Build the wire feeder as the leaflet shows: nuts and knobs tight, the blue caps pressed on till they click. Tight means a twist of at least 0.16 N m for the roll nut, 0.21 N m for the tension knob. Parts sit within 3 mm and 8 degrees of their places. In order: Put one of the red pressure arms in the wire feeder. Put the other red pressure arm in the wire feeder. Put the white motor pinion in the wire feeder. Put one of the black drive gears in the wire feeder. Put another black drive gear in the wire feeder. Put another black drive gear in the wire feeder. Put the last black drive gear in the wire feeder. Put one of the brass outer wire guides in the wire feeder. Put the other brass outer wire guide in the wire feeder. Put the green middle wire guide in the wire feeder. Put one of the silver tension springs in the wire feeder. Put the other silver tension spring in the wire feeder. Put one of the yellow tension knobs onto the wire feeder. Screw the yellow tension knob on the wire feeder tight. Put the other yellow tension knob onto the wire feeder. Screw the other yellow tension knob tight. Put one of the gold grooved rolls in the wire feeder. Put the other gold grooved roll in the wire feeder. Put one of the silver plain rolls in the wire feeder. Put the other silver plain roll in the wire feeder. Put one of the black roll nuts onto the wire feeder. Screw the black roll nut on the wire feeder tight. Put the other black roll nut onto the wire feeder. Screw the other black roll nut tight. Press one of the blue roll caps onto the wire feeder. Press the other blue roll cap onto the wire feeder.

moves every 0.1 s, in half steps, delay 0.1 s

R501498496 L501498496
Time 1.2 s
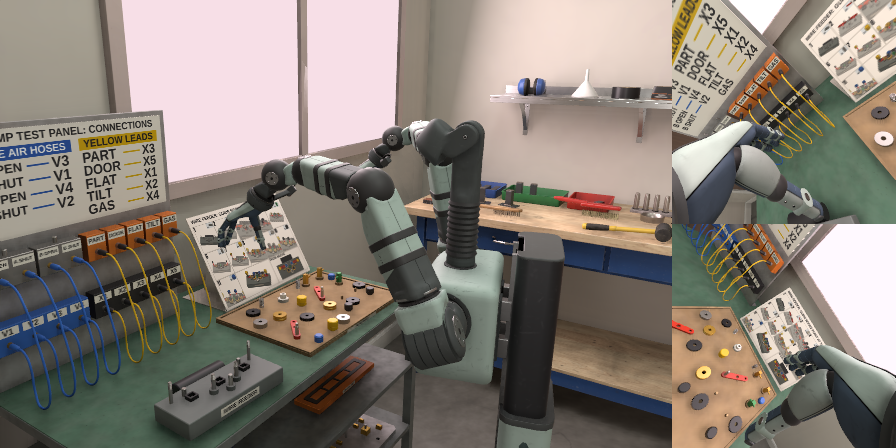C515 R518585646500600500405500532081t513490603i518589604m503589605r489590602e562542580 L445596568501600500595499468081t513510603i518411604m503411605r489410602e516550505

R497508501500498500500t500503501i500497501m500496500r500496500 L503500486
R490524505500496500500t500507501i500493501m500493500r500493500 L507500471499500502500
R481542510500492500500t500510501i500490501m500490500r500490500 L508498452
R473558515500488500500t500511500i500489500m500489500r500490500 L510500433
R466574521500482500500t500511500i500490500m500489500r500489500 L512502417
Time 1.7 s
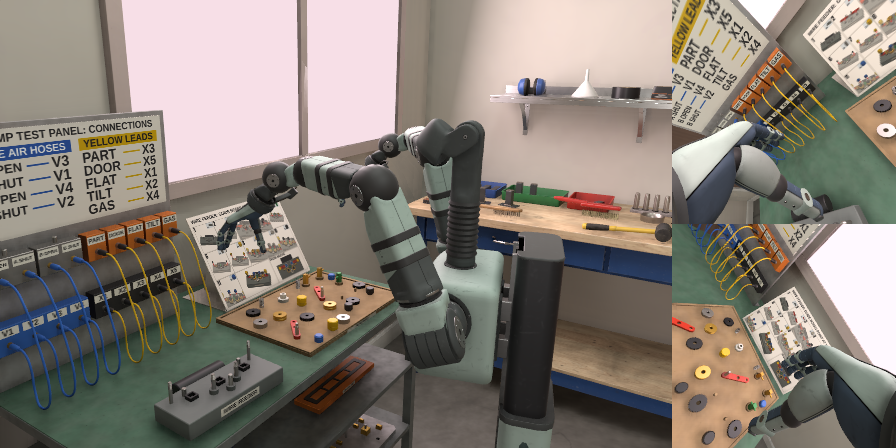C515 R514592648500600500404500528070t513498605i518580606m503581605r490581602e559543582 L446596560500600500595500468081t513510603i518411604m503411605r489410602e517548500

R460586526500478500500t500511500i500490500m500489500r500489500 L513504404
R458592527502476501500t500511500i500489500m500489500r500489500 L516508397
R458594527502474501500t500511500i500489500m500489500r500489500 L516510395e509498403
R460596526500472500500t500507500i500497500m500498500r500495500 L510512395e490512396
R460596526500472500500t501521496i500490498m500494499r500495500 L501514396e477526397
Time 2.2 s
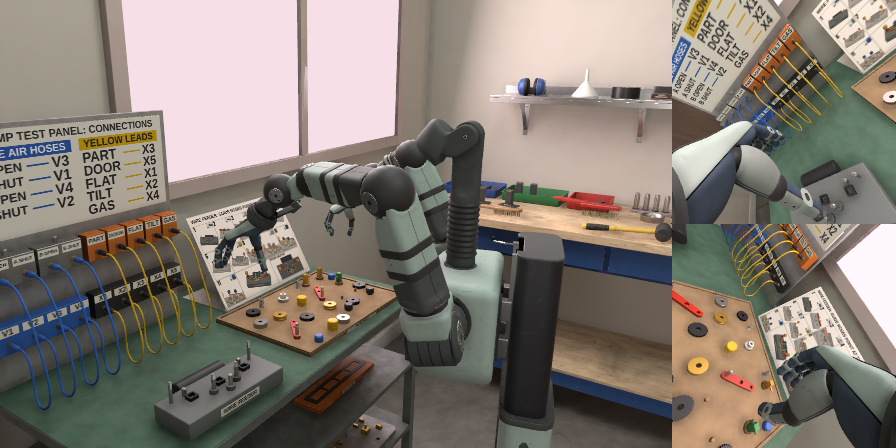C515 R503617656500600500400500506037t513514605i518564606m503564605r490565602e548549598 L449598534500600500595500468081t513510603i518411604m503411605r489410602e521544476

R460596527502472501500t500499500i500498500m500498500r500498500 L497518396e474538398
R460596526501474503500t500499500m500497500 L499520397e476546401
R465588523499478502500 L509520398e482552401
R471574519500484500500 L521522401e486564403
R477558515502488501500 L526520409e488570414
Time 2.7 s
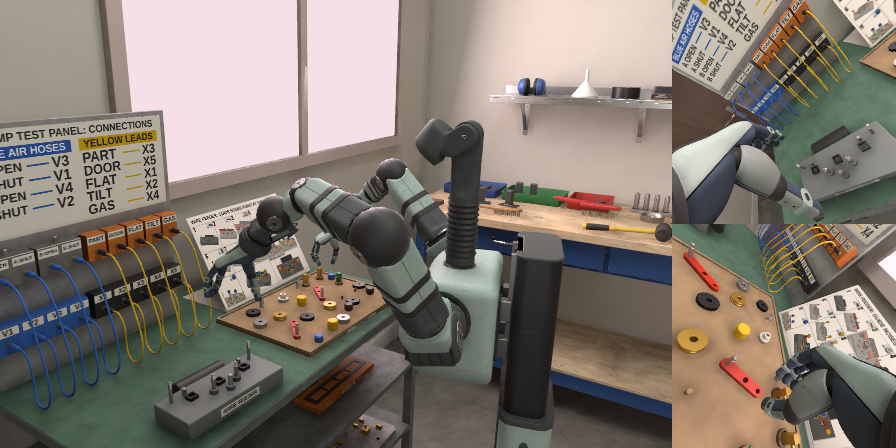C515 R492642663500600499402500482031t513518604i518561606m503562605r490562602e539564619 L449604506500600501595501468081t513510603i518411604m503411605r489410602e516555447

R484542509502492501500 L525520422e490566432
R492524505 L523516440e493554450
L518510458e495540468
R502502501 L512506475e496522483
hold
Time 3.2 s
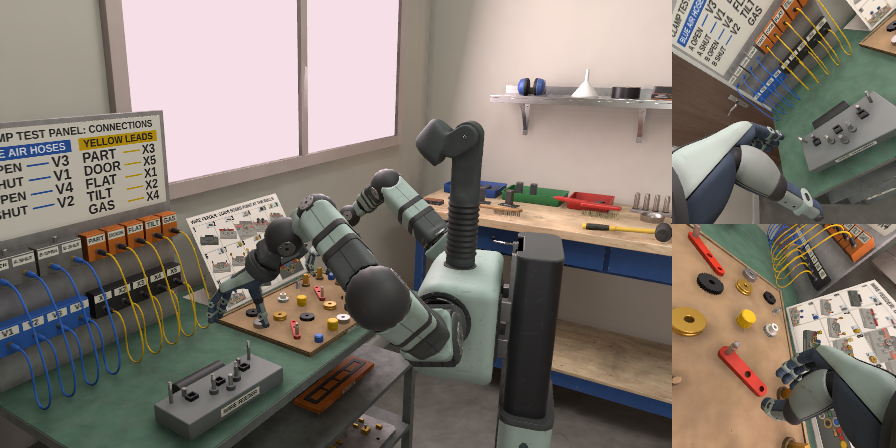C515 R488650665500600500403500477031t513518604i518561606m503562605r490562602e536572625 L455608489500600501595501468081t513510603i518411604m503411605r489410602e514572429

hold
hold
hold
hold
R503496499 L504498500
R503496497 L505496498
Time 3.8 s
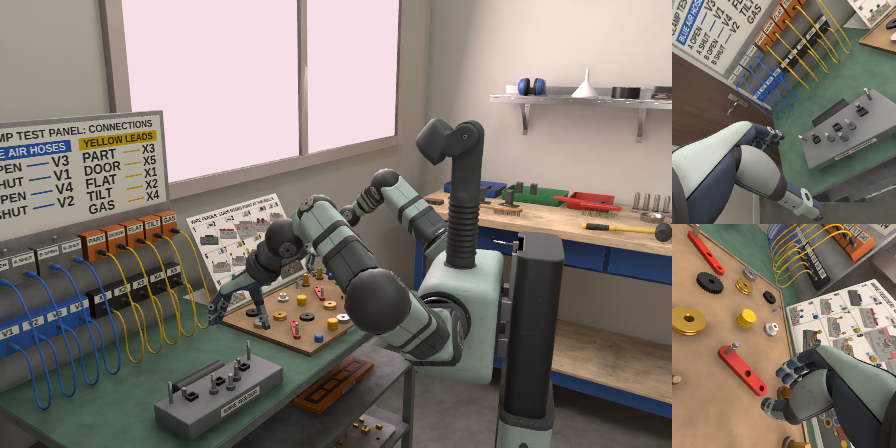C515 R488650665500600500403500477031t513518604i518561606m503562605r490562602e536572625 L455609489500600500595500468081t513510603i518411604m503411605r489410602e514572428

R503496497
L503498499
hold
hold
R503498499
R503490499e499496502 L503490499e497492503
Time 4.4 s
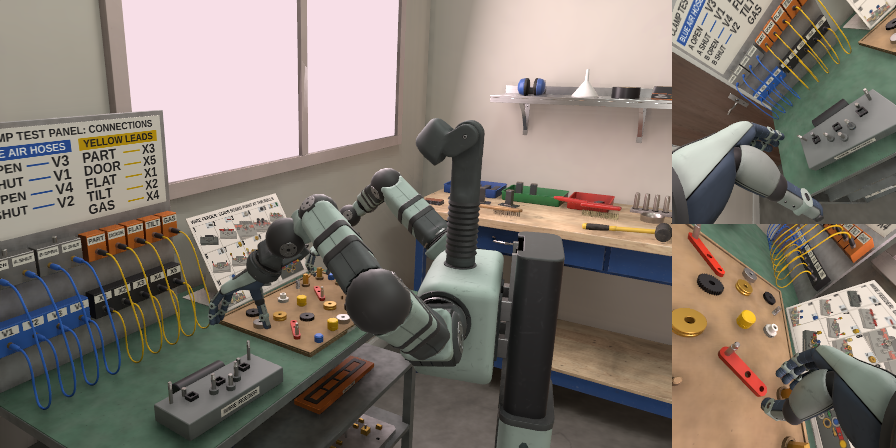C515 R488650665500600500403500477031t513518604i518561606m503562605r490562602e536572624 L455608489500600500595500468081t513510603i518411604m503411605r489410602e514572428

R503474499e499482502 L503474499e497476503
R502460501e499468502 L503460499e499462504
R503450499e502460501 L503450499e500454504
R503454499e501462503 L503454499e499456504
R503456499e499462502 L503458499e497458503
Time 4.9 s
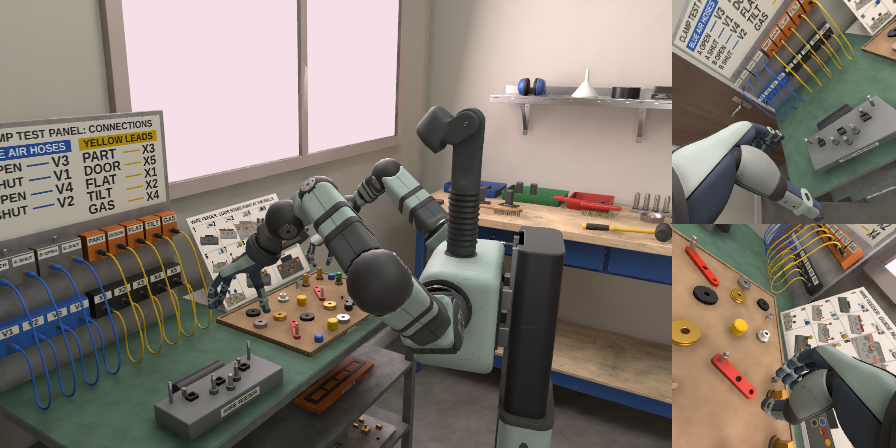C515 R488641665500600500403500477031t513518604i518561606m503562605r490562602e536565624 L455599489500600500595500468081t513510603i518411604m503411605r489410602e514565429

R501460498e499464504 L503460499e497460501
R501462498e499464502 L503462499e497460501
R503462499e499464504 L503462499e497460501
R503456499e499462502 L503458499e497458501
R503458499e499464502 L503458499e497458501
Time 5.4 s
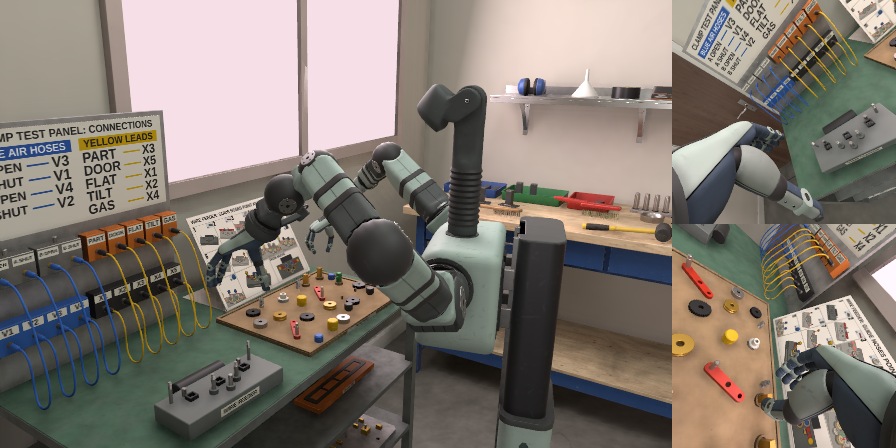C515 R488630665500600500403500477031t513518604i518561606m503562605r490562602e536554624 L455588489500600500595500468081t513510603i518411604m503411605r489410602e514554429

R503466499e497468503 L503466499e496462500
R503480499e494476504 L502480501e494472498
hold
hold
L503498499
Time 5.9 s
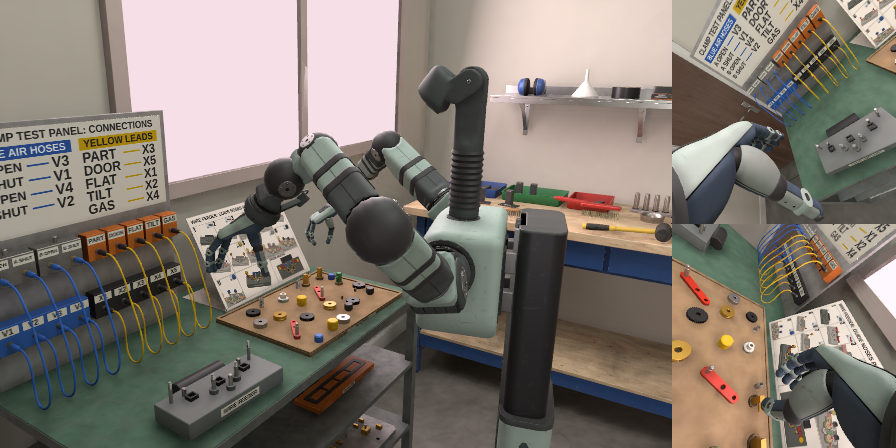C515 R488624665500600500403500477031t513518604i518561606m503562605r490562602e535546624 L455583489500600500595500468081t513510603i518411604m503411605r489410602e514546428

hold
R503496499
R503504499
R502520501
R502538501499500502500
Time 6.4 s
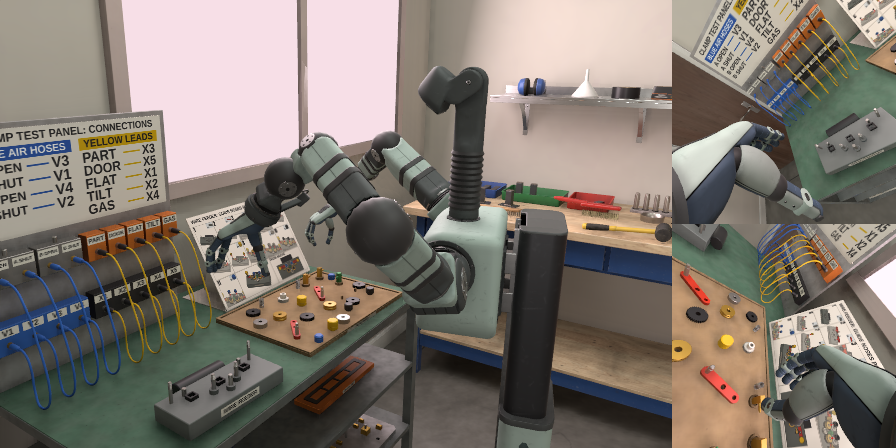C515 R488625665500600500403500477031t513518604i518561606m503562605r490562602e535546624 L455582489500600500595500468081t513510603i518411604m503411605r489410602e514547428

R502554501
R504564501
R504566501
R503558499500498500500
R503544499
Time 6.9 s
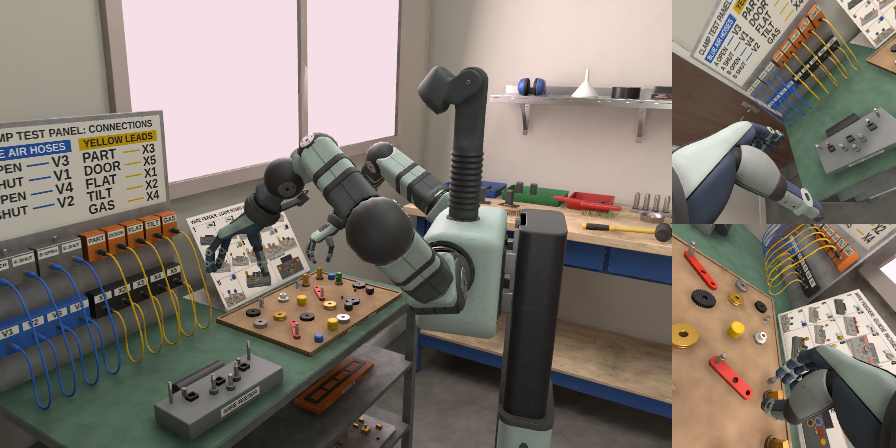C515 R488641665500600500403500477031t513518604i518561606m503562605r490562602e532554628 L455582489500600500595500468081t513510603i518411604m503411605r489410602e514547428

R502528501
hold
R503500499
hold
hold
hold
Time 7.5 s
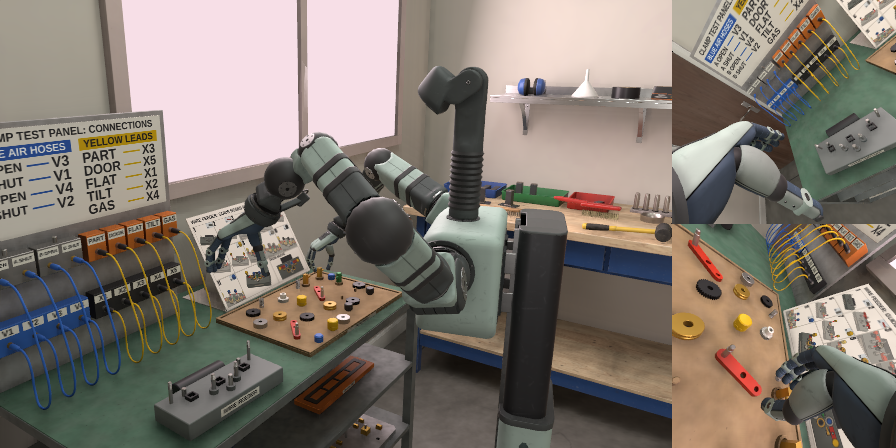C515 R488646666500600500403500476031t513518604i518561606m503562605r490562602e531559630 L455582489500600500595500468081t513510603i518411604m503411605r489410602e514547428

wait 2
Rt500499500i500501500
Rt500494501i500507501m500503501r500496498
Rt500484501i501517501m500512501r501482489
Rt500476500i502521500m501522501r502472472
Rt500477498i502518498m502524499r502477463
Ri501512498r501490468
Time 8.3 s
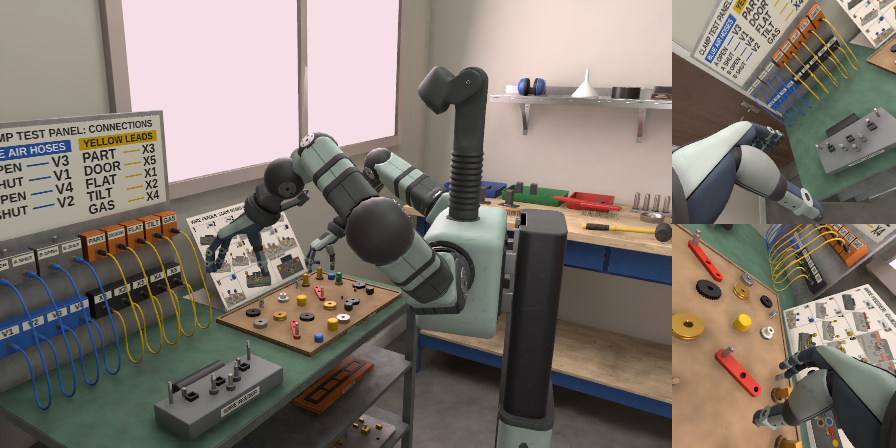C515 R488646666500600500403500476067t512499605i519580607m504577607r491538583e531559630 L455582489500600500595500468081t513510603i518411604m503411605r489410602e514547428

Ri501507498r501499480
Rr500501492
Rm500501500r500500496
R501500498t500503501i500494501m500496500
R498504495502502501500t500506501i500490501m500493500
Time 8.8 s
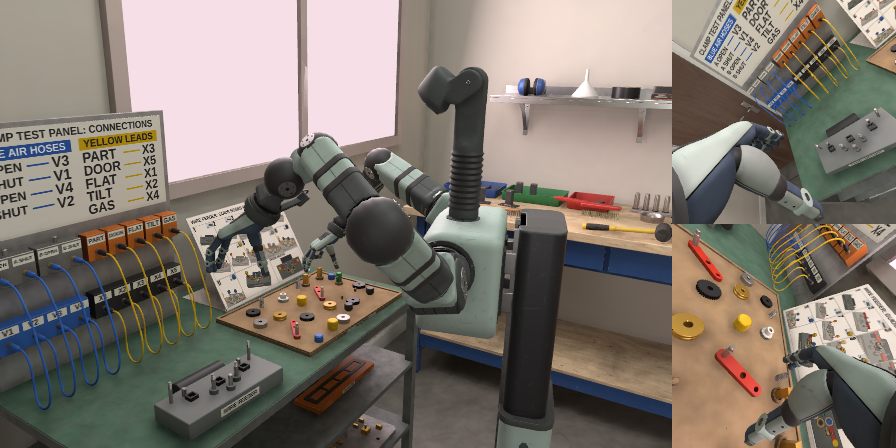C515 R488646666500600500403500476081t512489603i520589604m505589605r492534556e531559630 L455582489500600500595500468081t513510603i518411604m503411605r489410602e514547428

R496504494501502503500t500509501i500488501m500490500
R497504492t500511500i500489500m500489500
R497506492t500511500i500490500m500489500
R496506494501502503500t500511500i500489500m500489500
R497506497t500511500i500489500m500489500
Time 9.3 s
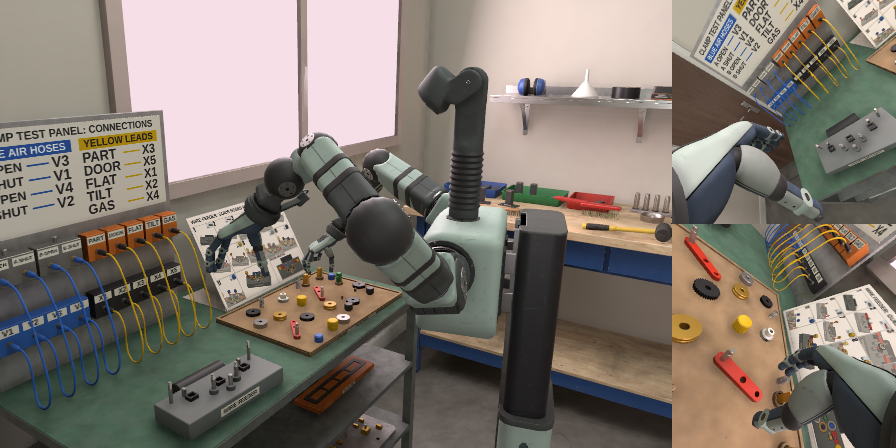C515 R486648664498600500403498477056t513504604i520571605m505574605r492534556e530559629 L455582489500600500595500468081t513510603i518411604m503411605r489410602e514547428

R498506495t500511500i500495500m500489500
R498504495t500506500i500495500m500495500
R498504495501502503500t500503500m500496500
R498504495t500503500m500498500
R500506496t501507499i500496499m500496499r500500499
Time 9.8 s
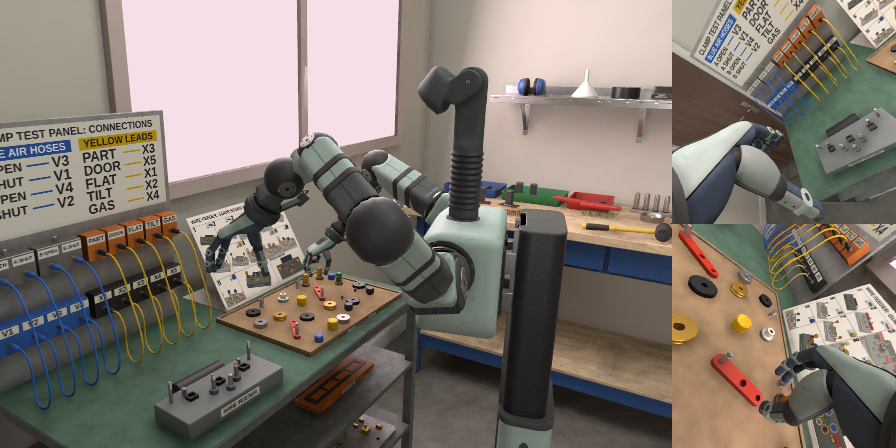C515 R485650663496600501402497479035t513514605i520562605m505563605r492534556e529560629 L455582489500600500595500468081t513510603i518411604m503411605r489410602e514547428

R499506497t500501500i500499500m500499500r500501500
R499504497t500501500i500499500m500499500r500501500
R501510498i500502500m500501500r500500501
R503520499i500501500
R502526501m500501500r500499500
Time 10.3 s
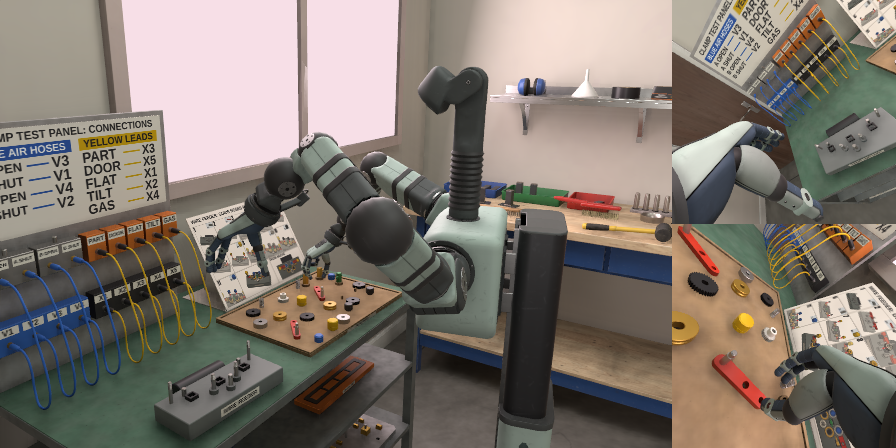C515 R485652663496600501402497479031t513518604i520561605m505561605r492534556e528561629 L455582489500600500595500468081t513510603i518411604m503411605r489410602e514547428

R502530501
R503530499
R503530499
R503524499
R503516499
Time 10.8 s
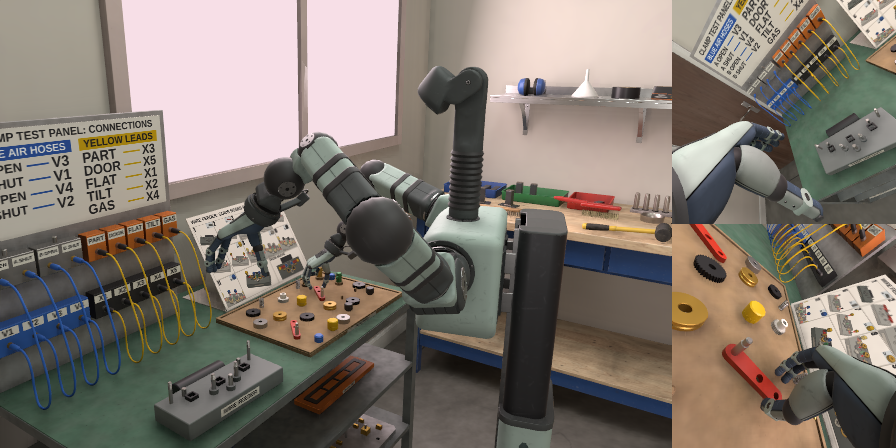C515 R485661663497600501402497479031t513518604i520561605m505561605r492533556e528567631 L455582489500600500595500468081t513510603i518411604m503411605r489410602e514547428

R503510499
hold
hold
hold
R503500499500498500500t500501500i500499500m500499500
R503498499500496500500t500505500i500495500m500496500
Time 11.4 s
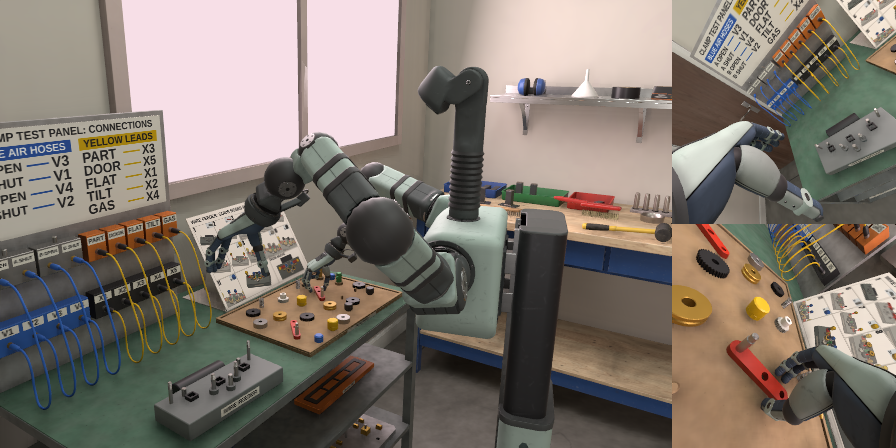C515 R485662663496600501402497479031t513518604i520561605m505561605r492533556e527569631 L455582489500600500595500468081t513510603i518411604m503411605r489410602e514547428

Rt500508500i500492500m500492500
Rt500510500i500495500m500490500
Rt500504500i500495500m500496500
Rt500499500m500498500
Rt502515495i499492498m500493497r500500499
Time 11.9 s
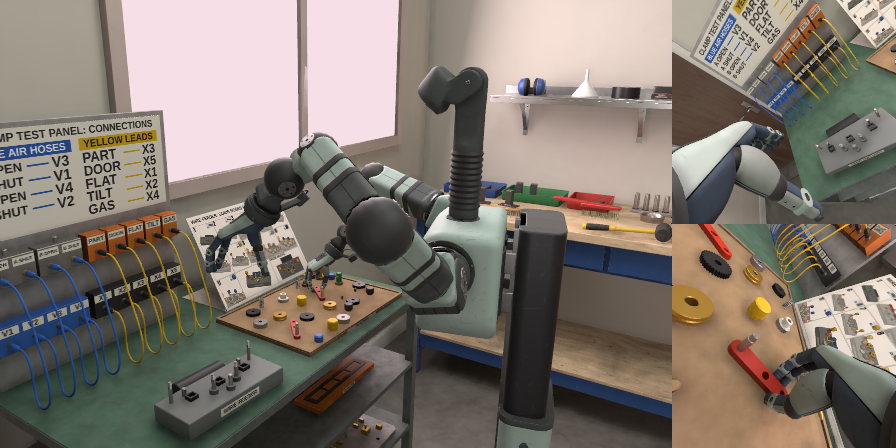C515 R485662663497600501403497477017t512524605i520554605m505554605r492533556e527569631 L455582489500600500595500468081t513510603i518411604m503411605r489410602e514547428

Rt504531486i498486494m499486493r500500497
Rt506539477i497481491m499481489
Rt505537479m499482490
Rt505537479i496480492m500481490r500500498
Rt505536480i495481492r500500498
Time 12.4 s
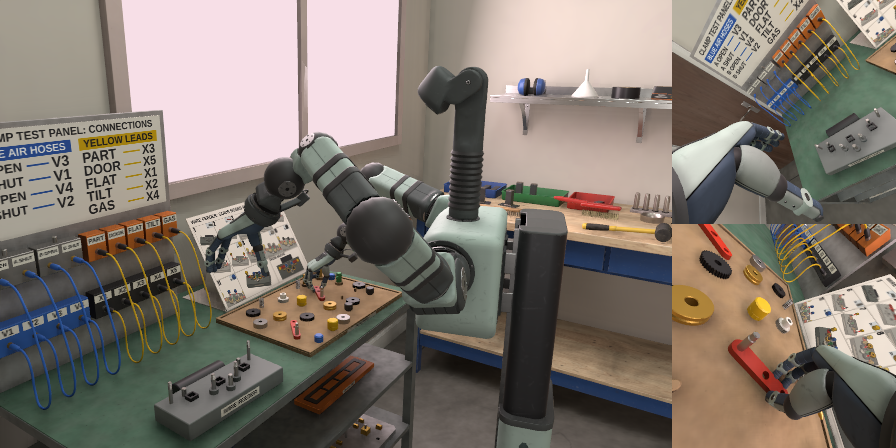C515 R485662663497600501403497477013t513527604i522552605m503552604r492533553e527569631 L455582489500600500595500468081t513510603i518411604m503411605r489410602e514547428

R500494500t505534482i495483493m502483492r500500498
R500488500t504530485i495485494m502485493r500500498
R503484499t503527488i498487495m503488495r500500498
R503482499t502524490i497488496m502489496r500501498
R501482498t501522491i498489496m501490496r500501498
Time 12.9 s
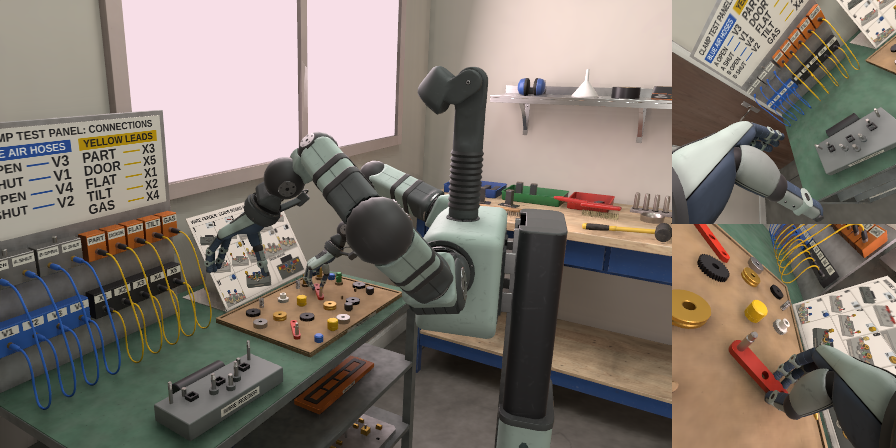C515 R485660663497600501403497477013t513526604i520552605m504552605r492534549e528568631 L455582489500600500595500468081t513510603i518411604m503411605r489410602e514547428

R501482498t501520492m500491496
Rt501518493i499490496r500501499
Rr500501499
Rt501520493
Rt502524490i498488496m499489495r500501499
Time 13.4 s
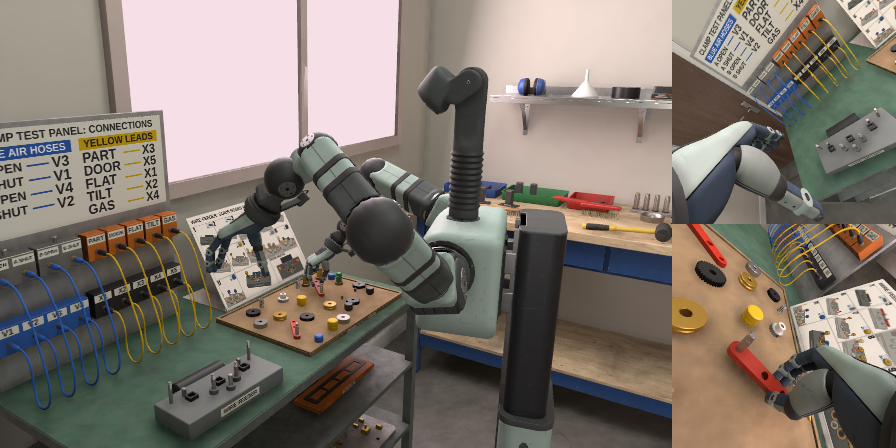C515 R485658663496600501403497477014t513526604i520552605m506552605r492535547e528565630 L455582489500600500595500468081t513510603i518411604m503411605r489410602e514547428

Rt502527488i498487495m499487494
hold
Rt503528488i498486495
hold
R503494499
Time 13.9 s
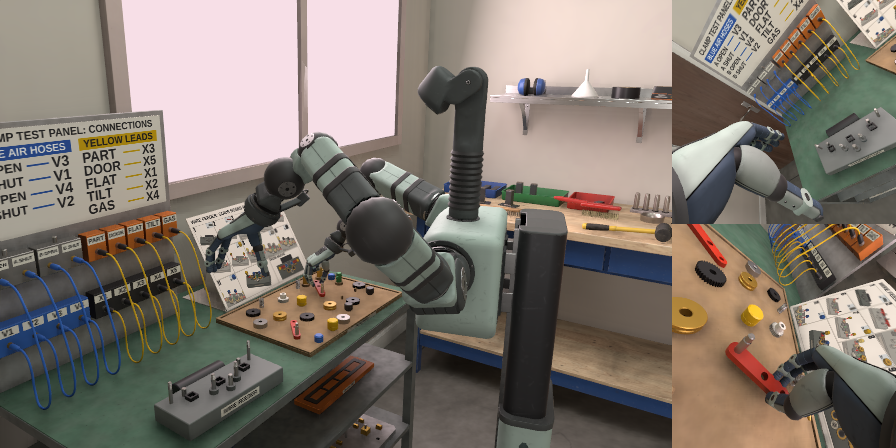C515 R485658663496600501403497477013t512526604i520552605m506552605r492536547e528565630 L455582489500600500595500468081t513510603i518411604m503411605r489410602e514547428

R500480500499500497500t503526489i498487495m499488494
R501462498498502495500t503524490i498488496m499488495
R503448493500510496500t503523491i498489496m499489495
R506444485499520497500t503522491
R508452479500536500500i498490496m498490495e489446444
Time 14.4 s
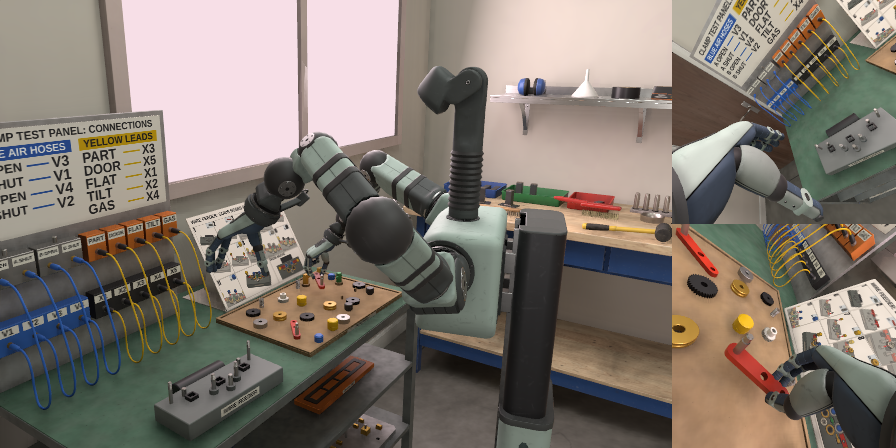C515 R485649662499600500402499482013t512526604i520552605m506552605r492536547e528560628 L455582489500600500595500468081t513510603i518411604m503411605r489410602e514547428

R510466474500552500500t502521492m498490496
R511474472500558500500m499490496
R511478472500558500500t502523491i498488496m500489495
R510480474501558498500t503524490m500488495
R509482476501558498500
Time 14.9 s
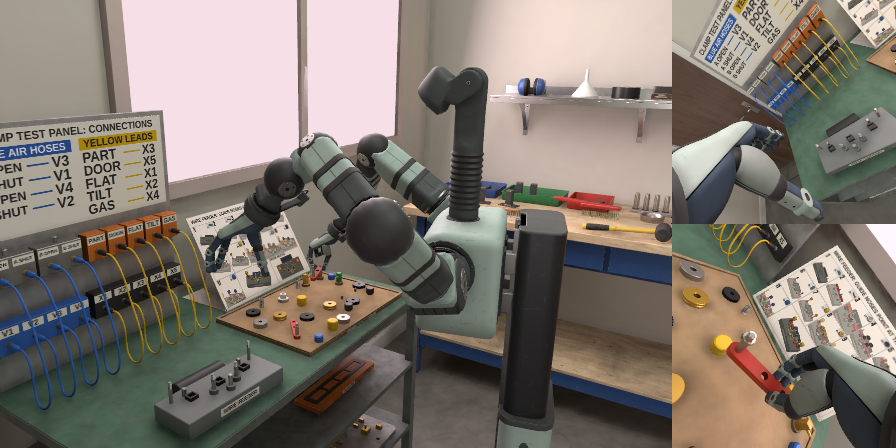C515 R487642655499600500405499532014t512526604i520552605m505552605r492536547e525546610 L455582489500600500595500468081t513510603i518411604m503411605r489410602e514547428

R510482474500558500500
R510482474502558501500e498480422
R510482474502560501500e513472438
R511482472500558500500e522470455
R513482471500552500500t502523491m499489495e522476465
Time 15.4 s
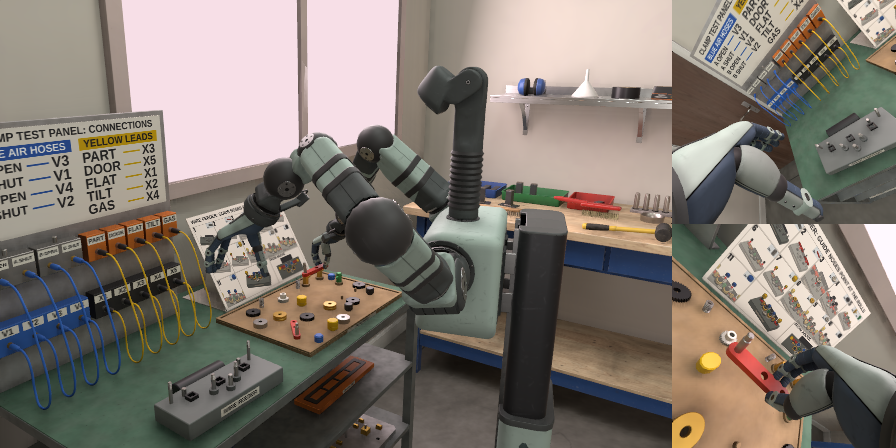C515 R489637648500600501436499577013t513526604i520552605m505552605r492536547e524538588 L455582488500600500595500468081t513510603i518411604m503411605r489410602e514546428

R512484475500544500500e518480475
R508490486500526500500e509490488
R504496495e501498496
R502500501500502500500e500502500
hold
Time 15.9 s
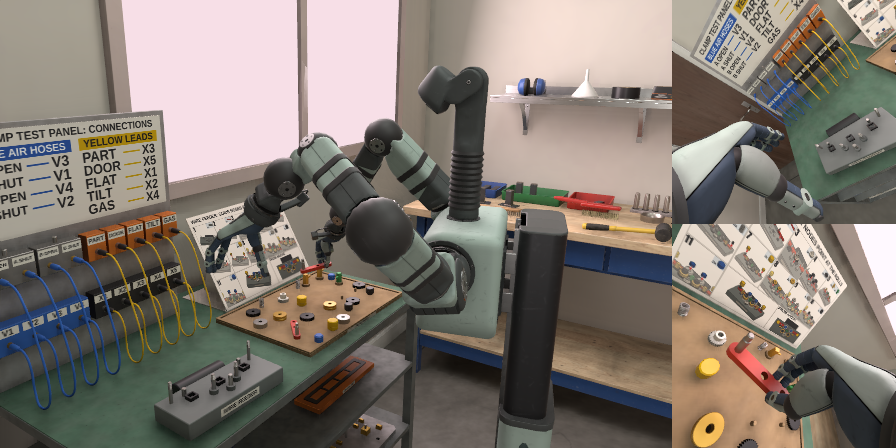C515 R491635643500600501459499591013t512526604i520552605m505552605r492536547e528534582 L455582488500600500595500468081t513510603i518411604m503411605r489410602e514546428

hold
hold
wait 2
R503500503
hold
hold
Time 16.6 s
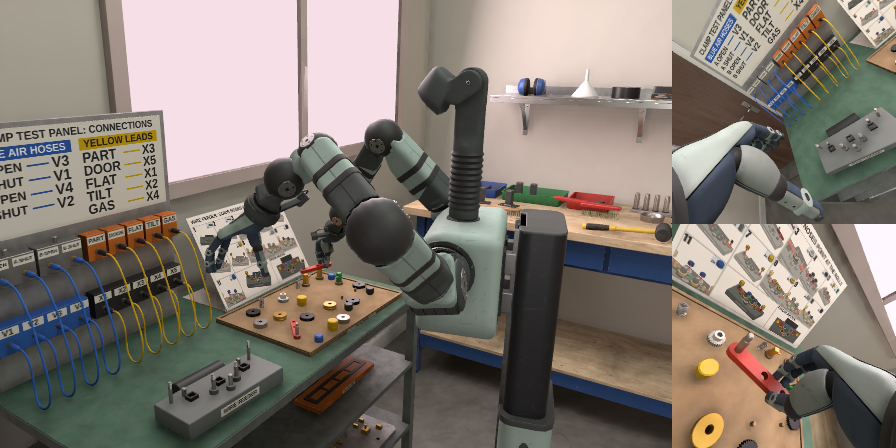C515 R491635643500600501459499591013t512526604i520552605m505552605r492536547e528534583 L455582488500600500595500468081t513510603i518411604m503411605r489410602e514547428

hold
B500502504
B499510514
B498520528
B497530543
B496539555
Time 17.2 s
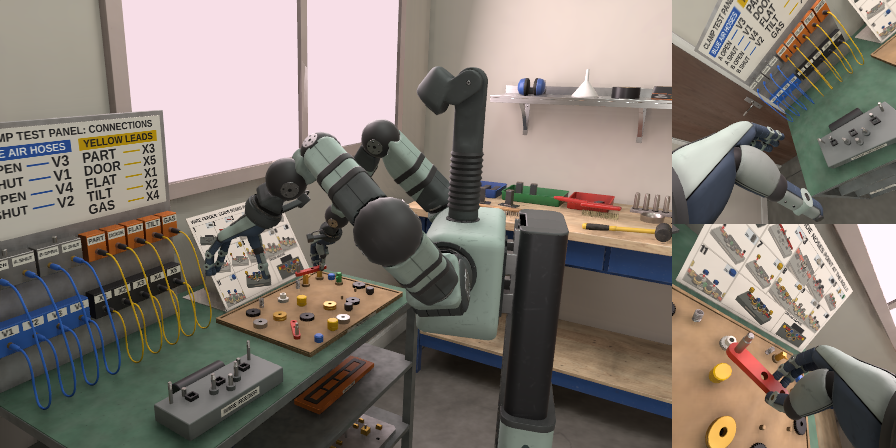C515 R485635637500600500455500589013t512526604i520552605m505552605r492536547e525534577 L456582481500600500596500472081t513510603i518411604m503411605r489410602e517547421

B495546564
B494549569
B493550571
B493548570
B494545565
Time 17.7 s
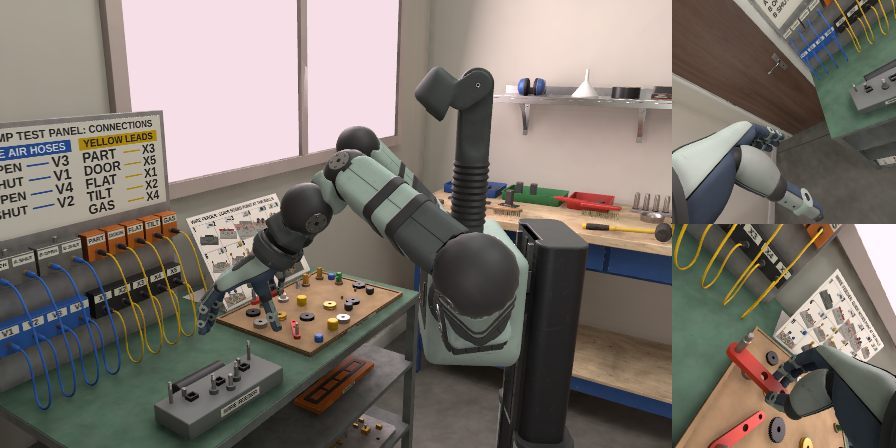C515 R457635585500600501435499576013t512526604i520552605m505552605r492536547e511534538 L467583426500600501600500496081t513510603i518411604m503411605r489410602e540547385

R502500505 B495540557
B497532545
B498522532
B499512518
hold
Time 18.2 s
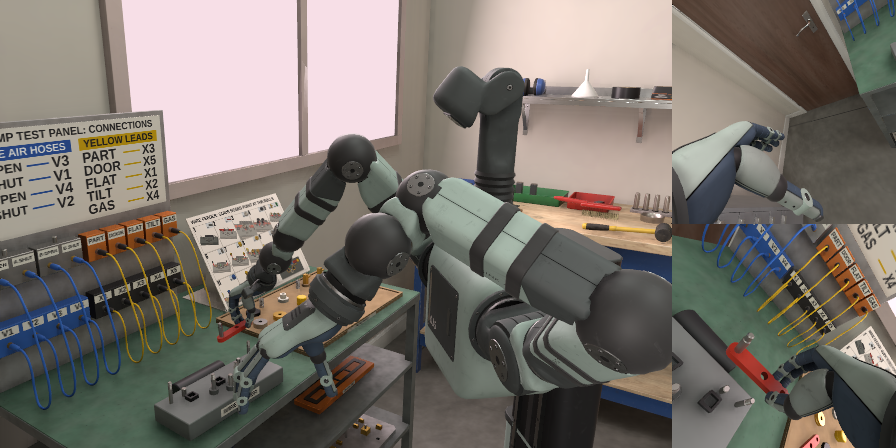C515 R445634540500600501421499562013t512526604i520552605m505552605r492536547e506534505 L486583386500600501599500515081t513510603i518411604m503411605r489410602e565546362

hold
hold
hold
hold
hold
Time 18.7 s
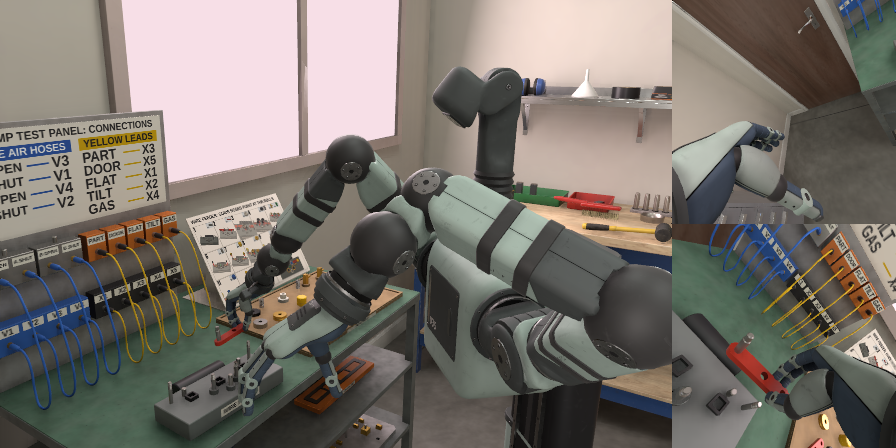C515 R445635540500600500421500561013t512526604i520552605m505552605r492536547e506534504 L486582387500600500599500516081t513510603i518411604m503411605r489410602e566547360

hold
hold
hold
Rt501522491
R504502501496500505500
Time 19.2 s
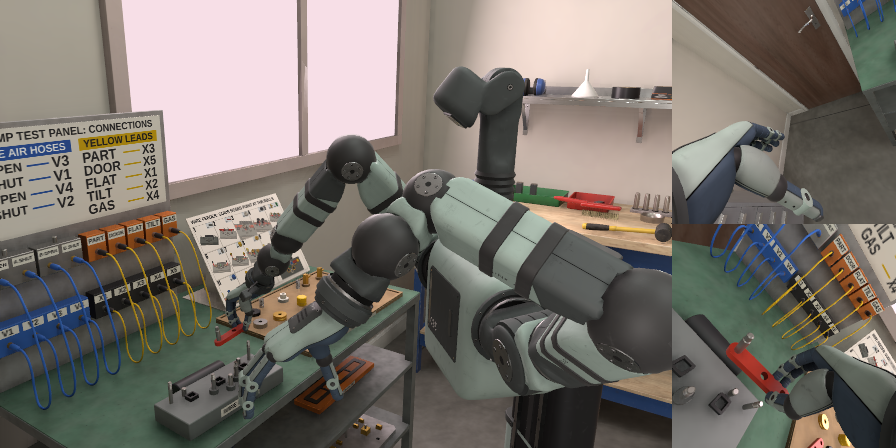C515 R445635539500600501421499561013t512526604i520552605m505552605r492536547e506534503 L486582386500600500599500516081t513510603i518411604m503411605r489410602e566547360

R509510504487500512500e493490542
R513516505482500514500e488488560
R512518507482500514500e486496548
R509520505487500512500e485504535
R507518503490500509500e484510526
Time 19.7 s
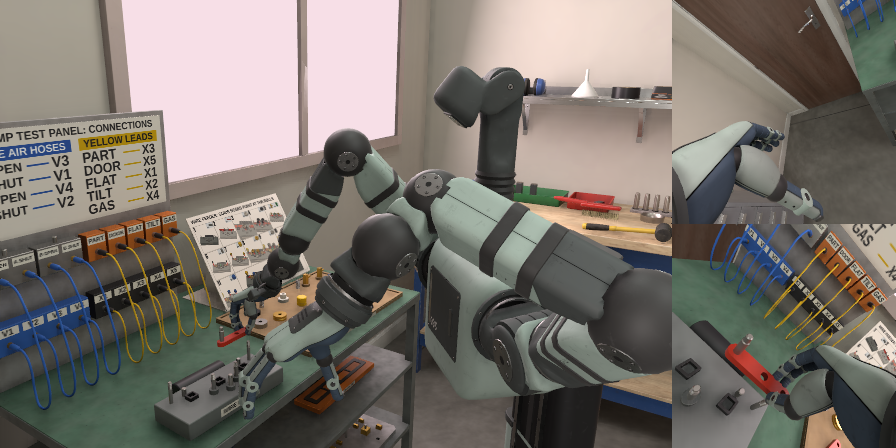C515 R446638539490599490421499561013t512526604i520552605m505552605r492536547e505532513 L486582386500600500599500516081t513510603i518411604m503411605r489410602e566547360

R506512500493500508500
R504504501
hold
hold
hold
hold
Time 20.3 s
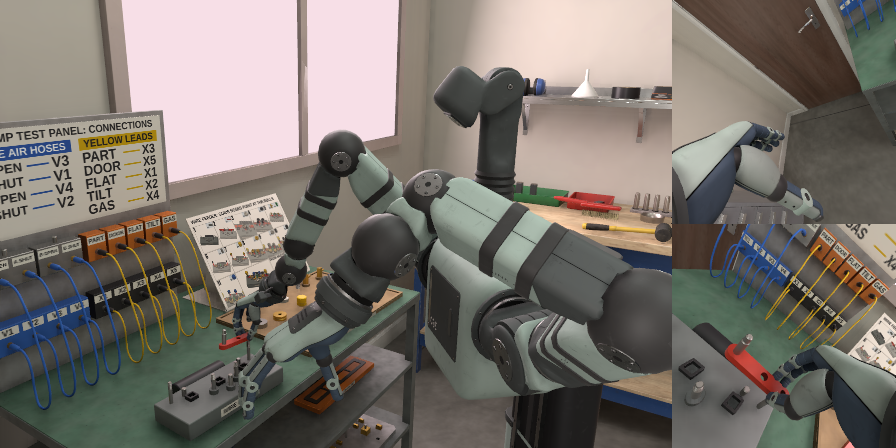C515 R447641539485598485421497561013t511526604i520552605m505552605r492536547e502534516 L486582386500600500599500516081t513510603i518411604m503411605r489410602e566547360

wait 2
R500504500498504499500
R499506497496506499500
R500506500
R501504503
R501502503
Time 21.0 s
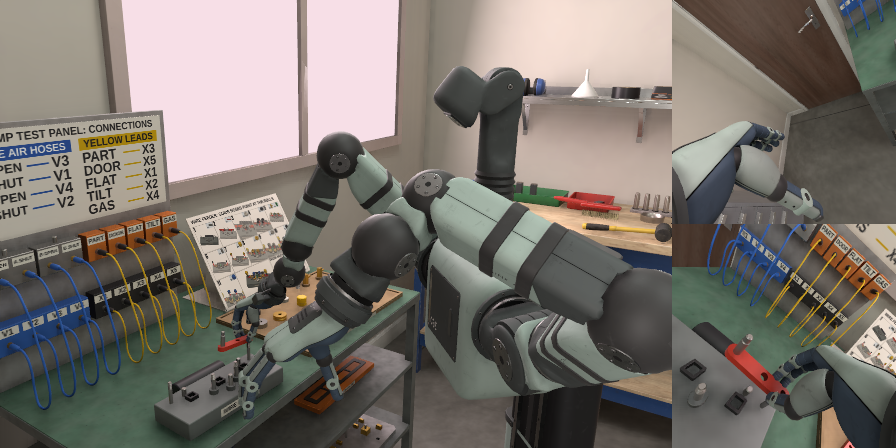C515 R447642539485598484423499563013t511526604i520552605m505552605r492536547e502534516 L486582386500600500599500516081t513510603i518411604m503411605r489410602e566547360

R502502501
R502502501
R502502501t503522491
R501502503
R501502503
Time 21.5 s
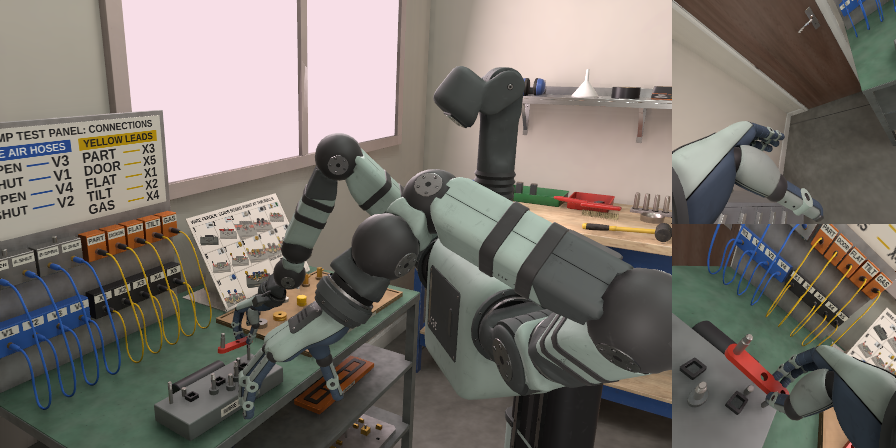C515 R447643539485598484423499563013t512526604i520552605m505552605r492536547e501535516 L486582386500600500599500516081t513510603i518411604m503411605r489410602e566547360

R502502501501500498500
R502502501503500497500
hold
R502500501
hold
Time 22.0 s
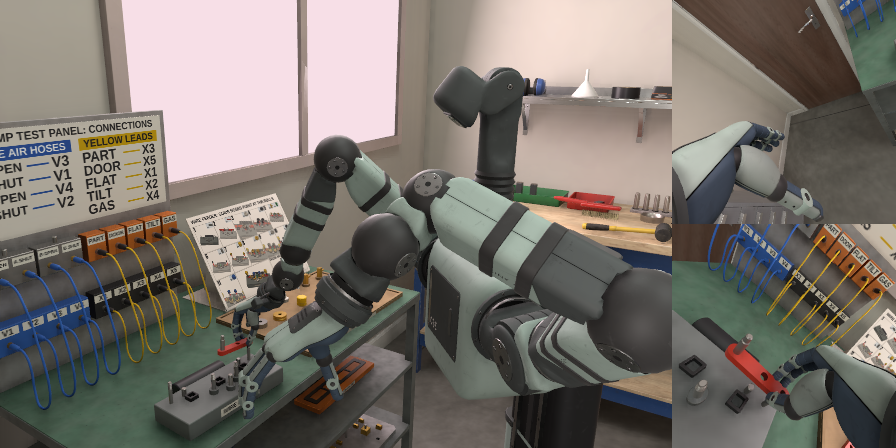C515 R446644539487598485423499563013t512526604i520552605m505552605r492536547e500536515 L486582386500600500599500516081t513510603i518411604m503411605r489410602e566547360

hold
hold
hold
hold
R501504503502500501500
R502508501504500500500
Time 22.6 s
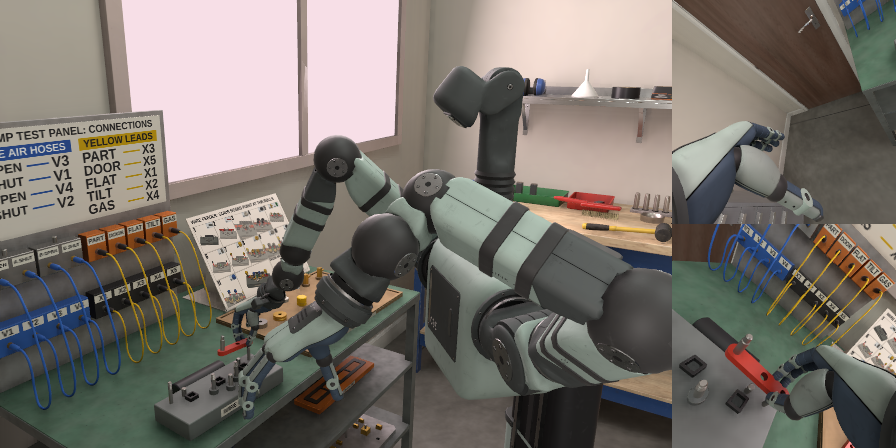C515 R446644539487598485423499563013t512526604i520552605m505552605r492536547e500536515 L486582386500600500599500516081t513510603i518411604m503411605r489410602e566547360

R502508501
R502508501
R503506503
R503504503
R503502503
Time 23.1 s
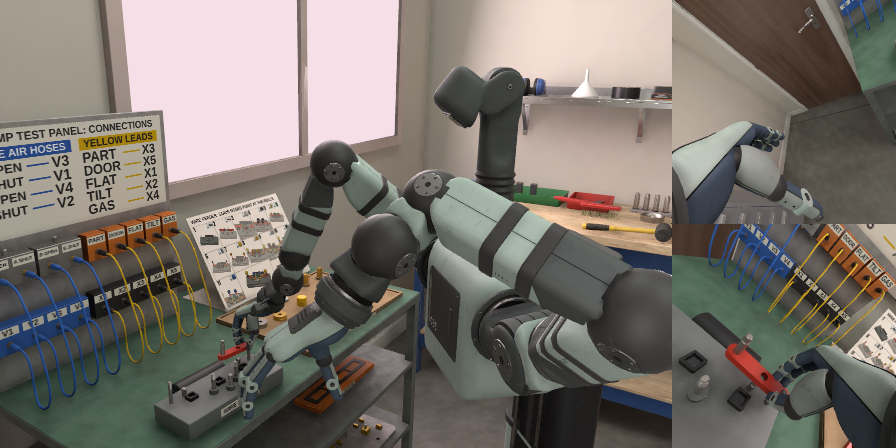C515 R446646539487598487423498563013t512526604i520552605m505552605r492536547e499538513 L486582386500600500599500516081t513510603i518411604m503411605r489410602e566547360

hold
R501500503
R500500504
R499500502
R500500500
R501500498
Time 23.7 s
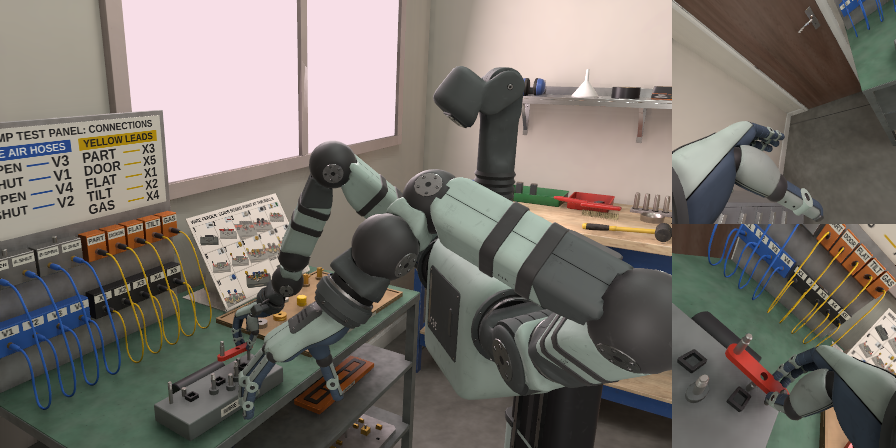C515 R446647539487598487423498563013t512526604i520552605m505552605r492536547e498538514 L486582386500600500599500516081t513510603i518411604m503411605r489410602e566547360

R503500499
R504500500500500500500
R506498500
R505498504
Rt504523491i498487495m500488495
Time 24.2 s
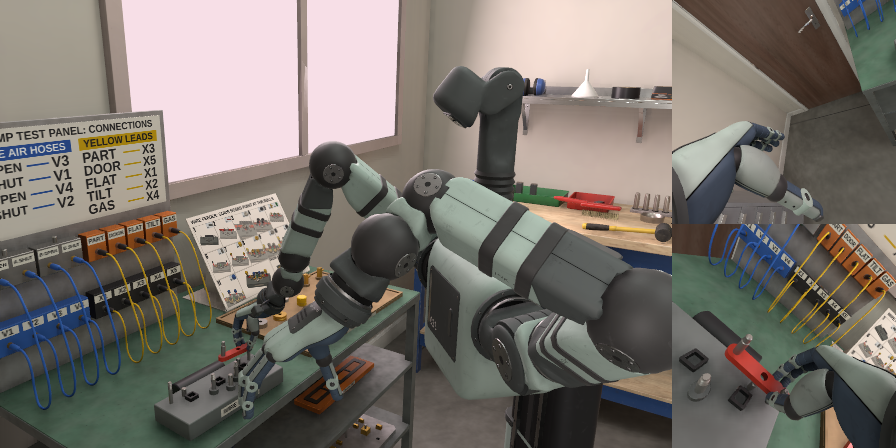C515 R447647539487598488423498563013t512526604i520552605m505553605r492536547e498539513 L486582386500600500599500516081t513510603i518411604m503411605r489410602e566547360

R503500503
R501500503
hold
R502502501
hold
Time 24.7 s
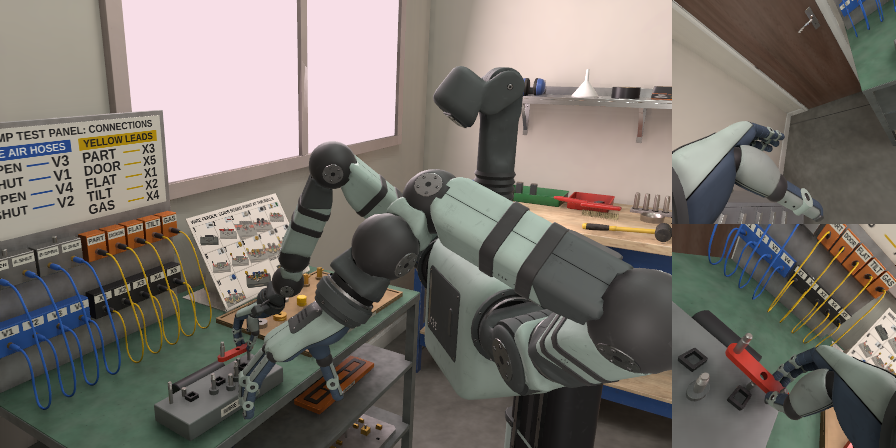C515 R447647539487598488423498563013t513526604i520552605m505552605r492536547e498539513 L486582386500600500599500516081t513510603i518411604m503411605r489410602e566547360

hold
Rt502522491m499489495
hold
hold
hold
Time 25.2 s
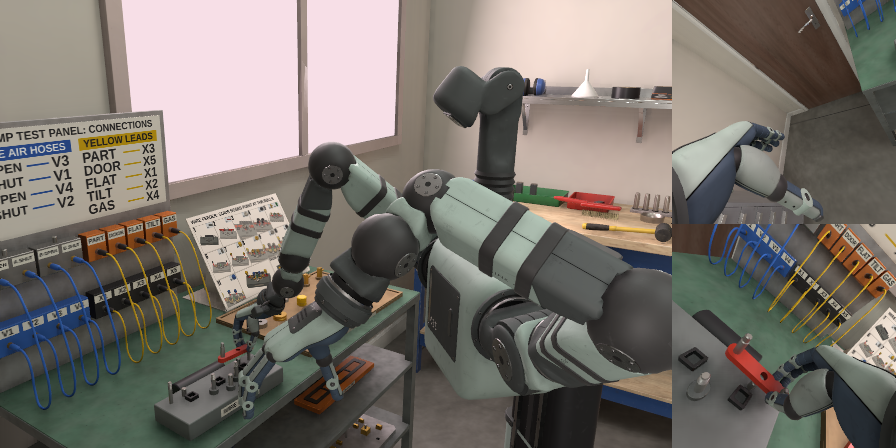C515 R447648539487598488423498563013t512526604i520552605m505552605r492536547e498539513 L486582386500600500599500516081t513510603i518411604m503411605r489410602e566547360

hold
R502502501501498498500
R499508502501494498500
R499510502501496498500
R501508503501498498500
R502506501501500498500
R502504501t503523491
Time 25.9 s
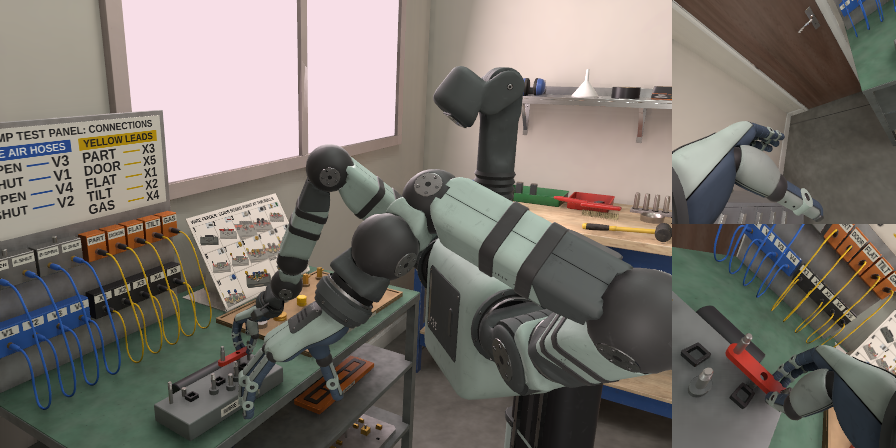C515 R446650539489599488421499561013t512526604i519552605m505552605r492536547e496540514 L486582386500600500599500516081t513510603i518411604m503411605r489410602e566547360

R502502501500498500500
R502502501500496500500
R503502503500502500500
R501500503499508502500
R502500501499504502500
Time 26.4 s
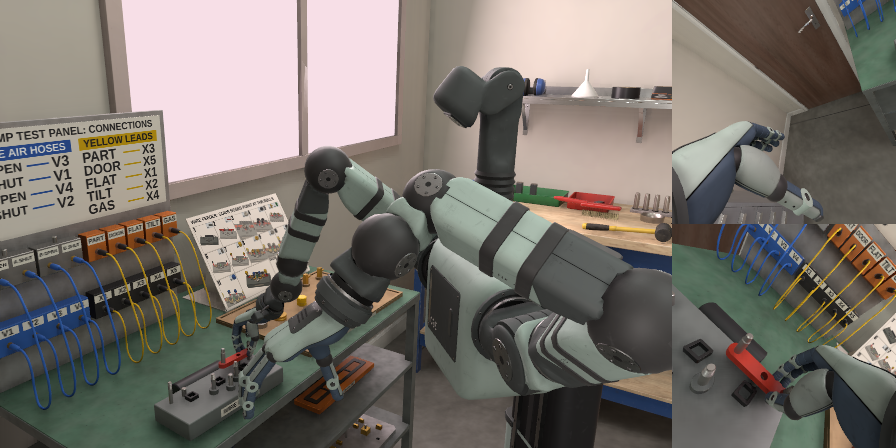C515 R446651539490599488421499561013t512526604i519552605m505552605r492536547e496541514 L486582386500600500599500516081t513510603i518411604m503411605r489410602e566547360

R502502501500498500500
R501504503
R501506503500498500500
R502506501
R502506501
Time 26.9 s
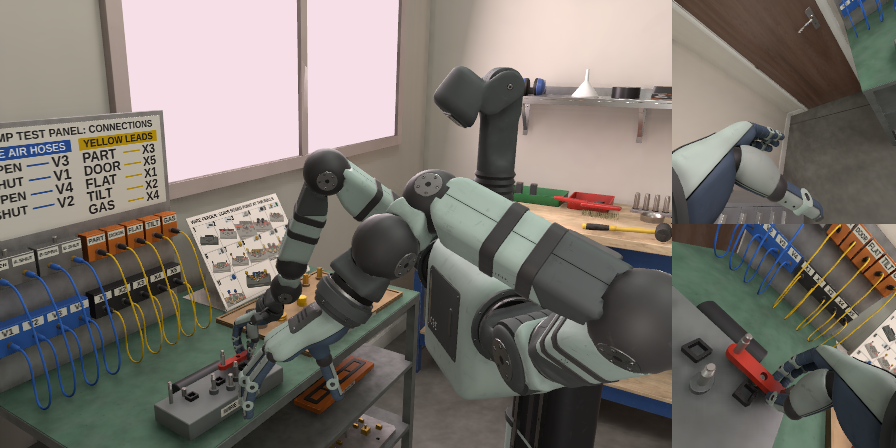C515 R446652539490599489421499561013t512526604i519552605m505552605r492536547e495542513 L486582386500600500599500516081t513510603i518411604m503411605r489410602e566547360

R502506501
R502506501501500498500
R501506503
R501504503
R502502501502500501500
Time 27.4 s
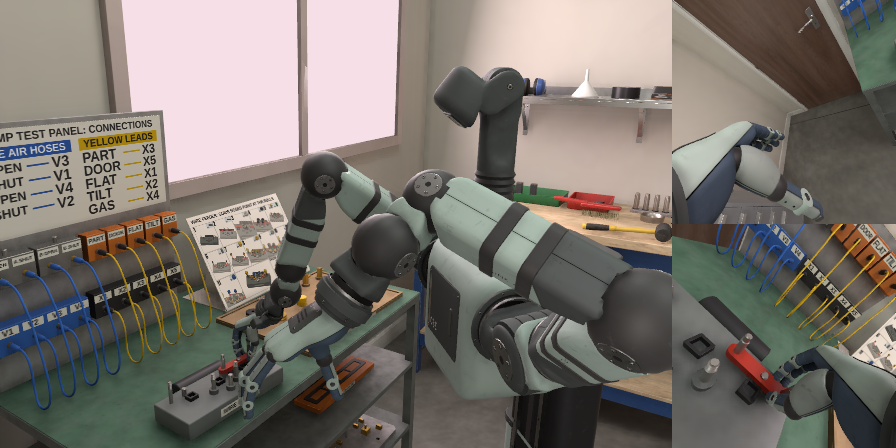C515 R446654539491599489421499561013t512526604i519552605m505552605r492536547e494544513 L486582386500600500599500516081t513510603i518411604m503411605r489410602e566547360

R504500501
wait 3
Rt502523491
hold
hold
R501500503t501512497i499493498m500494498
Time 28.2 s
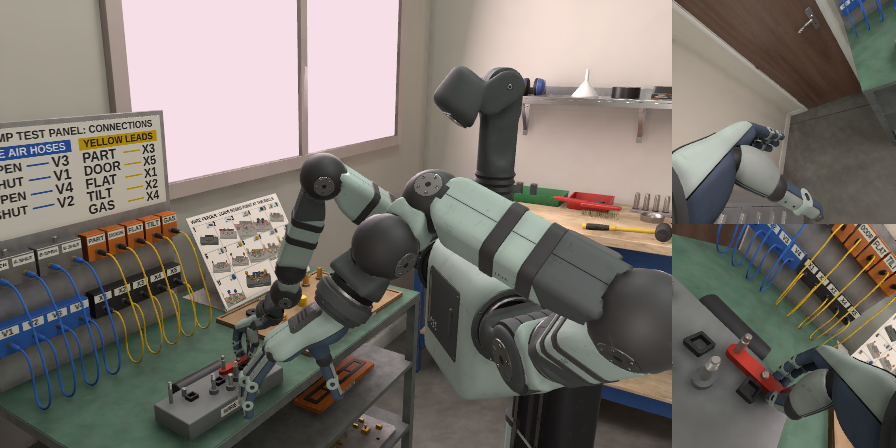C515 R446654539491599490421499561013t512526604i519552605m505552605r492536547e494544512 L486582386500600500599500516081t513510603i518411604m503411605r489410602e566547360

Rt501500500i500499500m500499500
R502500501t500499500i500501500m500501500
Ri500501500
R502494501i500501500m500501500
R502484501501500498500t500500499i500501500m500501500
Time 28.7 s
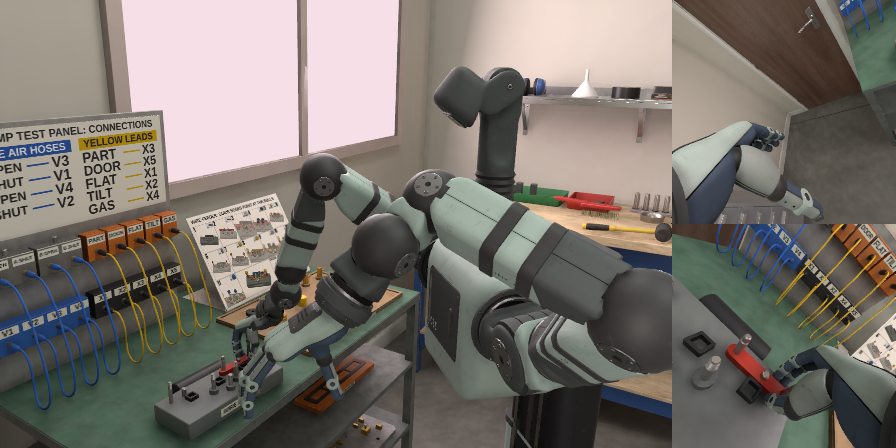C515 R446654539491599490421499561018t513524604i520554606m505554605r492536547e493544512 L486582386500600500599500516081t513510603i518411604m503411605r489410602e566547360

R500472500511500489500t500495500i500505500m500505500
R498460499520500482500t500492500i500507500m500508500r500499504
R502444505516504487500t500494500m500506500r500498505
R507434515506512496500t500497500r500498506
R514450542500530500500r500499505
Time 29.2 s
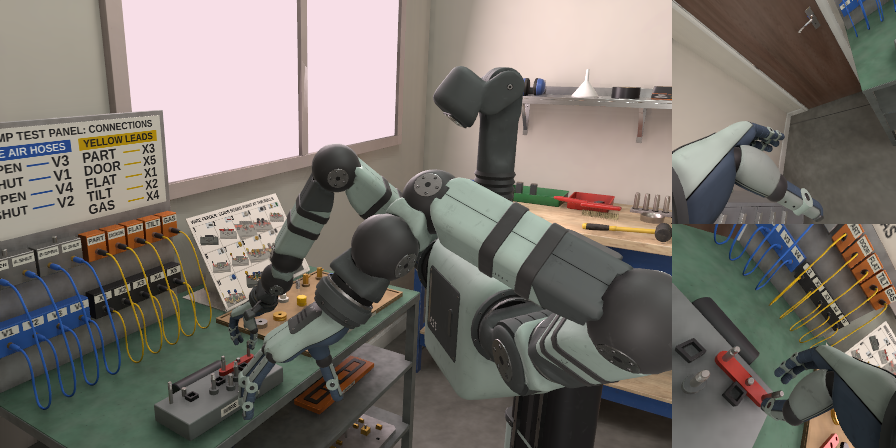C515 R447644540500600500422500563031t512517604i520561606m505561605r492534551e500539507 L486582386500600500599500516081t513510603i518411604m503411605r489410602e566547360

R518472565500548500500
R519490569500556500500r500500502
R516500564500558500500
R517504558500558500500r500500501
R518506554500560500500
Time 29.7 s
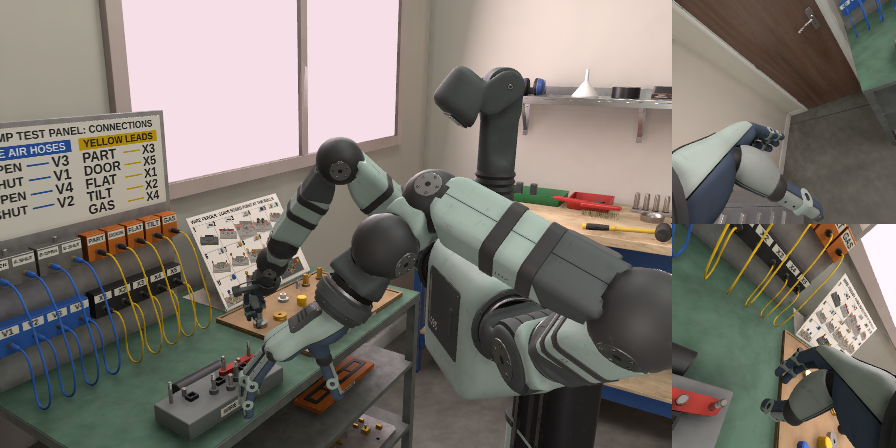C515 R451639555500600500459500591032t512517604i520561606m505561605r492534555e501536510 L486582386500600500599500516081t513510603i518411604m503411605r489410602e566547360

R519506552502558501500
R519506552502558501500
R520508548500558500500
R523508547500558500500
R523510547500558500500
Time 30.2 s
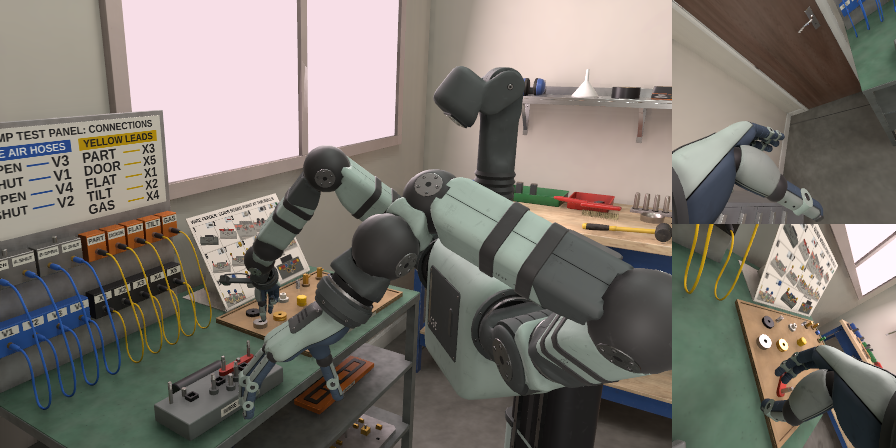C515 R456641569500600500514500599032t512517604i520561606m505561605r492534555e495541517 L486582386500600500599500516081t513510603i518411604m503411605r489410602e566547360

R523510547500558500500
R523510545500558500500
R528512545500558500500
R530512546502558501500
R530514546500558500500
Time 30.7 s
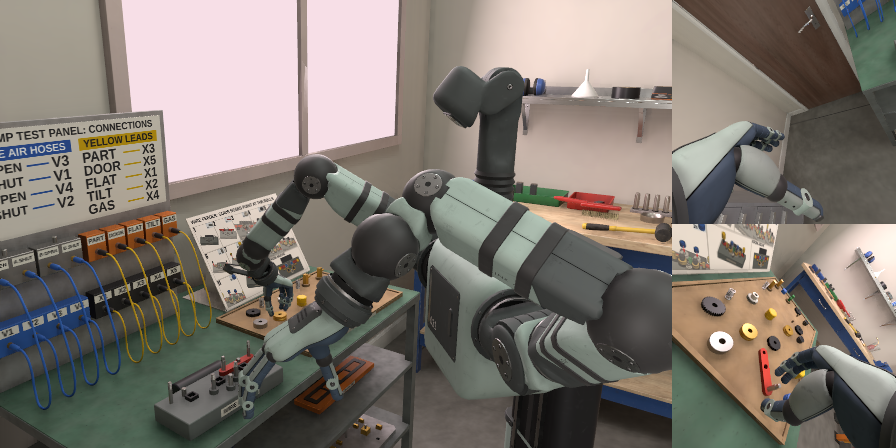C515 R462644581500600500564500577032t512517604i520561606m505561605r492534555e490548529 L486582386500600500599500516081t513510603i518411604m503411605r489410602e566547360

R532516546500558500500
R533518547500556500500
R532528544500554500500
R530538539502552501500
R522538532502542501500
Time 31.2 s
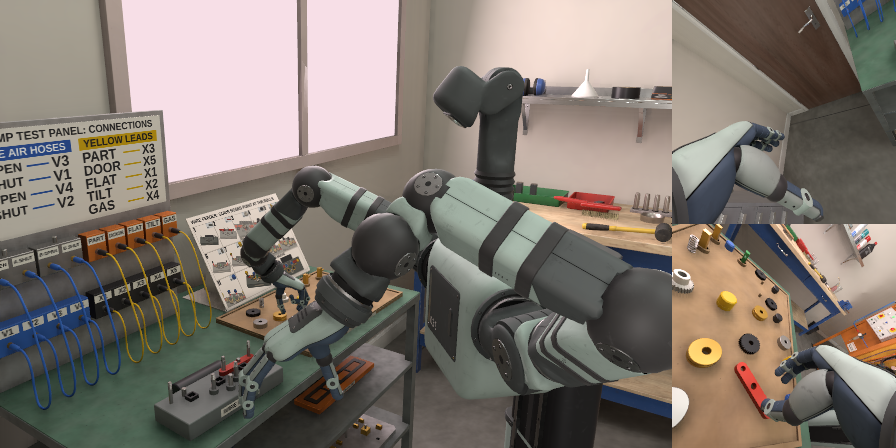C515 R470650593500600500594500533032t512517604i520561606m505561605r492534555e487556546 L486582386500600500599500516081t513510603i518411604m503411605r489410602e566547360

R515530523500528500500
R509514510500512500500
R504502501
hold
R503498499500500500500
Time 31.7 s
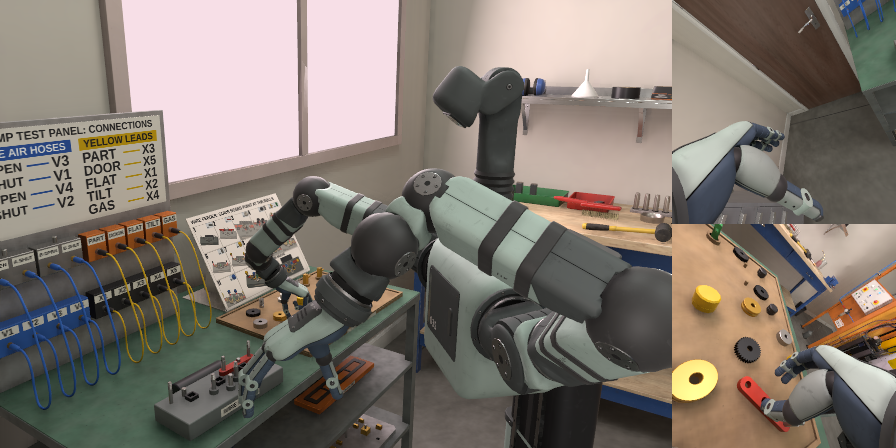C515 R473655597500600500599500516032t512517604i520561606m505561605r492534555e487564554 L486582386500600500599500516081t513510603i518411604m503411605r489410602e566547360

hold
R502500501
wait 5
R501498498
hold
hold
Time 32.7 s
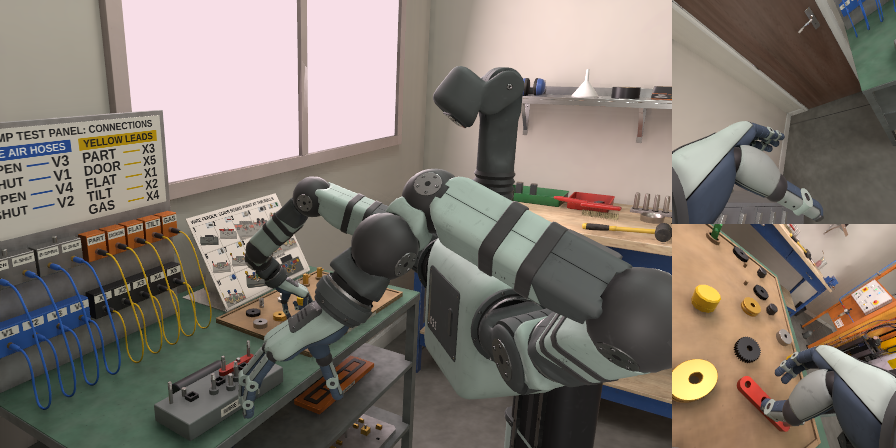C515 R473656597501600500599499516032t512517604i520561606m505561605r492534555e487564554 L486582386500600500599500516081t513510603i518411604m503411605r489410602e566547360

R503498499
hold
R502502501
R494514504498502499500
R489528507497504497500
R493530506497502497500
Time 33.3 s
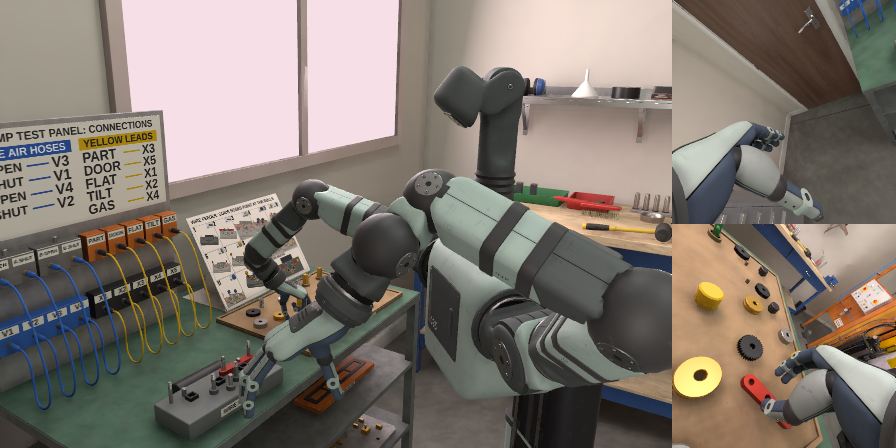C515 R471657597501600499599499515032t512517604i520561606m505561605r492534555e487566554 L487582386500600500599500516081t513510603i518411604m503411605r489410602e566547360

R499524502
R502516501
R503512499
hold
hold
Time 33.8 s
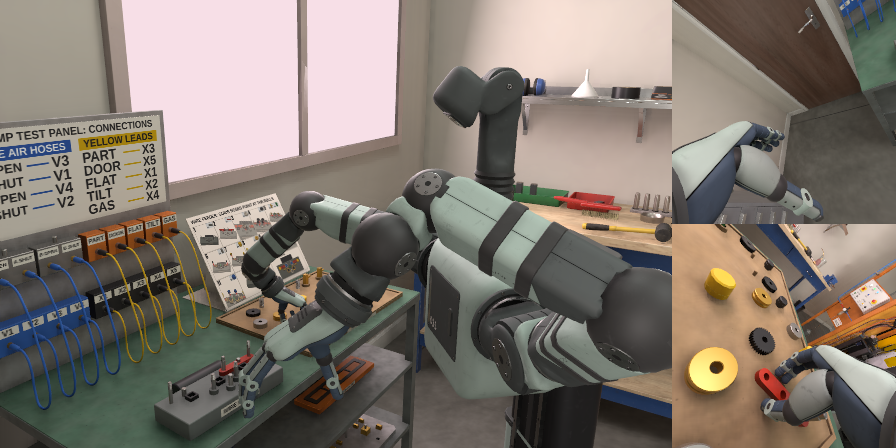C515 R470663598502600498599498514031t512517604i520561606m505561605r492534555e485572555 L486582386500600500599500516081t513510603i518411604m503411605r489410602e566547360

hold
Rt500501500i500497500m500499500
R502498501500496500500t500505500i500494500m500495500
Rt500508500i500494500m500492500
Rt500510500i500494500m500495500
Rt500504500i500494500m500495500
Rt500503500m500496500
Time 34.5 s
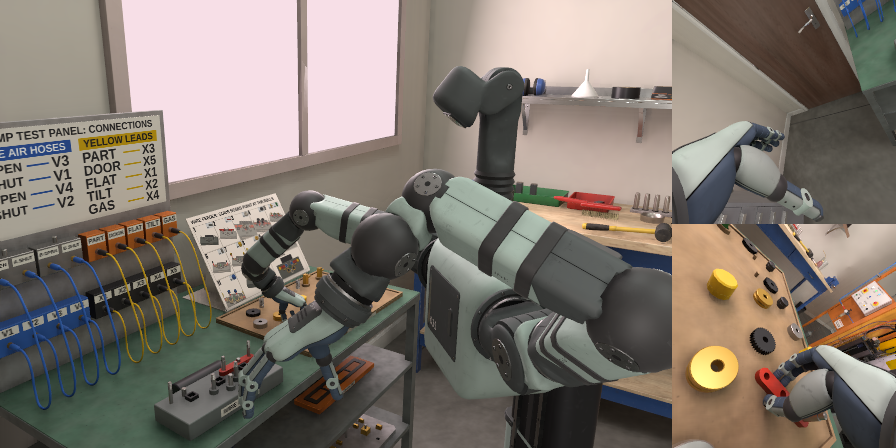C515 R470663598502600498599498516019t513524604i520555606m505555605r492534555e485572555 L486582386500600500599500516081t513510603i518411604m503411605r489410602e566547360

Rt501507498i499495498m500496498
R503500499t503524490i498488495m500490495r500500498
Rt505537481i497482492m499484491
Rt505535481r500500497
Rt505535481i497480491m500482491
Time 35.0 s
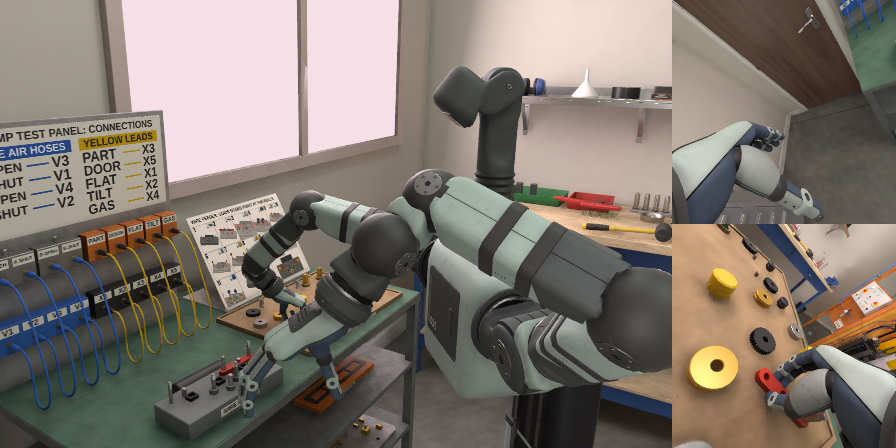C515 R471663598502600498599498516013t513527604i519552605m505553605r492534554e485572555 L486582386500600500599500516081t513510603i518411604m503411605r489410602e566547360

Rt504534482m501483492r500500498
R502494501t503532483m503485493r500500498
R502488501t499531484m505489495r500500498
R503484499t497530485m504490495r500500498
R503482499t495528486i504480492m501490495r500500498
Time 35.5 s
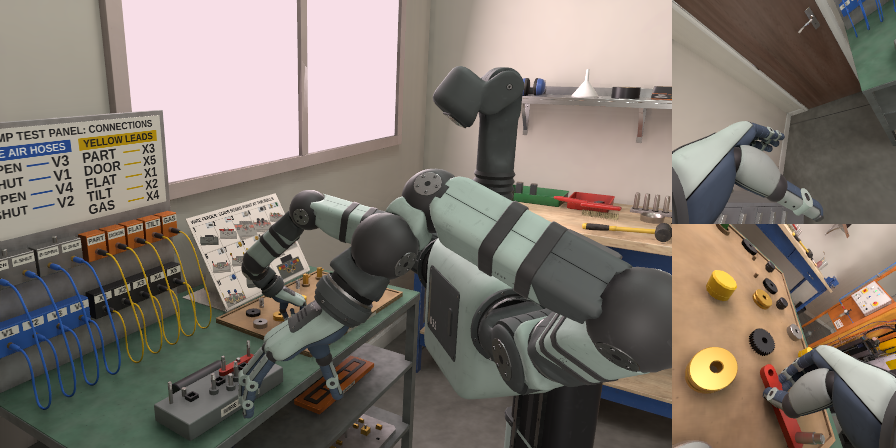C515 R471662598502600498599498516011t518528604i513553605m503549604r492534551e485571555 L486582386500600500599500516081t513510603i518411604m503411605r489410602e566547360

R503482499t494527487i504482493r500501498
R503482499t494524489i503483494m500491495r500501498
Rt497522491i499486496
Rt502520492i498491497r500501499
Rt506518494i498494498m500488495r500501499
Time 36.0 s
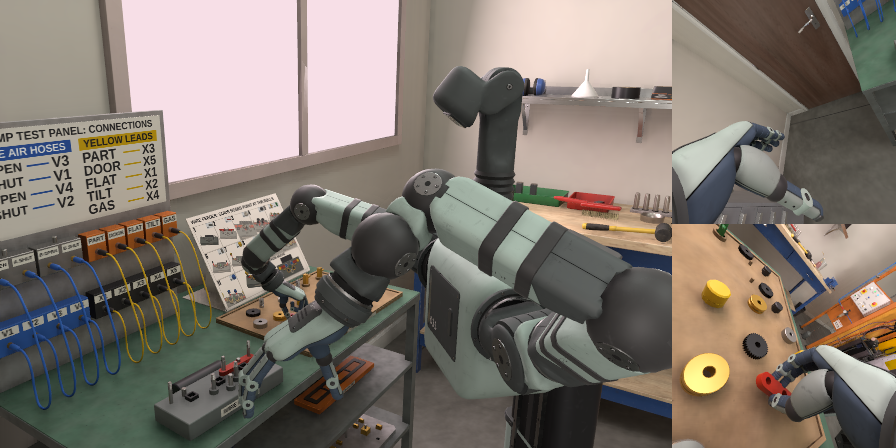C515 R471658598502600498599498516012t506527603i521549605m505554606r492535548e486568554 L486582386500600500599500516081t513510603i518411604m503411605r489410602e566547360

Rt507516495i499495498m500490496
hold
Rt505516495
Rt505519494i498492497m499489495
Rt505522492i498490496m499487494
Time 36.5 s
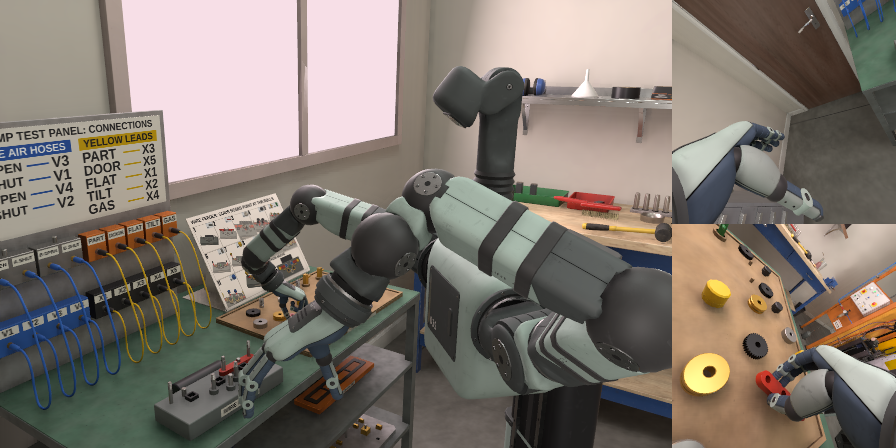C515 R471658598502600498599498516014t510526604i521551605m506554606r492536547e486569554 L486582386500600500599500516081t513510603i518411604m503411605r489410602e566547360

R501496498t505524491i497489496
R498482495501498503500
R494466487502496505500
R487460467503486503500t505523491
R475460448502474501500
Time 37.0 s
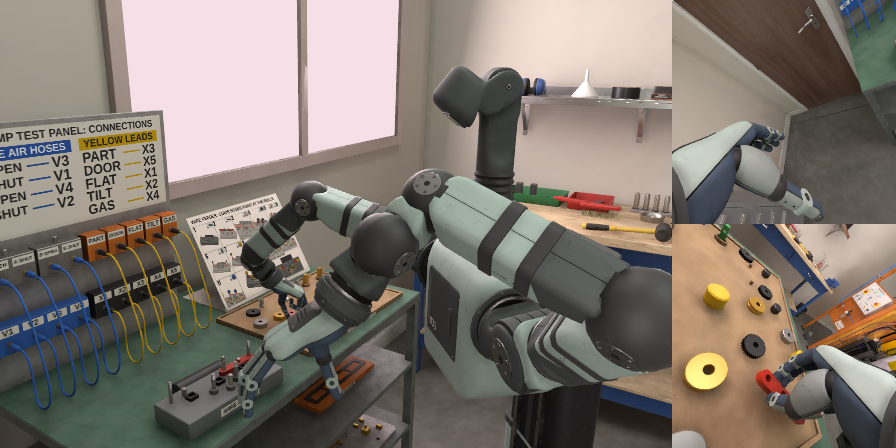C515 R470655596500600499598500517013t511526604i519552605m506553605r492536547e486565553 L486582386500600500599500516081t513510603i518411604m503411605r489410602e566547360

R461458429500460500500
R456456419498452499500t504522492
R455456415498446499500e504462405
R458458420498444499500
R458460424500444500500t504521492i499489496m499489495
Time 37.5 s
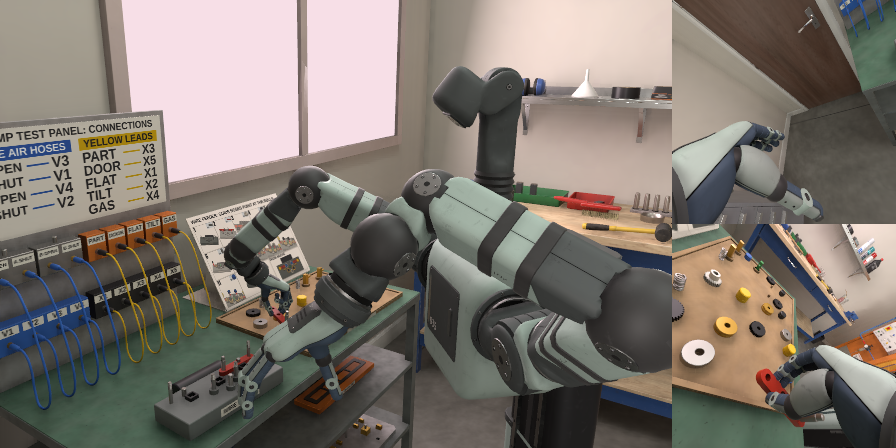C515 R459644578500600500585500553014t512526604i519552605m506552605r492536547e486554533 L486582386500600500599500516081t513510603i518411604m503411605r489410602e566547360

R459464427500442500500m499490495
R459472427498442499500t504520492i499490496
R459480427497444501500
R459490427497444501500
R459496427500442500500t503523491i498488496m499489495
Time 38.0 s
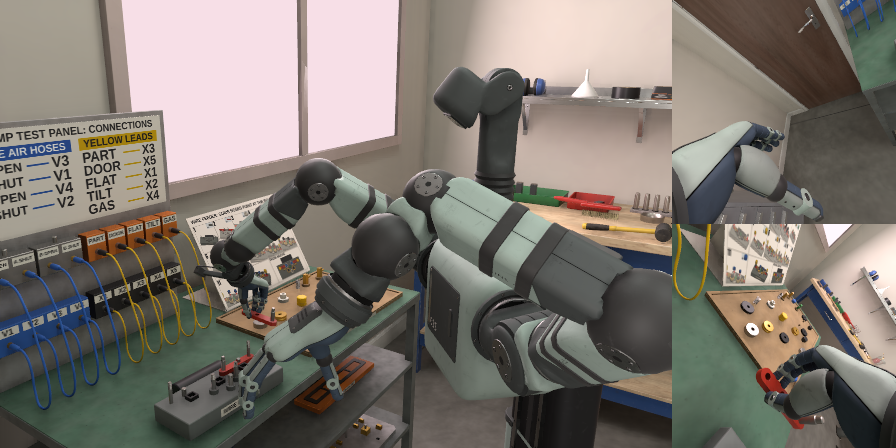C515 R448635557500600500545500589014t513526604i520552605m505552605r492536547e492547513 L486582386500600500599500516081t513510603i518411604m503411605r489410602e566547360

R459500427500442500500t503525489i498487495m499488494
R459500427498442499500t503526489i498486495
R460500425498442499500e511502470
R459502422499444502500e505500487
R455504421499444502500e499504497
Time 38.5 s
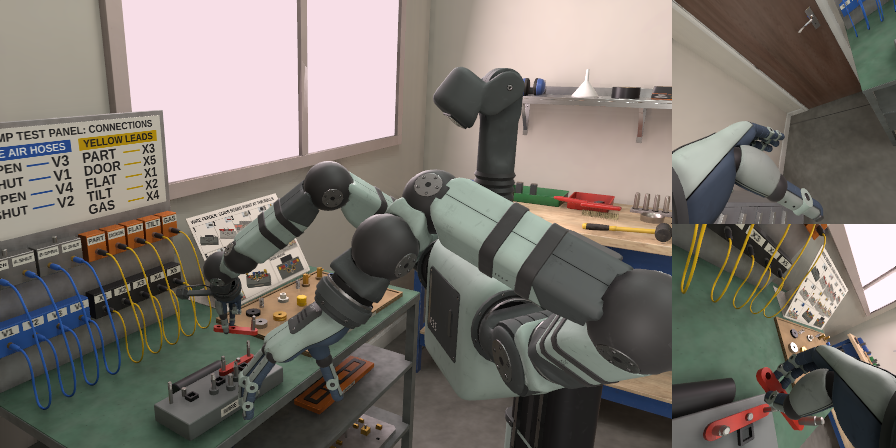C515 R436635536501600500491500600013t513526604i521552605m504552605r492536547e497546501 L486582386500600500599500516081t513510603i518411604m503411605r489410602e566547360

R453504420498444499500e494508500
R453506416498446499500t502524490i497487496m500489495e490514498
R454506414499448502500e488520493
R457508422499456502500e485526494
R464508437500468500500t502523491e485528494
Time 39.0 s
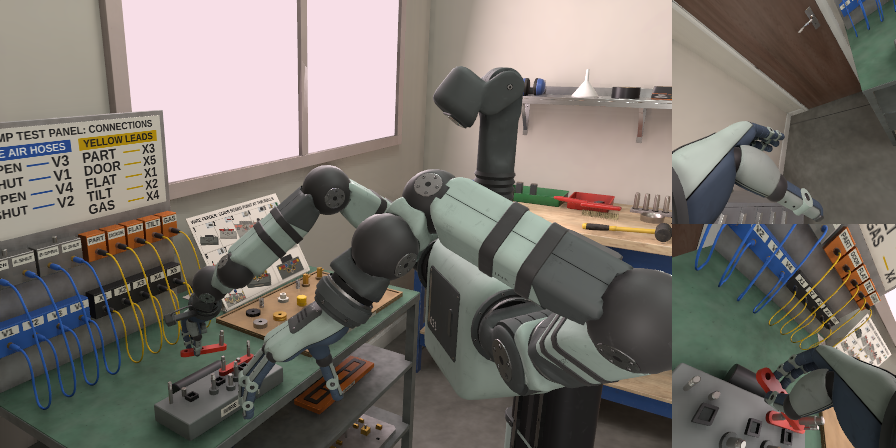C515 R423637513501600500443500582013t513526604i520552606m504552605r492536547e495549499 L486582386500600500599500516081t513510603i518411604m503411605r489410602e566547360

R476510457498480499500t502522491i498488495m500490495
R485512471497488501500t502521492i498488496m500490496
R494508487t502520492i498489496m500491496
Rt502521492
hold
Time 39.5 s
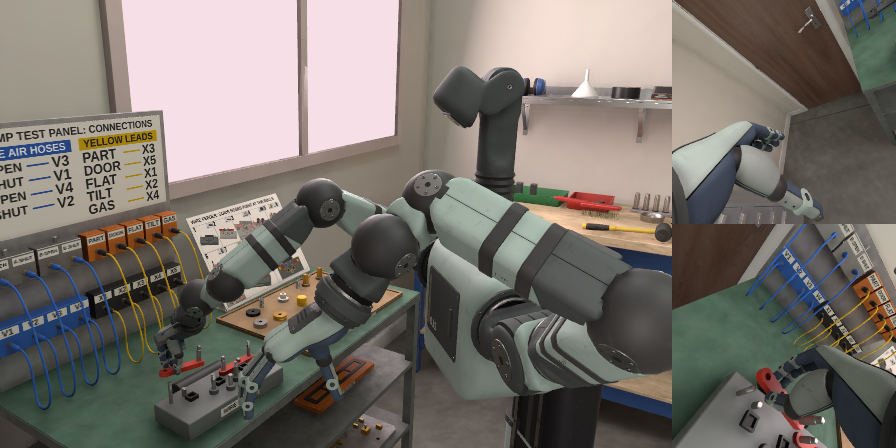C515 R416640501501600500429501570014t513526604i520552606m505552605r492536547e493554498 L486582386500600500599500516081t513510603i518411604m503411605r489410602e566547360

hold
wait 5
R502498505
hold
hold
hold
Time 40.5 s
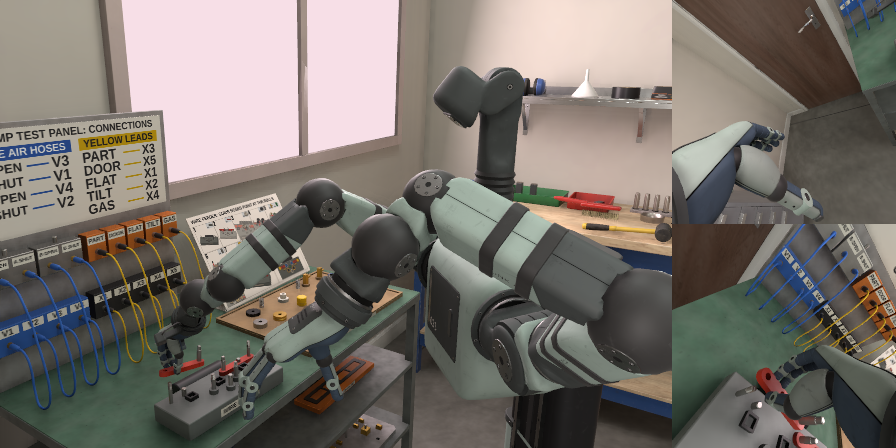C515 R416639502500600500429501570014t513526604i519552606m505552605r492536547e493554498 L486582386500600500599500516081t513510603i518411604m503411605r489410602e566547360

R504500500511494493500
R505502498519488488500e494528481
R506504496522486487500
R505502498519488488500e492530486
R504502500514490490500
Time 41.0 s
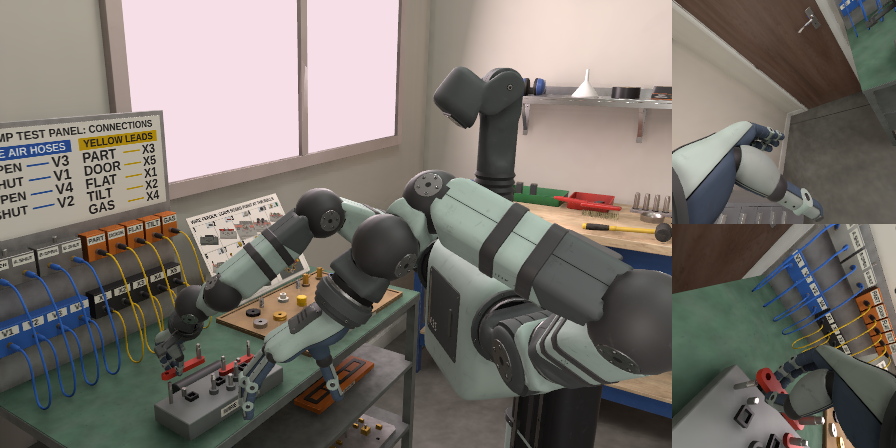C515 R417640501508599513423497564014t513526604i519552606m505552605r492536547e492558494 L486582386500600500599500516081t513510603i518411604m503411605r489410602e566547360

R504502501509492493500
R504500501505496498500
hold
hold
hold
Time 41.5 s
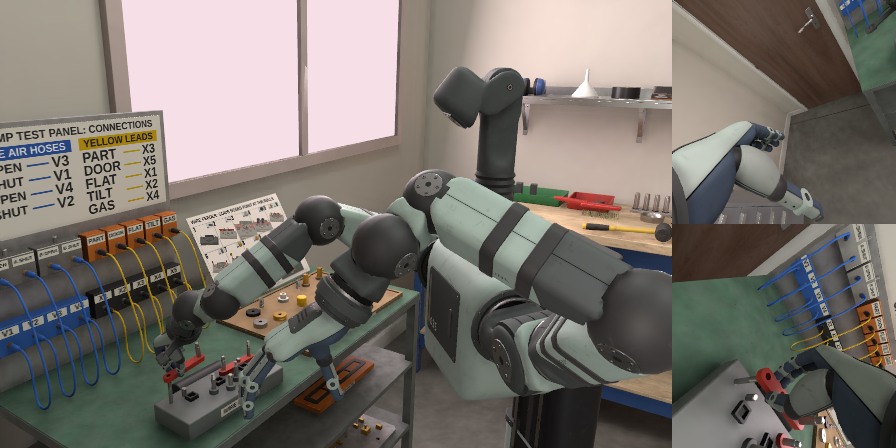C515 R417641501511597520420497560014t513526604i519552606m505552605r492536547e492561493 L486582386500600500599500516081t513510603i518411604m503411605r489410602e566547360

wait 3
R503500503500498500500
R504502501499496502500e493502512
R502504501
R501504503
R501504503
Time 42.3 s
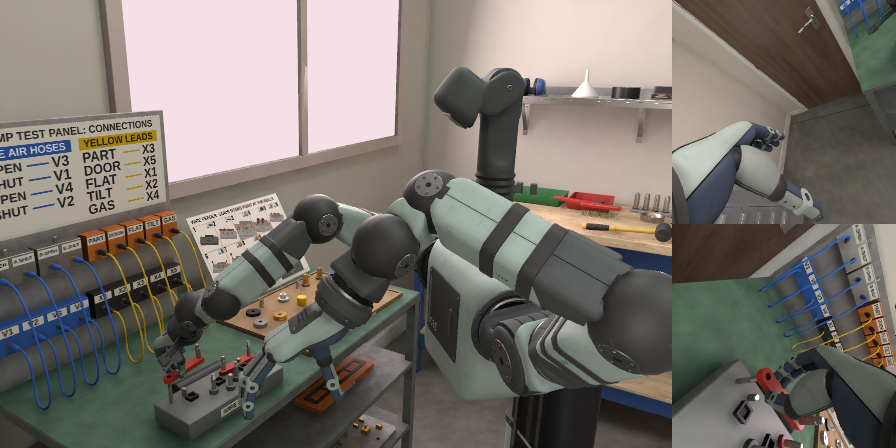C515 R417642501510598520419496559014t513526604i519552606m505552605r492536547e491560494 L486582386500600500599500516081t513510603i518411604m503411605r489410602e566547360

hold
R503502503
R503502503
R503502503
R501502503
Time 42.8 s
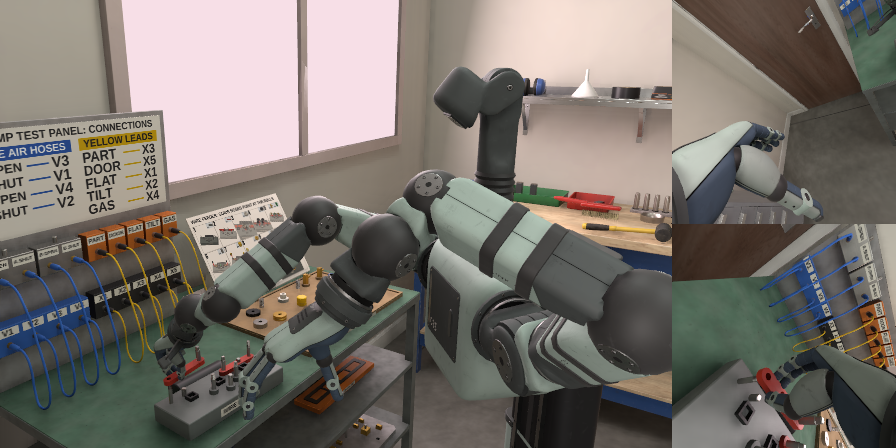C515 R417643501510598520419496559014t513526604i519552606m505552605r492536547e491561494 L486582386500600500599500516081t513510603i518411604m503411605r489410602e566547360

R503502503497500501500
R503500503497500503500
hold
hold
hold
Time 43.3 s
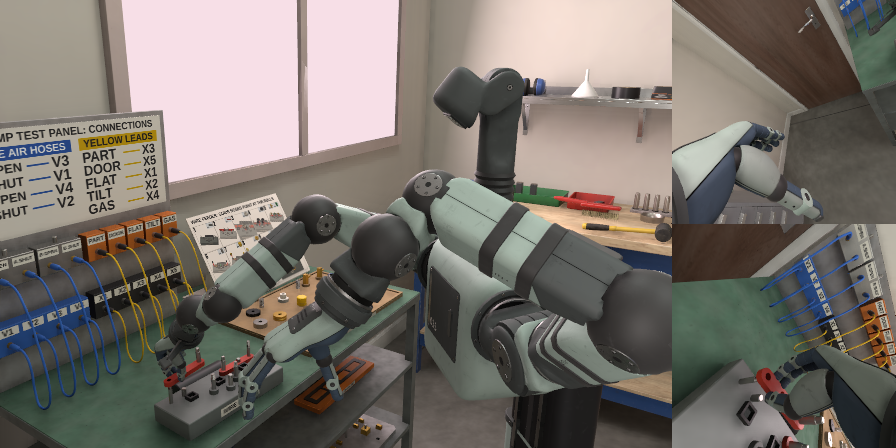C515 R417643501509598518419496559014t513526604i519552606m505552605r492536547e491561495 L486582386500600500599500516081t513510603i518411604m503411605r489410602e566547360

hold
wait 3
R504506501497500501500
R504510501495500502500
R503510503497500503500
R503506503497502503500
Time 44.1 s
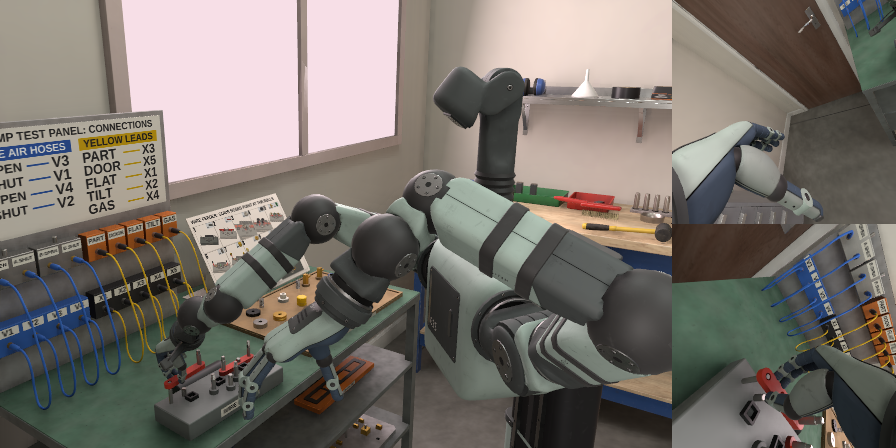C515 R418645500508598517419497559014t513526604i519552606m505552605r492536547e490561496 L486582386500600500599500516081t513510603i518411604m503411605r489410602e566547360

R503506503
R501504503
hold
R502500501
hold
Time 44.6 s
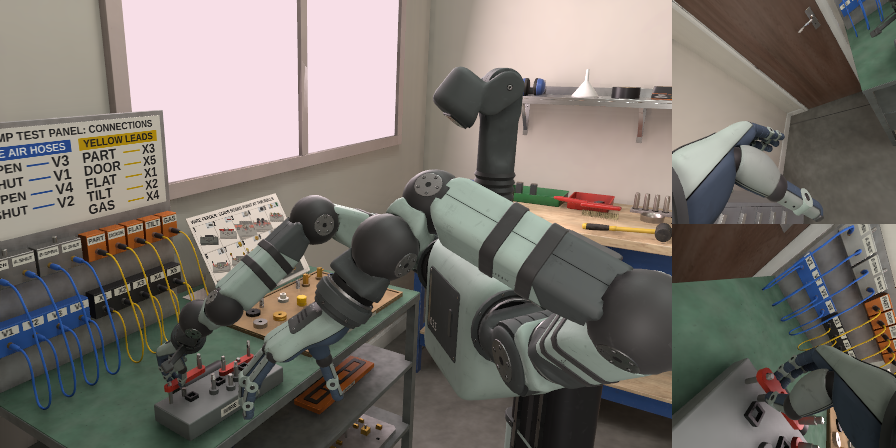C515 R417646501507599515420496560014t513526604i519552606m505552605r492536547e490561496 L486582386500600500599500516081t513510603i518411604m503411605r489410602e566547360

R504500501
R506498502
R505498504
R502498505
R500500506
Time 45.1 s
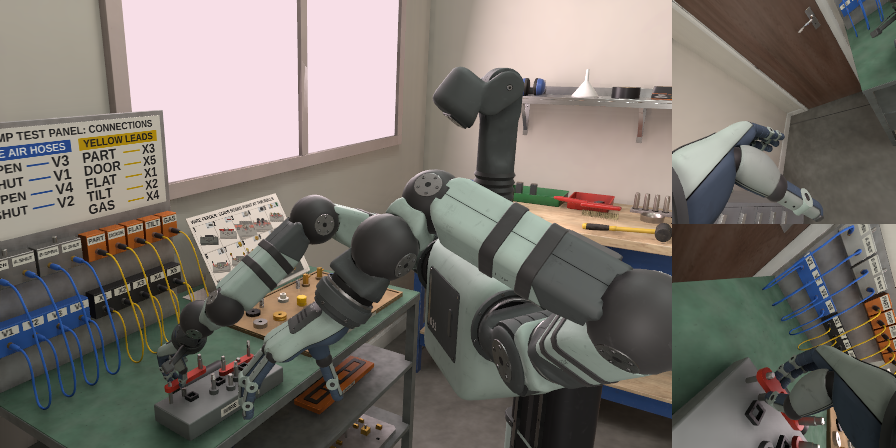C515 R418647501507599515420496560014t513526604i519552606m505552605r492536547e490561496 L486582386500600500599500516081t513510603i518411604m503411605r489410602e566547360

hold
R499500502
R500498500
hold
hold
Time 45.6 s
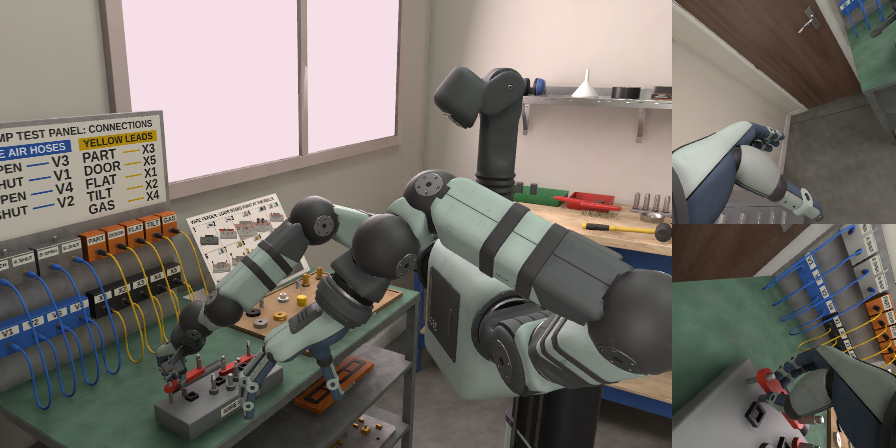C515 R417647501507599515420496560014t512526604i519552606m505552605r492536547e490562496 L486582386500600500599500516081t513510603i518411604m503411605r489410602e566547360

R504500501
hold
R503502503
hold
hold
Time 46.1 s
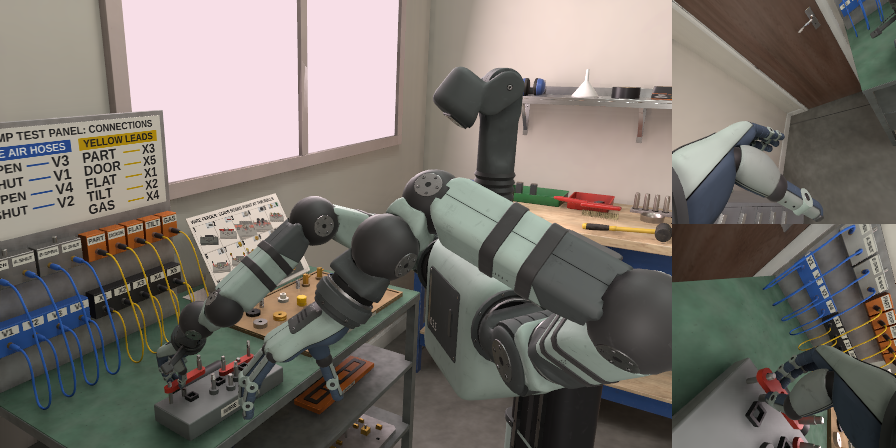C515 R417647501507599515420496560014t513526604i519552606m505552605r492536547e490562496 L486582386500600500599500516081t513510603i518411604m503411605r489410602e566547360

hold
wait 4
R504502501
R504506501
R502508501499500502500
R501506503497500503500
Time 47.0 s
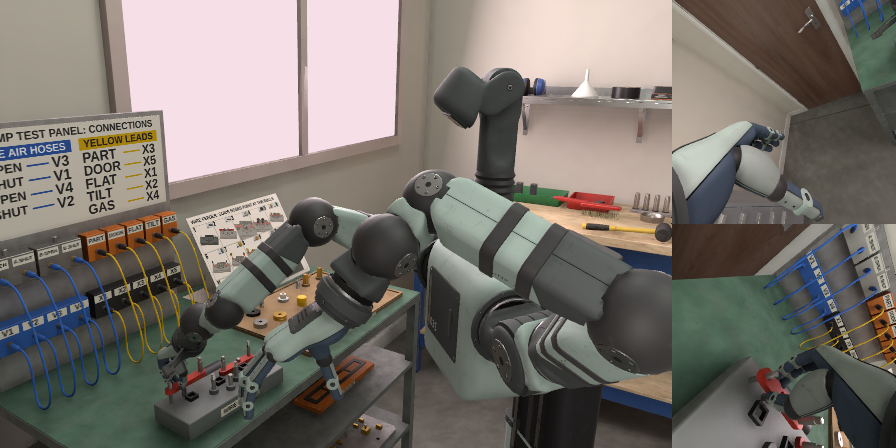C515 R418649501507599515420496560014t513526604i519552606m505552605r492536547e489562496 L486582386500600500599500516081t513510603i518411604m503411605r489410602e566547360

R503506503
R503504503
R503504503500496500500
R501500503
R502498501500502500500
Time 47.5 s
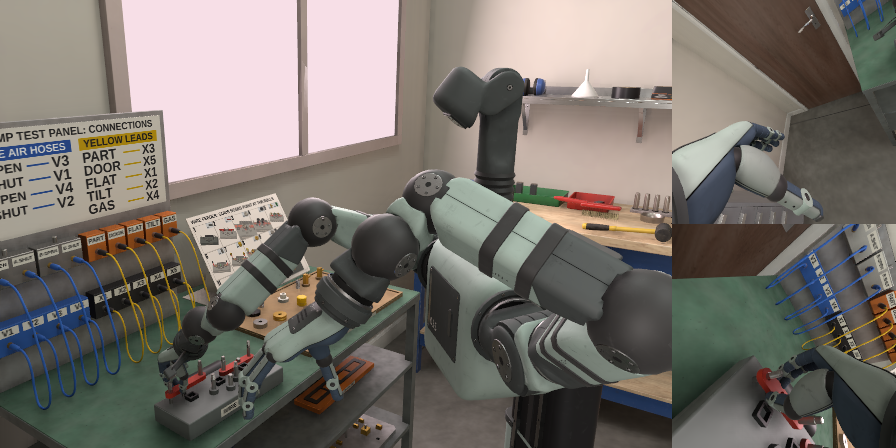C515 R418650501505599514419496558014t513526604i519552606m505552605r492536547e489563497 L486582386500600500599500516081t513510603i518411604m503411605r489410602e566547360

R502500501500508500500
R504502501500504500500
R503502503500498500500
R503504503
R503506503t502521492i499488496m500489495
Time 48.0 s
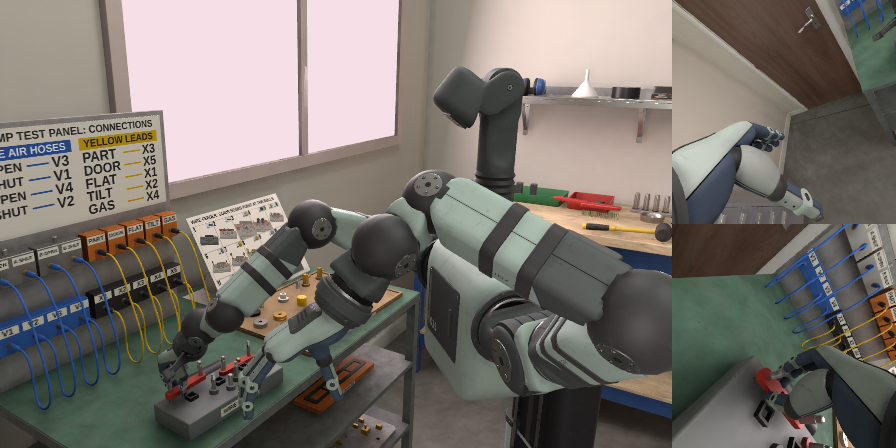C515 R418651501506599514420496560014t513526604i519552606m505552605r492536547e489563496 L486582386500600500599500516081t513510603i518411604m503411605r489410602e566547360

R501506503
R501506503
R502506501
R504506501499500502500
R503506503497498501500t502520493i498489496m499490495
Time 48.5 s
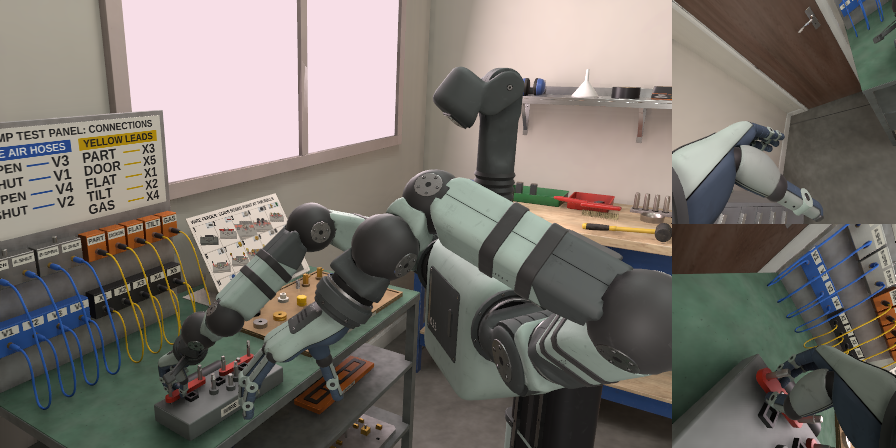C515 R417653501506599514420496560014t512526604i521552606m506552605r492536547e488565496 L486582386500600500599500516081t513510603i518411604m503411605r489410602e566547360

R503508503497498501500
Rt502519493
hold
Rt503520492
Rt503522492m499489495
Rt503523491i498488496
Rt504525490i497487495m499488494
hold
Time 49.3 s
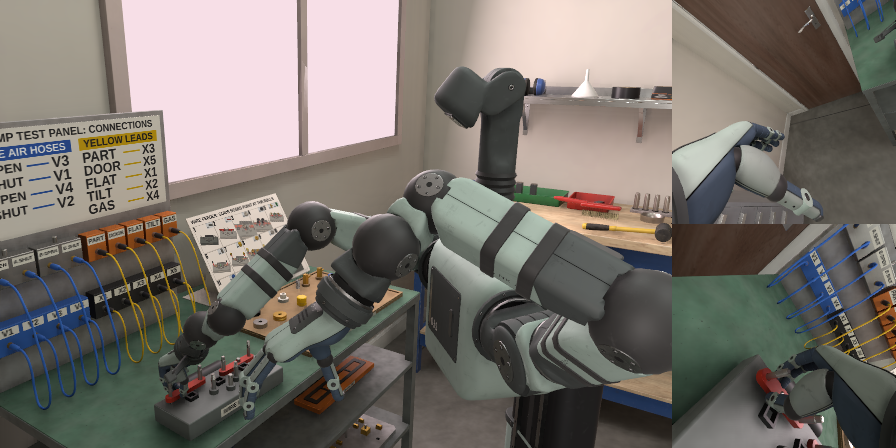C515 R417653501504599513420496559014t512526604i521552605m505552605r492536547e488564497 L487582386500600500599500516081t513510603i518411604m503411605r489410602e566547360

Rt504524490
Rt504525490
hold
Rt503520493i499489496m500491496
R503508503500498500500t501507498i500496499m500497499
R503508503500496500500t500499500i500501500m500501500
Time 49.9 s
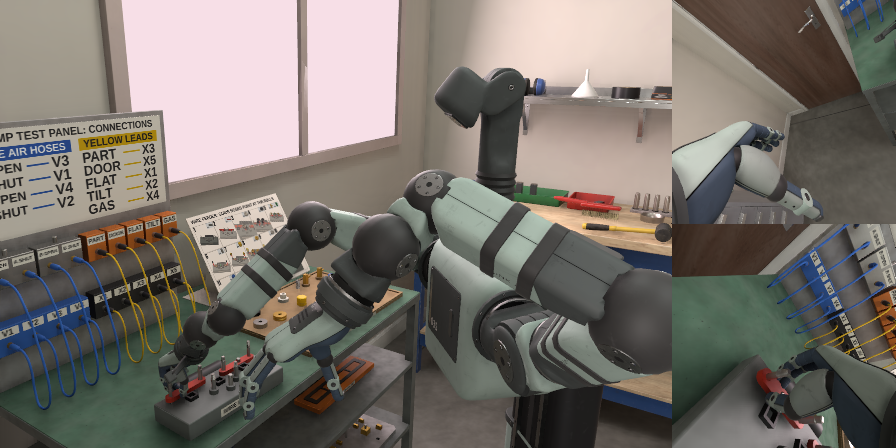C515 R417653501504599513420496559014t512526604i520552605m505552605r492536547e488564497 L487582386500600500599500516081t513510603i518411604m503411605r489410602e566547360

hold
R503506503t500499500i499501500m500501500
R505500504500502500500t500499500
R505490504497504501500t500496501i500503500m500503500
R502476505485506505500t500494500i500506499m500506499r500499502
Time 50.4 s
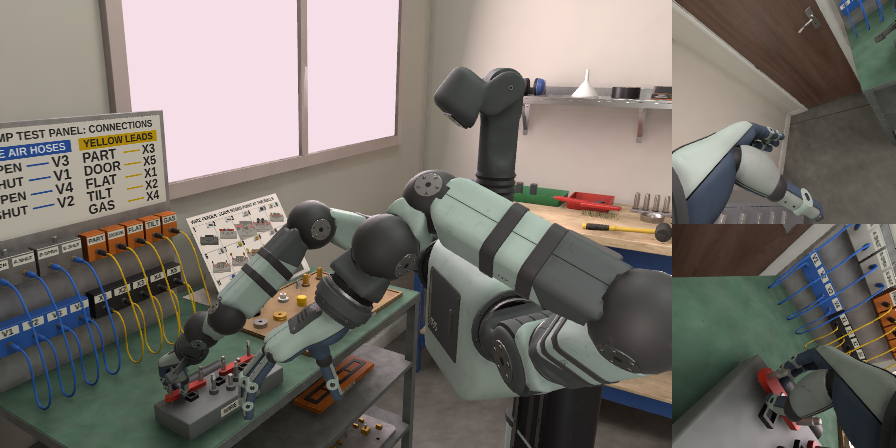C515 R417653501504599513419496559018t512524604i519554606m505555605r492536547e488564497 L486582386500600500599500516081t513510603i518411604m503411605r489410602e566547360

R502466505475506510500m500505500r500499504
R505476504482502508500t501497500i501503500m500503500r500499505
Rr500499505
R502500501498500499500r500499504
Rt500501500r500499503
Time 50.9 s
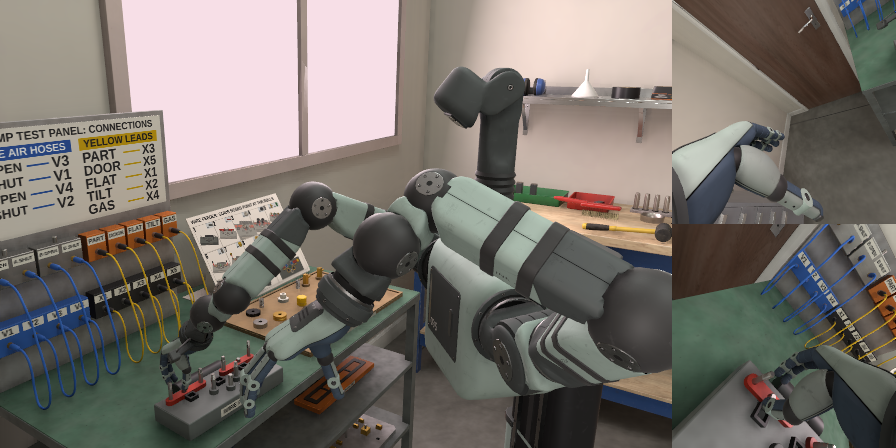C515 R418648501500600500421499561028t512519604i520560605m505560605r492534553e489557504 L487582386500600500599500516081t513510603i518411604m503411605r489410602e566547360

Rr500500502
hold
hold
R501498503
hold
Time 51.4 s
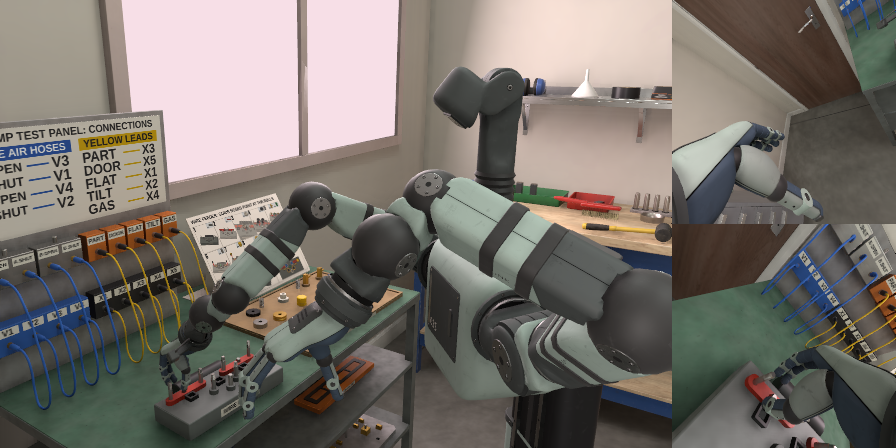C515 R418648501500600500421500561027t512520604i520560605m505560605r492534555e489557504 L486582386500600500599500516081t513510603i518411604m503411605r489410602e566547360

hold
hold
hold
R503482503t500498500i500501500m500502500
R504464506
R509456527500502500500
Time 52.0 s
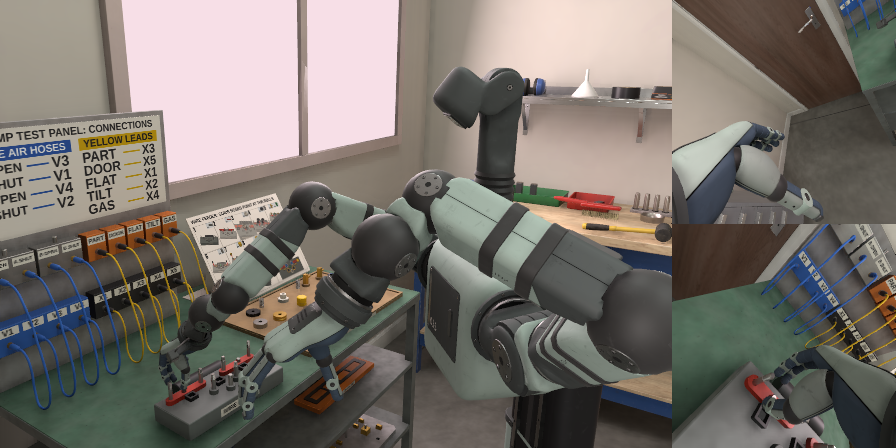C515 R417647501500600500421500561028t512519604i520560605m505560605r492534555e489556504 L486582386500600500599500516081t513510603i518411604m503411605r489410602e566547360

R517462551500504500500i500501500
R525478580500508500500
R531492599500510500500
R532500606500512500500
R532502606500514500500
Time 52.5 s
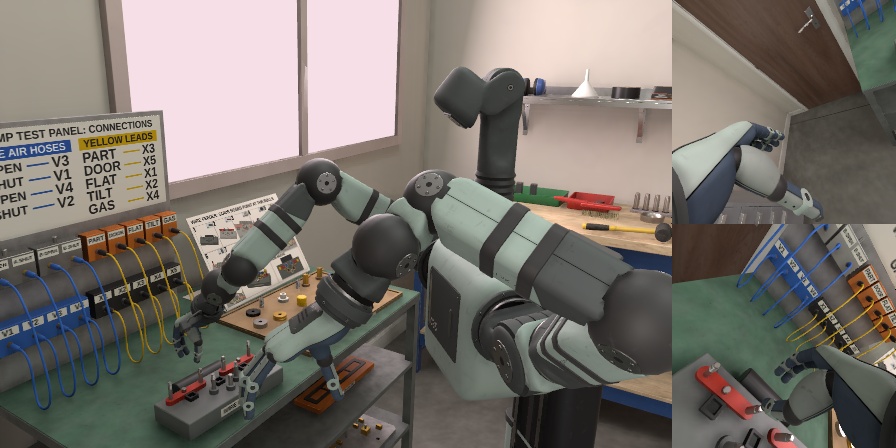C515 R422639516500600500424500565031t512518604i520561606m505561605r492534555e492546514 L486582386500600500599500516081t513510603i518411604m503411605r489410602e566547360

R535504605500514500500
R535504605500514500500e503492565
R535504605500516500500e506496564
R534506607500516500500e507498560
R534508607502516501500e507502556
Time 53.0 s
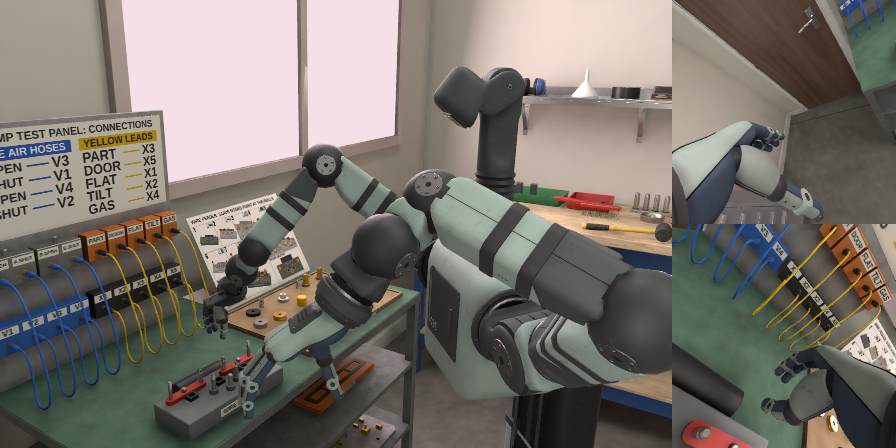C515 R431641545500600500434500575031t512518604i520561606m505561605r492534555e494542532 L486582386500600500599500516081t513510603i518411604m503411605r489410602e566547360

R533506605502518501500e507504556
R533508605501518498500
R535508605500518500500
R535508605500518500500
R535510605500518500500
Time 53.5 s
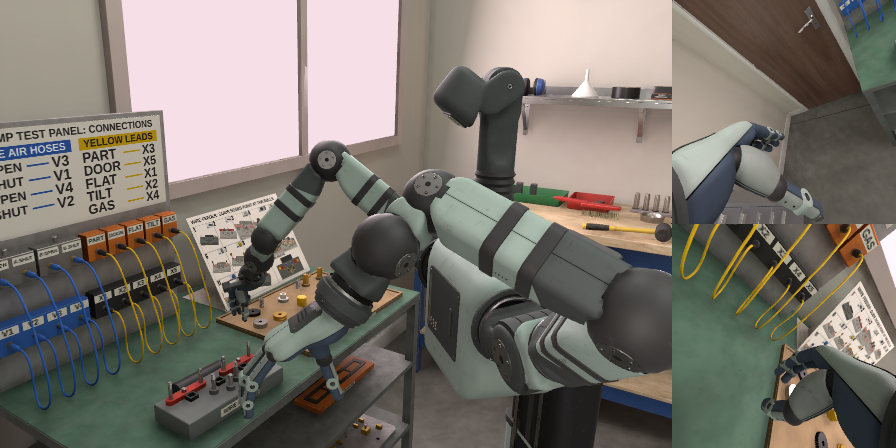C515 R440643574500600500447500585031t512518604i520561606m505561605r492534555e497542548 L486582386500600500599500516081t513510603i518411604m503411605r489410602e566547360

R533512605500518500500
R534510603502516501500
R534510603502516501500
R534512603500516500500
R534514603500516500500
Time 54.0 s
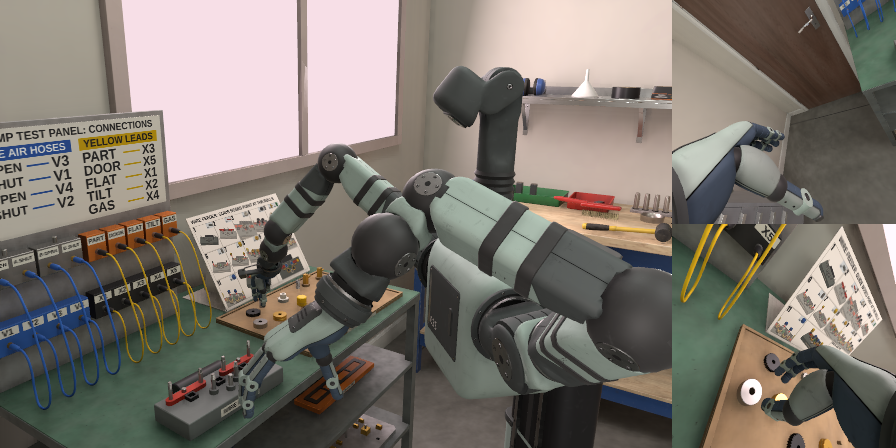C515 R449646602500600500462500592031t512518604i520561606m505562605r492534555e501546562 L486582386500600500599500516081t513510603i518411604m503411605r489410602e566547360

R534514603502514501500
R534514603502514501500
R535514599500514500500
R530512589500510500500
R525510574502508501500
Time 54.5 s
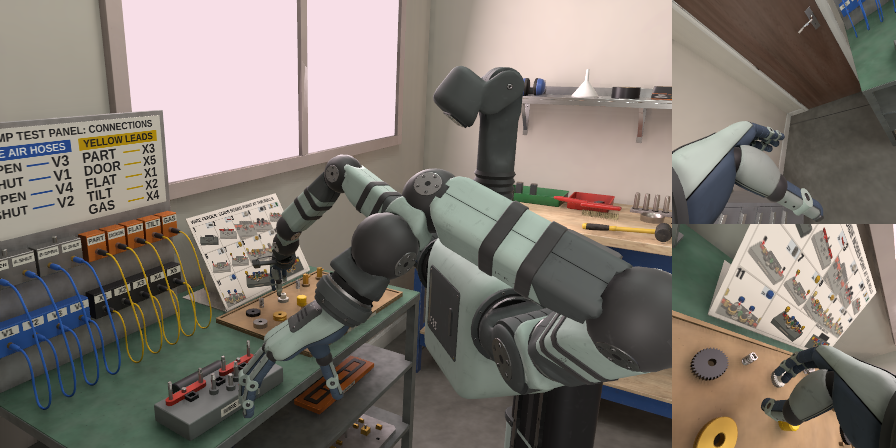C515 R458651630500600500475500597031t512518604i520561606m505562605r492534555e505555574 L486582386500600500599500516081t513510603i518411604m503411605r489410602e566547360

R520506555502506501500
R514504537
R508500518
hold
R503498499
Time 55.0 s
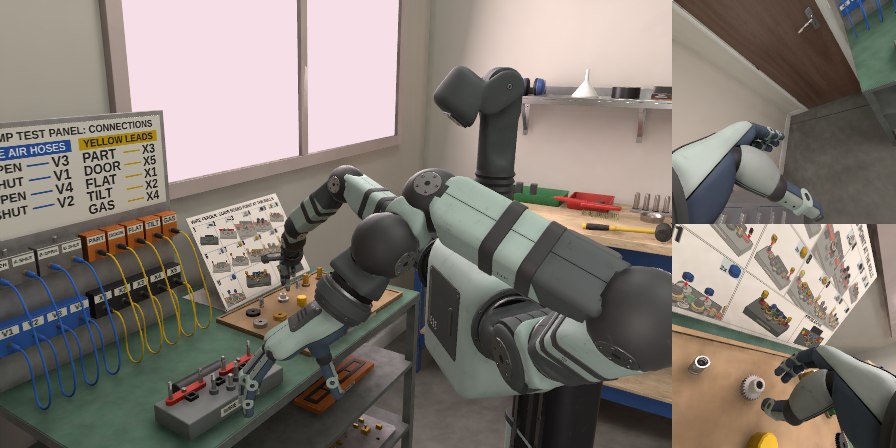C515 R462653644500600500479500598031t512518604i520561606m505562605r492534555e506562579 L486582386500600500599500516081t513510603i518411604m503411605r489410602e566547360

R503498499500502500500
hold
hold
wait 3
R502498494
hold
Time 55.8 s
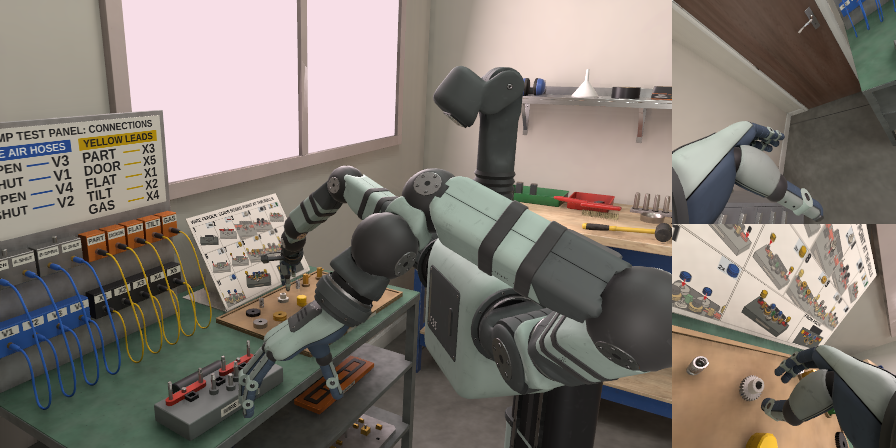C515 R462653644500600500480500598031t512518604i520561606m505562605r492534555e506562579 L486582386500600500599500516081t513510603i518411604m503411605r489410602e566547360

R501496496
hold
hold
R496504499
R489510500499502502500
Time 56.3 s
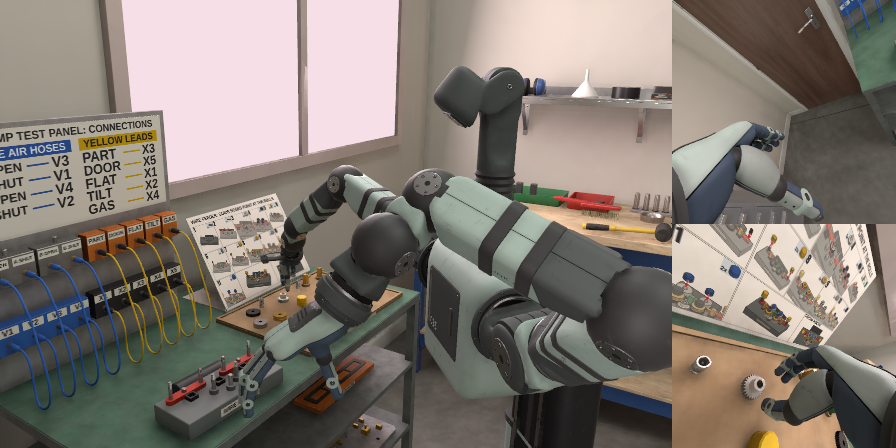C515 R462653643500600500479500598031t512518604i520561606m505562605r492534555e506562579 L486582386500600500599500516081t513510603i518411604m503411605r489410602e566547360

R489514500
R492514499499502502500
R496516499
R503518499
R504516500
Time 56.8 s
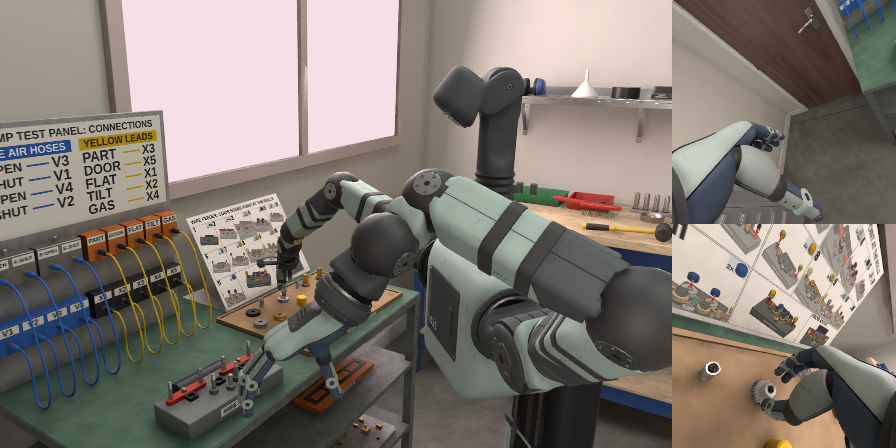C515 R459657644499600499481500598031t512518604i520561606m505562605r492534555e504566579 L486582386500600500599500516081t513510603i518411604m503411605r489410602e566547360

R503512499
hold
hold
hold
R503500499500498500500t500501500i500498500m500499500
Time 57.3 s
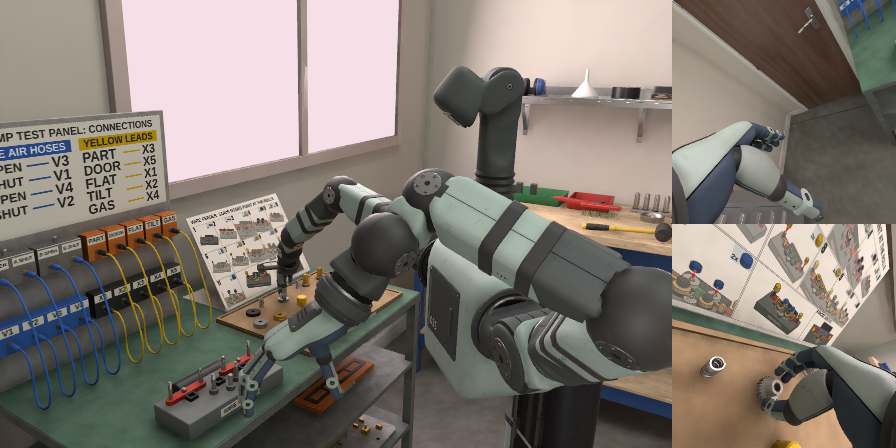C515 R459660644499600500481500598031t512518604i520561606m505562605r492534555e503568580 L486582386500600500599500516081t513510603i518411604m503411605r489410602e566547360

R503502499500496500500t500504500i500494500m500495500
R503502499
Rt500504500i500494499m500495500
Rt500503500i500494499m500495500
Rt500503500i500495500m500495500
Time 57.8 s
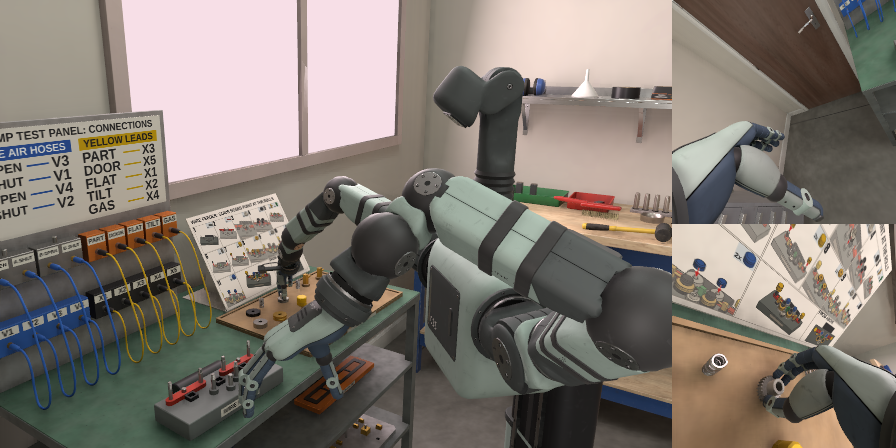C515 R459661644499600499479500598021t512522604i520554605m505556605r492534555e504569580 L486582386500600500599500516081t513510603i518411604m503411605r489410602e566547360

Rt500503500m500495500
Rt500499500i500496500m500501500
Ri500495500m500501500
Rt500501500i500498500m500499500
R501494498t501506499i499499499m500496499
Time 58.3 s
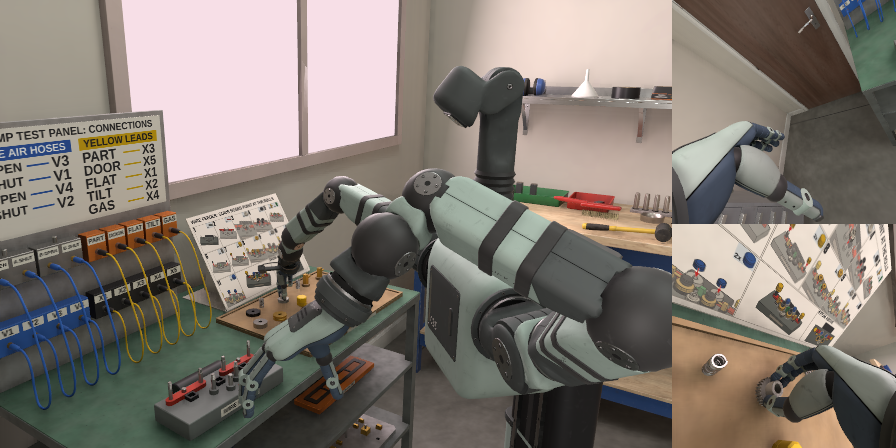C515 R459661644499600499479500598018t512521604i521549606m505554605r492534555e504569580 L486582386500600500599500516081t513510603i518411604m503411605r489410602e566547360

R501486498t501511497i499498498m500494498r500500498
R502474494t501512497i499496498
R501464485t501509498m500496499r500500497
R497462463501498498500t501506499m500498499
R494466438501494498500t501505499r500500498
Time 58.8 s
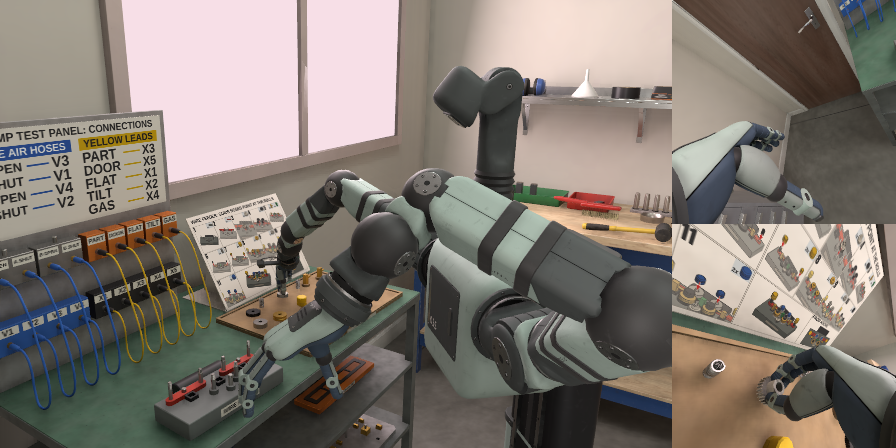C515 R459655641499600500479500598012t512525604i521550605m506551605r492534553e504565579 L486582386500600500599500516081t513510603i518411604m503411605r489410602e566547360

R492470415500492500500r500500498
R490472402500490500500r500500498
R490472396500490500500
R490472396500490500500t502506499r500500498
R488474397500488500500
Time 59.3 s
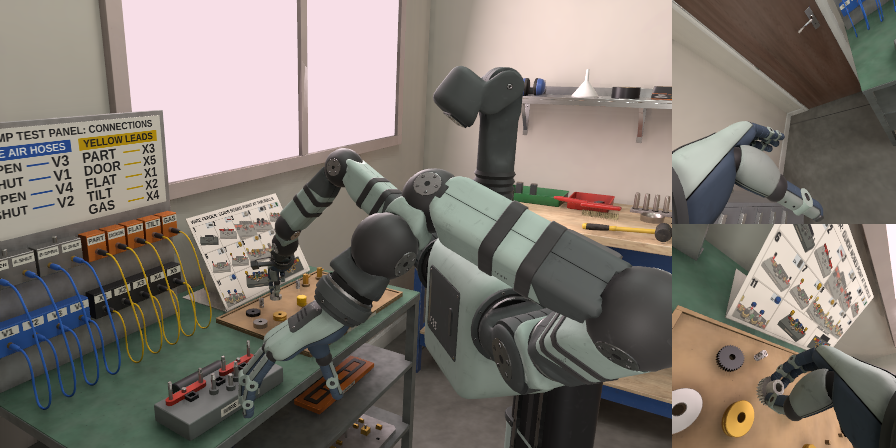C515 R456648617500600500471500596013t512525604i520550605m506551604r492534550e505550570 L486582386500600500599500516081t513510603i518411604m503411605r489410602e566546360

R489476395500486500500
R490478396498486499500r500501499
R488476397498488499500
R488478397500488500500e496476454
R489478395500486500500
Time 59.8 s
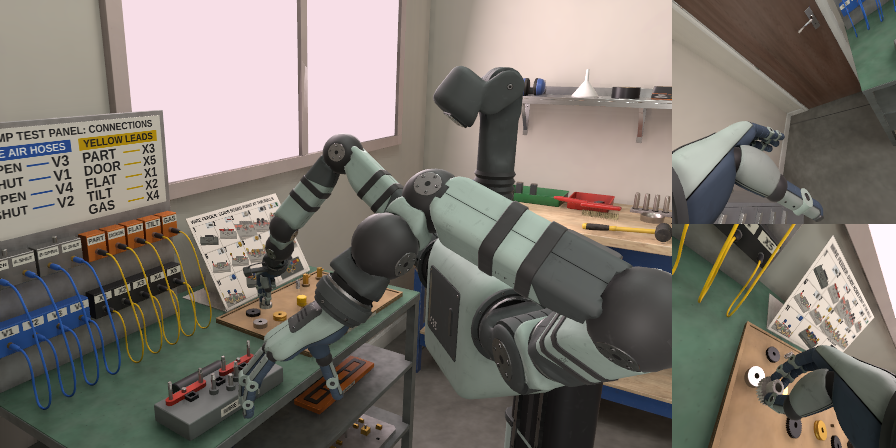C515 R452641589500600500460500592013t513525604i520550605m506550604r492535548e504540557 L486582386500600500599500516081t513510603i518411604m503411605r489410602e566547360

R490480396498484499500r500501499
R490480396498486499500
R489482395500486500500
R489482395500486500500
R490486396498486499500
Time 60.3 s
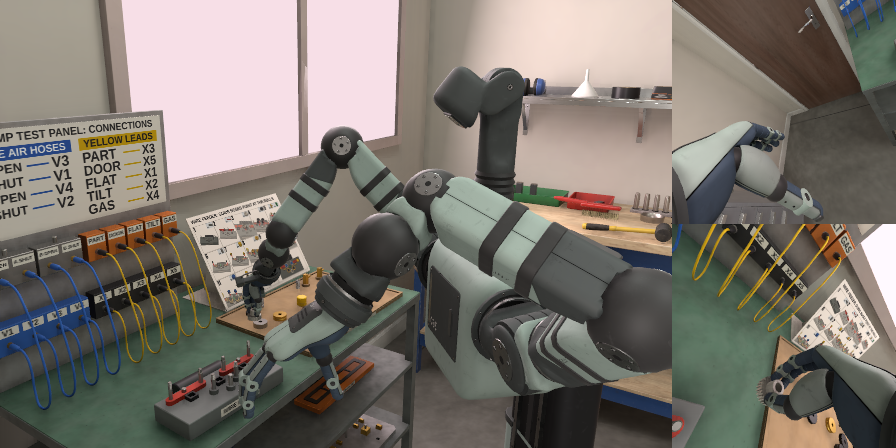C515 R449636560500600501448499585013t513525604i520550605m506550604r492536547e503534542 L486582386500600500599500516081t513510603i518411604m503411605r489410602e566547360

R490488396498486499500
R490496398500488500500
R488502397500488500500
R488508397498490499500
R489510400497490501500
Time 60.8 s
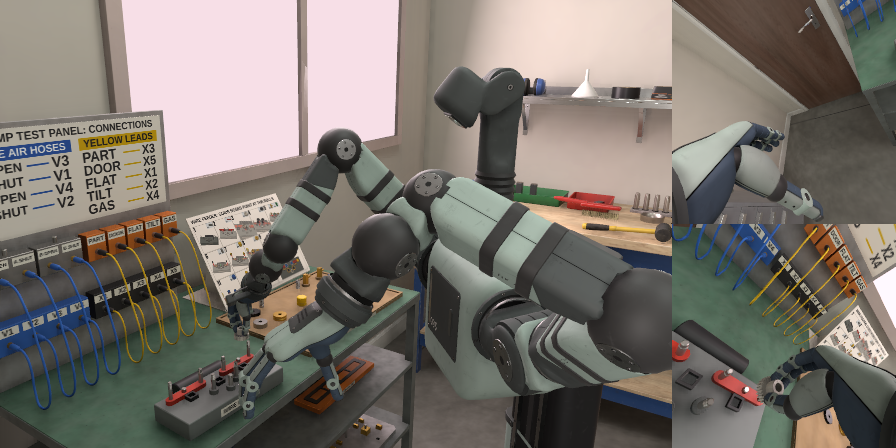C515 R445635531500600501438500578013t513525604i520550605m506550604r492536547e502533524 L486582386500600500599500516081t513510603i518411604m503411605r489410602e566547360

R493514412497492501500
R493514429500494500500
R495518451500496500500
R497518469497496501500
R499512487
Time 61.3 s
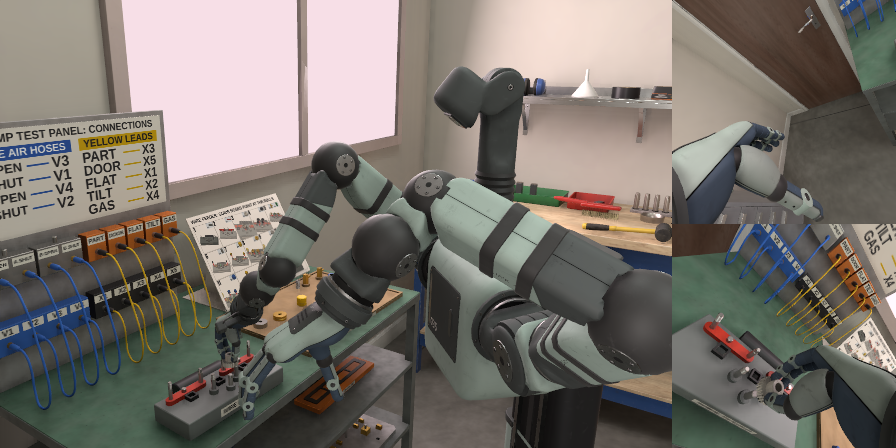C515 R443639511500600500433500575013t513525604i521550605m506550604r492536547e499538510 L486582386500600500599500516081t513510603i518411604m503411605r489410602e566547360

R501504498
R503500503500500500500
hold
hold
hold
hold
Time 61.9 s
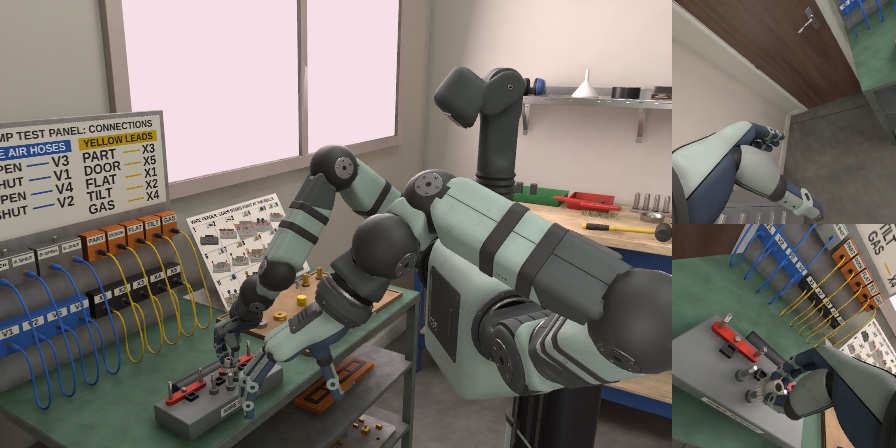C515 R443640510500600500433500574013t513525604i521550605m506550604r492536547e499540509 L486582386500600500599500516081t513510603i518411604m503411605r489410602e566547360

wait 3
R502500505
hold
R500498504
hold
hold
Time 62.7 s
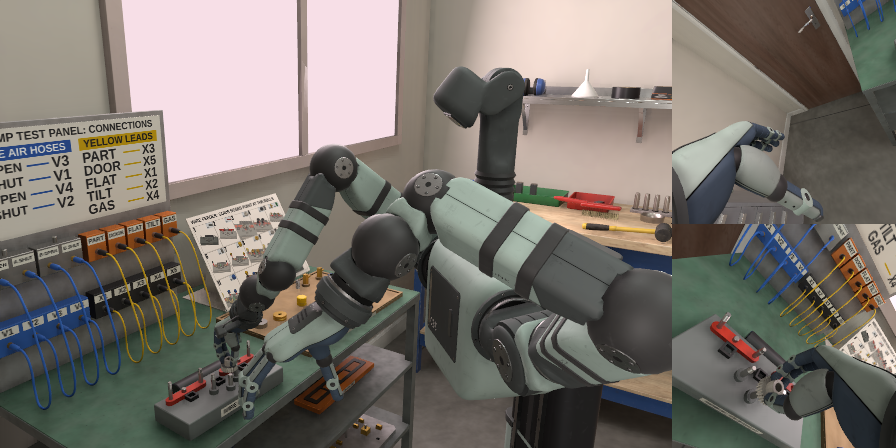C515 R443640510500600500433500574013t513525604i521550605m506550604r492536547e499539509 L486582386500600500599500516081t513510603i518411604m503411605r489410602e566547360

R502510505503500499500
R503520508
R502518505
R503514503
R503514503
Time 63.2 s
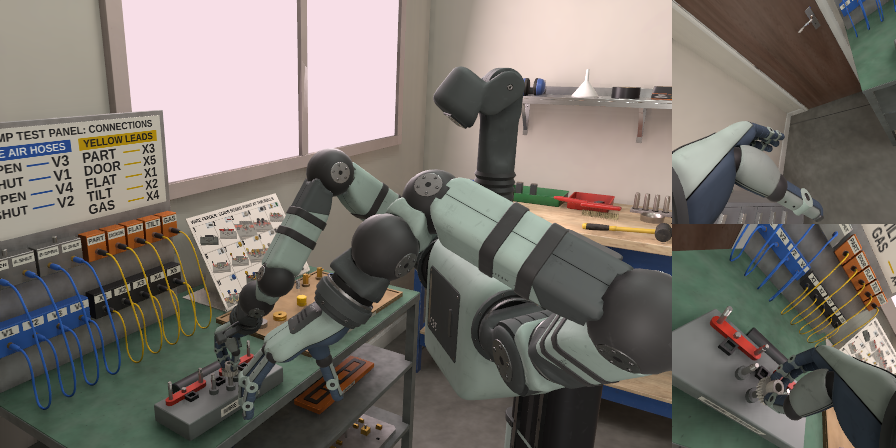C515 R443644511500600501433500574013t513525604i521550605m506550604r492536547e497541509 L486582386500600500599500516081t513510603i518411604m503411605r489410602e566547360

R504518501502500501500
R502520501t501507498m500499500
R501520503500500500500
R501516503
R501510503
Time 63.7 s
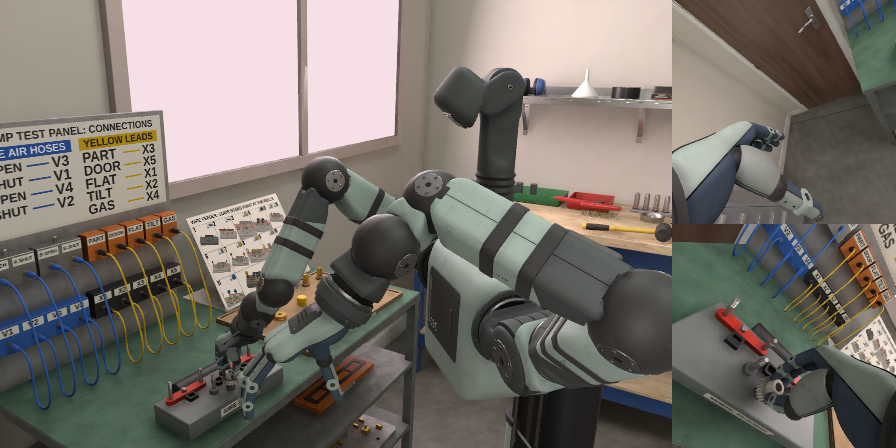C515 R443649511500600502433499574013t513525604i521550605m506551605r492536547e495545507 L486582386500600500599500516081t513510603i518411604m503411605r489410602e566547360

hold
hold
hold
R501500503t500503500i499498500
R501502503t500499500i500499500m500499500
Ri500501500m500501500
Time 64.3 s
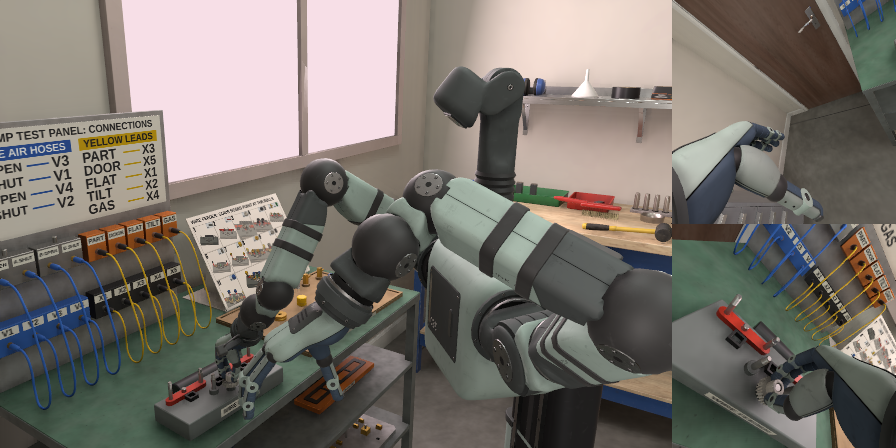C515 R443650511500600501433499574013t513525604i520550605m506550605r492536547e494546507 L486582386500600500599500516081t513510603i518411604m503411605r489410602e566547360

R503498503
R503492503t500500499i500502500m500502500
R501484503t500499500m500502500
R500472504t500495500i500505500m500506500
R502464511497500501500t500494500i500507500m500507500r500499504
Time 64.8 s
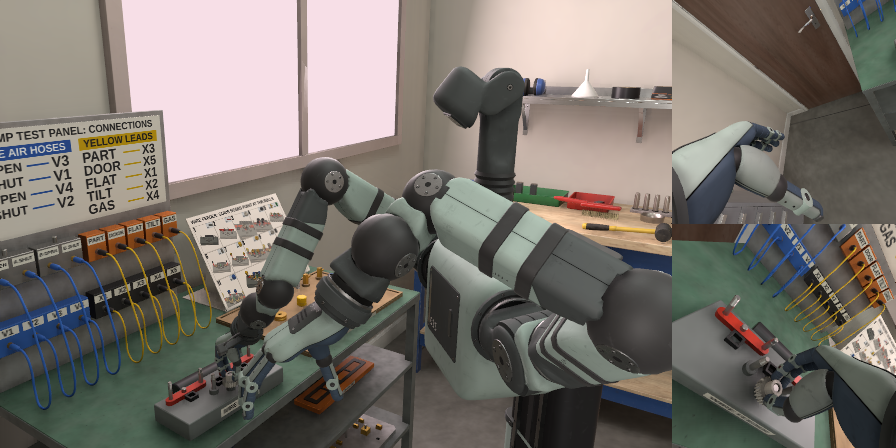C515 R443648511500600502433499574017t512523604i521552605m506552605r492536547e495545507 L486582386500600500599500516081t513510603i518411604m503411605r489410602e566547360

R502466533497496501500t500496500i500507500r500498505
R501472560500492500500t500499500r500498506
R497478587500490500500t500501500i499502500r500499504
R498484602498486499500r500500503
R498488606500482500500
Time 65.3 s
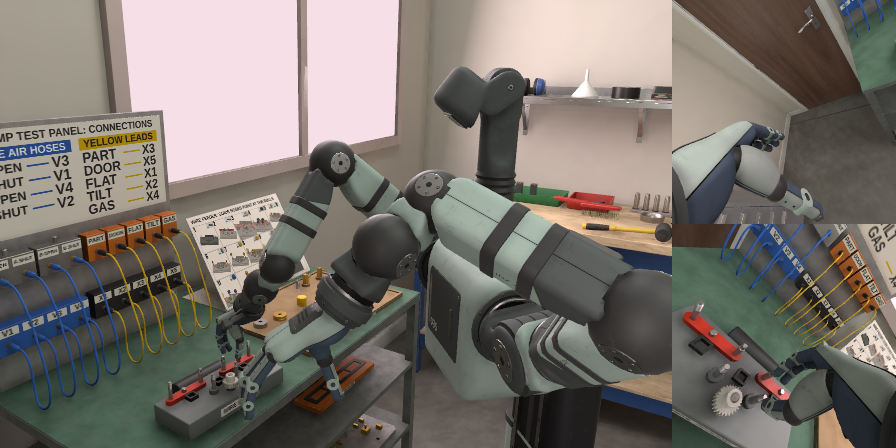C515 R442640523500600501429499571029t512518604i520559605m506559605r492534553e498538518 L486582386500600500599500516081t513510603i518411604m503411605r489410602e566547360

R497490608500482500500
R499496609500482500500
R500504607500480500500
R498510606500478500500
R498514606500478500500
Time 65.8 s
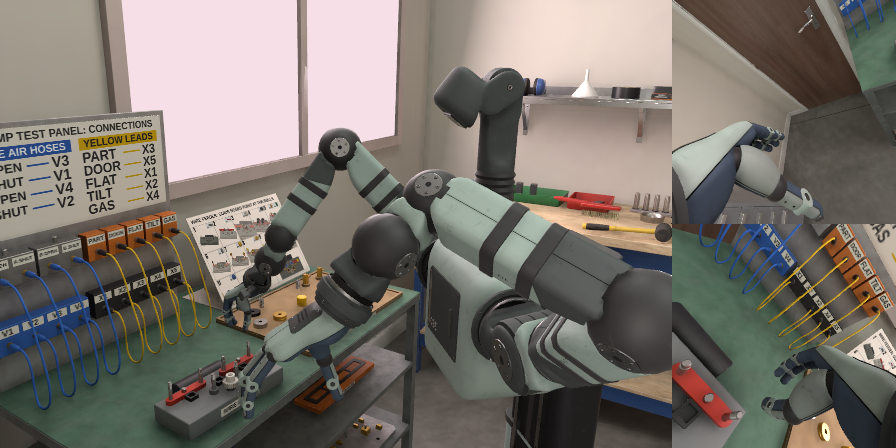C515 R442639552500600500418500557028t512519604i520560605m506559605r492534555e502535542 L486582386500600500599500516081t513510603i518411604m503411605r489410602e566547360

R500518607500478500500
R500518607500478500500e523534586
R498518606500478500500e523538579
R499520604500478500500
R499522604502478501500
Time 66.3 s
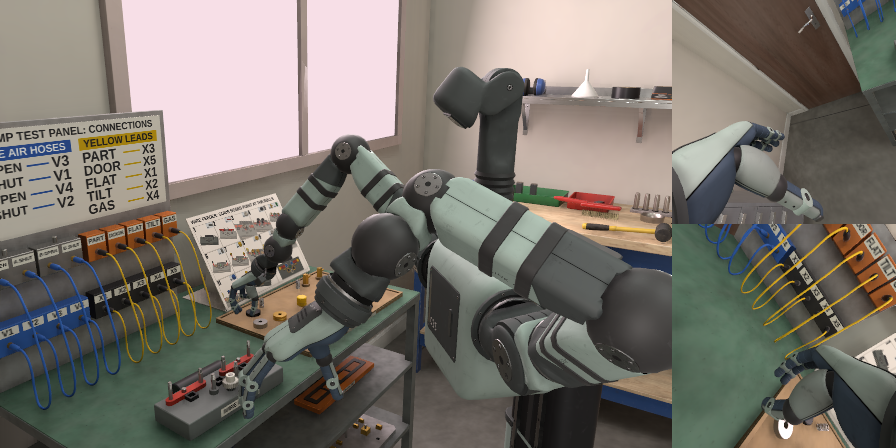C515 R441644580500600500408500539028t512519604i520560605m506559605r492534555e509542566 L486582386500600500599500516081t513510603i518411604m503411605r489410602e566547360

R500522603502480501500
R500522603500482500500
R498522600500484500500
R501522588500486500500
R500518573500490500500
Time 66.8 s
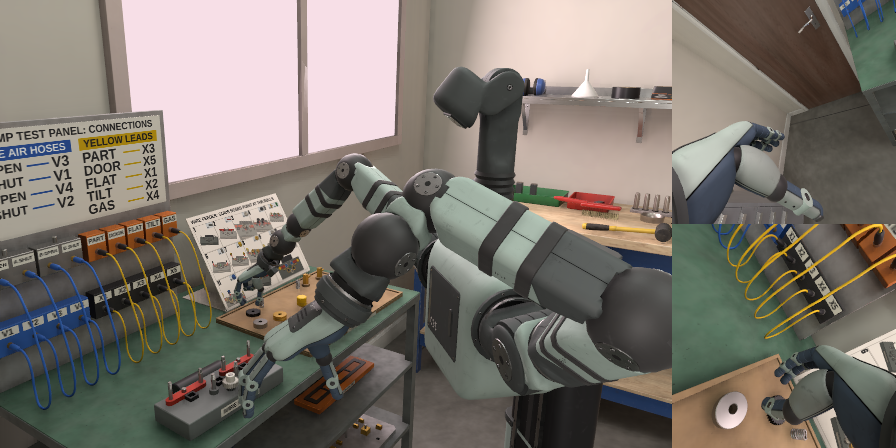C515 R440650609500600500402500521028t512519604i520560605m506559605r492534555e511556580 L486582386500600500599500516081t513510603i518411604m503411605r489410602e566547360

R501512554499494502500
R501506537501496503500
R502502518
hold
R503498499500500500500
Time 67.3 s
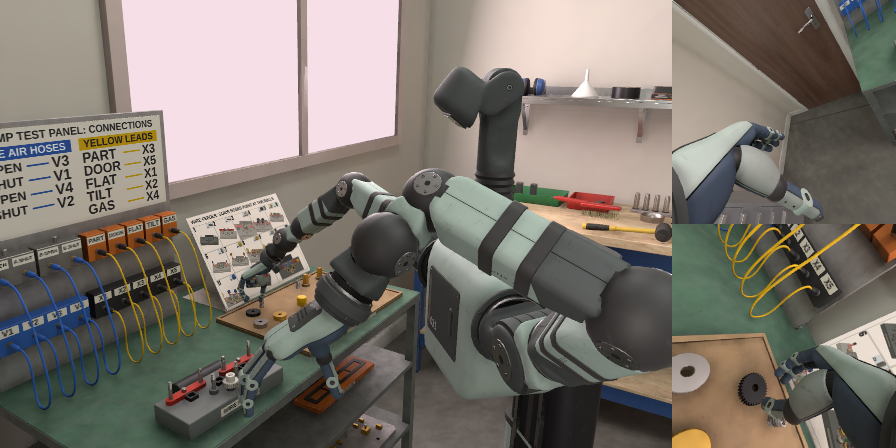C515 R439654622500600500401500515028t512519604i520560605m506559605r492534555e511567585 L486582386500600500599500516081t513510603i518411604m503411605r489410602e566547360

hold
hold
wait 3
R501496496
R500496494
R502496494
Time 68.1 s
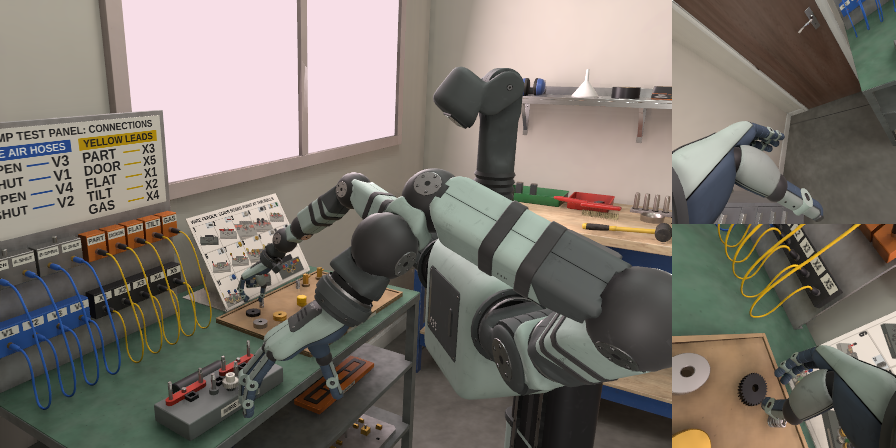C515 R439654622500600500401500515028t512519604i520560605m506559605r492534555e511567585 L486582386500600500599500516081t513510603i518411604m503411605r489410602e566547360

hold
hold
R502506494501500503500t500499500i500501500m500502500
R502512490t500495500i500505500m500505500
R502516488501502503500t500492500i500508500m500509500
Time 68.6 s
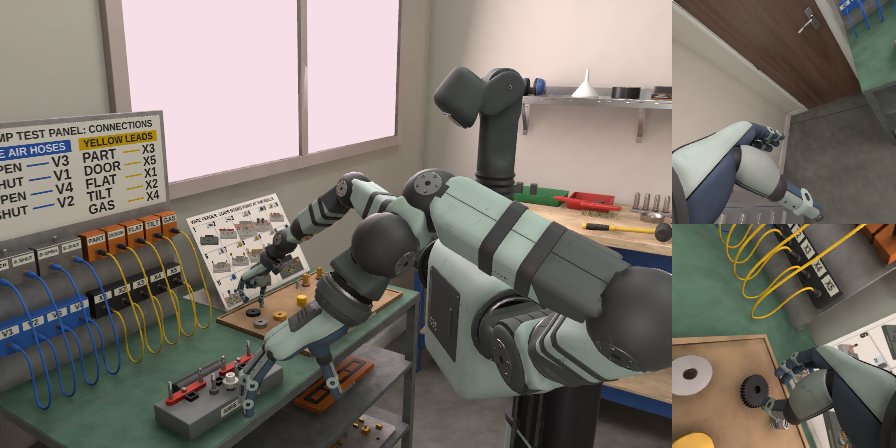C515 R439655621499600501401499515029t512518604i520560605m506560605r492534555e511567585 L486582386500600500599500516081t513510603i518411604m503411605r489410602e566547360

R502514490503502503500t500490500i500510500m500510500
R503514493t500492500i500508500m500508500
R502514494
R503518497t500497500
R503518499499500502500
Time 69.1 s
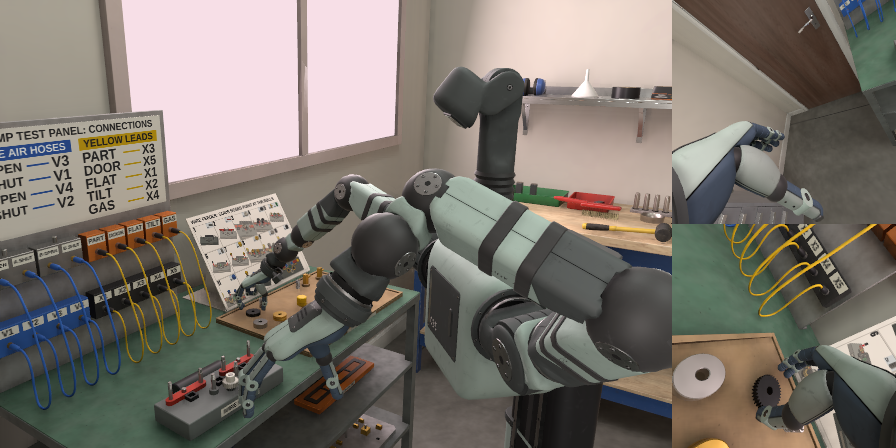C515 R439660619498600502401497516051t512508604i520571605m506571605r492534555e511569585 L486582386500600500599500516081t513510603i518411604m503411605r489410602e566547360

R504514501
R503508499
R501504498
hold
R503500499
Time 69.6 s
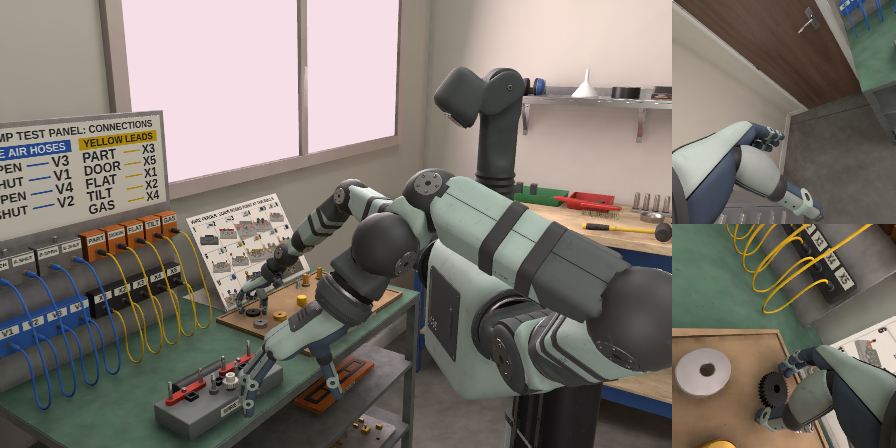C515 R439663619497600502401497516053t512506604i520572605m506572605r492534555e510572586 L486582386500600500599500516081t513510603i518411604m503411605r489410602e566547360

hold
Rt501503501i500499500m500498501
R503498499500498500500t501507501i500495500m500495501
R503498499500496500500t501510500i500492500m500492500
Rt501511500i500490500m500495500
Ri500495500m500494500
Rt500504500i500496500m500495500
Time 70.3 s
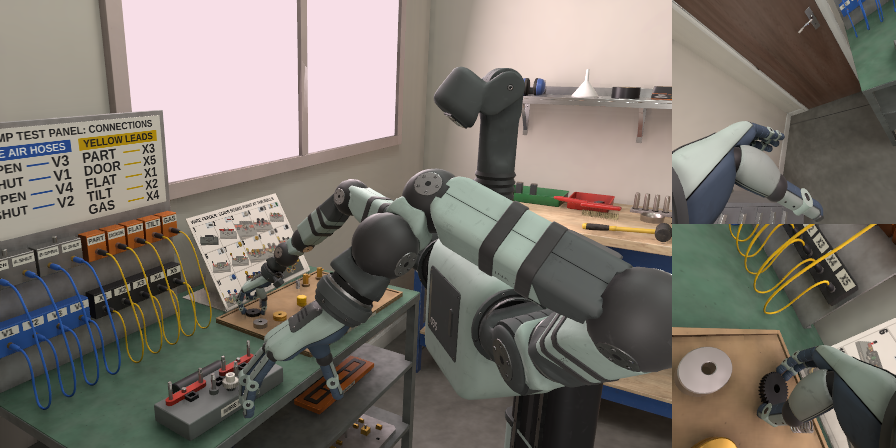C515 R439663619497600502401497514040t513512605i520564605m506565605r492534555e510572586 L486582386500600500599500516081t513510603i518411604m503411605r489410602e566547360

Rt500504500i500499500
Rt501516497i499491499m499493498r500500499
Rt503532490i499484496m499487495r500500498
Rt504538485i498481494m499483493
Rt503530490i499485495m500488495r500500498
R503494499t502523494i498487497m500489497r500500498
R501488498t501515497i499490498m500493498r500500498
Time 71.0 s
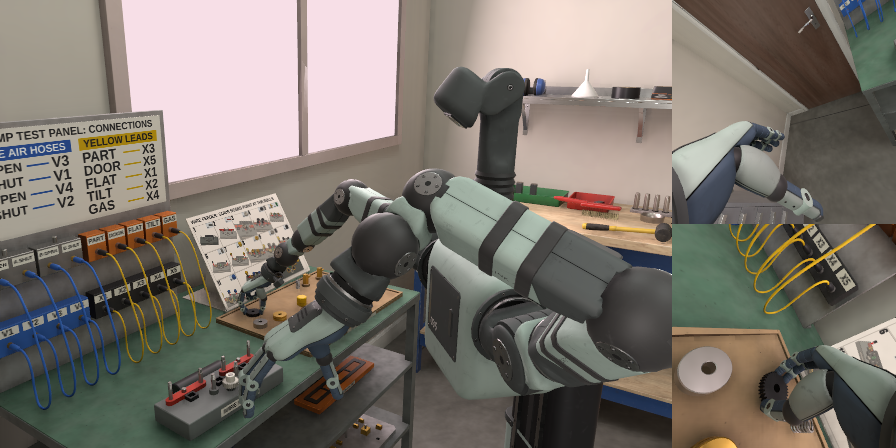C515 R439663619497600501401497514032t513517604i520561605m505561605r492534553e510572586 L486582386500600500599500516081t513510603i518411604m503411605r489410602e566547360

R500474494499500497500t501510498i499493499m500495499r500500498
R502464484498500495500t501508499i499494499m500496499r500500498
R503462458497498497500t501507499i499495499m500497499r500500498
R503464435t501507499r500501498
R506464417t501510498i500494499m500496499e507438475
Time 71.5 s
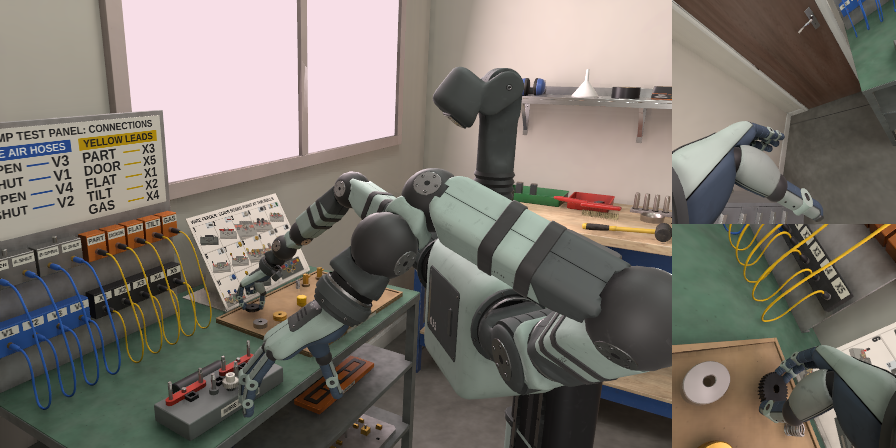C515 R439657615500600500401500513034t513514605i520561605m505561605r492534550e510565584 L486582386500600500599500516081t513510603i518411604m503411605r489410602e566547360

R509464403501498498500t501514498i499492499m500494499
R509466397500496500500t501518496i499490498m500493498r500501499
R508468396500496500500t501519496m500492498
R508468396t501517497m500493498r500501499
R506470395500496500500t501515497i499491498
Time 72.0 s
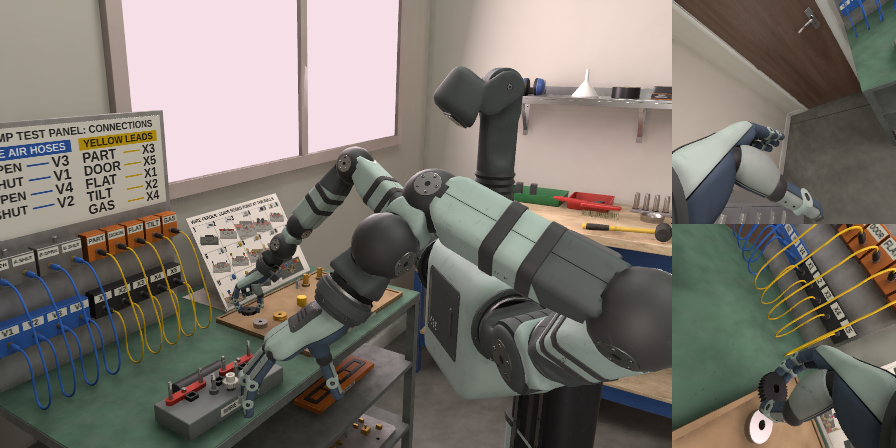C515 R441648590500600500401500511033t512515605i520561606m505561605r492536548e511549575 L486582386500600500599500516081t513510603i518411604m503411605r489410602e566547360

R506472395t501513497i499492498m500494498
R508472396500496500500t501512498i499493499m500495499r500500499
R508474396t501511498
R508476394498496499500t502513498
R508482396
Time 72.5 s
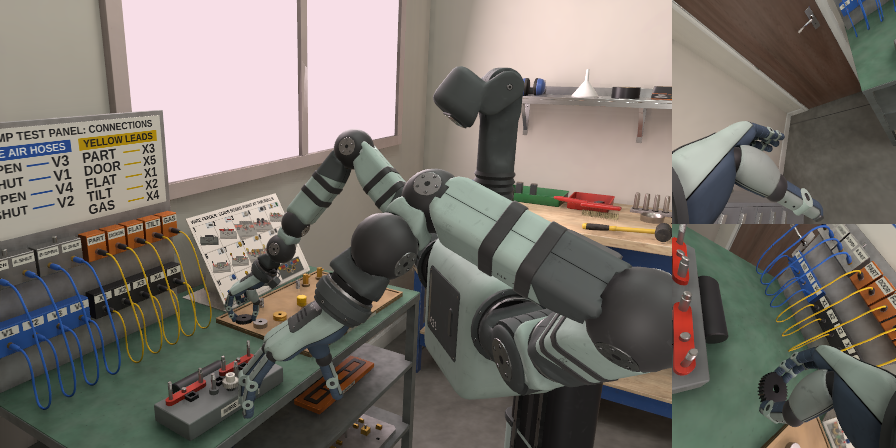C515 R442641561500600500400500509033t512515604i520561606m506561605r492536547e510537561 L486582386500600500599500516081t513510603i518411604m503411605r489410602e566547360

R506488395500498500500t501512498
R508500396500496500500t501511499m500496499e477492436
R508506396t501510499i499494499e475498437
R507510409
R507510426500498500500t501509499m500497499r500500501
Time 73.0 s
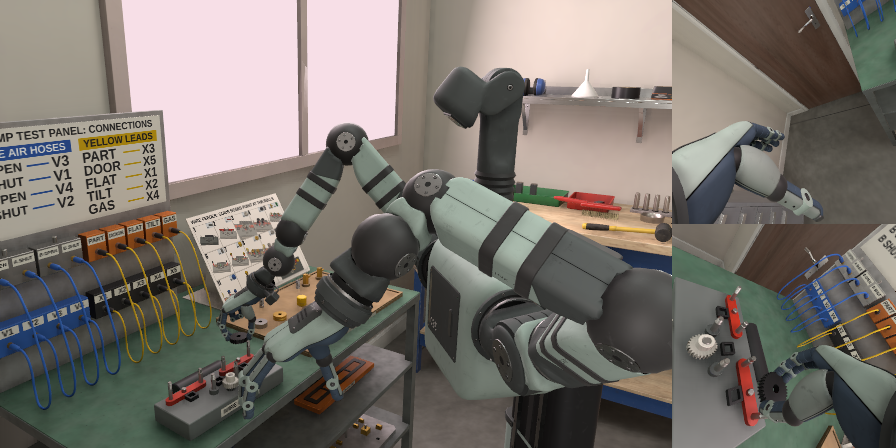C515 R444639532500600500400500506034t513515605i520561606m506561606r492536547e505533544 L486582386500600500599500516081t513510603i518411604m503411605r489410602e566547360

R506510445t501508499i499495499
R505510464r500499502
R503504482t500507499m500498499
R501500496t500508499
Rm500497499
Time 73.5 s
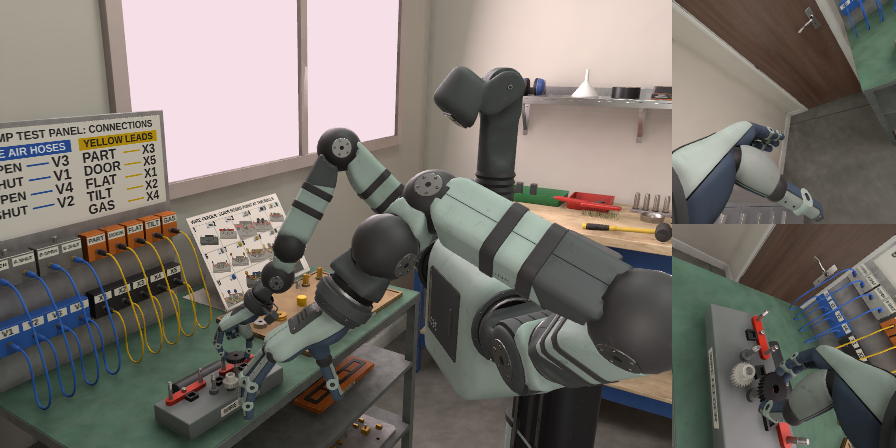C515 R444642519500600500400500505034t513514605i520561606m506561605r492535548e501534533 L486582386500600500599500516081t513510603i518411604m503411605r489410602e566547360

Rt501511498i500494498m500496499
Rt501512498r500501499
Ri499493499
Rt501515497i499491498m500494498
Rt502517496i498490498m500493498r500500499
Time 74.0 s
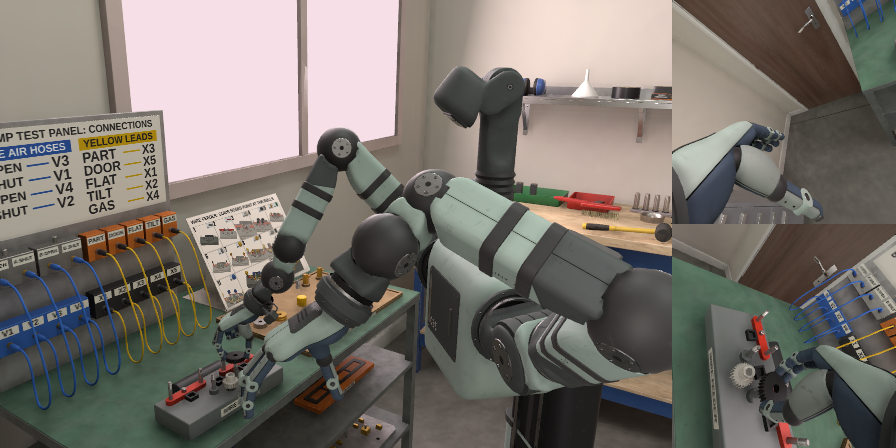C515 R444642519500600500400500505034t513515605i520561605m506561605r492536548e501534533 L486582386500600500599500516081t513510603i518411604m503411605r489410602e566547360

Rt502516497
Rt502515497i499491498
hold
Rt501514497m500494498
R503500503m500495499
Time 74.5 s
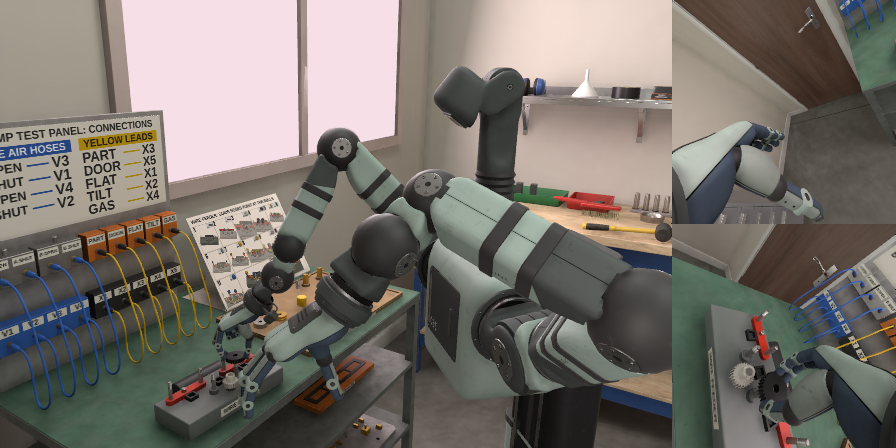C515 R444642519500600500400500505033t513515605i520561605m506561605r492536547e501534533 L486582386500600500599500516081t513510603i518411604m503411605r489410602e566547360

R502500505
Rt501514498
hold
hold
R502500501503500503500
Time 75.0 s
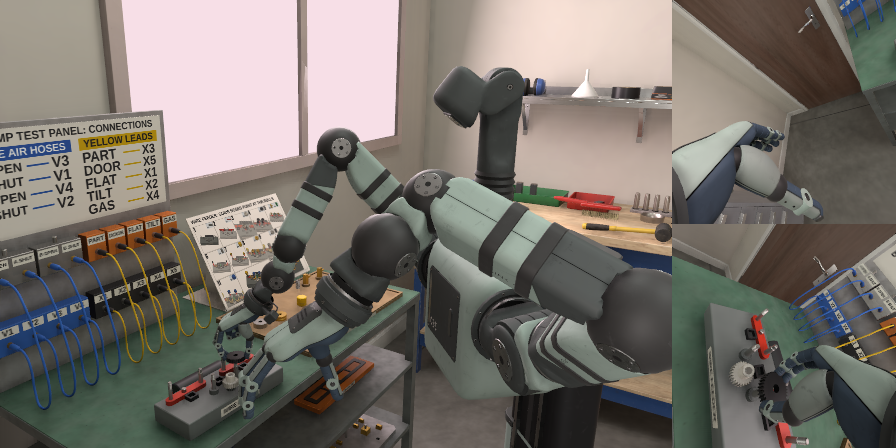C515 R444642519500600500400500505033t513515605i520560605m506561605r492536547e501534533 L486582386500600500599500516081t513510603i518411604m503411605r489410602e566547360

R502500501504500506500t501512498i499493499
R502500501505500504500m500496499
R502500501505500504500t501511498
R502504501t501510498
R502510501i499494499
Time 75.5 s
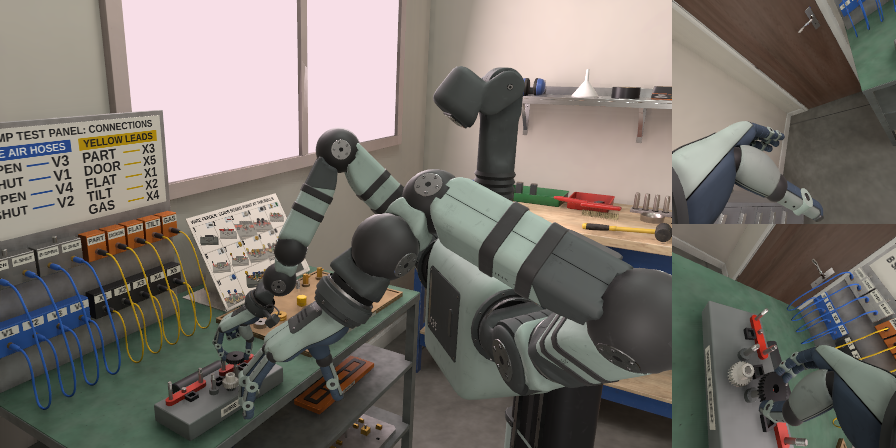C515 R444643519497600504400497505033t513515605i520561606m506561605r492536547e501534530 L486582386500600500599500516081t513510603i518411604m503411605r489410602e566547360

R501514503t501509499m500497499
R501518503t501512499i499493499m500496499
R501518503t501513498i499492498m500495499
R504520501
R504520501t501511498i499493498m500496499
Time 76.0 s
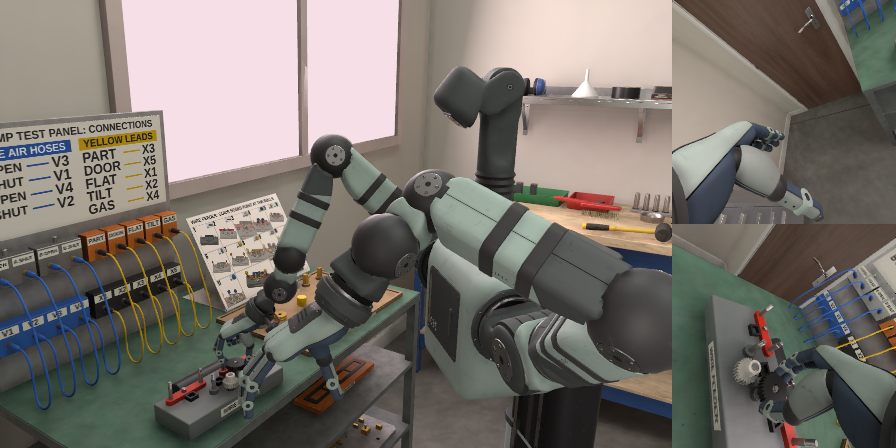C515 R444647519497600504400497505033t513515605i520560606m506561605r492536547e498537529 L486582386500600500599500516081t513510603i518411604m503411605r489410602e566547360

R502520501t501509499i499494499m500497499
R502514501t501508499
R504508501t501509499r500500501
hold
hold
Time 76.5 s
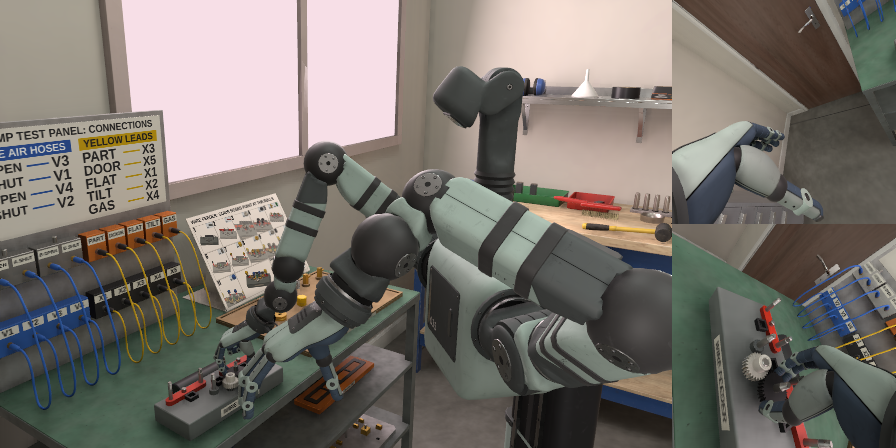C515 R444652519497600504400496505034t513514605i520561606m506561606r492536547e495541529 L486582386500600500599500516081t513510603i518411604m503411605r489410602e566547360

hold
R502500501t501505499i499497499m500498499
R502502501t500499500i500499500m500499500
Ri500501500m500501500
R501498503t500499500
R501492503t500499500i500501500m500501500
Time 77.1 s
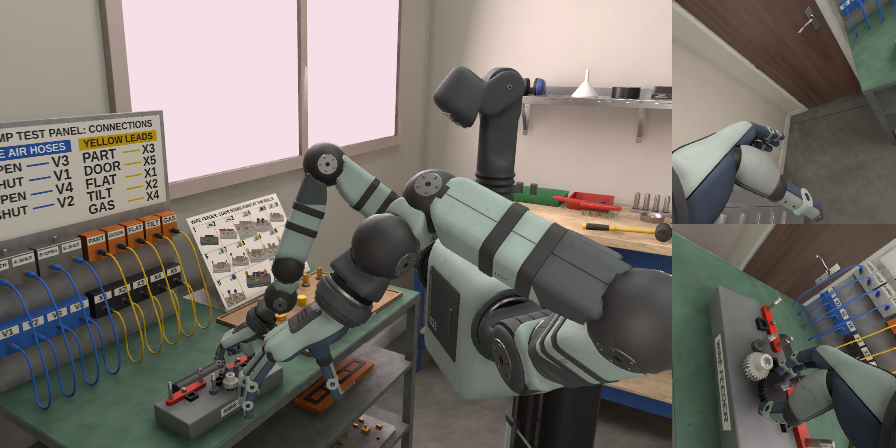C515 R444652519497600504400497505036t513513605i520562606m506562606r492536548e494541529 L486582386500600500599500516081t513510603i518411604m503411605r489410602e566547360

R501484503t500499500i500501500m500501500
R501470503495500496500t500495500i500505500m500505500
R504460506491498495500t500493500i500509500m500508500r500499503
R508454524493494497500i500509500m500509500r500498505
R514454548496490499500t500497500r500498506
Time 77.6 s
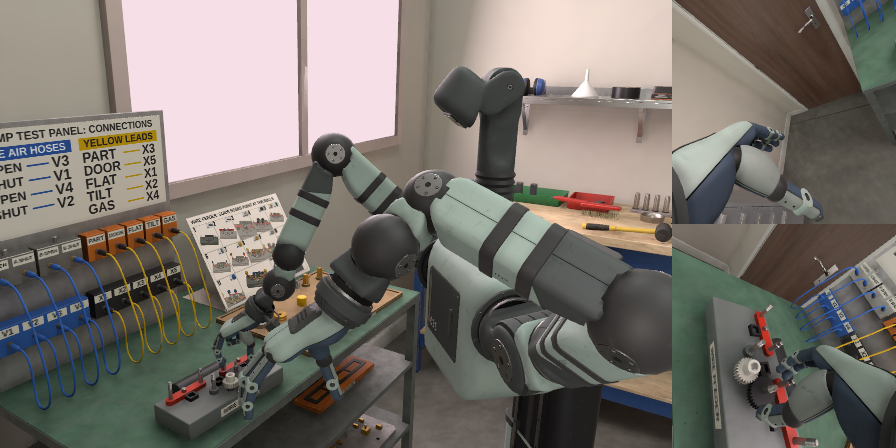C515 R445645520499600500400499504048t513508605i520569606m506568606r492535550e499537532 L486582386500600500599500516081t513510603i518411604m503411605r489410602e566547360

R516464577499480497500
R516480598501470498500r500500503
R516490611500464500500m499500500
R519494612500460500500
R523502607500456500500
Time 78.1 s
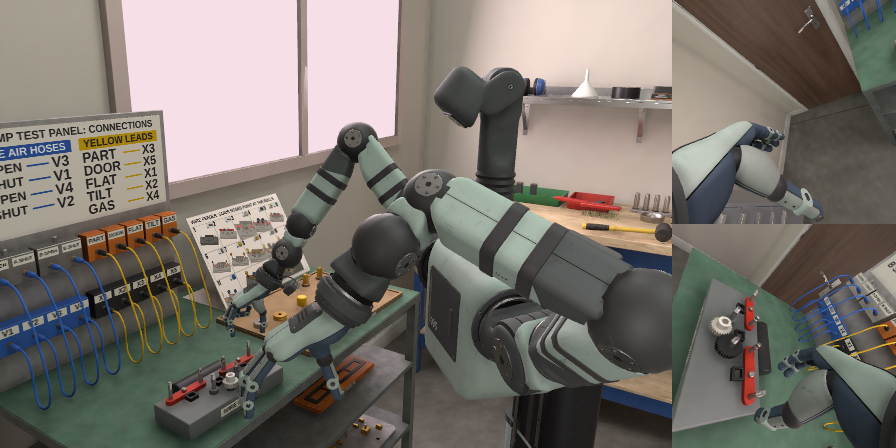C515 R449638544500600499402500479054t513506605i520573606m505573606r492534555e512534557 L486582386500600500599500516081t513510603i518411604m503411605r489410602e566547360

R529510603500454500500i500499500e529532565
R534518601500452500500e504528536
R539522600500452500500e489532528
R544524598501452498500e496542539
R551526596501452498500
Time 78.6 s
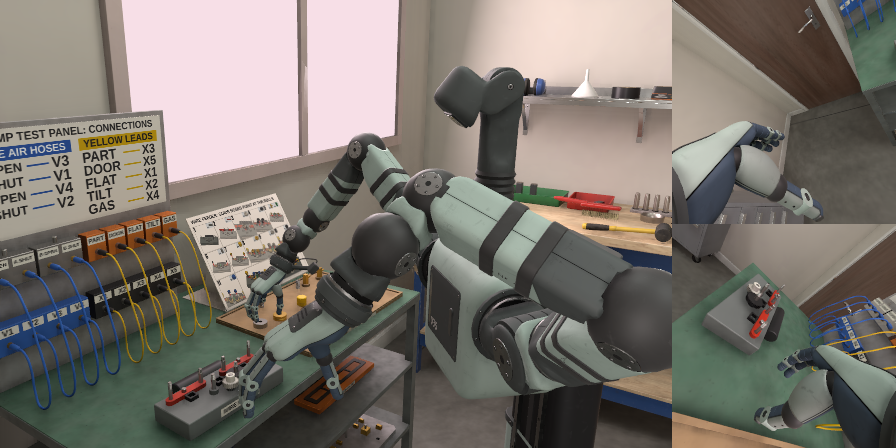C515 R457642572500600499421499439054t513506605i520572606m505573606r492534555e518541573 L486582386500600500599500516081t513510603i518411604m503411605r489410602e566547360

R555526592500454500500
R558528590500456500500
R549528589498458499500
R539528590498462499500
R533528583500470500500
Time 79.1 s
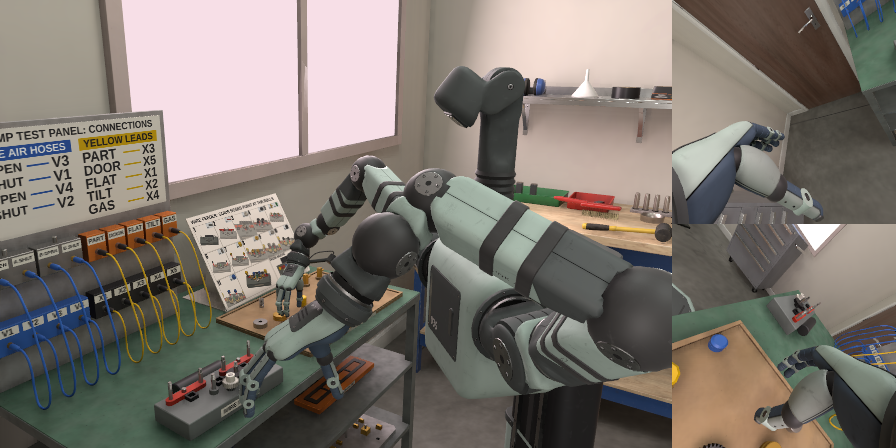C515 R471650597500600499453499412054t513506605i520572606m505573606r492534555e520557586 L486582386500600500599500516081t513510603i518411604m503411605r489410602e566547360

R528524573500478500500
R522516553500484500500
R516510536502490501500
R506504517
R503500503
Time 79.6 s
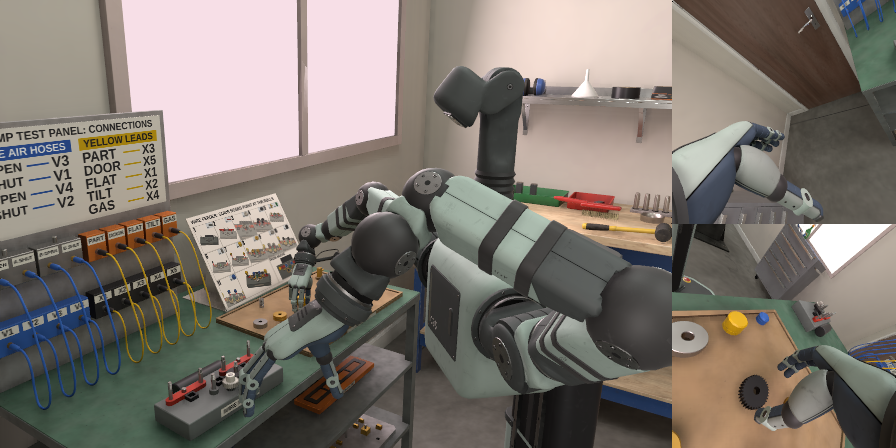C515 R476656613500600499469499405054t513506605i520572606m505573606r492534555e524575594 L486582386500600500599500516081t513510603i518411604m503411605r489410602e566547360

hold
R501498498500500500500
hold
R503498499
hold
hold
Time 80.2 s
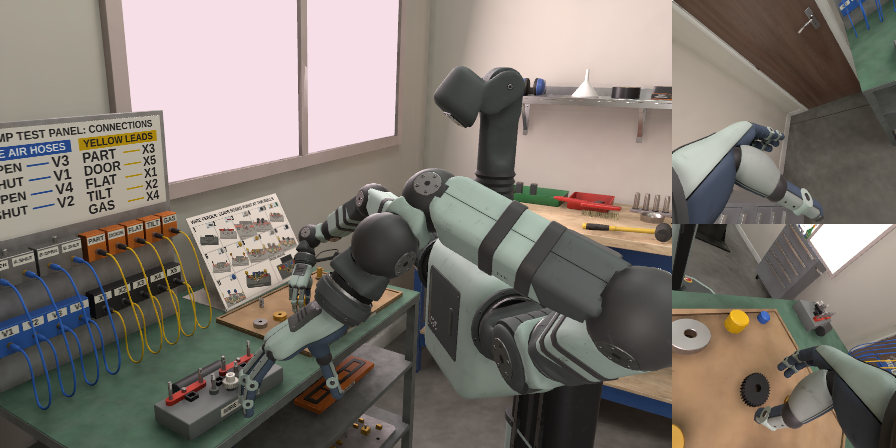C515 R476656613500600499469499405054t513506605i520572606m505573606r492534555e524576595 L486582386500600500599500516081t513510603i518411604m503411605r489410602e566547360

hold
hold
R501496496
R502496494
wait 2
R503498499
hold
R507506498499500502500
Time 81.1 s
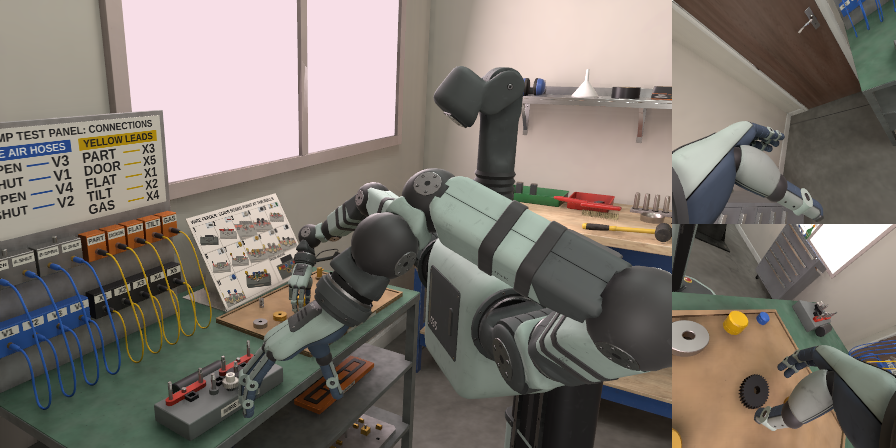C515 R476656613500600499469499405054t513506605i520572606m505573606r492534555e524575594 L486582386500600500599500516081t513510603i518411604m503411605r489410602e566547360

R516520497498502506500
R520528499498504506500
R511524500
R504518500
R503512499
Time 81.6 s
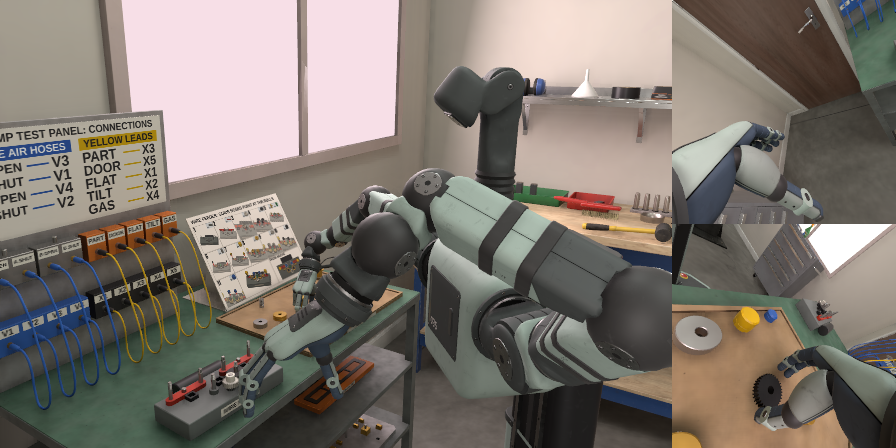C515 R479661613497600498467497406054t513506605i520572606m505573606r492534555e526578595 L486582386500600500599500516081t513510603i518411604m503411605r489410602e566547360

R503506499
R503502499
hold
hold
hold
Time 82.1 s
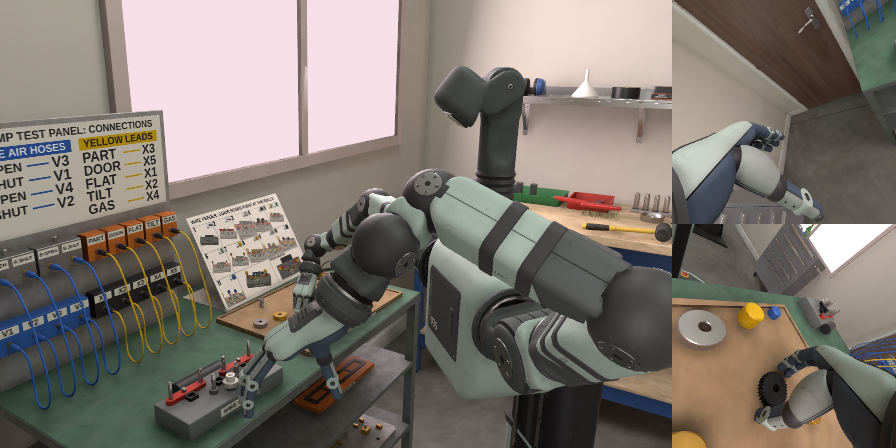C515 R479663613497600498467497406054t513506605i520572606m505573606r492534555e525579596 L486582386500600500599500516081t513510603i518411604m503411605r489410602e566547360

R503500499500498500500t500502500i500499500m500496500
R503498499500496500500t500505500i500495500m500493500
Rt500509500i500492500m500490500
R501498498497498501500t500511500i500490500m500494500
Ri500496500m500494500
R503500497500500500500t500504499i500496499
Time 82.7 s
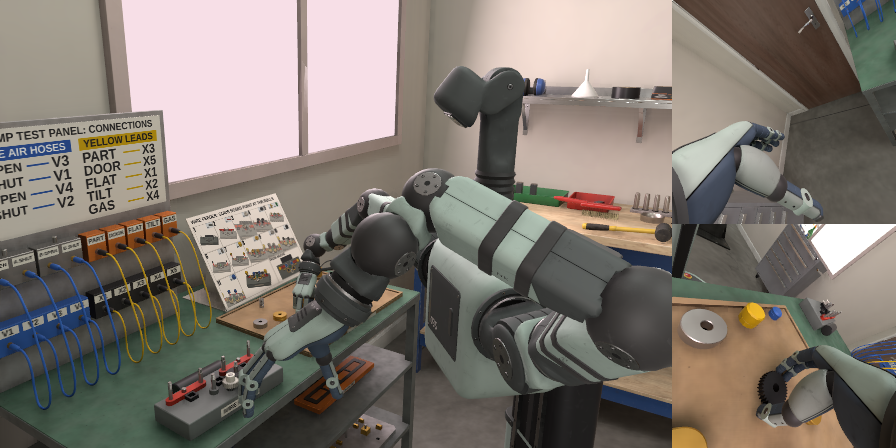C515 R479663613497600498469497405040t513511605i520564606m505564606r492534555e525580596 L486582386500600500599500516081t513510603i518411604m503411605r489410602e566547360

Rt500499499m500499499
Rt501516497i499490498m500492497r500500499
Rt503532490i498484496m500486494r500500497
R503498499t505541484i497480494m500482492
R503494499t504537486i498483495m500485494
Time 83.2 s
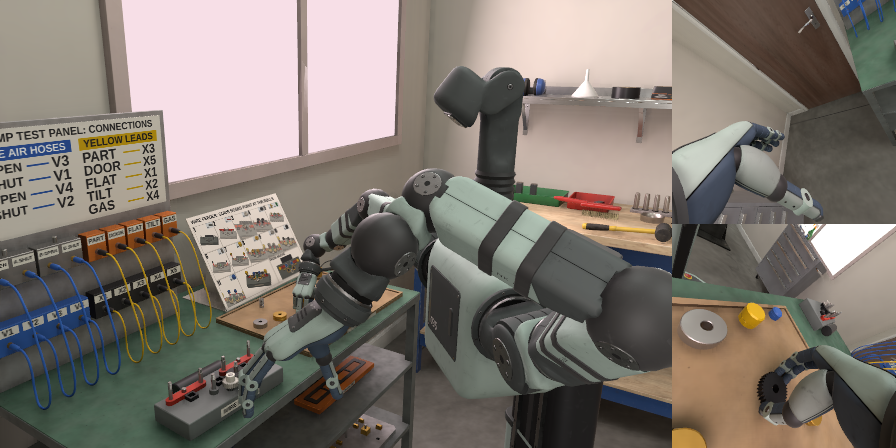C515 R479663613497600498469497405033t512514604i520559605m505559604r492534554e525580595 L486582386500600500599500516081t513510603i518411604m503411605r489410602e566547360

R501486498t504532489m499486495r500500498
R498474493503500497500t503523494i499487497m499490497r500500498
R494464483505498493500t502515497i498491498m500493498r500500498
R485462460504496495500t501510498i499493499m500496499r500500498
R477464438501492498500t500508499i499494499m500497499r500500498
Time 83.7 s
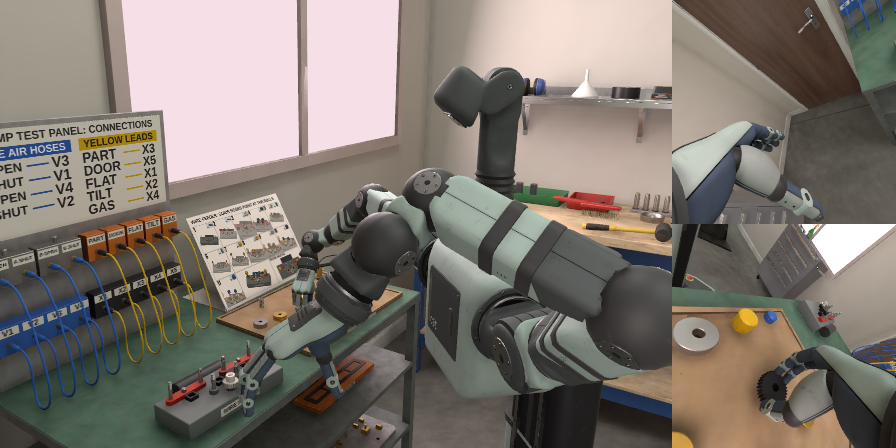C515 R478659611500600500470500405032t513515604i521560605m505559605r492534551e523575594 L486582386500600500599500516081t513510603i518411604m503411605r489410602e566547360

R469464418500488500500t500507499i499495499m500497500r500500498
R462464409499486502500r500501498
R455464406500486500500t501512498i499494499m500496499
R449466408500484500500t501516497i499492498m500494498
R447468409498482499500t501517497r500501499
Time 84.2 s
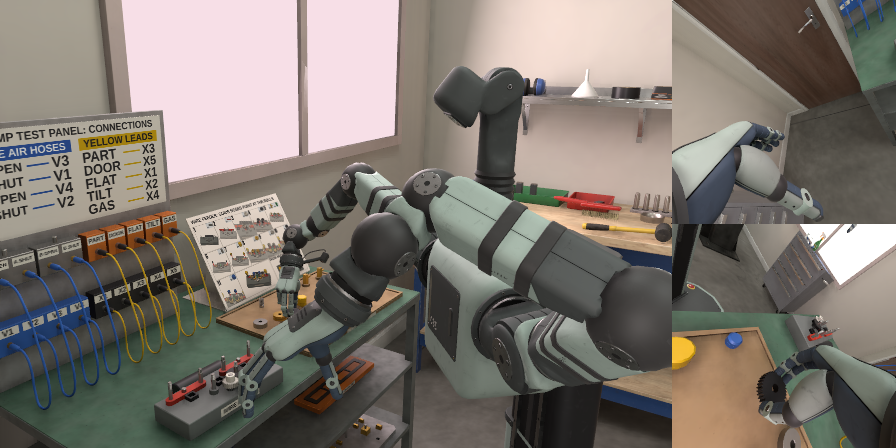C515 R468649590500600501480501402034t513514604i520560605m505560605r492535548e513560583 L486582386500600500599500516081t513510603i518411604m503411605r489410602e566547360

R449468410498482499500t502517497i499491498m500493498
R455470406499482502500
R460470403499480502500e474478456
R467472400500480500500t501516497
R470474399500480500500
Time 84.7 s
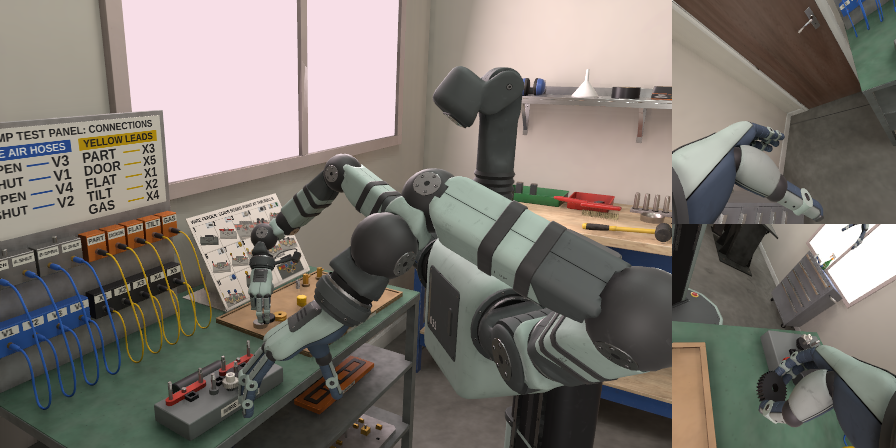C515 R454641565500600500497500400033t513515604i520560605m505559605r492536547e504553571 L486582386500600500599500516081t513510603i518411604m503411605r489410602e566547360

R476482395498482499500t501514497m500494498
R478492393497482501500t501514498i499492499
R473498396499482502500
R468504398500482500500
R466508399500484500500t501513498m500495498
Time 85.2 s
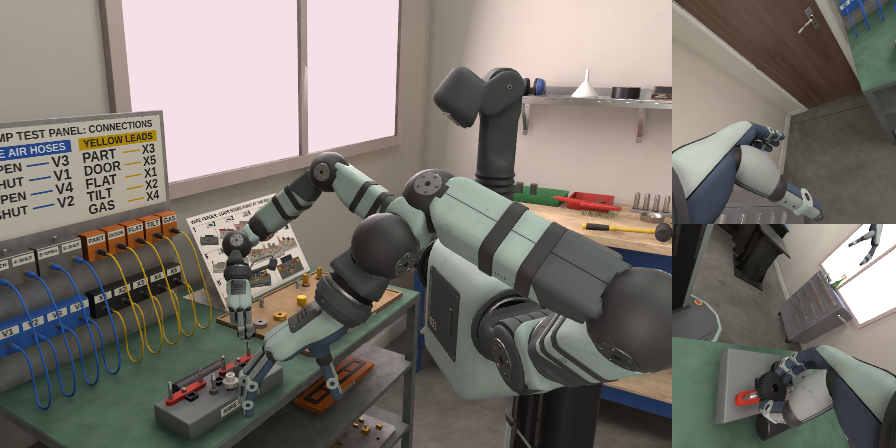C515 R446638536500600500515500401033t513514604i521560606m505559605r492536547e495551557 L486582386500600500599500516081t513510603i518411604m503411605r489410602e566547360

R464510403497486501500t500511499i499493499m500496499
R466508414497488501500t500509499i499494499m500497499
R471508429499492502500t500508499i499495499
R480508445499494502500t501507499i499496499m500498500r500500501
R488506463t501505499i499497499r500500502
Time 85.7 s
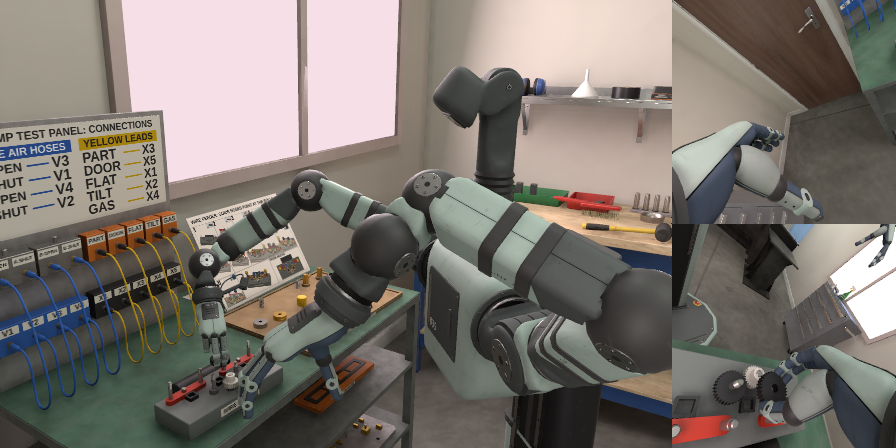C515 R437641512500600500528500404033t513514605i520560606m505559605r492536547e486559545 L486582386500600500599500516081t513510603i518411604m503411605r489410602e566547360

R496502483r500499503
Rt501507499i500496499
Rt501511499i499494499m500496499r500500501
Rt501516498i499492499m500494498r500501499
Rt501516497i499492498r500501498
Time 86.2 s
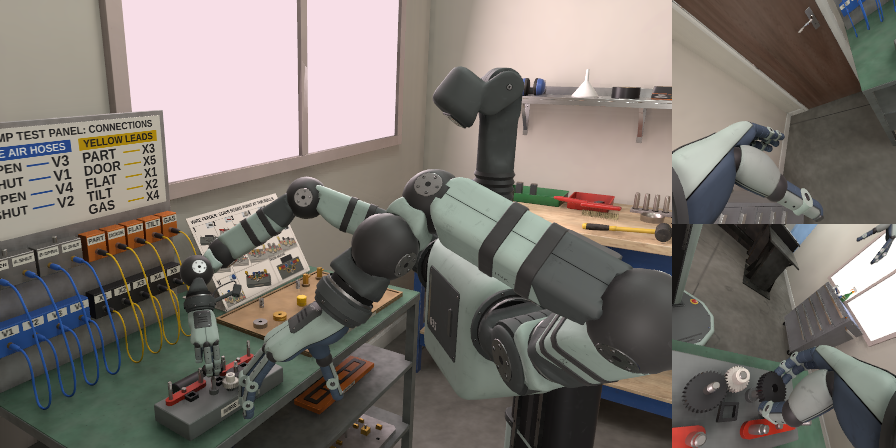C515 R435642506500600500529500404034t513514605i520560606m505560606r492535550e484562543 L486582386500600500599500516081t513510603i518411604m503411605r489410602e567547360

Rt500514498i499491498
Rt500510498i499493498m500495498r500500498
Rt500508499i499494499m500496499
Rt500507499i499495499m500497499r499500500
Rr500500501
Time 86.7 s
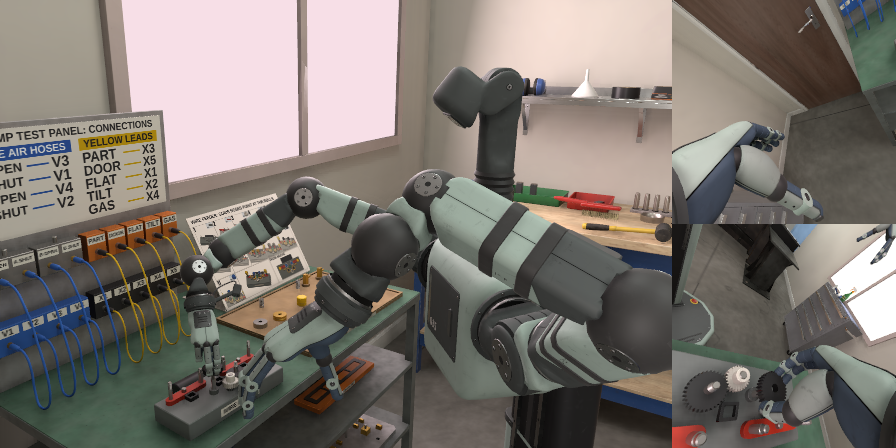C515 R435642507500600500529500404033t513514605i520560606m505559605r492536547e484562543 L486582386500600500599500516081t513510603i518411604m503411605r489410602e566547360

Rt501509499
hold
R503500503t501510499i500494499m500496499
hold
Rr500500499
Rt500509499
Rt500508499i499495499m500497499
Rr500500501
Rt501507499i499496499
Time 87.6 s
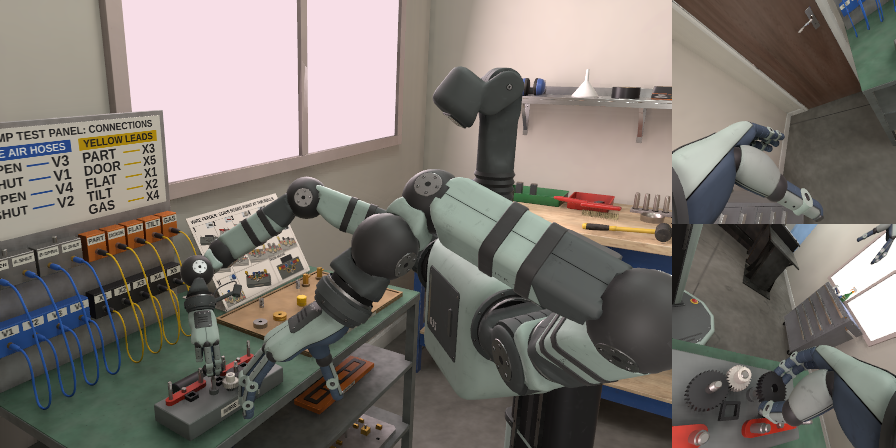C515 R435642507500600500529500404033t513514605i521560606m505559605r492536548e484562543 L486582386500600500599500516081t513510603i518411604m503411605r489410602e566547360

R503498499r500499502
R501500496497500501500
R501500496497500503500t501510499i499495499
R503502499t501513498i499493499m500495499r500501499
R504504501
R504510501r500501498
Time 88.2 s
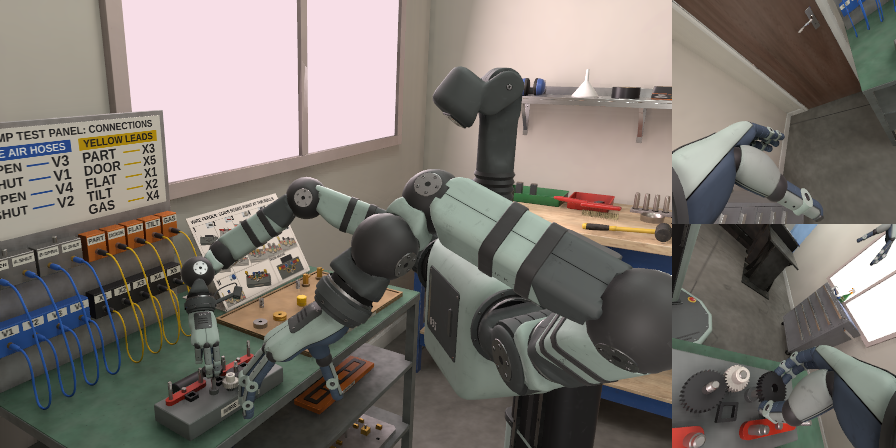C515 R435643506499600499529499404033t513514605i521560606m505559605r492536549e484562543 L486582386500600500599500516081t513510603i518411604m503411605r489410602e566547360

R502516501t501511499
R502520501t501509499i499494499m499496499
R502520501t500507499i499495499m499497499
R504518501t500506499i499496499m500498499r500499501
R504520501t500505499r500499503
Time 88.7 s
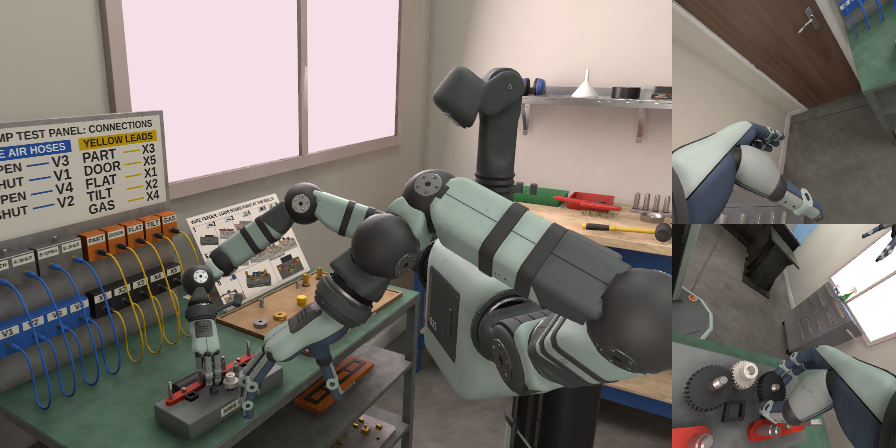C515 R434648506499600499529499404033t513514605i520560606m505559606r492536547e483565542 L486582386500600500599500516081t513510603i518411604m503411605r489410602e566547360

R504518501
R502510501t501509499i500495499m500497499
R502504501t501514498i499493499m500495499
Rt501517497i499492498m500494498r500500498
Rt501516497
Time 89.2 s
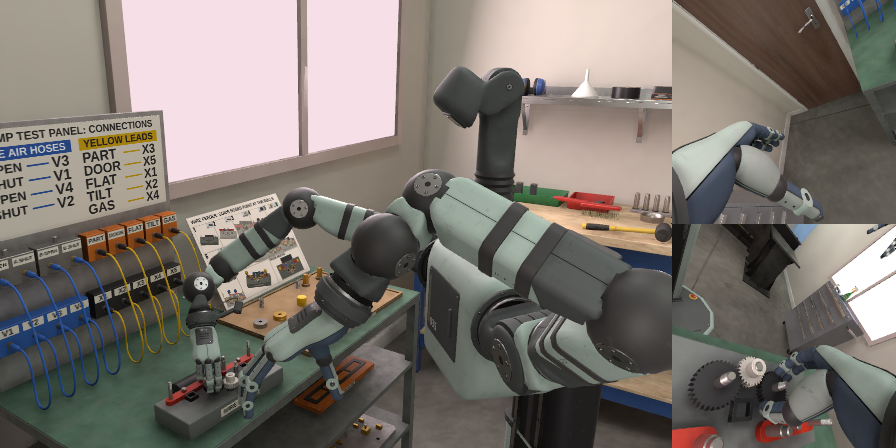C515 R435651506499600498529499404033t513514605i520560606m505559605r492535550e482567542 L486582386500600500599500516081t513510603i518411604m503411605r489410602e566547360

Rt501513498
Rt501511499i499493499m500495499r500501498
R504500501t500506499i500497499m500498499r500501500
Rt500501500i500501500m500501500r500500501
R502500501t500500499
R502500501t500499500i500501500
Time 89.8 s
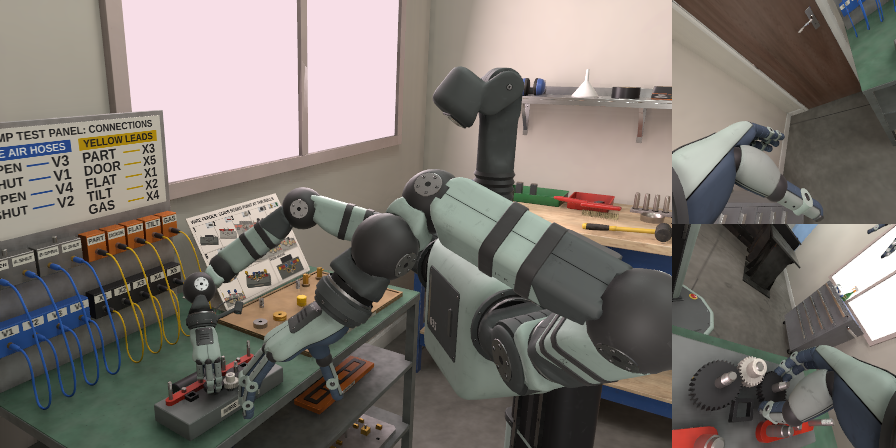C515 R435652506499600498529499404034t513513605i521561605m505560605r492536548e482567542 L486582386500600500599500516081t513510603i518411604m503411605r489410602e566547360

R502496501m500501500
R504488501t500499500i500501500
R504476501t500496500i500505500m500505500
R502466501503500497500t500495500i500508500m500508500r500499503
R509456510t500497500i499507500r500499504
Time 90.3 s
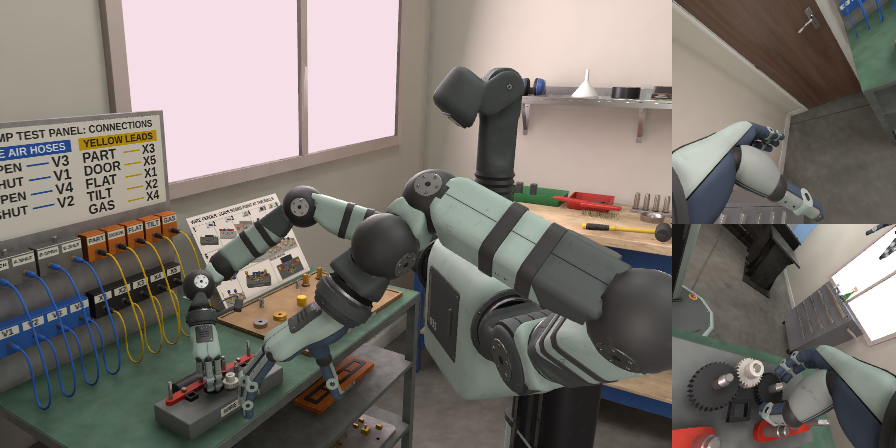C515 R435649506499600499529499404039t513511604i521563606m505562605r492535549e483566542 L486582386500600500599500516081t513510603i518411604m503411605r489410602e566547360

R522452526503502499500r500499505
R542458548500506500500t500501500m500502500r500499504
R559472570500510500500
R556482590500512500500
R534486601500514500500
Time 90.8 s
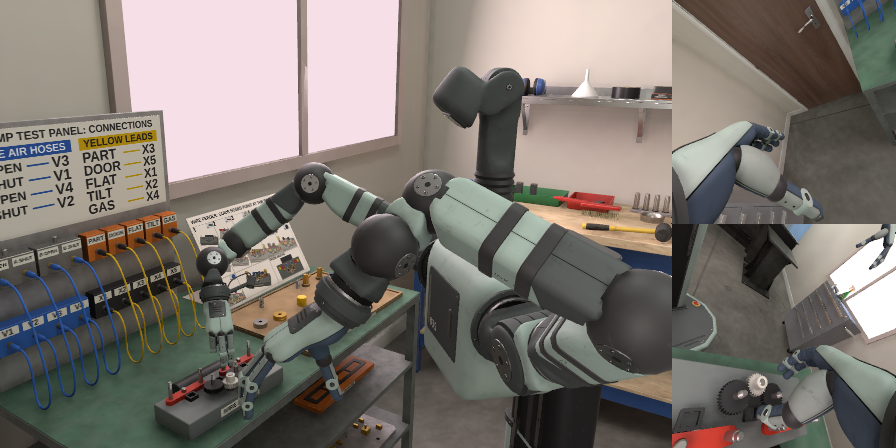C515 R443639516500600500525500403048t512509605i520570606m505569605r492534555e490553547 L486582386500600500599500516081t513510603i518411604m503411605r489410602e566547360

R526490606501516498500
R531494604501518498500e536490557
R543498600500518500500
R555500596500518500500
R564506591503518499500
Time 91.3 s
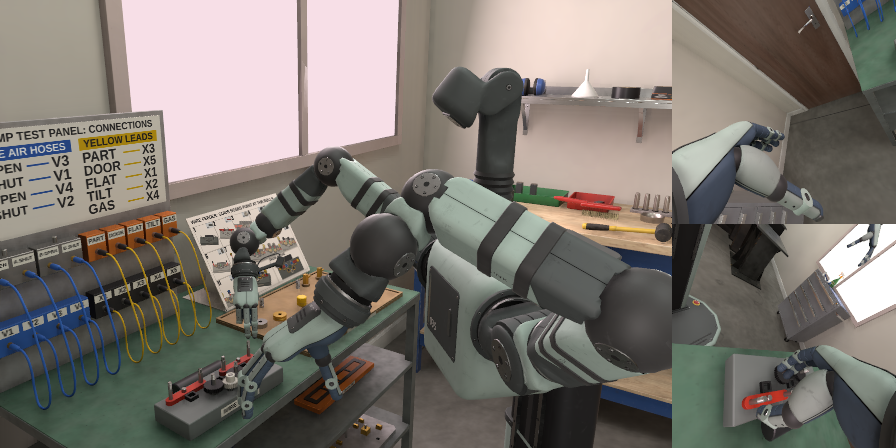C515 R452637543500600500509500400048t512509605i520570606m505569605r492533555e500547561 L486582386500600500599500516081t513510603i518411604m503411605r489410602e566547360

R567514588503518499500
R569518582500518500500
R575520580500518500500
R580520576501518498500
R584520571503518499500
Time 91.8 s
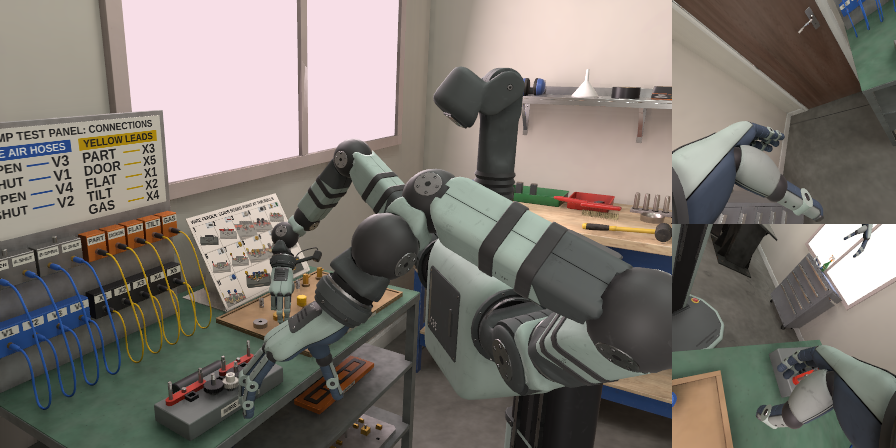C515 R471641567500600500491500400048t512509605i520570606m505569605r492533555e511545571 L486582386500600500599500516081t513510603i518411604m503411605r489410602e566547360

R587522563502516501500
R590524556500516500500
R587522548501514498500
R579520539501510498500
R565516527500508500500e502512511
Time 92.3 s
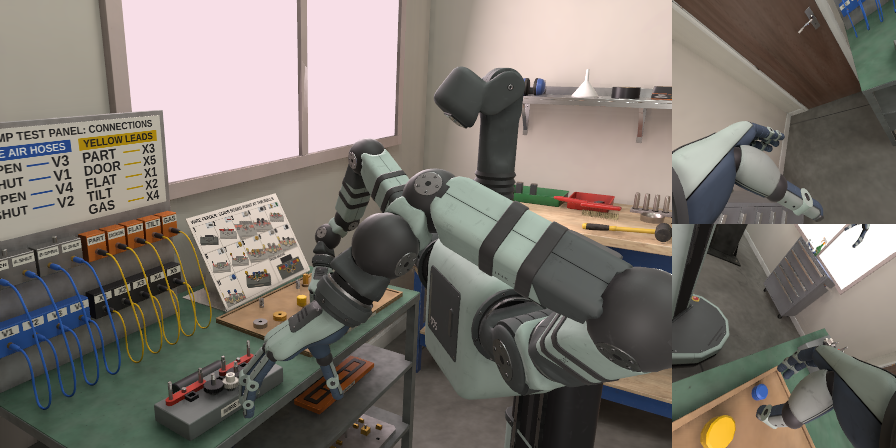C515 R494648584500600500476500403048t512509605i520570606m505569605r492533555e519545578 L486582386500600500599500516081t513510603i518411604m503411605r489410602e566547360

R549512517
R531506510500502500500
hold
hold
hold
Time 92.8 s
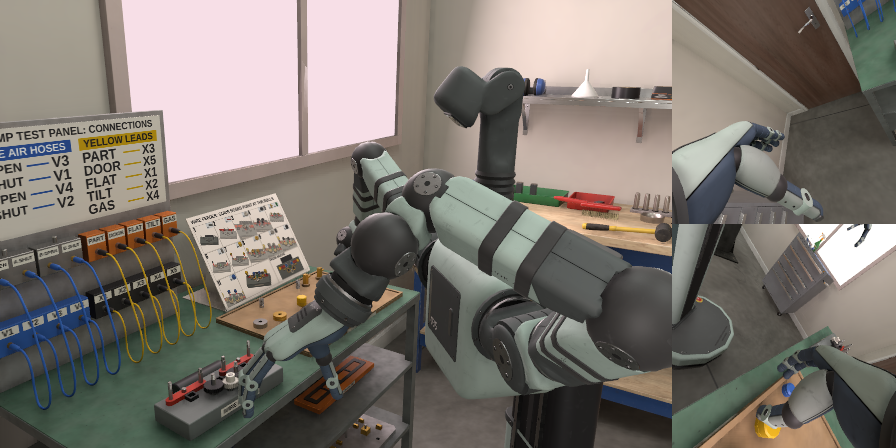C515 R505651588500600500472500404048t512509605i520570606m505569605r492533555e520548580 L486582386500600500599500516081t513510603i518411604m503411605r489410602e566547360

hold
hold
B498493500
B496481499
R503502503500500500500 B493469499
B490458498
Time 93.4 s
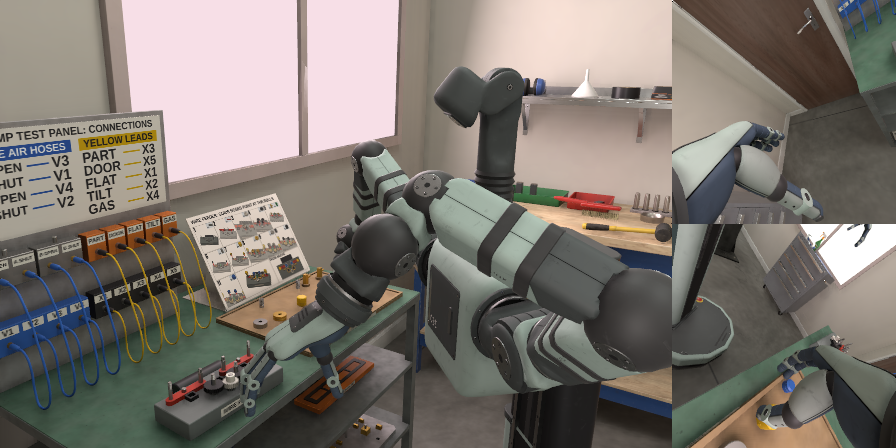C515 R505650592500600501472501404048t512509605i520570606m505569605r492533555e520548584 L487583390500600501599500516081t513510603i518411604m503411605r489410602e566547364

R502504511 B487450498
B486445498
B486444498
R501498496 B487446498
B489452498
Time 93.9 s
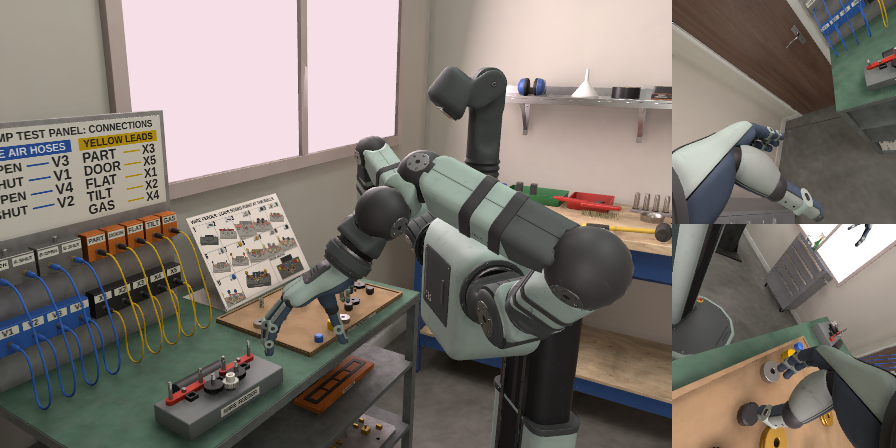C515 R509651623500600500471500404048t512509605i520570606m505569605r492533555e524548612 L489582422500600500599500515081t513510603i518411604m503411605r489410602e568547392

B491461498
B493471498
B496484499
hold
hold
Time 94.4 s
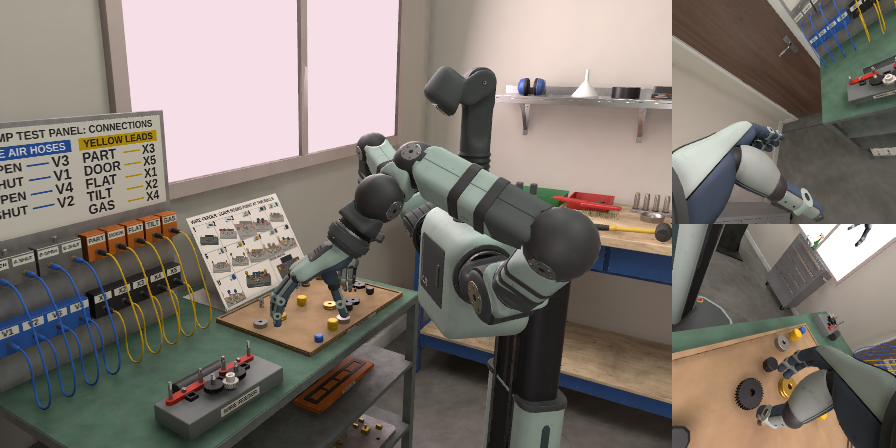C515 R511651641500600500470500404048t512509605i520570606m505569605r492533555e526547631 L489582440500600500599500515081t513510603i518411604m503411605r489410602e569547411

hold
hold
hold
hold
hold
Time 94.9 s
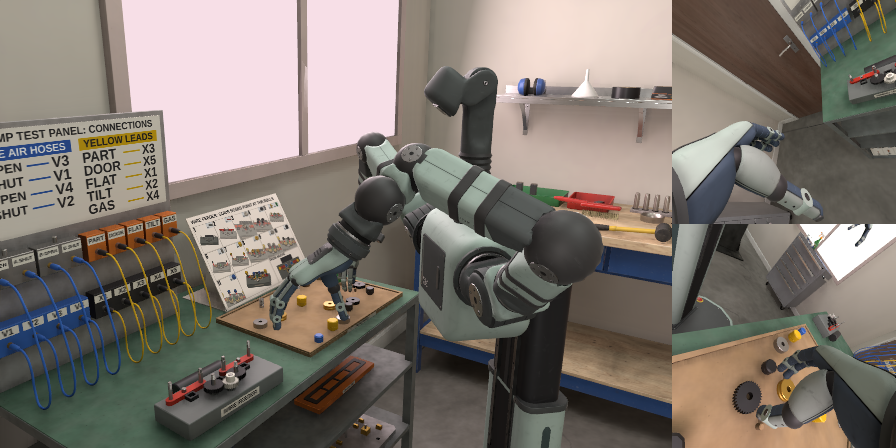C515 R511651640500600500470500404048t512509605i520570606m505569605r492533555e526548631 L489582438500600500599500515081t513510603i518411604m503411605r489410602e569547411

hold
hold
hold
R506510502499502502500
R507522503497502503500
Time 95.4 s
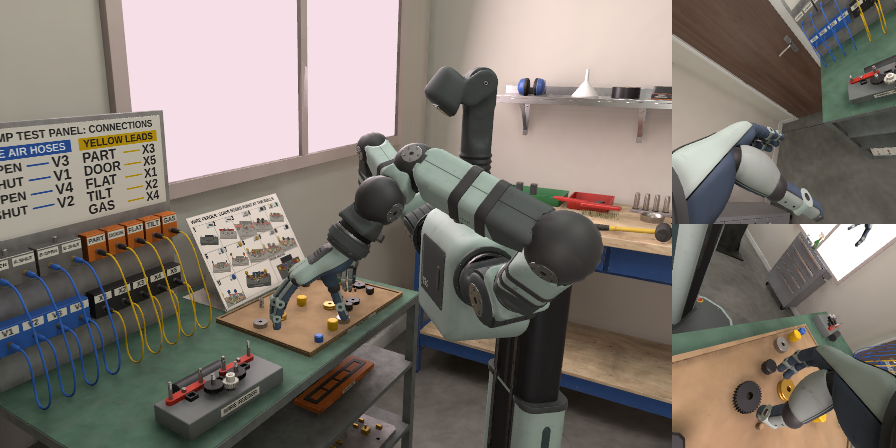C515 R511651640500600500470500405048t512509605i520570606m505569605r492533555e526548632 L489582438500600500599500515081t513510603i518411604m503411605r489410602e569547411

R507526503497502503500
R507524505497504501500
R506524502
R504524500499502502500
R503524499
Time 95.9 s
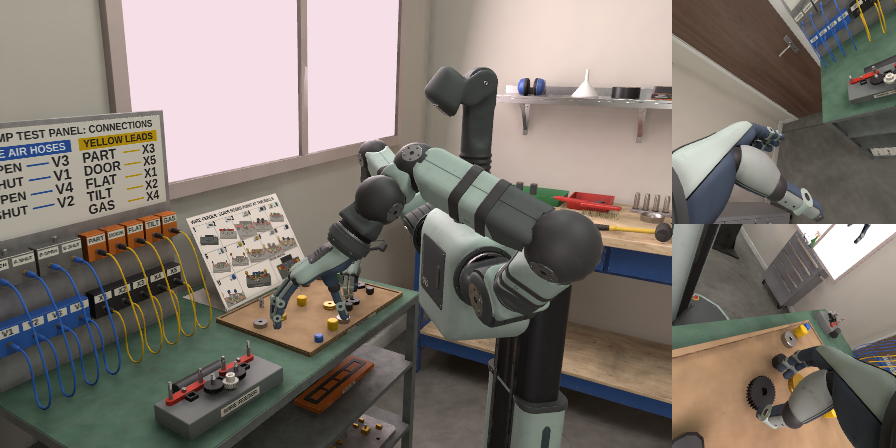C515 R512658641499600497468497405048t512509605i520570606m505569605r492533555e527553636 L489582438500600500599500515081t513510603i518411604m503411605r489410602e569547411

R502522501
R503518499
R503510499
R503504499
hold
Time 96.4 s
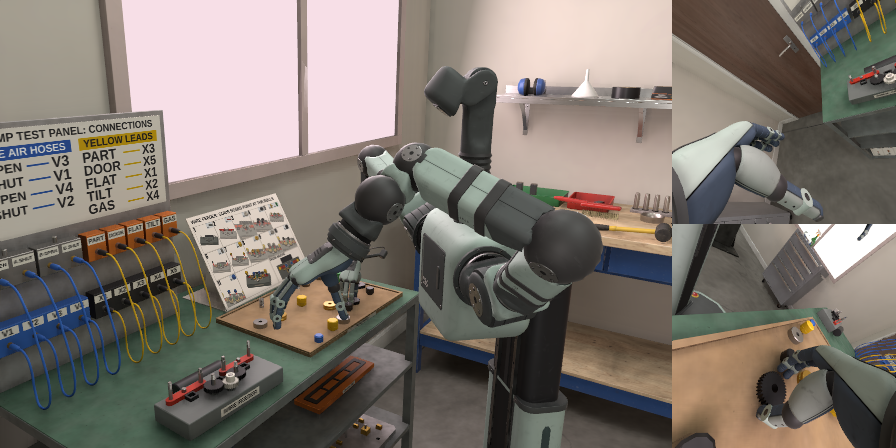C515 R512663641498600497468497405048t512509605i520570606m505569605r492533555e527557638 L489582438500600500599500515081t513510603i518411604m503411605r489410602e569547411

hold
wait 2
R502500501500498500500t500504500i500497500m500496500
R502500501500496500500t500505500i500495500m500495500
R503500499t500505500m500495500
Rt500505500i500495500m500495500
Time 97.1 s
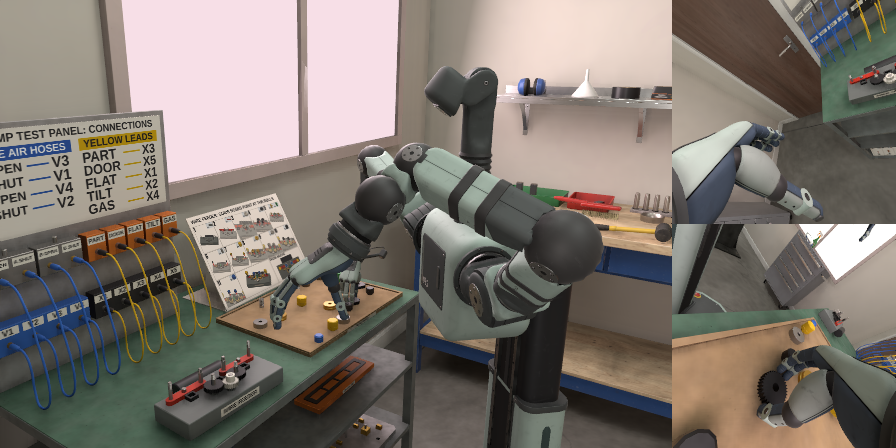C515 R512663641498600498469497405043t513511605i520566606m505566605r492533555e526558638 L489582438500600500599500515081t513510603i518411604m503411605r489410602e569547411

Ri500495500m500495500
hold
Rt500505500
Rt500505500
hold
Rt500501500
R501496498t501517497i499491498m500492497r500500499
R501490498t503531491i499484496m499485495r500500498
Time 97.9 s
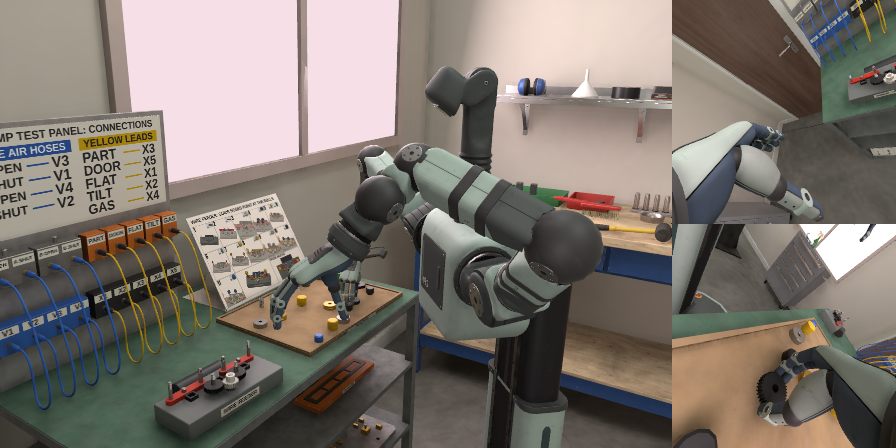C515 R512663641498600498469497405037t513512605i520561606m505561606r492533555e526558638 L489582438500600500599500515081t513510603i518411604m503411605r489410602e569547411

R497476497503498499500t503536487i498482494m499483493r500500497
R488464493505500498500t502530491i498485496m500486495
R464464486503504497500t501523494i498487497m500489496r500500498
R442470478501508498500t501515497i499491498m500493498r500500498
R422474468500512500500t501512498i500492499m500494499r500500498
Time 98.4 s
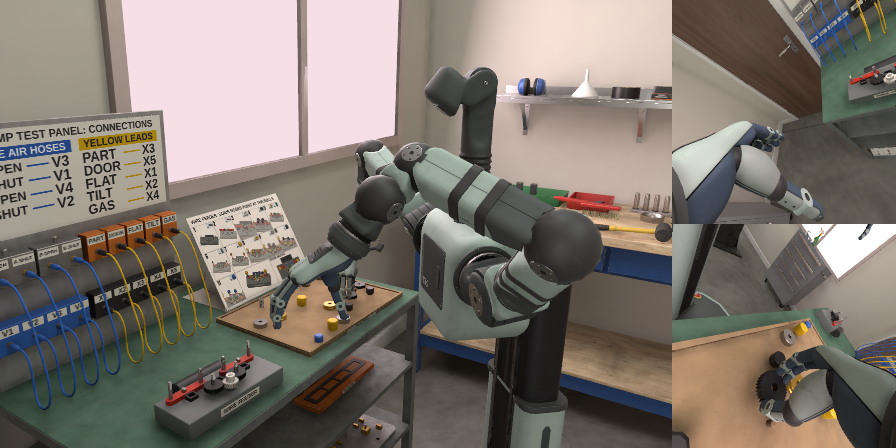C515 R508657639500600500468500405031t513515605i520560605m505558605r492533552e525552634 L489582438500600500599500515081t513510603i518411604m503411605r489410602e569547411

R411476458502516501500t500510498i500493499m500495499r500500498
R410478449502518501500t500508499i500494499m500496499r500500498
R416478440499518502500t500506499i499495499m500497499r500501498e489482479
R420478433499520502500t500505499i499496499r500501499
R424478430499520502500m500498499r500501501
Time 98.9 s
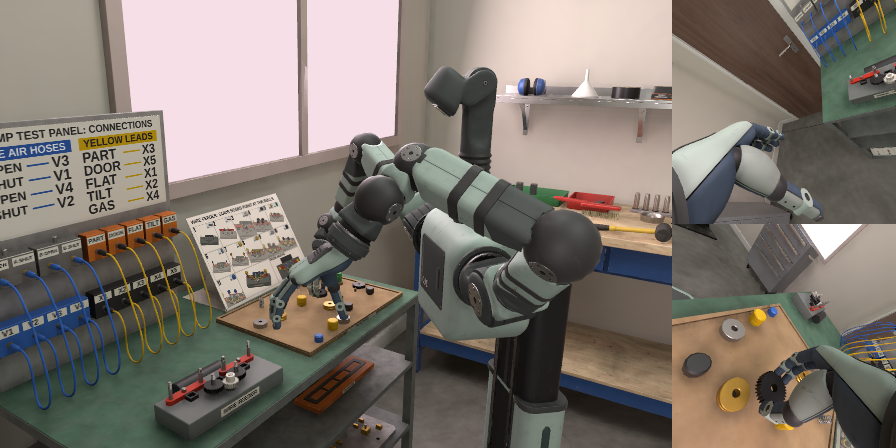C515 R485651627500600500455500411033t512514605i520560606m505559605r492534549e521547628 L489582438500600500599500515081t513510603i518411604m503411605r489410602e569547411

R428480424500522500500t501508499i499496499m500497499
R432480421500522500500t501512499i499494499m500496499
R436480414501522503500t502517497i499491498m500493498r500501499
R442480411501524503500t501518497m500492498
R449480410499524502500t501516497m500493498r500501498
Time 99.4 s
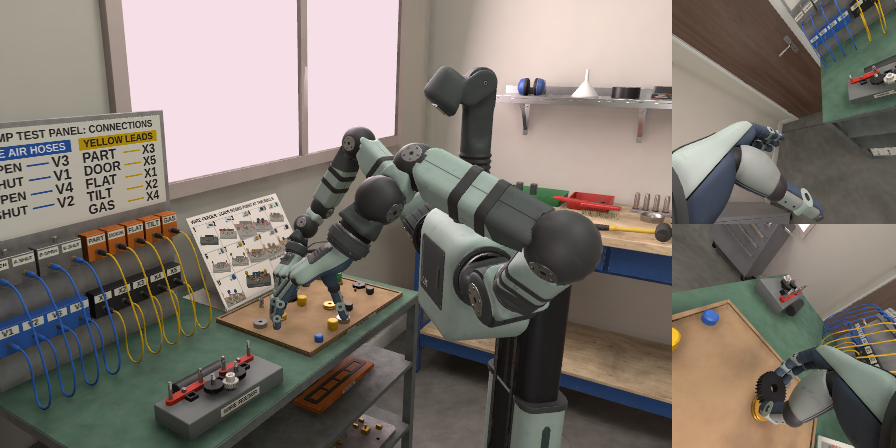C515 R465646606500600500438500422033t512514604i520560605m505558605r492535550e515542618 L489582438500600500599500515081t513510603i518411604m503411605r489410602e569547411

R452482407499522502500t501514498i499492498m500494498
R457482405500522500500t501512498i499493498m500495498
R467482400500524500500t501510499i499494499m500496499
R483482397499524502500t501509499
R499482395499522502500
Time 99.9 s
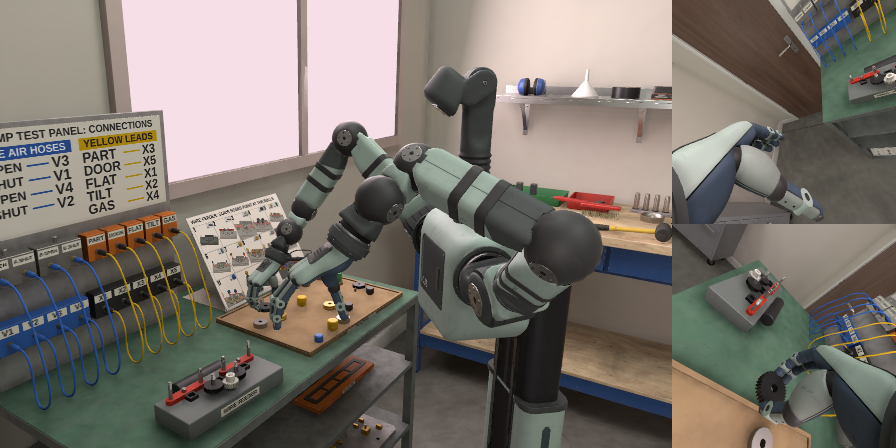C515 R452641581501600500422501438033t513514605i520560605m505558605r492536548e509537602 L489582438500600500599500515081t513510603i518411604m503411605r489410602e569547411

R510482395499522502500
R513486394499522502500t500509499i500495499m500497499
R496490398500520500500t500508499
R475494403500518500500r500500501
R456500406500518500500
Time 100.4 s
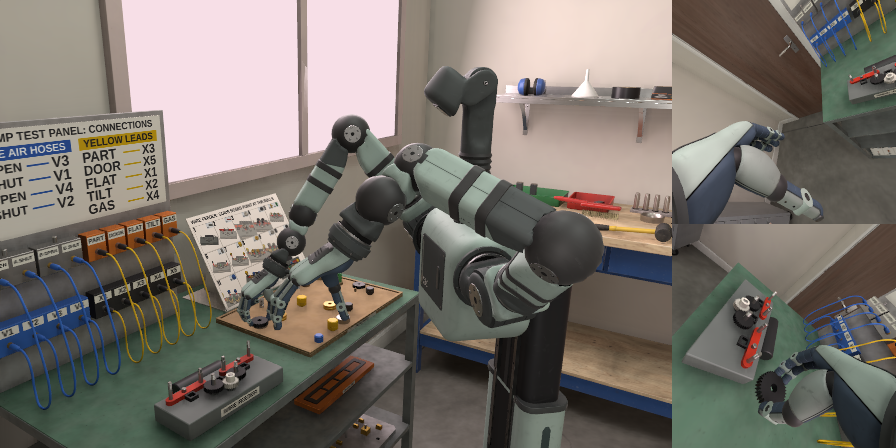C515 R452638552500600500411500455033t513513605i520560606m505558605r492536548e509532578 L490582438500600500599500515081t513510603i518411604m503411605r489410602e569547411

R447504414500518500500t500507499i499496499
R451508426497514501500r500499501
R461510438497510501500
R472508455499508502500t501510499i499495499
R481506471t501512499i499494499m500495499r500500499
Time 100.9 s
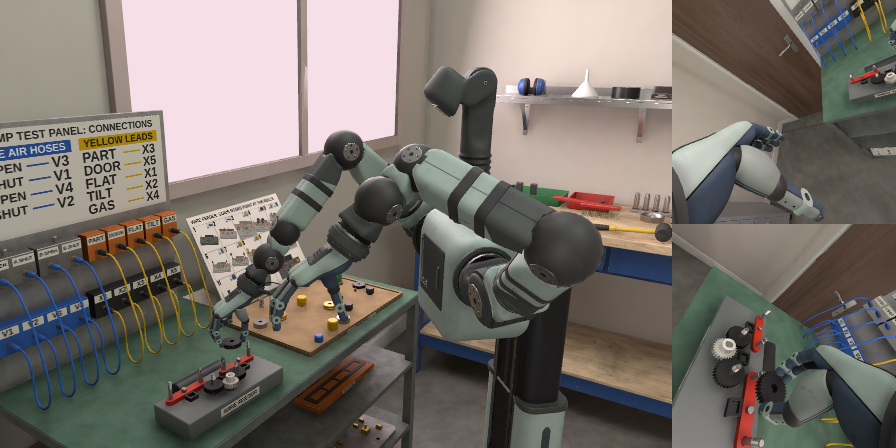C515 R439640529500600500405500468034t512513605i520560605m505558605r492535549e504539559 L489582438500600500599500515081t513510603i518411604m503411605r489410602e569547411

R490504486t501513498i499493498m500495498r500501499
Rr500501498
Rt501510499i499494499m500496499
R503498503500502500500t501509499
Rt501510498
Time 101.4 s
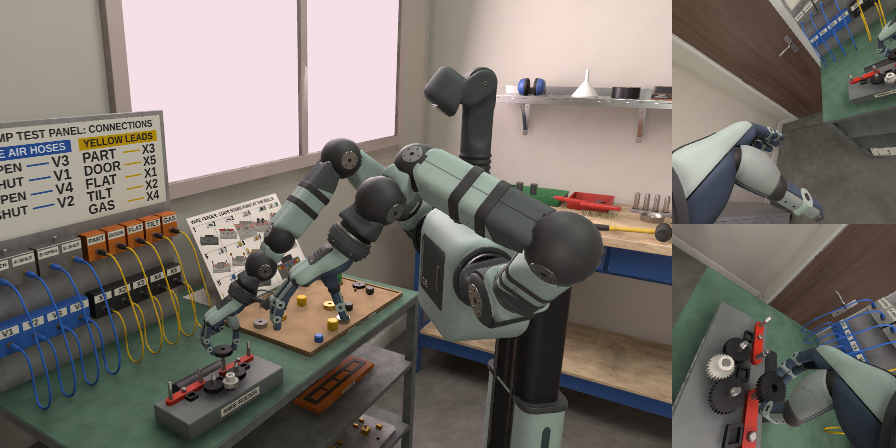C515 R436641525500600500405500470033t513514605i520560605m505558605r492536547e503542556 L489582438500600500599500515081t513510603i518411604m503411605r489410602e569547411

Rt501510499
Rt500509499i500495499m500497499
R501498503t500508499r500500501
hold
Rt500507499i499496499r500499502
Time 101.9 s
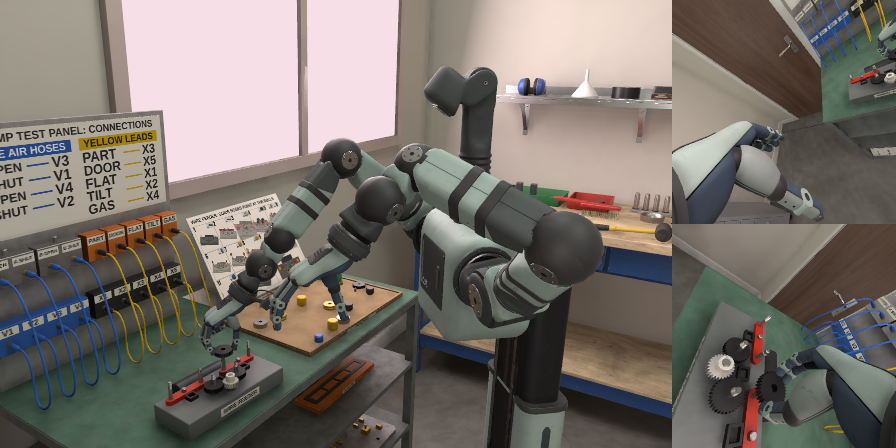C515 R436641525500600500404500471033t513513605i520560606m505558606r492536547e503542555 L489582438500600500599500515081t513510603i518411604m503411605r489410602e569547411

hold
Rm500498499
R501498503t501509499i500495499m500497499
R500498504t501512499i500494499m500496499
Rt501513498i499493498m500495498r500501499
hold
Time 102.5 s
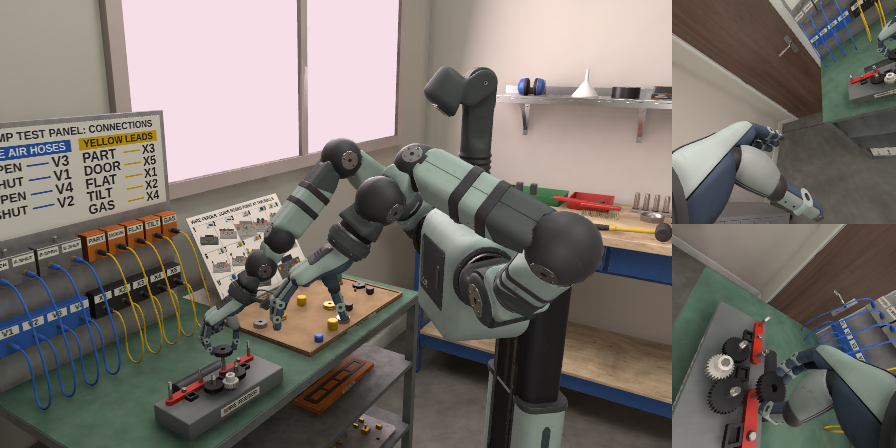C515 R436641525500600500404500471033t513513605i520560605m505559605r492535549e503542555 L489582438500600500599500515081t513510603i518411604m503411605r489410602e569547411

Rt501510499i499494499r500501498
Rm500496499
Rt501511498
R500502506
R499504508t500509499m500497499
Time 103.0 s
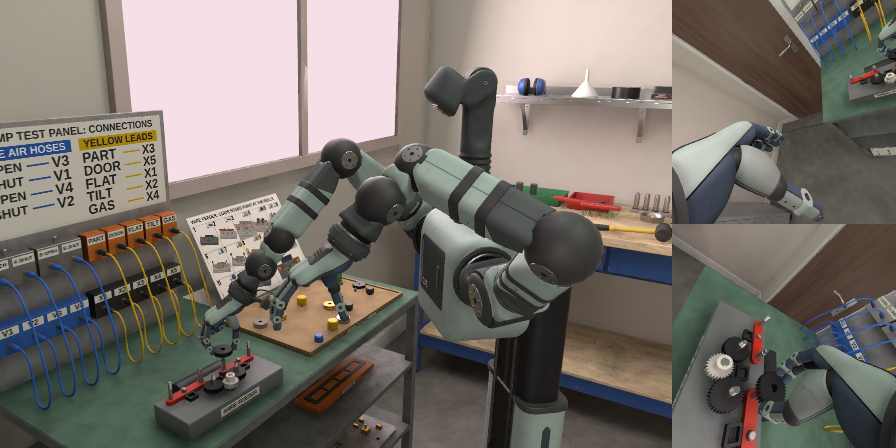C515 R436641525500600500404500471033t513513605i520560606m505558605r492536547e503542556 L489582438500600500599500515081t513510603i518411604m503411605r489410602e569547411

R500506506t500508499i499495499
R500506504r500500501
R503508503
R503510503
R503516503
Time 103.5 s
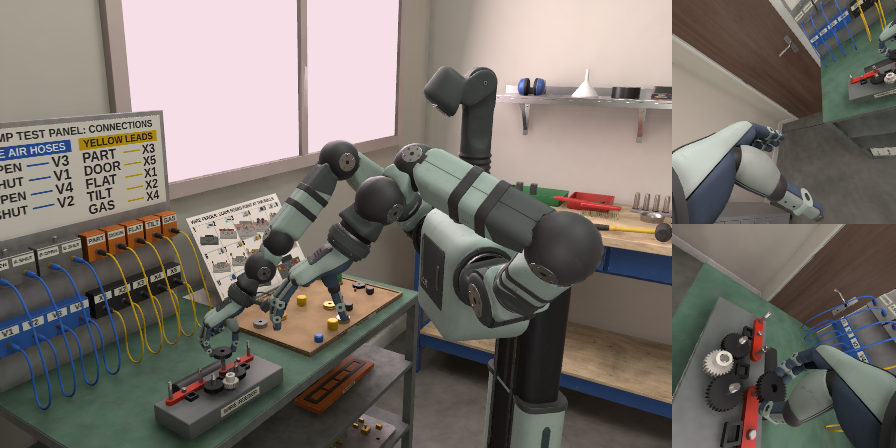C515 R436643526500600500404500471033t513513605i520560606m505559605r492536548e502543556 L489582438500600500599500515081t513510603i518411604m503411605r489410602e569547411

R501518503t501509499i500494499
R501518503
R504520501
R504520501
R501516503
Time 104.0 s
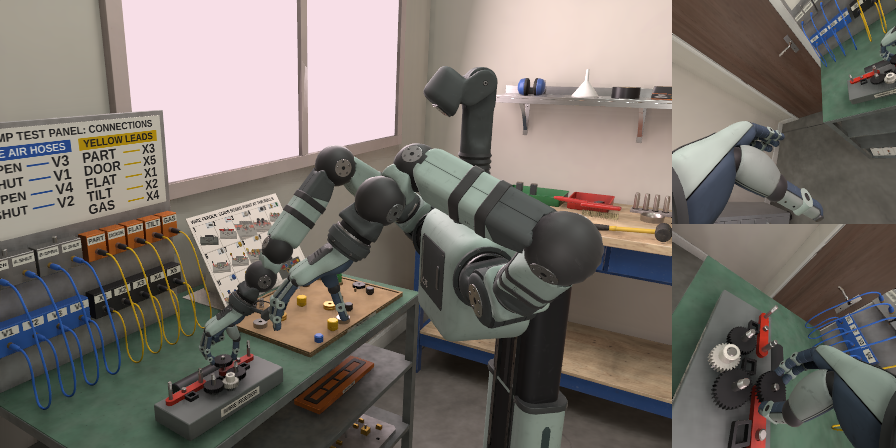C515 R436649526500600500404500471033t513514605i521560606m505559605r492536548e500547555 L489582438500600500599500515081t513510603i518411604m503411605r489410602e569547411

R503512503t500508499i499495499
R503506503
Rr500499501
hold
hold
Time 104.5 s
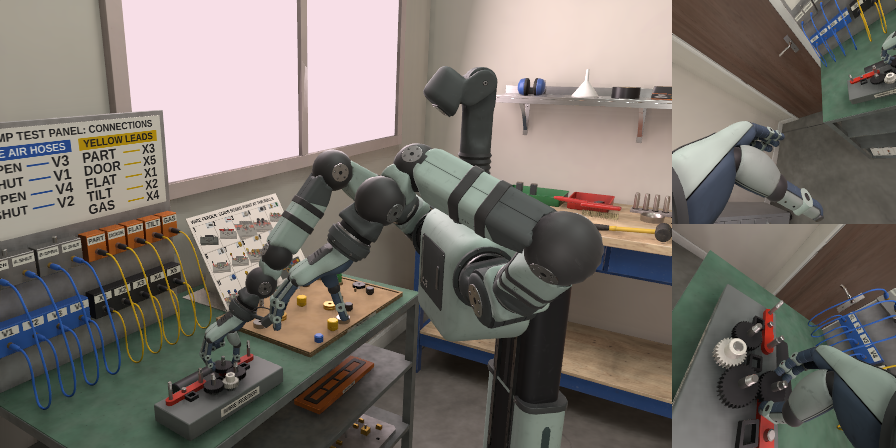C515 R436652526500600500404500471033t513514605i520560606m505559605r492536548e498549555 L489582438500600500599500515081t513510603i518411604m503411605r489410602e569547411

R501500503t500504500i499497500m500498500
Rt500499500i500499500m500499500r500501499
R503500503i500501500m500501500
R504498501
R504492501t500499500i500501500m500502500
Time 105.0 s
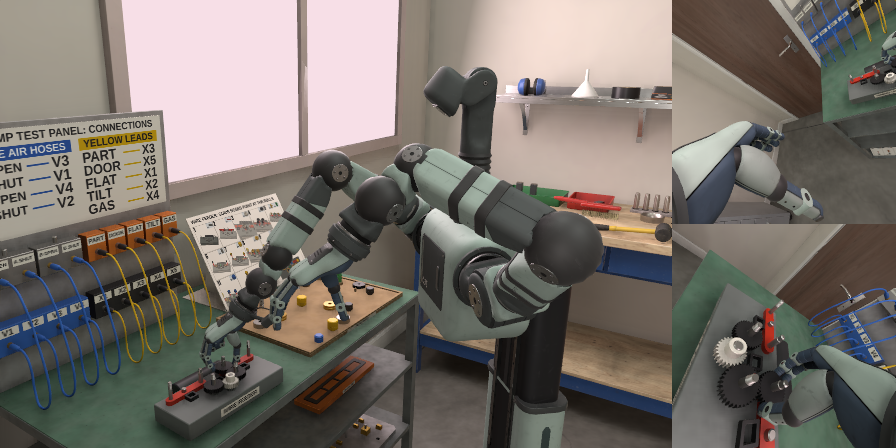C515 R436652526500600500404500471036t513512605i520561606m505560606r492536548e498549555 L489582438500600500599500515081t513510603i518411604m503411605r489410602e569547411

R502484501i500501500
R501472503t500495500i500505500m500505500r500500501
R502462505t500493500i500510500m500510500r500499504
R511454517500506500500m500510500
R519450535500516500500t500497500r500499504
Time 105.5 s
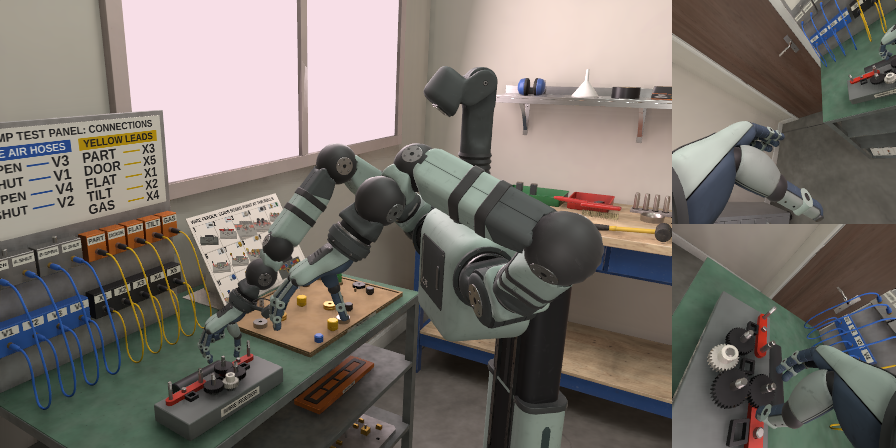C515 R436645527500600500404500471048t513507605i520568606m505567606r492535550e500545555 L489582438500600500599500515081t513510603i518411604m503411605r489410602e569547411

R533462560500532500500t500500499r500499504
R544476577500548500500t500501500
R547486580500554500500r500499502
R544492577500556500500
R539496571500556500500
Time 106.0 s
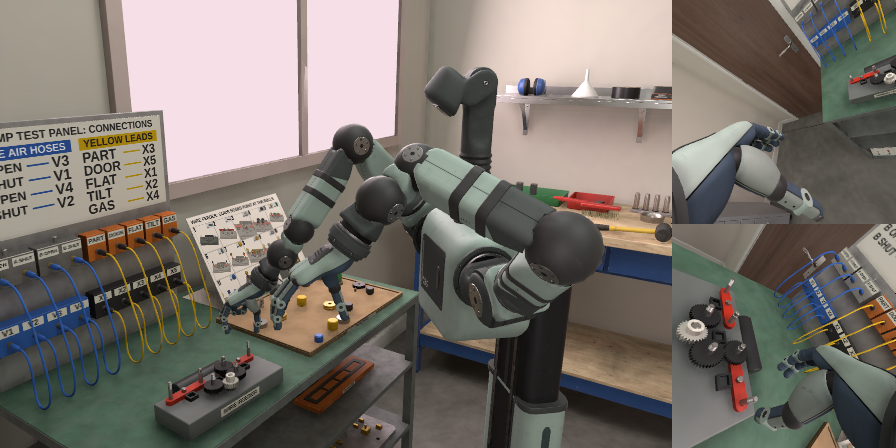C515 R446638544500600500400500509053t513506605i520572606m505571606r492534555e509535558 L489582438500600500599500515081t513510603i518411604m503411605r489410602e569547411

R534500569502556501500
R525506569502556501500
R516508570500556500500
R516512570500556500500
R521514568500556500500
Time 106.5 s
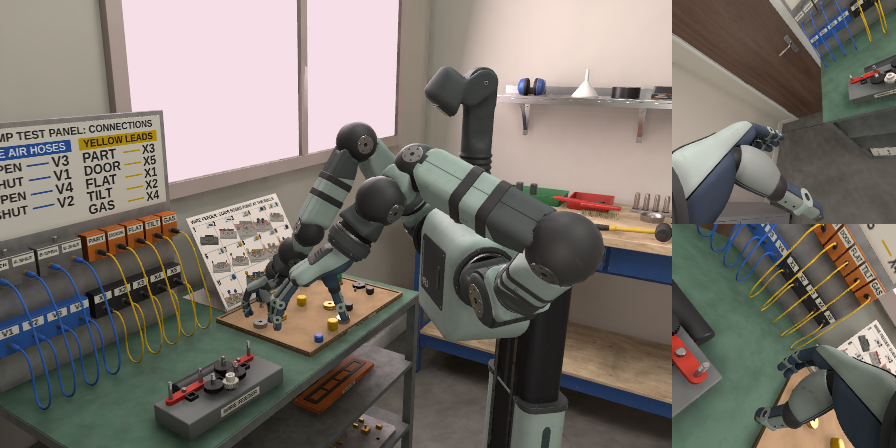C515 R453639563500600500419500559053t513506605i520572606m505571606r492534555e511533557 L489582438500600500599500515081t513510603i518411604m503411605r489410602e569547411

R530514567500556500500
R536514563501556498500
R540516562501556498500
R542516565502556501500
R547518567502556501500
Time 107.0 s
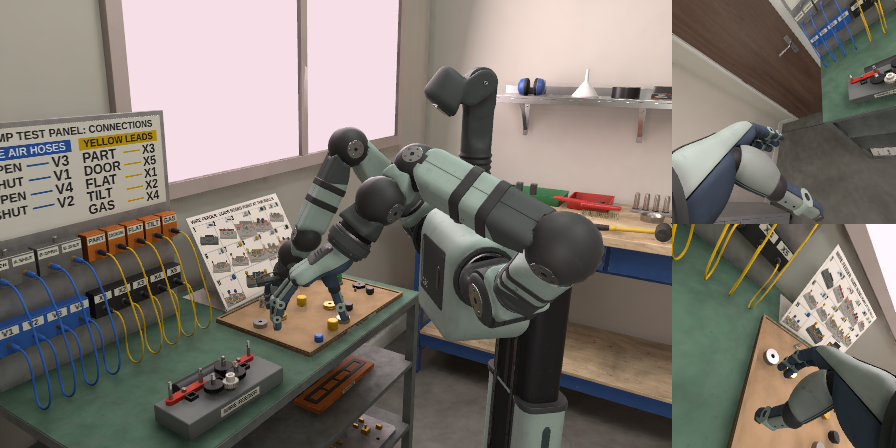C515 R462644580500600500461500592053t513506605i520572606m505571606r492534555e507536559 L489582438500600500599500515081t513510603i518411604m503411605r489410602e569547411

R551520569500554500500
R551522562500546500500
R546518554500538500500
R537514542500528500500
R528510528500518500500
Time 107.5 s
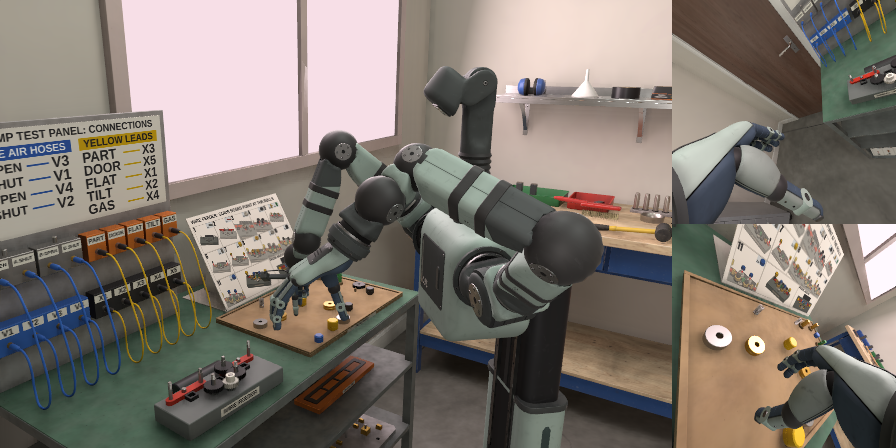C515 R474649596500600500504500600053t513506605i520572606m505571606r492534555e502539568 L489582438500600500599500515081t513510603i518411604m503411605r489410602e569547411

R514504514
hold
hold
R502500501
hold
hold
hold
R502500501
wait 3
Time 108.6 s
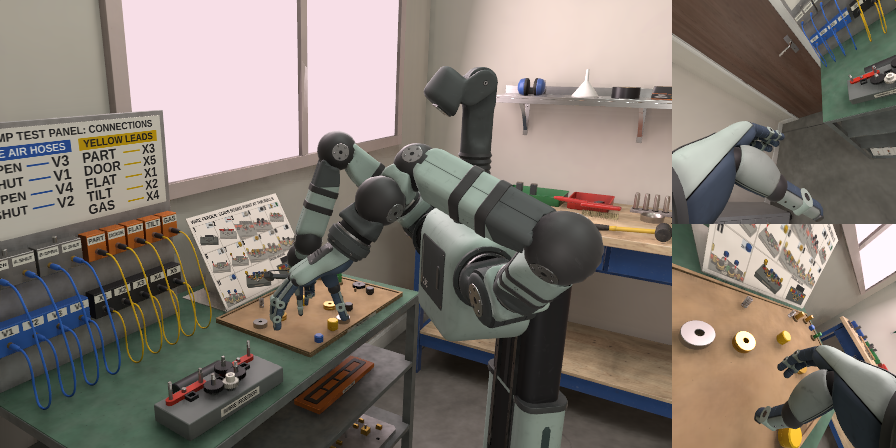C515 R477650598500600500509500600053t513506605i520572606m505571606r492534555e501540570 L489582438500600500599500515081t513510603i518411604m503411605r489410602e569547411

R501492503e498494499 L503490503e497490501
R501478503e498480499 L503476503e497476501
R501462503e498466499 L503460503e497462501
R504450501e503456499 L504450501e497454503
R504446501e504452500 L502446501e499452504
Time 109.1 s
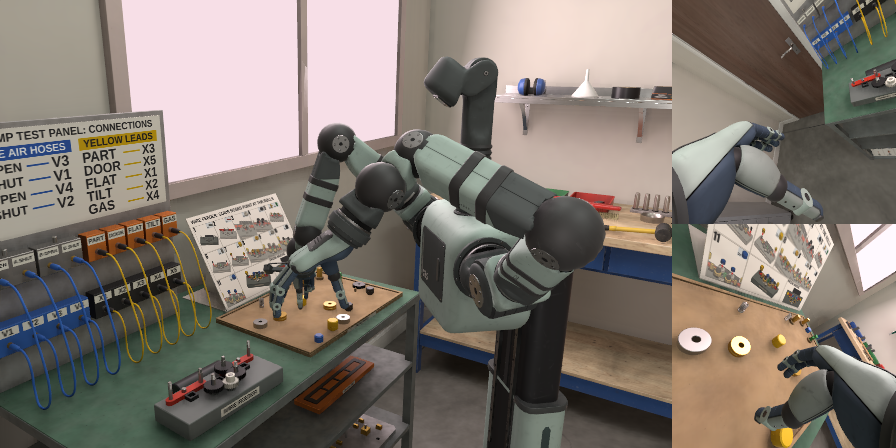C515 R476644598500600500509500600053t513506605i520572606m505571606r492534555e501536570 L489576438500600500599500515081t513510603i518411604m503411605r489410602e569542411

R502450501e503456499 L501448503e499452504
R501458503e498462499 L503456503e497456501
R501462503e496464499 L501460503e498460499
R501460503e498462499 L501458503e497458501
R502460501e498462499 L504460501e497460501
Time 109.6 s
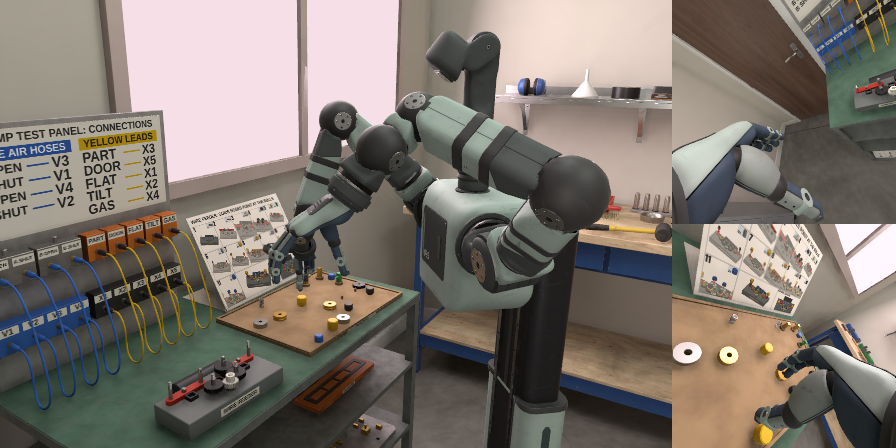C515 R476631598500600500509500600053t513506605i520572606m505571606r492534555e502523570 L489563438500600500599500515081t513510603i518411604m503411605r489410602e569530412

R502462501e496466500 L504462501e498462499
R504472501e489472500 L503472503e497466497
Re490488498 L501486503
R501498503
hold
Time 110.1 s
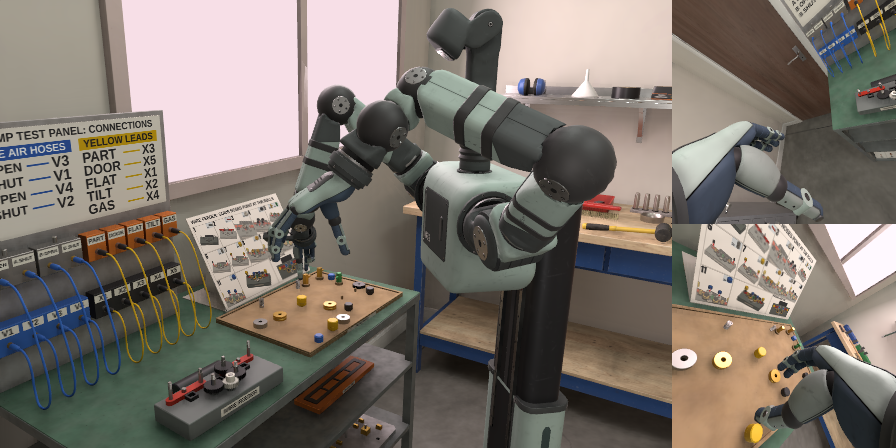C515 R477625598500600500509500600053t513506605i520572606m505571606r492534555e500514570 L489557438500600500599500515081t513510603i518411604m503411605r489410602e569521411

hold
hold
R504500519500508500500
R505504538500516500500
R507510560500528500500
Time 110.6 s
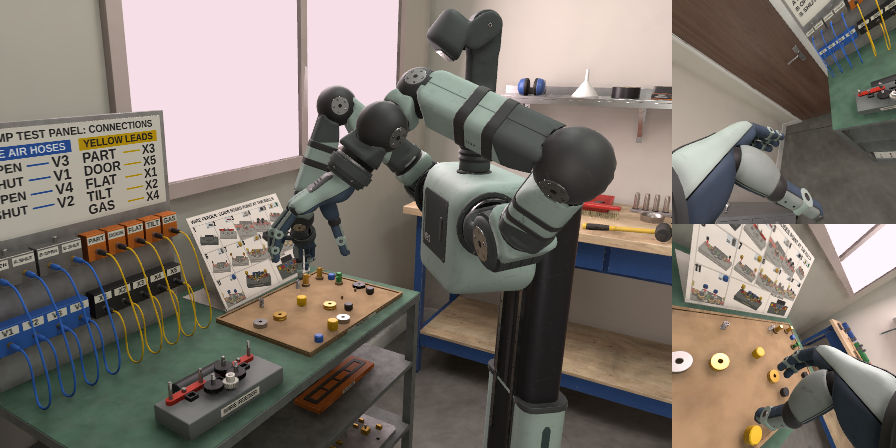C515 R477625601500600500513500599053t513506605i520572606m505571606r492534555e500515571 L489557438500600500599500515081t513510603i518411604m503411605r489410602e569521411

R510516574500538500500
R517518584500546500500 L502498505
R524518588500554500500
R529518586502558501500
R531520580502558501500 L504498501
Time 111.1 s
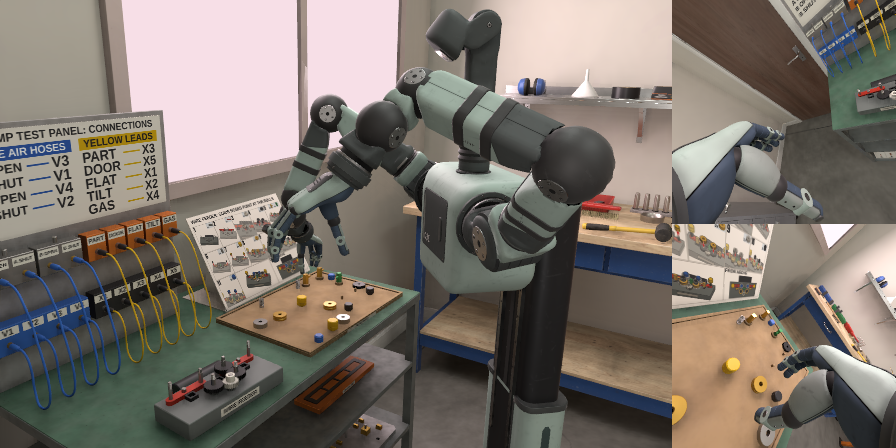C515 R481629621500600500552500585053t513506605i520572606m505571606r492534555e496520586 L489557438500600500599500515081t513510603i518411604m503411605r489410602e569521411

R534520573500558500500
R536520569500558500500
R537520565502558501500
R540520564502558501500
R544520564500558500500
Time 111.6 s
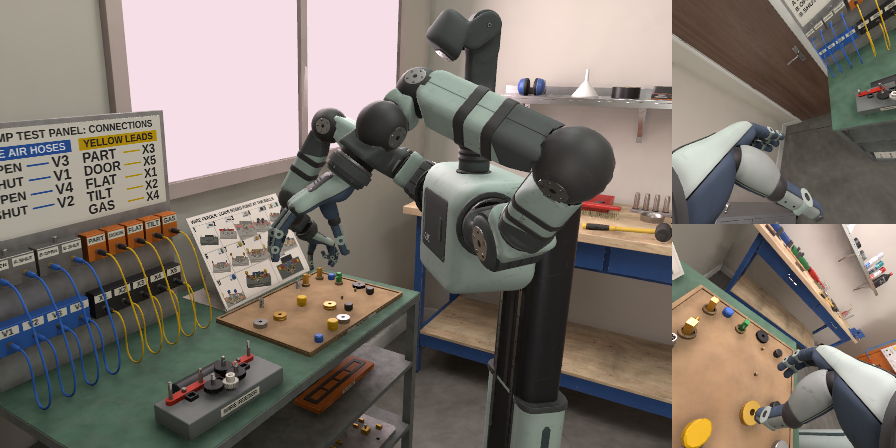C515 R490635641500600500589500545053t513506605i520572606m505571606r492534555e496529605 L489556438500600500599500515081t513510603i518411604m503411605r489410602e569521411

R547522561500558500500
R550524560502558501500
R554526559502558501500
R558528561502558501500
R561530560500556500500
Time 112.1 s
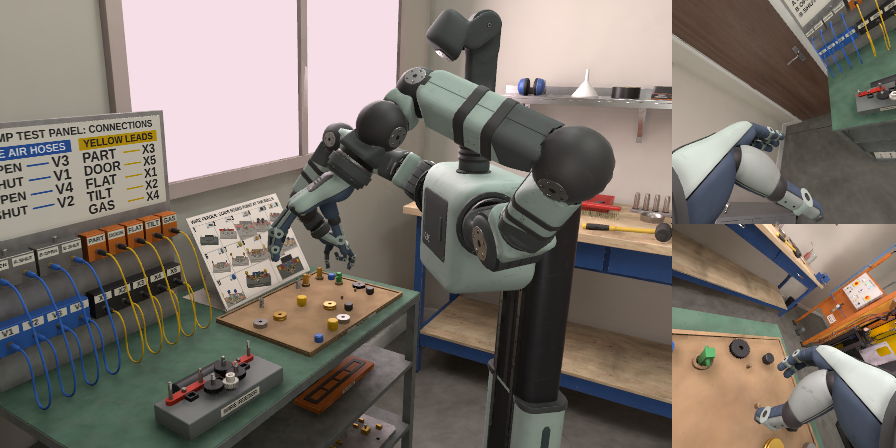C515 R503642658500600500600500491053t513506605i520572606m505571606r492534555e503540623 L489556438500600500599500515081t513510603i518411604m503411605r489410602e569521411

R560530555500548500500
R555528547502538501500
R543522533502528501500
R531514520502518501500
R516506508499508502500
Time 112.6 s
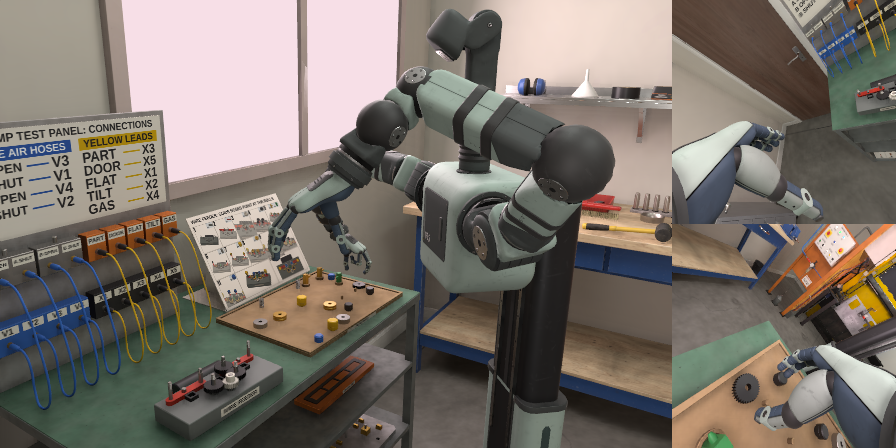C515 R516650670501600500589499455053t513506605i520572606m505571606r492534555e512553636 L489556439500600500599500515081t513510603i518411604m503411605r489410602e569521411

R506500500
R503498499500500500500
hold
hold
hold
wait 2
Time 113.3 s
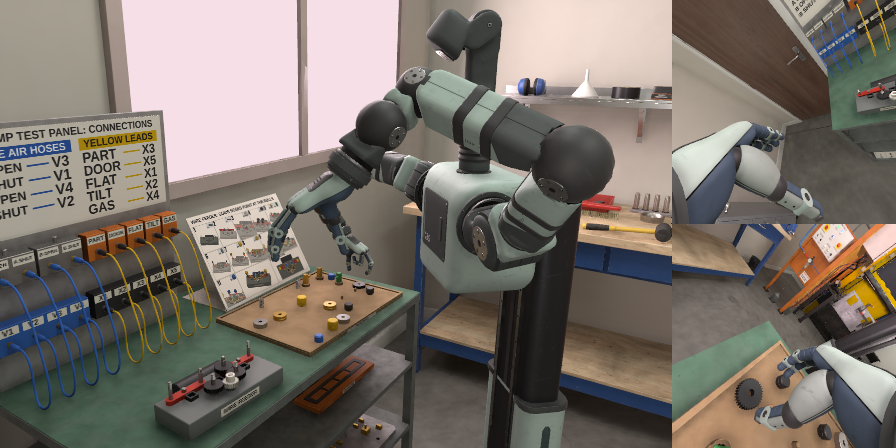C515 R517651671500600499588500453053t513506605i520572606m505571606r492534555e514554638 L489556438500600500599500515081t513510603i518411604m503411605r489410602e569521411

hold
R501496496
hold
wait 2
R503510499500502500500
R502522501
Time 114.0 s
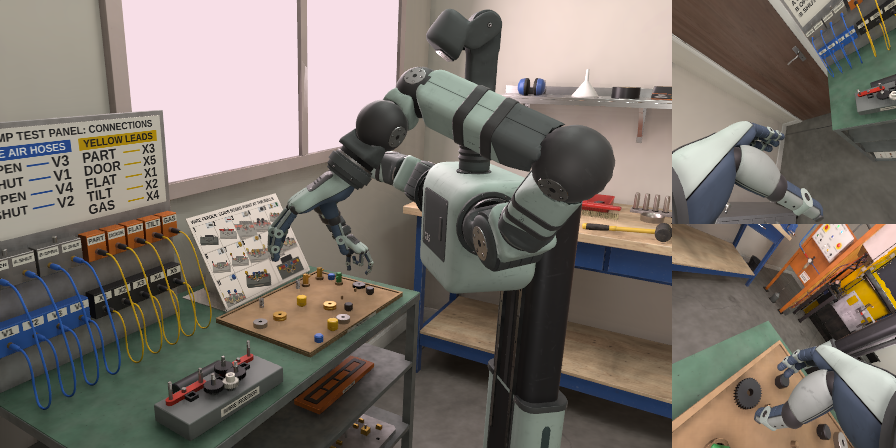C515 R517650671500600500588500453053t513506605i520572606m505571606r492534555e514554638 L489556438500600500599500515081t513510603i518411604m503411605r489410602e569521411

R503526503498502499500
R503524503
R501526503
R502526501500502500500
R504522500
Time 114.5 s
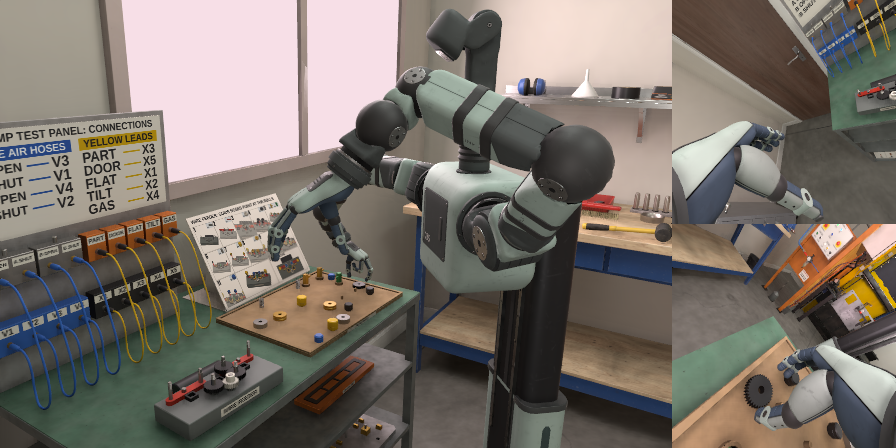C515 R517657672501600498588498452053t513506605i520572606m505571606r492534555e513561638 L489556438500600500599500515081t513510603i518411604m503411605r489410602e569521411

R503520499
R503516499
R503512499
hold
hold
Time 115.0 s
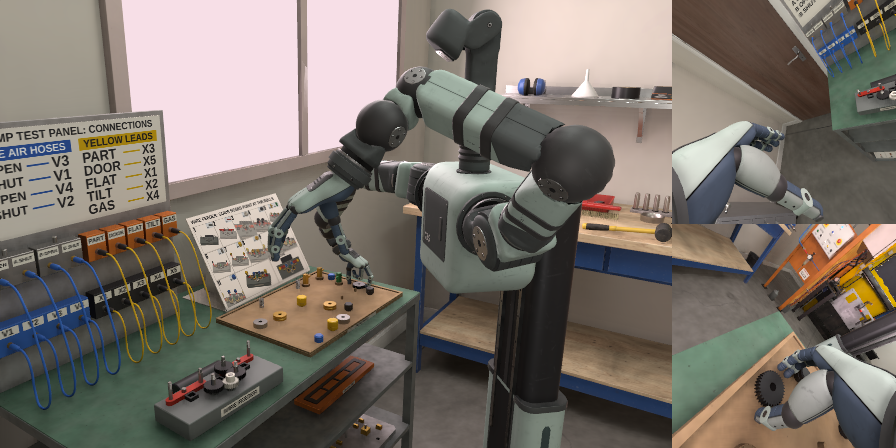C515 R517663672501600498587498451053t513506605i520572606m505571606r492534555e513566637 L489556438500600500599500515081t513510603i518411604m503411605r489410602e569521411

hold
R502500501500498500500t500502500i500499500m500496500
R504504501500496500500t500506500i500495500m500493500
R502502501499496502500t500509500i500492500m500490500
Rt500511500i500490500m500494500
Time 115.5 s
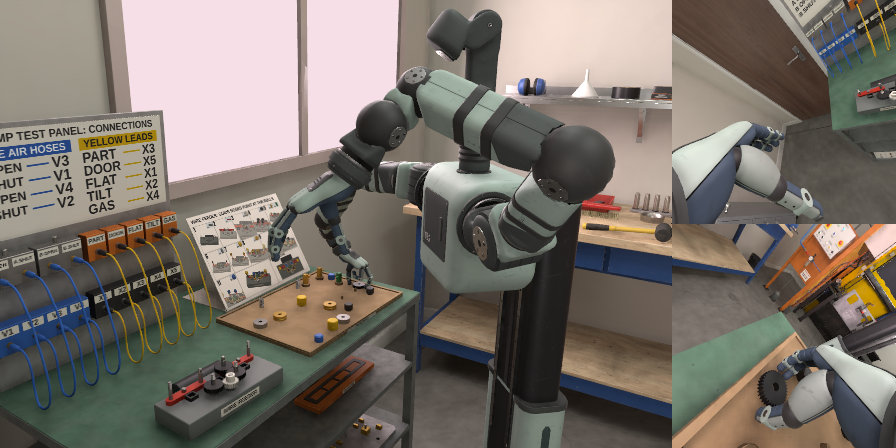C515 R518664672501600498588498453048t512508605i520569606m505567606r492534555e513567637 L489556438500600500599500515081t513510603i518411604m503411605r489410602e569521411

Ri500496500m500495500
Rt500503499i499496499m500500499
Rt500504499
Rt500505500m500501500
R505500498i501500500
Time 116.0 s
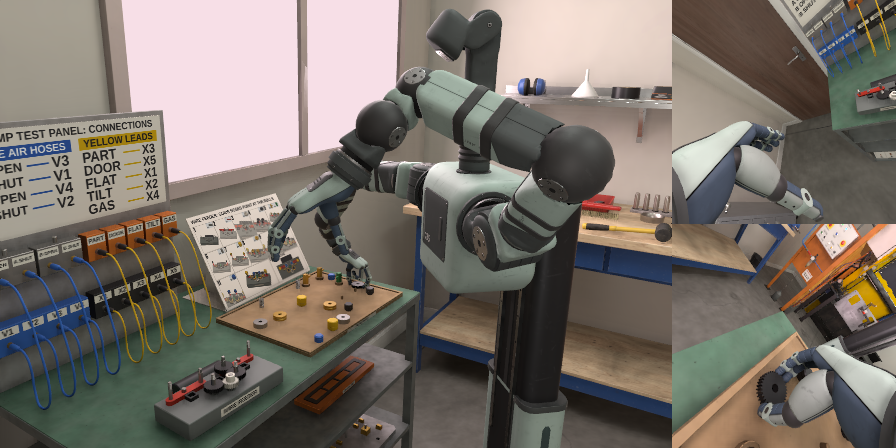C515 R517664672500600498588499453038t512512605i520561605m505563605r492534555e513567637 L489556438500600500599500515081t513510603i518411604m503411605r489410602e569521411

Rt500506500
R505496498t500503500i500500501
R503490499t501520496i499492498m500492497r500500499
R501476498503500499500t503532489i498483495m499485494r500500497
R495460496504498501500t504535487i498480494m499484494
R479448494504488501500t503528491i498483496m499487496
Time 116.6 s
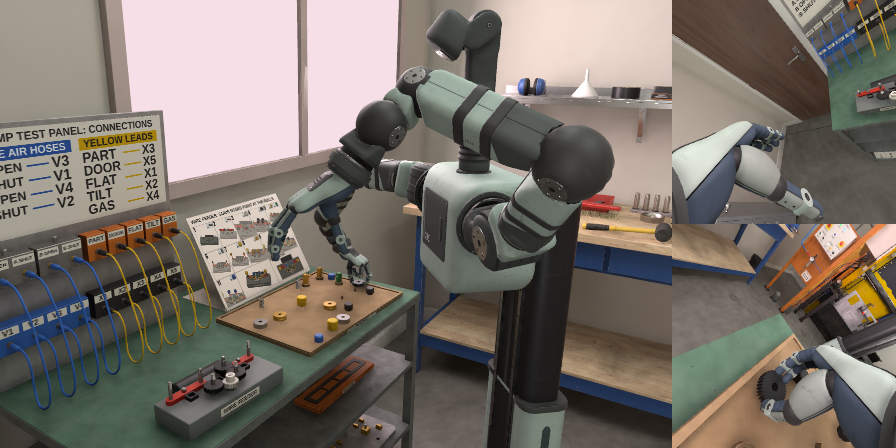C515 R517660672500600499588499453031t512517604i521561605m505560604r492534553e513564638 L489556439500600500599500515081t513510603i518411604m503411605r489410602e569521411

R459442491502476501500t503525493i498485497m500488497r500500498
R435450480500466500500t503518495i497487497m500492498r500500498
R416464468498458499500t502513497i498490498m501495499r500500498
R410476455501454498500t502509498i498492498m501497499r500500498
R412484443500450500500t501506499i499493499m501498500r500500498
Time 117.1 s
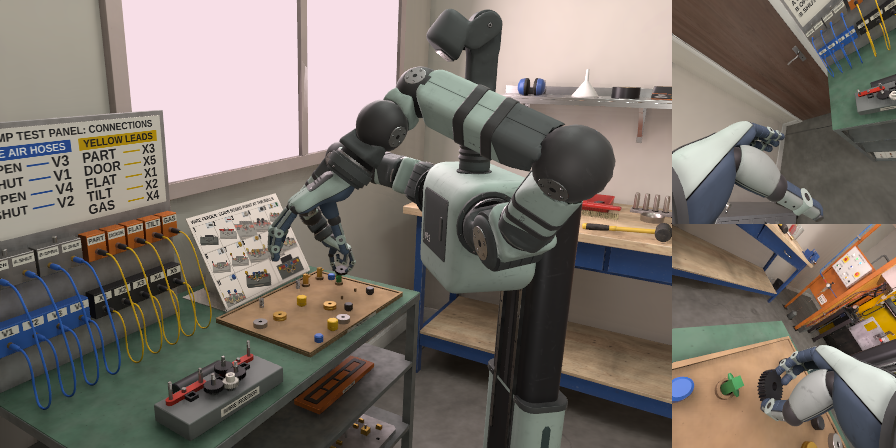C515 R501648667500600500598500481031t512517604i521562606m505559605r492534550e504554629 L489556438500600500599500515081t513510603i518411604m503411605r489410602e569521411

R418486435500446500500t501505500i499494499m500499500r500501498
R424488430498444499500t500503500i499500500
R429490428498444499500t499496501i500504501m500503501r500500506
R433490428500444500500r500499507
R437490425499442502500m500502500e471476414
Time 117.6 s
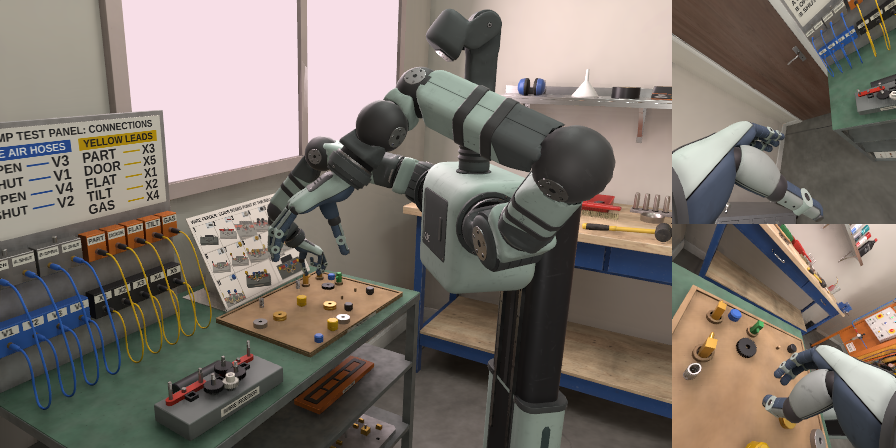C515 R479645649500600500595500532026t513520604i520559605m505559605r492534551e491548610 L489556438500600500599500515081t513510603i518411604m503411605r489410602e569521411

R443492425499442502500t500499500i500501500e477478414
R449490425500444500500e485482422
R453492422500442500500
R457492422498442499500
R462492421498442499500
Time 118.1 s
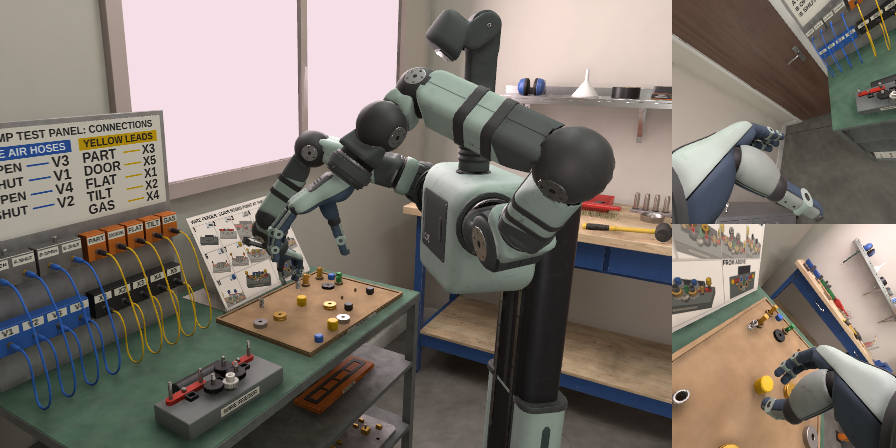C515 R464643628500600500564500577029t513519604i520560606m505560605r492534555e486542588 L489556438500600500599500515081t513510603i518411604m503411605r489410602e569521411

R466492421500444500500
R470494420500444500500
R474494417497442501500
R477492419497442501500
R482492418500442500500
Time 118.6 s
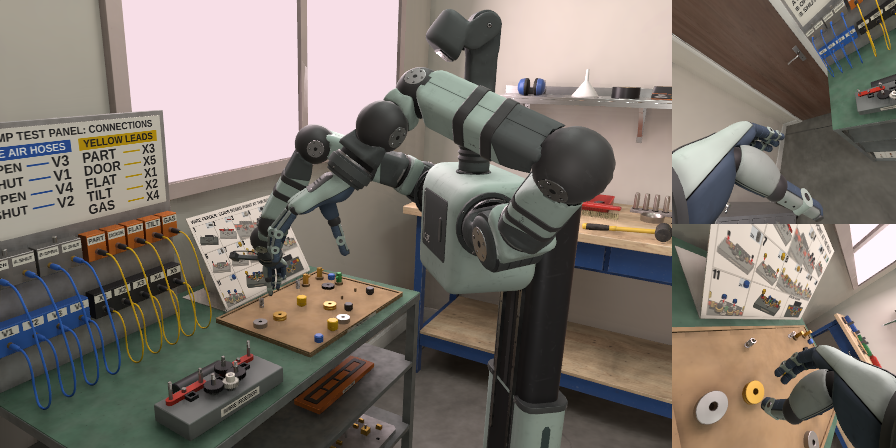C515 R455641606500600500515500599029t513519604i520560606m505560605r492534555e488536569 L489557438500600500599500515081t513510603i518411604m503411605r489410602e569521411

R484494417500444500500
R488494414500444500500
R492494414500442500500e519486460
R499496414498442499500e514484480
R500494415497444501500e510482497
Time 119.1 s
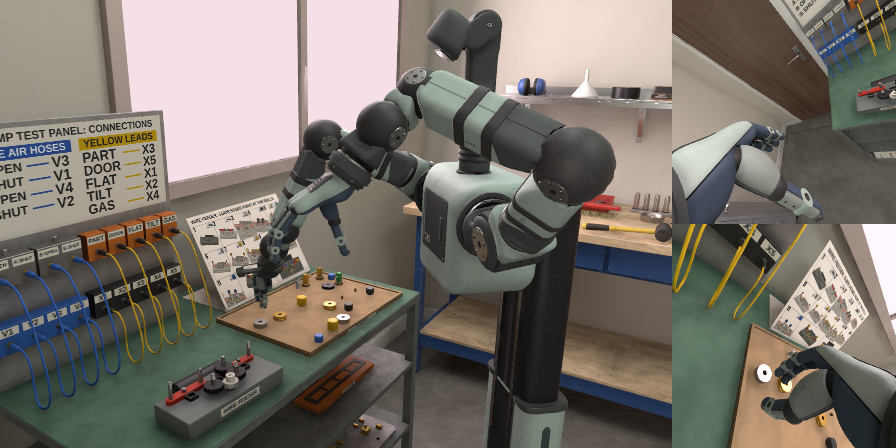C515 R451639582500600500461500592029t513519604i520560606m505560605r492534555e493532554 L489557438500600500599500515081t513510603i518411604m503411605r489410602e569521411

R506494412497444501500e507488498
R506496410500444500500e505490498
R496496409500442500500e501498503
R483496410498442499500e499502504
R468498411498444499500e500506494
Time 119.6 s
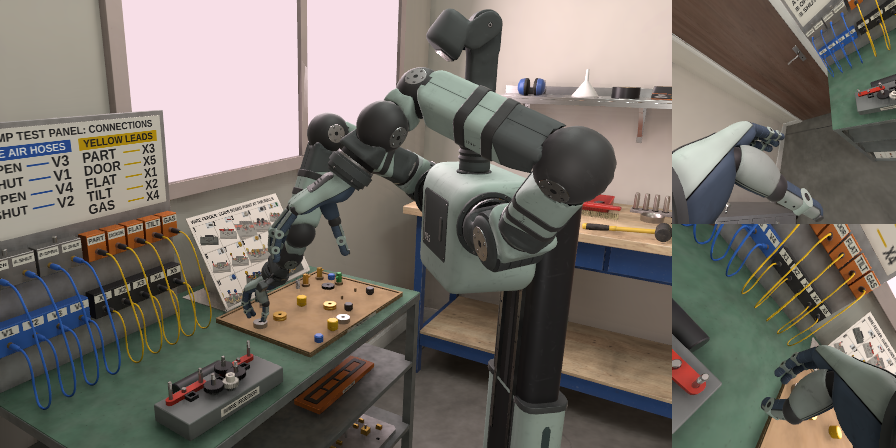C515 R451638557500600500419500558029t513519604i520560606m505560605r492534555e495528553 L489557438500600500599500515081t513510603i518411604m503411605r489410602e569521411

R455500410497444501500e492514499
R451502411500444500500e485522507
R448504412500448500500
R448508412498450499500
R451508415497454501500
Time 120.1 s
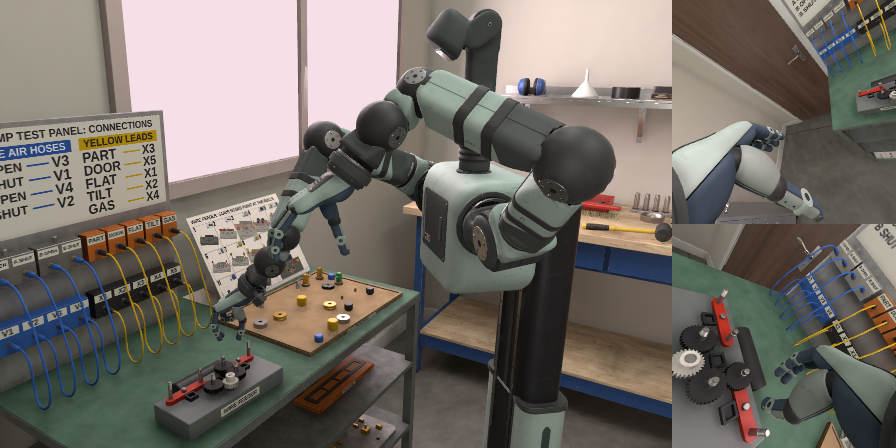C515 R437639532501600500401501510029t513519604i520560606m505560605r492534555e494532553 L489557438500600500599500515081t513510603i518411604m503411605r489410602e569521411

R459508422497462501500e485544494
R466508438500470500500e485544499
R474508456500480500500
R484506470499488502500
R493502485497494501500
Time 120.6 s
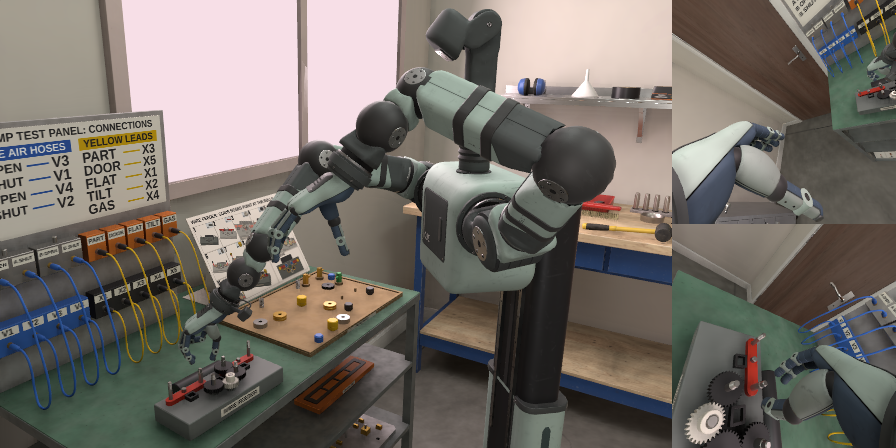C515 R427641514501600500402501481029t513519604i520560606m505560605r492534555e491543550 L489557438500600500599500515081t513510603i518411604m503411605r489410602e569521411

hold
R501500503500500500500
hold
hold
hold
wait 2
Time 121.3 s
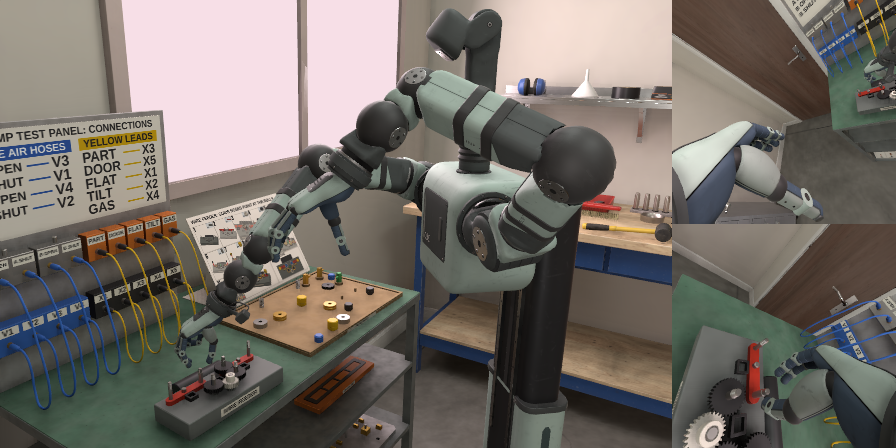C515 R426642512500600500402500479029t513519604i520560606m505560605r492534555e491545549 L489557438500600500599500515081t513510603i518411604m503411605r489410602e569521411

R503498503
R504498506
R502498507
hold
hold
hold
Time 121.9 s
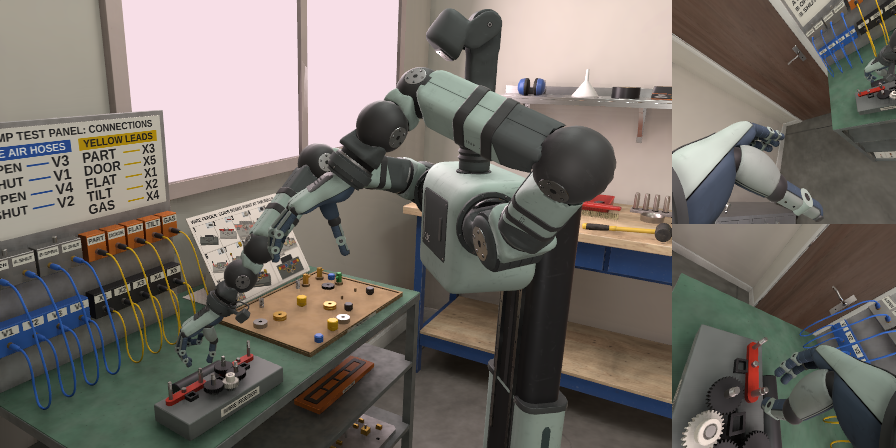C515 R426642513500600500402500479029t513519604i520560606m505560605r492534555e491544549 L489557438500600500599500515081t513510603i518411604m503411605r489410602e569521411

R509492516t500497500i500503500m500503500
R518484532499504502500t500493500i500506500m500507500
R523482552499508502500t500490500i500509500m500510500
R529484569500512500500t500490500i500509500m500509500
R536484584500516500500m500506500
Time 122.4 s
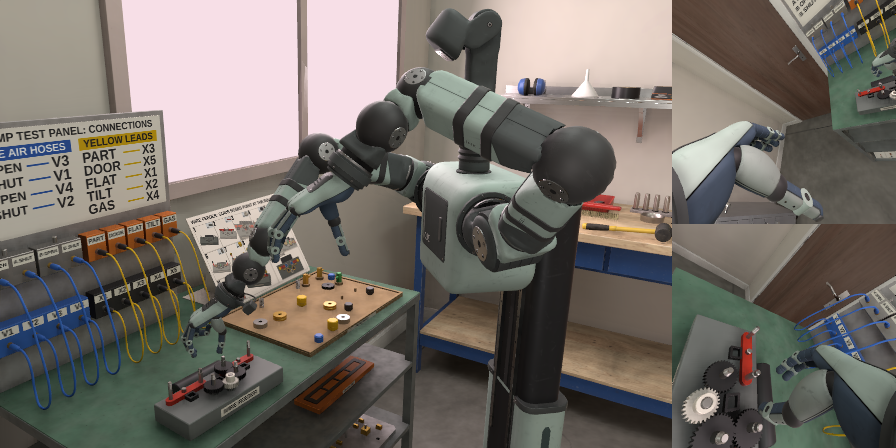C515 R430639521500600500401500483044t513511604i520567606m505568605r492534555e491539553 L489557438500600500599500515081t513510603i518411604m503411605r489410602e569521411

R542484593500518500500
R542486597501520498500t500499500
R541486599501522498500
R543486600500522500500
R544486598500524500500
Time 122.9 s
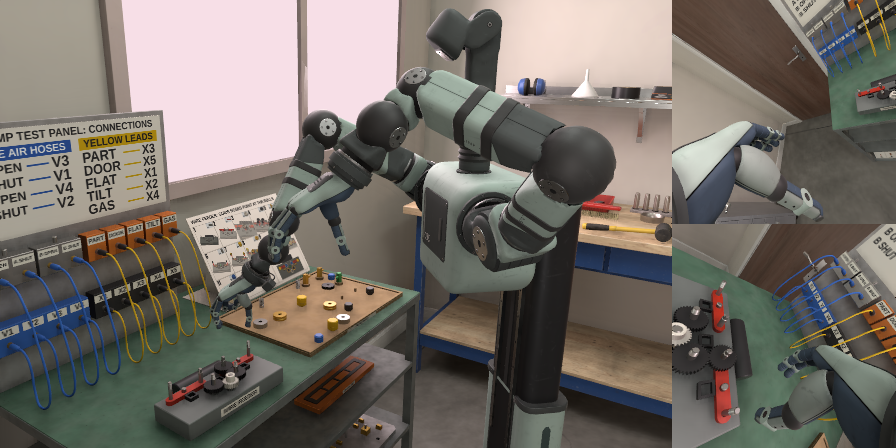C515 R441635546500600500400500502053t512506604i520572606m505572605r492534555e492528565 L489557438500600500599500515081t513510603i518411604m503411605r489410602e569521411

R543486600500526500500
R541486601500526500500
R530488601500526500500
R520488604503528499500
R513488608503530499500
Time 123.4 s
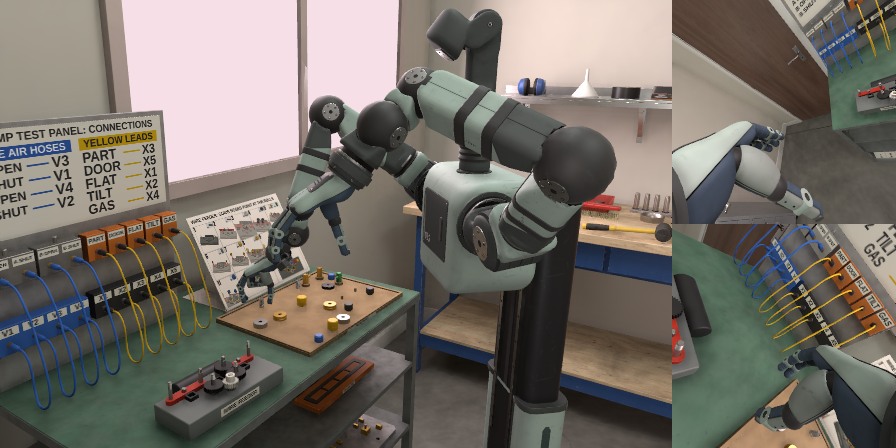C515 R450632573499600500404500526053t512506604i520572606m505572605r492534555e496520579 L489556438500600500599500515081t513510603i518411604m503411605r489410602e569521411

R508488608500530500500
R513490606500528500500
R518492605500528500500
R524490605500528500500
R529490605502530501500
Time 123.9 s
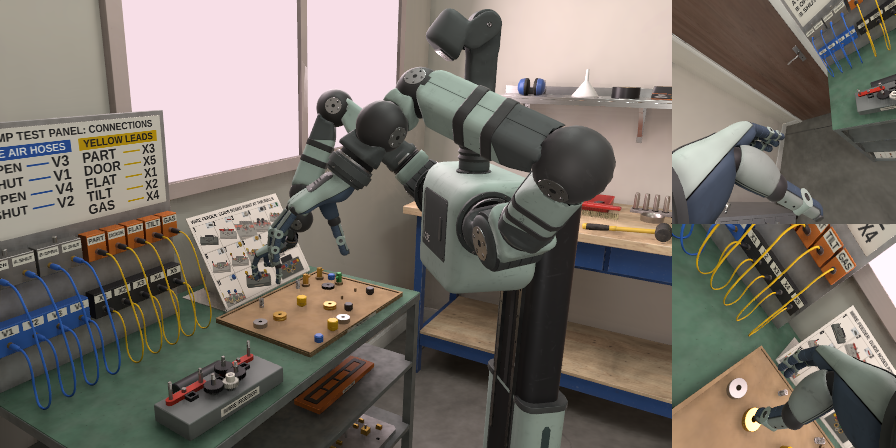C515 R454630602500600500414500552053t512506604i520572606m505572605r492534555e500518594 L489557438500600500599500515081t513510603i518411604m503411605r489410602e569521411

R536490602502530501500
R541492599500528500500
R547492597500526500500
R550492594500526500500e535498550
R556492590503526499500e536498546
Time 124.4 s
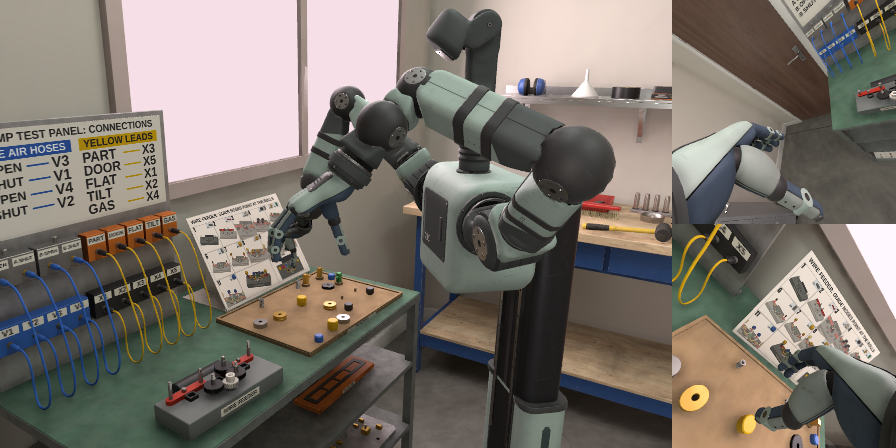C515 R464627630500600500431500573053t512506604i520572606m505572605r492534555e508516608 L489556438500600500599500515081t513510603i518411604m503411605r489410602e569521411

R561492587503526499500e536498541
R566494585500524500500e539496538
R571494583500522500500
R573496577502522501500e529494520
R573496573502520501500e505494498
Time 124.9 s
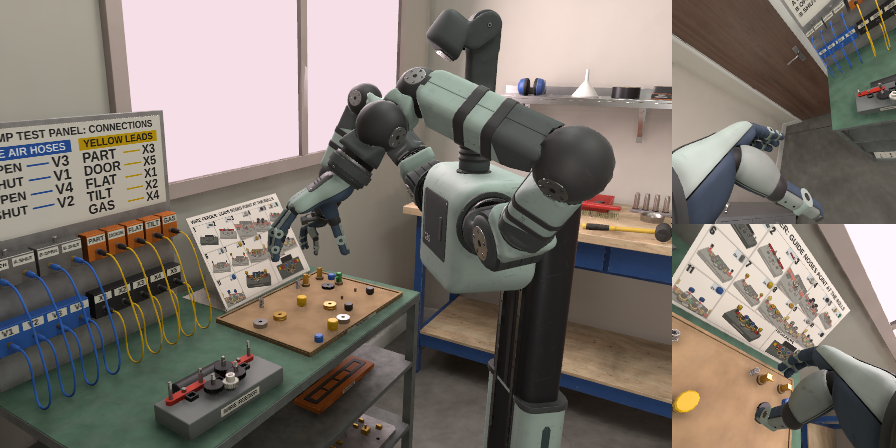C515 R482626653500600500450500586053t512506604i520572606m505572605r492534555e519515620 L489556438500600500599500515081t513510603i518411604m503411605r489410602e569521411

R557494569500516500500e494498493
R540494564500512500500
R528498551500510500500
R518498537500506500500e496508505
R510498519e489506496
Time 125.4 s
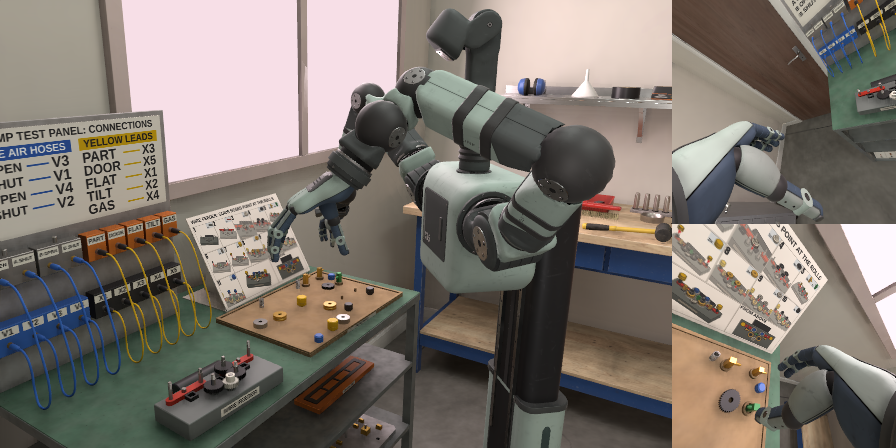C515 R494626670500600500461500592053t512506604i520572606m505572605r492534555e521515622 L489556438500600500599500515081t513510603i518411604m503411605r489410602e569521411

R504498506e493502495
Re498502499
hold
hold
hold
R503500497
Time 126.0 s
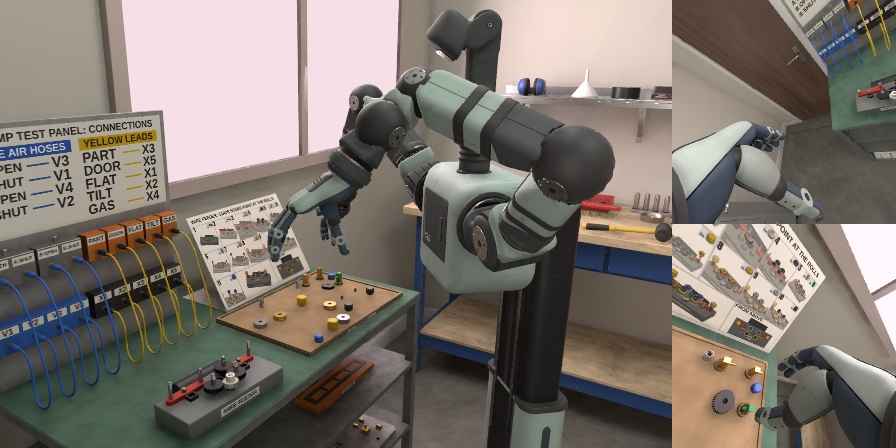C515 R494626671500600500461500592053t512506604i520572606m505572605r492534555e520515622 L489556438500600500599500515081t513510603i518411604m503411605r489410602e569521411

hold
hold
hold
R503502499 L503504499
R503514499e498516499 L503514499e498514499
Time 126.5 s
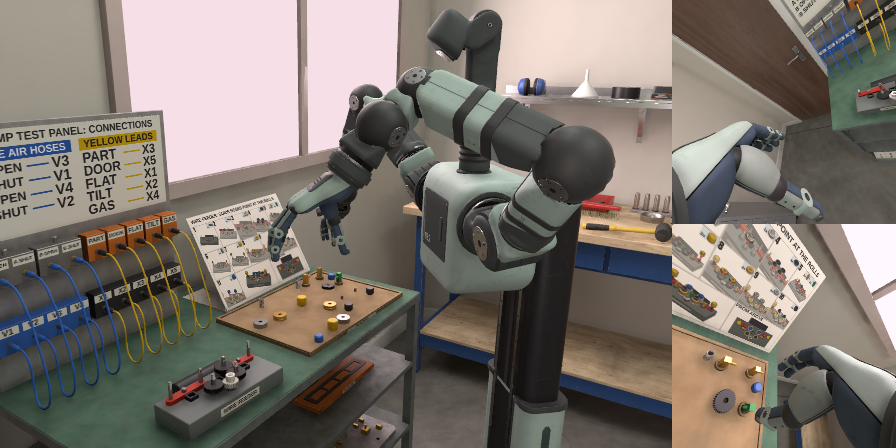C515 R494626671500600500461500592053t512506604i520572606m505572605r492534555e520515622 L489556438500600500599500515081t513510603i518411604m503411605r489410602e569521411

R503530499e498532499 L503530499e497530501
R503542499e497544501 L503542499e498542499
R502548501e496548505 L502548501e499544497
R502546501e496546505 L502546501e499542497
R503538499e500540500 L504538500e500538500
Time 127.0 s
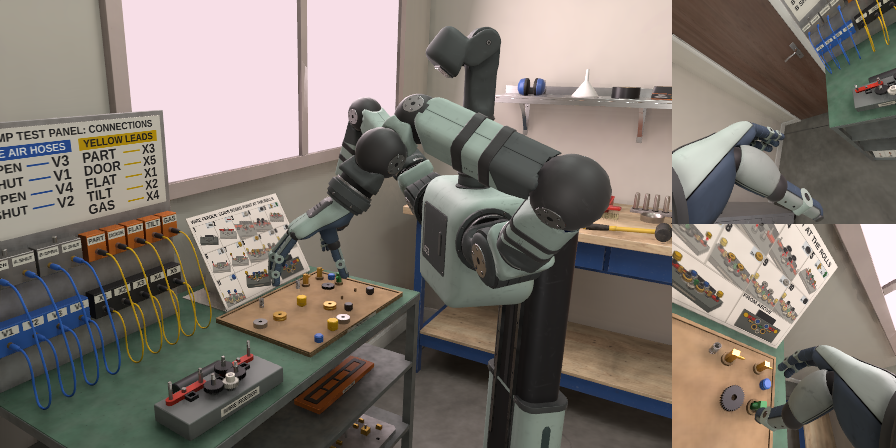C515 R494636671500600500461500592053t512506604i520572606m505572605r492534555e519524622 L489567438500600500599500515081t513510603i518411604m503411605r489410602e569529411

R501536498e501538498 L504536500e499538502
R503536499e499540497 L504538500e497540501
R502538501e499540497 L503540499e497540501
R502538501e500540500 L501540498e499540502
R503532499e501536496 L503532499e499536504
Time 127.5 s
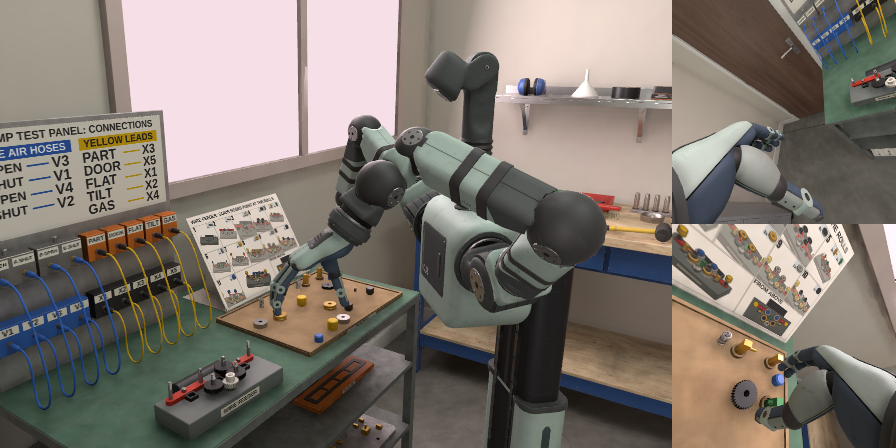C515 R494647671500600500461500592053t512506604i520572606m505572605r492534555e519535622 L489578438500600500599500515081t513510603i518411604m503411605r489410602e569540411

R503518499e503522493 L504518501e499524504
Re501508496
L503498499
hold
hold
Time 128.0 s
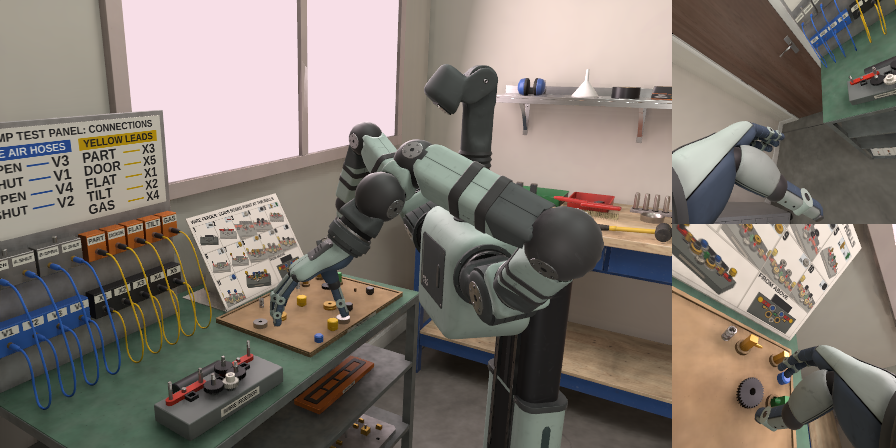C515 R494650671500600500461500592053t512506604i520572606m505572605r492534555e520540622 L489581438500600500599500515081t513510603i518411604m503411605r489410602e569545411

hold
R498506499504504501500
R497514497506506502500
R497522497504504501500 L503500499
R500526500
R502528501
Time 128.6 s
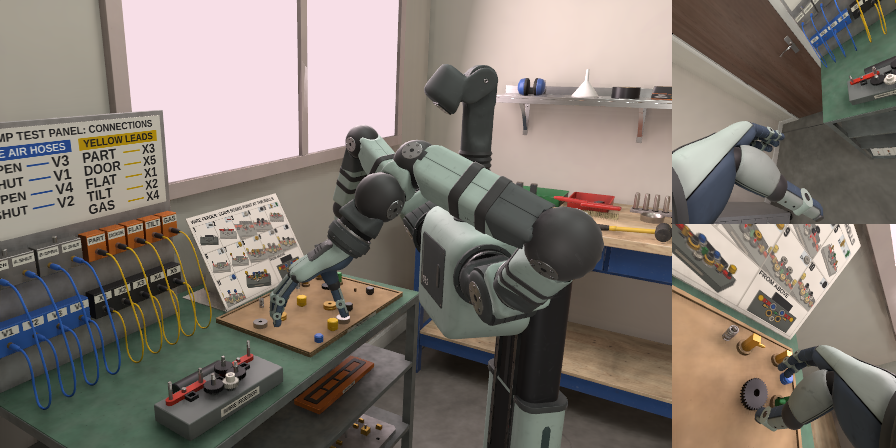C515 R493654671499600502464497593053t512506604i520572606m505572605r492534555e517543622 L489581438500600500599500515081t513510603i518411604m503411605r489410602e569546411

R503528499
R503528499
R503528499
R502520501
R503512499
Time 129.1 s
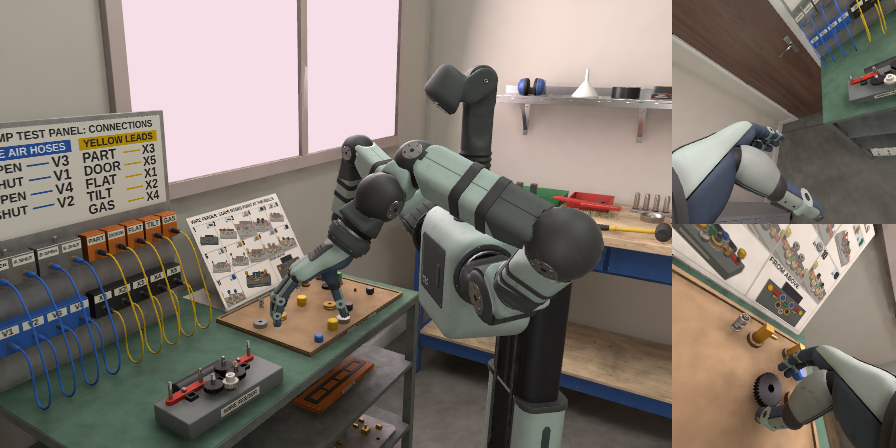C515 R493662671499600503464497593053t512506604i520572606m505572605r492534555e515549626 L489581438500600500599500515081t513510603i518411604m503411605r489410602e569546411

R503506499
hold
hold
hold
R503500499500498500500t500502500i500499500m500498500
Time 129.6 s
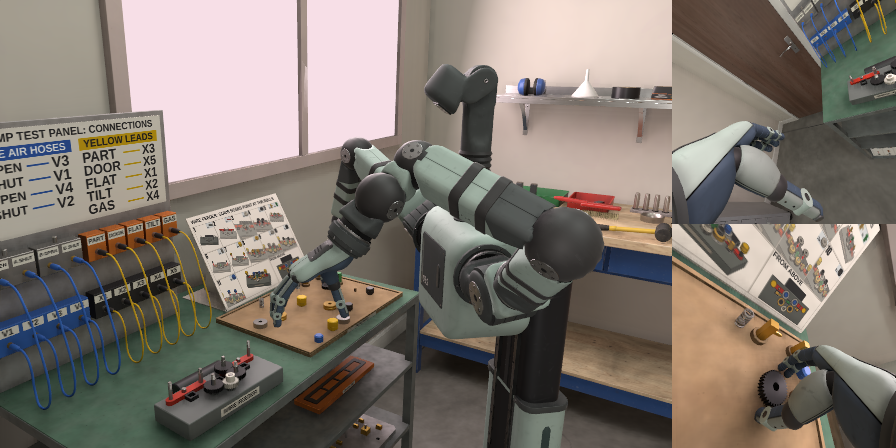C515 R493663671499600502464497593053t513506604i520572606m505572605r492534555e515551627 L489581438500600500599500515081t513510603i518411604m503411605r489410602e569546411

R503502499500496500500t500506500i500496500m500495500
Rt500509500i500492500m500492500
R502502501t500511500i500490500m500493500
Ri500495500m500495500
Rt500504500i500500499m500495500
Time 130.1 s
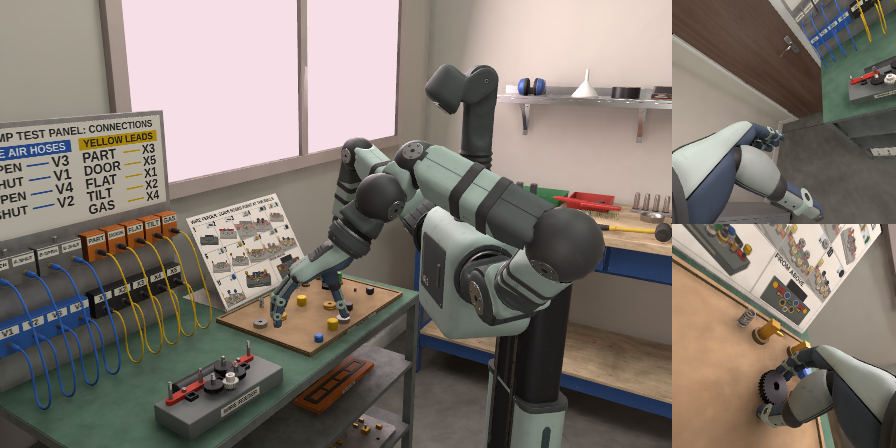C515 R494663670499600502463498593041t513511605i520564606m505564605r492534555e515550627 L489581438500600500599500515081t513510603i518411604m503411605r489410602e569546411

Rt500504500i500502500
Rt500505500
Rm500501500
hold
R501498503t500506500m500501500
R501492503
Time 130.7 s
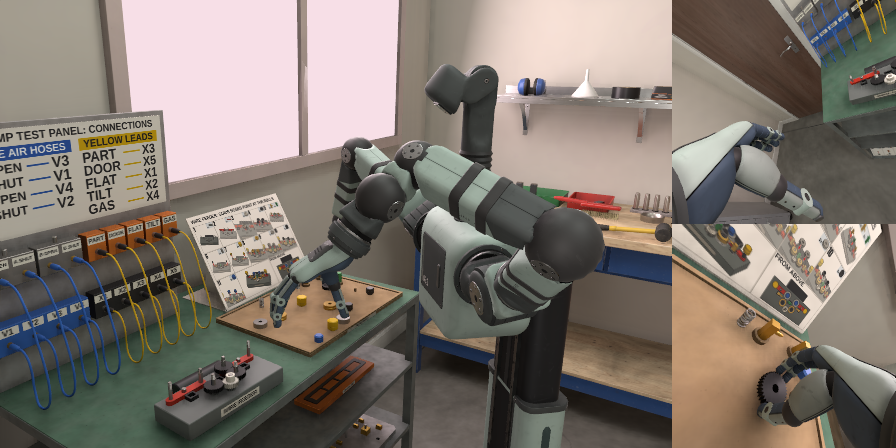C515 R494663670499600502463498593039t513512605i520565606m505562605r492534555e515550627 L489581438500600500599500515081t513510603i518411604m503411605r489410602e569546411

R501476503498500499500t500504499i500497499m500498499
R500460500496500499500t501514497i499492499m500492498r500500499
R498444493t502521494i499488498m500488497r500500497
R494436481500498500500t502521494i499488498m500489497
R480450452500492500500t499492502i501502501m500505502r500500501
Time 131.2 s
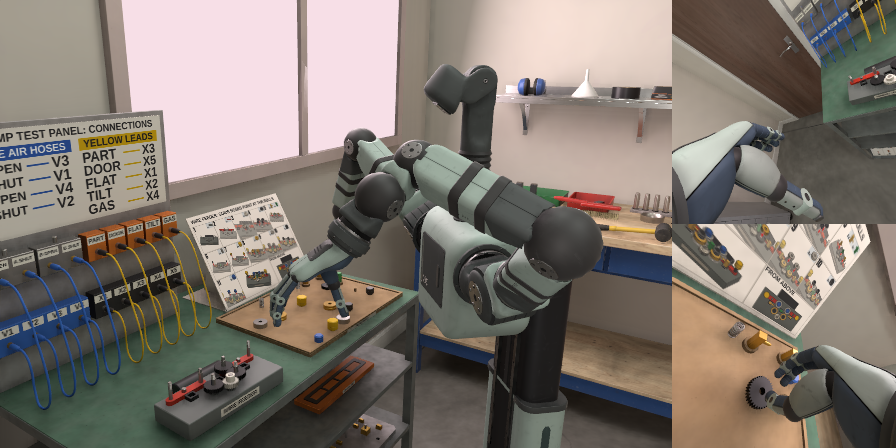C515 R493654670500600500462500593012t514530601i519556604m505553603r492534553e517544623 L489581438500600500599500515081t513510603i518411604m503411605r489410602e569546411

R463470424500486500500
R444480417500482500500
R434486421500480500500i500503500
R431488422498478499500e478492455
R434488421498476499500e482492457
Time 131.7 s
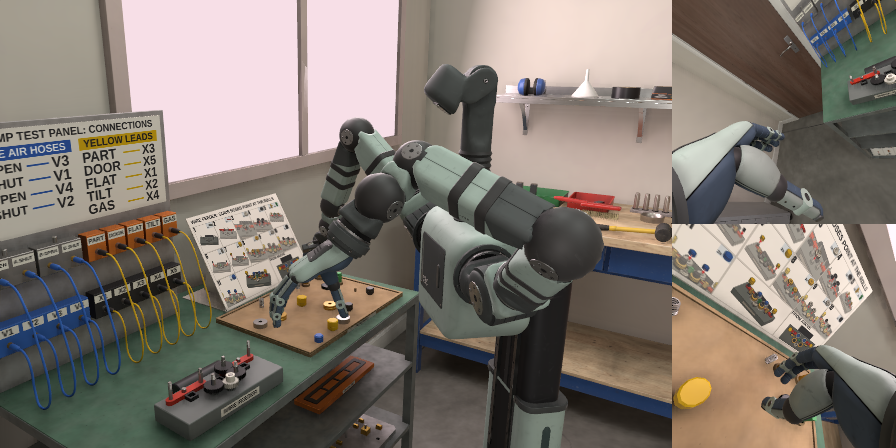C515 R479647650500600501449499586029t513519605i520560605m505560606r492534555e514536609 L489581438500600500599500515081t513510603i518411604m503411605r489410602e569546411

R438486416500476500500e482492452
R441488413500476500500
R446488411500474500500
R451488409500472500500
R457490405497472501500
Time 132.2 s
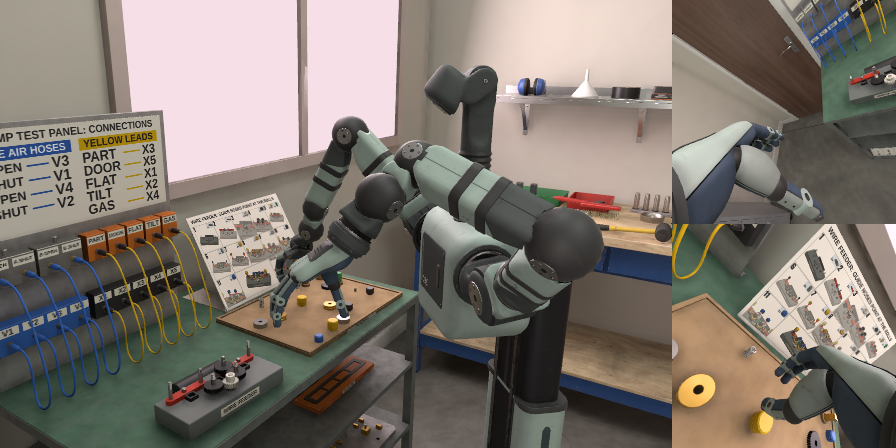C515 R463643627500600501430499571030t512518605i520560605m505560606r492534555e509534596 L489581438500600500599500515081t513510603i518411604m503411605r489410602e569546411

R462490402497472501500
R469490402500472500500
R474490400500472500500
R479490398497472501500
R483492397497470501500
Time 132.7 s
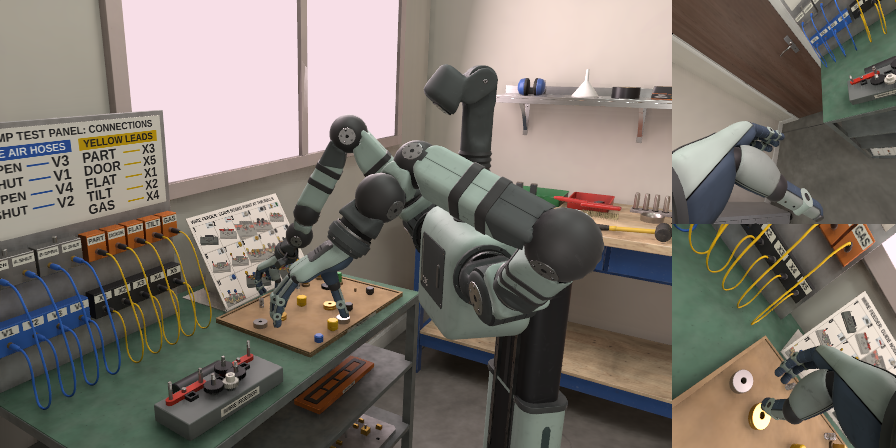C515 R453641599500600501414500550030t512518605i520560605m505560606r492534555e508532582 L489581438500600500599500515081t513510603i518411604m503411605r489410602e569546411

R490492398500470500500
R494492397500472500500
R492492398498472499500
R483492399498472499500
R471494401499472502500
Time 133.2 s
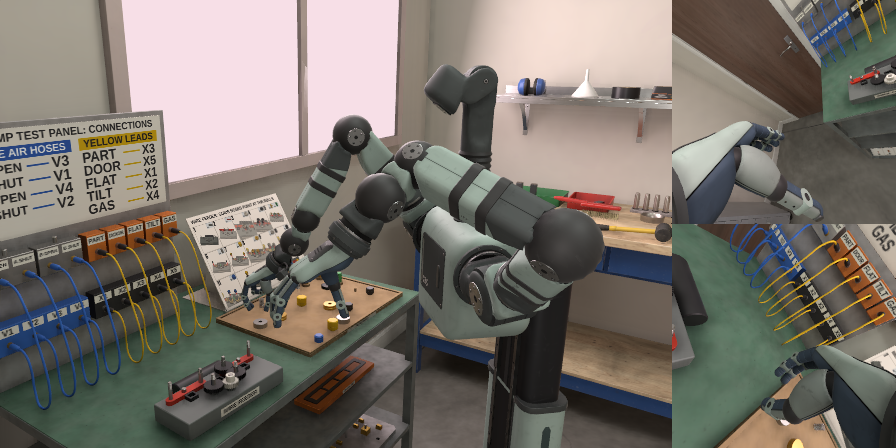C515 R450639571500600501403500525030t512518605i520560605m505560606r492534555e509531569 L489581438500600500599500515081t513510603i518411604m503411605r489410602e569546411

R464496403499474502500
R462496404498474499500
R461496406498474499500
R461500406500476500500
R461504406499478502500
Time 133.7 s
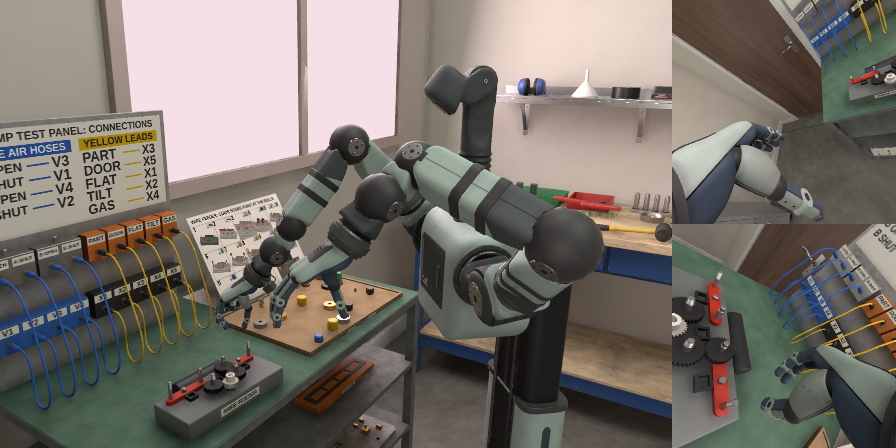C515 R439638544500600501400500500030t512518605i520560605m505560606r492534555e507535559 L489581438500600500599500515081t513510603i518411604m503411605r489410602e569546411

R461508406497480501500e469542480
R462508409498480499500e468546483
R465508423500484500500e474544479
R474508434499488502500e476542484
R481506450499492502500e480536490
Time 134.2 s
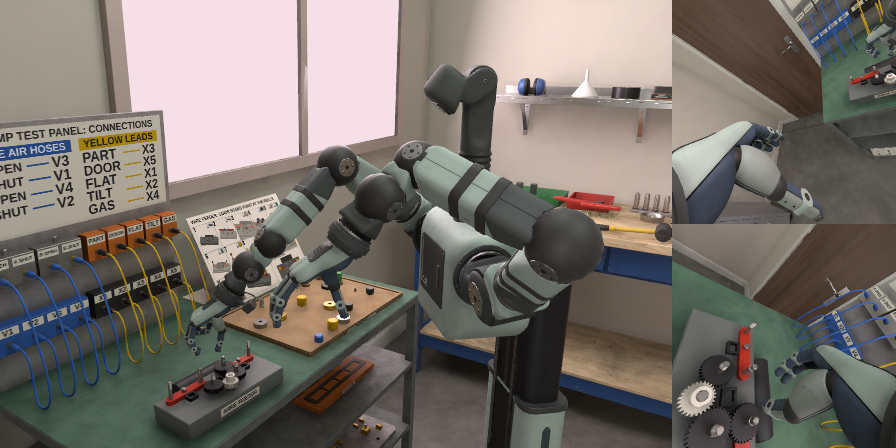C515 R429640519500600501402500482030t512518605i520560605m505560606r492534555e501546552 L489581438500600500599500515081t513510603i518411604m503411605r489410602e569546411

R487504467499494502500e487528489
R495502485e495516492
Re498508495
hold
hold
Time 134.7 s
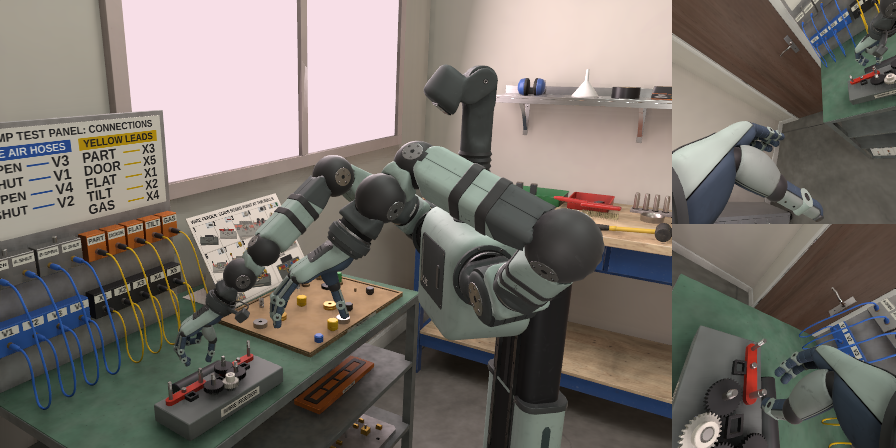C515 R426641513500600501402500479030t512518605i520560605m505560606r492534555e498551550 L489581438500600500599500515081t513510603i518411604m503411605r489410602e569546411

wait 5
R500498504
hold
hold
hold
R508496518498502499500t500497500i500503500m500503500
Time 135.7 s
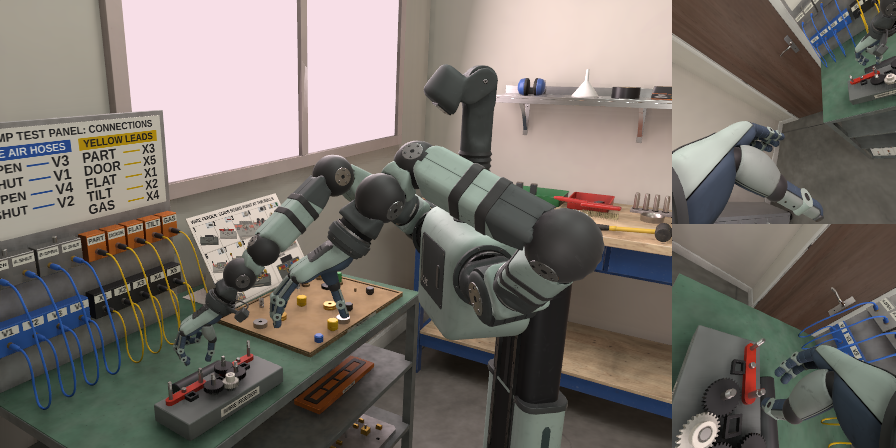C515 R426641513499600500402499479030t512518605i520560605m505560606r492534555e498551550 L489581438500600500599500515081t513510603i518411604m503411605r489410602e569546411

R516492536499506497500t500493500i500507500m500506500
R525490557501508498500t500490500i500510500m500509500
R531488570500512500500t500491500i500509500m500509500
R537488583500516500500
R542490593500518500500
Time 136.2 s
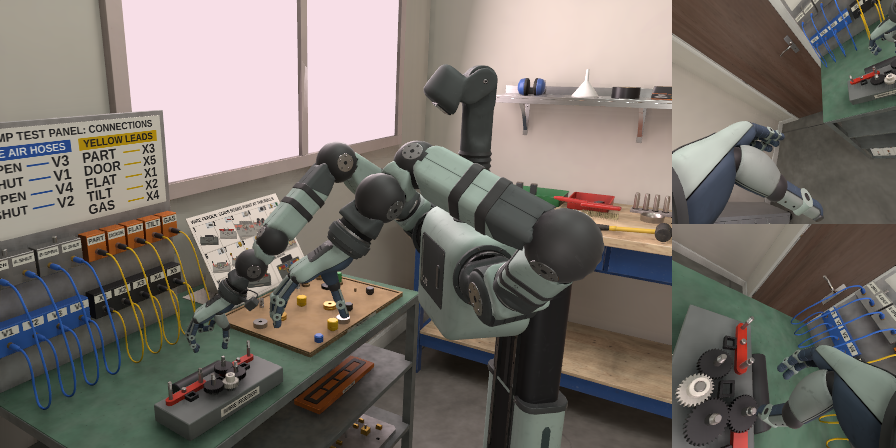C515 R431639526500600500401500487049t512509605i520571605m505570606r492534555e500544556 L489581438500600500599500515081t513510603i518411604m503411605r489410602e569546411

R544490598500520500500
R545492601500522500500
R544496603500524500500
R545500601500524500500
R544502598501526498500
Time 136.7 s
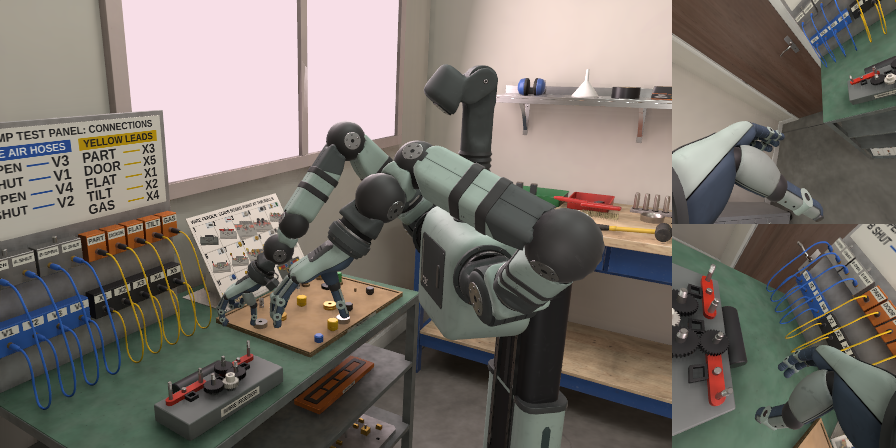C515 R443638553500600499400500507052t512507605i520572605m505572606r492534555e506534568 L489581438500600500599500515081t513510603i518411604m503411605r489410602e569546411

R541502601501528498500
R529504603500528500500
R520506606502528501500
R511506607502528501500
R508506608500528500500
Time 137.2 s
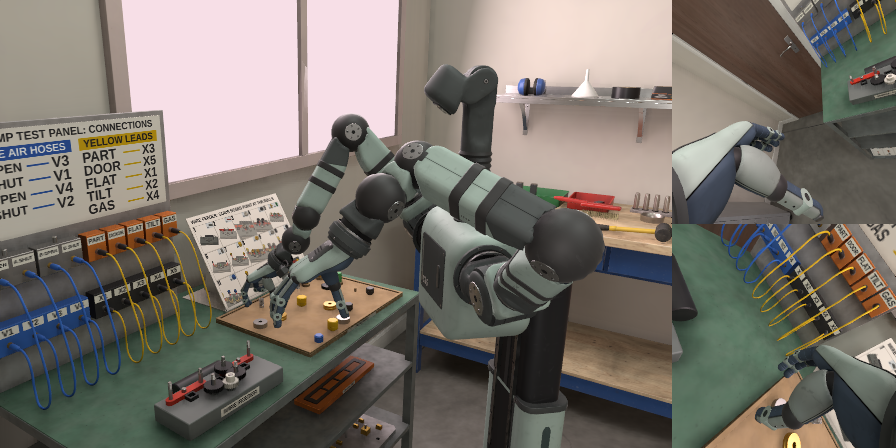C515 R451639580500600500406500533052t512507605i520572605m505572606r492534555e509531580 L489581438500600500599500515081t513510603i518411604m503411605r489410602e569546411

R514508608500528500500
R519508608500528500500
R526508606502530501500
R531508604502530501500
R537508600501528498500
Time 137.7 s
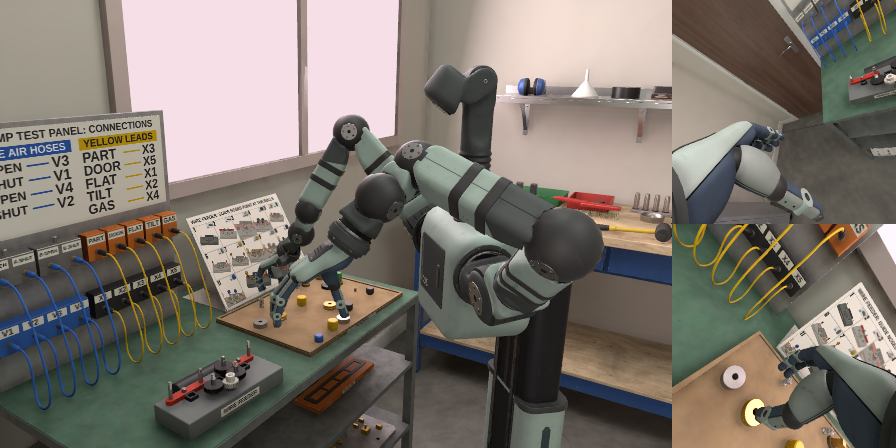C515 R456641609500600500418500557052t512507605i520572605m505572606r492534555e510532594 L489581438500600500599500515081t513510603i518411604m503411605r489410602e569546411

R541508599500528500500
R547508597500528500500
R552508595502526501500
R558510590502526501500
R564510586500526500500
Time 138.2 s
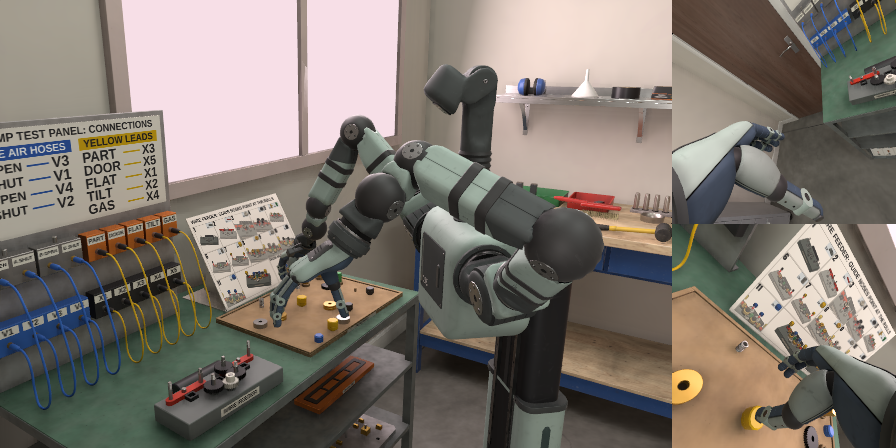C515 R468644636500600500436500576052t512507605i520572605m505572606r492534555e514534607 L489581438500600500599500515081t513510603i518411604m503411605r489410602e569546411

R567510583500524500500
R573512579500522500500
R576514576501522498500e509508521
R573512573503520499500e489508500
R557510569502516501500e491512507
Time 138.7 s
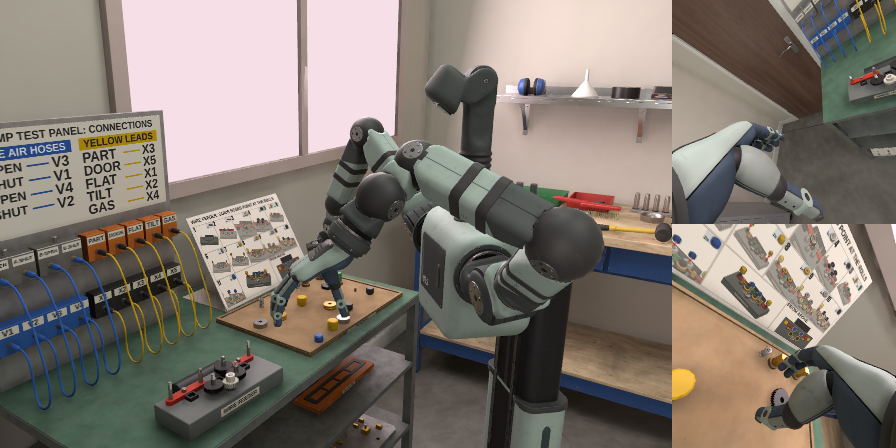C515 R487648658500600499454501589052t512507605i520572605m505572606r492534555e521536618 L490581438500600500599500515081t513510603i518411604m503411605r489410602e569546411

R540508562500512500500
R528510549500508500500
R519508535502506501500
R510504519
hold
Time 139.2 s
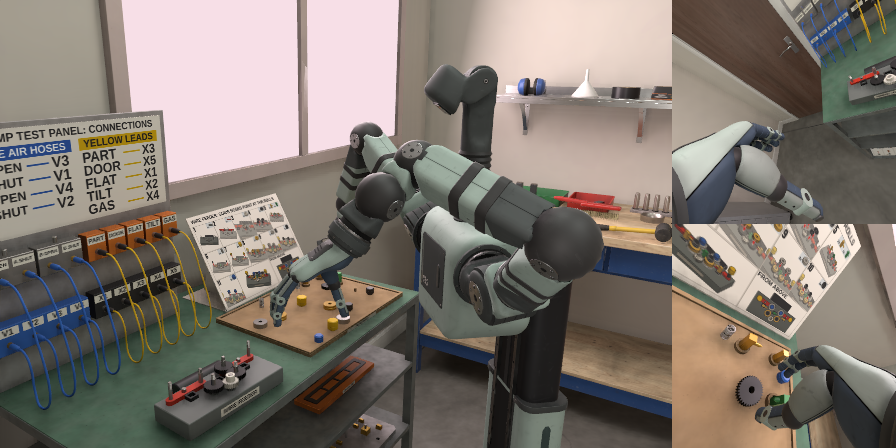C515 R495651672500600500462500593052t512507605i520572605m505572606r492534555e521540622 L489581438500600500599500515081t513510603i518411604m503411605r489410602e569546411

R501498498500500500500
hold
R502498501
hold
hold
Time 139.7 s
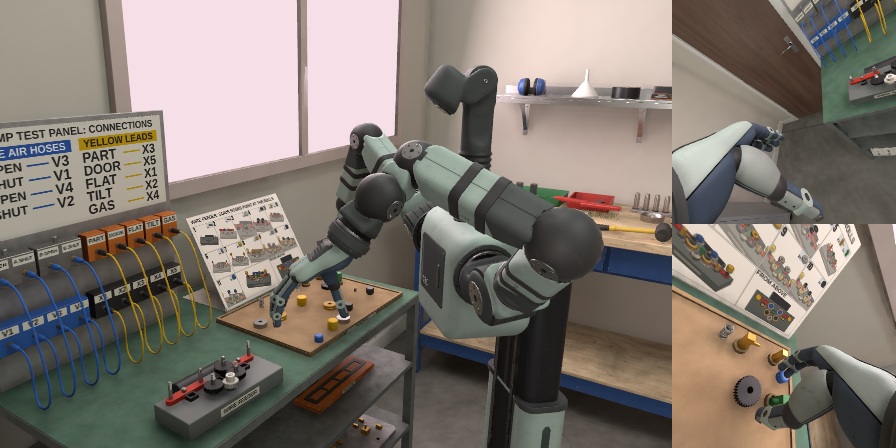C515 R495651672500600500462500593052t512507605i520572605m505572606r492534555e521540622 L489581438500600500599500515081t513510603i518411604m503411605r489410602e569546411

hold
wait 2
R501500496
hold
R503498497
hold
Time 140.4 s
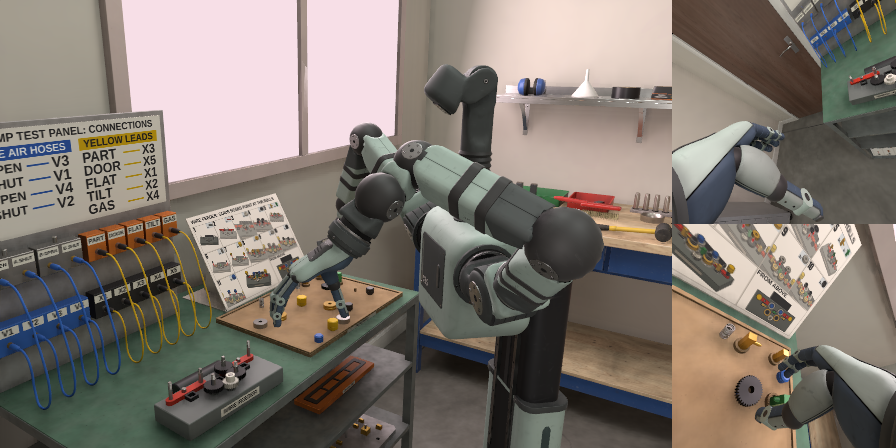C515 R495651671500600500462500593052t512507605i520572605m505572606r492534555e521540622 L489581438500600500599500515081t513510603i518411604m503411605r489410602e569546411

hold
hold
R493504495502502501500
R488512493505504504500
R491520495
R499526497
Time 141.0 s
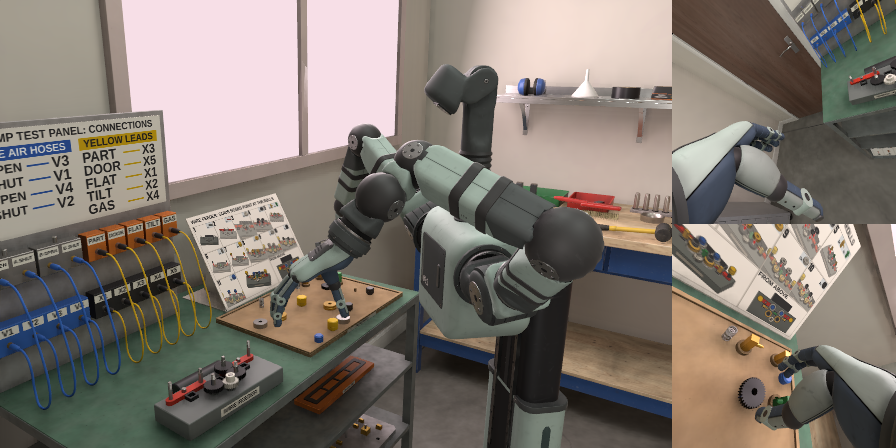C515 R494652671499600502464498593052t512507605i520572605m505572606r492534555e519541622 L489581438500600500599500515081t513510603i518411604m503411605r489410602e569546411

R504528501
R504528501
R502528501
R501526498
R501520498
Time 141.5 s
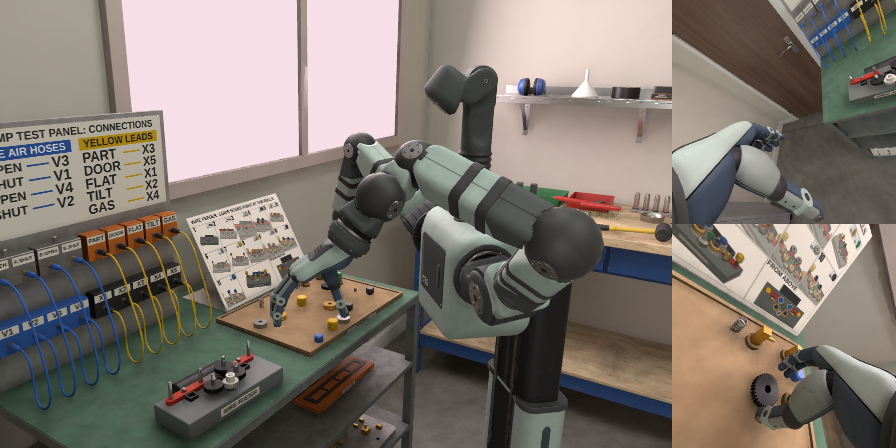C515 R493660671499600502464498593052t512507605i520572605m505572606r492534555e516548626 L489581438500600500599500515081t513510603i518411604m503411605r489410602e569546411

R503512499
R503504499
R503500499
hold
hold
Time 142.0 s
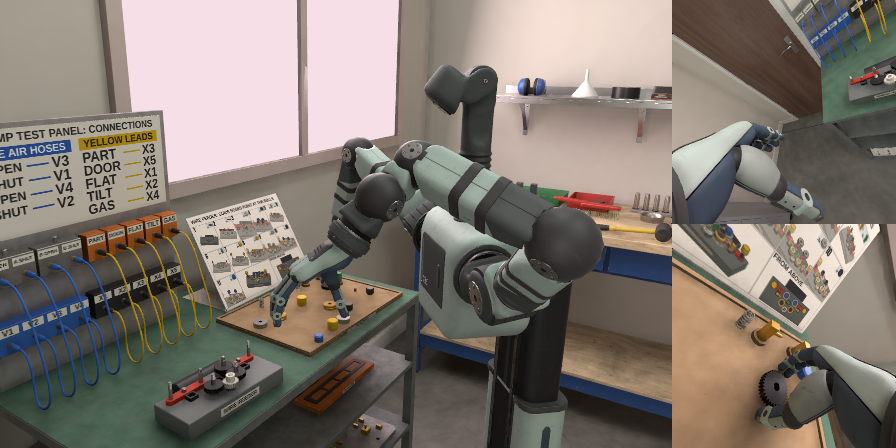C515 R493663670498600502464498593052t512507605i520572605m505572606r492534555e515550627 L489581438500600500599500515081t513510603i518411604m503411605r489410602e569546411

R502500501500498500500t500504500i500496500m500496500
R502502501500496500500t500508500i500493500m500493500
Rt500511500i500490500m500490500
Ri500495500m500495500
Rt500504500i500495500m500495500
Rt500504500
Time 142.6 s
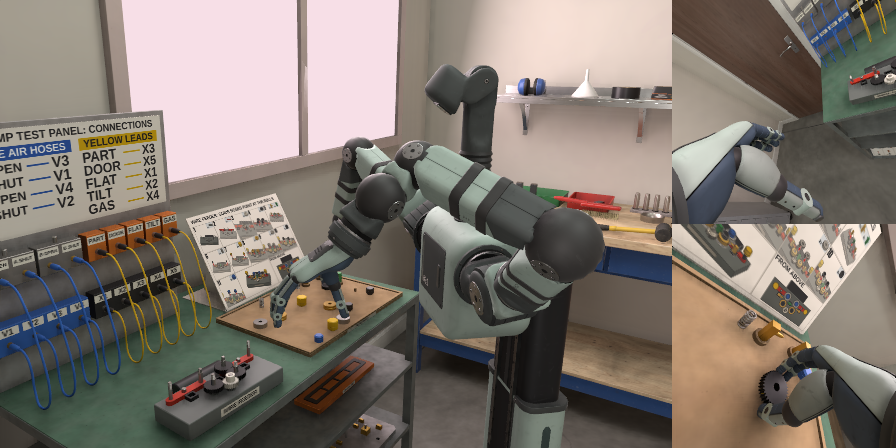C515 R493663670498600502462498593040t512511605i520564605m505563606r492534555e516550627 L489581438500600500599500515081t513510603i518411604m503411605r489410602e569546411

Rt500505500i500497500
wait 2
Rt500506500
R502498501t501510498i500496499m500495498
R502492501t502525494i499489497m500488496r500500498
R502476501498500499500t503534488i498483495m499483493
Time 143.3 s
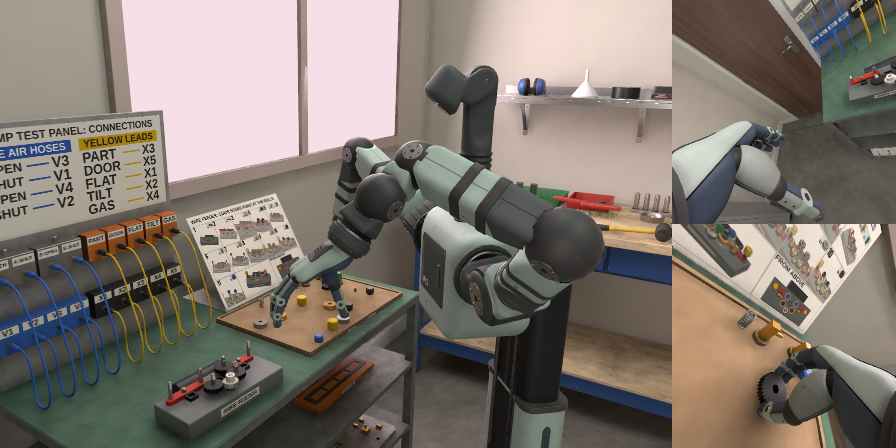C515 R493663670499600502462498593035t512513605i520561605m505561606r492534555e516550627 L489581438500600500599500515081t513510603i518411604m503411605r489410602e569546411

R502460501497500497500t502527492i498486496m499487495r500500497
R500444494t501517496i499490498m500491497
R494434483498496499500t501514497i499492499m500493498r500500498
R478448451500490500500t501513498i499493499m500494499r500500498
R463468424500486500500t501511498i499494499m500495499r500500498
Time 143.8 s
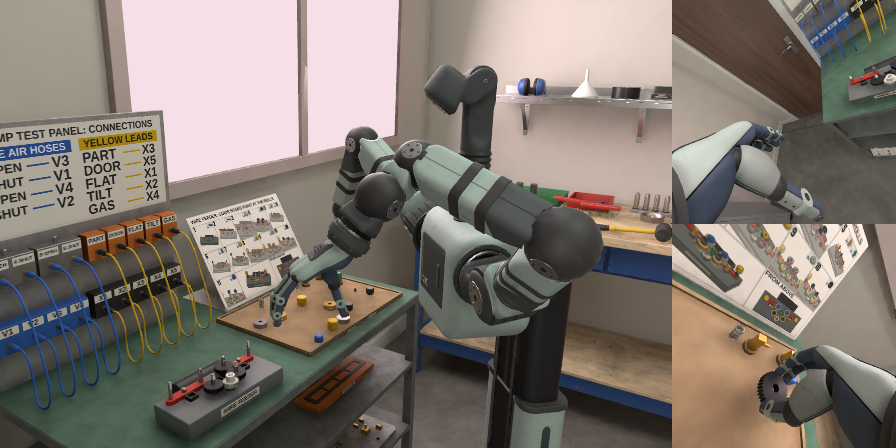C515 R492652669500600500461500592032t513515604i520560605m505559605r492534552e518541621 L489581438500600500599500515081t513510603i518411604m503411605r489410602e569546411

R447480415500482500500t500508499i500495499m500496499r500500498
R434484419500480500500t500507499i500496499m500497499r500500498
R431486422500480500500r500501498
R434488421498478499500t500509499i499495499m500496499
R438488416497476501500t500511498i499494499m500494498e483494459
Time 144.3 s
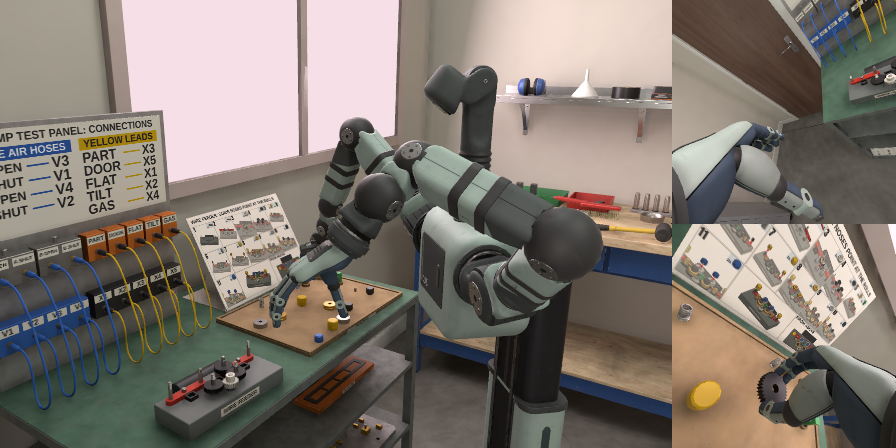C515 R477646648500600500447500585034t512514605i520560605m505560605r492534549e513535607 L489581438500600500599500515081t513510603i518411604m503411605r489410602e569546411

R443488414499476502500t501513498i499493499r499501499e486494458
R446486411500474500500t501514498
R451488409500472500500t501515497i499492498m500493498
R457488405497472501500r500501499
R462490402497472501500t501513498
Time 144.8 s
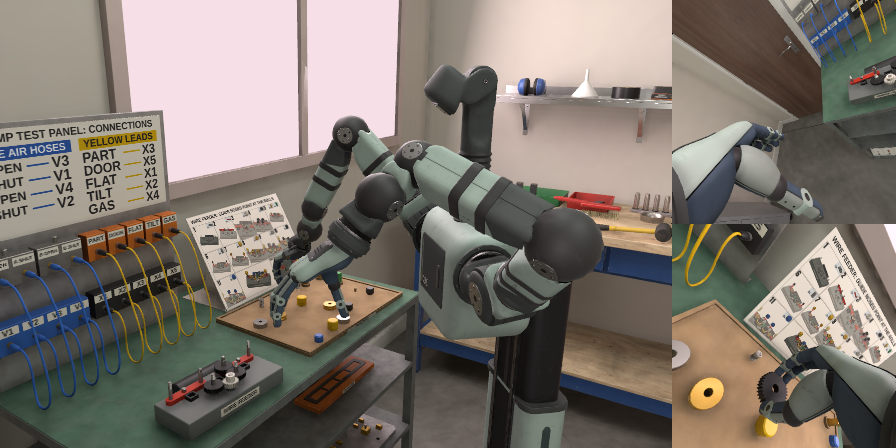C515 R461643624500600500428500569033t512514604i520560605m505560605r491535547e509533594 L489581438500600500599500515081t513510603i518411604m503411605r489410602e569546411

R469490401500472500500
R474490400500472500500
R479488398500470500500
R483490397497470501500
R490490396497472501500
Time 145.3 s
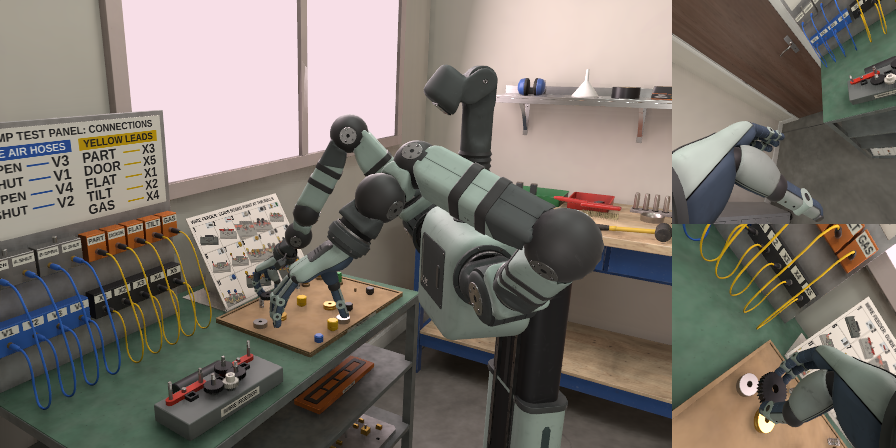C515 R452640596500600500412500547033t512514605i520560605m505559605r491536546e508531580 L489581438500600500599500515081t513510603i518411604m503411605r489410602e569546411

R494492397500472500500
R492492398500470500500
R485492400498472499500t501513498i499494499m500495499
R473492402498474499500
R464494403499474502500
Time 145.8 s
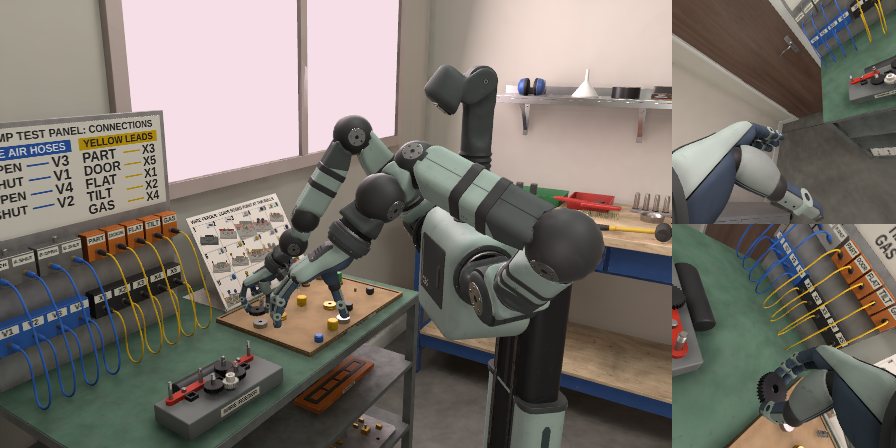C515 R449638568500600500402500522033t512514605i520560605m505559605r491536546e510531568 L489581438500600500599500515081t513510603i518411604m503411605r489410602e569546411

R460496403499474502500t501512498m500494498
R461498406498474499500t501511498
R460500408498476499500m500495498
R461504406499478502500
R461506406499478502500t501512498m500495498e473540470
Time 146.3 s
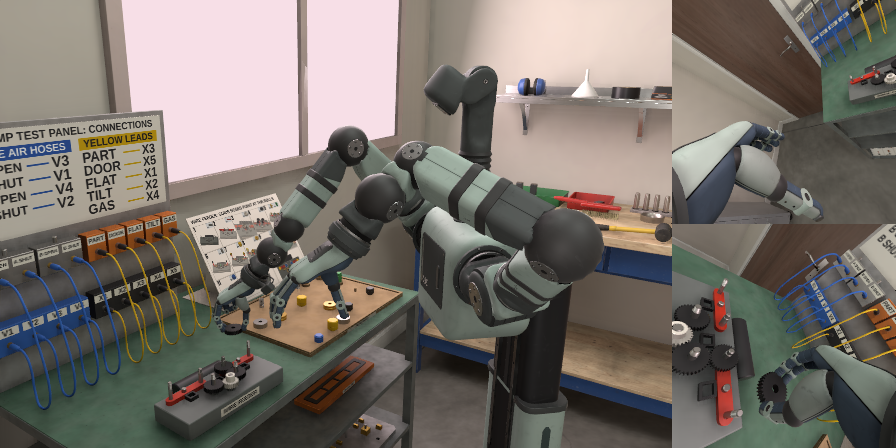C515 R438638541501600500400501498033t512514604i520560605m505559605r491536546e506537558 L489581438500600500599500515081t513510603i518411604m503411605r489410602e569546411

R462506409500480500500t501514498i499493498m500494498e468544482
R468506421498484499500t501515497i499492498m500493498
R474508434497488501500t501516497e479542481
R480506452499492502500e480536490
R488504470499496502500e484530492
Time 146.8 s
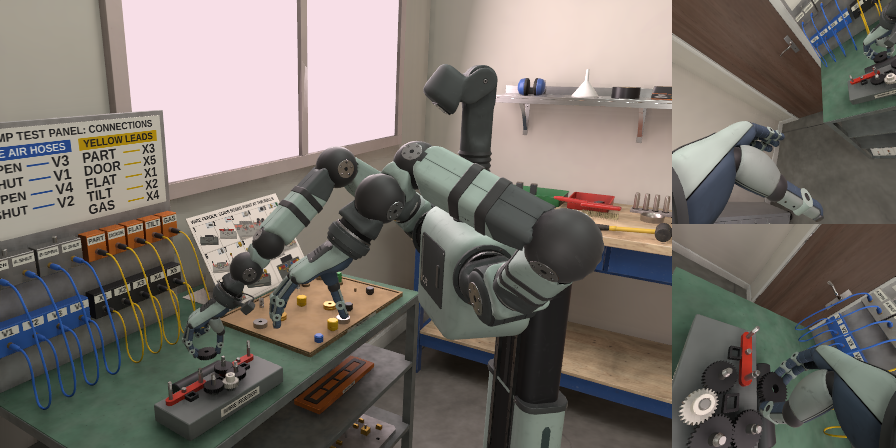C515 R428640517501600500402500481033t512514604i519560605m505559605r491536546e500547551 L489582438500600500599500515081t513510603i518411604m503411605r489410602e569546411

R495502485
R500500496500498500500
hold
hold
hold
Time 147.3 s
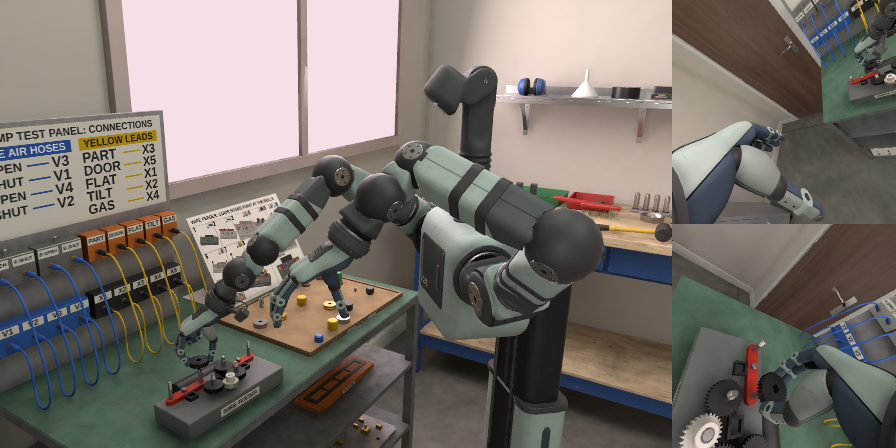C515 R426641513500600500402500478033t512514604i519560605m505559605r491536546e498551550 L489581438500600500599500515081t513510603i518411604m503411605r489410602e569546411

hold
hold
hold
R503496503
R502496507
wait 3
R504506501500500504500
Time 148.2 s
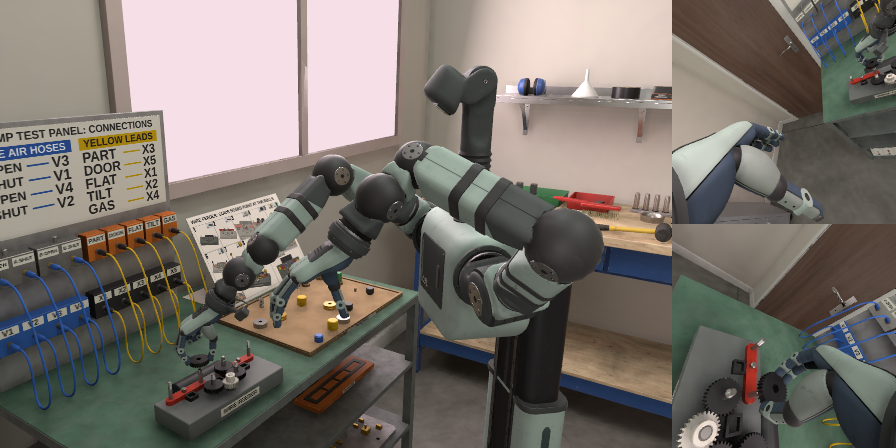C515 R426641513500600500402500478033t512514604i519560605m505559605r491536546e498551551 L489581438500600500599500515081t513510603i518411604m503411605r489410602e569546411

R506512500500500506500
R506512500
R502510501499500502500
R501514503
R503518503e487516506
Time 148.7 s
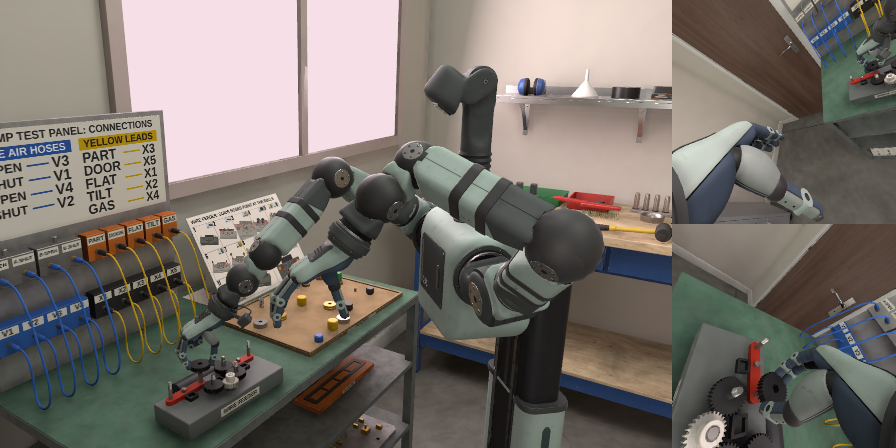C515 R426644513497600500402497478033t512514604i519560605m505559605r491536546e498552549 L489581438500600500599500515081t513510603i518411604m503411605r489410602e569546411

R503518503e484520509
R501518503e487520506
R501520503e489520500
R504518501e492516499
R504512501
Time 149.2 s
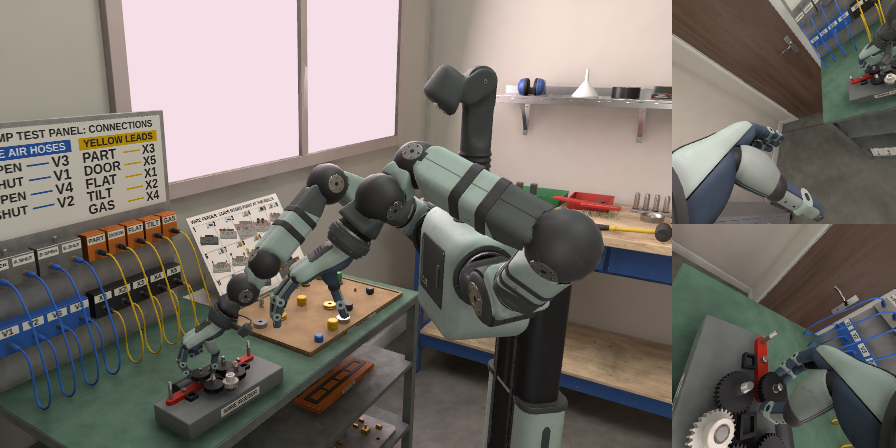C515 R426649513497600500402497478033t512514604i519560605m505559605r491536546e495556551 L489581438500600500599500515081t513510603i518411604m503411605r489410602e569546411

R501508503
hold
Rt500515497
hold
hold
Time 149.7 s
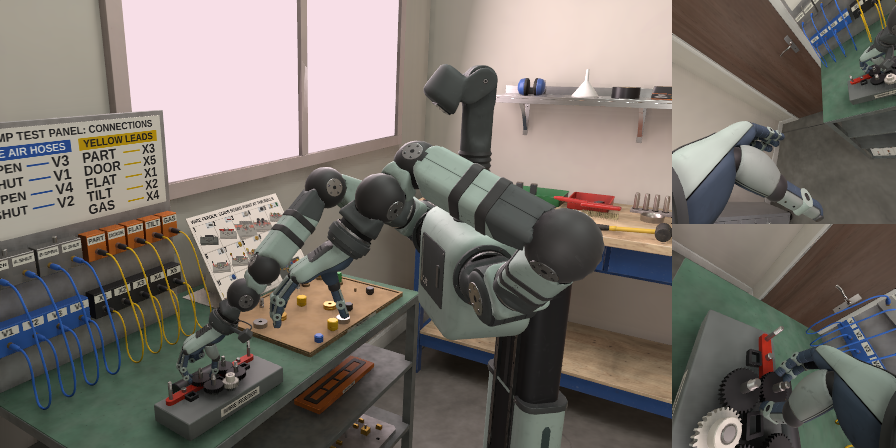C515 R426652513497600500402497478033t512514604i519560605m505559605r491536546e494558551 L489581438500600500599500515081t513510603i518411604m503411605r489410602e569546411

R504500501t500508499i500496499m500497499
Rt501500500i500500501m500499500
Rt501499500i500501500m500501500
R501498503
R501492503t500499500i500501500m500501500
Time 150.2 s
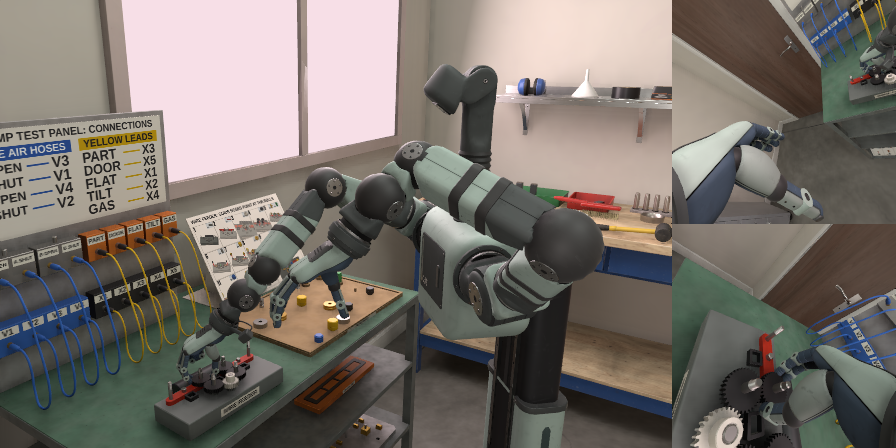C515 R426652513497600500402497478035t512513604i520561606m505560605r491536546e494558551 L489581438500600500599500515081t513510603i518411604m503411605r489410602e569546411

R501484503i500501500m500501500
R501470503501500498500t500495500i500505500m500505500
R502462505500500494500t500494500i500508500m500510500r500499504
R509456523t500496500i500508500
R513456545501498498500t501499500r500499504
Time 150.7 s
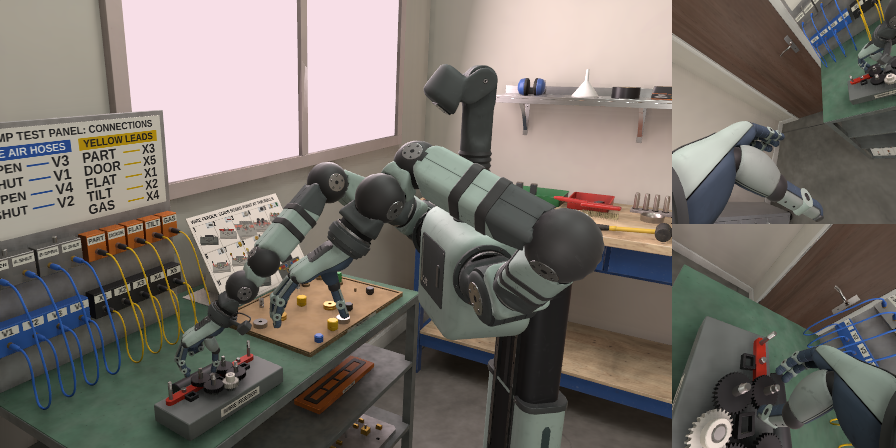C515 R426647513499600500402499478044t512509604i520566605m505565606r491536547e496554552 L489581438500600500599500515081t513510603i518411604m503411605r489410602e569546411

R522470572500494500500r500499505
R528484594500490500500
R531492604500490500500r500499504
R532496606500490500500
R532500606500488500500
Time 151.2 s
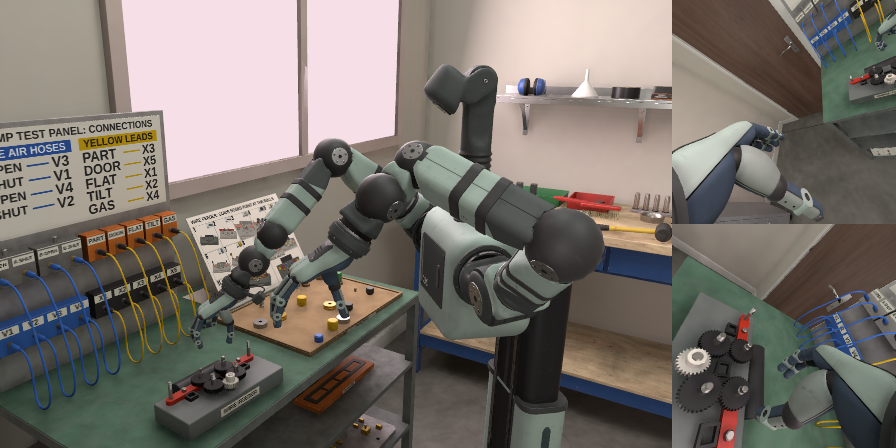C515 R432640533500600500404500473051t513507604i520570605m505571605r491534554e499542567 L489581438500600500599500515081t513510603i518411604m503411605r489410602e569546411

R531500604500486500500
R530500606501486498500
R532500606499486497500
R533502605498486499500
R531502604500486500500
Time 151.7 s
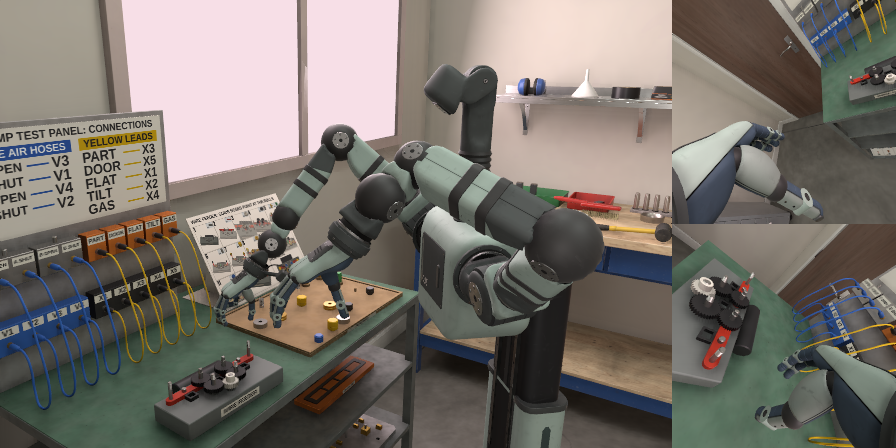C515 R440640561500600500408500461051t513507604i520570605m505571605r491534555e503537590 L489581438500600500599500515081t513510603i518411604m503411605r489410602e569546411

R530502606501486498500
R531504604501486498500
R533504605500484500500
R531504604500484500500
R531504604500486500500
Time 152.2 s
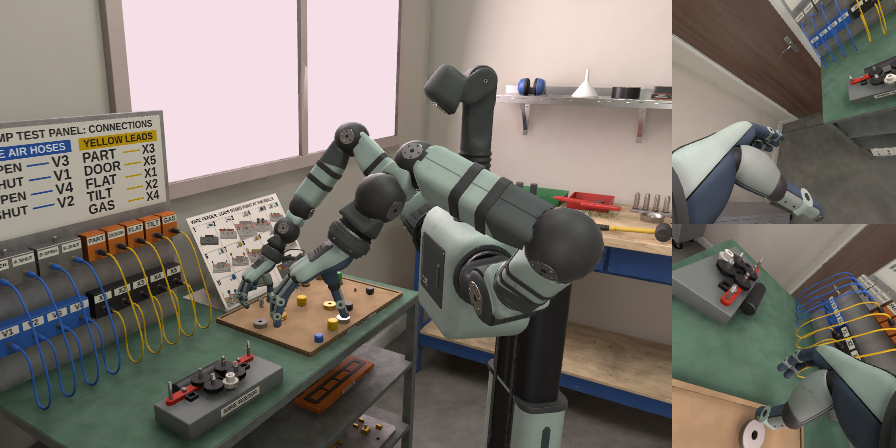C515 R449641590500600500414500448051t513507604i520570605m505571605r491534555e512539611 L489581438500600500599500515081t513510603i518411604m503411605r489410602e569546411

R531504604500486500500
R532506602500484500500
R532506602501484498500
R531506604501486498500e525530546
R531506604500486500500
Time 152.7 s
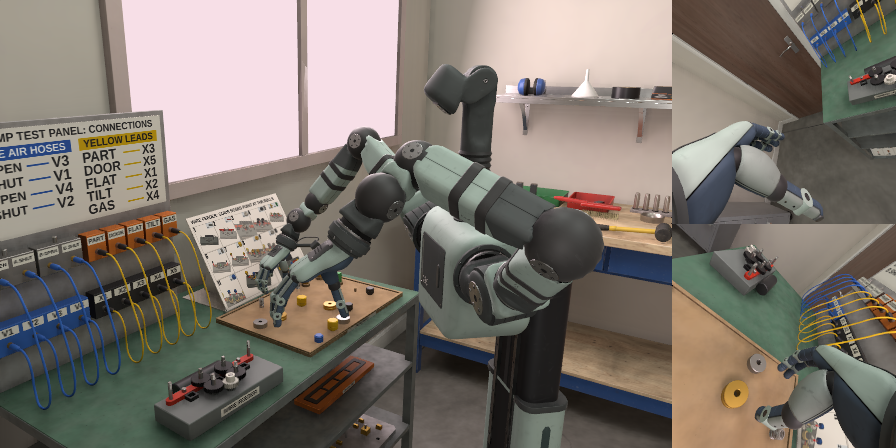C515 R457643618500600499423500436051t513507604i520570605m505571605r491534555e520544625 L489581438500600500599500515081t513510603i518411604m503411605r489410602e569546411

R532508602500486500500
R532508602500488500500
R530508601500488500500
R530508601500488500500
R532510602502490501500
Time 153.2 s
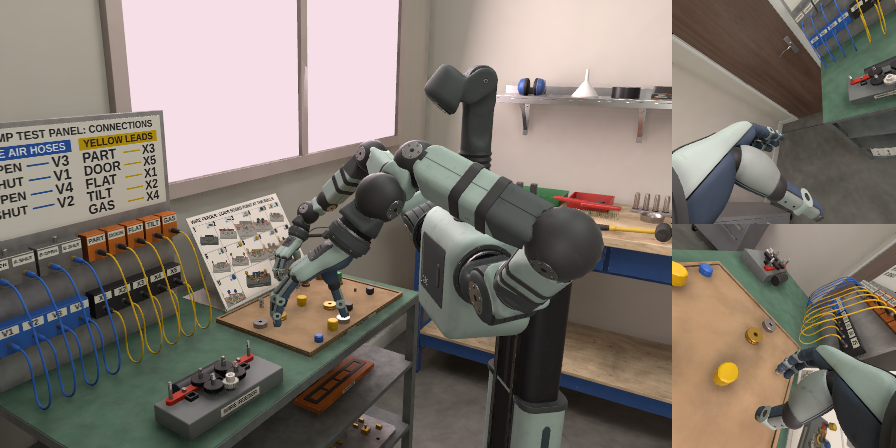C515 R465645646500600499432499427051t513507604i520570605m505571605r491534555e526555637 L489581438500600500599500515081t513510603i518411604m503411605r489410602e569546411

R530510597502490501500
R526508585500492500500
R524506573500494500500
R520504555
R514502537500498500500
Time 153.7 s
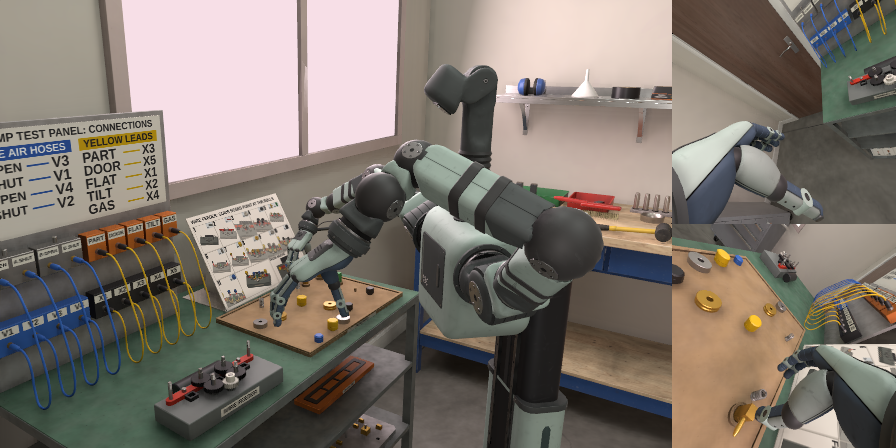C515 R472648671500600499439499421051t513507604i520570605m505571605r491534555e531574646 L489581438500600500599500515081t513510603i518411604m503411605r489410602e569546411

R508498518
R505498504
R501496498502500501500
hold
hold
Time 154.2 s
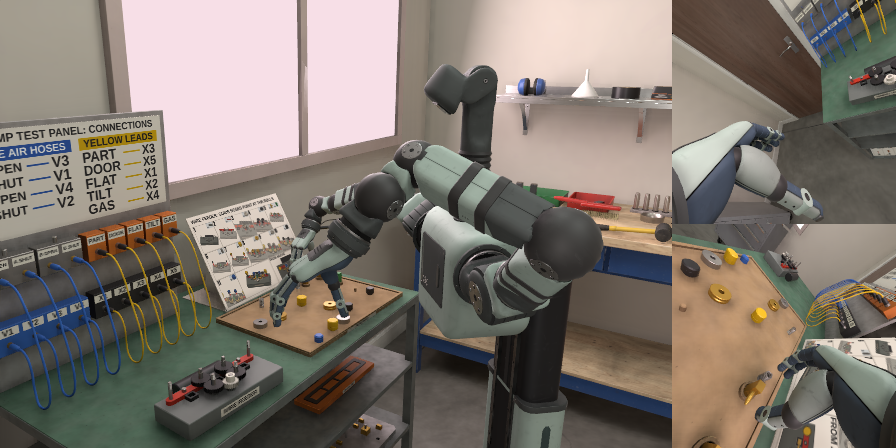C515 R474649677500600499440499420051t513507604i520570605m505571605r491534555e531580647 L489581438500600500599500515081t513510603i518411604m503411605r489410602e569546411

hold
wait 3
R502496494
R503496493
R504498495
hold
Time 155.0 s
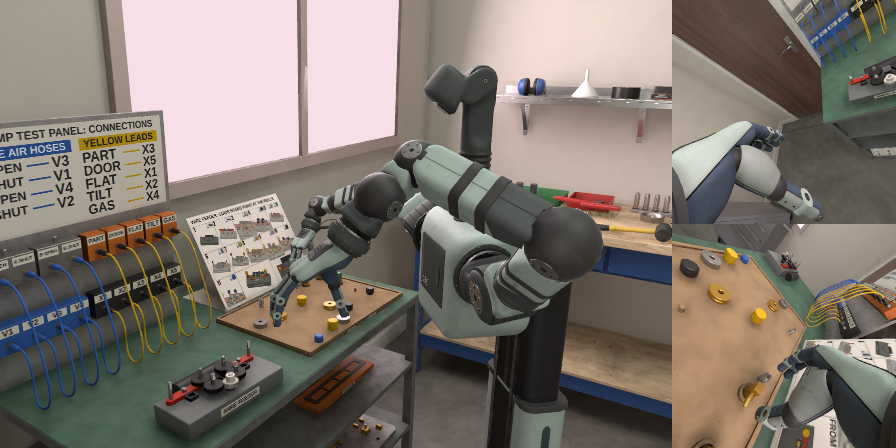C515 R474648676500600500440500420051t513507604i520570605m505571605r491534555e531579647 L489581438500600500599500515081t513510603i518411604m503411605r489410602e569546411

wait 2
Ri500502500m500498499
Rt500495501i498507501m499486494
Rt500488500i496513500m499474481
Rt500484499i495515498m500472467
Rt500487498i495511498m501480467
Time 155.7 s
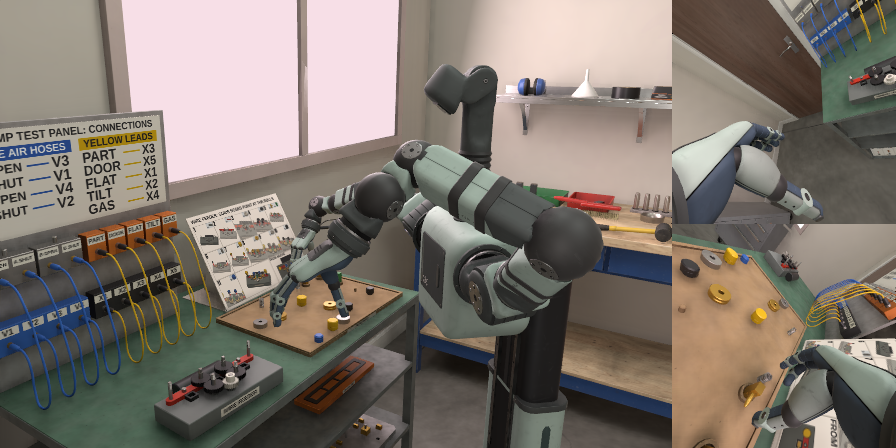C515 R474649676500600500440500420053t513500605i517581606m504550593r491534555e531579647 L489581438500600500599500515081t513510603i518411604m503411605r489410602e569546411

Rm501491479
Rm501497492
Rm500499495
Rm500500496
Rt500504501
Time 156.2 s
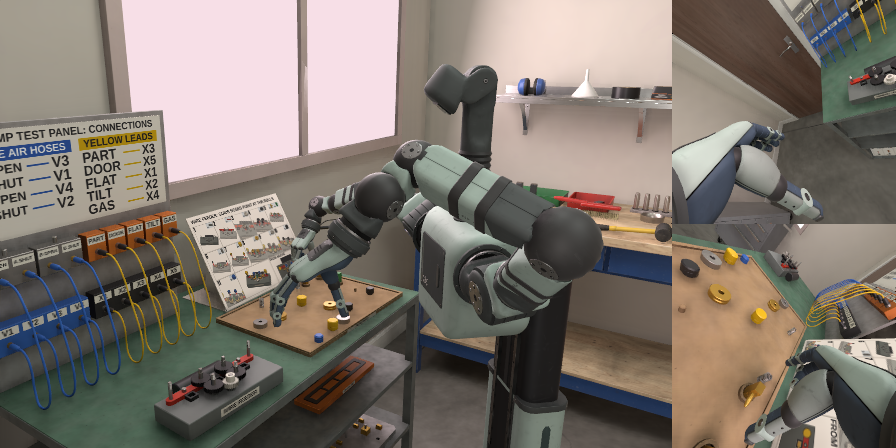C515 R474649676500600500440500420060t513490603i513589604m505536564r491534555e531579647 L489581438500600500599500515081t513510603i518411604m503411605r489410602e569546411

R503498497t500509501i500496501
R503500497t500511501i499493501
R504502495t500512500i500490501
R504504495t500511500i500490500
R504502495501500503500t500511500i500490500
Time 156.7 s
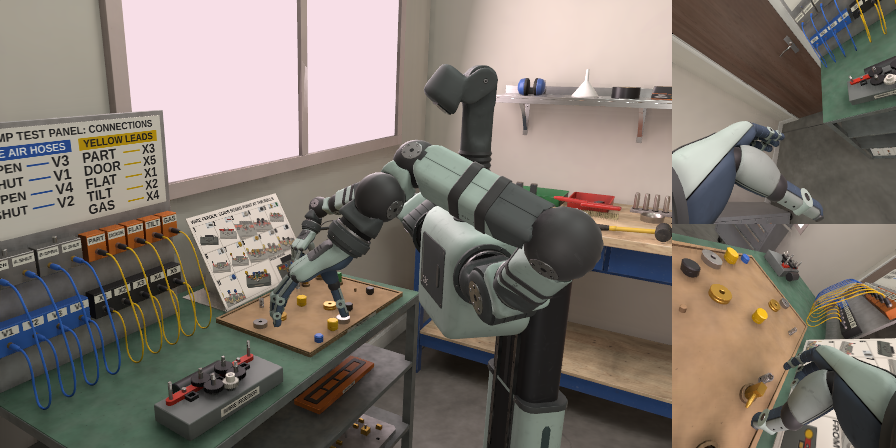C515 R474649676500600500439500420043t513503604i513580605m505536562r491534555e531579647 L489581438500600500599500515081t513510603i518411604m503411605r489410602e569546411

R505502498t500511500i500490500
R505502498t500512500i500489500
R506504496t500509500i500489500
R504502495t500498500i500494500
R503502497t501511498i501487498m500500499r500500499
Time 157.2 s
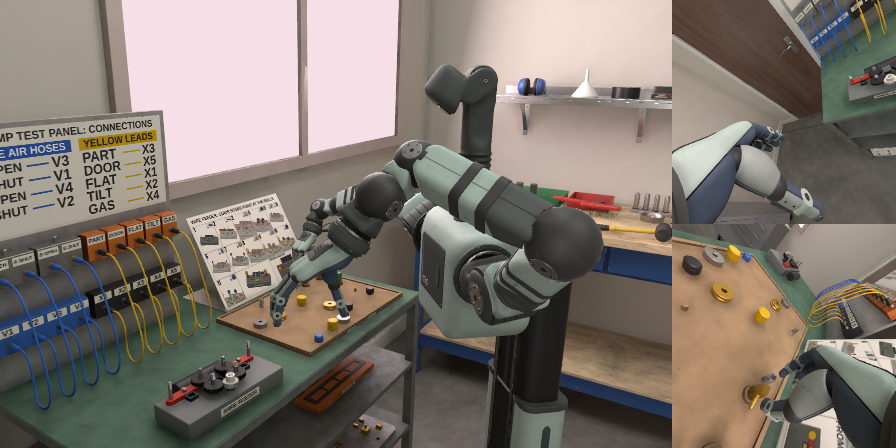C515 R475651675499600500439499420020t513518604i513564605m505536562r491534555e532579647 L489581438500600500599500515081t513510603i518411604m503411605r489410602e569546411

R503502497t500499500i500499500m501500500r501500500
R503502497t500503500i500498500m500500501
R503502497t500511498i501489498m500500499r500500499
R503504497t499499500i499502500m499500500r499500500
R503506499501500503500t499498501i499502501
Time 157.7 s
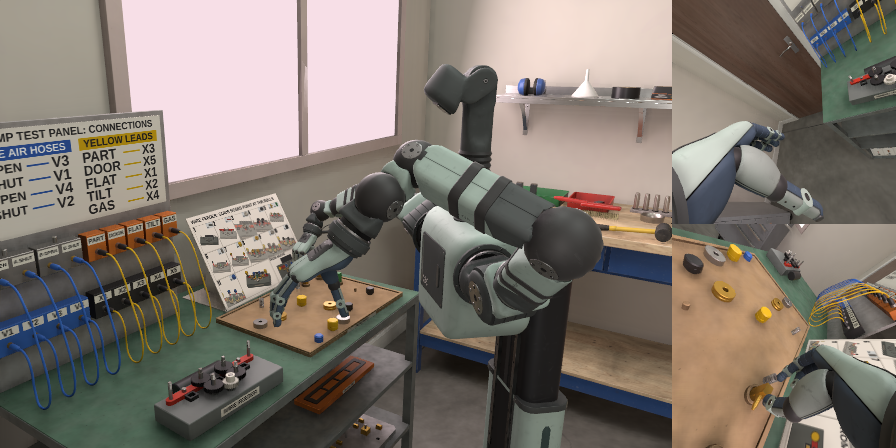C515 R475652675499600500439499420007t513525604i514553604m505536562r492534555e532579647 L489581438500600500599500515081t513510603i518411604m503411605r489410602e569546411

R503510499m500500501r500500501
R505512498
R503512499
R503506499
hold
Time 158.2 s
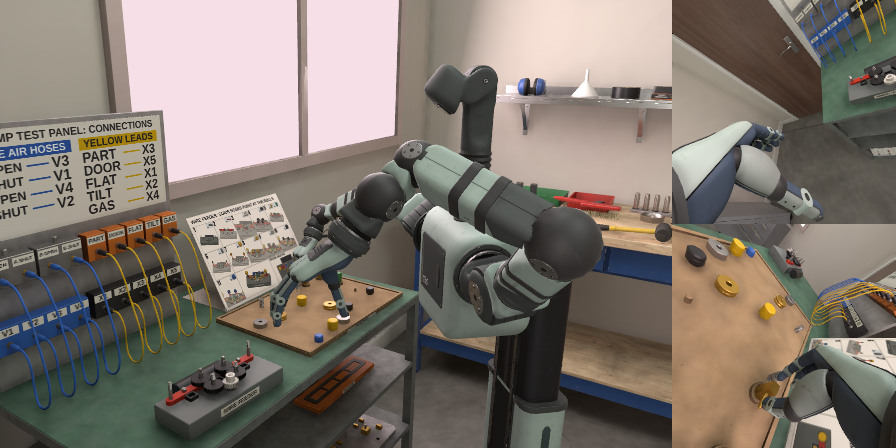C515 R475655675498600500439499420015t512520605i513559606m505536562r492534555e532581647 L489581438500600500599500515081t513510603i518411604m503411605r489410602e569546411

hold
R503500497500496500500t501505500i500496500
R503502499t501508500i500494500
R503502499500498500500i500494500
Rt500509499i500493500
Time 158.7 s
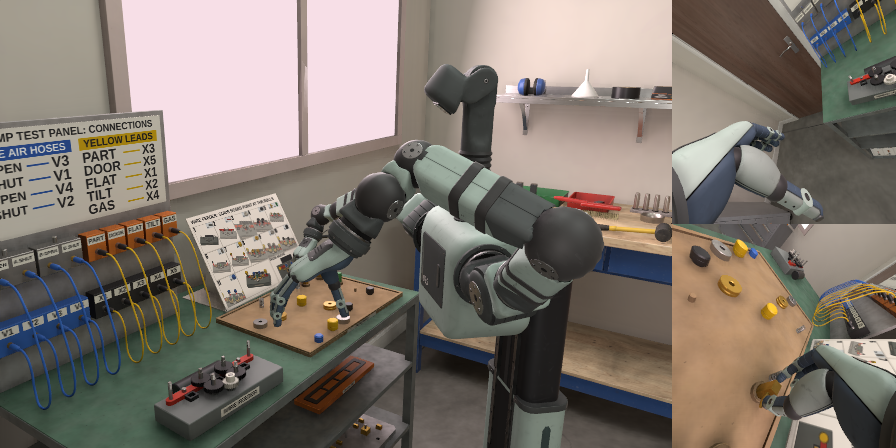C515 R475656675498600500441499419012t512522606i513555606m505536562r492534555e532582647 L489581438500600500599500515081t513510603i518411604m503411605r489410602e569546411

Rt500510499i500493500
Rt500510499i500496500
Rt500511499i500499499
Rt500513498
Rt501512498i501495499
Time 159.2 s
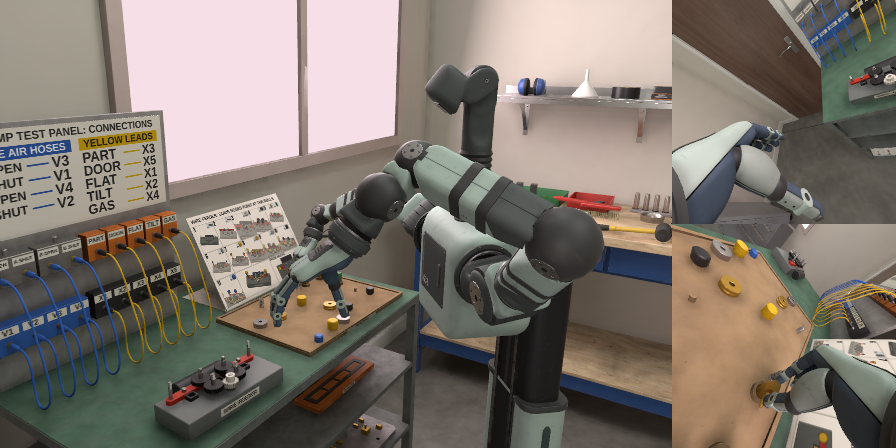C515 R475655675498600501441500419008t512523607i513552606m505536563r492534555e531582647 L489581438500600500599500515081t513510603i518411604m503411605r489410602e569546411

Rt501514496i501490498m500500499r500500499
R501500496t502517494i502486496m500500497r500500498
R501494496t502517494i503486495
R501486496m500500497r500500498
R501476496i502486495m500500497r500500498
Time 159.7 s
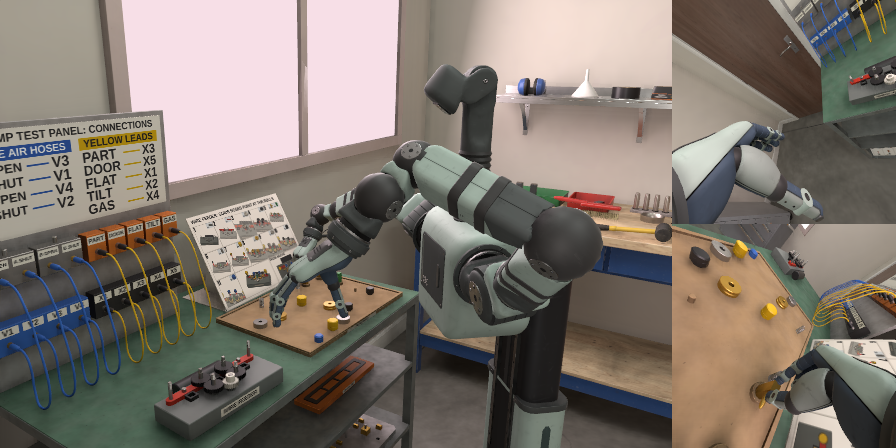C515 R475655675498600500441499419002t512528605i514549606m505537560r492534554e531581647 L489581438500600500599500515081t513510603i518411604m503411605r489410602e569546411

R501466496499498497500r500500498
R499458491m500500497r500500498
R492458469501500498500
R486462446m500500497r500500498
R480470422
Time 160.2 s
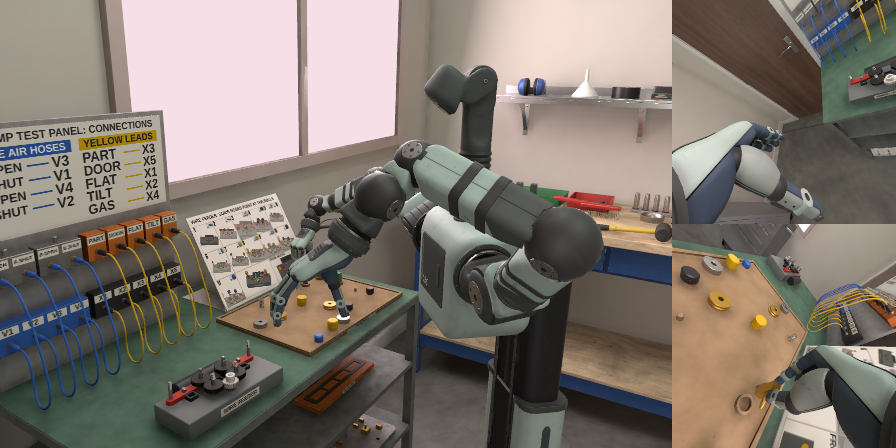C515 R473646671500600500442500419002t512528605i513549606m505537556r492534551e531575646 L489581438500600500599500515081t513510603i518411604m503411605r489410602e569546411

R477480403e479422464
R473484396m500501498r500501498
R473484396
R473484396500502500500
R473484396
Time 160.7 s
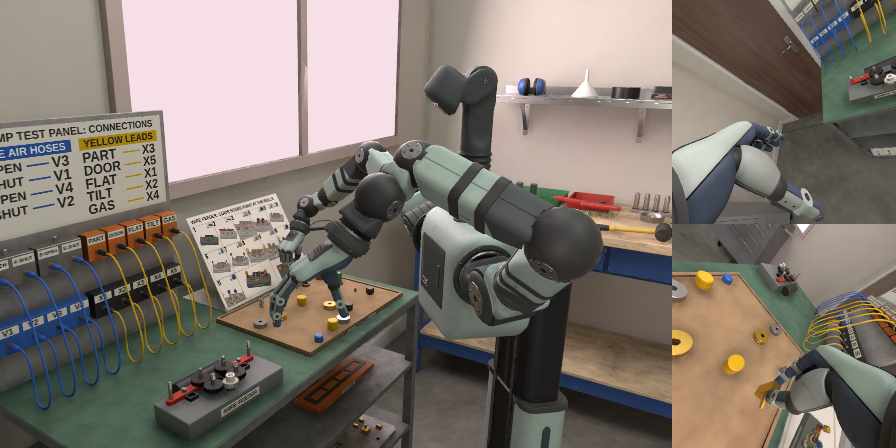C515 R466641645500600500441500419003t512528605i513549606m505538553r492535548e525555636 L489581438500600500599500515081t513510603i518411604m503411605r489410602e569546411

R473486396r500501499
R473486398
R473486398
R471486397498502499500
R471488397
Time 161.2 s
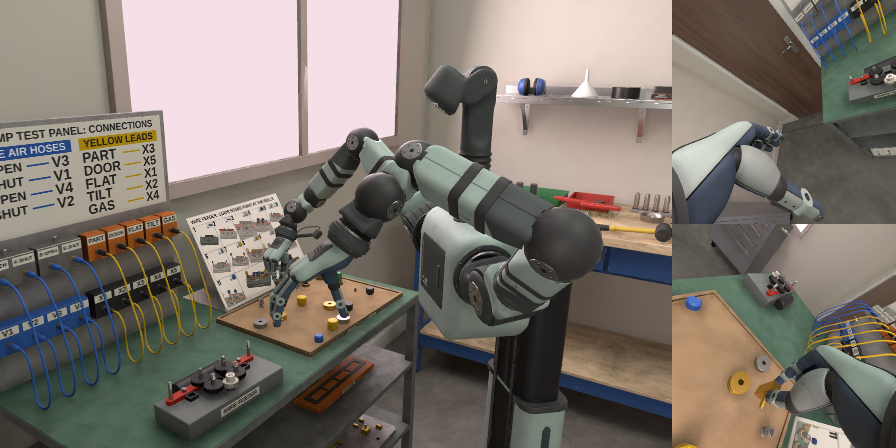C515 R458638616500600500440500420003t512528605i513549606m505538553r492536547e518543623 L489581438500600500599500515081t513510603i518411604m503411605r489410602e569546411

R473488396e478482457
R473488396e478484457
R473488398499502502500
R472490399
R473490398
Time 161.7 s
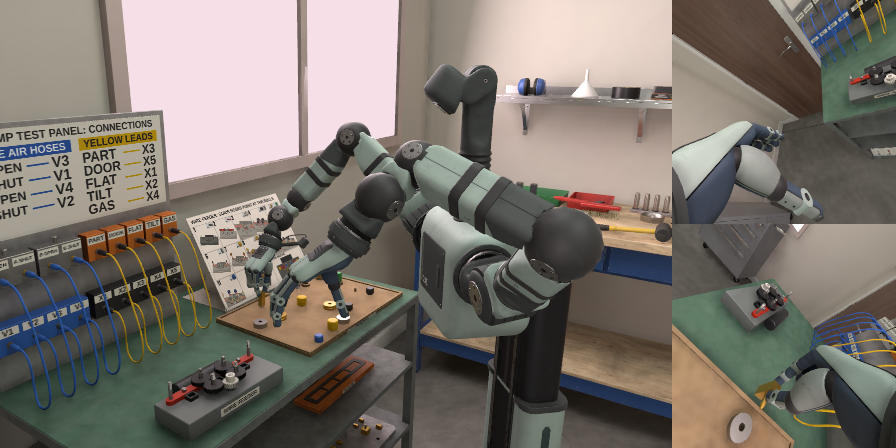C515 R449635588500600500439500421003t512528605i513549606m505538553r492536547e512538611 L489581438500600500599500515081t513510603i518411604m503411605r489410602e569546411

R473490398
R473490398500502500500
R473490398
R473490398
R473492398499502502500
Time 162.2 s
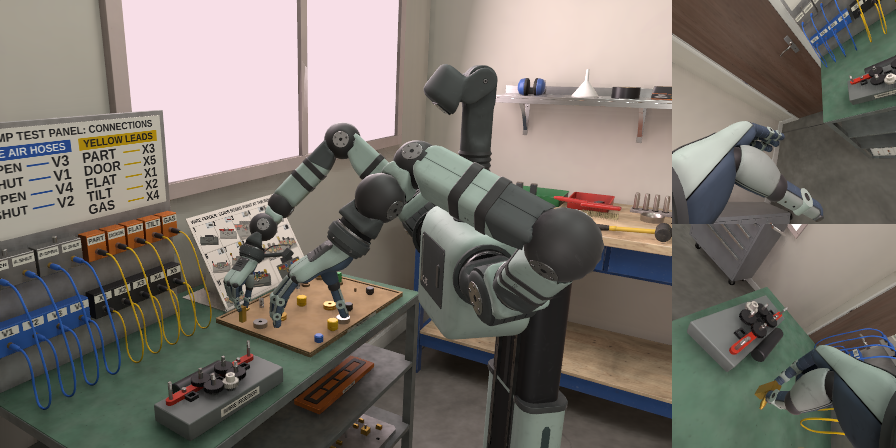C515 R441633560501600500438501421003t512528605i513549606m505538553r492536547e504538595 L489581438500600500599500515081t513510603i518411604m503411605r489410602e569546411

R472494399
R472492399
R473494398
R472498399
R472500399499502502500t503515496
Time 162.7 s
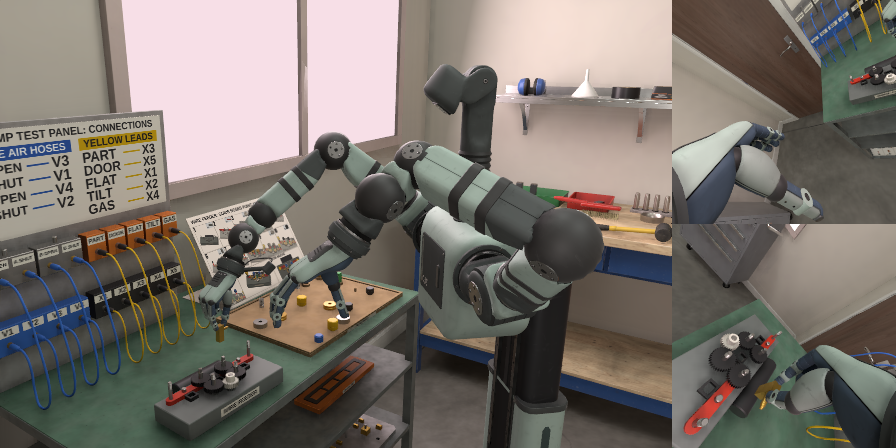C515 R433632531501600500438501422003t512528605i513549606m505538553r492536547e498541577 L489581438500600500599500515081t513510603i518411604m503411605r489410602e569546411

R472502399
R473506402
R479518419
R485530439
R490534464
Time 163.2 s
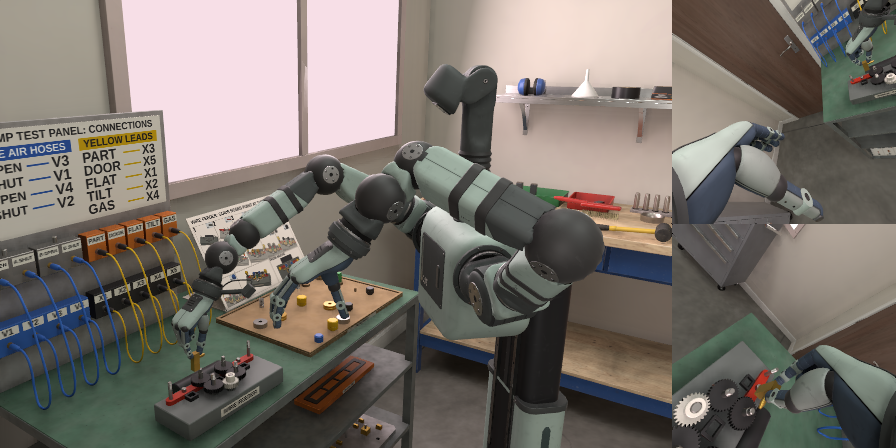C515 R425635506501600501437501422003t513528606i513549606m505538553r492536547e494552560 L489581438500600500599500515081t513510603i518411604m503411605r489410602e569546411

R495528479
R498514493
hold
R501498503
hold
hold
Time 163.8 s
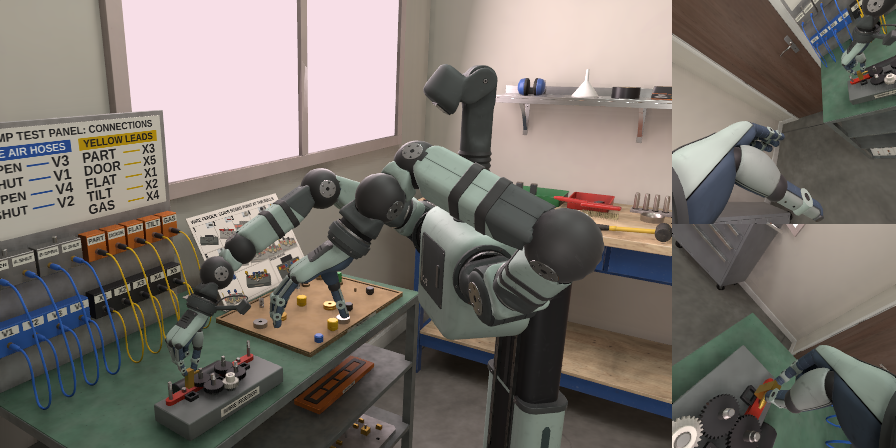C515 R424640501500600500437500422003t513528606i513549606m505538553r492536547e491559556 L489581438500600500599500515081t513510603i518411604m503411605r489410602e569546411

hold
R503498503
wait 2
Rt501515495i503485494
hold
R502498505
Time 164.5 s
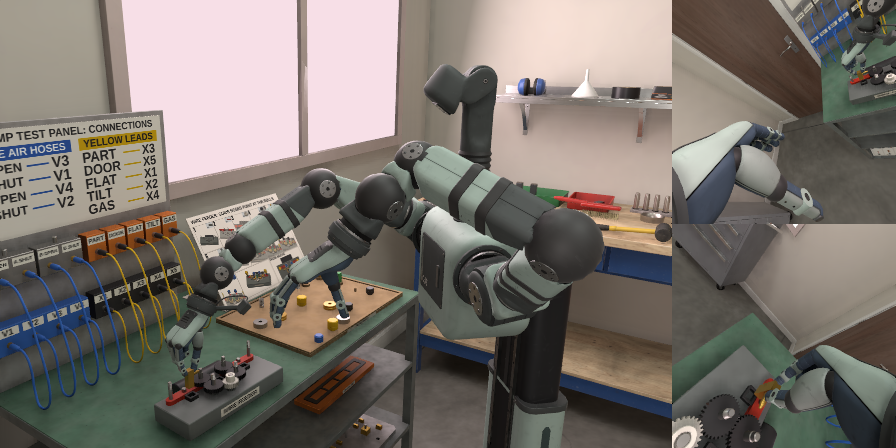C515 R424640501500600500437500422003t512528606i514549606m505538553r492536547e491559556 L489581438500600500599500515081t513510603i518411604m503411605r489410602e569546411

R502498507
hold
hold
R503500503494510498500
R503502503491518496500
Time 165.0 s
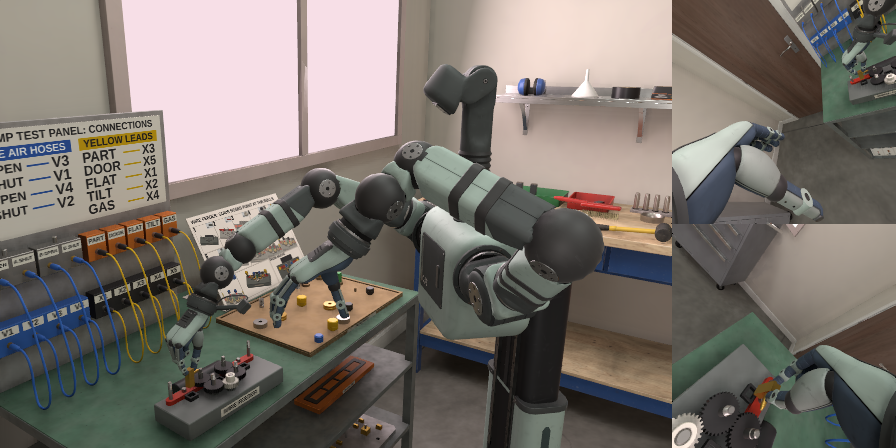C515 R424640502500600500436500423003t512528606i515549606m505538553r492536547e491559556 L489581438500600500599500515081t513510603i518411604m503411605r489410602e569546411

R502504505491516496500
R503504503493512497500
R503512503t503515495
R503520503
R503518503
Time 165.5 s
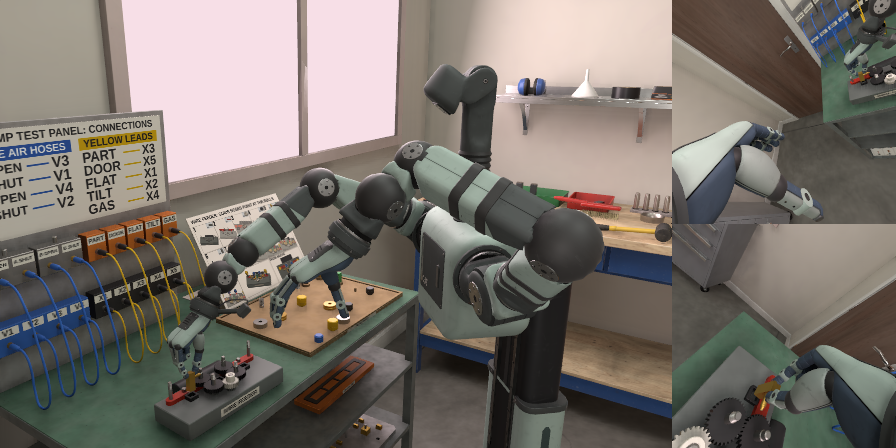C515 R424643502503600493428497431003t512528606i515549606m505538553r492536547e491560558 L489581438500600500599500515081t513510603i518411604m503411605r489410602e569546411

R501510503
R501506503
R503506503
R504506501
R502506501t504516496
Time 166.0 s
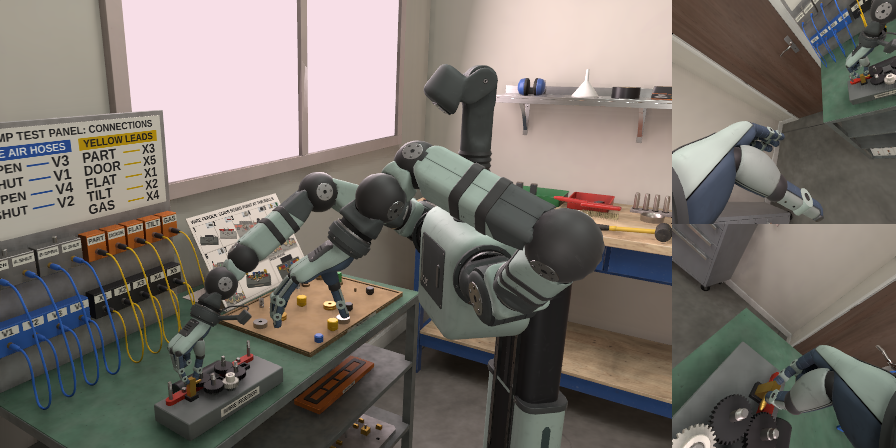C515 R424646502502600493428497431003t512527605i515548606m505538553r492536547e490562557 L489581438500600500599500515081t513510603i518411604m503411605r489410602e569546411

hold
hold
hold
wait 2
R503500503t503512496i501489496
R503502503t501504499i500496499
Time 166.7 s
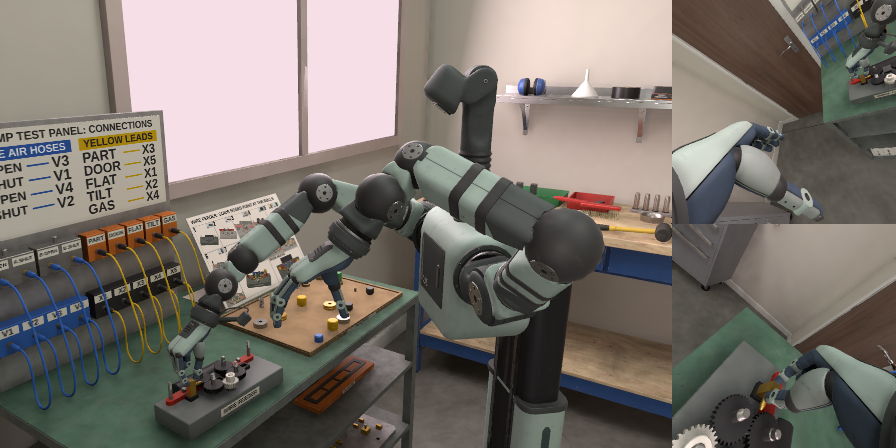C515 R424647502502600494428497431003t512527606i515548606m505538553r492536547e490562557 L489581438500600500599500515081t513510603i518411604m503411605r489410602e569546411

R501502503t500499500i500501500
R501500503
R501494503t500499500i500501500
R503486503t500499500
R503474508507502503500t501497500i500503500
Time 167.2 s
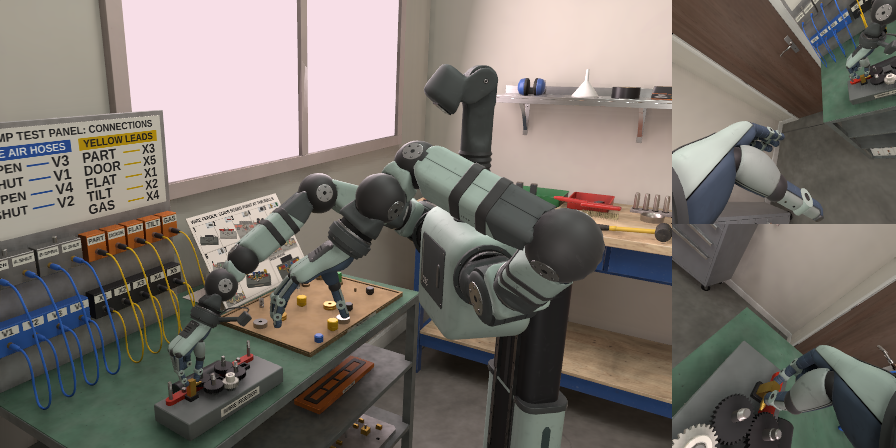C515 R424647502503600494428497431006t512525606i515551606m505538553r492536547e490562557 L489581438500600500599500515081t513510603i518411604m503411605r489410602e569546411

R508466518513502505500t500494499i499506499m500499503r500499502
R517470539509504504500i499508500m500500505r500499504
R525478565504508501500t500497499i499505500m500500505r500499504
R529486588500512500500i499502500m500500505r500499505
R532492602500516500500m500499504r500499504
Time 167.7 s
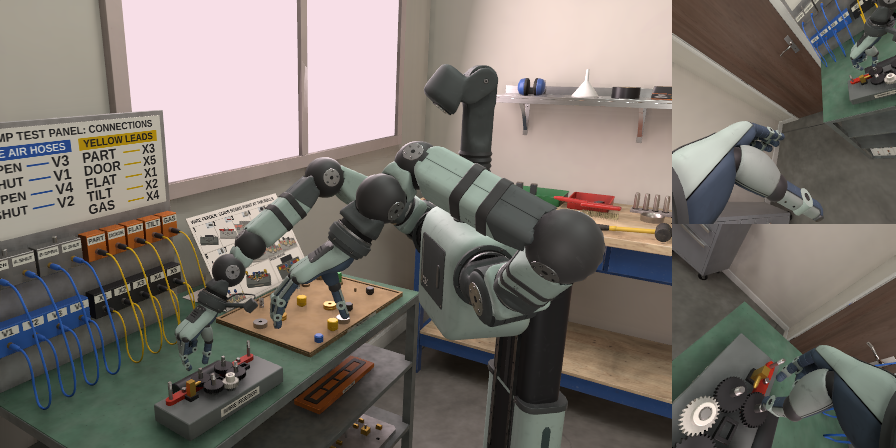C515 R427640510500600500425500434015t512520605i514558606m505537557r492535551e494552559 L490581437500600500599500515081t513510603i518411604m503411605r489410602e569546411

R535494605500518500500t500501500m500500502r500499504
R537496604500518500500m500500502r500500502
R536498603500520500500e517470562
R535500605501522498500
R535500605501522498500m500500501
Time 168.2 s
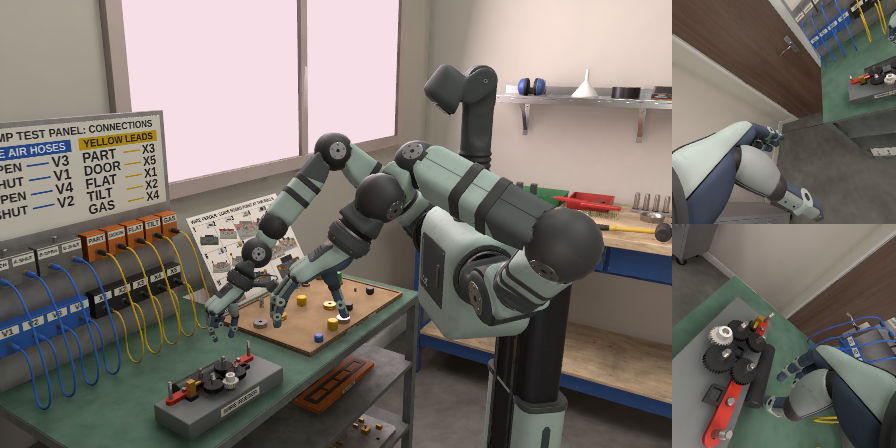C515 R436639538499600499415499447014t512521605i513558605m505537561r492534555e499540575 L489581438500600500599500515081t513510603i518411604m503411605r489410602e569546411

R536502603500522500500
R537502606500522500500
R537502606502524501500
R536502603503524499500
R534502603501524498500
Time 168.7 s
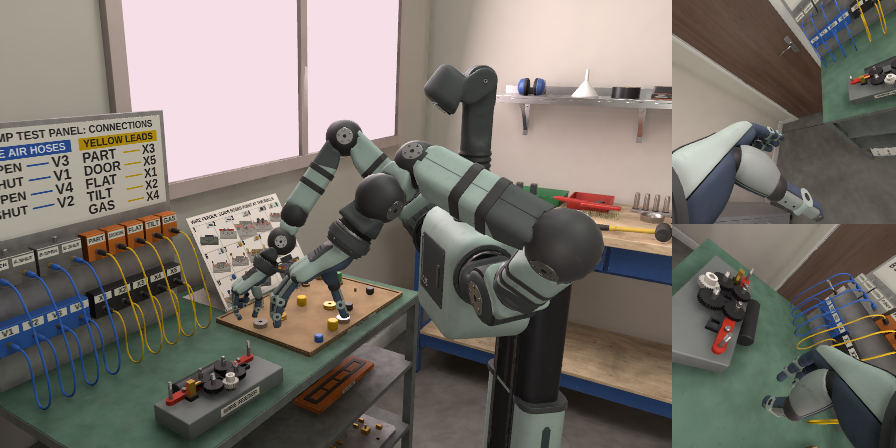C515 R445640566499600499406499467014t512521605i513558605m505537562r492534555e506535591 L489581438500600500599500515081t513510603i518411604m503411605r489410602e569546411

R528504607500526500500
R523504607500526500500
R519504608500526500500
R521506608502526501500
R526506606502526501500
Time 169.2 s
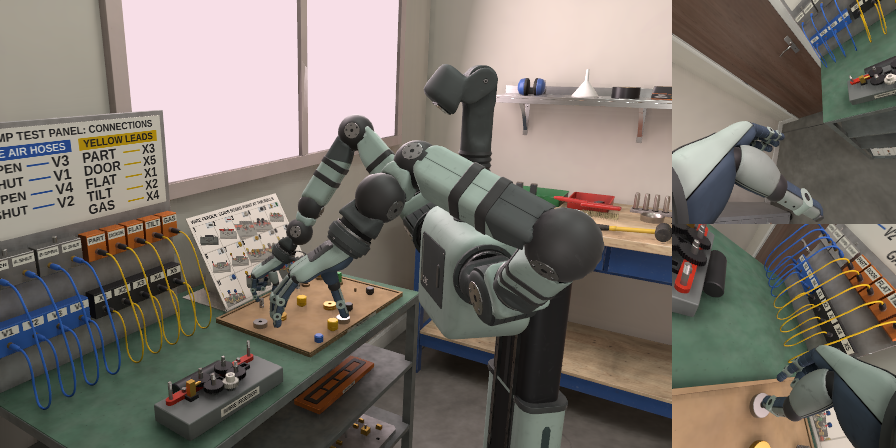C515 R452641595500600499400500491014t512521605i513558605m505537562r492534555e514534606 L489581438500600500599500515081t513510603i518411604m503411605r489410602e569546411

R531504604500526500500
R536504602501526498500
R543506600503524499500
R549506596502524501500e515502516
R552508595500524500500e496500494
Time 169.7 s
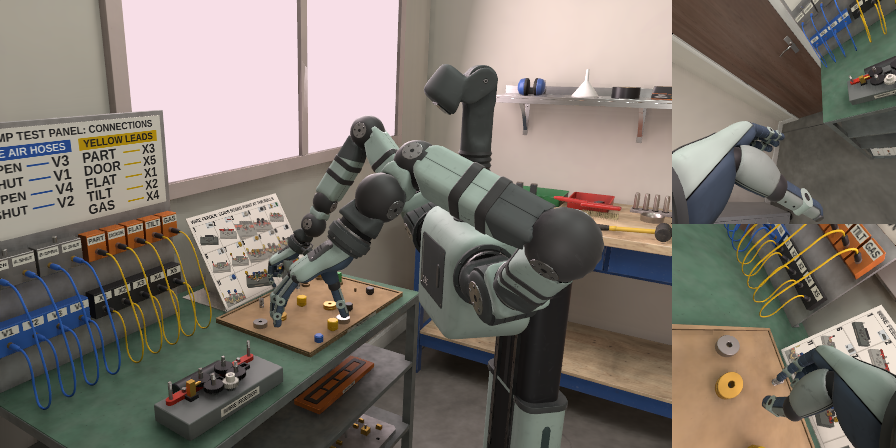C515 R461643623500600500401500515014t512521605i513558605m505537562r492534555e522535618 L489581438500600500599500515081t513510603i518411604m503411605r489410602e569546411

R548506598500524500500e483504489
R544506598500524500500e489512507
R539508600502524501500e488520515
R537510604502522501500e494526526
R536508603500520500500
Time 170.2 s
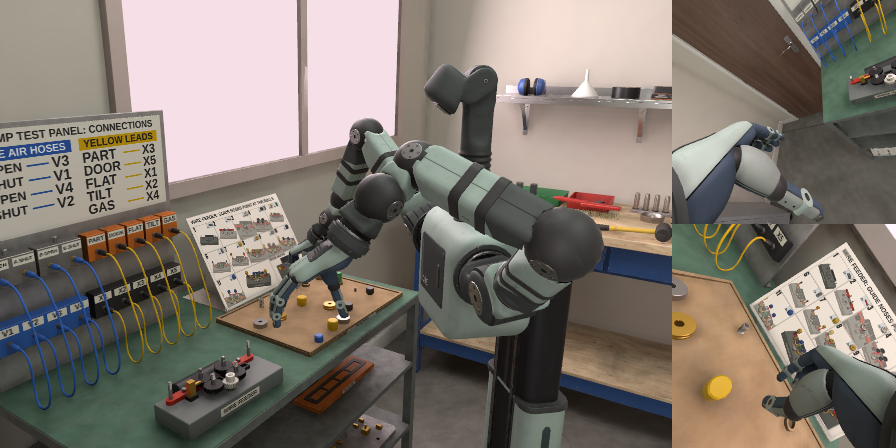C515 R473645650500600500407500537014t512521605i513558605m505537562r492534555e520537619 L489581438500600500599500515081t513510603i518411604m503411605r489410602e569546411

R536508602500520500500
R536508602500520500500
R534508596502518501500
R531508587502514501500
R526506572500510500500e497536525
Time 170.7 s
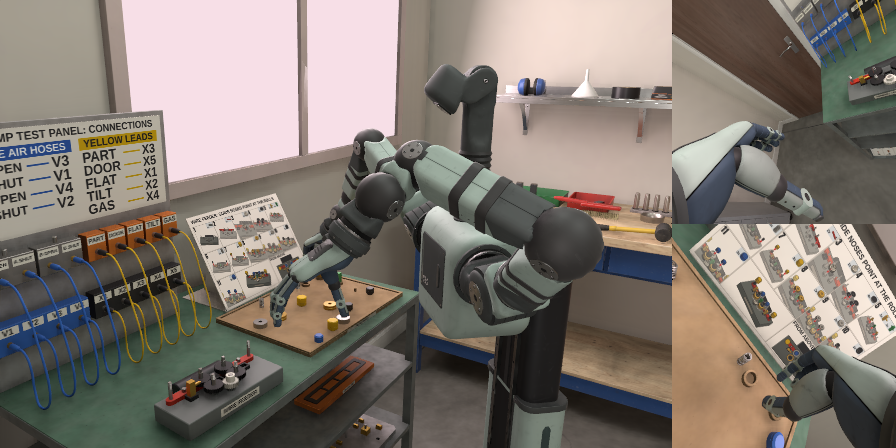C515 R482648678500600500415500553014t512521605i513558605m505537562r492534555e524546630 L489581438500600500599500515081t513510603i518411604m503411605r489410602e569546411

R520504555500508500500e494530517
R516502538502506501500
R510500519
hold
hold
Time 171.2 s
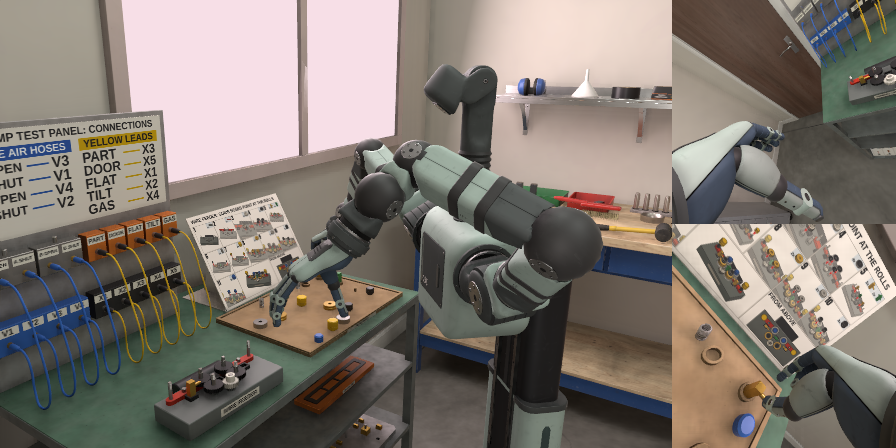C515 R487650692500600500419500559014t512521605i513558605m505537562r492534555e525552635 L489581438500600500599500515081t513510603i518411604m503411605r489410602e569546411

hold
hold
hold
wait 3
R501498496
hold
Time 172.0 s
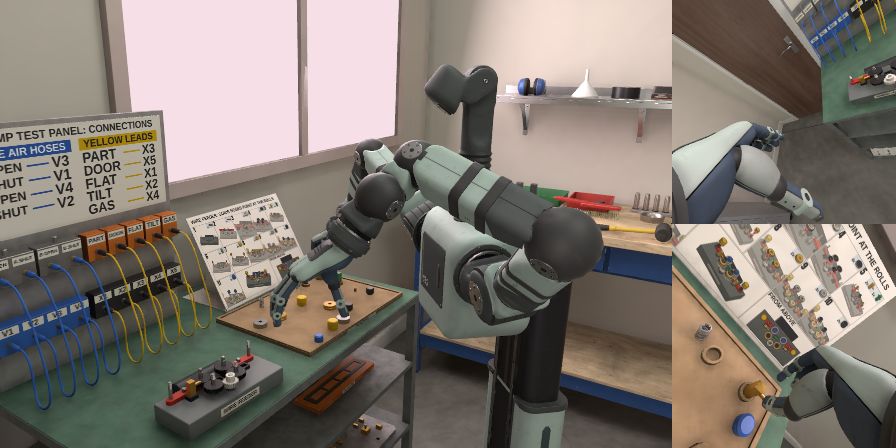C515 R487650692500600500419500559014t512521605i513558605m505537562r492534555e525552635 L489581438500600500599500515081t513510603i518411604m503411605r489410602e569546411

R501498496
hold
hold
R500508494500504500500
R497520490500508500500
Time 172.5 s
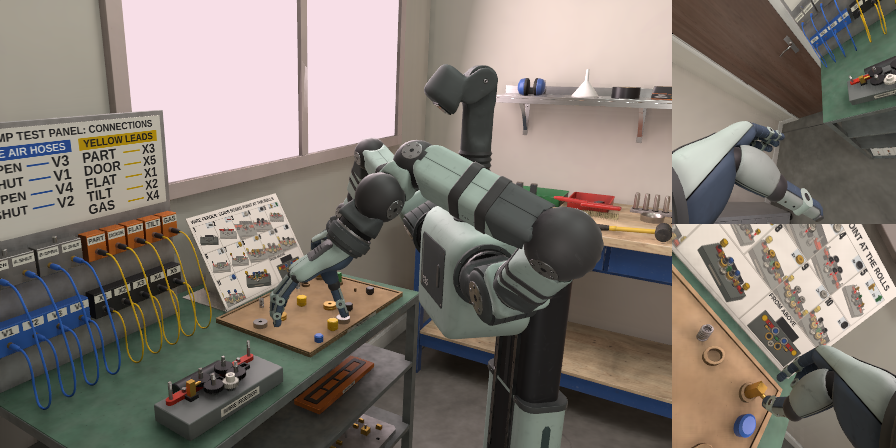C515 R487650691500600500419500559014t512521605i513558605m505537562r492534555e524552634 L489581438500600500599500515081t513510603i518411604m503411605r489410602e569546411

R497526492
R500524496
R503518499
R503512499
hold
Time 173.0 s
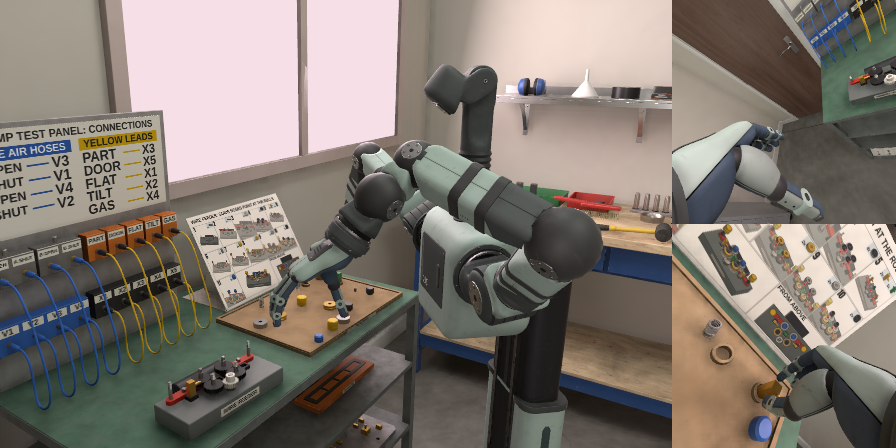C515 R486656690500600500421500561014t512521605i513558605m505537562r492534555e523555636 L489581438500600500599500515081t513510603i518411604m503411605r489410602e569546411

hold
hold
R503500499500498500500t500505500i500496500
R502504501500496500500t500506500i500495500
Rt500507500i500495500
R503500499t500506500i500494500
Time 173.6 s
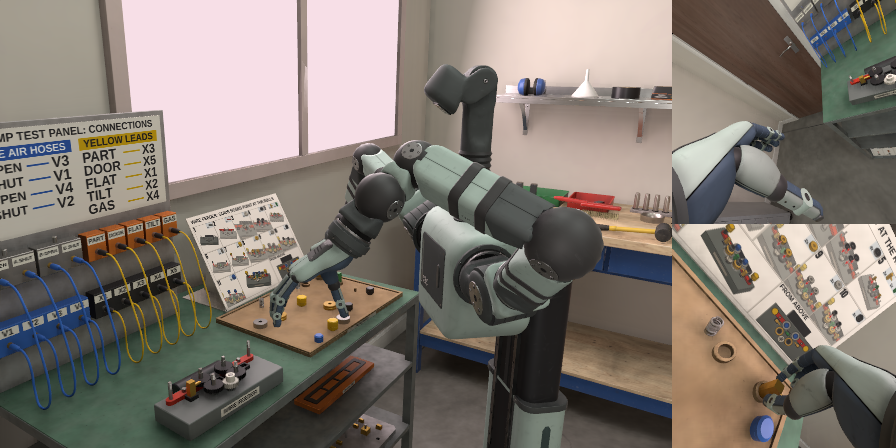C515 R486657690500600500420500560009t513524605i513555606m505537562r492534555e523556636 L489581438500600500599500515081t513510603i518411604m503411605r489410602e569546411

Rt500506500i500494500
Rt500506500i500494500
Rt500504499i500497499
Rt501508497i501493497m500500499r500500499
Rt501512495i502488495m500500497r500500497
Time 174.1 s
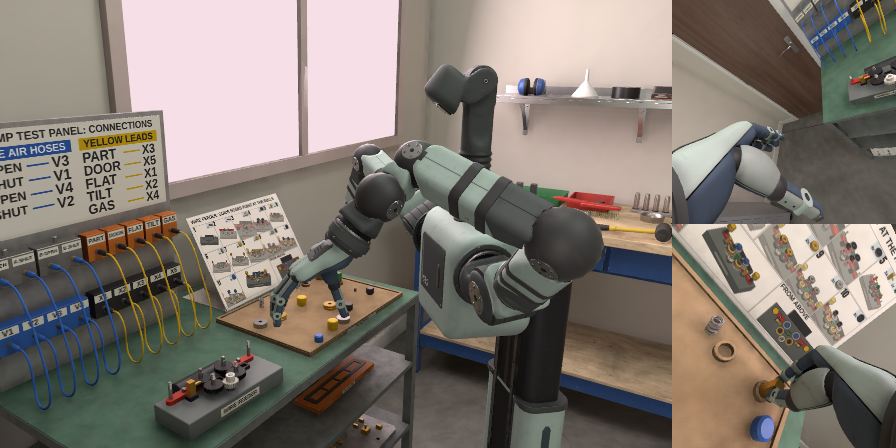C515 R486657690500600500420500560002t512529606i513550606m505537562r492534555e523557636 L489581438500600500599500515081t513510603i518411604m503411605r489410602e569546411

R503498499t501513495
R503492499i502488496m500500497
R503486499m500500497r500500498
R501482498r500500498
R501478496i502487496m500500497r500500498
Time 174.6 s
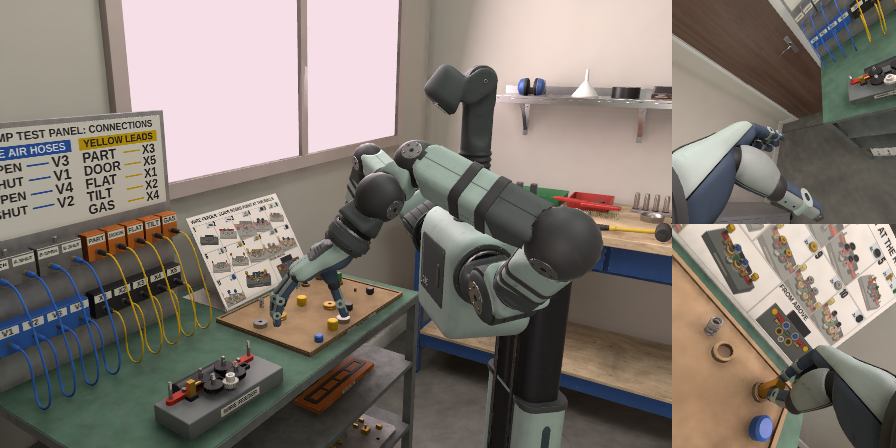C515 R486656690500600500420500560000t512530605i513550606m505537559r492534552e523556636 L489581438500600500599500515081t513510603i518411604m503411605r489410602e569546411

R500470494
R497464484500496500500m500500498r500500498
R492468460500488500500t502512496m500500498
R486476437500478500500
R483478416500468500500m500500498r500501498
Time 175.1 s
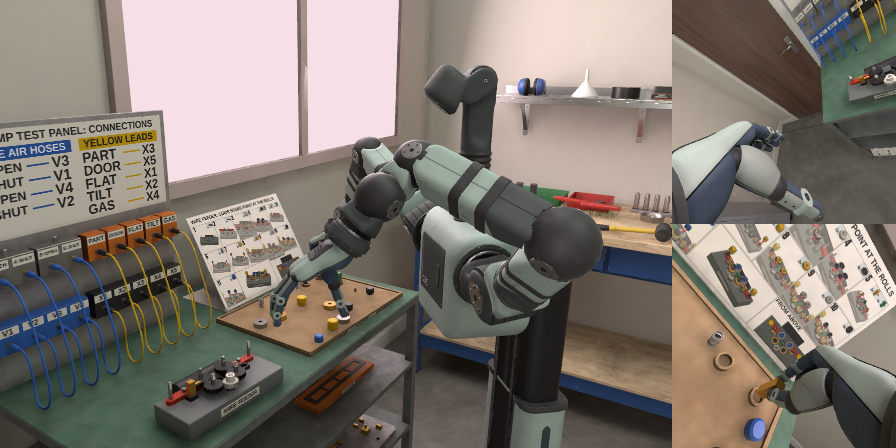C515 R485649686500600500418500557001t512530605i513550606m506537555r492534549e522550632 L489581438500600500599500515081t513510603i518411604m503411605r489410602e569546411

R479480404500460500500
R476480399498454499500
R477482397498450499500
R477482397498448499500m500501499r500501499
R476484401498446499500
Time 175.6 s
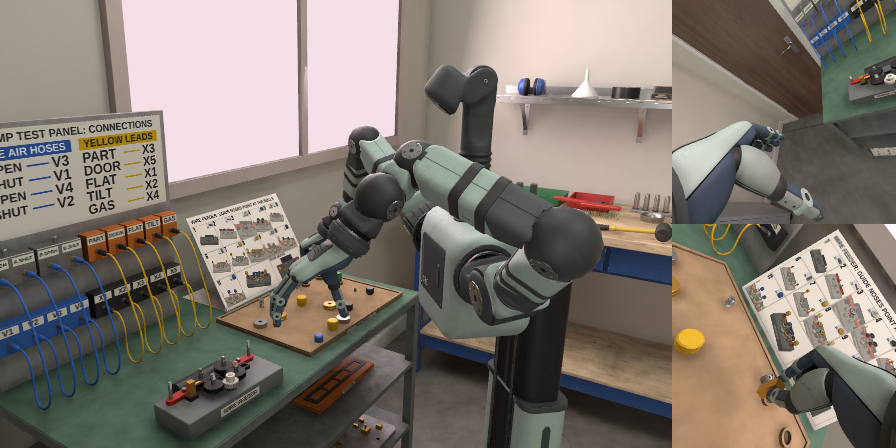C515 R479644661500600500402500522001t513530605i513550606m506537553r492535547e520542623 L489581438500600500599500515081t513510603i518411604m503411605r489410602e569546411

R465484406498444499500
R456486413498444499500
R450486417497444501500
R452486418497444501500
R454486418500444500500
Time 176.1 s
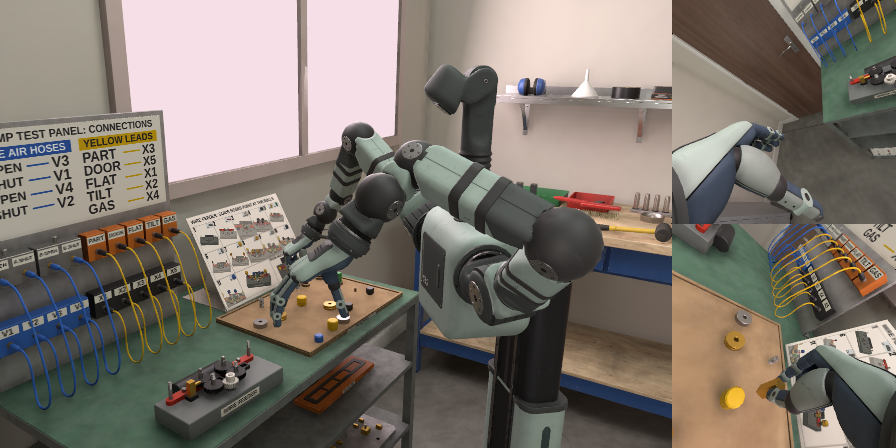C515 R468640636500600500405500470001t513530605i513550606m506538553r492536547e515539616 L489581438500600500599500515081t513510603i518411604m503411605r489410602e569546411

R458486418500444500500
R464488416498442499500
R469488413497442501500
R473488413497444501500
R477488414500444500500
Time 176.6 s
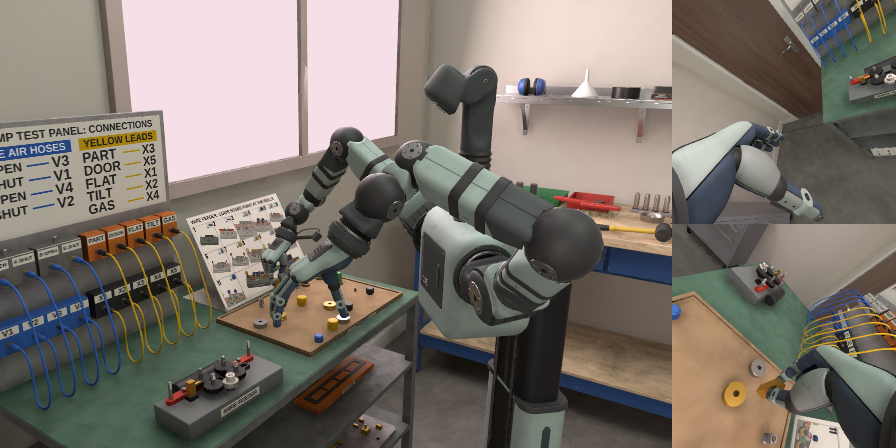C515 R457637613500600500435500424001t513530605i513550606m506538553r492536547e507542608 L489581438500600500599500515081t513510603i518411604m503411605r489410602e569546411

R482488412500444500500
R485488409497444501500
R489490406497444501500
R493490405500444500500
R498490403500444500500
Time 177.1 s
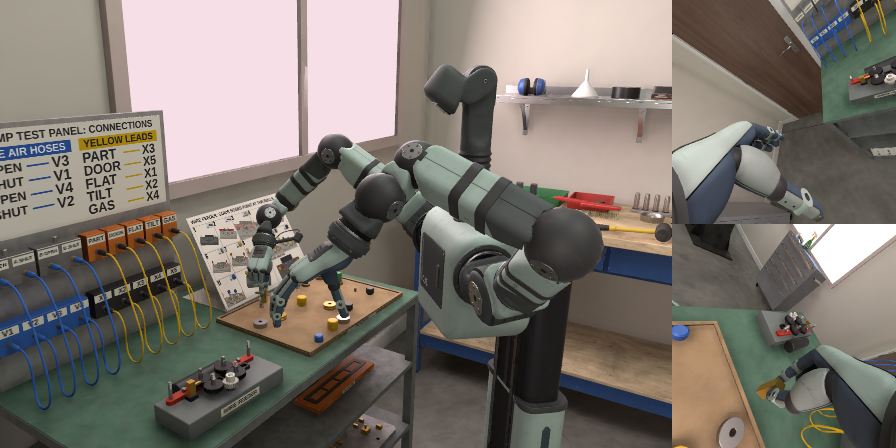C515 R451635588500600500483500402001t513530605i513550606m506538553r492536547e499545599 L489581438500600500599500515081t513510603i518411604m503411605r489410602e569546411

R504490401498444499500
R511490399498446499500
R513490398498446499500
R505492397497448501500
R494494397497450501500
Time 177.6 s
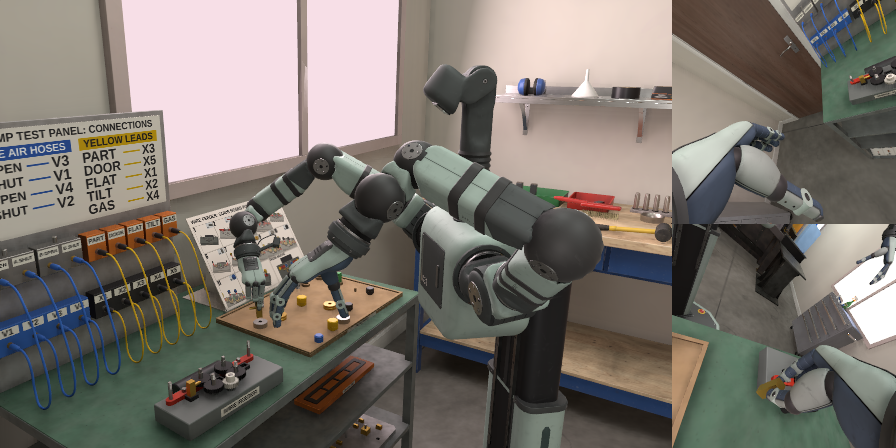C515 R452632561501600500535500406001t513530605i513550606m506538553r492536547e493550585 L489581438500600500599500515081t513510603i518411604m503411605r489410602e569546411

R485498398500452500500
R481506403500456500500
R483520425498466499500
R489534449498476499500
R495536473497484501500
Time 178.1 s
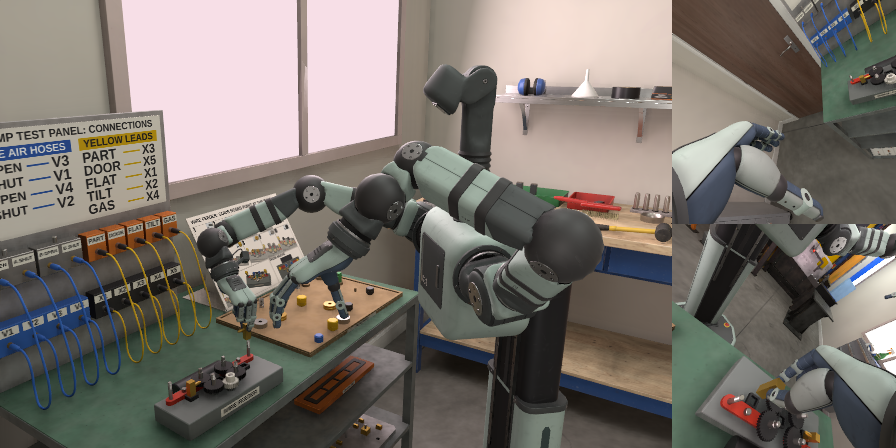C515 R448634534501600501571500430001t513530605i513550606m506538553r492536547e485570576 L489581438500600500599500515081t513510603i518411604m503411605r489410602e569546411

R501530487499490502500
R503518497499494502500
R504506500
hold
hold
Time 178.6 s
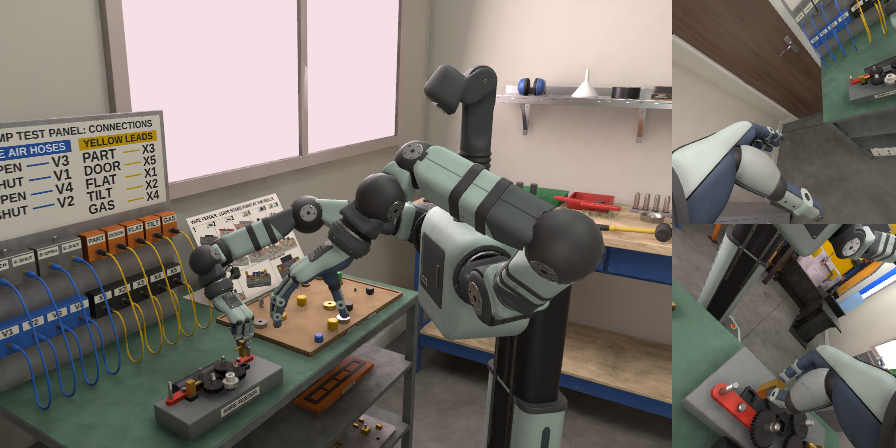C515 R447641530500600500577500437001t513530605i513550606m506538553r492536547e483579573 L489581438500600500599500515081t513510603i518411604m503411605r489410602e569546411

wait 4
R503498503
R504498506
hold
hold
hold
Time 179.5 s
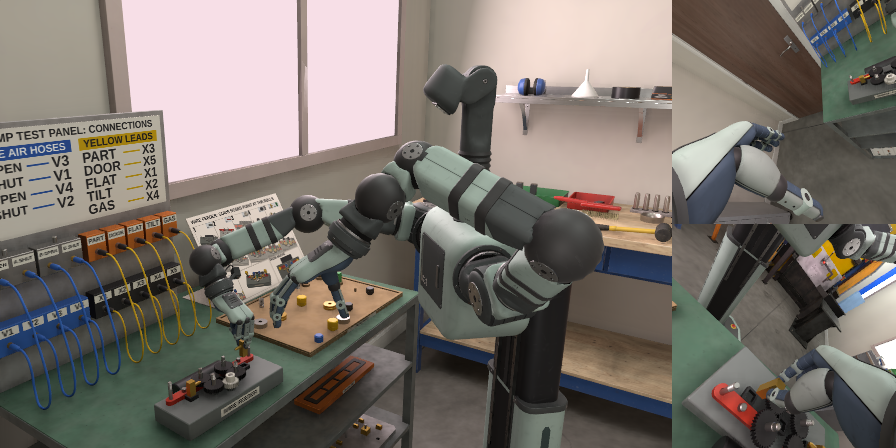C515 R447641530500600500577500436001t513530605i513550606m506538553r492536547e483579573 L489581438500600500599500515081t513510603i518411604m503411605r489410602e569546411

R502504505496500499500
R501510509491500495500
R501512509491500495500
R502512507493500497500
R503516503
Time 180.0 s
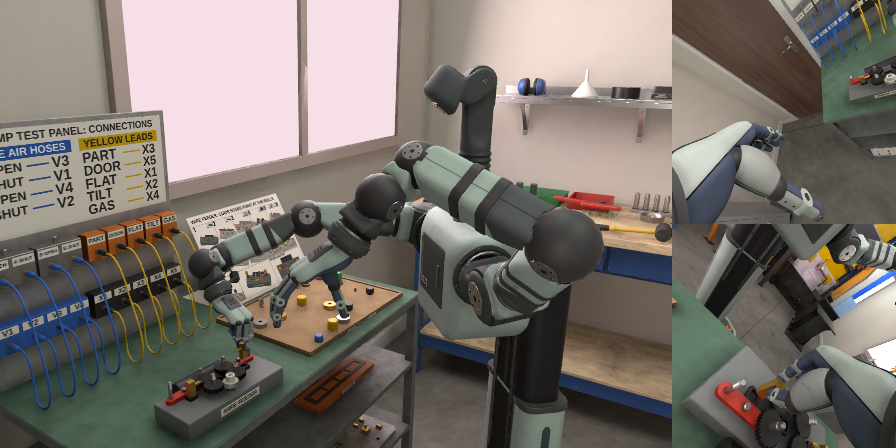C515 R446643531503600495577494437001t513530605i513550606m506538553r492536547e483583576 L489581438500600500599500515081t513510603i518411604m503411605r489410602e569546411

R504520501
R504516501
R504510501
R504508501
R504506501t501511497i503487495
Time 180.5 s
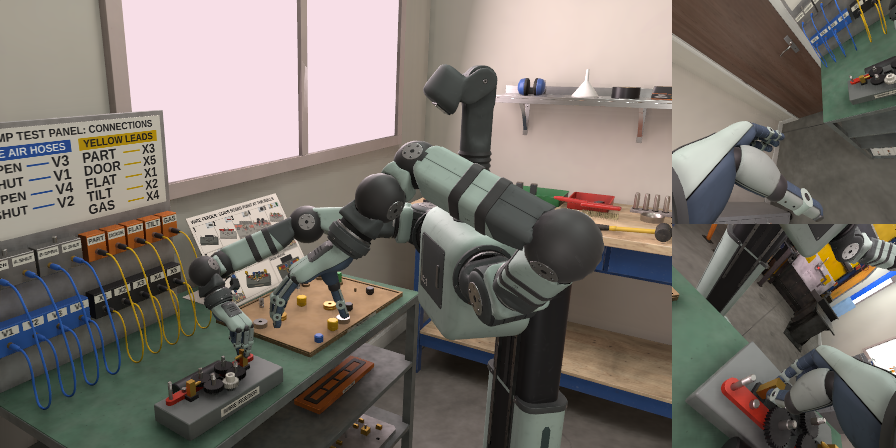C515 R446647531503600494577493437001t513530605i513550606m506538553r492536547e483586576 L489581438500600500599500515081t513510603i518411604m503411605r489410602e569546411

R503506503
R503506503
Rt501513496i501488495
hold
hold
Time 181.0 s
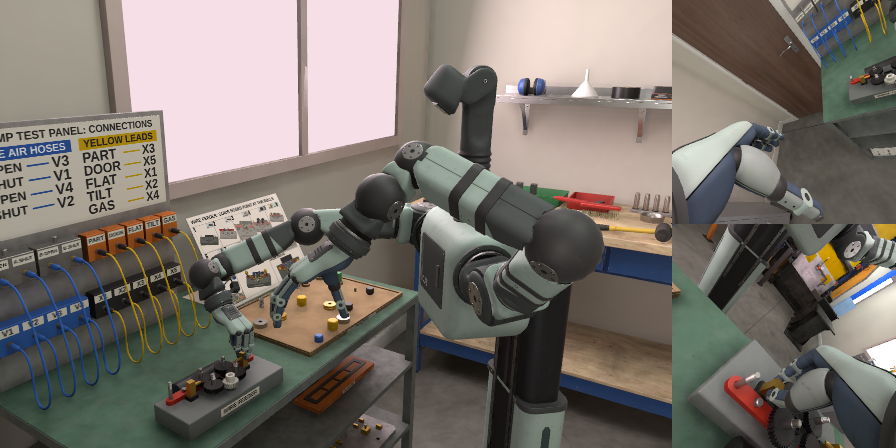C515 R446649531503600494577493437001t513530605i515549605m506538553r492536547e483587575 L489581438500600500599500515081t513510603i518411604m503411605r489410602e569546411

R504500501t501506498i501494498
R504502501t501500500i501500500
Rt500499500
R505498504t500499500i500501500
R505492504t500499500
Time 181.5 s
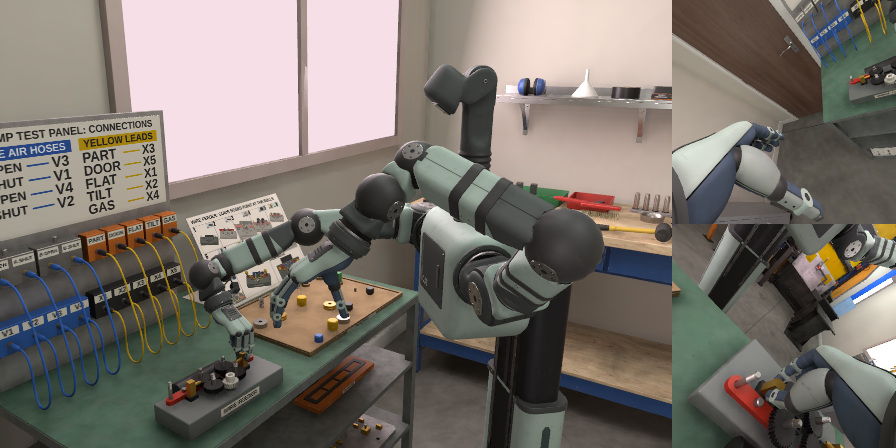C515 R446649531503600494577493437004t513528605i515550606m506538552r492536547e483588575 L489581438500600500599500515081t513510603i518411604m503411605r489410602e569546411

R503484503502498501500t500499500i500501500
R505472504507498505500t500495500i500504500
R508462507512502507500t500492500i499507500m500499504r500499504
R516462530509518505500t500493499i498507499m500500505
R526470555504534501500m500500505r500499504e518396513
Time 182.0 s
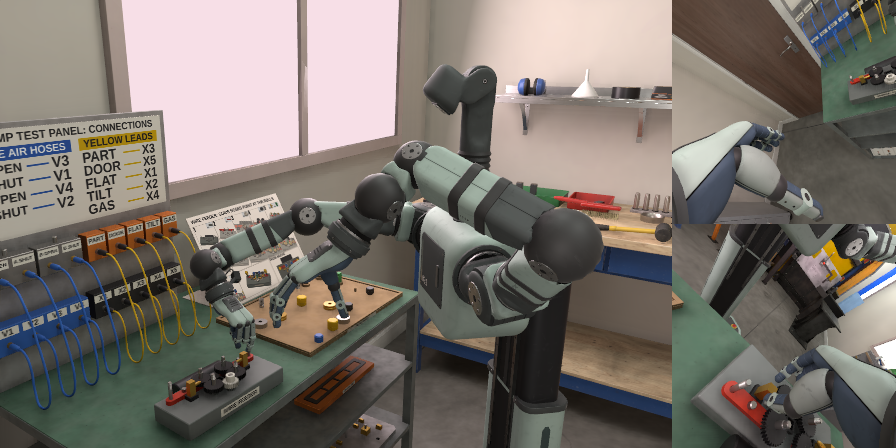C515 R447643533500600500576500435012t513522605i514556606m506537554r492535548e483581574 L489581438500600500599500515081t513510603i518411604m503411605r489410602e569546411

R533480577501548498500i499502500m500500505r500499505e530384511
R533490587500556500500m500499504
R519494591500560500500m500499504r500499504
R506498586500560500500r500500502
R497502582500558500500
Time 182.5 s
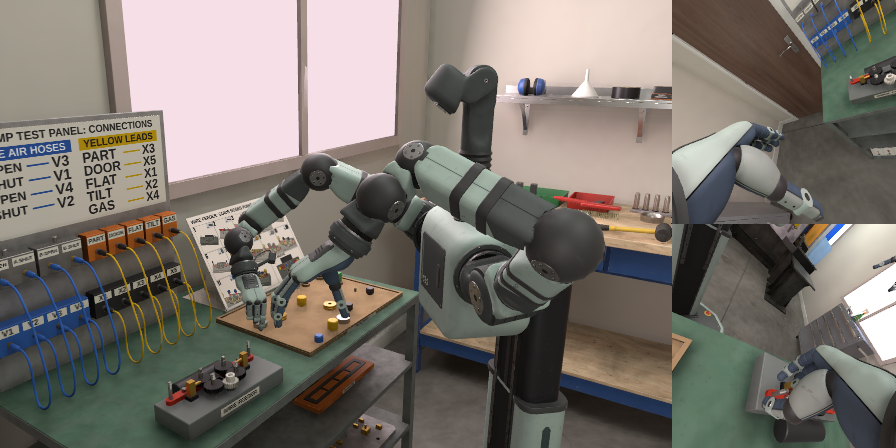C515 R453639554500600500536500407016t512520604i513559606m506537561r492534555e490554578 L490581438500600500599500515081t513510603i518411604m503411605r489410602e569546411

R492502578502558501500
R493500574503558499500
R496498571501560498500
R500500568500558500500
R500500566502558501500
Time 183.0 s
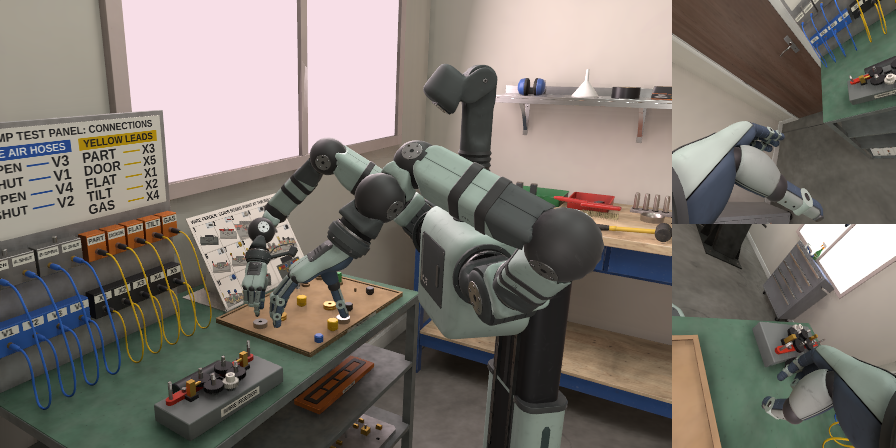C515 R451639574501600500481500402016t512520604i513559606m506537562r492534555e496546588 L489581438500600500599500515081t513510603i518411604m503411605r489410602e569546411

R503500565502558501500
R505502566502558501500
R507502565500558500500
R511500562500558500500
R511500562502558501500
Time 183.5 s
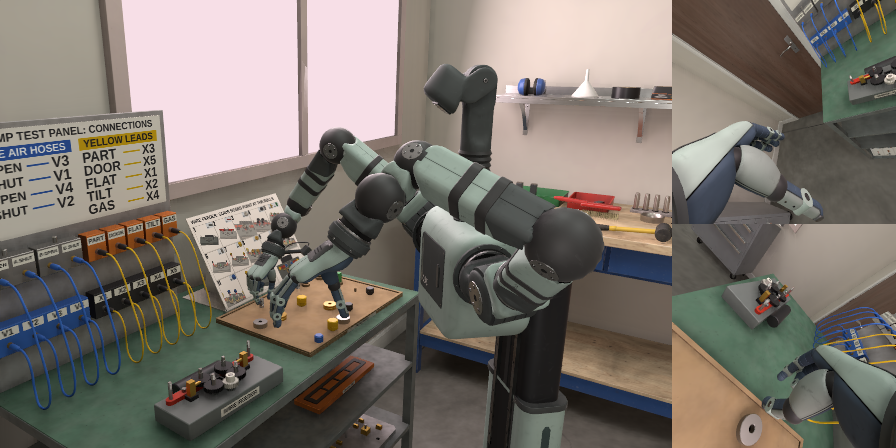C515 R452640592501600500432500427016t512520604i513559606m506537562r492534555e501541595 L489581438500600500599500515081t513510603i518411604m503411605r489410602e569546411

R513502561502558501500
R514502559502558501500
R517502558502558501500
R518502558502558501500
R520500559500558500500
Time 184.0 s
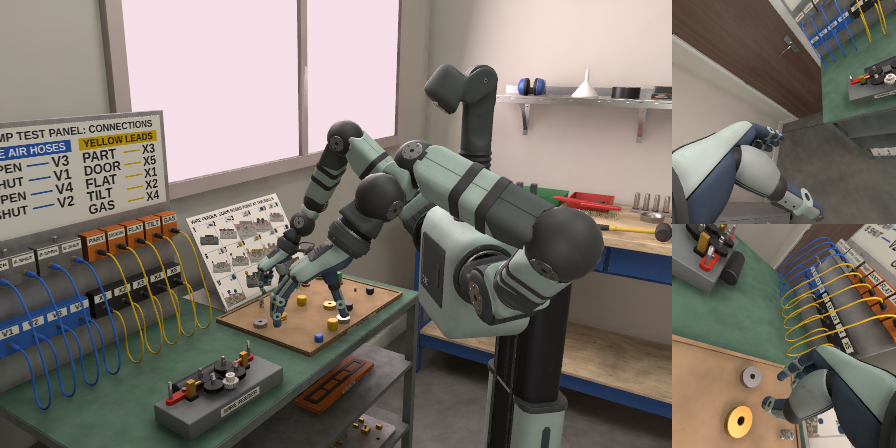C515 R455641608500600500403500474016t512520604i513559606m506537562r492534555e506536596 L489581438500600500599500515081t513510603i518411604m503411605r489410602e569546411

R523500558500558500500
R524502556502558501500
R524502554502558501500
R526502555502558501500
R528502556502558501500e488506470
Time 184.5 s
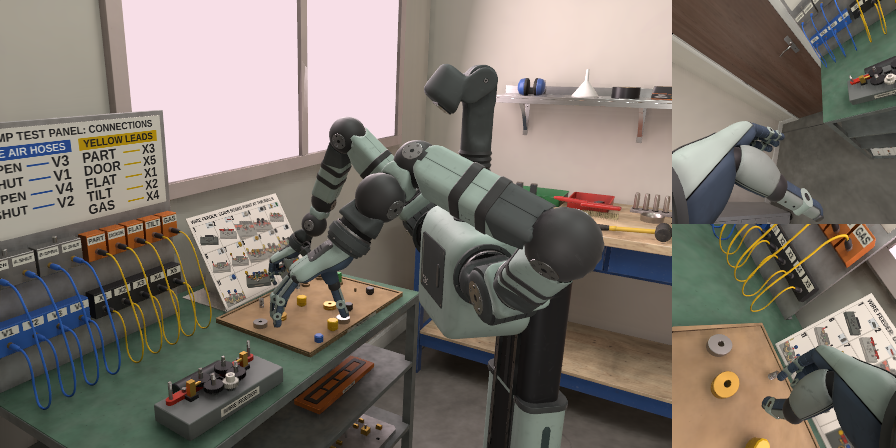C515 R461642623500600500404500529016t512520604i513559606m506537562r492534555e507534594 L489581438500600500599500515081t513510603i518411604m503411605r489410602e569546411

R533504555500560500500
R533504553500560500500
R535502554502558501500
R538502553502558501500
R540504552500560500500
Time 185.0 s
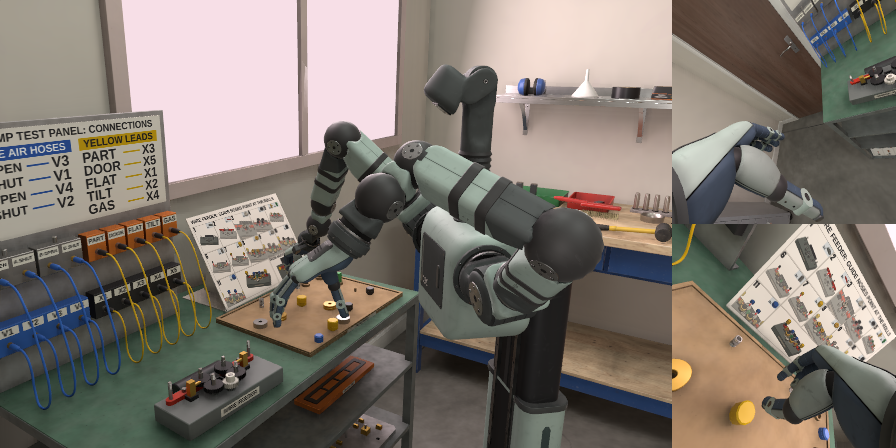C515 R470643638500600500434500575016t512520604i513559606m506537562r492534555e504536588 L489581438500600500599500515081t513510603i518411604m503411605r489410602e569546411

R542504552500560500500
R544504553502558501500
R548506553502558501500
R553506552500558500500
R557506552500560500500
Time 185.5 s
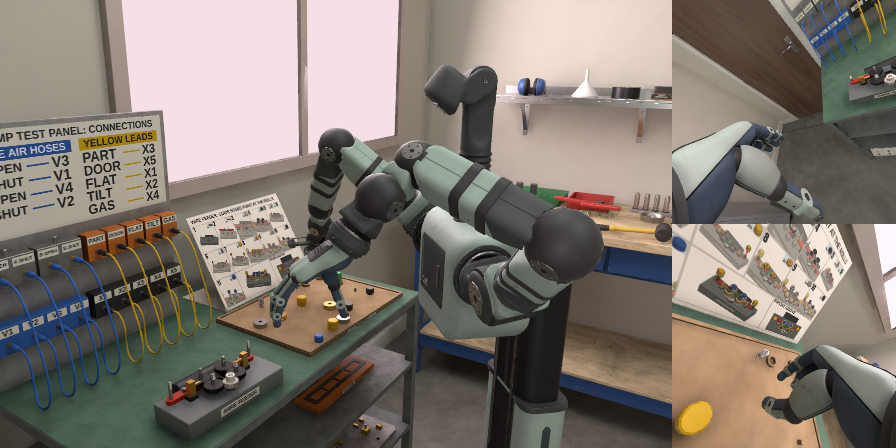C515 R482645652500600500485500599016t512520604i513559606m506537562r492534555e501540589 L489581438500600500599500515081t513510603i518411604m503411605r489410602e569546411

R559508552502560501500
R564508552502558501500
R567508553500558500500
R557508558500552500500
R545508562500544500500
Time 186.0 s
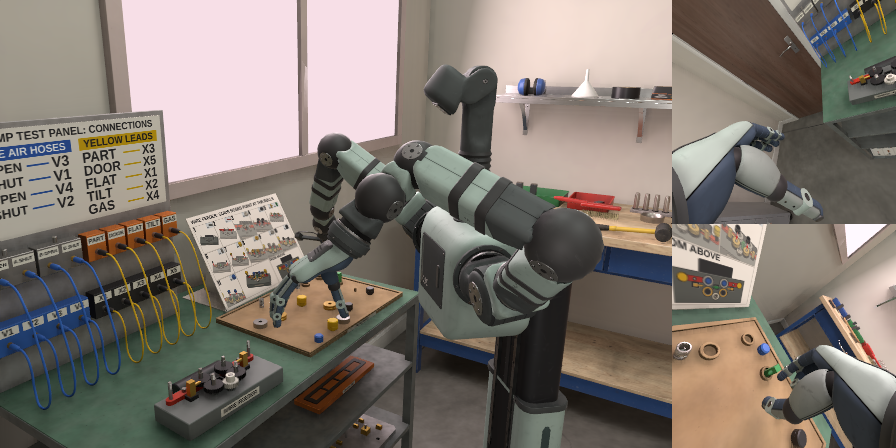C515 R498647667500600500539500592016t512520604i513559606m506537562r492534555e500544598 L489581438500600500599500515081t513510603i518411604m503411605r489410602e569546411

R529508552500534500500
R520504538500522500500
R510500519502510501500
hold
hold
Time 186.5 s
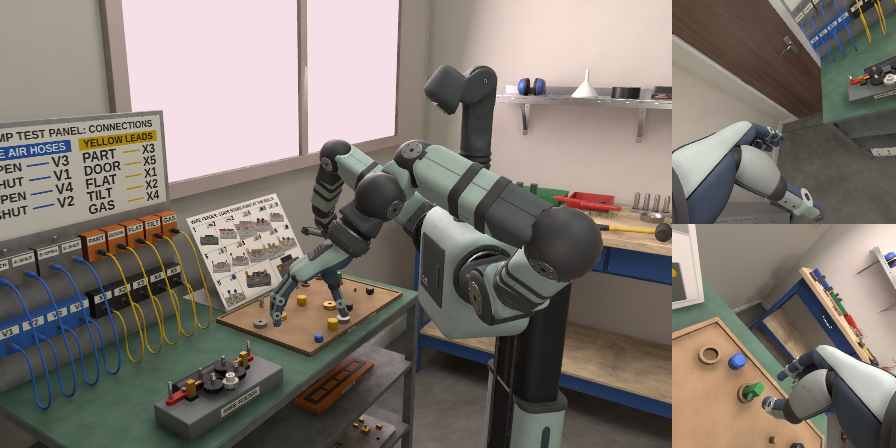C515 R504649677499600500559500581016t512520604i513559606m506537562r492534555e501549609 L489581438500600500599500515081t513510603i518411604m503411605r489410602e569546411

hold
hold
R502500501
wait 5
R501498498
R500498496
hold
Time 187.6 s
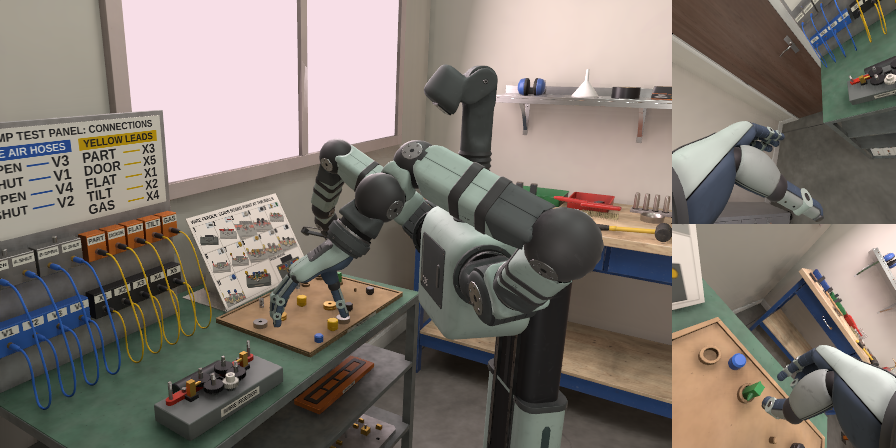C515 R504649677499600500559500581016t512520604i513559606m506537562r492534555e501550608 L489581438500600500599500515081t513510603i518411604m503411605r489410602e569546411

hold
R502500501
R502502501498502499500
R499516504499504497500
R496528505499506497500
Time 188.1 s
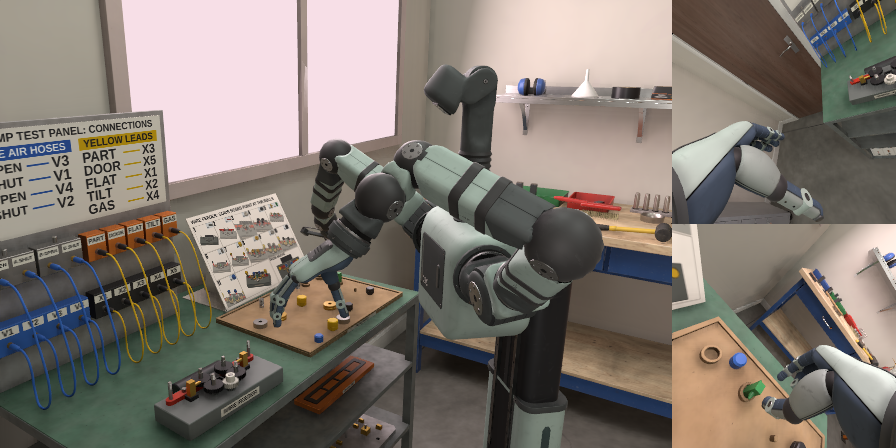C515 R503649677500600500559500581016t512520604i513559606m506537562r492534555e501550608 L489581438500600500599500515081t513510603i518411604m503411605r489410602e569546411

R497528503
R500520500498502499500
R502514501
R504510500
R503506499
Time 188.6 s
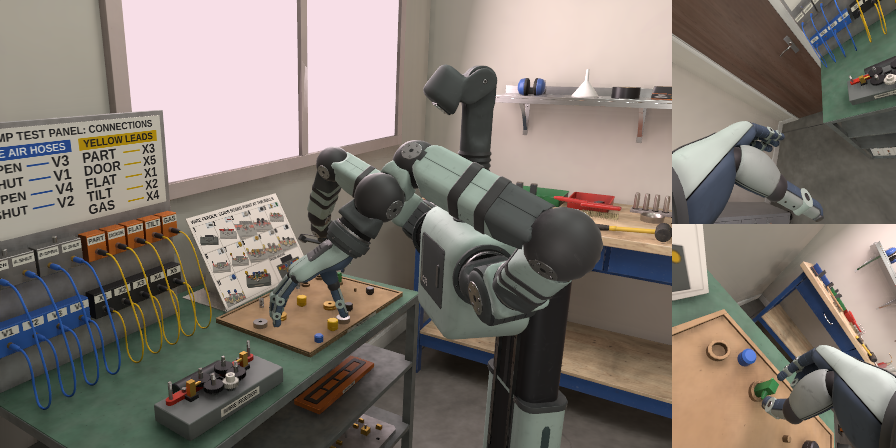C515 R502655678501600498562500579016t512520604i513559606m506537562r492534555e499555611 L489581438500600500599500515081t513510603i518411604m503411605r489410602e569546411

hold
hold
hold
R503500499500498500500t500503500i500496500
R503500499500496500500t500504500i500494500
Rt500504500
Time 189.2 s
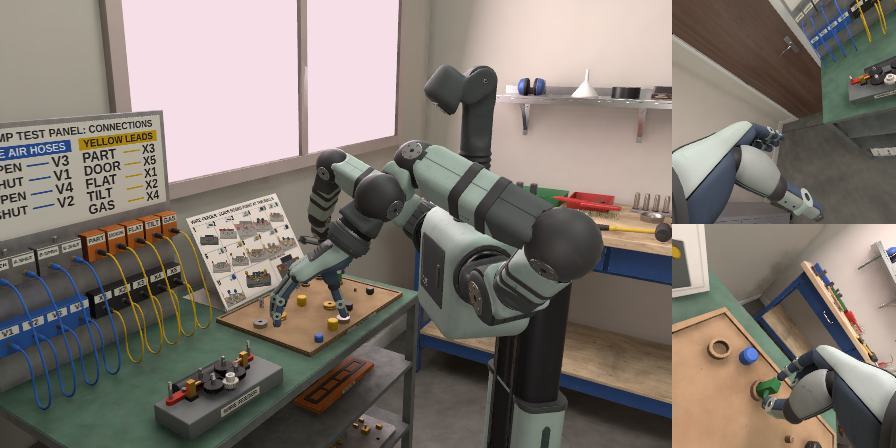C515 R502656678501600498561500579015t513520604i513558606m506537562r492534555e498556611 L489581438500600500599500515081t513510603i518411604m503411605r489410602e569546411

Rt500504500i500494500
Rt500503500i500494500
Rt500503500i501494500
Rt500504500i501493499
Rt500502500i500498499
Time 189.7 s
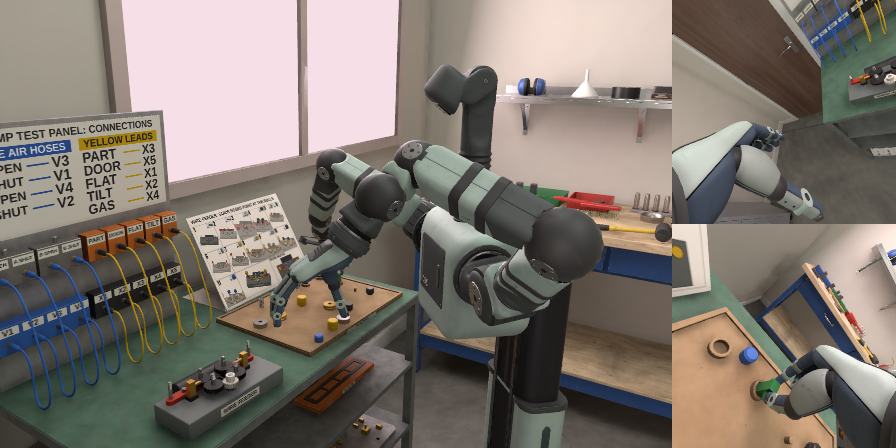C515 R502656678502600498560500580006t513525604i513551606m506537562r492534555e498556611 L489581438500600500599500515081t513510603i518411604m503411605r489410602e569546411

Rt500503499i501494498
Rt501508498i502490497m500500498r500500498
R500496500t501507498m500500497
R500490500t501504499i501493498r500500497
R502484501m500500497
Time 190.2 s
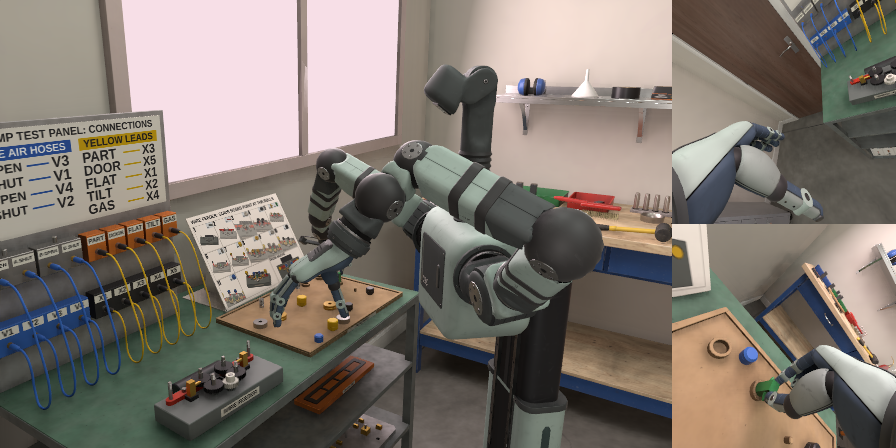C515 R502656678502600498560500580004t513526604i514549606m506537561r492534554e498556611 L489581438500600500599500515081t513510603i518411604m503411605r489410602e569546411

R503478497m500500497r500500498
R499474487502498501500i501495498r500500498
R492474476503494503500t500506498r500501498
R481476454501484503500e494474455
R468480437500476500500
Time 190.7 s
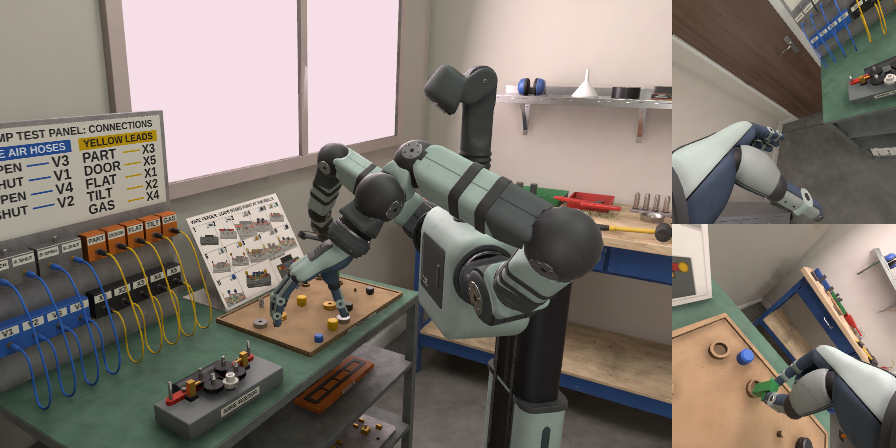C515 R501651675500600499558500581005t513525604i514548605m506537557r492534551e499551608 L489581438500600500599500515081t513510603i518411604m503411605r489410602e569546411

R450482430500468500500
R433482428500462500500
R425482427498456499500
R424482428498454499500
R428482425500450500500
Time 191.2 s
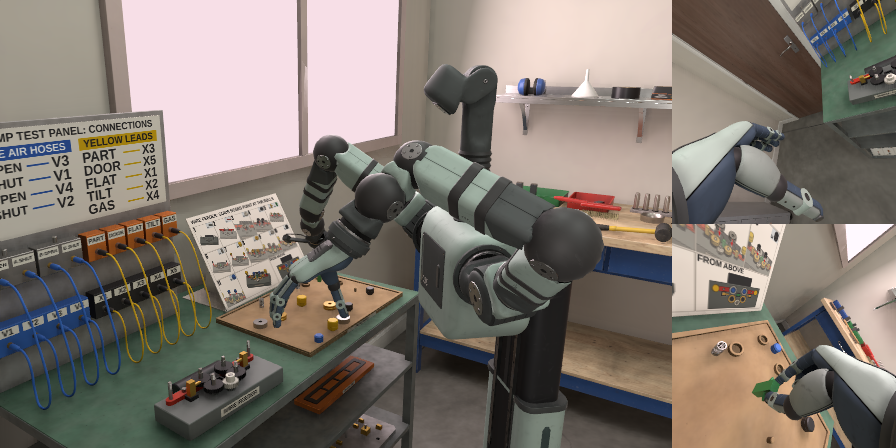C515 R486645656501600500530500595004t513526604i514549605m506537557r492535550e497544590 L489581438500600500599500515081t513510603i518411604m503411605r489410602e569546411

R430484420500448500500
R436484416497446501500t501504499
R441484413497444501500
R446486411500442500500
R451486409500442500500
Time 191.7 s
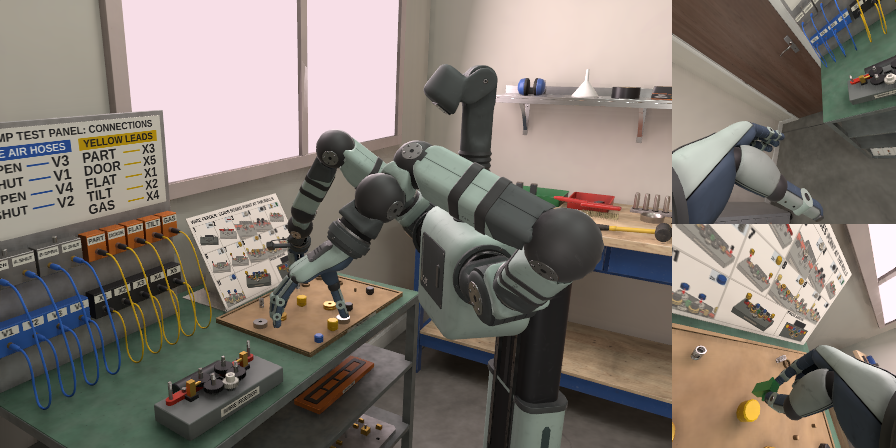C515 R467641634501600500480500598005t513526604i514549605m506537557r492535550e500539574 L489581438500600500599500515081t513510603i518411604m503411605r489410602e569546411

R456486406498442499500
R463486407497442501500
R469488407497442501500
R475488407498442499500t501506499
R480488407498442499500
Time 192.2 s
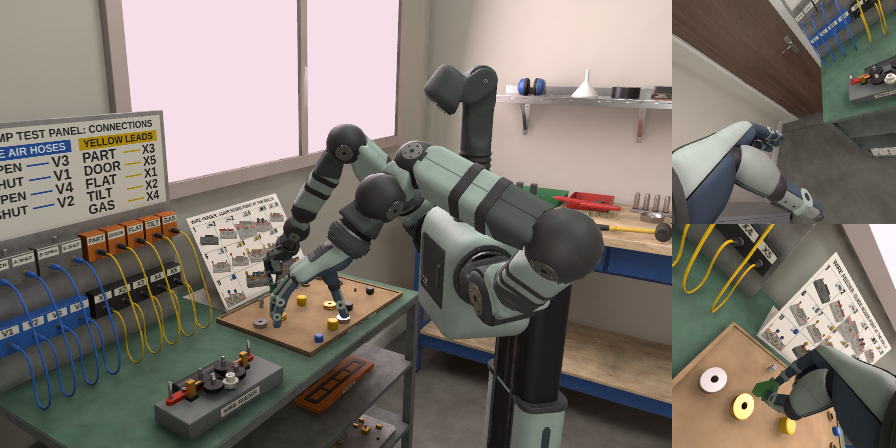C515 R455637608500600500431500573005t513526604i514549605m506537557r492535550e507535563 L489581438500600500599500515081t513510603i518411604m503411605r489410602e569546411

R483488404499442502500e523482496
R488488403499442502500e522482504
R494488404498442499500
R500488399498442499500
R503488396498442499500
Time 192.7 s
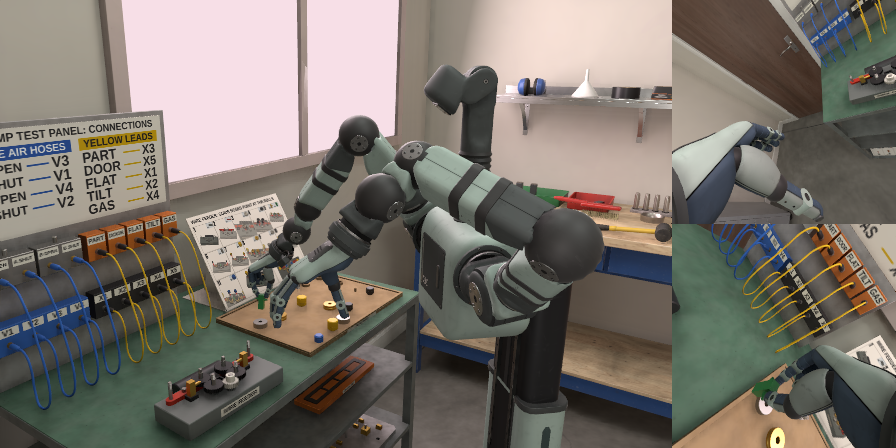C515 R451634582500600501403500526004t513526604i514549605m506537557r492535550e513530560 L489581438500600500599500515081t513510603i518411604m503411605r489410602e569546411

R506490395498442499500e509490505
R503490396498444499500e502492518
R487492399498446499500
R469494402497446501500
R462498402497448501500
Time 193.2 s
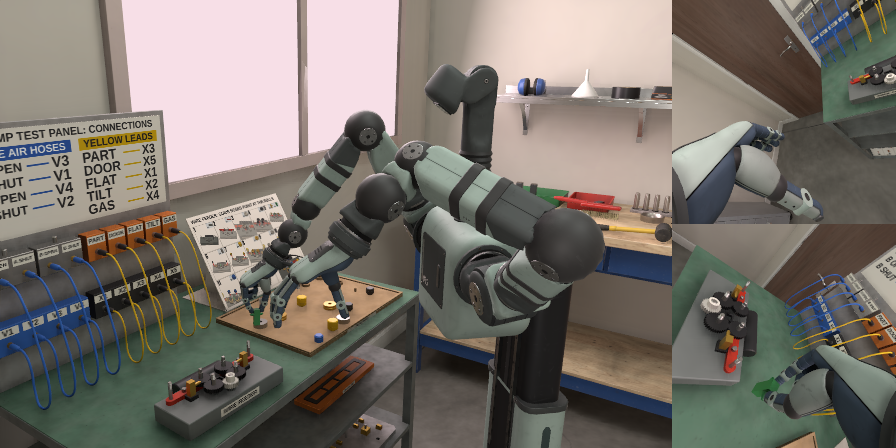C515 R450631553500600501404500472004t513526604i514549605m506537557r492535550e515528561 L490581438500600500599500515081t513510603i518411604m503411605r489410602e569546411

R460502401498452499500
R460508403500456500500
R463512407499460502500
R470520422497466501500
R477528442498474499500
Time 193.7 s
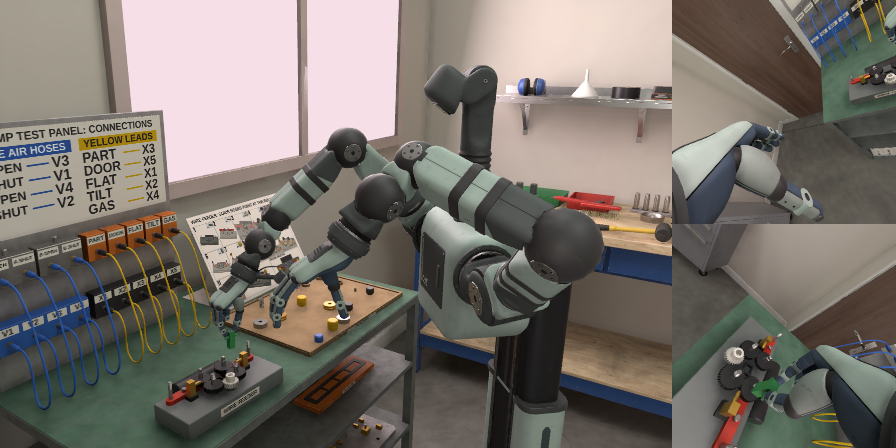C515 R439633526500600501426500433004t513526604i514549605m506537557r492535550e505538557 L489581438500600500599500515081t513510603i518411604m503411605r489410602e569546411

R486532465498482499500
R494530481499488502500
R500518494499494502500
hold
hold
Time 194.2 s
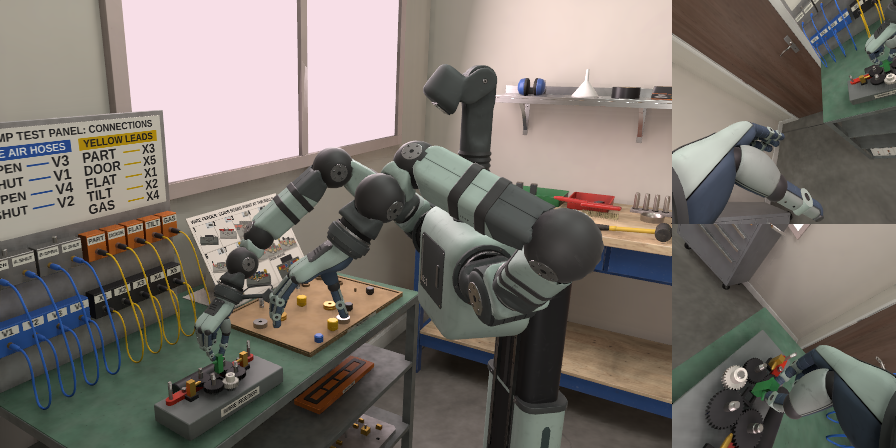C515 R435640516500600501438500422004t513526604i514549605m506537557r492535550e498547555 L489581438500600500599500515081t513510603i518411604m503411605r489410602e569546411

hold
hold
R501500503
hold
hold
hold
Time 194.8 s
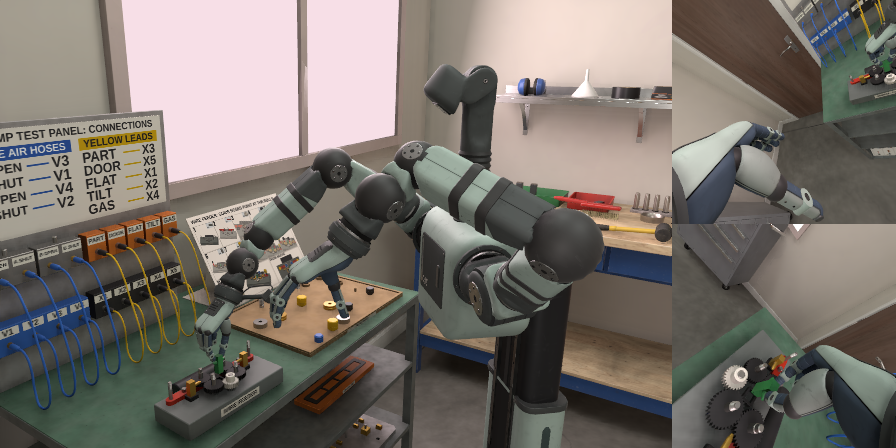C515 R435640516500600500437500422004t513526604i514549605m506537557r492535550e498548555 L489581438500600500599500515081t513510603i518411604m503411605r489410602e569546411

hold
hold
R502498505
hold
hold
R501498503
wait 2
R501502503506504500500
R499504502512508502500e506500485
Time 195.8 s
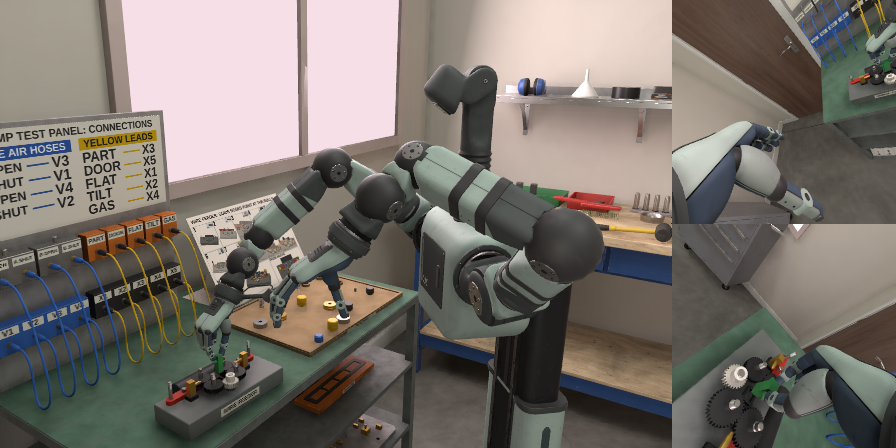C515 R435640516500600501437500422004t513526604i514549605m506537557r492535550e498547555 L489581438500600500599500515081t513510603i518411604m503411605r489410602e569546411

R500504500509510504500
R501506503507508503500e500504494
R501512503
R500518504e489514507
R500518504e488514510
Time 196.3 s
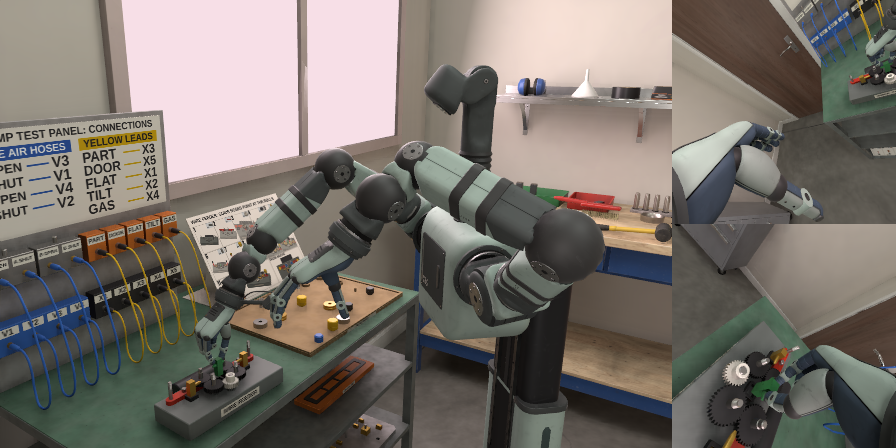C515 R435643516498600508432505426004t513526604i514549605m506537557r492535550e499548552 L489581438500600500599500515081t513510603i518411604m503411605r489410602e569546411

R501512503500500500500e490510509
R504508501e492508503
R504506501
R504506501
R501506503
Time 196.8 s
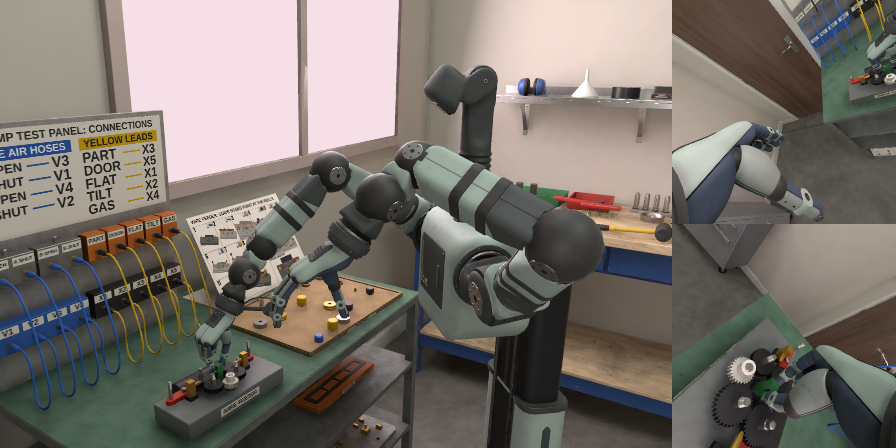C515 R435646516498600508432505426004t513526604i514549605m506537557r492535550e497550554 L489581438500600500599500515081t513510603i518411604m503411605r489410602e569546411

hold
hold
hold
hold
Rt500502499i500497499
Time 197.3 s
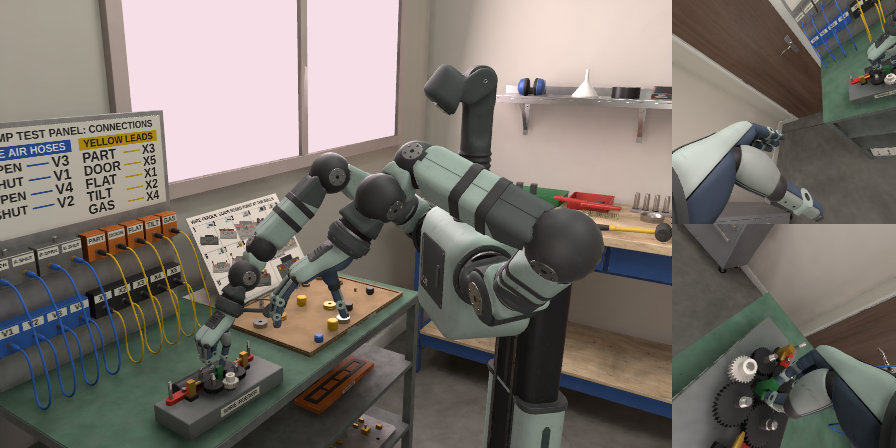C515 R434647516498600508432505426004t513526604i514549605m506537557r492535550e497550554 L489581438500600500599500515081t513510603i518411604m503411605r489410602e569546411

R501500503t500501500i500499500
Rt500499500i500501500
hold
R504492501t500499500i500501500
R503484503498500499500t500499500i500502500
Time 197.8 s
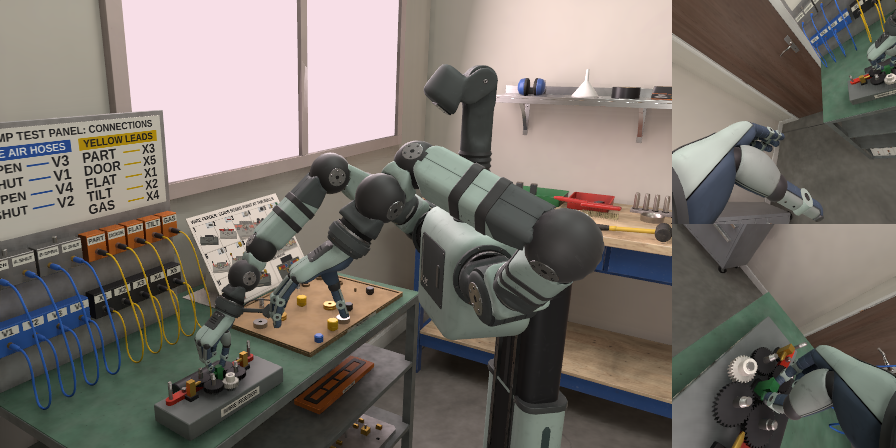C515 R434647516498600508432505426006t513525604i514550606m506537557r492535550e497550554 L489581438500600500599500515081t513510603i518411604m503411605r489410602e569546411

R503472510490500498500t500495500i499505500
R501466520484500496500t500494500i500508500m500500502r500499503
R502470546488500498500t500496500r500499504
R506482573i500504500r500499504
R507488595m499500504
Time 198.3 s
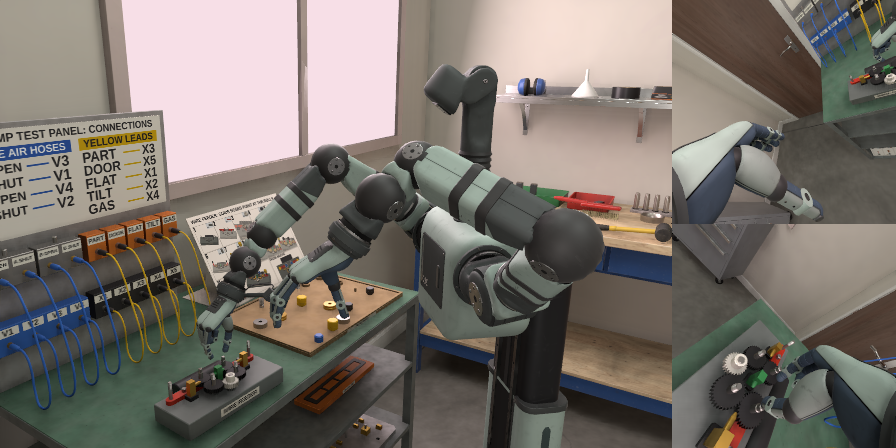C515 R435641523500600500433500426015t513519604i513558606m506537558r492534553e497546561 L489581438500600500599500515081t513510603i518411604m503411605r489410602e569546411

R507494605500498500500r500500502
R507500610m500500502r500500501
R509506612500498500500m500500501
R509508612500496500500
R509510611
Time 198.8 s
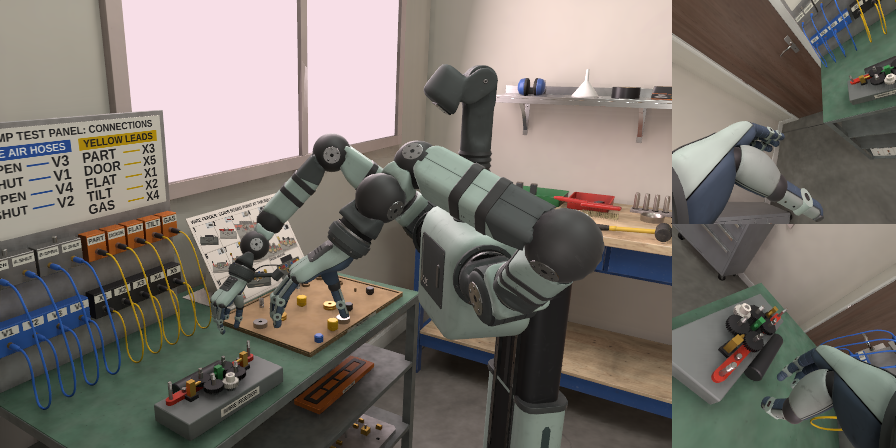C515 R437641552500600500434500425016t513519604i513559606m505536562r492534555e498542578 L489581438500600500599500515081t513510603i518411604m503411605r489410602e569546411

R507510610501498498500
R507510610501498498500
R507512612500498500500
R509514611500498500500
R508514608500496500500
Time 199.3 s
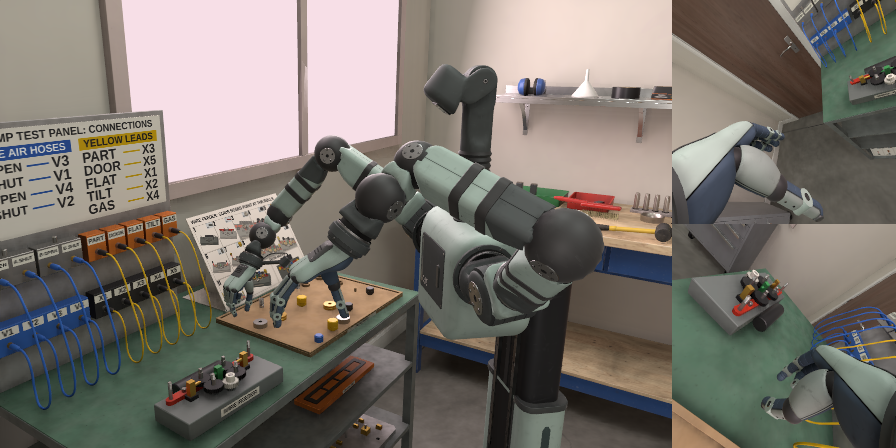C515 R438644581500600500436500423016t513519604i513559606m505536562r492534555e498546596 L489581438500600500599500515081t513510603i518411604m503411605r489410602e569546411

R508516608
R507518610500498500500
R508516608500498500500
R508518608
R508518604500498500500
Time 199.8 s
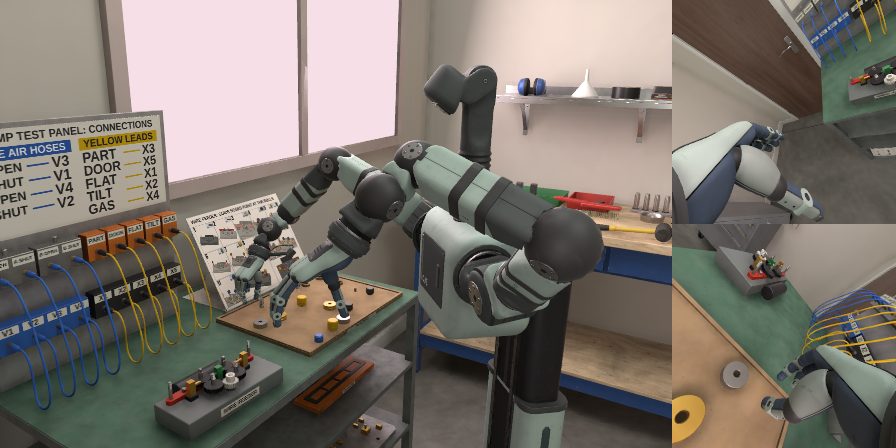C515 R440648611500600500438500422016t513519604i513559606m505536562r492534555e500555613 L489581438500600500599500515081t513510603i518411604m503411605r489410602e569546411

R508518593
R507514578
R506510558
R505506538
R504502519
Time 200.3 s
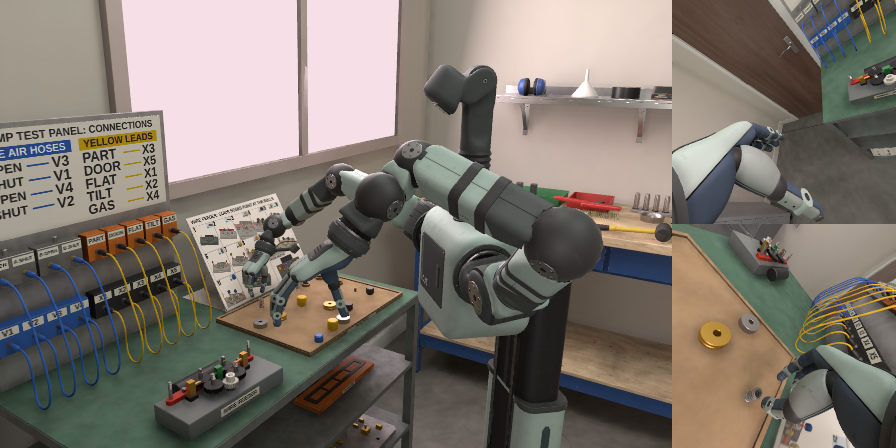C515 R441653633500600500439500421016t513519604i513559606m505536562r492534555e504569627 L489581438500600500599500515081t513510603i518411604m503411605r489410602e569546411

R502500505
hold
hold
hold
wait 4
R502496494
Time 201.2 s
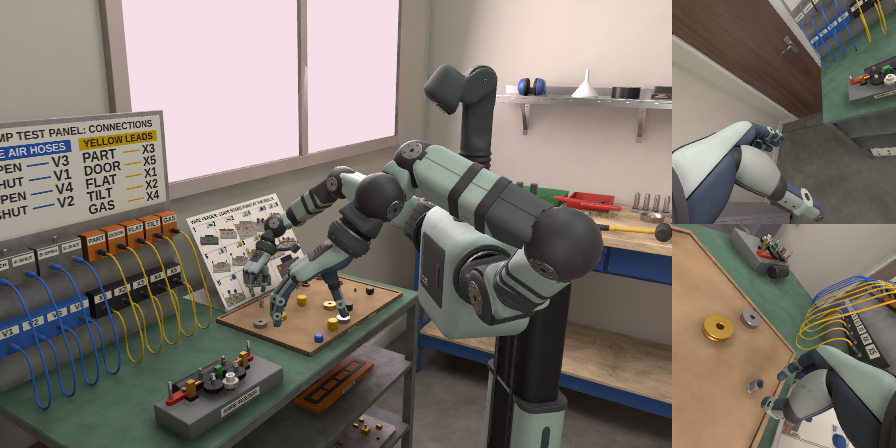C515 R441653634500600500438500421016t513519604i513559606m505536562r492534555e505571628 L489581438500600500599500515081t513510603i518411604m503411605r489410602e569546411

hold
R501498496
hold
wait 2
Rt499498501i500504501m500500503
Rt499489502i500513502m499500516
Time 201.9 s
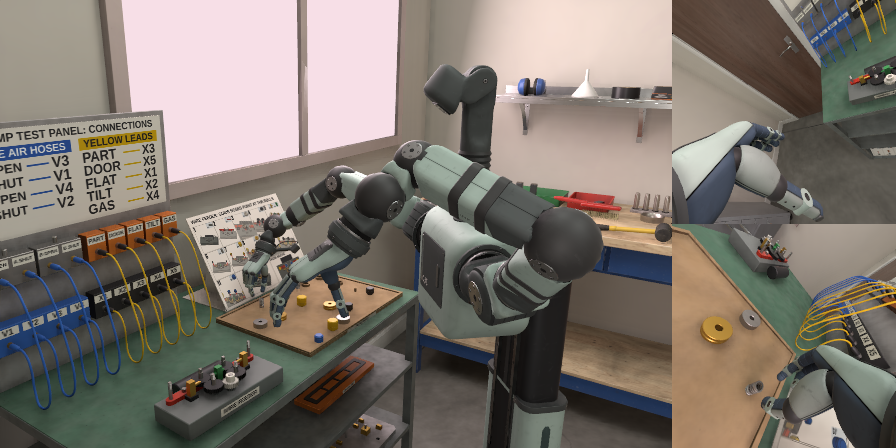C515 R441653633500600500438500421016t513519604i513559606m505536562r492534555e505570628 L489581438500600500599500515081t513510603i518411604m503411605r489410602e569546411

Rt500479501i502522500m499516534
Rt500475498i504523498m499543539
Rt500480497i504518497m501552526
Ri505510498m501538510
Rm501519500
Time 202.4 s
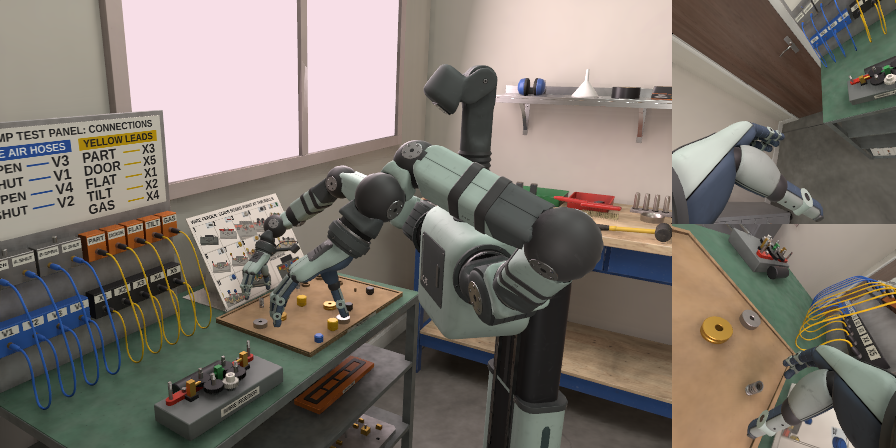C515 R441653633500600500439500421079t512492604i517587605m504579606r492534555e505570628 L489581438500600500599500515081t513510603i518411604m503411605r489410602e569546411

hold
Rt500505501i501499500m500500499
R505498498t500509501i500495501m500494500
R506500496t500511501i500492501m500491500
R506502496t500511500i500490500m500489500
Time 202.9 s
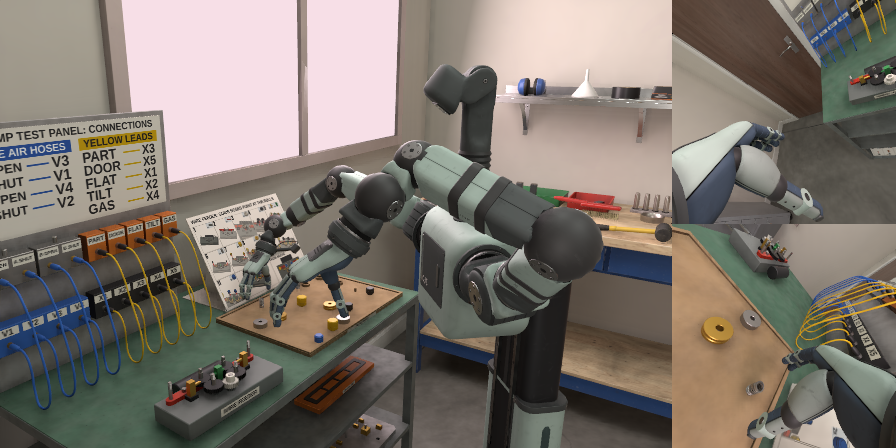C515 R442653633500600500438500421077t512496604i520586605m505586605r492534555e505570628 L489581438500600500599500515081t513510603i518411604m503411605r489410602e569546411

R506502496t500511500i500490500m500489500
R506500496499502502500t500511500i500490500m500489500
R505500498t500512500i500490500m500489500
R505502498t500508500i500489500m500489500
R507502498502500501500t500505500i500489500m500489500
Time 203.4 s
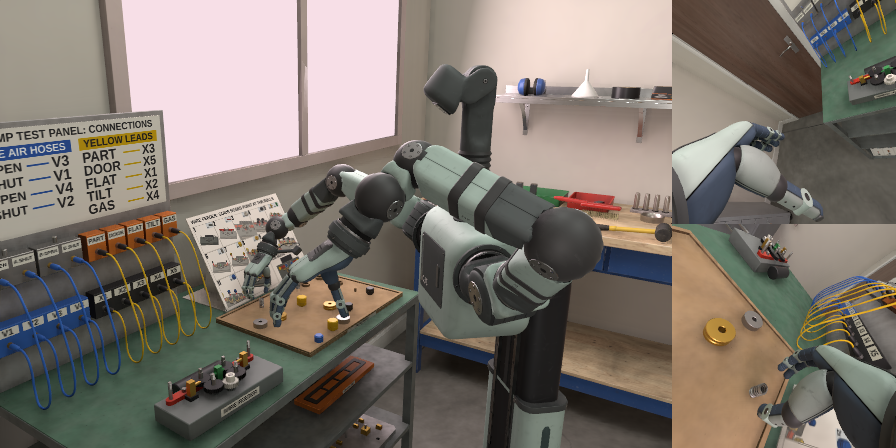C515 R442654633499600499438499422044t512513604i520569605m505569605r492534555e505569628 L489581438500600500599500515081t513510603i518411604m503411605r489410602e569546411

R506502496t500503500i500495500m500495500
R506500496t500503500i500495500m500495500
R505502498t500503500i500497500
R503502497499502502500t500499500i500499500m500499500
Rt501508498i500496499m500496498r500500499
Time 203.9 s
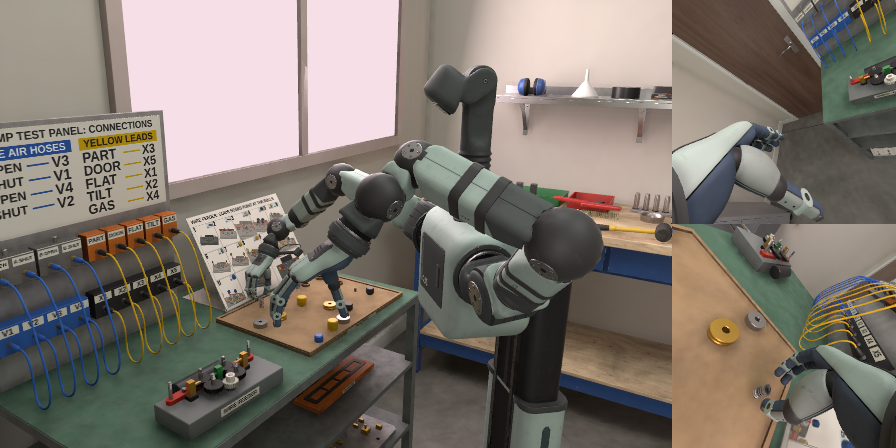C515 R443655632499600500438499422029t512517604i520560605m505559605r492534555e504569627 L489581438500600500599500515081t513510603i518411604m503411605r489410602e569546411

R504502500t500501500i500499500m501500500r500500501
R504512500t500503500i500499500m500499500r500500501
R504522500t501509498i499495499m500496499r500500499
R503518499t500500501i500499500m500500501r500500499
R503512499t500498501i500501501m500502501r499500500
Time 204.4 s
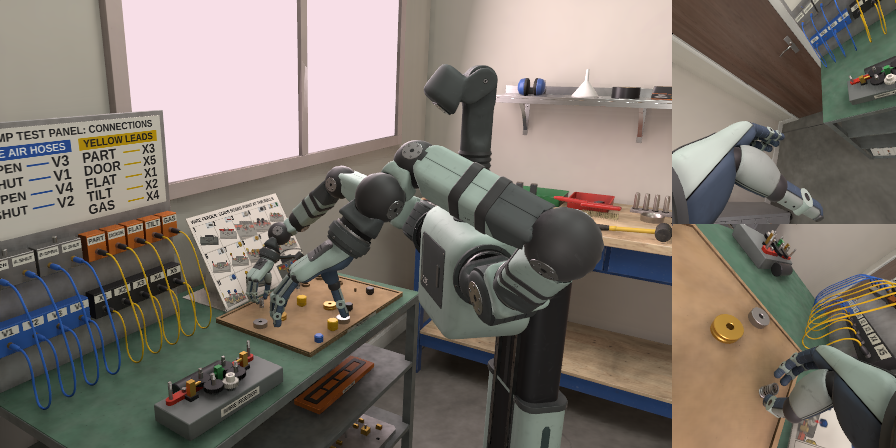C515 R444659632499600500437499422019t513524603i519556605m505556604r492534555e504571627 L489581438500600500599500515081t513510603i518411604m503411605r489410602e569546411

R503506499i501503501r500500501
hold
Rt500499500
hold
Rt500503500i500498500m500498500
R501498498500498500500t500506500i500494500m500494500
R501496498500496500500
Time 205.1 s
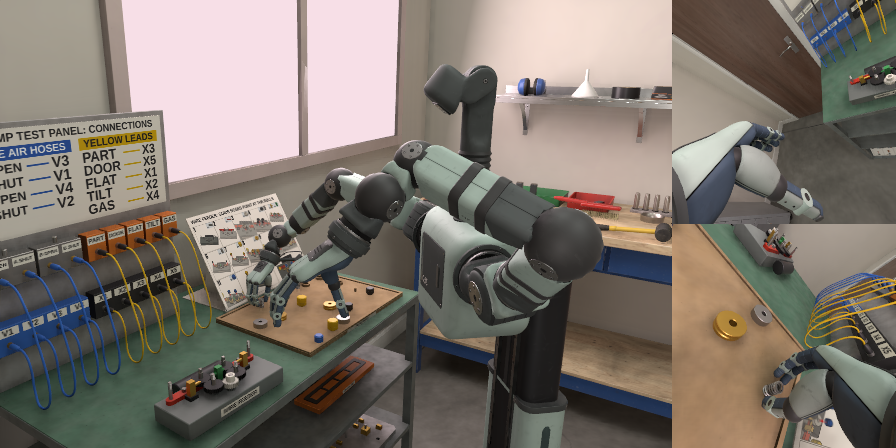C515 R444660632499600500437499422025t513520605i520558606m505559606r492534556e504572627 L489581438500600500599500515081t513510603i518411604m503411605r489410602e569546411

R503498499500496500500t500505500i500494500m500494500
Rt500505500i500494500m500494500
Rt500505500i500494500m500494500
Ri500493500m500494500
Rt500502499i499497499m500498499
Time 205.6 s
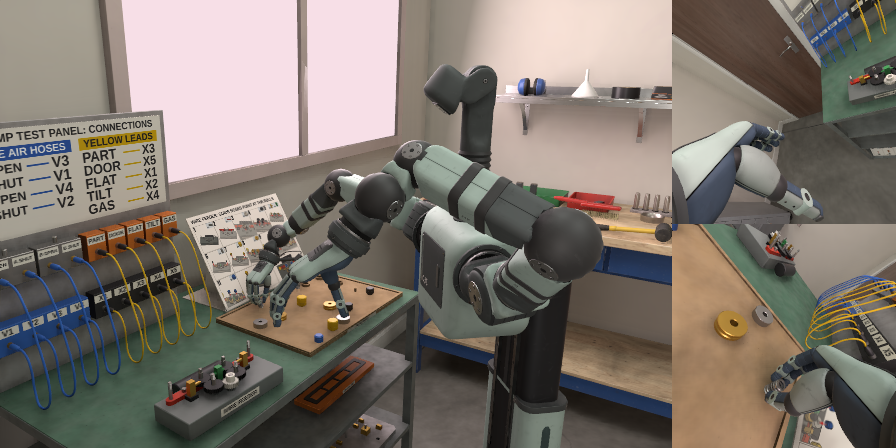C515 R444660632499600500439499421010t513527605i521550606m505550606r492534556e504573628 L489581438500600500599500515081t513510603i518411604m503411605r489410602e569546411

Rt501507497i499496498m500498498r500500499
R502498501t501512496i498496498m500497498r500500498
Rt502513496i499495498m500496498r500500497
R503494499
R503488499i499493498m500495498r500500498
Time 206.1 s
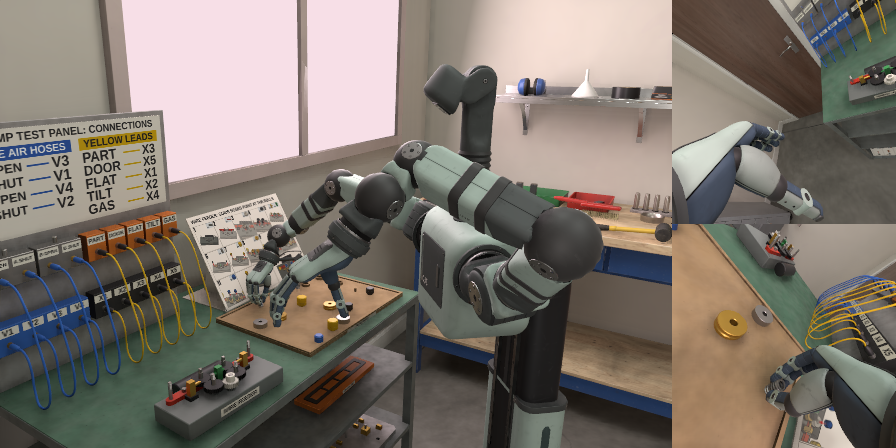C515 R443660632499600500439499421007t512529604i520549606m505548605r492534554e504573628 L489581438500600500599500515081t513510603i518411604m503411605r489410602e569546411

R503482499r500500498
R501478496
R503476486r500500498
R504472474501500498500
R503472452r500500498
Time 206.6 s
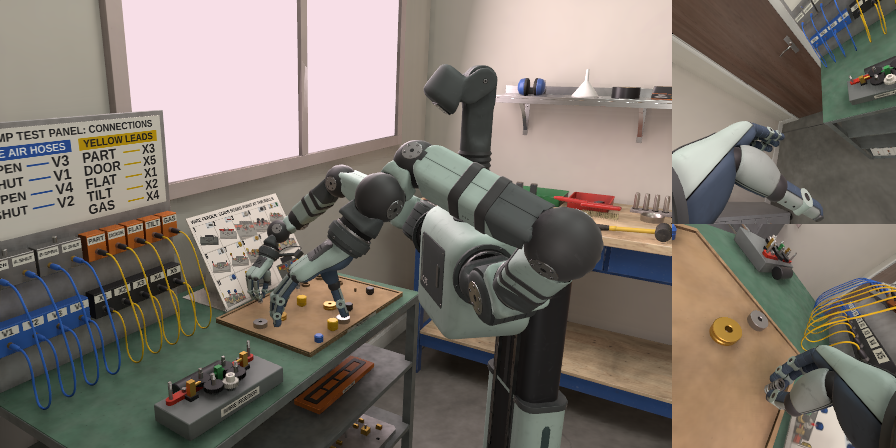C515 R444656631499600500439499421007t512529604i521548606m506548605r492534551e504569627 L489581438500600500599500515081t513510603i518411604m503411605r489410602e569546411

R504472433501502498500
R506472417
R507470404500502500500i498493497r500501498
R509470398500502500500
R509470397500504500500
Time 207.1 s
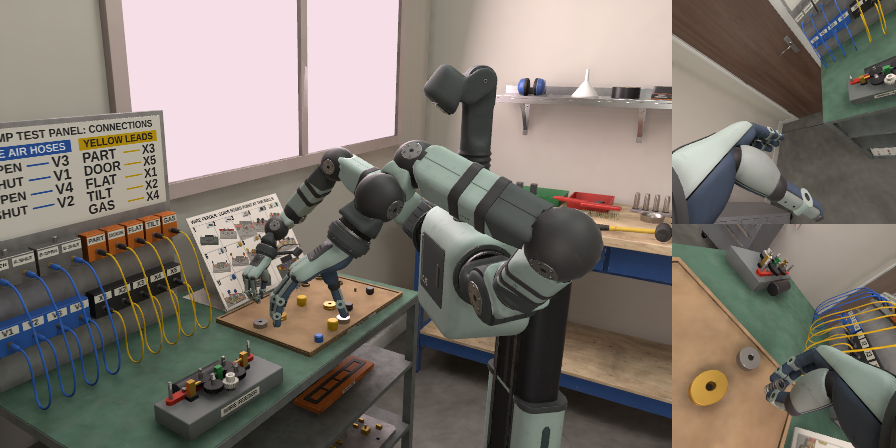C515 R444649612500600500438500422007t512529604i521548606m506548605r492534549e501554615 L489581438500600500599500515081t513510603i518411604m503411605r489410602e569546411

R508472396
R508474396500502500500r500501499e502460443
R508476396500504500500
R507478398
R508480396498502499500
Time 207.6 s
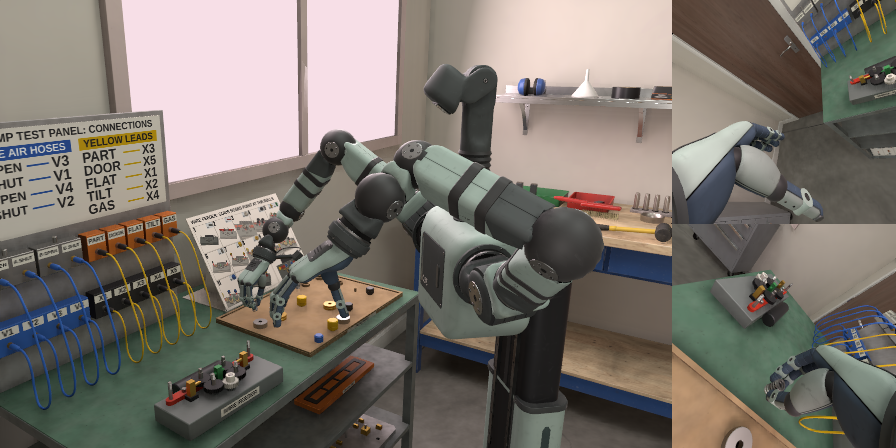C515 R446642584500600500435500424007t512529604i521548606m506548605r492535547e502541598 L489581438500600500599500515081t513510603i518411604m503411605r489410602e569546411

R506480395498502499500
R507482398500504500500
R509484398
R507488409499502502500
R506494423
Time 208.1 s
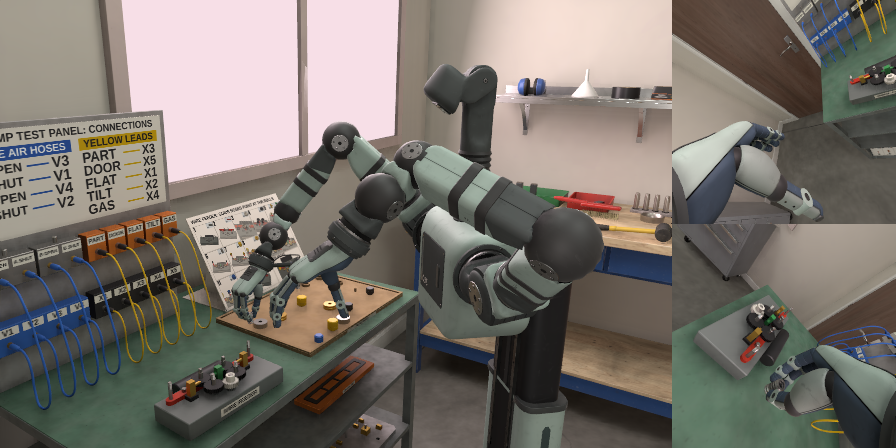C515 R447637555501600500433501426007t512529604i521548606m506548605r492536547e504535580 L489581438500600500599500515081t513510603i518411604m503411605r489410602e569546411

R504500444
R503504463
R503504482
hold
R502500501
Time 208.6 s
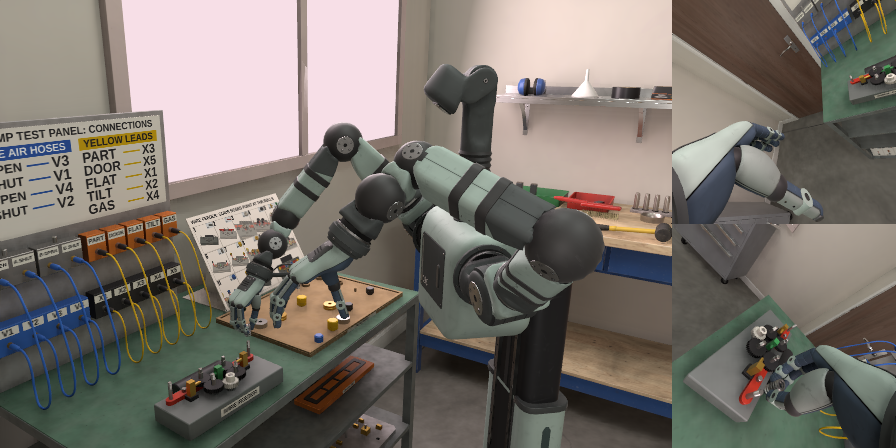C515 R448637541500600500433500426007t512529604i521548606m506548605r492536547e504535571 L489581438500600500599500515081t513510603i518411604m503411605r489410602e569546411

hold
hold
hold
Rt503511497r500501500
hold
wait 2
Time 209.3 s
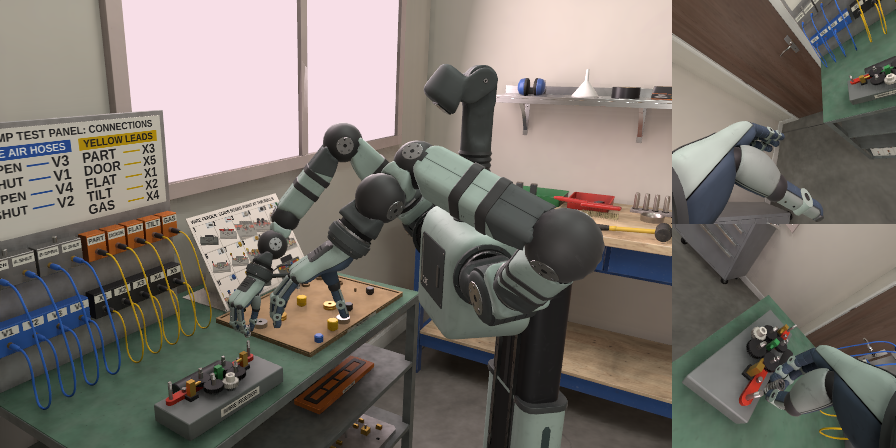C515 R448637541500600500433500426007t513529605i521548606m506548605r492536547e504535570 L489581438500600500599500515081t513510603i518411604m503411605r489410602e569546411

R503498503
R502498505
R502498507
hold
R501500503500502500500
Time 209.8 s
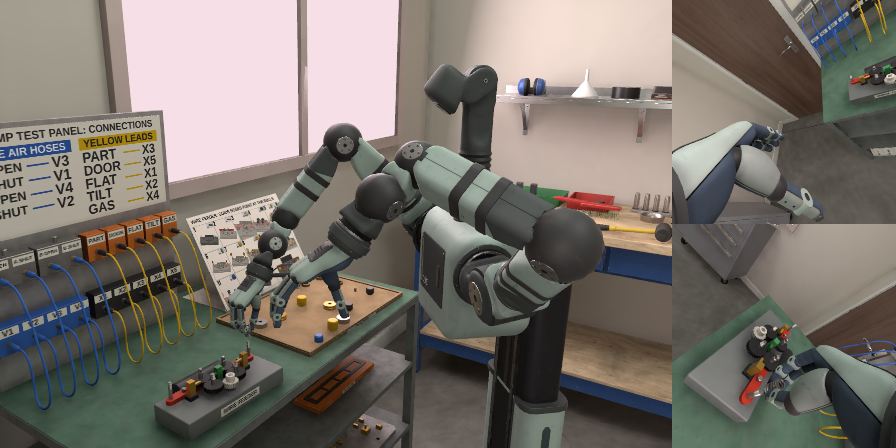C515 R448637541500600500433500426007t513529605i521549606m506547605r492537547e504535571 L489581438500600500599500515081t513510603i518411604m503411605r489410602e569546411

hold
hold
R503502503495500502500
R502504505490500505500
R502506505488500504500
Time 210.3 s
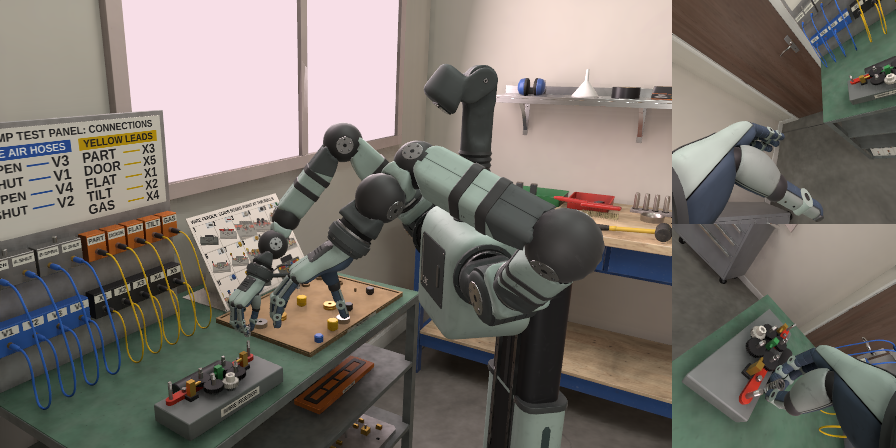C515 R448638541499600499432499427007t513529605i521549606m506547605r492537547e504536571 L489581438500600500599500515081t513510603i518411604m503411605r489410602e569546411

R502506505490500505500
R503508503
R504510501
R502514501
R502520501
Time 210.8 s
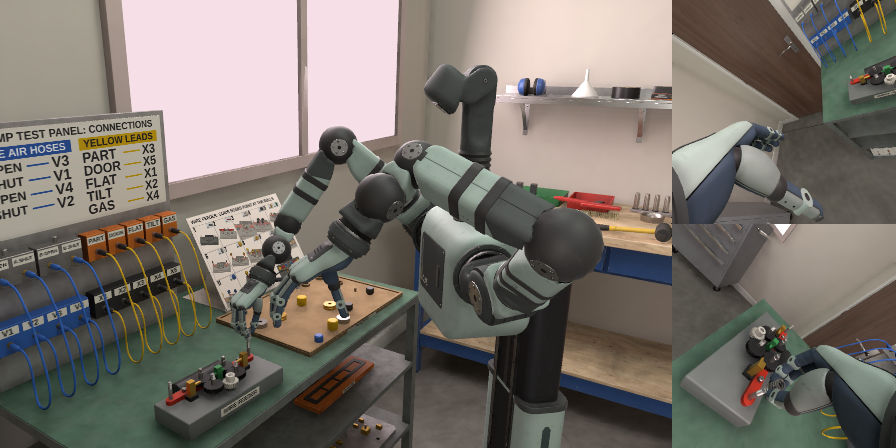C515 R448640542497600492432492427007t513529605i521549606m506547605r492537547e501538575 L489581438500600500599500515081t513510603i518411604m503411605r489410602e569546411

R502524501
R501522503t501511497m499497499
R501522503
R501522503
R504518501
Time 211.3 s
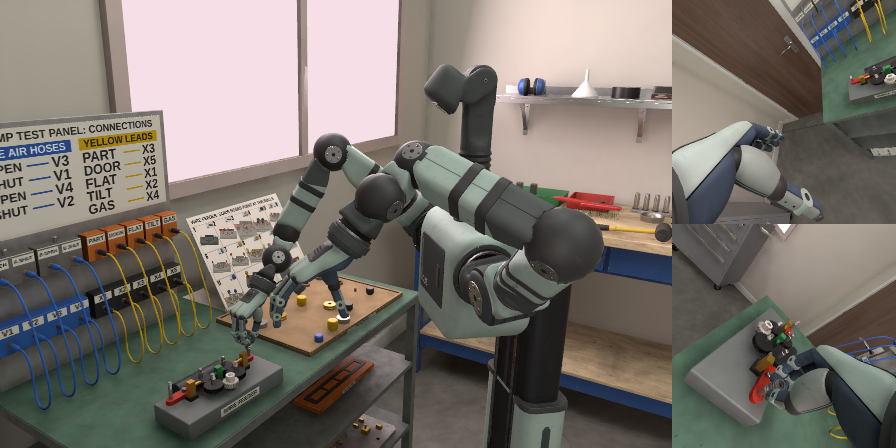C515 R448646541497600492432492427007t513529605i521549606m505548605r492537547e498542575 L489581438500600500599500515081t513510603i518411604m503411605r489410602e569546411

R502510501
hold
R503500503
R503500503
hold
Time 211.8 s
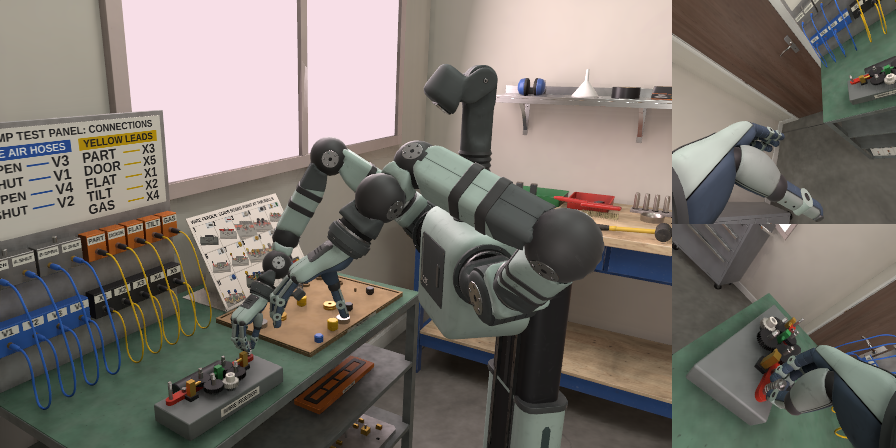C515 R448649541497600492432492427006t513529605i521549606m505548605r492537547e496544575 L489581438500600500599500515081t513510603i518411604m503411605r489410602e569546411

hold
R502500501
R502502501
R501502503
R501502503
hold
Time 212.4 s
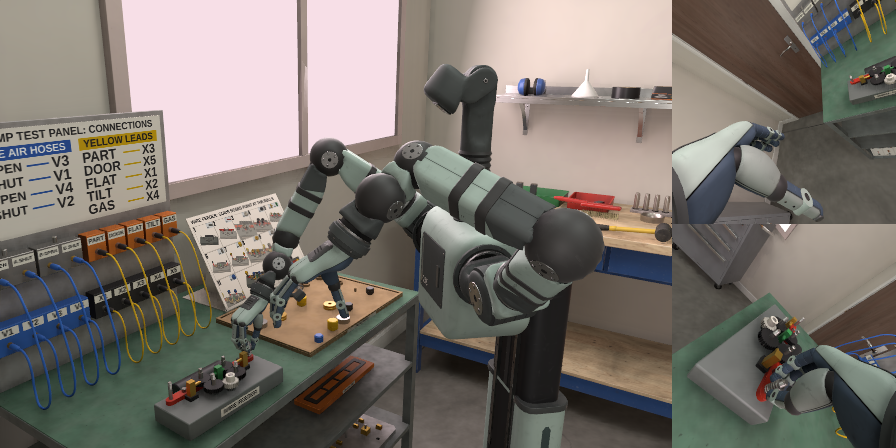C515 R448650541497600492432492427006t513529605i521549606m505548605r492537547e496545575 L489581438500600500599500515081t513510603i518411604m503411605r489410602e569546411

hold
R502500501t502509497
R502502501t501504499i499497499m500499499
Rt500499500i500501500m500501500
hold
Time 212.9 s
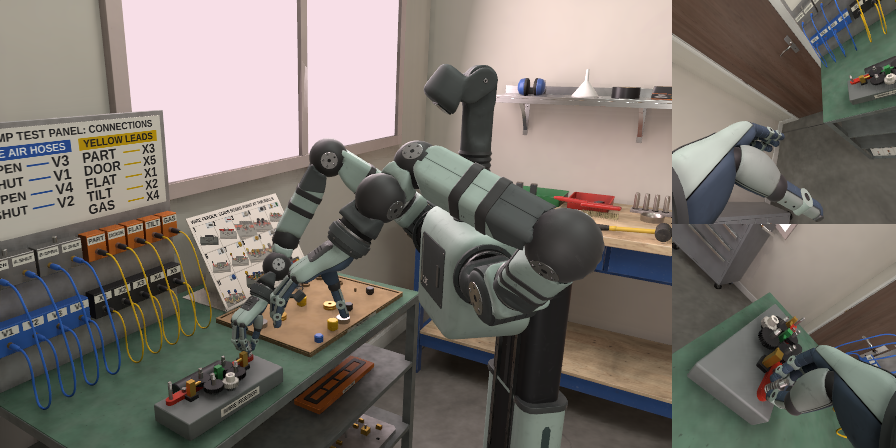C515 R448650541497600492432492427007t512529605i521549606m505548605r492537547e496545575 L489581438500600500599500515081t513510603i518411604m503411605r489410602e569546411

R503492503t500499500i500501500m500501500
R501484503i500501500m500501500
R502472501508498497500t500498500i500502500m500503500
R501464503515500493500t500495500i500507500m500507500r500499502
R505458521513504494500t500492500i499508500m500509500r500498505
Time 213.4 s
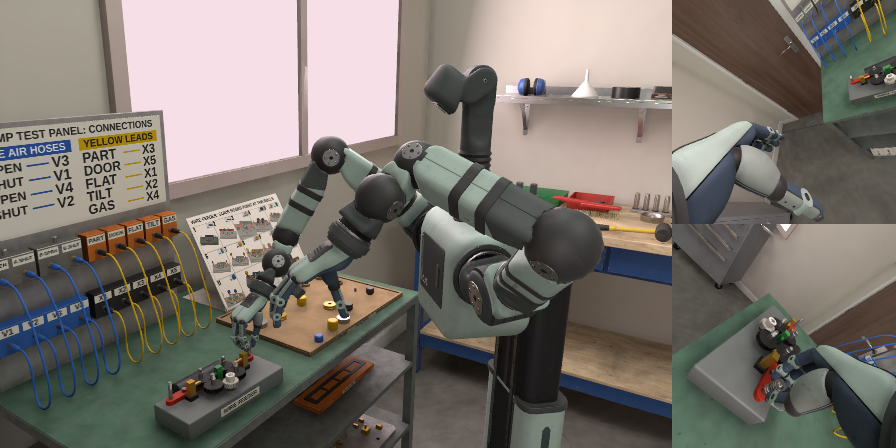C515 R448647542498600494433494426011t512527605i521551606m505550605r492537547e498542574 L489581438500600500599500515081t513510603i518411604m503411605r489410602e569546411

R509458544505508498500t500494500r500497505
R512474575500514500500m501504500r500498505
R516494598500520500500r500499504
R513502608500524500500r500500503
R506504607500528500500
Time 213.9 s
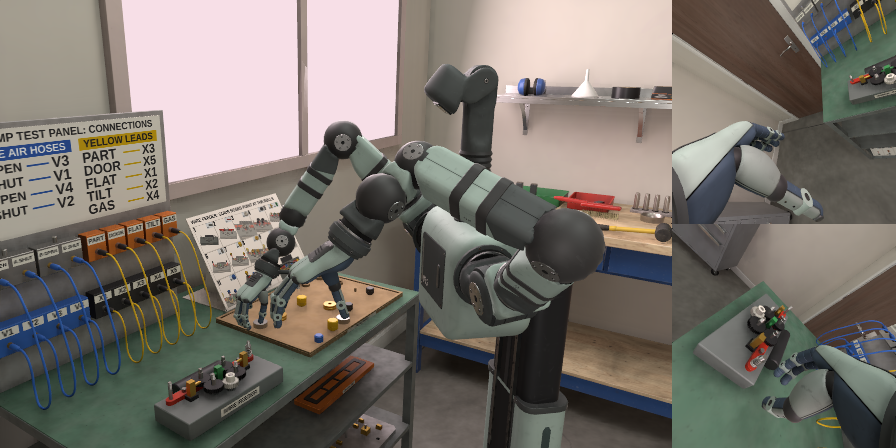C515 R451640556500600500425500434027t512520605i520559606m505559605r492533553e504535579 L489581438500600500599500515081t513510603i518411604m503411605r489410602e569546411

R501504605500530500500
R501506605500532500500r500500501
R504506607502532501500
R509508606502534501500
R516508604500536500500
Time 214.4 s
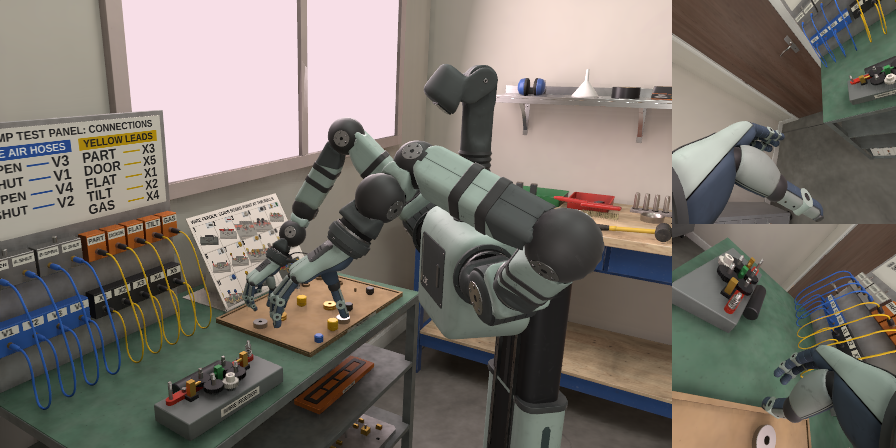C515 R451641585500600500409500458027t512520605i520559606m506559605r492534555e507534594 L489581438500600500599500515081t513510603i518411604m503411605r489410602e569546411

R522508605500536500500
R527510602502536501500
R531510599503536499500
R535510599500536500500
R537510600500534500500
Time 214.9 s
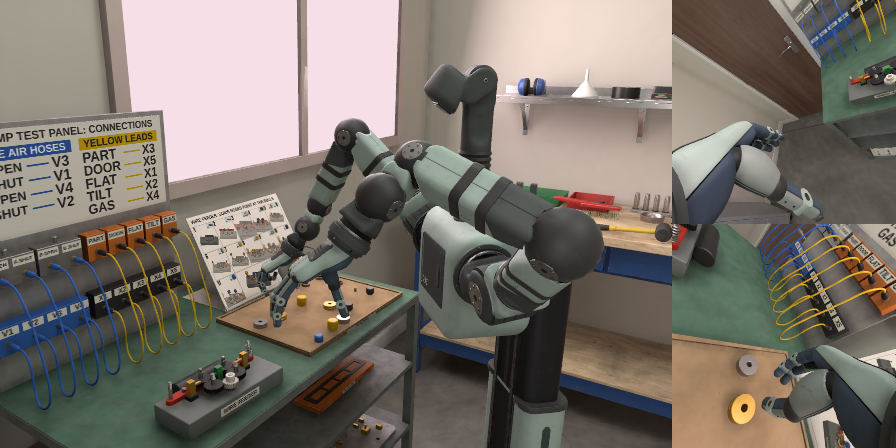C515 R457644613500600500400500491027t512520605i520559606m506559605r492534555e511536605 L489581438500600500599500515081t513510603i518411604m503411605r489410602e569546411

R532512602500534500500
R524514601502534501500
R521516602502532501500
R518514603502530501500
R517514601500528500500
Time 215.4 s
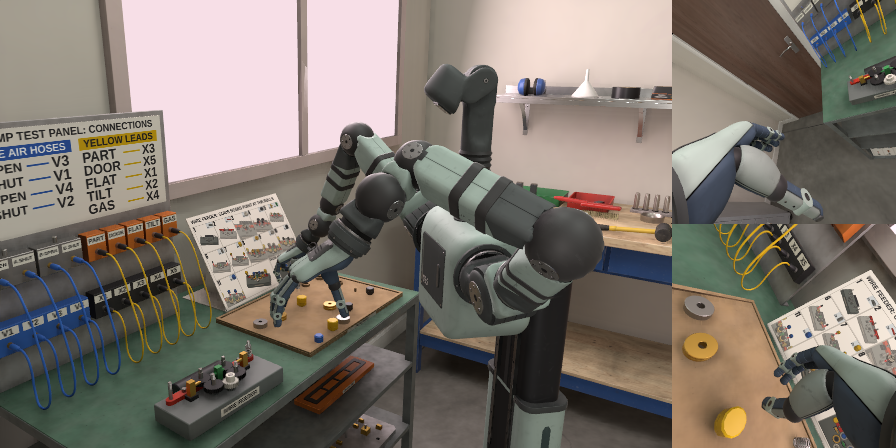C515 R464648641500600500403500522027t512520605i520559606m506559605r492534555e514540617 L489581438500600500599500515081t513510603i518411604m503411605r489410602e569546411

R519516597500526500500
R518514588502522501500
R513512573502516501500
R510508553500512500500
R509504538500508500500
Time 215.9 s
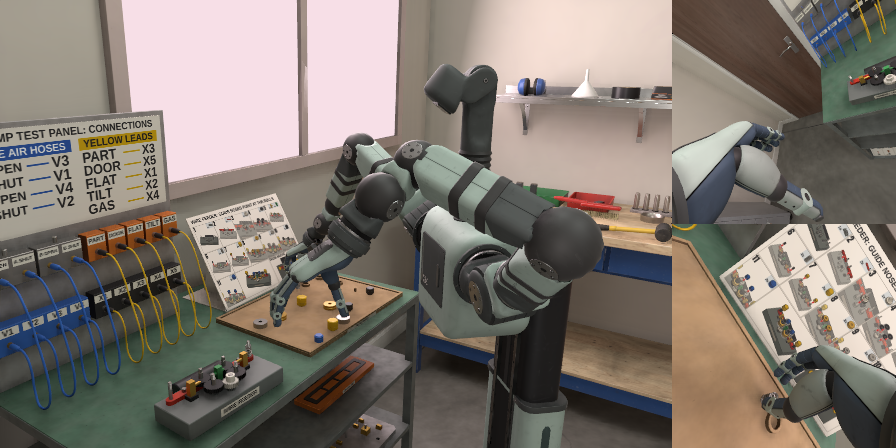C515 R468652666500600500410500543027t512520605i520559606m506559605r492534555e516548626 L489581438500600500599500515081t513510603i518411604m503411605r489410602e569546411

R506502519
hold
hold
hold
hold
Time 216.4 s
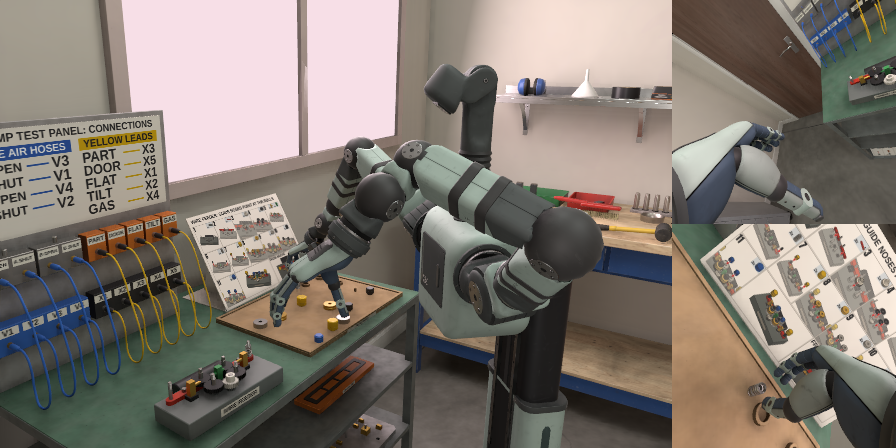C515 R469653671500600499411500546027t512520605i520559606m506559605r492534555e517550629 L489581438500600500599500515081t513510603i518411604m503411605r489410602e569546411

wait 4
R501496496
hold
hold
hold
R501508492500504500500
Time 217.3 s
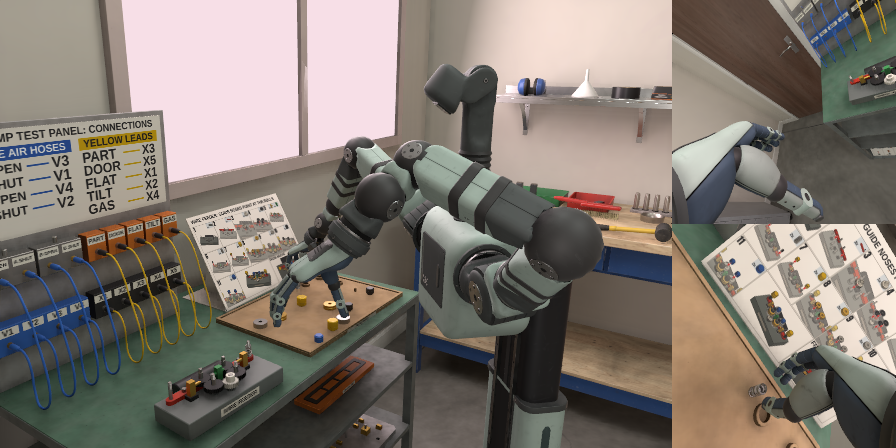C515 R469653671500600500411500546027t512520605i520559606m506559605r492534555e517550628 L489581438500600500599500515081t513510603i518411604m503411605r489410602e569546411

R501518487
R499524491500504500500
R501526496
R503520499
R503512499
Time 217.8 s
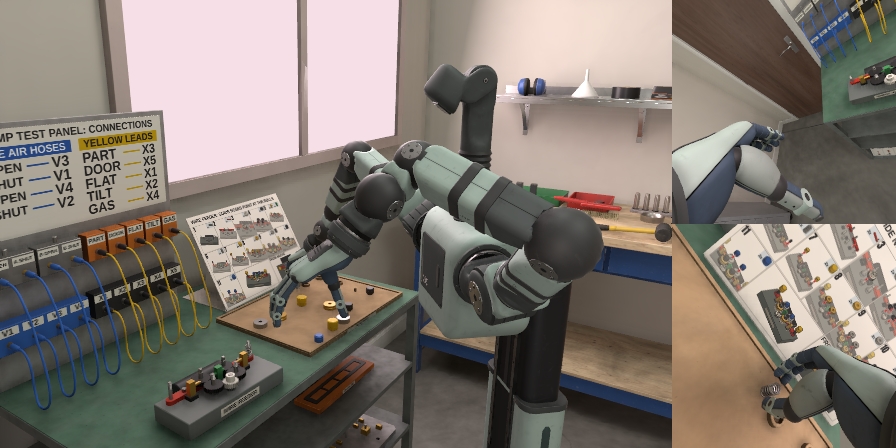C515 R469659669500600499413501549027t512520605i520559606m506559605r492534555e515553629 L489581438500600500599500515081t513510603i518411604m503411605r489410602e569546411

hold
R503500499
hold
hold
R502498501500498500500t501503500i500496500m500498500
R502498501500496500500t501507500i500493500m500495500
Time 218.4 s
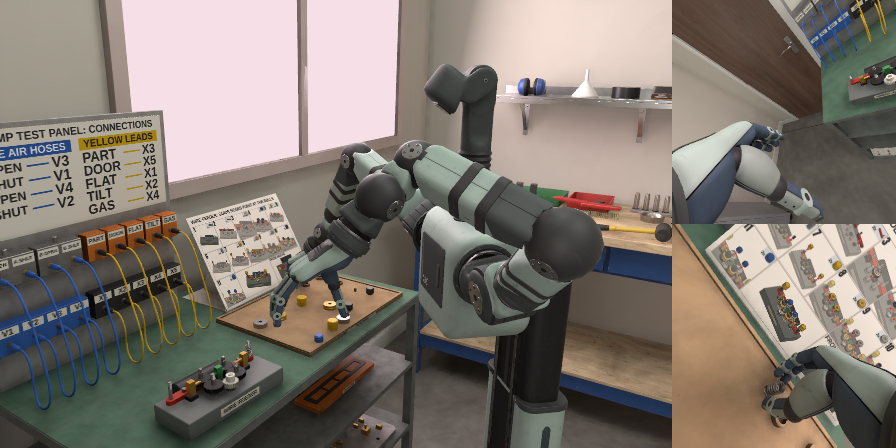C515 R469660669500600499413500549027t512520605i520559606m506559605r492534555e515554630 L489581438500600500599500515081t513510603i518411604m503411605r489410602e569546411

R503498499500496500500i500493500m500495500
Rt500506500i500492500m500494500
Rt500506500i500493500m500494500
Rt500505500i500492500m500494500
Rt500502500i500492499m500494500
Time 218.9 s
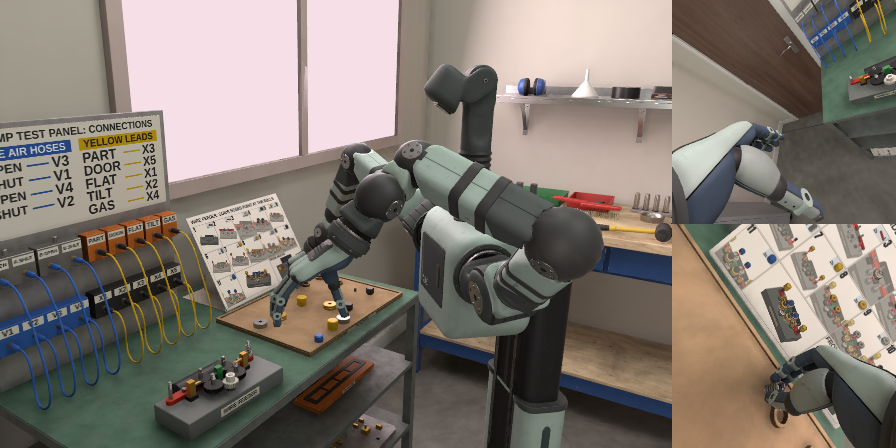C515 R469660669500600499412500547010t513528605i520549606m506551606r492534555e515555630 L489581438500600500599500515081t513510603i518411604m503411605r489410602e569546411

Rt500505498i499496498m500498499
Rt501511496i498496497m499497497r500500498
Rt501514495m499497497
R503494499r500500497
R503488499t501510497m500495498
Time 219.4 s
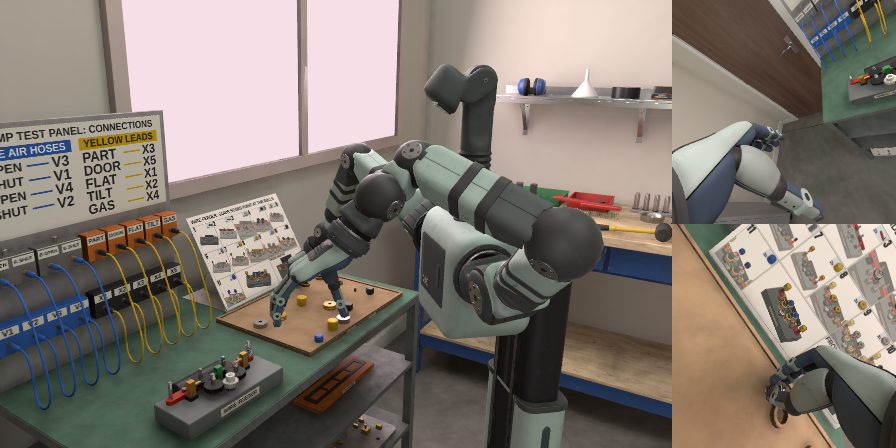C515 R469660669500600499412501547006t513530604i520546605m505551605r492534554e515554630 L489581438500600500599500515081t513510603i518411604m503411605r489410602e569546411

R501482498i499496499m500494498r500500498
R501478496t501507498i499497499r500500498
R499476487502500501500t501506498m500495498r500500498
R495476473r500500498
R491478450t500506498r500501498
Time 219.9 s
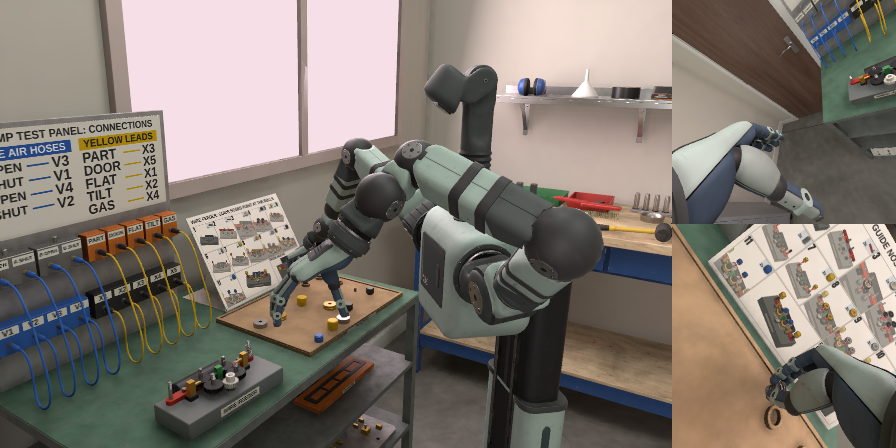C515 R468655667500600500412500547006t513530604i520546605m505551605r492534551e515551627 L489581438500600500599500515081t513510603i518411604m503411605r489410602e569546411

R486478430500498500500i500498499
R481478414
R479478402500498500500
R480478396r500501499
R480478396500498500500
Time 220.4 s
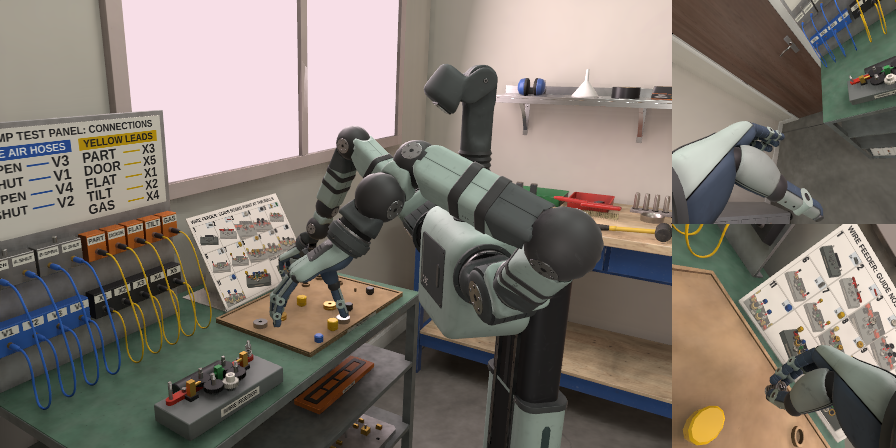C515 R463650645500600500411500546006t513529604i520546605m505551605r492535549e512542616 L489581438500600500599500515081t513510603i518411604m503411605r489410602e569546411

R480480396
R480482396500496500500
R479482398
R477482397498498499500
R478484395498498499500
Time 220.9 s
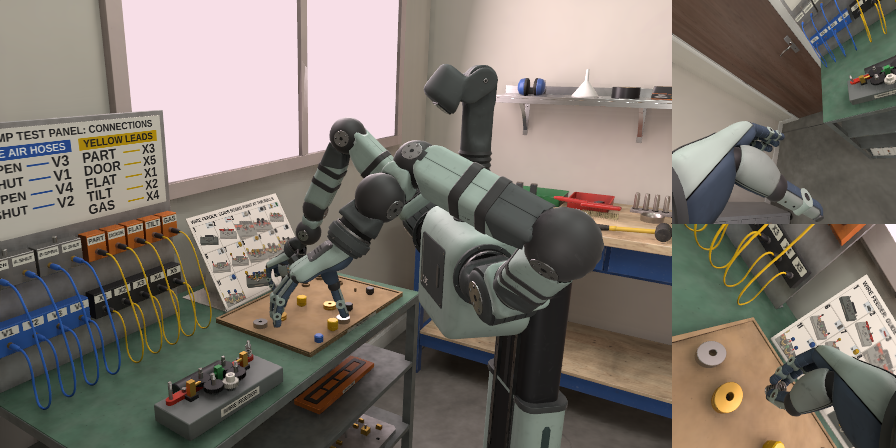C515 R457645617500600501410500544006t513529604i520546605m505551605r492535548e507535596 L489581438500600500599500515081t513510603i518411604m503411605r489410602e569546411

R480484396500496500500
R479484398
R479486398499498502500
R477488397499498502500
R477488397498496499500
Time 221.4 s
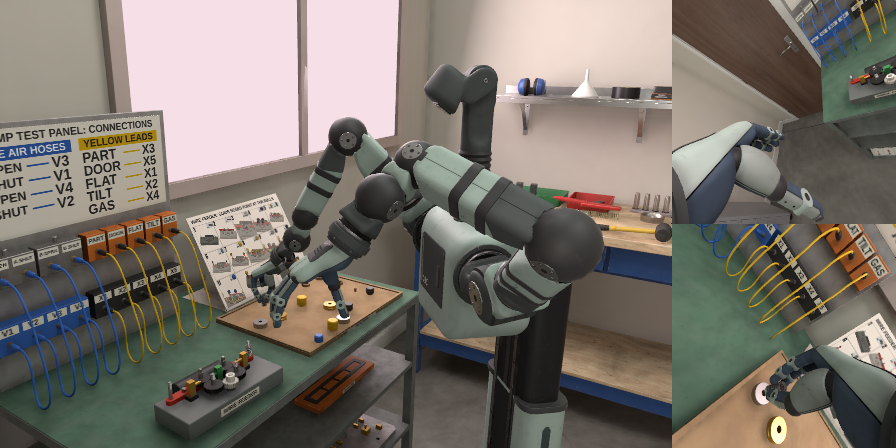C515 R451641589500600501409500542006t513529604i520546605m505551605r492535548e507532573 L489581438500600500599500515081t513510603i518411604m503411605r489410602e569546411

R479490398
R479490398500498500500
R479492398499498502500t500507498m500494498e502514460
R480492400t500508498e494514483
R481492414500498500500t500509497m500494497r500501499e490516486
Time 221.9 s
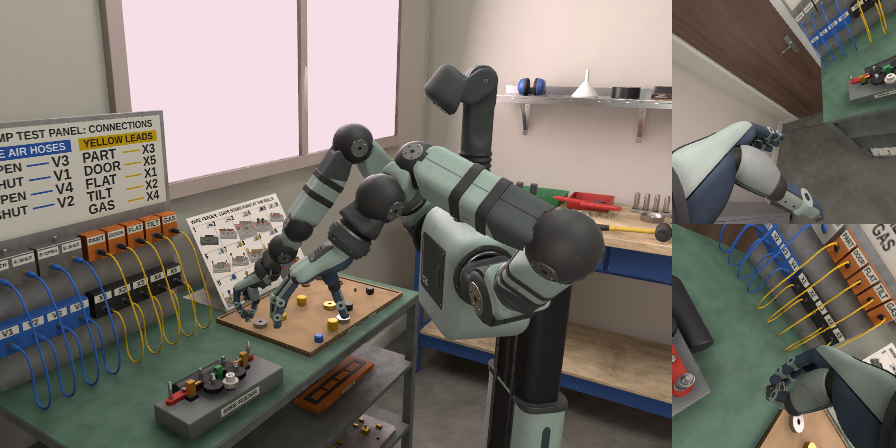C515 R444638560500600500408500540006t513529604i520546605m505551605r492535548e509534557 L489582438500600500599500515081t513510603i518411604m503411605r489410602e569546411

R484494430500498500500i499497500e488518487
R488496446m500493497e486516492
R493498463i499497499e490512492
R498498482
hold
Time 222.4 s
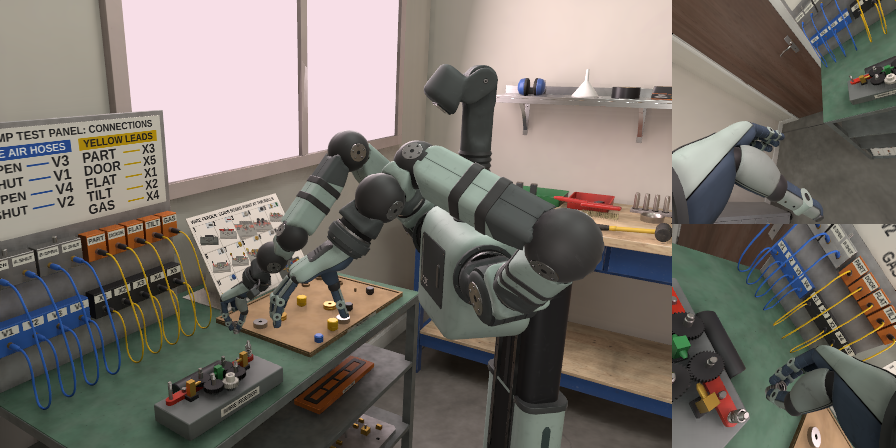C515 R441637544500600500408500539006t513530604i520545605m505551605r492536547e507538554 L489581438500600500599500515081t513510603i518411604m503411605r489410602e569546411

hold
hold
hold
hold
R500500504
hold
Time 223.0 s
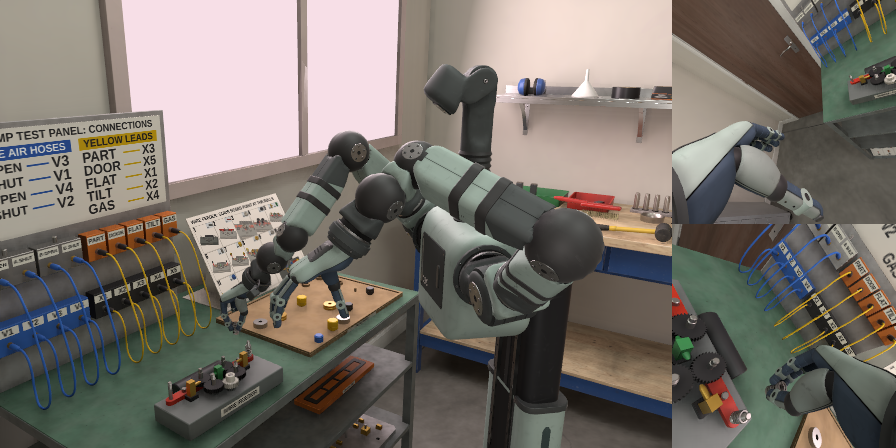C515 R441637544500600500408500539006t513530604i520545605m505551605r492536547e507538553 L489581438500600500599500515081t513510603i518411604m503411605r489410602e569546411

hold
hold
B501502499
B504508496
B508517492
R501500498 B512527487
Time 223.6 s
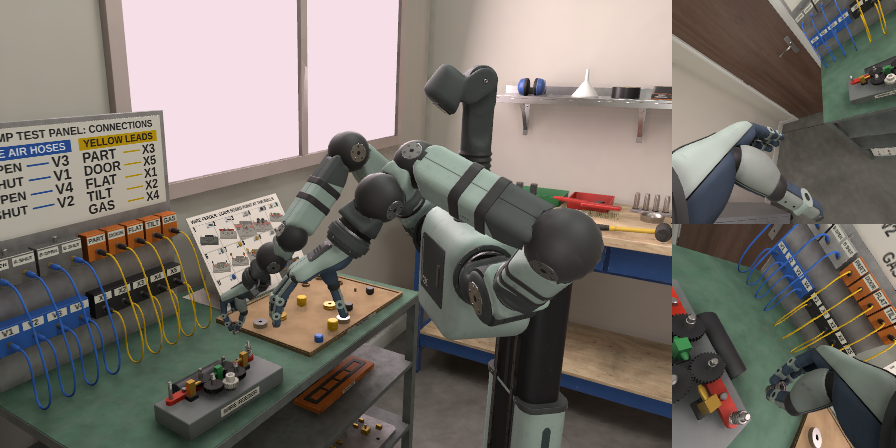C515 R440637544500600500408500539006t513530604i520545605m505551605r492536547e506538552 L489581438500600500599500514081t513510603i518411604m503411605r489410602e568546410

B516535483
B520542480
B523548477
B525553474
B526556472
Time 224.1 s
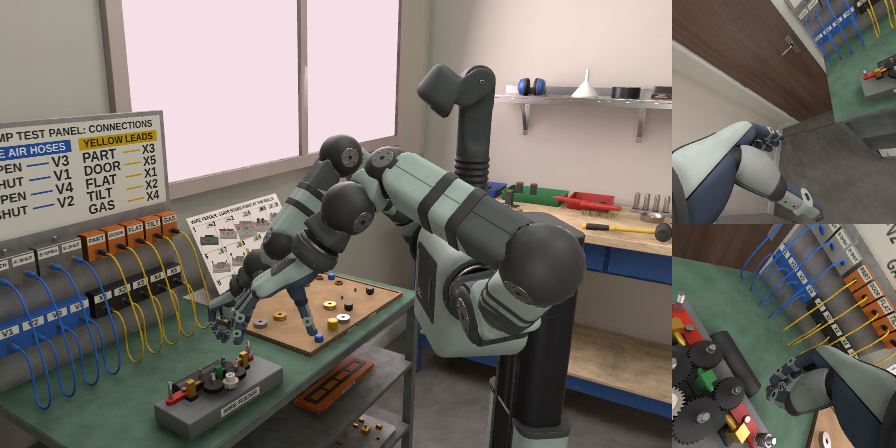C515 R435638532500600500411500545006t513530604i520545605m505551605r492536547e501538536 L476581422500600500600500508081t513510603i518411604m503411605r489410602e553546390

B528557472
B528558472
B527557472
B526554473
B524550475
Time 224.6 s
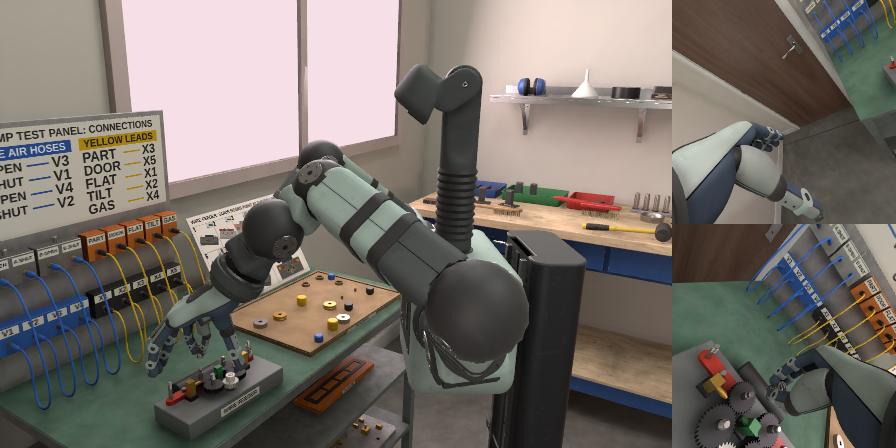C515 R425638514500600501416500555006t513530604i520545605m505551605r492536547e492538512 L454582401500600501600500497081t513510603i518411604m503411605r489410602e528546361

B521545478
B518539481
Rt499509497i499498499m500492496 B515531485
B511523489
B506514493
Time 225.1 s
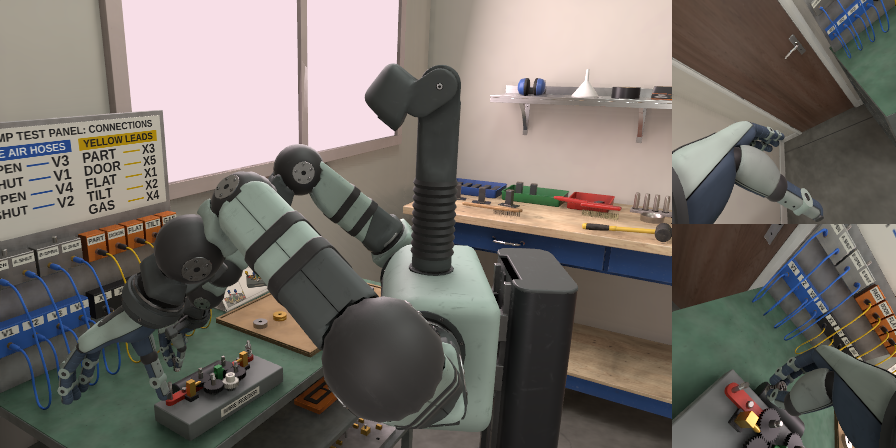C515 R416637502500600501421500561006t513530604i520545605m505551605r492536547e483538495 L436582387500600501599500489081t513510603i518411604m503411605r489410602e507545342

Ri500499500m499493497
hold
hold
hold
hold
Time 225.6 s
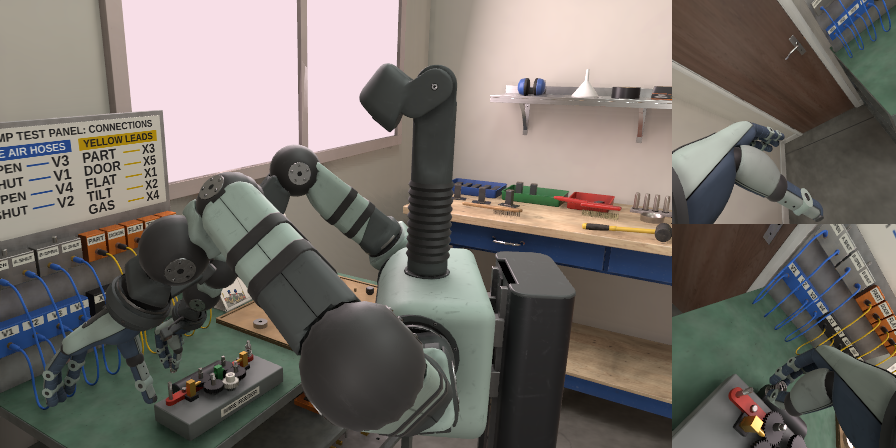C515 R416637502500600500422500562006t512530604i520546605m505551605r492536547e482538493 L434581386500600500599500488081t513510603i518411604m503411605r489410602e503545339

hold
hold
hold
R504500501500500500500
R500504489506500496500e490512492
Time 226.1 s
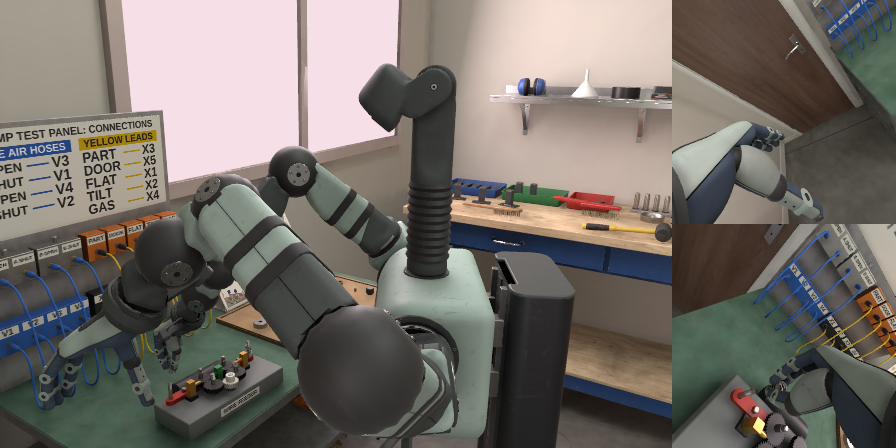C515 R415637501500600500422500562006t512530604i520546605m505551605r492536547e481538492 L434581385500600501599500488081t513510603i518411604m503411605r489410602e503546339

R498508478509500493500e483522487
R498508478509500493500e484522485
R499508485508500495500e487520489
R502508494e488518498
R504510500e489514507
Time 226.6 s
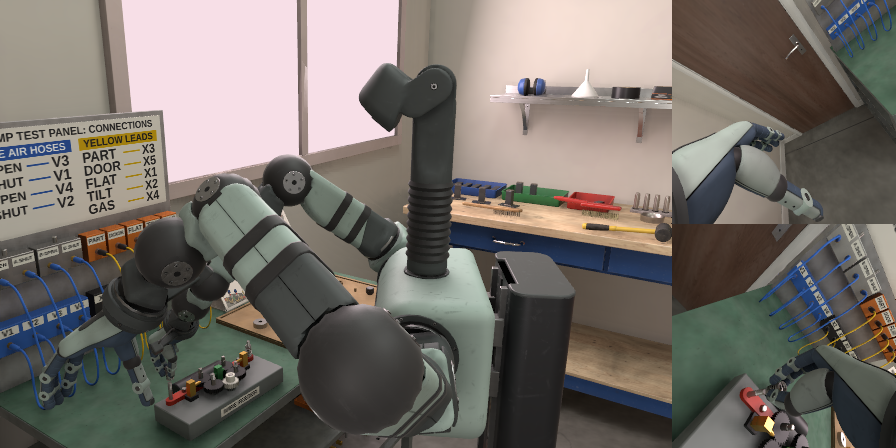C515 R414639497505600507422499562006t512530604i520546605m505551605r492536547e479542490 L434582385500600501599500488081t513510603i518411604m503411605r489410602e503546339

R503514503 L503498503
R501522503
R502524501
R502524501
R504522501500500500500
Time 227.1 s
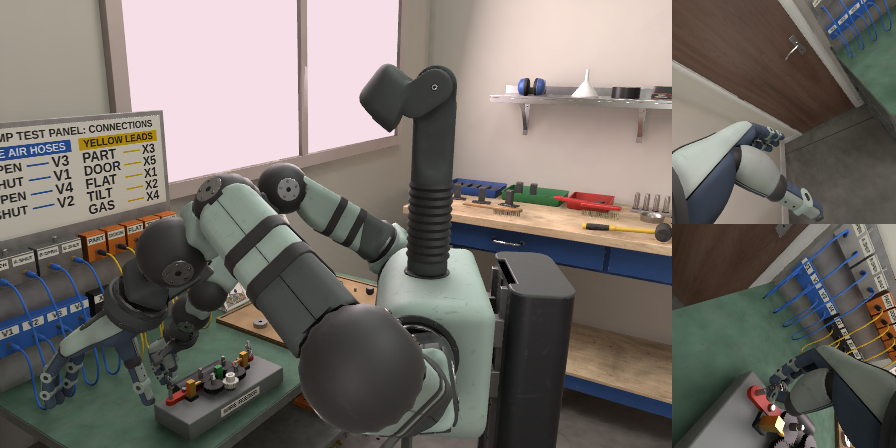C515 R414644496505600508422499562006t512530604i520546605m505551605r492536547e476546490 L434582386500600500599500488081t513510603i518411604m503411605r489410602e503546339

R504522501e484520509
R503516503e486518514
R503510503e489514511
Re493508506
hold
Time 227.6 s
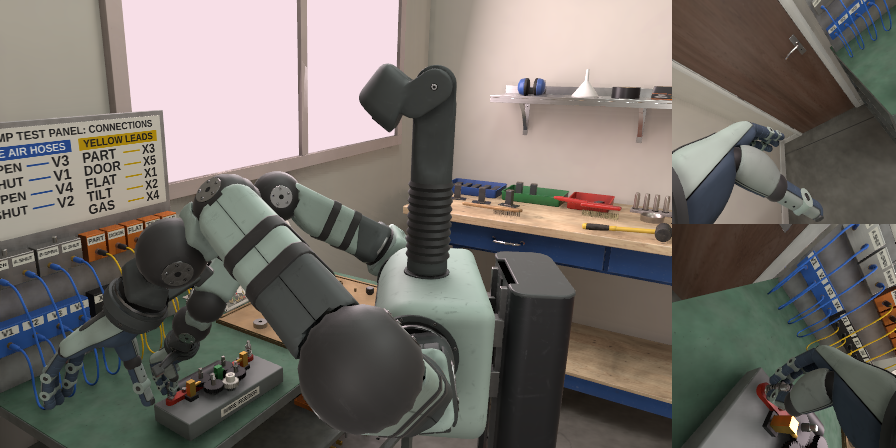C515 R415650496506600508422500562006t512530604i520546605m505551605r492536547e473550492 L434582386500600500599500488081t513510603i518411604m503411605r489410602e503546339

hold
hold
R501500503t500505499m500496499
Rt500499500i500499500m500499500
Ri500501500m500501500
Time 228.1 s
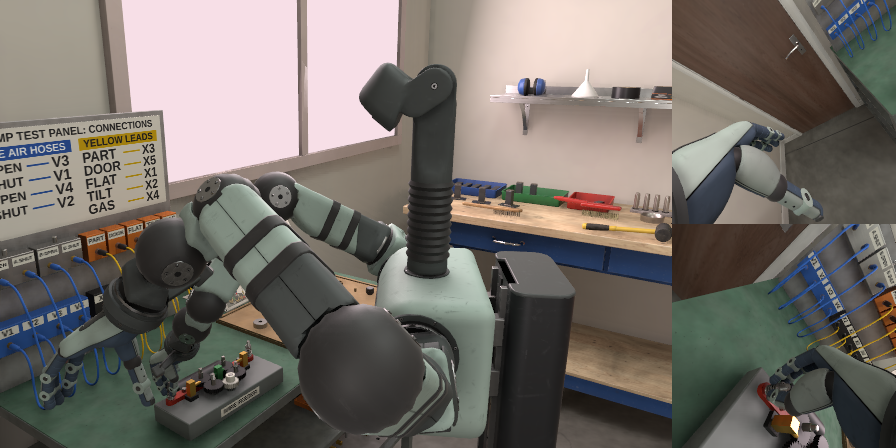C515 R414650496506600508422499562006t512530604i520546605m505551605r492536547e473550493 L434582385500600500599500488081t513510603i518411604m503411605r489410602e503546338

hold
R504494501t500500499i500502500m500501500
R504484501t500499500i500502500m500501500
R503472503492500505500t500495500i500506500m500505499
R505462508483500511500t500491500i500514499m500509499r500499504
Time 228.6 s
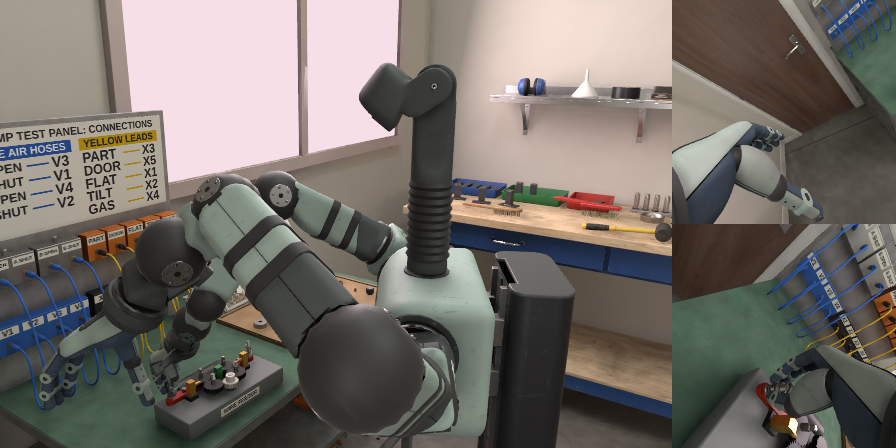C515 R415649496506600508422499562010t512528604i520547605m505553606r492536547e473549493 L434582386500600500599500488081t513510603i518411604m503411605r489410602e503546338

R519460522488496510500t500489500i500514500m500511500r500498505
R534462541494490504500t500488500i500514500m500511500r500498506
R549472562500484500500r500499504
R563484577500478500500m500503500r500499503
R569492584500474500500
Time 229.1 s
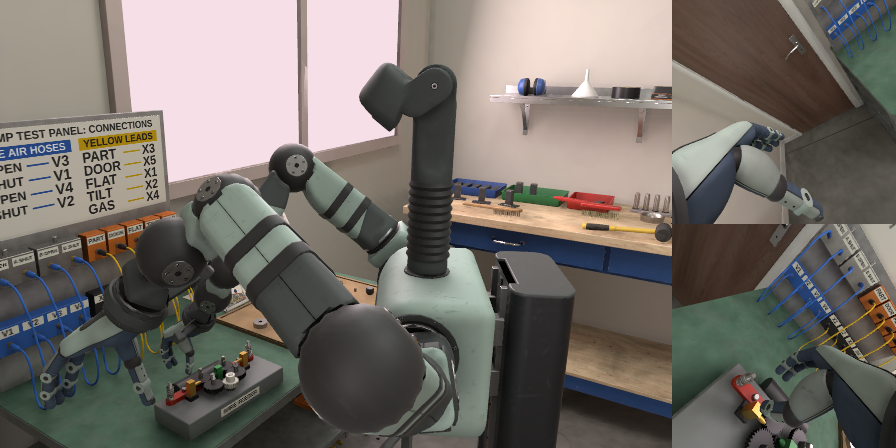C515 R421639504500600500417500556039t512514604i520565605m505566605r492534553e481537506 L434582386500600500599500488081t513510603i518411604m503411605r489410602e503546338

R565492587500470500500
R554494593501468498500r500500501
R541494601499468497500
R536496603498466499500
R536498602500464500500
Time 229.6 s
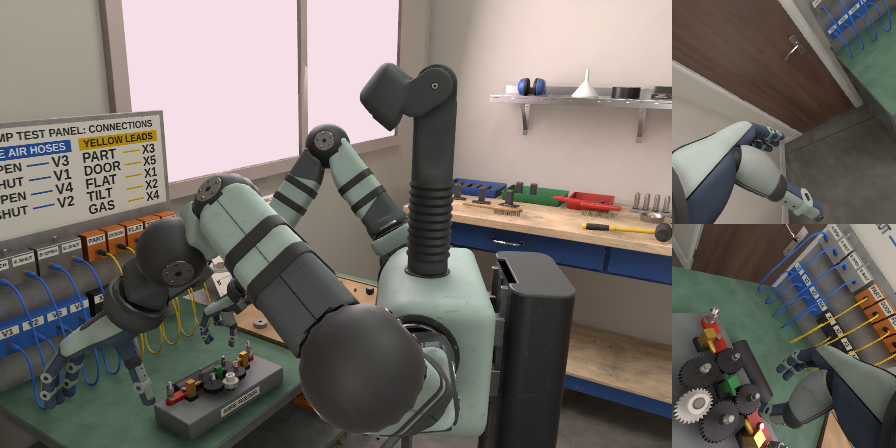C515 R436637529500600500405500531042t512512604i520566605m505567605r492534555e498532535 L434581386500600501599500488081t513510603i518411604m503411605r489410602e503546338

R541500599501462498500
R545504596501460498500
R551510592500460500500
R556516590500462500500e538518525
R559520587500462500500e503504503
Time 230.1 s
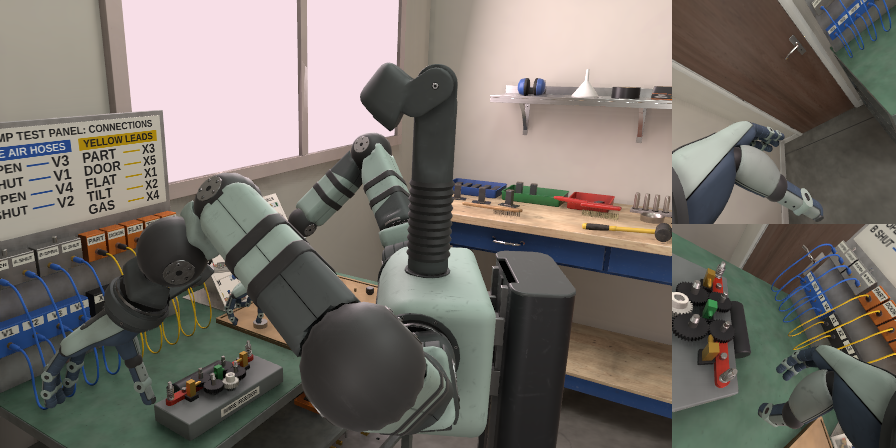C515 R447638555500600499400500496042t512512604i520566605m505567605r492534556e521540558 L434581386500600500599500488081t513510603i518411604m503411605r489410602e503546338

R562520584502462501500e487506501
R568520579500464500500e482516508
R573520577500466500500e479528516
R577520572500466500500e491538524
R580522565500466500500e511544532
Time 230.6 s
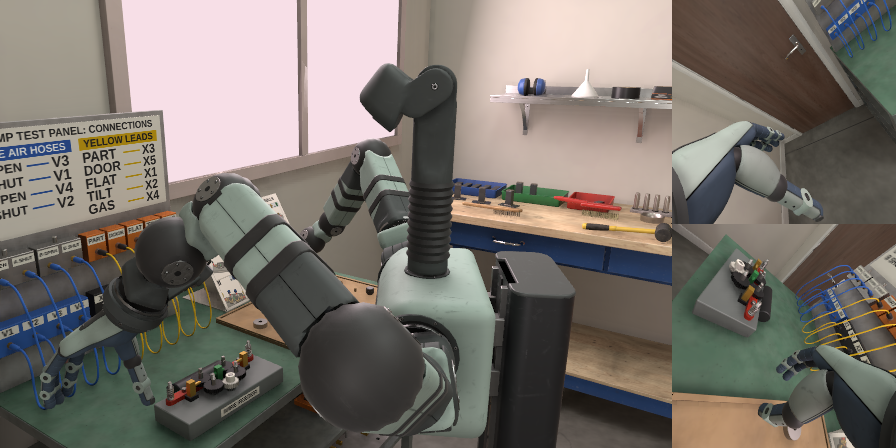C515 R465644578500600500407500462042t512512604i520566605m505567605r492534556e519544560 L434582386500600500599500488081t513510603i518411604m503411605r489410602e503546339

R586522556500470500500
R587522548500474500500
R579520534500478500500
R568518524500482500500e513532518
R552514515500488500500e506526513
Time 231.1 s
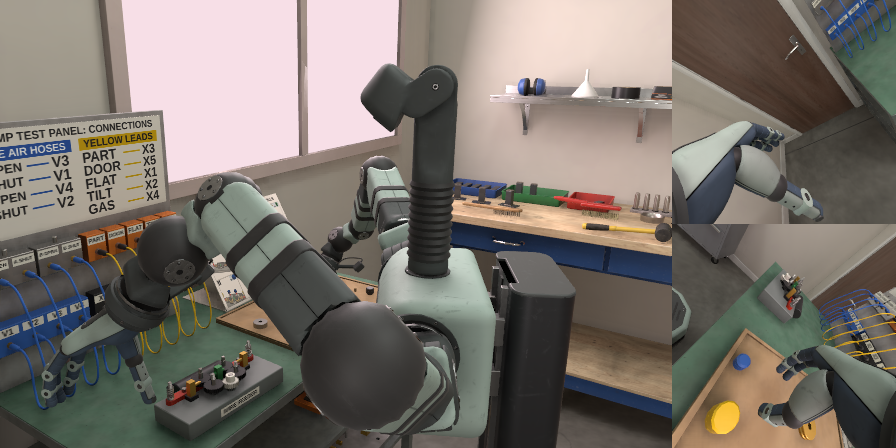C515 R487650593500600500421500438042t512512604i520566605m505567605r492534556e526555568 L434581386500600500599500488081t513510603i518411604m503411605r489410602e503546339

R537510510500494500500
R520506503
hold
hold
hold
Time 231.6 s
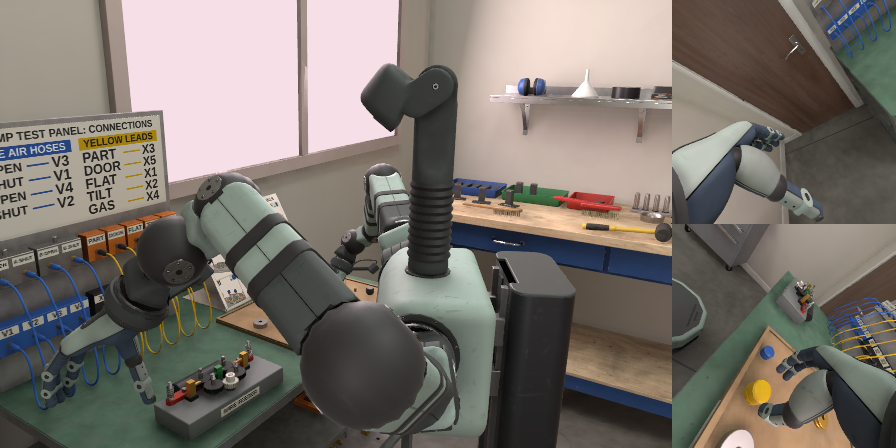C515 R495653596500600500425500434042t512512604i520566605m505567605r492534556e527559571 L434581386500600500599500488081t513510603i518411604m503411605r489410602e503546339

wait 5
R502496494
hold
hold
hold
R507506498498502499500
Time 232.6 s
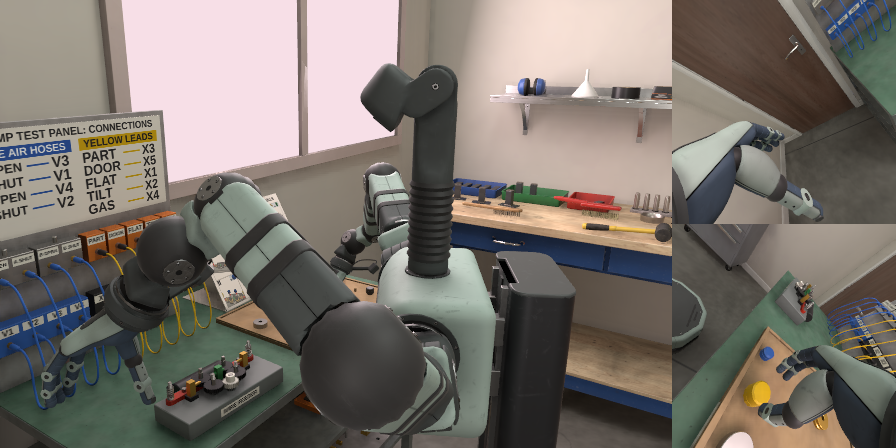C515 R495653595500600500425500434042t512512604i520566605m505567605r492534556e527559570 L434581386500600500599500488081t513510603i518411604m503411605r489410602e503546339

R510514497
R510524497
R505528498
R503522499
R501514498
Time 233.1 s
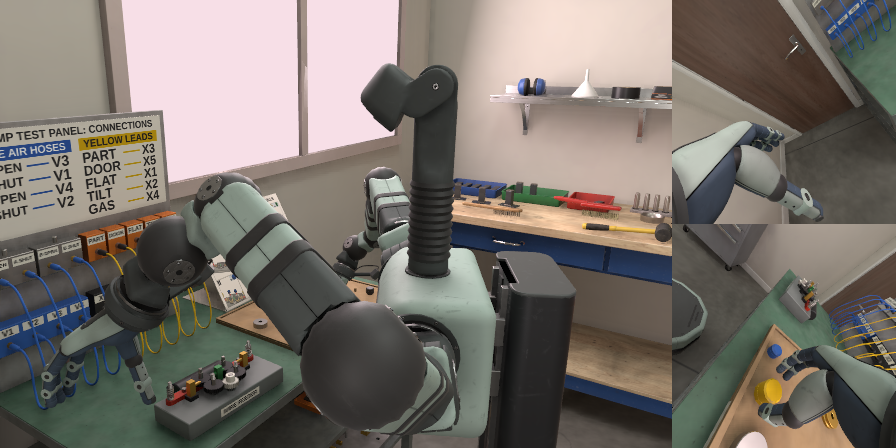C515 R497658595500600499425499434042t512512604i520566605m505567605r492534556e527562572 L434581386500600500599500488081t513510603i518411604m503411605r489410602e503546339

hold
hold
hold
R502502501t500504500i500497500m500497500
R502504501500496500500t500505500i500495500m500495500
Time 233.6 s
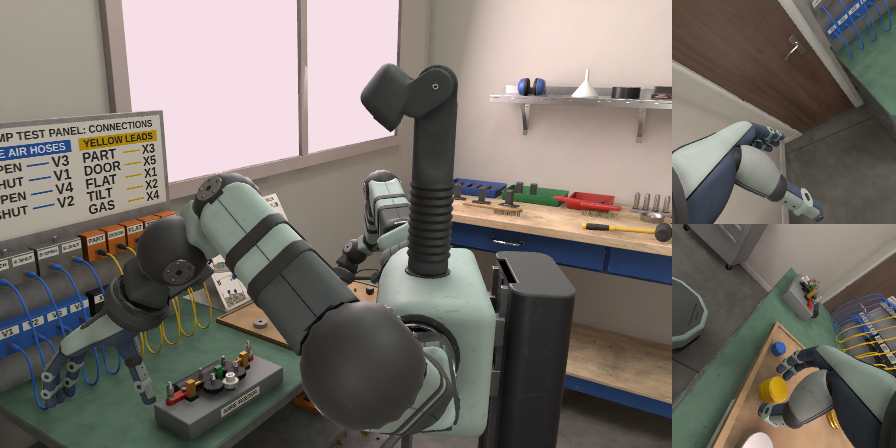C515 R496660595500600499425499434042t512512604i520566605m505567605r492534556e527563572 L434581386500600500599500488081t513510603i518411604m503411605r489410602e503546339

hold
Rt500504500i500495500m500495500
Rt500504500i500495500m500495500
Ri500495500m500495500
Rt500504500i500495500m500495500
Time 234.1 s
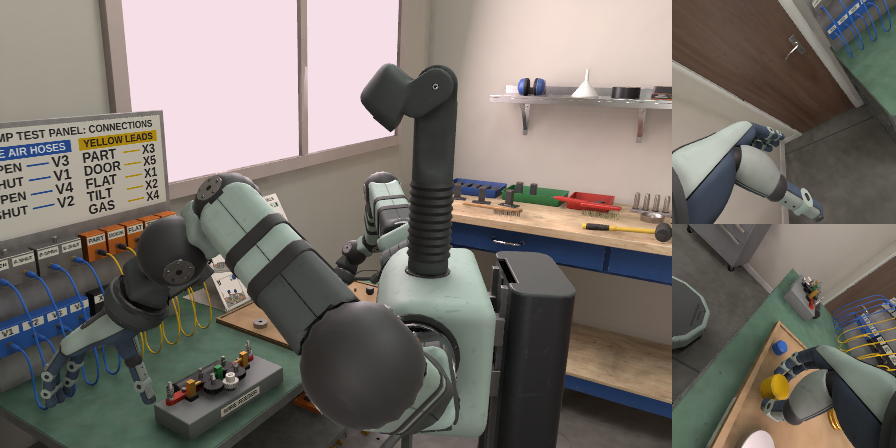C515 R497661595500600499426499433028t512518604i520559605m505559605r492534556e527564572 L434581386500600500599500488081t513510603i518411604m503411605r489410602e503546339

Rt500501500i500497500m500495500
Rt500499500i499501500m500495500
Rt501504499i499498499m500499499
R503494499t501511498i499495499m500498499r500500498
R501488498t501513498
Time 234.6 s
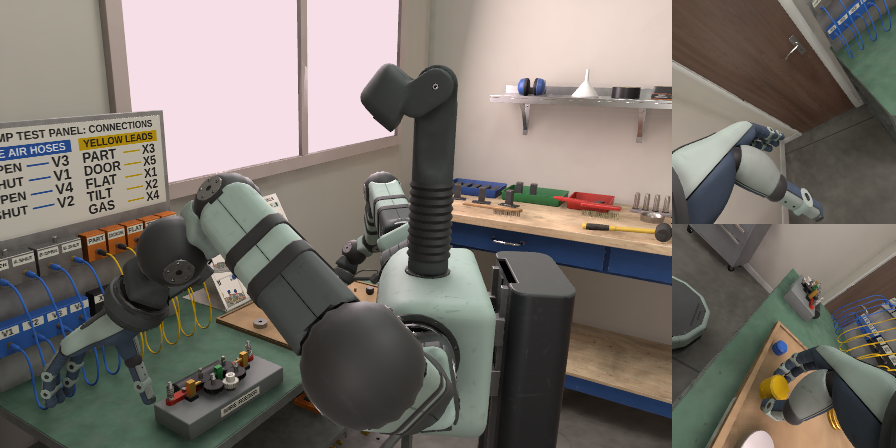C515 R497661595500600499426499433026t512518604i520557605m505556605r492534556e527564572 L434581386500600500599500488081t513510603i518411604m503411605r489410602e503546339

R497476497t501511498m500497499r500500497
R492464493i499493498m500495498
R473460481502494501500r500500498
R455462468502490501500r500500498
R438462455500484500500
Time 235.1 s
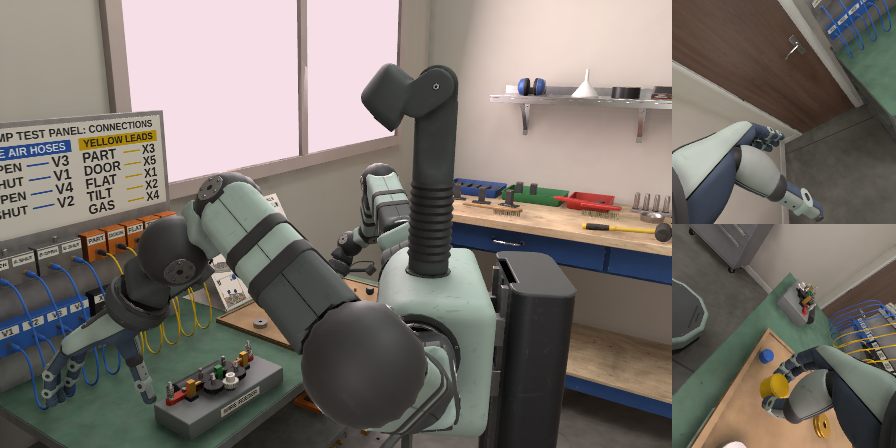C515 R492653593500600500428500431024t513520604i520557605m505556605r492534552e525559570 L434581386500600500599500488081t513510603i518411604m503411605r489410602e503546339

R427462444500478500500i499494499m500496499r500500498
R425466437500476500500
R425466433498474499500t501511498r500500498
R429468428498472499500
R433470423500472500500
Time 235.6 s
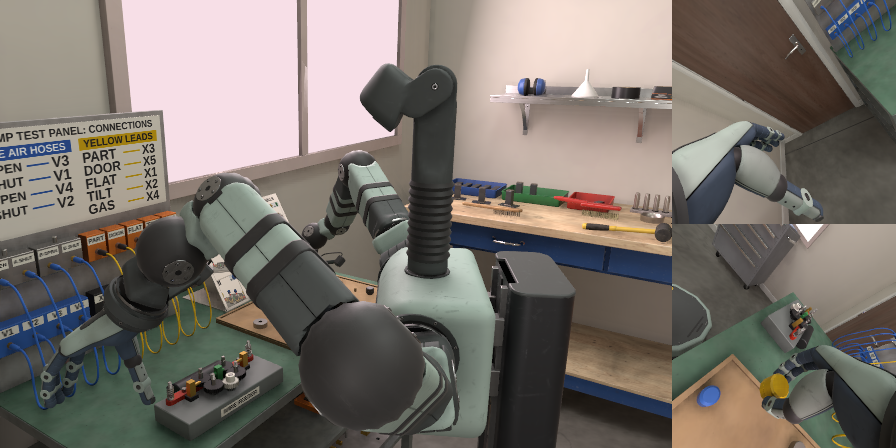C515 R472644577501600500444500417024t513520604i520557606m505556605r492534549e513550562 L434581386500600500599500488081t513510603i518411604m503411605r489410602e503546339

R438472421499472502500r500501499
R441474418499472502500
R447478414500474500500
R452482413500476500500
R462488421499480502500r500501499
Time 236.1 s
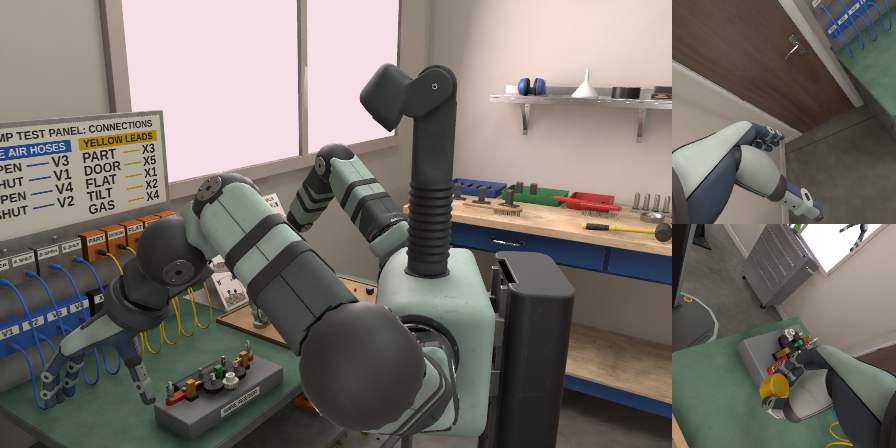C515 R456637555501600500467501406024t513520604i520557606m505556605r492535548e500544551 L434581386500600500599500488081t513510603i518411604m503411605r489410602e503546339

R472496434499486502500
R483502449498490499500
R489506466
R496506483499498502500
hold
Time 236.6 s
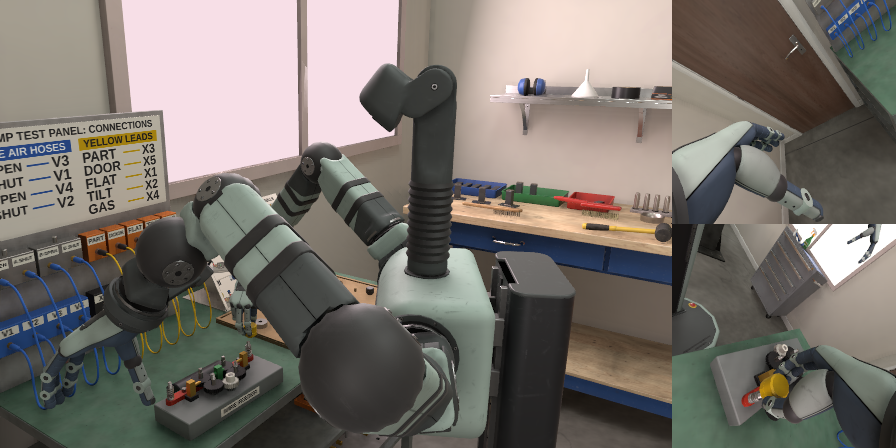C515 R449637540501600500477500403024t513520604i520557606m505556605r492536547e492543543 L434581386500600500599500488081t513510603i518411604m503411605r489410602e503546339

hold
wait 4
R503498499
hold
R499502502499500497500
R496506505497500497500
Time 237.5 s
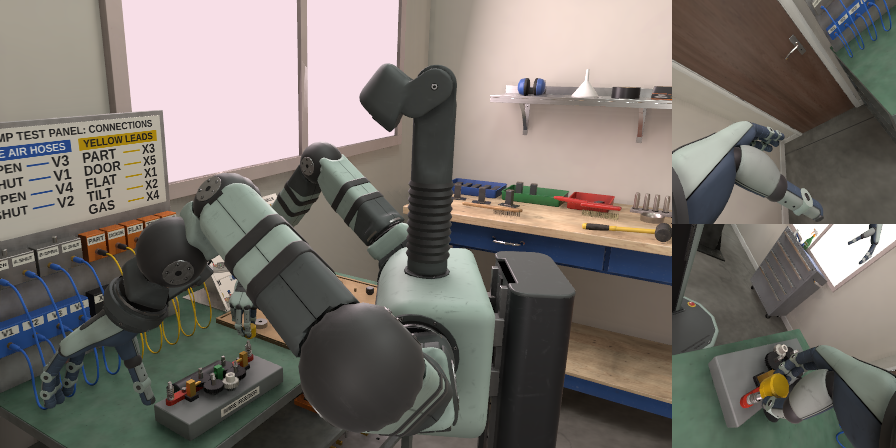C515 R449637540500600500477500403024t513520604i520557606m505556605r492536547e492543543 L434581386500600500599500488081t513510603i518411604m503411605r489410602e503546339

R494508504494500498500
R497506503
R500506500498500499500t500510497i499493498
R503508499
R503506499
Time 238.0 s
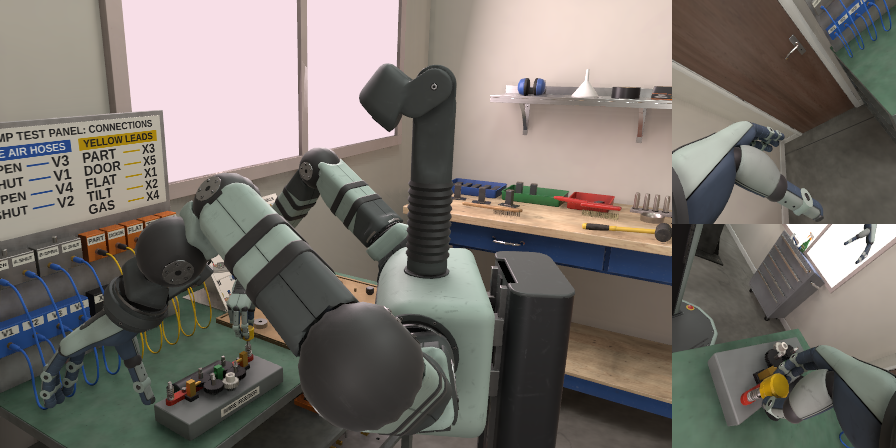C515 R448639541502600497478497403024t512520604i520557606m505556605r492536547e491546545 L434581386500600500599500488081t513510603i518411604m503411605r489410602e503546339

R503504499
R502504501
R502504501500508500500
R503502499500548500500
R503500499502592501500
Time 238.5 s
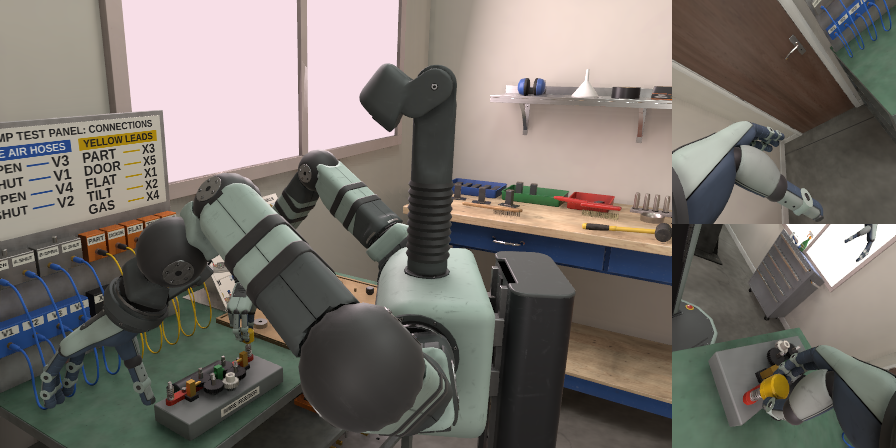C515 R448641541503600497475497403024t512520604i520556605m505556605r492536547e491547546 L434581386500600500599500488081t513510603i518411604m503411605r489410602e503546339

R503498499502612501500t502512498e548448492
R504498500502614501500m500495498r499501500
R503498499502614501500t503514497i499493498
R503498499503614499500t504514497m500494498
R503498499502602501500
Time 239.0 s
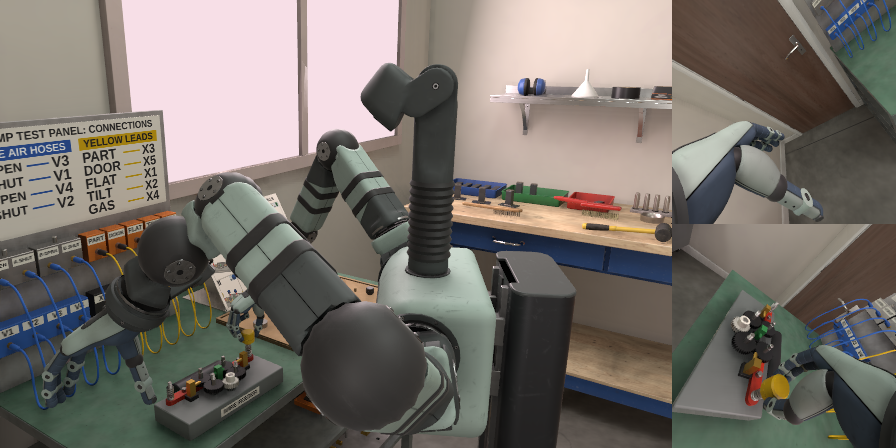C515 R448642541499600496406497467023t511520604i520556605m505556605r491536547e501535542 L434581386500600500599500488081t513510603i518411604m503411605r489410602e503546339

R501498498502588501500e470478420
R501496498501572503500
R501496498501540503500
hold
hold
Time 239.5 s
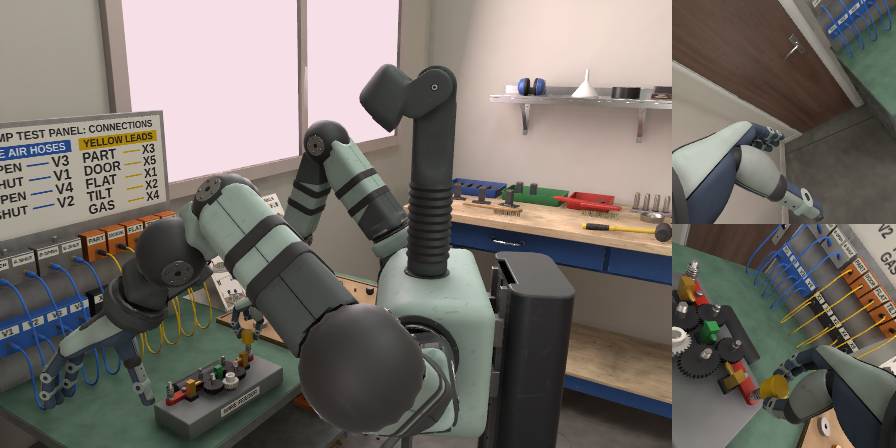C515 R448642541496600498408497539023t511520604i520556605m505556605r491537547e495530524 L433582386500600500599500488081t513510603i518411604m503411605r489410602e503546339

R501498498500500500500
hold
hold
hold
hold
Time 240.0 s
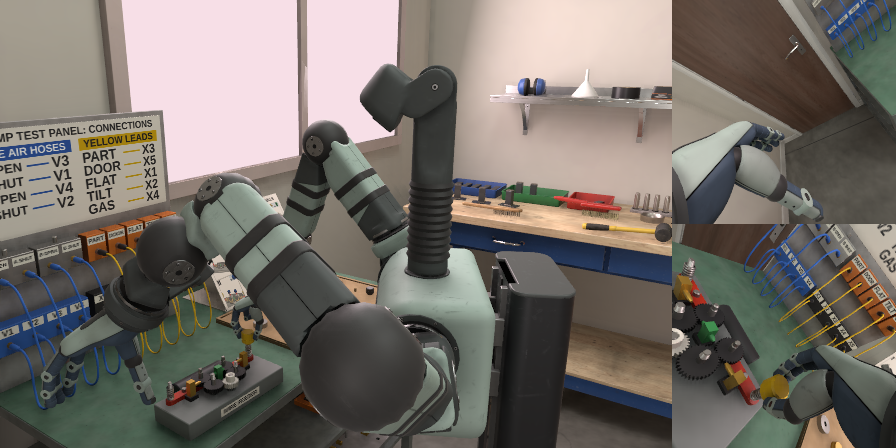C515 R448642541496600499408497539023t511520604i520556605m505556605r491537547e494529523 L434581386500600500599500488081t513510603i518411604m503411605r489410602e503546339

R501496498500532500500e483500459
R501498498500564500500e468502421
R501498496500578500500t504514497i499492498e467510430 L501500496
R501496496500588500500e471518448
R501498498502600501500
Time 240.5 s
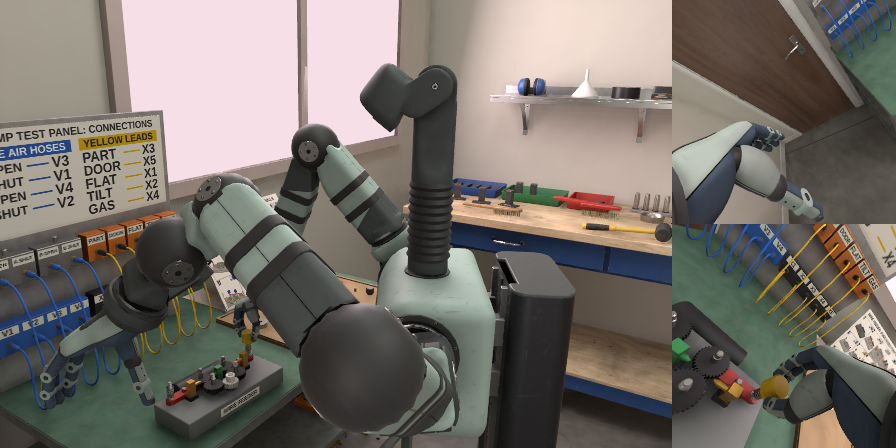C515 R448642541497600499435498576023t511520604i520556605m505556606r491537547e490530512 L434581386500600500599500488081t513510603i518411604m503411605r489410602e503546339

R501498498502610501500
R501498498502614501500
R501498498502616501500
R503498499502616501500
R503498499502618501500
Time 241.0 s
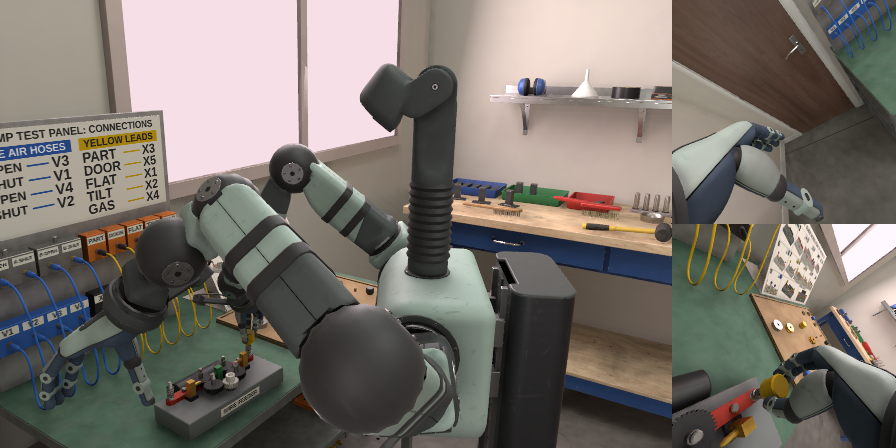C515 R448642541498600503532497595023t512521604i520557605m505556606r491537547e480538501 L434581386500600500599500488081t513510603i518411604m503411605r489410602e503546339

R503498499500618500500t505513497m500493497
R503500499500618500500
R503500499500616500500
R504498501500578500500
R504500501500532500500t501512497m499495498
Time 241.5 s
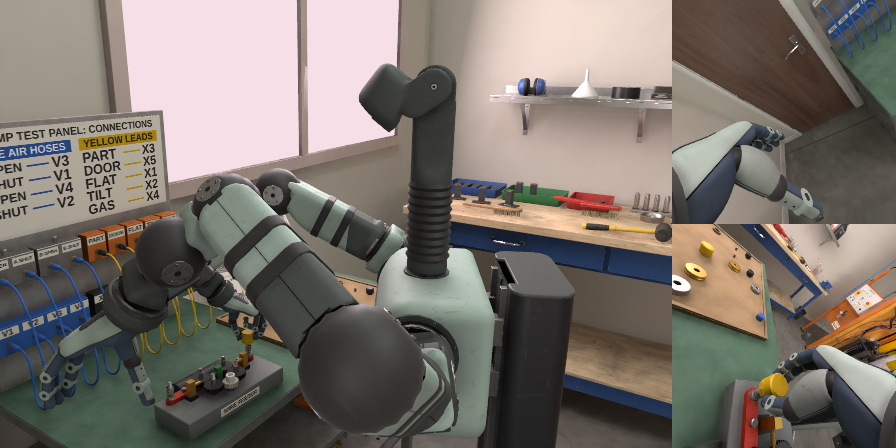C515 R448642540502600504598497518023t514520605i520557605m505555605r491537547e472552512 L434581386500600500599500488081t513510603i518411604m503411605r489410602e503546338

Rt502513497m499494498
Rt502512497m500495498
Rt501508499i499494499m500497499
R504498501498494499500t500503499i500498499m500499499
R504498501498486499500t499500500i500501500m500501500
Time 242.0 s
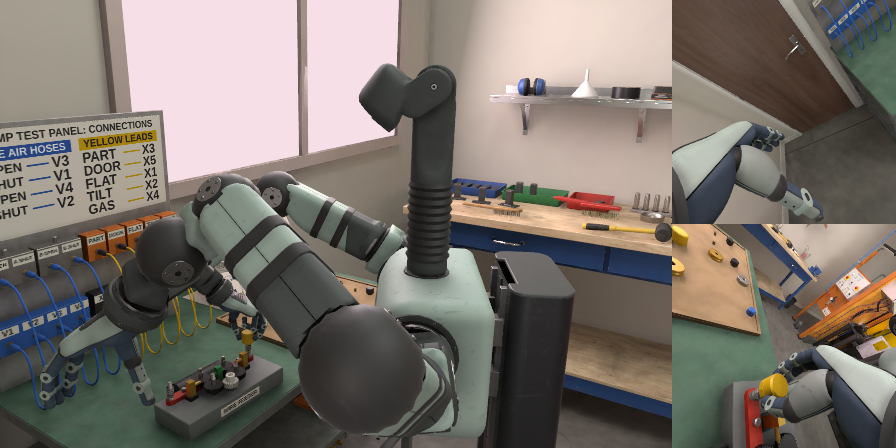C515 R448642540502600504599497512024t514519605i520556606m505555605r491537547e471554515 L434581386500600500599500488081t513510603i518411604m503411605r489410602e503546338

R502500501500452500500t500500499
R502498501497412501500t500500499i500501500m500501500
R502496501496392500500t500499500i500501500m500501500e525450445
R501498503496388500500t500498500i500502500m500503500
R499498502497386501500t500495501i500506500m500507500r500499502
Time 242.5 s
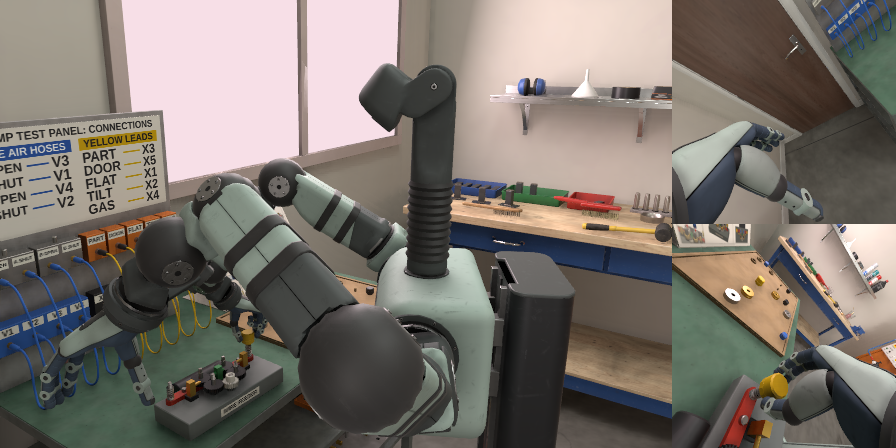C515 R448642541500600502569498572028t514518604i521559606m505557605r491537547e475546507 L434581385500600500599500488081t513510603i518411604m503411605r489410602e503546339

R499498502496386500500t499494500i499508500m500509500r500498505
R499498502496388499500t499496500i499506500r501498506
R500498500498386499500m500503500r501499505
R502498501498388499500r500499503
R503498503498390499500r500499502
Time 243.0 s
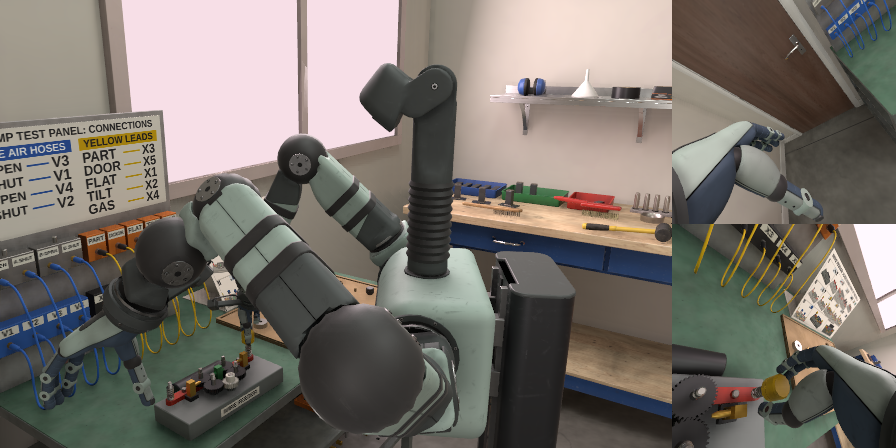C515 R448642540501600500469500595041t513513604i520567606m505566605r492534553e484534502 L434581385500600500599500488081t513510603i518411604m503411605r489410602e503546339

R503500503500400500500e529480554
R501500503499410502500r500500501e517492534
R499498502499414502500i500499500e516498553
R500498504500416500500
R500498504498416499500
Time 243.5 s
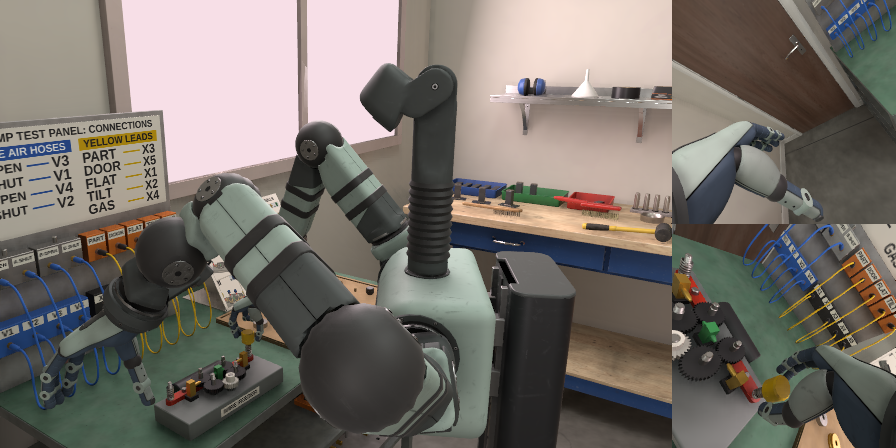C515 R448641540500600500407500536041t513512604i520566606m505566605r492534555e492529515 L434582385500600501599500488081t513510603i518411604m503411605r489410602e503546339

R502500505498410499500
R500500504498398499500
R499500502498390499500
R500500500498386499500
R500500500499386502500
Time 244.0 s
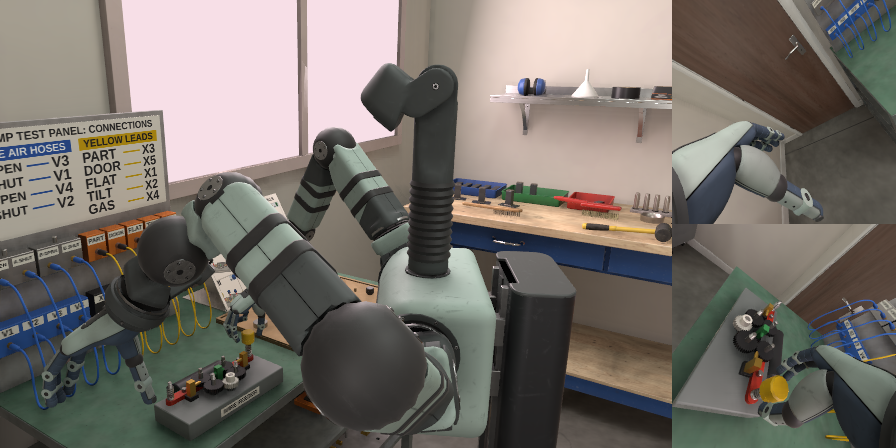C515 R448641541501600500415501447041t513512604i520566606m505566605r492534555e499535539 L434581386500600500599500488081t513510603i518411604m503411605r489410602e503546339

R501498498497386501500
R503498499498404499500
R504500500500448500500
hold
hold
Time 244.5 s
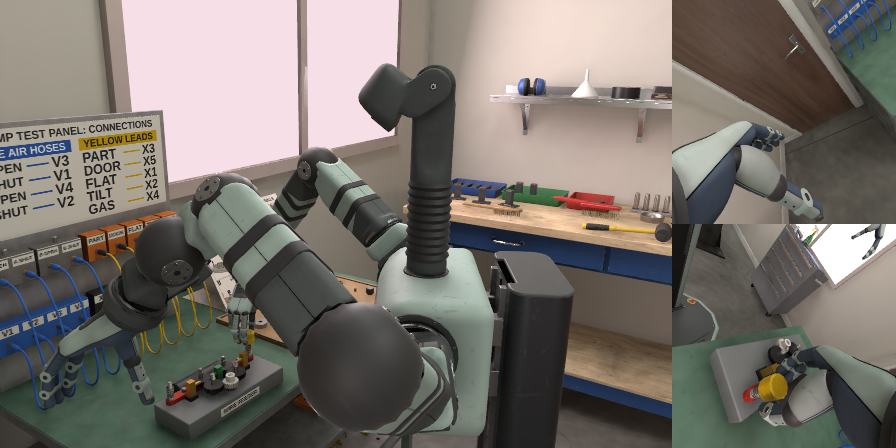C515 R448641541500600500478500403041t513512604i520566606m505566605r492534555e491545544 L433582386500600500599500488081t513510603i518411604m503411605r489410602e503546339

hold
Rt500503500i500497500m501497500
Rt500505500i500494500m501495500
Rt500505500
Rt500504500i500494500m500495500
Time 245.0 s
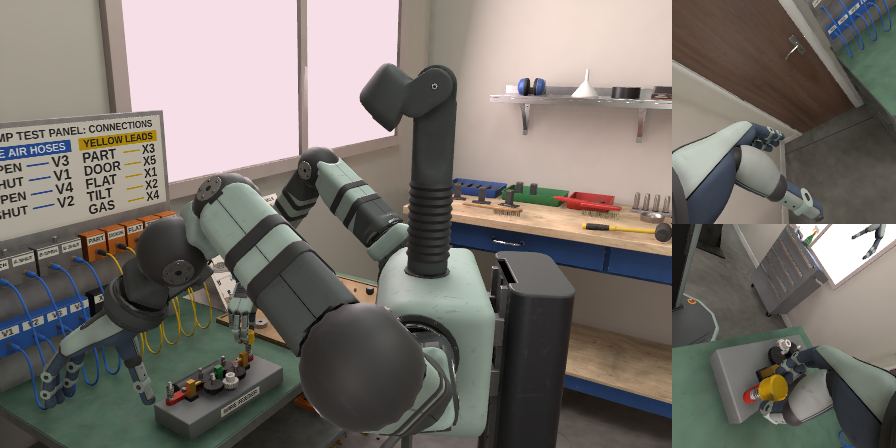C515 R448641541500600500477500403034t513515604i520562606m506563605r492534555e491545544 L434581386500600500599500488081t513510603i518411604m503411605r489410602e503546339

Rt500504500m500495500
Rt500504500
Rt500499500m499500500
Rt501511497i500493498m499496498r500500499
Rt502524492i499486496m499490496r500500498
Rt503530489i498484495m500487495r500500497
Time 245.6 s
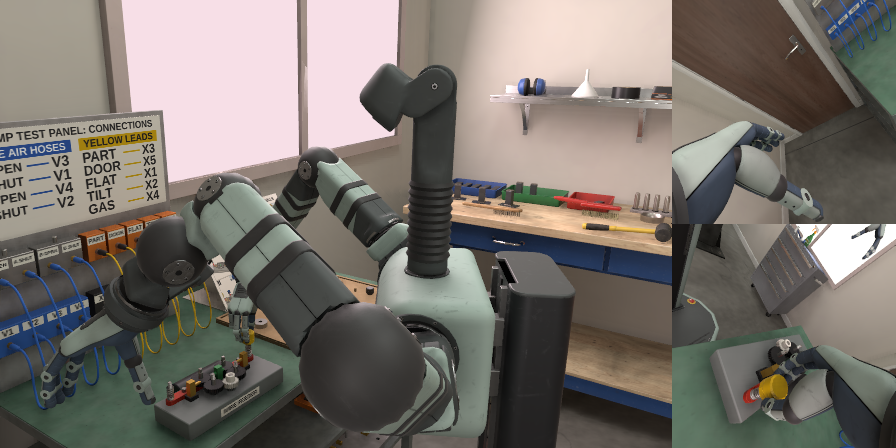C515 R448641541500600500477500403026t513519604i520557606m505558605r492534555e491545544 L434581386500600500599500488081t513510603i518411604m503411605r489410602e503546339

R503498499500518500500t503527490i498485495m500490496
R503498499500562500500t502522493i498487496m500492497r500500498
R503498499500600500500t502514497i499491498m500496499r500500498
R503498499502614501500t502512497i499492498r500500498
R503498499503614499500t503510498i499493499m500497500r500500498
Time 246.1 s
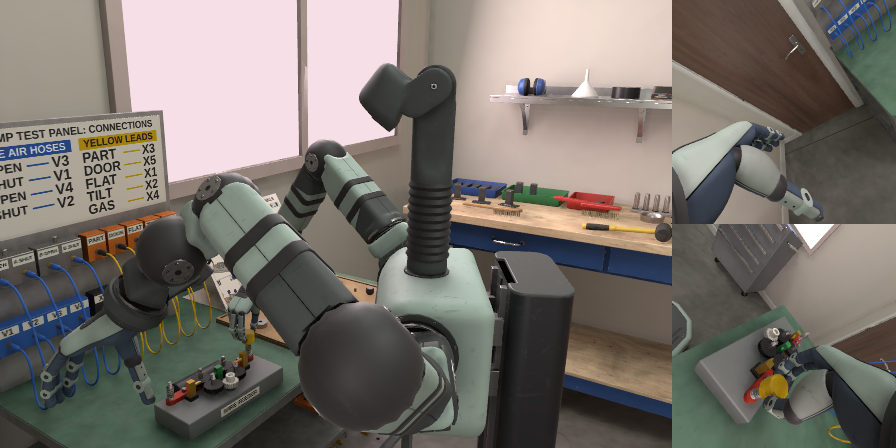C515 R448641541500600500439500421023t511520604i520556605m505555604r492534552e496540543 L434581386500600500599500488081t513510603i518411604m503411605r489410602e503546339

R503500499503614499500t504509499i499495499m500498500r500500498
R504498500502612501500t504506499m500499500r500501498e485466426
R505498498502600501500t504505499i499497499e476474418
R503498497502588501500t504503499r500501500
R503498497502584501500t503502500i499497499m500499500r500500501
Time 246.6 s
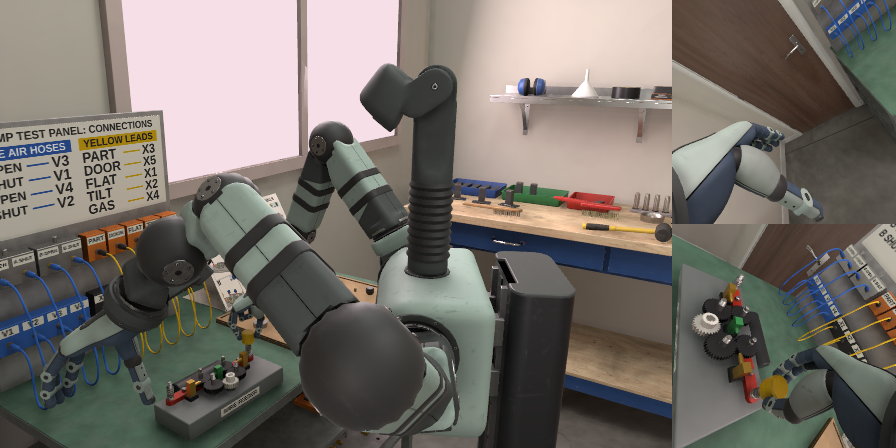C515 R448641541501600500401501512024t512520604i521556606m505557605r492535549e497530529 L434581386500600500599500488081t513510603i518411604m503411605r489410602e503546339

R503500497502584501500t502505499i499496499m500497499r500500502e462502402
R503500497502584501500t501510498i499493498m500495498r500500501e476508446
R503498499500594500500t501512497i498492498m500493497r500501499e473516453
R504498501500608500500t501510498m500491497
R504500501502616501500r500501498
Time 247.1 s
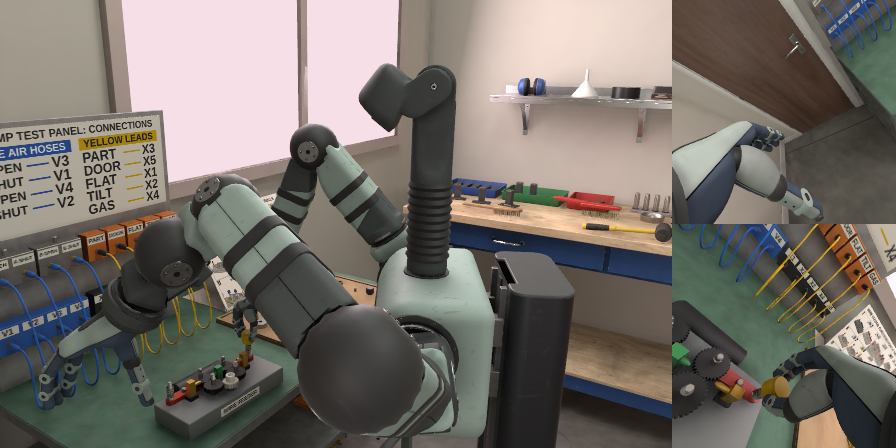C515 R448641540500600499441501580023t514522604i520556605m505558605r491535550e489530509 L433582386500600500599500488081t513510603i518411604m503411605r489410602e503546339

R504500500503616499500i499493498m500492497r500501498
R505500498501616498500t500509498m500493498
R505500498500616500500t499508498i499494498m500494498
R505500498500618500500t499506499
R503500497500618500500i499495499
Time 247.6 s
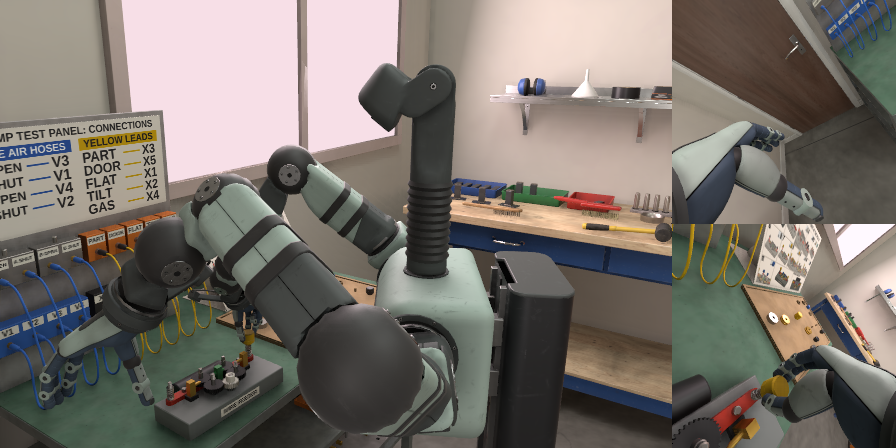C515 R448641541499600500543500590023t515521604i520556605m506558605r491536547e479540503 L433581386500600500599500488081t513510603i518411604m503411605r489410602e503546338

R504500495500616500500
R504500495498612499500
R503500497498578499500t499506499
R501500496498532499500t498505499m499496499
R502500494t498504499i499496499
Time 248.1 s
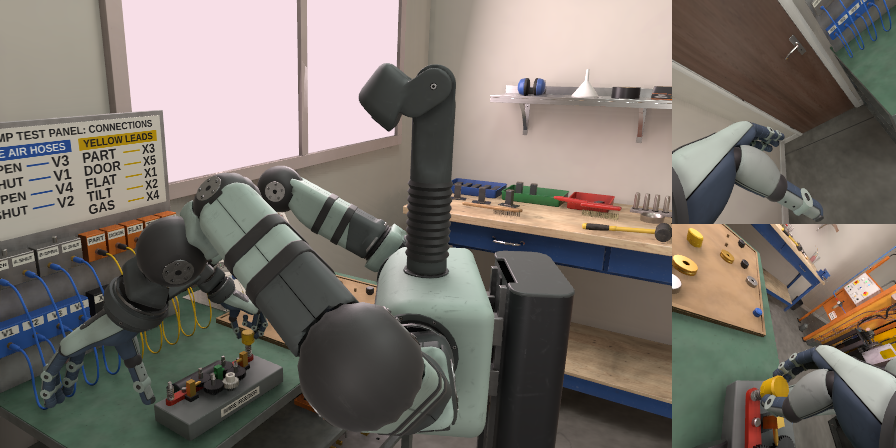C515 R448641541499600501599500514024t514521604i520556606m506558605r491536547e473551517 L434581386500600500599500488081t513510603i518411604m503411605r489410602e503546338

Ri499497499r500499501
Rt499503499
R500500494498494499500t500502500i500499500m500499500
R500500494498486499500t500501500i500500501m500501500r500501499
R502500494498450499500t500499500i500501500r500501499
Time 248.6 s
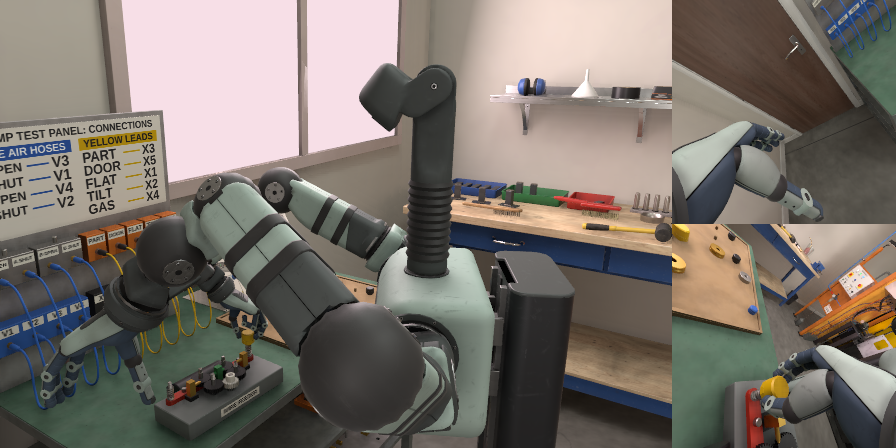C515 R448641541500600501599500512024t514520604i520556605m505558605r492535548e472552517 L434581386500600500599500488081t513510603i518411604m503411605r489410602e503546338

R501500496498410499500m500501500
R501498496498390499500t499499500i500500499m500501500
R501498498497384501500t499498500i500501499m500503500
R502498501497384501500t499494500i499505499m500506500r500499502
R501498503500386500500t499494500i499508499m500507500r500499504
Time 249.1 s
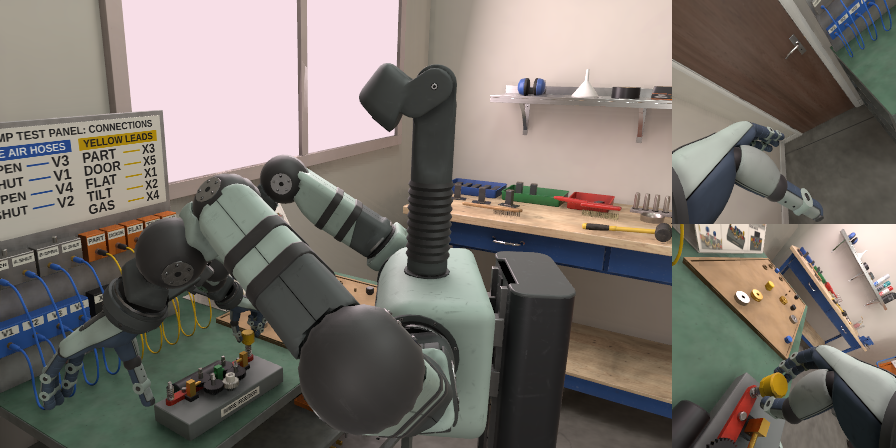C515 R448641540500600500562500579029t514518604i521560606m505560605r491536547e477543505 L434582385500600500599500488081t513510603i518411604m503411605r489410602e503546338

R501498503500388500500i499508500m500504500r500499504
R499500502498386499500i500503500r500499505
R501500503497388501500r500499504
R503498503499390502500i500498500r500499504
R503500503499400502500e531480554
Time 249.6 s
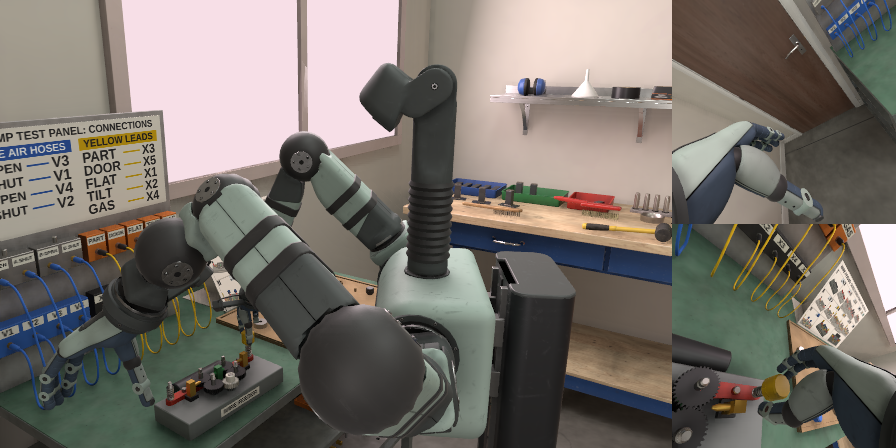C515 R448642540501600499460501592041t513513604i520567605m505566605r492535553e486532504 L434582385500600501599500488081t513510603i518411604m503411605r489410602e503546339

R501500503500410500500e518492537
R499498502500414500500e516498553
R499498502498416499500
R500500504498416499500
R502500507497410501500
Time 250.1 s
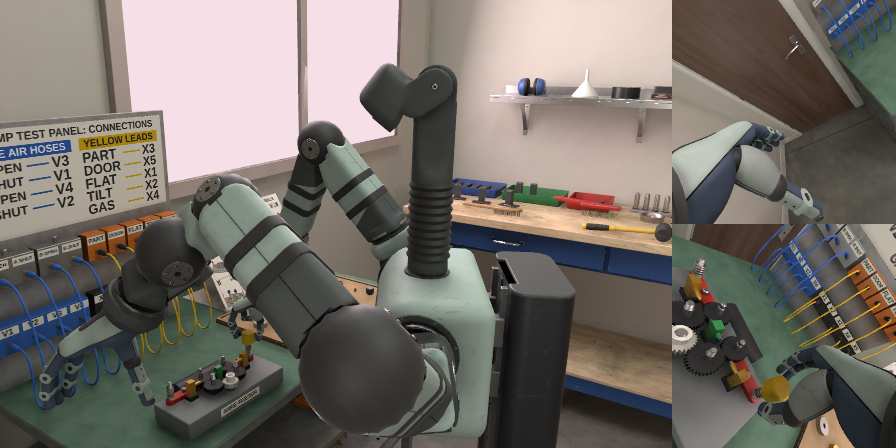C515 R448641540501600500404501529041t513512604i520566605m505566605r492534555e494529521 L434582385500600501599500488081t513510603i518411604m503411605r489410602e503546339

R502500505497398501500
R501500503500390500500
R500500500500386500500
R499500497498386499500
R501500498498386499500
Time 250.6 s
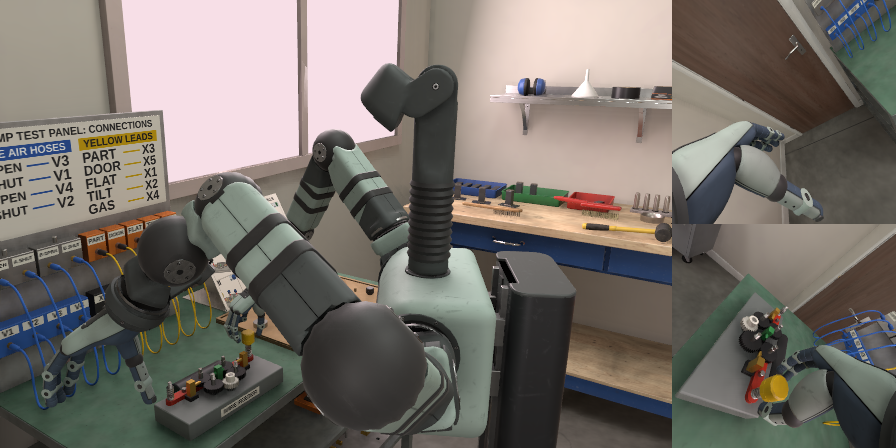C515 R448641541500600500422501438041t513512604i520566605m505566605r492534555e498537542 L434581386500600500599500488081t513510603i518411604m503411605r489410602e503546339

R502500501498404499500
R504498500498448499500
hold
hold
hold
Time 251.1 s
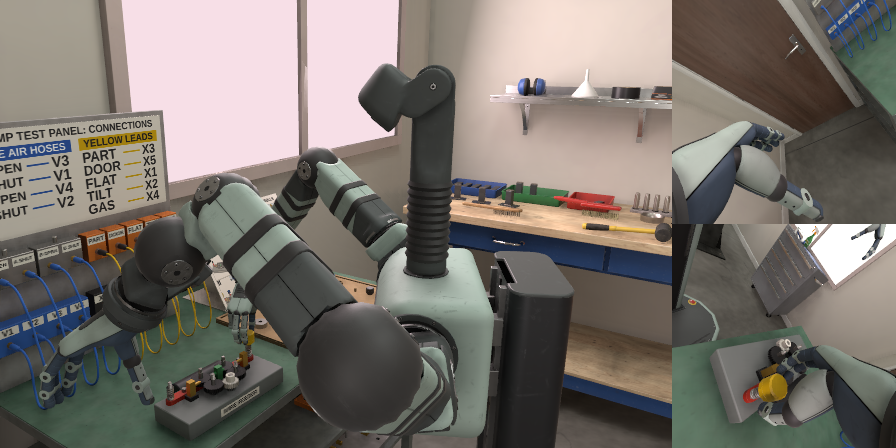C515 R448641541500600500477500403041t513512604i520566605m505566605r492534555e491546544 L433581386500600500599500488081t513510603i518411604m503411605r489410602e503546338

Rt500503500i500497500m500497500
Rt500505500i500495500m500495500
Rm500495500
R502500501t500504500i500495500m500495500
Rt499504500i500496500m500495500
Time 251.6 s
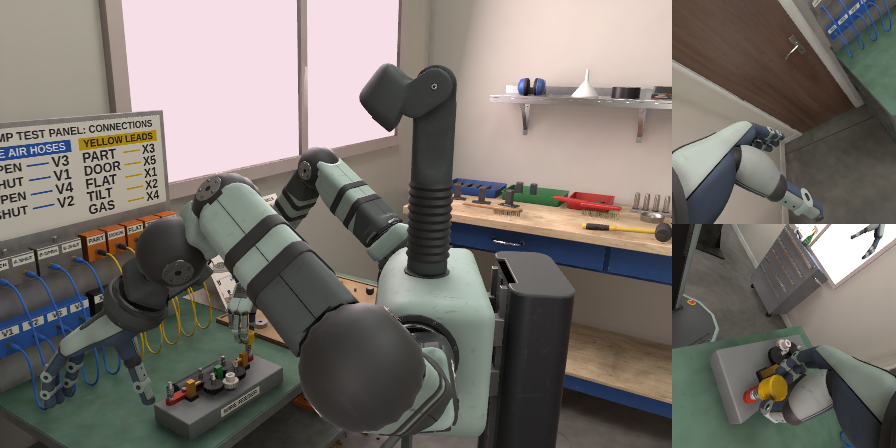C515 R448641541501600500477500403033t513516604i520562605m505562605r492534555e491546544 L434581386500600500599500488081t513510603i518411604m503411605r489410602e503546339

Rt499504500i500496500
Rt500502500i500499500m500499500
Rt501512497i499495499m500495498r500500499
Rt502519494i499492497m500491496r500500497
Rt501514496i499494498m500494497
R503498499500518500500t501515496i499493498m500494498
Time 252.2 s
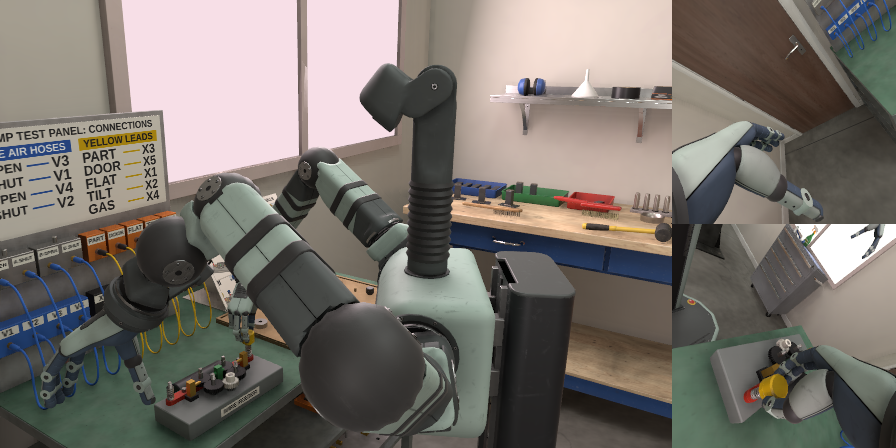C515 R448641541501600500477500403024t513521604i519558605m505556605r492534554e491546544 L434581386500600500599500488081t513510603i518411604m503411605r489410602e503546339

R503498497502562501500r500500498
R503498497502598501500t502516496r500500498
R503498499502612501500t502517495i499492499m500493498r500500498
R503498499502616501500t503519494i499492498m500492497r500500498
R503498497502616501500t504522493i499489497m500490496r500500498e505460446
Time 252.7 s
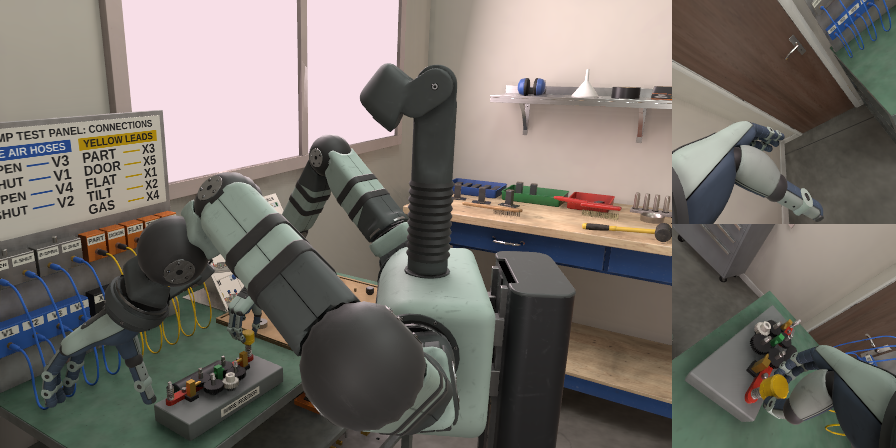C515 R448642541501600500424500435023t511521604i519557605m505556605r492534551e498538542 L434581386500600500599500488081t513510603i518411604m503411605r489410602e503546339

R503498497502610501500t504520495i499490498m500490497r500501498
R503498497502598501500t504518495i499491498m500491497r500501498e476474422
R503498497502590501500t504515496i499493498m500493498
R501498496502586501500t504511498i499495499m500494499r500501499e460492397
R502498494500584500500t504508499i499496499m500496499r500501499e471500418
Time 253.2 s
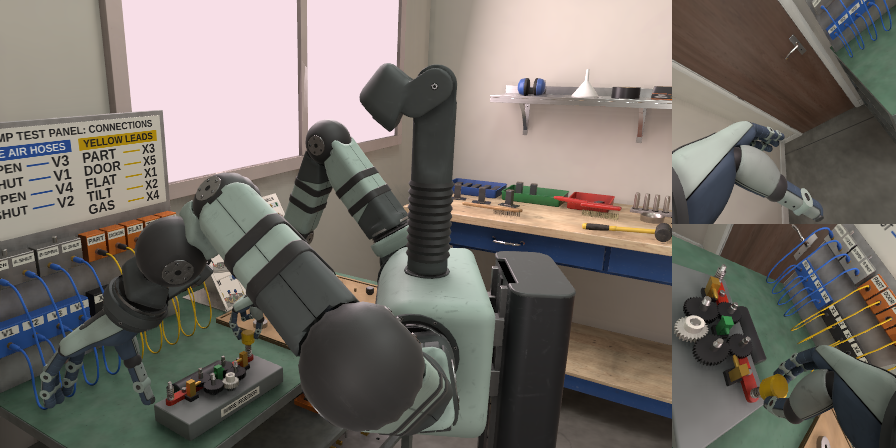C515 R448642541501600500404501528023t511521604i520557605m505556605r492535548e495529524 L434581386500600500599500488081t513510603i518411604m503411605r489410602e503546339

R502498494500582500500t504505499i500497499m500497499e478508451
R500498496500594500500t504503500i500498500m500497499r500500501e470516454
R499498497502608501500t503502500m500497499r500499502
R500498496502616501500r500499503
R498500495502616501500r500499503
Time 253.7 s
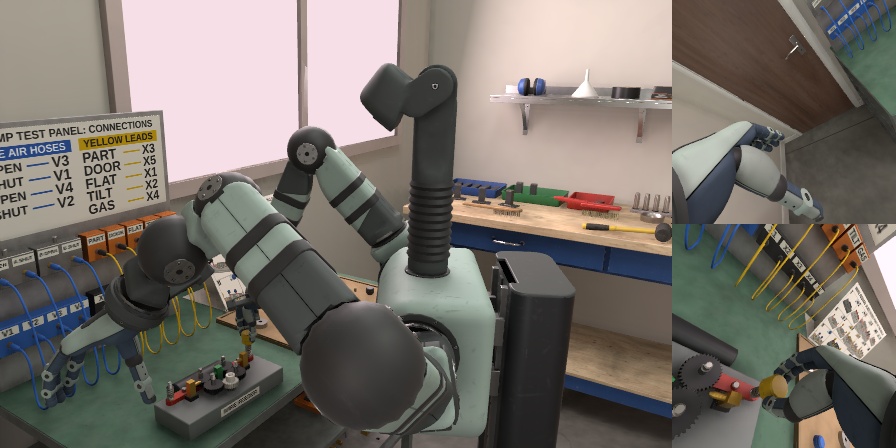C515 R448642541501600499459501591025t512520605i520558606m505557606r492536548e487532507 L434581386500600500599500488081t513510603i518411604m503411605r489410602e503546339

R499500497502618501500t502502499m500498499
R503502499502618501500t501501499i499499499r500500502
R503502499500618500500r500500502
R503500497500618500500t500504499i499497499m499494498
R503500497500616500500t500509499i499494499m499492498r500499500
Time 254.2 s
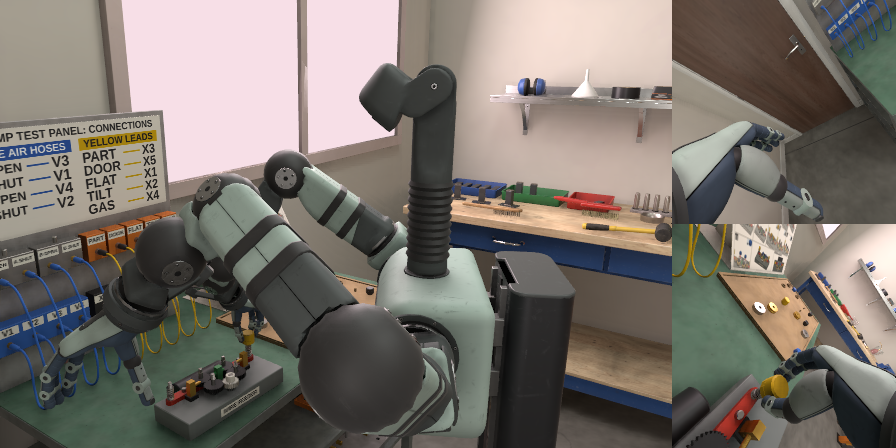C515 R448642541499600500562500578026t514520604i520558605m506558606r492535552e477543506 L434581386500600500599500488081t513510603i518411604m503411605r489410602e503546338

R503502499500612500500t501517496i499490498m499489496r500500498
R503500499498576499500t501523493i499487497m500486495
R501500498498532499500t501520494i499489497m500488496r500500498
Rt500515496i499492498m500491497r500500498
Rt500511497i499494498m500493497
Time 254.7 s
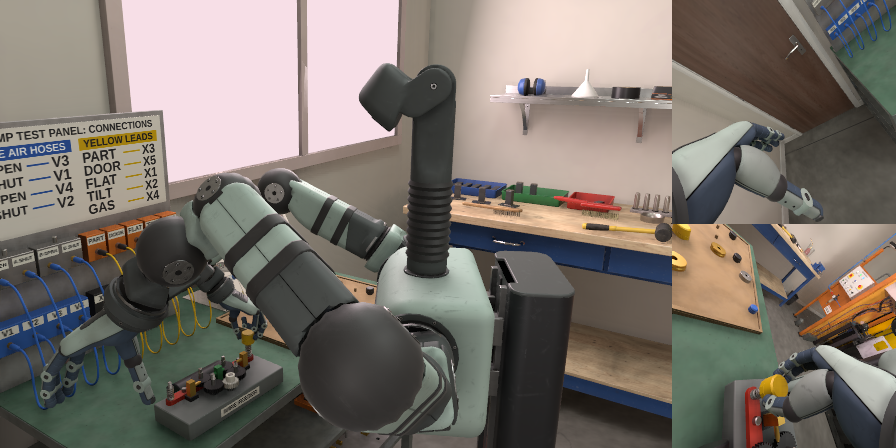C515 R448642541500600500599500511023t514521604i520557605m505557605r492534550e472553518 L434581386500600500599500488081t513510603i518411604m503411605r489410602e503546338

Rt500508498i499496499m500495498r500500498
R501500498500492500500t500503499i500498499m500498499r500501500
R503500499500484500500t500501500i500499500m500499500r500500501
R503500499499450502500t500499500i500499500m499500500
R502500501497410501500i500501500m500501500
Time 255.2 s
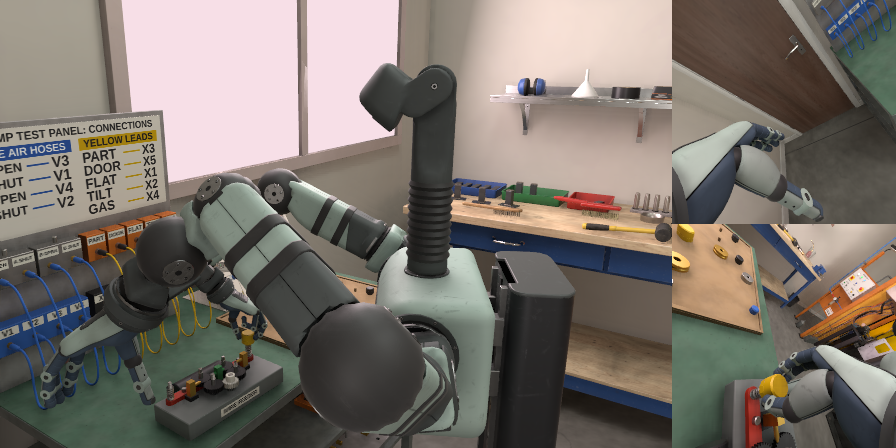C515 R448642541500600500599500516025t514520604i521558605m505557605r492535549e472552516 L434581386500600500599500488081t513510603i518411604m503411605r489410602e503546338

R502498501500390500500t499499500m500501500e520456437
R502498501500386500500t499498500i500502500m500502500
R502498501500386500500t499494500i499505500m500507500r500500501
R501498503500386500500t499493500i499508500m500509499r500499503
R500498504498388499500i499506500m501507499r500499504
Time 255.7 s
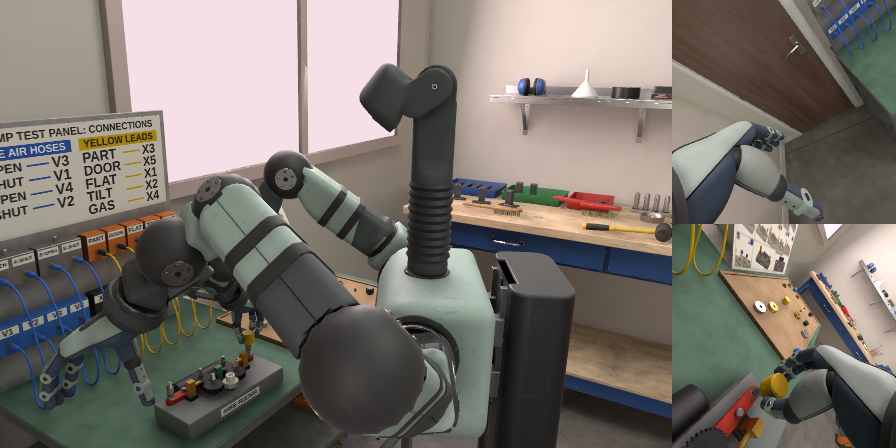C515 R448642540500600500543500590031t513518604i521561605m505561606r492534550e478541503 L434581385500600500599500488081t513510603i518411604m503411605r489410602e503546339

R499498502497388501500i500503500m500502500r500500504
R501500503499388502500t500499500r500500503
R502500501500390500500i500499500e534472556
R502500501500400500500m500499500e529480552
R501500503497410501500e519490539
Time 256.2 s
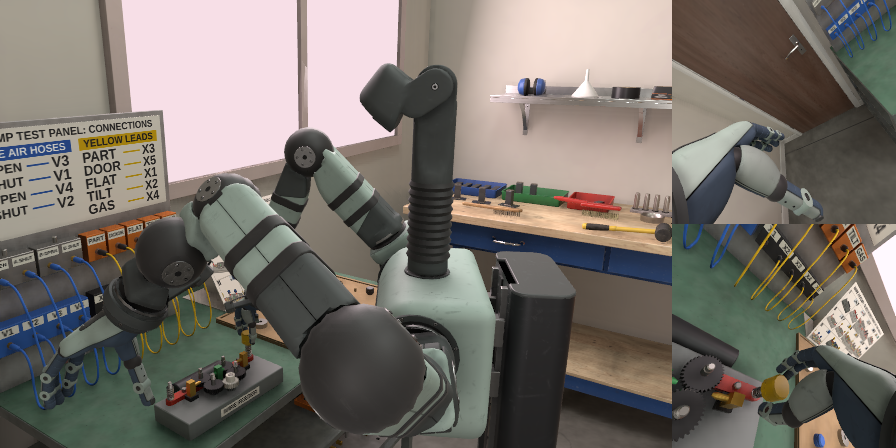C515 R448642540501600500442501582042t513512604i520567605m505567605r492534555e488531508 L434581385500600500599500488081t513510603i518411604m503411605r489410602e503546339

R501498503497414501500e517496556
R500498504500416500500
R502498505500416500500
R502500505498410499500
R501502503498398499500
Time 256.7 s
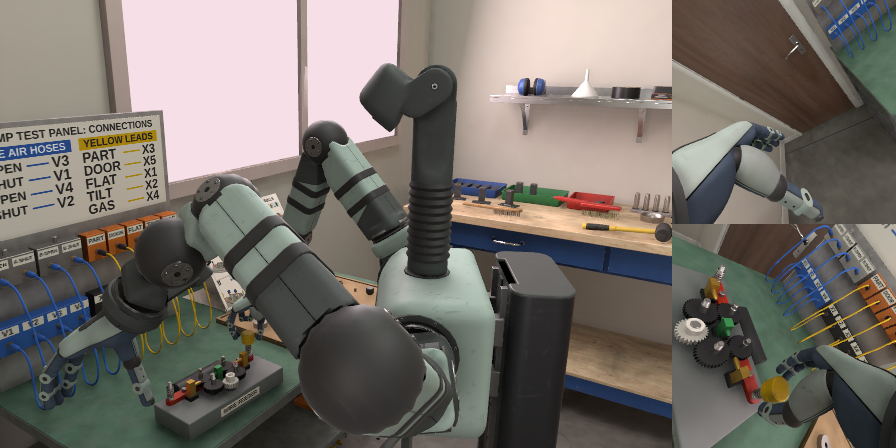C515 R448642540501600500401501513041t513512604i520566605m505566605r492534555e496530527 L434582385500600501599500488081t513510603i518411604m503411605r489410602e503546338

R501500503497390501500
R500500500497386501500
R500500500500386500500
R503500499500386500500
R504498500498404499500
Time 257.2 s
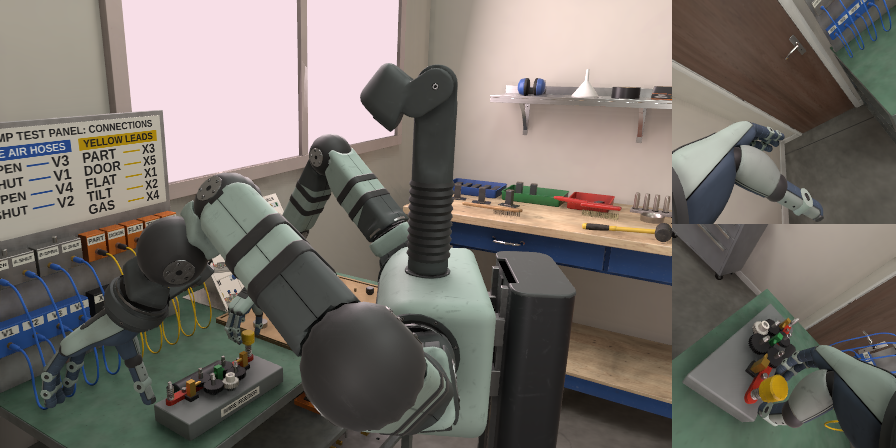C515 R448642541500600500437500422041t513512604i520566605m505566605r492534555e496540543 L434581386500600500599500488081t513510603i518411604m503411605r489410602e503546339

R504498500498448499500
R504500500500486500500
hold
R503498499500500500500
hold
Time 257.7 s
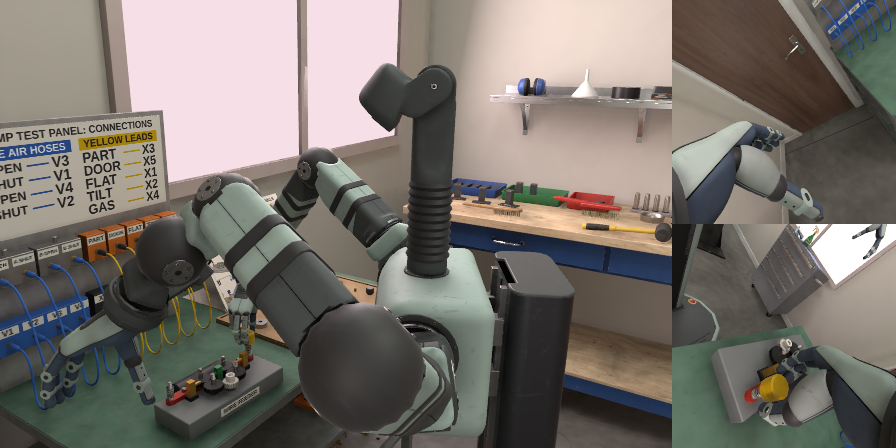C515 R448642541500600500477500403041t513512604i520566605m505566605r492534555e491546544 L434581386500600500599500488081t513510603i518411604m503411605r489410602e503546338

hold
hold
Rt500501500i500499500m500499500
Rt500505500i500495500m500495500
Rm500495500
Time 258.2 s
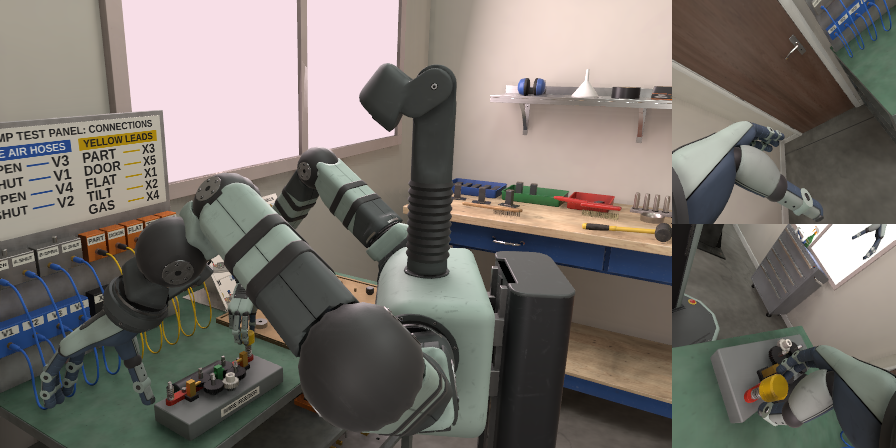C515 R448642541500600500477500403040t513513604i520566605m505566605r492534555e491546544 L434581386500600500599500488081t513510603i518411604m503411605r489410602e503546339

Rt500505500i500495500m500495500
Rt500504500i500494500m500495500
Rt500504500m500496500
Rt500504500i500497500
Rt501510497i499495498m500495498r500500499
R503500499500504500500t502522493i499488497m500490496r500500498
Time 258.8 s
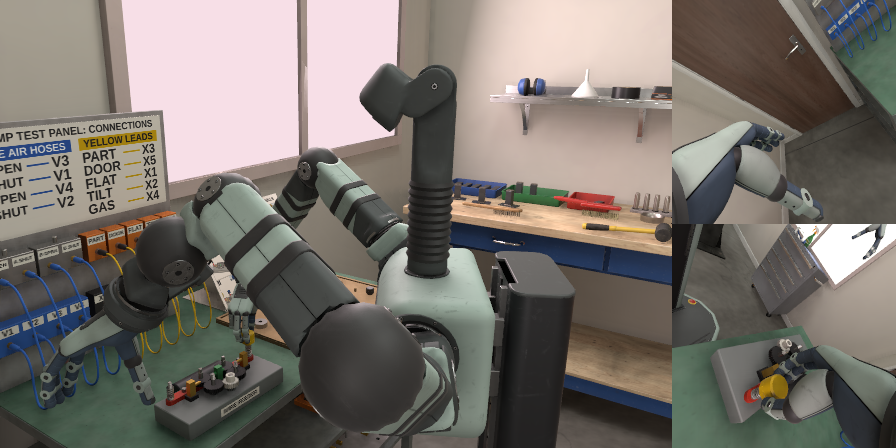C515 R448642541500600500477500403027t513519605i520558606m505558605r492534555e491546544 L434581386500600500599500488081t513510603i518411604m503411605r489410602e503546339

R503500499500540500500t502526491i498486496m500488495
R503498499500584500500t502522493i499488497m500491497r500500497
R503498499502610501500t503520494i498490497
R503498499502614501500t503514496i499493498m500495498r500500498
R503500499502614501500t503512498i499494499m500495499r500500498
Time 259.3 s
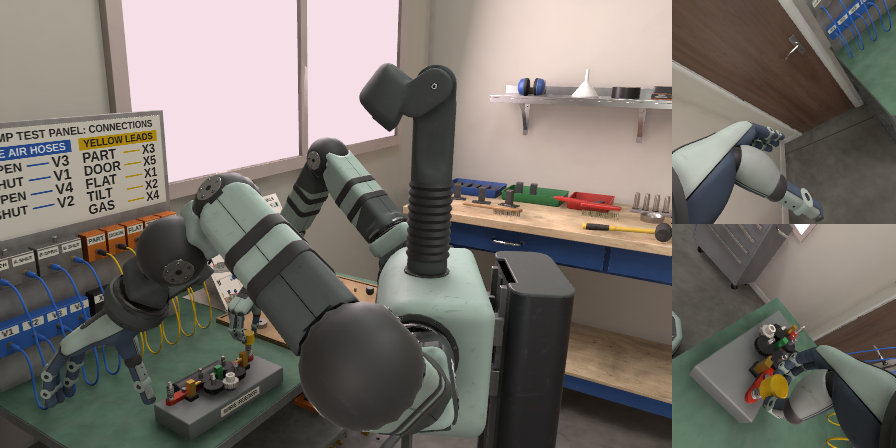C515 R448642541500600500431500428023t511521604i520556605m505556605r492534552e497539543 L434581386500600500599500488081t513510603i518411604m503411605r489410602e503546339

R503500499503614499500t503510498i499495499m500496499r500500498e494462436
R503498499502604501500t503508499i499496499m499497499r500500498
R501498496502592501500t503505499i499497499m499498499r500501498e470480416
R501498496502586501500t503504499
R501498498500584500500t503503500i499498500m500499500r500501500e458498392
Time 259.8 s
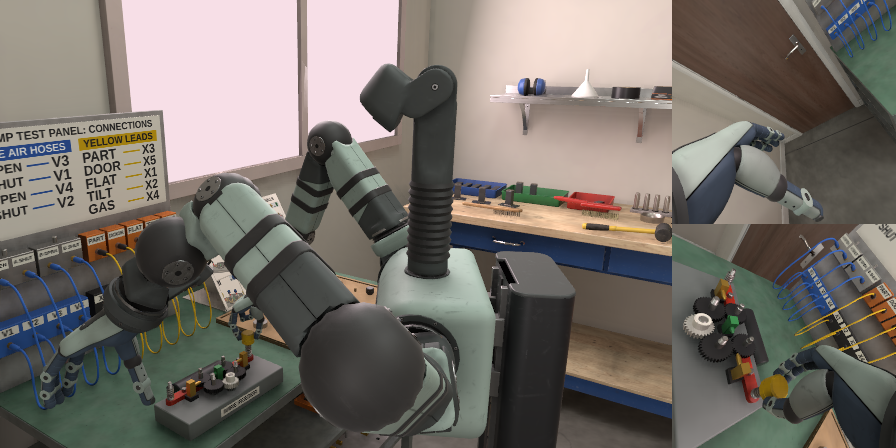C515 R448642541501600500402501520024t511520604i520557605m505557605r492534549e496530527 L434581386500600500599500488081t513510603i518411604m503411605r489410602e503546339

R501500496500582500500t503506499i499496499m500498499r500501501e470506422
R500498496502588501500t503510498i499494499m500496499e477512455
R500498500502602501500t502511497i499493498m500494498r500501499
R499500502502612501500t502510498
R500500500503616499500t502509498r500501498
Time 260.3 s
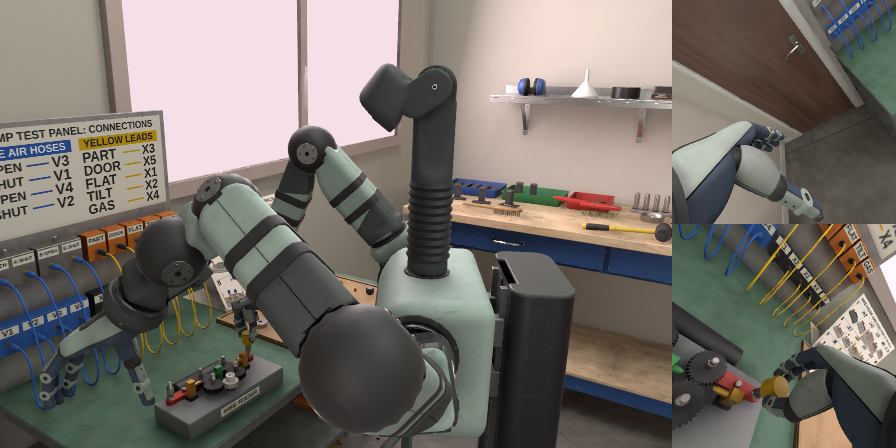C515 R448642541500600499449501586024t513521604i520557605m505558605r492535549e487531507 L434581386500600500599500488081t513510603i518411604m503411605r489410602e503546339

R500498500502616501500i500495499m500495499
R502500501500618500500
R502500501500618500500
R502500501500616500500t502508498i499496499m500495498
R502500501500616500500t501507499m500496499
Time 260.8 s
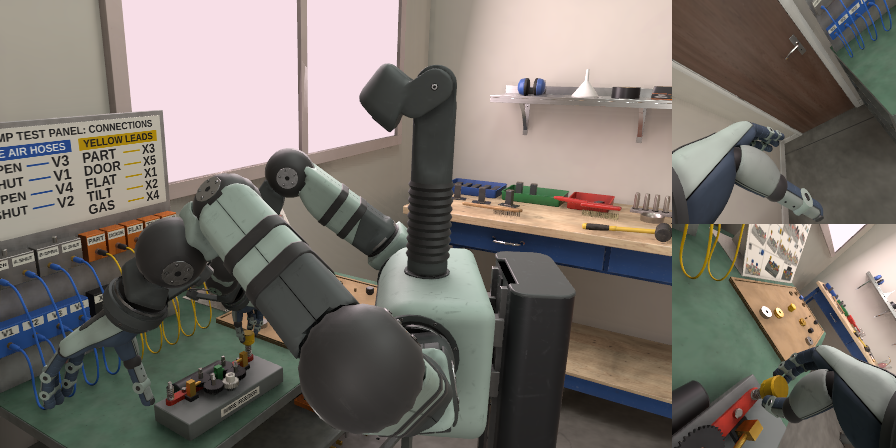C515 R448642541500600500553500585024t513521604i520556605m505557606r492536547e477542504 L434581386500600500599500488081t513510603i518411604m503411605r489410602e503546339

R502502501500616500500t501506499m500497499
R502500501500598500500t501505499i499496499
R503500499500552500500i499497499r500499501
Rt501504499
R503500499499502502500t501506499i499496499
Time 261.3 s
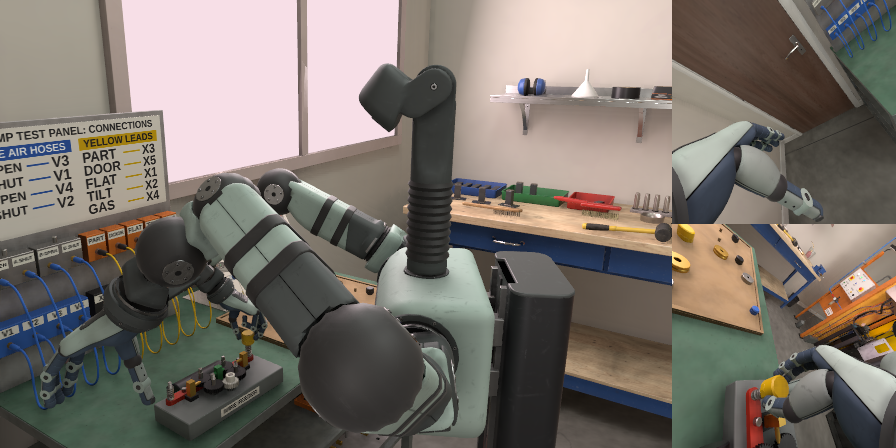C515 R448642541500600500599500512024t513520604i520557605m505558606r492536547e472553517 L434581386500600500599500488081t513510603i518411604m503411605r489410602e503546338

Rt501508498i499495499m500495498
Rt501512497i499493498m500494497
R502500501498496499500t501507499i500496499m500496499
R502500501500492500500t500501500i500499500m500499500
R503500499500472500500t500499500i500501500m500501500
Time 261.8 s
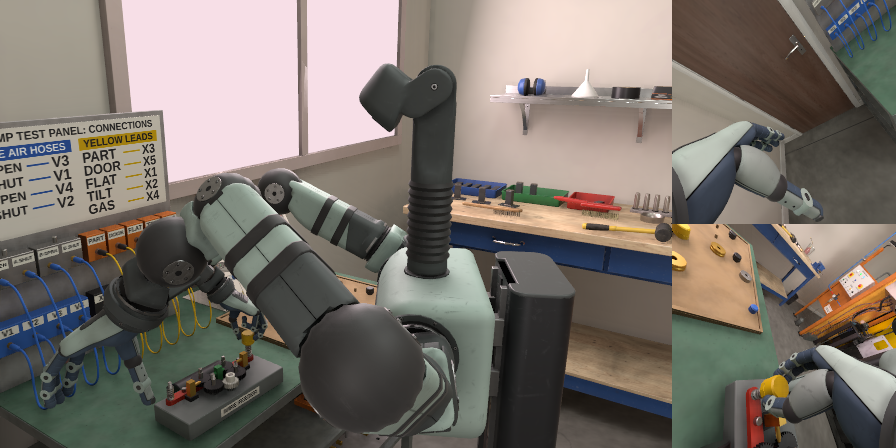C515 R448642541500600500599500512024t513521604i520557605m505557605r492535548e472553517 L434581386500600500599500488081t513510603i518411604m503411605r489410602e503546339

R501500498500432500500t500499500i500501500m500501500
R500498500500400500500t499499500i500501500m500502500
R502496501500388500500t499498500i500501500
R502498501498386499500t500495500i499504500m500504500
R502498501498386499500t500493500i499507500m500508500r500499503
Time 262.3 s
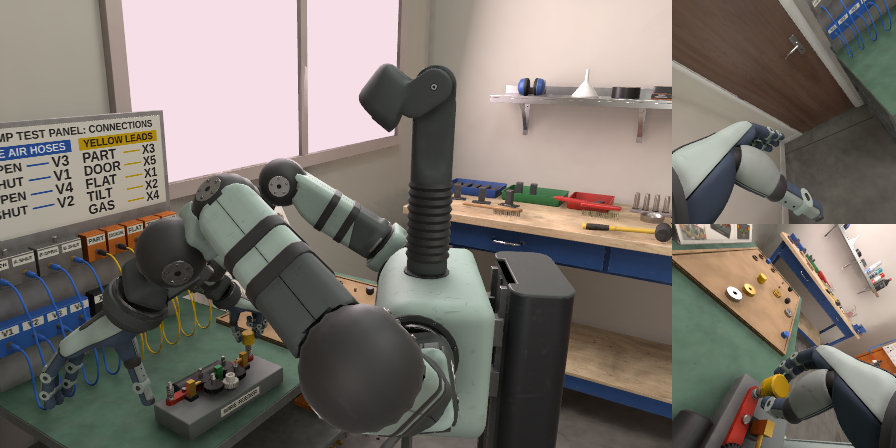C515 R448642541500600500569500572028t513519604i520560605m505560605r492535548e475545506 L434582385500600500599500488081t513510603i518411604m503411605r489410602e503546339

R502498501499386502500t500495500i500506500m501506500r500499504
R502500501499386502500r500499505
R502500501497388501500t499499500r500499504
R501498503498390499500
R501498503500394500500r500500502e534476558
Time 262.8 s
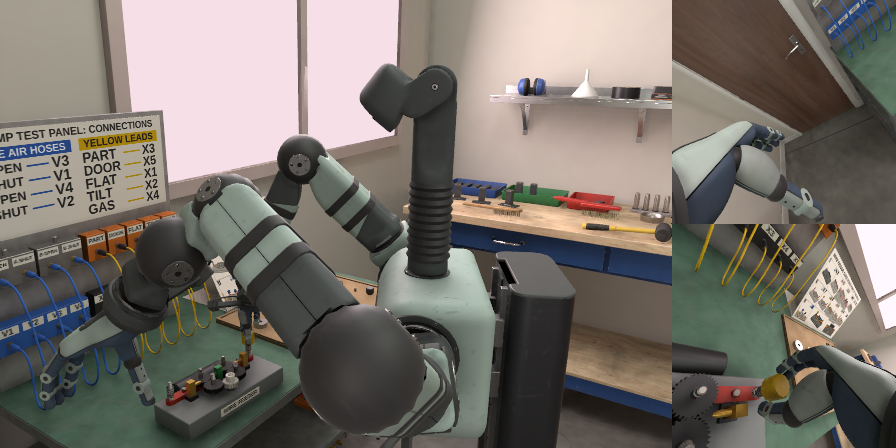C515 R448642540501600499470501595041t513513604i520566605m505566605r492534553e485533503 L434581385500600500599500488081t513510603i518411604m503411605r489410602e503546339

R503500503499404502500e523486545
R501500503499412502500e516494542
R499498504500416500500e521500574
R500498504500416500500
R502500505497414501500
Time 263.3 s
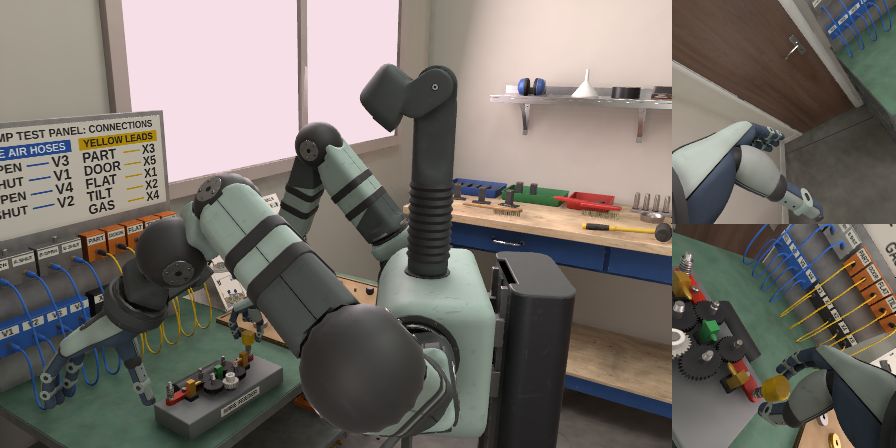C515 R448642540501600500407501536041t512512604i520566605m505566605r492534555e492530518 L434581385500600501599500488081t513510603i518411604m503411605r489410602e503546339

R502502505498406499500
R501500503498394499500
R500500500498386499500
R500500500498386499500
R500500500500386500500
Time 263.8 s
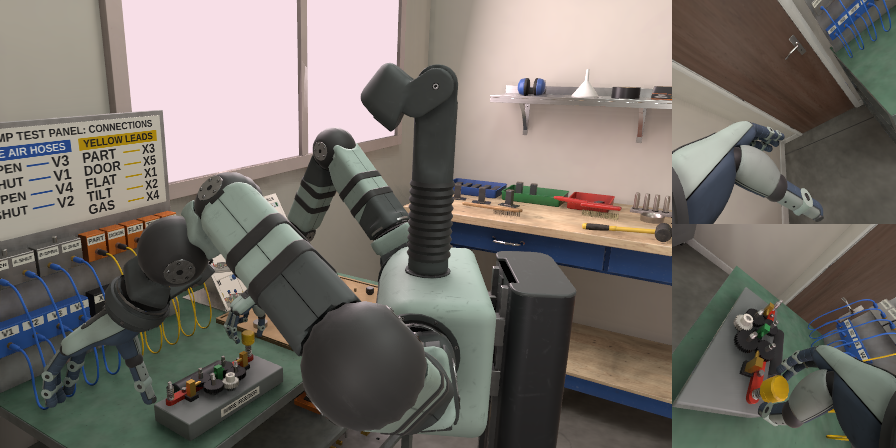C515 R448642541500600500416500446041t512512604i520566605m505566605r492534555e498536541 L434581386500600500599500488081t513510603i518411604m503411605r489410602e503546339

R503498499499388502500
R504498500498424499500
R504500500499472497500
hold
hold
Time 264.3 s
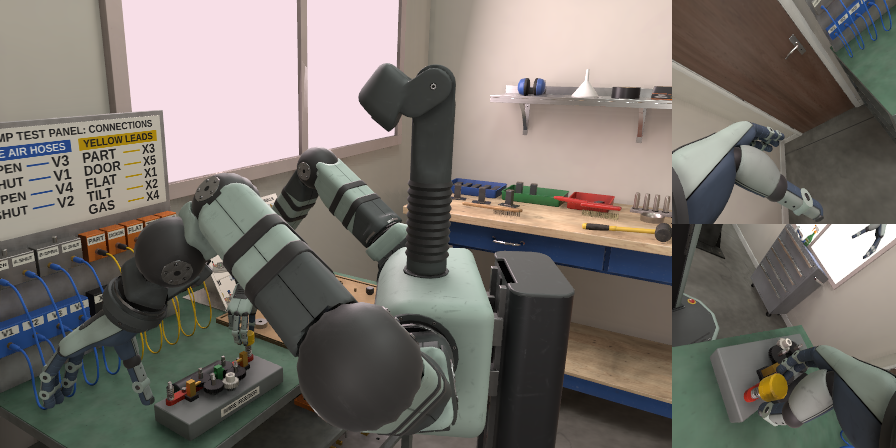C515 R448642541500600500477500403041t512512604i520566605m505566605r492534555e491546544 L433582386500600500599500488081t513510603i518411604m503411605r489410602e503546338

Rt500501500i500499500m500499500
Rt500505500i500495500m500495500
hold
Rt500505500i500494500m500495500
Rt500504500i500494500m500495500
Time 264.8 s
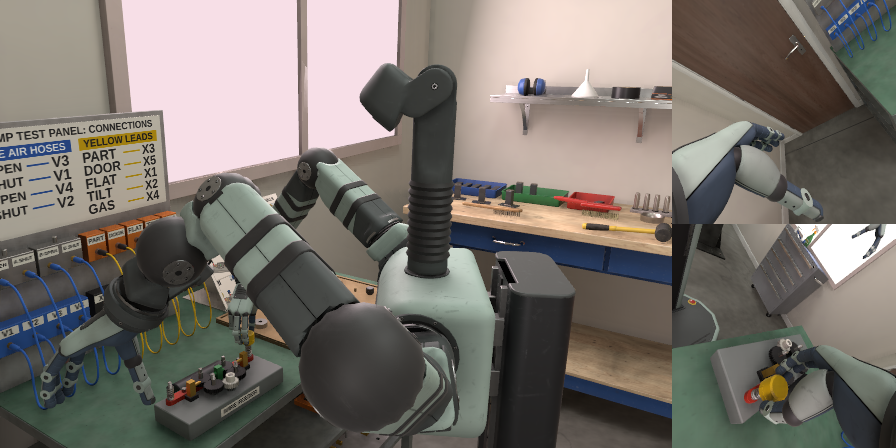C515 R448642541501600500477500403035t513516604i520563606m505563605r492534555e491546544 L434581386500600500599500488081t513510603i518411604m503411605r489410602e503546338

Rt500504500m500495500
Rt500504500m500497500
Rt501506499i499497499m500498499
Rt502517495i499492497m500493497r500500498
Rt502522493i499489497m499491496
R503498499499502502500t502519494i499491497m499492497r500500497
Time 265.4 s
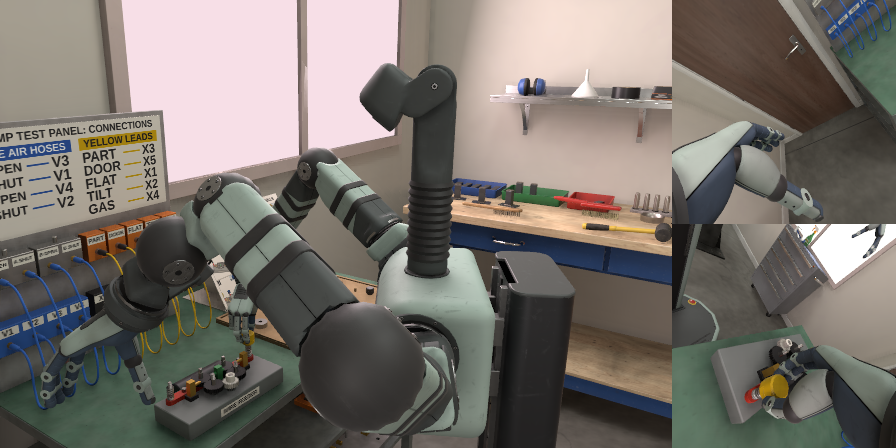C515 R448642541501600500477500403024t513521604i520557605m506556605r492534554e491546544 L434581386500600500599500488081t513510603i518411604m503411605r489410602e503546339

R503498499499538502500t501519494i499489497m499491497
R503498499502584501500t501517495i498490497m500492497r500500498
R503496499503610499500t501516496i499491498m500493498r500500498
R503498499502616501500t502514496i499492498m500494498r500500498
R503498499502614501500t502512497i499494499m500495499r500500498
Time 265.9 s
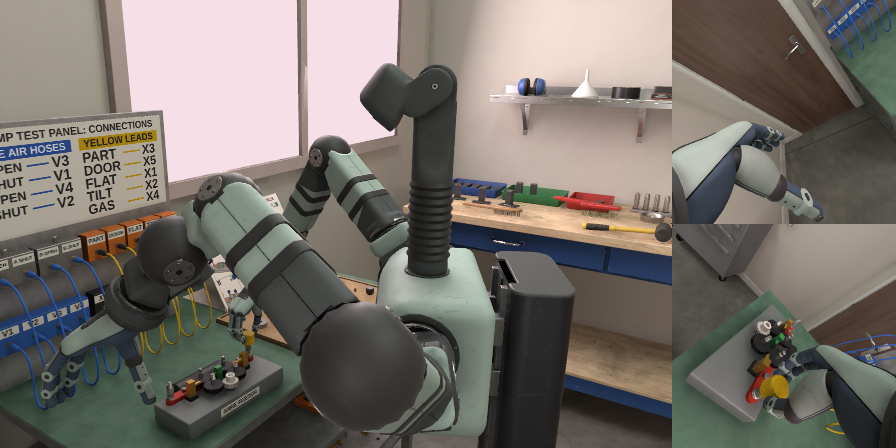C515 R448642541501600500423500436023t511521604i520556605m505556605r492534551e497539543 L434581386500600500599500488081t513510603i518411604m503411605r489410602e503546338

R503498499502614501500t503509498i499496499m500497499r500500498e494462436
R503498499502604501500t503507499m500497499r500501498
R503496499502592501500t503505499i499496499m500498499e472478417
R501496498502586501500m500497499
R501498498502584501500t503506499r500501500e460498393
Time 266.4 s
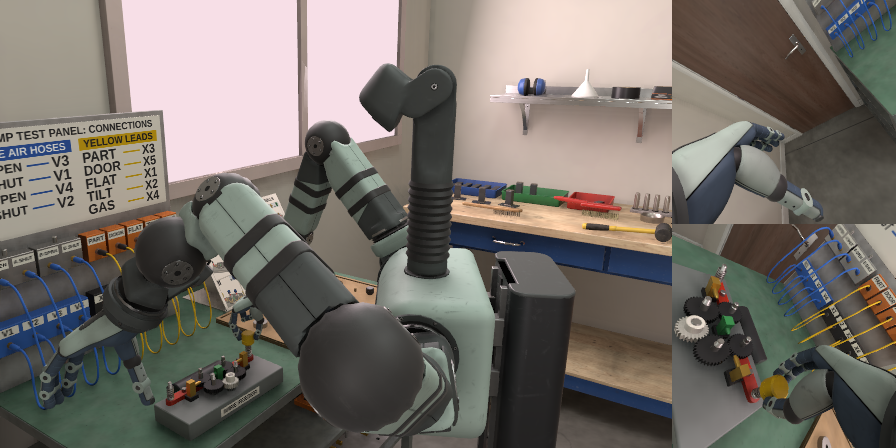C515 R448642541500600500404501528024t512520604i520557605m505557605r492535548e496530527 L433581386500600500599500488081t513510603i518411604m503411605r489410602e503546339

R501498496500582500500t502508499i499495499m500496499r500501499e470506422
R501498496500588500500t502512497i499493498m500494498e475512452
R501498498500602500500t502511497e467522447
R500498500502612501500t502508498m500494498
R501498498503616499500i499494499
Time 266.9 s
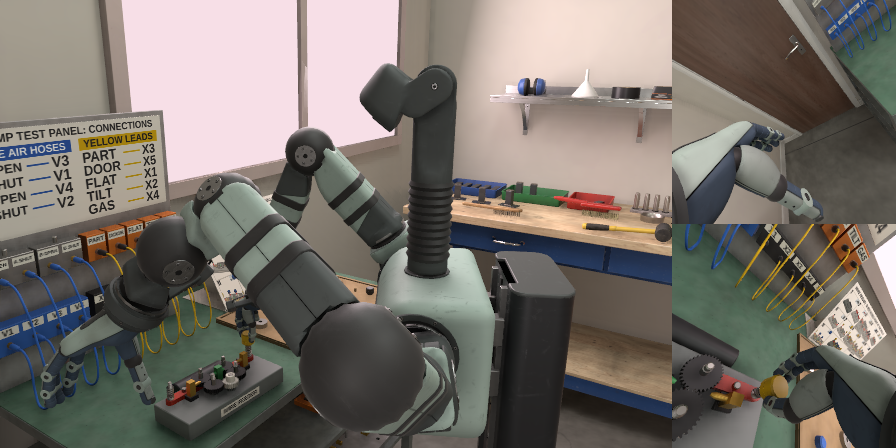C515 R448642541500600499459501591024t512521604i520557605m505557605r492536547e487531508 L434581386500600500599500488081t513510603i518411604m503411605r489410602e503546339

R501498498503618499500t502510498
R501500498502616501500i499494499
R501500498500616500500m500495498
R503500499500618500500t503508499m500496499
R503500499500616500500t503506499i499495499
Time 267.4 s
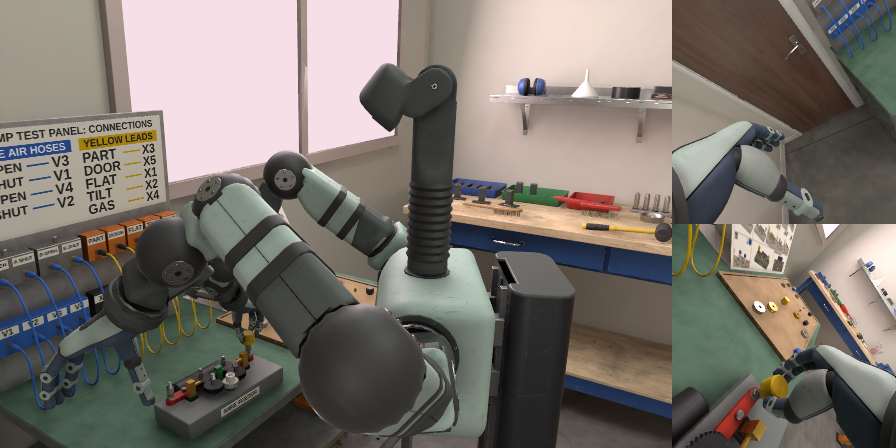C515 R448642541499600500562500578024t512521604i520557606m505557605r492536547e477542504 L434581386500600500599500488081t513510603i518411604m503411605r489410602e503546338

R503500499500616500500t502506499i499496499m500497499
R502500501500598500500t501504499m500498499
R502500501498552499500t501503499i499497499r500499501
Rr500499502
R503500499499502502500t502505499i499496499m500497499
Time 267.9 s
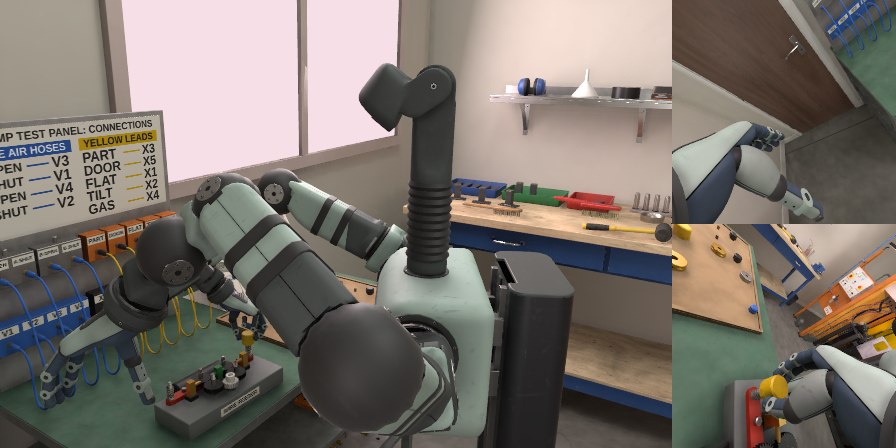C515 R448642541500600500599500512025t512520604i520557605m505557605r492535548e472553517 L434581386500600500599500488081t513510603i518411604m503411605r489410602e503546338

Rt502510498i499494498m500495498
Rt502516496i499491497m500492497r500501500
R500498500500496500500t501510498i499494499m500495499r500500499
R500498500500492500500t500501500i500499500m500499500r500500499
R502498501500472500500t500498500i500501500m500501500r500499500
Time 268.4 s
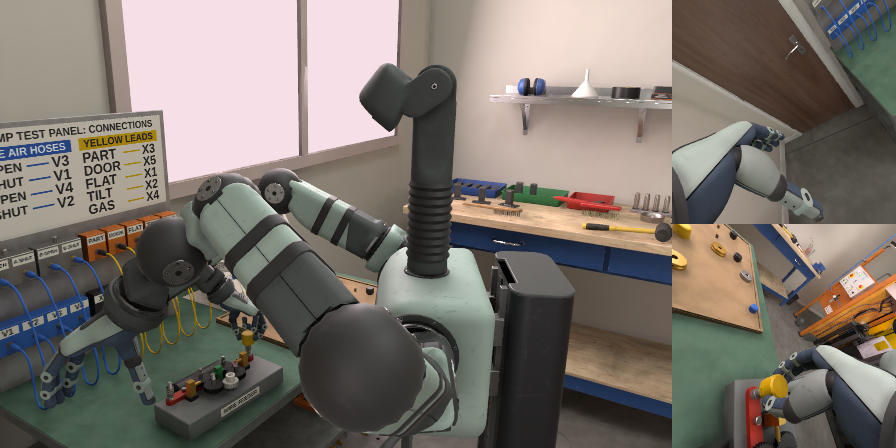C515 R448642541500600500599500513024t513521604i520557605m505557605r492535549e472553517 L434581386500600500599500488081t513510603i518411604m503411605r489410602e503546338

R502500501500432500500i500501500m500501500
R502500501500398500500t500498500i500501500m500502500
R502498501500386500500t500498500i500501500
R502496501500388500500t500495500i500504500m500504500
R500498500498388499500t500494500i499508499m500508499r500500503
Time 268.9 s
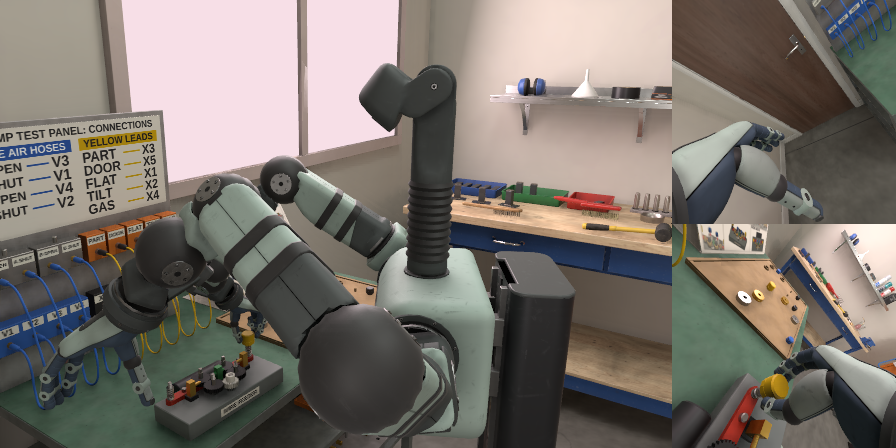C515 R448642541500600500561500579030t513518604i520560606m505560605r492535549e475545507 L434582385500600500599500488081t513510603i518411604m503411605r489410602e503546338

R502498501498386499500i499507500m500506500r500499505
R501500503499386502500t499498500i500504500
R502500501499388502500r500500504
R502498501498390499500i500499500
R501498503498394499500e534476558
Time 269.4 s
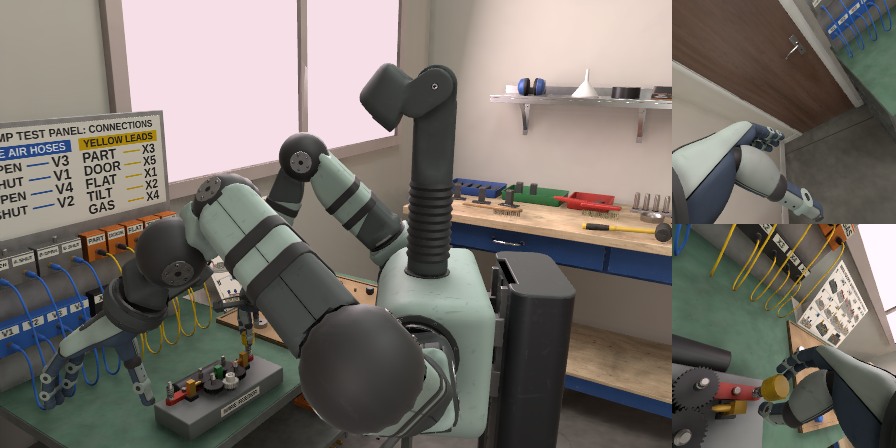C515 R448642540501600500460501592041t513513604i520567605m505566605r492534554e485534503 L434581385500600500599500488081t513510603i518411604m503411605r489410602e503546339

R503500503499402502500e525486546
R503500503499412502500e516494542
R501498503500416500500e521500574
R499498504498416499500
R500500506498416499500
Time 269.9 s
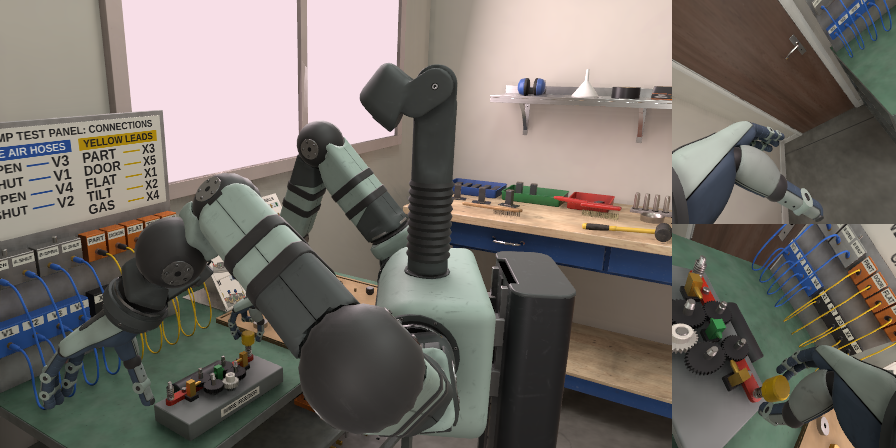C515 R448642540501600500404501529041t512513604i520566605m505566605r492534555e492530518 L434581385500600501599500488081t513510603i518411604m503411605r489410602e503546339

R502502505498406499500
R501502503498392499500
R502500501497386501500
R500500500497386501500
R500500500500386500500
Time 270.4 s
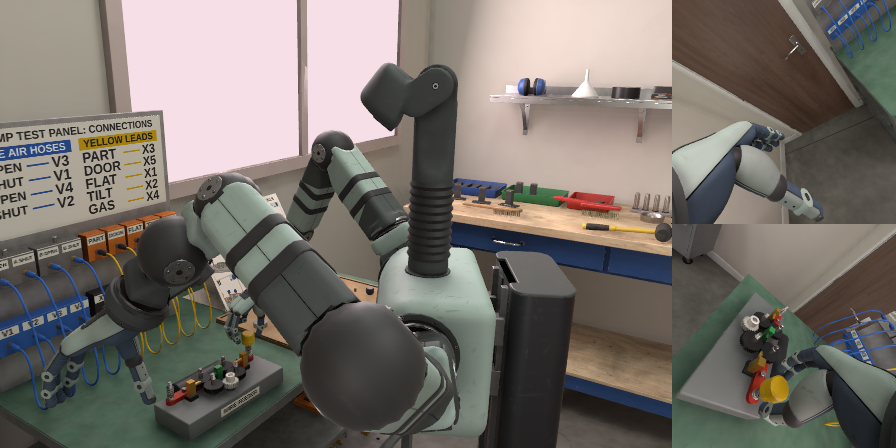C515 R448642541500600500422500438041t512513604i520566605m505566605r492534555e498536541 L434581386500600500599500488081t513510603i518411604m503411605r489410602e503546338

R503500499500390500500
R503498499498424499500
R504498500498470499500
hold
hold
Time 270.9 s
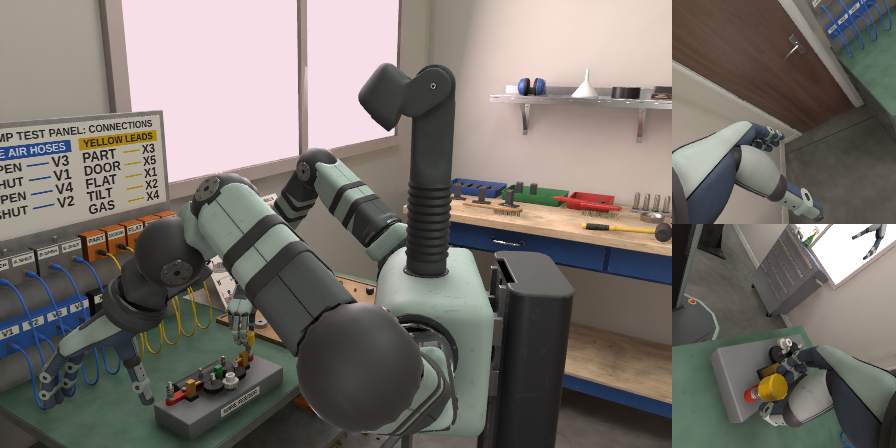C515 R448642541500600500478500403041t512513604i520566605m505566605r492534555e490546544 L433581386500600500599500488081t513510603i518411604m503411605r489410602e503546338

Rt500501500i500499500m500499500
R500500500t500504500i500495500m500495500
Rt500505500
Ri500495500m500495500
Rt500504500i500495500m500495500
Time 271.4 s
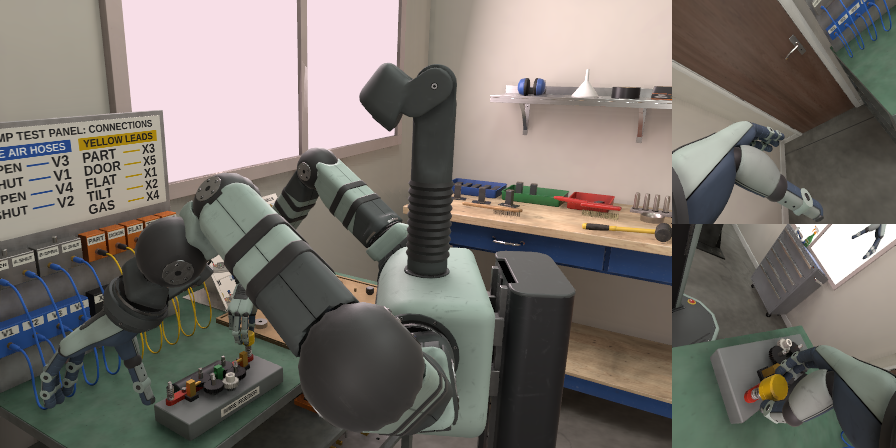C515 R448642541500600500477500403033t512516604i520562605m505562605r492534555e490546544 L434581386500600500599500488081t513510603i518411604m503411605r489410602e503546338

Rt500503500i500496500m500495500
Rt500503500i500497500m500497500
hold
Rt502517496i499491498m500493497r500500499
Rt503528490i498486495m500487494r500500497
R503498499500502500500
R503498499500538500500t502524492i499487496m500489496
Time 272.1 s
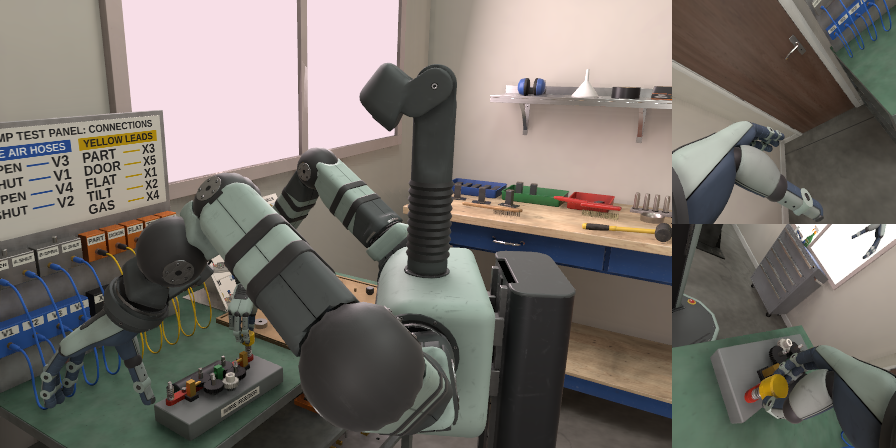C515 R448642541500600500477500403023t513521604i520557605m505556605r492534554e490546544 L434581386500600500599500488081t513510603i518411604m503411605r489410602e503546338

R503498499502586501500t502520494i499488497m499490497r500500498
R503498499502610501500t502517495i499490498m499492498r500500498
R503498499502614501500t502513497i499493499m499494499r500500498
R503498499502616501500t502509498i499495499m500496499r500500498
R503498499503614499500t502507499i499496499m500497499r500500498
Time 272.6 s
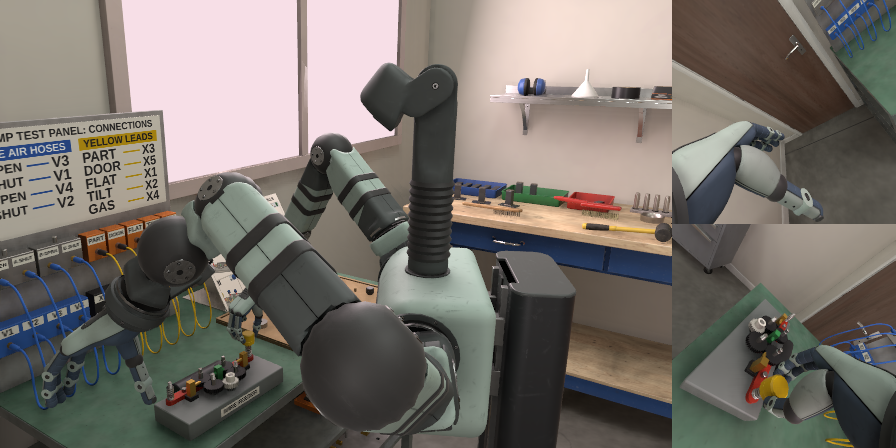C515 R448642541500600500417500444023t511521604i520556605m505556605r492534551e498537542 L434581386500600500599500488081t513510603i518411604m503411605r489410602e503546338

R503498499502604501500t503505499i499497499m500498499r500501498
R503498497502592501500t503504499i499497499
R503498497500586500500t502503499i500498499m500499499r500501501e461488395
R501498496500584500500m500499500r500500502e465498407
R501498496502584501500t502506499i499496499m500496499e475504437
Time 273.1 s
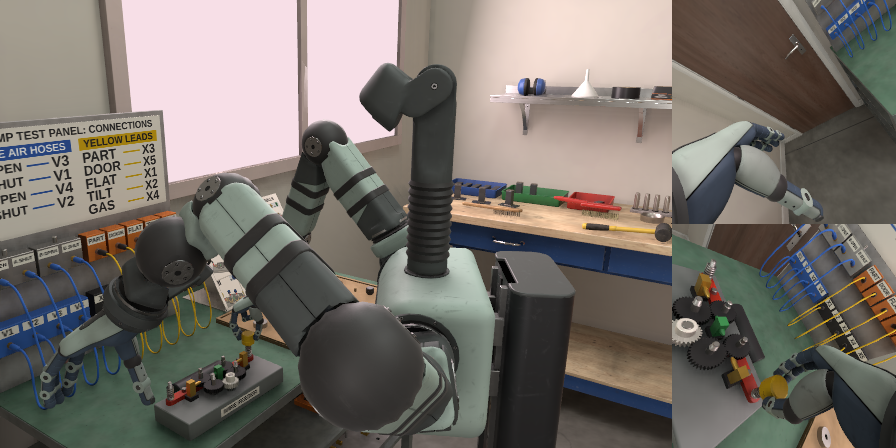C515 R448642541501600499406501535025t512520604i520557605m505557605r492535548e493530521 L434582386500600500599500488081t513510603i518411604m503411605r489410602e503546339

R501498498502586501500t503511498i499493499m500493498e474512450
R502500501500594500500t503517496i498490498m500489496r500500499
R502500501500604500500t502517495r500501498
R501500498503610499500t501515496
R503500499503616499500t500511497i499493498m500493497r500501498
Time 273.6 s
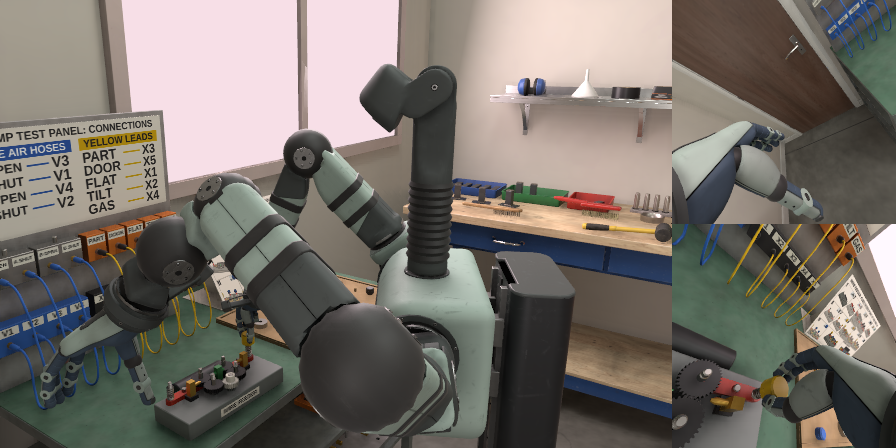C515 R448642541500600499466501594023t514521604i520556606m505557606r492535549e486533504 L434581386500600500599500488081t513510603i518411604m503411605r489410602e503546339

R503500499502616501500t500508498i499495498m500494498
R503500499500616500500t500506499i499496499m500495499
R503500499500616500500t500505499
R503500499500616500500i499495499m500493498
R503502499499616502500
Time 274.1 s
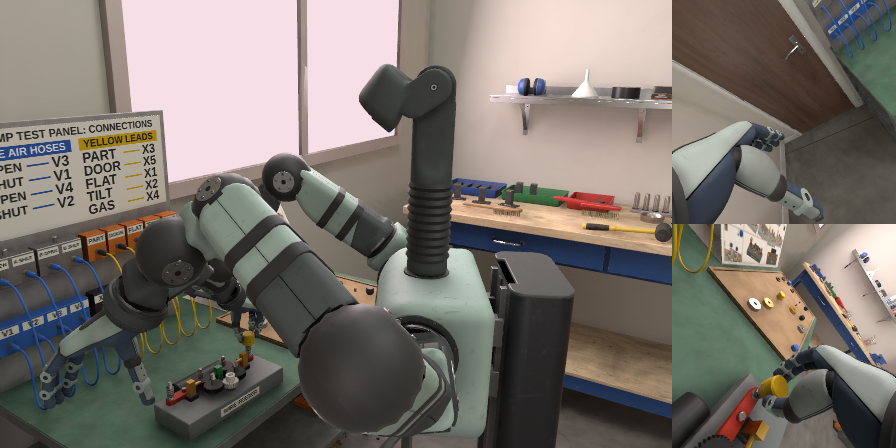C515 R448642541500600500567500574024t513521604i520557606m505558606r492536547e476544506 L434581386500600500599500488081t513510603i518411604m503411605r489410602e503546339

R503502499500604500500m500495498
R503500499500562500500t500505499i499495499r500500501
Rm500495498
Rt501507499m500494498
Rt501508499i499495499
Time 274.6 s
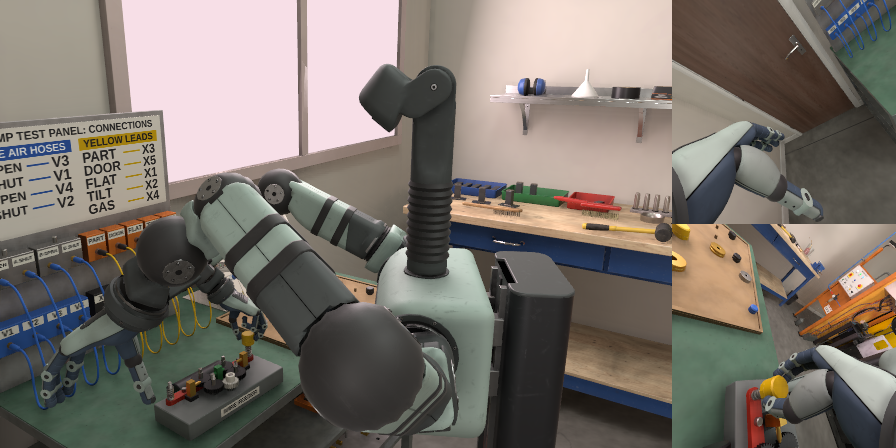C515 R448642541500600501599500511024t513520604i520557606m505558606r492536548e472553517 L434581386500600500599500488081t513510603i518411604m503411605r489410602e503546338

Rt500506499i499496499m500496499r500500499
R501500498498492499500t500502500i500499500m500499500r500500499
R501500498498478499500t499499500i500501500m500501500r500499500
R503500499499440502500r500500501
R503500499499402502500t499499500m500501500
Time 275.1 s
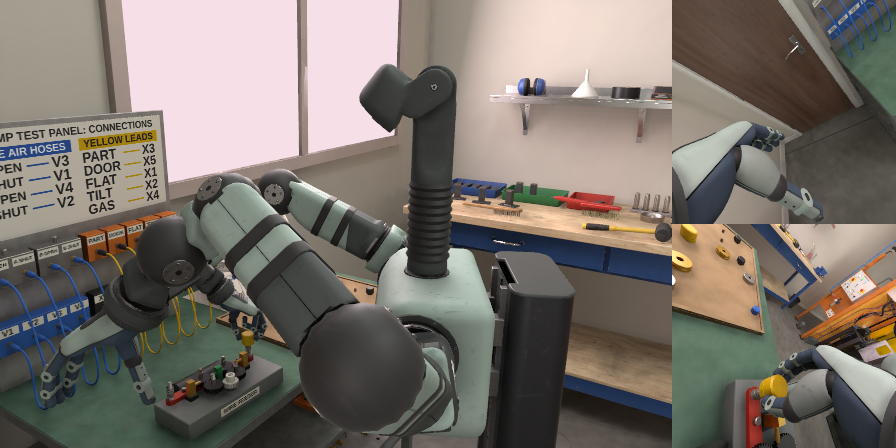C515 R448642541500600500598500518026t514520605i520558606m506558606r492536548e472552516 L434581386500600500599500488081t513510603i518411604m503411605r489410602e503546339

R503498499500388500500t499498500i500501500m500501500
R502498501498386499500t500496500i500503500m500504500
R501500503498386499500t500493499i500508499m500508499r500499502
R501500503500388500500t500495500i499508499m500506499r500499504
R501500503500388500500i499505500r500499504
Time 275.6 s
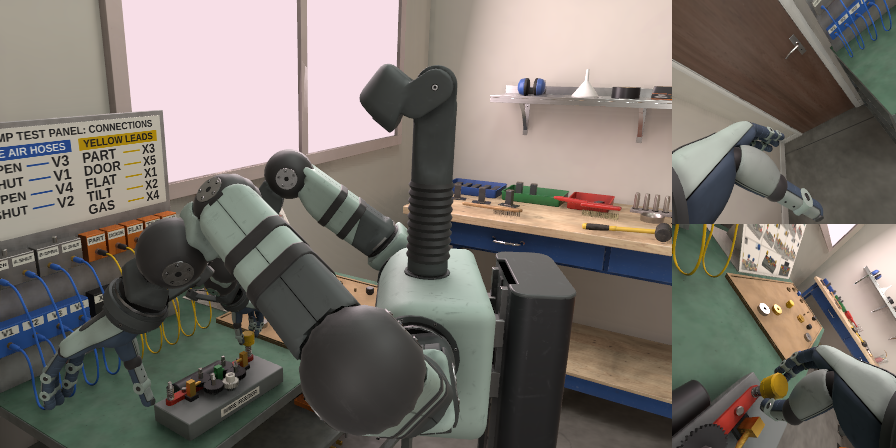C515 R448642540500600499538500593034t513516604i520563606m506563606r492536549e479540503 L434581385500600500599500488081t513510603i518411604m503411605r489410602e503546339

R500500500497388501500i500501500r500499504
R502502501497388501500i500499500r500499503
R501502503499390502500e530476556
R501502503500400500500i500499500e523484545
R503500503500408500500r500500501e513494539
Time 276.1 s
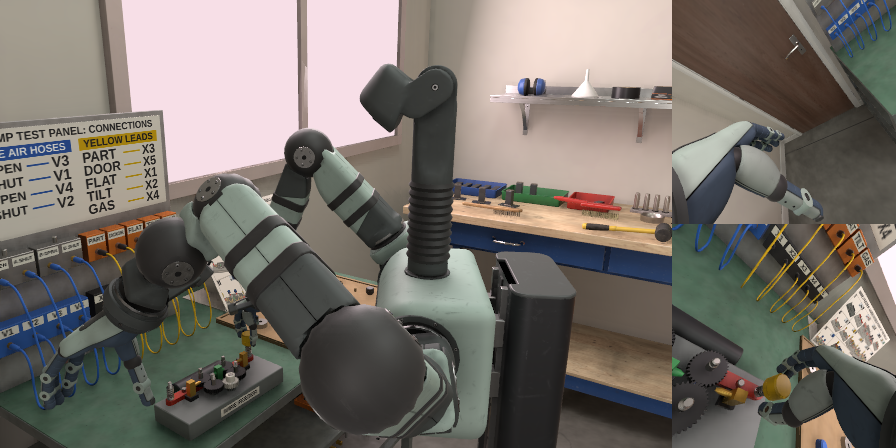C515 R448643540501600499438501578041t513513605i520567605m506566605r492534555e488532509 L434581386500600500599500488081t513510603i518411604m503411605r489410602e503546339

R501498503499432502500e507500533
R499496504499468502500
hold
hold
hold
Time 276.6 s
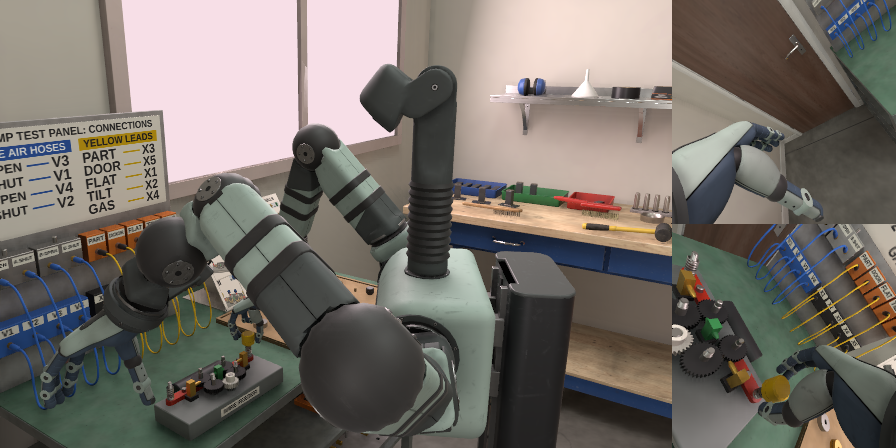C515 R448643541500600500408500540041t513513605i520566605m506566605r492534555e490531515 L434581386500600500599500488081t513510603i518411604m503411605r489410602e503546339

hold
hold
R503502503
R503502503
R503500503
hold
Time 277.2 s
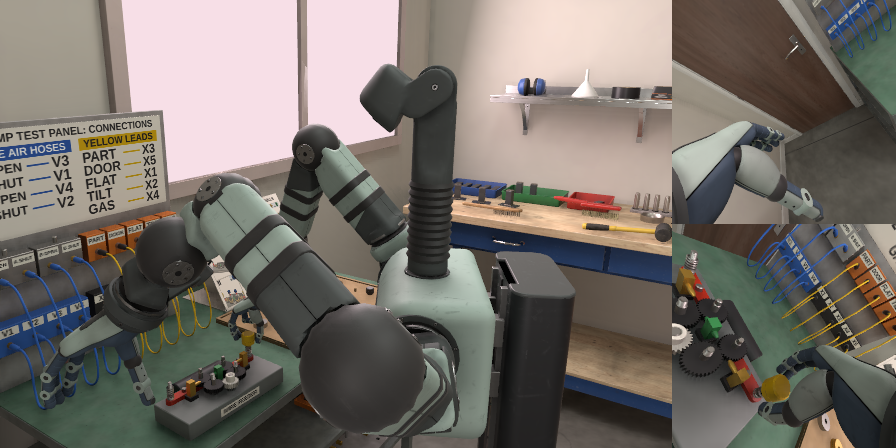C515 R448643541500600500408500540041t513513605i520566605m506566605r492534555e490531516 L434581386500600500599500488081t513510603i518411604m503411605r489410602e503546339

hold
Rt500502500i500498500m500499500
Rt500505500i500495500m500495500
Rt500509500i500492500m500492500
Rt500511500i500490500m500490500
Rt500504499i500498500m500498500
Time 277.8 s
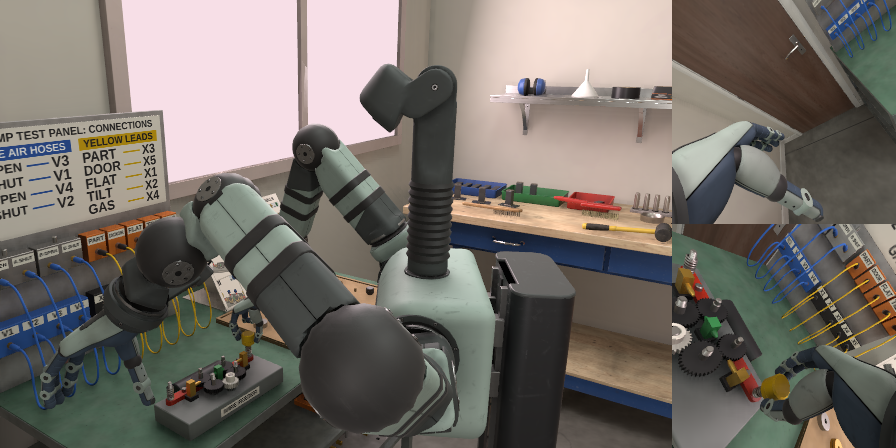C515 R448643541500600500408500540029t513519605i520560605m506561605r492534555e490531516 L434581386500600500599500488081t513510603i518411604m503411605r489410602e503546339

Rt501517495i499492498m499493498r500500498
R502500501t504532486i498485495m499487494
Rt505540479i497479492m499481491r500500497
R501498503500506500500
R499500502500536500500t506540478i497477491m499480491r500500498e493500478
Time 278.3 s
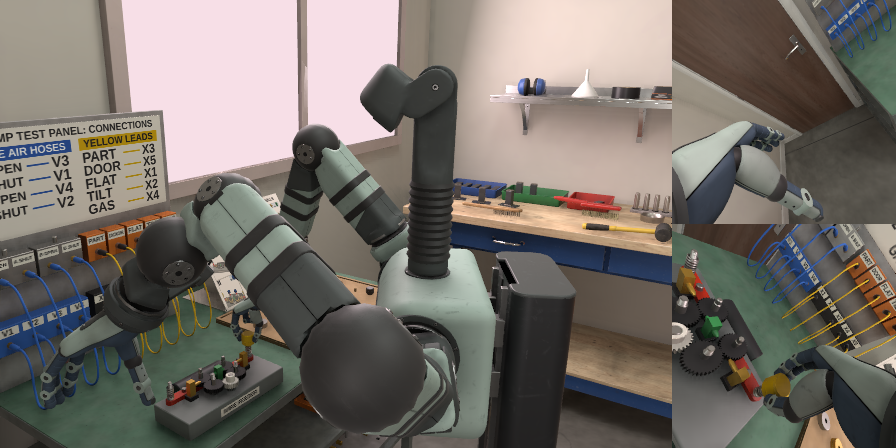C515 R448643541500600500408500540022t513523604i519558605m505557604r492534553e490531516 L434581386500600500599500488081t513510603i518411604m503411605r489410602e503546339

R500500500500570500500i498477491r500500498e490502470
R499498502502590501500r500500498e482510468
R499498502502604501500t504538479r500500498
R501498503501594503500t504537480i499479492m502483492r500500498
R501498503502550501500t503536482i499480493m502484493r500500498
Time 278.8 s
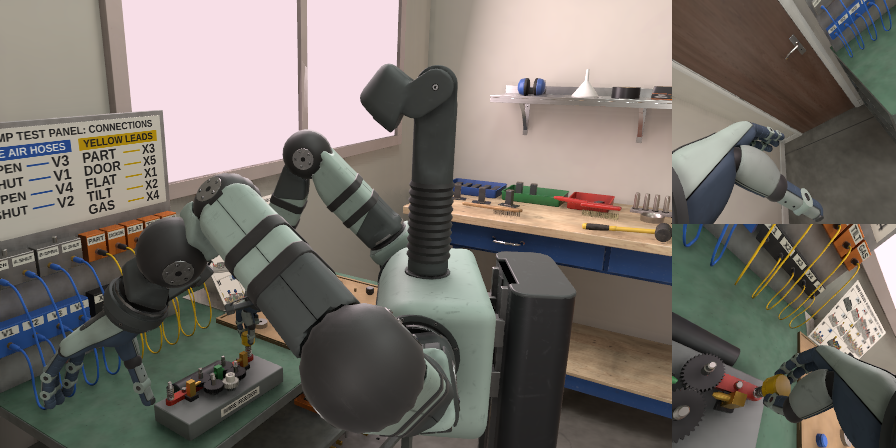C515 R448643541500600499459501591021t513523604i518557605m502556604r492534550e486533507 L434581386500600500599500488081t513510603i518411604m503411605r489410602e503546339

Rt504534483i499481493m502485493r500501498
R503498503500502500500t504533485i499482494
Rt504532486m502486494
Rt503531486i499483494r500501499
R501498503500520500500t502530488i498484495m501487495
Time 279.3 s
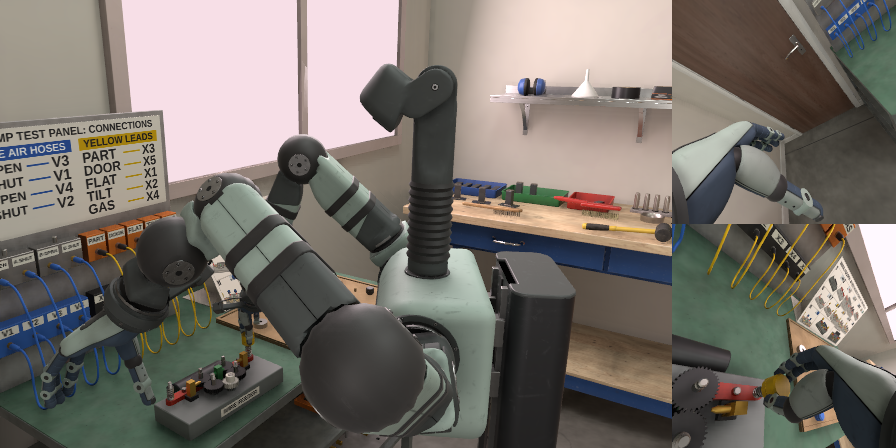C515 R448643541500600500471500596022t512523604i520557605m504557605r492535548e484534503 L434581386500600500599500488081t513510603i518411604m503411605r489410602e503546339

R499498502500560500500t502529488i498485495
R499500502502590501500t503528489m499487495
R502500501502602501500t506527489i498487496
R504498501500586500500t508526490i498488496
R504498501500544500500
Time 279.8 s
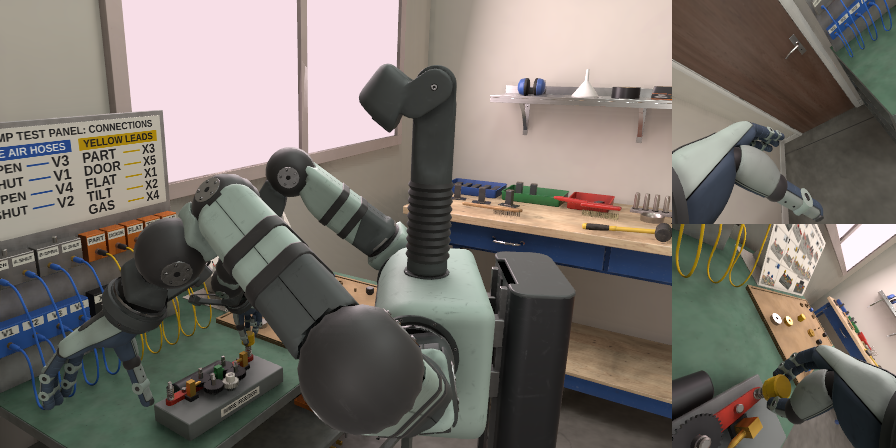C515 R448643541500600500537500593021t507523604i521556605m505558605r492536547e479540502 L433582385500600500599500488081t513510603i518411604m503411605r489410602e503546339

Rt510526490i497487496m500486494
hold
Rt511527490
R504500501
R504500501500504500500
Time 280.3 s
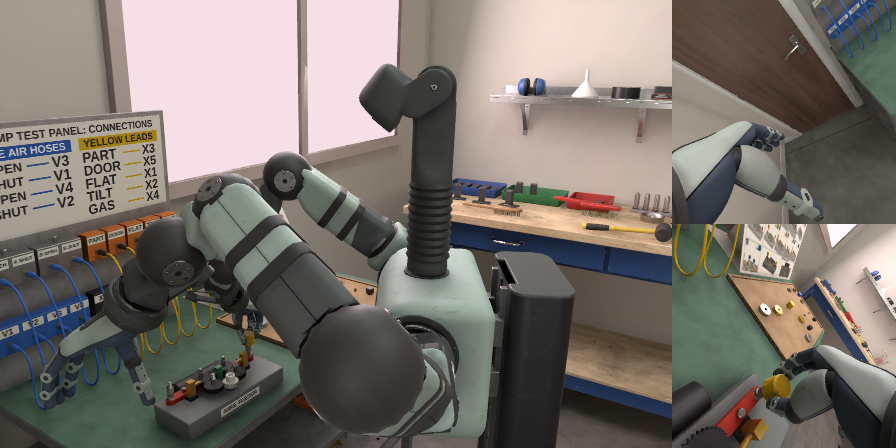C515 R448643541500600500547500588022t508523604i521556605m505558605r492536547e477542503 L434581386500600500599500488081t513510603i518411604m503411605r489410602e503546338

R504498501499528502500
R504500501499554502500t511527489i497486495
R504500501500568500500
R504500501500568500500
R504500501500544500500t512529488i497485495m499485494
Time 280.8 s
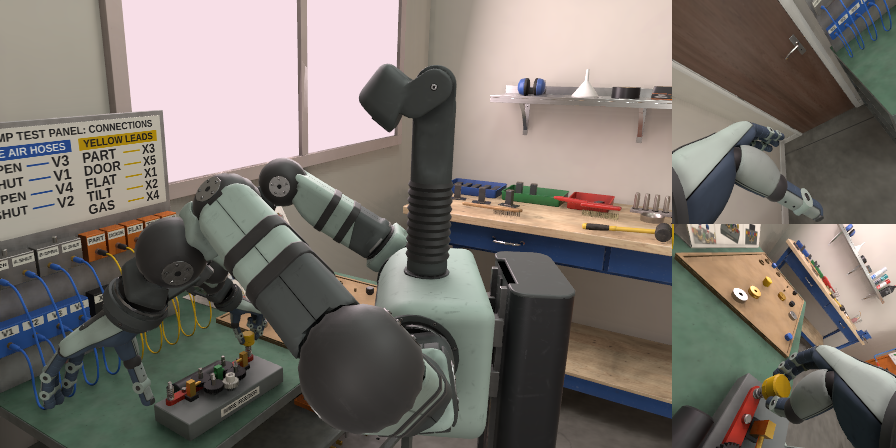C515 R448643541500600500577500563022t509523604i521556605m505557605r492536547e475546507 L434581386500600500599500488081t513510603i518411604m503411605r489410602e503546339

Rt513530487
R504498501500504500500
hold
R502500501500506500500t515530487i497484494
R504500501500544500500
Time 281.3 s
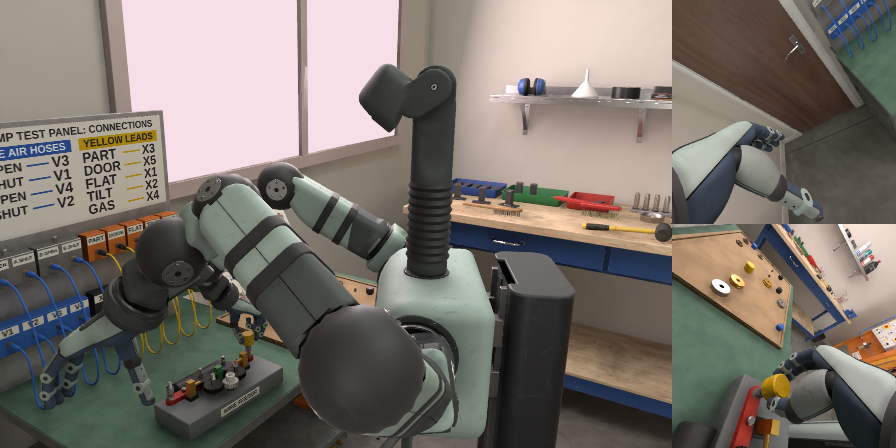C515 R448643541500600500585500553021t507523604i520556605m505557605r492536547e473548510 L434581386500600500599500488081t513510603i518411604m503411605r489410602e503546338

R504500501500586500500
R503500503500570500500t516529487m500487494
hold
Rt519528488m500488495
hold
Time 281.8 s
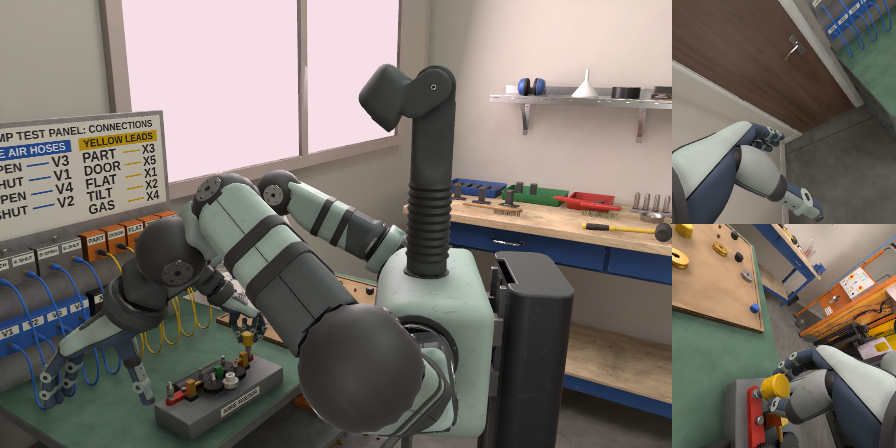C515 R448643541500600500599500513020t506523603i521556605m505556604r492536547e472553517 L434581386500600500599500488081t513510603i518411604m503411605r489410602e503546339

Rt514524491i497487496m500490496
R502500507499498502500t505509498i499495499m500497499
R502500507499486502500t498500500i500499500m500501500
R500500506500448500500t499500500i501500500m500502500
R500500504500406500500t500499500i500501500m500502500
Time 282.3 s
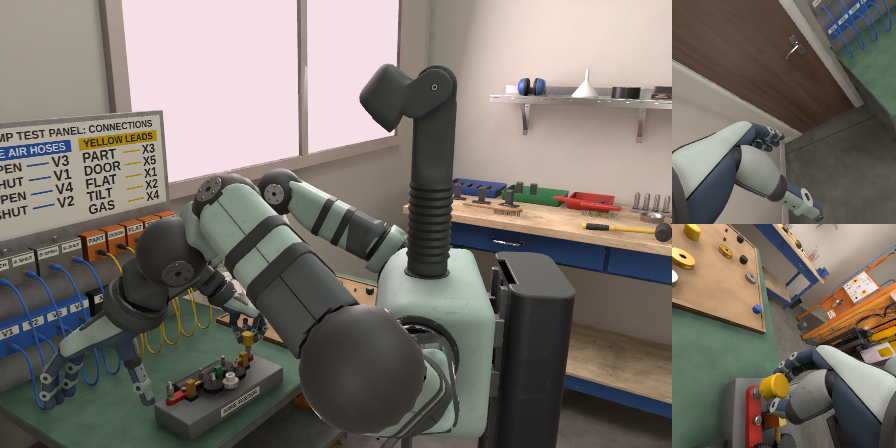C515 R448643541500600500598500521023t506521604i521557605m505556604r492536547e472553517 L434581386500600500599500488081t513510603i518411604m503411605r489410602e503546339

R499498502500384500500m500501500
R502498501500382500500t500498500i500503500m500502500
R502498501497382501500t501493500i500506500m500506500r500499502
R502498501497382501500t504490500i500508500m500511500r500499504
R504498501500384500500t505493500i499506500m500508500r500498505
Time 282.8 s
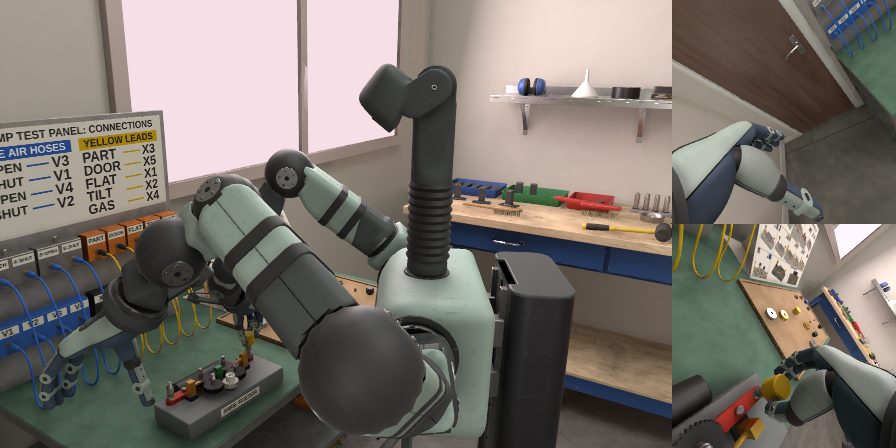C515 R448643541500600499528501596033t507516604i521562605m505562605r492535548e478541503 L434581385500600500599500488081t513510603i518411604m503411605r489410602e503546339

R502498501500384500500t504497500i499503500m500503500r500499505
R499498502497386501500t503500500m500499500r500499504
R501500503497392501500r500500503e532474561
R503500503501426503500e520486542
R501498503501470503500
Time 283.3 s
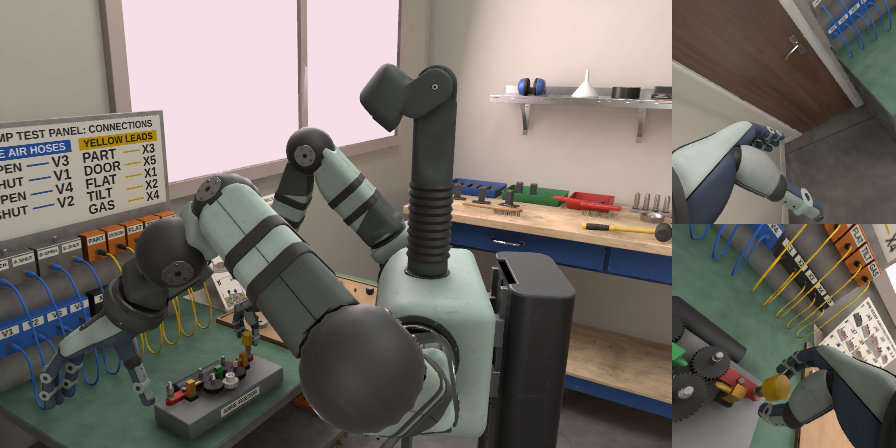C515 R448643541501600500432501573042t512512604i520566605m505567605r492534555e488532509 L434581386500600500599500488081t513510603i518411604m503411605r489410602e503546339

hold
R500498500500500500500
hold
Ri500499500
Rt500504500i500496500m500497500
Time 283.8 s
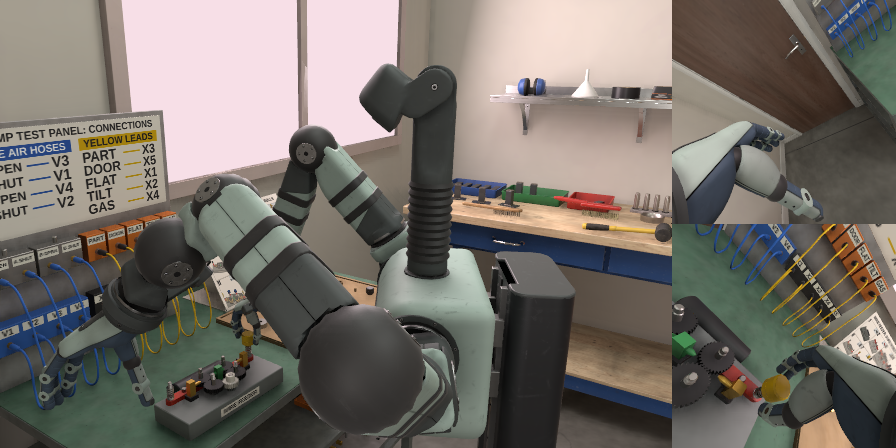C515 R448643541500600500427500569042t512512604i520566605m505567605r492534555e489531512 L434582385500600500599500488081t513510603i518411604m503411605r489410602e503546339

Rt500508500i500492500m500493500
Rt500511500i500490500m500490500
Rt500510500i500495500m500490500
Rt500503500i500495500m500496500
Ri500498500m501500500
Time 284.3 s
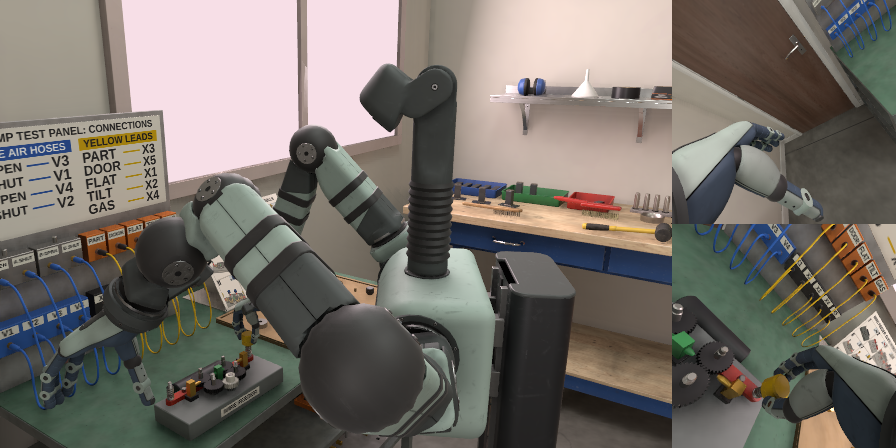C515 R448643541500600500427500569025t512520604i520557606m505558605r492534555e489531512 L434581386500600500599500488081t513510603i518411604m503411605r489410602e503546339

Rt502518495i499489497m500492497r500500499
R502500501t504534485i497482493m499484493r500500497
Rt506541478i497478491m499480490
hold
Rt506540478i497477491m500479490r500500498
Rt505539479m499480490r500500498
Rt504537481i494480492m497481491r500500498
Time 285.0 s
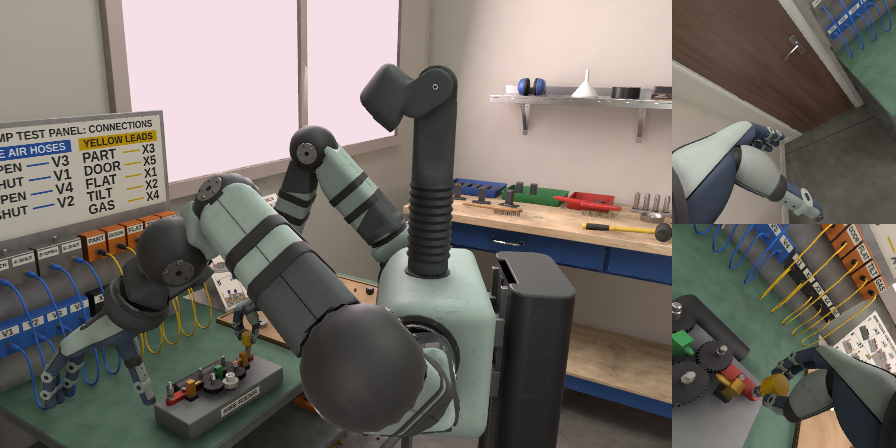C515 R448643541500600500428500569021t514522604i525555605m508557605r492534551e489531512 L434581386500600500599500488081t513510603i518411604m503411605r489410602e503546339

Rt502532486i491485495m496484493r500500498
R501500498500530500500t502526490i492489496m497487495r500500498e490506488
R501500503500574500500t504521493i495490497m501489496r500501498
R501500503500600500500t506519494i496490497m500490496
R503500503502612501500t510518494i497492497m499489496r500501499
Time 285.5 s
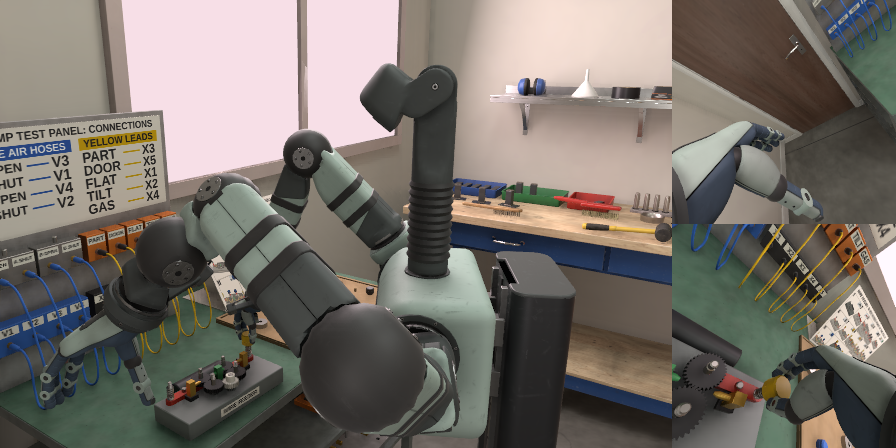C515 R448643541500600500456501590021t506522604i521554605m506558605r492535548e486532507 L434581386500600500599500488081t513510603i518411604m503411605r489410602e503546339

R506500502502592501500t514518495i497493498
R510500502500546500500t516519495m498487496r500501499
R508500501t516526490i497488496m499483493
Rt517529489i497486495m499483493
hold
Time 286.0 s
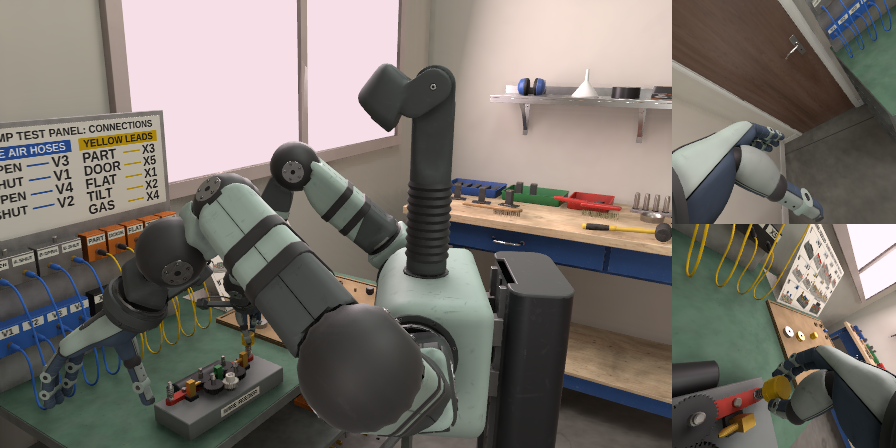C515 R448643541500600500505500600021t505523603i521554605m505558605r492536547e481537501 L434581386500600500599500488081t513510603i518411604m503411605r489410602e503546339

R504500501498492499500t509515496i498493498m499492497
R504500501498476499500t500499500i499500500m500499500
R504500501500474500500i499501500m500501500
R504500501500486500500t500499500
R504496501i500501500m500501500
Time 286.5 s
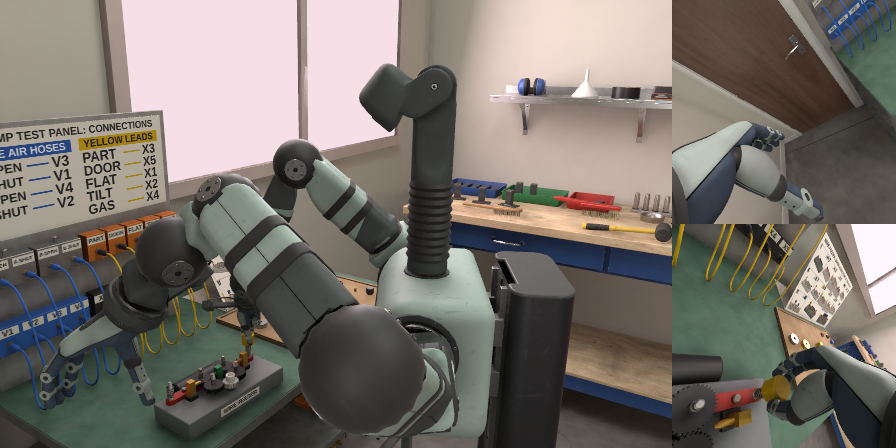C515 R448643541500600500491500600025t506521604i522556605m505559606r492536547e482536501 L434581386500600500599500488081t513510603i518411604m503411605r489410602e503546338

R504492501t499499500m500501500
R504480501t500495500i500505500m500505500r500500501
R501466503t503491500i499510499m501508499r500499504
R501464520500496500500t505492500i498510499
R501468548500492500500t505495501i499506500m500503500r500499505
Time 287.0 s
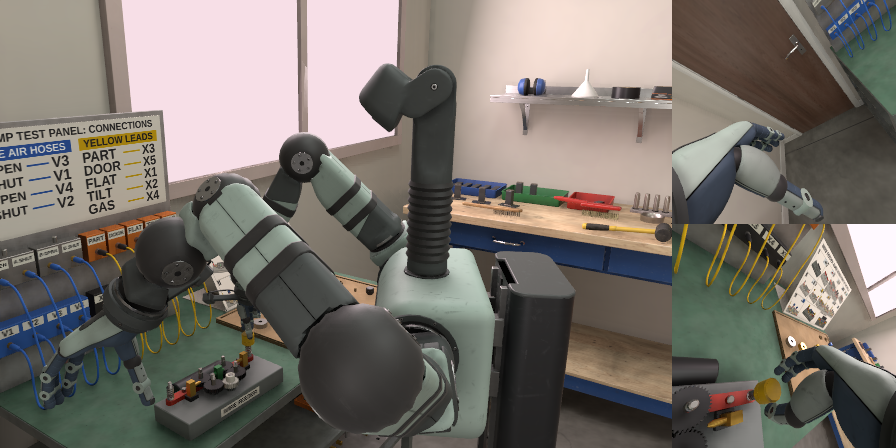C515 R448638541500600500490500599037t507515604i521564605m505565605r492535549e485533501 L434581386500600500599500488081t513510603i518411604m503411605r489410602e503546339

R504478574500486500500t504499500i499501500r500499504
R513492595500480500500r500499504
R529504603500474500500t502500500i500499500
R546510599500470500500
R551514596500468500500
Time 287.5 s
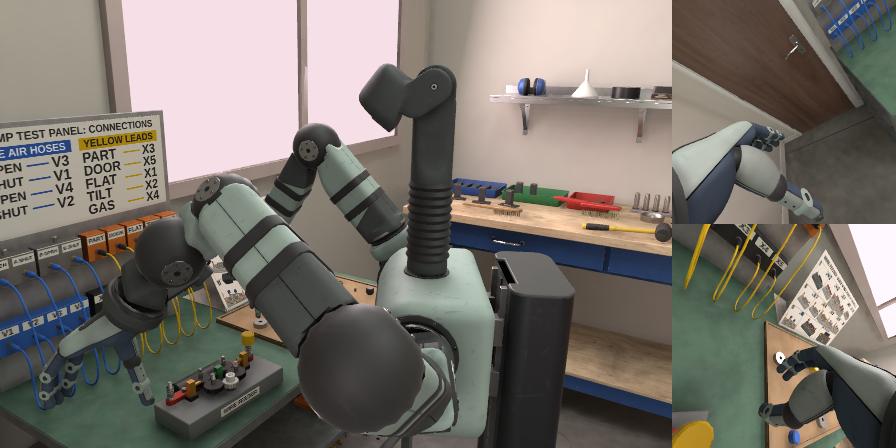C515 R452635564500600500472500596042t512512604i520567605m505567605r492534555e491530515 L433582386500600500599500488081t513510603i518411604m503411605r489410602e503546339

R543516600500468500500
R534518601500466500500
R531518604500464500500
R531520604500464500500
R532522602500464500500
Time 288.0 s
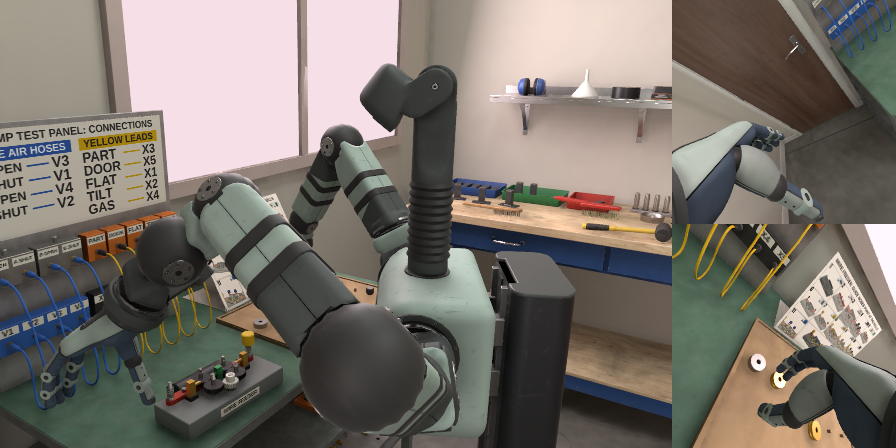C515 R462640591500600499443501582043t512512604i520566605m505567605r492534555e503533541 L434581386500600500599500488081t513510603i518411604m503411605r489410602e503546339

R532524602500466500500
R530524601500466500500
R529526599500468500500
R529526599500470500500
R529526592502476501500
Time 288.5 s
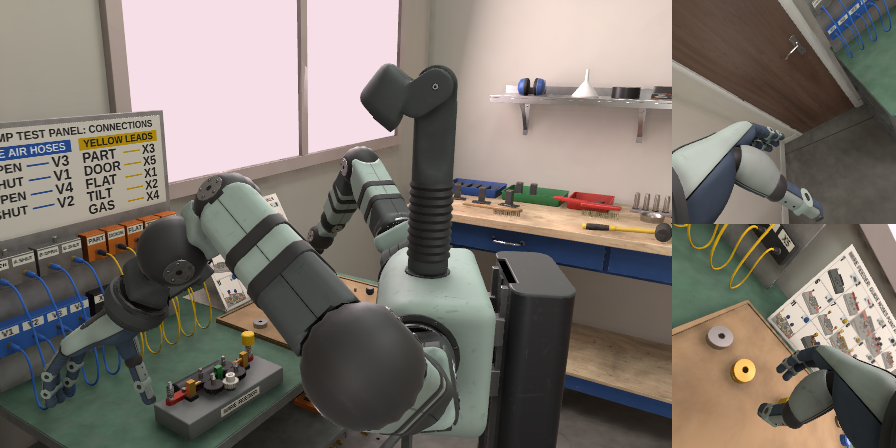C515 R469647619501600499420501560043t512512604i520566605m505567605r492534555e514548561 L434581386500600500599500488081t513510603i518411604m503411605r489410602e503546339

R525522580501480503500
R520516561501486503500
R515512544502492501500
R510508525500496500500
hold
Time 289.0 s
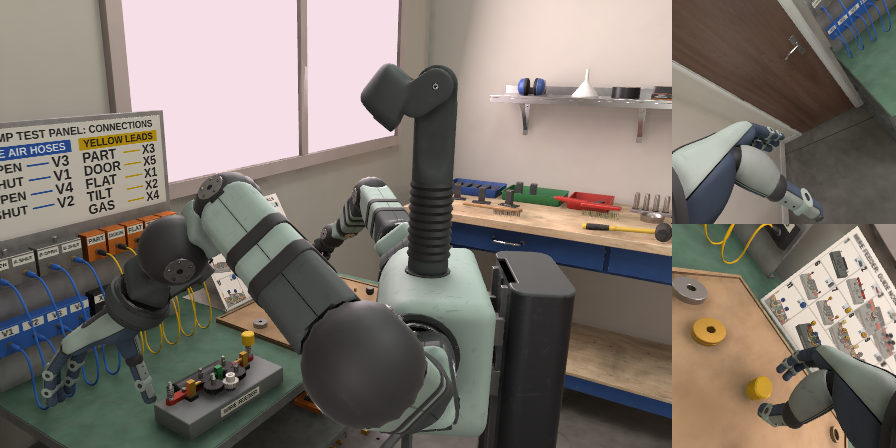C515 R475653637500600500412501547043t512512604i520566605m505567605r492534555e521567572 L434581386500600500599500488081t513510603i518411604m503411605r489410602e503546339

R502498501502500501500
hold
hold
hold
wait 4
R500496496
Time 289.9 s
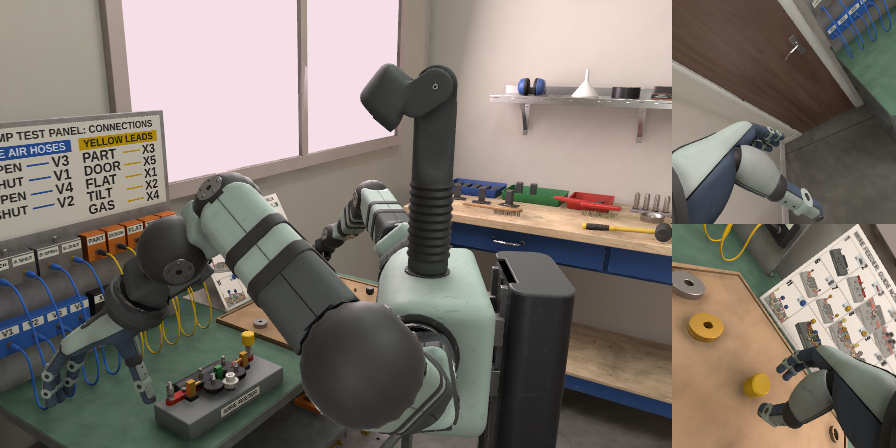C515 R475653638500600500412500547043t512512604i520566605m505567605r492534555e521570573 L434581386500600500599500488081t513510603i518411604m503411605r489410602e503546339

R500494494
hold
hold
hold
R495504490502502501500
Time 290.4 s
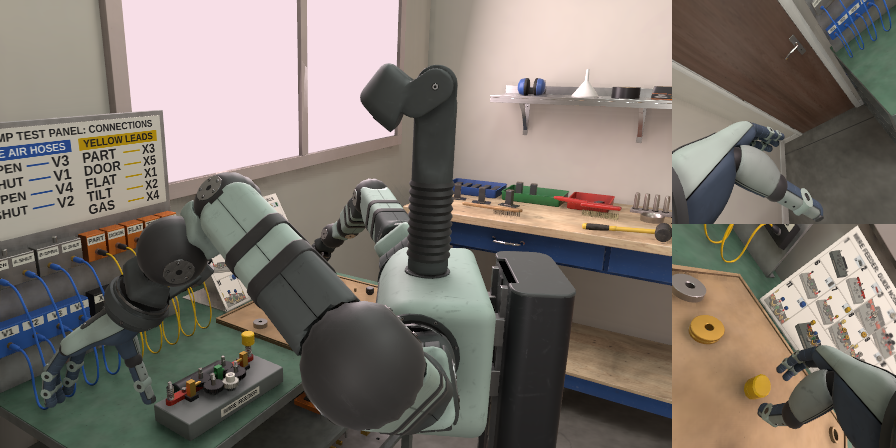C515 R475653637500600500412500547043t512512604i520566605m505567605r492534555e521569573 L434581386500600500599500488081t513510603i518411604m503411605r489410602e503546339

R492512482504504501500
R495520485
R500526494
R503522499
R504512500
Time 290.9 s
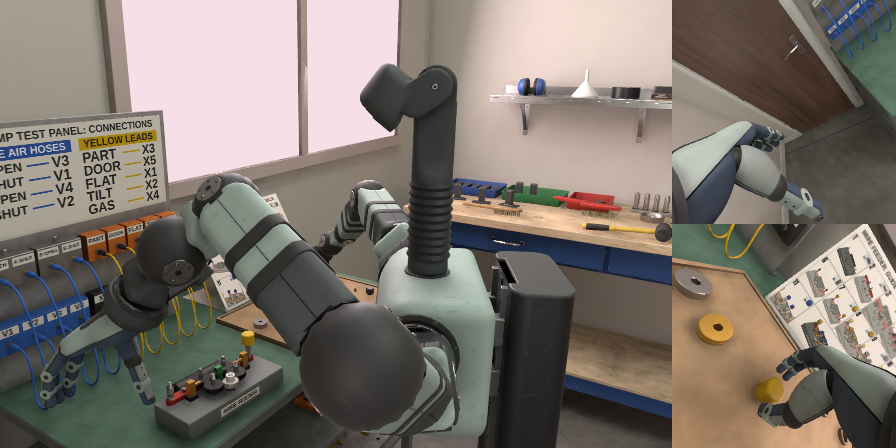C515 R473658635500600501413499549043t512512604i520566605m505567605r492534555e520569573 L434581386500600500599500488081t513510603i518411604m503411605r489410602e503546339

R503504499
hold
hold
R501500496500498500500t500502500i500498500m500498500
R501502496500496500500t500505500i500495500m500495500
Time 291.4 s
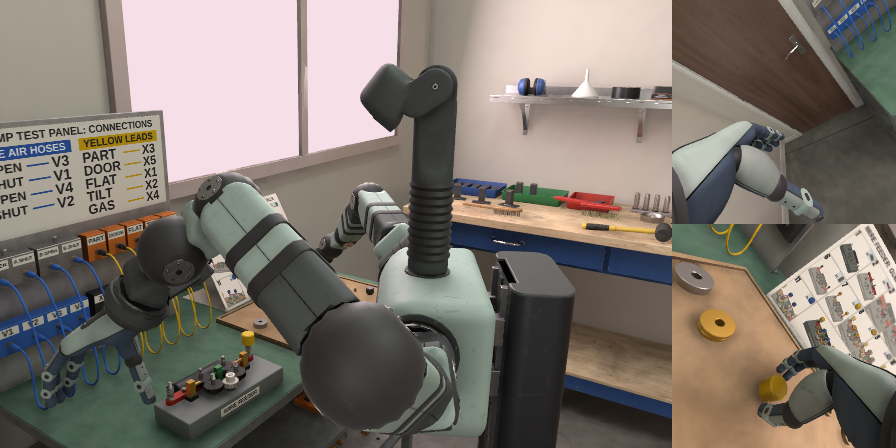C515 R473660635500600501413499549042t512512604i520566605m505567605r492534555e520571573 L434581386500600500599500488081t513510603i518411604m503411605r489410602e503546339

hold
Rt500505500i500495500m500495500
Rt500504500i500496500m500495500
Rt500504500i500496500m500495500
Rt500503500i500496500m501495500
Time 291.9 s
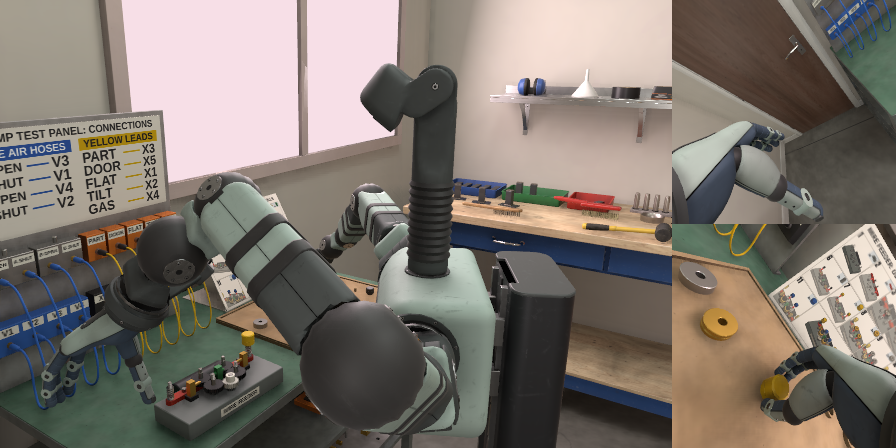C515 R473660635500600501412499547029t513518604i520560605m505559605r492534555e520572573 L434581386500600500599500488081t513510603i518411604m503411605r489410602e503546339

Rt500504500i500496500m501495500
Rt500499500i500495500m500500499
Rt500503500i499499500m500498499
R503494499t501509498i499498499m499496498r500500499
R501486498t501514497i499497499m500494498r500500497
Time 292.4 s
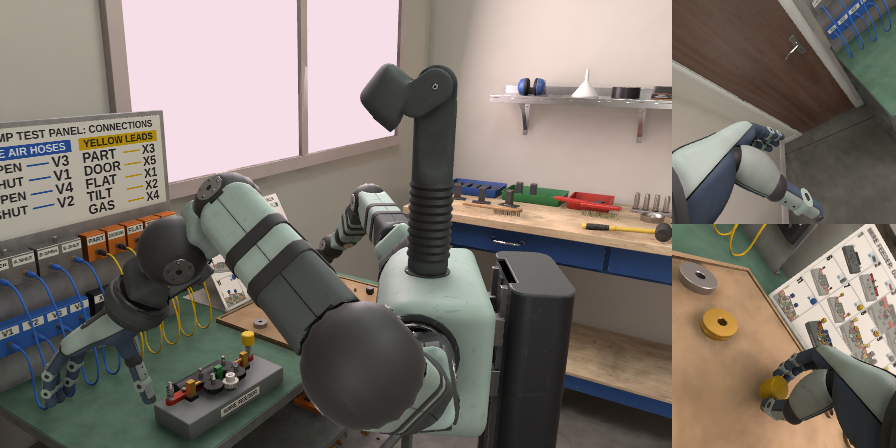C515 R474660635500600501412499547026t513518605i520556605m505557605r492534555e520572573 L434581386500600500599500488081t513510603i518411604m503411605r489410602e503546339

R498474493t501511498
R496464483498498499500i500495499m500494498
R484466462498488499500r500500498
R475472437498478499500t500510498r500500498
R467476417498468499500i499495499r500500498e486456480
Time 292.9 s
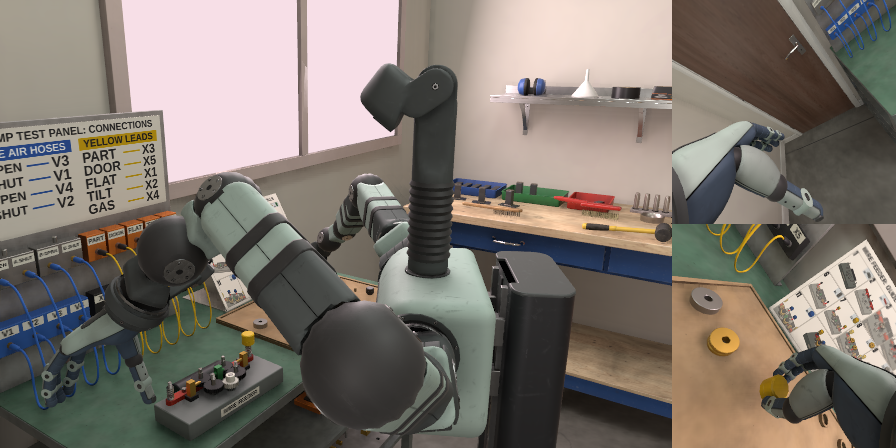C515 R471653629500600500409500542024t513520604i520556605m505556605r492534552e519565571 L434581386500600500599500488081t513510603i518411604m503411605r489410602e503546339

R461476406498462499500t500511497m500494498r500500498
R459478401500456500500r500500498
R459478401500452500500t500513497i499494498m500493498r500501498
R459480401497448501500m500492498
R459480399497446501500t501514496r500501499
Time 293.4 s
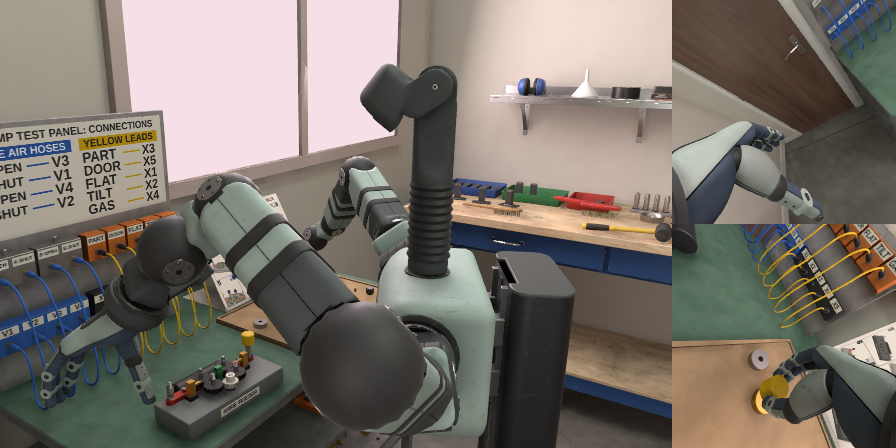C515 R460648604500600501400500503024t513520604i520556605m505556605r492534548e513554565 L434581386500600500599500488081t513510603i518411604m503411605r489410602e503546339

R459480401498446499500t501514497
R459482401498444499500r500501499
R459484401498442499500
R460484401500442500500
R460482403499442502500
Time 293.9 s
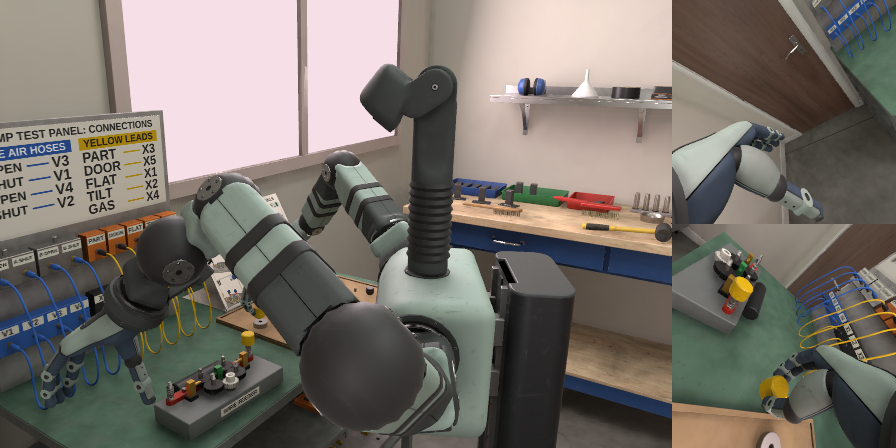C515 R448643577500600500412500452023t513520604i520556605m506556606r492536547e503550557 L434581386500600500599500488081t513510603i518411604m503411605r489410602e503546339

R460484403497442501500
R460484403498442499500
R462486404498442499500
R460486403500442500500
R459488401499442502500
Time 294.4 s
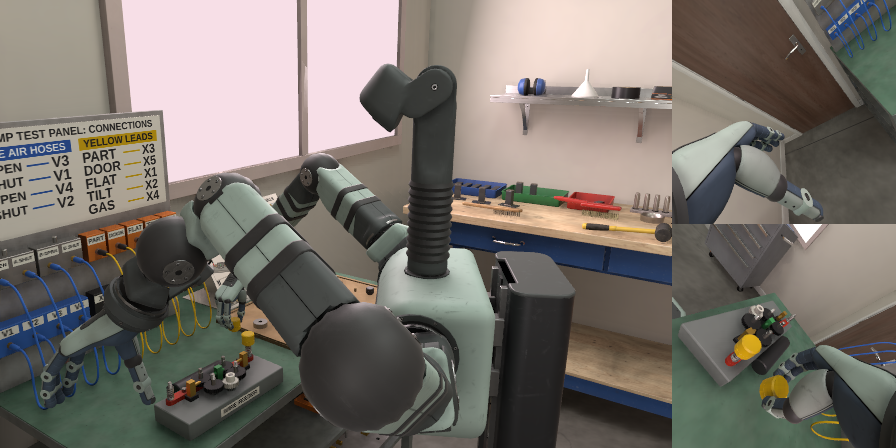C515 R437639551500600500451500413023t513520604i520556605m506556606r492536547e492550548 L434581386500600500599500488081t513510603i518411604m503411605r489410602e503546339

R459488399497444501500
R461488400498446499500
R460488401500448500500
R459490401499450502500
R459494401497454501500
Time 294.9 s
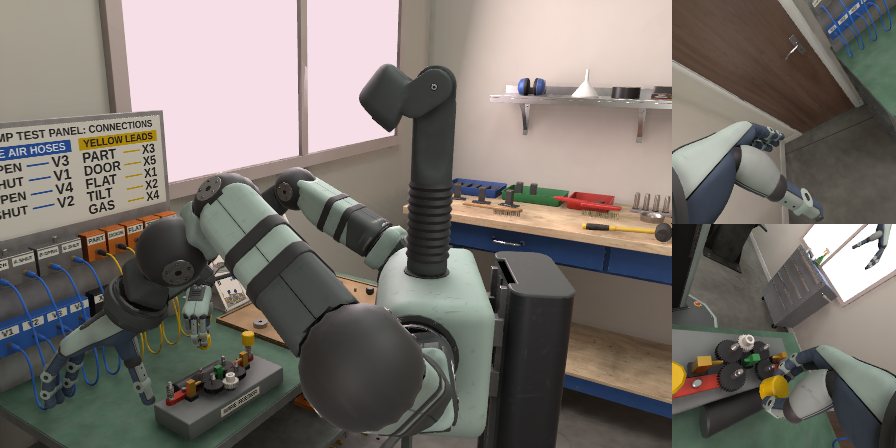C515 R425636524500600500501500400023t513520604i520556605m506556606r492536547e479556537 L434581386500600500599500488081t513510603i518411604m503411605r489410602e503546339

R462496404498460499500
R468498415498466499500
R473500430499474502500
R481504448499482502500
R488506463500488500500
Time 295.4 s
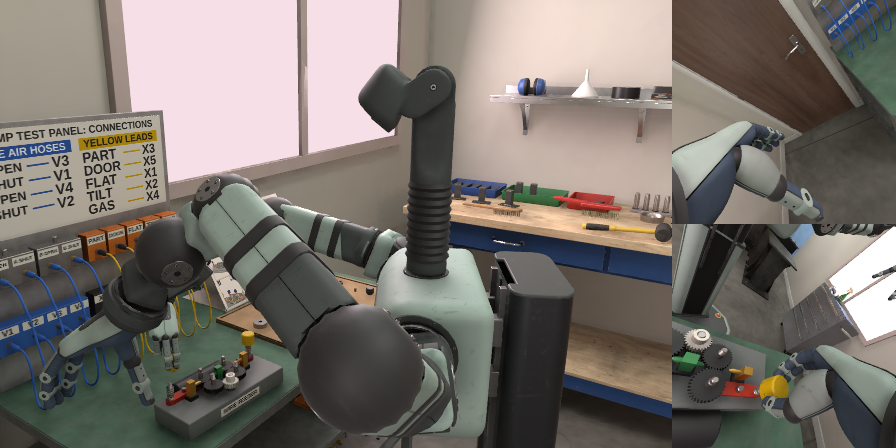C515 R415636501500600500534500406023t513520604i520556605m506556606r492536547e469570528 L434581386500600500599500488081t513510603i518411604m503411605r489410602e503546339

R496504481
hold
hold
R504498501
hold
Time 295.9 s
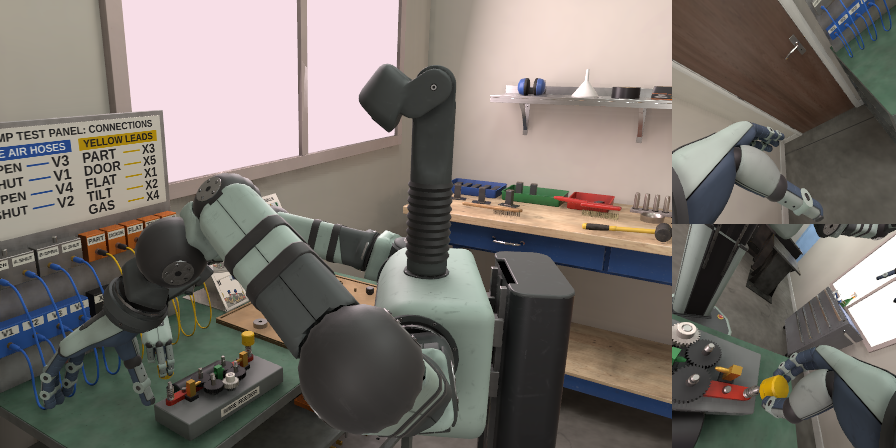C515 R414637497500600500537500407023t513520604i520556605m506556606r492536547e467574526 L434581386500600500599500488081t513510603i518411604m503411605r489410602e503546338

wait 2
Rm499492496
hold
R506500502
R505500504
hold
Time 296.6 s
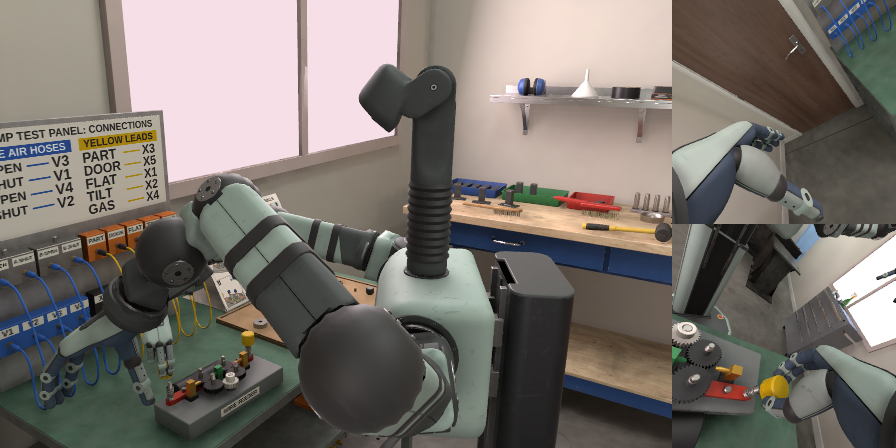C515 R414637498500600500537500407023t513520604i520556605m505556605r492536547e467574526 L434581386500600500599500488081t513510603i518411604m503411605r489410602e503546339

hold
hold
R509502499499500504500
R513506501
R513506501499500504500
R511506500499500504500
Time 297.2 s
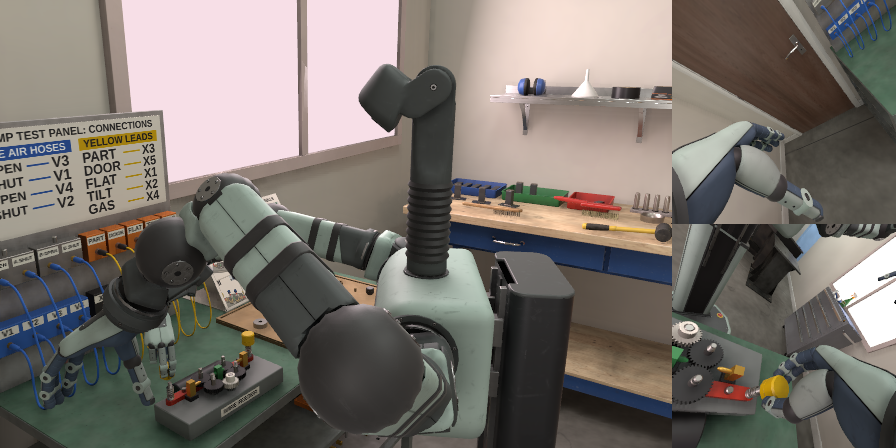C515 R415638498499600500537500407023t513520604i520556605m505556605r492536547e467572526 L434581386500600500599500488081t513510603i518411604m503411605r489410602e503546339

R506506500
R504508501
R504506501
R504504501
R504504501t500514496m500493498
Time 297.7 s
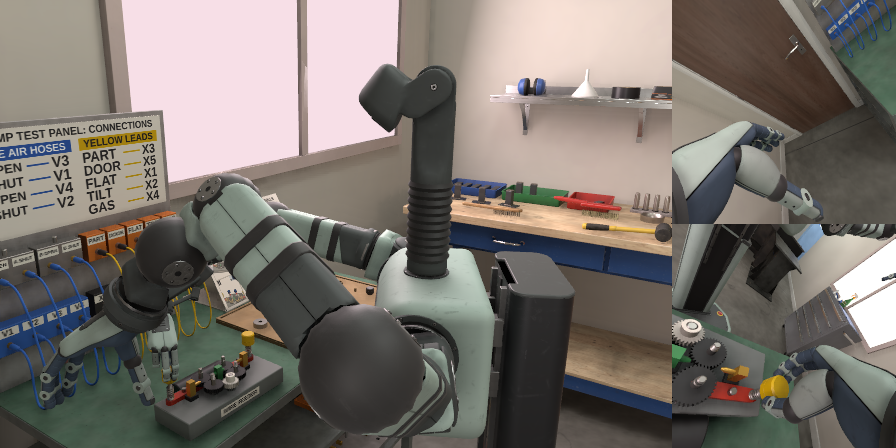C515 R415640498497600499537500407023t513520604i520556605m505556605r492536547e467571525 L434581386500600500599500488081t513510603i518411604m503411605r489410602e503546338

R504506500500506500500
R503504497502540501500
R503500499502580501500e523406479
R504500500502602501500
R504500500502610501500
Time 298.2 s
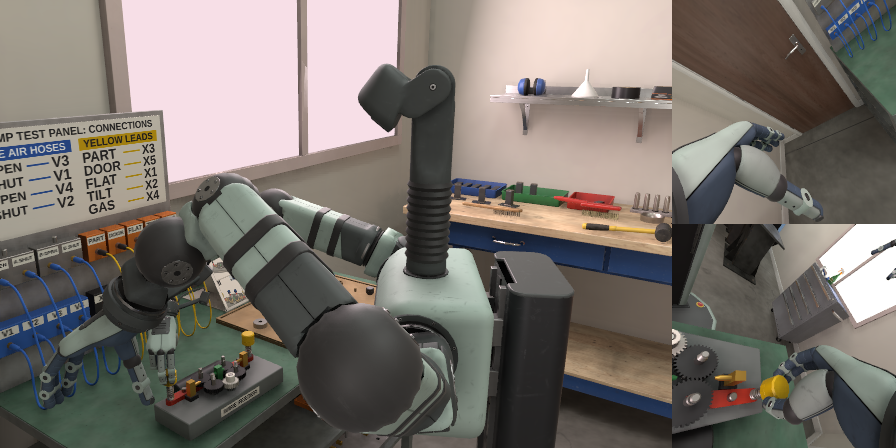C515 R415641497497600500507500400023t512520604i520556605m505556605r492536547e470561522 L433581386500600500599500488081t513510603i518411604m503411605r489410602e503546338

R502500501502614501500
R502500501502616501500
R503498499502616501500
R503498499500614500500
R502498501499580502500t503514497i499495499m500491497
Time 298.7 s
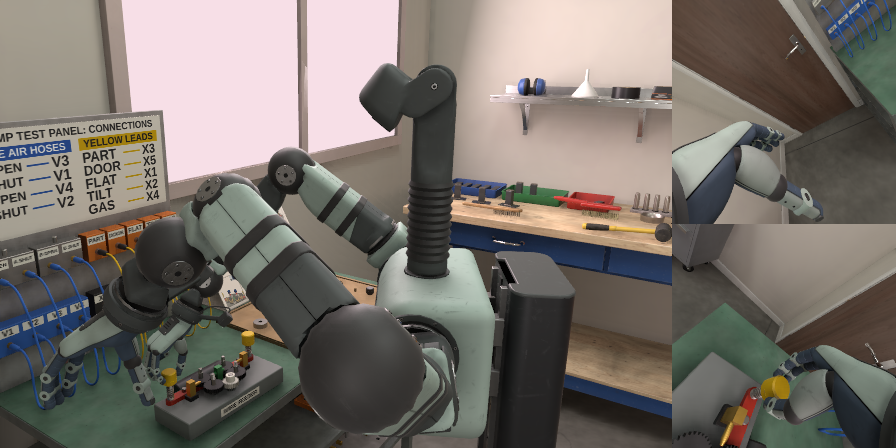C515 R415641497499600503416501446023t511520604i520556605m505557605r492536547e479540510 L434581386500600500599500488081t513510603i518411604m503411605r489410602e503546338

R502498501499534502500
R502498501500508500500
hold
hold
hold
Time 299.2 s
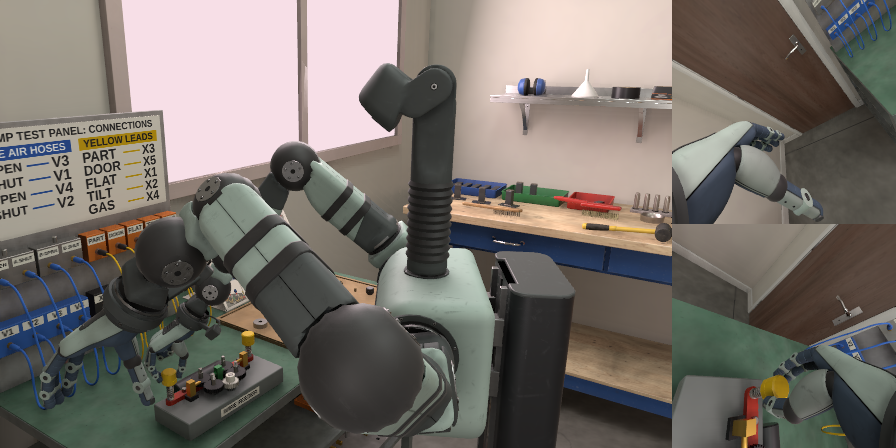C515 R415641497499600503402500480023t512521604i520556605m505557605r492536547e481537502 L434581386500600500599500488081t513510603i518411604m503411605r489410602e503546339

hold
hold
R503500499500538500500
R503500499500576500500e502502443
R503498499500590500500e495510462
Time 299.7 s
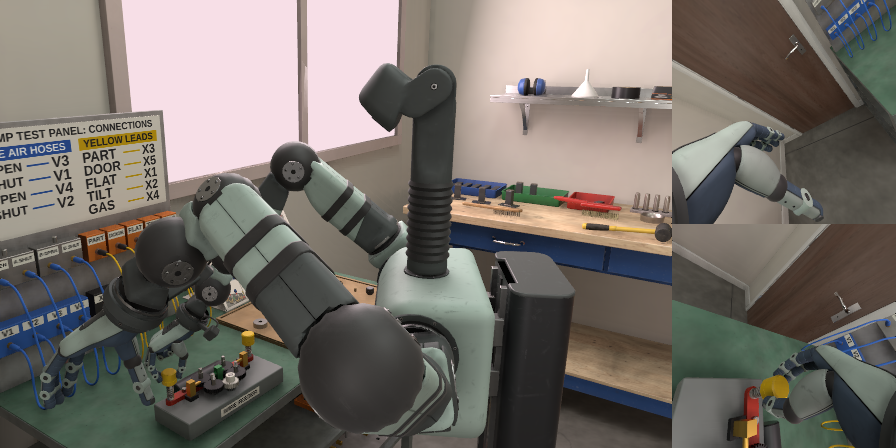C515 R415641497500600503400500490023t512520604i520556605m505556605r492536547e481537499 L434581386500600500599500488081t513510603i518411604m503411605r489410602e503546338

R502498501500594500500e485522471
R502498501500594500500e478534474
R504498501500594500500e468546482
R503498503500594500500e462556481
R503500503502588501500e464562478
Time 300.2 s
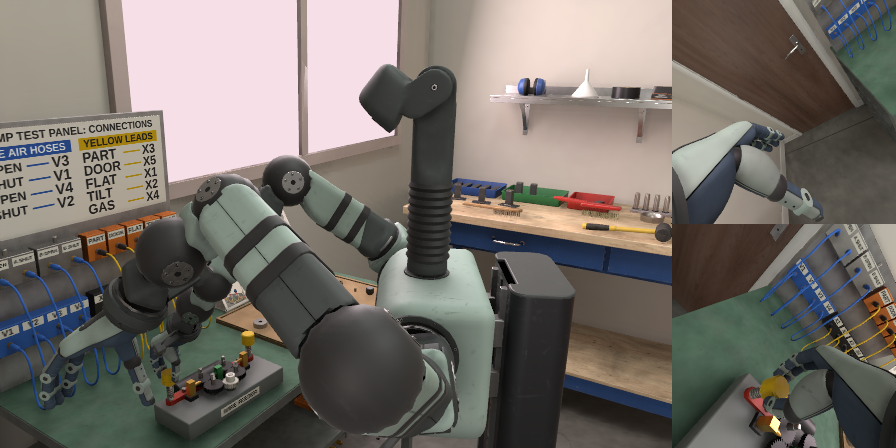C515 R415641497503600502428501569023t512521604i520556605m505557606r492536547e478543491 L434582386500600500599500488081t513510603i518411604m503411605r489410602e503546339

R504500501502554501500
R504498501500520500500
hold
hold
R504500501500494500500t502510498i499496499m500493497
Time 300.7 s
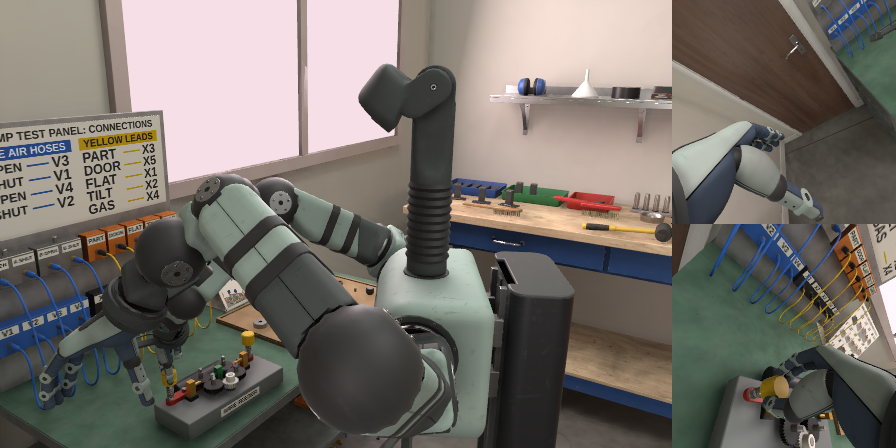C515 R415641497503600501463500593023t512521604i520556605m505556606r492536547e473551488 L434581386500600500599500488081t513510603i518411604m503411605r489410602e503546339

R504500501500480500500t500503499i500498499m500498499
R504498501497442501500t499500500i500501500m500501500
R502498501497404501500t499499500
R502498501497386501500t499499500i500501500m500501500
R504500501497384501500i500501500m500501500
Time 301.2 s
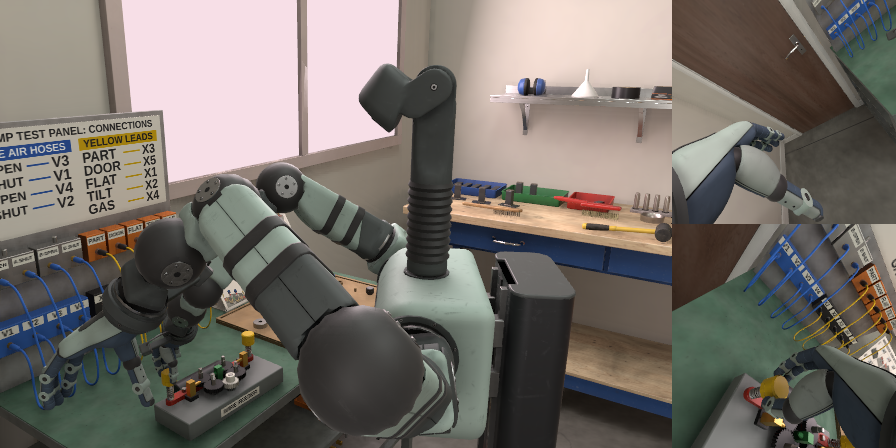C515 R415641497502600502428500570026t513519604i520558605m505558606r492536547e476544495 L434582385500600501599500488081t513510603i518411604m503411605r489410602e503546339

R504500501496388500500t499497500i500503500m500503500
R504498501496390500500t500494500i500507500m500508500r500499502
R503498503496386500500i500507500m500509499r500499504
R502498505496384499500m500505499r500499504
R502500505498384499500m500501500r500499505
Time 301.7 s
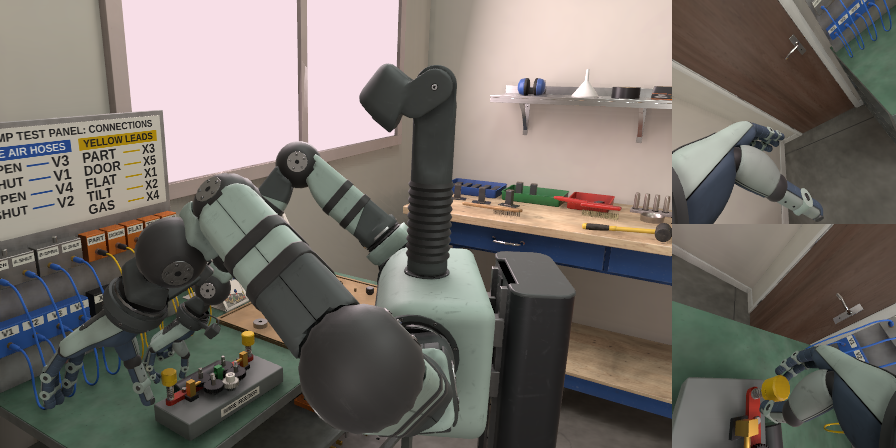C515 R415641497500600501405501470038t512514604i520564605m505565606r492535549e482540522 L434581386500600500599500488081t513510603i518411604m503411605r489410602e503546339

R501500503497382501500r500499504
R499500502498382499500r500499504
R501500503498382499500
R502500501498382499500
R501500503498390499500
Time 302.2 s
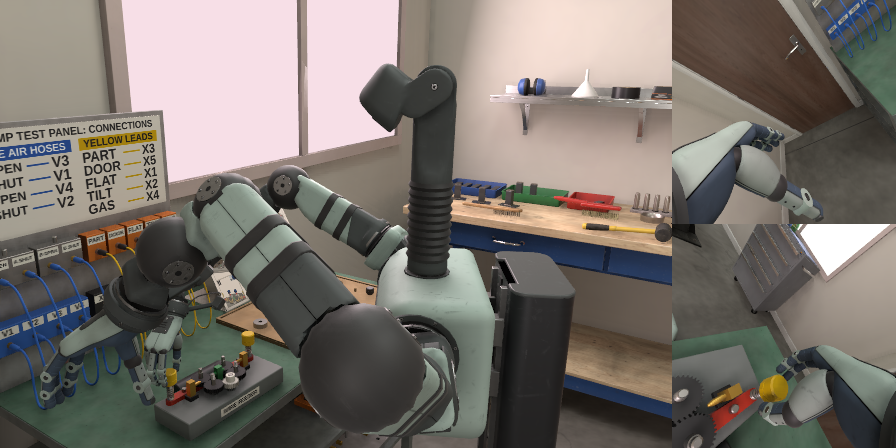C515 R415641497499600500484500401041t513513604i520566605m505566605r492533555e475555529 L434581386500600500599500488081t513510603i518411604m503411605r489410602e503546339

R503500503500428500500
hold
hold
hold
Rt500501500i500499500m500498500
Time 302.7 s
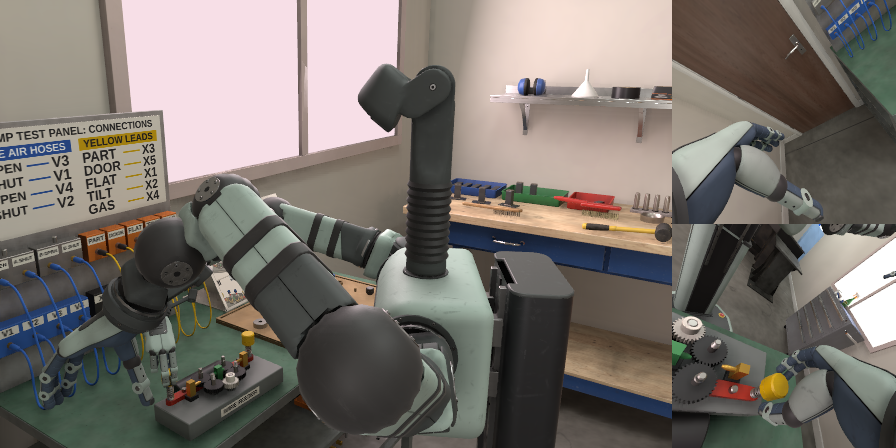C515 R415641498499600500538500407041t513513604i520566605m505566605r492533556e468569526 L434581386500600500599500488081t513510603i518411604m503411605r489410602e503546338

R502500501500500500500t500505500i500495500m500495500
Rm500495500
Rt500505500i500495500m500495500
Rt500504500i500495500m500495500
Rt500504500i500495500
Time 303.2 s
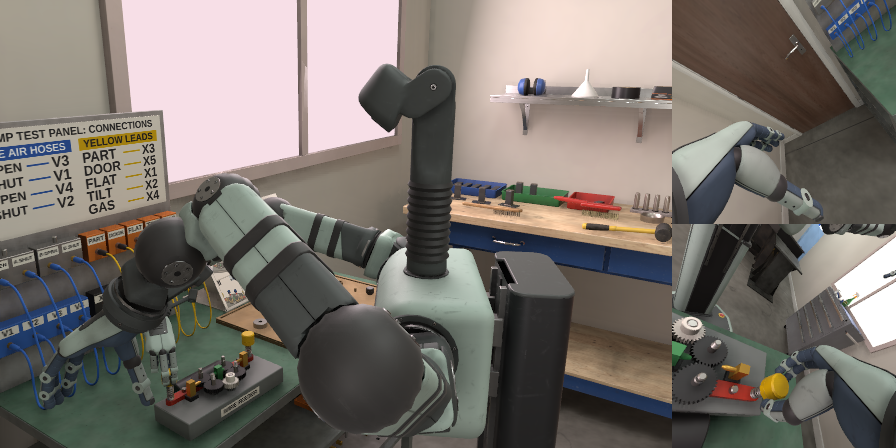C515 R415641498500600500537500407032t513517604i520561605m505561605r492533556e468569526 L434582386500600500599500488081t513510603i518411604m503411605r489410602e503546339

R504498501t500499500i499500500m500499500
Rt501509498i499496499m500495498r500500499
Rt502521494i499491498m500490496r500500498
Rt503529489i499485496m500486494r500500497
R504498501500504500500t502526490i498487496
R504498500500538500500t502524491i498487496r500500498
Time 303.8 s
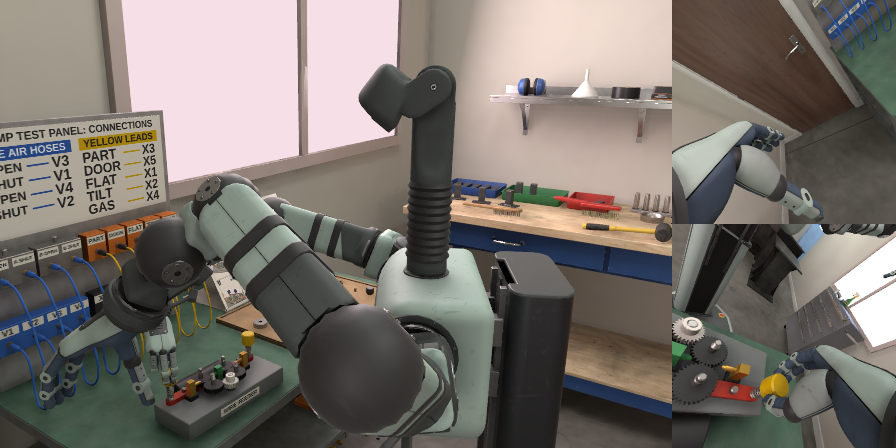C515 R415641498500600500537500407022t513522604i520557605m505557605r492533553e468569526 L434581386500600500599500488081t513510603i518411604m503411605r489410602e503546338

R504500500500580500500t502520493i498489497m499489496r500500498
R504500501500600500500t501517495i499491498m499491497r500500498e542420520
R504498501502604501500t501512497i499494499m500493498r500500498
R504498501502604501500t501509498i499496499m500495499r500500498
R502500501502604501500t502506499i499497499m500496499r500500498
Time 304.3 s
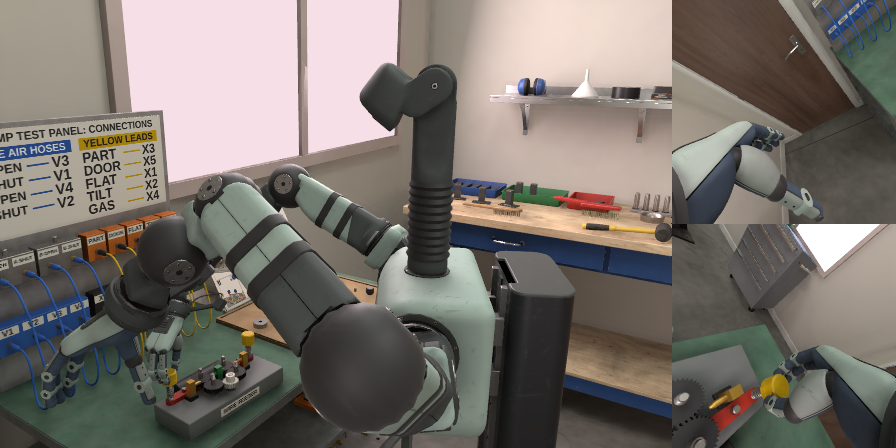C515 R415641497500600500460500408023t512522604i520557605m505557605r492533550e476553529 L434581386500600500599500488081t513510603i518411604m503411605r489410602e503546338

R503500499502602501500t502504499i499498499m500497499r500501498
R504498500500602500500t502505499m500496499r500501499
R504498500500604500500t502508498i499496499m500495498
R503498499502604501500t503513497i499493498m500492497r499501500
R503498499502604501500t503518495i499489498m500489496
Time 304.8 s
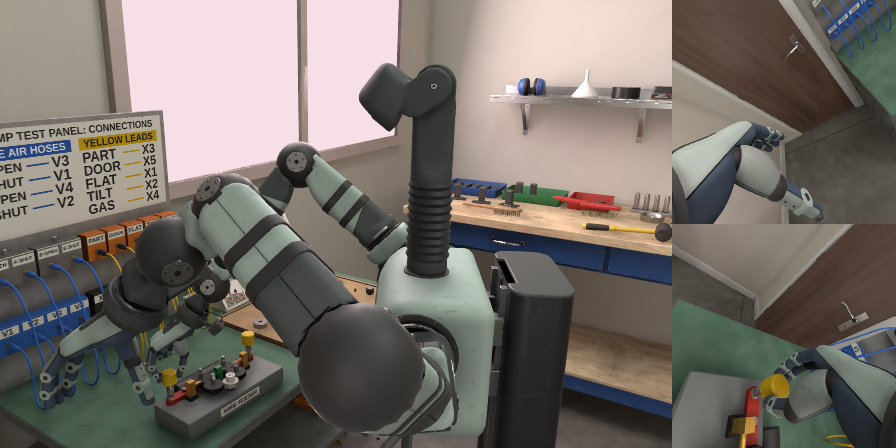C515 R415641497500600500402500482024t512521604i520558605m505558605r492534548e482540522 L434581386500600500599500488081t513510603i518411604m503411605r489410602e503546338

R501498498500602500500t503519494i499488497m500488496r500501499
R501498498500604500500r500501499
R501498498502606501500t502517495i498491497m500490496
R501498498502606501500t501514496i498493498m500492497
R501498498500600500500t501511497i499494499m500494498
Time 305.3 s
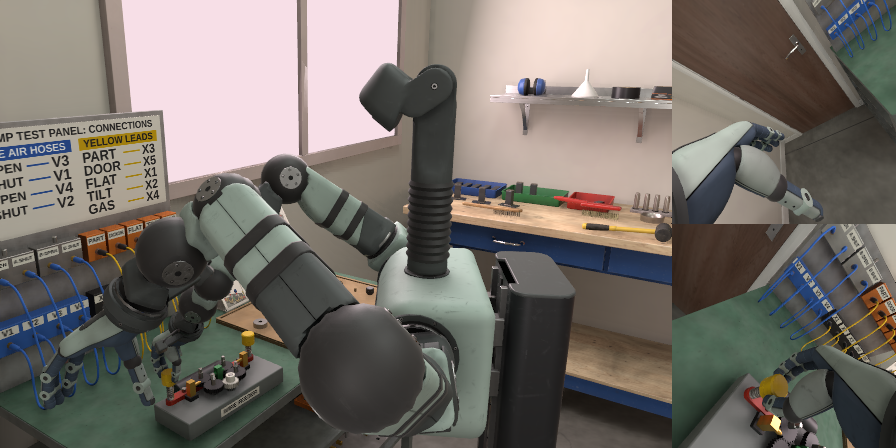C515 R415641497500600500430500571023t513521604i520557605m505556605r491536547e477542497 L434581385500600500599500488081t513510603i518411604m503411605r489410602e503546339

R503498499500566500500t501509498i499496499m500495498
R503498499500526500500t502508499m500496499
Rt502507499i499497499m500496499
Rt502507499
Rt502506499
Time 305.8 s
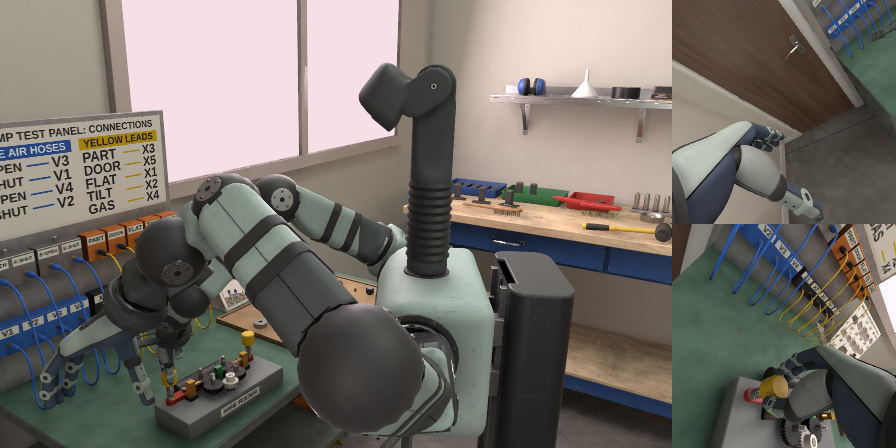C515 R415641497500600500463500593024t513521604i520558605m505557606r491536547e473550489 L434581386500600500599500488081t513510603i518411604m503411605r489410602e503546339

R503500499r500500501
R501500498m500496499
hold
R501500498
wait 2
R501500498500494500500t501503499i500498500m500497499
R501500498500480500500t500501500i500499500m500499500
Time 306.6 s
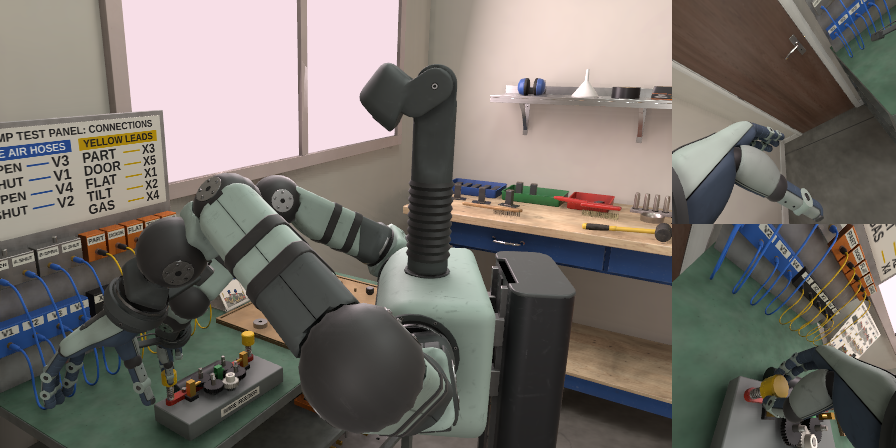C515 R415641497500600501462500593024t512521604i520558605m505557606r491536548e473550488 L434581386500600500599500488081t513510603i518411604m503411605r489410602e503546338

R500500500498442499500t500499500i500501500m500501500
R500500500498404499500e522452566
R502500501497386501500t500499500i500501500m500501500
R506498502497384501500t500499500i500502500m500501500
R506498502498386499500t500495500i500505500m500504500
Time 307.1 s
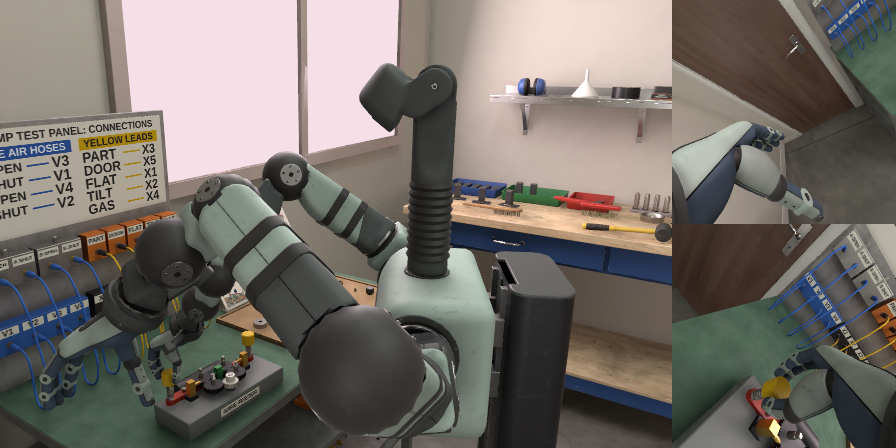C515 R415642496501600501410500543028t513519605i520559605m505559606r491536548e477542500 L434582385500600500599500488081t513510603i518411604m503411605r489410602e503546339

R503498503498388499500t500492500i500507500m500507499r500499503
R503500503498386499500t500494500r500499504
R501500503498384499500t500497500r500499504
R500500504498384499500r500499504
R500500504496382499500r500499503
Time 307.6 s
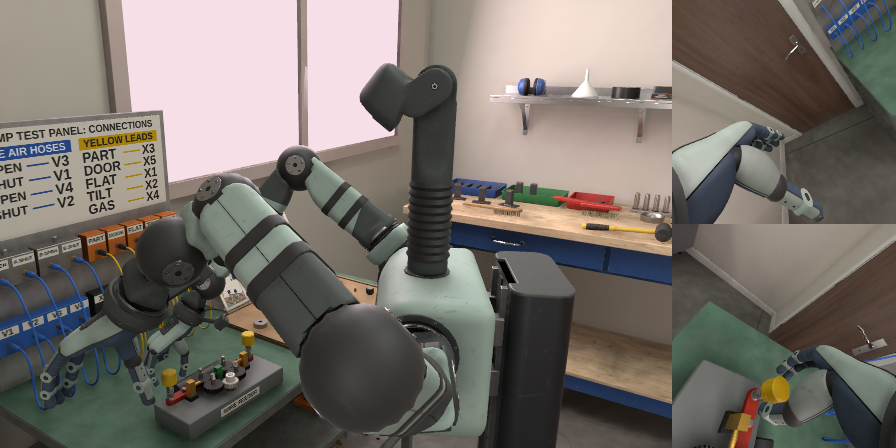C515 R415641497500600501419501441041t512512605i520566605m505566605r491535552e481542525 L434581386500600500599500488081t513510603i518411604m503411605r489410602e503546338

R501500503496382499500
R501500503498384499500r500500501
R502500501498384499500
R504500501498388499500r500500501
R505500504500428500500
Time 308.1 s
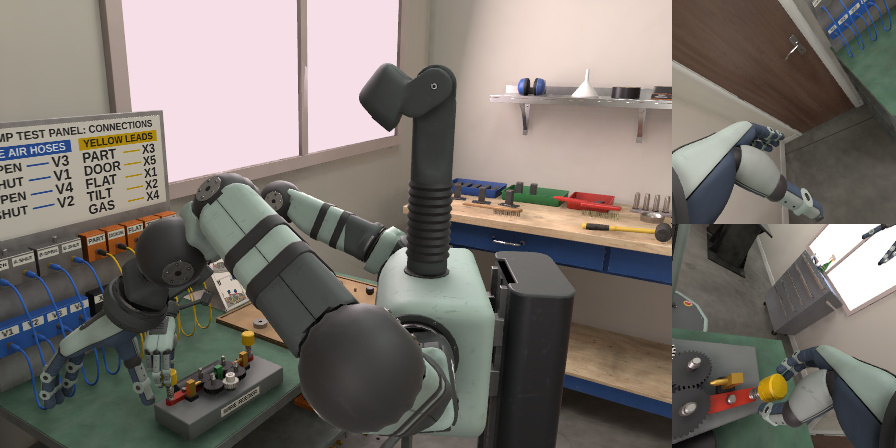C515 R414641497500600500517500401042t512512605i520566605m505567605r491534555e471561528 L434581386500600500599500488081t513510603i518411604m503411605r489410602e503546338

R505498504500474500500
hold
hold
hold
hold
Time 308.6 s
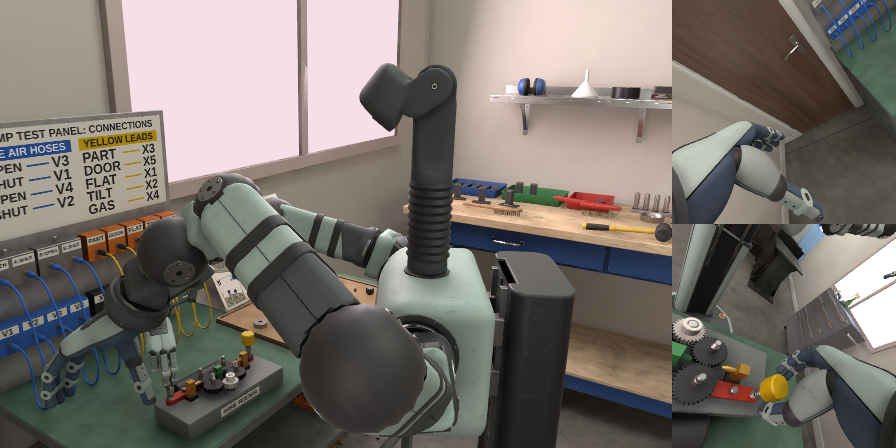C515 R415641497500600500538500408042t512512605i520566605m505567605r491534556e468570526 L434581386500600500599500488081t513510603i518411604m503411605r489410602e503546338

Rt500503500i500497500m500497500
R502500501t500505500i500495500m500495500
Rt500505500
Rt500505500i500495500m500495500
Rt500504500i500495500m500495500
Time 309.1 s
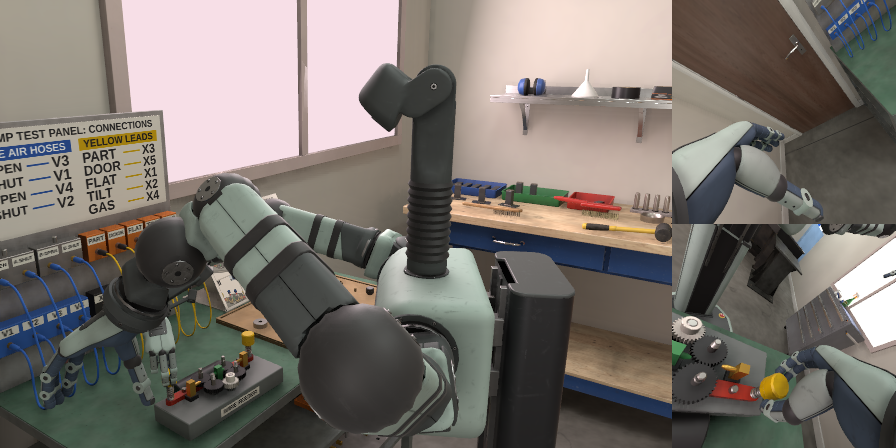C515 R415642497500600500538500407033t513517605i520562605m505562605r491534556e468570526 L434581386500600500599500488081t513510603i518411604m503411605r489410602e503546338

Rt500504500
Rt500504499i500498499m500498499
Rt501514496i499494498m500495498r500500498
Rt502523492i499489497m500491496
Rt502524491i499488497m500490496r500500497
R504498500500520500500i499487497m500490496
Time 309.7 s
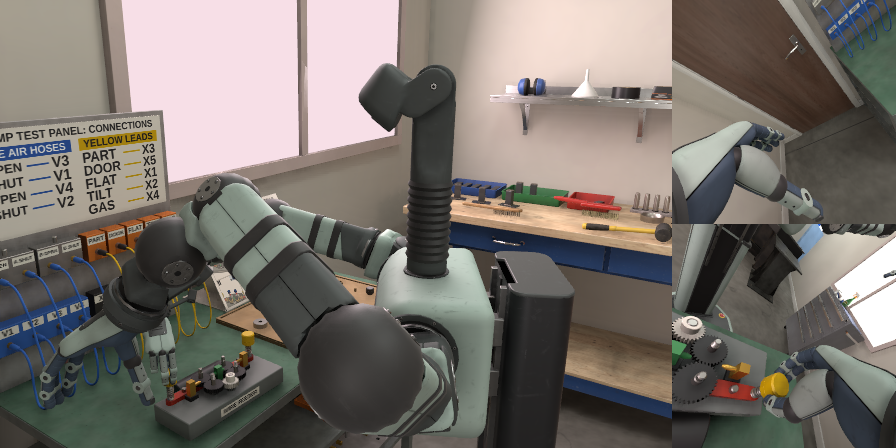C515 R414642498500600500538500407023t513522604i520559605m505557604r491534554e468570526 L434581386500600500599500488081t513510603i518411604m503411605r489410602e503546338

R504498500500560500500t502523492i498486496m500489496r500500498
R504498500502592501500t503522493i498487497m500490497r500500498e536420518
R504498500502602501500t503517495i498491498m500493498r500500498
R504498500502604501500t504512497i499494499m500496499r500500498
R504498500502604501500t505511498i499495499m500497499r500500498
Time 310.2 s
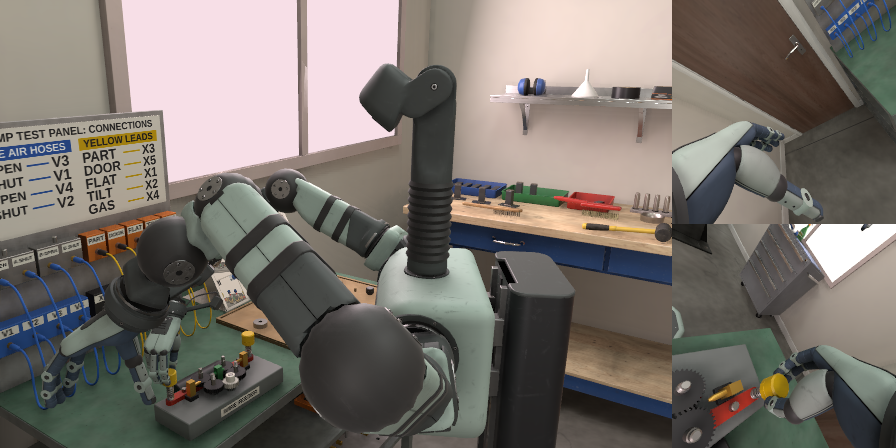C515 R415642497500600500470500405022t510522604i520557605m505556604r491534551e475555529 L434581386500600500599500488081t513510603i518411604m503411605r489410602e503546338

R504498500502604501500t505509498i499496499m500498499r500501498
R505498498500602500500t504507499i499497499m500499500r500501498
R505498498500604500500t504506499
R504498495502602501500t504507498i499496499m500497499r500501499
R502498494502602501500t504510498i499494499m500495499
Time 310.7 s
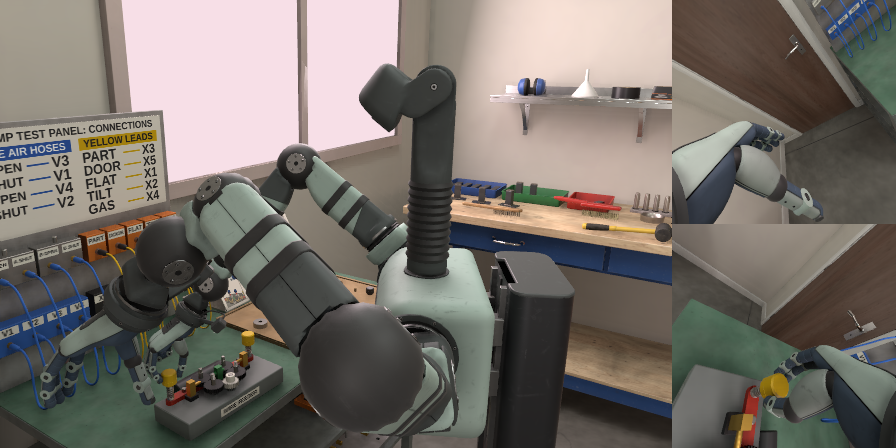C515 R415642498500600500404500472024t512521604i520559605m505558605r491535548e482541523 L434581386500600500599500488081t513510603i518411604m503411605r489410602e503546339

R500498494500604500500t504512497i499492498m500494498r500501499
R500498494500606500500t504515496i499490498m499493498
R500498494502604501500i499491498
R498498495502604501500t504514496i499492498m500495498
R498498495501606503500t504513496i498493498
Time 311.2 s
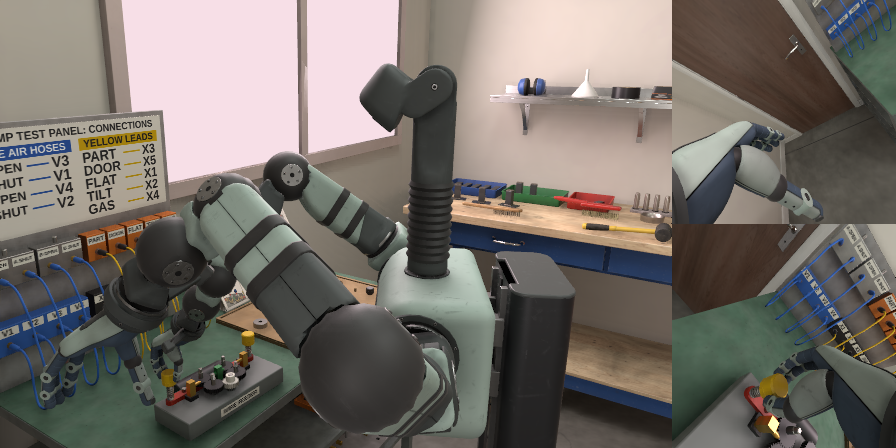C515 R415642497501600501423500563023t512521604i520558605m504556605r491536547e478542499 L434581386500600500599500488081t513510603i518411604m503411605r489410602e503546339

R500498496499588502500t504512498i499494499m500497499
R500498496499546502500t504511498i499495499m500497499
Ri499494499
Rt504509498i499495499
R499500497498500499500t504507498i499496499m500498499
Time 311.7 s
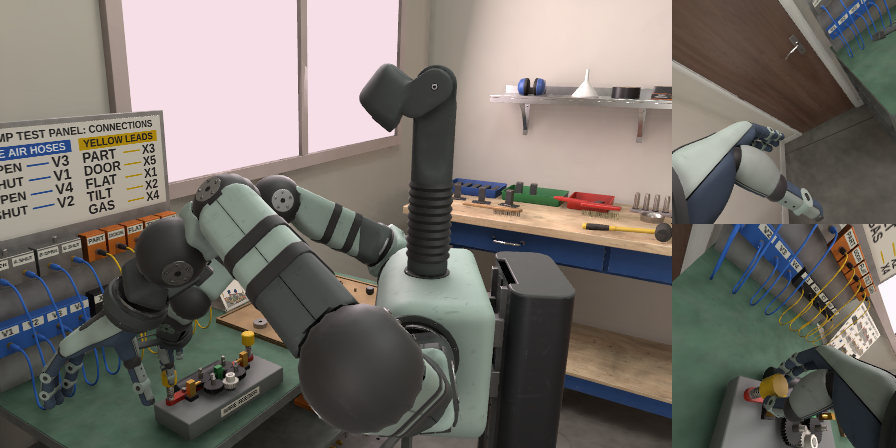C515 R415642497500600501462499593024t512521604i520558605m505557605r491536547e473550488 L434581386500600500599500488081t513510603i518411604m503411605r489410602e503546339

R499500497498498499500t502504499i500498499m500499499
R499498497498492499500t500501500i500499500m500499500
R499498497498468499500t500500501i500501500m500501500
R499500497498426499500t500499500
R503500497498394499500i500501500m500501500
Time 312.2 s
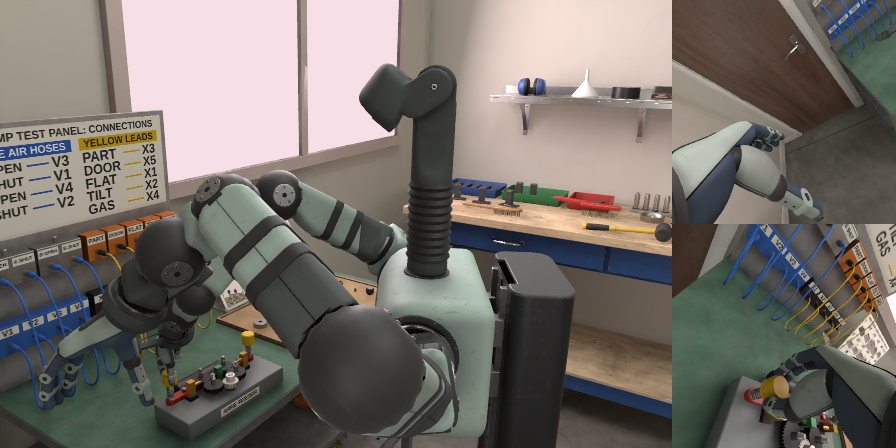C515 R415642497500600501446500584026t511520605i520559605m504558605r491536547e474548490 L433582385500600500599500488081t513510603i518411604m503411605r489410602e503546339

R504500500498384499500t500499500i500502500m500501500
R504500501498386499500t500496500i500505500m500504500
R504500501498388499500t500493500i500507500m501508500r500499504e517492613
R503498503498388499500i500505500r500498505
R500500504497386501500t501496500m501503500r500498506
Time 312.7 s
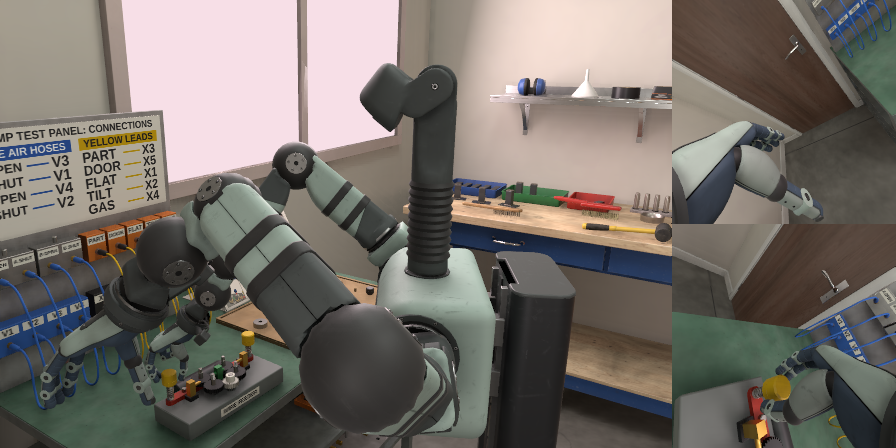C515 R415642497501600501400501494037t512515605i520565605m505565605r491535549e481539513 L434581386500600500599500488081t513510603i518411604m503411605r489410602e503546339

R499500504497384501500r500499504
R499500504498382499500r500500503
R499500502498382499500r500500502
R499500502498382499500
R502500501498382499500
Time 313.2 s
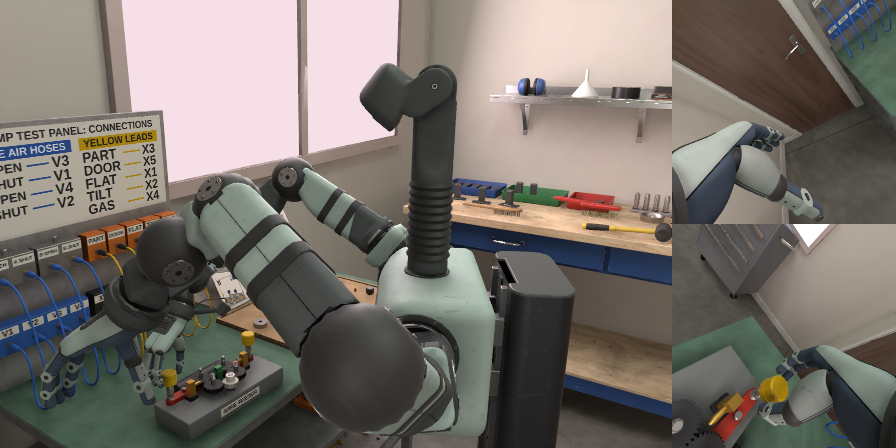C515 R415641497499600500460500408041t513512605i520566605m506566605r491534555e478549529 L434581386500600500599500488081t513510603i518411604m503411605r489410602e503546338

R503500499498384499500
R504500501500402500500
R506500502500448500500
hold
hold
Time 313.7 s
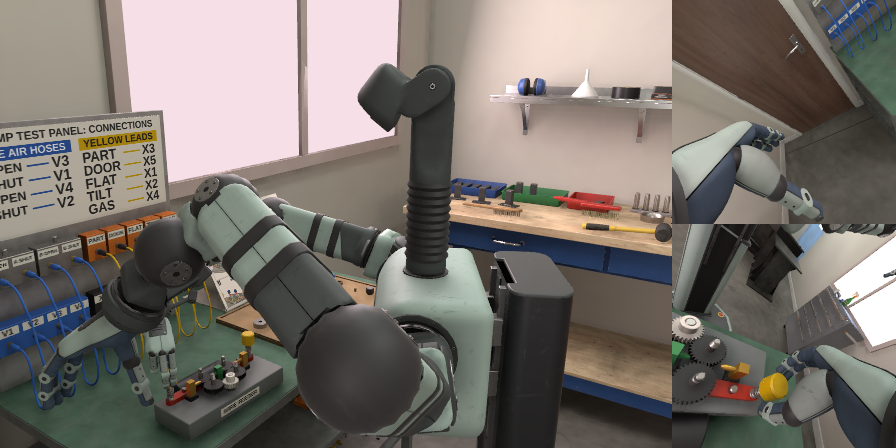C515 R414642497499600500538500407041t513512605i520566605m506566605r491534555e468569526 L433582386500600500599500488081t513510603i518411604m503411605r489410602e503546338

R504498501
R501500503500500500500
hold
hold
Rt500503500i500497500m500497500
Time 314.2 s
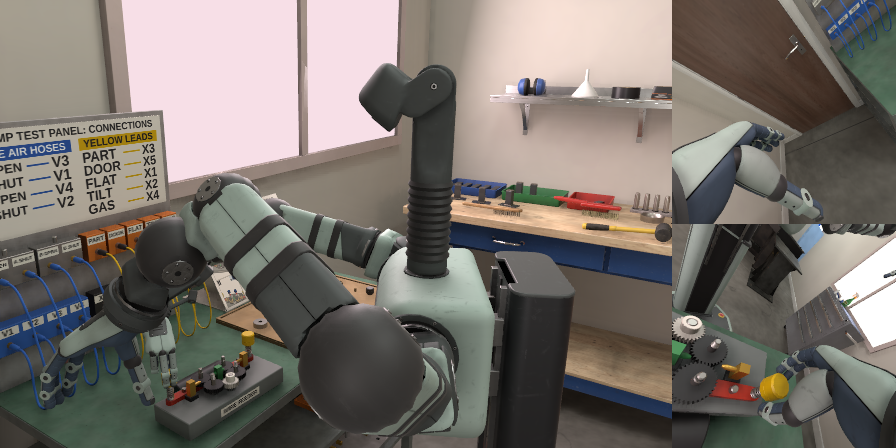C515 R415642497500600500538500407041t513512605i520566605m506566605r491534555e468570526 L434581386500600500599500488081t513510603i518411604m503411605r489410602e503546338

Rt500505500i500495500m500495500
Rt500505500i500495500m500495500
Rt500505500i500495500m500495500
Rt500505500i500495500m500495500
Rt500505500
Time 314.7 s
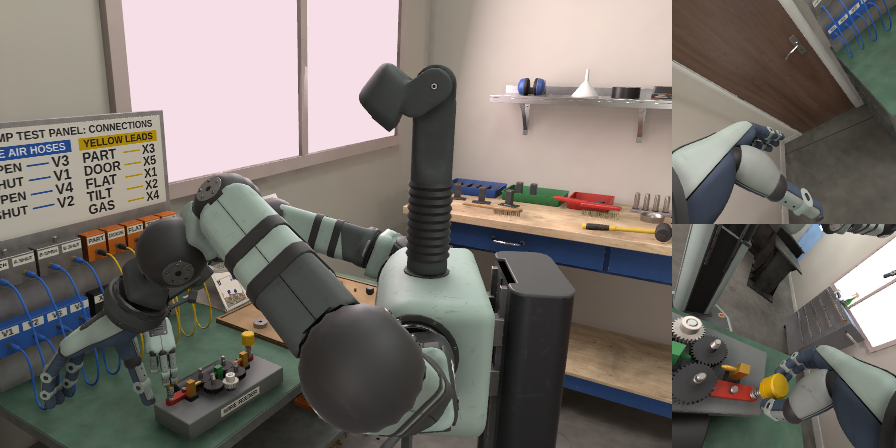C515 R415642497499600500537500407030t513518605i520560605m506560605r491534555e468570526 L434581386500600500599500488081t513510603i518411604m503411605r489410602e503546338

Rt500508498i500496499m500496499
Rt501517495i499492498m499493497r500500498
R504498500500516500500t502519494i499490497m499492496
R504498500500556500500t502516495i499491497m500493497r500500498
R504498500502590501500t502517495i499490497m500493498r500500498
R504498500502602501500r500500498e541422516
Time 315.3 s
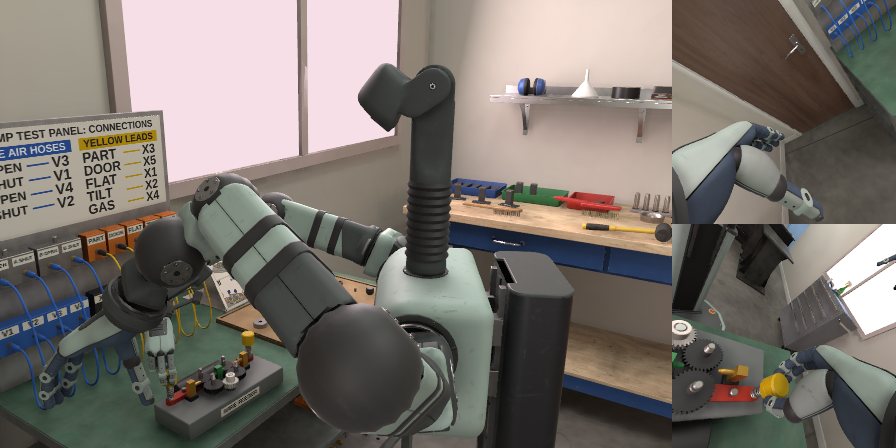C515 R415642497500600500520500402023t512521604i520557605m505556604r491534553e470564527 L433582386500600500599500488081t513510603i518411604m503411605r489410602e503546338

R504498501500604500500t503518495i498491498r500500498
R504498501500604500500t504517495r500500498
R504498500502604501500t505515496i499493498m500495498r500500498
R504498500502602501500t504513497i499493499m500495499r500501498
R505498498500602500500t504511498i499494499m500496499r500501498
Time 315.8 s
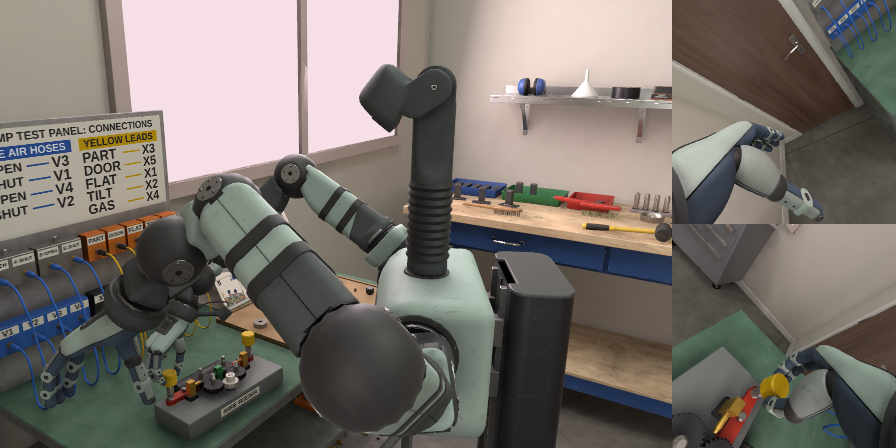C515 R415642497500600500429500429023t511521604i520557605m505556605r491534550e480546528 L434581386500600500599500488081t513510603i518411604m503411605r489410602e503546339

R505498498500604500500t504510498r500501498
R503498497502604501500t504508498i499494499m500497499r500501498
R504498495502602501500t503506499i499495499
R502498494500604500500t502505499i499496499m500498500r500501500
R501498496500604500500t502504499r500500501
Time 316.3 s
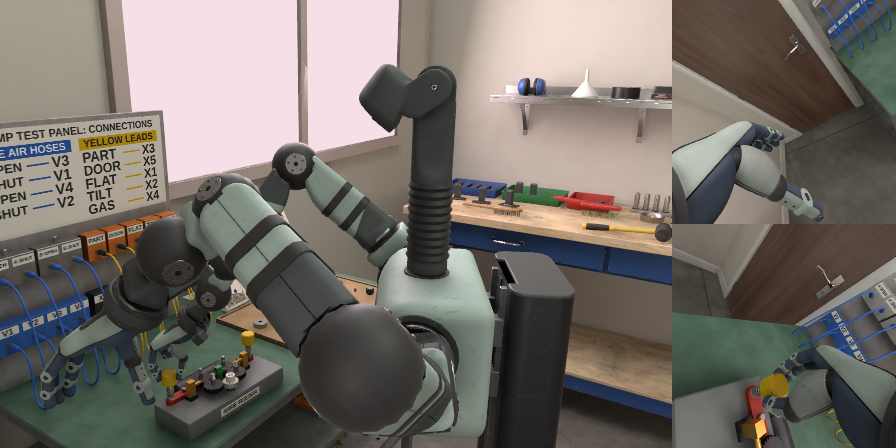C515 R415642498500600500402500518024t512521604i520558606m505557605r491536547e480539509 L434581386500600500599500488081t513510603i518411604m503411605r489410602e503546339

R501498496502606501500r500500502
R501498496502606501500m500499499r500499502
R501498496500590500500t503507499i499496499m500498499
R503498497500550500500t503509498i499495499m500497499
Rt503512497i499493498m500494498r500501499
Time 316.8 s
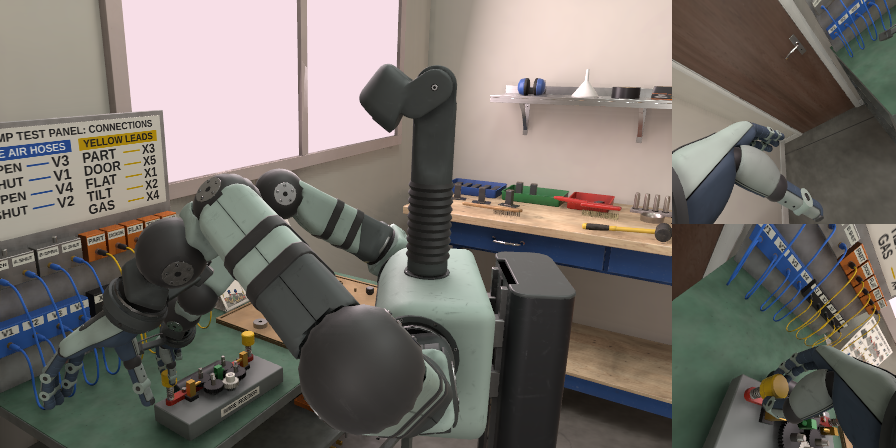C515 R415642497500600500456500590025t513520604i520558605m505558605r491535549e474549489 L434582385500600500599500488081t513510603i518411604m503411605r489410602e503546339

Ri499492498r500501498
Rt502508499i499494499m500495499
Rt501507499
Ri499495499m500496499r500500499
R503500499498496499500t500503499i500497499m500498499
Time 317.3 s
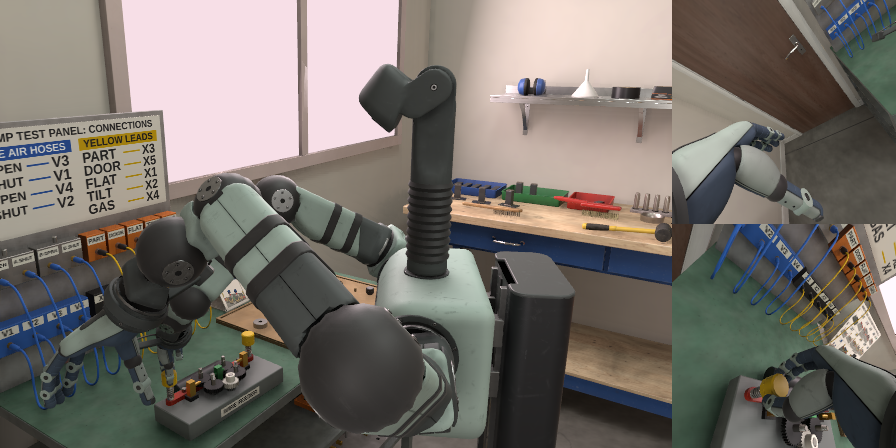C515 R415642497500600501462500593024t514521604i520558606m505557606r491536548e473550488 L434581386500600500599500488081t513510603i518411604m503411605r489410602e503546339

R503500499498488499500t500500499i500500499m500500499r500500501
R502498501500452500500t500499500r500500501
R502498501499410502500t500499500i500501500m500501500
R502498501497388501500t500499500m500501500
R504500501498384499500t500498500i500502500m500502500
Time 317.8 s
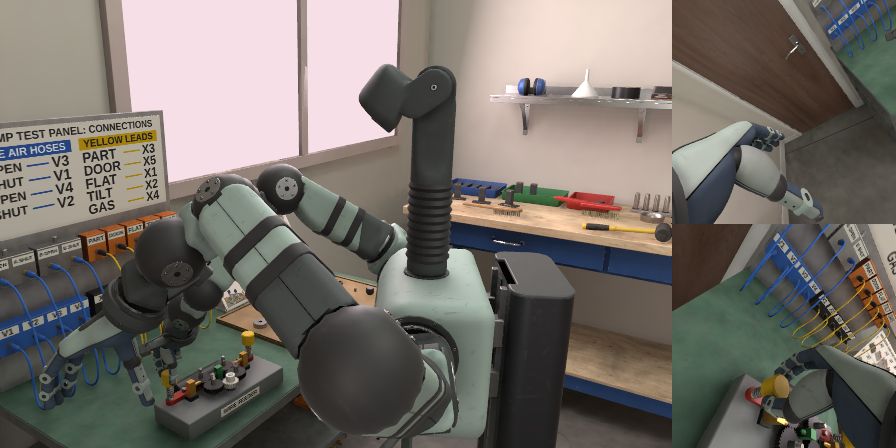C515 R415642497500600501431500573027t514520604i520559605m505559605r491536548e476544494 L434582385500600501599500488081t513510603i518411604m503411605r489410602e503546339

R503500503498386499500t500494500i500505500m500506500r500499501
R503500503498388499500t499493500i500506500m501508499r500499504
R500500504498388499500m501506500r500498505
R499498504498386499500m501502500r500499505
R500498504498382499500m500499500r500499504
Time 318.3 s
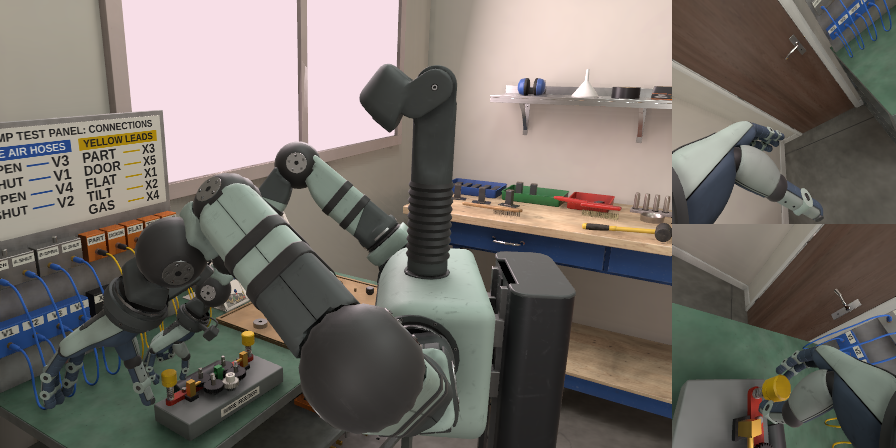C515 R415642497501600501403501475040t513514604i520565605m505567605r491535551e481540520 L434581386500600500599500488081t513510603i518411604m503411605r489410602e503546339

R500500504497382501500
R501502503498382499500
R502500501498382499500
R502500501498384499500
R502500501498386499500
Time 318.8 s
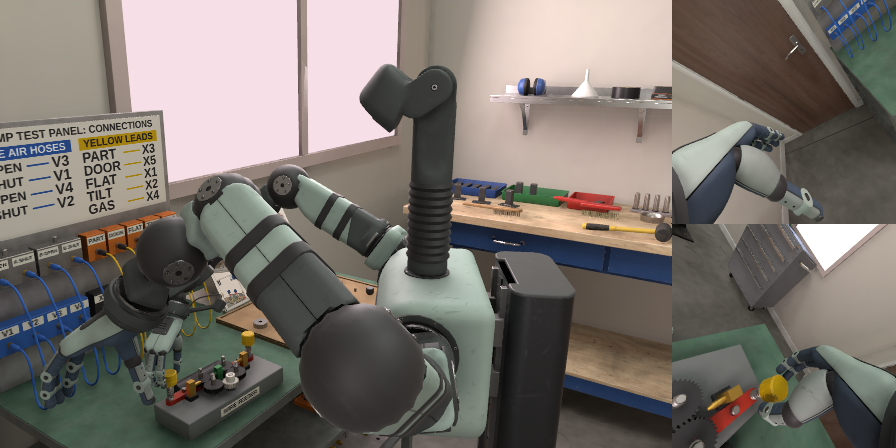C515 R415642497499600500480500402041t513513604i520566605m505566605r491534555e475555528 L434581386500600500599500488081t513510603i518411604m503411605r489410602e503546339

R504500501500418500500
R505500504500466500500
hold
hold
hold
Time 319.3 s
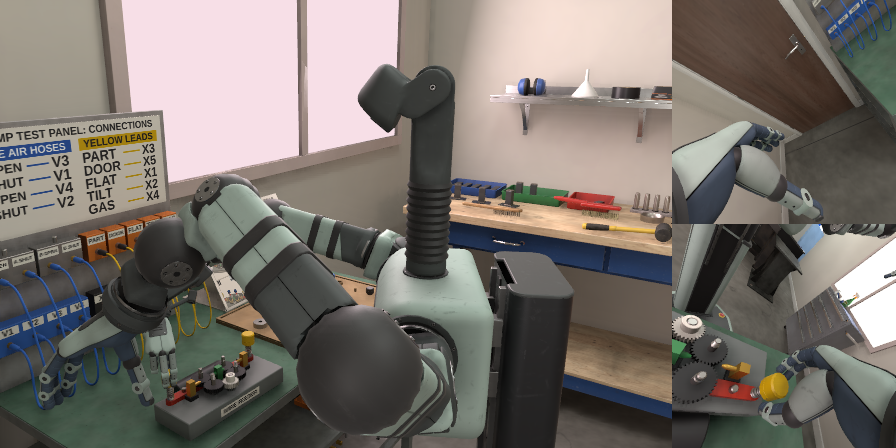C515 R415642497500600500538500407041t513513604i520566605m505566605r491534555e468570526 L434582386500600500599500488081t513510603i518411604m503411605r489410602e503546338

hold
Rt500503500i500498500m500498500
Rt500505500i500495500m500495500
hold
Rt500504500i500495500m500495500
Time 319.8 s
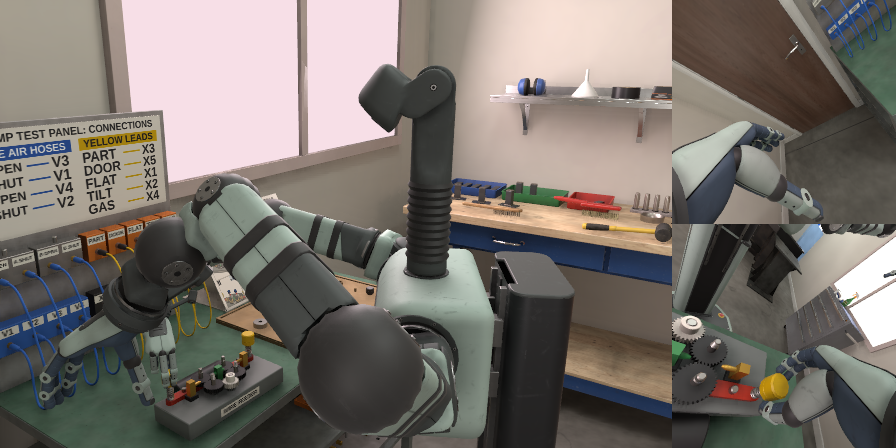C515 R415642497500600500537500407037t513515604i520564605m505564605r491534555e468570526 L434582386500600500599500488081t513510603i518411604m503411605r489410602e503546339

Rt500504500i500495500m500495500
hold
Rt500503500i500497500m500497500
Rt500509498i499495499m500496499
Rt502524492i498488496m500489495r500500498
Rt503533486i498482494m499485493
R503498499500512500500t503529489i498485495m499487495r500500497
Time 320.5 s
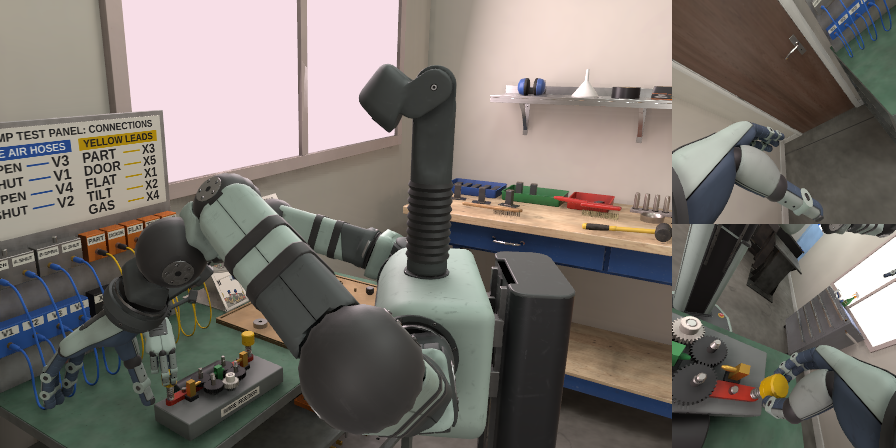C515 R415642497500600500537500407024t513521604i520558605m505557605r491534555e468570526 L434581386500600500599500488081t513510603i518411604m503411605r489410602e503546339

R503498499500550500500t503524491i499486496m500489496
R504498500502588501500t502516496i499491498m500493498r500500498e533420519
R504498500502602501500t502513497i499492499m500495499r500500498
R506498500502602501500t502509498i498495499m500497499r500500498
R504498501500604500500t502508499m501498500r500500498
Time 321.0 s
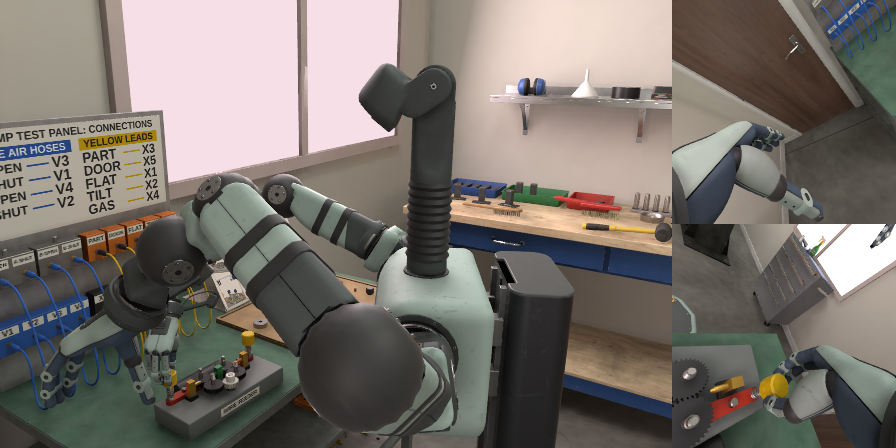C515 R415642497500600500483500401023t512521604i521557605m505555604r491534551e474556529 L434581386500600500599500488081t513510603i518411604m503411605r489410602e503546338

R504498501500604500500t503507499i499496499m501499500r500501498
R504498500500604500500t503505499i500497499
R504500500502604501500t503504499i500498499m500500499r500501499
R505498498502604501500t503503500r500501500
R505498498500604500500t503504499i499496499m500498499r500500501
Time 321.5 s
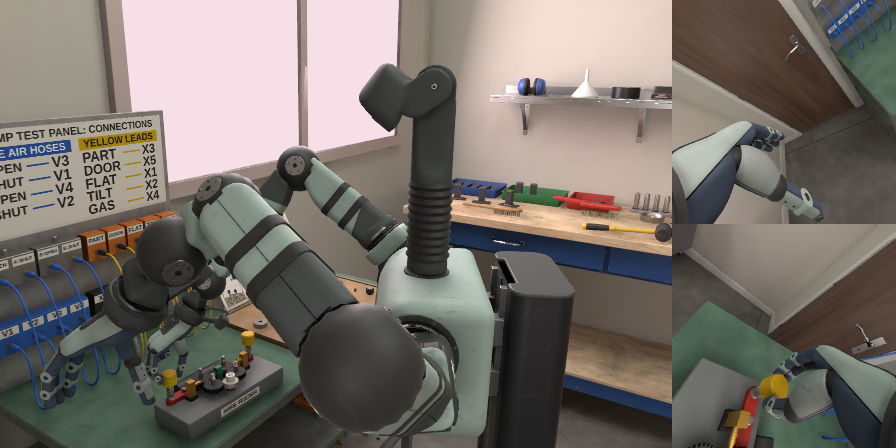C515 R415642497500600500409500459025t512520604i520558605m505557605r491535549e482542524 L434581386500600500599500488081t513510603i518411604m503411605r489410602e503546338

R503498497500604500500t503509498i499493499m500495499r500500501
R503498499502604501500t502515496i498490498m500491498
R503498499502604501500t502517495i498489497m499490497r500501499
R503498499500606500500t502516495i498491497m499491497r500501498
R503498499500606500500t502513497i499492498m500493498
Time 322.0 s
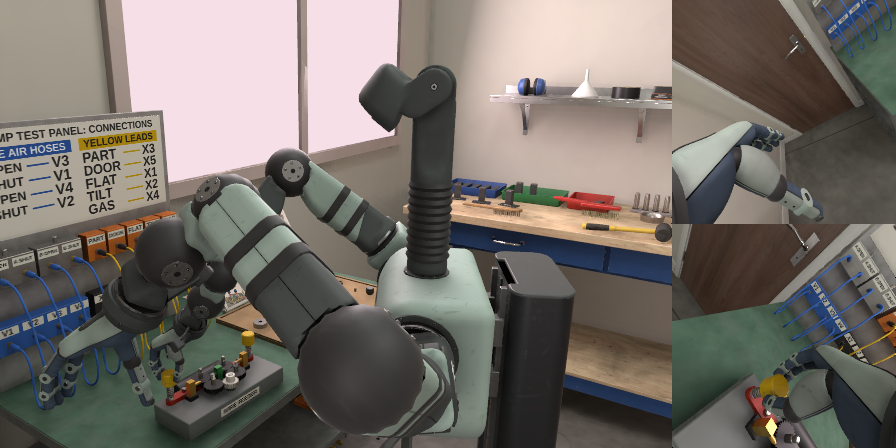C515 R415642497500600500415500552023t513521604i520557605m505557605r491535549e478541500 L434582385500600500599500488081t513510603i518411604m503411605r489410602e503546339

R503498499502592501500t502512497i499493498m500495498
R505498498502554501500t502510497i499494498
Rt501509498i499495499m500496498r500500499
Rt501507499
Rt501509498i499493499m500494498
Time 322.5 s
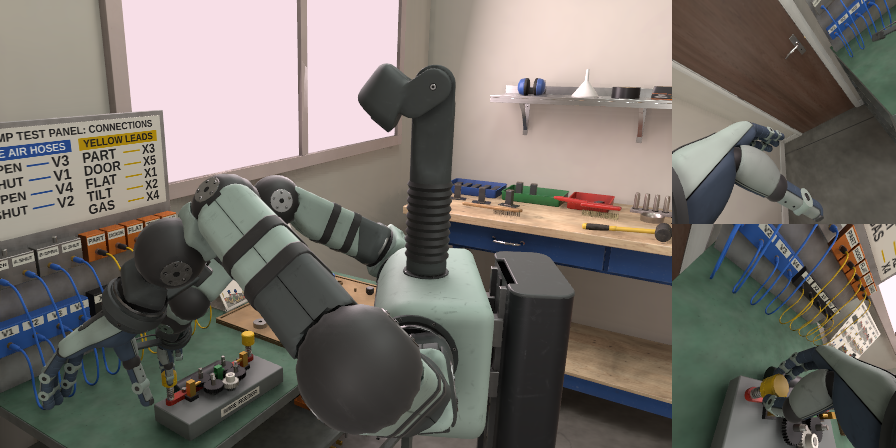C515 R415642497500600501463500593023t513522604i520558605m505558605r491536547e473550488 L433582386500600500599500488081t513510603i518411604m503411605r489410602e503546339

R503498499500498500500t501507499i499495499m500496499
R502500501500492500500t500502500i500499500m500499500
R502500501498474499500t500499500i500500499m500501500
R502498501498434499500i500501500
R502500501498398499500t500499500i500501500m500501500
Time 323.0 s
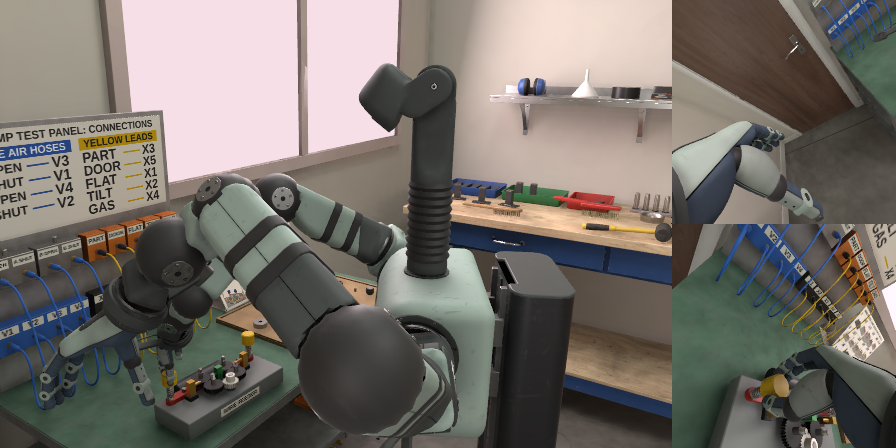C515 R415642497500600501455500589025t514521605i520559606m505559605r491536547e474549490 L434581385500600500599500488081t513510603i518411604m503411605r489410602e503546339

R504500501498386499500t500499500i500501500m500501500
R503498503497384501500t500496500i500504500m500503500
R503500503497386501500t499493500i500506500m500507500r500499503
R501500503498388499500r500498505
R500500504498388499500m500504500r500498506
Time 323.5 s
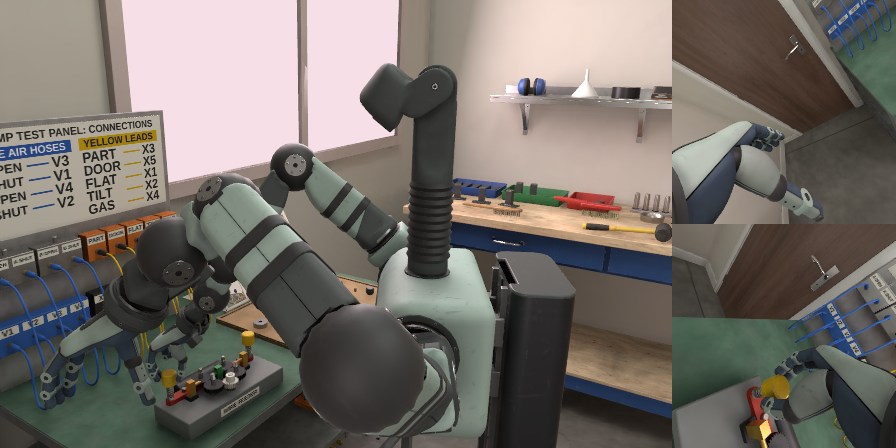C515 R415642497500600500400500508033t513517604i520563605m505563606r491536547e480539512 L434581386500600500599500488081t513510603i518411604m503411605r489410602e503546339

R500500504498384499500m500501500r500499505
R500500504497382501500t500499500r500500504
R501500503497382501500
R501500503498382499500
R501500503500382500500
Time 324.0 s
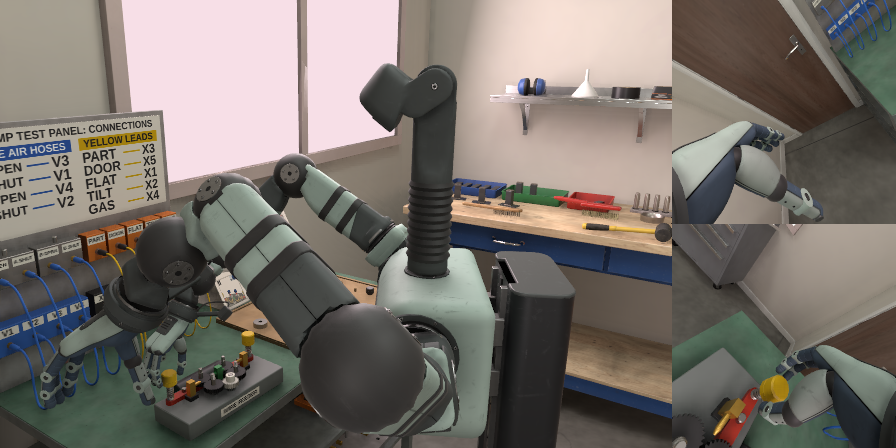C515 R415642497499600500446500416041t513513604i520566606m505567606r491534555e478548528 L434581386500600500599500488081t513510603i518411604m503411605r489410602e503546338

R502500501500384500500
R503500499498396499500
R504500501498438499500
R505500504500480500500
hold
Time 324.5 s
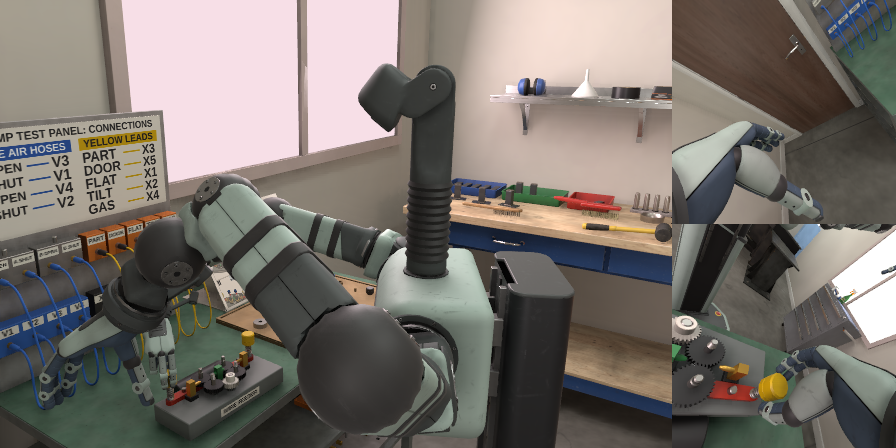C515 R414642497499600499536500407041t513513604i520566606m505567606r491534555e468570526 L433582386500600500599500488081t513510603i518411604m503411605r489410602e503546338

hold
hold
Ri499499500m500499500
Rt500504500i499496500m500496500
Rt500505500i500494500m500494500
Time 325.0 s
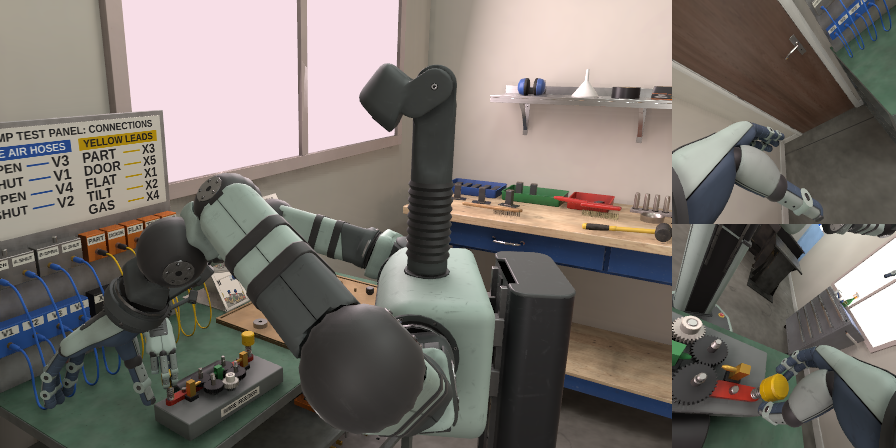C515 R415642497499600500538500407041t513513604i520566606m505567606r491534555e468570526 L434581386500600500599500488081t513510603i518411604m503411605r489410602e503546338

Rm501494500
Rt500504500i500494500m501494500
Rt500504500i500496500
Rt500504500
Rt500508498i499495498m499496498r500500499
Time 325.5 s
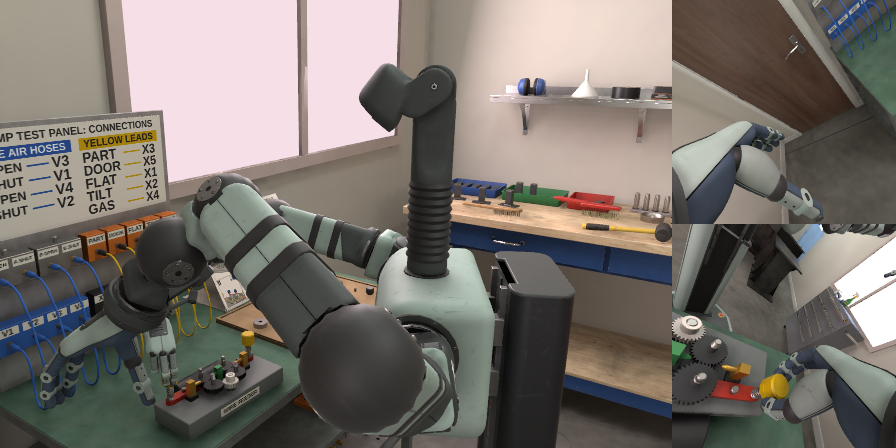C515 R415642497499600500537500407027t513519605i520558606m506558606r491534555e468570526 L434581386500600500599500488081t513510603i518411604m503411605r489410602e503546338

Rt501515496i499492498m499493497r500500497
R502498501500526500500t501513496
R503498499500568500500t501513496
R504498500502596501500t501512497r500500498e537416516
R504498501502604501500t501512497m500496499r500500498
R504498501502604501500t501513497r500500498
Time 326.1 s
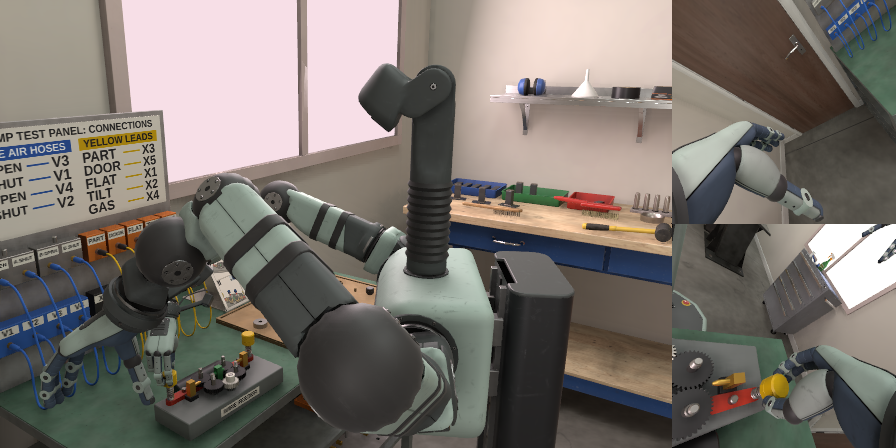C515 R415642497500600500495500400023t512520604i520557605m505556604r491534552e473558528 L434581386500600500599500488081t513510603i518411604m503411605r489410602e503546338

R504496501500604500500t502514496m500495498r500500498
R504498501500604500500t503517496i498491498m500492498r500501498
R504498500502604501500t504516496r500501498
R504496500502604501500t504515497m500492498r500501498
R503498499500602500500t503512497i499492498m500493498
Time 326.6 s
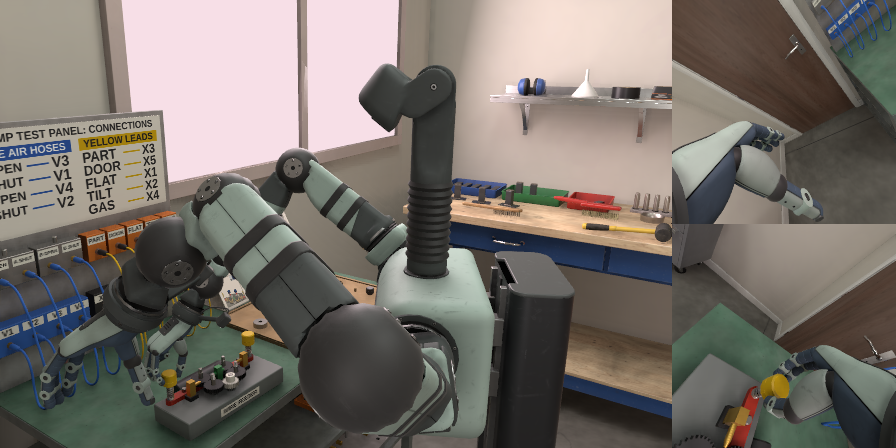C515 R415642497500600500414500449023t512521604i520557606m505557605r491535549e481543525 L434581386500600500599500488081t513510603i518411604m503411605r489410602e503546339

R503498497500602500500t502508498i499493498m500495498r500501499
R503498497502604501500t501506499i499494499m500496499
R501498496502604501500t501504499i499495499m500497499
R501498496500604500500t501503499i499496499m500498499r500500501
R501498498500606500500t502502499r500499502
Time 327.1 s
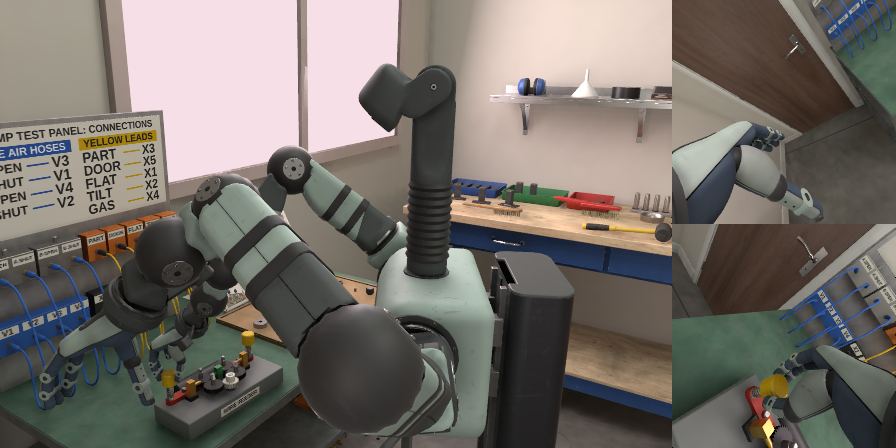C515 R415642497500600501409500542024t512520604i520557606m505557605r491536547e479540502 L434582385500600500599500488081t513510603i518411604m503411605r489410602e503546339

R503498499500606500500r500499503
R503498497500578500500t502507499i499496499m500497499e474552460
R504500495500536500500t502512498i499494499m500495499
Rt502517496i499491497m500492497r500500499
Ri499490497m500491497r500501498
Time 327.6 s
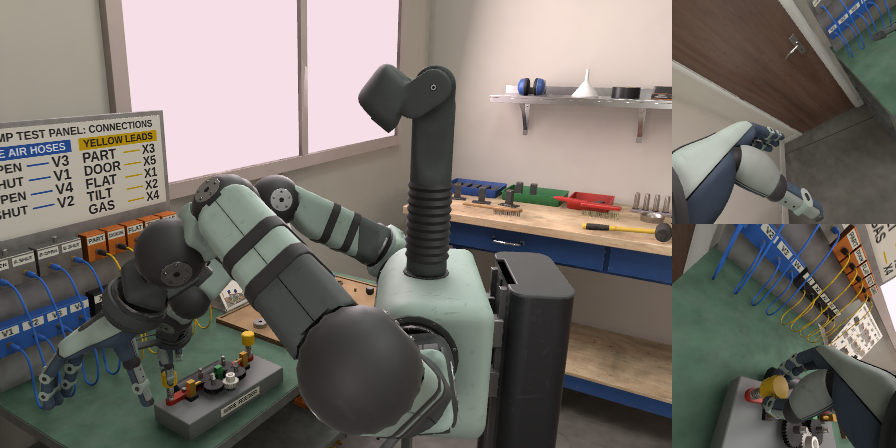C515 R415642497500600500462500593024t513520604i520557606m505557605r491535550e473551489 L433582386500600500599500488081t513510603i518411604m503411605r489410602e503546339

Rt502513497i499491498m500492498
R503498499500496500500t501506499i499496499m500496499r500500499
R503498499500490500500t500499500i499500500m500501500r500499502
R502500501498460499500i500501500r500499502
R500500500498418499500t500499500m500501500
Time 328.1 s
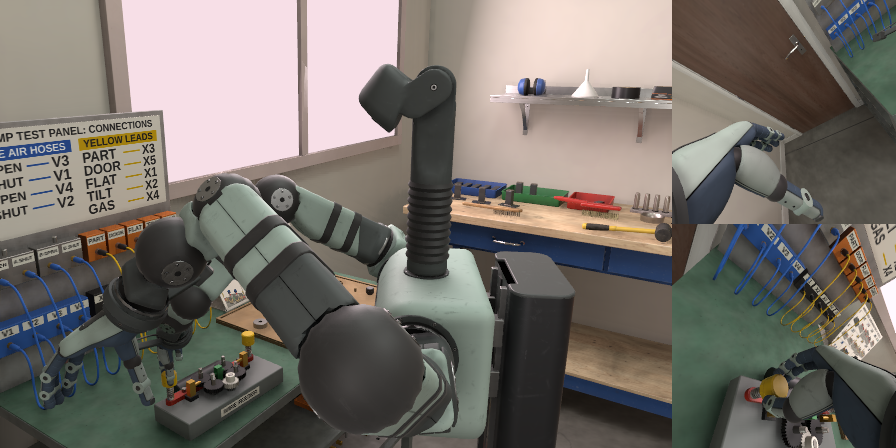C515 R415642497500600501460499591025t513521604i520558606m505558606r491535549e473550489 L434581386500600500599500488081t513510603i518411604m503411605r489410602e503546339

R502498501498390499500t500499500i500501500
R504498501498384499500t500498500i500502500m500501500
R503500503498386499500t500495500i500506500m500505499
R503500503497388501500t500493500i500507500m500508499r500499503
R501500503497388501500r500499504
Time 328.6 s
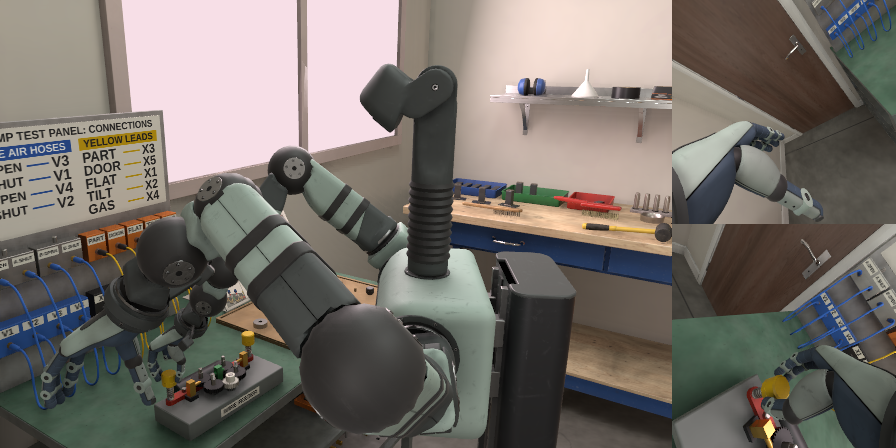C515 R415642497501600501402501520030t513518604i520561606m505561606r491535550e480540509 L434581386500600500599500488081t513510603i518411604m503411605r489410602e503546339

R501500503498386499500m500503500
R502500505498384499500r500500503
R500500504498382499500
R501500503498382499500
R501500503498382499500
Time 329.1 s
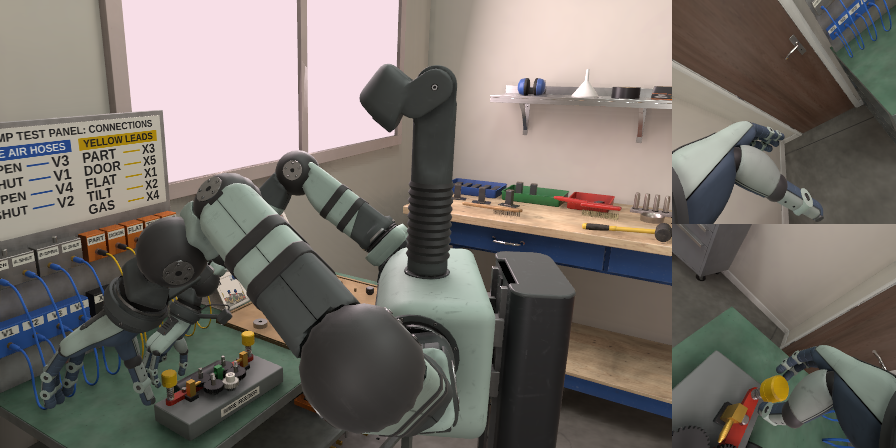C515 R415642497500600500436500423042t513512604i520566606m505567605r491534555e479547528 L434581386500600500599500488081t513510603i518411604m503411605r489410602e503546339

R501500503498384499500
R502500501497384501500
R504500501500410500500
R506500502500458500500
R506498502500490500500
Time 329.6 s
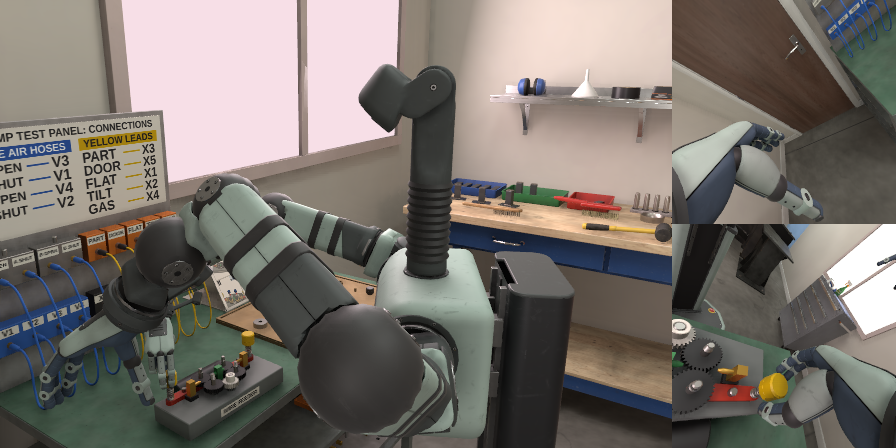C515 R414642497499600500533500406042t513512604i520566606m505567605r491534555e468569526 L433582386500600500599500488081t513510603i518411604m503411605r489410602e503546339

hold
hold
hold
Rt500502500i500498499m500498500
Rt500505500i500495499m500495500
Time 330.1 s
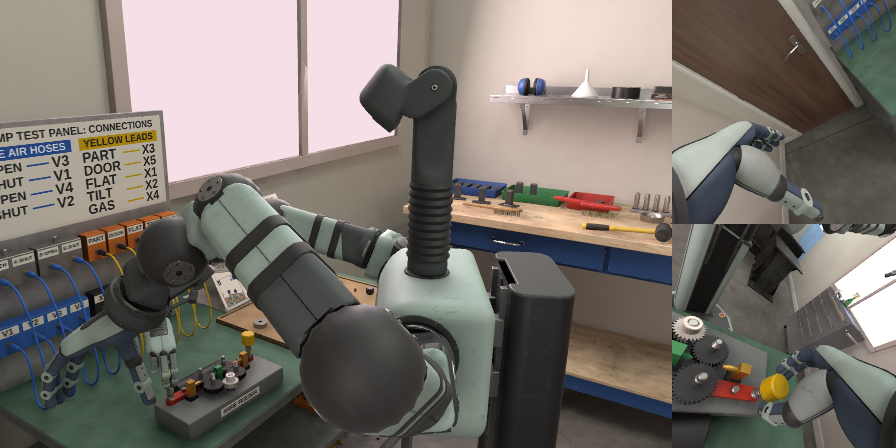C515 R415642498499600500538500407042t513512604i520566606m505567605r491534555e468570526 L434581386500600500599500488081t513510603i518411604m503411605r489410602e503546339

Ri500495500
Rt499504500i500496500m500495500
Rt499504500i500496500m500495500
Ri500495500m500495500
Rt500504500
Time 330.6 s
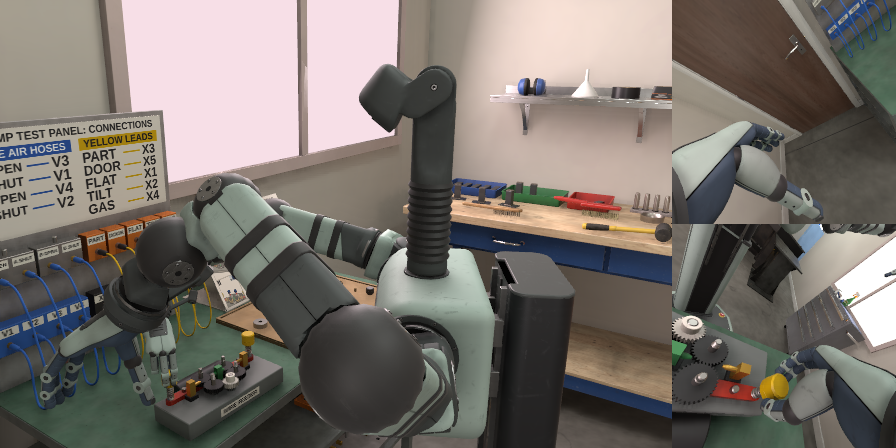C515 R415642497500600500537500407030t513518604i520560605m505560605r491534555e468570526 L434581386500600500599500488081t513510603i518411604m503411605r489410602e503546339

Rt501504499i500499499
Rt502517495i499492498m500493497r500500498
Rt503529489i498486496m500487494
R502498501500506500500t503529489i498485496m500486494r500500497
R503498499500542500500t503525491m500487495
R504498500500582500500t502517495i499489497m500491497r500500498
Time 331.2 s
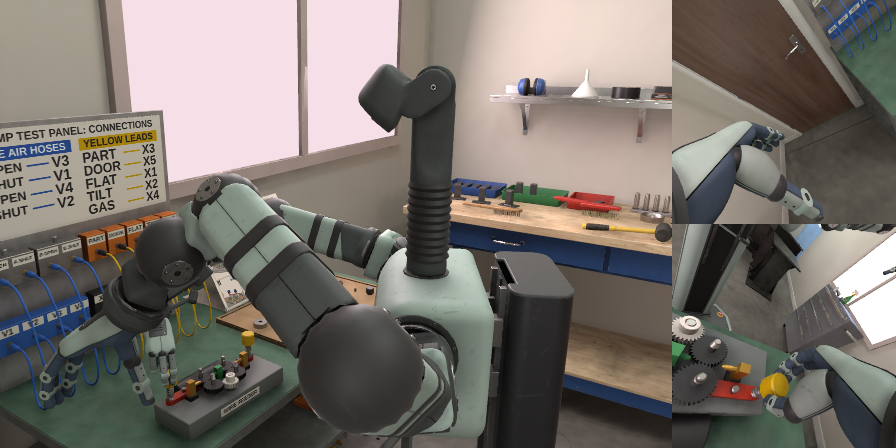C515 R414642497500600500532500405022t512522604i520558605m505556604r491534553e468570526 L433581386500600500599500488081t513510603i518411604m503411605r489410602e503546339

R504498500500602500500t502515496i499492498m500494498r500500498e540418519
R504498500502604501500t502512497i499494499m500495499r500500498
R504498500502604501500t502510498i499495499m500496499r500500498
R504498500502604501500t503508498i499496499m500497499r500500498
R504498500500604500500t503506499i499497499m500497499r500501498
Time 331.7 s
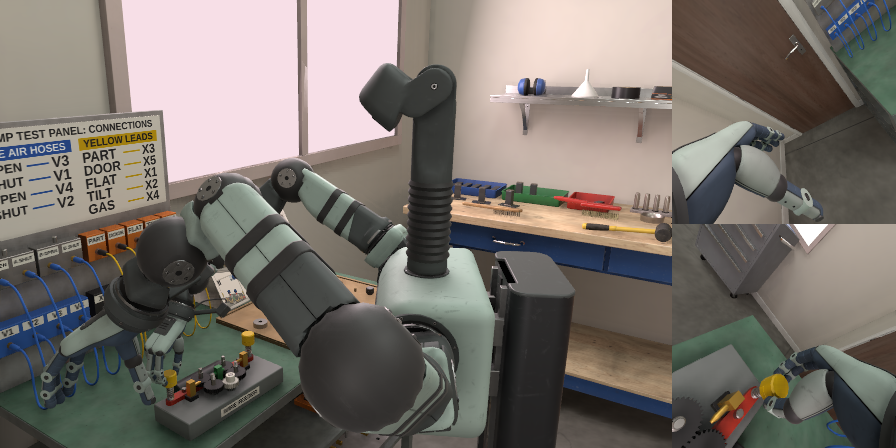C515 R415642497500600500441500419024t511521604i520557605m505557605r492534550e478549529 L434581386500600500599500488081t513510603i518411604m503411605r489410602e503546338

R505498498500602500500i499498499m500498499
R503498497502602501500t503507499i499496499m500497499
R503498497502602501500t503512497i499494499m500494498r500501499
R502498494500604500500t503514496i499492498m499493497
R502498494500604500500t503514496m499492497r500501499
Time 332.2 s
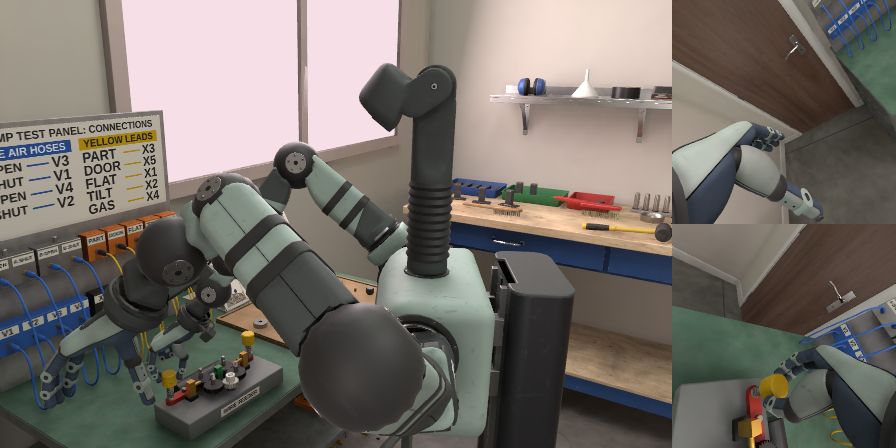C515 R415642498500600500400500503024t512522604i520558605m505557605r491535548e481539516 L434581386500600500599500488081t513510603i518411604m503411605r489410602e503546338

R500498496502604501500
R500498496502606501500m500493498
R500498496501606503500
R499498497499598502500
R501498496500562500500
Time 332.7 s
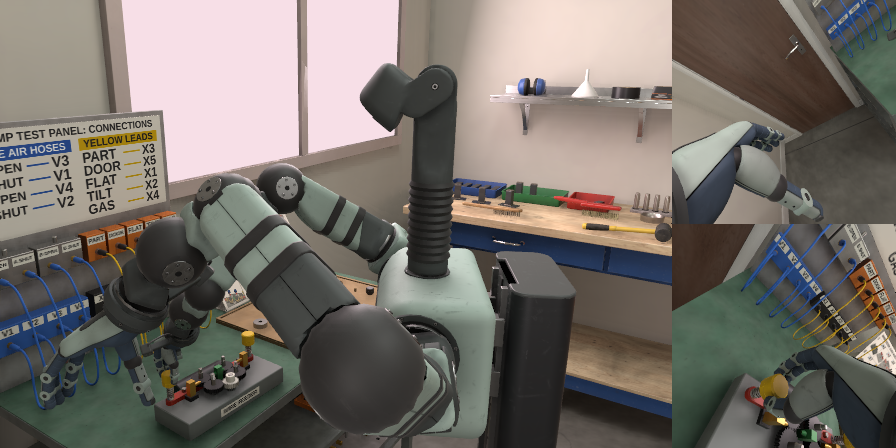C515 R415642497500600501446499584023t511521604i520558605m504556605r491536547e475546493 L434581385500600500599500488081t513510603i518411604m503411605r489410602e503546339

R501498496500524500500
hold
Rt505514497
Rt504510498i499495499m500496499
R499498497498494499500t501504500i500498500m500498500
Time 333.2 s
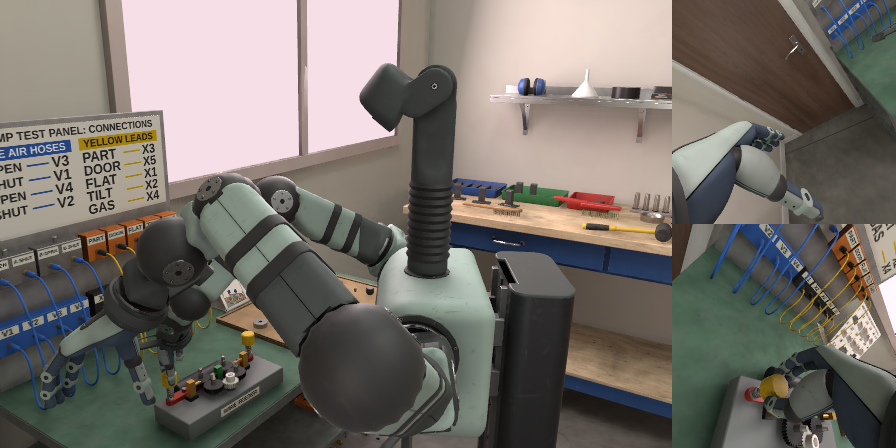C515 R415642497500600501462499593023t511521604i520558605m504556605r491536547e473551488 L434581386500600500599500488081t513510603i518411604m503411605r489410602e503546339

R499498497498482499500t499500500i500501500m500501500
R501498498498442499500t500499500
R501500498498404499500
R504500500498388499500t500499500i500501500m500500499e524456584
R504500501498384499500t499497500i500503500m500502500
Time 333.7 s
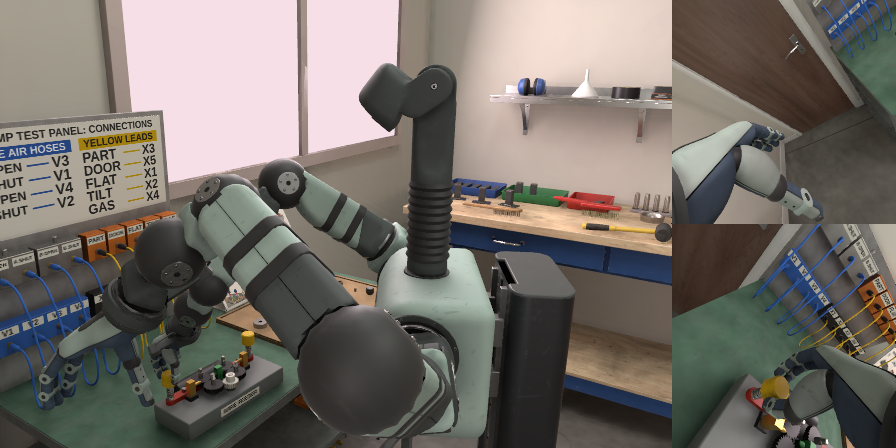C515 R415642497501600501421500562027t511519604i520559605m504559605r491536547e476544495 L434582385500600501599500488081t513510603i518411604m503411605r489410602e503546339

R504500501498386499500t500493500i500507500m500508500r500499502
R502500501497388501500t501494500i500507500m501509500r500499504
R501500503497386501500i500504500m501506500r500499504
R499500504498384499500m501501500r500499505
R499500504498384499500r500499504
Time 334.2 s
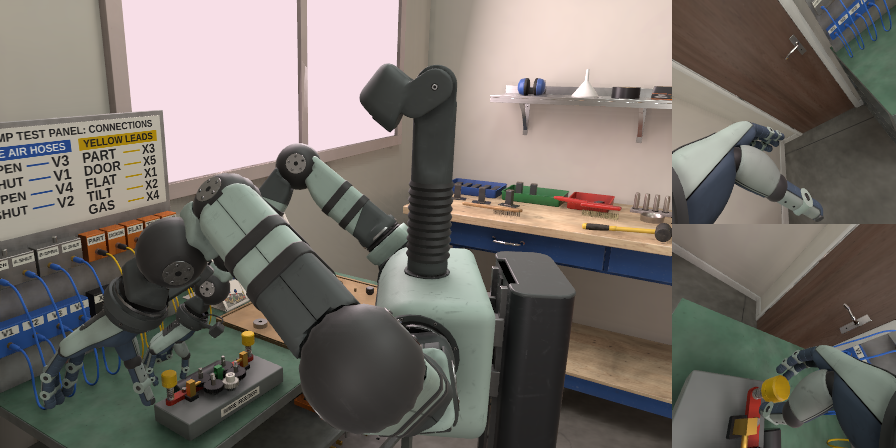C515 R415642497500600501408500460041t512513604i520566605m505567605r492535551e481541522 L434581386500600500599500488081t513510603i518411604m503411605r489410602e503546338

R501500503498382499500r500499503
R502500501498380499500r500500502
R502500501498382499500
R502500501498382499500
R502500501498390499500
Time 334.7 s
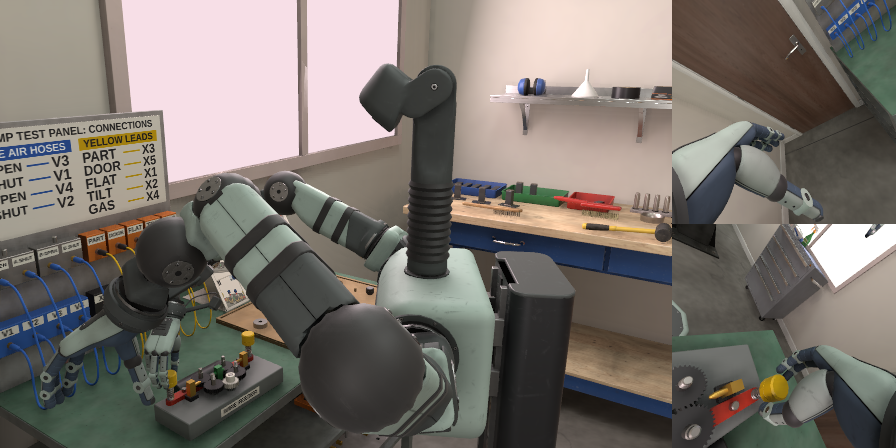C515 R415642497500600500495500400041t512513604i520566605m505566605r492534555e474556529 L434581386500600500599500488081t513510603i518411604m503411605r489410602e503546339

R504500501500428500500
hold
R506496500500496500500
hold
Rt501501500i500499500m500499500
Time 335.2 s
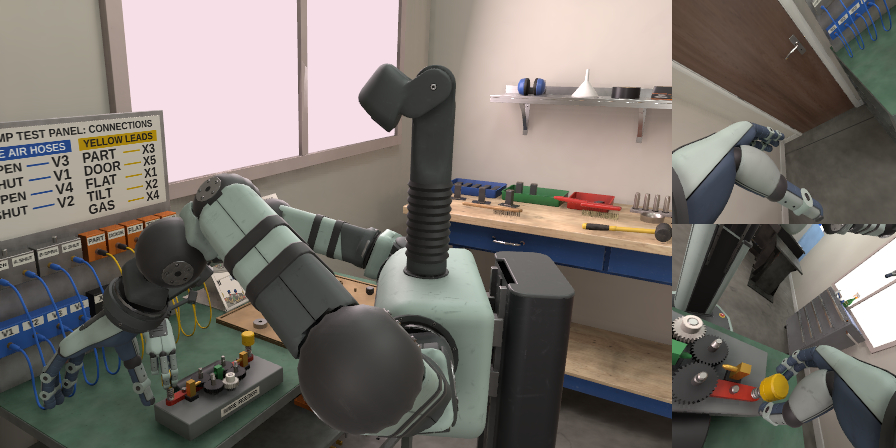C515 R415642497500600500538500408041t512513604i520566605m505566605r492534555e468570526 L434581386500600500599500488081t513510603i518411604m503411605r489410602e503546338

Rt501505500i500495500m500495500
hold
Rt500505500i500496500m500495500
Rt500504500i500496500m500495500
Rt500504500i500496500m500496500
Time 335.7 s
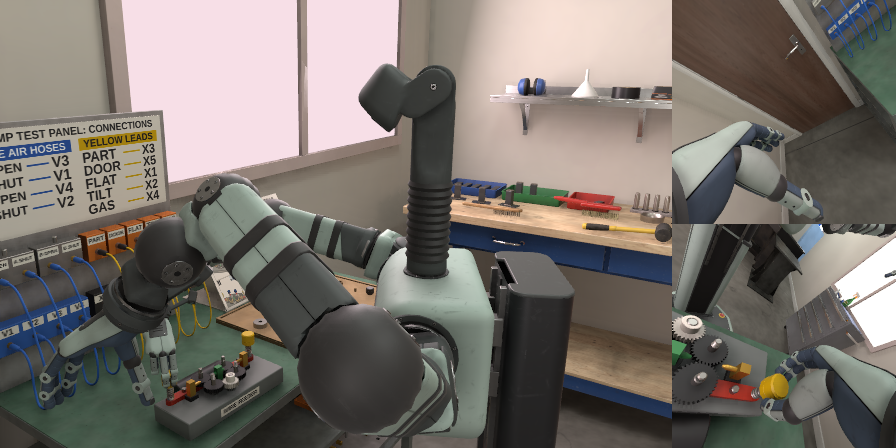C515 R415642497500600500538500407031t513518604i520561605m505561605r492534555e468570526 L434581386500600500599500488081t513510603i518411604m503411605r489410602e503546339

Ri500499500m500498499
Rt501515496i499494499m500494498r500500499
Rt503528490i498488497m499488495r500500497
Rt503531487i498485495m499486494
R503498499500504500500t503528489m499486495
R503498499500540500500t502525491i499487496m500488496r500500498
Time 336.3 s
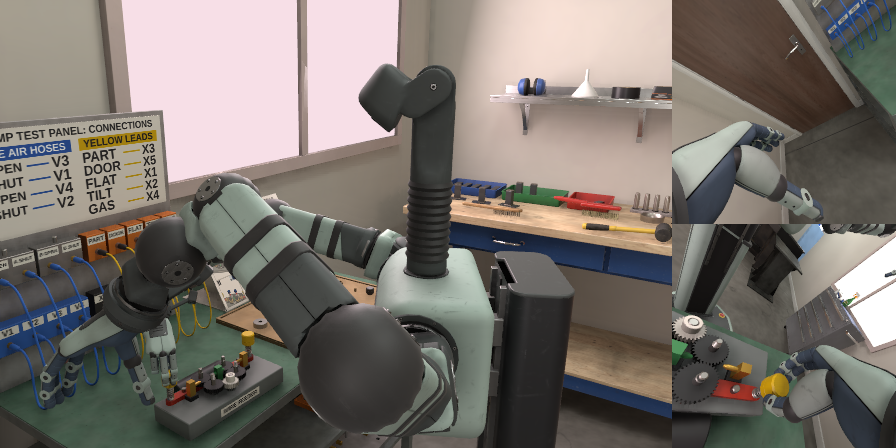C515 R415642498500600500537500407022t513522604i520557605m504556604r492534553e468570526 L434581386500600500599500488081t513510603i518411604m503411605r489410602e503546338

R503498499500580500500t502522493i499489498m500490497r500500498
R504498500502600501500t501517495i499492499m501493498r500500498e539418517
R504498500502604501500t500513497i499495499m500495499r500500498
R503500499502602501500t501509498i499496499m500497499r500500498
R502500501502602501500t502507498i499498499m500498499r500501498
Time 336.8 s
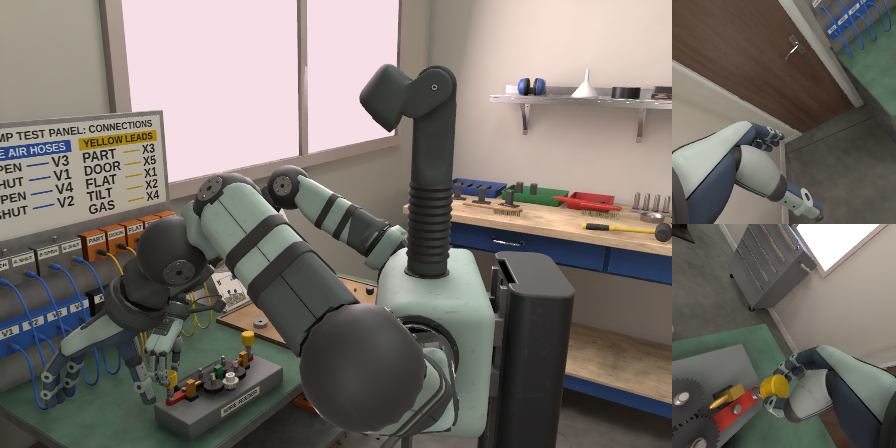C515 R415642497500600500460500408023t511521604i520557605m505557605r492534550e476553529 L434581386500600500599500488081t513510603i518411604m503411605r489410602e503546339

R502498501502604501500t503505499i499499500
R503498499500604500500t502504500i500499500m500499500
R503498499500604500500t502506499i500498499m500497499r500500501
R503498499502602501500t502511498i499495499m500495499r500501500
R503498499502602501500t502509498i499496499r500501499
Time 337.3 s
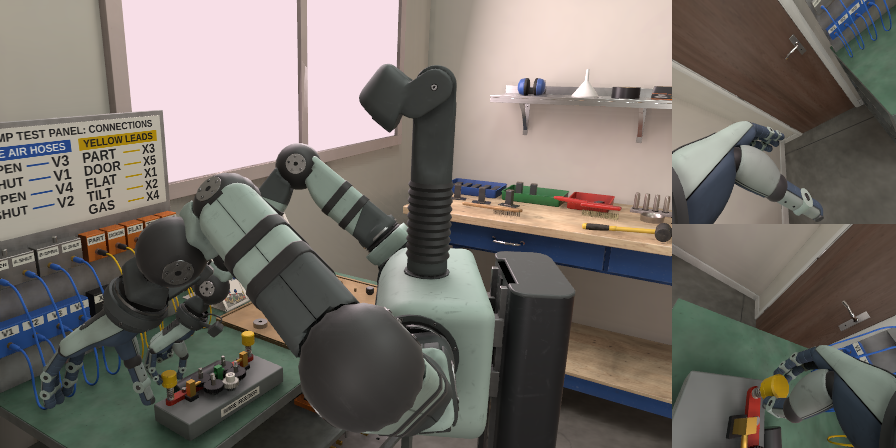C515 R415642497501600500402501482025t512521605i520558605m505558605r492535549e481541521 L434581386500600500599500488081t513510603i518411604m503411605r489410602e503546339

R501498498502604501500
R501498498502604501500t502507498
R501498498502606501500m500496498
R501498498502606501500t502506499m500496499
R501498498500600500500t502507499
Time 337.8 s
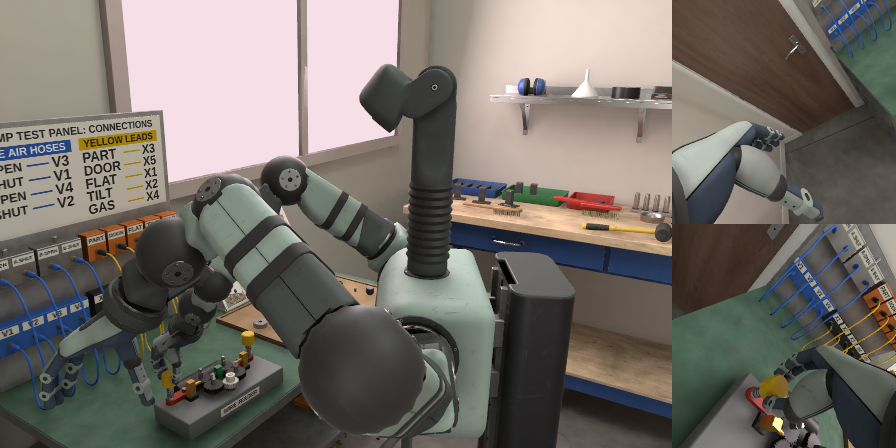C515 R415642497501600501430500571024t512521604i520558605m505557605r492536548e477543497 L434581385500600500599500488081t513510603i518411604m503411605r489410602e503546339

R503498499499566502500t502510498i499496499m500495499
R503500499500526500500
Rt503509498m500496498
R503498499t503507498i500497499
Rt502505499i500498500m500497499
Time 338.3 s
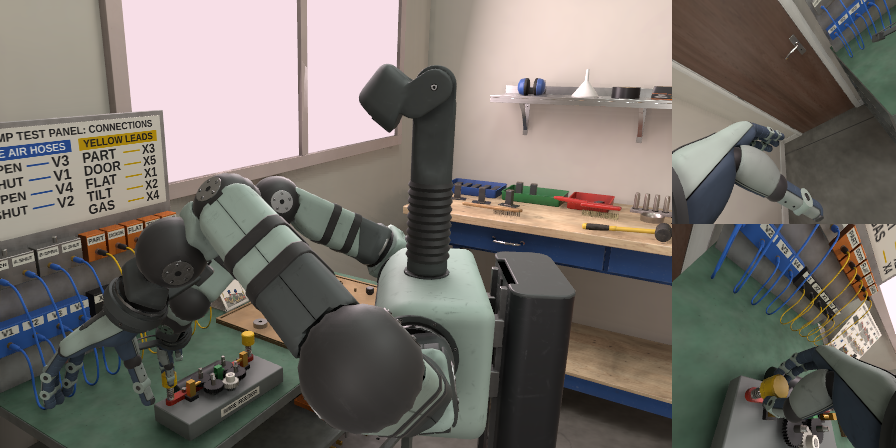C515 R415642497500600501462500593024t512521604i520558605m505557605r492536548e473551488 L434581386500600500599500488081t513510603i518411604m503411605r489410602e503546339

R503498499500496500500t500502500i500499500m500499500
R503498499500486500500t499500500i499500500m500500501
R502498501498452499500t499499500
R500500500498414499500i500500499m500501500
R504500501497398501500t500498500i500501500
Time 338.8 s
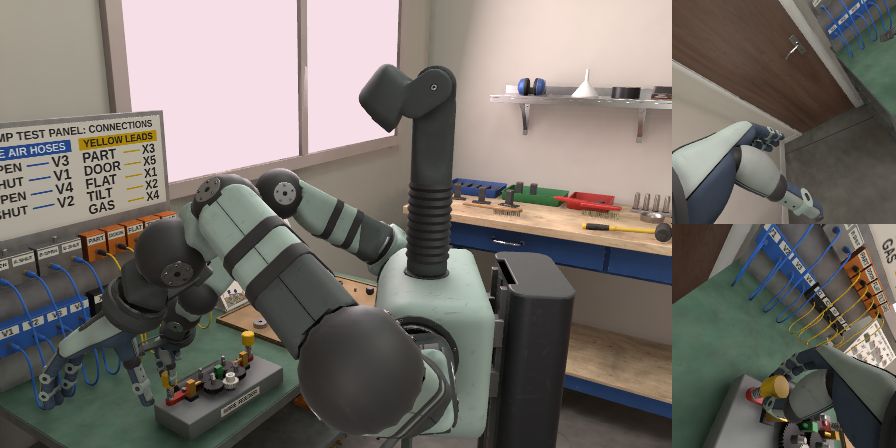C515 R415642497501600501440500580027t512520604i519559605m505559607r492536548e475548491 L434582385500600501599500488081t513510603i518411604m503411605r489410602e503546339

R506498502497396501500t500497500i500503500m500502499
R504498501498394499500t500494500i500506500m500507499r500499502
R503500503500394500500t500494500i500507500m500508499r500499504
R502500505498394499500i500504500m500506499r500498505
R500500504498398499500t501498500m500501500r500499505
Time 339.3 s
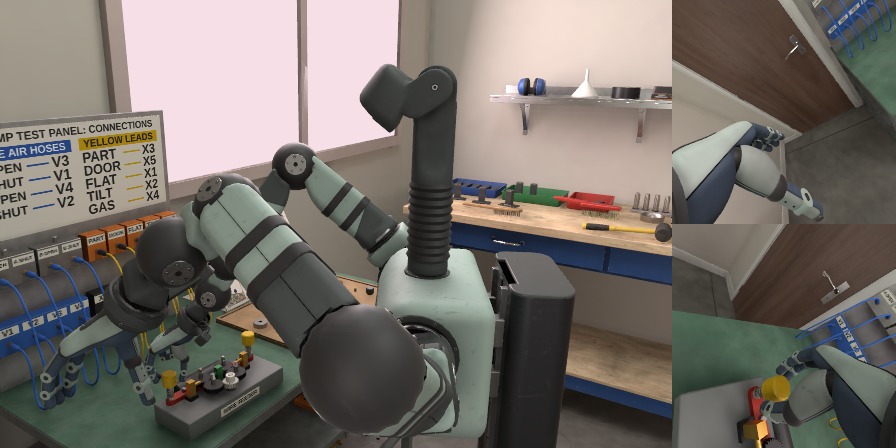C515 R415642497500600501400501493039t512514604i520565605m505566605r492535550e480539512 L434581386500600500599500488081t513510603i518411604m503411605r489410602e503546339

R500500504499434502500r500499504
R503500503499474502500
R502498501
hold
Rt500502500i500499500m500499500
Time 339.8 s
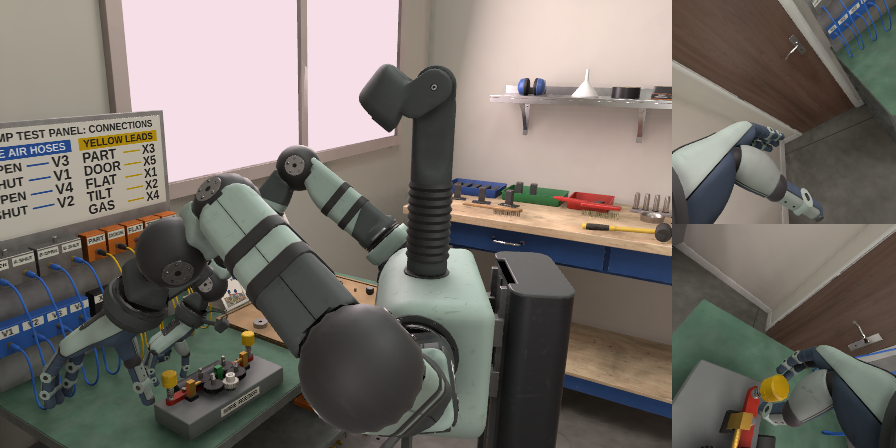C515 R415642497499600501411500454041t513513604i520566605m505566605r492534555e481542524 L434581386500600500599500488081t513510603i518411604m503411605r489410602e503546339

Rt500505500i500495500m500495500
hold
Rt500505500i500495500m500495500
Rt500504500i500496500m500495500
Rt500504500i500496500m500495500
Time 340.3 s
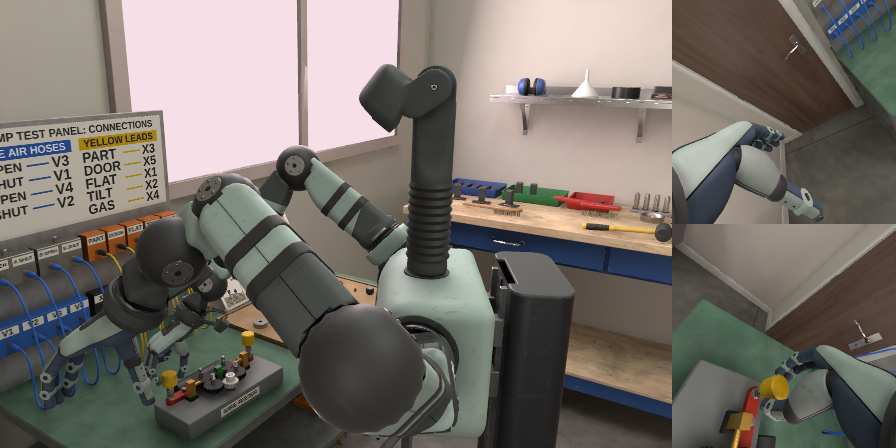C515 R415642497499600500411500455030t513518604i519560605m505561605r492534555e481542524 L434581386500600500599500488081t513510603i518411604m503411605r489410602e503546339

Ri500499500m500498500
Rt501516496i500493498m500493497r500500499
R504498501500504500500t503527490i499487496m500488494r500500497
R504498501500542500500t503527490m500488495e499492480
R503498499500584500500t502524492i498487497m500488496
R503498499500604500500t502521493i498488497m500489496r500500498
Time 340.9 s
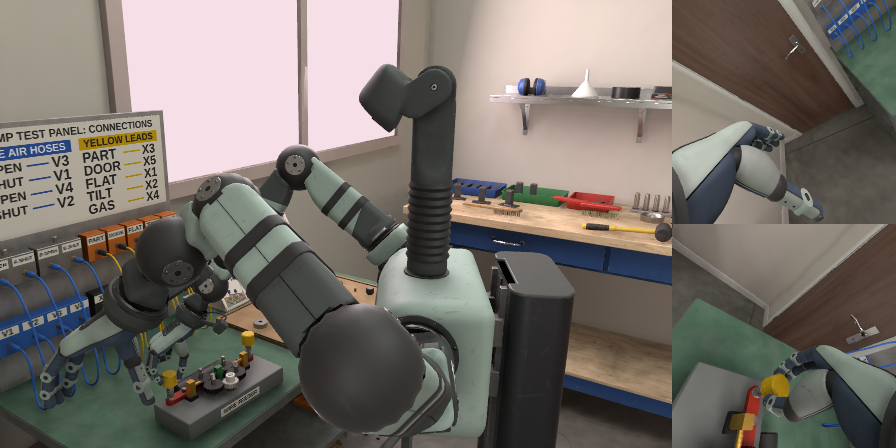C515 R415642497500600500406500467022t513522604i520557605m505557604r492534553e481541522 L434581386500600500599500488081t513510603i518411604m503411605r489410602e503546339

R503498499500610500500t502518494i498490498m500491497r500500498
R501498498502610501500t502513496i499493498m500493498r500500498
R501498498502610501500t502509498i499495499m500495499r500500498
R503498499502612501500t502507498i499497499m500496499r500501498
R503498499500606500500t503505499m500497499
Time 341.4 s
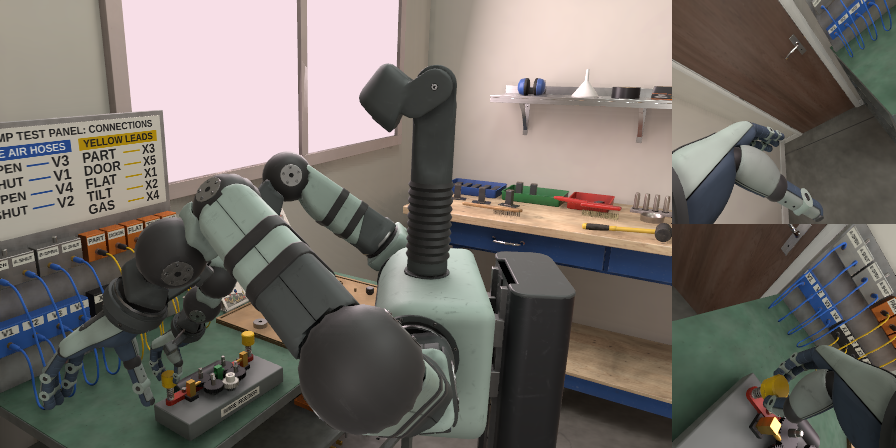C515 R415642497500600500421500562023t512521604i520557605m505558605r492534550e477543498 L434582385500600500599500488081t513510603i518411604m503411605r489410602e503546339

R503498499500570500500t502504499i499498499r500501499
R504498500500528500500t502506499i500497500m500496499r500501500
R504498500t503510498i499494499m499493498
Rt503516496i499491498m499491497r500501499
Rt502512497i499493498m500493497
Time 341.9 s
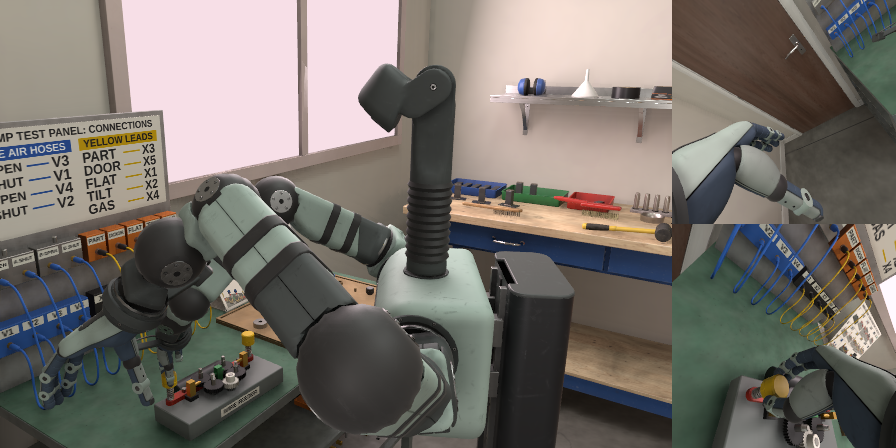C515 R415642497500600500463500593024t512522604i520558605m505558605r492535549e473551488 L434581386500600500599500488081t513510603i518411604m503411605r489410602e503546339

R502498501500494500500t500504499i500497499m500497499r500500499
R502498501500484500500t499499500i500501500m501501500r500499501
R502498501498446499500t499498500
R502498501498406499500i500501500m501501500
R504500501498388499500t500498500i500501500m500501500
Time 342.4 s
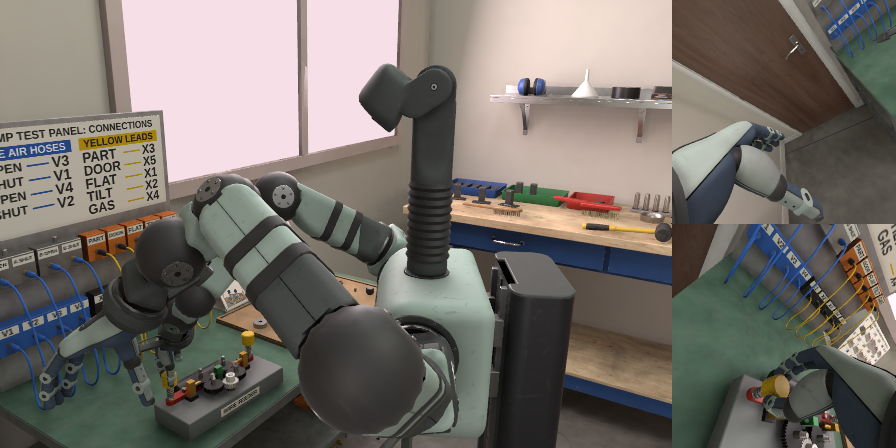C515 R415642497501600501446500584026t513521604i520559605m505560606r492535548e474548491 L434582385500600501599500488081t513510603i518411604m503411605r489410602e503546339

R506500502498384499500t500497500i500503500m500503500
R503502503497386501500t500493500i500506500m500506500r500500502
R502502505497388501500i500506500m500507499r500499504
R502502505498386499500t500495500m500504499r500499505
R500502504498384499500m500501500r500499504
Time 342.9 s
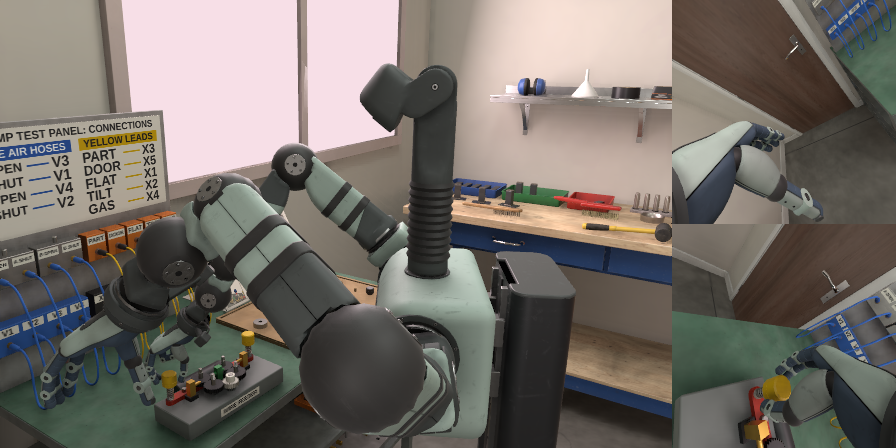C515 R415643497500600500400500493038t512515604i520565605m506566605r492535551e481540515 L434581386500600500599500488081t513510603i518411604m503411605r489410602e503546339

R500502504498384499500m500499500r500500503
R500502504498386499500
R500500504499420502500
R503500503500466500500
hold
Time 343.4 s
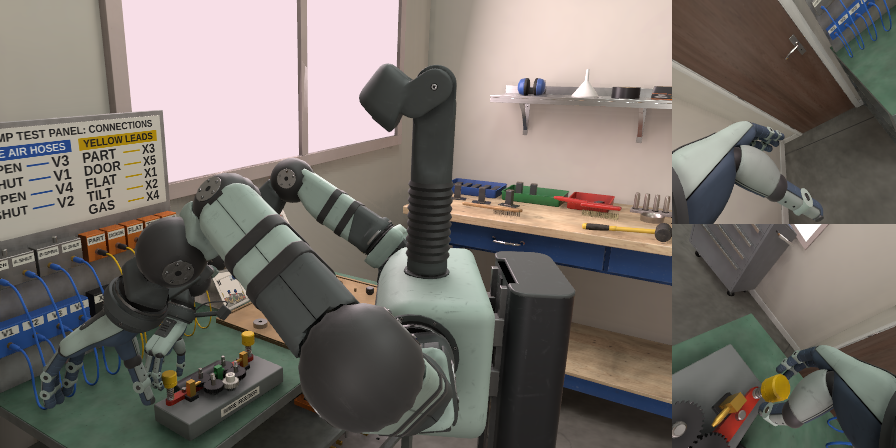C515 R415643497499600500451500413041t512513604i520566605m506567605r492534555e477550528 L433581386500600500599500488081t513510603i518411604m503411605r489410602e503546338

hold
hold
R501500503
Rt500503500i500497500m500498500
Rt500506500i500494500m500494500
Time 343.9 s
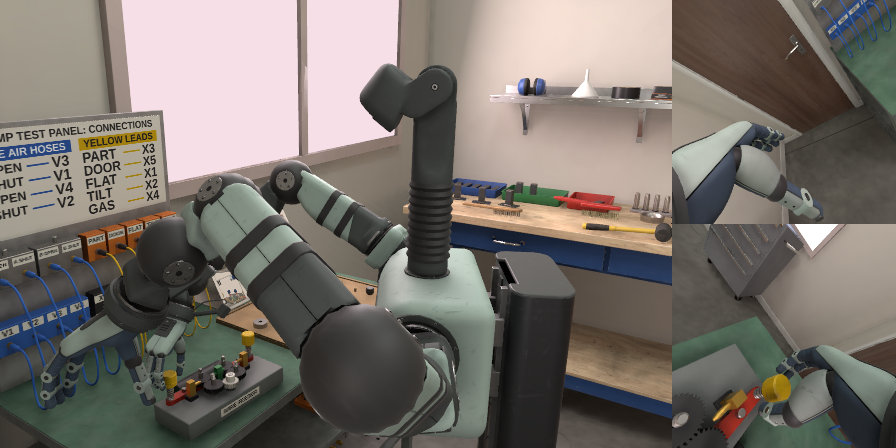C515 R415643497500600500453500412041t512513604i520566605m506567605r492534555e477550528 L434581386500600500599500488081t513510603i518411604m503411605r489410602e503546338

Rt500510500i500490500m500491500
Rt500510500i500490500m500489500
Rt501508499i499496499m500497499
Rt502522492i498489496m499491496r500500498
Rt505537482i497482493m499484492
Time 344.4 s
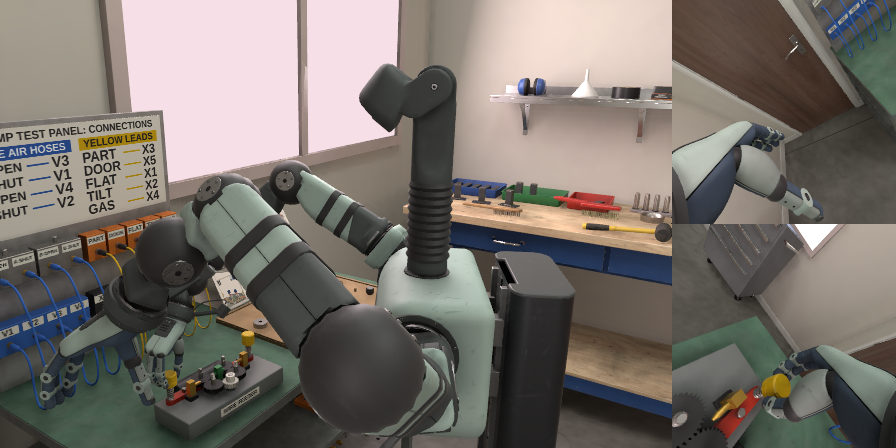C515 R415643497500600500453500412025t512520605i520558606m506558606r492534555e477550528 L434581386500600500599500488081t513510603i518411604m503411605r489410602e503546339

Rt506540479i497479492m499481491r500500497
R501498498499518502500t506539478i497477491m499480491
R501498498500564500500i497476491r500500498
R501498498502600501500t506539478r500500498e522458483
R501498498502614501500r500500498
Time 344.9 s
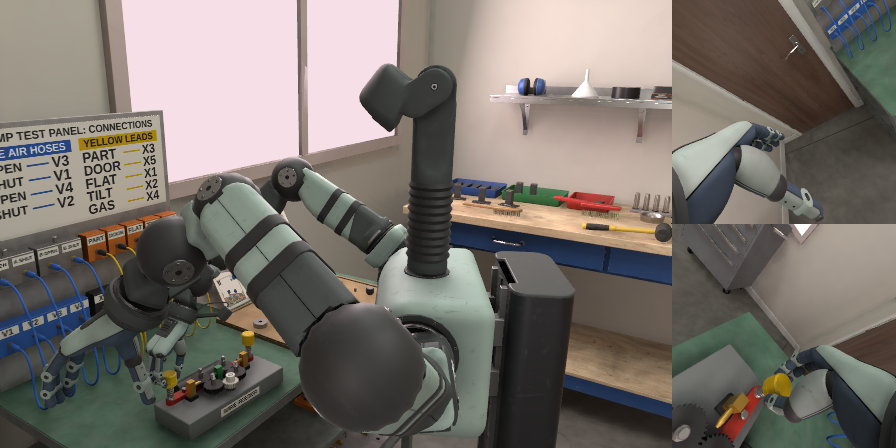C515 R415643497501600500436500423021t513523604i518558605m502556604r492534552e479547528 L434581386500600500599500488081t513510603i518411604m503411605r489410602e503546339

R500496500501598503500t504538479i500477491m503483492r500500498
R500496500501554503500t504537481i500477492r500500498
Rt504536482i500478492m503483493r500501498
R501496503t505534484i499480493m502484493r500501498
Rt504532486i499482494m502485494
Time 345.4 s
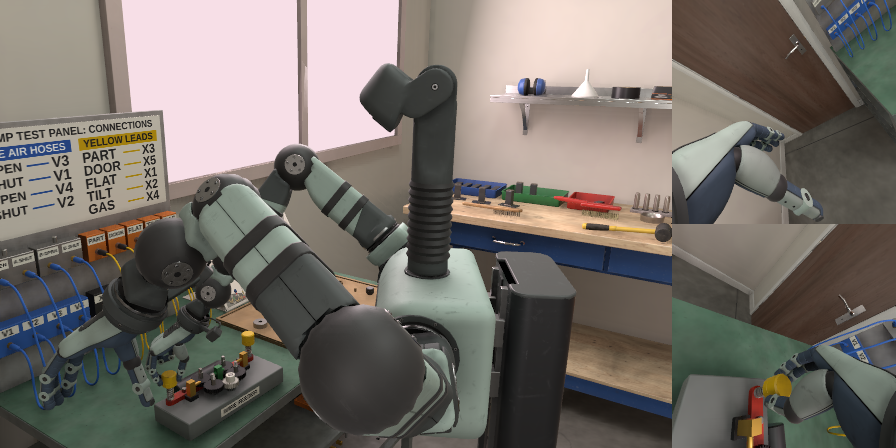C515 R415643497500600500402500479021t511523604i519557605m503556604r492534549e481541520 L434582385500600500599500488081t513510603i518411604m503411605r489410602e503546339

R502496501500510500500t503528488i498484495m501487495r500501499
R503496499500538500500t503526489i497485495m500488495
R503496499500560500500t503525491i497486496m500489496r500501499
R501496498502568501500t505524491i497487496m500488495
R502496501502558501500
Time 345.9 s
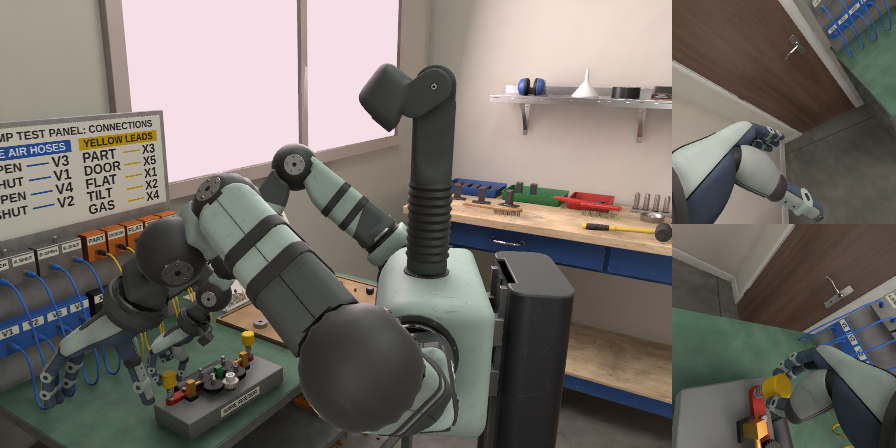C515 R415643497500600500400500504022t508523604i521556605m505558605r492536547e480540513 L434581386500600500599500488081t513510603i518411604m503411605r489410602e503546339

R504496501499532502500t509525491i497489496
R503496503
R503496503500502500500t512526490i497488496m499486494
Rt513527489i497487496
Rt513529489m499485494
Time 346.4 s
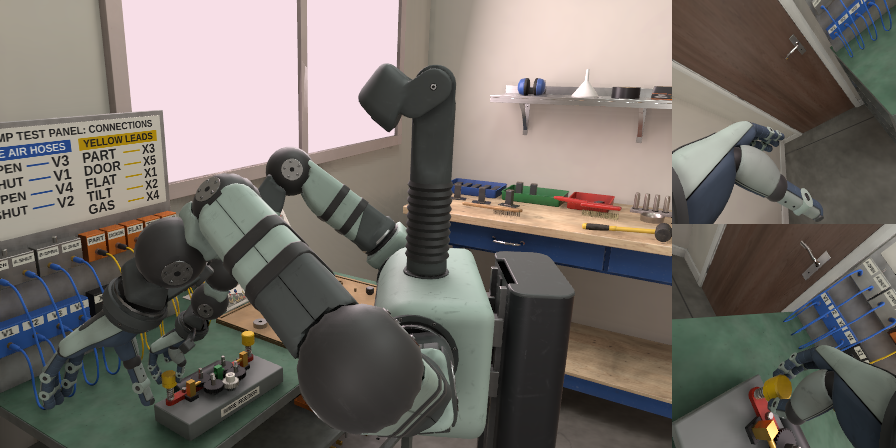C515 R415643497500600500405500530022t506523603i520555605m506558605r492536547e478541506 L434581386500600500599500488081t513510603i518411604m503411605r489410602e503546339

R504496501500512500500t513529488i497486495
R504496501500538500500
R502496501500560500500m498485494
R504496501500570500500t513529488
R504496501500560500500
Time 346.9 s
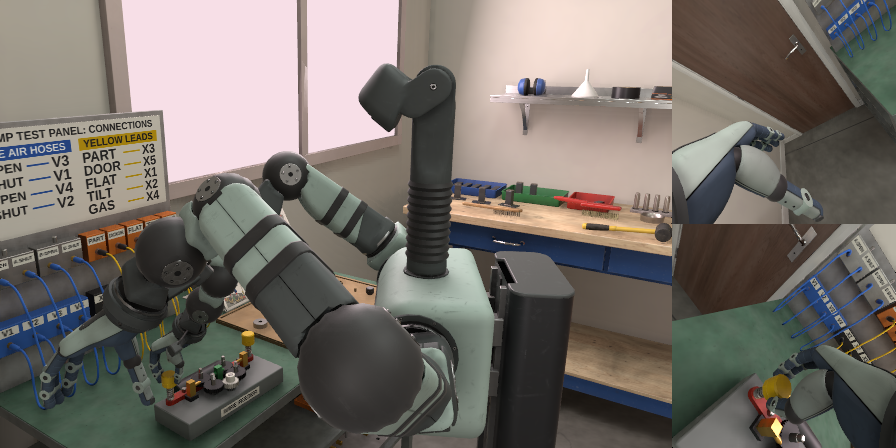C515 R415643497500600500415500553022t508523604i520556605m506558605r492536547e477542500 L434581386500600500599500488081t513510603i518411604m503411605r489410602e503546339

R504496501500534500500
R506496502
Rt516529488
hold
R506496502500498500500t510518495i498491498m500490497
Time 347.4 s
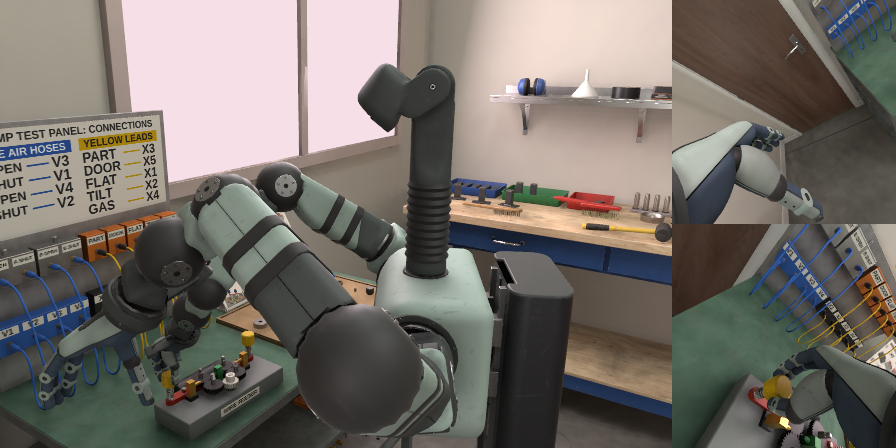C515 R415643497500600500433500574021t507523604i520556605m505558605r492536547e475545494 L433582386500600500599500488081t513510603i518411604m503411605r489410602e503546339

R506496502500494500500t501503500i500498500m500498500
R506496502501476498500t500499500i500501500m500501500
R503498503501440498500
R503500503500412500500t500499499i499500499m500500499
R505500504498402499500i500500499m500501499
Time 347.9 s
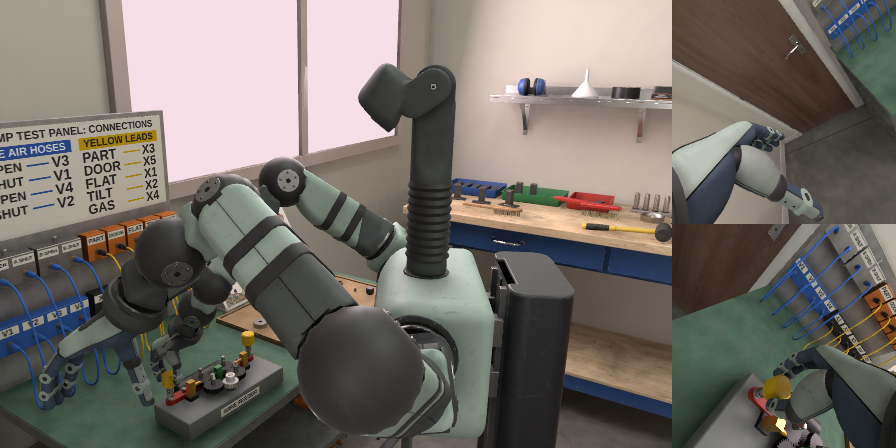C515 R415643497501600501418500557026t508521604i521558605m505560606r492536547e477543499 L434582385500600501599500488081t513510603i518411604m503411605r489410602e503546339

R503500503498400499500t499497500i500503500m500504500
R502500501498400499500t502492500i500508500m500507500r500499503
R502500501497400501500t503492501i499510500m500507500r500498505
R502498501497400501500t504494501i499506500m500504500r500498506
R501498503497400501500i500501500m500501500r500499505
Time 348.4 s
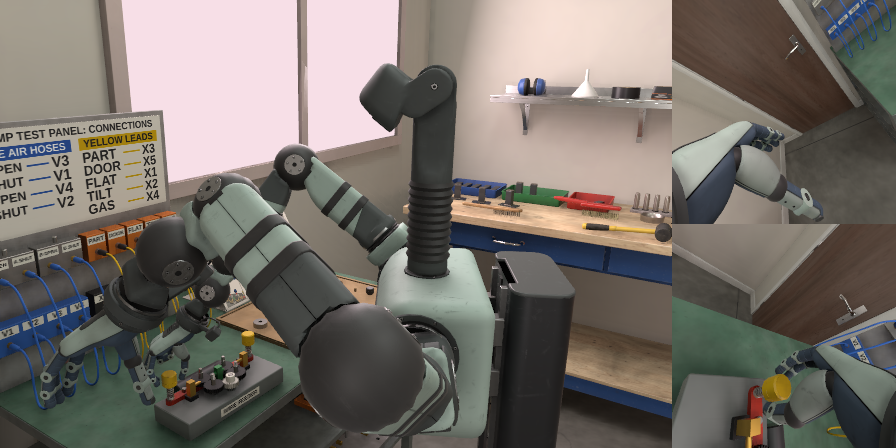C515 R415643497501600501405501469039t509514604i520565605m505566605r492535549e481542521 L434581386500600500599500488081t513510603i518411604m503411605r489410602e503546338

R501500503497400501500t502500500m500499500r500500504
R501500503497416501500i500499500
R502498501498454499500
R504498501t501500500
hold
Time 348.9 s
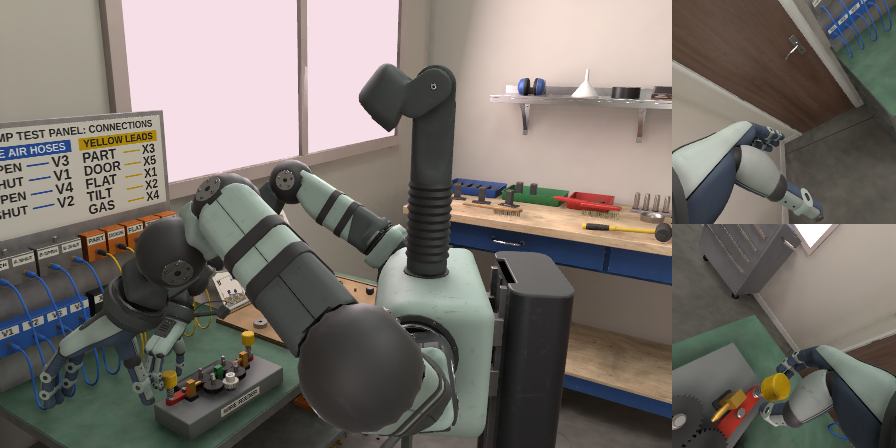C515 R415643497500600500453500412041t512513604i520566605m505567605r492534555e477550528 L433582386500600500599500488081t513510603i518411604m503411605r489410602e503546338

hold
hold
hold
hold
hold
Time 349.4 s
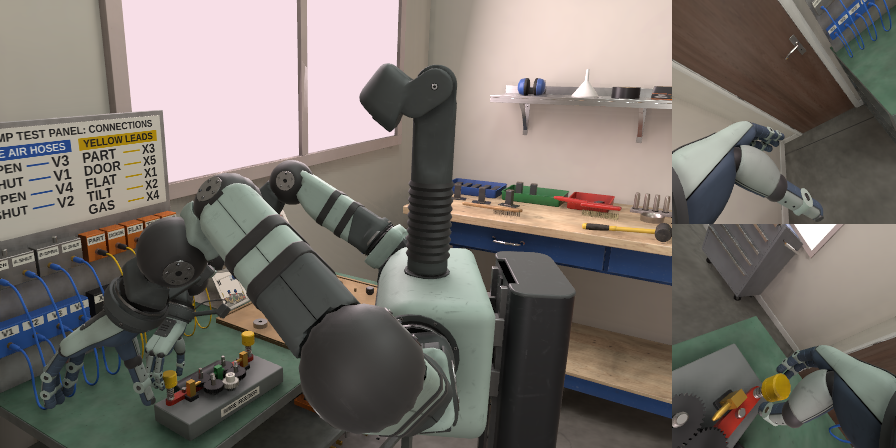C515 R415643497500600500453500412041t513513604i520566605m505566605r492534555e477551529 L434581386500600500599500488081t513510603i518411604m503411605r489410602e503546338

R502498501
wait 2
Rt500501500i500499500m500499500
Rt500504500i500496500m500496500
Rt500508500i500492500m500492500
Rt500510500i500490500m500490500
Rt500502500i500499500m500499500
Rt501514497i499494499m500494498r500500499
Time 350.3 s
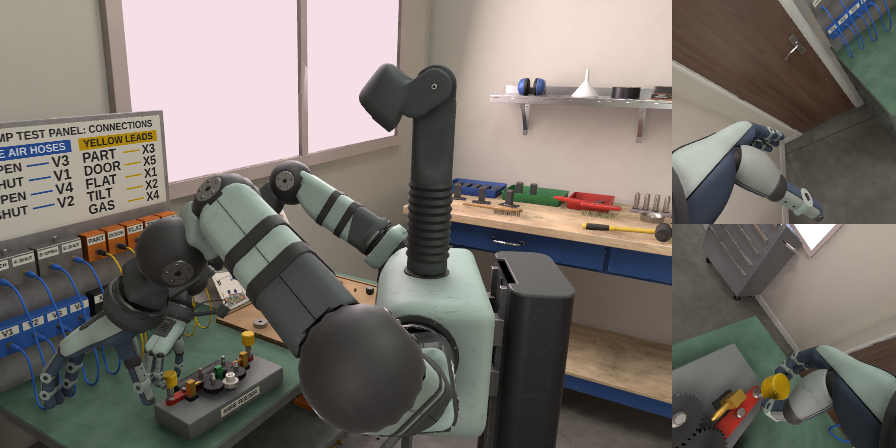C515 R415643497500600500453500412028t513519604i520559605m505559605r492534555e477551529 L434581386500600500599500488081t513510603i518411604m503411605r489410602e503546339

Rt503529489i498487496m499488495r500500498
Rt505541478i498479492m499480491
Rt505539479r500500498
Rt505540479i497477492m500480491r500500498
Rr500500498
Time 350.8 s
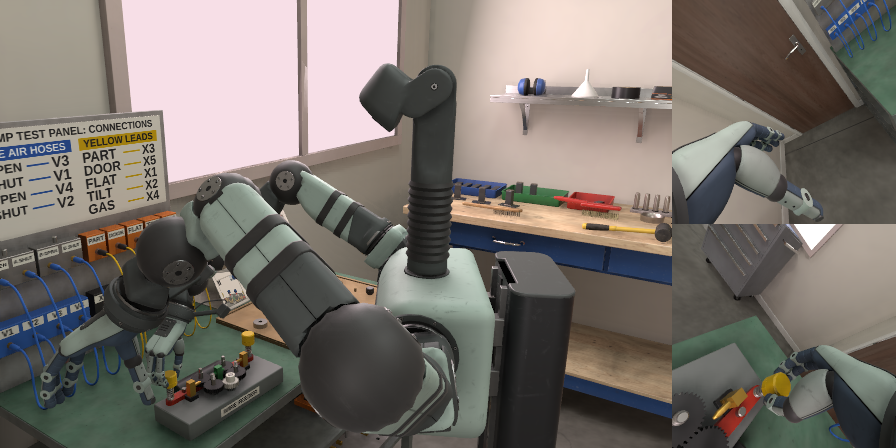C515 R415643498500600500453500412022t513523604i521558605m505557604r492534553e477551529 L434581386500600500599500488081t513510603i518411604m503411605r489410602e503546339

Rt505539478i497478492r500500498
R503498499500502500500t504538480i498479492m498481491r500500498
R502498501500538500500t503535482i499482493m498483492r500500498
R503498499502584501500t503533485i498483494m498484493r500500498
R502498501502610501500t505531486i498485495m500485494r500501498e519458473
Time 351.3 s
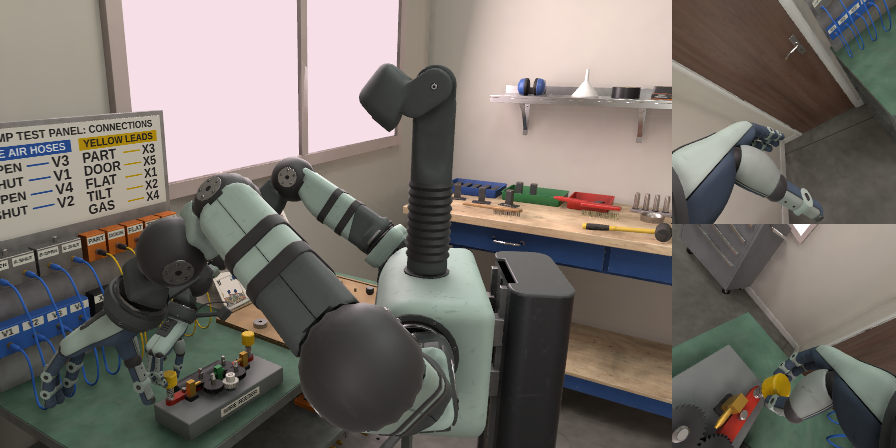C515 R415643497500600500436500423021t509523604i521556605m505557605r492534550e478549529 L434581386500600500599500488081t513510603i518411604m503411605r489410602e503546339

R501498503502612501500t510530488i497487496m499485494
R500496504501576503500t515527490i497489497r500501499
R500496506501532503500t519525491i497491497m499485494r500501499
Rt520522492i497491497m499487495
Rt520520493i497492497m499490496
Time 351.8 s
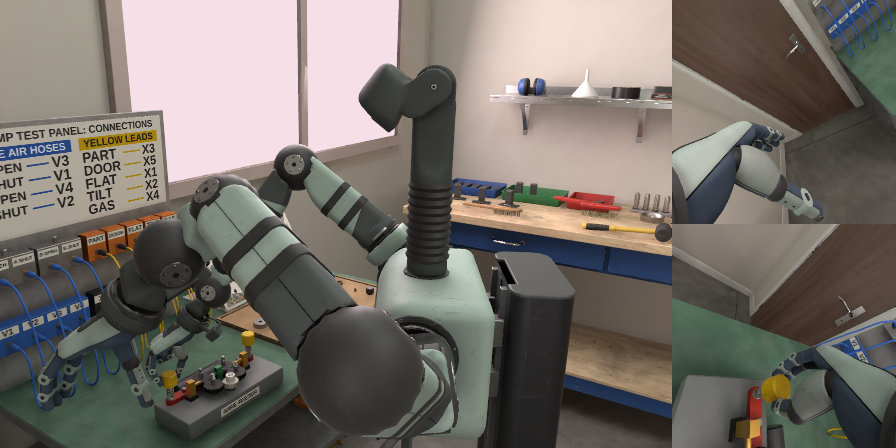C515 R415643497499600500402499478018t503524603i521555605m506556604r492536547e481541521 L433582385500600500599500488081t513510603i518411604m503411605r489410602e503546339

Rt518519494i497490497m499493498
Rt513516495i497490497m499495498
R506496489501486498500t504506499i499495499m500499500
R506498489501470498500t497499500i501499500m501503501
R506498489498474499500i501499500
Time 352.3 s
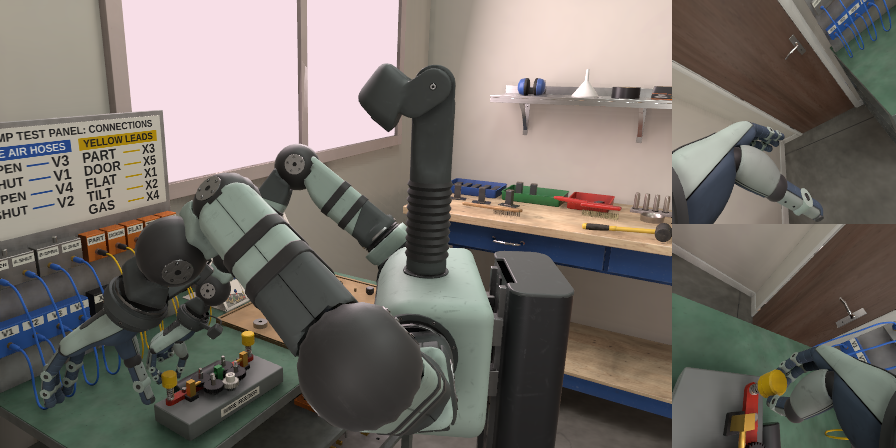C515 R414643499500600501404500473018t509524604i520559605m505552603r492536547e481541521 L433581386500600500599500488081t513510603i518411604m503411605r489410602e503546339

Rt498499500i501500500m501503501
R507494494m500502500
R505488493t501498500i500502500m500503500
R505476498t502493500i500506500m500506500r500499502
R506464502t505489500i499509500m500511500r500499504
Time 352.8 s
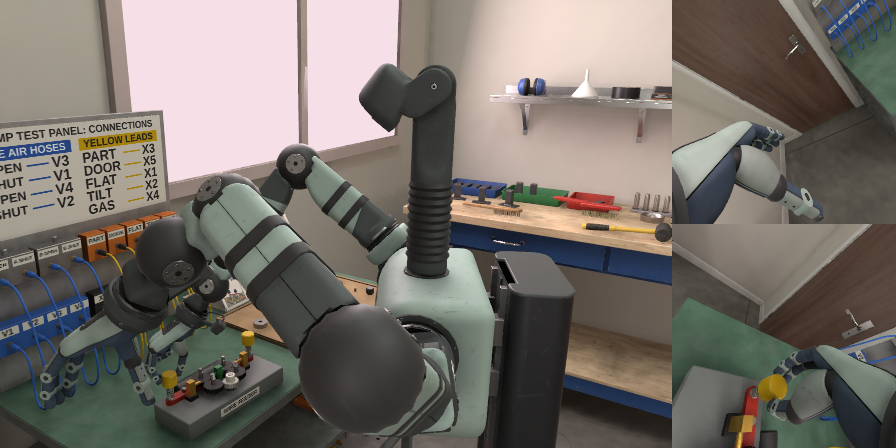C515 R415641497500600500406500465026t506521604i521560605m506558605r492536547e482541523 L434581386500600500599500488081t513510603i518411604m503411605r489410602e503546338

R512464526t507486500i499510500m500513500r500498505
R521470553500502500500t505490500i499509499m500511500r500499505
R530484578500504500500i499505499m500505500r500499504
R536496597500506500500i499501500r500500503
R540506603501506498500
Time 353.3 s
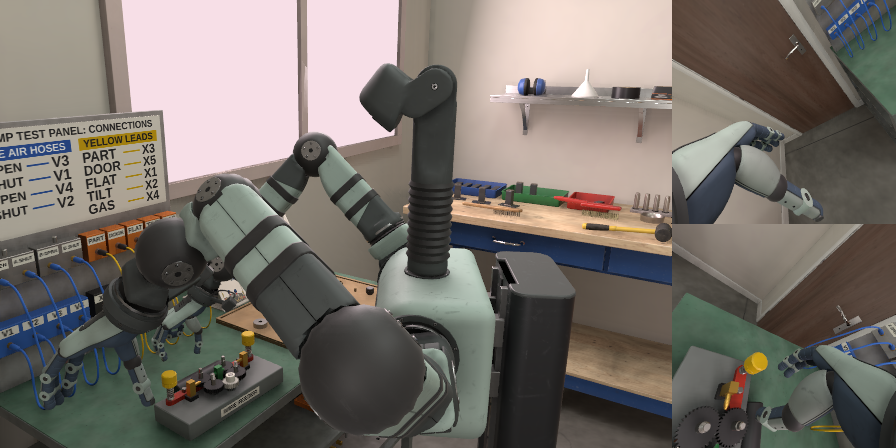C515 R420634510499600500406500467053t513507604i520572605m506572605r492534554e489536529 L434581385500600500599500488081t513510603i518411604m503411605r489410602e503546338

R540512603501508498500
R541514601500508500500
R541514601500508500500t500501501
R541514601500510500500
R539516600500510500500e538522551
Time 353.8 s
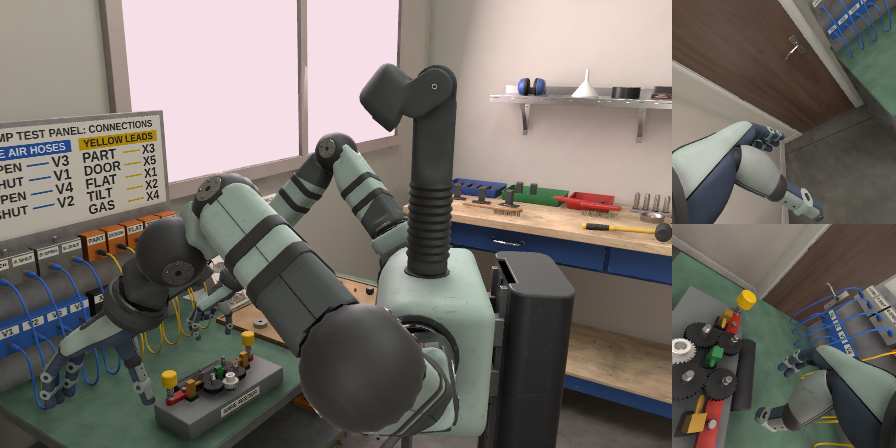C515 R430638538500600500404500474053t513507604i520571605m506572605r492534555e500538545 L434581386500600500599500488081t513510603i518411604m503411605r489410602e503546339

R538518602500510500500
R540518603501510498500
R539518600501510498500
R540520599502510501500
R540522599502510501500
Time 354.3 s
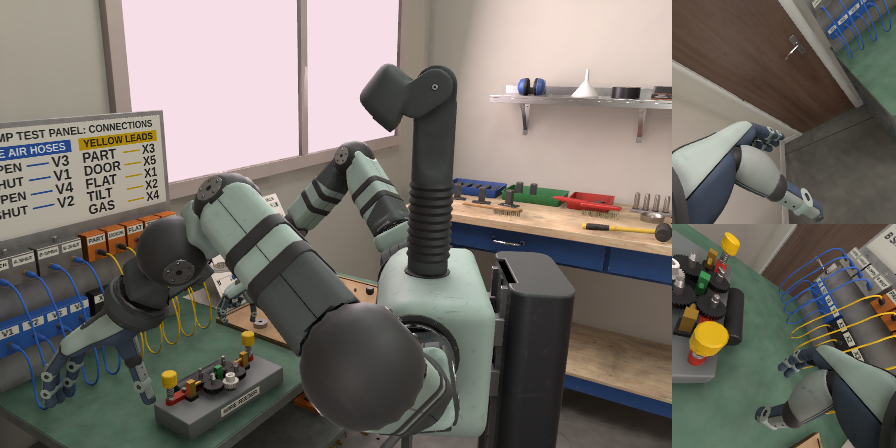C515 R440643566500600500401500483052t513507605i520571605m506572605r492534555e510544557 L434581386500600500599500488081t513510603i518411604m503411605r489410602e503546339

R540522599500510500500
R538522598500508500500
R538522598500508500500
R540524599500508500500
R538524596500508500500
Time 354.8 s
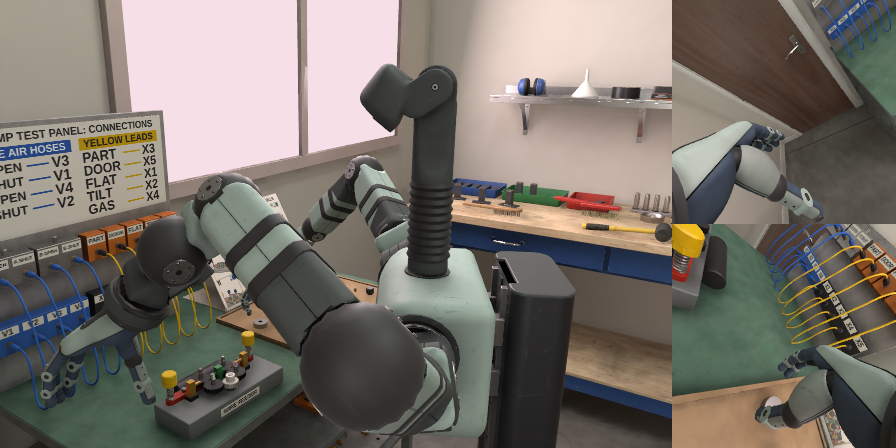C515 R451650593500600500400500491052t513507605i520571605m506572605r492534555e516554566 L434581386500600500599500488081t513510603i518411604m503411605r489410602e503546339

R534522586502508501500
R530518573502506501500
R524514556500504500500
R517510539
R510504519502502501500
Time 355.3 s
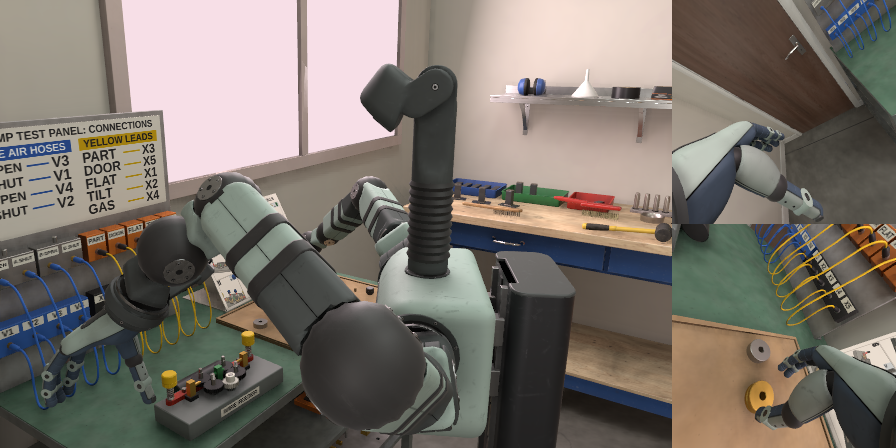C515 R458655614500600500400500496052t513507605i520571605m506572605r492534555e520567572 L434581386500600500599500488081t513510603i518411604m503411605r489410602e503546339

hold
hold
hold
R503498499
hold
hold
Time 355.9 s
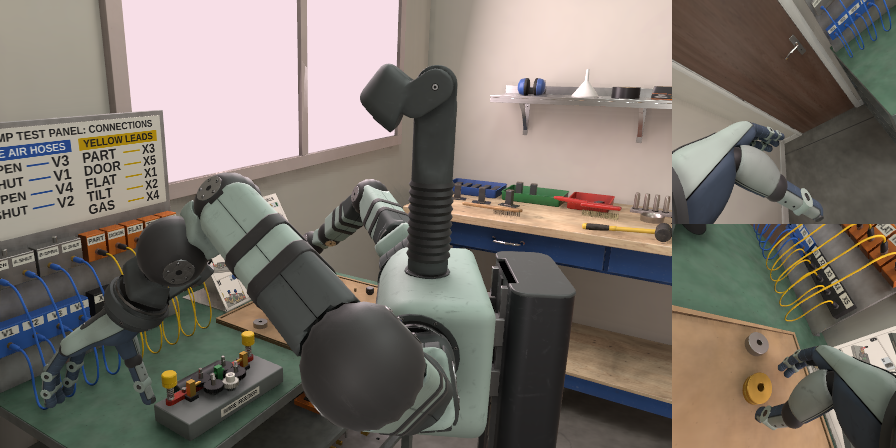C515 R459656615500600500400500497052t513507605i520571605m506572605r492534555e521569573 L434581386500600500599500488081t513510603i518411604m503411605r489410602e503546339

hold
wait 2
R500496496
R500496494
R501496496
hold
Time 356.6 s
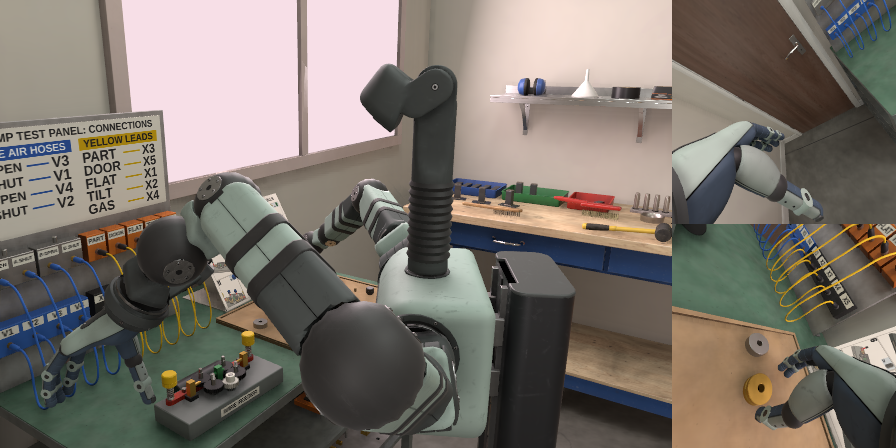C515 R459656615500600500400500497052t513507605i520571605m506572605r492534555e520569573 L434581386500600500599500488081t513510603i518411604m503411605r489410602e503546339

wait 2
Rt500498500i500502500m499497500
Rt500494500i498507500m499484494
Rt500488500i495513500m499471480
Rt500485499i494515499m500470465
Rt500488498m500481465
Rm500493481
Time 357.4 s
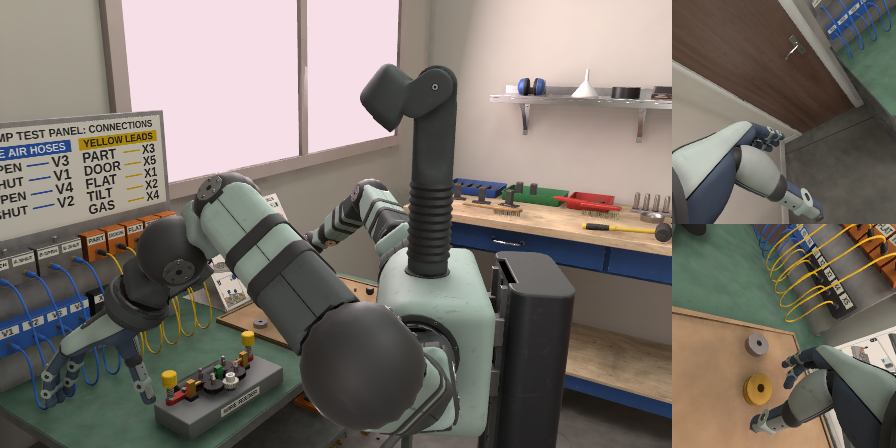C515 R459656615500600500400500497055t512496605i516584605m504544586r492534555e521569573 L434581386500600500599500488081t513510603i518411604m503411605r489410602e503546339

Rm501498494
Ri499502499m500500496
hold
Rm500500497
hold
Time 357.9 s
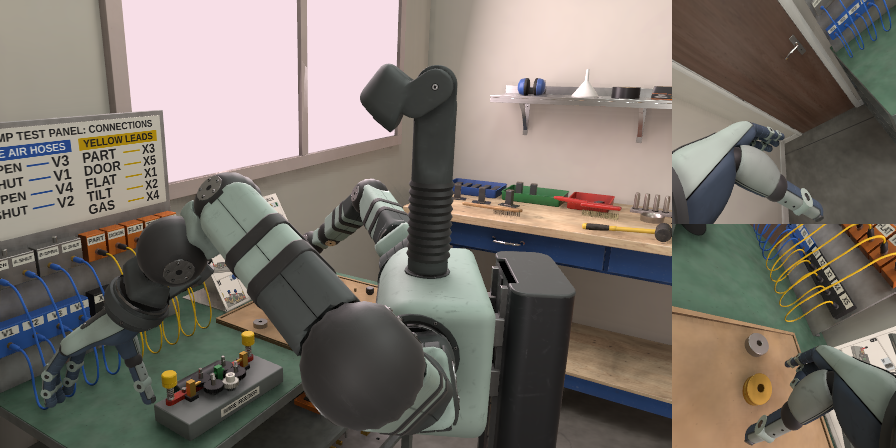C515 R459656615500600500400500497059t512490603i513587605m505537563r492534555e521569573 L434581386500600500599500488081t513510603i518411604m503411605r489410602e503546339

Rt500507502i500497501
R502500494t500511502i500494501
R502502494499502502500t500513501i500491500
R502502494500502504500t500512500i500490500
R503504493t500502500i500498500
R505504493t501513500i501487500m500500499r500500499
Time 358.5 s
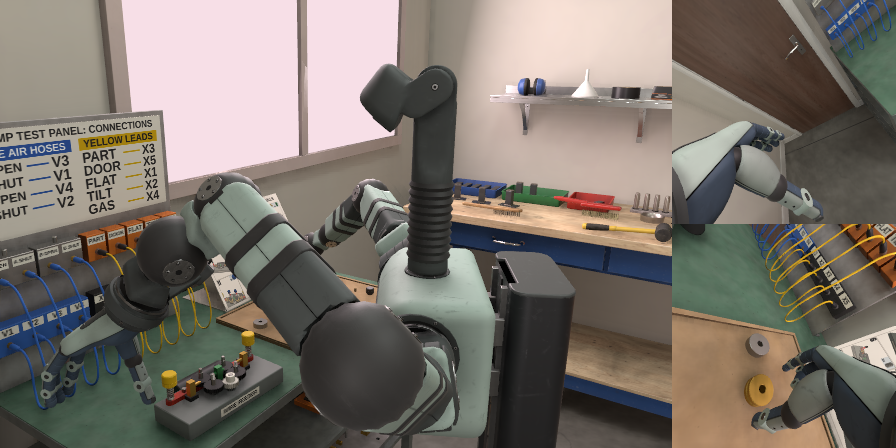C515 R459656614498600500400498498041t513503605i513576605m505537562r492534555e521569573 L434581386500600500599500488081t513510603i518411604m503411605r489410602e503546339

R504504495501502503500t500502500i500499500m501500500r500500501
R501504496i500498499m500500501
R501504496t500507499i500493499m500499500r500499500
R503504497t500499500i499500500m499500500
R503506497t500498500i500502500
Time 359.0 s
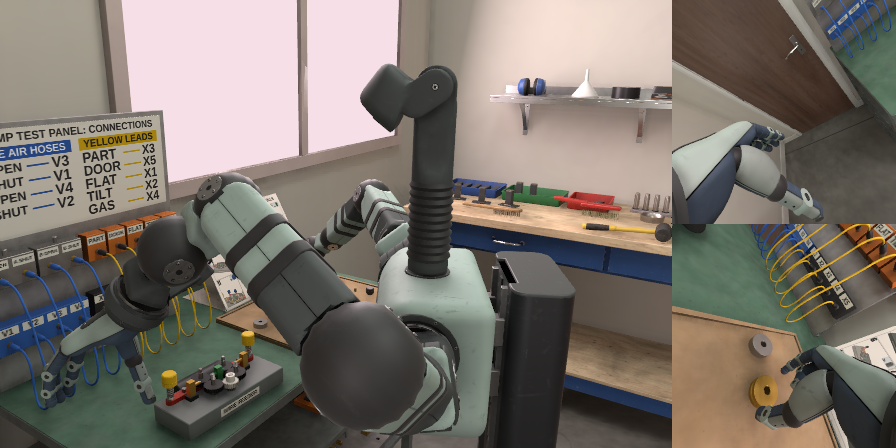C515 R459658613497600501400497499032t513509605i513570605m505536563r492534556e522569573 L434581386500600500599500488081t513510603i518411604m503411605r489410602e503546339

R503510497i500505500
R503514497r500501501
R501514498m501500500
R501510498e507514505
Re507506503
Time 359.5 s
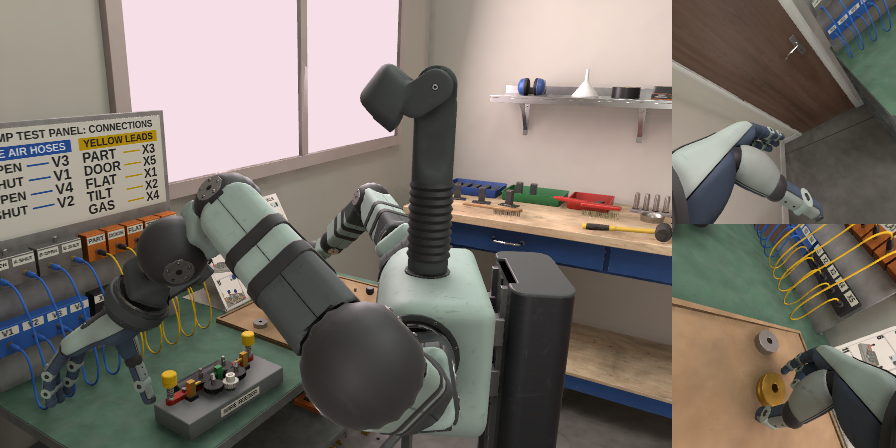C515 R459662613497600501400497498034t513507605i513572605m505537562r492534556e521572573 L434581386500600500599500488081t513510603i518411604m503411605r489410602e503546339

hold
R503498499
hold
Rt500501500i500498500
Rt500504500i500495500
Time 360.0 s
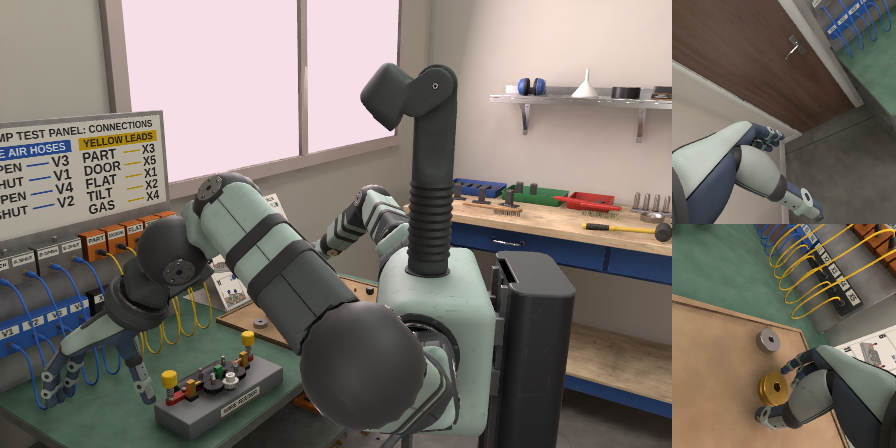C515 R459662613497600501400497498035t513507605i513572605m506537562r492534556e522573574 L434581386500600500599500488081t513510603i518411604m503411605r489410602e503546339

R503496497499496502500
Rt500504500i500495500
Rt500504500i500495500
R501498498t500504500i500495500
Rt500504500i500495500
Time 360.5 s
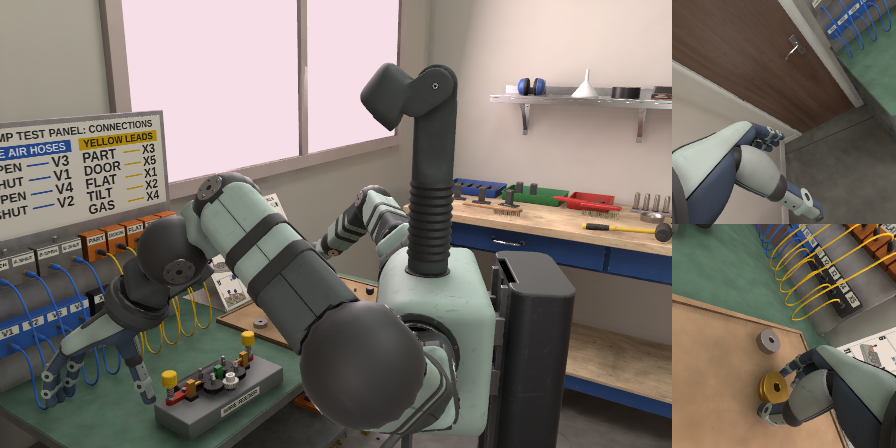C515 R459662613496600500400496497026t513512605i513565605m506537562r492534556e523573574 L434581386500600500599500488081t513510603i518411604m503411605r489410602e503546339

Rt500504500i500495500
Rt500501500i500498500
Rt500506499i500494499m500500499r500500498
Rt501510498i501490498m500500497
R503492499t501511498i501489498r500500497
R501484496501500498500t501513498i502487498m500500497
R497472490500500496500m500500497r500500498
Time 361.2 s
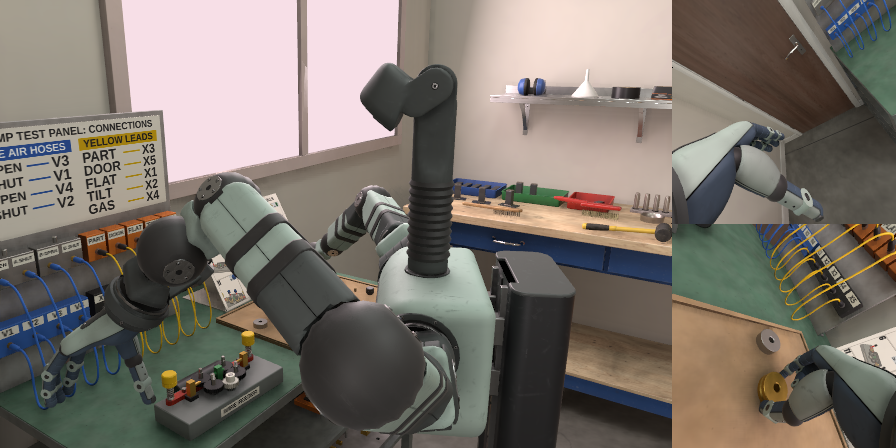C515 R459662613496600500400496497022t513515604i513562605m506537560r492534554e523573574 L434581386500600500599500488081t513510603i518411604m503411605r489410602e503546339

R492464482500498494500t500512498i501487497r500500498
R481462461500494496500m500500497r500500498
R471466440499488497500
R466468421500482500500m500500497r500500498
R464470409500478500500
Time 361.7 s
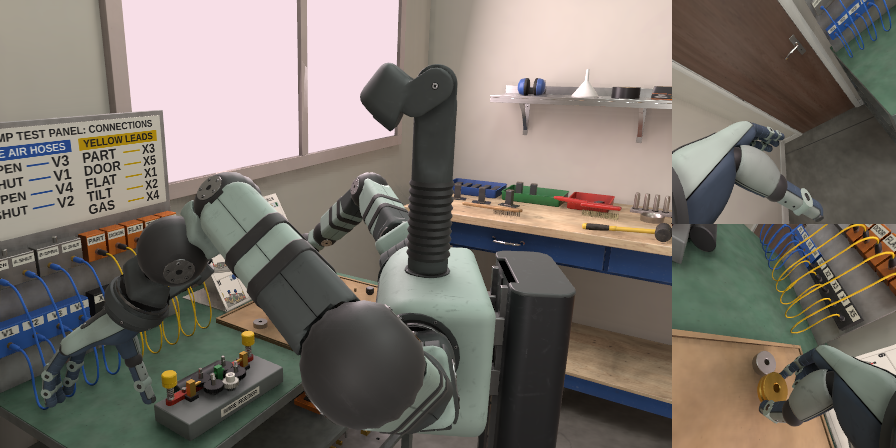C515 R455654605500600500400500492022t513515605i512561605m506537556r492534551e519564571 L434581386500600500599500488081t513510603i518411604m503411605r489410602e503546339

R464470403500476500500
R465472401500474500500m500501499r500501498
R467474400500472500500
R467474400497470501500
R472474399498470499500
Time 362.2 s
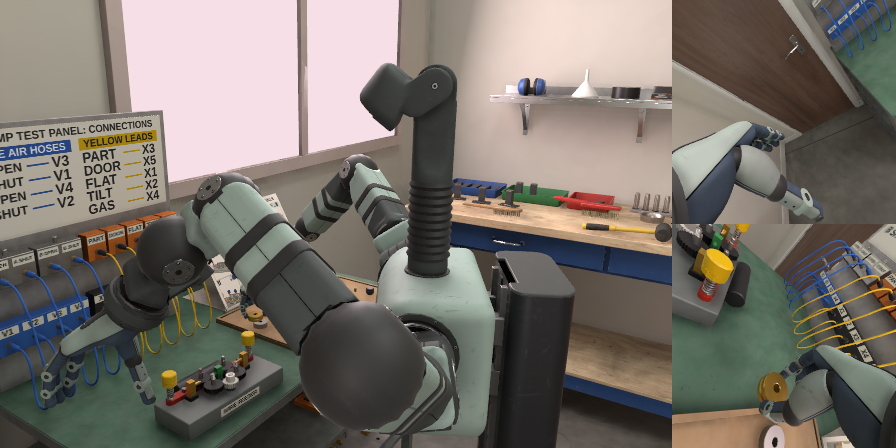C515 R445647580500600501405500469022t513515605i512561605m506537553r492535548e512552563 L434581386500600500599500488081t513510603i518411604m503411605r489410602e503546339

R474476398500470500500m500500499r500501499
R473478398500468500500e472482472
R472480399498468499500e470486472
R471480401498470499500
R472480399499470502500
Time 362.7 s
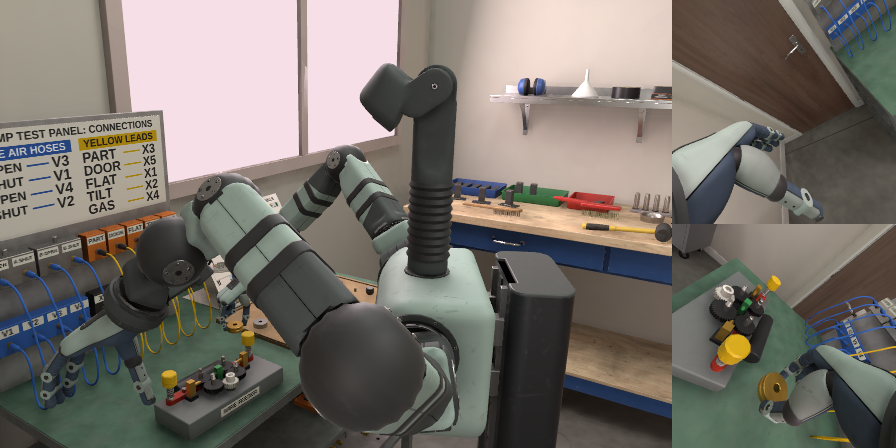C515 R437641552501600500418501443022t513515605i512561605m506538552r492536547e505545555 L434581386500600500599500488081t513510603i518411604m503411605r489410602e503546339

R477486397499472502500
R484488396500474500500
R493496395500476500500
R500502399499478502500
R509504414497480501500
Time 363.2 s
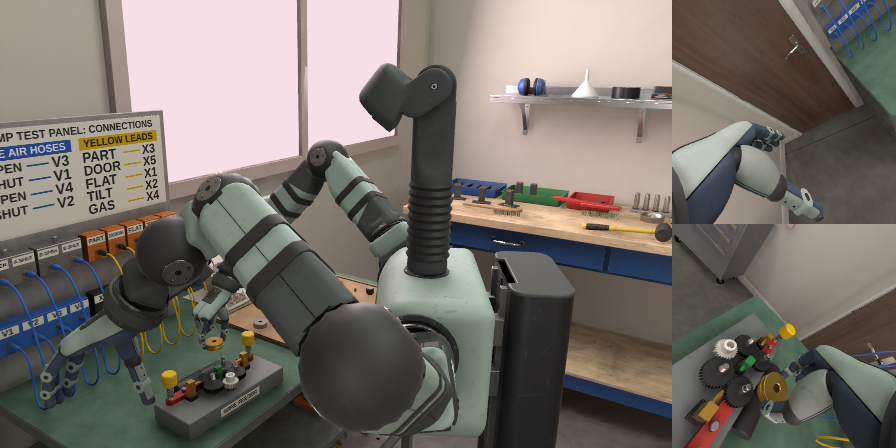C515 R431639524500600501435501424022t513515605i512561605m506538552r492536547e495542544 L434581386500600500599500488081t513510603i518411604m503411605r489410602e503546339

R516504429498486499500
R517504449500490500500
R515504467
R510502485
Rt499512498
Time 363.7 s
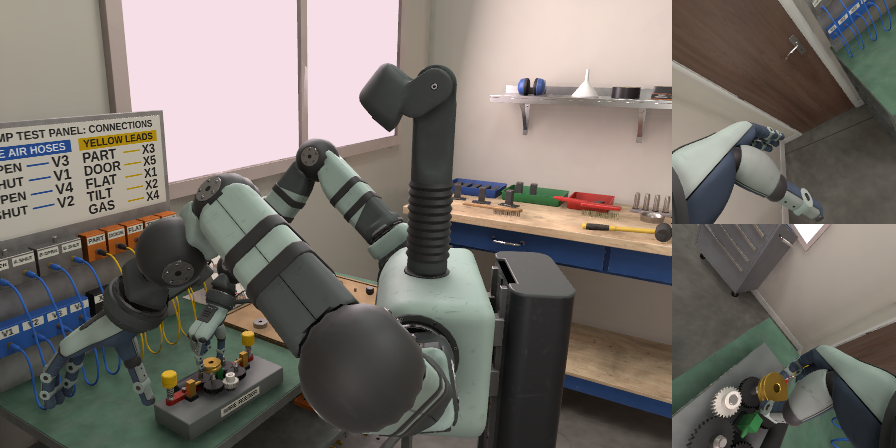C515 R434640507500600500445500417022t513515605i512561605m506538552r492536547e490540537 L434581386500600500599500488081t513510603i518411604m503411605r489410602e503546338

hold
R502498501
hold
hold
hold
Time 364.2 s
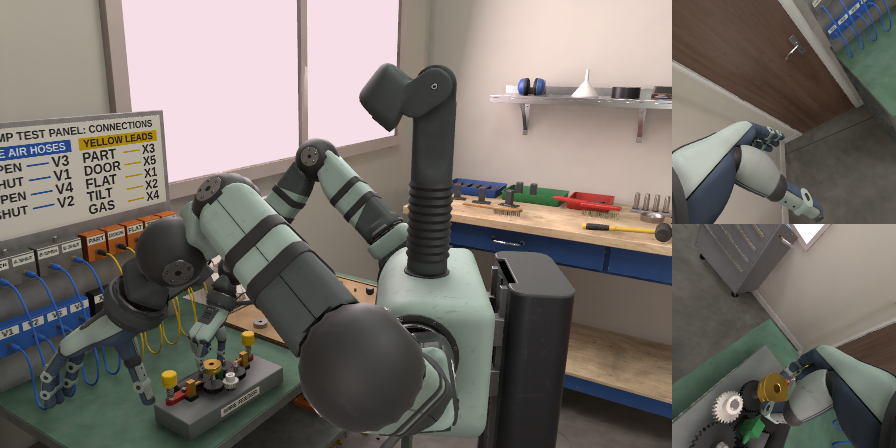C515 R434641506500600500445500417022t512515605i512561605m506538552r492536547e490540537 L434581386500600500599500488081t513510603i518411604m503411605r489410602e503546338

hold
hold
R503500503
hold
R503498503
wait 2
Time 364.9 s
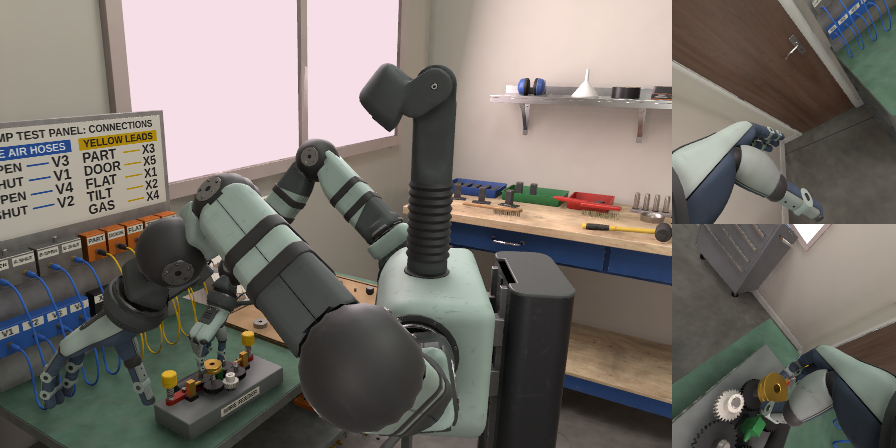C515 R434641507500600500445500417022t512515605i512561605m506538552r492536547e490540537 L434581386500600500599500488081t513510603i518411604m503411605r489410602e503546338

hold
R503504499496498500500
R504508500493498502500
R504510501
R502510501
R503512499
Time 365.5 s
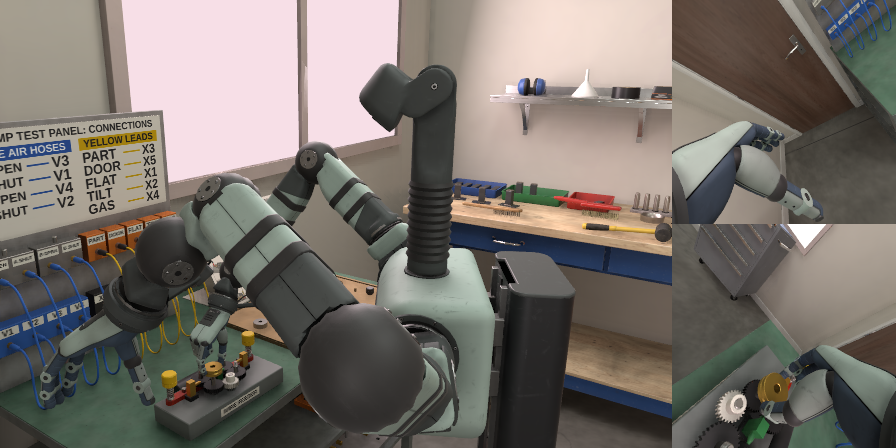C515 R435643506500600497445497416022t512515605i512561605m506538552r492536547e490542539 L434581386500600500599500488081t513510603i518411604m503411605r489410602e503546338

R503516499
R502518501
R502518501
R504514501
R502508501
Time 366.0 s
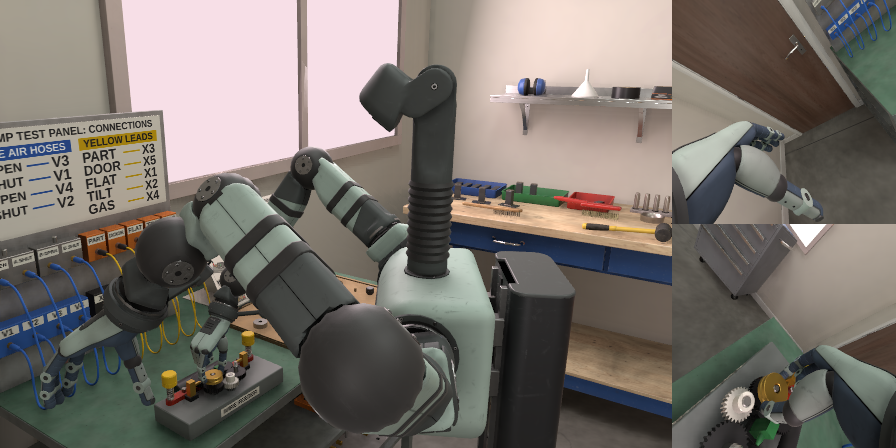C515 R435647506500600497446497416022t512515605i512561605m506538552r492536547e487545539 L434581386500600500599500488081t513510603i518411604m503411605r489410602e503546338

hold
hold
hold
R504500501t500506499i501494499
R504502501t500499500i500499500
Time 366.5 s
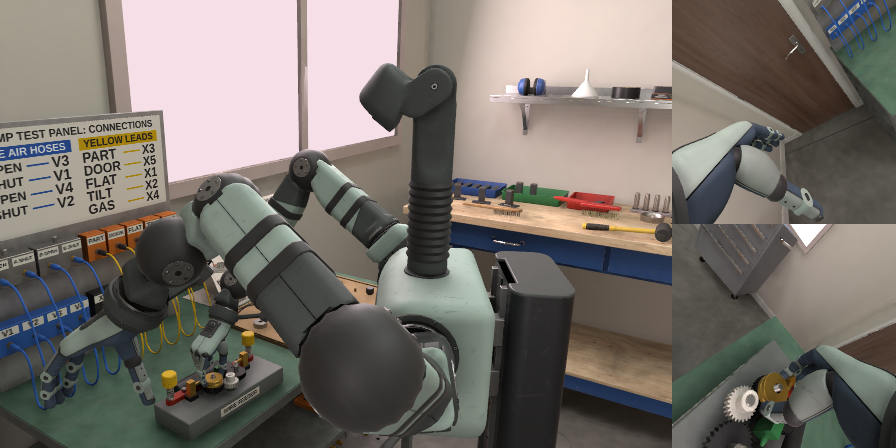C515 R434649506500600497446497416022t512515605i512561605m506538552r492536547e486546539 L434581386500600500599500488081t513510603i518411604m503411605r489410602e503546338

Ri500501500
R502498501
R502492501t500499500i500501500
R502484501i500501500
R502472501503500499500t500495500i500505500m500500501
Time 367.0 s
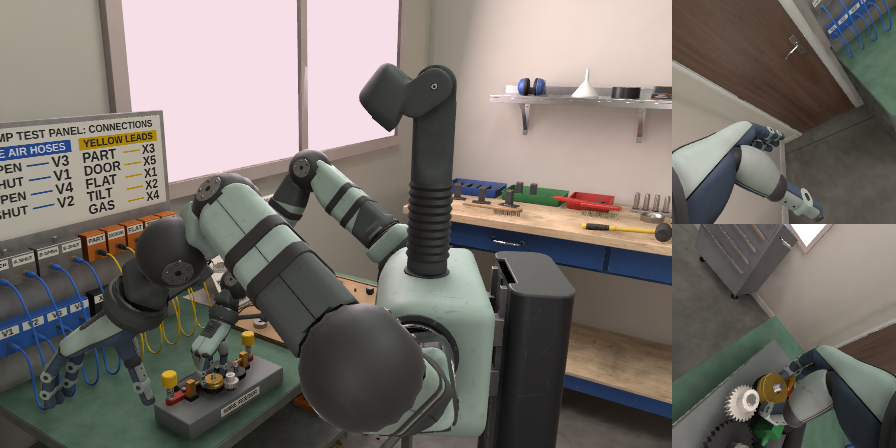C515 R434648506500600497446497416025t511513605i512563605m506538552r492536547e487546539 L434581386500600500599500488081t513510603i518411604m503411605r489410602e503546338

R502464507506502500500t501493500i501509500m500499505r500499504
R498462529504506500500t501495500i501507500m500498506
R496462556502512501500m500499506r500499504
R503466582500520500500m500500505r500499504
R512470597500526500500m500501504r500499504
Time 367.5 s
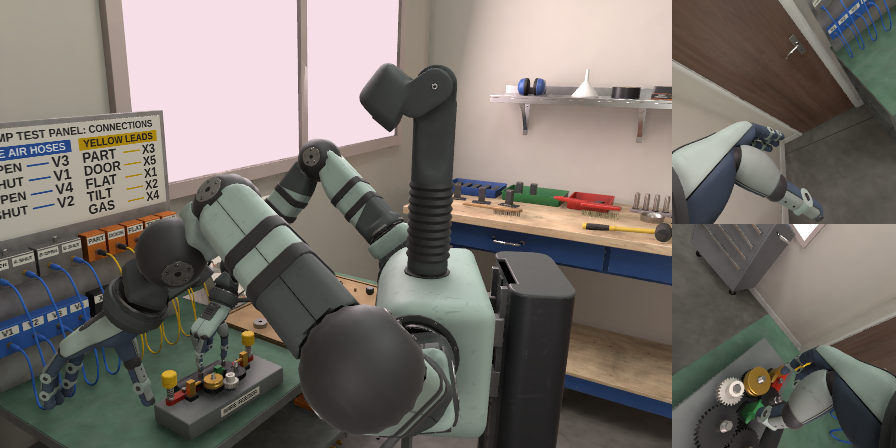C515 R434640513500600500441500419034t512507605i513571605m506536558r492535551e492540540 L434582385500600500599500488081t513510603i518411604m503411605r489410602e503546338

R522472600500530500500e555492540
R529476599500532500500r500500502
R535484599500532500500r500500501
R540492599501534498500
R545498596503538499500
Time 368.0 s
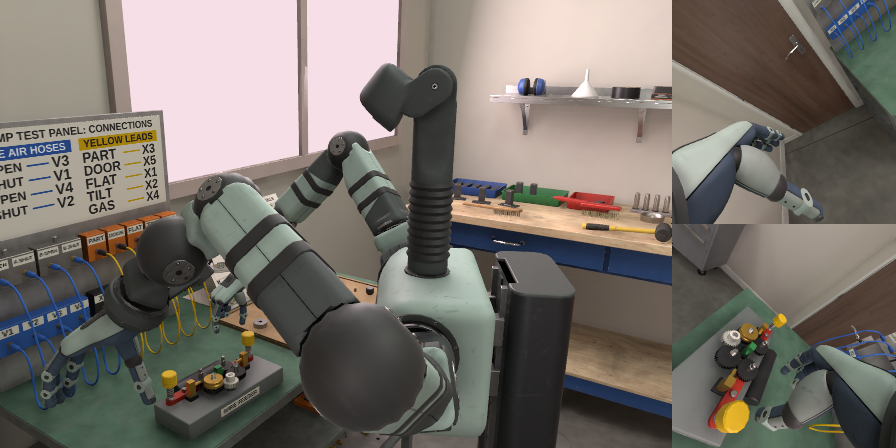C515 R440633540499600499421499438035t512507605i513571605m506537562r492534555e508537550 L434581386500600500599500488081t513510603i518411604m503411605r489410602e503546339

R550502594502538501500
R556510590500538500500e531496510
R561516587500540500500e507492494
R565518582503542499500e493492489
R569520578503542499500e486496491
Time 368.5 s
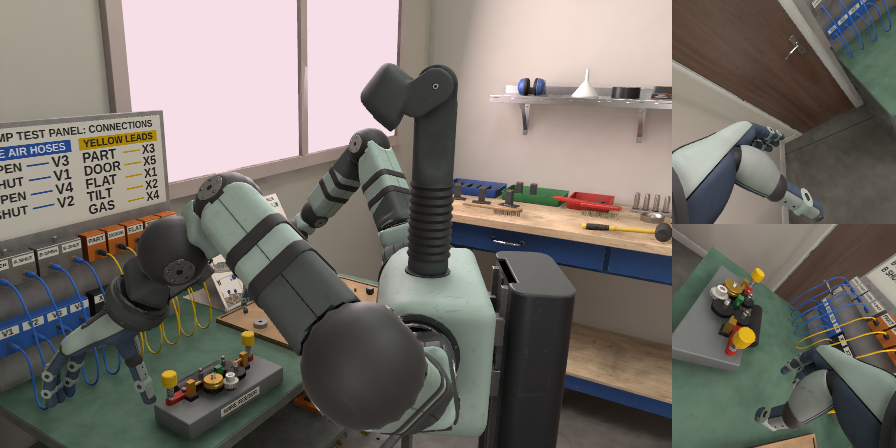C515 R454635565499600499404499471035t512507605i513571605m506537562r492534555e518536553 L434581386500600500599500488081t513510603i518411604m503411605r489410602e503546339

R572520575500540500500e481502495
R575520573500540500500e480510501
R569520578502540501500e492518514
R560522583502540501500e493526523
R554524589500538500500e501532530
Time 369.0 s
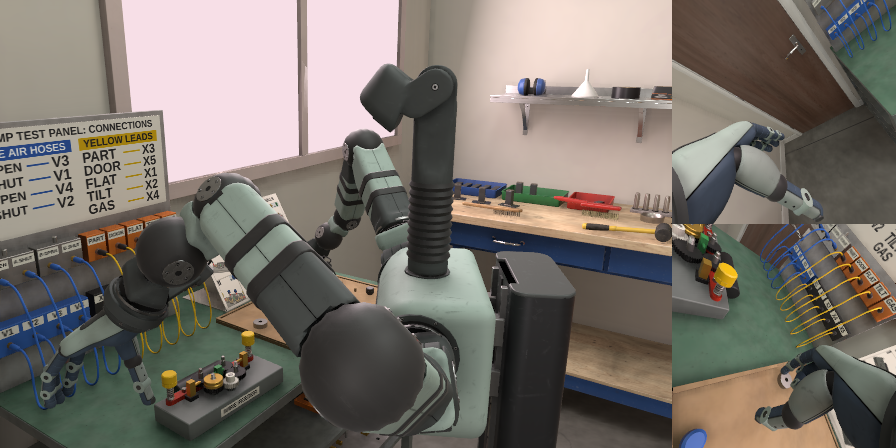C515 R472641586500600500400500509035t512507605i513571605m506537562r492534555e515538553 L434581386500600500599500488081t513510603i518411604m503411605r489410602e503546339

R549524591500536500500
R546524592502536501500
R546524592503534499500
R547524591502530501500
R546524588502528501500
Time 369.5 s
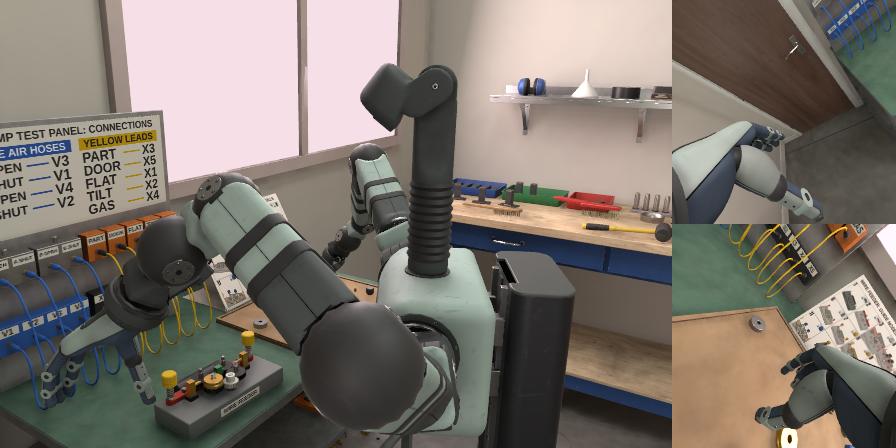C515 R485648611500600500409500542035t512507605i513571605m506537562r492534555e519547562 L434581386500600500599500488081t513510603i518411604m503411605r489410602e503546339

R540522575500524500500
R534520562500520500500
R525516546502512501500
R518512531503508499500
R510506514
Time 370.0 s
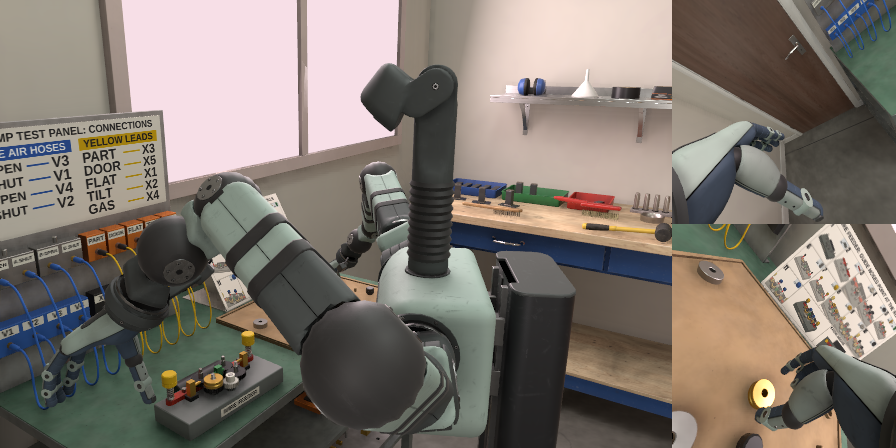C515 R495654631500600499420500559035t512507605i513571605m506537562r492534555e525559570 L434581386500600500599500488081t513510603i518411604m503411605r489410602e503546339

R503500503
hold
hold
hold
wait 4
R500496496
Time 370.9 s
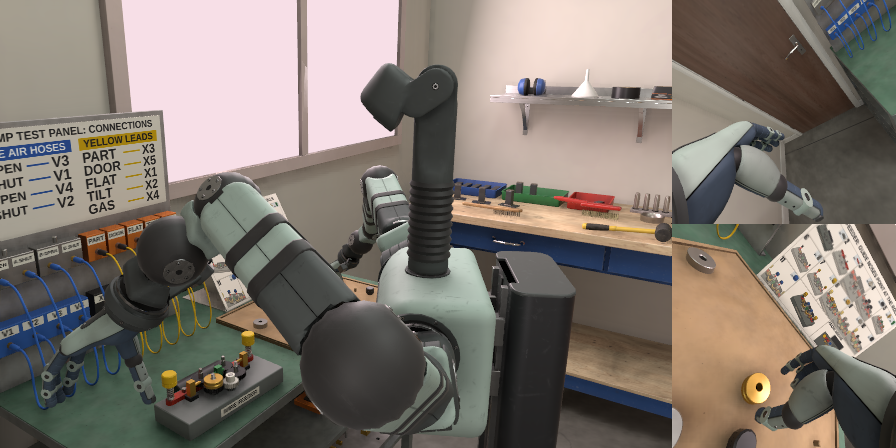C515 R496655633500600500421500561035t512507605i513571605m506537562r492534555e525560571 L434581386500600500599500488081t513510603i518411604m503411605r489410602e503546339

hold
hold
hold
R499512491503502503500
R495526485506506507500
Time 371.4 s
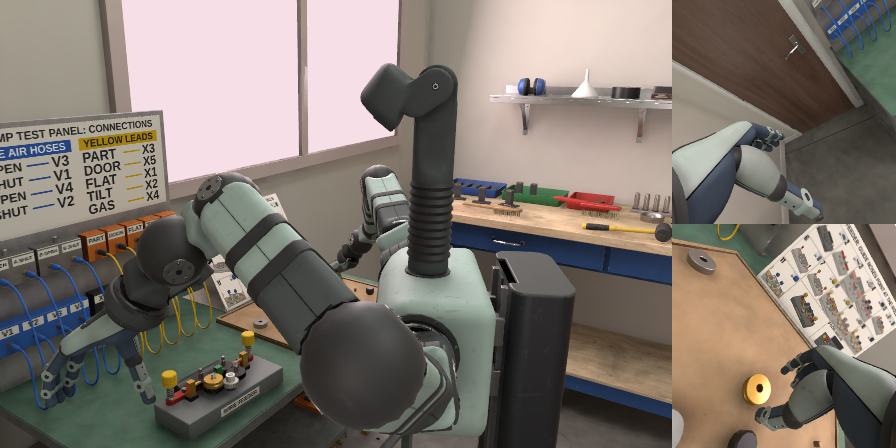C515 R496655633500600501421500561035t512507605i513571605m506537562r492534555e525560571 L434581386500600500599500488081t513510603i518411604m503411605r489410602e503546339

R495530490
R500524496
R503516499
R503510499
R501504498
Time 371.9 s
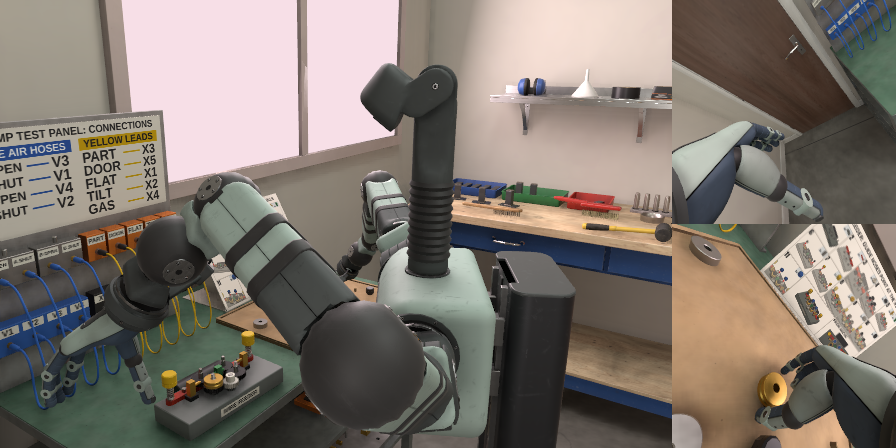C515 R495662631498600503422496563035t512507605i513571605m506537562r492534555e526564572 L434581386500600500599500488081t513510603i518411604m503411605r489410602e503546339

hold
hold
R503496499502498501500t500501500i500498500
R503496499502496501500t500505500i500495500
hold
Ri500495500
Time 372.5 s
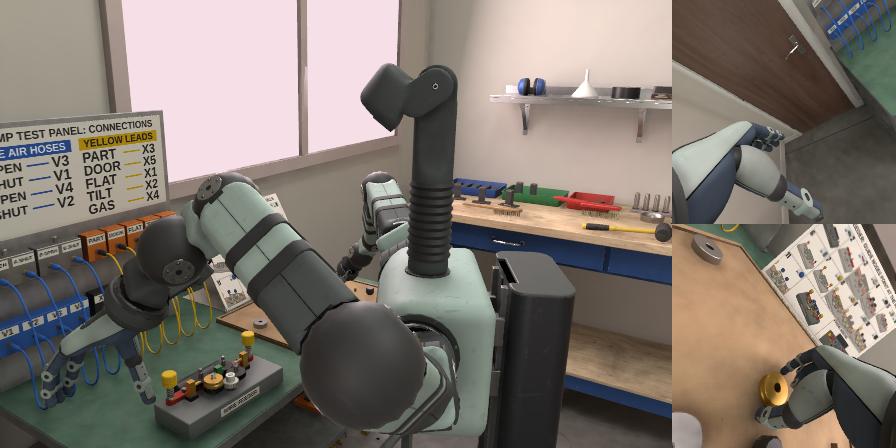C515 R495663631497600503422496562033t512508605i513569605m506537562r492534555e526564572 L434581386500600500599500488081t513510603i518411604m503411605r489410602e503546339

Rt500504500i500495500
Rt500504500i500495500
Rt500504500i500495500
Rt500504500i500499500
Rt500501500i500499500
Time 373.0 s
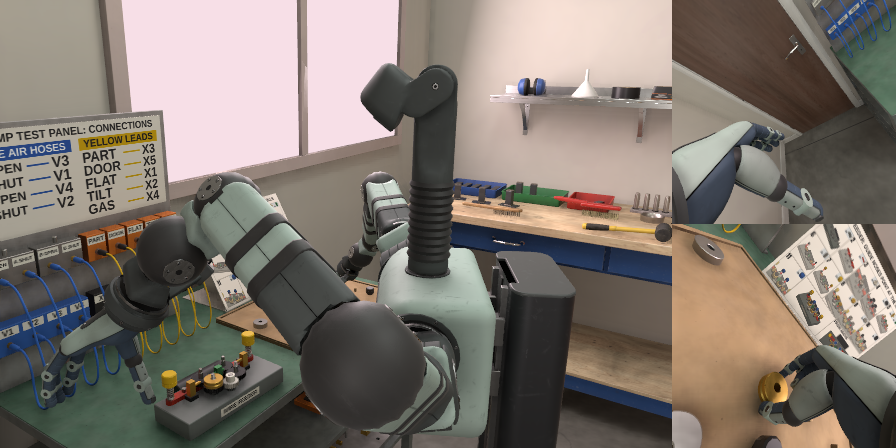C515 R495663631497600503421496562023t512514605i513563606m506537562r492534555e526564572 L434581386500600500599500488081t513510603i518411604m503411605r489410602e503546339

Rt500505499i500494499
R501492498t501509499i501489498m500500497r500500498
R500486496498498499500t501511498i502487497
R497474492496498499500r500500497
R493464485495498496500t501513498i501488498m500500497
R485460460495492496500r500500498
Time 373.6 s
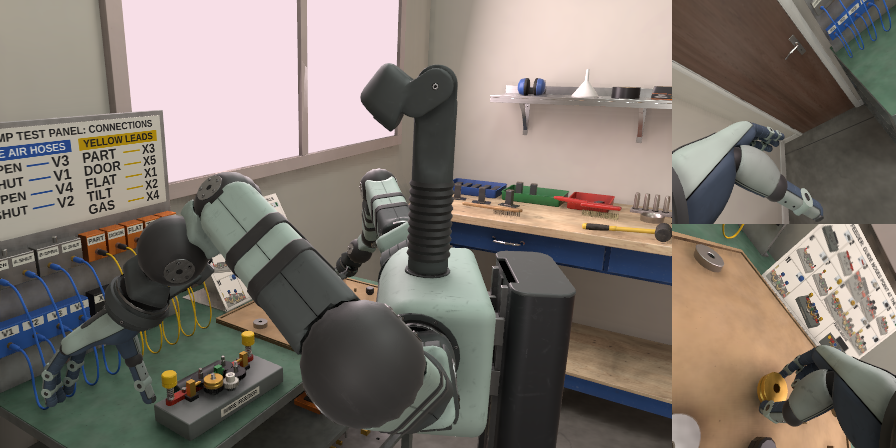C515 R494659630498600501421498561022t513515605i513561605m506537559r492534553e525562572 L434581386500600500599500488081t513510603i518411604m503411605r489410602e503546339

R473462436498484499500m500500497r500500498e482450474
R465464418500478500500e480448469
R461466406500474500500m500500498r500500498e475448465
R458466403500470500500
R457466400498466499500m500500498r500500498
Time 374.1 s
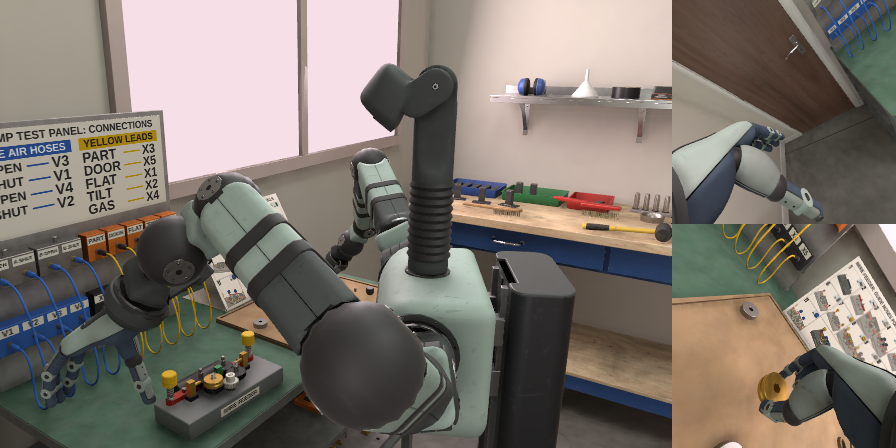C515 R485650611499600500411499545021t513515605i512561606m506537555r492534550e519549564 L434581386500600500599500488081t513510603i518411604m503411605r489410602e503546339

R457468400498464499500
R456470402498462499500
R447470409498460499500m500501499r500501499
R438470416499460502500
R430472420499460502500
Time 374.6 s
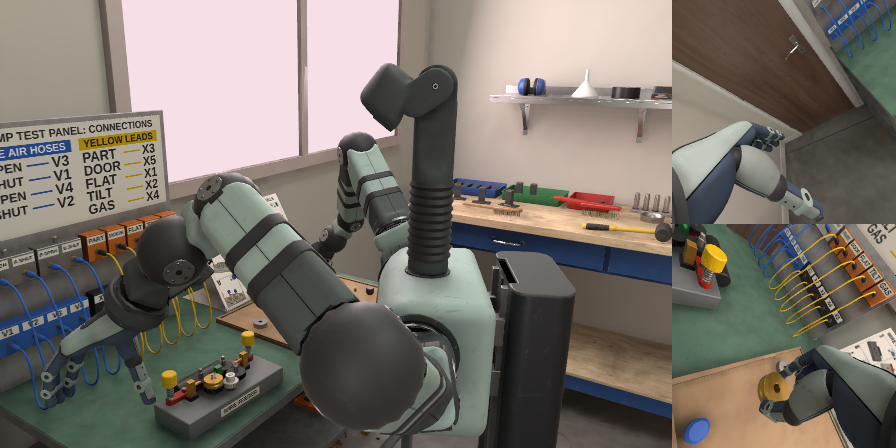C515 R471642585500600500401500511022t513515605i512561606m506537553r492535548e512538553 L434581386500600500599500488081t513510603i518411604m503411605r489410602e503546339

R425474422498460499500
R428474419498460499500t500512498r500501499
R433474417500460500500
R439476413499462502500
R446478407497462501500
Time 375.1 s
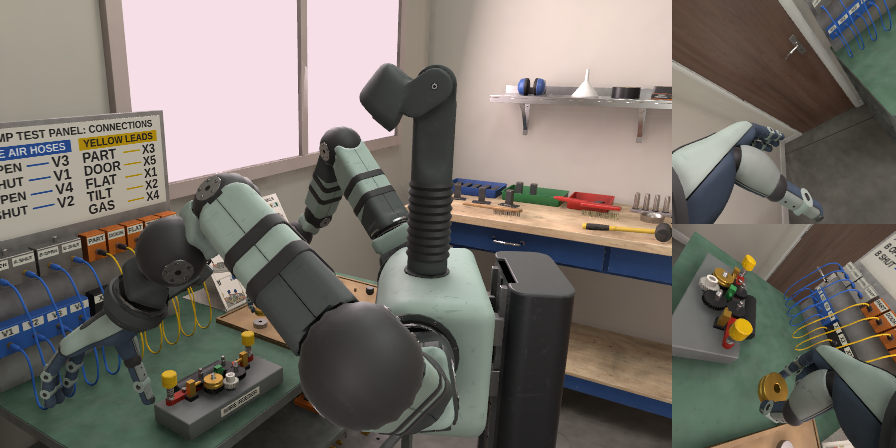C515 R452635563500600500404500474022t512515605i512561606m506538553r492536547e503535543 L434581386500600500599500488081t513510603i518411604m503411605r489410602e503546339

R459486399498464499500
R474494394500466500500
R486502392499468502500
R496510393499470502500
R503522409500474500500
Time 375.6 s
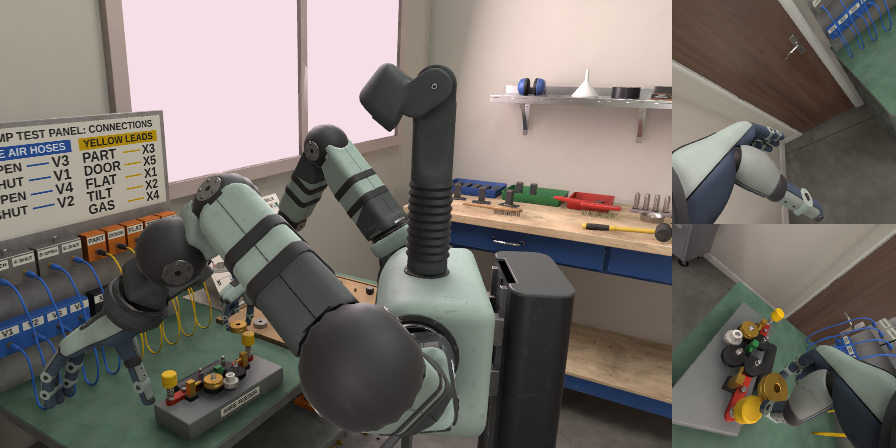C515 R443634535500600500417500444022t512515605i512561606m506538553r492536547e495532531 L434581386500600500599500488081t513510603i518411604m503411605r489410602e503546339

R506532427500480500500
R507530449498488499500
R506524468498492499500
R506512485
hold
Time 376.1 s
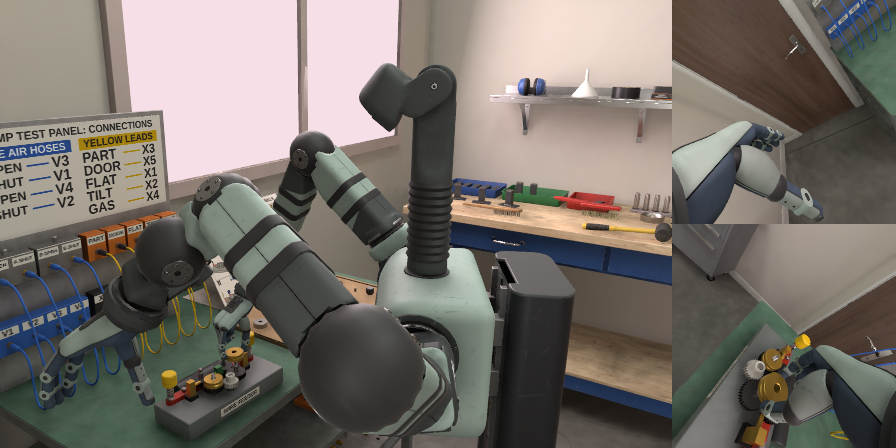C515 R444641519501600500426500433022t512515605i512561606m506538553r492536547e488535524 L434581386500600500599500488081t513510603i518411604m503411605r489410602e503546339

hold
R502498501
hold
hold
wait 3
R503500503
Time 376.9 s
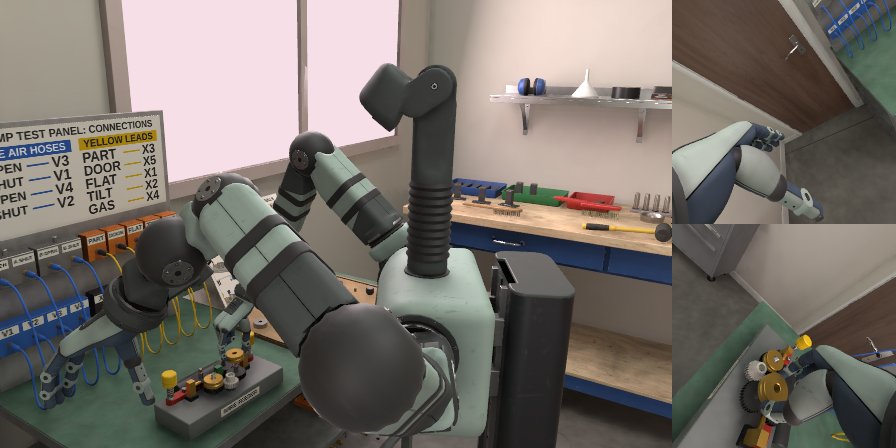C515 R444641519500600499426500433022t512515605i512561606m506538553r492536547e488535524 L434581386500600500599500488081t513510603i518411604m503411605r489410602e503546338

hold
hold
hold
R504500501
R506504502503500499500
R504508501
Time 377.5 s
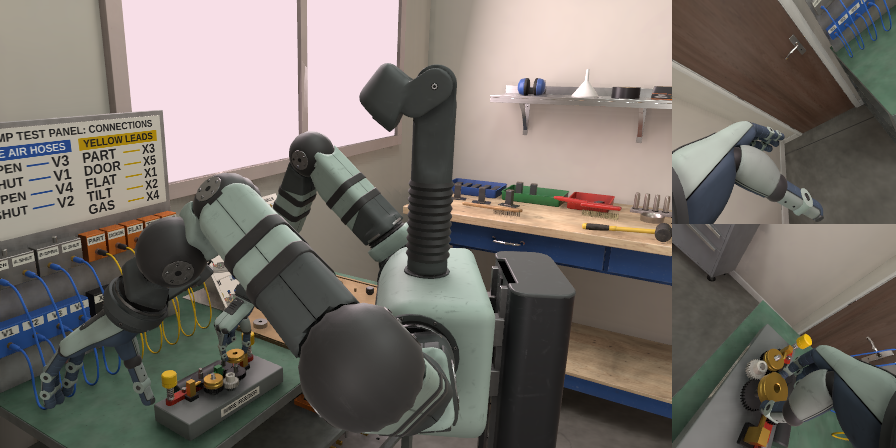C515 R444642519501600500426500433022t512515605i512561606m506538553r492536547e488535525 L434581386500600500599500488081t513510603i518411604m503411605r489410602e503546339

R502510501
R502512501
R504516501
R504520501
R504518501
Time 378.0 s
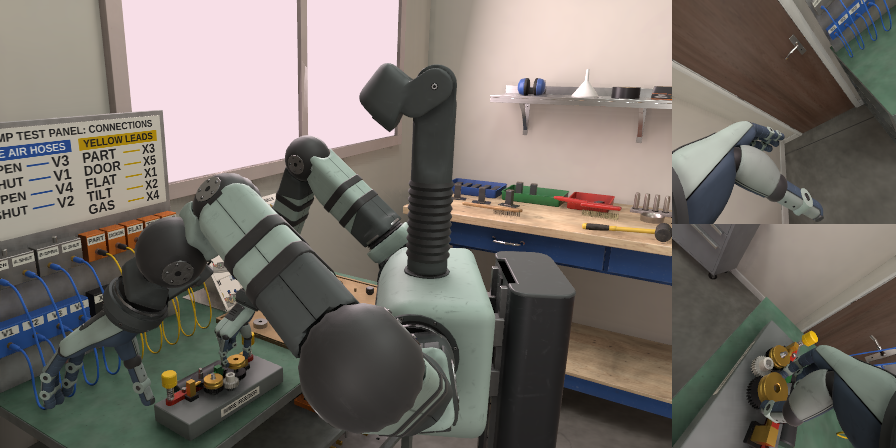C515 R444646519501600500426501433022t512515605i512561606m506538553r492536547e486538525 L434581386500600500599500488081t513510603i518411604m503411605r489410602e503546339

R504516501
R504510501
hold
hold
hold
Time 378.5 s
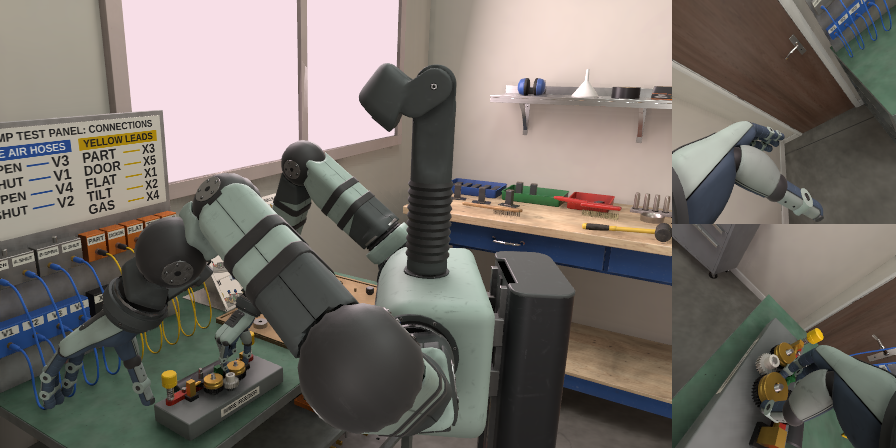C515 R444649519501600500426501433021t512516605i512562606m506538553r492536547e484540526 L434581386500600500599500488081t513510603i518411604m503411605r489410602e503546338

R503500503t501506499i501493499
R503502503t501500500i500499500
Rt500499500i500501500
R504498501
R502492501t499499500i500501500
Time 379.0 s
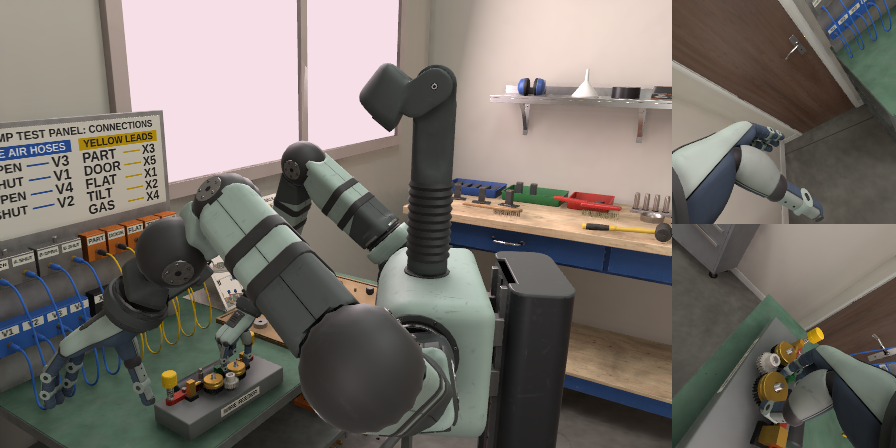C515 R444649519501600500426501433024t512515605i512564606m506538553r492536547e484540526 L434581386500600500599500488081t513510603i518411604m503411605r489410602e503546338

R502484501t499498500
R501472503499500502500t500495500i500504500
R502460507499500504500t500492500i500508500m500499504r500499504
R497450525499504502500t501494500m500500505
R490448548500508500500m500500505r500499504
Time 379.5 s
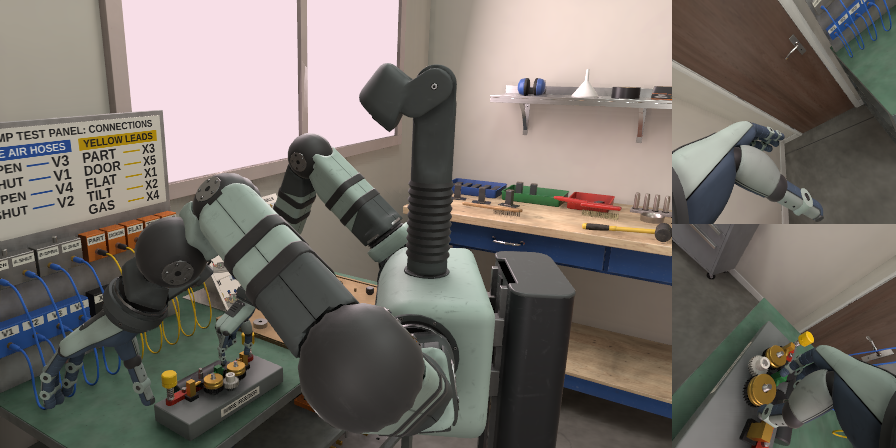C515 R444642521500600500426500433032t512509605i512570606m506537555r492535549e487536526 L434581386500600500599500488081t513510603i518411604m503411605r489410602e503546339

R484456575500512500500m500500505r500499505
R485470595500514500500i500500499
R501482605500518500500m500499503r500499503
R515492606500520500500
R522502605499520502500r500500501
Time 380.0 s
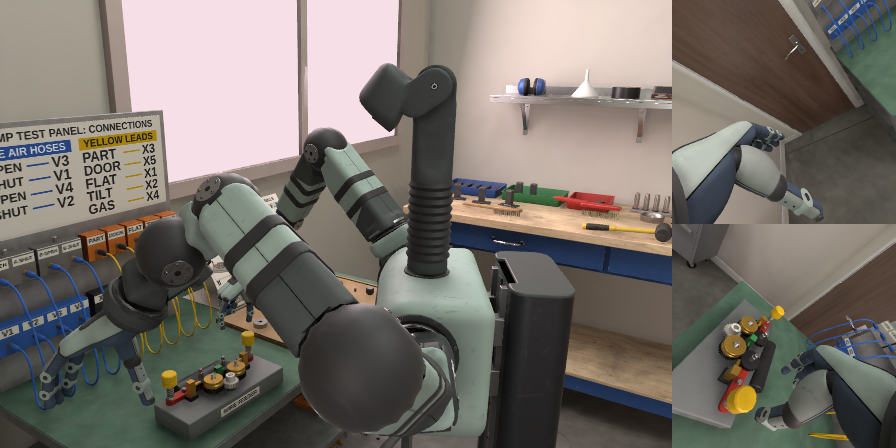C515 R442633544500600500417500444035t513507605i512572605m506537561r492534555e495534534 L433581386500600500599500488081t513510603i518411604m503411605r489410602e503546339

R520512604499520502500
R514526604502520501500
R508538602503522499500
R505544600500522500500
R503544599500520500500
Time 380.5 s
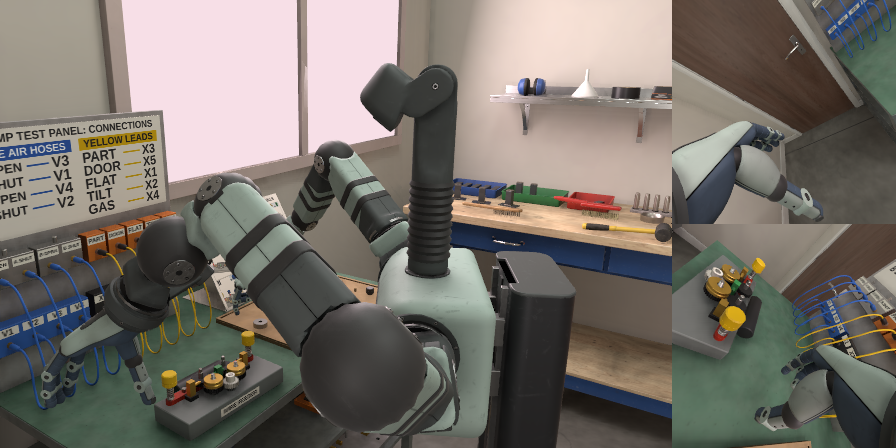C515 R446640572500600500408500461035t513507605i512572605m506536562r492534555e499543549 L434581386500600500599500488081t513510603i518411604m503411605r489410602e503546339

R504546598502518501500
R505546594502518501500
R504540581502514501500
R503534570502512501500
R503526553501508503500
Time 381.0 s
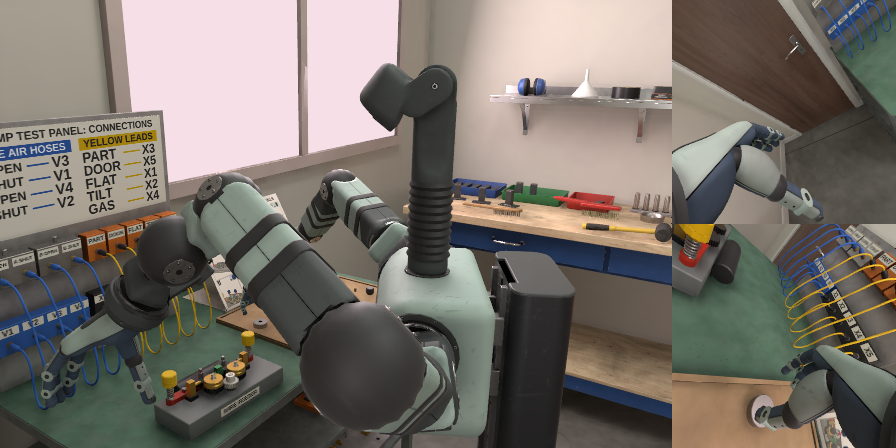C515 R446652597500600500403500475035t513507605i512572605m506536562r492534555e502561563 L434581386500600500599500488081t513510603i518411604m503411605r489410602e503546338

R502518535499504502500
R503508516500502500500
hold
hold
hold
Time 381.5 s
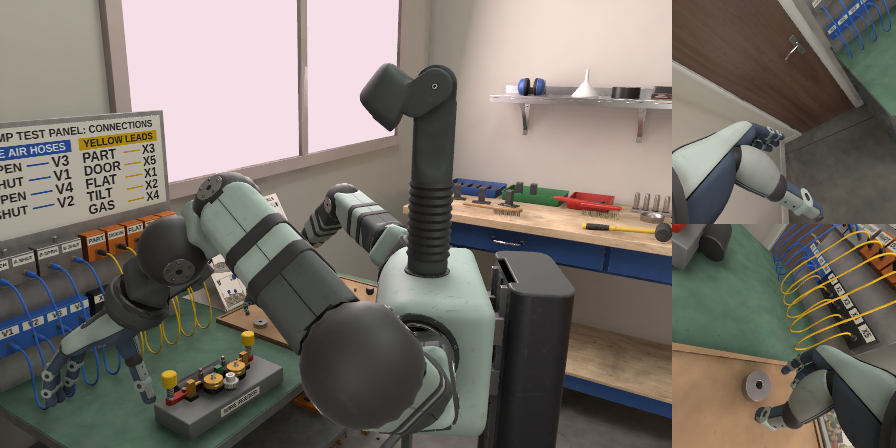C515 R446656604500600500402500479035t513507605i512572605m506536562r492534555e504570567 L434581386500600500599500488081t513510603i518411604m503411605r489410602e503546339

hold
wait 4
R500496496
hold
hold
hold
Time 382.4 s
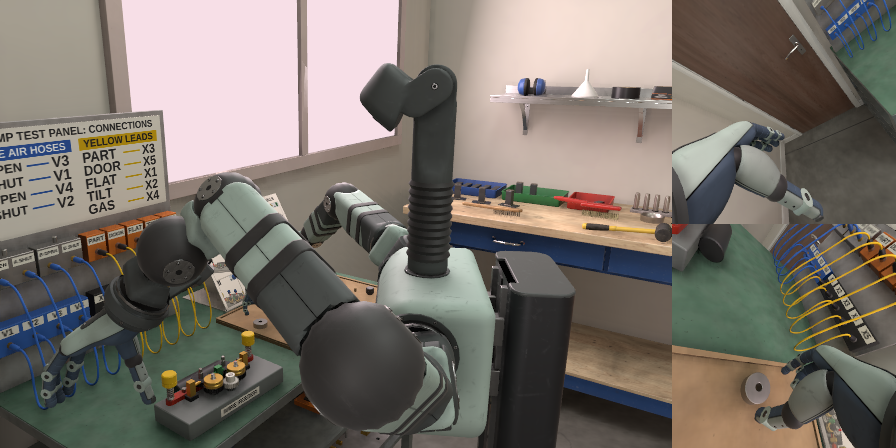C515 R446655603500600500402500479035t513507605i512572605m506536562r492534555e504570567 L434581386500600500599500488081t513510603i518411604m503411605r489410602e503546339

R504510489501502503500
R507522481500504504500
R506524485499504504500
R505522493
R503516499
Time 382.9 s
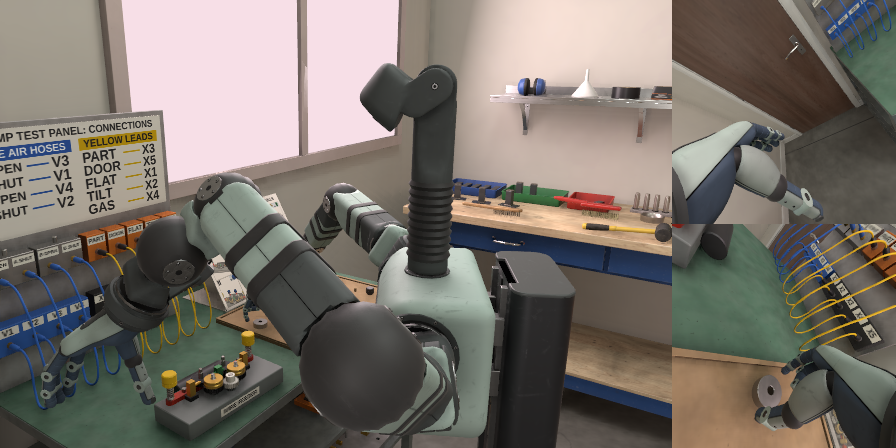C515 R446660601497600500402497481035t513507605i512572605m506536562r492534555e504570567 L434581386500600500599500488081t513510603i518411604m503411605r489410602e503546339

R501510498
R501504498
hold
R503498497
hold
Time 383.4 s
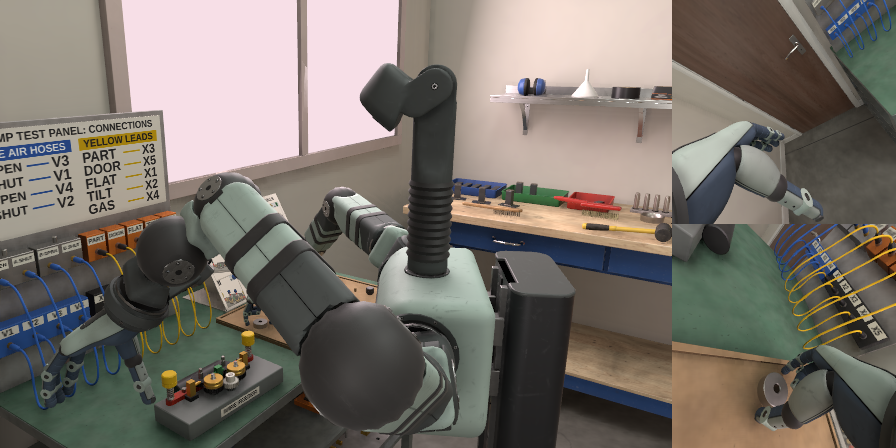C515 R446662601498600500402498481035t513507605i512572605m506536562r492534555e504573568 L434581386500600500599500488081t513510603i518411604m503411605r489410602e503546339

Rt500501500i500497501
R503498499500498500500t500504500i500494501
R504498500500496500500
Rt500504500
Rt500504500i500495500
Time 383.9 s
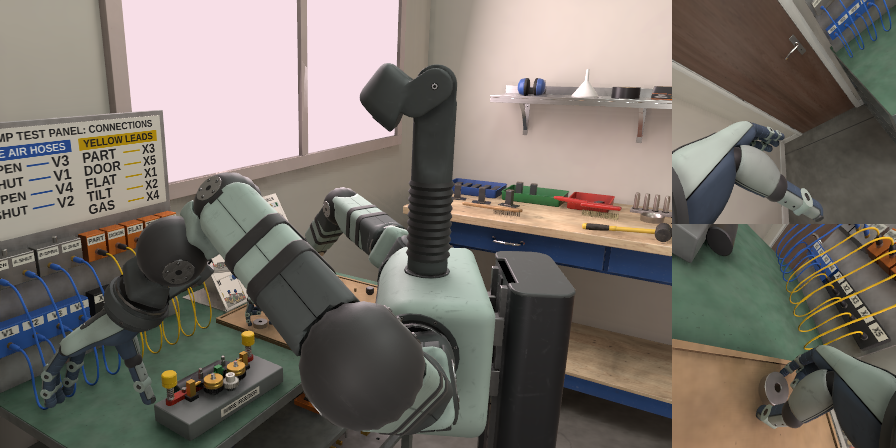C515 R447662601498600499402498479029t513510605i512567606m506536562r492534555e504573568 L434581386500600500599500488081t513510603i518411604m503411605r489410602e503546339

Rt500504500i500493500
Rt500504500i501493500
Rt500504500i501498500
Ri501494499
Rt501508499i501490498m500500499r500500498
Rt501512498i502485496m500500497
R503494499i501486497r500500497
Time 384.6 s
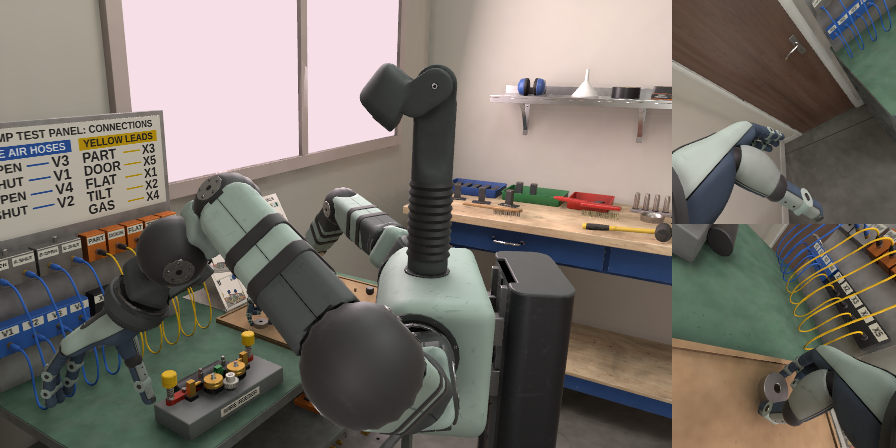C515 R447662601498600499402498479023t513513605i513561606m506536561r492534554e504573568 L434581386500600500599500488081t513510603i518411604m503411605r489410602e503546339

R501486496t501513498i501486497m500500497
R499474491501498498500i501487497m500500497r500500498
R496464481501498496500t500511498i501489498r500500498
R490460460501494496500t500507499i501493499m500500497r500500498
R486464435501490498500t500509499i501491499r500500498
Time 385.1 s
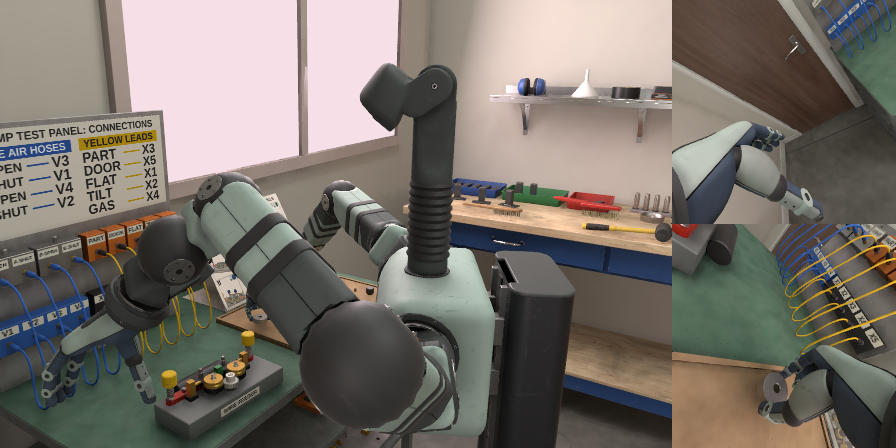C515 R446657598499600500402499478023t513513605i512560606m506536557r492534551e503568566 L434581386500600500599500488081t513510603i518411604m503411605r489410602e503546339

R483466414500486500500t501510499i502490498m500500498r500500498
R479464402500482500500t501512498i502488497m500501498r500501498
R479466398500480500500t501513498i502487497
R479468398500478500500r500501499
R479470398500476500500m500501499r500501499
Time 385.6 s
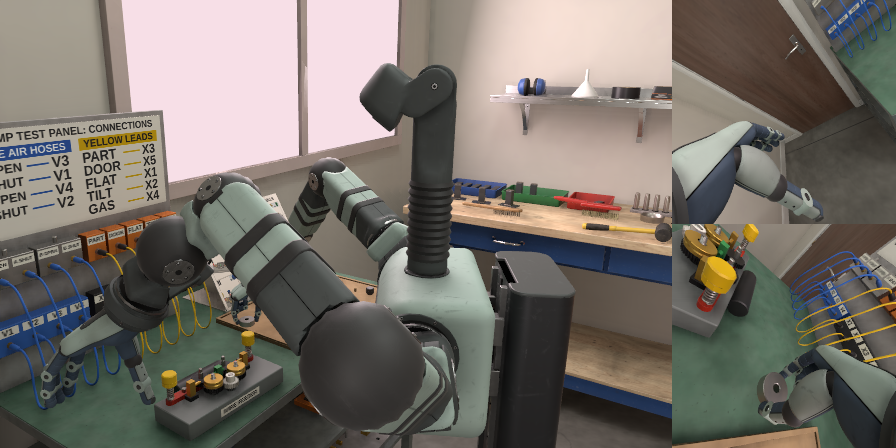C515 R441648574500600500407500463023t513513605i513560606m506537554r492535548e496553555 L434581386500600500599500488081t513510603i518411604m503411605r489410602e503546339

R477472397500474500500
R477474397498476499500
R478474395498476499500
R478476395498476499500
R478480395500476500500
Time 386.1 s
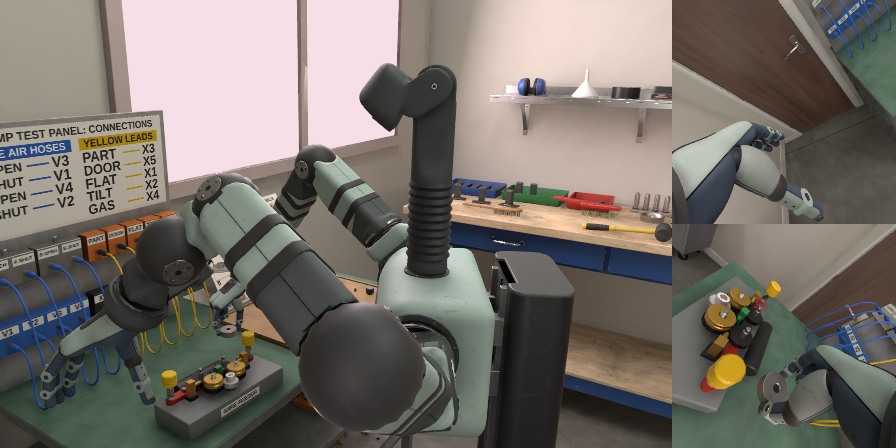C515 R434641546500600500418500443023t513513605i513560606m506538553r492536548e489544540 L434581386500600500599500488081t513510603i518411604m503411605r489410602e503546339

R478488395500478500500
R479494398500480500500
R481502409497484501500
R483506425497488501500
R489508444500492500500
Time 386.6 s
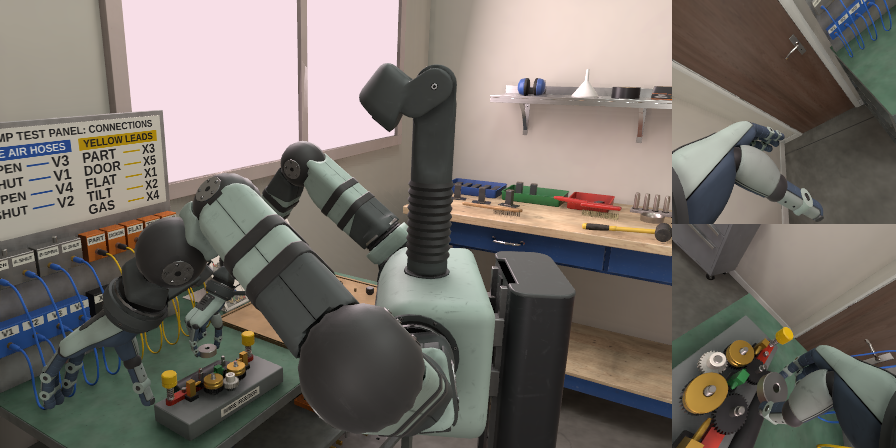C515 R428640519500600500430500429023t513513605i513560606m506538553r492536548e483541526 L434581386500600500599500488081t513510603i518411604m503411605r489410602e503546339

R495508464500496500500
R499504480
hold
hold
hold
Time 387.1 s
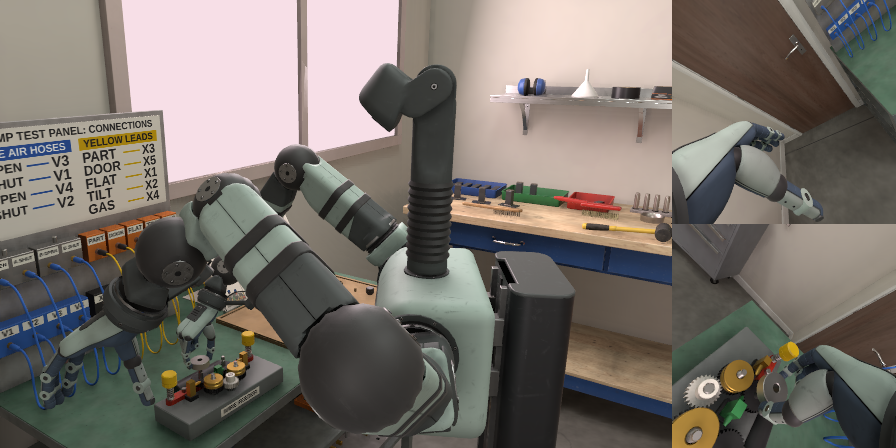C515 R426642512500600500432500427023t513513605i513560606m506538553r492536548e481541521 L434581386500600500599500488081t513510603i518411604m503411605r489410602e503546338

hold
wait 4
R503498503
hold
R503500503
hold
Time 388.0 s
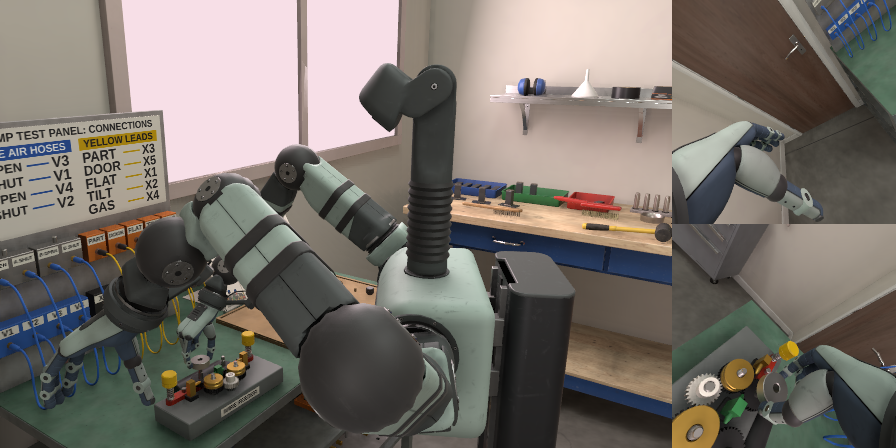C515 R426642513500600500432500427023t513513605i513560606m506538553r492536548e481541522 L434581386500600500599500488081t513510603i518411604m503411605r489410602e503546338

R502498501
hold
R502500501497498501500
R502504501
R501508503497500501500
R502510501
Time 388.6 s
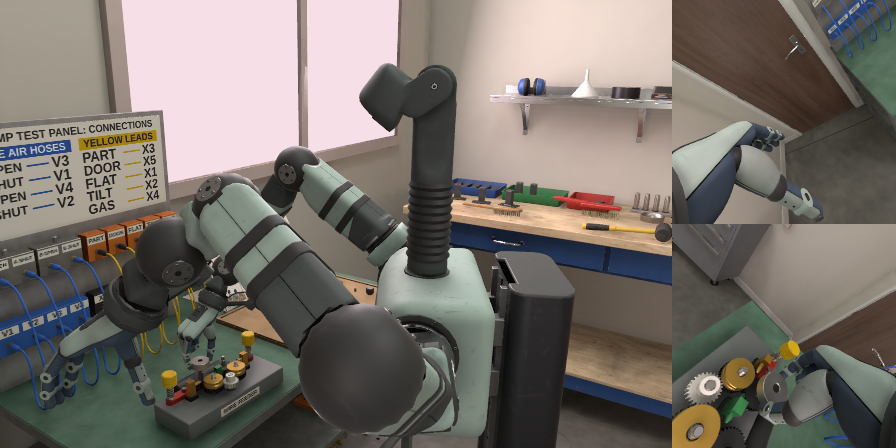C515 R426643513500600499432499426023t513513605i513560606m506538553r492536548e480542523 L434581386500600500599500488081t513510603i518411604m503411605r489410602e503546338

R503512499
R504514500
R504518501
R502518501
R504514501t502513498r499501499
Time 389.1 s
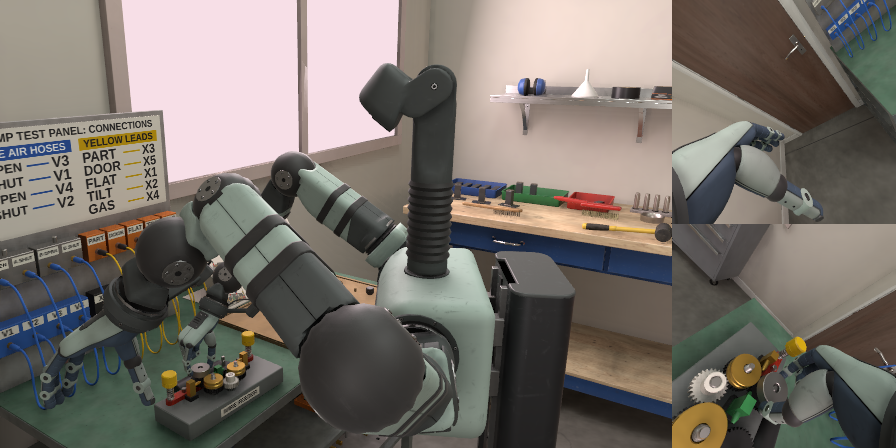C515 R426647513499600498432498426023t513513605i513560606m506538553r492536548e479545524 L434581386500600500599500488081t513510603i518411604m503411605r489410602e503546338

R504508501
hold
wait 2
R504500501t500507499i500494499
Rt500499500i500499500
R502500501i500501500
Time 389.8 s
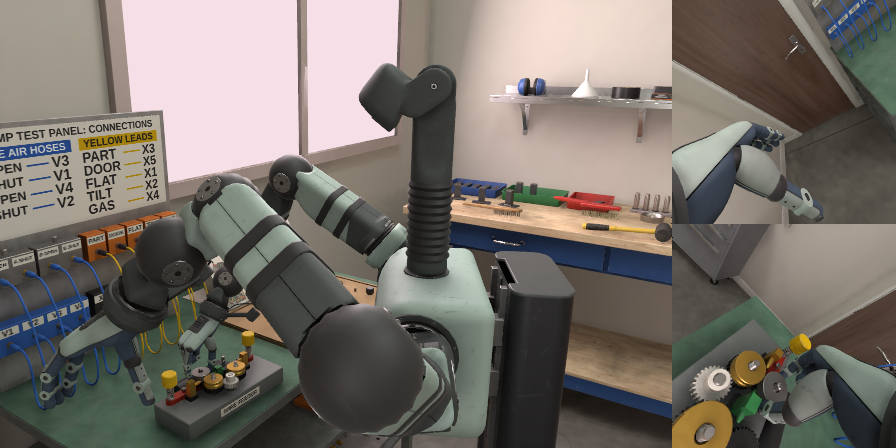C515 R426649513499600498432498427023t514513605i512560606m506538553r491537547e478547524 L434581386500600500599500488081t513510603i518411604m503411605r489410602e503546338

R502498501t500499500
R502492501t500499500
R502484501t500499500i500501500
R503472503502500501500t500495500i500505500
R508462507504500500500t500493500i501510500m500499504r500499504
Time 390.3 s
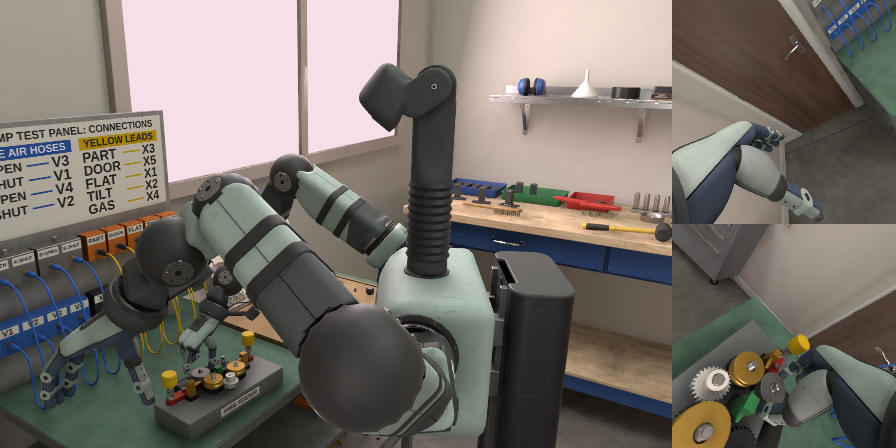C515 R426648513499600498432498427026t514511605i512562606m506538553r491537547e478546524 L434581386500600500599500488081t513510603i518411604m503411605r489410602e503546338

R521456523503498499500t499494500m500500505r501497505
R536456546501496498500t499498500m500500505r501499505
R546460571500494500500t500501500m500500505r500499504
R546464588500492500500t500502500r500499504
R541474599498490499500t500501500m499499503r500499503
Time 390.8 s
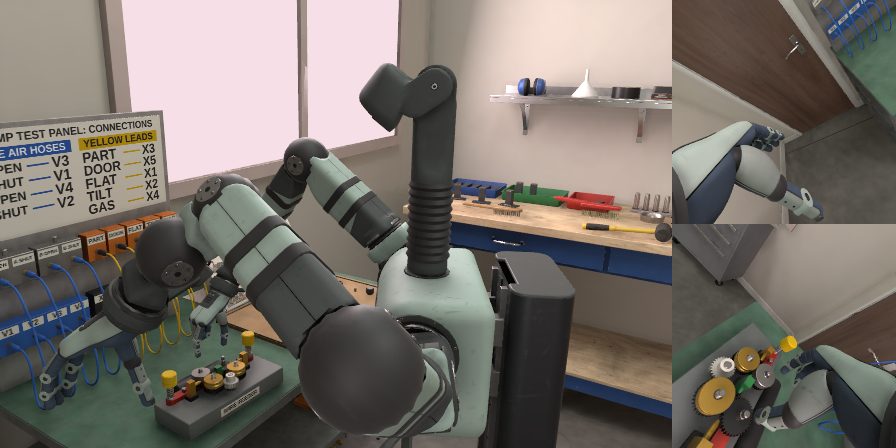C515 R433637522500600500434500425037t513506605i513572606m506538559r492535552e486538527 L434581385500600500599500488081t513510603i518411604m503411605r489410602e503546338

R537482604500488500500i499500500m499499502
R540490603500488500500
R547496601500488500500m500500501
R553504597501488498500
R557512592501488498500
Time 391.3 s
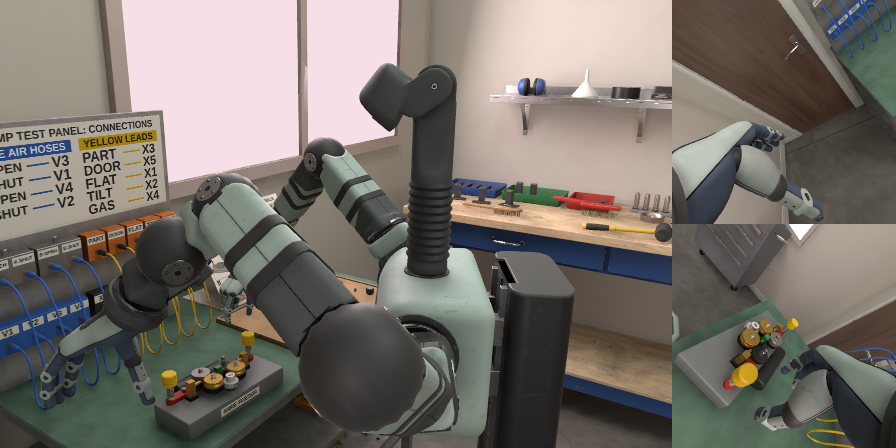C515 R444633550499600500443499418035t513507605i512572606m505537562r492534555e495541543 L434581386500600500599500488081t513510603i518411604m503411605r489410602e503546338

R560520589500488500500
R566524585500488500500
R570526580500488500500
R574528575500488500500
R580528571500488500500
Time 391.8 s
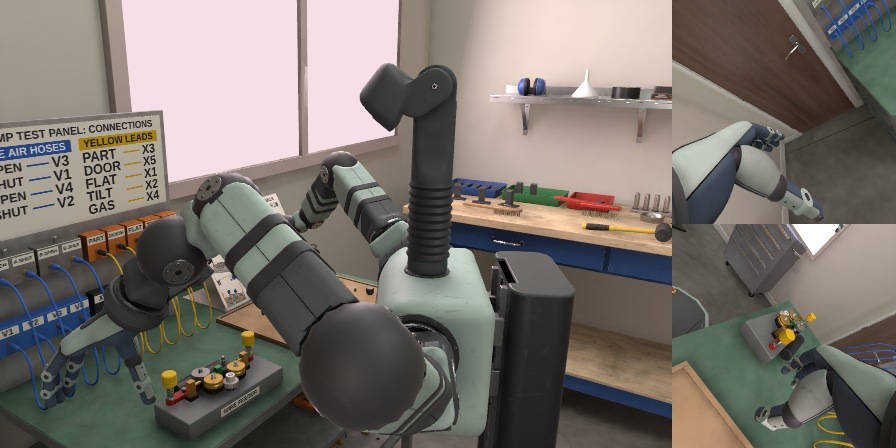C515 R461638574500600500453500412035t513507605i512572606m505537562r492534555e504551559 L434581386500600500599500488081t513510603i518411604m503411605r489410602e503546338

R581528567500488500500
R585530562500488500500
R588530557500488500500
R588530555501490498500
R586532554501490498500
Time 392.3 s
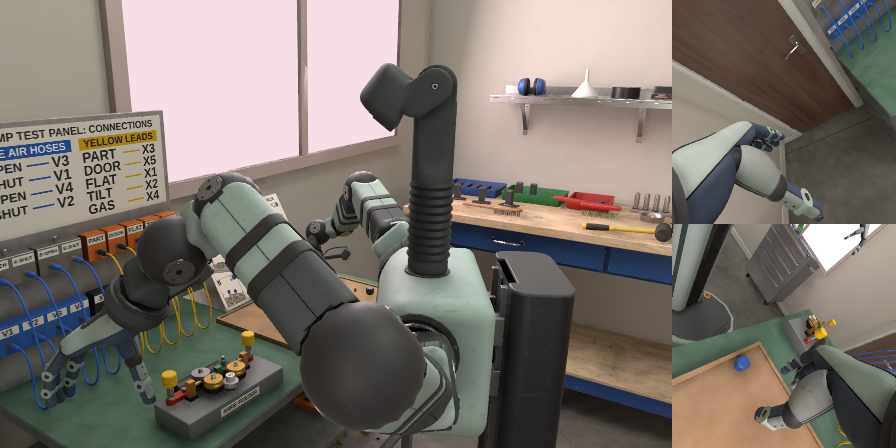C515 R483647592499600499463499407035t513507605i512572606m505537562r492534555e517565571 L434581386500600500599500488081t513510603i518411604m503411605r489410602e503546339

R572530553502492501500
R553524552502494501500
R536516541
R525510529500498500500
R514504514
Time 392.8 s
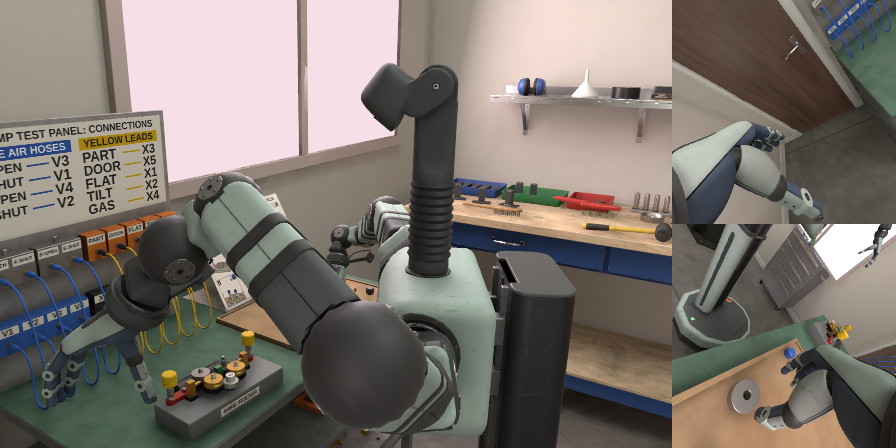C515 R500655607500600500469500405035t513507605i512572606m505537562r492534555e531581576 L434581386500600500599500488081t513510603i518411604m503411605r489410602e503546339

hold
hold
hold
R501498498
hold
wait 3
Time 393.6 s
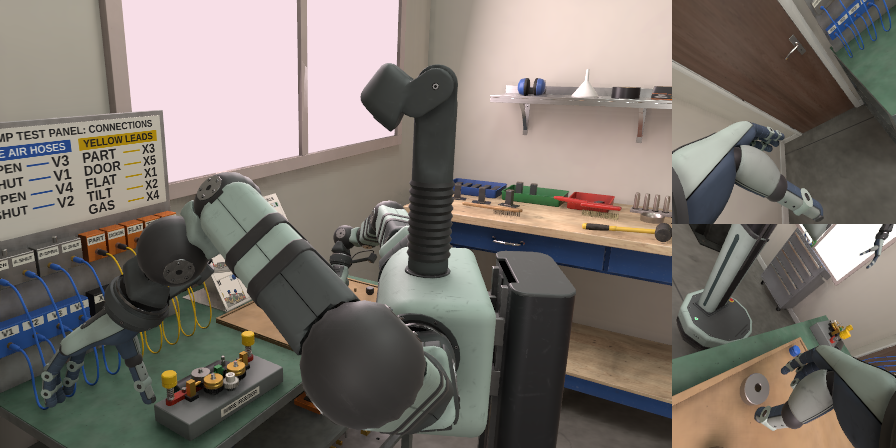C515 R502656609499600500470500405035t513507605i512572606m505537562r492534555e532583576 L434581386500600500599500488081t513510603i518411604m503411605r489410602e503546339

R501496496
R500496494
hold
hold
hold
R511512498497502501500
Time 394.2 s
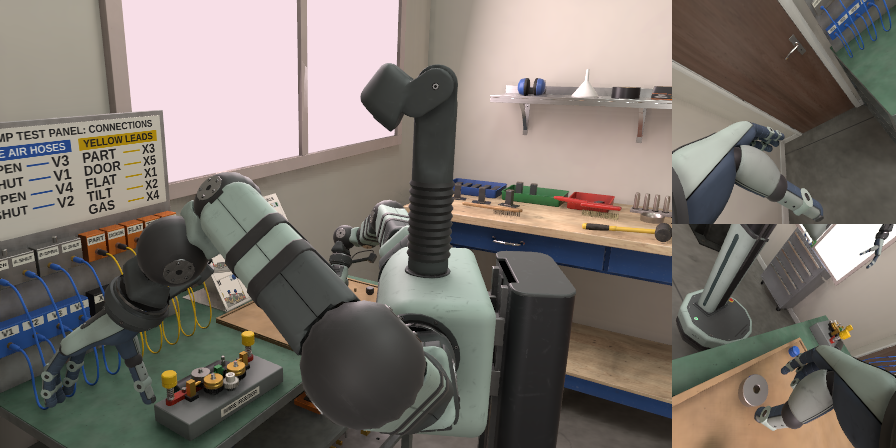C515 R502655608500600500470500405035t513507605i512572606m505537562r492534555e532583576 L434581386500600500599500488081t513510603i518411604m503411605r489410602e503546339

R518526498496506500500
R515528499
R507522498
R503514497
R501510498
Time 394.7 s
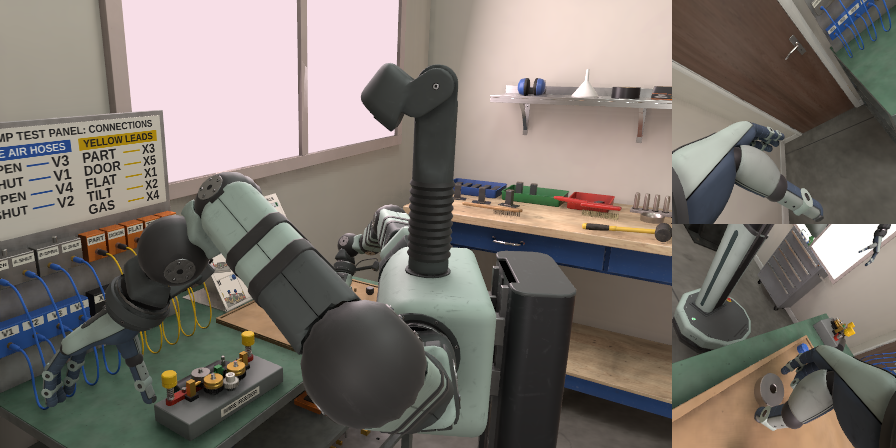C515 R504662608499600497467497405035t513507605i512572606m505537562r492534555e533586577 L434581386500600500599500488081t513510603i518411604m503411605r489410602e503546339

hold
hold
hold
R503498499500498500500t499503500i500499500
R504498501500496500500t499504500i500497500
R503498499500496500500t500504500
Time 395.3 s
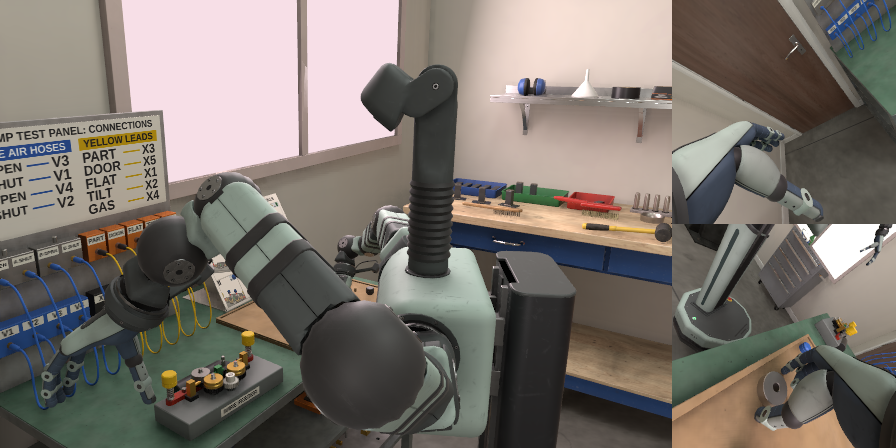C515 R504663608499600497468497405035t513507605i512572606m505537562r492534555e533586577 L434581386500600500599500488081t513510603i518411604m503411605r489410602e503546339

Rt500504500
R503498499t500504500i500497500
R503498499t500504500i500496500
Rt500504500
Rt500504500i500495500
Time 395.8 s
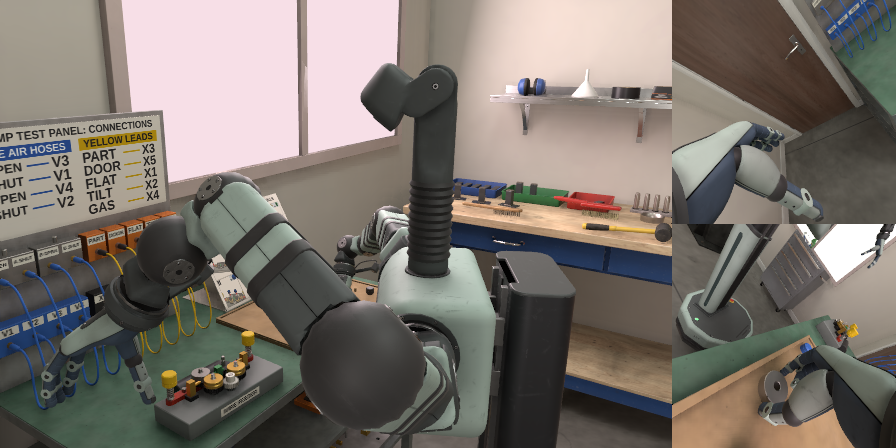C515 R504663609499600497470497405026t512513605i512567606m505537562r492534555e532586577 L434581386500600500599500488081t513510603i518411604m503411605r489410602e503546339

Rt500504500i500494500
Rt500499500i500494500
R501492498t500503499i500495499
R501486496t501508498i501492498m500500498r500500499
R498476493504500500500t501513498i501490498m500500497r500500497
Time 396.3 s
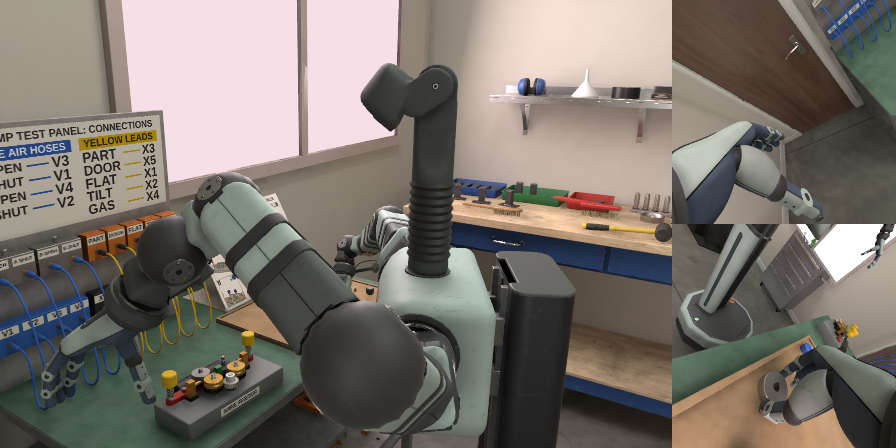C515 R504662609499600497470497405023t512514605i512563606m505537562r492534555e533586577 L434581386500600500599500488081t513510603i518411604m503411605r489410602e503546339

R490466486505500498500
R474462467503502499500t500506499m500500497
R460464448502504501500t500504499i501495499m500500497r500500498
R441462441500506500500t499495501i499503501m500500503r500500503
R424462441498508499500t499498502i499501502
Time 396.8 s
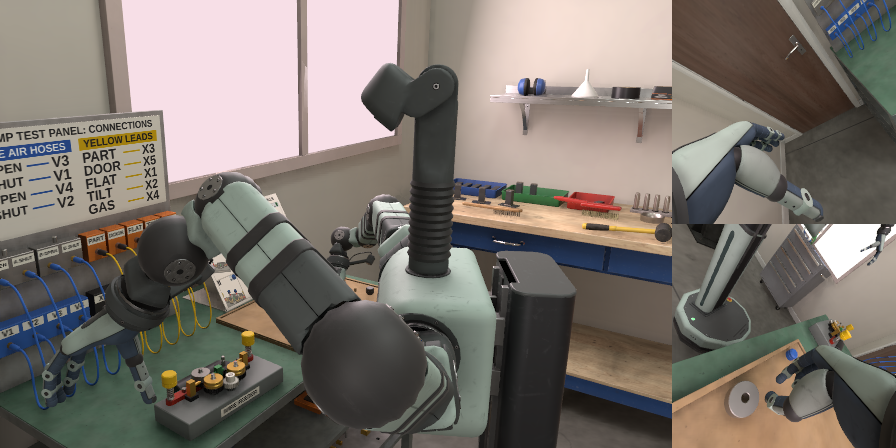C515 R499654603500600501468501405006t513526603i514553604m505537558r492534552e528577575 L434581386500600500599500488081t513510603i518411604m503411605r489410602e503546339

R415464442500510500500t499500502i499500502
R414466444499510502500t500503501i500496500m500500502e446444467
R418468441499510502500t500505500i501493500
R420466435500510500500t500506500i501493500
R421468432500510500500t500505500i501494500
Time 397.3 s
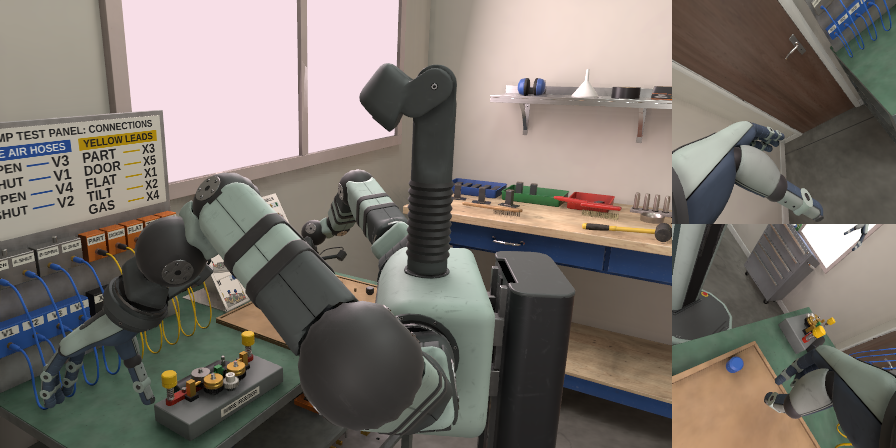C515 R476645587500600500460500408005t513526605i513551606m505536562r492534555e511561567 L434581386500600500599500488081t513510603i518411604m503411605r489410602e503546339

R423470428499510502500t500505500i501493499
R429470422499512502500t500505500
R432470419500512500500t500505500
R438472415500510500500t500502500i500499500
R444474412500510500500t501506498i501494498m500500499r500500499
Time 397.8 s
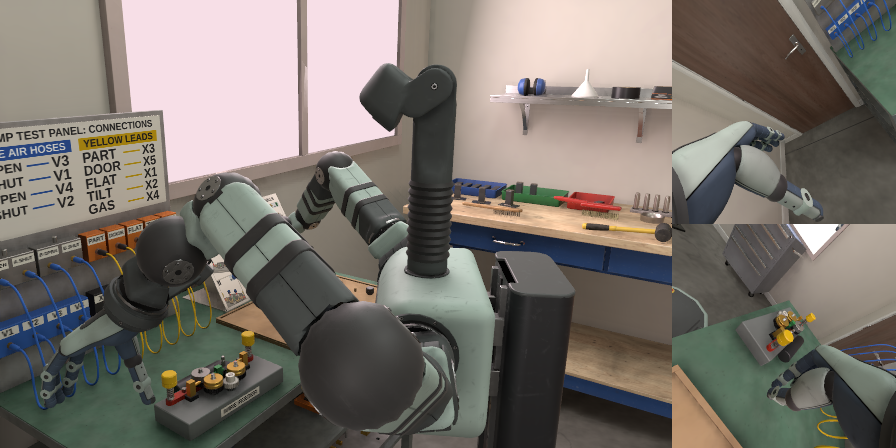C515 R455637567501600500451500413000t513533605i514543605m505536562r492534555e499549554 L434581386500600500599500488081t513510603i518411604m503411605r489410602e503546339

R449480410500510500500t501511496i502488496m500500497r500500498
R451488404499510502500t501513495i502487495r500500497
R459500401499510502500m500500497
R466510404500508500500m500500497r500500498
R476524416500506500500r500500498
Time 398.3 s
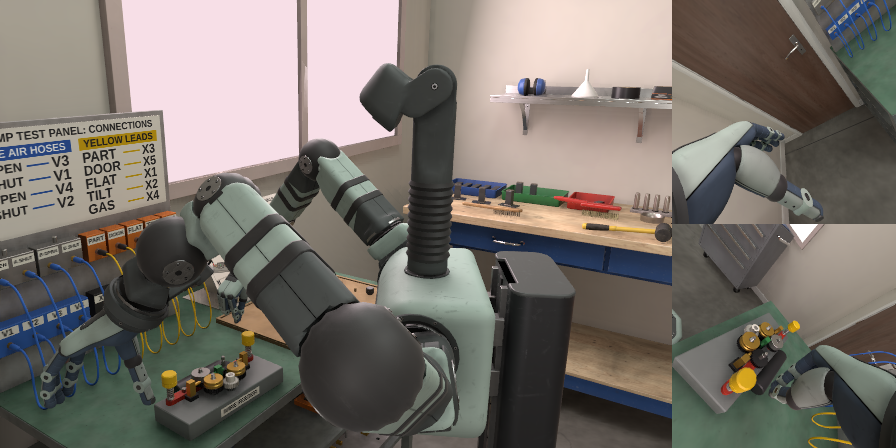C515 R441633542500600500442500418000t512535604i514542605m505536559r492534553e491540538 L434581386500600500599500488081t513510603i518411604m503411605r489410602e503546339

R486534435500506500500m500500497r500500498
R494532455r500500498
R498526471499502502500m500500497r500500498
R499514485r500501498
R501504496r500501498
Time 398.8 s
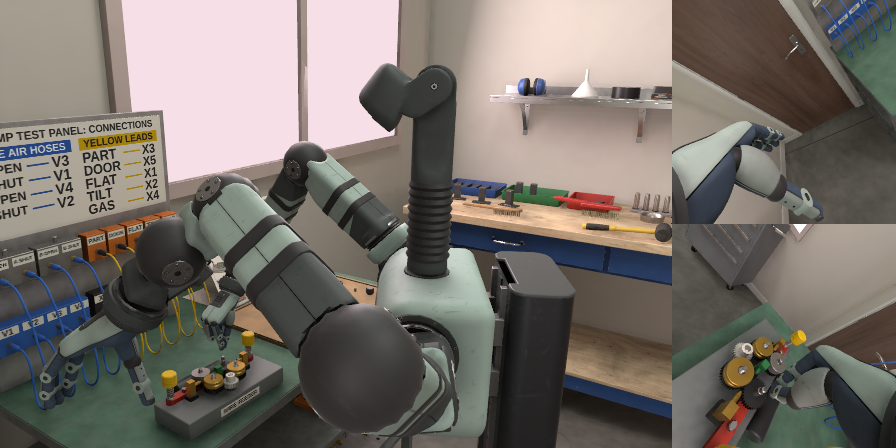C515 R436641525501600500439500421000t511535604i514542605m505536555r492534550e484541529 L434581386500600500599500488081t513510603i518411604m503411605r489410602e503546339

Rm500501499
Rm500501499r500501499
Rm500501499
Rr500501499
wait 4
R503500503
hold
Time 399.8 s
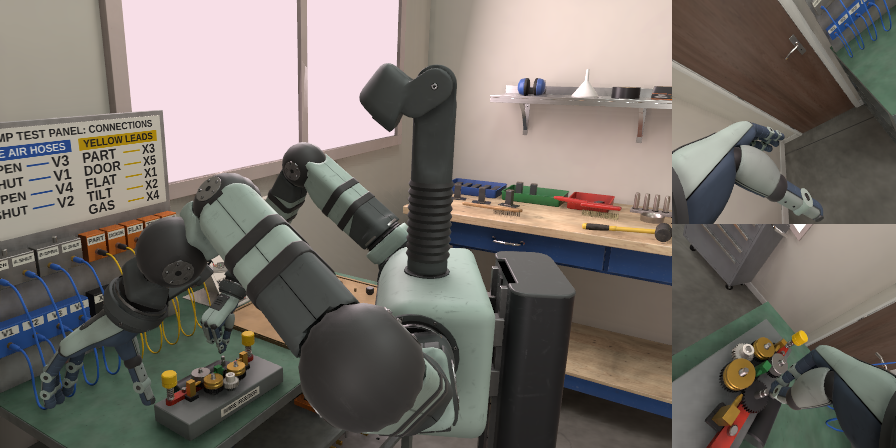C515 R436642525500600500439500421000t511535604i514542605m505538553r492536547e484541529 L434581386500600500599500488081t513510603i518411604m503411605r489410602e503546338

hold
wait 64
R504486512t502510496i501491496
R505474526502498501500t502498499i500503500m500499503r500499503
R510466542502496501500t501481501i498521502m500498506r500497506
R517464558500494500500t501473500i498528500m500500506r500499505
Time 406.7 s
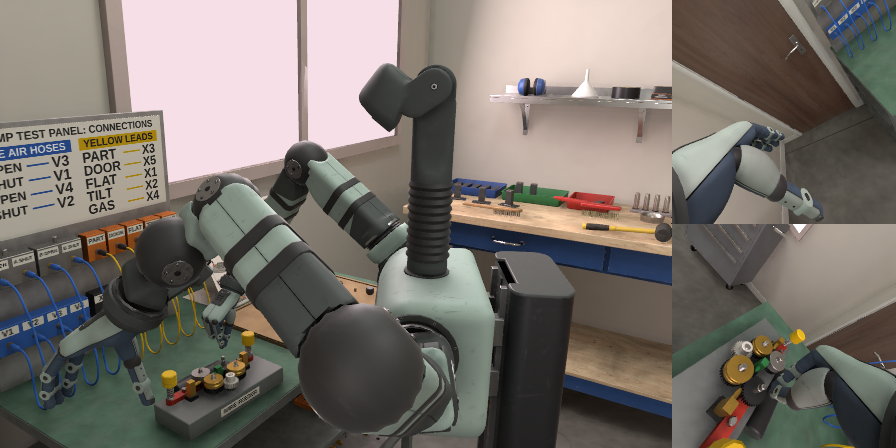C515 R436639528500600500439500421000t512534604i514543605m505537553r492536547e485540530 L434581386500600500599500488081t513510603i518411604m503411605r489410602e503546339

R526474578498494499500i499525499m500500504r500499505
R533486594500492500500r500500504
R542494597500492500500m500500503
R550498594500492500500t500498500i500502500m500500503
R556508590500490500500
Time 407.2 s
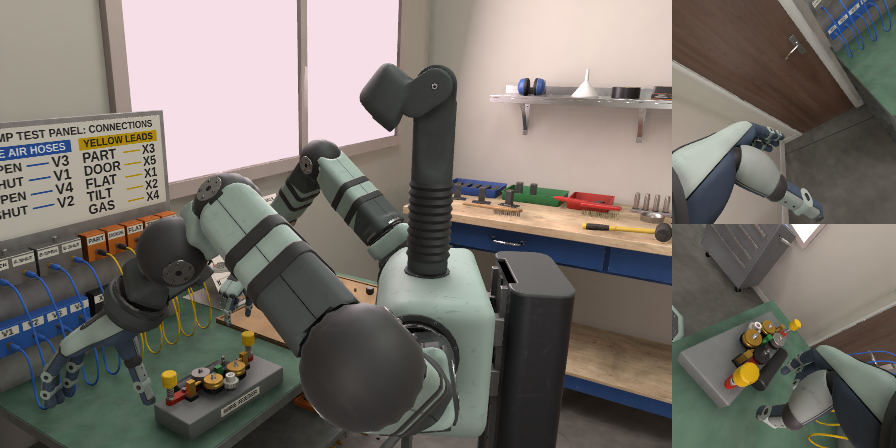C515 R444633549500600500445500417033t513508604i513571605m505536560r492534555e493542542 L434581386500600500599500488081t513510603i518411604m503411605r489410602e503546338

R557518586500490500500
R561522581500490500500
R566524579500488500500
R572524575500488500500
R576524572500490500500
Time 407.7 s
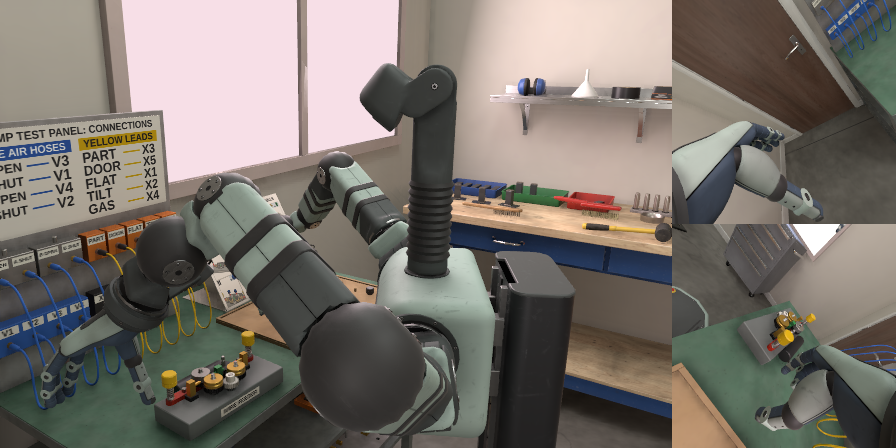C515 R460638573500600500453500412035t512507604i513572605m505537562r492534556e502551558 L434581386500600500599500488081t513510603i518411604m503411605r489410602e503546338

R578526566500490500500
R580526560500490500500
R584528555500490500500
R584528554500490500500
R585530552502492501500
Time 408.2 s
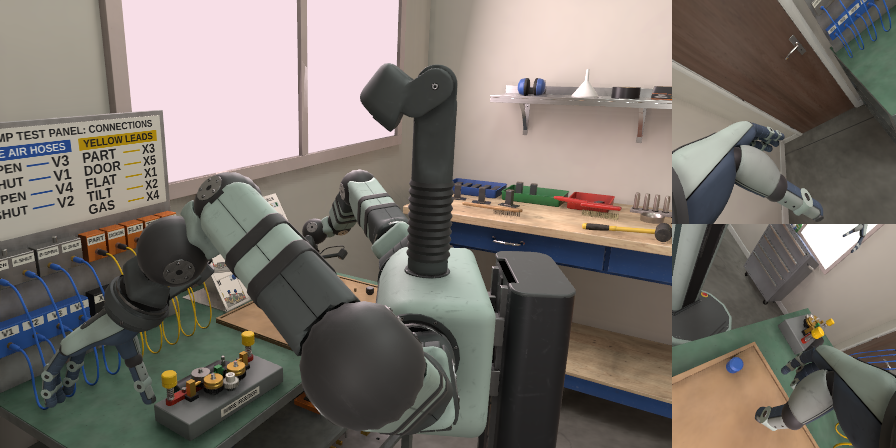C515 R481646591500600500462499407035t512507604i513572605m505537562r492534556e515564570 L434581386500600500599500488081t513510603i518411604m503411605r489410602e503546339

R582530548503492499500
R568526547501494498500
R551522547500496500500
R537516538500496500500
R524510526
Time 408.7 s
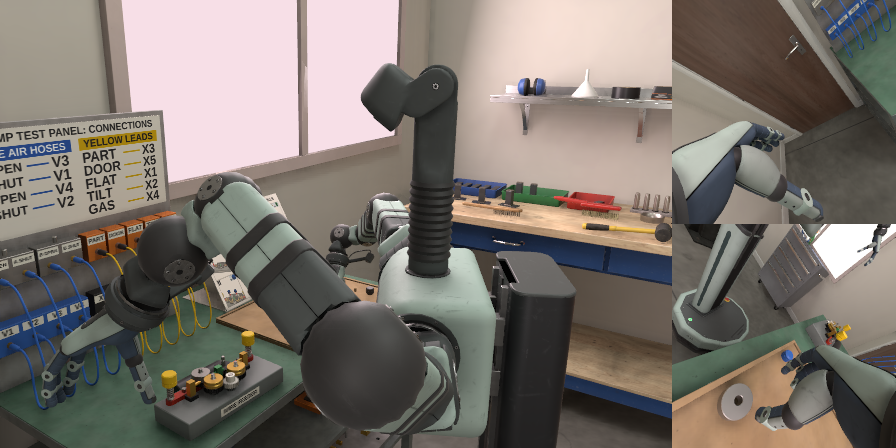C515 R500654605499600500468500405035t513507604i513572605m505537562r492534556e531580576 L434581386500600500599500488081t513510603i518411604m503411605r489410602e503546339

R512504513
hold
hold
hold
hold
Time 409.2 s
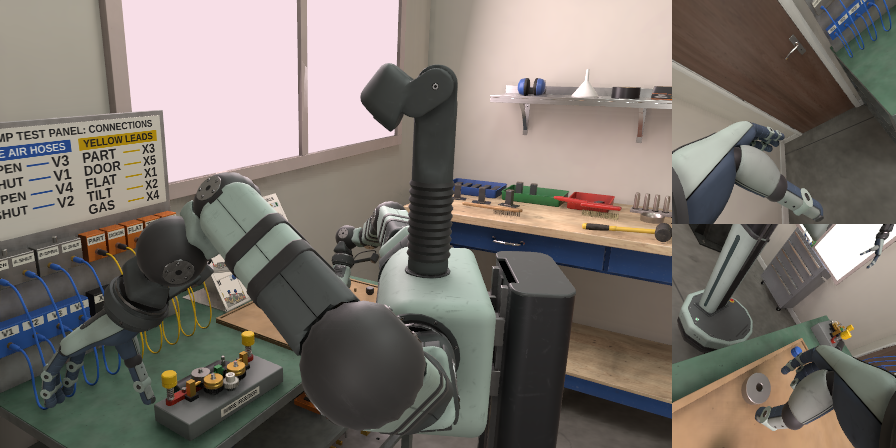C515 R503656609500600500470500405035t513507604i513572605m505537562r492534556e533583576 L434581386500600500599500488081t513510603i518411604m503411605r489410602e503546339

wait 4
R501498496
hold
R501496496
hold
R501498496
hold
R505506498
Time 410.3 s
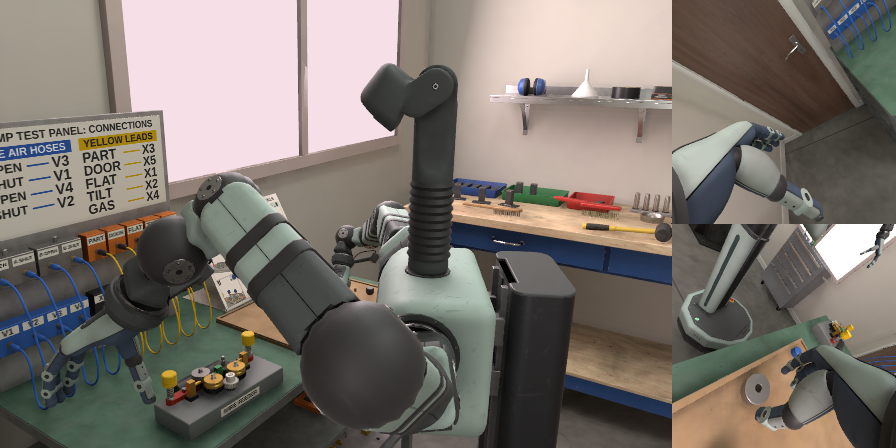C515 R503656608500600500469500405035t513507604i513572605m505537562r492534556e533583576 L434581386500600500599500488081t513510603i518411604m503411605r489410602e503546339

R512518496497502503500
R515524495495504502500
R510522497
R503518499
R501514498
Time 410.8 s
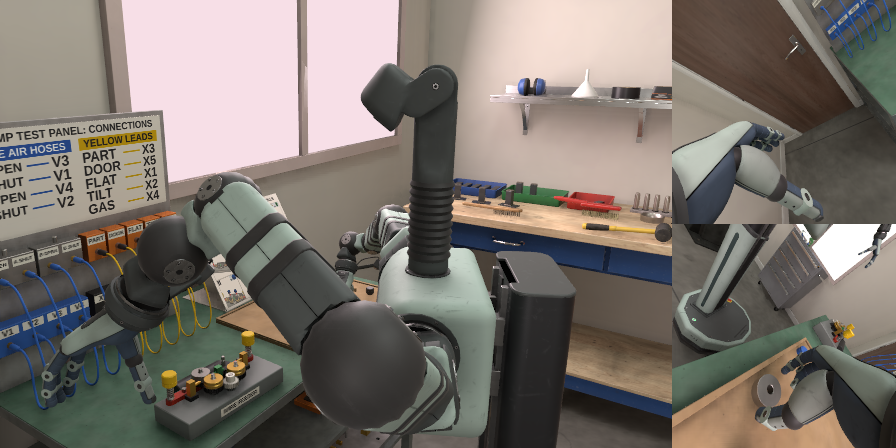C515 R505660608499600497468497405035t513507604i513572605m505537562r492534556e534586577 L434581386500600500599500488081t513510603i518411604m503411605r489410602e503546339

R501508498
hold
R503498497
hold
hold
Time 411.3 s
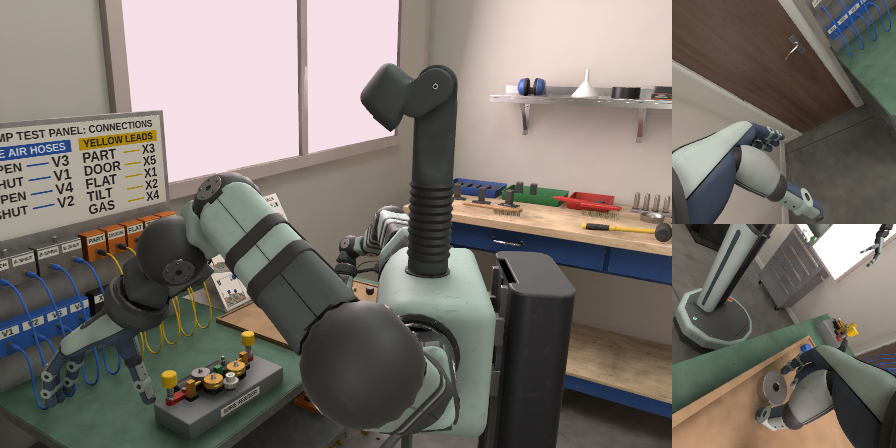C515 R505663608499600497468497405035t513507604i513572605m505537562r492534556e534586577 L434581386500600500599500488081t513510603i518411604m503411605r489410602e503546339

R503498499500498500500t500504500i500496500
R503498499500496500500t500506500i500494500
R503498497i500494500
Rt500504500i500495500
Rt500504500i500495500
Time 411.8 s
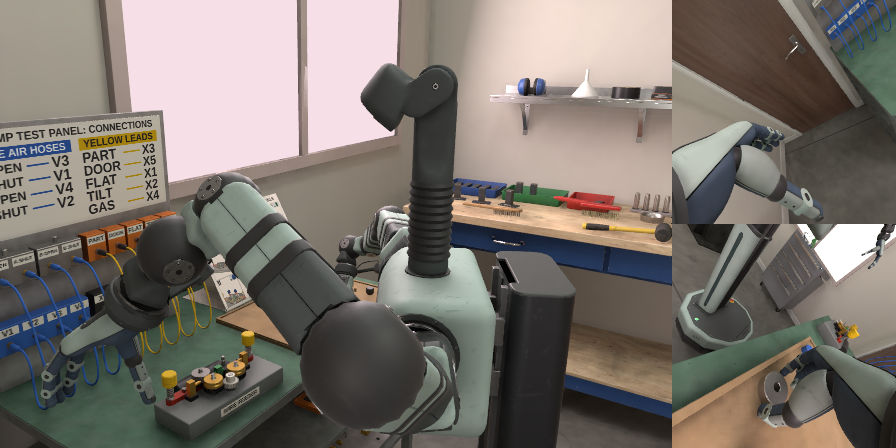C515 R505663608499600497470497405027t513512604i513567605m505537562r492534556e533586577 L434581386500600500599500488081t513510603i518411604m503411605r489410602e503546339

Ri500495500
Rt500499500i500496500
Rt500502500i500498500
Rt501507499i501494499m500500499r500500499
Rt501512498i501490498m500500497r500500497
R503494499t501512498i501490498
R501488498t500512498i501489498m500500497
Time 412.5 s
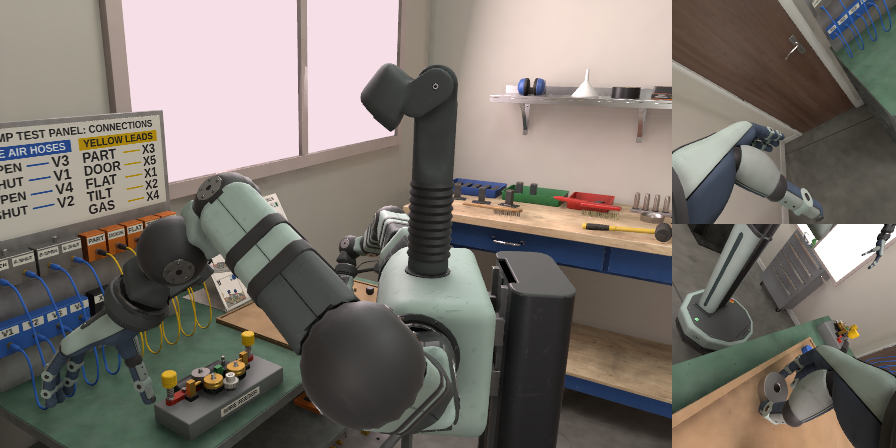C515 R505663608499600497470497405023t513514604i513562605m505537561r492534554e533586577 L434581386500600500599500488081t513510603i518411604m503411605r489410602e503546339

R497474492503500499500t500510499i501490499m500500497r500500498
R490464486505500498500t500506499i501494499r500500498
R474460467504502500500t501505500i501495500m500500497r500500498
R457462449503504499500t501506499i501494499r500501498
R436462444500506500500t501508499i501492499m500500498e440430484
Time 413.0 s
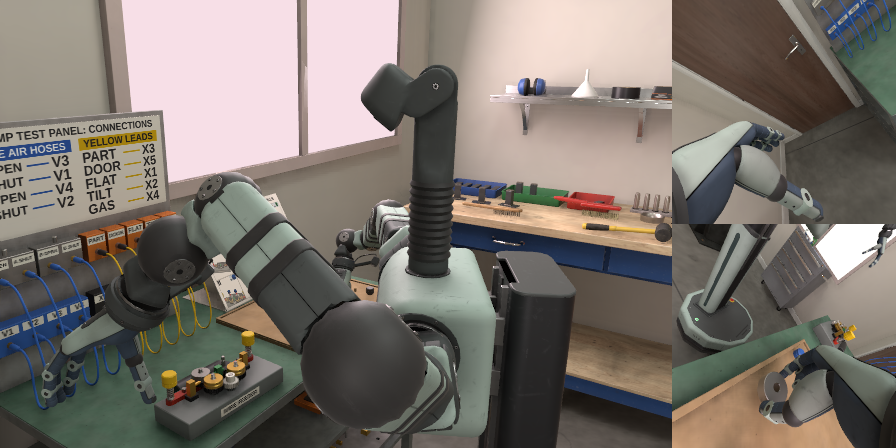C515 R503656605500600500469500405023t512514604i513562605m505537557r492534551e531581576 L434581386500600500599500488081t513510603i518411604m503411605r489410602e503546339

R420462446498508499500t500509499m500501498r500501498e441432475
R414462446500508500500t500510499i501490498e443440474
R414464446500510500500t501511498i501489497m500501498r500501498
R416466440499510502500t501512498i501488497
R417466436499510502500i501489498
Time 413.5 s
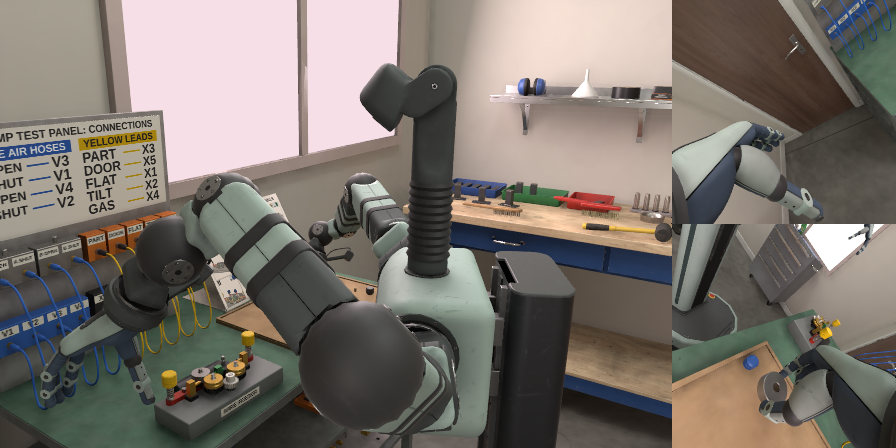C515 R481647591501600500462501408022t513515605i513562605m505538554r492535548e514563569 L434581386500600500599500488081t513510603i518411604m503411605r489410602e503546339

R421468432500510500500r500501499
R423468426500510500500
R429470422500512500500
R432470419499512502500
R438472416501510503500
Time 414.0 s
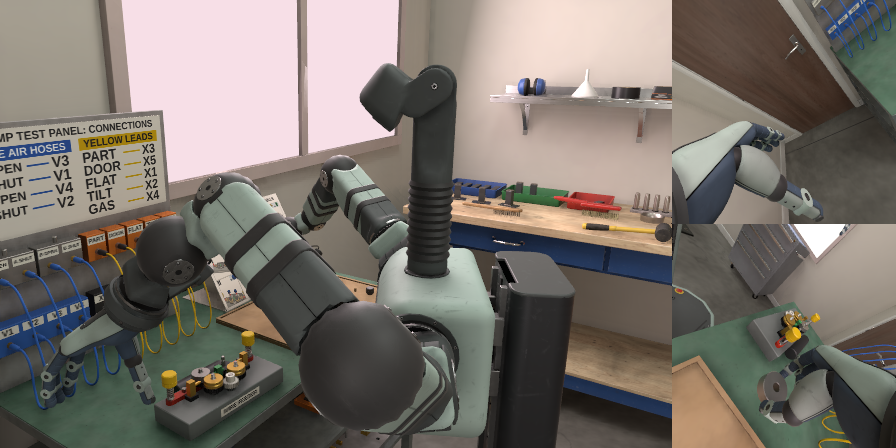C515 R459639572501600500453500412022t513515604i513562605m505538553r492537547e501551557 L434581386500600500599500488081t513510603i518411604m503411605r489410602e503546339

R442472411502510501500
R448478407500510500500
R451486404499510502500
R458498403500510500500
R466510404500508500500
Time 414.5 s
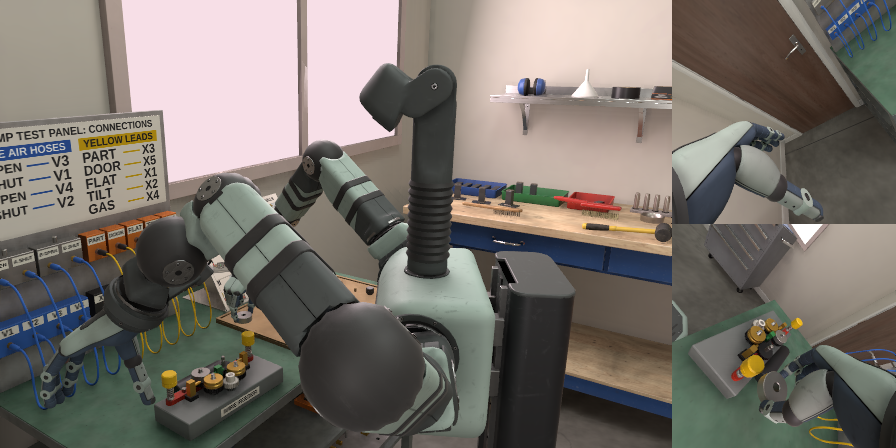C515 R443633547500600500444500417022t513515604i513562605m505538553r492537547e493541541 L434581386500600500599500488081t513510603i518411604m503411605r489410602e503546339

R478524417499506502500
R487534433499506502500
R492532452
R497524469
R501512485
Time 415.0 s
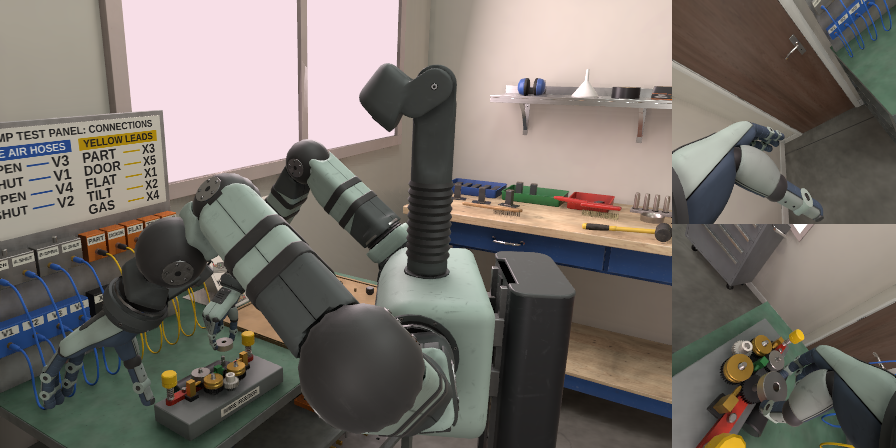C515 R436640527500600500439500421022t513515604i513562605m505538553r492537547e485540529 L434581386500600500599500488081t513510603i518411604m503411605r489410602e503546339

R501502496
hold
hold
hold
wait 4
R503500503
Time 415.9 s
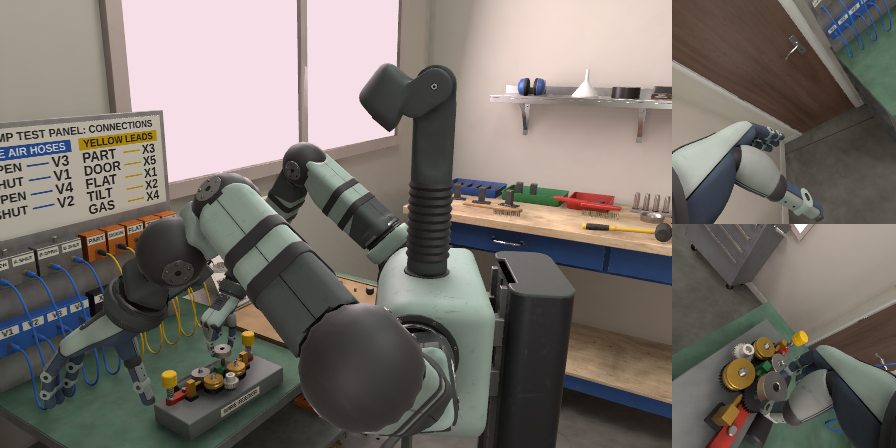C515 R436642525500600500439500421022t513515604i513562605m505538553r492537547e484541529 L434581386500600500599500488081t513510603i518411604m503411605r489410602e503546338

hold
hold
hold
R503500503497500497500
R502502505497502492500
R500506504
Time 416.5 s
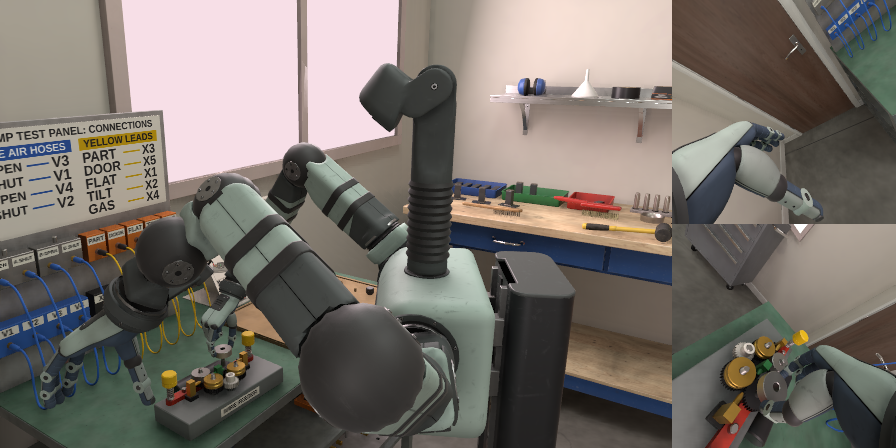C515 R436642525501600499439500420022t513515604i513562605m505538553r492537547e484542530 L434581386500600500599500488081t513510603i518411604m503411605r489410602e503546338

R502508501
R503512499
R503516499
R504518501
R504518501
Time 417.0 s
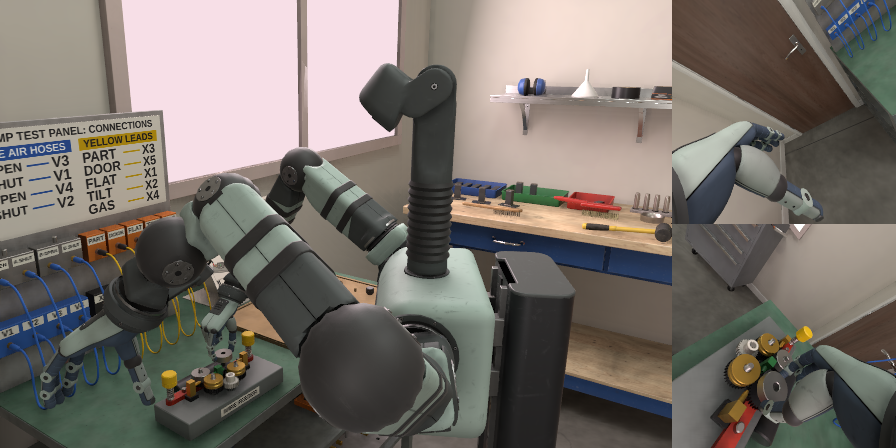C515 R436645526503600499439501421022t513515604i513562605m505538553r492537547e482544531 L434581386500600500599500488081t513510603i518411604m503411605r489410602e503546338

R504514501
R504508501
hold
R504500501
hold
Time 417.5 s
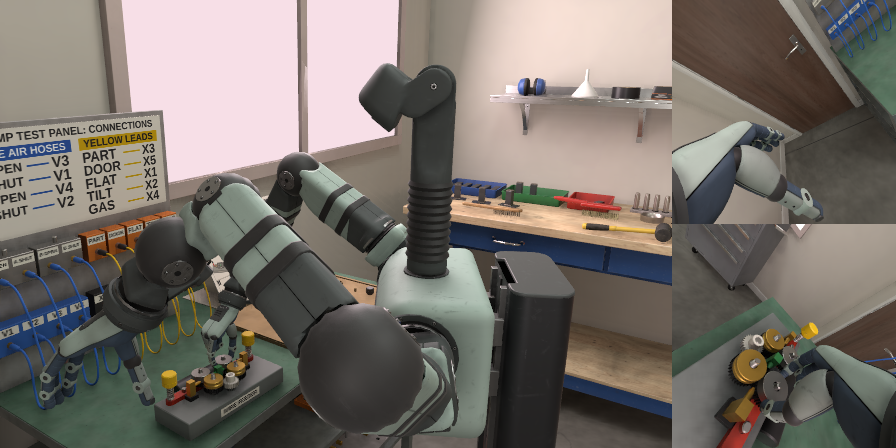C515 R436648526503600499439501421022t513516604i513562605m505538553r492537547e481547531 L434581386500600500599500488081t513510603i518411604m503411605r489410602e503546338

hold
R504500501t501505499i501494499
R504502501t500499500i500499500
Ri500501500
R502498501t500499500
R502492501t500499500
R502484501i500501500
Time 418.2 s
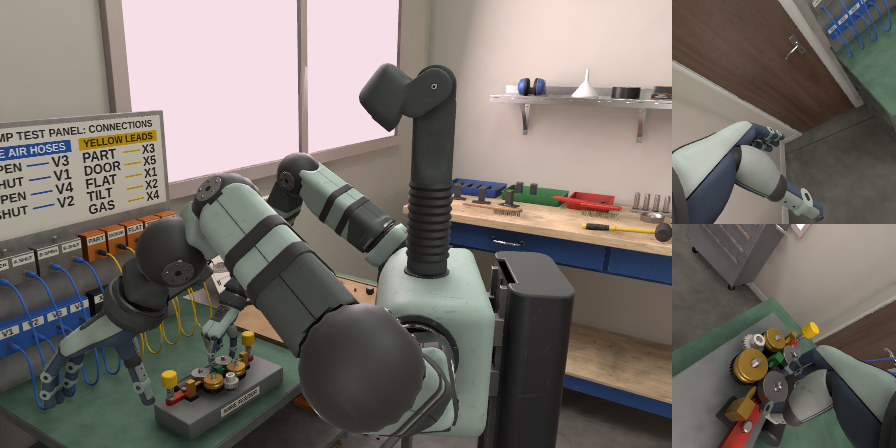C515 R436649526503600499439501421024t512514604i512565605m505538553r492537547e481547531 L434581386500600500599500488081t513510603i518411604m503411605r489410602e503546338

R502472501501498503500t500495500i500504500
R503460503502500505500t500494500i500506500m500499504r500499504
R506448519502510505500m500498506
R508444541501520503500i500502500m500499506r500499504
R517454568500530500500m500500505r500499504
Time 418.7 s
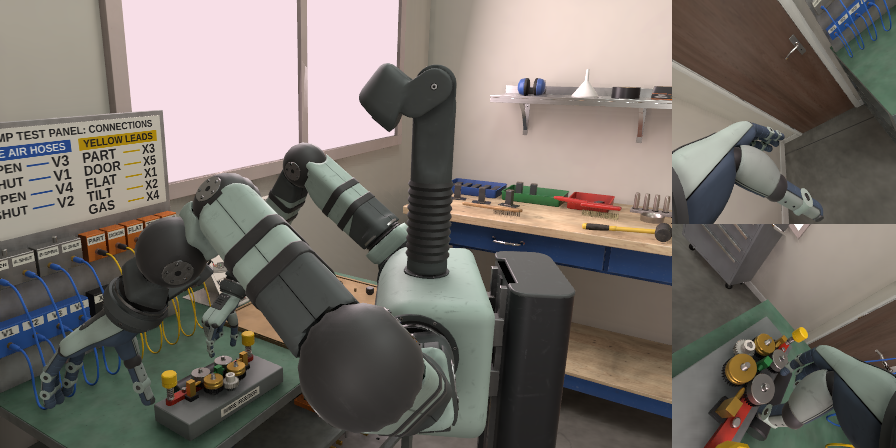C515 R436640528501600500437500423032t512509604i512570606m505537556r492536550e485541530 L434581386500600500599500488081t513510603i518411604m503411605r489410602e503546338

R529470588500538500500m500500504r500499504
R540484599500544500500r500499504
R546492599500550500500
R552500595500552500500
R558508590502554501500
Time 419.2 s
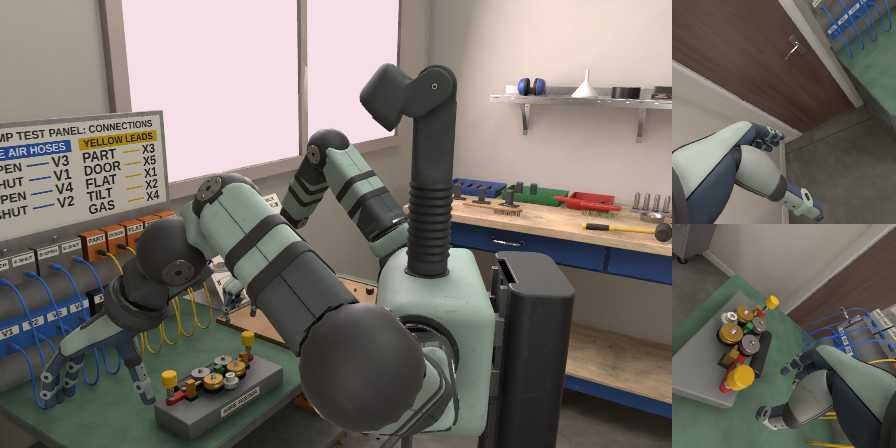C515 R444633551500600499413500451033t512508604i512570606m505536562r492534555e497535538 L434581386500600500599500488081t513510603i518411604m503411605r489410602e503546339

R560512585503558499500
R564514580503558499500
R567516577502558501500
R569516571500558500500
R571516566500558500500
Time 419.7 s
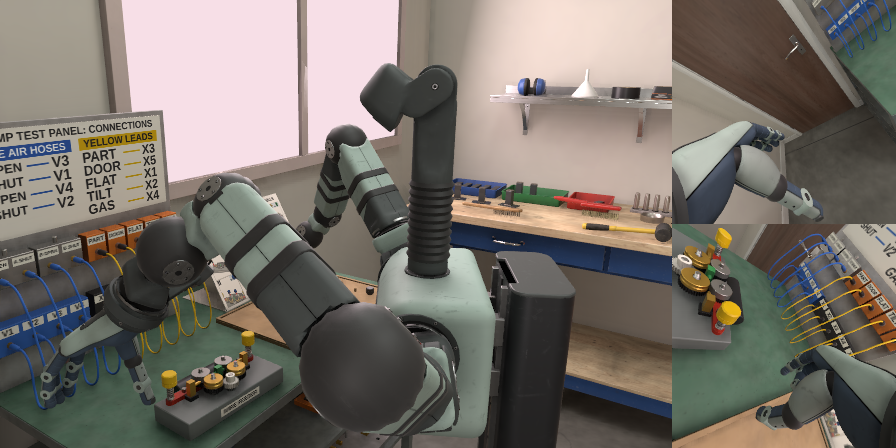C515 R461637574500600500400500503033t512508604i512570606m505536562r492534556e506534544 L434581386500600500599500488081t513510603i518411604m503411605r489410602e503546339

R575516563503556499500
R578518560503556499500
R580518558502558501500
R579520562502558501500
R576522570500556500500
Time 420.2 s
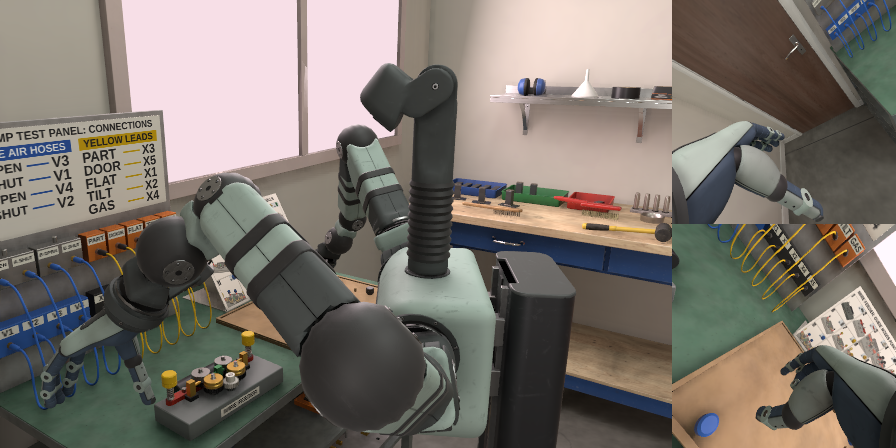C515 R481642591500600499416500555033t512508604i512570606m505536562r492534556e512534549 L434581386500600500599500488081t513510603i518411604m503411605r489410602e503546339

R570524576501554498500
R566524581503554499500
R561524581502550501500
R561524581502546501500
R555522570503538499500
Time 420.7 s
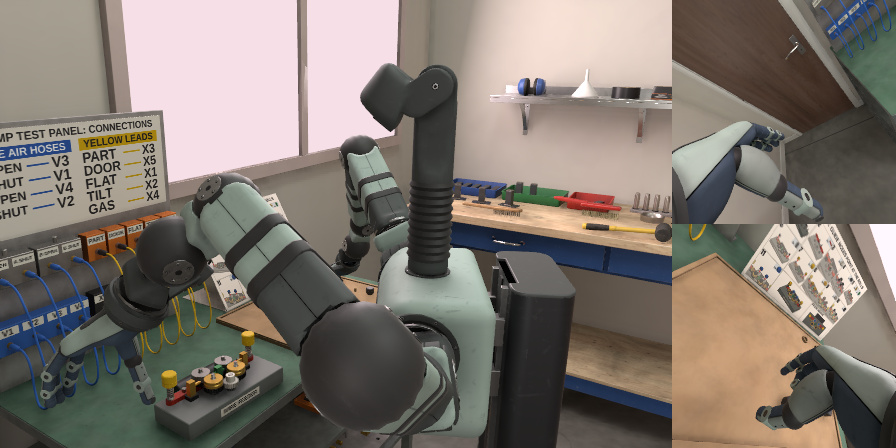C515 R499649612500600499454500589033t512508604i512570606m505536562r492534556e513542556 L434581386500600500599500488081t513510603i518411604m503411605r489410602e503546339

R546518558501528498500
R535512543500520500500
R525508529502514501500
R514504514
hold
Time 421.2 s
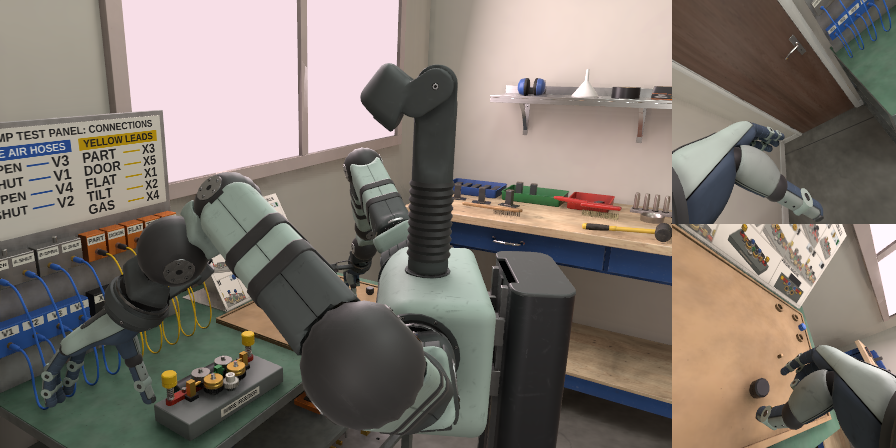C515 R510654627500600499478501598033t512508604i512570606m505536562r492534556e515549563 L434581386500600500599500488081t513510603i518411604m503411605r489410602e503546339

R501498498500500500500
hold
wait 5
R501498496
hold
R501498498
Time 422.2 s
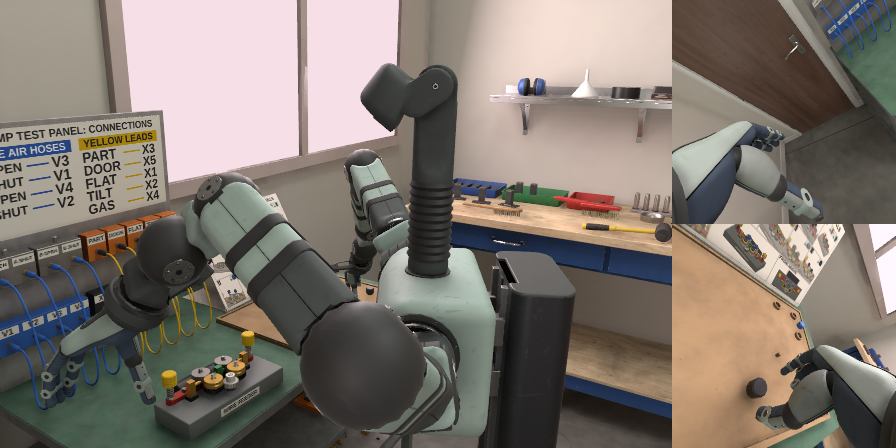C515 R511654627500600500479500598033t512508604i512570606m505536562r492534556e516550563 L434581386500600500599500488081t513510603i518411604m503411605r489410602e503546339

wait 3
Rt500498500i501503500m500500503
Rt500493501i503509501m499503519
Rt500486500i505512500m499521536
Rt500484499i505515498m500542537
Ri505511498m501549524
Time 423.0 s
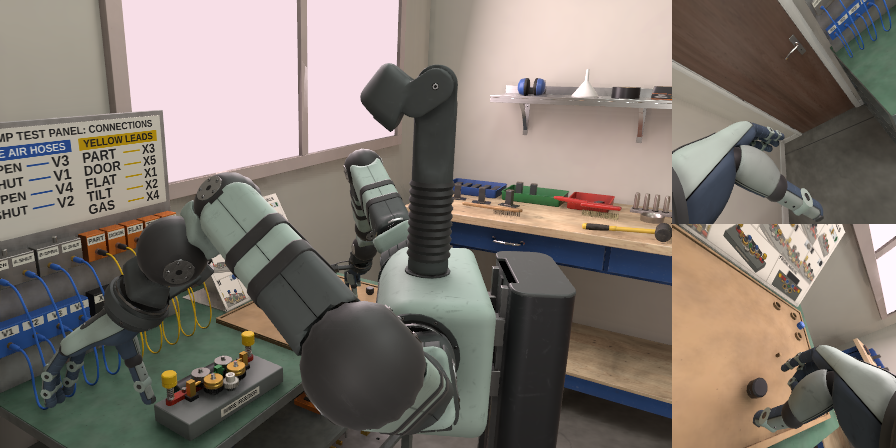C515 R510654627500600500479500598045t512501605i515579606m504539582r492534556e516550563 L434581386500600500599500488081t513510603i518411604m503411605r489410602e503546339

Rm501533508
Rm501518500
hold
hold
R499500497t500505501i500498501m500497500
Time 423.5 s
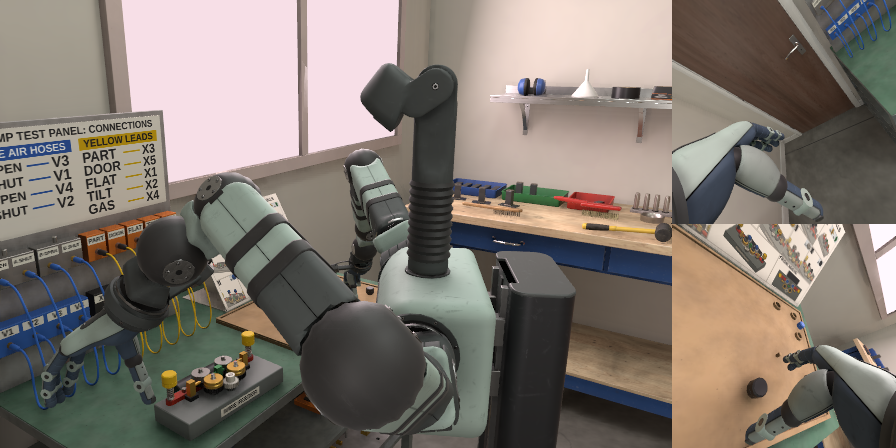C515 R510654627500600500479500598081t512490603i520590604m505589605r492534556e516550563 L434581386500600500599500488081t513510603i518411604m503411605r489410602e503546339

R497502497t500509501i500495501m500493500
R499502497500502500500t500511501i500492501m500490500
R499502497t500512500i500490500m500489500
R497502497t500511500i500490500m500489500
R499502497t500511500i500490500m500489500
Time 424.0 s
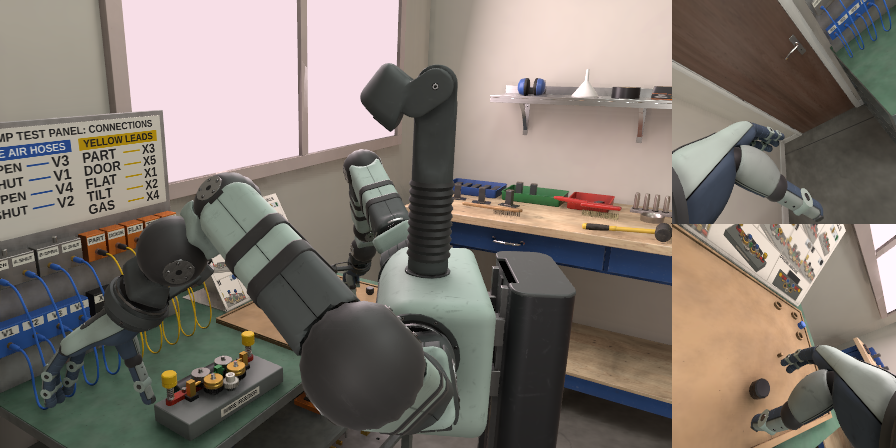C515 R510655627500600500480500598066t512502605i520581605m505579605r492534556e515550563 L434581386500600500599500488081t513510603i518411604m503411605r489410602e503546339

R499502497502502501500t500506500i500489500m500489500
R499502497t500506500i500493500m500495500
R499504497i500495500m500495500
Rm500498500
R501502498t501516497i499492499m500492498r500500498
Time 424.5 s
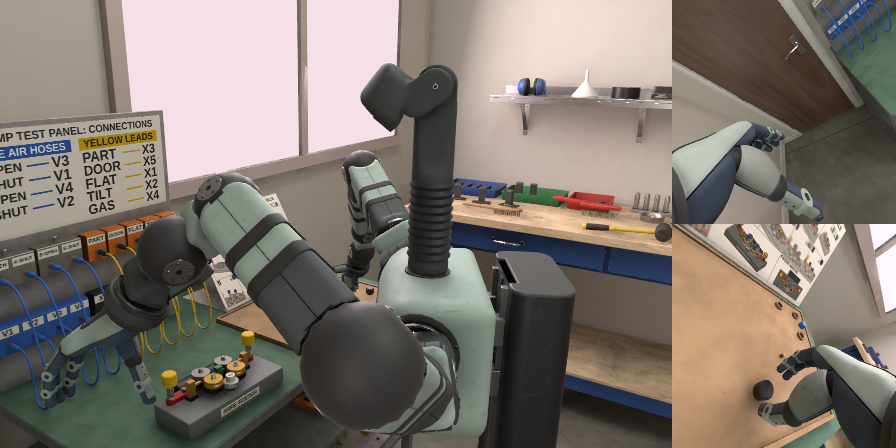C515 R509656627500600500480500598042t512513605i520568605m505567605r492534556e515551563 L434581386500600500599500488081t513510603i518411604m503411605r489410602e503546339

R501504498501500498500t500501500i500498500m500499500r500499500
R501514498t500498500
R501520498r500500501
R503518499
R503512499
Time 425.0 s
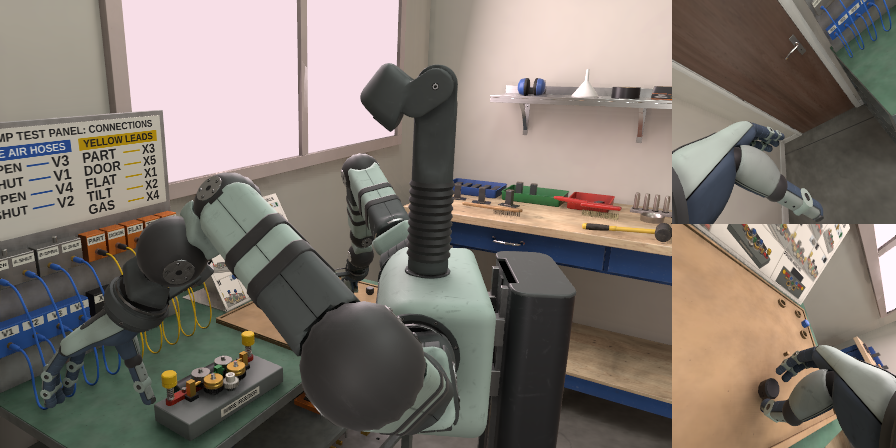C515 R508659627501600501480500598036t512516604i520564605m505564605r492533555e514553564 L434581386500600500599500488081t513510603i518411604m503411605r489410602e503546339

R503506499
hold
R501498498
hold
Rt500502500i500498500m500499500
R501498498500498500500t500505500i500495500m500496500
R501498498500496500500
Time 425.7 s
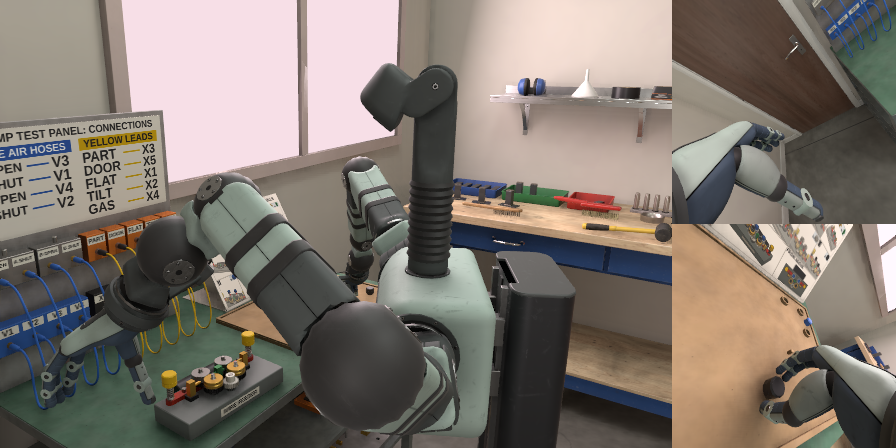C515 R509661627501600500480500598037t512515604i520564605m505564605r492534556e514554565 L434581386500600500599500488081t513510603i518411604m503411605r489410602e503546339

Rt500504500i500495500m500496500
R503500499t500504500i500495500m500496500
Ri500495500m500496500
R503498499t500504500i500495500m500496500
Rt500504500i500495500m500496500
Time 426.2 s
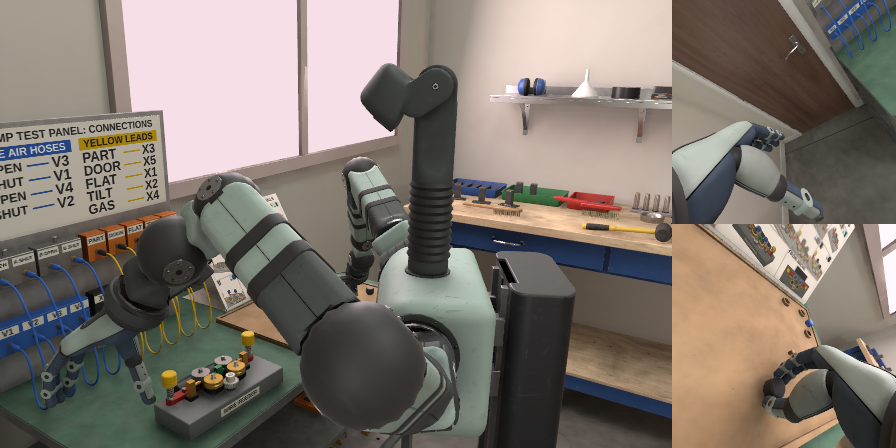C515 R508661627501600500479500598024t512521604i520557605m505558605r492534556e514555565 L434581386500600500599500488081t513510603i518411604m503411605r489410602e503546339

Rt500499500i500500499m500496500
Rt500502500i500498500m500499500
Rt501508498i499496499m500498499r500500499
R501494498t502515496i499493498m500496498r500500497
R501488498t501511497i499494498m500497498
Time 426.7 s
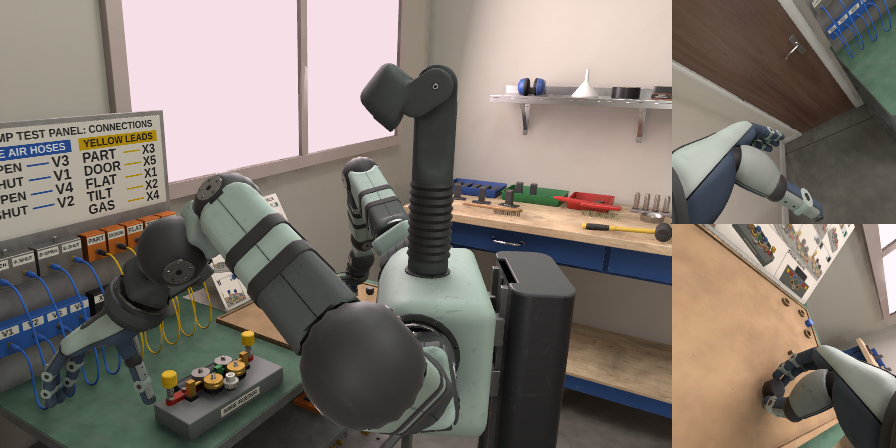C515 R509661627501600500479500598021t512521605i520555606m505555605r492534555e514555565 L434581386500600500599500488081t513510603i518411604m503411605r489410602e503546339

R500476494499500502500t501511497i499493498m500496498e505480491
R495464485499496502500t501510498r500500498
R481464465500484500500r500500498
R468466443500470500500r500500498
R458468426500458500500
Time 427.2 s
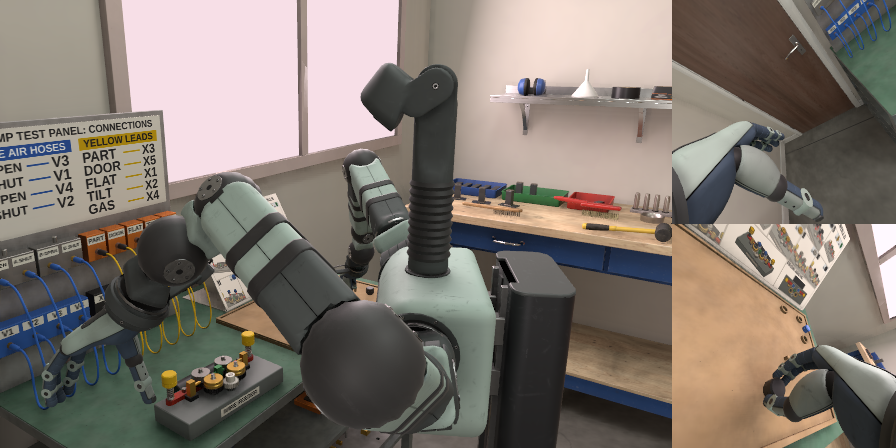C515 R506655623500600500474500596020t512522604i520554605m506555605r492534552e514549562 L434581386500600500599500488081t513510603i518411604m503411605r489410602e503546339

R452470418500448500500t501512497m499495499r500500498
R451472415498444499500i499493498
R453472420498442499500t502514496i499492498r500500498
R450474430497442501500t502515496m500494498r500501498e495482479
R444478438497442501500e482490480
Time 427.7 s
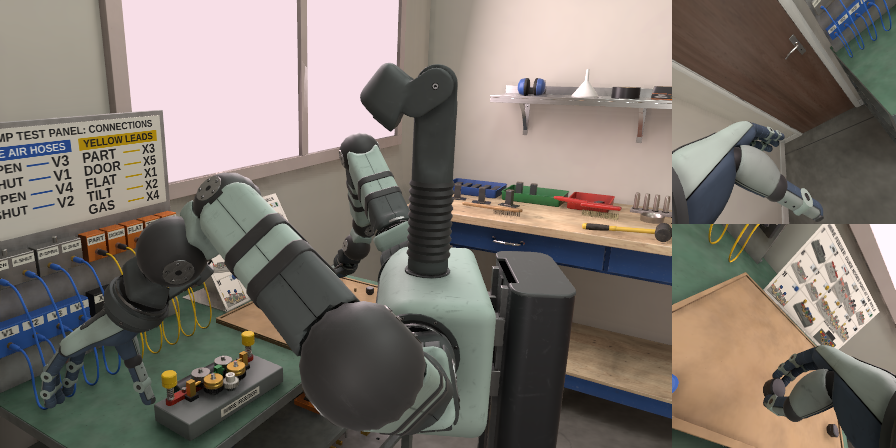C515 R494647602500600501432500573019t512523604i520554605m505555605r492534549e513539554 L434581386500600500599500488081t513510603i518411604m503411605r489410602e503546339

R438480449498440499500e480496486
R436480454498442499500i498491497r500501499e485498490
R437480457497442501500e488500493
R440480456497442501500
R443480453499442502500
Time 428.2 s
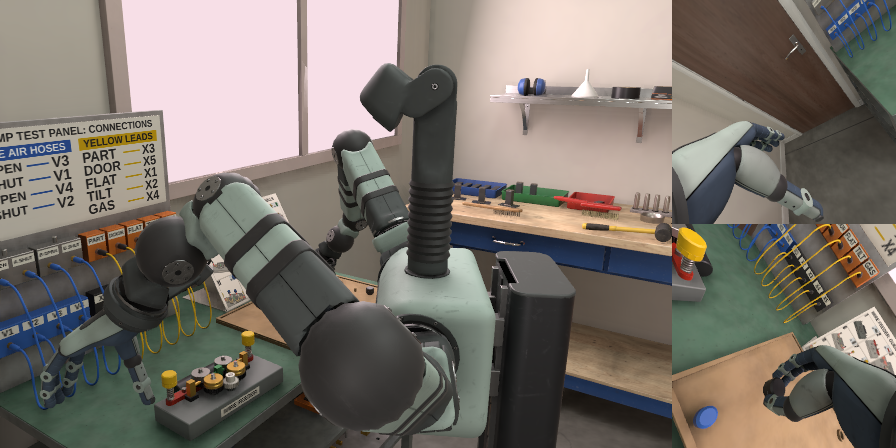C515 R477641588500600500404500526019t512523604i520554605m505555605r492536547e509537550 L434581386500600500599500488081t513510603i518411604m503411605r489410602e503546339

R444482451499442502500
R445482447498442499500
R446484445498442499500
R449484444499442502500
R452484441499442502500e481508493
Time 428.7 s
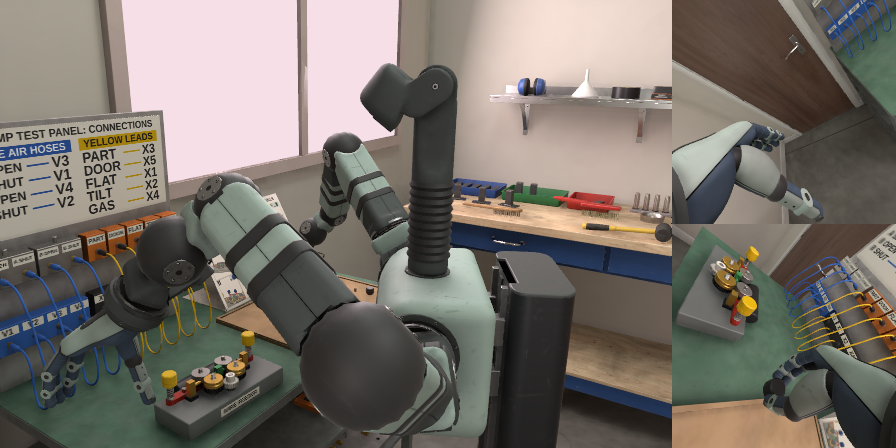C515 R461636574500600500404500471019t512523604i520554605m505555605r492536547e503538547 L434581386500600500599500488081t513510603i518411604m503411605r489410602e503546339

R456482436500444500500e480506490
R459482433498444499500e473508487
R466482427498442499500e467510481
R472486421499442502500
R477492414499442502500
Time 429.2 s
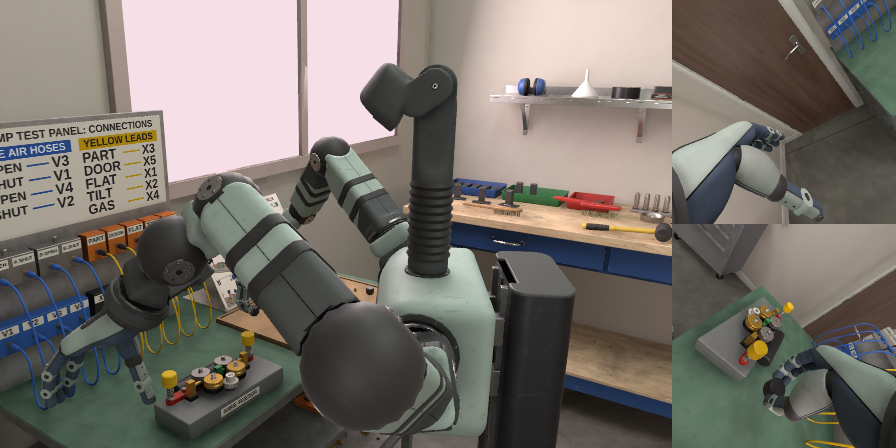C515 R449632556500600500434500425019t512523604i520554605m505555605r492536547e496540544 L434581386500600500599500488081t513510603i518411604m503411605r489410602e503546339

R483498410498442499500
R487506405498442499500
R492514403500446500500
R497524413500454500500
R502530428498462499500
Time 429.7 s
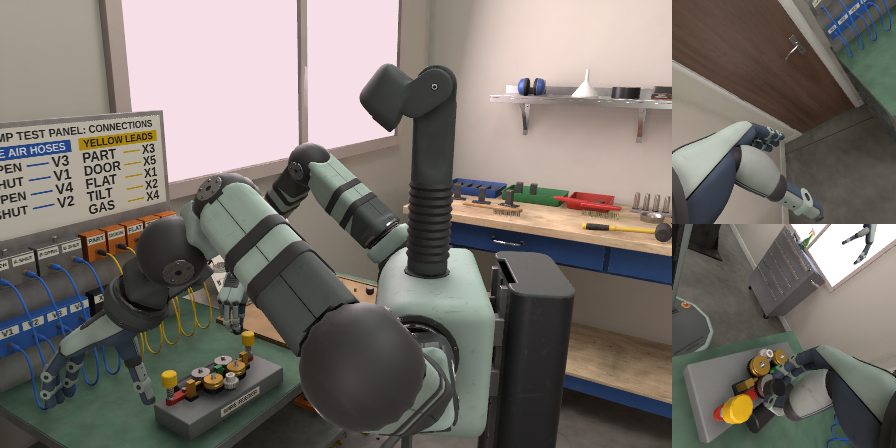C515 R444633532500600500482500402019t512523604i520554605m505555605r492536547e485542532 L434581386500600500599500488081t513510603i518411604m503411605r489410602e503546339

R504528450497474501500
R506522468499486502500
R504512484500494500500
hold
hold
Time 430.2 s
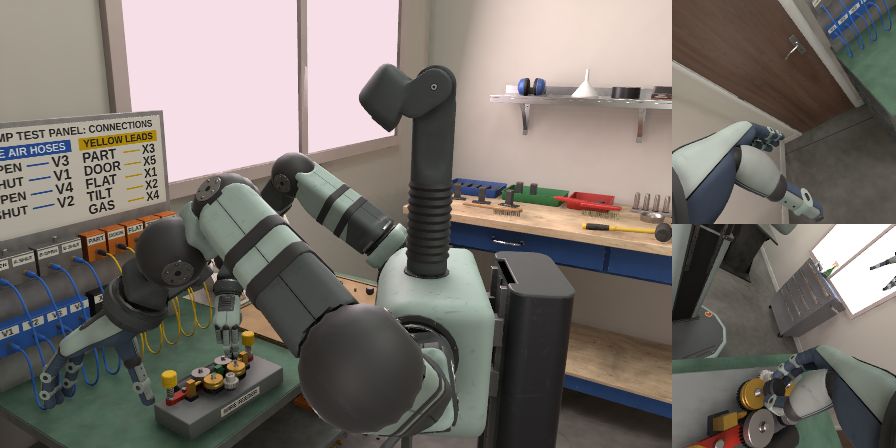C515 R444639519500600500504500400019t512523604i520554605m505555605r492536547e479546525 L434581386500600500599500488081t513510603i518411604m503411605r489410602e503546339

hold
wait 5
R504500501
R503500503
hold
hold
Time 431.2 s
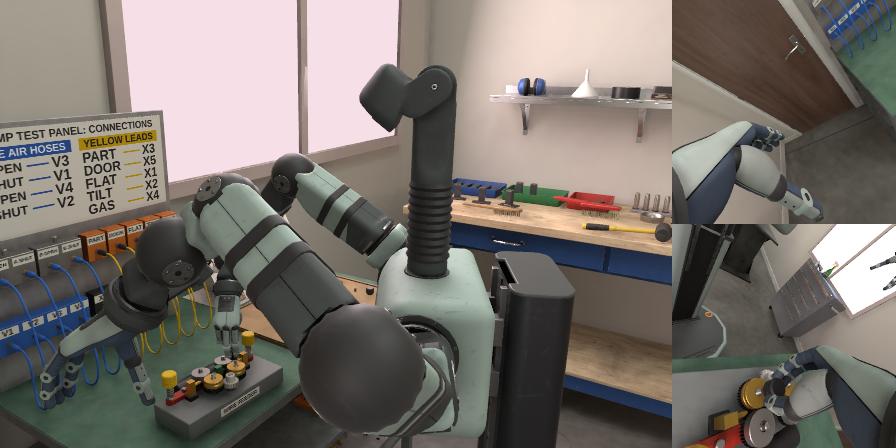C515 R444640519501600500504500400019t512523604i520554605m505555605r492536547e479546525 L434581386500600500599500488081t513510603i518411604m503411605r489410602e503546339

hold
R506500500497500501500
R509502504495500502500
R509504504
R507504503496500500500
R506506502
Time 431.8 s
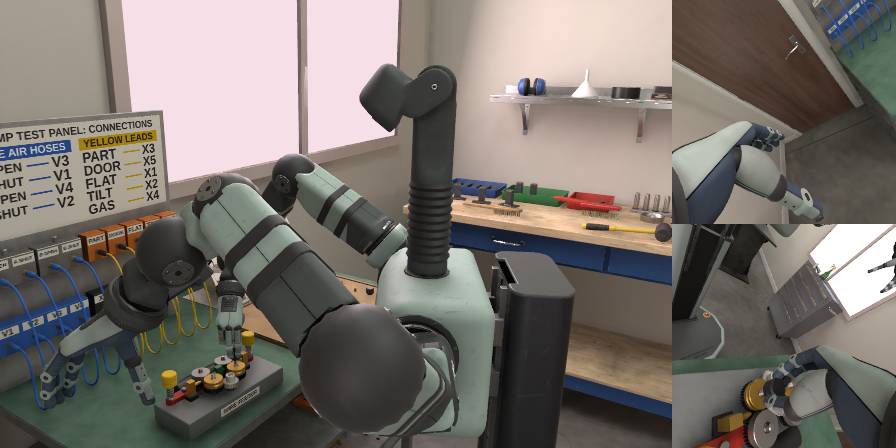C515 R445640520500600497504497400019t512523604i520554605m505555605r492536547e479547527 L434581386500600500599500488081t513510603i518411604m503411605r489410602e503546339

R504508501
R502508501
R503508499500508500500
R503506497500548500500
R505502498502590501500
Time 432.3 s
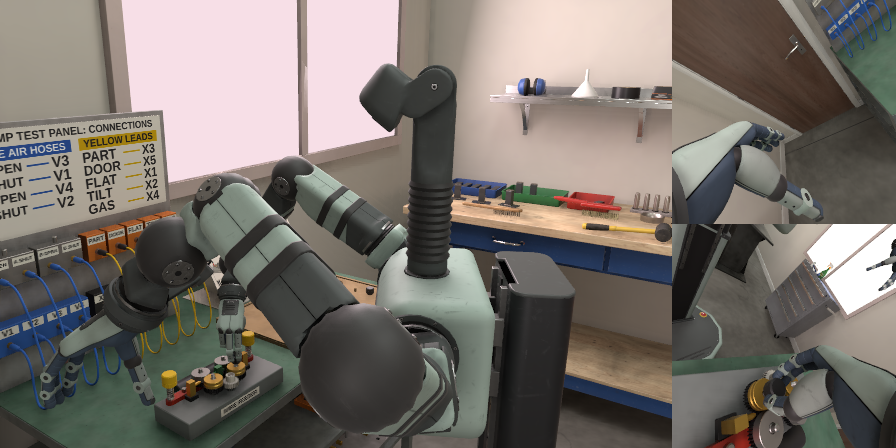C515 R445643520499600496497496400019t512523604i520554605m505555605r492536547e478548528 L434581386500600500599500488081t513510603i518411604m503411605r489410602e503546339

R505498498502612501500
R505498498502616501500
R503498497500614500500
R503498497500612500500e506468423
R503498497500600500500e500476406
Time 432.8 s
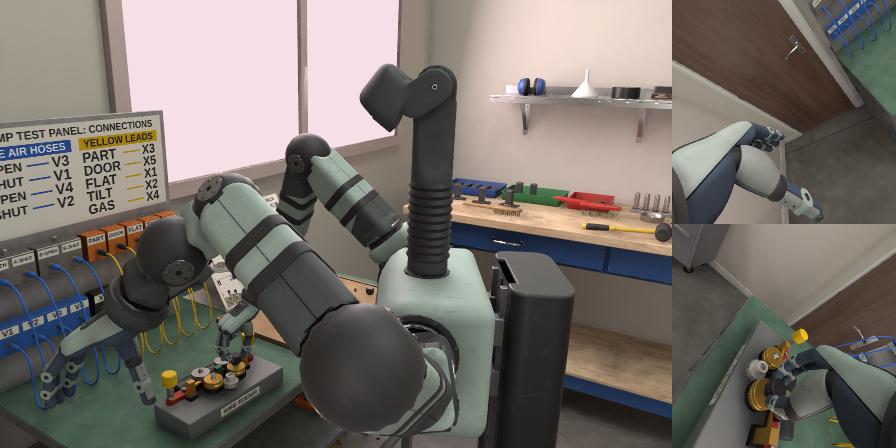C515 R445643519497600498412496452019t510524604i520554605m505556606r492536547e486536522 L434581386500600500599500488081t513510603i518411604m503411605r489410602e503546339

R501498496502586501500t505513497m500492497r500501500e508480417
R501498496502574501500e515482433
R501496498499544502500
R503496499499516502500
hold
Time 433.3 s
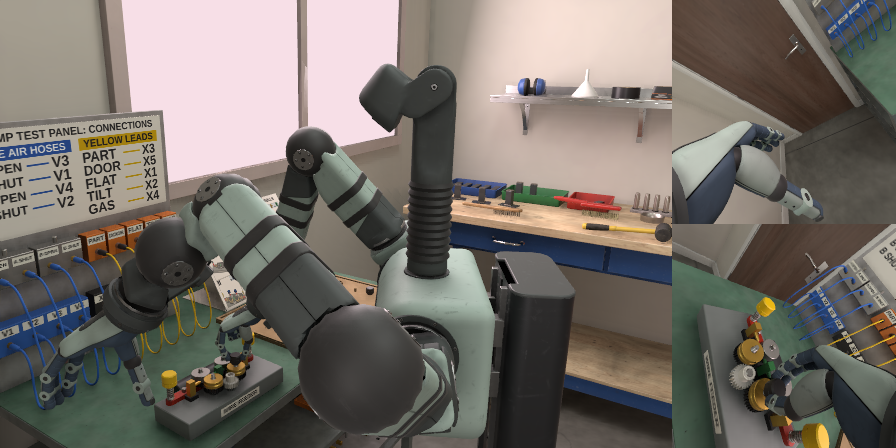C515 R445643519496600501401496513019t511524604i520554605m505556606r492537547e488531503 L434582386500600500599500488081t513510603i518411604m503411605r489410602e503546339

hold
hold
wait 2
R501498496500530500500t505513496e502498471
R501498498500562500500e502500443
R500498496500574500500e499508442
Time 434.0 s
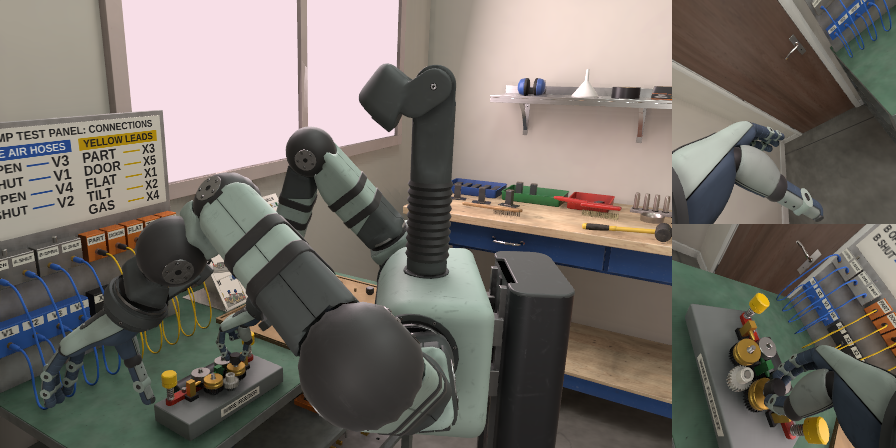C515 R444643519497600502404496528019t512524604i520554605m505556605r492537547e488530500 L434581386500600500599500488081t513510603i518411604m503411605r489410602e503546338

R497498497500586500500e492514465
R496498499500600500500e479520498
R496498500501610503500e468528501
R497498503501616503500
R497498503502618501500
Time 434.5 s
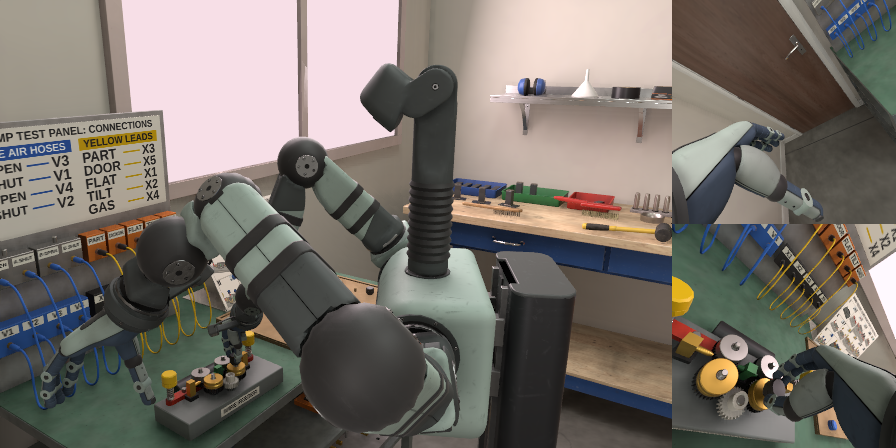C515 R444643519499600503462496592019t512523604i520554605m505555605r492537547e485534493 L434581386500600500599500488081t513510603i518411604m503411605r489410602e503546339

R497498503502618501500
R498498506502616501500
R502498507499618502500
R502498507499618502500
R503500508500618500500
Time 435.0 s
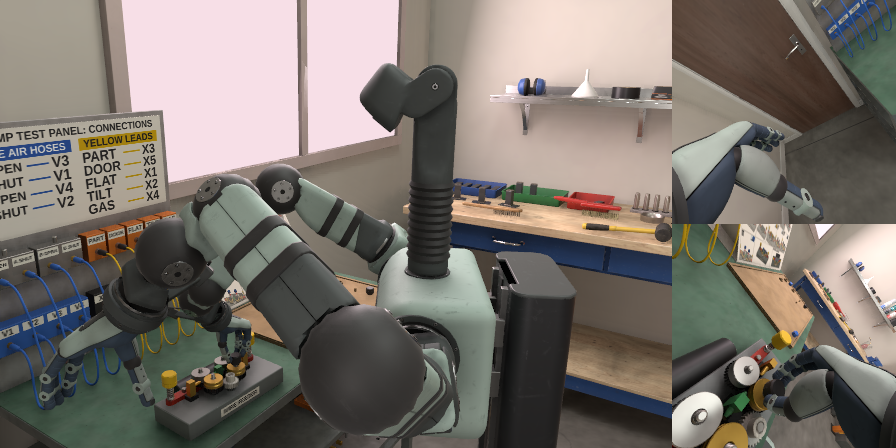C515 R444643520503600502564496577019t512522604i520553605m505555605r492537547e474547495 L434582385500600500599500488081t513510603i518411604m503411605r489410602e503546339

R504500506500584500500
R502498505500538500500
hold
hold
R500498504500494500500t504514497i499494499
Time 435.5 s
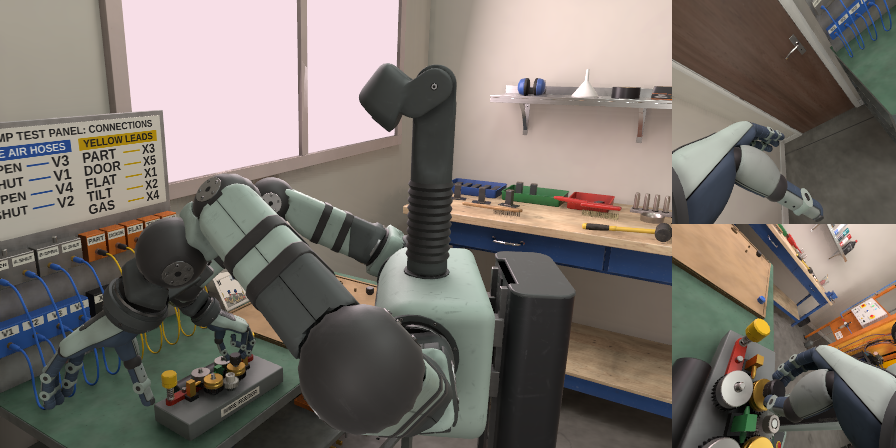C515 R444643520504600501592496538019t512522604i520553605m505555605r492537547e470554503 L434581385500600500599500488081t513510603i518411604m503411605r489410602e503546338

R500500504500482500500t502506499i500497499m500497499
R499498502499444502500t500499500i500500499m500501500
R498498499497406501500i500501500e528456455
R501498496497388501500m500501500
R502498494497386501500t499499500i500502501
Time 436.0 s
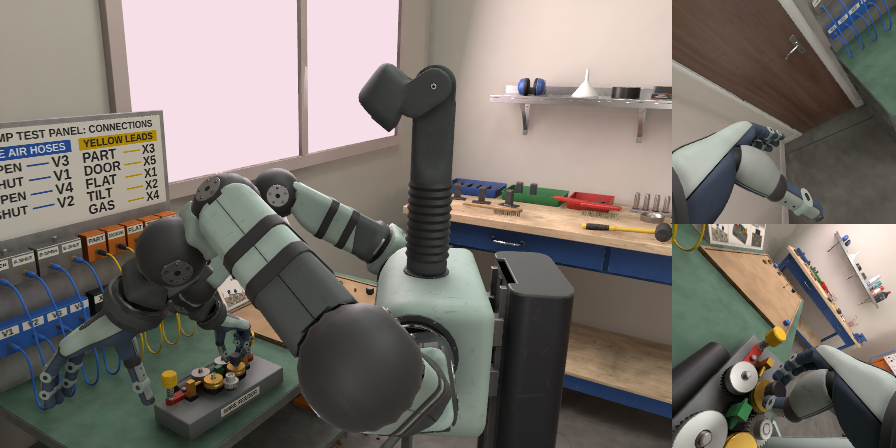C515 R443643520503600502562497578022t512521605i520553605m505557605r492537547e473549497 L433581386500600500599500488081t513510603i518411604m503411605r489410602e503546339

R504498495496386500500t499498500i500502500m500502500
R505500498496386500500t499494500i500507500m500506500r500499501
R504500500496386500500t500494500i500510500m500507500r500499504
R506500502496388500500t501496500i500509500r500499504
R503500503497394501500i500504500r500499505
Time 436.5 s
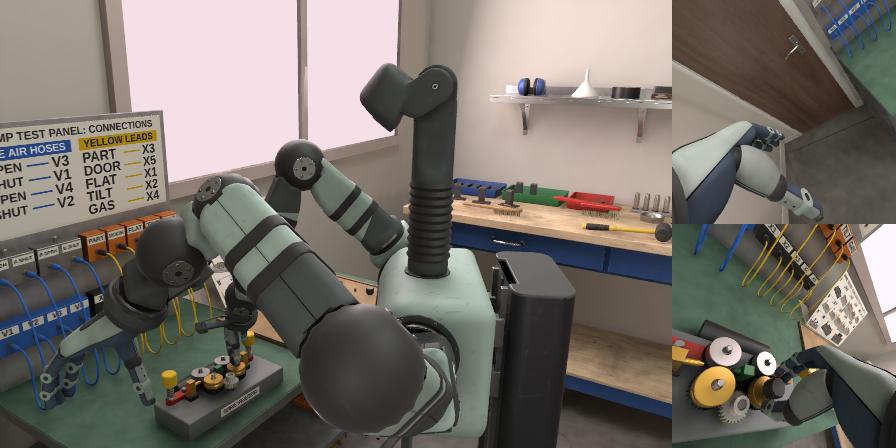C515 R445643519501600501460500592035t511515605i520562606m505563606r492536549e484535493 L434581385500600500599500488081t513510603i518411604m503411605r489410602e503546339

R501500503497402501500r500499504
R501498503499410502500i500499500r500499504
R502498505499416502500
R502500505500420500500e532500602
R503502503500422500500e530508589
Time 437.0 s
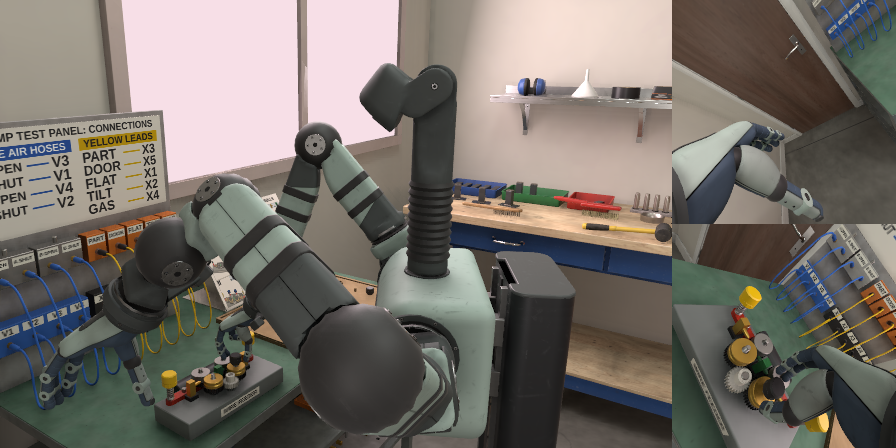C515 R445643519500600500404500528037t512515605i520564606m505564606r492534555e491530517 L434582386500600500599500488081t513510603i518411604m503411605r489410602e503546339

R501498503500420500500
R501500503500416500500
R499502502500404500500
R499502502498392499500
R500500500498386499500
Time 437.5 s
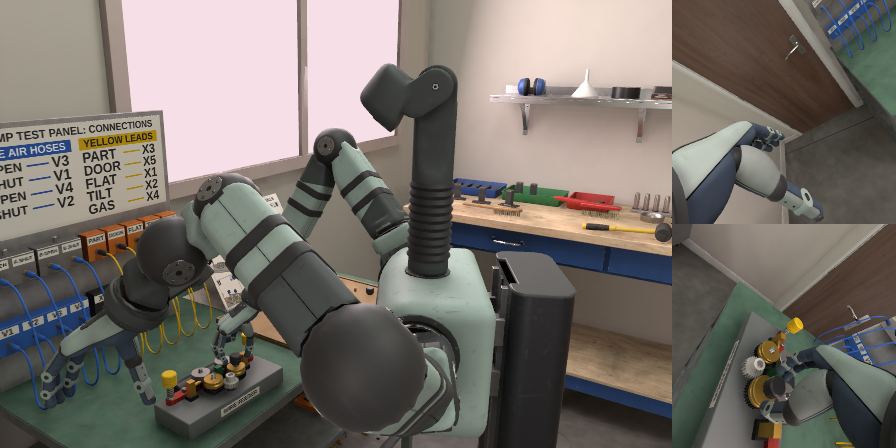C515 R444643519500600500414500448037t512515605i520564606m505564606r492534555e499535540 L434581386500600500599500488081t513510603i518411604m503411605r489410602e503546339

R500500500500386500500
R501500498500386500500
R503498499498392499500
R503498499498430499500
R504500500500474500500
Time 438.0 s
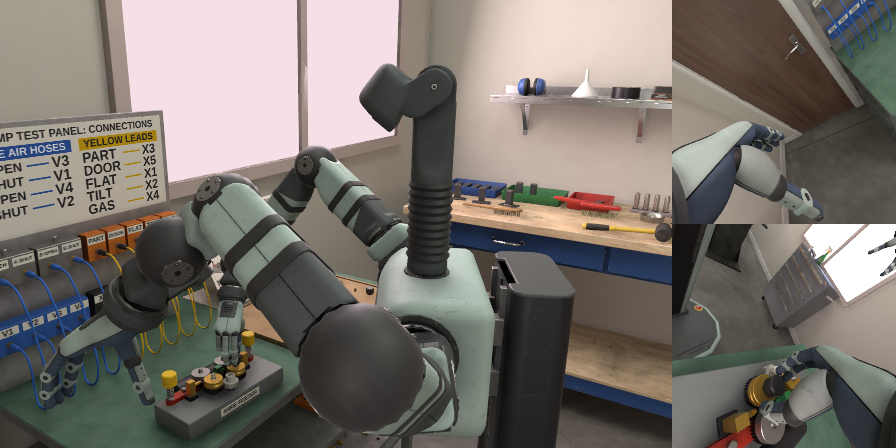C515 R444643520499600500499500400037t512515605i520564606m505564606r492534555e489544541 L433582386500600500599500488081t513510603i518411604m503411605r489410602e503546339

hold
R504498500
hold
hold
hold
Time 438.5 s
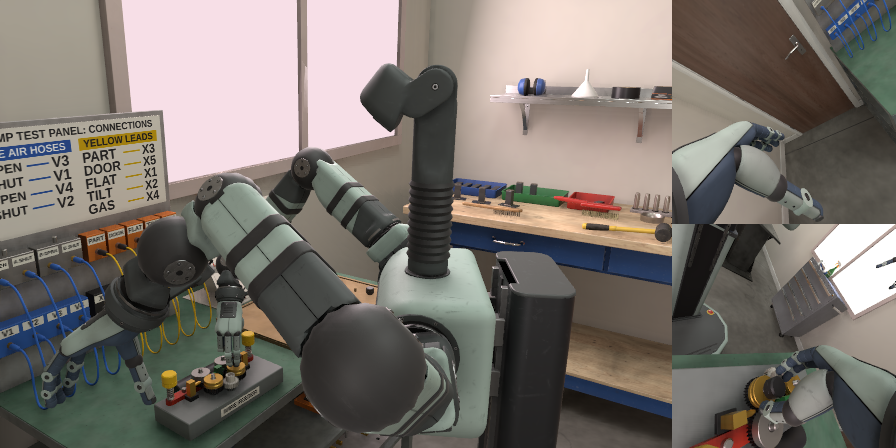C515 R444643520499600500504500400037t512515605i520564606m505564606r492534555e487545539 L434581386500600500599500488081t513510603i518411604m503411605r489410602e503546339

R500500500
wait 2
Rt500502500i500498500m500498500
Rt500505500i500494500m500495500
Rt500505500m500494500
Rt500505500i500494500m500494500
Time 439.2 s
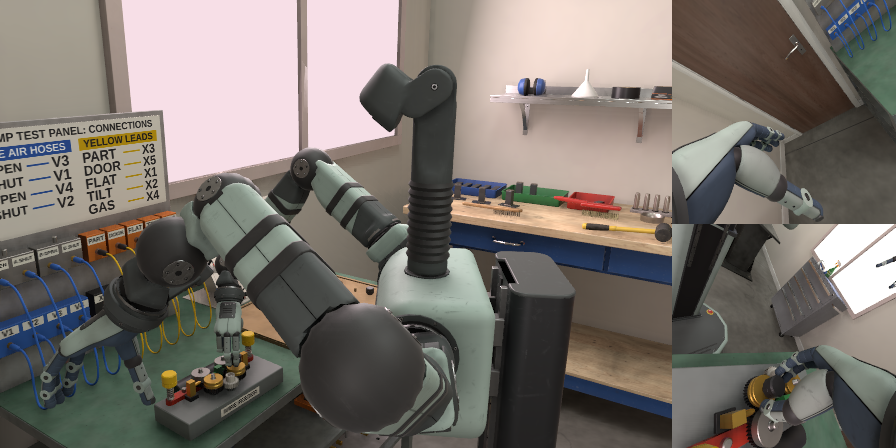C515 R444643520499600500504500400031t512517605i520561606m505561606r492534555e487545539 L434581386500600500599500488081t513510603i518411604m503411605r489410602e503546339

Rt500505500i500495500m500495500
Rt500504500
Rt501507498i500495498m500497498
Rt501514496i499492497m500494497r500500497
R502498501500504500500t501513496
R504498501500544500500t501515496i499490498m500493498
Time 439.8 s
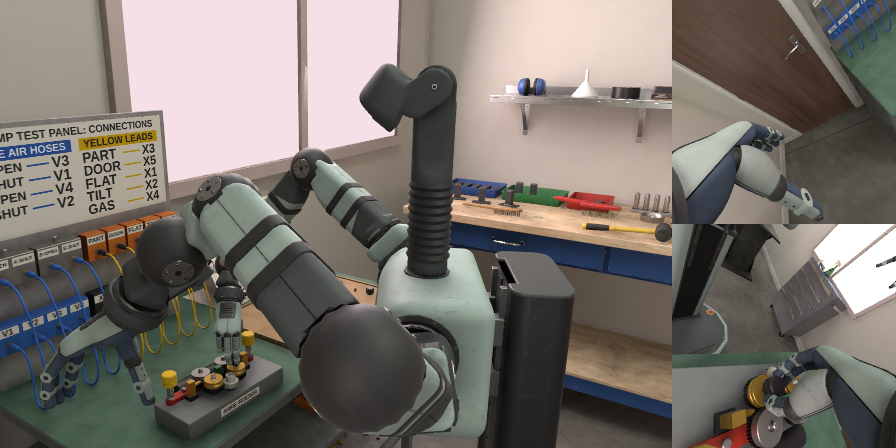C515 R444644519499600500504500400020t513523604i520556605m505555604r492534554e487546539 L434581386500600500599500488081t513510603i518411604m503411605r489410602e503546339

R504498501500588500500t501516495m500493498r500500498
R504498500502610501500t502515496r500500498
R506498500502616501500t503514496m500495498r500500498
R504498500502614501500t504513497i498493498r500500498
R504500500500612500500t504511497m500496499r500500498
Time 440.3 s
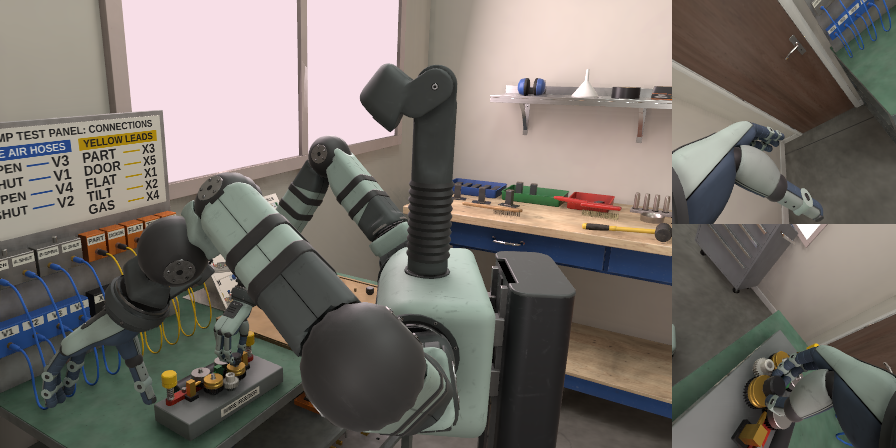C515 R444644520500600501433500425018t511524604i521555606m505554605r492534551e497539543 L434581386500600500599500488081t513510603i518411604m503411605r489410602e503546338

R505498498502602501500t504509498i498494498m500497499r500500498e489472449
R503498497502588501500t504507498i499495498r500501498
R503498497501580503500t504505499i499495499m500498500
R501498496500576500500e460484391
R501498496500576500500t503508498m500497499r500501500e463498407
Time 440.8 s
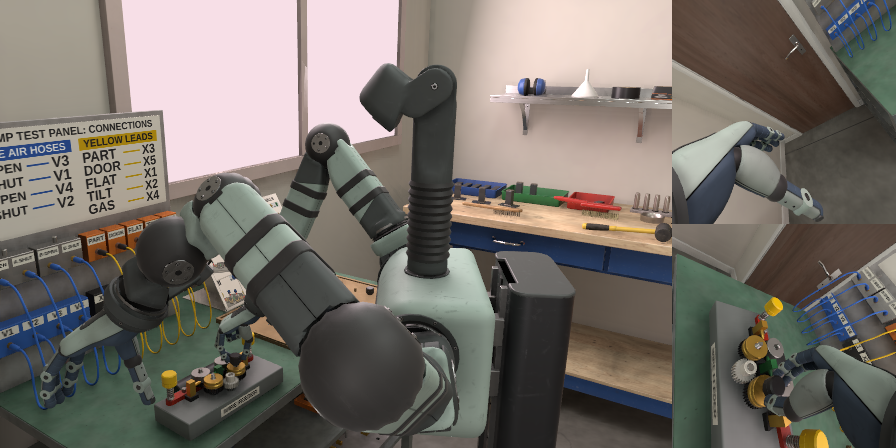C515 R444644520500600500400500508020t512523604i521556605m505555605r492535548e494531527 L434581386500600500599500488081t513510603i518411604m503411605r489410602e503546339

R501498496500578500500t503507498e466508416
R501500496500588500500t503506499m500498499e462518419
R500498496502600501500t503504499
R500498496502610501500t503506499
R500500496502614501500i499496499e465538452
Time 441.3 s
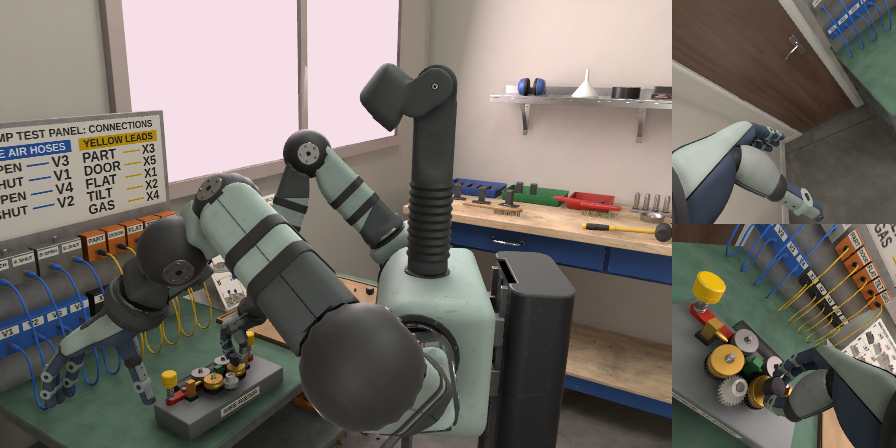C515 R445644520500600500436500577020t512522604i520555606m505555605r492536548e485533504 L434581386500600500599500488081t513510603i518411604m503411605r489410602e503546339

R499500497500618500500
R499500497500618500500
R501502498501618498500
R501502498499618497500
R503502499498616499500
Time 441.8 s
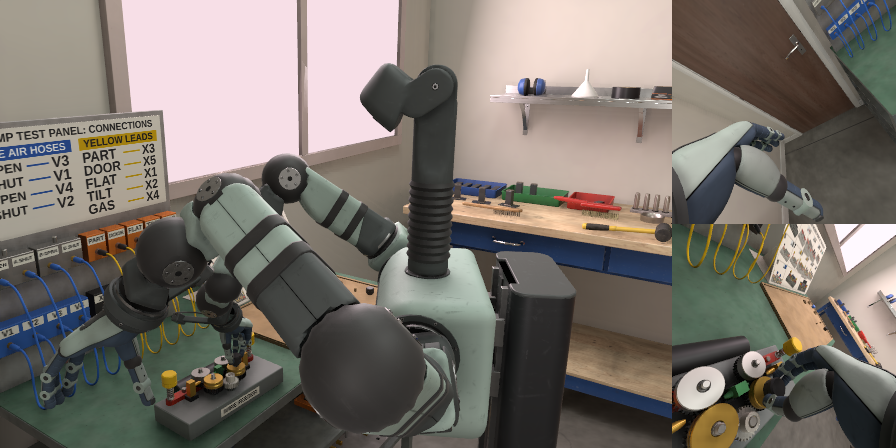C515 R444643519500600500538500592020t513522604i520555606m506556605r492536548e476544499 L434581386500600500599500488081t513510603i518411604m503411605r489410602e503546339

R503502499500614500500
R503502499500578500500m499496499
R503502499498532499500
hold
hold
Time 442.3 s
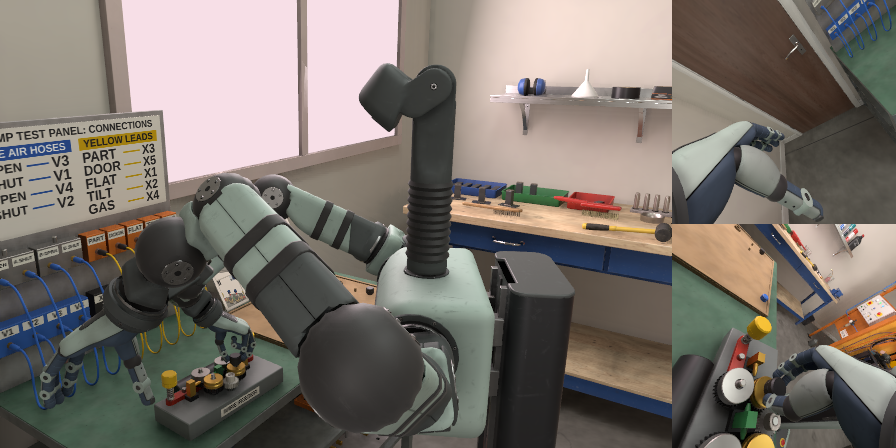C515 R444644519500600500592500538020t514523604i520555606m505556605r492536548e470554507 L434581386500600500599500488081t513510603i518411604m503411605r489410602e503546338

R501500498498494499500t500505499
R501500498500480500500t500502500i500498500m500499500
R501500498500442500500t499500500i500499500m500501500
R501500498498406499500t499499500i500501500e523460455
R501500498498390499500t499498500m500501500
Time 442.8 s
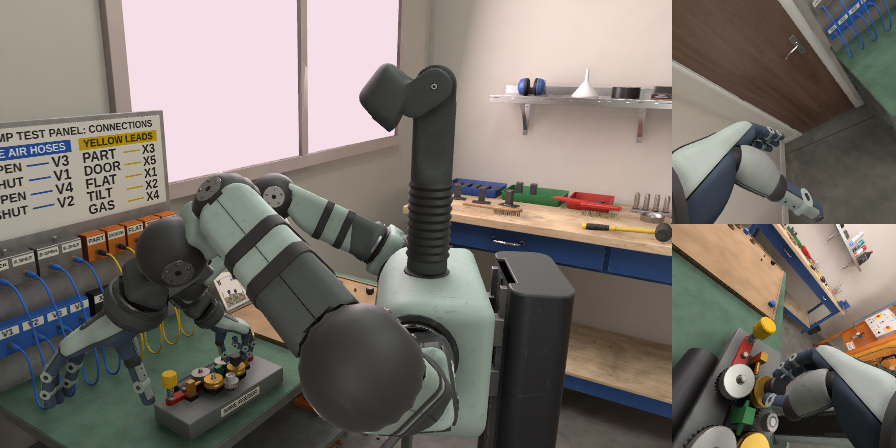C515 R444644519500600500583500556021t515523605i520556606m504556605r492536548e471552503 L434581386500600500599500488081t513510603i518411604m503411605r489410602e503546338

R503498499499386502500t500498500m500501500
R502498501499386502500t500497500i500501500m500502500
R501498503498386499500t500494500i499506499m500506499r500499502
R503498503498386499500t499494500i499508499m501508499r500499504
R503498503499388502500i500506499m501505500r500498505
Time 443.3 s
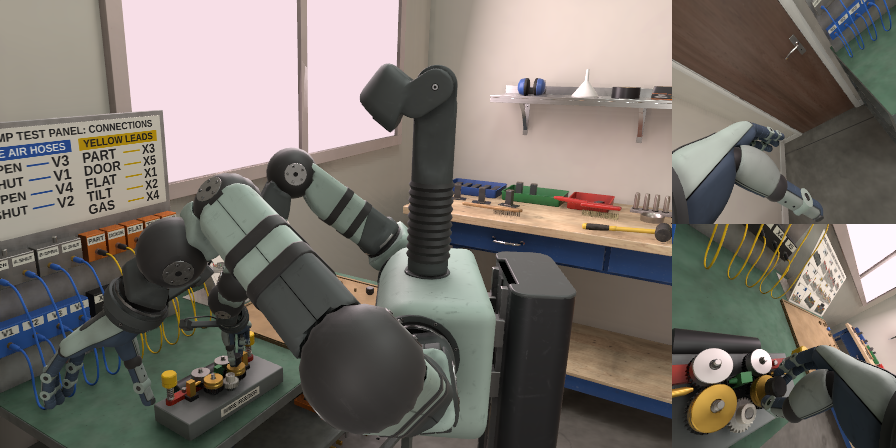C515 R444644519501600500491500600028t514519605i520559606m504560605r492536548e481538496 L434581385500600500599500488081t513510603i518411604m503411605r489410602e503546339

R504498501499394502500i500502500m501501500r500499505
R503498503500402500500i500499500r500499504
R502500505500408500500m500499500e527484587
R500500504497416501500e530490589
R500498504499422502500
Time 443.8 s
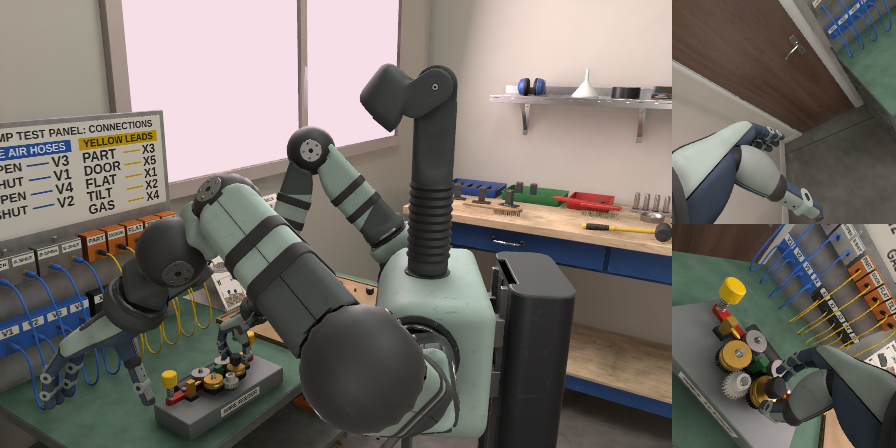C515 R445644519501600501413501549037t513515605i520564605m506564605r492534555e489531512 L434581386500600500599500488081t513510603i518411604m503411605r489410602e503546339

R501498503500422500500
R503500503500418500500
R500500504500416500500
R500502504498406499500
R500500500498392499500
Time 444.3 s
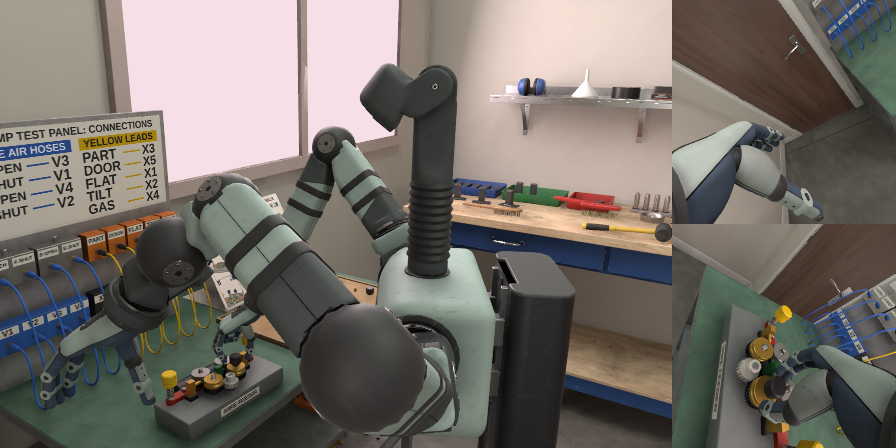C515 R445644519500600500403500476037t513515605i520564605m505564605r492534555e499535540 L434581386500600500599500488081t513510603i518411604m503411605r489410602e503546339

R500500500500386500500
R500500500500386500500
R501500498500386500500
R501498498498392499500
R503498499498428499500
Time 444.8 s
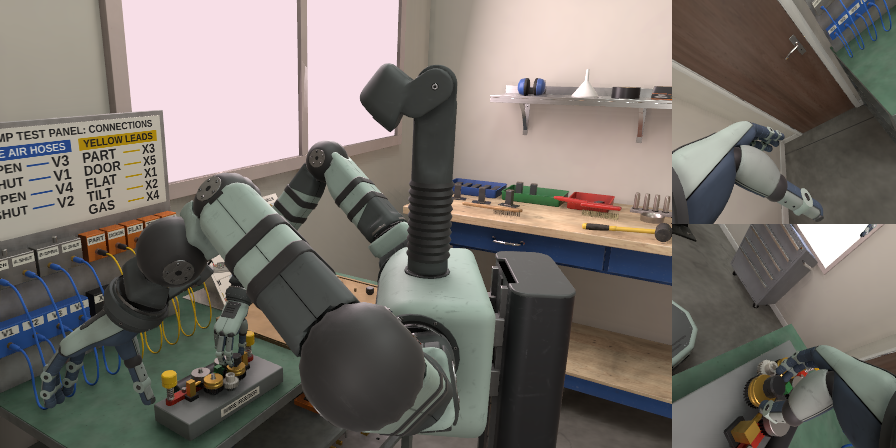C515 R444644520499600501473500404037t513515605i520564605m505564605r492534555e494543544 L434581386500600500599500488081t513510603i518411604m503411605r489410602e503546339

hold
R504500500500496500500
R504498500
Rt500501500i500499500m500499500
Rt500505500i500495500m500495500
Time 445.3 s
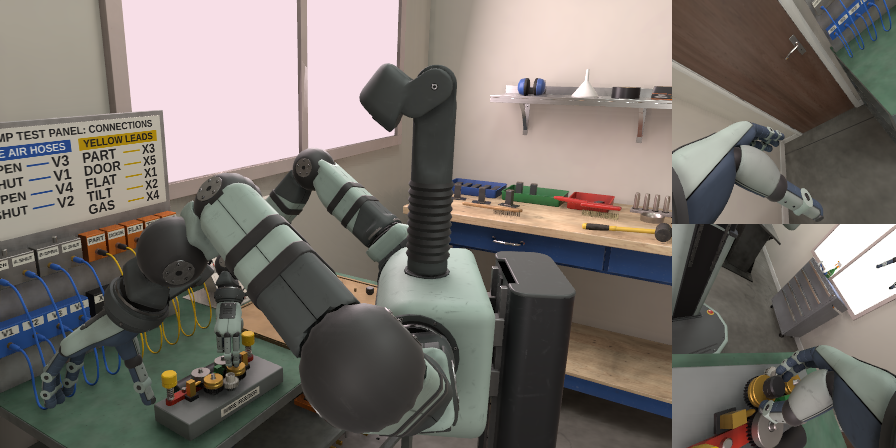C515 R444644519499600500505500400037t513515605i520564605m505564605r492534555e488546541 L434581386500600500599500488081t513510603i518411604m503411605r489410602e503546338

hold
Rt499505500i500495500m500495500
Rt499504500i500495500m500495500
Rt500504500i500496500m500496500
Rt500504499i500498499m500498499
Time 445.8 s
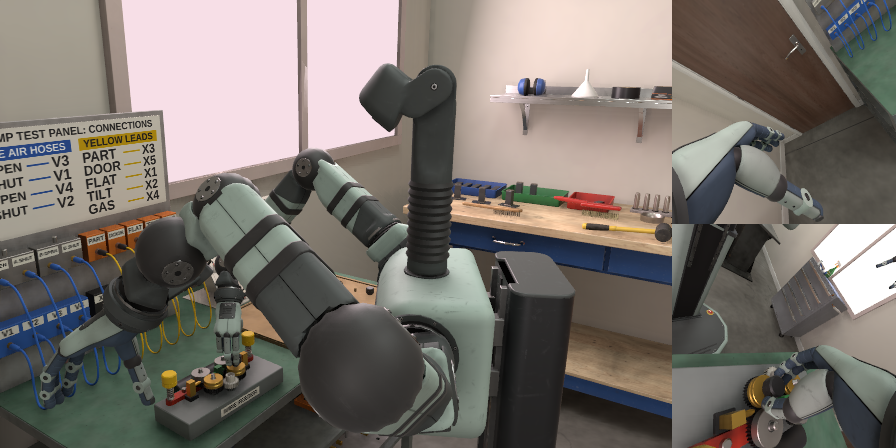C515 R444644519499600500504500400025t513520605i520558605m505558605r492534555e488546541 L434581386500600500599500488081t513510603i518411604m503411605r489410602e503546339

Rt502518495i499492498m500493497r500500499
R502500501500506500500t503530488i498485495m499487494r500500497
R504500501500544500500t504532486i498484495m499486494
R504500500500588500500t504529488i498483495
R506500500502610501500t504523491i498486496m500491497r500500498
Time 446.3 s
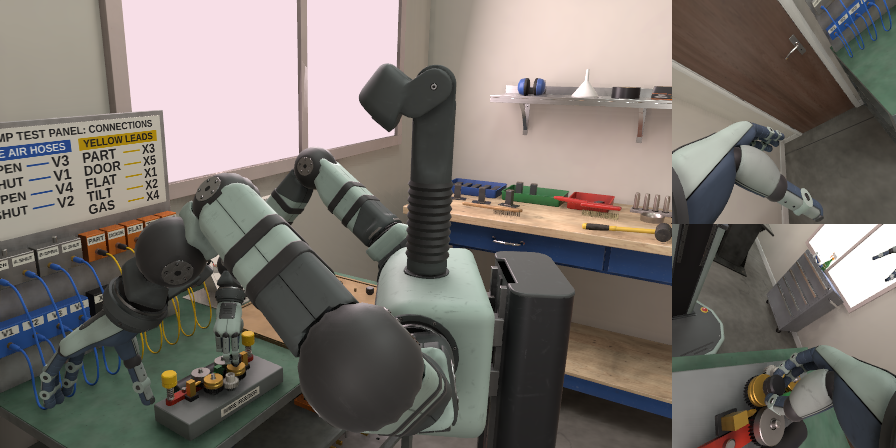C515 R444644520500600500490500400017t511525604i520556605m505553604r492534553e491545543 L433582386500600500599500488081t513510603i518411604m503411605r489410602e503546339

R504498500502616501500t504522492i498488496r500500498
R504500500500616500500t505516495i498491497m500494498r500500498
R505500498500614500500t505511497i499493498m500496499r500500498
R503500497502602501500t505508498i499495499m501498499r500500498e488472453
R503498497502590501500t504505499i499496499m501499500r500501498
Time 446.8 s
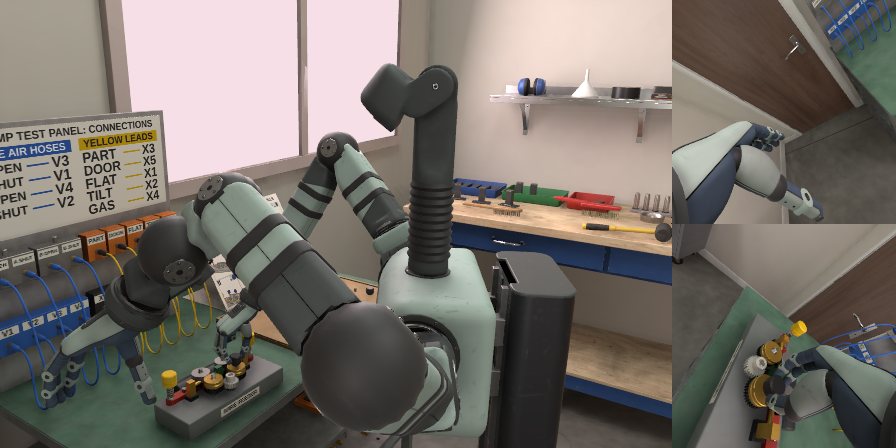C515 R444644520500600500408500460018t511524604i520556605m504554604r492534550e500536543 L434581386500600500599500488081t513510603i518411604m503411605r489410602e503546339

R503498497500584500500t503504499i499497499e461480423
R503500497500580500500t503505499i499495499e454490418
R501498496501578503500t503508498i499494499m500497499r499501499e452494401
R501498496502580501500t503511497i499493498m500496498
R502498494500588500500i499493498m500495498r500501499
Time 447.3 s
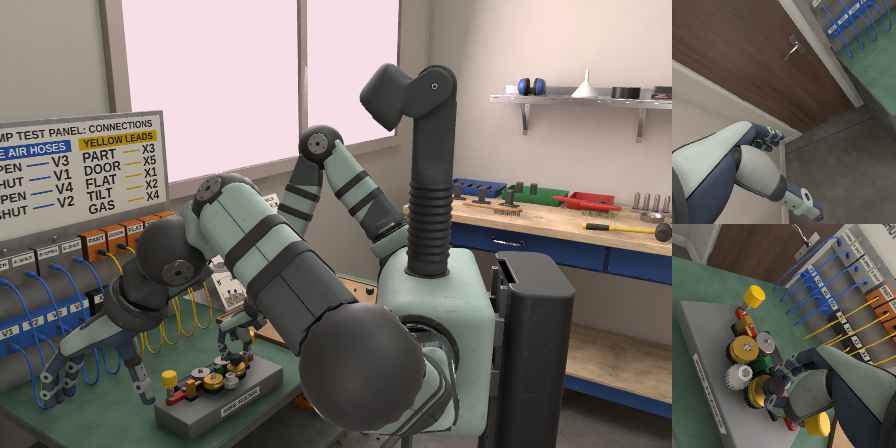C515 R445644520501600500407500537020t512523604i520556605m505555605r492535548e491532523 L434581386500600500599500488081t513510603i518411604m503411605r489410602e503546339

R500500496502596501500m500496498
R500500496502606501500m500495498
R500498496502614501500t504512497i499493498
R499500497502616501500i499492498
R499500497500616500500
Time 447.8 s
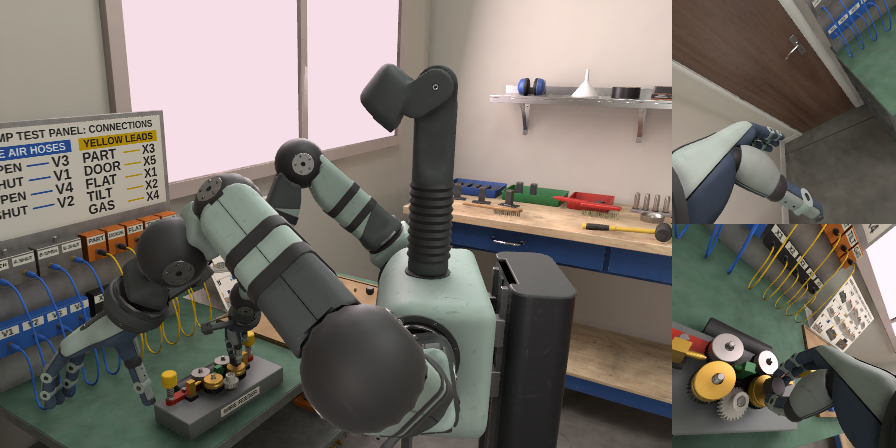C515 R445644519501600500474500597019t511524604i520556605m505554604r492536547e482537498 L434581385500600500599500488081t513510603i518411604m503411605r489410602e503546339

R498500499500618500500
R498500499500618500500
R500500500502616501500
R500502500502614501500
R499500502500580500500t505510498i498493498
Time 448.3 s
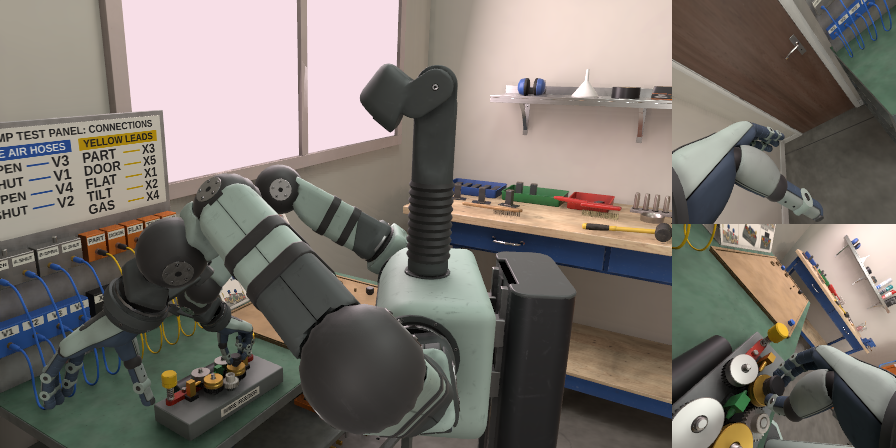C515 R444644519500600500573500568019t512524604i520556605m505554605r492536547e472549502 L434581385500600500599500488081t513510603i518411604m503411605r489410602e503546339

R501500503498532499500
hold
Ri499493498
Rt503509498i500494499m500497499
R499502502500496500500t501504499i500498499m500499499
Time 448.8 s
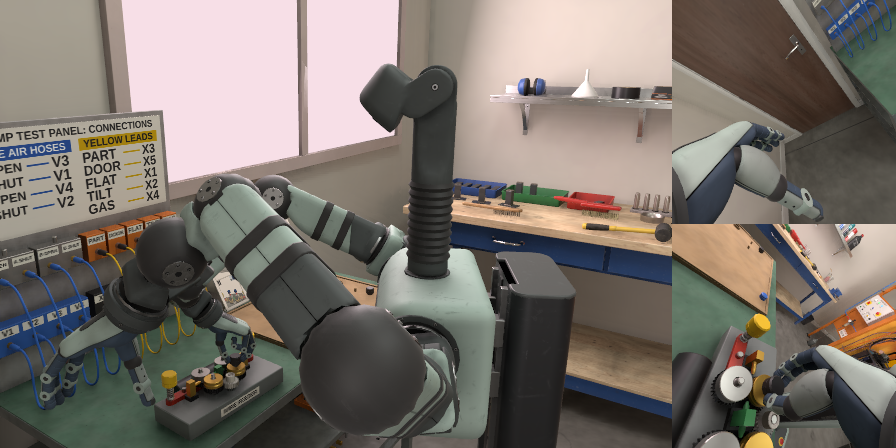C515 R444644519500600500592500538019t513523604i519556605m505554604r492536547e470554506 L434581385500600500599500488081t513510603i518411604m503411605r489410602e503546339

R499500502500488500500t499500500i499500500m500501500
R501500503499452502500t500499500i499500500
R501500503497412501500t500499500i499500500m500501500
R502500501498390499500t500499500i500501500
R503498499500386500500t500497500i500502500m500501500
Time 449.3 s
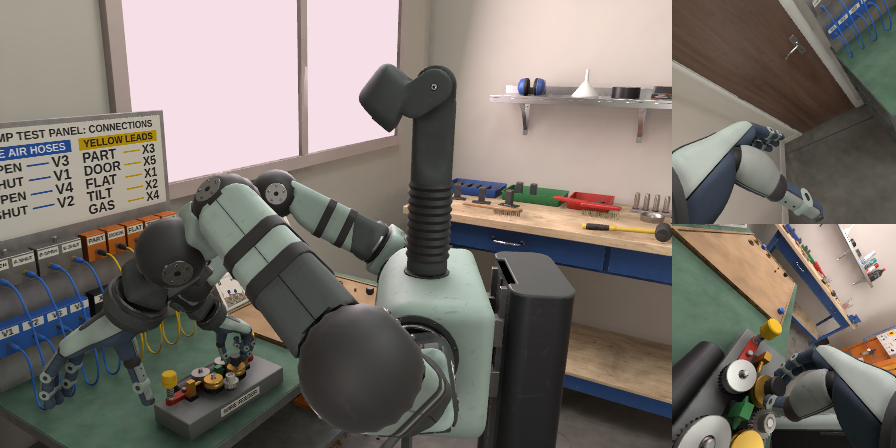C515 R444644519500600500573500568023t513522605i519558606m505556605r492536547e472549502 L434581386500600500599500488081t513510603i518411604m503411605r489410602e503546339

R502498501500386500500t500493500i501506500m500506500r500499502
R502498501500384500500t500493500i501506500m500508500r500499504
R501498503498386499500r500499504
R501498503497388501500i500501500m500503500r500499505
R501500503497390501500r500499504
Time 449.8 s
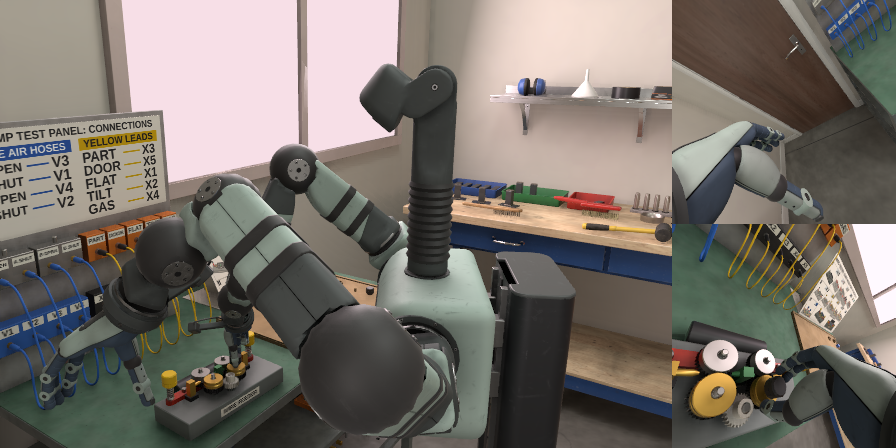C515 R444644519501600500474500596036t513515604i520564606m505564605r492535550e482537498 L434581385500600500599500488081t513510603i518411604m503411605r489410602e503546339

R503500503499394502500r500499504e526476561
R503498503499404502500e528480562
R501498503500414500500
R499498502500420500500
R500500504500420500500
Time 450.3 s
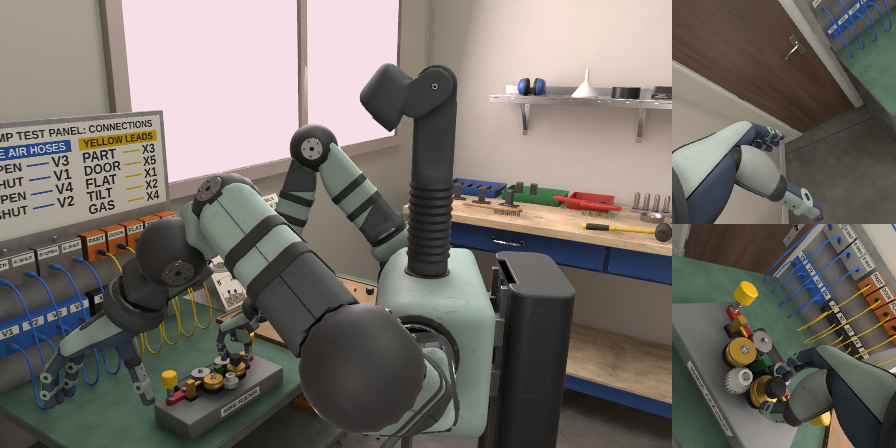C515 R445644519501600501406501535037t513514604i520564606m505565605r492533555e490530515 L434581385500600501599500488081t513510603i518411604m503411605r489410602e503546339

R502500507500418500500
R502500505498416499500
R502500501498406499500
R500500500500394500500
R500500500500388500500
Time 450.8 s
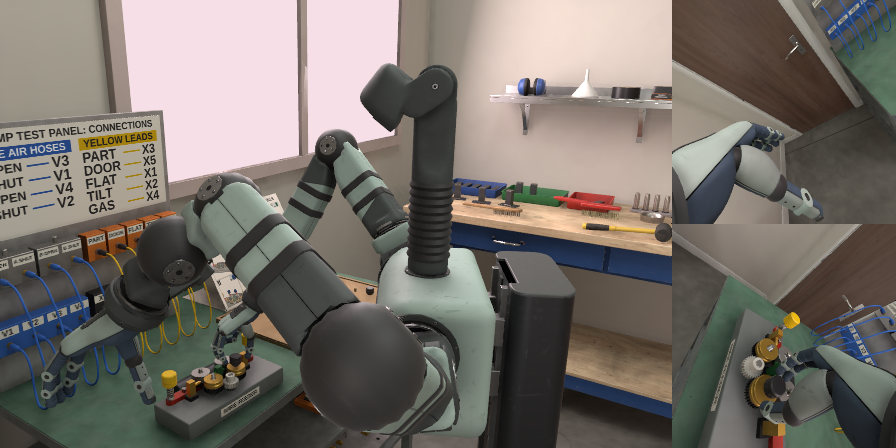C515 R444644519500600500409500458037t513514604i520564606m505565605r492533555e500537543 L434581386500600500599500488081t513510603i518411604m503411605r489410602e503546339

R500500500498386499500
R500500500498384499500
R501500498498390499500
R503498497498430499500
R505498498500474500500
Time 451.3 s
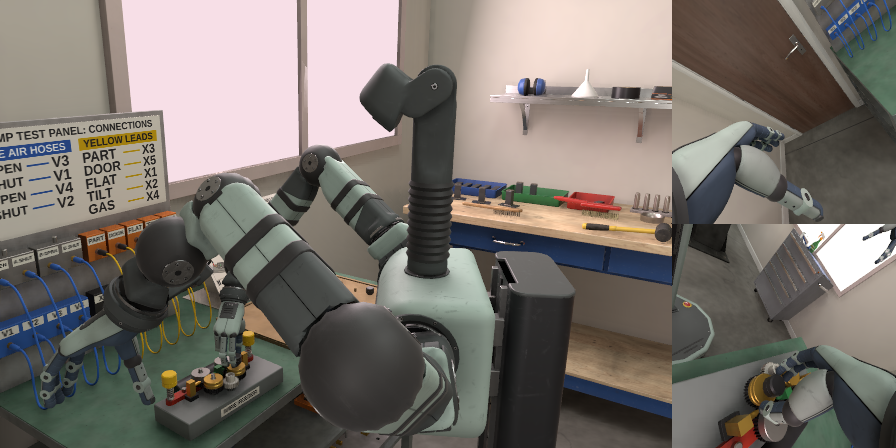C515 R444644520499600500493500400037t513514604i520564606m505565605r492533555e490545542 L434581386500600500599500488081t513510603i518411604m503411605r489410602e503546339

hold
hold
hold
hold
Rt500503500i500496500m500498500
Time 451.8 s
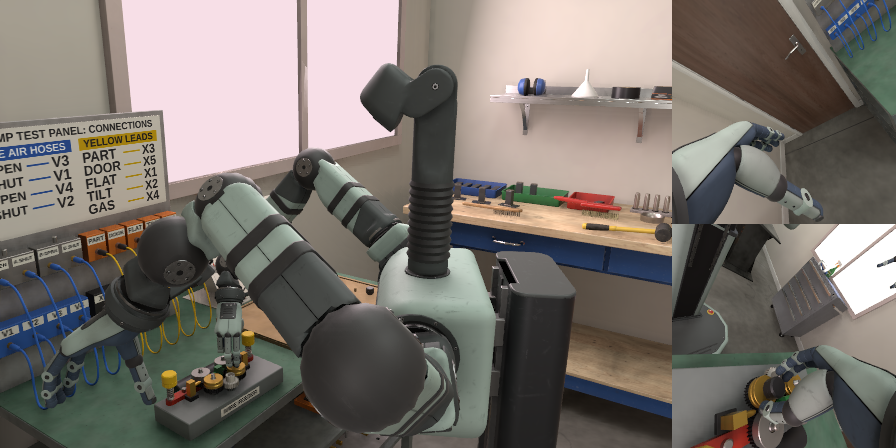C515 R444644519499600500504500400037t513514604i520564606m505565605r492533555e488546541 L434581386500600500599500488081t513510603i518411604m503411605r489410602e503546338

Rt500505500i500494500m500494500
Rt500505500m500491500
Rt500505500i500494500m500496500
Rt500504500m500496500
Rt500504500
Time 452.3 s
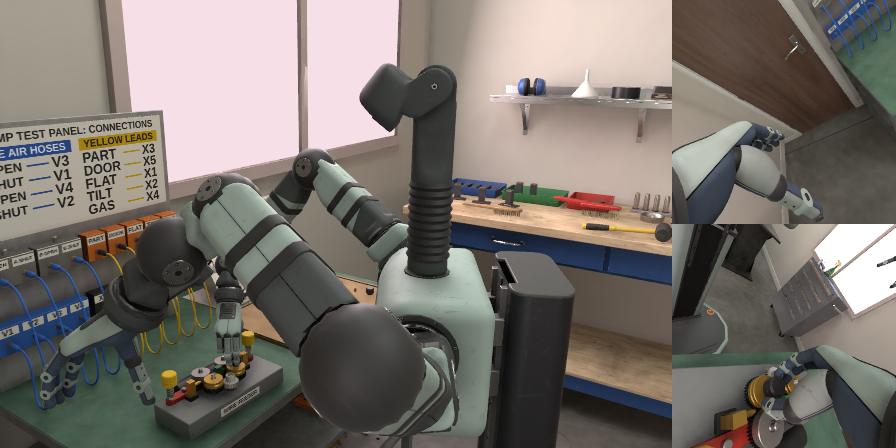C515 R444644519499600500504500400026t513519605i520558606m505557605r492533555e488546541 L434581386500600500599500488081t513510603i518411604m503411605r489410602e503546339

Rt500505499i500496499
Rt502518494i499490497m500493497r500501498
R502500501500522500500t503528488i498484494m500488494r500500497
R502500501500566500500t502524491i498486495m500490496
R504498501500602500500t502521493r500500498
R504498501502614501500t503520493i498487496m499491497r500500498
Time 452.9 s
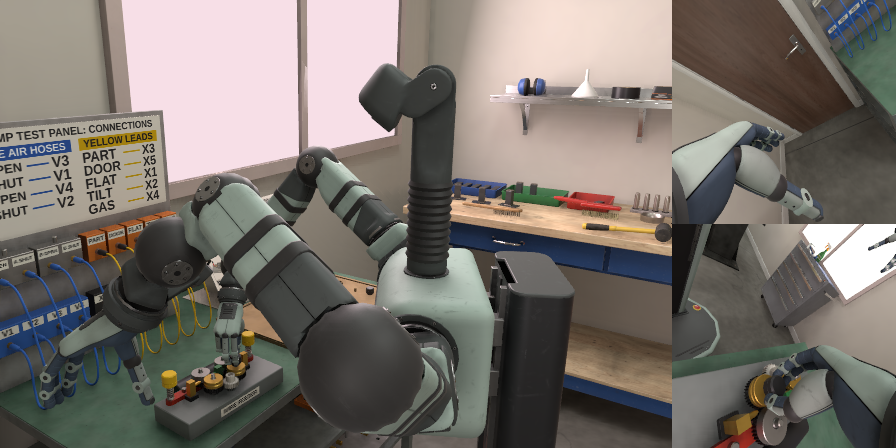C515 R444644520500600500482500402018t512524604i520555605m506554604r492534553e492544543 L433581386500600500599500488081t513510603i518411604m503411605r489410602e503546339

R504500500502614501500t503517495i498489497m499492498r500500498
R503500499502614501500t504513496i498491497m499494498r500500498
R503498499502608501500t504510497i498493498m500496498r500500498
R503498499501594503500t504508498i499494498m500497499r500500498e481474448
R503498499501584503500t503507499i499494499r500501498
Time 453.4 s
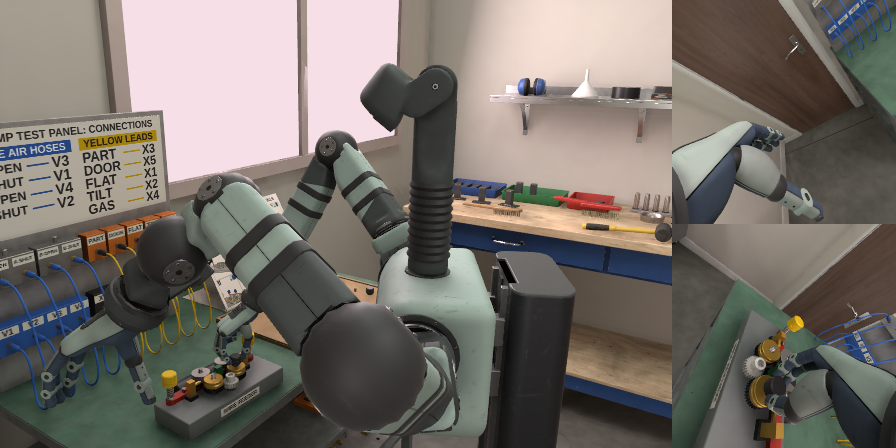C515 R444644519501600500405501468019t511523604i520555605m505554604r492534550e499536541 L434581386500600500599500488081t513510603i518411604m503411605r489410602e503546339

R503498499502578501500
R501498496500576500500t503510498i499492498m500496499r500501499
R501498496500578500500t503509498m500497499r500501499e458498386
R501498496500584500500t503508498i499494498m500498499e462512413
R501498498500594500500t503506499i499495499
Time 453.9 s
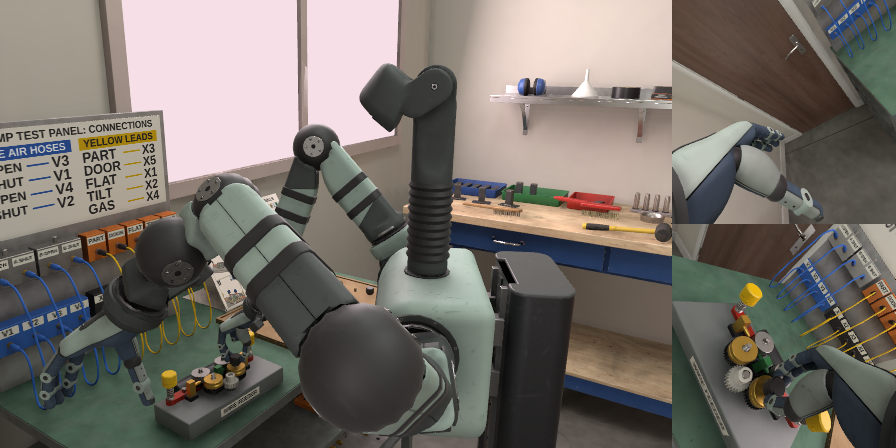C515 R445644520501600500409501542020t512523604i520555606m505554605r492535548e489531515 L434582386500600500599500488081t513510603i518411604m503411605r489410602e503546339

R501500498502604501500t503504499i499496499m500498499
R501500498502612501500t503505499r500500501e468534439
R501500498502618501500
R500500500500618500500t502507498i499495498m500497499
R502500501500616500500t502509498i499494498m500496499
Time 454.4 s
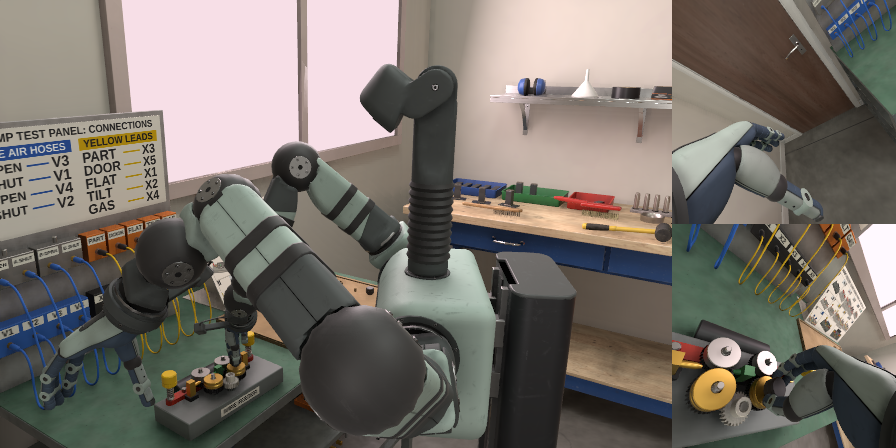C515 R444644519500600501485499599020t513522604i520555606m505556605r492535548e481538498 L434582385500600500599500488081t513510603i518411604m503411605r489410602e503546339

R503500499500616500500i499494498m500495498r500500499
R503500499500618500500t502512497i499493498m500494498
R502500501498618499500t502513497i498492498r500501499
R502500501498598499500t502512497
R502500501500554500500t502511497
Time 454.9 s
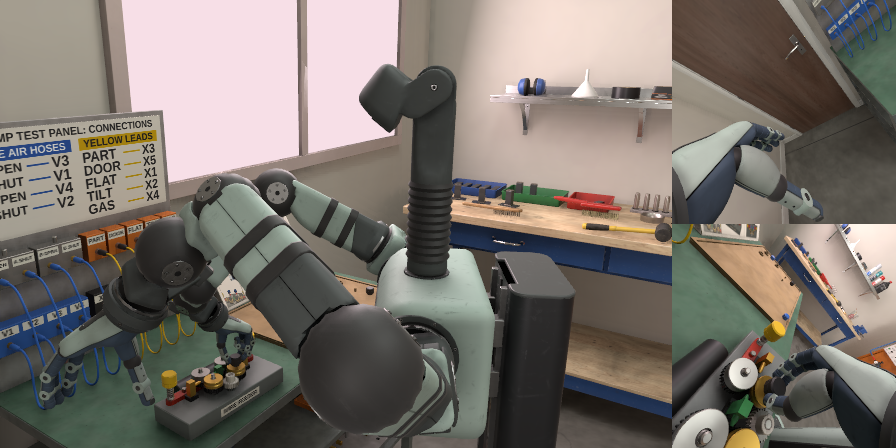C515 R444644519500600500581500559019t513523604i520555605m505555605r492536547e471551503 L434581386500600500599500488081t513510603i518411604m503411605r489410602e503546339

R503500499t502510497i499493498
Rt502508498m500495498
Ri499494498
R502500501498498499500t500505499i499496499m500497499
R502500501498492499500t500501500i500499500m500499500
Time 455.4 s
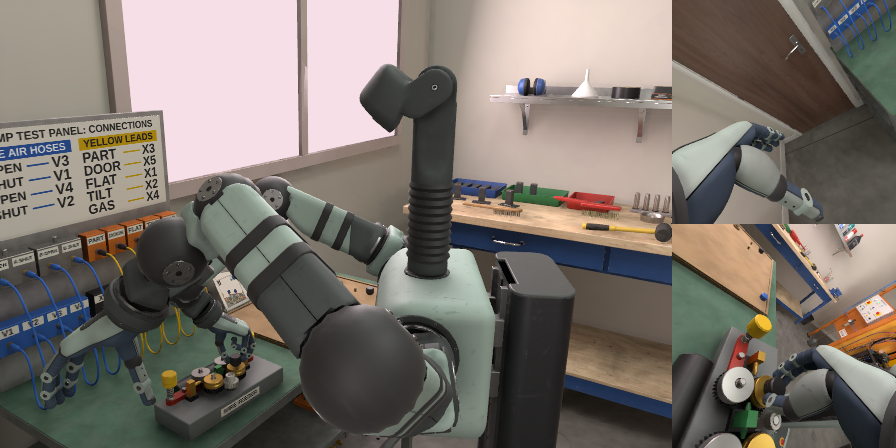C515 R444644519500600500592500538019t514523604i520555605m505555605r492536547e470554506 L434581386500600500599500488081t513510603i518411604m503411605r489410602e503546339

R503500499499472502500t499500500i500501500m500501500
R501500498499432502500t500499500
R501500498498398499500m500501500e525456452
R502498501500386500500t500498500i499500500m500501500
R502496501499386502500t500496500i499503500m500504500
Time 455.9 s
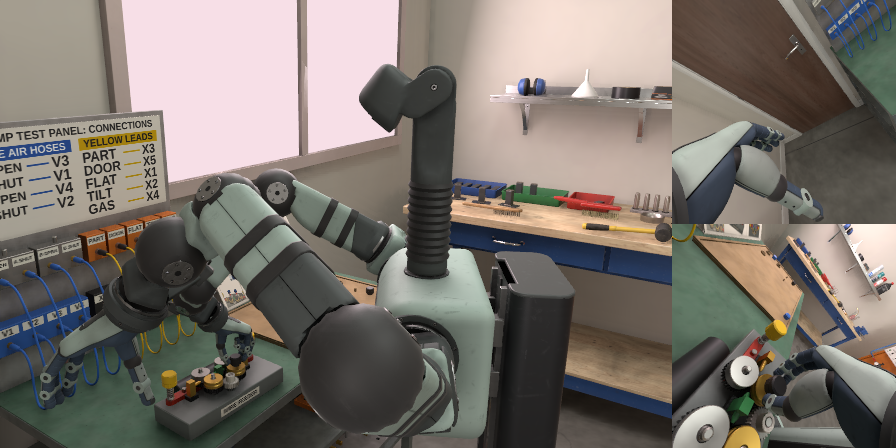C515 R444644519501600500565500576023t514522604i520558606m505557605r492536547e473548500 L434581386500600500599500488081t513510603i518411604m503411605r489410602e503546339

R503498499498386499500t499493500i500508499m500508500r500499503
R504498501500386500500i500508499m500508500r500498505
R505498504499388502500i500504499m501504500r500498506
R503498503497388501500r500499505
R502500505498392499500i500498500m500499500
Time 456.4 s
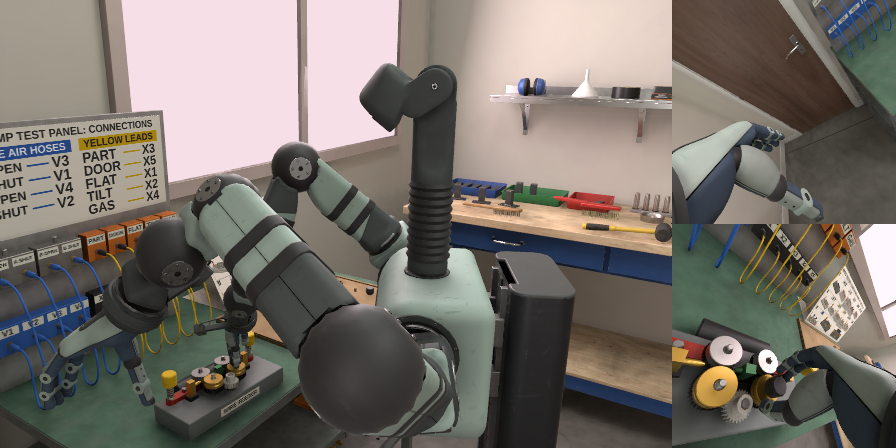C515 R445644519501600500464500593038t513515604i520566605m505566605r492534552e483536497 L434582385500600500599500488081t513510603i518411604m503411605r489410602e503546339

R502500505500398500500r500500502e526478572
R500500504499410502500m500499500e528484579
R499498504499420502500
R500498504500424500500
R502500505500422500500
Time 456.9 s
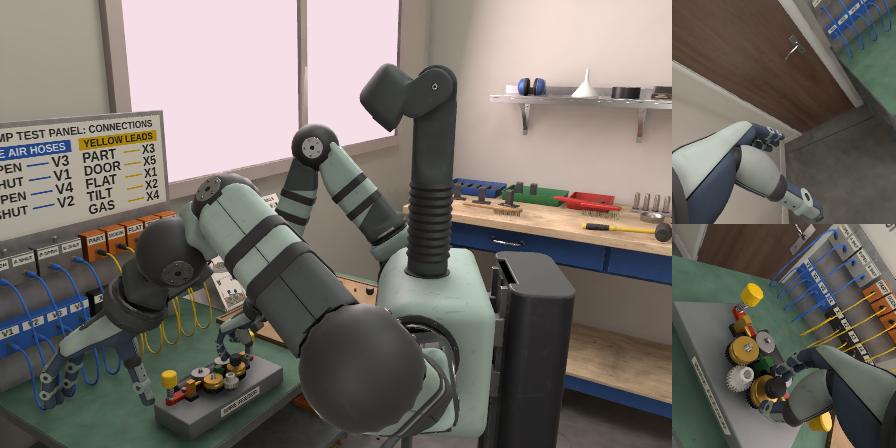C515 R445644519501600500404500529037t513515604i520564605m505565605r492534555e491531518 L434582385500600501599500488081t513510603i518411604m503411605r489410602e503546339

R500500504498418499500
R499500502498412499500
R500500500500400500500
R500500500500390500500
R500498500498386499500
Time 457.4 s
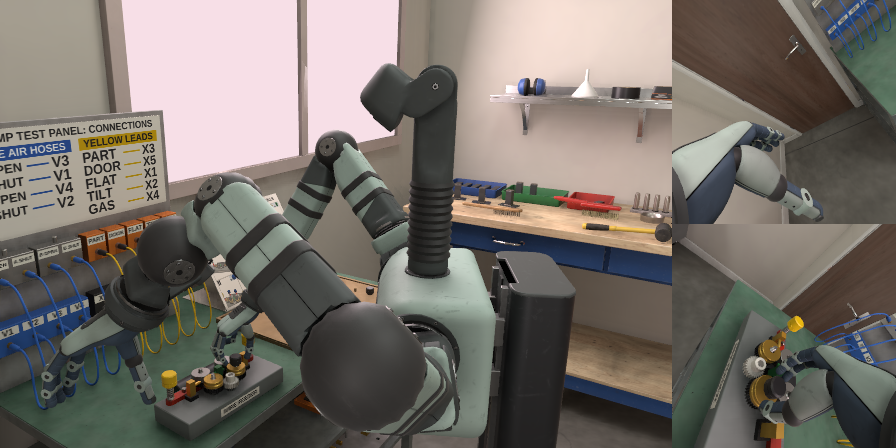C515 R444644519500600500413500450037t513515604i520564605m506564605r492534555e500537544 L434581386500600500599500488081t513510603i518411604m503411605r489410602e503546339

R500500500498386499500
R501500498498386499500
R501500496498404499500
R503498497500448500500
R504498500500486500500
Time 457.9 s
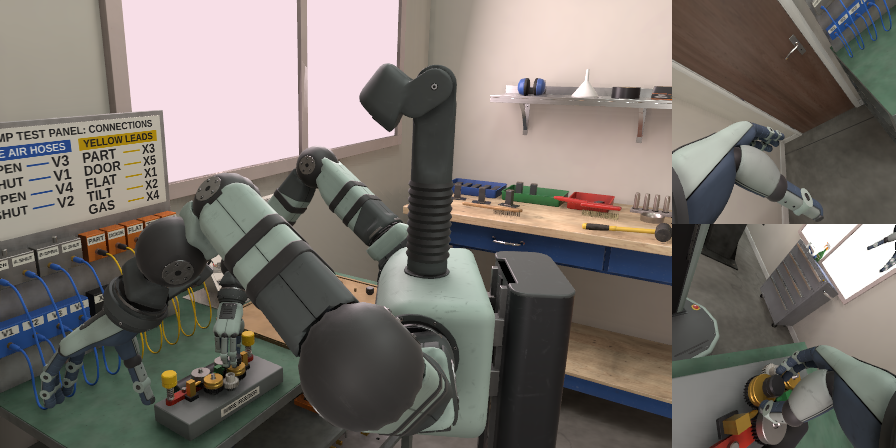C515 R444644519500600500498500400037t513515604i520564605m506564605r492534555e489546542 L433581386500600500599500488081t513510603i518411604m503411605r489410602e503546339

hold
R504500501500500500500
R502500501
Rt500502500i500498500m500497500
Rt500505500i500496500m500495500
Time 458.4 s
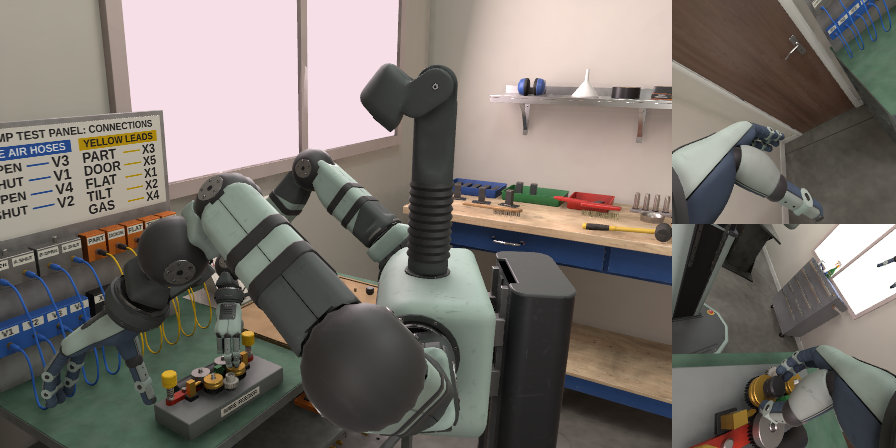C515 R444644519500600500505500400037t513515604i520564605m506564605r492534555e488546541 L434581386500600500599500488081t513510603i518411604m503411605r489410602e503546339

Rm500495500
Rt500504500i500496500m500495500
Rt499504500i500496500m500495500
Rt499504500
Rt500504500i500496500
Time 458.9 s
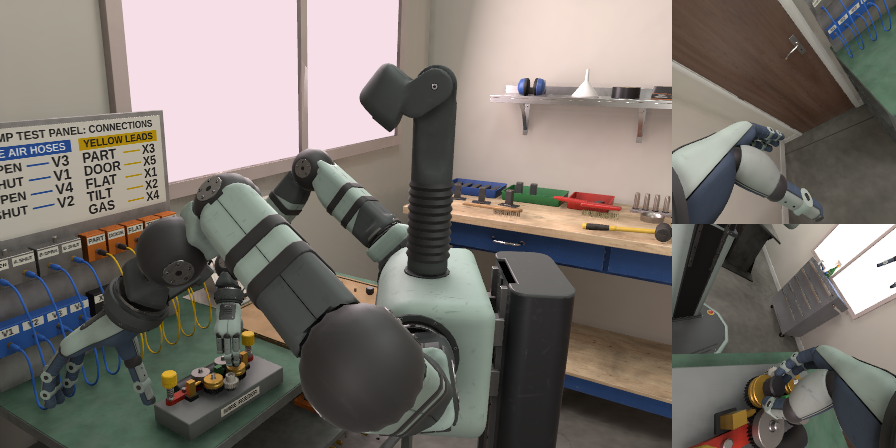C515 R444644519500600500505500400025t513520604i520558605m505557605r492534555e488546541 L434581386500600500599500488081t513510603i518411604m503411605r489410602e503546339

Rt501508498m500496498
Rt502521493i499491498m499490496r500500498
Rt503530487i498486495m499486494
R503498499500518500500t503526490i498488496m499488495r500500498
R503498499500562500500t502524491i498487496r500500498
R504498500502600501500t502521493i499490497m500490497r500500498
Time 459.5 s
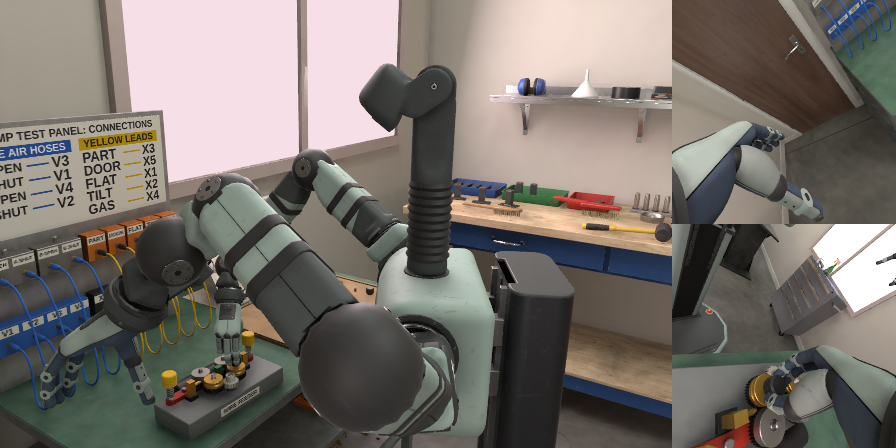C515 R444644520500600500499500400018t513524604i520556605m505553604r492534553e489546542 L434581386500600500599500488081t513510603i518411604m503411605r489410602e503546339

R504498500502614501500t501518495i499491498m500493498r500500498
R504498500502614501500t501514496i499493498m501494498r500500498
R504498500502616501500t502510498i499495499m501496499r500500498
R504498500501612503500t503507498i499497499m501497499r500500498
R504498500501598503500t503505499i499498499m500497499r500500498e484476451
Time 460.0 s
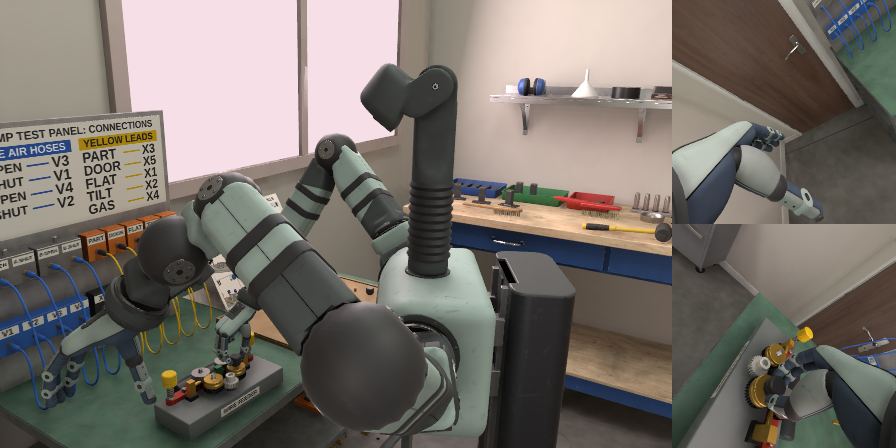C515 R444644520501600501414501448019t511524604i520556605m505554605r492534550e500537544 L434581386500600500599500488081t513510603i518411604m503411605r489410602e503546339

R505498498500586500500t503504499m500498499r500501499
R503498497500580500500t502503499e460486425
R503498497502578501500t502506499i499496500m500496499r500501501e455492415
R501496496502578501500t503510498i499494499m500494498r500501500
R501498496500582500500t503514496i499492498m499492497r500501499
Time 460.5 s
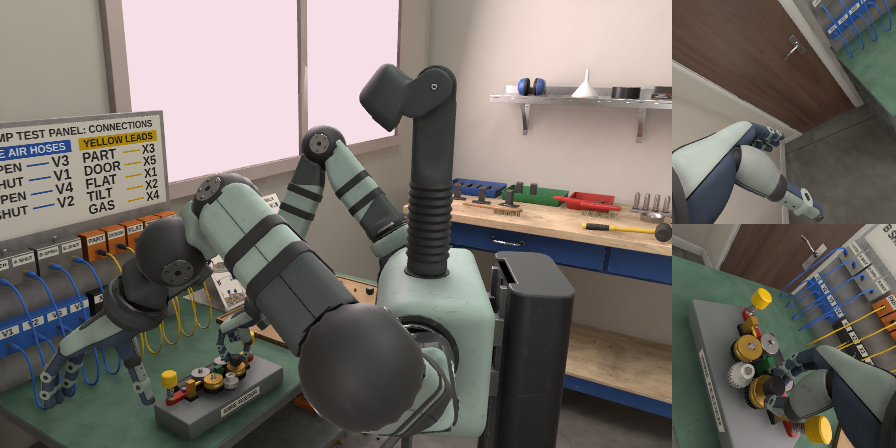C515 R445644520501600500404500528021t512523604i520557605m506555606r492535549e492532526 L434581386500600500599500488081t513510603i518411604m503411605r489410602e503546339

R501498496500592500500t503512497i499493498m499493497
R501498496502602501500t503509498i500495499m500495498
R501500496502610501500t503507498i500496499m500496498r500500499
R501500496502614501500t503506499m500497499
R501500498500616500500t503505499i499497499
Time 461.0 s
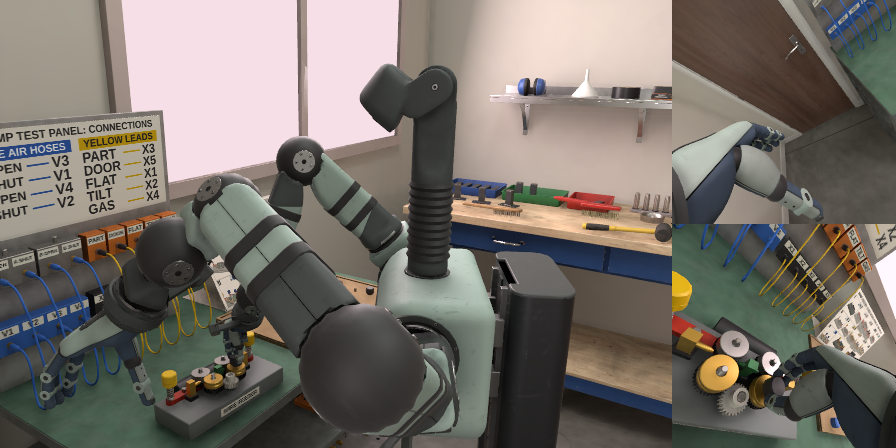C515 R445644519500600500462500592020t512523604i520556605m505555605r492536548e483536500 L434581386500600500599500488081t513510603i518411604m503411605r489410602e503546339

R501500498500616500500i499496499
R501500498501618498500t503506499r500500501
R501500498501618498500t503507499
R501500498500618500500
R500500500500602500500
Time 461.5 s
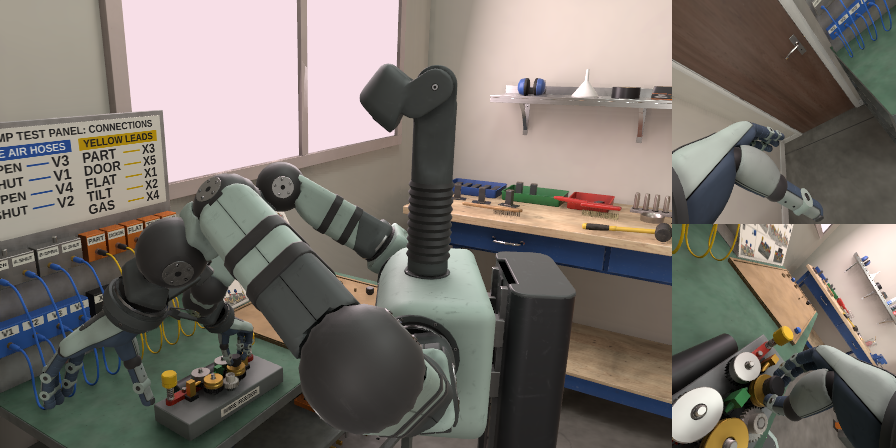C515 R445644519500600500564500577020t512523605i520557605m505555605r492536548e473548500 L434581385500600500599500488081t513510603i518411604m503411605r489410602e503546339

R502500501498560499500t502505499
Rt502504499i500497499m500497499
Rt502503499m500498499r500499501
Rt502503499r500499502
R502500501500500500500
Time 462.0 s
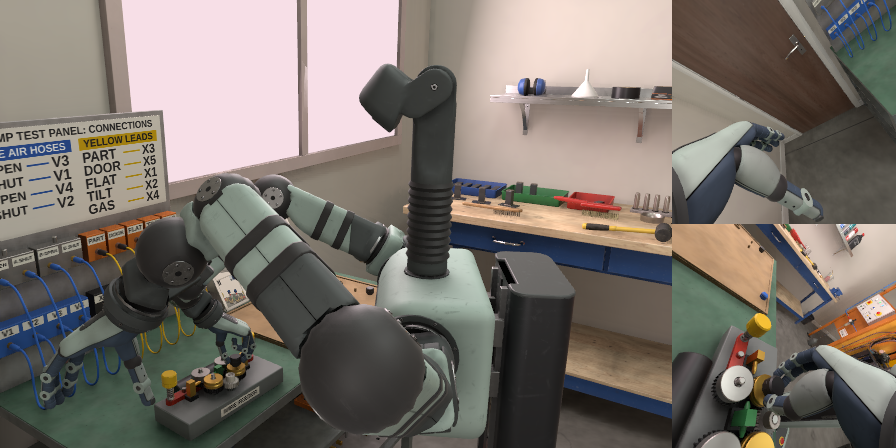C515 R444644519500600500592500538020t512523605i520557605m505555605r492536548e470554506 L434581385500600500599500488081t513510603i518411604m503411605r489410602e503546338

Rt502505499m500498499
R502500501500496500500t501502500i500498500m500499500
R502500501500488500500t500499500i500501500m500500501r500500499
R502500501500458500500m500501500
R502500501498418499500t500499500i500501500
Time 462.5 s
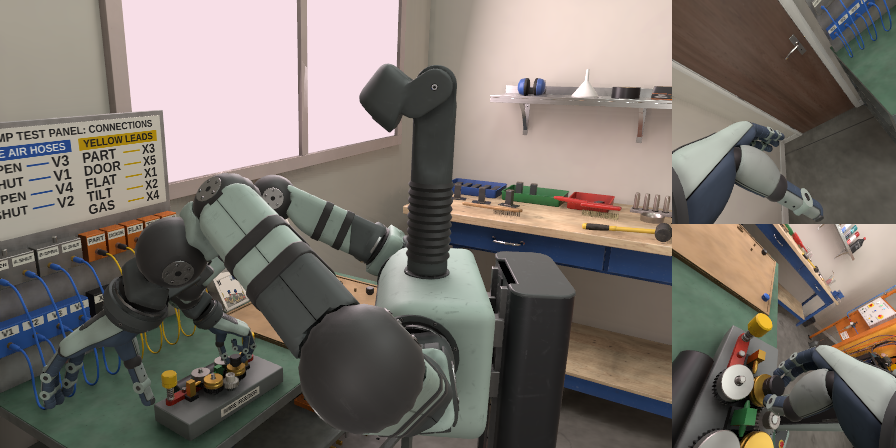C515 R444644519500600500591500542021t513522605i520557605m505555606r492535550e470553505 L434581386500600500599500488081t513510603i518411604m503411605r489410602e503546339

R502498501498394499500t500499500i500501500m500501499
R502498501499390502500t500497500i500502500m500502500
R503498503499390502500t500494500i500506500m500507500r500500501
R503498503498388499500t500494500i500507500m500509500r500499503
R501498503498390499500i500504500r500499504
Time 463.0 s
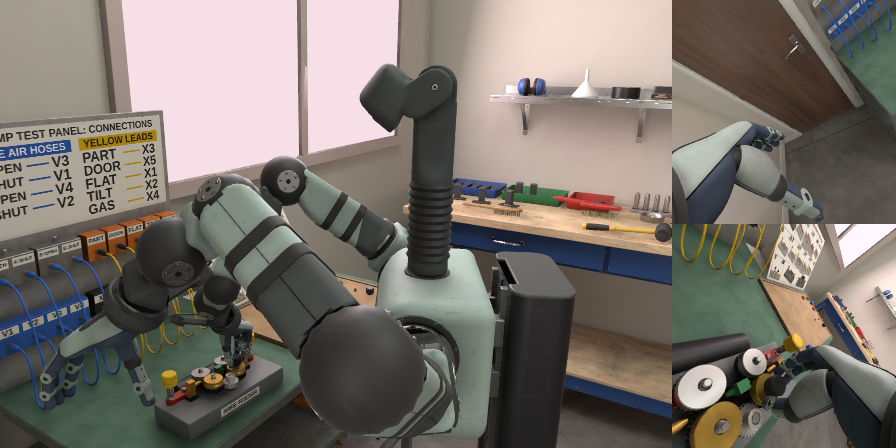C515 R445644519500600500521500598028t512519604i520561605m505559606r492535549e478542497 L434581385500600500599500488081t513510603i518411604m503411605r489410602e503546339

R501498503499390502500m500502500r500499504
R503498503499388502500i500499500r500500503
R503500503498388499500r500500502e526474568
R500500504500400500500e526478561
R500500504499414502500r500500501e524486554
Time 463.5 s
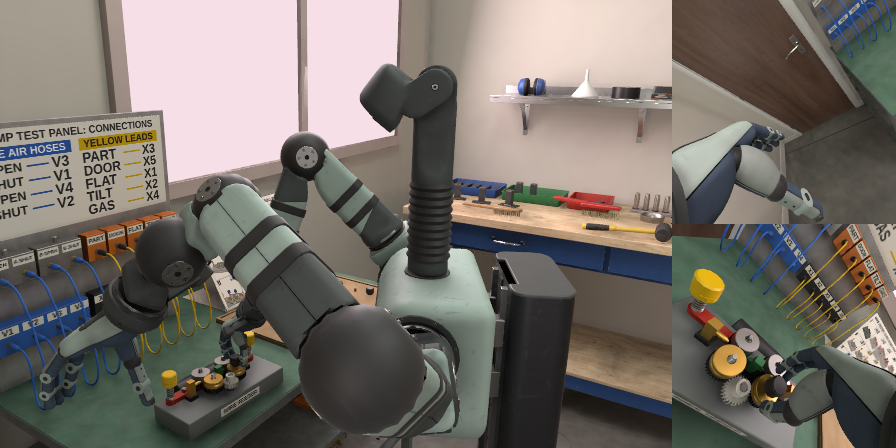C515 R445644519502600500426501567037t512515604i520565605m505565605r492534554e486532505 L434581385500600500599500488081t513510603i518411604m503411605r489410602e503546339

R501498503499422502500
R499498502499424502500
R500500504498422499500
R502500507499418497500
R500500504500406500500
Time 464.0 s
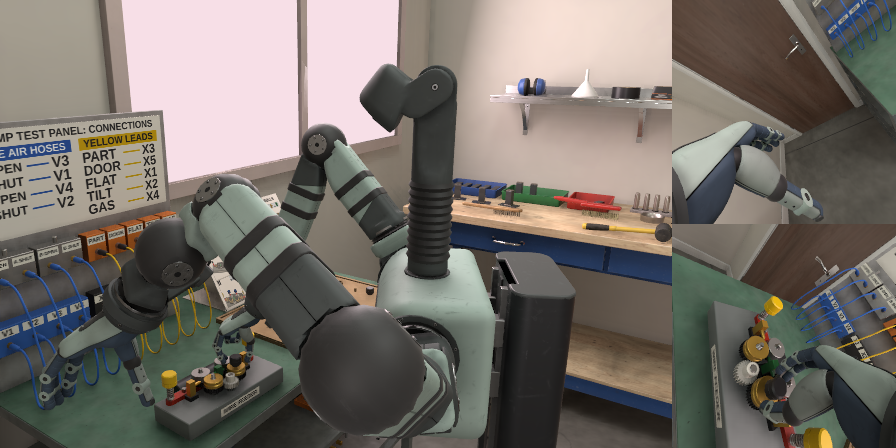C515 R445644519500600500400500497037t512515604i520564605m505565605r492534555e495532530 L434581385500600501599500488081t513510603i518411604m503411605r489410602e503546339

R500500500500394500500
R498500499498388499500
R500500500498396499500
R502500501499434502500
hold
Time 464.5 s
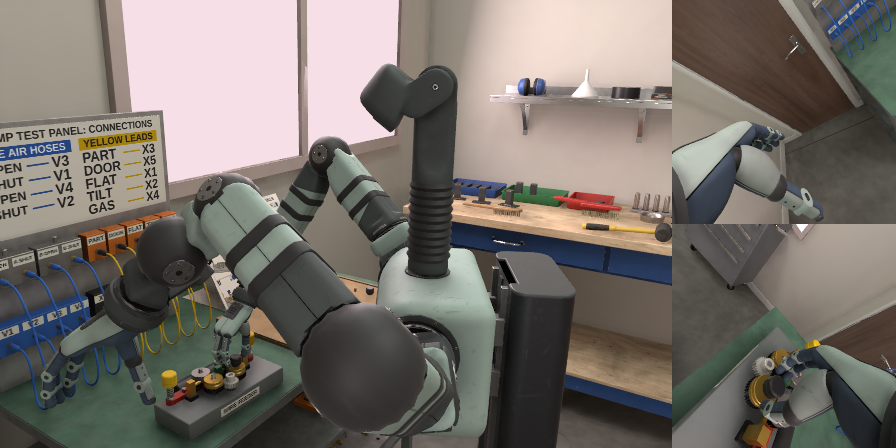C515 R444644520500600500445500417037t512515604i520564605m505565605r492534555e496540543 L434581386500600500599500488081t513510603i518411604m503411605r489410602e503546339

R504498500500496500500
hold
hold
Rt500502500i500498500m500498500
Rt500505500i500495500m500495500
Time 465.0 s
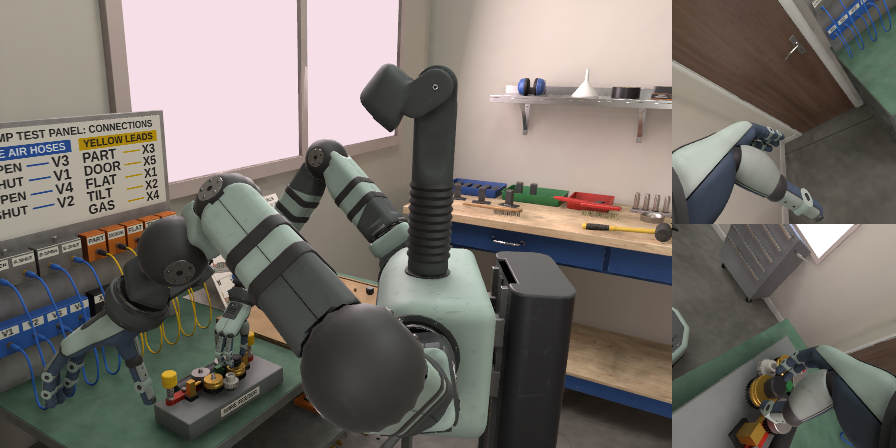C515 R444644520499600500454500411037t512515604i520564605m505565605r492534555e495541543 L434581386500600500599500488081t513510603i518411604m503411605r489410602e503546339

Ri500495500m500495500
R503498499t500505500i500495500m500495500
Rt500504500i500495500m501495500
Rt500504500m501496500
Rt500505499i499497499m500497499
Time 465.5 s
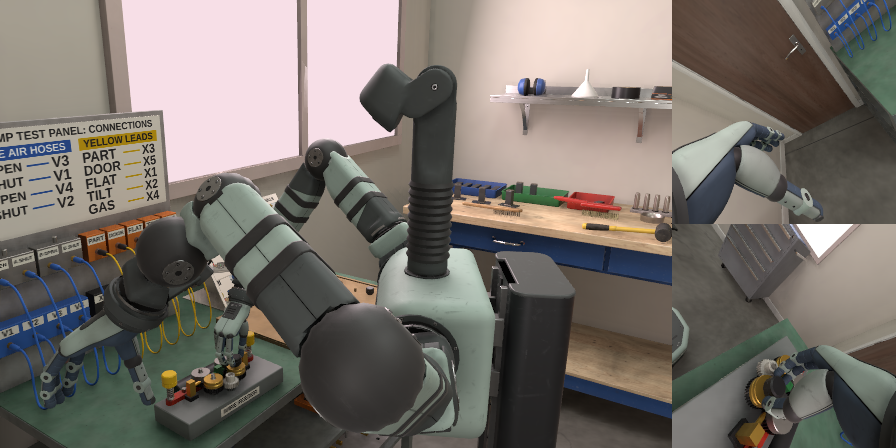C515 R444644519499600500454500411025t513521605i520558605m505558606r492534555e495541543 L434581386500600500599500488081t513510603i518411604m503411605r489410602e503546339

Rt502518495i498491498m499492497r500500498
R502500501500508500500t503528489i498486495m499487494
R502500501500548500500t503526490r500500497
R503498499500590500500t502523491i498487496m500489496
R504496500502608501500t502520493i498489497m500491497r500500498
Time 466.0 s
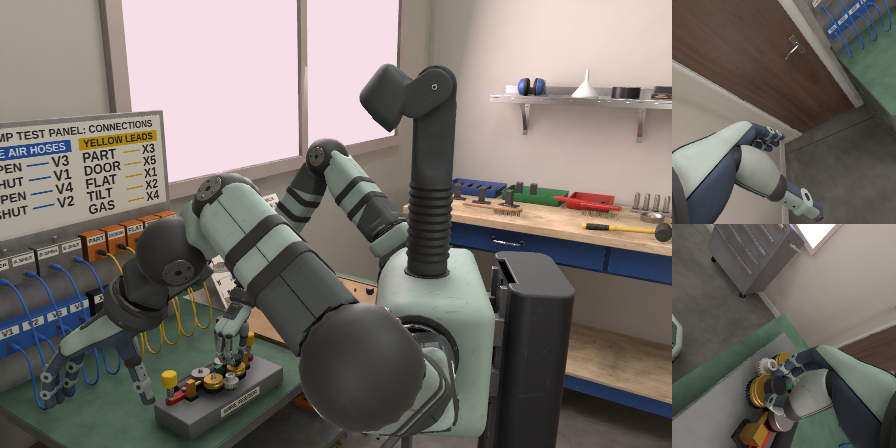C515 R444645520500600500441500419018t513524604i520555605m505554604r492534553e496540543 L434581386500600500599500488081t513510603i518411604m503411605r489410602e503546339

R504496500502608501500t502517495i498491498m500493498r500500498
R502498501502598501500t502513496i499492498m500494498r500500498
R503498499502586501500t502509498i499494499m500495499r500500498e467476417
R503496499501578503500t502506499i499495499m500497499r500500498
R503498499499578502500t502504499i499496499r500501498e463490396
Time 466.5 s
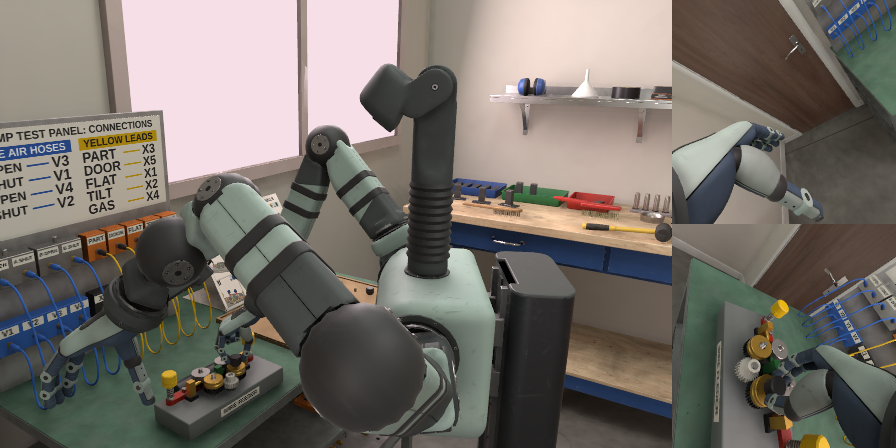C515 R445645519501600501400501500019t512524604i520555605m505555605r492534550e495532530 L434581386500600500599500488081t513510603i518411604m503411605r489410602e503546339

R503498499500578500500t502504499i499497499m500498499e464502398
R503498499500582500500t501503499i499498499r500501501e466512421
R501498498500596500500r500500502e466522425
R503500499500610500500t502504499i499497499m500497499
R503500499502614501500t502508498i499495499m500495498
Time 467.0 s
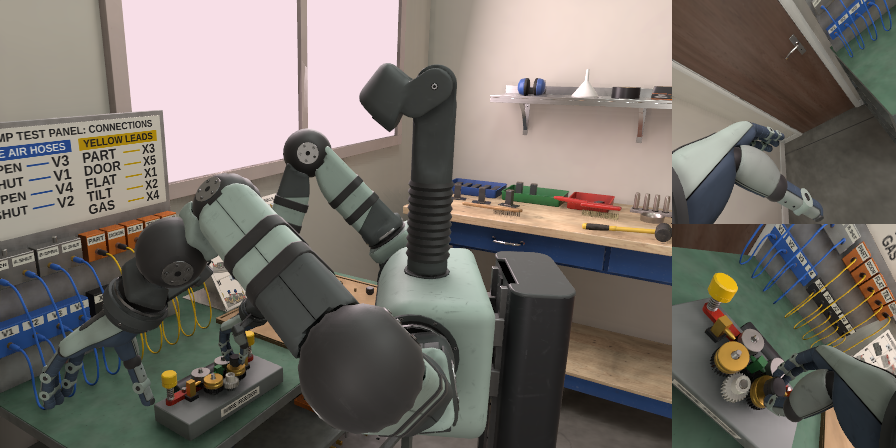C515 R444644519501600500429501571021t512522604i520556605m505556606r492535549e486533506 L434581386500600500599500488081t513510603i518411604m503411605r489410602e503546339

R503500499502616501500t502513497i499493498m500493497r500500499
R503500499500616500500t502515496i499492498m500492497r500501498
R502500501498614499500t502514497
R504500501498614499500t502512497r500501498
R504500500498616499500t502510497i499493498m499494497
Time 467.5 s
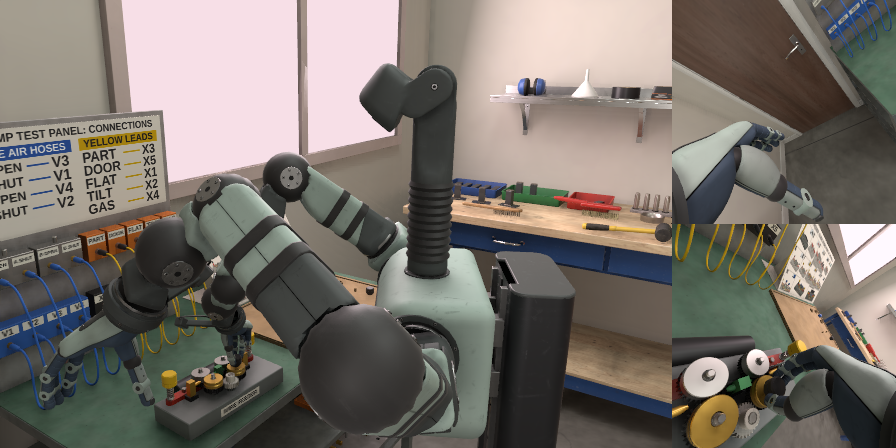C515 R444644519500600500527500596019t512524604i520555605m506556605r492536549e477543498 L434581386500600500599500488081t513510603i518411604m503411605r489410602e503546339

R503502499498614499500t502509498i499495499m499495498
R503502499500600500500t501507498i499496499
R504500500501556498500i499495499
R504500500498516499500
Rt501509498i499494499
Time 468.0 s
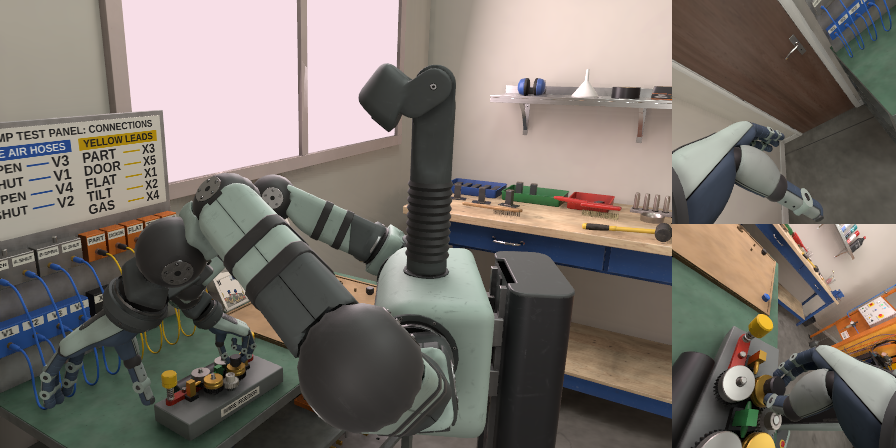C515 R444644519500600500592500539020t513523604i520556605m505555605r492536547e470554506 L434581386500600500599500488081t513510603i518411604m503411605r489410602e503546338

R503500499t501510498
Rt500507499i499496499m500497499
R503500499500492500500t500501500i500499500m500499500
R503500499500474500500t500499500i500501500m500501500
R503500499498432499500
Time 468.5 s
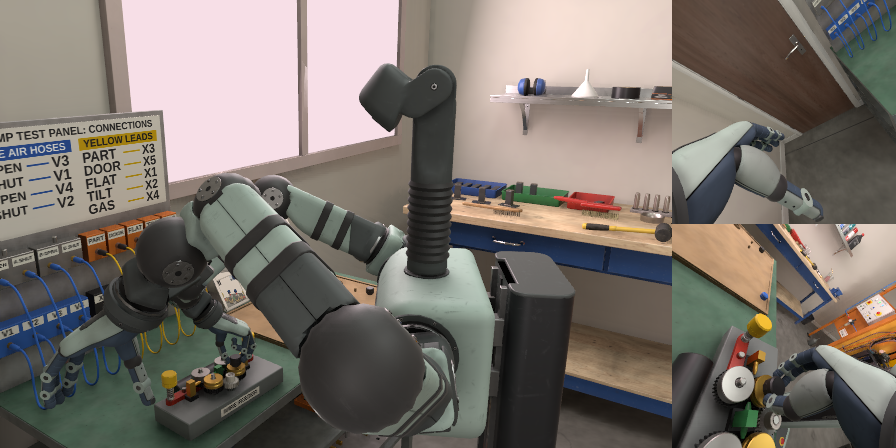C515 R444644519500600500592500539020t513523605i520556606m505555605r492536547e470554506 L434581386500600500599500488081t513510603i518411604m503411605r489410602e503546338

R502500501498396499500t499499500i500501500m500501500
R502498501500384500500t499499500m500502500
R502498501499382502500t500496500i500503500m500504500
R501500503497382501500t500493500i499507499m500508500r500499503
R501502503498384499500i499508499m500507500r500498505
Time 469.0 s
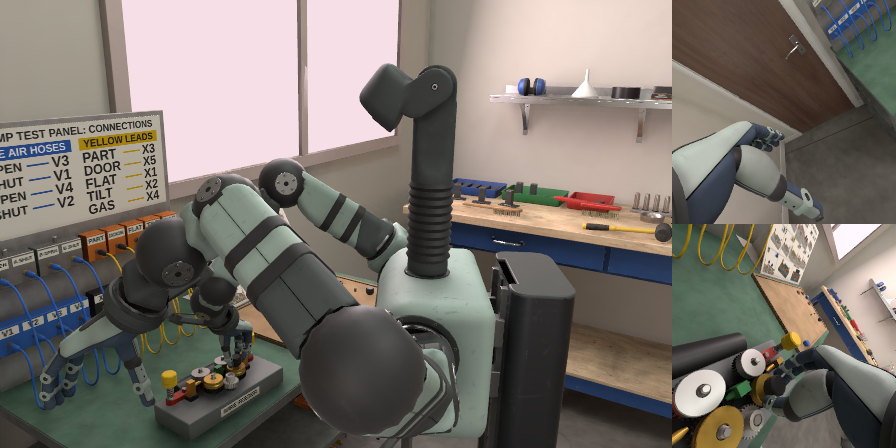C515 R444645519501600500527500596026t513521605i520559606m505558605r492536547e477543497 L434581385500600500599500488081t513510603i518411604m503411605r489410602e503546338

R501502503500384500500i500504499m500504500r500498506
R503500503499386502500
R503500503497394501500i500499500r500500503
R503500503497404501500e525478559
R500498504499436502500e516486530
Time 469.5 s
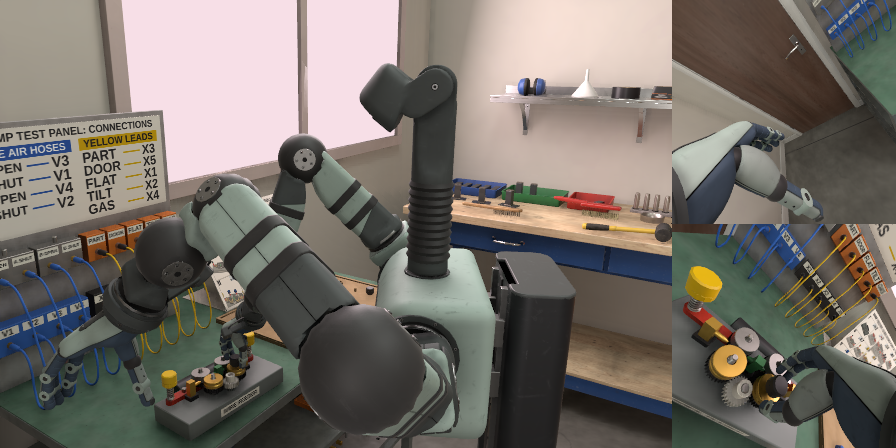C515 R445645519501600500429501570038t513515605i520565605m505565605r492534554e485533505 L434581385500600501599500488081t513510603i518411604m503411605r489410602e503546339

R499496502501472503500r500500501
hold
hold
hold
hold
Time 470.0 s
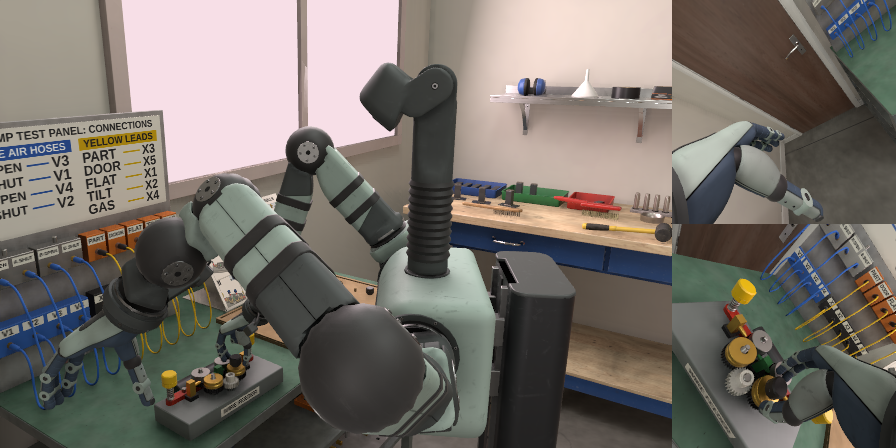C515 R445645519500600501411500546038t513514605i520565605m505565605r492534555e487531509 L434582385500600500599500488081t513510603i518411604m503411605r489410602e503546338

R503500503
R505500504
R505500504
hold
hold
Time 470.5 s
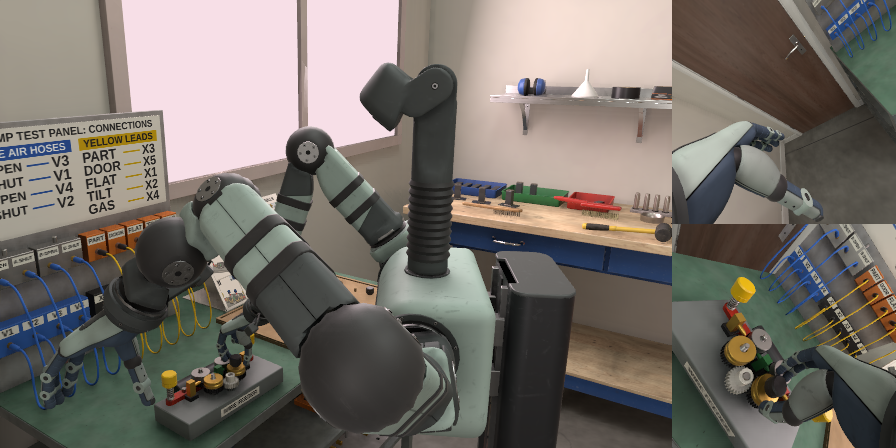C515 R445645520500600500411500546038t513514605i520565605m505565605r492534555e487531509 L434581386500600500599500488081t513510603i518411604m503411605r489410602e503546338

Rt500503500i500498500m500497500
Rt500506500i500495500m500494500
Rt500509500i500492500m500491500
Rt500511500i500490500m500489500
Rt500504500i500495500m500495500
Ri500501500m500499500
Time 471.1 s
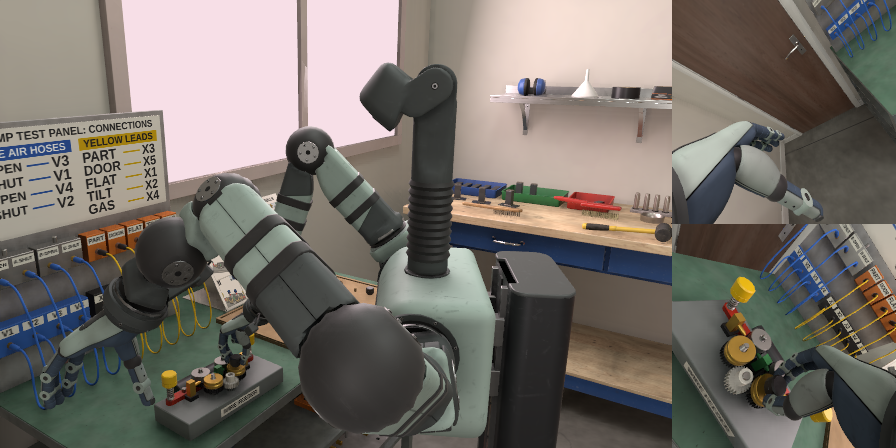C515 R445645520500600500411500546021t513523605i520557606m505555606r492534555e487531509 L434581386500600500599500488081t513510603i518411604m503411605r489410602e503546338

Rt501512496i499495498m500494497r500500499
Rt503528488i498486495m500486493r500500498
Rt505539478i497478492m499479489
Rt505539477i497478491m499479489r500500498
R500498500500512500500r500500498e498504495
R501498498500546500500i499479492r500500498e487512484
R501498498500578500500t506535481i500481493m497481490r500500498e476520463
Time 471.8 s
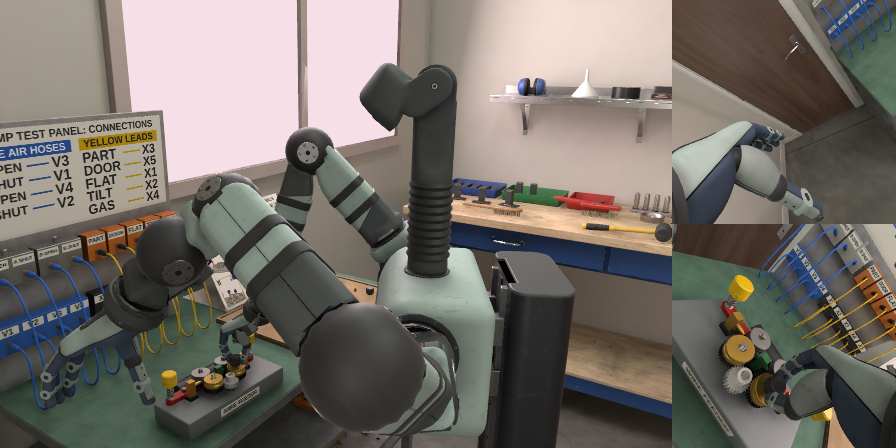C515 R445645520500600501413500549018t512525604i517556605m507555605r492534553e487532509 L434581386500600500599500488081t513510603i518411604m503411605r489410602e503546339

R500498500500598500500t505528487i500485495m497484492r500500498
R500498500500608500500t507526488i497487496r500500498
R501498498500580500500t509527488r500500498
R500498500499536502500t510528488m499486494r500500498
hold
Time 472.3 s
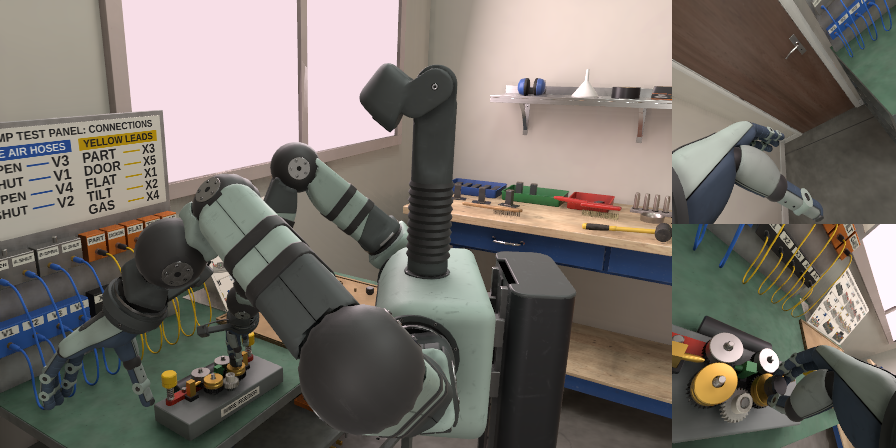C515 R445645519501600500475500597016t509526604i520556605m504554605r492534550e481538498 L433582385500600500599500488081t513510603i518411604m503411605r489410602e503546339

hold
R499498502500528500500t510526488i498486495m500488494r500501499
R499498502500558500500
R497498501500568500500
R497498501500564500500t511526488m499489495r499501499
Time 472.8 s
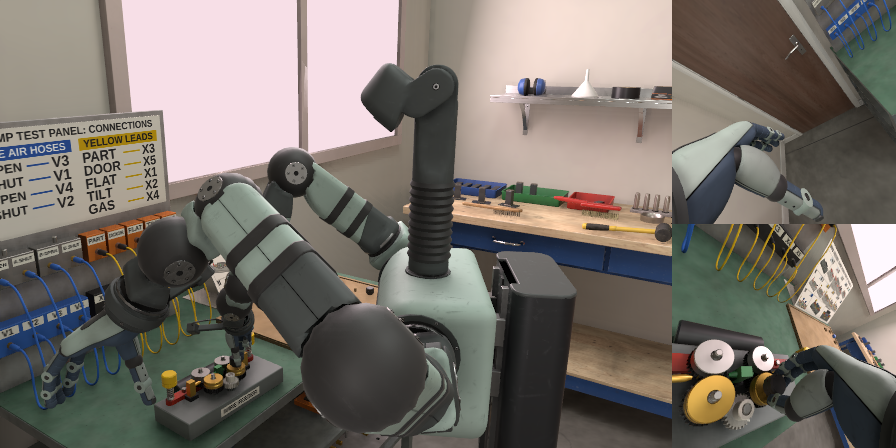C515 R445645519500600500499500600015t509526603i520556605m505552604r492535548e479540497 L434581386500600500599500488081t513510603i518411604m503411605r489410602e503546339

R497498501500542500500
R495496502499516502500t513525489i498485495m500492497
R494496504
Rt514524489i497484494m500496498
Rt511518493i497488496m500497499
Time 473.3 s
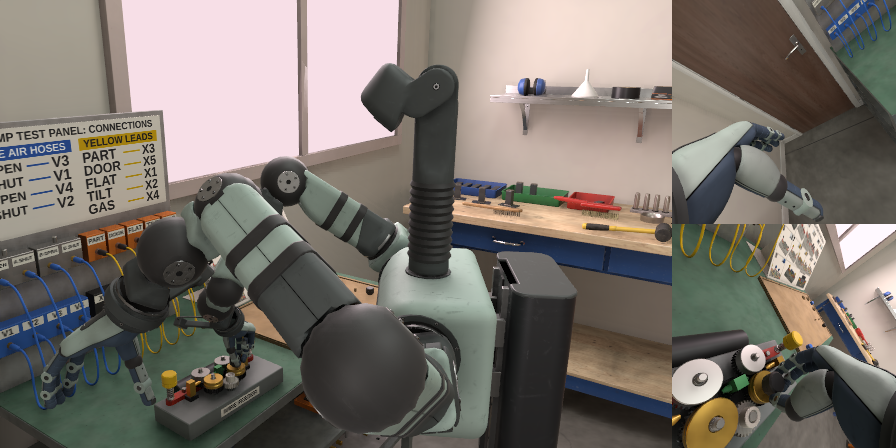C515 R446646519501600500530500595010t509529603i521556605m505547603r491536547e476544498 L434581385500600500599500488081t513510603i518411604m503411605r489410602e503546339

R492496505499494502500t504506498i499496499m500499499
R492496505499488502500t499500500i501500500m500501500
Rt500499500
R494496504499490502500i500501500m500501500
R494498504499462502500t501500500m500501500
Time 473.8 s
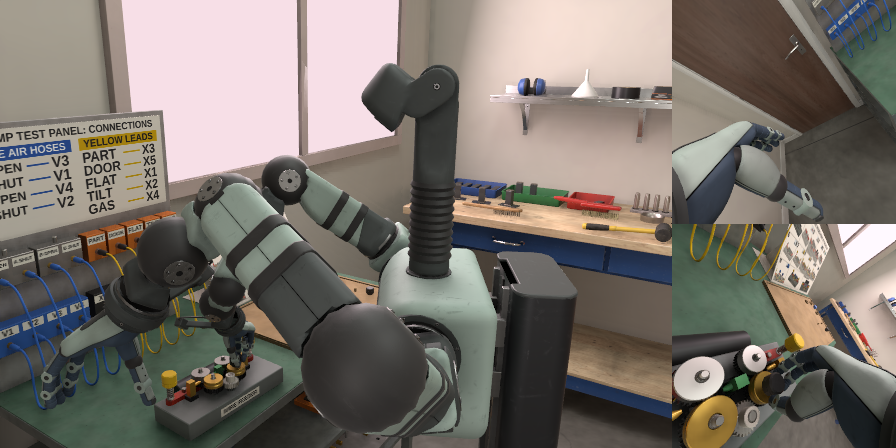C515 R446645519501600500525500597015t507526603i521557605m504549603r491536547e477543498 L434581386500600500599500488081t513510603i518411604m503411605r489410602e503546339

R495498502499428502500t501498500i500503500m500502500
R497496503497412501500t503493500i500506500m501508500r500499502
R497496503497408501500t505488501i499509500m501514501r500498505
R499498502500408500500t505489501i499506500m502514501r501498506
R504500501500410500500t503495501i499502500m501508501r501499505
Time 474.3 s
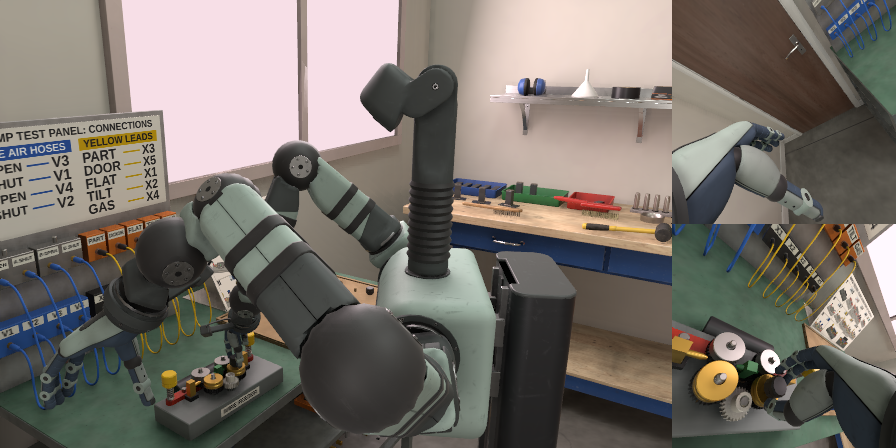C515 R445645519501600500457500590033t511517604i521565605m505561604r491534550e482537498 L434581385500600500599500488081t513510603i518411604m503411605r489410602e503546339

R505498504500412500500m500501500r500500504
R502498505500420500500i500498500m500498500
R502498505499450502500
R503500503499482502500r500500501
R500500500500496500500
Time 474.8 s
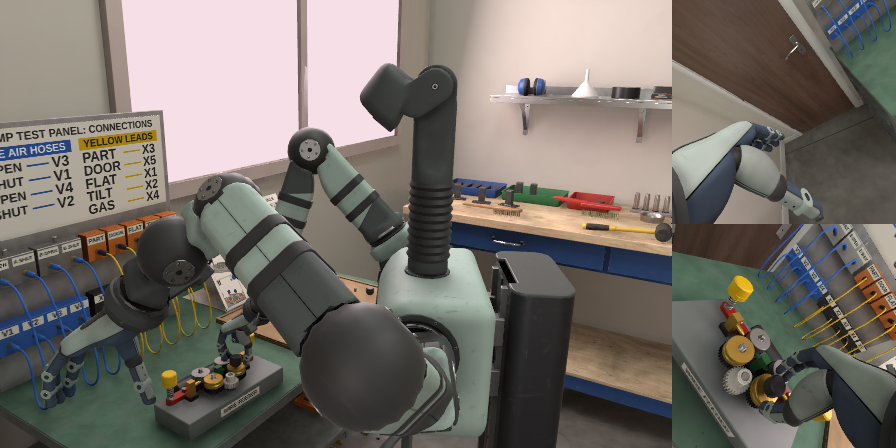C515 R445645520500600500412500547038t513514605i520565605m506564605r491534555e488532515 L434581386500600500599500488081t513510603i518411604m503411605r489410602e503546339

R501498498
R503498499
Rt500502500i500498500m500499500
Rt500505500i500495500m500495500
Rt500508500i500492500m500492500
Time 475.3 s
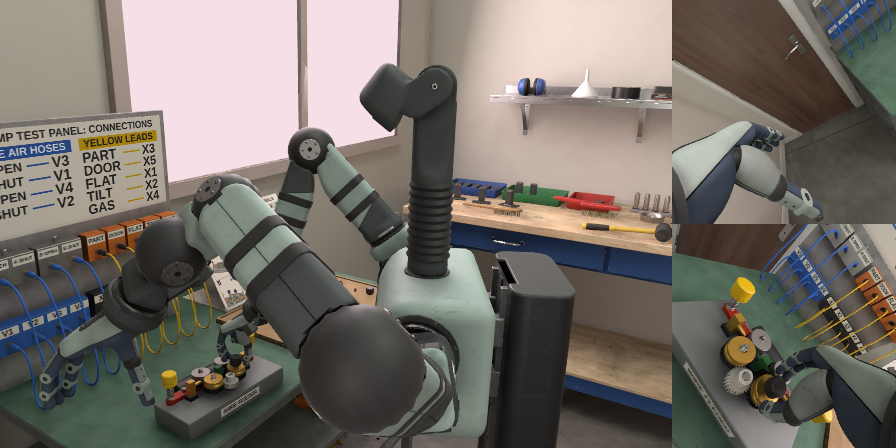C515 R445645520500600501411500546036t513515605i520563605m506564605r491534555e488532516 L434581386500600500599500488081t513510603i518411604m503411605r489410602e503546339

Rt500511500i500490500m500490500
Rt500504499i499498500m500499500
Rt502517495i498492498m499494498r500500498
Rt504531486i497484494m499487494
Rt505539478i497478491m499481490r500500497
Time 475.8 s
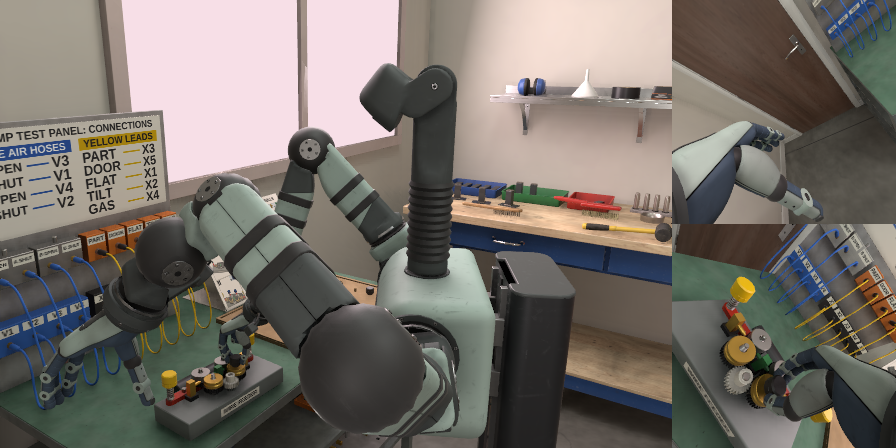C515 R445645519500600500411500546020t513524604i520557605m505556605r491534555e488532516 L434581386500600500599500488081t513510603i518411604m503411605r489410602e503546339

Rt505537479
Rt505538478i498476490m499480490r500500498
Rr500500498
Rr500500498
R504498501500506500500i500478491m496480491r500500498
R504498501500538500500t503536481i500480492m496482492r500500498
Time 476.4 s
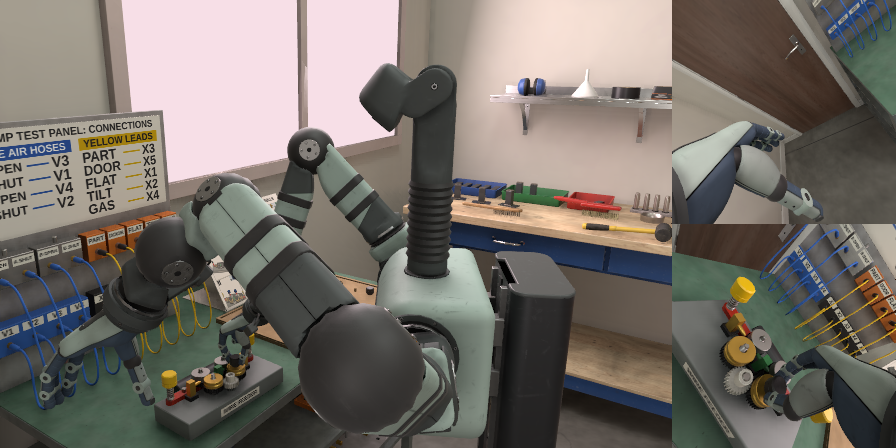C515 R445645520500600501411500546018t513524604i517555605m508555604r491534551e488532515 L434581386500600500599500488081t513510603i518411604m503411605r489410602e503546339

R504498501500570500500t503534482i500481493m498483492r500501498e476512422
R502498501500590500500t505533483i499481493m501485493r500501498
R503498503500606500500t508531485i499482494m501485493
R504498501500592500500
R503498499500550500500t513527488i497486495m498486494r500501499
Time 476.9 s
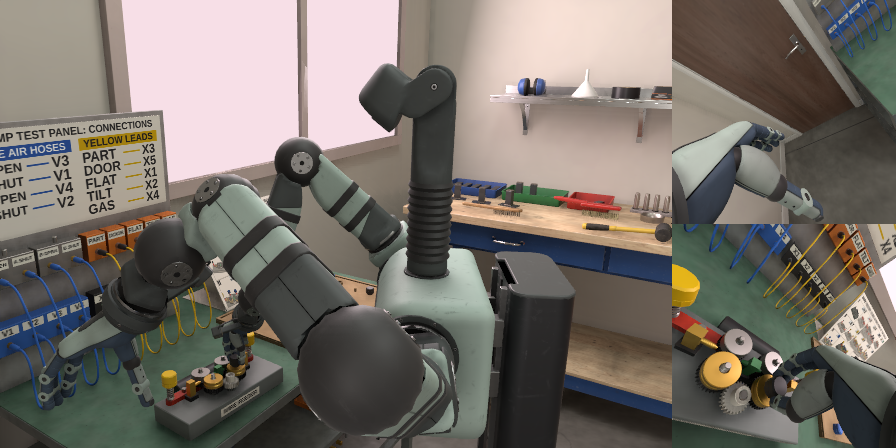C515 R445645520500600500458500591015t505527603i521554605m506554604r491535548e482536499 L433582385500600500599500488081t513510603i518411604m503411605r489410602e503546339

Rt515524490i497488495m500490495
Rt515520492m501494497r500501499
Rt513518493i497487495m501497498
R494496498500512500500t512517494i497487496m500498499
R494496498500540500500t512517494i497486496m500497499
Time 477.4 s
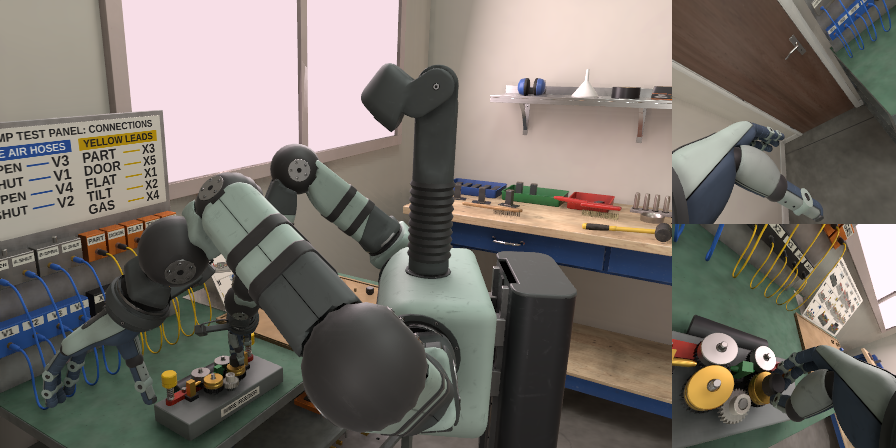C515 R446646520501600500479500598012t507528603i521555605m505550603r491536547e481538497 L434581386500600500599500488081t513510603i518411604m503411605r489410602e503546339

R494498498499560502500t513519492i497485495
R494498500499568502500
R492496499499556502500t508519493i497486496m500494498
R489496500499528502500
hold
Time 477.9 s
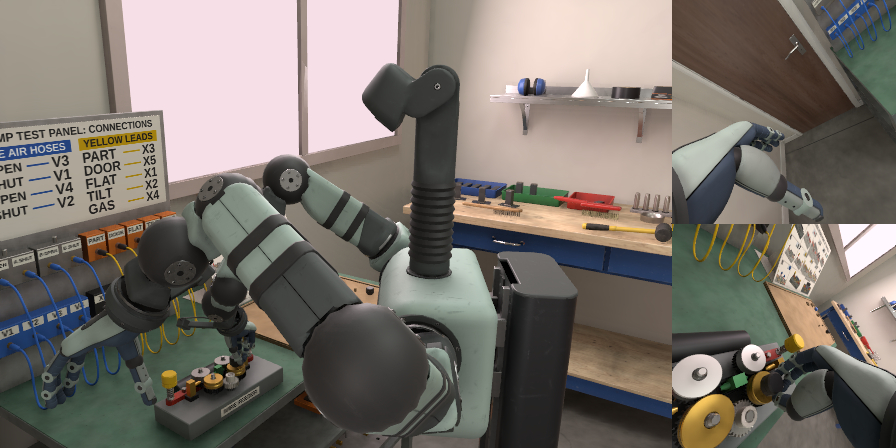C515 R446646519501600500527499596006t505532601i520554605m505547602r491536547e477543497 L434581385500600500599500488081t513510603i518411604m503411605r489410602e503546339

R491496501499500502500t510512497i498487497m500497500
Rt510508498i498489497m500499500
R490498503499496502500t509506499i498490497m500501500
R490498503499490502500t509497501i499497498m500507501r500499503
R491498501497488501500t508487502i499506499m501514502r500500506
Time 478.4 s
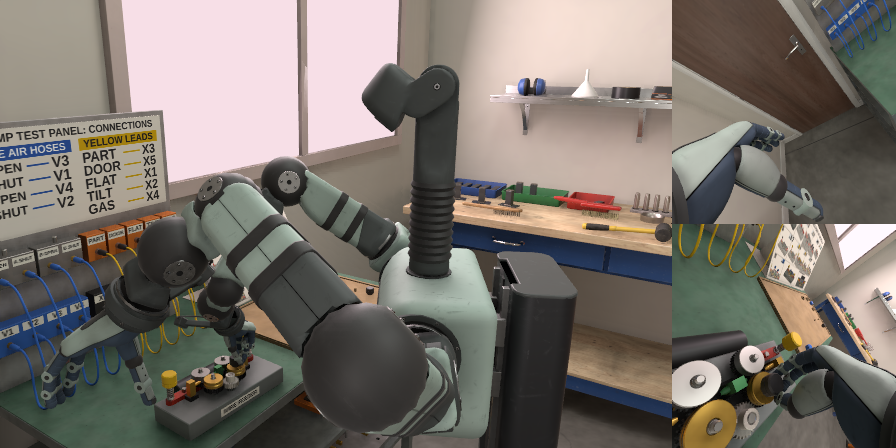C515 R446645519501600501530499595005t504533602i521554606m505547603r491536547e476544497 L434581386500600500599500488081t513510603i518411604m503411605r489410602e503546339

Rt508483502i500509499m501516502r500498508
R495498502499478502500t510484502i500509500
R499500504500440500500
R502498501498428499500t502497500i500502500
R504496500497458501500t499500500
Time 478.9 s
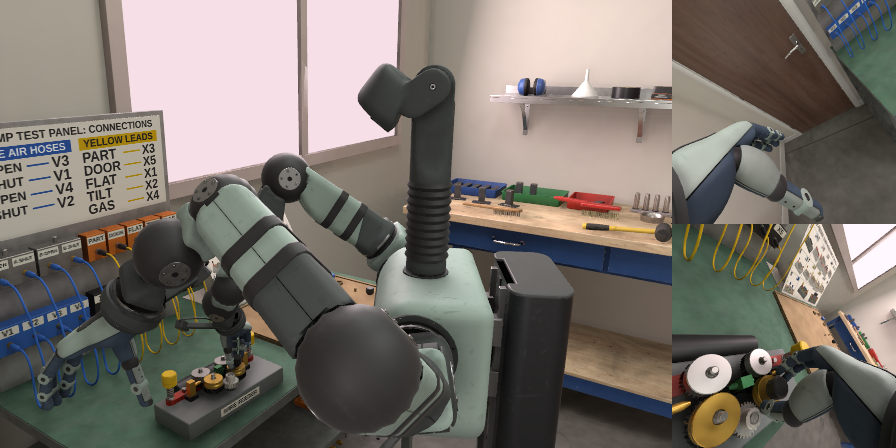C515 R444645519501600501505499600037t513514604i520564605m506564605r491534555e478541496 L433582385500600500599500488081t513510603i518411604m503411605r489410602e503546339

R504498501499488502500t499501500
hold
R499502502
hold
Rt500501500i500499500m500499500
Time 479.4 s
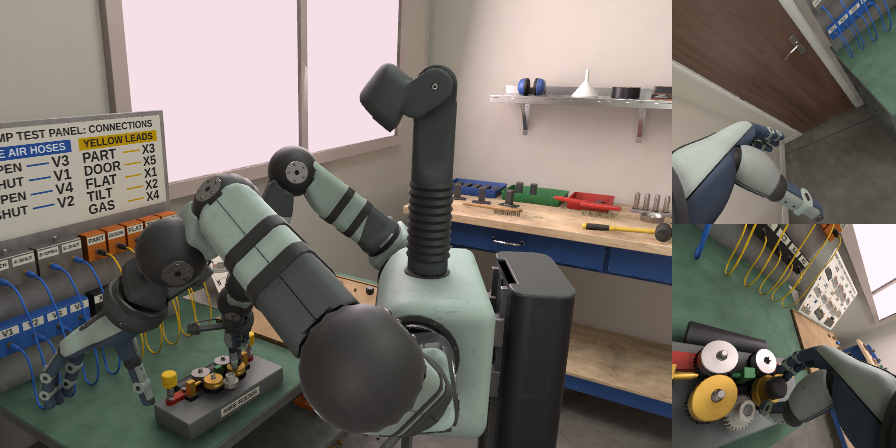C515 R444645519500600500487500599038t513514604i520564605m506564605r491534555e480539497 L433582386500600500599500488081t513510603i518411604m503411605r489410602e503546339

Rt500505500i500496500m500495500
Rt500508500i500492500m500492500
Rt500511500i500490500m500490500
Rt500503500i500498500m500499500
Rt501515495i499494498m499493497r500500499
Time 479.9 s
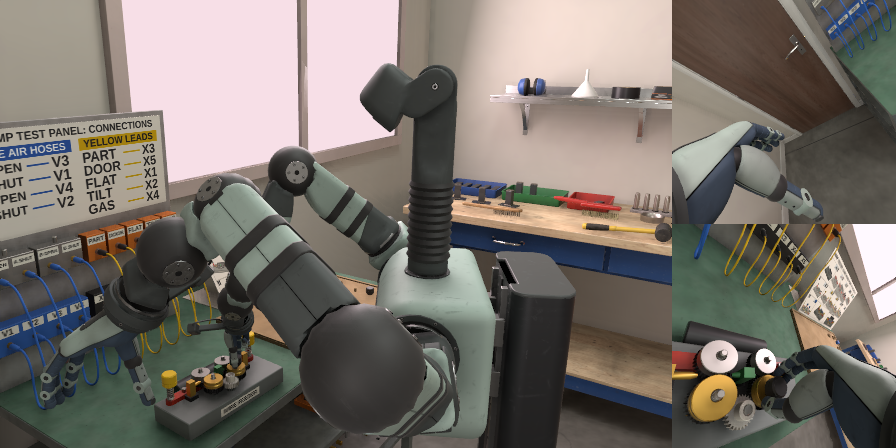C515 R444645519500600500487500599023t513521604i520557605m506557605r491534555e480539497 L434581386500600500599500488081t513510603i518411604m503411605r489410602e503546339

Rt503530487i498487495m499486493r500500497
Rt505540478i497480492m499479490
Rt505537479
Rt505538478i497480492m498479490r500500498
Rr500500498
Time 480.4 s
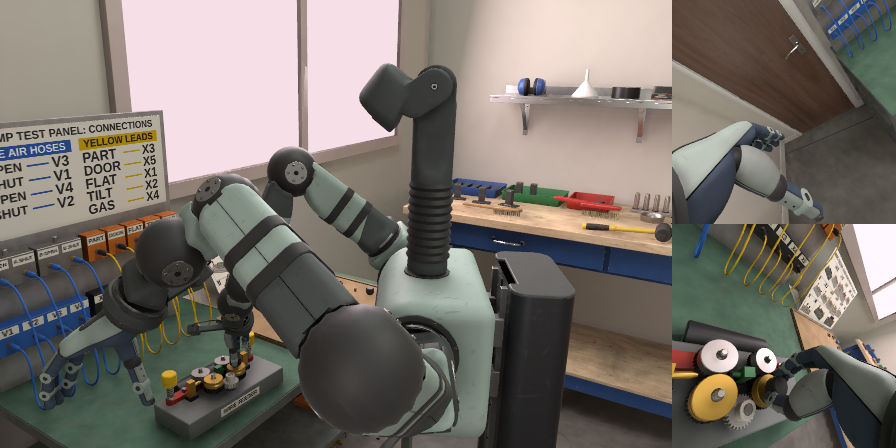C515 R445645519501600500487500599018t515525604i520555604m509556604r491534552e480539497 L434581386500600500599500488081t513510603i518411604m503411605r489410602e503546339

Rr500500498
R504498501500504500500t502533483i498483494m499482492r500500498
R505498504500536500500t503531485i498486495m500483492r500501498
R505498504500572500500t503533482i497484494m499481491r500501498
R503498503500588500500t505536481r500501498
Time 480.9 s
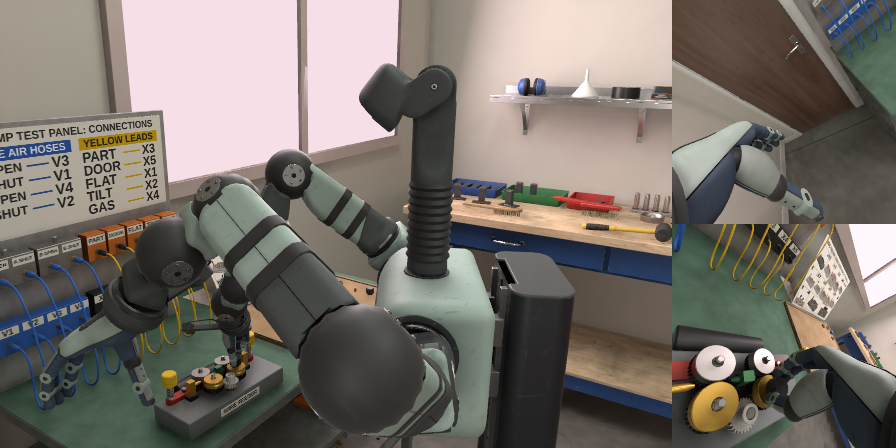C515 R444645519500600500505500600017t512525604i521554604m507556605r491534549e479540496 L434581385500600500599500488081t513510603i518411604m503411605r489410602e503546339

R503498503500588500500t507534482
R507498505500558500500t511532484i497486495r500501499
R507498503500524500500t514531485i497488495m500481491r500501499
R508496501t515530486i497489496m500482492
R508496501498500499500t516529487i497490496
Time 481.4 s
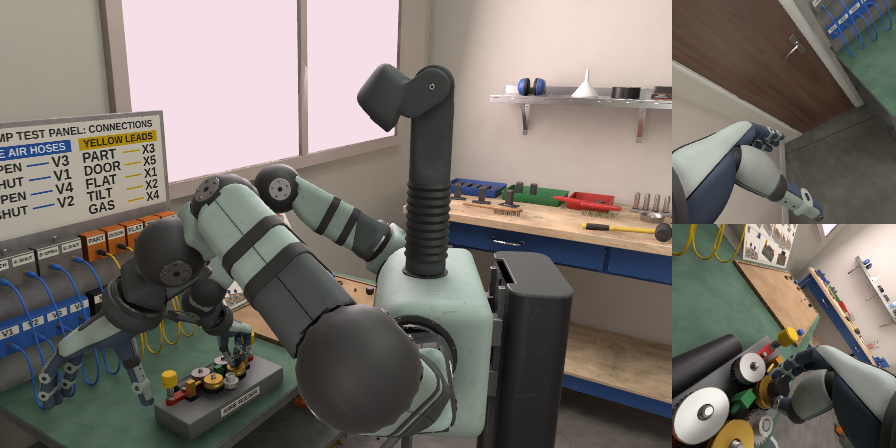C515 R444646519500600501554499584015t504526603i521552604m505556605r491536547e474547499 L433582386500600500599500488081t513510603i518411604m503411605r489410602e503546338

Rt516528487m499483492
R506498502498506499500t516527488m499484493
R506498502500544500500
R505498504500584500500t516527488
R502498505499568502500
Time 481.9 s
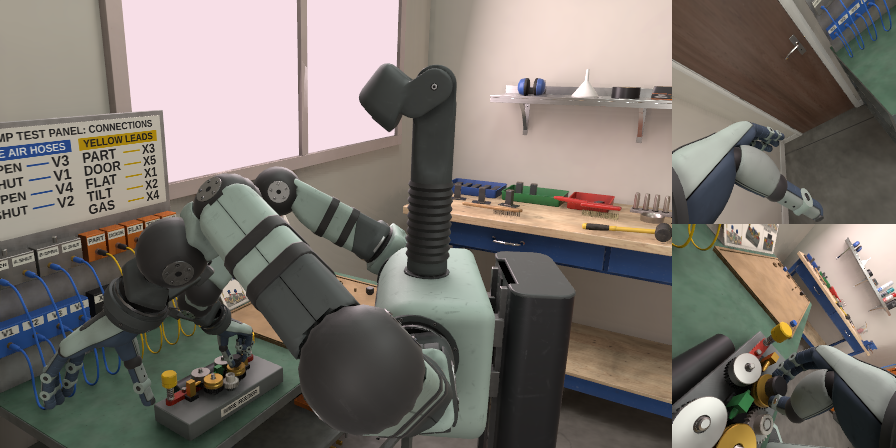C515 R445645519501600500571499571016t507526603i521554605m506554604r491536547e473549500 L434581385500600500599500488081t513510603i518411604m503411605r489410602e503546338

R499498508499528502500t516527488i497486495m498488494
R496498509i497486495m499491496
hold
R496498511502498501500t513522491i497488496m500495498
R496498511501484503500t506508498i499495499m500498499
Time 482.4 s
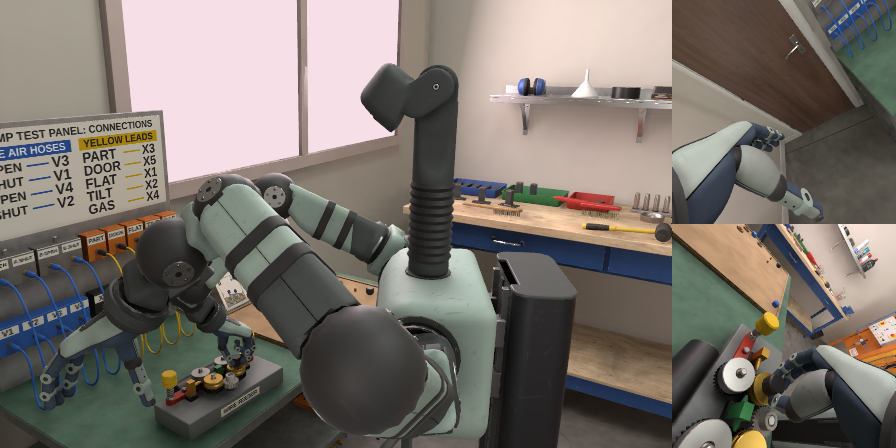C515 R445645518501600499584500554013t508527603i520555605m505549603r491536547e471552504 L434581385500600500599500488081t513510603i518411604m503411605r489410602e503546339

R496498511501470503500t500499500i501500500m499500500
R496498511499476502500i501500500m500501500
R496498509i501500500
R497494507499496502500t501500500i500501500m501501500
R498486506t502499500i500503500m500502500
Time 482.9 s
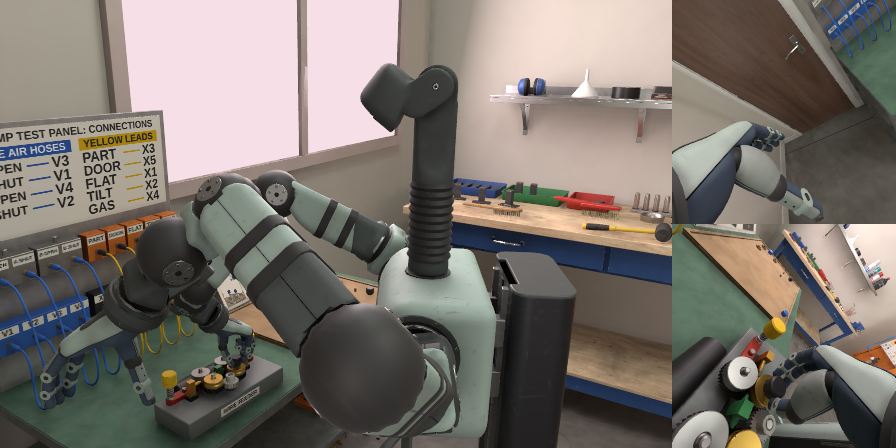C515 R445645519501600499576500565019t506523603i521556605m504552604r491536547e471551502 L434581386500600500599500488081t513510603i518411604m503411605r489410602e503545339

R500474504t504494500i500507500m500506500r500499502
R501464509t506492500i500508500m501509500r500499504
R498460529500498500500t506493500m501509500r500499504
R495462554500496500500t503497501i499502500m501505501r500499505
R496472578500496500500r500499504
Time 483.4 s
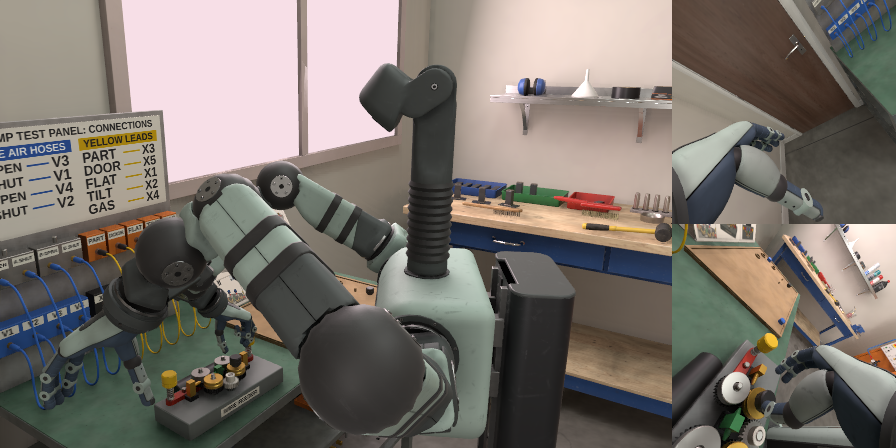C515 R444637524500600500575500566036t512515604i521564605m505563604r491535551e474546502 L434581385500600500599500488081t513510603i518411604m503411605r489410602e503546339

R500482596500496500500r500499504
R504488607500494500500i500499500
R513494606500494500500
R530498601502494501500
R545502594502492501500
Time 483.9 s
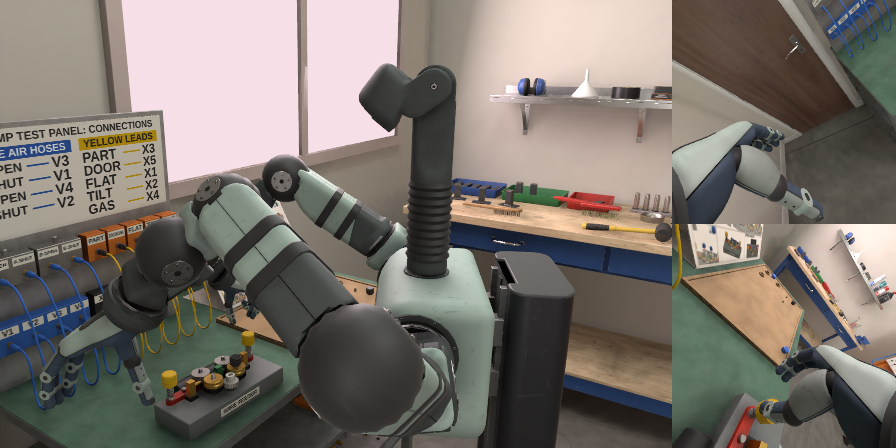C515 R445634550501600499572500570036t512515605i520563605m505563605r491534555e476545511 L434581386500600500599500488081t513510603i518411604m503411605r489410602e503546339

R558506590500492500500
R565510589500494500500
R569510584502494501500
R571512578500492500500
R575512573500492500500
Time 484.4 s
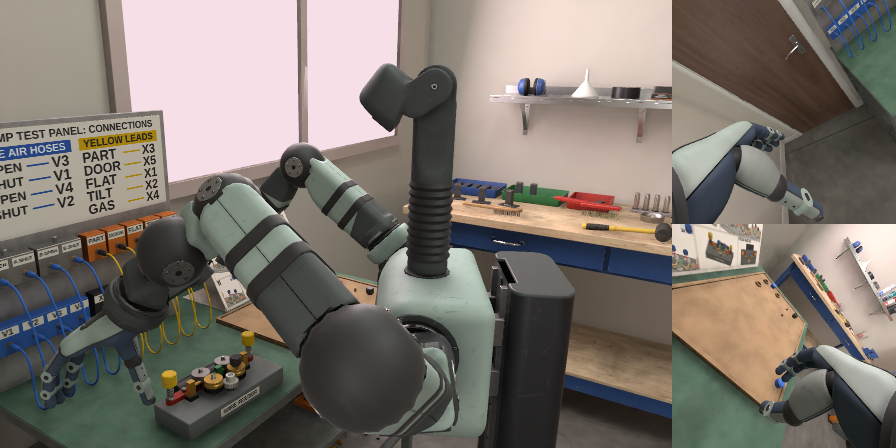C515 R461636574501600500567500575036t512515605i520563605m505563605r491534555e483541526 L434581386500600500599500488081t513510603i518411604m503411605r489410602e503546338

R581512569500492500500
R585512564500492500500
R588512561502492501500
R589512559502492501500
R587512559500492500500
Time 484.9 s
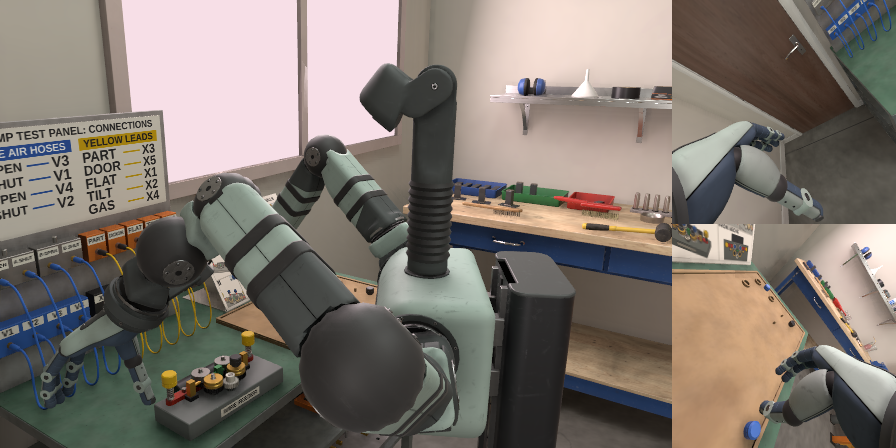C515 R483640592500600500561500579036t512515605i520563605m505563605r491534555e494539540 L434581386500600500599500488081t513510603i518411604m503411605r489410602e503546338

R577514568500494500500
R564514580500494500500
R559516587500492500500
R556516588500492500500
R556516588502494501500
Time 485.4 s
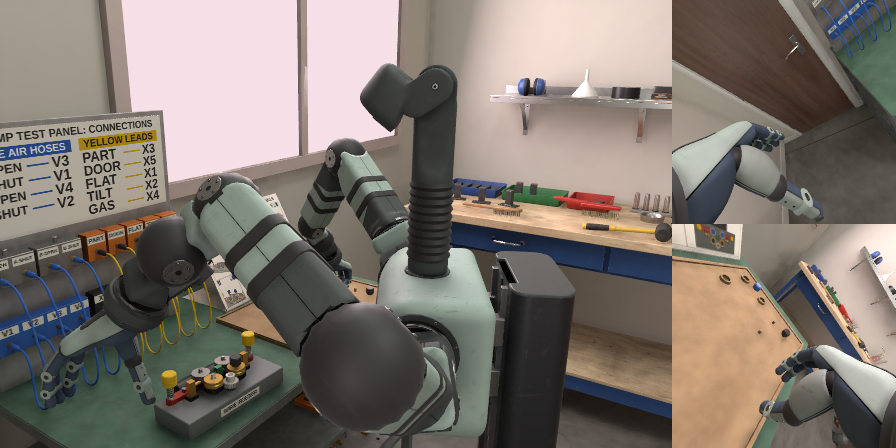C515 R502645613500600499555501584036t512515605i520563605m505563605r491534555e505542552 L434581386500600500599500488081t513510603i518411604m503411605r489410602e503546339

R556516588503494499500
R559516587501494498500
R557518586500494500500
R555518585501494503500
R555518585502494501500
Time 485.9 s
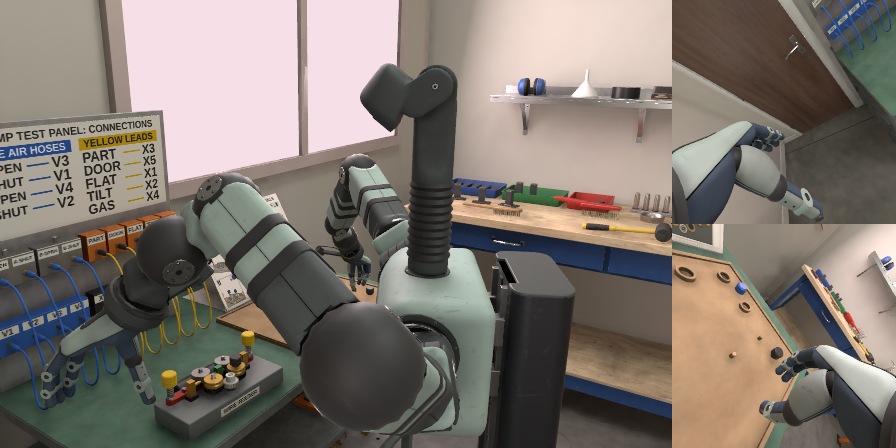C515 R517650637501600499550501587036t512515605i520563605m505563605r491534555e513553564 L434581386500600500599500488081t513510603i518411604m503411605r489410602e503546339

R551516575
R543512561502498501500
R532508546502498501500
R522506532
R511502515
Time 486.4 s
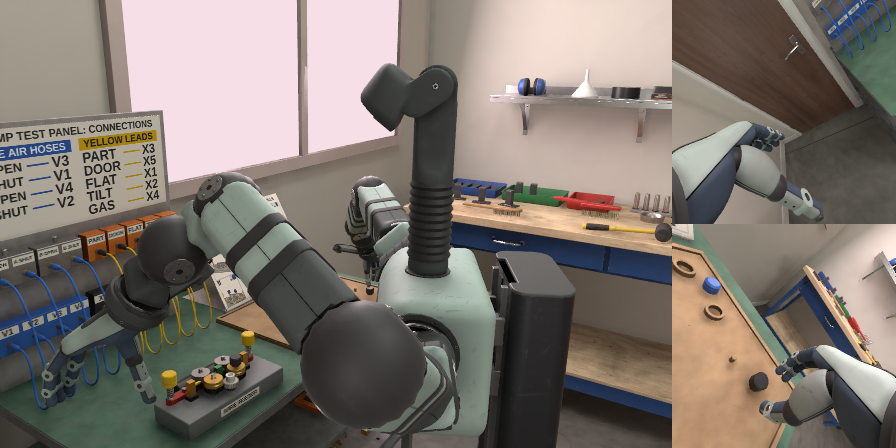C515 R528654655501600500547500588036t512515605i520563605m505563605r491534555e520567572 L434581386500600500599500488081t513510603i518411604m503411605r489410602e503546339

hold
hold
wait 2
R503498499
hold
hold
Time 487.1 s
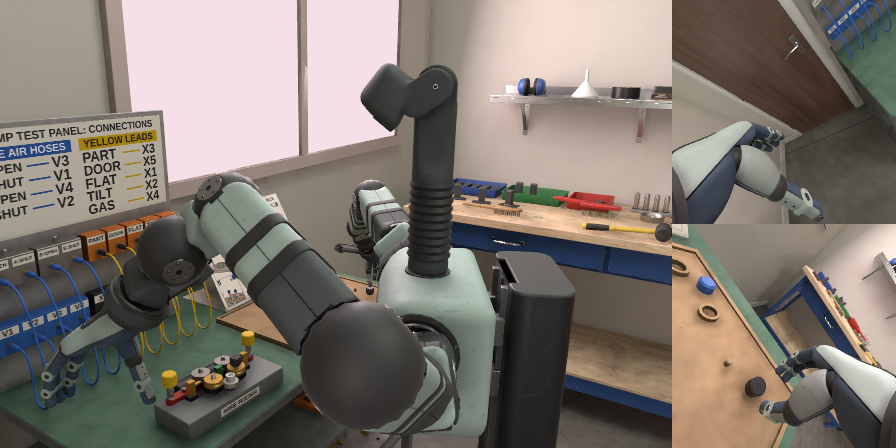C515 R529654656501600500547500588036t512515605i520563605m505563605r491534555e521569573 L434581386500600500599500488081t513510603i518411604m503411605r489410602e503546339

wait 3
R500496496
R498496493
R500496494
hold
hold
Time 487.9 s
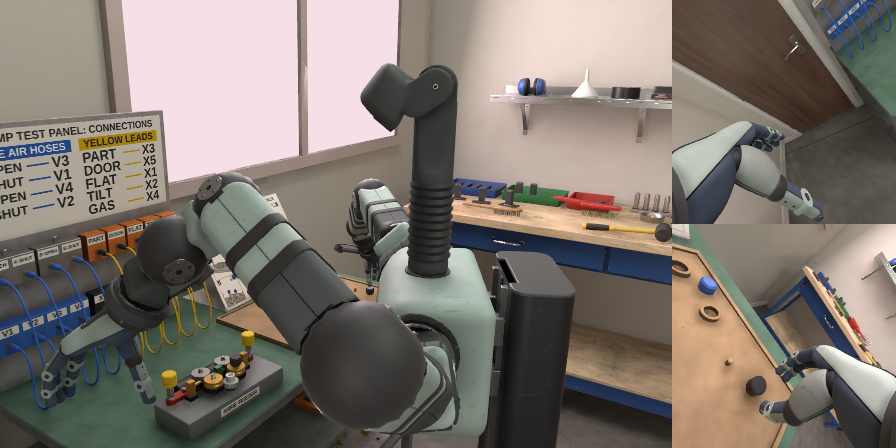C515 R528654656501600500547500588036t512515605i520563605m505563605r491534555e521569573 L434581386500600500599500488081t513510603i518411604m503411605r489410602e503546339

hold
R494510504
R486520508497502501500
R492524505
R498524499500502500500
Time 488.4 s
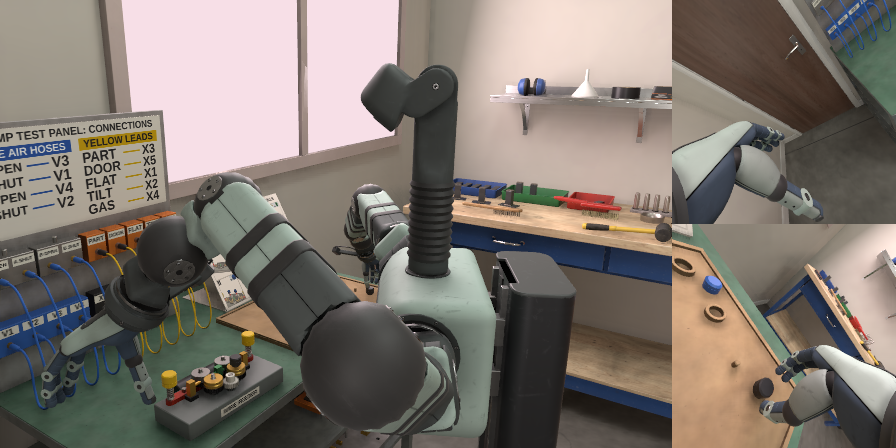C515 R526657657500600499548501588036t512515605i520563605m505563605r491534555e520572573 L434581386500600500599500488081t513510603i518411604m503411605r489410602e503546339

R503520497
R503512497
hold
hold
hold
R501500498500498500500t500504500i500497500m500497500
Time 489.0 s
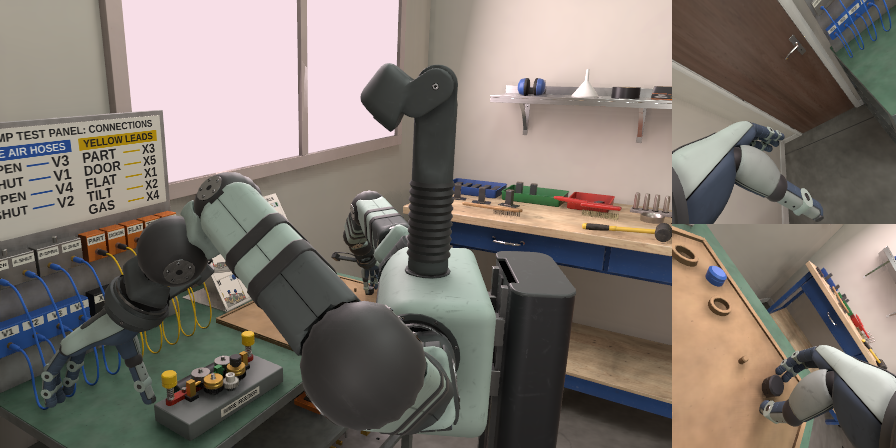C515 R526661657500600499548501588036t512515605i520563605m505563605r491534555e520576574 L434581386500600500599500488081t513510603i518411604m503411605r489410602e503546339

R501504498500496500500t500505500i500495500m500495500
Rt500505500
Rt500505500i500496500m500495500
Rt500505500i500496500m500495500
Rt500505500i500496500m500495500
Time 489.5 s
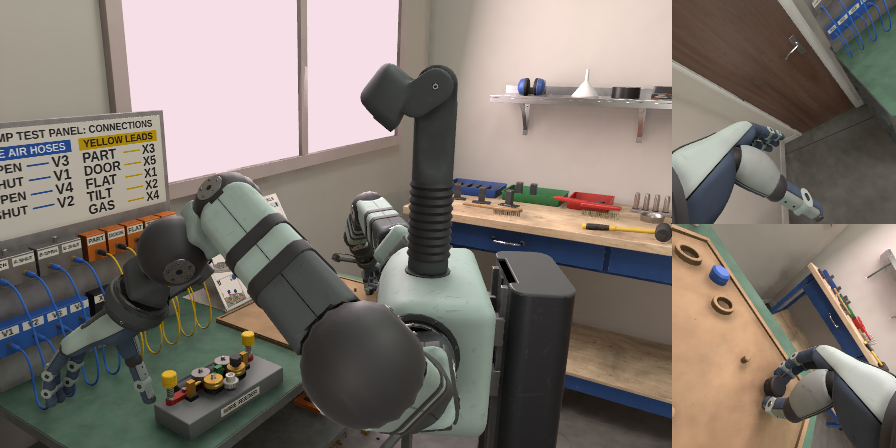C515 R526662657501600499547501588024t512521605i520558605m505557605r491534555e520577574 L434581386500600500599500488081t513510603i518411604m503411605r489410602e503546339

Rt500505500i500495500m500495500
Rt500502500i500499500m500499500
R503492499t501507498i499498499m500498499r500500499
R501486498t502513496i499495498m500496497r500500498
R498474495t502515495i499493498m499494497
R494464487502496501500r500500498
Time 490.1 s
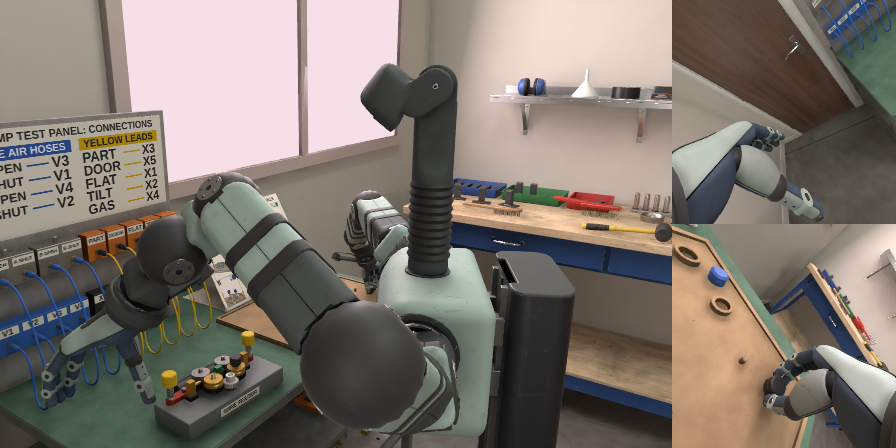C515 R526661657500600499547501588020t513523605i520556605m505555605r491534554e520576574 L434581386500600500599500488081t513510603i518411604m503411605r489410602e503546339

R479464464502482501500t501513496i499492498m500493498r500500498
R466468442500468500500m500493498r500500498
R458472424500454500500r500500498
R453474416500446500500
R453476416497442501500i498491498r500500498
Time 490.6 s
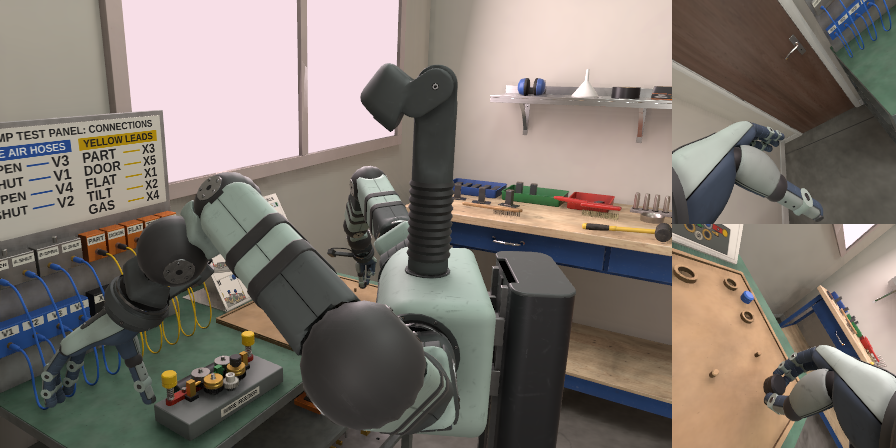C515 R519653646500600500526500597018t513524604i521556605m505554605r492534551e519558569 L434581386500600500599500488081t513510603i518411604m503411605r489410602e503546339

R455480421497442501500
R456482423498442499500r500501498e480460467
R458484426498440499500e479468471
R459484429498440499500e491474477
R461484434497442501500r500501499e486484482
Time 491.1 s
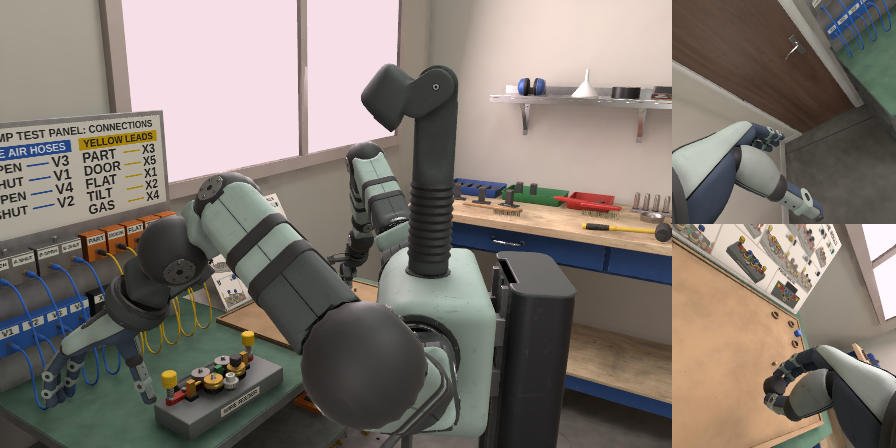C515 R506647625501600500471500596018t513524604i520556605m505553605r491534549e516544559 L434581386500600500599500488081t513510603i518411604m503411605r489410602e503546339

R463486435497442501500e484490485
R465486435498440499500
R464486437498440499500
R463486439497440501500t500513496r500501499
R464486442497440501500
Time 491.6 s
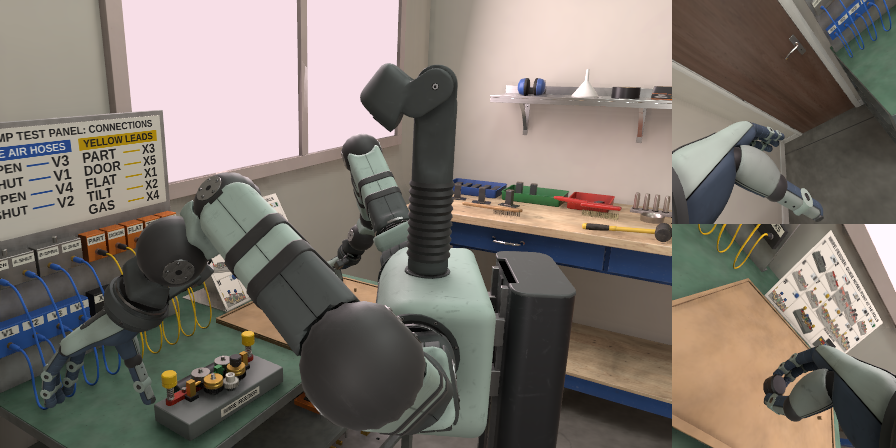C515 R496643607501600500424500565018t513524604i520556605m505553605r491535548e514540555 L434581386500600500599500488081t513510603i518411604m503411605r489410602e503546339

R464488443498442499500
R455488449498442499500
R449488455497440501500
R447488460499440502500
R447488460500442500500
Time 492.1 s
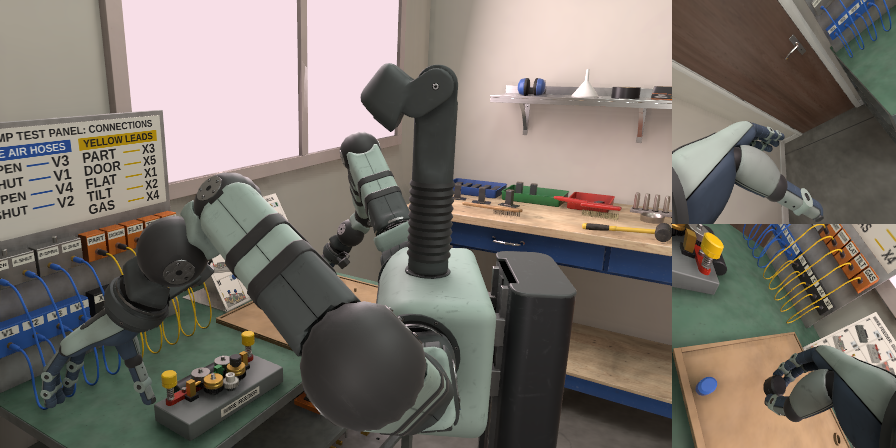C515 R484640593501600500401501515018t511524604i520556605m505553605r491536547e513539554 L434581386500600500599500488081t513510603i518411604m503411605r489410602e503546339

R447488460498442499500
R447488459497442501500
R451488456499442502500
R451488454500442500500e481512499
R452488452498440499500
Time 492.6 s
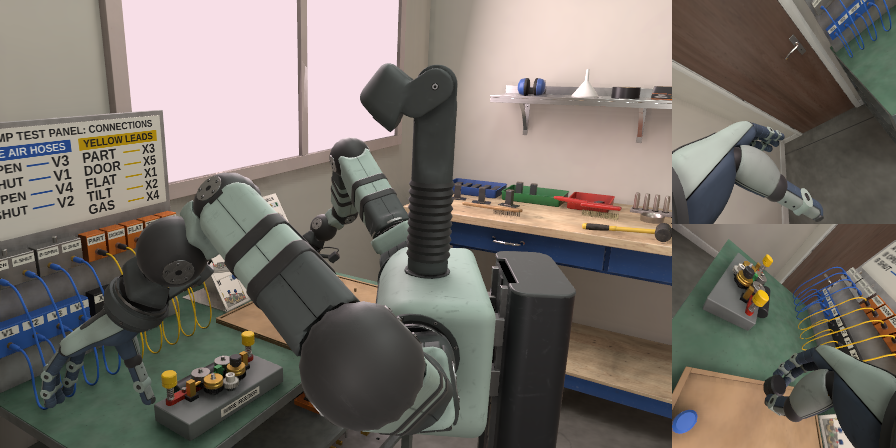C515 R469637582500600500408500460018t511524604i520556605m505553605r491536547e507542554 L434581386500600500599500488081t513510603i518411604m503411605r489410602e503546339

R454488452497442501500
R455488449499442502500
R457488445500442500500
R457488443500442500500
R458488441497442501500
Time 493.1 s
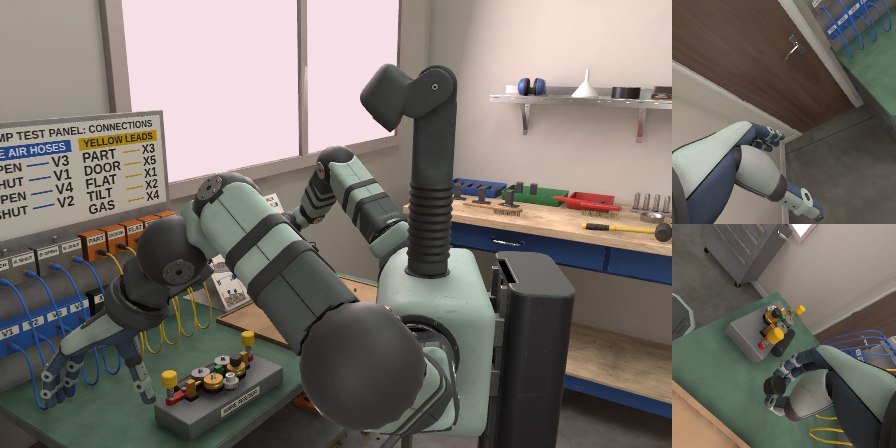C515 R456634568501600500444501417018t511524604i520556605m505553605r491536547e499546552 L434581386500600500599500488081t513510603i518411604m503411605r489410602e503546339

R461488438497440501500
R464490437500440500500t502513497m500495498
R465490433500442500500
R467492430499442502500e467522485
R469496424497442501500e469522480
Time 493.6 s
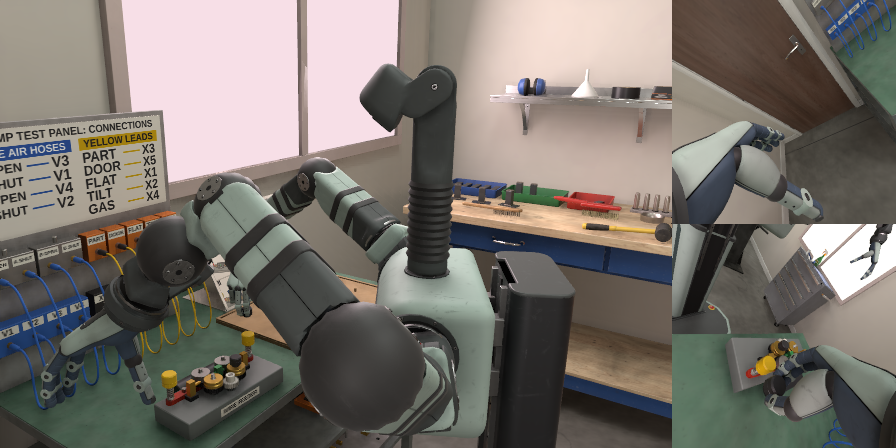C515 R445631552500600501497501400018t511524604i520556605m505553605r491536547e489553548 L434581386500600500599500488081t513510603i518411604m503411605r489410602e503546339

R472502421498442499500
R475510420500442500500
R476516416499442502500
R481520409500442500500
R484522406500442500500
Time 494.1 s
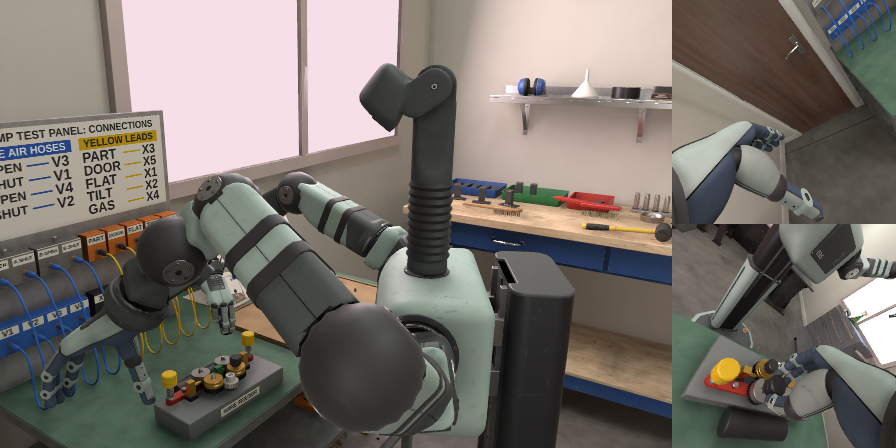C515 R436633531500600500551500414018t511524604i520556605m505553605r491536547e478560540 L434581386500600500599500488081t513510603i518411604m503411605r489410602e503546338

R491520411499450502500
R499518425497460501500
R506514445498472499500e485502456
R510512463500482500500
R509506482
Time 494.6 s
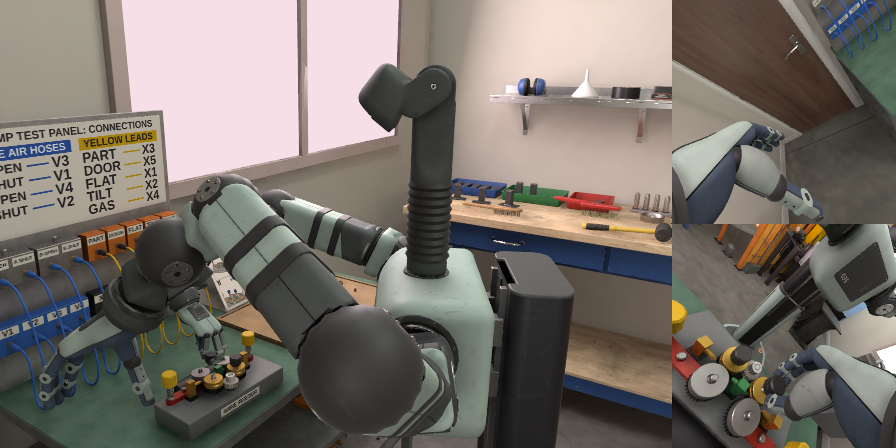C515 R433638509500600500582500443018t511524604i520556605m505553605r491536547e469564524 L434582385500600500599500488081t513510603i518411604m503411605r489410602e503546338

R506502496
hold
hold
hold
hold
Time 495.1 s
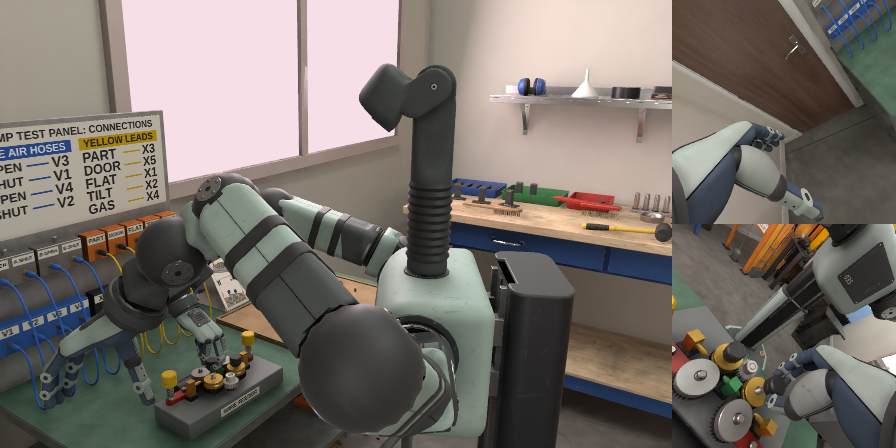C515 R434639506500600500584500446018t511524604i520556605m505553605r491536547e468563521 L434581386500600500599500488081t513510603i518411604m503411605r489410602e503546338

hold
hold
Rt503513496i499491497
R505500504
hold
hold
R504500501
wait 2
R503506499500498496500
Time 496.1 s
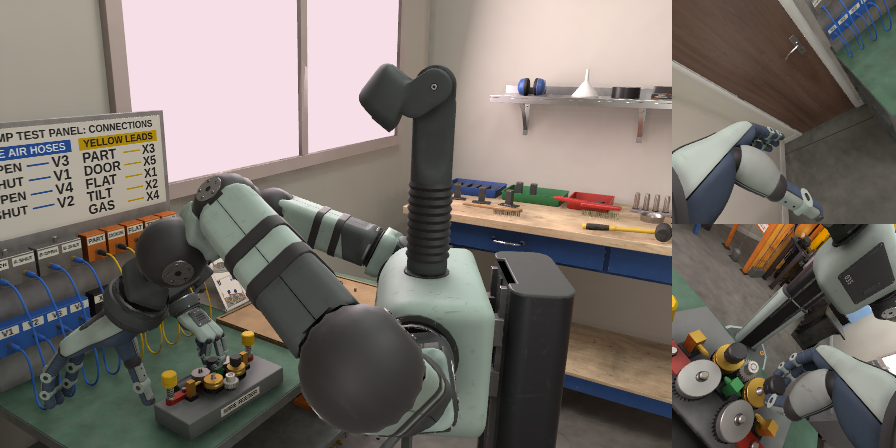C515 R434640507500600500584500446018t512524604i520555605m505553605r491536547e468563521 L434581386500600500599500488081t513510603i518411604m503411605r489410602e503546338

R503514499499498491500
R503514503500500494500
R503510503
R504510500
R504508500500506500500
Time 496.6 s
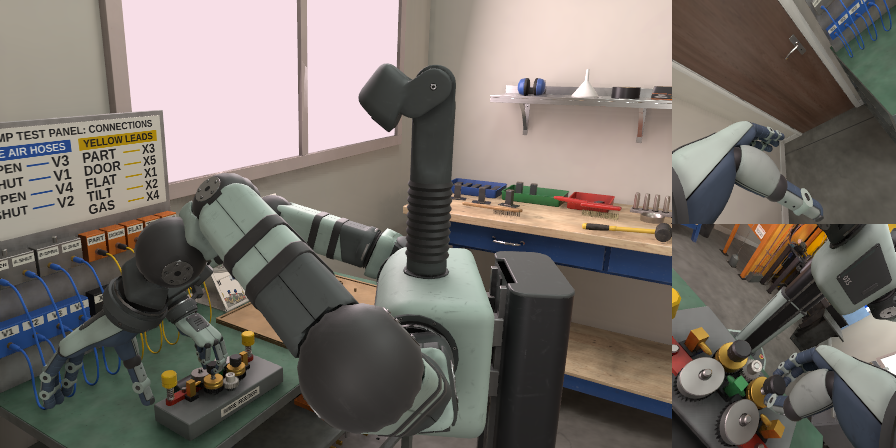C515 R434642507504600500584497446018t512524604i520555605m505553605r491536547e468568523 L433581386500600500599500488081t513510603i518411604m503411605r489410602e503546338

R504504501500544500500
R503502503500588500500
R504500506500610500500
R504500506500614500500
R504500506503616499500
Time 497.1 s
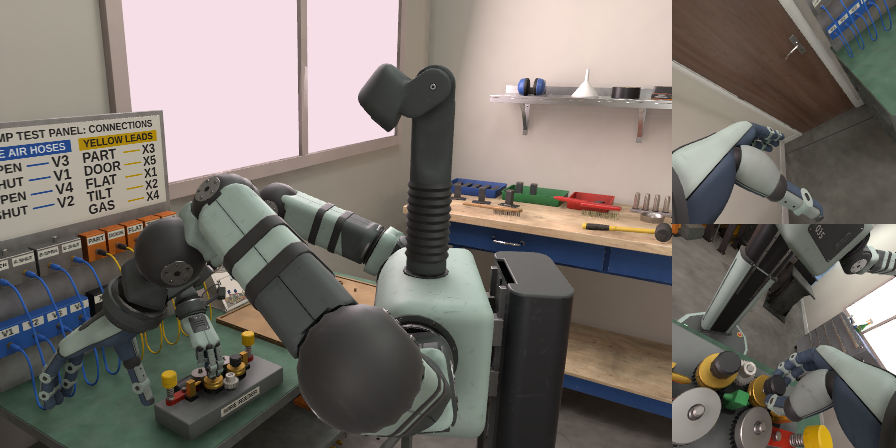C515 R434644507504600498544496410018t511524604i520555605m505553605r491536547e471559526 L434581386500600500599500488081t513510603i518411604m503411605r489410602e503546338

R507500505503616499500
R507500505502616501500
R507498505500610500500
R507498505500572500500
hold
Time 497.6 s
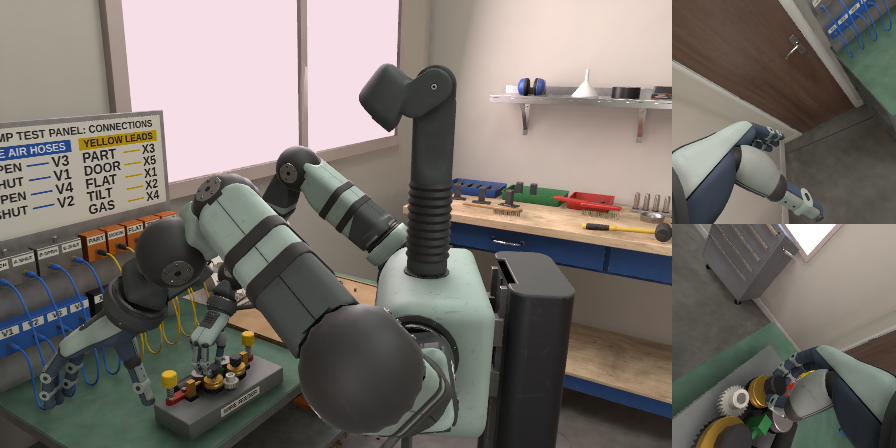C515 R434644507500600495441496419018t511524604i521556605m505554605r491536547e482541524 L434581386500600500599500488081t513510603i518411604m503411605r489410602e503546338

R506500502500504500500t504511497i498489497
R506500502500500500500
hold
hold
hold
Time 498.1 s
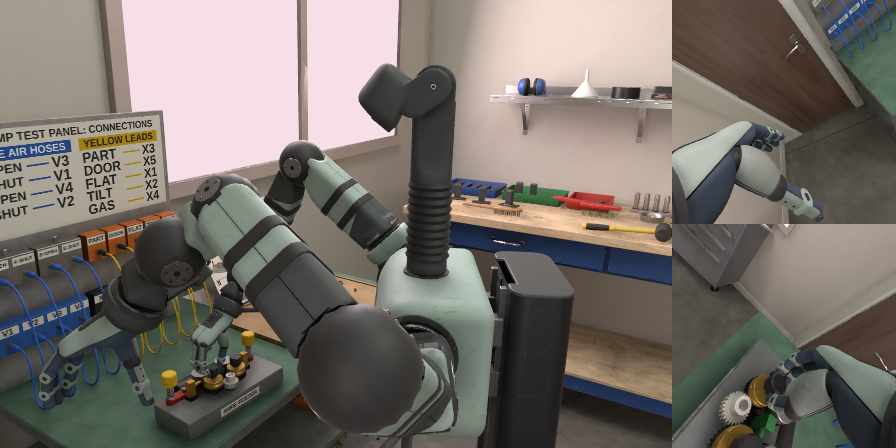C515 R435644507499600495432496427018t512525604i521556605m505554605r491536547e483540524 L433582386500600500599500488081t513510603i518411604m503411605r489410602e503546339

R506500500501548498500
R508498501501594498500
R511498500502602501500
R509500499502594501500e508476424
R507500498500588500500e508484441
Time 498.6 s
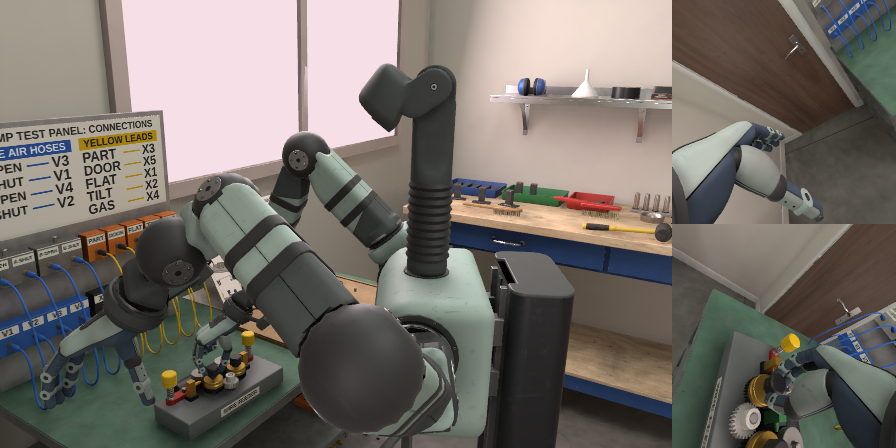C515 R435644507497600497402496480018t512525604i521557605m505554605r491536547e486534514 L434581386500600500599500488081t513510603i518411604m503411605r489410602e503546338

R507498498500586500500e500494449
R505498498500586500500e490508453
R506498496502592501500e478522457
R504496495502604501500
R503498497502612501500
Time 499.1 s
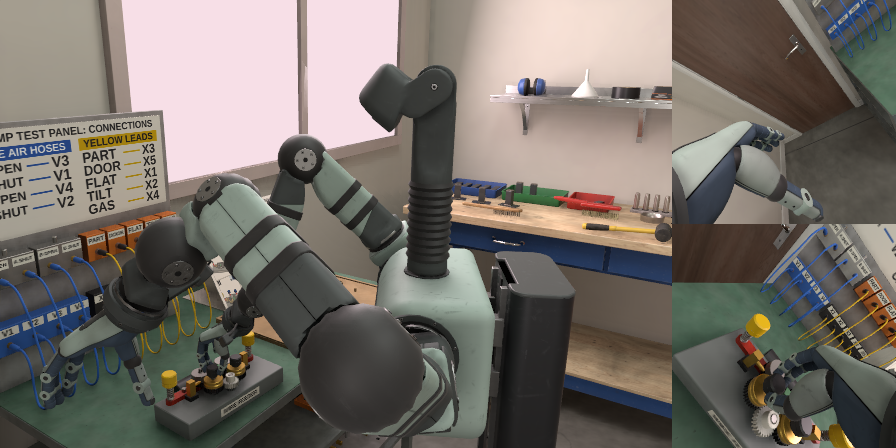C515 R436644507496600500420497560017t513525604i521557605m505553605r491536547e485534501 L434581386500600500599500488081t513510603i518411604m503411605r489410602e503546339

R501498496502614501500e464546461
R501498496500616500500m501497499
R503498499500616500500e457562488
R503498499500586500500
R503498499500540500500
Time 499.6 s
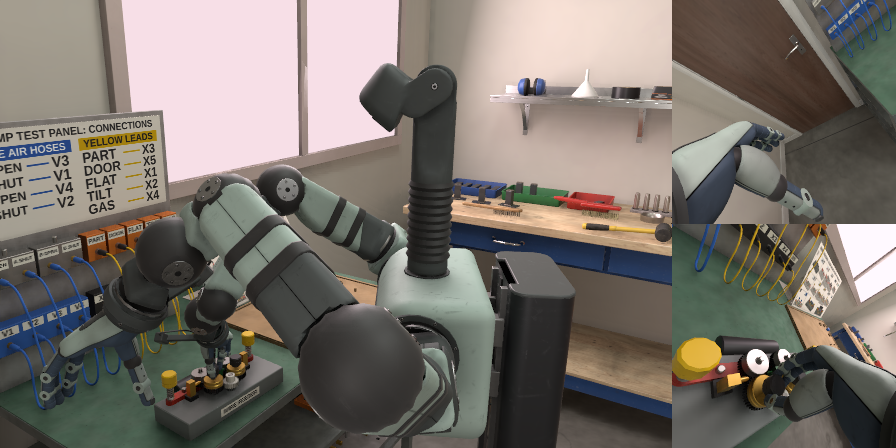C515 R436644506498600504513496599018t512524604i521555605m506553605r491536547e475546491 L434582386500600500599500488081t513510603i518411604m503411605r489410602e503546339

R503498499500510500500
hold
Ri498491497
R502498501500496500500t501506499i499496499m500499500
R502498501500490500500t499500500i500499500m500501500
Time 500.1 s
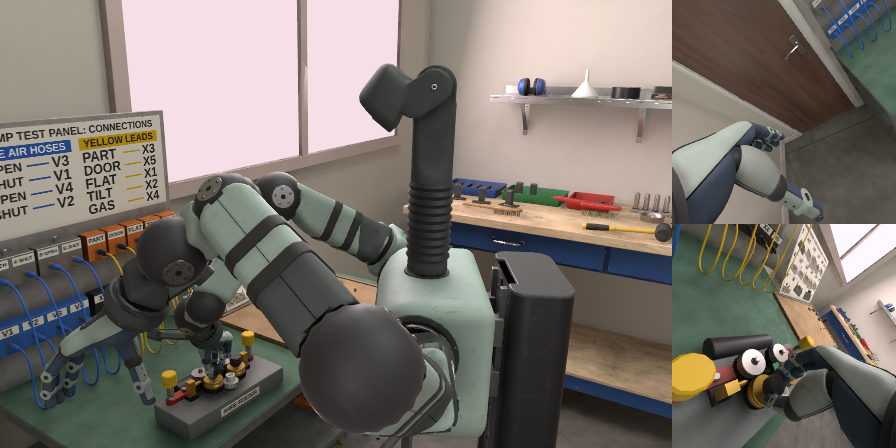C515 R436644506498600504522496597018t512524604i521555605m506553605r491536547e474549490 L434581386500600500599500488081t513510603i518411604m503411605r489410602e503546339

R501498503498460499500t500499500i500501500
R500498504498418499500t500499500
R501498503496394499500t500499500i500501500m500501500
R502498501497388497500t500499500i500501500m500501500
R499498502497388497500t500495500i500505500m500506500r500500501
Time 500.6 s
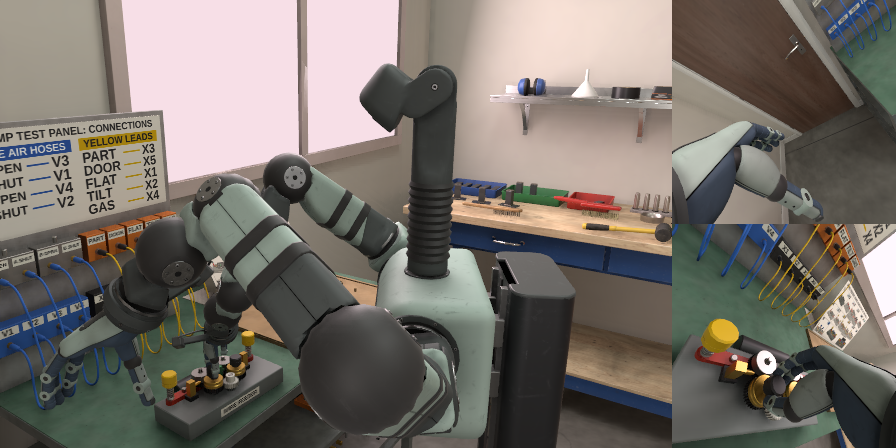C515 R436644507498600502459498591022t512522604i521558606m506555605r491536547e479541493 L434581385500600500599500488081t513510603i518411604m503411605r489410602e503546339

R499498502497390497500t500493500i499508499m500510499r500499504
R501498503498398499500m500510499e526478595
R501498503500406500500i499503500m500505500r500499504
R503498503501414498500m500500501r500499504
R502498505501416498500t501499500i500499500r500499504
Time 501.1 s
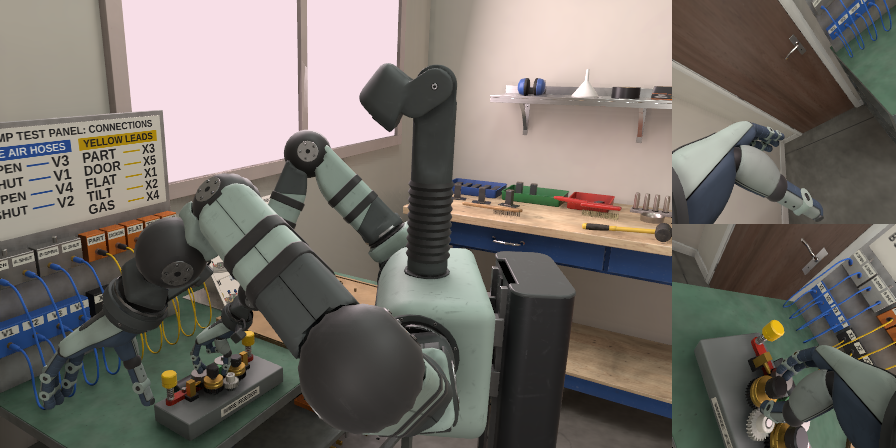C515 R435644506500600500402500519038t512515604i520565605m506566605r491535551e486534515 L434582386500600500599500488081t513510603i518411604m503411605r489410602e503546339

R500500504498414499500i500499500r500499503
R501500503498408499500
R501500503500398500500
R501500503500390500500
R499500502498386499500
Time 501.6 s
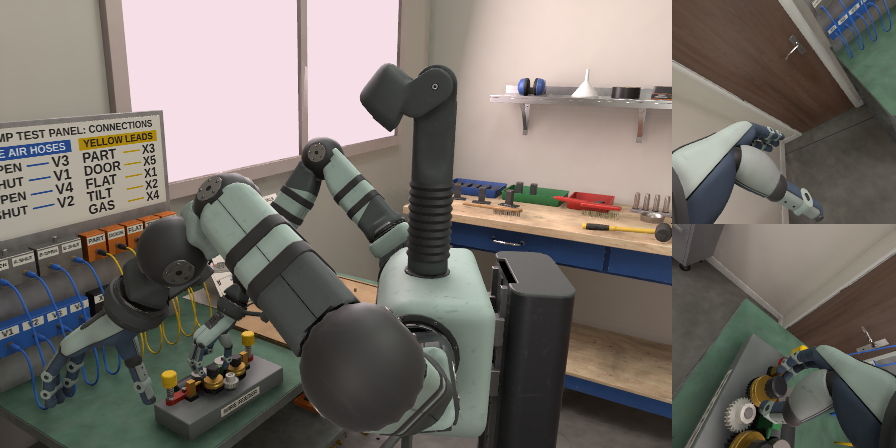C515 R435644507500600500423500436037t513514604i520564605m506564606r492534555e493540540 L434581386500600500599500488081t513510603i518411604m503411605r489410602e503546338

R500500500498384499500
R500498500500384500500
R503498499498386499500
R503498497498386499500
R503500499500388500500
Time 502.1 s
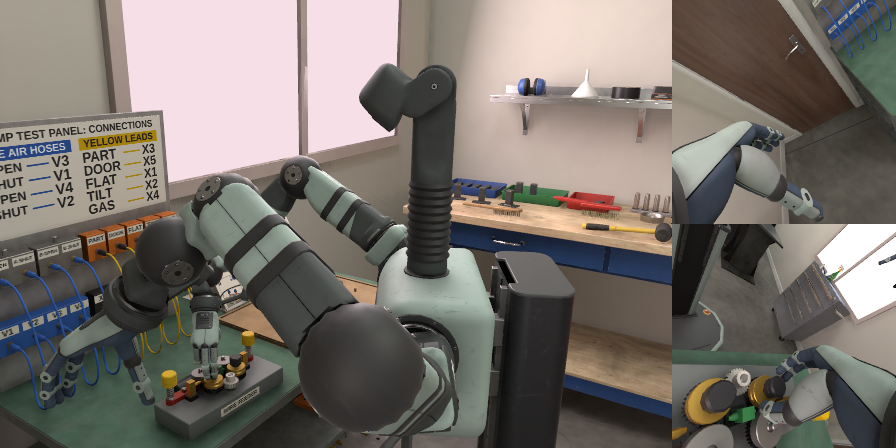C515 R435643507500600500521500402037t513514604i520564605m506564606r492534555e482549536 L434581386500600500599500488081t513510603i518411604m503411605r489410602e503546339

R503500499500388500500
R504498500498400499500
R504498500501444498500
R504498500501484498500
hold
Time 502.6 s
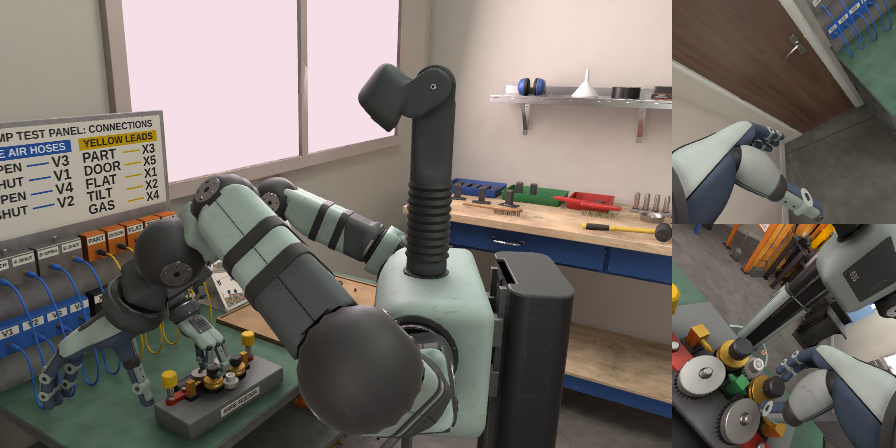C515 R435643507500600501584500446037t513514604i520564605m506564606r492534555e470558520 L433582385500600500599500488081t513510603i518411604m503411605r489410602e503546338

R503500503
Rt500502500i500498500m500497500
Rt500505500i500495500m500494500
hold
Rt500504500i500495500m500494500
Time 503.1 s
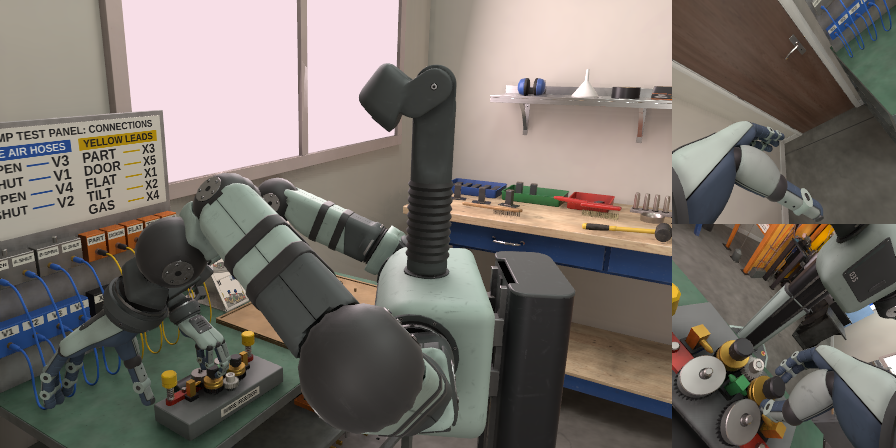C515 R435643507501600500584500446031t513517604i520561605m506560606r492534555e470558521 L434581386500600500599500488081t513510603i518411604m503411605r489410602e503546338

Rt500504500i500495500m500496500
Rt500504500
Rt500504500i500497500
Rt500508498i500496499m499494498
Rt502520493i499490497m499489495r500500498
Rt503526490i498487496m499486494
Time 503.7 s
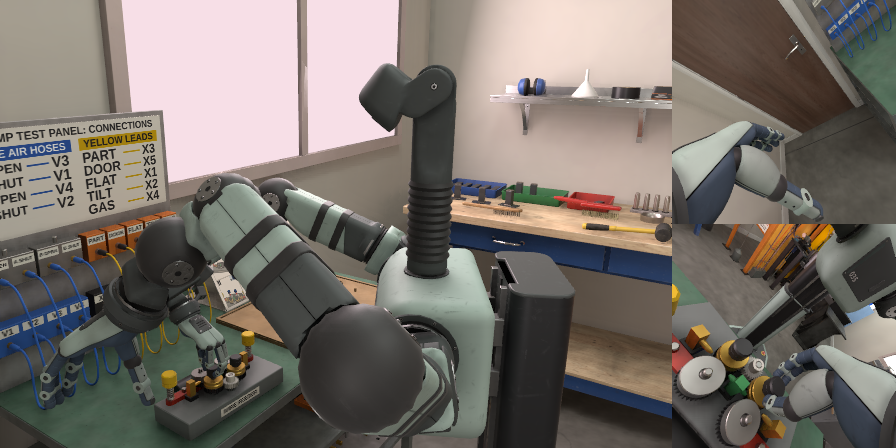C515 R435643507500600500584500446020t513522604i520556605m505555605r492534555e470558521 L434581386500600500599500488081t513510603i518411604m503411605r489410602e503546338

R504498501499514502500t502521493i498490497m500489496r500500498
R504500501502558501500t502519494i498489497r500500498
R506500502502596501500t501513496i499493498m500492497r500500498
R505500504500612500500t501508498i500495499m500495499r500500498
R505500504500616500500t501507498i500497499m500496499r500500498e557466571
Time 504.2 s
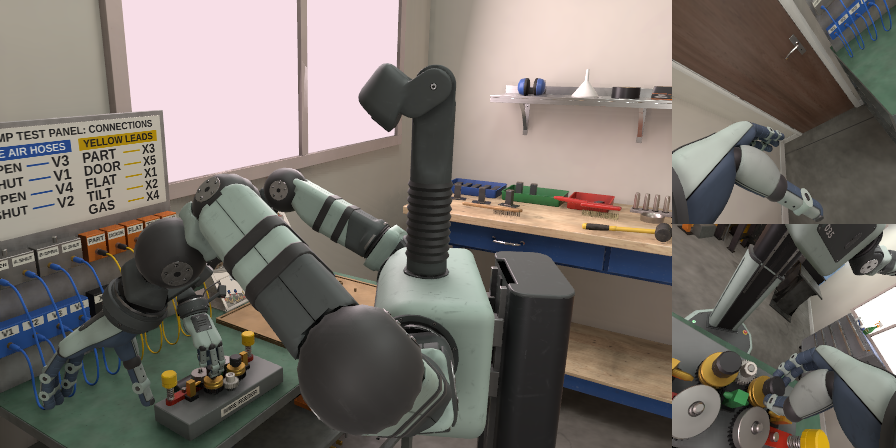C515 R435643507500600501547501412019t512523604i520555605m505553605r492534552e475554528 L434581386500600500599500488081t513510603i518411604m503411605r489410602e503546338

R505500504500616500500t502506499m500497499r500500498
R505500504502614501500t502505499r500500498
R506500502502614501500r500501498
R506500502502616501500t503506499m500495498r500501499
R506500502500616500500t503508498i499496499r500501499
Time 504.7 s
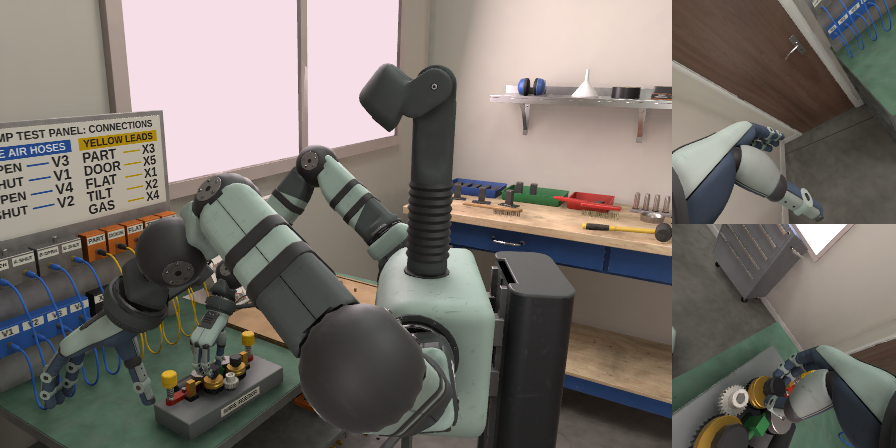C515 R435643507500600500444500417020t511522604i520555605m505555606r492534549e490544541 L434581386500600500599500488081t513510603i518411604m503411605r489410602e503546338

R506498502500612500500t503509498i499495499m500494498r500501499
R506498500502600501500t503510498i498494499m500493498e488472448
R504498500502588501500i498493498r500501499
R505498498502584501500
R505498498502586501500t502507498i499494498m500494497
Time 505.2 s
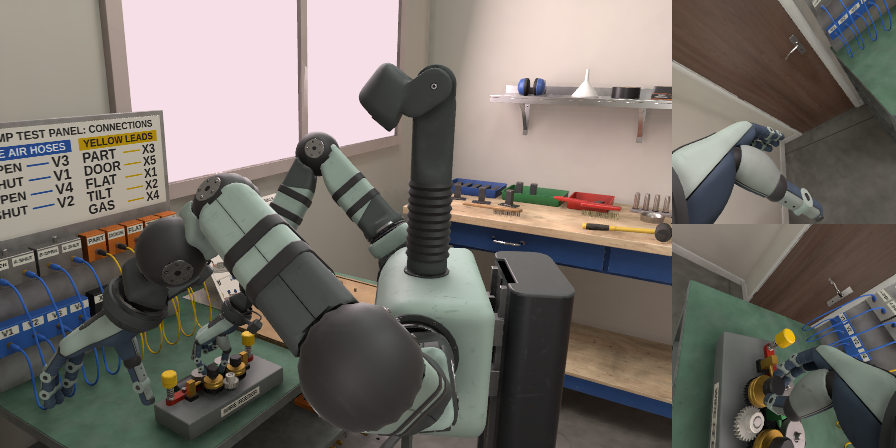C515 R435643507500600499400500498019t513523604i520556605m505554606r492536547e491536532 L434581386500600500599500488081t513510603i518411604m503411605r489410602e503546338

R505498498502586501500t501505499i499496499m500495498e464502398
R503498497500594500500t501504499m500496498e465518412
R503498499500604500500t501505499i499495499m500495498r500500501
R503498499502612501500t502506499i499494499
R501500498503616499500t501508498e461548445
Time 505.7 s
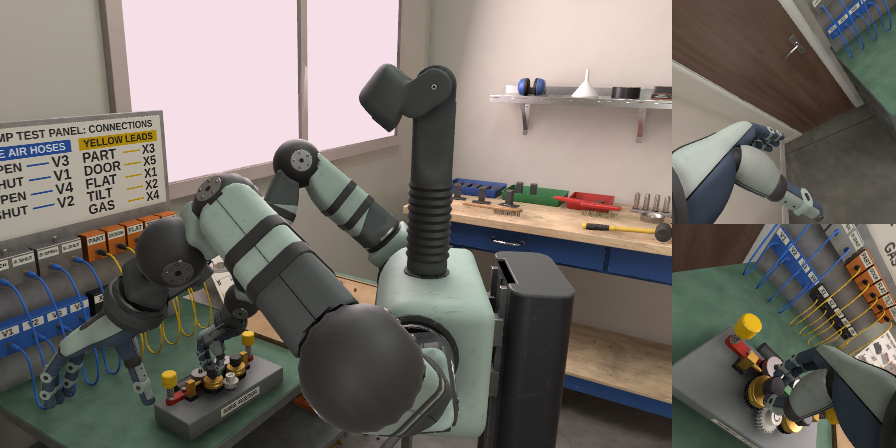C515 R435644507500600499436501577020t513523604i520556605m505554605r492536547e482537505 L434581386500600500599500488081t513510603i518411604m503411605r489410602e503546339

R503500499503616499500t501508498r500500499
R502500501502616501500t501506499i499496499r500500499
R503500499500582500500t502505499m500496499
R503500499500534500500m501497499r500500501
Rt502504499i500497499r500499502
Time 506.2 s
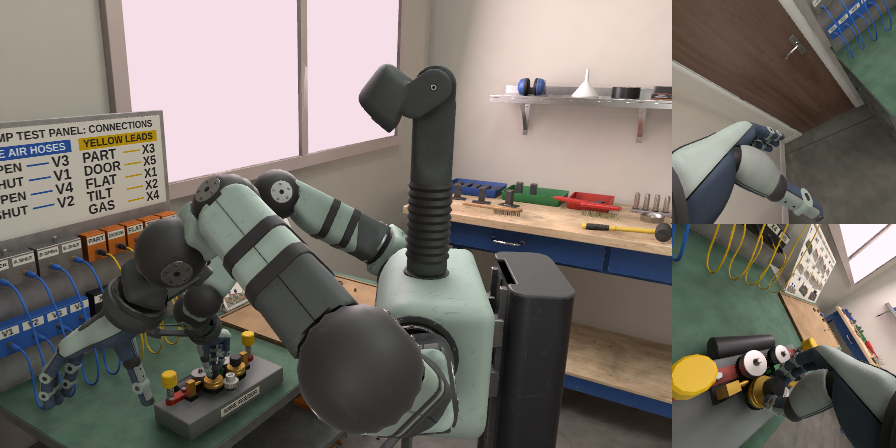C515 R435644506500600500521500598020t512522604i519556605m505554606r492536547e473549495 L433582386500600500599500488081t513510603i518411604m503411605r489410602e503546339

R504498500500500500500
Rt502503499m500497499r500499502
R500500500t501503499m500498499
R500500500500496500500t500501500i500499500m500499500r500500501
R502498501500488500500t499500500i499500500m500499500r500500499
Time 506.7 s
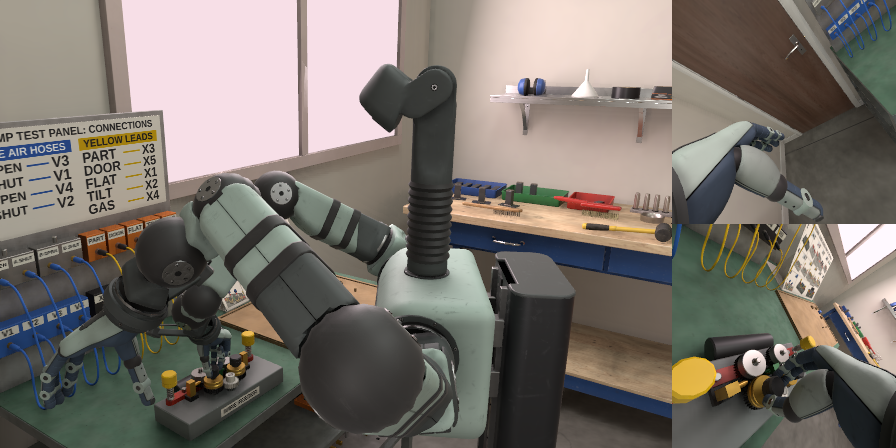C515 R435644506500600500522500598021t513522604i520556605m506555606r492535550e473550495 L434581386500600500599500488081t513510603i518411604m503411605r489410602e503546339

R502498501498456499500t500499500i500501500m500501500
R500500500498416499500t500499500
R502498501499392502500t500499500i500501500m500501500e530452533
R504498501497386501500t500498500i500502500m500501500
R504498501498388499500t500494500i500505500m500506499r500500501
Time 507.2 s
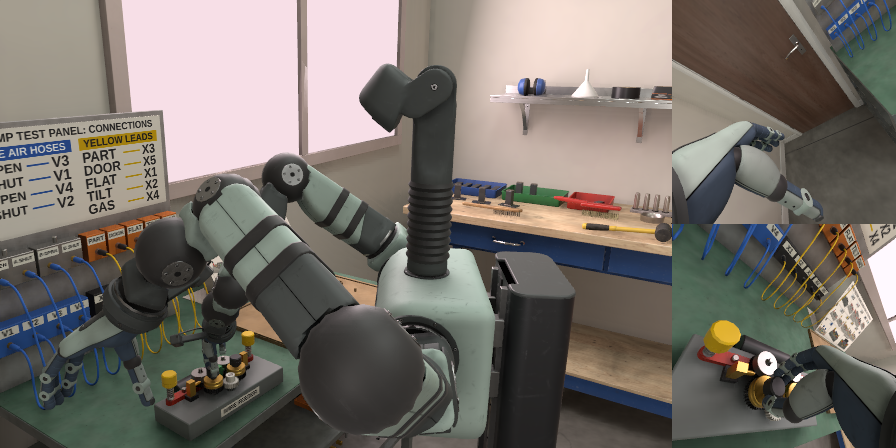C515 R435643506500600500458500591024t513521604i520558606m506557606r492535549e477542499 L434581385500600500599500488081t513510603i518411604m503411605r489410602e503546339

R502500501500390500500t500494500i500507500m500509499r500499504
R501500503499398502500i500505500r500499505e534478586
R502500505499408502500i500502500m500503500r500499505e535480567
R502498505500414500500e533490570
R502498505498414499500m500499500
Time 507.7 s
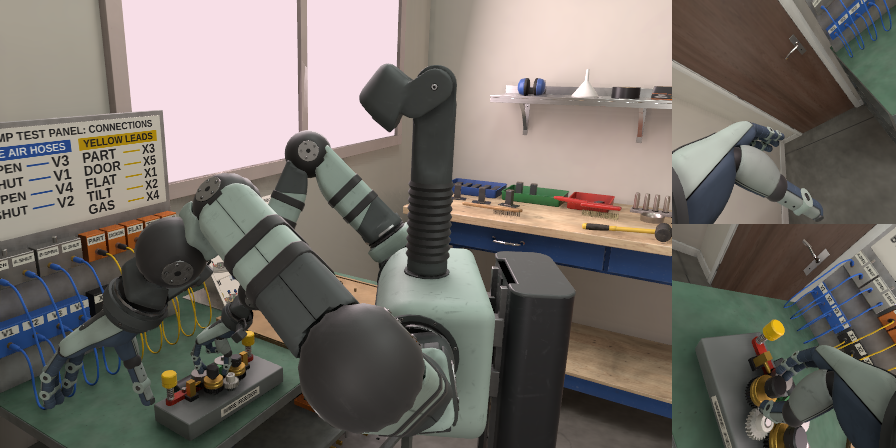C515 R436644506501600500402500517038t513515604i520564606m506565605r492534554e486534517 L434581386500600500599500488081t513510603i518411604m503411605r489410602e503546339

R500498504498414499500r500500501
R500500504498408499500
R499502504498398499500
R499500502498390499500
R500500500500386500500
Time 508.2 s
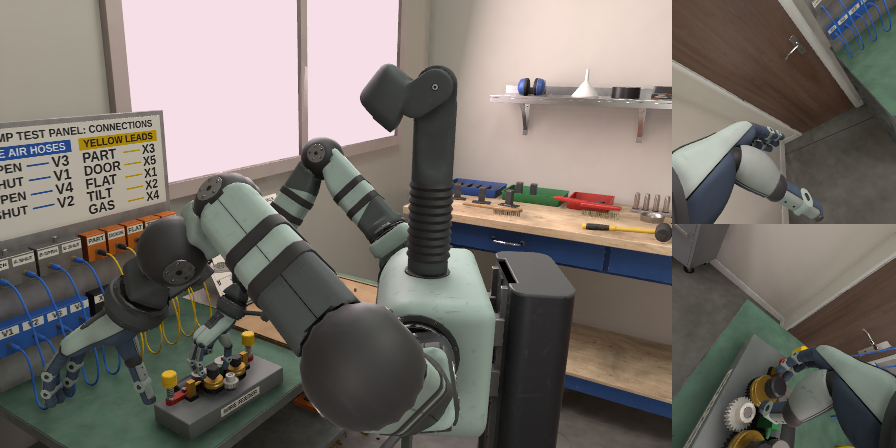C515 R435643507501600500425500434037t513514604i520564606m506565605r492534555e493540539 L434581386500600500599500488081t513510603i518411604m503411605r489410602e503546339

R502500501500386500500
R500500500498386499500
R500500500498386499500
R503500499498386499500
R505498498498386499500
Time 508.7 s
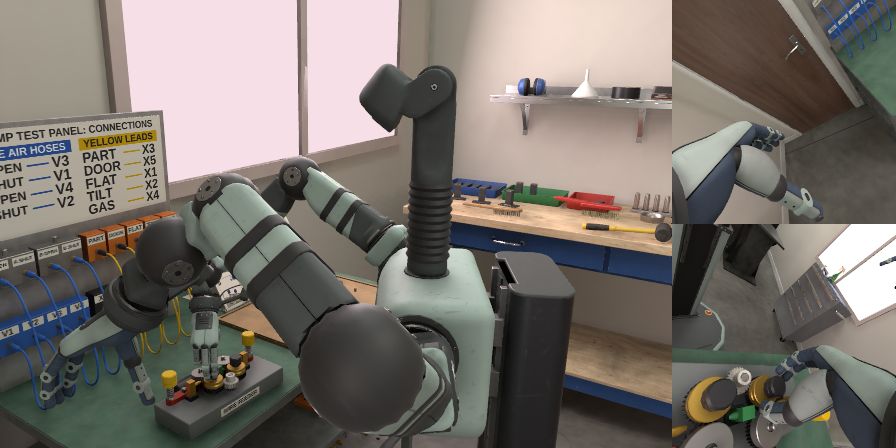C515 R435644507500600500522500403037t513514604i520564606m506565605r492534555e481550535 L434581386500600500599500488081t513510603i518411604m503411605r489410602e503546339

R505498498500386500500
R504500500500404500500
R503500499500448500500
hold
hold
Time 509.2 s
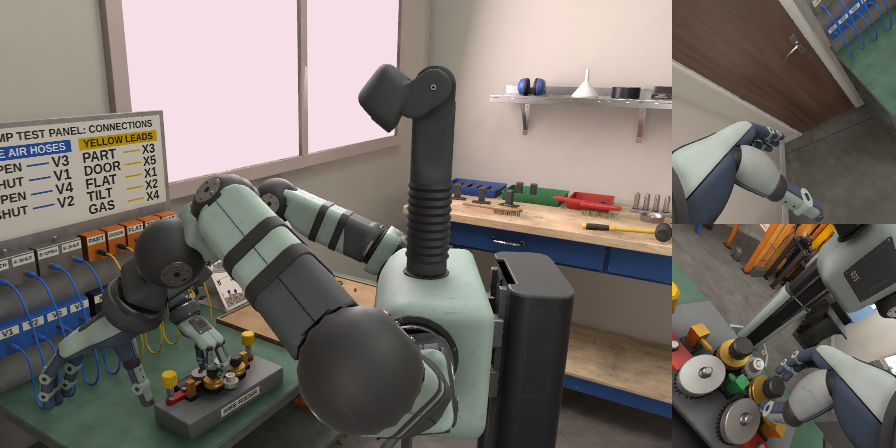C515 R435643506500600500584500446037t513514604i520564606m506565605r492534555e470558520 L433582385500600500599500488081t513510603i518411604m503411605r489410602e503546339

hold
hold
R503498499500500500500t500503500i500496500m500497500
Rt500505500i500494500m500495500
Ri500494500m500495500
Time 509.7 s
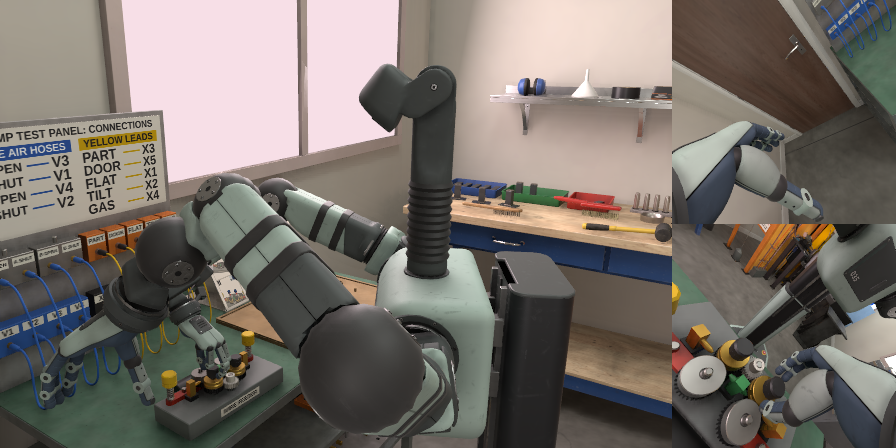C515 R435643507500600500584500446035t513516604i520562606m506563605r492534555e470558520 L434581386500600500599500488081t513510603i518411604m503411605r489410602e503546339

Rt500504500i500494500m500495500
Rt500504500m500495500
Rm500496500
Rt500504500
Rt501510497i499493498m499496498r500500499
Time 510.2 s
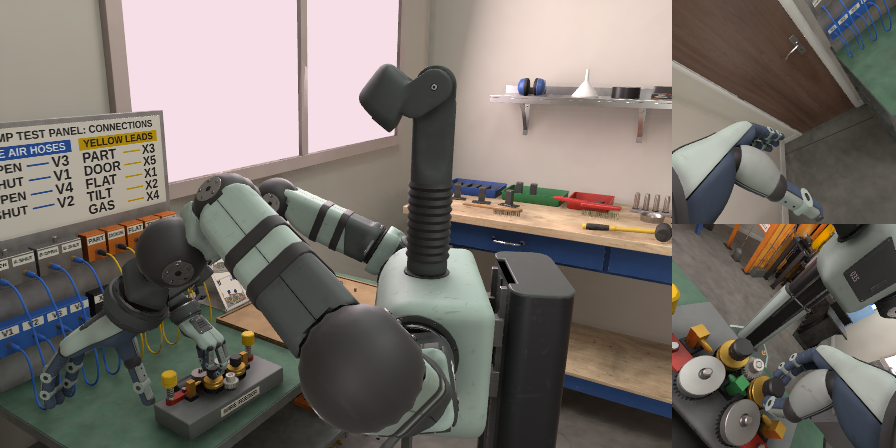C515 R435643507500600500584500446023t513521605i520556606m506556605r492534555e470558520 L434581386500600500599500488081t513510603i518411604m503411605r489410602e503546339

Rt502523492i498486496m499490496r500500498
Rt503527489i498484494m499488494
R504500501500518500500t502523491i498486495m500491496r500500497
R503500503500562500500t502521493i498486496m500492497
R503500503500600500500t502518495i498489497m500494499r500500498
R505500504502614501500t503514496i498491497m500496499r500500498
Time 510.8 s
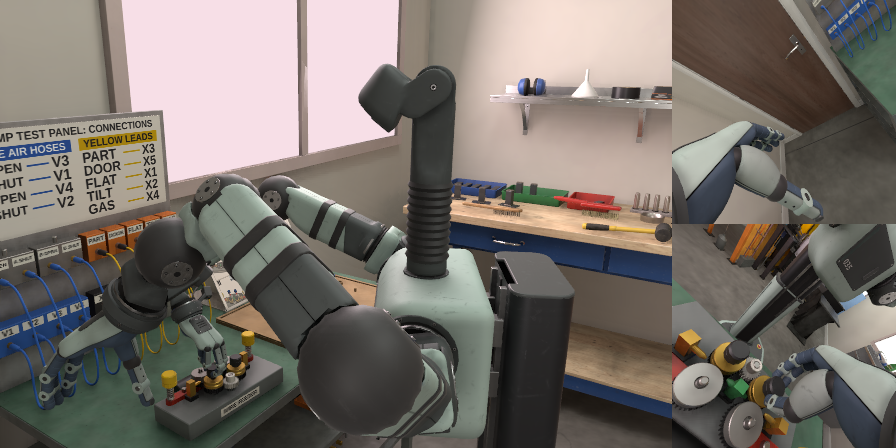C515 R435643507500600500571500430018t512523604i521554605m505553604r492534552e472557524 L433582385500600500599500488081t513510603i518411604m503411605r489410602e503546339

R505500504502616501500t503510498i498493498m500497500r500500498
R503500503500616500500t504507499i499494499m500498500r500500498e558462556
R505500504500616500500t504505499i499495499m500499500r500501498
R505500504502614501500t504504499i499496499
R505500504503614499500t503503500m501500500r500501500
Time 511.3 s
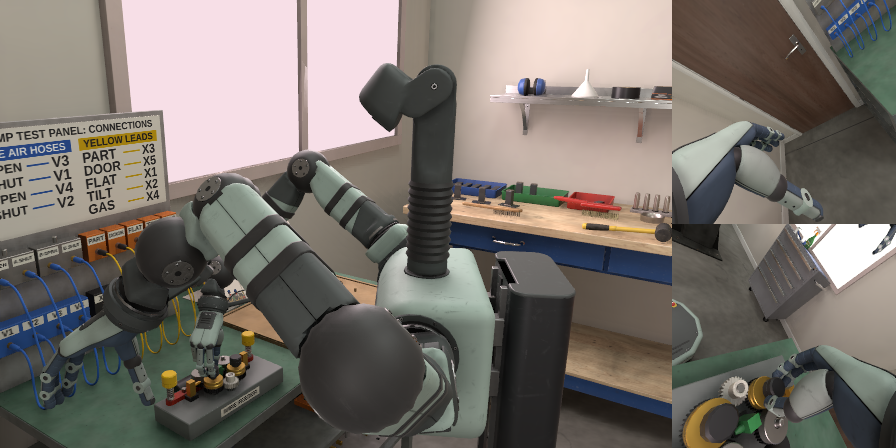C515 R435643507500600500471500404020t511522604i520554606m505554605r492534549e487546540 L434581386500600500599500488081t513510603i518411604m503411605r489410602e503546338

R506500502503616499500t503502500i499496499r500500501
R506500502502610501500r500500502
R506500502502598501500e489476449
R505500504502590501500
R505500504502586501500r500500501
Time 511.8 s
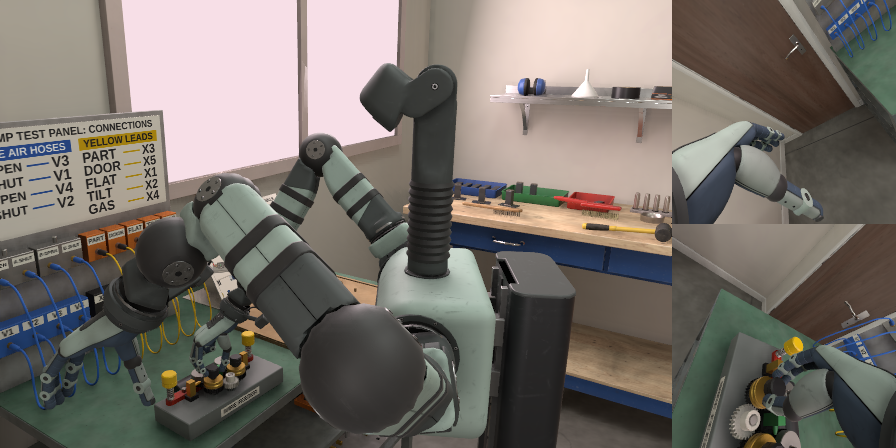C515 R435643506501600499403501476021t513522604i520555606m506557606r492535550e492537534 L434581385500600500599500488081t513510603i518411604m503411605r489410602e503546339

R505500504502584501500m499496499e463494405
R506500502503586499500t499502500e464508409
R506500502503596499500
R506502502503606499500
R504500501502612501500t499501499m500498499
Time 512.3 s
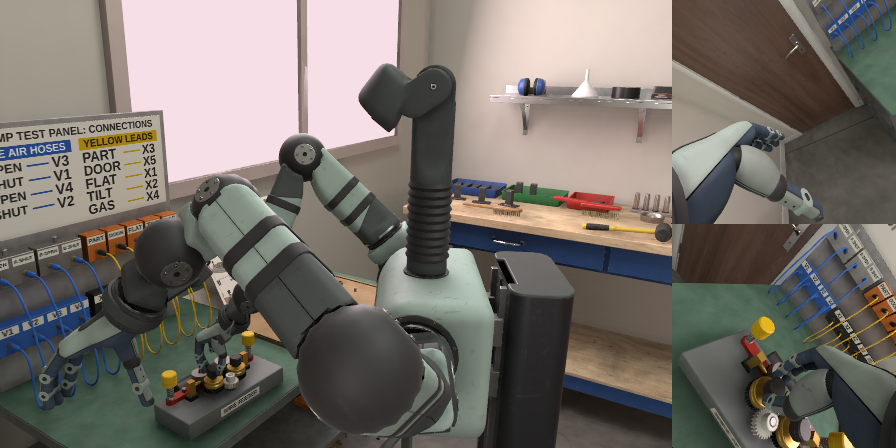C515 R435644506500600499417501555021t514522605i520555606m505557606r492535551e483535509 L433582386500600500599500488081t513510603i518411604m503411605r489410602e503546339

R506500502503616499500i499496499r500500501e461548451
R506502502501618498500t499501499i499497499
R506502502500614500500t499503499i499496499m500497499
R507500498501576498500t500508499i499495499m500496499
R505500498501530498500t502513497i499492498m500495498r500500498
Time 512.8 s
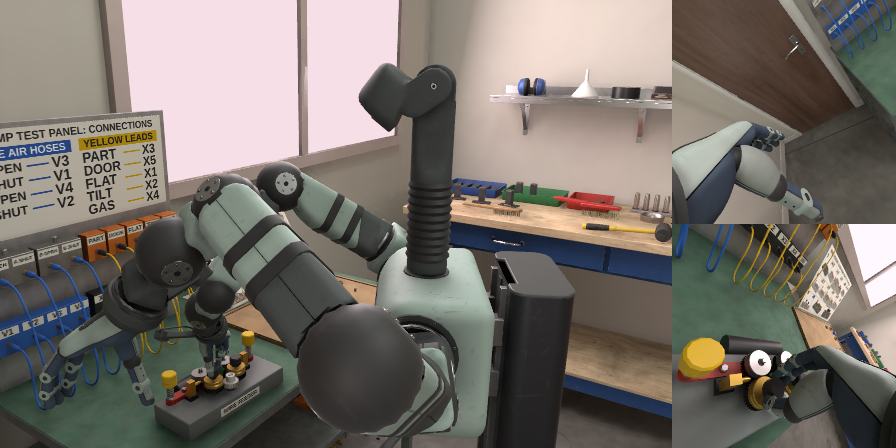C515 R435644507500600500509501600021t512521604i520554606m505555605r492535552e474547496 L433581386500600500599500488081t513510603i518411604m503411605r489410602e503546339

Rt502515496i499490497m500494498
Rt502511497i499491497m500495498
Rt501508498i498493498m500496499r500500498
R502500501500494500500t500503499i499497499m500499499r500500499
R502500501500486500500t499500500i499500500m500501500r500500501
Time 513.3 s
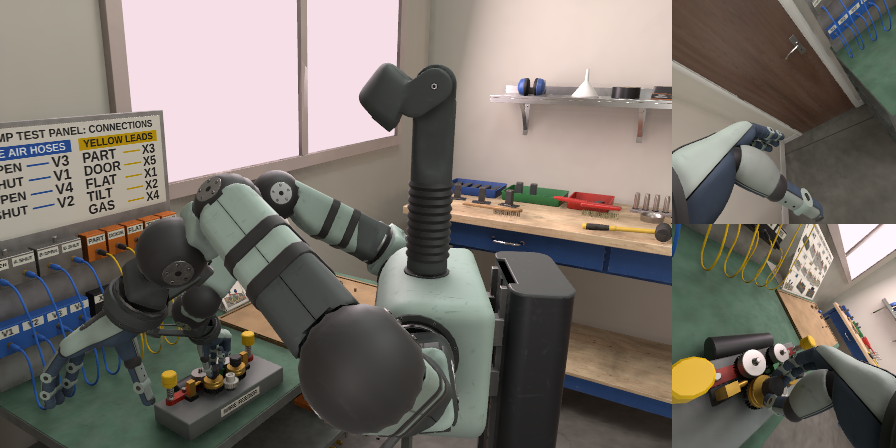C515 R435644506500600500522500597019t513523604i521555606m505554605r492535550e473549494 L434581386500600500599500488081t513510603i518411604m503411605r489410602e503546338

R502500501500452500500t500499500i500501500
R502500501497410501500i500501500m500501500
R502498501497390501500t500499500i500501500m500501500
R502498501498386499500t500498500i500502500m500503500
R502498501500388500500t500494500i500506499m500507500r500500501e528466566
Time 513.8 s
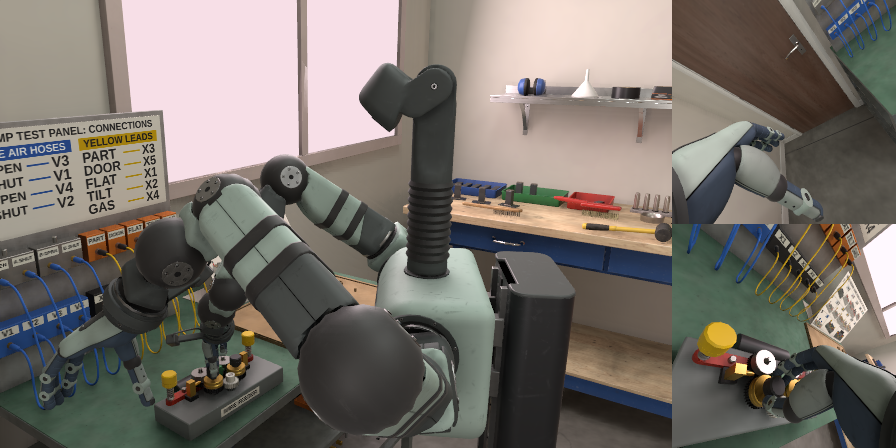C515 R435644507500600500465500594023t513521604i521557606m505556605r492535551e478541498 L434581385500600500599500488081t513510603i518411604m503411605r489410602e503546338

R502498501497390501500t500493500i499509499m500509500r500499503
R501500503497398501500t500495500i499507499r500499503e533478583
R502500505499410502500i499502500m500502500r500499503e532484572
R502498505500416500500i500499500r500500502
R502498505500414500500
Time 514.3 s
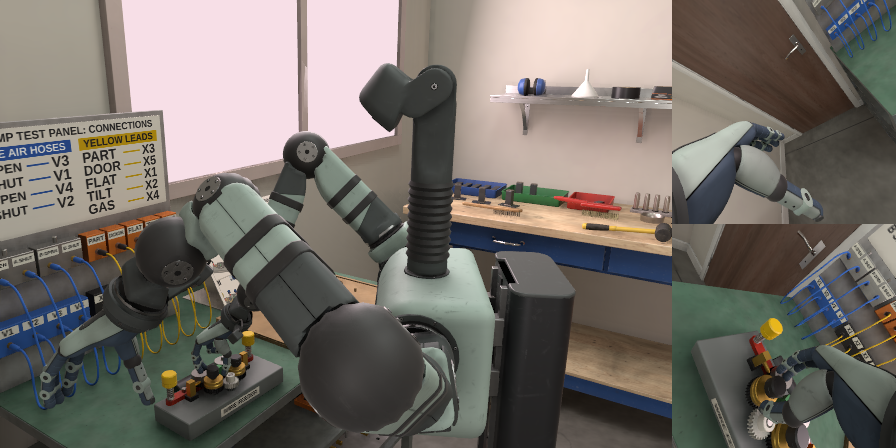C515 R435644506501600500403501524038t513515604i520566605m505565605r492534554e486534517 L434581386500600500599500488081t513510603i518411604m503411605r489410602e503546339

R500498504500412500500
R500500504498408499500
R499502504498396499500
R499500502498388499500
R500500500500386500500
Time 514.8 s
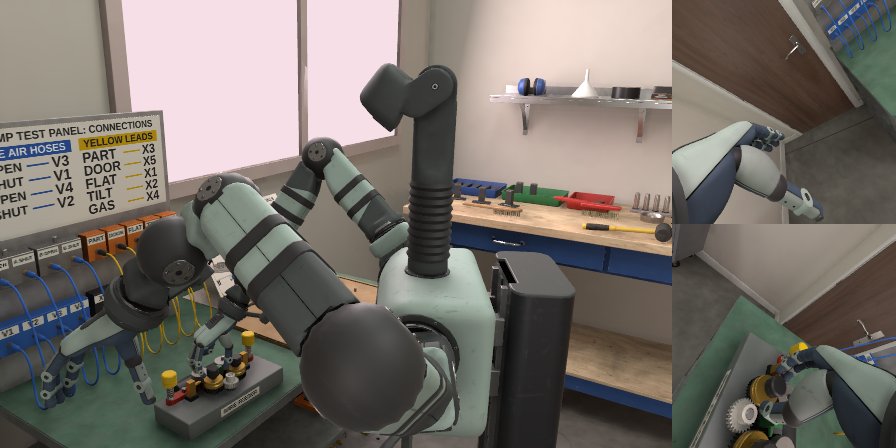C515 R435644507501600500419500441038t513514604i520565605m505564605r492534555e493541541 L434581386500600500599500488081t513510603i518411604m503411605r489410602e503546339

R500500500500386500500
R502500501498386499500
R503500499498384499500
R503500499498386499500
R503498497498388499500
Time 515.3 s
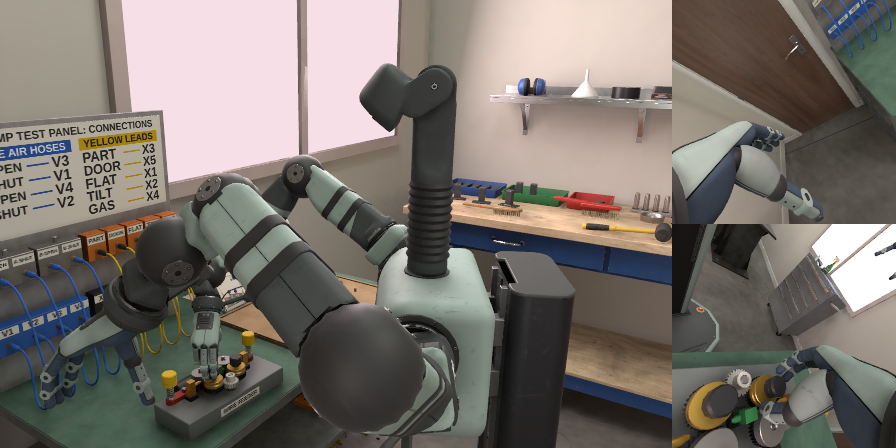C515 R435644507500600500515500401038t513514604i520565605m505564605r492534555e481550536 L434581386500600500599500488081t513510603i518411604m503411605r489410602e503546339

R505498498500386500500
R505500498500408500500
R503500499500454500500
R504498501500488500500
hold
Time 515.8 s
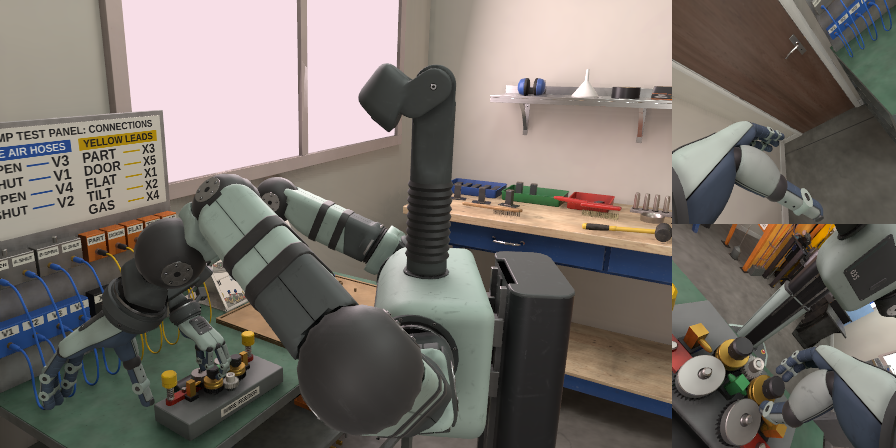C515 R434644506500600500584500446038t513514604i520565605m505564605r492534555e470558520 L433582385500600500599500488081t513510603i518411604m503411605r489410602e503546338

hold
Rt500503500i500497500m500497500
Rt500505500i500495500m500495500
R502500501
Rt500504500i500495500m500495500
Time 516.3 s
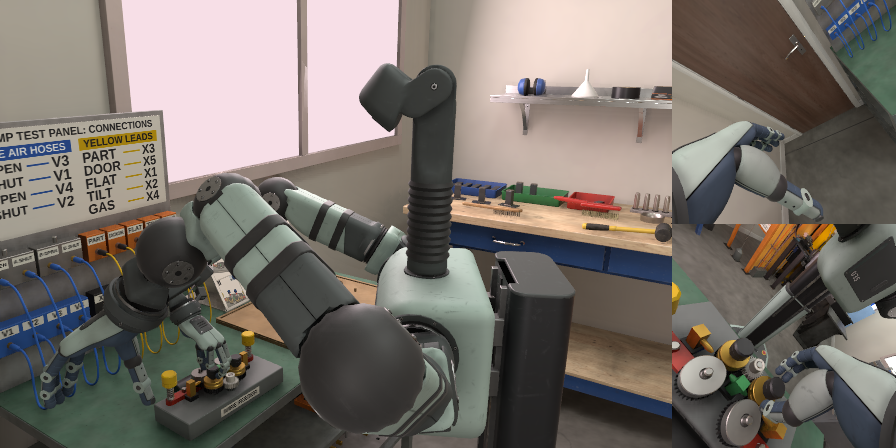C515 R435644507500600500584500446033t513516604i520562605m505562605r492534555e470558520 L434581386500600500599500488081t513510603i518411604m503411605r489410602e503546338

Rt500503500i500495500m500495500
Rt500503500i500495500
Rt500503500i500497500
Rt500504499m500498499
Rt502519494i499491497m500491496r500500499
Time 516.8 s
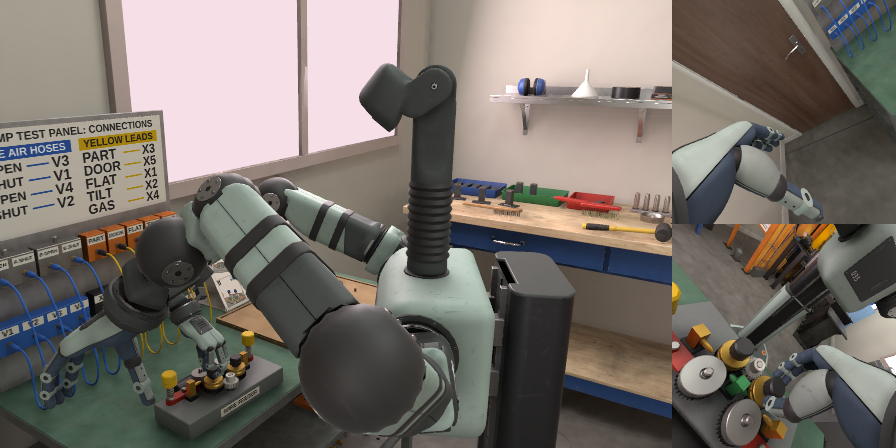C515 R435644507500600500584500446022t513521604i520556605m505556605r492534555e470558520 L434581386500600500599500488081t513510603i518411604m503411605r489410602e503546338

Rt503531487i498484494m499485493r500500497
R504500501500522500500
R504500501500568500500t503528489m499487495
R503500503500602500500t503525491i497487496m500489496r500500498
R505500504500614500500t504521493i497489497m501491497r500500498
R505500504500616500500t504516495i498492498m501493498r500500498e558464567
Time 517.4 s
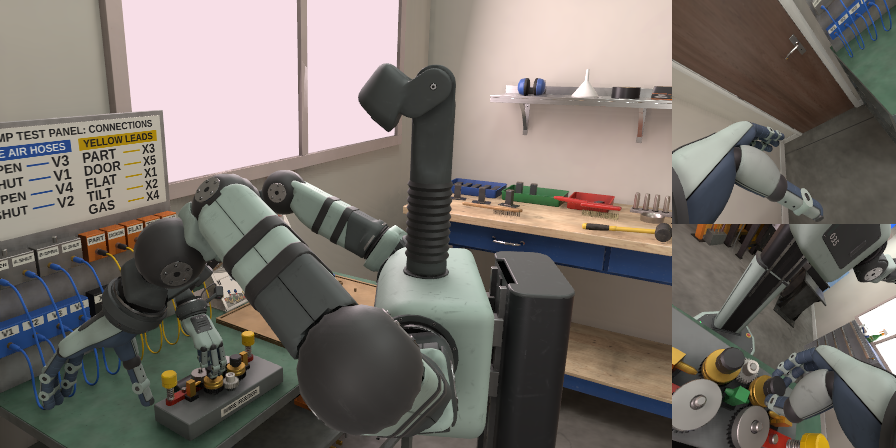C515 R435644507500600500553500415017t511524604i521554605m504553604r492534552e475554529 L434581386500600500599500488081t513510603i518411604m503411605r489410602e503546338

R504500501503616499500t504511497i499494498m501495498r500500498
R506500502503614499500t504507499i499495499m501496499r500501498
R506500502502614501500t503505499i499496499m501498499r500501498
R506500502502616501500t503504499i499497499
R506500502502616501500t503504499m500498499r500501500e521472491
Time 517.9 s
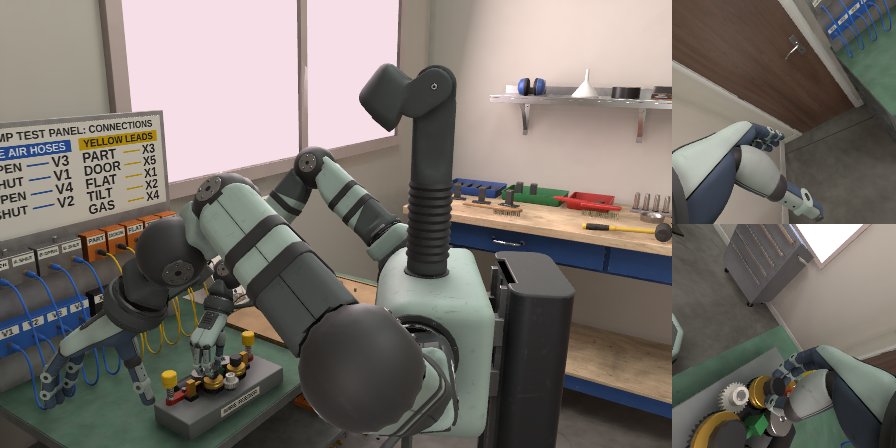C515 R435644507500600500450500414019t511523604i521555605m505554605r492535549e490544541 L434581386500600500599500488081t513510603i518411604m503411605r489410602e503546338

R506500502502610501500m500497499
R506498502500598500500t503508498i498494498m500495498e486476447
R504498500502588501500t503513497i498491498m500492498
R504498500502584501500t503516495i498488497m500490496r500500499
R504498500502584501500t502516495
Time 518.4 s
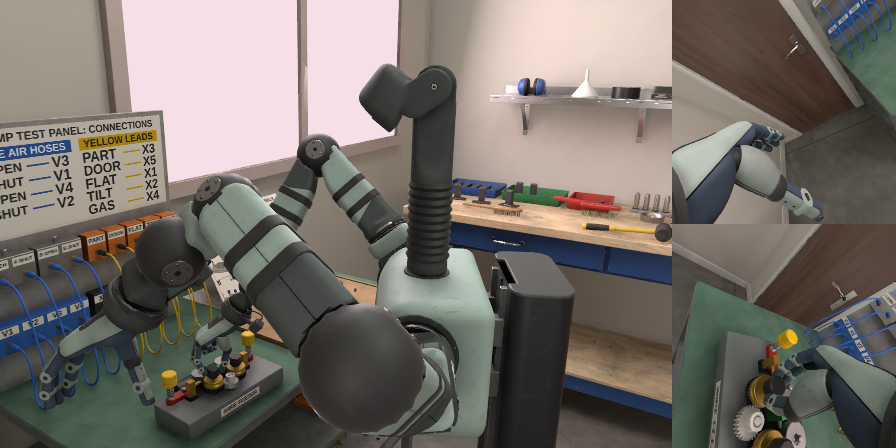C515 R435644507501600500400501494019t513524604i520556605m505555605r492536549e490536531 L434581386500600500599500488081t513510603i518411604m503411605r489410602e503546339

R503500499502588501500t502514496i498490497m500492497r500501499e462506404
R503500499502596501500t502511497i498492498m500493498r500501499
R503498499500606500500t502508498i498493498m500495498
R503500499502614501500t502507498i499494498m500496498
R503500499502616501500t501505499i499495499m500497499e462548443
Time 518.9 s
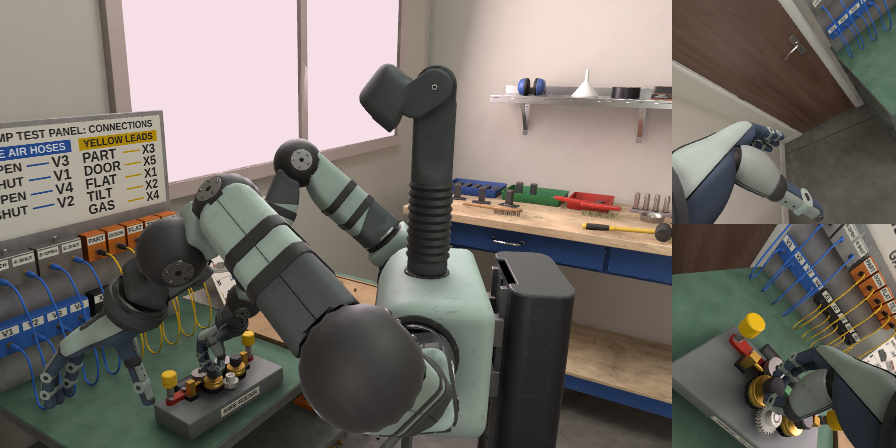C515 R435644507500600499431501573019t513523604i520555606m505554605r492536547e481537505 L434581386500600500599500488081t513510603i518411604m503411605r489410602e503546339

R502500501503616499500
R502500501501612498500t501508498i498494498m500496498
R503500499500574500500
R504500500500528500500t502508498
Rt502509498
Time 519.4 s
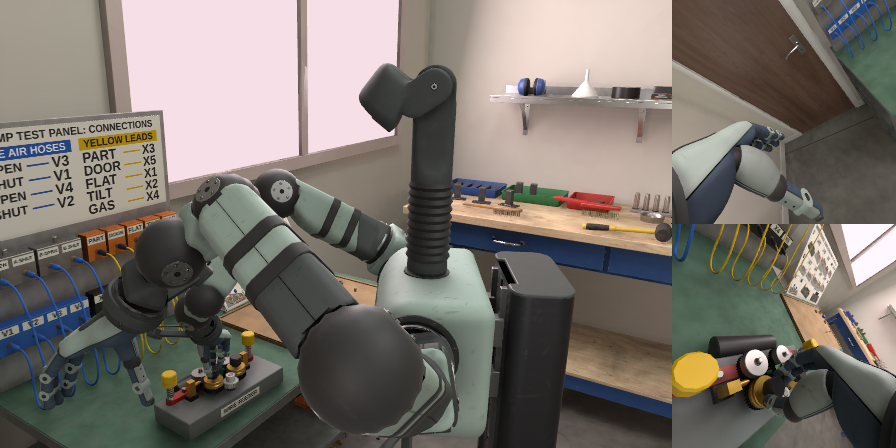C515 R435644507500600500520500598020t513522604i520555605m505554605r492537547e473549495 L433582386500600500599500488081t513510603i518411604m503411605r489410602e503546339

Rt502514496i499491498m500493498
Rt501512497i499493498m500494498
R502500501500494500500t500504499i500497499m500498499
R502500501500484500500t500499500i499500500m500501500
R501498503500448500500t500499500i500501500
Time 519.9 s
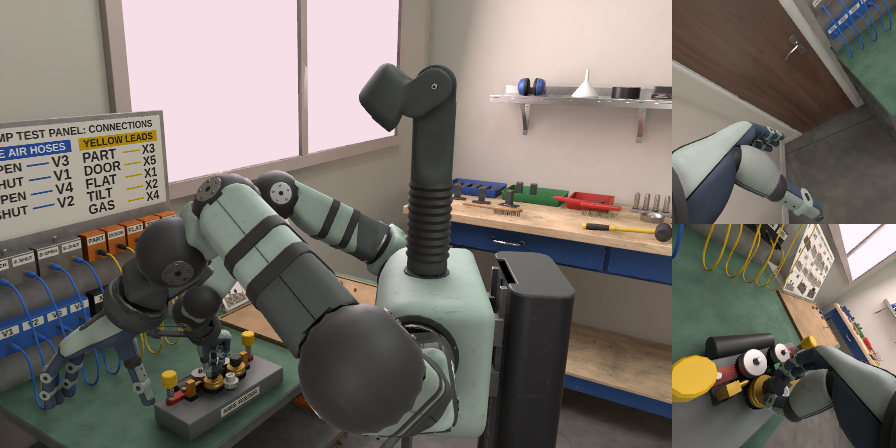C515 R435644506500600500520500598019t513523604i520555605m505554605r492537547e473549495 L434581386500600500599500488081t513510603i518411604m503411605r489410602e503546339

R501498503500410500500t499498500m500501500
R502498501498390499500i500501500m500501500
R502498501497386501500t499497500i500503500m500503500
R502498501497388501500t500494500i499507500m500508500r500499502
R501500503500392500500i500507500m500509500r500499504
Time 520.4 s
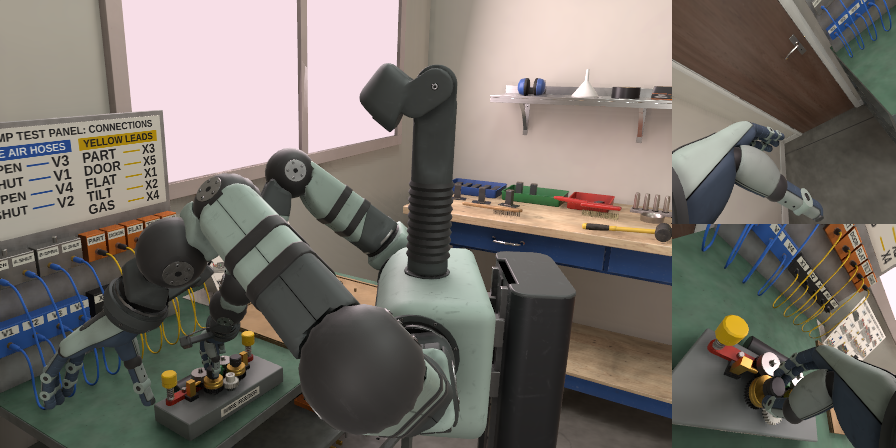C515 R435644507501600500444500583025t513520604i520558605m505557605r492537547e480539501 L434581385500600500599500488081t513510603i518411604m503411605r489410602e503546339

R501500503500400500500t500496500i500504500m500506500r500499504e530482584
R503498503499410502500m500502500r500499505e532488585
R503498503497416501500m500499500r500499504
R501500503498416499500r500499504
R500500504500412500500
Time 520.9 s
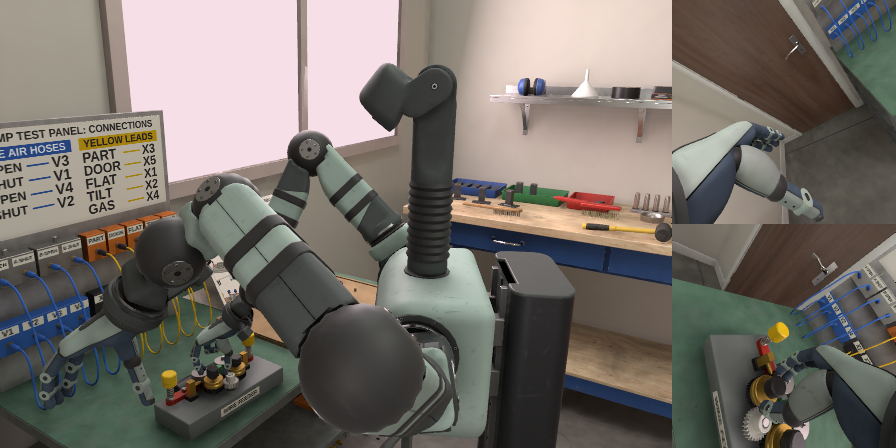C515 R435644506501600500400501506037t513515604i520564605m505565605r492535553e488535524 L434581385500600501599500488081t513510603i518411604m503411605r489410602e503546338

R500500504500406500500
R501500503498396499500
R499500502498388499500
R499500502500384500500
R500500500500386500500
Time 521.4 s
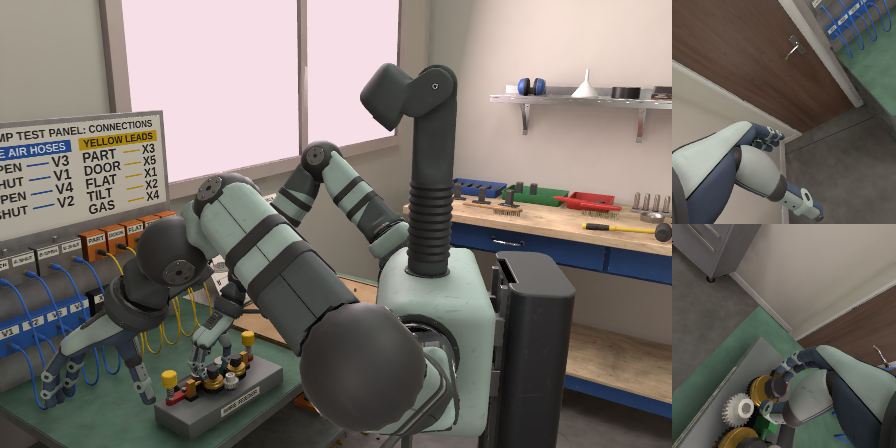C515 R435644507500600500435500424037t513514604i520564605m505564605r492534555e492543542 L434581386500600500599500488081t513510603i518411604m503411605r489410602e503546338

R503500499498386499500
R503498499498386499500
R503498499498386499500
R504500500500386500500
R504500500500388500500
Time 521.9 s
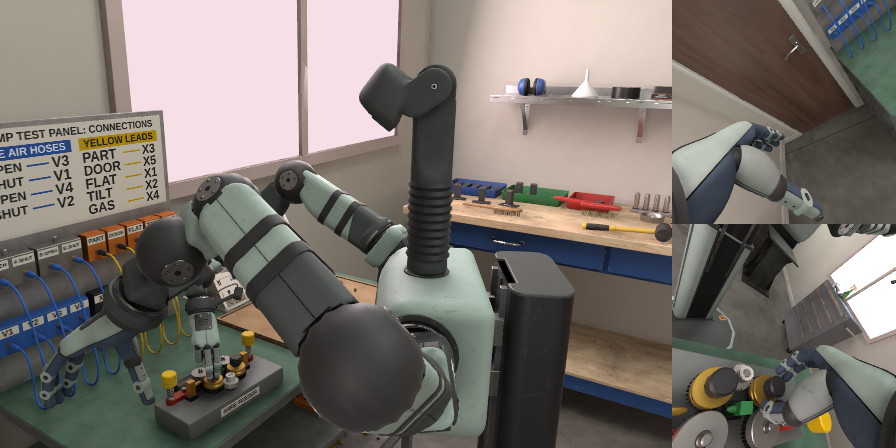C515 R435644507499600500538500407037t513514604i520564605m505564605r492534555e478553532 L434581386500600500599500488081t513510603i518411604m503411605r489410602e503546338

R503500499501414498500
R503500499501458498500
R504498501500490500500
hold
hold
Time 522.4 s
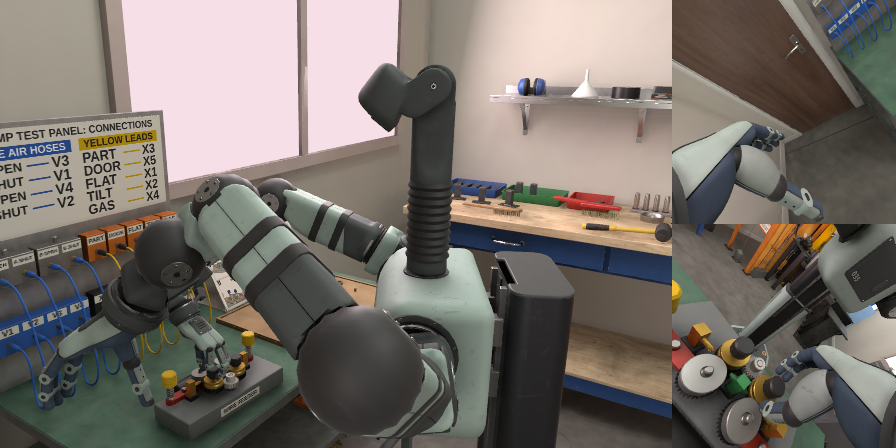C515 R435644507500600500584500447037t513514604i520564605m505564605r492534555e470558520 L434582385500600500599500488081t513510603i518411604m503411605r489410602e503546338

Rt500503500i500496500m500497500
Rt500505500i500494500m500495500
hold
Rt500504500i500494500m500495500
Rt500503500m500496500
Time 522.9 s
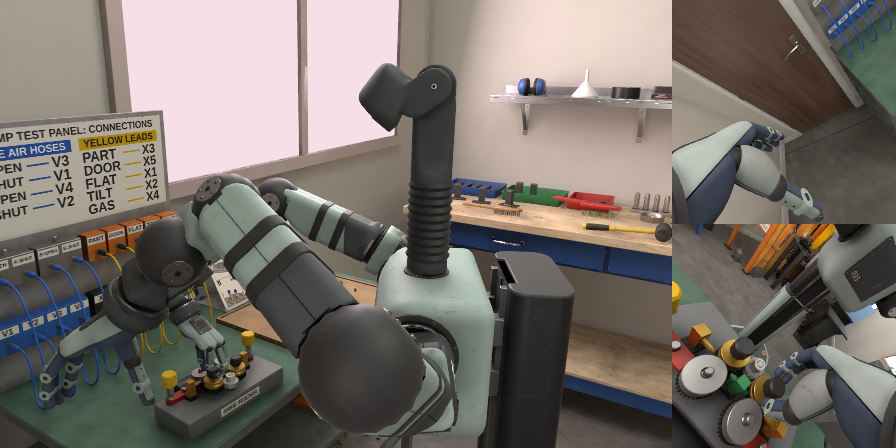C515 R435644507500600500584500446029t513518604i520559605m505560605r492534555e470558520 L434581386500600500599500488081t513510603i518411604m503411605r489410602e503546338

Rt500503500m500496500
Rt500503500i500499499
Rt500504499i500496499
Rt501513497i499491498m500494498r500500498
Rt502521493i498487497m500490496
R504500501500526500500i498488496r500500497
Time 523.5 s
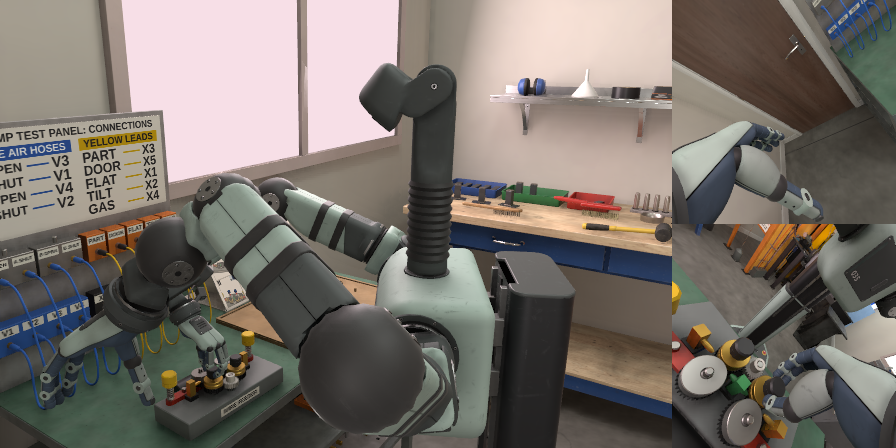C515 R435644507500600500584500446021t513522604i520555605m505555605r492534555e470558520 L434581386500600500599500488081t513510603i518411604m503411605r489410602e503546338

R504500501500572500500t502518494m499490496
R503500503500604500500t501515495i498490497m499492497r500500498
R503498503500614500500t501513497i499492498m499494498r500500498
R503498503502614501500t501512497r500500498e559464565
R503500503502614501500t502511497i499492498m500495498r500500498
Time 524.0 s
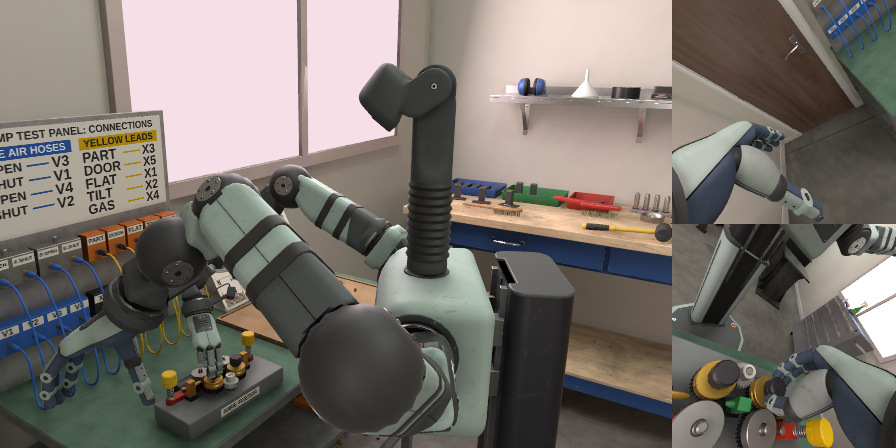C515 R435644507500600500531500405019t512523604i520554605m505554605r492534551e478552533 L434581386500600500599500488081t513510603i518411604m503411605r489410602e503546338

R503500503502616501500t502510497i498493498r500500498
R503498503502616501500t502507499i499495499m501496499r500501498
R504498501502616501500t502506499m501497499r500501498
R504500501502614501500t502507499m500496499
R506500502502608501500t502506499r500501499
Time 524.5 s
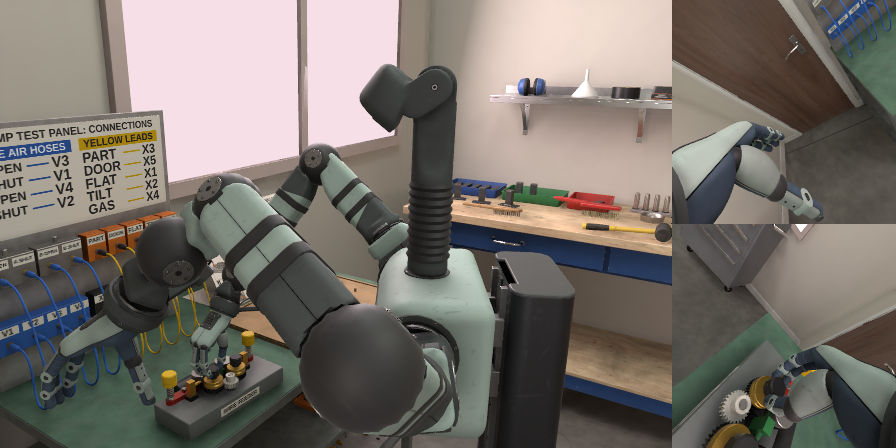C515 R435644506501600500430501428020t512522604i521554606m505555605r492535548e492542542 L434581386500600500599500488081t513510603i518411604m503411605r489410602e503546339

R506498502502596501500t503505499i498495499m500496499e485474445
R504498501502588501500t502503499i498496499m500497499r500500501
R504498501502586501500t502501500m500498499r500499502
R504500500502584501500i499496499r500499503
R504500500502588501500t501503500i499495499m500497499e463504394
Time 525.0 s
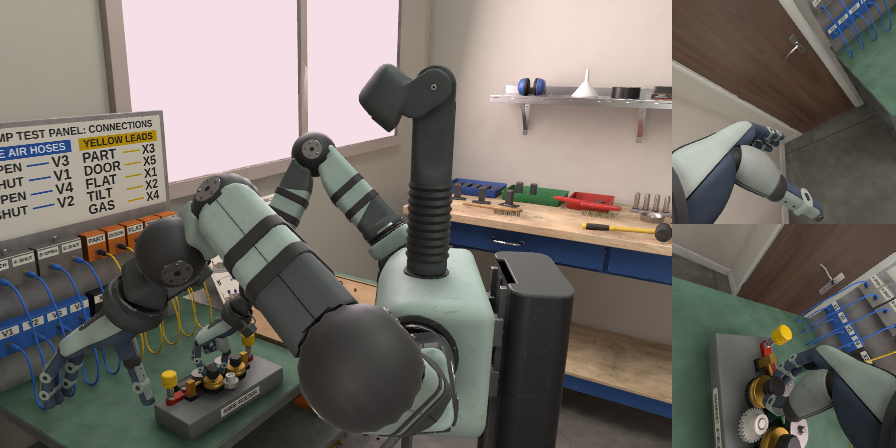C515 R435644507501600499401501511021t513522604i520555606m505556605r492535548e488535524 L433581386500600500599500488081t513510603i518411604m503411605r489410602e503546339

R503500499502598501500t501505499m500496499
R502500501501606498500
R504500501501612498500m500497499r500500499
R504500501503616499500t501503499i500496499m500498499
R504500501502616501500t500503499i500497499r500500501
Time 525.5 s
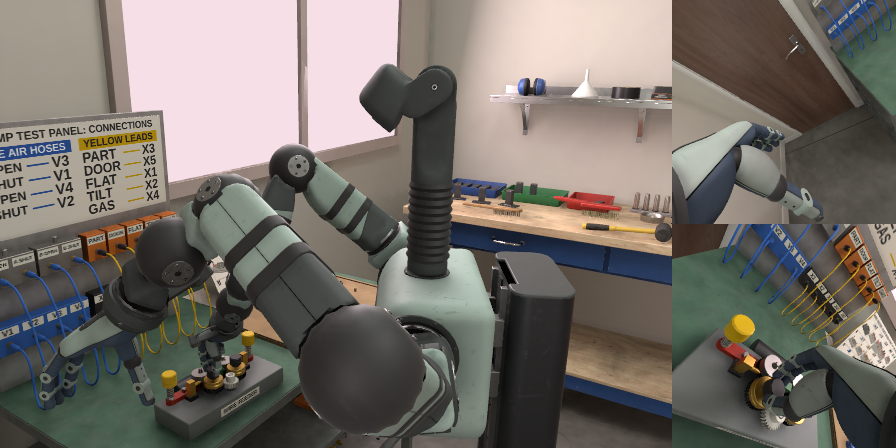C515 R435644507500600499451501587021t514522605i520555606m505555605r492535550e480539500 L434581385500600500599500488081t513510603i518411604m503411605r489410602e503546339

R504500501502606501500t500502499
R504500500500568500500t500504499i499497499
R504500500500524500500t501508499i499495499m500496499
Rt502511498i499494498m500494498r500500498
Rt502513497i498492498m500493498
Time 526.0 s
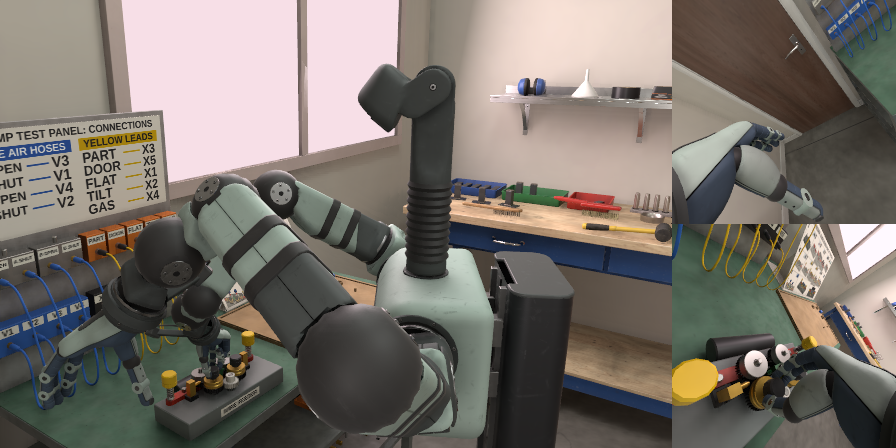C515 R435644507500600500523500597021t513522604i520554606m505555605r492535551e473549494 L433582386500600500599500488081t513510603i518411604m503411605r489410602e503546339

Rt501510497i499494498m500495498
R504500501500494500500t500503499i499498499m500499499r500500501
R504500501500480500500t499499500i500501500m500501500r500500502
R502498501498444499500t499499500
R502498501498408499500t499499500i500501500m500501500
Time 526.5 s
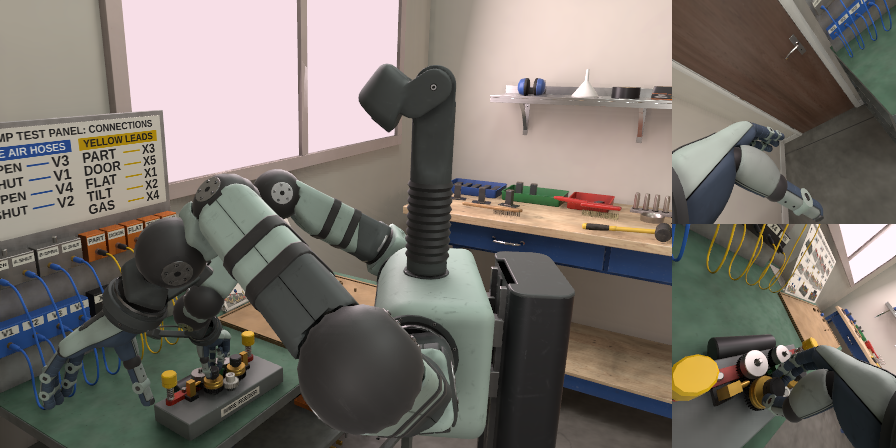C515 R435644507500600500516500599021t514522604i520555606m505556605r492535550e474548494 L434582386500600500599500488081t513510603i518411604m503411605r489410602e503546339

R502498501500390500500t499498500m500501500e529456530
R502500501500388500500t500496500i500503500m500503500
R502500501498388499500t500493500i500508500m500507500r500500501
R504500501498392499500t500494500i499509499m500507500r500499503
R503498503499402502500t499497500i499506499e531478582
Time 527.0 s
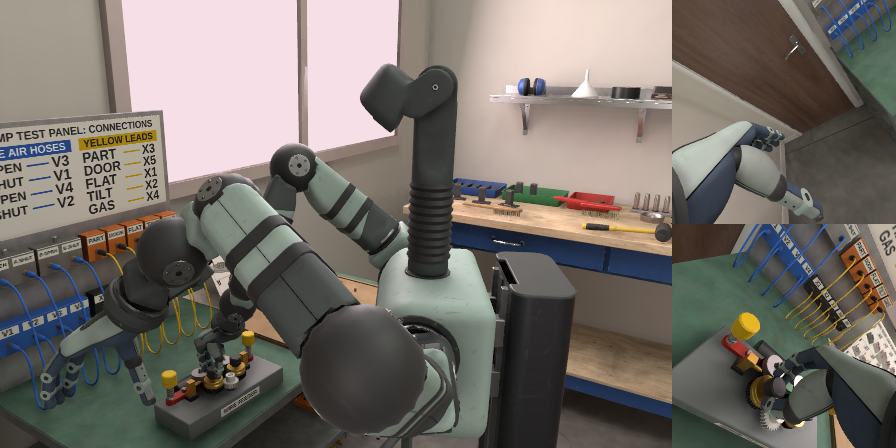C515 R435644506501600500428501569029t513518604i521559606m505560605r492535551e481537504 L434581385500600500599500488081t513510603i518411604m503411605r489410602e503546339

R503500503499410502500i500502500m500502500r500499503e529482558
R503498503498414499500i500499500e526492568
R501498503498414499500r500500501
R500500504498414499500
R500502506498406499500
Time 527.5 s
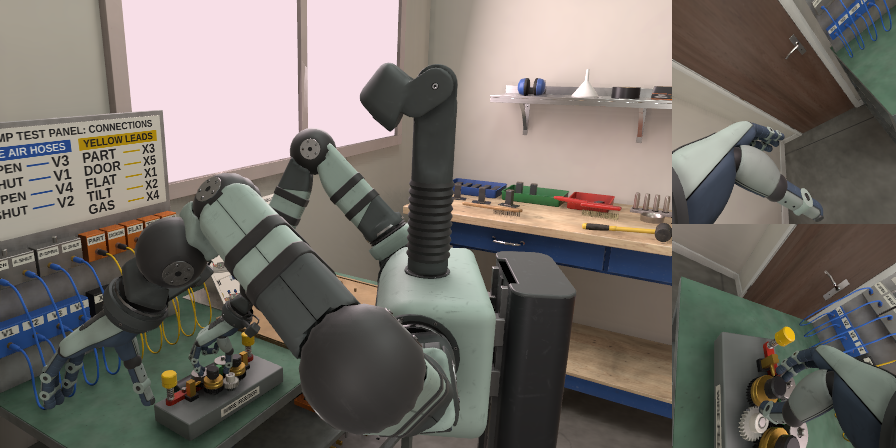C515 R435644506501600500401501489037t512514604i520564605m505564605r492534555e489534525 L434581385500600501599500488081t513510603i518411604m503411605r489410602e503546338

R500500504498396499500
R501500503499390502500
R502500501499388502500
R500500500498388499500
R500500500499388497500
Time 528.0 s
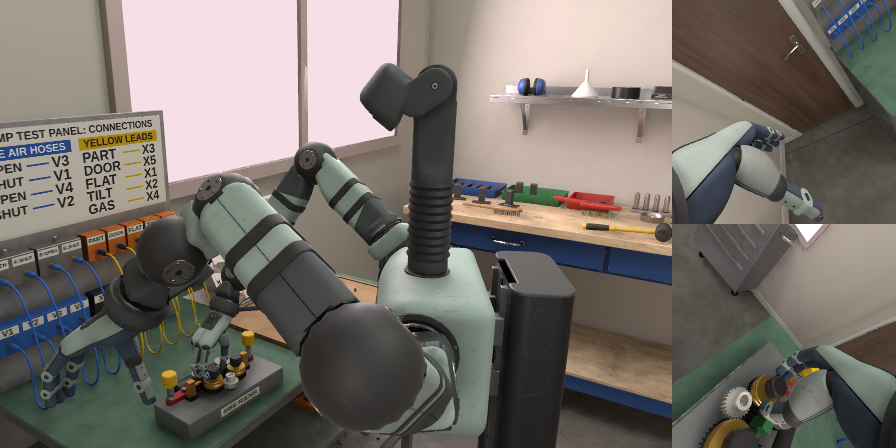C515 R435644507500600500453500412037t512514604i520564605m505564605r492534555e488543538 L434581386500600500599500488081t513510603i518411604m503411605r489410602e503546338

R503500499500390500500
R503498499500392500500
R503498499498428499500
R504500500498472499500
hold
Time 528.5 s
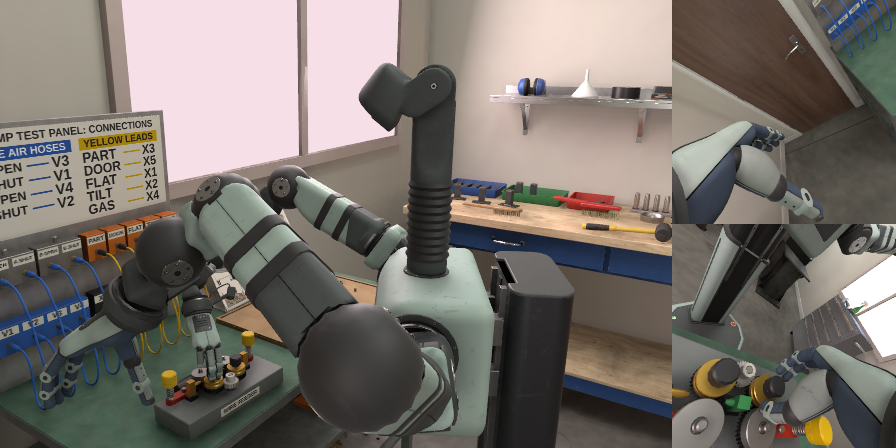C515 R434644507500600500544500410037t512514604i520564605m505564605r492534555e476554529 L433582386500600500599500488081t513510603i518411604m503411605r489410602e503546338

hold
Rt500501500m500499500
Rt500504500i500496500m500495500
Rt500505500
R502498501i500496500m500495500
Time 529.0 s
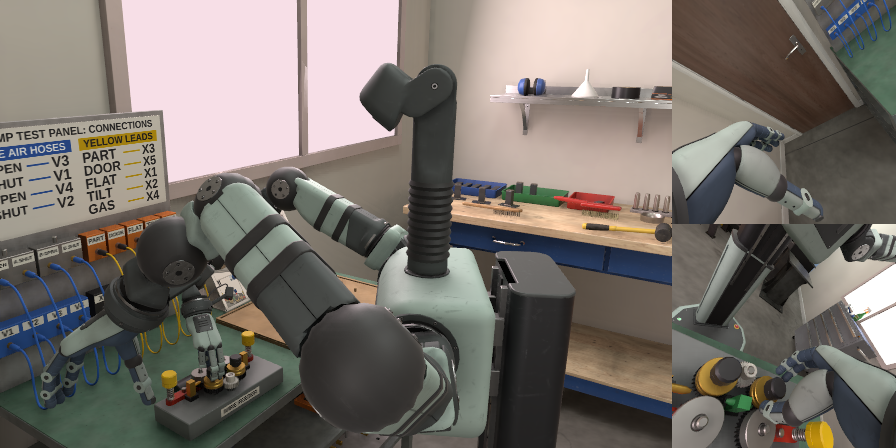C515 R435644507500600500546500411035t513515604i520563605m505563605r492534555e475554529 L434581386500600500599500488081t513510603i518411604m503411605r489410602e503546338

Rt500504500i500496500m500495500
Rt500504500i500496500m500495500
Rt500504500i500496500
Rt500502500i500499500m500498499
Rt501512497i499495499m500494497r500500499
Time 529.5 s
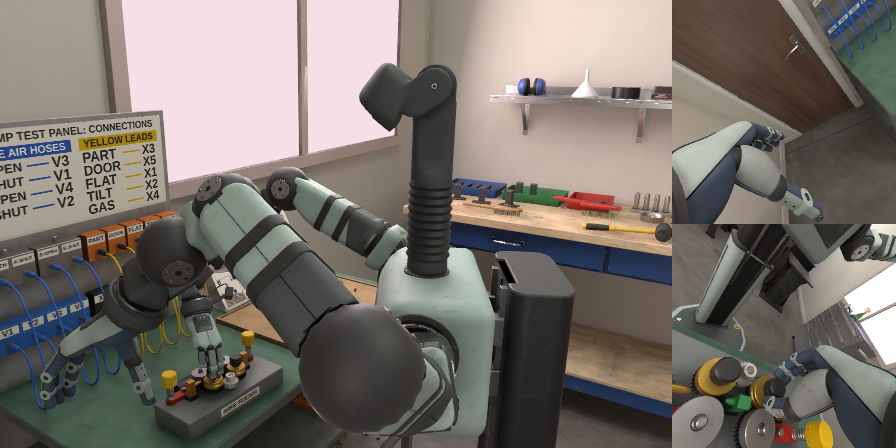C515 R435644507500600500546500411022t513521605i520556605m505556605r492534555e475554529 L434581386500600500599500488081t513510603i518411604m503411605r489410602e503546338

Rt502520493i499491497m500490495r500500497
R502500501500502500500t502520493
R504498501502538501500t502520493i499491497m499489496
R504498501502582501500t501518494r500500498
R504498501500606500500t501517495i499492498m499490497r500500498
R504498501500612500500t501516495i499493498m500491497r500500498
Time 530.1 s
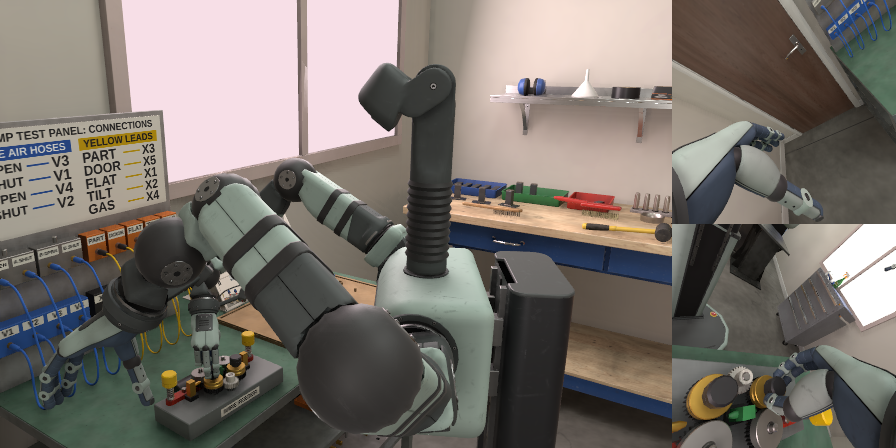C515 R435644507500600500507500400019t513524604i520555604m505554605r492534552e479550533 L434581386500600500599500488081t513510603i518411604m503411605r489410602e503546338

R504500501502612501500r500500498e550462526
R504498501502612501500r500500498
R504498501502612501500r500501498
R504498501502612501500t503514496i499494499m500491497r500501498
R504498501502604501500t503513497m500492497e492470441
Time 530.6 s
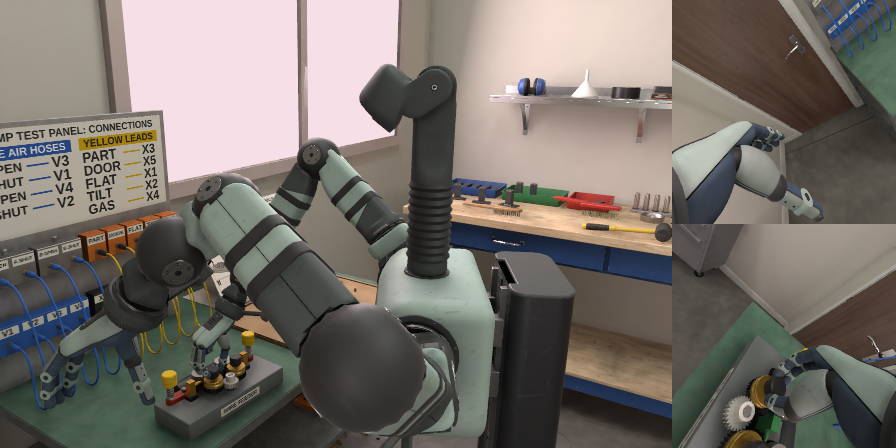C515 R435644507500600500416500446019t512524604i520555605m505555605r492534549e491540537 L434581386500600500599500488081t513510603i518411604m503411605r489410602e503546339

R504498501502594501500t502512497r500501499e484484447
R503498499500586500500t501510498i498494499m500493498
R503498499500586500500t501508498i499496499m500494498r500501499e465494406
R503498499502586501500t501506498i499497499m500495498e463510417
R503500499502594501500t501504499i499498499m499496499r500501500
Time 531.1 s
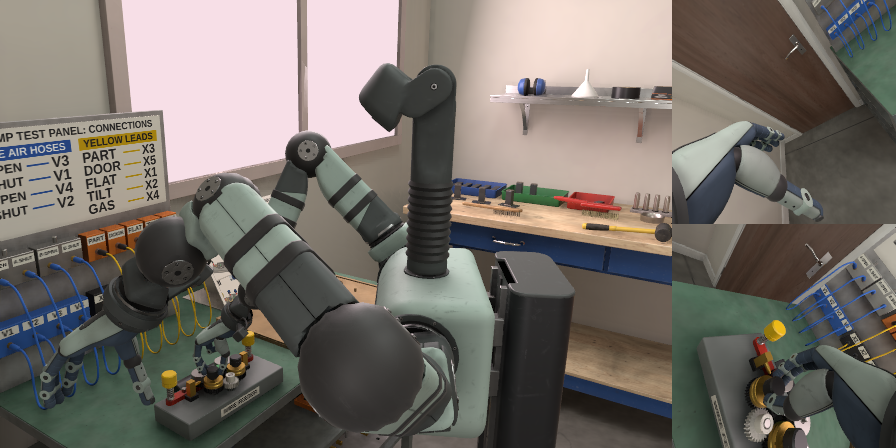C515 R435644507500600499404500529020t513523604i520556605m506555606r492536547e487535519 L434581386500600500599500488081t513510603i518411604m503411605r489410602e503546339

R502500501501606498500t501503499m499497499r500500501e465526407
R503498499501612498500t501505499m500496499r500500502
R502500501502614501500t501509498i499496499m500494498r500500501
R502500501502614501500t501512497i499494499m500493497
R502500501502612501500t501513496r500500499
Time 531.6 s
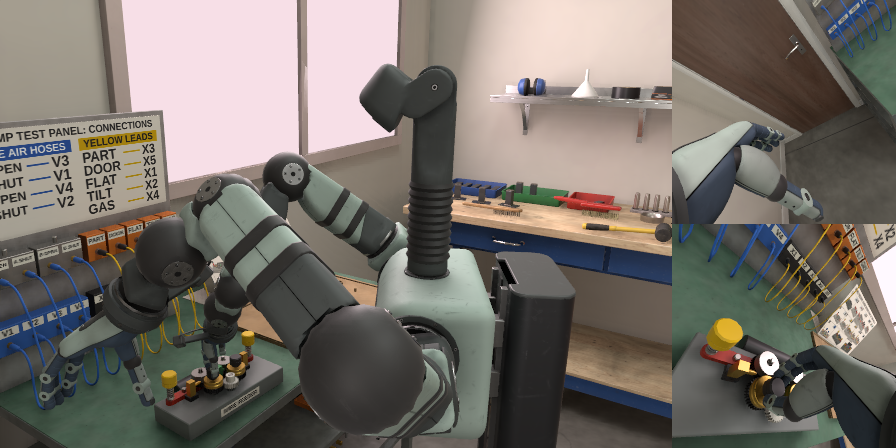C515 R435644507500600500474500596020t513523604i519556605m505555606r492536548e478542499 L434581385500600500599500488081t513510603i518411604m503411605r489410602e503546339

R502500501500584500500i500494498m500492497
R504500501500538500500t501512497m500493498
R504500501t502511498i500495499
Rt502511497
hold
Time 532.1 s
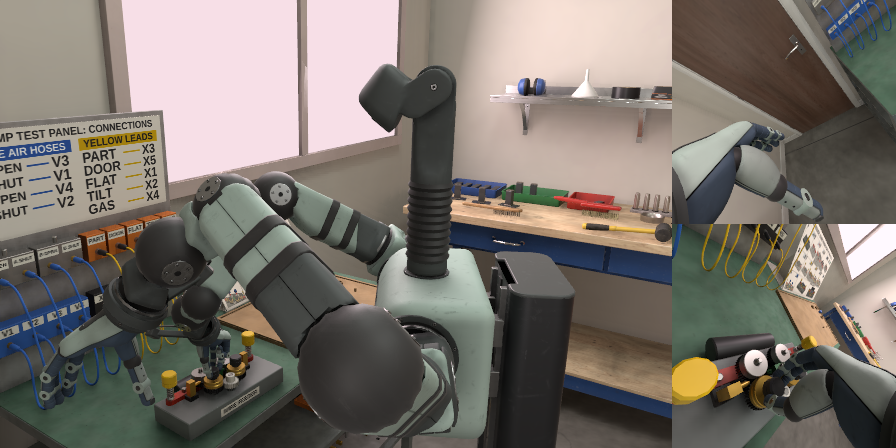C515 R435644506500600500522500597019t512523604i520555605m506555606r492536547e473550494 L434581386500600500599500488081t513510603i518411604m503411605r489410602e503546339

R502500501500496500500t501505499i499498499m500497499
R502500501498490499500t499500500i500500499m500500499
R502500501498460499500t499499500m500501500
R502500501500416500500i500501500
R502498501499390502500t500499500m500501500e529452530
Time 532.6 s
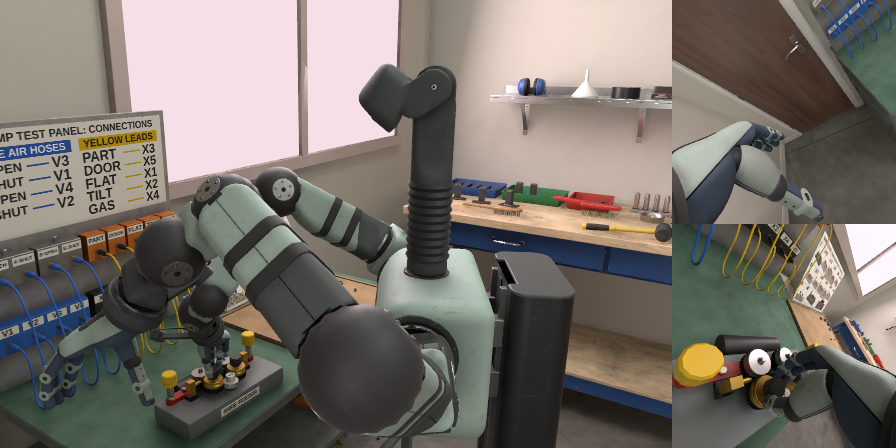C515 R435644506500600500500500600022t512521604i520556605m506556606r492536547e474548495 L433582386500600500599500488081t513510603i518411604m503411605r489410602e503546339

R504498501497384501500t500498500i500502500m500501500
R504500501498384499500t500495500i500505500m500506499r500500501
R502500501500388500500t500494500i500508500m500509499r500499504
R501502503499394502500e534476579
R503502503498400499500i500503500m500503500r500499505e533478560
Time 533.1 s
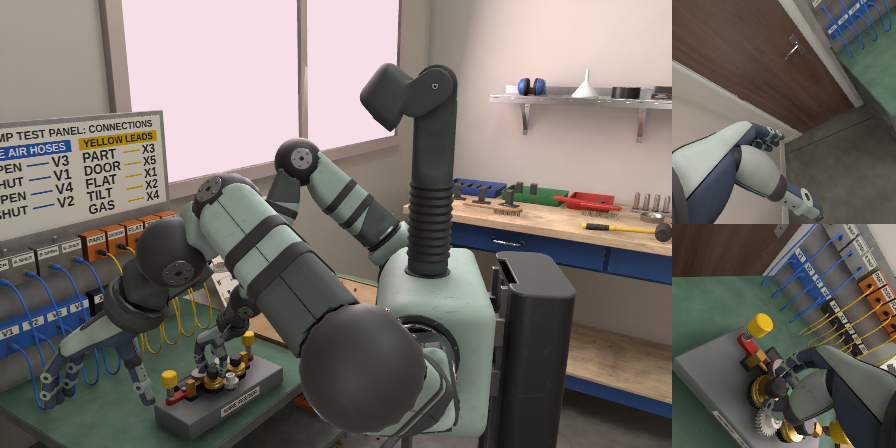C515 R435645506501600500412501547034t512517604i520563605m506564605r492535550e482537509 L434581386500600500599500488081t513510603i518411604m503411605r489410602e503546339

R503500503500404500500r500499504e525486542
R500500504499404502500r500499504e512500537
R500500504497404501500m500499500e503516553
R500498504498428499500
R500500506500466500500
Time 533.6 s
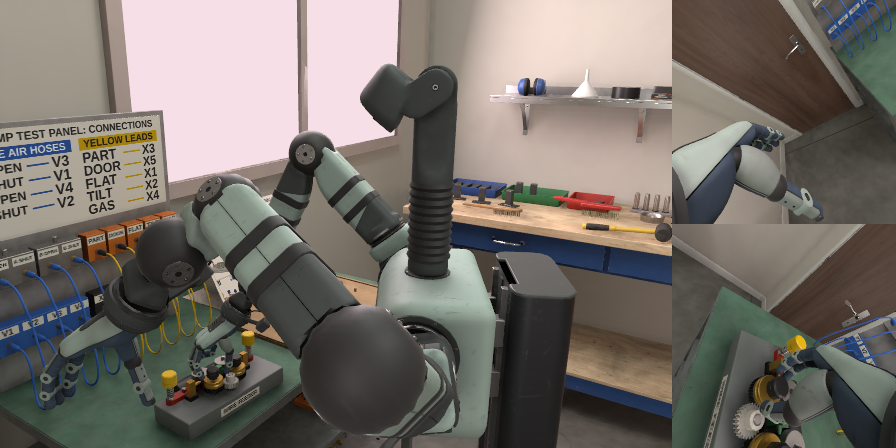C515 R435645506500600500408500462037t512515604i520565605m506565605r492534555e488535522 L434581385500600500599500488081t513510603i518411604m503411605r489410602e503546339

hold
hold
R503498499
hold
Rt501502500i500499500m500498500
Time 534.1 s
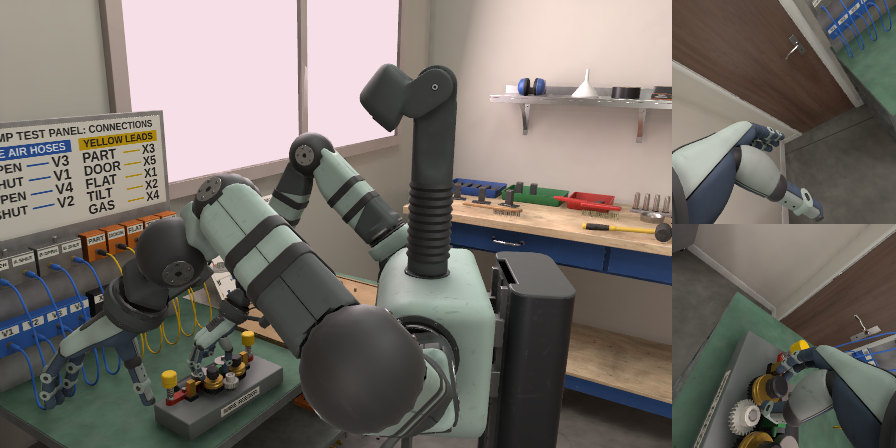C515 R435645507500600500411500454037t512515604i520565605m506564605r492534555e488536525 L434581385500600500599500488081t513510603i518411604m503411605r489410602e503546339

Rt501505500i500495500m500495500
Rt501509500i500492500m500491500
Rt500511500i500490500m500489500
Rt500504499i499499500m500498499
Rt501516494i499493498m499492496r500500498
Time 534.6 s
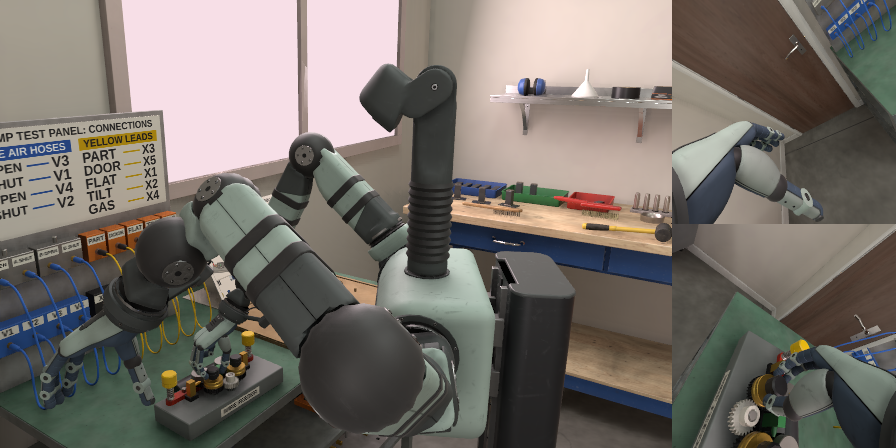C515 R435645507500600500411500454021t513523605i521557605m506557606r492534555e488536525 L434581386500600500599500488081t513510603i518411604m503411605r489410602e503546339

Rt504531485i498486495m499485492
Rt505538478i497480492m499480490r500500497
R502498501499510502500t505536480
R501498496500546500500t505537479i497479492m499479490r500500498
R502496494501580498500r500500498e497484447
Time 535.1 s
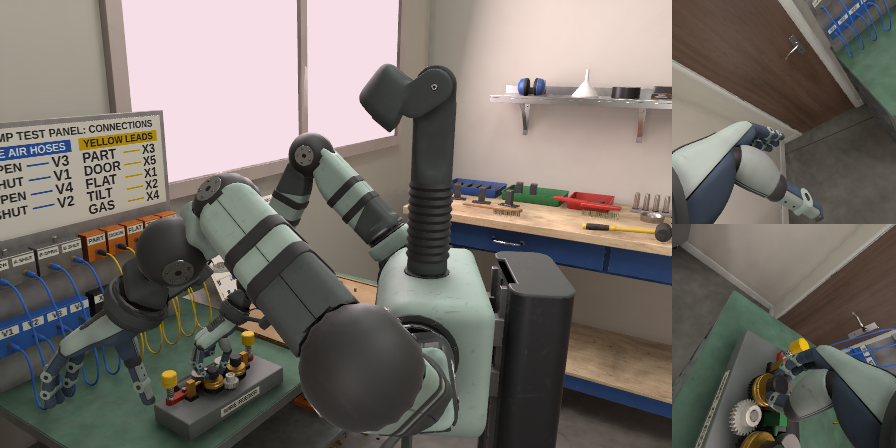C515 R435645507500600500408500461018t513526603i519556604m506556604r492534552e488536525 L434581386500600500599500488081t513510603i518411604m503411605r489410602e503546339

R501496496500592500500r500500498e492488431
R501496498499588502500r500500498
R501496498501578503500
R500496500502548501500t509537478i497482493r500500498
hold
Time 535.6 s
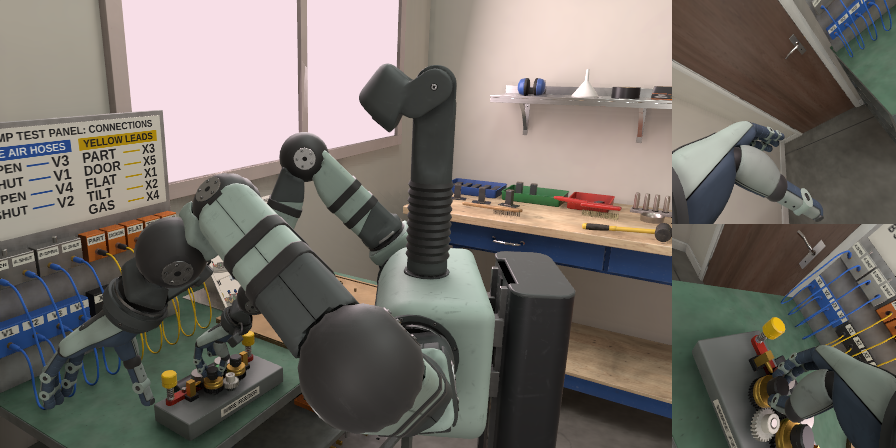C515 R435645506500600500406500535016t508526603i521553604m504556605r492534550e485533504 L434582385500600500599500488081t513510603i518411604m503411605r489410602e503546339

R501494503t512535481i497485494m500480491r500501498
Rt512534482m500481491
R502496501500508500500t511533483i497486495m499482492
R500496500500532500500t510532484i497487495r500501499
R500496500500556500500t511531485m498483492e491514456
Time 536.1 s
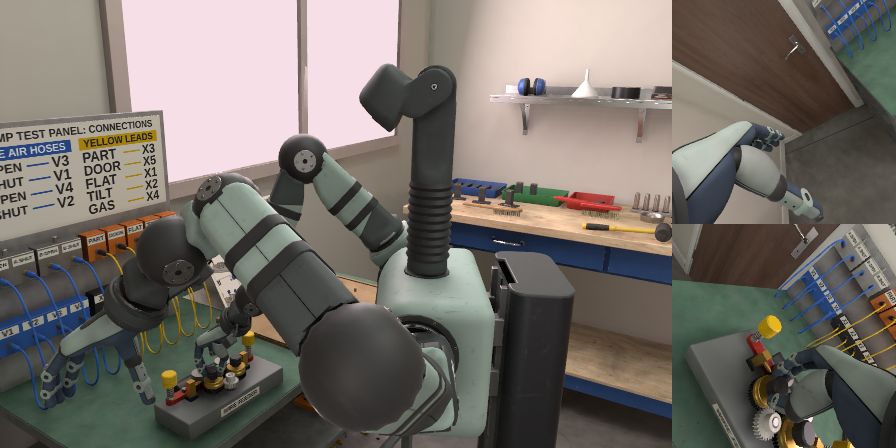C515 R435645506500600500410500543017t509526603i521553604m505556605r492535548e485534500 L434581386500600500599500488081t513510603i518411604m503411605r489410602e503546339

R500496500500568500500t511530486m500483493e485520473
R499496502500566500500t513529486r500501500
R501498503500540500500
Rt514529487i496488496
R502496501t514528487m498483493
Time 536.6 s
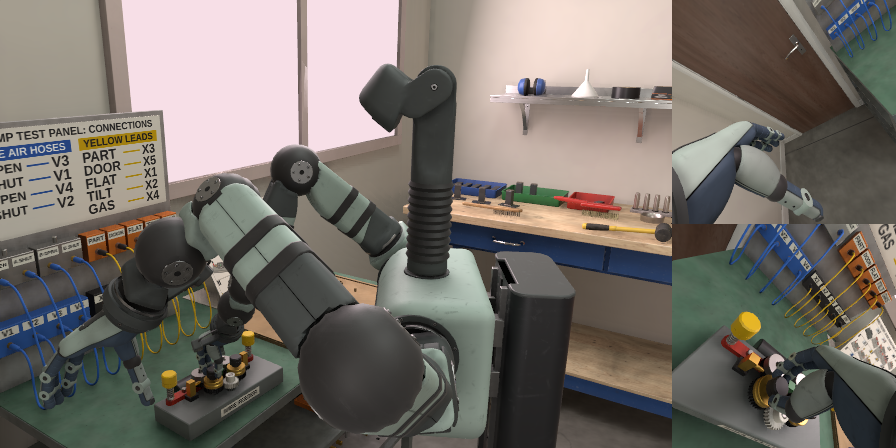C515 R435645506500600500439500579016t507526603i522553604m506556605r492536547e482537492 L434581386500600500599500488081t513510603i518411604m503411605r489410602e503546339

R502496501500502500500
Rt515527488m499484493
hold
R501496503500508500500t516528487i497487495
R499498502500534500500e487514499
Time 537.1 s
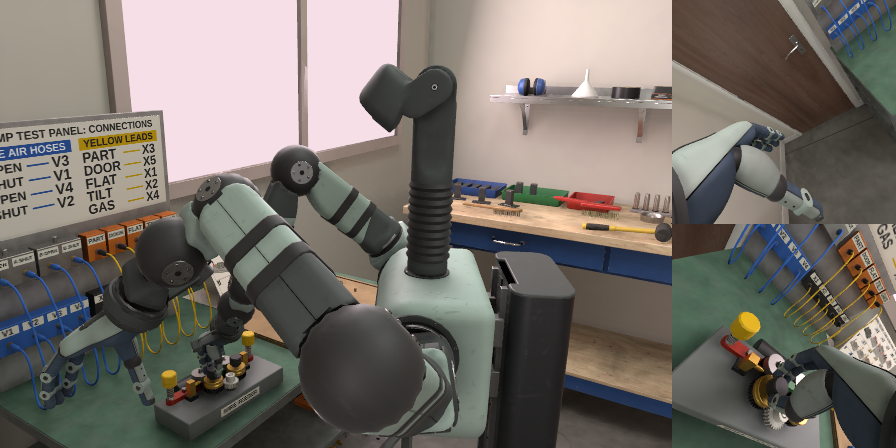C515 R435645506500600500439500580017t508526603i520554605m505556605r492536547e482538492 L434581386500600500599500488081t513510603i518411604m503411605r489410602e503546339

R499498502500558500500e476526508
R501496503500570500500
R507498505500564500500t502525487i498487495m499482491
R511496498500538500500t493509495i499491496m499486493
Rt492508497i500489497m499485494
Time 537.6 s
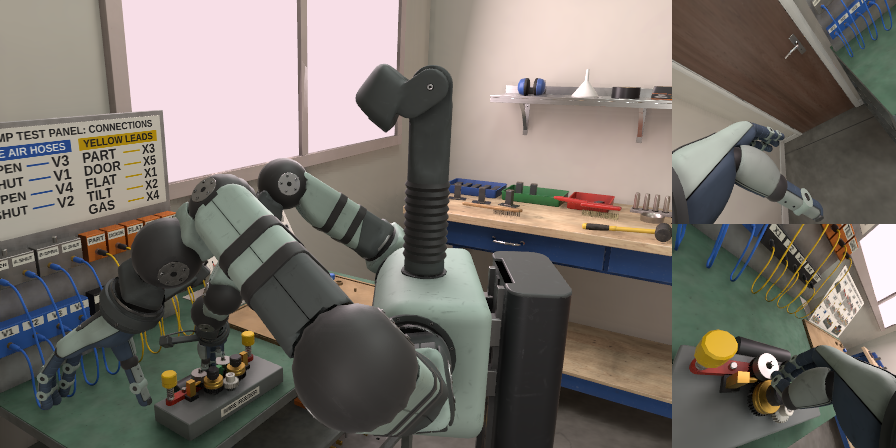C515 R433645507499600500485500599000t524546595i518549603m506552604r492536547e477543492 L433582386500600500599500488081t513510603i518411604m503411605r489410602e503546339

Rt492506498i500490497m499487494
R509500493499500497500t492506498m498487495
Rt492502500i499491497m498488495
Rt491497503i499494499m498491497
R512502492t493494503i500496499m500493497
R512502492499492497500t492488505i500501500m499498498r500499502
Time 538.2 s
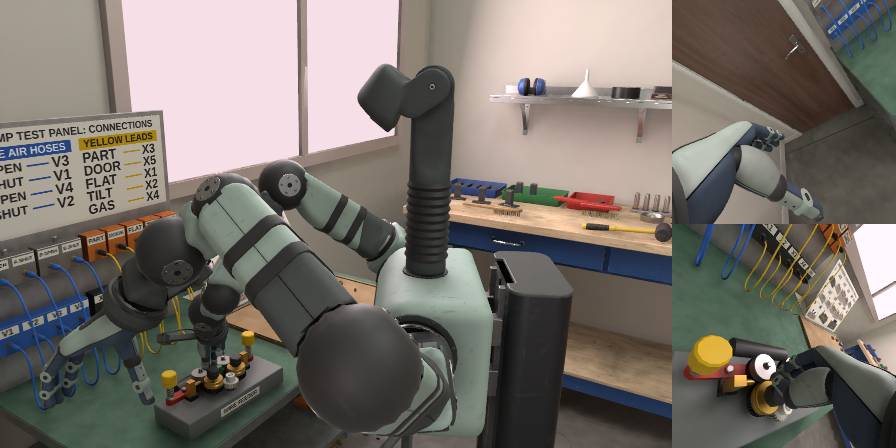C515 R433645508499600501488499599000t523545598i519550604m506552605r492536547e477544491 L433581386500600500599500488081t513510603i518411604m503411605r489410602e503546338

R512504492499478497500t490477506i501509500m500507499r500498505
R511504493499446497500t490470507i501513501m500512500r500499505
R513504494499416497500t488467507i500512501m500512501r500499505
R517506496500402496500t487466505m500507500r500499504
R509502504499400497500t489479500r500499503
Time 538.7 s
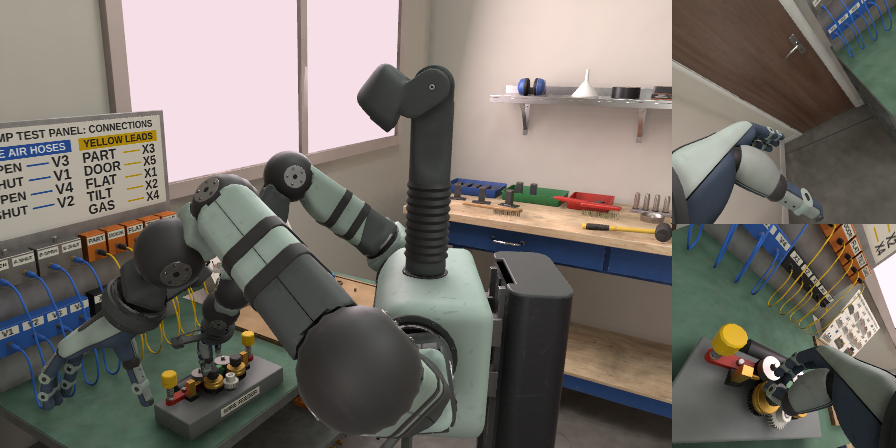C515 R434645506500600500453500588025t519524604i520561606m505562605r492535552e480539493 L433582385500600500599500488081t513510603i518411604m503411605r489410602e504546338

R505502504498400499500t498497500
R503502503498400499500t501505500e521484596
R504502501498402499500t503508500e522486572
R507500498498406499500e516494549
R507496498497406501500e509508566
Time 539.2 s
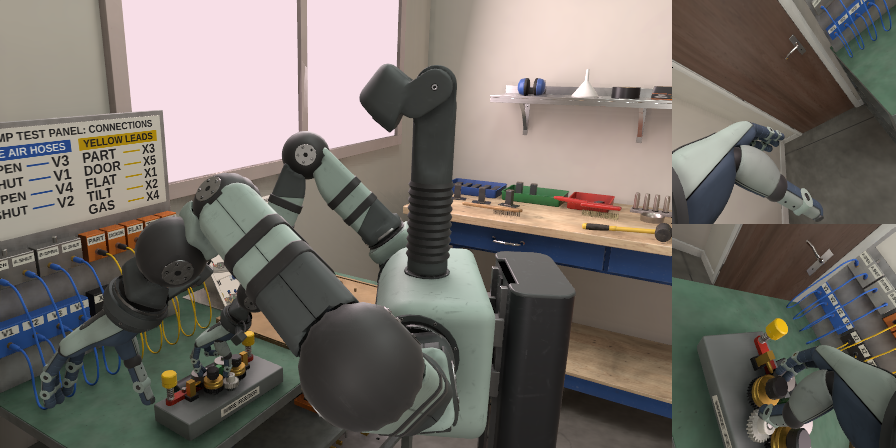C515 R435646507501600500401501514039t511512604i519564606m505564605r492534555e486534512 L433581386500600500599500488081t513510603i518411604m503411605r489410602e503546339

R504496501497410501500
R503500503497440501500
R503500503
R502498501500496500500
hold
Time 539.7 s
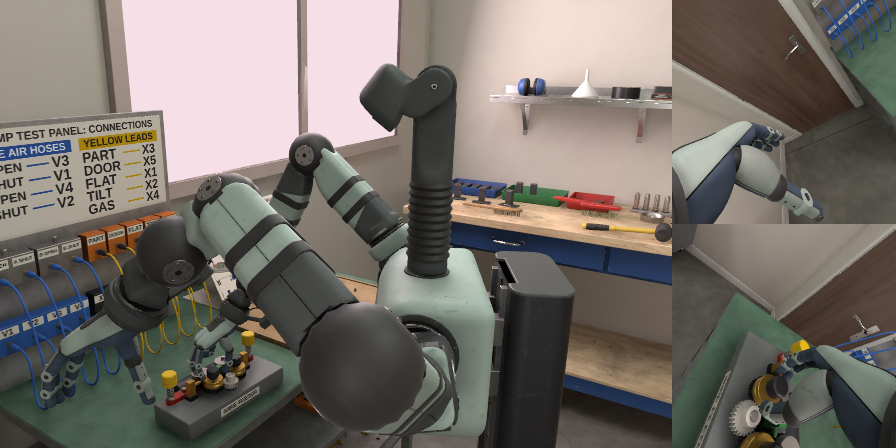C515 R435645507500600500411500454037t512514604i519564606m505564605r492534555e488536525 L434581386500600500599500488081t513510603i518411604m503411605r489410602e503546339

hold
hold
Rt500502500i500496499m500497500
Rt500506500i500492499m500494500
Rt500509500i500490500m500491500
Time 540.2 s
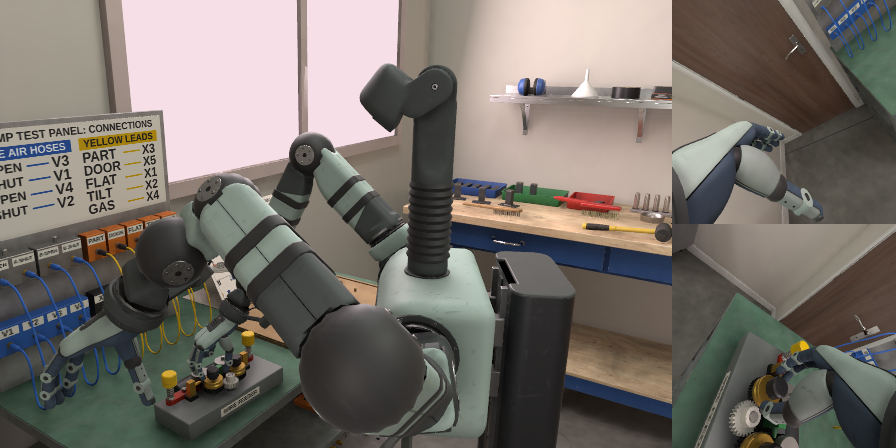C515 R435645506500600500411500454036t512515604i519563605m505564605r492534555e488536525 L434581386500600500599500488081t513510603i518411604m503411605r489410602e503546339

Rt500511500i500491500m500490500
Rt501507499i500498499m500497499
Rt502519493i499492497m500492496r500500498
Rt504533483i498484493m499485492
Rt505536480i497481492m499482491r500500497
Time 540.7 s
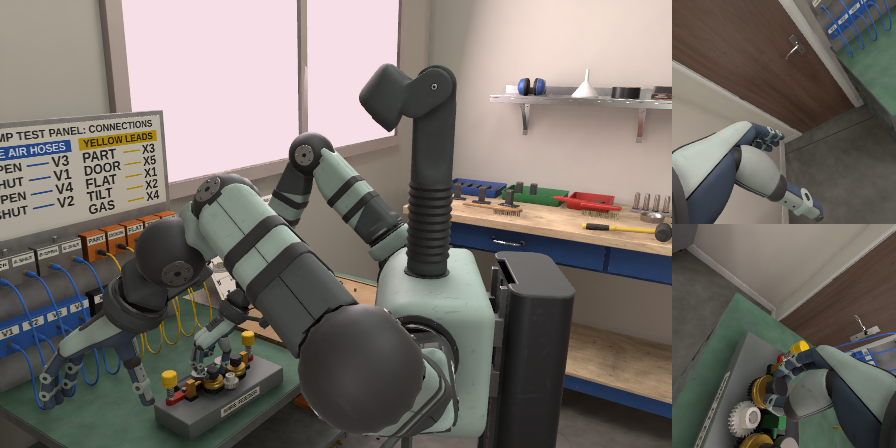C515 R435645506500600500411500454020t513524604i520556605m505557605r492534555e488536525 L434582386500600500599500488081t513510603i518411604m503411605r489410602e503546339

R502498501t505537479i497478491m499478489
Rr500500498
Rr500500498
R501498503500500500500i496483493m502478490r500500498
R500498504500518500500
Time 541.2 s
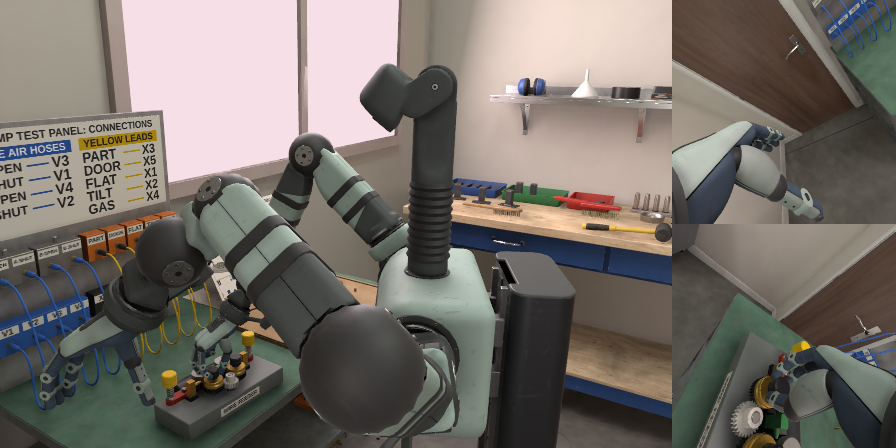C515 R436645506500600500411500454015t512526603i522551604m502556604r492534551e488536525 L434581385500600500599500488081t513510603i518411604m503411605r489410602e503546339

R499498504500560500500t505535480i495485494r500500498e497486456
R497496501500588500500t505533482m505481491e496484443
R497496501502592501500t507531484i495485494r500501498e490488419
R496496505502590501500t509529486i497487495
R496496509501574503500t511527488i498490496m506480490
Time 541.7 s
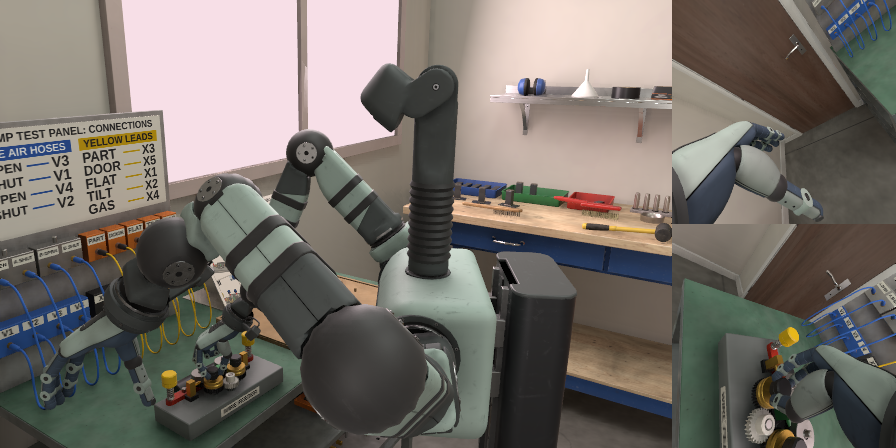C515 R435645505501600499400501506013t506527603i520550604m498557605r492534549e486533514 L434581385500600500599500488081t513510603i518411604m503411605r489410602e503546339

R500494511501540503500t514525489i498493497m507481492r500501499
R502494511502514501500t513523490i497495498m507482492
R501494513t508522491i498497498m506482492
Ri498495498m500478490r499501499
R508496514503494499500t496507498i500498500m499488496
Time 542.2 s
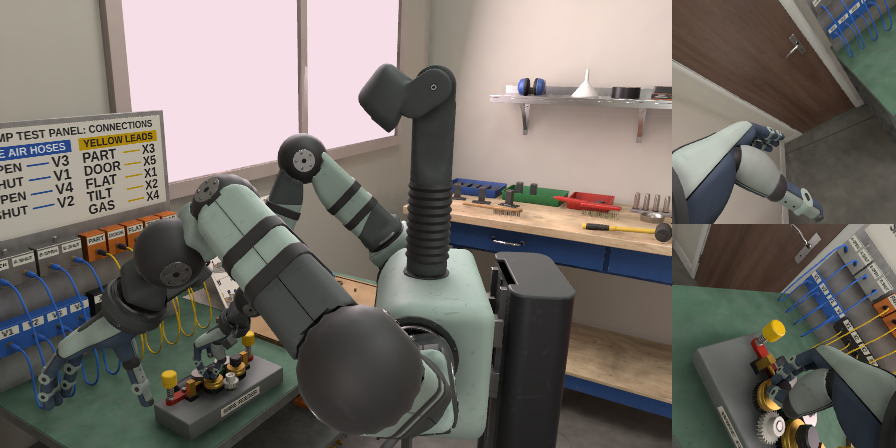C515 R434645504500600499407500538004t519535601i519545603m506557605r492535547e485534501 L433582385500600500599500488081t513510603i518411604m503411605r489410602e503545339

R508498512503478499500t496496501i501500500m500501500r500500501
R512498513501474498500t495492503i501500500m501504501r501499501
R510498512500484500500i500501500m500505501
R509498510t494492502m500504500
R507494509t494494501i499500499m500503500
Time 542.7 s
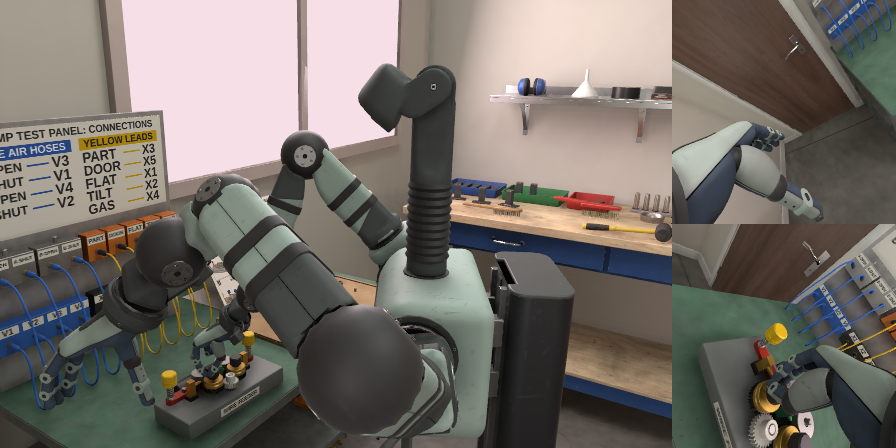C515 R434645505499600499403500524007t521534601i520548604m504558606r492535548e486533506 L434581386500600500599500488081t513510603i518411604m503411605r489410602e503546339

R507484511t492490501i500503499m500505500
R504470512t491485501i500511500m500507500r500499503
R506464524501498498500t491484501i500514500m501505499r500499505
R510464542500492500500t497490501i500511501m501502499
R516468566500486500500t500497501i500504501m501499500r499500505
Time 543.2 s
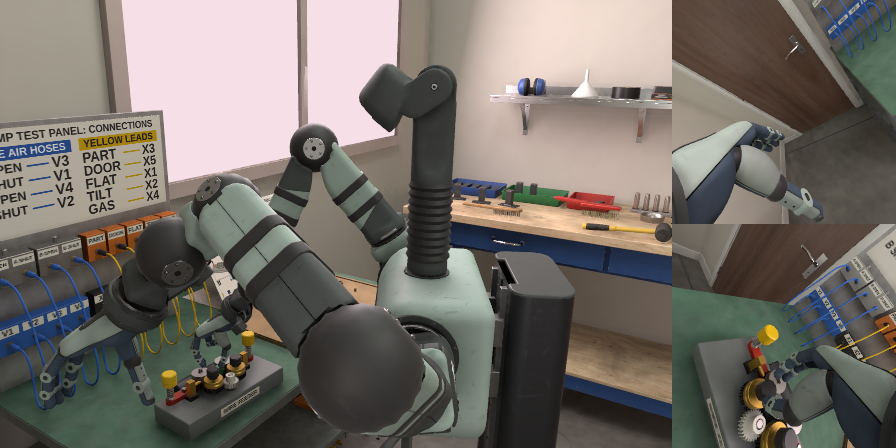C515 R435639508500600500403500523032t512517603i520559604m505566606r492534550e491529509 L434581386500600500599500488081t513510603i518411604m503411605r489410602e503546339

R523474586501480498500t502501501m500498500
R530480597501476498500
R536484602500472500500
R541488599500468500500
R547494595500466500500
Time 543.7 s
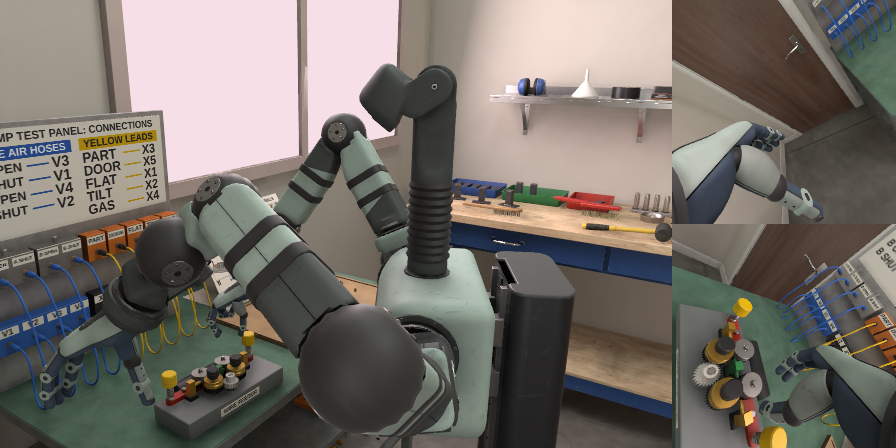C515 R441633530500600500400500504037t512514605i520563605m505564605r491534555e506527533 L434581386500600500599500488081t513510603i518411604m503411605r489410602e503546339

R551502590500466500500e557522564
R555508587500464500500e527516536
R556520583501464498500e495516518
R559534576501464498500e473526520
R563544571500466500500e473538531
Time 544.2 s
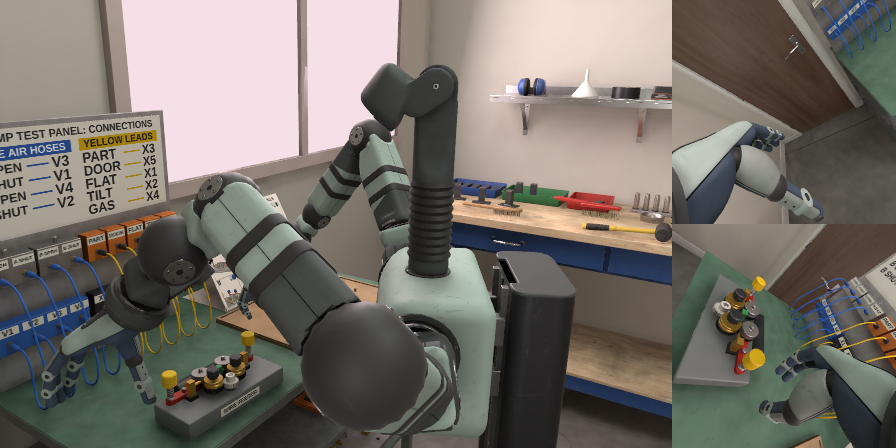C515 R455634555500600500404500471037t512515605i520563605m505564605r491534555e517532548 L434581386500600500599500488081t513510603i518411604m503411605r489410602e503546339

R568546569500466500500
R570548563500468500500
R572548557500472500500
R571546550500476500500
R560540540500480500500
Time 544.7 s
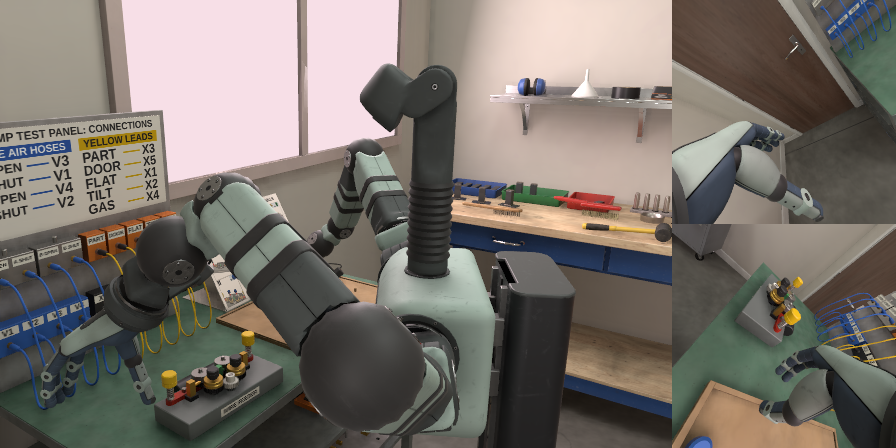C515 R473647573500600500418500443037t512515605i520563605m505564605r491534555e516544559 L434581386500600500599500488081t513510603i518411604m503411605r489410602e503546339

R549532529500484500500
R537522521500490500500
R524514511
R511506504501498498500
hold
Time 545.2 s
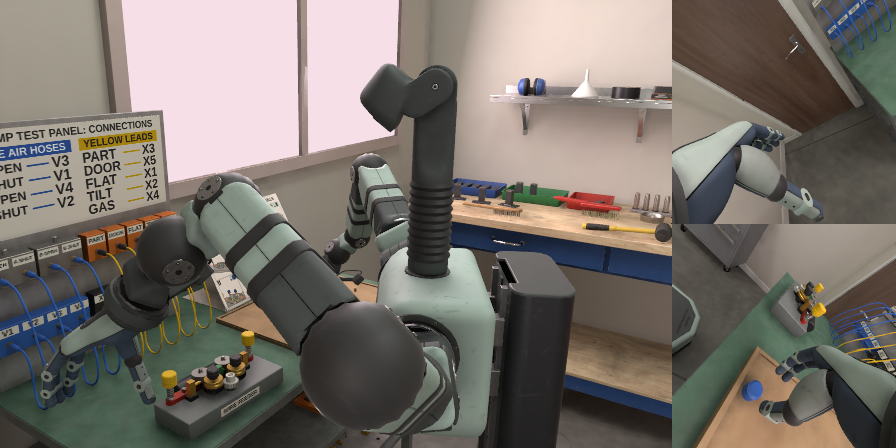C515 R485655581500600500426500433037t512515605i520563605m505564605r491534555e520553566 L434581386500600500599500488081t513510603i518411604m503411605r489410602e503546339

R501498498500500500500
hold
hold
hold
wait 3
R500498496
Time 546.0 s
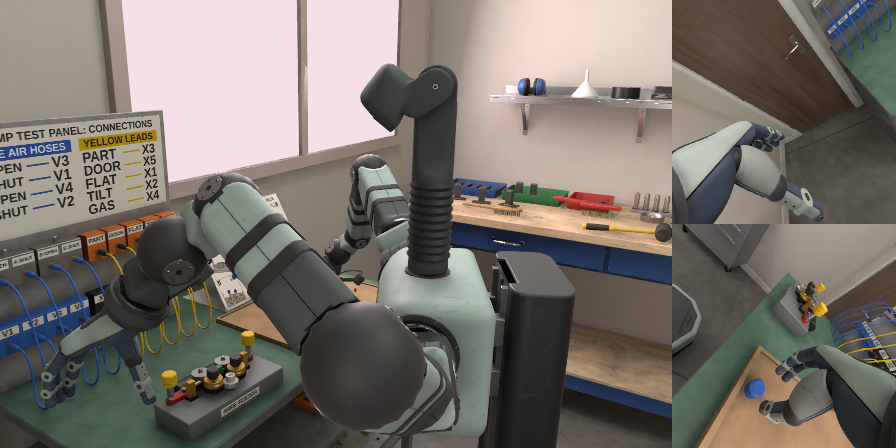C515 R485656581500600500426500433037t512515605i520563605m505564605r491534555e519553566 L434581386500600500599500488081t513510603i518411604m503411605r489410602e503546339

hold
hold
hold
R511506493502502501500
R519516488501506503500
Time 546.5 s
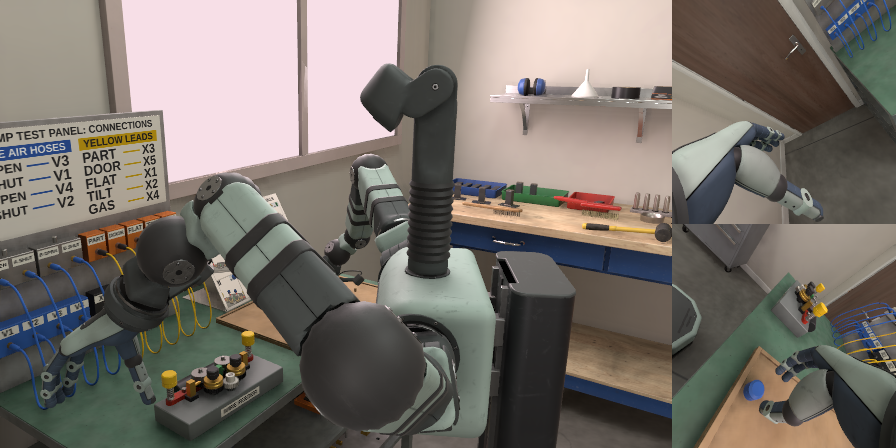C515 R485656580500600500426500433037t512515605i520563605m505564605r491534555e519553566 L434581386500600500599500488081t513510603i518411604m503411605r489410602e503546339

R514522490
R506524496
R503520499
R500512500
R503506499
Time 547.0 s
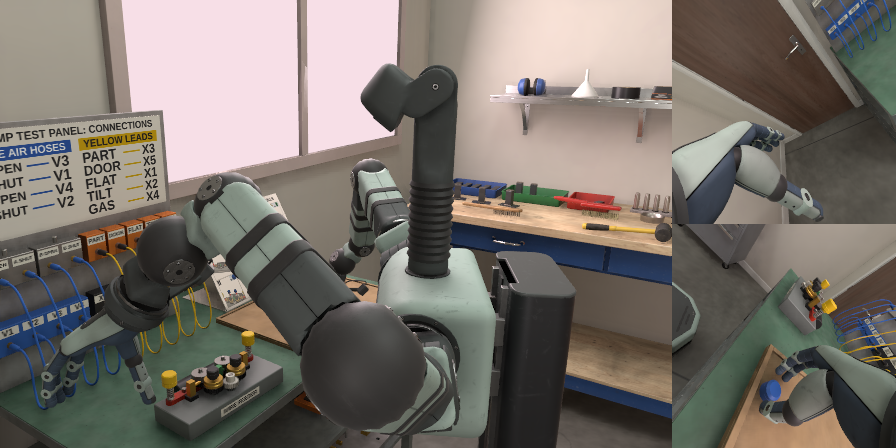C515 R487661579499600500424499435037t512515605i520563605m505564605r491534555e520556568 L434581386500600500599500488081t513510603i518411604m503411605r489410602e503546339

hold
hold
hold
R502498501500498500500t500502500i500499500m500498500
R504498501500496500500t500505500i500496500m500495500
Rt500505500i500496500
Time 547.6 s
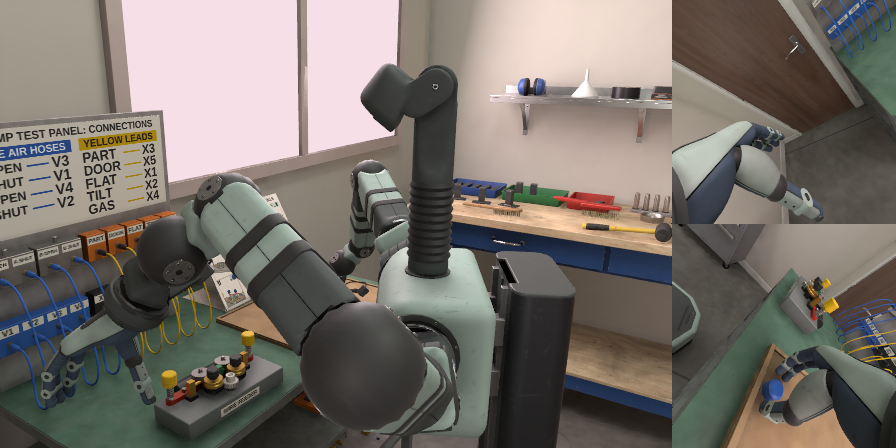C515 R487662579499600500425500434036t512515605i520563605m505564605r491534555e520557568 L434581386500600500599500488081t513510603i518411604m503411605r489410602e503546339

Rt500505500i500496500m500495500
Rt500505500i500496500m500495500
Rt500504500i500496500m500495500
Rt500505500i500496500m500495500
Rt500505500i500496500m500495500
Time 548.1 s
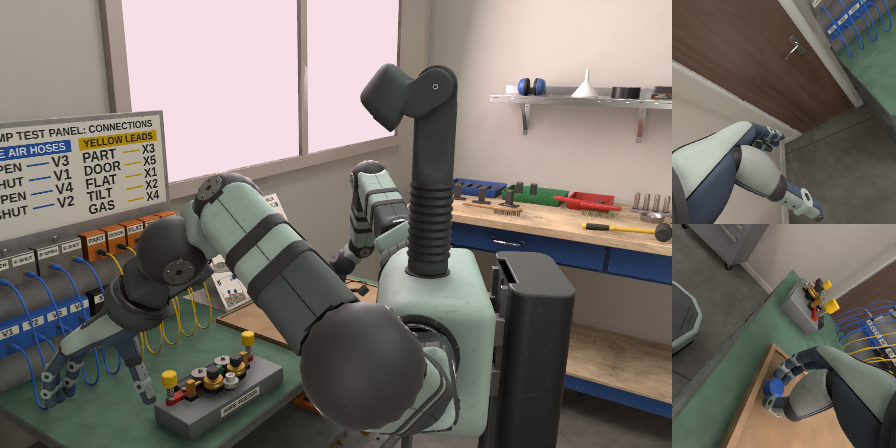C515 R488662579499600500425500433022t513522605i520557605m505556605r491534555e520557568 L434581386500600500599500488081t513510603i518411604m503411605r489410602e503546339

Rt500499500i500496500m500499500
R503498499t500504499i499499500m500498499
R503494499t501509497i499498499m500496498r500500499
R501488498t501514496i499497499m500495498r500500498
R496476499i499496499
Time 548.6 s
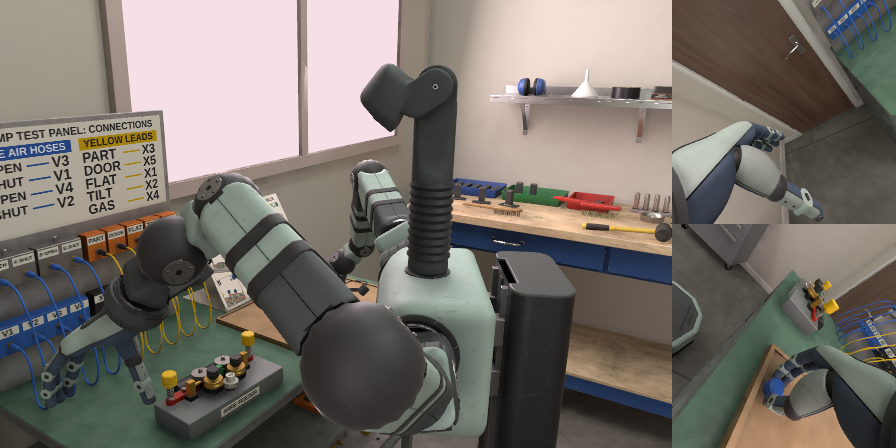C515 R488661579499600500425500433018t513524604i520555605m505554605r491534555e520557568 L434581386500600500599500488081t513510603i518411604m503411605r489410602e503546339

R486468497501500498500i499494499m500494498r500500498
R464466493i499494498r500500498
R441468486r500500498
R422470479
R413470471r500500498
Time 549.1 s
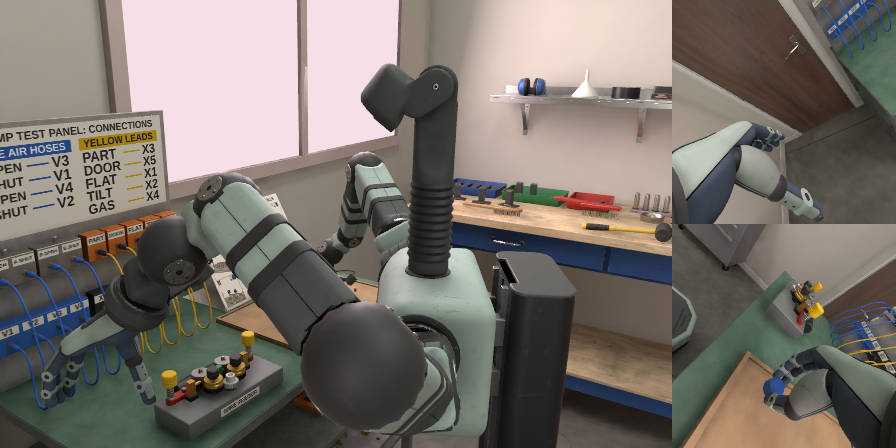C515 R478653577500600501425501433017t513524604i520555605m505554605r491534551e517551564 L434581386500600500599500488081t513510603i518411604m503411605r489410602e503546339

R410472461
R411472453
R416472446r500501498
R420472440499500502500
R426474431e469488473
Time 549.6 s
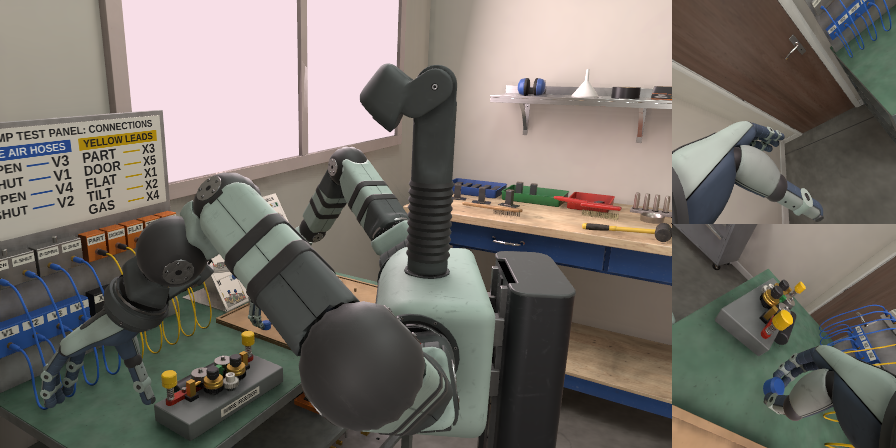C515 R453646566501600501425501433017t513524604i520555605m505554605r491535549e507548558 L434581386500600500599500488081t513510603i518411604m503411605r489410602e503546339

R430476426t500511497i500495499r500501498
R436476422
R442478416
R455480410
R466480404
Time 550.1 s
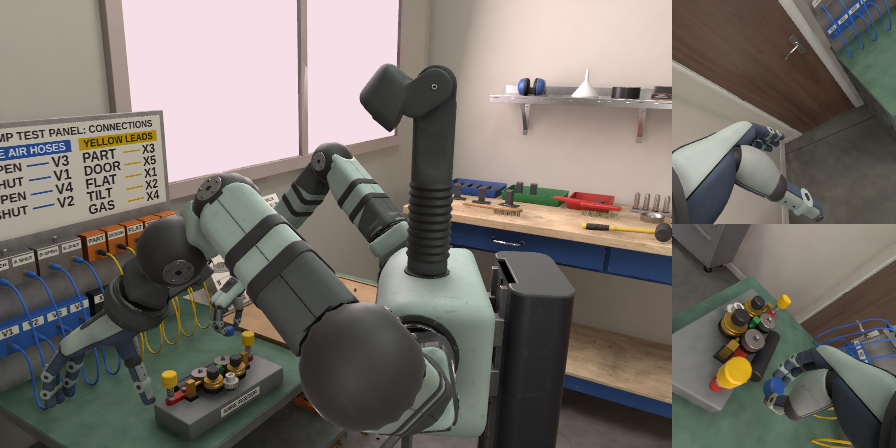C515 R435640544500600500425500433017t512524604i520555605m505554606r491536547e498544549 L434581386500600500599500488081t513510603i518411604m503411605r489410602e503546339

R480484400
R488490401
R488496414
R482500429
R481502448
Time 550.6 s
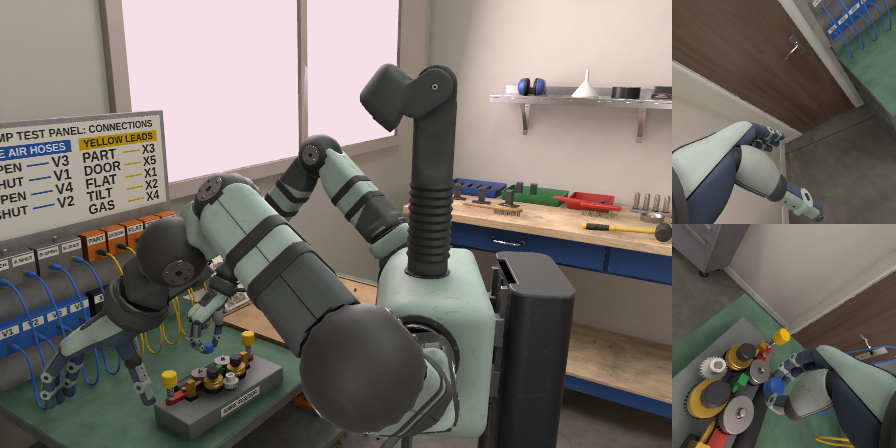C515 R429638519500600501425501433017t512524604i520555605m505554606r491536547e492538536 L434581386500600500599500488081t513510603i518411604m503411605r489410602e503546339

R486502465
R494502483
hold
hold
hold
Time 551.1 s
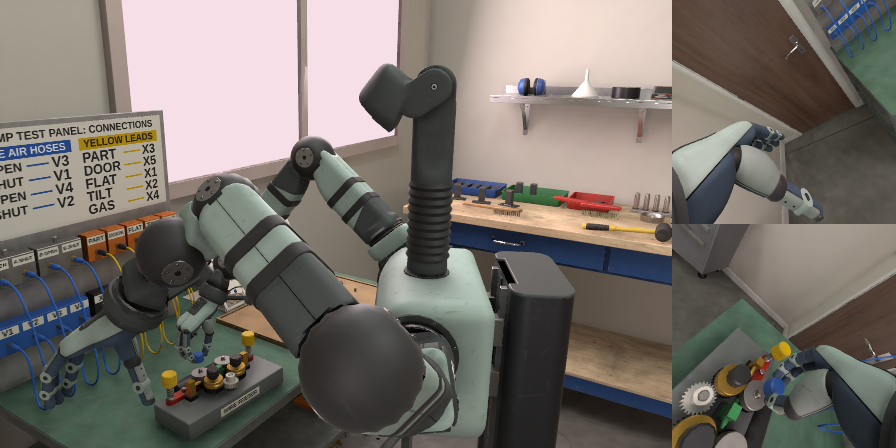C515 R426638512500600500425501433017t512524604i520555605m505554606r491536547e488538531 L434581386500600500599500488081t513510603i518411604m503411605r489410602e503546339

hold
hold
Rt502510497m499493497
hold
hold
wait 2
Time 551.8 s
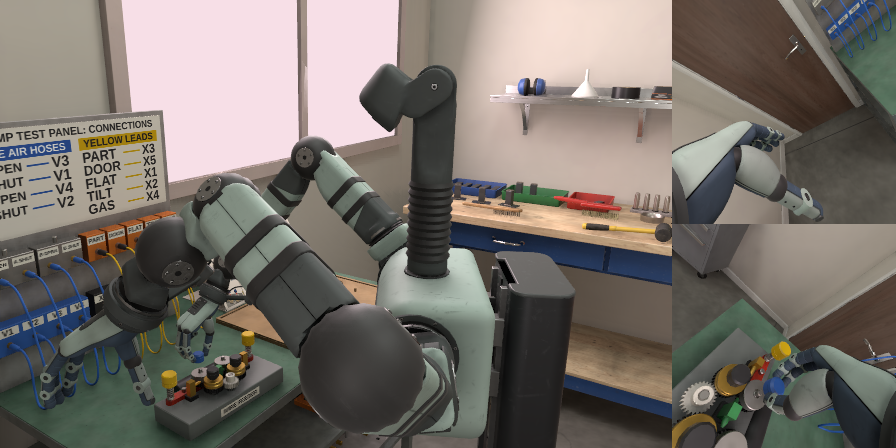C515 R426638513500600500425500433017t513524604i520555605m505553605r491536547e488538531 L434581386500600500599500488081t513510603i518411604m503411605r489410602e503546339

R503498503
hold
hold
Rt500511498
hold
R502502501
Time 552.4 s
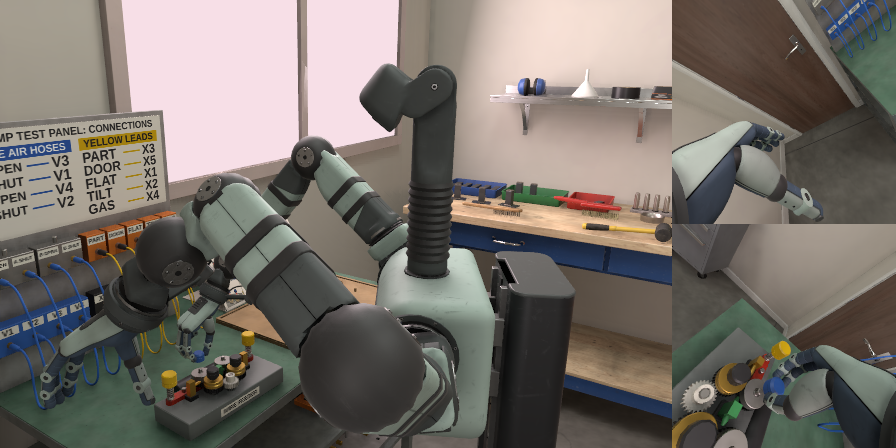C515 R426638513500600500425500433017t514524604i520555605m505553605r491536547e488538531 L434581386500600500599500488081t513510603i518411604m503411605r489410602e503546339

R504514501497500503500
R506526502494500504500
R507524503496500505500
R504516501
R503512499
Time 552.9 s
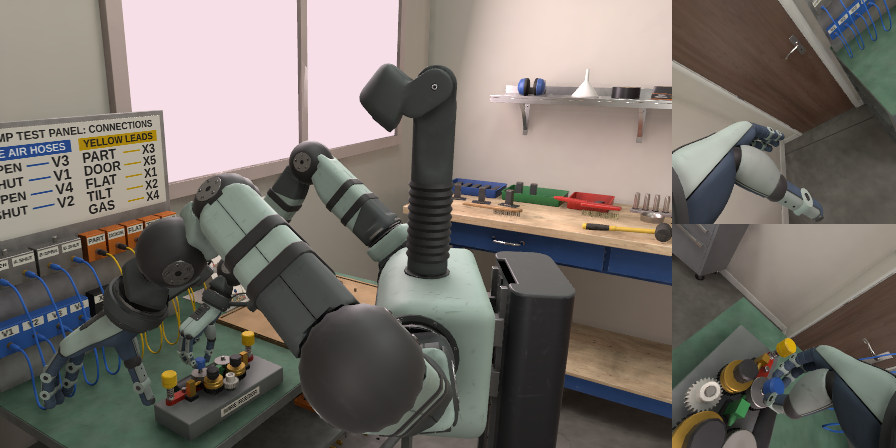C515 R427642513498600498425497433017t513524605i520555605m505553605r491536547e487541534 L434581386500600500599500488081t513510603i518411604m503411605r489410602e503546339

R503510499t499511497
R502510501
R502510501
R504510501
R504510501
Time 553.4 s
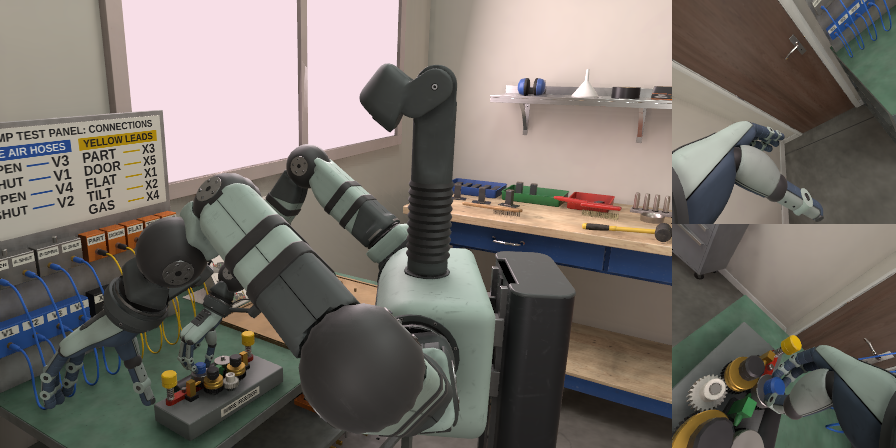C515 R427645513497600498425496433017t512524605i520554605m505553605r491536547e485543534 L434581386500600500599500488081t513510603i518411604m503411605r489410602e503546339

hold
hold
hold
R502500501
R502494501i499495499m501495499
R502494501
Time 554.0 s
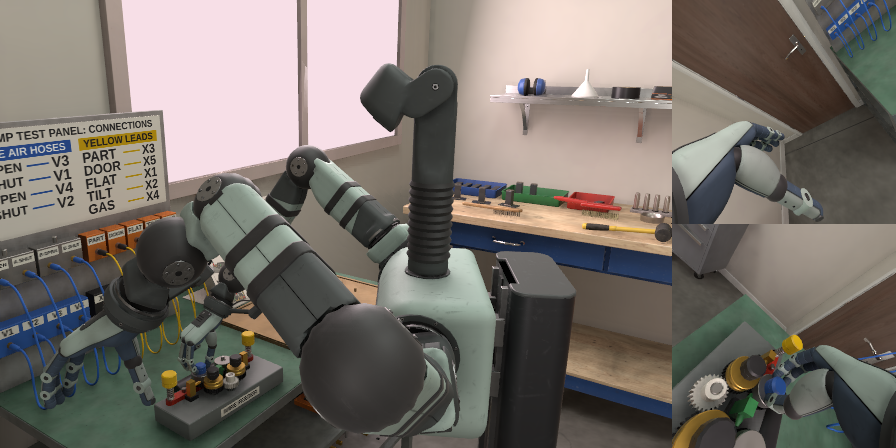C515 R427646513497600498425496434017t512524605i520554605m504553605r491536547e485544534 L434581386500600500599500488081t513510603i518411604m503411605r489410602e503546339

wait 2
Rt500508498i499496499m500495498
R502498501t500503499i500499499m500498499
Rt500499500i500501500m500501500
hold
R504492501t500499500i500501500m500501500
R504484501i500501500m500501500
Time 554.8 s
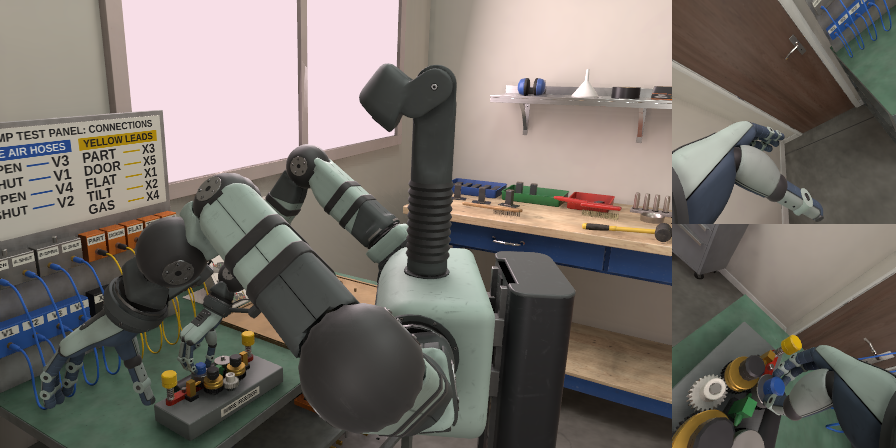C515 R427645513497600498425496433020t513523605i520556605m506555606r491536547e485543534 L434581386500600500599500488081t513510603i518411604m503411605r489410602e503546339

R502472501503500497500t500497500i500503500m500503500
R502464507504500495500t500494500i500506500m500507500r500499502
R506468530503504497500r500499504
R511478556501512498500r500500505
R516492581500520500500r500499505
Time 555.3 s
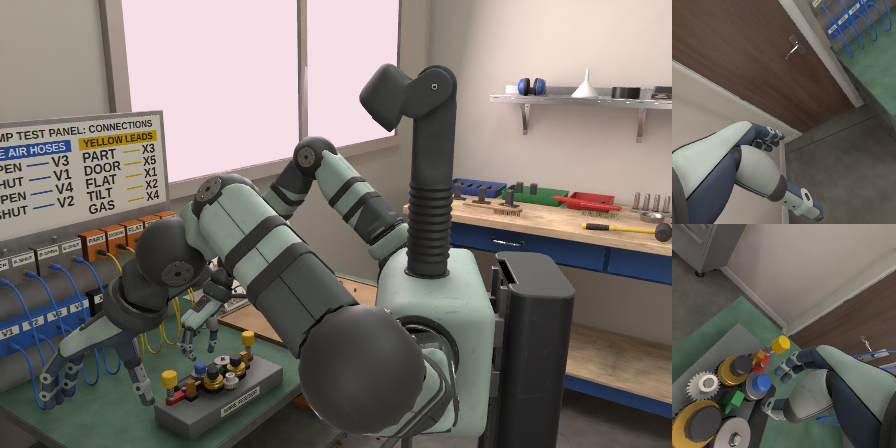C515 R427638517500600500424500435032t513517605i521562605m506562606r491535549e489539533 L434582385500600500599500488081t513510603i518411604m503411605r489410602e503546339

R521502598500526500500r500499504
R522506605500530500500i499500500r500499503
R525506604500532500500r500499502
R527506602502536501500
R528508601503538499500
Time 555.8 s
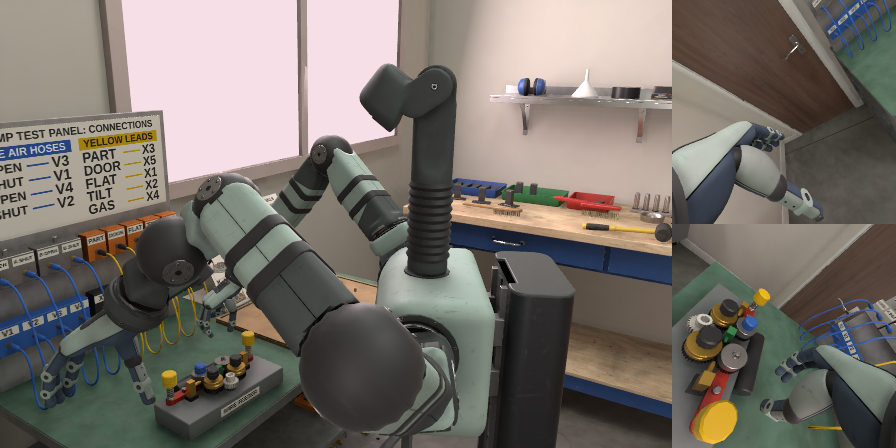C515 R433639544500600499409499458034t513516605i520562605m506563606r491534555e497539543 L434581386500600500599500488081t513510603i518411604m503411605r489410602e503546339

R531510599501540498500
R531510598500540500500
R533510598502540501500
R535510599502542501500r500500501e527514530
R538510598502544501500e527516530
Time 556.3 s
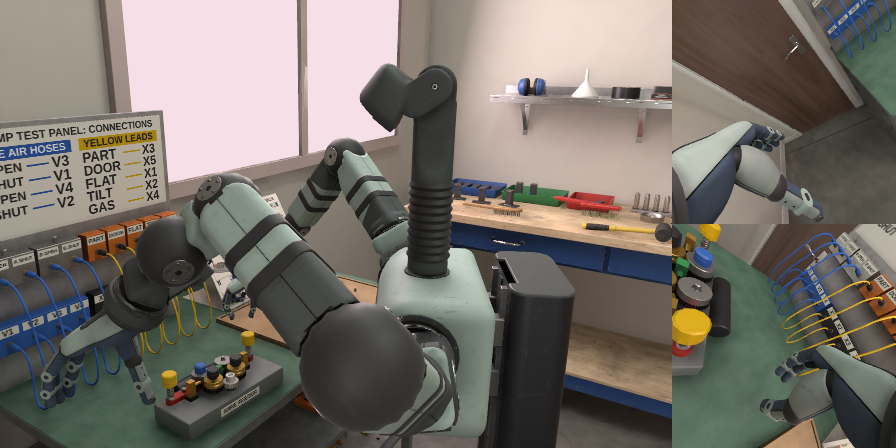C515 R441642571500600500400500495034t513516605i520562605m506563606r491534555e505541552 L434581386500600500599500488081t513510603i518411604m503411605r489410602e503546339

R538510596502544501500
R539510594502542501500
R541512595500542500500
R544514594500542500500
R544514592502542501500
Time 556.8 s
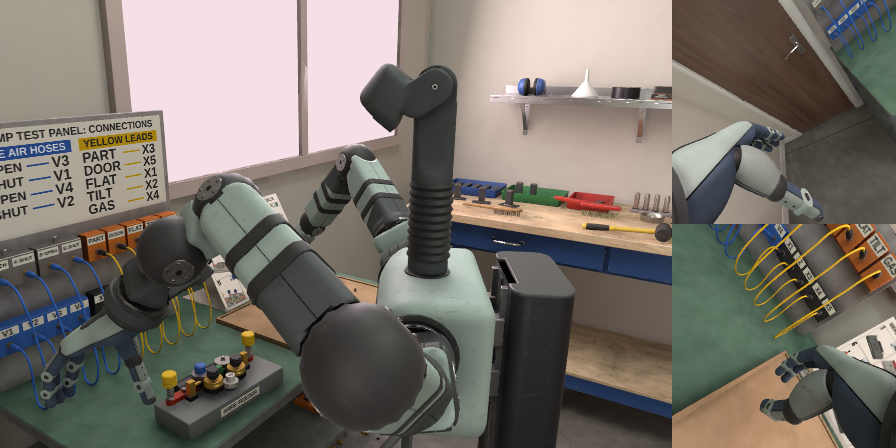C515 R451645598500600499406500535034t513516605i520562605m506563606r491534556e511546559 L434581386500600500599500488081t513510603i518411604m503411605r489410602e503546339

R546514592503542499500
R546514592503540499500
R549516591502538501500
R548516589500536500500
R550516588500532500500
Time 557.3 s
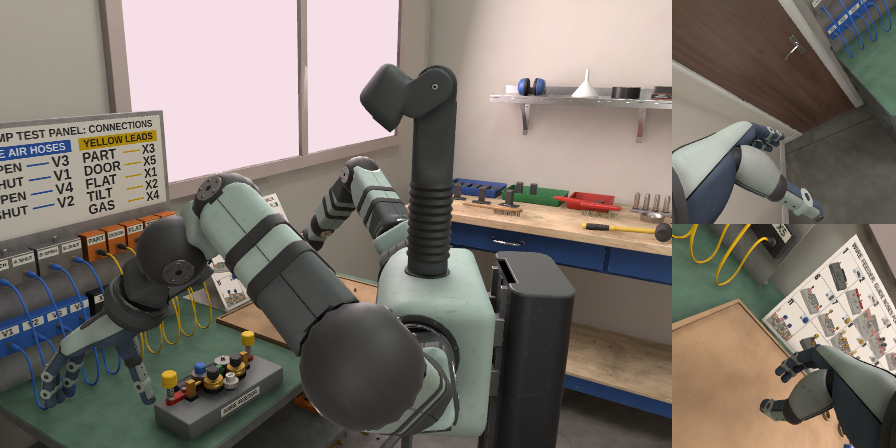C515 R464650624500600500426500568034t513516605i520562605m506563606r491534556e514554565 L434581386500600500599500488081t513510603i518411604m503411605r489410602e503546339

R549516585502530501500
R544514575502526501500
R537512561502520501500
R528508545502514501500
R520506531502508501500
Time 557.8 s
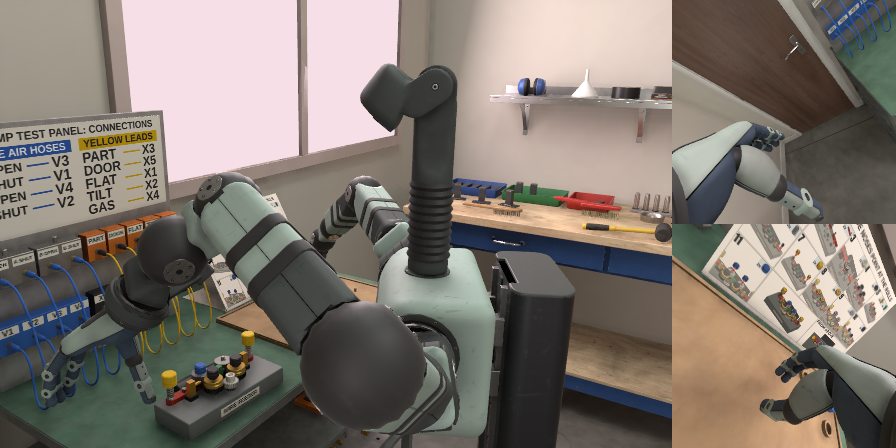C515 R475655644500600500444500583034t513516605i520562605m506563606r491534556e517567571 L434581386500600500599500488081t513510603i518411604m503411605r489410602e503546339

R511502515500504500500
hold
hold
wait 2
R501496496
R500496496
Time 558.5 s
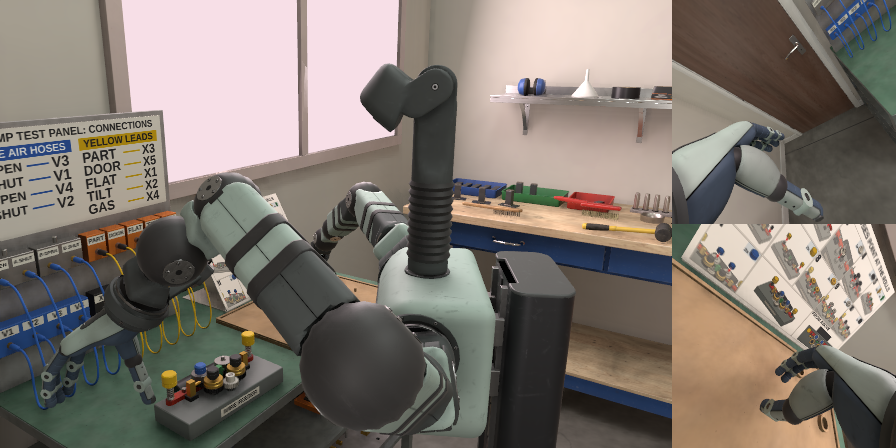C515 R477655647500600500447500585034t513516605i520562605m506563606r491534556e517571572 L434581386500600500599500488081t513510603i518411604m503411605r489410602e503546339

R500496496
hold
hold
B500499500
B498493500
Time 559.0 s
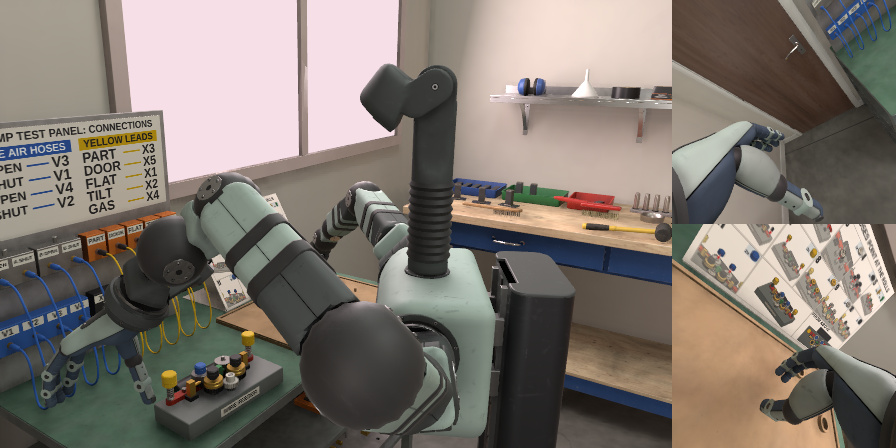C515 R476655647500600500447500585034t513516605i520562605m506563606r491534556e517570572 L434581386500600500599500488081t513510603i518411604m503411605r489410602e503546339

B493482500
R504502501500500500500 B488469500
B485459500
B482451501
B481446501
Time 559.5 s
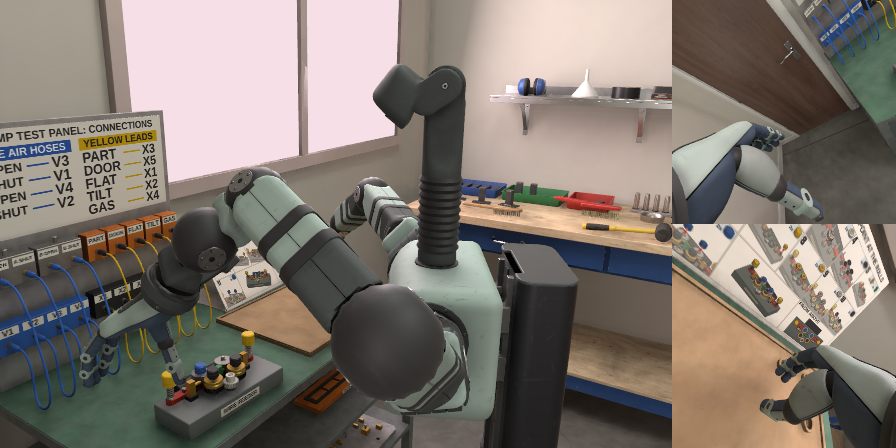C515 R484655660500600500447500585034t513516605i520562605m506563606r491534556e523570584 L441581399500600500599500488081t513510603i518411604m503411605r489410602e509546350

R500498500 B480446500
B481449500
B484455500
B487464501
B491475500
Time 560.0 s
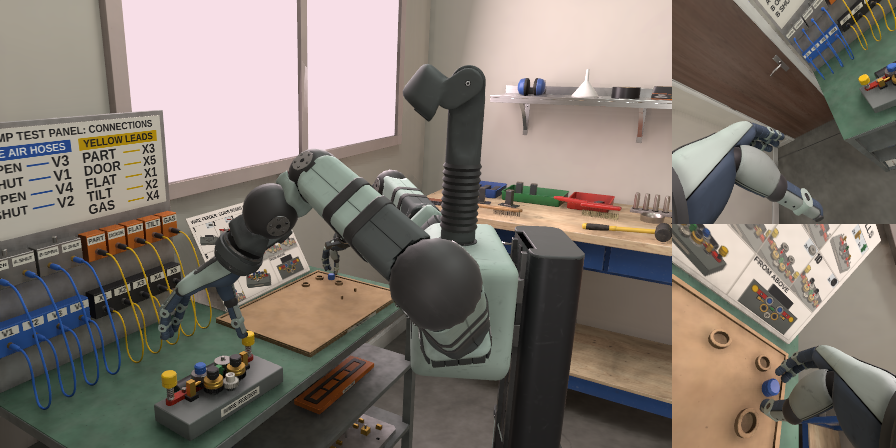C515 R497656687500600500447500584034t513516605i520562605m506563606r491534556e536570610 L455581426500600500599500488081t513510603i518411604m503411605r489410602e523546377

B495488500
hold
hold
hold
hold
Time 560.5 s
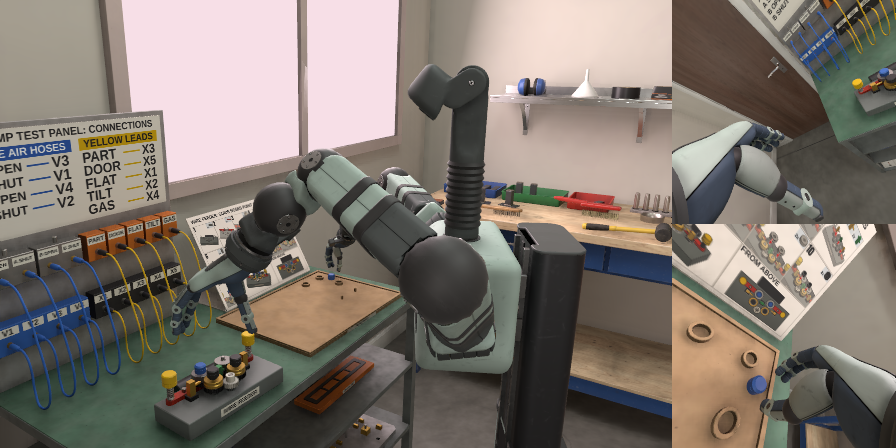C515 R498655690500600500446500584034t513516605i520562605m506563606r491534556e539569616 L456582429500600501599500488081t513510603i518411604m503411605r489410602e526546382

hold
hold
hold
hold
hold
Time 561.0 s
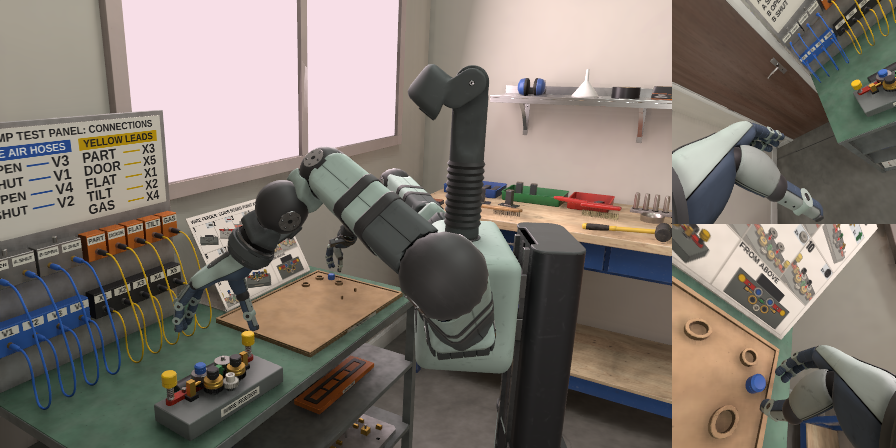C515 R499655691500600500446500584034t513516605i520562605m506563606r491534556e540570616 L457581430500600500599500488081t513510603i518411604m503411605r489410602e526546383

R494502493502502501500
R488508493
R488510493502502501500
R491510495
R496516494500502500500
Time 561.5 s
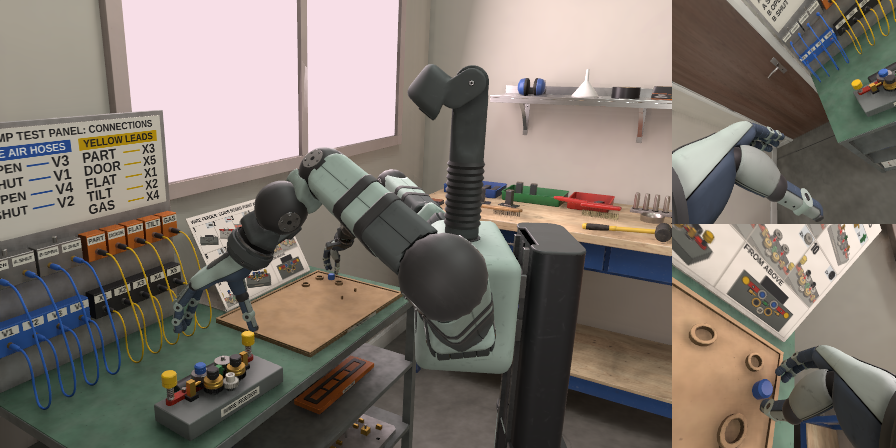C515 R496657690500600501448499585034t513516605i520562605m506563606r491534556e538571616 L457581430500600500599500488081t513510603i518411604m503411605r489410602e526546383

R501520496
R503518499
R503510499
R503504499
hold
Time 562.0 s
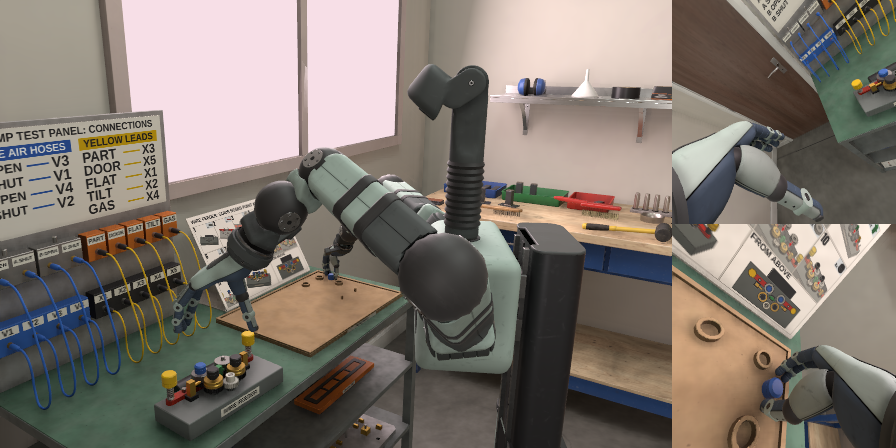C515 R496662690500600501448499586034t513516605i520562605m506563606r491534556e537574616 L457581430500600500599500488081t513510603i518411604m503411605r489410602e526546383

hold
hold
R501498496500498500500t500505500i500496500m500495500
R501498498500496500500t500506500i500495500m500494500
Rt500506500i500495500m500494500
Rt500506500i500495500m500493500
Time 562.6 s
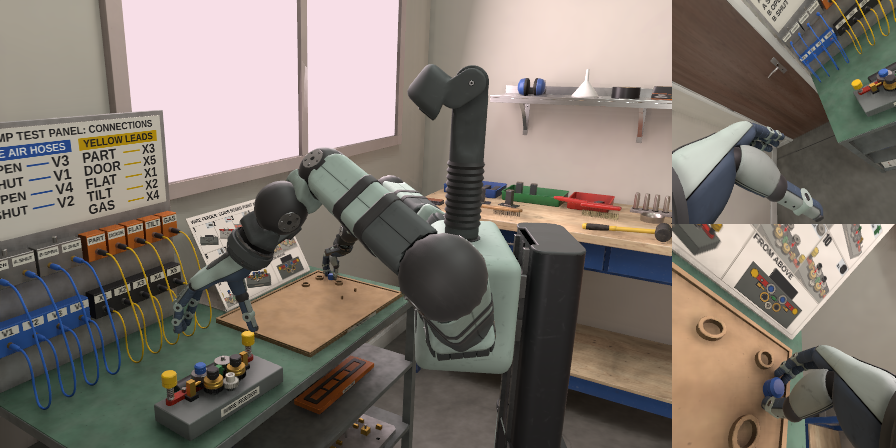C515 R496662690500600501447500585025t513521605i520559605m506558606r491534556e537575616 L457581430500600500599500488081t513510603i518411604m503411605r489410602e526546383

Rt500505500i500495500m500494500
Rt500503500i500495500m500493499
R503498497t500504498i500498499m500497498
Rt501510497i500498499m499497498r500500498
R503494497t501515495i499496498m499496497
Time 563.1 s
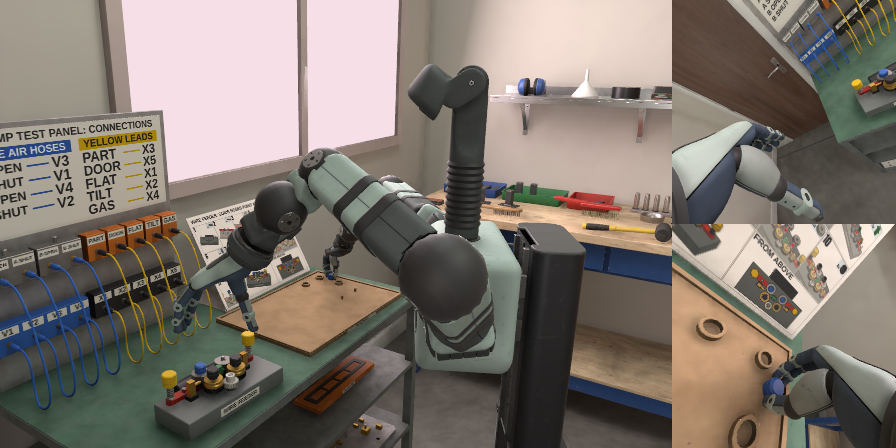C515 R496662690500600501447500585019t513522605i520555605m506553606r491534556e537575616 L457581430500600500599500488081t513510603i518411604m503411605r489410602e526546383

R501486496m500495498r500500497
R497474492t501512497i499494499m500494498
R494466483500498500500t501511497r500500498
R486466458498494499500i499494498r500500498
R480470435498492499500r500500498
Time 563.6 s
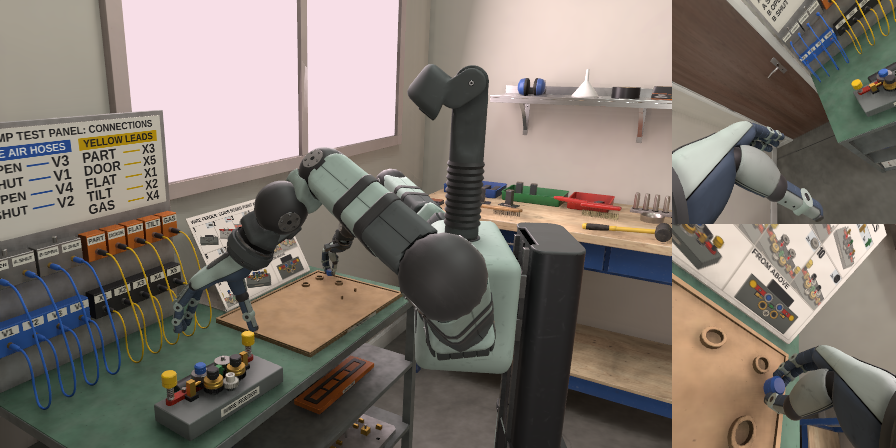C515 R494657687500600500446500584017t513525604i520555606m505554606r491534552e537570616 L457581430500600500599500488081t513510603i518411604m503411605r489410602e526546383

R473472415500490500500
R468474404500488500500r500501498
R466476399500486500500
R464478397500484500500
R464478398500484500500r500501498
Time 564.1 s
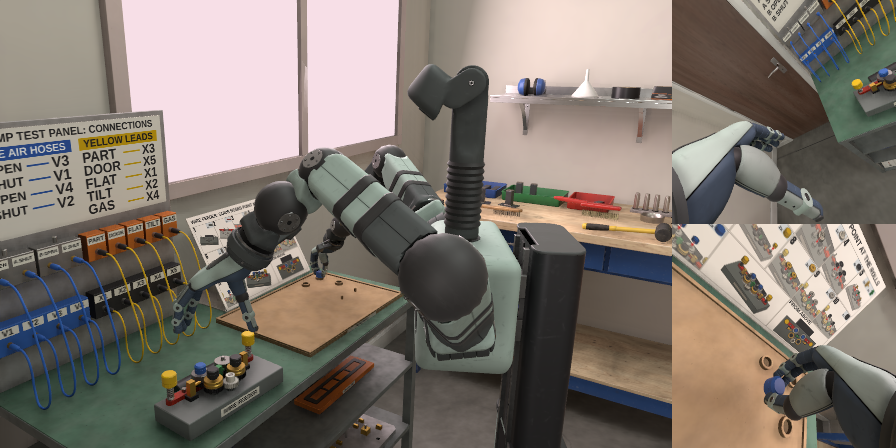C515 R486651663500600500437499578017t513525604i519555605m505554605r491534549e535553608 L457581430500600500599500488081t513510603i518411604m503411605r489410602e526546383

R466478399498484499500
R466478399498482499500
R464478397498480499500e489466466
R464478397500480500500r500501499
R466480399500480500500
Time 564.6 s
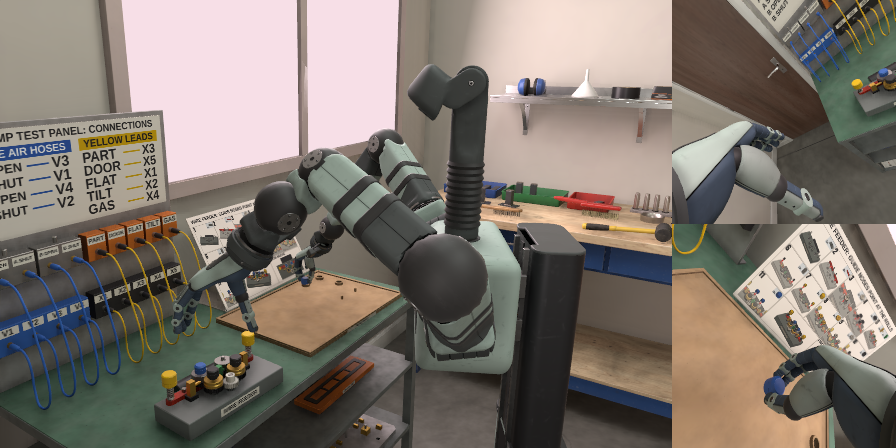C515 R476645635500600500425500566017t513525604i519555605m505554605r491535548e531542598 L457581430500600500599500488081t513510603i518411604m503411605r489410602e526546383

R466480399498480499500
R466480399498480499500
R464482398499480502500
R464482398499480502500
R466482399500480500500
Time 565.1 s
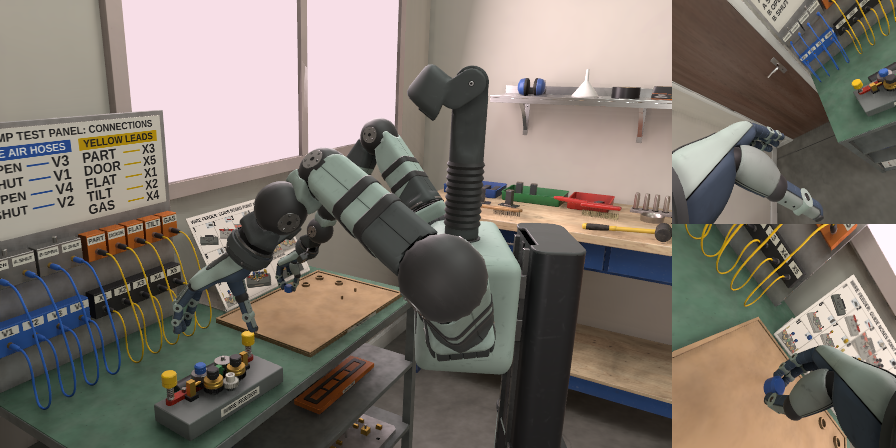C515 R466640608500600500414500551017t513525604i519555605m505554605r491536547e526534587 L457581430500600500599500488081t513510603i518411604m503411605r489410602e526546383

R466482399498480499500
R466484399498480499500
R466484399500480500500
R466486399499480502500
R466486397497480501500
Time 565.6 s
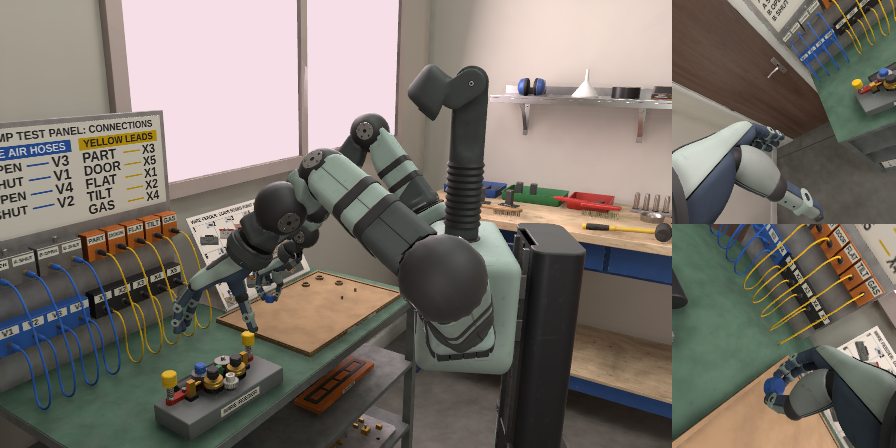C515 R456636580500600501406500534017t513525604i519555605m505554605r491536547e520530572 L457581430500600500599500488081t513510603i518411604m503411605r489410602e526546383

R466484399498482499500
R464484398500482500500
R464488398499482502500
R466490399499484502500t500511497
R467498402498486499500
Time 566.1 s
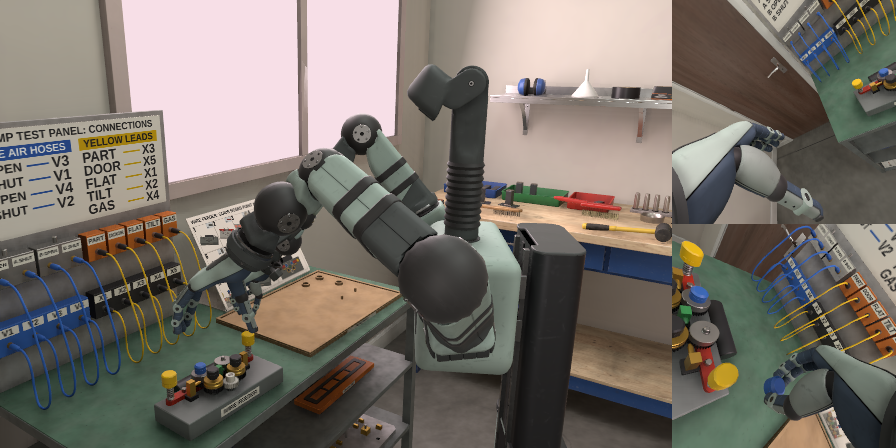C515 R446632552500600500401500517017t513525604i519555605m505554605r491536547e514529556 L457581429500600500599500488081t513510603i518411604m503411605r489410602e526546383

R468506404497486501500
R472518417499488502500
R477524431500490500500
R485522449
R491516467499496502500
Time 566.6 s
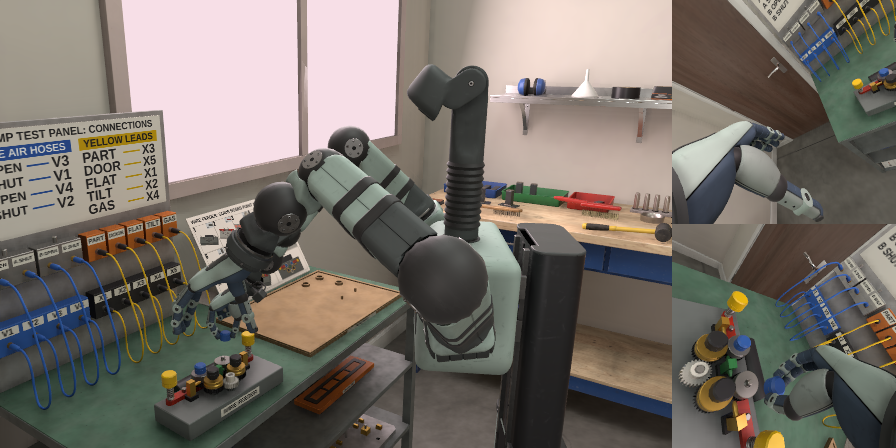C515 R437636529501600500400501506017t512525604i519555605m505554605r491536547e507534543 L457582429500600500599500488081t513510603i518411604m503411605r489410602e526546383

R496508483
hold
hold
hold
R503500503
hold
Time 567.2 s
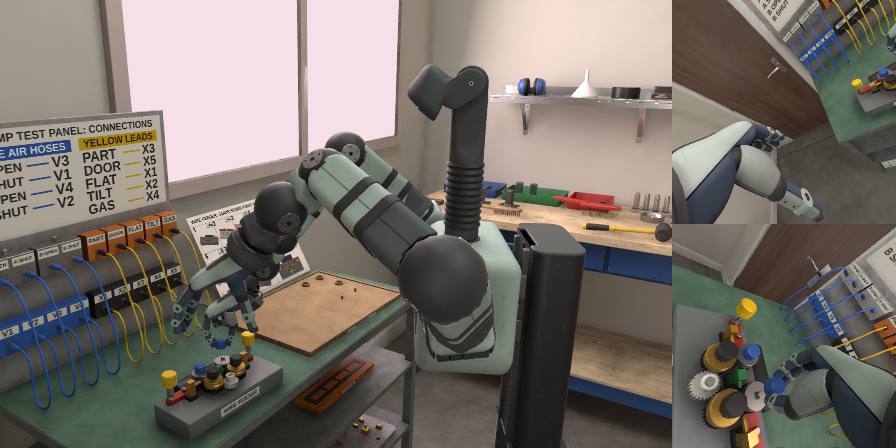C515 R436638525500600500400500505017t512525604i519555605m505554605r491536547e505537540 L457581430500600500599500488081t513510603i518411604m503411605r489410602e526546383

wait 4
R504498506
hold
R502500505
hold
hold
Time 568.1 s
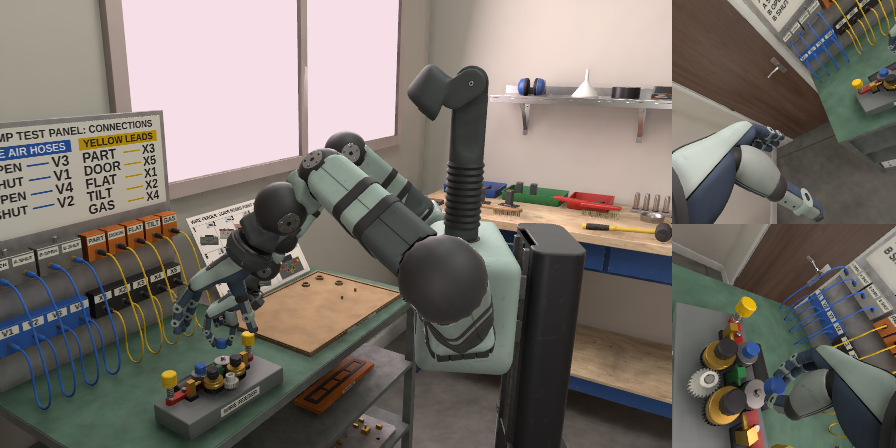C515 R436638526500600500400500505017t512525604i519555605m505554605r491536547e505537540 L457581429500600500599500488081t513510603i518411604m503411605r489410602e526546383

R502500501501500498500
R504506500505500498500
R504516500508500497500
R503520499508500497500
R502518501506500496500
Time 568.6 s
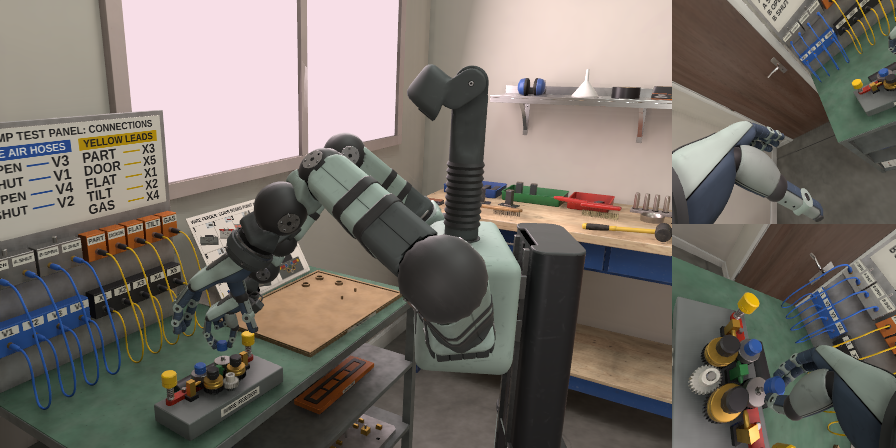C515 R437640526502600503400501505017t512525604i519555605m505554605r491536547e504538538 L457581430500600500599500488081t513510603i518411604m503411605r489410602e526546383

R504514501
R504512501
R504510501
R502510501
R502510501
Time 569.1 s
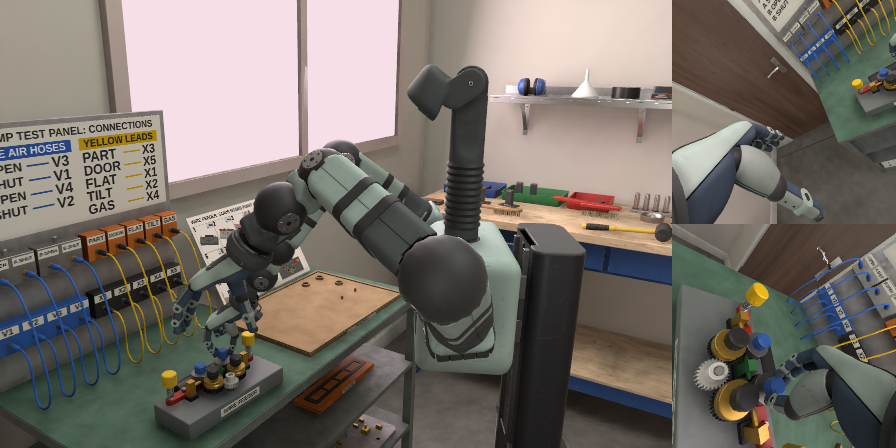C515 R437644526504600506400503505017t512525604i519555605m505554605r491536547e502541536 L457581430500600500599500488081t513510603i518411604m503411605r489410602e526546383

R501510503
R503508503
R504510501
hold
hold
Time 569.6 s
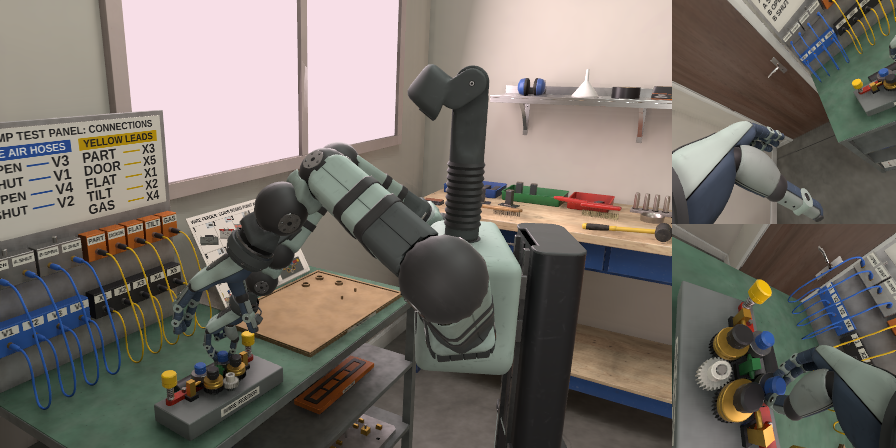C515 R437646526503600506400503505017t512525604i519555605m505553605r491536547e501542536 L457581429500600500599500488081t513510603i518411604m503411605r489410602e526546383

R504500501
R504494501
R504494501
Rt500509498i500495499m500495498
Rt500507498i500496499m500496498
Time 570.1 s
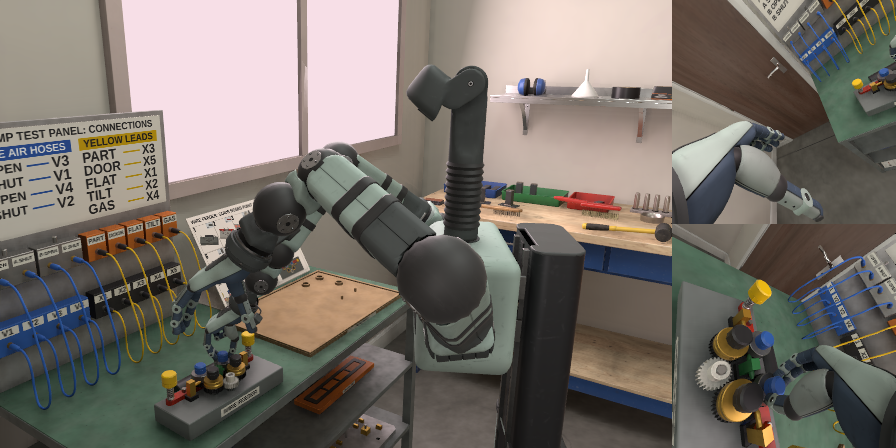C515 R437646526504600506400503505017t512525604i520555605m505554606r491536547e501542536 L457582430500600500599500488081t513510603i518411604m503411605r489410602e526546383

hold
Rt500506499i499497500m500496499
Rt500502500i500499500m500498500
R504498501t500499500i500500499m500499500
Ri500500499m500500499
Rt500499500i500501500m500501500
R502492501t500499500m500501500
R501484503t500497500i500503500m500503500
R503472503494500504500t500494500i500506500m500508499r500499502
R505462504489500507500i500505500m500507499r500499504
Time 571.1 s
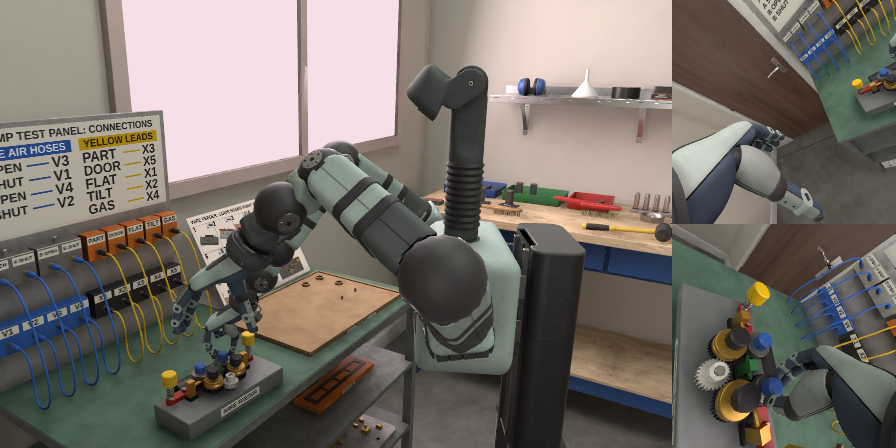C515 R437644526504600506400503505022t512522605i520558605m505556606r491536547e502541536 L457581429500600500599500488081t513510603i518411604m503411605r489410602e526546383

R509446505490500505500m500504500r500499504
R519434505i499500500r500499505
R540428509i500499500r500499504
R558430509r500499504
R564440512
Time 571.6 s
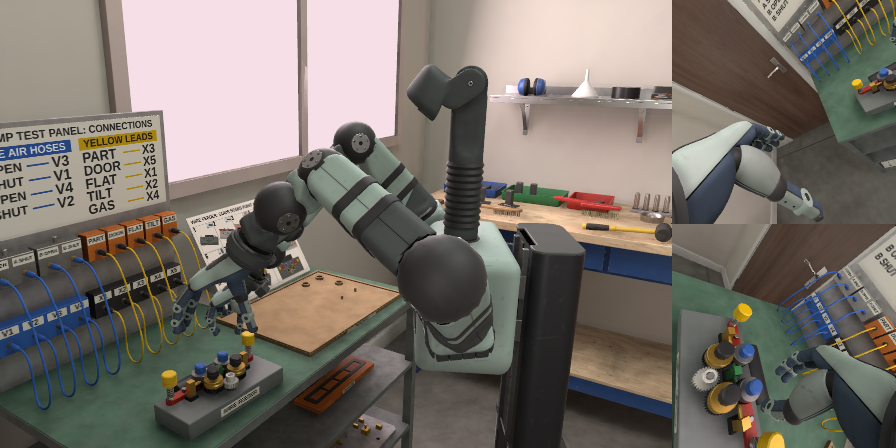C515 R441629527500600500400500505033t512517605i520562605m505563606r491534553e512530542 L457582430500600500599500488081t513510603i518411604m503411605r489410602e526546383

R560456512e555464519
R548470510
R531478508
R518488505
hold
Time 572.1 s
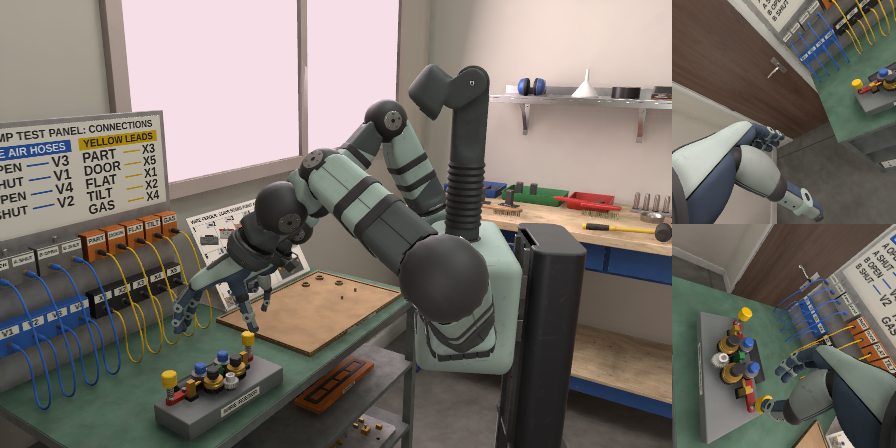C515 R455618529500600500400500505033t512517605i520562605m505563606r491534555e526521545 L457581430500600500599500488081t513510603i518411604m503411605r489410602e526546383

hold
hold
hold
hold
hold
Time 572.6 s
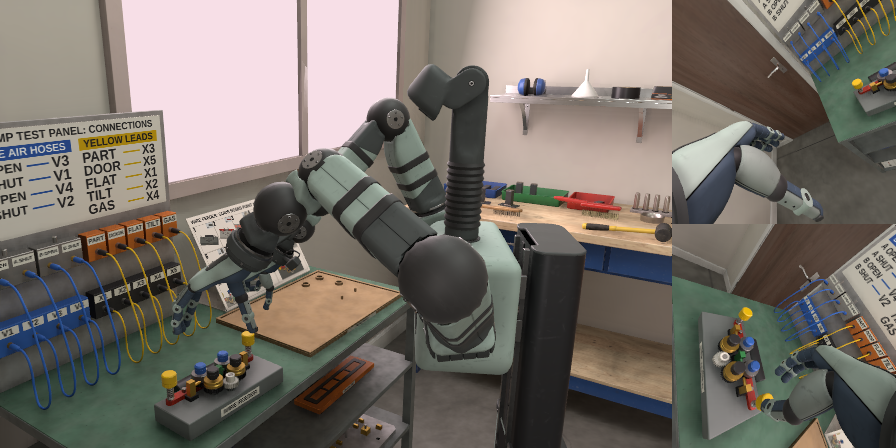C515 R455618529501600500400501505033t512517605i520562605m505563606r491534555e527520546 L457582429500600500599500488081t513510603i518411604m503411605r489410602e526546383

hold
hold
hold
hold
hold
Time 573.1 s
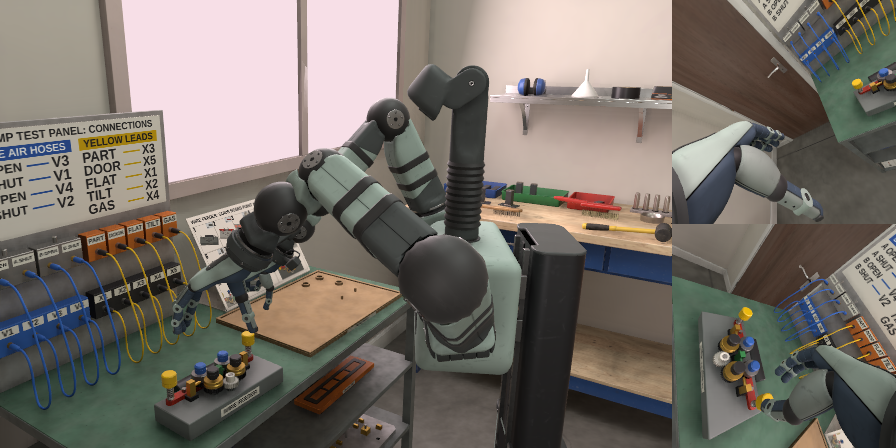C515 R455618529501600500400501505033t512517605i520562605m505563606r491534555e527520546 L457581429500600500599500488081t513510603i518411604m503411605r489410602e526546383

done
